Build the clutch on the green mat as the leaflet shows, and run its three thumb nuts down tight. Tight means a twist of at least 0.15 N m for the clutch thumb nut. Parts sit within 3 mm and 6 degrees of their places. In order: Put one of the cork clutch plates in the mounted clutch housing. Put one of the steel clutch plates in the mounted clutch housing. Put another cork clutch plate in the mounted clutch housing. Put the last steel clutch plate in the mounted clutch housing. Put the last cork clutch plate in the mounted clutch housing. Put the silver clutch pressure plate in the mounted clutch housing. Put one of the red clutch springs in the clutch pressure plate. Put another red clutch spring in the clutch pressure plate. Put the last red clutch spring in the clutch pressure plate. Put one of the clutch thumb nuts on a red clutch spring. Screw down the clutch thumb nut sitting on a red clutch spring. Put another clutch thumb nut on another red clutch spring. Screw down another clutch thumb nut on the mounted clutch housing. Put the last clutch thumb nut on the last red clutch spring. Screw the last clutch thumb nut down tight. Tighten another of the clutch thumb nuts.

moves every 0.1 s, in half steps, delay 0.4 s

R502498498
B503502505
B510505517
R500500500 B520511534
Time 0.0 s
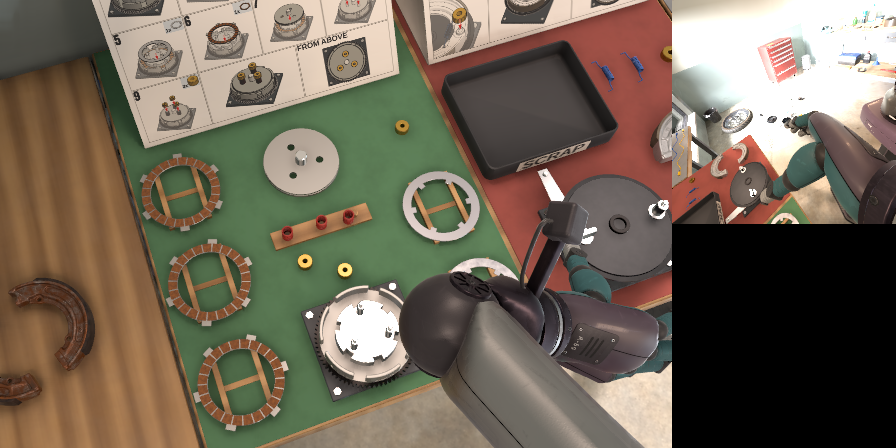C565 R572662313543563565583501444096t515488623i521606624m504606625r487607622l472604602e566593226

B529517549
B536522561
B539524569
B540525572
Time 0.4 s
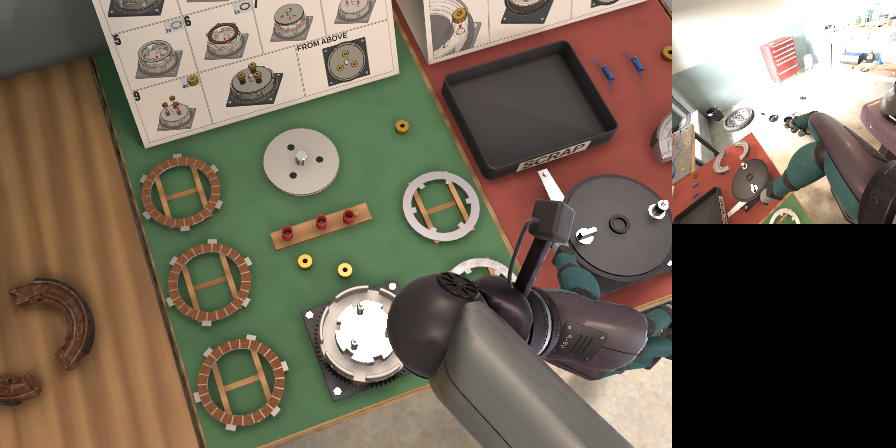C565 R568662314541563566584501446096t515488623i521606624m504606625r487607622l472604602e565593227

B539524569
B535522561
B529517550
B520512535
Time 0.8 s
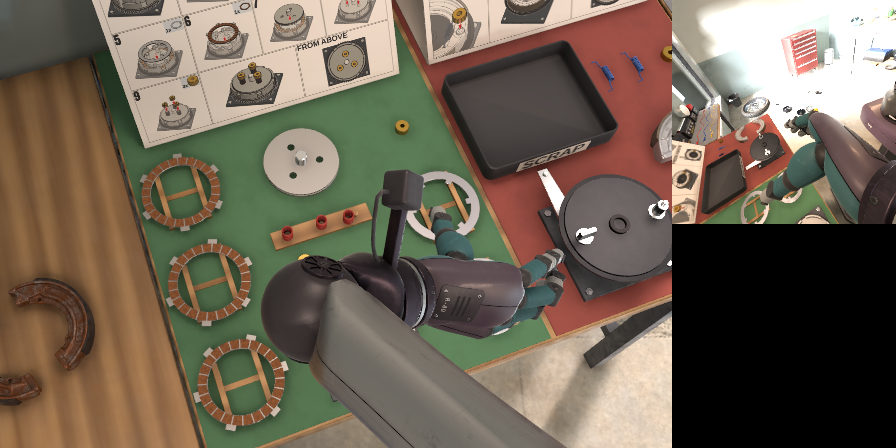C565 R538663325528563572593501463096t515488623i521606624m504606625r487607622l472604602e552593237

B510505518
hold
hold
hold
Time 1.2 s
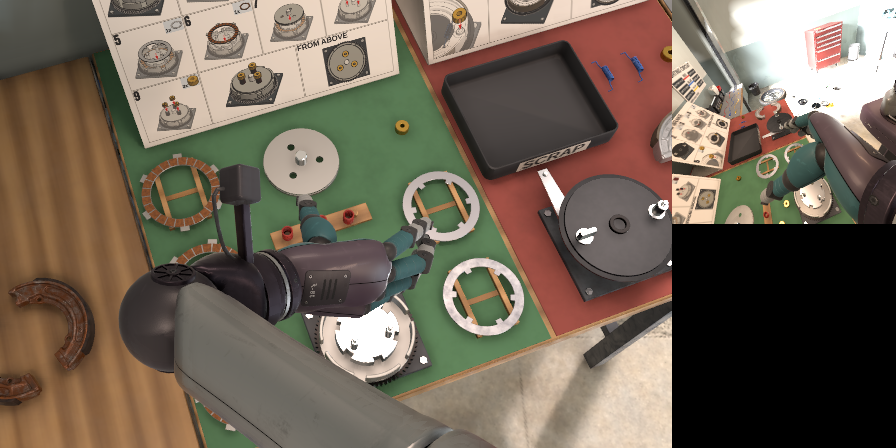C565 R509663329516563576598501478096t515488623i521606624m504606625r487607622l472604602e537593245

hold
hold
hold
hold
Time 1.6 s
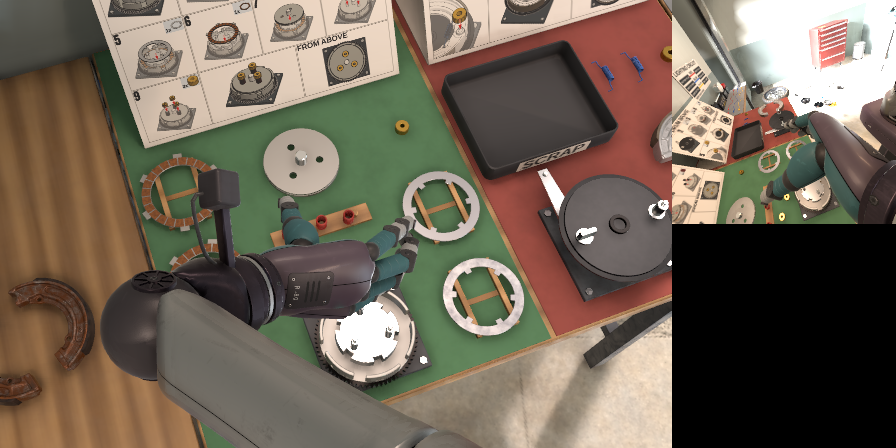C565 R507662328515563576598501480096t515488623i521606624m504606625r487607622l472604602e534593246

hold
Rr500497501
Ri501500500m501500500r500476499l501488505
Ri502500500m502500500r501442481l504457504
Rr502439455l507437481
Ri502500500r503460449l506449456
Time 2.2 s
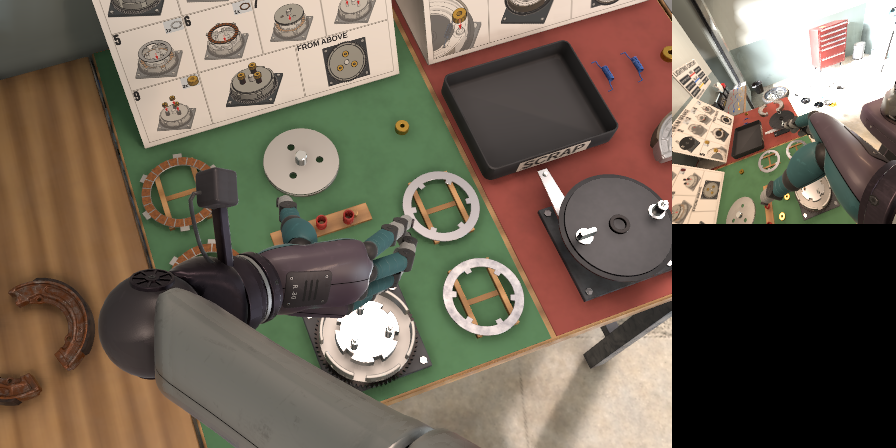C565 R506662328515563576598501480096t515488623i521606624m504606625r487607622l472604602e534593246

Rl503476456
Rl501498474
Rl500500494
Rr500501496l500501497
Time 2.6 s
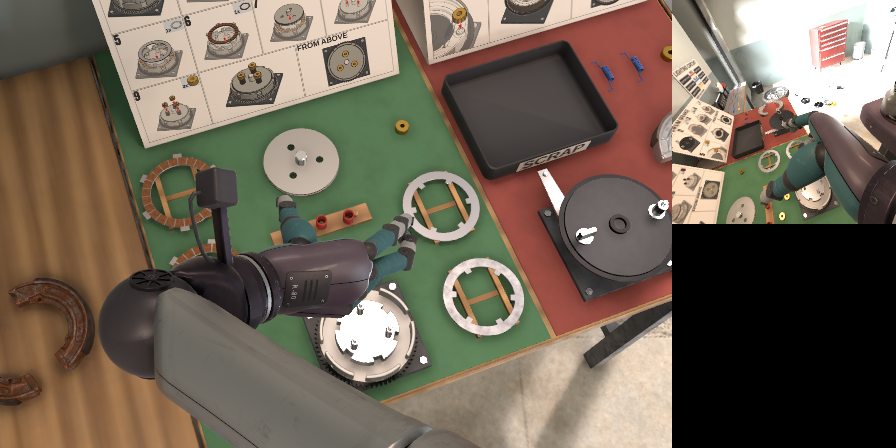C565 R506662329515563576598501480096t515488623i523605624m506606625r489544592l477550598e534593246

R500500502502498502500r500500498l500500498
R497498510506496503500r500500498
R493498521515492506500r500500499
R486498532522488511500
R479498543530484514500
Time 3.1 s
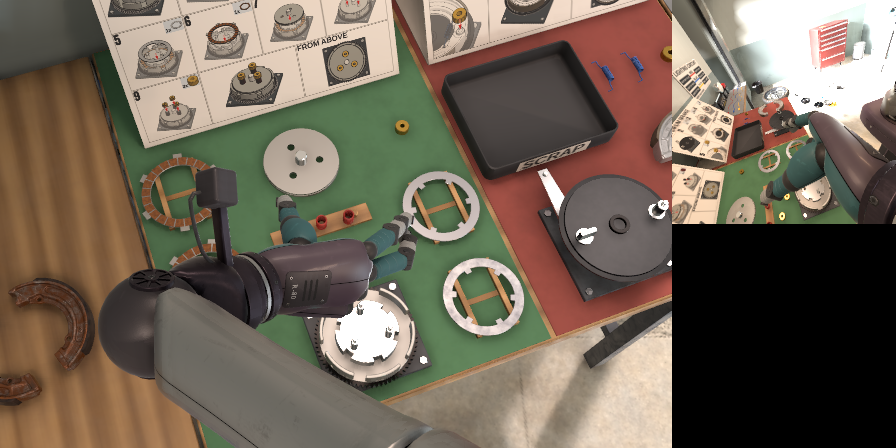C565 R506662329515563576598501480096t515488623i524605624m506606625r490540569l479538562e534593246

R470498550535478520500
R459498558540470525500
R445498560540464531500
R431502556539456537500
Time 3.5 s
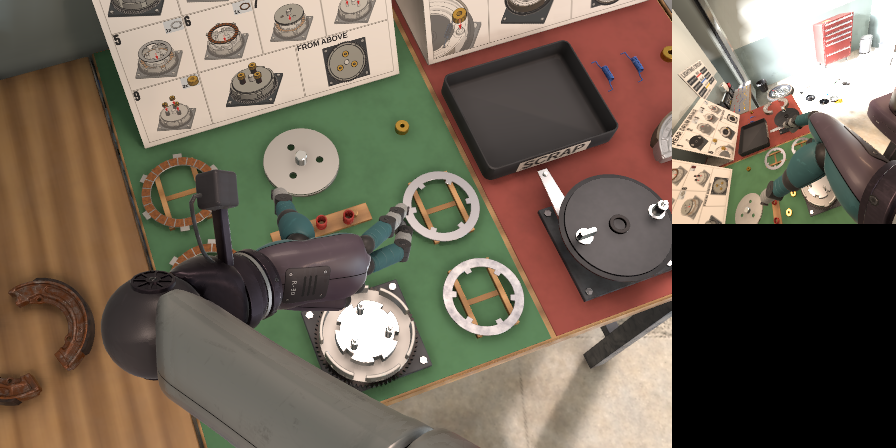C565 R505662331511559580599505483096t515488623i524605624m506606625r490540566l479539560e534593246

R417508547536448542500
R406518535528442547500
R395530516518436548500
R388548495505432550500
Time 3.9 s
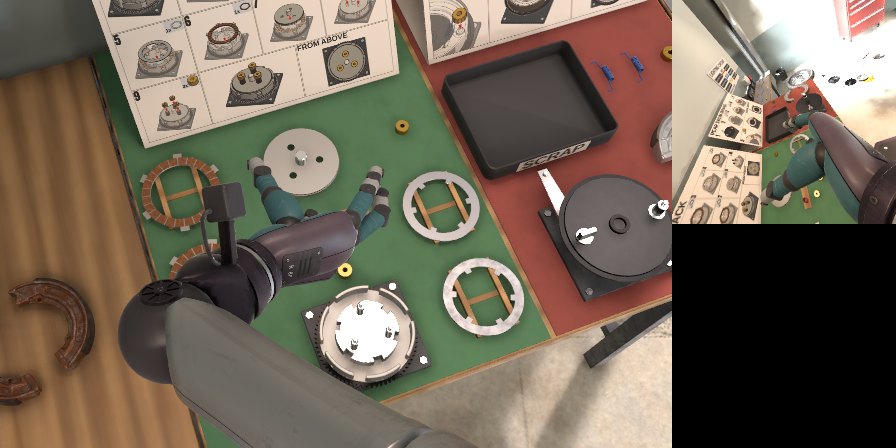C565 R498661340493542590598518499096t515488623i524605624m506606625r490540566l479539560e533593246

R387568470488430548500
R392588444473426540500
R401604424464424521500
R416610416467422492500
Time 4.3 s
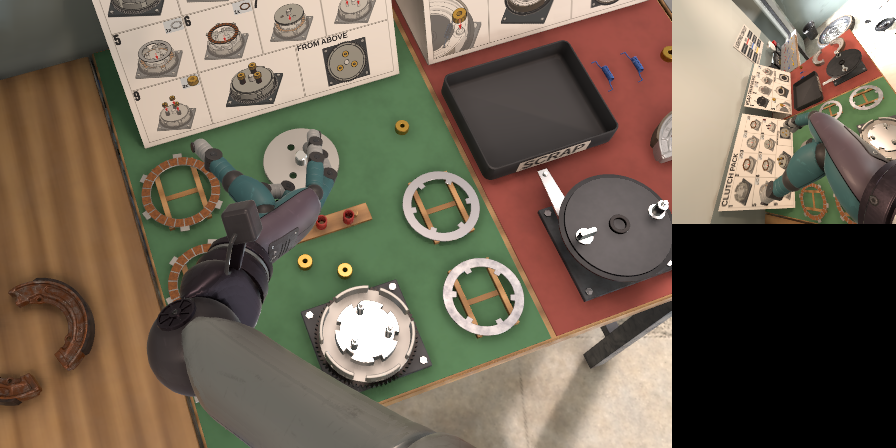C565 R483663347460521589588537530096t515488623i524605624m506606625r490540566l479539560e533593247

R431610422481418460500e471510508
R447602436502414435500e456516504
R461598449518410419500e443522499
R476596459529410411500e441524498
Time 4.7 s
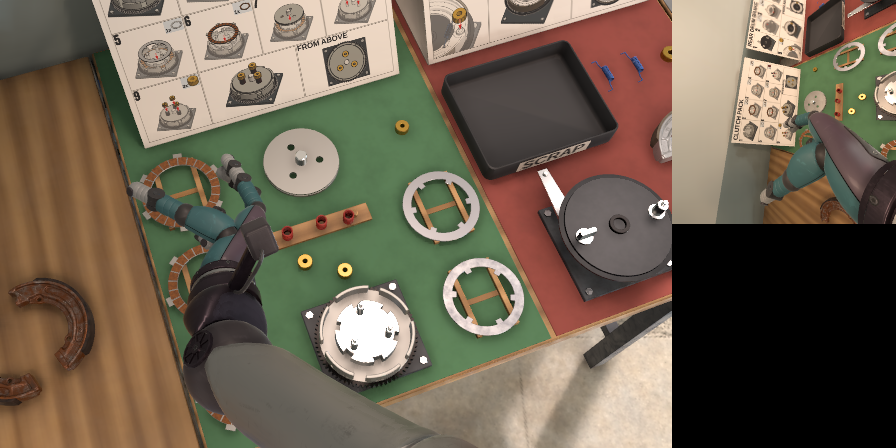C565 R464674341426514566560558555096t515488623i524605624m506606625r490540566l479539560e532593248

R494594467532412409500e441526498
R508594471533416411500e443528497
R523590477529422413500e445528495
R534584483527426416500
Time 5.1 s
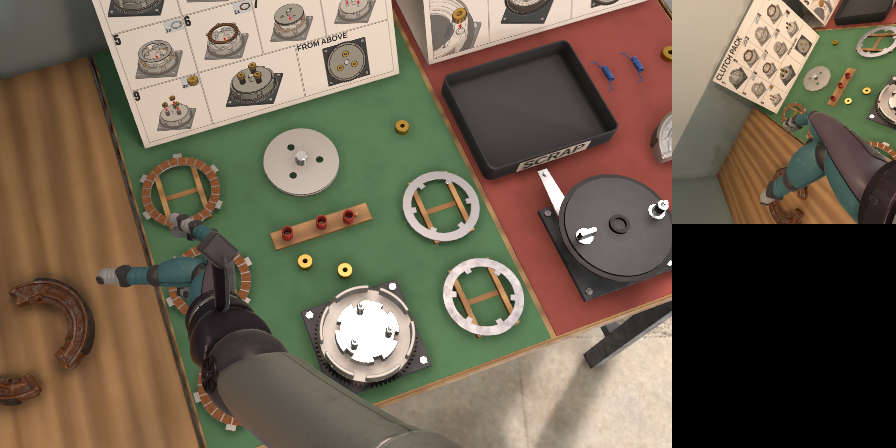C565 R453691329412538529545547576096t515488623i524605624m506606625r490540566l479539560e527595249

R543574490526432420500
R550564495523438426500
R552554499519446433500
R549544504516454441500
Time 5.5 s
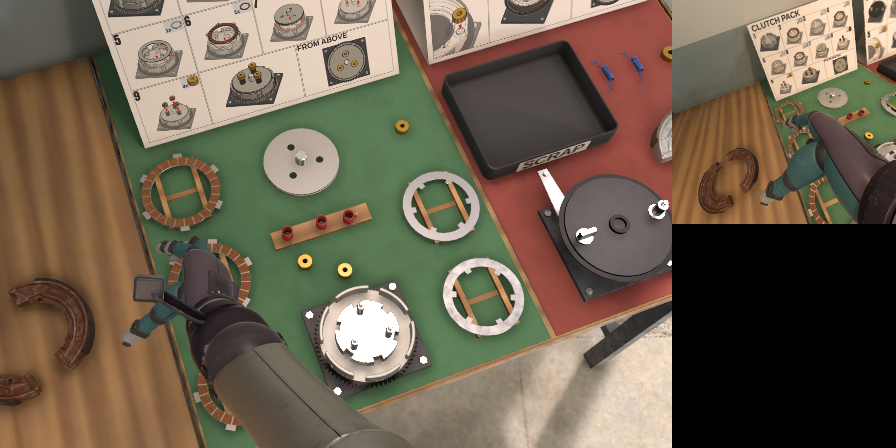C565 R453707323433574502520516597096t515488623i524605624m506606625r490540566l479539560e518599248

R545534506516460450500
R539526507513468458500
R531518504510476468500
R523512503505484479500
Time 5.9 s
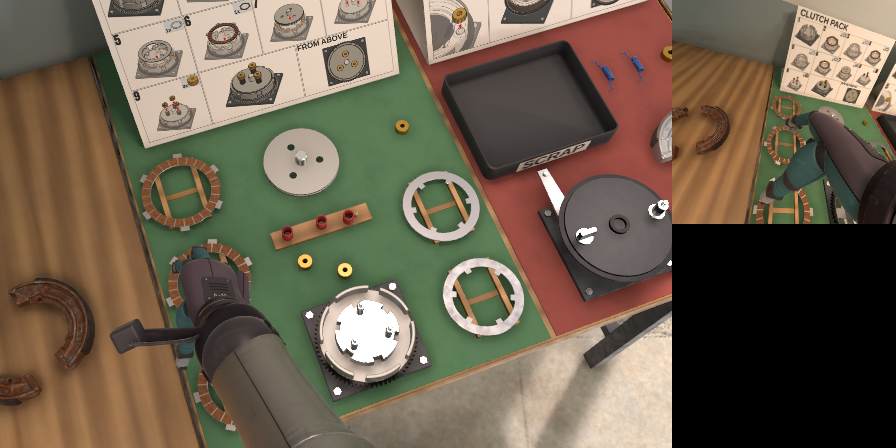C565 R461719322469595495489501599096t515488623i524605624m506606625r490540566l479539560e511603248

R514506502502490488500
hold
hold
hold
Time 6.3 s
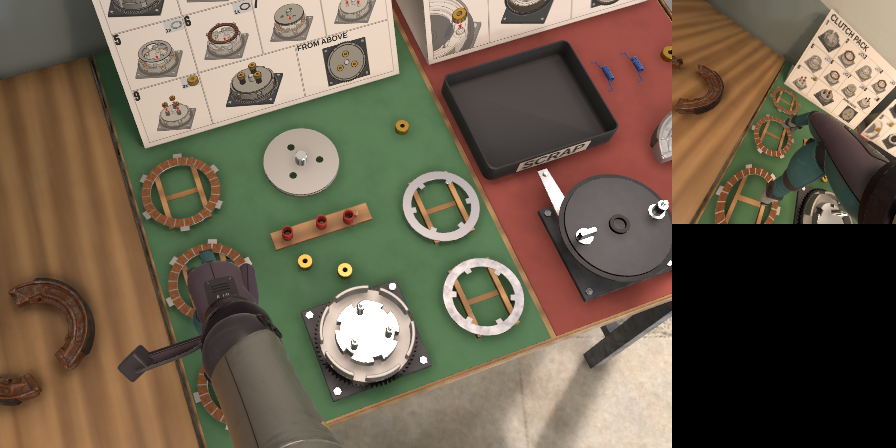C565 R468724323495600499470500595096t515488623i524605624m506606625r490540566l479539560e507606246

hold
hold
hold
R504496497
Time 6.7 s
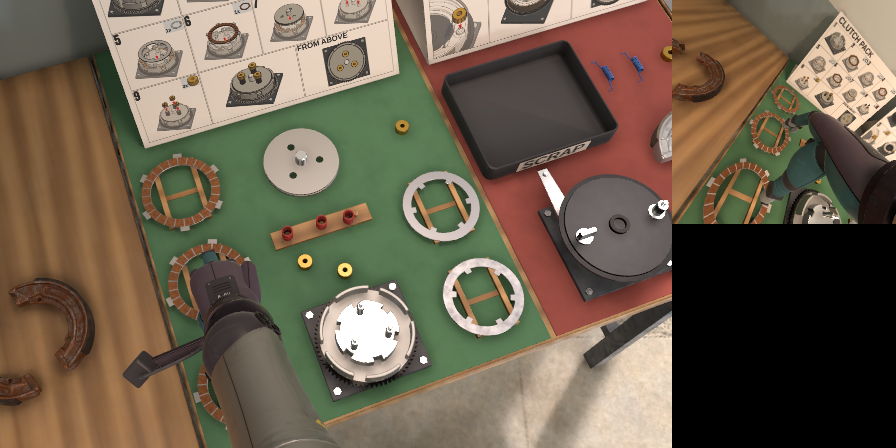C565 R470725323500600500465500594096t515488623i524605624m506606625r490540566l479539560e506606246

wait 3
R504516497t500502501i500497501m500498500
R503536496t500512501i500485501m500488500
R505562491t500511501
R506576487t500514501i500489500m500488500
R504578485t500512500i500490500m500488500
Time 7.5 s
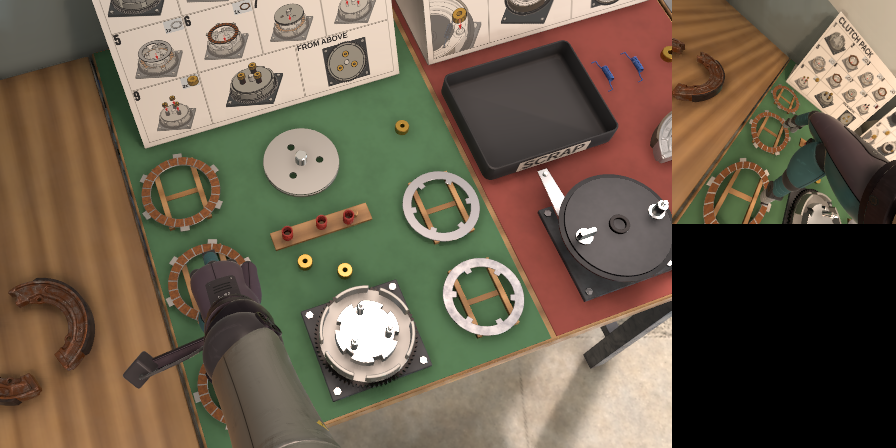C565 R470725323500600500466500594096t515488623i524605624m506606625r490540566l479539560e507606246

R502574486t500512500i500489500m500488500
R501562490t500512500i500489500m500488500
R501550494t500511500i500489500m500488500
R501532496t500510500i500488500m500488500
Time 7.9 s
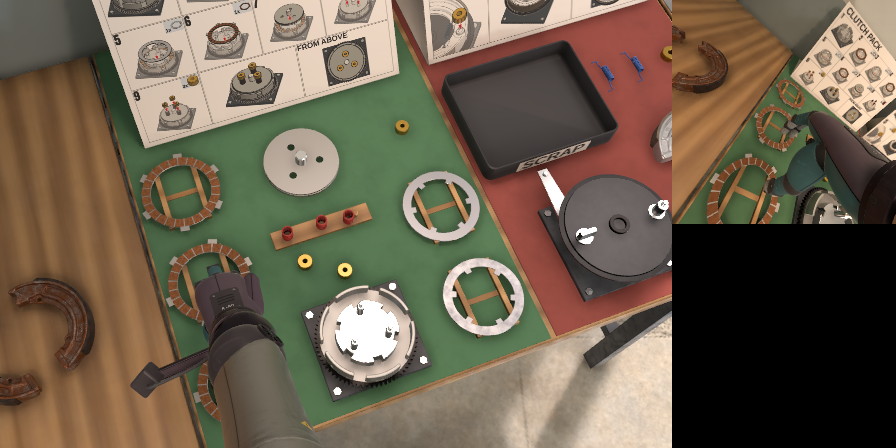C565 R470734322500600500466501594075t515502625i524590626m506593625r490540566l479539560e502610248

Rt500509500i500489500m500488500
R502506498t500509500i500494500m500495500
Rt500503500i500497500m501495500
Rt500504500
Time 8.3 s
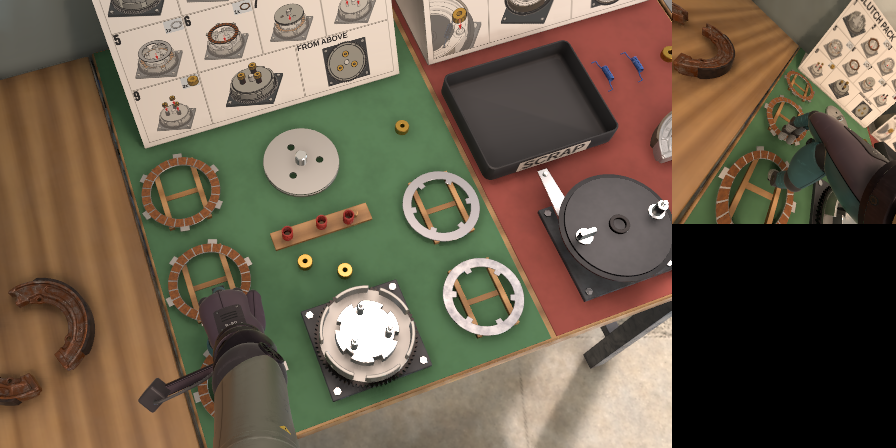C565 R470745320500600500466500594043t515517625i524574626m506575625r490540566l479539560e494618250

Rt500503499i500497499m500497499
Rt500503500i500499500m500499500
R504502499
R504506499502498500500i500501500
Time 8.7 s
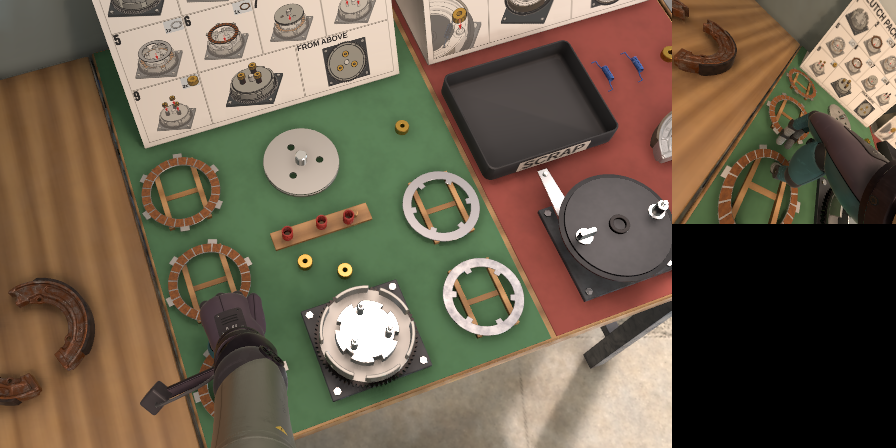C565 R470745320500600500466500594029t515524625i524567626m506569625r490540566l479539560e493619251

R504510499
R504512499
R504510499
R504508499
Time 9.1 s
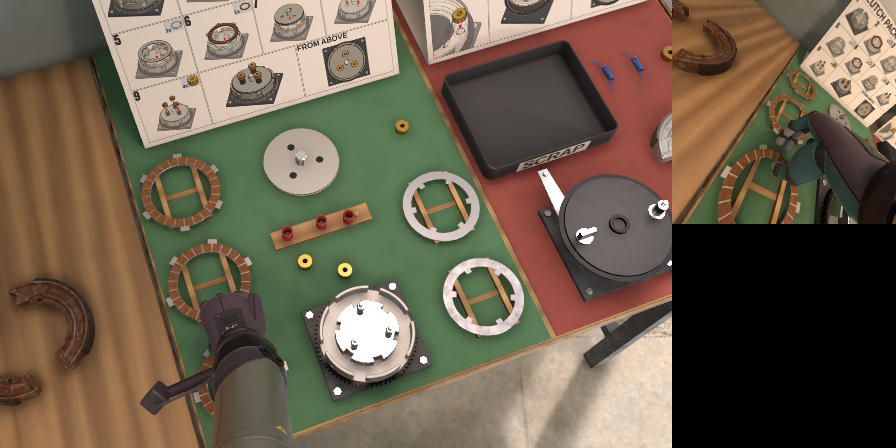C565 R470746320500600500465500594025t515527625i524566626m506567625r490540566l479539560e493619251

R504506497
R504506497
R504506497
R502506498
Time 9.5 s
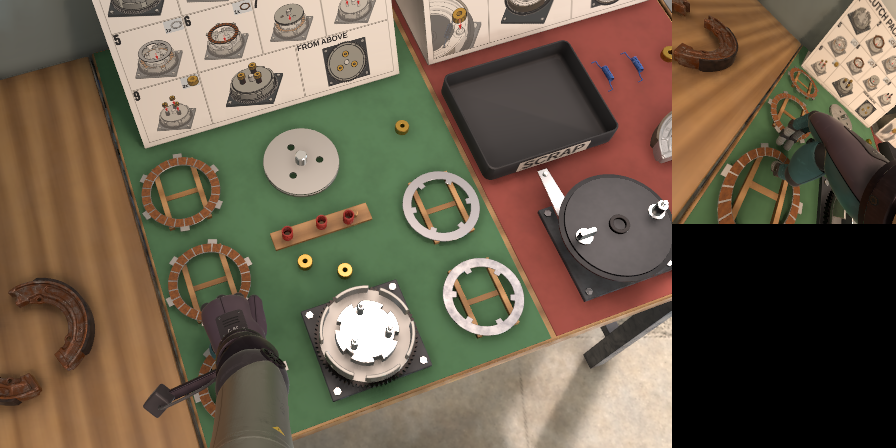C565 R470748320500600500465500594025t515527625i524567625m507567625r490540566l479539560e492620251

R502498500
R502498498
hold
hold
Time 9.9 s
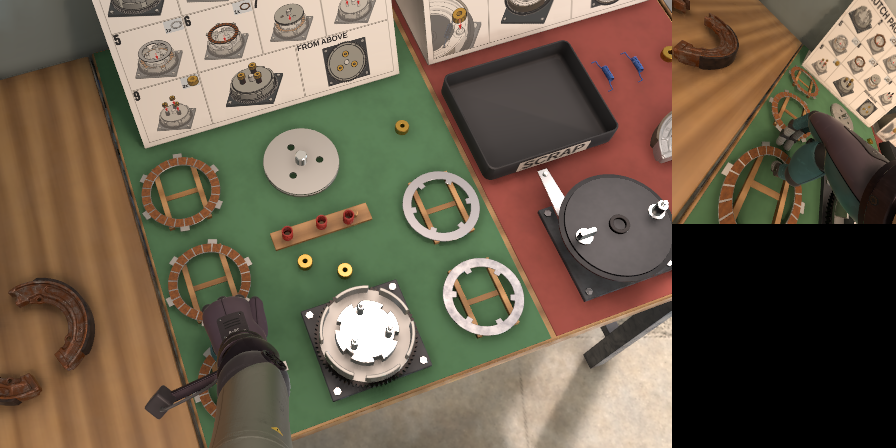C565 R471749320500600500465500594025t515527625i524567625m507567625r490540566l479539560e492621251

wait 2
Rt500503500i500498500m500497500
Rt500506500i500496500m500495500
Ri500496500m500495500
Rt500506500i500495500m500494500
Rt500505500i500495500m500494500
Rt500505500i500495500m500494500
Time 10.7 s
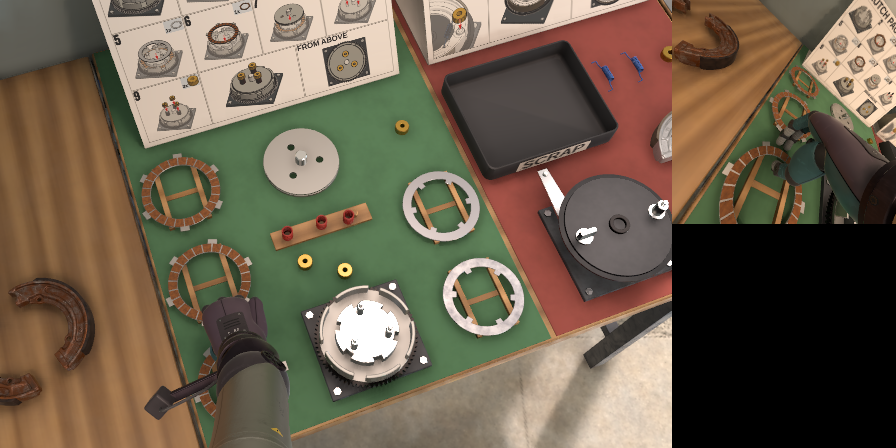C565 R471748320500600500465500594023t515528625i524566625m507566625r490540566l479539560e492621251

Rt500506500i500495500m500494500
Rt500501499i500495500m500500499
Rt500505498i499499499m500497498
Rt501516494i498494497m499492496r500500498l500500498
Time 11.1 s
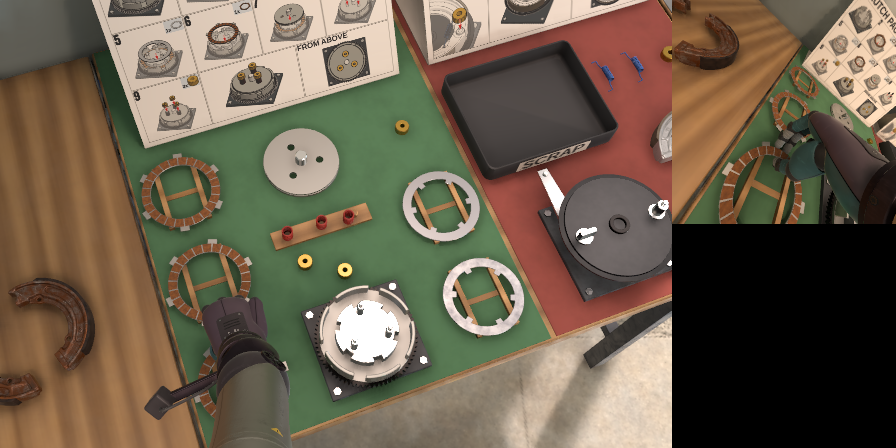C565 R471748320500600500465500594011t515534625i524560625m507559626r490540566l479539560e492621251

Rt503527489i498490495m499487494r500500497l501500497
Rt504531487i498487495m498485493
Rr500500497l501501497
Rr500500497
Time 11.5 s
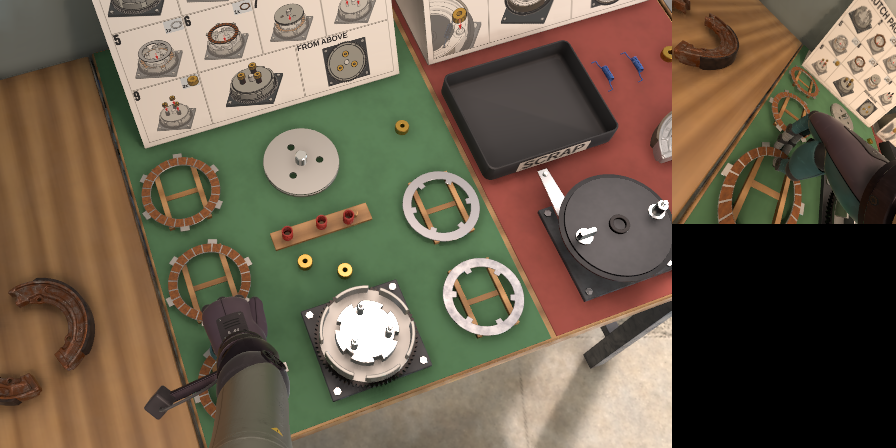C565 R471748320500600500465500594009t515534625i524557625m507558625r490540566l479539560e492621251

Rm501486493l501500498
Rt503529487i497486494r500500497l500500498
hold
Rr500500497l500500498
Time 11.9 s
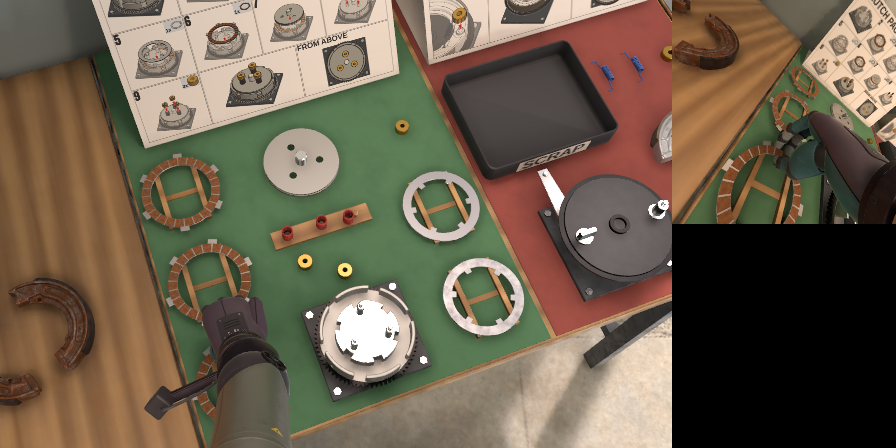C565 R471749320500600500465500594006t515536624i524558625m504556625r490540562l479540556e492621251

hold
Rr500501498l500501498
hold
hold
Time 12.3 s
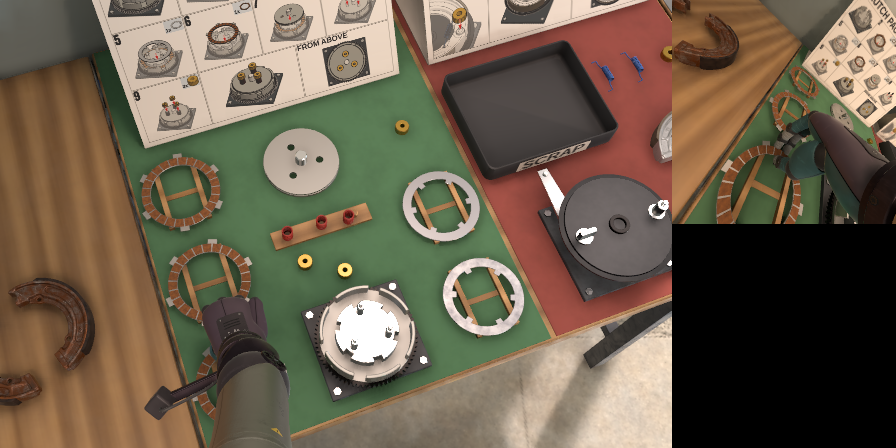C565 R471749320500600500465500594006t516536625i525557625m507556626r490540560l479540554e492621251

Rl501499504
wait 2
Rl502499502
Rl502498502
Rr499501499
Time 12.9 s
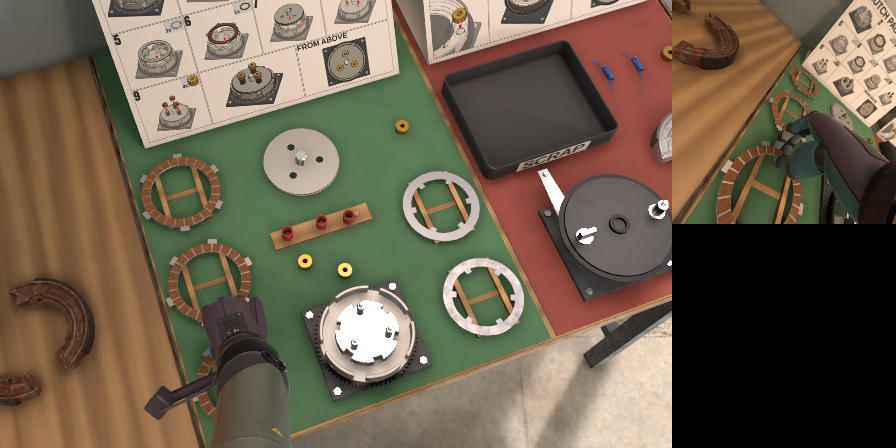C565 R471749320500600500465500594006t516536625i525557625m507556626r491541557l479540554e492621251

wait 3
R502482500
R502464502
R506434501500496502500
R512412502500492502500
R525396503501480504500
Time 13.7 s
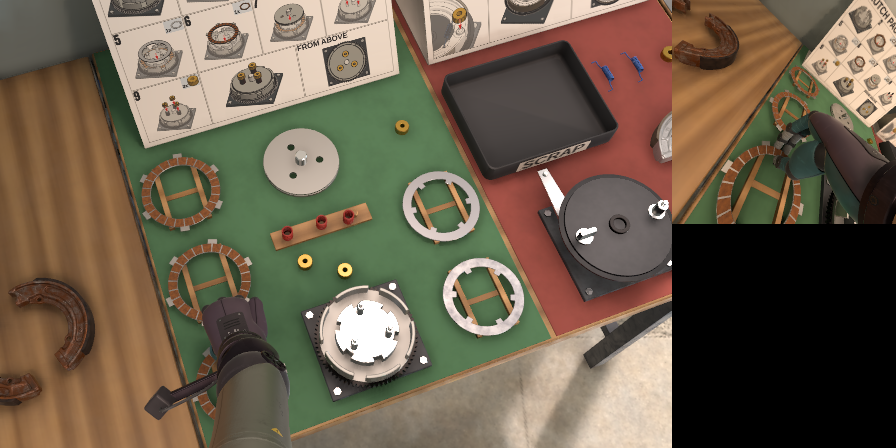C565 R471748320500600500465500594006t516536625i525557625m507556626r490541557l480537557e492621251

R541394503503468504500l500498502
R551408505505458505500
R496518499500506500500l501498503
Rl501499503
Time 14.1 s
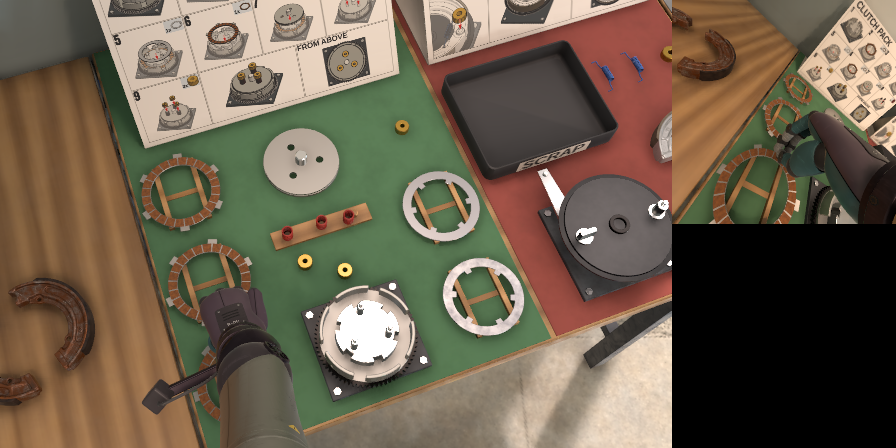C565 R471739320500600501463499593000t516547621i524552623m506551623r490541557l480537557e497615250

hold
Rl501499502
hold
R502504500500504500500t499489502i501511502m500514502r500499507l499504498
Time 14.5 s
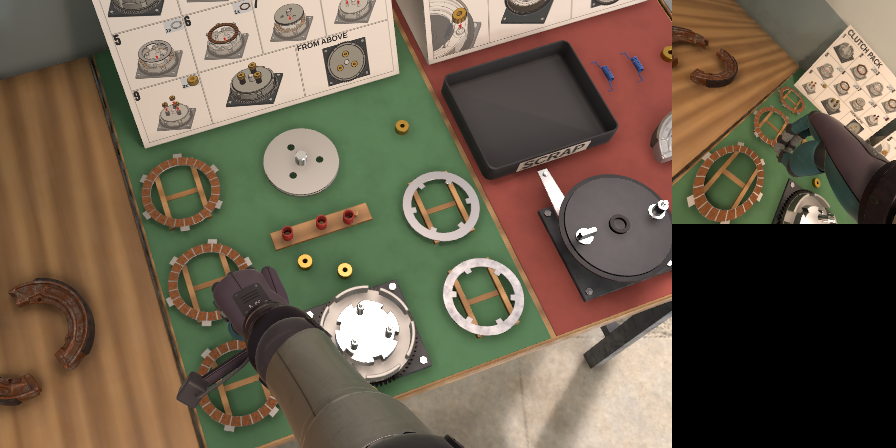C565 R475732321498600500454499589000t516547621i524553623m506551623r490542557l480535560e508606254

R498518498500504500500t499480503i501514502m500515502l499504497
R492532499500508498500m500515502
R490544499500510498500i499507501l500502500
R488548500500510500500r500500502
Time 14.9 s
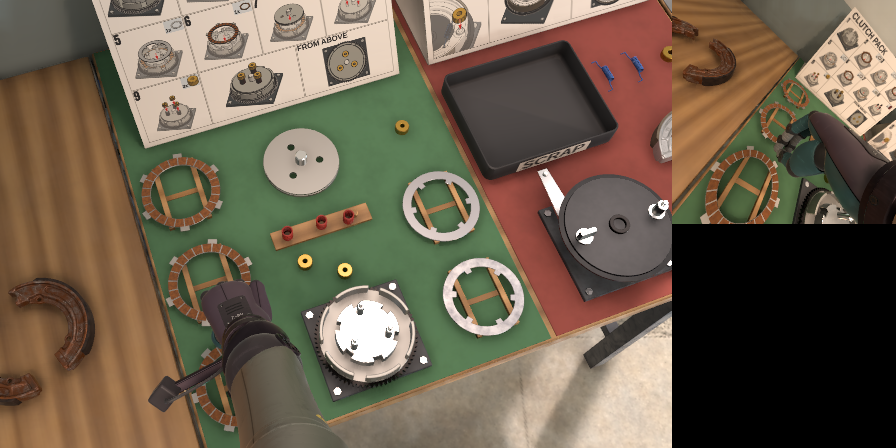C565 R472735321499600501460499591000t516547621i524553623m506551623r490542557l480534562e503609252

R492544499500508500500r500500502
R496536499500506500500
R498522498r500500501
hold
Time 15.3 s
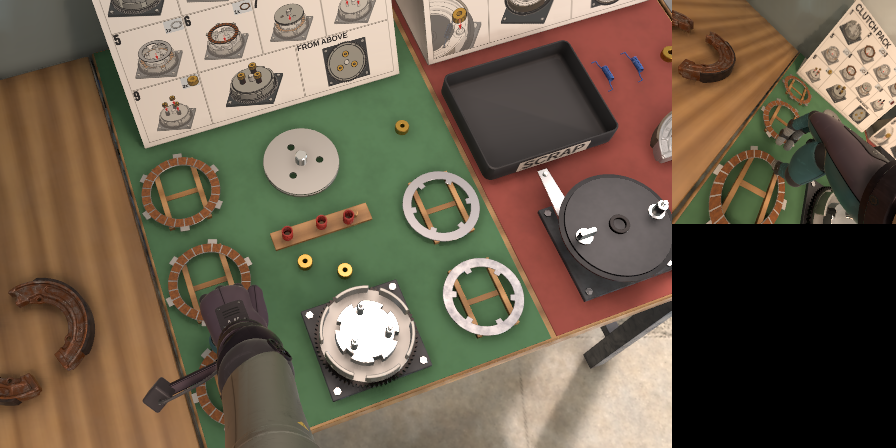C565 R471740321500600500463500593024t515528624i524567625m506567625r490541564l479538559e499613251

hold
hold
hold
R502500498
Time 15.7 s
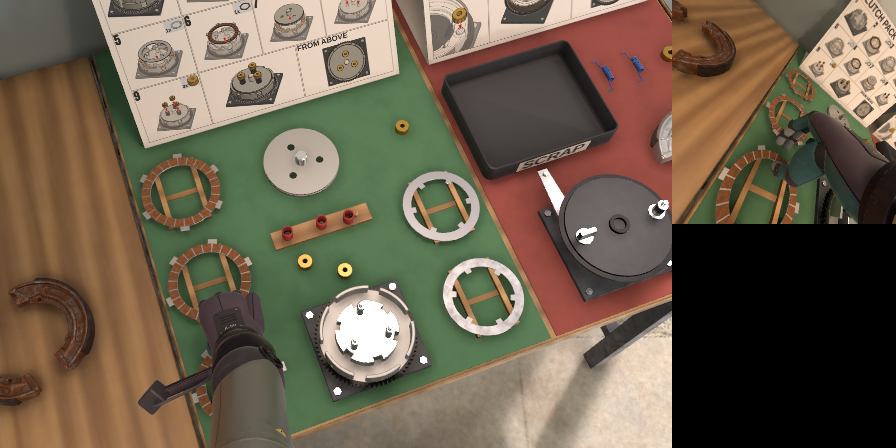C565 R470746321500600500466500594025t515527624i524567626m506567625r490540566l479539560e493619250

R504502497500498500500
R503504496498496500500
R503506496
R504508497
R502510498
R502510498
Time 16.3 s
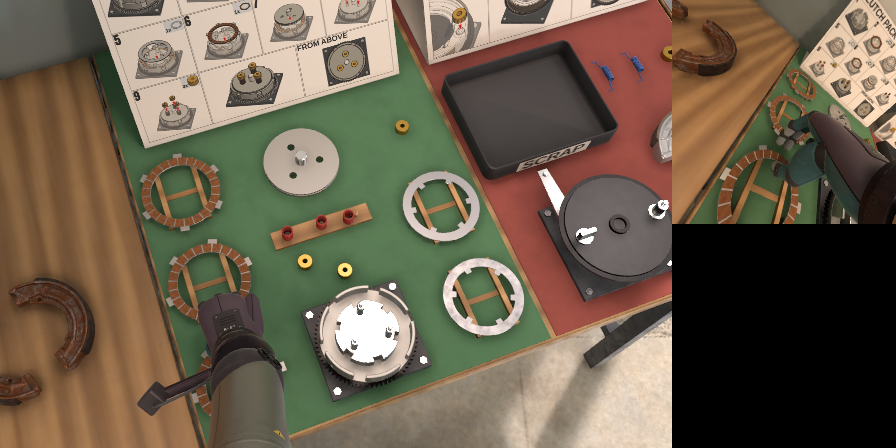C565 R470746320500600500466500594025t515527624i524567626m506567625r490540566l479539560e493620250

R502508498
R502508500
R504506499
R504506499
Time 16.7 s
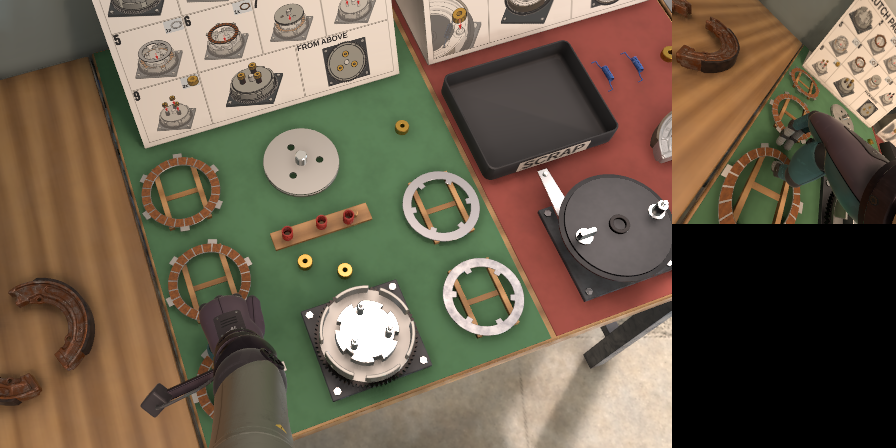C565 R470748320500600499465501594025t515527624i524567626m506567625r490540566l479539560e493620252

R504498499
hold
hold
hold
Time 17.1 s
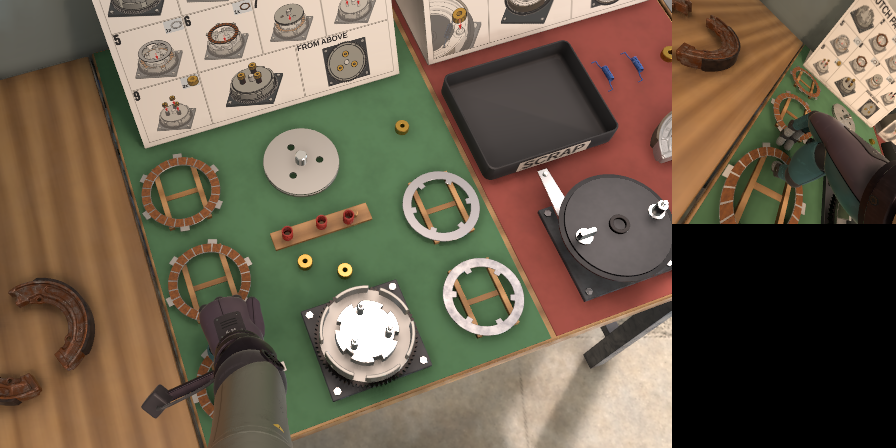C565 R470749320500600500465500594025t515527624i524566625m506567625r490540566l479539560e492621252

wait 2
Rt500504500i500495500m500495500
hold
Rt500504500i500494500
Rt500504500i500494500m500495500
Ri500494500m500495500
Rt500503500i500493499m500495500
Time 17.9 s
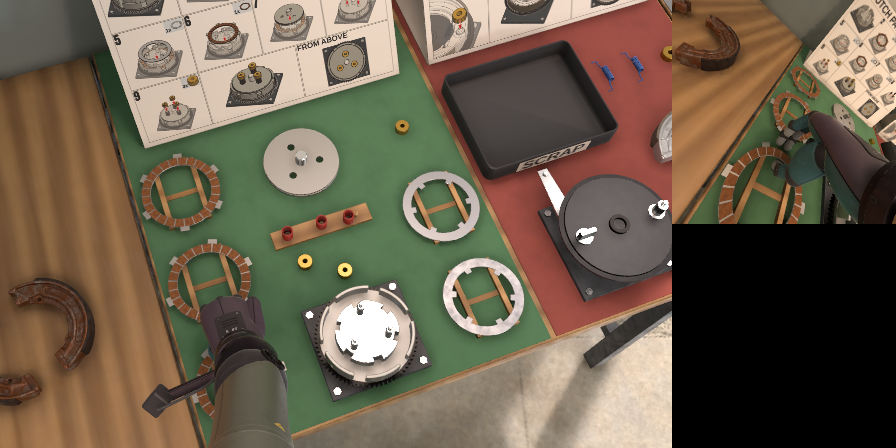C565 R470749320500600499465501594022t515529624i524565626m506565625r490540566l479539560e492621253

Rt500504500i500493499m500495500
Rt500499500i500498499m500495500
Rt500505499i499497499m500498499
Rt502516494i498493497m499494496r500500498l500500498
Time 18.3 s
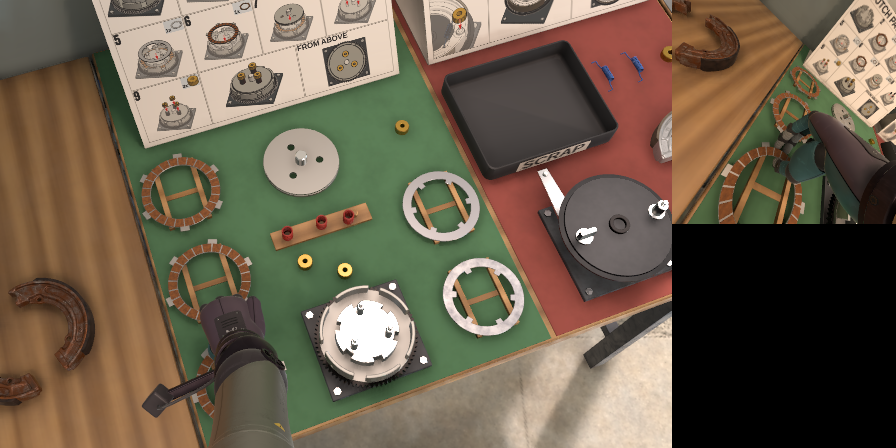C565 R470748320500600499465501594010t515533624i524558626m506558625r490540566l479539560e492620253

Rt503527489i497488495m499491494r500500497l501500497
Rt503528488i497487495m499489494
Ri497486494m499488494r500500497l501501497
Rr500500497
Rm500488494l501500498
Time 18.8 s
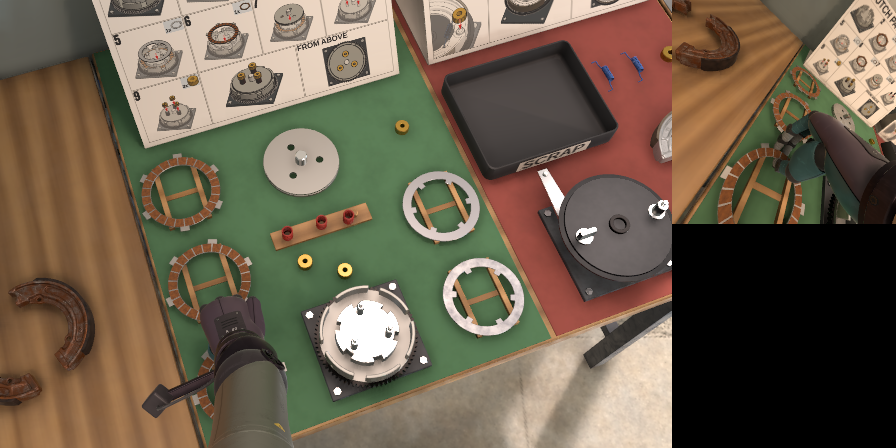C565 R470749320500600499465501594008t515533624i524556625m506556625r490540565l479539559e492621253

Rr500500497l500500498
hold
R502498498r500501497l500500498
hold
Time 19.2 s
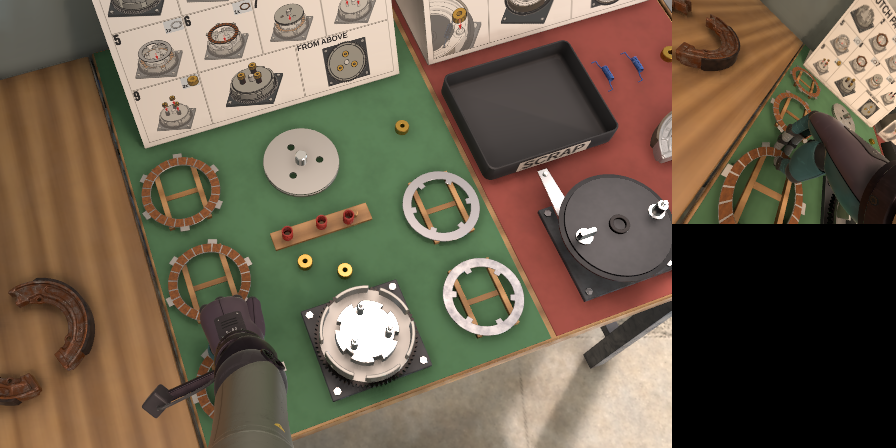C565 R470749320500600499465501594006t515535624i524556625m505556625r490540561l479540556e492621253

Rl502499503
hold
hold
Rl501499503
Rl501498502
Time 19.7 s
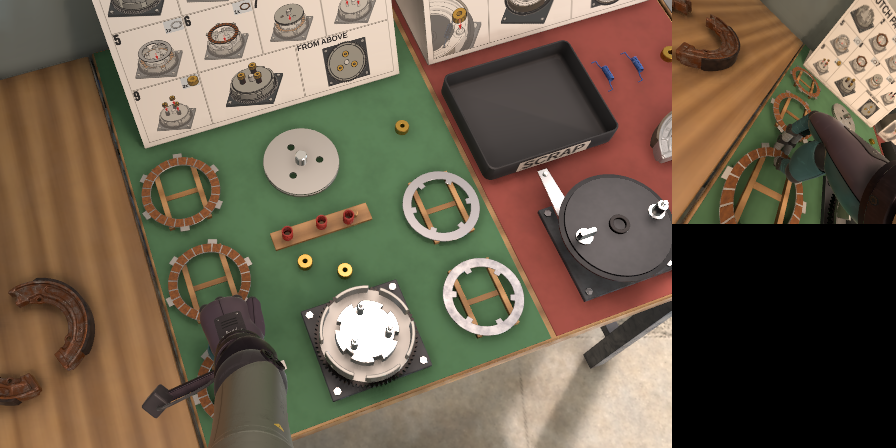C565 R470749320500600499465501594006t515535624i524555625m507556625r490541558l479540553e492621252

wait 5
R502482500
R504464499
R504436501500498500500
R510416503502494502500
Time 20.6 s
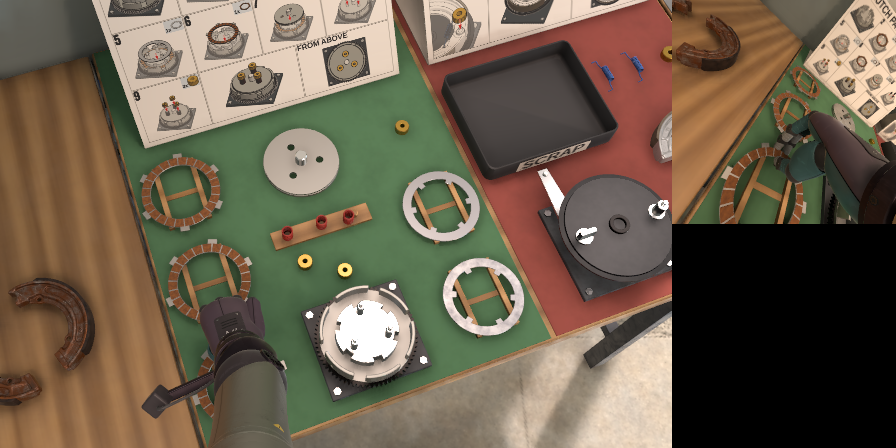C565 R470749320500600499465501594006t515535624i524555625m507556625r490541558l480537558e492621252

R523398503502484502500
R539392503503472504500
R553406501503462506500
R561426504505456507500
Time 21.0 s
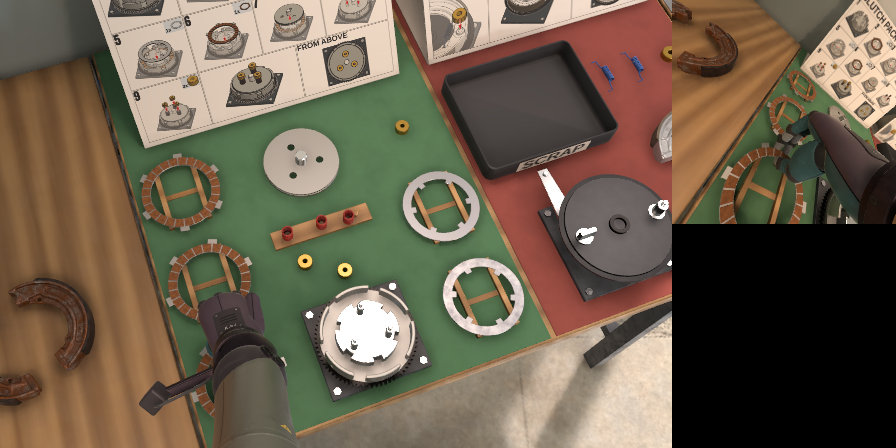C565 R470743320500600499464501593006t515535624i524555625m507556625r490541558l480537558e495618251

R561450506507452507500
R562466510507450507500e632464582
R560480510507450507500
R560488510505450507500
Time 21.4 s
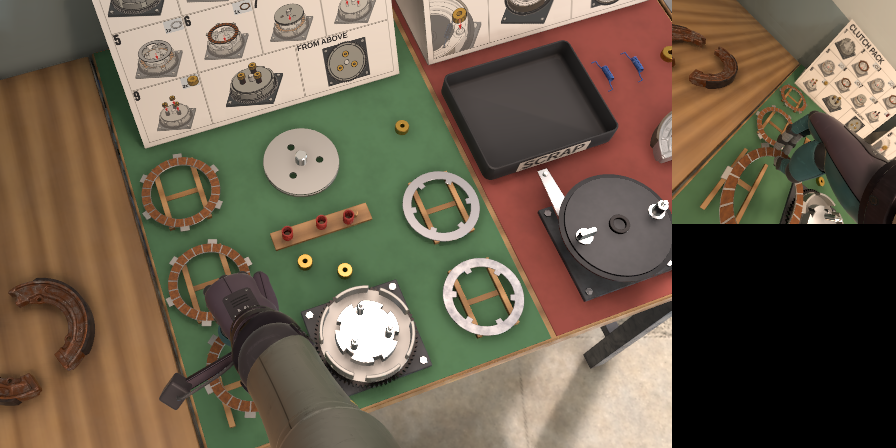C565 R475728321498600501452498587006t515535624i524555625m507556625r490541558l480537558e511604254

R562496508505450509500
R562498508505450509500
R562500508505450509500
R562500508505448507500
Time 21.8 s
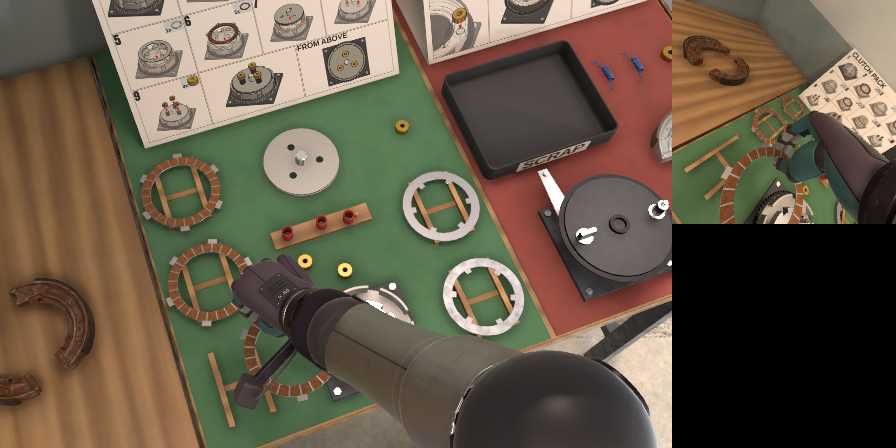C565 R484723323494600504431493572006t515535624i524555625m507556625r490541558l480537558e531597266

R561502506505448507500
R561504504503450506500
R557510503503456506500
R549518504503464504500
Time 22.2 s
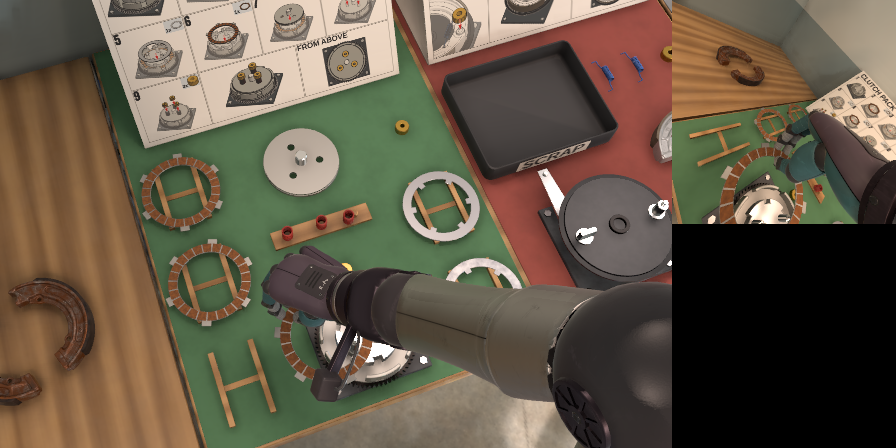C565 R493723324489599505415488551006t515535624i524555625m507556625r490541558l480537558e545597276

R533532502
R518544500500488502500
R508548499
R504544497
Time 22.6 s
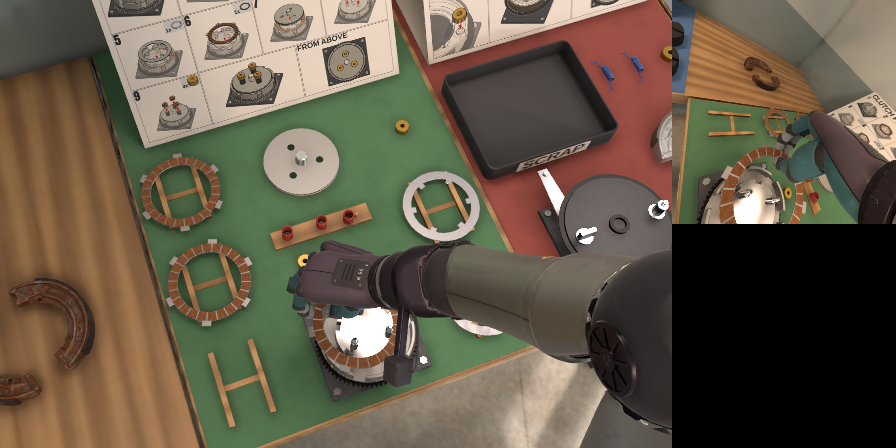C565 R501723325484599504405484527006t515535624i524555625m507556625r490541558l480537558e552599281

R502530498
hold
hold
hold
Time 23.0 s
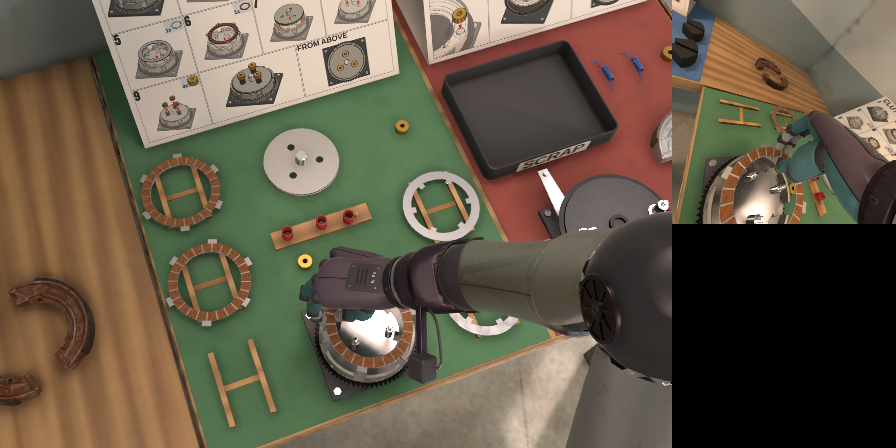C565 R504731326483598503404482520006t515535624i524555625m507556625r490541558l480537558e553604290

hold
hold
hold
R502502500
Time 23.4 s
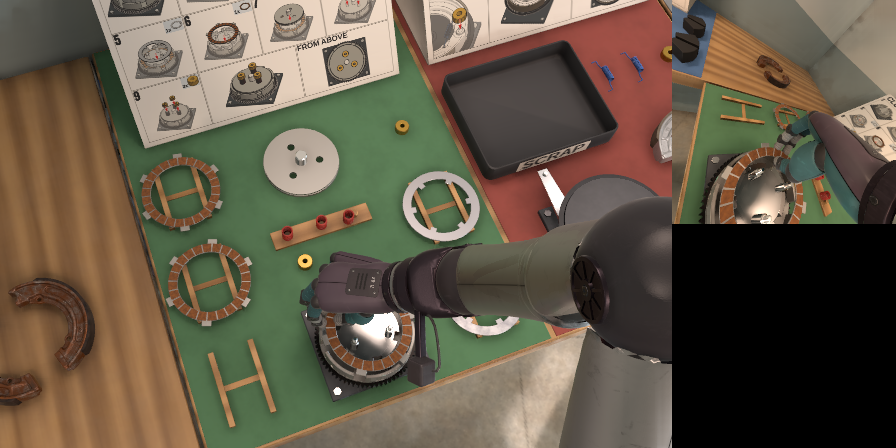C565 R504733326483598503404482520006t515535624i524555625m507556625r490541558l480537558e553605292

R502508500500498500500
R502512500
R502512500498498500500
R502510500
R502510500
R502512500
R502512500
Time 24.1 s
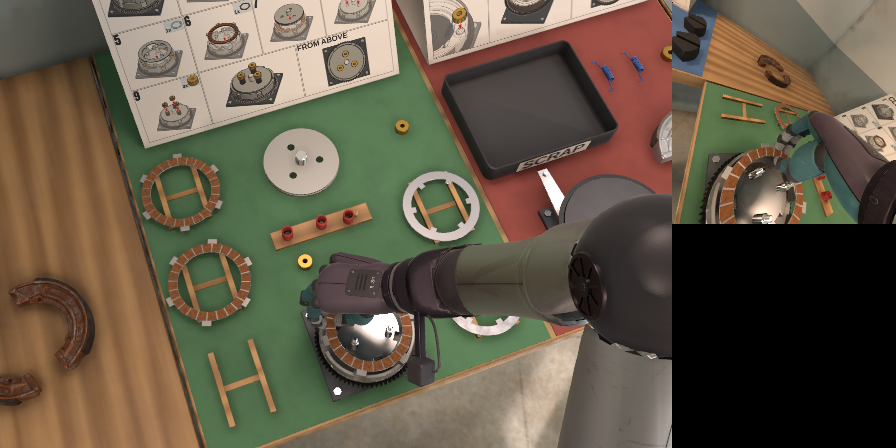C565 R504734326483598503403483519006t515535624i524555625m507556625r490541558l480537558e553606294

R502510500
R502508500
R502506498
hold
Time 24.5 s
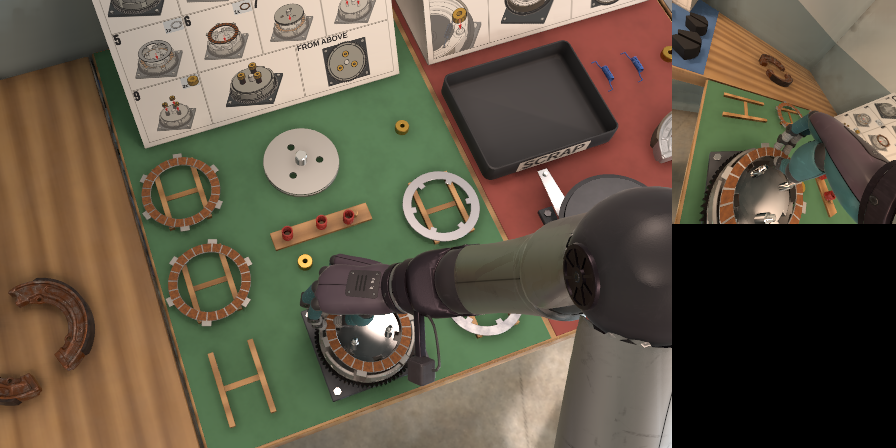C565 R504736326483598502403483519006t515535624i524555625m507556625r490541558l480537558e553607295

hold
hold
hold
hold
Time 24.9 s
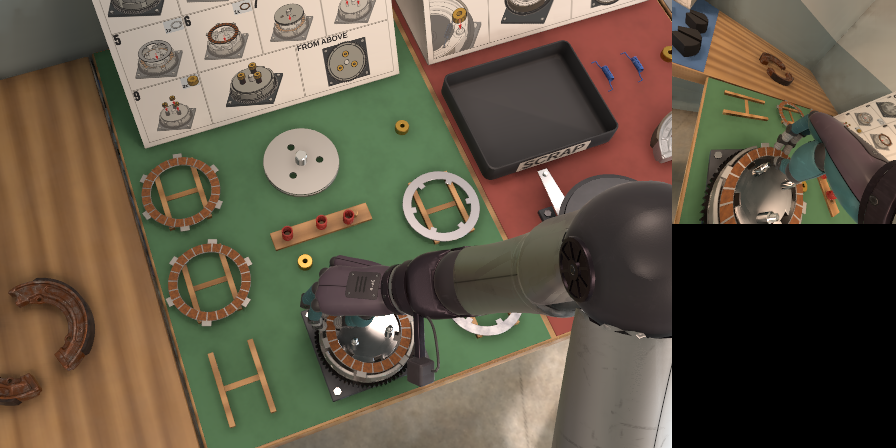C565 R504737326483598502403483519006t515535624i524555625m507556625r490541558l480537558e553609297

Rt502517493i498491496m499492496l500499501
Rt500504499i499498499m500498499l500500501
Rt500499500i500502500m500502500l500501500
Rt500497500i500504500m500504500l500501499
Rt500494500i500508500m500507500r500500501
Rt500491500i500511500m500510500r500500502l500501501
Rt501490500i500508500m500507500r500499506l500501501
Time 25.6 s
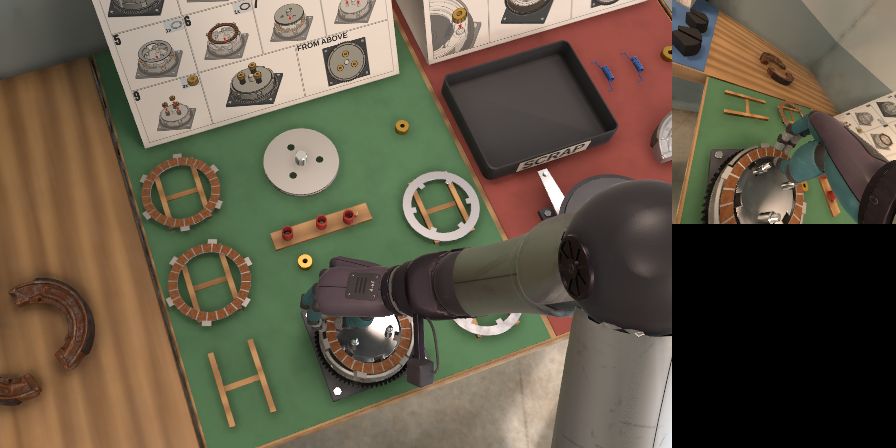C565 R504738326483598502403483519009t514534624i524557625m507557625r490541557l479537558e553609297

Rt501490501i500503500
Rt501492501r500499503l500501501
Rr500500502
R502496498r500500502
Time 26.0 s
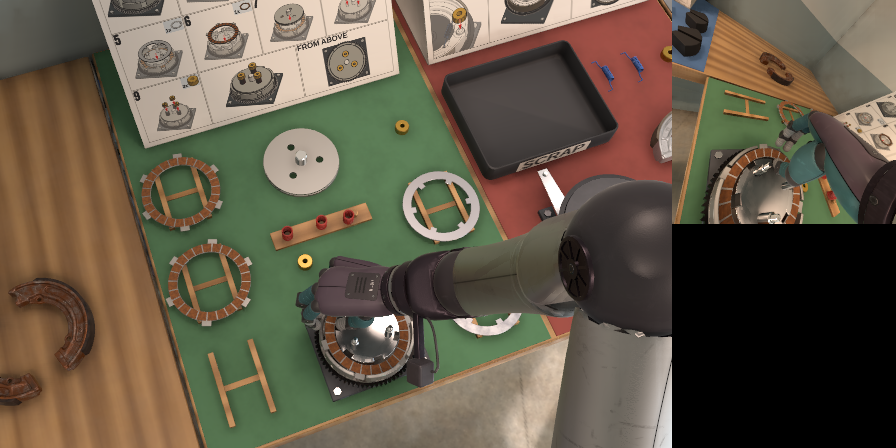C565 R504737326483598502403483519021t515530623i524565625m507565625r490541559l479537558e553609297

R499476496t500495501
R502454498500502500500t500496501r500500502
R510432503500508500500t499502501
R528428510500518498500t500505500
R547444520497530496500t500506500
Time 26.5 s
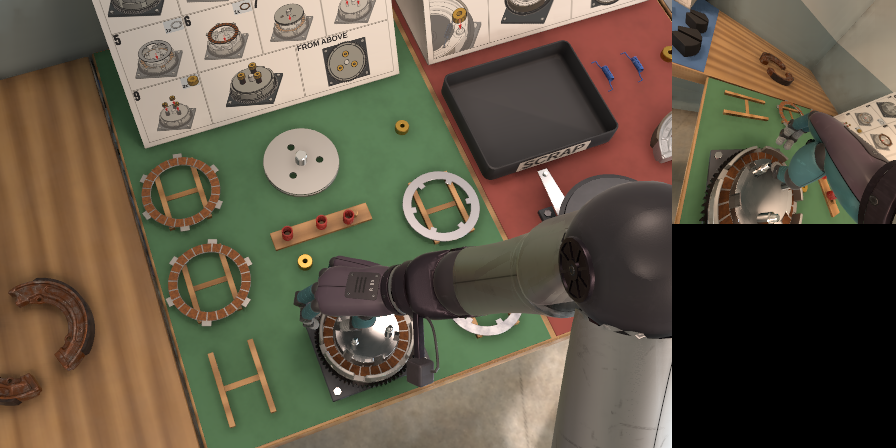C565 R504737326483598502403483519028t516524624i524566625m507567625r490540564l479538559e552608297

R564468528496540497500
R571486533495546495500
R573496537495550495500
R577498536495552495500
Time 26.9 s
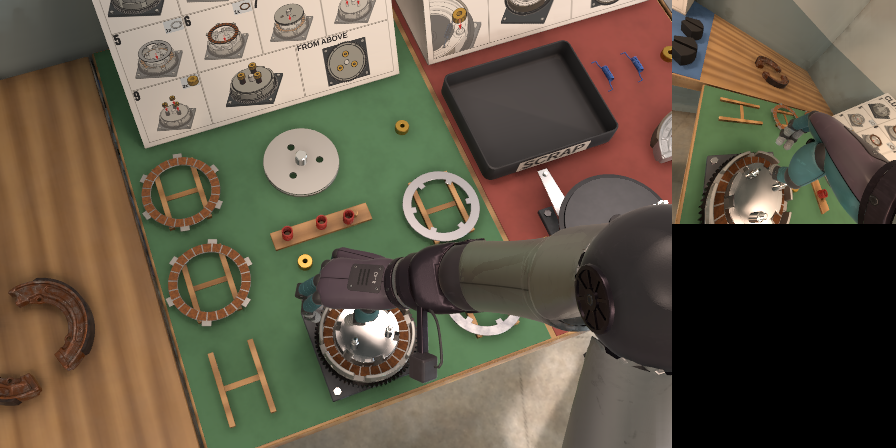C565 R505729326483599502404483522029t515523625i524566625m507567625r490540566l479539560e553603289

R577500536495552495500
R577500536495552495500
R577500534495552495500
R577500534495552495500
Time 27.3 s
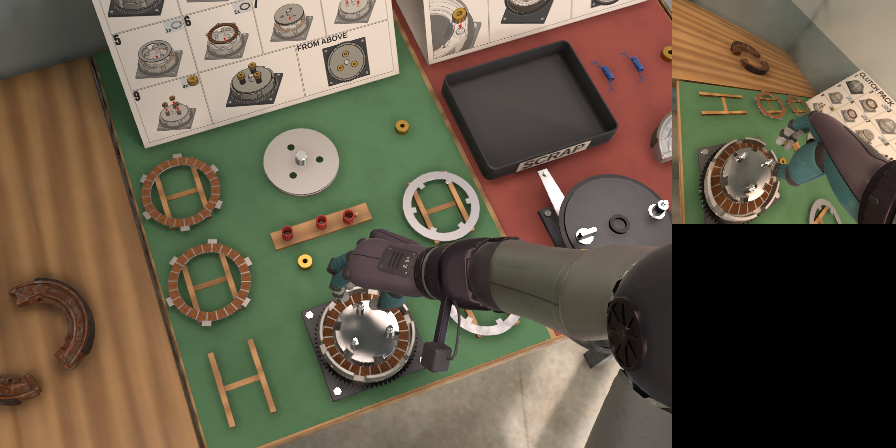C565 R515725331486599503411486544025t516527625i524566625m507567625r490540566l479539560e556599283

R577502534495552495500
R575508536495552493500
R575514536495552493500
R576524538495552493500
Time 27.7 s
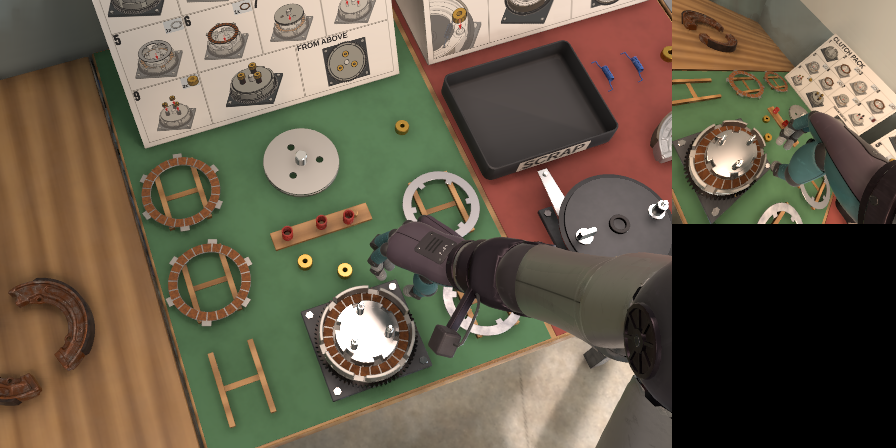C565 R527726337490599504426490567025t516527625i524566625m507567625r490540566l479539560e557598281

R576534538495552495500
R576546538495552495500
R571556537497548494500
R563564534497544494500
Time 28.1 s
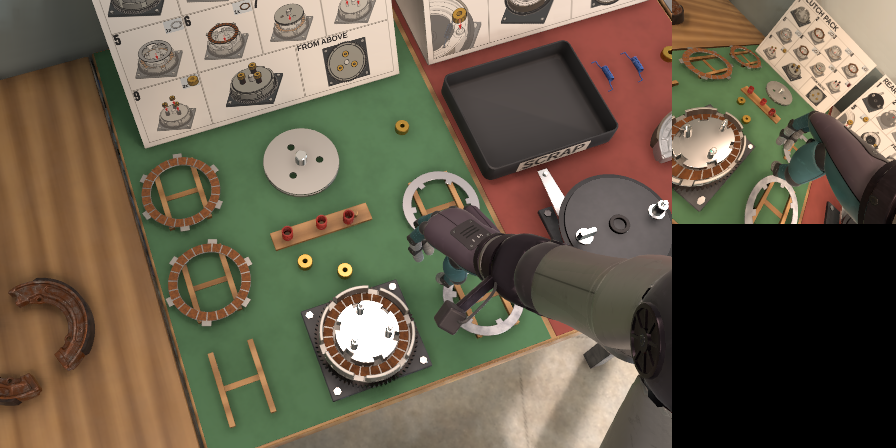C565 R539727343494600503447494585025t516527625i524566625m507567625r490540566l479539560e558598281

R550566528497534494500
R535560520499524496500
R521550509499514496500
R511532505
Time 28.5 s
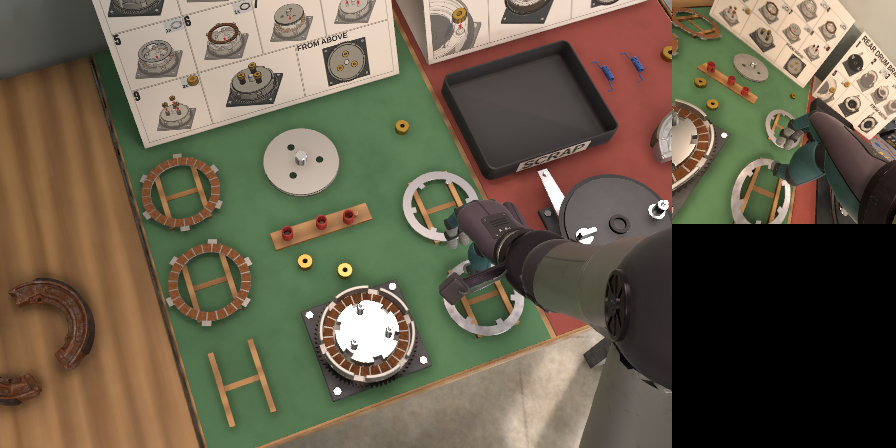C565 R551733349497600501472498596025t516527625i524566625m507567625r490540566l479539560e555602288

hold
hold
R500500498
hold
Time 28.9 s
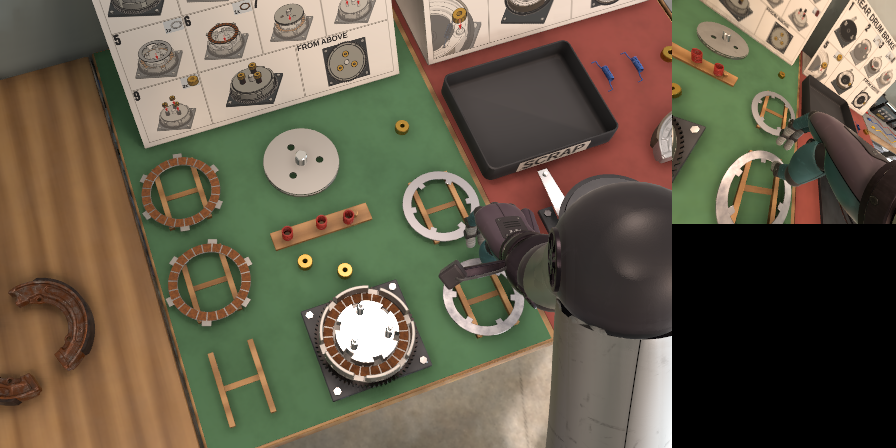C565 R557744353500600500488500599025t516527625i524566625m507567625r490540566l479539560e549610299

hold
R500500498
R500504498
R497508496
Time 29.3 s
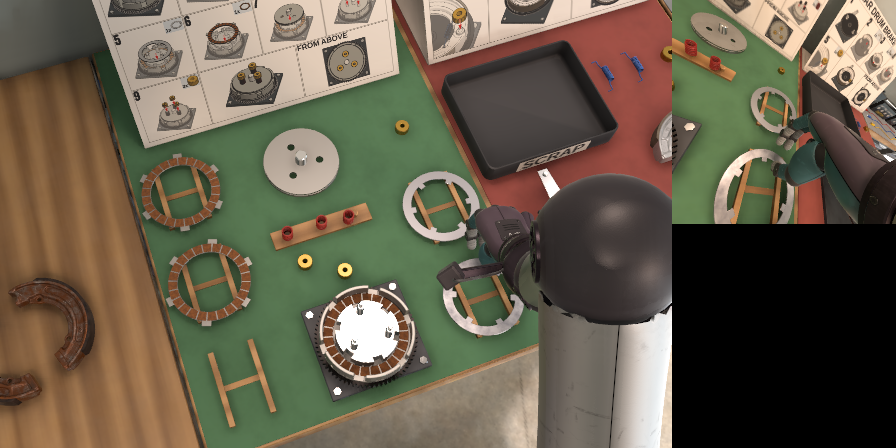C565 R557745353500600500489500599025t516527625i524566625m507567625r490540566l479539560e548611299

R497510496
R497512496
R499512496
R500512498
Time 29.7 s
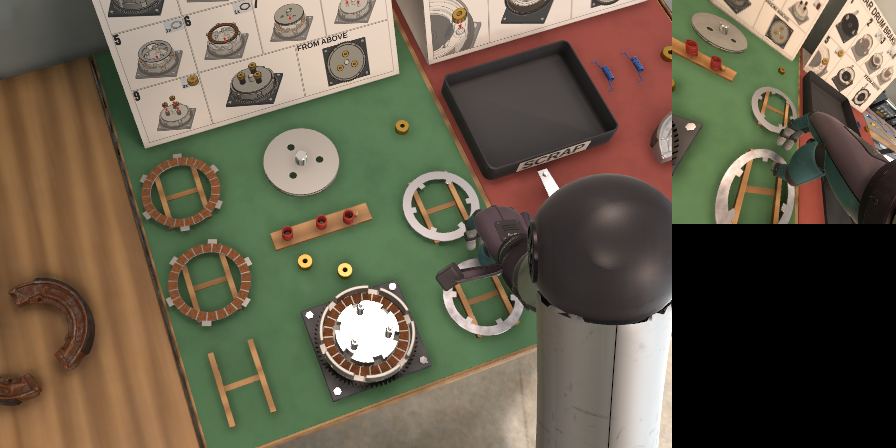C565 R557745353500600500489500599025t516527625i524566625m507567625r490540566l479539560e548611299

R502510498
R502508498
R502506498
R500506500
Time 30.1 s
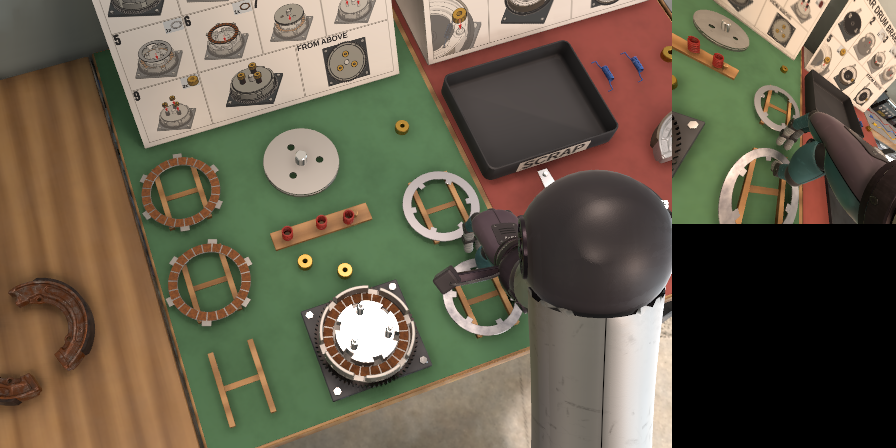C565 R557747352500600500489500599025t516527625i524566625m507567625r490540566l479539560e547613301

R498506500
R500498498
hold
hold
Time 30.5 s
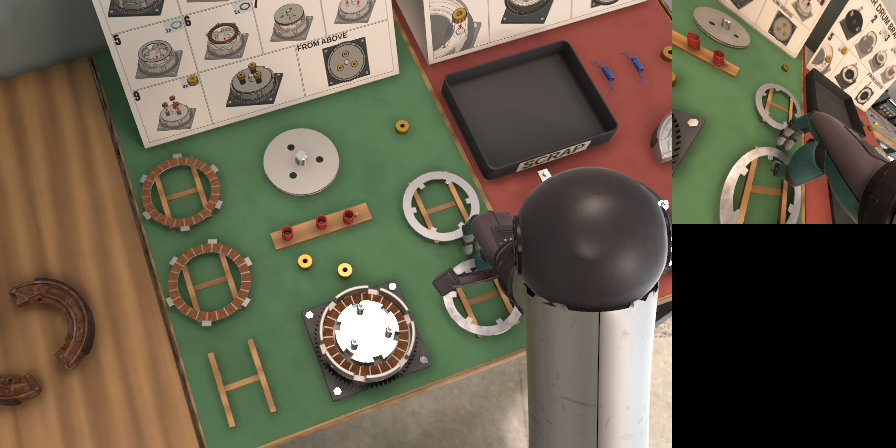C565 R557749352500600500489500599025t516527625i524566625m507567625r490540566l479539560e546614302

hold
hold
hold
R500500500t500505500i500496501m500496501
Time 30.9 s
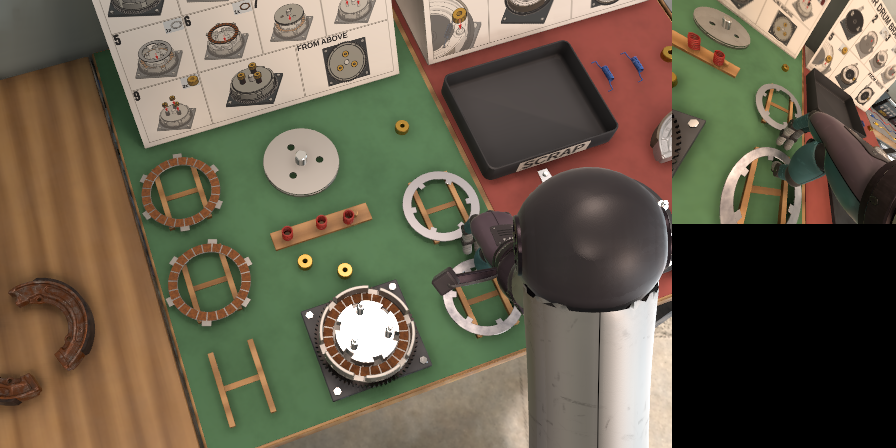C565 R557749353500600500489500599025t515527625i524566625m507567625r490540566l479539560e546614302

hold
Rt500505500i500495500m500495500
Rt500505500i500492500m500494500
Rt500505500i500492499m500494500
Rt500506500i499493500m500495500
Rt500502499i499494499m500494499
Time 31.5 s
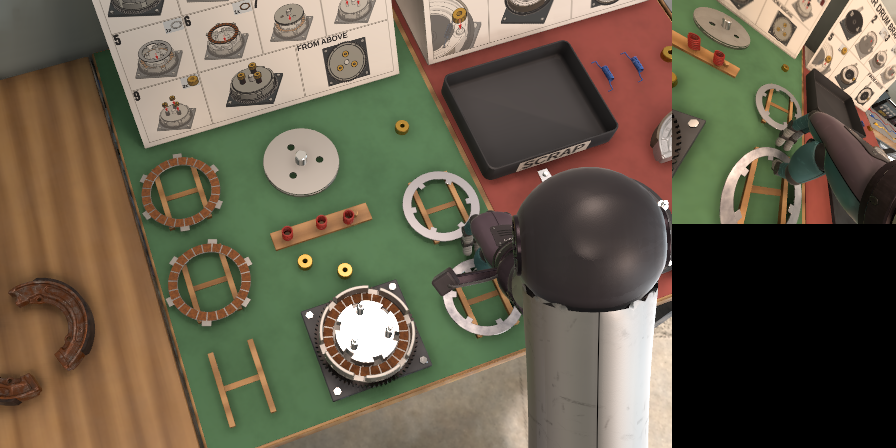C565 R557748353500600500489500599018t515531625i524564626m507564626r490540566l479539560e546614302

Rt500507497i499495498m499497498
Rt502518493i498491496m499493496r500500498l500501498
Rt503529488i497488494m499489494r500500497l501500497
Rt504530487i497486494m499488494l501500497
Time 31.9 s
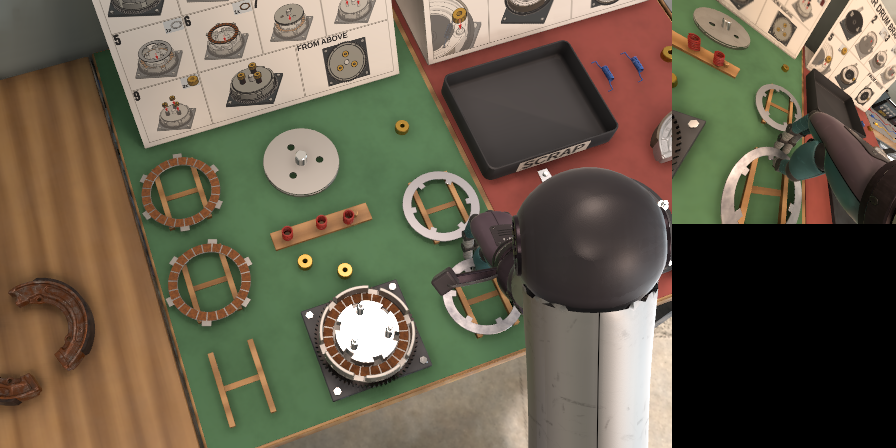C565 R556748353500600500489500599010t515533625i524557626m507559626r490540566l479539560e546614302

Rt504529488r500500497l501501497
Rr500500497l501501497
hold
Rr500500497l500500498
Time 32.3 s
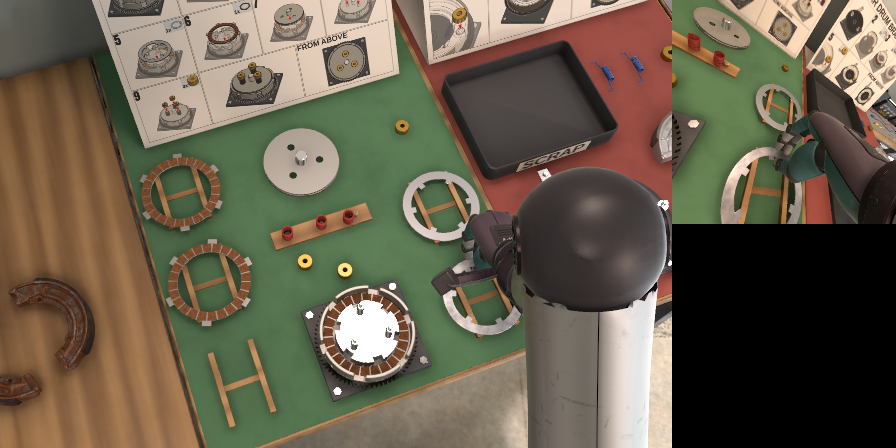C565 R556749353500600500489500599007t515534624i524556625m506557625r490540564l479539558e546614302

hold
Rr500501497l500500498
R500500498
hold
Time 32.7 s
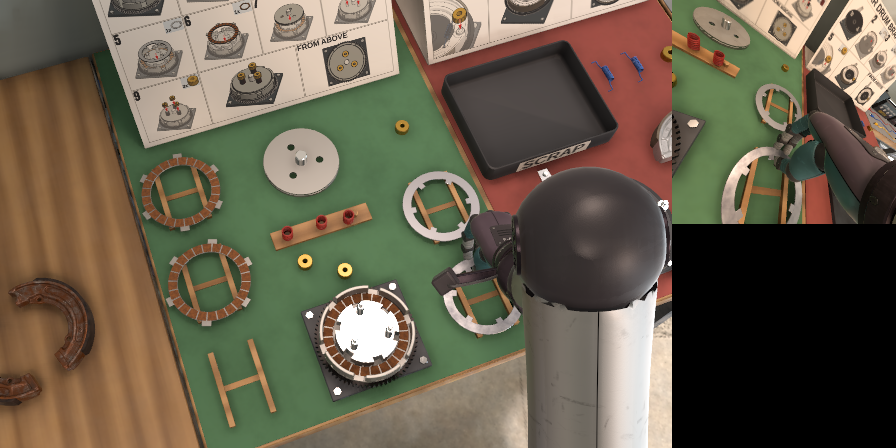C565 R557749353500600500489500599007t514535624i525556625m506557625r491540560l479540554e546614302

Rr499501499l500501499
hold
R500500498
Rt505528488r500501499l500501499
hold
Ri496485494r500501499l501499504
Ri496487495l501499504
hold
R500500498l501499503
hold
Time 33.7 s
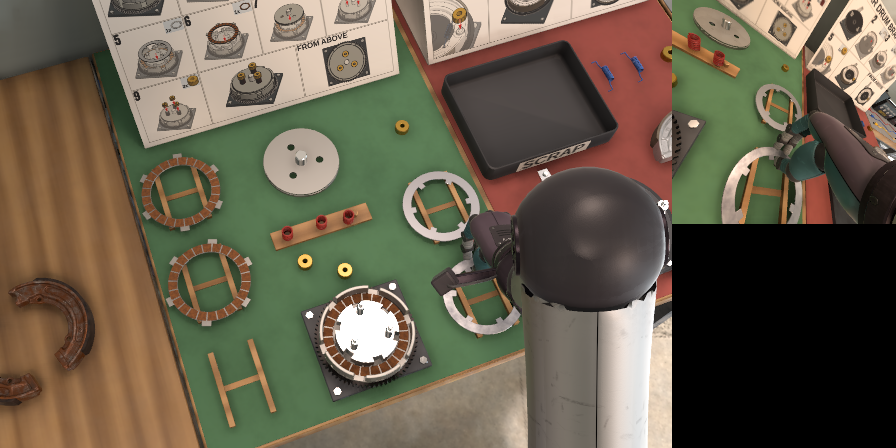C565 R556749353500600500489500599007t514535624i525556625m506557625r490542556l479541551e546614302

Rl502498502
Ri498489496l502498502
hold
hold
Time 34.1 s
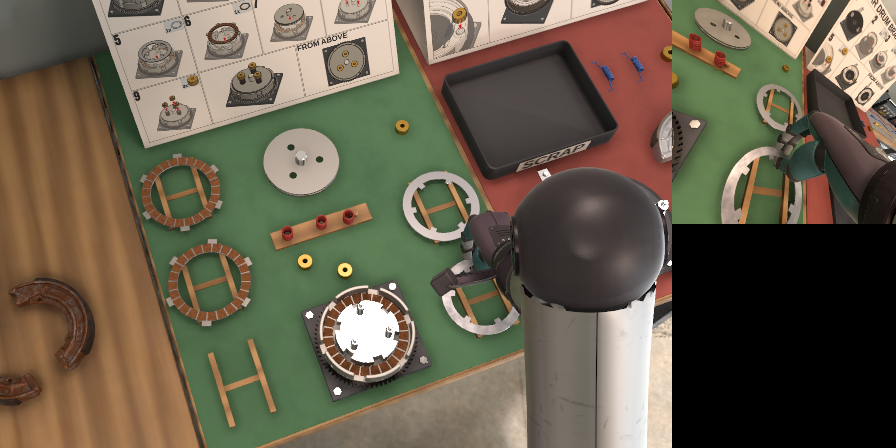C565 R556749353500600500489500599007t514535624i524556626m506557625r490543556l479540555e546614302

hold
R500498498
R500494498
R500490498
R500484498
R502480498
R502478498
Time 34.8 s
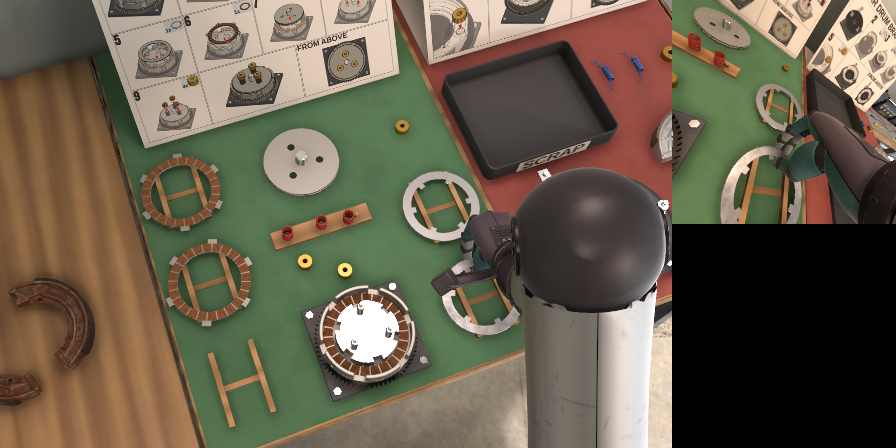C565 R556748352500600500489500599007t515535624i525556626m506557625r490543556l480537558e546614302

hold
R502490498l500498502
hold
R502500498
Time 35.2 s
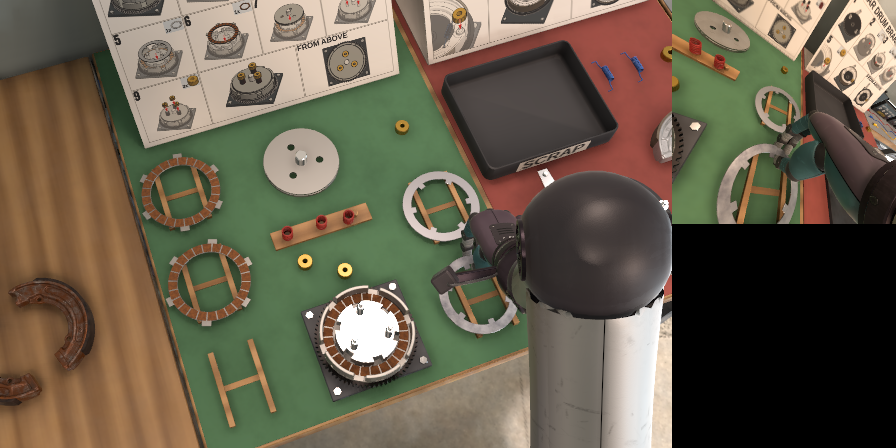C565 R556746352500600500489500599000t516545621i524553625m506552623r490543556l480537558e546612301

Rl501499502
Rl501499502
hold
Rl501499502
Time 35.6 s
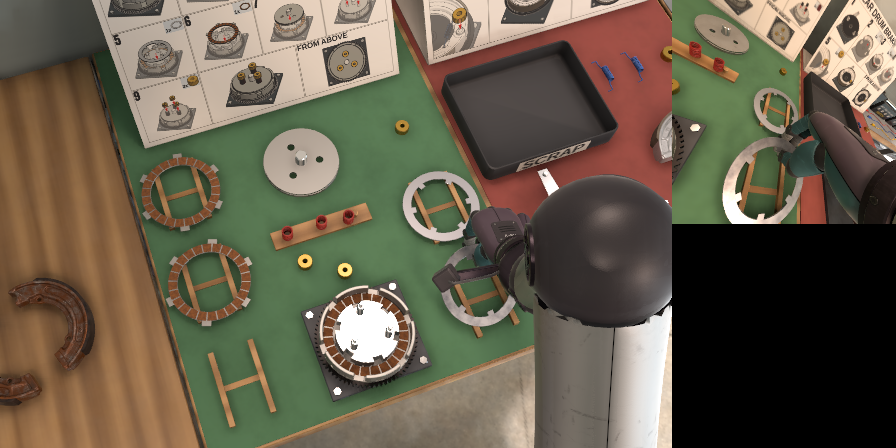C565 R556745352500600500489500599000t517549620i524553625m506550622r490543556l480536559e547611299

R500500500
R500504500
R502508502l501500500
R502510502
R502512502
hold
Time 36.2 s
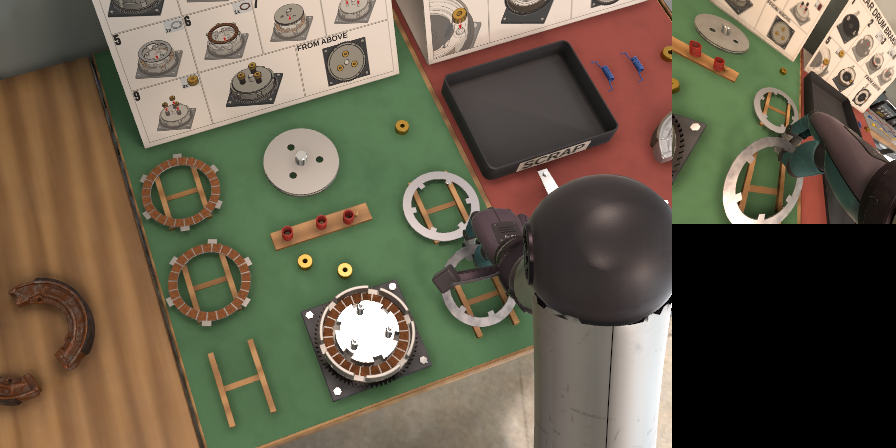C565 R556745352500600500489500599000t517549620i525554625m506550622r490543556l480534562e547611299

hold
hold
hold
Rt498483504i499511500m501514503r500498507l499504497
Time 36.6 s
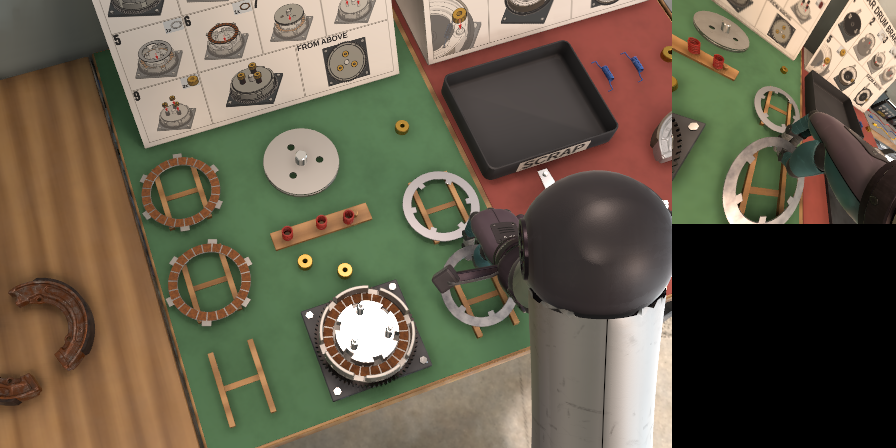C565 R556747353500600500489500599000t517549620i525554625m506550622r490543556l481534562e547612301

Rt498469505i500522500m501521503
Ri500520500
Rt499481502i499514500m500516501l500502499
Ri499504500m500508501r500500502l500501500
Rr500500502l500501500
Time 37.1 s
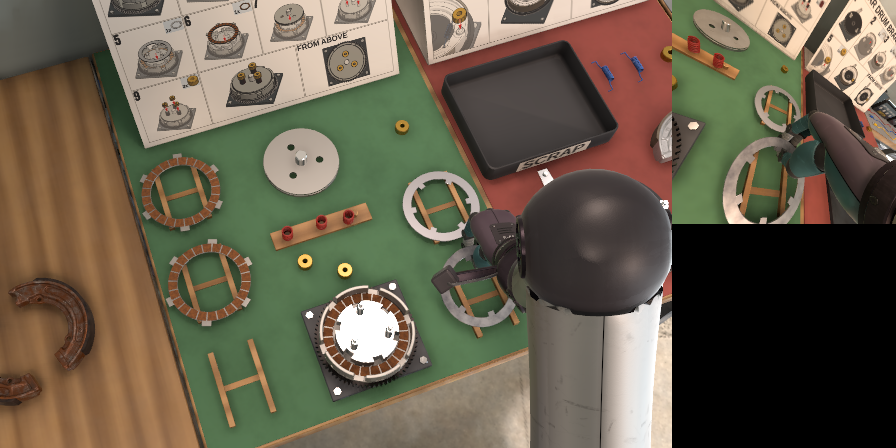C565 R556747353500600500489500599009t516538623i524562625m506560624r490541561l479537560e546613301

Rr500500502
Rr500500502l500501500
hold
hold
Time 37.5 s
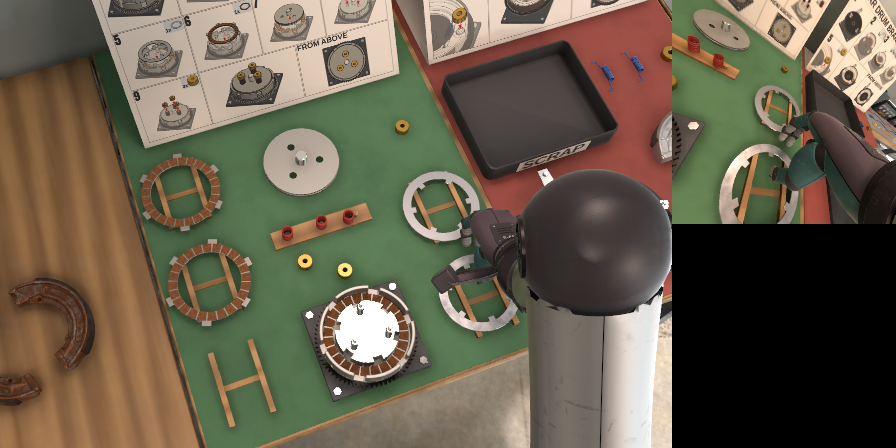C565 R556747353500600500489500599042t515519625i523575625m506575625r490541563l479538559e546613301

hold
R500494498
R500490498
R502484498
R502482498
hold
R502490498
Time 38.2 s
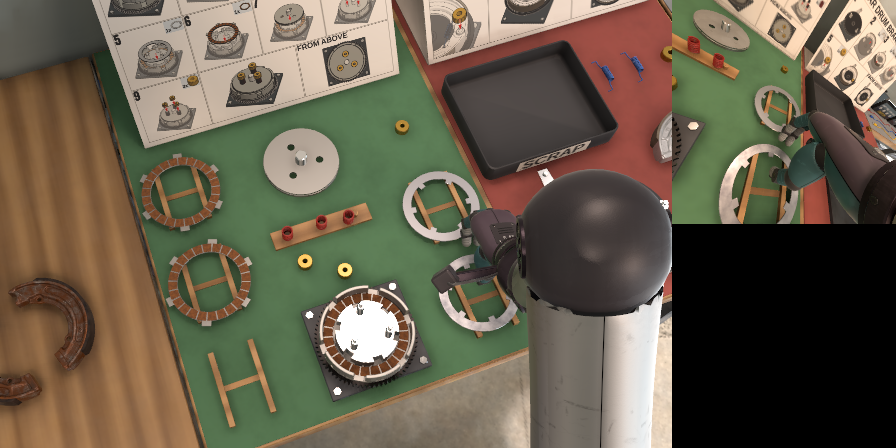C565 R556747353500600500489500599042t515518625i523575625m506575625r490541566l479539559e546613301

hold
hold
hold
Rt500503500i500498500m500497500
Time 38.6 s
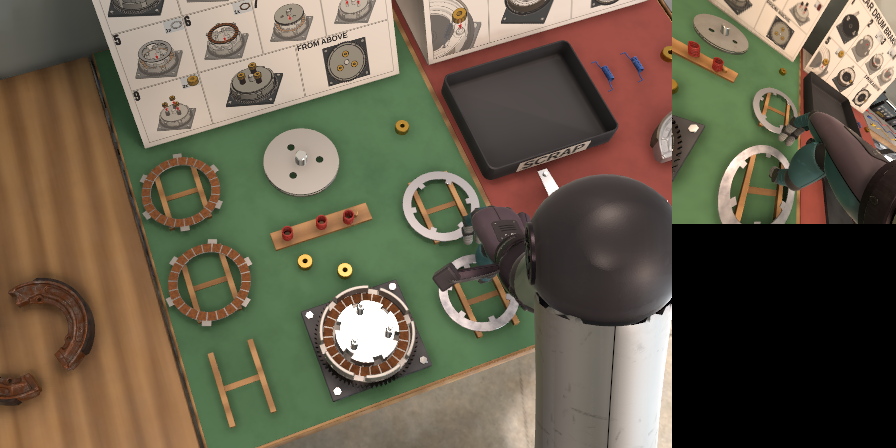C565 R556745353501600500489500599042t515518625i523575625m506575625r490541566l479539559e547611299

R502500502500506500500t500506500i500496500m500495500
R503502506500516500500m500495500
R505504507498526500500t500505500i500496500m500495500
R505504505498524500500t500504500i500496500m500496500
Ri500496500
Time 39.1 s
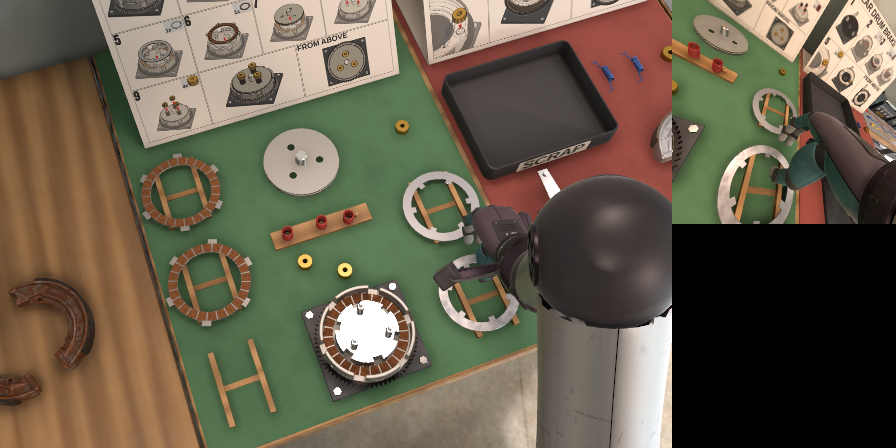C565 R556745353500600500489500599040t515520625i523574625m506574626r490541566l479539559e548611299

R504502499t500503499i500499500m500498499
R502504500t501508498i500497500m500496499r500500499l500500499
R502508500t500499500i500499500m500499500r500500501l501500500
R502512500t500498500
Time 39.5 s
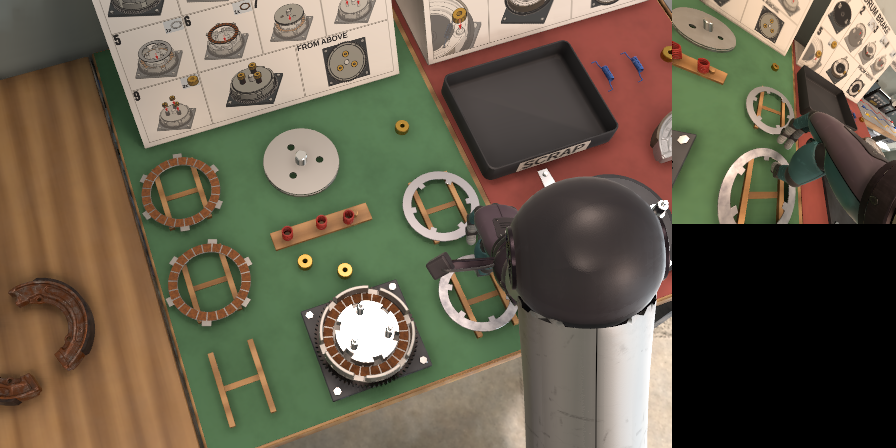C565 R557745354500600499500501600028t515526625i523569625m506568626r490541566l479539559e544611299

R504512497r500500501l500500501
R504510497m500501500
R502508500
R500508500
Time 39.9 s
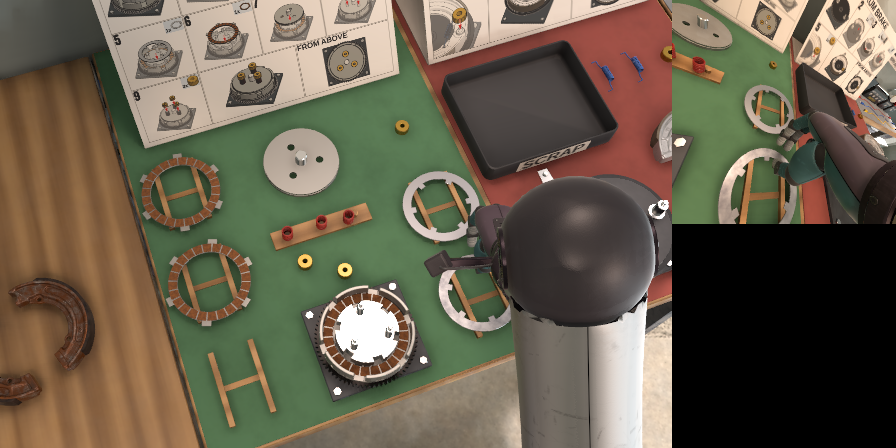C565 R557746354500600499502501600023t515528624i523567625m506566625r490540566l479539559e543613300

R500508500
R500508498
hold
R502498498
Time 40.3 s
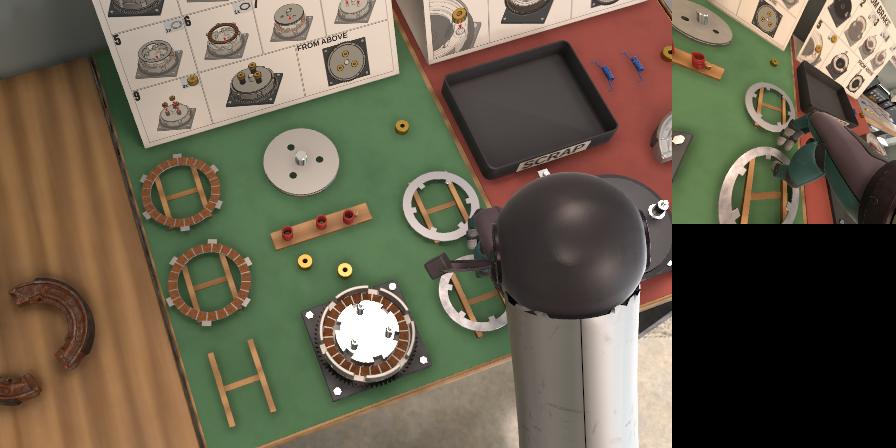C565 R557748354500600499502501600025t515527624i523567625m506567625r490541566l478539560e542614301

Rt500501500
Rt500505499i500498500m500497499r500500498l501500498
Rt501509498i500496499m500496498r500500497l501500497
Rm500496499
Rt501506499r500500497l501500497
Rt499493502i500503501m500504502r500500502l500500502
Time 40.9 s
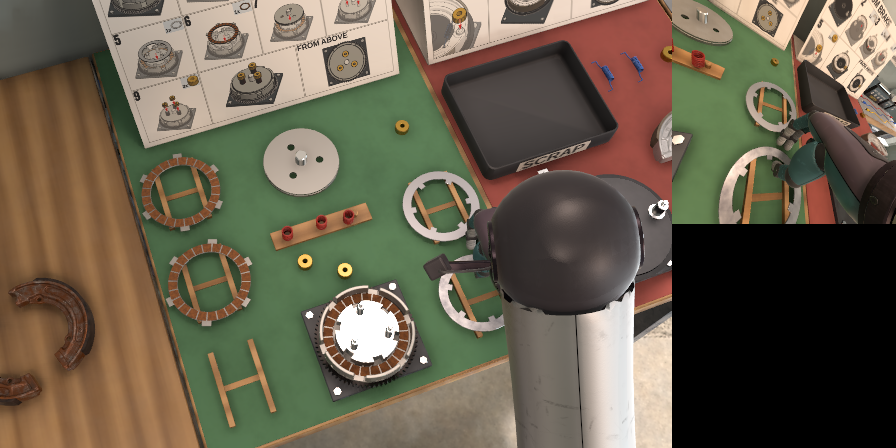C565 R557749354500600499502501600025t515527624i523567625m506567625r490541566l478539560e542615302

Rr500500502l500500502
Rt499497502i500500501m500498501r500500503l500500503
R500500498t500504500i500496500
Rt500506500m500495500l500500501
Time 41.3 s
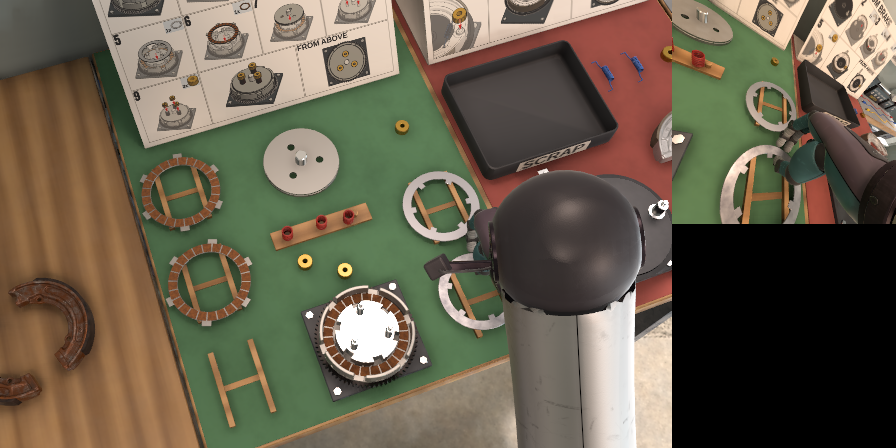C565 R557749354500600499502501600013t516535622i523563624m506563624r490540563l479539557e542614302

Rt500506500i500495500m500495500
Ri500496500m500495500
Rt500505500i500496500m500494500
Rt500502500i500495500m500499500
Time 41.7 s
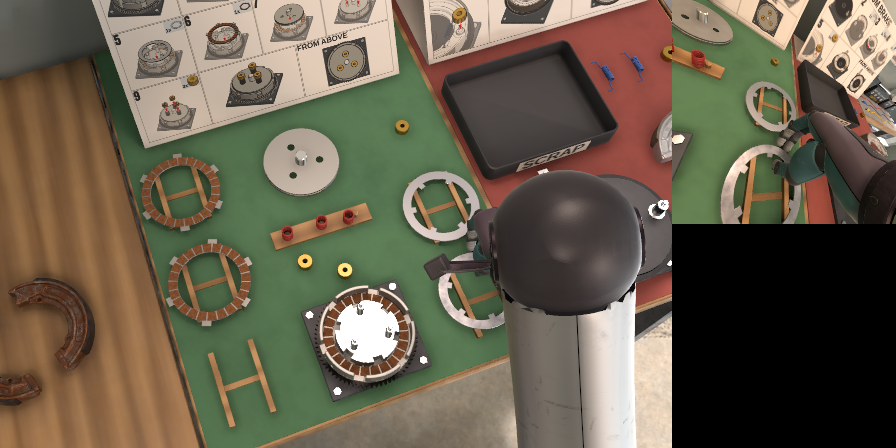C565 R557749354500600499502501600016t515532624i523563625m506562625r490540566l479539559e542614302

Rt500501499i500497500
Rt501512496i499497498m500495497r500500499l500500499
Rt502522492i498492496m499489495r500500497l500500497
Rt504531487i498488495m499485493l501500497
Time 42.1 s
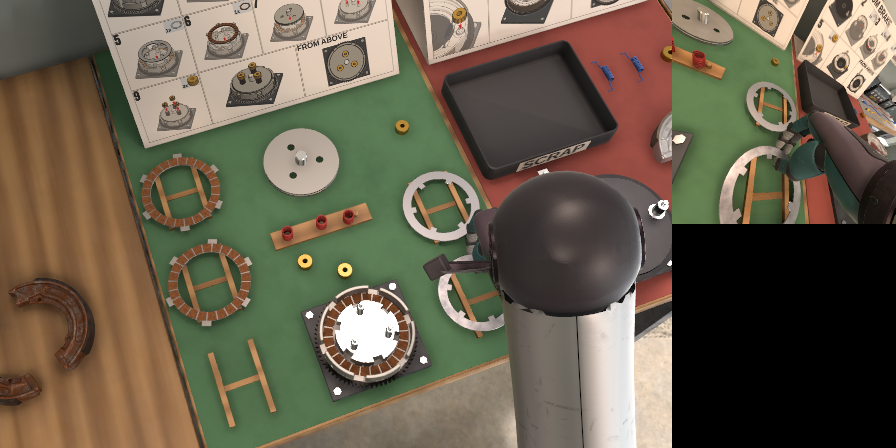C565 R557748354500600499502501600010t515534625i523559625m506558626r490540566l479539560e542614302

Ri498488495m499486493r500500497
Rr500500497l501501497
hold
Ri498488495r500500497
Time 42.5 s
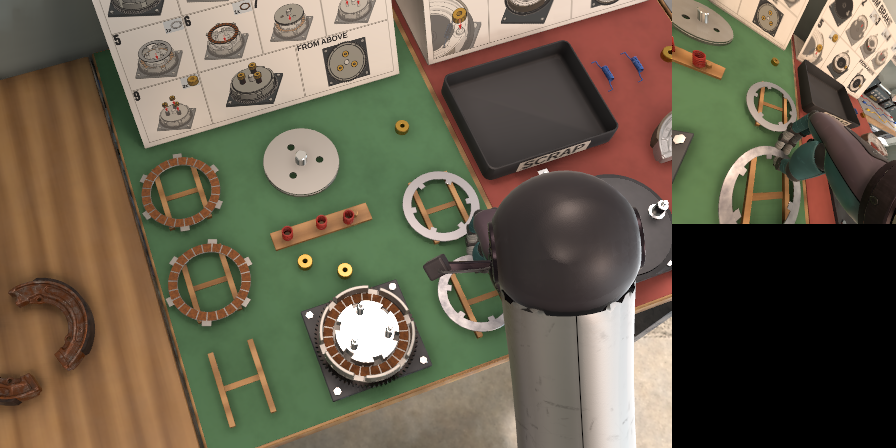C565 R557749354500600499502501600007t515535624i523558625m506557625r490540564l479539558e542614302

Rr500500497l500500498
hold
Rr499501497l500500498
hold
hold
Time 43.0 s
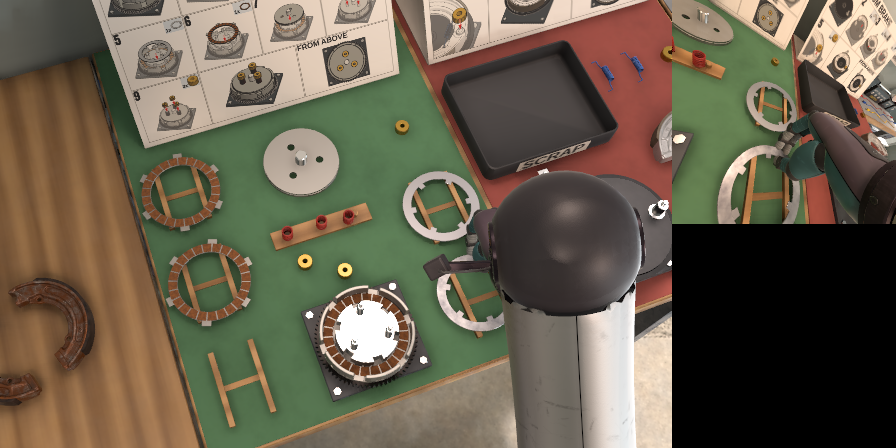C565 R557749354500600499502501600007t515536624i523557625m508557625r491540561l479540555e542614302

Rl501499504
hold
hold
Rl502499502
Rl502499502
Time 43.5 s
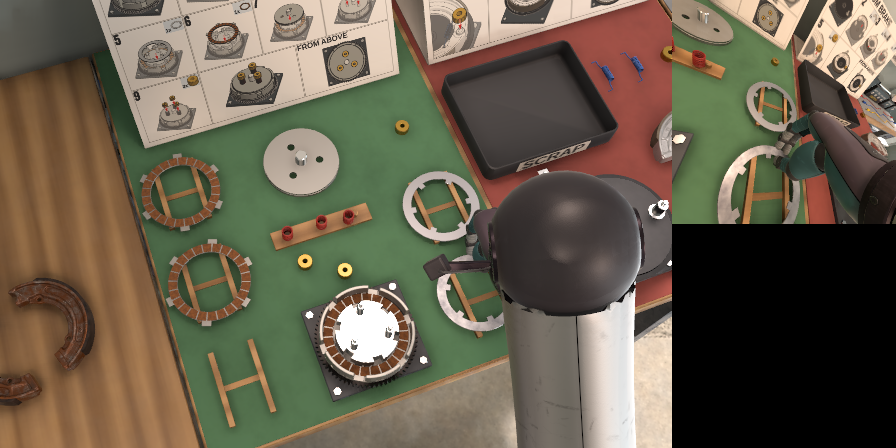C565 R557749354500600499502501600006t515536624i524557625m508557625r490541557l479540552e542614302

Rl502498502
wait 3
R502498500
R502494500
R500490500
R500486498
R500482498
R500482498
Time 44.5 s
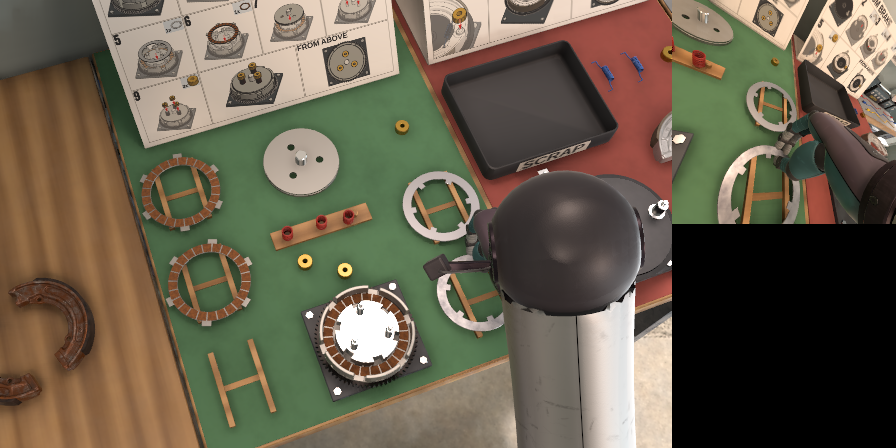C565 R557749354500600499502501600006t515536624i524557625m508557625r490541557l480537558e542614302

R502484500
hold
hold
hold
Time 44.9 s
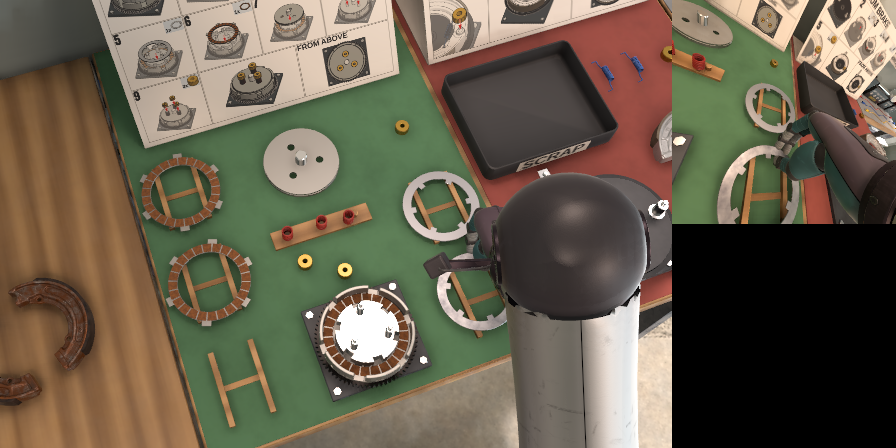C565 R557747354500600499502501600006t515536624i524557625m508557625r490541557l480537558e542613300

hold
R502484498
R501470496
R499450496
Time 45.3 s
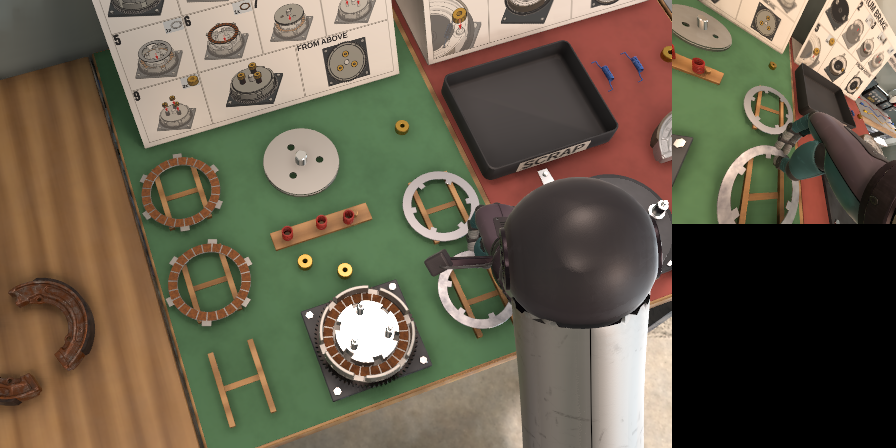C565 R557745354500600499502501600006t515536624i524557625m508557625r490541557l480537558e543612299

R496438497500496500500
R489426493500492500500
R478418487502486502500
R465420478502480502500
R448428473504472501500
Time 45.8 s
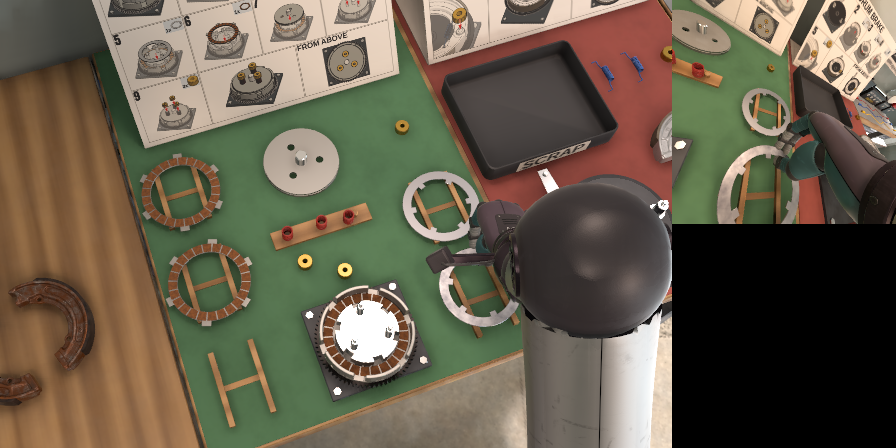C565 R557742354500600500502500600006t515536624i524557625m508557625r490541557l480537558e545609296

R440446470504466501500
R434464470504462501500
R431482469504460503500
R431492469504460503500
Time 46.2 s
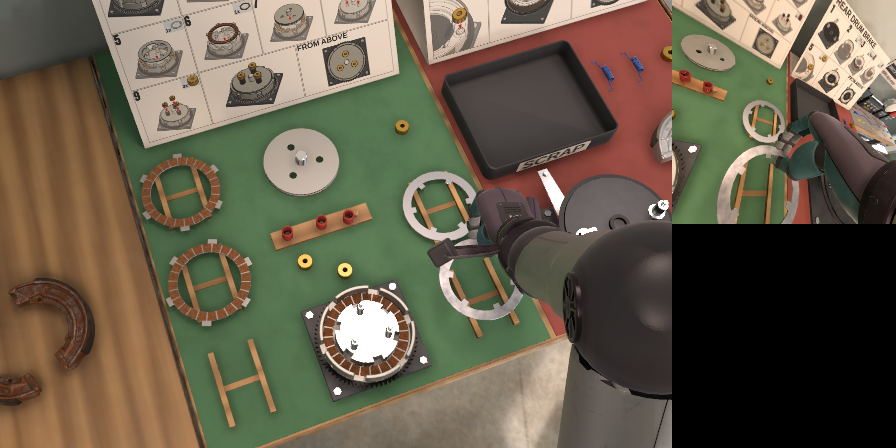C565 R554730353500600500496500600006t515536624i524557625m508557625r490541557l480537558e551601285

R433494468506460503500
R435496468506460503500
R437498466504460503500
R439502464504460503500e498502502
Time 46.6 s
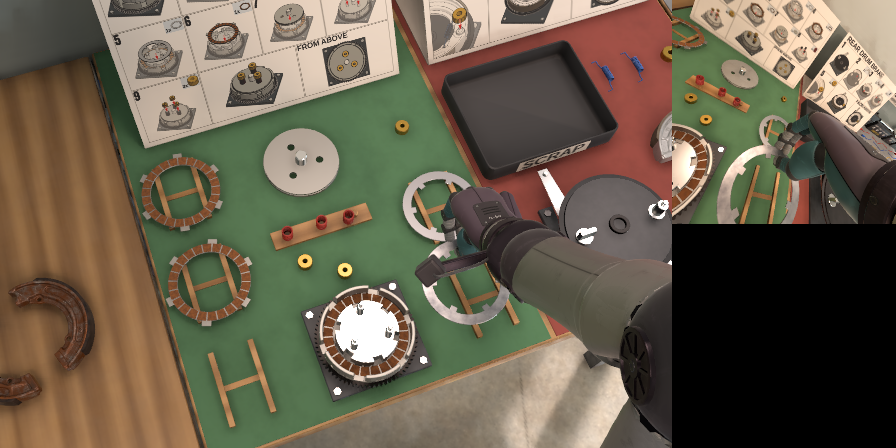C565 R544724348499600503477497597006t515536624i524557625m508557625r490541557l480537558e556596277

R436502462504460503500e495502505
R434502460504460503500e491502505
R432500461504460503500e495502505
R435500462504460503500e497502504
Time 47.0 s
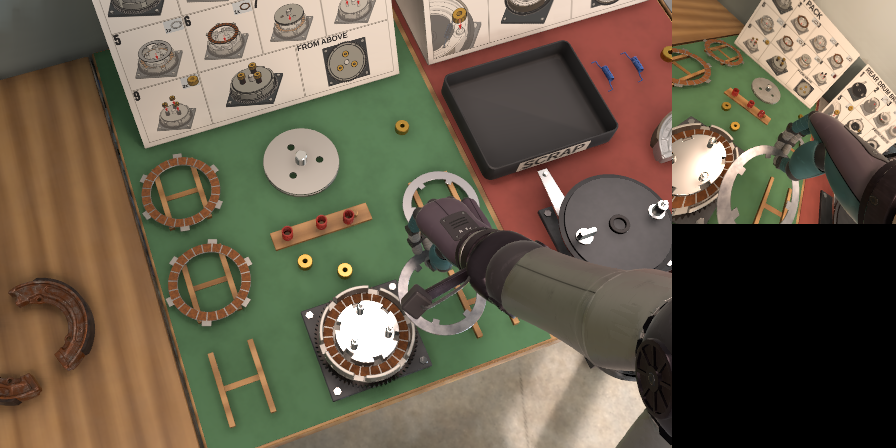C565 R534723344497600505457494590006t515536624i524557625m508557625r490541557l480537558e557596276

R435500464504460503500e495504509
R437502466506460503500e496506513
R440504470506462501500
R444506473504466501500
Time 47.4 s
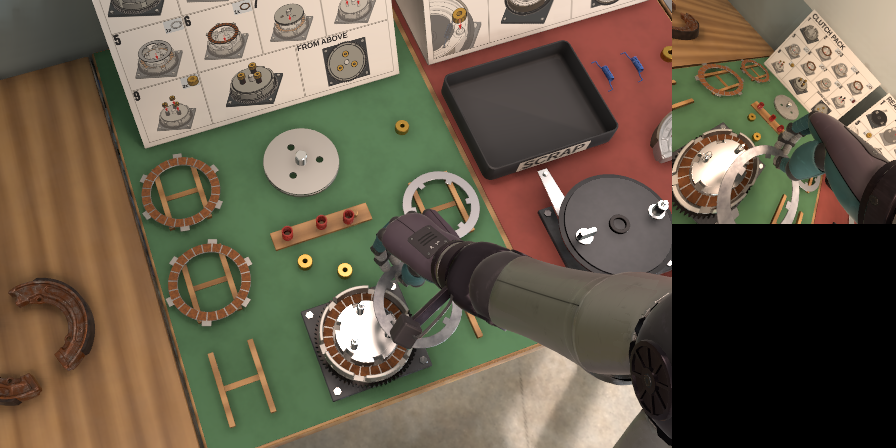C565 R524723338494600507439491579006t515536624i524557625m508557625r490541557l480537558e556596277

R457512477502472502500
R467520480502480502500
R482532488502488502500
R491542493
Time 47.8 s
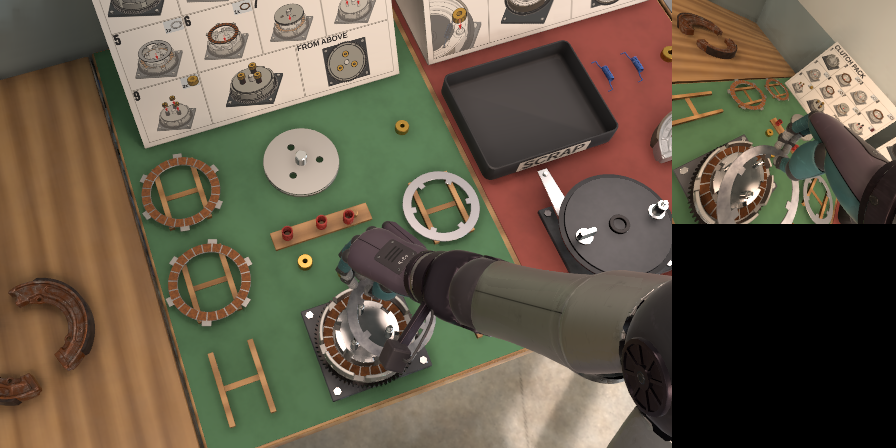C565 R512724333491599509422488562006t515536624i524557625m508557625r490541557l480537558e555597279

R500544498
R502540500500498500500
R504528499
hold
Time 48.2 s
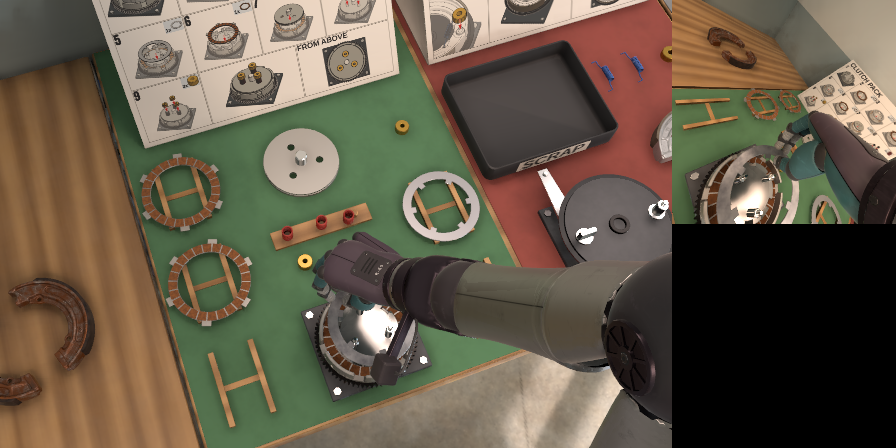C565 R507727331490599509417487554006t515536624i524557625m508557625r490541557l480537558e554599282

hold
hold
hold
R500498500
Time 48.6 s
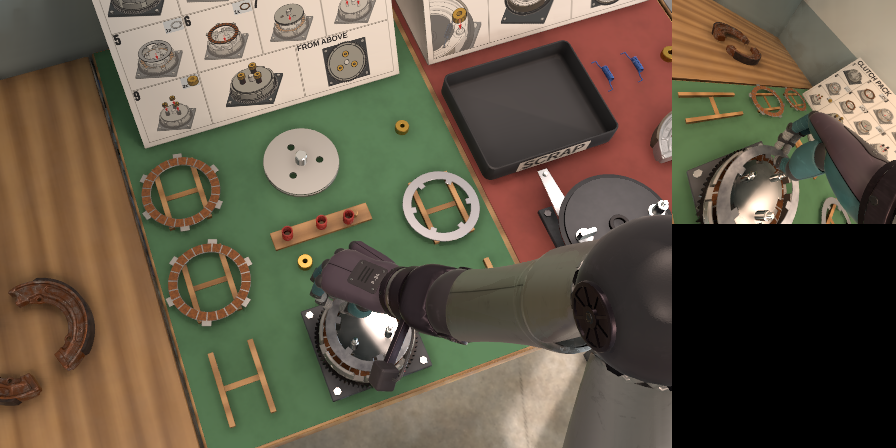C565 R507733331490599509416486552006t515536624i524557625m508557625r490541557l480537558e552603289

R500500500
R498500500
R498504500
R498506498
R500508498
R502510498
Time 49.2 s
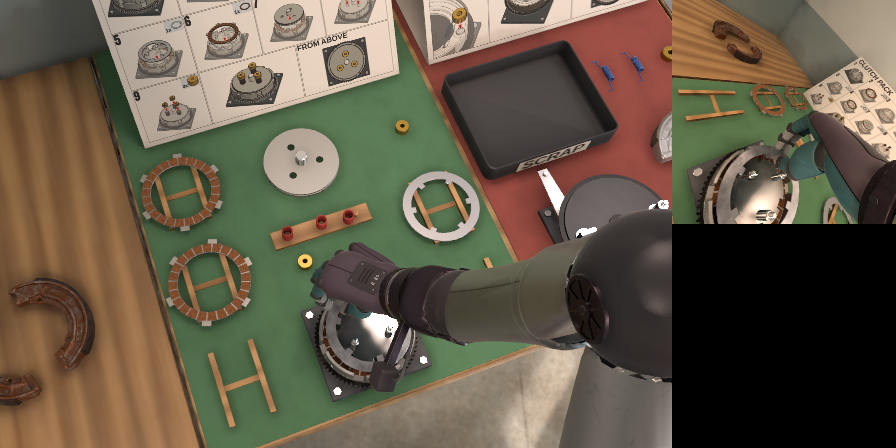C565 R507734331489599509416486552006t515536624i524557625m508557625r490541557l480537558e551603290

R502510500500502500500
R500510498
R500508498
hold
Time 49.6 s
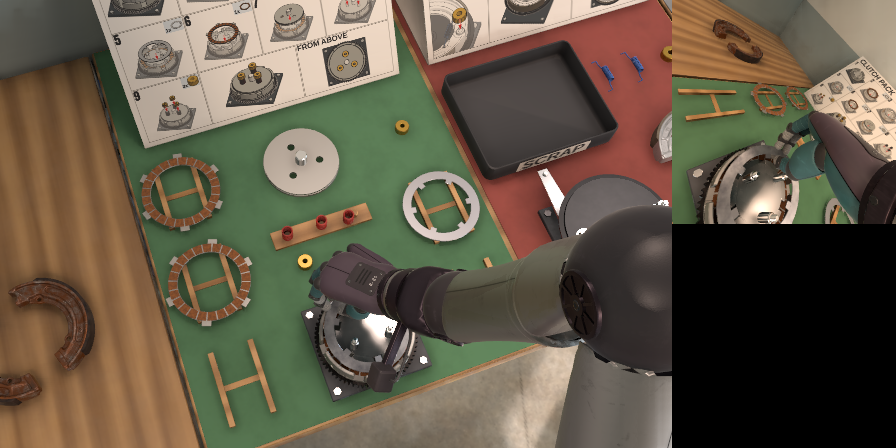C565 R506735331490599509416486552006t515536624i524557625m508557625r490541557l480537558e550604291

hold
hold
hold
R502500500t502515495i499494498m499493497l500499501
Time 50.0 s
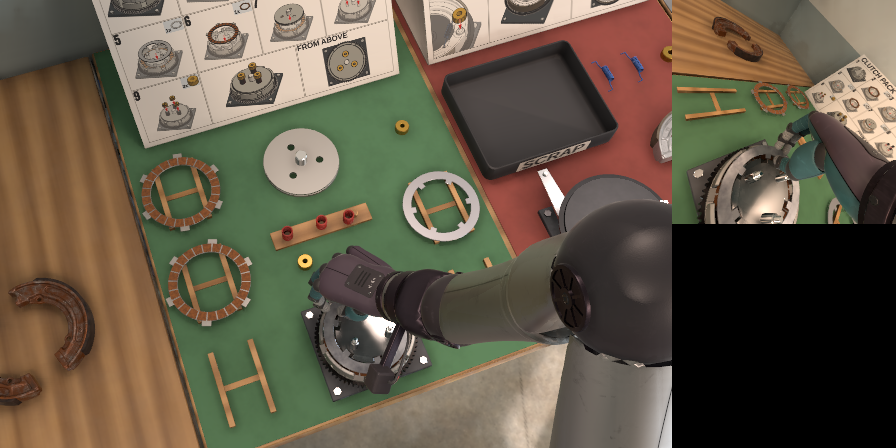C565 R506737331490599509416486553006t515536624i524557625m508557625r490541557l480537558e550605292

Rt500499500i500499500m500499500l500500501
Rt500498500i500502500m500502500l500501500
Rt500496500i500504500m500504500l500501499
Rt500493499i500510500m500511499r500500502l500501500
Rt500493499i500508500m499509500r500499504l500501501
Rt500495500m499506500
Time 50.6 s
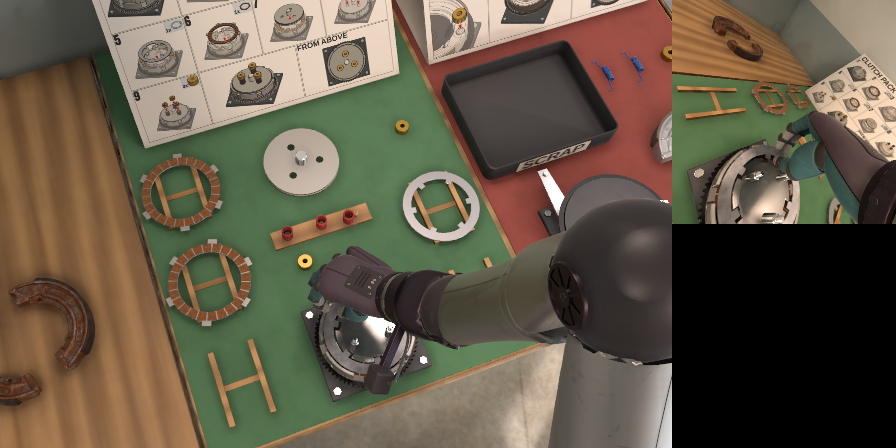C565 R506737331490599509416487553008t515535625i524558625m508557625r490541557l480536558e549605292

Rt500499500r500499506
Rm499500500l500501501
Ri500500501r500500504
R502488498
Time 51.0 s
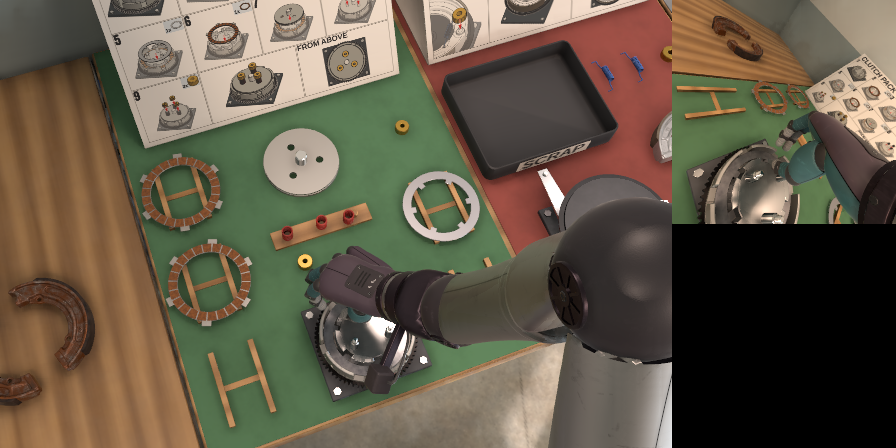C565 R506737331490599509416487553023t515528624i524565625m508566625r490541559l479537558e549606292

R502468498r500500502
R490448503500502500500r500500501
R471434512498508498500
R451440523498514498500
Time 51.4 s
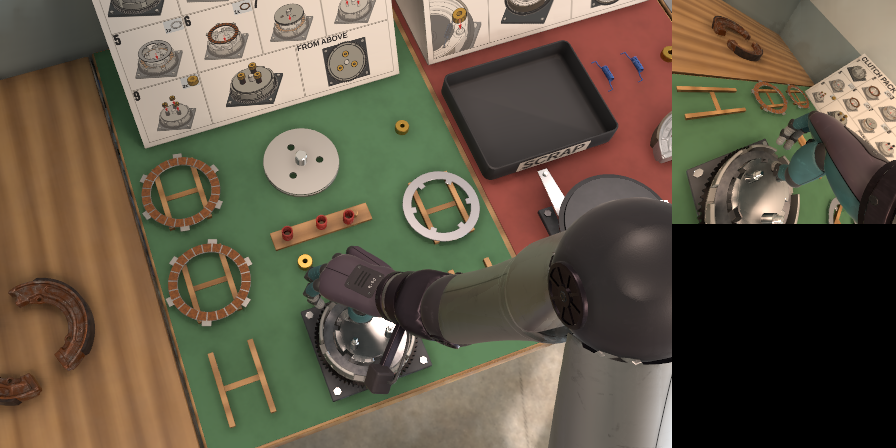C565 R506737331490599509416487553026t515527624i524567625m506567625r490540564l479539560e549606292

R432454535496518497500
R419474543496524497500
R407486546496526497500
R395498546494530497500
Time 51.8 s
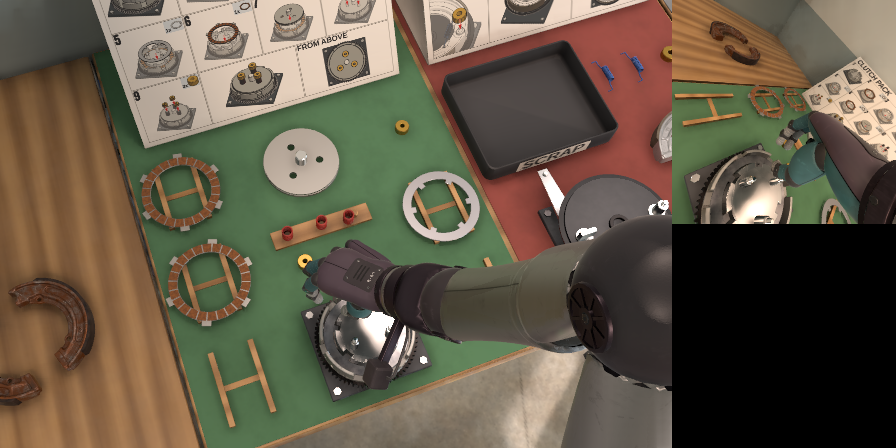C565 R505731331490599509417487554026t515527624i524567626m506567625r490540566l479539560e551602287

R381506550493534495500
R372516551493536495500
R370526553493538495500
R378540550493536495500
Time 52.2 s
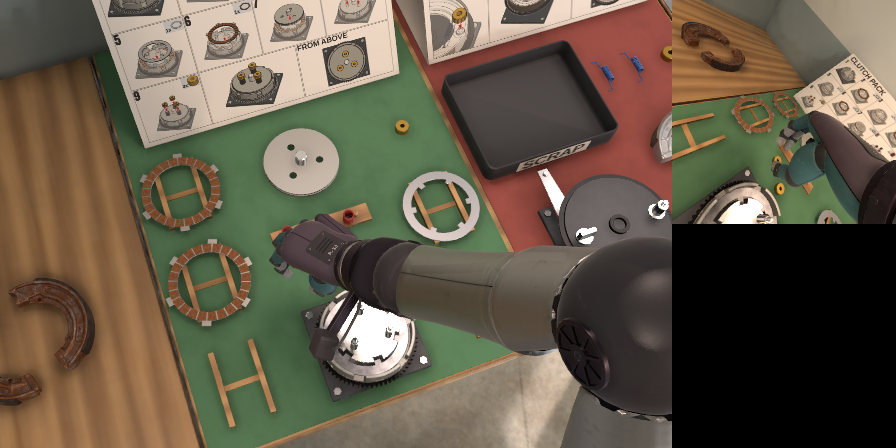C565 R494726338493599507423490563026t515527624i524567626m506567625r490540566l479539560e546601284

R391554545495532495500
R410564538496526497500
R431568531498520498500
R455566524500514498500
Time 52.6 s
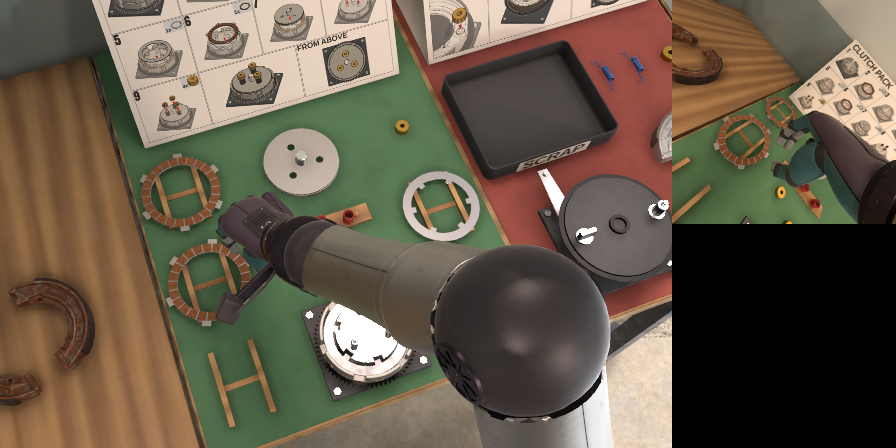C565 R475728346496600503436495577026t515527624i524567626m506567625r490540566l479539560e528606284

R474560516
R487546508502506500500
hold
R498512500
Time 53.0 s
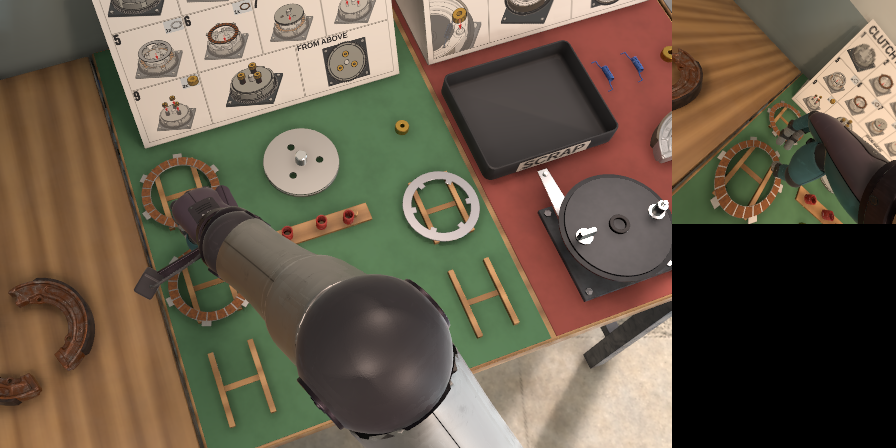C565 R459737352499600500448500586026t515527624i524567626m506567625r490540566l479539560e509617283

R500502500500500500500
R502500500
hold
hold
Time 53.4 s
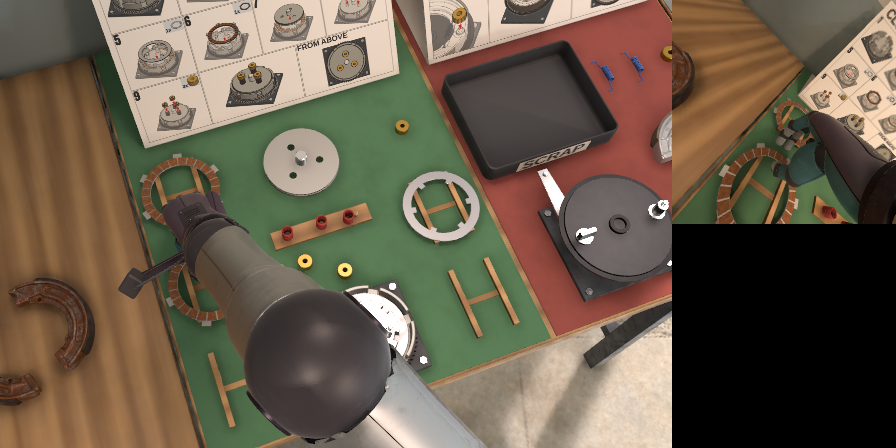C565 R456745354500600500452500588026t515527624i524567626m506567625r490540566l479539560e501625283

hold
R502500500
R502504500500502500500
R502506500
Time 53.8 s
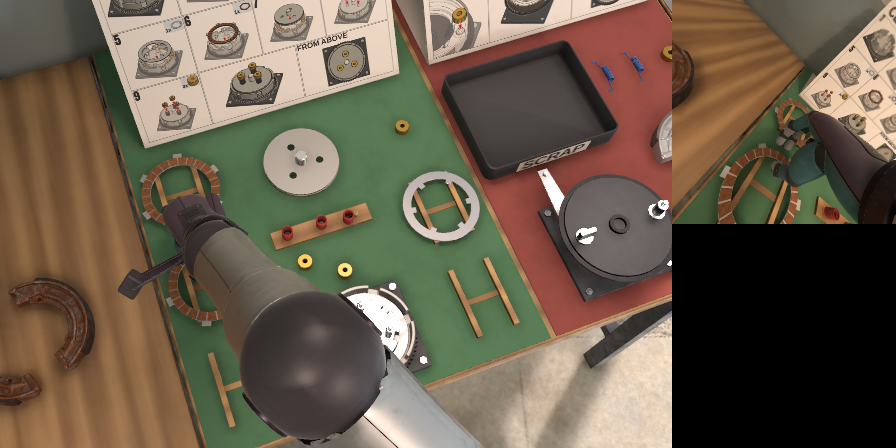C565 R456746354500600500452500588026t515527624i524567626m506567625r490540566l479539560e501626284

R502508498
R502508500
R502508500
R502508500
R504508499
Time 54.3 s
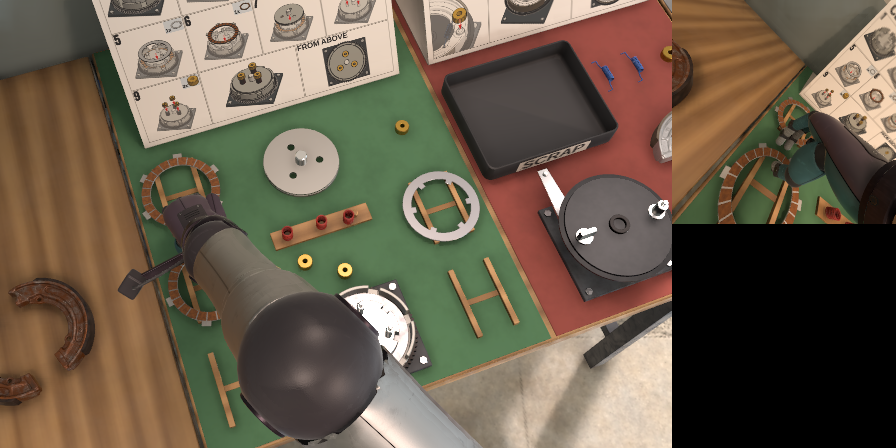C565 R456747354500600500453500588026t515527624i524567626m506567625r490540566l479539560e500626284

R504506499
R502498500
hold
Rm500501501
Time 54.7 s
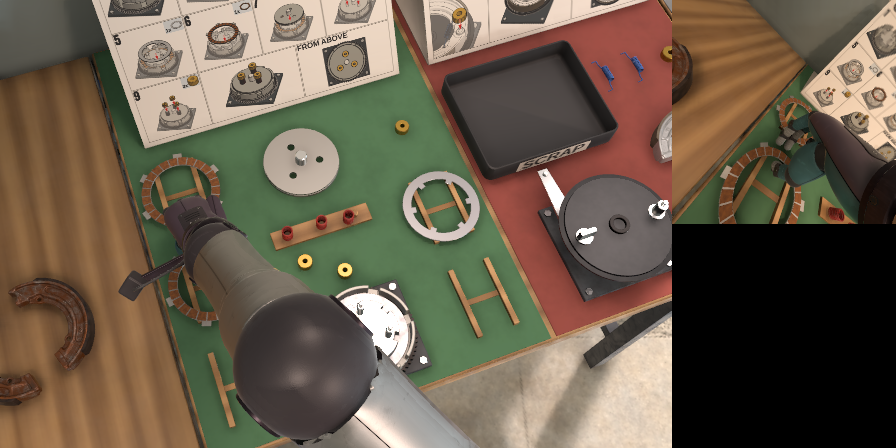C565 R456748355500600500453500588025t515527624i524567626m506567625r490540566l479539560e499627284

hold
hold
hold
Rt500504500i500494500m500494500
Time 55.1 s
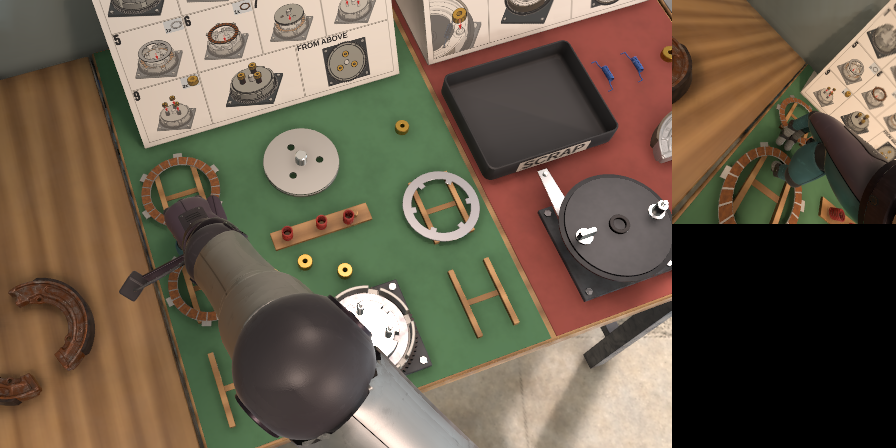C565 R456748355500600500453500588025t515527624i524567626m506567625r490540566l479539560e499628284

hold
R504498499t500504500i500493499m500494499
Rt500504500i500493499m500494499
Ri500494500m500494500
Rt500504500
Rt500499500i499500500m500495500
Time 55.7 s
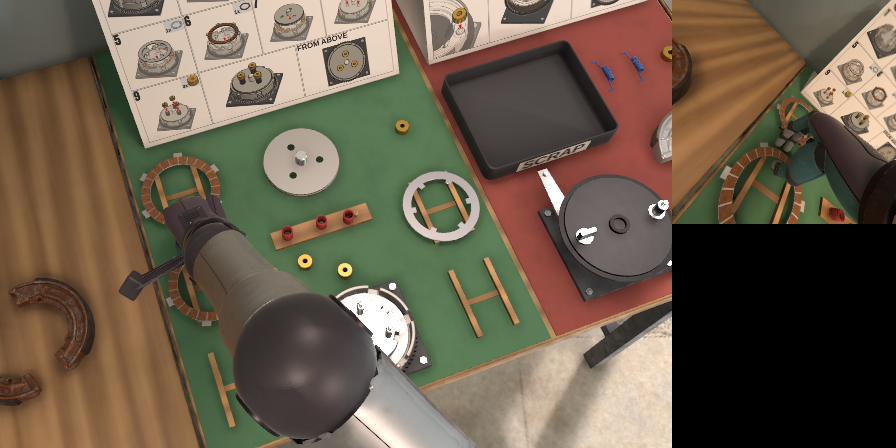C565 R456748355500600500453500588019t515529624i524563626m506563626r490540566l479539560e499628284

Rt500506499i499497499m500498499
Rt501516495i498492497m500493496r500501498l500501498
Rt503527490i498487495m499490494r500500497l501500497
Rt503528488i497487494m499488493l501501497
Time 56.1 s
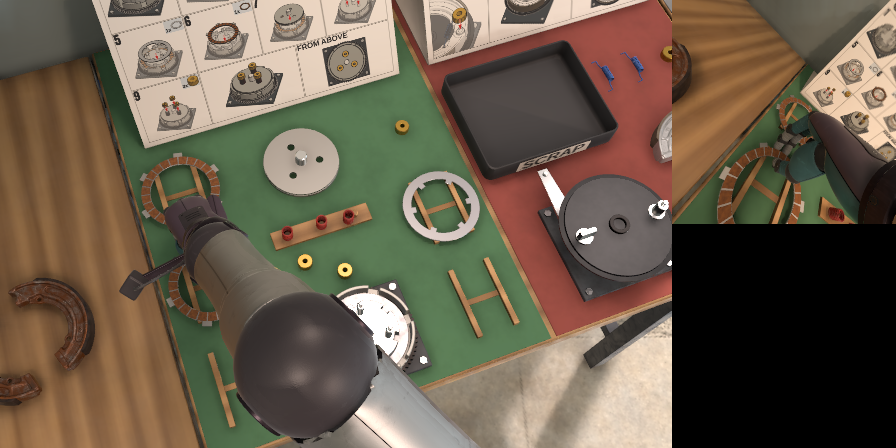C565 R456748355500600500453500588010t515532624i524557626m506557626r490540566l479539560e499627284

Rt503528488i497486494m499487493r500500497l501501497
Rr500500497
Rl500500498
Rr500500497l500500498
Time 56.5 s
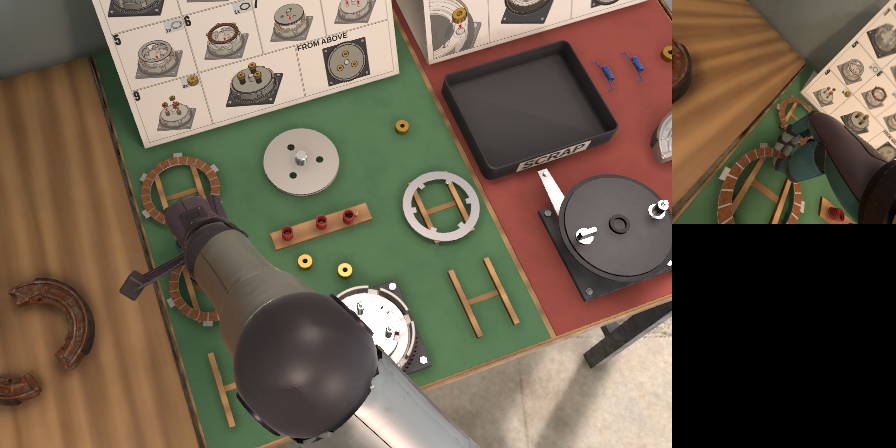C565 R456748355500600500453500588006t516534624i524555625m506556625r490540564l479539558e499628284

hold
Rr500501497l500501498
hold
Rr500501498l500501498
hold
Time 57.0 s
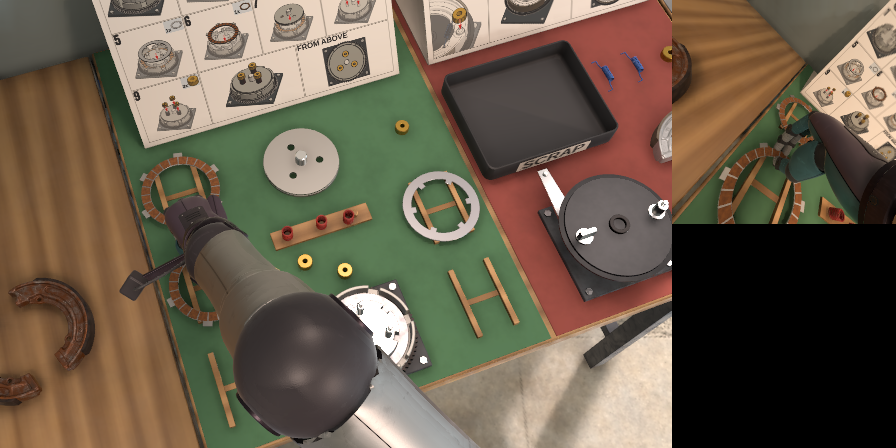C565 R456748355500600500453500588006t516534624i524555625m507555625r490540560l479540554e499628284

hold
Rr500501499l500501499
hold
R504496499
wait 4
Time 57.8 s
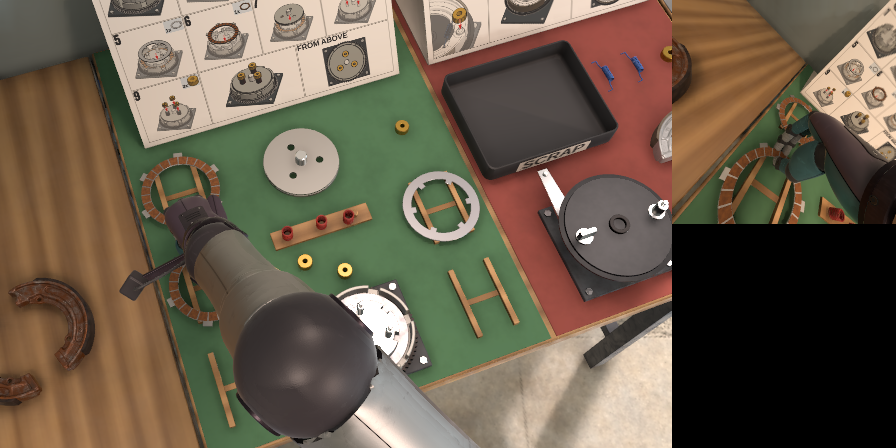C565 R456748355500600500453500588006t516534624i524555625m507555625r490542556l478542551e499628284

Rr499501500l501499503
hold
Rl501499503
Rl501499502
Rl501498502
Rl502498502
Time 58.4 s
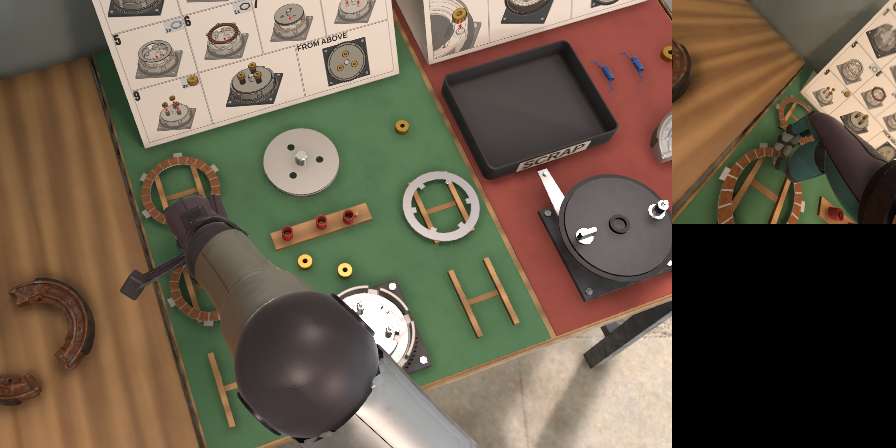C565 R456748355500600500453500588006t516534624i524555625m507555625r490542556l478542552e500627284

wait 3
R502484498
R504466497
R504440497500498500500
R509418495500496500500
R523398489500490502500
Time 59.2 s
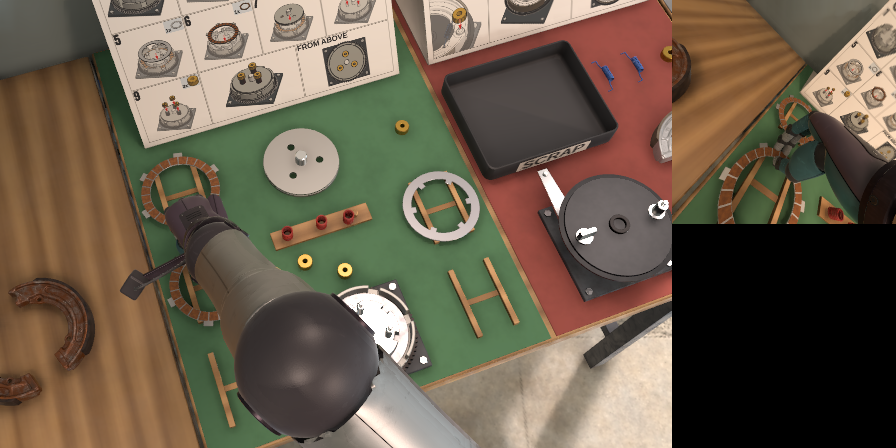C565 R456748355500600500453500588006t516534624i524555625m507555625r490543557l480539556e500627284

R544388480501482504500
R565400469503472506500
R581422459503462506500
R590454452505456507500
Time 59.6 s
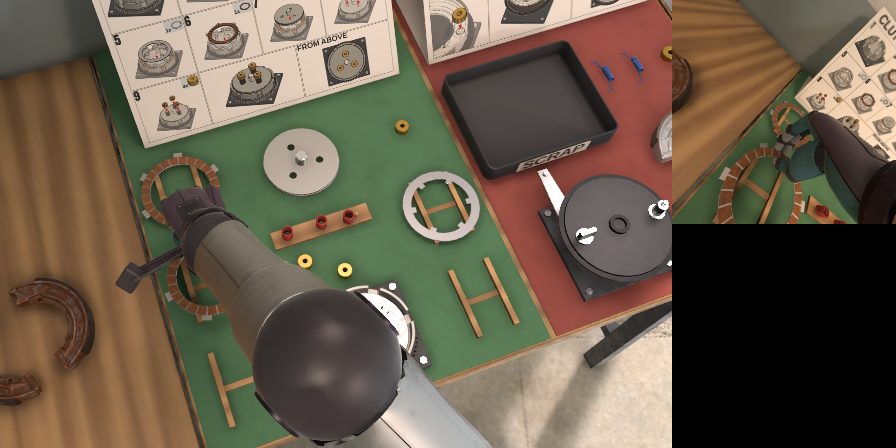C565 R456739355500600500452500588006t516534624i524555625m507555625r490543557l480539556e503622283

R596476449505452507500
R594488447505452509500
R590490448505454509500
R588492446505454509500
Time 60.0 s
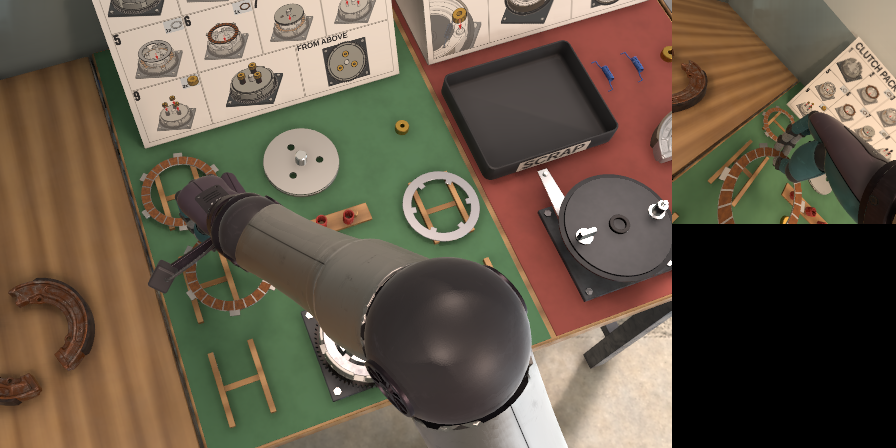C565 R466725350497600501440497580006t516534624i524555625m507555625r490543557l480539556e521609284

R585492444505454509500
R585496442505454509500
R587496442505454509500
R586496446505456509500e747630524
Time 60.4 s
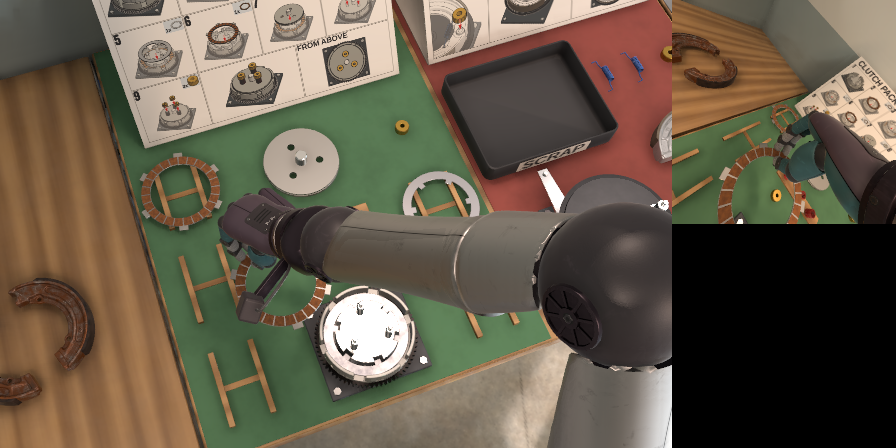C565 R480723342493600503422493562006t516534624i524555625m507555625r490543557l480539556e547605291

R581496453505460509500e737654511
R570498465505466509500e703656497
R557502474505472509500e652636488
R540516481503480506500e596602491
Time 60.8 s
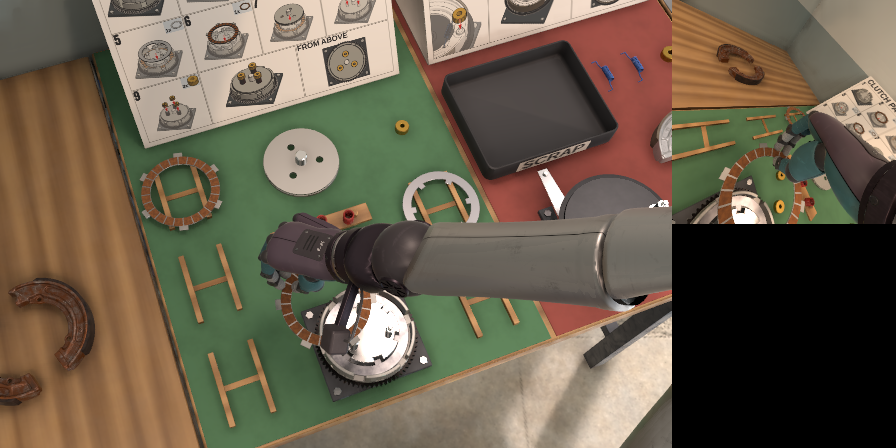C565 R493724333489599504410489541006t516534624i524555625m507555625r490543557l480539556e578611297

R522534487
R509544491
R503548494
R499538496
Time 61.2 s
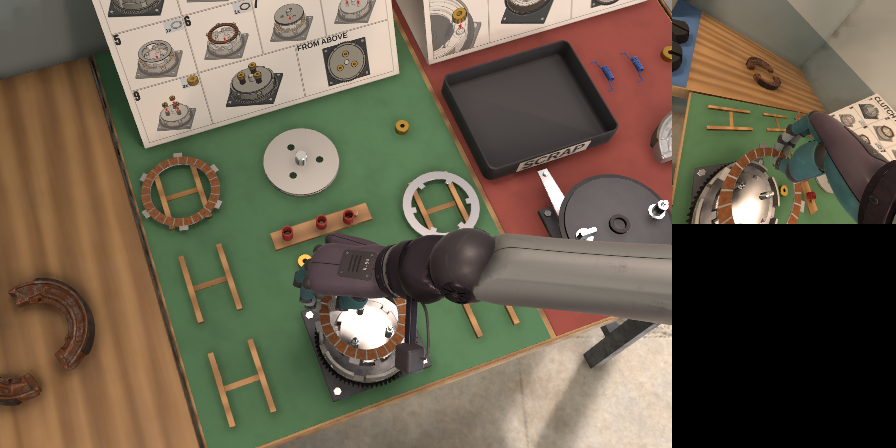C565 R503724328484599504404483524006t516534624i524555625m507555625r490543557l480539556e610632298

R499524496
hold
hold
hold
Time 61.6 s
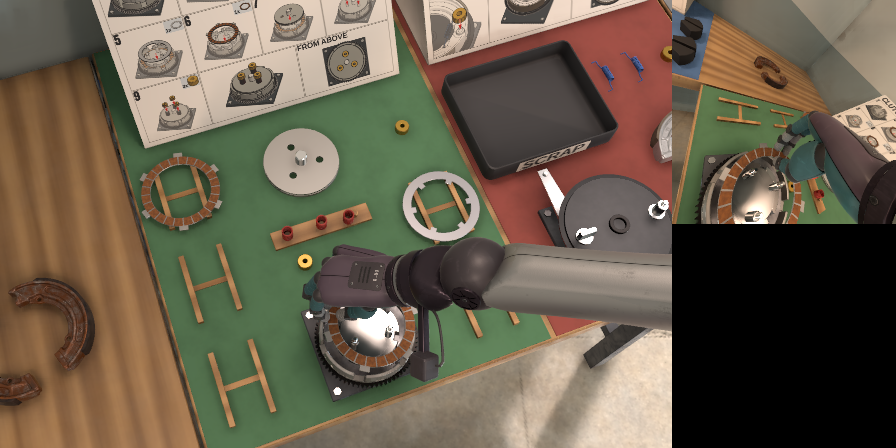C565 R505730327483598504404483521006t516534624i524555625m507555625r490543557l480539556e615640299

hold
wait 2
R497498496
hold
hold
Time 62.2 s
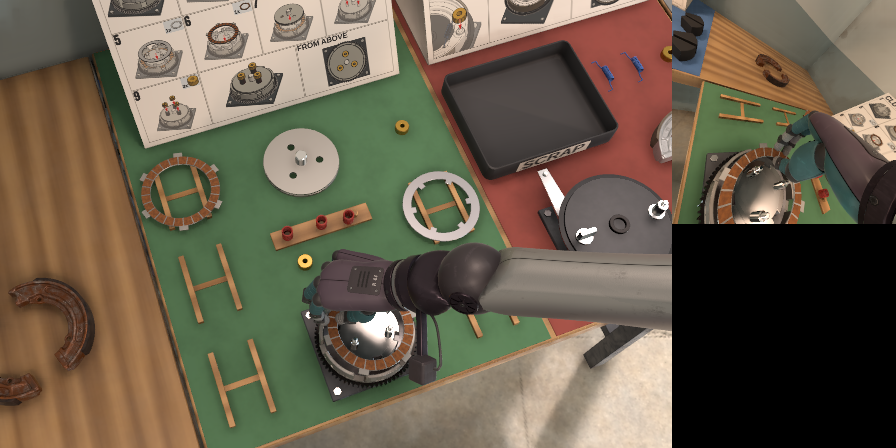C565 R505733326483598503404483521006t516534624i524555625m507555625r490543557l480539556e613641300

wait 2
R500500498
R500504498
R498508498498502498500
R498510498
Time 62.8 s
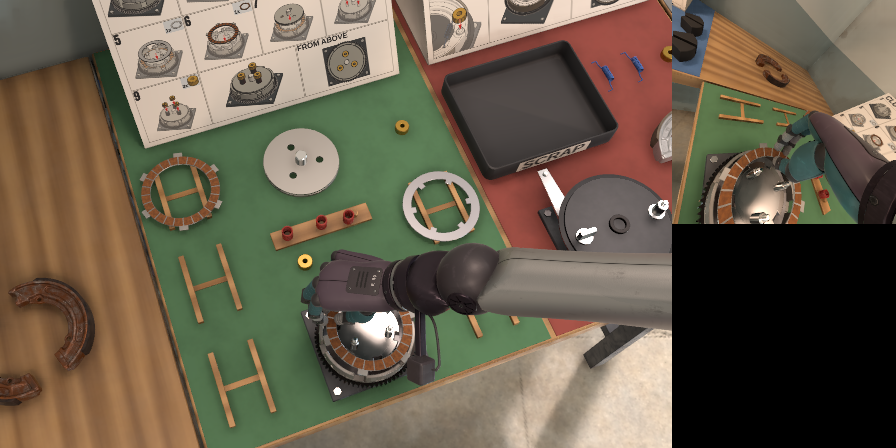C565 R505732326483598503404483521006t516534624i524555625m507555625r490543557l480539556e613640301

R498510500
R500510500
R500510500
R500510498
R500510500
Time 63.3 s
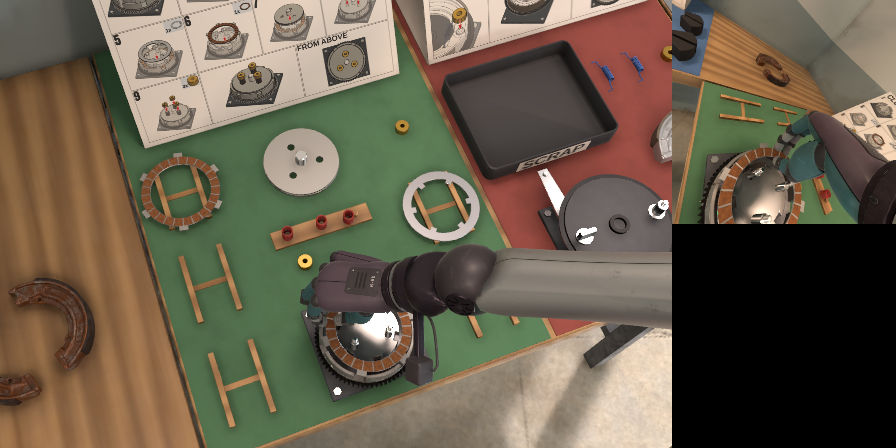C565 R504734326483599503404483521006t516534624i524555625m507555625r490543557l480539556e611640301

R500508500
R502506500
R502504498
hold
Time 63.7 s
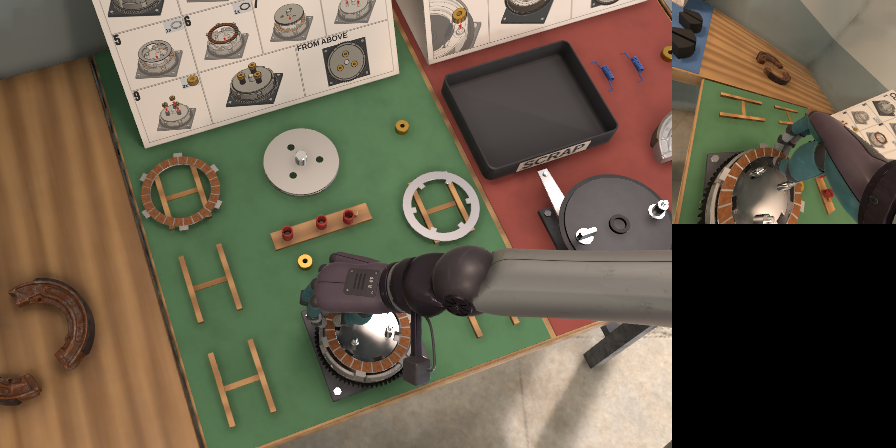C565 R504736326484599502404484522006t516534624i524555625m507555625r490543557l480539556e610640303

hold
hold
Rt502522492i498489496m499490495l500499502
Rt501509497i499496498m499496498l500499501
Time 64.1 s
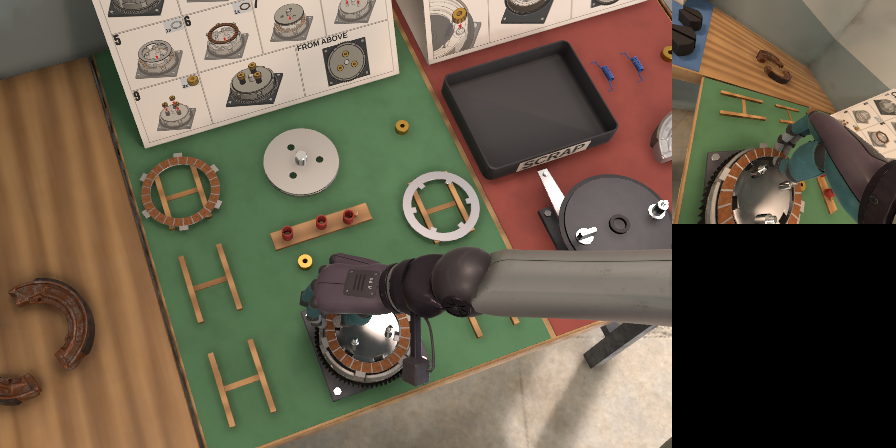C565 R504737327484599502404484522006t516534624i524555625m507555625r490543557l480539556e610640303

Rt500499500i500501500m500501500l500501500
Rt500497500i500503500m500503500l500501499
Rt500496500i500505500m500505500
Rt500492500i501511500m500511500r500500503l501500501
Rt499495500i500509500m499509500r500498506l501500502
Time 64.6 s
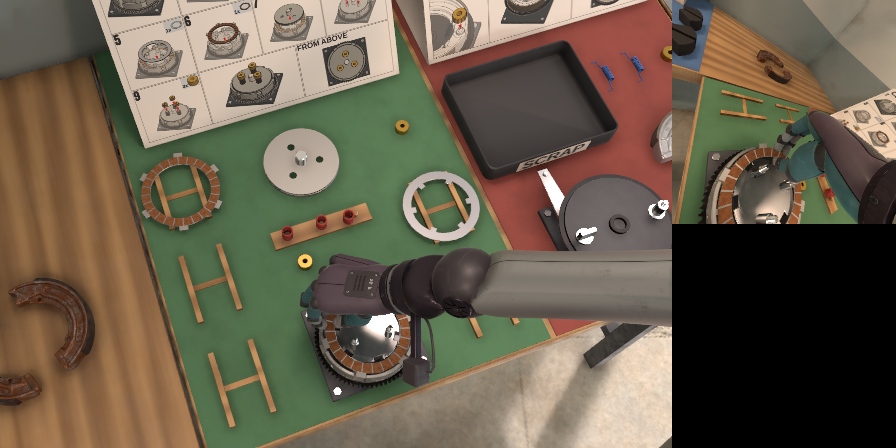C565 R504737326484599502404484522007t516534624i524555625m508556625r490543557l479538557e610640303

Rr500499504
Ri499502500m499501500r500498506l500500502
Rt500501500r500498504
Rl500500502
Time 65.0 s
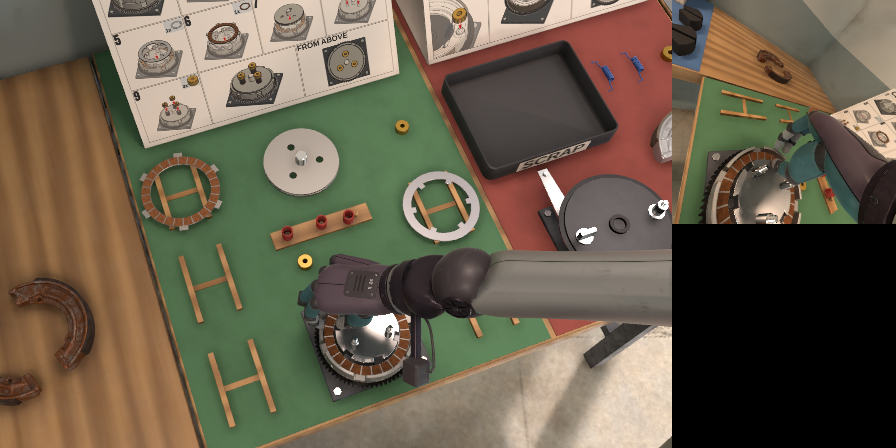C565 R504737326484599502404484522017t516529624i524561625m507561625r489543557l479539556e610640303

Rr500500502
R500498498
R500480498
R502460500
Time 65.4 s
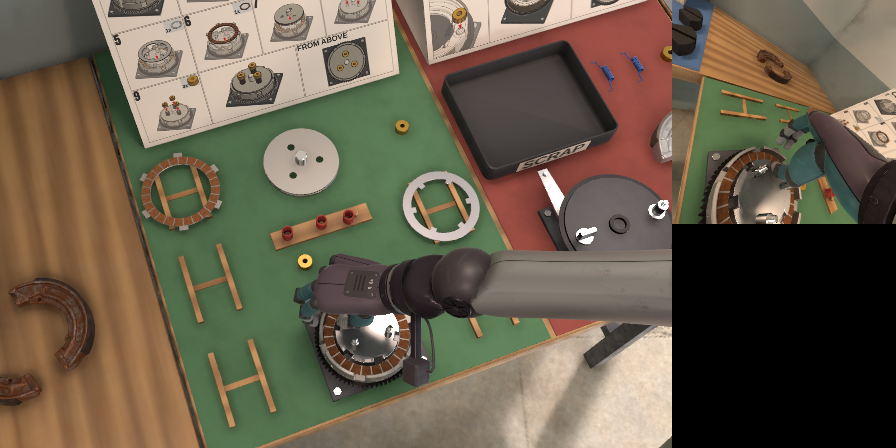C565 R504737326484599502404484522026t515527624i524567625m506567625r490540565l478539559e610640303

R508438513500506500500
R518428528500514498500
R529440549497522496500
R537462564497530496500
R544484575495538495500
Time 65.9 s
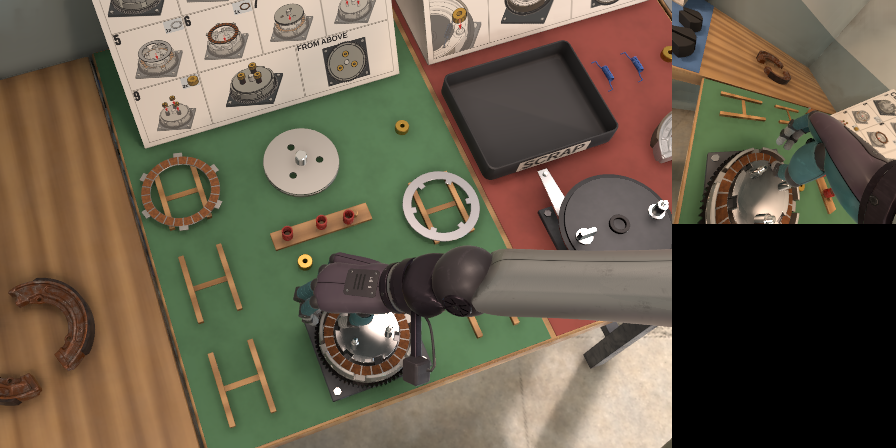C565 R504735327484599502404484522025t515527624i524567625m506567625r490540566l478539560e611640302

R551494582495542495500
R556498591495546495500
R559498599495548495500e457448492
R562498605495550493500e445448499
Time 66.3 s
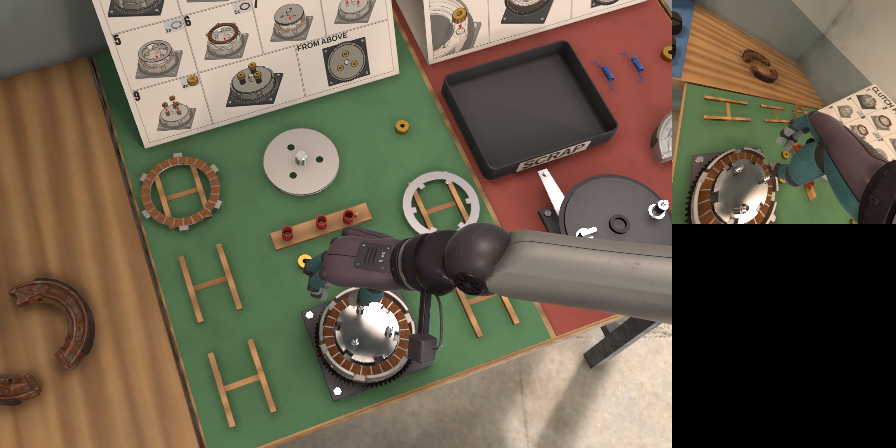C565 R508726333486599503406485531025t515527624i524567625m506567625r490540566l478539560e613635297

R562498607497552492500e436448504
R562502607497552492500e429452511
R563508609497552492500e422460518
R564520606495552493500e413470528
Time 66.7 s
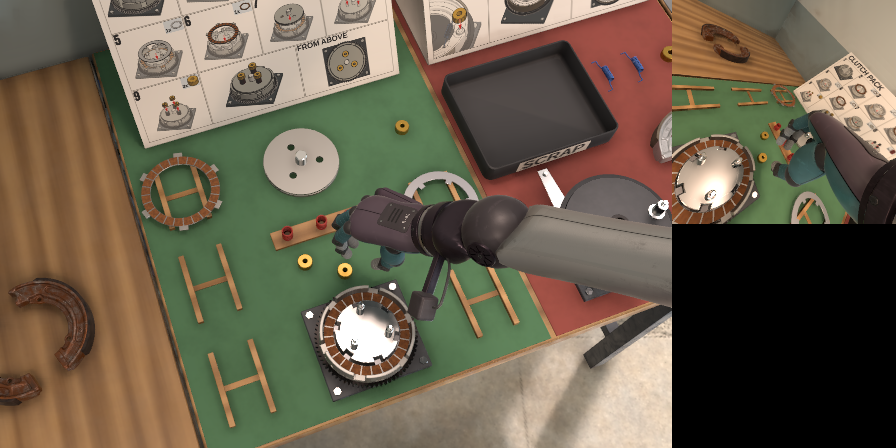C565 R517725348489599503417490555025t515527624i524567625m506567625r490540566l478539560e607625294

R564534605495550493500
R561550597497548492500
R556562591497544492500
R546568577499536492500
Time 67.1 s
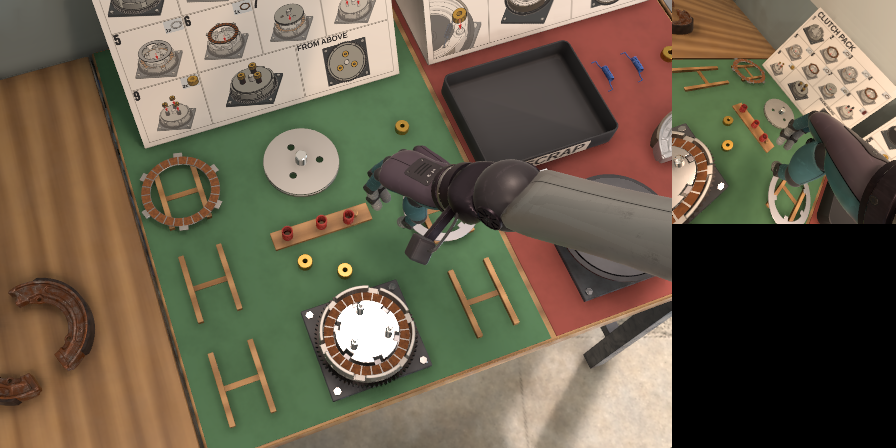C565 R526726363493600502433494574025t515527624i524567625m506567625r490540566l478539560e599620296

R536568560499528494500
R523562539499518496500
R513552522500512498500
R507536509
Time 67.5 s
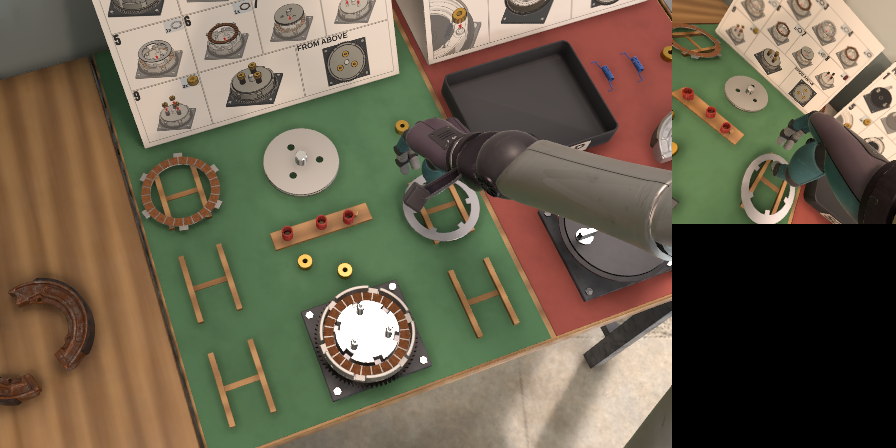C565 R535733379497600500454499589025t515527624i524567625m506567625r490540566l478539560e586619303

hold
R502508500
hold
hold
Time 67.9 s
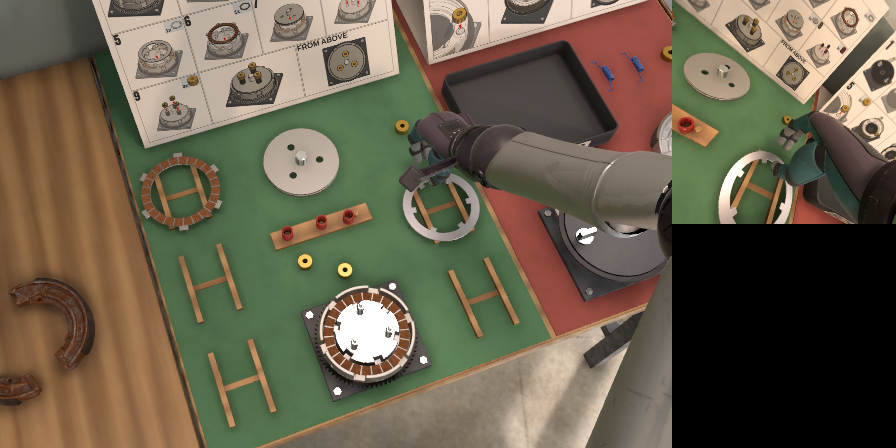C565 R540743387499600499465500594025t515527624i524567625m506567625r490540566l478539560e576624310

hold
hold
R503502496502500498500
R505504493
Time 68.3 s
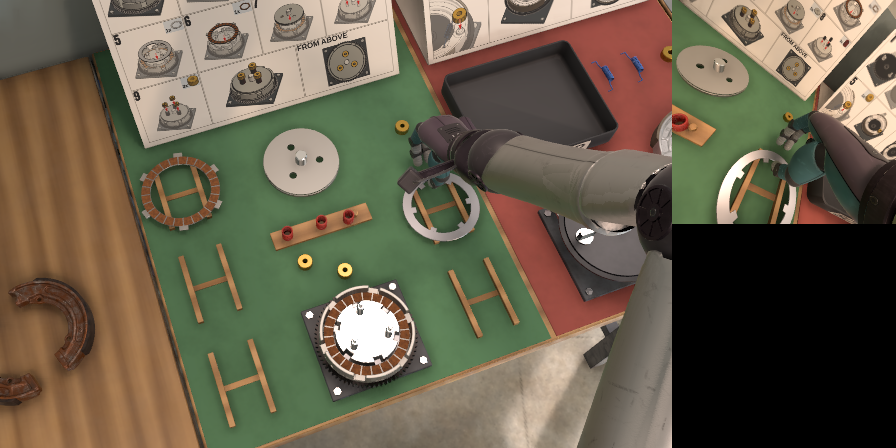C565 R540746387500600499466500594025t515527624i524567625m506567625r490540566l478539560e573625311

R505508493
R503508496
R504510497
R502508498
R502508498
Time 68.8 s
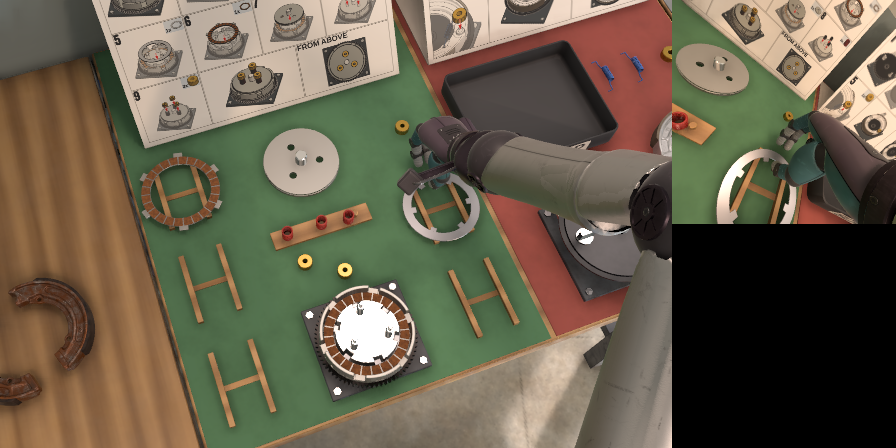C565 R541746387500600500466500594025t515527624i524567625m506567625r490540566l478539560e571624311

R500506498
R502506498
R502506498
hold
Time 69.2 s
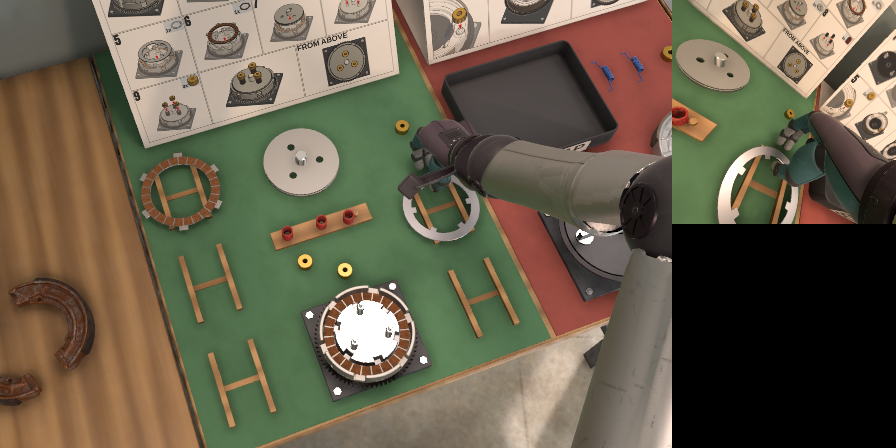C565 R541748387501600500466500594025t515527624i524567625m506567625r490540566l478539560e570625312

R500498498
hold
hold
hold
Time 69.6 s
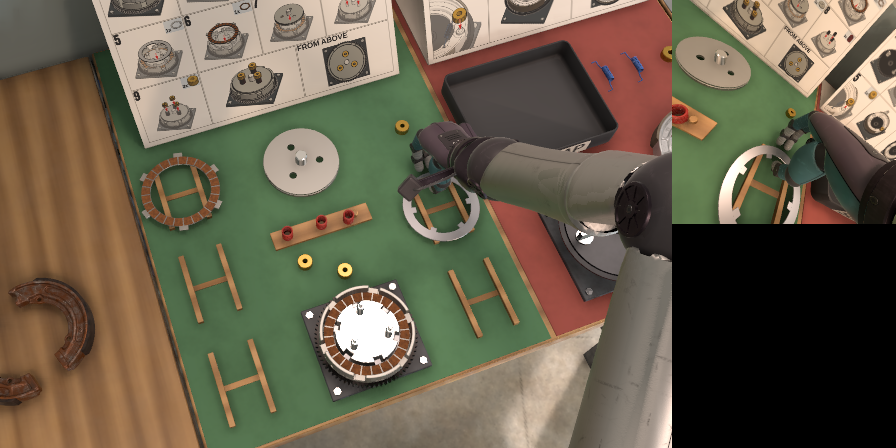C565 R541749387501600500466500594025t515527624i524567625m506567625r490540566l478539560e570625312

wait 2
Rt500505500i500496500m500496500
R502498498
Rt500505500i500496500m500496500
Rt500505500i500495500m500496500
Rt500504500m500496500
Rt500504500i500495500m500496500
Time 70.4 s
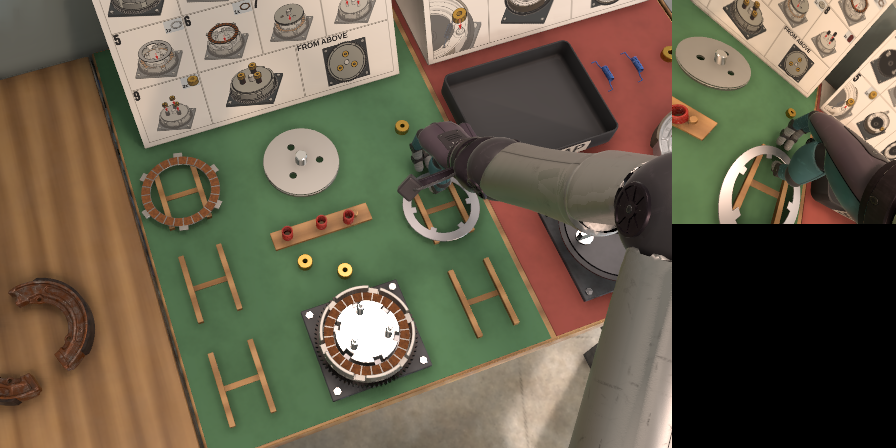C565 R541749387501600500466500594024t515528624i524566625m506566625r490540566l478539560e570625312

Rt500505500i500495500m500496500
Rt499500500i500499500m500495500
Rt500505498i499497499m500498499
R502500498t501516494i498493497m500494497r500500498l500500498
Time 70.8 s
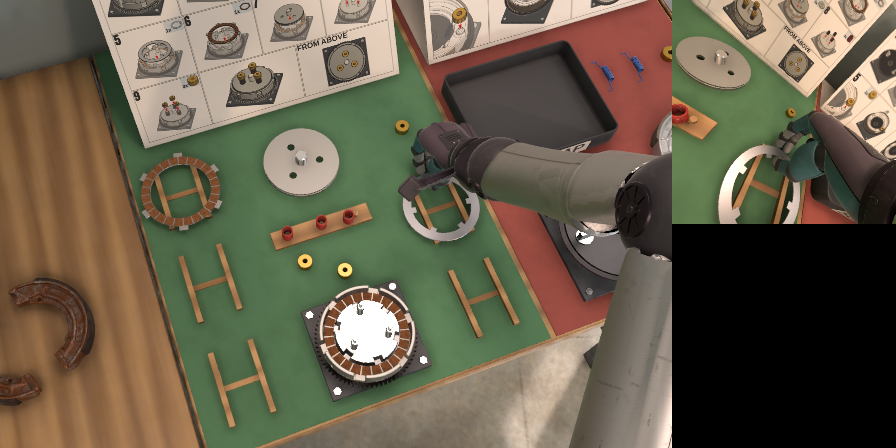C565 R541748387501600500466500594011t515534625i524560625m506560625r490540566l478539560e570625312

Rt503527488i498488495m499491494r500500497l501500497
Rt504529488i498487495m499489494
Ri498486495m499488494r500500497l501501497
Rr500500497
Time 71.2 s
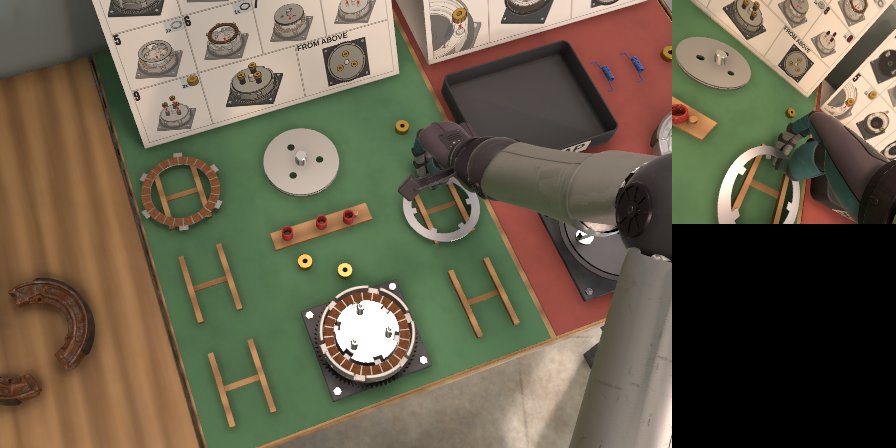C565 R541748387501600500466500594009t515534625i524558626m506558625r490540566l478539560e570625312

Rt503526488i497486494l501500498
Rr500501497l500500498
hold
Rt504526488r500501497l500500498
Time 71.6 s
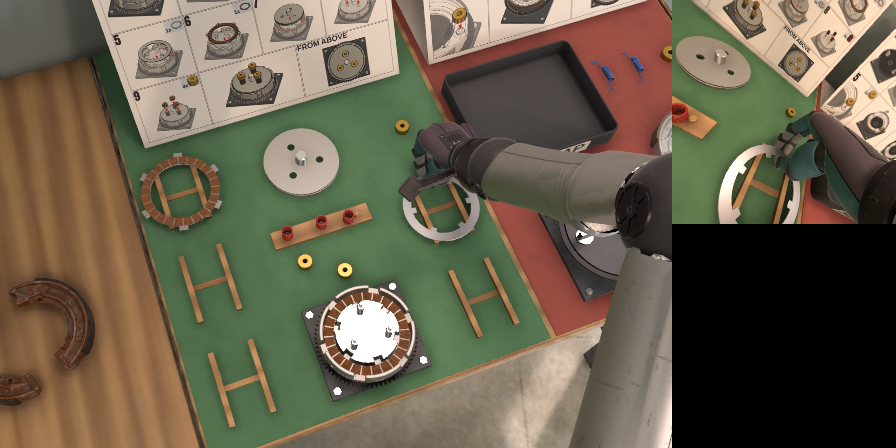C565 R542749387501600500466500594006t515537624i524558625m506558625r490540562l479540556e570625312

Rl500501498
hold
Rr500501498l500501498
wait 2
Rr500501500l501499504
hold
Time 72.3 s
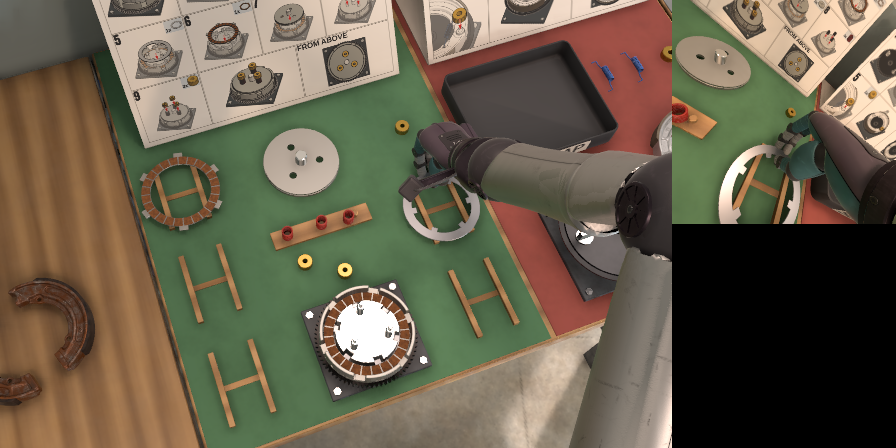C565 R542749387501600500466500594006t515537624i524558625m506558625r490542556l478541551e570625312

hold
Rl502499503
hold
Rl502498502
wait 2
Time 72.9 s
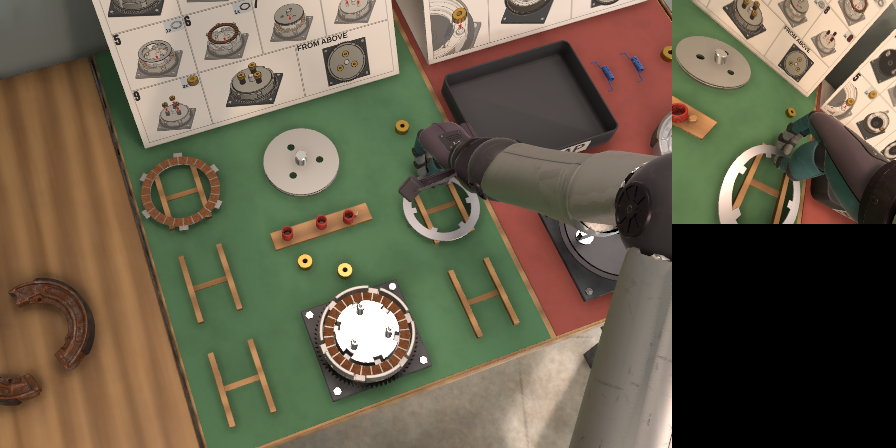C565 R542749387501600500466500594006t515537624i524558625m506558625r490543557l479540555e570625312

hold
R500494498
R500490498
R502486498
R502482498
R502480498500502500500
R502480498
R500484498
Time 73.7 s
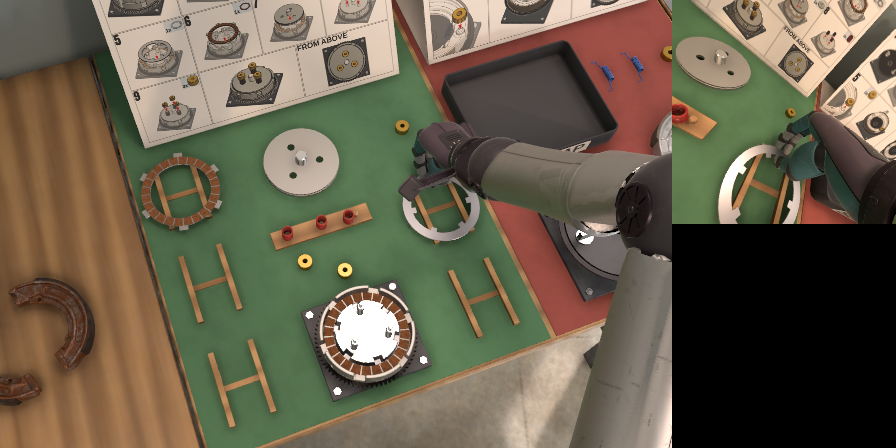C565 R541748387501600500466500594006t515537624i524558625m506558625r490543557l480538557e570625312

hold
hold
hold
hold
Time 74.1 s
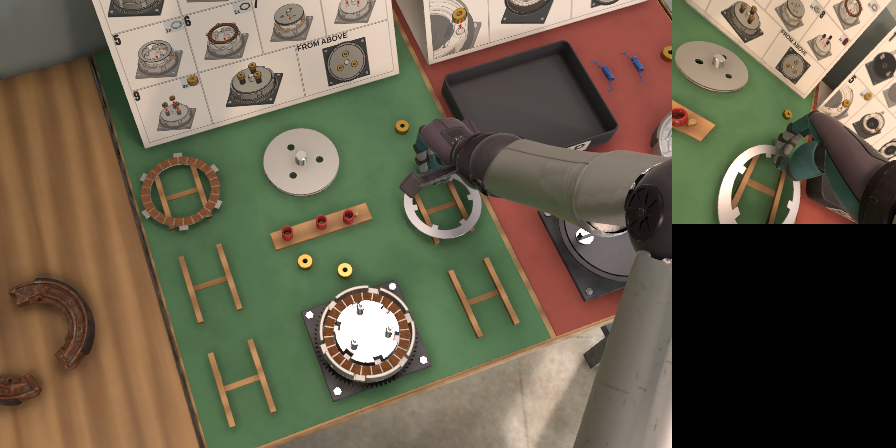C565 R542746387501600500467500594006t515537624i524558625m506558625r490543557l480538557e571624311

R502486498
R501472496
R501454494
R499440492500498500500
R496428488500496500500
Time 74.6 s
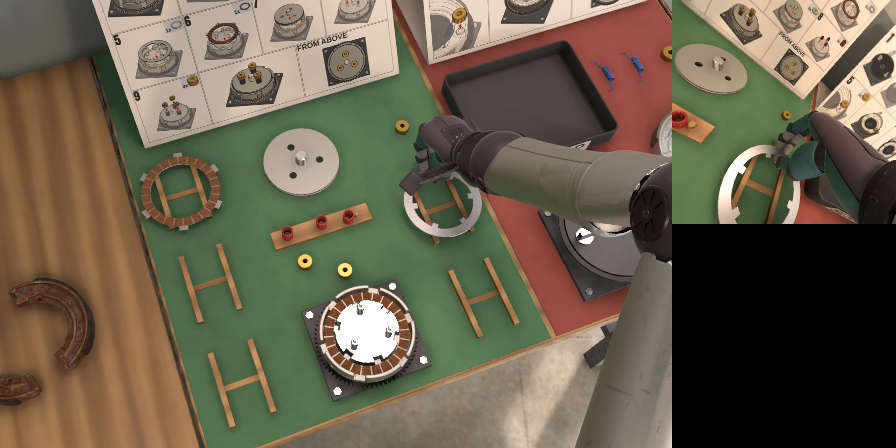C565 R542745387501600500467500594006t515537624i524558625m506558625r490543557l480538557e572623310

R489416481502492502500
R479418462503486504500
R467424446503480504500
R456446427504474503500
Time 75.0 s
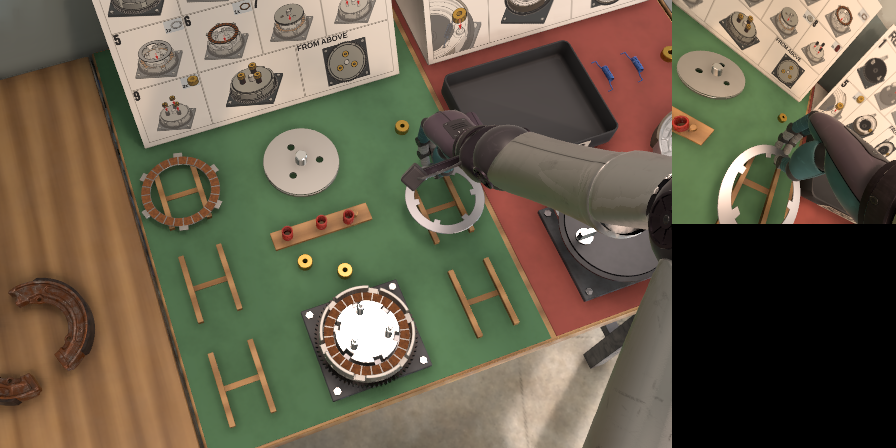C565 R542739386501600500467500594006t515537624i524558625m506558625r490543557l480538557e574620307

R447466416505470505500
R441484407505468505500
R439492401505468507500
R438498399507468505500
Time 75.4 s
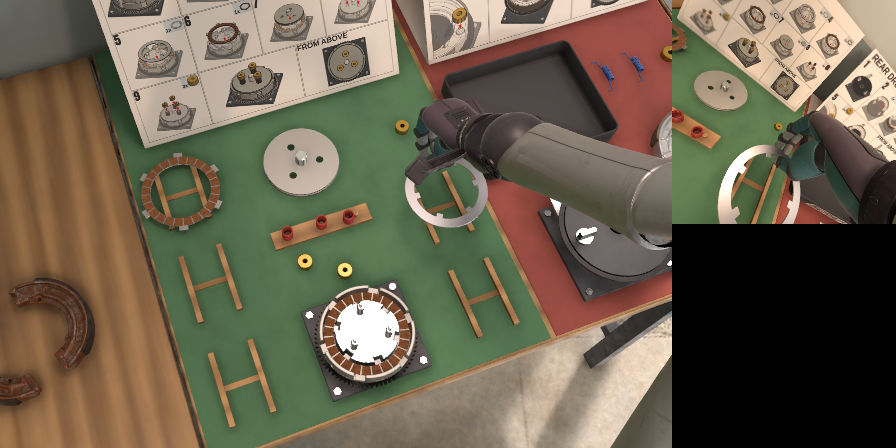C565 R539727382499600501462498592006t515537624i524558625m506558625r490543557l480538557e581615300

R438502399507466507500
R441502401505466505500
R443500403505466507500
R445498404505468505500
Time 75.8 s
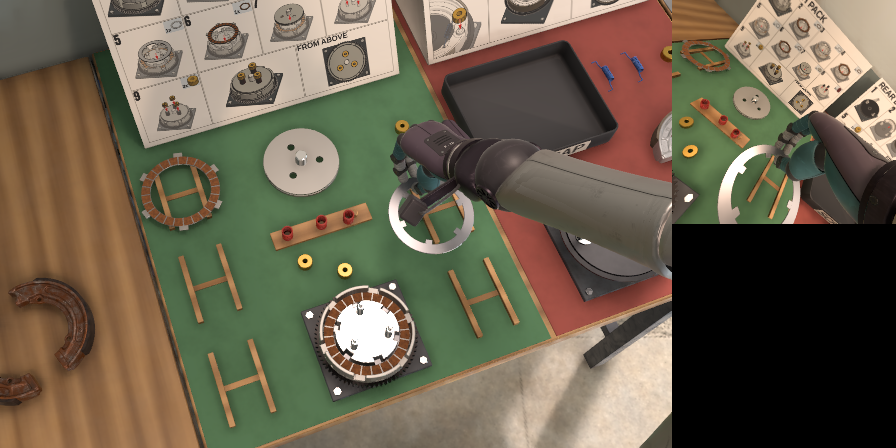C565 R529723367496600505446494584006t515537624i524558625m506558625r490543557l480538557e584609292

R447500406505468505500
R452500412505470505500e489488489
R455502417505472505500e485490492
R460502427503476506500e481490494
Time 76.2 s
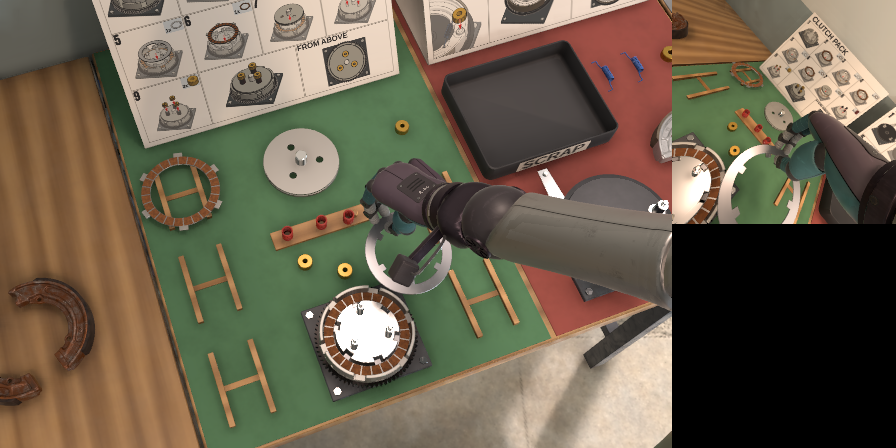C565 R521723354493599507433490574006t515537624i524558625m506558625r490543557l480538557e585608290

R463504436503480504500e480492499
R471510449503484504500e476498505
R479520462502488502500e474502516
R489532477
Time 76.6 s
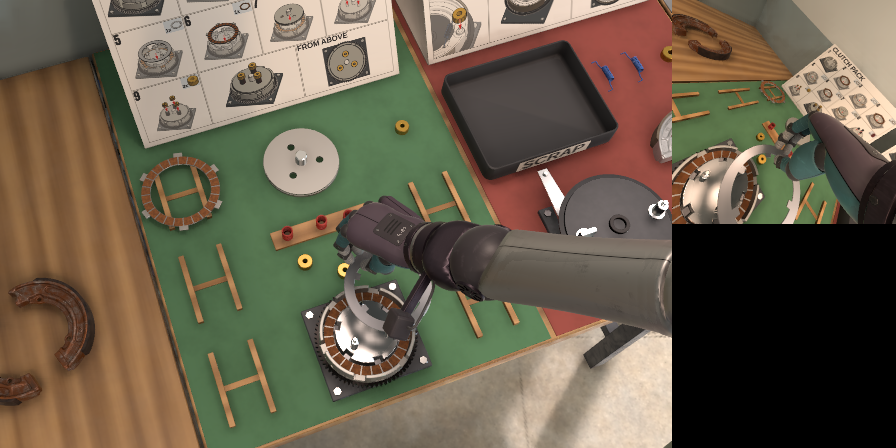C565 R513723341489599508423486562006t515537624i524558625m506558625r490543557l480538557e583606288

R494540489
R499542494
R499538496
R502526498
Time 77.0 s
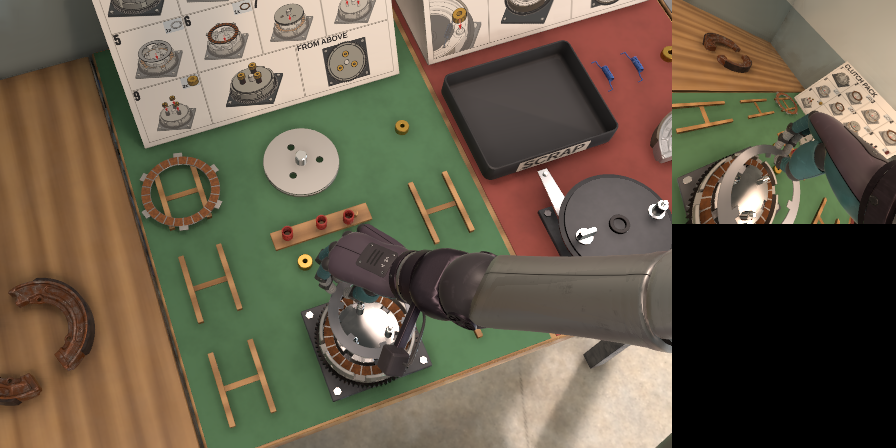C565 R508725332486599509417484554006t515537624i524558625m506558625r490543557l480538557e579605288

R502514498
hold
hold
hold
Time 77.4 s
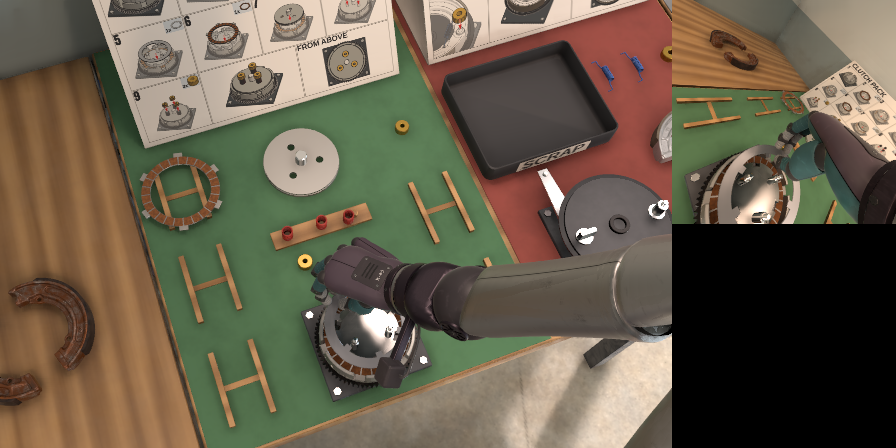C565 R507731331486599509416483552006t515537624i524558625m506558625r490543557l480538557e575607293

hold
R502502498
R504506497
R504508497
R502510498
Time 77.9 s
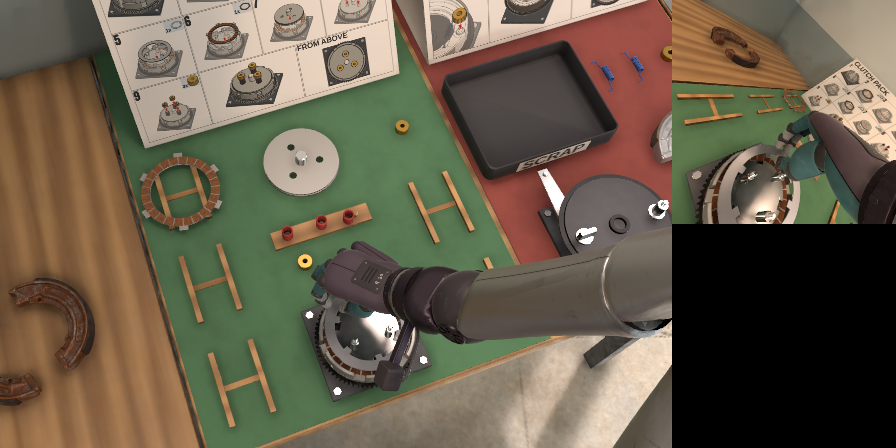C565 R507733331486599509417483552006t515537624i524558625m506558625r490543557l480538557e574608295

R500510498
R499512496
R501512496
R503510496
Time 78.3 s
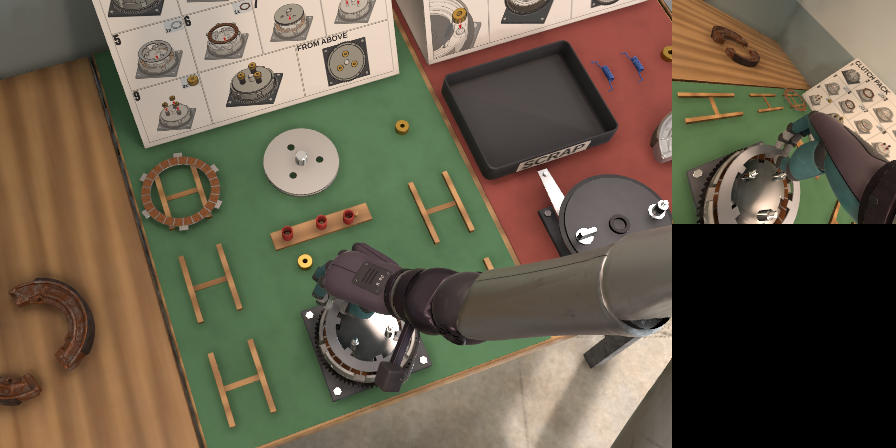C565 R507734331486599509417483552006t515537624i524558625m506558625r490543557l480538557e574609296

R502508498
R502506498
hold
hold
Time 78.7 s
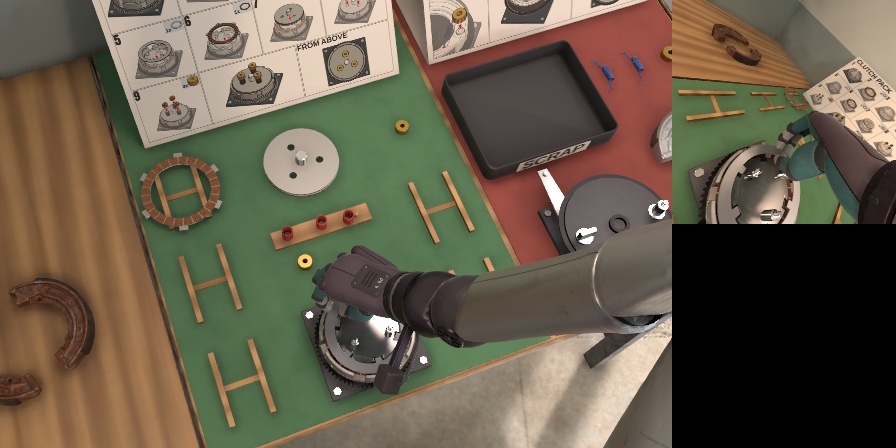C565 R507736330486599509417483553006t515537624i524558625m506558625r490543557l480538557e573610297

hold
hold
hold
Rt503520492i498489496m499491496l500499501
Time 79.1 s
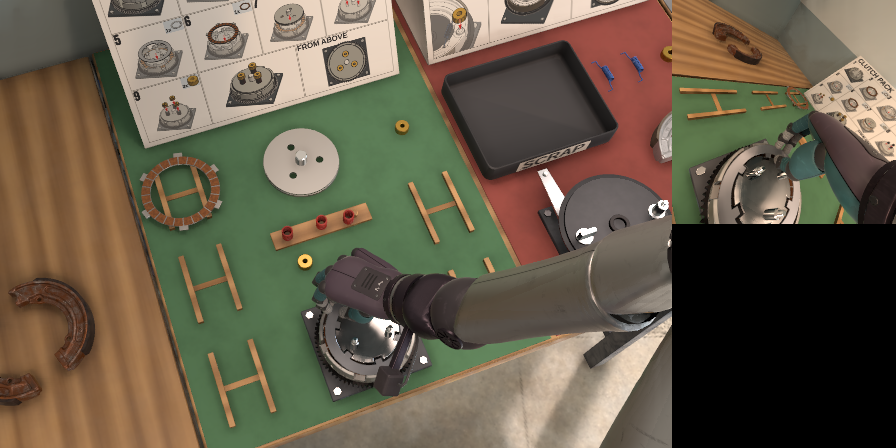C565 R507737330486599509416483552006t515537624i524558625m506558625r490543557l480538557e572611298

Rt501507498i499496499m500497499
Rt500499500i500501500m500501500l500501500
Rt500497500i500503500m500503500l500501499
Rt500496500i500505500m500505500
Rt500491500i500509500m500509500r500499502l500501501
Rt500492500i500506500m500506500r500498506
Rt500495500i500503500r500499505
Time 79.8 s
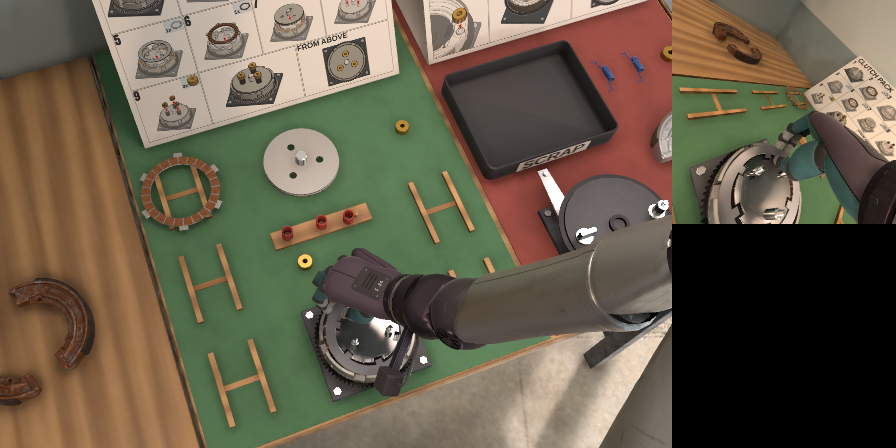C565 R507737330486599509416483552008t515536624i524559626m506558625r490543557l480537558e572611298

Rr500499503l500500501
Rr500500502l500500501
hold
Rr500500502
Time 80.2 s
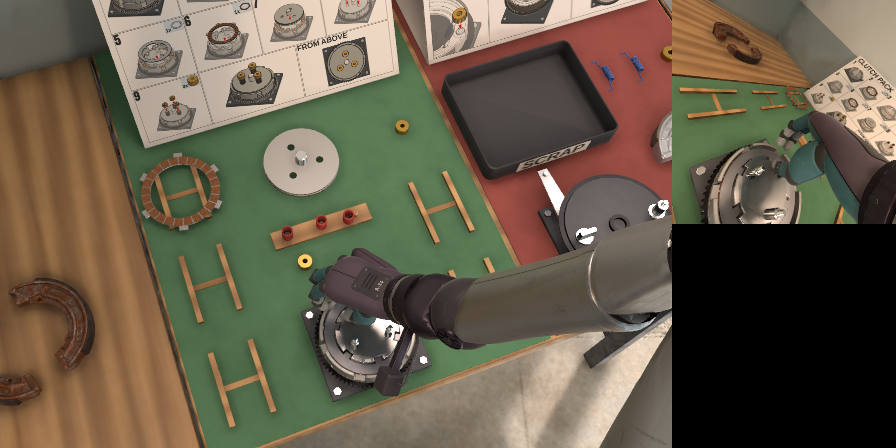C565 R507737330486599509416483552024t515528624i524567625m506566625r490542559l479538558e572611298

R500496498r500500502
R502478498
R500458498r500500502
R489438508498502500500
R474432520498504498500r500499501
R457444538498508498500
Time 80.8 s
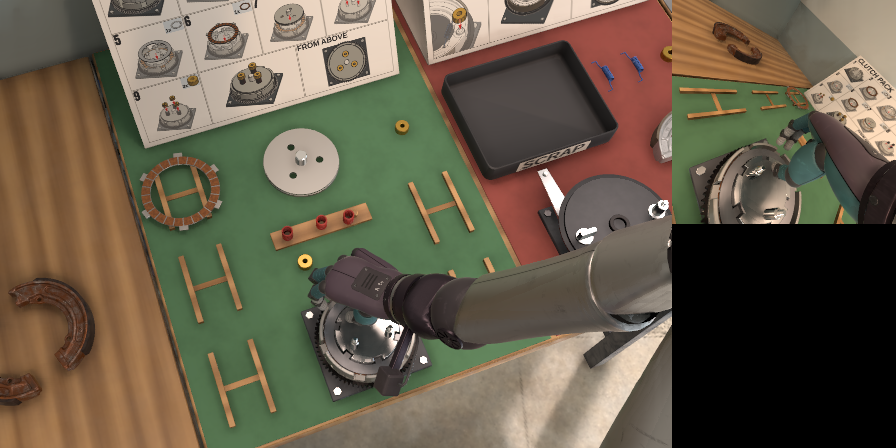C565 R507737330486599509416483552026t515526624i524567625m506567625r490541564l479538559e572611298

R442462552497510496500
R429480560497514496500
R420490565496516497500
R409496575496518497500
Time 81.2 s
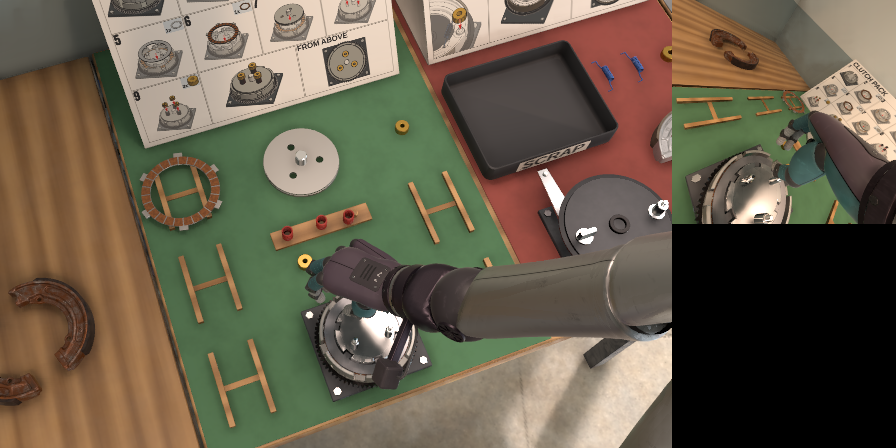C565 R506730331486599508417484553026t515526624i524567625m506567625r490541565l479538559e574607292

R402496583495518495500
R395496592497520494500
R392496597497520494500
R388496601497520494500
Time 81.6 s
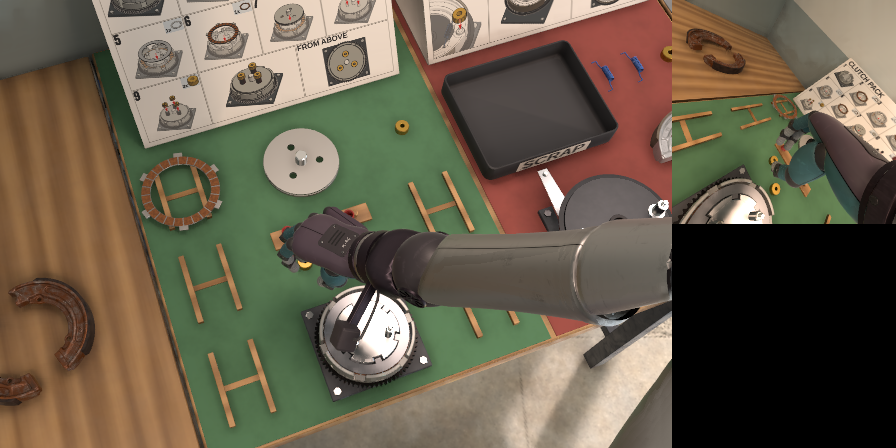C565 R496725340488599507420487559026t515526624i524567625m506567625r491540566l479538559e567606293

R388498601497520494500
R388502601497520494500
R388508599497520494500
R392520597497520494500
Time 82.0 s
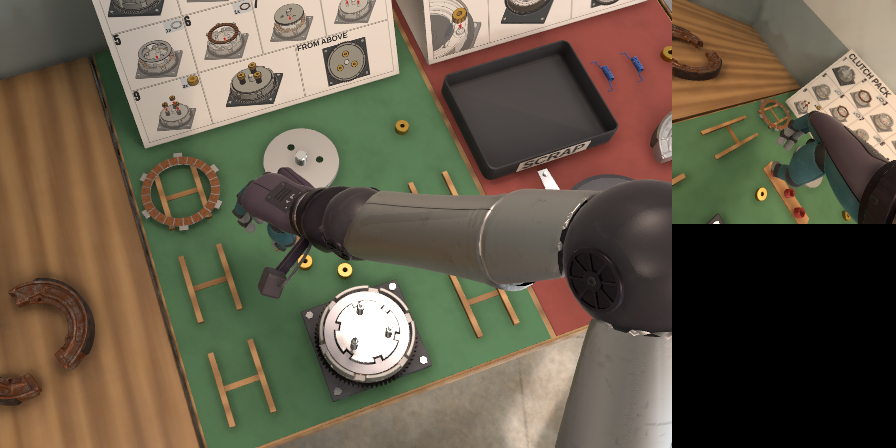C565 R481725354492600505426491567026t515526624i524567625m506567625r491540566l479538559e551609298

R399536592497520494500
R412554582497518494500
R425568572497516496500e422622538
R439572560499514496500
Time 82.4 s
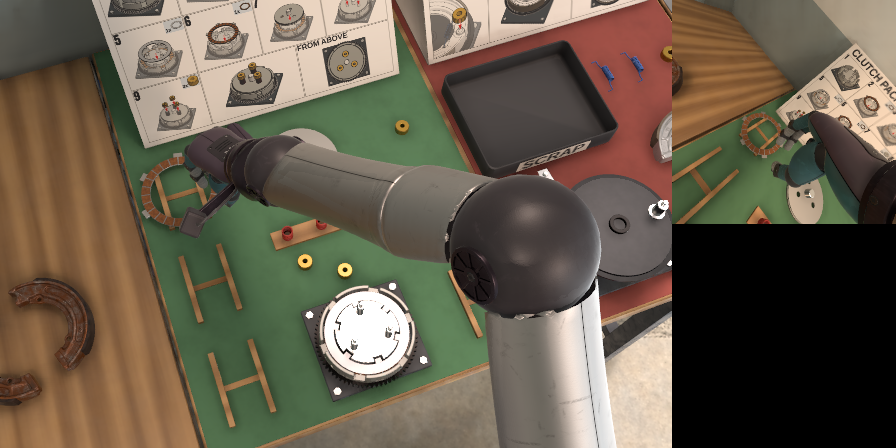C565 R463726370496600503434495575026t515526624i524567625m506567625r491540566l479538559e534618302

R454570548500510498500
R472562534
R486552520500504500500
R497534508
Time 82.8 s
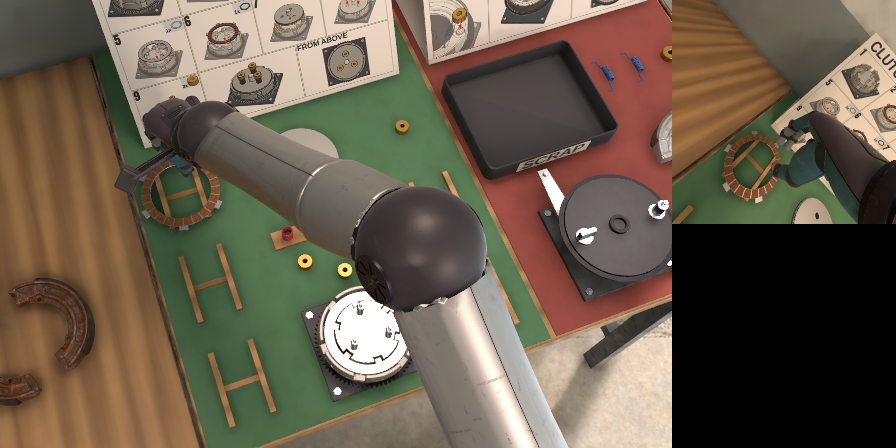C565 R448733383499600501441499581026t515526624i524567625m506567625r491540566l479538559e519634308

hold
R502506500
R502500500
hold
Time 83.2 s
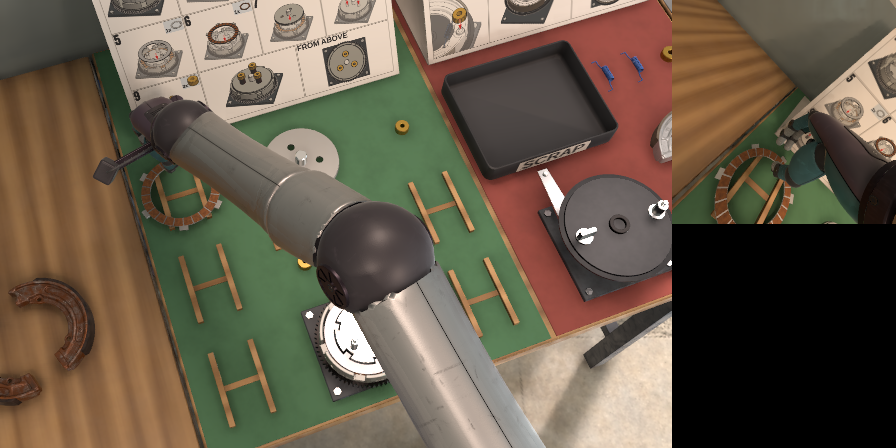C565 R442743389500600500444500583026t515526624i524567625m506567625r491540566l479538559e513648311

hold
hold
hold
R504498499
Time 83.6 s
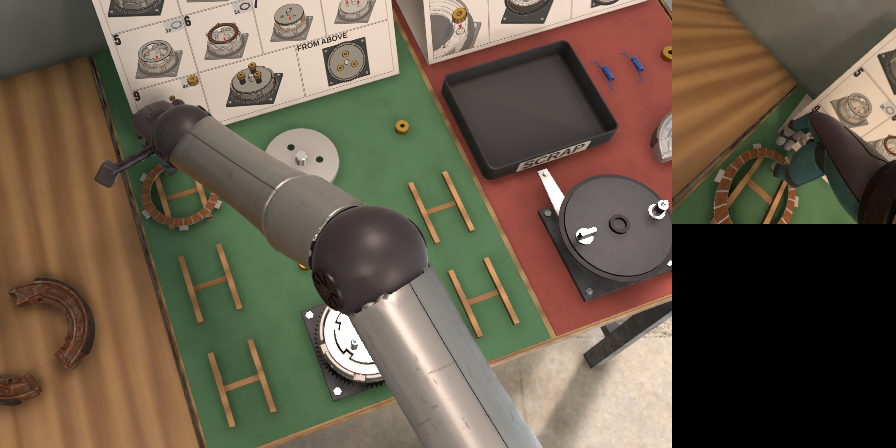C565 R442745390500600500445500584026t515526624i524567625m506567625r491540566l479538559e512650312

hold
R506496499
hold
R504496499
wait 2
R502500498
R499504494500504500500
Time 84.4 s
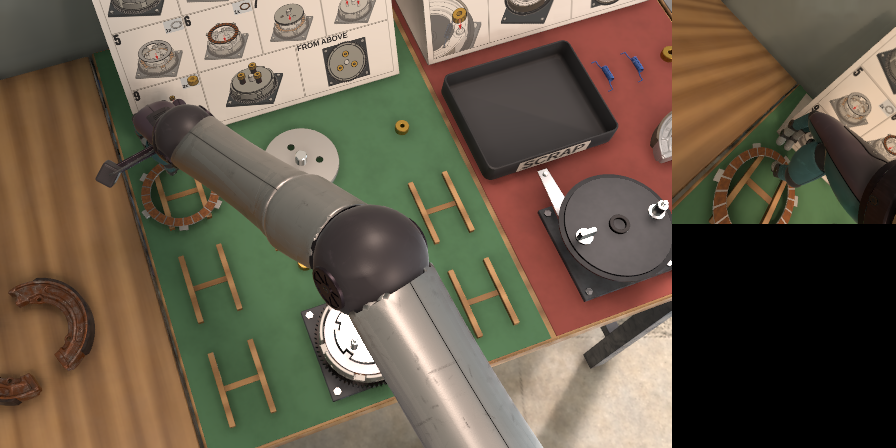C565 R442745390500600500445500584026t515526624i524567625m506567625r491540566l479538559e512650312

R497506492
R497508492
R499508494
R501508496
R502508498
R502508498
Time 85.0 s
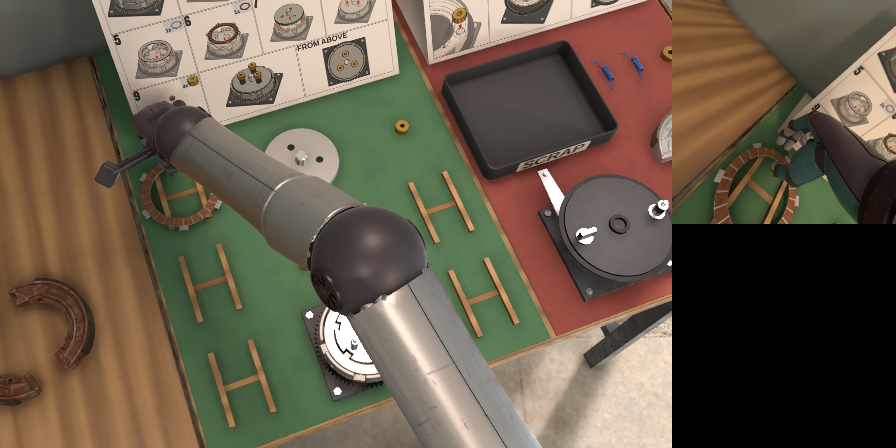C565 R442746390500600500446500584026t515526624i524567625m506567625r491540566l479538559e511650311

R500508498
R502506498
R502504498
R502498498
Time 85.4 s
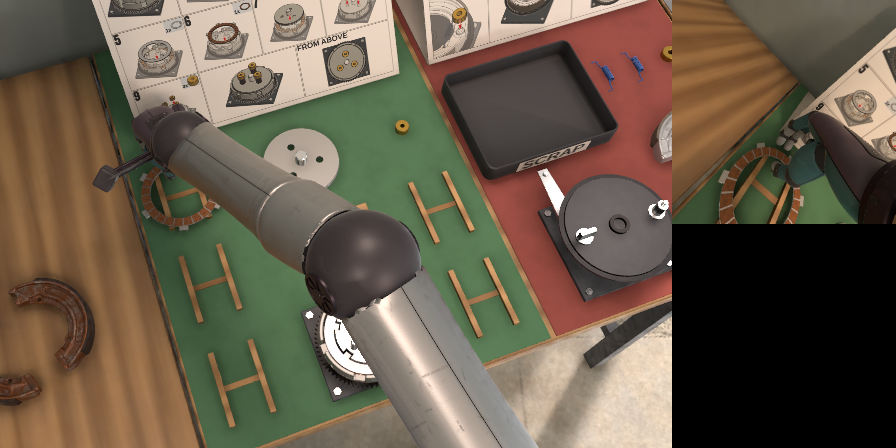C565 R441747389500600500447500585026t515526624i524567625m506567625r491540566l479538559e511651311

hold
hold
Rt500501500
hold
hold
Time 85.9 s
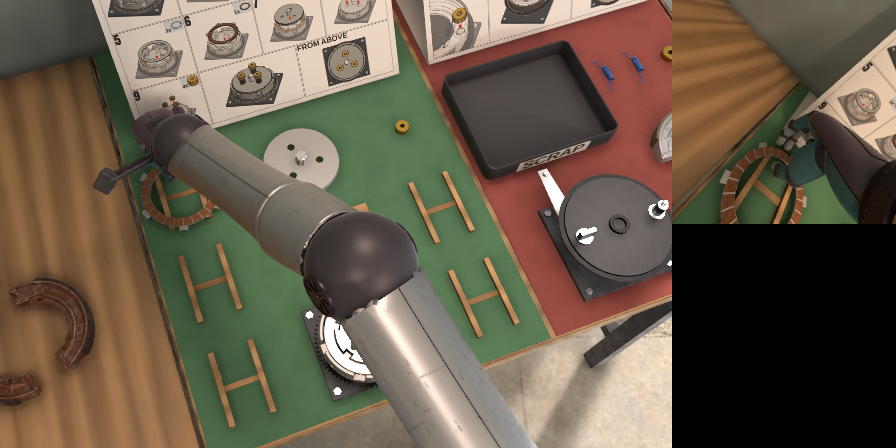C565 R441749389500600500447500585026t515526624i524567625m506567625r491540566l479538559e510652311

Rt500502500i500497500m500499500
R504498499t500505500i500495500m500496500
Ri500495500
Rt500504500i500494500m500496500
R502498500t500504500i500494500m500496500
Rt500504500i500494499m500496500
Rt500504500i500493499m500496500
Rt500499500i500495500m500496500
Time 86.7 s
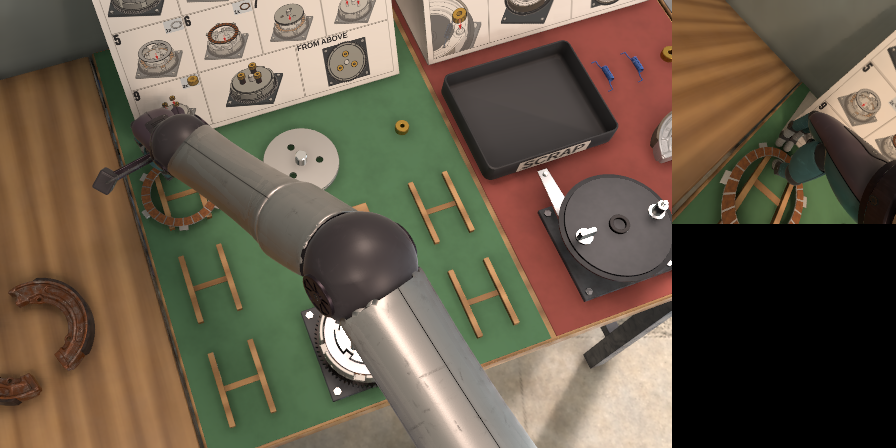C565 R441749389500600500447500585018t515531624i524563626m506564625r491540566l479538559e510652311

Ri500499500m500496500
Rt501509498i499497499m500498499l500501500
Rt502521493i498493496m500495497r500501498l500501498
Rt504530487i497488494m499490494r500500497l501500497
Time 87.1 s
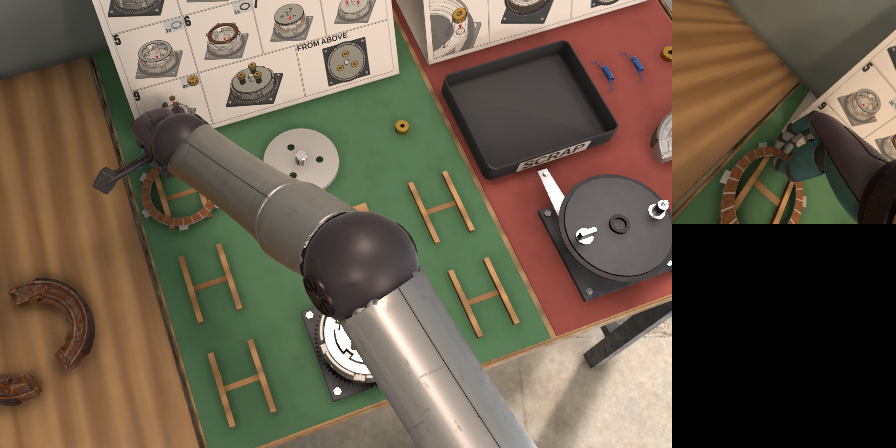C565 R441749389500600500447500585010t515534625i524557626m506559625r491540566l479538559e510652311

Rt503528488i497487494m499488494l501500497
Ri497486494r500500497l502498500
Rm500487494
hold
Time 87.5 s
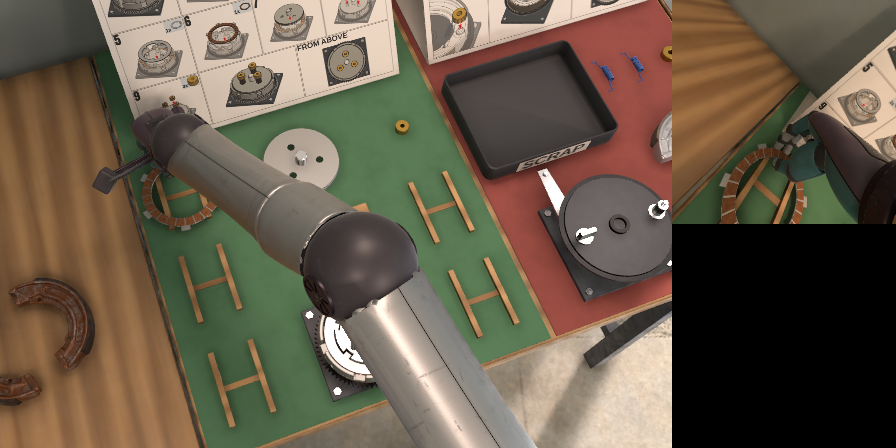C565 R441749389500600500447500585008t515534624i524556626m506558625r490540565l479539559e510652311

Rl502498502
hold
Rl501499502
Rl501499503
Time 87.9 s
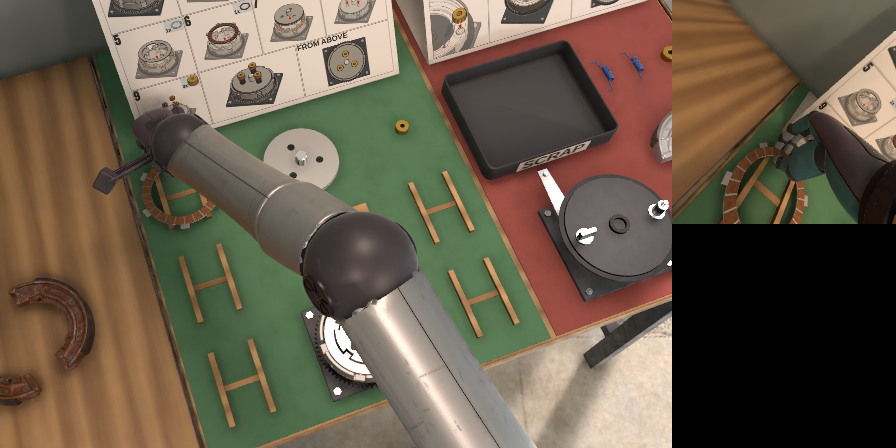C565 R441749389500600500447500585006t515536624i523557625m506558625r491540562l480538557e510652311

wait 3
R504482499
R506462499
R508434497
R511414492
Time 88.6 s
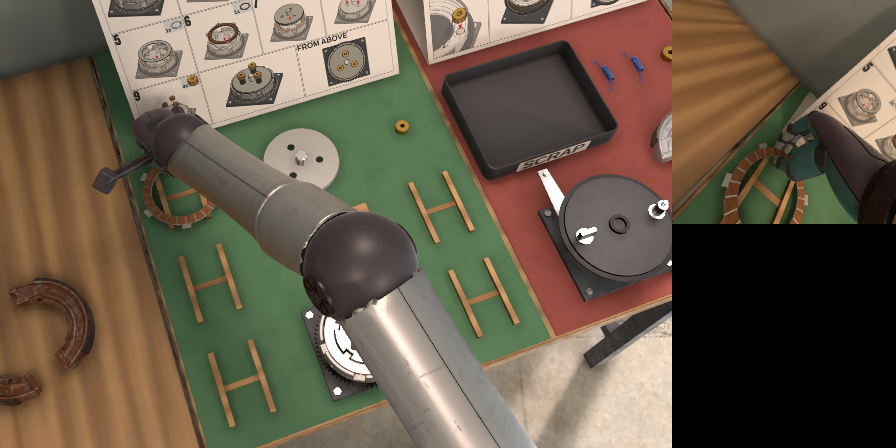C565 R441749389500600500447500585006t515536624i523556625m507558625r491541561l481535561e510652311

R522394483500496502500
R534386467500490502500
R555398444503484504500
R575420424503478504500
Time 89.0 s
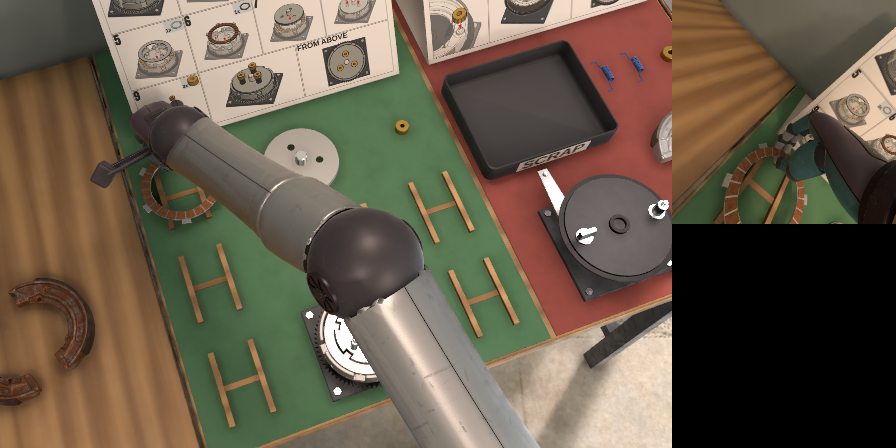C565 R441743389500600500447500585006t515536624i523556625m507558625r491541561l481535561e511649311

R591452407505472505500
R600476398503470506500
R603488392503468508500
R604492389503468508500
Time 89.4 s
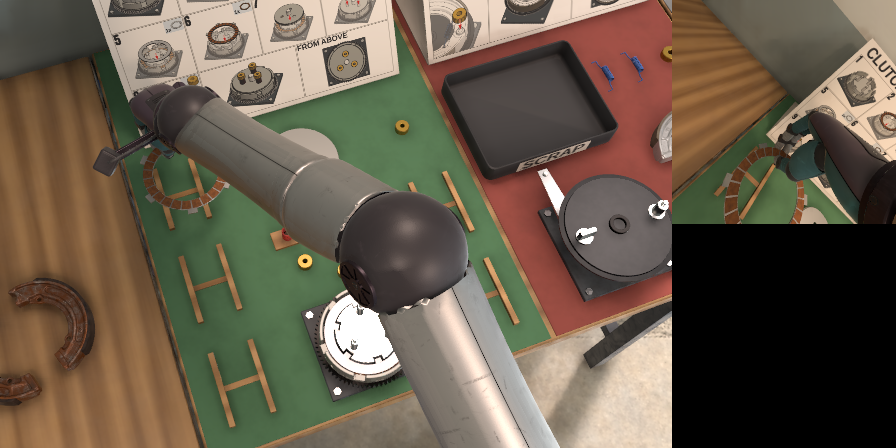C565 R447727384499600501442498582006t515536624i523556625m507558625r491541561l481535561e518635307

R607494391505466507500
R607496397505466507500
R610500401503466508500
R609500405503468508500
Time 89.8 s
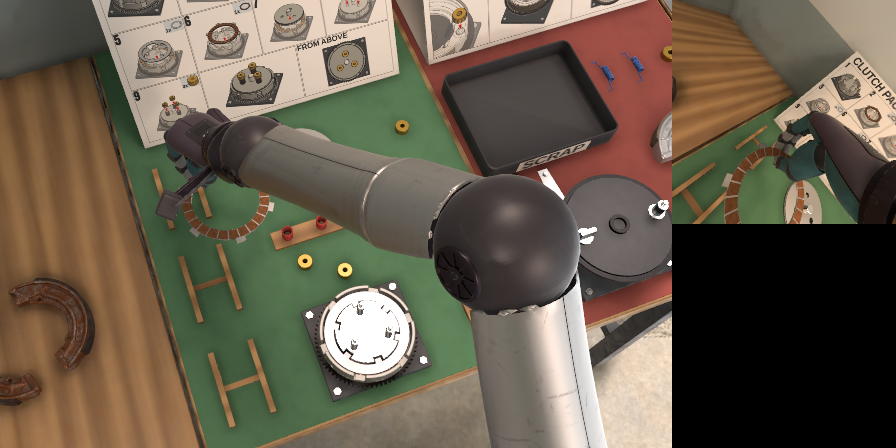C565 R461723369495600503431494572006t515536624i523556625m507558625r491541561l481535561e534619303

R607498405503468508500
R603498406503468508500
R599500408503470508500
R592502415503472508500
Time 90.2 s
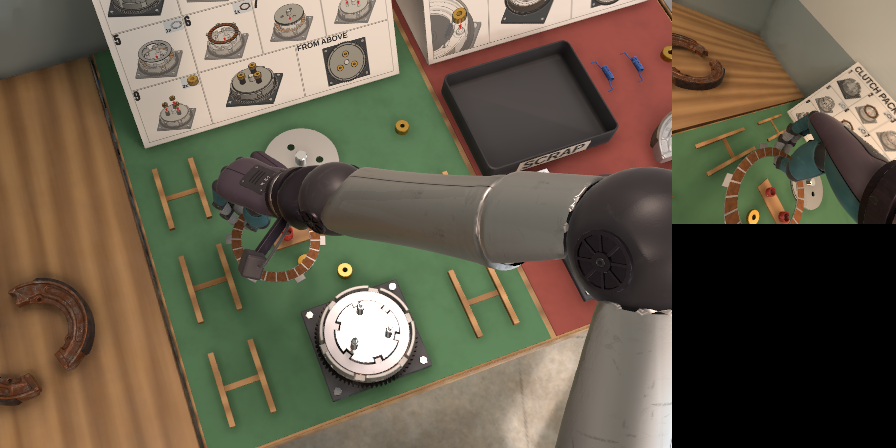C565 R477722354491599504419490558006t515536624i523556625m507558625r491541561l481535561e555612301

R579504425503476506500
R566506435503480506500
R550510447503484504500
R535518459501488504500
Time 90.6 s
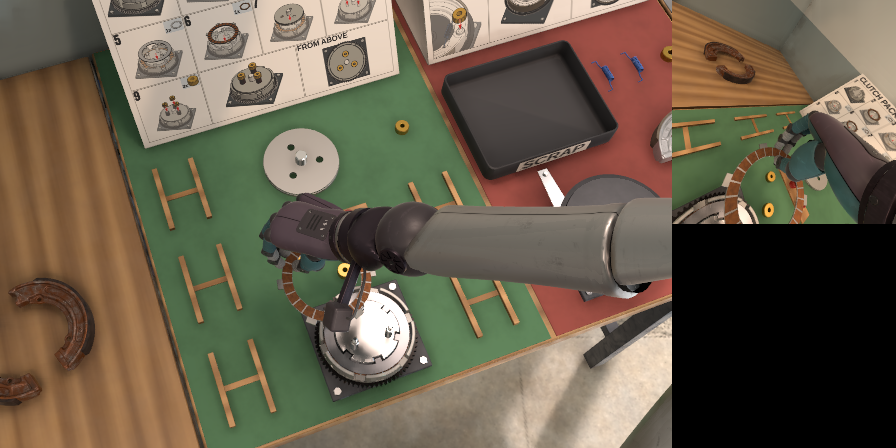C565 R493723339487599505412486544006t515536624i523556625m507558625r491541561l481535561e581614300

R523532473
R512546484
R505552493
R499548496
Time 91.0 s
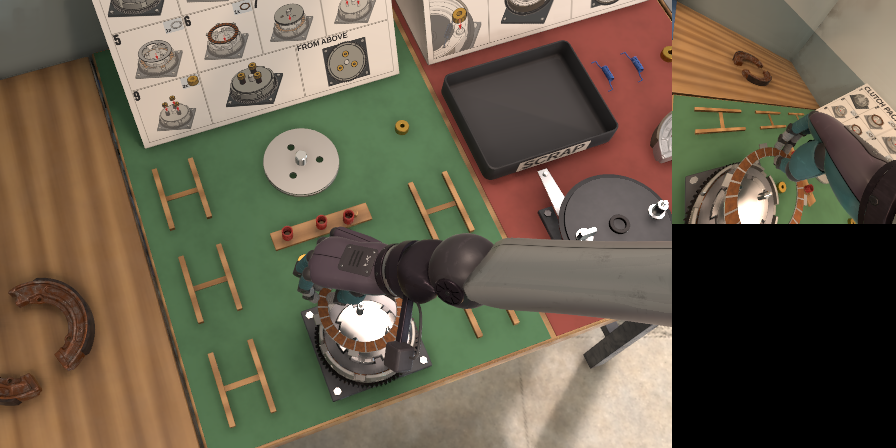C565 R503724329484599505408483534006t515536624i523556625m507558625r491541561l481535561e600621296

R500532498
R500518498
hold
hold
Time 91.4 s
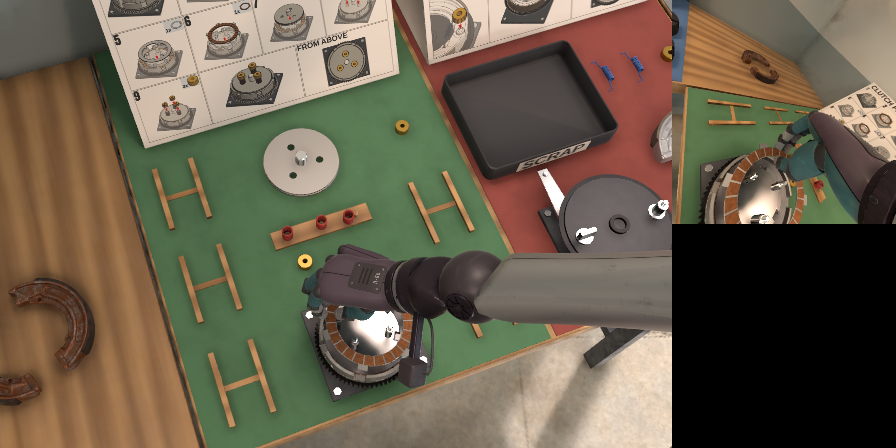C565 R505732327483598504407482532006t515536624i523556625m507558625r491541561l481535561e603627299

hold
hold
R502498498
hold
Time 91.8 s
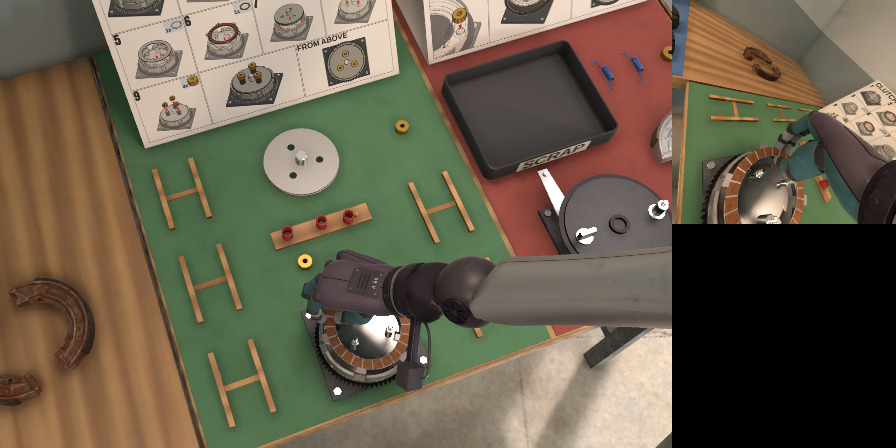C565 R505734327483598504407482532006t515536624i523556625m507558625r491541561l481535561e602627300

R499500494504500497500
R499500492505500495500
R499502490
R499504494504500497500
R501508496
R502508498
R502510498
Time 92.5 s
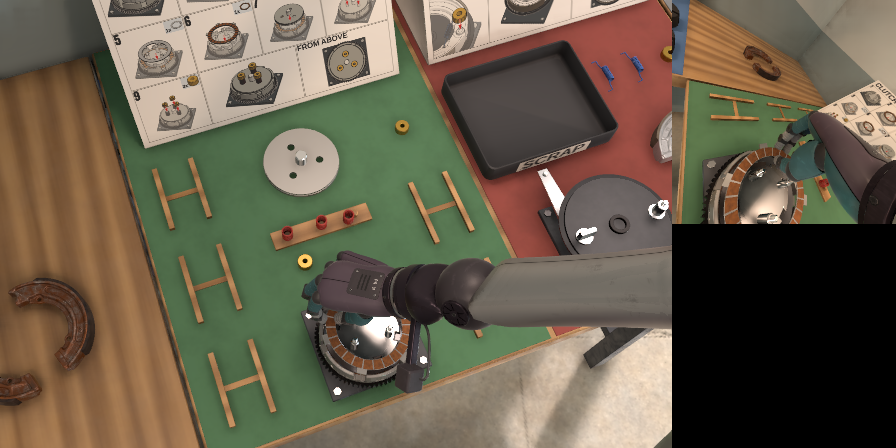C565 R505734327483598505407483532006t515536624i523556625m507558625r491541561l481535561e599625300

R500510498
R500508498
R500506498
R500504498
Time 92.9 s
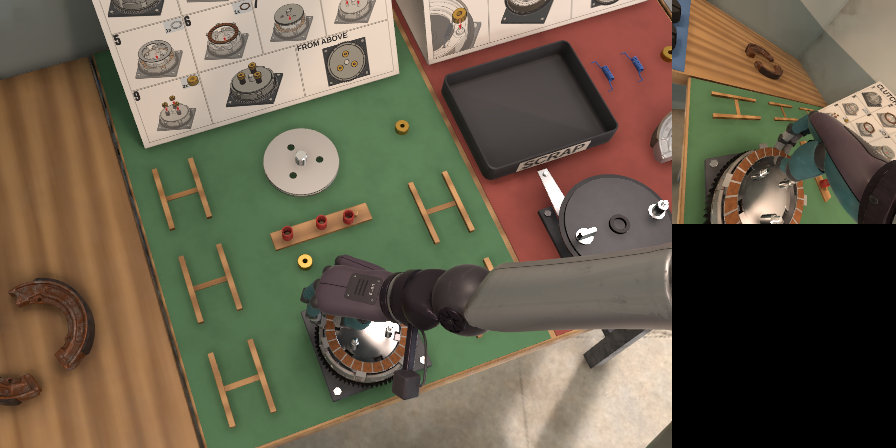C565 R505735326485599507407483532006t515536624i523556625m507558625r491541561l481535561e596624301

hold
hold
hold
hold
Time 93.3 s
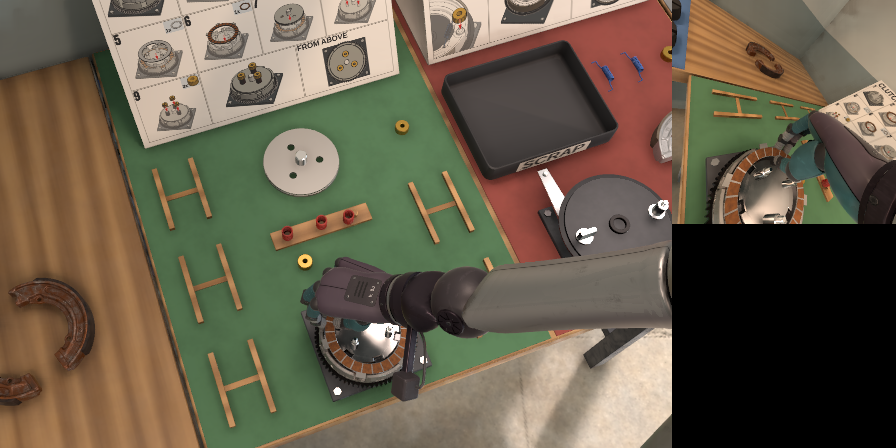C565 R505737326485599507407483532006t515536624i523556625m507558625r491541561l481535561e596624302

hold
hold
R500500498
hold
hold
R500498498
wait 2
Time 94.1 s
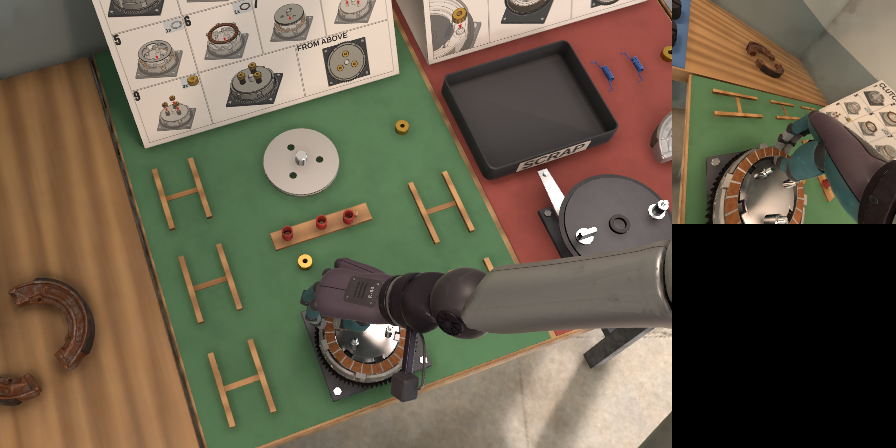C565 R504737326485599507407483532006t515536624i523556625m507558625r491541561l481535561e595624302

Rt501514495i499493497m499493497l500499501
Rt501500500i500501500m500499500l500501500
Rt500498500i500502500m500502500l500501500
Rt500496500i500504500m500504500l500501500
Rt500493500i500509500m500509500r500500501l500501500
Rt500492500r500500502
Rt500495500m499505500l500501500
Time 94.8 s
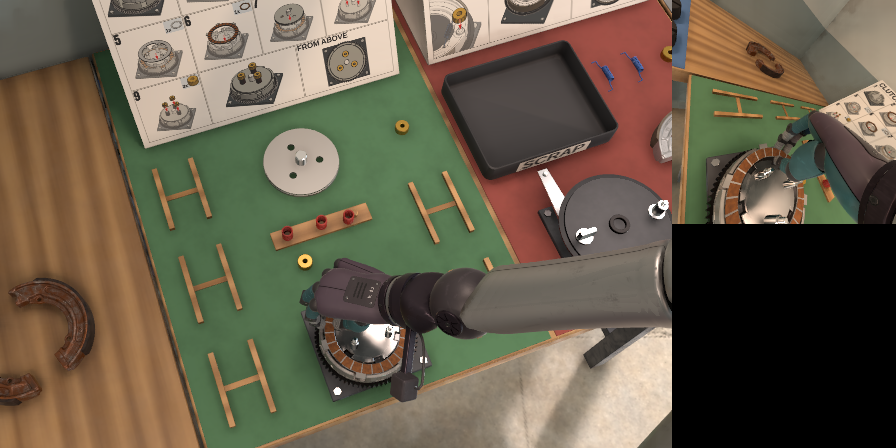C565 R504737326485599507407483532008t515535624i524557625m507558625r491541561l481534562e595624302

Rm499501500r499500502l500501500
Rr499500502l500501500
Rl500501500
R502488498r500500502l500501500
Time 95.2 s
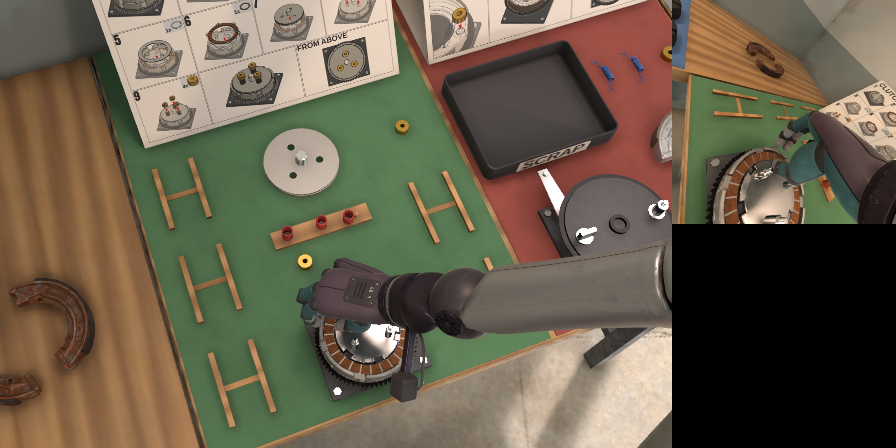C565 R504737326485599507407483532022t515528624i524564625m507566625r491541562l480536561e595624302

R502468498
R501448506502500498500
R497436521505502495500l500501499
R493442541511502492500
R490458564515504490500
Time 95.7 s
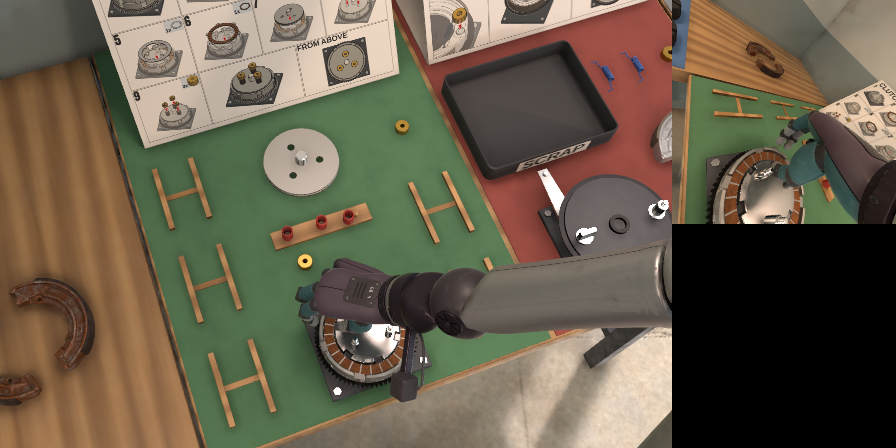C565 R504737326485599507407483532026t515526624i524567625m506567625r490541565l479537561e595624302

R486476580519506487500l500501499
R482488591520506485500
R477492602524508483500
R473492615528508480500
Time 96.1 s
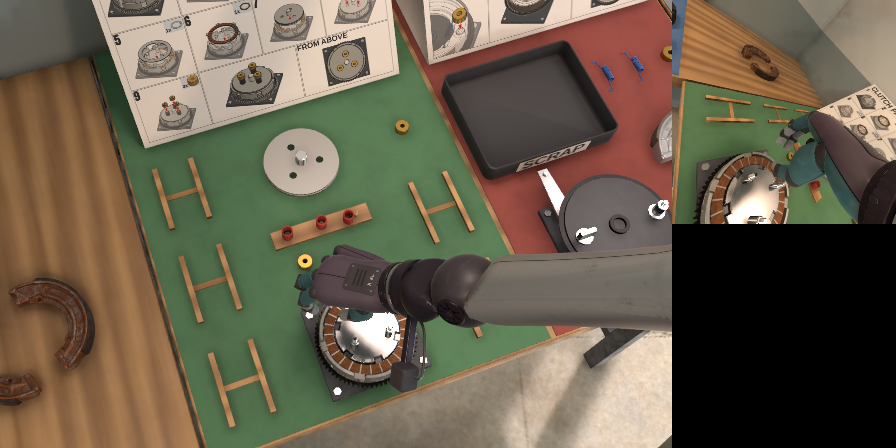C565 R504729329487599509407484532026t515526624i524567625m506567625r490541566l479538561e596619297

R472492627529508478500
R472492637531508478500
R472494641533510477500
R472496641533510477500
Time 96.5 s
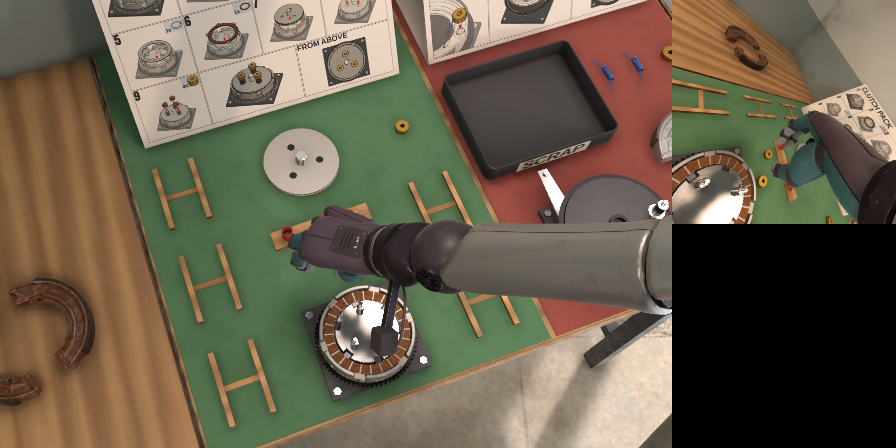C565 R502726342494598519407488534026t515526624i524567625m506567625r490541566l479539560e584614297

R471502635533510477500
R472510625531508478500
R476524606528506480500
R480538581522506485500
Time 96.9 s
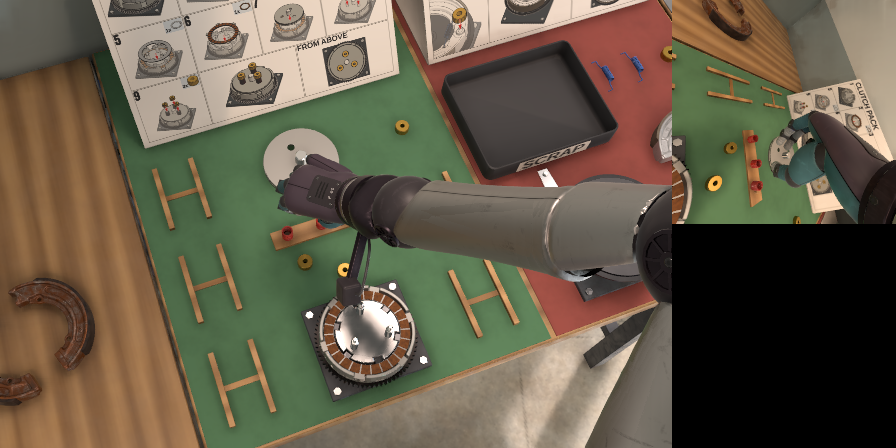C565 R498726363507594533407494536026t515526624i524567625m506567625r490541566l479539560e563611300

R489546556517504490500
R498550531
R502542514
hold
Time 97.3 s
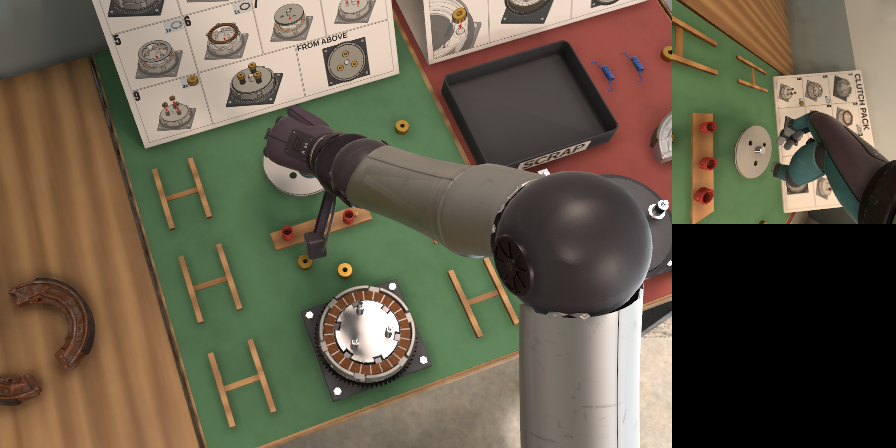C565 R494727384519586547408498540026t515526624i524567625m506567625r490541566l479539560e541615301

hold
R504504499
hold
hold
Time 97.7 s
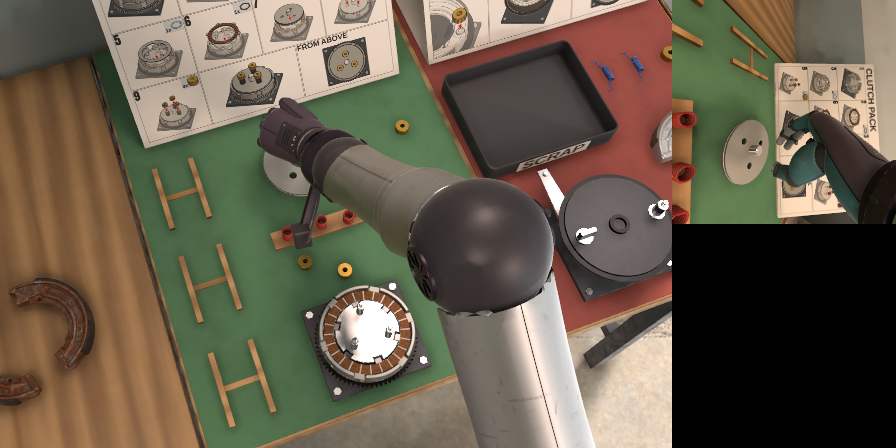C565 R493734391523582552409500542026t515526624i524567625m506567625r490541566l479539560e529622304

hold
hold
hold
hold
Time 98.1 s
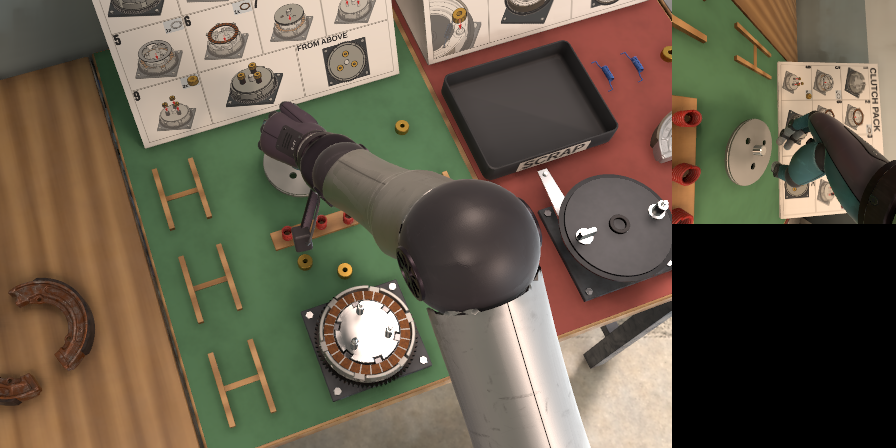C565 R493736391524582552409500542026t515526624i524567625m506567625r490541566l479539560e528623304

hold
Rt500499501i500502501m500499500
Rt500491502i499512503m499491494
Rt500478502i497525502m499481478
Rt500469499i495532499m499480462
Rt500470497i493527496m500488460
Ri497516496m500495475
Ri496506498m501498487
Rm501499494
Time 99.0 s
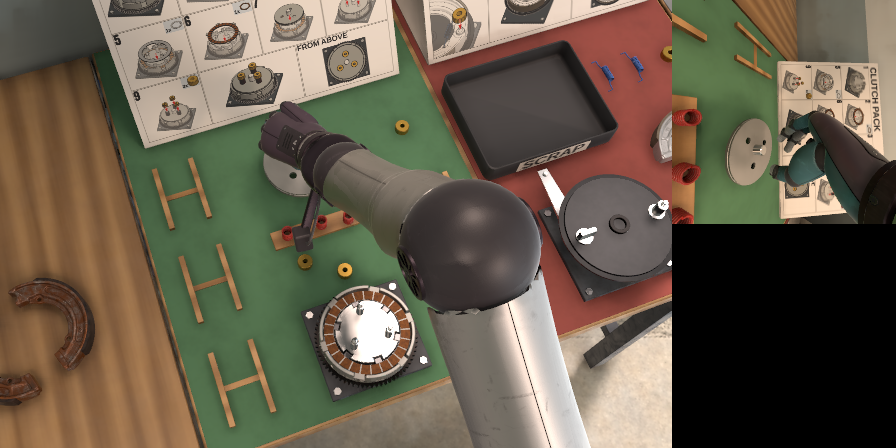C565 R493736392524582552409500542035t515518626i523578628m506557618r490541566l479539560e528623304

hold
hold
R502508498t500516501i499489501
R502516498i500484501
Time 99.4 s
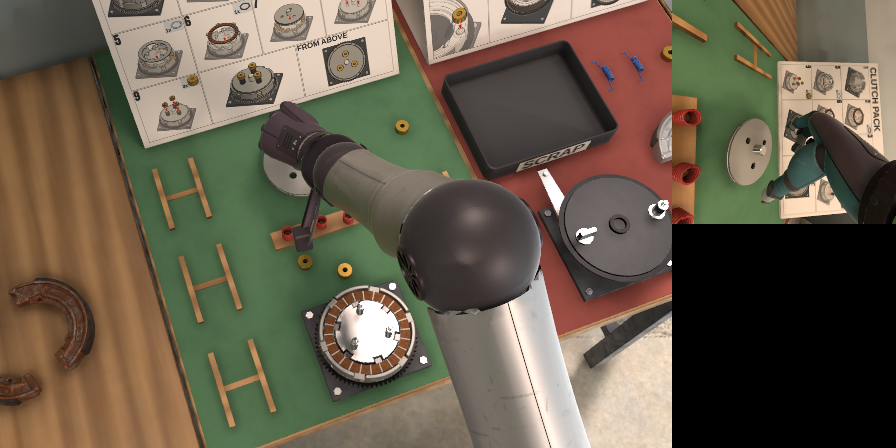C565 R493736392524582552409500542071t515489623i517604624m505544579r490541566l479539560e528623304

R502526498t500514501i500485501
R500528498500500498500t500511500i500487500
R500530500t500513500i500486500
R500528502t500513500i500487500
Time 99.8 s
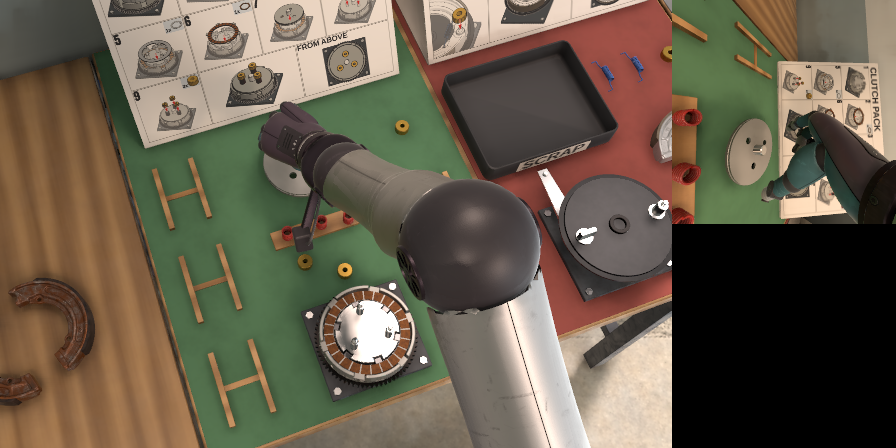C565 R493736391524582552409500542061t515496625i515599625m506544575r490541566l479539560e528623304

R500524502500500500500t500510500i500495500
R500522500t500502500i500496500
R500518498t500502500
R500514498t500500499
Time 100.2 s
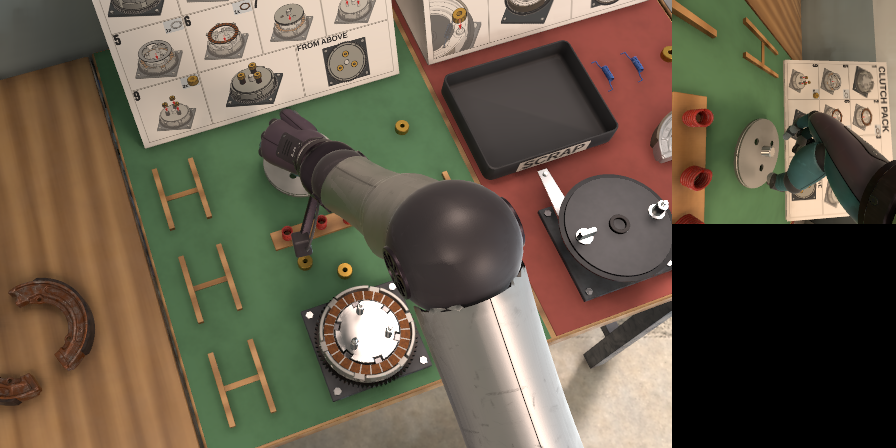C565 R493741392524582552409500542035t515512625i515580625m506544575r490541566l479539560e526626305

Rt501508499i501491499m500500498r500500499l500500498
R502504500t500503500i500497500m500500499r500499500l500500499
Rt501510499i501491499m500500498r500500498l500500498
Rt500497501i500504501m500500501r500500501l500500501
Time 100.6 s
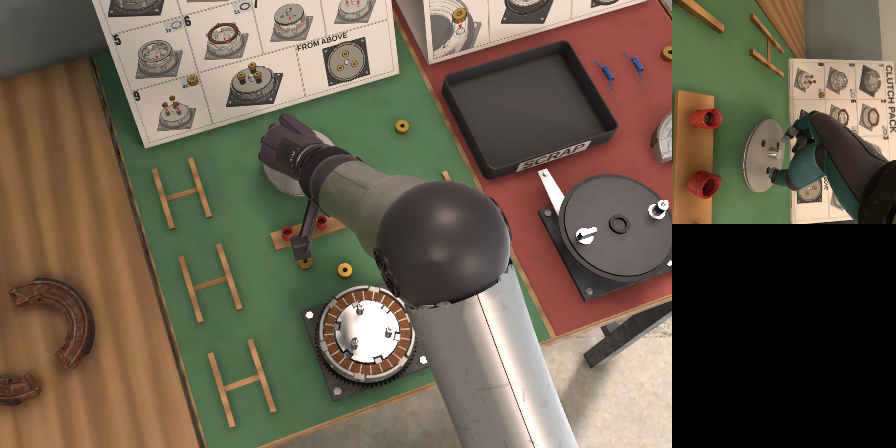C565 R492744392524582552409500542027t515518625i515575625m506544575r490541566l479539560e524628307

hold
Ri499506501
Rt499506500i499495500
Rt500507500
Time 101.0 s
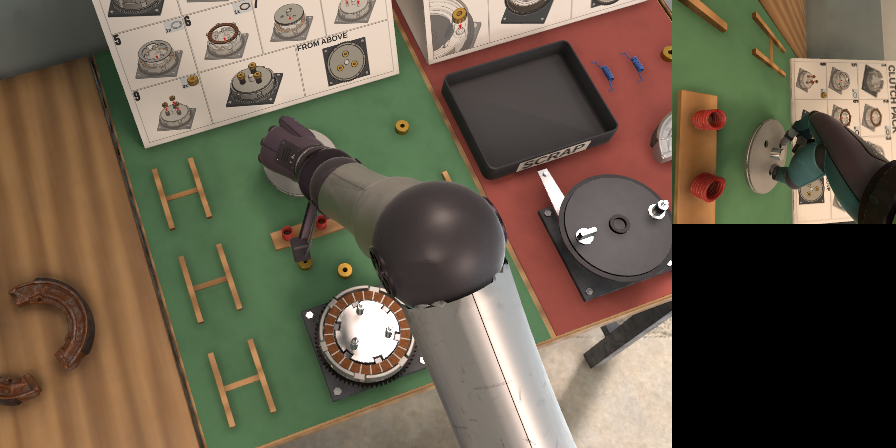C565 R492745392524582552409500542017t515525624i516568625m506544573r490540565l478539558e524629307

Rt500508500
Rt500506500i500494500
Rt500506500i500494500
Rt500505500i501494500
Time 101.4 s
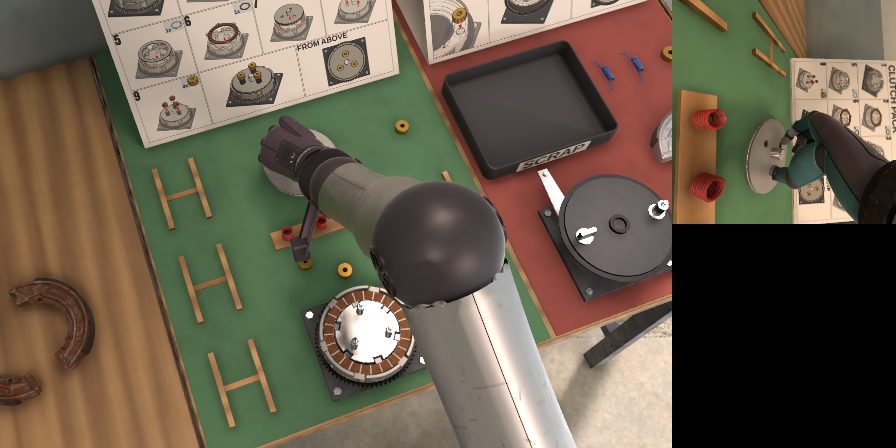C565 R492745392524582552409500542020t515523625i515571626m506544574r490540566l478539560e524629307

Rt500506500i501493500
Rt500501500i501494500
Rt500506498i500494498
Rt501515495i502487495m500500497r500500498l501501498
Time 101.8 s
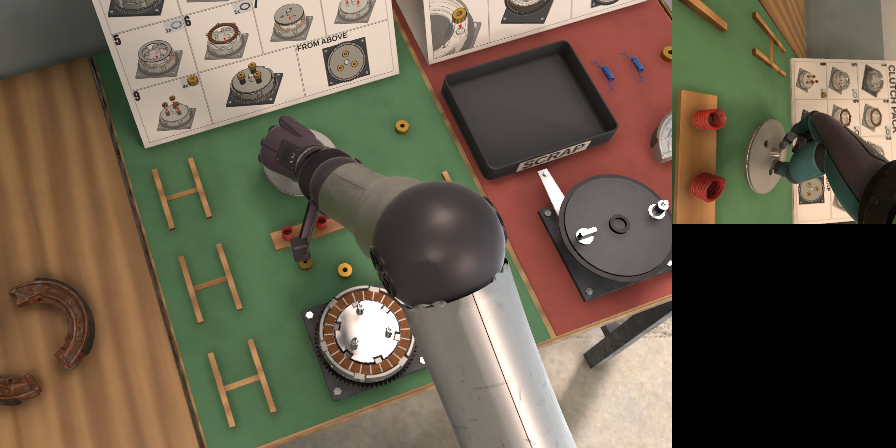C565 R492745392524582552409500542008t515531625i515563626m506544574r490540566l478539560e524629307

Rt502523491i503480491r500500497
Rt503523491i504480491m500500497l501501497
Rt503523491i504479491m500500497r500500497
Rm500500497r500500497l500500498
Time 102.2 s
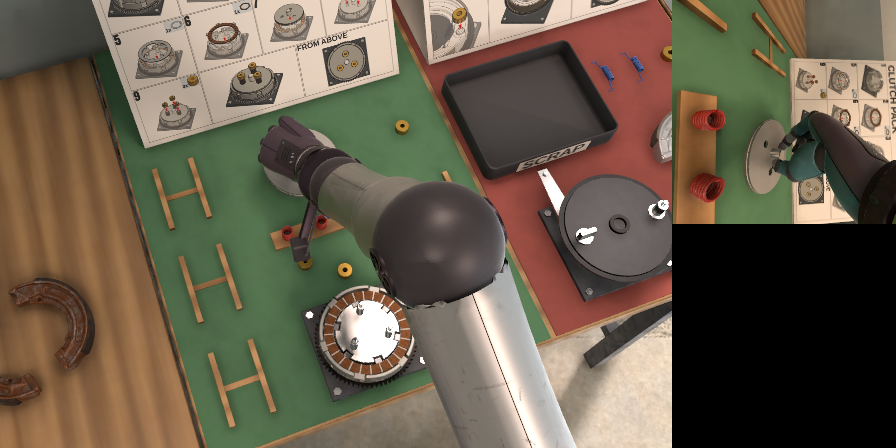C565 R492745392524582552409500542006t515531625i515560626m506544574r490540566l478539560e524629307

Rt502522492m500500497l500500498
Rm500500497r500500497l500500498
hold
Rm500500497r500501497l500501498
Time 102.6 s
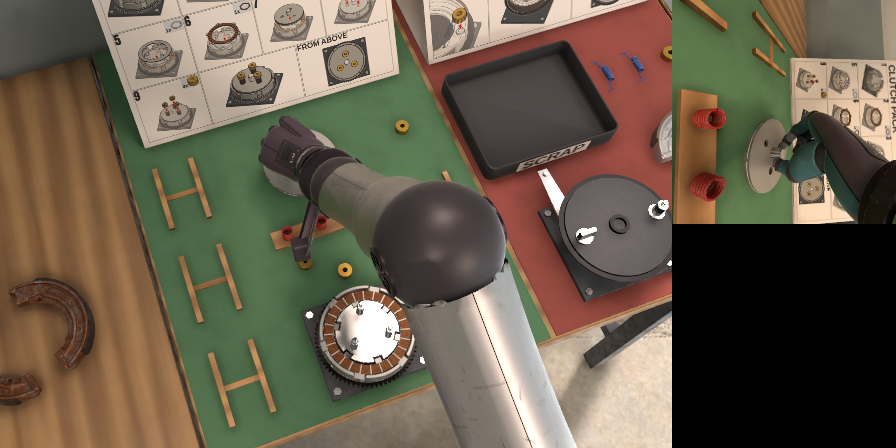C565 R492745392524582552409500542004t516533624i517560625m507544570r490541562l479540556e524629307

hold
Rm500500497r500501498l500501498
hold
Rm500501498r500501498l500501498
hold
Rl501499503
Rl501499503
hold
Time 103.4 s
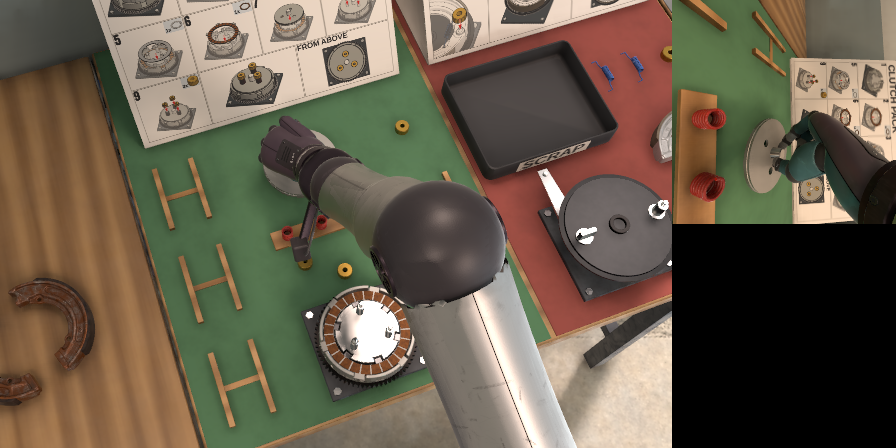C565 R492745392524582552409500542004t516533624i517560625m507545564r490542557l478541552e524629307

Rl501499502
hold
hold
Rl501499502
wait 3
R502480498
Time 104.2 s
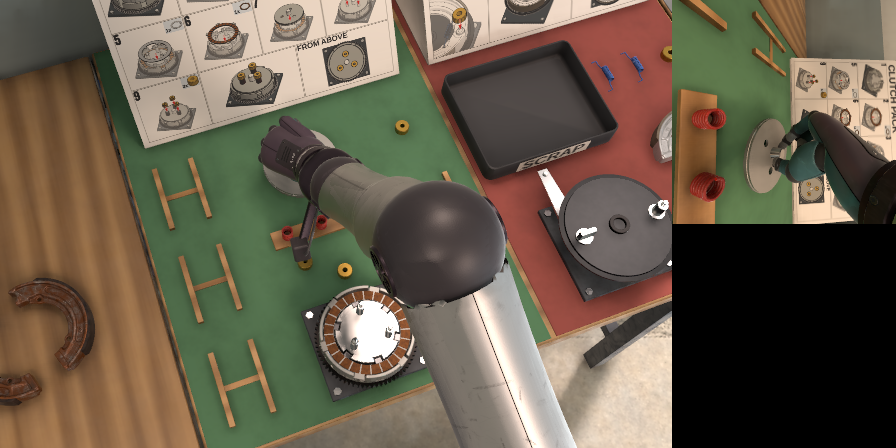C565 R492745392524582552409500542005t516533624i517560625m507545563r490542556l479539556e524629307

R499460496
R503430494
R506410485
R513392464500504500500
R522388441500506500500
R532408409500510500500
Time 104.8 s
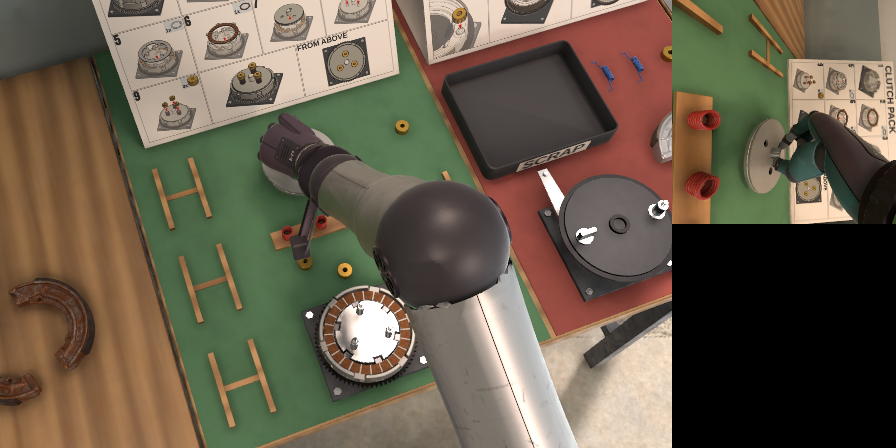C565 R492741392524582552409500542005t516533624i517560625m507545563r490542556l479539556e525626306

R541438386500512500500
R547468369500514500500
R550486362500516500500
R550494356500516500500
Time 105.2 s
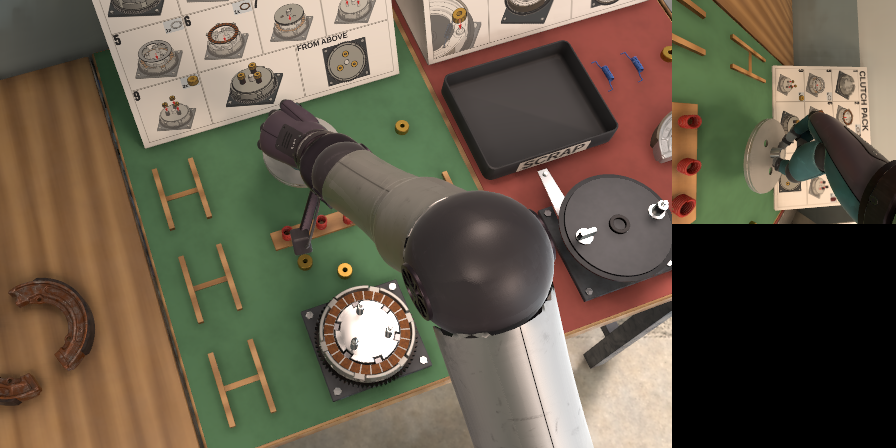C565 R494727386525582552410500543005t516533624i517560625m507545563r490542556l479539556e528617299

R551498354500516500500
R549498354500516500500
R550498360500516500500
R549498368500516500500
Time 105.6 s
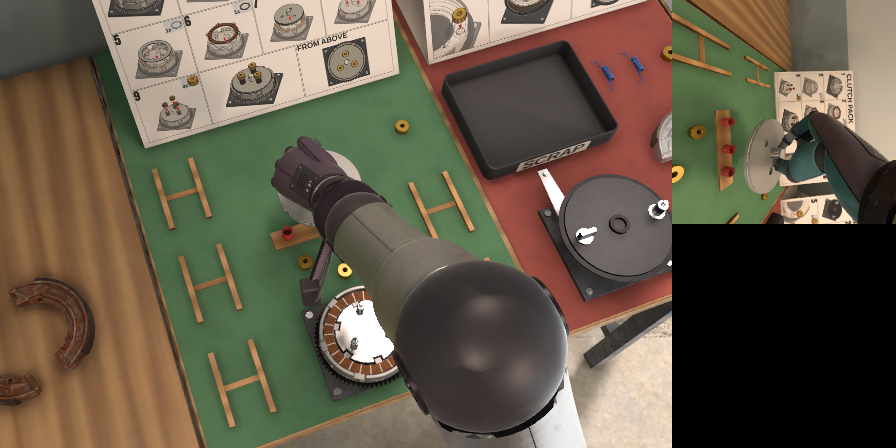C565 R501722367528582550413500549005t516533624i517560625m507545563r490542556l479539556e525606282

R548498377500514498500
R544502391500514498500e498486422
R540504408e498492436
R533510429500508500500e492498457
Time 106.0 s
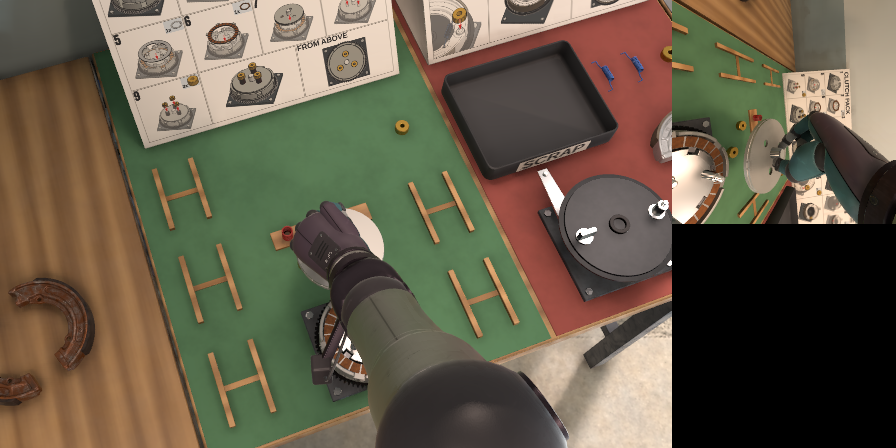C565 R508721344532582548417499556005t516533624i517560625m507545563r490542556l479539556e522601266

R525514448500506500500e489502475
R516512468e490504487
hold
hold
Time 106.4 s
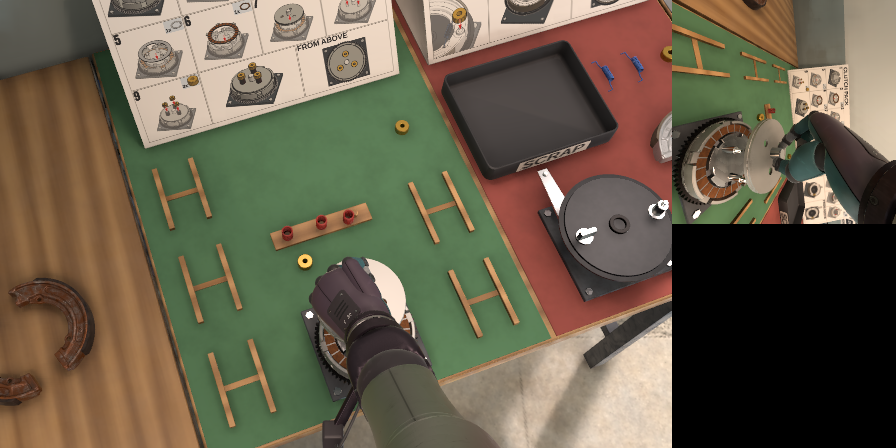C565 R514722328535582546421500562005t516533624i517560625m507545563r490542556l479539556e522598253

hold
hold
R503502504502500502500
R503504506
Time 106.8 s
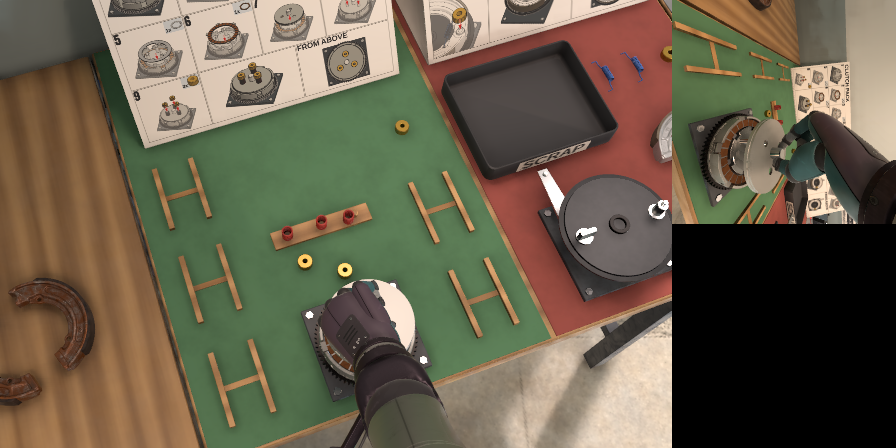C565 R516724323536582545423500563005t516533624i517560625m507545563r490542556l479539556e520598250

R503504506503500504500
R503502504
hold
hold
hold
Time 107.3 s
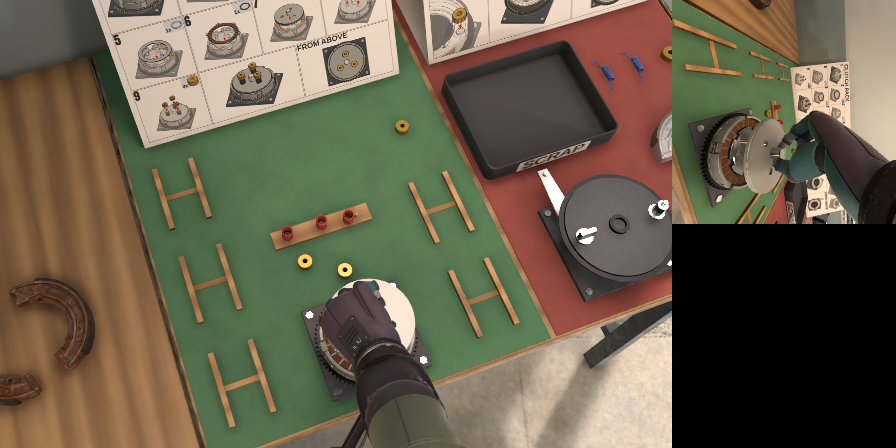C565 R517724323536581546423499563005t516533624i517560625m507545563r490542556l479539556e519599251

hold
R504500499
R504502499
R504506499
R502510500
R502512500
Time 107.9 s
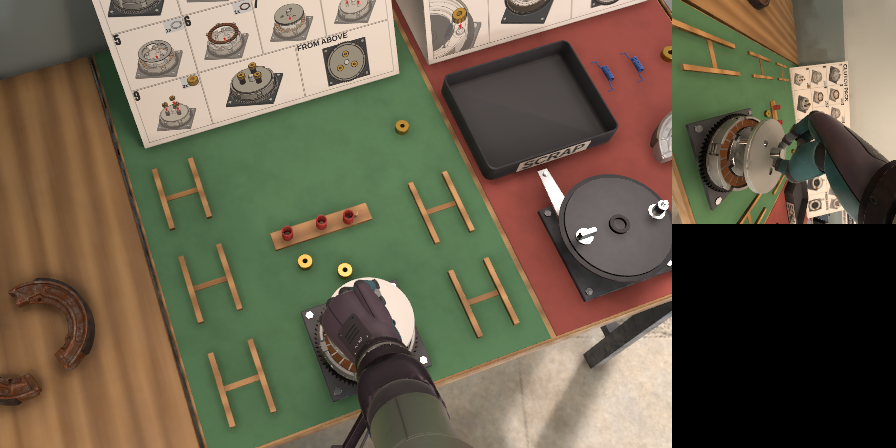C565 R516725323535582546423498563005t516533624i517560625m507545563r490542556l479539556e519599252

R502514500
R502514500
R504514499
R502514500
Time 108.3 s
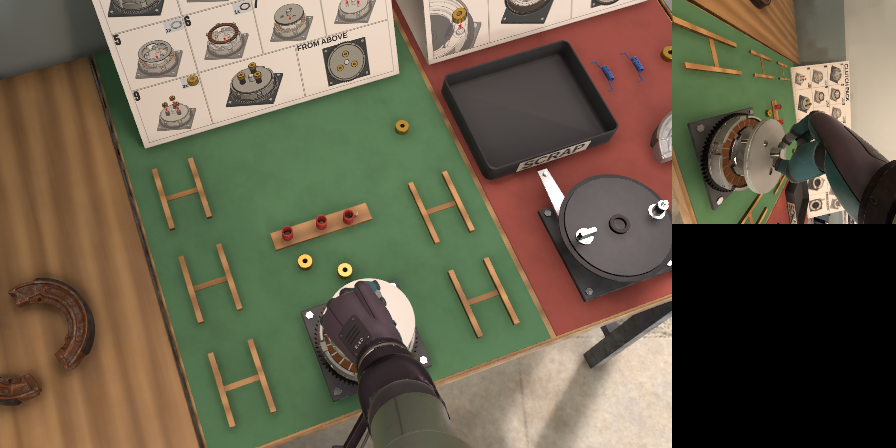C565 R517726324535582546423498563005t516533624i517560625m507545563r490542556l479539556e517601253

R502514500
R502514500
R502514500
R502514500
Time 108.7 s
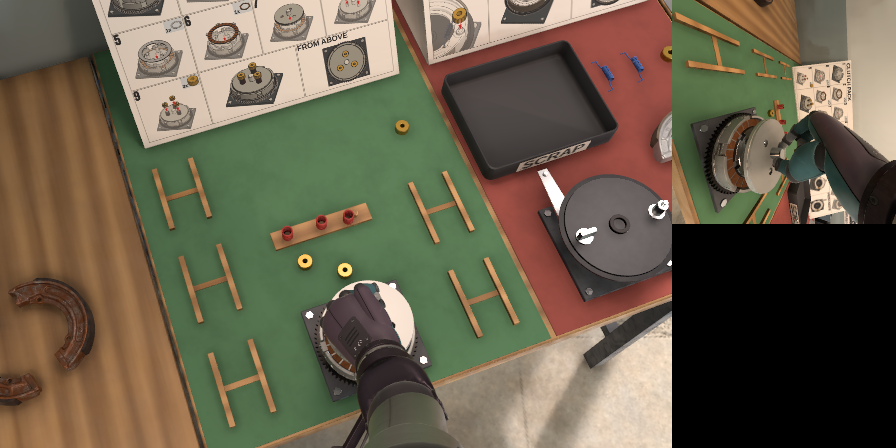C565 R517728324535582546423498563005t516533624i517560625m507545563r490542556l479539556e515602255

R502496500
hold
hold
hold
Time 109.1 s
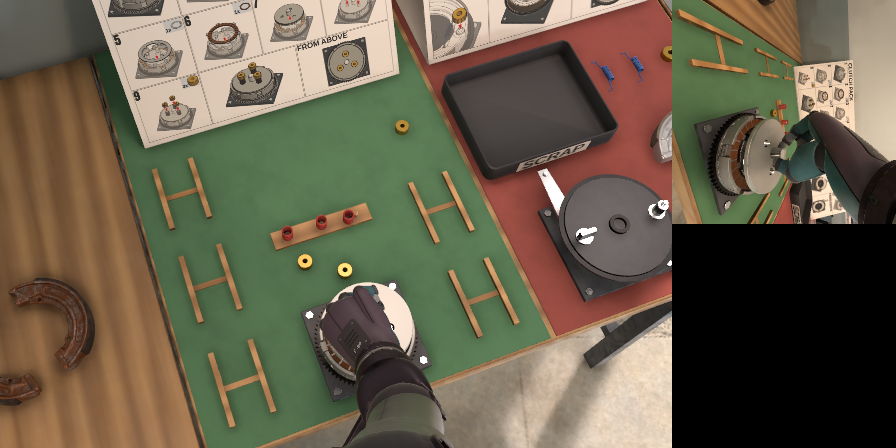C565 R517730324535582546423498563005t515533624i517560625m507545563r490542556l479539556e512604257

hold
hold
hold
hold
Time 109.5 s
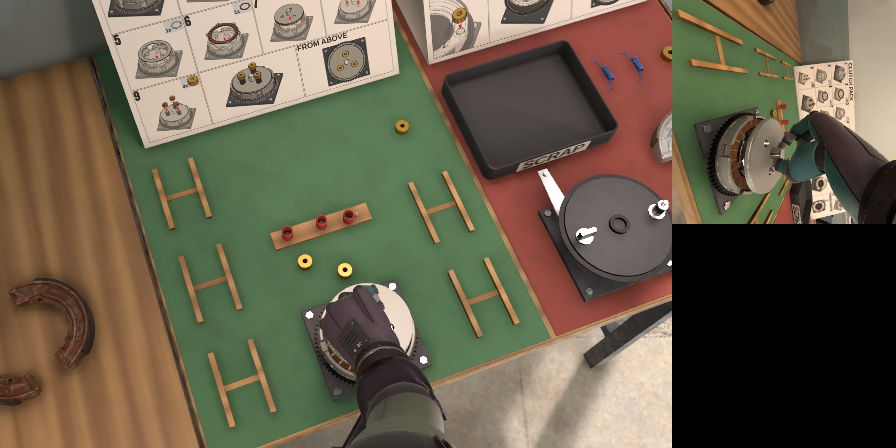C565 R517730324535582546423498563005t515533624i517560625m507545563r490542556l479539556e513604257

R504498497
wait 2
R502500500
R502502500
R502504500
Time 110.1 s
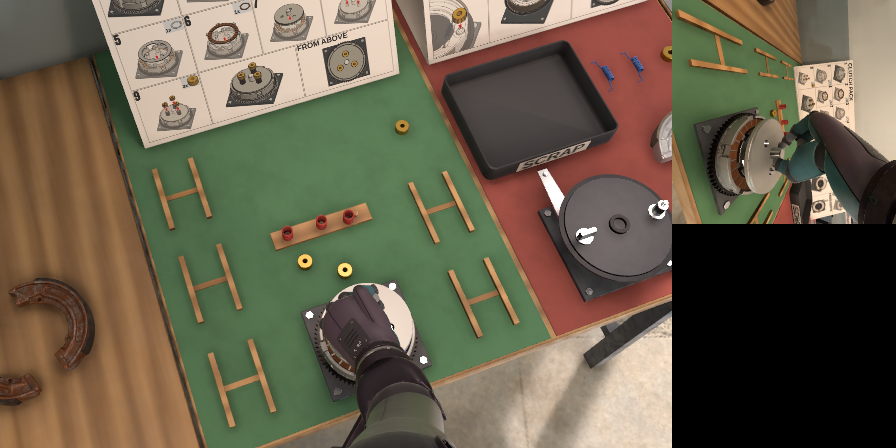C565 R517730324535582546423498563005t515533624i517560625m507545563r490542556l479539556e513604257

R502506500
R504508501
R504508501
R502510500
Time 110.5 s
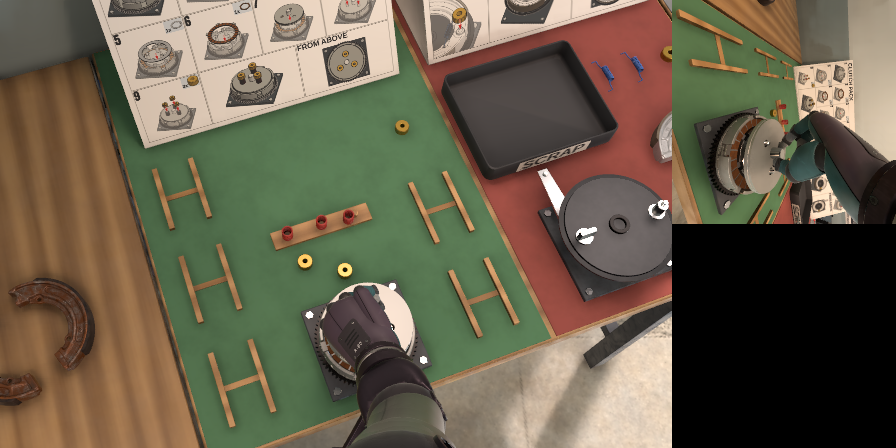C565 R517730324535582546423498563005t515533624i517560625m507545563r490542556l479539556e513604257

R502514500
R502516498
R502514498
R502514498
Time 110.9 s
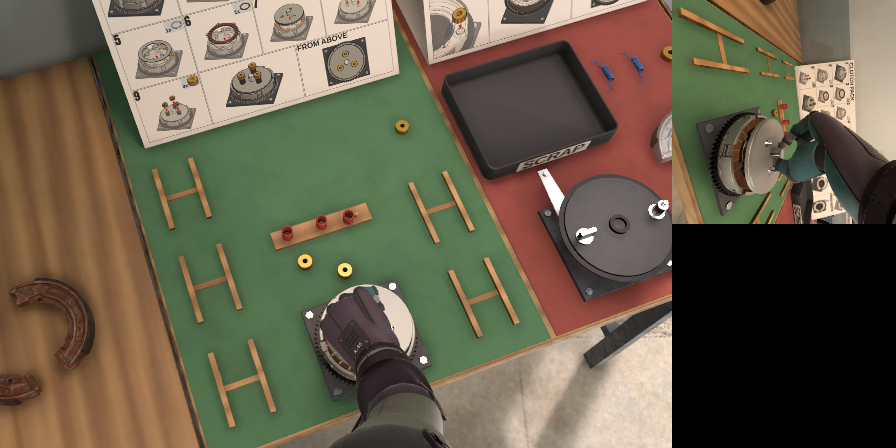C565 R517731324535582546423498563005t515533624i517560625m507545563r490542556l479539556e511605258

R502512500
R502512500
R502510500
R502508498
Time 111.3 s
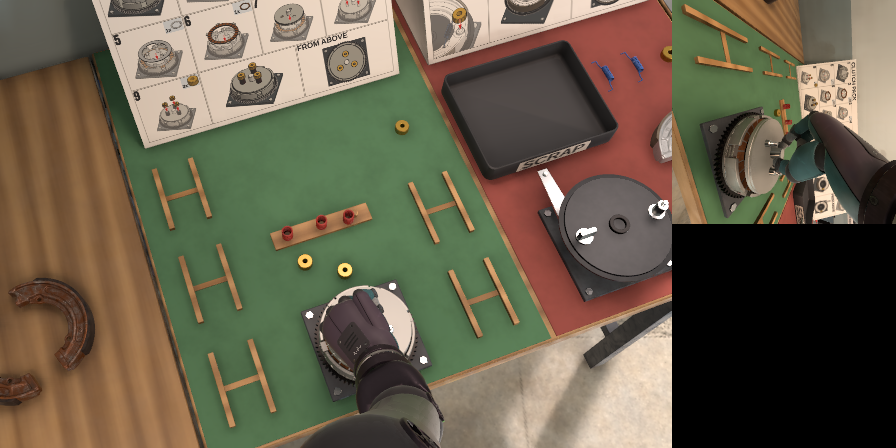C565 R517734324535582546423498563005t515533624i517560625m507545563r490542556l479539556e509607260

R502506500
R502498500
hold
hold
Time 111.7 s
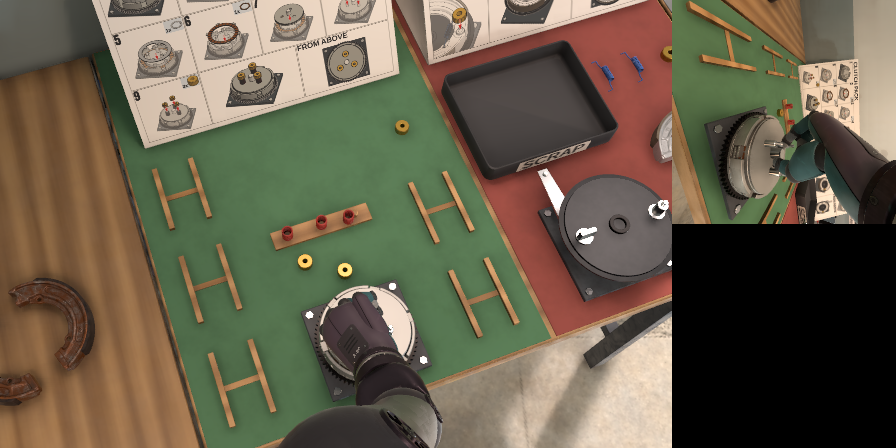C565 R517736324535582546423498563005t515533624i517560625m507545563r490542556l479539556e506609261

hold
hold
hold
Rt501515495i502486495l500499501
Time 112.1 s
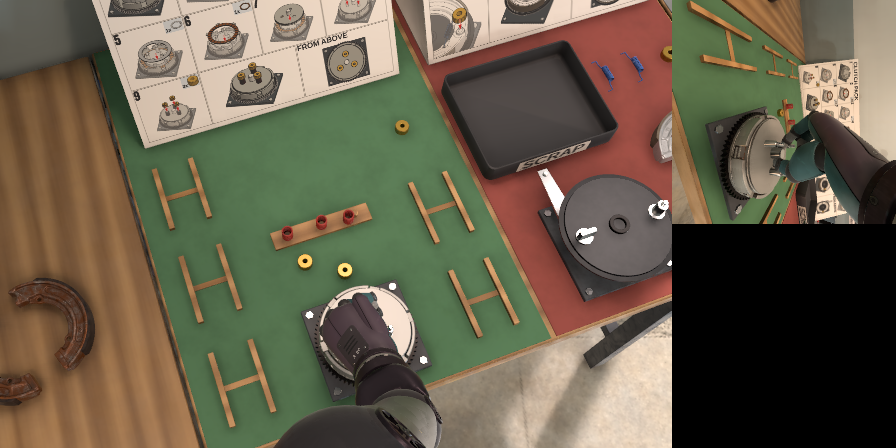C565 R517736324535582546423498563005t515533624i517560625m507545563r490542556l479539556e506609261

Rt500503499i500497499l500499500
Rt500498500i500502500l500501500
Rt500497500i500504500l500501500
Rt500494500i500506500m500500501r500500501
Rt500493500i499507500m500499505r500500503l500500502
Rt500495500i499505500m500500506r500499504
Rt499496500i498503500m500500506r500498507
R504500499t499496500m500500506l500500501
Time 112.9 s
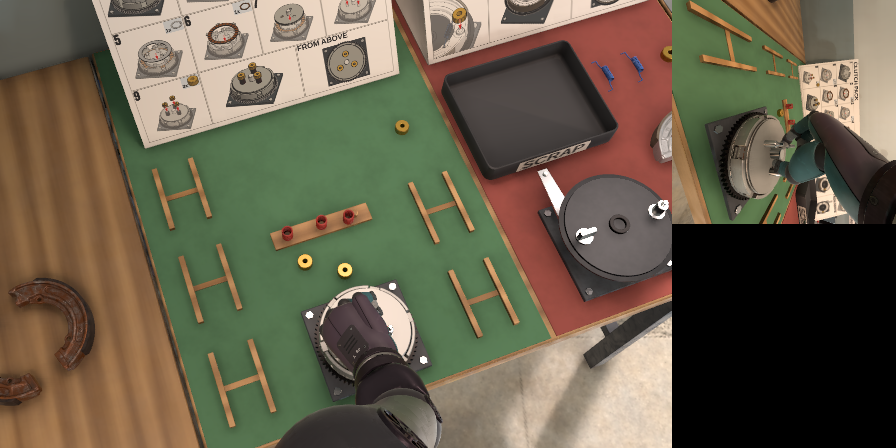C565 R517736324535582546423498563009t515530625i517563625m507545563r490542556l479539556e506609261

Rm500499504r499500504
R504494501i499503500m499499504r500500502l500500501
R504474501r500500502
R501454506t498496501i499503501
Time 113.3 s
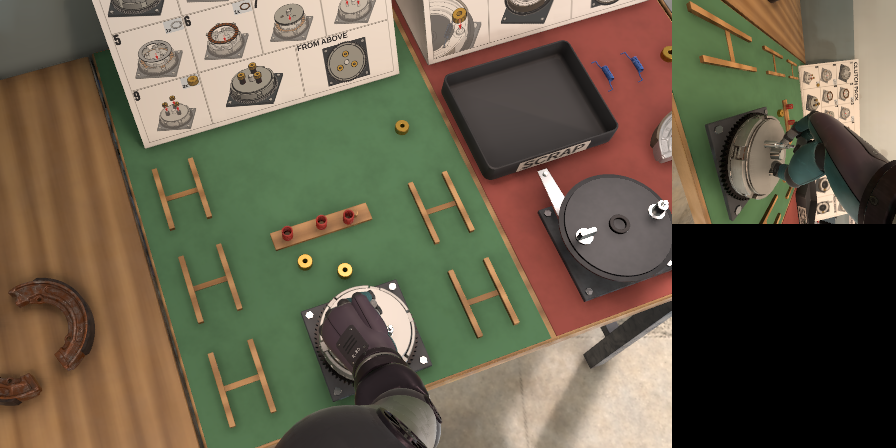C565 R516736324535582546423498563014t516527624i516567625m507545569r490541562l479539558e506609261

R489440522t498499500i499501500
R477440537t499505499i500495499m500500498r500500499l501500499
R461452554t500501500i500499500m500500499l501500500
R450470563m500500501r500500501
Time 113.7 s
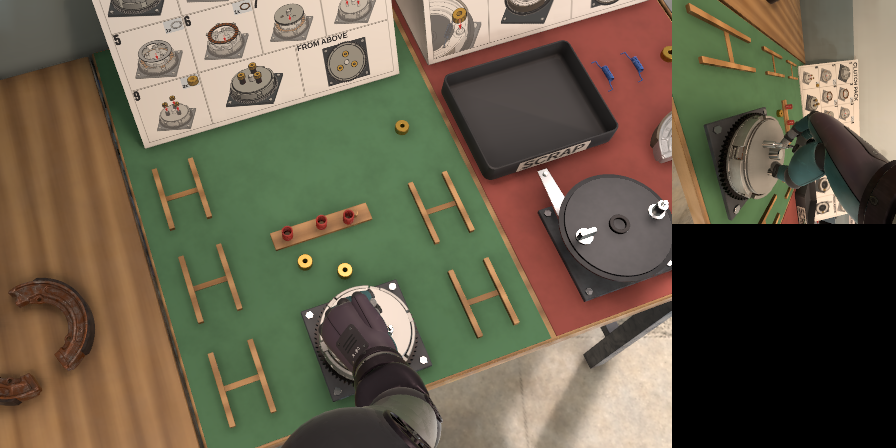C565 R516734324535582546422498563015t516525624i515567625m506544574r490540565l478539559e507608261

R441486574t500498501
R435500585500502498500m500500501
R428514594
R422526599
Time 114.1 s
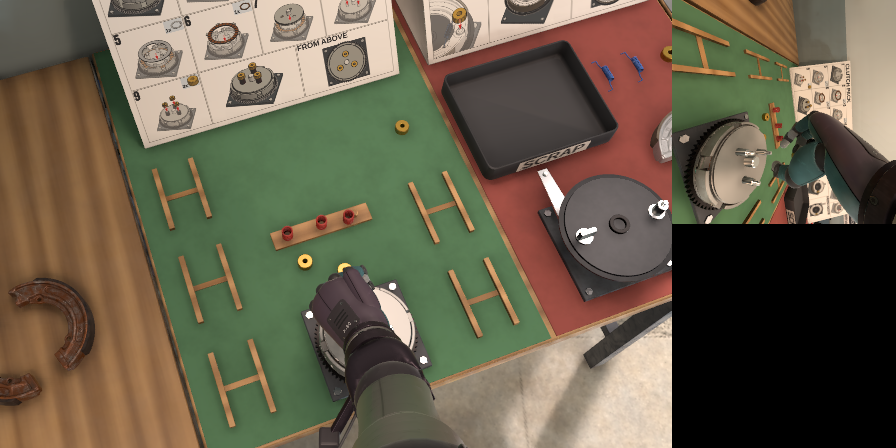C565 R512726330535582546423498563014t515527624i515567625m506544573r490540565l479539559e515602256

R426540595498500500500
R433548586
R443550572
R453548557
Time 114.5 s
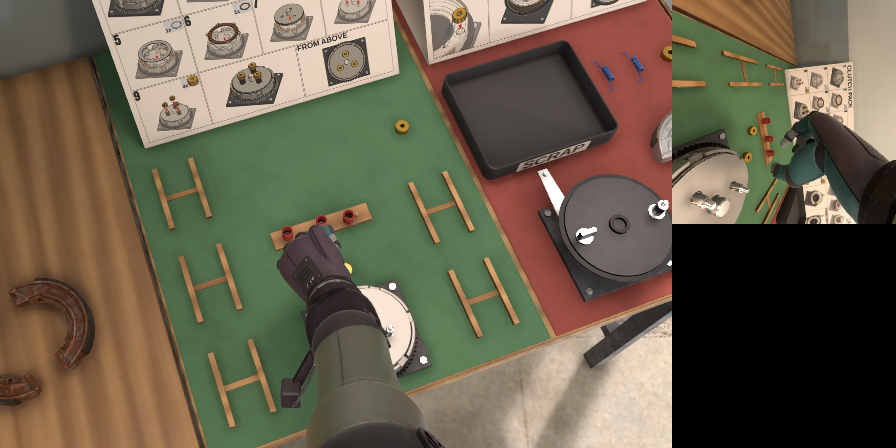C565 R502726343536581545423499564016t515525625i515568626m506543574r490540566l479539559e510606258

R467544541
R481538525
R492524513
hold
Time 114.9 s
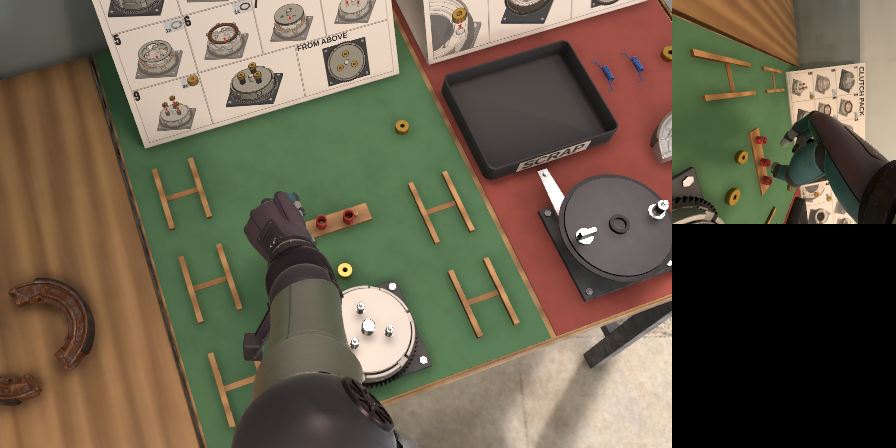C565 R491733356537582544423500564016t515525625i515568626m506543574r490540566l479539559e501615267

hold
R502500500500500500500
hold
hold
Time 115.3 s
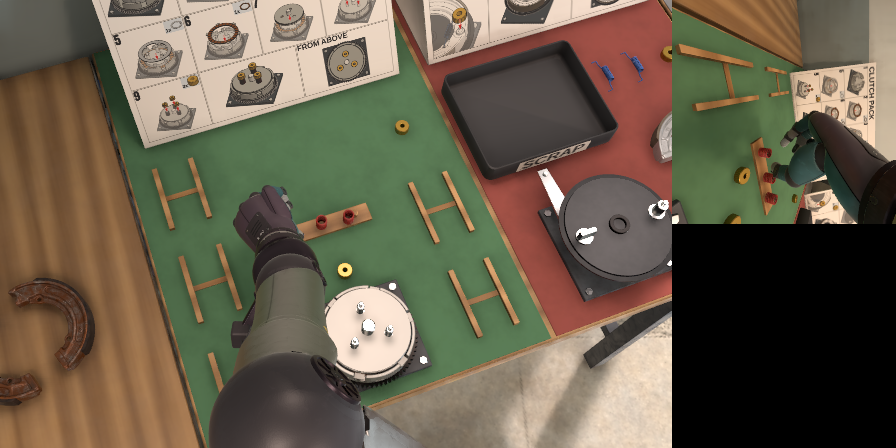C565 R488739360536582544423499564016t515525625i515568626m506543574r490540566l479539559e497622272

R504510499
R506522499
R506530501
R504528501
R502524502
R502518502500500500500
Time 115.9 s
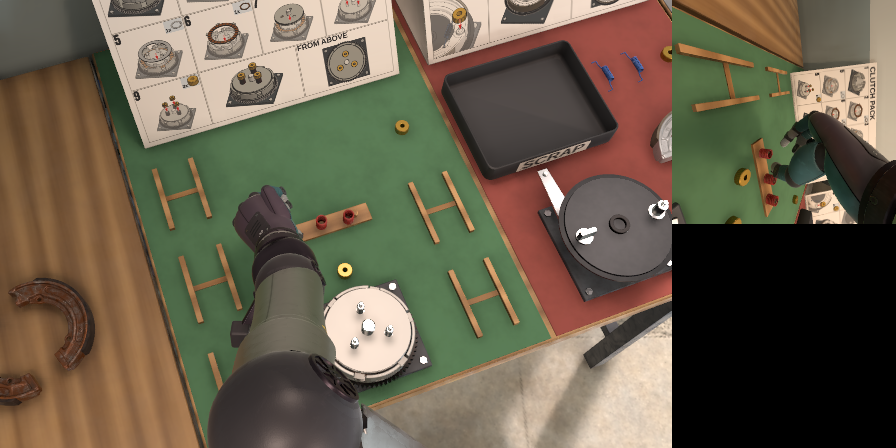C565 R488740361536582544423499564016t515525625i515568626m506543574r490540566l479539559e496624273

R502512500
hold
hold
hold
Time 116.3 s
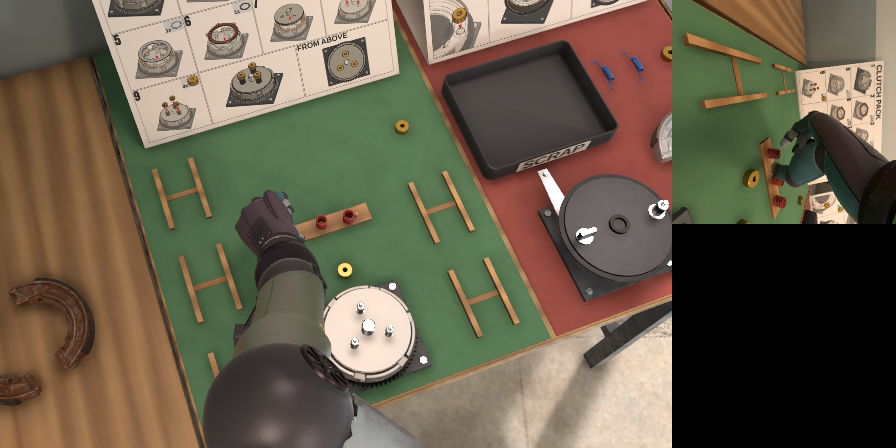C565 R488745361536582544423500564016t515525625i515568626m506543574r490540566l479539559e495627275

R502498500t500506500i500494500
hold
Rt500506500i500494500
Rt500505500i501494500
Rt500505500i501494500
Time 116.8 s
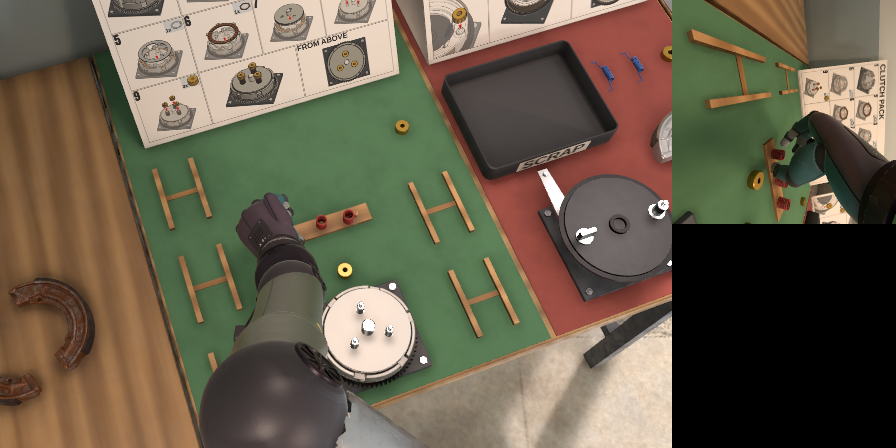C565 R488746361537582544423500564016t515525625i515568626m506543574r490540566l479539559e494627275

Rt500501500i501494500
Rt500504499i500496499
Rt501508497i501493497m500500498r500500498l500500499
Rt501511496i501492496m500500497r500500497l500500497
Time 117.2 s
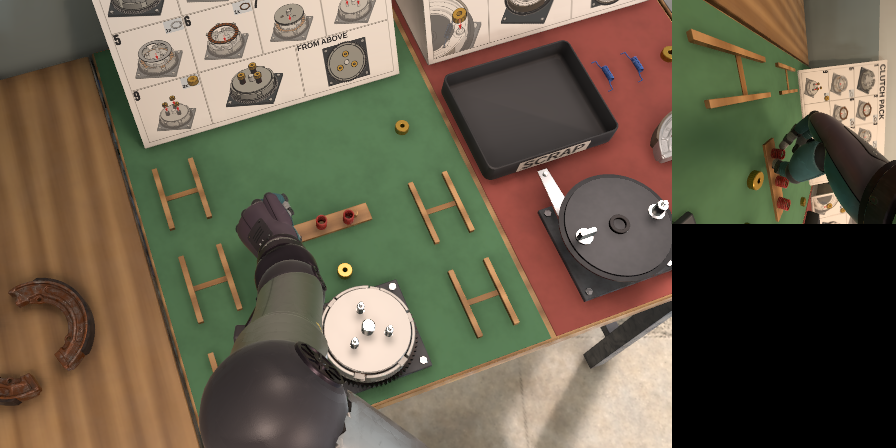C565 R488746361537582544423500564006t515532625i516561626m506543574r490540566l479539559e494627275

Rt501510497l501500497
Rt501511497i502490497m500500497r500500497
Rt501509498i501492498m500500497r500500497l501501498
Rt501506499i501494499m500500497l500500498
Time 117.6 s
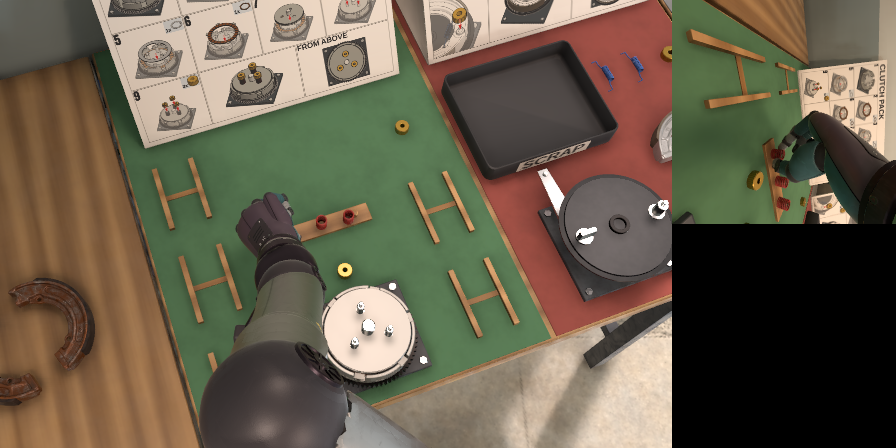C565 R488746361537582544423500564005t515532625i516559626m506544574r490540566l479539559e494627275

Rm500500497r500501497l500500498
Ri501494499l499501499
Rr499501499
hold
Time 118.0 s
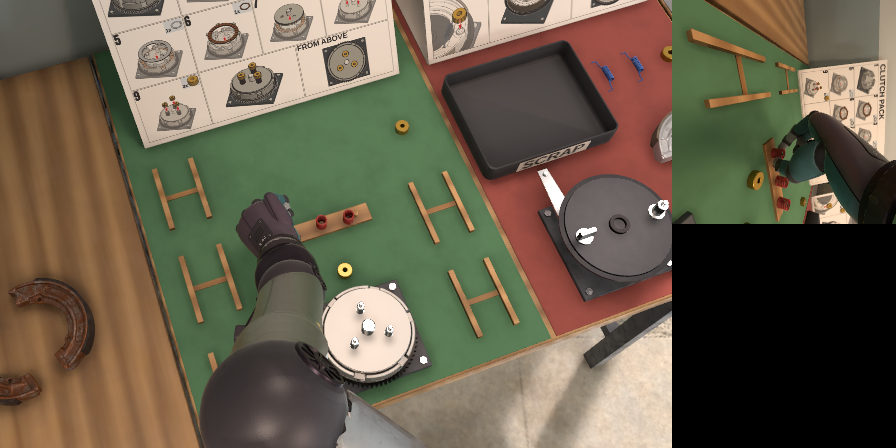C565 R488746361537582544423500564004t515533624i516559625m506544570r490540562l480539556e494627275

hold
Rm500500501l501500501
hold
hold
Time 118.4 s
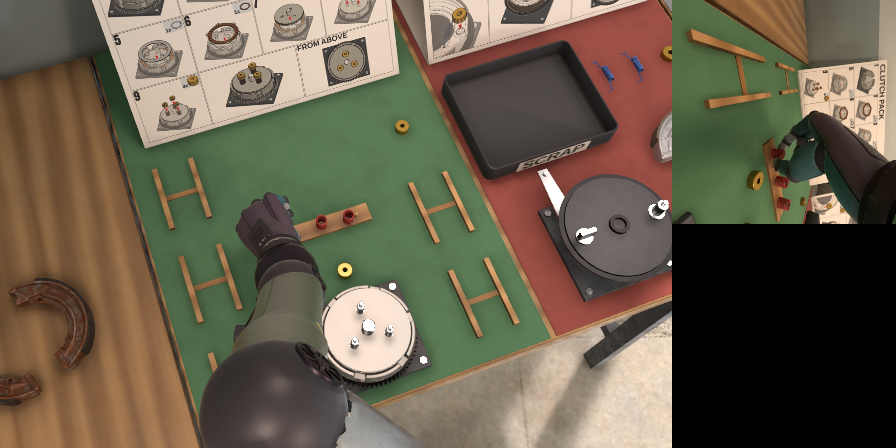C565 R488746361537582544423500564005t515532625i516560626m506544567r490541560l478540554e494627275

Rl501499501
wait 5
R504480497
R503458494
R505426491500502500500
R510406487500504500500
R532396470500514500500
R554402449500524500500
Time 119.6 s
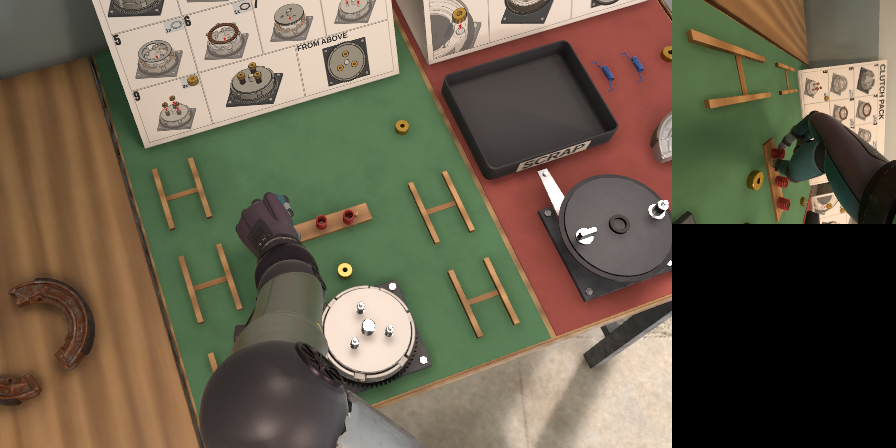C565 R488746361537582544423500564005t515533625i516560626m506544568r490541560l479540555e494627275

R576428421500536500500
R590458401500546500500
R598482388500550500500
R600492384500552500500
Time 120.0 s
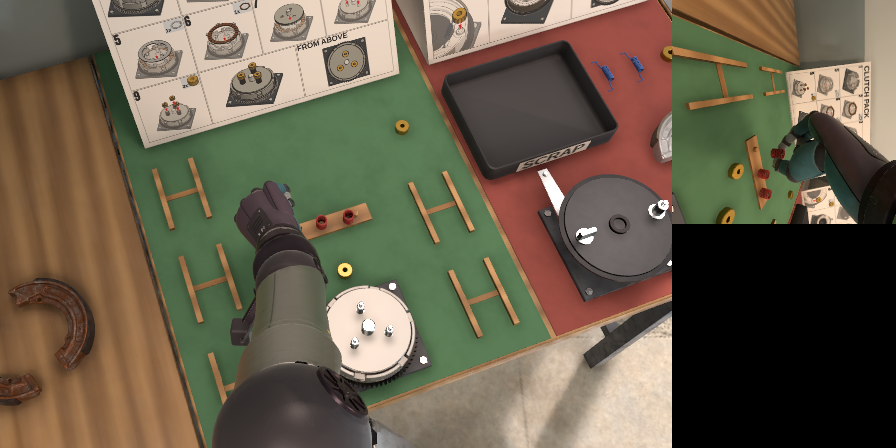C565 R489733359538582544425500566005t515533625i516560626m506544568r490541560l479540555e498619268

R597494390502550500500
R588494402502546500500
R578498419502540500500
R568502435502534500500
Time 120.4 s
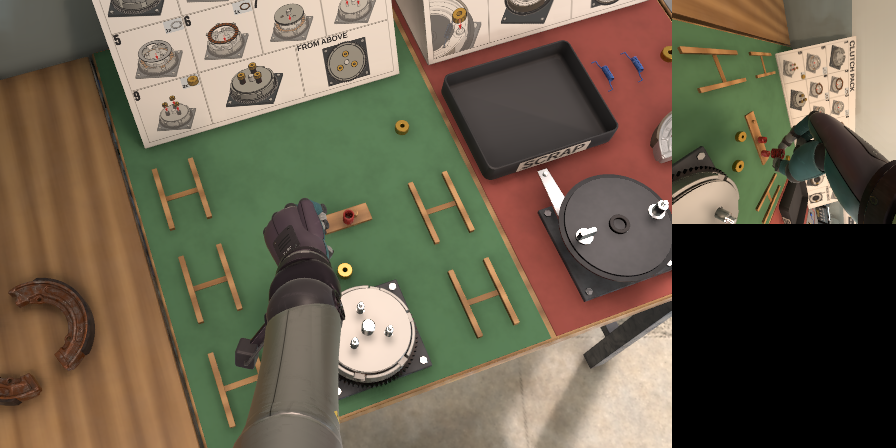C565 R502725346546582534440500580005t515533625i516560626m506544568r490541560l479540555e495617247

R552508451500528500500
R538512465500520500500
R523510479
hold
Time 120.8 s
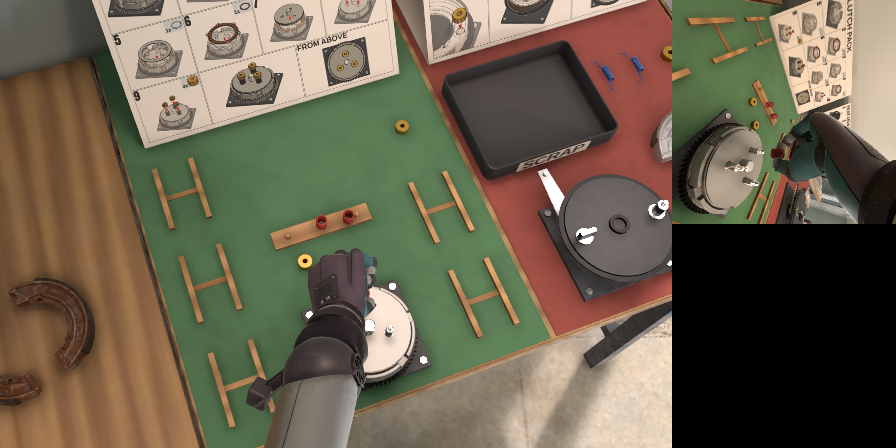C565 R516724329552582523461500592005t515533625i516560626m506544568r490541560l479540555e489626225

hold
R504500499500502498500
hold
hold
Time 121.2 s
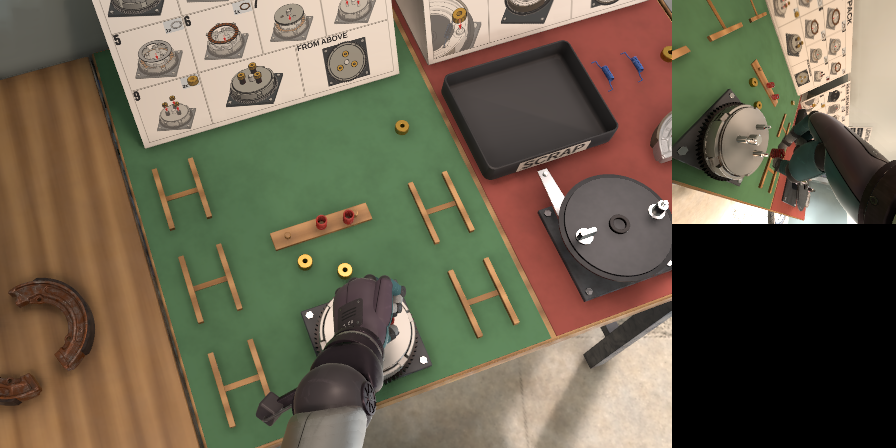C565 R522726322555582516472499596005t515533625i516560626m506544568r490541560l479540555e487633217

hold
R502500500
R502502502
R504506503
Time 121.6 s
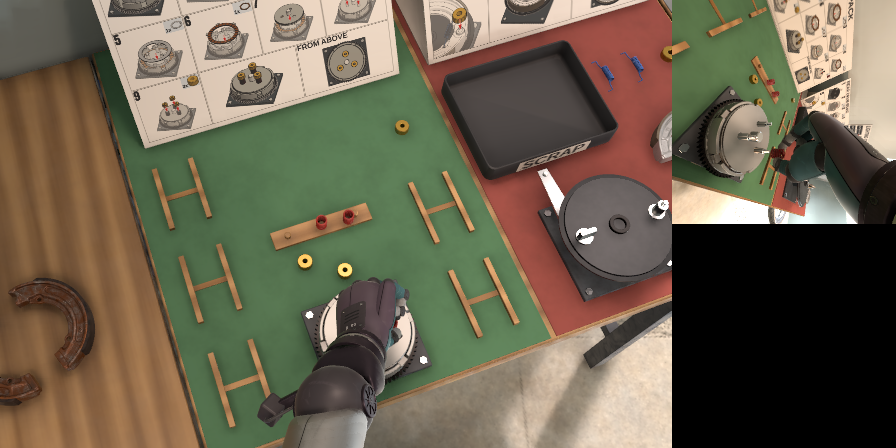C565 R523726322555582515474499597005t515533625i516560626m506544568r490541560l479540555e486635216

R505508505
R504508503
R502508502
R502508500
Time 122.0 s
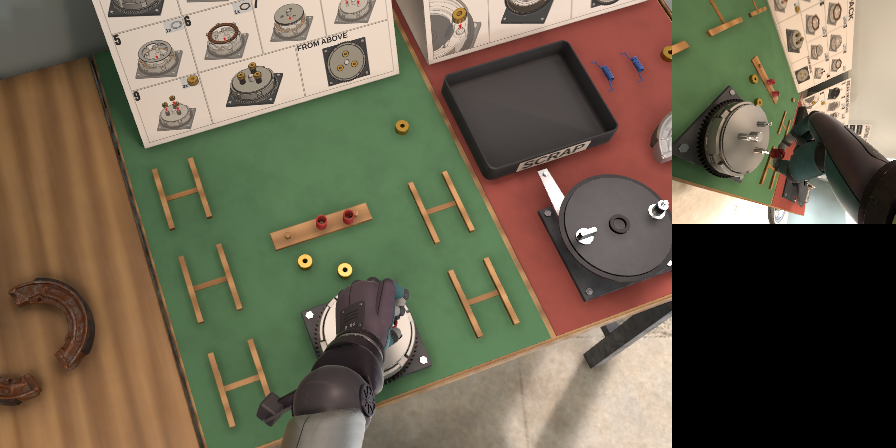C565 R523726322556582515474500597005t515533625i516560626m506544568r490541560l479540555e486635216

R502510500
R502512500
R502512500
R502514500
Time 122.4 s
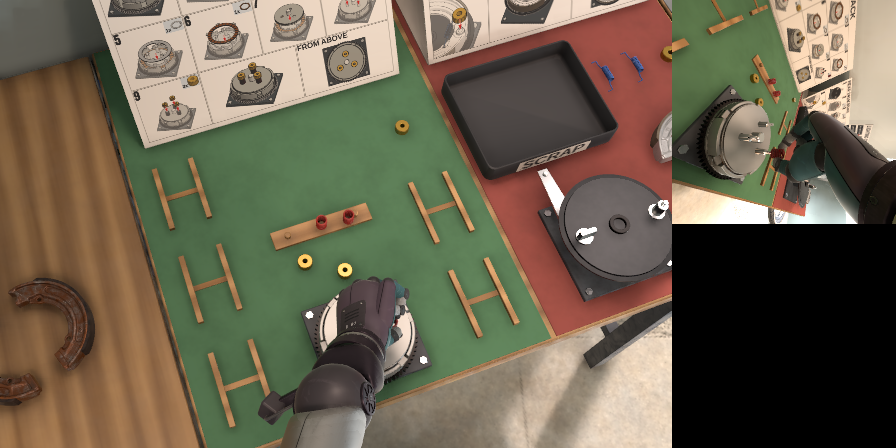C565 R523728323556582515474500597005t515533625i516560626m506544568r490541560l479540555e486635218

R502514500
R502516502
R502516502
R502516500
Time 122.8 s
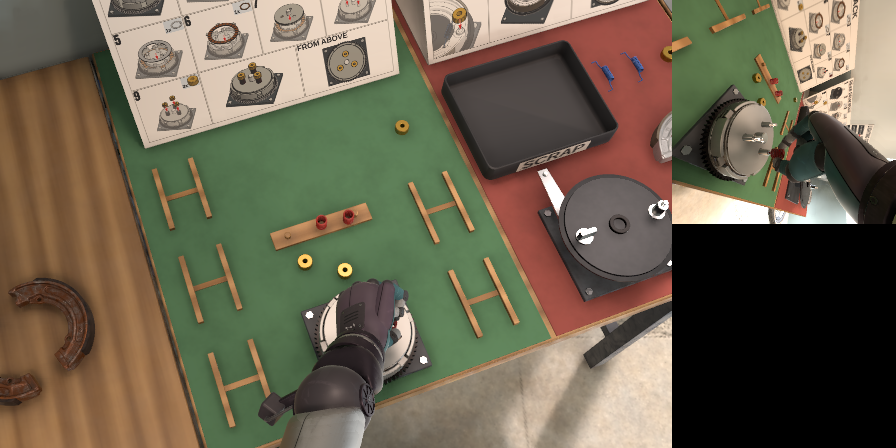C565 R523729323556582515474500597005t515533625i516560626m506544568r490541560l479540555e485636219

R502514500
R504514499
R504516499
R504516499
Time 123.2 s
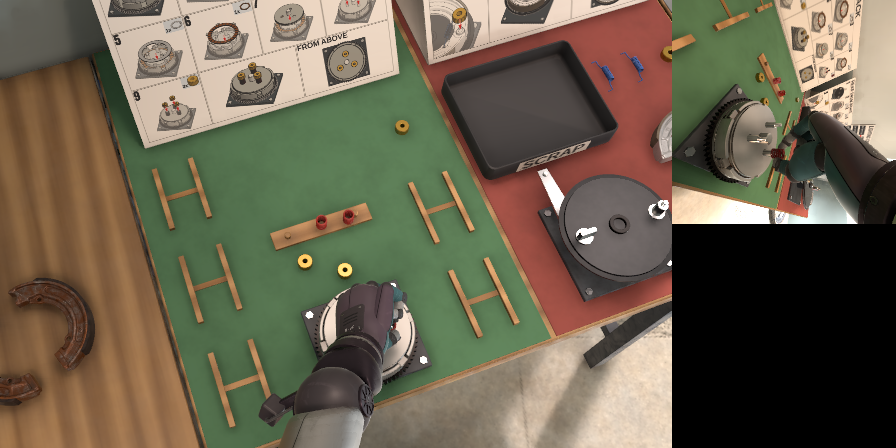C565 R523732323556582515474500597005t515533625i516560626m506544568r490541560l479540555e484637221

R504514499
R504510499
R502508500
R502508500
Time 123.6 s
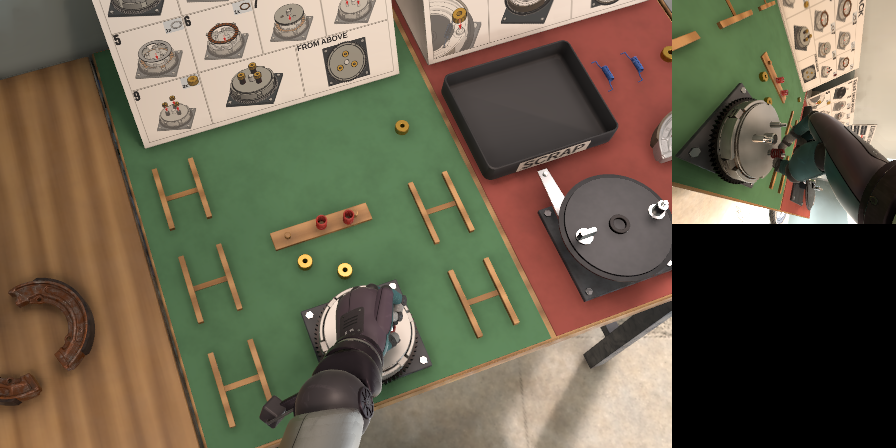C565 R523734323556582515474500597005t515533625i516560626m506544568r490541560l479540555e483637222

R502498500
hold
hold
hold
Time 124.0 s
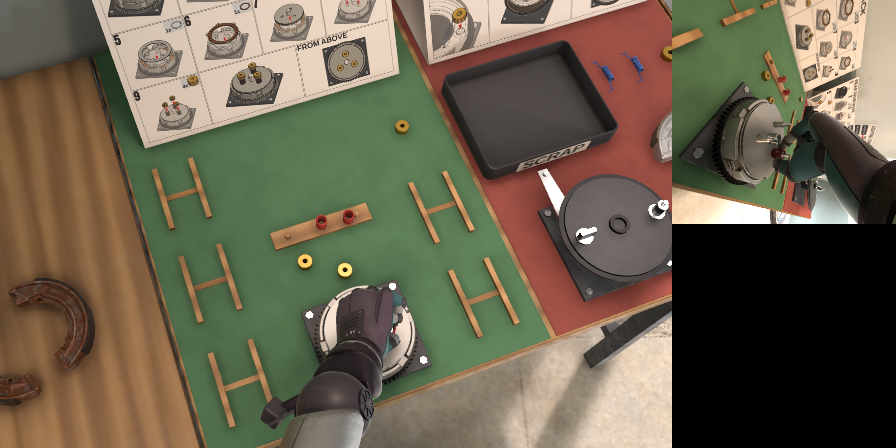C565 R523736323556582515474499597004t515533625i516560626m506544568r490541560l479540555e483638223

hold
hold
Rt501504499i501496499
Rt500501500i500499500
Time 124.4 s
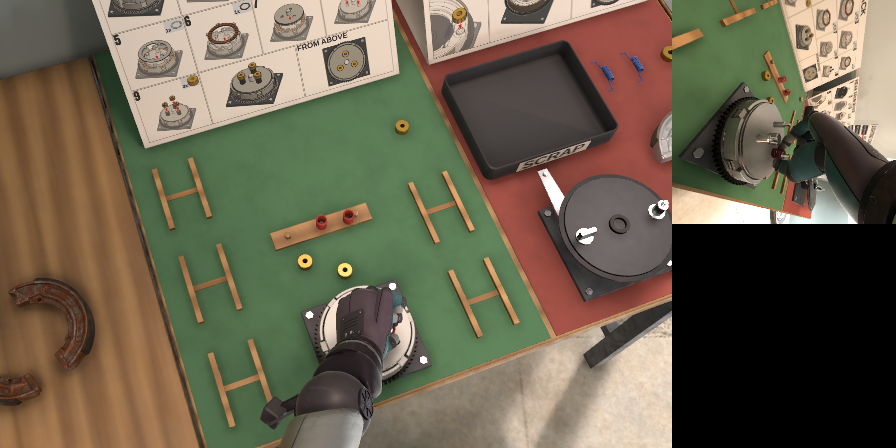C565 R523736323556582515474500597005t515533625i516560626m506544568r490541560l479540555e483638223

Rt500498500i500502500
Rt500496500i499504500
Rt500494499i499508499m500500501r500500501
Rt500492499i499509499m500500502r500500502l500500502
Rt500496500i499506500m500500502r500499504
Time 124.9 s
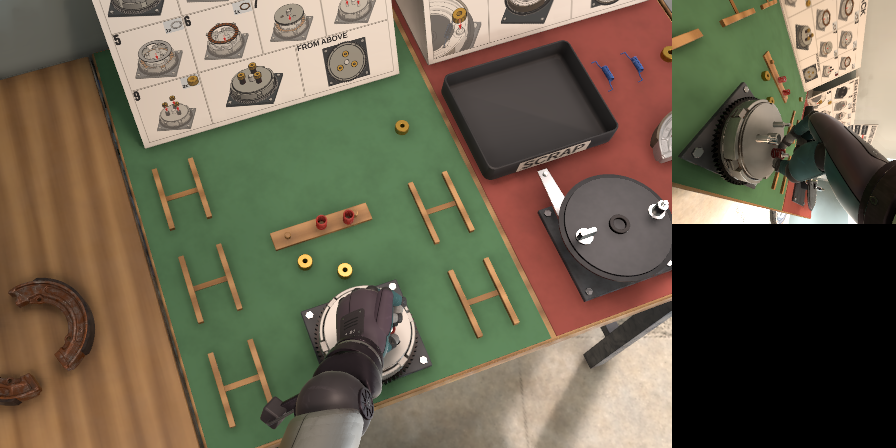C565 R523736323556582515474500597005t515532625i516560626m506544568r490541560l479540555e483638223

Ri500502500m500500502r500499504l500499502
Rm500500502l500500502
Rt500501500m500500502r500500502
R504494499m500500502l500500502
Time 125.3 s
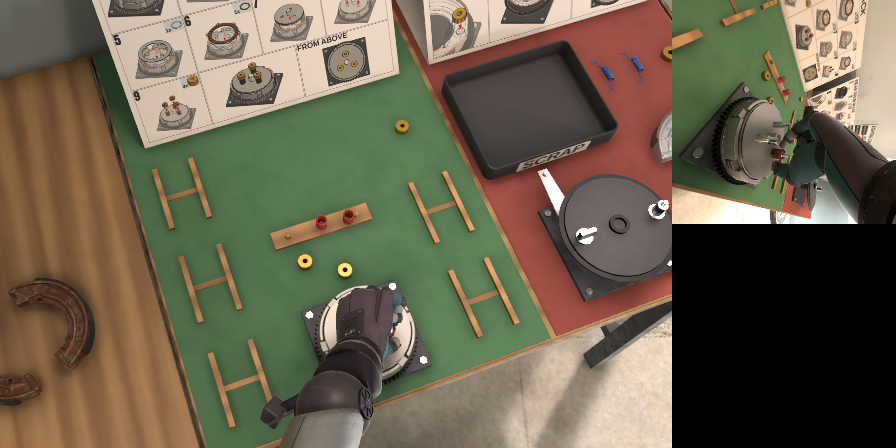C565 R523736323556582515474500597014t515526624i515567626m506544569r490541561l479540556e483638223

R506474497m500500502
R502456500500496502500m500500502
R490444517500490502500
R477448537500482502500
R465462559500474500500
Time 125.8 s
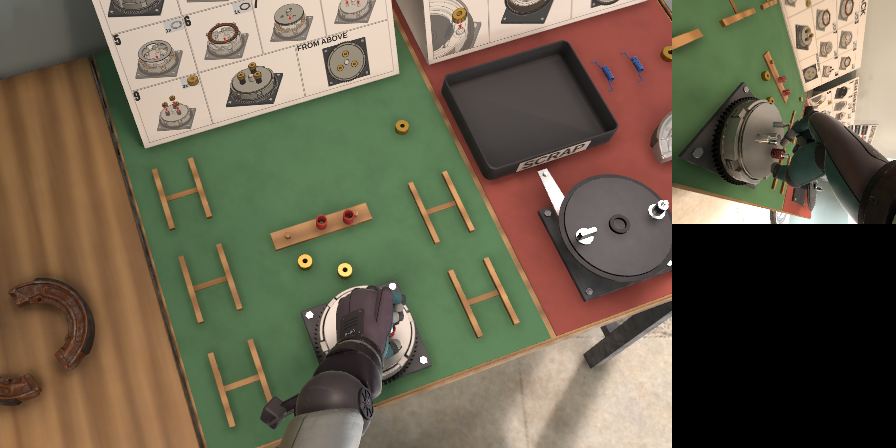C565 R523736323556582515474500597017t515525625i515569626m506544572r490540565l478539559e483638223

R459480574500468500500
R453492587500462500500
R446500596500458500500
R441508605500454500500
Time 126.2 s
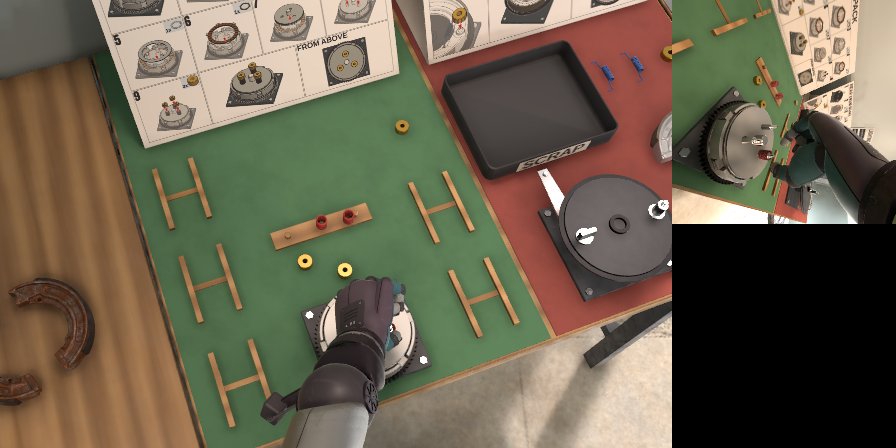C565 R522729325554582518470499595017t515525624i515569626m506543574r490540566l478539560e487631223

R438516609502452502500
R441530607502454502500
R444542598503458504500
R452550583501464504500
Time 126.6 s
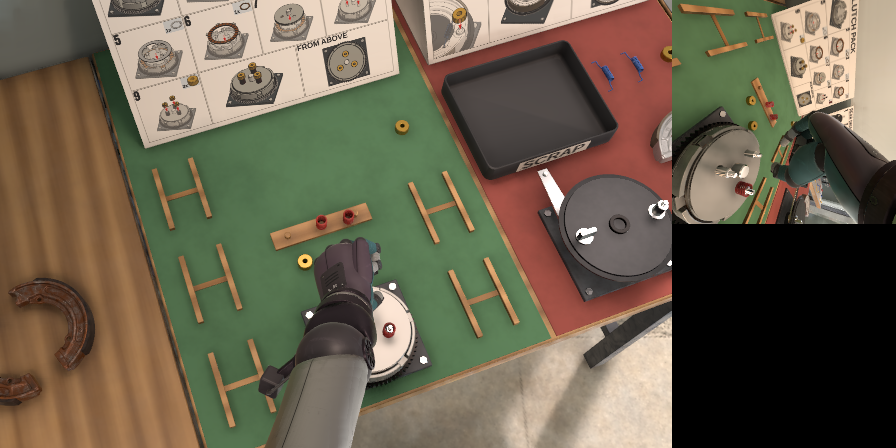C565 R515727337551582527453500588017t515525624i515569626m506544574r490540566l478539560e492620240

R462550567501470504500
R474548546500478502500
R484542528500484502500
R492530513
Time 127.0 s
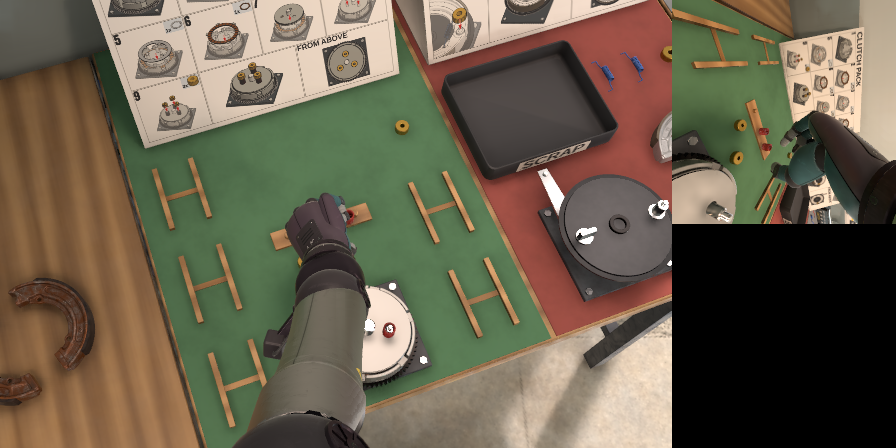C565 R505731354544581538433501575017t515525624i516569626m506544574r490540566l478539560e500616264

hold
hold
hold
hold
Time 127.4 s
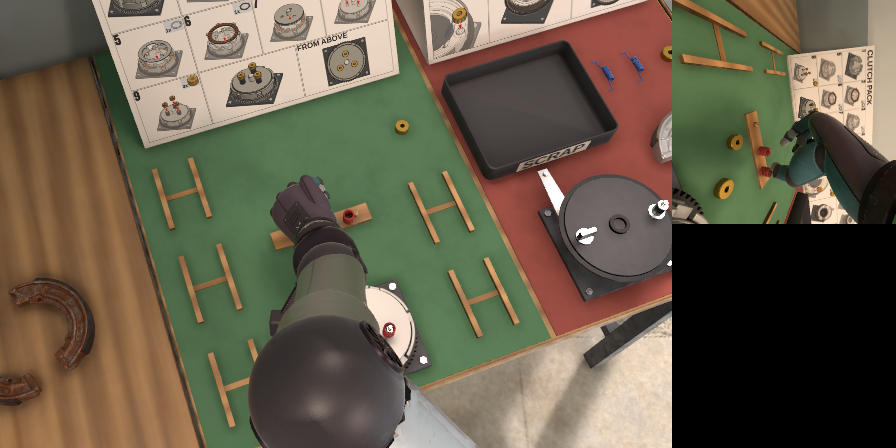C565 R500738364537582544424500565017t515525624i515569626m506544574r490540566l478539560e503619278

R506508501
R511516505498502500500
R511524505
R508524503
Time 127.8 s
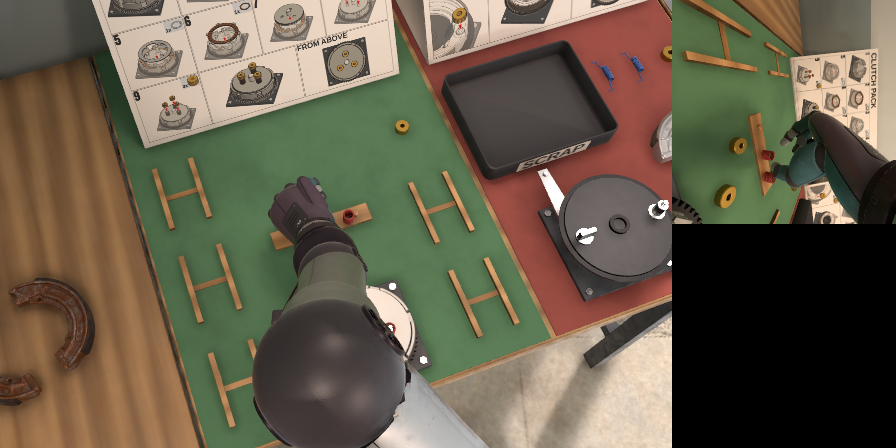C565 R499740365536582545422500563017t515525624i516569626m506544574r490540566l478539560e503621281

R504522499
R504516499
R502510500
hold
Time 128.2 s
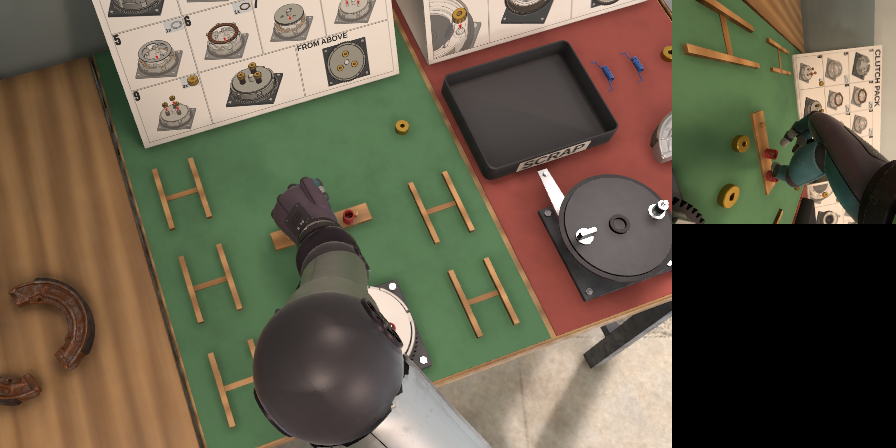C565 R500743365536582544423500564017t515525624i515569626m506544574r490540566l478539560e503622282

hold
hold
hold
Rt500505500i500494500
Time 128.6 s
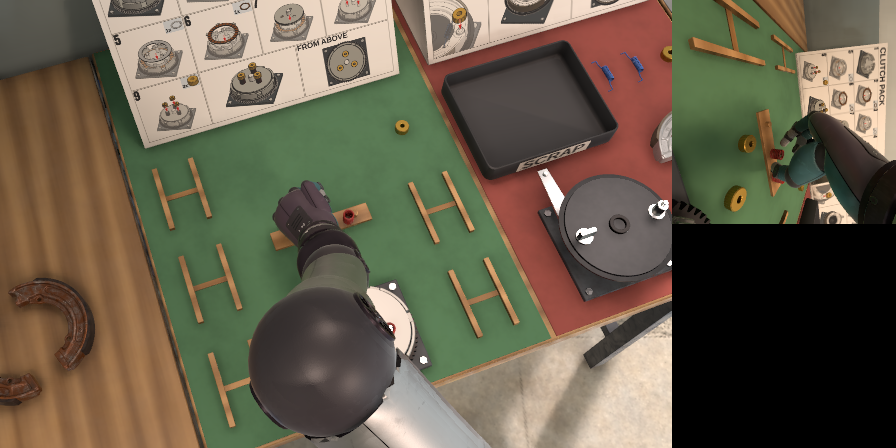C565 R500745365536582544423500564017t515525624i516569626m506544574r490540566l478539560e502624284

hold
Rt500505500i500494500
Rt500505500i500494500
Rt500504500i500494500
Rt500504500i501494500
Rt500502499i500496499
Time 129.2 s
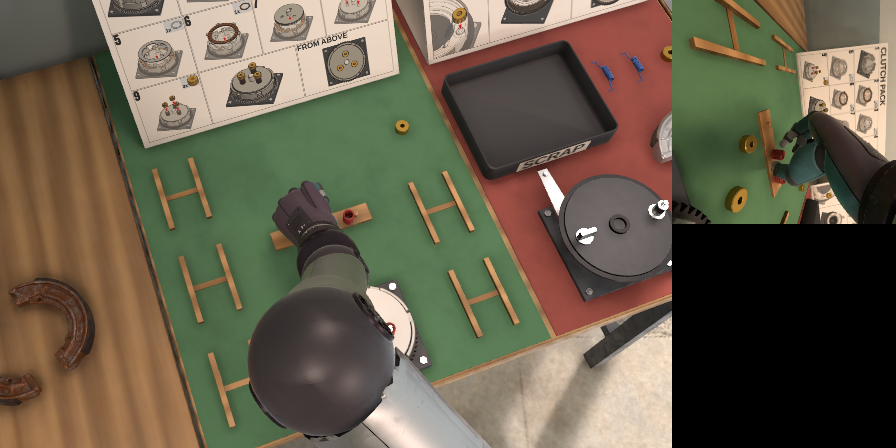C565 R500746365536582544423500564011t515528624i516565626m506544574r490540566l478539560e502625284

Rt500507498i501493497m500500499r500500499l501500498
Rt501509497i502491496m500500497r500500497
Rl501501497
Rt501510497i501491497m500500497r500500497
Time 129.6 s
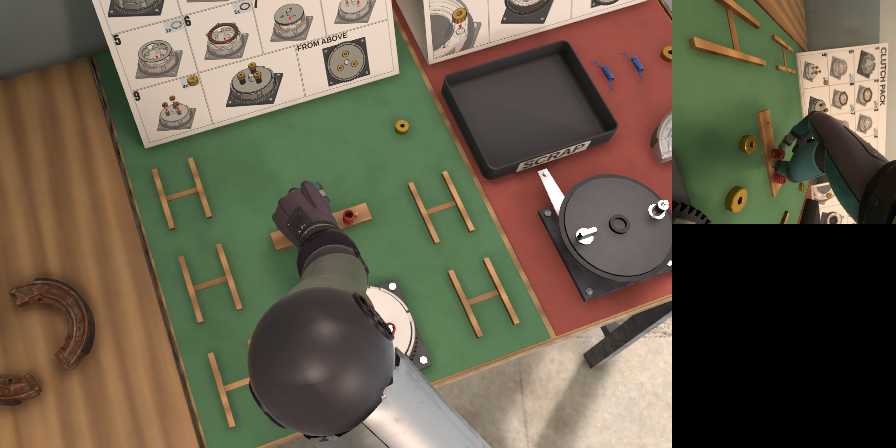C565 R500746365536582544423500564006t515532625i515560626m506544574r490540566l478539560e502625284

Rm500500497r500500497l501501497
Rm500500497
Rt501509498m500500497r500500497l500500498
Rm500500497r500501497l500500498
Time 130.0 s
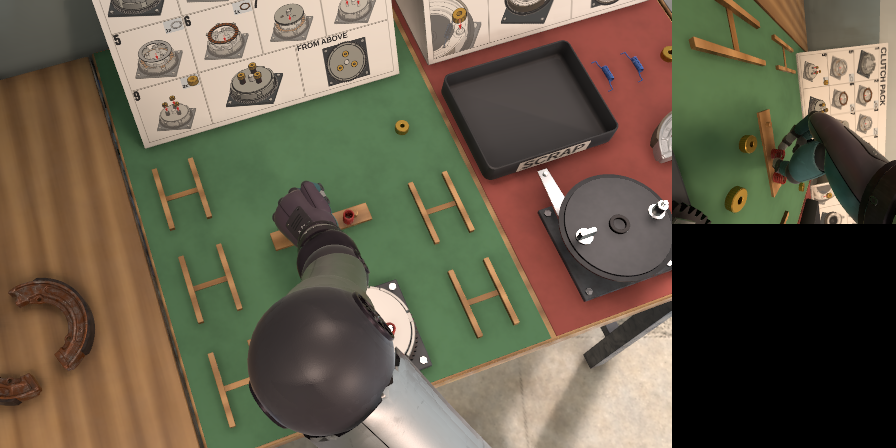C565 R500746365536582544423500564004t515532624i516559625m506544572r490540563l479539558e502625284

hold
Rm500500497r500501497l500501498
hold
hold
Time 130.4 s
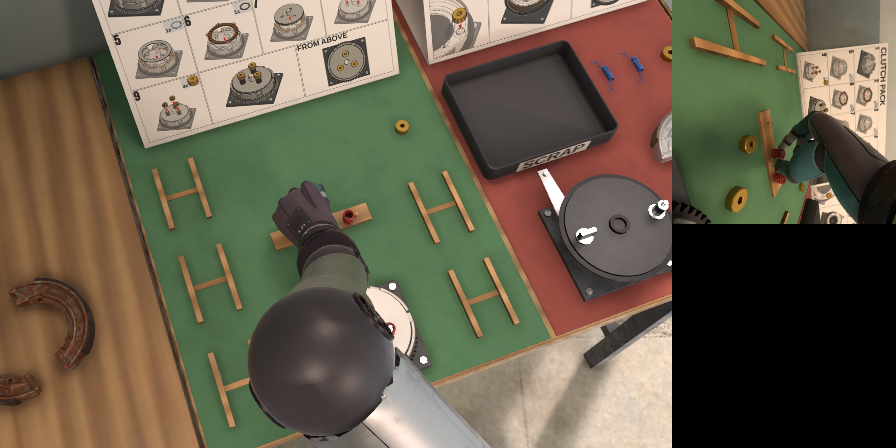C565 R500746365536582544423500564004t515533624i516559625m506544568r490540561l479540555e502625284

Rm500500498r500501499l501500502
Rl501500502
hold
Rl501500501
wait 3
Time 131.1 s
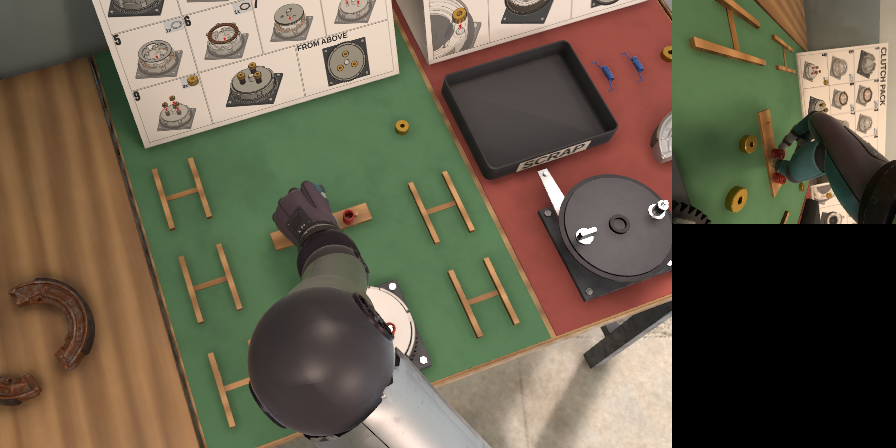C565 R500746365536582544423500564004t515533624i516559625m507544563r490542557l479541554e502625284

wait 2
R504480499
R504460497
R503434494500498500500
R506414485500494500500
R514406466500482500500
R527408444500470500500
R537430427500460500500
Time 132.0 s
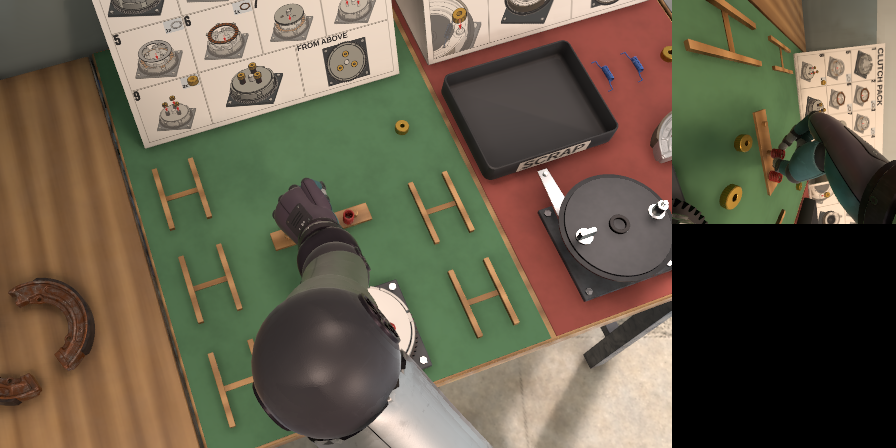C565 R500743365536582544423500564004t515533624i516559625m507544563r490542557l479541554e503623283

R543454416500454500500
R542476408500450500500
R542486404500448502500
R540492402500448502500
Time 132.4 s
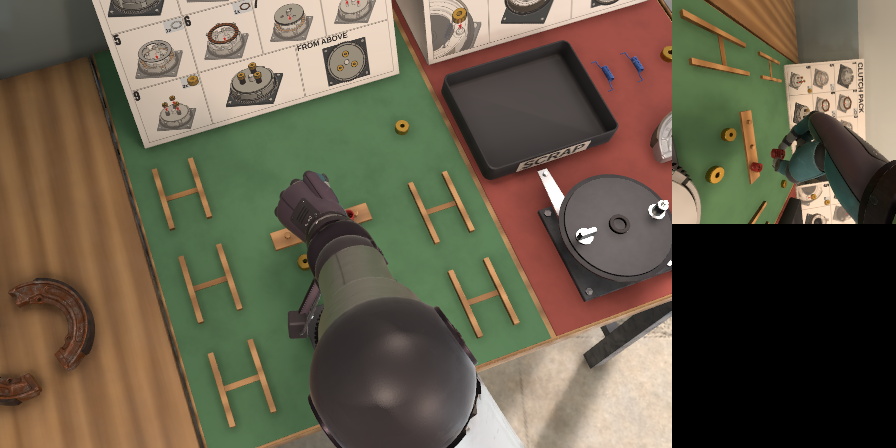C565 R502729360532582547417500556004t515533624i516559625m507544563r490542557l479541554e513611278

R538494404500448502500
R534498409500452500500
R532504419498456500500
R526510434498464500500
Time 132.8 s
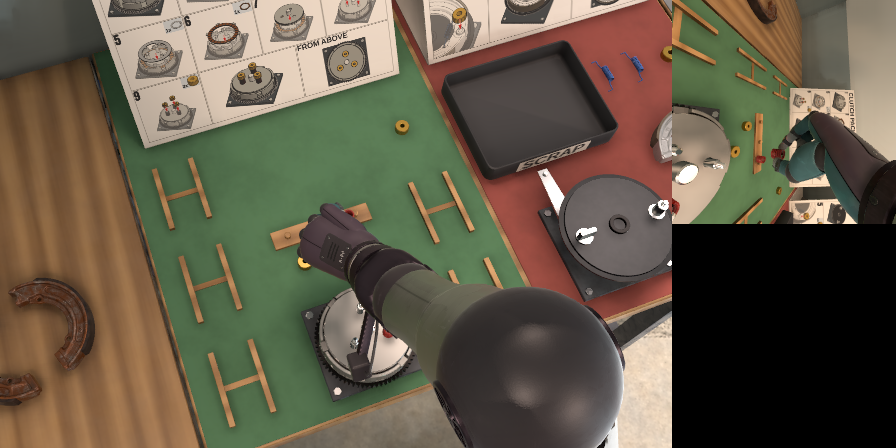C565 R508725347519582554406500533004t515533624i516559625m507544563r490542557l479541554e530601276

R520516451498474502500
R512514470498484502500
hold
hold
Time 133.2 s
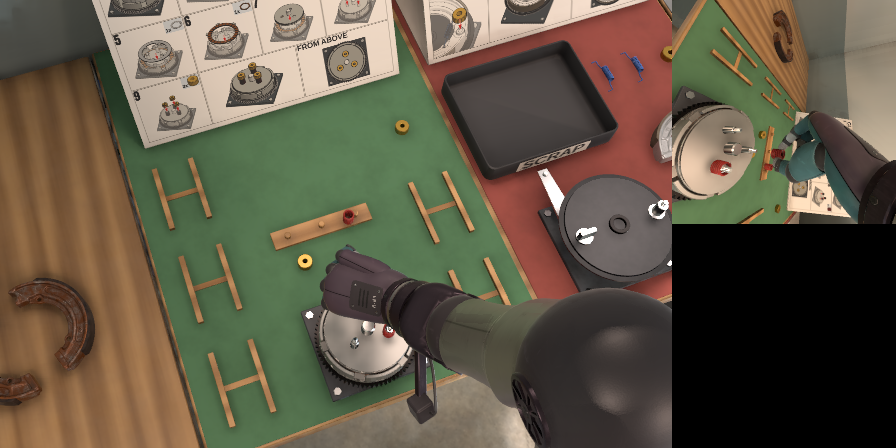C565 R512724334505581558400500508004t515533624i516559625m507544563r490542557l479541554e540598275

hold
hold
R502498498
hold
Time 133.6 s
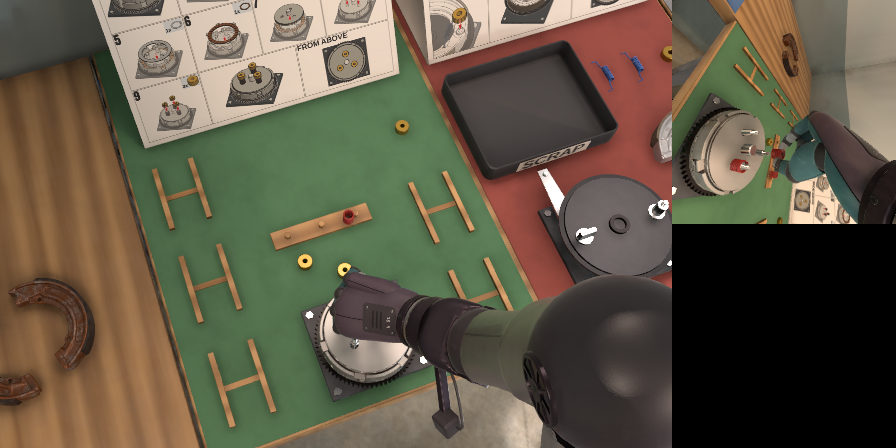C565 R514726329499582558400499499004t515533624i516559625m507544563r490542557l479541554e542598277

R502500500
R504502503500500498500
R504506503
R504506503
R502508502
R502508500
R502510498
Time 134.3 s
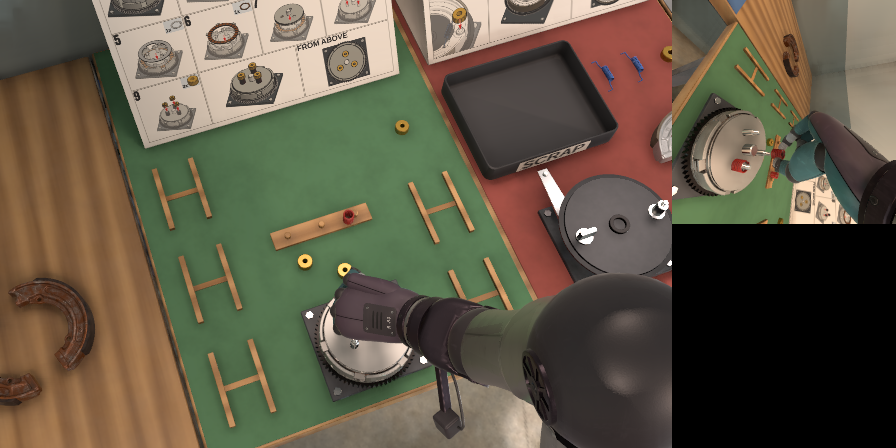C565 R514727329499582557400500499004t515533624i516559625m507544563r490542557l479541554e542598277

R502512498
R502514498
R500514498
R500516498
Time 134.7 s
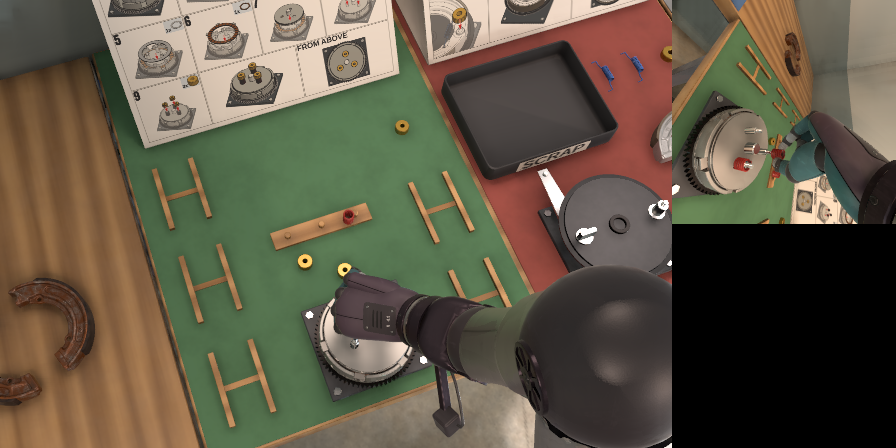C565 R514728330500582557400500499004t515533624i516559625m507544563r490542557l479541554e541599279

R502516498
R502516500
R502514500
R502514500
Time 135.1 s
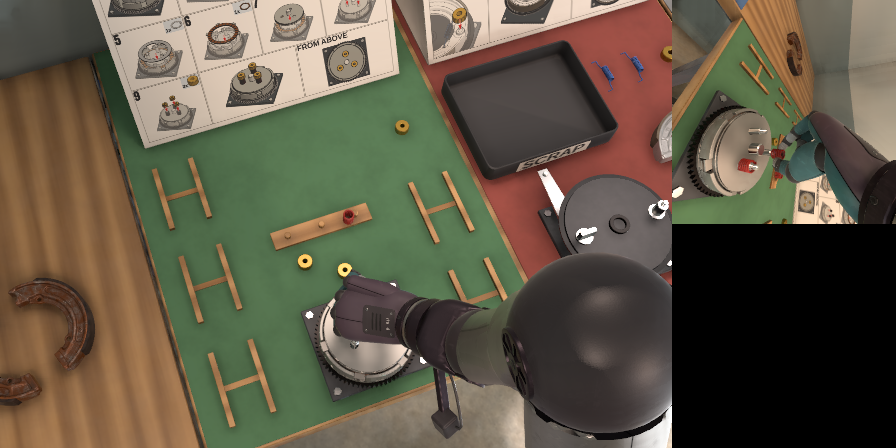C565 R514730330500582557400500499004t515533624i516559625m507544563r490542557l479541554e540601281

R504514499
R504514499
R504514497
R504512497
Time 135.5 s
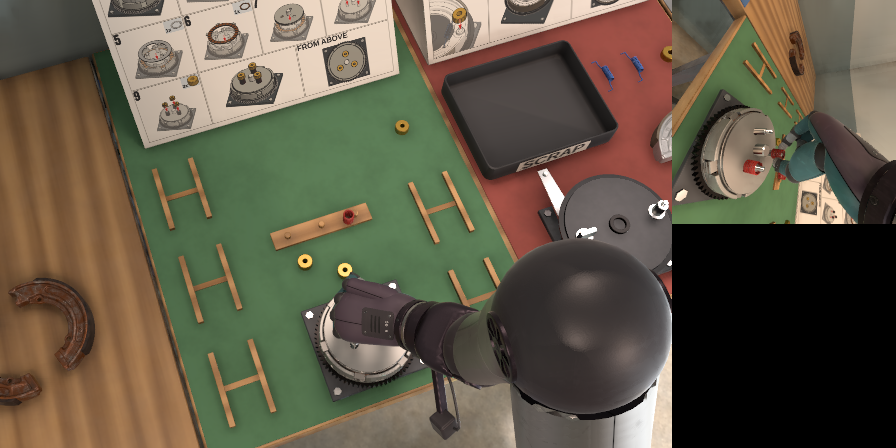C565 R514733330500582557400500499004t515533624i516559625m507544563r490542557l479541554e539603284

R502510498
R502508498
R502498498
hold
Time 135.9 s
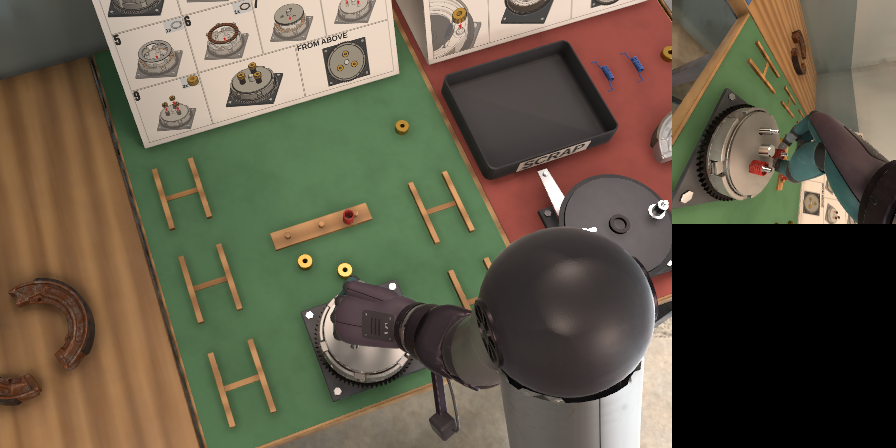C565 R514735330500582557400500499004t515533624i516559625m507544563r490542557l479541554e537604287

hold
hold
hold
hold
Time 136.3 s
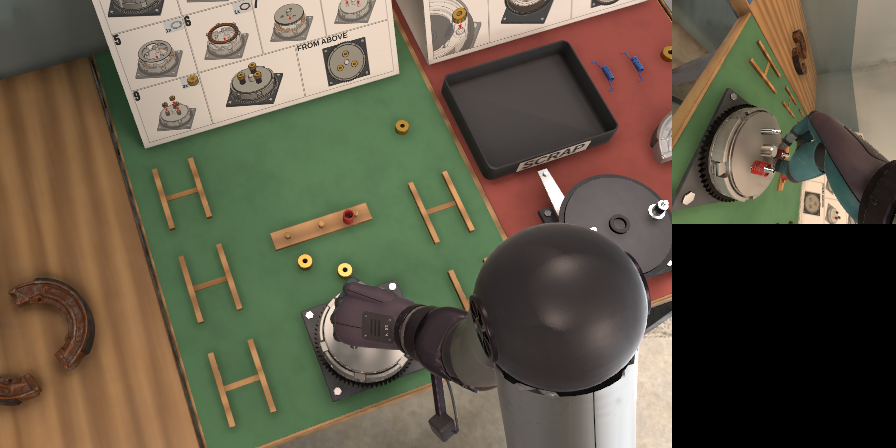C565 R514736330500582557400500499004t515533624i516559625m507544563r490542557l479541554e537605288

Rt501507498i501493498l500499501
Rt500503499i500497499l500500501
Rt500499500i500501500l500501500
Rt500497500i500503500l500501500
Rt500495500i499505500
Rt500493500i499508500m500498503r500499504l500500501
Rt500495500m500499507l500500502
Ri500504500m500501506l501498503
Ri500501500m500500504r500499505l501498503
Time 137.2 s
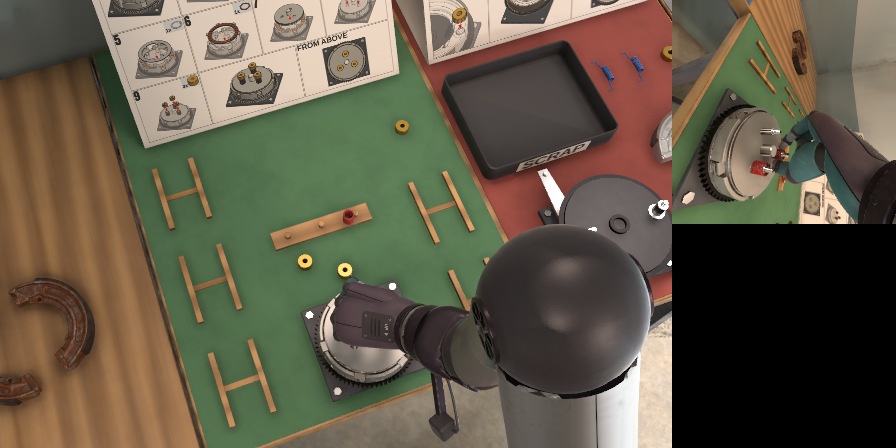C565 R514736330500582557400500499009t515530624i515562625m507544563r490542557l478541554e537605287

Rm500500502l501498503
Rm500500502r500500504l500500502
Rm499501503r500500502l500500501
R502496498m499500502r500500502
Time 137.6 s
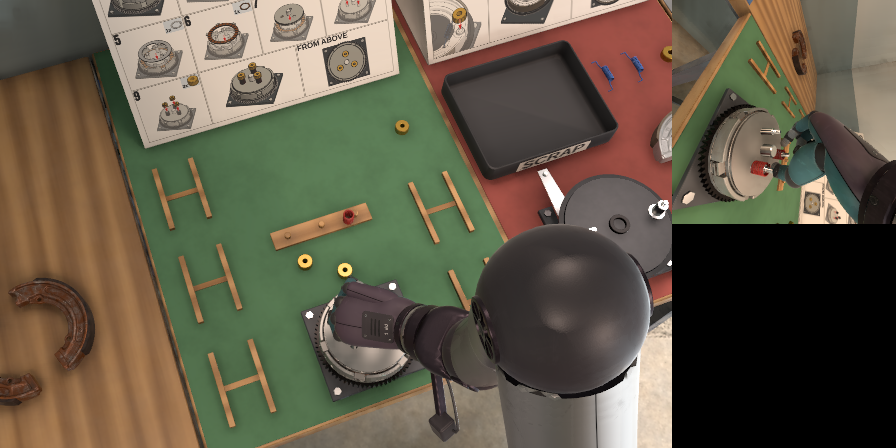C565 R514736330500582557400500499017t515525624i515569625m507543569r490541561l479540557e537605288

R504480497m500500502
R502462500500502500500m500500502
R500446514500508500500
R496444531500516500500
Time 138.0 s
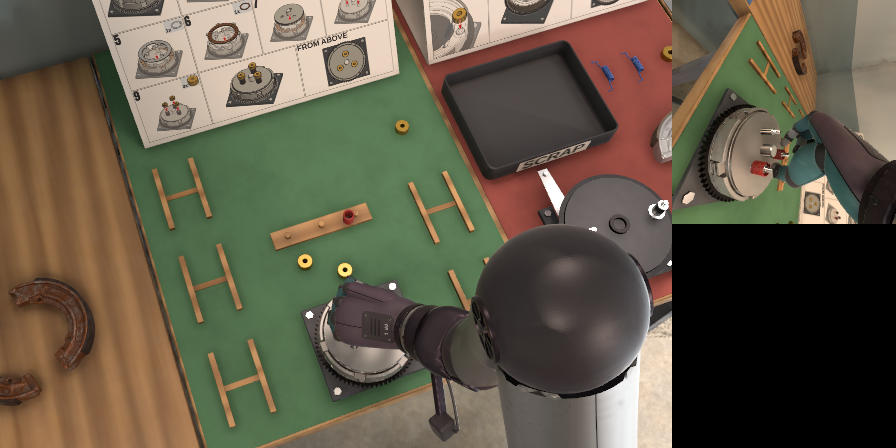C565 R514736330500582557400500499017t515525624i515569625m506543572r490540565l479539559e537605288

R491456556500528500500
R487472572500538500500
R485488583500544500500
R485500585500548500500
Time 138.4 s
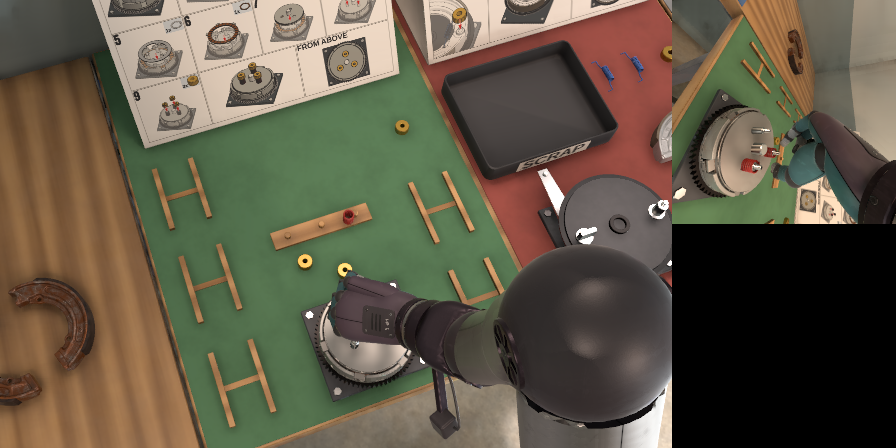C565 R514730330501582557400500501017t515525624i515569625m506543574r490540566l479539559e539602283

R487510586500548500500
R487518586500548500500
R489530586502548500500
R489542586502548500500
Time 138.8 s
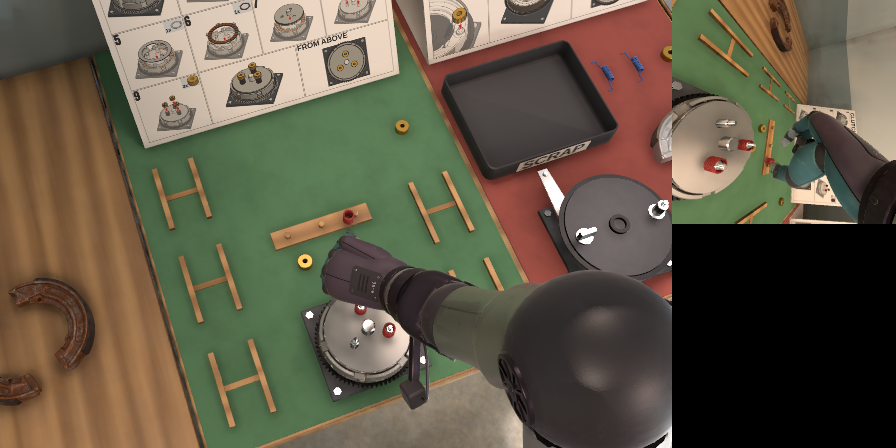C565 R512726343514582555403501523017t515525624i515569625m506543574r490540566l479539559e537600279

R490550580502544500500
R489550572502538500500
R491548556502528500500
R493542539502520500500
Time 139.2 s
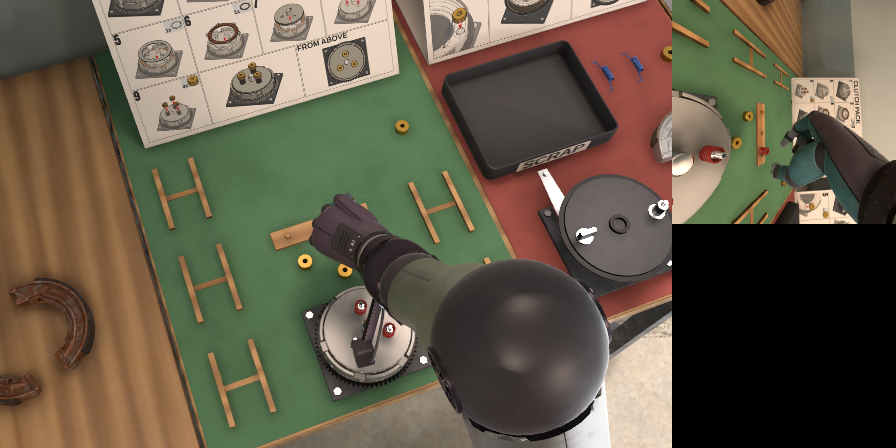C565 R511729355526583550410501545017t515525624i515569625m506543574r490540566l479539559e530604281

R497530523
R500516512
hold
hold
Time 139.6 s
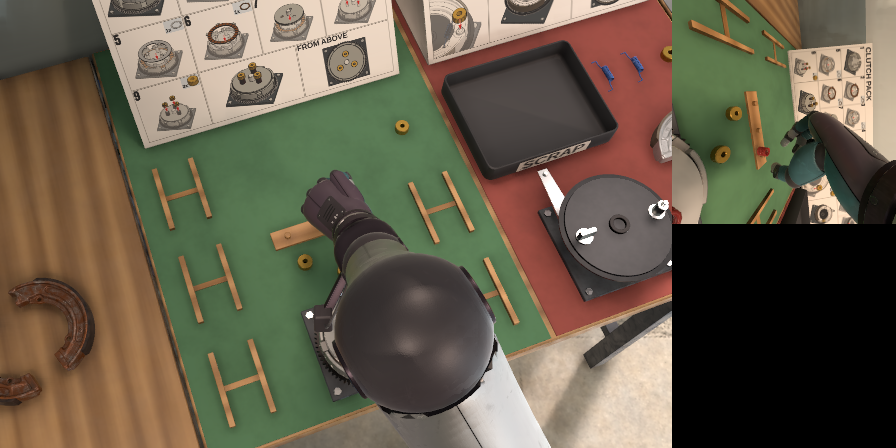C565 R509738366536582544422501562017t515525624i515569625m506543574r490540566l479539559e514616287

hold
R506508499
R508516497502500500500
R510524497
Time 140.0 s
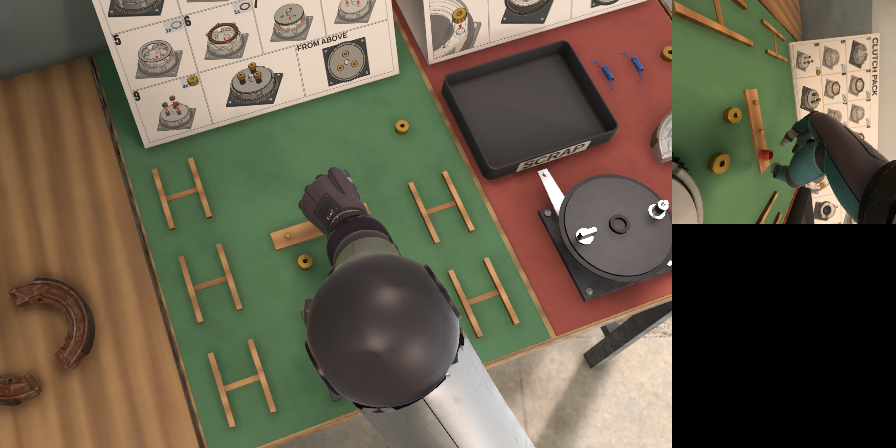C565 R509740368537582544423500564017t515525624i515569625m506543574r490540566l479539559e512618288

R508524497
R506522497
R506520497
hold
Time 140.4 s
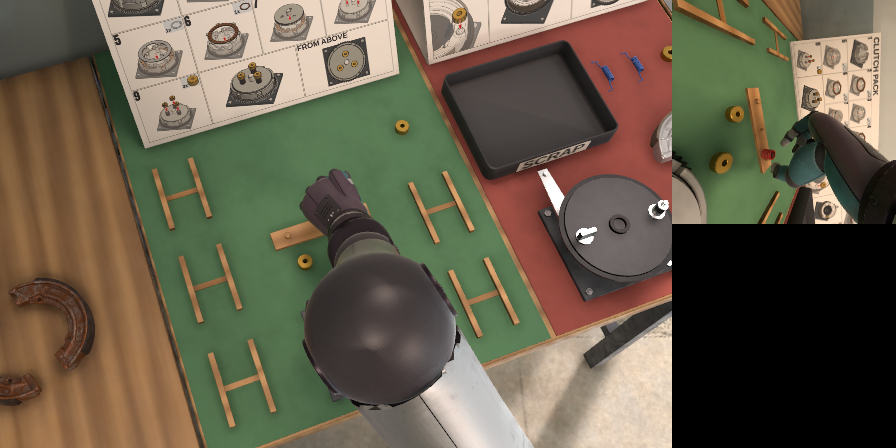C565 R510742368537582544423500564017t515525624i515569625m506543574r490540566l479539559e511619288

hold
hold
hold
Rt500505500i500495500
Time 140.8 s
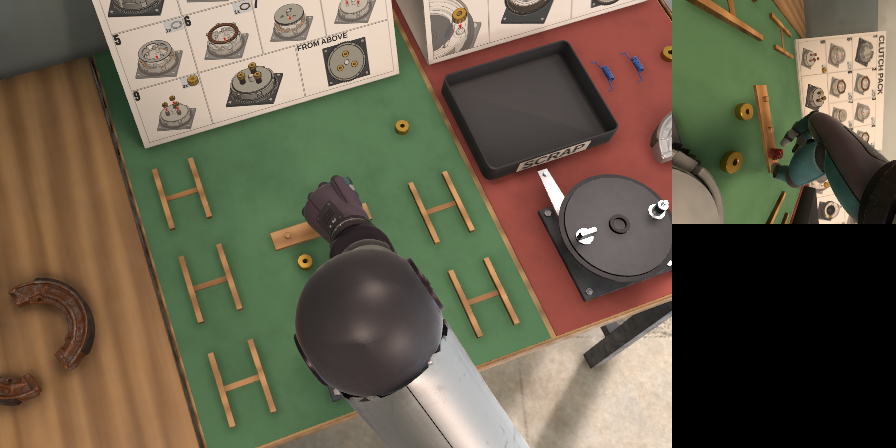C565 R510745367537582544423500564017t515525624i515569625m506543574r490540566l479539559e510622290

hold
Rt500505500i500494500
Rt500505500i500494500
Rt500504500i500494500
Rt500505500i501494500
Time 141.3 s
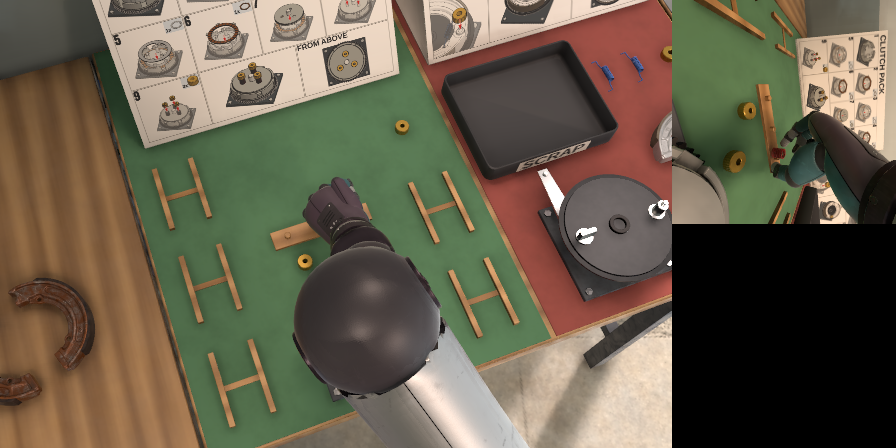C565 R510746367537582544423500564014t515527624i515567626m506543574r490540566l479539559e510623291

Rt500501499i500498499
Rt501505498i501494498m500500499r500500499
Rt501509497i501491497m500500497r500500497l500500497
Rl501500497
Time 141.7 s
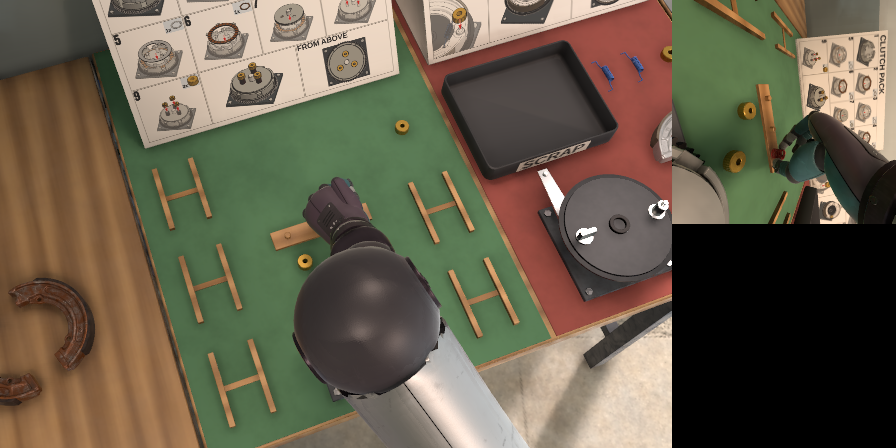C565 R510746367537582544423500564006t515532625i515561626m506543574r490540566l479539559e510623291

Rm500500497r500500497
Rm500500497r500500497l501501498
Rm500500497l500500498
Rm500500497r500500497l500500498
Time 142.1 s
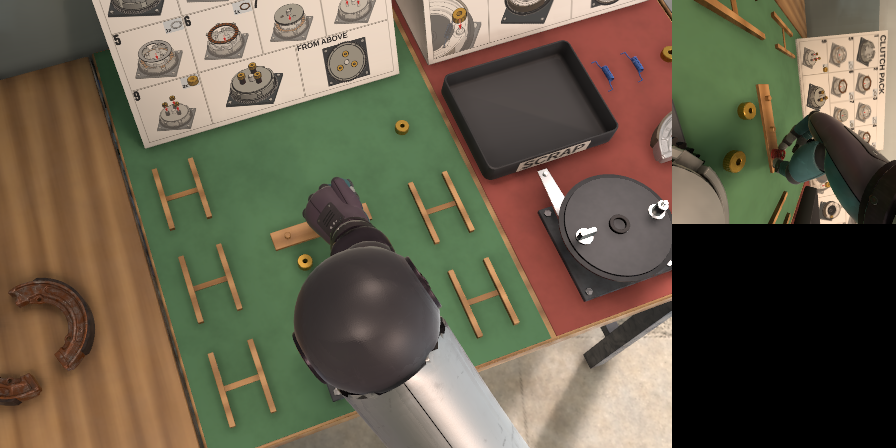C565 R510746367537582544423500564005t515532624i516559625m506544572r491540564l479539558e510623290

Rm500500497r499500497l500500498
hold
Rm500500497r500501497l500501498
hold
Rm500500497r500501498l500501498
hold
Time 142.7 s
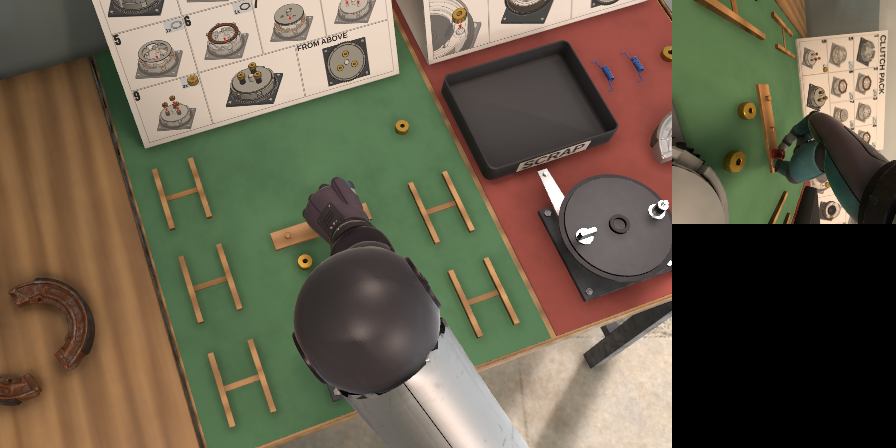C565 R510746367537582544423500564005t515532624i516559626m506544568r491540560l479540554e510623291

hold
Rm500501499r500501499l501500502
hold
hold
Rl501500502
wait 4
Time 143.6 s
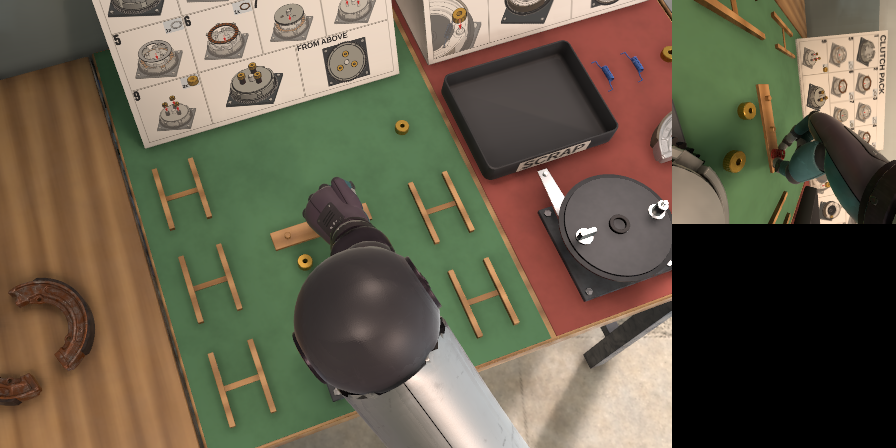C565 R510746367537582544423500564005t515532624i516559626m507545563r490542556l479541554e510623291

hold
R502480500
R502458500
R502430498
R502412488
R503402461
R503406429
R504428393
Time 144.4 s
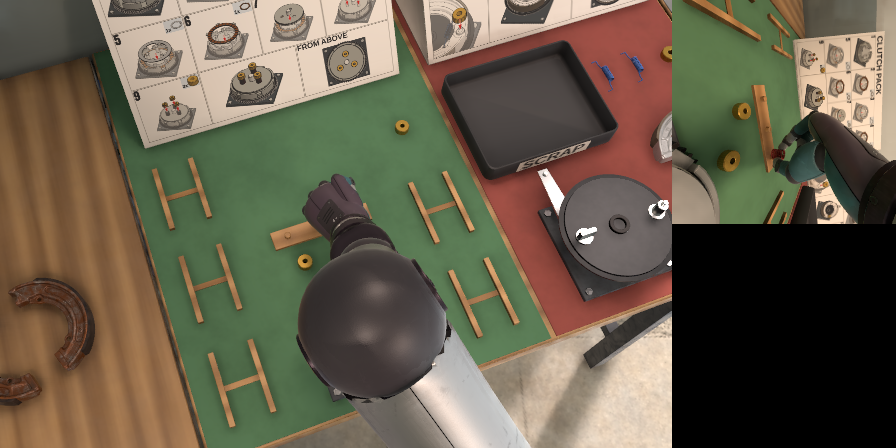C565 R510743367537582544423500564005t515532624i516559626m507545563r490542556l479541554e510621289

R505454368
R508478358498502500500
R507490356
R508496364
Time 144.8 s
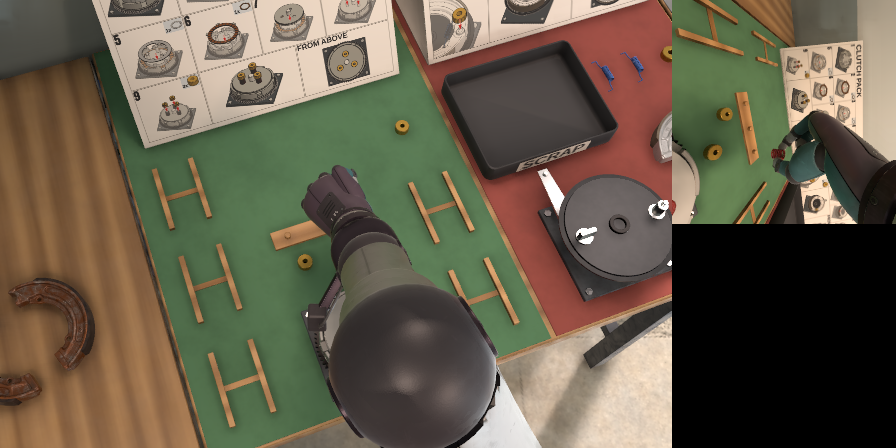C565 R510728361537582545423500564005t515532624i516559626m507545563r490542556l479541554e515610279

R508500374
R510502390
R510504408
R509508430
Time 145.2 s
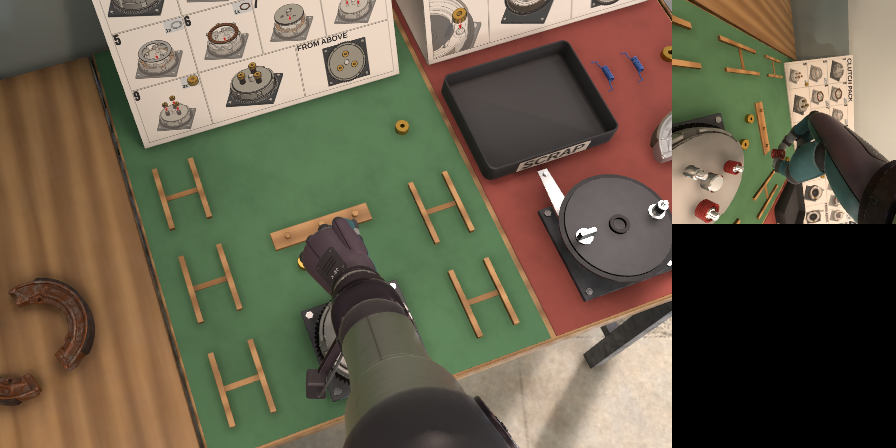C565 R511724340537582544423500564005t515532624i516559626m507545563r490542556l479541554e517603262

R508512451
R504510471
hold
hold
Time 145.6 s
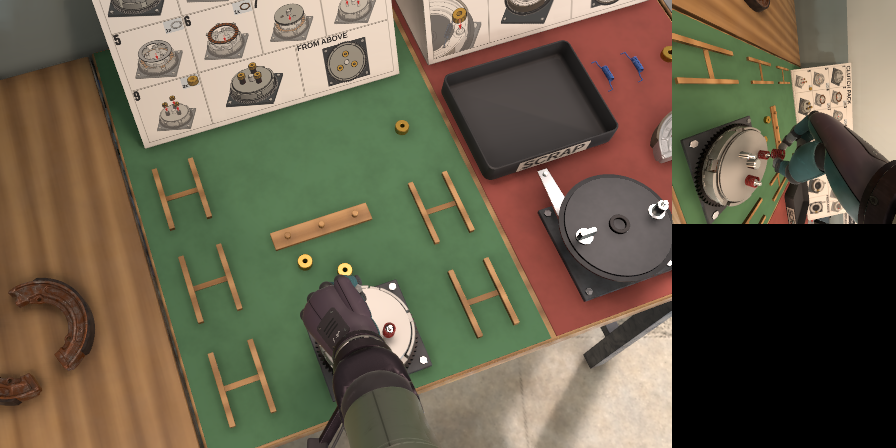C565 R511725322537582544423500564005t515532624i516559626m507545563r490542556l479541554e517600248

hold
hold
hold
hold
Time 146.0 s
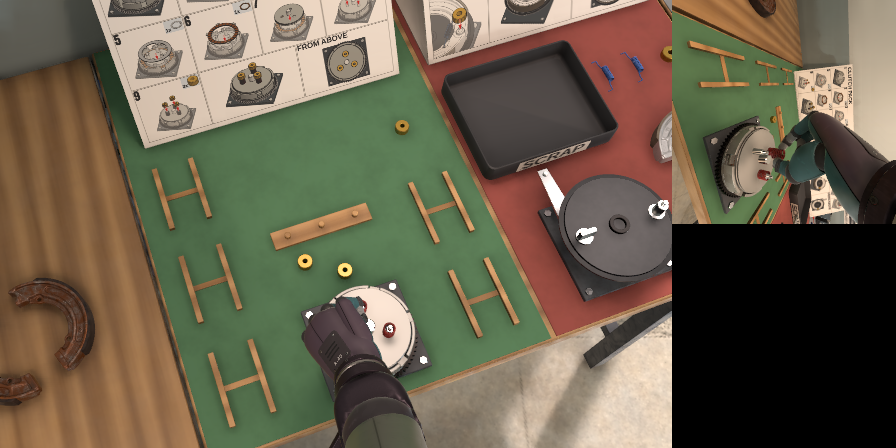C565 R512726318537582544423500564005t515532624i516559626m507545563r490542556l479541554e516600247

R500500500
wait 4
R502502498
R504504497500498502500
R503506496
R503508496
R501508496
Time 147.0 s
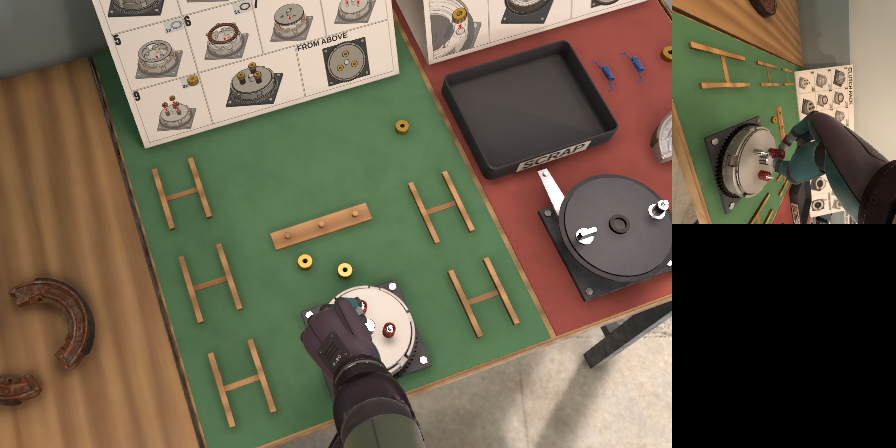C565 R511726318537582544423500564005t515532624i516559626m507545563r490542556l479541554e516601246

R502508498
R502508498
R502510500
R502512498
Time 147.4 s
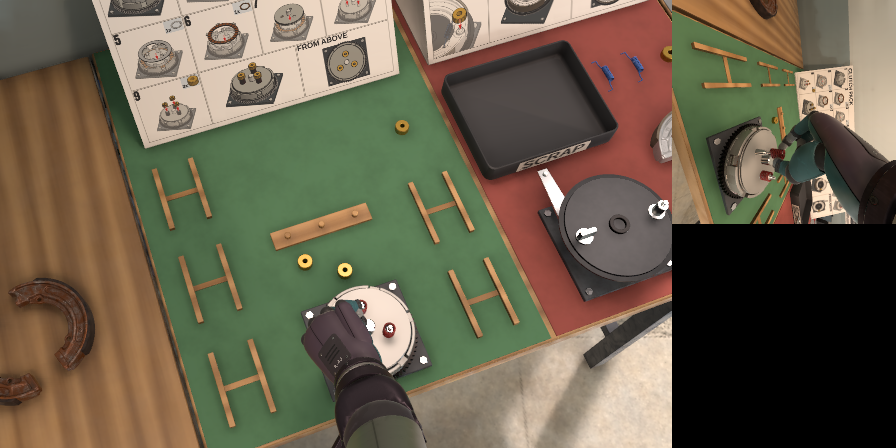C565 R512727318536582544423500564005t515532624i516559626m507545563r490542556l479541554e515601247

R502514498
R502514498
R502514498
R502516500
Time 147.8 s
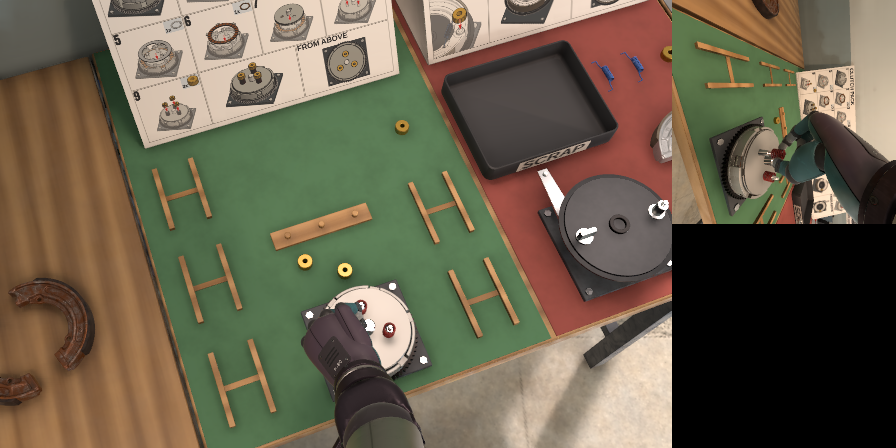C565 R511729318536582544423500564005t515532624i516559626m507545563r490542556l479541554e513602248

R502518500
R504518499
R504516499
R504516499
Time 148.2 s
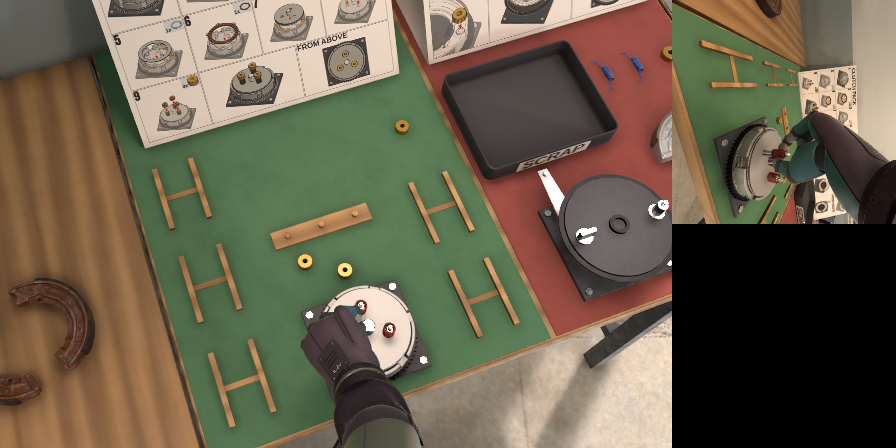C565 R511731317536582544423500564005t515532624i516559626m507545563r490542556l479541554e511604250

R502516500
R502514498
R502512498
R504510497
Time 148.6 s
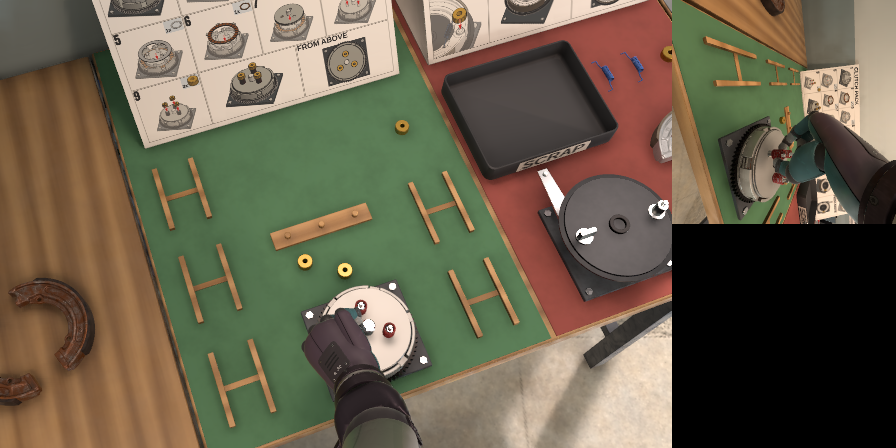C565 R512734318536582544423500564005t515533624i516559626m507545563r490542556l479541554e508606252

R502498500
R502496500
hold
hold
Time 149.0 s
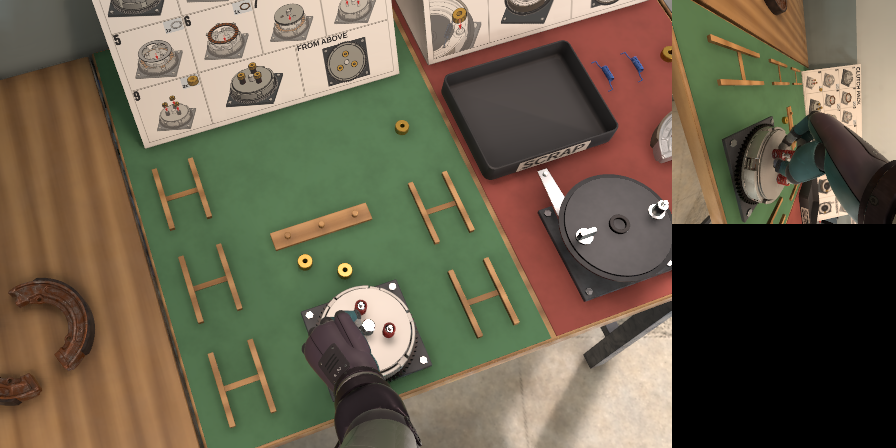C565 R512736317536582544423499564005t514533624i516559626m507545563r490542556l479541554e505608253

hold
hold
Rt501505499i501495499l500500501
R504498497t500501500i500499500l500500501
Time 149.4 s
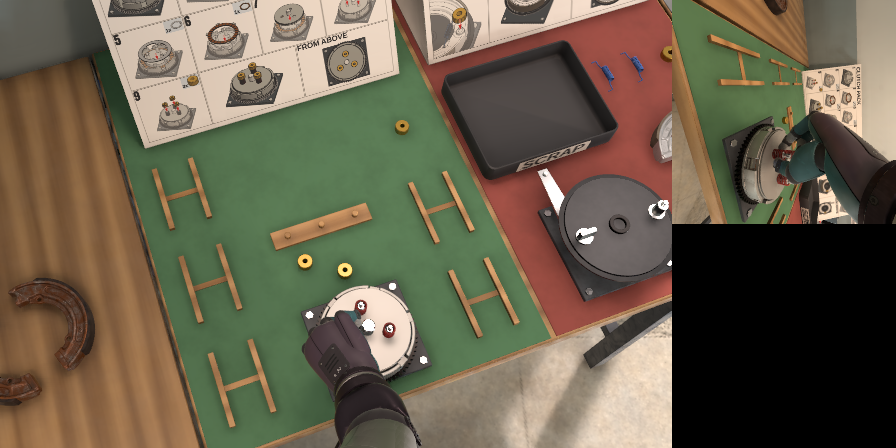C565 R512736318536582544423500564005t514533624i516560626m507545563r490542556l479541554e505608253

Rt500498500i500501500l501500500
Rt500496500i500503500l500500499
Rt500493500i499508500m500500501r500500501l501500500
Rt500491500i499511499m500498504r500499504l500499502
Rt501495500i500508499m500497505
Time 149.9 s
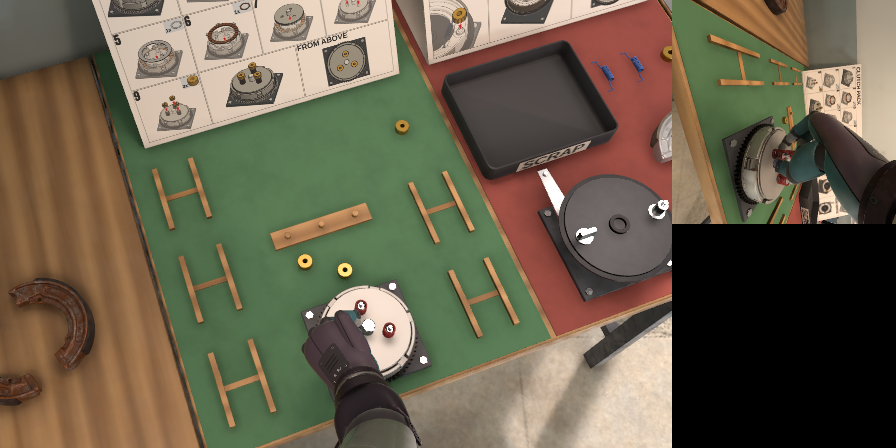C565 R512736317536582544423500564006t514532624i516560626m507545563r490542556l479541555e505608253

Rm500499505r500499506
Rt501500500m500500506l500500502
Ri500499500m500501506r500499503
Rr500500502l500500502
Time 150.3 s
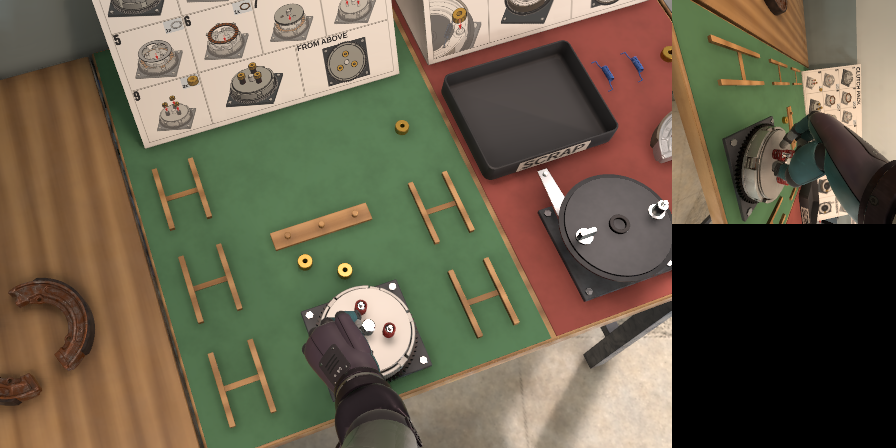C565 R512736317536582544423500564015t514526624i515567626m507544564r491541557l479541555e505608253

Rr500500502
R502492500
R502474500r499500502l500499501
R503454506
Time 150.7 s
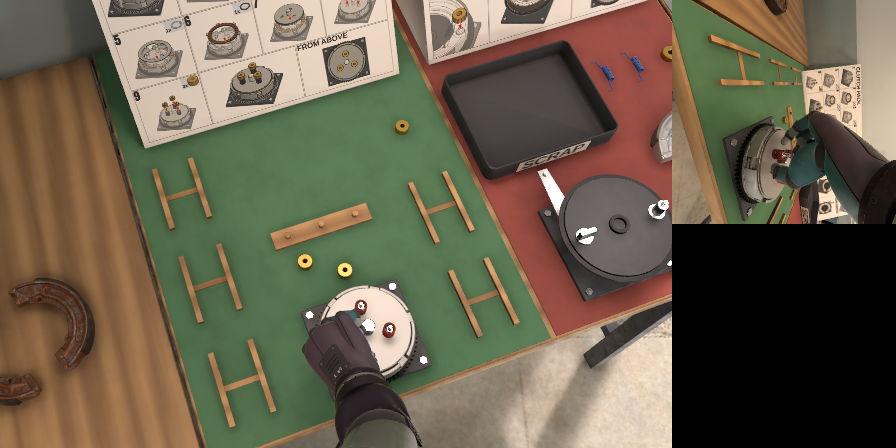C565 R512736317536582544423500564019t515523624i515571625m507543572r491540563l479540557e505608253

R507440525496498503500m500500501
R512440547493496505500
R519454568489494508500
R523470586487492510500
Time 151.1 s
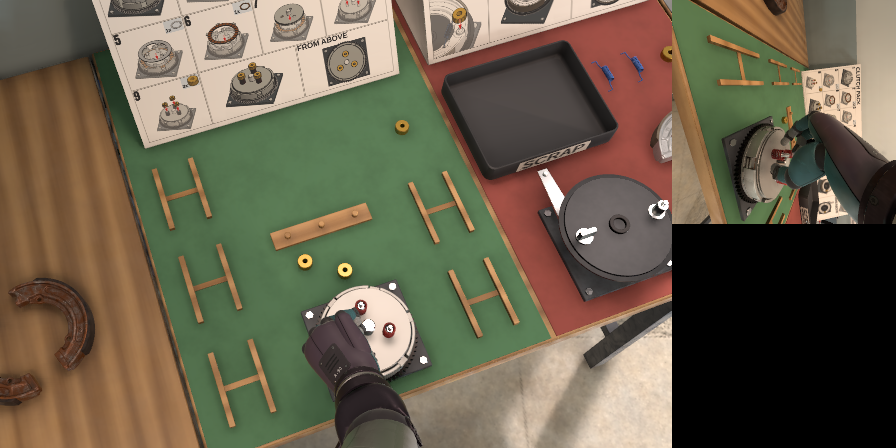C565 R512735317536582544423500564019t515523624i515570625m507543574r490540565l479540559e506607253

R525482602485492510500e572486589
R527490615483490512500e567496598
R532494621481490513500e570506602
R534498623479490513500e576512605
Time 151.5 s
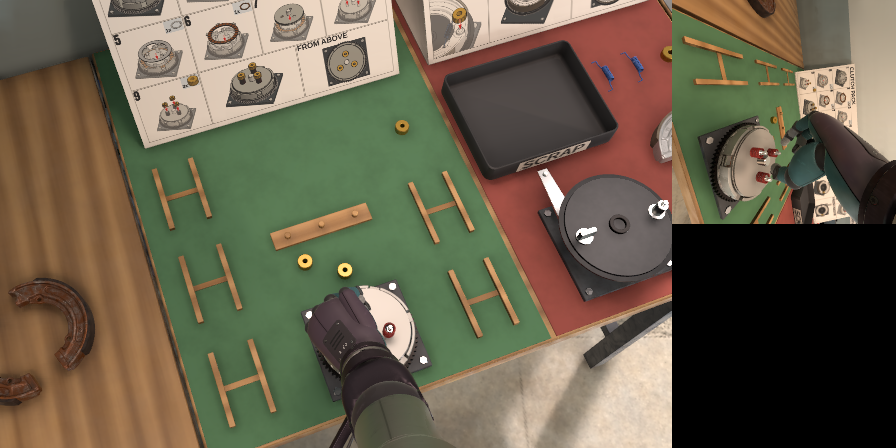C565 R513726323534584542422500562019t515523624i515570625m507543574r490540566l478539559e519599253

R535498616481492511500e582514600
R534498606483492510500e591518593
R533496599483492510500e596520584
R531494599485492512500e574526575
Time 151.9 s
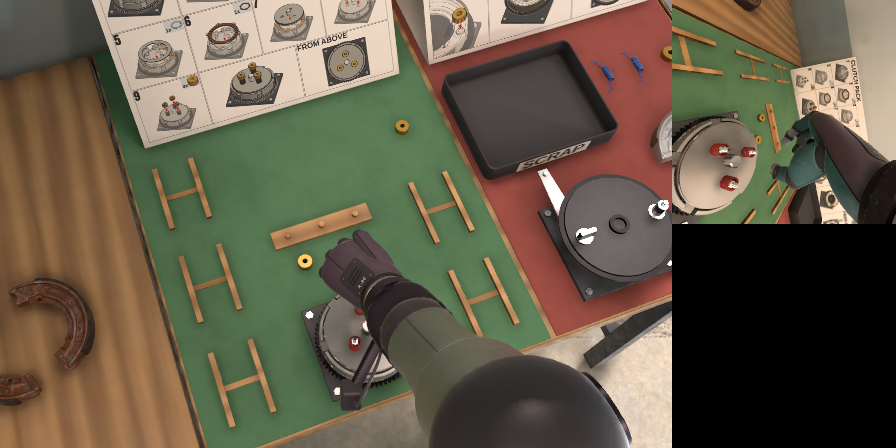C565 R515725339527589536419501559019t515523624i515570625m507543574r490540566l478539559e530598268

R528492605485492512500e535534568
R527494609483492510500
R528500619481490511500
R531506631477490511500
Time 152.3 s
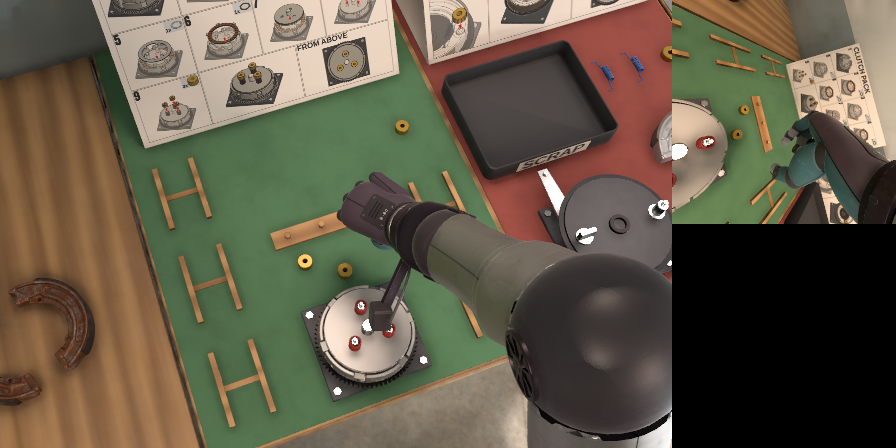C565 R519725356520594528416502554019t515523624i515570625m507543574r490540566l478539559e543601283

R534516639478490513500
R534530637476490513500
R533544625479490513500
R530556609481490511500
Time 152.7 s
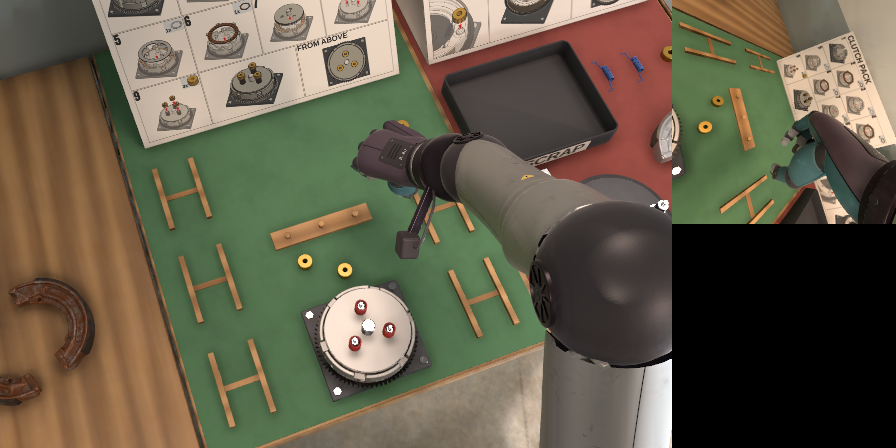C565 R523724373513597521414501551019t515523624i515570625m507543574r490540566l478539559e546607293

R528562591485492510500
R522564572489494508500
R517558550493496505500
R510550529
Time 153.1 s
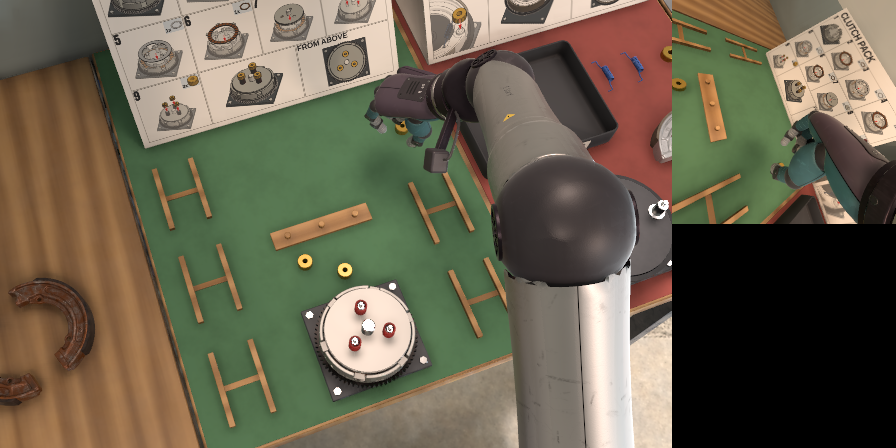C565 R527728394505600509411501546019t515523624i515570625m507543574r490540566l478539559e545623310

R506534513498498502500
hold
hold
hold
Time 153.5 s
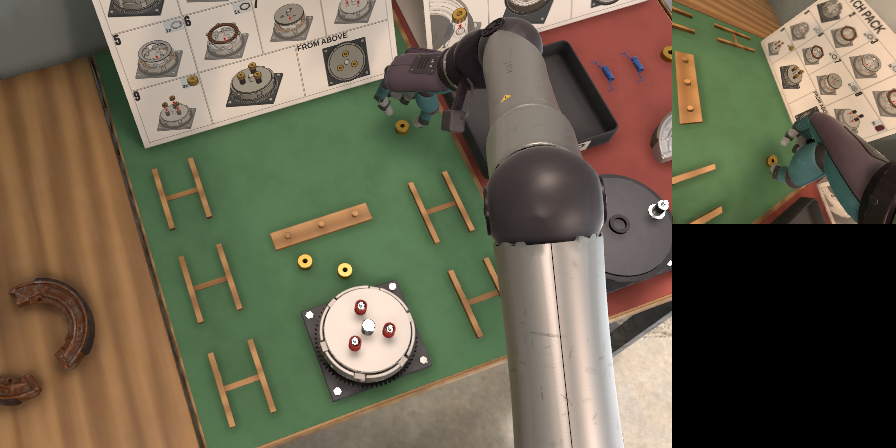C565 R531738406501600501409500542019t515523624i515570625m507543574r490540566l478539559e548642322

hold
hold
hold
hold
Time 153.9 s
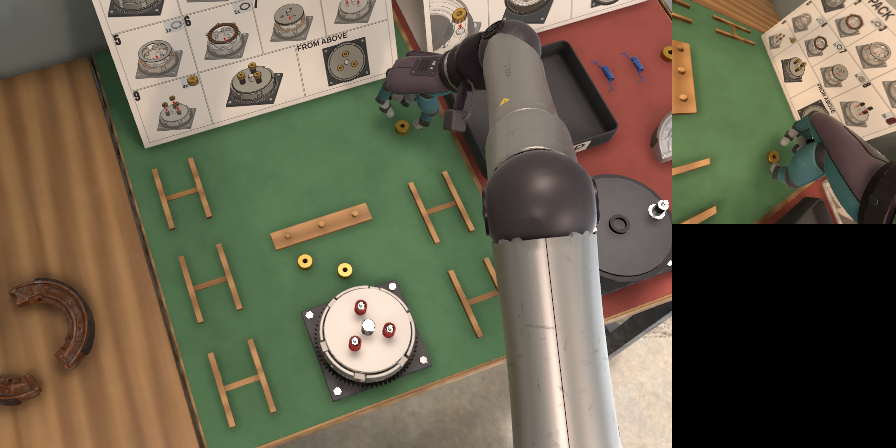C565 R532742408500600500409500541019t515523624i515570625m507543574r490540566l478539559e549647324

R500496498
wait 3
R501510496
R501520496
R503530496500502500500e507516505
R504528497e509516507
R502524498
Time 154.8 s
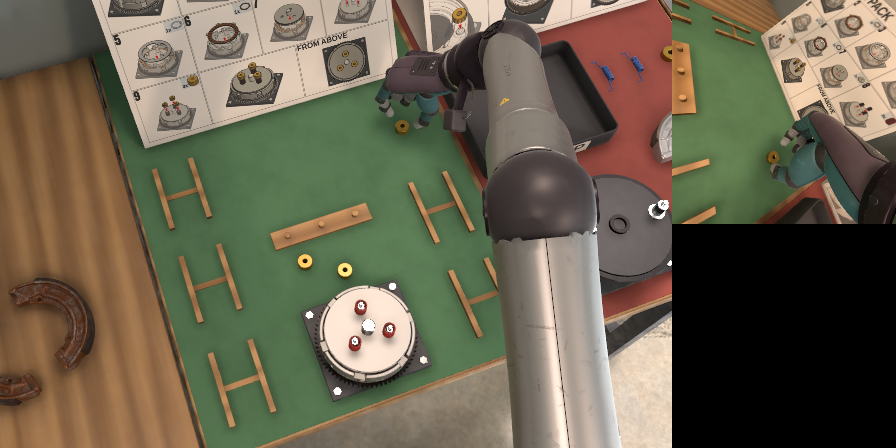C565 R531742408500600500409500541019t515523624i515570625m507543574r490540566l478539559e549647324

R502518500
R500512500
hold
hold
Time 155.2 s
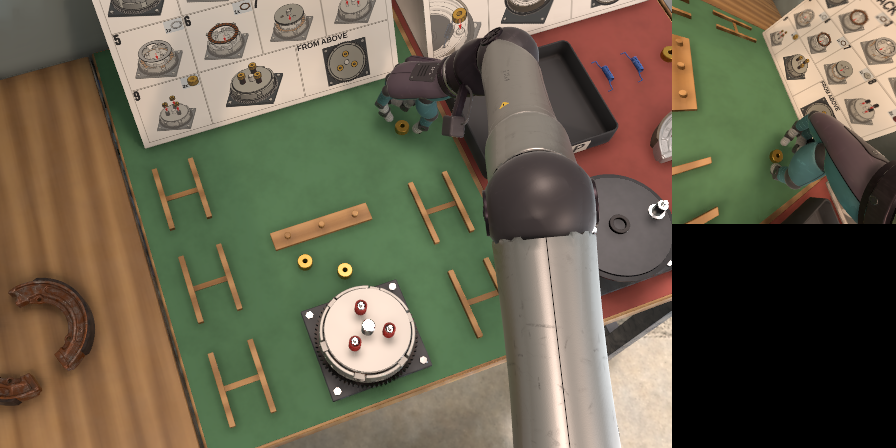C565 R532746408500600500409500542019t515523624i515570625m507543574r490540566l478539559e550649325

hold
hold
Rt500505500i500497500
hold
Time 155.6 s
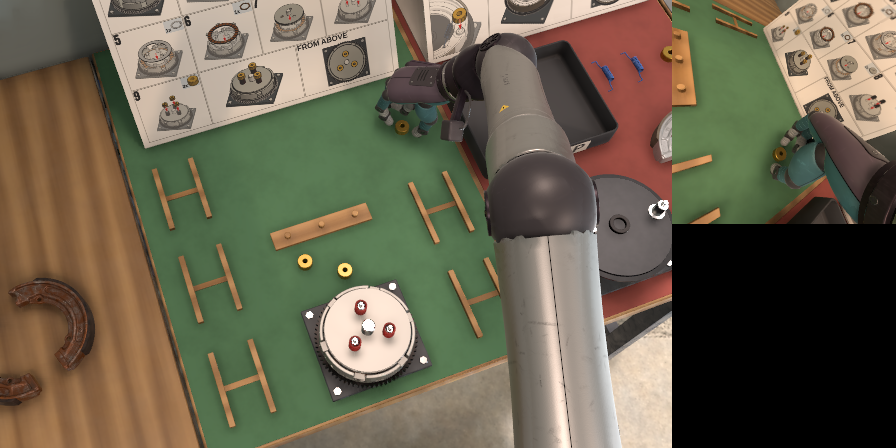C565 R532748408500600500409500542019t515523624i515570625m507543574r490540566l478539559e550650325

Ri500497500
Rt500504500i500497500
Rt500504500i500497500
Ri500496500
Rt500504500i500496500
Rt500499500i500501500
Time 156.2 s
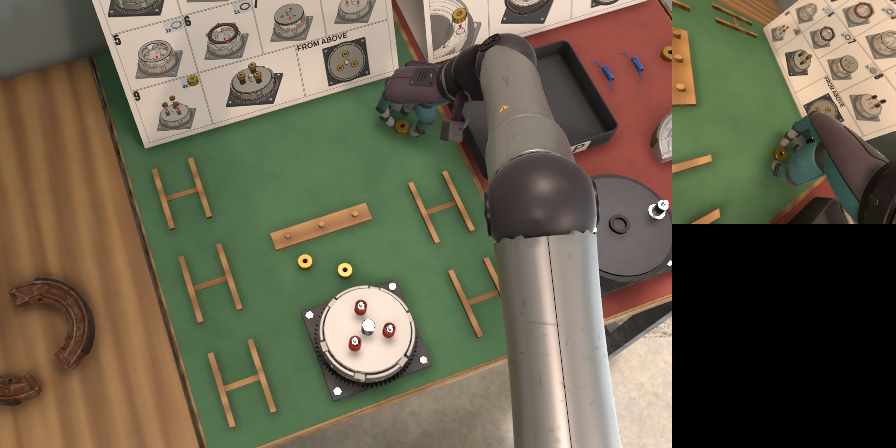C565 R532748408500600500409500542013t515528624i515567625m507543574r490540566l478539559e550650325

Rt500505499i500496499m500500499r500500499
Rt501510497i501491497m500500497r500500497l501501498
Rt501514496i502487496
Rt501513496m500500497r500500497l501501497
Rt501513496i502487496m500500497r500500497
Rm500500497l500500498
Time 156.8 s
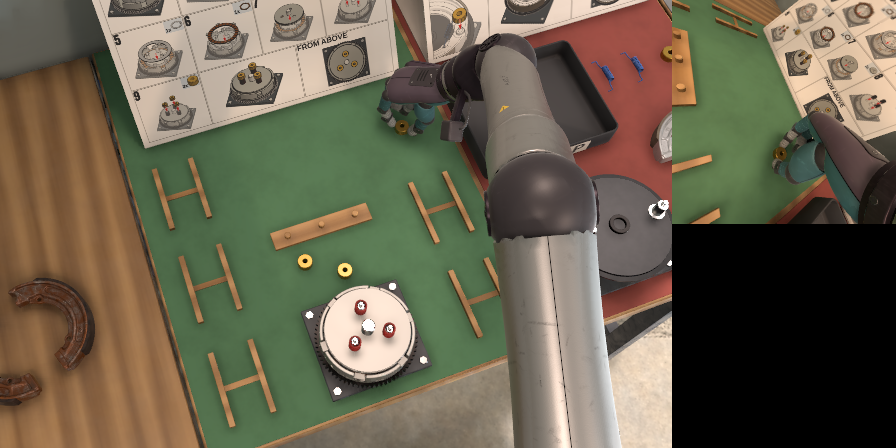C565 R532748408500600500409500542008t515531624i515565625m507543574r490540566l478539559e550650325

Rm500500497r500500497l500500498
Rm500500497l500500498
Rm500500497r500501497l500501498
hold
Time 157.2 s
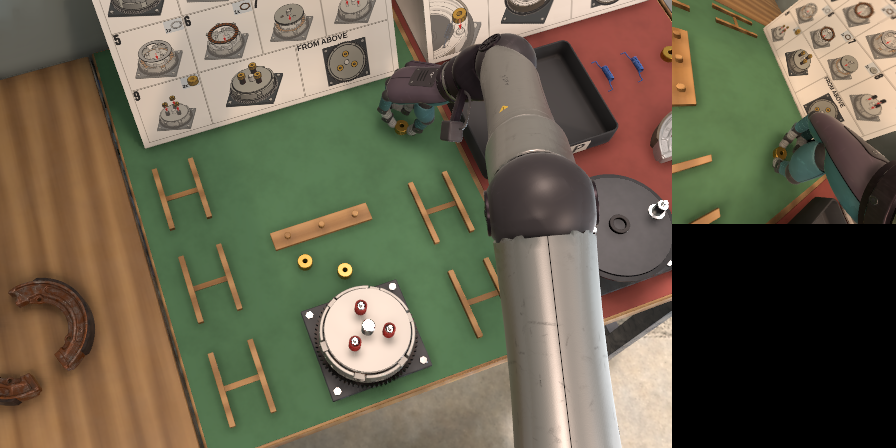C565 R532749408500600500409500542007t515532624i516564625m507544570r490540562l479540556e550650325

Rm500500497r500501498l500501498
hold
hold
R499482496m500501498r500501499l500501499
R497462496
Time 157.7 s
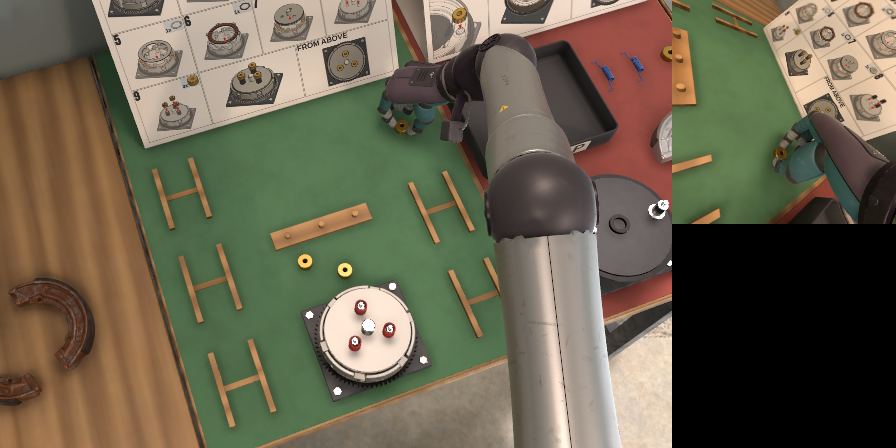C565 R532748408500600500409500542007t515532624i516564625m507544566r490541558l478541553e550650325

R497432492
R498410488500498500500r500501499
R496394470500496500500
R491390449500492500500
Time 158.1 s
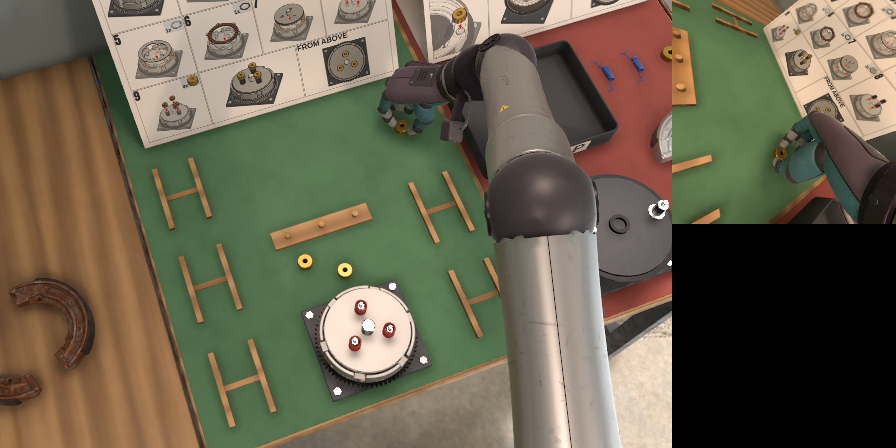C565 R532748408500600500409500542007t515532624i516564625m507544564r490541557l478542552e550650325

R483408416500488500500e490394439
R477434388500486500500e491394433
R474464366500484500500e495400428
R471484357500482500500e495412430
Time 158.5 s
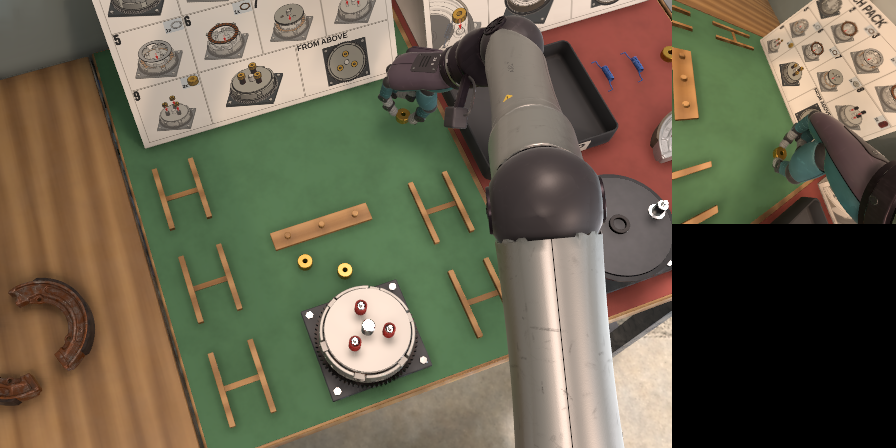C565 R531737407500600500409500541007t515532624i516564625m507545562r490542556l478542551e549642322

R469494353500480500500
R466498351498480500500
R469498353498480500500
R471498355498482500500
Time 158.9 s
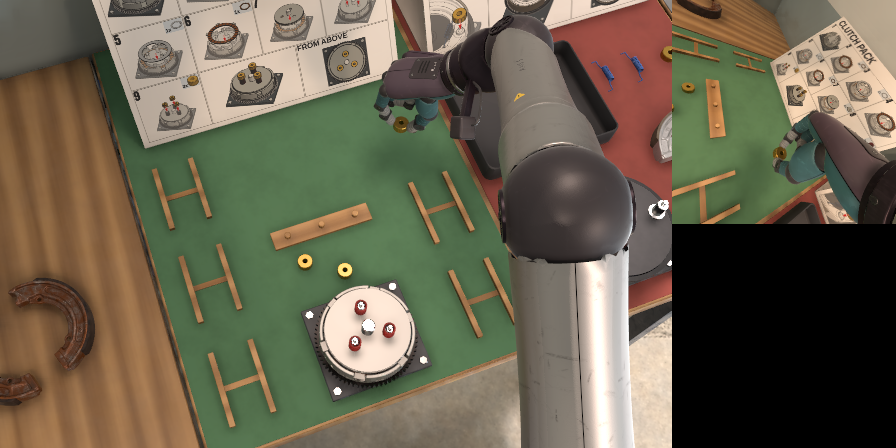C565 R528725392500600501407499536007t515532624i516564625m507545562r490542556l478542551e547625312

R471498357498482500500
R474498360498482500500
R475500368498482500500
R476502378500484500500
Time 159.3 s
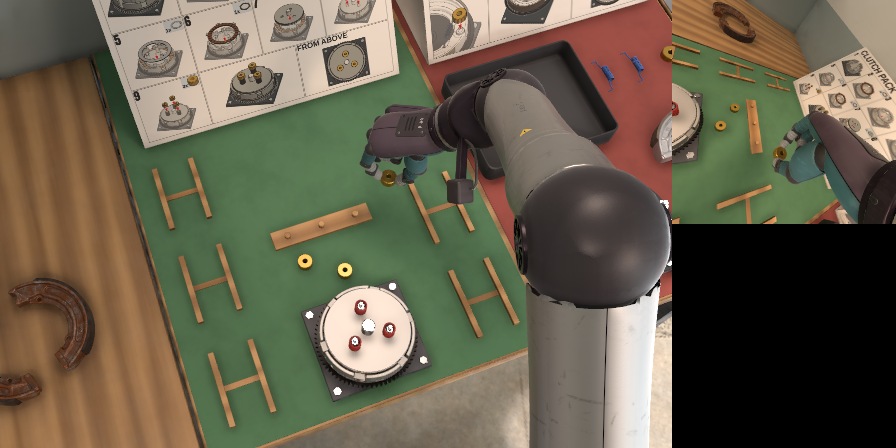C565 R523724370500600501403499526007t515532624i516564625m507545562r490542556l478542551e547613301

R480504394500486500500
R482506410500488500500e507478465
R487510431498490500500e507486479
R491512451
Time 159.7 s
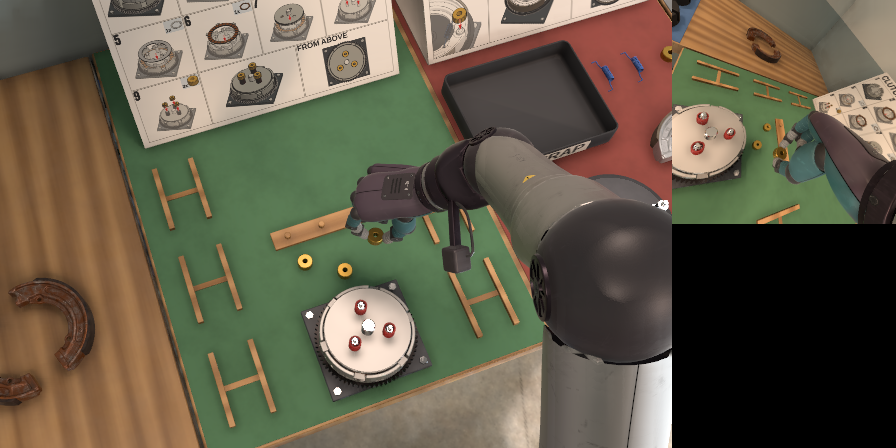C565 R519724349500600501401499517007t515532624i516564625m507545562r490542556l478542551e547605291

R496510470
R500506484500498500500
R501502492
hold
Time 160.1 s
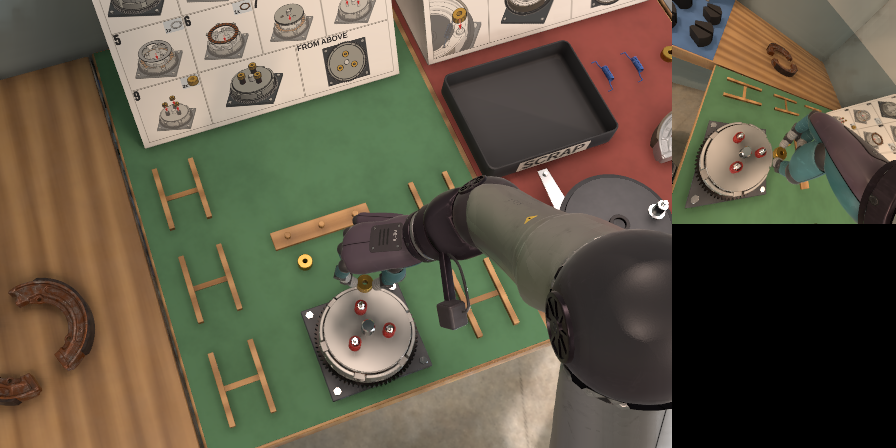C565 R515725334500600501400499510007t515532624i516564625m507545562r490542556l478542551e547601285

hold
hold
R502504500
R500508500
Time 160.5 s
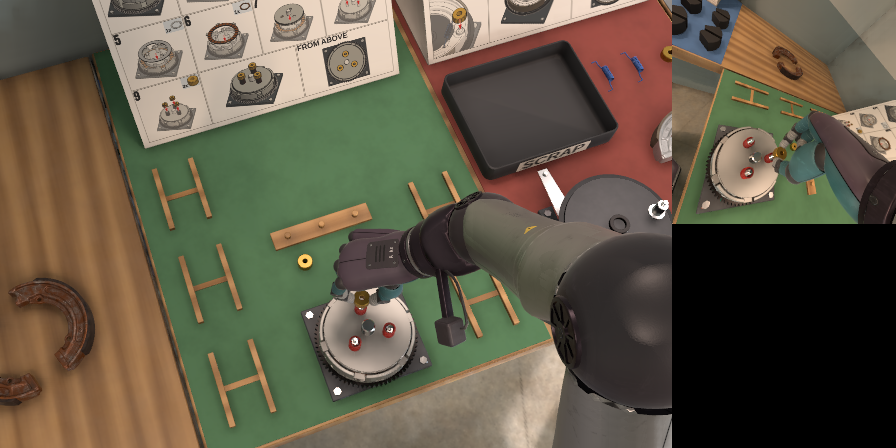C565 R515727330500600500400500508007t515532624i516564625m507545562r490542556l478542551e548601285

R500512500500500498500
R500512498
R500510498
R500508498
R500506498
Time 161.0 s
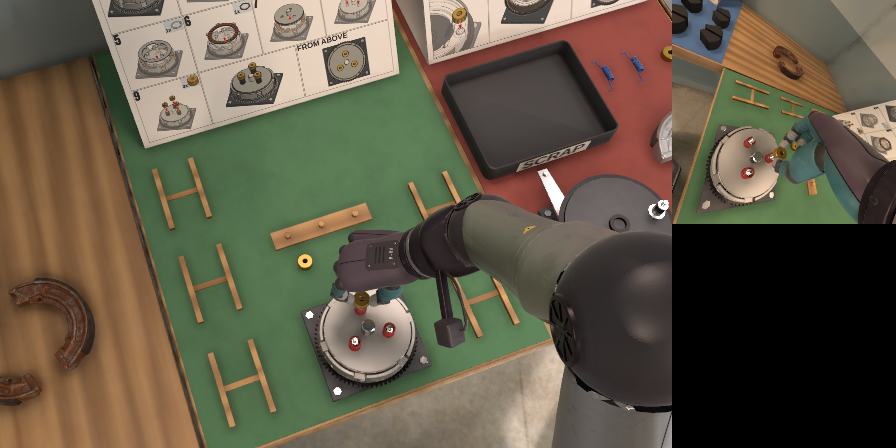C565 R515727330500600500400500508007t515532624i516564625m507545562r490542556l478542551e548601285

R502506498
R502508498
R502498498
hold
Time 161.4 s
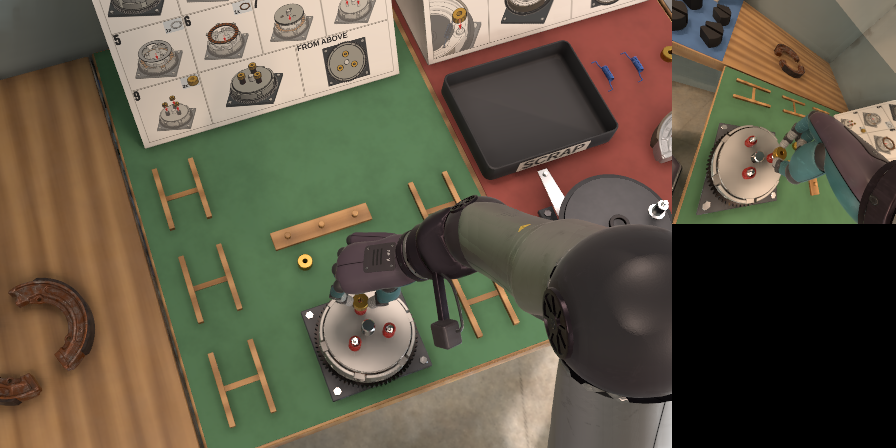C565 R514729330501600500400501508007t515532624i516564625m507545562r490542556l478542551e547602286

hold
hold
hold
hold
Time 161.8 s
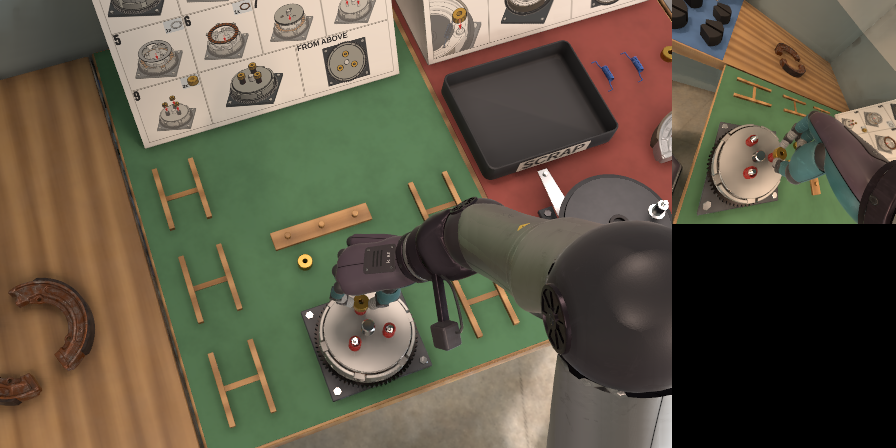C565 R514730330501600500400501508007t515532624i516563625m507545562r490542556l478542551e547603287

hold
hold
R504496497
hold
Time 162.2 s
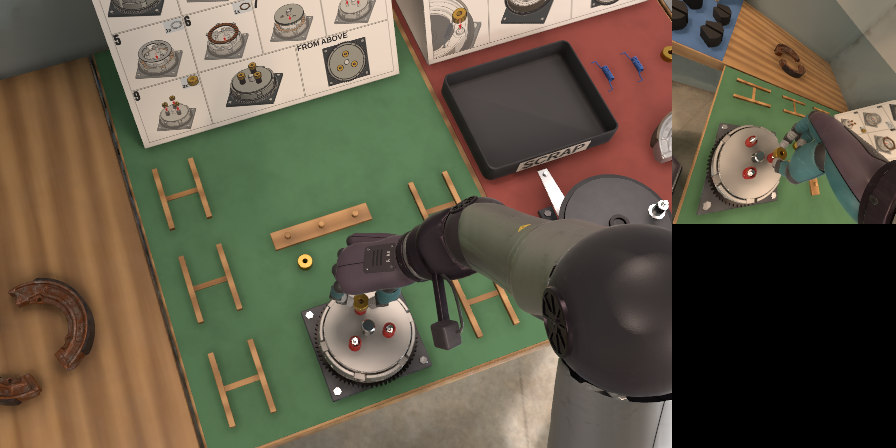C565 R514729330501600500400501508007t515532624i516563625m507545562r490542556l478542551e547602286

R504496499
R502498500
R502500500
R502502500
R502504498
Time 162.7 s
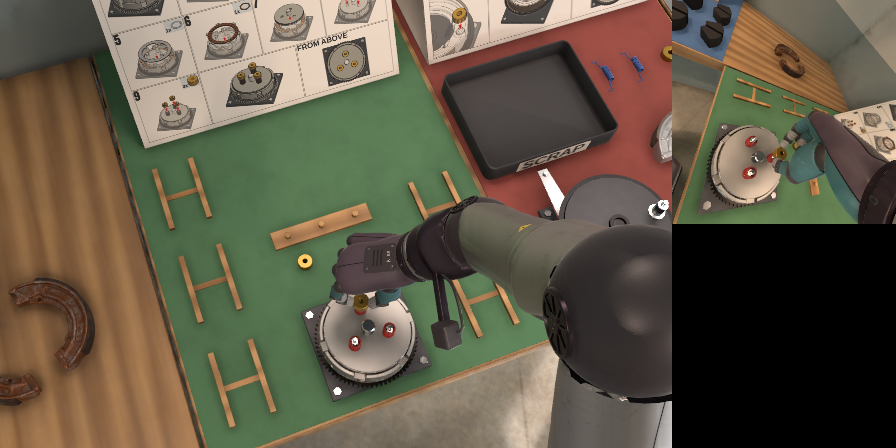C565 R514729330501600500400501508007t515532624i516563625m507545562r490542556l478542551e547602286

R500504498
R500504498
R500504498
R500504498
R500506498
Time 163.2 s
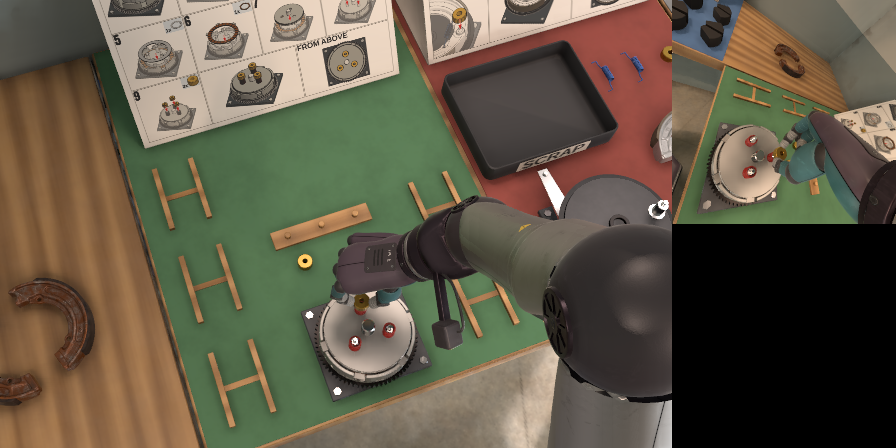C565 R515729330501600500400501508007t515532624i516563625m507545562r490542556l478542551e547602287

R500506498
hold
R502498498
hold
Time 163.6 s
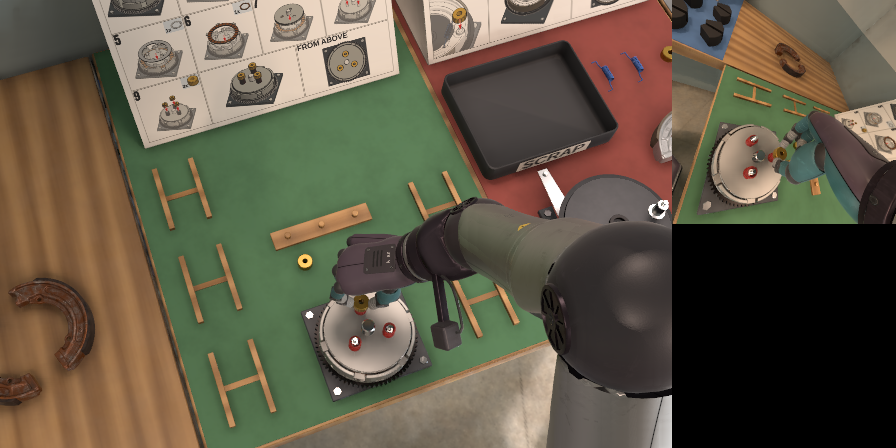C565 R514730330501600500400501508007t515532624i516563625m507545562r490542556l478542551e547603287

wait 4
Rt501508498i501493498m500500501r500500501l500500501
Rt500496500i500504500m500500502r500499502
Rt499495500i501505500m500500503r500499503l500499502
Rt494497500i506503500
Rt489501500i511499500m500500503r500500502l501499502
Rt487506500i513494500
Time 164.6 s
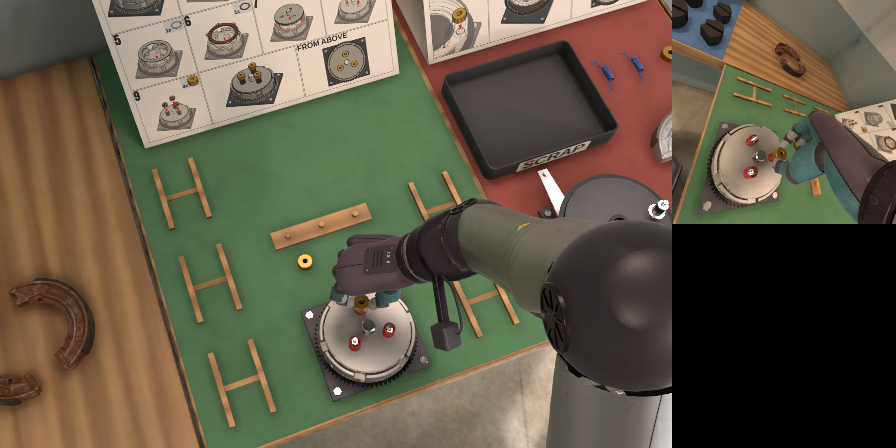C565 R514730330501600500400501508008t515532624i516563625m507545562r490542556l478542551e547603287

Rt490508500i509493500r500500502l501500502
Rt498509500i502491499m500500501
Rt506512499i495488497
Rt511513498i493486496m500499501
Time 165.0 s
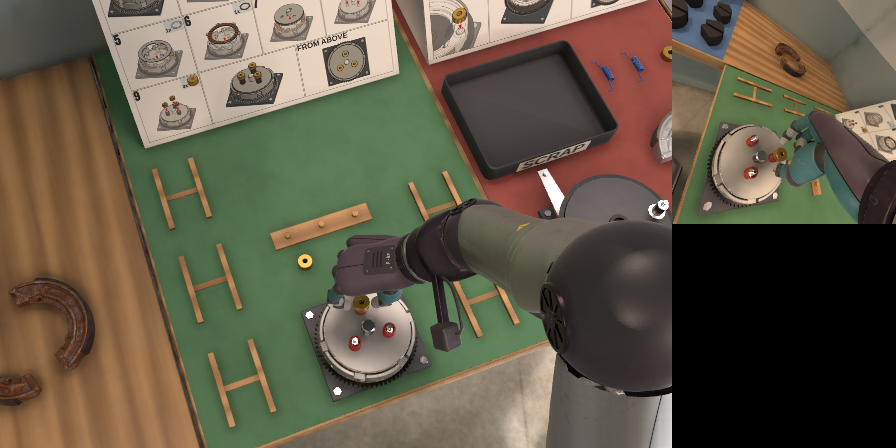C565 R514730330501600500400501508013t509528624i521567625m507544566r490541559l478541553e547603287

Rt513509499i495491497
Ri495492497m500500501r500500501
Rt512509498l500500501
Rt512510497i495492496
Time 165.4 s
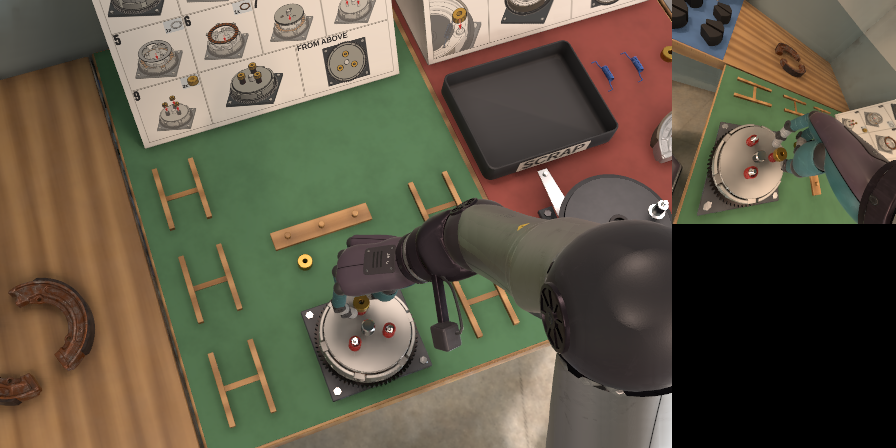C565 R515730330501600500400501508000t502536624i528557624m507544567r490541561l478541555e547603287

Rt512511496i495491496
Rt512512495i494490495
Rt512514495
Ri496488495
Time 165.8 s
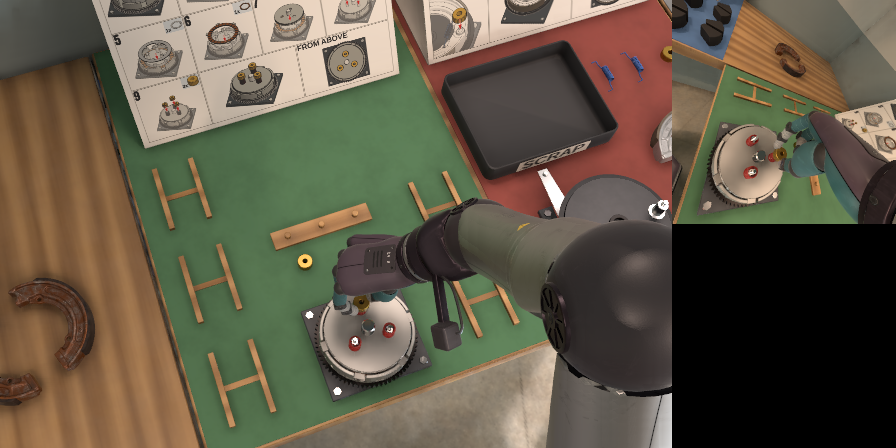C565 R514730330501600500400501508002t505535625i525558625m507544568r490541562l478541556e547603287

Rt509516495m500500501
Rt503500499i497502500
Rt502497499i499504500
Rt500496499i499505500
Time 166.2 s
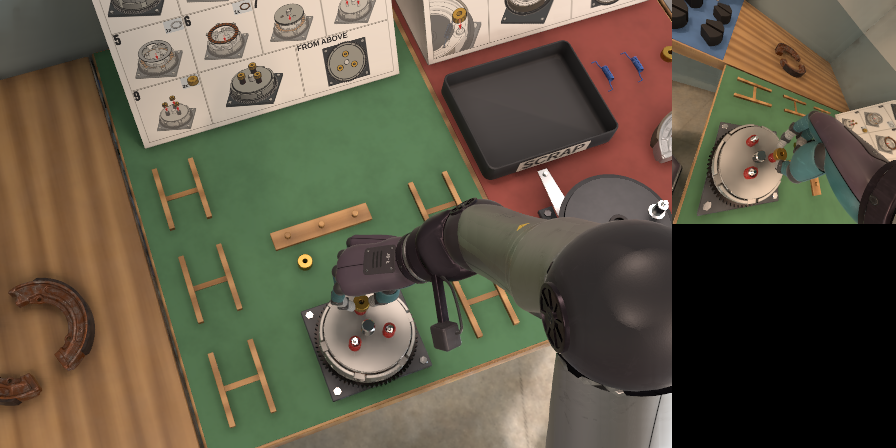C565 R514730330501600500400500508007t511531625i519561625m507544569r490541562l478541556e547603287

Rt497497500i503503500
Rt490500500i509500500
Rt486505500i514496500
Rt486507500i512493500
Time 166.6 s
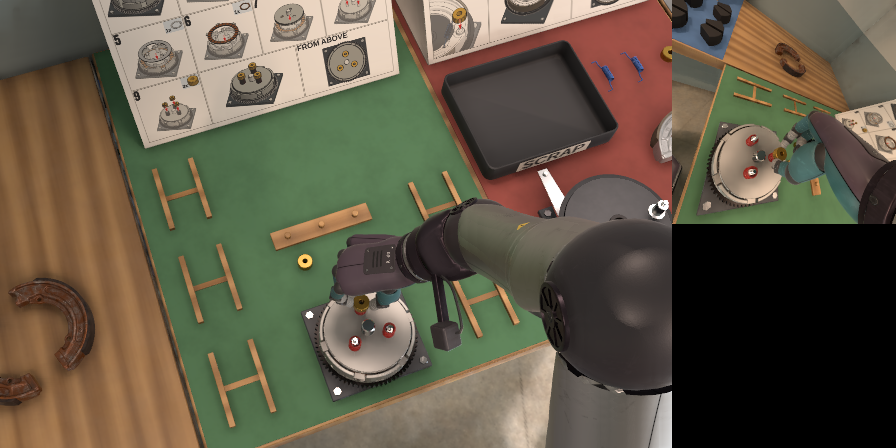C565 R514730330501600500400501508010t516530624i515565625m507544569r490541562l478541556e547603287

Rt494509500i506492499
Rt503511499i498489498
Rt510514498i493487496
Rt513509499i494490497
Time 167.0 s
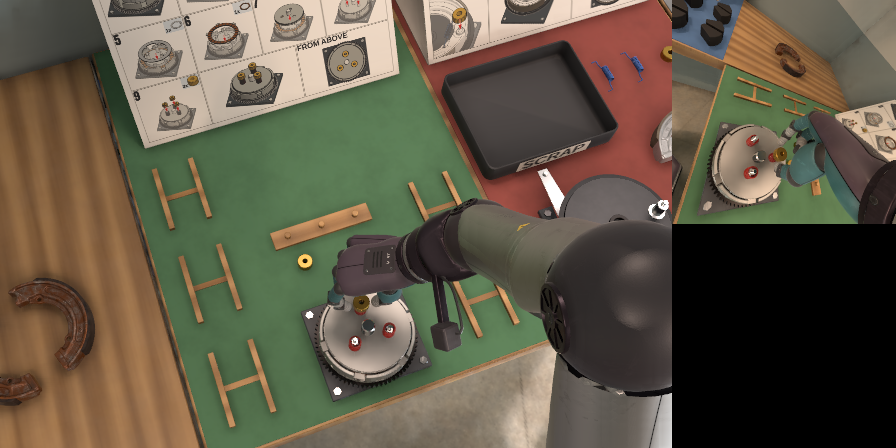C565 R514730330501600500400501508012t507529624i523566625m507544570r490541562l478541556e547603287

hold
Rt512508499i495492497
R500500498t512510497
Rt512511497i494491496
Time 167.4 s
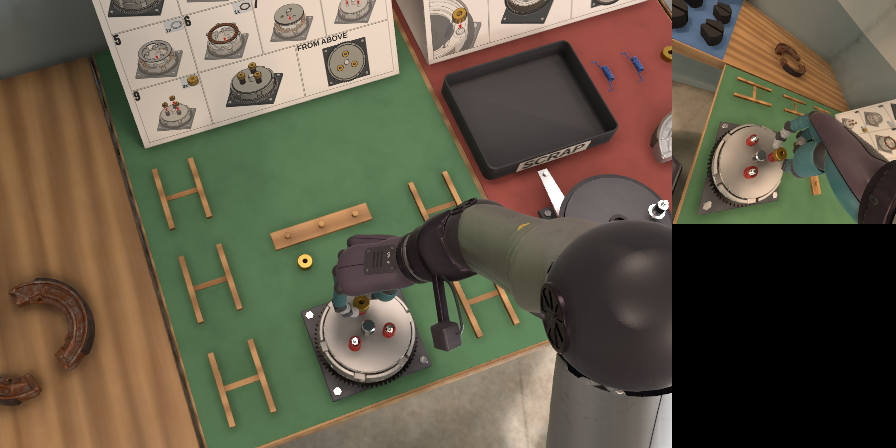C565 R515730330501600500400501508000t502537624i528557624m507544570r490541562l478541556e547603287

Rt512512496
Rt512513495i495490495
Rt511515495
Ri497488496
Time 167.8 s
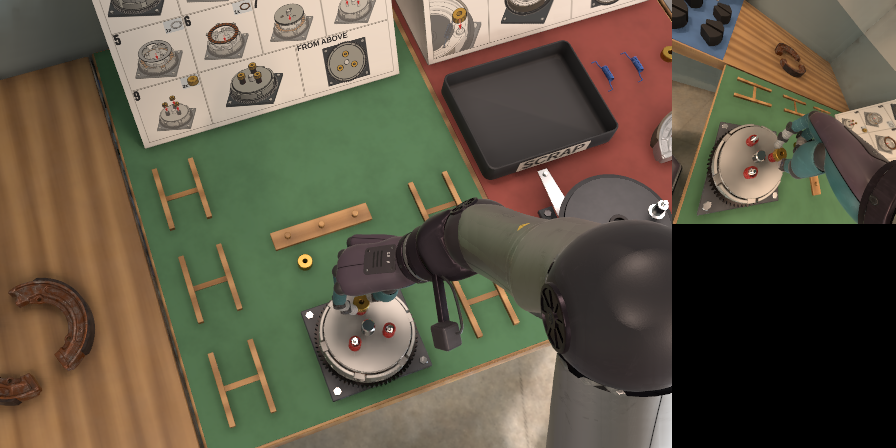C565 R514730330501600500400501508003t505534625i524559625m507544570r490541562l478541556e547603287

Rt504501499i497501500
Rt503498499i498503500
Rt502496499i499505500
Rt500497500i501504500
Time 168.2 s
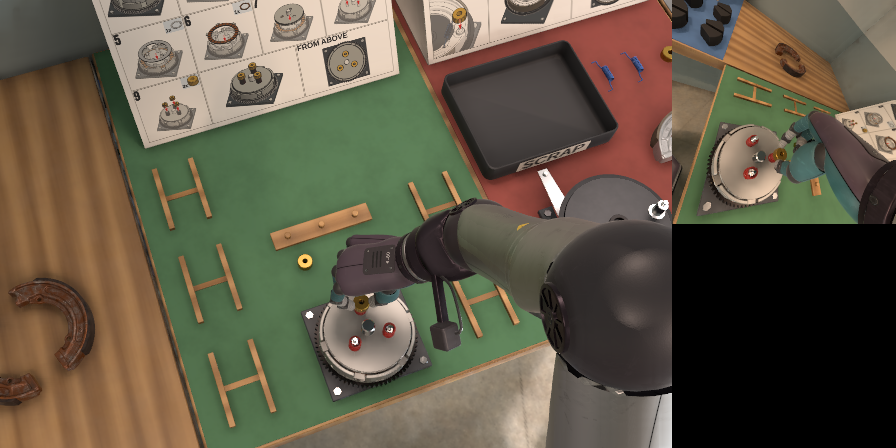C565 R514730330501600500400501508007t512531625i518562624m507544570r490541562l478541556e547603287

Rt493499500i506502500
Rt487503500i512497500
Rt485507500i514494500
Rt490508500i509493500
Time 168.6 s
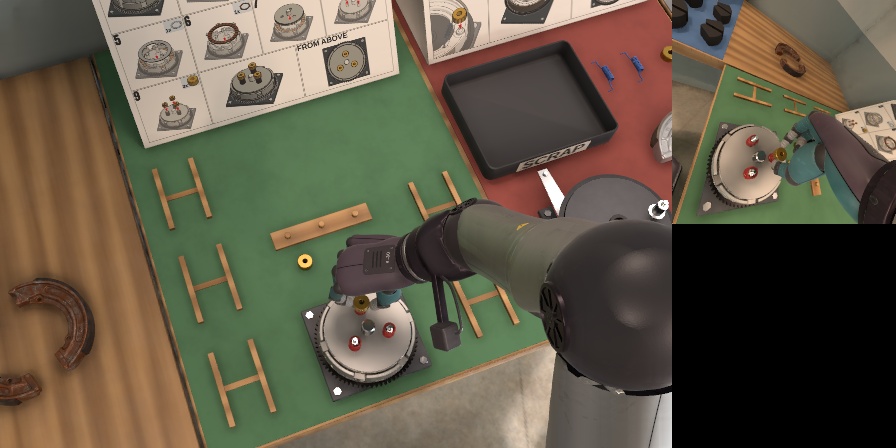C565 R514731330501600500400501508011t516529624i515565625m507544570r490541562l478541556e547603287

Rt499510500i501491499
Rt508513499i495488497
Rt511514498i493486496
Rt512509499i495492497
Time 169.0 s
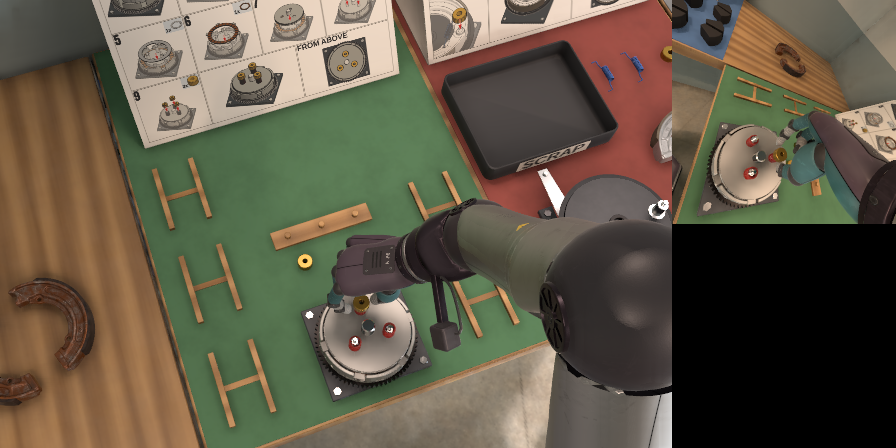C565 R514731330501600500400501508010t504530624i526565625m507544570r490541562l478541556e547603287

Rt512508499i495492497
Rt513509498i495492496
Rt513510497i495491496
Rt513511496i495491496
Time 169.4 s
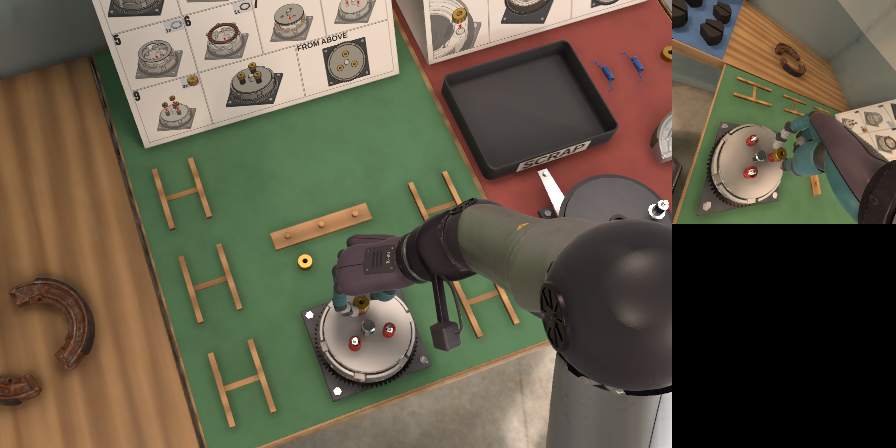C565 R514731330501600500400501508000t502537625i527556624m507544570r490541562l478541556e547603287

Rt513513495i495490495
Rt512514495i495489495
Rt511515495
hold
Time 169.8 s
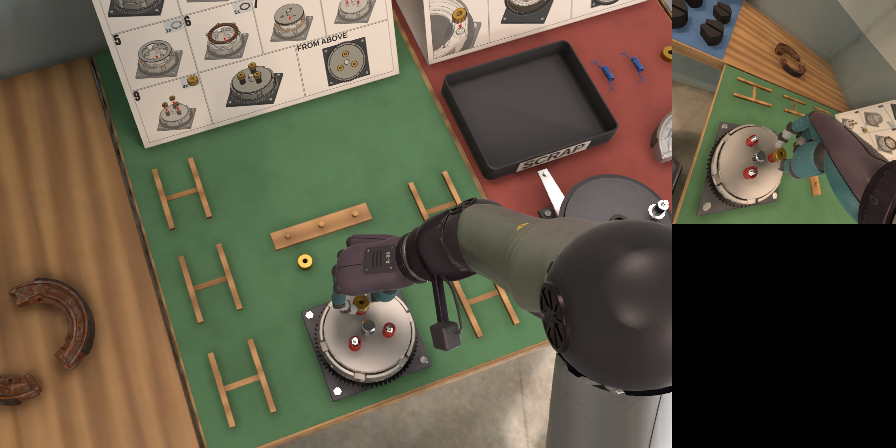C565 R514730330501600500400501508003t506534625i524559625m507544570r490541562l478541556e547603287

Rt503500499i499502500
Rt501497499i499505500
Rt500496499i499505500
Rt496498500i504503500
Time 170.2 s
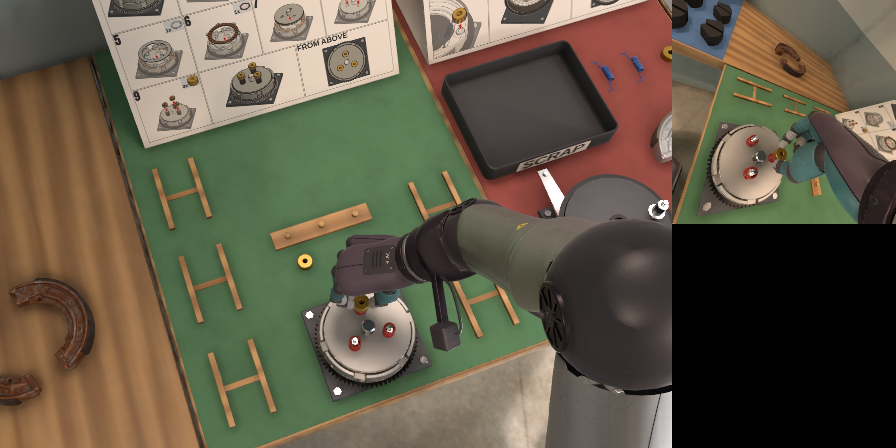C565 R514731330501600500400501508008t514531625i516562624m507544570r490541562l478541556e547603288

Rt490501500i510499500
Rt486506500i514495500
Rt487507500i512493500
Rt495509500i504492499
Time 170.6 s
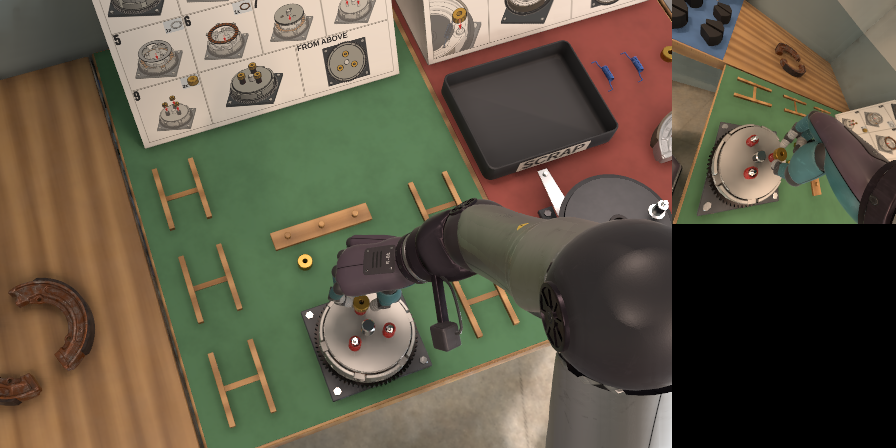C565 R514731330501600500400500508012t516528624i515566624m507544570r490541562l478541556e547603287

Rt505511499i497489498
Rt511514498i493487496
Rt513509499i494491497
hold
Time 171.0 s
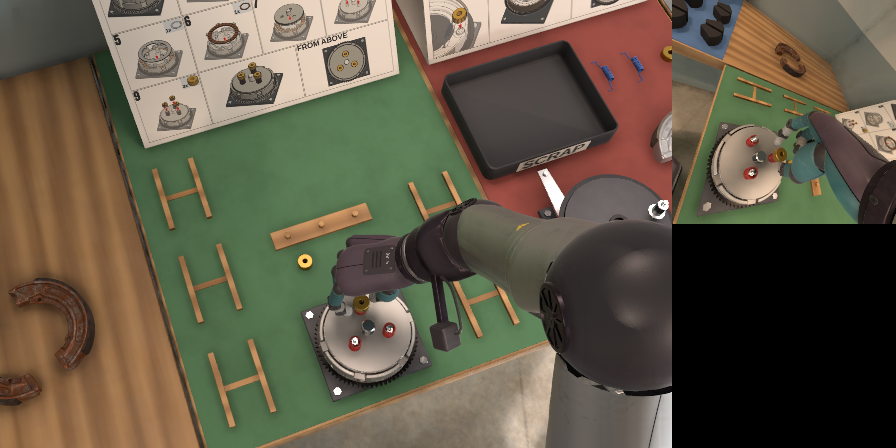C565 R514730330501600500400501508007t502531624i529563625m507544570r490541562l478541556e547603287

Rt512509498i495492497
Rt512510497i495492496
Rt513511496i495491496
Rt513512496i495490496
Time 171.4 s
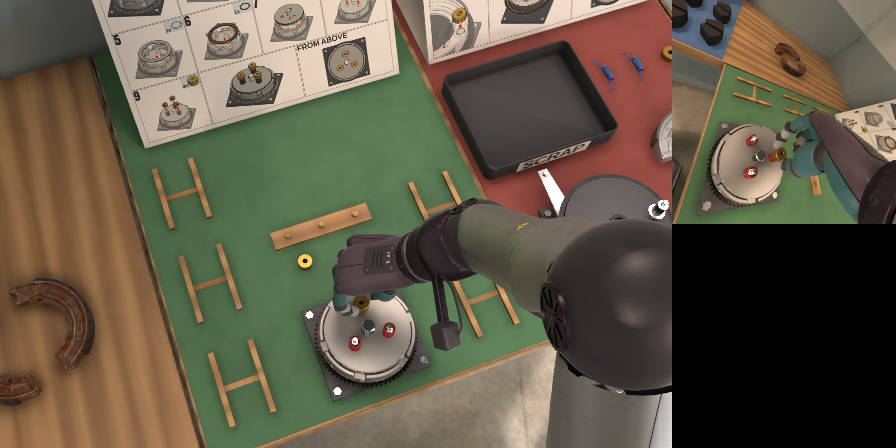C565 R514730330501600500400501508000t503536624i526557624m507544570r490541562l478541556e547603287

Ri495489496
Rt511515495
Rt510516495
Rt504501499i498502500
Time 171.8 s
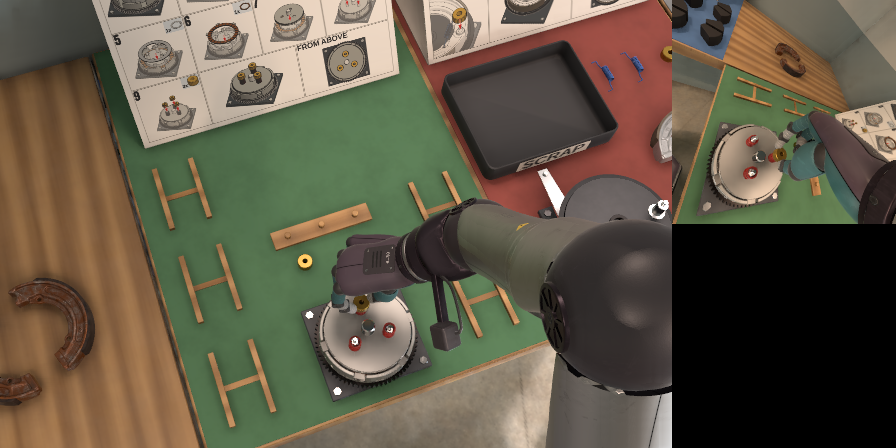C565 R514730330501600500400501508004t507533625i523560625m507544570r490541562l478541556e547603287

Rt503498499i499504500
Rt502496500i499505500
Rt498497500i501504500
Rt491500500i507501500
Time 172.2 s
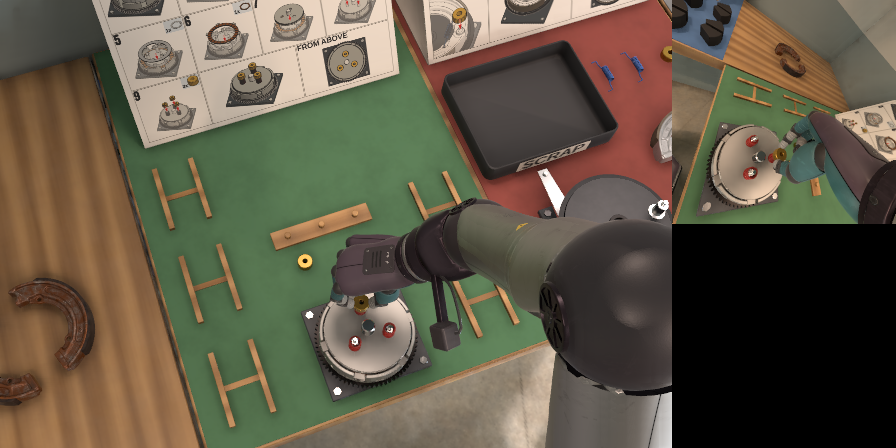C565 R514730330500600500400500508008t514531625i516562625m507544570r490541562l478541556e547603287

Rt486504500i513497500
Rt486507500i514493500
Rt492508499i508492499
Rt501511499i499490498
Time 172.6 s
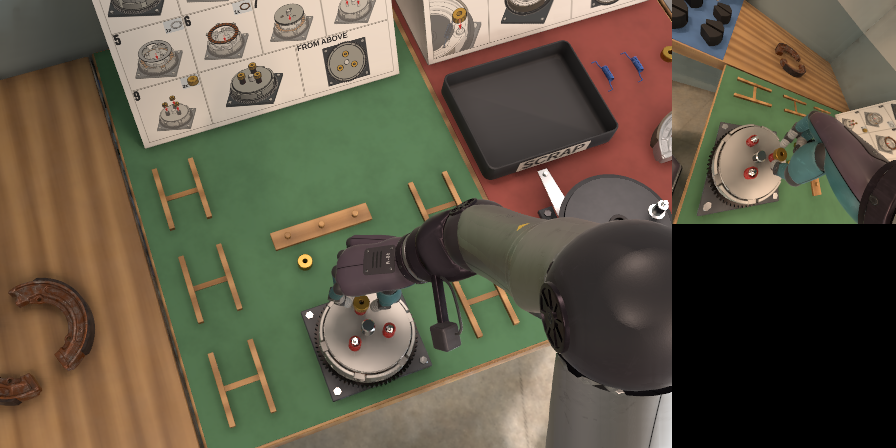C565 R514731330501600500400501508013t516527625i515567625m507544570r490541562l478541556e547603287

Rt509513498i494487496
Rt511514498i493487496
Rt512509499i495492497
Rt512508499
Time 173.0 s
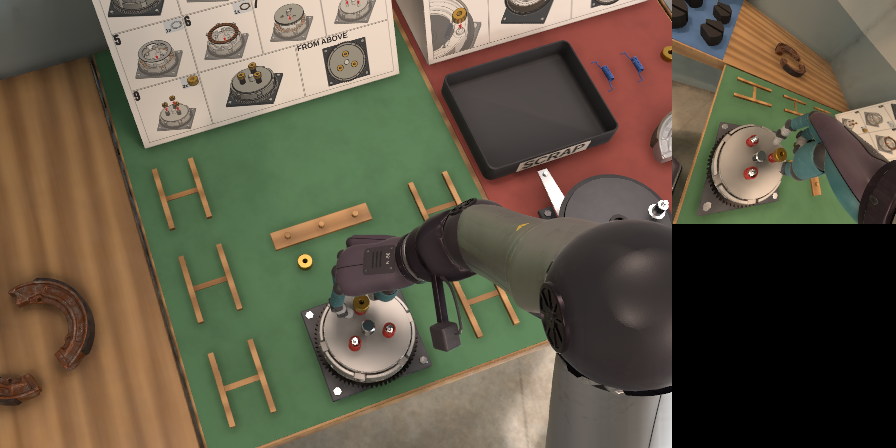C565 R514731330501600500400501508005t501533625i530561625m507544570r490541562l478541556e547603287

Rt513509498i495492496
Rt513510497i495492496
Rt513512496i494491496
R502500498t513513496i495490496
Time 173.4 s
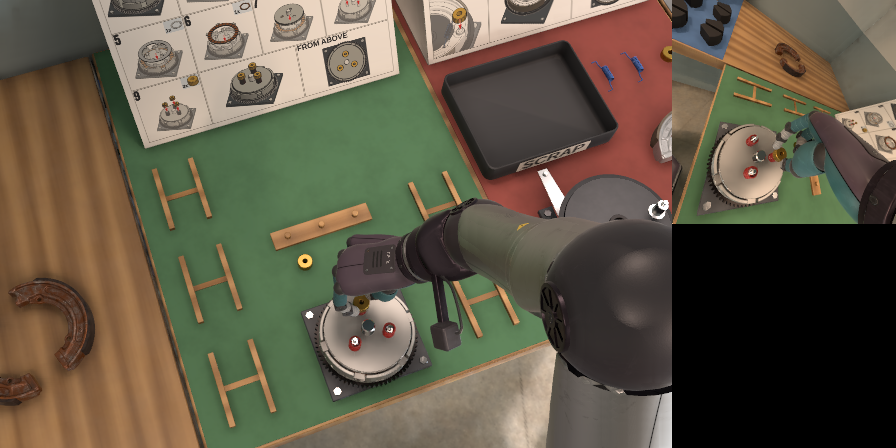C565 R514730330501600500400501508000t502536624i526556624m507544570r490541562l478541556e547603287

Rt512514495i496489496
hold
Rt509516495i499488496
Rt504499500i498503500
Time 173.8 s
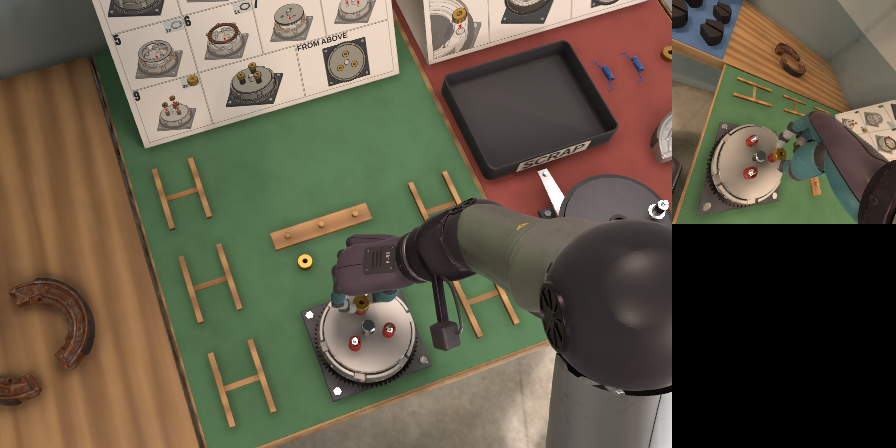C565 R514730330501600500400501508005t507533625i522560625m507544570r490541562l478541556e547603287

Rt503496500i498506500
Rt501496500
Rt495498499i505503499
Rt488502500i511498500
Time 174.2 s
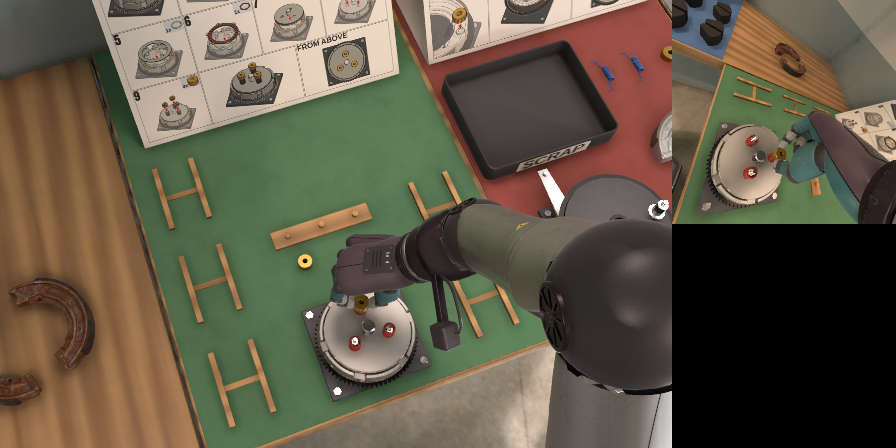C565 R514731330500600500400500508007t514531625i517562625m507544570r490541562l478541556e547603288

Rt485506500i514494500
Rt489508500i510492500
Rt498510499i503491499
Rt507512498i496489497
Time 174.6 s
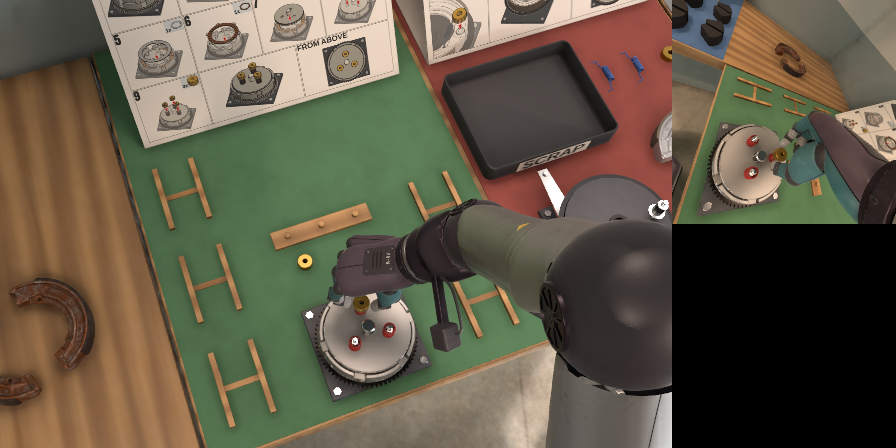C565 R514731330501600500400501508014t515527625i516567625m507544570r490541562l478541556e547603288

Rt511514498i493487496
Rt512509499i494491497
Ri495492497
Rt512509498
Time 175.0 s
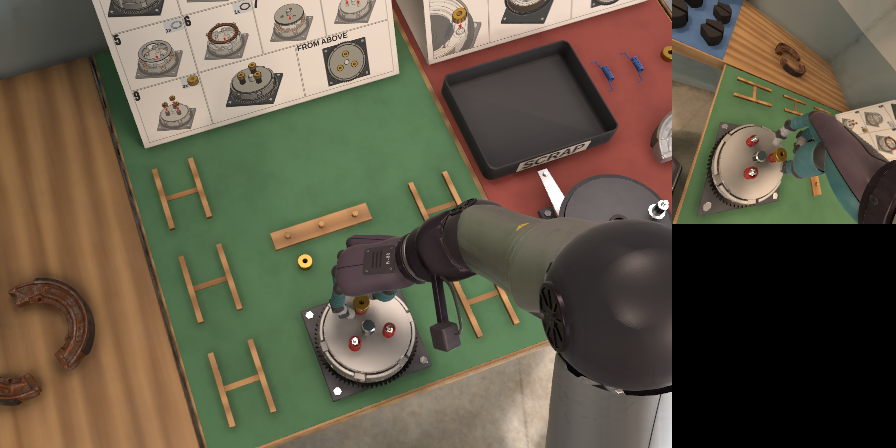C565 R514731330501600500400501508003t501535625i530560624m507544570r490541562l478541556e547603288

Rt512510497i495492496
Rt513512496i495491496
Ri494491496
Rt511514495
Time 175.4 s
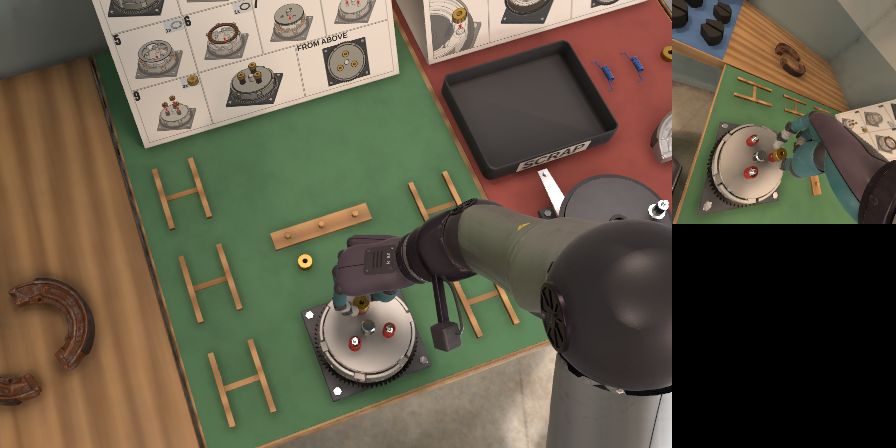C565 R514731330501600500400501508001t504535625i526557624m507544570r490541562l478541556e547603288

Rt510515495i496488496
Rt509516495i498488496
Rt504500499i497502500
Rt502497499i499505500
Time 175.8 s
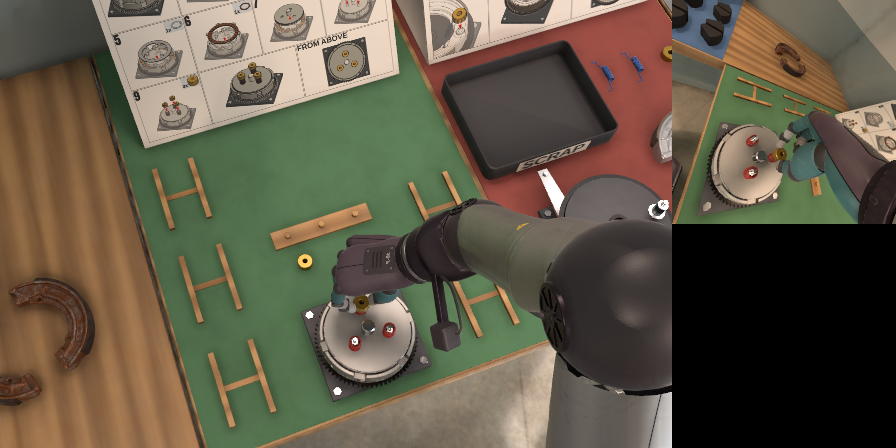C565 R514731330501600500400501508006t509532625i521560625m507544570r490541562l478541556e547603288

Rt501496499
Rt497498500i503503500
Rt491500500i509500500
Rt486505500i513496500
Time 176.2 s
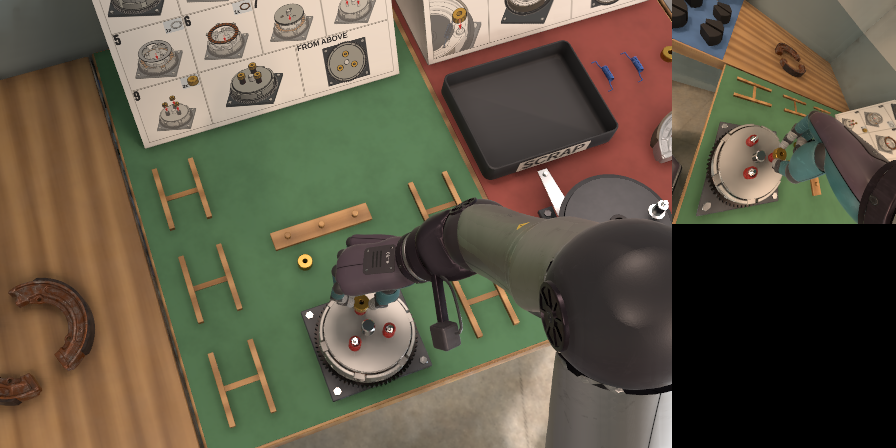C565 R514731330500600500400500508008t515531625i515563625m507544570r490541562l478541556e547603288

Rt486507500i512493500
Rt494509500i506492499
Rt503511500i498490498
Rt510514498i493487496
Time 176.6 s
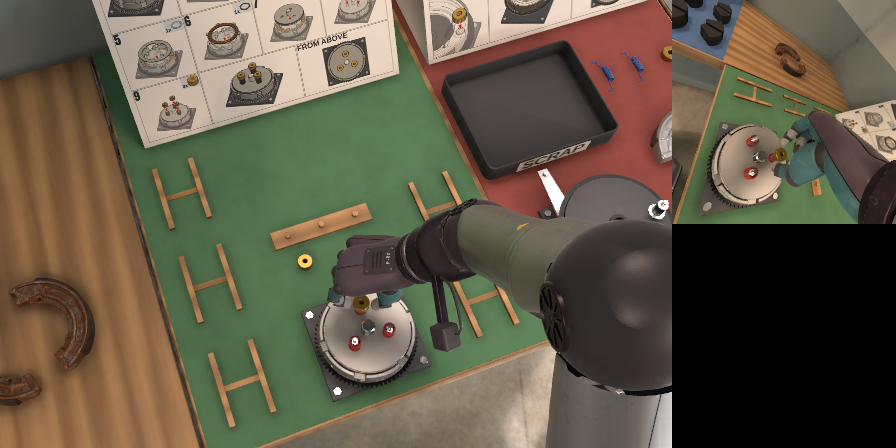C565 R514731330501600500400501508013t513527624i518567625m507544570r490541562l478541556e547603288

Rt513509499i494490497
hold
Rt512509498i496492496
Rt512510497i495491496
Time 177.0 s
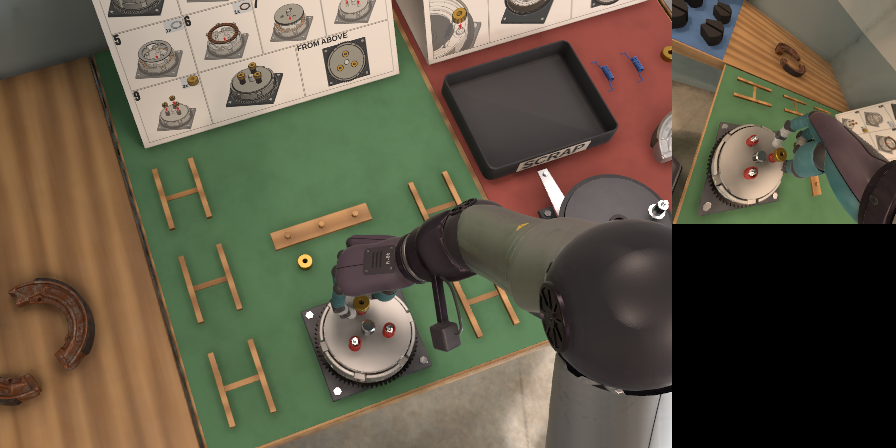C565 R514731330501600500400501508000t501536624i529558624m507544570r490541562l478541556e547603288

Rt513511497i495491496
Rt513512496i495490496
Rt513513495i495490495
hold
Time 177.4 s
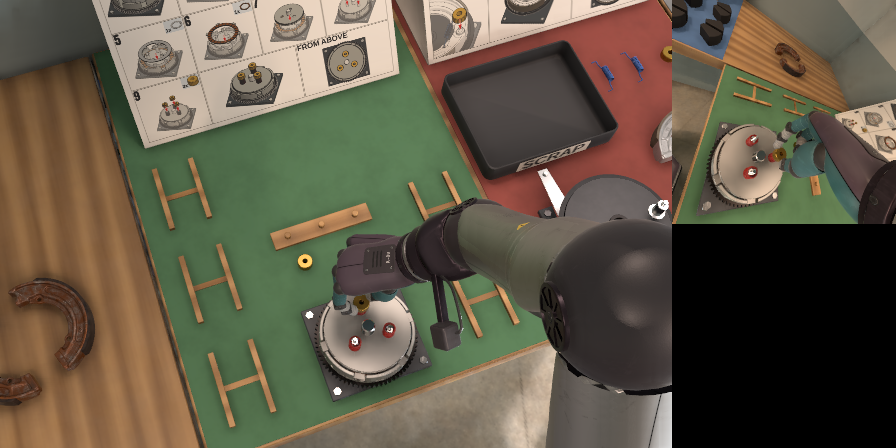C565 R514731330501600500400501508001t504535625i526558625m507544570r490541562l478541556e547603288

Rt510515495i497488496
Rt504501499i497501500
Rt503498499i498503500
Rt502496500i499505500
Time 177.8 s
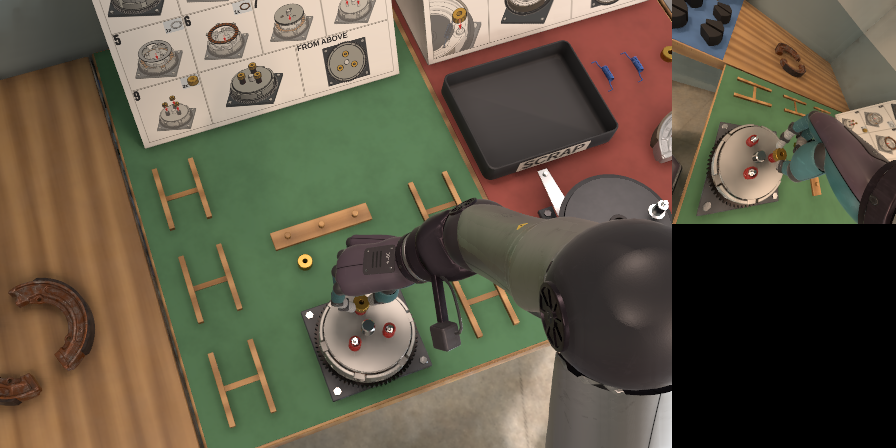C565 R514731330501600500400501508006t510532625i520561625m507544570r490541562l478541556e547603288

Rt500497500i501504500
Rt493499500i506502500
Rt487503500i512497500
Rt485507500i513494500
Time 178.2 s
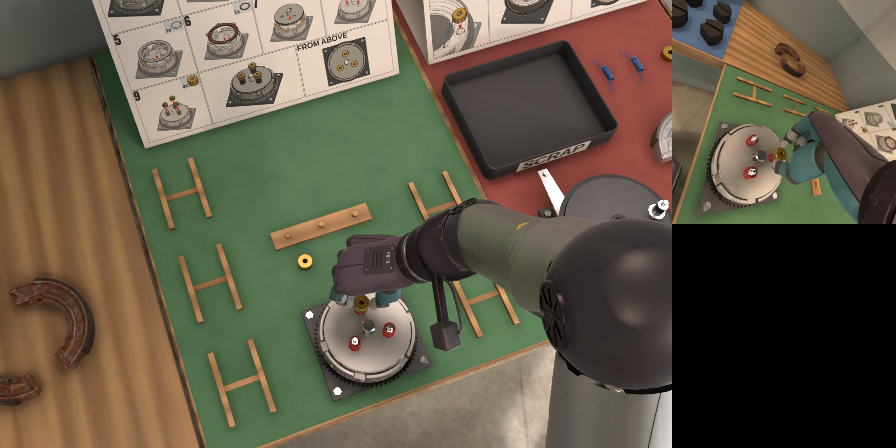C565 R514731330500600500400500508010t515530624i515564625m507544570r490541562l478541556e547603288

Rt491508500i509492500
Rt499510500i501491499
Rt508513499i495488497
Rt511514498i493487496
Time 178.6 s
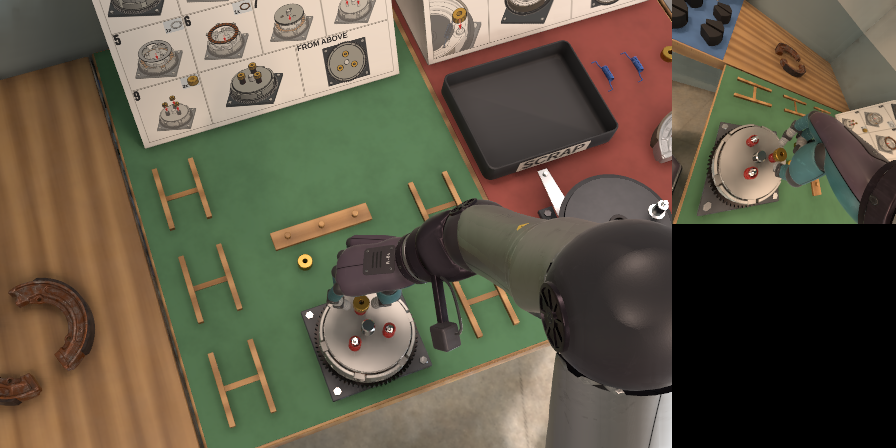C565 R514731330501600500400501508013t510528624i521567625m507544570r490541562l478541556e547603288

Rt512509499i495492497
Rt512508498
Rt513509497i496492496
Rt513510497i495491496
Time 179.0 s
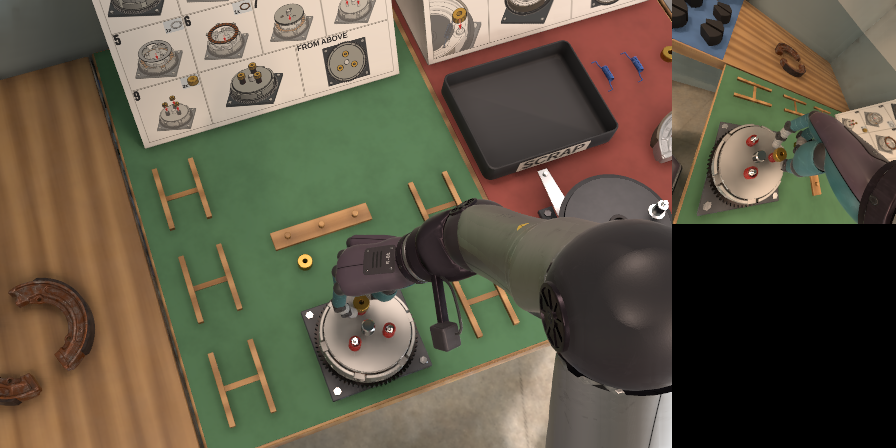C565 R514731330501600500400501508000t502536625i528557624m507544570r490541562l478541556e547603288

Rt512511496i494491495
Rt512513496
R502500498t512514495i495489495
Rt511515495i497488496
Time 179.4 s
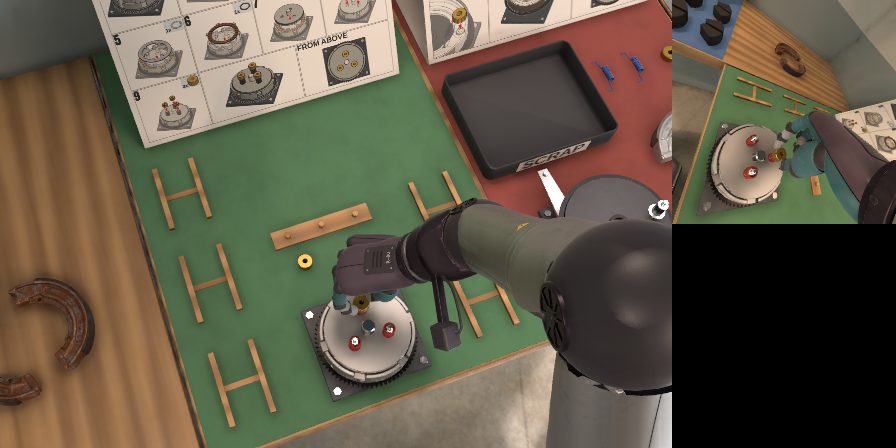C565 R514731330501600500400501508002t505535625i525558625m507544570r490541562l478541556e547603288

hold
Rt504500499i499502500
Rt501497499i499505500
Rt500496500
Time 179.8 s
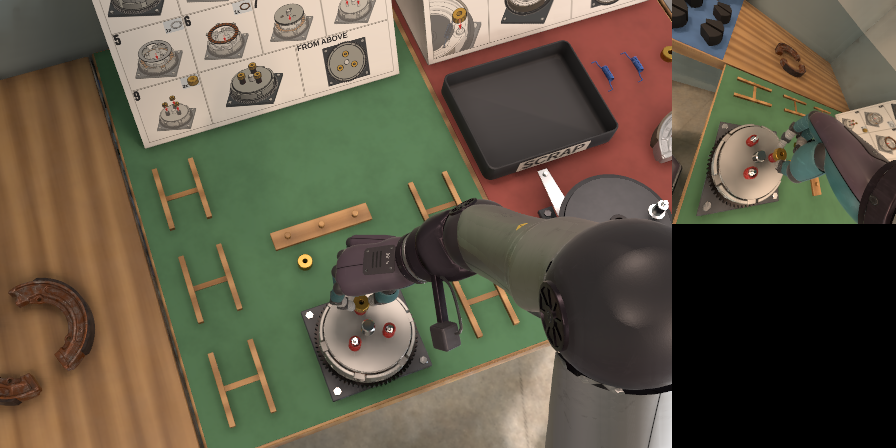C565 R514731330501600500400501508007t511531625i518562624m507544570r490541562l478541556e547603288

Rt496498500i504503500
Rt490501500i510499500
Rt486505500i514495500
Rt487507500i512493500
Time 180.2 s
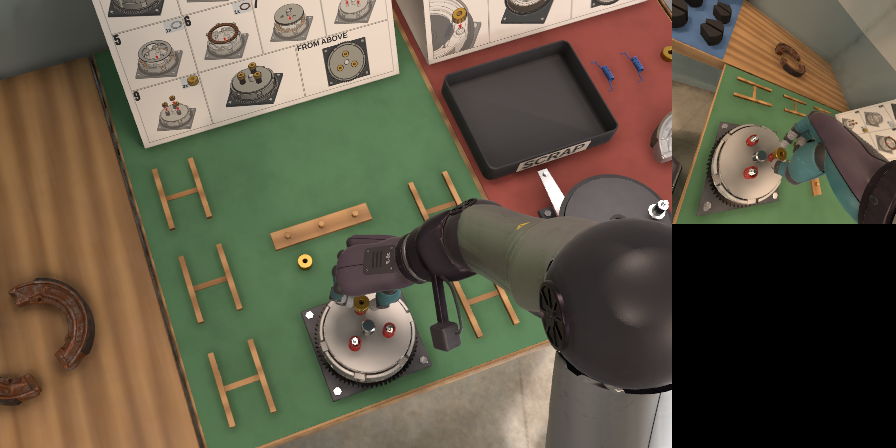C565 R514731330501600500400500508010t516530624i515564625m507544570r490541562l478541556e547603288

Rt495509500i504492499
Rt505512499i497489498
Rt511514498i493487496
Rt513509499i494491497
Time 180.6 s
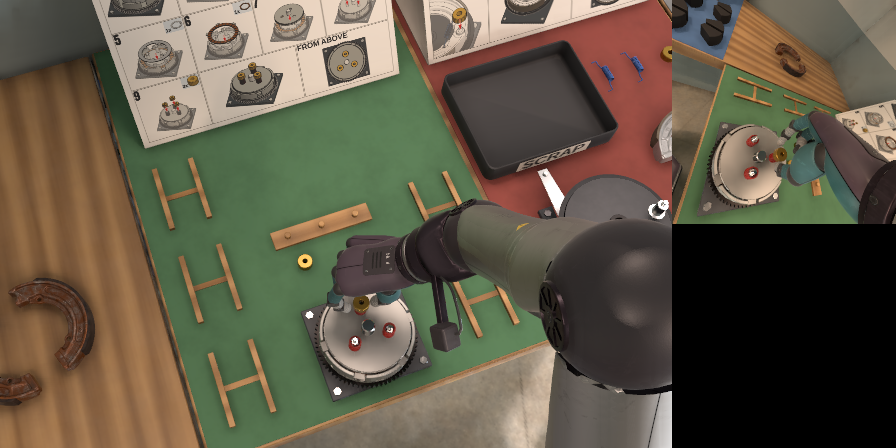C565 R514731330501600500400501508011t507529624i524566625m507544570r490541562l478541556e547603288

hold
Rt512508498
Rt512509497i496492496
Rt512511496i495491496
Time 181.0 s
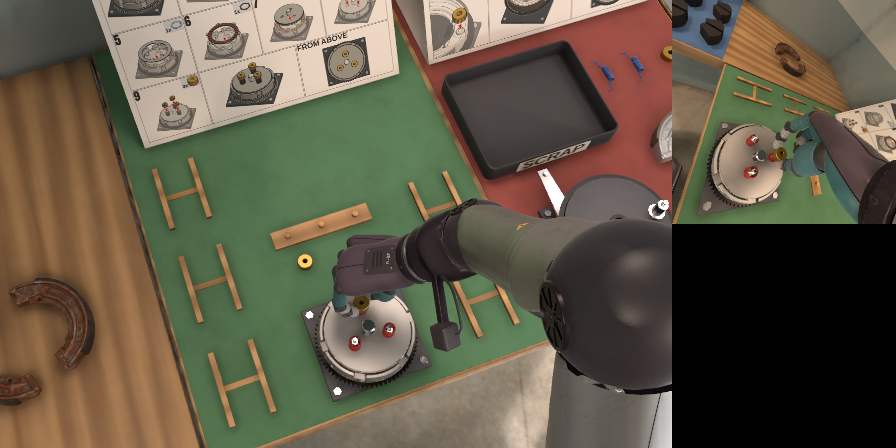C565 R514731330501600500400501508000t502537624i528556624m507544570r490541562l478541556e547603288

Rt512512496i494491496
Rt512513496i494490496
Rt512514495
hold
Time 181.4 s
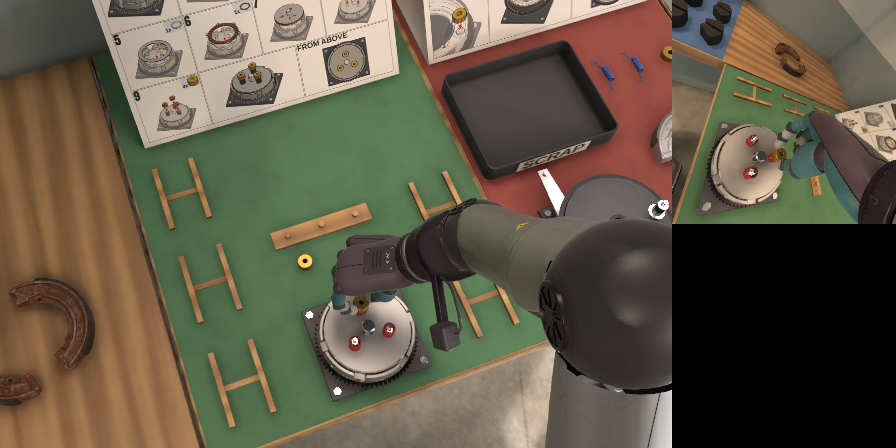C565 R514731330501600500400501508002t506535625i525558624m507544570r490541562l478541556e547603288

Rt504501499i498501500
Rt503498499i499504500
Rt502496500i499505500
Rt499497500i502504500
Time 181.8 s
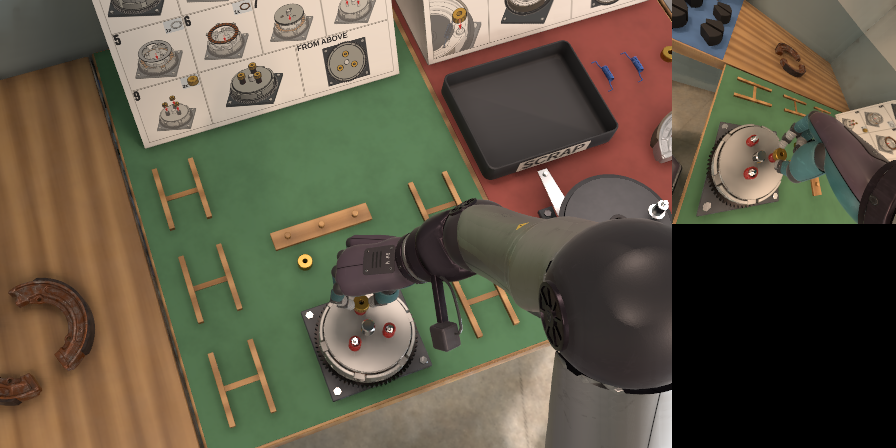C565 R514731330500600500400500508007t512531625i517562625m507544570r490541562l478541556e547603288

Rt491499500i507501500
Rt486504500i512497500
Rt486507500i513493500
Rt492509500i507492500
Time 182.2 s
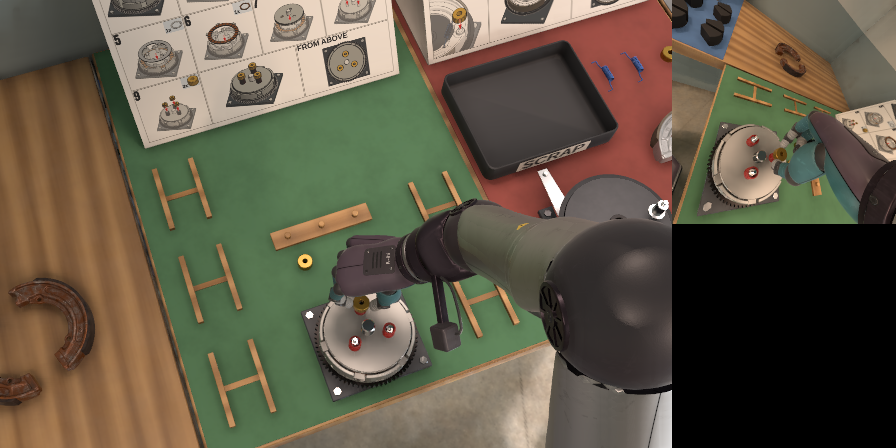C565 R514731330500600500400500508011t516529624i515565625m507544570r490541562l478541556e547603288

Rt502511499i500490498
Rt509513498i494487496
Rt511513498i493487496
Rt512509499i495492497
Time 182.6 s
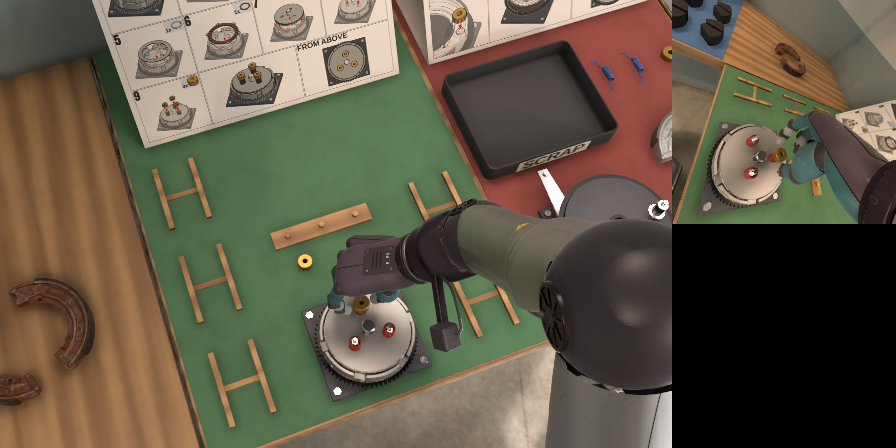C565 R514731330501600500400501508010t503530625i527564625m507544570r490541562l478541556e547603288

hold
Rt513510497i496492496
Rt513511497i495492496
Rt513512496i494491496
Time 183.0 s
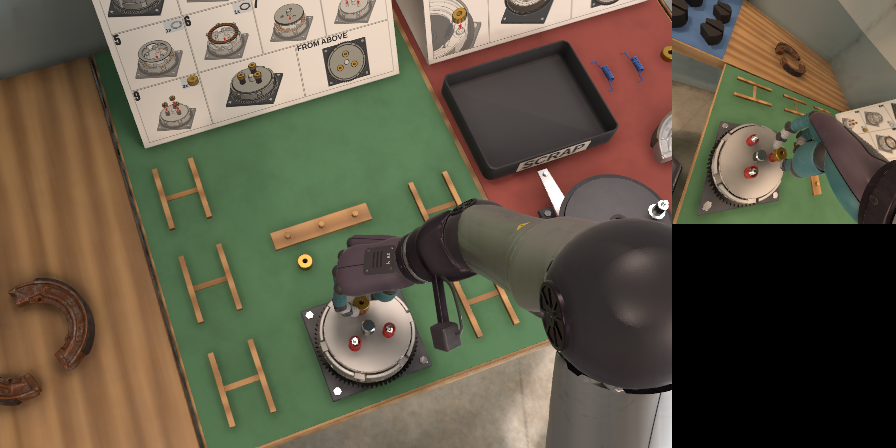C565 R514731330501600500400501508000t502537624i527556624m507544570r490541562l478541556e547603288

Rt512513496i494490496
Rt512514495
Ri497488496
hold
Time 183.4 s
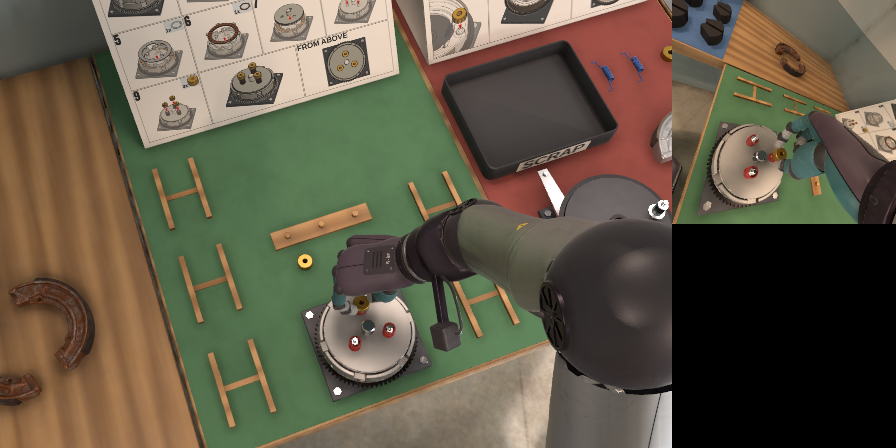C565 R514731330501600500400501508003t506534625i524559624m507544570r490541562l478541556e547603288

Rt503499499i498503500
Rt502496499i499506499
Rt500496499i500505499
Rt495498500i505503500
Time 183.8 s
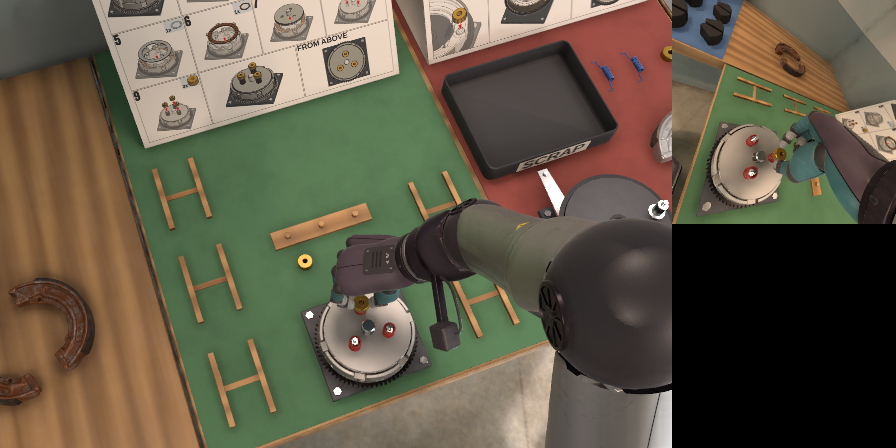C565 R514731330501600500400501508007t513531625i517562625m507544570r490541562l478541556e547603288

Rt488502500i511498500
Rt485506500i514494500
Rt489508500i510492500
Rt498510500i503491499
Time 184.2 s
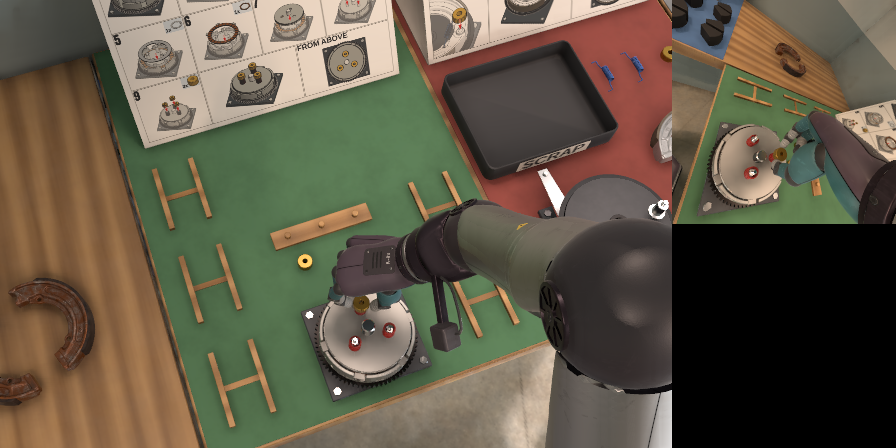C565 R514731330500600500400500508013t516528624i515566624m507544570r490541562l478541556e547603288

Rt507512499i496489498
Rt511514498i493487496
Rt512509499i494491497
Ri495492497
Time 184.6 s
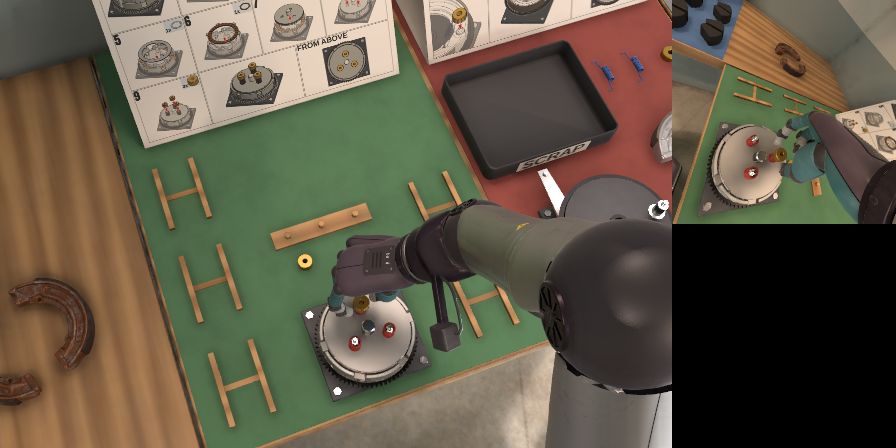C565 R514731330501600500400501508007t501532624i529562624m507544570r490541562l478541556e547603288

Rt512509498
Rt512510497i495492496
Rt513512496i495491496
Ri495491495
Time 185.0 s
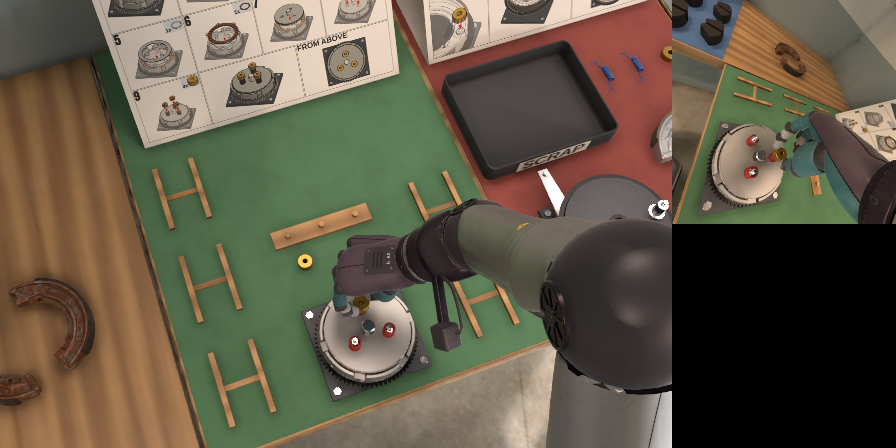C565 R514731330501600500400501508000t503536624i526557624m507544570r490541562l478541556e547603288

Rt512514495i496489495
Ri496488496
Rt509516495
Rt504500499i497502500
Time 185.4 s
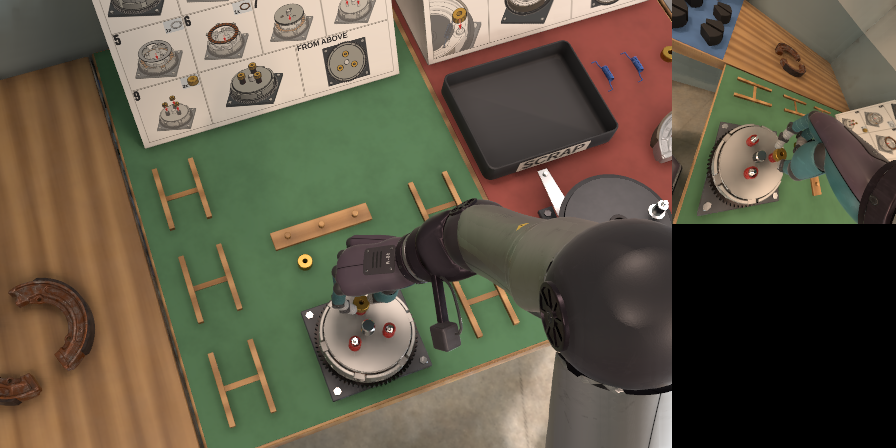C565 R514731330501600500400501508005t507533625i523560625m507544570r490541562l478541556e547603288

Rt502497500i499504500
Rt501496499i500505499
Rt497498500i503504500
Rt490500500i508500500
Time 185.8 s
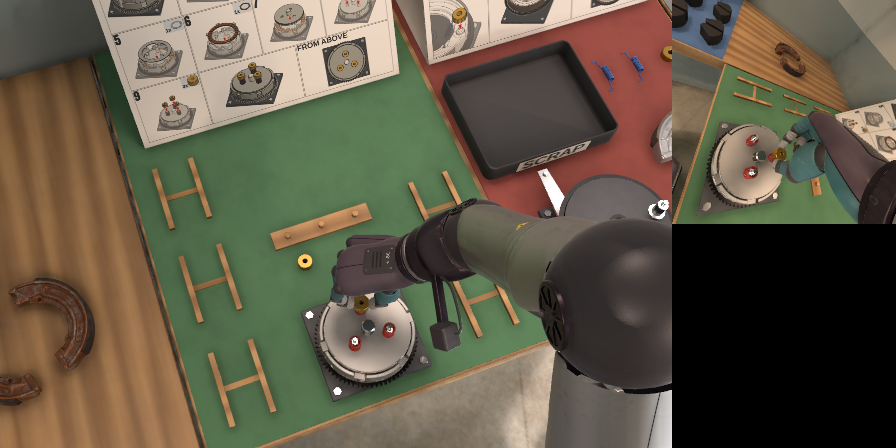C565 R514731330501600500400501508007t515531625i516562625m507544570r490541562l478541556e547603288

Rt486505500i513496500
Rt486507500i512493500
Rt494509499i506492499
Rt503511499i498490498
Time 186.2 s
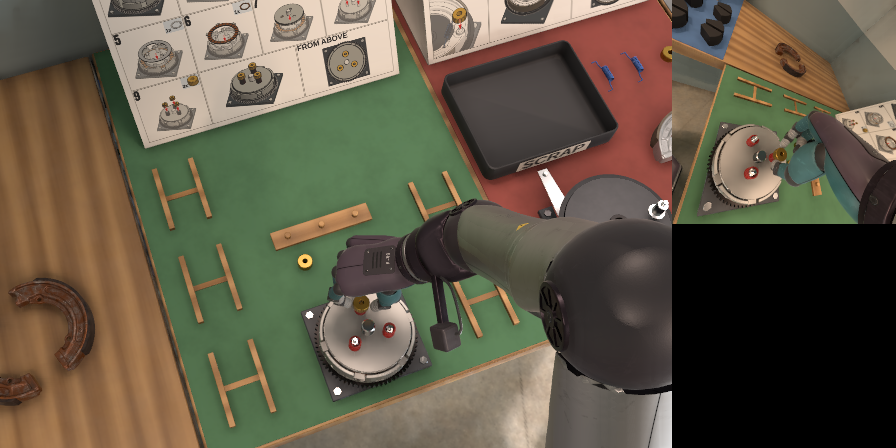C565 R514731330501600500400501508013t516528624i516567624m507544570r490541562l478541556e547603288

Rt510514498i494487496
Rt513509499i494490497
hold
Rt512509498
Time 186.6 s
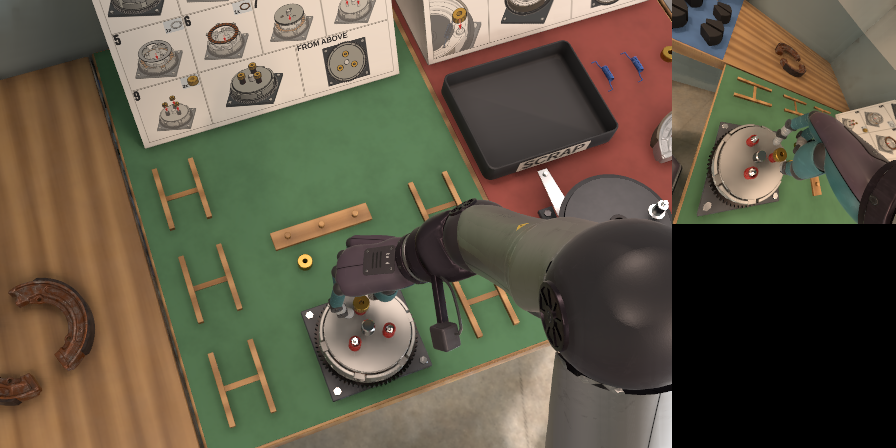C565 R514731330501600500400501508005t500533625i530561625m507544570r490541562l478541556e547603288

Rt512510497i495491496
Rt513511497i495491496
Rt513512496i494491496
R502500498t513513496i495490496
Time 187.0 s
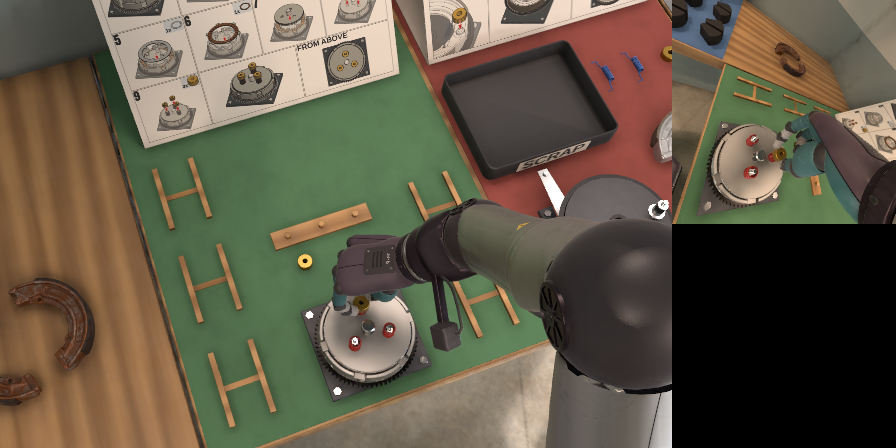C565 R514731330501600500400501508000t504536625i526558624m507544570r490541562l478541556e547603288

Rt512514495i496489495
Ri498488496
Rt504501499i497501500
Rt503498499i498503500
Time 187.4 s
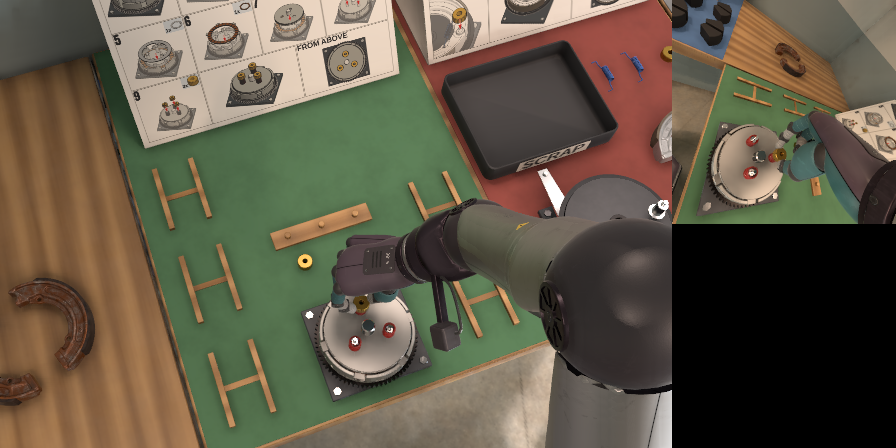C565 R514731330501600500400500508005t507533625i522560625m507544570r490541562l478541556e547603288

Rt502496500i498505500
Rt500497500i501504500
Rt493499500i506502500
Rt487503500i512497500
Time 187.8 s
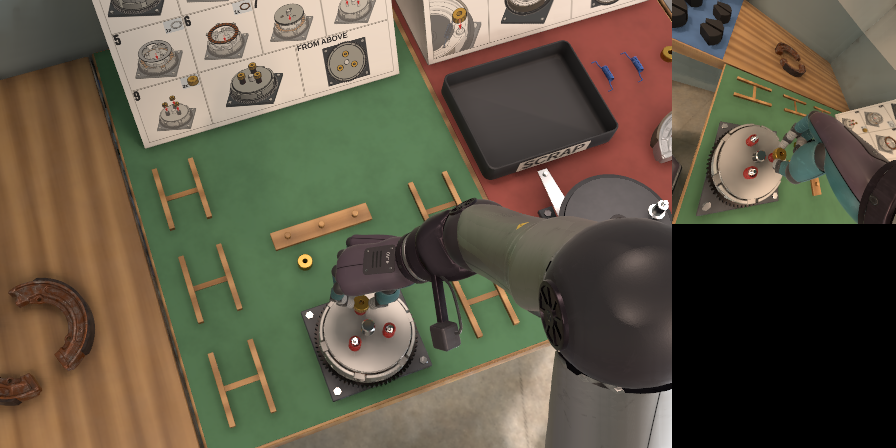C565 R514731330500600500400500508009t514530625i516563625m507544570r490541562l478541556e547603288

Rt486507500i514494500
Rt491508500i509493500
Rt499510499i501491498
Rt508513499i495488497
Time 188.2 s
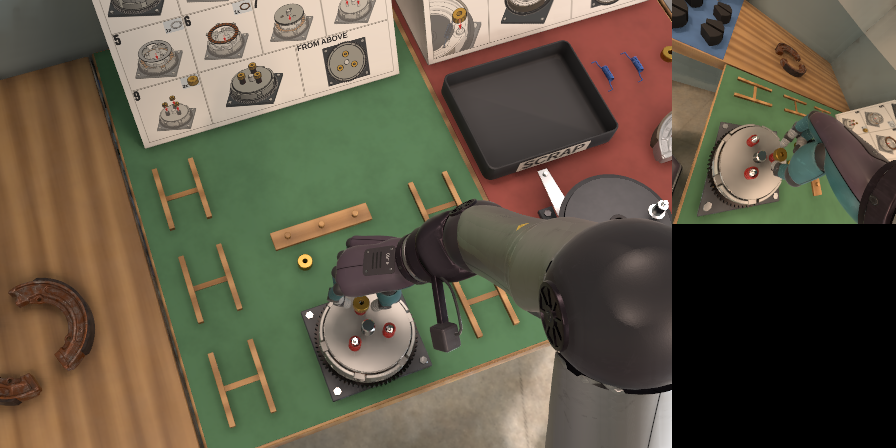C565 R514731330501600500400501508014t514527624i517567625m507544570r490541562l478541556e547603288

Rt511514498i493486496
Rt512509499i495492498
Rt512509498i495492497
hold
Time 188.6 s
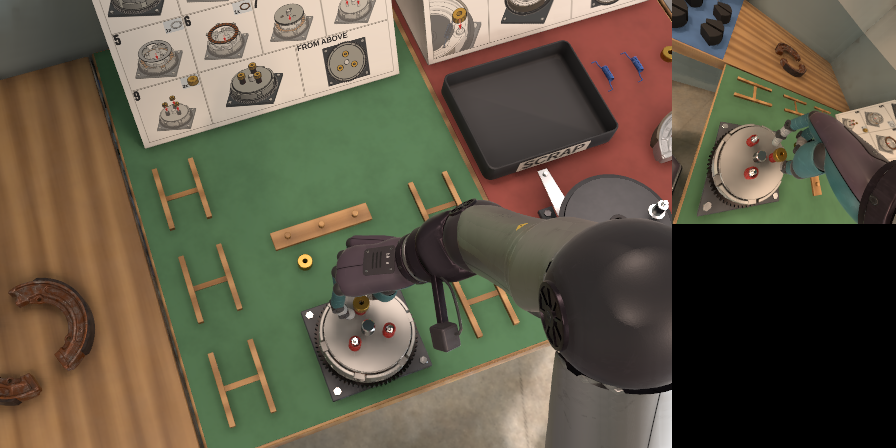C565 R514731330501600500400501508003t501535624i530560625m507544570r490541562l478541556e547603288

Rt513511497i495492496
Rt513512496i495491495
Ri495490495
Rt512514495i495489495
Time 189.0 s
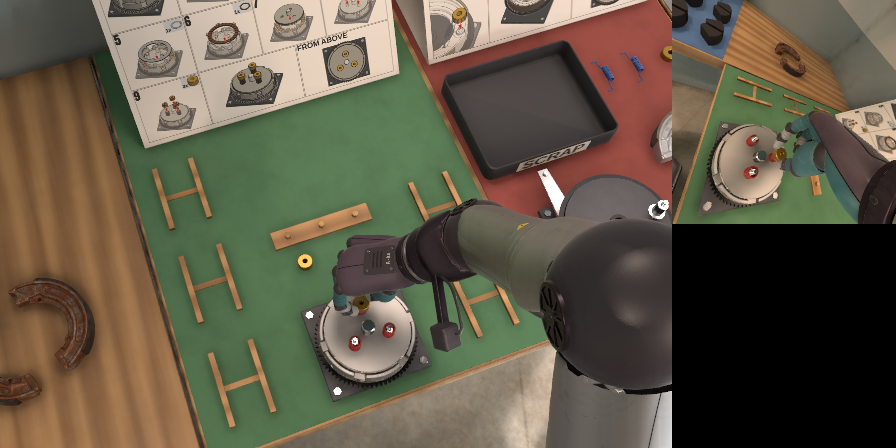C565 R514731330501600500400501508001t504535625i526557625m507544570r490541562l478541556e547603288

Rt511515495i497488496
hold
Rt504500499i499502500
Rt502497499i499505500
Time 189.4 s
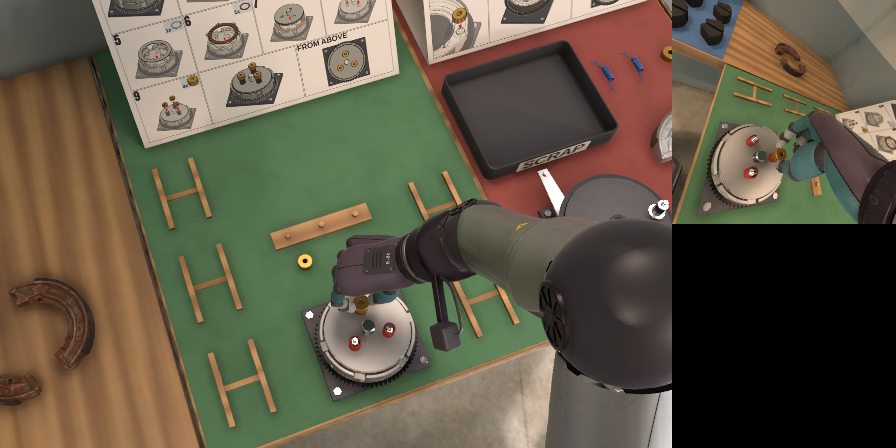C565 R514731330501600500400501508006t509532625i521561625m507544570r490541562l478541556e547603288

Rt501496500i499505500
Rt495498500i503503500
Rt489501500i510499500
Rt485505500i514495500
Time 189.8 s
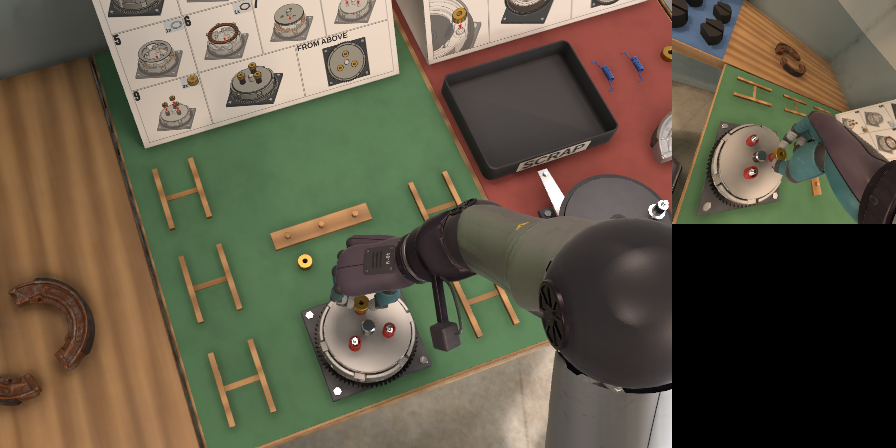C565 R514731330501600500400501508008t515531625i516563625m507544570r490541562l478541556e547603288

Rt487507500i512493500
Rt496509500i504492499
Rt505512499i496489498
Rt511514498i493486496
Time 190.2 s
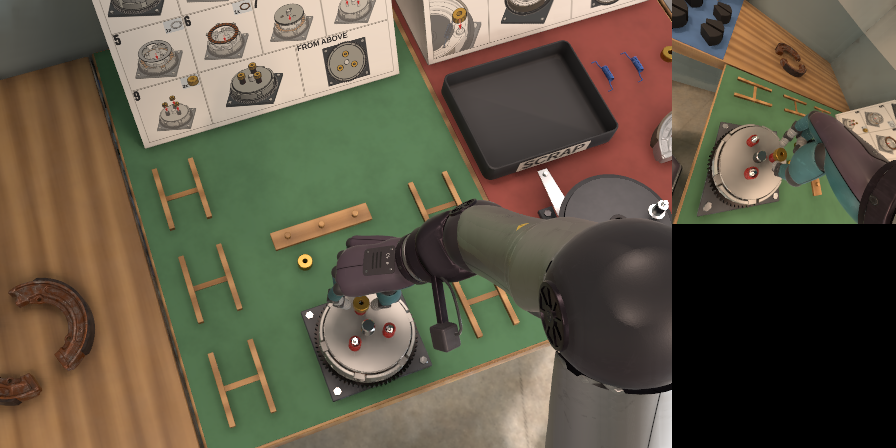C565 R514731330501600500400501508013t512528624i519567625m507544570r490541562l478541556e547603288

Rt512509499i494491497
Rt512508499
Rt512508498
Rt512509497i496492496
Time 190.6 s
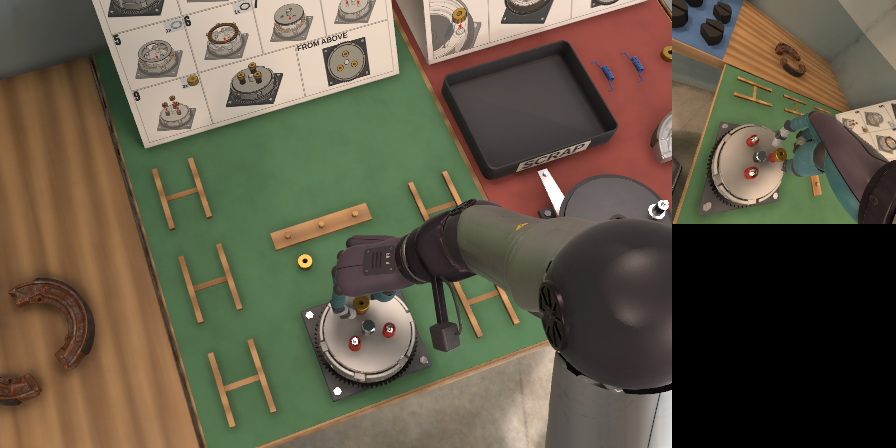C565 R514731330501600500400501508000t502536625i529558624m507544570r490541562l478541556e547603288

Rt512510496i495491495
Rt512511496i494491496
Rt512512496i495490496
Rt511514495i496489496
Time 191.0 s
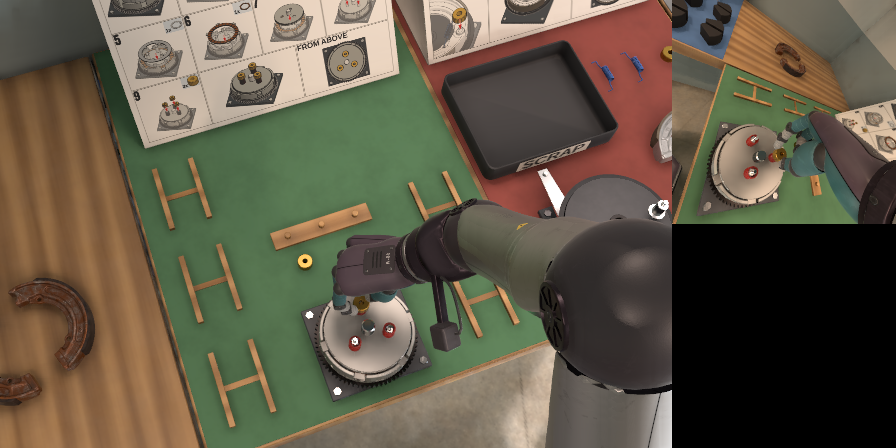C565 R514731330501600500400501508000t505536625i525558625m507544570r490541562l478541556e547603288

Rt510515495
Rt505500499i497502500
Rt503498499i498504500
Rt502496500i499505500
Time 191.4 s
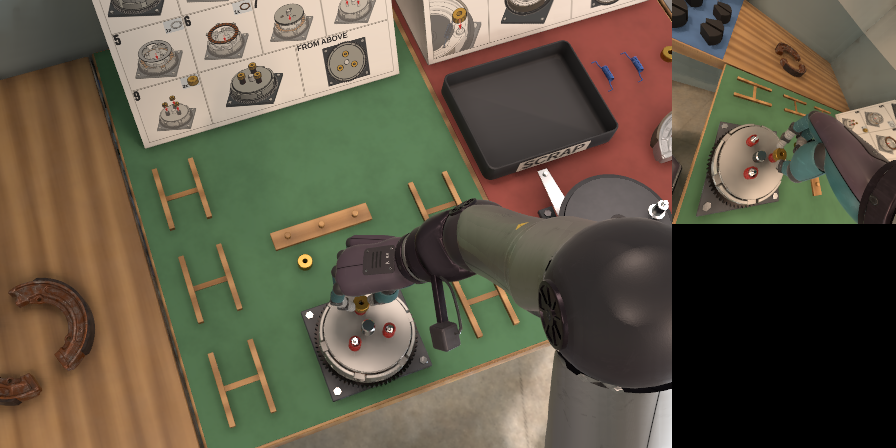C565 R514731330501600500400500508006t510532625i519561625m507544570r490541562l478541556e547603288

Rt499497500i502504500
Rt492499500i508501500
R502500500t486504500i512497500
Rt485507500i513493500
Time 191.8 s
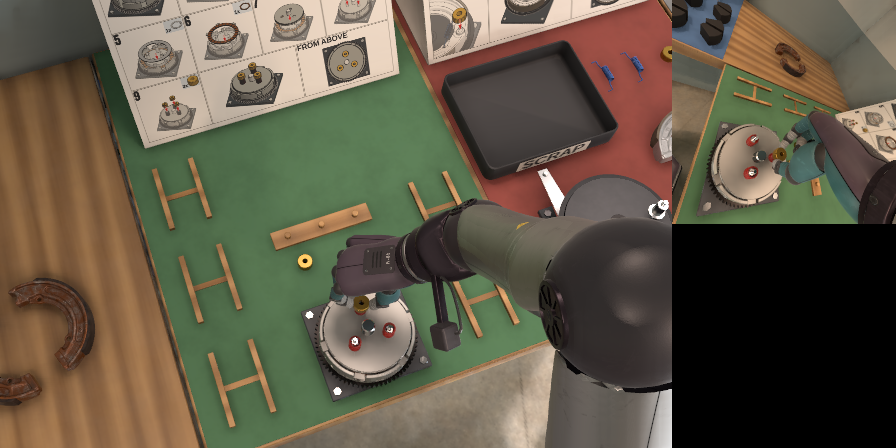C565 R514731330500600500400500508010t515530624i515564625m507544570r490541562l478541556e547603288

Rt492509500i507492500
Rt502511499i500490498
Rt509513498i494487496
Rt511513498i493487496
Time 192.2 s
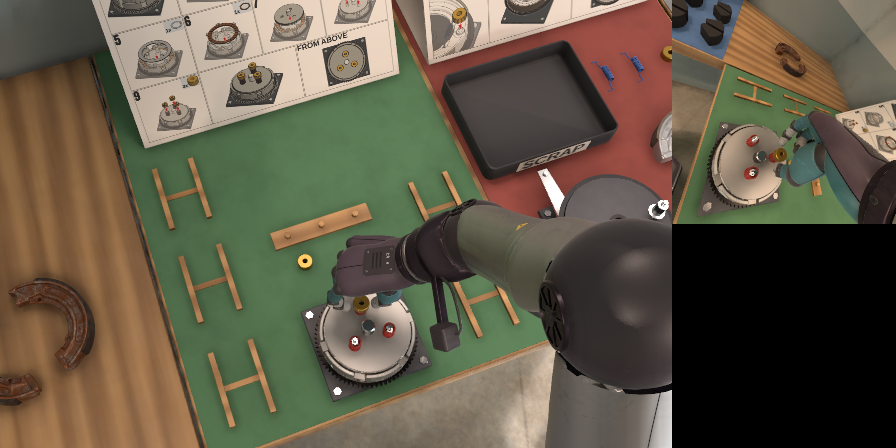C565 R514731330501600500400501508013t509528624i522567625m507544570r490541562l478541556e547603288

Rt512508499i495492497
Rt512508499
Rt513509498i496492496
Rt513511497i495491496
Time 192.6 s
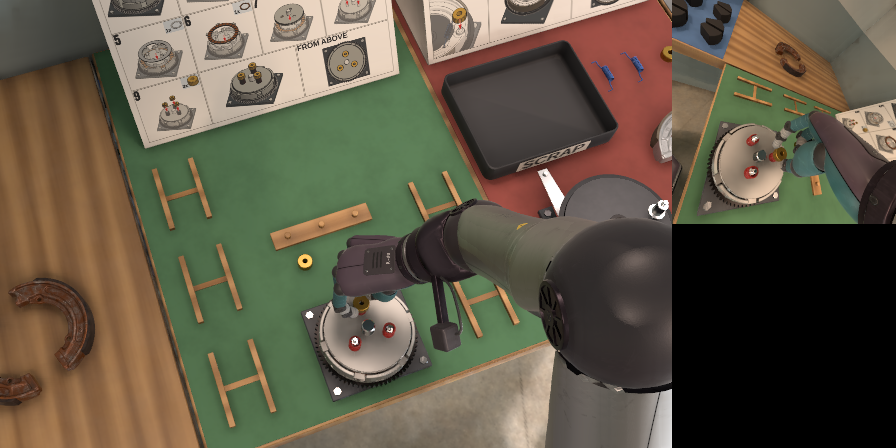C565 R515731330501600500400501508000t502537624i528557624m507544570r490541562l478541556e547603288

Rt513512496i494491496
Rt512513495i494490495
Rt511514495
Rt510515495i497488496
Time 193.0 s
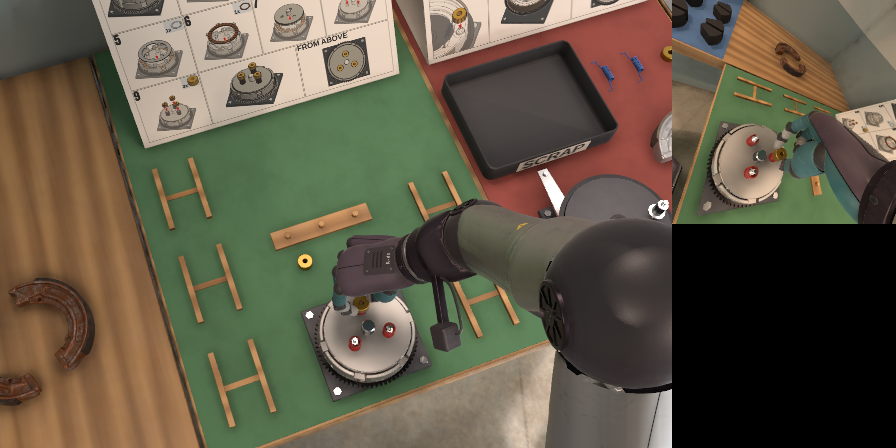C565 R514731330501600500400501508002t505535625i525558624m507544570r490541562l478541556e547603288

hold
Rt503499499i498503500
Rt501496499i499505500
Ri500505500
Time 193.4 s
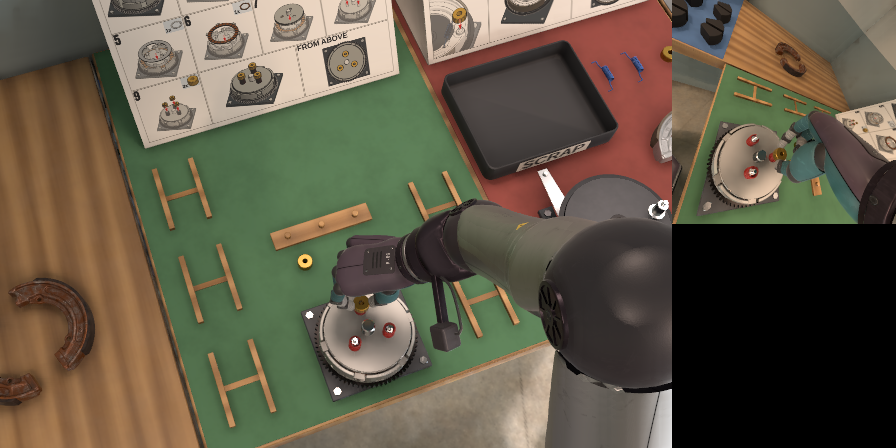C565 R514731330501600500400501508007t512531625i518562624m507544570r490541562l478541556e547603288

Rt495498500i505502500
Rt488502500i511498500
Rt485506500i514494500
Rt489508500i510493500
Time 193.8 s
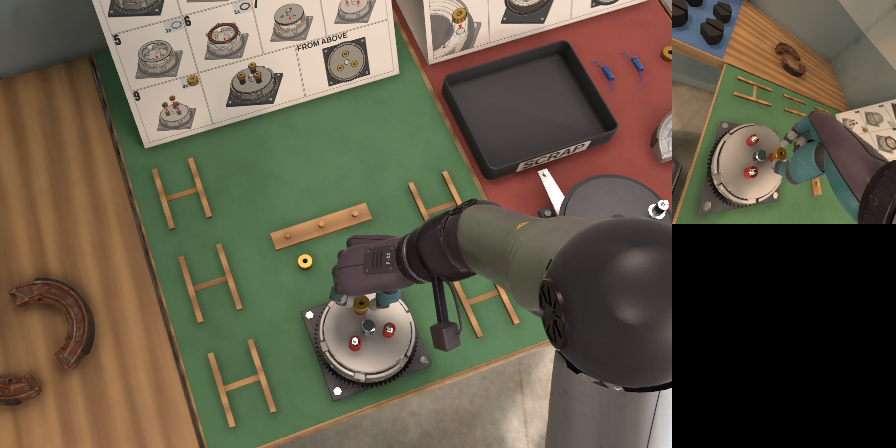C565 R514731330500600500400500508010t515530624i515565625m507544570r490541562l478541556e547603288

Rt498509500i503491499
Rt507512499i496488497
Rt511513498i493486496
Rt512509499i494491497
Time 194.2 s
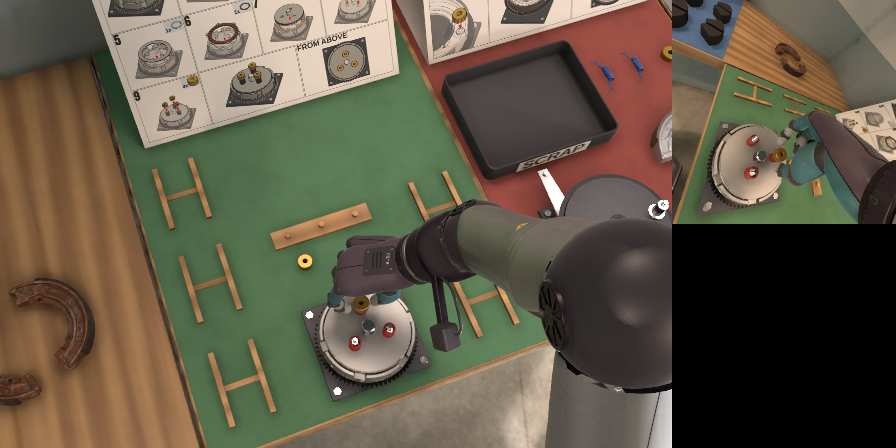C565 R514731330501600500400501508008t503531624i527564625m507544570r490541562l478541556e547603288

Ri495492497
Rt512509498i495492496
Rt512510497i495492496
Rt513511496i495491495
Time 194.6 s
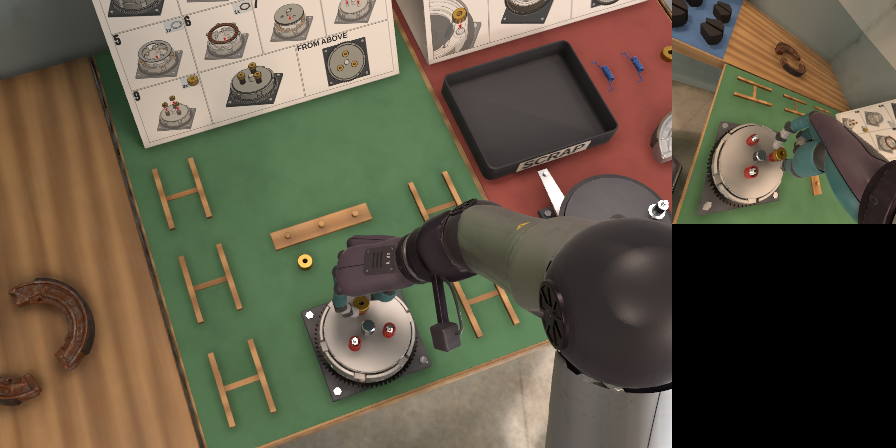C565 R515731330501600500400501508000t503537624i527556624m507544570r490541562l478541556e547603288

Rt512513495i495490495
Rt511514495i495489495
Rt510515495
Ri499487496
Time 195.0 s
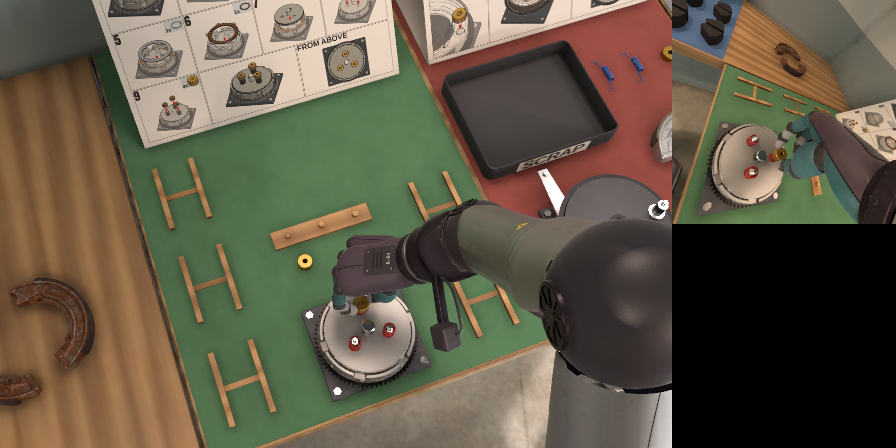C565 R514731330501600500400501508003t506534625i524559625m507544570r490541562l478541556e547603288

Rt503500499i499501500
Rt501497499i499504500
Rt500496500i499505500
Rt497497500i503503500
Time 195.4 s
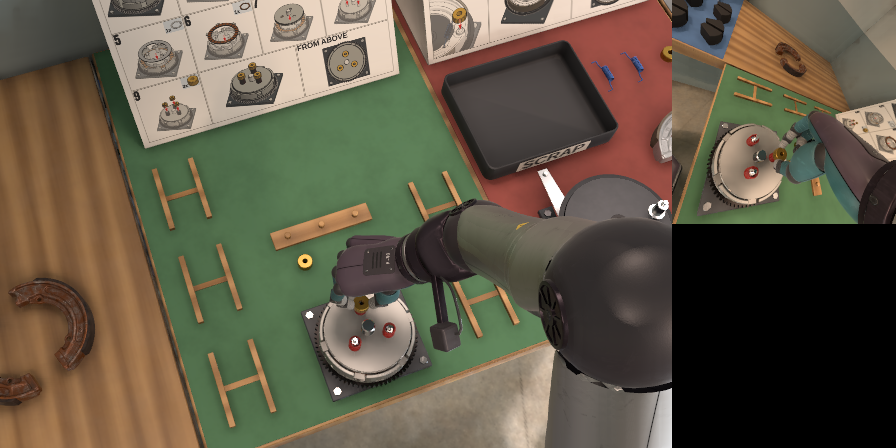C565 R514731330501600500400501508007t513531625i516562624m507544570r490541562l478541556e547603288

Rt491500500i509500500
Rt486505500i513496500
Rt486507500i512493500
Rt494509500i506492500
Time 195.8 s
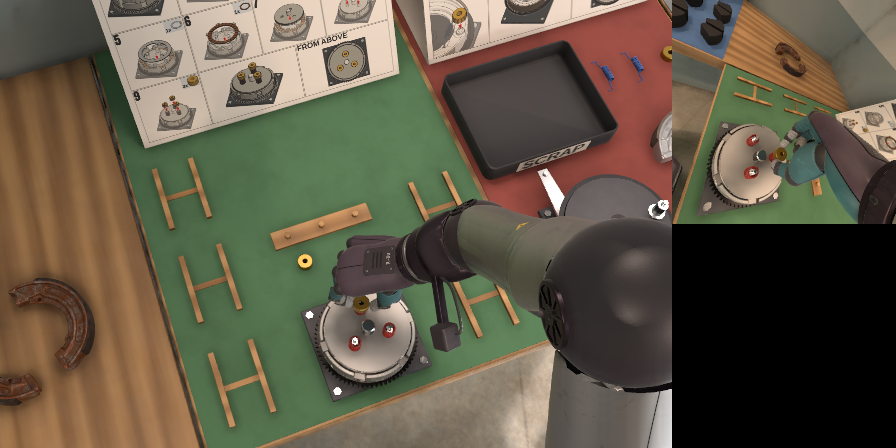C565 R514731330501600500400501508012t516529624i515566624m507544570r490541562l478541556e547603288

Rt503511499i498490498
Rt510514498i493487496
Rt513509499
Ri496492497
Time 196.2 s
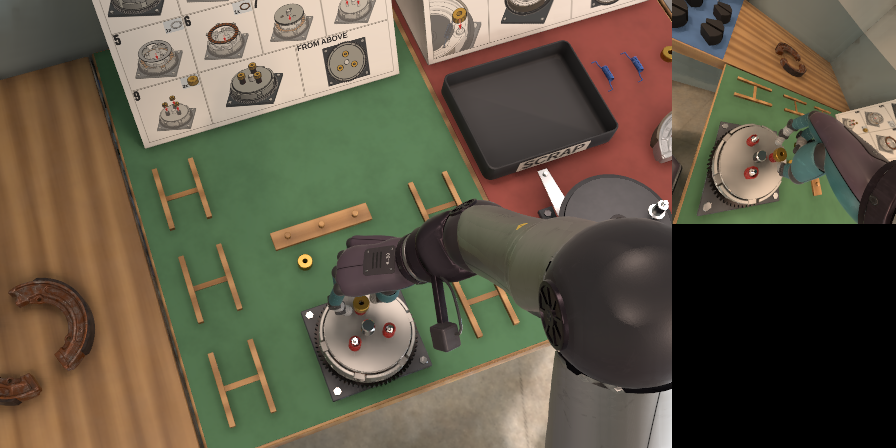C565 R514731330501600500400501508008t503531624i528564625m507544570r490541562l478541556e547603288

Ri496492497
Rt512510497i495491496
Rt513511497i495491496
Rt513512496i495490496
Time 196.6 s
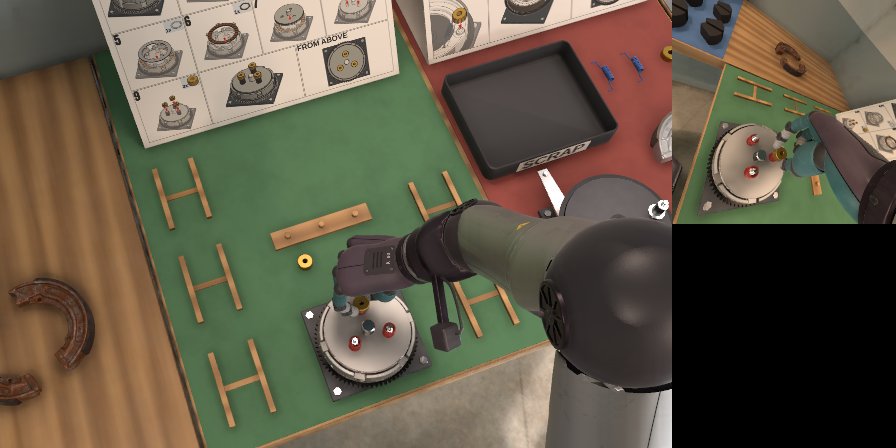C565 R515731330501600500400501508000t503537624i526557624m507544570r490541562l478541556e547603288

Rt512513495i495489495
Rt512514495
hold
Rt504501499i497501500
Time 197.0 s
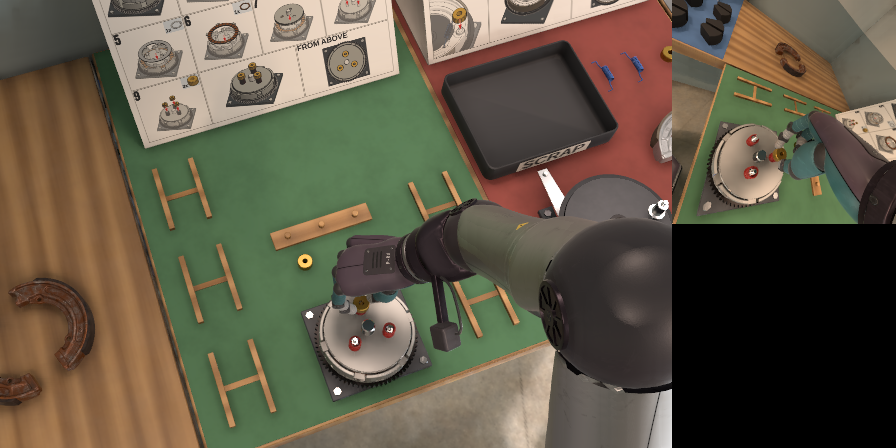C565 R514731330501600500400501508004t506534625i523560625m507544570r490541562l478541556e547603288

Rt503498499i498503500
Rt502496499i498505500
Rt500497500i501504500
Rt493499500i506502500
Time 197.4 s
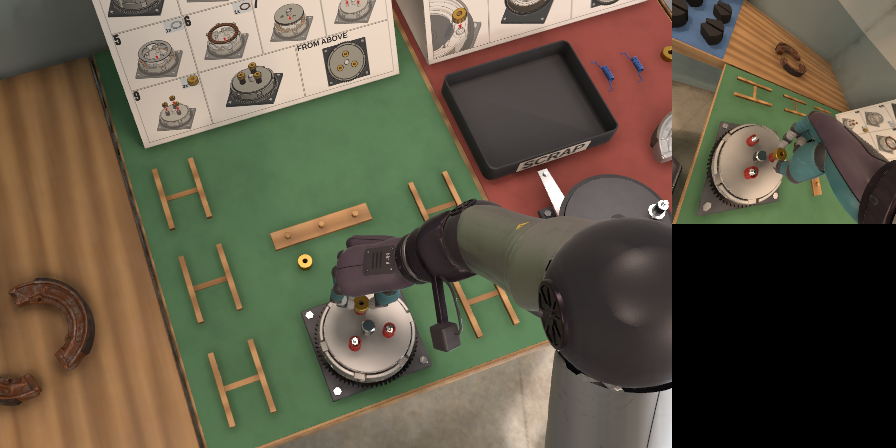C565 R514731330501600500400501508007t514531625i517562625m507544570r490541562l478541556e547603288

Rt487503500i512497500
Rt485507500i513493500
Rt490508500i509492500
Rt499510500i501491499
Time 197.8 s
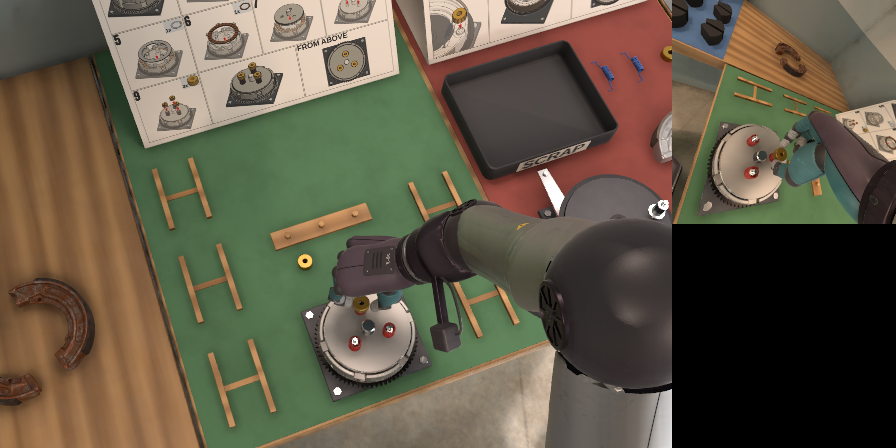C565 R514731330501600500400501508013t516528624i515567625m507544570r490541562l478541556e547603288

Rt508513499i495488497
Rt511514498i493487496
Rt512509499i495492497
Rt513508499
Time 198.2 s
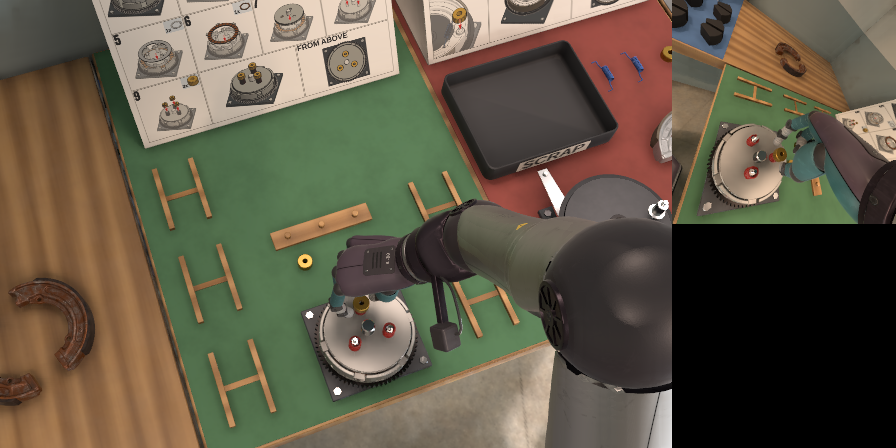C565 R514731330501600500400501508006t501532624i529562625m507544570r490541562l478541556e547603288

Rt513509498i496492496
Rt513510497i495491496
Rt512511496i494491495
Rt513512495
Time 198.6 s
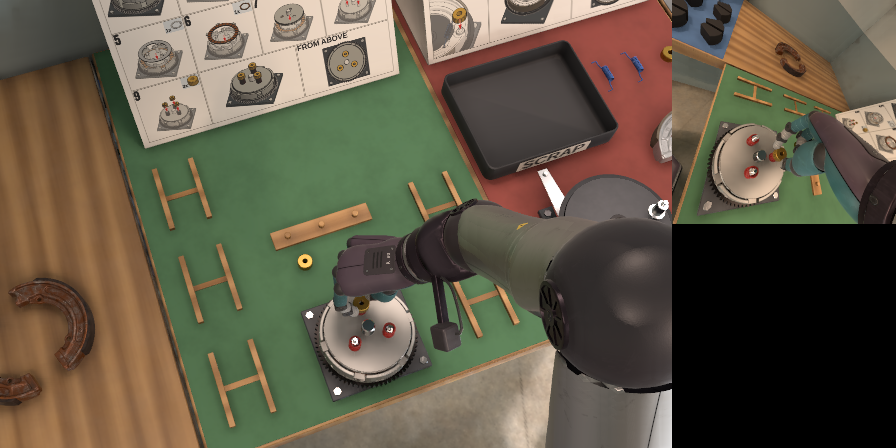C565 R514731330501600500400501508000t502537624i526557625m507544570r490541562l478541556e547603288

Ri495489495
Rt511515495i497488496
hold
Rt504500499i499502500
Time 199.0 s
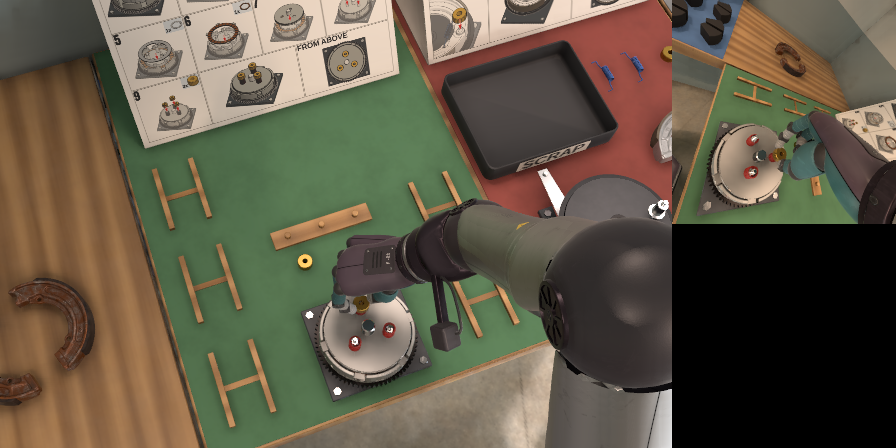C565 R514731330501600500400501508004t507533625i522560625m507544570r490541562l478541556e547603288

Rt502496500i499504500
Ri499505500
Rt496498500i504503500
Rt489501500i510499500
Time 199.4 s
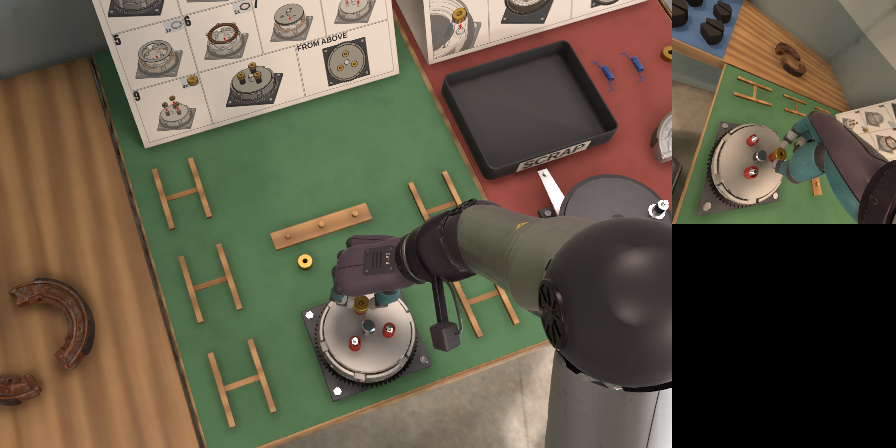C565 R514731330501600500400501508008t514531625i515563625m507544570r490541562l478541556e547603288

Rt485505500i514495500
Rt487507500i512493500
Rt495509499i504492499
Rt505512499i497489498
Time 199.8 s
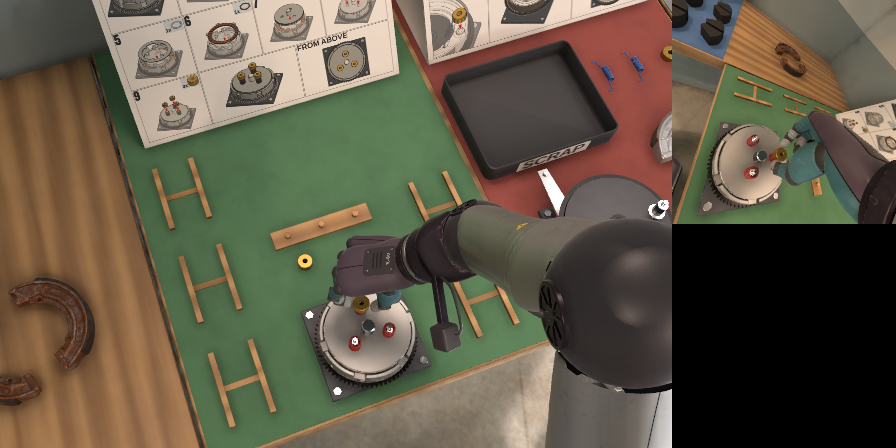C565 R514731330501600500400501508013t516528625i515567625m507544570r490541562l478541556e547603288

Rt511514498i493486496
Rt513509499i494490497
R500500498i495492497
hold
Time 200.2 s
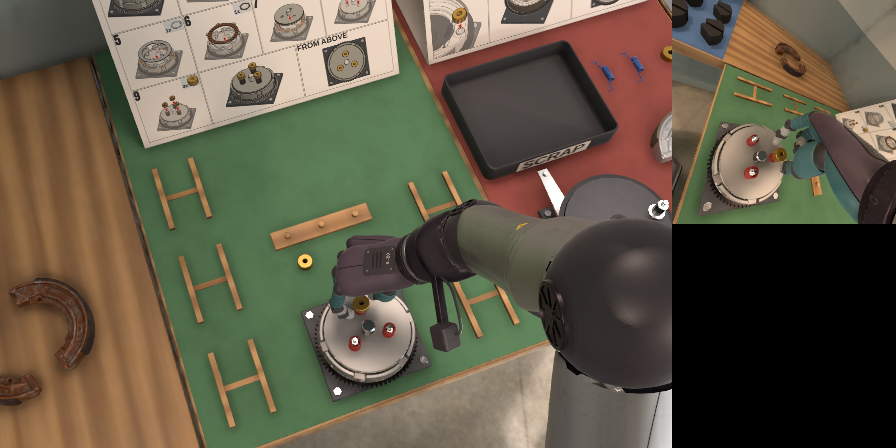C565 R514731330501600500400501508004t500534625i530561625m507544570r490541562l478541556e547603288

Rt512509497i496492496
Rt512510497i495492496
Rt513511496i495491496
Rt512513496i494490496
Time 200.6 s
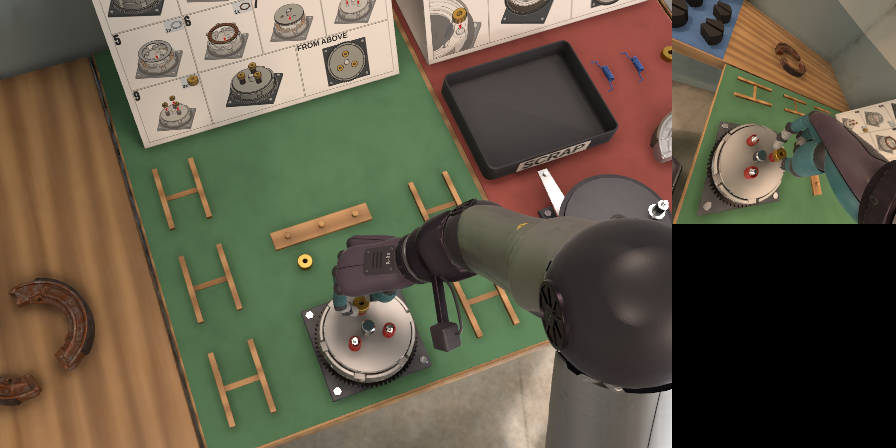C565 R514731330501600500400501508000t504537624i526557625m507544570r490541562l478541556e547603288

Rt512514495
hold
Rt505501499i498502500
Rt503498499i499504500
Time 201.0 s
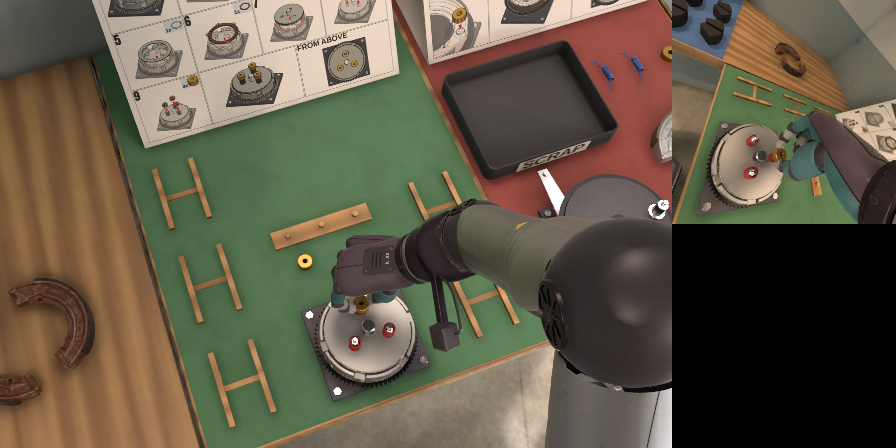C565 R514731330501600500400501508004t508533625i522560625m507544570r490541562l478541556e547603288

Rt502496500i499506500
Rt498497500i501504500
Rt492500500i507501500
Rt486504500i512496500
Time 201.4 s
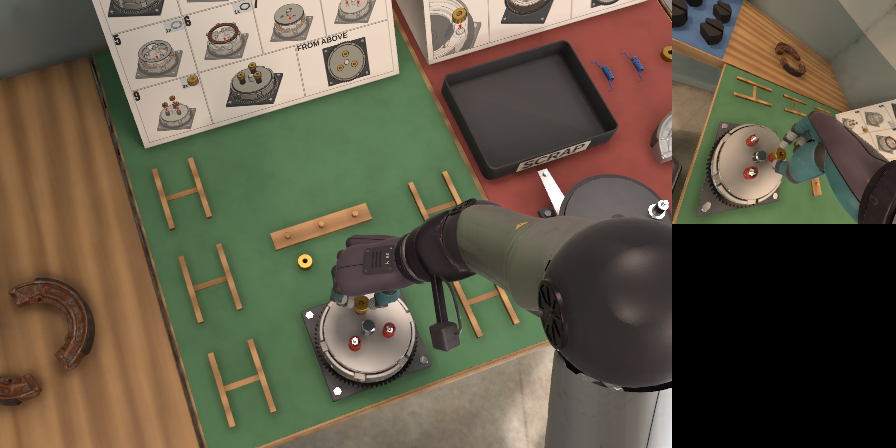C565 R514731330501600500400501508008t514530625i516562625m507544570r490541562l478541556e547603288

Rt486507500i513493500
Rt492508499i508492499
Rt502511499i500490498
Rt509513498i494487496
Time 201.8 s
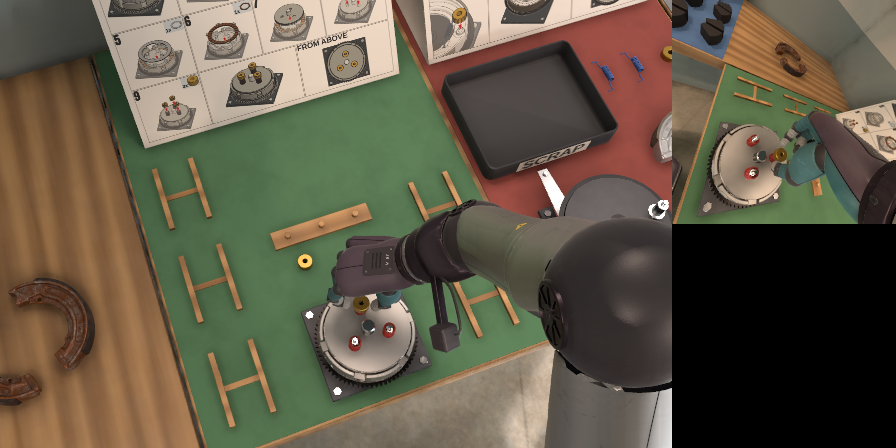C565 R514731330501600500400501508014t513527625i517568625m507544570r490541562l478541556e547603288

Rt511514498i493487496
Rt512509499i495492497
Rt512509499
Rt513509498i495492497
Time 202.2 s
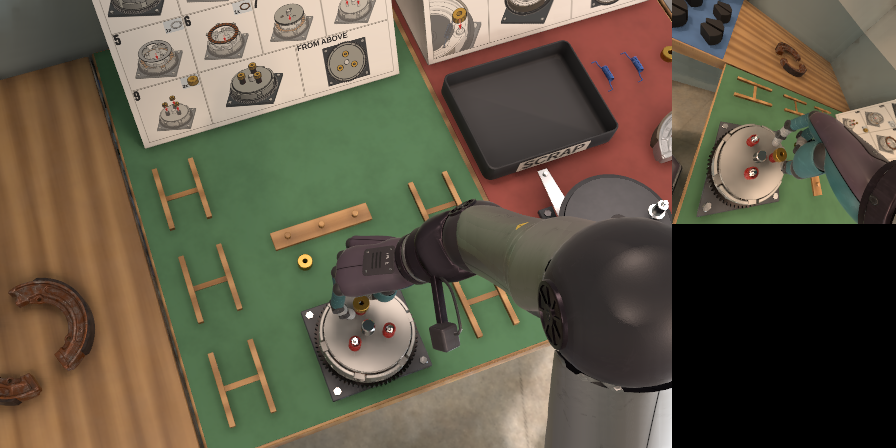C565 R514731330501600500400501508002t501535624i529559624m507544570r490541562l478541556e547603288

Rt513511497i495492496
Rt513512496i494491496
Rt513513495i495490495
Rt512515495i496489496
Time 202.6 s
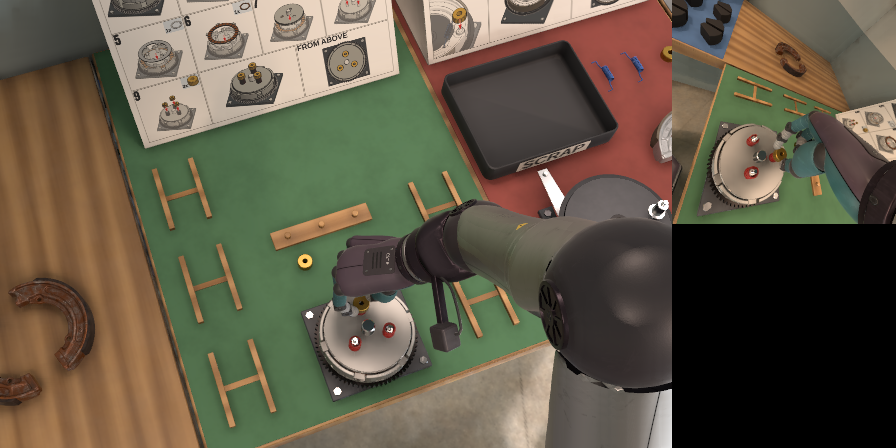C565 R514731330501600500400501508001t504535625i526557624m507544570r490541562l478541556e547603288

Ri497488496
Rt508516495
Rt503499499i498503500
Rt502496499i500506500
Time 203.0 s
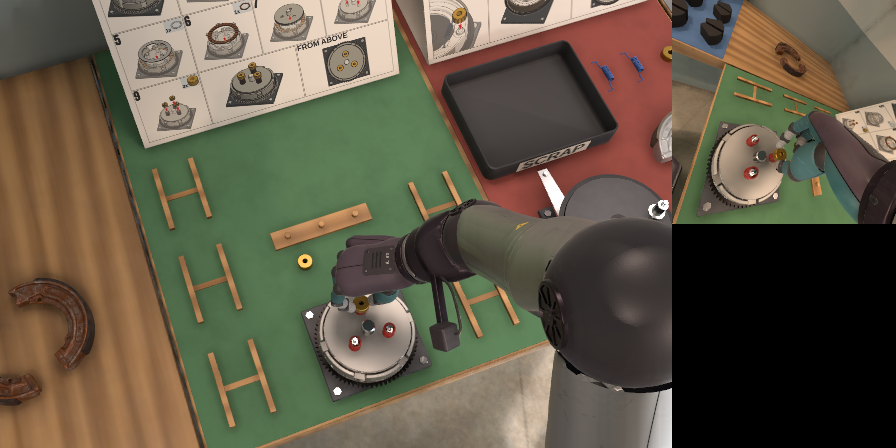C565 R514731330501600500400501508006t509531625i520561625m507544570r490541562l478541556e547603288

Rt500496499
Rt494498500i505503500
Rt488502500i511498500
Rt485506500i514494500
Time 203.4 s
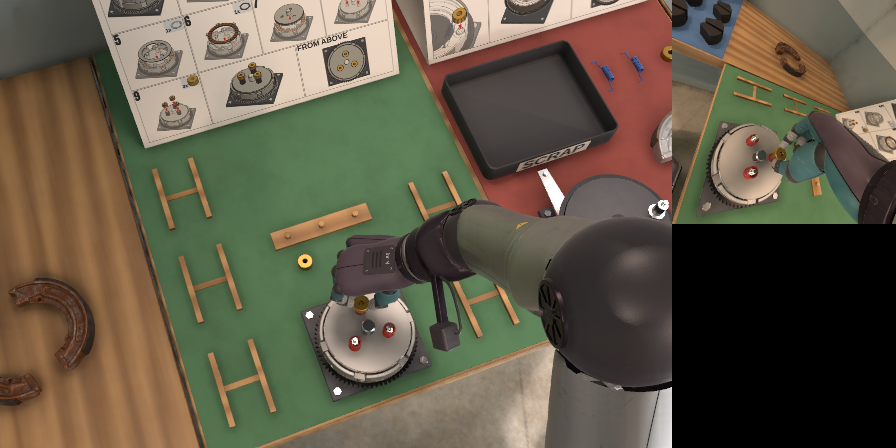C565 R514731330501600500400500508008t515531625i515563625m507544570r490541562l478541556e547603288

Rt489508500i510492500
Rt498510500i503491499
Rt507512499i496488497
Rt511514498i493487495
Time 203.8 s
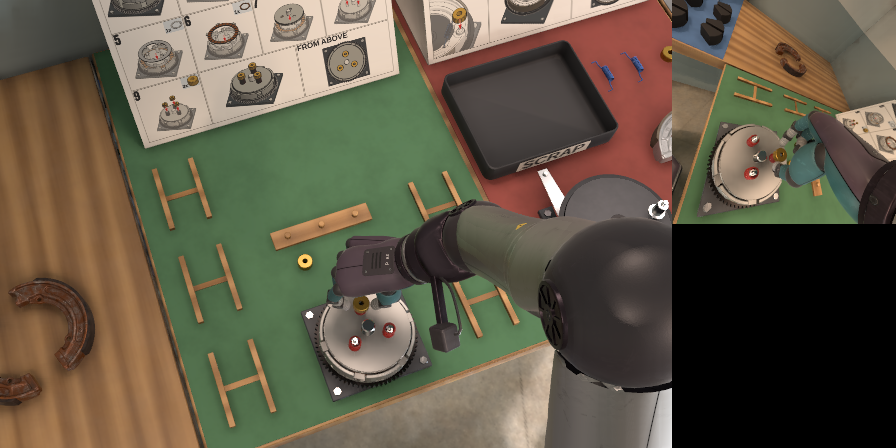C565 R514731330501600500400501508013t508528624i523566625m507544570r490541562l478541556e547603288

Rt512509499i494491497
Rt512509499i495492497
Rt512509498i495492497
R502500498t513510497i495492496
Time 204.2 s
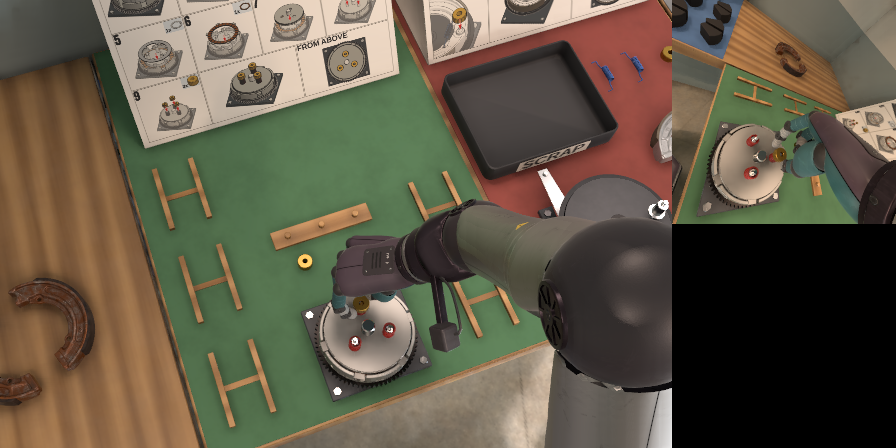C565 R514731330501600500400501508000t502536624i529557624m507544570r490541562l478541556e547603288

Rt513511496i495491495
Rt513513495i495490495
Rt512514495i495489495
Rt511515495i496489496
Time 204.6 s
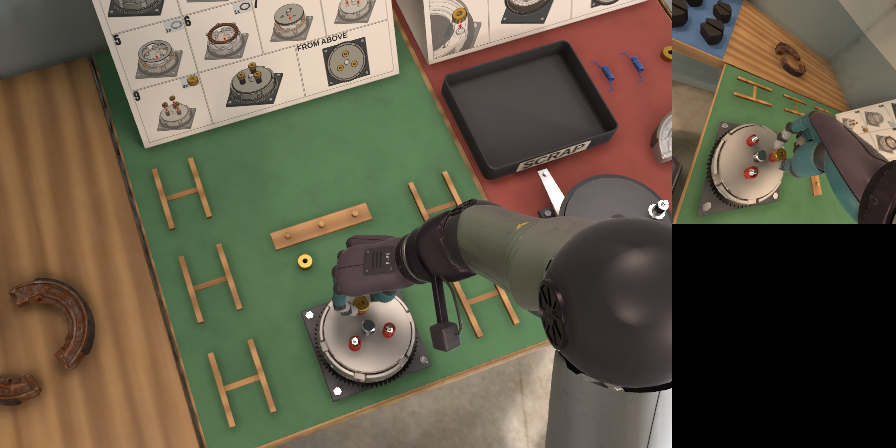C565 R514731330501600500400501508001t504535625i525558625m507544570r490541562l478541556e547603288

Rt510516495
Rt505500499i498502500
Rt504497499i499505500
Rt502496500i499505500
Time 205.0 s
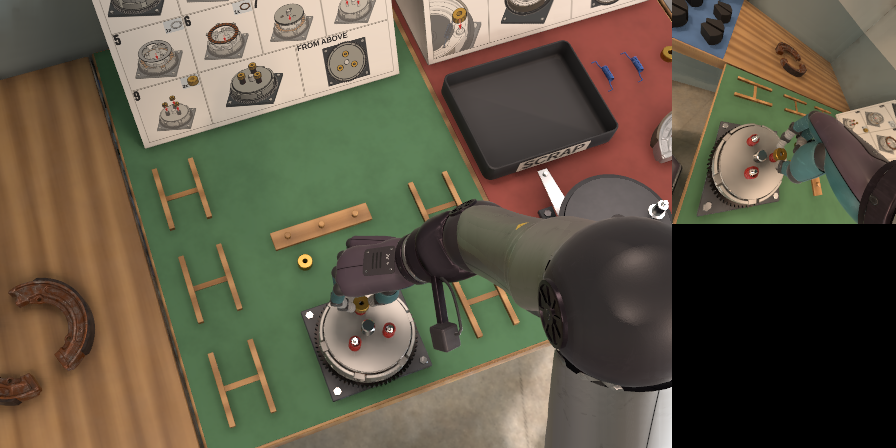C565 R514731330501600500400501508006t510531624i519561624m507544570r490541562l478541556e547603288

Rt497498500i502503500
Rt490500500i508500500
Rt486505500i513496500
Rt487507500i513493500
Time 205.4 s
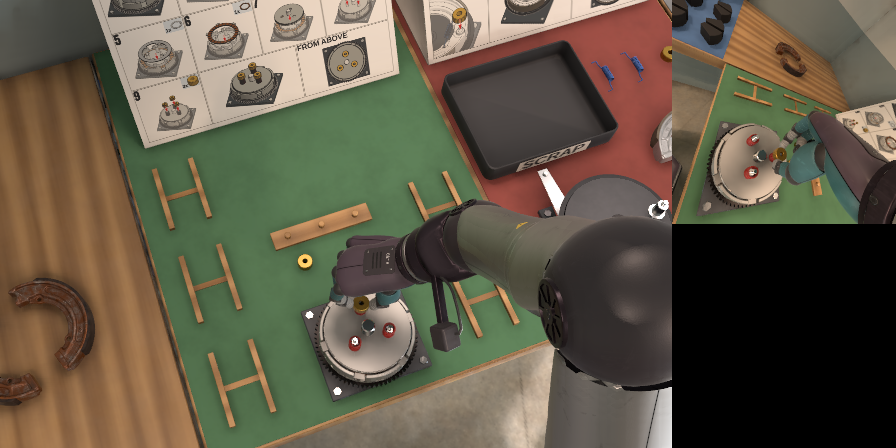C565 R514731330501600500400501508011t516529624i515565624m507544570r490541562l478541556e547603288

Rt494509500i507492500
Rt503511499i498490498
Rt510513498i493487496
Rt513510499
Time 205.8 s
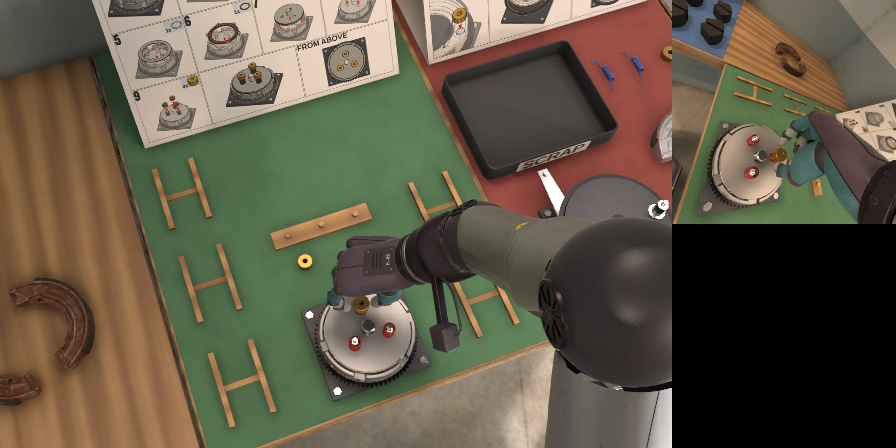C565 R514731330501600500400501508012t507529624i523566625m507544570r490541562l478541556e547603288

hold
Ri496492497
Rt512509498i495492497
Rt512509497i494492496
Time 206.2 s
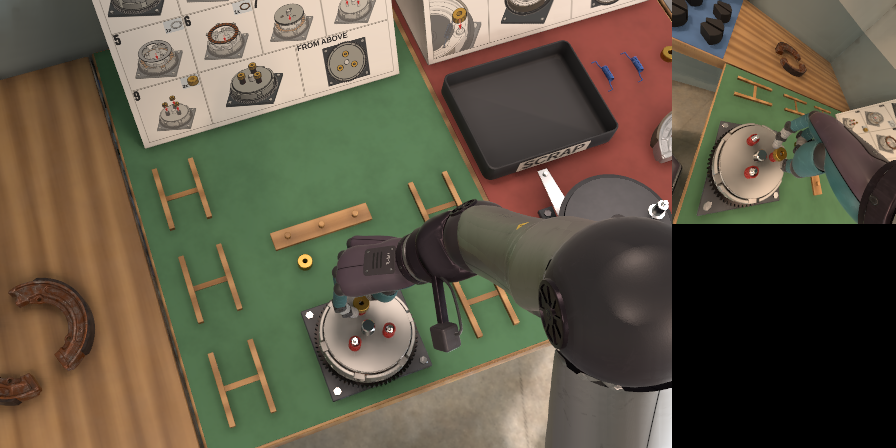C565 R515731330501600500400501508000t502537624i527557624m507544570r490541562l478541556e547603288

Rt513510496i494491496
Rt513511496
Rt513513496i496489496
Rt512514495
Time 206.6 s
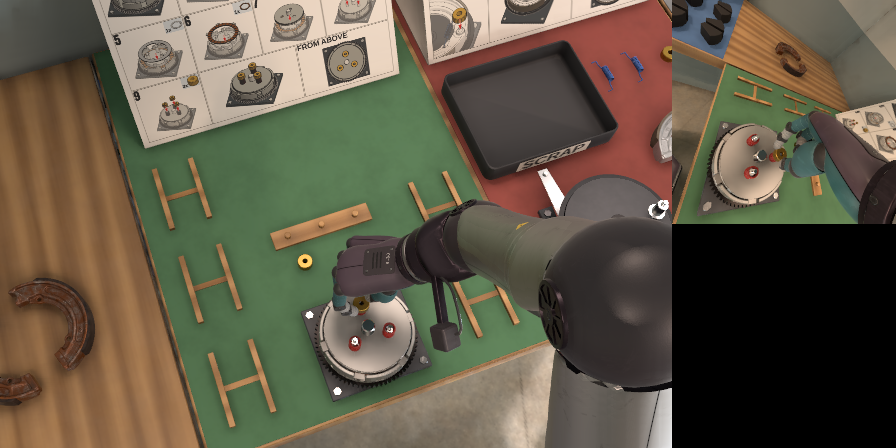C565 R514731330501600500400501508000t504536625i525558624m507544570r490541562l478541556e547603288

Rt508514496
Rt506510497i500493497
Rt505501499i499502499
Rt505496500i498506500
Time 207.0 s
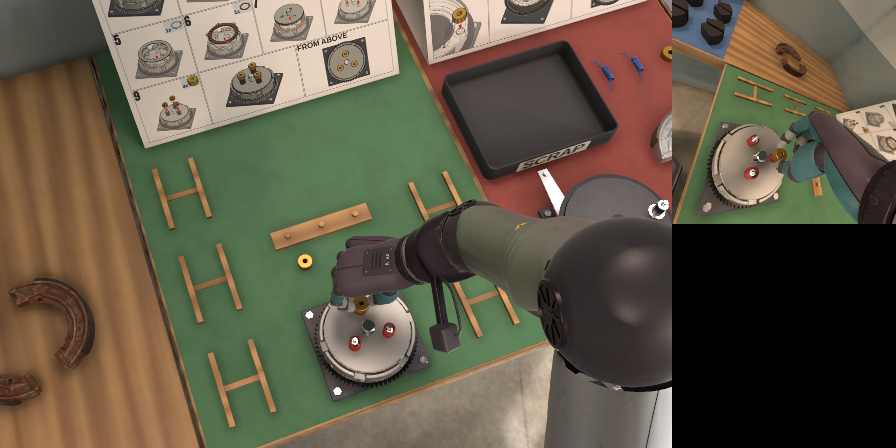C565 R514731330500600500400500508006t509532624i519561625m507544570r490541562l478541556e547603288

Ri499505500
hold
Rt500499500
Rt499499500i501501500
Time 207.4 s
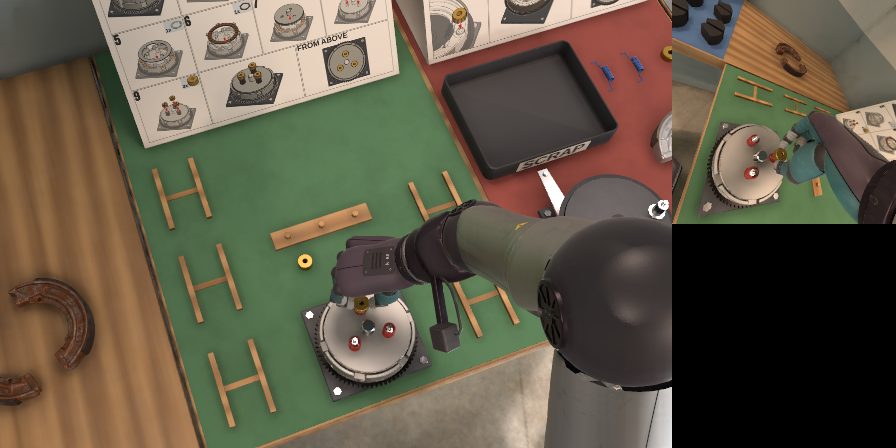C565 R514731330501600500400501508008t511531624i516563624m507544570r490541562l478541556e547603288

Rt499500500i500500501
Rt500499500m500500502r500500502l500499501
Rt500499500m499500502r500498503
Rt500498500i500501500r500499503
Rt500497500i500503500m499500502l500500501
Rm500500502r500500501
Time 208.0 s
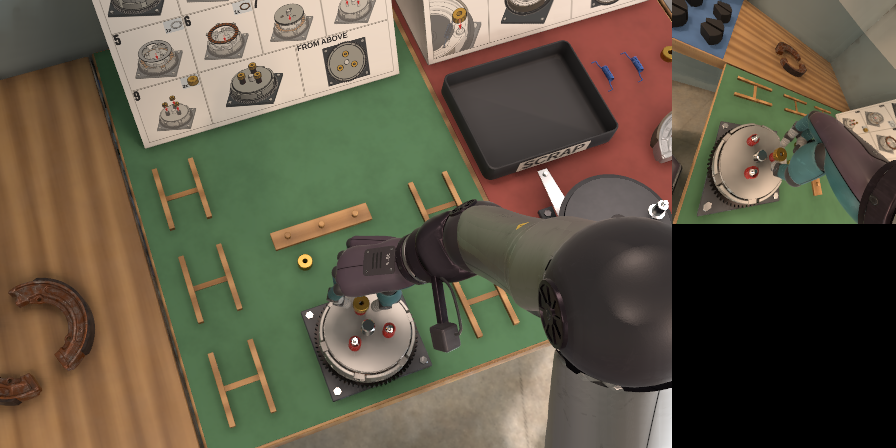C565 R514731330501600500400501508015t515527624i515568625m507544570r490541562l478541556e547603288

Rt500498500m500500502r500500501
hold
R500486500m500500501l501499502
R498468502500502502500
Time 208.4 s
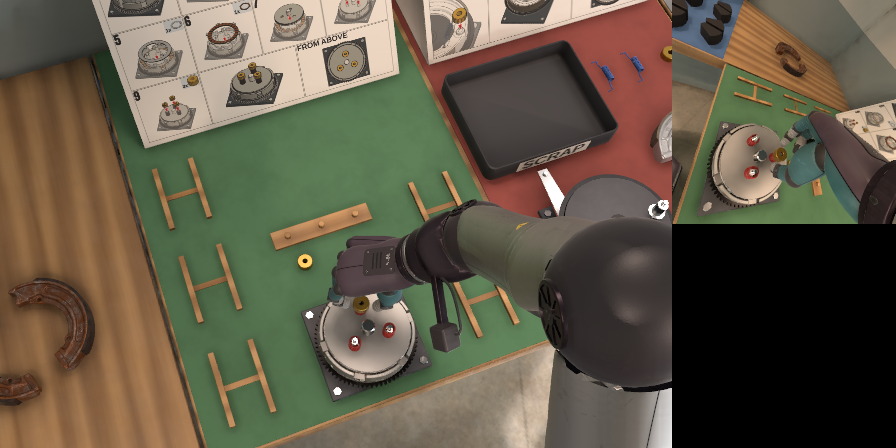C565 R514731330501600500400501508019t515524624i515570625m506544573r490540565l478540558e547603288

R486458518500508502500l500499501
R468464536500518500500l500499500
R449484557500528500500
R435508573500534500500
R434534577500536502500
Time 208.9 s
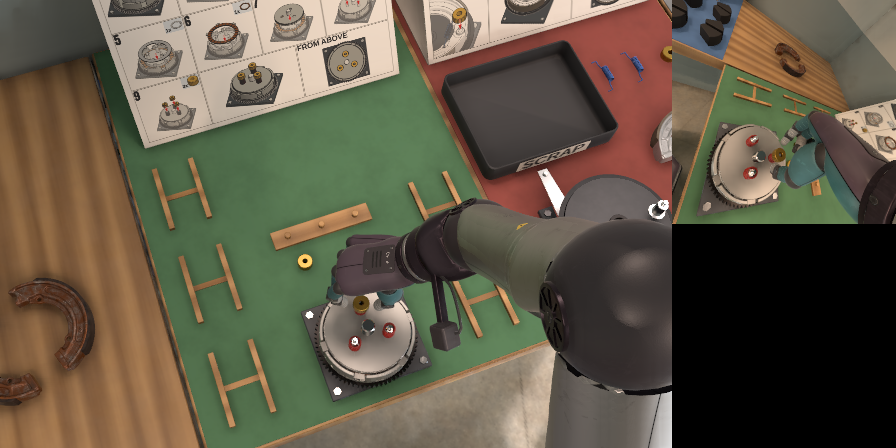C565 R514730330500600500400500508019t515523624i515571625m506544574r490540566l479540559e547602287

R436556577500536502500
R446568566500532502500
R454572550500526500500
R466566533502518500500
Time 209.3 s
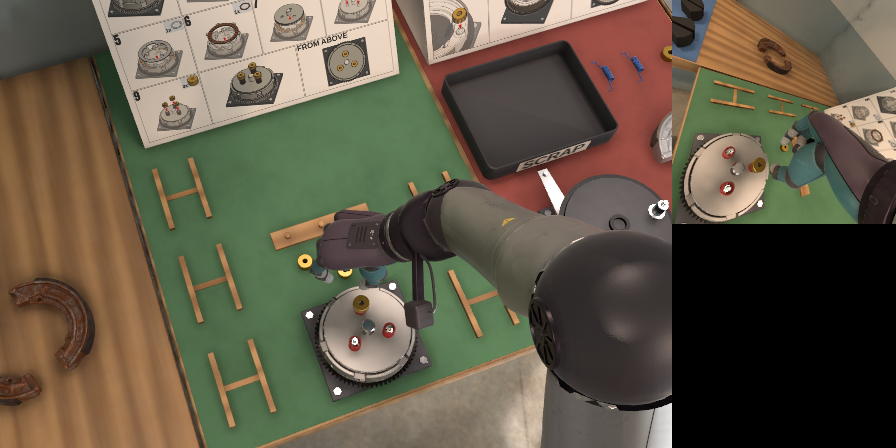C565 R508726338500600500402500520019t515523624i515571625m506544574r490540566l478539559e544602286

R478556519502512500500
R489540509
hold
hold
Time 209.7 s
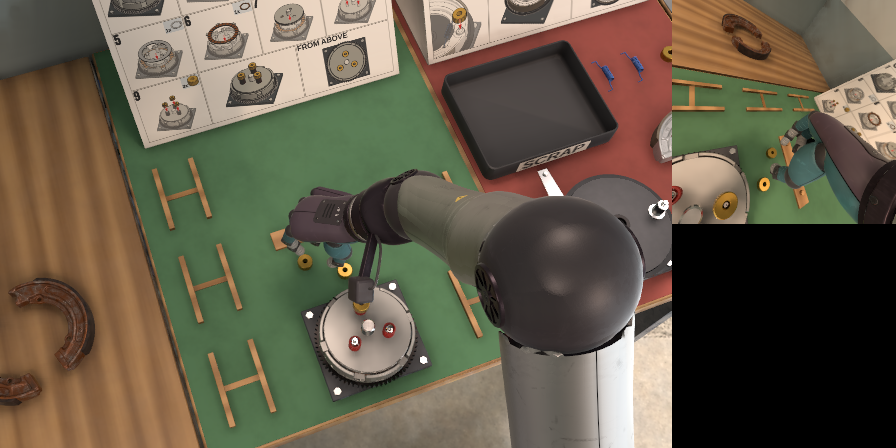C565 R498735349500600499407500536019t515523624i515571625m506544574r490540566l478539559e538610295

R502502500
hold
hold
hold
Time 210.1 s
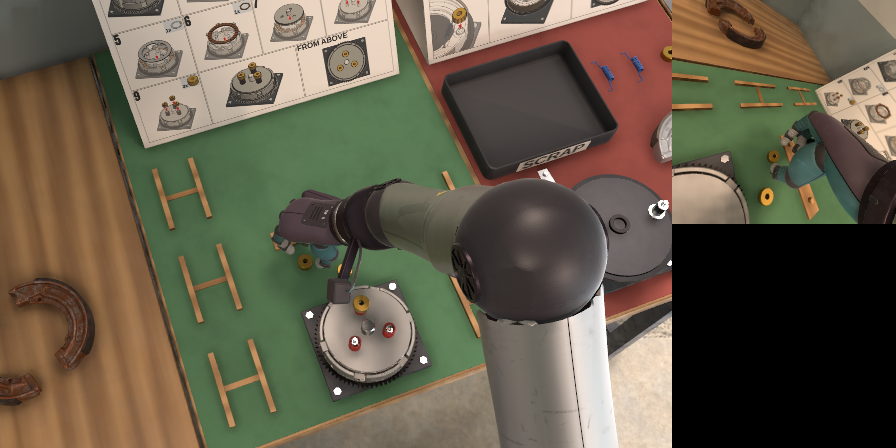C565 R495743351500600500409500541019t515523624i515571625m506544574r490540566l478539559e536615301

R502500498
R500508498
R500516498
R500522498500502500500
R502522500
R502518500
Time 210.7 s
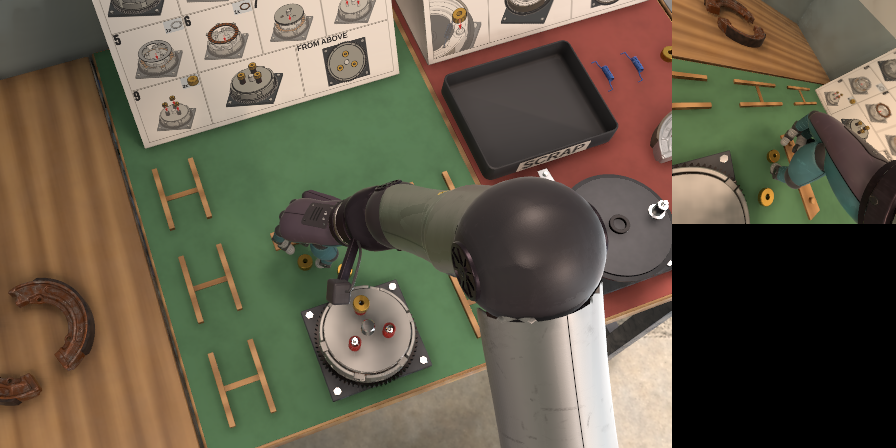C565 R495743351500600500409500541019t515523624i515571625m506544574r490540566l478539559e537616301

R502514500
R502510500
hold
hold
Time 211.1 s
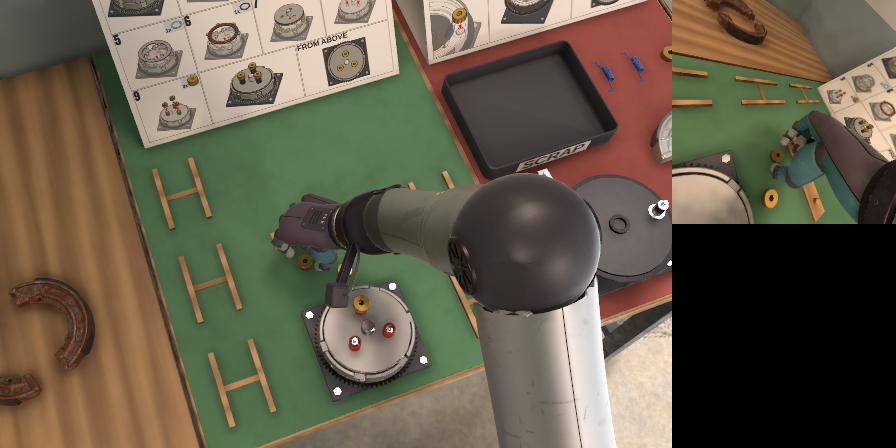C565 R495746351500600500409500542019t515523624i515571625m506544574r490540566l478539559e536618303

hold
hold
Rt500505500i500495500
hold
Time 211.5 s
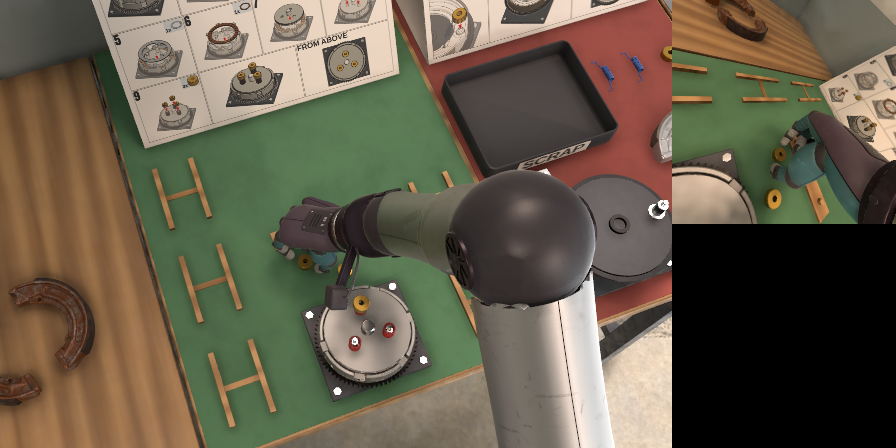C565 R495748351500600500409500542019t515523624i515571625m506544574r490540566l478539559e536619304

Rt500505500i500495500
Rt500504500i500494500
Rt500504500i500494500
Rt500504500i500494500
Rt499500500i500497500
Rt500505499i501493498r500500499
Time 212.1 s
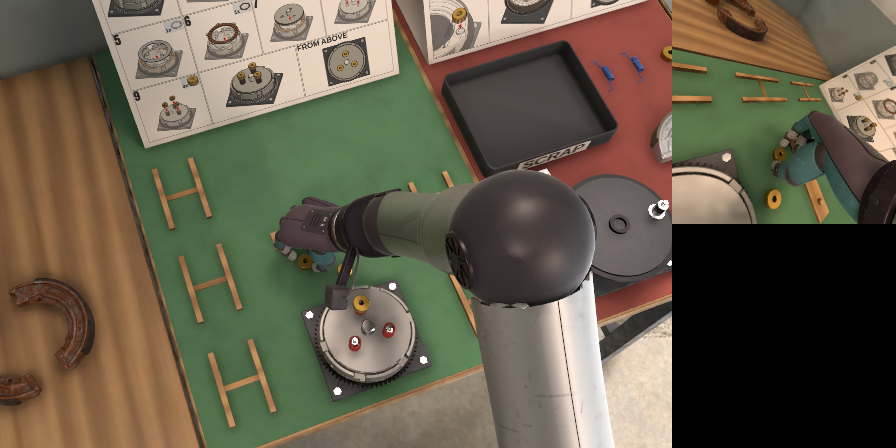C565 R495748352500600500409500542013t515528624i515567626m506544574r490540566l478539559e536619304

Rt501511497i502488496m500500497r500500497l501501498
Rt502515495i503484494
Ri502486495m500500497r500500497l501501497
Rt502516495i502485495m500500497r500500497
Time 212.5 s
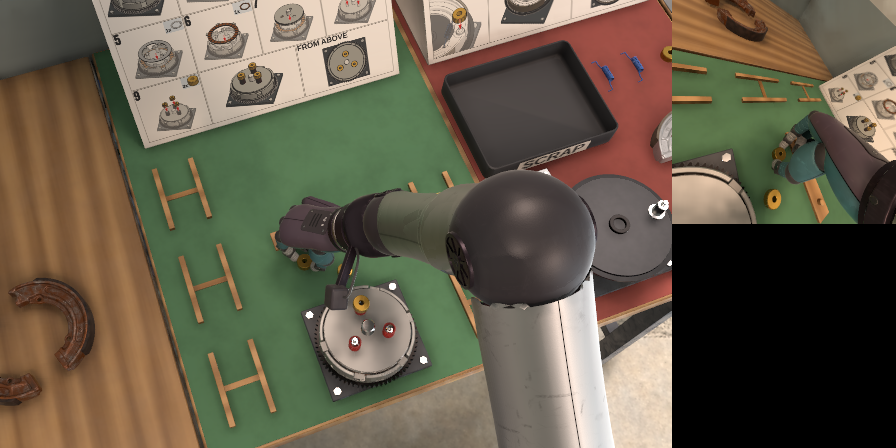C565 R495748351500600500409500542010t515529625i515564626m506544574r490540566l478539559e536619304

Rm500500497r500500497l500500498
Rt501515496m500500497r500500497l500500498
hold
Rm500500497r500500497l500501498
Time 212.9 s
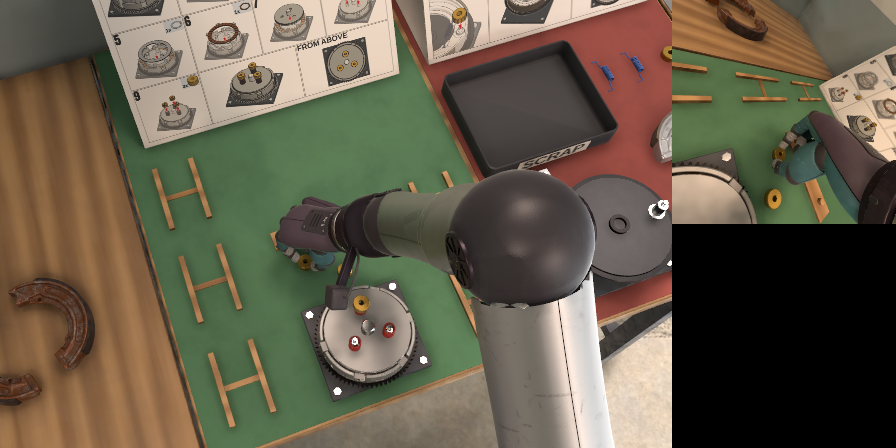C565 R495749351500600500409500542008t515530624i516562625m506544571r490540563l479540557e536619304

hold
Rt502516495m500500497r500501498l500501498
hold
Rm500500497r499501499l500501498
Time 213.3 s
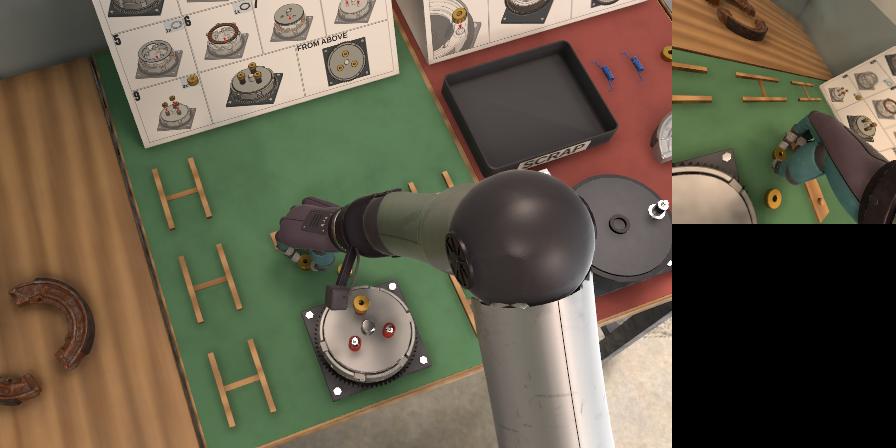C565 R495749351500600500409500542008t515530624i516562625m506544568r490540560l479540554e536619304

hold
R500488498t502515496m500501498r499501499
R500472500
R502444498500498500500
R509416491r500502499
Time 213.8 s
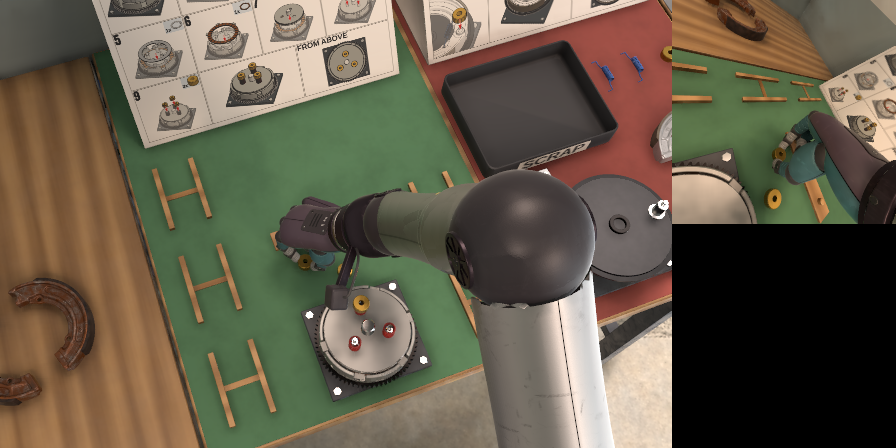C565 R495749351500600500409500542008t515531624i516562625m506544564r490541557l478541552e536619304

R521396477500492500500
R541388456500486500500
R562404433500478500500e544430420
R583434410500470500500
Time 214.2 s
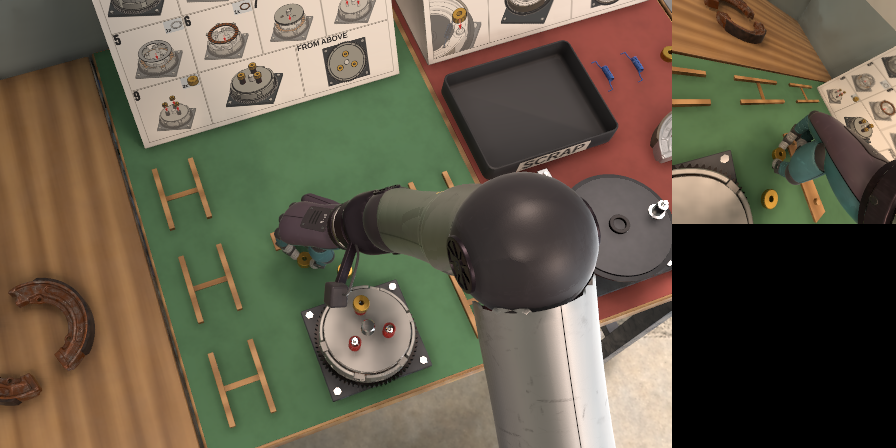C565 R495745352500600500409500542008t515531624i516562625m506545562r490542557l478542551e536617302

R596466399498466500500
R600486398498466500500
R594496405498468500500
R582502419498472500500
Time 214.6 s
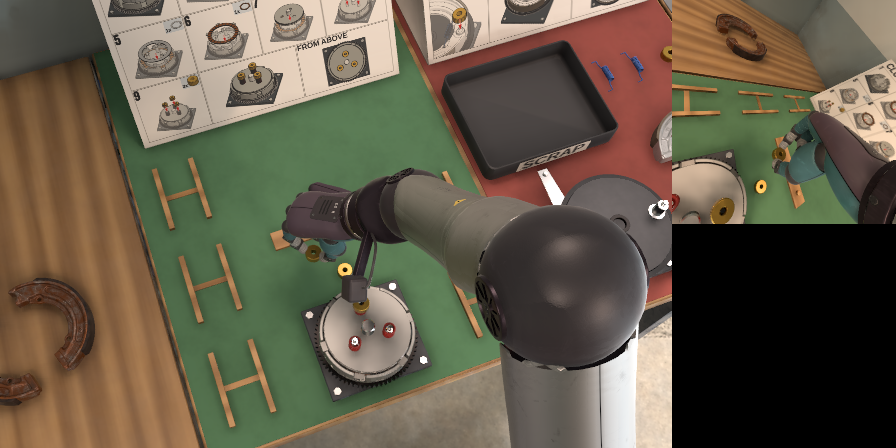C565 R500729347500600501407500536008t515531624i516562625m506545562r490543556l478542551e539606290

R566506435498478500500
R548512451498482500500
R532512470
hold
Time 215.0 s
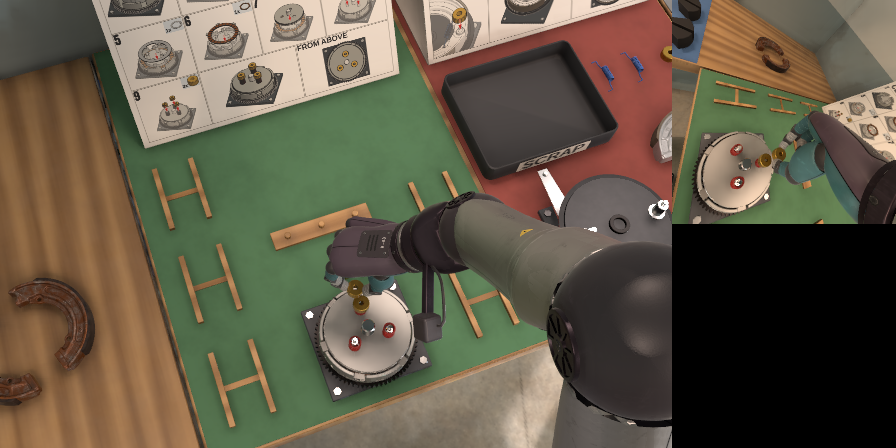C565 R514725332500600501402500520008t515531624i516562625m506545562r490543556l478542551e547600282

R511504491500496500500
R505500495500498500500
hold
hold
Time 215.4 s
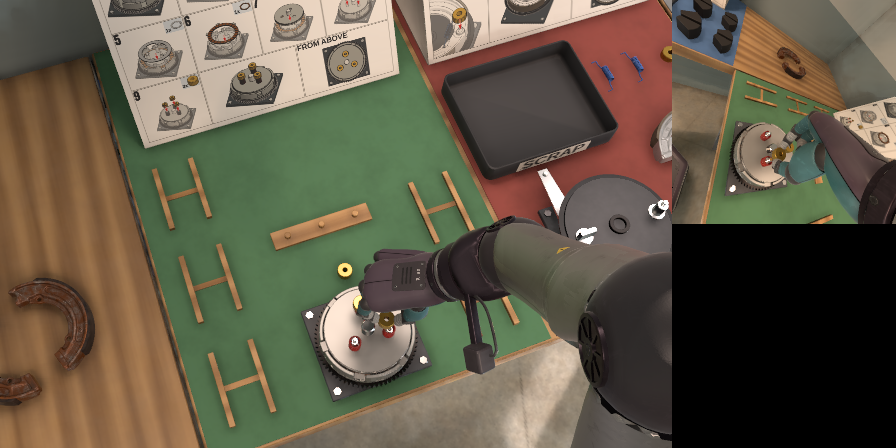C565 R522726323500600500400500509008t515531624i516562625m506545562r490543556l478542551e551599281

hold
hold
R502500498
Rt503516495i502486496
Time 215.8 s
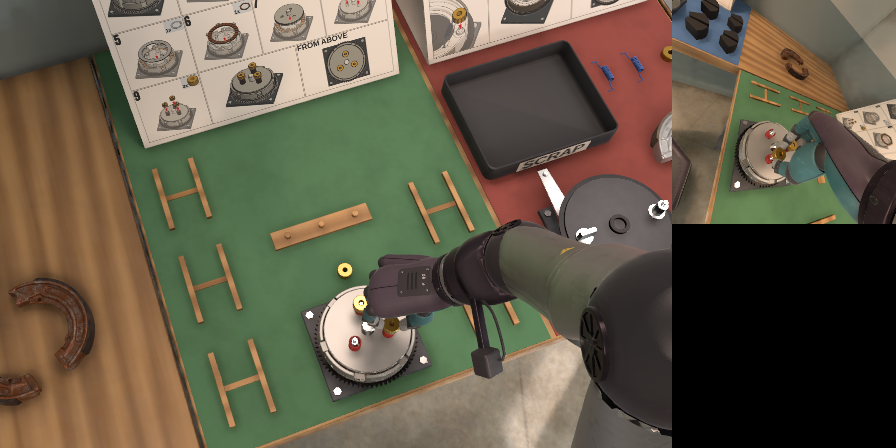C565 R524727322500600500400500508008t515531624i516562625m506545562r490543556l478542551e551599281

hold
hold
R502500500
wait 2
Rt500515496i502484495
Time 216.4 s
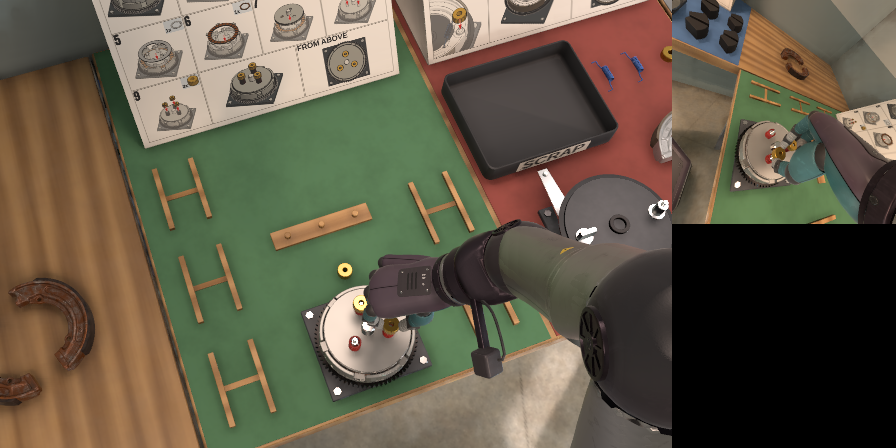C565 R524727322500600500400500508008t516531624i515562626m506545562r490543556l478542551e551599281

hold
R504500499
R504500501
R504504503
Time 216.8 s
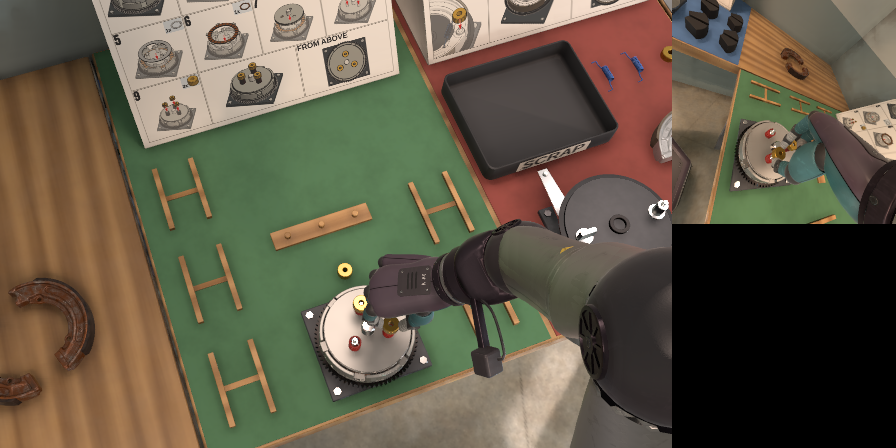C565 R524727323500600500400500508008t517531624i515563626m506545562r490543556l478542551e551599282

R504506503
R504510501
R502510500
R502508498
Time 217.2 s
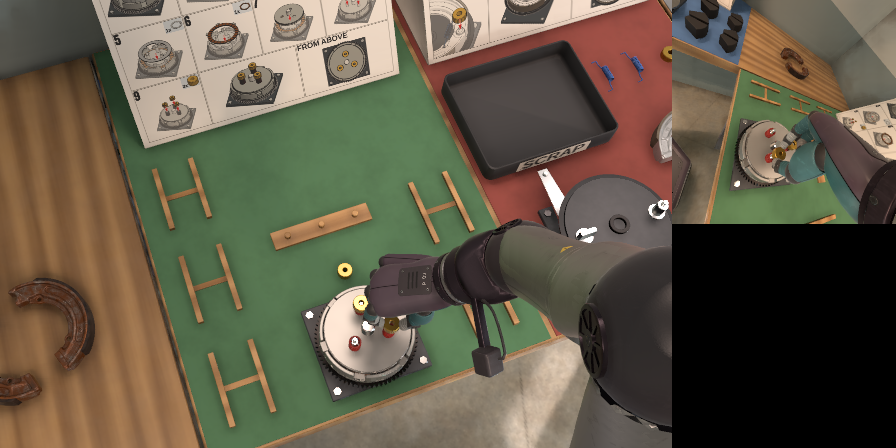C565 R524728323500600500400500508008t516531624i515562626m506545562r490543556l478542551e551599282

R502506498
R502498498
hold
hold
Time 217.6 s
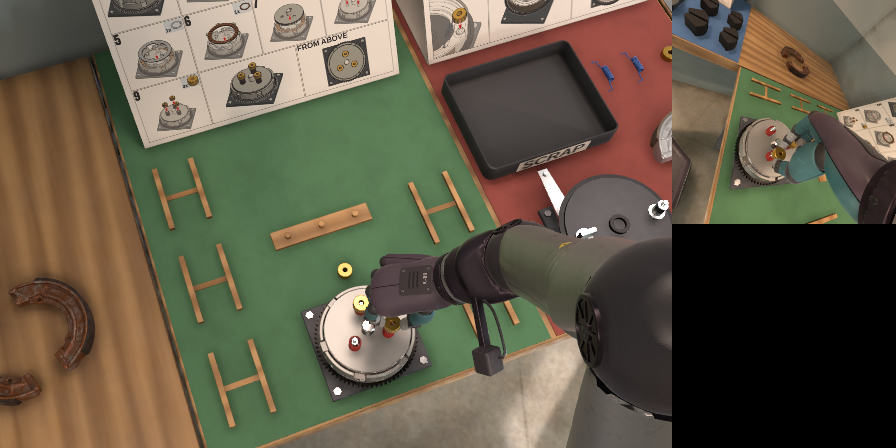C565 R524729323500600500400500508008t515531624i515562626m506545562r490543556l478542551e551600284

hold
hold
hold
hold
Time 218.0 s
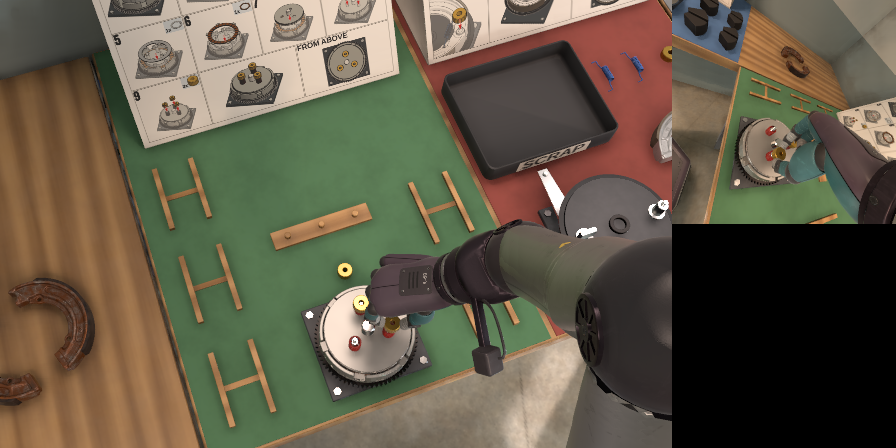C565 R524729323500600500400500508008t515531624i515562626m506545562r490543556l478542551e551600284

R499498496
R497498494
hold
hold
hold
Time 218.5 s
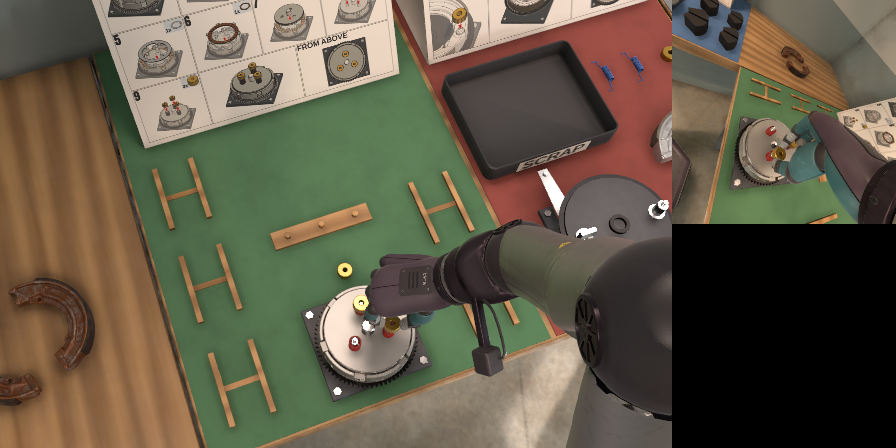C565 R524729323500600500400500508008t515531624i515562626m506545562r490543556l478542551e551600284

hold
R502500500
R502502500
R502504500
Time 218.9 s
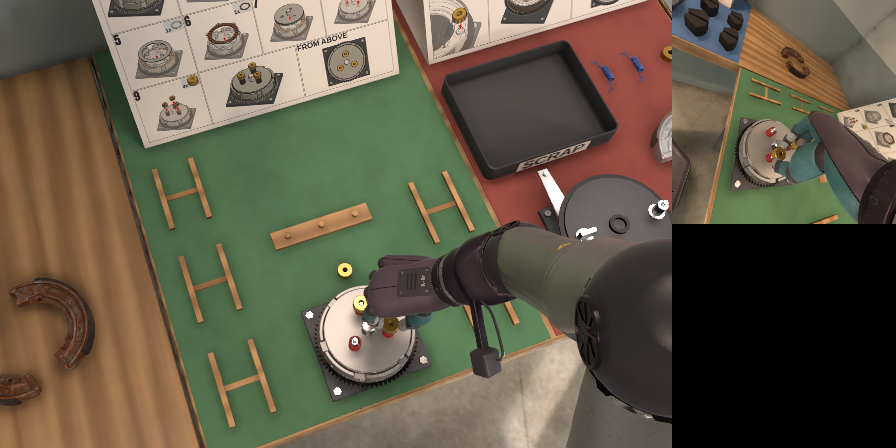C565 R524729323500600500400500508008t515531624i515562626m506545562r490543556l478542551e551600283

R502504500
hold
R502502498
R502504498
hold
R502506498
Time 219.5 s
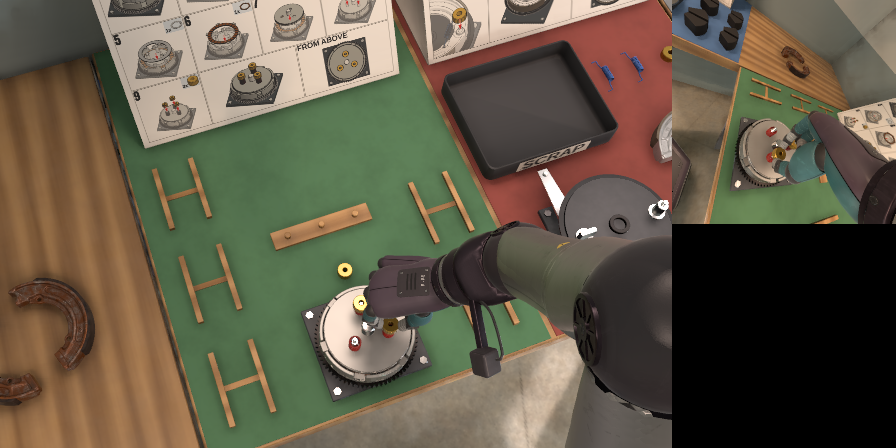C565 R524730323500600500400500508008t515531625i515562626m506545562r490543556l478542551e551600284

R502504498
R502506498
R502498498
hold
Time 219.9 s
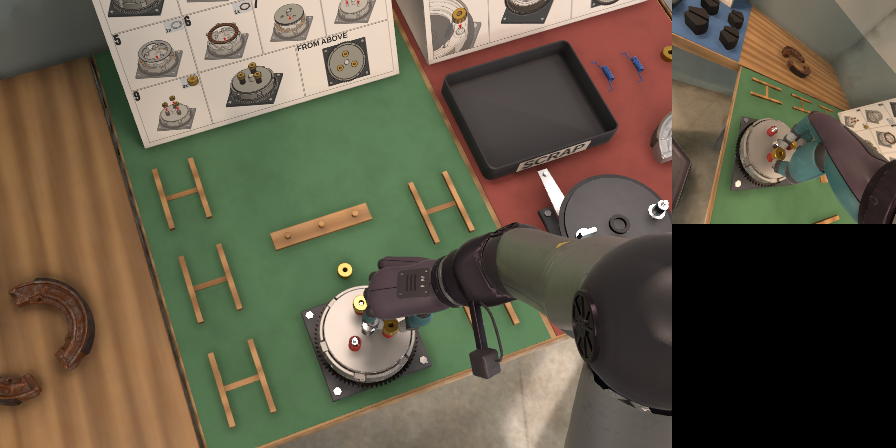C565 R524730323500600500400500508008t516531625i515562626m506545562r490543556l478542551e551601285

hold
hold
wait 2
Rt501511497i502489497m500500501r500500501
Rt500499500i500501500m500500502l500500501
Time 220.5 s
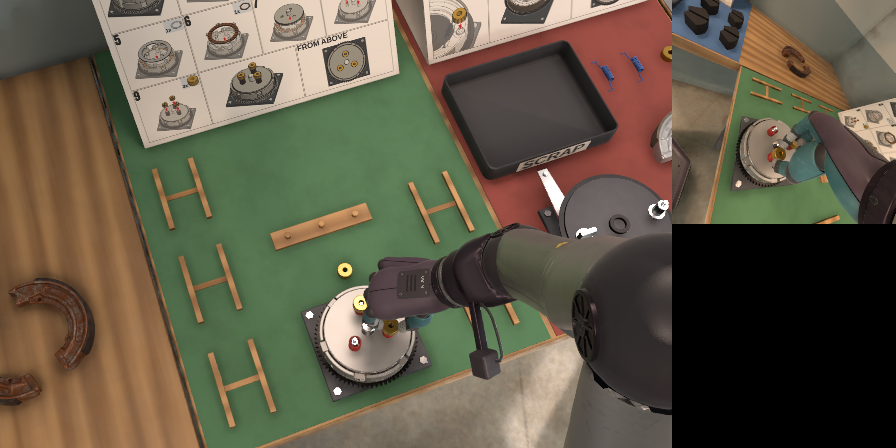C565 R524730323500600500400500508008t516531625i515562626m507545563r490543556l478542551e551601285

Rt499495500i500505500m500500503r500499502l500499502
R502500498t496496500i504504500r500499502
Rt490499500i509501500m500500502r500499502l501499502
Rt487504500i513496500m500499502r500500502l501500502
Rt488507500i511494500r500500502
Rt496509500i505492499m500500502
Rt504511499i497489498l500500501
Rt510514498i493486496r500500501
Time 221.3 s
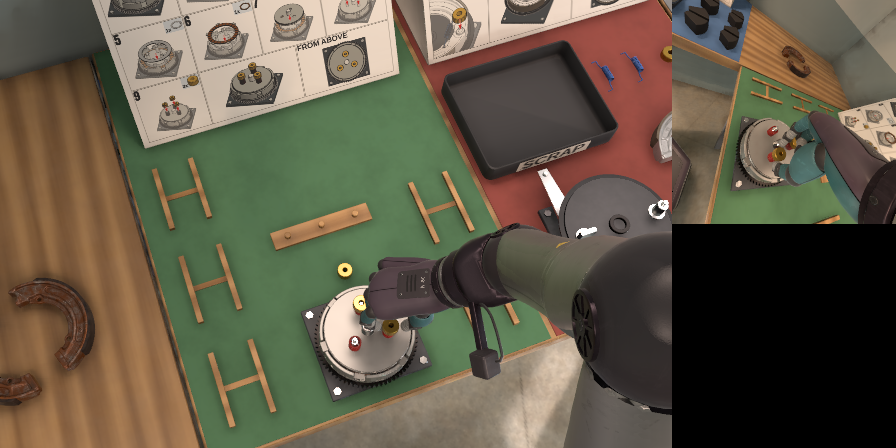C565 R524730323500600500400500508014t509527625i521566626m507545565r490542559l478541553e551601285

Rt512509499i494489497m500500501
Rt512508499i495490497
hold
Rt512510498i495490496l501500501
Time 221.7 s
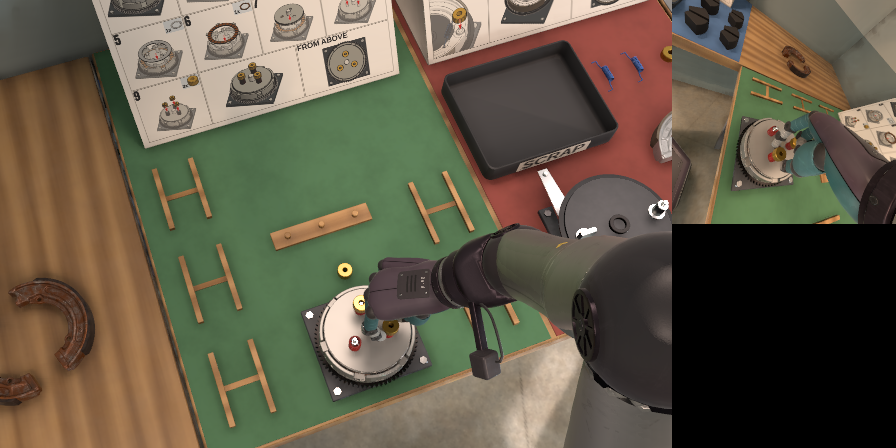C565 R524730323500600500400500508000t503536625i528557626m506545568r490542560l478541555e551601285

Rt512511497i495489495
Rt512511496i494489495
Rt512513495i495488495
Ri495487495
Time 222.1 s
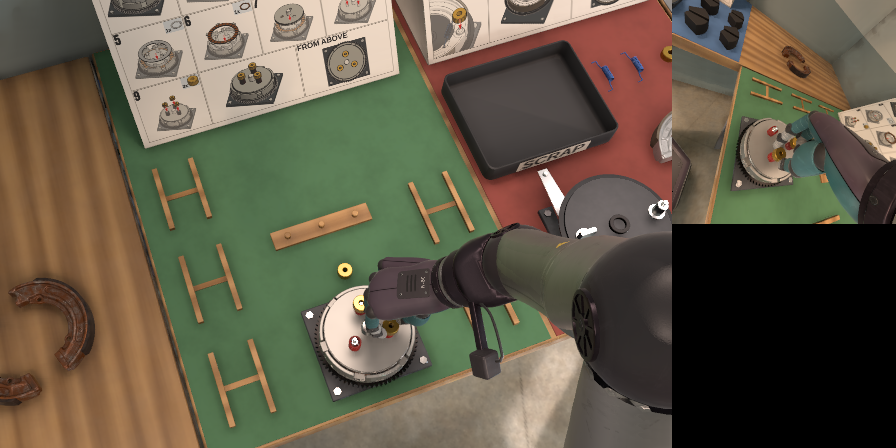C565 R524730323500600500400500508002t505535625i526558626m506545568r490542561l478541555e551601285

Rt510515495r500500501
Rt503500500i497500500
Rt501497500i499503500m500500501
Rt500496500i500504500
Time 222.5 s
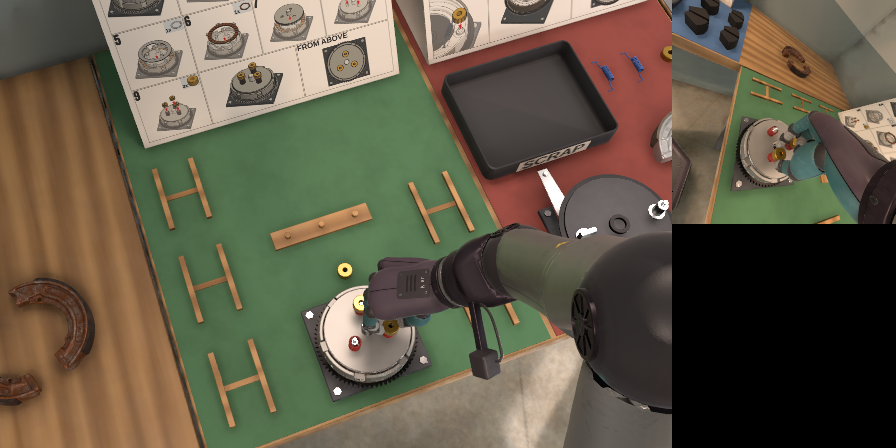C565 R524730323500600500400500508007t510532625i520561626m506545568r490542561l479541556e551601285

Rt498497499i502503499
Rt493499500i507501500
Rt488503500i512497500
Rt487506500i513494500
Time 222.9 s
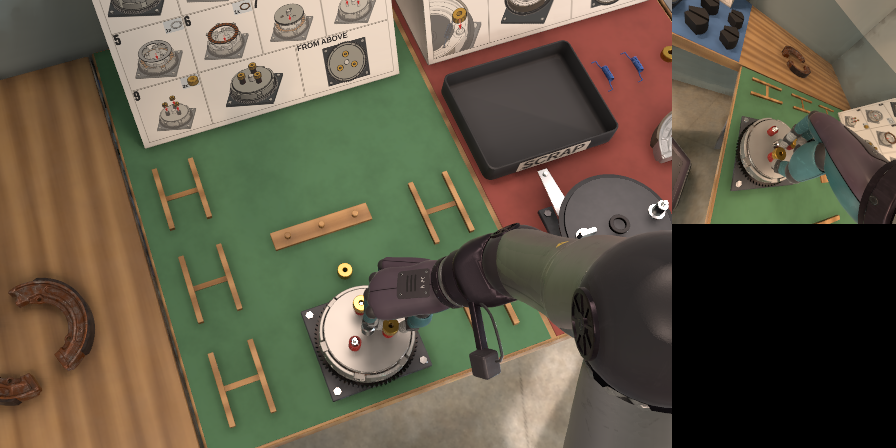C565 R524730323500600500400500508011t515529625i515564626m507545569r490542562l479541556e551601285

Rt492508500i508493500
Rt500510499i500491498
Rt508513499i494487497
Rt511514498i493486496
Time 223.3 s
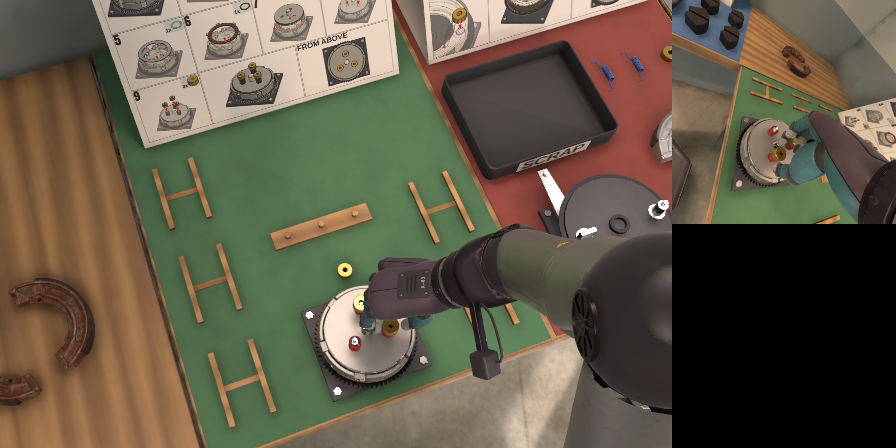C565 R524730323500600500400500508013t509527625i522566626m507545569r490542562l479541556e551601285

Rt512508499i495490497
Ri495491496
Rt512509498i494490496
Rt512510497
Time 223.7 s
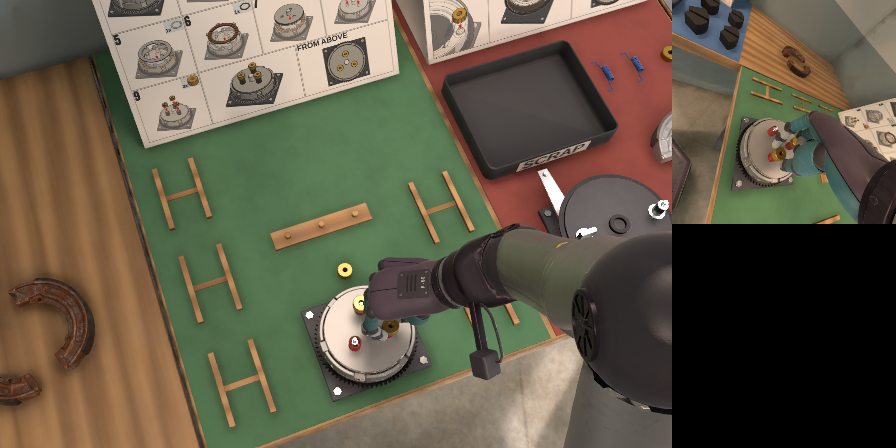C565 R524730323500600500400500508000t503536625i528557625m507545569r490542562l479541556e551601285

Rt512511496i495489495
Rt512512496i495488495
Rt511514495
Rt510515495i496487495
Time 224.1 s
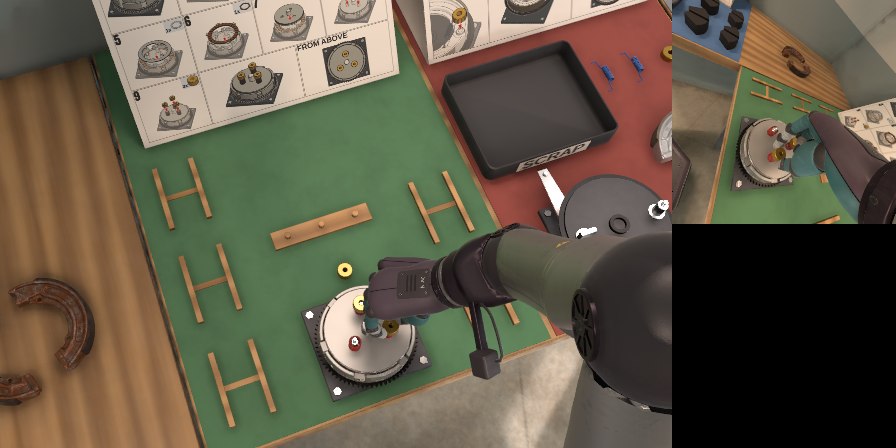C565 R524730323500600500400500508003t506534625i525559626m507545569r490542562l479541556e551601285

hold
Rt503499500i497502500
Rt501496500i500504500
Rt499495500i501504500
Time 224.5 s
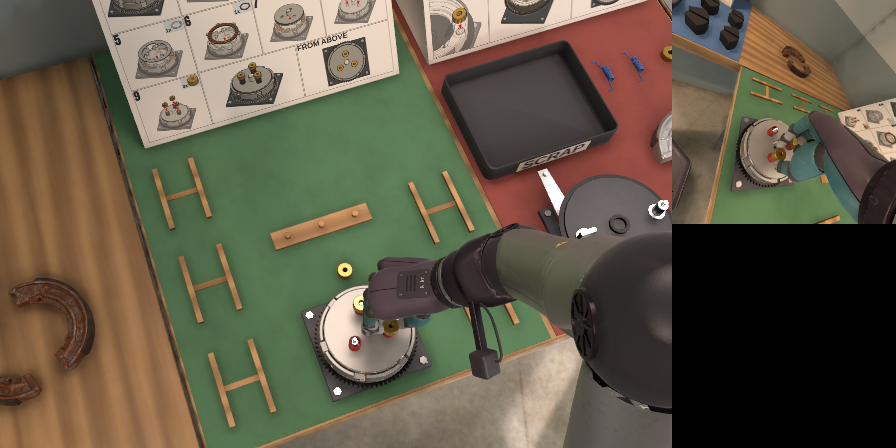C565 R524730323500600500400500508007t511531625i519561626m507545569r490542562l479541556e551601285

Rt495497500i505502500
Rt489501500i510499500
Rt486506500i512495500
Rt490508500i510493500
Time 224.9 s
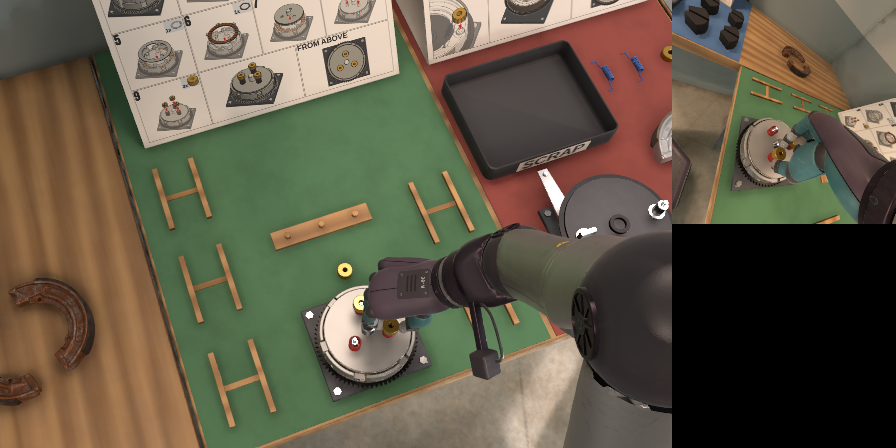C565 R524730323500600500400500508011t516529625i515564626m507545569r490542562l479541556e551601285

Rt497509499i503492499
Rt506512498i497489497
Rt510514498i493486496
Rt512508499i494490497
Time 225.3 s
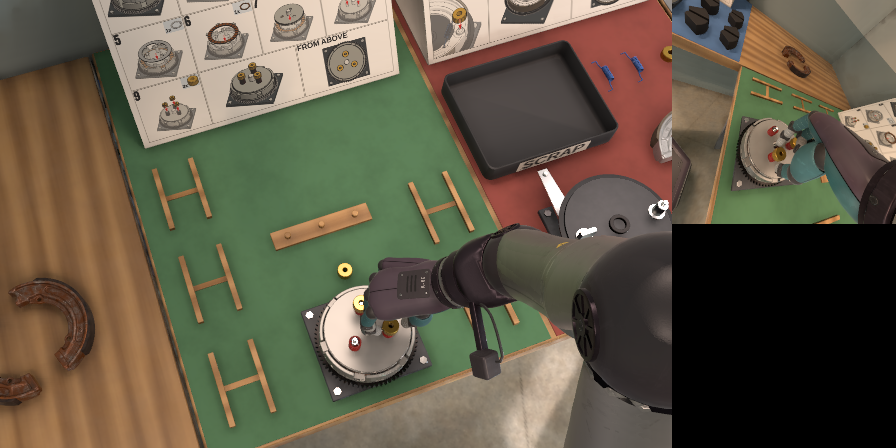C565 R524730323500600500400500508012t506528625i525565626m507545569r490542562l479541556e551601285

hold
Rt512508498i495490496
Ri495490496
Rt512511496i495489495
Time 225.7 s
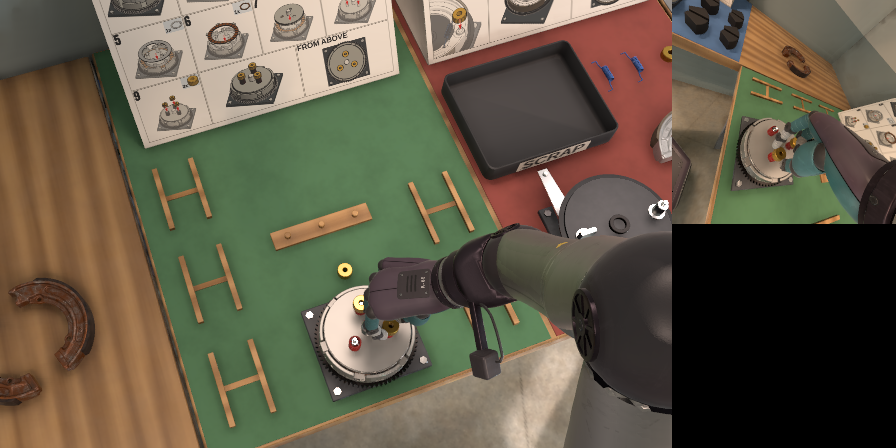C565 R524730323500600500400500508000t503537624i527557625m507545569r490542562l479541556e551601285

Ri495489495
Rt511513496
Rt510514495i496487495
Rt509515495
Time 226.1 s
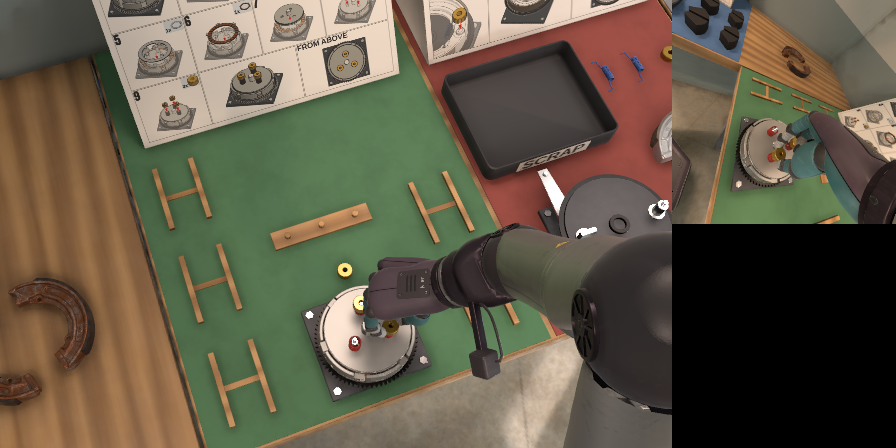C565 R524730323500600500400500508004t506533625i524559626m507545569r490542562l479541556e551601285

Rt504500500i497501500
Rt502497500i499503500
Rt501496500i500504500
Rt498497500i503503500
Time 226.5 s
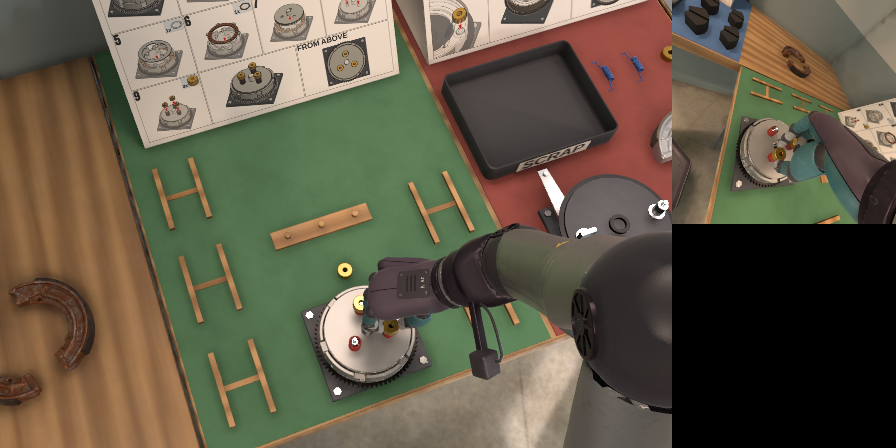C565 R524730323500600500400500508007t512531625i518562626m507545569r490542562l479541556e551601285

Rt492500500i508500500
Rt487504500i512496500
Rt487506500i512494500
Rt493508499i506493499
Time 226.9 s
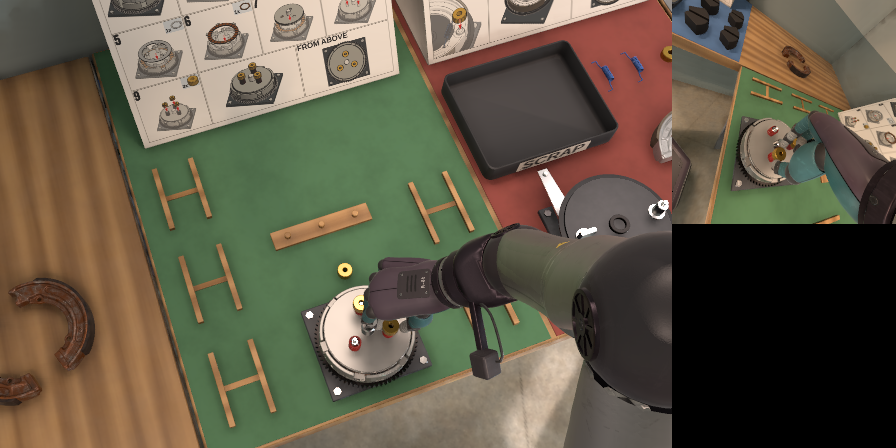C565 R524730323500600500400500508012t515528625i515565626m507545569r490542562l479541556e551601285

Rt502511499i499490498
Rt510514498i494486496
Rt511513498i494487496
Rt512508499i495490497
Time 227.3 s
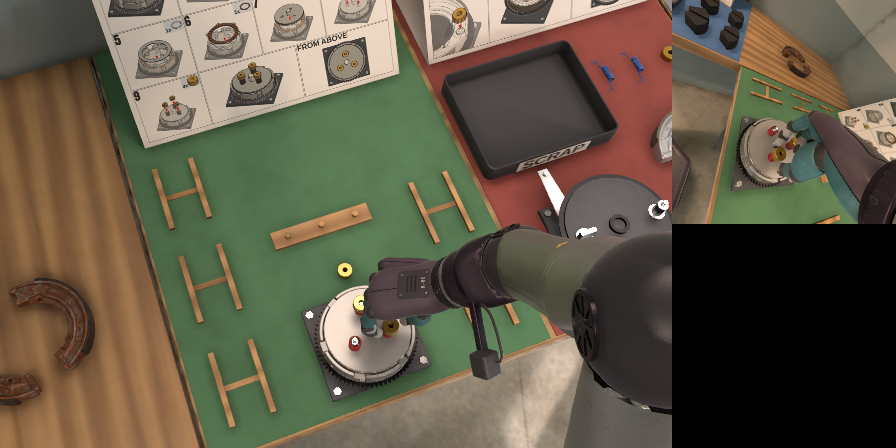C565 R524730323500600500400500508009t503530625i527563626m507545569r490542562l479541556e551601285

Ri494491497
R502500498t512508498i494490496
Rt512510497i494489495
Rt512511496i495489495
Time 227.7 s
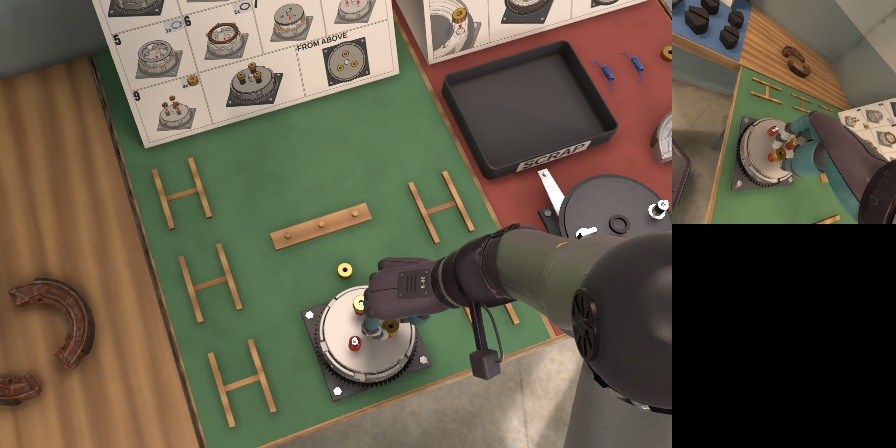C565 R524730323500600500400500508000t503537625i527557625m507545569r490542562l479541556e551601285

Rt512513496i495488495
hold
Rt510515495i498486495
Ri499486496
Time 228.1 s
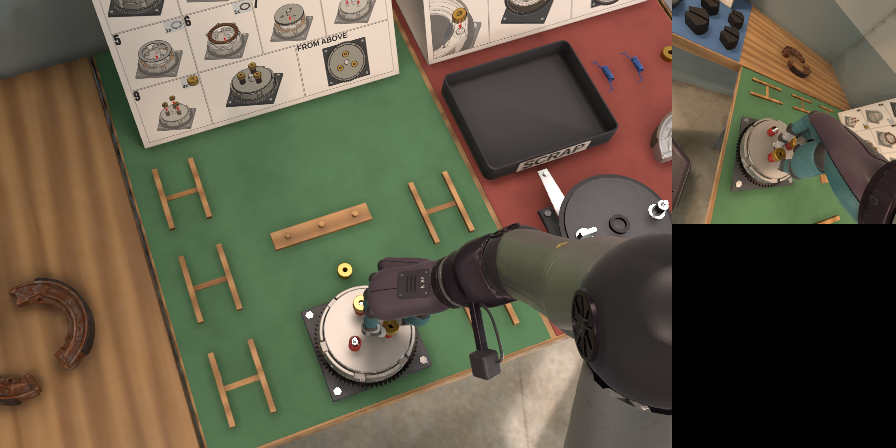C565 R524730323500600500400500508004t506533625i523559626m507545569r490542562l479541556e551601285

Rt503498499i498502500
Rt501495500i499505500
Rt499495500i502504500
Rt494498500i506502500
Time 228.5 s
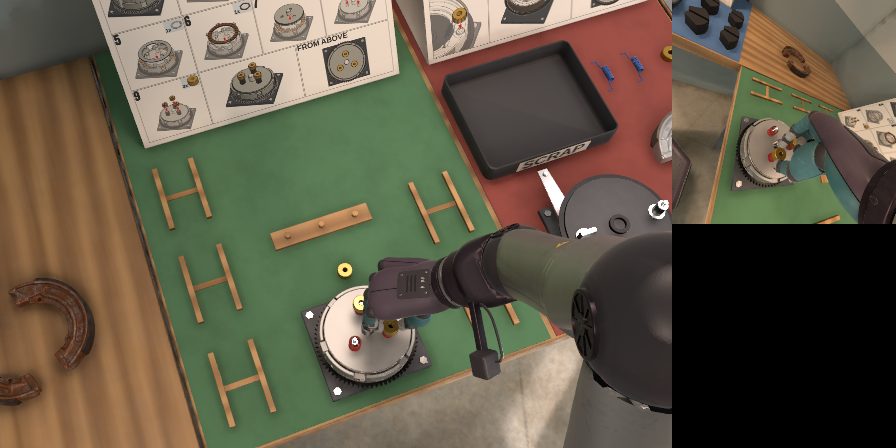C565 R524730323500600500400500508007t513531625i517562626m507545569r490542562l479541556e551601285

Rt489502500i511498500
Rt486506500i512494500
Rt491507500i509493500
Rt499510500i502491499
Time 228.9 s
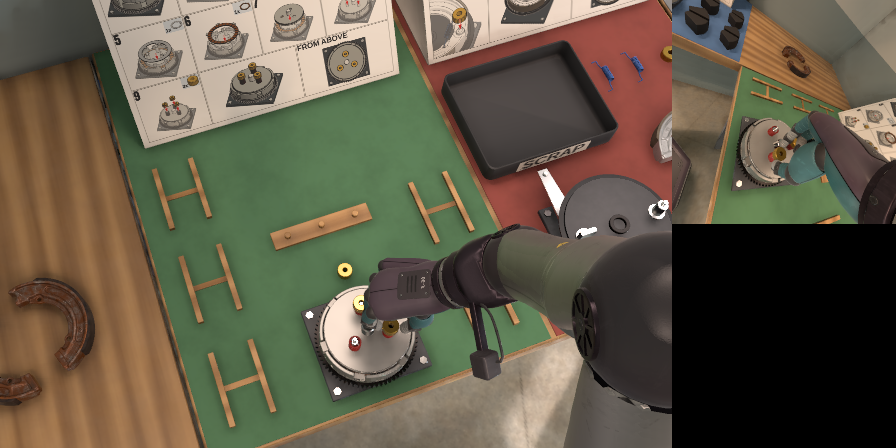C565 R524730323500600500400500508013t515528625i516566626m507545569r490542562l479541556e551601285

Rt507513499i495488497
Rt511514498i493486496
Rt512509499i494490497
hold
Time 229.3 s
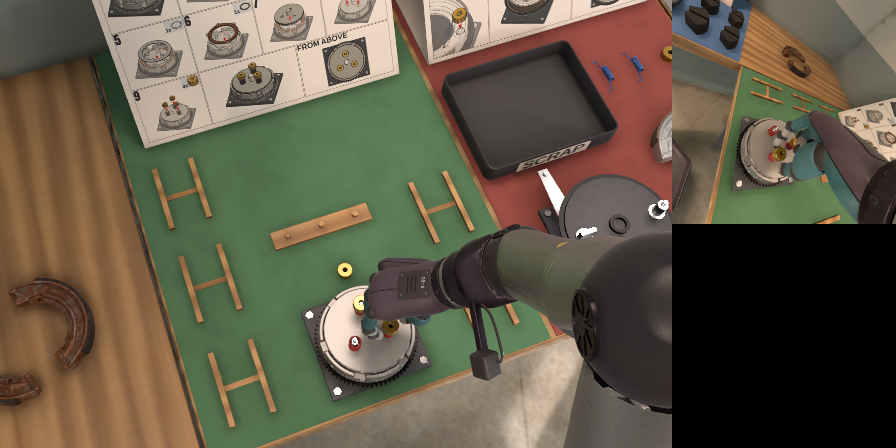C565 R524730323500600500400500508008t501531625i529562626m507545569r490542562l479541556e551601285

Rt512509498i495490496
Rt512510497i495490495
Rt512511496i495489495
Ri494488495
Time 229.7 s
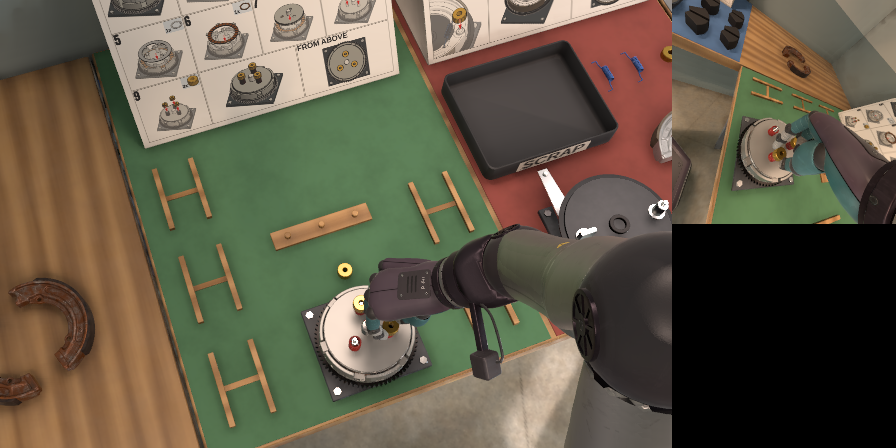C565 R524730323500600500400500508001t504535625i526558626m507545569r490542562l479541556e551601285

Rt511514495
Ri496487495
hold
Rt502499500i498501500
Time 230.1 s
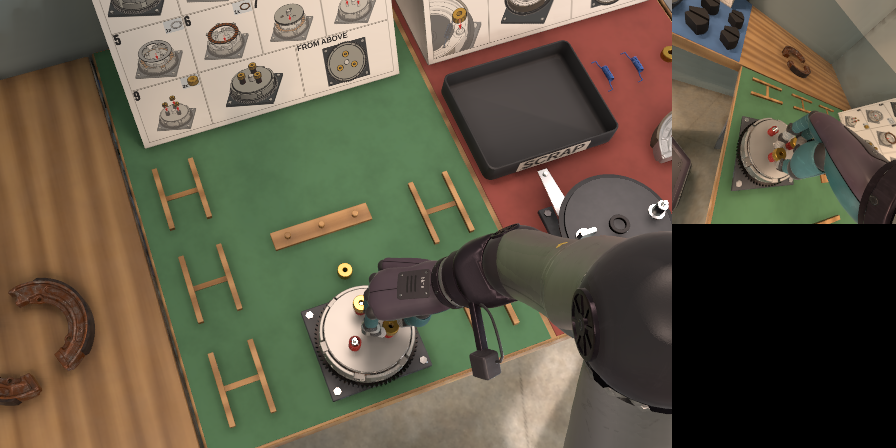C565 R524730323500600500400500508005t508533625i523560626m507545569r490542562l479541556e551601285

Rt500496500i499504500
Rt499495500i500504500
Rt496497499i504502499
Rt490501500i509499500
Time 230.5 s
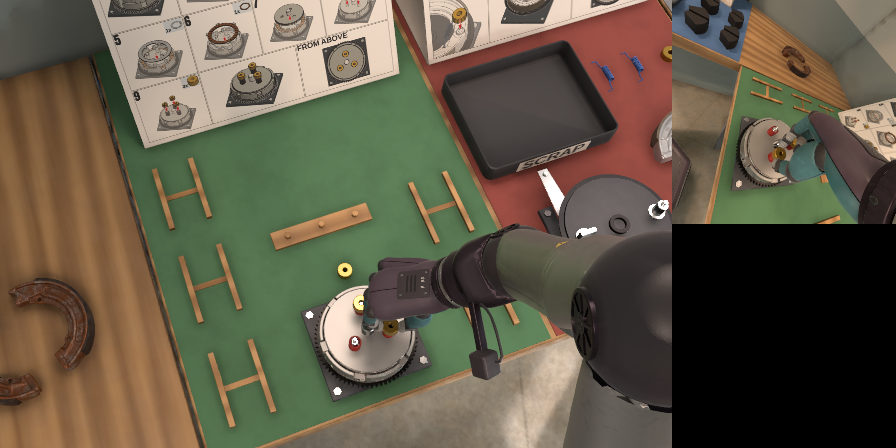C565 R524731323500600500400500508008t515531625i516562626m507545569r490542562l479541556e551601285

Rt487505500i513496500
Rt488507500i511494500
Rt496508499i505492499
Rt504511499i497489498
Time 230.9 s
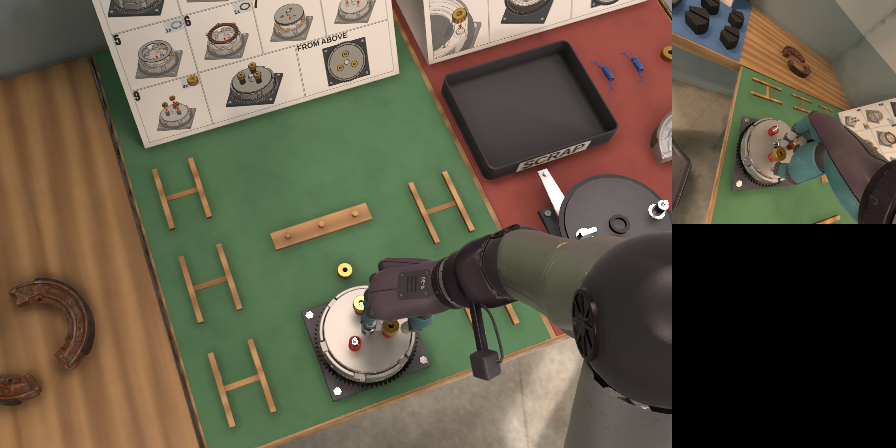C565 R524730323500600500400500508014t515527625i516566626m507545569r490542562l479541556e551601285

Rt510514498i493486496
Rt512509499i494489497
Ri495490497
Rt512508498i495490496
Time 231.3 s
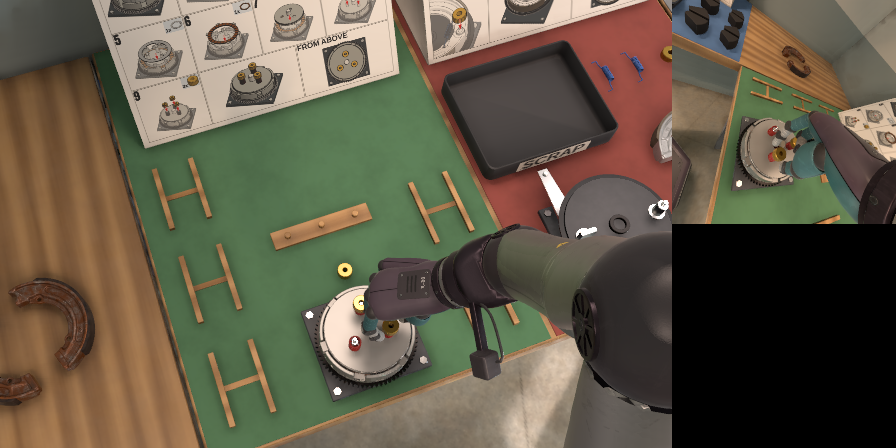C565 R524730323500600500400500508005t501533625i530560626m507545569r490542562l479541556e551601285

Ri494490496
Rt512510497i494489495
Rt512512496i495489495
Ri496488495
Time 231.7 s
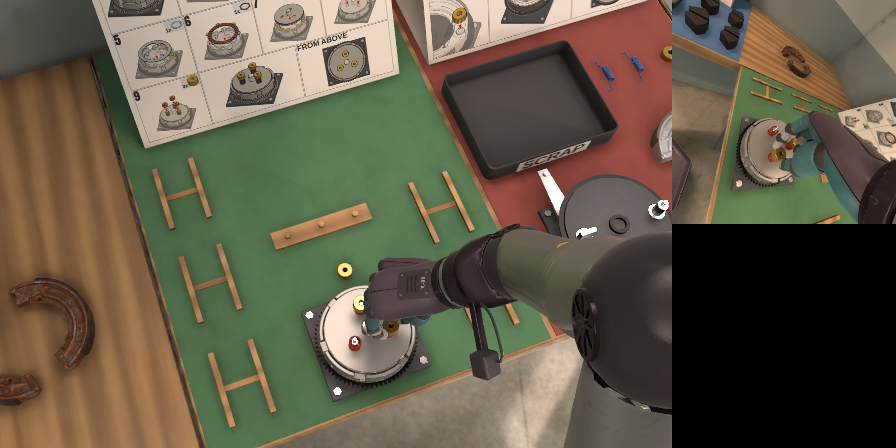C565 R524730323500600500400500508001t504535625i527558626m507545569r490542562l479541556e551601285

Rt510514495i496487495
Rt509515495
Rt503500500i496500500
Rt501497500i499503500
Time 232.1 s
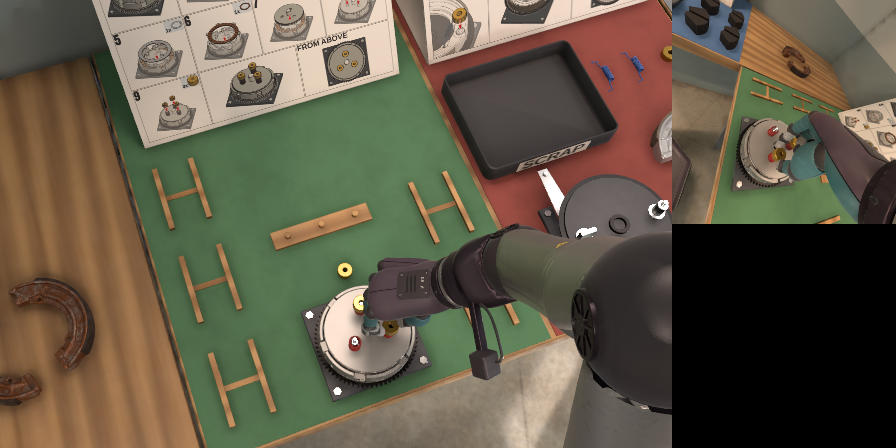C565 R524730323500600500400500508006t509532625i522561626m507545569r490542562l479541556e551601285

Rt500495500i500504500
Rt498497499i502503499
Rt493499500i507501500
Rt487503500i511497500
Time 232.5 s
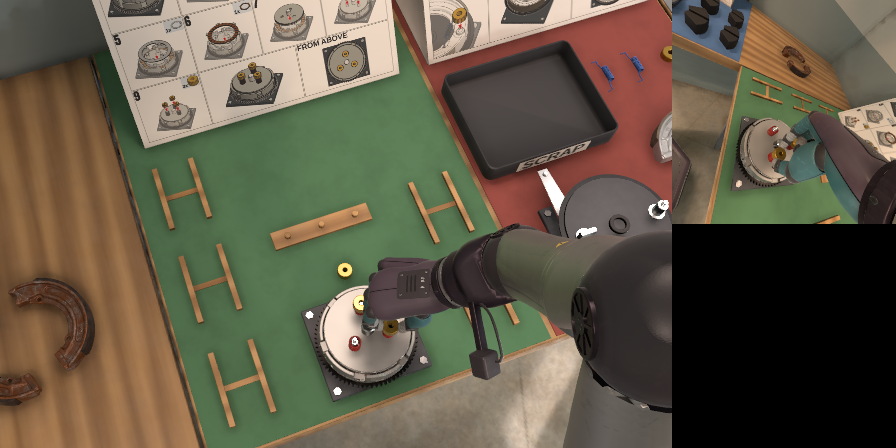C565 R524731323500600500400500508008t516531625i516563626m507545569r490542562l479541556e551601285

Rt486506500i512494500
Rt492508500i508493500
Rt501510499i500491498
Rt509513499i495487497
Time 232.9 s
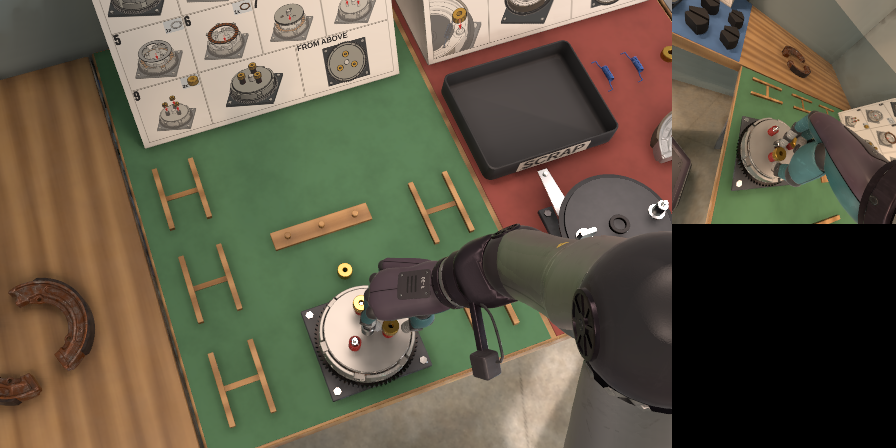C565 R524730323500600500400500508014t513527625i518566626m507545569r490542562l479541556e551601285

Rt511514498i493486496
Rt512508499i495490497
Ri495490496
Rt512509498i495490496
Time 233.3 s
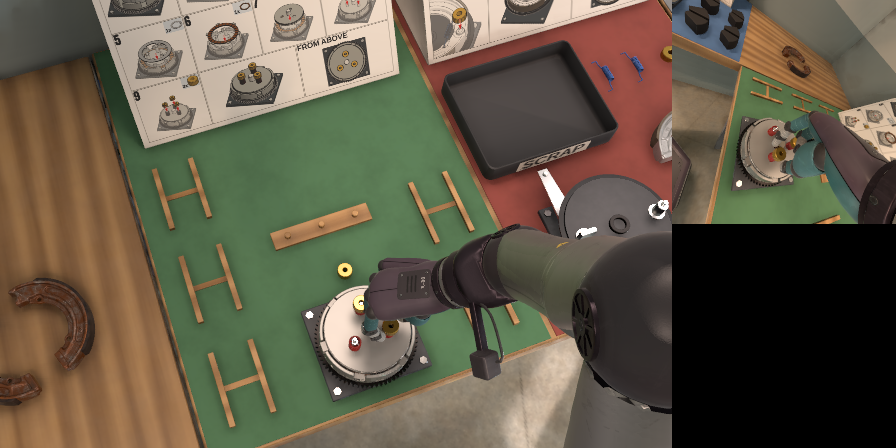C565 R524730323500600500400500508001t502536625i528558625m507545569r490542562l479541556e551601285

Rt512510497i494490495
Rt512511496i494489495
Rt512512496i494488495
Rt511513495
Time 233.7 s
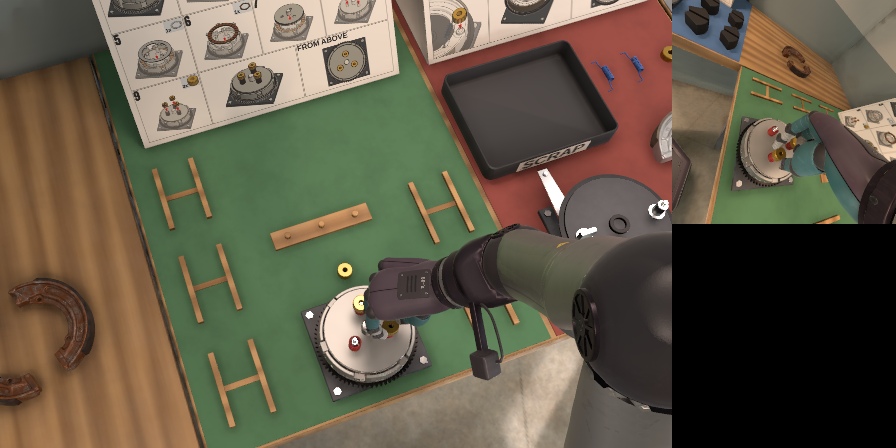C565 R524730323500600500400500508002t505535625i526558626m507545569r490542562l479541556e551601285

Rt510514495i497486495
Rt508515495
Rt502499500i498502500
Rt501496500i500504500
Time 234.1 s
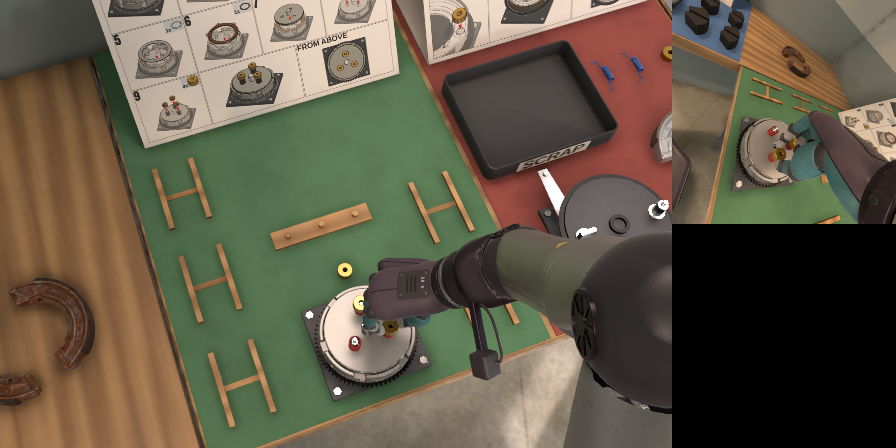C565 R524730323500600500400500508007t511531625i519561626m507545569r490542562l479541556e551601285

Rt499496500i501504500
Rt495498500i505502500
Rt489501500i510499500
Rt486505500i512495500
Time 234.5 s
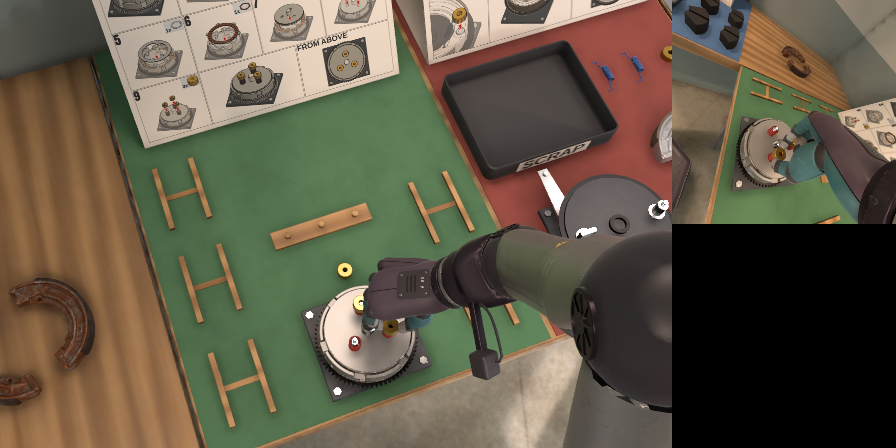C565 R524731323500600500400500508009t516531625i515563626m507545569r490542562l479541556e551601285

Rt489507500i510493500
Rt497509499i503492499
Rt506512499i497489498
Rt511514498i493486496
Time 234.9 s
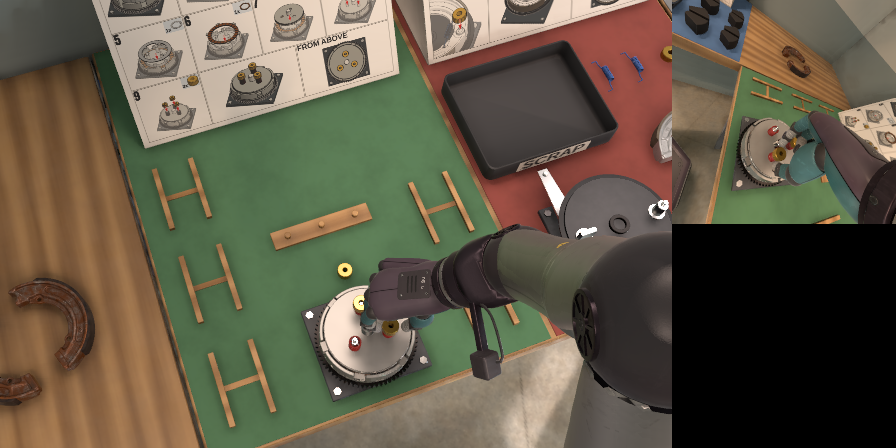C565 R524730323500600500400500508014t511527625i520566626m507545569r490542562l479541556e551601285

Rt512509499i494490497
Rt512508499
Rt512508498
Rt511510497i495490495
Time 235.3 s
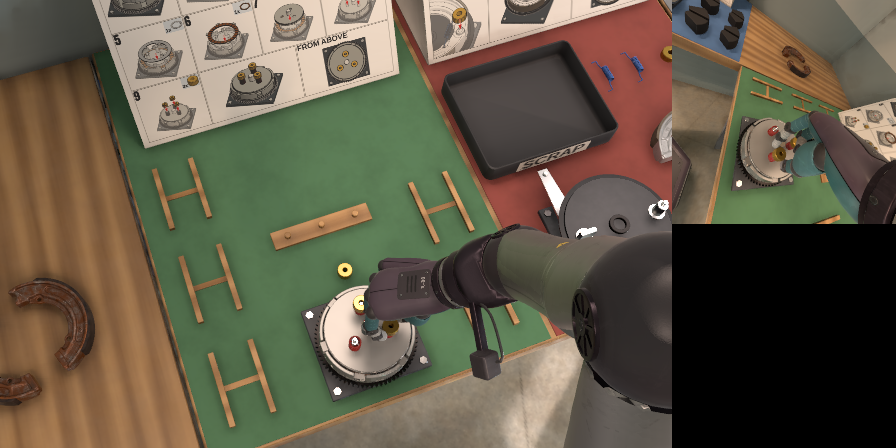C565 R524730323500600500400500508000t502536625i528558626m507545569r490542562l479541556e551601285

Rt512511496i495489495
Ri495488495
Rt511513496i495487495
Rt511514495
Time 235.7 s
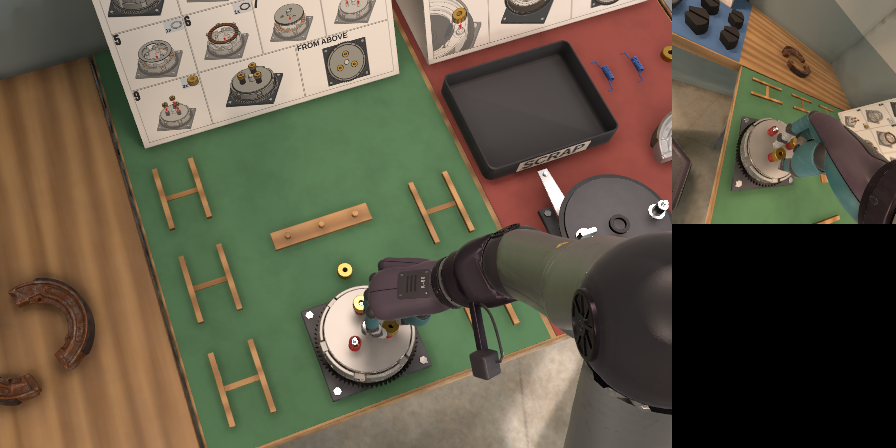C565 R524730323500600500400500508003t506534625i525558626m507545569r490542562l479541556e551601285

hold
Rt504500500i498501500
Rt502497500i499503500
Rt500496500i499504500
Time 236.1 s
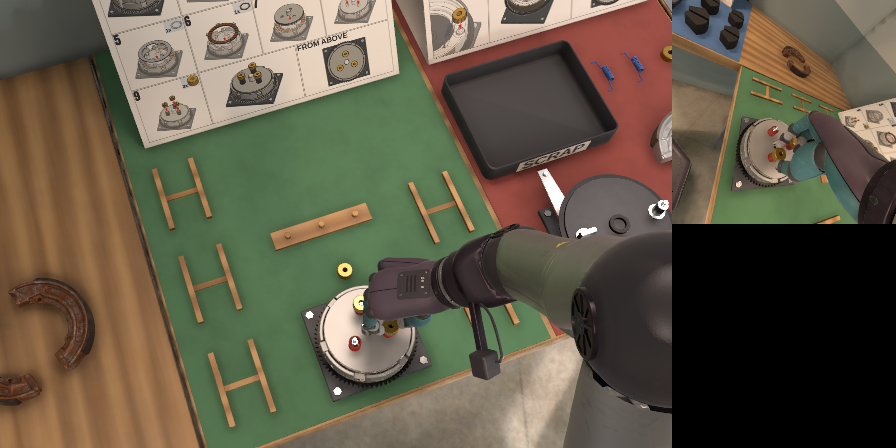C565 R524730323500600500400500508007t510532625i520561626m507545569r490542562l479541556e551601285

R502500498t497497500i502503500
Rt491499500i508500500
Rt487504500i512496500
Rt487507500i512494500
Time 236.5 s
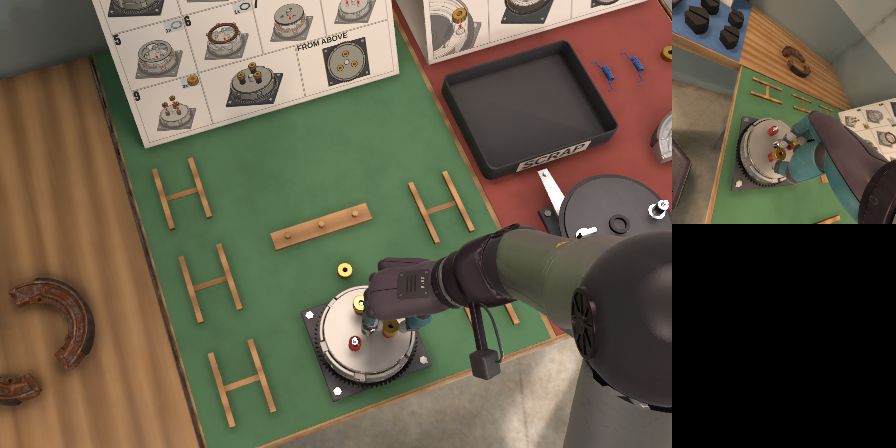C565 R524730323500600500400500508010t515530625i516564626m507545569r490542562l479541556e551601285

Rt494508499i506493499
Rt503511499i499490498
Rt510513498i494486496
Rt511513498i494486496
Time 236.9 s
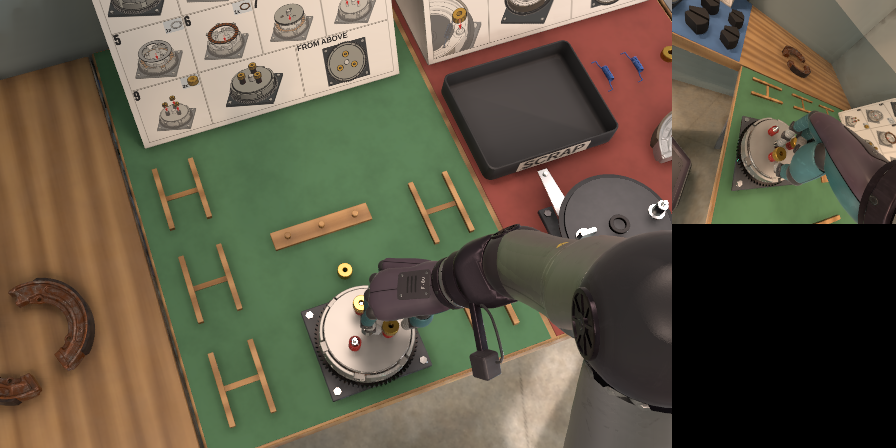C565 R524731323500600500400500508013t508528625i523565626m507545569r490542562l479541556e551601285

Rt512508499i495490497
Ri495491497
Rt512509498i494491496
Rt512510497i494490495
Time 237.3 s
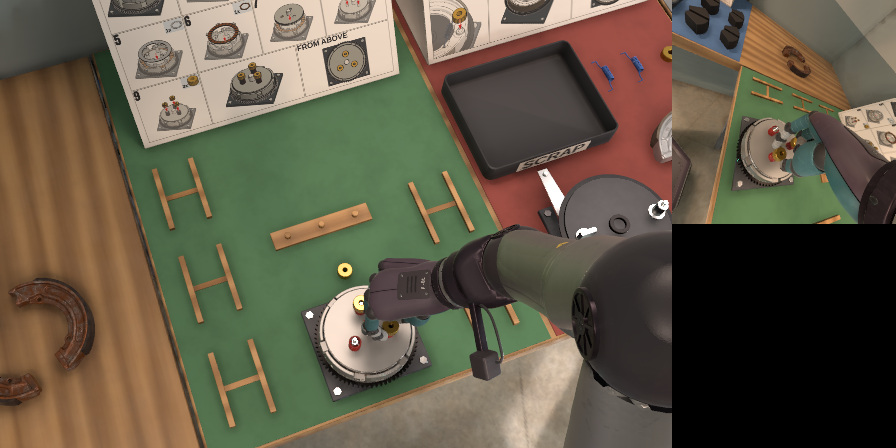C565 R524731323500600500400500508000t503536625i528557625m507545569r490542562l479541556e551601285

Rt512512496i494489495
R502500500t512513495i495488495
Ri496487495
Rt509515495
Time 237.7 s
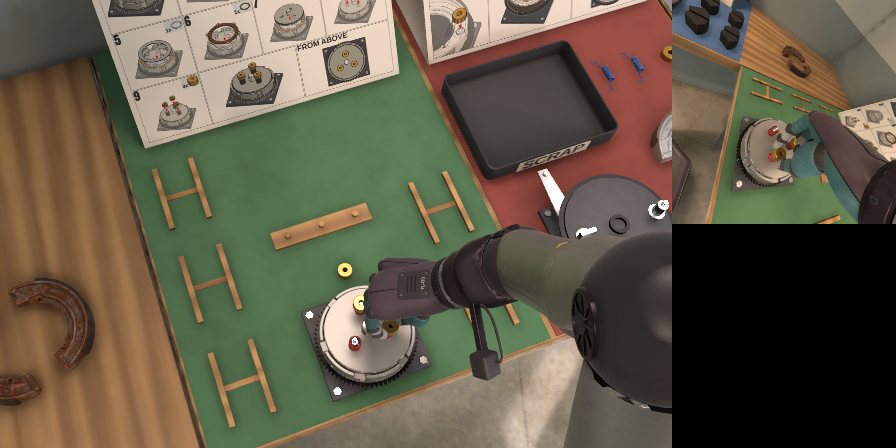C565 R524731323500600500400500508003t506534625i525558626m507545569r490542562l479541556e551601285

hold
Rt501498500i498502500
Rt500495500i499505500
Rt499495500i501504500
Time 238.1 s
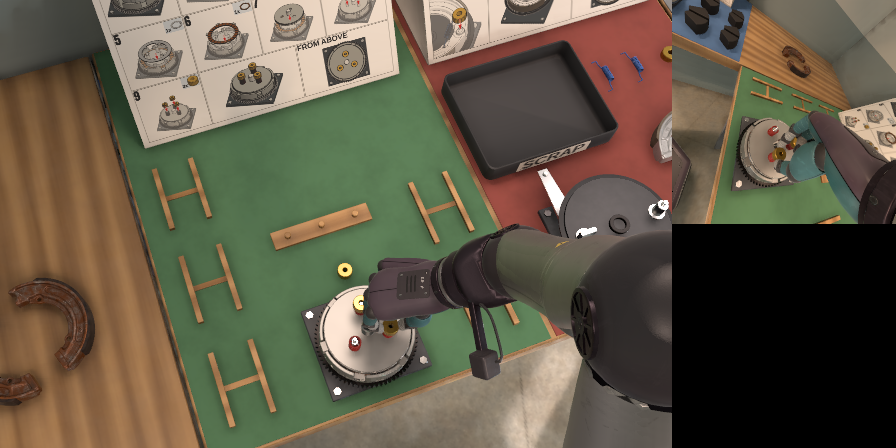C565 R524731323500600500400500508007t513531625i518562626m507545569r490542562l479541556e551601285

Rt494498500i506502500
Rt489502500i511498500
Rt486506500i512494500
Rt491508500i509493500
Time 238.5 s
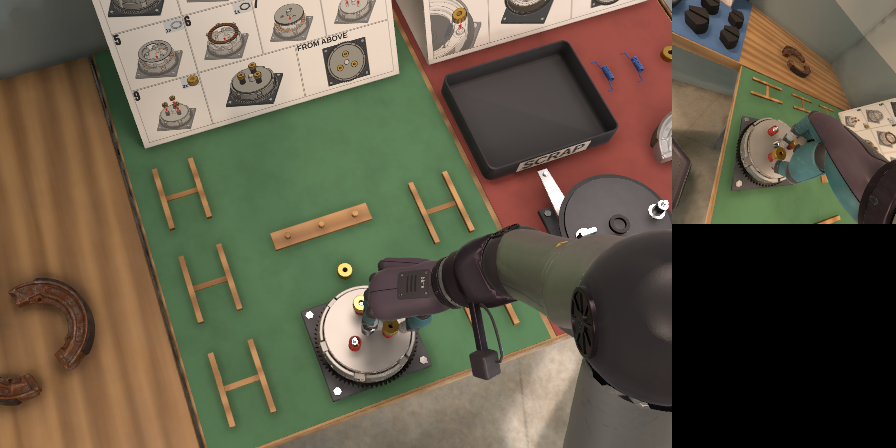C565 R524731323500600500400500508011t515529625i515564626m507545569r490542562l479541556e551601285

Rt499510499i502491499
Rt507513498i495488497
Rt511514498i493486496
Rt512508499i494490497
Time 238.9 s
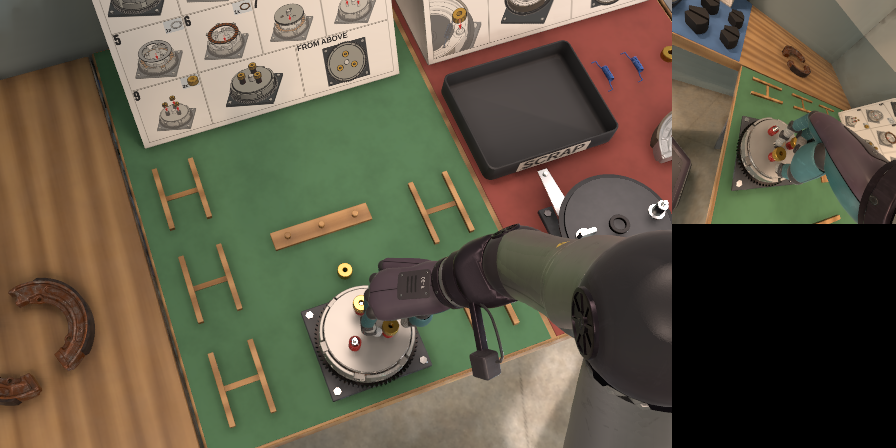C565 R524731323500600500400500508011t505529625i526564626m507545569r490542562l479541556e551601285

hold
Rt512508498i495490496
Rt512510497i495489495
Ri494489495
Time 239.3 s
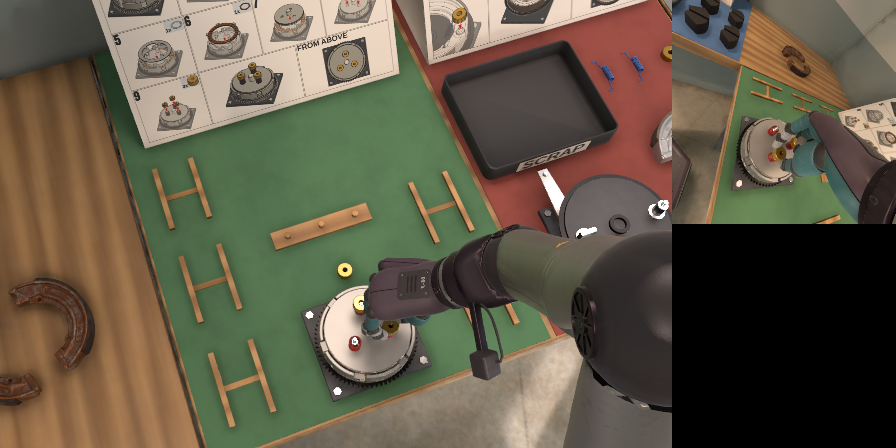C565 R524731323500600500400500508000t503537625i527557626m507545569r490542562l479541556e551601285

Rt512512496
Ri495487495
Rt511514495
Ri498486495
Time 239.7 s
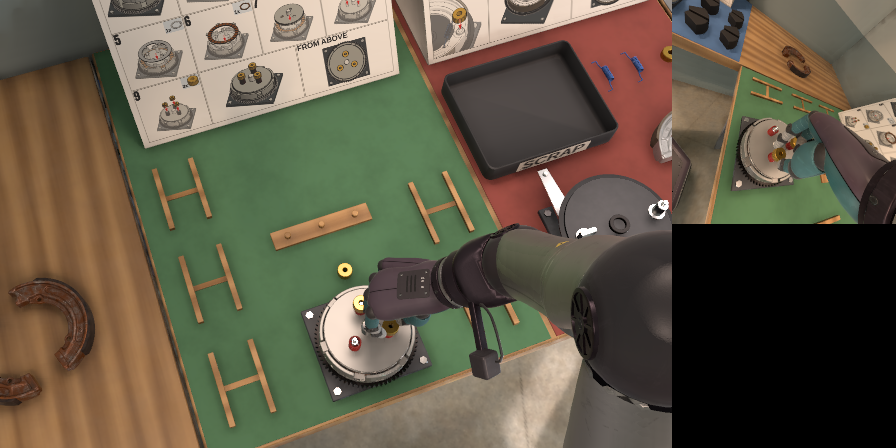C565 R524731323500600500400500508004t506534625i525559626m507545569r490542562l479541556e551601285

Rt503499500i498501500
Rt500496500i498504500
Rt499495500i500504500
Rt496497499i504502499
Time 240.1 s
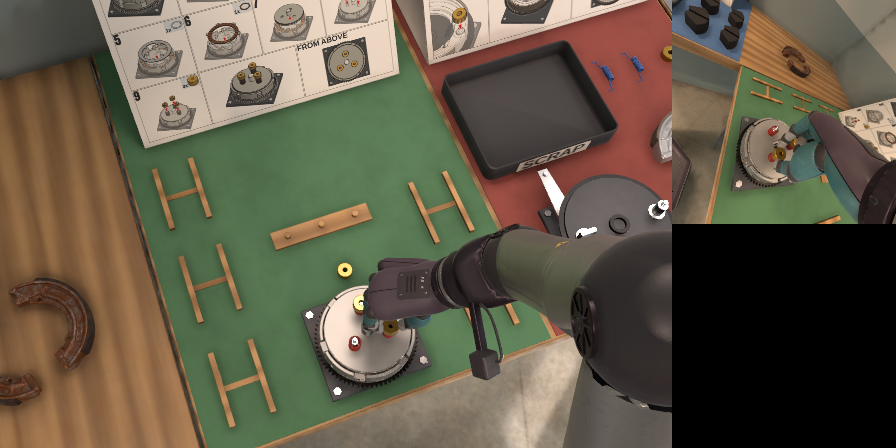C565 R524731323500600500400500508008t513531625i518562626m507545569r490542562l479541556e551601285

Rt490501500i509499500
Rt486505500i512496500
Rt488507500i511494500
Rt496508499i505492499
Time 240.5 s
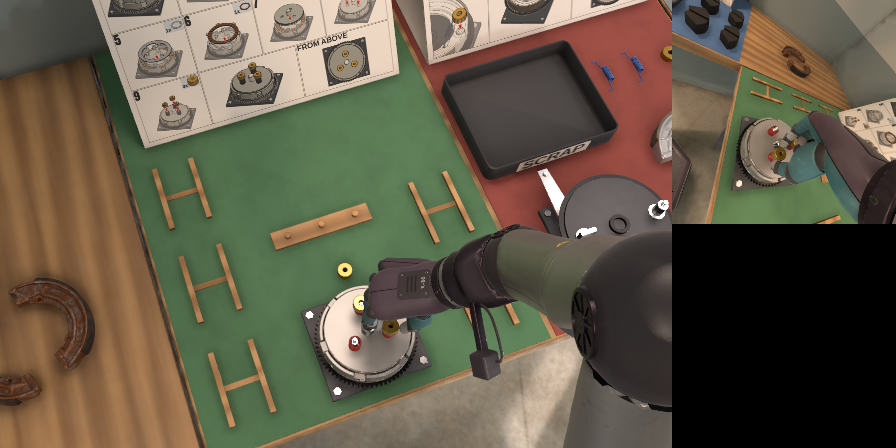C565 R524731323500600500400500508012t516528625i515565626m507545569r490542562l479541556e551601285

Rt505511499i498489498
Rt510514498i493486496
Rt512509499i494489497
hold
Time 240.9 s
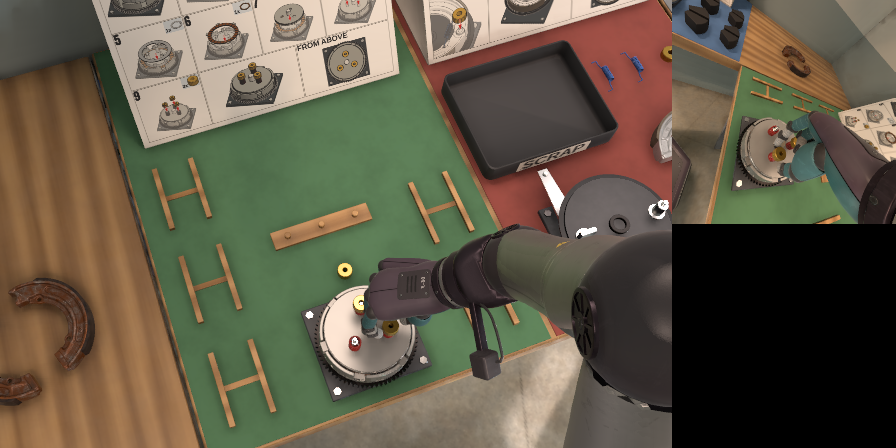C565 R524731323500600500400500508007t501532625i529562626m507545569r490542562l479541556e551601285

Rt512508498i495490496
hold
Rt511510497i494489495
Rt511512496i494489495
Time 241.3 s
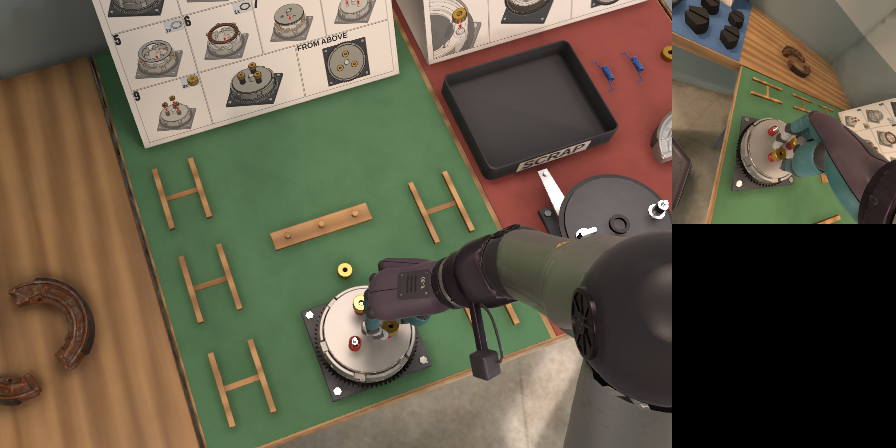C565 R524731323500600500400500508000t504536625i527557626m507545569r490542562l479541556e551601285

Rt511513496i494488495
Rt511514495
Ri498486495
Rt503500500i497500500
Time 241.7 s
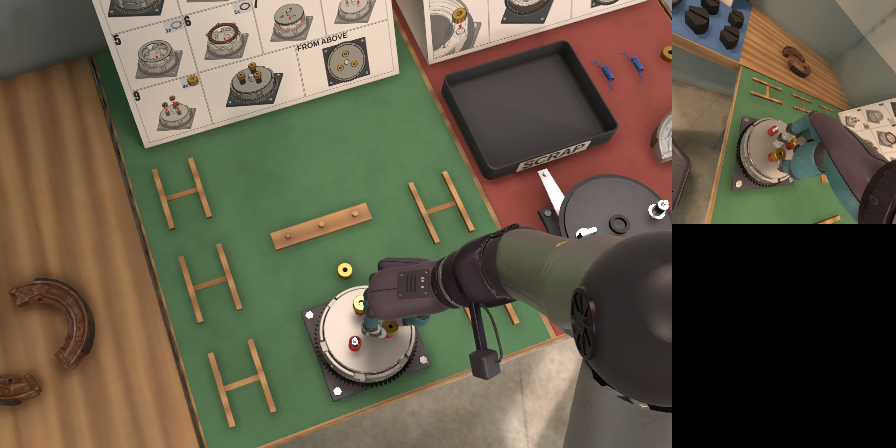C565 R524731323500600500400500508004t507533625i524559626m507545569r490542562l479541556e551601285

Rt502497500i499503500
Rt501496500i500504500
Rt498497499i502503499
Rt493499500i507501500
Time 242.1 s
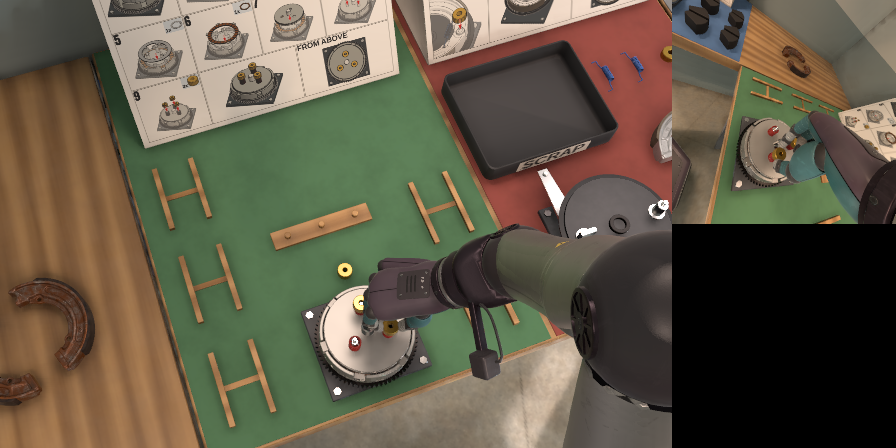C565 R524731323500600500400500508008t514531625i517562626m507545569r490542562l479541556e551601285

Rt488503500i511497500
Rt487506500i512494500
Rt492508500i507493500
Rt500510499i500491498
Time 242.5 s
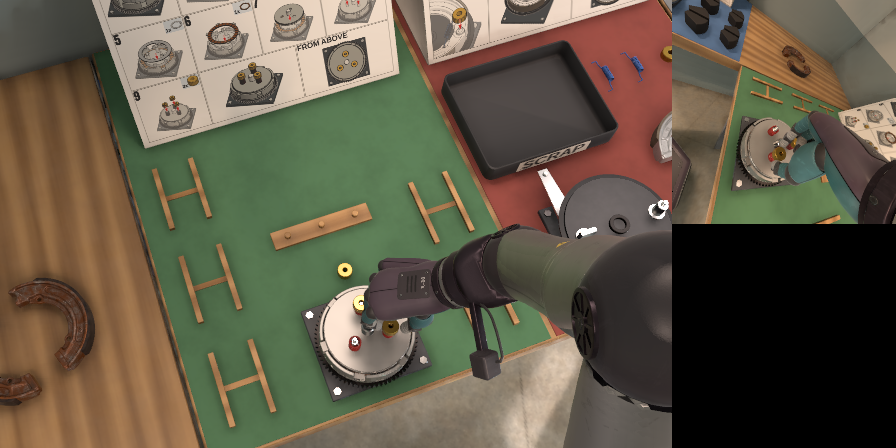C565 R524731323500600500400500508013t515527625i516566626m507545569r490542562l479541556e551601285

Rt509513499i495487497
Rt511513498i493486496
Rt512508499i495490497
Ri495490496
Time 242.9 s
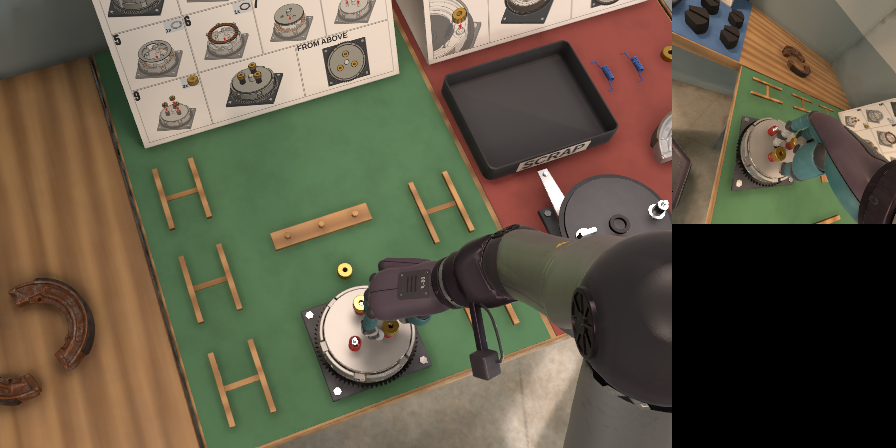C565 R524731323500600500400500508007t501532625i529561626m507545569r490542562l479541556e551601285

Rt512509498i495490496
Rt512510497
Rt512511496i495489495
Ri495488495
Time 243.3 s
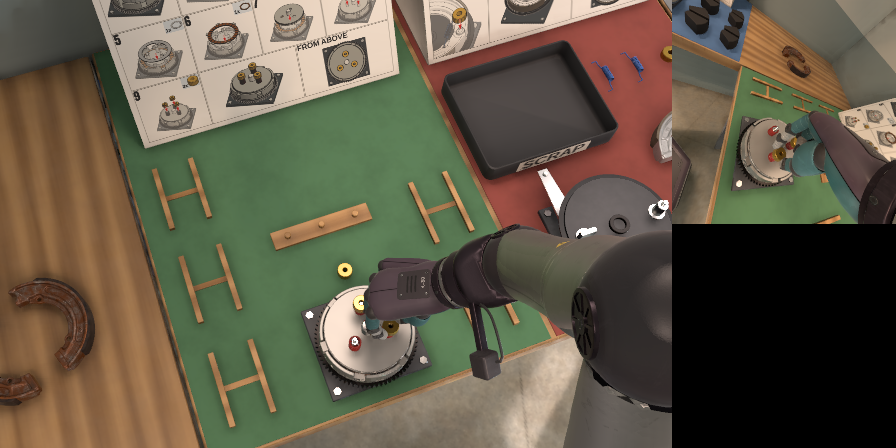C565 R524731323500600500400500508000t504536625i526558626m507545569r490542562l479541556e551601285

Rt511513496i495487495
hold
Rt508515495
Rt502499500i498501500
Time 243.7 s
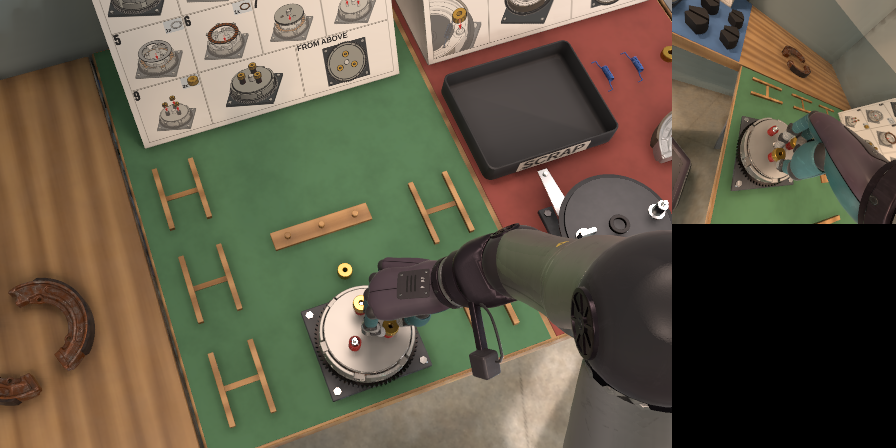C565 R524731323500600500400500508005t508533625i523560626m507545569r490542562l479541556e551601285

Rt501495500i499504500
Rt500495500i500504500
Rt496497499i505502499
Rt490502500i510499500
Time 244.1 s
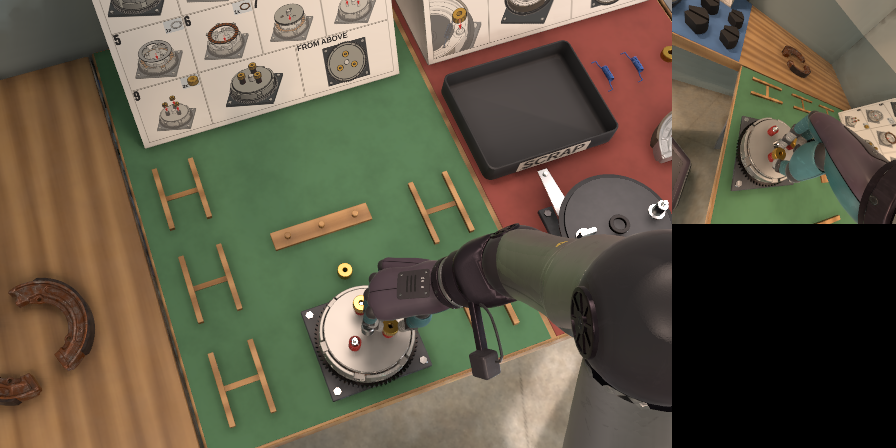C565 R524731323500600500400500508008t514531625i516562626m507545569r490542562l479541556e551601285

Rt486506500i512495500
Rt489508500i510493500
Rt497509499i503492499
Rt506512499i497489498
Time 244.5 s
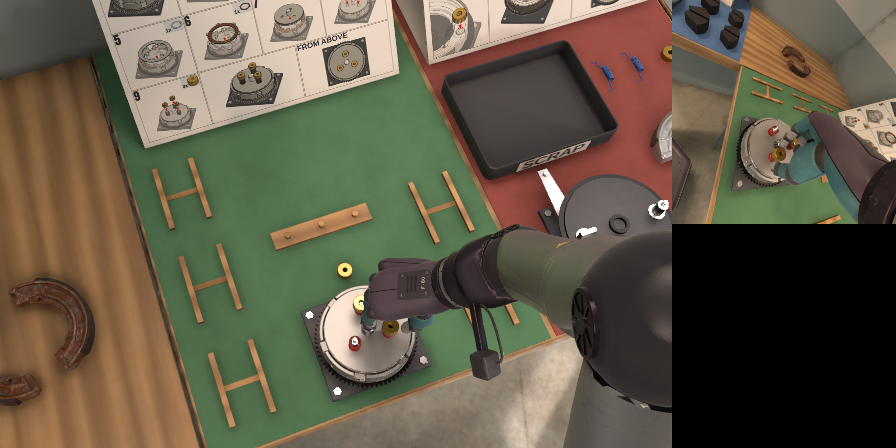C565 R524731323500600500400500508014t514527625i517566626m507545569r490542562l479541556e551601285

Rt511513498i493486496
Rt512508499i494489497
R502500498
Rt512508498i495490496
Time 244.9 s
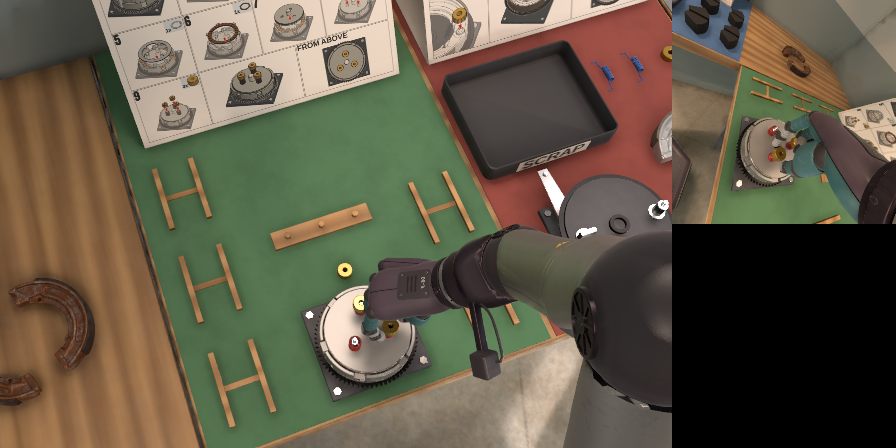C565 R524731323500600500400500508004t501534625i529559626m507545569r490542562l479541556e551601285

Ri495490495
Rt512511497i494489495
Rt512512496
Rt512513496i495488495
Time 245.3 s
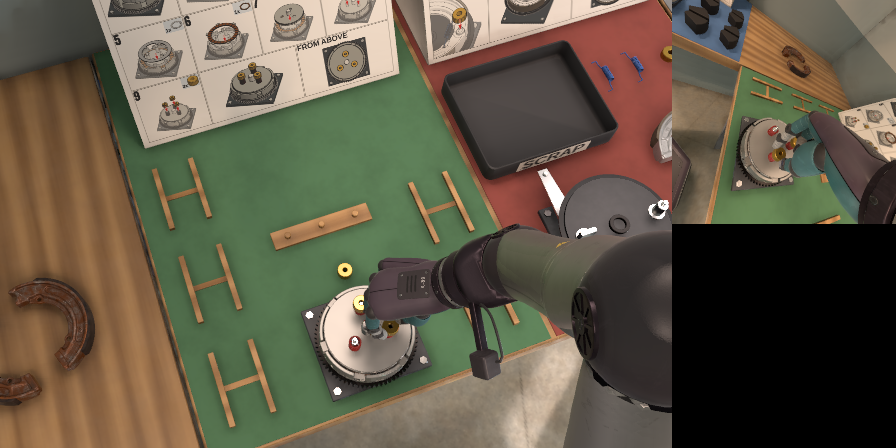C565 R524731323500600500400500508001t505535625i526558626m507545569r490542562l479541556e551601285

Rt511514495i496487495
Rt510515495
Rt503499500i497500500
Rt501496500i499503500
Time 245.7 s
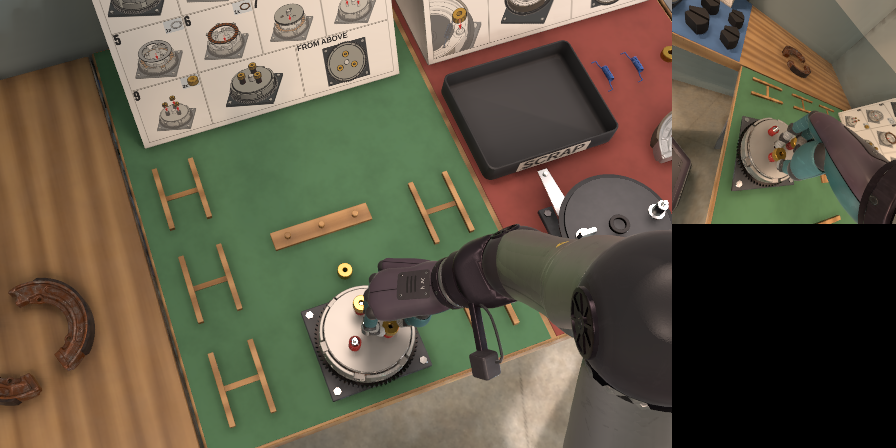C565 R524731323500600500400500508005t508533625i522561626m507545569r490542562l479541556e551601285

Rt500495500i499504500
Rt497497500i503503500
Rt492500500i508500500
Rt487504500i512496500
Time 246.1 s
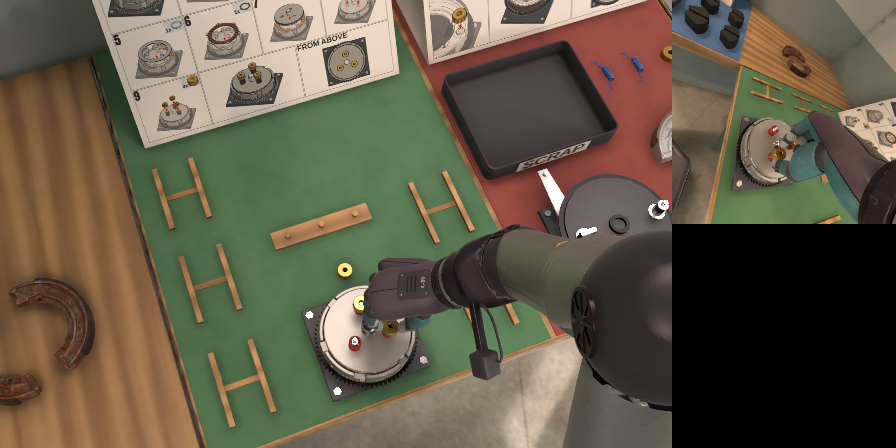C565 R524731323500600500400500508008t515531625i516563626m507545569r490542562l479541556e551601285

Rt487507500i512494500
Rt494508499i507493499
Rt503511499i499490498
Rt510513498i494486496
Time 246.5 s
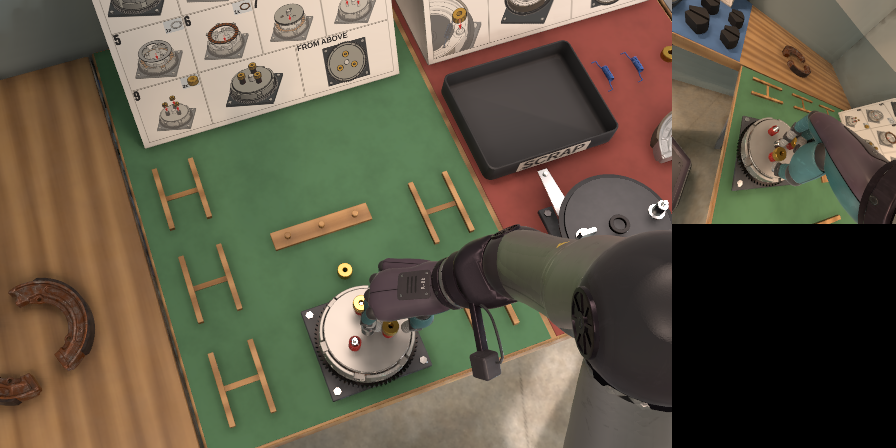C565 R524731323500600500400500508014t512527625i518567626m507545569r490542562l479541556e551601285

Rt511512498i493486496
Rt512508499i495490497
Ri495490497
Rt512509498i494490496
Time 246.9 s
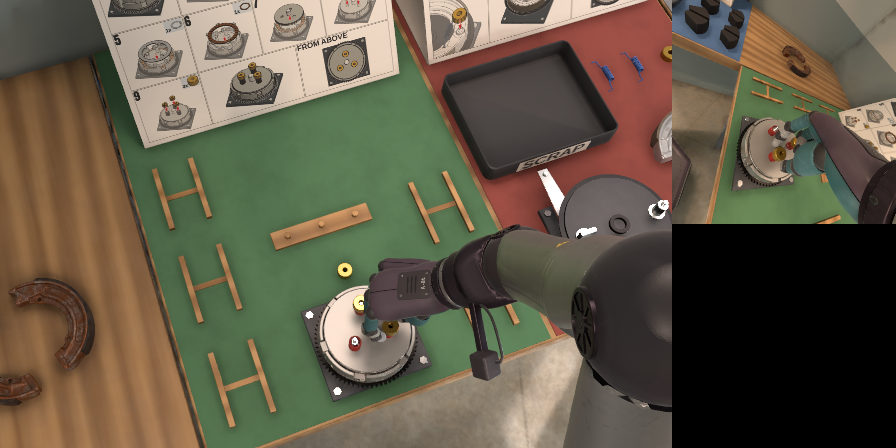C565 R524731323500600500400500508001t502536625i529558625m507545569r490542562l479541556e551601285

Rt512510497
Rt512511496i494489495
Rt512512496i495488495
hold
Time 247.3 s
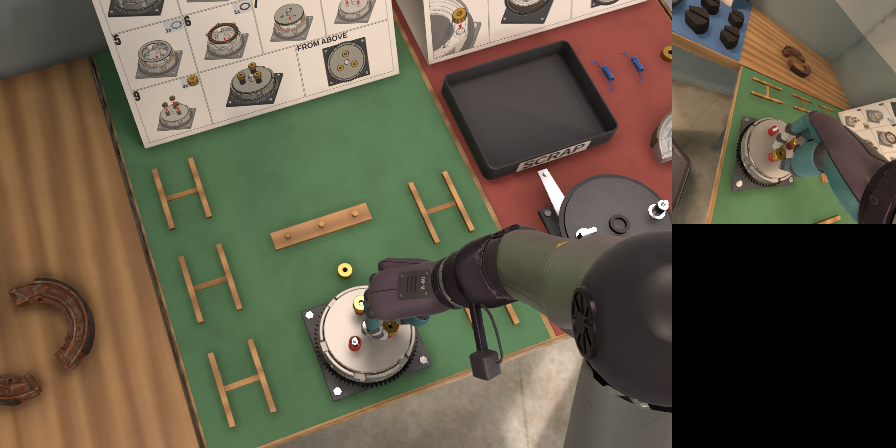C565 R524731323500600500400500508001t505535625i526558626m507545569r490542562l479541556e551601285

Rt510515495i498486495
Ri499486495
Rt503498499i498502499
Rt501495500i499504500
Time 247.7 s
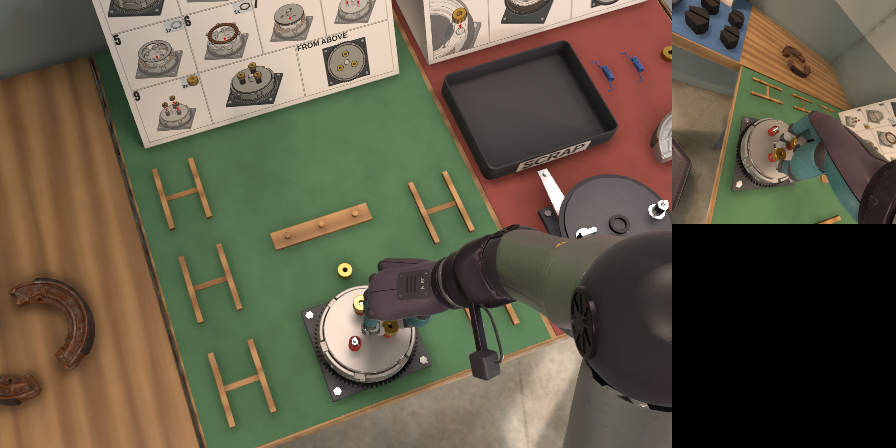C565 R524731323500600500400500508007t510532625i520561626m507545569r490542562l479541556e551601285

Rt498495500i501504500
Rt494498500i506501500
Rt488502500i511498500
Rt486506500i512495500
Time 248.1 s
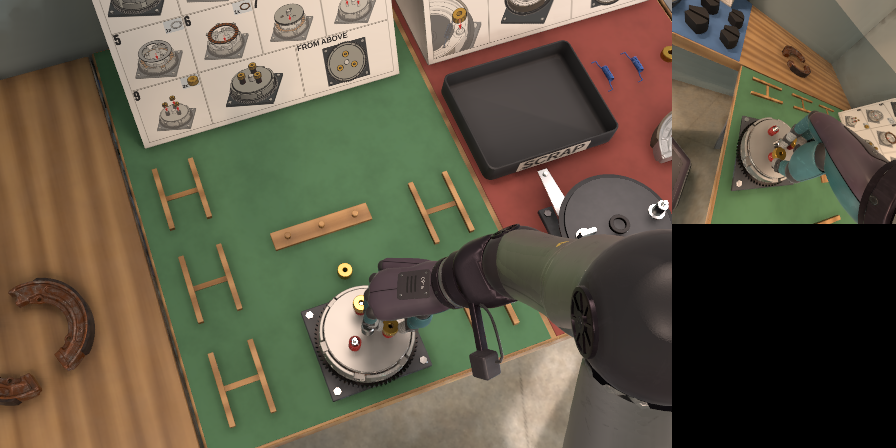C565 R524731323500600500400500508008t516531625i515563626m507545569r490542562l479541556e551601285

Rt491507500i509493500
Rt499510500i502491499
Rt507513499i495488497
Rt511514498i493486496
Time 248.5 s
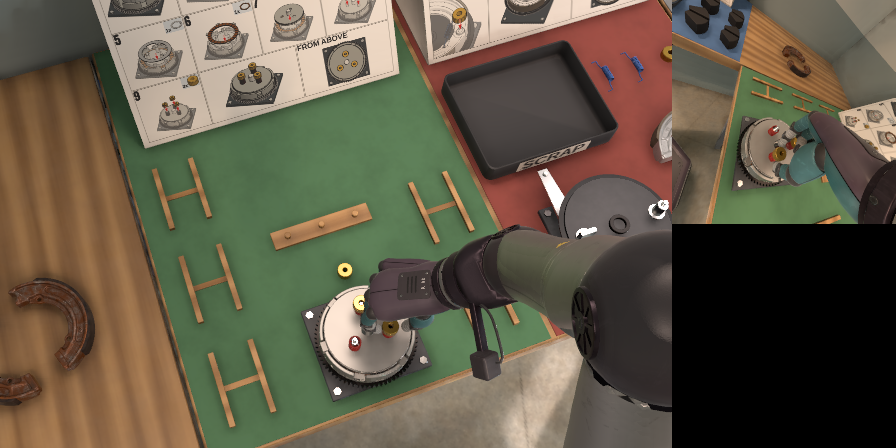C565 R524731323500600500400500508013t510527625i521566626m507545569r490542562l479541556e551601285

Rt512508499i494490497
Rt512508498
Ri495490496
Rt511510497i495490495
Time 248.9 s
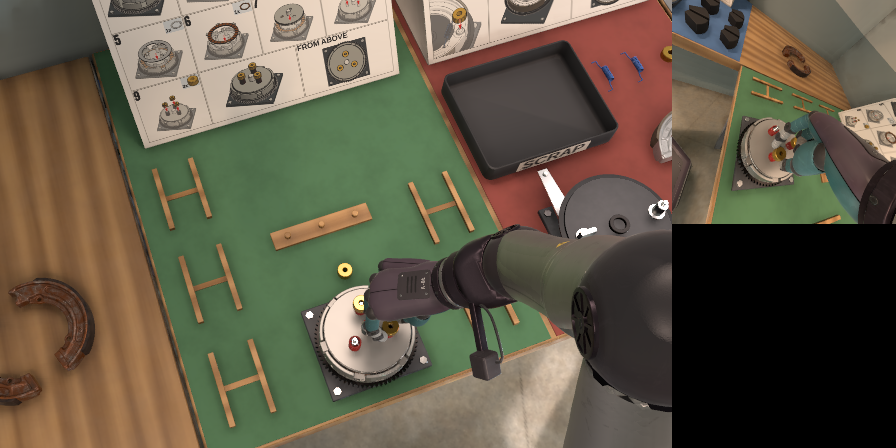C565 R524731323500600500400500508000t503536625i528557626m507545569r490542562l479541556e551601285

Rt512511496i495489495
Rt512512496i495488495
Ri495487495
Rt510514495
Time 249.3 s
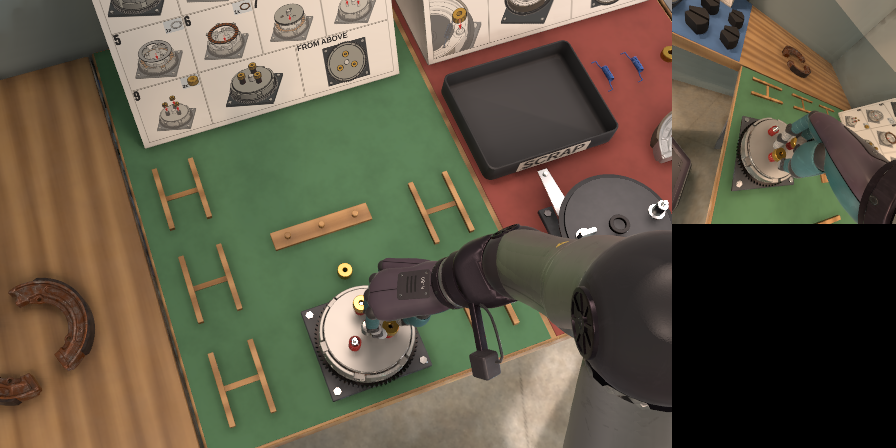C565 R524731323500600500400500508003t506534625i525558627m507545569r490542562l479541556e551601285

hold
Rt502499500i498501500
Rt501496500i499504500
Rt499496500i499504500
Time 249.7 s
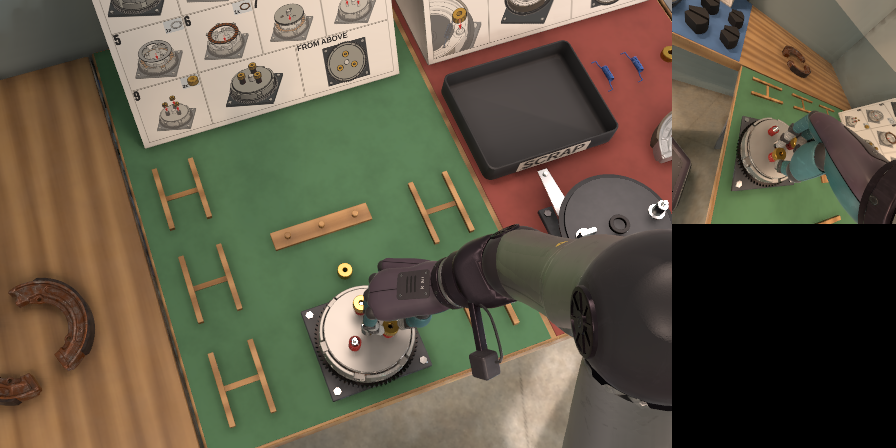C565 R524731323500600500400500508008t512531625i518562626m507545569r490542562l479541556e551601285

Rt496497500i504502500
Rt490501500i509499500
Rt487505500i513496500
Rt488507500i511494500
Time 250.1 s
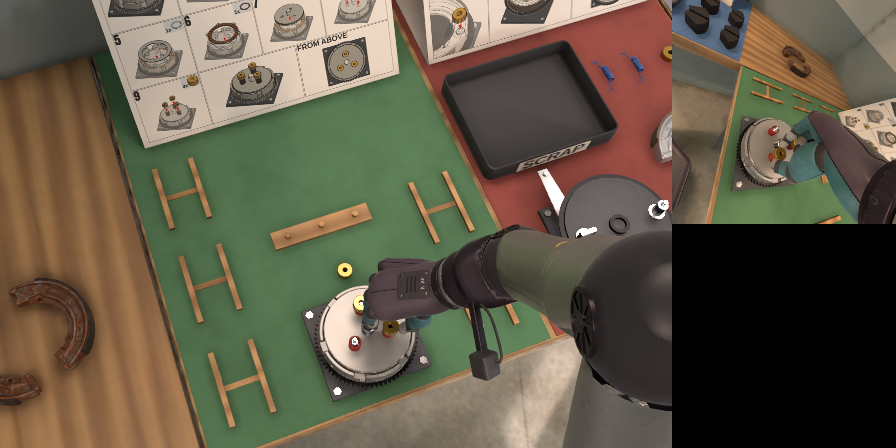C565 R524731323500600500400500508011t516529625i515564626m507545569r490542562l479541556e551601285

Rt496508499i505492499
Rt504511499i497489498
Rt510514498i493486496
Rt512509499
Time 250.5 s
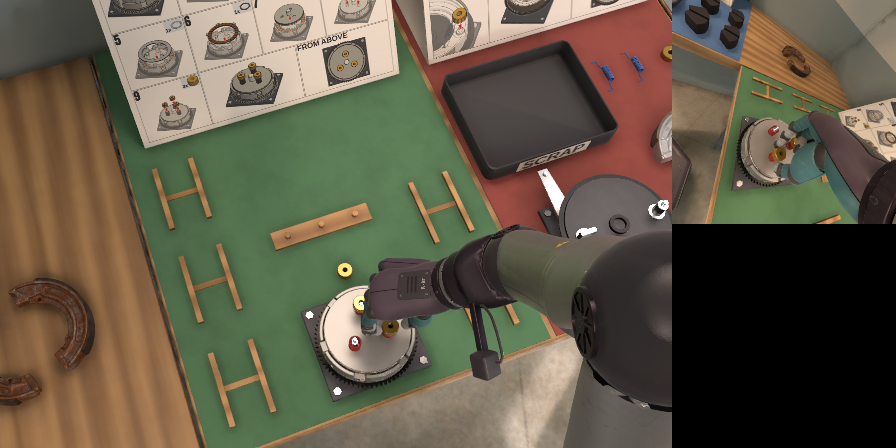C565 R524731323500600500400500508012t507528625i524565626m507545569r490542562l479541556e551601285

Ri495491497
R502500500t511507498i495491496
Rt511508498i495490496
Rt511509497i495489495
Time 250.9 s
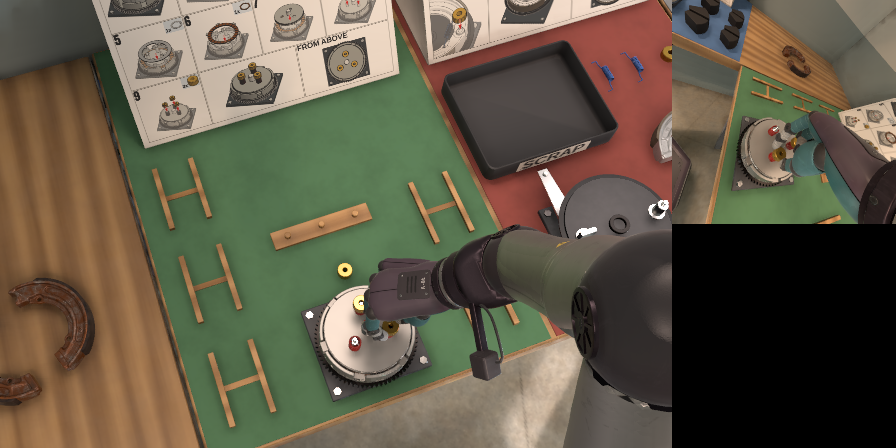C565 R524731323500600500400500508000t504537625i527557626m507545569r490542562l479541556e551601285

Rt511511496i495489495
Rt511512496i495488495
Ri496487495
Rt509514495i497486495
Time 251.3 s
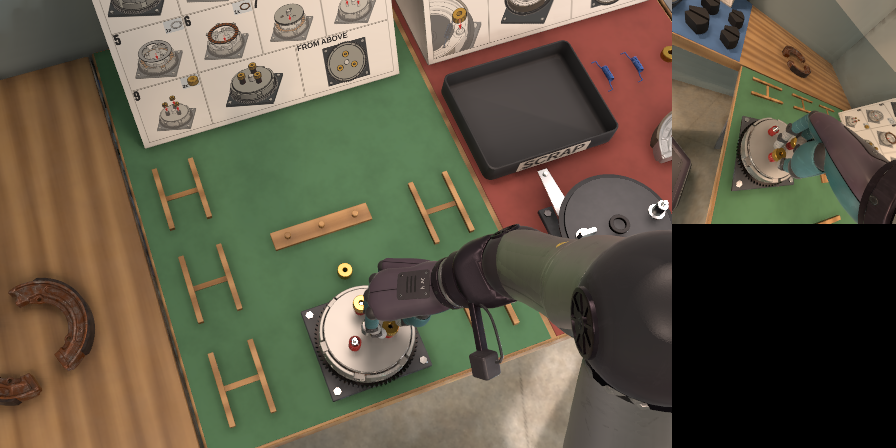C565 R524731323500600500400500508002t507535625i525559626m507545569r490542562l479541556e551601285

Rt503500500i497500500
Rt501497500i498503500
Rt500495500i499504500
Rt498496499i502503499
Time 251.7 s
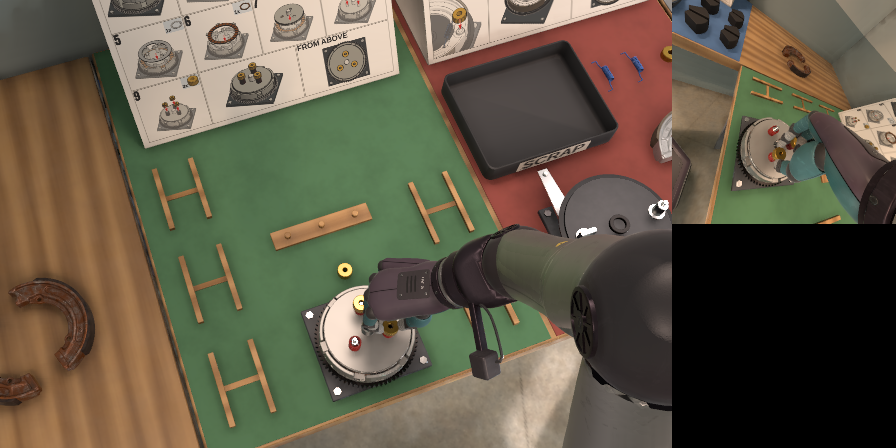C565 R524731323500600500400500508007t513532625i518562626m507545569r490542562l479541556e551601285

Rt493499500i507501500
Rt488503500i512497500
Rt487507500i513494500
Rt492508500i508493500
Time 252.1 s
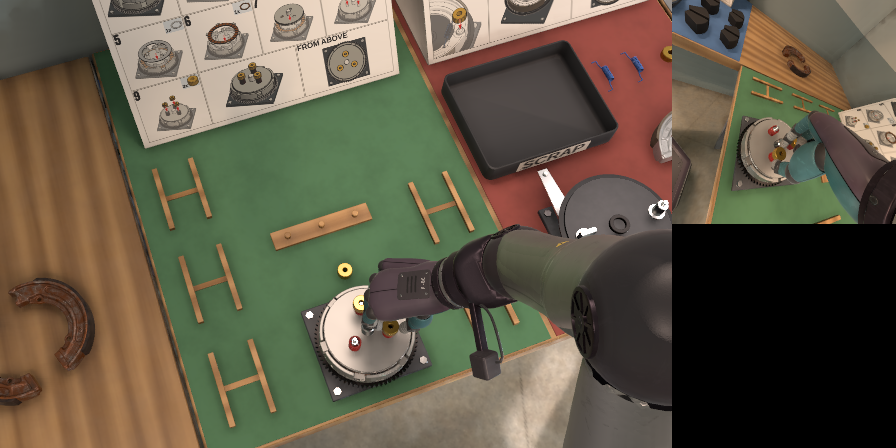C565 R524731323500600500400500508012t515529625i515565626m507545569r490542562l479541556e551601285

Rt501510499i500490498
Rt508513499i494487497
Rt511514498i493486496
Rt512508499i495490497
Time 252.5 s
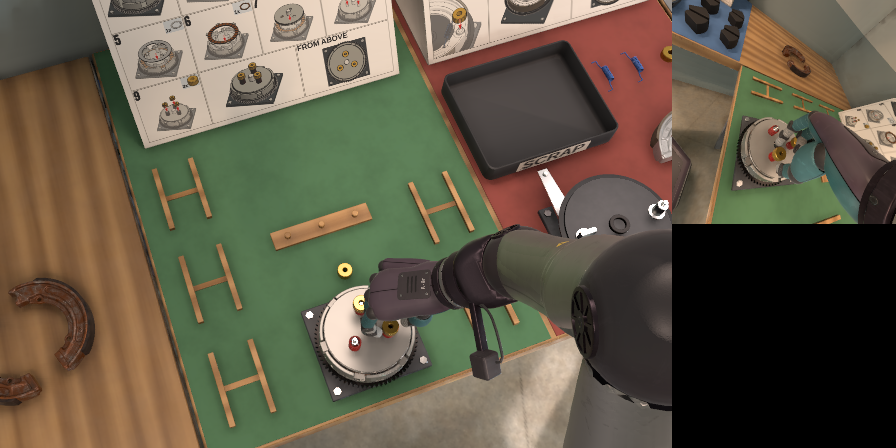C565 R524731323500600500400500508008t502531625i528563626m507545569r490542562l479541556e551601285

Ri495490496
Rt512508498
Rt512510497i494490495
Rt512511496i494489495
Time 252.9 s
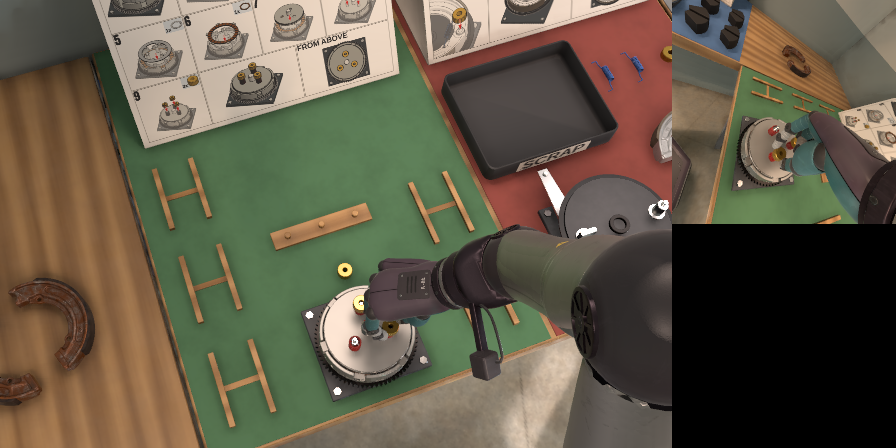C565 R524731323500600500400500508000t503536625i527557626m507545569r490542562l479541556e551601285

Rt511512496i494488495
Rt510514495i495487495
Rt509514495
Ri499486496
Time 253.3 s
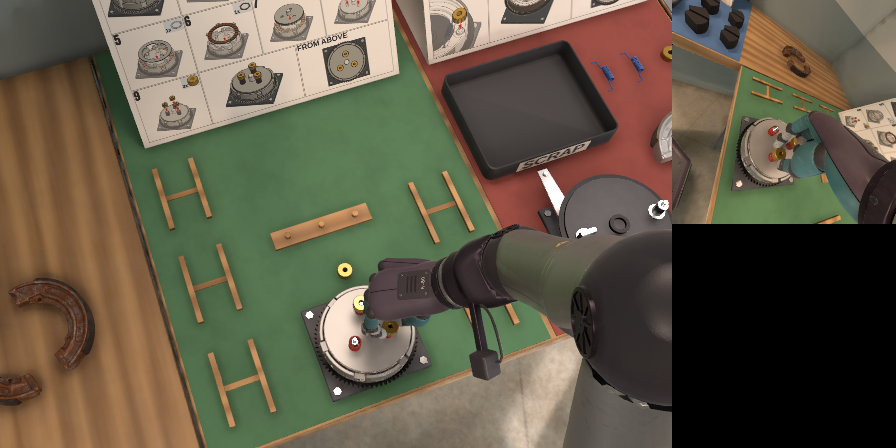C565 R524731323500600500400500508004t507534625i525559626m507545569r490542562l479541556e551601285

Rt502499500i499501500
Rt500495500i499504500
Rt499495500i501504500
Rt495497500i505502500
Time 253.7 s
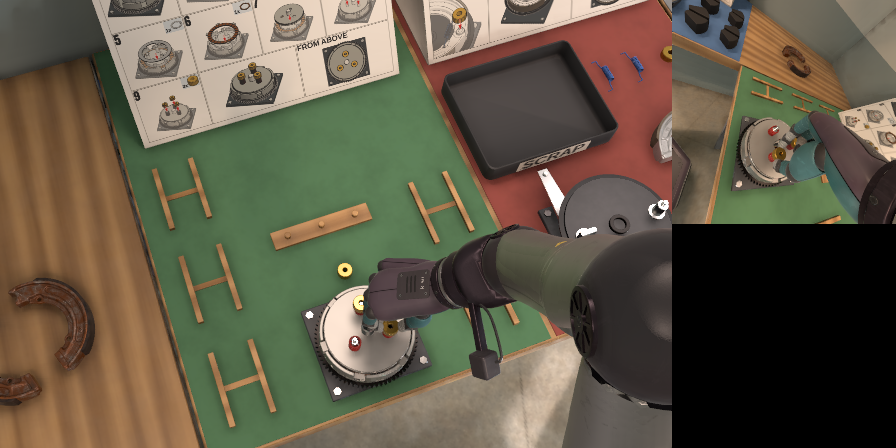C565 R524731323500600500400500508008t514531625i517562626m507545569r490542562l479541556e551601285

Rt489501500i510499500
Rt486506500i512495500
Rt489508500i510493500
Rt497509499i503492499
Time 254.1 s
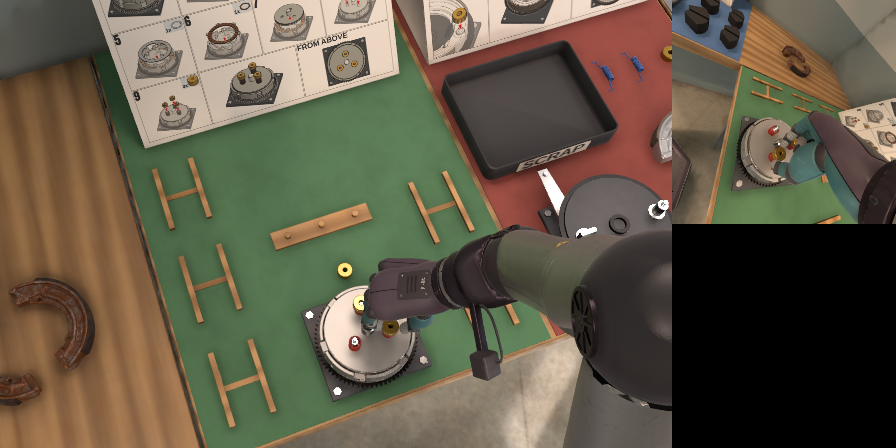C565 R524731323500600500400500508013t516528625i515566626m507545569r490542562l479541556e551601285

Rt506512498i497488497
Rt511514498i493486496
Rt512508499i494489497
hold
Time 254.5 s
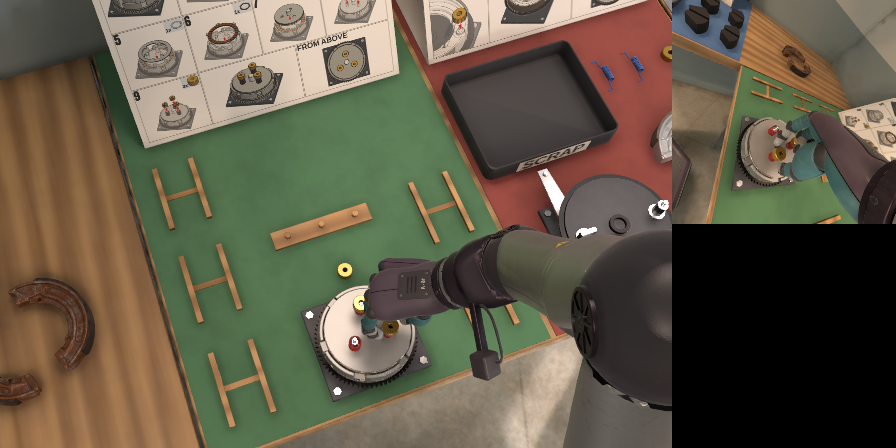C565 R524731323500600500400500508008t502531625i528562626m507545569r490542562l479541556e551601285

Rt512508498i495490496
Ri495489495
R502500498t512510497i494489495
Rt512512496i494488495
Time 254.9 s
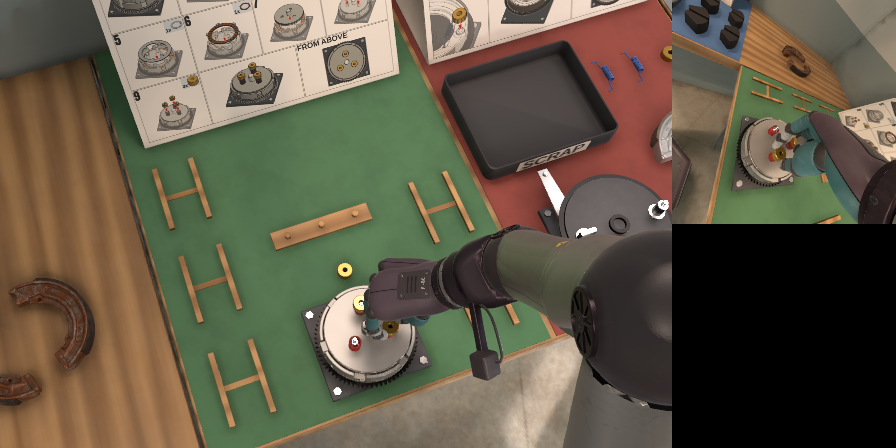C565 R524731323500600500400500508000t504536625i527558626m507545569r490542562l479541556e551601285

Rt512513496
Ri497486495
Rt509515495i498486495
Rt503499499i497500499
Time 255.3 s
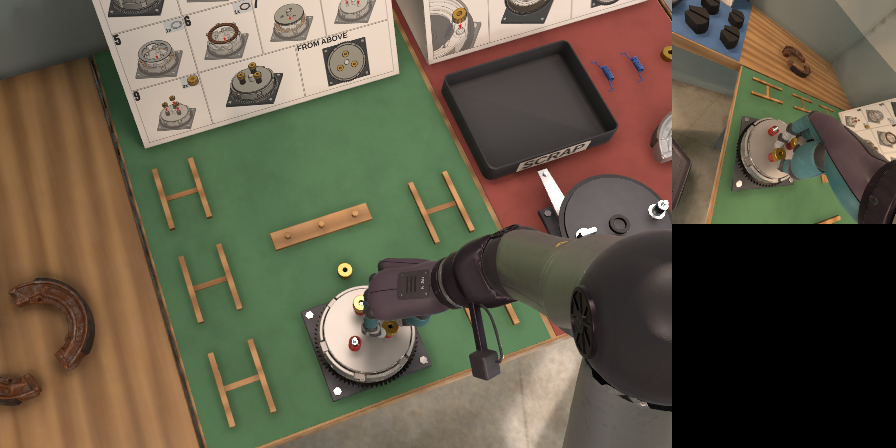C565 R524731323500600500400500508004t507533625i524560626m507545569r490542562l479541556e551601285

Rt501497500i498503500
Rt500495500i500504500
Rt497497500i503503500
Rt491499500i508500500
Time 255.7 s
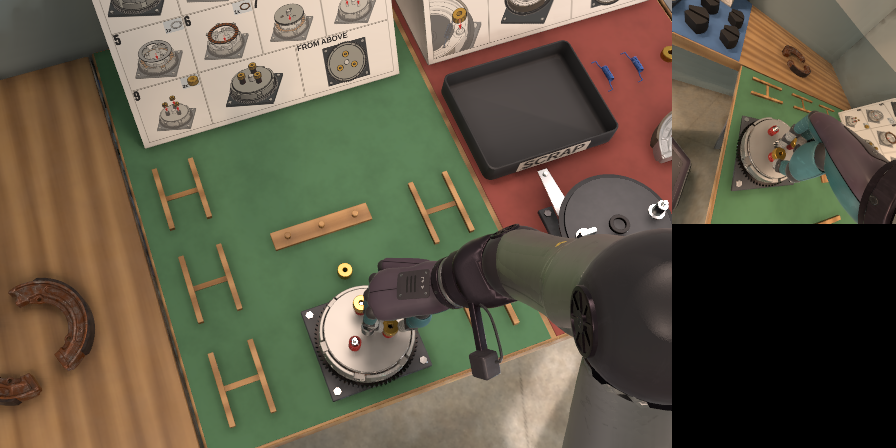C565 R524731323500600500400500508008t514531625i517562626m507545569r490542562l479541556e551601285

Rt487504500i512496500
Rt487507500i512494500
Rt494508499i507493499
Rt503511499i499490498
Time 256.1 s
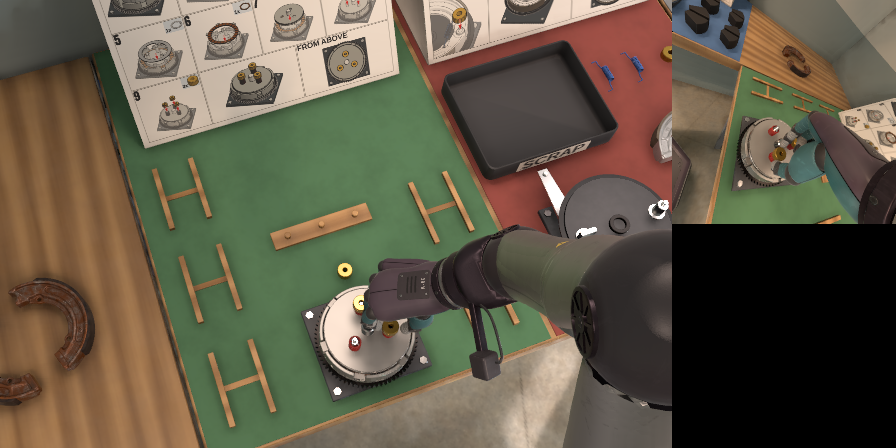C565 R524731323500600500400500508014t515527625i516566626m507545569r490542562l479541556e551601285

Rt510513498i494487496
Rt510513498i493487496
Rt512508499i495490497
Ri495490497
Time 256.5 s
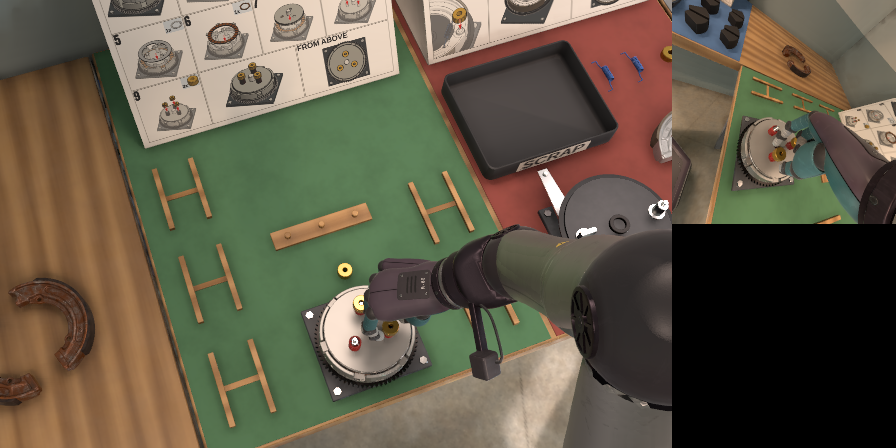C565 R524731323500600500400500508006t501532625i529561626m507545569r490542562l479541556e551601285

Rt512509498i495490496
Rt512510497i494489495
Rt512511496i494489495
Rt512512496i495488495
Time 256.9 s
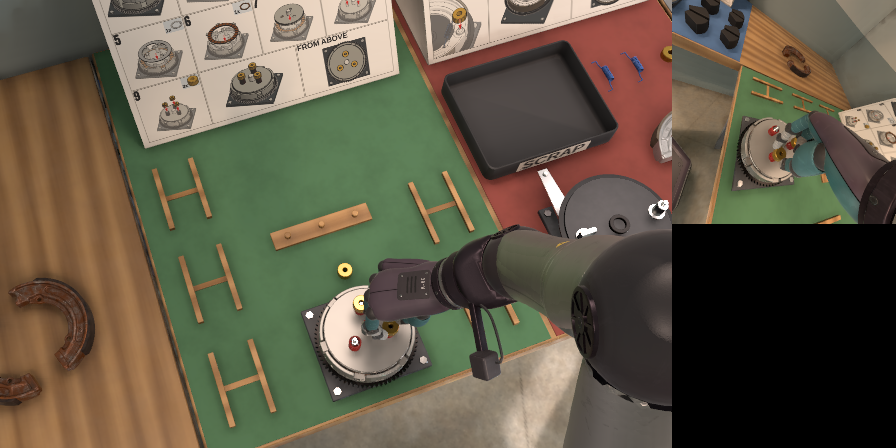C565 R524731323500600500400500508000t504536625i526557626m507545569r490542562l479541556e551601285

Rt511514495i496487495
hold
hold
Rt501498500i499502500
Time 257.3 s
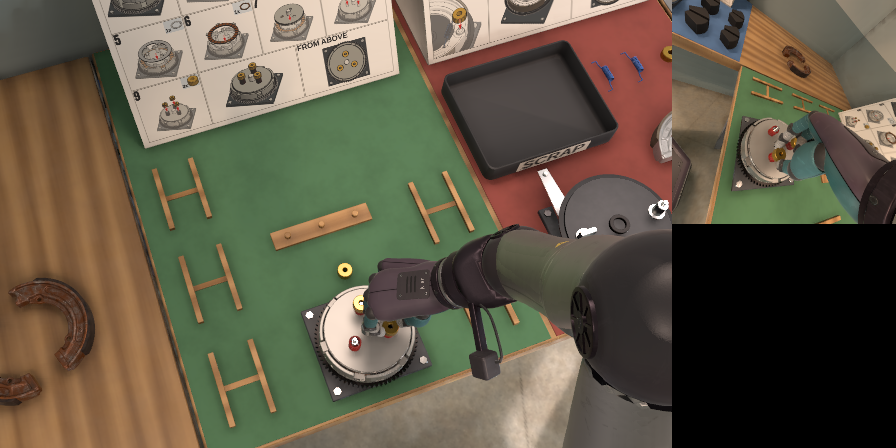C565 R524731323500600500400500508006t508532625i522561626m507545569r490542562l479541556e551601285

Rt500495500i499504500
Rt498495500i501504500
Rt494498500i506502500
Rt488502500i511498500
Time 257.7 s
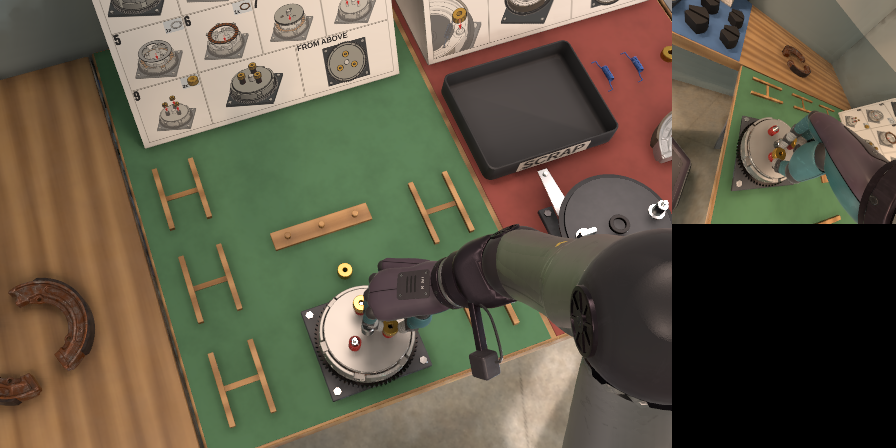C565 R524731323500600500400500508008t516531625i516562626m507545569r490542562l479541556e551601285

Rt486506500i512494500
Rt491508500i509493500
Rt499510499i502491499
Rt508513498i496488497
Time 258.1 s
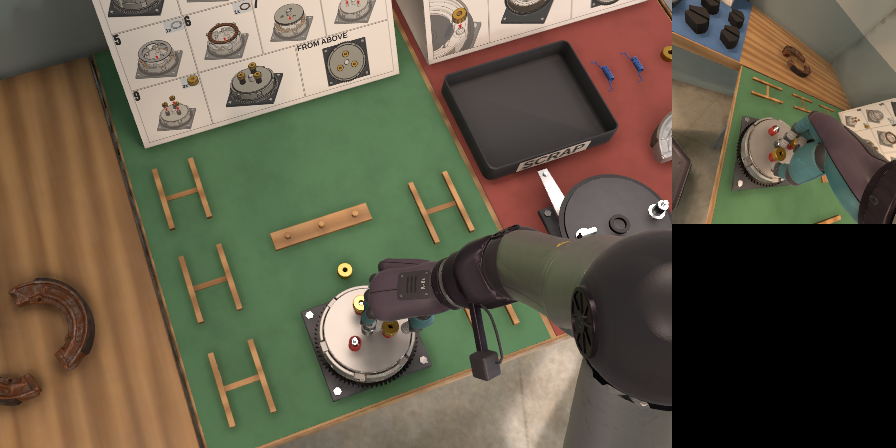C565 R524731323500600500400500508014t512527625i519566626m507545569r490542562l479541556e551601285

Rt511514498i493486496
Rt512508499i494490497
hold
Rt512509498i495490496
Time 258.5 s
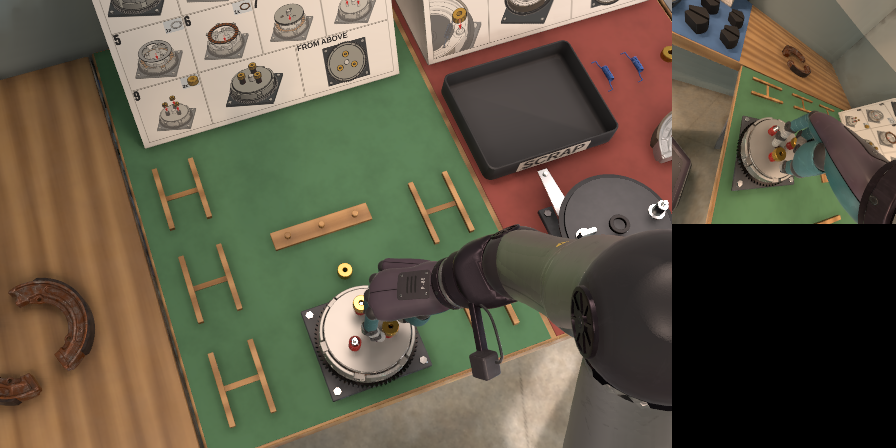C565 R524731323500600500400500508003t501534625i529559626m507545569r490542562l479541556e551601285

Rt512510497i495490495
Ri494489495
Rt512512496i494488495
Ri495487495
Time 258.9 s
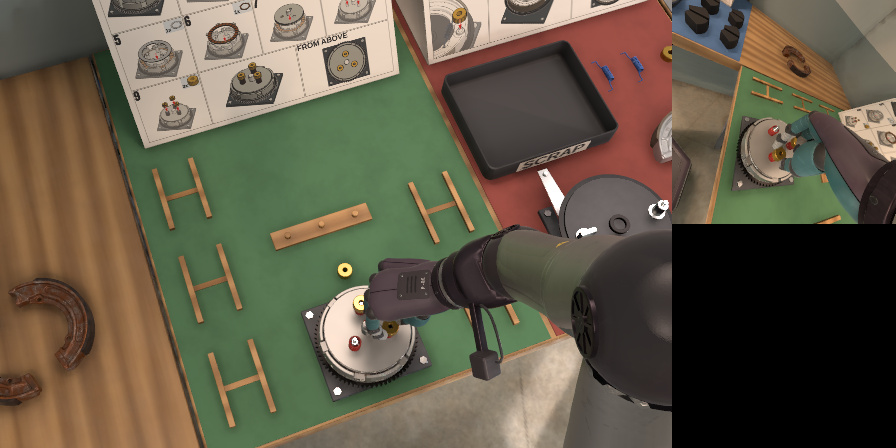C565 R524731323500600500400500508002t505535625i526558626m507545569r490542562l479541556e551601285

Rt511514495i497487495
hold
Rt503499500i498501500
Rt501496500i499504500
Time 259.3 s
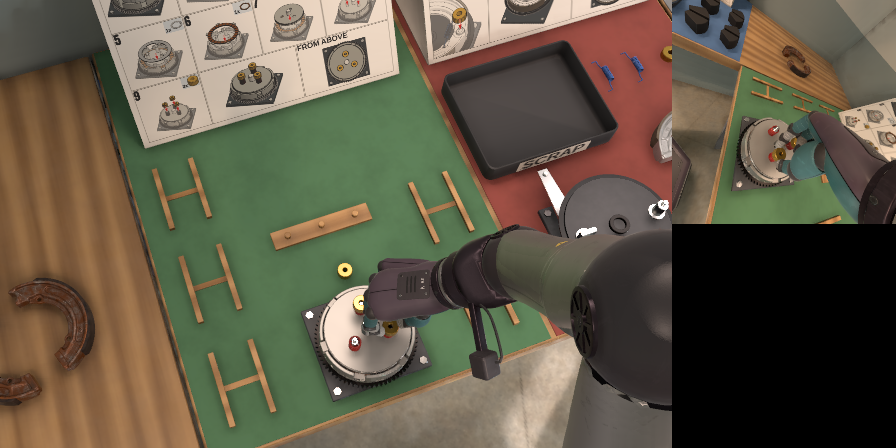C565 R524731323500600500400500508007t510532625i520561626m507545569r490542562l479541556e551601285

R502500498t499495500
Rt496497499i504502499
Rt490501500i509499500
Rt486505500i512496500
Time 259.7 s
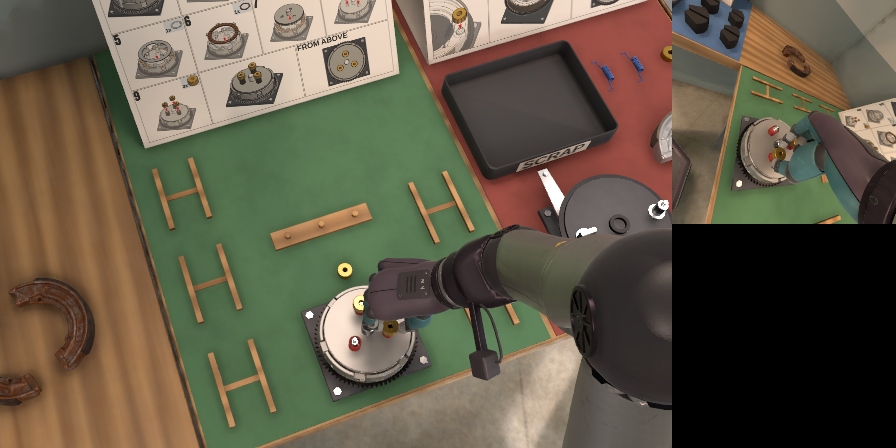C565 R524731323500600500400500508009t516530625i516564626m507545569r490542562l479541556e551601285

Rt488507500i511494500
Rt496508499i505492499
Rt505511499i498489498
Rt510514498i493486496
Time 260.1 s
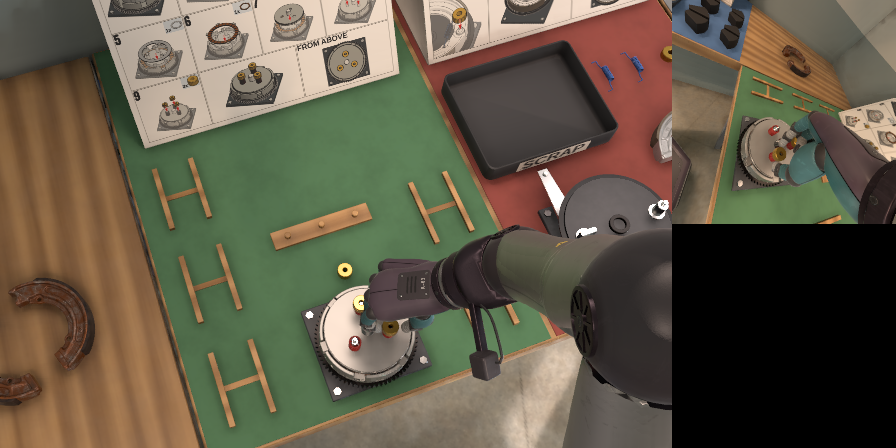C565 R524731323500600500400500508014t512527625i520566626m507545569r490542562l479541556e551601285

Rt512509499
Ri494490497
Rt512508499
Rt511510498i494490496
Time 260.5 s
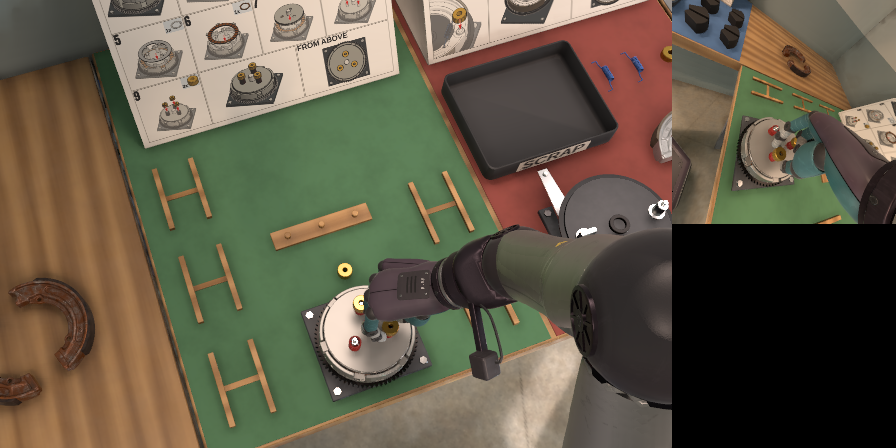C565 R524731323500600500400500508000t503536624i528557625m507545569r490542562l479541556e551601285

Rt511511497
Rt512512496i495489495
Ri495488495
Rt511514495
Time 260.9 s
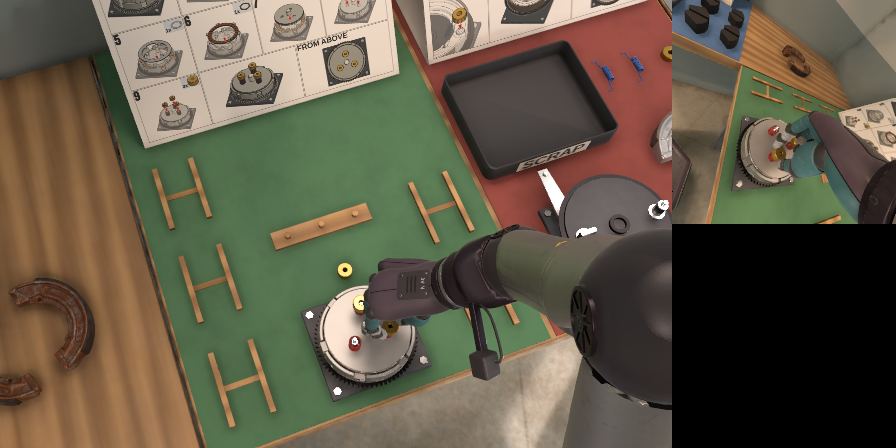C565 R524731323500600500400500508003t506534625i526558626m507545569r490542562l479541556e551601285

Ri497486495
Rt503500499i497500499
Rt501497500i498503500
Rt500496500i499504500
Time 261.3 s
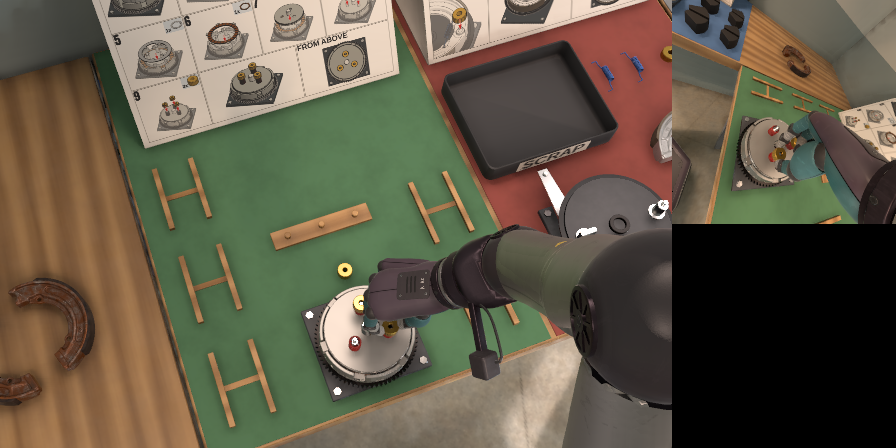C565 R524731323500600500400500508007t511532625i520561626m507545569r490542562l479541556e551601285

Rt498497500i502503500
Rt493499500i508501500
Rt488503500i512497500
Rt487506500i513494500
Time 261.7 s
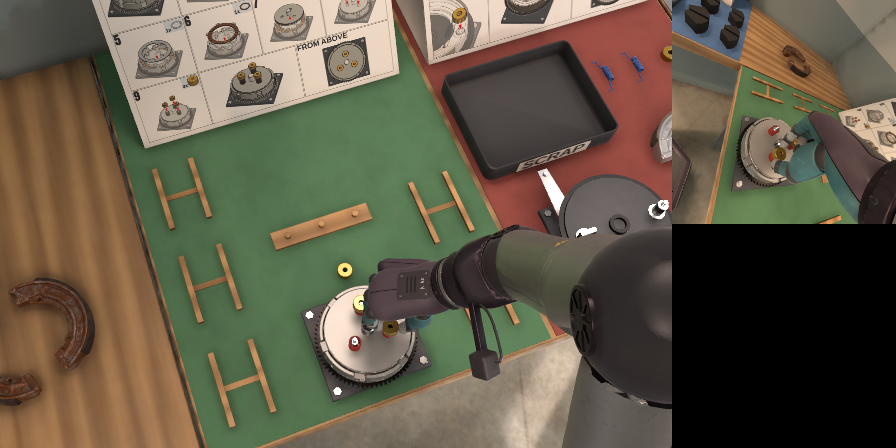C565 R524731323500600500400500508010t515530625i515564626m507545569r490542562l479541556e551601285

Rt492508499i507493499
Rt501510499i500491498
Rt508513499i494487497
Rt510513498i493486496
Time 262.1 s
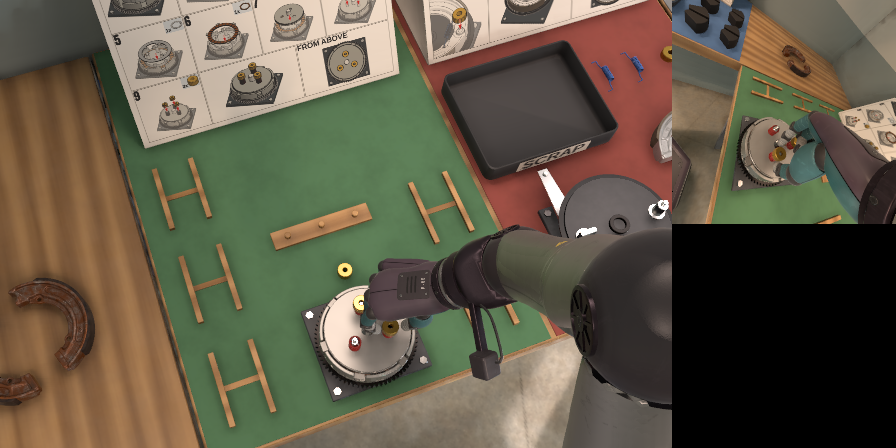C565 R524731323500600500400500508013t509528625i522566626m507545569r490542562l479541556e551601285

Rt512508499i495490497
Ri495490496
Rt512509498i495490496
Rt512510497i494489495
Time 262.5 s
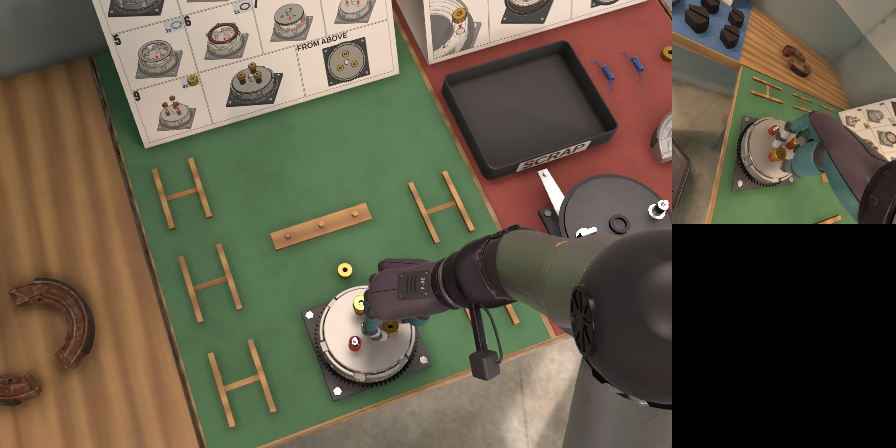C565 R524731323500600500400500508000t503536625i528558625m507545569r490542562l479541556e551601285

Rt512511496
Rt512512496i495488495
Rt512514495i496487495
Ri496487495
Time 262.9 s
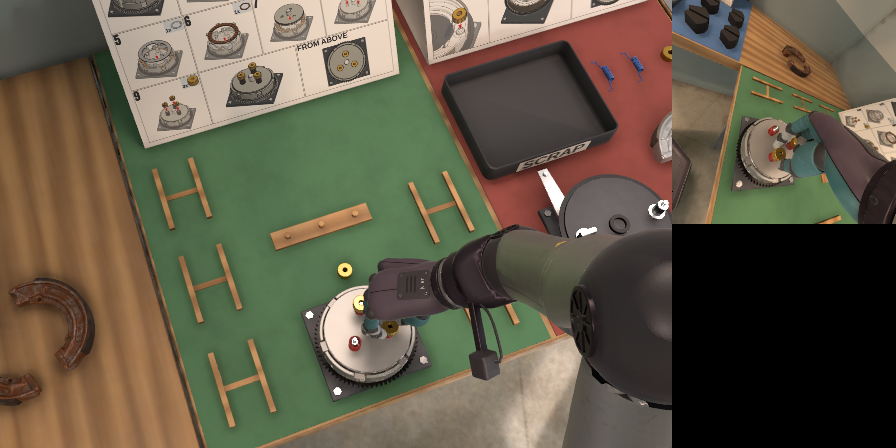C565 R524731323500600500400500508003t505534625i525559626m507545569r490542562l479541556e551601285

hold
Rt503498500i498501500
Rt502495500i500504500
Rt500495500i501504500
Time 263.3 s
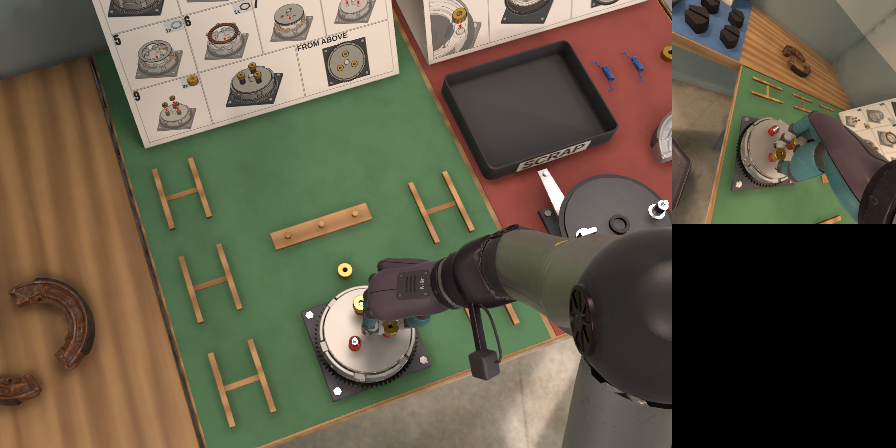C565 R524731323500600500400500508007t511531625i519562626m507545569r490542562l479541556e551601285

Rt496498500i505502500
Rt490502500i510499500
Rt486506500i512495500
Rt489507500i510493500
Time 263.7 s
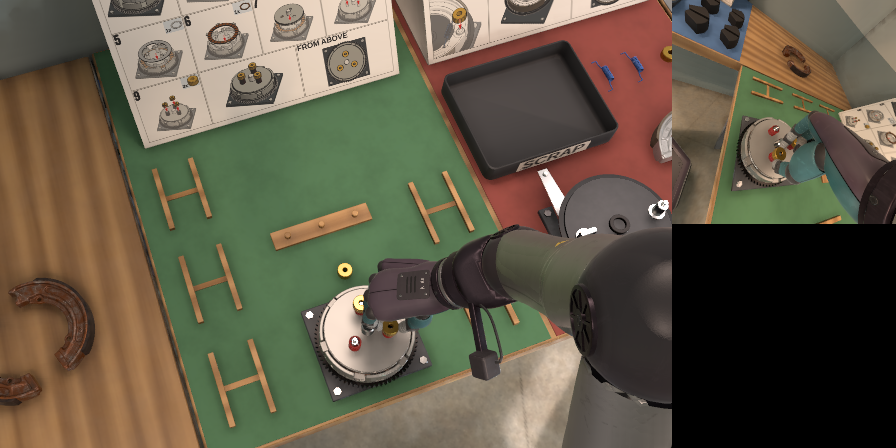C565 R524731323500600500400500508012t515528625i516565626m507545569r490542562l479541556e551601285

Rt497509499i503492499
Rt506512499i497489498
Rt511514498i493486496
Rt512508499i494490497
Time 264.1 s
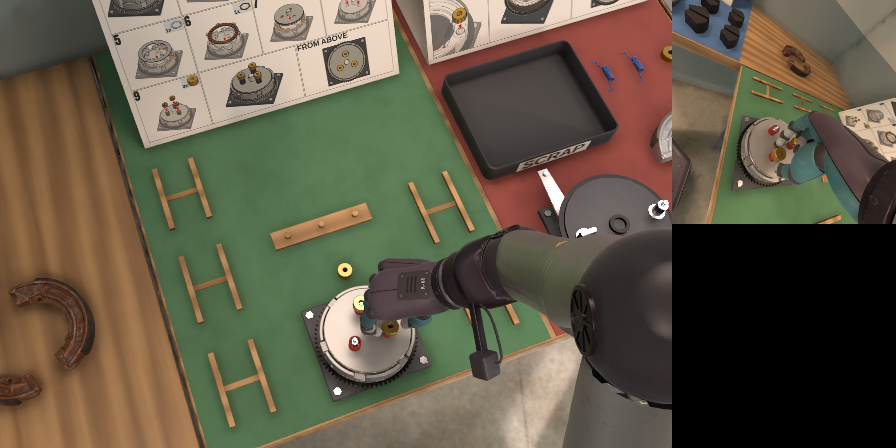C565 R524731323500600500400500508011t506529625i525565626m507545569r490542562l479541556e551601285

hold
Rt512508498i495490496
Rt512509498i495490496
Rt512510497i494490495
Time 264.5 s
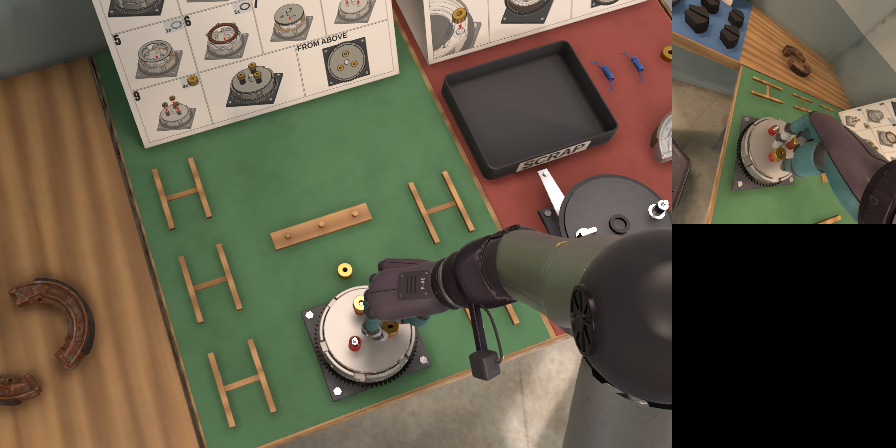C565 R524731323500600500400500508000t503537625i528557626m507545569r490542562l479541556e551601285

R502500500502502500500t513511496i494489495
Rt513512496i495488495
Ri496487496
Rt511514496
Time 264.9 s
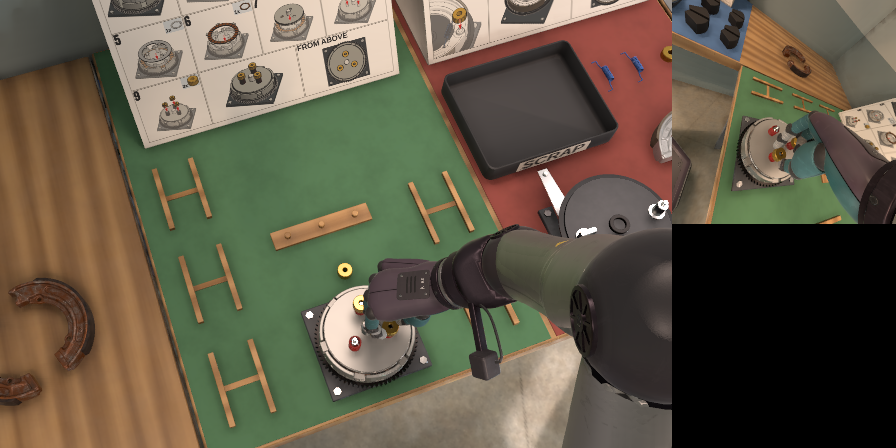C565 R524731323500600500400500508002t505535625i525558626m507545569r490542562l479541556e551601285

R504498499t506514496i499487496
Rt505506498i500494498
Rt504498499i500503499
Rt504495500i499505500
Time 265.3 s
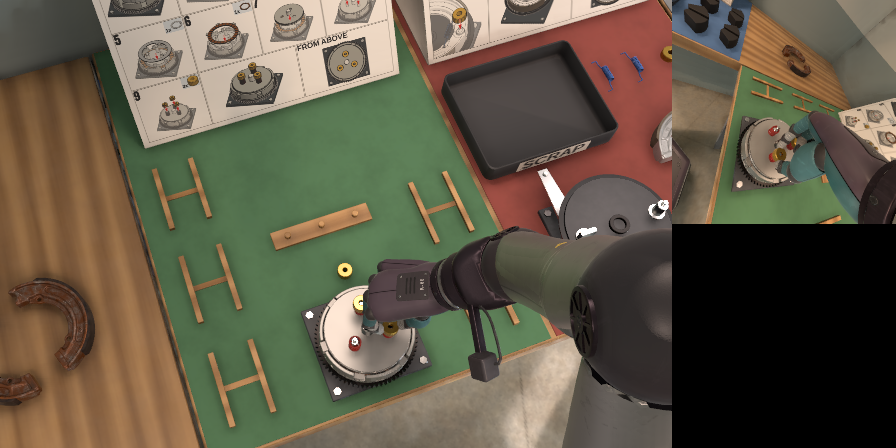C565 R524731323500600500400500508007t510531625i518561626m507545569r490542562l479541556e551601285

hold
hold
Ri500501500
hold
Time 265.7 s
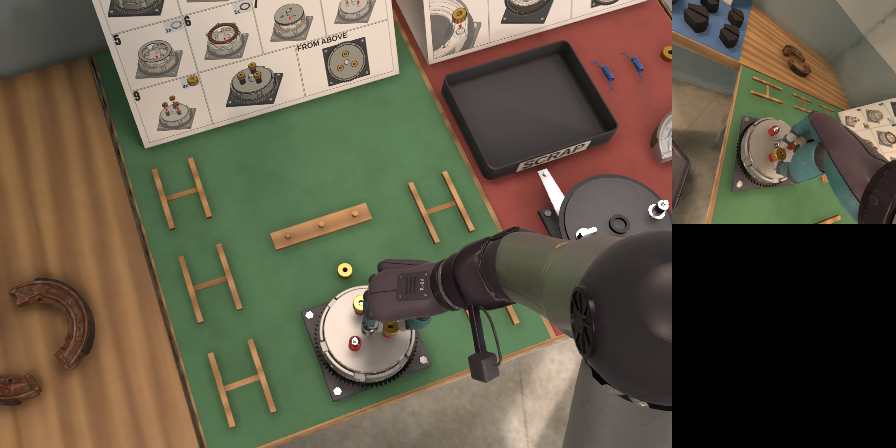C565 R524731323500600500400500508009t512530624i516563626m507545569r490542562l479541556e551601285

Rm500500501
Ri500500499m500499504r500500502l500499501
Rl500500502
Rt500498500i500503500m500499504l500500502
Rt500497500i500504500r500499501l500500502
Rr500499501l500499501
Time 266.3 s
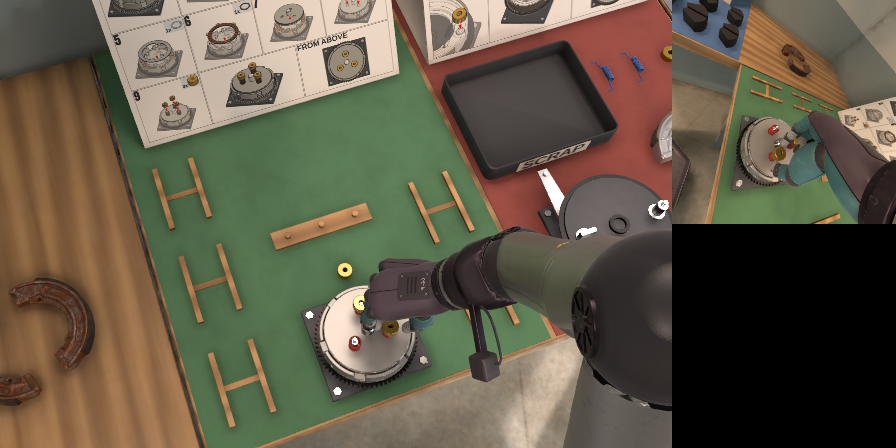C565 R524731323500600501400500509015t515526625i515567626m507545569r490542562l479541556e551601285

hold
R500498498r500499501
R498482502l500499501
R495464507r500499501
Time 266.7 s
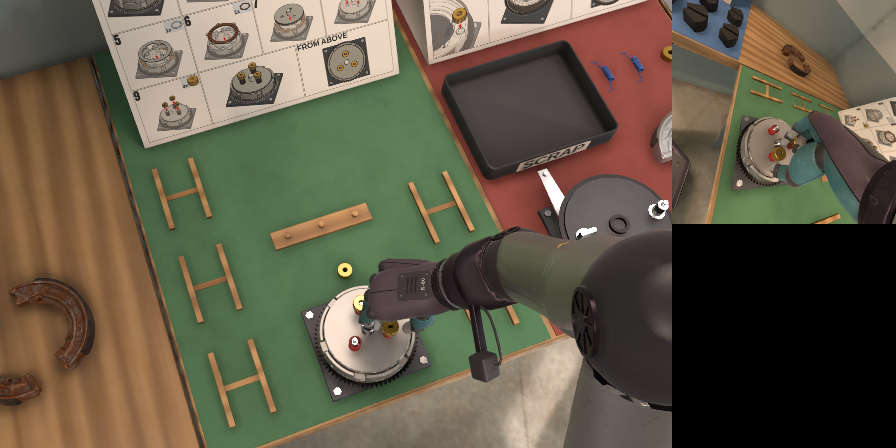C565 R524731323500600501400500509017t515525625i515569626m507544574r490542564l479540558e551601285

R484460528500502500500
R471470552500504500500
R458496576498508500500l501500500
R451520591498508500500
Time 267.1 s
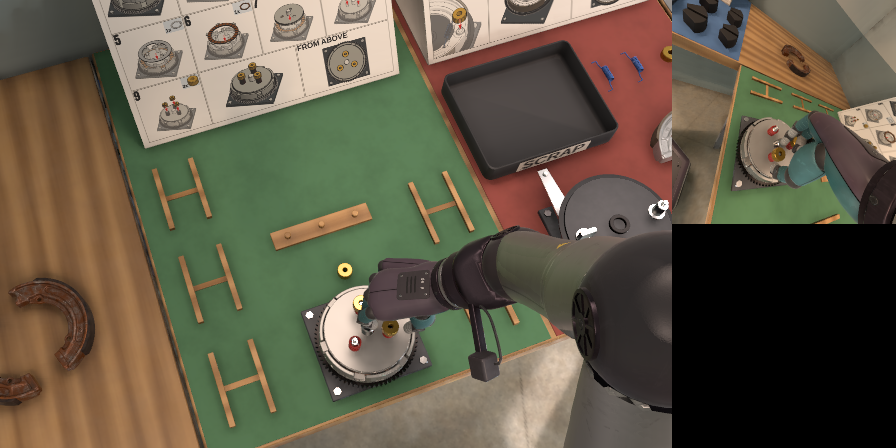C565 R524729323500600501400500508019t515523625i515570625m507544574r490540566l478539560e551600284

R450544593500508500500
R453562589500508500500
R461570574500508502500
R471570556
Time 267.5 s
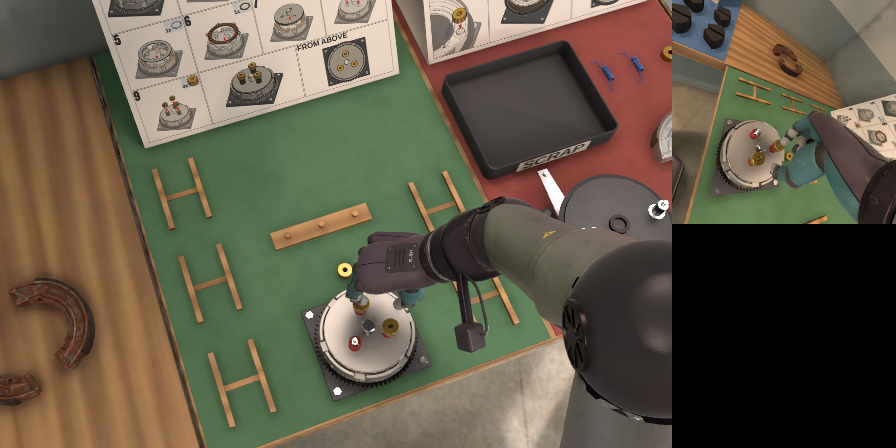C565 R519726331500600500401500511019t515523625i515570625m507544574r490540566l479539560e549600283

R481560537502504502500
R487550522
R493532511502502500500
R499518504
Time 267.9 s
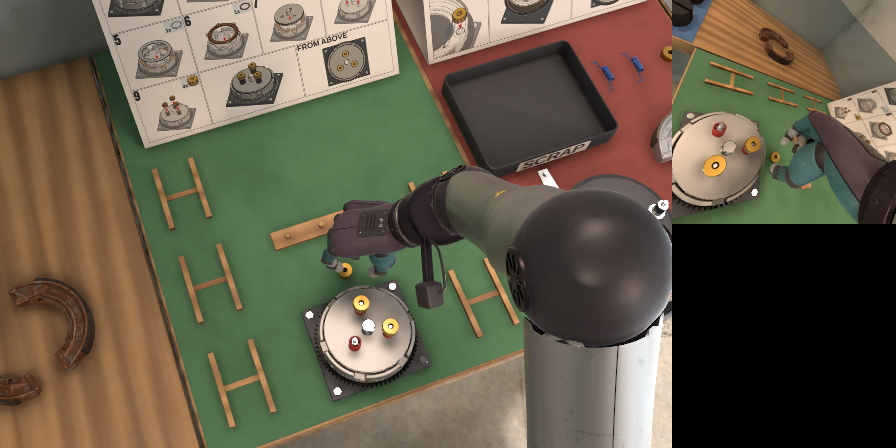C565 R512736344500600499401500515019t515523625i515571625m507544575r490540566l479539560e544609295

hold
hold
hold
R502508498
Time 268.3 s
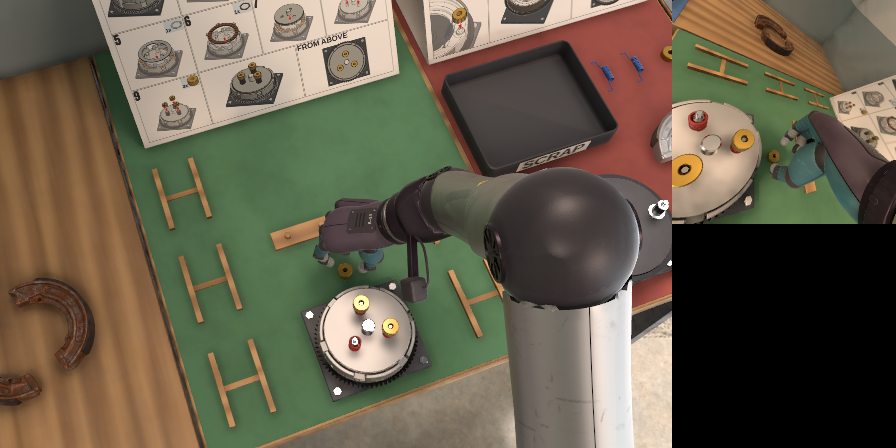C565 R510743348500600500401500516019t515523625i515571625m507544575r490540566l479539560e542616303

R501514496
R501518496
R502518498
R502516498
R502514500
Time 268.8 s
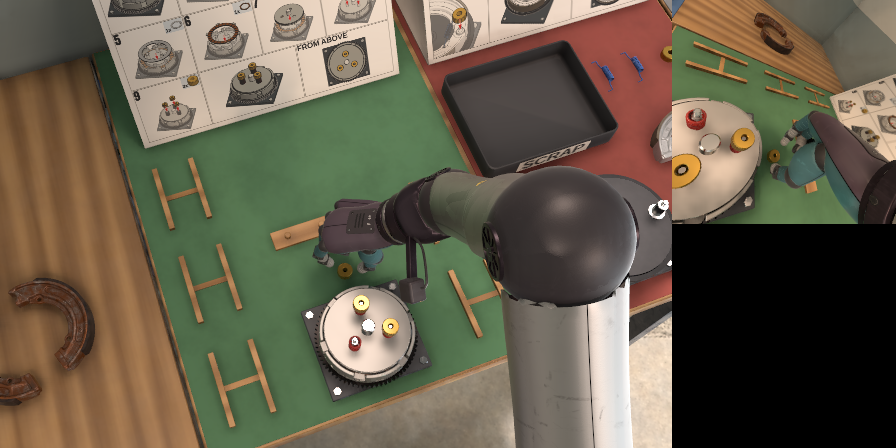C565 R510744348500600500401500517019t515523625i515571625m507544575r490540566l479539560e542616304

hold
hold
hold
hold
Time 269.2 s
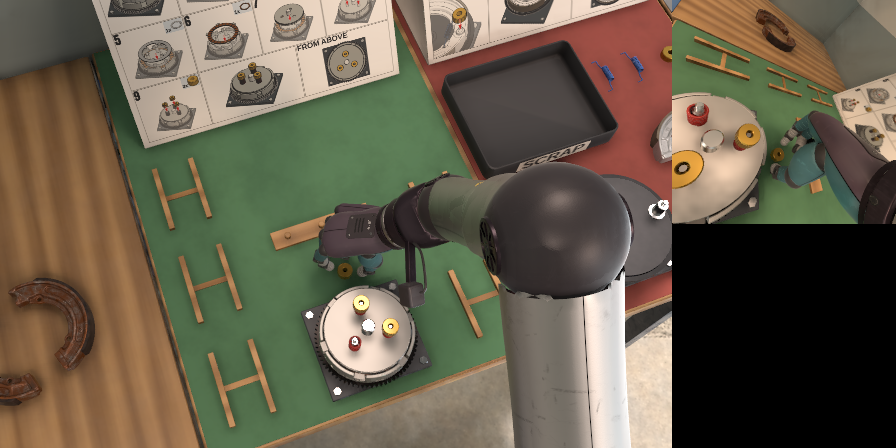C565 R510747348500600500401500517019t515523625i515571625m507544575r490540566l479539560e542618305

Rt500506500i500495500
hold
Ri500495500
Rt500505500i500495500
Rt500505500i500495500
Ri500495500
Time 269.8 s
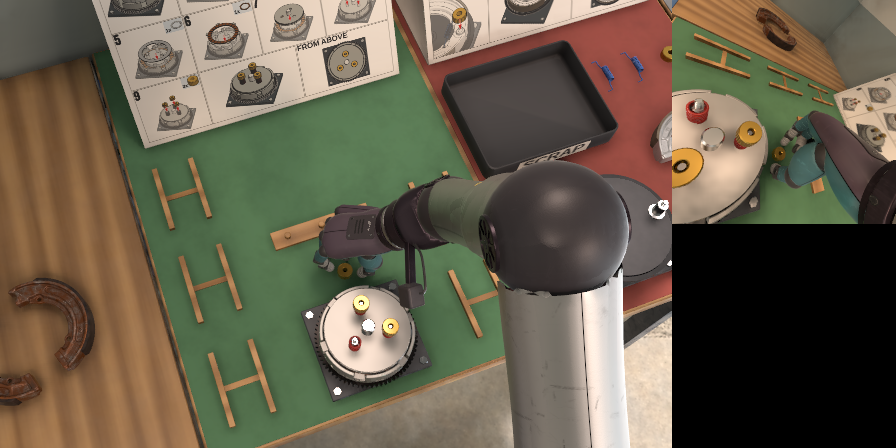C565 R510748348500600500401500516018t515524625i515570625m507544574r490540566l479539560e542619306

Rt500503499i500496499
Rt500509497i501491497m500500497r500500498l500501498
Rt501514495i502486495r500500497l500500497
Rt501515495i502486495m500500497l501500497
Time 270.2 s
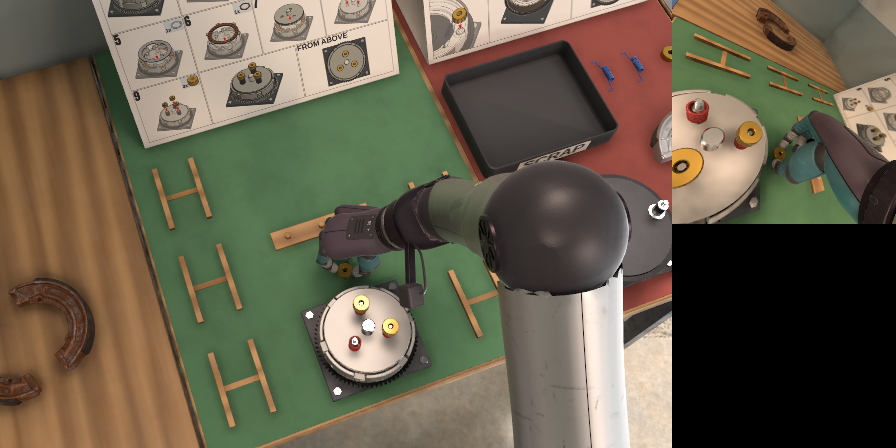C565 R510748348500600500401500516009t515530625i515564626m507544574r490540566l479539560e542619306

Rt502515495i503486495m500500497r500500497l501500497
Ri502486496m500500497r500500497
Rm500500497l500500498
Rm500500497r500500497l500500498
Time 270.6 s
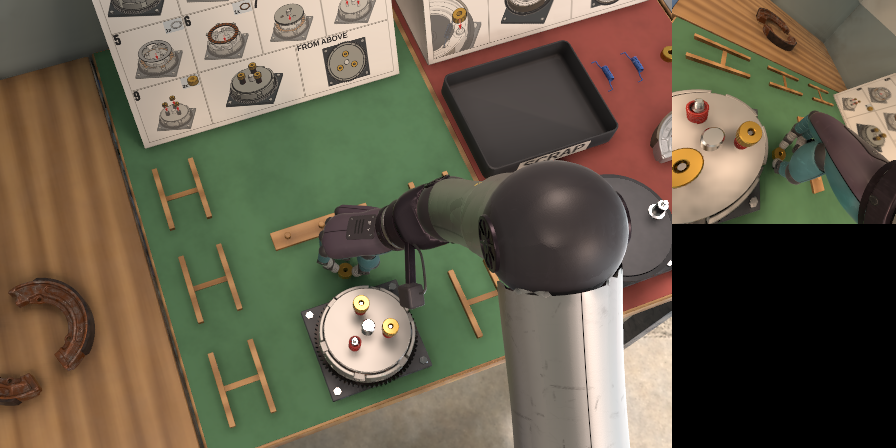C565 R510748348500600500401500516007t515531624i515563625m507544572r490540564l479539558e542619306

hold
Rm500500497r500501497l500501498
hold
Rt501514496m500500497l500501498
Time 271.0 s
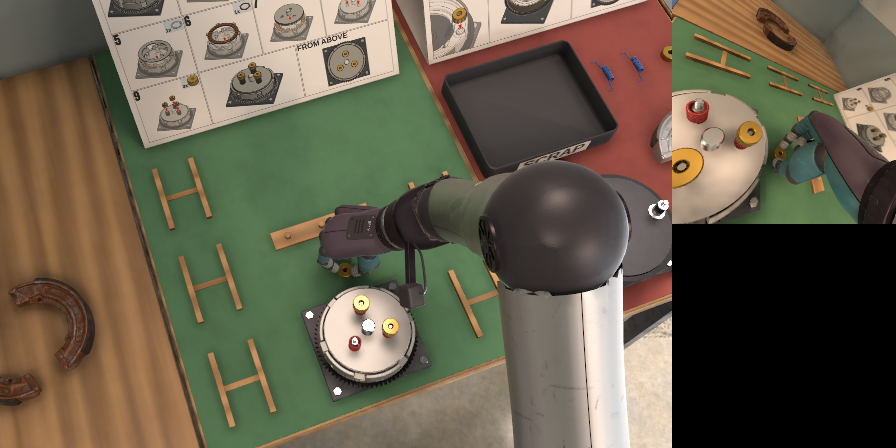C565 R510748348500600500401500516007t515532624i515563626m507544569r490540561l479539555e542619306

Rm500500497r500501498
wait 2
R502484498t502514496i503485495m500501499r499501499l500501499
R501464496
R501442494e505462465
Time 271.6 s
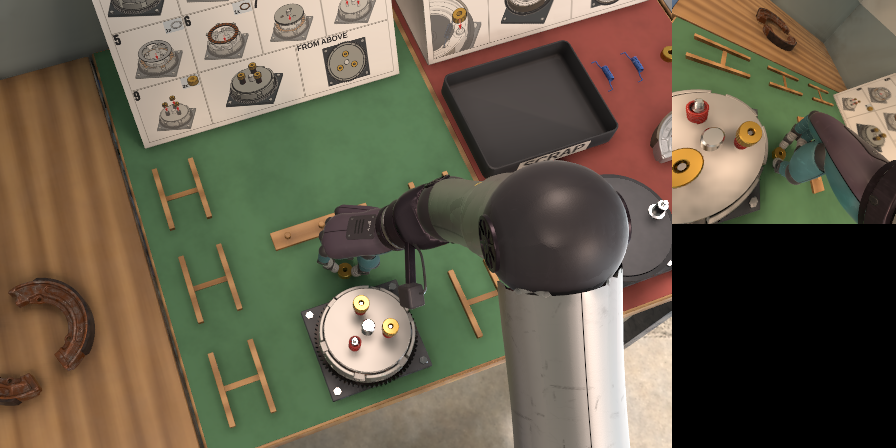C565 R510748348500600500401500516007t515532624i515563626m507544564r490541557l479540552e542619306

R501426490502498500500
R503410473500492500500
R504400451500484500500
R508412422500476500500
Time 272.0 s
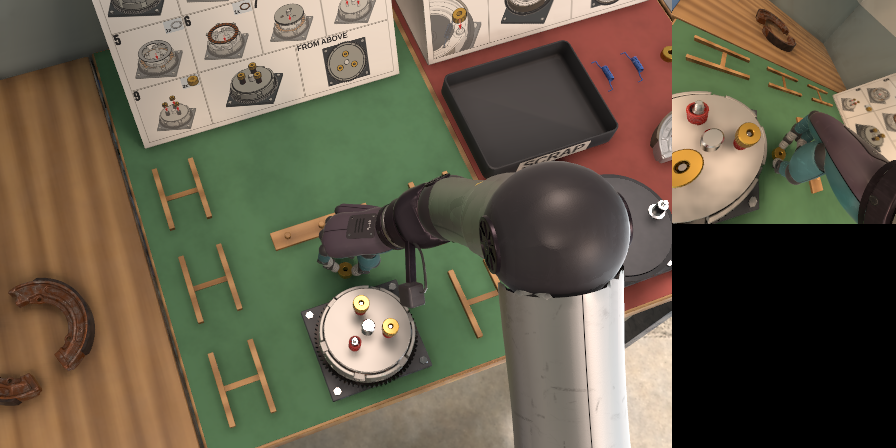C565 R510746348500600500401500516008t515531624i516563626m507545562r490542556l478541551e542618305

R511434400500468500500
R514462391498466500500
R515482397498466500500
R513494412498468500500
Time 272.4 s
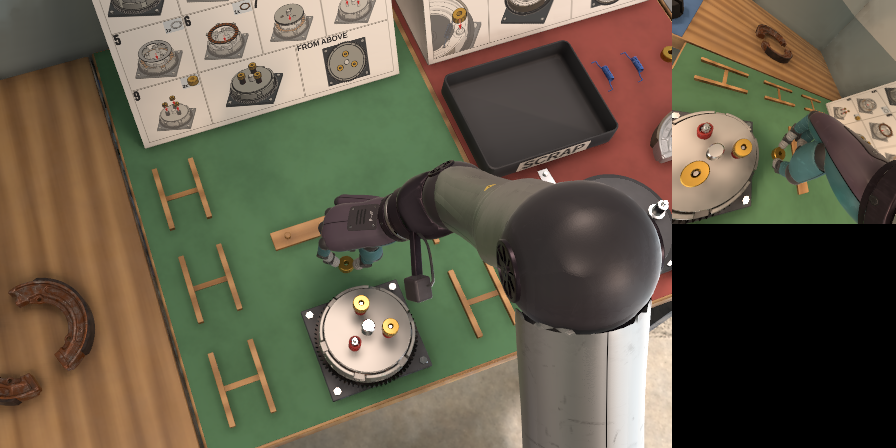C565 R510734345500600500401500513008t515531624i516563625m507545562r490542556l478542551e543609296

R508502424498472500500
R505506443500478500500
R504510457500486500500
R503508473500492500500
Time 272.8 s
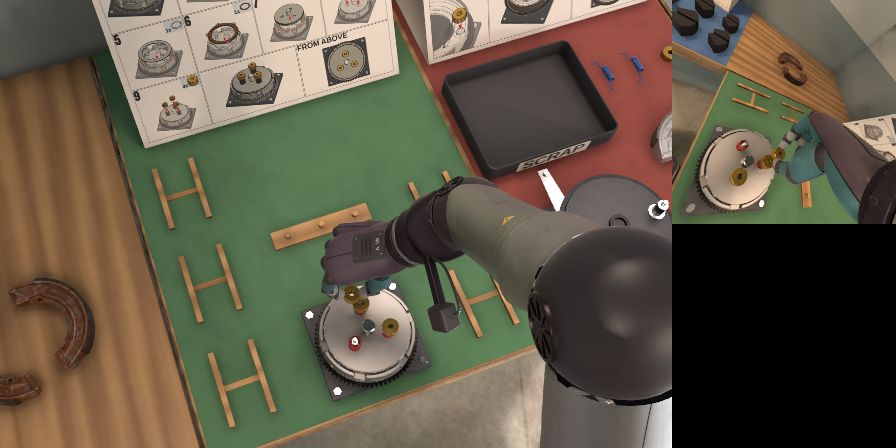C565 R511726330500600500400500497008t515531624i516563625m507545562r490542556l478542551e545602285

hold
R501500494498498500500
Rt503515496i501486495r500501500
hold
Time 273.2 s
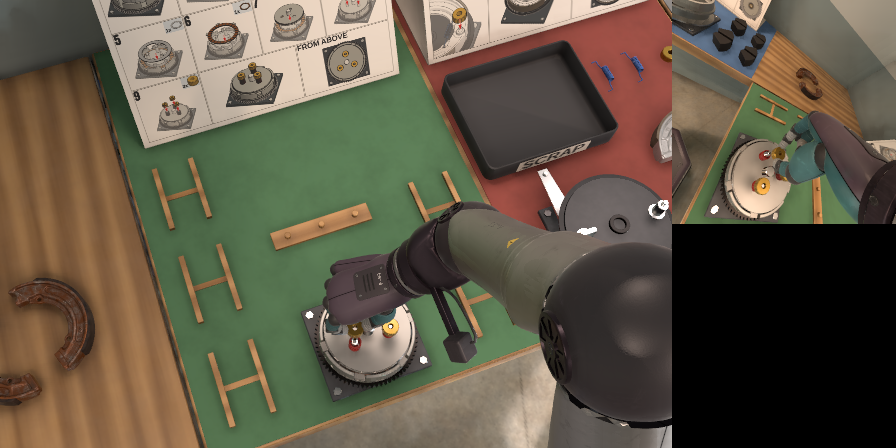C565 R512726320500600500401500484008t515531624i516563625m507545562r490542556l478542551e546600283

hold
R504502499
R504504499
R504506499502500500500
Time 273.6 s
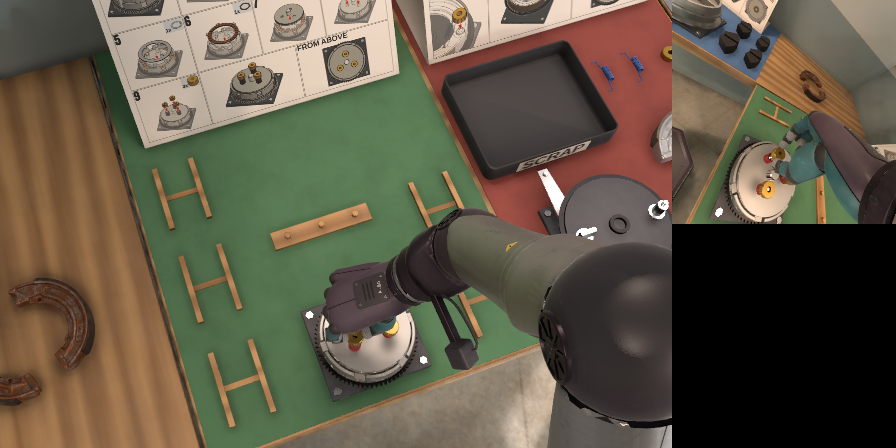C565 R512727318500600500402500482008t515531624i516563625m507545562r490542556l478542551e545600283

hold
hold
hold
R502500498
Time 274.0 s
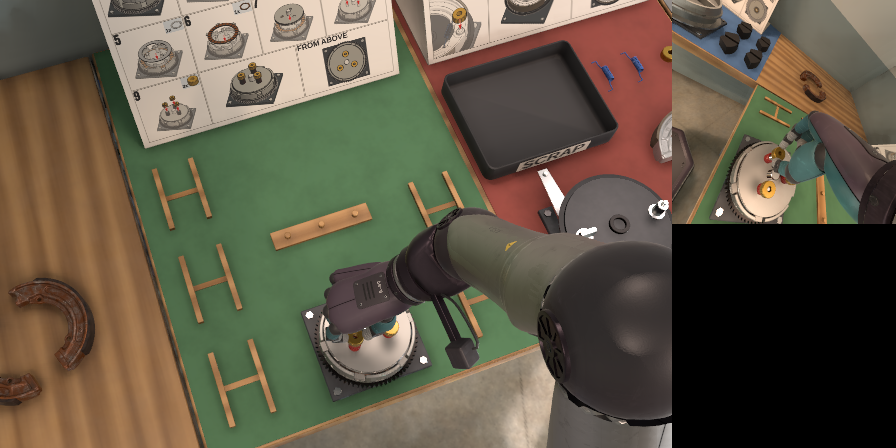C565 R512728319500600499402500482008t516531624i515563625m507545562r490543556l478542551e545600283

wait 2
R502500498
R502502500
R502504500
R502506500500502500500
R500506500
R500506500t500515495
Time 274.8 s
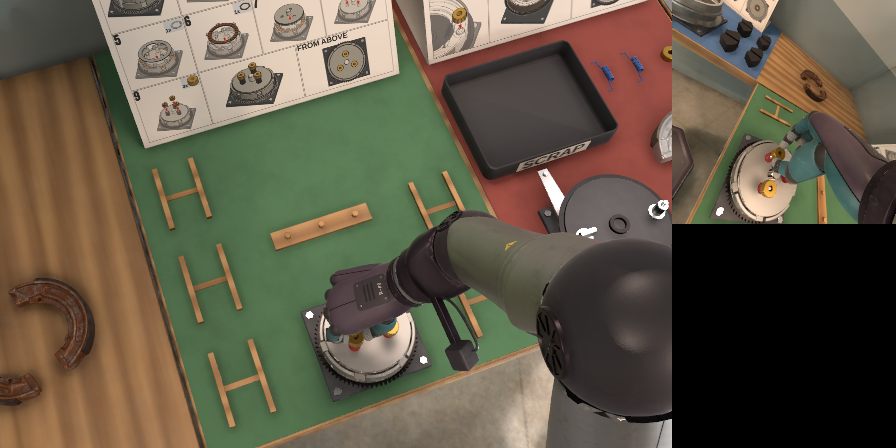C565 R512728318500600500402500482008t516531624i515563625m507545562r490543556l478542551e545601284

R500504500500500500500
R500504500
R500506500
R500506500
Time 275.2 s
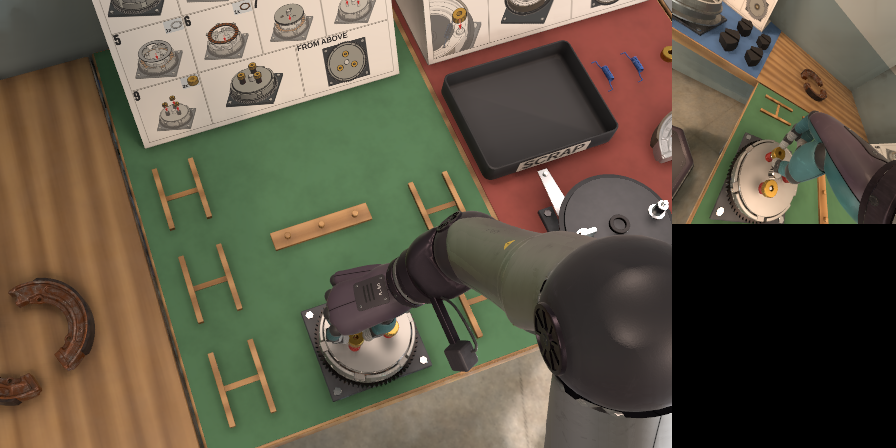C565 R512729319500600500402500482008t516531624i515563625m507545562r490543556l478542551e545601284

R502498500
hold
hold
hold
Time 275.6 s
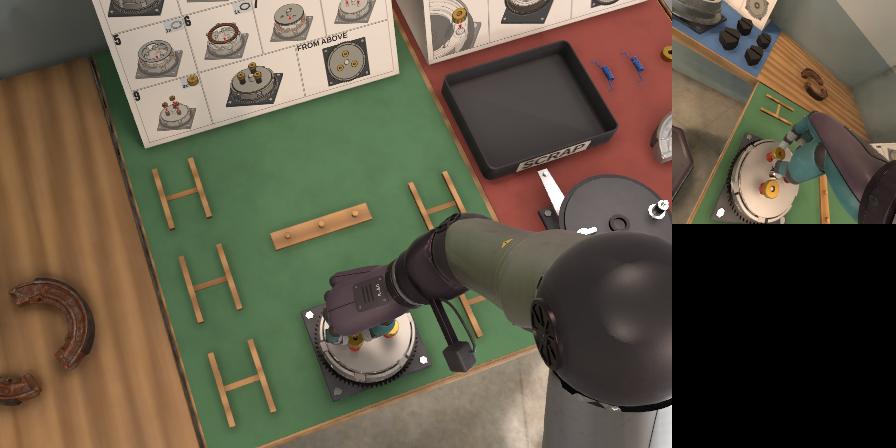C565 R512730319500600500402500482008t515531624i515562625m507545562r490543556l478542551e545602285

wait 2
R500500500t501514496
Rt501504499i501496499m500500501r500500501l500500501
Rt500495500i500505500m500500502r500499502l500499502
Rt497496500i502505500m500500503r500499503
Rt492498500i507503500m500500503l501499502
Rt487503500i511498500r500500502l501500502
R502498498t487506500i513494500m500499502
Rt492508500i507493500r500500502
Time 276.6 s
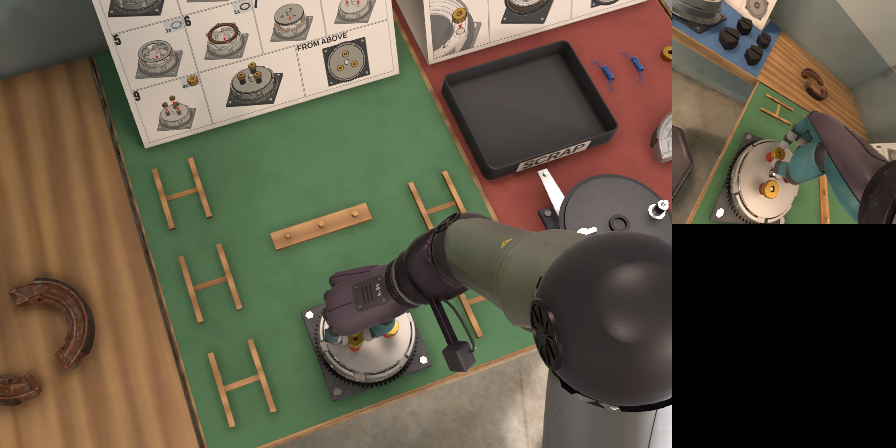C565 R512730319500600500402500482010t516529624i516563625m507545563r490542557l478541552e545602285

Rt501510500i500490499m500500502l500500501
Rt508513499i494487497
Rt511513498i493486496
Rt512508499i495490497
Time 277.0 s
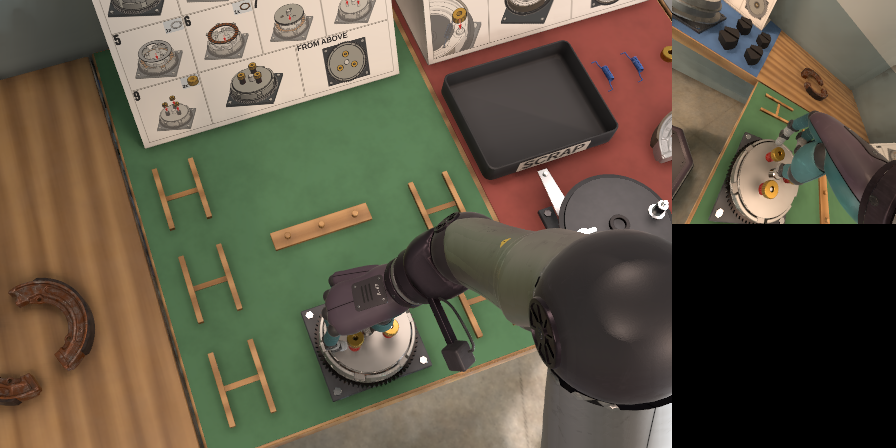C565 R512730319500600500402500482010t504529625i527564625m507545566r490542560l478541554e545602285

Rt512507498i495490496
Rt512508498i495490495m500500501r500500501
Rt512509497i494489495l501500501
Rt512511496
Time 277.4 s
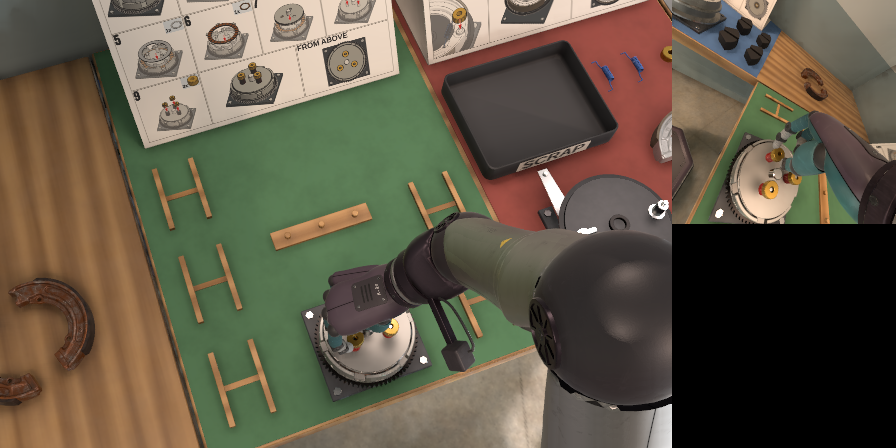C565 R512730319500600500402500482000t503537625i527557625m507545568r490542561l478541555e545602285

Rt512512496i495488495
Ri496488495
Rt511514495i497487495
hold
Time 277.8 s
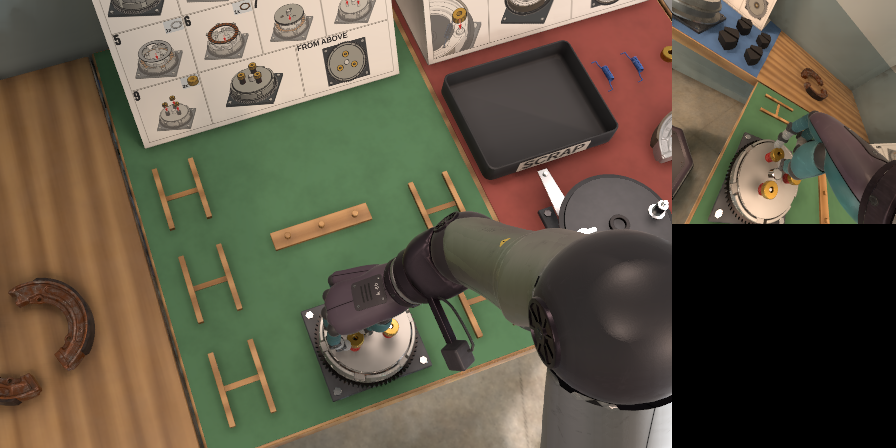C565 R512730319500600500402500482003t507534625i524560625m507545569r490542562l478541555e545602285

Rt504499499i498502500
Rt503496500i499505500
Rt501496500i499505500
Rt496498500i504503500
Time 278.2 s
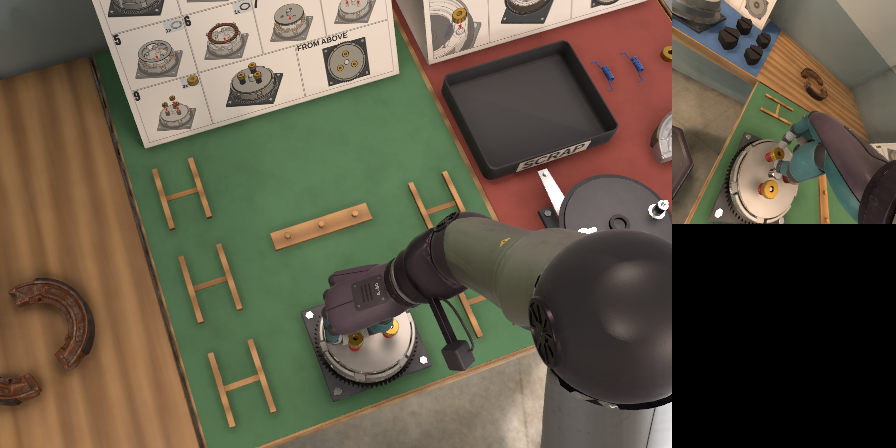C565 R512730319500600500402500482007t512531625i517561625m507545569r490542562l479540556e545602285

Rt489501500i510499500
Rt486505500i514495500
Rt489507500i511493500
Rt497509500i504492499
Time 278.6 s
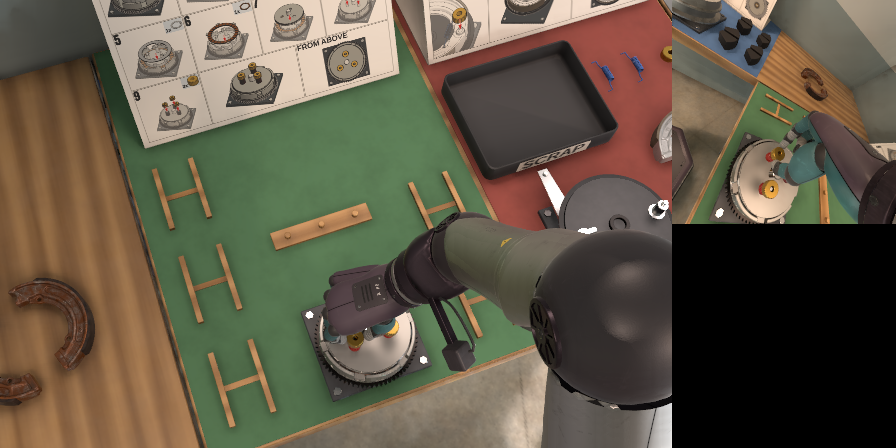C565 R512730319500600500402500482013t516528624i515565625m507545569r490542562l479540556e545602285

Rt505512499i496489497
Rt510514498i493486496
Rt511508499i494489497
Rt511508499i495490497
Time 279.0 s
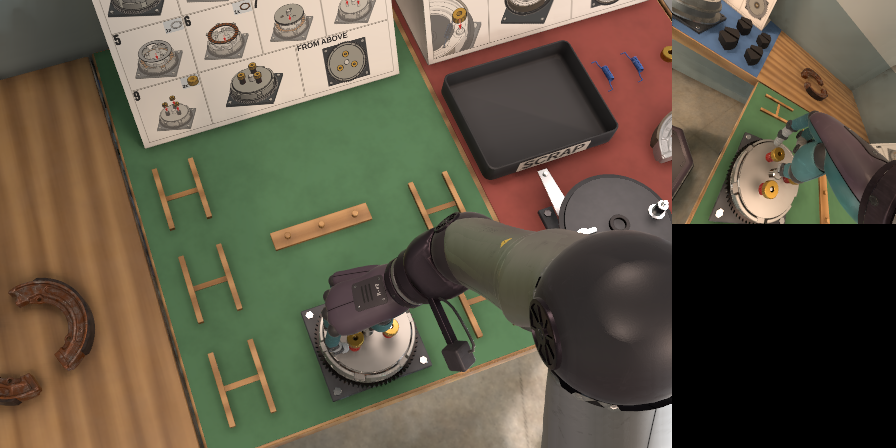C565 R512730319500600500402500482008t502531625i529562625m507545569r490542562l479540556e545602285

Rt512508498i495490496
Ri494490495
Rt512511496
Rt512512496i495489495
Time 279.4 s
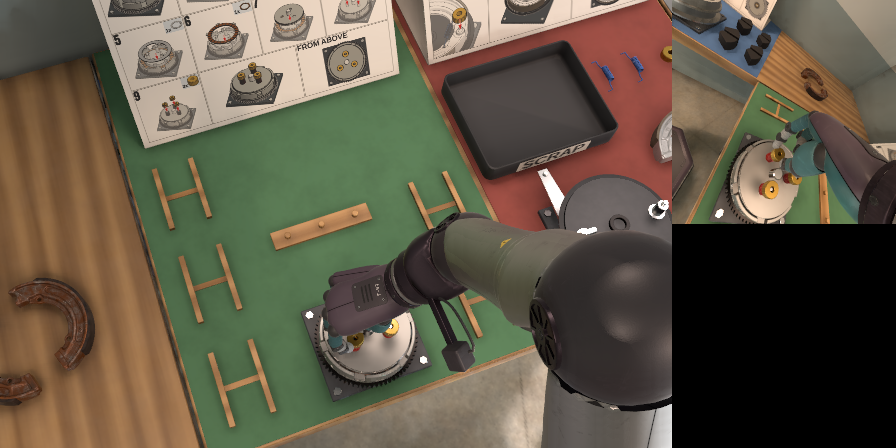C565 R512730319500600500402500482000t504537625i527558625m507545569r490542562l479540556e545602285

Rt511513495i495488495
Rt510514495i496487495
Rt509515495
Rt504500499i499501500
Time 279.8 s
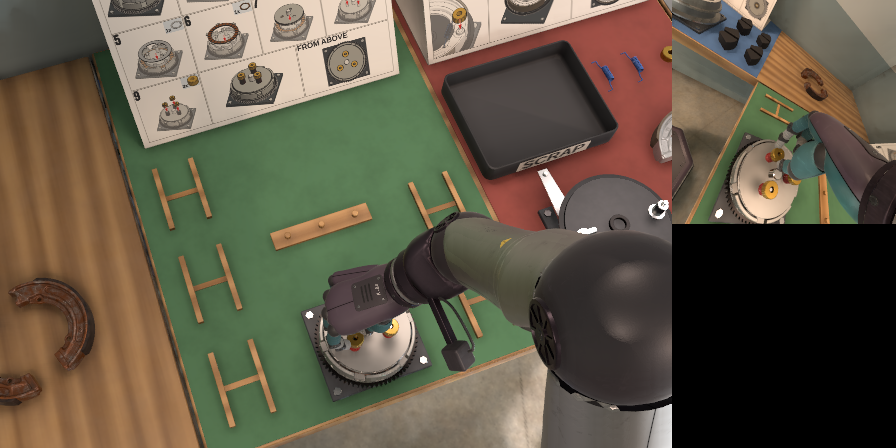C565 R512730319500600500402500482006t509532625i522560625m507545569r490542562l479540556e545602285

Rt502497499i499504500
Rt501496500i499505500
Rt498497500i502504500
Rt492500500i508501500
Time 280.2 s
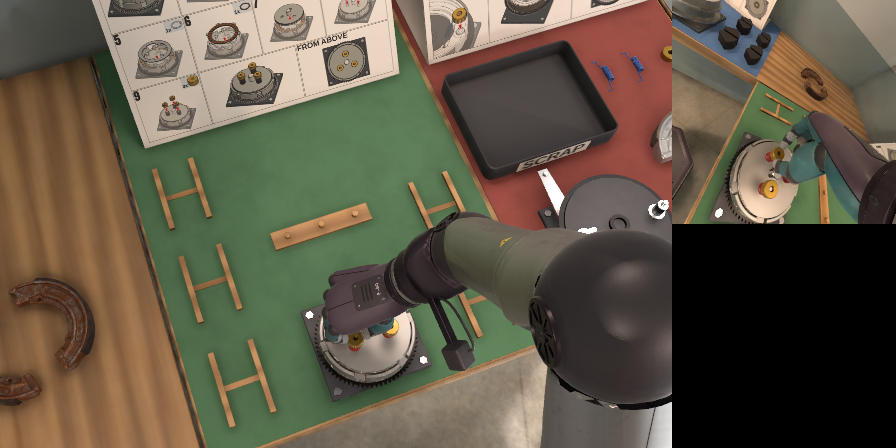C565 R512730319500600500402500482008t515531625i515561625m507545569r490542562l479540556e545602285

Rt486504500i513497500
Rt486507500i513493500
Rt493508500i507492500
Rt502511499i499490498
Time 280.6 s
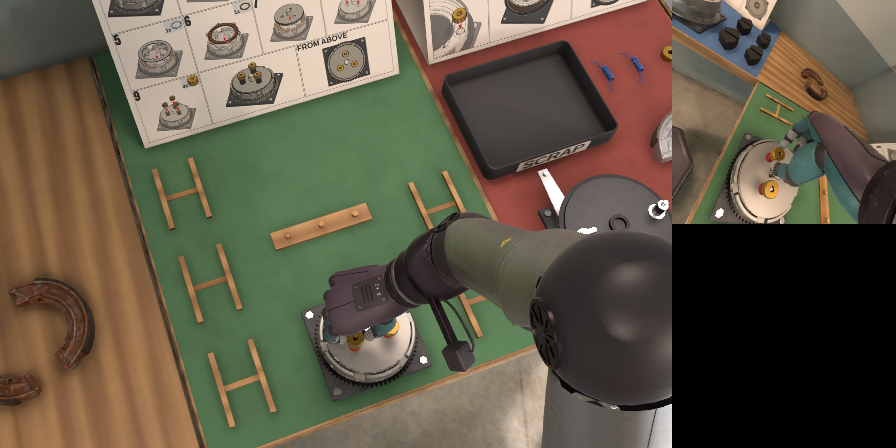C565 R512730319500600500402500482014t516527624i515566625m507545569r490542562l479540556e545602285

Rt509513498i493487496
Rt510513498i493487495
Rt511508499i494490496
Rt511508499
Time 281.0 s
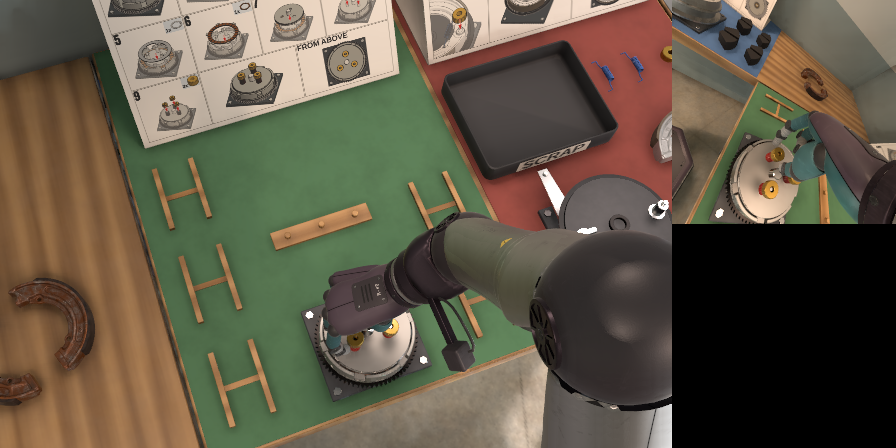C565 R512730319500600500402500482006t501532625i530561625m507545569r490542562l479540556e545602285

Rt512508498i495490496
Rt512509497i495489496
Rt512510496i494489495
Rt512512496
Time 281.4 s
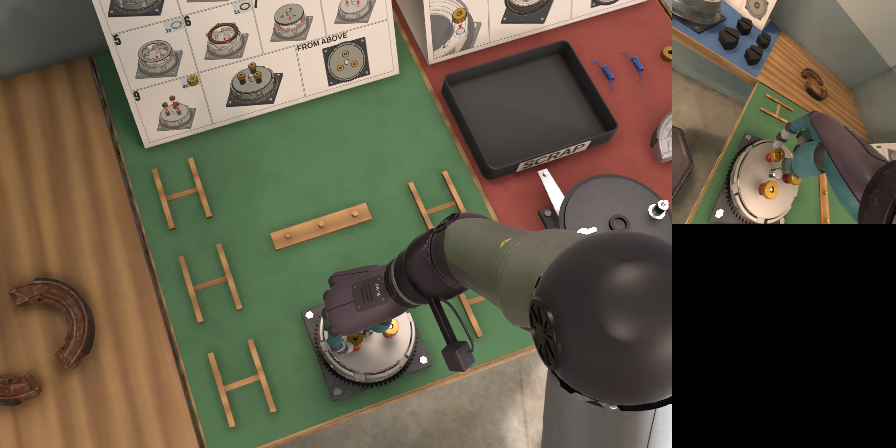C565 R512730319500600500402500482000t504537624i526558625m507545569r490542562l479540556e545602285

Rt512513496i496488495
Rt511515495
hold
Rt504498499i498503500
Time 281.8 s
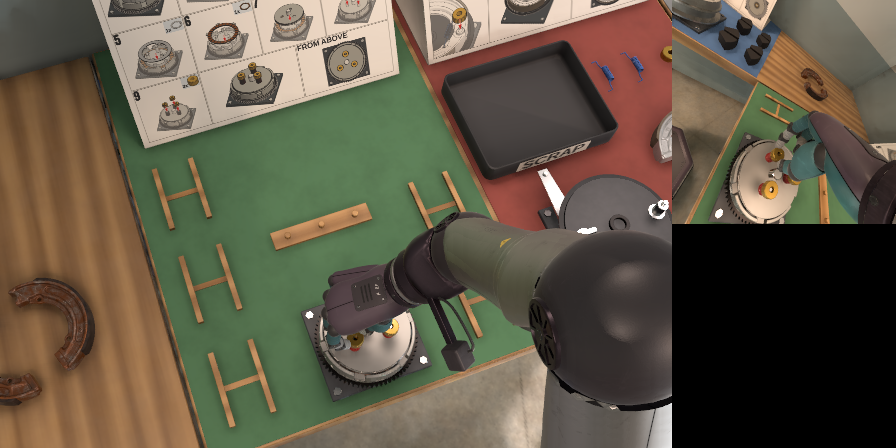C565 R512730319500600500402500482005t508533625i522560626m507545569r490542562l479540556e545602285

Rt502495500i498505500
Rt500496500i499505500
Rt494498500i505502500
Rt488502500i511498500
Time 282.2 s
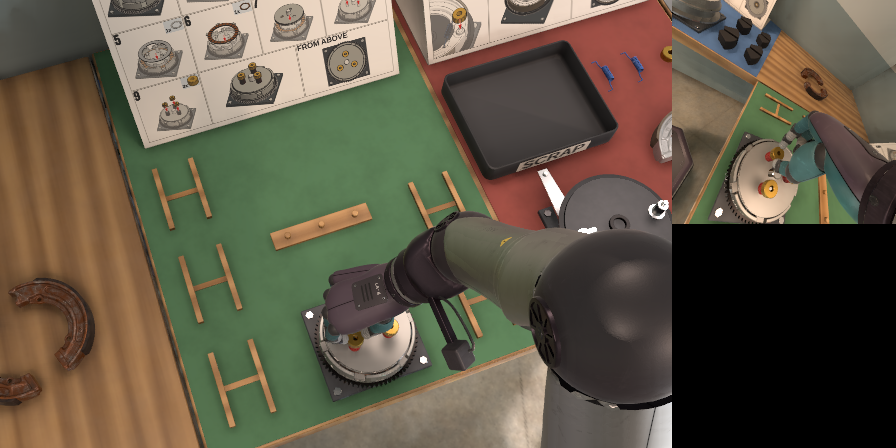C565 R512730319500600500402500482008t515531625i516562625m507545569r490542562l479540556e545602285

Rt485506500i514494500
Rt490508500i510493500
Rt498510500i502491499
Rt507513499i495488497
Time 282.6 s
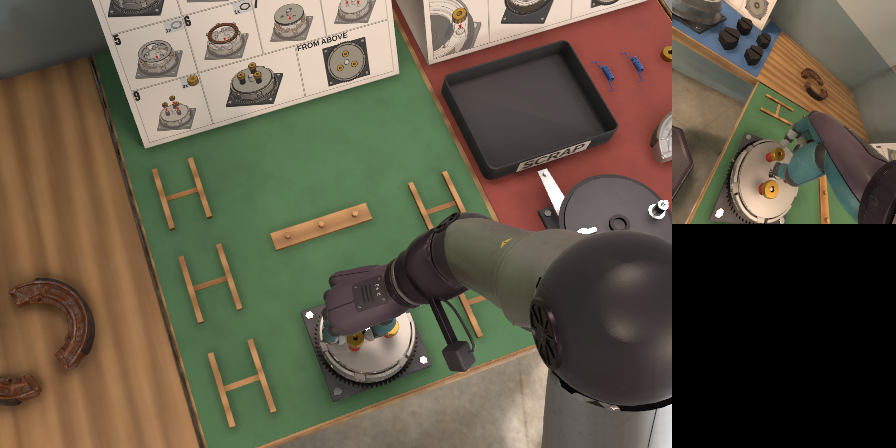C565 R512730319500600500402500482014t515527625i516566625m507545569r490542562l479540556e545602285

Rt511514498i493486496
Rt512508499i494490497
Rt512507498i495490496
Ri495490496
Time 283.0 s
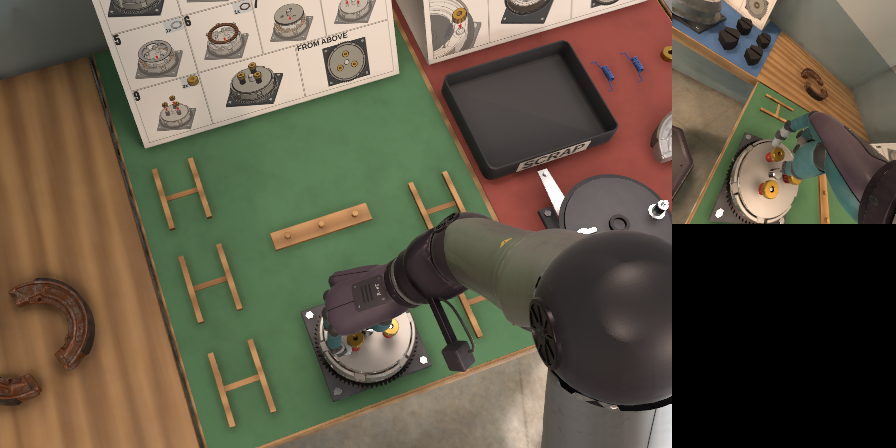C565 R512730319500600500402500482003t501534625i530559625m507545569r490542562l479540556e545602285

Rt512509497i495490495
Ri494489495
R504500497t512512496i494489495
Rt512513495i495488495
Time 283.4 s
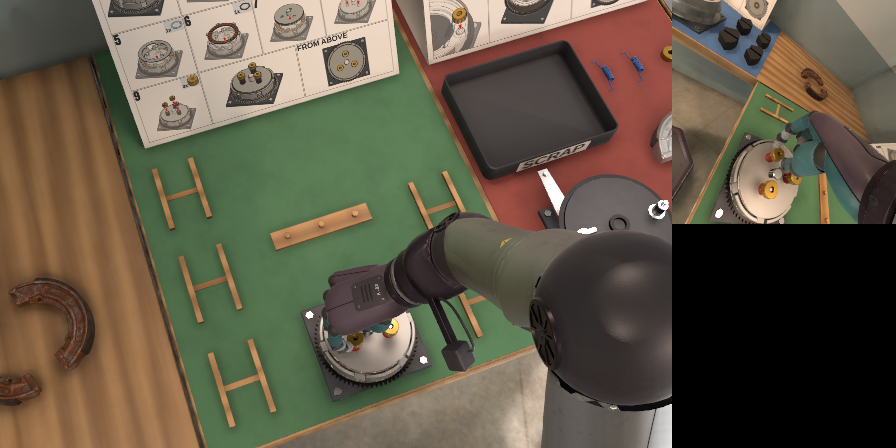C565 R512730319500600500402500482001t505536625i526558626m507545569r490542562l479540556e545602285

hold
hold
Rt504499500i498501500
Rt504496500i499505500
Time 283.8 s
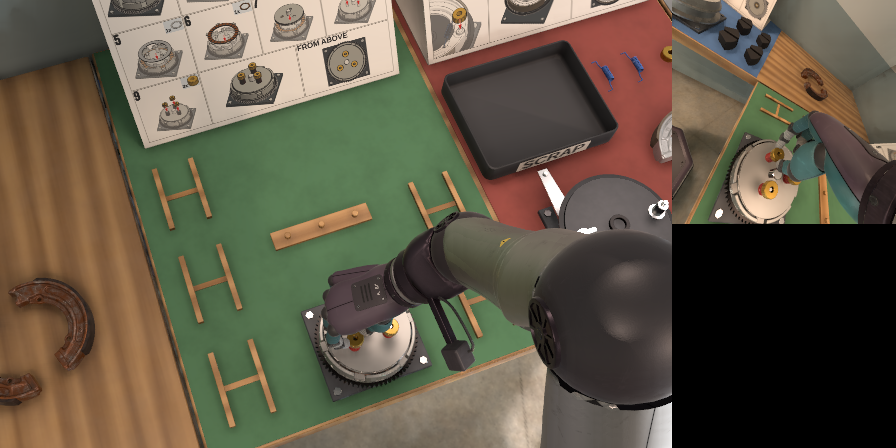C565 R512730319500600500402500482006t509532625i521561625m507545569r490542562l479540556e545602285

Rt503496500i499505500
Rt497497500i503503500
Rt490500500i509500500
Rt485505500i513496500
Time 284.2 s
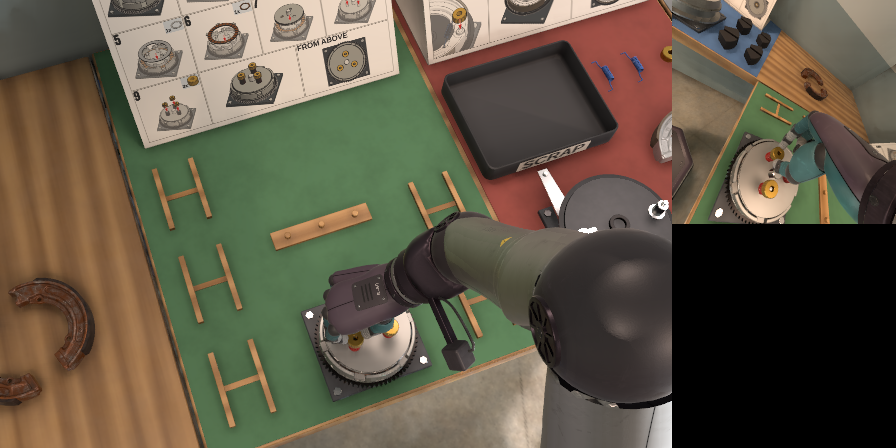C565 R512730319500600500402500482008t514530625i516562625m507545569r490542562l479540556e545602285

Rt487507500i512494500
Rt494509499i505492499
Rt504511499i498489498
Rt510514498i493486496
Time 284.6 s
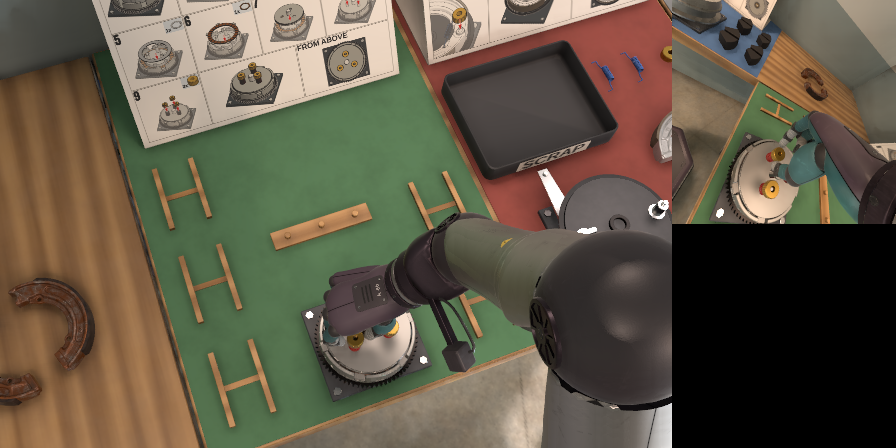C565 R512730319500600500402500482014t513526625i519566625m507545569r490542562l479540556e545602285

Rt512509499i494489497
Rt511508499
Rt512508498i495490496
Ri494490495
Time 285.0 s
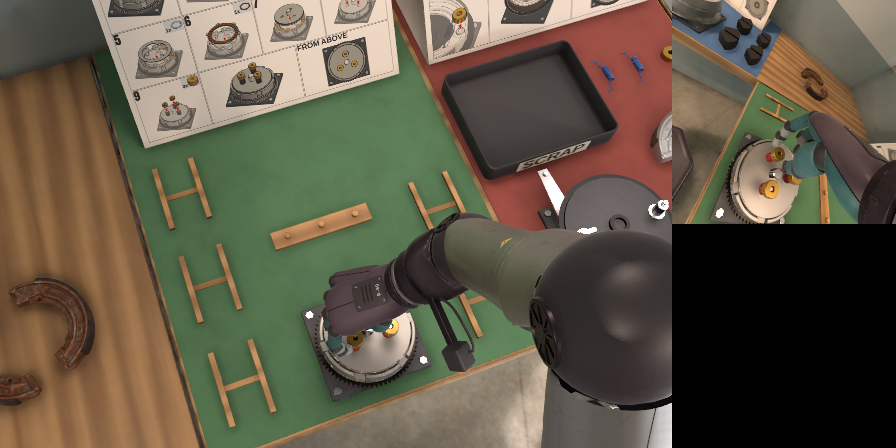C565 R512730319500600500402500482001t502536624i529558625m507545569r490542562l479540556e545602285

Rt512510497i494489495
Rt512511496i494489495
Rt512513495
Rt511514495i496487495
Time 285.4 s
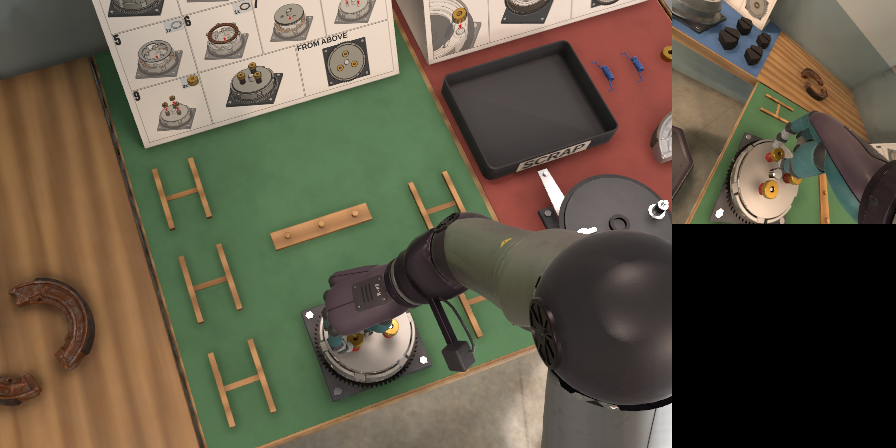C565 R512730319500600500402500482002t505535625i526558626m507545569r490542562l479540556e545602285

hold
Rt504500500i498501500
Rt502498500i499504500
Rt502496500i499505500
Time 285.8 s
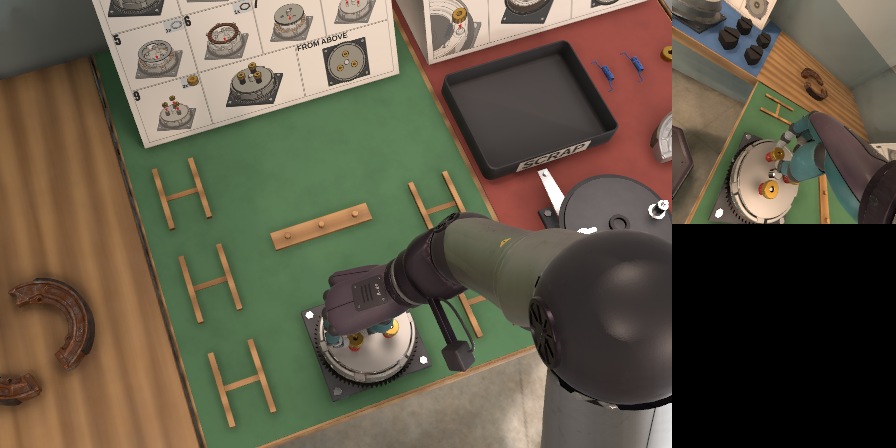C565 R512730319500600500402500482007t511532625i519561625m507545569r490542562l479540556e545602285

Rt500497500i501504500
Rt493499500i507501500
Rt487503500i512497500
Rt485506500i513494500
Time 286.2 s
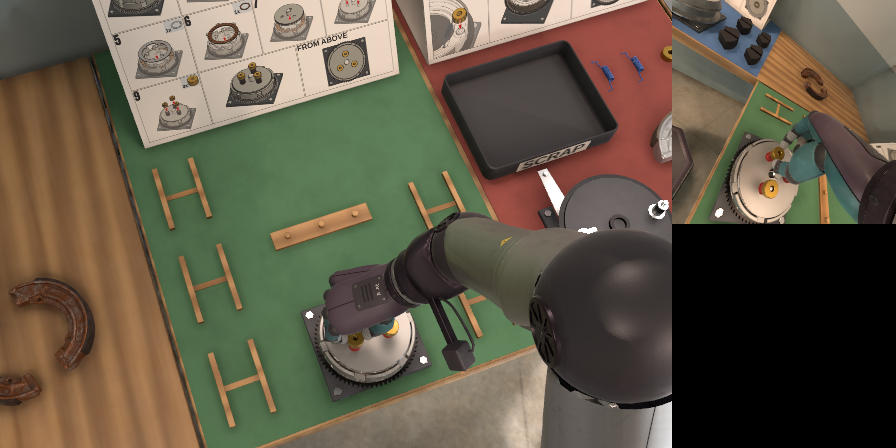C565 R512730319500600500402500482010t515529625i515563625m507545569r490542562l479540556e545602285

Rt491508499i508493499
Rt500510499i500491498
Rt509513498i495487497
Rt511513498i493486496
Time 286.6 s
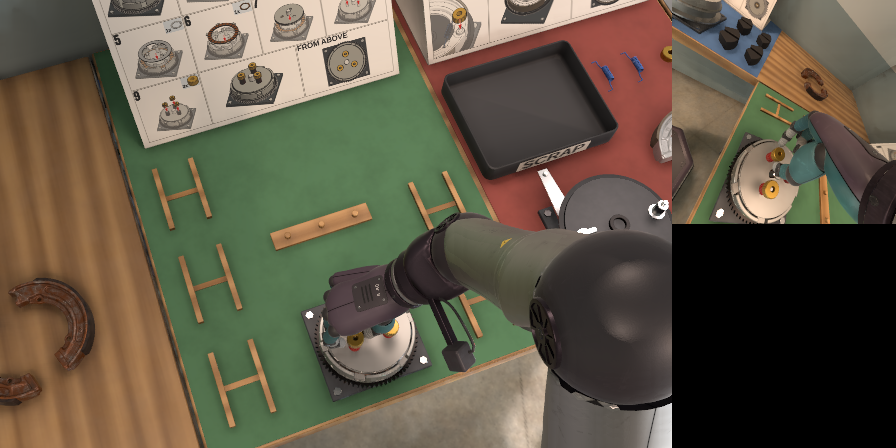C565 R512730319500600500402500482012t507528625i524565625m507545569r490542562l479540556e545602285

Rt512508499i495490497
Ri495490496
Rt512508498i495490496
Rt512509497i494490495
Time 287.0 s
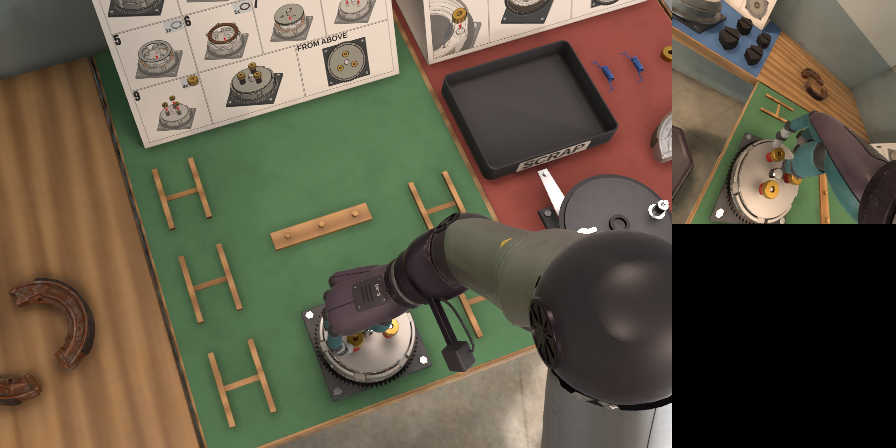C565 R512730319500600500402500482000t503537624i528558625m507545569r490542562l479540556e545602285

Rt512510496i494489495
Rt512512496i495488495
Rt511513495i496487495
Rt511514495
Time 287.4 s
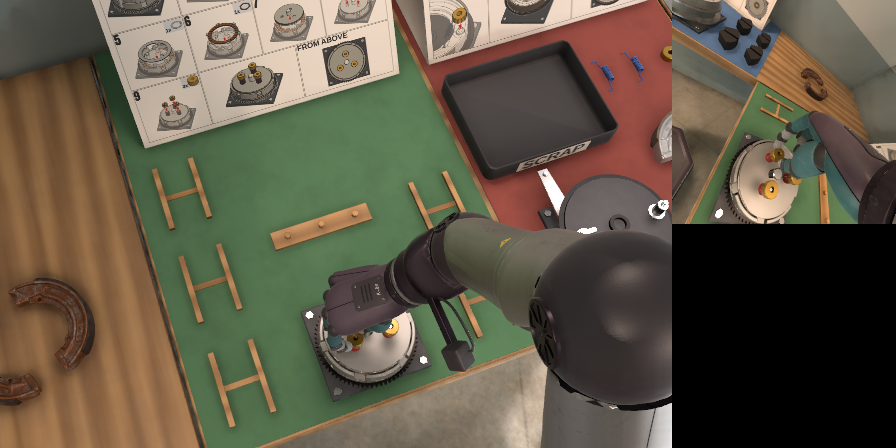C565 R512730319500600500402500482002t505535625i525559625m507545569r490542562l479540556e545602285

hold
Rt504499500i499502500
Rt502496500i499505500
Rt500496500i499505500
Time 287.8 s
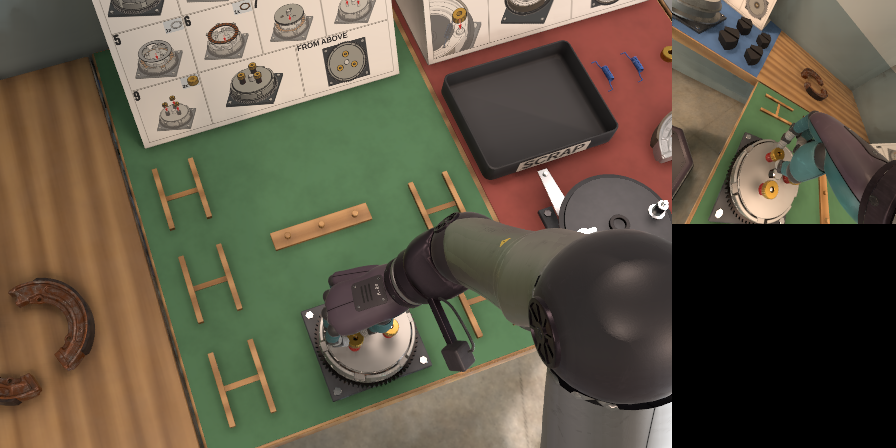C565 R512730319500600500402500482007t511531625i518561625m507545569r490542562l479540556e545602285

Rt496498500i504503500
Rt489501500i510499500
Rt485505500i514495500
Rt488508500i511493500
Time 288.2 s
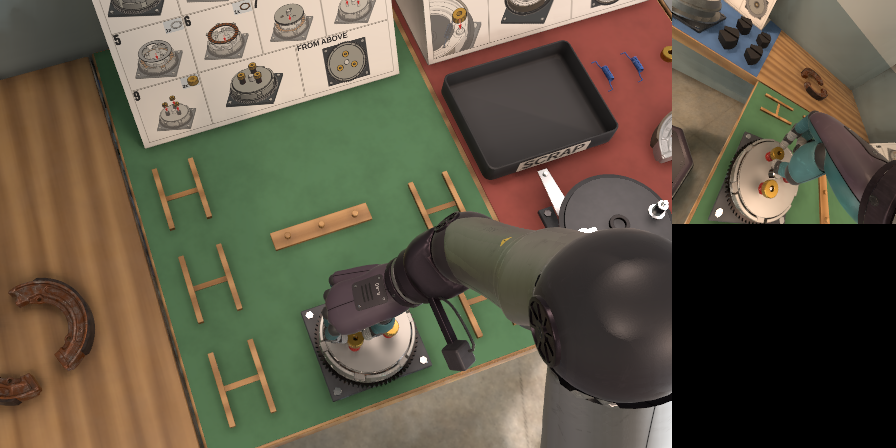C565 R512730319500600500402500482012t516528625i515564625m507545569r490542562l479540556e545602285

Rt497509499i504492499
Rt506512499i497489498
Rt511514498i493486496
Rt512508499i494489497
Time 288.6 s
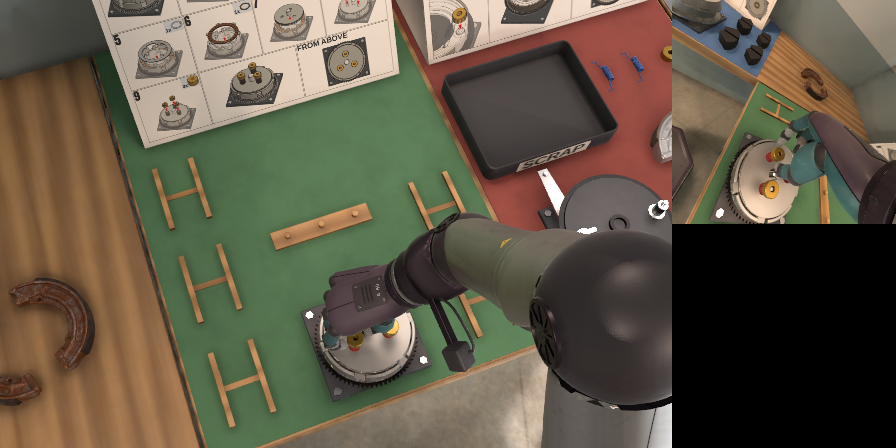C565 R512730319500600500402500482010t504529625i527563625m507545569r490542562l479540556e545602285

Ri494490496
hold
Rt511509497i494490495
Rt512511496
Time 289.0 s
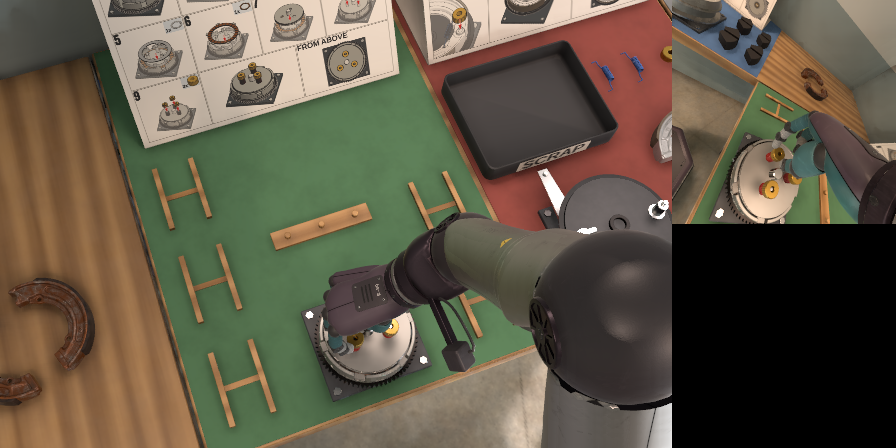C565 R512730319500600500402500482000t504537624i528557625m507545569r490542562l479540556e545602285

Rt512512496i494489495
Rt512513496
Ri497487495
Rt509515495
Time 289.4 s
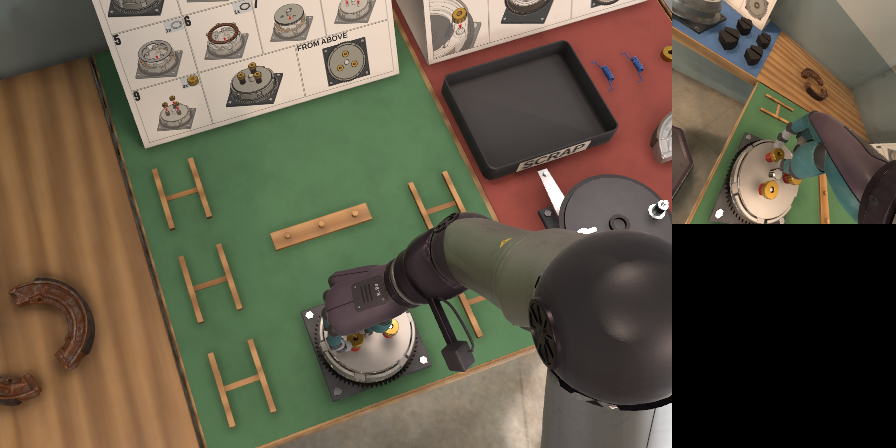C565 R512730319500600500402500482003t506534625i524559625m507545569r490542562l479540556e545602285

Rt505500499i498501500
Rt503497499i498504500
Rt502496500i498505500
Rt498497500i501503500
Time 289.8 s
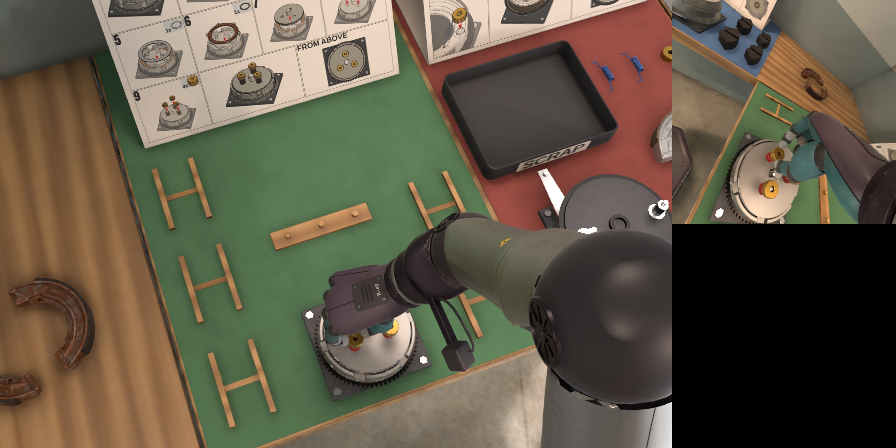C565 R512730319500600500402500482007t512531625i517562625m507545569r490542562l479540556e545602285

Rt492500500i508501500
Rt486504500i513496500
Rt486507500i513494500
Rt493508500i507492500
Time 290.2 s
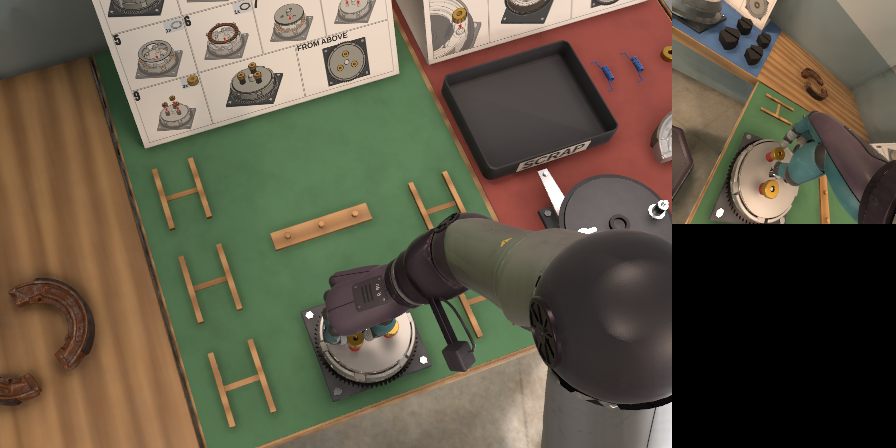C565 R512730319500600500402500482012t516528624i515565625m507545569r490542562l479540556e545602285

Rt502511499i499490498
Rt510513498i494486496
Rt510513498i493487495
Rt511508499i494490496
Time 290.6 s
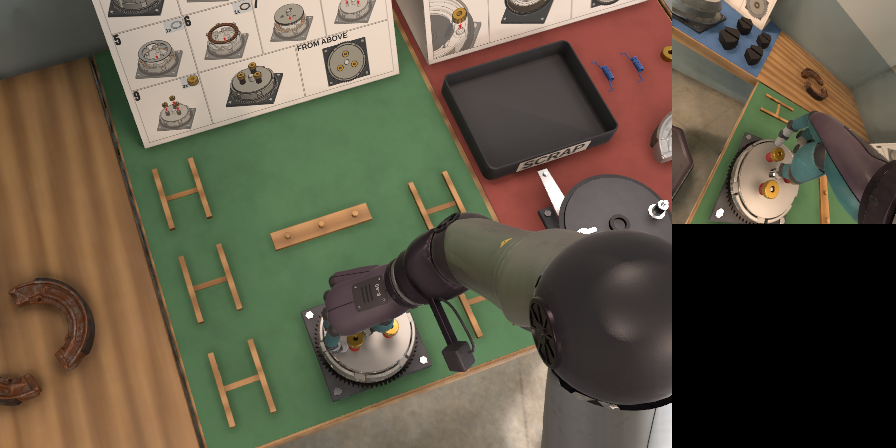C565 R512730319500600500402500482010t504530625i527563625m507545569r490542562l479540556e545602285

Rt511508498
R502500500t512508498i494490496
Rt512510497
Rt512511496i494489495
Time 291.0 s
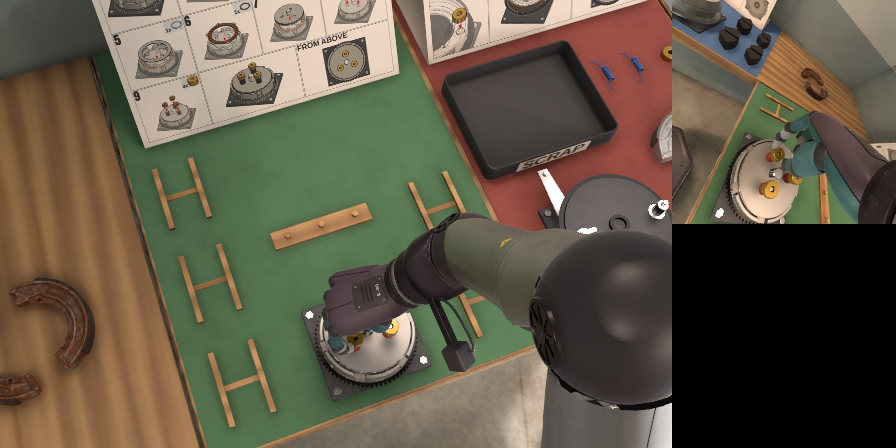C565 R512730319500600500402500482000t504537624i528557625m507545569r490542562l479540556e545602285

Rt511512496
Rt511513495i496488495
hold
Rt508515495
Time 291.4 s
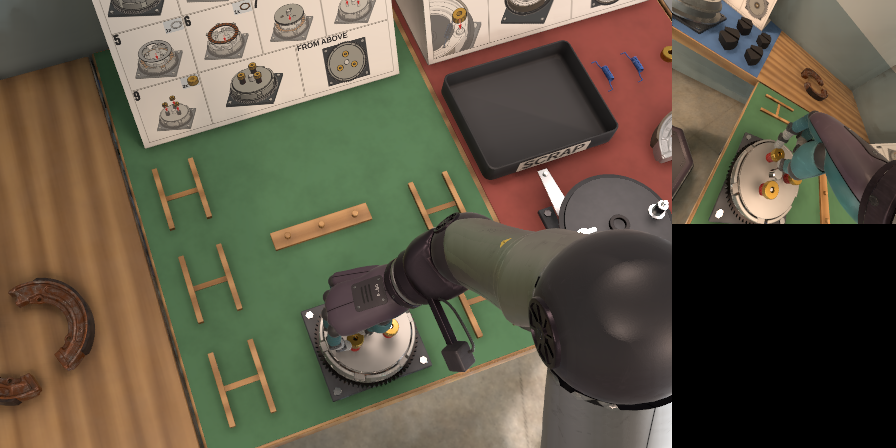C565 R512730319500600500402500482003t508534625i523559625m507545569r490542562l479540556e545602285

Rt503498500i499503500
Rt502495500i499505500
Rt500496500
Rt494498500i505502500
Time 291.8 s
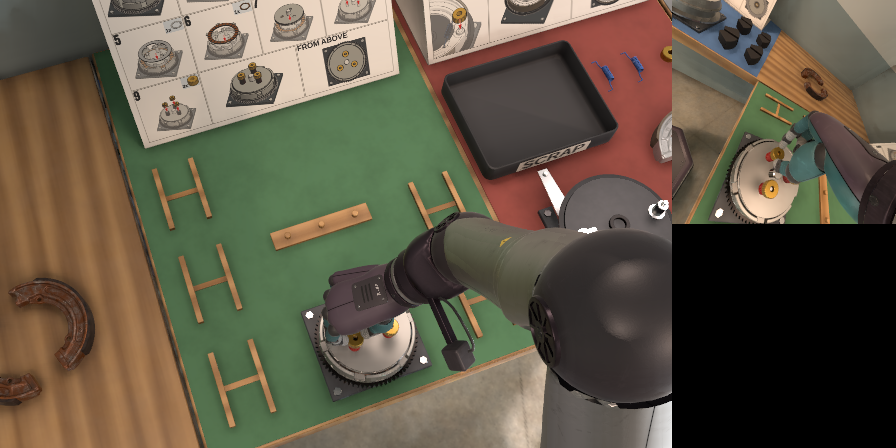C565 R512730319500600500402500482007t514531625i517562625m507545569r490542562l479540556e545602286

Rt488502500i511498500
Rt485506500i513494500
Rt490508500i510493500
Rt498510499i502491499
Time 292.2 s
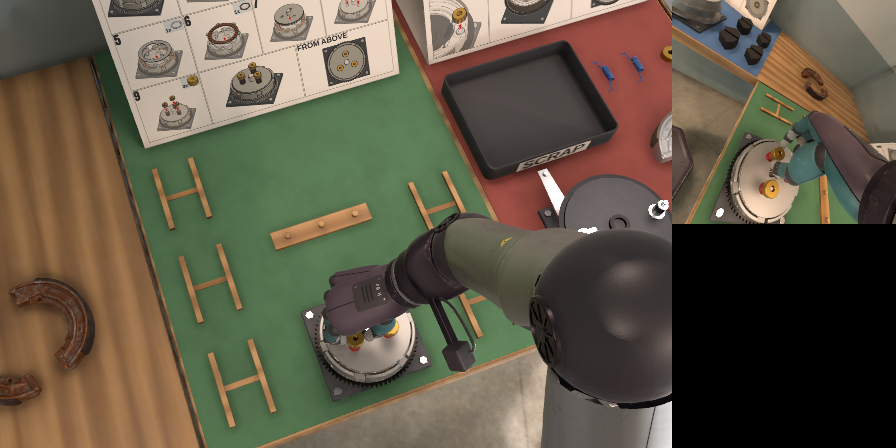C565 R512730319500600500402500482013t517527625i515566625m507545569r490542562l479540556e545602285

Rt507513498i496488497
Rt511514498i493486496
Rt512508499i494490496
Ri494490496
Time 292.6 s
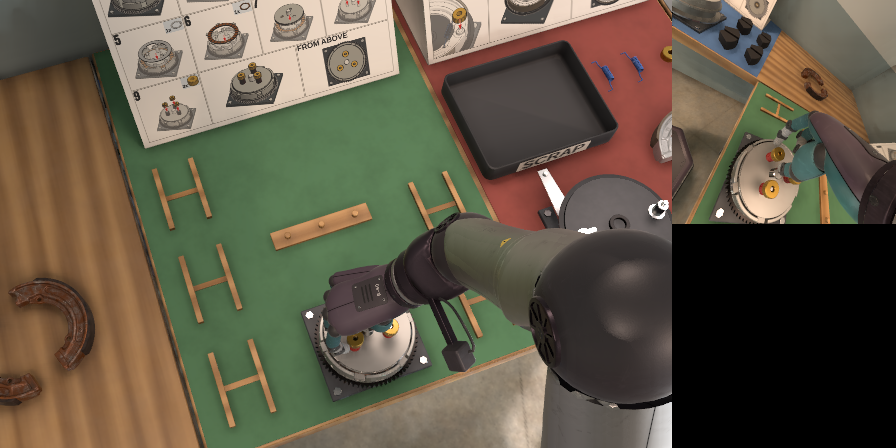C565 R512730319500600500402500482007t502531625i529561625m507545569r490542562l479540556e545602285

Rt512508498
Rt512509497i494489495
Rt512510496i494489495
Rt512512496i494488495
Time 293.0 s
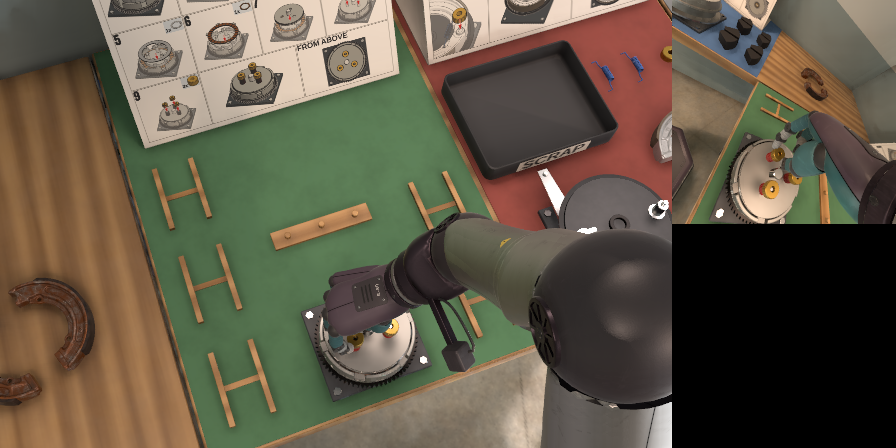C565 R512730319500600500402500482000t504537624i527557625m507545569r490542562l479540556e545602285

Rt511513495i495487495
Rt510515495i497487495
hold
Rt503499500i499502500
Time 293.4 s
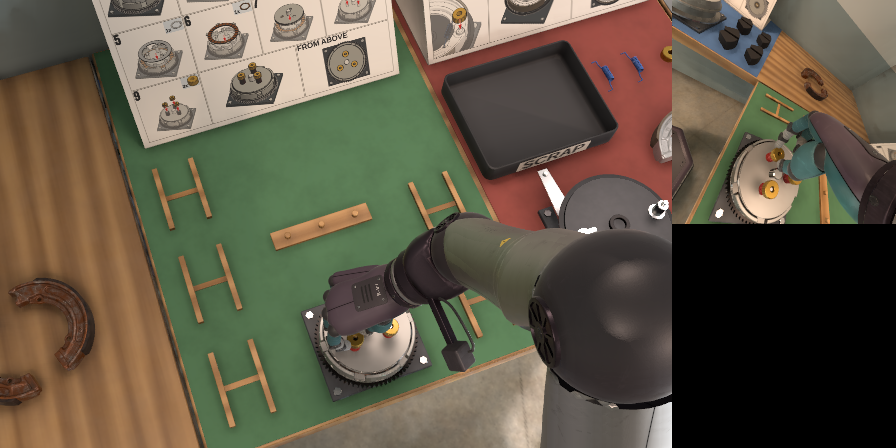C565 R512730319500600500402500482005t508533625i523560626m507545569r490542562l479540556e545602285

Rt502496500i499505500
Rt501496500
Rt497497500i503503500
Rt490500500i509500500
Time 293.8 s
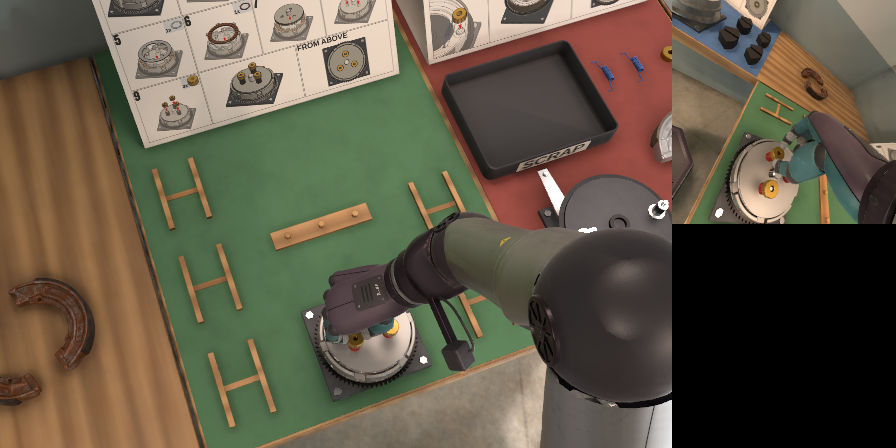C565 R512730319500600500402500482008t515531625i516562625m507545569r490542562l479540556e545602286

Rt485504500i513496500
Rt487507500i512493500
Rt495509499i506492499
Rt504512499i498489498
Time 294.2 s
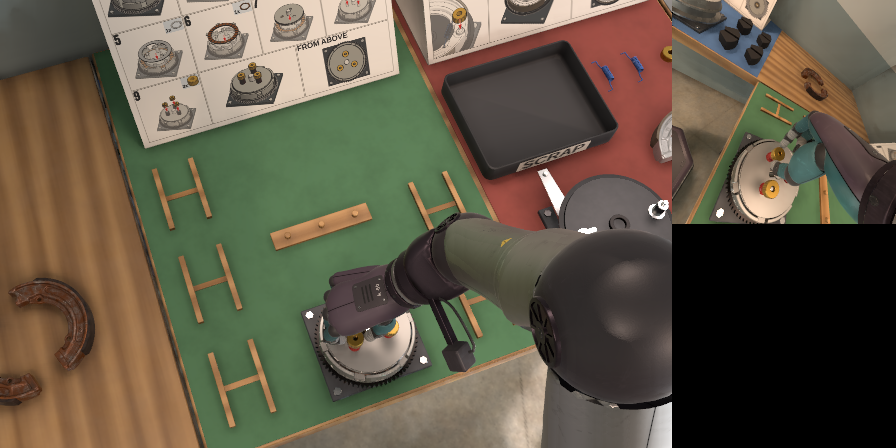C565 R512730319500600500402500482014t515527625i517566625m507545569r490542562l479540556e545602285

Rt510514498i493486496
Rt512509499i493489497
hold
Rt512508498i495490496
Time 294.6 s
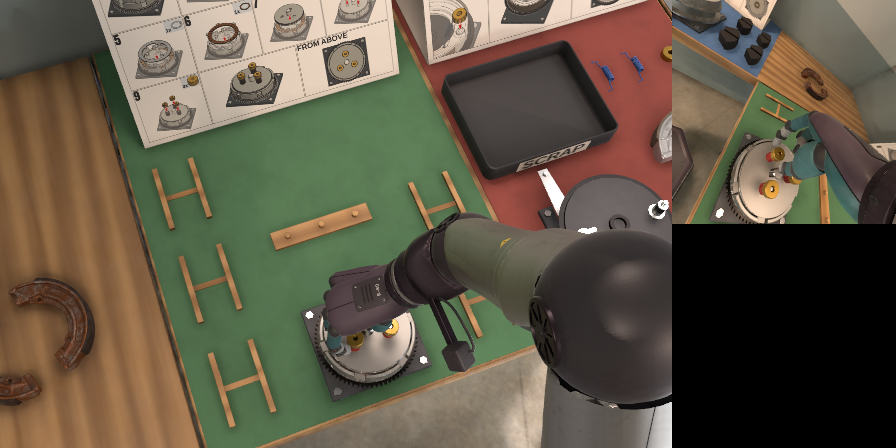C565 R512730319500600500402500482003t501534625i530559625m507545569r490542562l479540556e545602285

Ri495489495
Rt512510497i495489495
Rt512511496i494489495
Rt512512496i495488495
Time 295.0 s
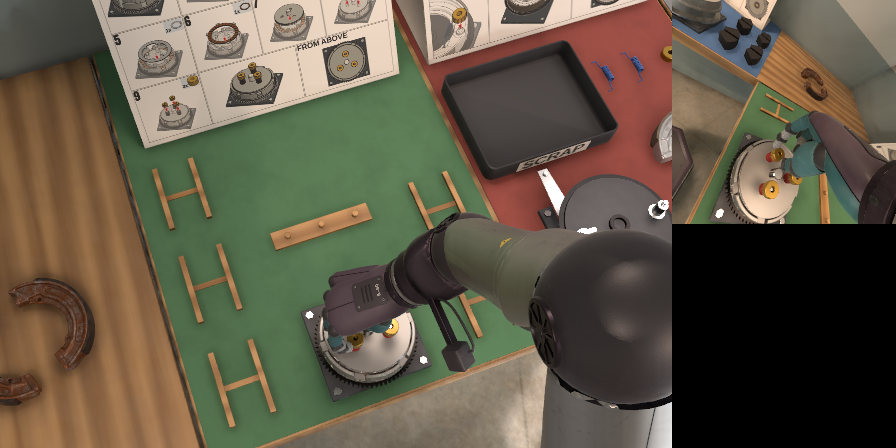C565 R512730319500600500402500482001t505536625i526558626m507545569r490542562l479540556e545602285

Rt512513495i496487495
Rt510515495
Rt504500500i497501500
Rt502498500i498503500
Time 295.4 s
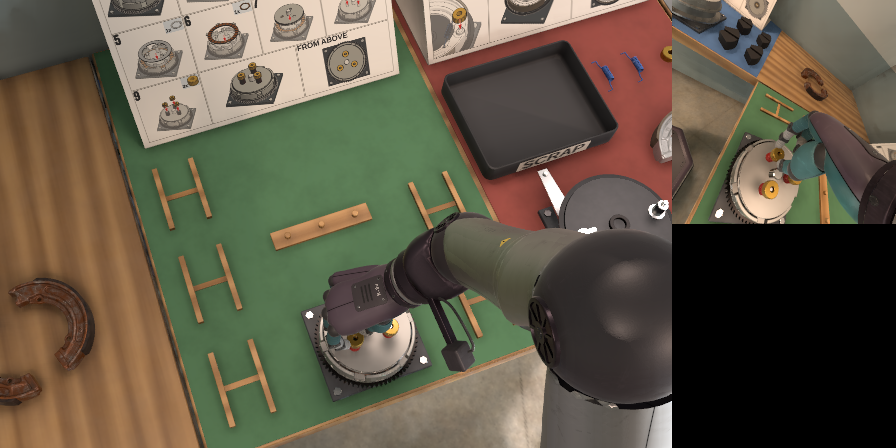C565 R512730319500600500402500482005t508533625i522561626m507545569r490542562l479540556e545602285

Rt501496500i499505500
Rt499497499i501504499
Rt493499499i507501499
Rt487503500i512497500
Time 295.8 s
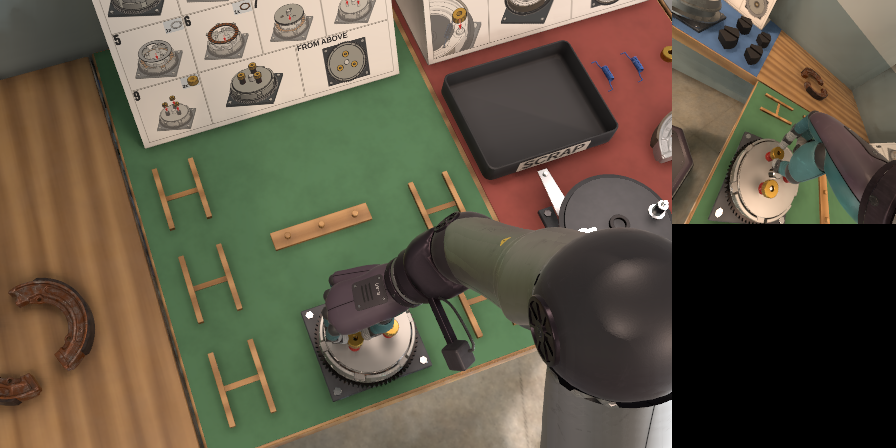C565 R512730319500600500402500482008t516531625i516562625m507545569r490542562l479540556e545602286

Rt485506500i513494500
Rt491508500i508493500
Rt501510499i501491498
Rt509513499i495487497
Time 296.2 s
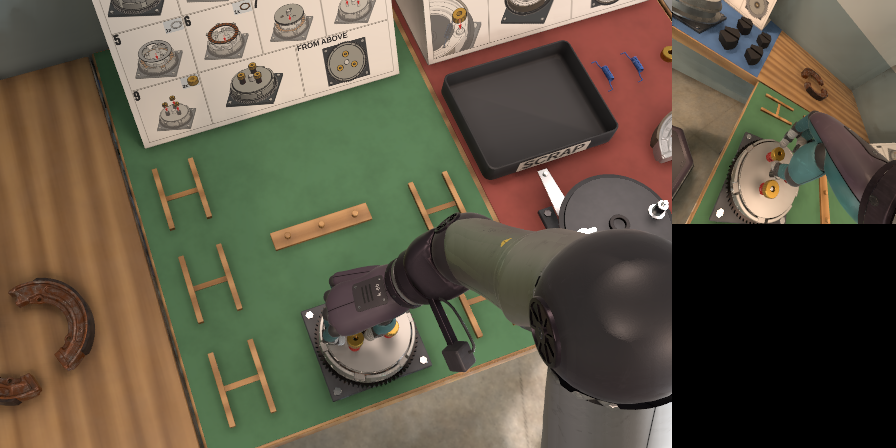C565 R512730319500600500402500482014t514527624i517567625m507545569r490542562l479540556e545602285

Rt511513498i493486496
Rt511508499i494490497
hold
Rt512508498i495490496
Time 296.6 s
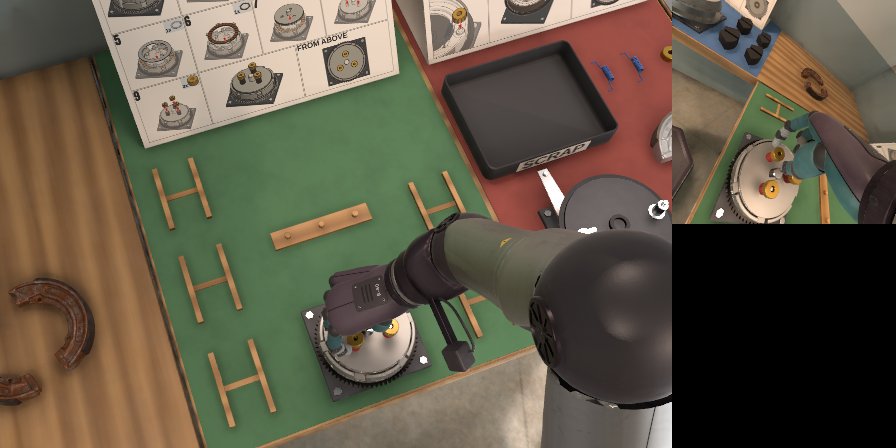C565 R512730319500600500402500482003t501535624i529559625m507545569r490542562l479540556e545602285

Rt512509497i494490495
Rt513510496i494489495
Rt512512496i494488495
Rt511513495
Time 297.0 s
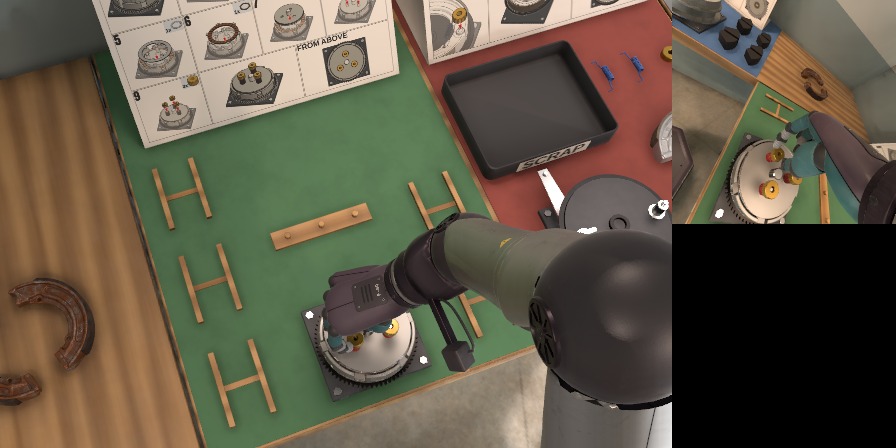C565 R512730319500600500402500482001t505535625i526558625m507545569r490542562l479540556e545602285

Rt510514495i498487495
Rt509515495
Rt504499500i498502500
Rt503496500i498505500
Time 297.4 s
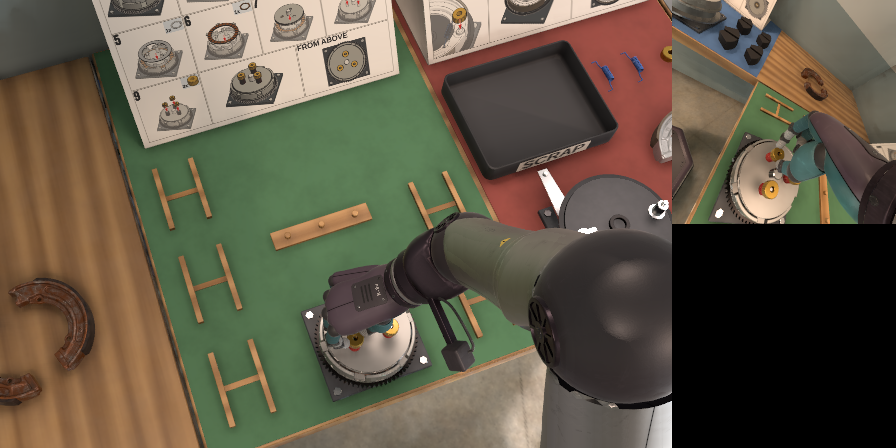C565 R512730319500600500402500482006t510532625i520561625m507545569r490542562l479540556e545602285

Rt501496500
Rt496498500i504503500
Rt489501500i510499500
Rt485505500i514495500
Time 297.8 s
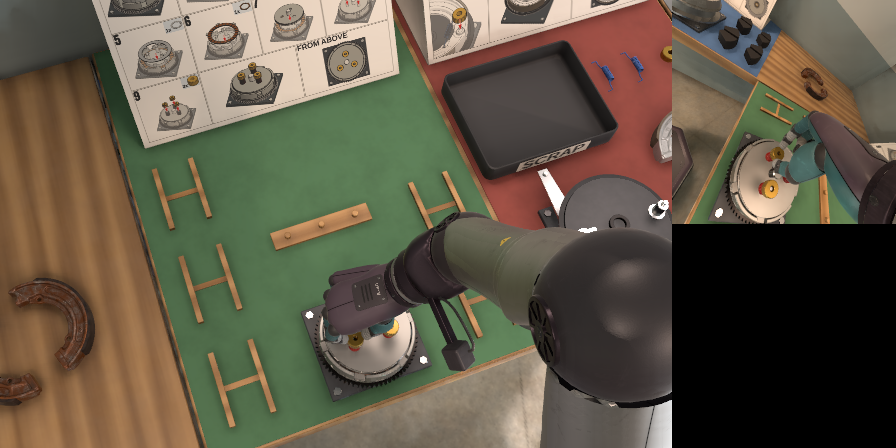C565 R512730319500600500402500482008t515530625i516562625m507545569r490542562l479540556e545602286

Rt488507500i511493500
Rt496509499i504492499
Rt505512499i496489498
R502500498t510514498i493486496
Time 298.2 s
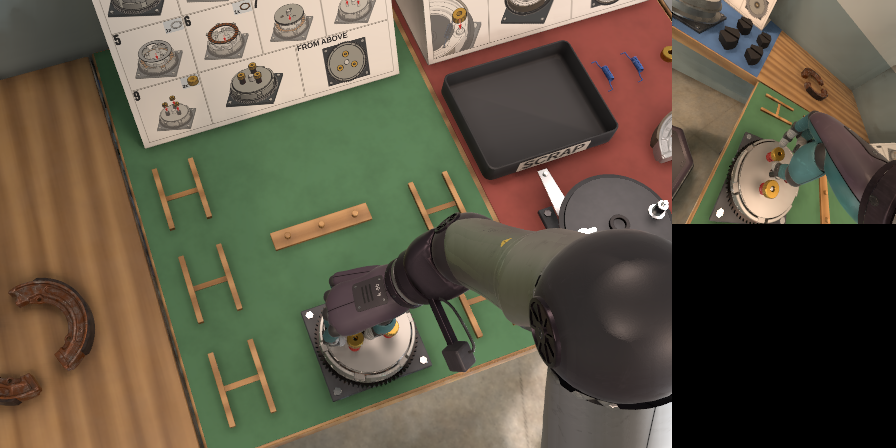C565 R512730319500600500402500482014t512527625i519566625m507545569r490542562l479540556e545602285

Rt512508499i494489496
Ri495490496
Rt512508498i495490496
Rt512509497i495490495
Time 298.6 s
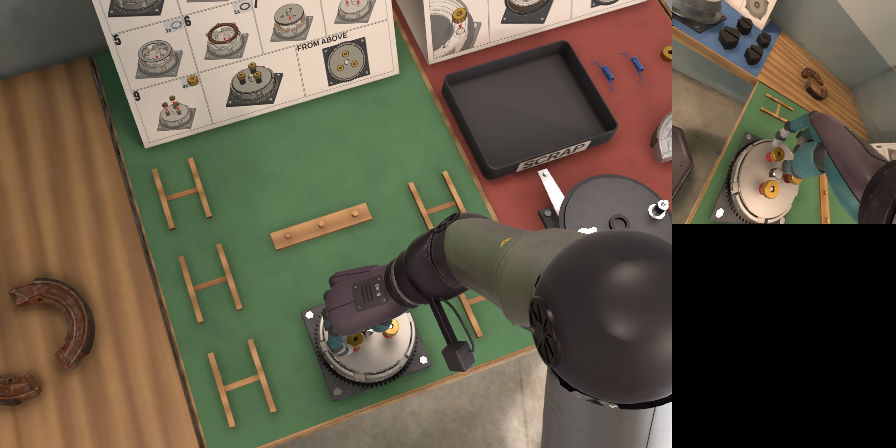C565 R512730319500600500402500482000t503536624i529558625m507545569r490542562l479540556e545602285

Rt512511496i494489495
Rt512512496
Rt512513496i495488495
hold
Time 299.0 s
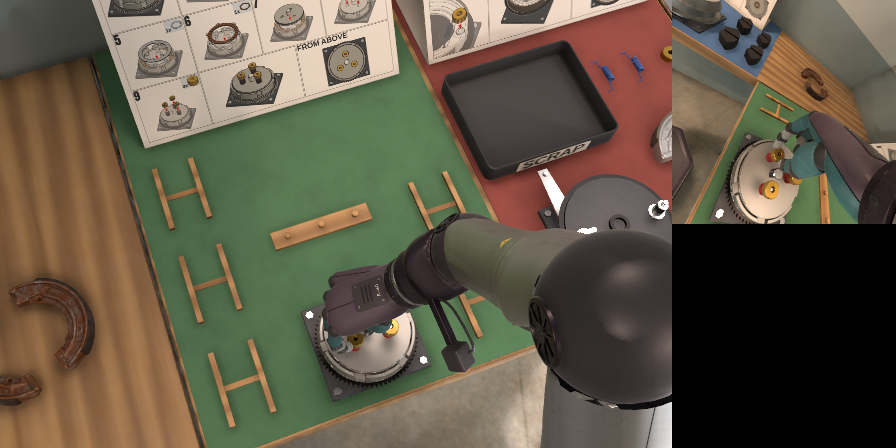C565 R512730319500600500402500482002t505535625i526558625m507545569r490542562l479540556e545602285

Rt510515495
Rt505499500i498501500
Rt504496500i498504500
Rt503495500i499505500
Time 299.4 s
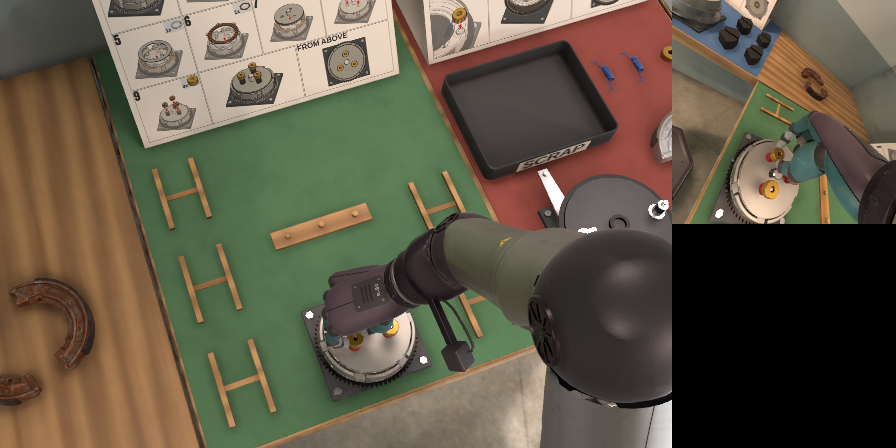C565 R512730319500600500402500482006t510532625i519561625m507545569r490542562l479540556e545602286

Rt499497500i502503500
Rt491500500i508501500
Rt485504500i512496500
Rt486507500i513494500
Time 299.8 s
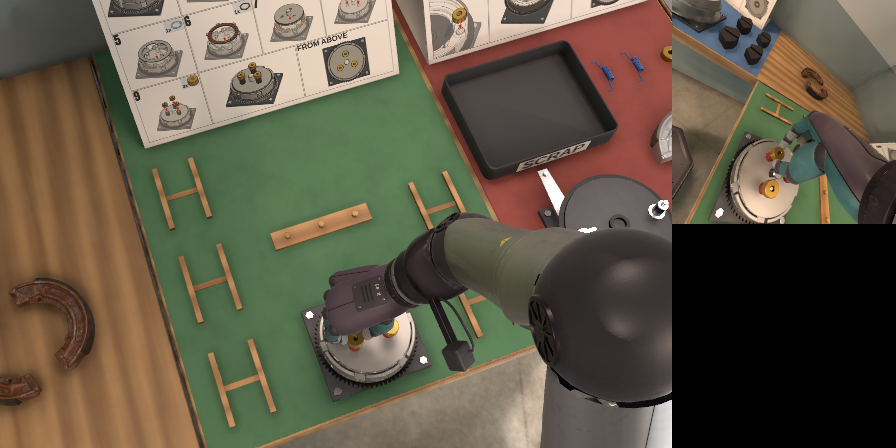C565 R512730319500600500402500482010t515529625i515564625m507545569r490542562l479540556e545602286

Rt493508499i507492499
Rt502511499i499490498
Rt509514498i493487496
Rt511513498i493487496
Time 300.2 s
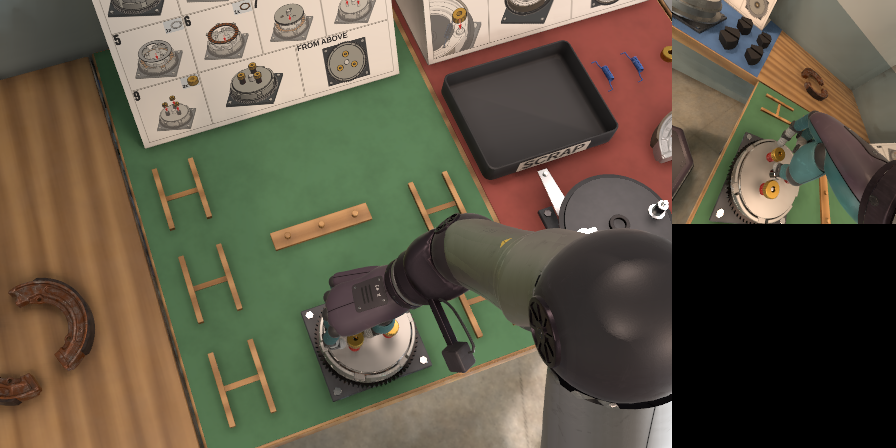C565 R512730319500600500402500482013t508527625i523566625m507545569r490542562l479540556e545602286

Rt512508499i495490497
Ri495490496
Rt512508498
Rt512509497i494489495
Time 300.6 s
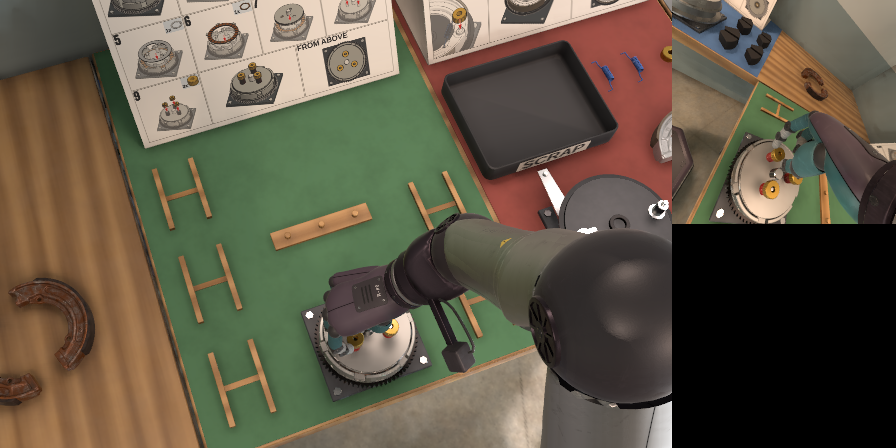C565 R512730319500600500402500482000t503537624i527558625m507545569r490542562l479540556e545602286

Rt512511496i494489495
Rt513512495
Ri496487495
hold
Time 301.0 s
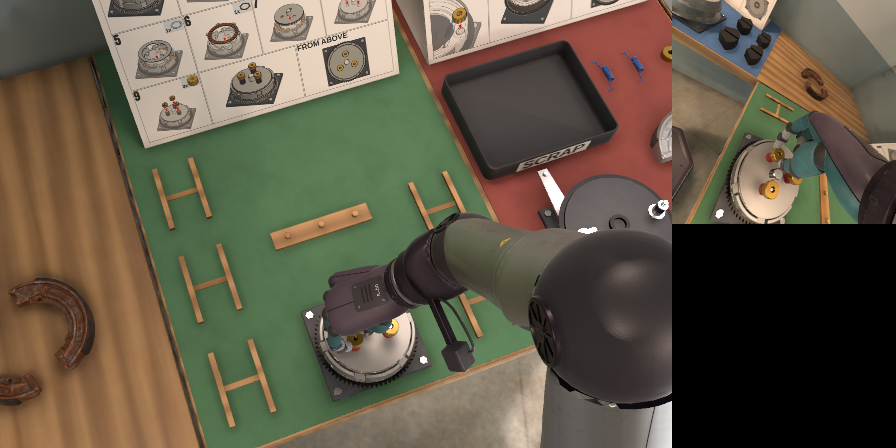C565 R512730319500600500402500482002t505535625i525559625m507545569r490542562l479540556e545602286

Rt508516495
Rt502499500i499503500
Rt501496500i499506500
Rt499496500i500505500
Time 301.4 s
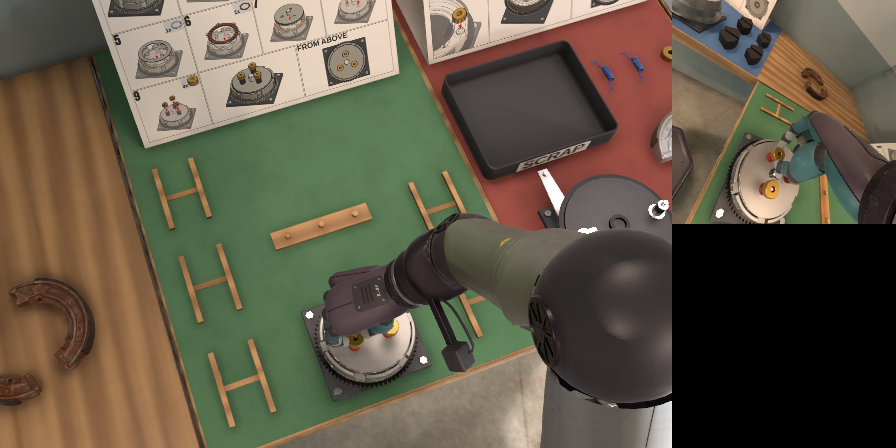C565 R512731319500600500402500482008t513531625i518561625m507545569r490542562l479540556e545602286

Rt494498500i505502500
Rt488502500i511498500
Rt486506500i514494500
Rt490508500i510493500
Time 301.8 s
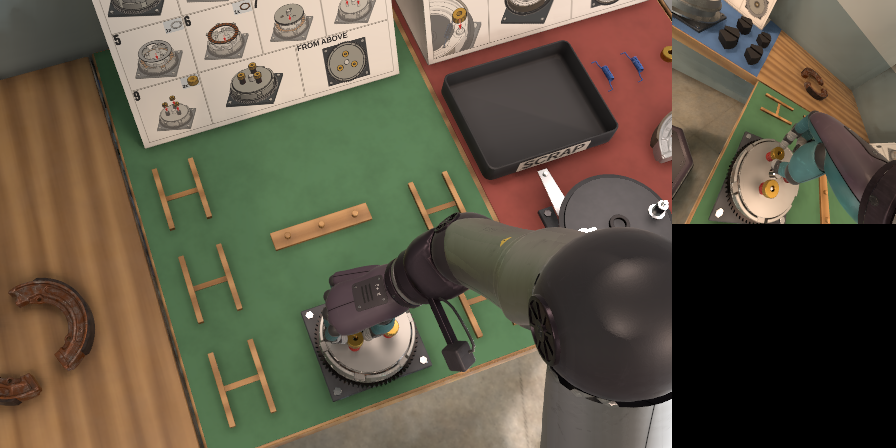C565 R512731319500600500402500482011t516529625i515564625m507545569r490542562l479540556e545602286

Rt498510499i502491499
Rt507512498i495488497
Rt511514498i493486496
Rt512508499i494490497
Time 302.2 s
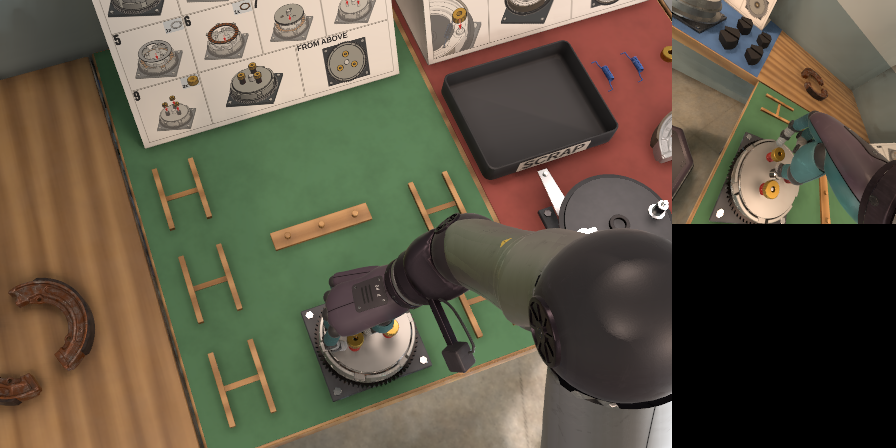C565 R512730319500600500402500482011t505529625i525564625m507545569r490542562l479540556e545602286

hold
R502500500t512508498i495490496
Rt512509497i495490495
Rt512510497i494489495
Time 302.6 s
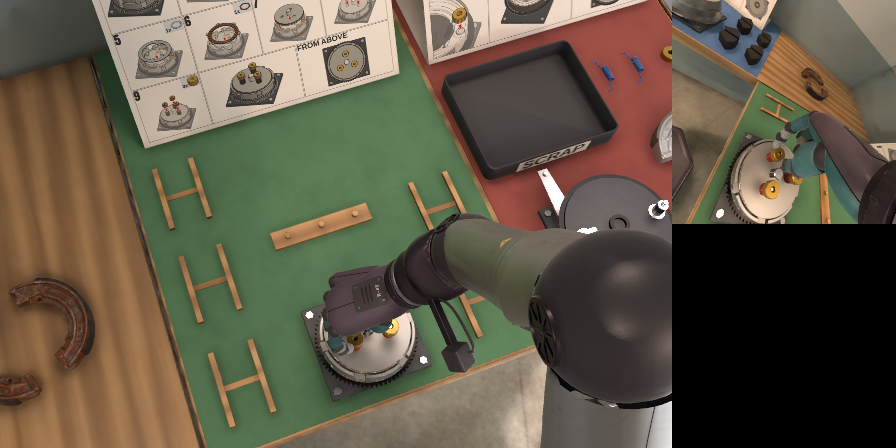C565 R512731319500600500402500482000t503537624i527557625m507545569r490542562l479540556e545602286

Rt513512496
Ri496488495
Rt511514495i498487495
hold
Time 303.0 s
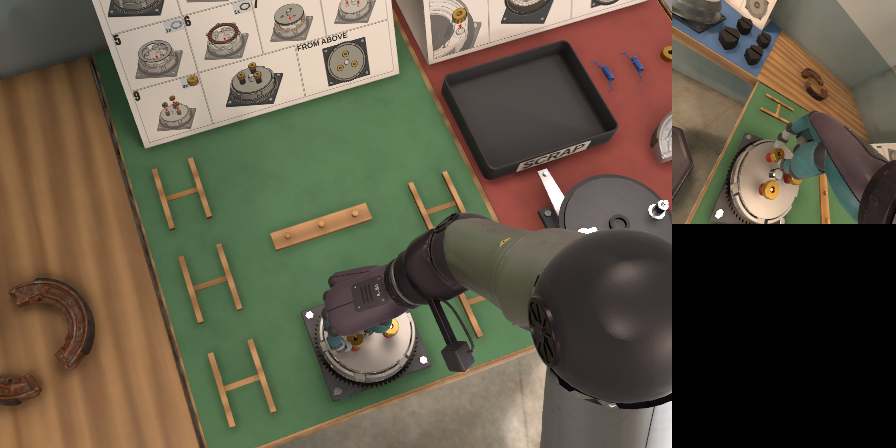C565 R512730319500600500402500482004t507534625i523560626m507545569r490542562l479540556e545602286

Rt504499499i498501500
Rt502496500i498504500
Rt501496500i498505500
Rt497498500i502503500
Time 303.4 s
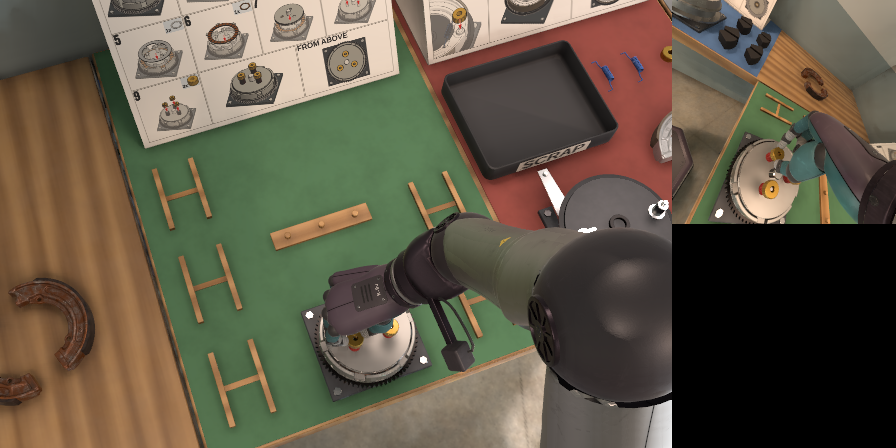C565 R512731319500600500402500482008t513531625i518562625m507545569r490542562l479540556e545602286

Rt490501500i509500500
Rt486505500i514496500
Rt487507500i513494500
Rt495508499i506492499
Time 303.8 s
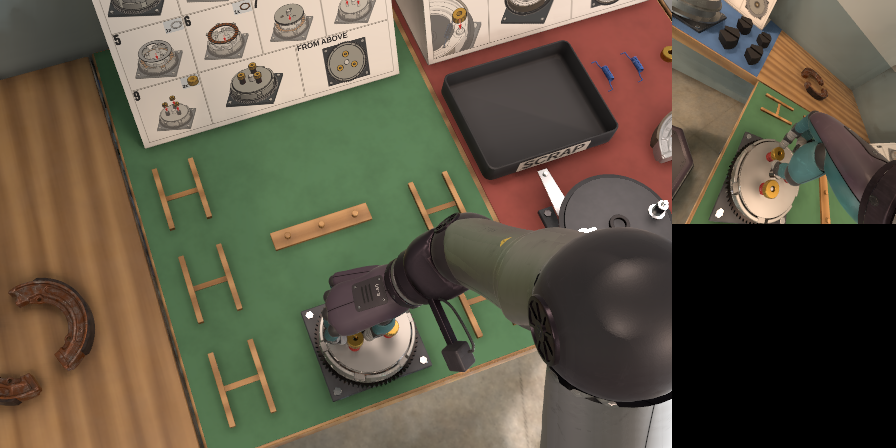C565 R512731319500600500402500482012t516528625i515565625m507545569r490542562l479540556e545602286

Rt504511499i497489498
Rt510514498i493486496
Rt512509499
Ri494490496
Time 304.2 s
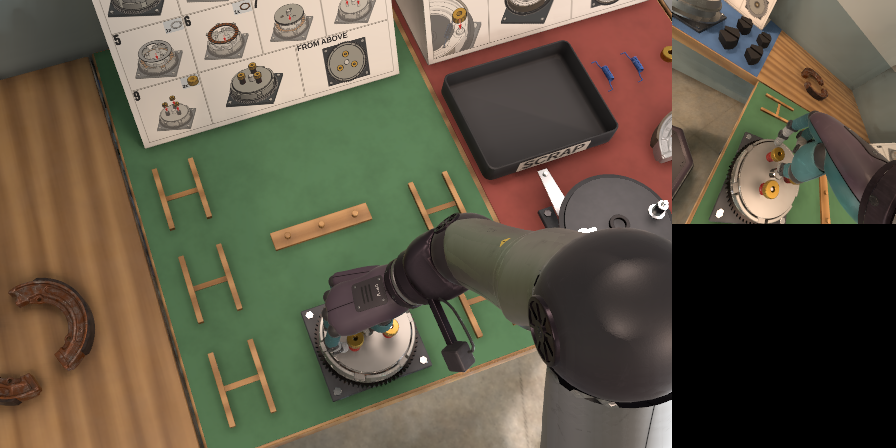C565 R512731319500600500402500482009t503530625i528563625m507545569r490542562l479540556e545602286

Rt512508499
Rt512509497i494490495
Rt512510497i495489495
Rt512511496i495489495
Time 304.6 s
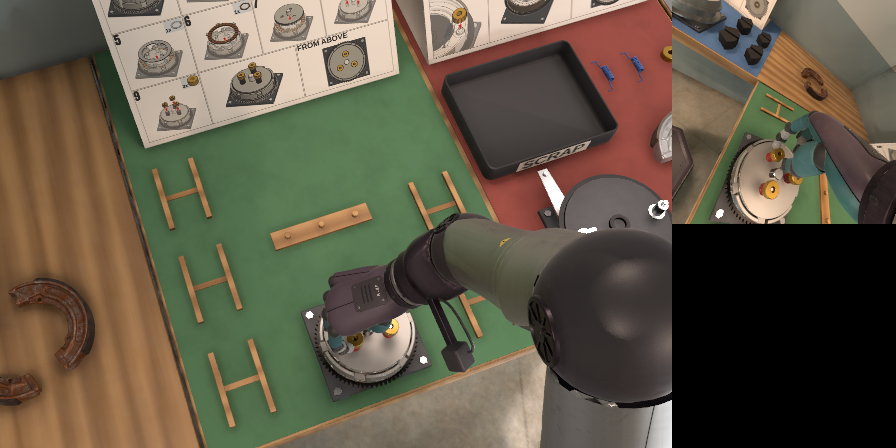C565 R512731319500600500402500482000t503537624i527557625m507545569r490542562l479540556e545602286

Rt512512496i495488495
Rt511514495i496487495
hold
Rt505500499i498501500
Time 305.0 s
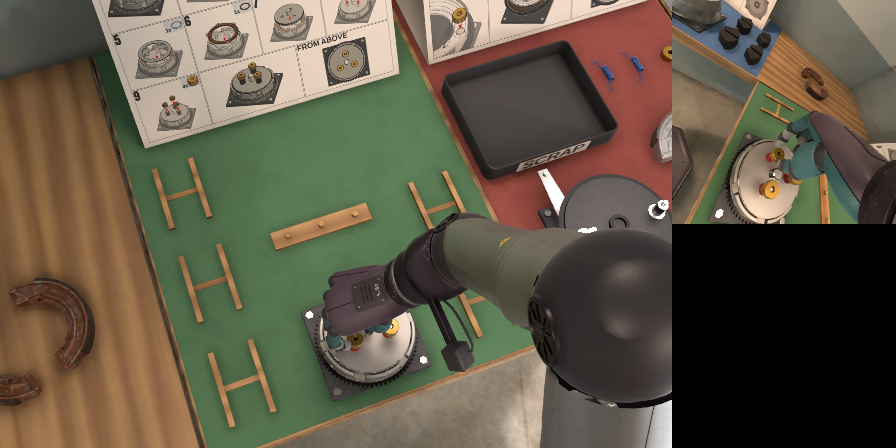C565 R512731319500600500402500482004t507534625i523560625m507545569r490542562l479540556e545602286

Rt504498499i499503500
Rt503496500i499505500
Rt499497500i500504500
Rt492499500i506502500
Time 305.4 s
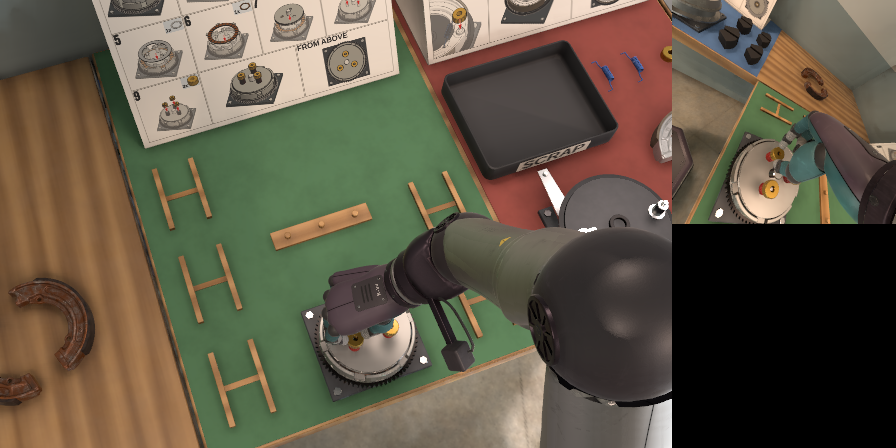C565 R512731319500600500402500482008t514531625i516561625m507545569r490542562l479540556e545602286

Rt487503500i512497500
Rt486506500i514494500
Rt491508500i508492500
Rt500510499i500490498
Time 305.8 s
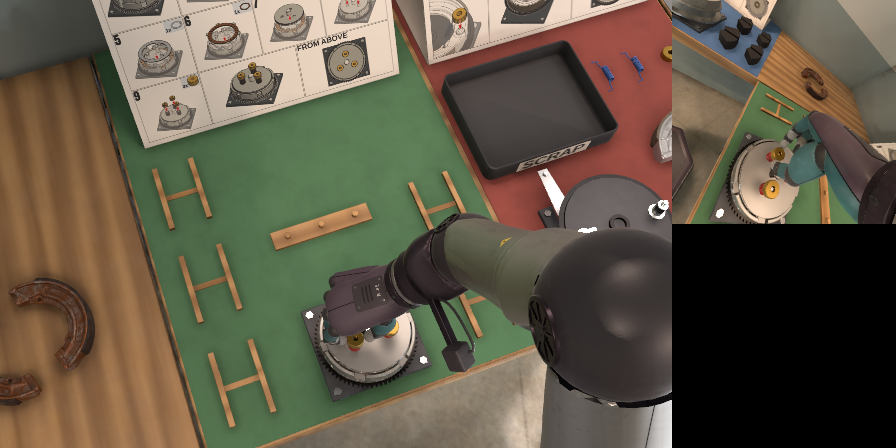C565 R512731319500600500402500482013t517527624i515566625m507545569r490542562l479540556e545602286

Rt508513498i494487496
Rt511514498i493486495
Rt511508500i494490497
Rt511508499
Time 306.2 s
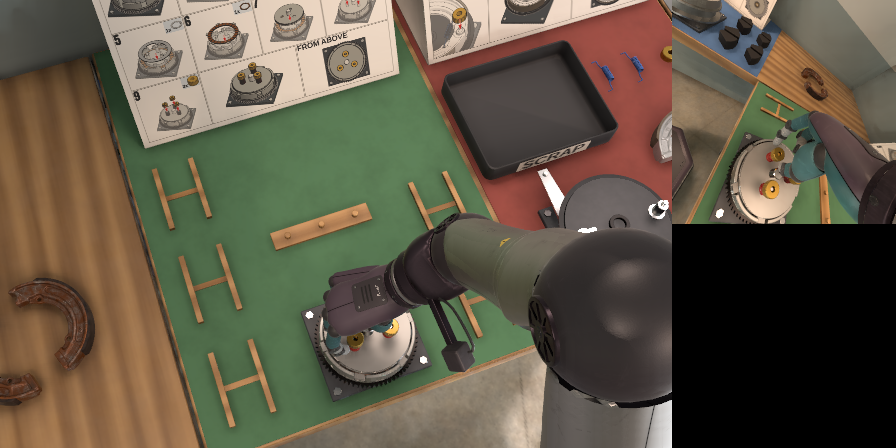C565 R512731319500600500402500482005t501533625i530560625m507545569r490542562l479540556e545602286

Rt512508498i495490496
Rt512509497i495489495
Rt513510496i495489495
Ri495488495
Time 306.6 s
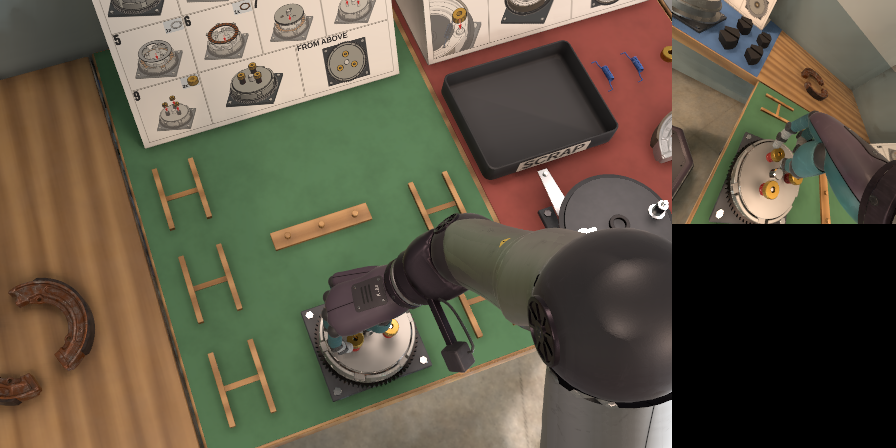C565 R512731319500600500402500482000t504537624i526558625m507545569r490542562l479540556e545602286

Rt512513495i496487495
hold
Rt508515495
Rt503499500i498502500
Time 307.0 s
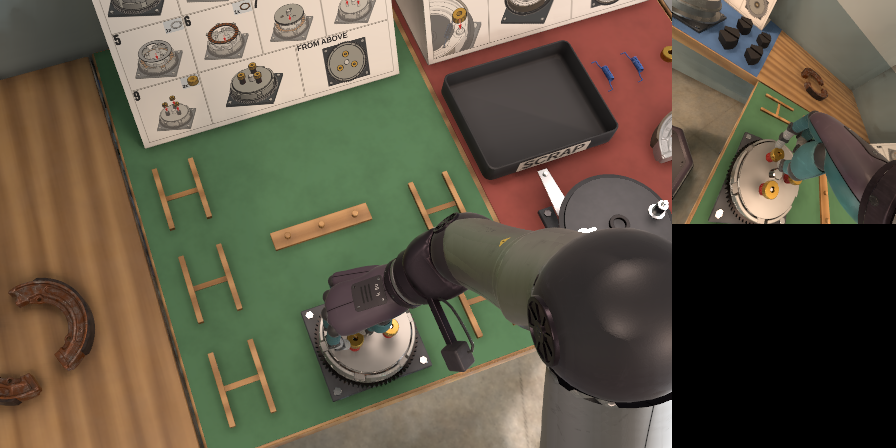C565 R512731319500600500402500482005t507533625i522560625m507545569r490542562l479540556e545602286

Rt503496500i499505500
Rt502496500i499505500
Rt496498500i504503500
Rt489501500i510499500
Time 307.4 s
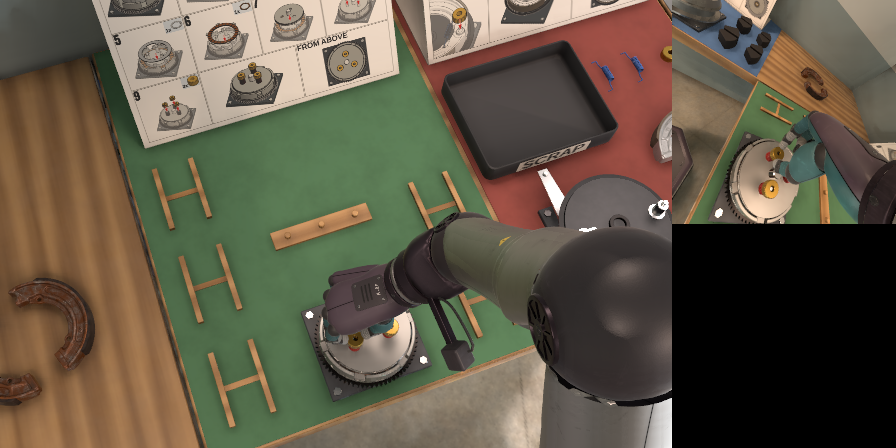C565 R512731319500600500402500482007t514531624i516561625m507545569r490542562l479540556e545602286

Rt485505500i514495500
Rt488507500i510493500
Rt496509500i503492499
Rt505512499i496489497
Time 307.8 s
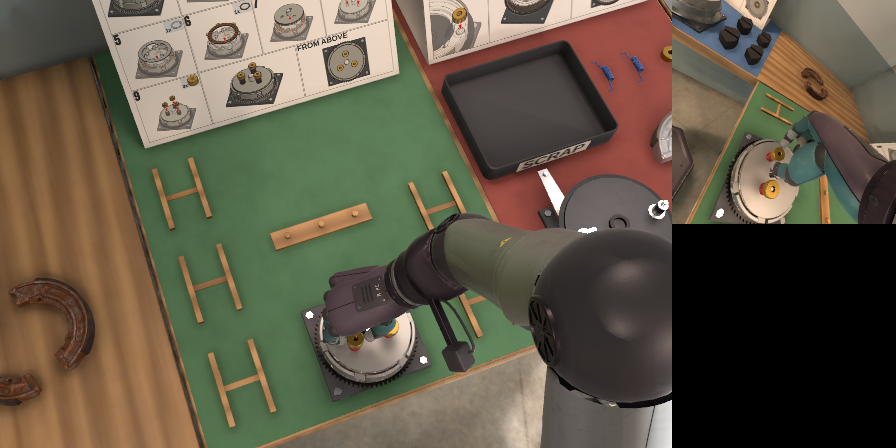C565 R512731319500600500402500482014t516527625i516566625m507545569r490542562l479540556e545602286

Rt511514498i494486496
Rt512508499i494489497
hold
Rt511508498i494490496
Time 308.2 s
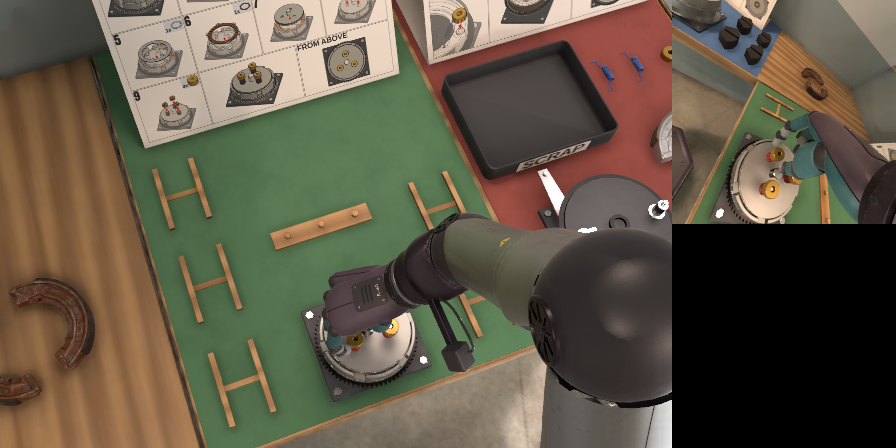C565 R512731319500600500402500482003t501535625i529559625m507545569r490542562l479540556e545602286

Rt512509497
Rt512510496i495489494
Rt512511496i495489495
Rt512513496i495488495
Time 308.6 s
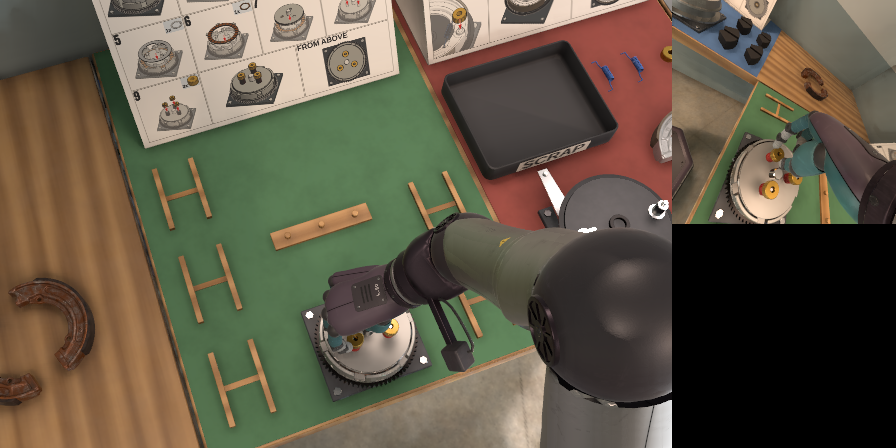C565 R512731319500600500402500482001t505536625i526558626m507545569r490542562l479540556e545602286

Rt511514495
Rt510515495
Rt505500500i498501500
Rt504497500i498504500
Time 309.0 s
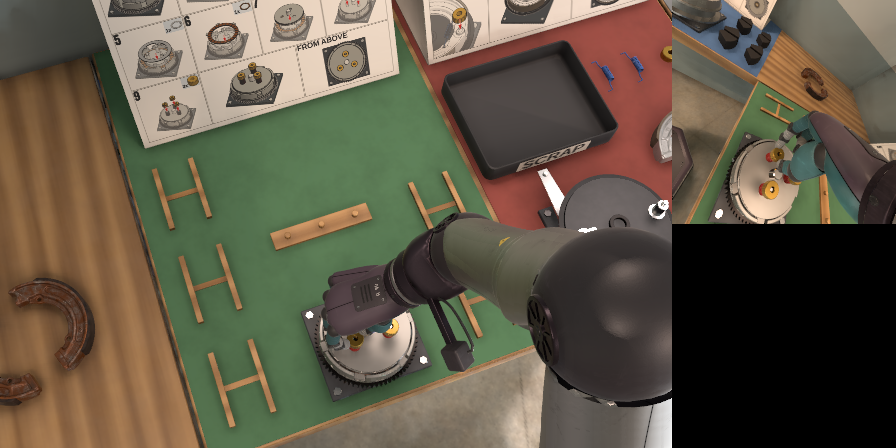C565 R512731319500600500402500482005t509533624i521560625m507545569r490542562l479540556e545602286

Rt503496500i498505500
Rt499497499i502503499
Rt491500500i507501500
Rt486504500i513497500
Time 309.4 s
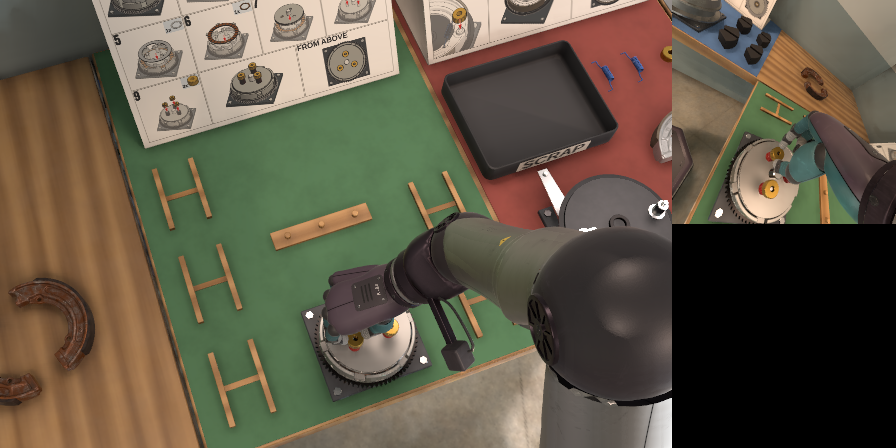C565 R512731319500600500402500482008t514530625i516562625m507545569r490542562l479540556e545602286

Rt486507500i513494500
Rt493508499i507492499
Rt502511499i499490498
Rt509513498i493487496
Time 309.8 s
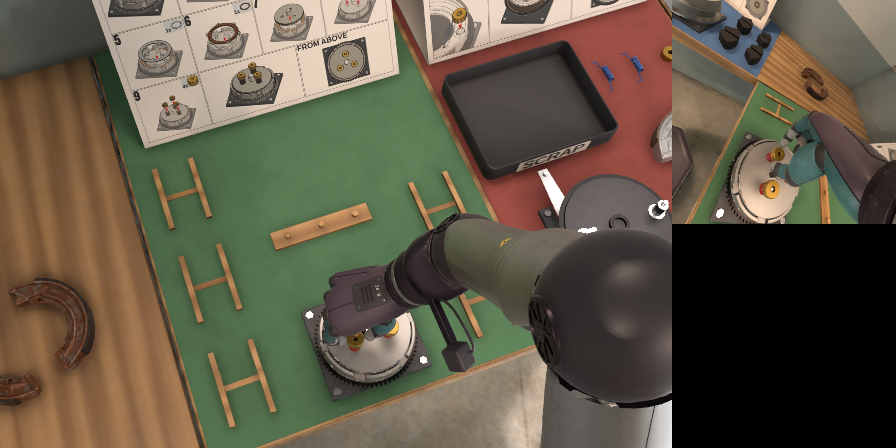C565 R512731319500600500402500482014t514527624i518566625m507545569r490542562l479540556e545602286

Rt510513498i493487496
Rt512508499i495490497
R502500500
Rt512508498i495490496
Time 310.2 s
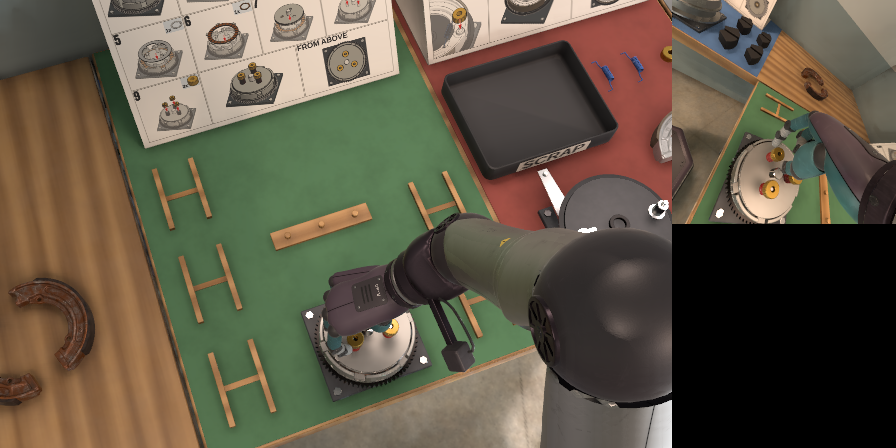C565 R512731319500600500402500482002t502535624i529558624m507545569r490542562l479540556e545602286

Rt512510497i494489495
Rt512511496i493489495
Rt512512496
Rt512513495i496487495
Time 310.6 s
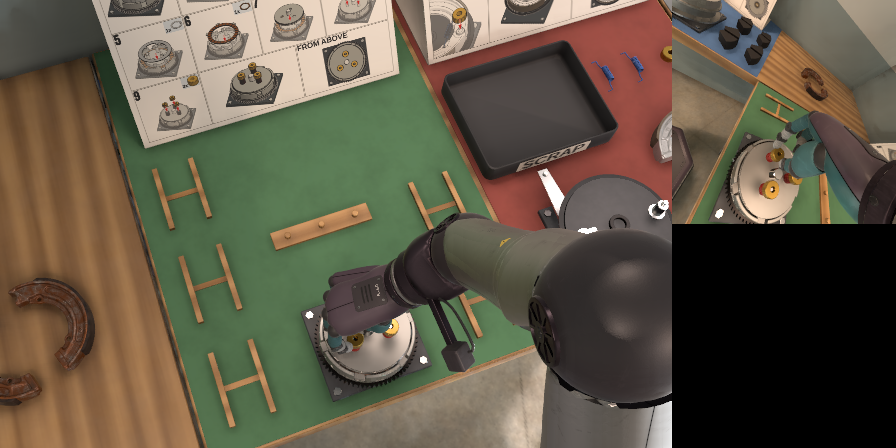C565 R512730319500600500402500482001t505536625i526558625m507545569r490542562l479540556e545602286

hold
Rt508515495
Rt503498500i498503500
Rt502496500i498506500
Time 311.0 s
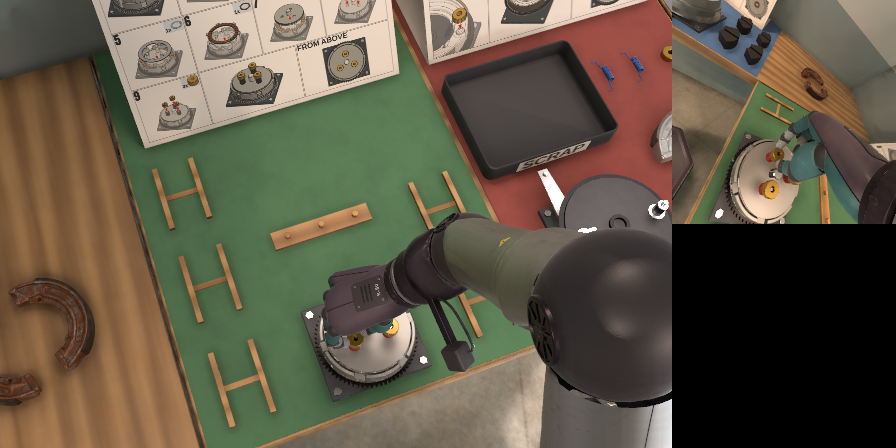C565 R512731319500600500402500482006t510532625i520561625m507545569r490542562l479540556e545602286

Rt500496500i499505500
Rt494498500i505503500
Rt488502500i511498500
Rt486506500i514494500
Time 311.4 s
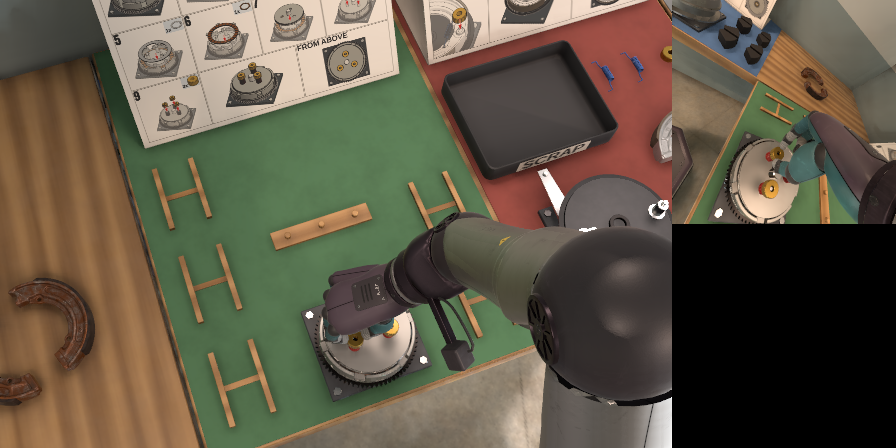C565 R512731319500600500402500482008t515530625i516562625m507545569r490542562l479540556e545602286

Rt490508500i510493500
Rt498510500i502491499
Rt507512499i496488497
Rt511514498i493486496
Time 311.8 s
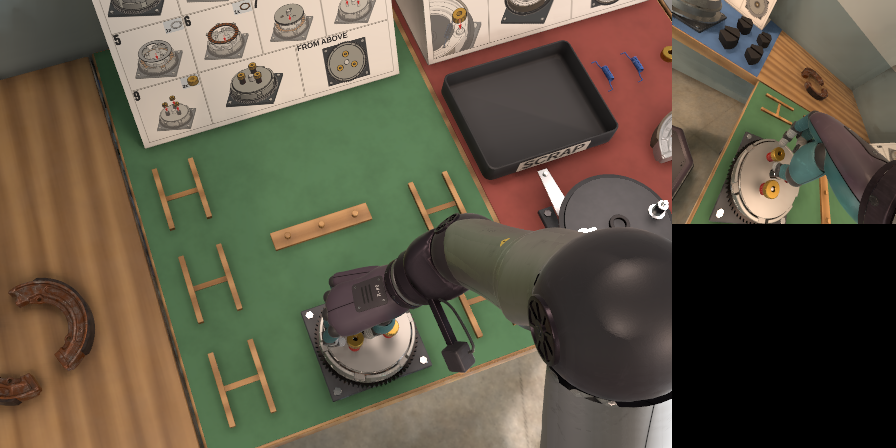C565 R512731319500600500402500482014t510527625i520566625m507545569r490542562l479540556e545602286

Rt512508499i494490497
Rt511507498i494490496
Rt512507498
Rt512509497i495489495
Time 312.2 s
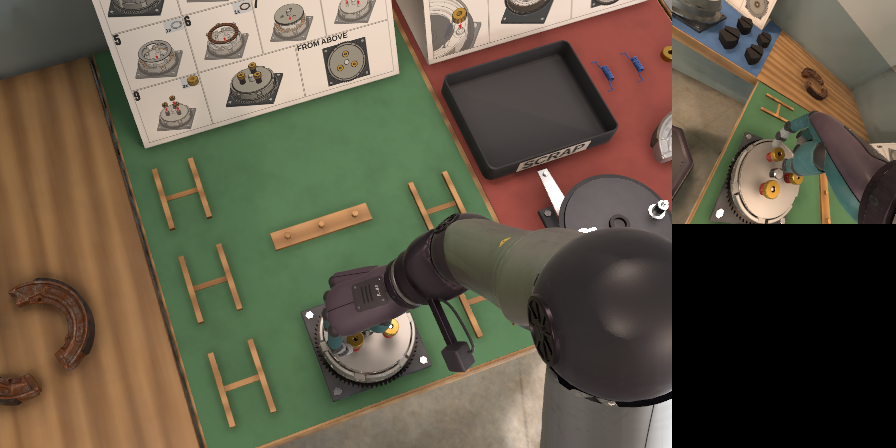C565 R512731319500600500402500482000t503537625i528558625m507545569r490542562l479540556e545602286

Rt512510496i495489495
Rt512511496i494489495
Rt512513496
Ri497487495
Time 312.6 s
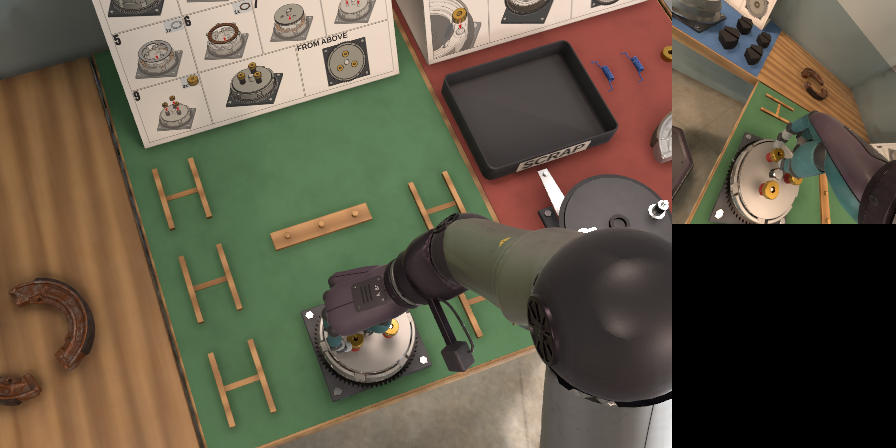C565 R512731319500600500402500482002t505535625i525559626m507545569r490542562l479540556e545602286

Rt509515495
Rt504499499i498501500
Rt503496499i499505500
Rt501496500
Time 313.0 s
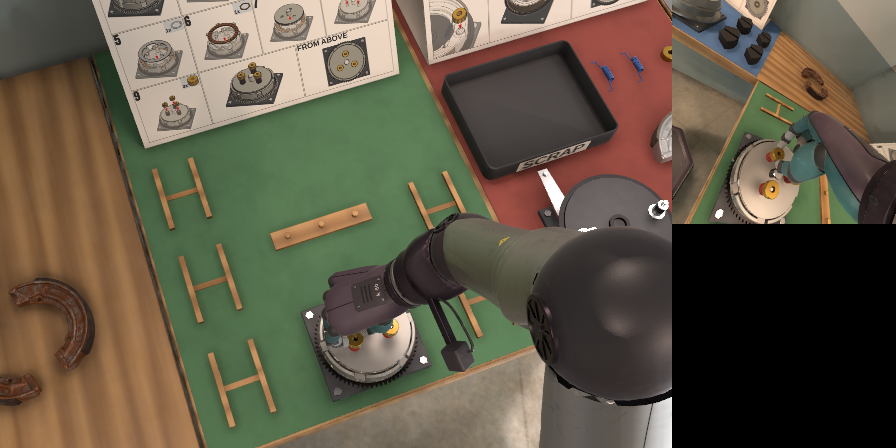C565 R512731319500600500402500482007t511531625i518561625m507545569r490542562l479540556e545602286

Rt497497500i503503500
Rt490500500i509500500
Rt486505500i513496500
Rt487507500i512494500
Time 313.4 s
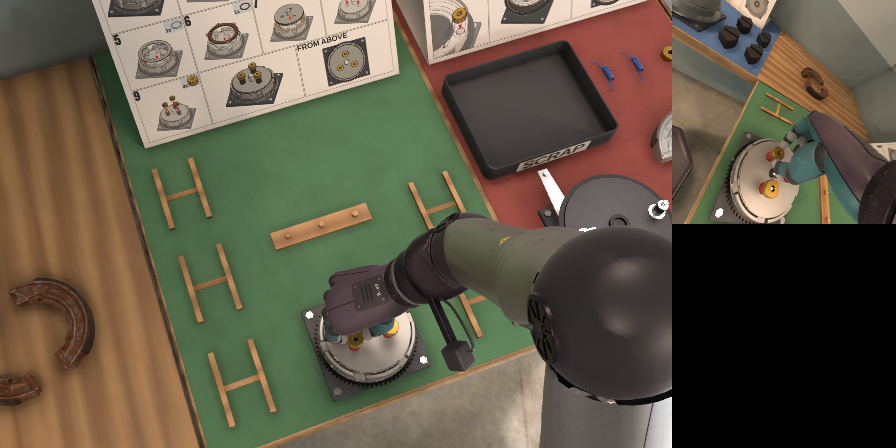C565 R512731319500600500402500482010t515529624i515563625m507545569r490542562l479540556e545602286

Rt494509500i505492499
Rt504511499i498489498
Rt510514498i493486496
Rt512509499i494489497
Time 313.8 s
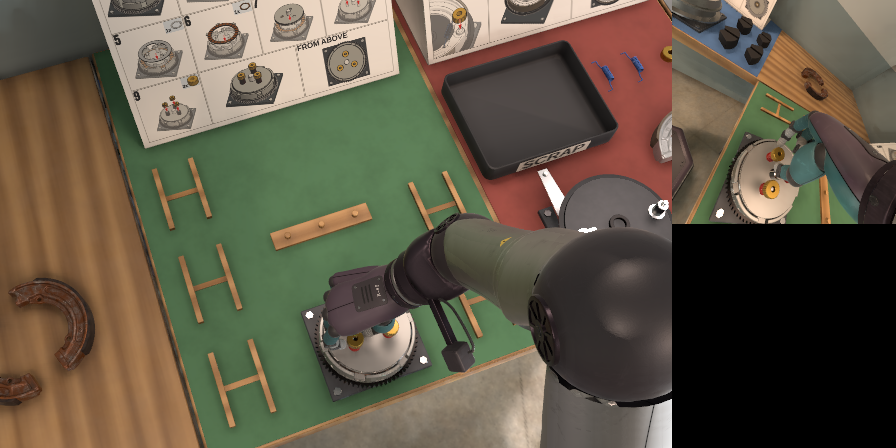C565 R512731319500600500402500482013t508528624i523565625m507545569r490542562l479540556e545602286

hold
Rt512508498i495490496
Ri495490495
Rt512510497i494489495
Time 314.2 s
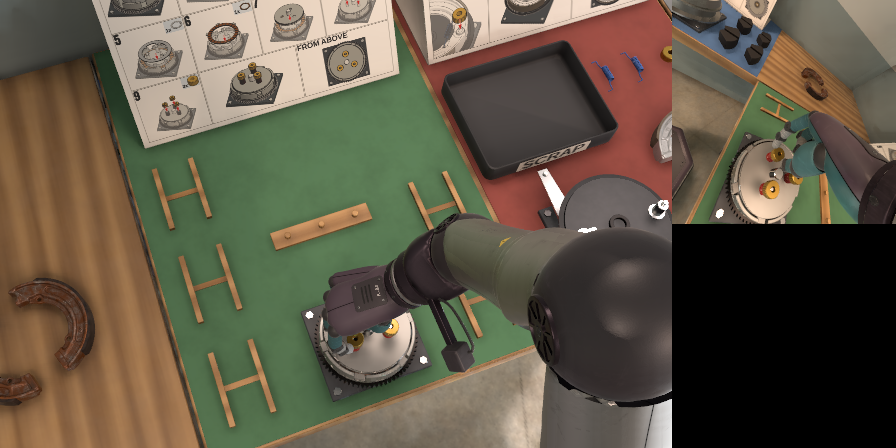C565 R512731319500600500402500482000t503537624i528557625m507545569r490542562l479540556e545602286

Rt512511496i494489495
Rt512512495
Rt512513495i496487495
hold
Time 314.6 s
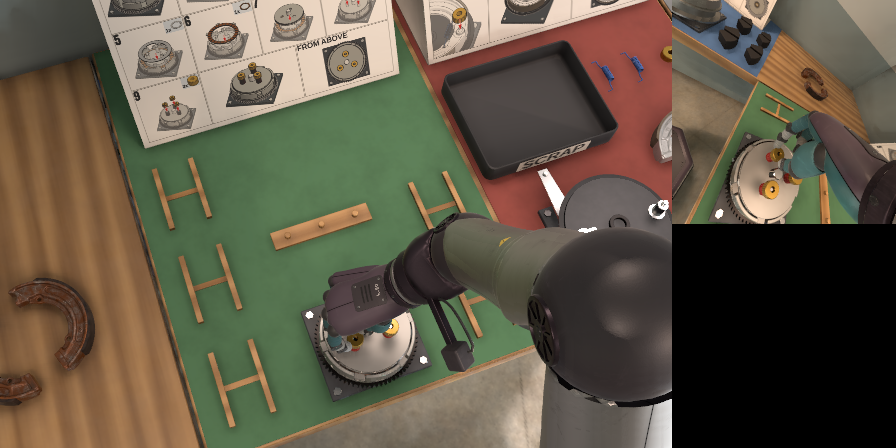C565 R512731319500600500402500482002t506535625i525559625m507545569r490542562l479540556e545602286

Rt505500500i497501500
Rt503498500i499504500
Rt502496500i499505500
Rt500497500i501504500
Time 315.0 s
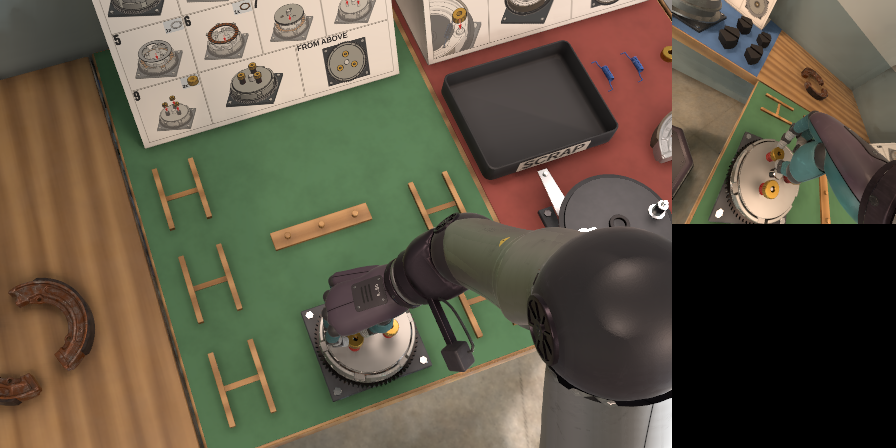C565 R512731319500600500402500482007t513531624i517561625m507545569r490542562l479540556e545602286

Rt493499500i507501500
Rt487503500i512497500
Rt485507500i513494500
Rt491508499i508493499
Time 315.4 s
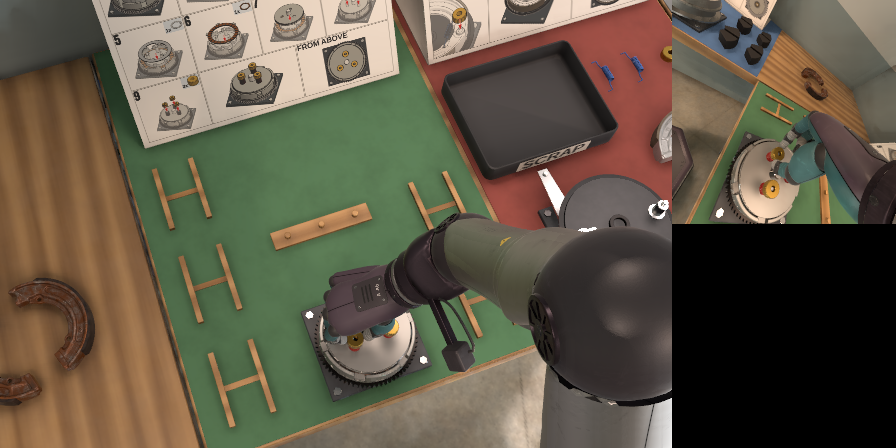C565 R512731319500600500402500482012t516528625i515565625m507545569r490542562l479540556e545602286

Rt501510499i501491498
Rt509513499i495487497
Rt511513498i493486496
Rt511508499i494490497
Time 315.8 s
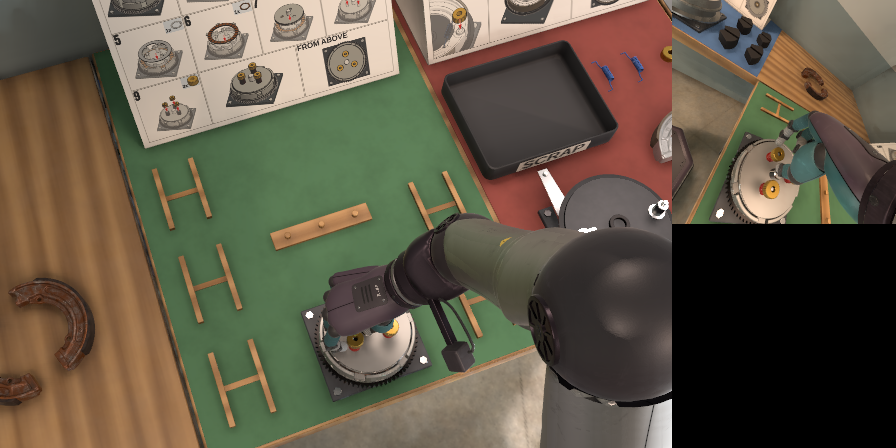C565 R512731319500600500402500482009t502530625i528563625m507545569r490542562l479540556e545602286

Rt511508498
Rt512508498i495490496
Rt512510497i495490495
Rt512511496i494489495
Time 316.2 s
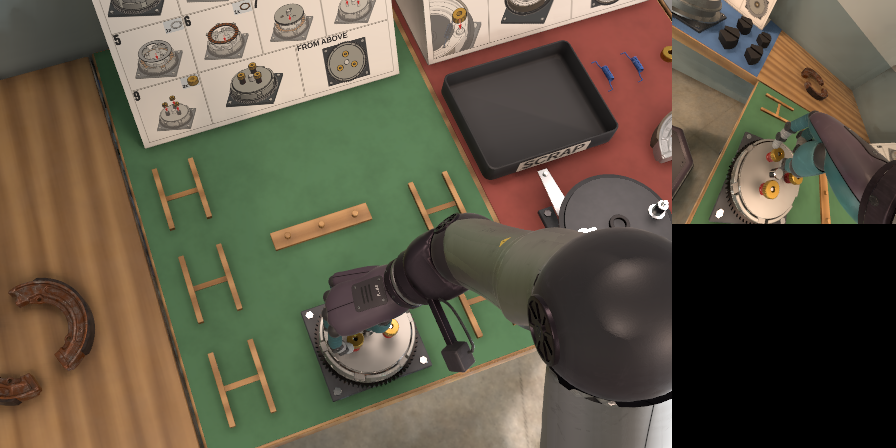C565 R512731319500600500402500482000t504537625i528557625m507545569r490542562l479540556e545602286

Rt512512496i494488495
Rt511513495i495488495
Rt510514495
Ri500487496
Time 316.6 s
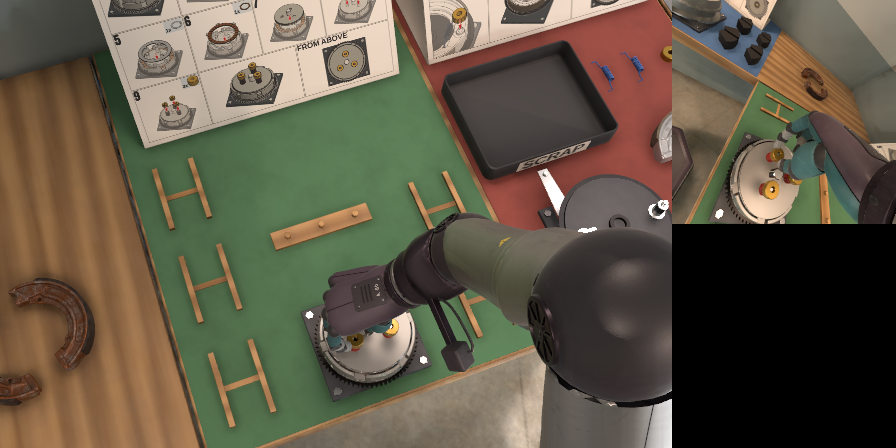C565 R512731319500600500402500482004t507533625i524560625m507545569r490542562l479540556e545602286

Rt504499500i499502500
Rt503496500i499505500
Rt501496500i499505500
Rt496497500i504503500
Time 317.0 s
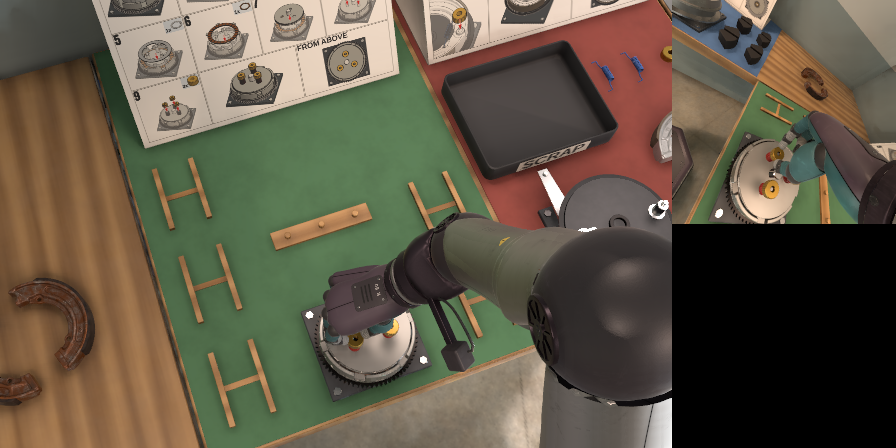C565 R512731319500600500402500482007t513531625i516561625m507545569r490542562l479540556e545602286

Rt489501500i510499500
Rt485505500i513495500
Rt488508500i511493500
R502500498t496509499i504492499
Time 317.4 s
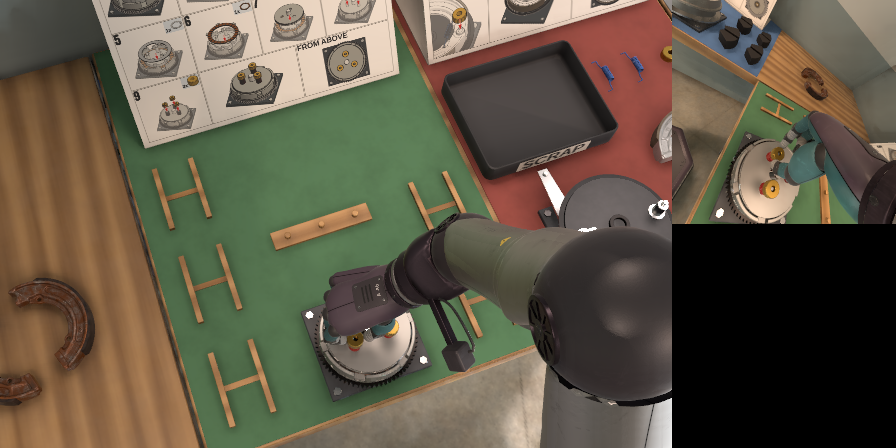C565 R512731319500600500402500482013t517528625i515565625m507545569r490542562l479540556e545602286

Rt506512499i497488498
Rt511514498i493486496
Rt512508499i494489496
Ri494490496
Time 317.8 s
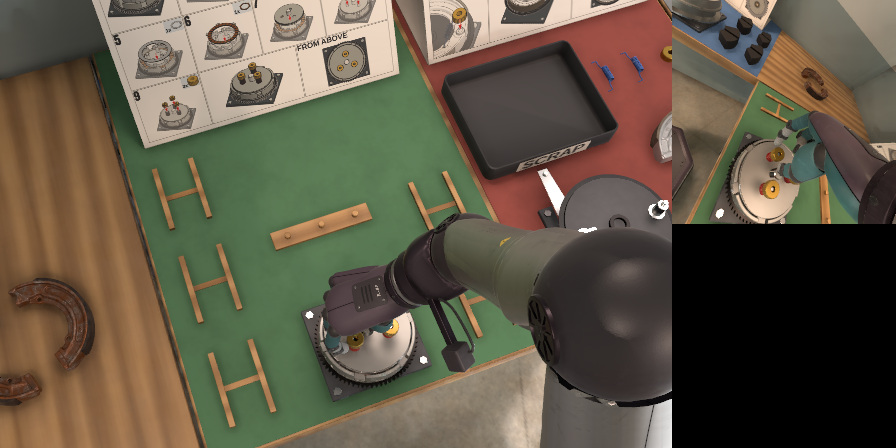C565 R512731319500600500402500482008t502530625i528562625m507545569r490542562l479540556e545602286

Rt512508498
Rt512509497i494490495
Rt512510497i494489495
Rt512512496i494489495
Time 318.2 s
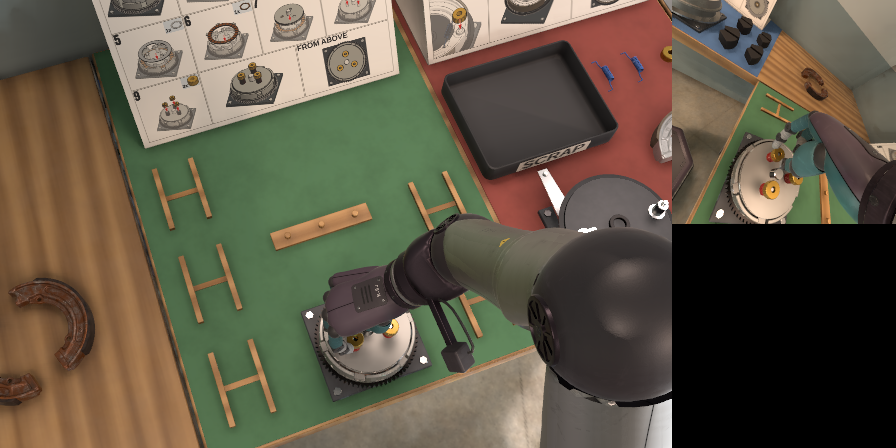C565 R512731319500600500402500482000t504537624i527557625m507545569r490542562l479540556e545602286

Rt512513495
Ri497487495
Rt509515495
Rt504500500i498501500
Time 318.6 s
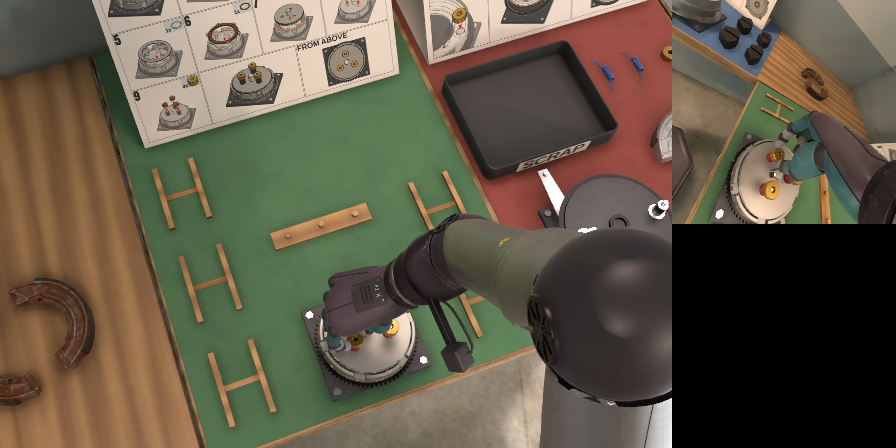C565 R512731319500600500402500482005t507533625i523560625m507545569r490542562l479540556e545602286

Rt502497500i499504500
Rt502496500i500505500
Rt498497500i502504500
Rt492500500i508501500
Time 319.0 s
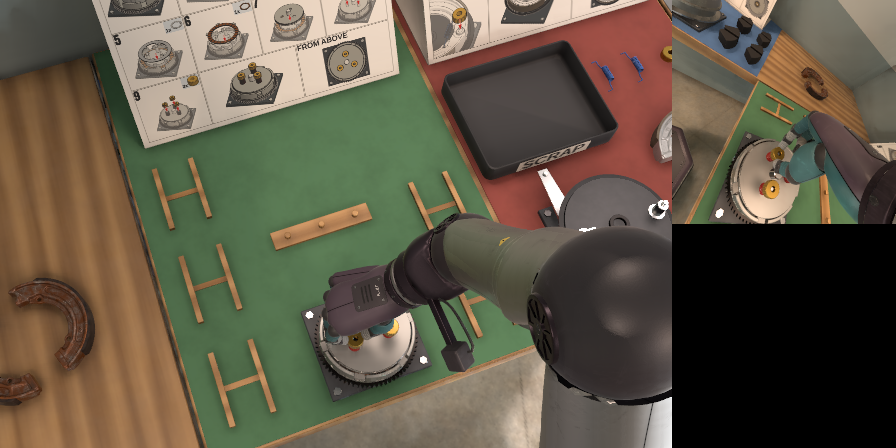C565 R512731319500600500402500482008t515531624i515561625m507545569r490542562l479540556e545602286

Rt486504500i512496500
Rt486507500i513493500
Rt493508499i507492499
Rt502511499i499490498
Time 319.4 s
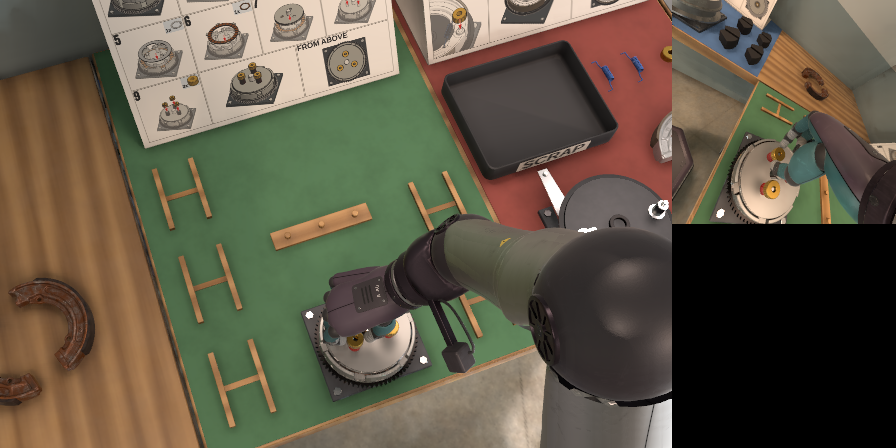C565 R512731319500600500402500482014t516527625i516566625m507545569r490542562l479540556e545602286

Rt509513498i493487496
Rt510513498i493487496
Rt512508499i495490497
Ri495491497
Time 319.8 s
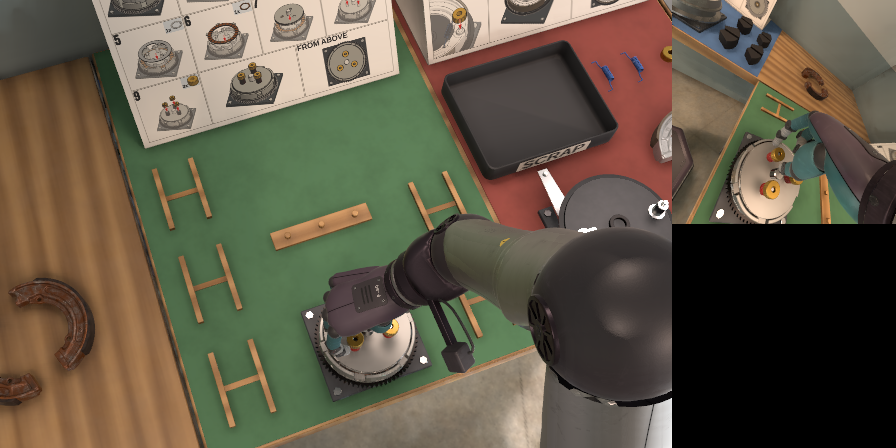C565 R512731319500600500402500482006t501532625i530560625m507545569r490542562l479540556e545602286

Rt513508498i495490496
Rt512510497i494490495
Rt513511496i495489495
Ri495488495
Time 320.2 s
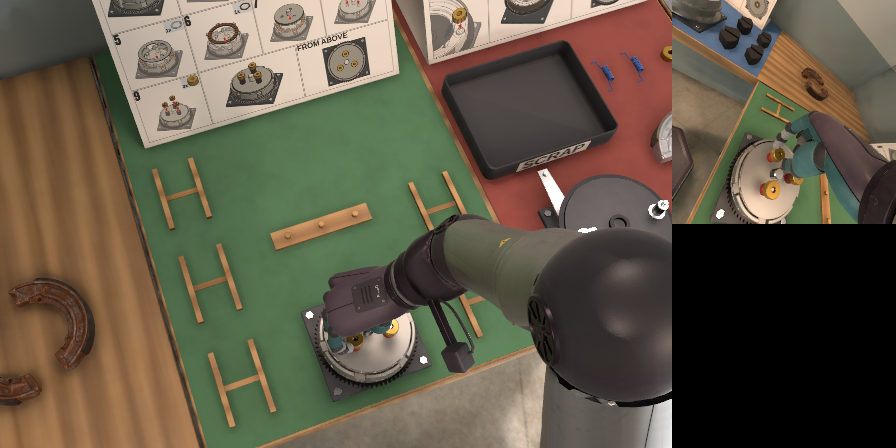C565 R512731319500600500402500482000t503536624i526557625m507545569r490542562l479540556e545602286

Rt512514495i496488495
hold
hold
Rt505498500i499503500
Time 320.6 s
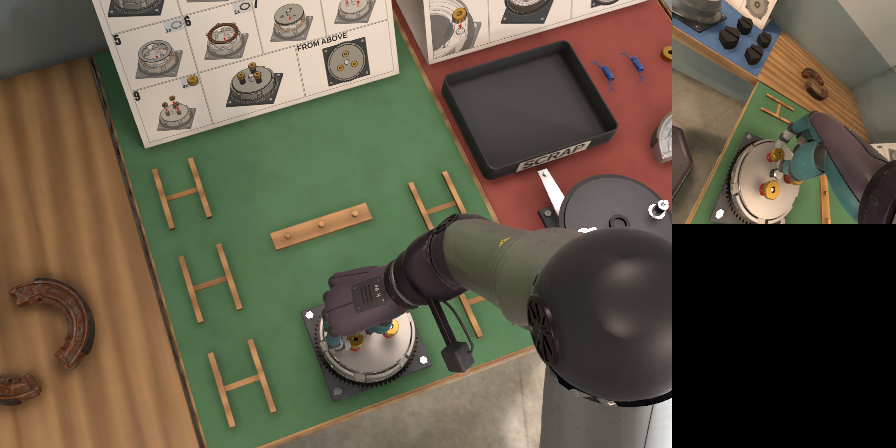C565 R512731319500600500402500482005t508533625i522560625m507545569r490542562l479540556e545602286

Rt505495500i499505500
Rt502496500
Rt495498500i505502500
Rt488502500i511498500
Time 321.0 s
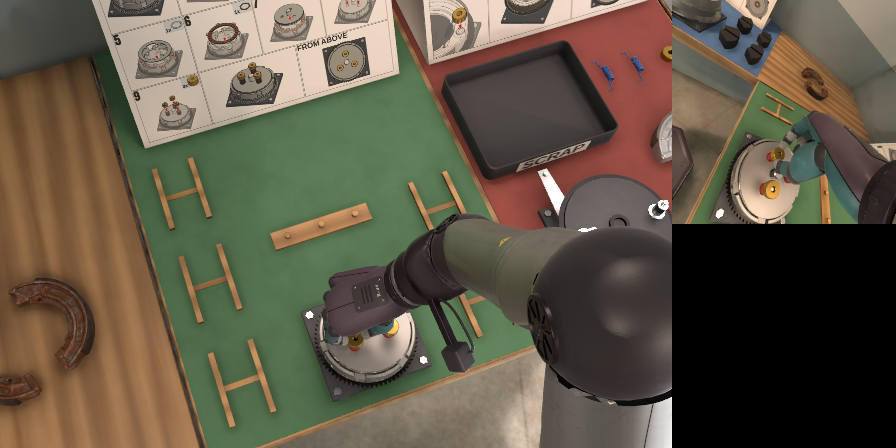C565 R512731319500600500402500482007t513531625i516562625m507545569r490542562l479540556e545602286

Rt486506500i514495500
Rt490508500i510493500
Rt498510499i502491499
Rt506513498i495488497
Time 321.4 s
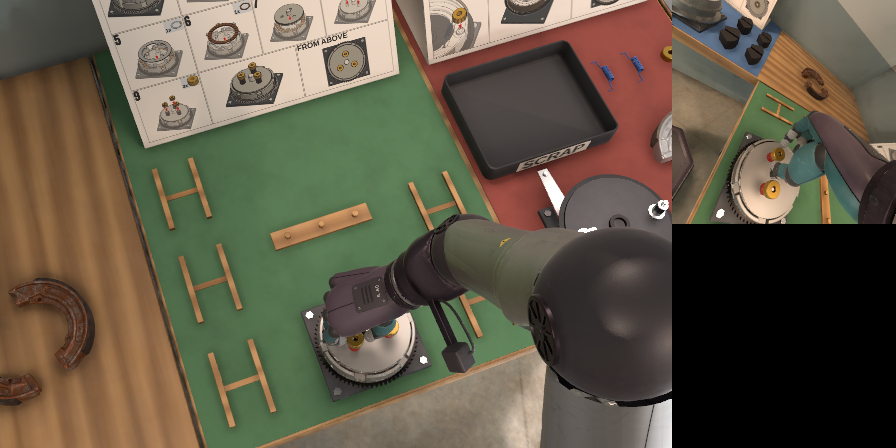C565 R512731319500600500402500482014t515527625i516566625m507545569r490542562l479540556e545602286

Rt511514498i493486496
Rt512508499i494490497
hold
Rt512508498i494490496
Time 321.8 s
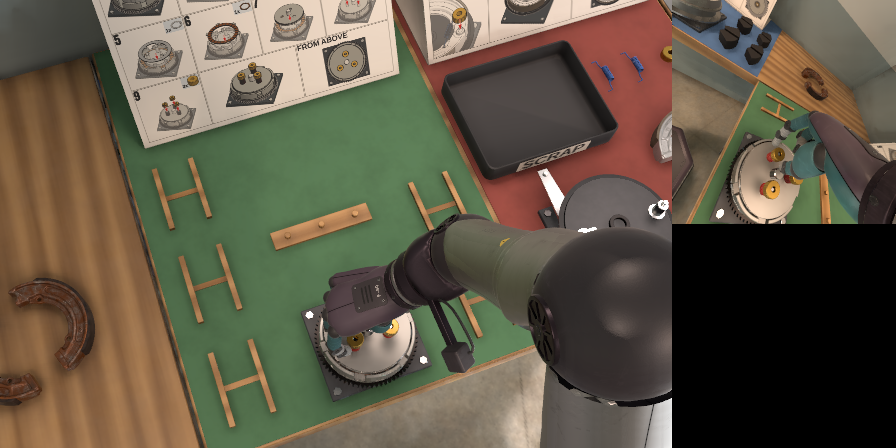C565 R512731319500600500402500482003t501534625i530559625m507545569r490542562l479540556e545602286

Rt512509497i494490495
Rt513510497
Rt513511496i495489495
Rt514512496i496488495
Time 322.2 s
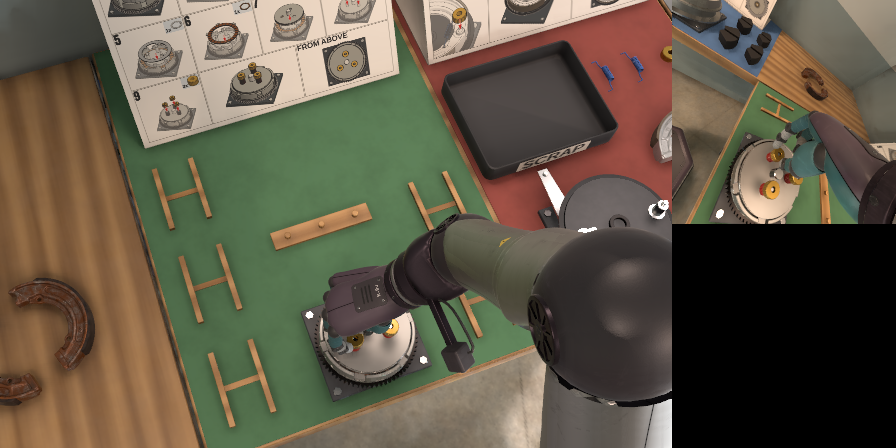C565 R512731319500600500402500482000t504536624i526558626m507545569r490542562l479540556e545602286

Rt513513496
hold
Rt507512496i500489496
Rt507504499i499497499
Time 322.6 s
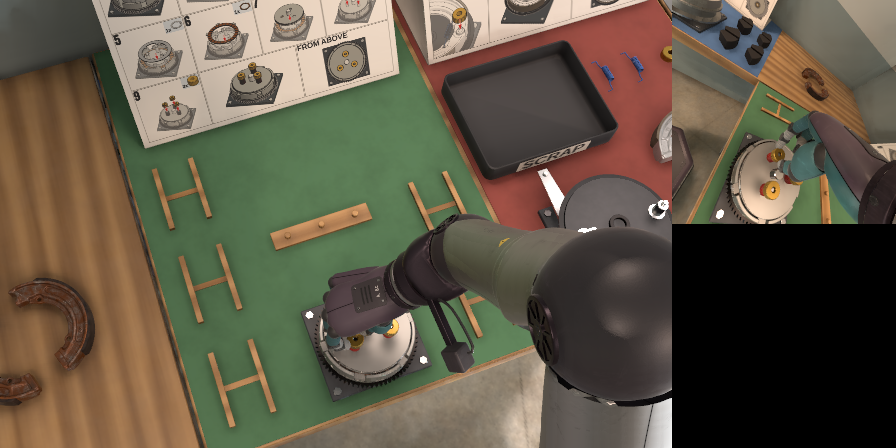C565 R512731319500600500402500482005t507533624i521560625m507545569r490542562l479540556e545602286

Rt507496500i498505500
Rt507495500i498506500
hold
Rt501498500
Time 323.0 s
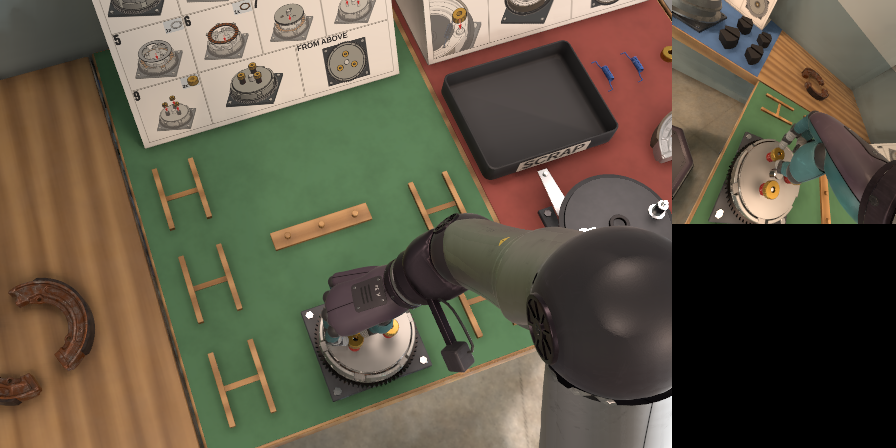C565 R512731319500600500402500482007t510532624i517561625m507545569r490542562l479540556e545602286

Rt499499500
Rt499500500
Rm500500501
Rt499500500m499499504r500500502l500500502
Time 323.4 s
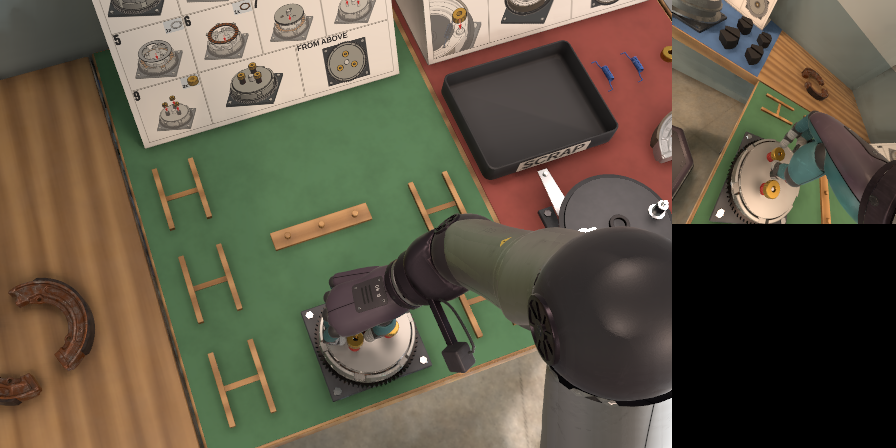C565 R512731319500600500402500482014t516527624i515566625m507545569r490542562l479540556e545602286

hold
Rt499496500i500504500m499499504r500500502
Rr500500502l500499501
Rr500499501
Rr500499501l500499501
R502496500r500499501
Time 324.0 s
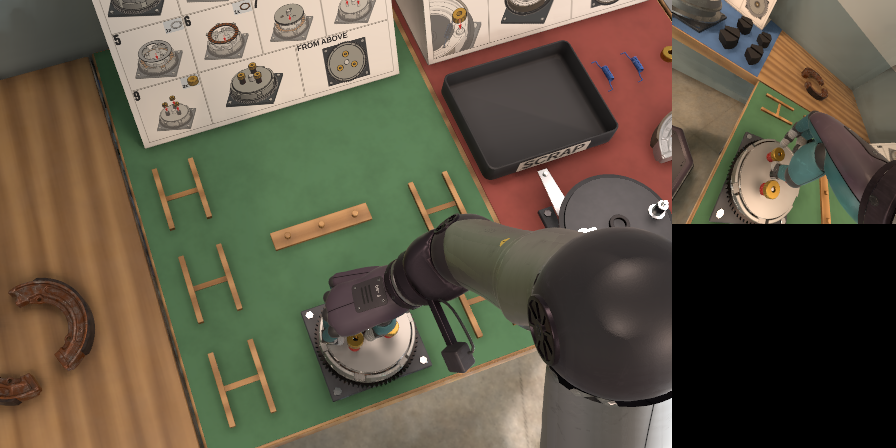C565 R512731319500600500402500482015t515526624i515568625m506544572r490542563l479540557e545602286

R502486498500498500500l501500501
R502476498500492500500
R501474496500472500500
R503478496500450500500
R503484496500432500500
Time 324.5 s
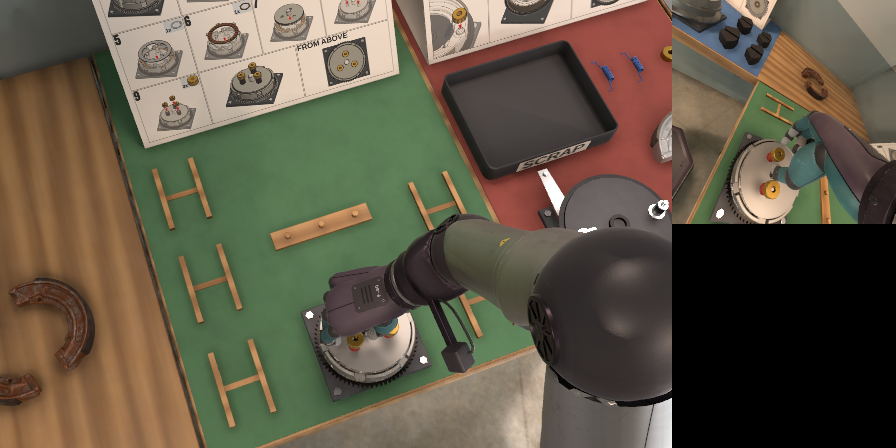C565 R512731319500600500402500482020t515523624i515571625m506543574r490541565l478539559e545602286

R505490495500428500500
R506494497500446500500
hold
hold
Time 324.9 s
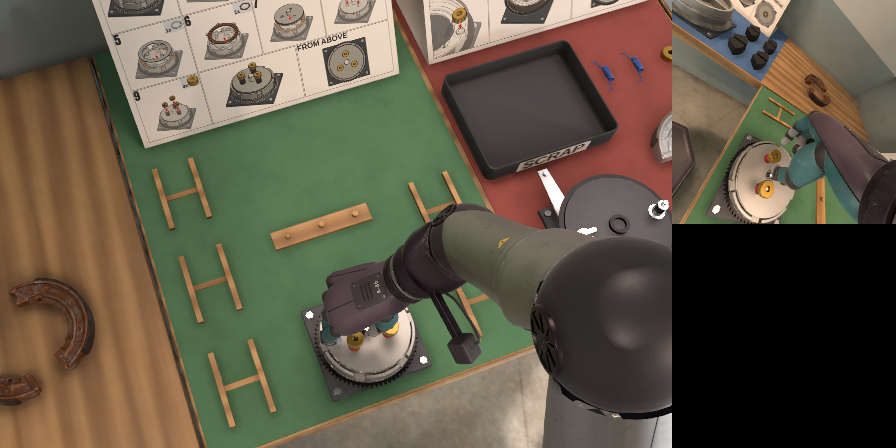C565 R512727318500600500404500472020t515523624i515571625m506543574r490541566l479539559e544601284

R502498498
hold
hold
Ri500501500
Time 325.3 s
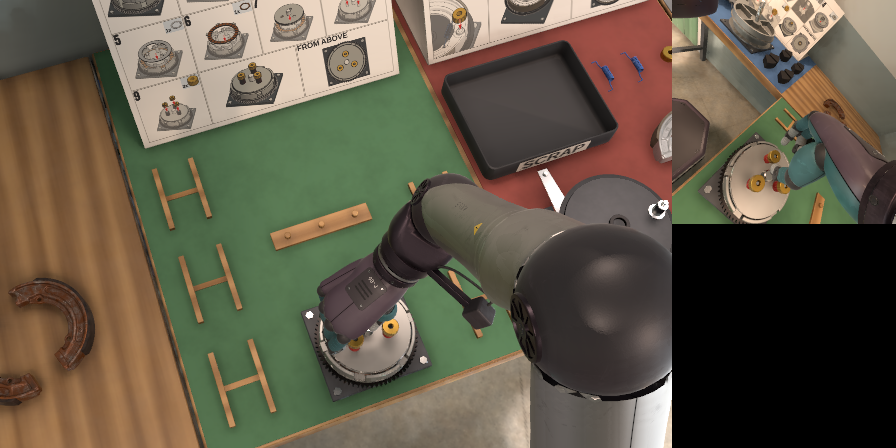C565 R513726318500600500418500443020t515523624i515571625m506543574r490541566l479539559e542603287

Rt500495501i501506501m500500505
Rt500484502i502515502m499503522
Rt500474501i504524501m498525544
Rt501471498i505527498m498558544
Rt501479497i506519497m500559528
Ri505511498m502536508
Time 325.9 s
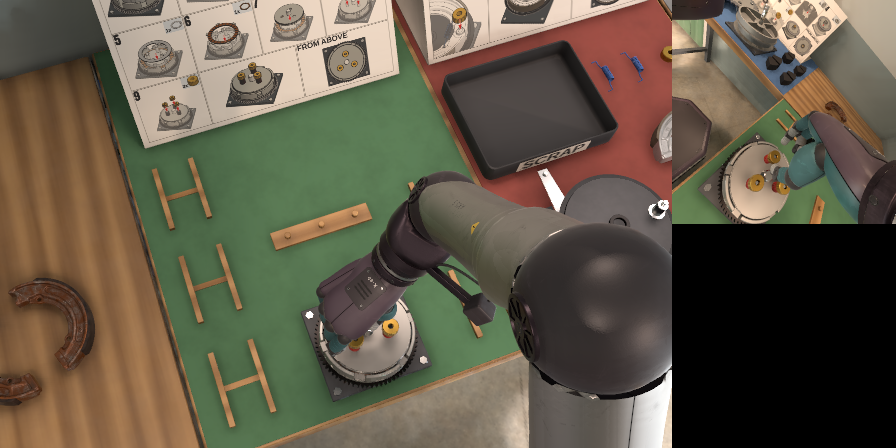C565 R513726318500600500419500442021t515522624i515573625m506543575r490541566l479539559e542603287

Rt500496499m502515500
hold
Rt500506501i500490501m500493499
Rt500512501i500484501m500489499
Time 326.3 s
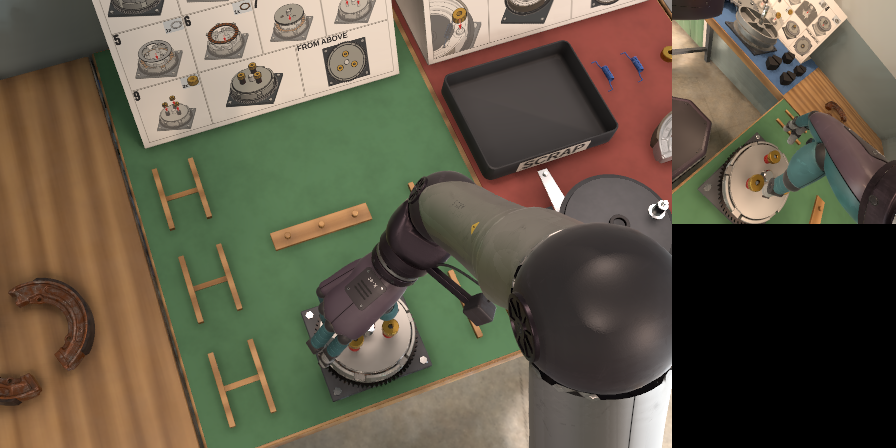C565 R513726318500600500419500442090t515492624i521602625m504591626r490541566l479539559e542603287

Rt500513501i500486501m500488500
Rt500513500i500488500m500487500
Rt500512500i500488500m500488500
Rt500513500i500489500m500488500
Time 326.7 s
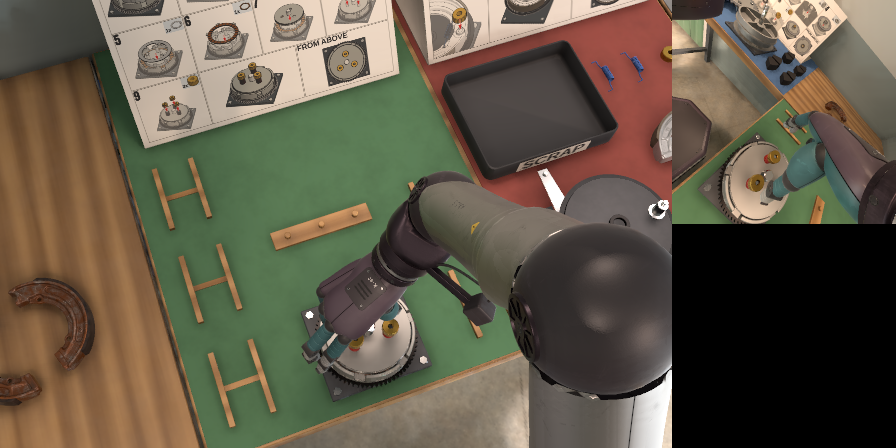C565 R513726318500600500419500442096t515489623i523604625m506604625r490541566l479539559e542603287

Rt500513500i500488500m500488500
Rt500511500i500494500m500488500
Rt500509500i500495500m500495500
Rt500502500i500496500m500496500
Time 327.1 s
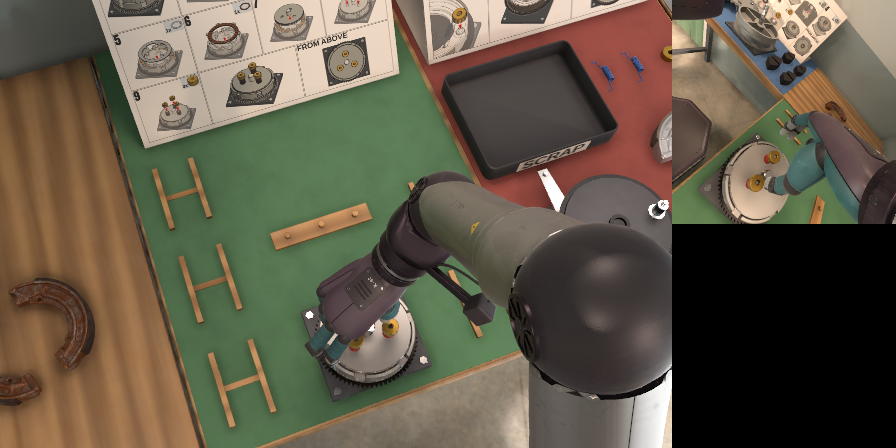C565 R513726318500600500419500442066t515505624i523585625m506586625r490541566l479539559e542603287

Rt500503500
Rt500501500i500499500
Rt500507499i500497499m500496499r500500498l500500499
Rt500502500i500498500m500499500r500499500l500499500
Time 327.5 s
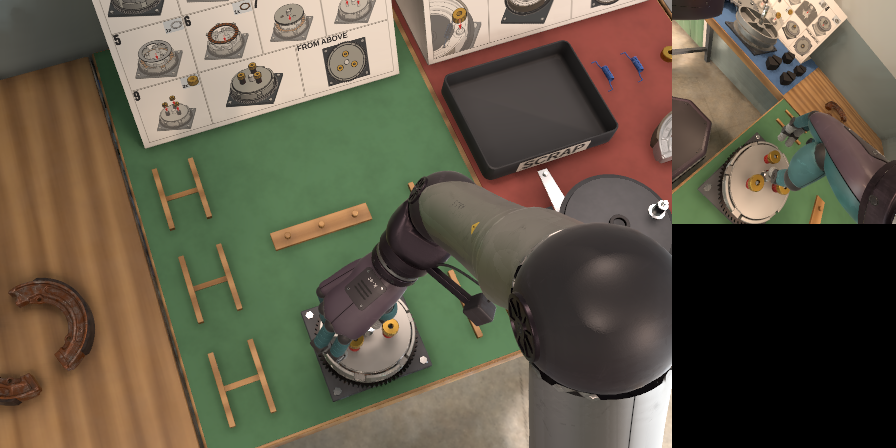C565 R513726318500600500419500442040t515519624i523575625m506573625r490541566l479539559e542603287

Rt499500500i501500500m501500500
Rr500500501l500500501
Rt500498500i500501500
R502504498
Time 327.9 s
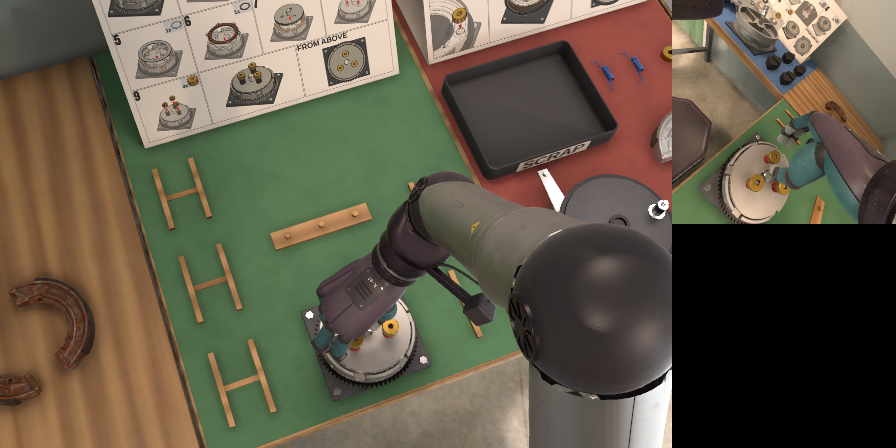C565 R513726318500600500419500442035t515522624i523572625m506571625r490541566l479539559e542603287

R502510498
R502514498
R502516498
R504516497
R504516497
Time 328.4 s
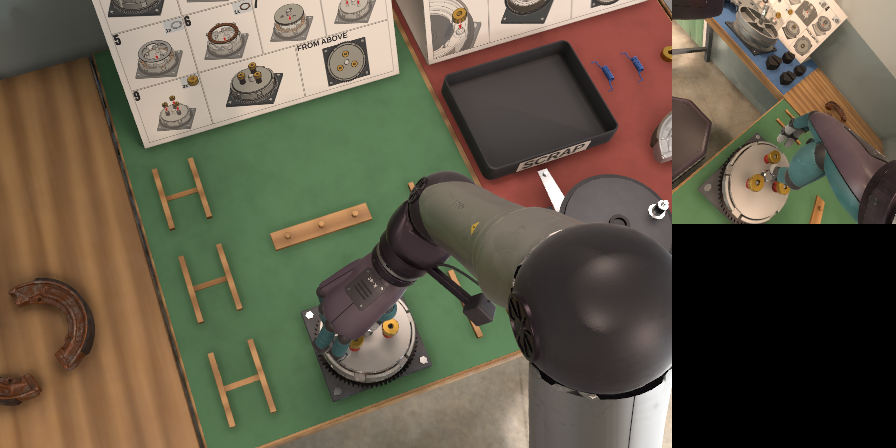C565 R513727318500600500419500442035t515522624i524571625m507571625r490540566l479539560e542603287

R504516499
R502514500
R502512500
R502508500
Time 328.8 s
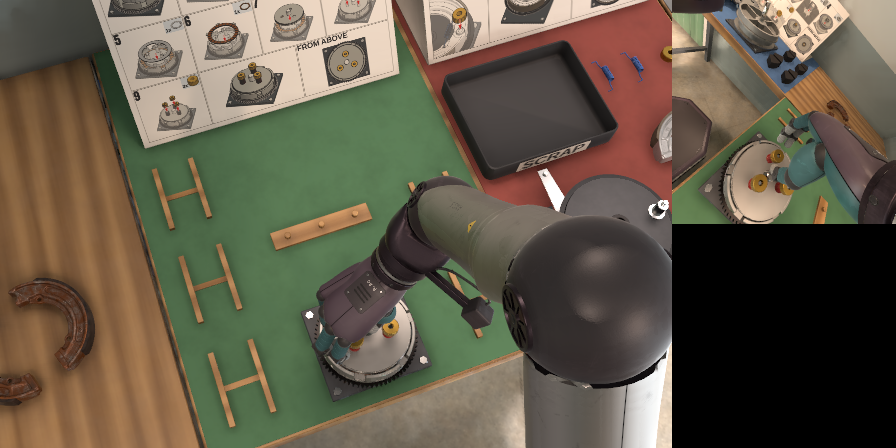C565 R513729318500600500419500442035t515522624i524571625m507571625r490540566l479539560e542604289

hold
R502502500
hold
hold
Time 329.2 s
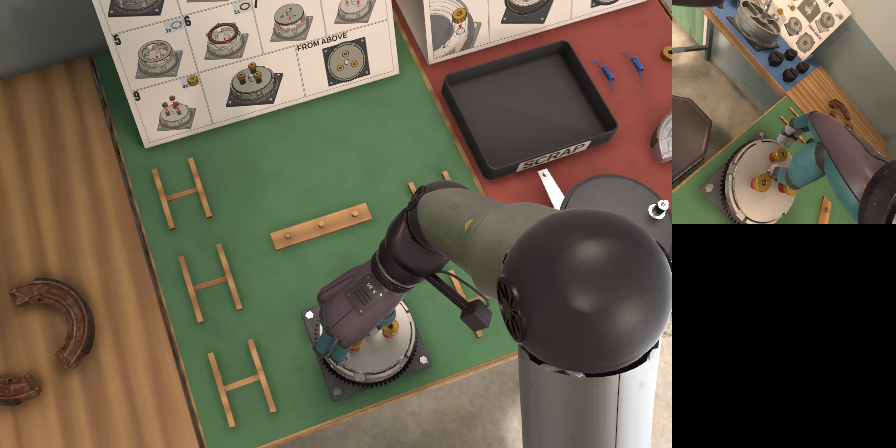C565 R513731318500600500419500442035t515522624i524571625m507571625r490540566l479539560e541606291

hold
Rt500505500i500495500m500496500
hold
Ri500495500m500496500
Rt500504500i500495500m500496500
Rt500504500i500495500m500496500
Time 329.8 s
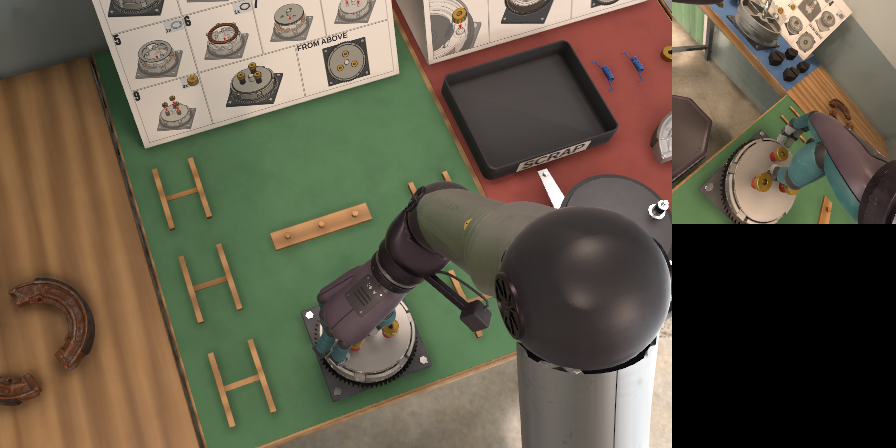C565 R513732318500600500419500442035t515522624i524571625m507571625r490540566l479539560e541606291

Ri500495500m500496500
Rt500504500i500495500m500496500
Rt500504500i500495500m500495500
Rt499500500i500499500m499500500
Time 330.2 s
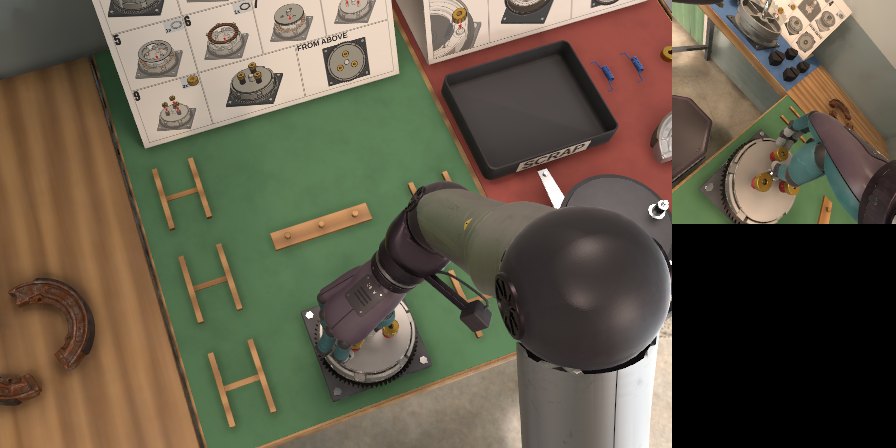C565 R513732318500600500419500442023t515527624i524565625m507566625r490540566l479539560e541606291

Rt501512496i499494497m499495497r500500499l500500499
Rt502524491i498489496m499489495r500500497l500500497
Rt504531487i497485494m499485493l501500497
Rr500500497
Rt503530487i497485494m499485493r500500497l501501497
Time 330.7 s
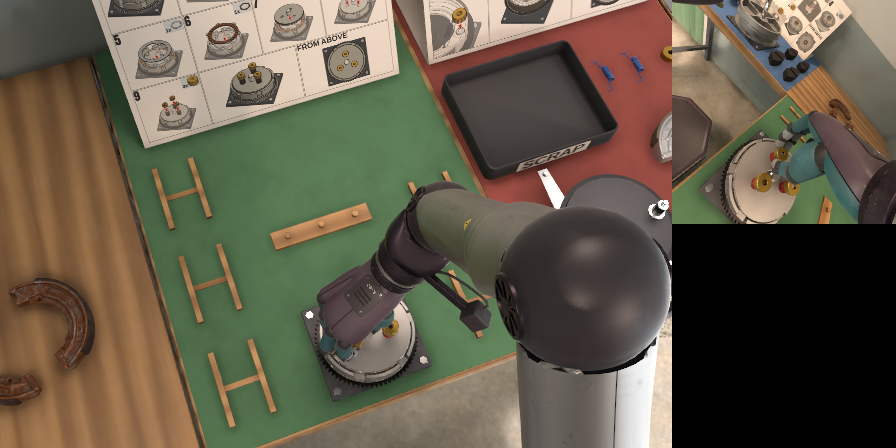C565 R513732318500600500419500442017t515530625i524560626m506563626r490540566l479539560e541606291

Rm500485493
Rr500500497
Rr500500497l500500498
Rt502526489i498487495m500487494l500500498
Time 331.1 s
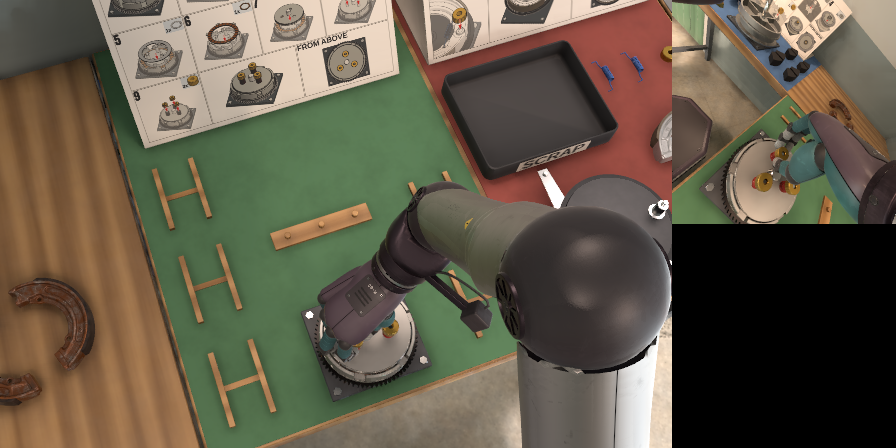C565 R513732318500600500419500442013t515533624i523559625m505562625r490540563l479539557e541606291

Rt502521493i498490497m500489496r500501497l500500498
Rl501499503
Ri498490496
Rt502521492i498489496
Rl502498503
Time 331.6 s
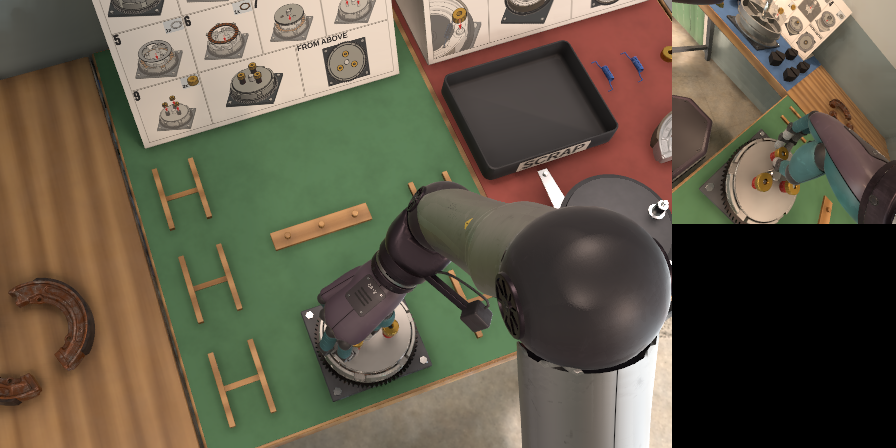C565 R513732318500600500419500442013t515533624i524559625m506562625r490540559l479540553e541606291

hold
Rl502498502
hold
hold
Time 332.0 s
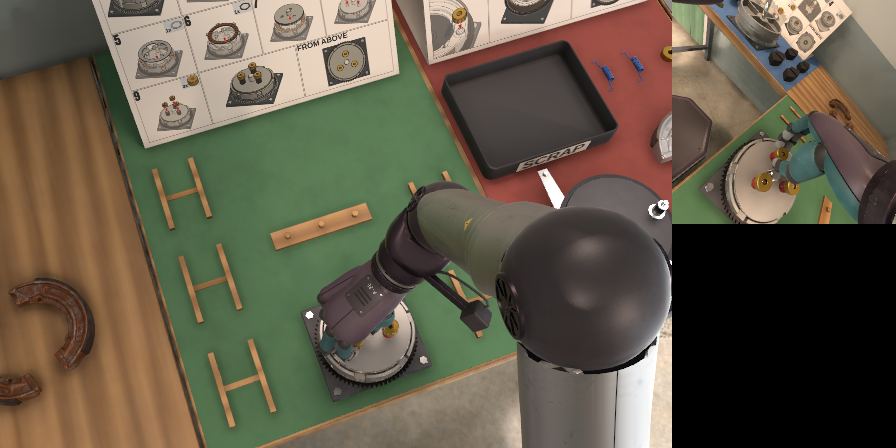C565 R513732318500600500419500442013t515532624i524559625m506562625r491541557l480538557e541606291

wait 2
R502498500500516500500
R502498500500532500500
R502498500500546500500
R502498500500550500500
R502500500500552500500
R502500502500552500500
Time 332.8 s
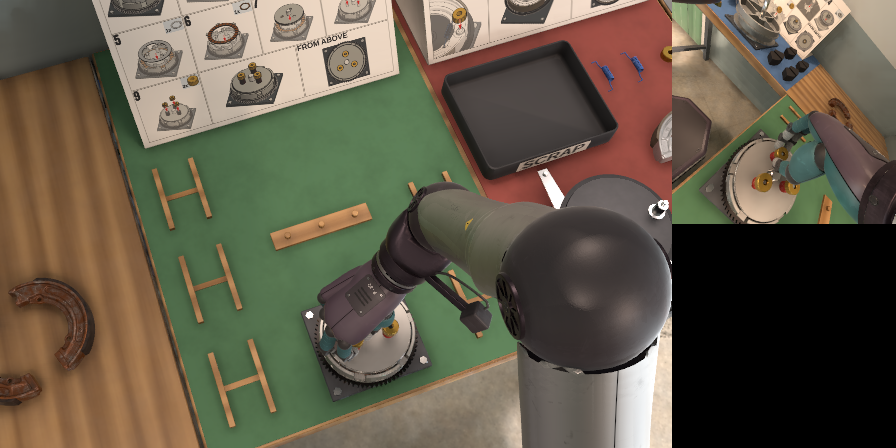C565 R513732318500600500417500445013t515532624i524559625m506562625r491541557l481537558e541606291

R502500502500554500500
R502498502500554500500
R502498502502554500500
R504498501502552500500
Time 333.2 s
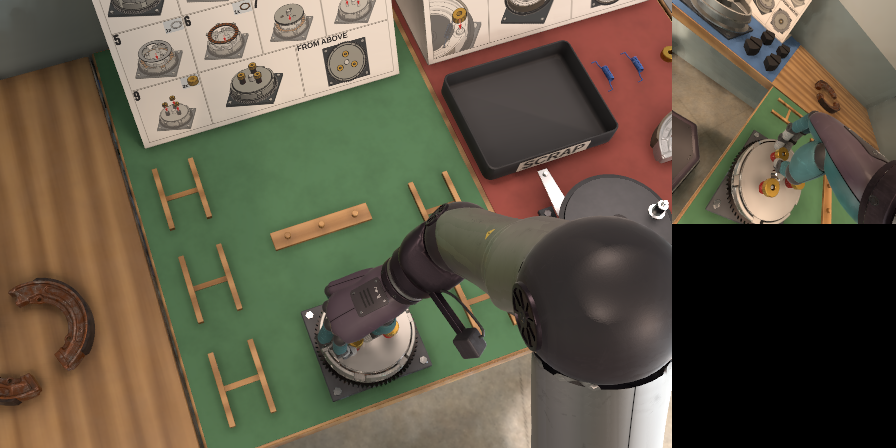C565 R513732318500600499405500468013t513532624i524558625m507563626r491541557l481537558e543604289

R504498501502552500500e517486480
R504498501500554500500
R502498502500554500500
R502498502500552500500l500498503
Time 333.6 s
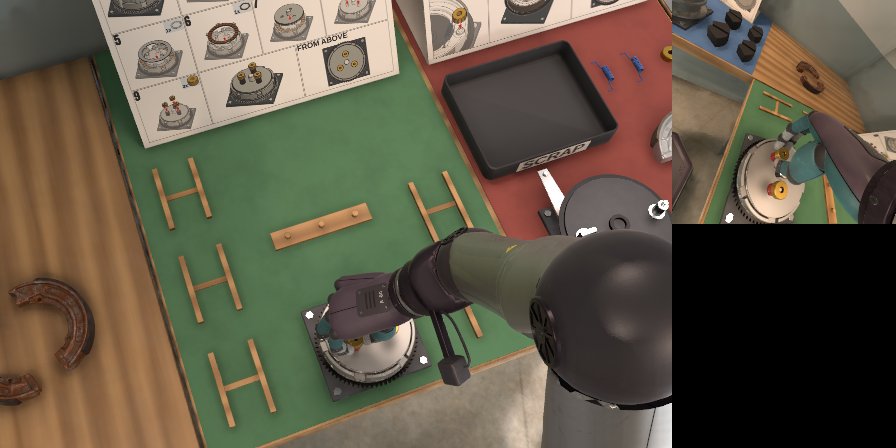C565 R513732318500600499400500495013t512532624i524557625m507563626r491541557l481537558e545602286

R504498501502544500500
R504498501502534500500
R504498501502526498500l501499502
R504498501500520498500t508520493
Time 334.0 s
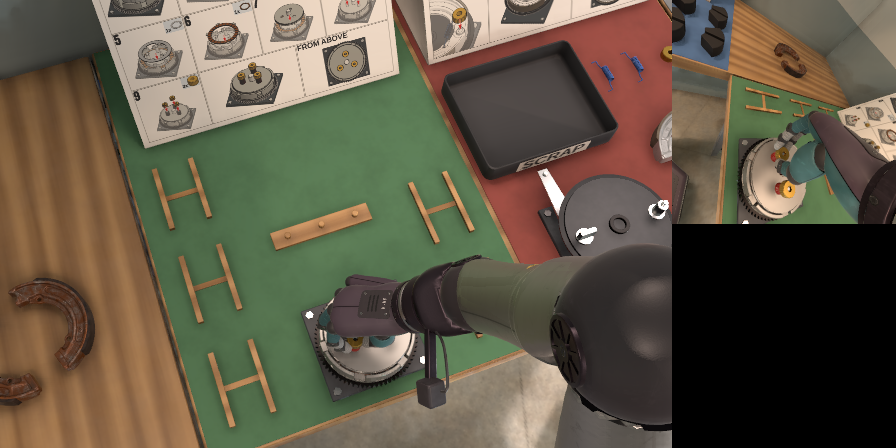C565 R513732317500600499403500523013t511533623i524557625m507563626r491541557l481537558e547600283

R504498501500518500500
R504498501500518500500
R504498501500518500500
R504498501500518500500
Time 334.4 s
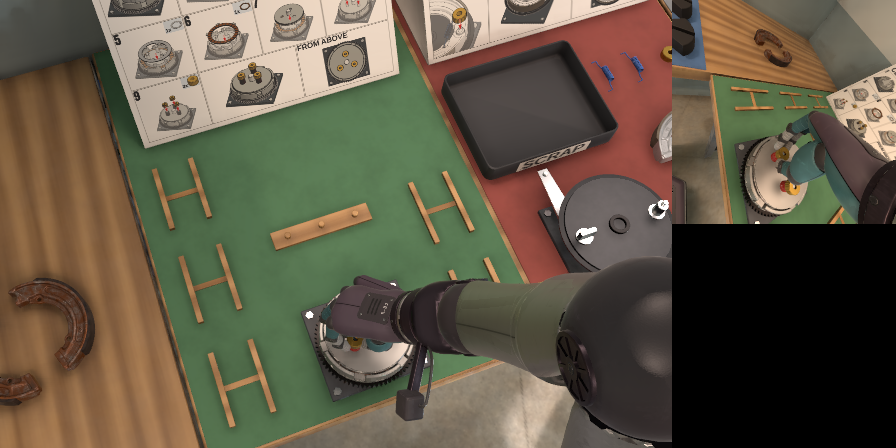C565 R512732317500600500409500541013t510533623i524557625m507564626r490541557l480534562e547598280

R504498501500518500500
R504498501502520500500
R504498501502520498500
R504498501502520498500
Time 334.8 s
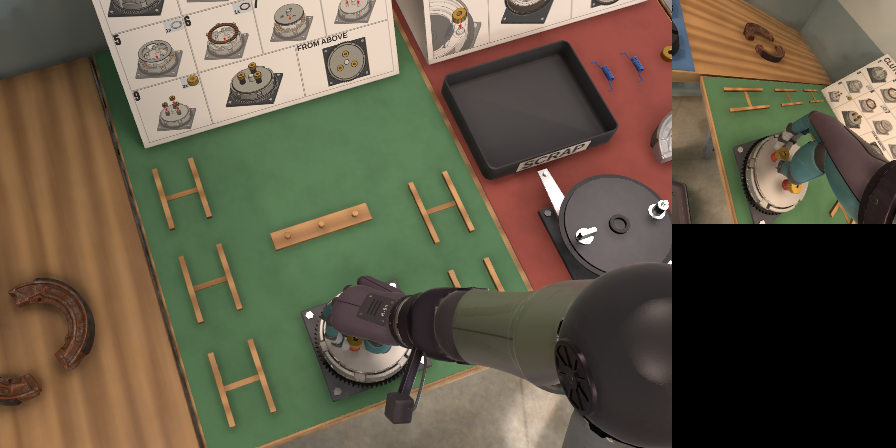C565 R512732317500600499412500548013t510533623i524557625m507564626r490541557l481534562e547598279

R504498501500518500500
R504498501500518500500
R506498501500518500500
R506498501500518500500
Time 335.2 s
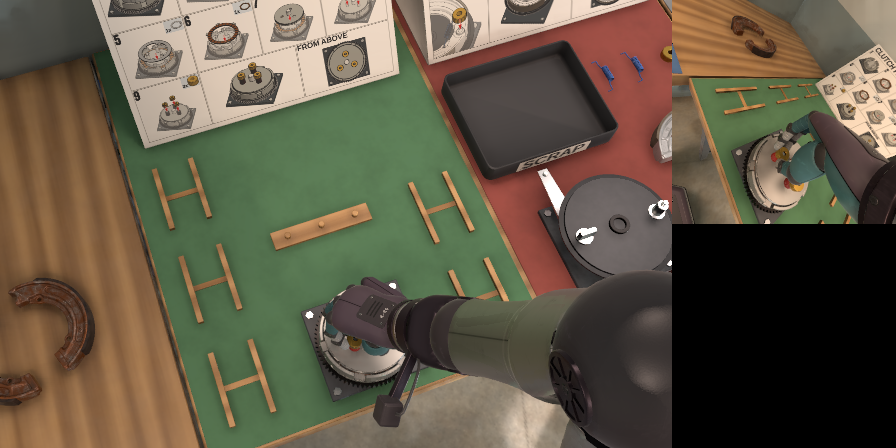C565 R512732317500600500417500556012t510533623i524557625m507564626r490541557l481534562e546598278

R506498501500518500500
R506498501500520500500
R506498501500520498500
R506498501500520498500
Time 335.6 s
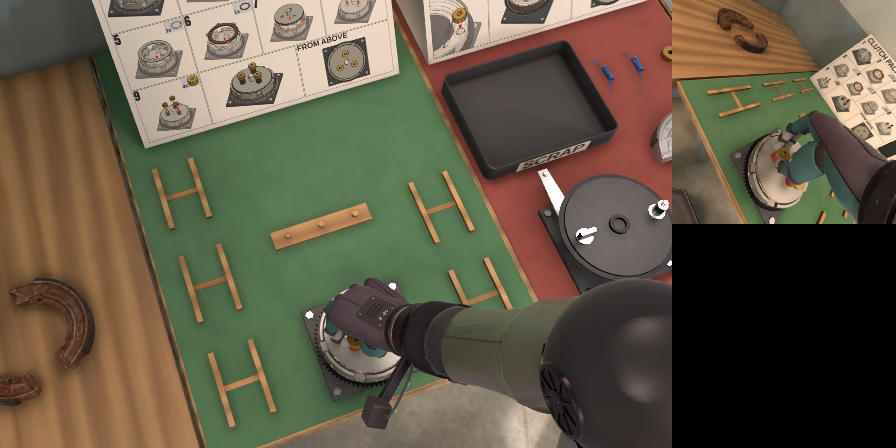C565 R512732317500600500423500563012t510533623i524557625m507564626r490541557l481534562e544597276

R506498501500518498500
R506498501502518500500
R506498501502518500500
R506498501500520500500
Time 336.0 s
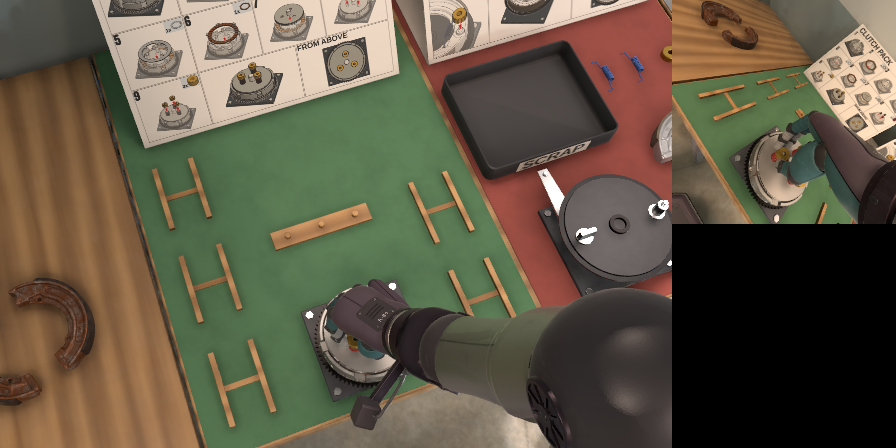C565 R512732317500600499430500571012t510533623i524557625m507564626r490541557l481534562e542597274

R506498501500520500500
R506498501500520500500
R506498501500518500500
R506498501500518498500
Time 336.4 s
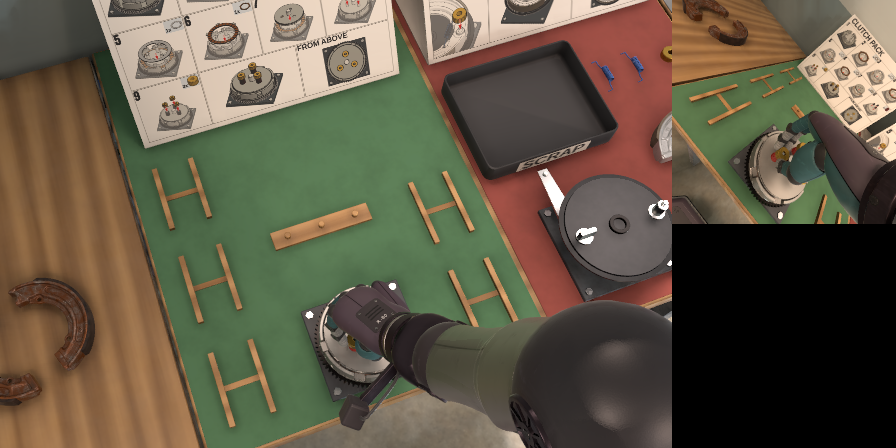C565 R512732317500600500436500577012t510533623i524557625m507564626r490541557l481534562e540597273

R506498501500518498500
R506498499500520498500
R506498499500520500500
R506498499500520500500
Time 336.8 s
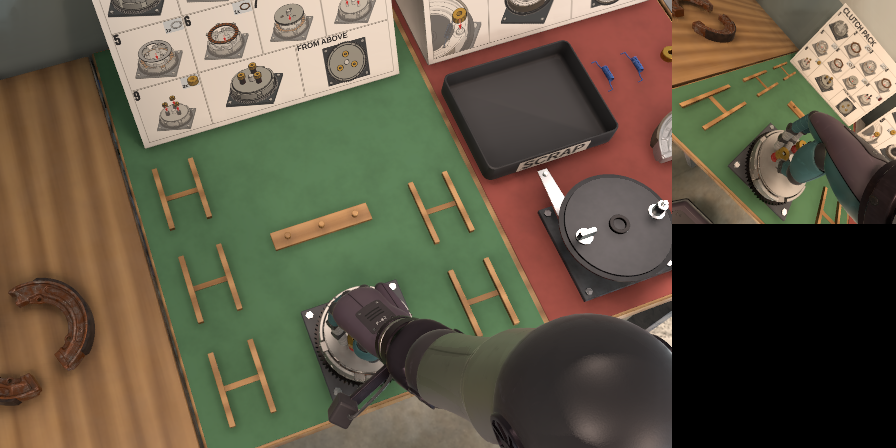C565 R512732317499600500443500582012t510533623i524557625m507564626r490541557l481534562e537597271

R504498499500498500500
hold
R504498499
hold
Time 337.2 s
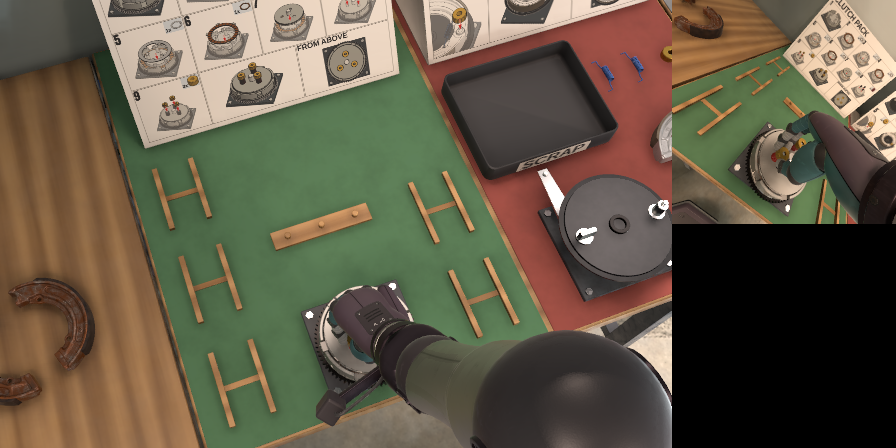C565 R512732317500600499451500587012t510533623i524557625m507564626r490541557l481534562e534597269

hold
Rt506514496i498494498m499491497
Rt502504499i500498499m500497499
Rt500499500i500501500m500501500
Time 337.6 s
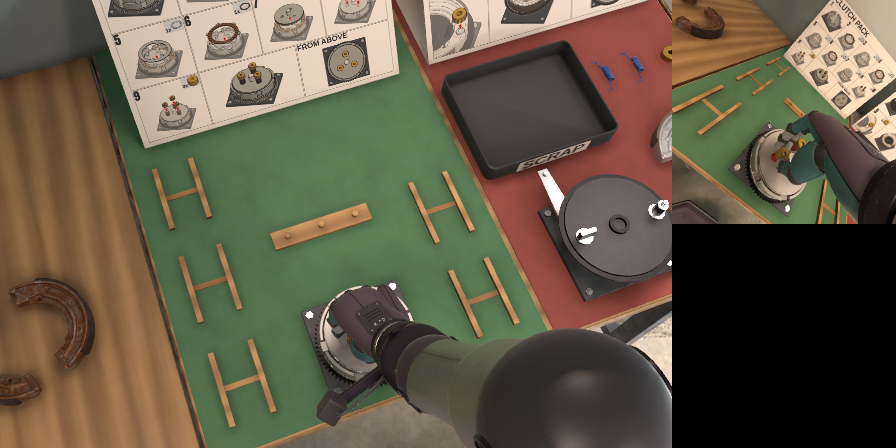C565 R512732317500600499449500586012t510533623i524557625m507564626r490541557l481534562e535597269

Rt500497500i500503500m500503500
Rt501495500i500507500m500505500l500501500
Rt503489501i500514500m500509499r500499504l499502499
Rt504492501i500515500m499506499l500502499
Rt504495501i499509500m499502499l499503498
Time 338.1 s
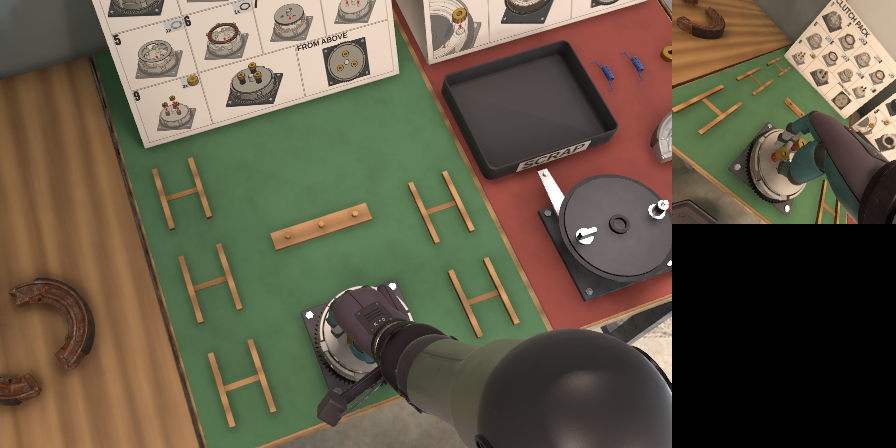C565 R512732317500600499449500586015t509532623i525558625m507566626r490541557l481534562e535597269

Ri499501500r500500505l500503499
hold
R502496500t501500500m500499500r499500504
R502484498l500501500
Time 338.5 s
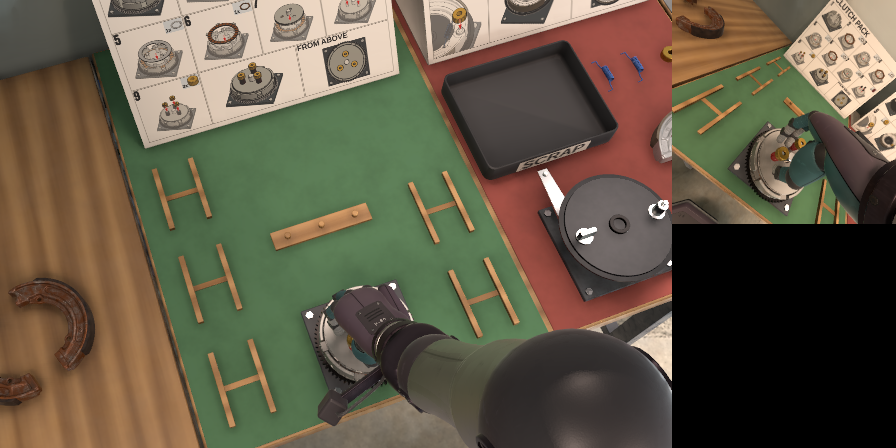C565 R512732317500600499449501586036t513523624i524573625m507573625r491540560l480535561e535597269

R502472500500494500500
R504468501500478500500r500500501
R511470505500460500500
R517478508500446500500
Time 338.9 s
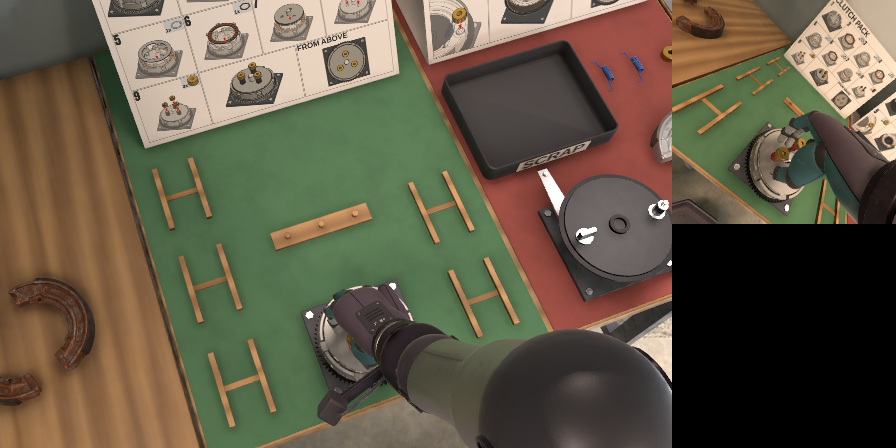C565 R512732317500600499449501586035t514522625i524572625m506572625r490540565l479538560e535597269

R519484510500436502500
R521490509500432502500
R521496507500426502500
R525502505500420500500
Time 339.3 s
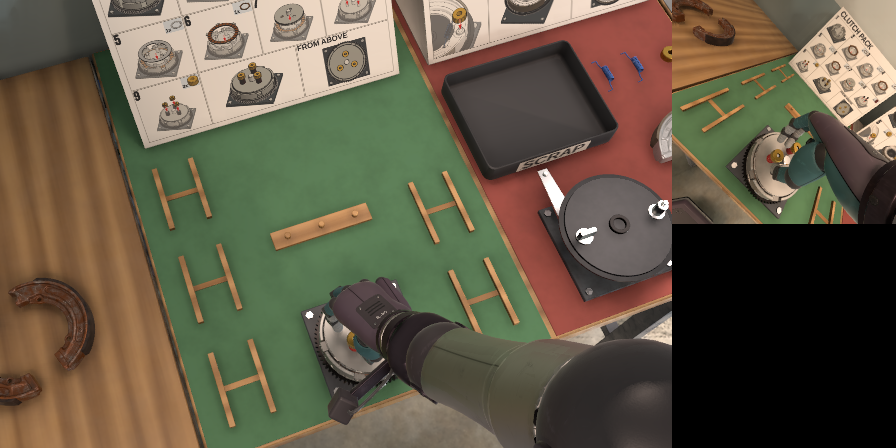C565 R512728318500600499439501579034t515522625i523572625m506572625r490540566l479539560e542594267

R527504505500414498500
R527504505500410498500
R529502504498410498500
R529502504498410498500
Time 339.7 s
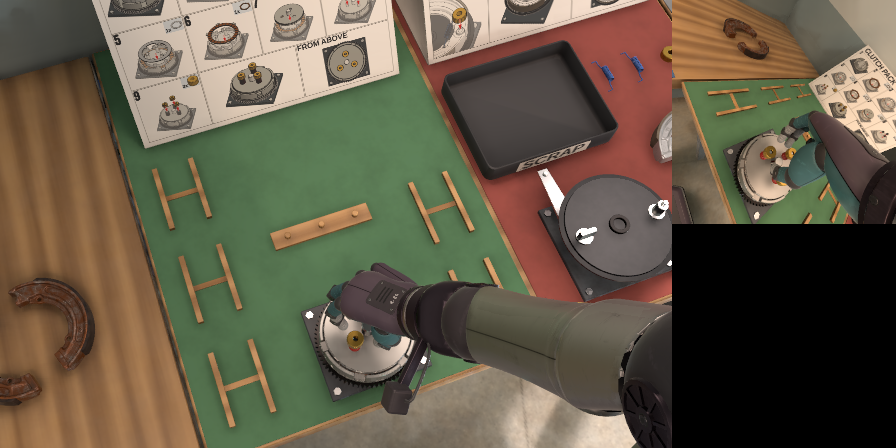C565 R515726320499600500415499553034t515522624i523572625m506572625r490540566l479539560e554595273

R529500506498410498500
R529500506500408500500
R527500507500408500500
R527500507500414500500
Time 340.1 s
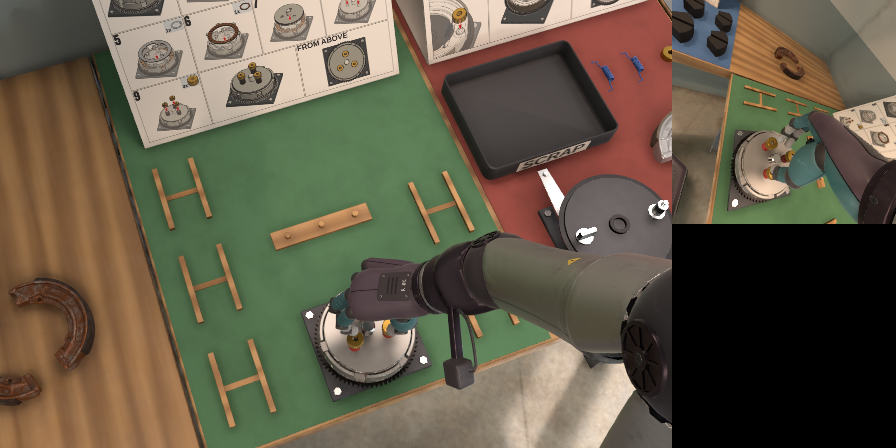C565 R518726321500600500400500508034t515522624i523572625m506572625r490540566l479539560e556597280

R521500503500438500500
R514500502500464500500
hold
hold
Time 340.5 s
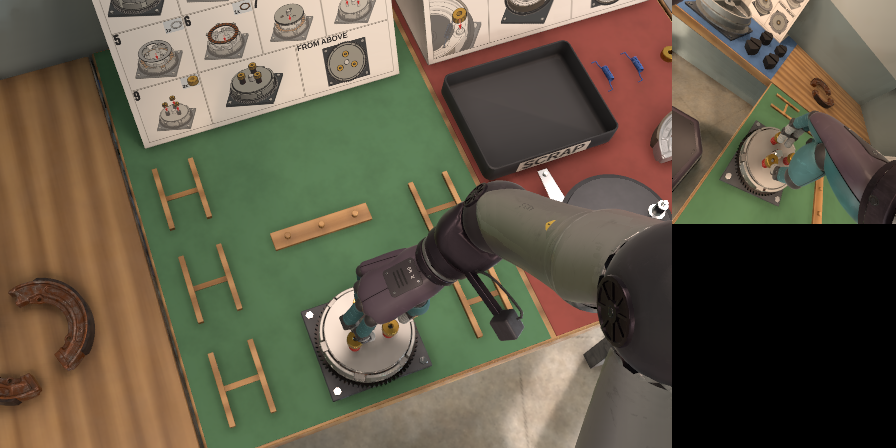C565 R522726322500600500408500461034t515522625i523572625m506572625r490540566l479539560e555601287

hold
hold
R498506498
R498514498
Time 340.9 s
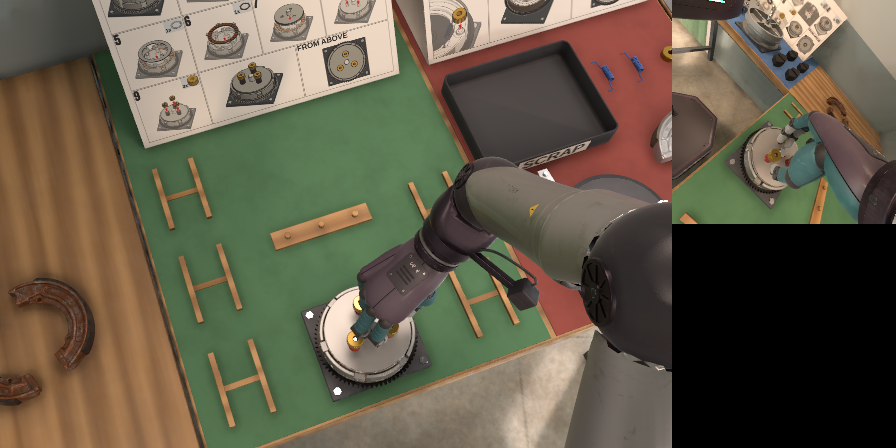C565 R524727323500600500418500442034t515522624i523572625m506572625r490540566l479539560e554604291

R498520498
R498522498498500498500
R500520498
R500516498
R500510500
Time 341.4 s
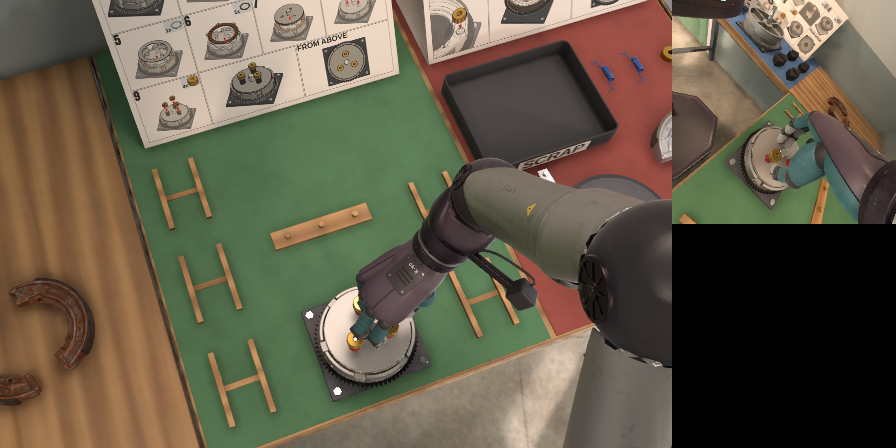C565 R524728323500600500419500442034t515522624i523572625m506572625r490540566l479539560e554604292

R500506498
hold
hold
R502504500502500500500m500502501
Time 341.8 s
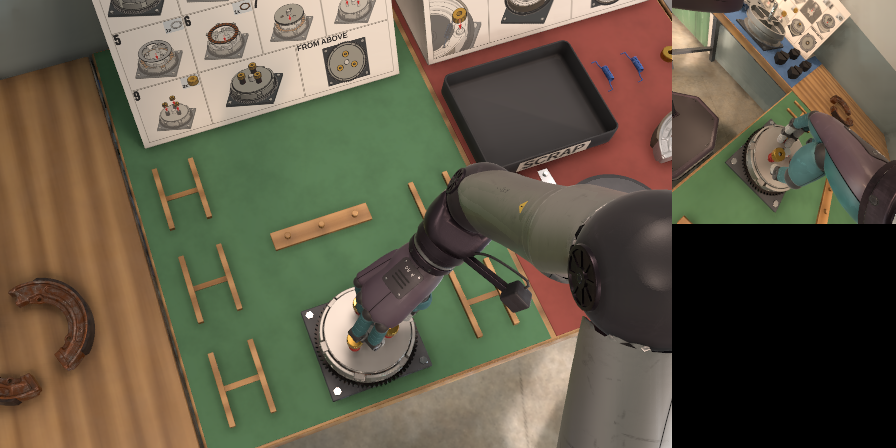C565 R524731323501600499419500442034t515522624i523572625m506571625r490540566l479539560e553606294

hold
hold
Rm500503501
R500504498t500505500i500496500m500497501
Rm500496501
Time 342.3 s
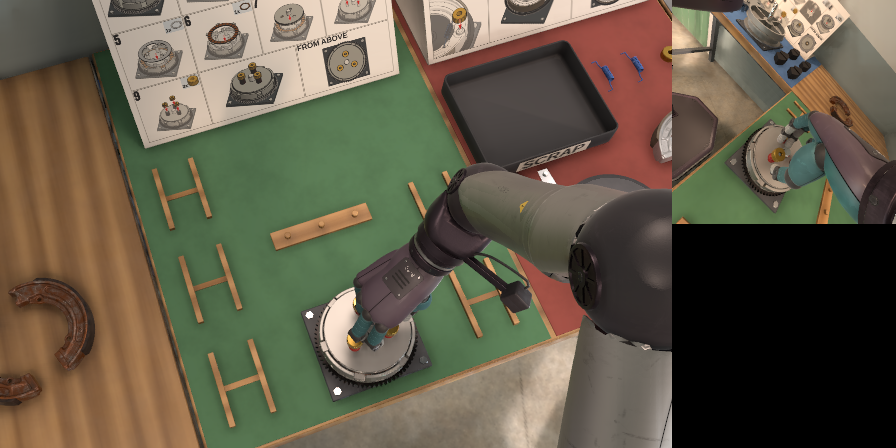C565 R524731323500600499419499442034t515522624i523572625m506570625r490540566l479539560e553607295

Rt500505500i500496500
Rt500505500i500496500m500495500
Rt500505500i500496500m500494500
Rt500500499i500496500
Rt500499499i500496500m499493499
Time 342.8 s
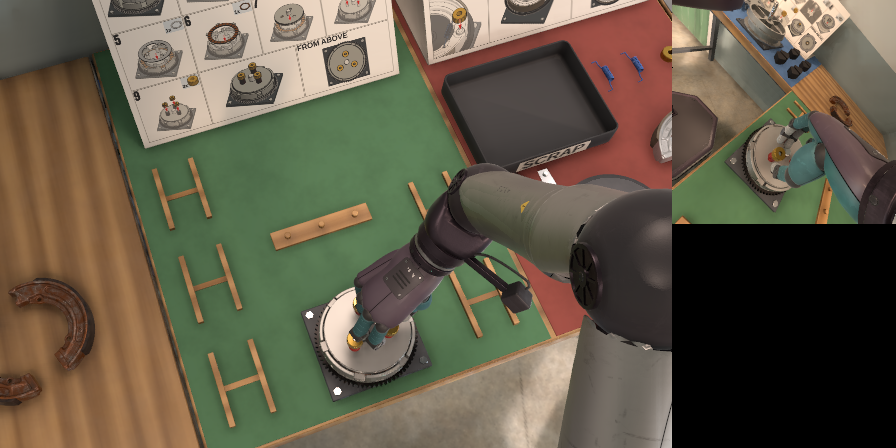C565 R524731323500600500419499442028t515526625i523569625m507568625r490540566l479539560e553607295

Ri500496500m500494499
Rt500499500i500496500m500494500
Rt500499501i500495500m500499500
Rt501509498i499496498m499496497r500500499l500500499
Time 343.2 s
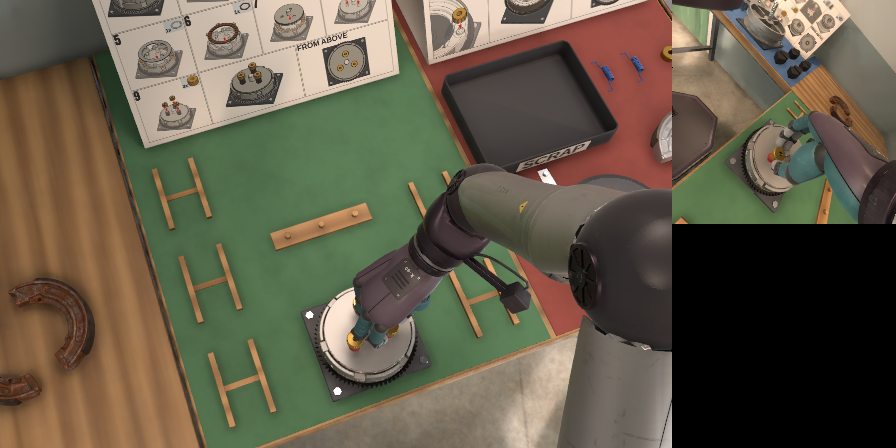C565 R523731323500600500419500442020t515529625i523564625m507563626r490540566l479539560e553607295

Rt502521494i498491496m499491495r500500497l501500497
Rt504531488i497486494m499486493
Rt503522492i498489496m500490495r500500497
Rt503518494m500491496r500500497l501500497
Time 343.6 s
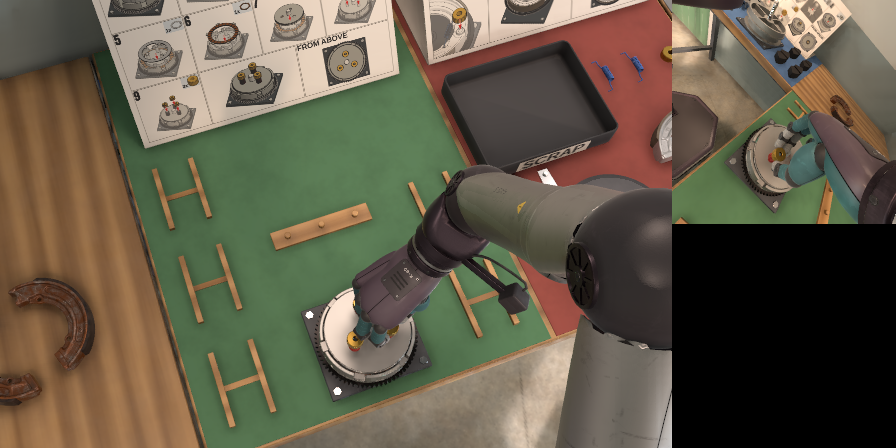C565 R523732323500600500419500442018t515527624i524560626m506559626r490540566l479539560e553607295

Rt503519493m500490495
Rt502518494m499491496r500500497
Rr500501497l500500498
Rl500500498
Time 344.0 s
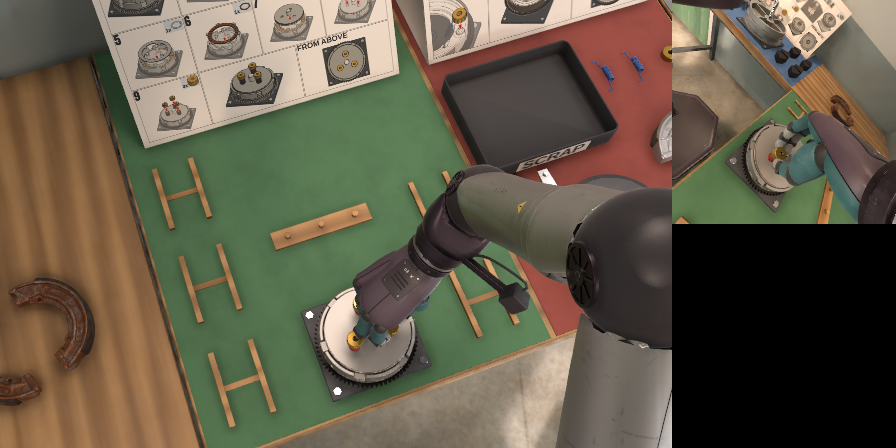C565 R523732323500600500419500442014t514531624i523560625m506558625r490540563l479539557e553607295

hold
Rr500501498l500501498
hold
hold
Rr499501499l500501499
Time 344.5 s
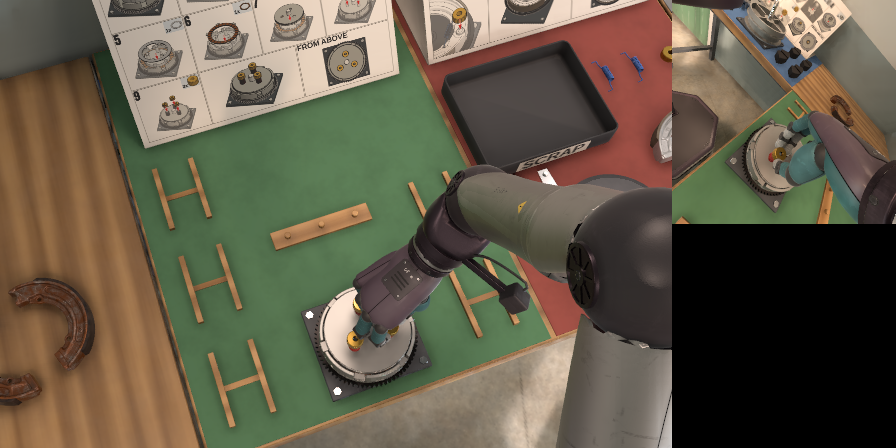C565 R523732323500600500419500442014t514531624i523560625m505558625r490541558l479539554e553607295

hold
hold
Rr500501499l502499504
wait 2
Rl501498503
hold
Rl501498503
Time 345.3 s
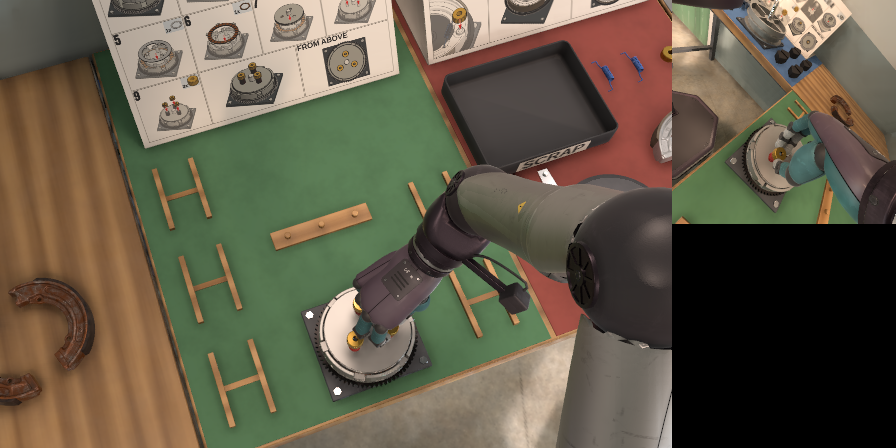C565 R523732323500600500419500442014t514531624i523560625m505558625r490542556l479540553e553607295

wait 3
R502498498500516500500
R504498497500532500500e517492490
R504500497500546500500
R504500497500550500500
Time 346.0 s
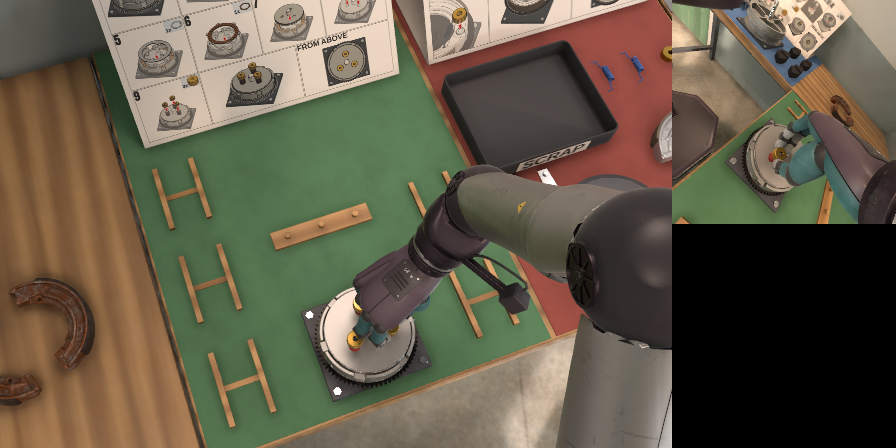C565 R523732323500600500419500442014t514531624i523560625m505558625r490543556l480537558e553607295

R504500497500552500500
R504500497500552500500
R504500497500552500500
R506500497500552500500
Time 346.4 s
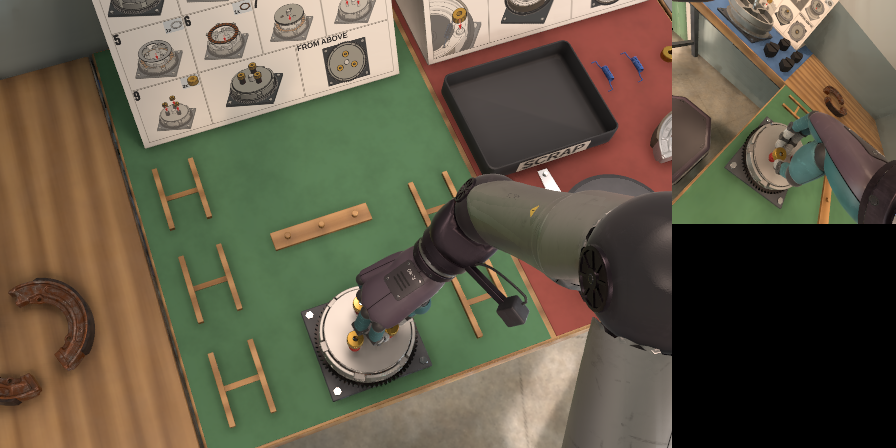C565 R524732323500600500411500455014t513531623i523560625m505558625r490543556l480537558e555606294

R503500496502552500500
R503498496502552500500
R501498496502554500500
R501498496500554500500
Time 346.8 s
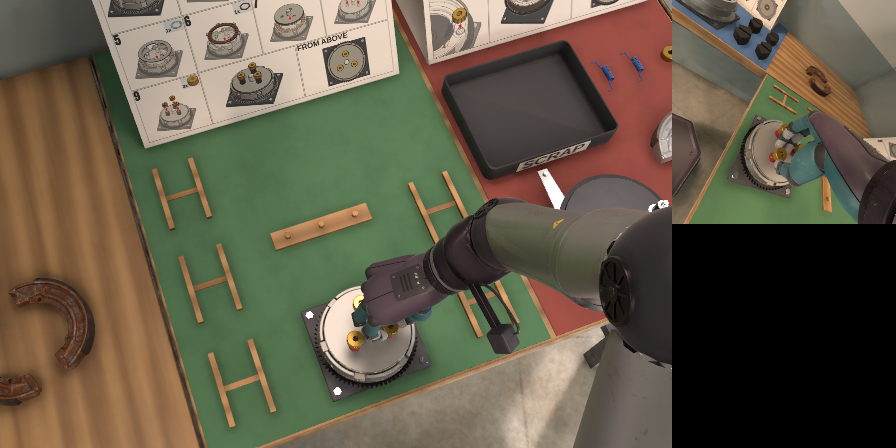C565 R524732323500600499402500481014t511531623i523559625m505559625r490543556l480537558e557603290

R501498496500554500500
R501498496500552500500
R501498496500552500500
R501498496500552500500
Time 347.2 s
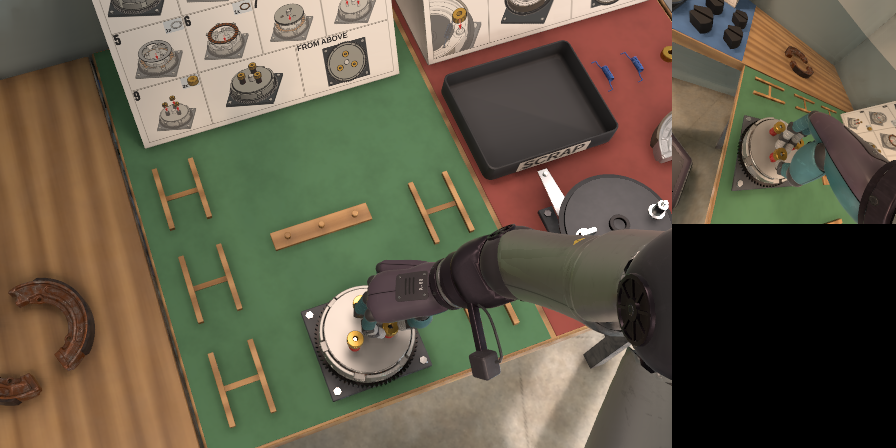C565 R524732322500600500400500509013t510531623i523559625m505559625r490543556l480537558e558601287

R501498496500552500500
R501498494500552500500
R501496494500552498500
R499496496500552498500
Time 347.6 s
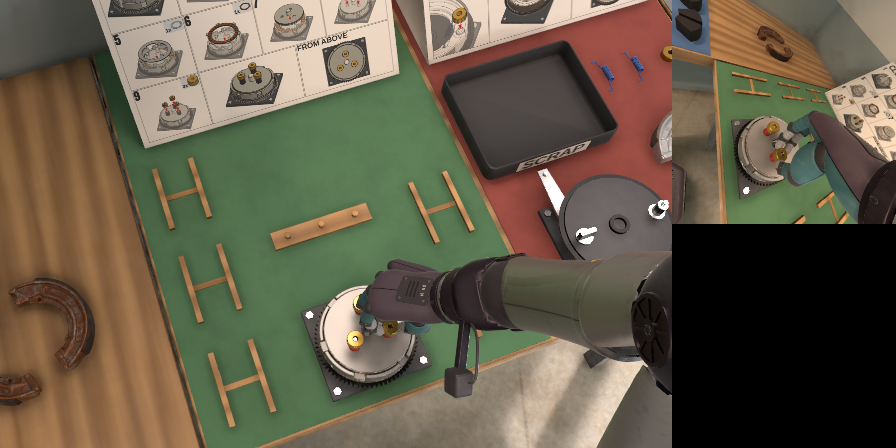C565 R523732322500600500407500536013t510531623i523559625m505559625r490543556l480537558e559599283

R499498496500554498500
R499498496500554500500
R499498496500554500500
R501498496502552500500l501498502
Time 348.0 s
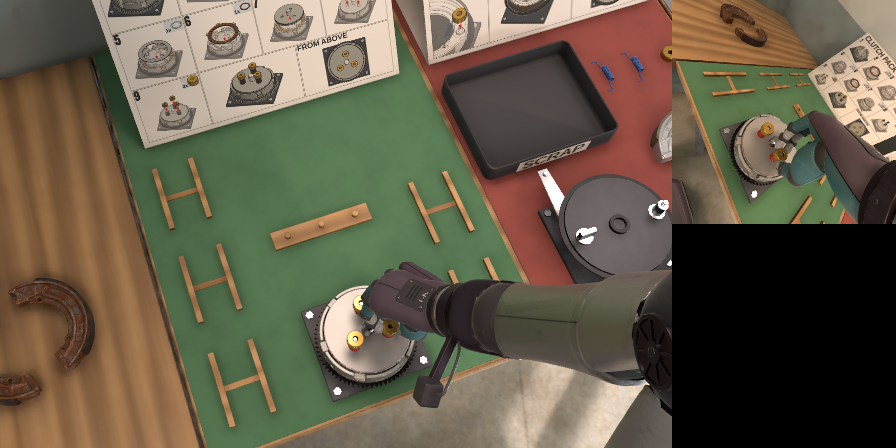C565 R523732322500600500420500561013t509532623i523559624m505560625r490543556l480537558e558598280

R501496496502552498500
R501496496502550498500l501498502
R501496496500542498500l501498503
R501496496500532500500
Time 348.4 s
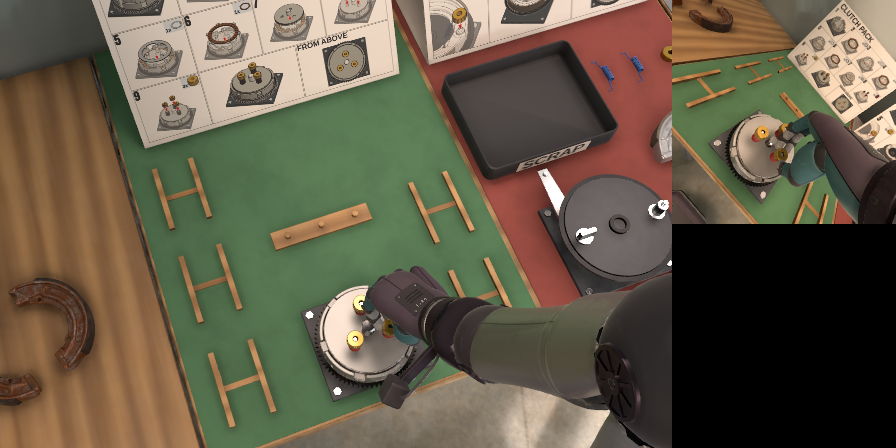C565 R523732322500600499441500580013t508532623i523558624m505560625r490543556l480537558e552596277

R501496496500524500500
R501498496500520500500t510516495m500488495
R501498496500520500500
R501498496500518500500
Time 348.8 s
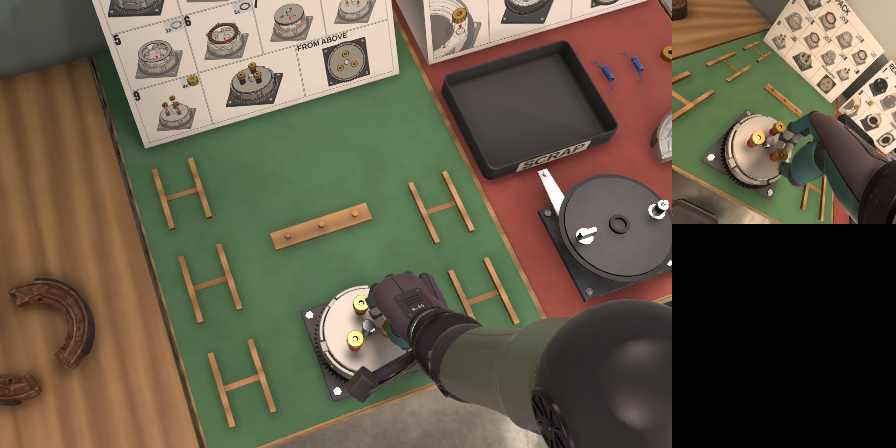C565 R523732322500600500462500593013t507532623i523558624m505561626r490543556l480534561e542596273

R501498496500518498500
R501498496500518498500
R500498498500518498500
R502498498500518500500
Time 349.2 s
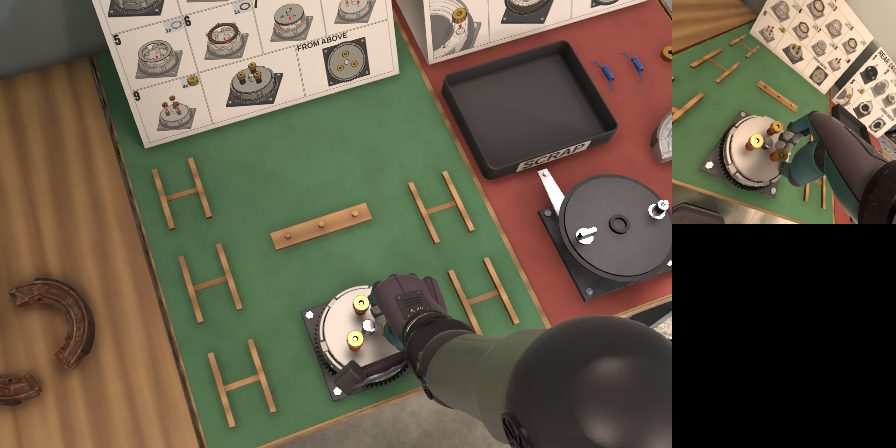C565 R523732322500600500473500596013t507532623i523558624m506561626r490543556l480533562e538596270

R502498498500518500500
R502498498500518500500
R502498498500518498500
R500498498500518498500
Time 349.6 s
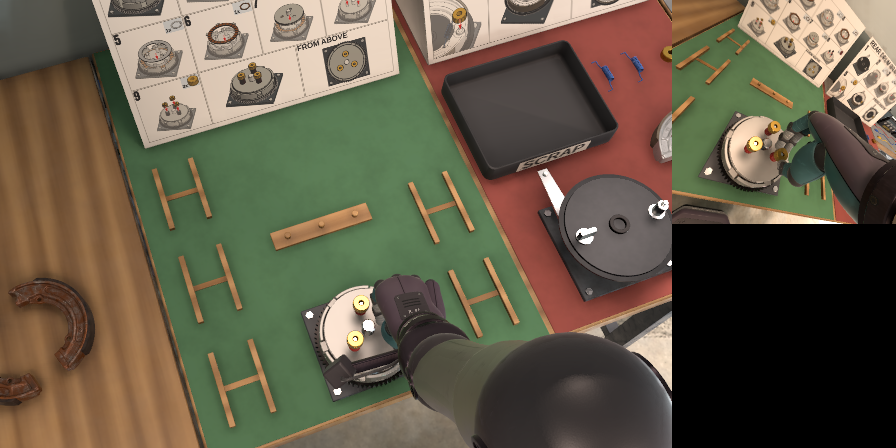C565 R523732322500600500482500598013t507532623i523558624m506561626r490543556l480533562e534597268

R500498498500518500500
R500498498500518500500
R502498498500518500500
R500498498500518500500
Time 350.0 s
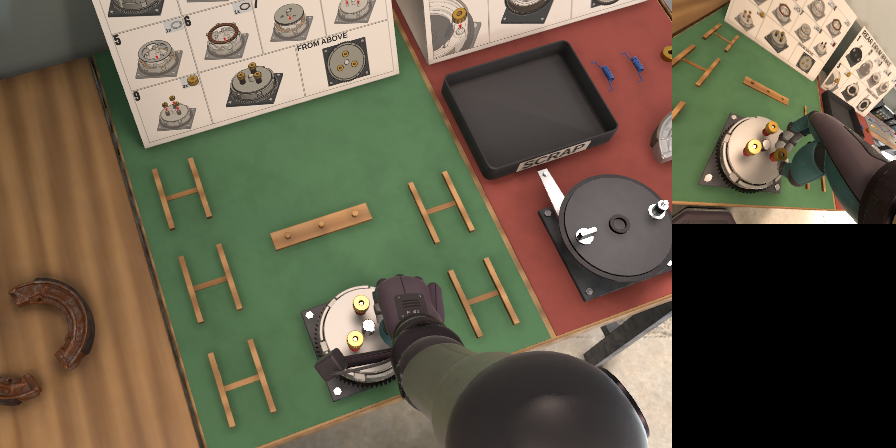C565 R523732323500600500491500600013t507532623i523558624m506561626r490543556l480533562e530597266

R502498498500518500500
R502498498500518500500
R502498498500518500500
R502498498500518498500
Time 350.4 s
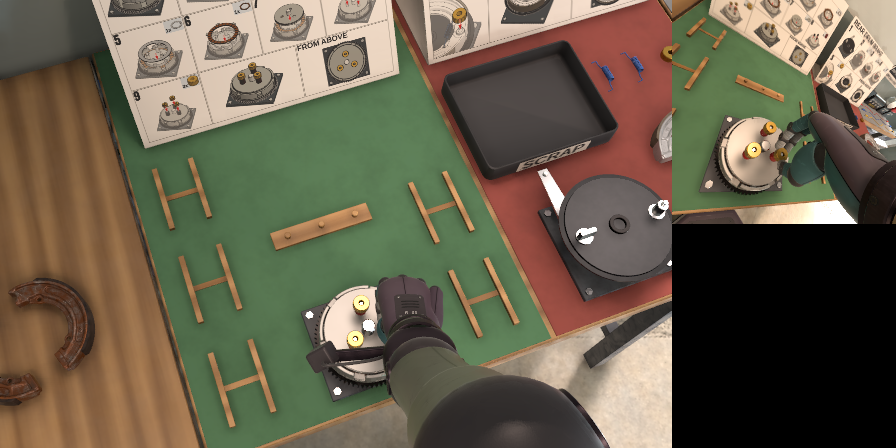C565 R523732323500600500501500600013t507532623i523558624m506561626r490543556l480533562e526598263

R501498496500518498500
R501498496500518500500
R501500496500518500500
R502500498500518500500
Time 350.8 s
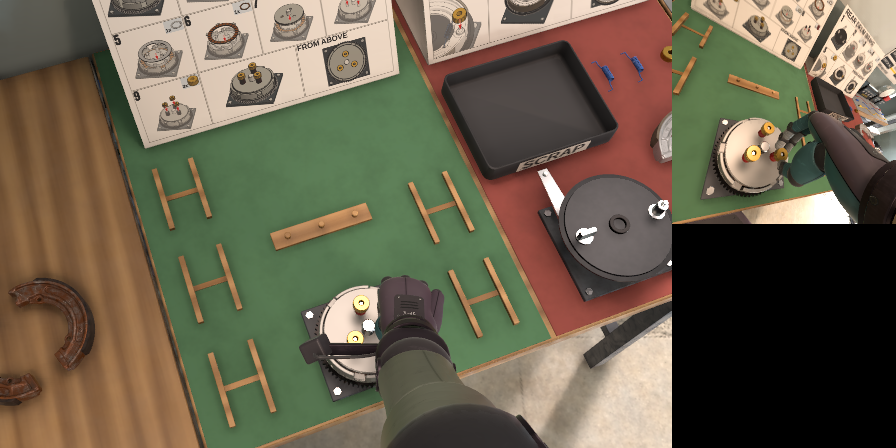C565 R523732323500600500510500599013t507532623i523558624m506561626r490543556l480533562e521599259

R502500498500518500500
R503500496500518498500
R503500496500518498500
R502498498500516500500
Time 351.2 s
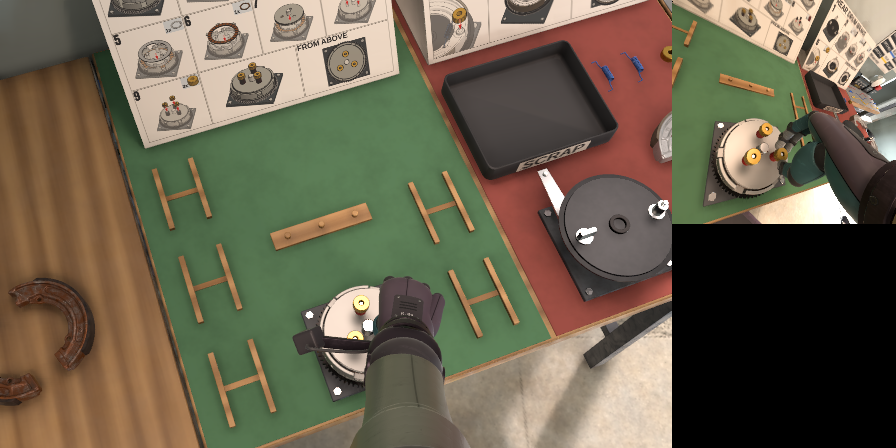C565 R523732323500600500520500598013t507533622i523558624m506561626r490543556l480533562e514602254

R502500498500516500500e432560440
R502500498500518500500i498492497
R500498498500518500500
R499498496500518500500e438574442
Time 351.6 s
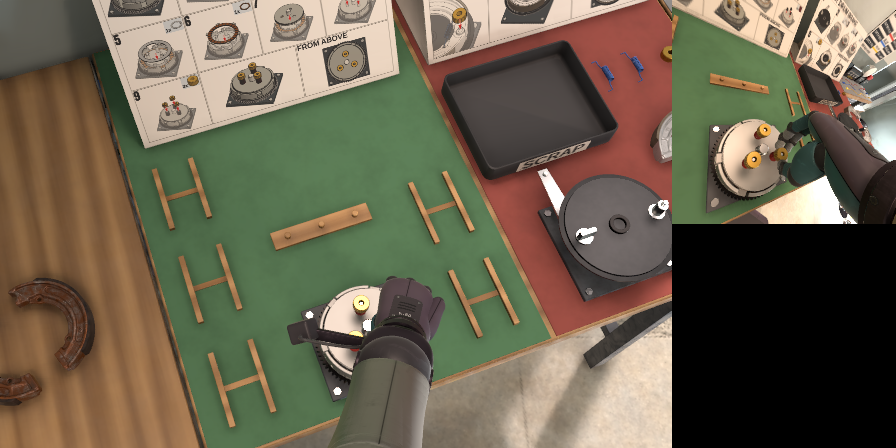C565 R523732323501600500530500595012t507533622i524559624m506561626r490543556l480533562e503609245

R500498498500518500500
R502498498500520500500
R502498498500528500500
R502498498500536500500
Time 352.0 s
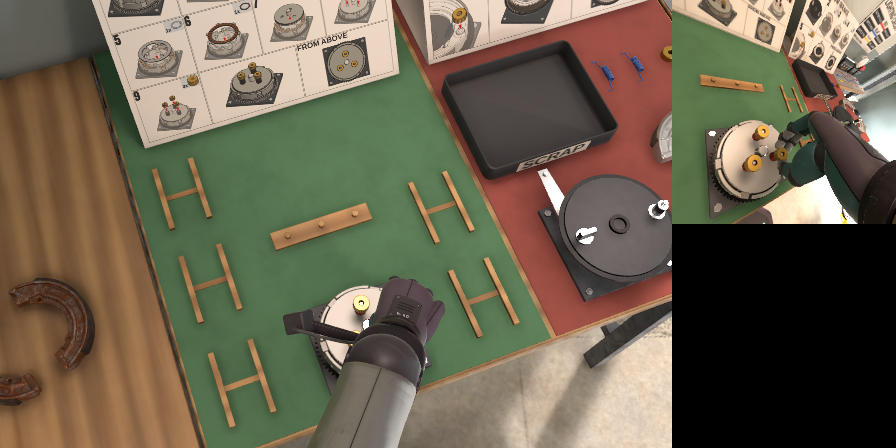C565 R523732323500600500537500593013t507533622i524559624m506561626r490543556l480533562e495617238

R502498498500530500500
hold
hold
hold
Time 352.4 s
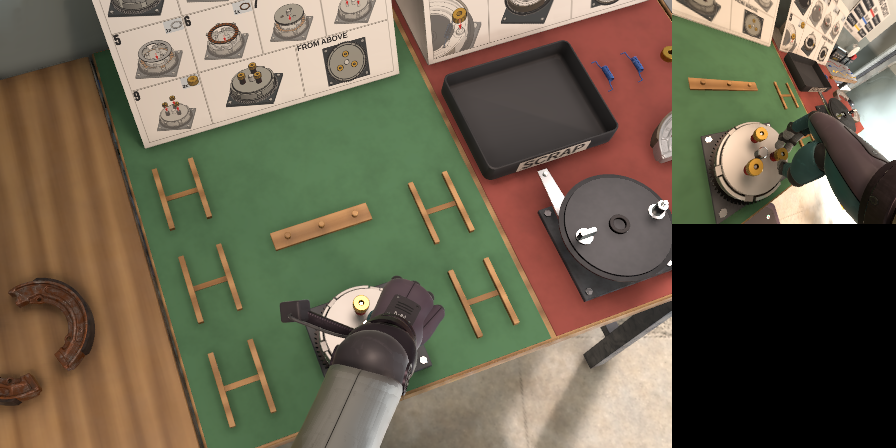C565 R523732323500600500548500588013t508533622i524559624m506562626r490543556l480533562e487627231

R502498498
hold
Rt507512497i498494498m500490496
Rt503504499i499498499m500497499
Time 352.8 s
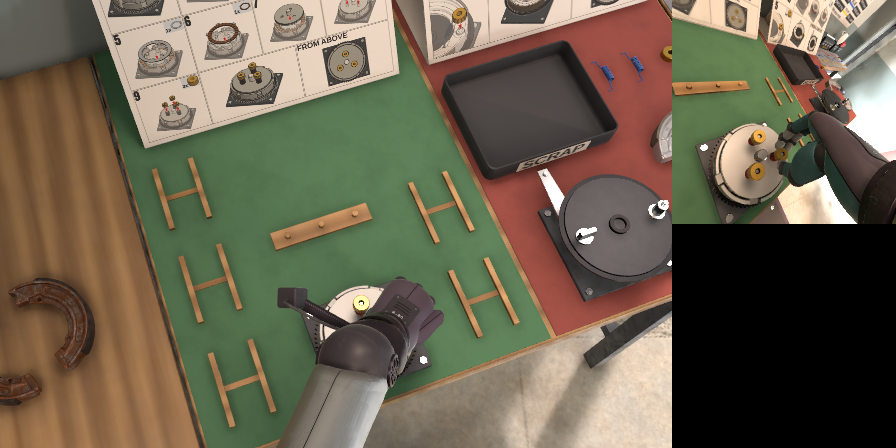C565 R523732323500600500557500582013t508533622i524558624m506562626r490543556l480533562e482637226

Rt500499500i500501500m500501500
Rt500497500i500503500m499503500
Rt500495500i500505500m500504499
Rt504489501i500511500m500510499r500498504l499502499
Rt506492501i500512500m500508499r500499504l500502499
Rt506495502i500508501m500504500r500498507l499504498
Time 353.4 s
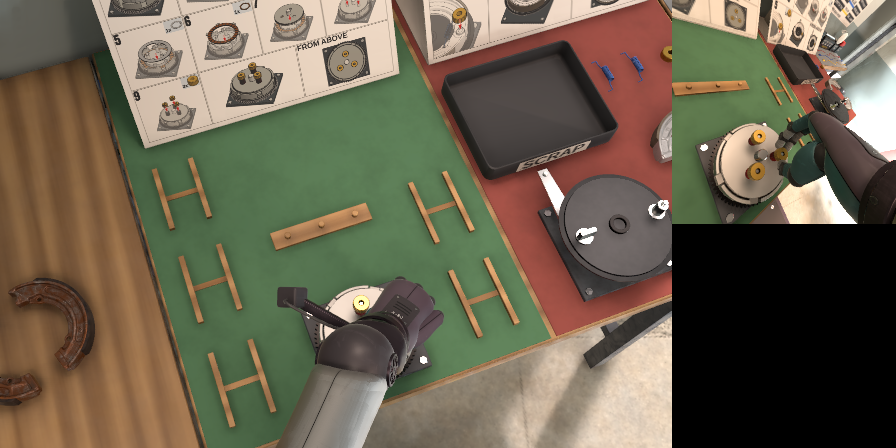C565 R523732323500600500557500582016t507532622i524560625m506564627r490543556l480533562e482637226

R502496500t504499501i500502501r500499505l500502499
R502484500r500500504l500502500
R500470500500496500500t502500500i500498500r500500502l500501500
R498470502500478500500r500500502
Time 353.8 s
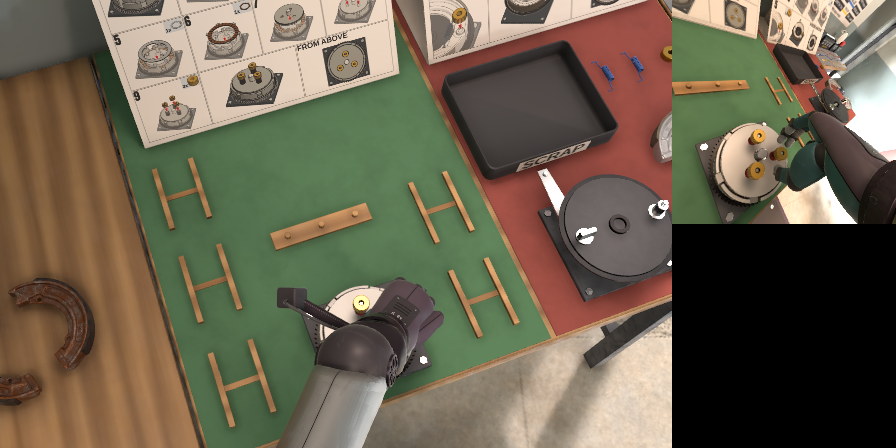C565 R523732322500600500557500582035t511523623i524572625m506573626r490541559l479535562e482638226

R494478503500456500500r500500502e557400531
R497488504500444500500r500500502l500501499e590358569
R499496504500444500500e620342597
R501498504500450500500
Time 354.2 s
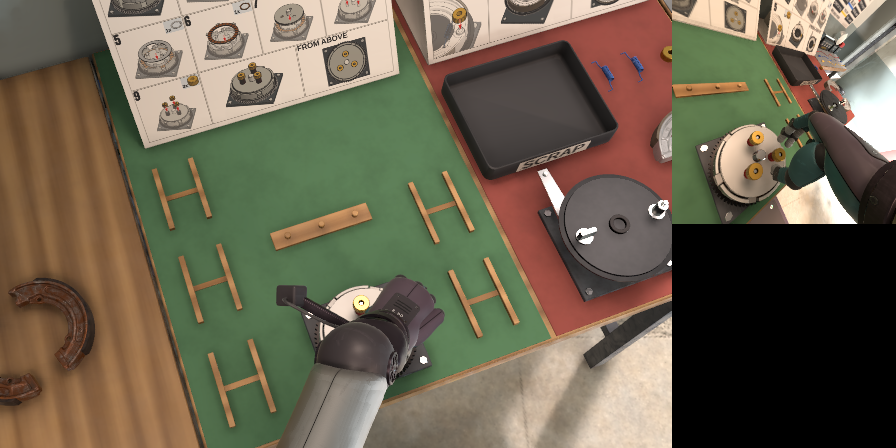C565 R523729323500600500556500583035t514522624i524572626m506572626r490541564l479537561e482637225

R502498502500454498500
R501494504502454500500
R497492506502450500500
R491490509504448501500
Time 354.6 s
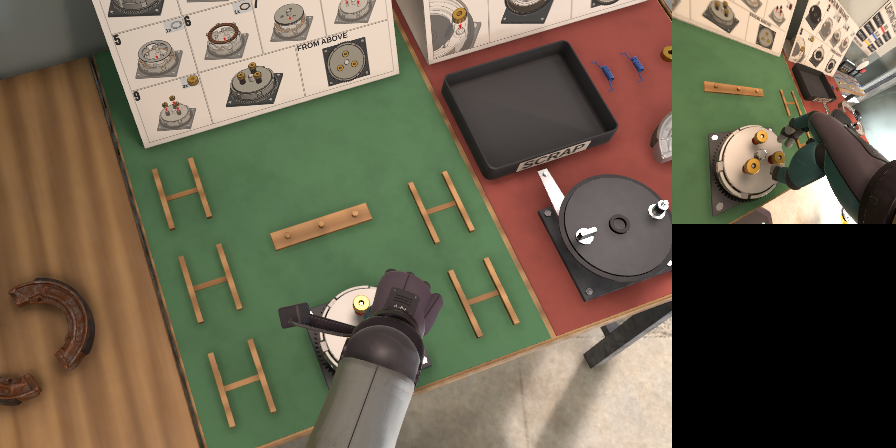C565 R522728323500600499532501595035t515522624i524571626m506572626r490541566l478538560e493619233

R489490508502446502500
R491492505503444504500
R493494505501440504500
R495494505500436502500
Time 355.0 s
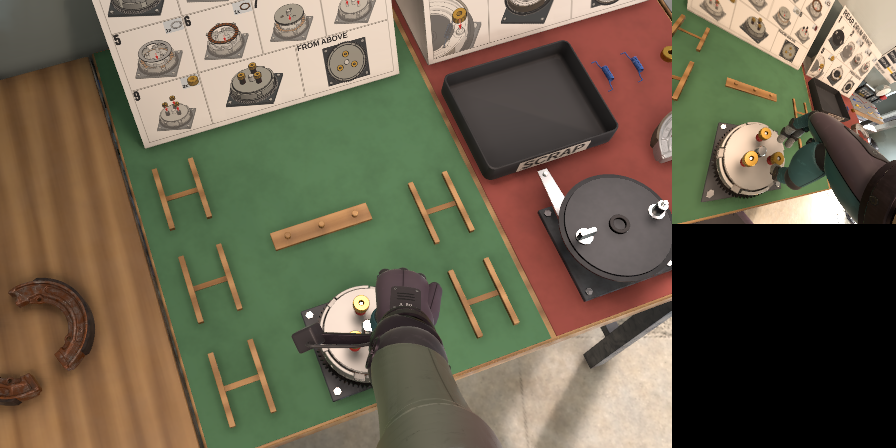C565 R522728324502600498508501600035t515522624i524571626m506572626r490541566l478538560e520599254

R495496505500434502500
R497496504500436502500
R496498503500436502500
R496498503498438502500
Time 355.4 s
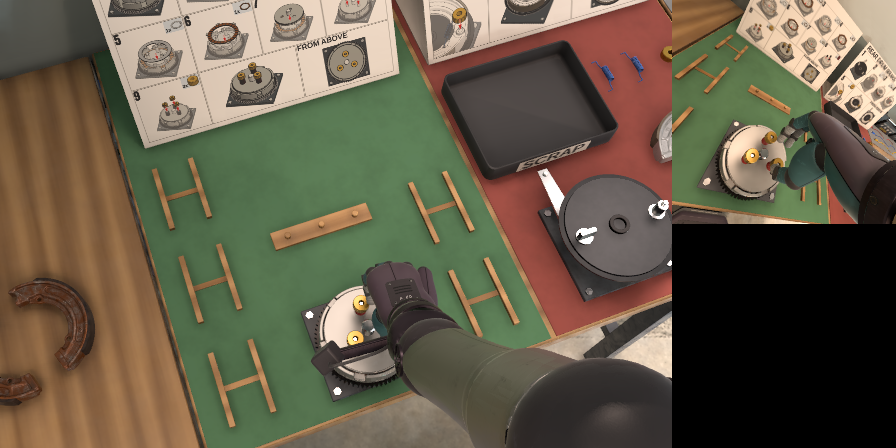C565 R520727325501600500477501597035t515522624i524571626m506572626r490541566l478538560e538595265

R496500503498440500500
R499500504498442500500
R499500504500444500500
R499498508500444502500
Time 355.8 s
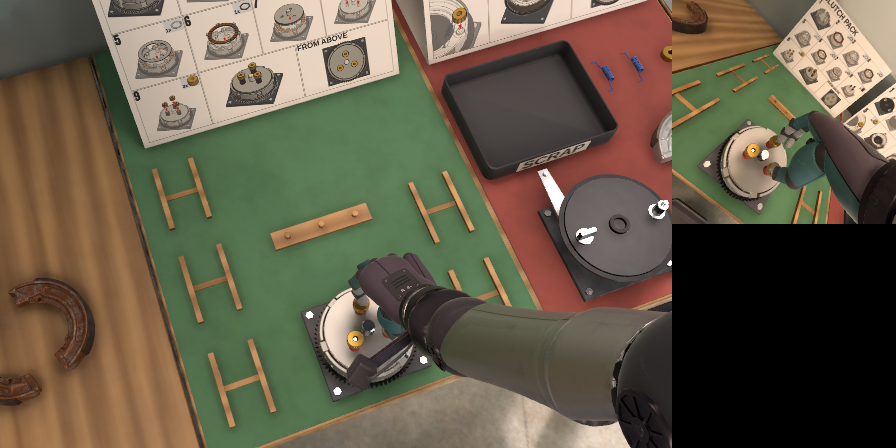C565 R519727326501600500446500584035t515522624i524571626m506572626r490541566l478538560e553595272

R499494510503444504500e730632561
R498490514503442504500e719660554
R496488515503432504500e692688549
R493492511503420504500e654706552
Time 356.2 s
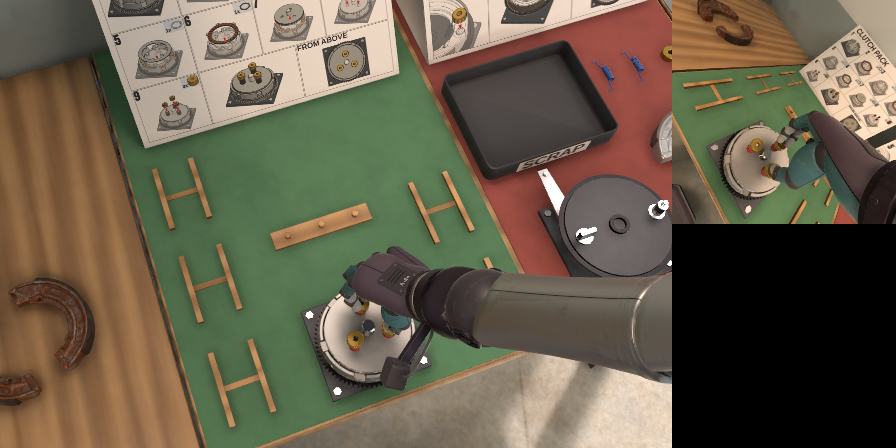C565 R518727326502600499422502563035t515522624i524571626m506572626r490541566l478538560e573599280

R491494509501410504500
R491496507500406502500
R491498505498404502500
R488500504498404500500
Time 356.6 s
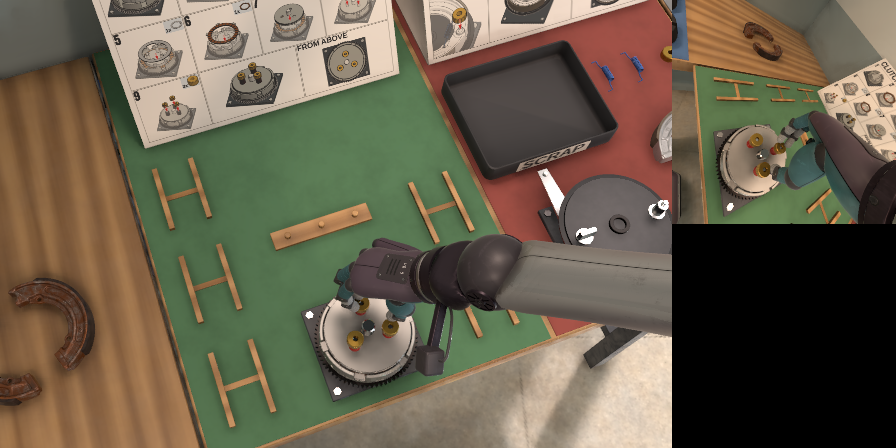C565 R518727328502600500406502534035t515522624i524571626m506572626r490541566l478538560e606620290

R489500506498404500500e465594569
R488498504498410500500e450572567
R492498503500434500500
R496498501500462500500
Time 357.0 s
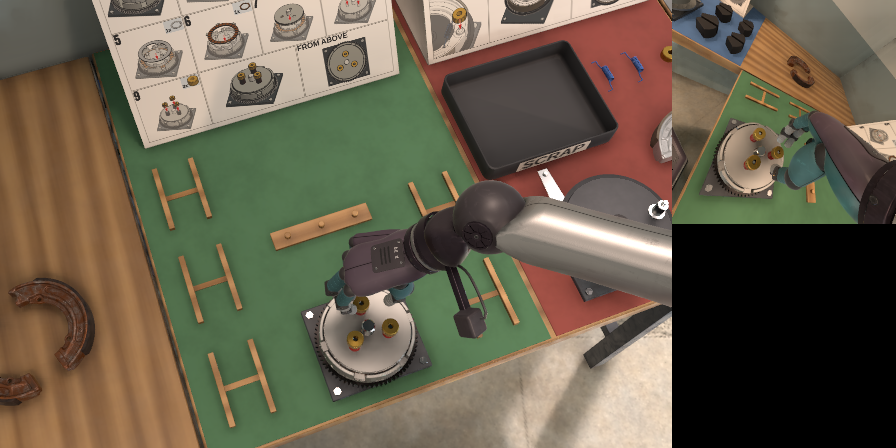C565 R517727329500600500401500486035t515522624i524571626m506572626r490541566l478538560e620649298

hold
hold
hold
hold
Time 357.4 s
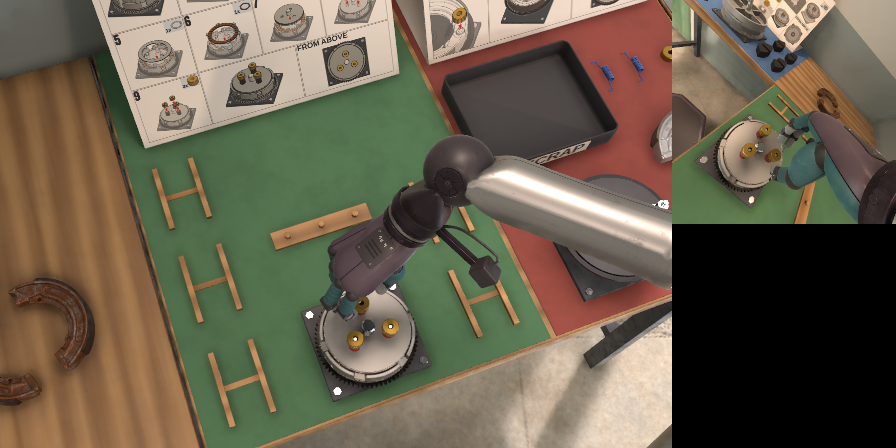C565 R515726331500600500417500444035t515522624i524571626m506572626r490541566l478538560e613662309

hold
R500500498
R497506496
R497514494
R497520494
R499522496
R502520498
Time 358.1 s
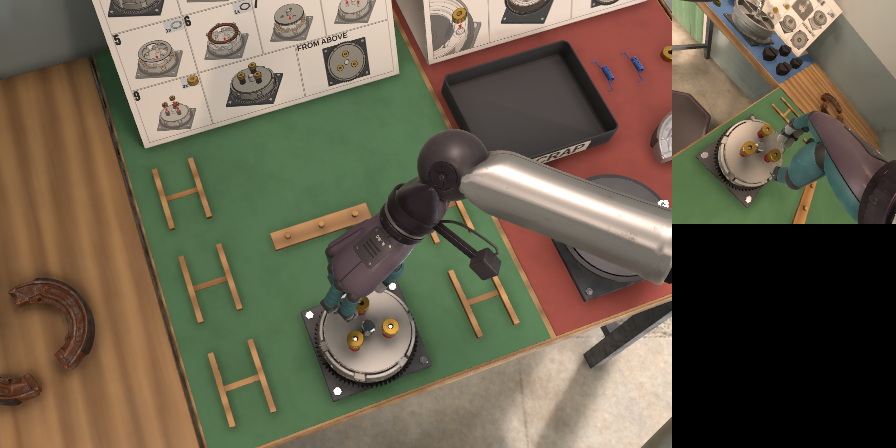C565 R515726331500600500419500442035t515522624i524571626m506572626r490541566l478538560e613663310

R502518498
R502514498
hold
R500504498
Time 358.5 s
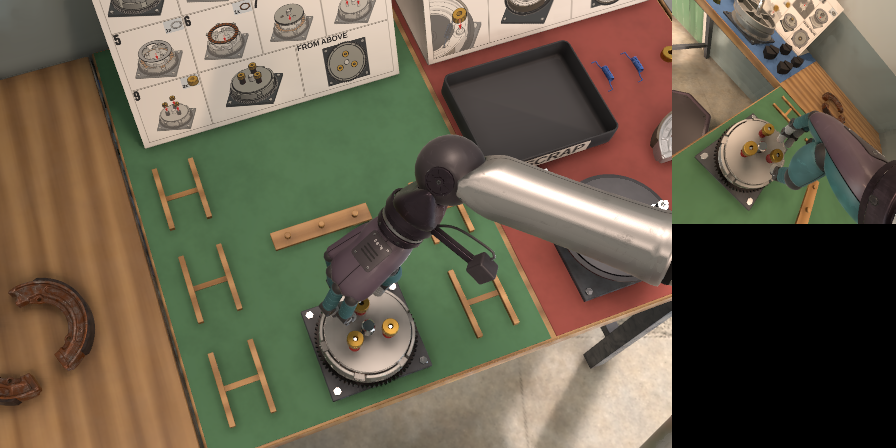C565 R515729330500600500419500442035t515522624i524571626m506572626r490541566l478538560e613664310

hold
hold
hold
hold
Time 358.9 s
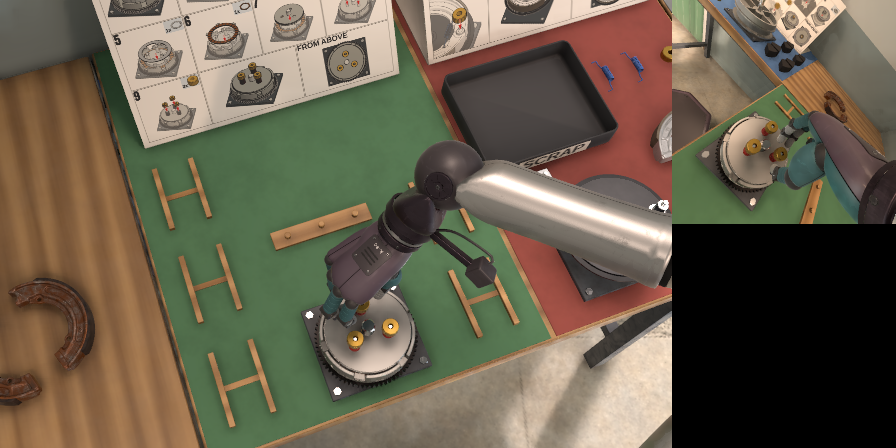C565 R515732330500600500419500442035t515522624i524571626m506572626r490541566l478538560e613665310

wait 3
Rt500504501i500494500m500494500
Rt500504501
Rt500505500i500494500m500494500
Rt500506500i500494500m500494500
Rt500506500i500494500m500494500
Rt500505500i500494500m500494500
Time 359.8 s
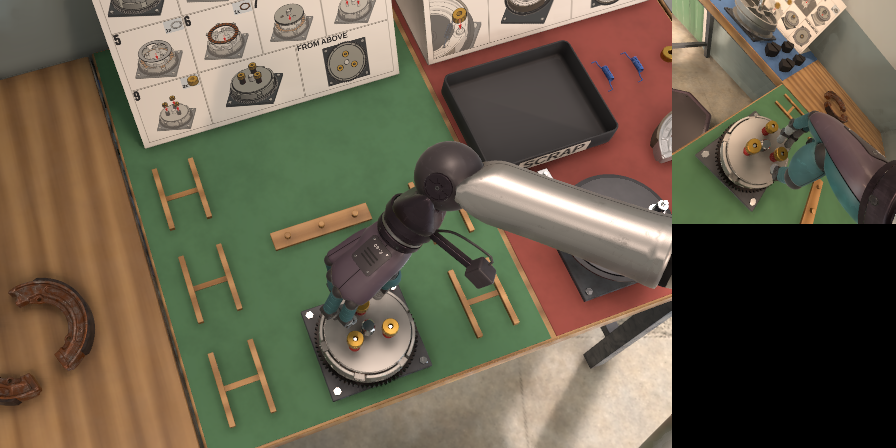C565 R515732330500600500419500442031t515524625i524569626m506569626r490541566l478538560e613665310

Rt500506499i500494499m500499499
R500498498t500507498i499496499m500495498
Rt502519493i498491496m500490495r500500498l501501498
Rt502524491i498489496m500487495r500500497
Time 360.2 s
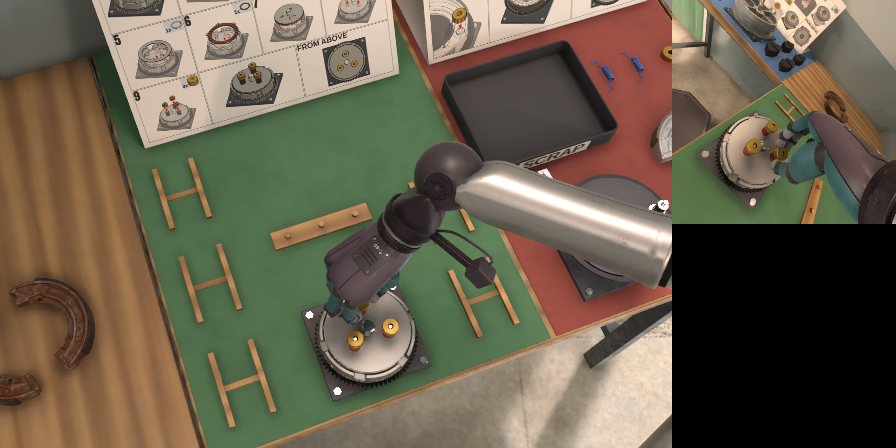C565 R515732330500600500419500442018t515530625i524562626m506563626r490541566l478538560e613665310

Rl501501497
Ri498489496m499487495r500500497l501500497
Rr500500497
Rl500500498
R500498498r500500497l500500498
hold
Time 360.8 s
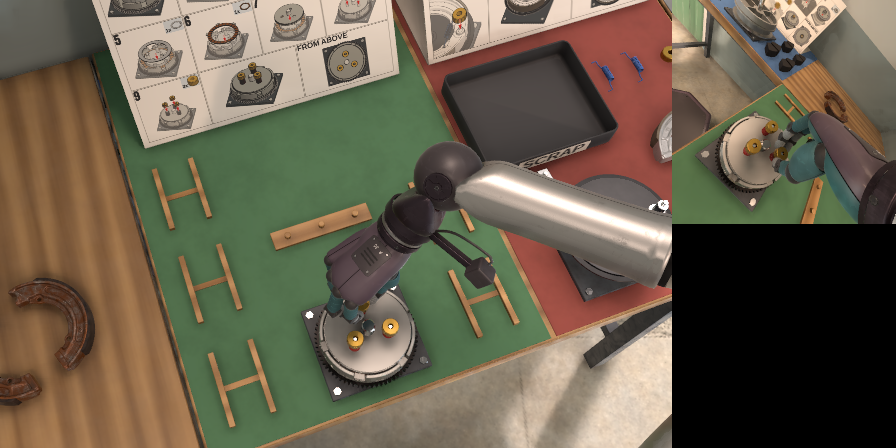C565 R515732330500600500419500442014t516532624i524559625m507561626r490541564l479539558e612665310

Rr500501497l500501498
hold
hold
Rr500500498l502499503
hold
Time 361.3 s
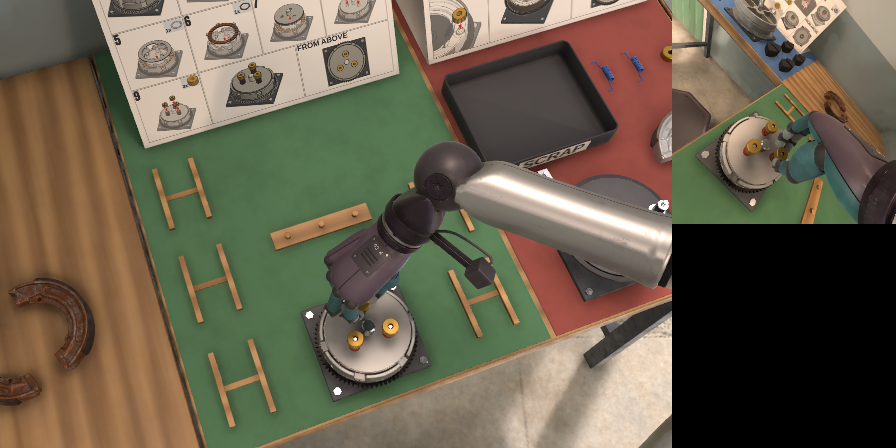C565 R515732330500600500419500442013t515532624i524559625m506561626r490541559l479539554e612665310

hold
Rl501498503
hold
hold
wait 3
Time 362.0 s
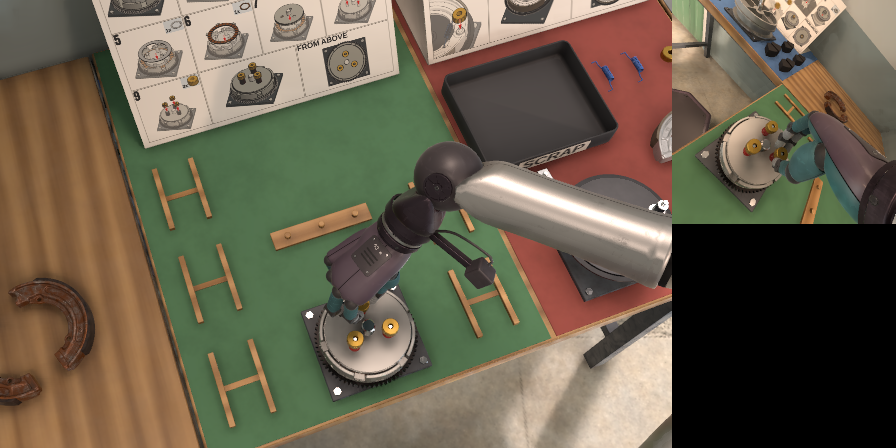C565 R515732330500600500419500442013t516532624i524559625m506561626r490541557l480538556e612665310

R500498498500516500500
R500498498500532500500
R500498498500546500500e525480475
R500498498500550500500
R500498498500552500500
R499498496500552500500
R499498496500552500500
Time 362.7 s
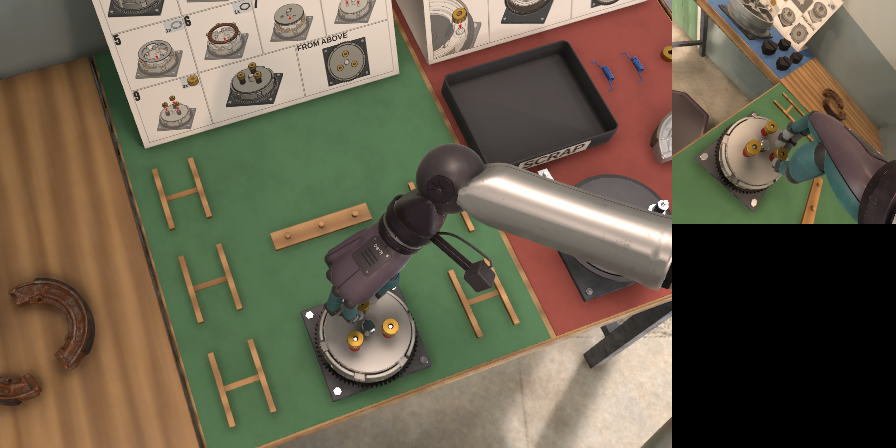C565 R515732330500600500415500447013t515532624i524559625m506561626r490541557l480537557e614664309

R501498496500552500500
R501498496500552500500
R501498494500552502500e494426473
R501498494500552500500
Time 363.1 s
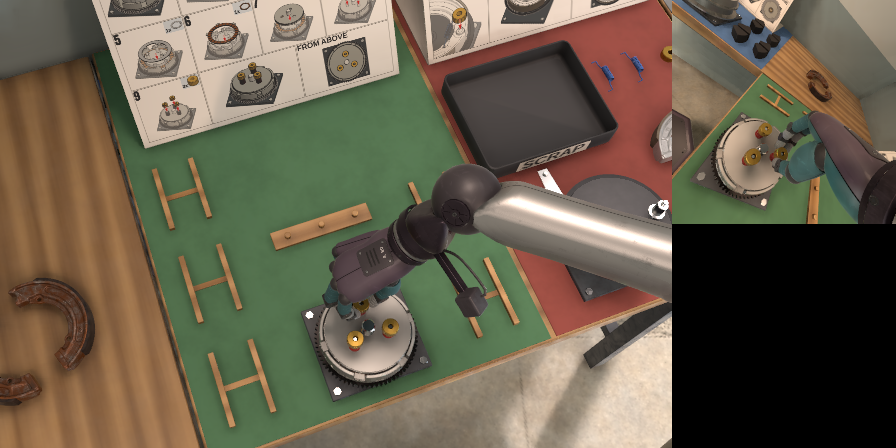C565 R515732330500600500404500472013t515532624i524559625m506561626r490541557l480537557e617659305

R501500494500552500500
R499500496500552500500e441384478
R499500494502552500500
R499502494500552500500
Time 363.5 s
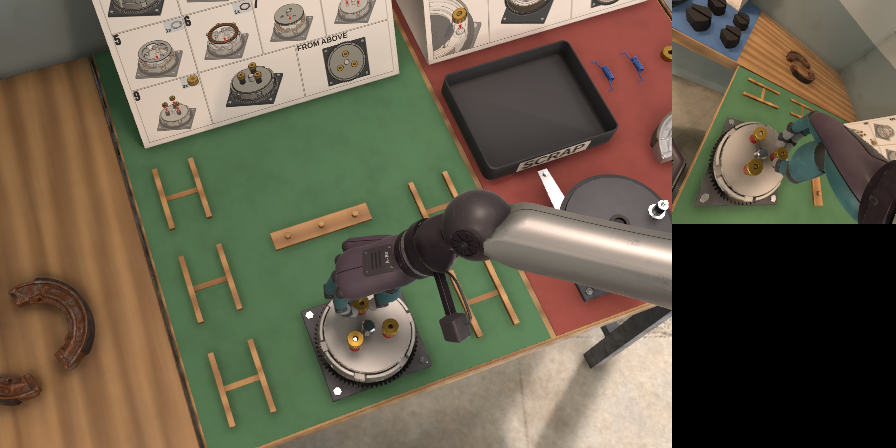C565 R514732330500600500400500499013t515532624i524559625m506561626r490541557l480537557e618649301

R501502494500552498500
R501502492498552498500
R501500494500552498500l501498503
R501498496500552500500m500488496
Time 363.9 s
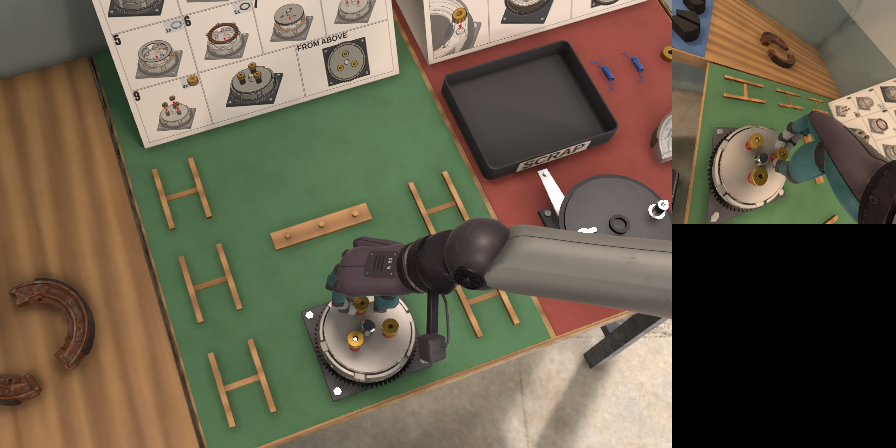C565 R514732330500600500404500527013t514532624i524559625m506561626r490541557l480537557e610632297

R502496498502554500500t507522492i498492497m500487495
R502496500502554500500l501498503
R502498500502554500500
R502498500502552498500
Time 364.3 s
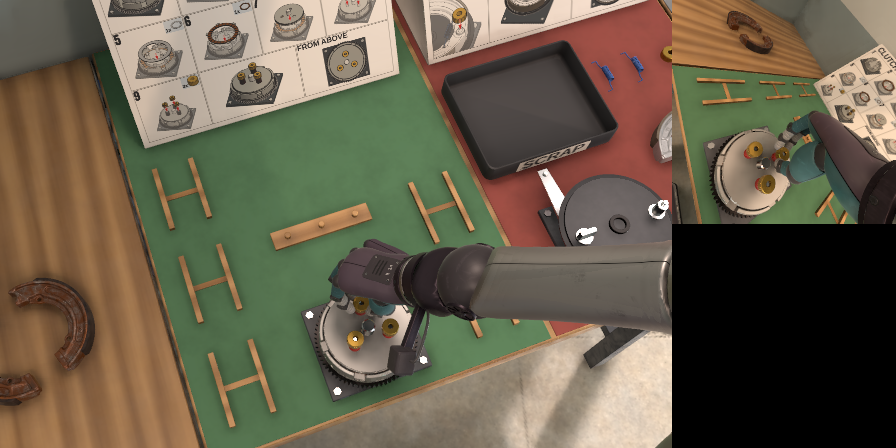C565 R514732329500600499415501552013t511533624i524558625m506563626r490541557l480537558e584609292

R502498500502552498500
R502500498502552498500
R500500498500554498500
R502498498500554498500
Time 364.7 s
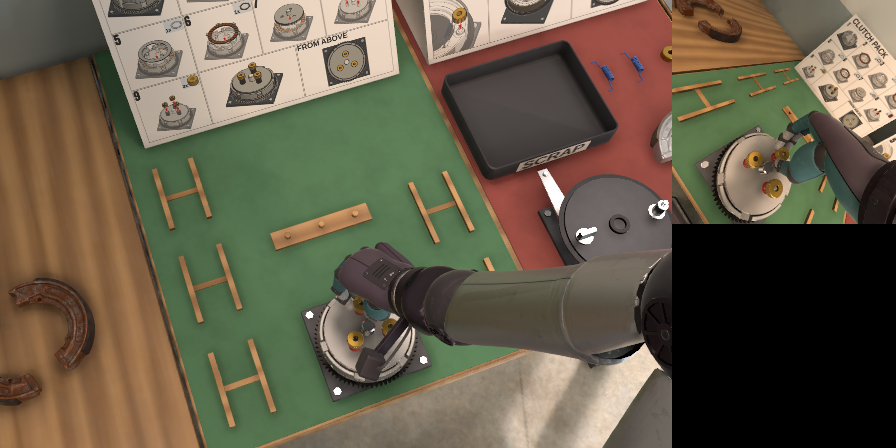C565 R514732329499600499432500574013t512533624i523558625m506563626r490541556l481534562e558600284

R502498498500554498500
R502500498500552498500
R501500496500552498500
R503500496500552498500
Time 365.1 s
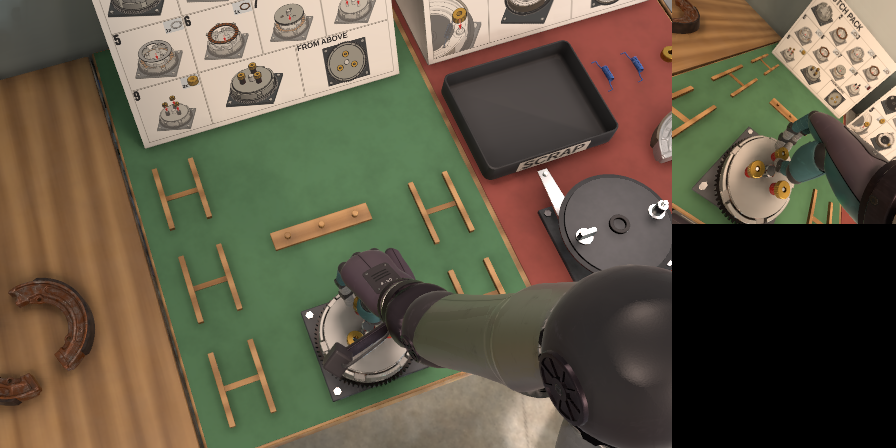C565 R514732330499600500455500589013t512533624i524559625m507563626r490541556l481533562e543598278

R503500496500552498500
R503500496500552498500
R503500496500552500500
R501500496500542500500
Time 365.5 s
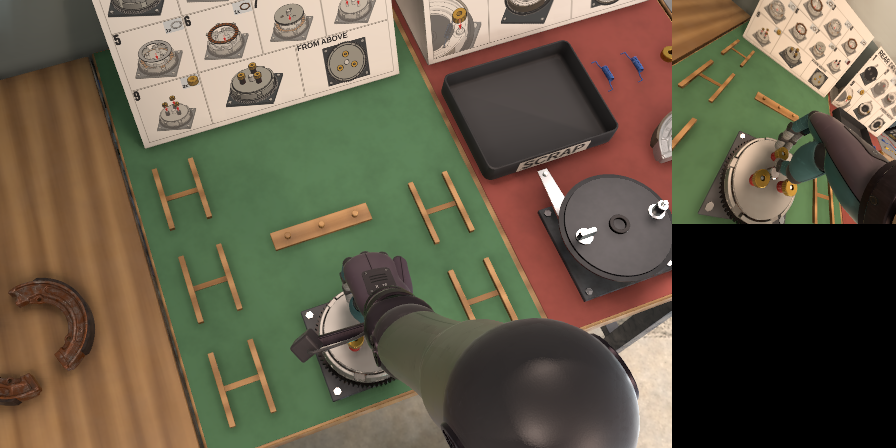C565 R514732330500600500482500598013t512533624i524559625m507563627r490541556l481533562e529599270

R502500498500532500500
R502500498500524500500
R504500497500520500500
R504500497500518500500
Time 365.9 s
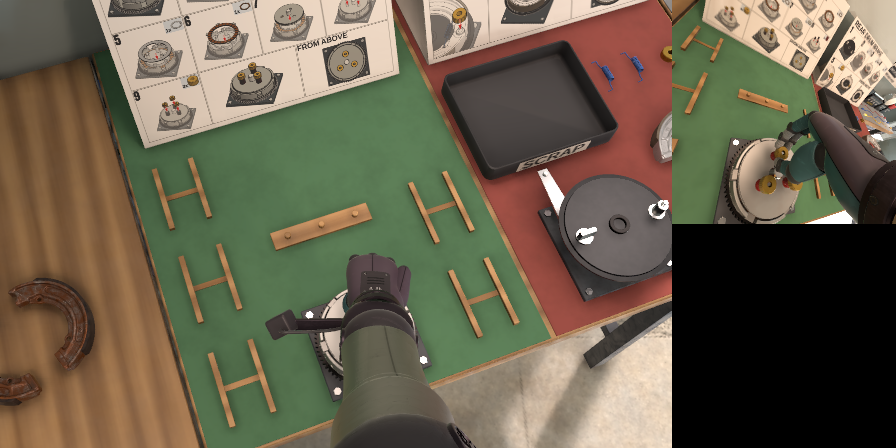C565 R514732330500600500510500600013t513534624i524560625m507563627r490541556l481533562e511605257

R504500497500518500500
R504500497498518500500
R504500497498518498500e447568452
R504500497498518498500
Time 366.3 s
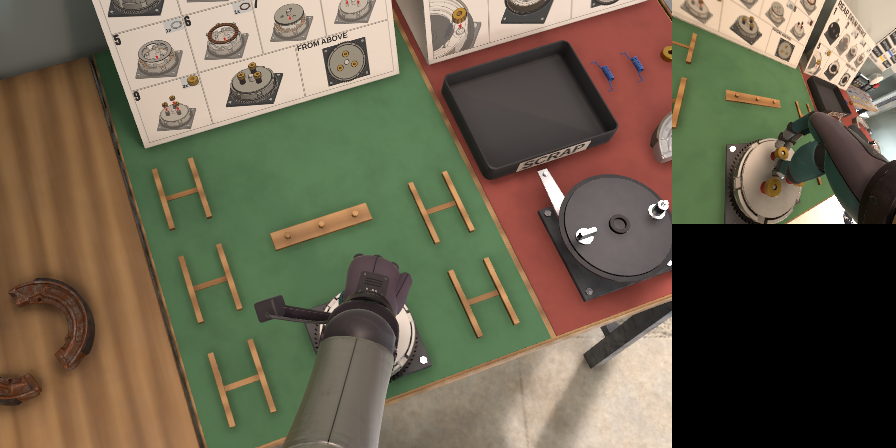C565 R514732330500600500525500597013t513534624i524559625m507564627r490541556l481533562e497615245

R504500497500518498500
R504500497500518500500
R504500497498520500500e467562466
R504500497498528500500
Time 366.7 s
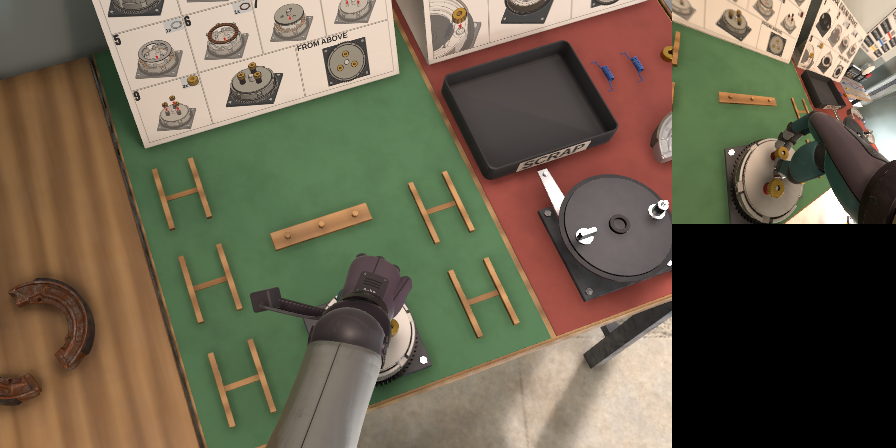C565 R514732330500600500534500594013t513534624i524559625m507564627r490541556l481533562e490623238

R504500497498536500500
R504500497500530498500
R503500496500520498500
hold
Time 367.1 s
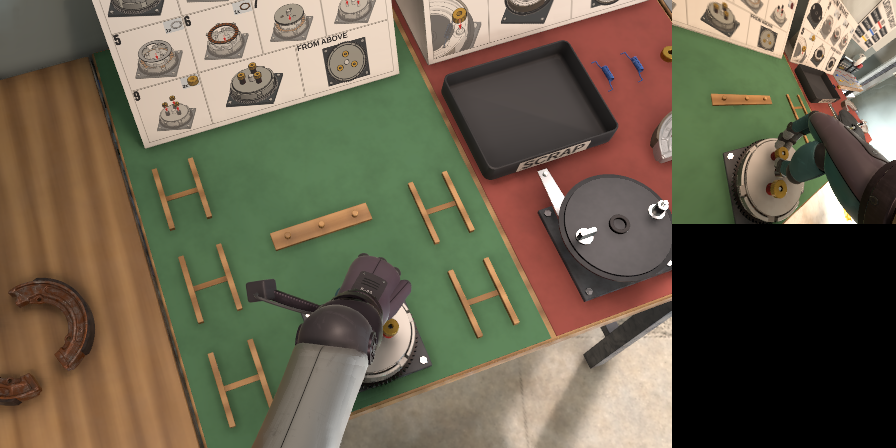C565 R513732330500600501543499590013t512533624i524559625m507564627r490541556l481533562e484632233

R505500495498504500500
hold
hold
Rt505516495i498493498m499489496
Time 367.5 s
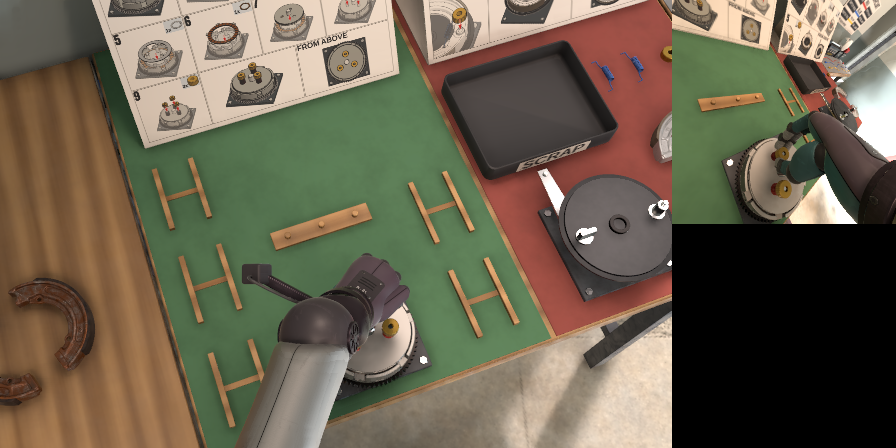C565 R513732330500600501556499583013t512534624i524558625m507564627r490541556l481533562e479643228

Rt502505499i499498500m500496499
Rt500499500i500501500m500501500
Rt500497500i500503500m500503500
Rt500495500i500505500m500505500
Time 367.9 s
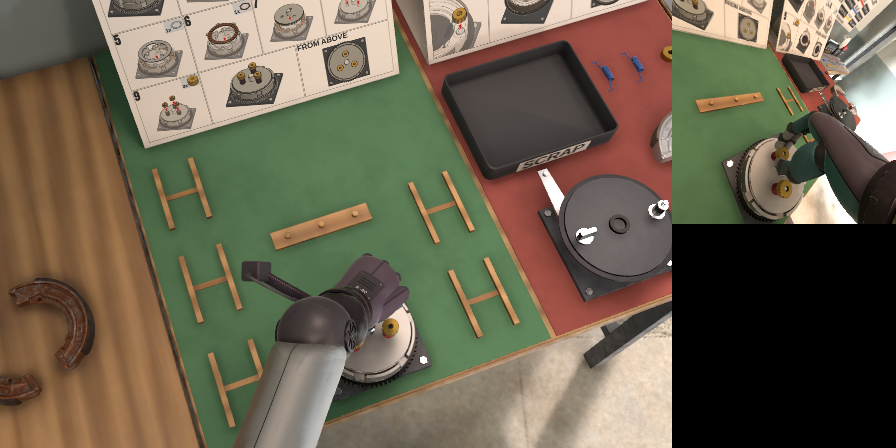C565 R513732330500600501557500582013t512534624i524558625m507565627r490541556l481533562e479644228

Rt502489500i500512499m499508498r500500503l499502499
Rt502491500i500512499m499506498r500499503l500502499
Rt502494500m499502498r500499507l499503497
R502500500i500502500l500502499
Rt501500501i500499501m500498500
R502496500i500498501r500500502l500502500
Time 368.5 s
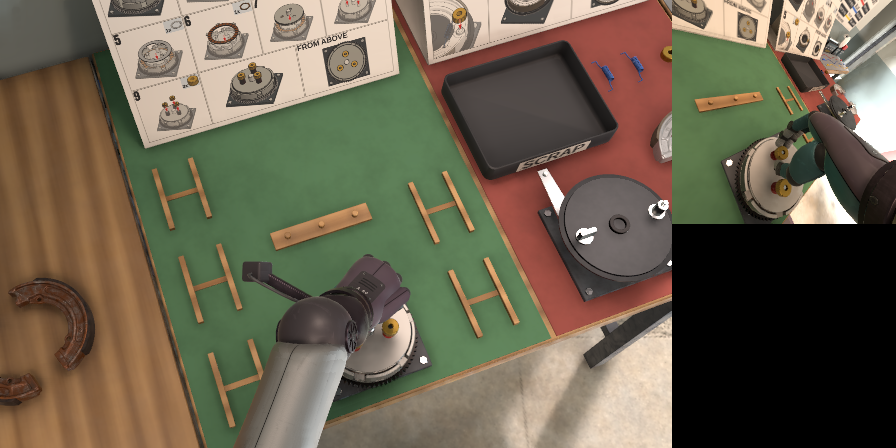C565 R513732330500600500557500582025t512528624i524565625m507570627r490541557l480534562e479644228

R502482500t501500500r500500502l500502500
R502466498500496500500
R501464494500472500500r499500502l500501500
R501472490500446500500l500501499e561380520
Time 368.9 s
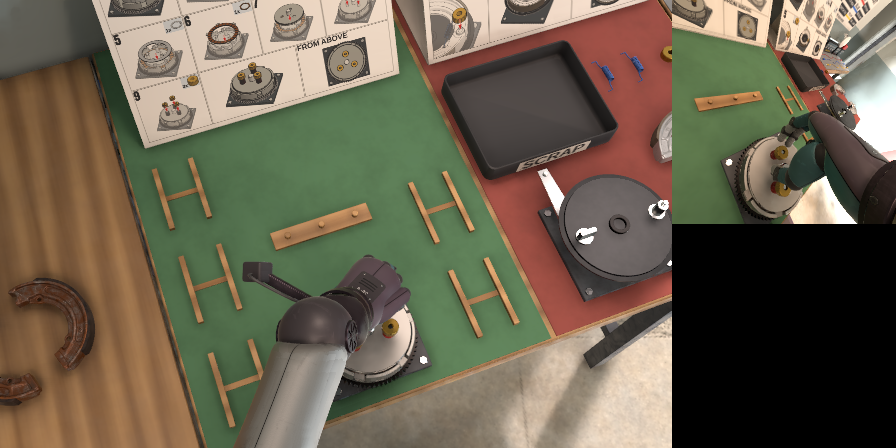C565 R514732330500600500557500582036t514522624i524573625m506572625r491540563l479537560e479644228

R502484488500432500500e589342551
R505494489500434500500
R507498489500440500500
R507500489500444500500
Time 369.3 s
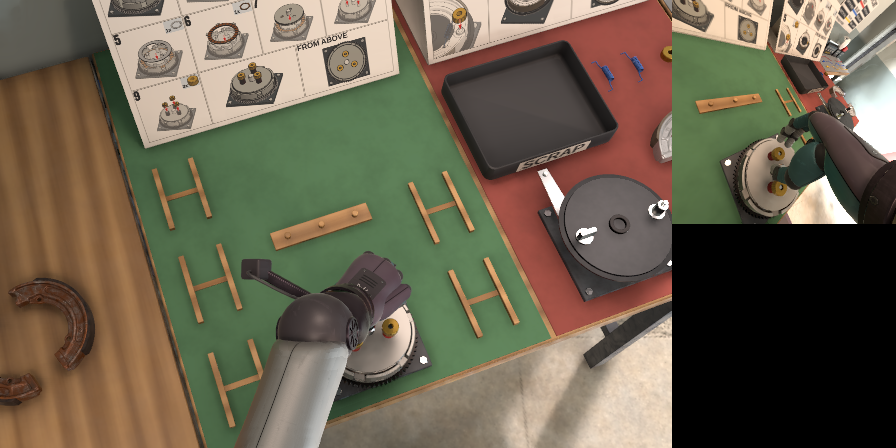C565 R513728330500600500555500584035t515522624i524572626m506572625r490540565l479539560e480641227

R503494492500448500500
R499490494502452502500
R497488494504454501500
R495490495504454501500
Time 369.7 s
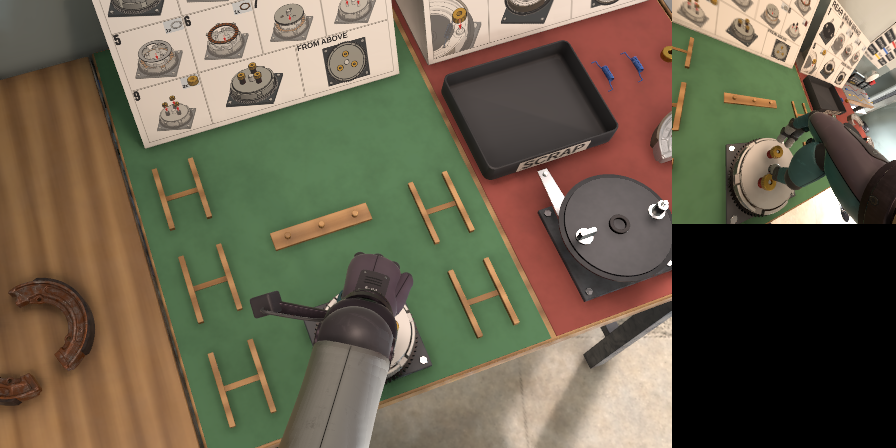C565 R514727328500600499523501597035t515522624i524572626m506572625r490540566l479539560e496616238

R497492494502450502500
R499494492500446502500
R501496492500442502500
R501496490500440502500
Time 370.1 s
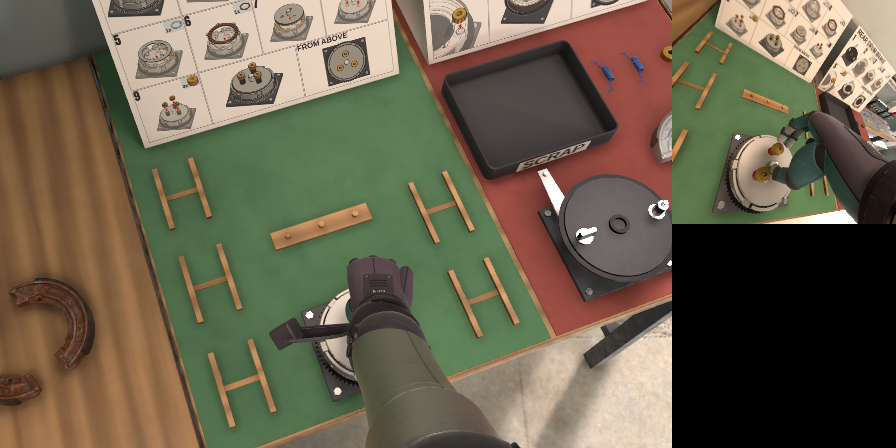C565 R514727327501600499497501600035t515522624i524572626m506572625r490540566l479539560e523598258

R500496488500436502500
R500498488498436502500
R500500488498434502500
R500500488498434502500
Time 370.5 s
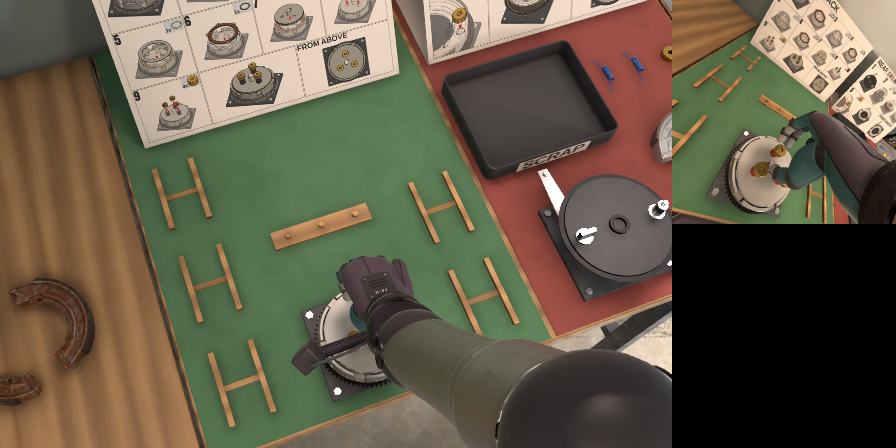C565 R514727326501600500470501595035t515522624i524572626m506572625r490540566l479539560e539595267

R500500488500434502500
R502500488500432502500
R503498490500430502500
R503496494500426502500e731638568
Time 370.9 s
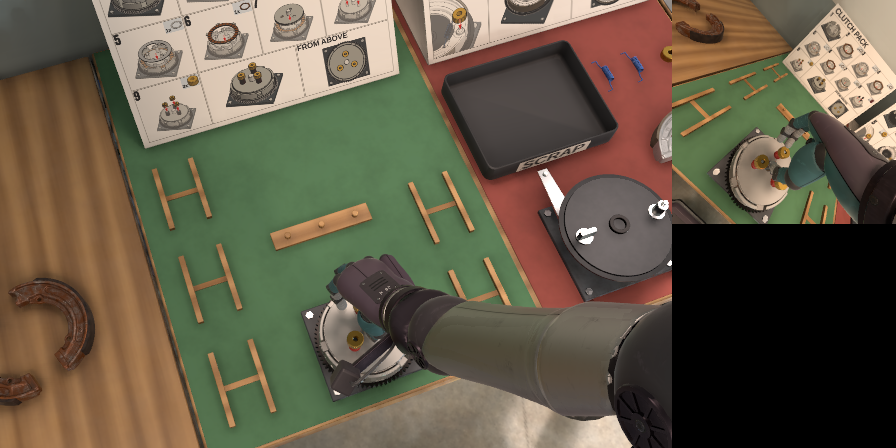C565 R513727324501600500440501580035t515522624i524572626m506572625r490540566l479539560e555595275

R503492496503420504500e716668562
R501490492501412504500e679686559
R500492486501406504500e639690556
R500494484500402502500
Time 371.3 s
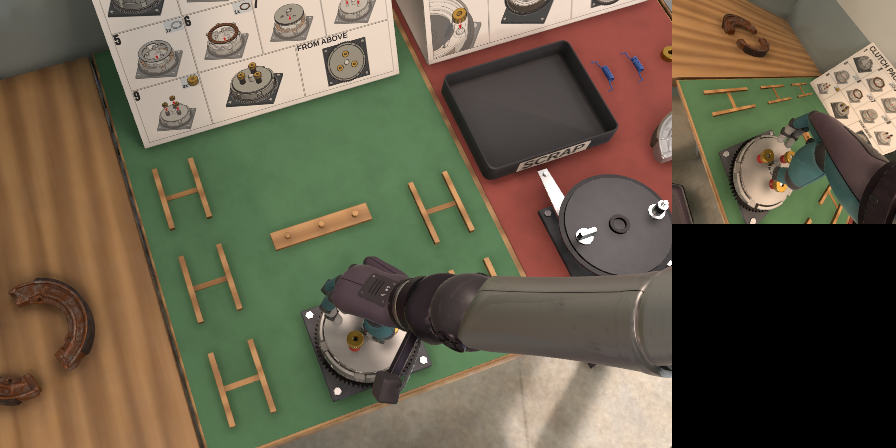C565 R513728321501600499412502548035t515522624i524572626m506572625r490540566l479539560e590608287

R500496484500402502500
R498498484498408502500
R498498486498432502500
hold
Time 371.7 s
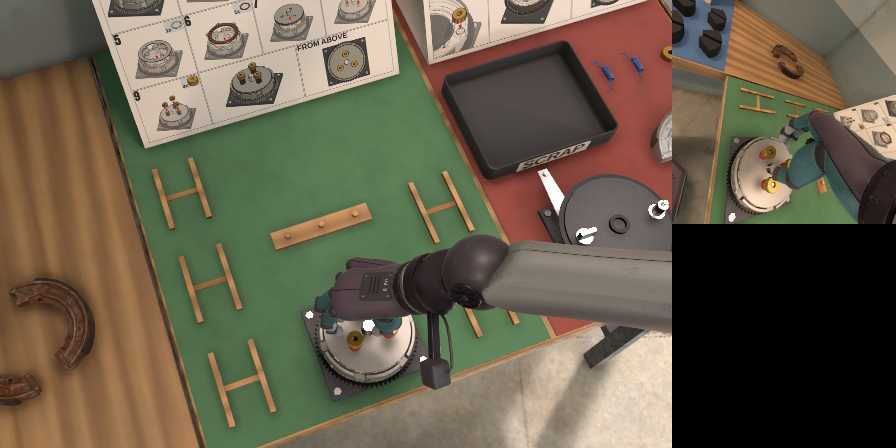C565 R513727321501600500401501511035t515522624i524572626m506572625r490540566l479539560e611629294

hold
hold
R500500498
hold
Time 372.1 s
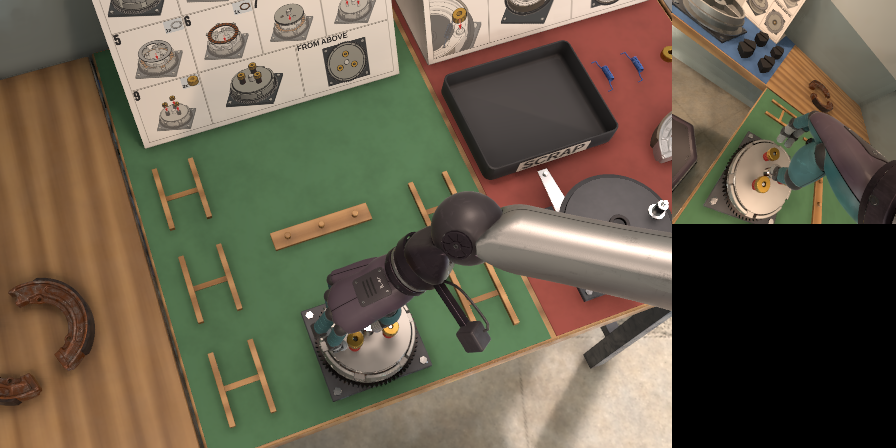C565 R513726319500600500407500463035t515522624i524572626m506572625r490540566l479539560e616649302

R500502498
R500506498500500498500
R500512498
R500514498
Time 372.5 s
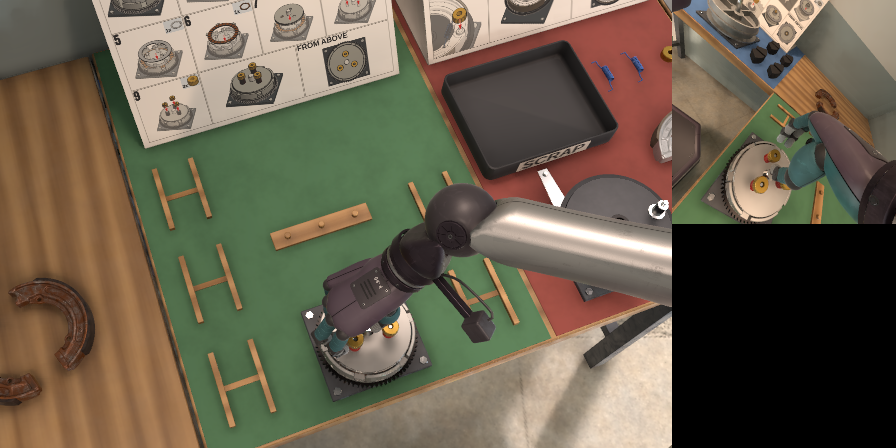C565 R513726318499600500410499457035t515522624i524572626m506572625r490540566l479539560e616651303

R500516498
R500516498
R500516498502502500500
R498514498
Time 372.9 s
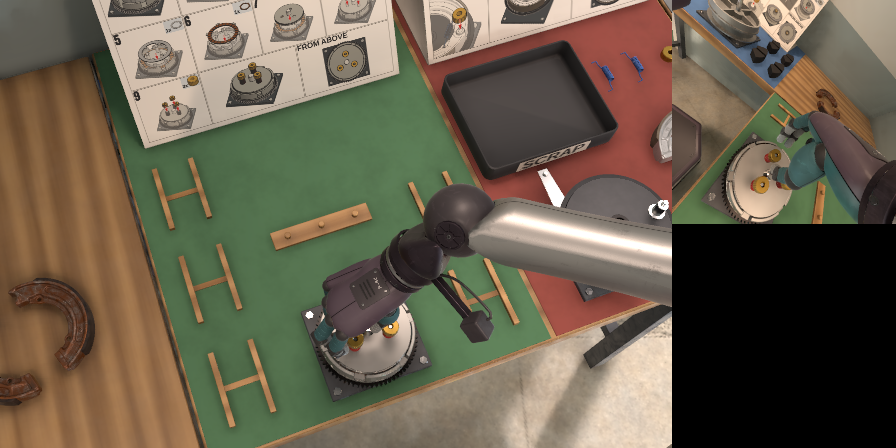C565 R513727318500600500410500456035t515522624i524572626m506572625r490540566l479539560e615651304

R498512498
R500510498
R500510498
hold
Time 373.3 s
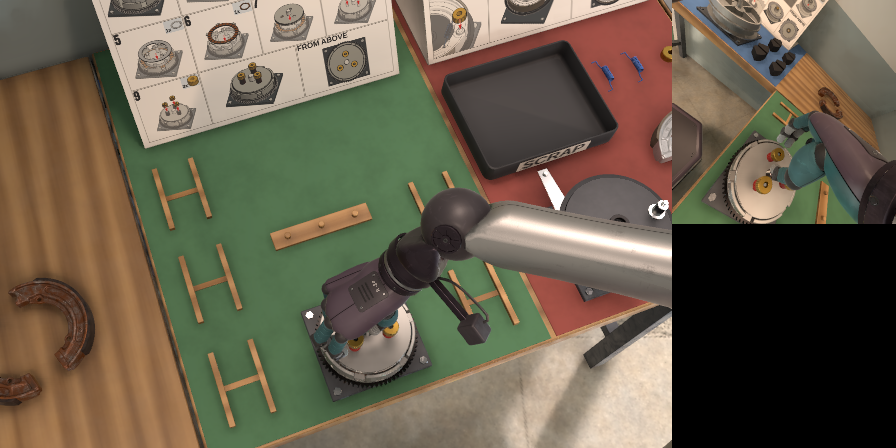C565 R513730318500600500410500457035t515522624i524572626m506572625r490540566l479539560e615652305

hold
hold
hold
Rt500504500i500494500m500495500
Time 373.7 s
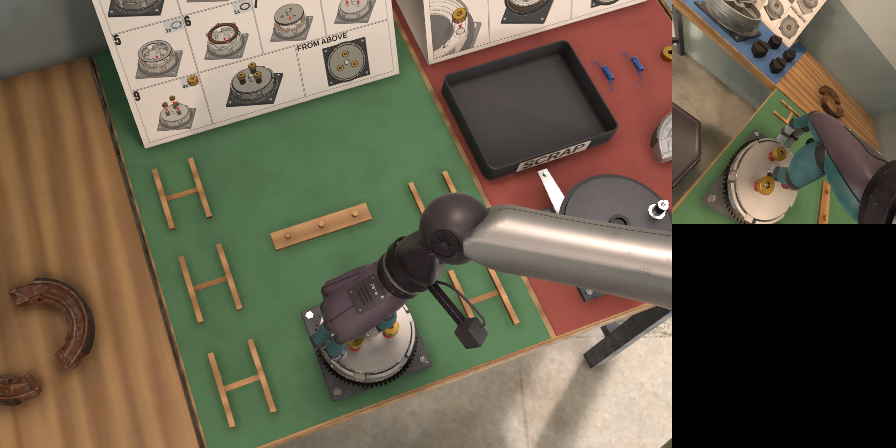C565 R513732318500600500410501457035t515522624i524572626m506572625r490540566l479539560e615652305

hold
Ri500494500m500495500
Rt500503500i500494500m500495500
Rt500503500i500494500m500495500
Rt500503500i500494500m500495500
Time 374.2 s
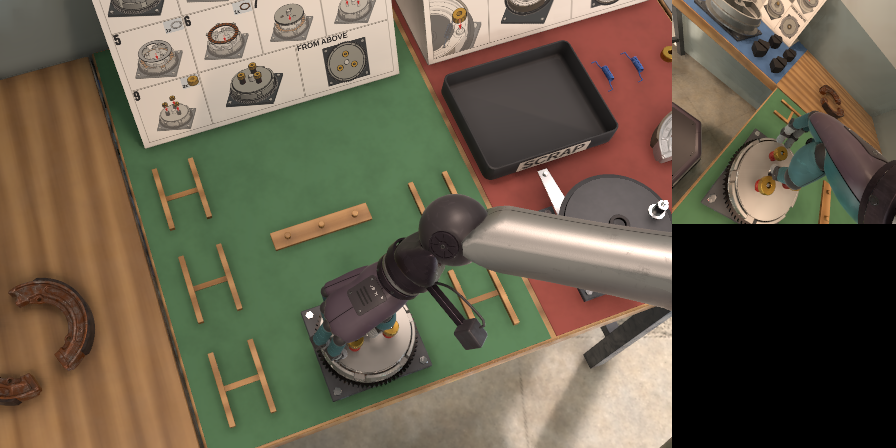C565 R513732318500600500410501457031t515524624i524569626m506569625r490540566l479539560e614652305

Rt500504501i500494500m500495500
Rt500504500i499499499m500495499
Rt500504500m500500499
R502500500t500508498i499493498m500496498r500500499
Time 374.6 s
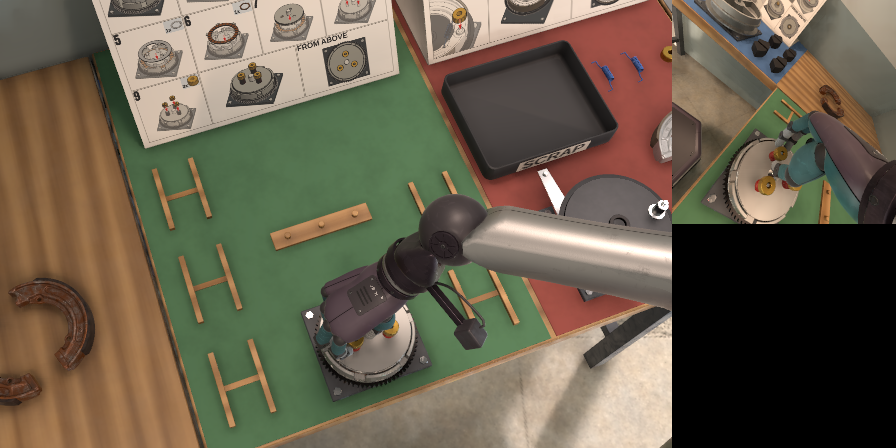C565 R512732318500600500410501457020t515528624i524562626m506563625r490540566l479539560e614652305

Rt502519493i498486496m500490495r500500497l500500498
Rt503527489i497482494m499485493l501500497
Rr500500497
Rt502527489i496483493m499485493r500500497l501501497
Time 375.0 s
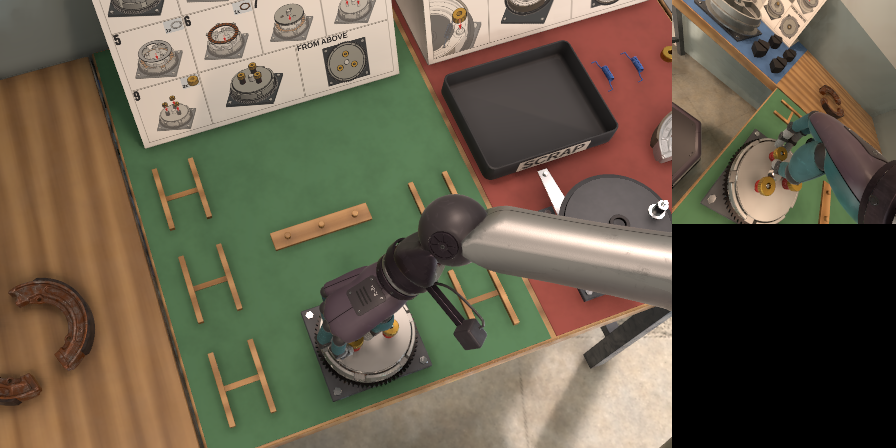C565 R512732318500600500410501457017t515530625i524562626m506562625r490540566l479539560e614652305

Rt503528488i496482493
Rt503530487i496481493m500484493r500500497l500500498
Rr500501497l500500498
Rl500500498
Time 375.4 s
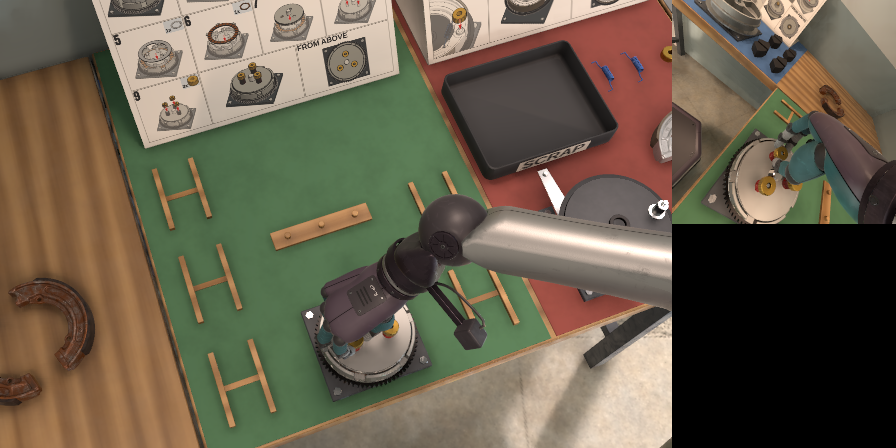C565 R513732318500600500410500457013t515532624i524559626m506560625r490540562l479540556e614653305

Rr500501497l500501498
hold
hold
Rr500501499l502499503
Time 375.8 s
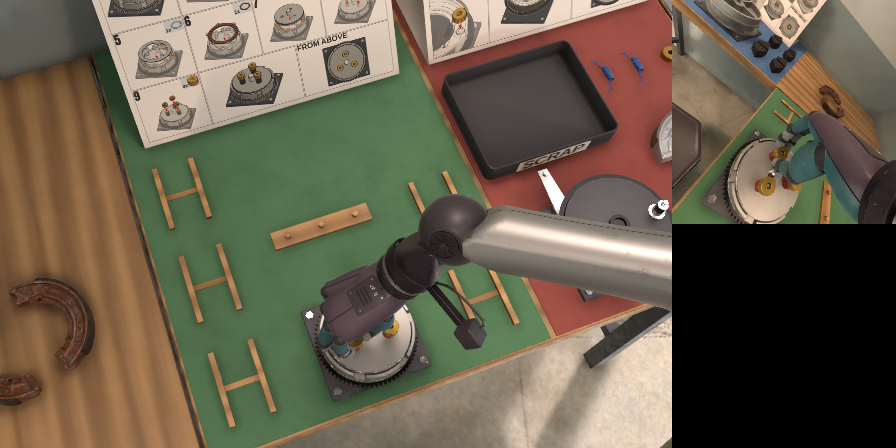C565 R512732318500600500410500457013t515532624i524559626m507560625r490540559l478540554e614653305

Ri497484494m498487494
hold
Rl501498503
hold
Rt503529487i497484494l501498502
hold
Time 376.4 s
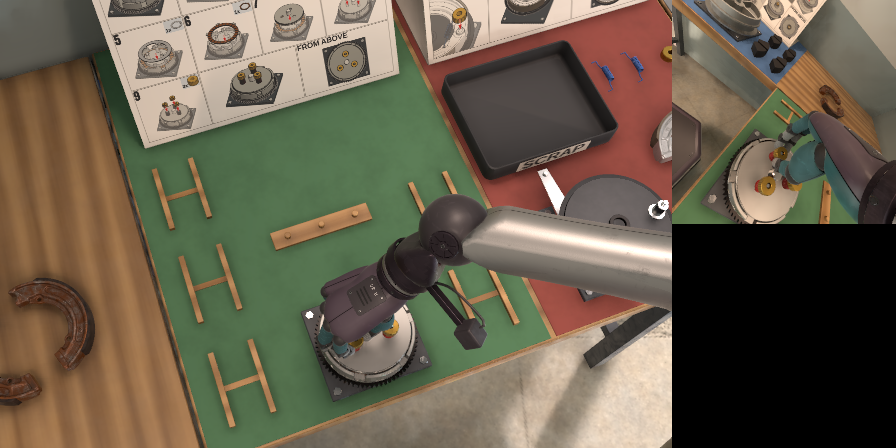C565 R512732318500600500410500457013t515532624i524559626m506560625r490542557l479540555e614653305

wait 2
R502498498500514500500
R502498498500530500500
R502498498500544500500e509456473
R501498496500550500500
R501498496500552500500
R501498496502552500500
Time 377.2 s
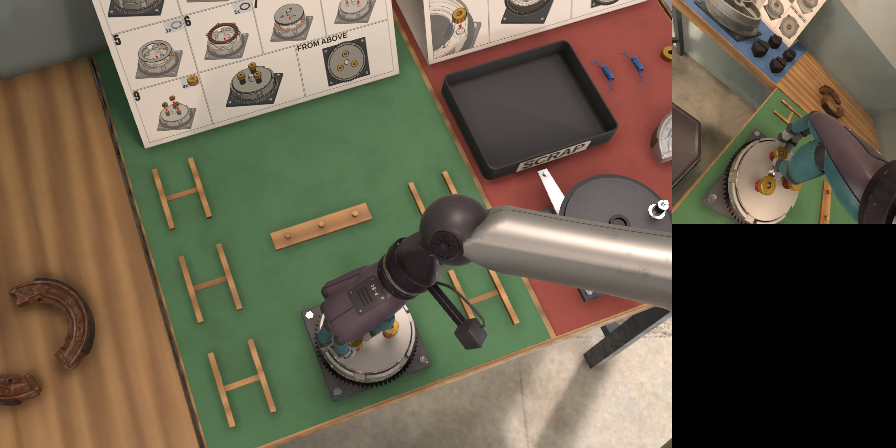C565 R513732318500600500409500458013t515532624i525559626m505560625r490542557l480537557e615652305

R502496498502552500500
R502496498502552498500
R502498498500552498500
R502498498500554500500
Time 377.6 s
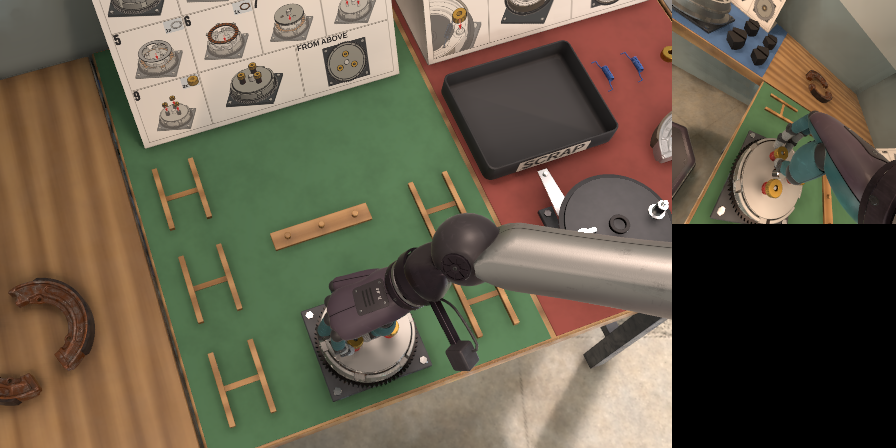C565 R513732318500600500401500485012t512533623i525558626m505561626r490542557l480537557e615642300

R501498496500554500500
R501498496502552500500
R501498496502542500500
R502498498502532500500
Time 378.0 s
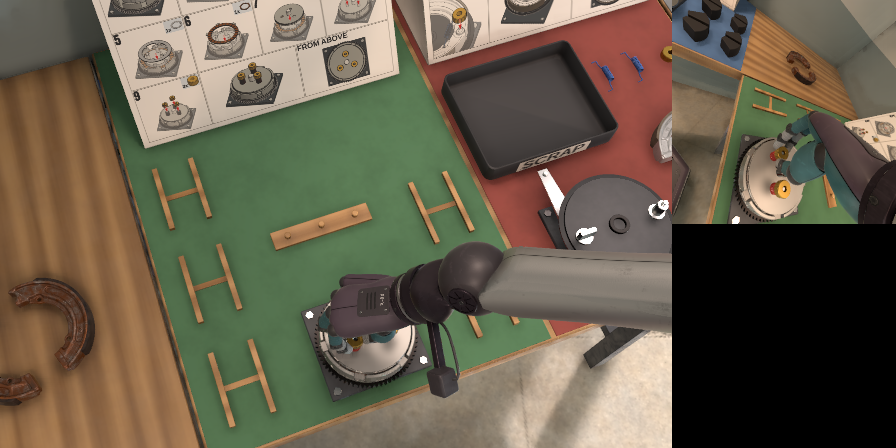C565 R513732318501600500400501509012t510534623i525558626m505562626r490542557l480537557e609630297

R502498500502524500500
R502498500500520498500
R502498500500518498500
R502498500500518498500
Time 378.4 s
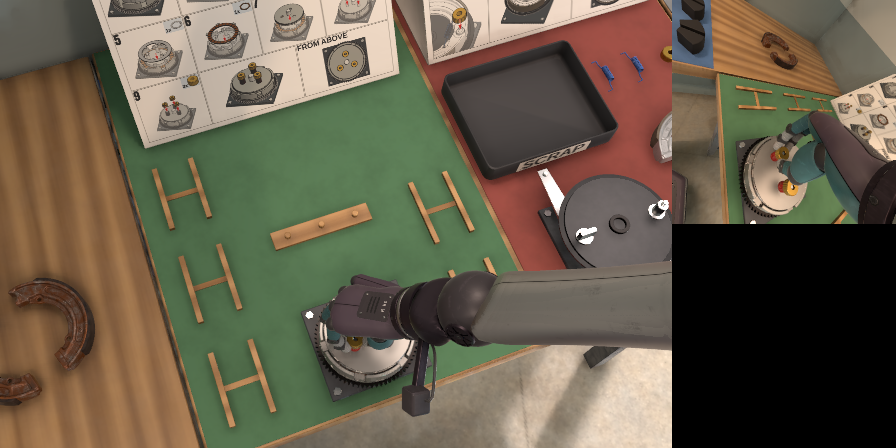C565 R513732318501600500406501535011t508534623i525557626m505562626r490542557l480537557e591612291

R502498500500518500500e437472480
R502498500500518500500
R502498500502518500500
R502498498502518500500
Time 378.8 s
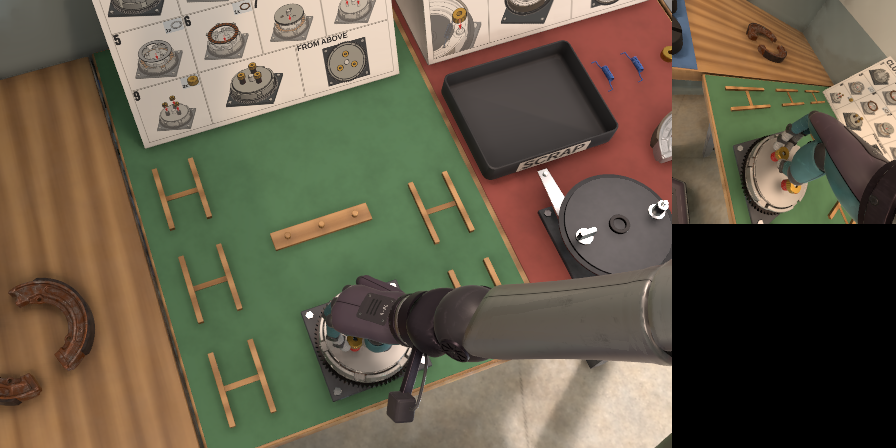C565 R512732318501600500411501546011t508534623i525557626m505562626r490542557l480537557e580605288

R502498498502518498500
R502498500500518498500
R502498500500518498500
R502496500500518500500
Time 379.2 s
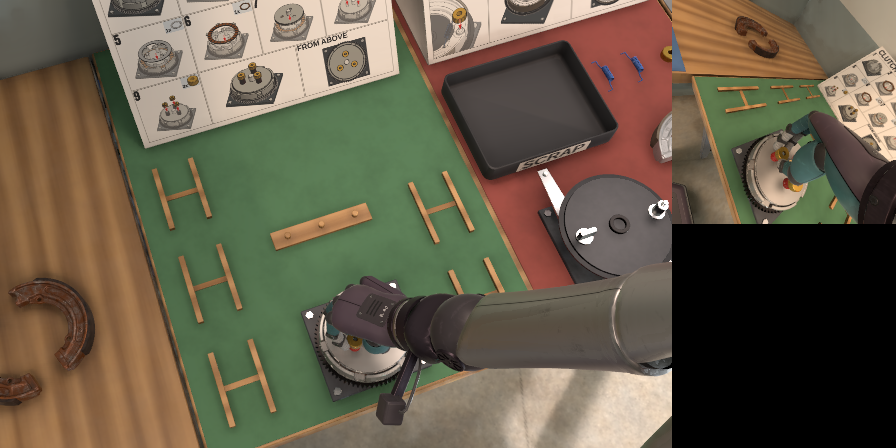C565 R512732318500600500416500554011t508534623i525557626m505562626r490542557l480537557e571602286

R502496500500518500500
R502496500500520500500
R502496500500520500500
R502496500500518500500
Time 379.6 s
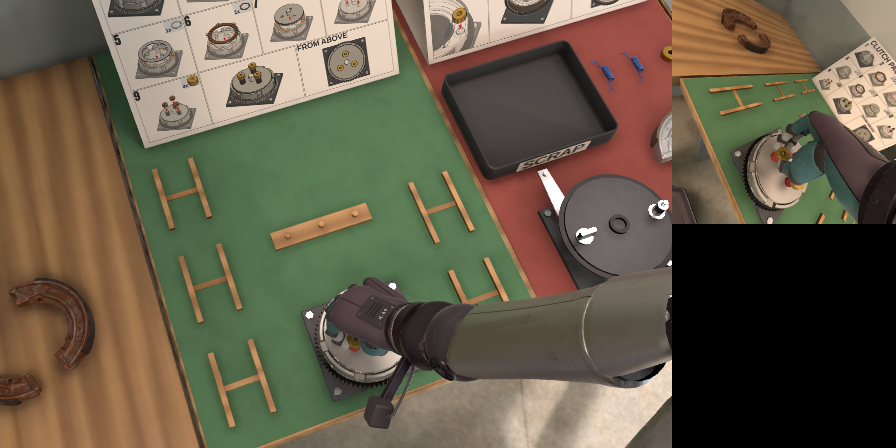C565 R512732318501600500421501561011t507534623i525557626m505562626r490542557l480537557e564599283

R502496500500518498500
R502496500502518498500
R502496500502518498500
R502496500502518500500
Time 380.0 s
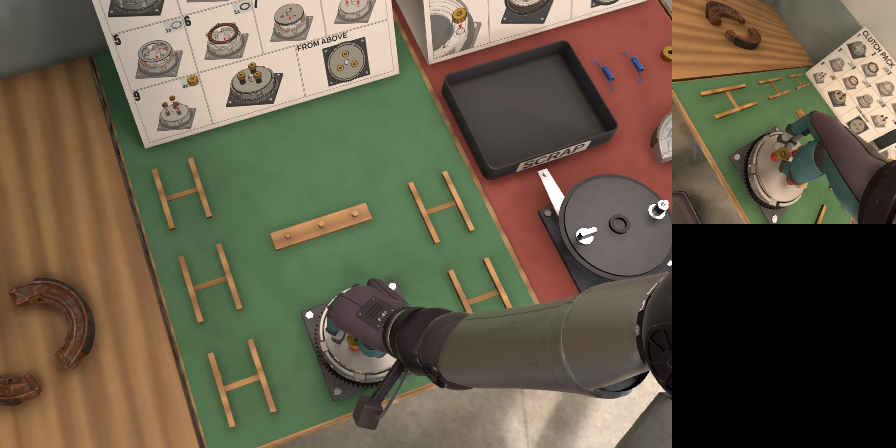C565 R512732318500600500427500569011t507534623i525556626m505562626r490542557l480537557e559598281

R502498500500518500500
R502498500500520500500
R502496502500530500500
R502496502500540500500
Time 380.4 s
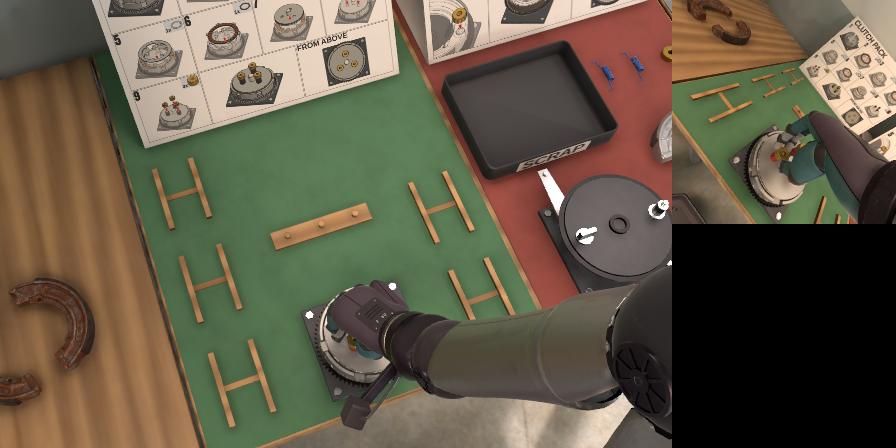C565 R512732318501600500434500575011t507534623i525556626m506562626r490542557l480537557e554597279

R502496500500548500500
R502496500500550500500
R502496500502552498500
R504496499500552498500
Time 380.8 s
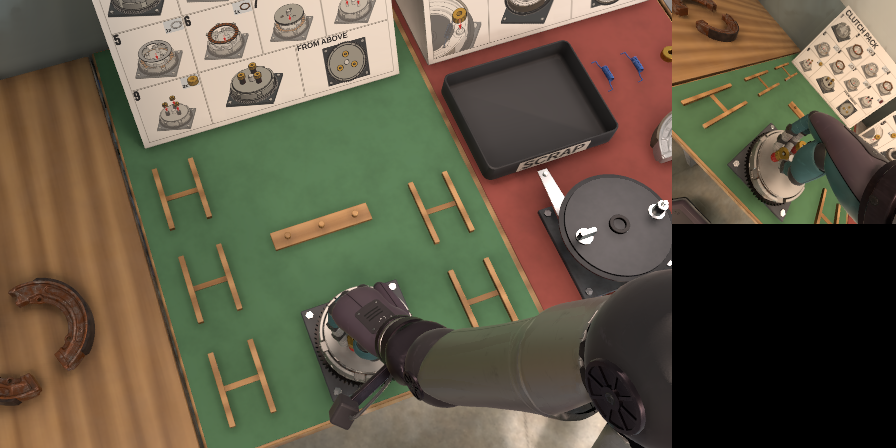C565 R512732318500600500442500582010t506534623i525556626m506562626r490542557l480537557e549597277

R504496499500554498500e440502459
R504496501500554500500
R504496501502554500500
R506496501502554500500
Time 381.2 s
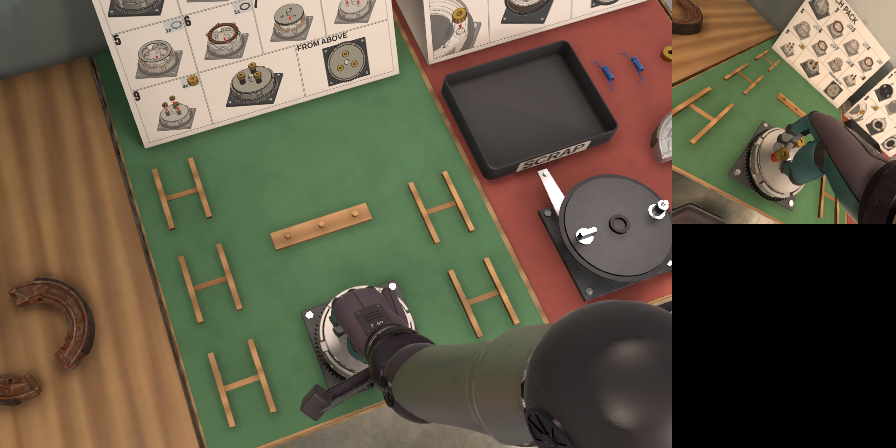C565 R512732318500600500464500593010t505534622i525555625m506563626r490542557l480537557e540597272

R506496501500554500500
R506496501500552500500
R506496501500538498500
R506496499500524498500
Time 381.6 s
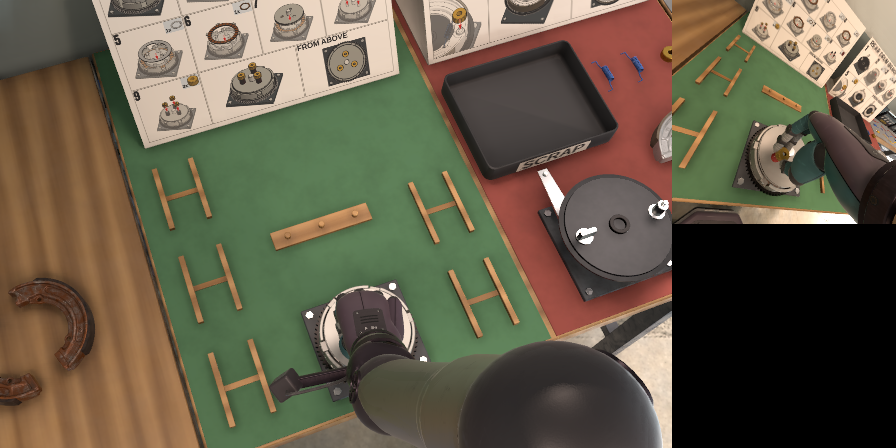C565 R511732318500600500491500600009t504535622i524554625m506563626r490542557l480537557e531597267

hold
hold
R504498499500500500500
hold
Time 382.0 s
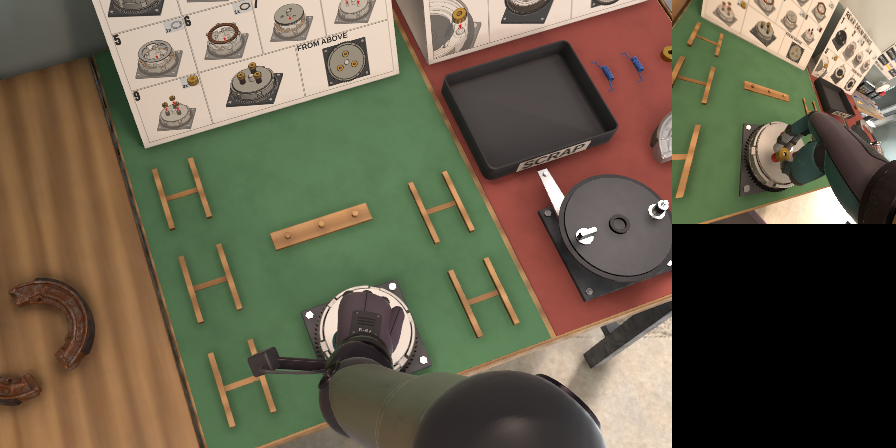C565 R511732318500600501517499598008t503535622i524553625m506563626r490542557l480537557e526598263

hold
R504498499
hold
Rt513521493i497492497m500487495l501498502
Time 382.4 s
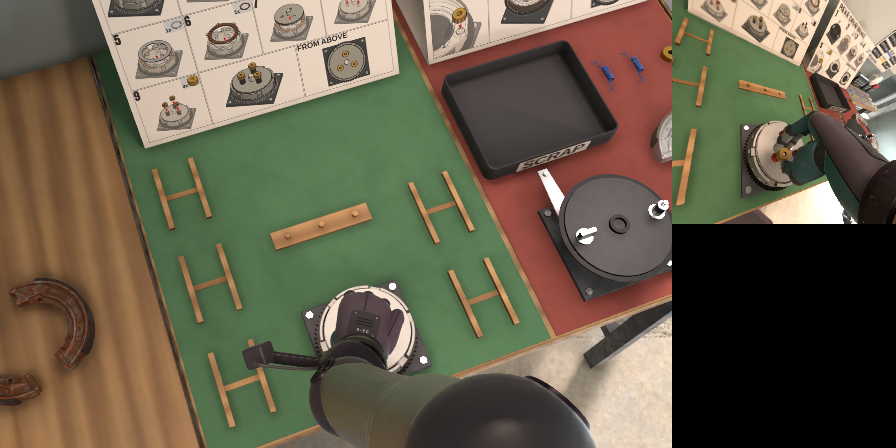C565 R511732318501600501521499598008t503535622i524553625m506563627r490542557l480537557e525598263

Rt505508498i499497499m500495498l500499501
Rt500499500i500501500m500501500l500501500
Rt500497500i500503500m499503500l500501499
Rt501495500i500505500m499504500
Rt507487502i501518501m500511499r500500503l500501501
Rt511487502i500518499m501508498r500499504
Rt510493502i499515500r500499503
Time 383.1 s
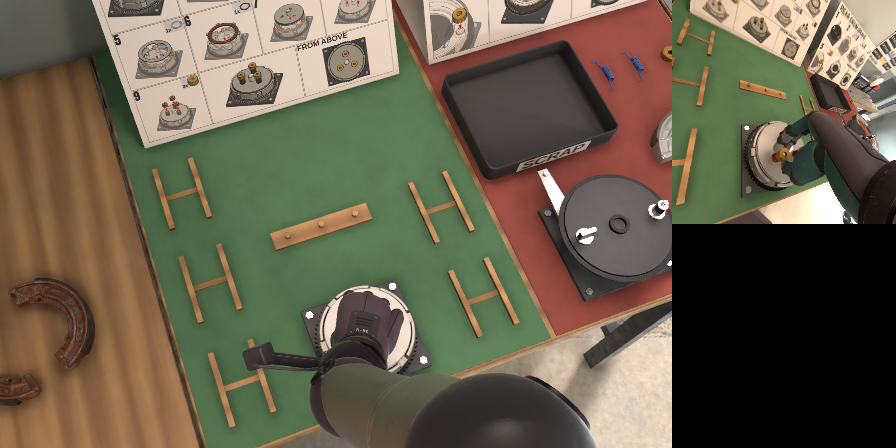C565 R511732318501600501521499598010t502534622i524553625m506564627r490542557l479536558e525598263

Ri499504500m501507500r500499506l500501501
Rt503501501i499499501m501507501
R500498500
R498486500m501508502r500500502
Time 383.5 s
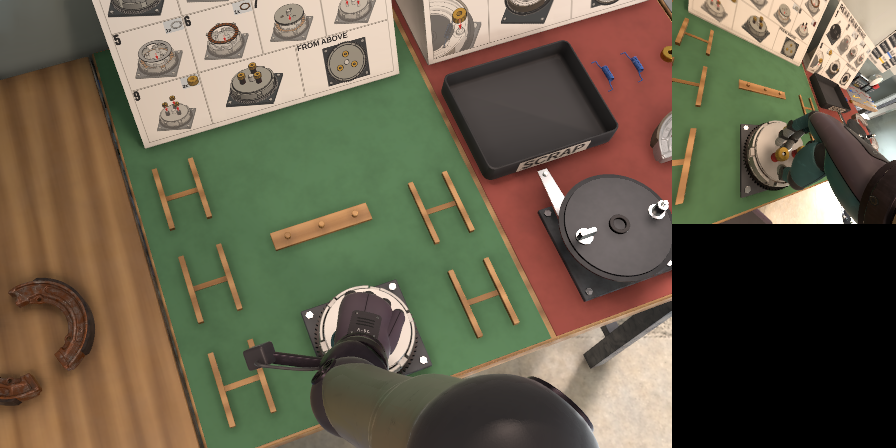C565 R511732318501600500521499598030t507523623i525568625m506569625r490542559l479538558e525598263

R498470502500496500500t501500500
R503464504500476502500r500500501
R513468504500452500500m500497500
R518478502500436500500m499495500e567480501
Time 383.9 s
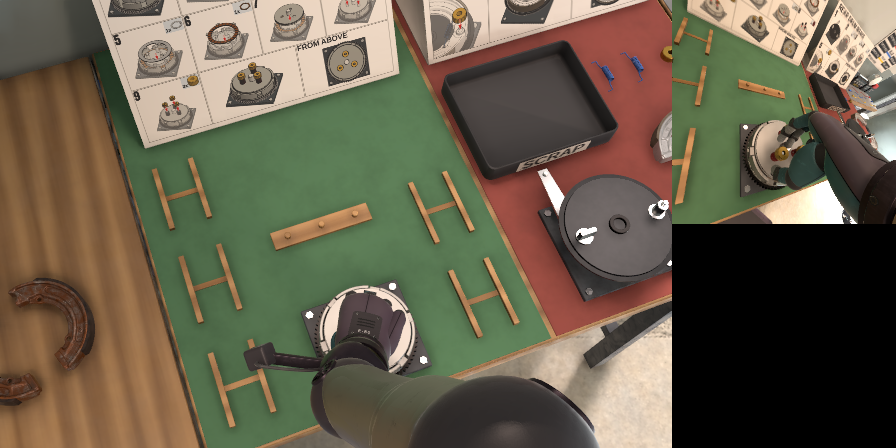C565 R512732318501600501522499598035t514522624i524572626m506570624r490540565l479539559e525598263

R520488501498430500500m499495500e576484522
R518496500498430500500e582488538
R516498500500432500500
R514498500500434500500
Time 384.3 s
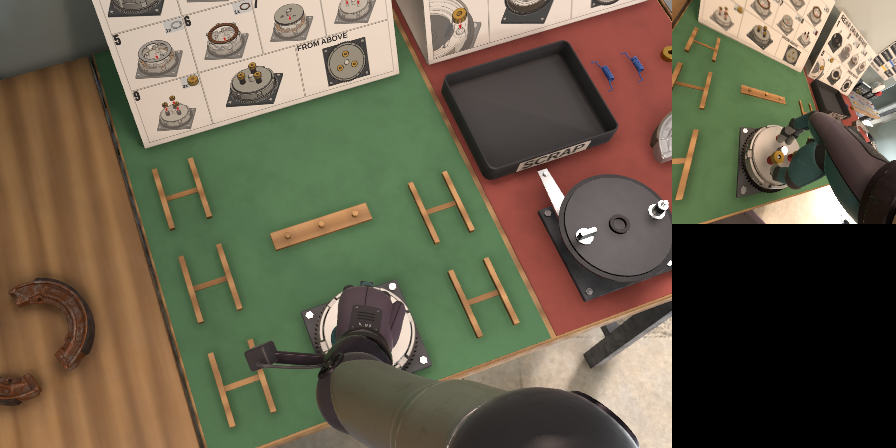C565 R511727319500600501512499599038t515522624i524572626m507577626r490540566l479539559e531596261

R514498500500436502500
R514498502500436502500
R516500502500438502500
R516500502500438500500
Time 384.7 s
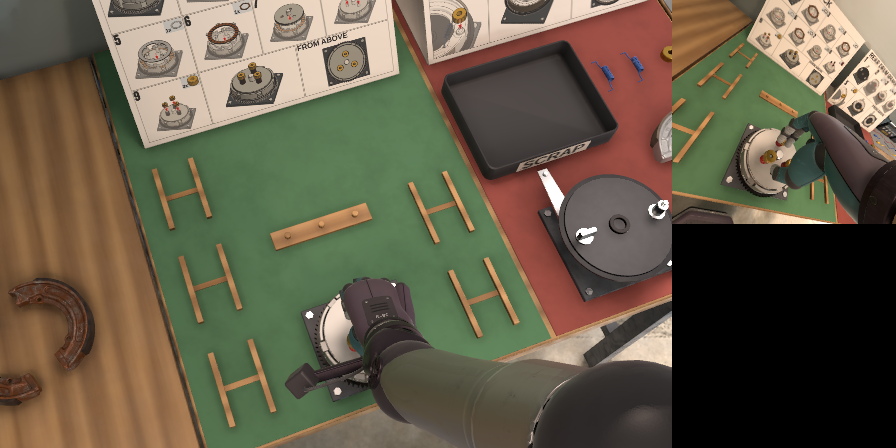C565 R514726319501600501476500597035t515522624i524572626m506572626r490540566l479539559e542593265

R517500504500440500500
R517500504500440500500
R517500504500438502500
R517498506500438502500
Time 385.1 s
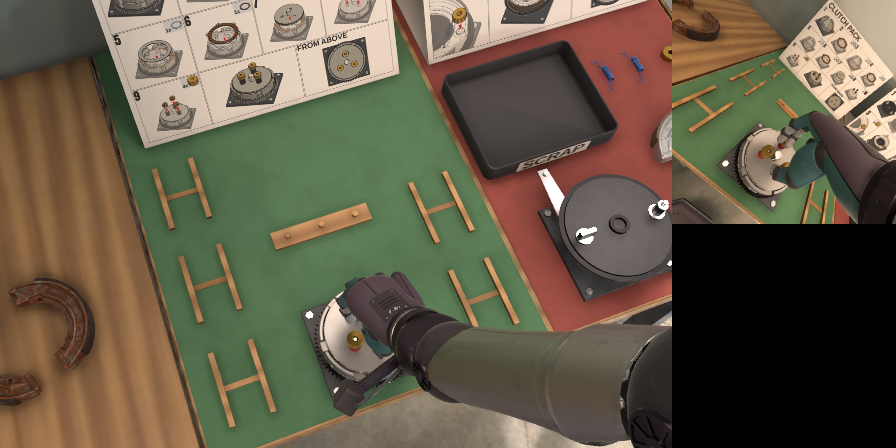C565 R516726320500600501445500583035t515522624i524572626m506572626r490540566l479539559e556594271

R519494510502434502500e738640545
R522490513502428502500e723668537
R522490513502420502500e692686533
R519492510501410504500e650692535
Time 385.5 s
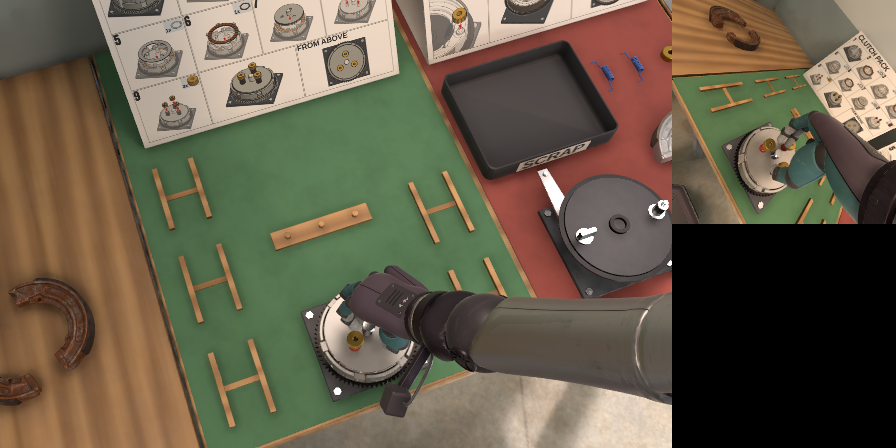C565 R518727319501600499421501561035t515522624i524572626m506572626r490540566l479539559e577599279

R519494506500404502500e602682541
R519496506498400502500e559658549
R517498504498414500500e523618549
R512500500498440500500e507572535
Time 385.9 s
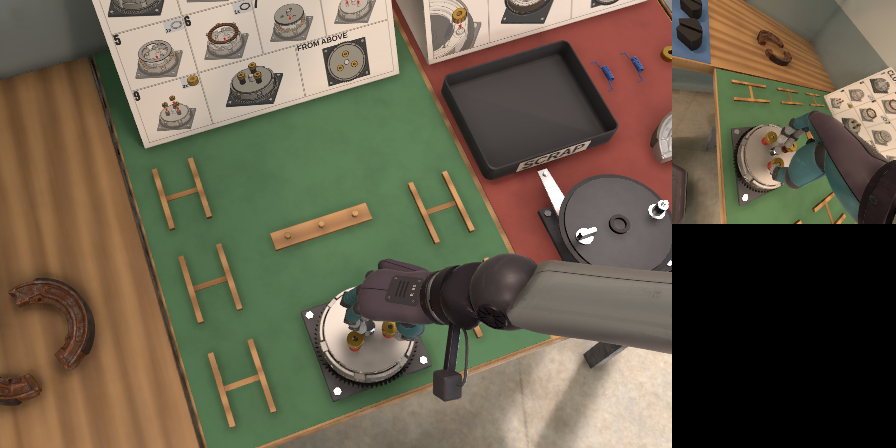C565 R521727321501600500404501528035t515522624i524572626m506572626r490540566l479539559e611621286

R506500497e499534520
Re497510508
hold
hold
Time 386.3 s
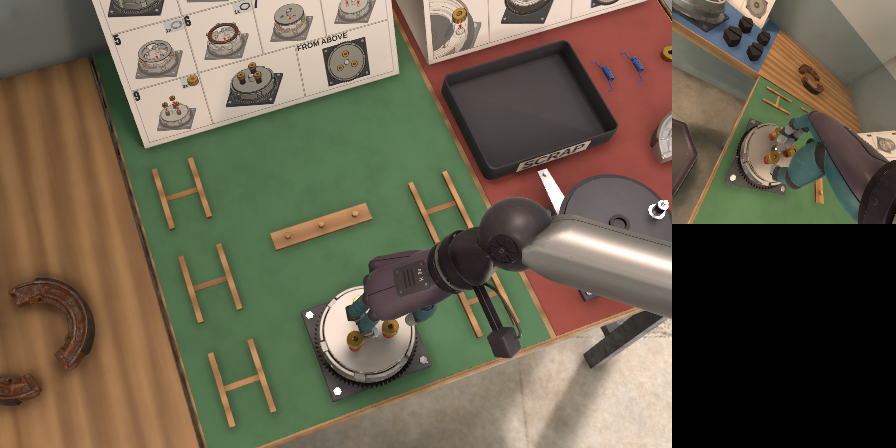C565 R524726323500600501402500479035t515522624i524572626m506572626r490540566l479539559e624647292

hold
R500504498
R497508496
R497514496
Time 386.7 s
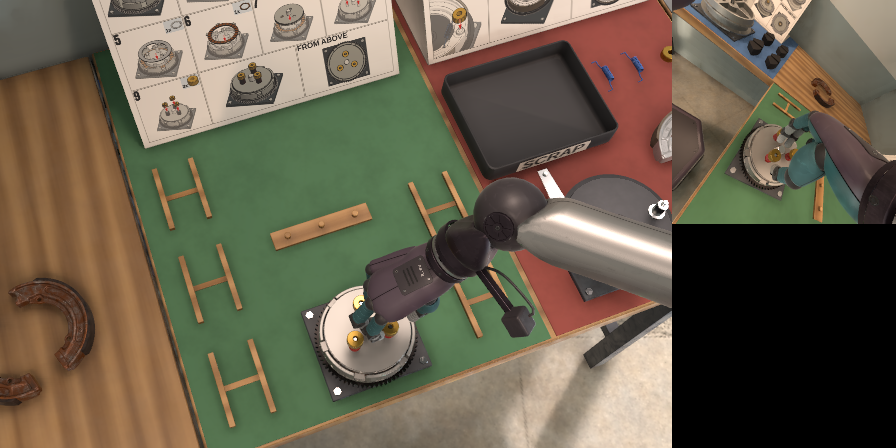C565 R525726322500600500406500465035t515522624i524572626m506572626r490540566l479539559e624651295

R496516497
R496516497
R496516499
R498516498
R500514498
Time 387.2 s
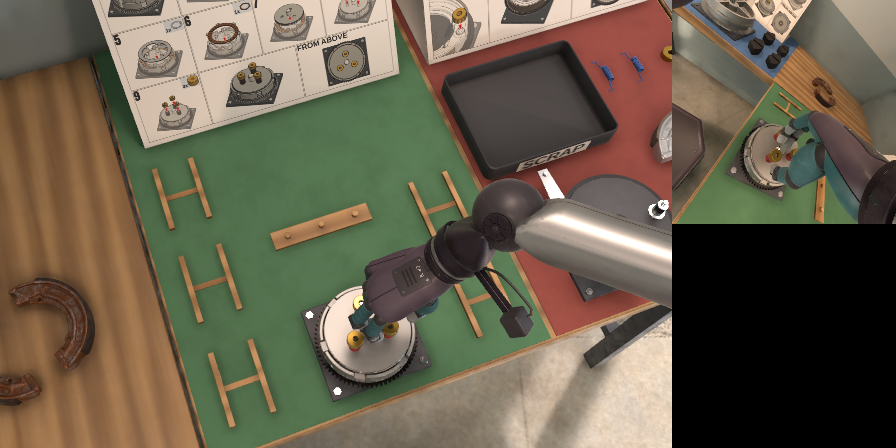C565 R524727322500600500406500465035t515522624i524572626m506572626r490540566l479539559e623651295

R500512498
R498508498
hold
hold
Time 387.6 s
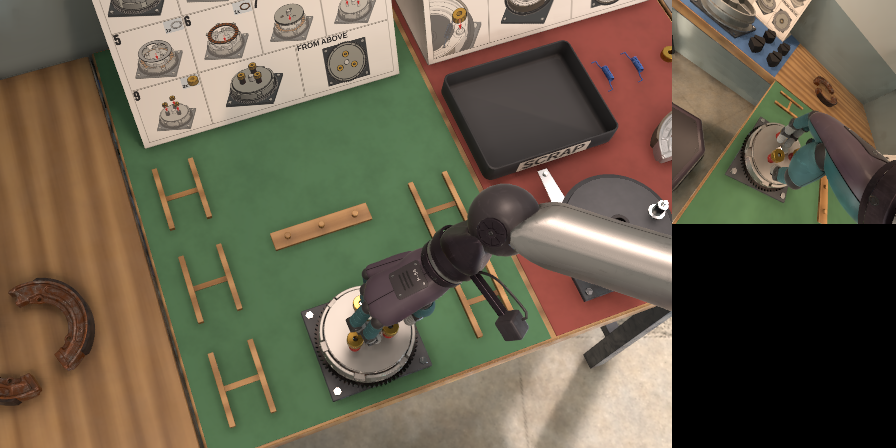C565 R524730322500600500406500465035t515522624i524572626m506572626r490540566l479539559e623652297

R500504498
hold
R500504498502500498500
Rm501501500
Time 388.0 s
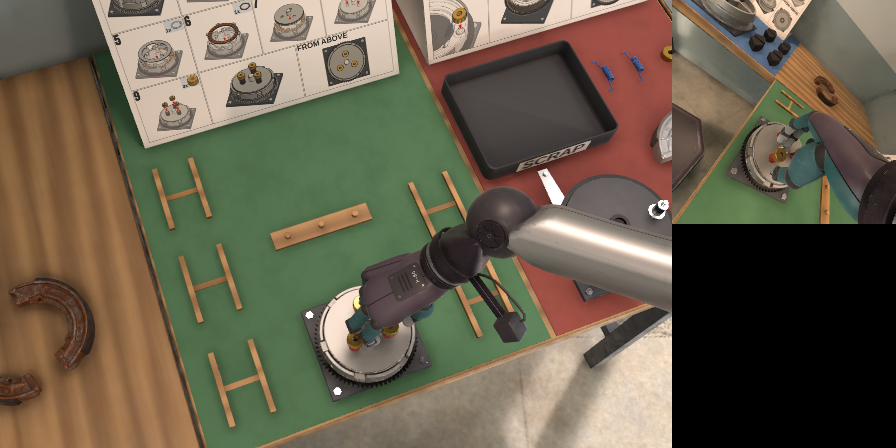C565 R524731322500600500406500465035t515522624i524572626m506571625r490540566l479539559e623653297

hold
Rt500505500i500494500m500496500
hold
Rt500505500i500494500
Rt500505500i500494500m500495500
Rt500505500i500494500m500495500
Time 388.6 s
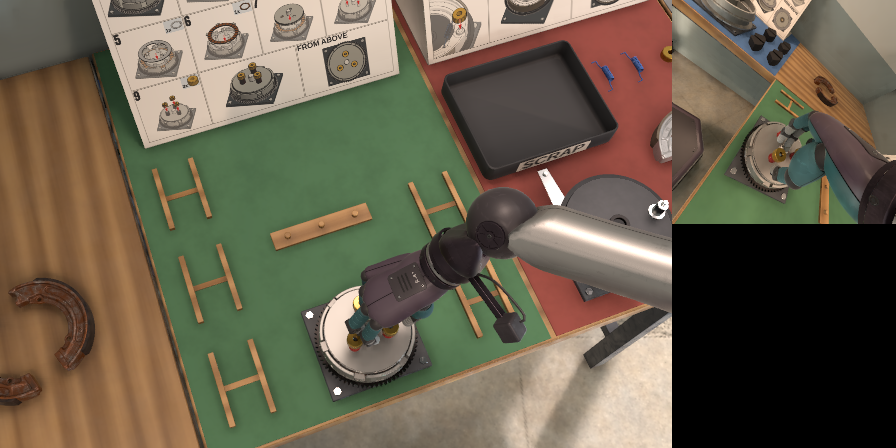C565 R523731323500600500406500465035t515522624i524572626m507571625r490540566l479539559e623653297

Rt501500500i500494500
Rt500499500i500493500m500495500
R500500498i500497500m500495500
Ri500499499m500495500
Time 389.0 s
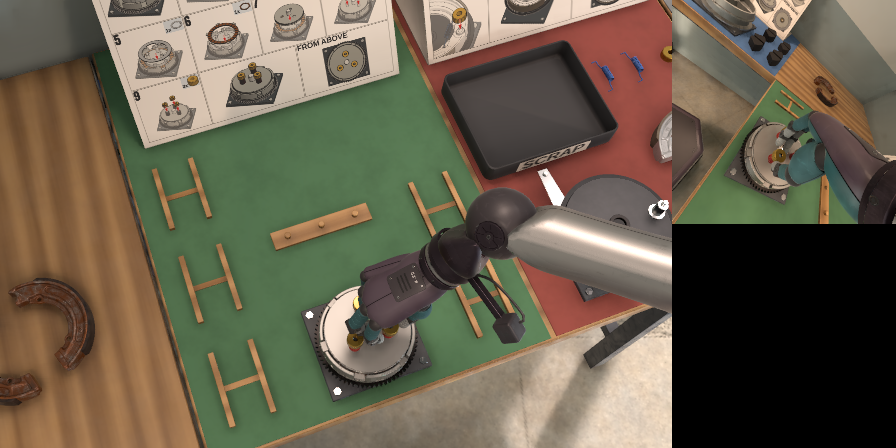C565 R523731322499600500406500465025t515527625i524564626m506569626r490540566l479539559e623653297

Rm500495500
Rm500495500
Rt501513497i499492498m500495498r500500499l500501499
Rt502525492i497486496m499490494r500500497l500500498
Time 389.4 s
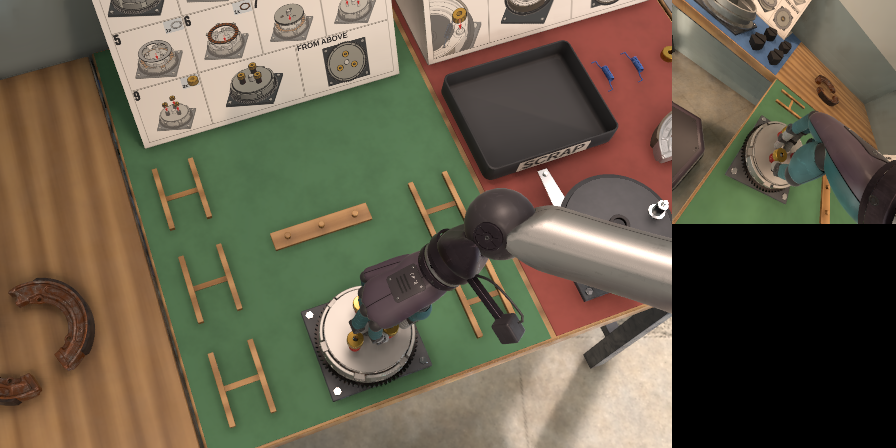C565 R523732322500600500406500465019t515527625i524559626m506562625r490540566l479539559e623653297

Rt504534486i496482493m499485491l501500497
Rt502525491i497486495m499489494r500500497l501501497
Rt502523492r500500497l501501497
Rt501521493i498487495m500490495
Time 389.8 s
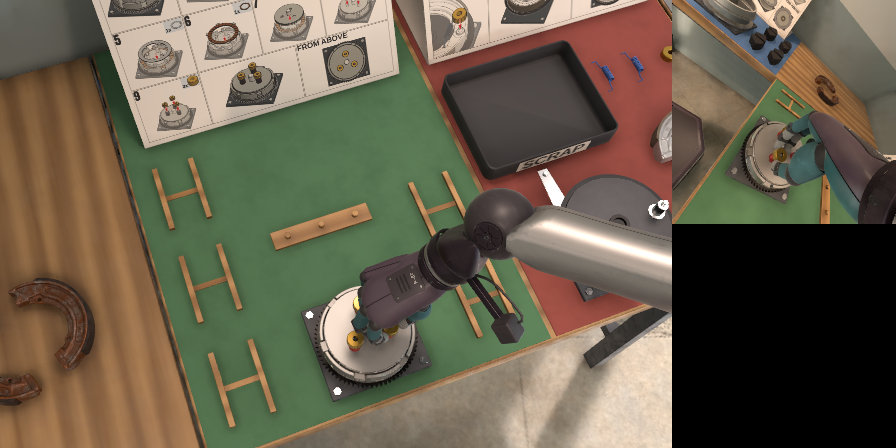C565 R523732322500600500406501465015t515529624i524558625m506559626r490540565l479539559e622653297

Rr500500497l500500498
Rl500500498
hold
Rt501523492i498486495r500501497l500501498
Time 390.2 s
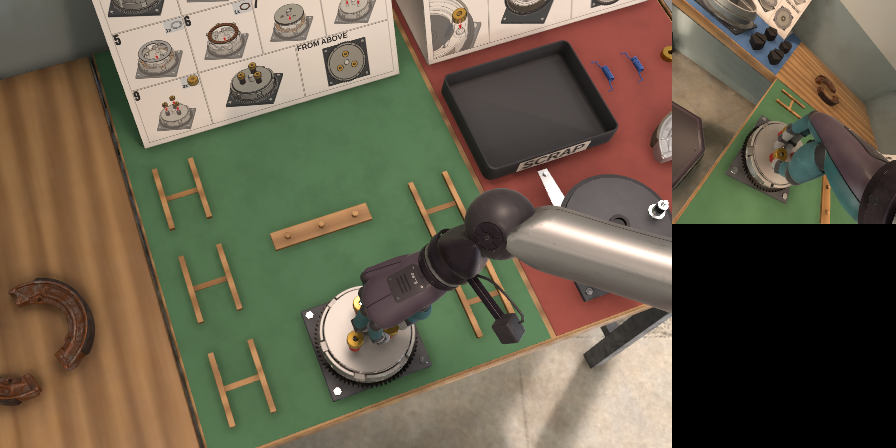C565 R524732322500600500406501465013t515530624i524558626m506559625r490540561l479540555e623653297

Rt502526490i497485494m499488494
Rt502524491m499489495l500501498
Rt502526490m499488494r499501499l500501499
Rt502529488i497483492m499487493l500501499
Rt502530487i497482492m499486493r499501499
Rr500501499
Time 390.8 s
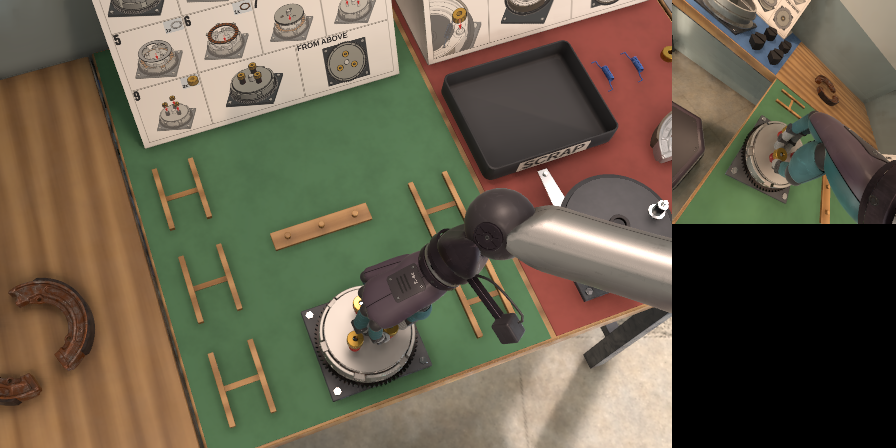C565 R523732322500600500406501465014t515530624i523558626m507559625r490541557l479541552e623653297

hold
Rr500501500l501499504
Ri499486494
Rl501499504
Ri498486495l502498503
Rt502529488
Rl502498502
Rl502498502
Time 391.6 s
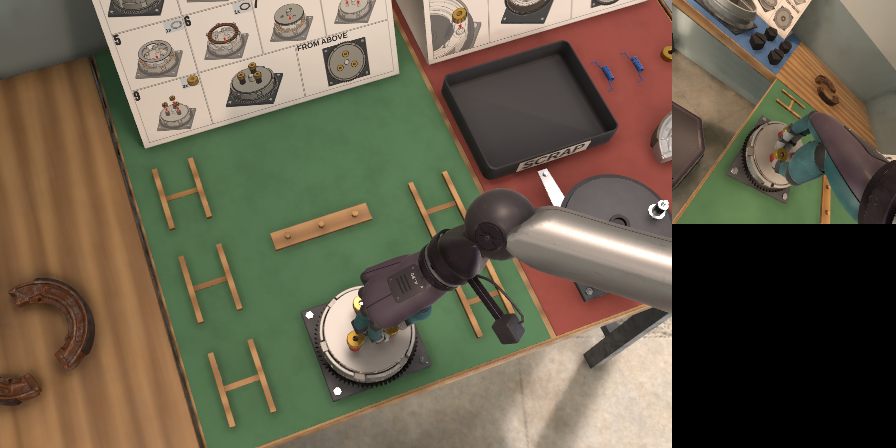C565 R524732322500600500406501465013t515531624i523558626m507559625r490543556l479541553e623653297

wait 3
R500498498500516500500
R500498498500532500500
R502498498500544500500
R502498498500550500500
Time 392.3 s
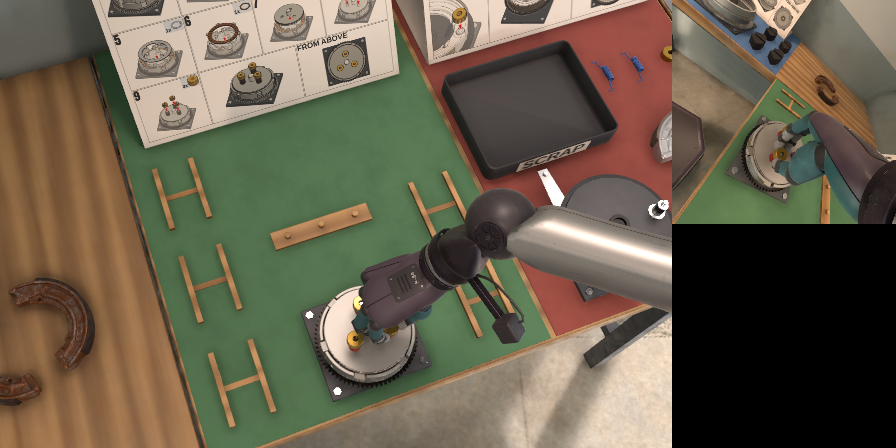C565 R524732322500600500406500465013t515531624i524558626m507559625r490543556l481537558e623653297

R500498498500552500500
R500498498502552500500
R500498498502552500500e476420473
R500498498502552500500
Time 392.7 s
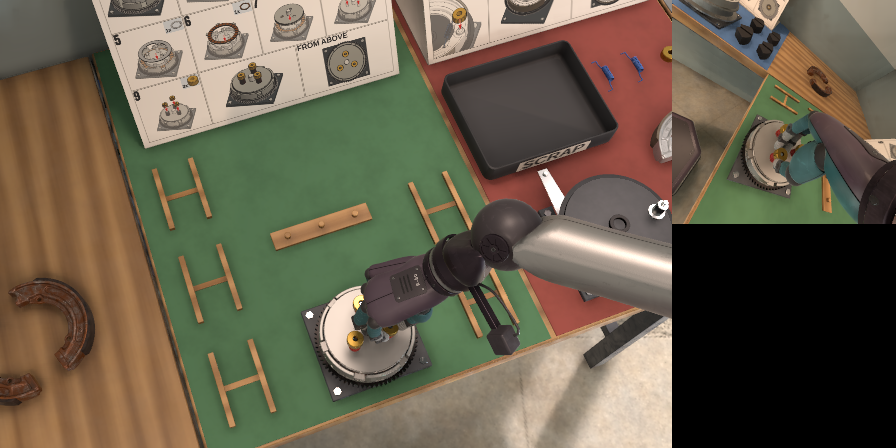C565 R524732322501600500402500480013t513531624i524558626m507560625r490543556l481537558e623650295

R500498500500552500500
R500498500500552500500
R502498500500542500500
R502498500502532500500
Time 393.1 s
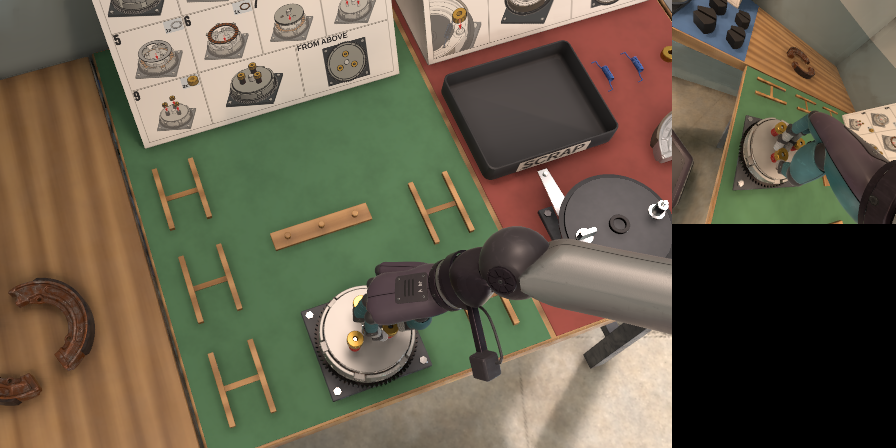C565 R524732322501600500400501508012t509532623i524556625m507561626r490543556l481537558e621639291

R502498500502524500500
R502498500502520500500
R502498500500520500500
R502498500500518498500
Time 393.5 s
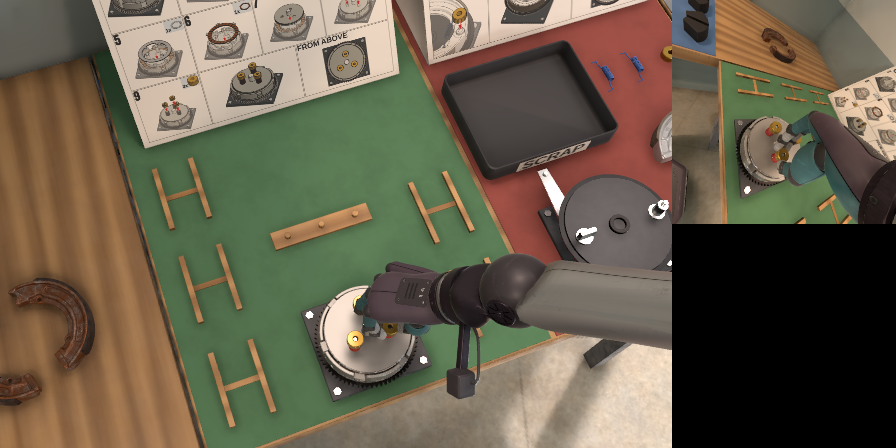C565 R523732322500600500405500532012t507532623i524555625m507562626r490543556l481537558e612624288

R502498498500518498500
R502498498500518498500
R502498500500518500500
R504500497500518500500
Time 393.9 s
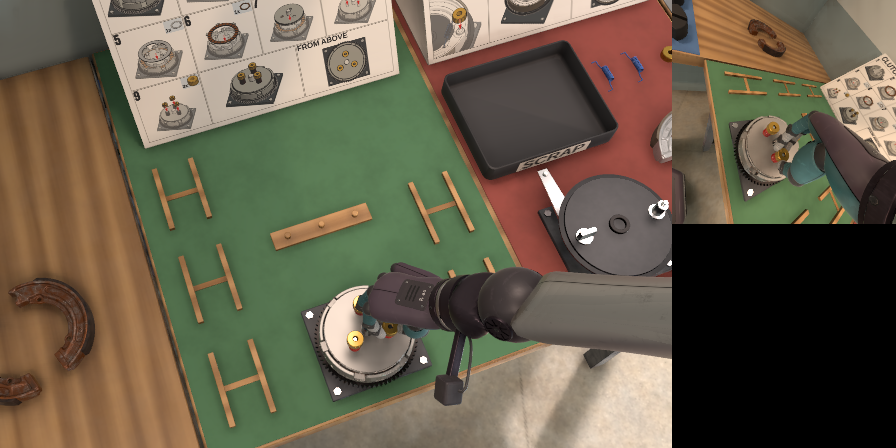C565 R523732322500600500409500543011t506532623i524555625m507562626r490543556l481537558e603616286

R504500497500518498500
R504498499502518498500
R504498499500520498500
R504498499500520498500
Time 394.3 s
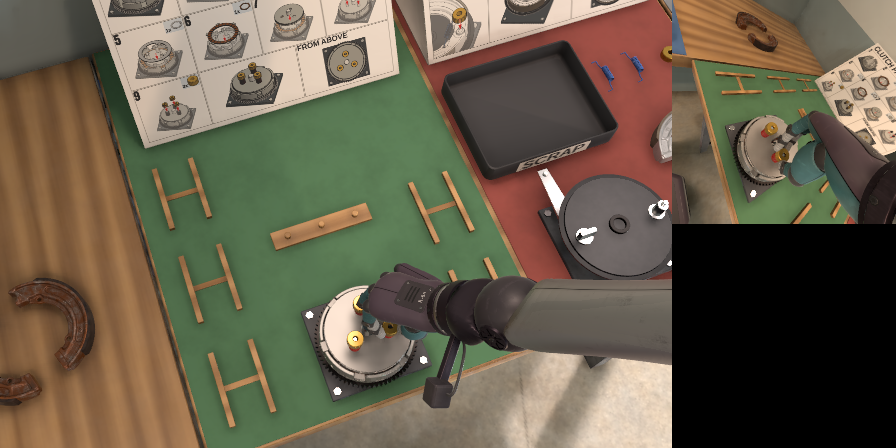C565 R523732322500600500414500551011t505533622i524555625m507562626r490543556l481537558e595609285

R504498499500518498500
R502498500500518498500
R504498499500518500500
R504498499500518500500
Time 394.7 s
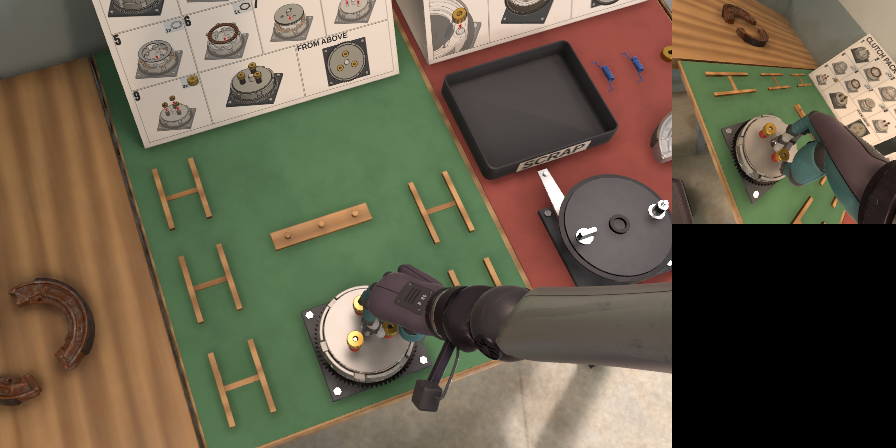C565 R523732322500600500419500559011t505533622i524554625m507562626r490543556l481537558e586605284

R504498499500518500500
R504498499500518498500
R504498499500520498500
R504498499500520498500
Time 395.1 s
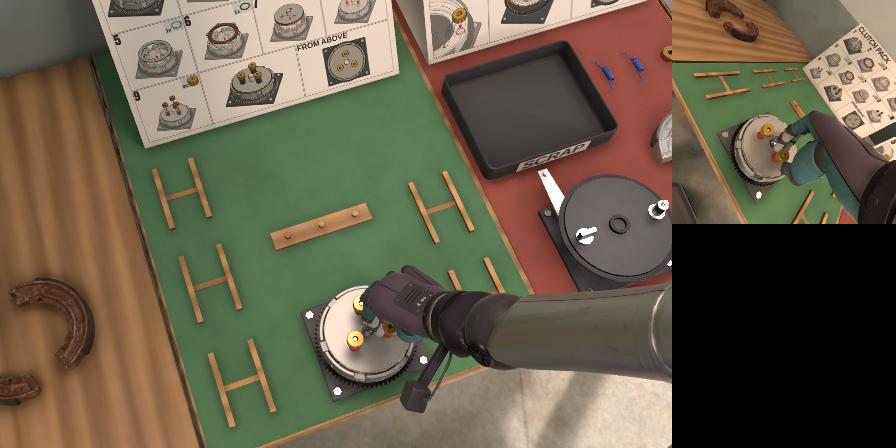C565 R523732322500600500425500566011t504533622i524554625m507562626r490543556l481537558e578602283

R504498499502518498500
R504498499500520498500
R504498499500528498500
R504498499500540498500
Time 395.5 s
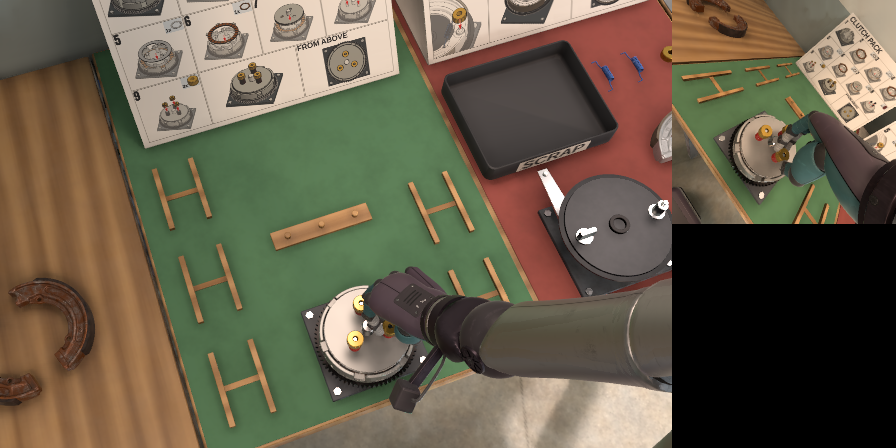C565 R523732322500600500431500573010t504533622i524554625m508562626r490543556l481537558e572600282

R504498499500548500500
R504496497500552500500
R504496499502552498500
R504496499502554498500
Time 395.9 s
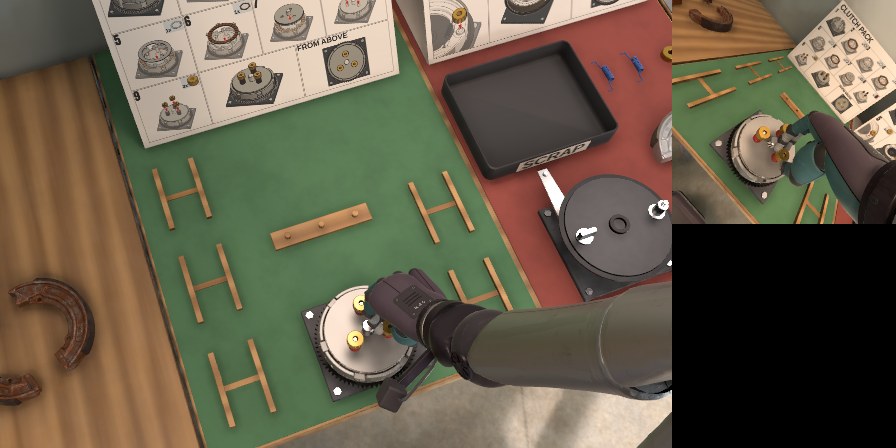C565 R523732322500600500440500580010t504533622i524554625m508562626r490543556l481537558e565598281

R504498499500554498500
R504498499500554498500
R506498499500554498500
R506498499500550500500
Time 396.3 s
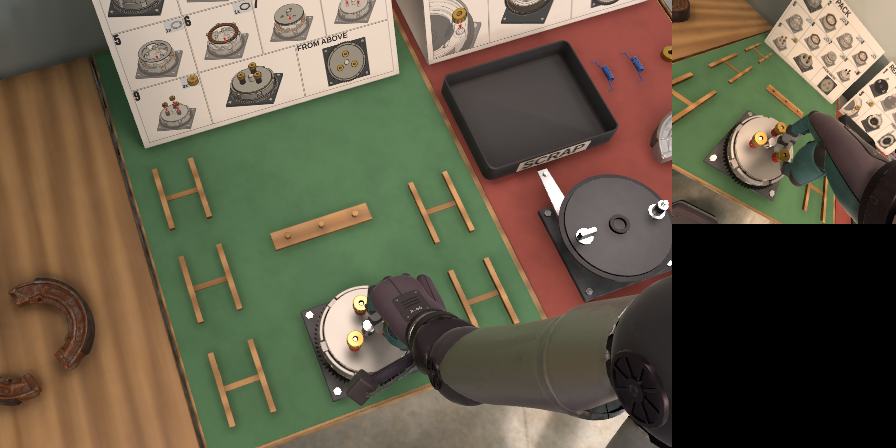C565 R522732322500600500466500594010t503533622i523553624m508563626r490543556l481537558e551596277

R506498499500538500500
R504498499500498500500
hold
hold
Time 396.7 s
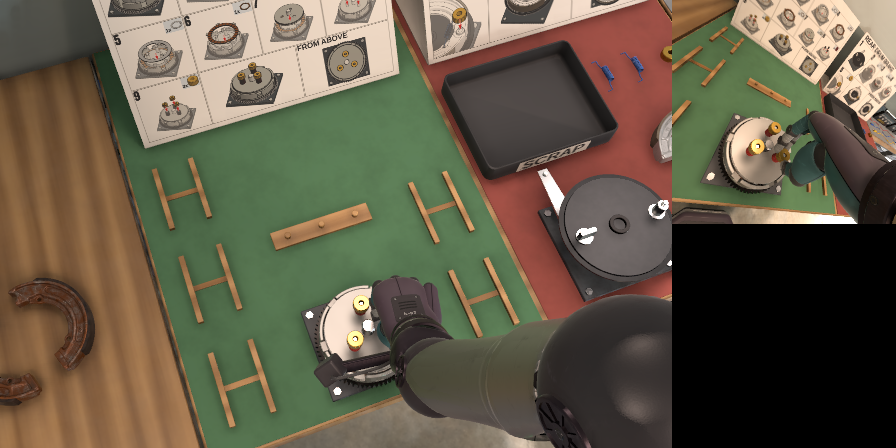C565 R522732322500600501490499600009t502534622i523552624m508563626r490543556l481537558e543596274

hold
hold
Rt513523492i498493497m498485493l500499501
Rt506510498i499497499m499493498
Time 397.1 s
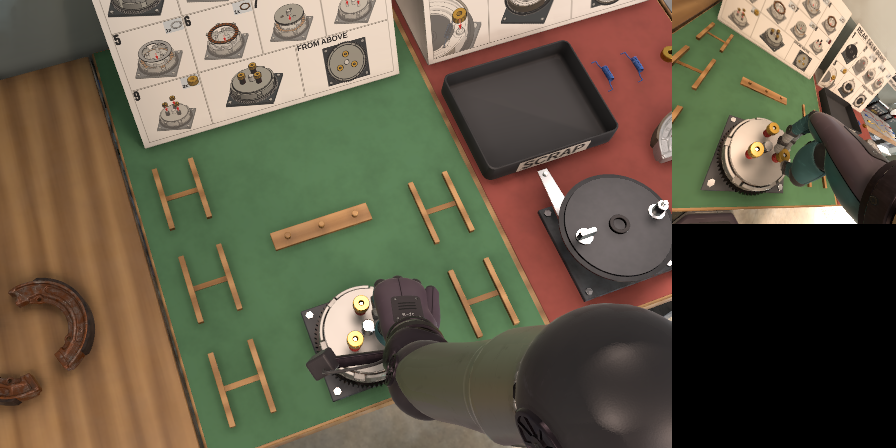C565 R522732322500600501494499600009t502534622i523552624m508563626r490543556l481537558e540596272

Rt500499500i500501500m500501500l500501500
Rt500497500i500503500m500503500l500501499
R504500497t501496500i500505500m500505500
Rt506488501i502518501m500511499r500498503l500501501
Rt510489502i501517500m499507499r500499503
R502500498t510494502i500516500m499503499r500498507l500501501
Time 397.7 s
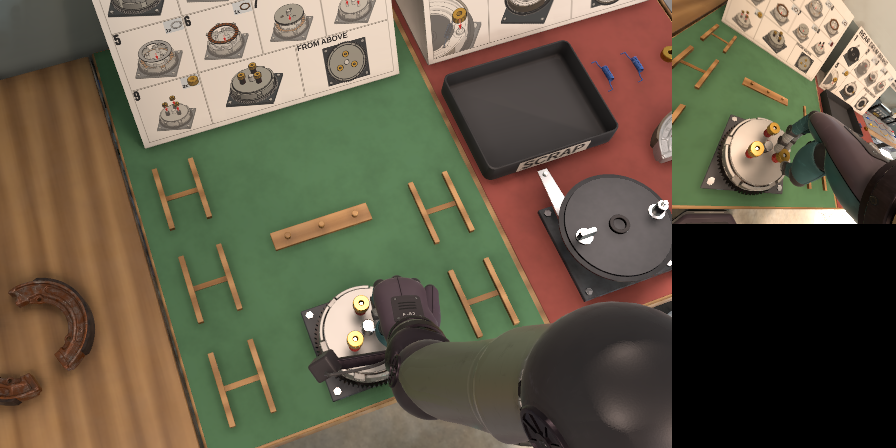C565 R522732322500600501493499600011t502533622i523553625m508563627r490543556l480537558e541596273

Rt507499501i499505500r500500504l500501501
Ri499500501m499499500r500499503
Rt502501500r500500502
R500486500i500498500r500500502
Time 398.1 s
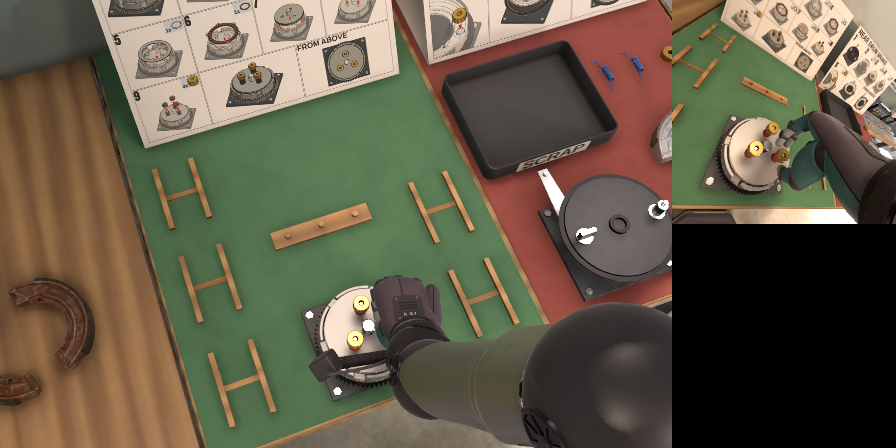C565 R523732322500600501493499600033t507523623i525568625m508573626r490542558l479538559e541596273

R500470500500498500500r500500502
R498464502500480500500r500500502
R497470504500456500500
R497480506500438500500r500499501
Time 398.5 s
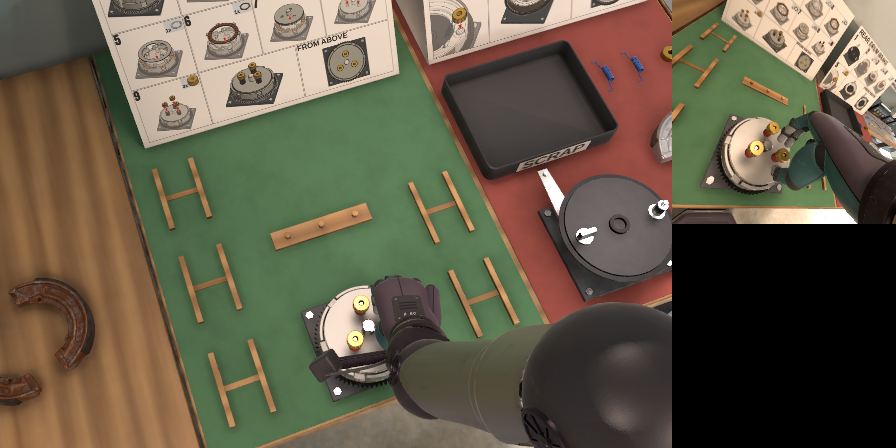C565 R522732322500600501493499600036t514522624i523572626m506572625r490541563l479539560e541596273

R495490509500428500500r500499501
R493496509500426502500
R491498509498428502500
R491498509498428502500
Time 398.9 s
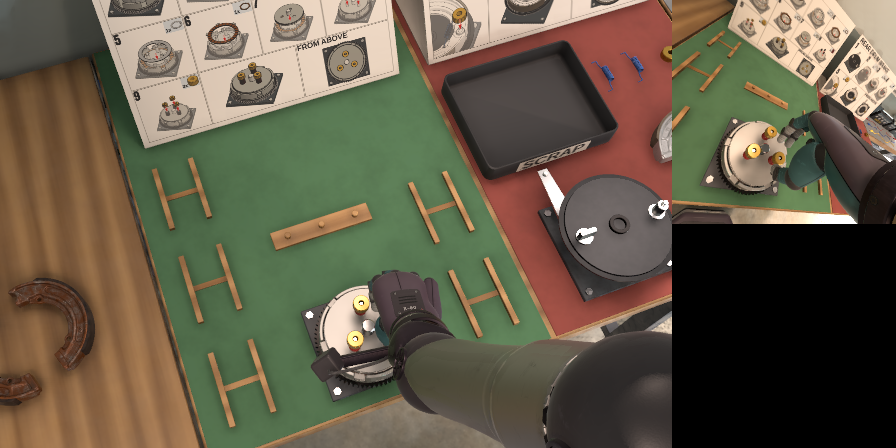C565 R522728323500600501485500599035t514522624i524571625m506572625r490541565l479539560e544594268

R491498509498428502500
R489498509500426502500
R489496511502424502500
R488494516503420504500e723642568
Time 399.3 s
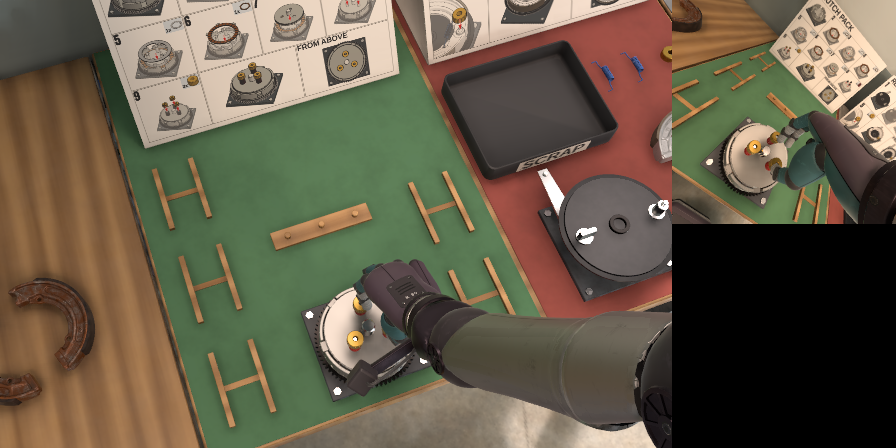C565 R520727324500600500449500586035t514522624i524571625m506572625r490540566l479539560e558595273

R488492518503416504500e713678567
R488490520503414504500e680698567
R488490520501410504500e630698566
R486494518500408502500e578680568
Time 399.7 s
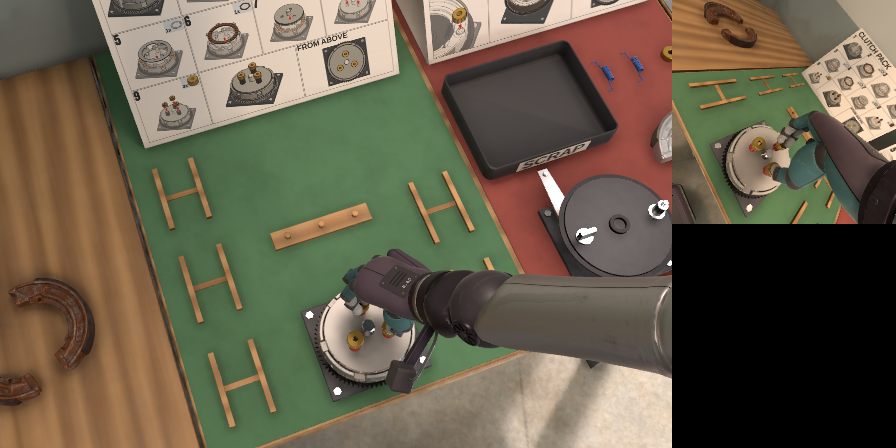C565 R519728325501600499420502559035t514522624i524571625m506572625r490540566l479539560e583603283

R484498514500406502500
R487498508500424500500
hold
R496498499498478500500
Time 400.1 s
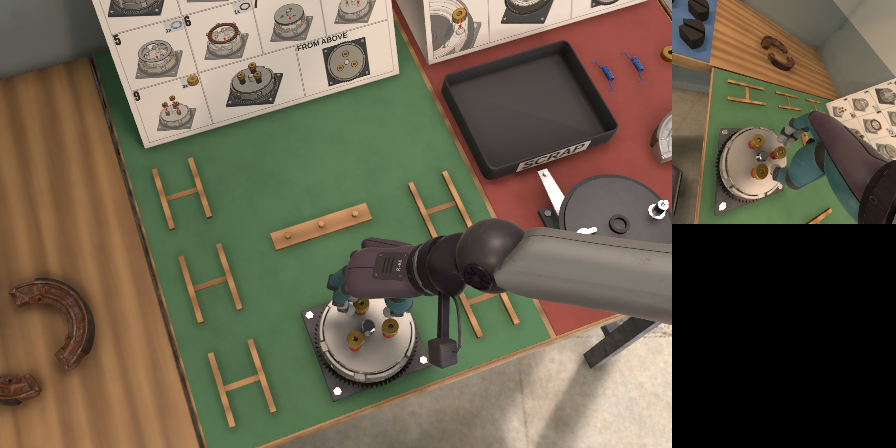C565 R517727328501600500402501518035t514522624i524571625m506572625r490540566l479539560e612630293

hold
hold
R500500498
hold
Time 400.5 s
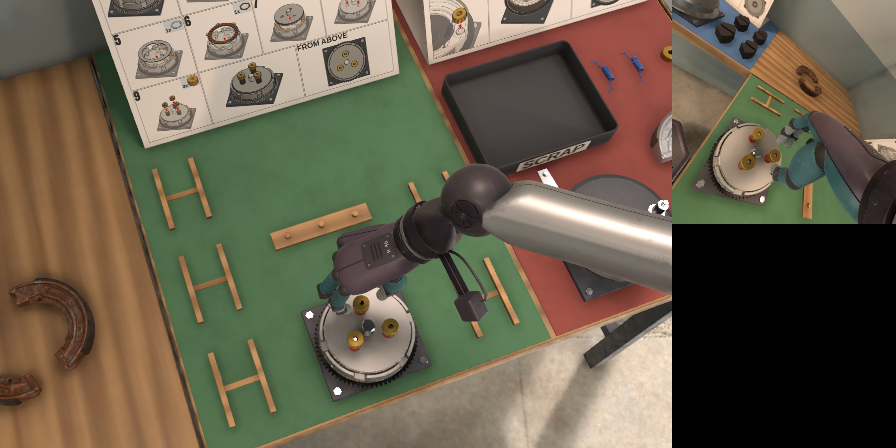C565 R515726330500600500403500476035t514522624i524571625m506572625r490540566l479539560e616649302

R500504498
R500508498502500500500
R500512498
R502516498
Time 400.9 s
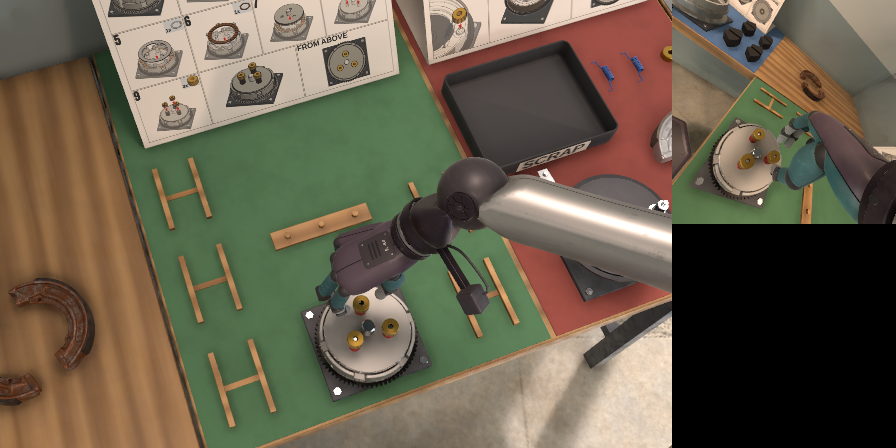C565 R514726330500600499404500473035t514522624i524571625m506572625r490540566l479539560e616651303

R502518498
R502518500
R500516500
R500514500
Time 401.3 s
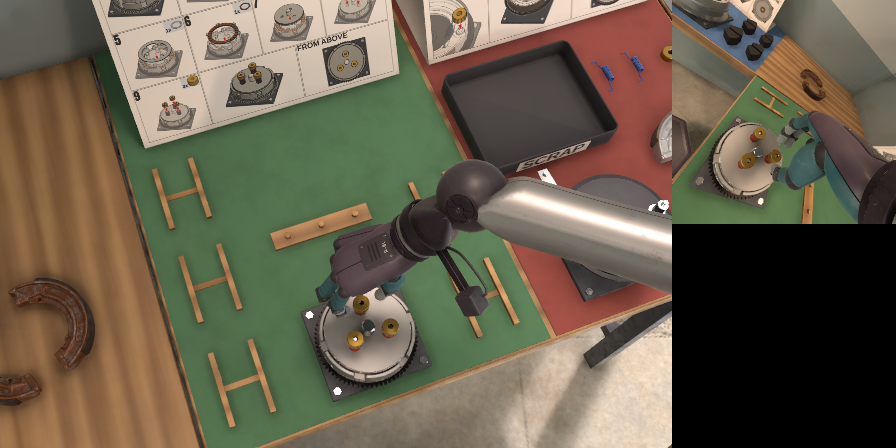C565 R514728330500600500404500473035t514522624i524571625m506572625r490540566l479539560e616651304

R500512500
R502510500
hold
hold
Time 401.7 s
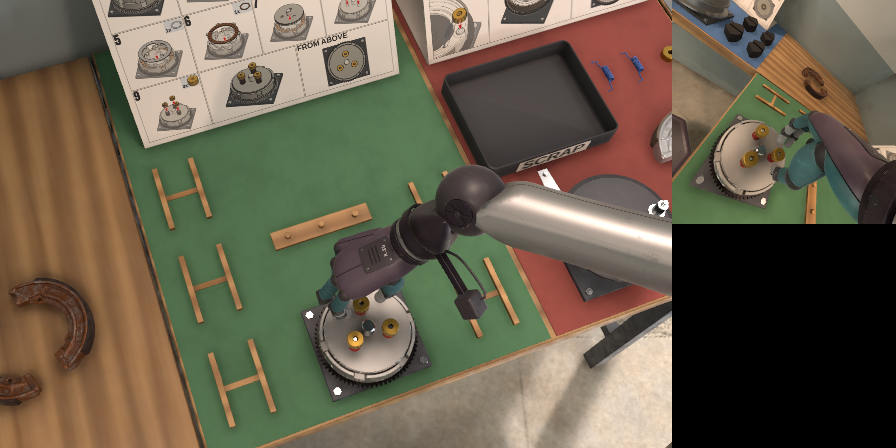C565 R514731330500600500404500473035t514522624i524571625m506572625r490540566l479539560e615652304

R500500498
R500500498500502500500
hold
hold
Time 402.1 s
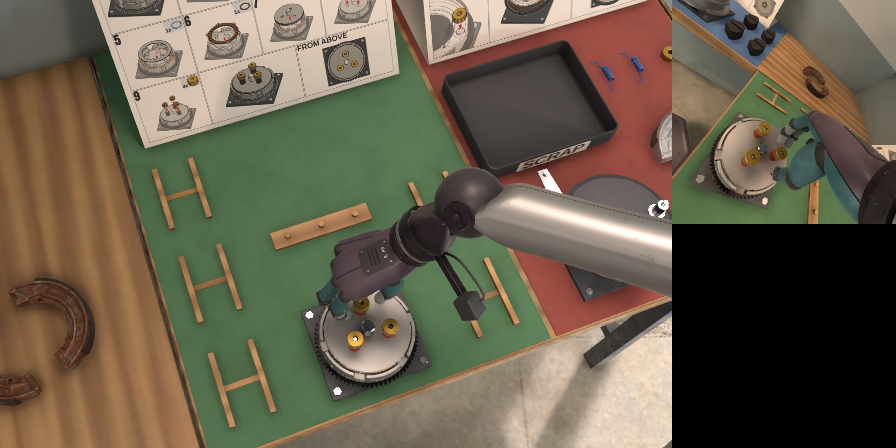C565 R515732331500600500404500473035t514522624i524571625m506572625r490540566l479539560e615653305

Rt501502500i500498500m500497500
Rt501504500i500495500m500495500
Rm500495500
Rt500504500i500495500m500495500
Rt500503500i500495500m500495500
Rt500503500i500495500m500495500
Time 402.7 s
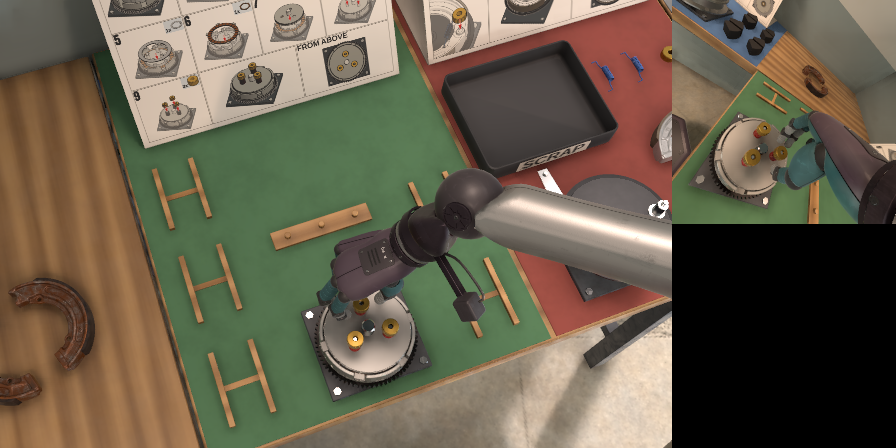C565 R515732331500600500404500474033t515523624i524570625m506571625r490540566l479539560e615653305

Rt500503500i500495500m500495500
Rt500503500i500499500m500495500
Rt500504501m500499500
Rt500504500
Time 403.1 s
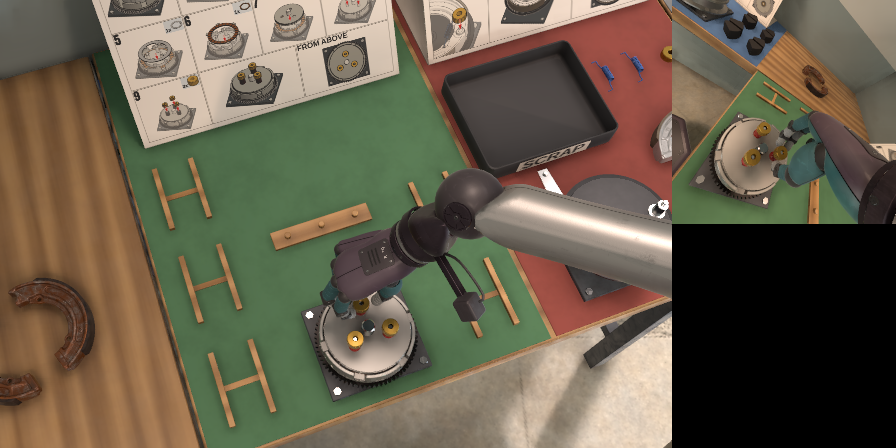C565 R515732331500600500404500474022t515527624i524564625m506564625r490540566l479539560e615653305

Rt500507498i499494498m500495497l500500499
Rt502518493i498487496m499488495r500500497l500500498
Rt503526489i497483494m499483492l501500497
Rt502520493i498487496m499488495r500500497
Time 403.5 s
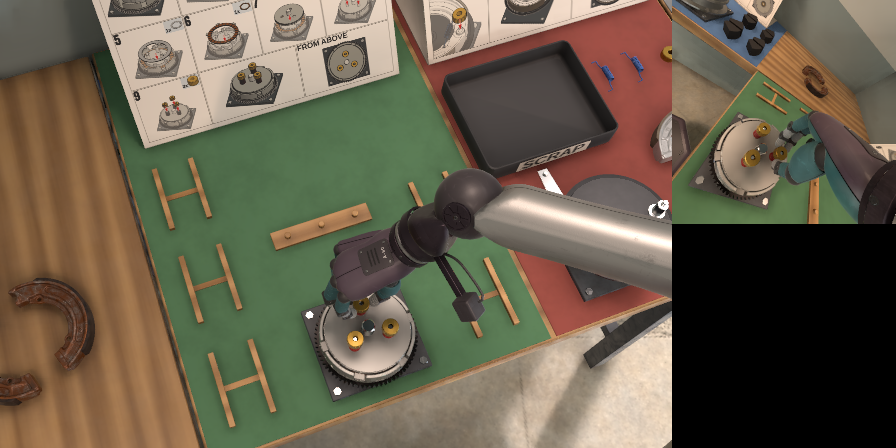C565 R514732330500600500404500474018t515530625i524563626m506562626r490540566l479539560e615653305

Rm500489495r500500497l501501497
Ri498489496r500500497
Rt502521492i498488496l500500498
Rt502524490i498487495m500487494r500500497l500500498
Rt503525490i498486495l500500498
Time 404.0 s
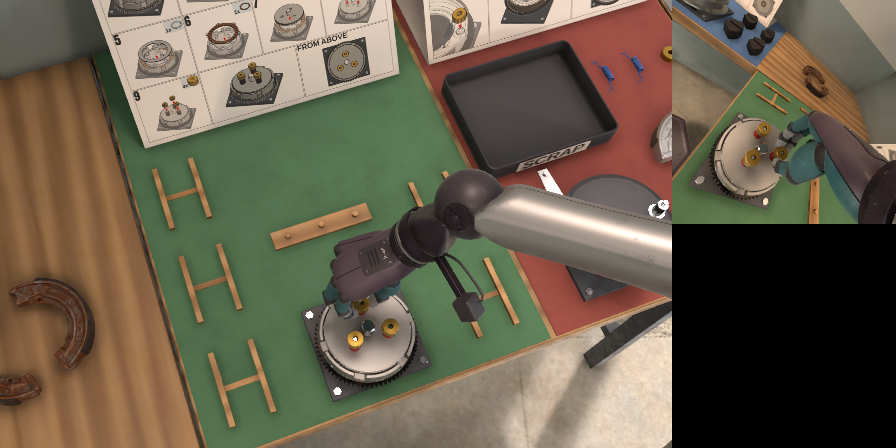C565 R514732330500600500404500473014t515532624i524561625m505560625r490540563l479539557e615653305

Rt502520493i498489496m499489495r500501497l500501498
Rt502522492i497488496m499488495l500501498
Rt502524491i497487495m499487494
Rt502520493i498489496m500489495r500501499l500501499
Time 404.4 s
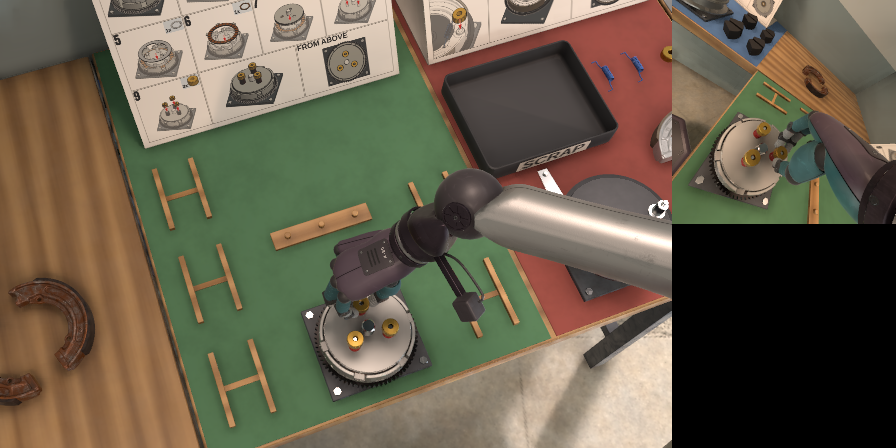C565 R514732331500600500404500474013t515532624i524561625m506560625r490540559l479539554e615653305

Rt502521492i498488496m499488495l500501499
Rt503525490i497486495m499486494r499501499
Rt503527489i497485494m499486493r499501499
Rt502520493i498489496m500489495
Rr500502499
Rt502522491i497488495m500488494
Rt503526490i497486495m499487494
Rt503529488i497484494m499485493
Rt503528488
Rt502522492i497488496m500489495l501498503
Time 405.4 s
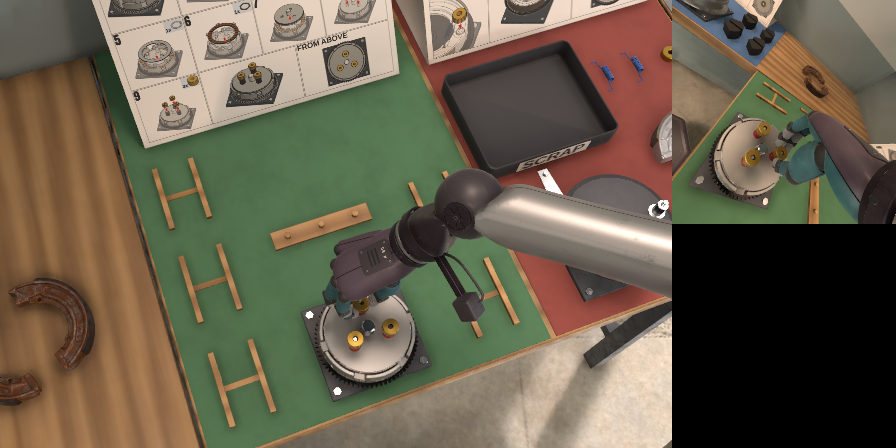C565 R514732331500600500404500474014t515532624i524560625m506560625r490543556l478542551e615653305

Rl501499504
Rl501499504
Rl502499503
Ri498487495l502498502
Rl502498502
Rl501498502
hold
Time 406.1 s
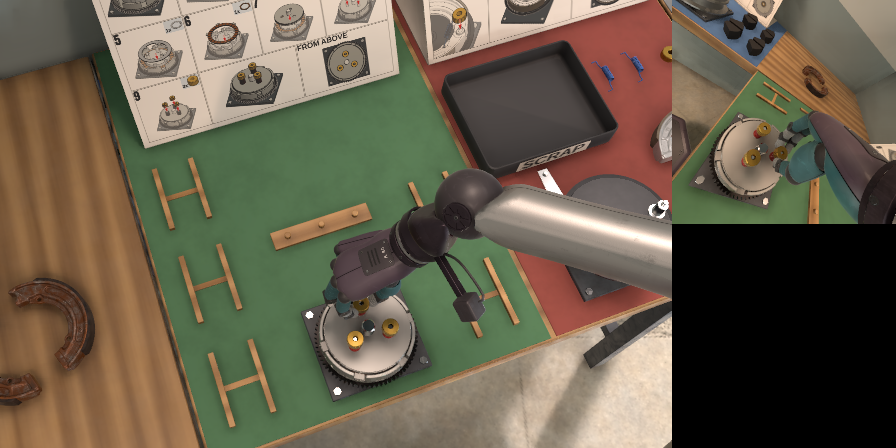C565 R515732330500600500404500473014t515532624i523561626m505560625r490544556l479540555e615653305

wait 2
R502498498502516500500
R502498498502530500500
R501498496500544500500
R501498496500550500500e495438474
R502498498500552500500
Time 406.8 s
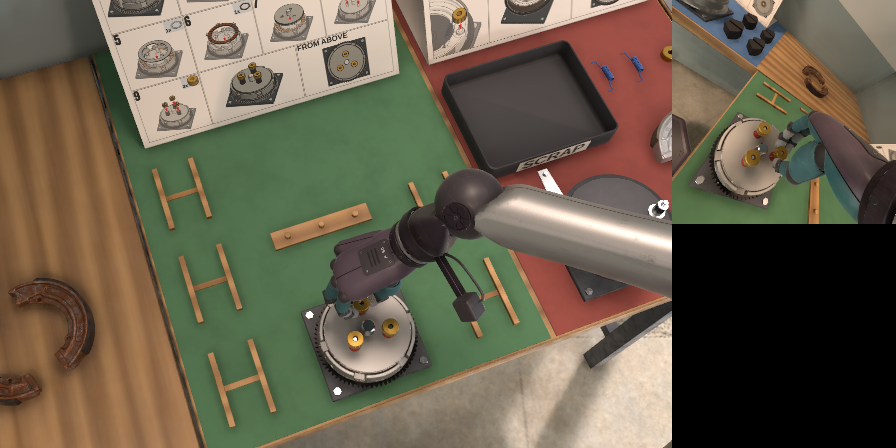C565 R514732330500600500404500474013t515532624i524561625m505560625r490544556l480537557e615653305

R502498498500552500500
R502498498500552500500
R502498498500554500500
R501500496500554500500
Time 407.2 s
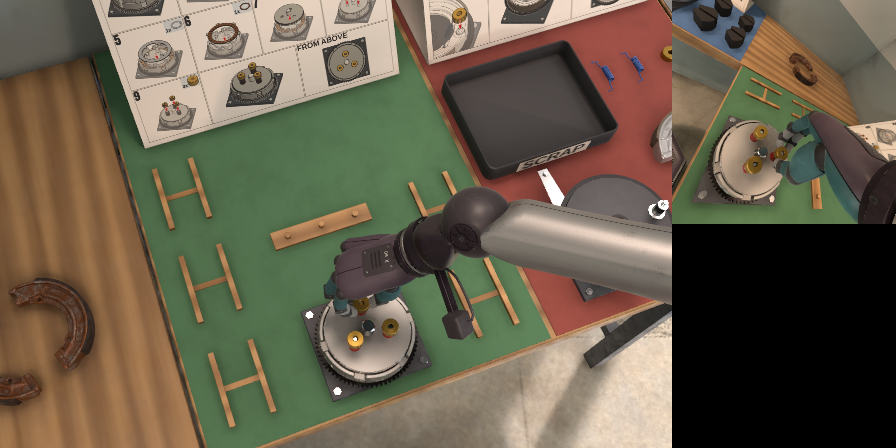C565 R515732330500600500400500495013t513532624i524560625m505560626r490544556l480537557e615646302

R501500496500554500500
R501500496500552500500
R501500494502552500500
R503500496502552500500
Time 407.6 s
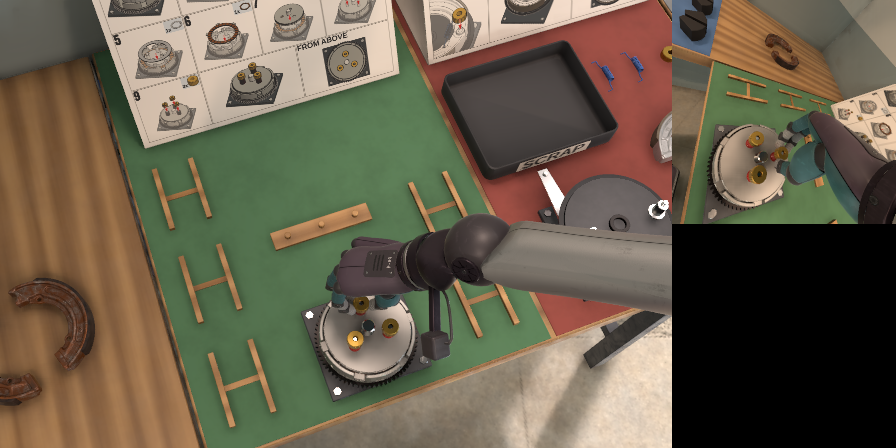C565 R514732330500600500403500523013t512532623i524560625m505561626r490544556l480537557e610633298

R501498496502554500500
R502498498500554500500
R501498496500554500500
R502498498502554498500
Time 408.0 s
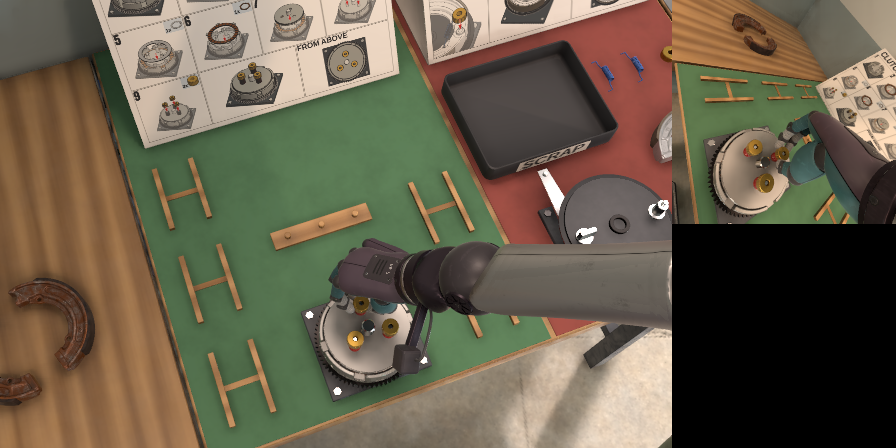C565 R514733330500600500414500551012t508533623i524558625m505562626r490544556l480537557e584609292

R502498498502552498500
R504498497502538498500
R504498497
hold
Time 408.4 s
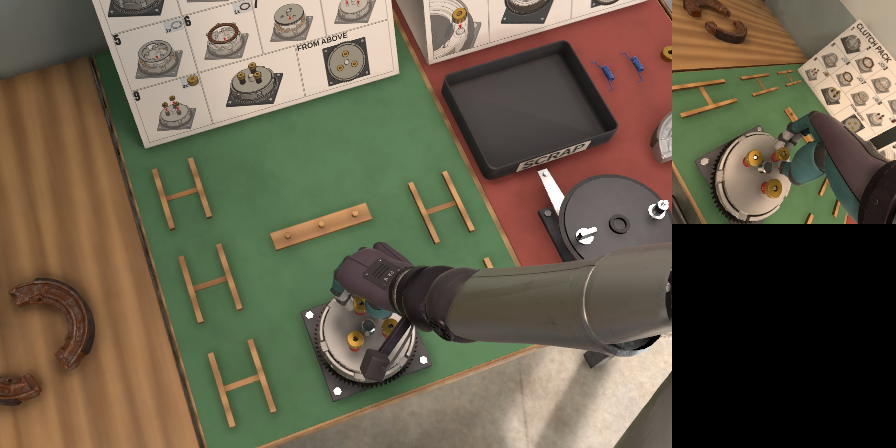C565 R514733330499600500429500571012t506534623i524557624m506562626r490544556l480537557e566602288

R502498500500498500500l501498503
hold
hold
Rl501498503
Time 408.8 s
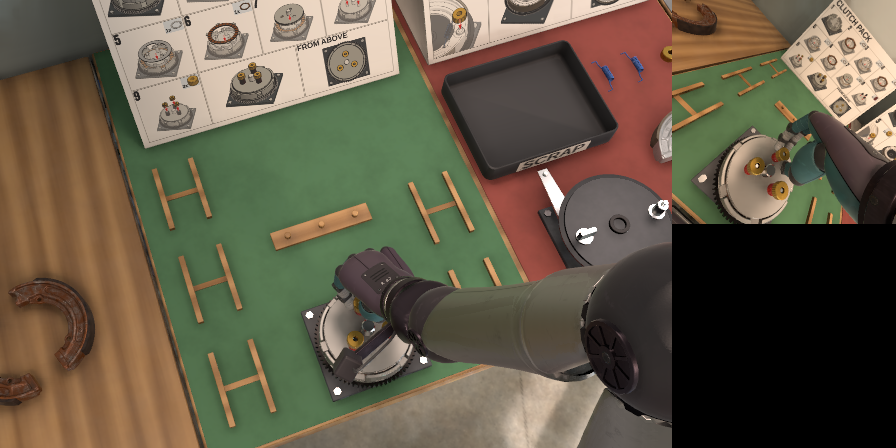C565 R514732330500600501444499583011t504534622i524556624m506562626r490544556l480537557e552599282

Rl501499502
Rt510514496i498494497m500491496
Rt503504499i499498499m500497499l500501499
R504498497t500499500i500501500m500501500l500501498
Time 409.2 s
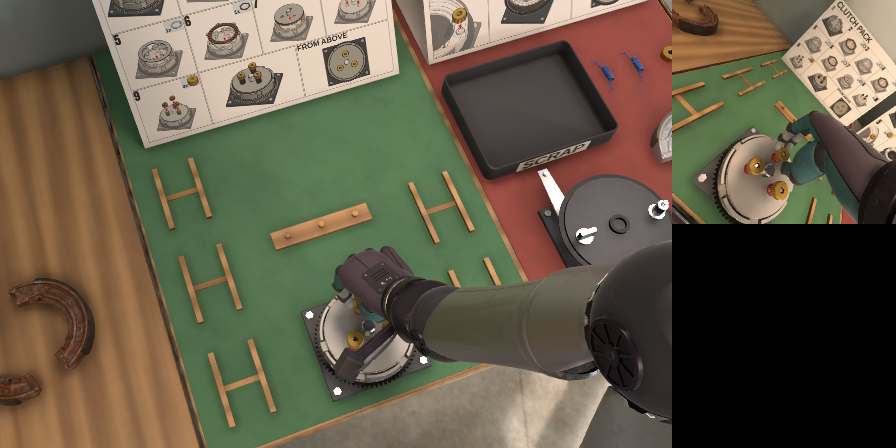C565 R514733330500600501442499582010t504534622i524556624m506562626r490544556l480535560e552599283

Rt500497500i500504500m500503500l500501499
Rt502495500i500506500m500505499r500500501l500501499
Rt508489501i501514501m500510499r500498503l500501500
Rt509491502i500514501m500508499r500497507l500501500
Rt508494502i500509501m500504500r500498504l500502500
Rt505498501i499502500r500499506
Rr500499505
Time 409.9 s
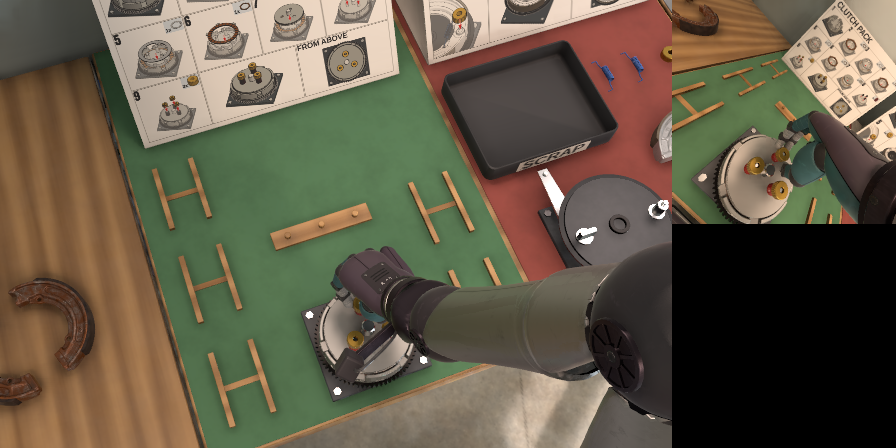C565 R514732330500600501443499582017t503531622i524560624m506565626r490544555l480535560e552599283

R502496498t502500500i500499500m501499500l500502499
R502486500
R502474498500496500500
R501466494500480500500l500501500
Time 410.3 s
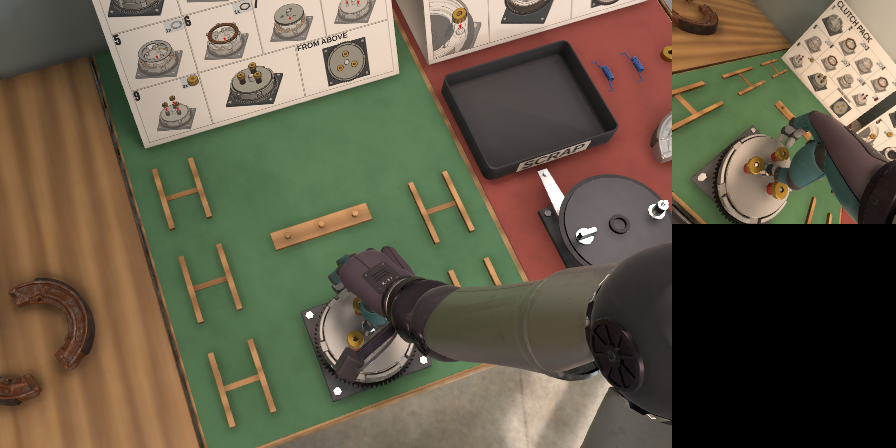C565 R514732330500600501443499582036t513522624i524572625m506572625r490541561l479537560e552599283

R500464488500464500500
R502474484500448500500
R501484480500440500500
R501492478500434502500
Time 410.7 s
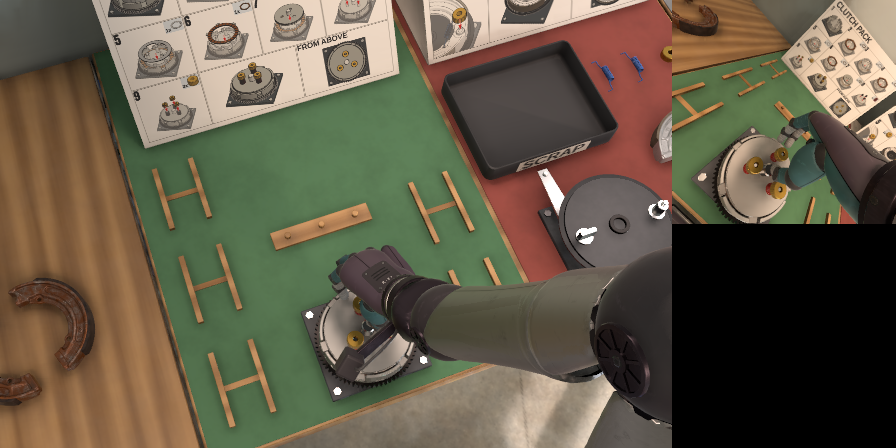C565 R514731330500600501442499582035t514522624i524572625m507572625r490540566l479538559e553598281

R499496478500428502500
R497494480500422502500
R498490482503418504500
R497488480503416504500
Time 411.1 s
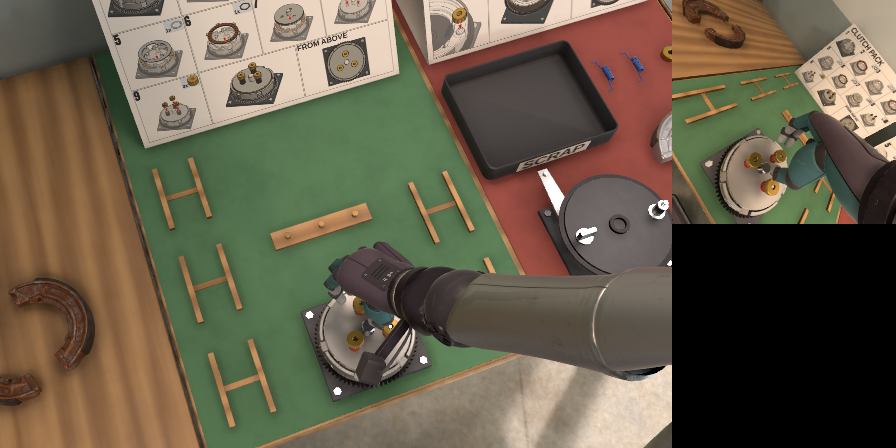C565 R514727327501600500425501567035t514522624i524572625m507571625r490540566l479539559e569599282

R499490476503414504500
R499494474500414502500
R498496472500412500500
R497498476498424500500
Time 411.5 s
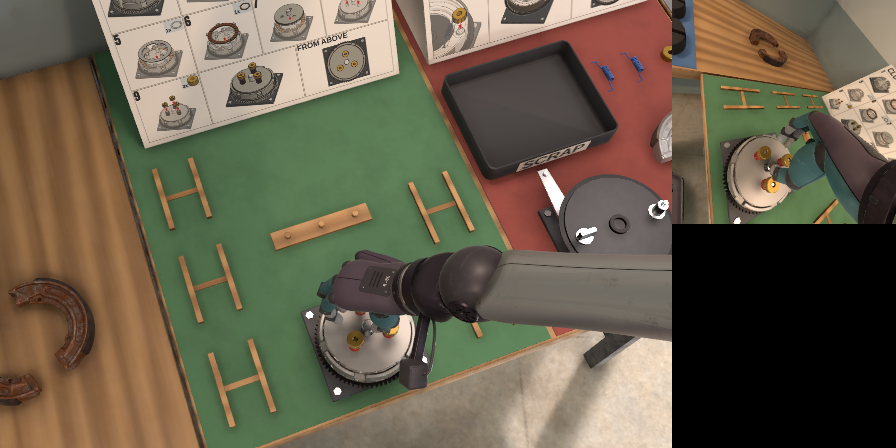C565 R513727323501600499405501532035t514522624i524572625m507571625r490540566l479539559e603620292

R498498482498448500500
hold
R499498494500490500500
hold
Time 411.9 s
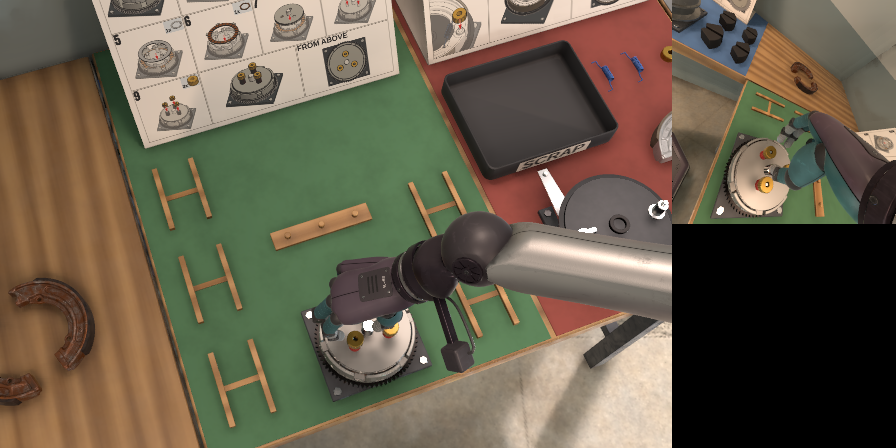C565 R513726320500600501401500487035t514522624i524572625m507571625r490540566l479539559e618646299

hold
hold
R500506498
R500512498
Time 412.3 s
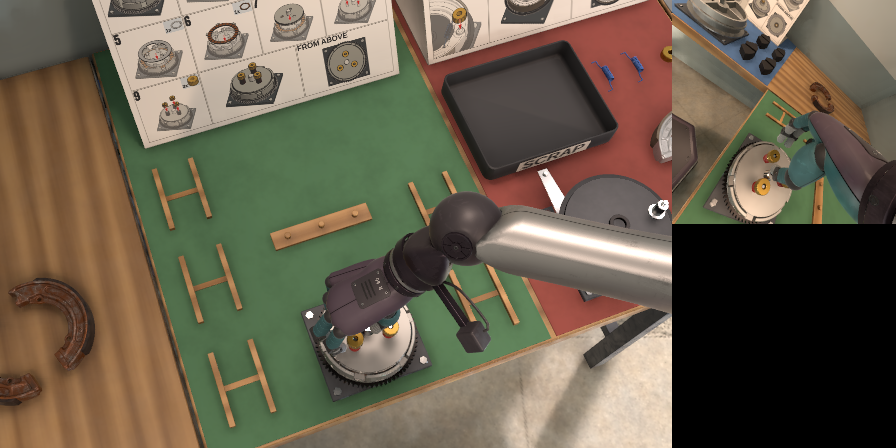C565 R513726318500600500406500465035t514522624i524572625m507571625r490540566l479539559e618653302

R502516498
R502518500
R502518500
R500518500500500498500
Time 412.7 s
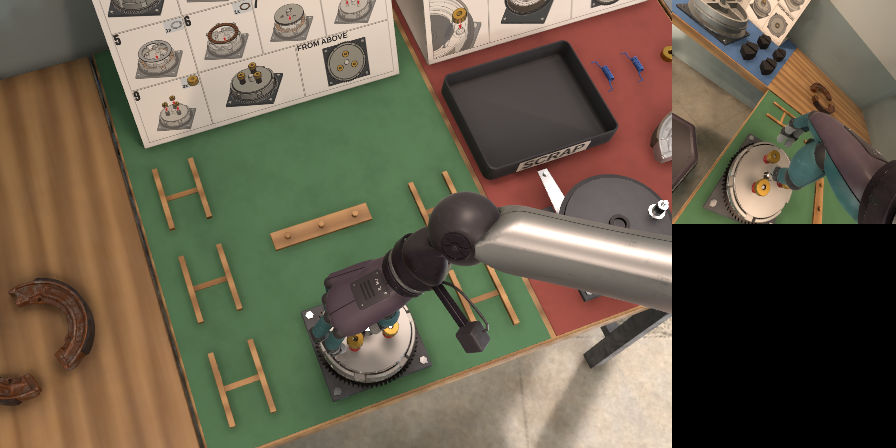C565 R513726318500600500406500465035t514522624i524572625m507571625r490540566l479539559e618653302

R500516500
R500512500
R502510498
R502506498
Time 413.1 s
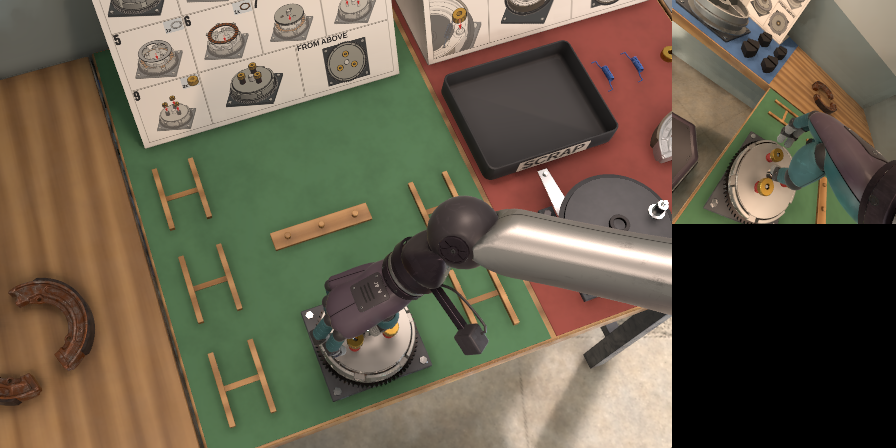C565 R513729318500600500406500465035t514522624i524572625m507571625r490540566l479539559e617654303

hold
hold
hold
Rt501505500i500496500m500495500
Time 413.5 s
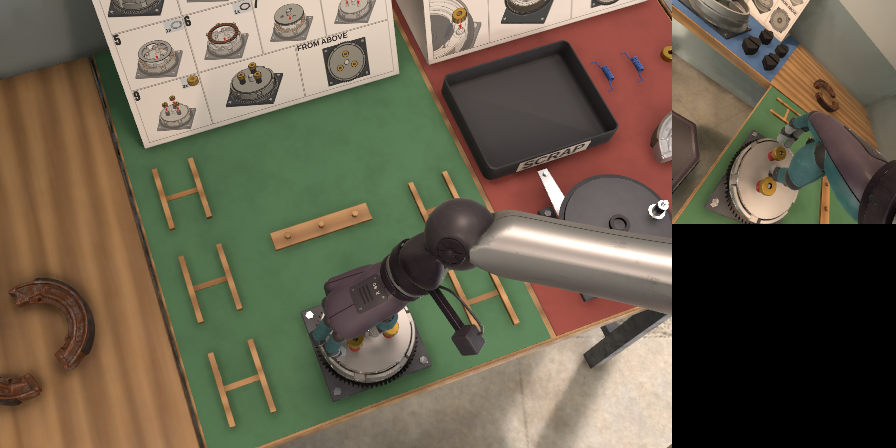C565 R513732318501600500406501465035t514522624i524572625m507571625r490540566l479539559e617655304

hold
Ri500496500m500495500
Rt500504500i500496500m500495500
Ri500496500m500495500
Rt500503500i500496500m500495500
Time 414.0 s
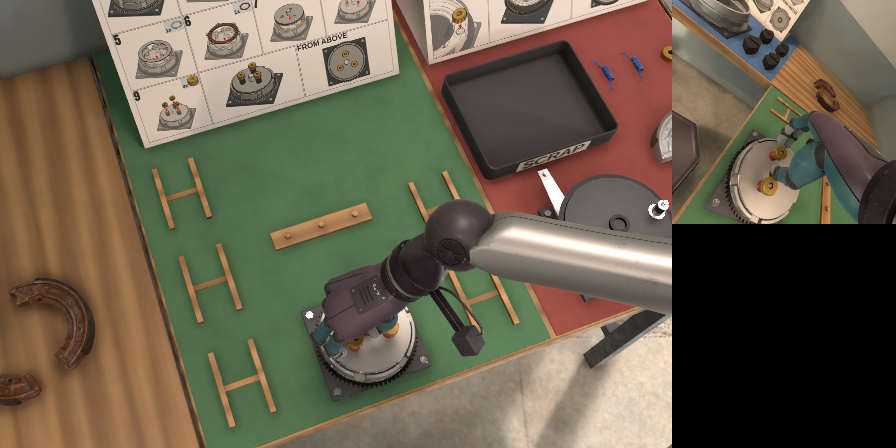C565 R513732318501600500406501465031t515524624i524570625m507569625r490540566l479539559e617655304

Rt500504500i500496500m500499500
Ri500496500
Rt500504500i500496500
Rt500504499i499498500m499496499
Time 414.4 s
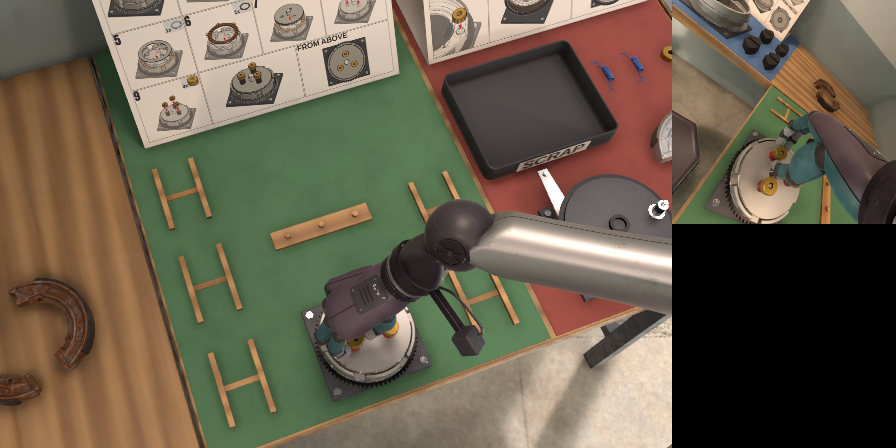C565 R513732319501600500406501465021t515528624i524565625m507564626r490540566l479539559e617655304

Rt501516495i498492497m499490496r500501498l500500498
Rt503527489i497487495m499485493r500500497l501500497
Rt503529487i498485494m499484492
Rt503530487i498484494m499484493r500500497l501501497
Rt503529487r500500497
Rt503525489i497486495m500486494l500500498
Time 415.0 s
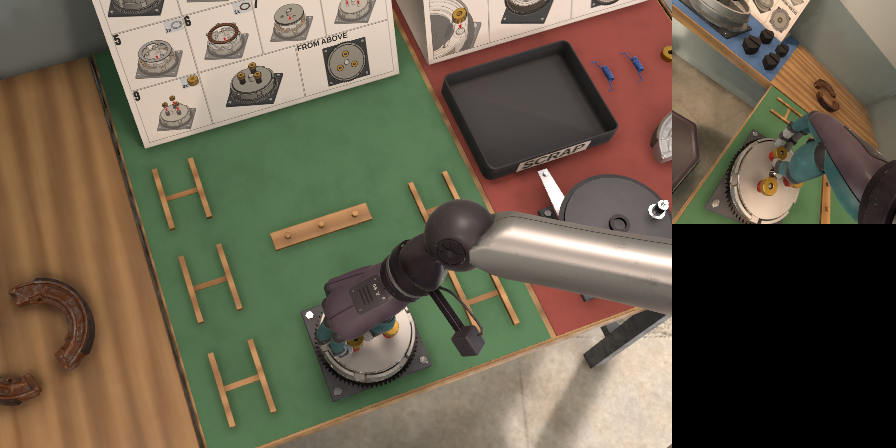C565 R513732318501600500406501465016t515532624i524562626m506562626r490540565l479539559e617655304

Rt502520493i497489497m501489496r500500497l500500498
Rl500500498
Ri497489496r500501497l500501498
Rl500501498
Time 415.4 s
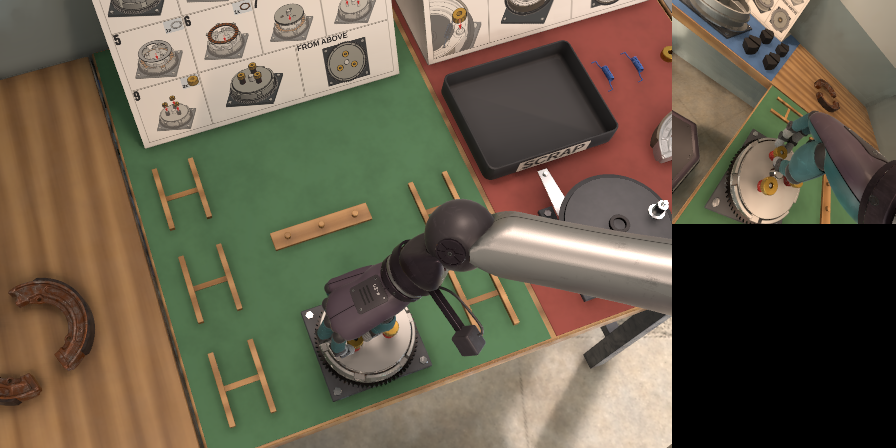C565 R513732319501600500406501465012t515534624i525561625m505561625r490540561l479540555e617655304

hold
Rr500501499l500501499
hold
hold
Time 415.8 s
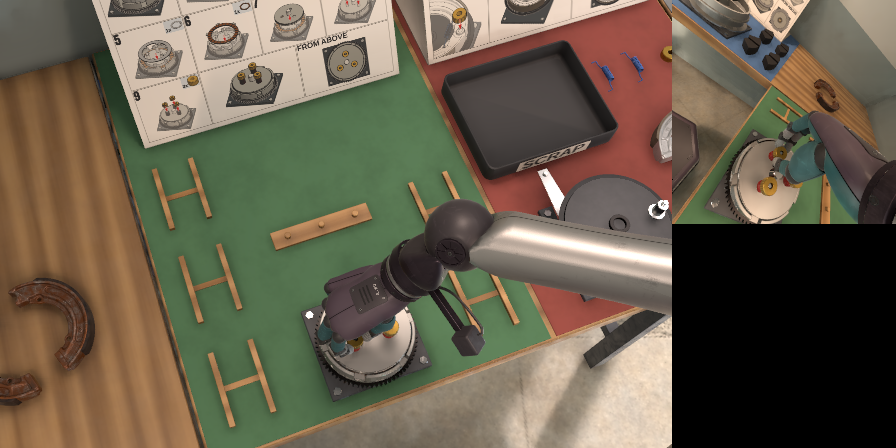C565 R513732318501600500406500465014t515533624i524561625m506561626r490541558l479540553e617655304

Rt501521492r499501499
hold
hold
Rr500501499l501499504
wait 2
Rl502498502
Rl502498502
hold
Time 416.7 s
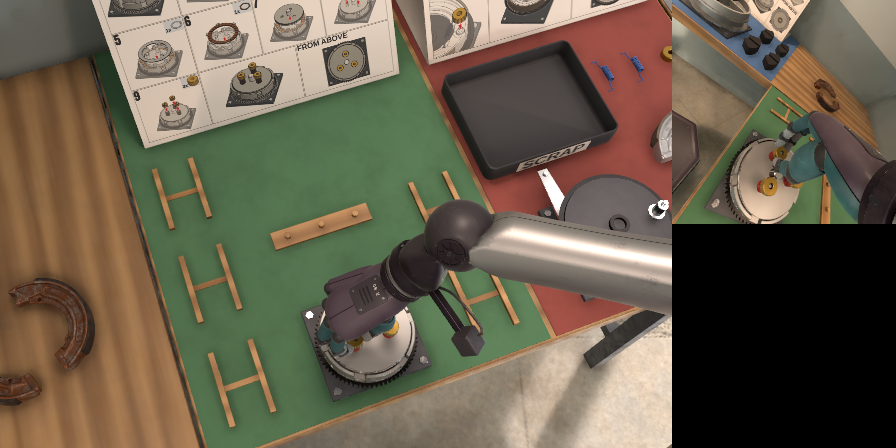C565 R513732318501600500406500465014t515533624i523561625m506561626r490543556l479541554e617655304

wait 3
R502500498502516500500
R502500498502532500500e508470481
R502500498502544500500
R502500498500550500500
R504498497500552502500
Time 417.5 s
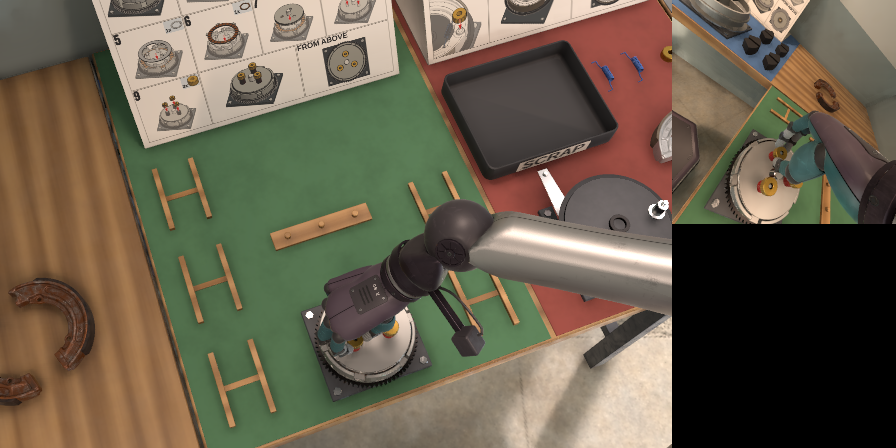C565 R513732318501600500406500465014t515533624i523561625m506561626r490543556l480538556e617655304

R502498498500552502500
R502500498500554500500
R502500498500554500500
R502500498500554500500
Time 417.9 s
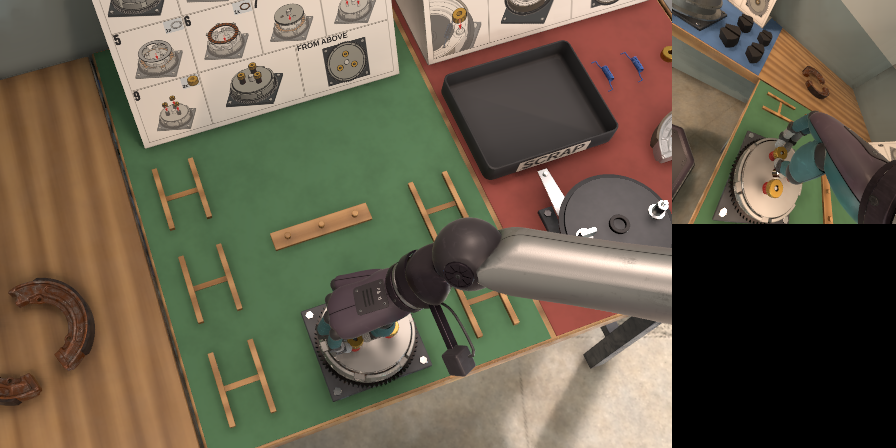C565 R513732318501600500401501486014t512533624i523561625m507562626r490543556l480538556e617649301

R502498498502552500500
R502498498500542500500
R502498498500534500500
R502498500500526500500
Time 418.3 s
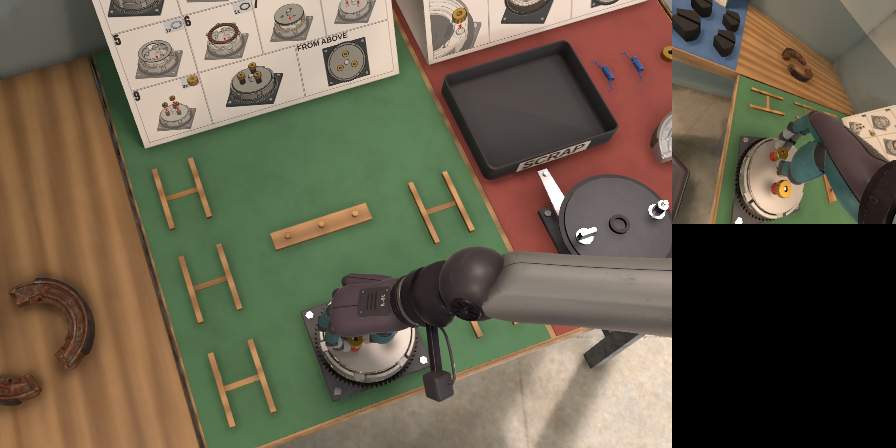C565 R513732318501600500401501514013t509534623i523560625m507563626r490543556l480538556e612634297

R504498499500522500500
R504498499500520500500
R504498501502518500500
R504498501502518498500
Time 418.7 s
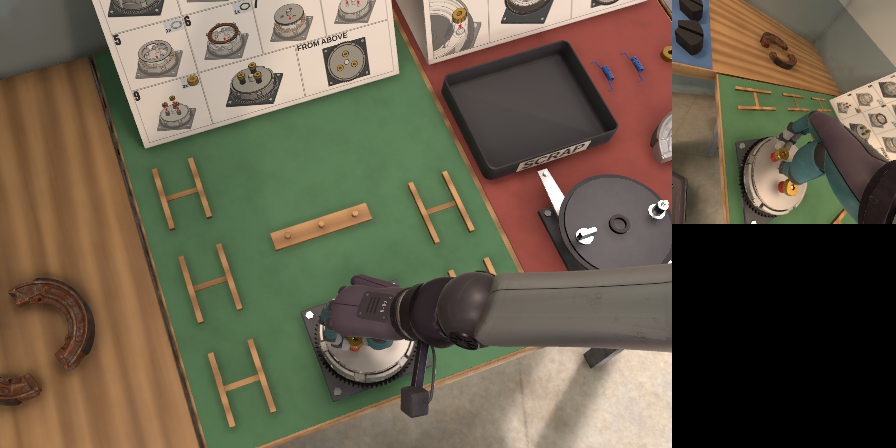C565 R512732317500600500406500535013t507534623i523558624m507563626r490543556l480538556e594614292

R504498501500518498500
R504498501500520500500
R504498501500520500500e432474477
R504498499502520500500
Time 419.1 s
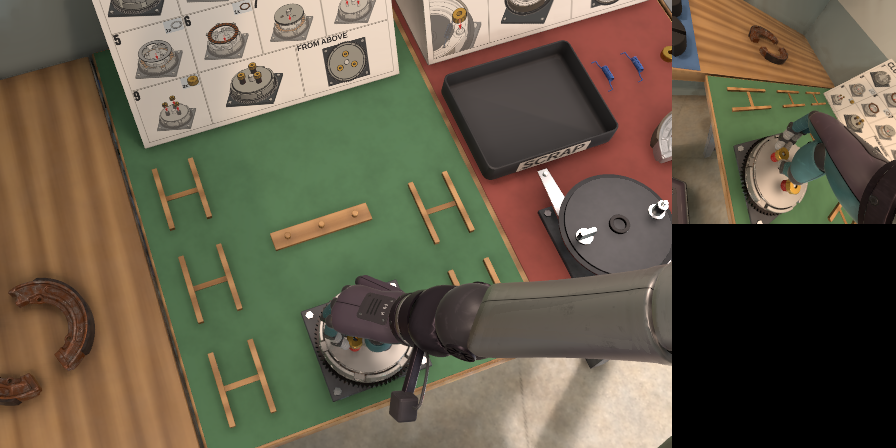C565 R512732317500600500410500544012t506534623i523558624m507564626r490543556l480538556e582606289

R502498502502520498500
R502498502500520500500
R502498502500518500500
R504498501500518500500
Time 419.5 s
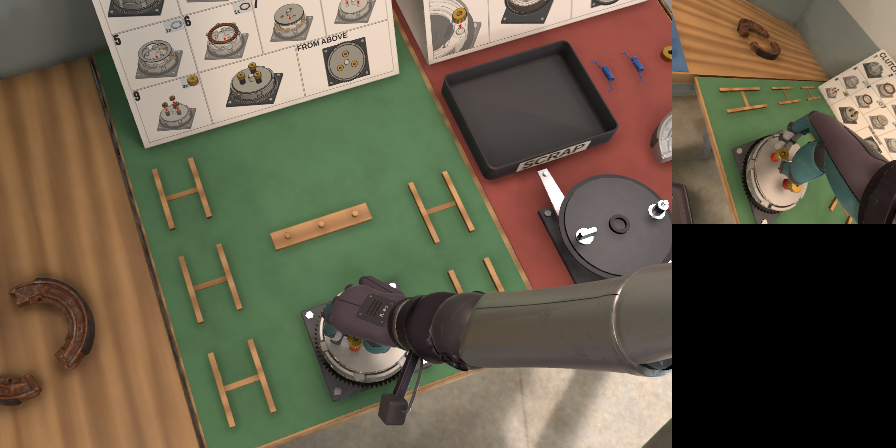C565 R512732317500600500415500552012t506534623i523558624m507564626r490543556l480538556e572602286

R504498501500518498500
R502498502500520498500
R502498502500522500500
R502500500500530500500
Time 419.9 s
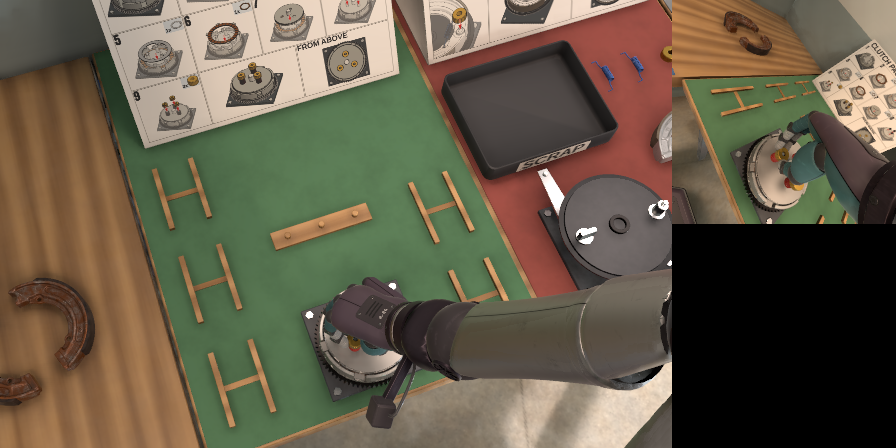C565 R512732317500600500420500560012t506534623i523558624m507563626r490543556l480538556e564599283

R502500500502540500500
R502498502502548500500
R502498502502552498500
R504498501500552498500
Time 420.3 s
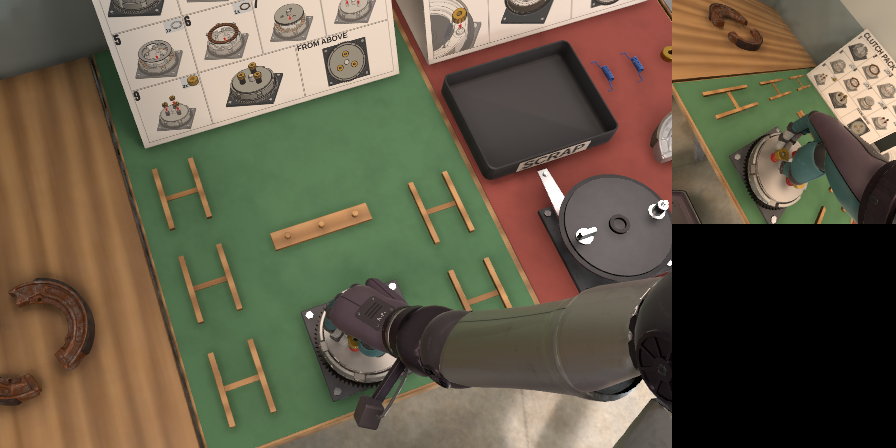C565 R512732317500600500426500568012t506534623i523557624m507563626r490543556l480538556e558598281

R504498499500554500500
R504498499500554500500
R504496499502552500500
R504498499500544500500
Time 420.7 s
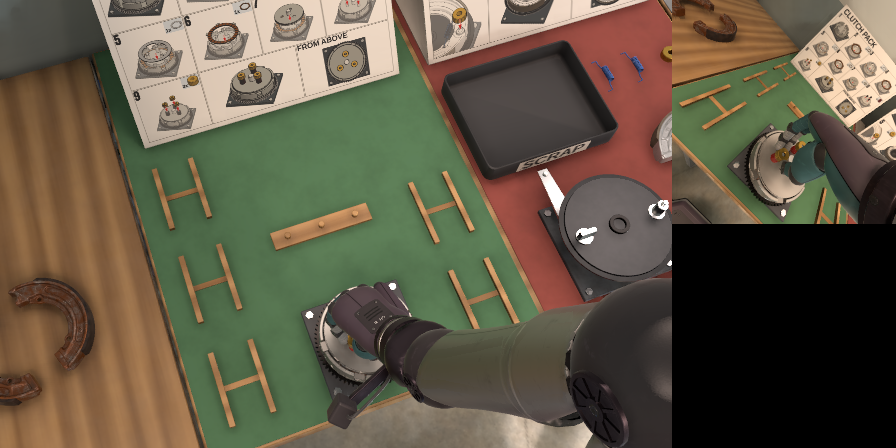C565 R512732318500600500445500583011t504534622i523557624m507563626r490543556l480538556e548597276

R506498499500534500500
R504498499500496500500
hold
hold
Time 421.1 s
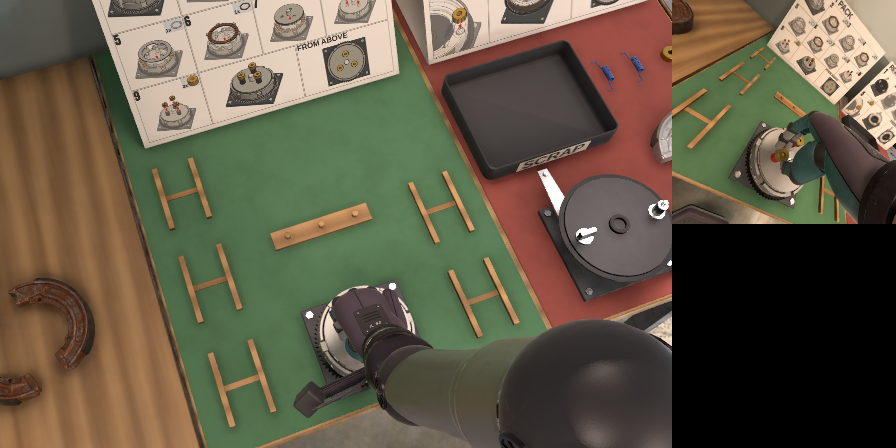C565 R511732318500600500469500595011t503535622i523557624m507563626r490543556l480538556e538596270

Rl500498502
hold
Rt511514496i499495498m499490496l500499501
Rt504505499i500498499m500497499l500501499
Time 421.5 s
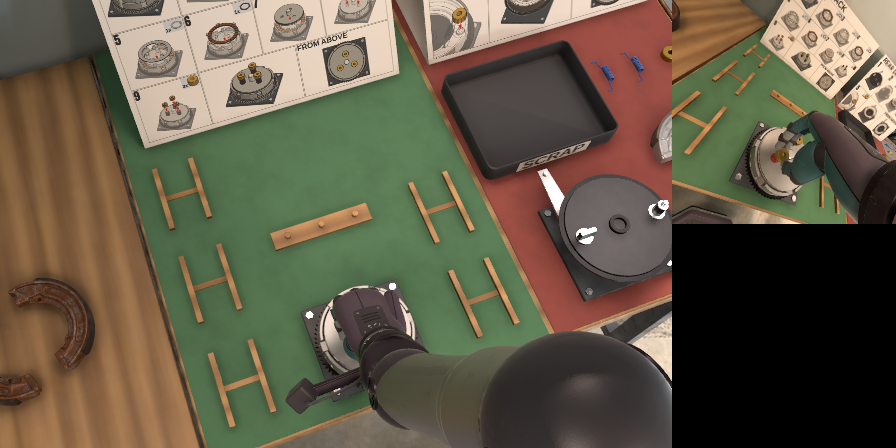C565 R511732318500600500471500596010t502535622i523557624m507563626r490543556l480538556e535597269

Rt500499500i500501500m500501500
Rt500497500i500503500m500503500
Rt501495500i500505500m500505499
Rt507488502i501513501m499510499r500498503l500501501
Rt510490502i500515501m499507499r500498506
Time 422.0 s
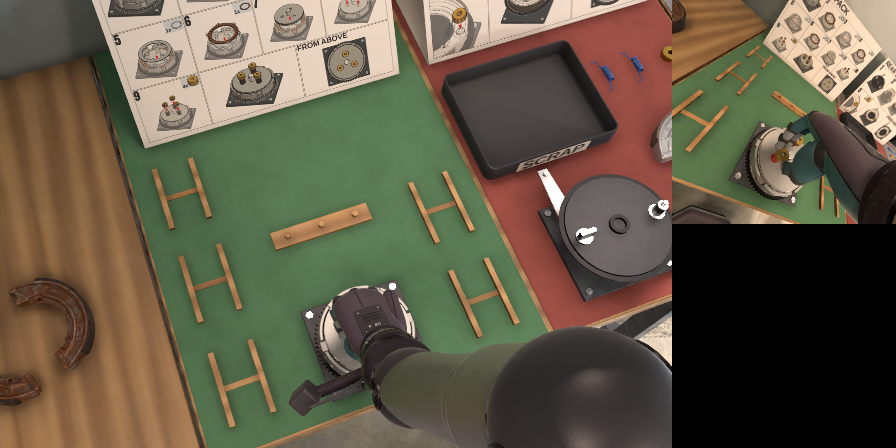C565 R511732318500600500470500595011t502534622i523557624m507563626r490543555l479537558e536596269

R502500498t510493502i500510501m499503500r500498505
Ri500502501r500497504l500501501
Rt503500501m500499500r500499505
R502496498t502500500l500500501
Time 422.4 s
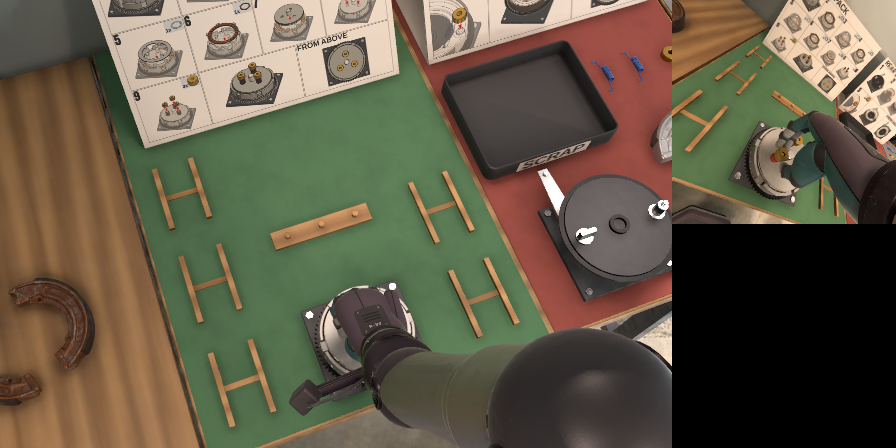C565 R512732318500600500470500595023t504529622i524563624m507569626r490543556l479538557e536596269

R502484500
R502472500500496500500r500500502
R506470501500482500500r500500501
R512474502500464500500
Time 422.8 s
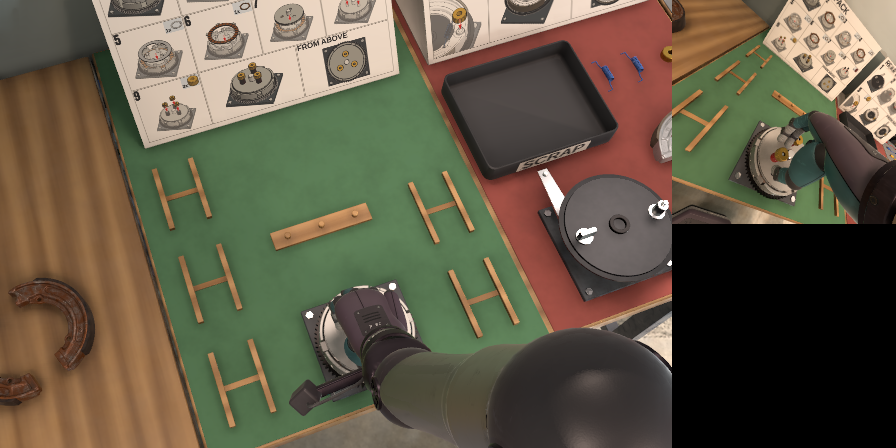C565 R512732318500600500470500595036t513522624i524572626m506572626r490539562l478539559e536596269

R517484504500450500500
R521490505500444502500
R519494506500444502500
R519496506500444502500
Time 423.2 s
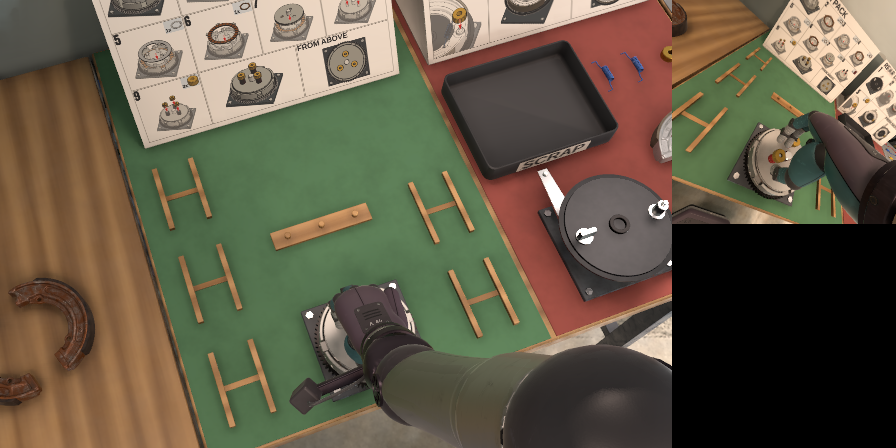C565 R512729318500600500468500595035t515522624i524571626m507572626r490540566l478539559e538595266

R517496506500446500500
R517498504498450500500
R517498504498454500500
R517500504498456500500
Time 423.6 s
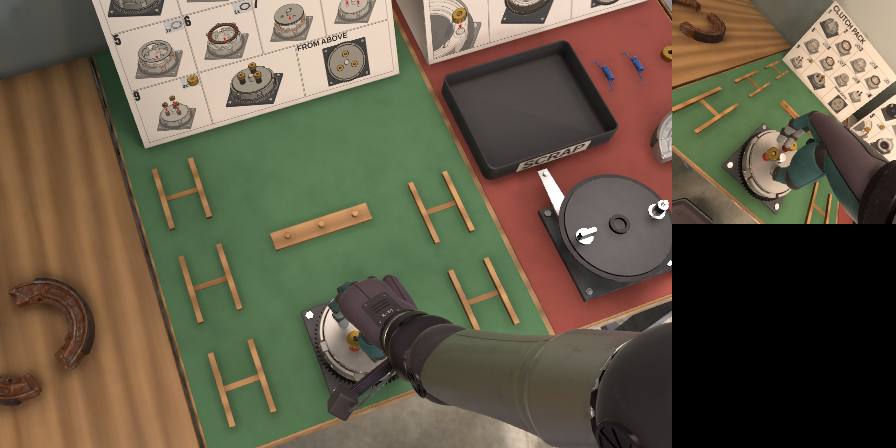C565 R514727319500600500444500583035t515522624i524571626m507572626r490540566l478539559e552594270

R515500504500456502500
R515496510502456502500e741640553
R516490514504456503500
R516488514504456503500e695670527
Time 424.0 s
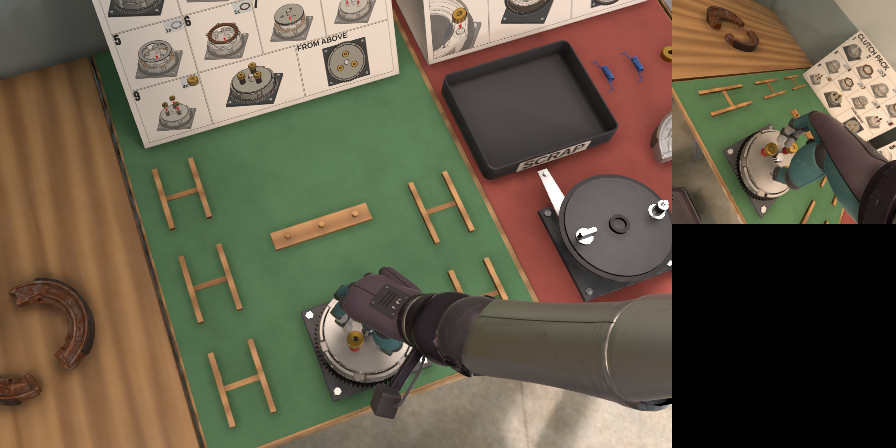C565 R516727319501600499423501564035t515522624i524571626m507572626r490540566l478539559e569597277

R515488510504454503500e641652516
R517494506502442502500e613660517
R519496506500426500500e592668524
R523498507498414500500
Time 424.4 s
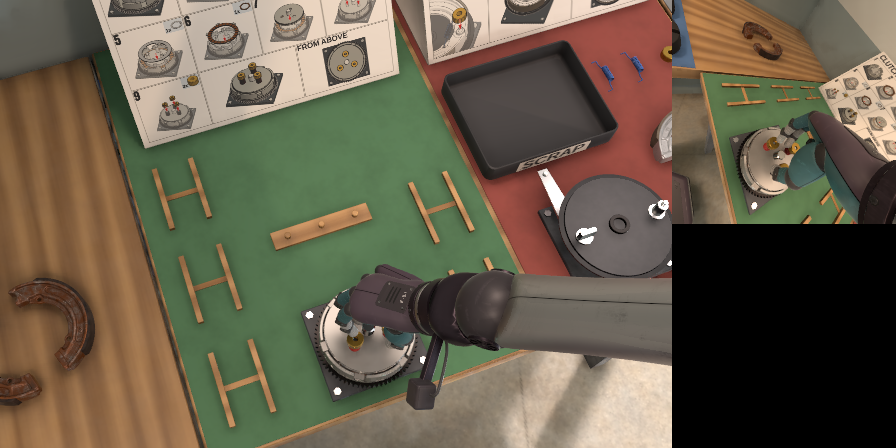C565 R518728320501600498410502544035t515522624i524571626m507572626r490540566l478539559e602614286

R525498507498408500500
R519498506498426502500
R510498501500452502500
hold
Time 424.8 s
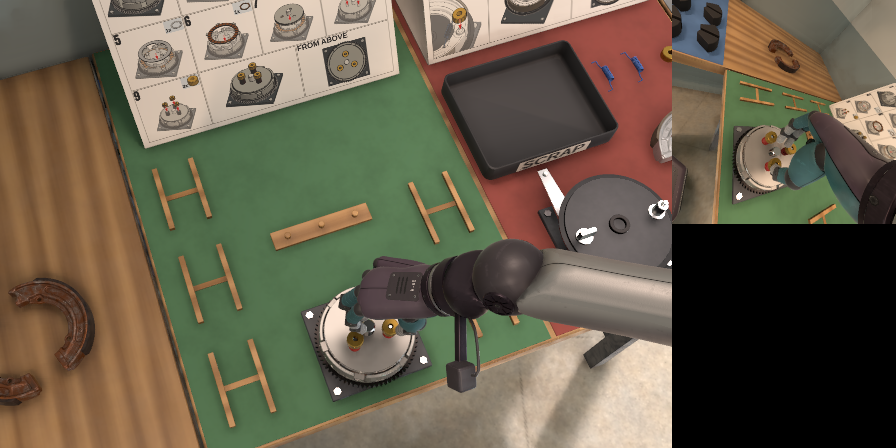C565 R521727322501600500401501517035t515522624i524571626m507572626r490540566l478539559e623639289

hold
hold
hold
R500508498500502498500
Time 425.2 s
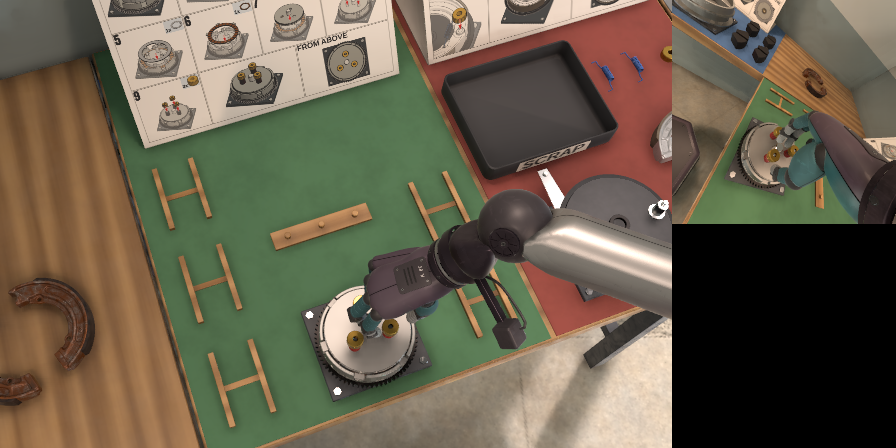C565 R524726323500600500403500476035t515522624i524571626m507572626r490540566l478539559e627657294

R499516496
R497522496
R497522496500502498500
R497520496
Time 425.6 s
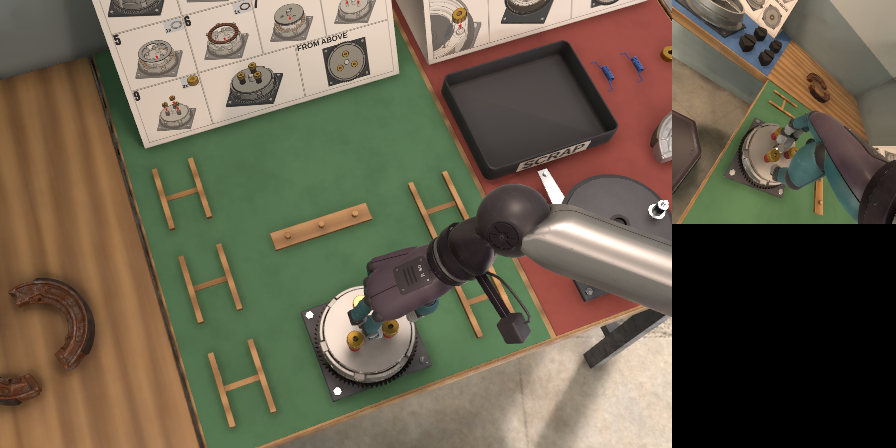C565 R524726323500600500404500472035t515522624i524571626m507572626r490540566l478539559e627658294

R500516498500502500500
R500512498
R502508498
R500506498
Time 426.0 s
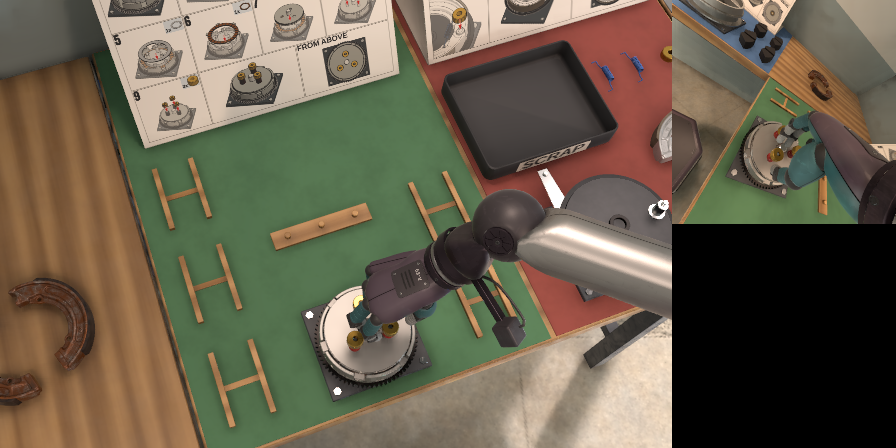C565 R524730323501600500404501473035t515522624i524571626m507572626r490540566l478539559e626658295

hold
hold
R500500498
hold
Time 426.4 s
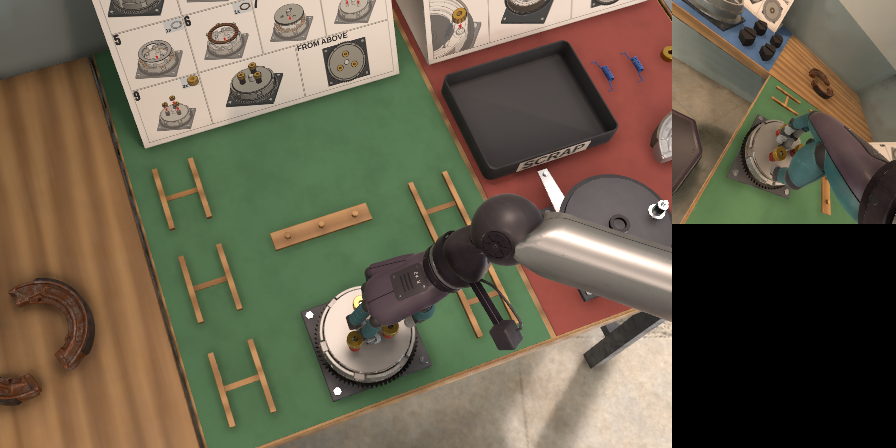C565 R524732323501600500403501474035t515522624i524571626m507572626r490540566l478539559e626659295

hold
Rt500505500i500494500m500495500
hold
Ri500493500m500495500
Rt500504500i500493500m500495500
Rt500504500i500493500m500495500
Ri499493499m500495500
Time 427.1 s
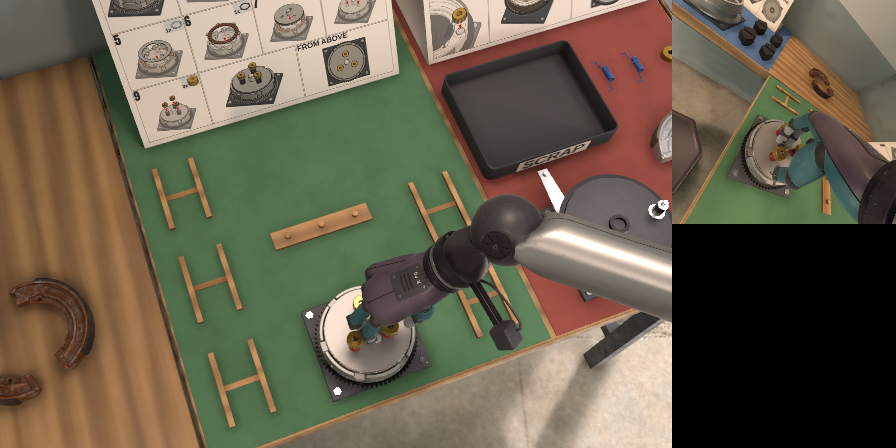C565 R524732323500600500403500474030t515524624i524568626m507569625r490540566l478539559e626659295

Rt500504500i499498499m500495500
Rt500504500m500499500
Rt501511497i499492497m500495497r500501499l501501499
Rt502520493i498486496m499491495r500500497l501501498
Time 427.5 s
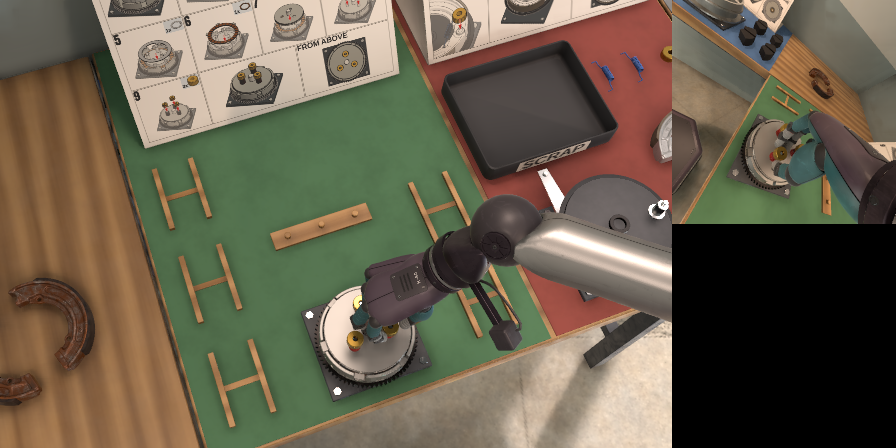C565 R524732323501600500403500474019t515529624i525561626m506563625r490540566l478539559e626659295

Rt502521492i498485495m499489495l501501497
Rt502521492i497485495m499488495r500500497
Rr500500497l501500498
Rr500500497l500500498
Rt502522492r500500497l500500498
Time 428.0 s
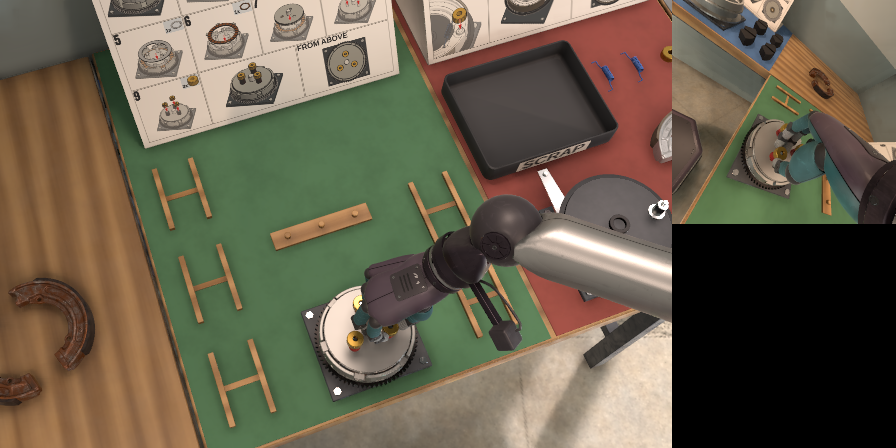C565 R524732323501600500403501474014t515532624i525560626m506561625r490540564l479539558e626659295

Rt503526490i496484494m500487494r500500497l500500498
Rt503529488i496482493m499486493l500501498
Rt503530487m499485493r500501498l500501498
Rl500501498
Rl502499503
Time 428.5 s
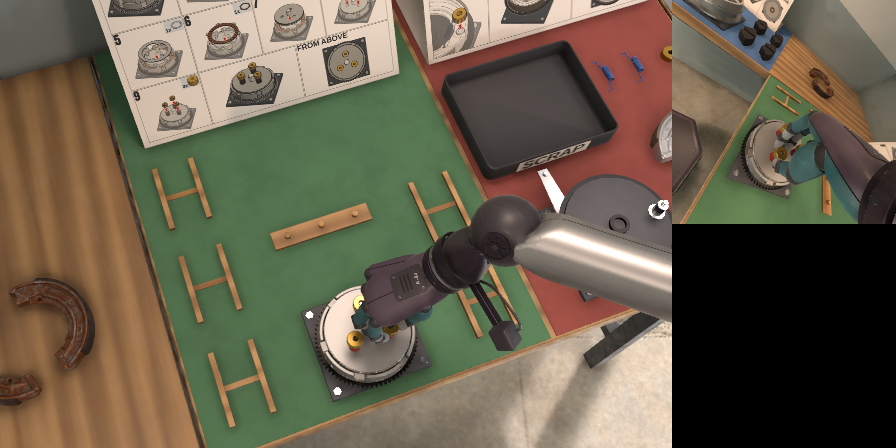C565 R524732323501600500403500474013t515532624i525559626m506560625r490540560l479540555e626659295

Rm500486493
hold
Rl501498503
hold
Rl501498503
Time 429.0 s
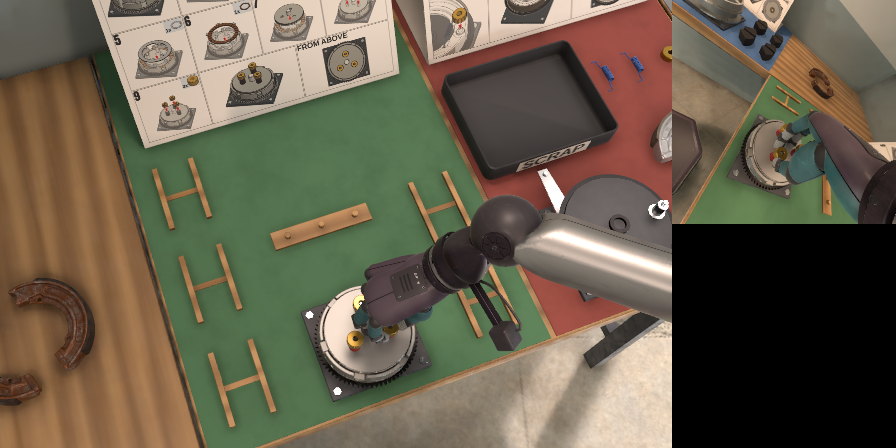C565 R524732323501600500403500474013t515532624i525559626m506560625r490541558l480540554e626659295

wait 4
R502498498500516500500e505492489
R500498498500530500500
R500498498500544500500
R500498498502550500500
R502498498502552500500
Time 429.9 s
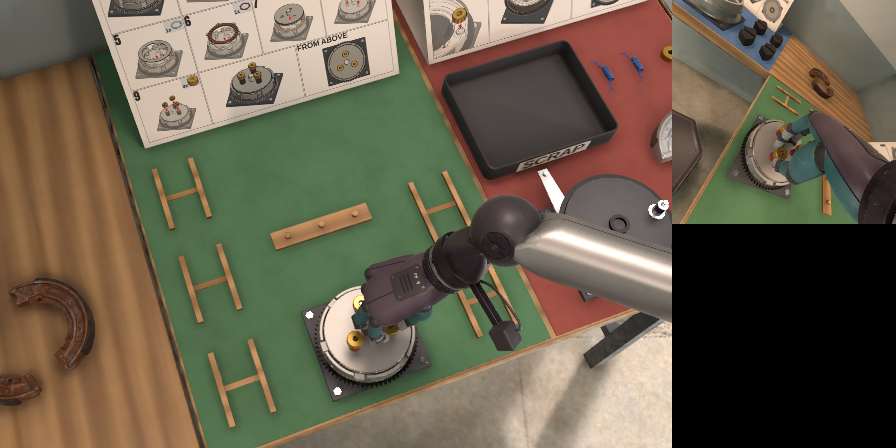C565 R524732323500600500403500474013t515532624i525559626m506560625r490541558l480537558e626659295

R502498500502552500500e484418474
R500498500500552500500
R500500500500554500500
R500500500502554500500
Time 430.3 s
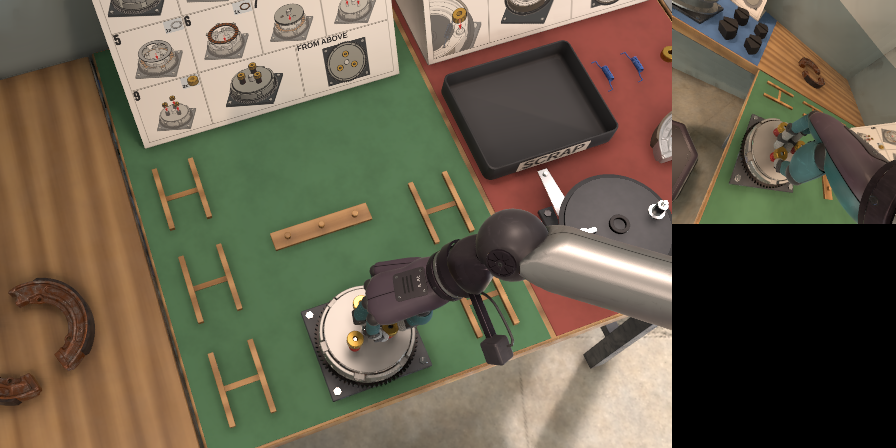C565 R524732322501600499400501492013t513532624i525558626m506561625r490541558l480537558e627654292

R500498500502552500500
R500498500502542500500
R502500500500530500500
R502498502500520500500
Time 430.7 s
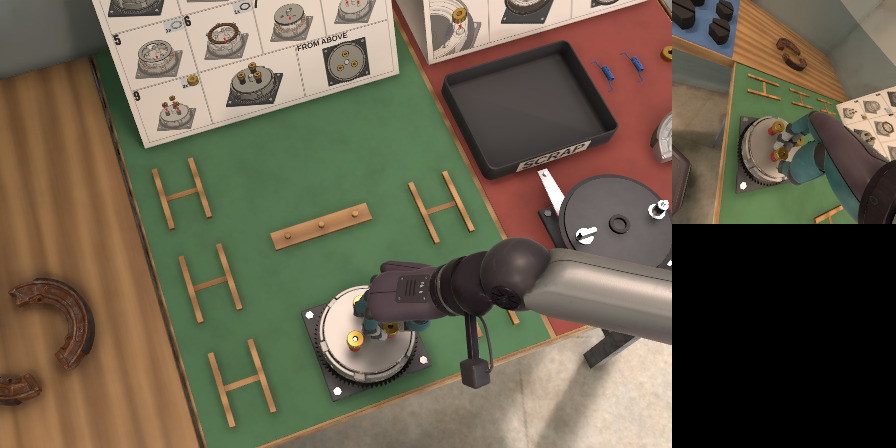C565 R524732322501600499403501523011t508533623i525556625m506562625r490541558l480537558e620635288

R504498501500516500500
R504500499500514500500
R504502497500514498500
R504502497500514498500e402442491
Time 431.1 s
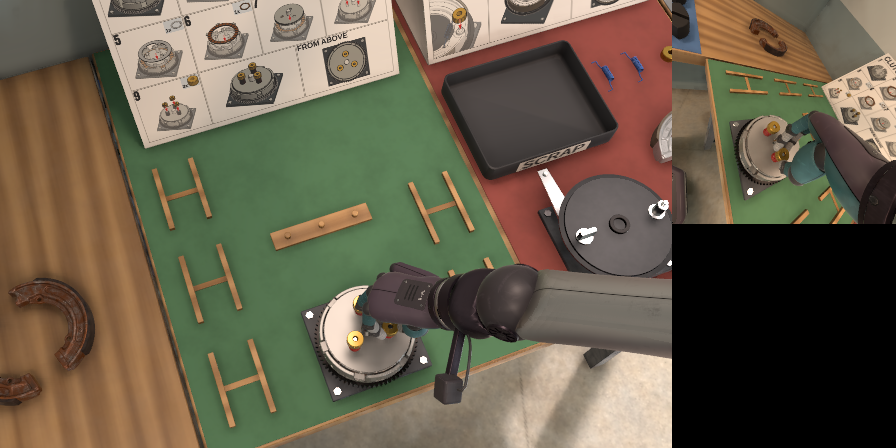C565 R523732322501600500409501542010t505534622i524554625m507562625r490541558l480537558e608620287

R504498499500514498500e401446487
R504498499500516500500
R504498499500516500500
R504496501502518500500
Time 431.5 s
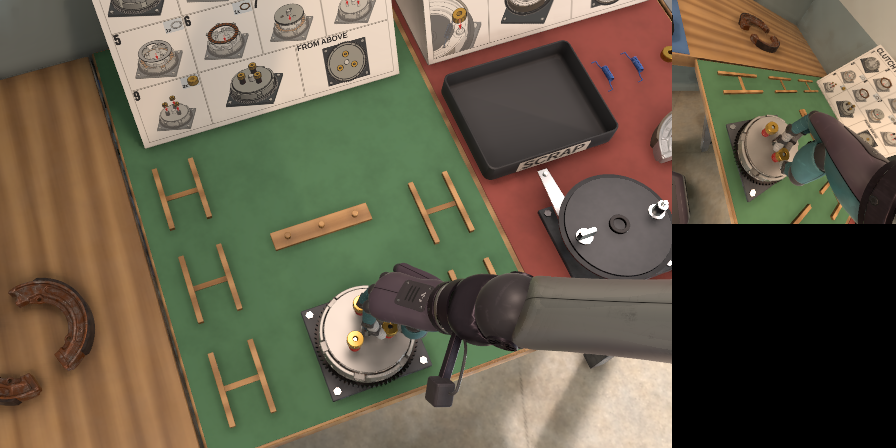C565 R523732322500600500413500548009t503534622i524554625m507562625r490541558l480537558e596611286

R502496502502518498500
R502498502502520498500
R502498498500498500500
hold
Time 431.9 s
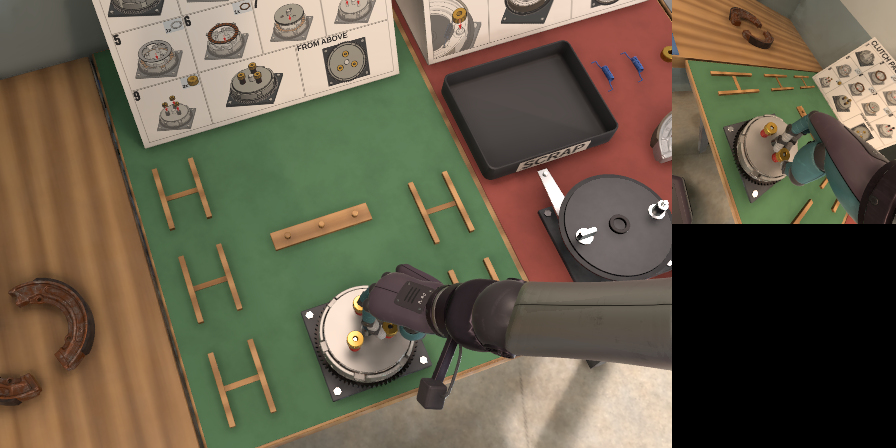C565 R523732322500600499416500555009t502534622i524553624m507562625r490541558l480537558e583604284

hold
hold
hold
Rt514522493i497491496m499487495l500498502
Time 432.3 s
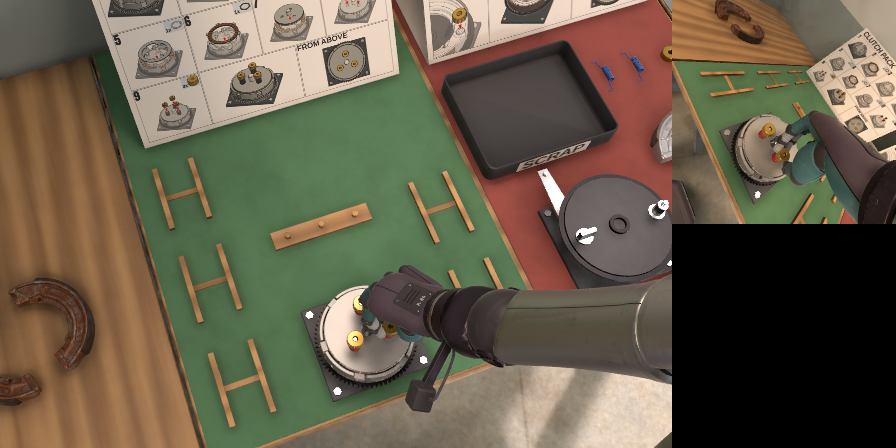C565 R523732322500600500421500561008t501534622i524552624m507562625r490541558l480537558e574600283

Rt505509498i499496498m500495498l500499501
Rt500499500i500501500m500501500l500501500
Rt500497500i500503500m500503500l500501499
Rt501495500i500505500m500504500
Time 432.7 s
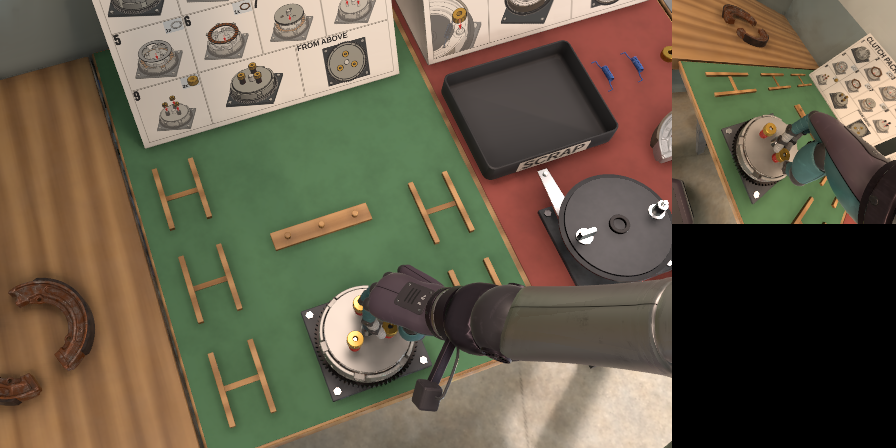C565 R523732322500600500418500557009t501534622i524553624m507562625r490541558l480536559e578602283

Rt507484501i501515500m499515499r500500503l500501500
Rt510486502i502523500m499518499r500500504
Rt511490502i499520500m499519499r500499503
Ri499508501m499519501r500500502l500501501
Rt505500501m499519502r500500502
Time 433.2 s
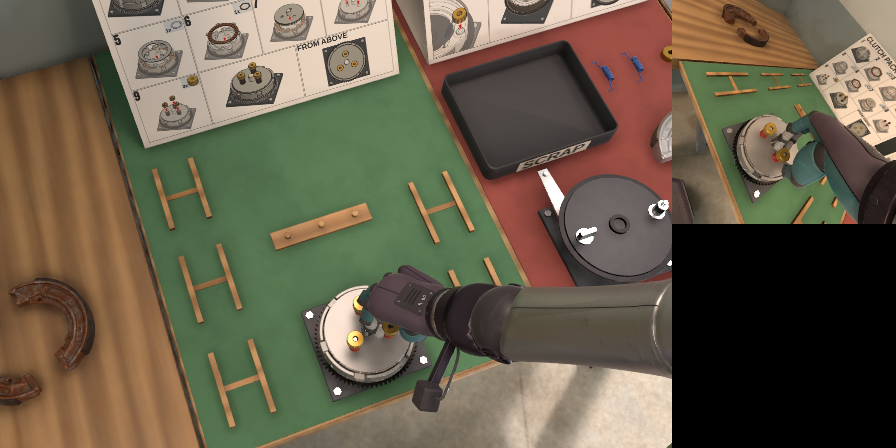C565 R523732321500600500418500557016t501530622i524557624m507565625r490541558l479537558e578602283

Rm499520503
Ri500498500m499520502r499500502l500501500
Rm499517502r499500502l500501500
R495490505m499518502
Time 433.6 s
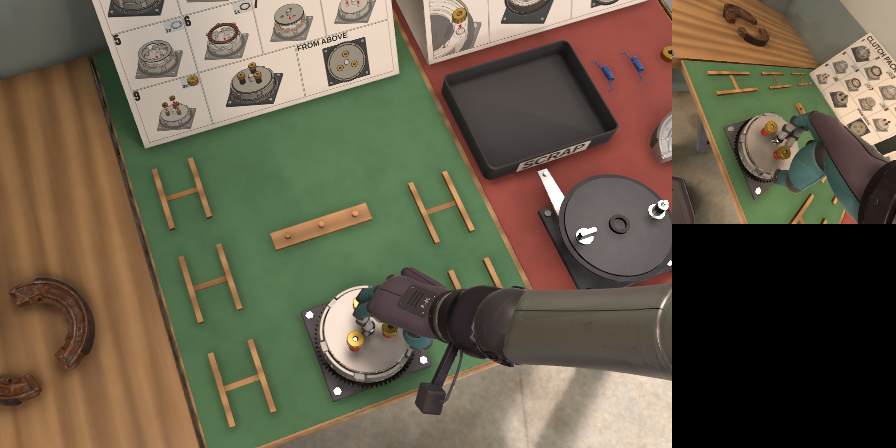C565 R524732321500600500418500558042t513518624i524578625m506571622r491540561l479538559e578602283

R495476505m499518503r500500502
R495460505498500500500
R497446504m500514502e647546471
R499432506500500500500m501510501r500500501e667564464
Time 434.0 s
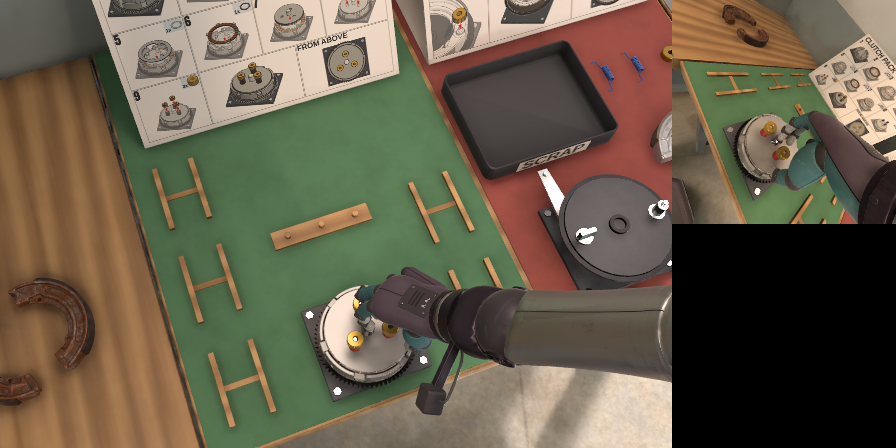C565 R524732321500600500418500558042t515519624i524575625m506576623r490541564l479539559e578601282

R505418505m501493500e659570455
R506408501m501484499e632562446
R504410499m501484499e598550449
R500416498m500490499e569536457
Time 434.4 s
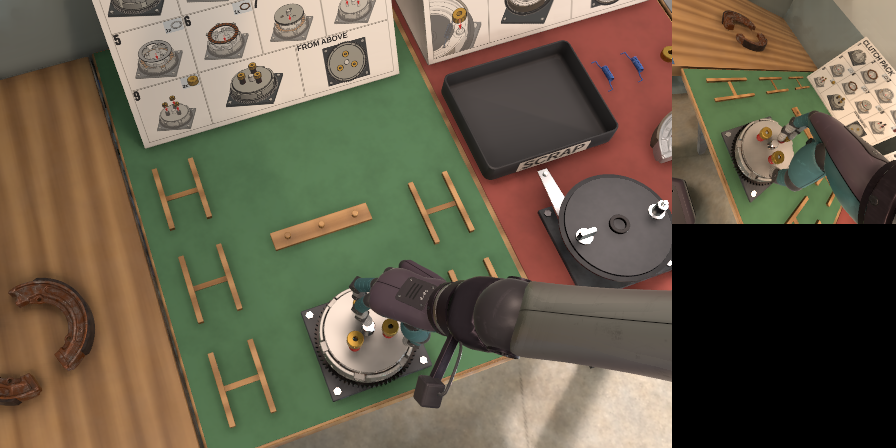C565 R523725321500600499418501558051t515519624i524575625m505593626r490541565l479539560e595606278

R498430498e546526468
R497446496e531518476
R500466498e518510485
R500482498e509506493
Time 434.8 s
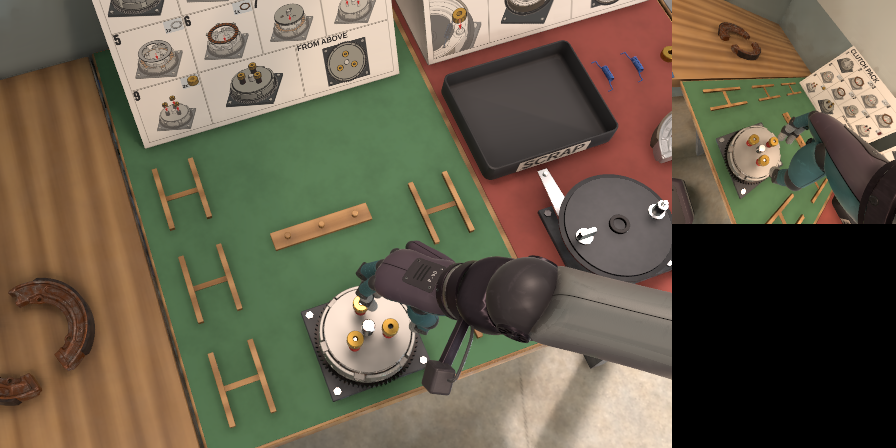C565 R524713322500600500418500558043t515519624i524575625m506578626r490540566l479539560e610613272

Re504502497
hold
hold
hold
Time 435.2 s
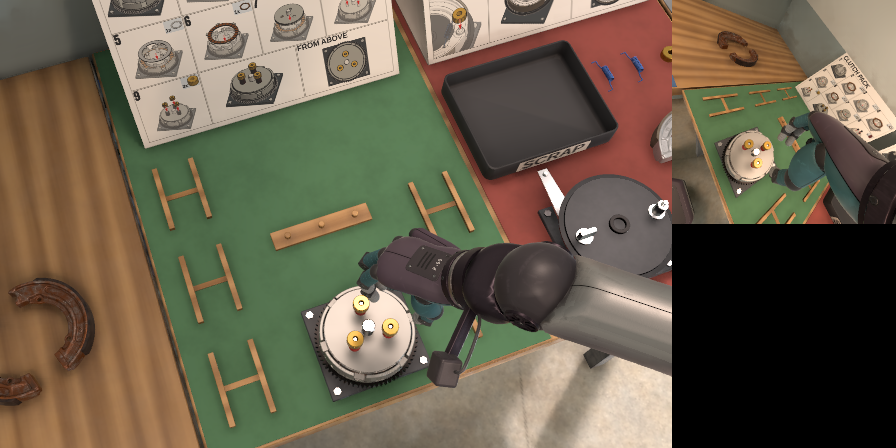C565 R524705322500600500418500558042t515519624i524575625m506575625r490540566l479539560e616616267

hold
hold
hold
hold
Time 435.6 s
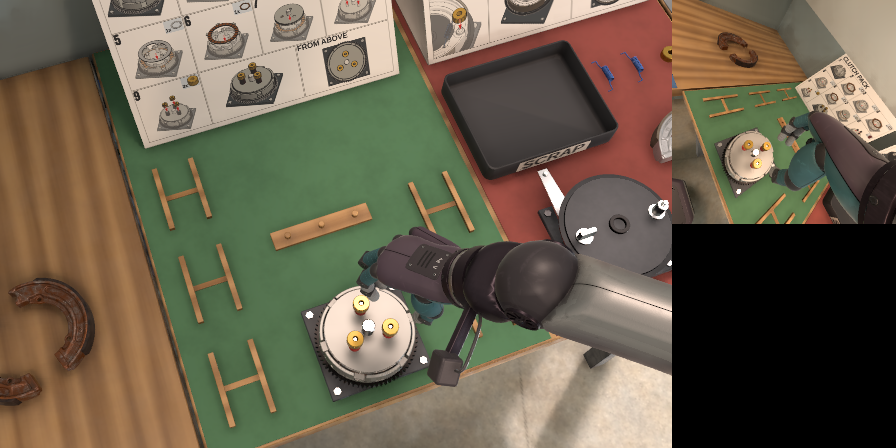C565 R523704322500600499418500558042t515519624i524575625m506575625r490540566l479539560e617616267

hold
hold
hold
hold
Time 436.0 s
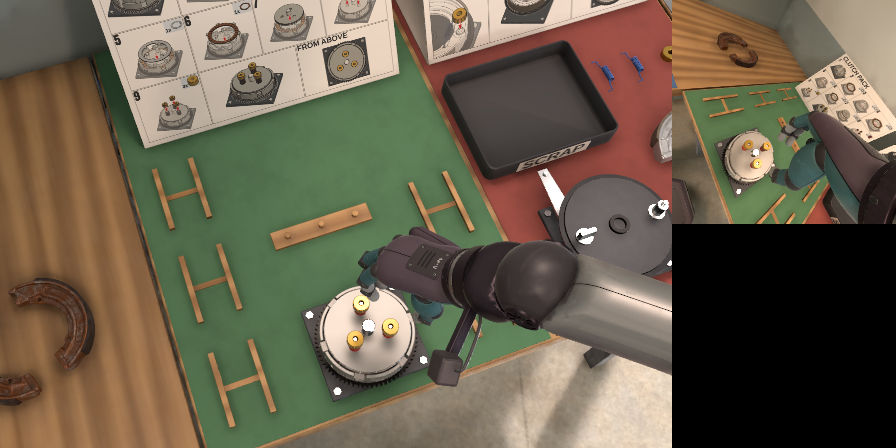C565 R523704322500600499418500558042t515519624i524575625m506575625r490540566l479539560e617616267

done
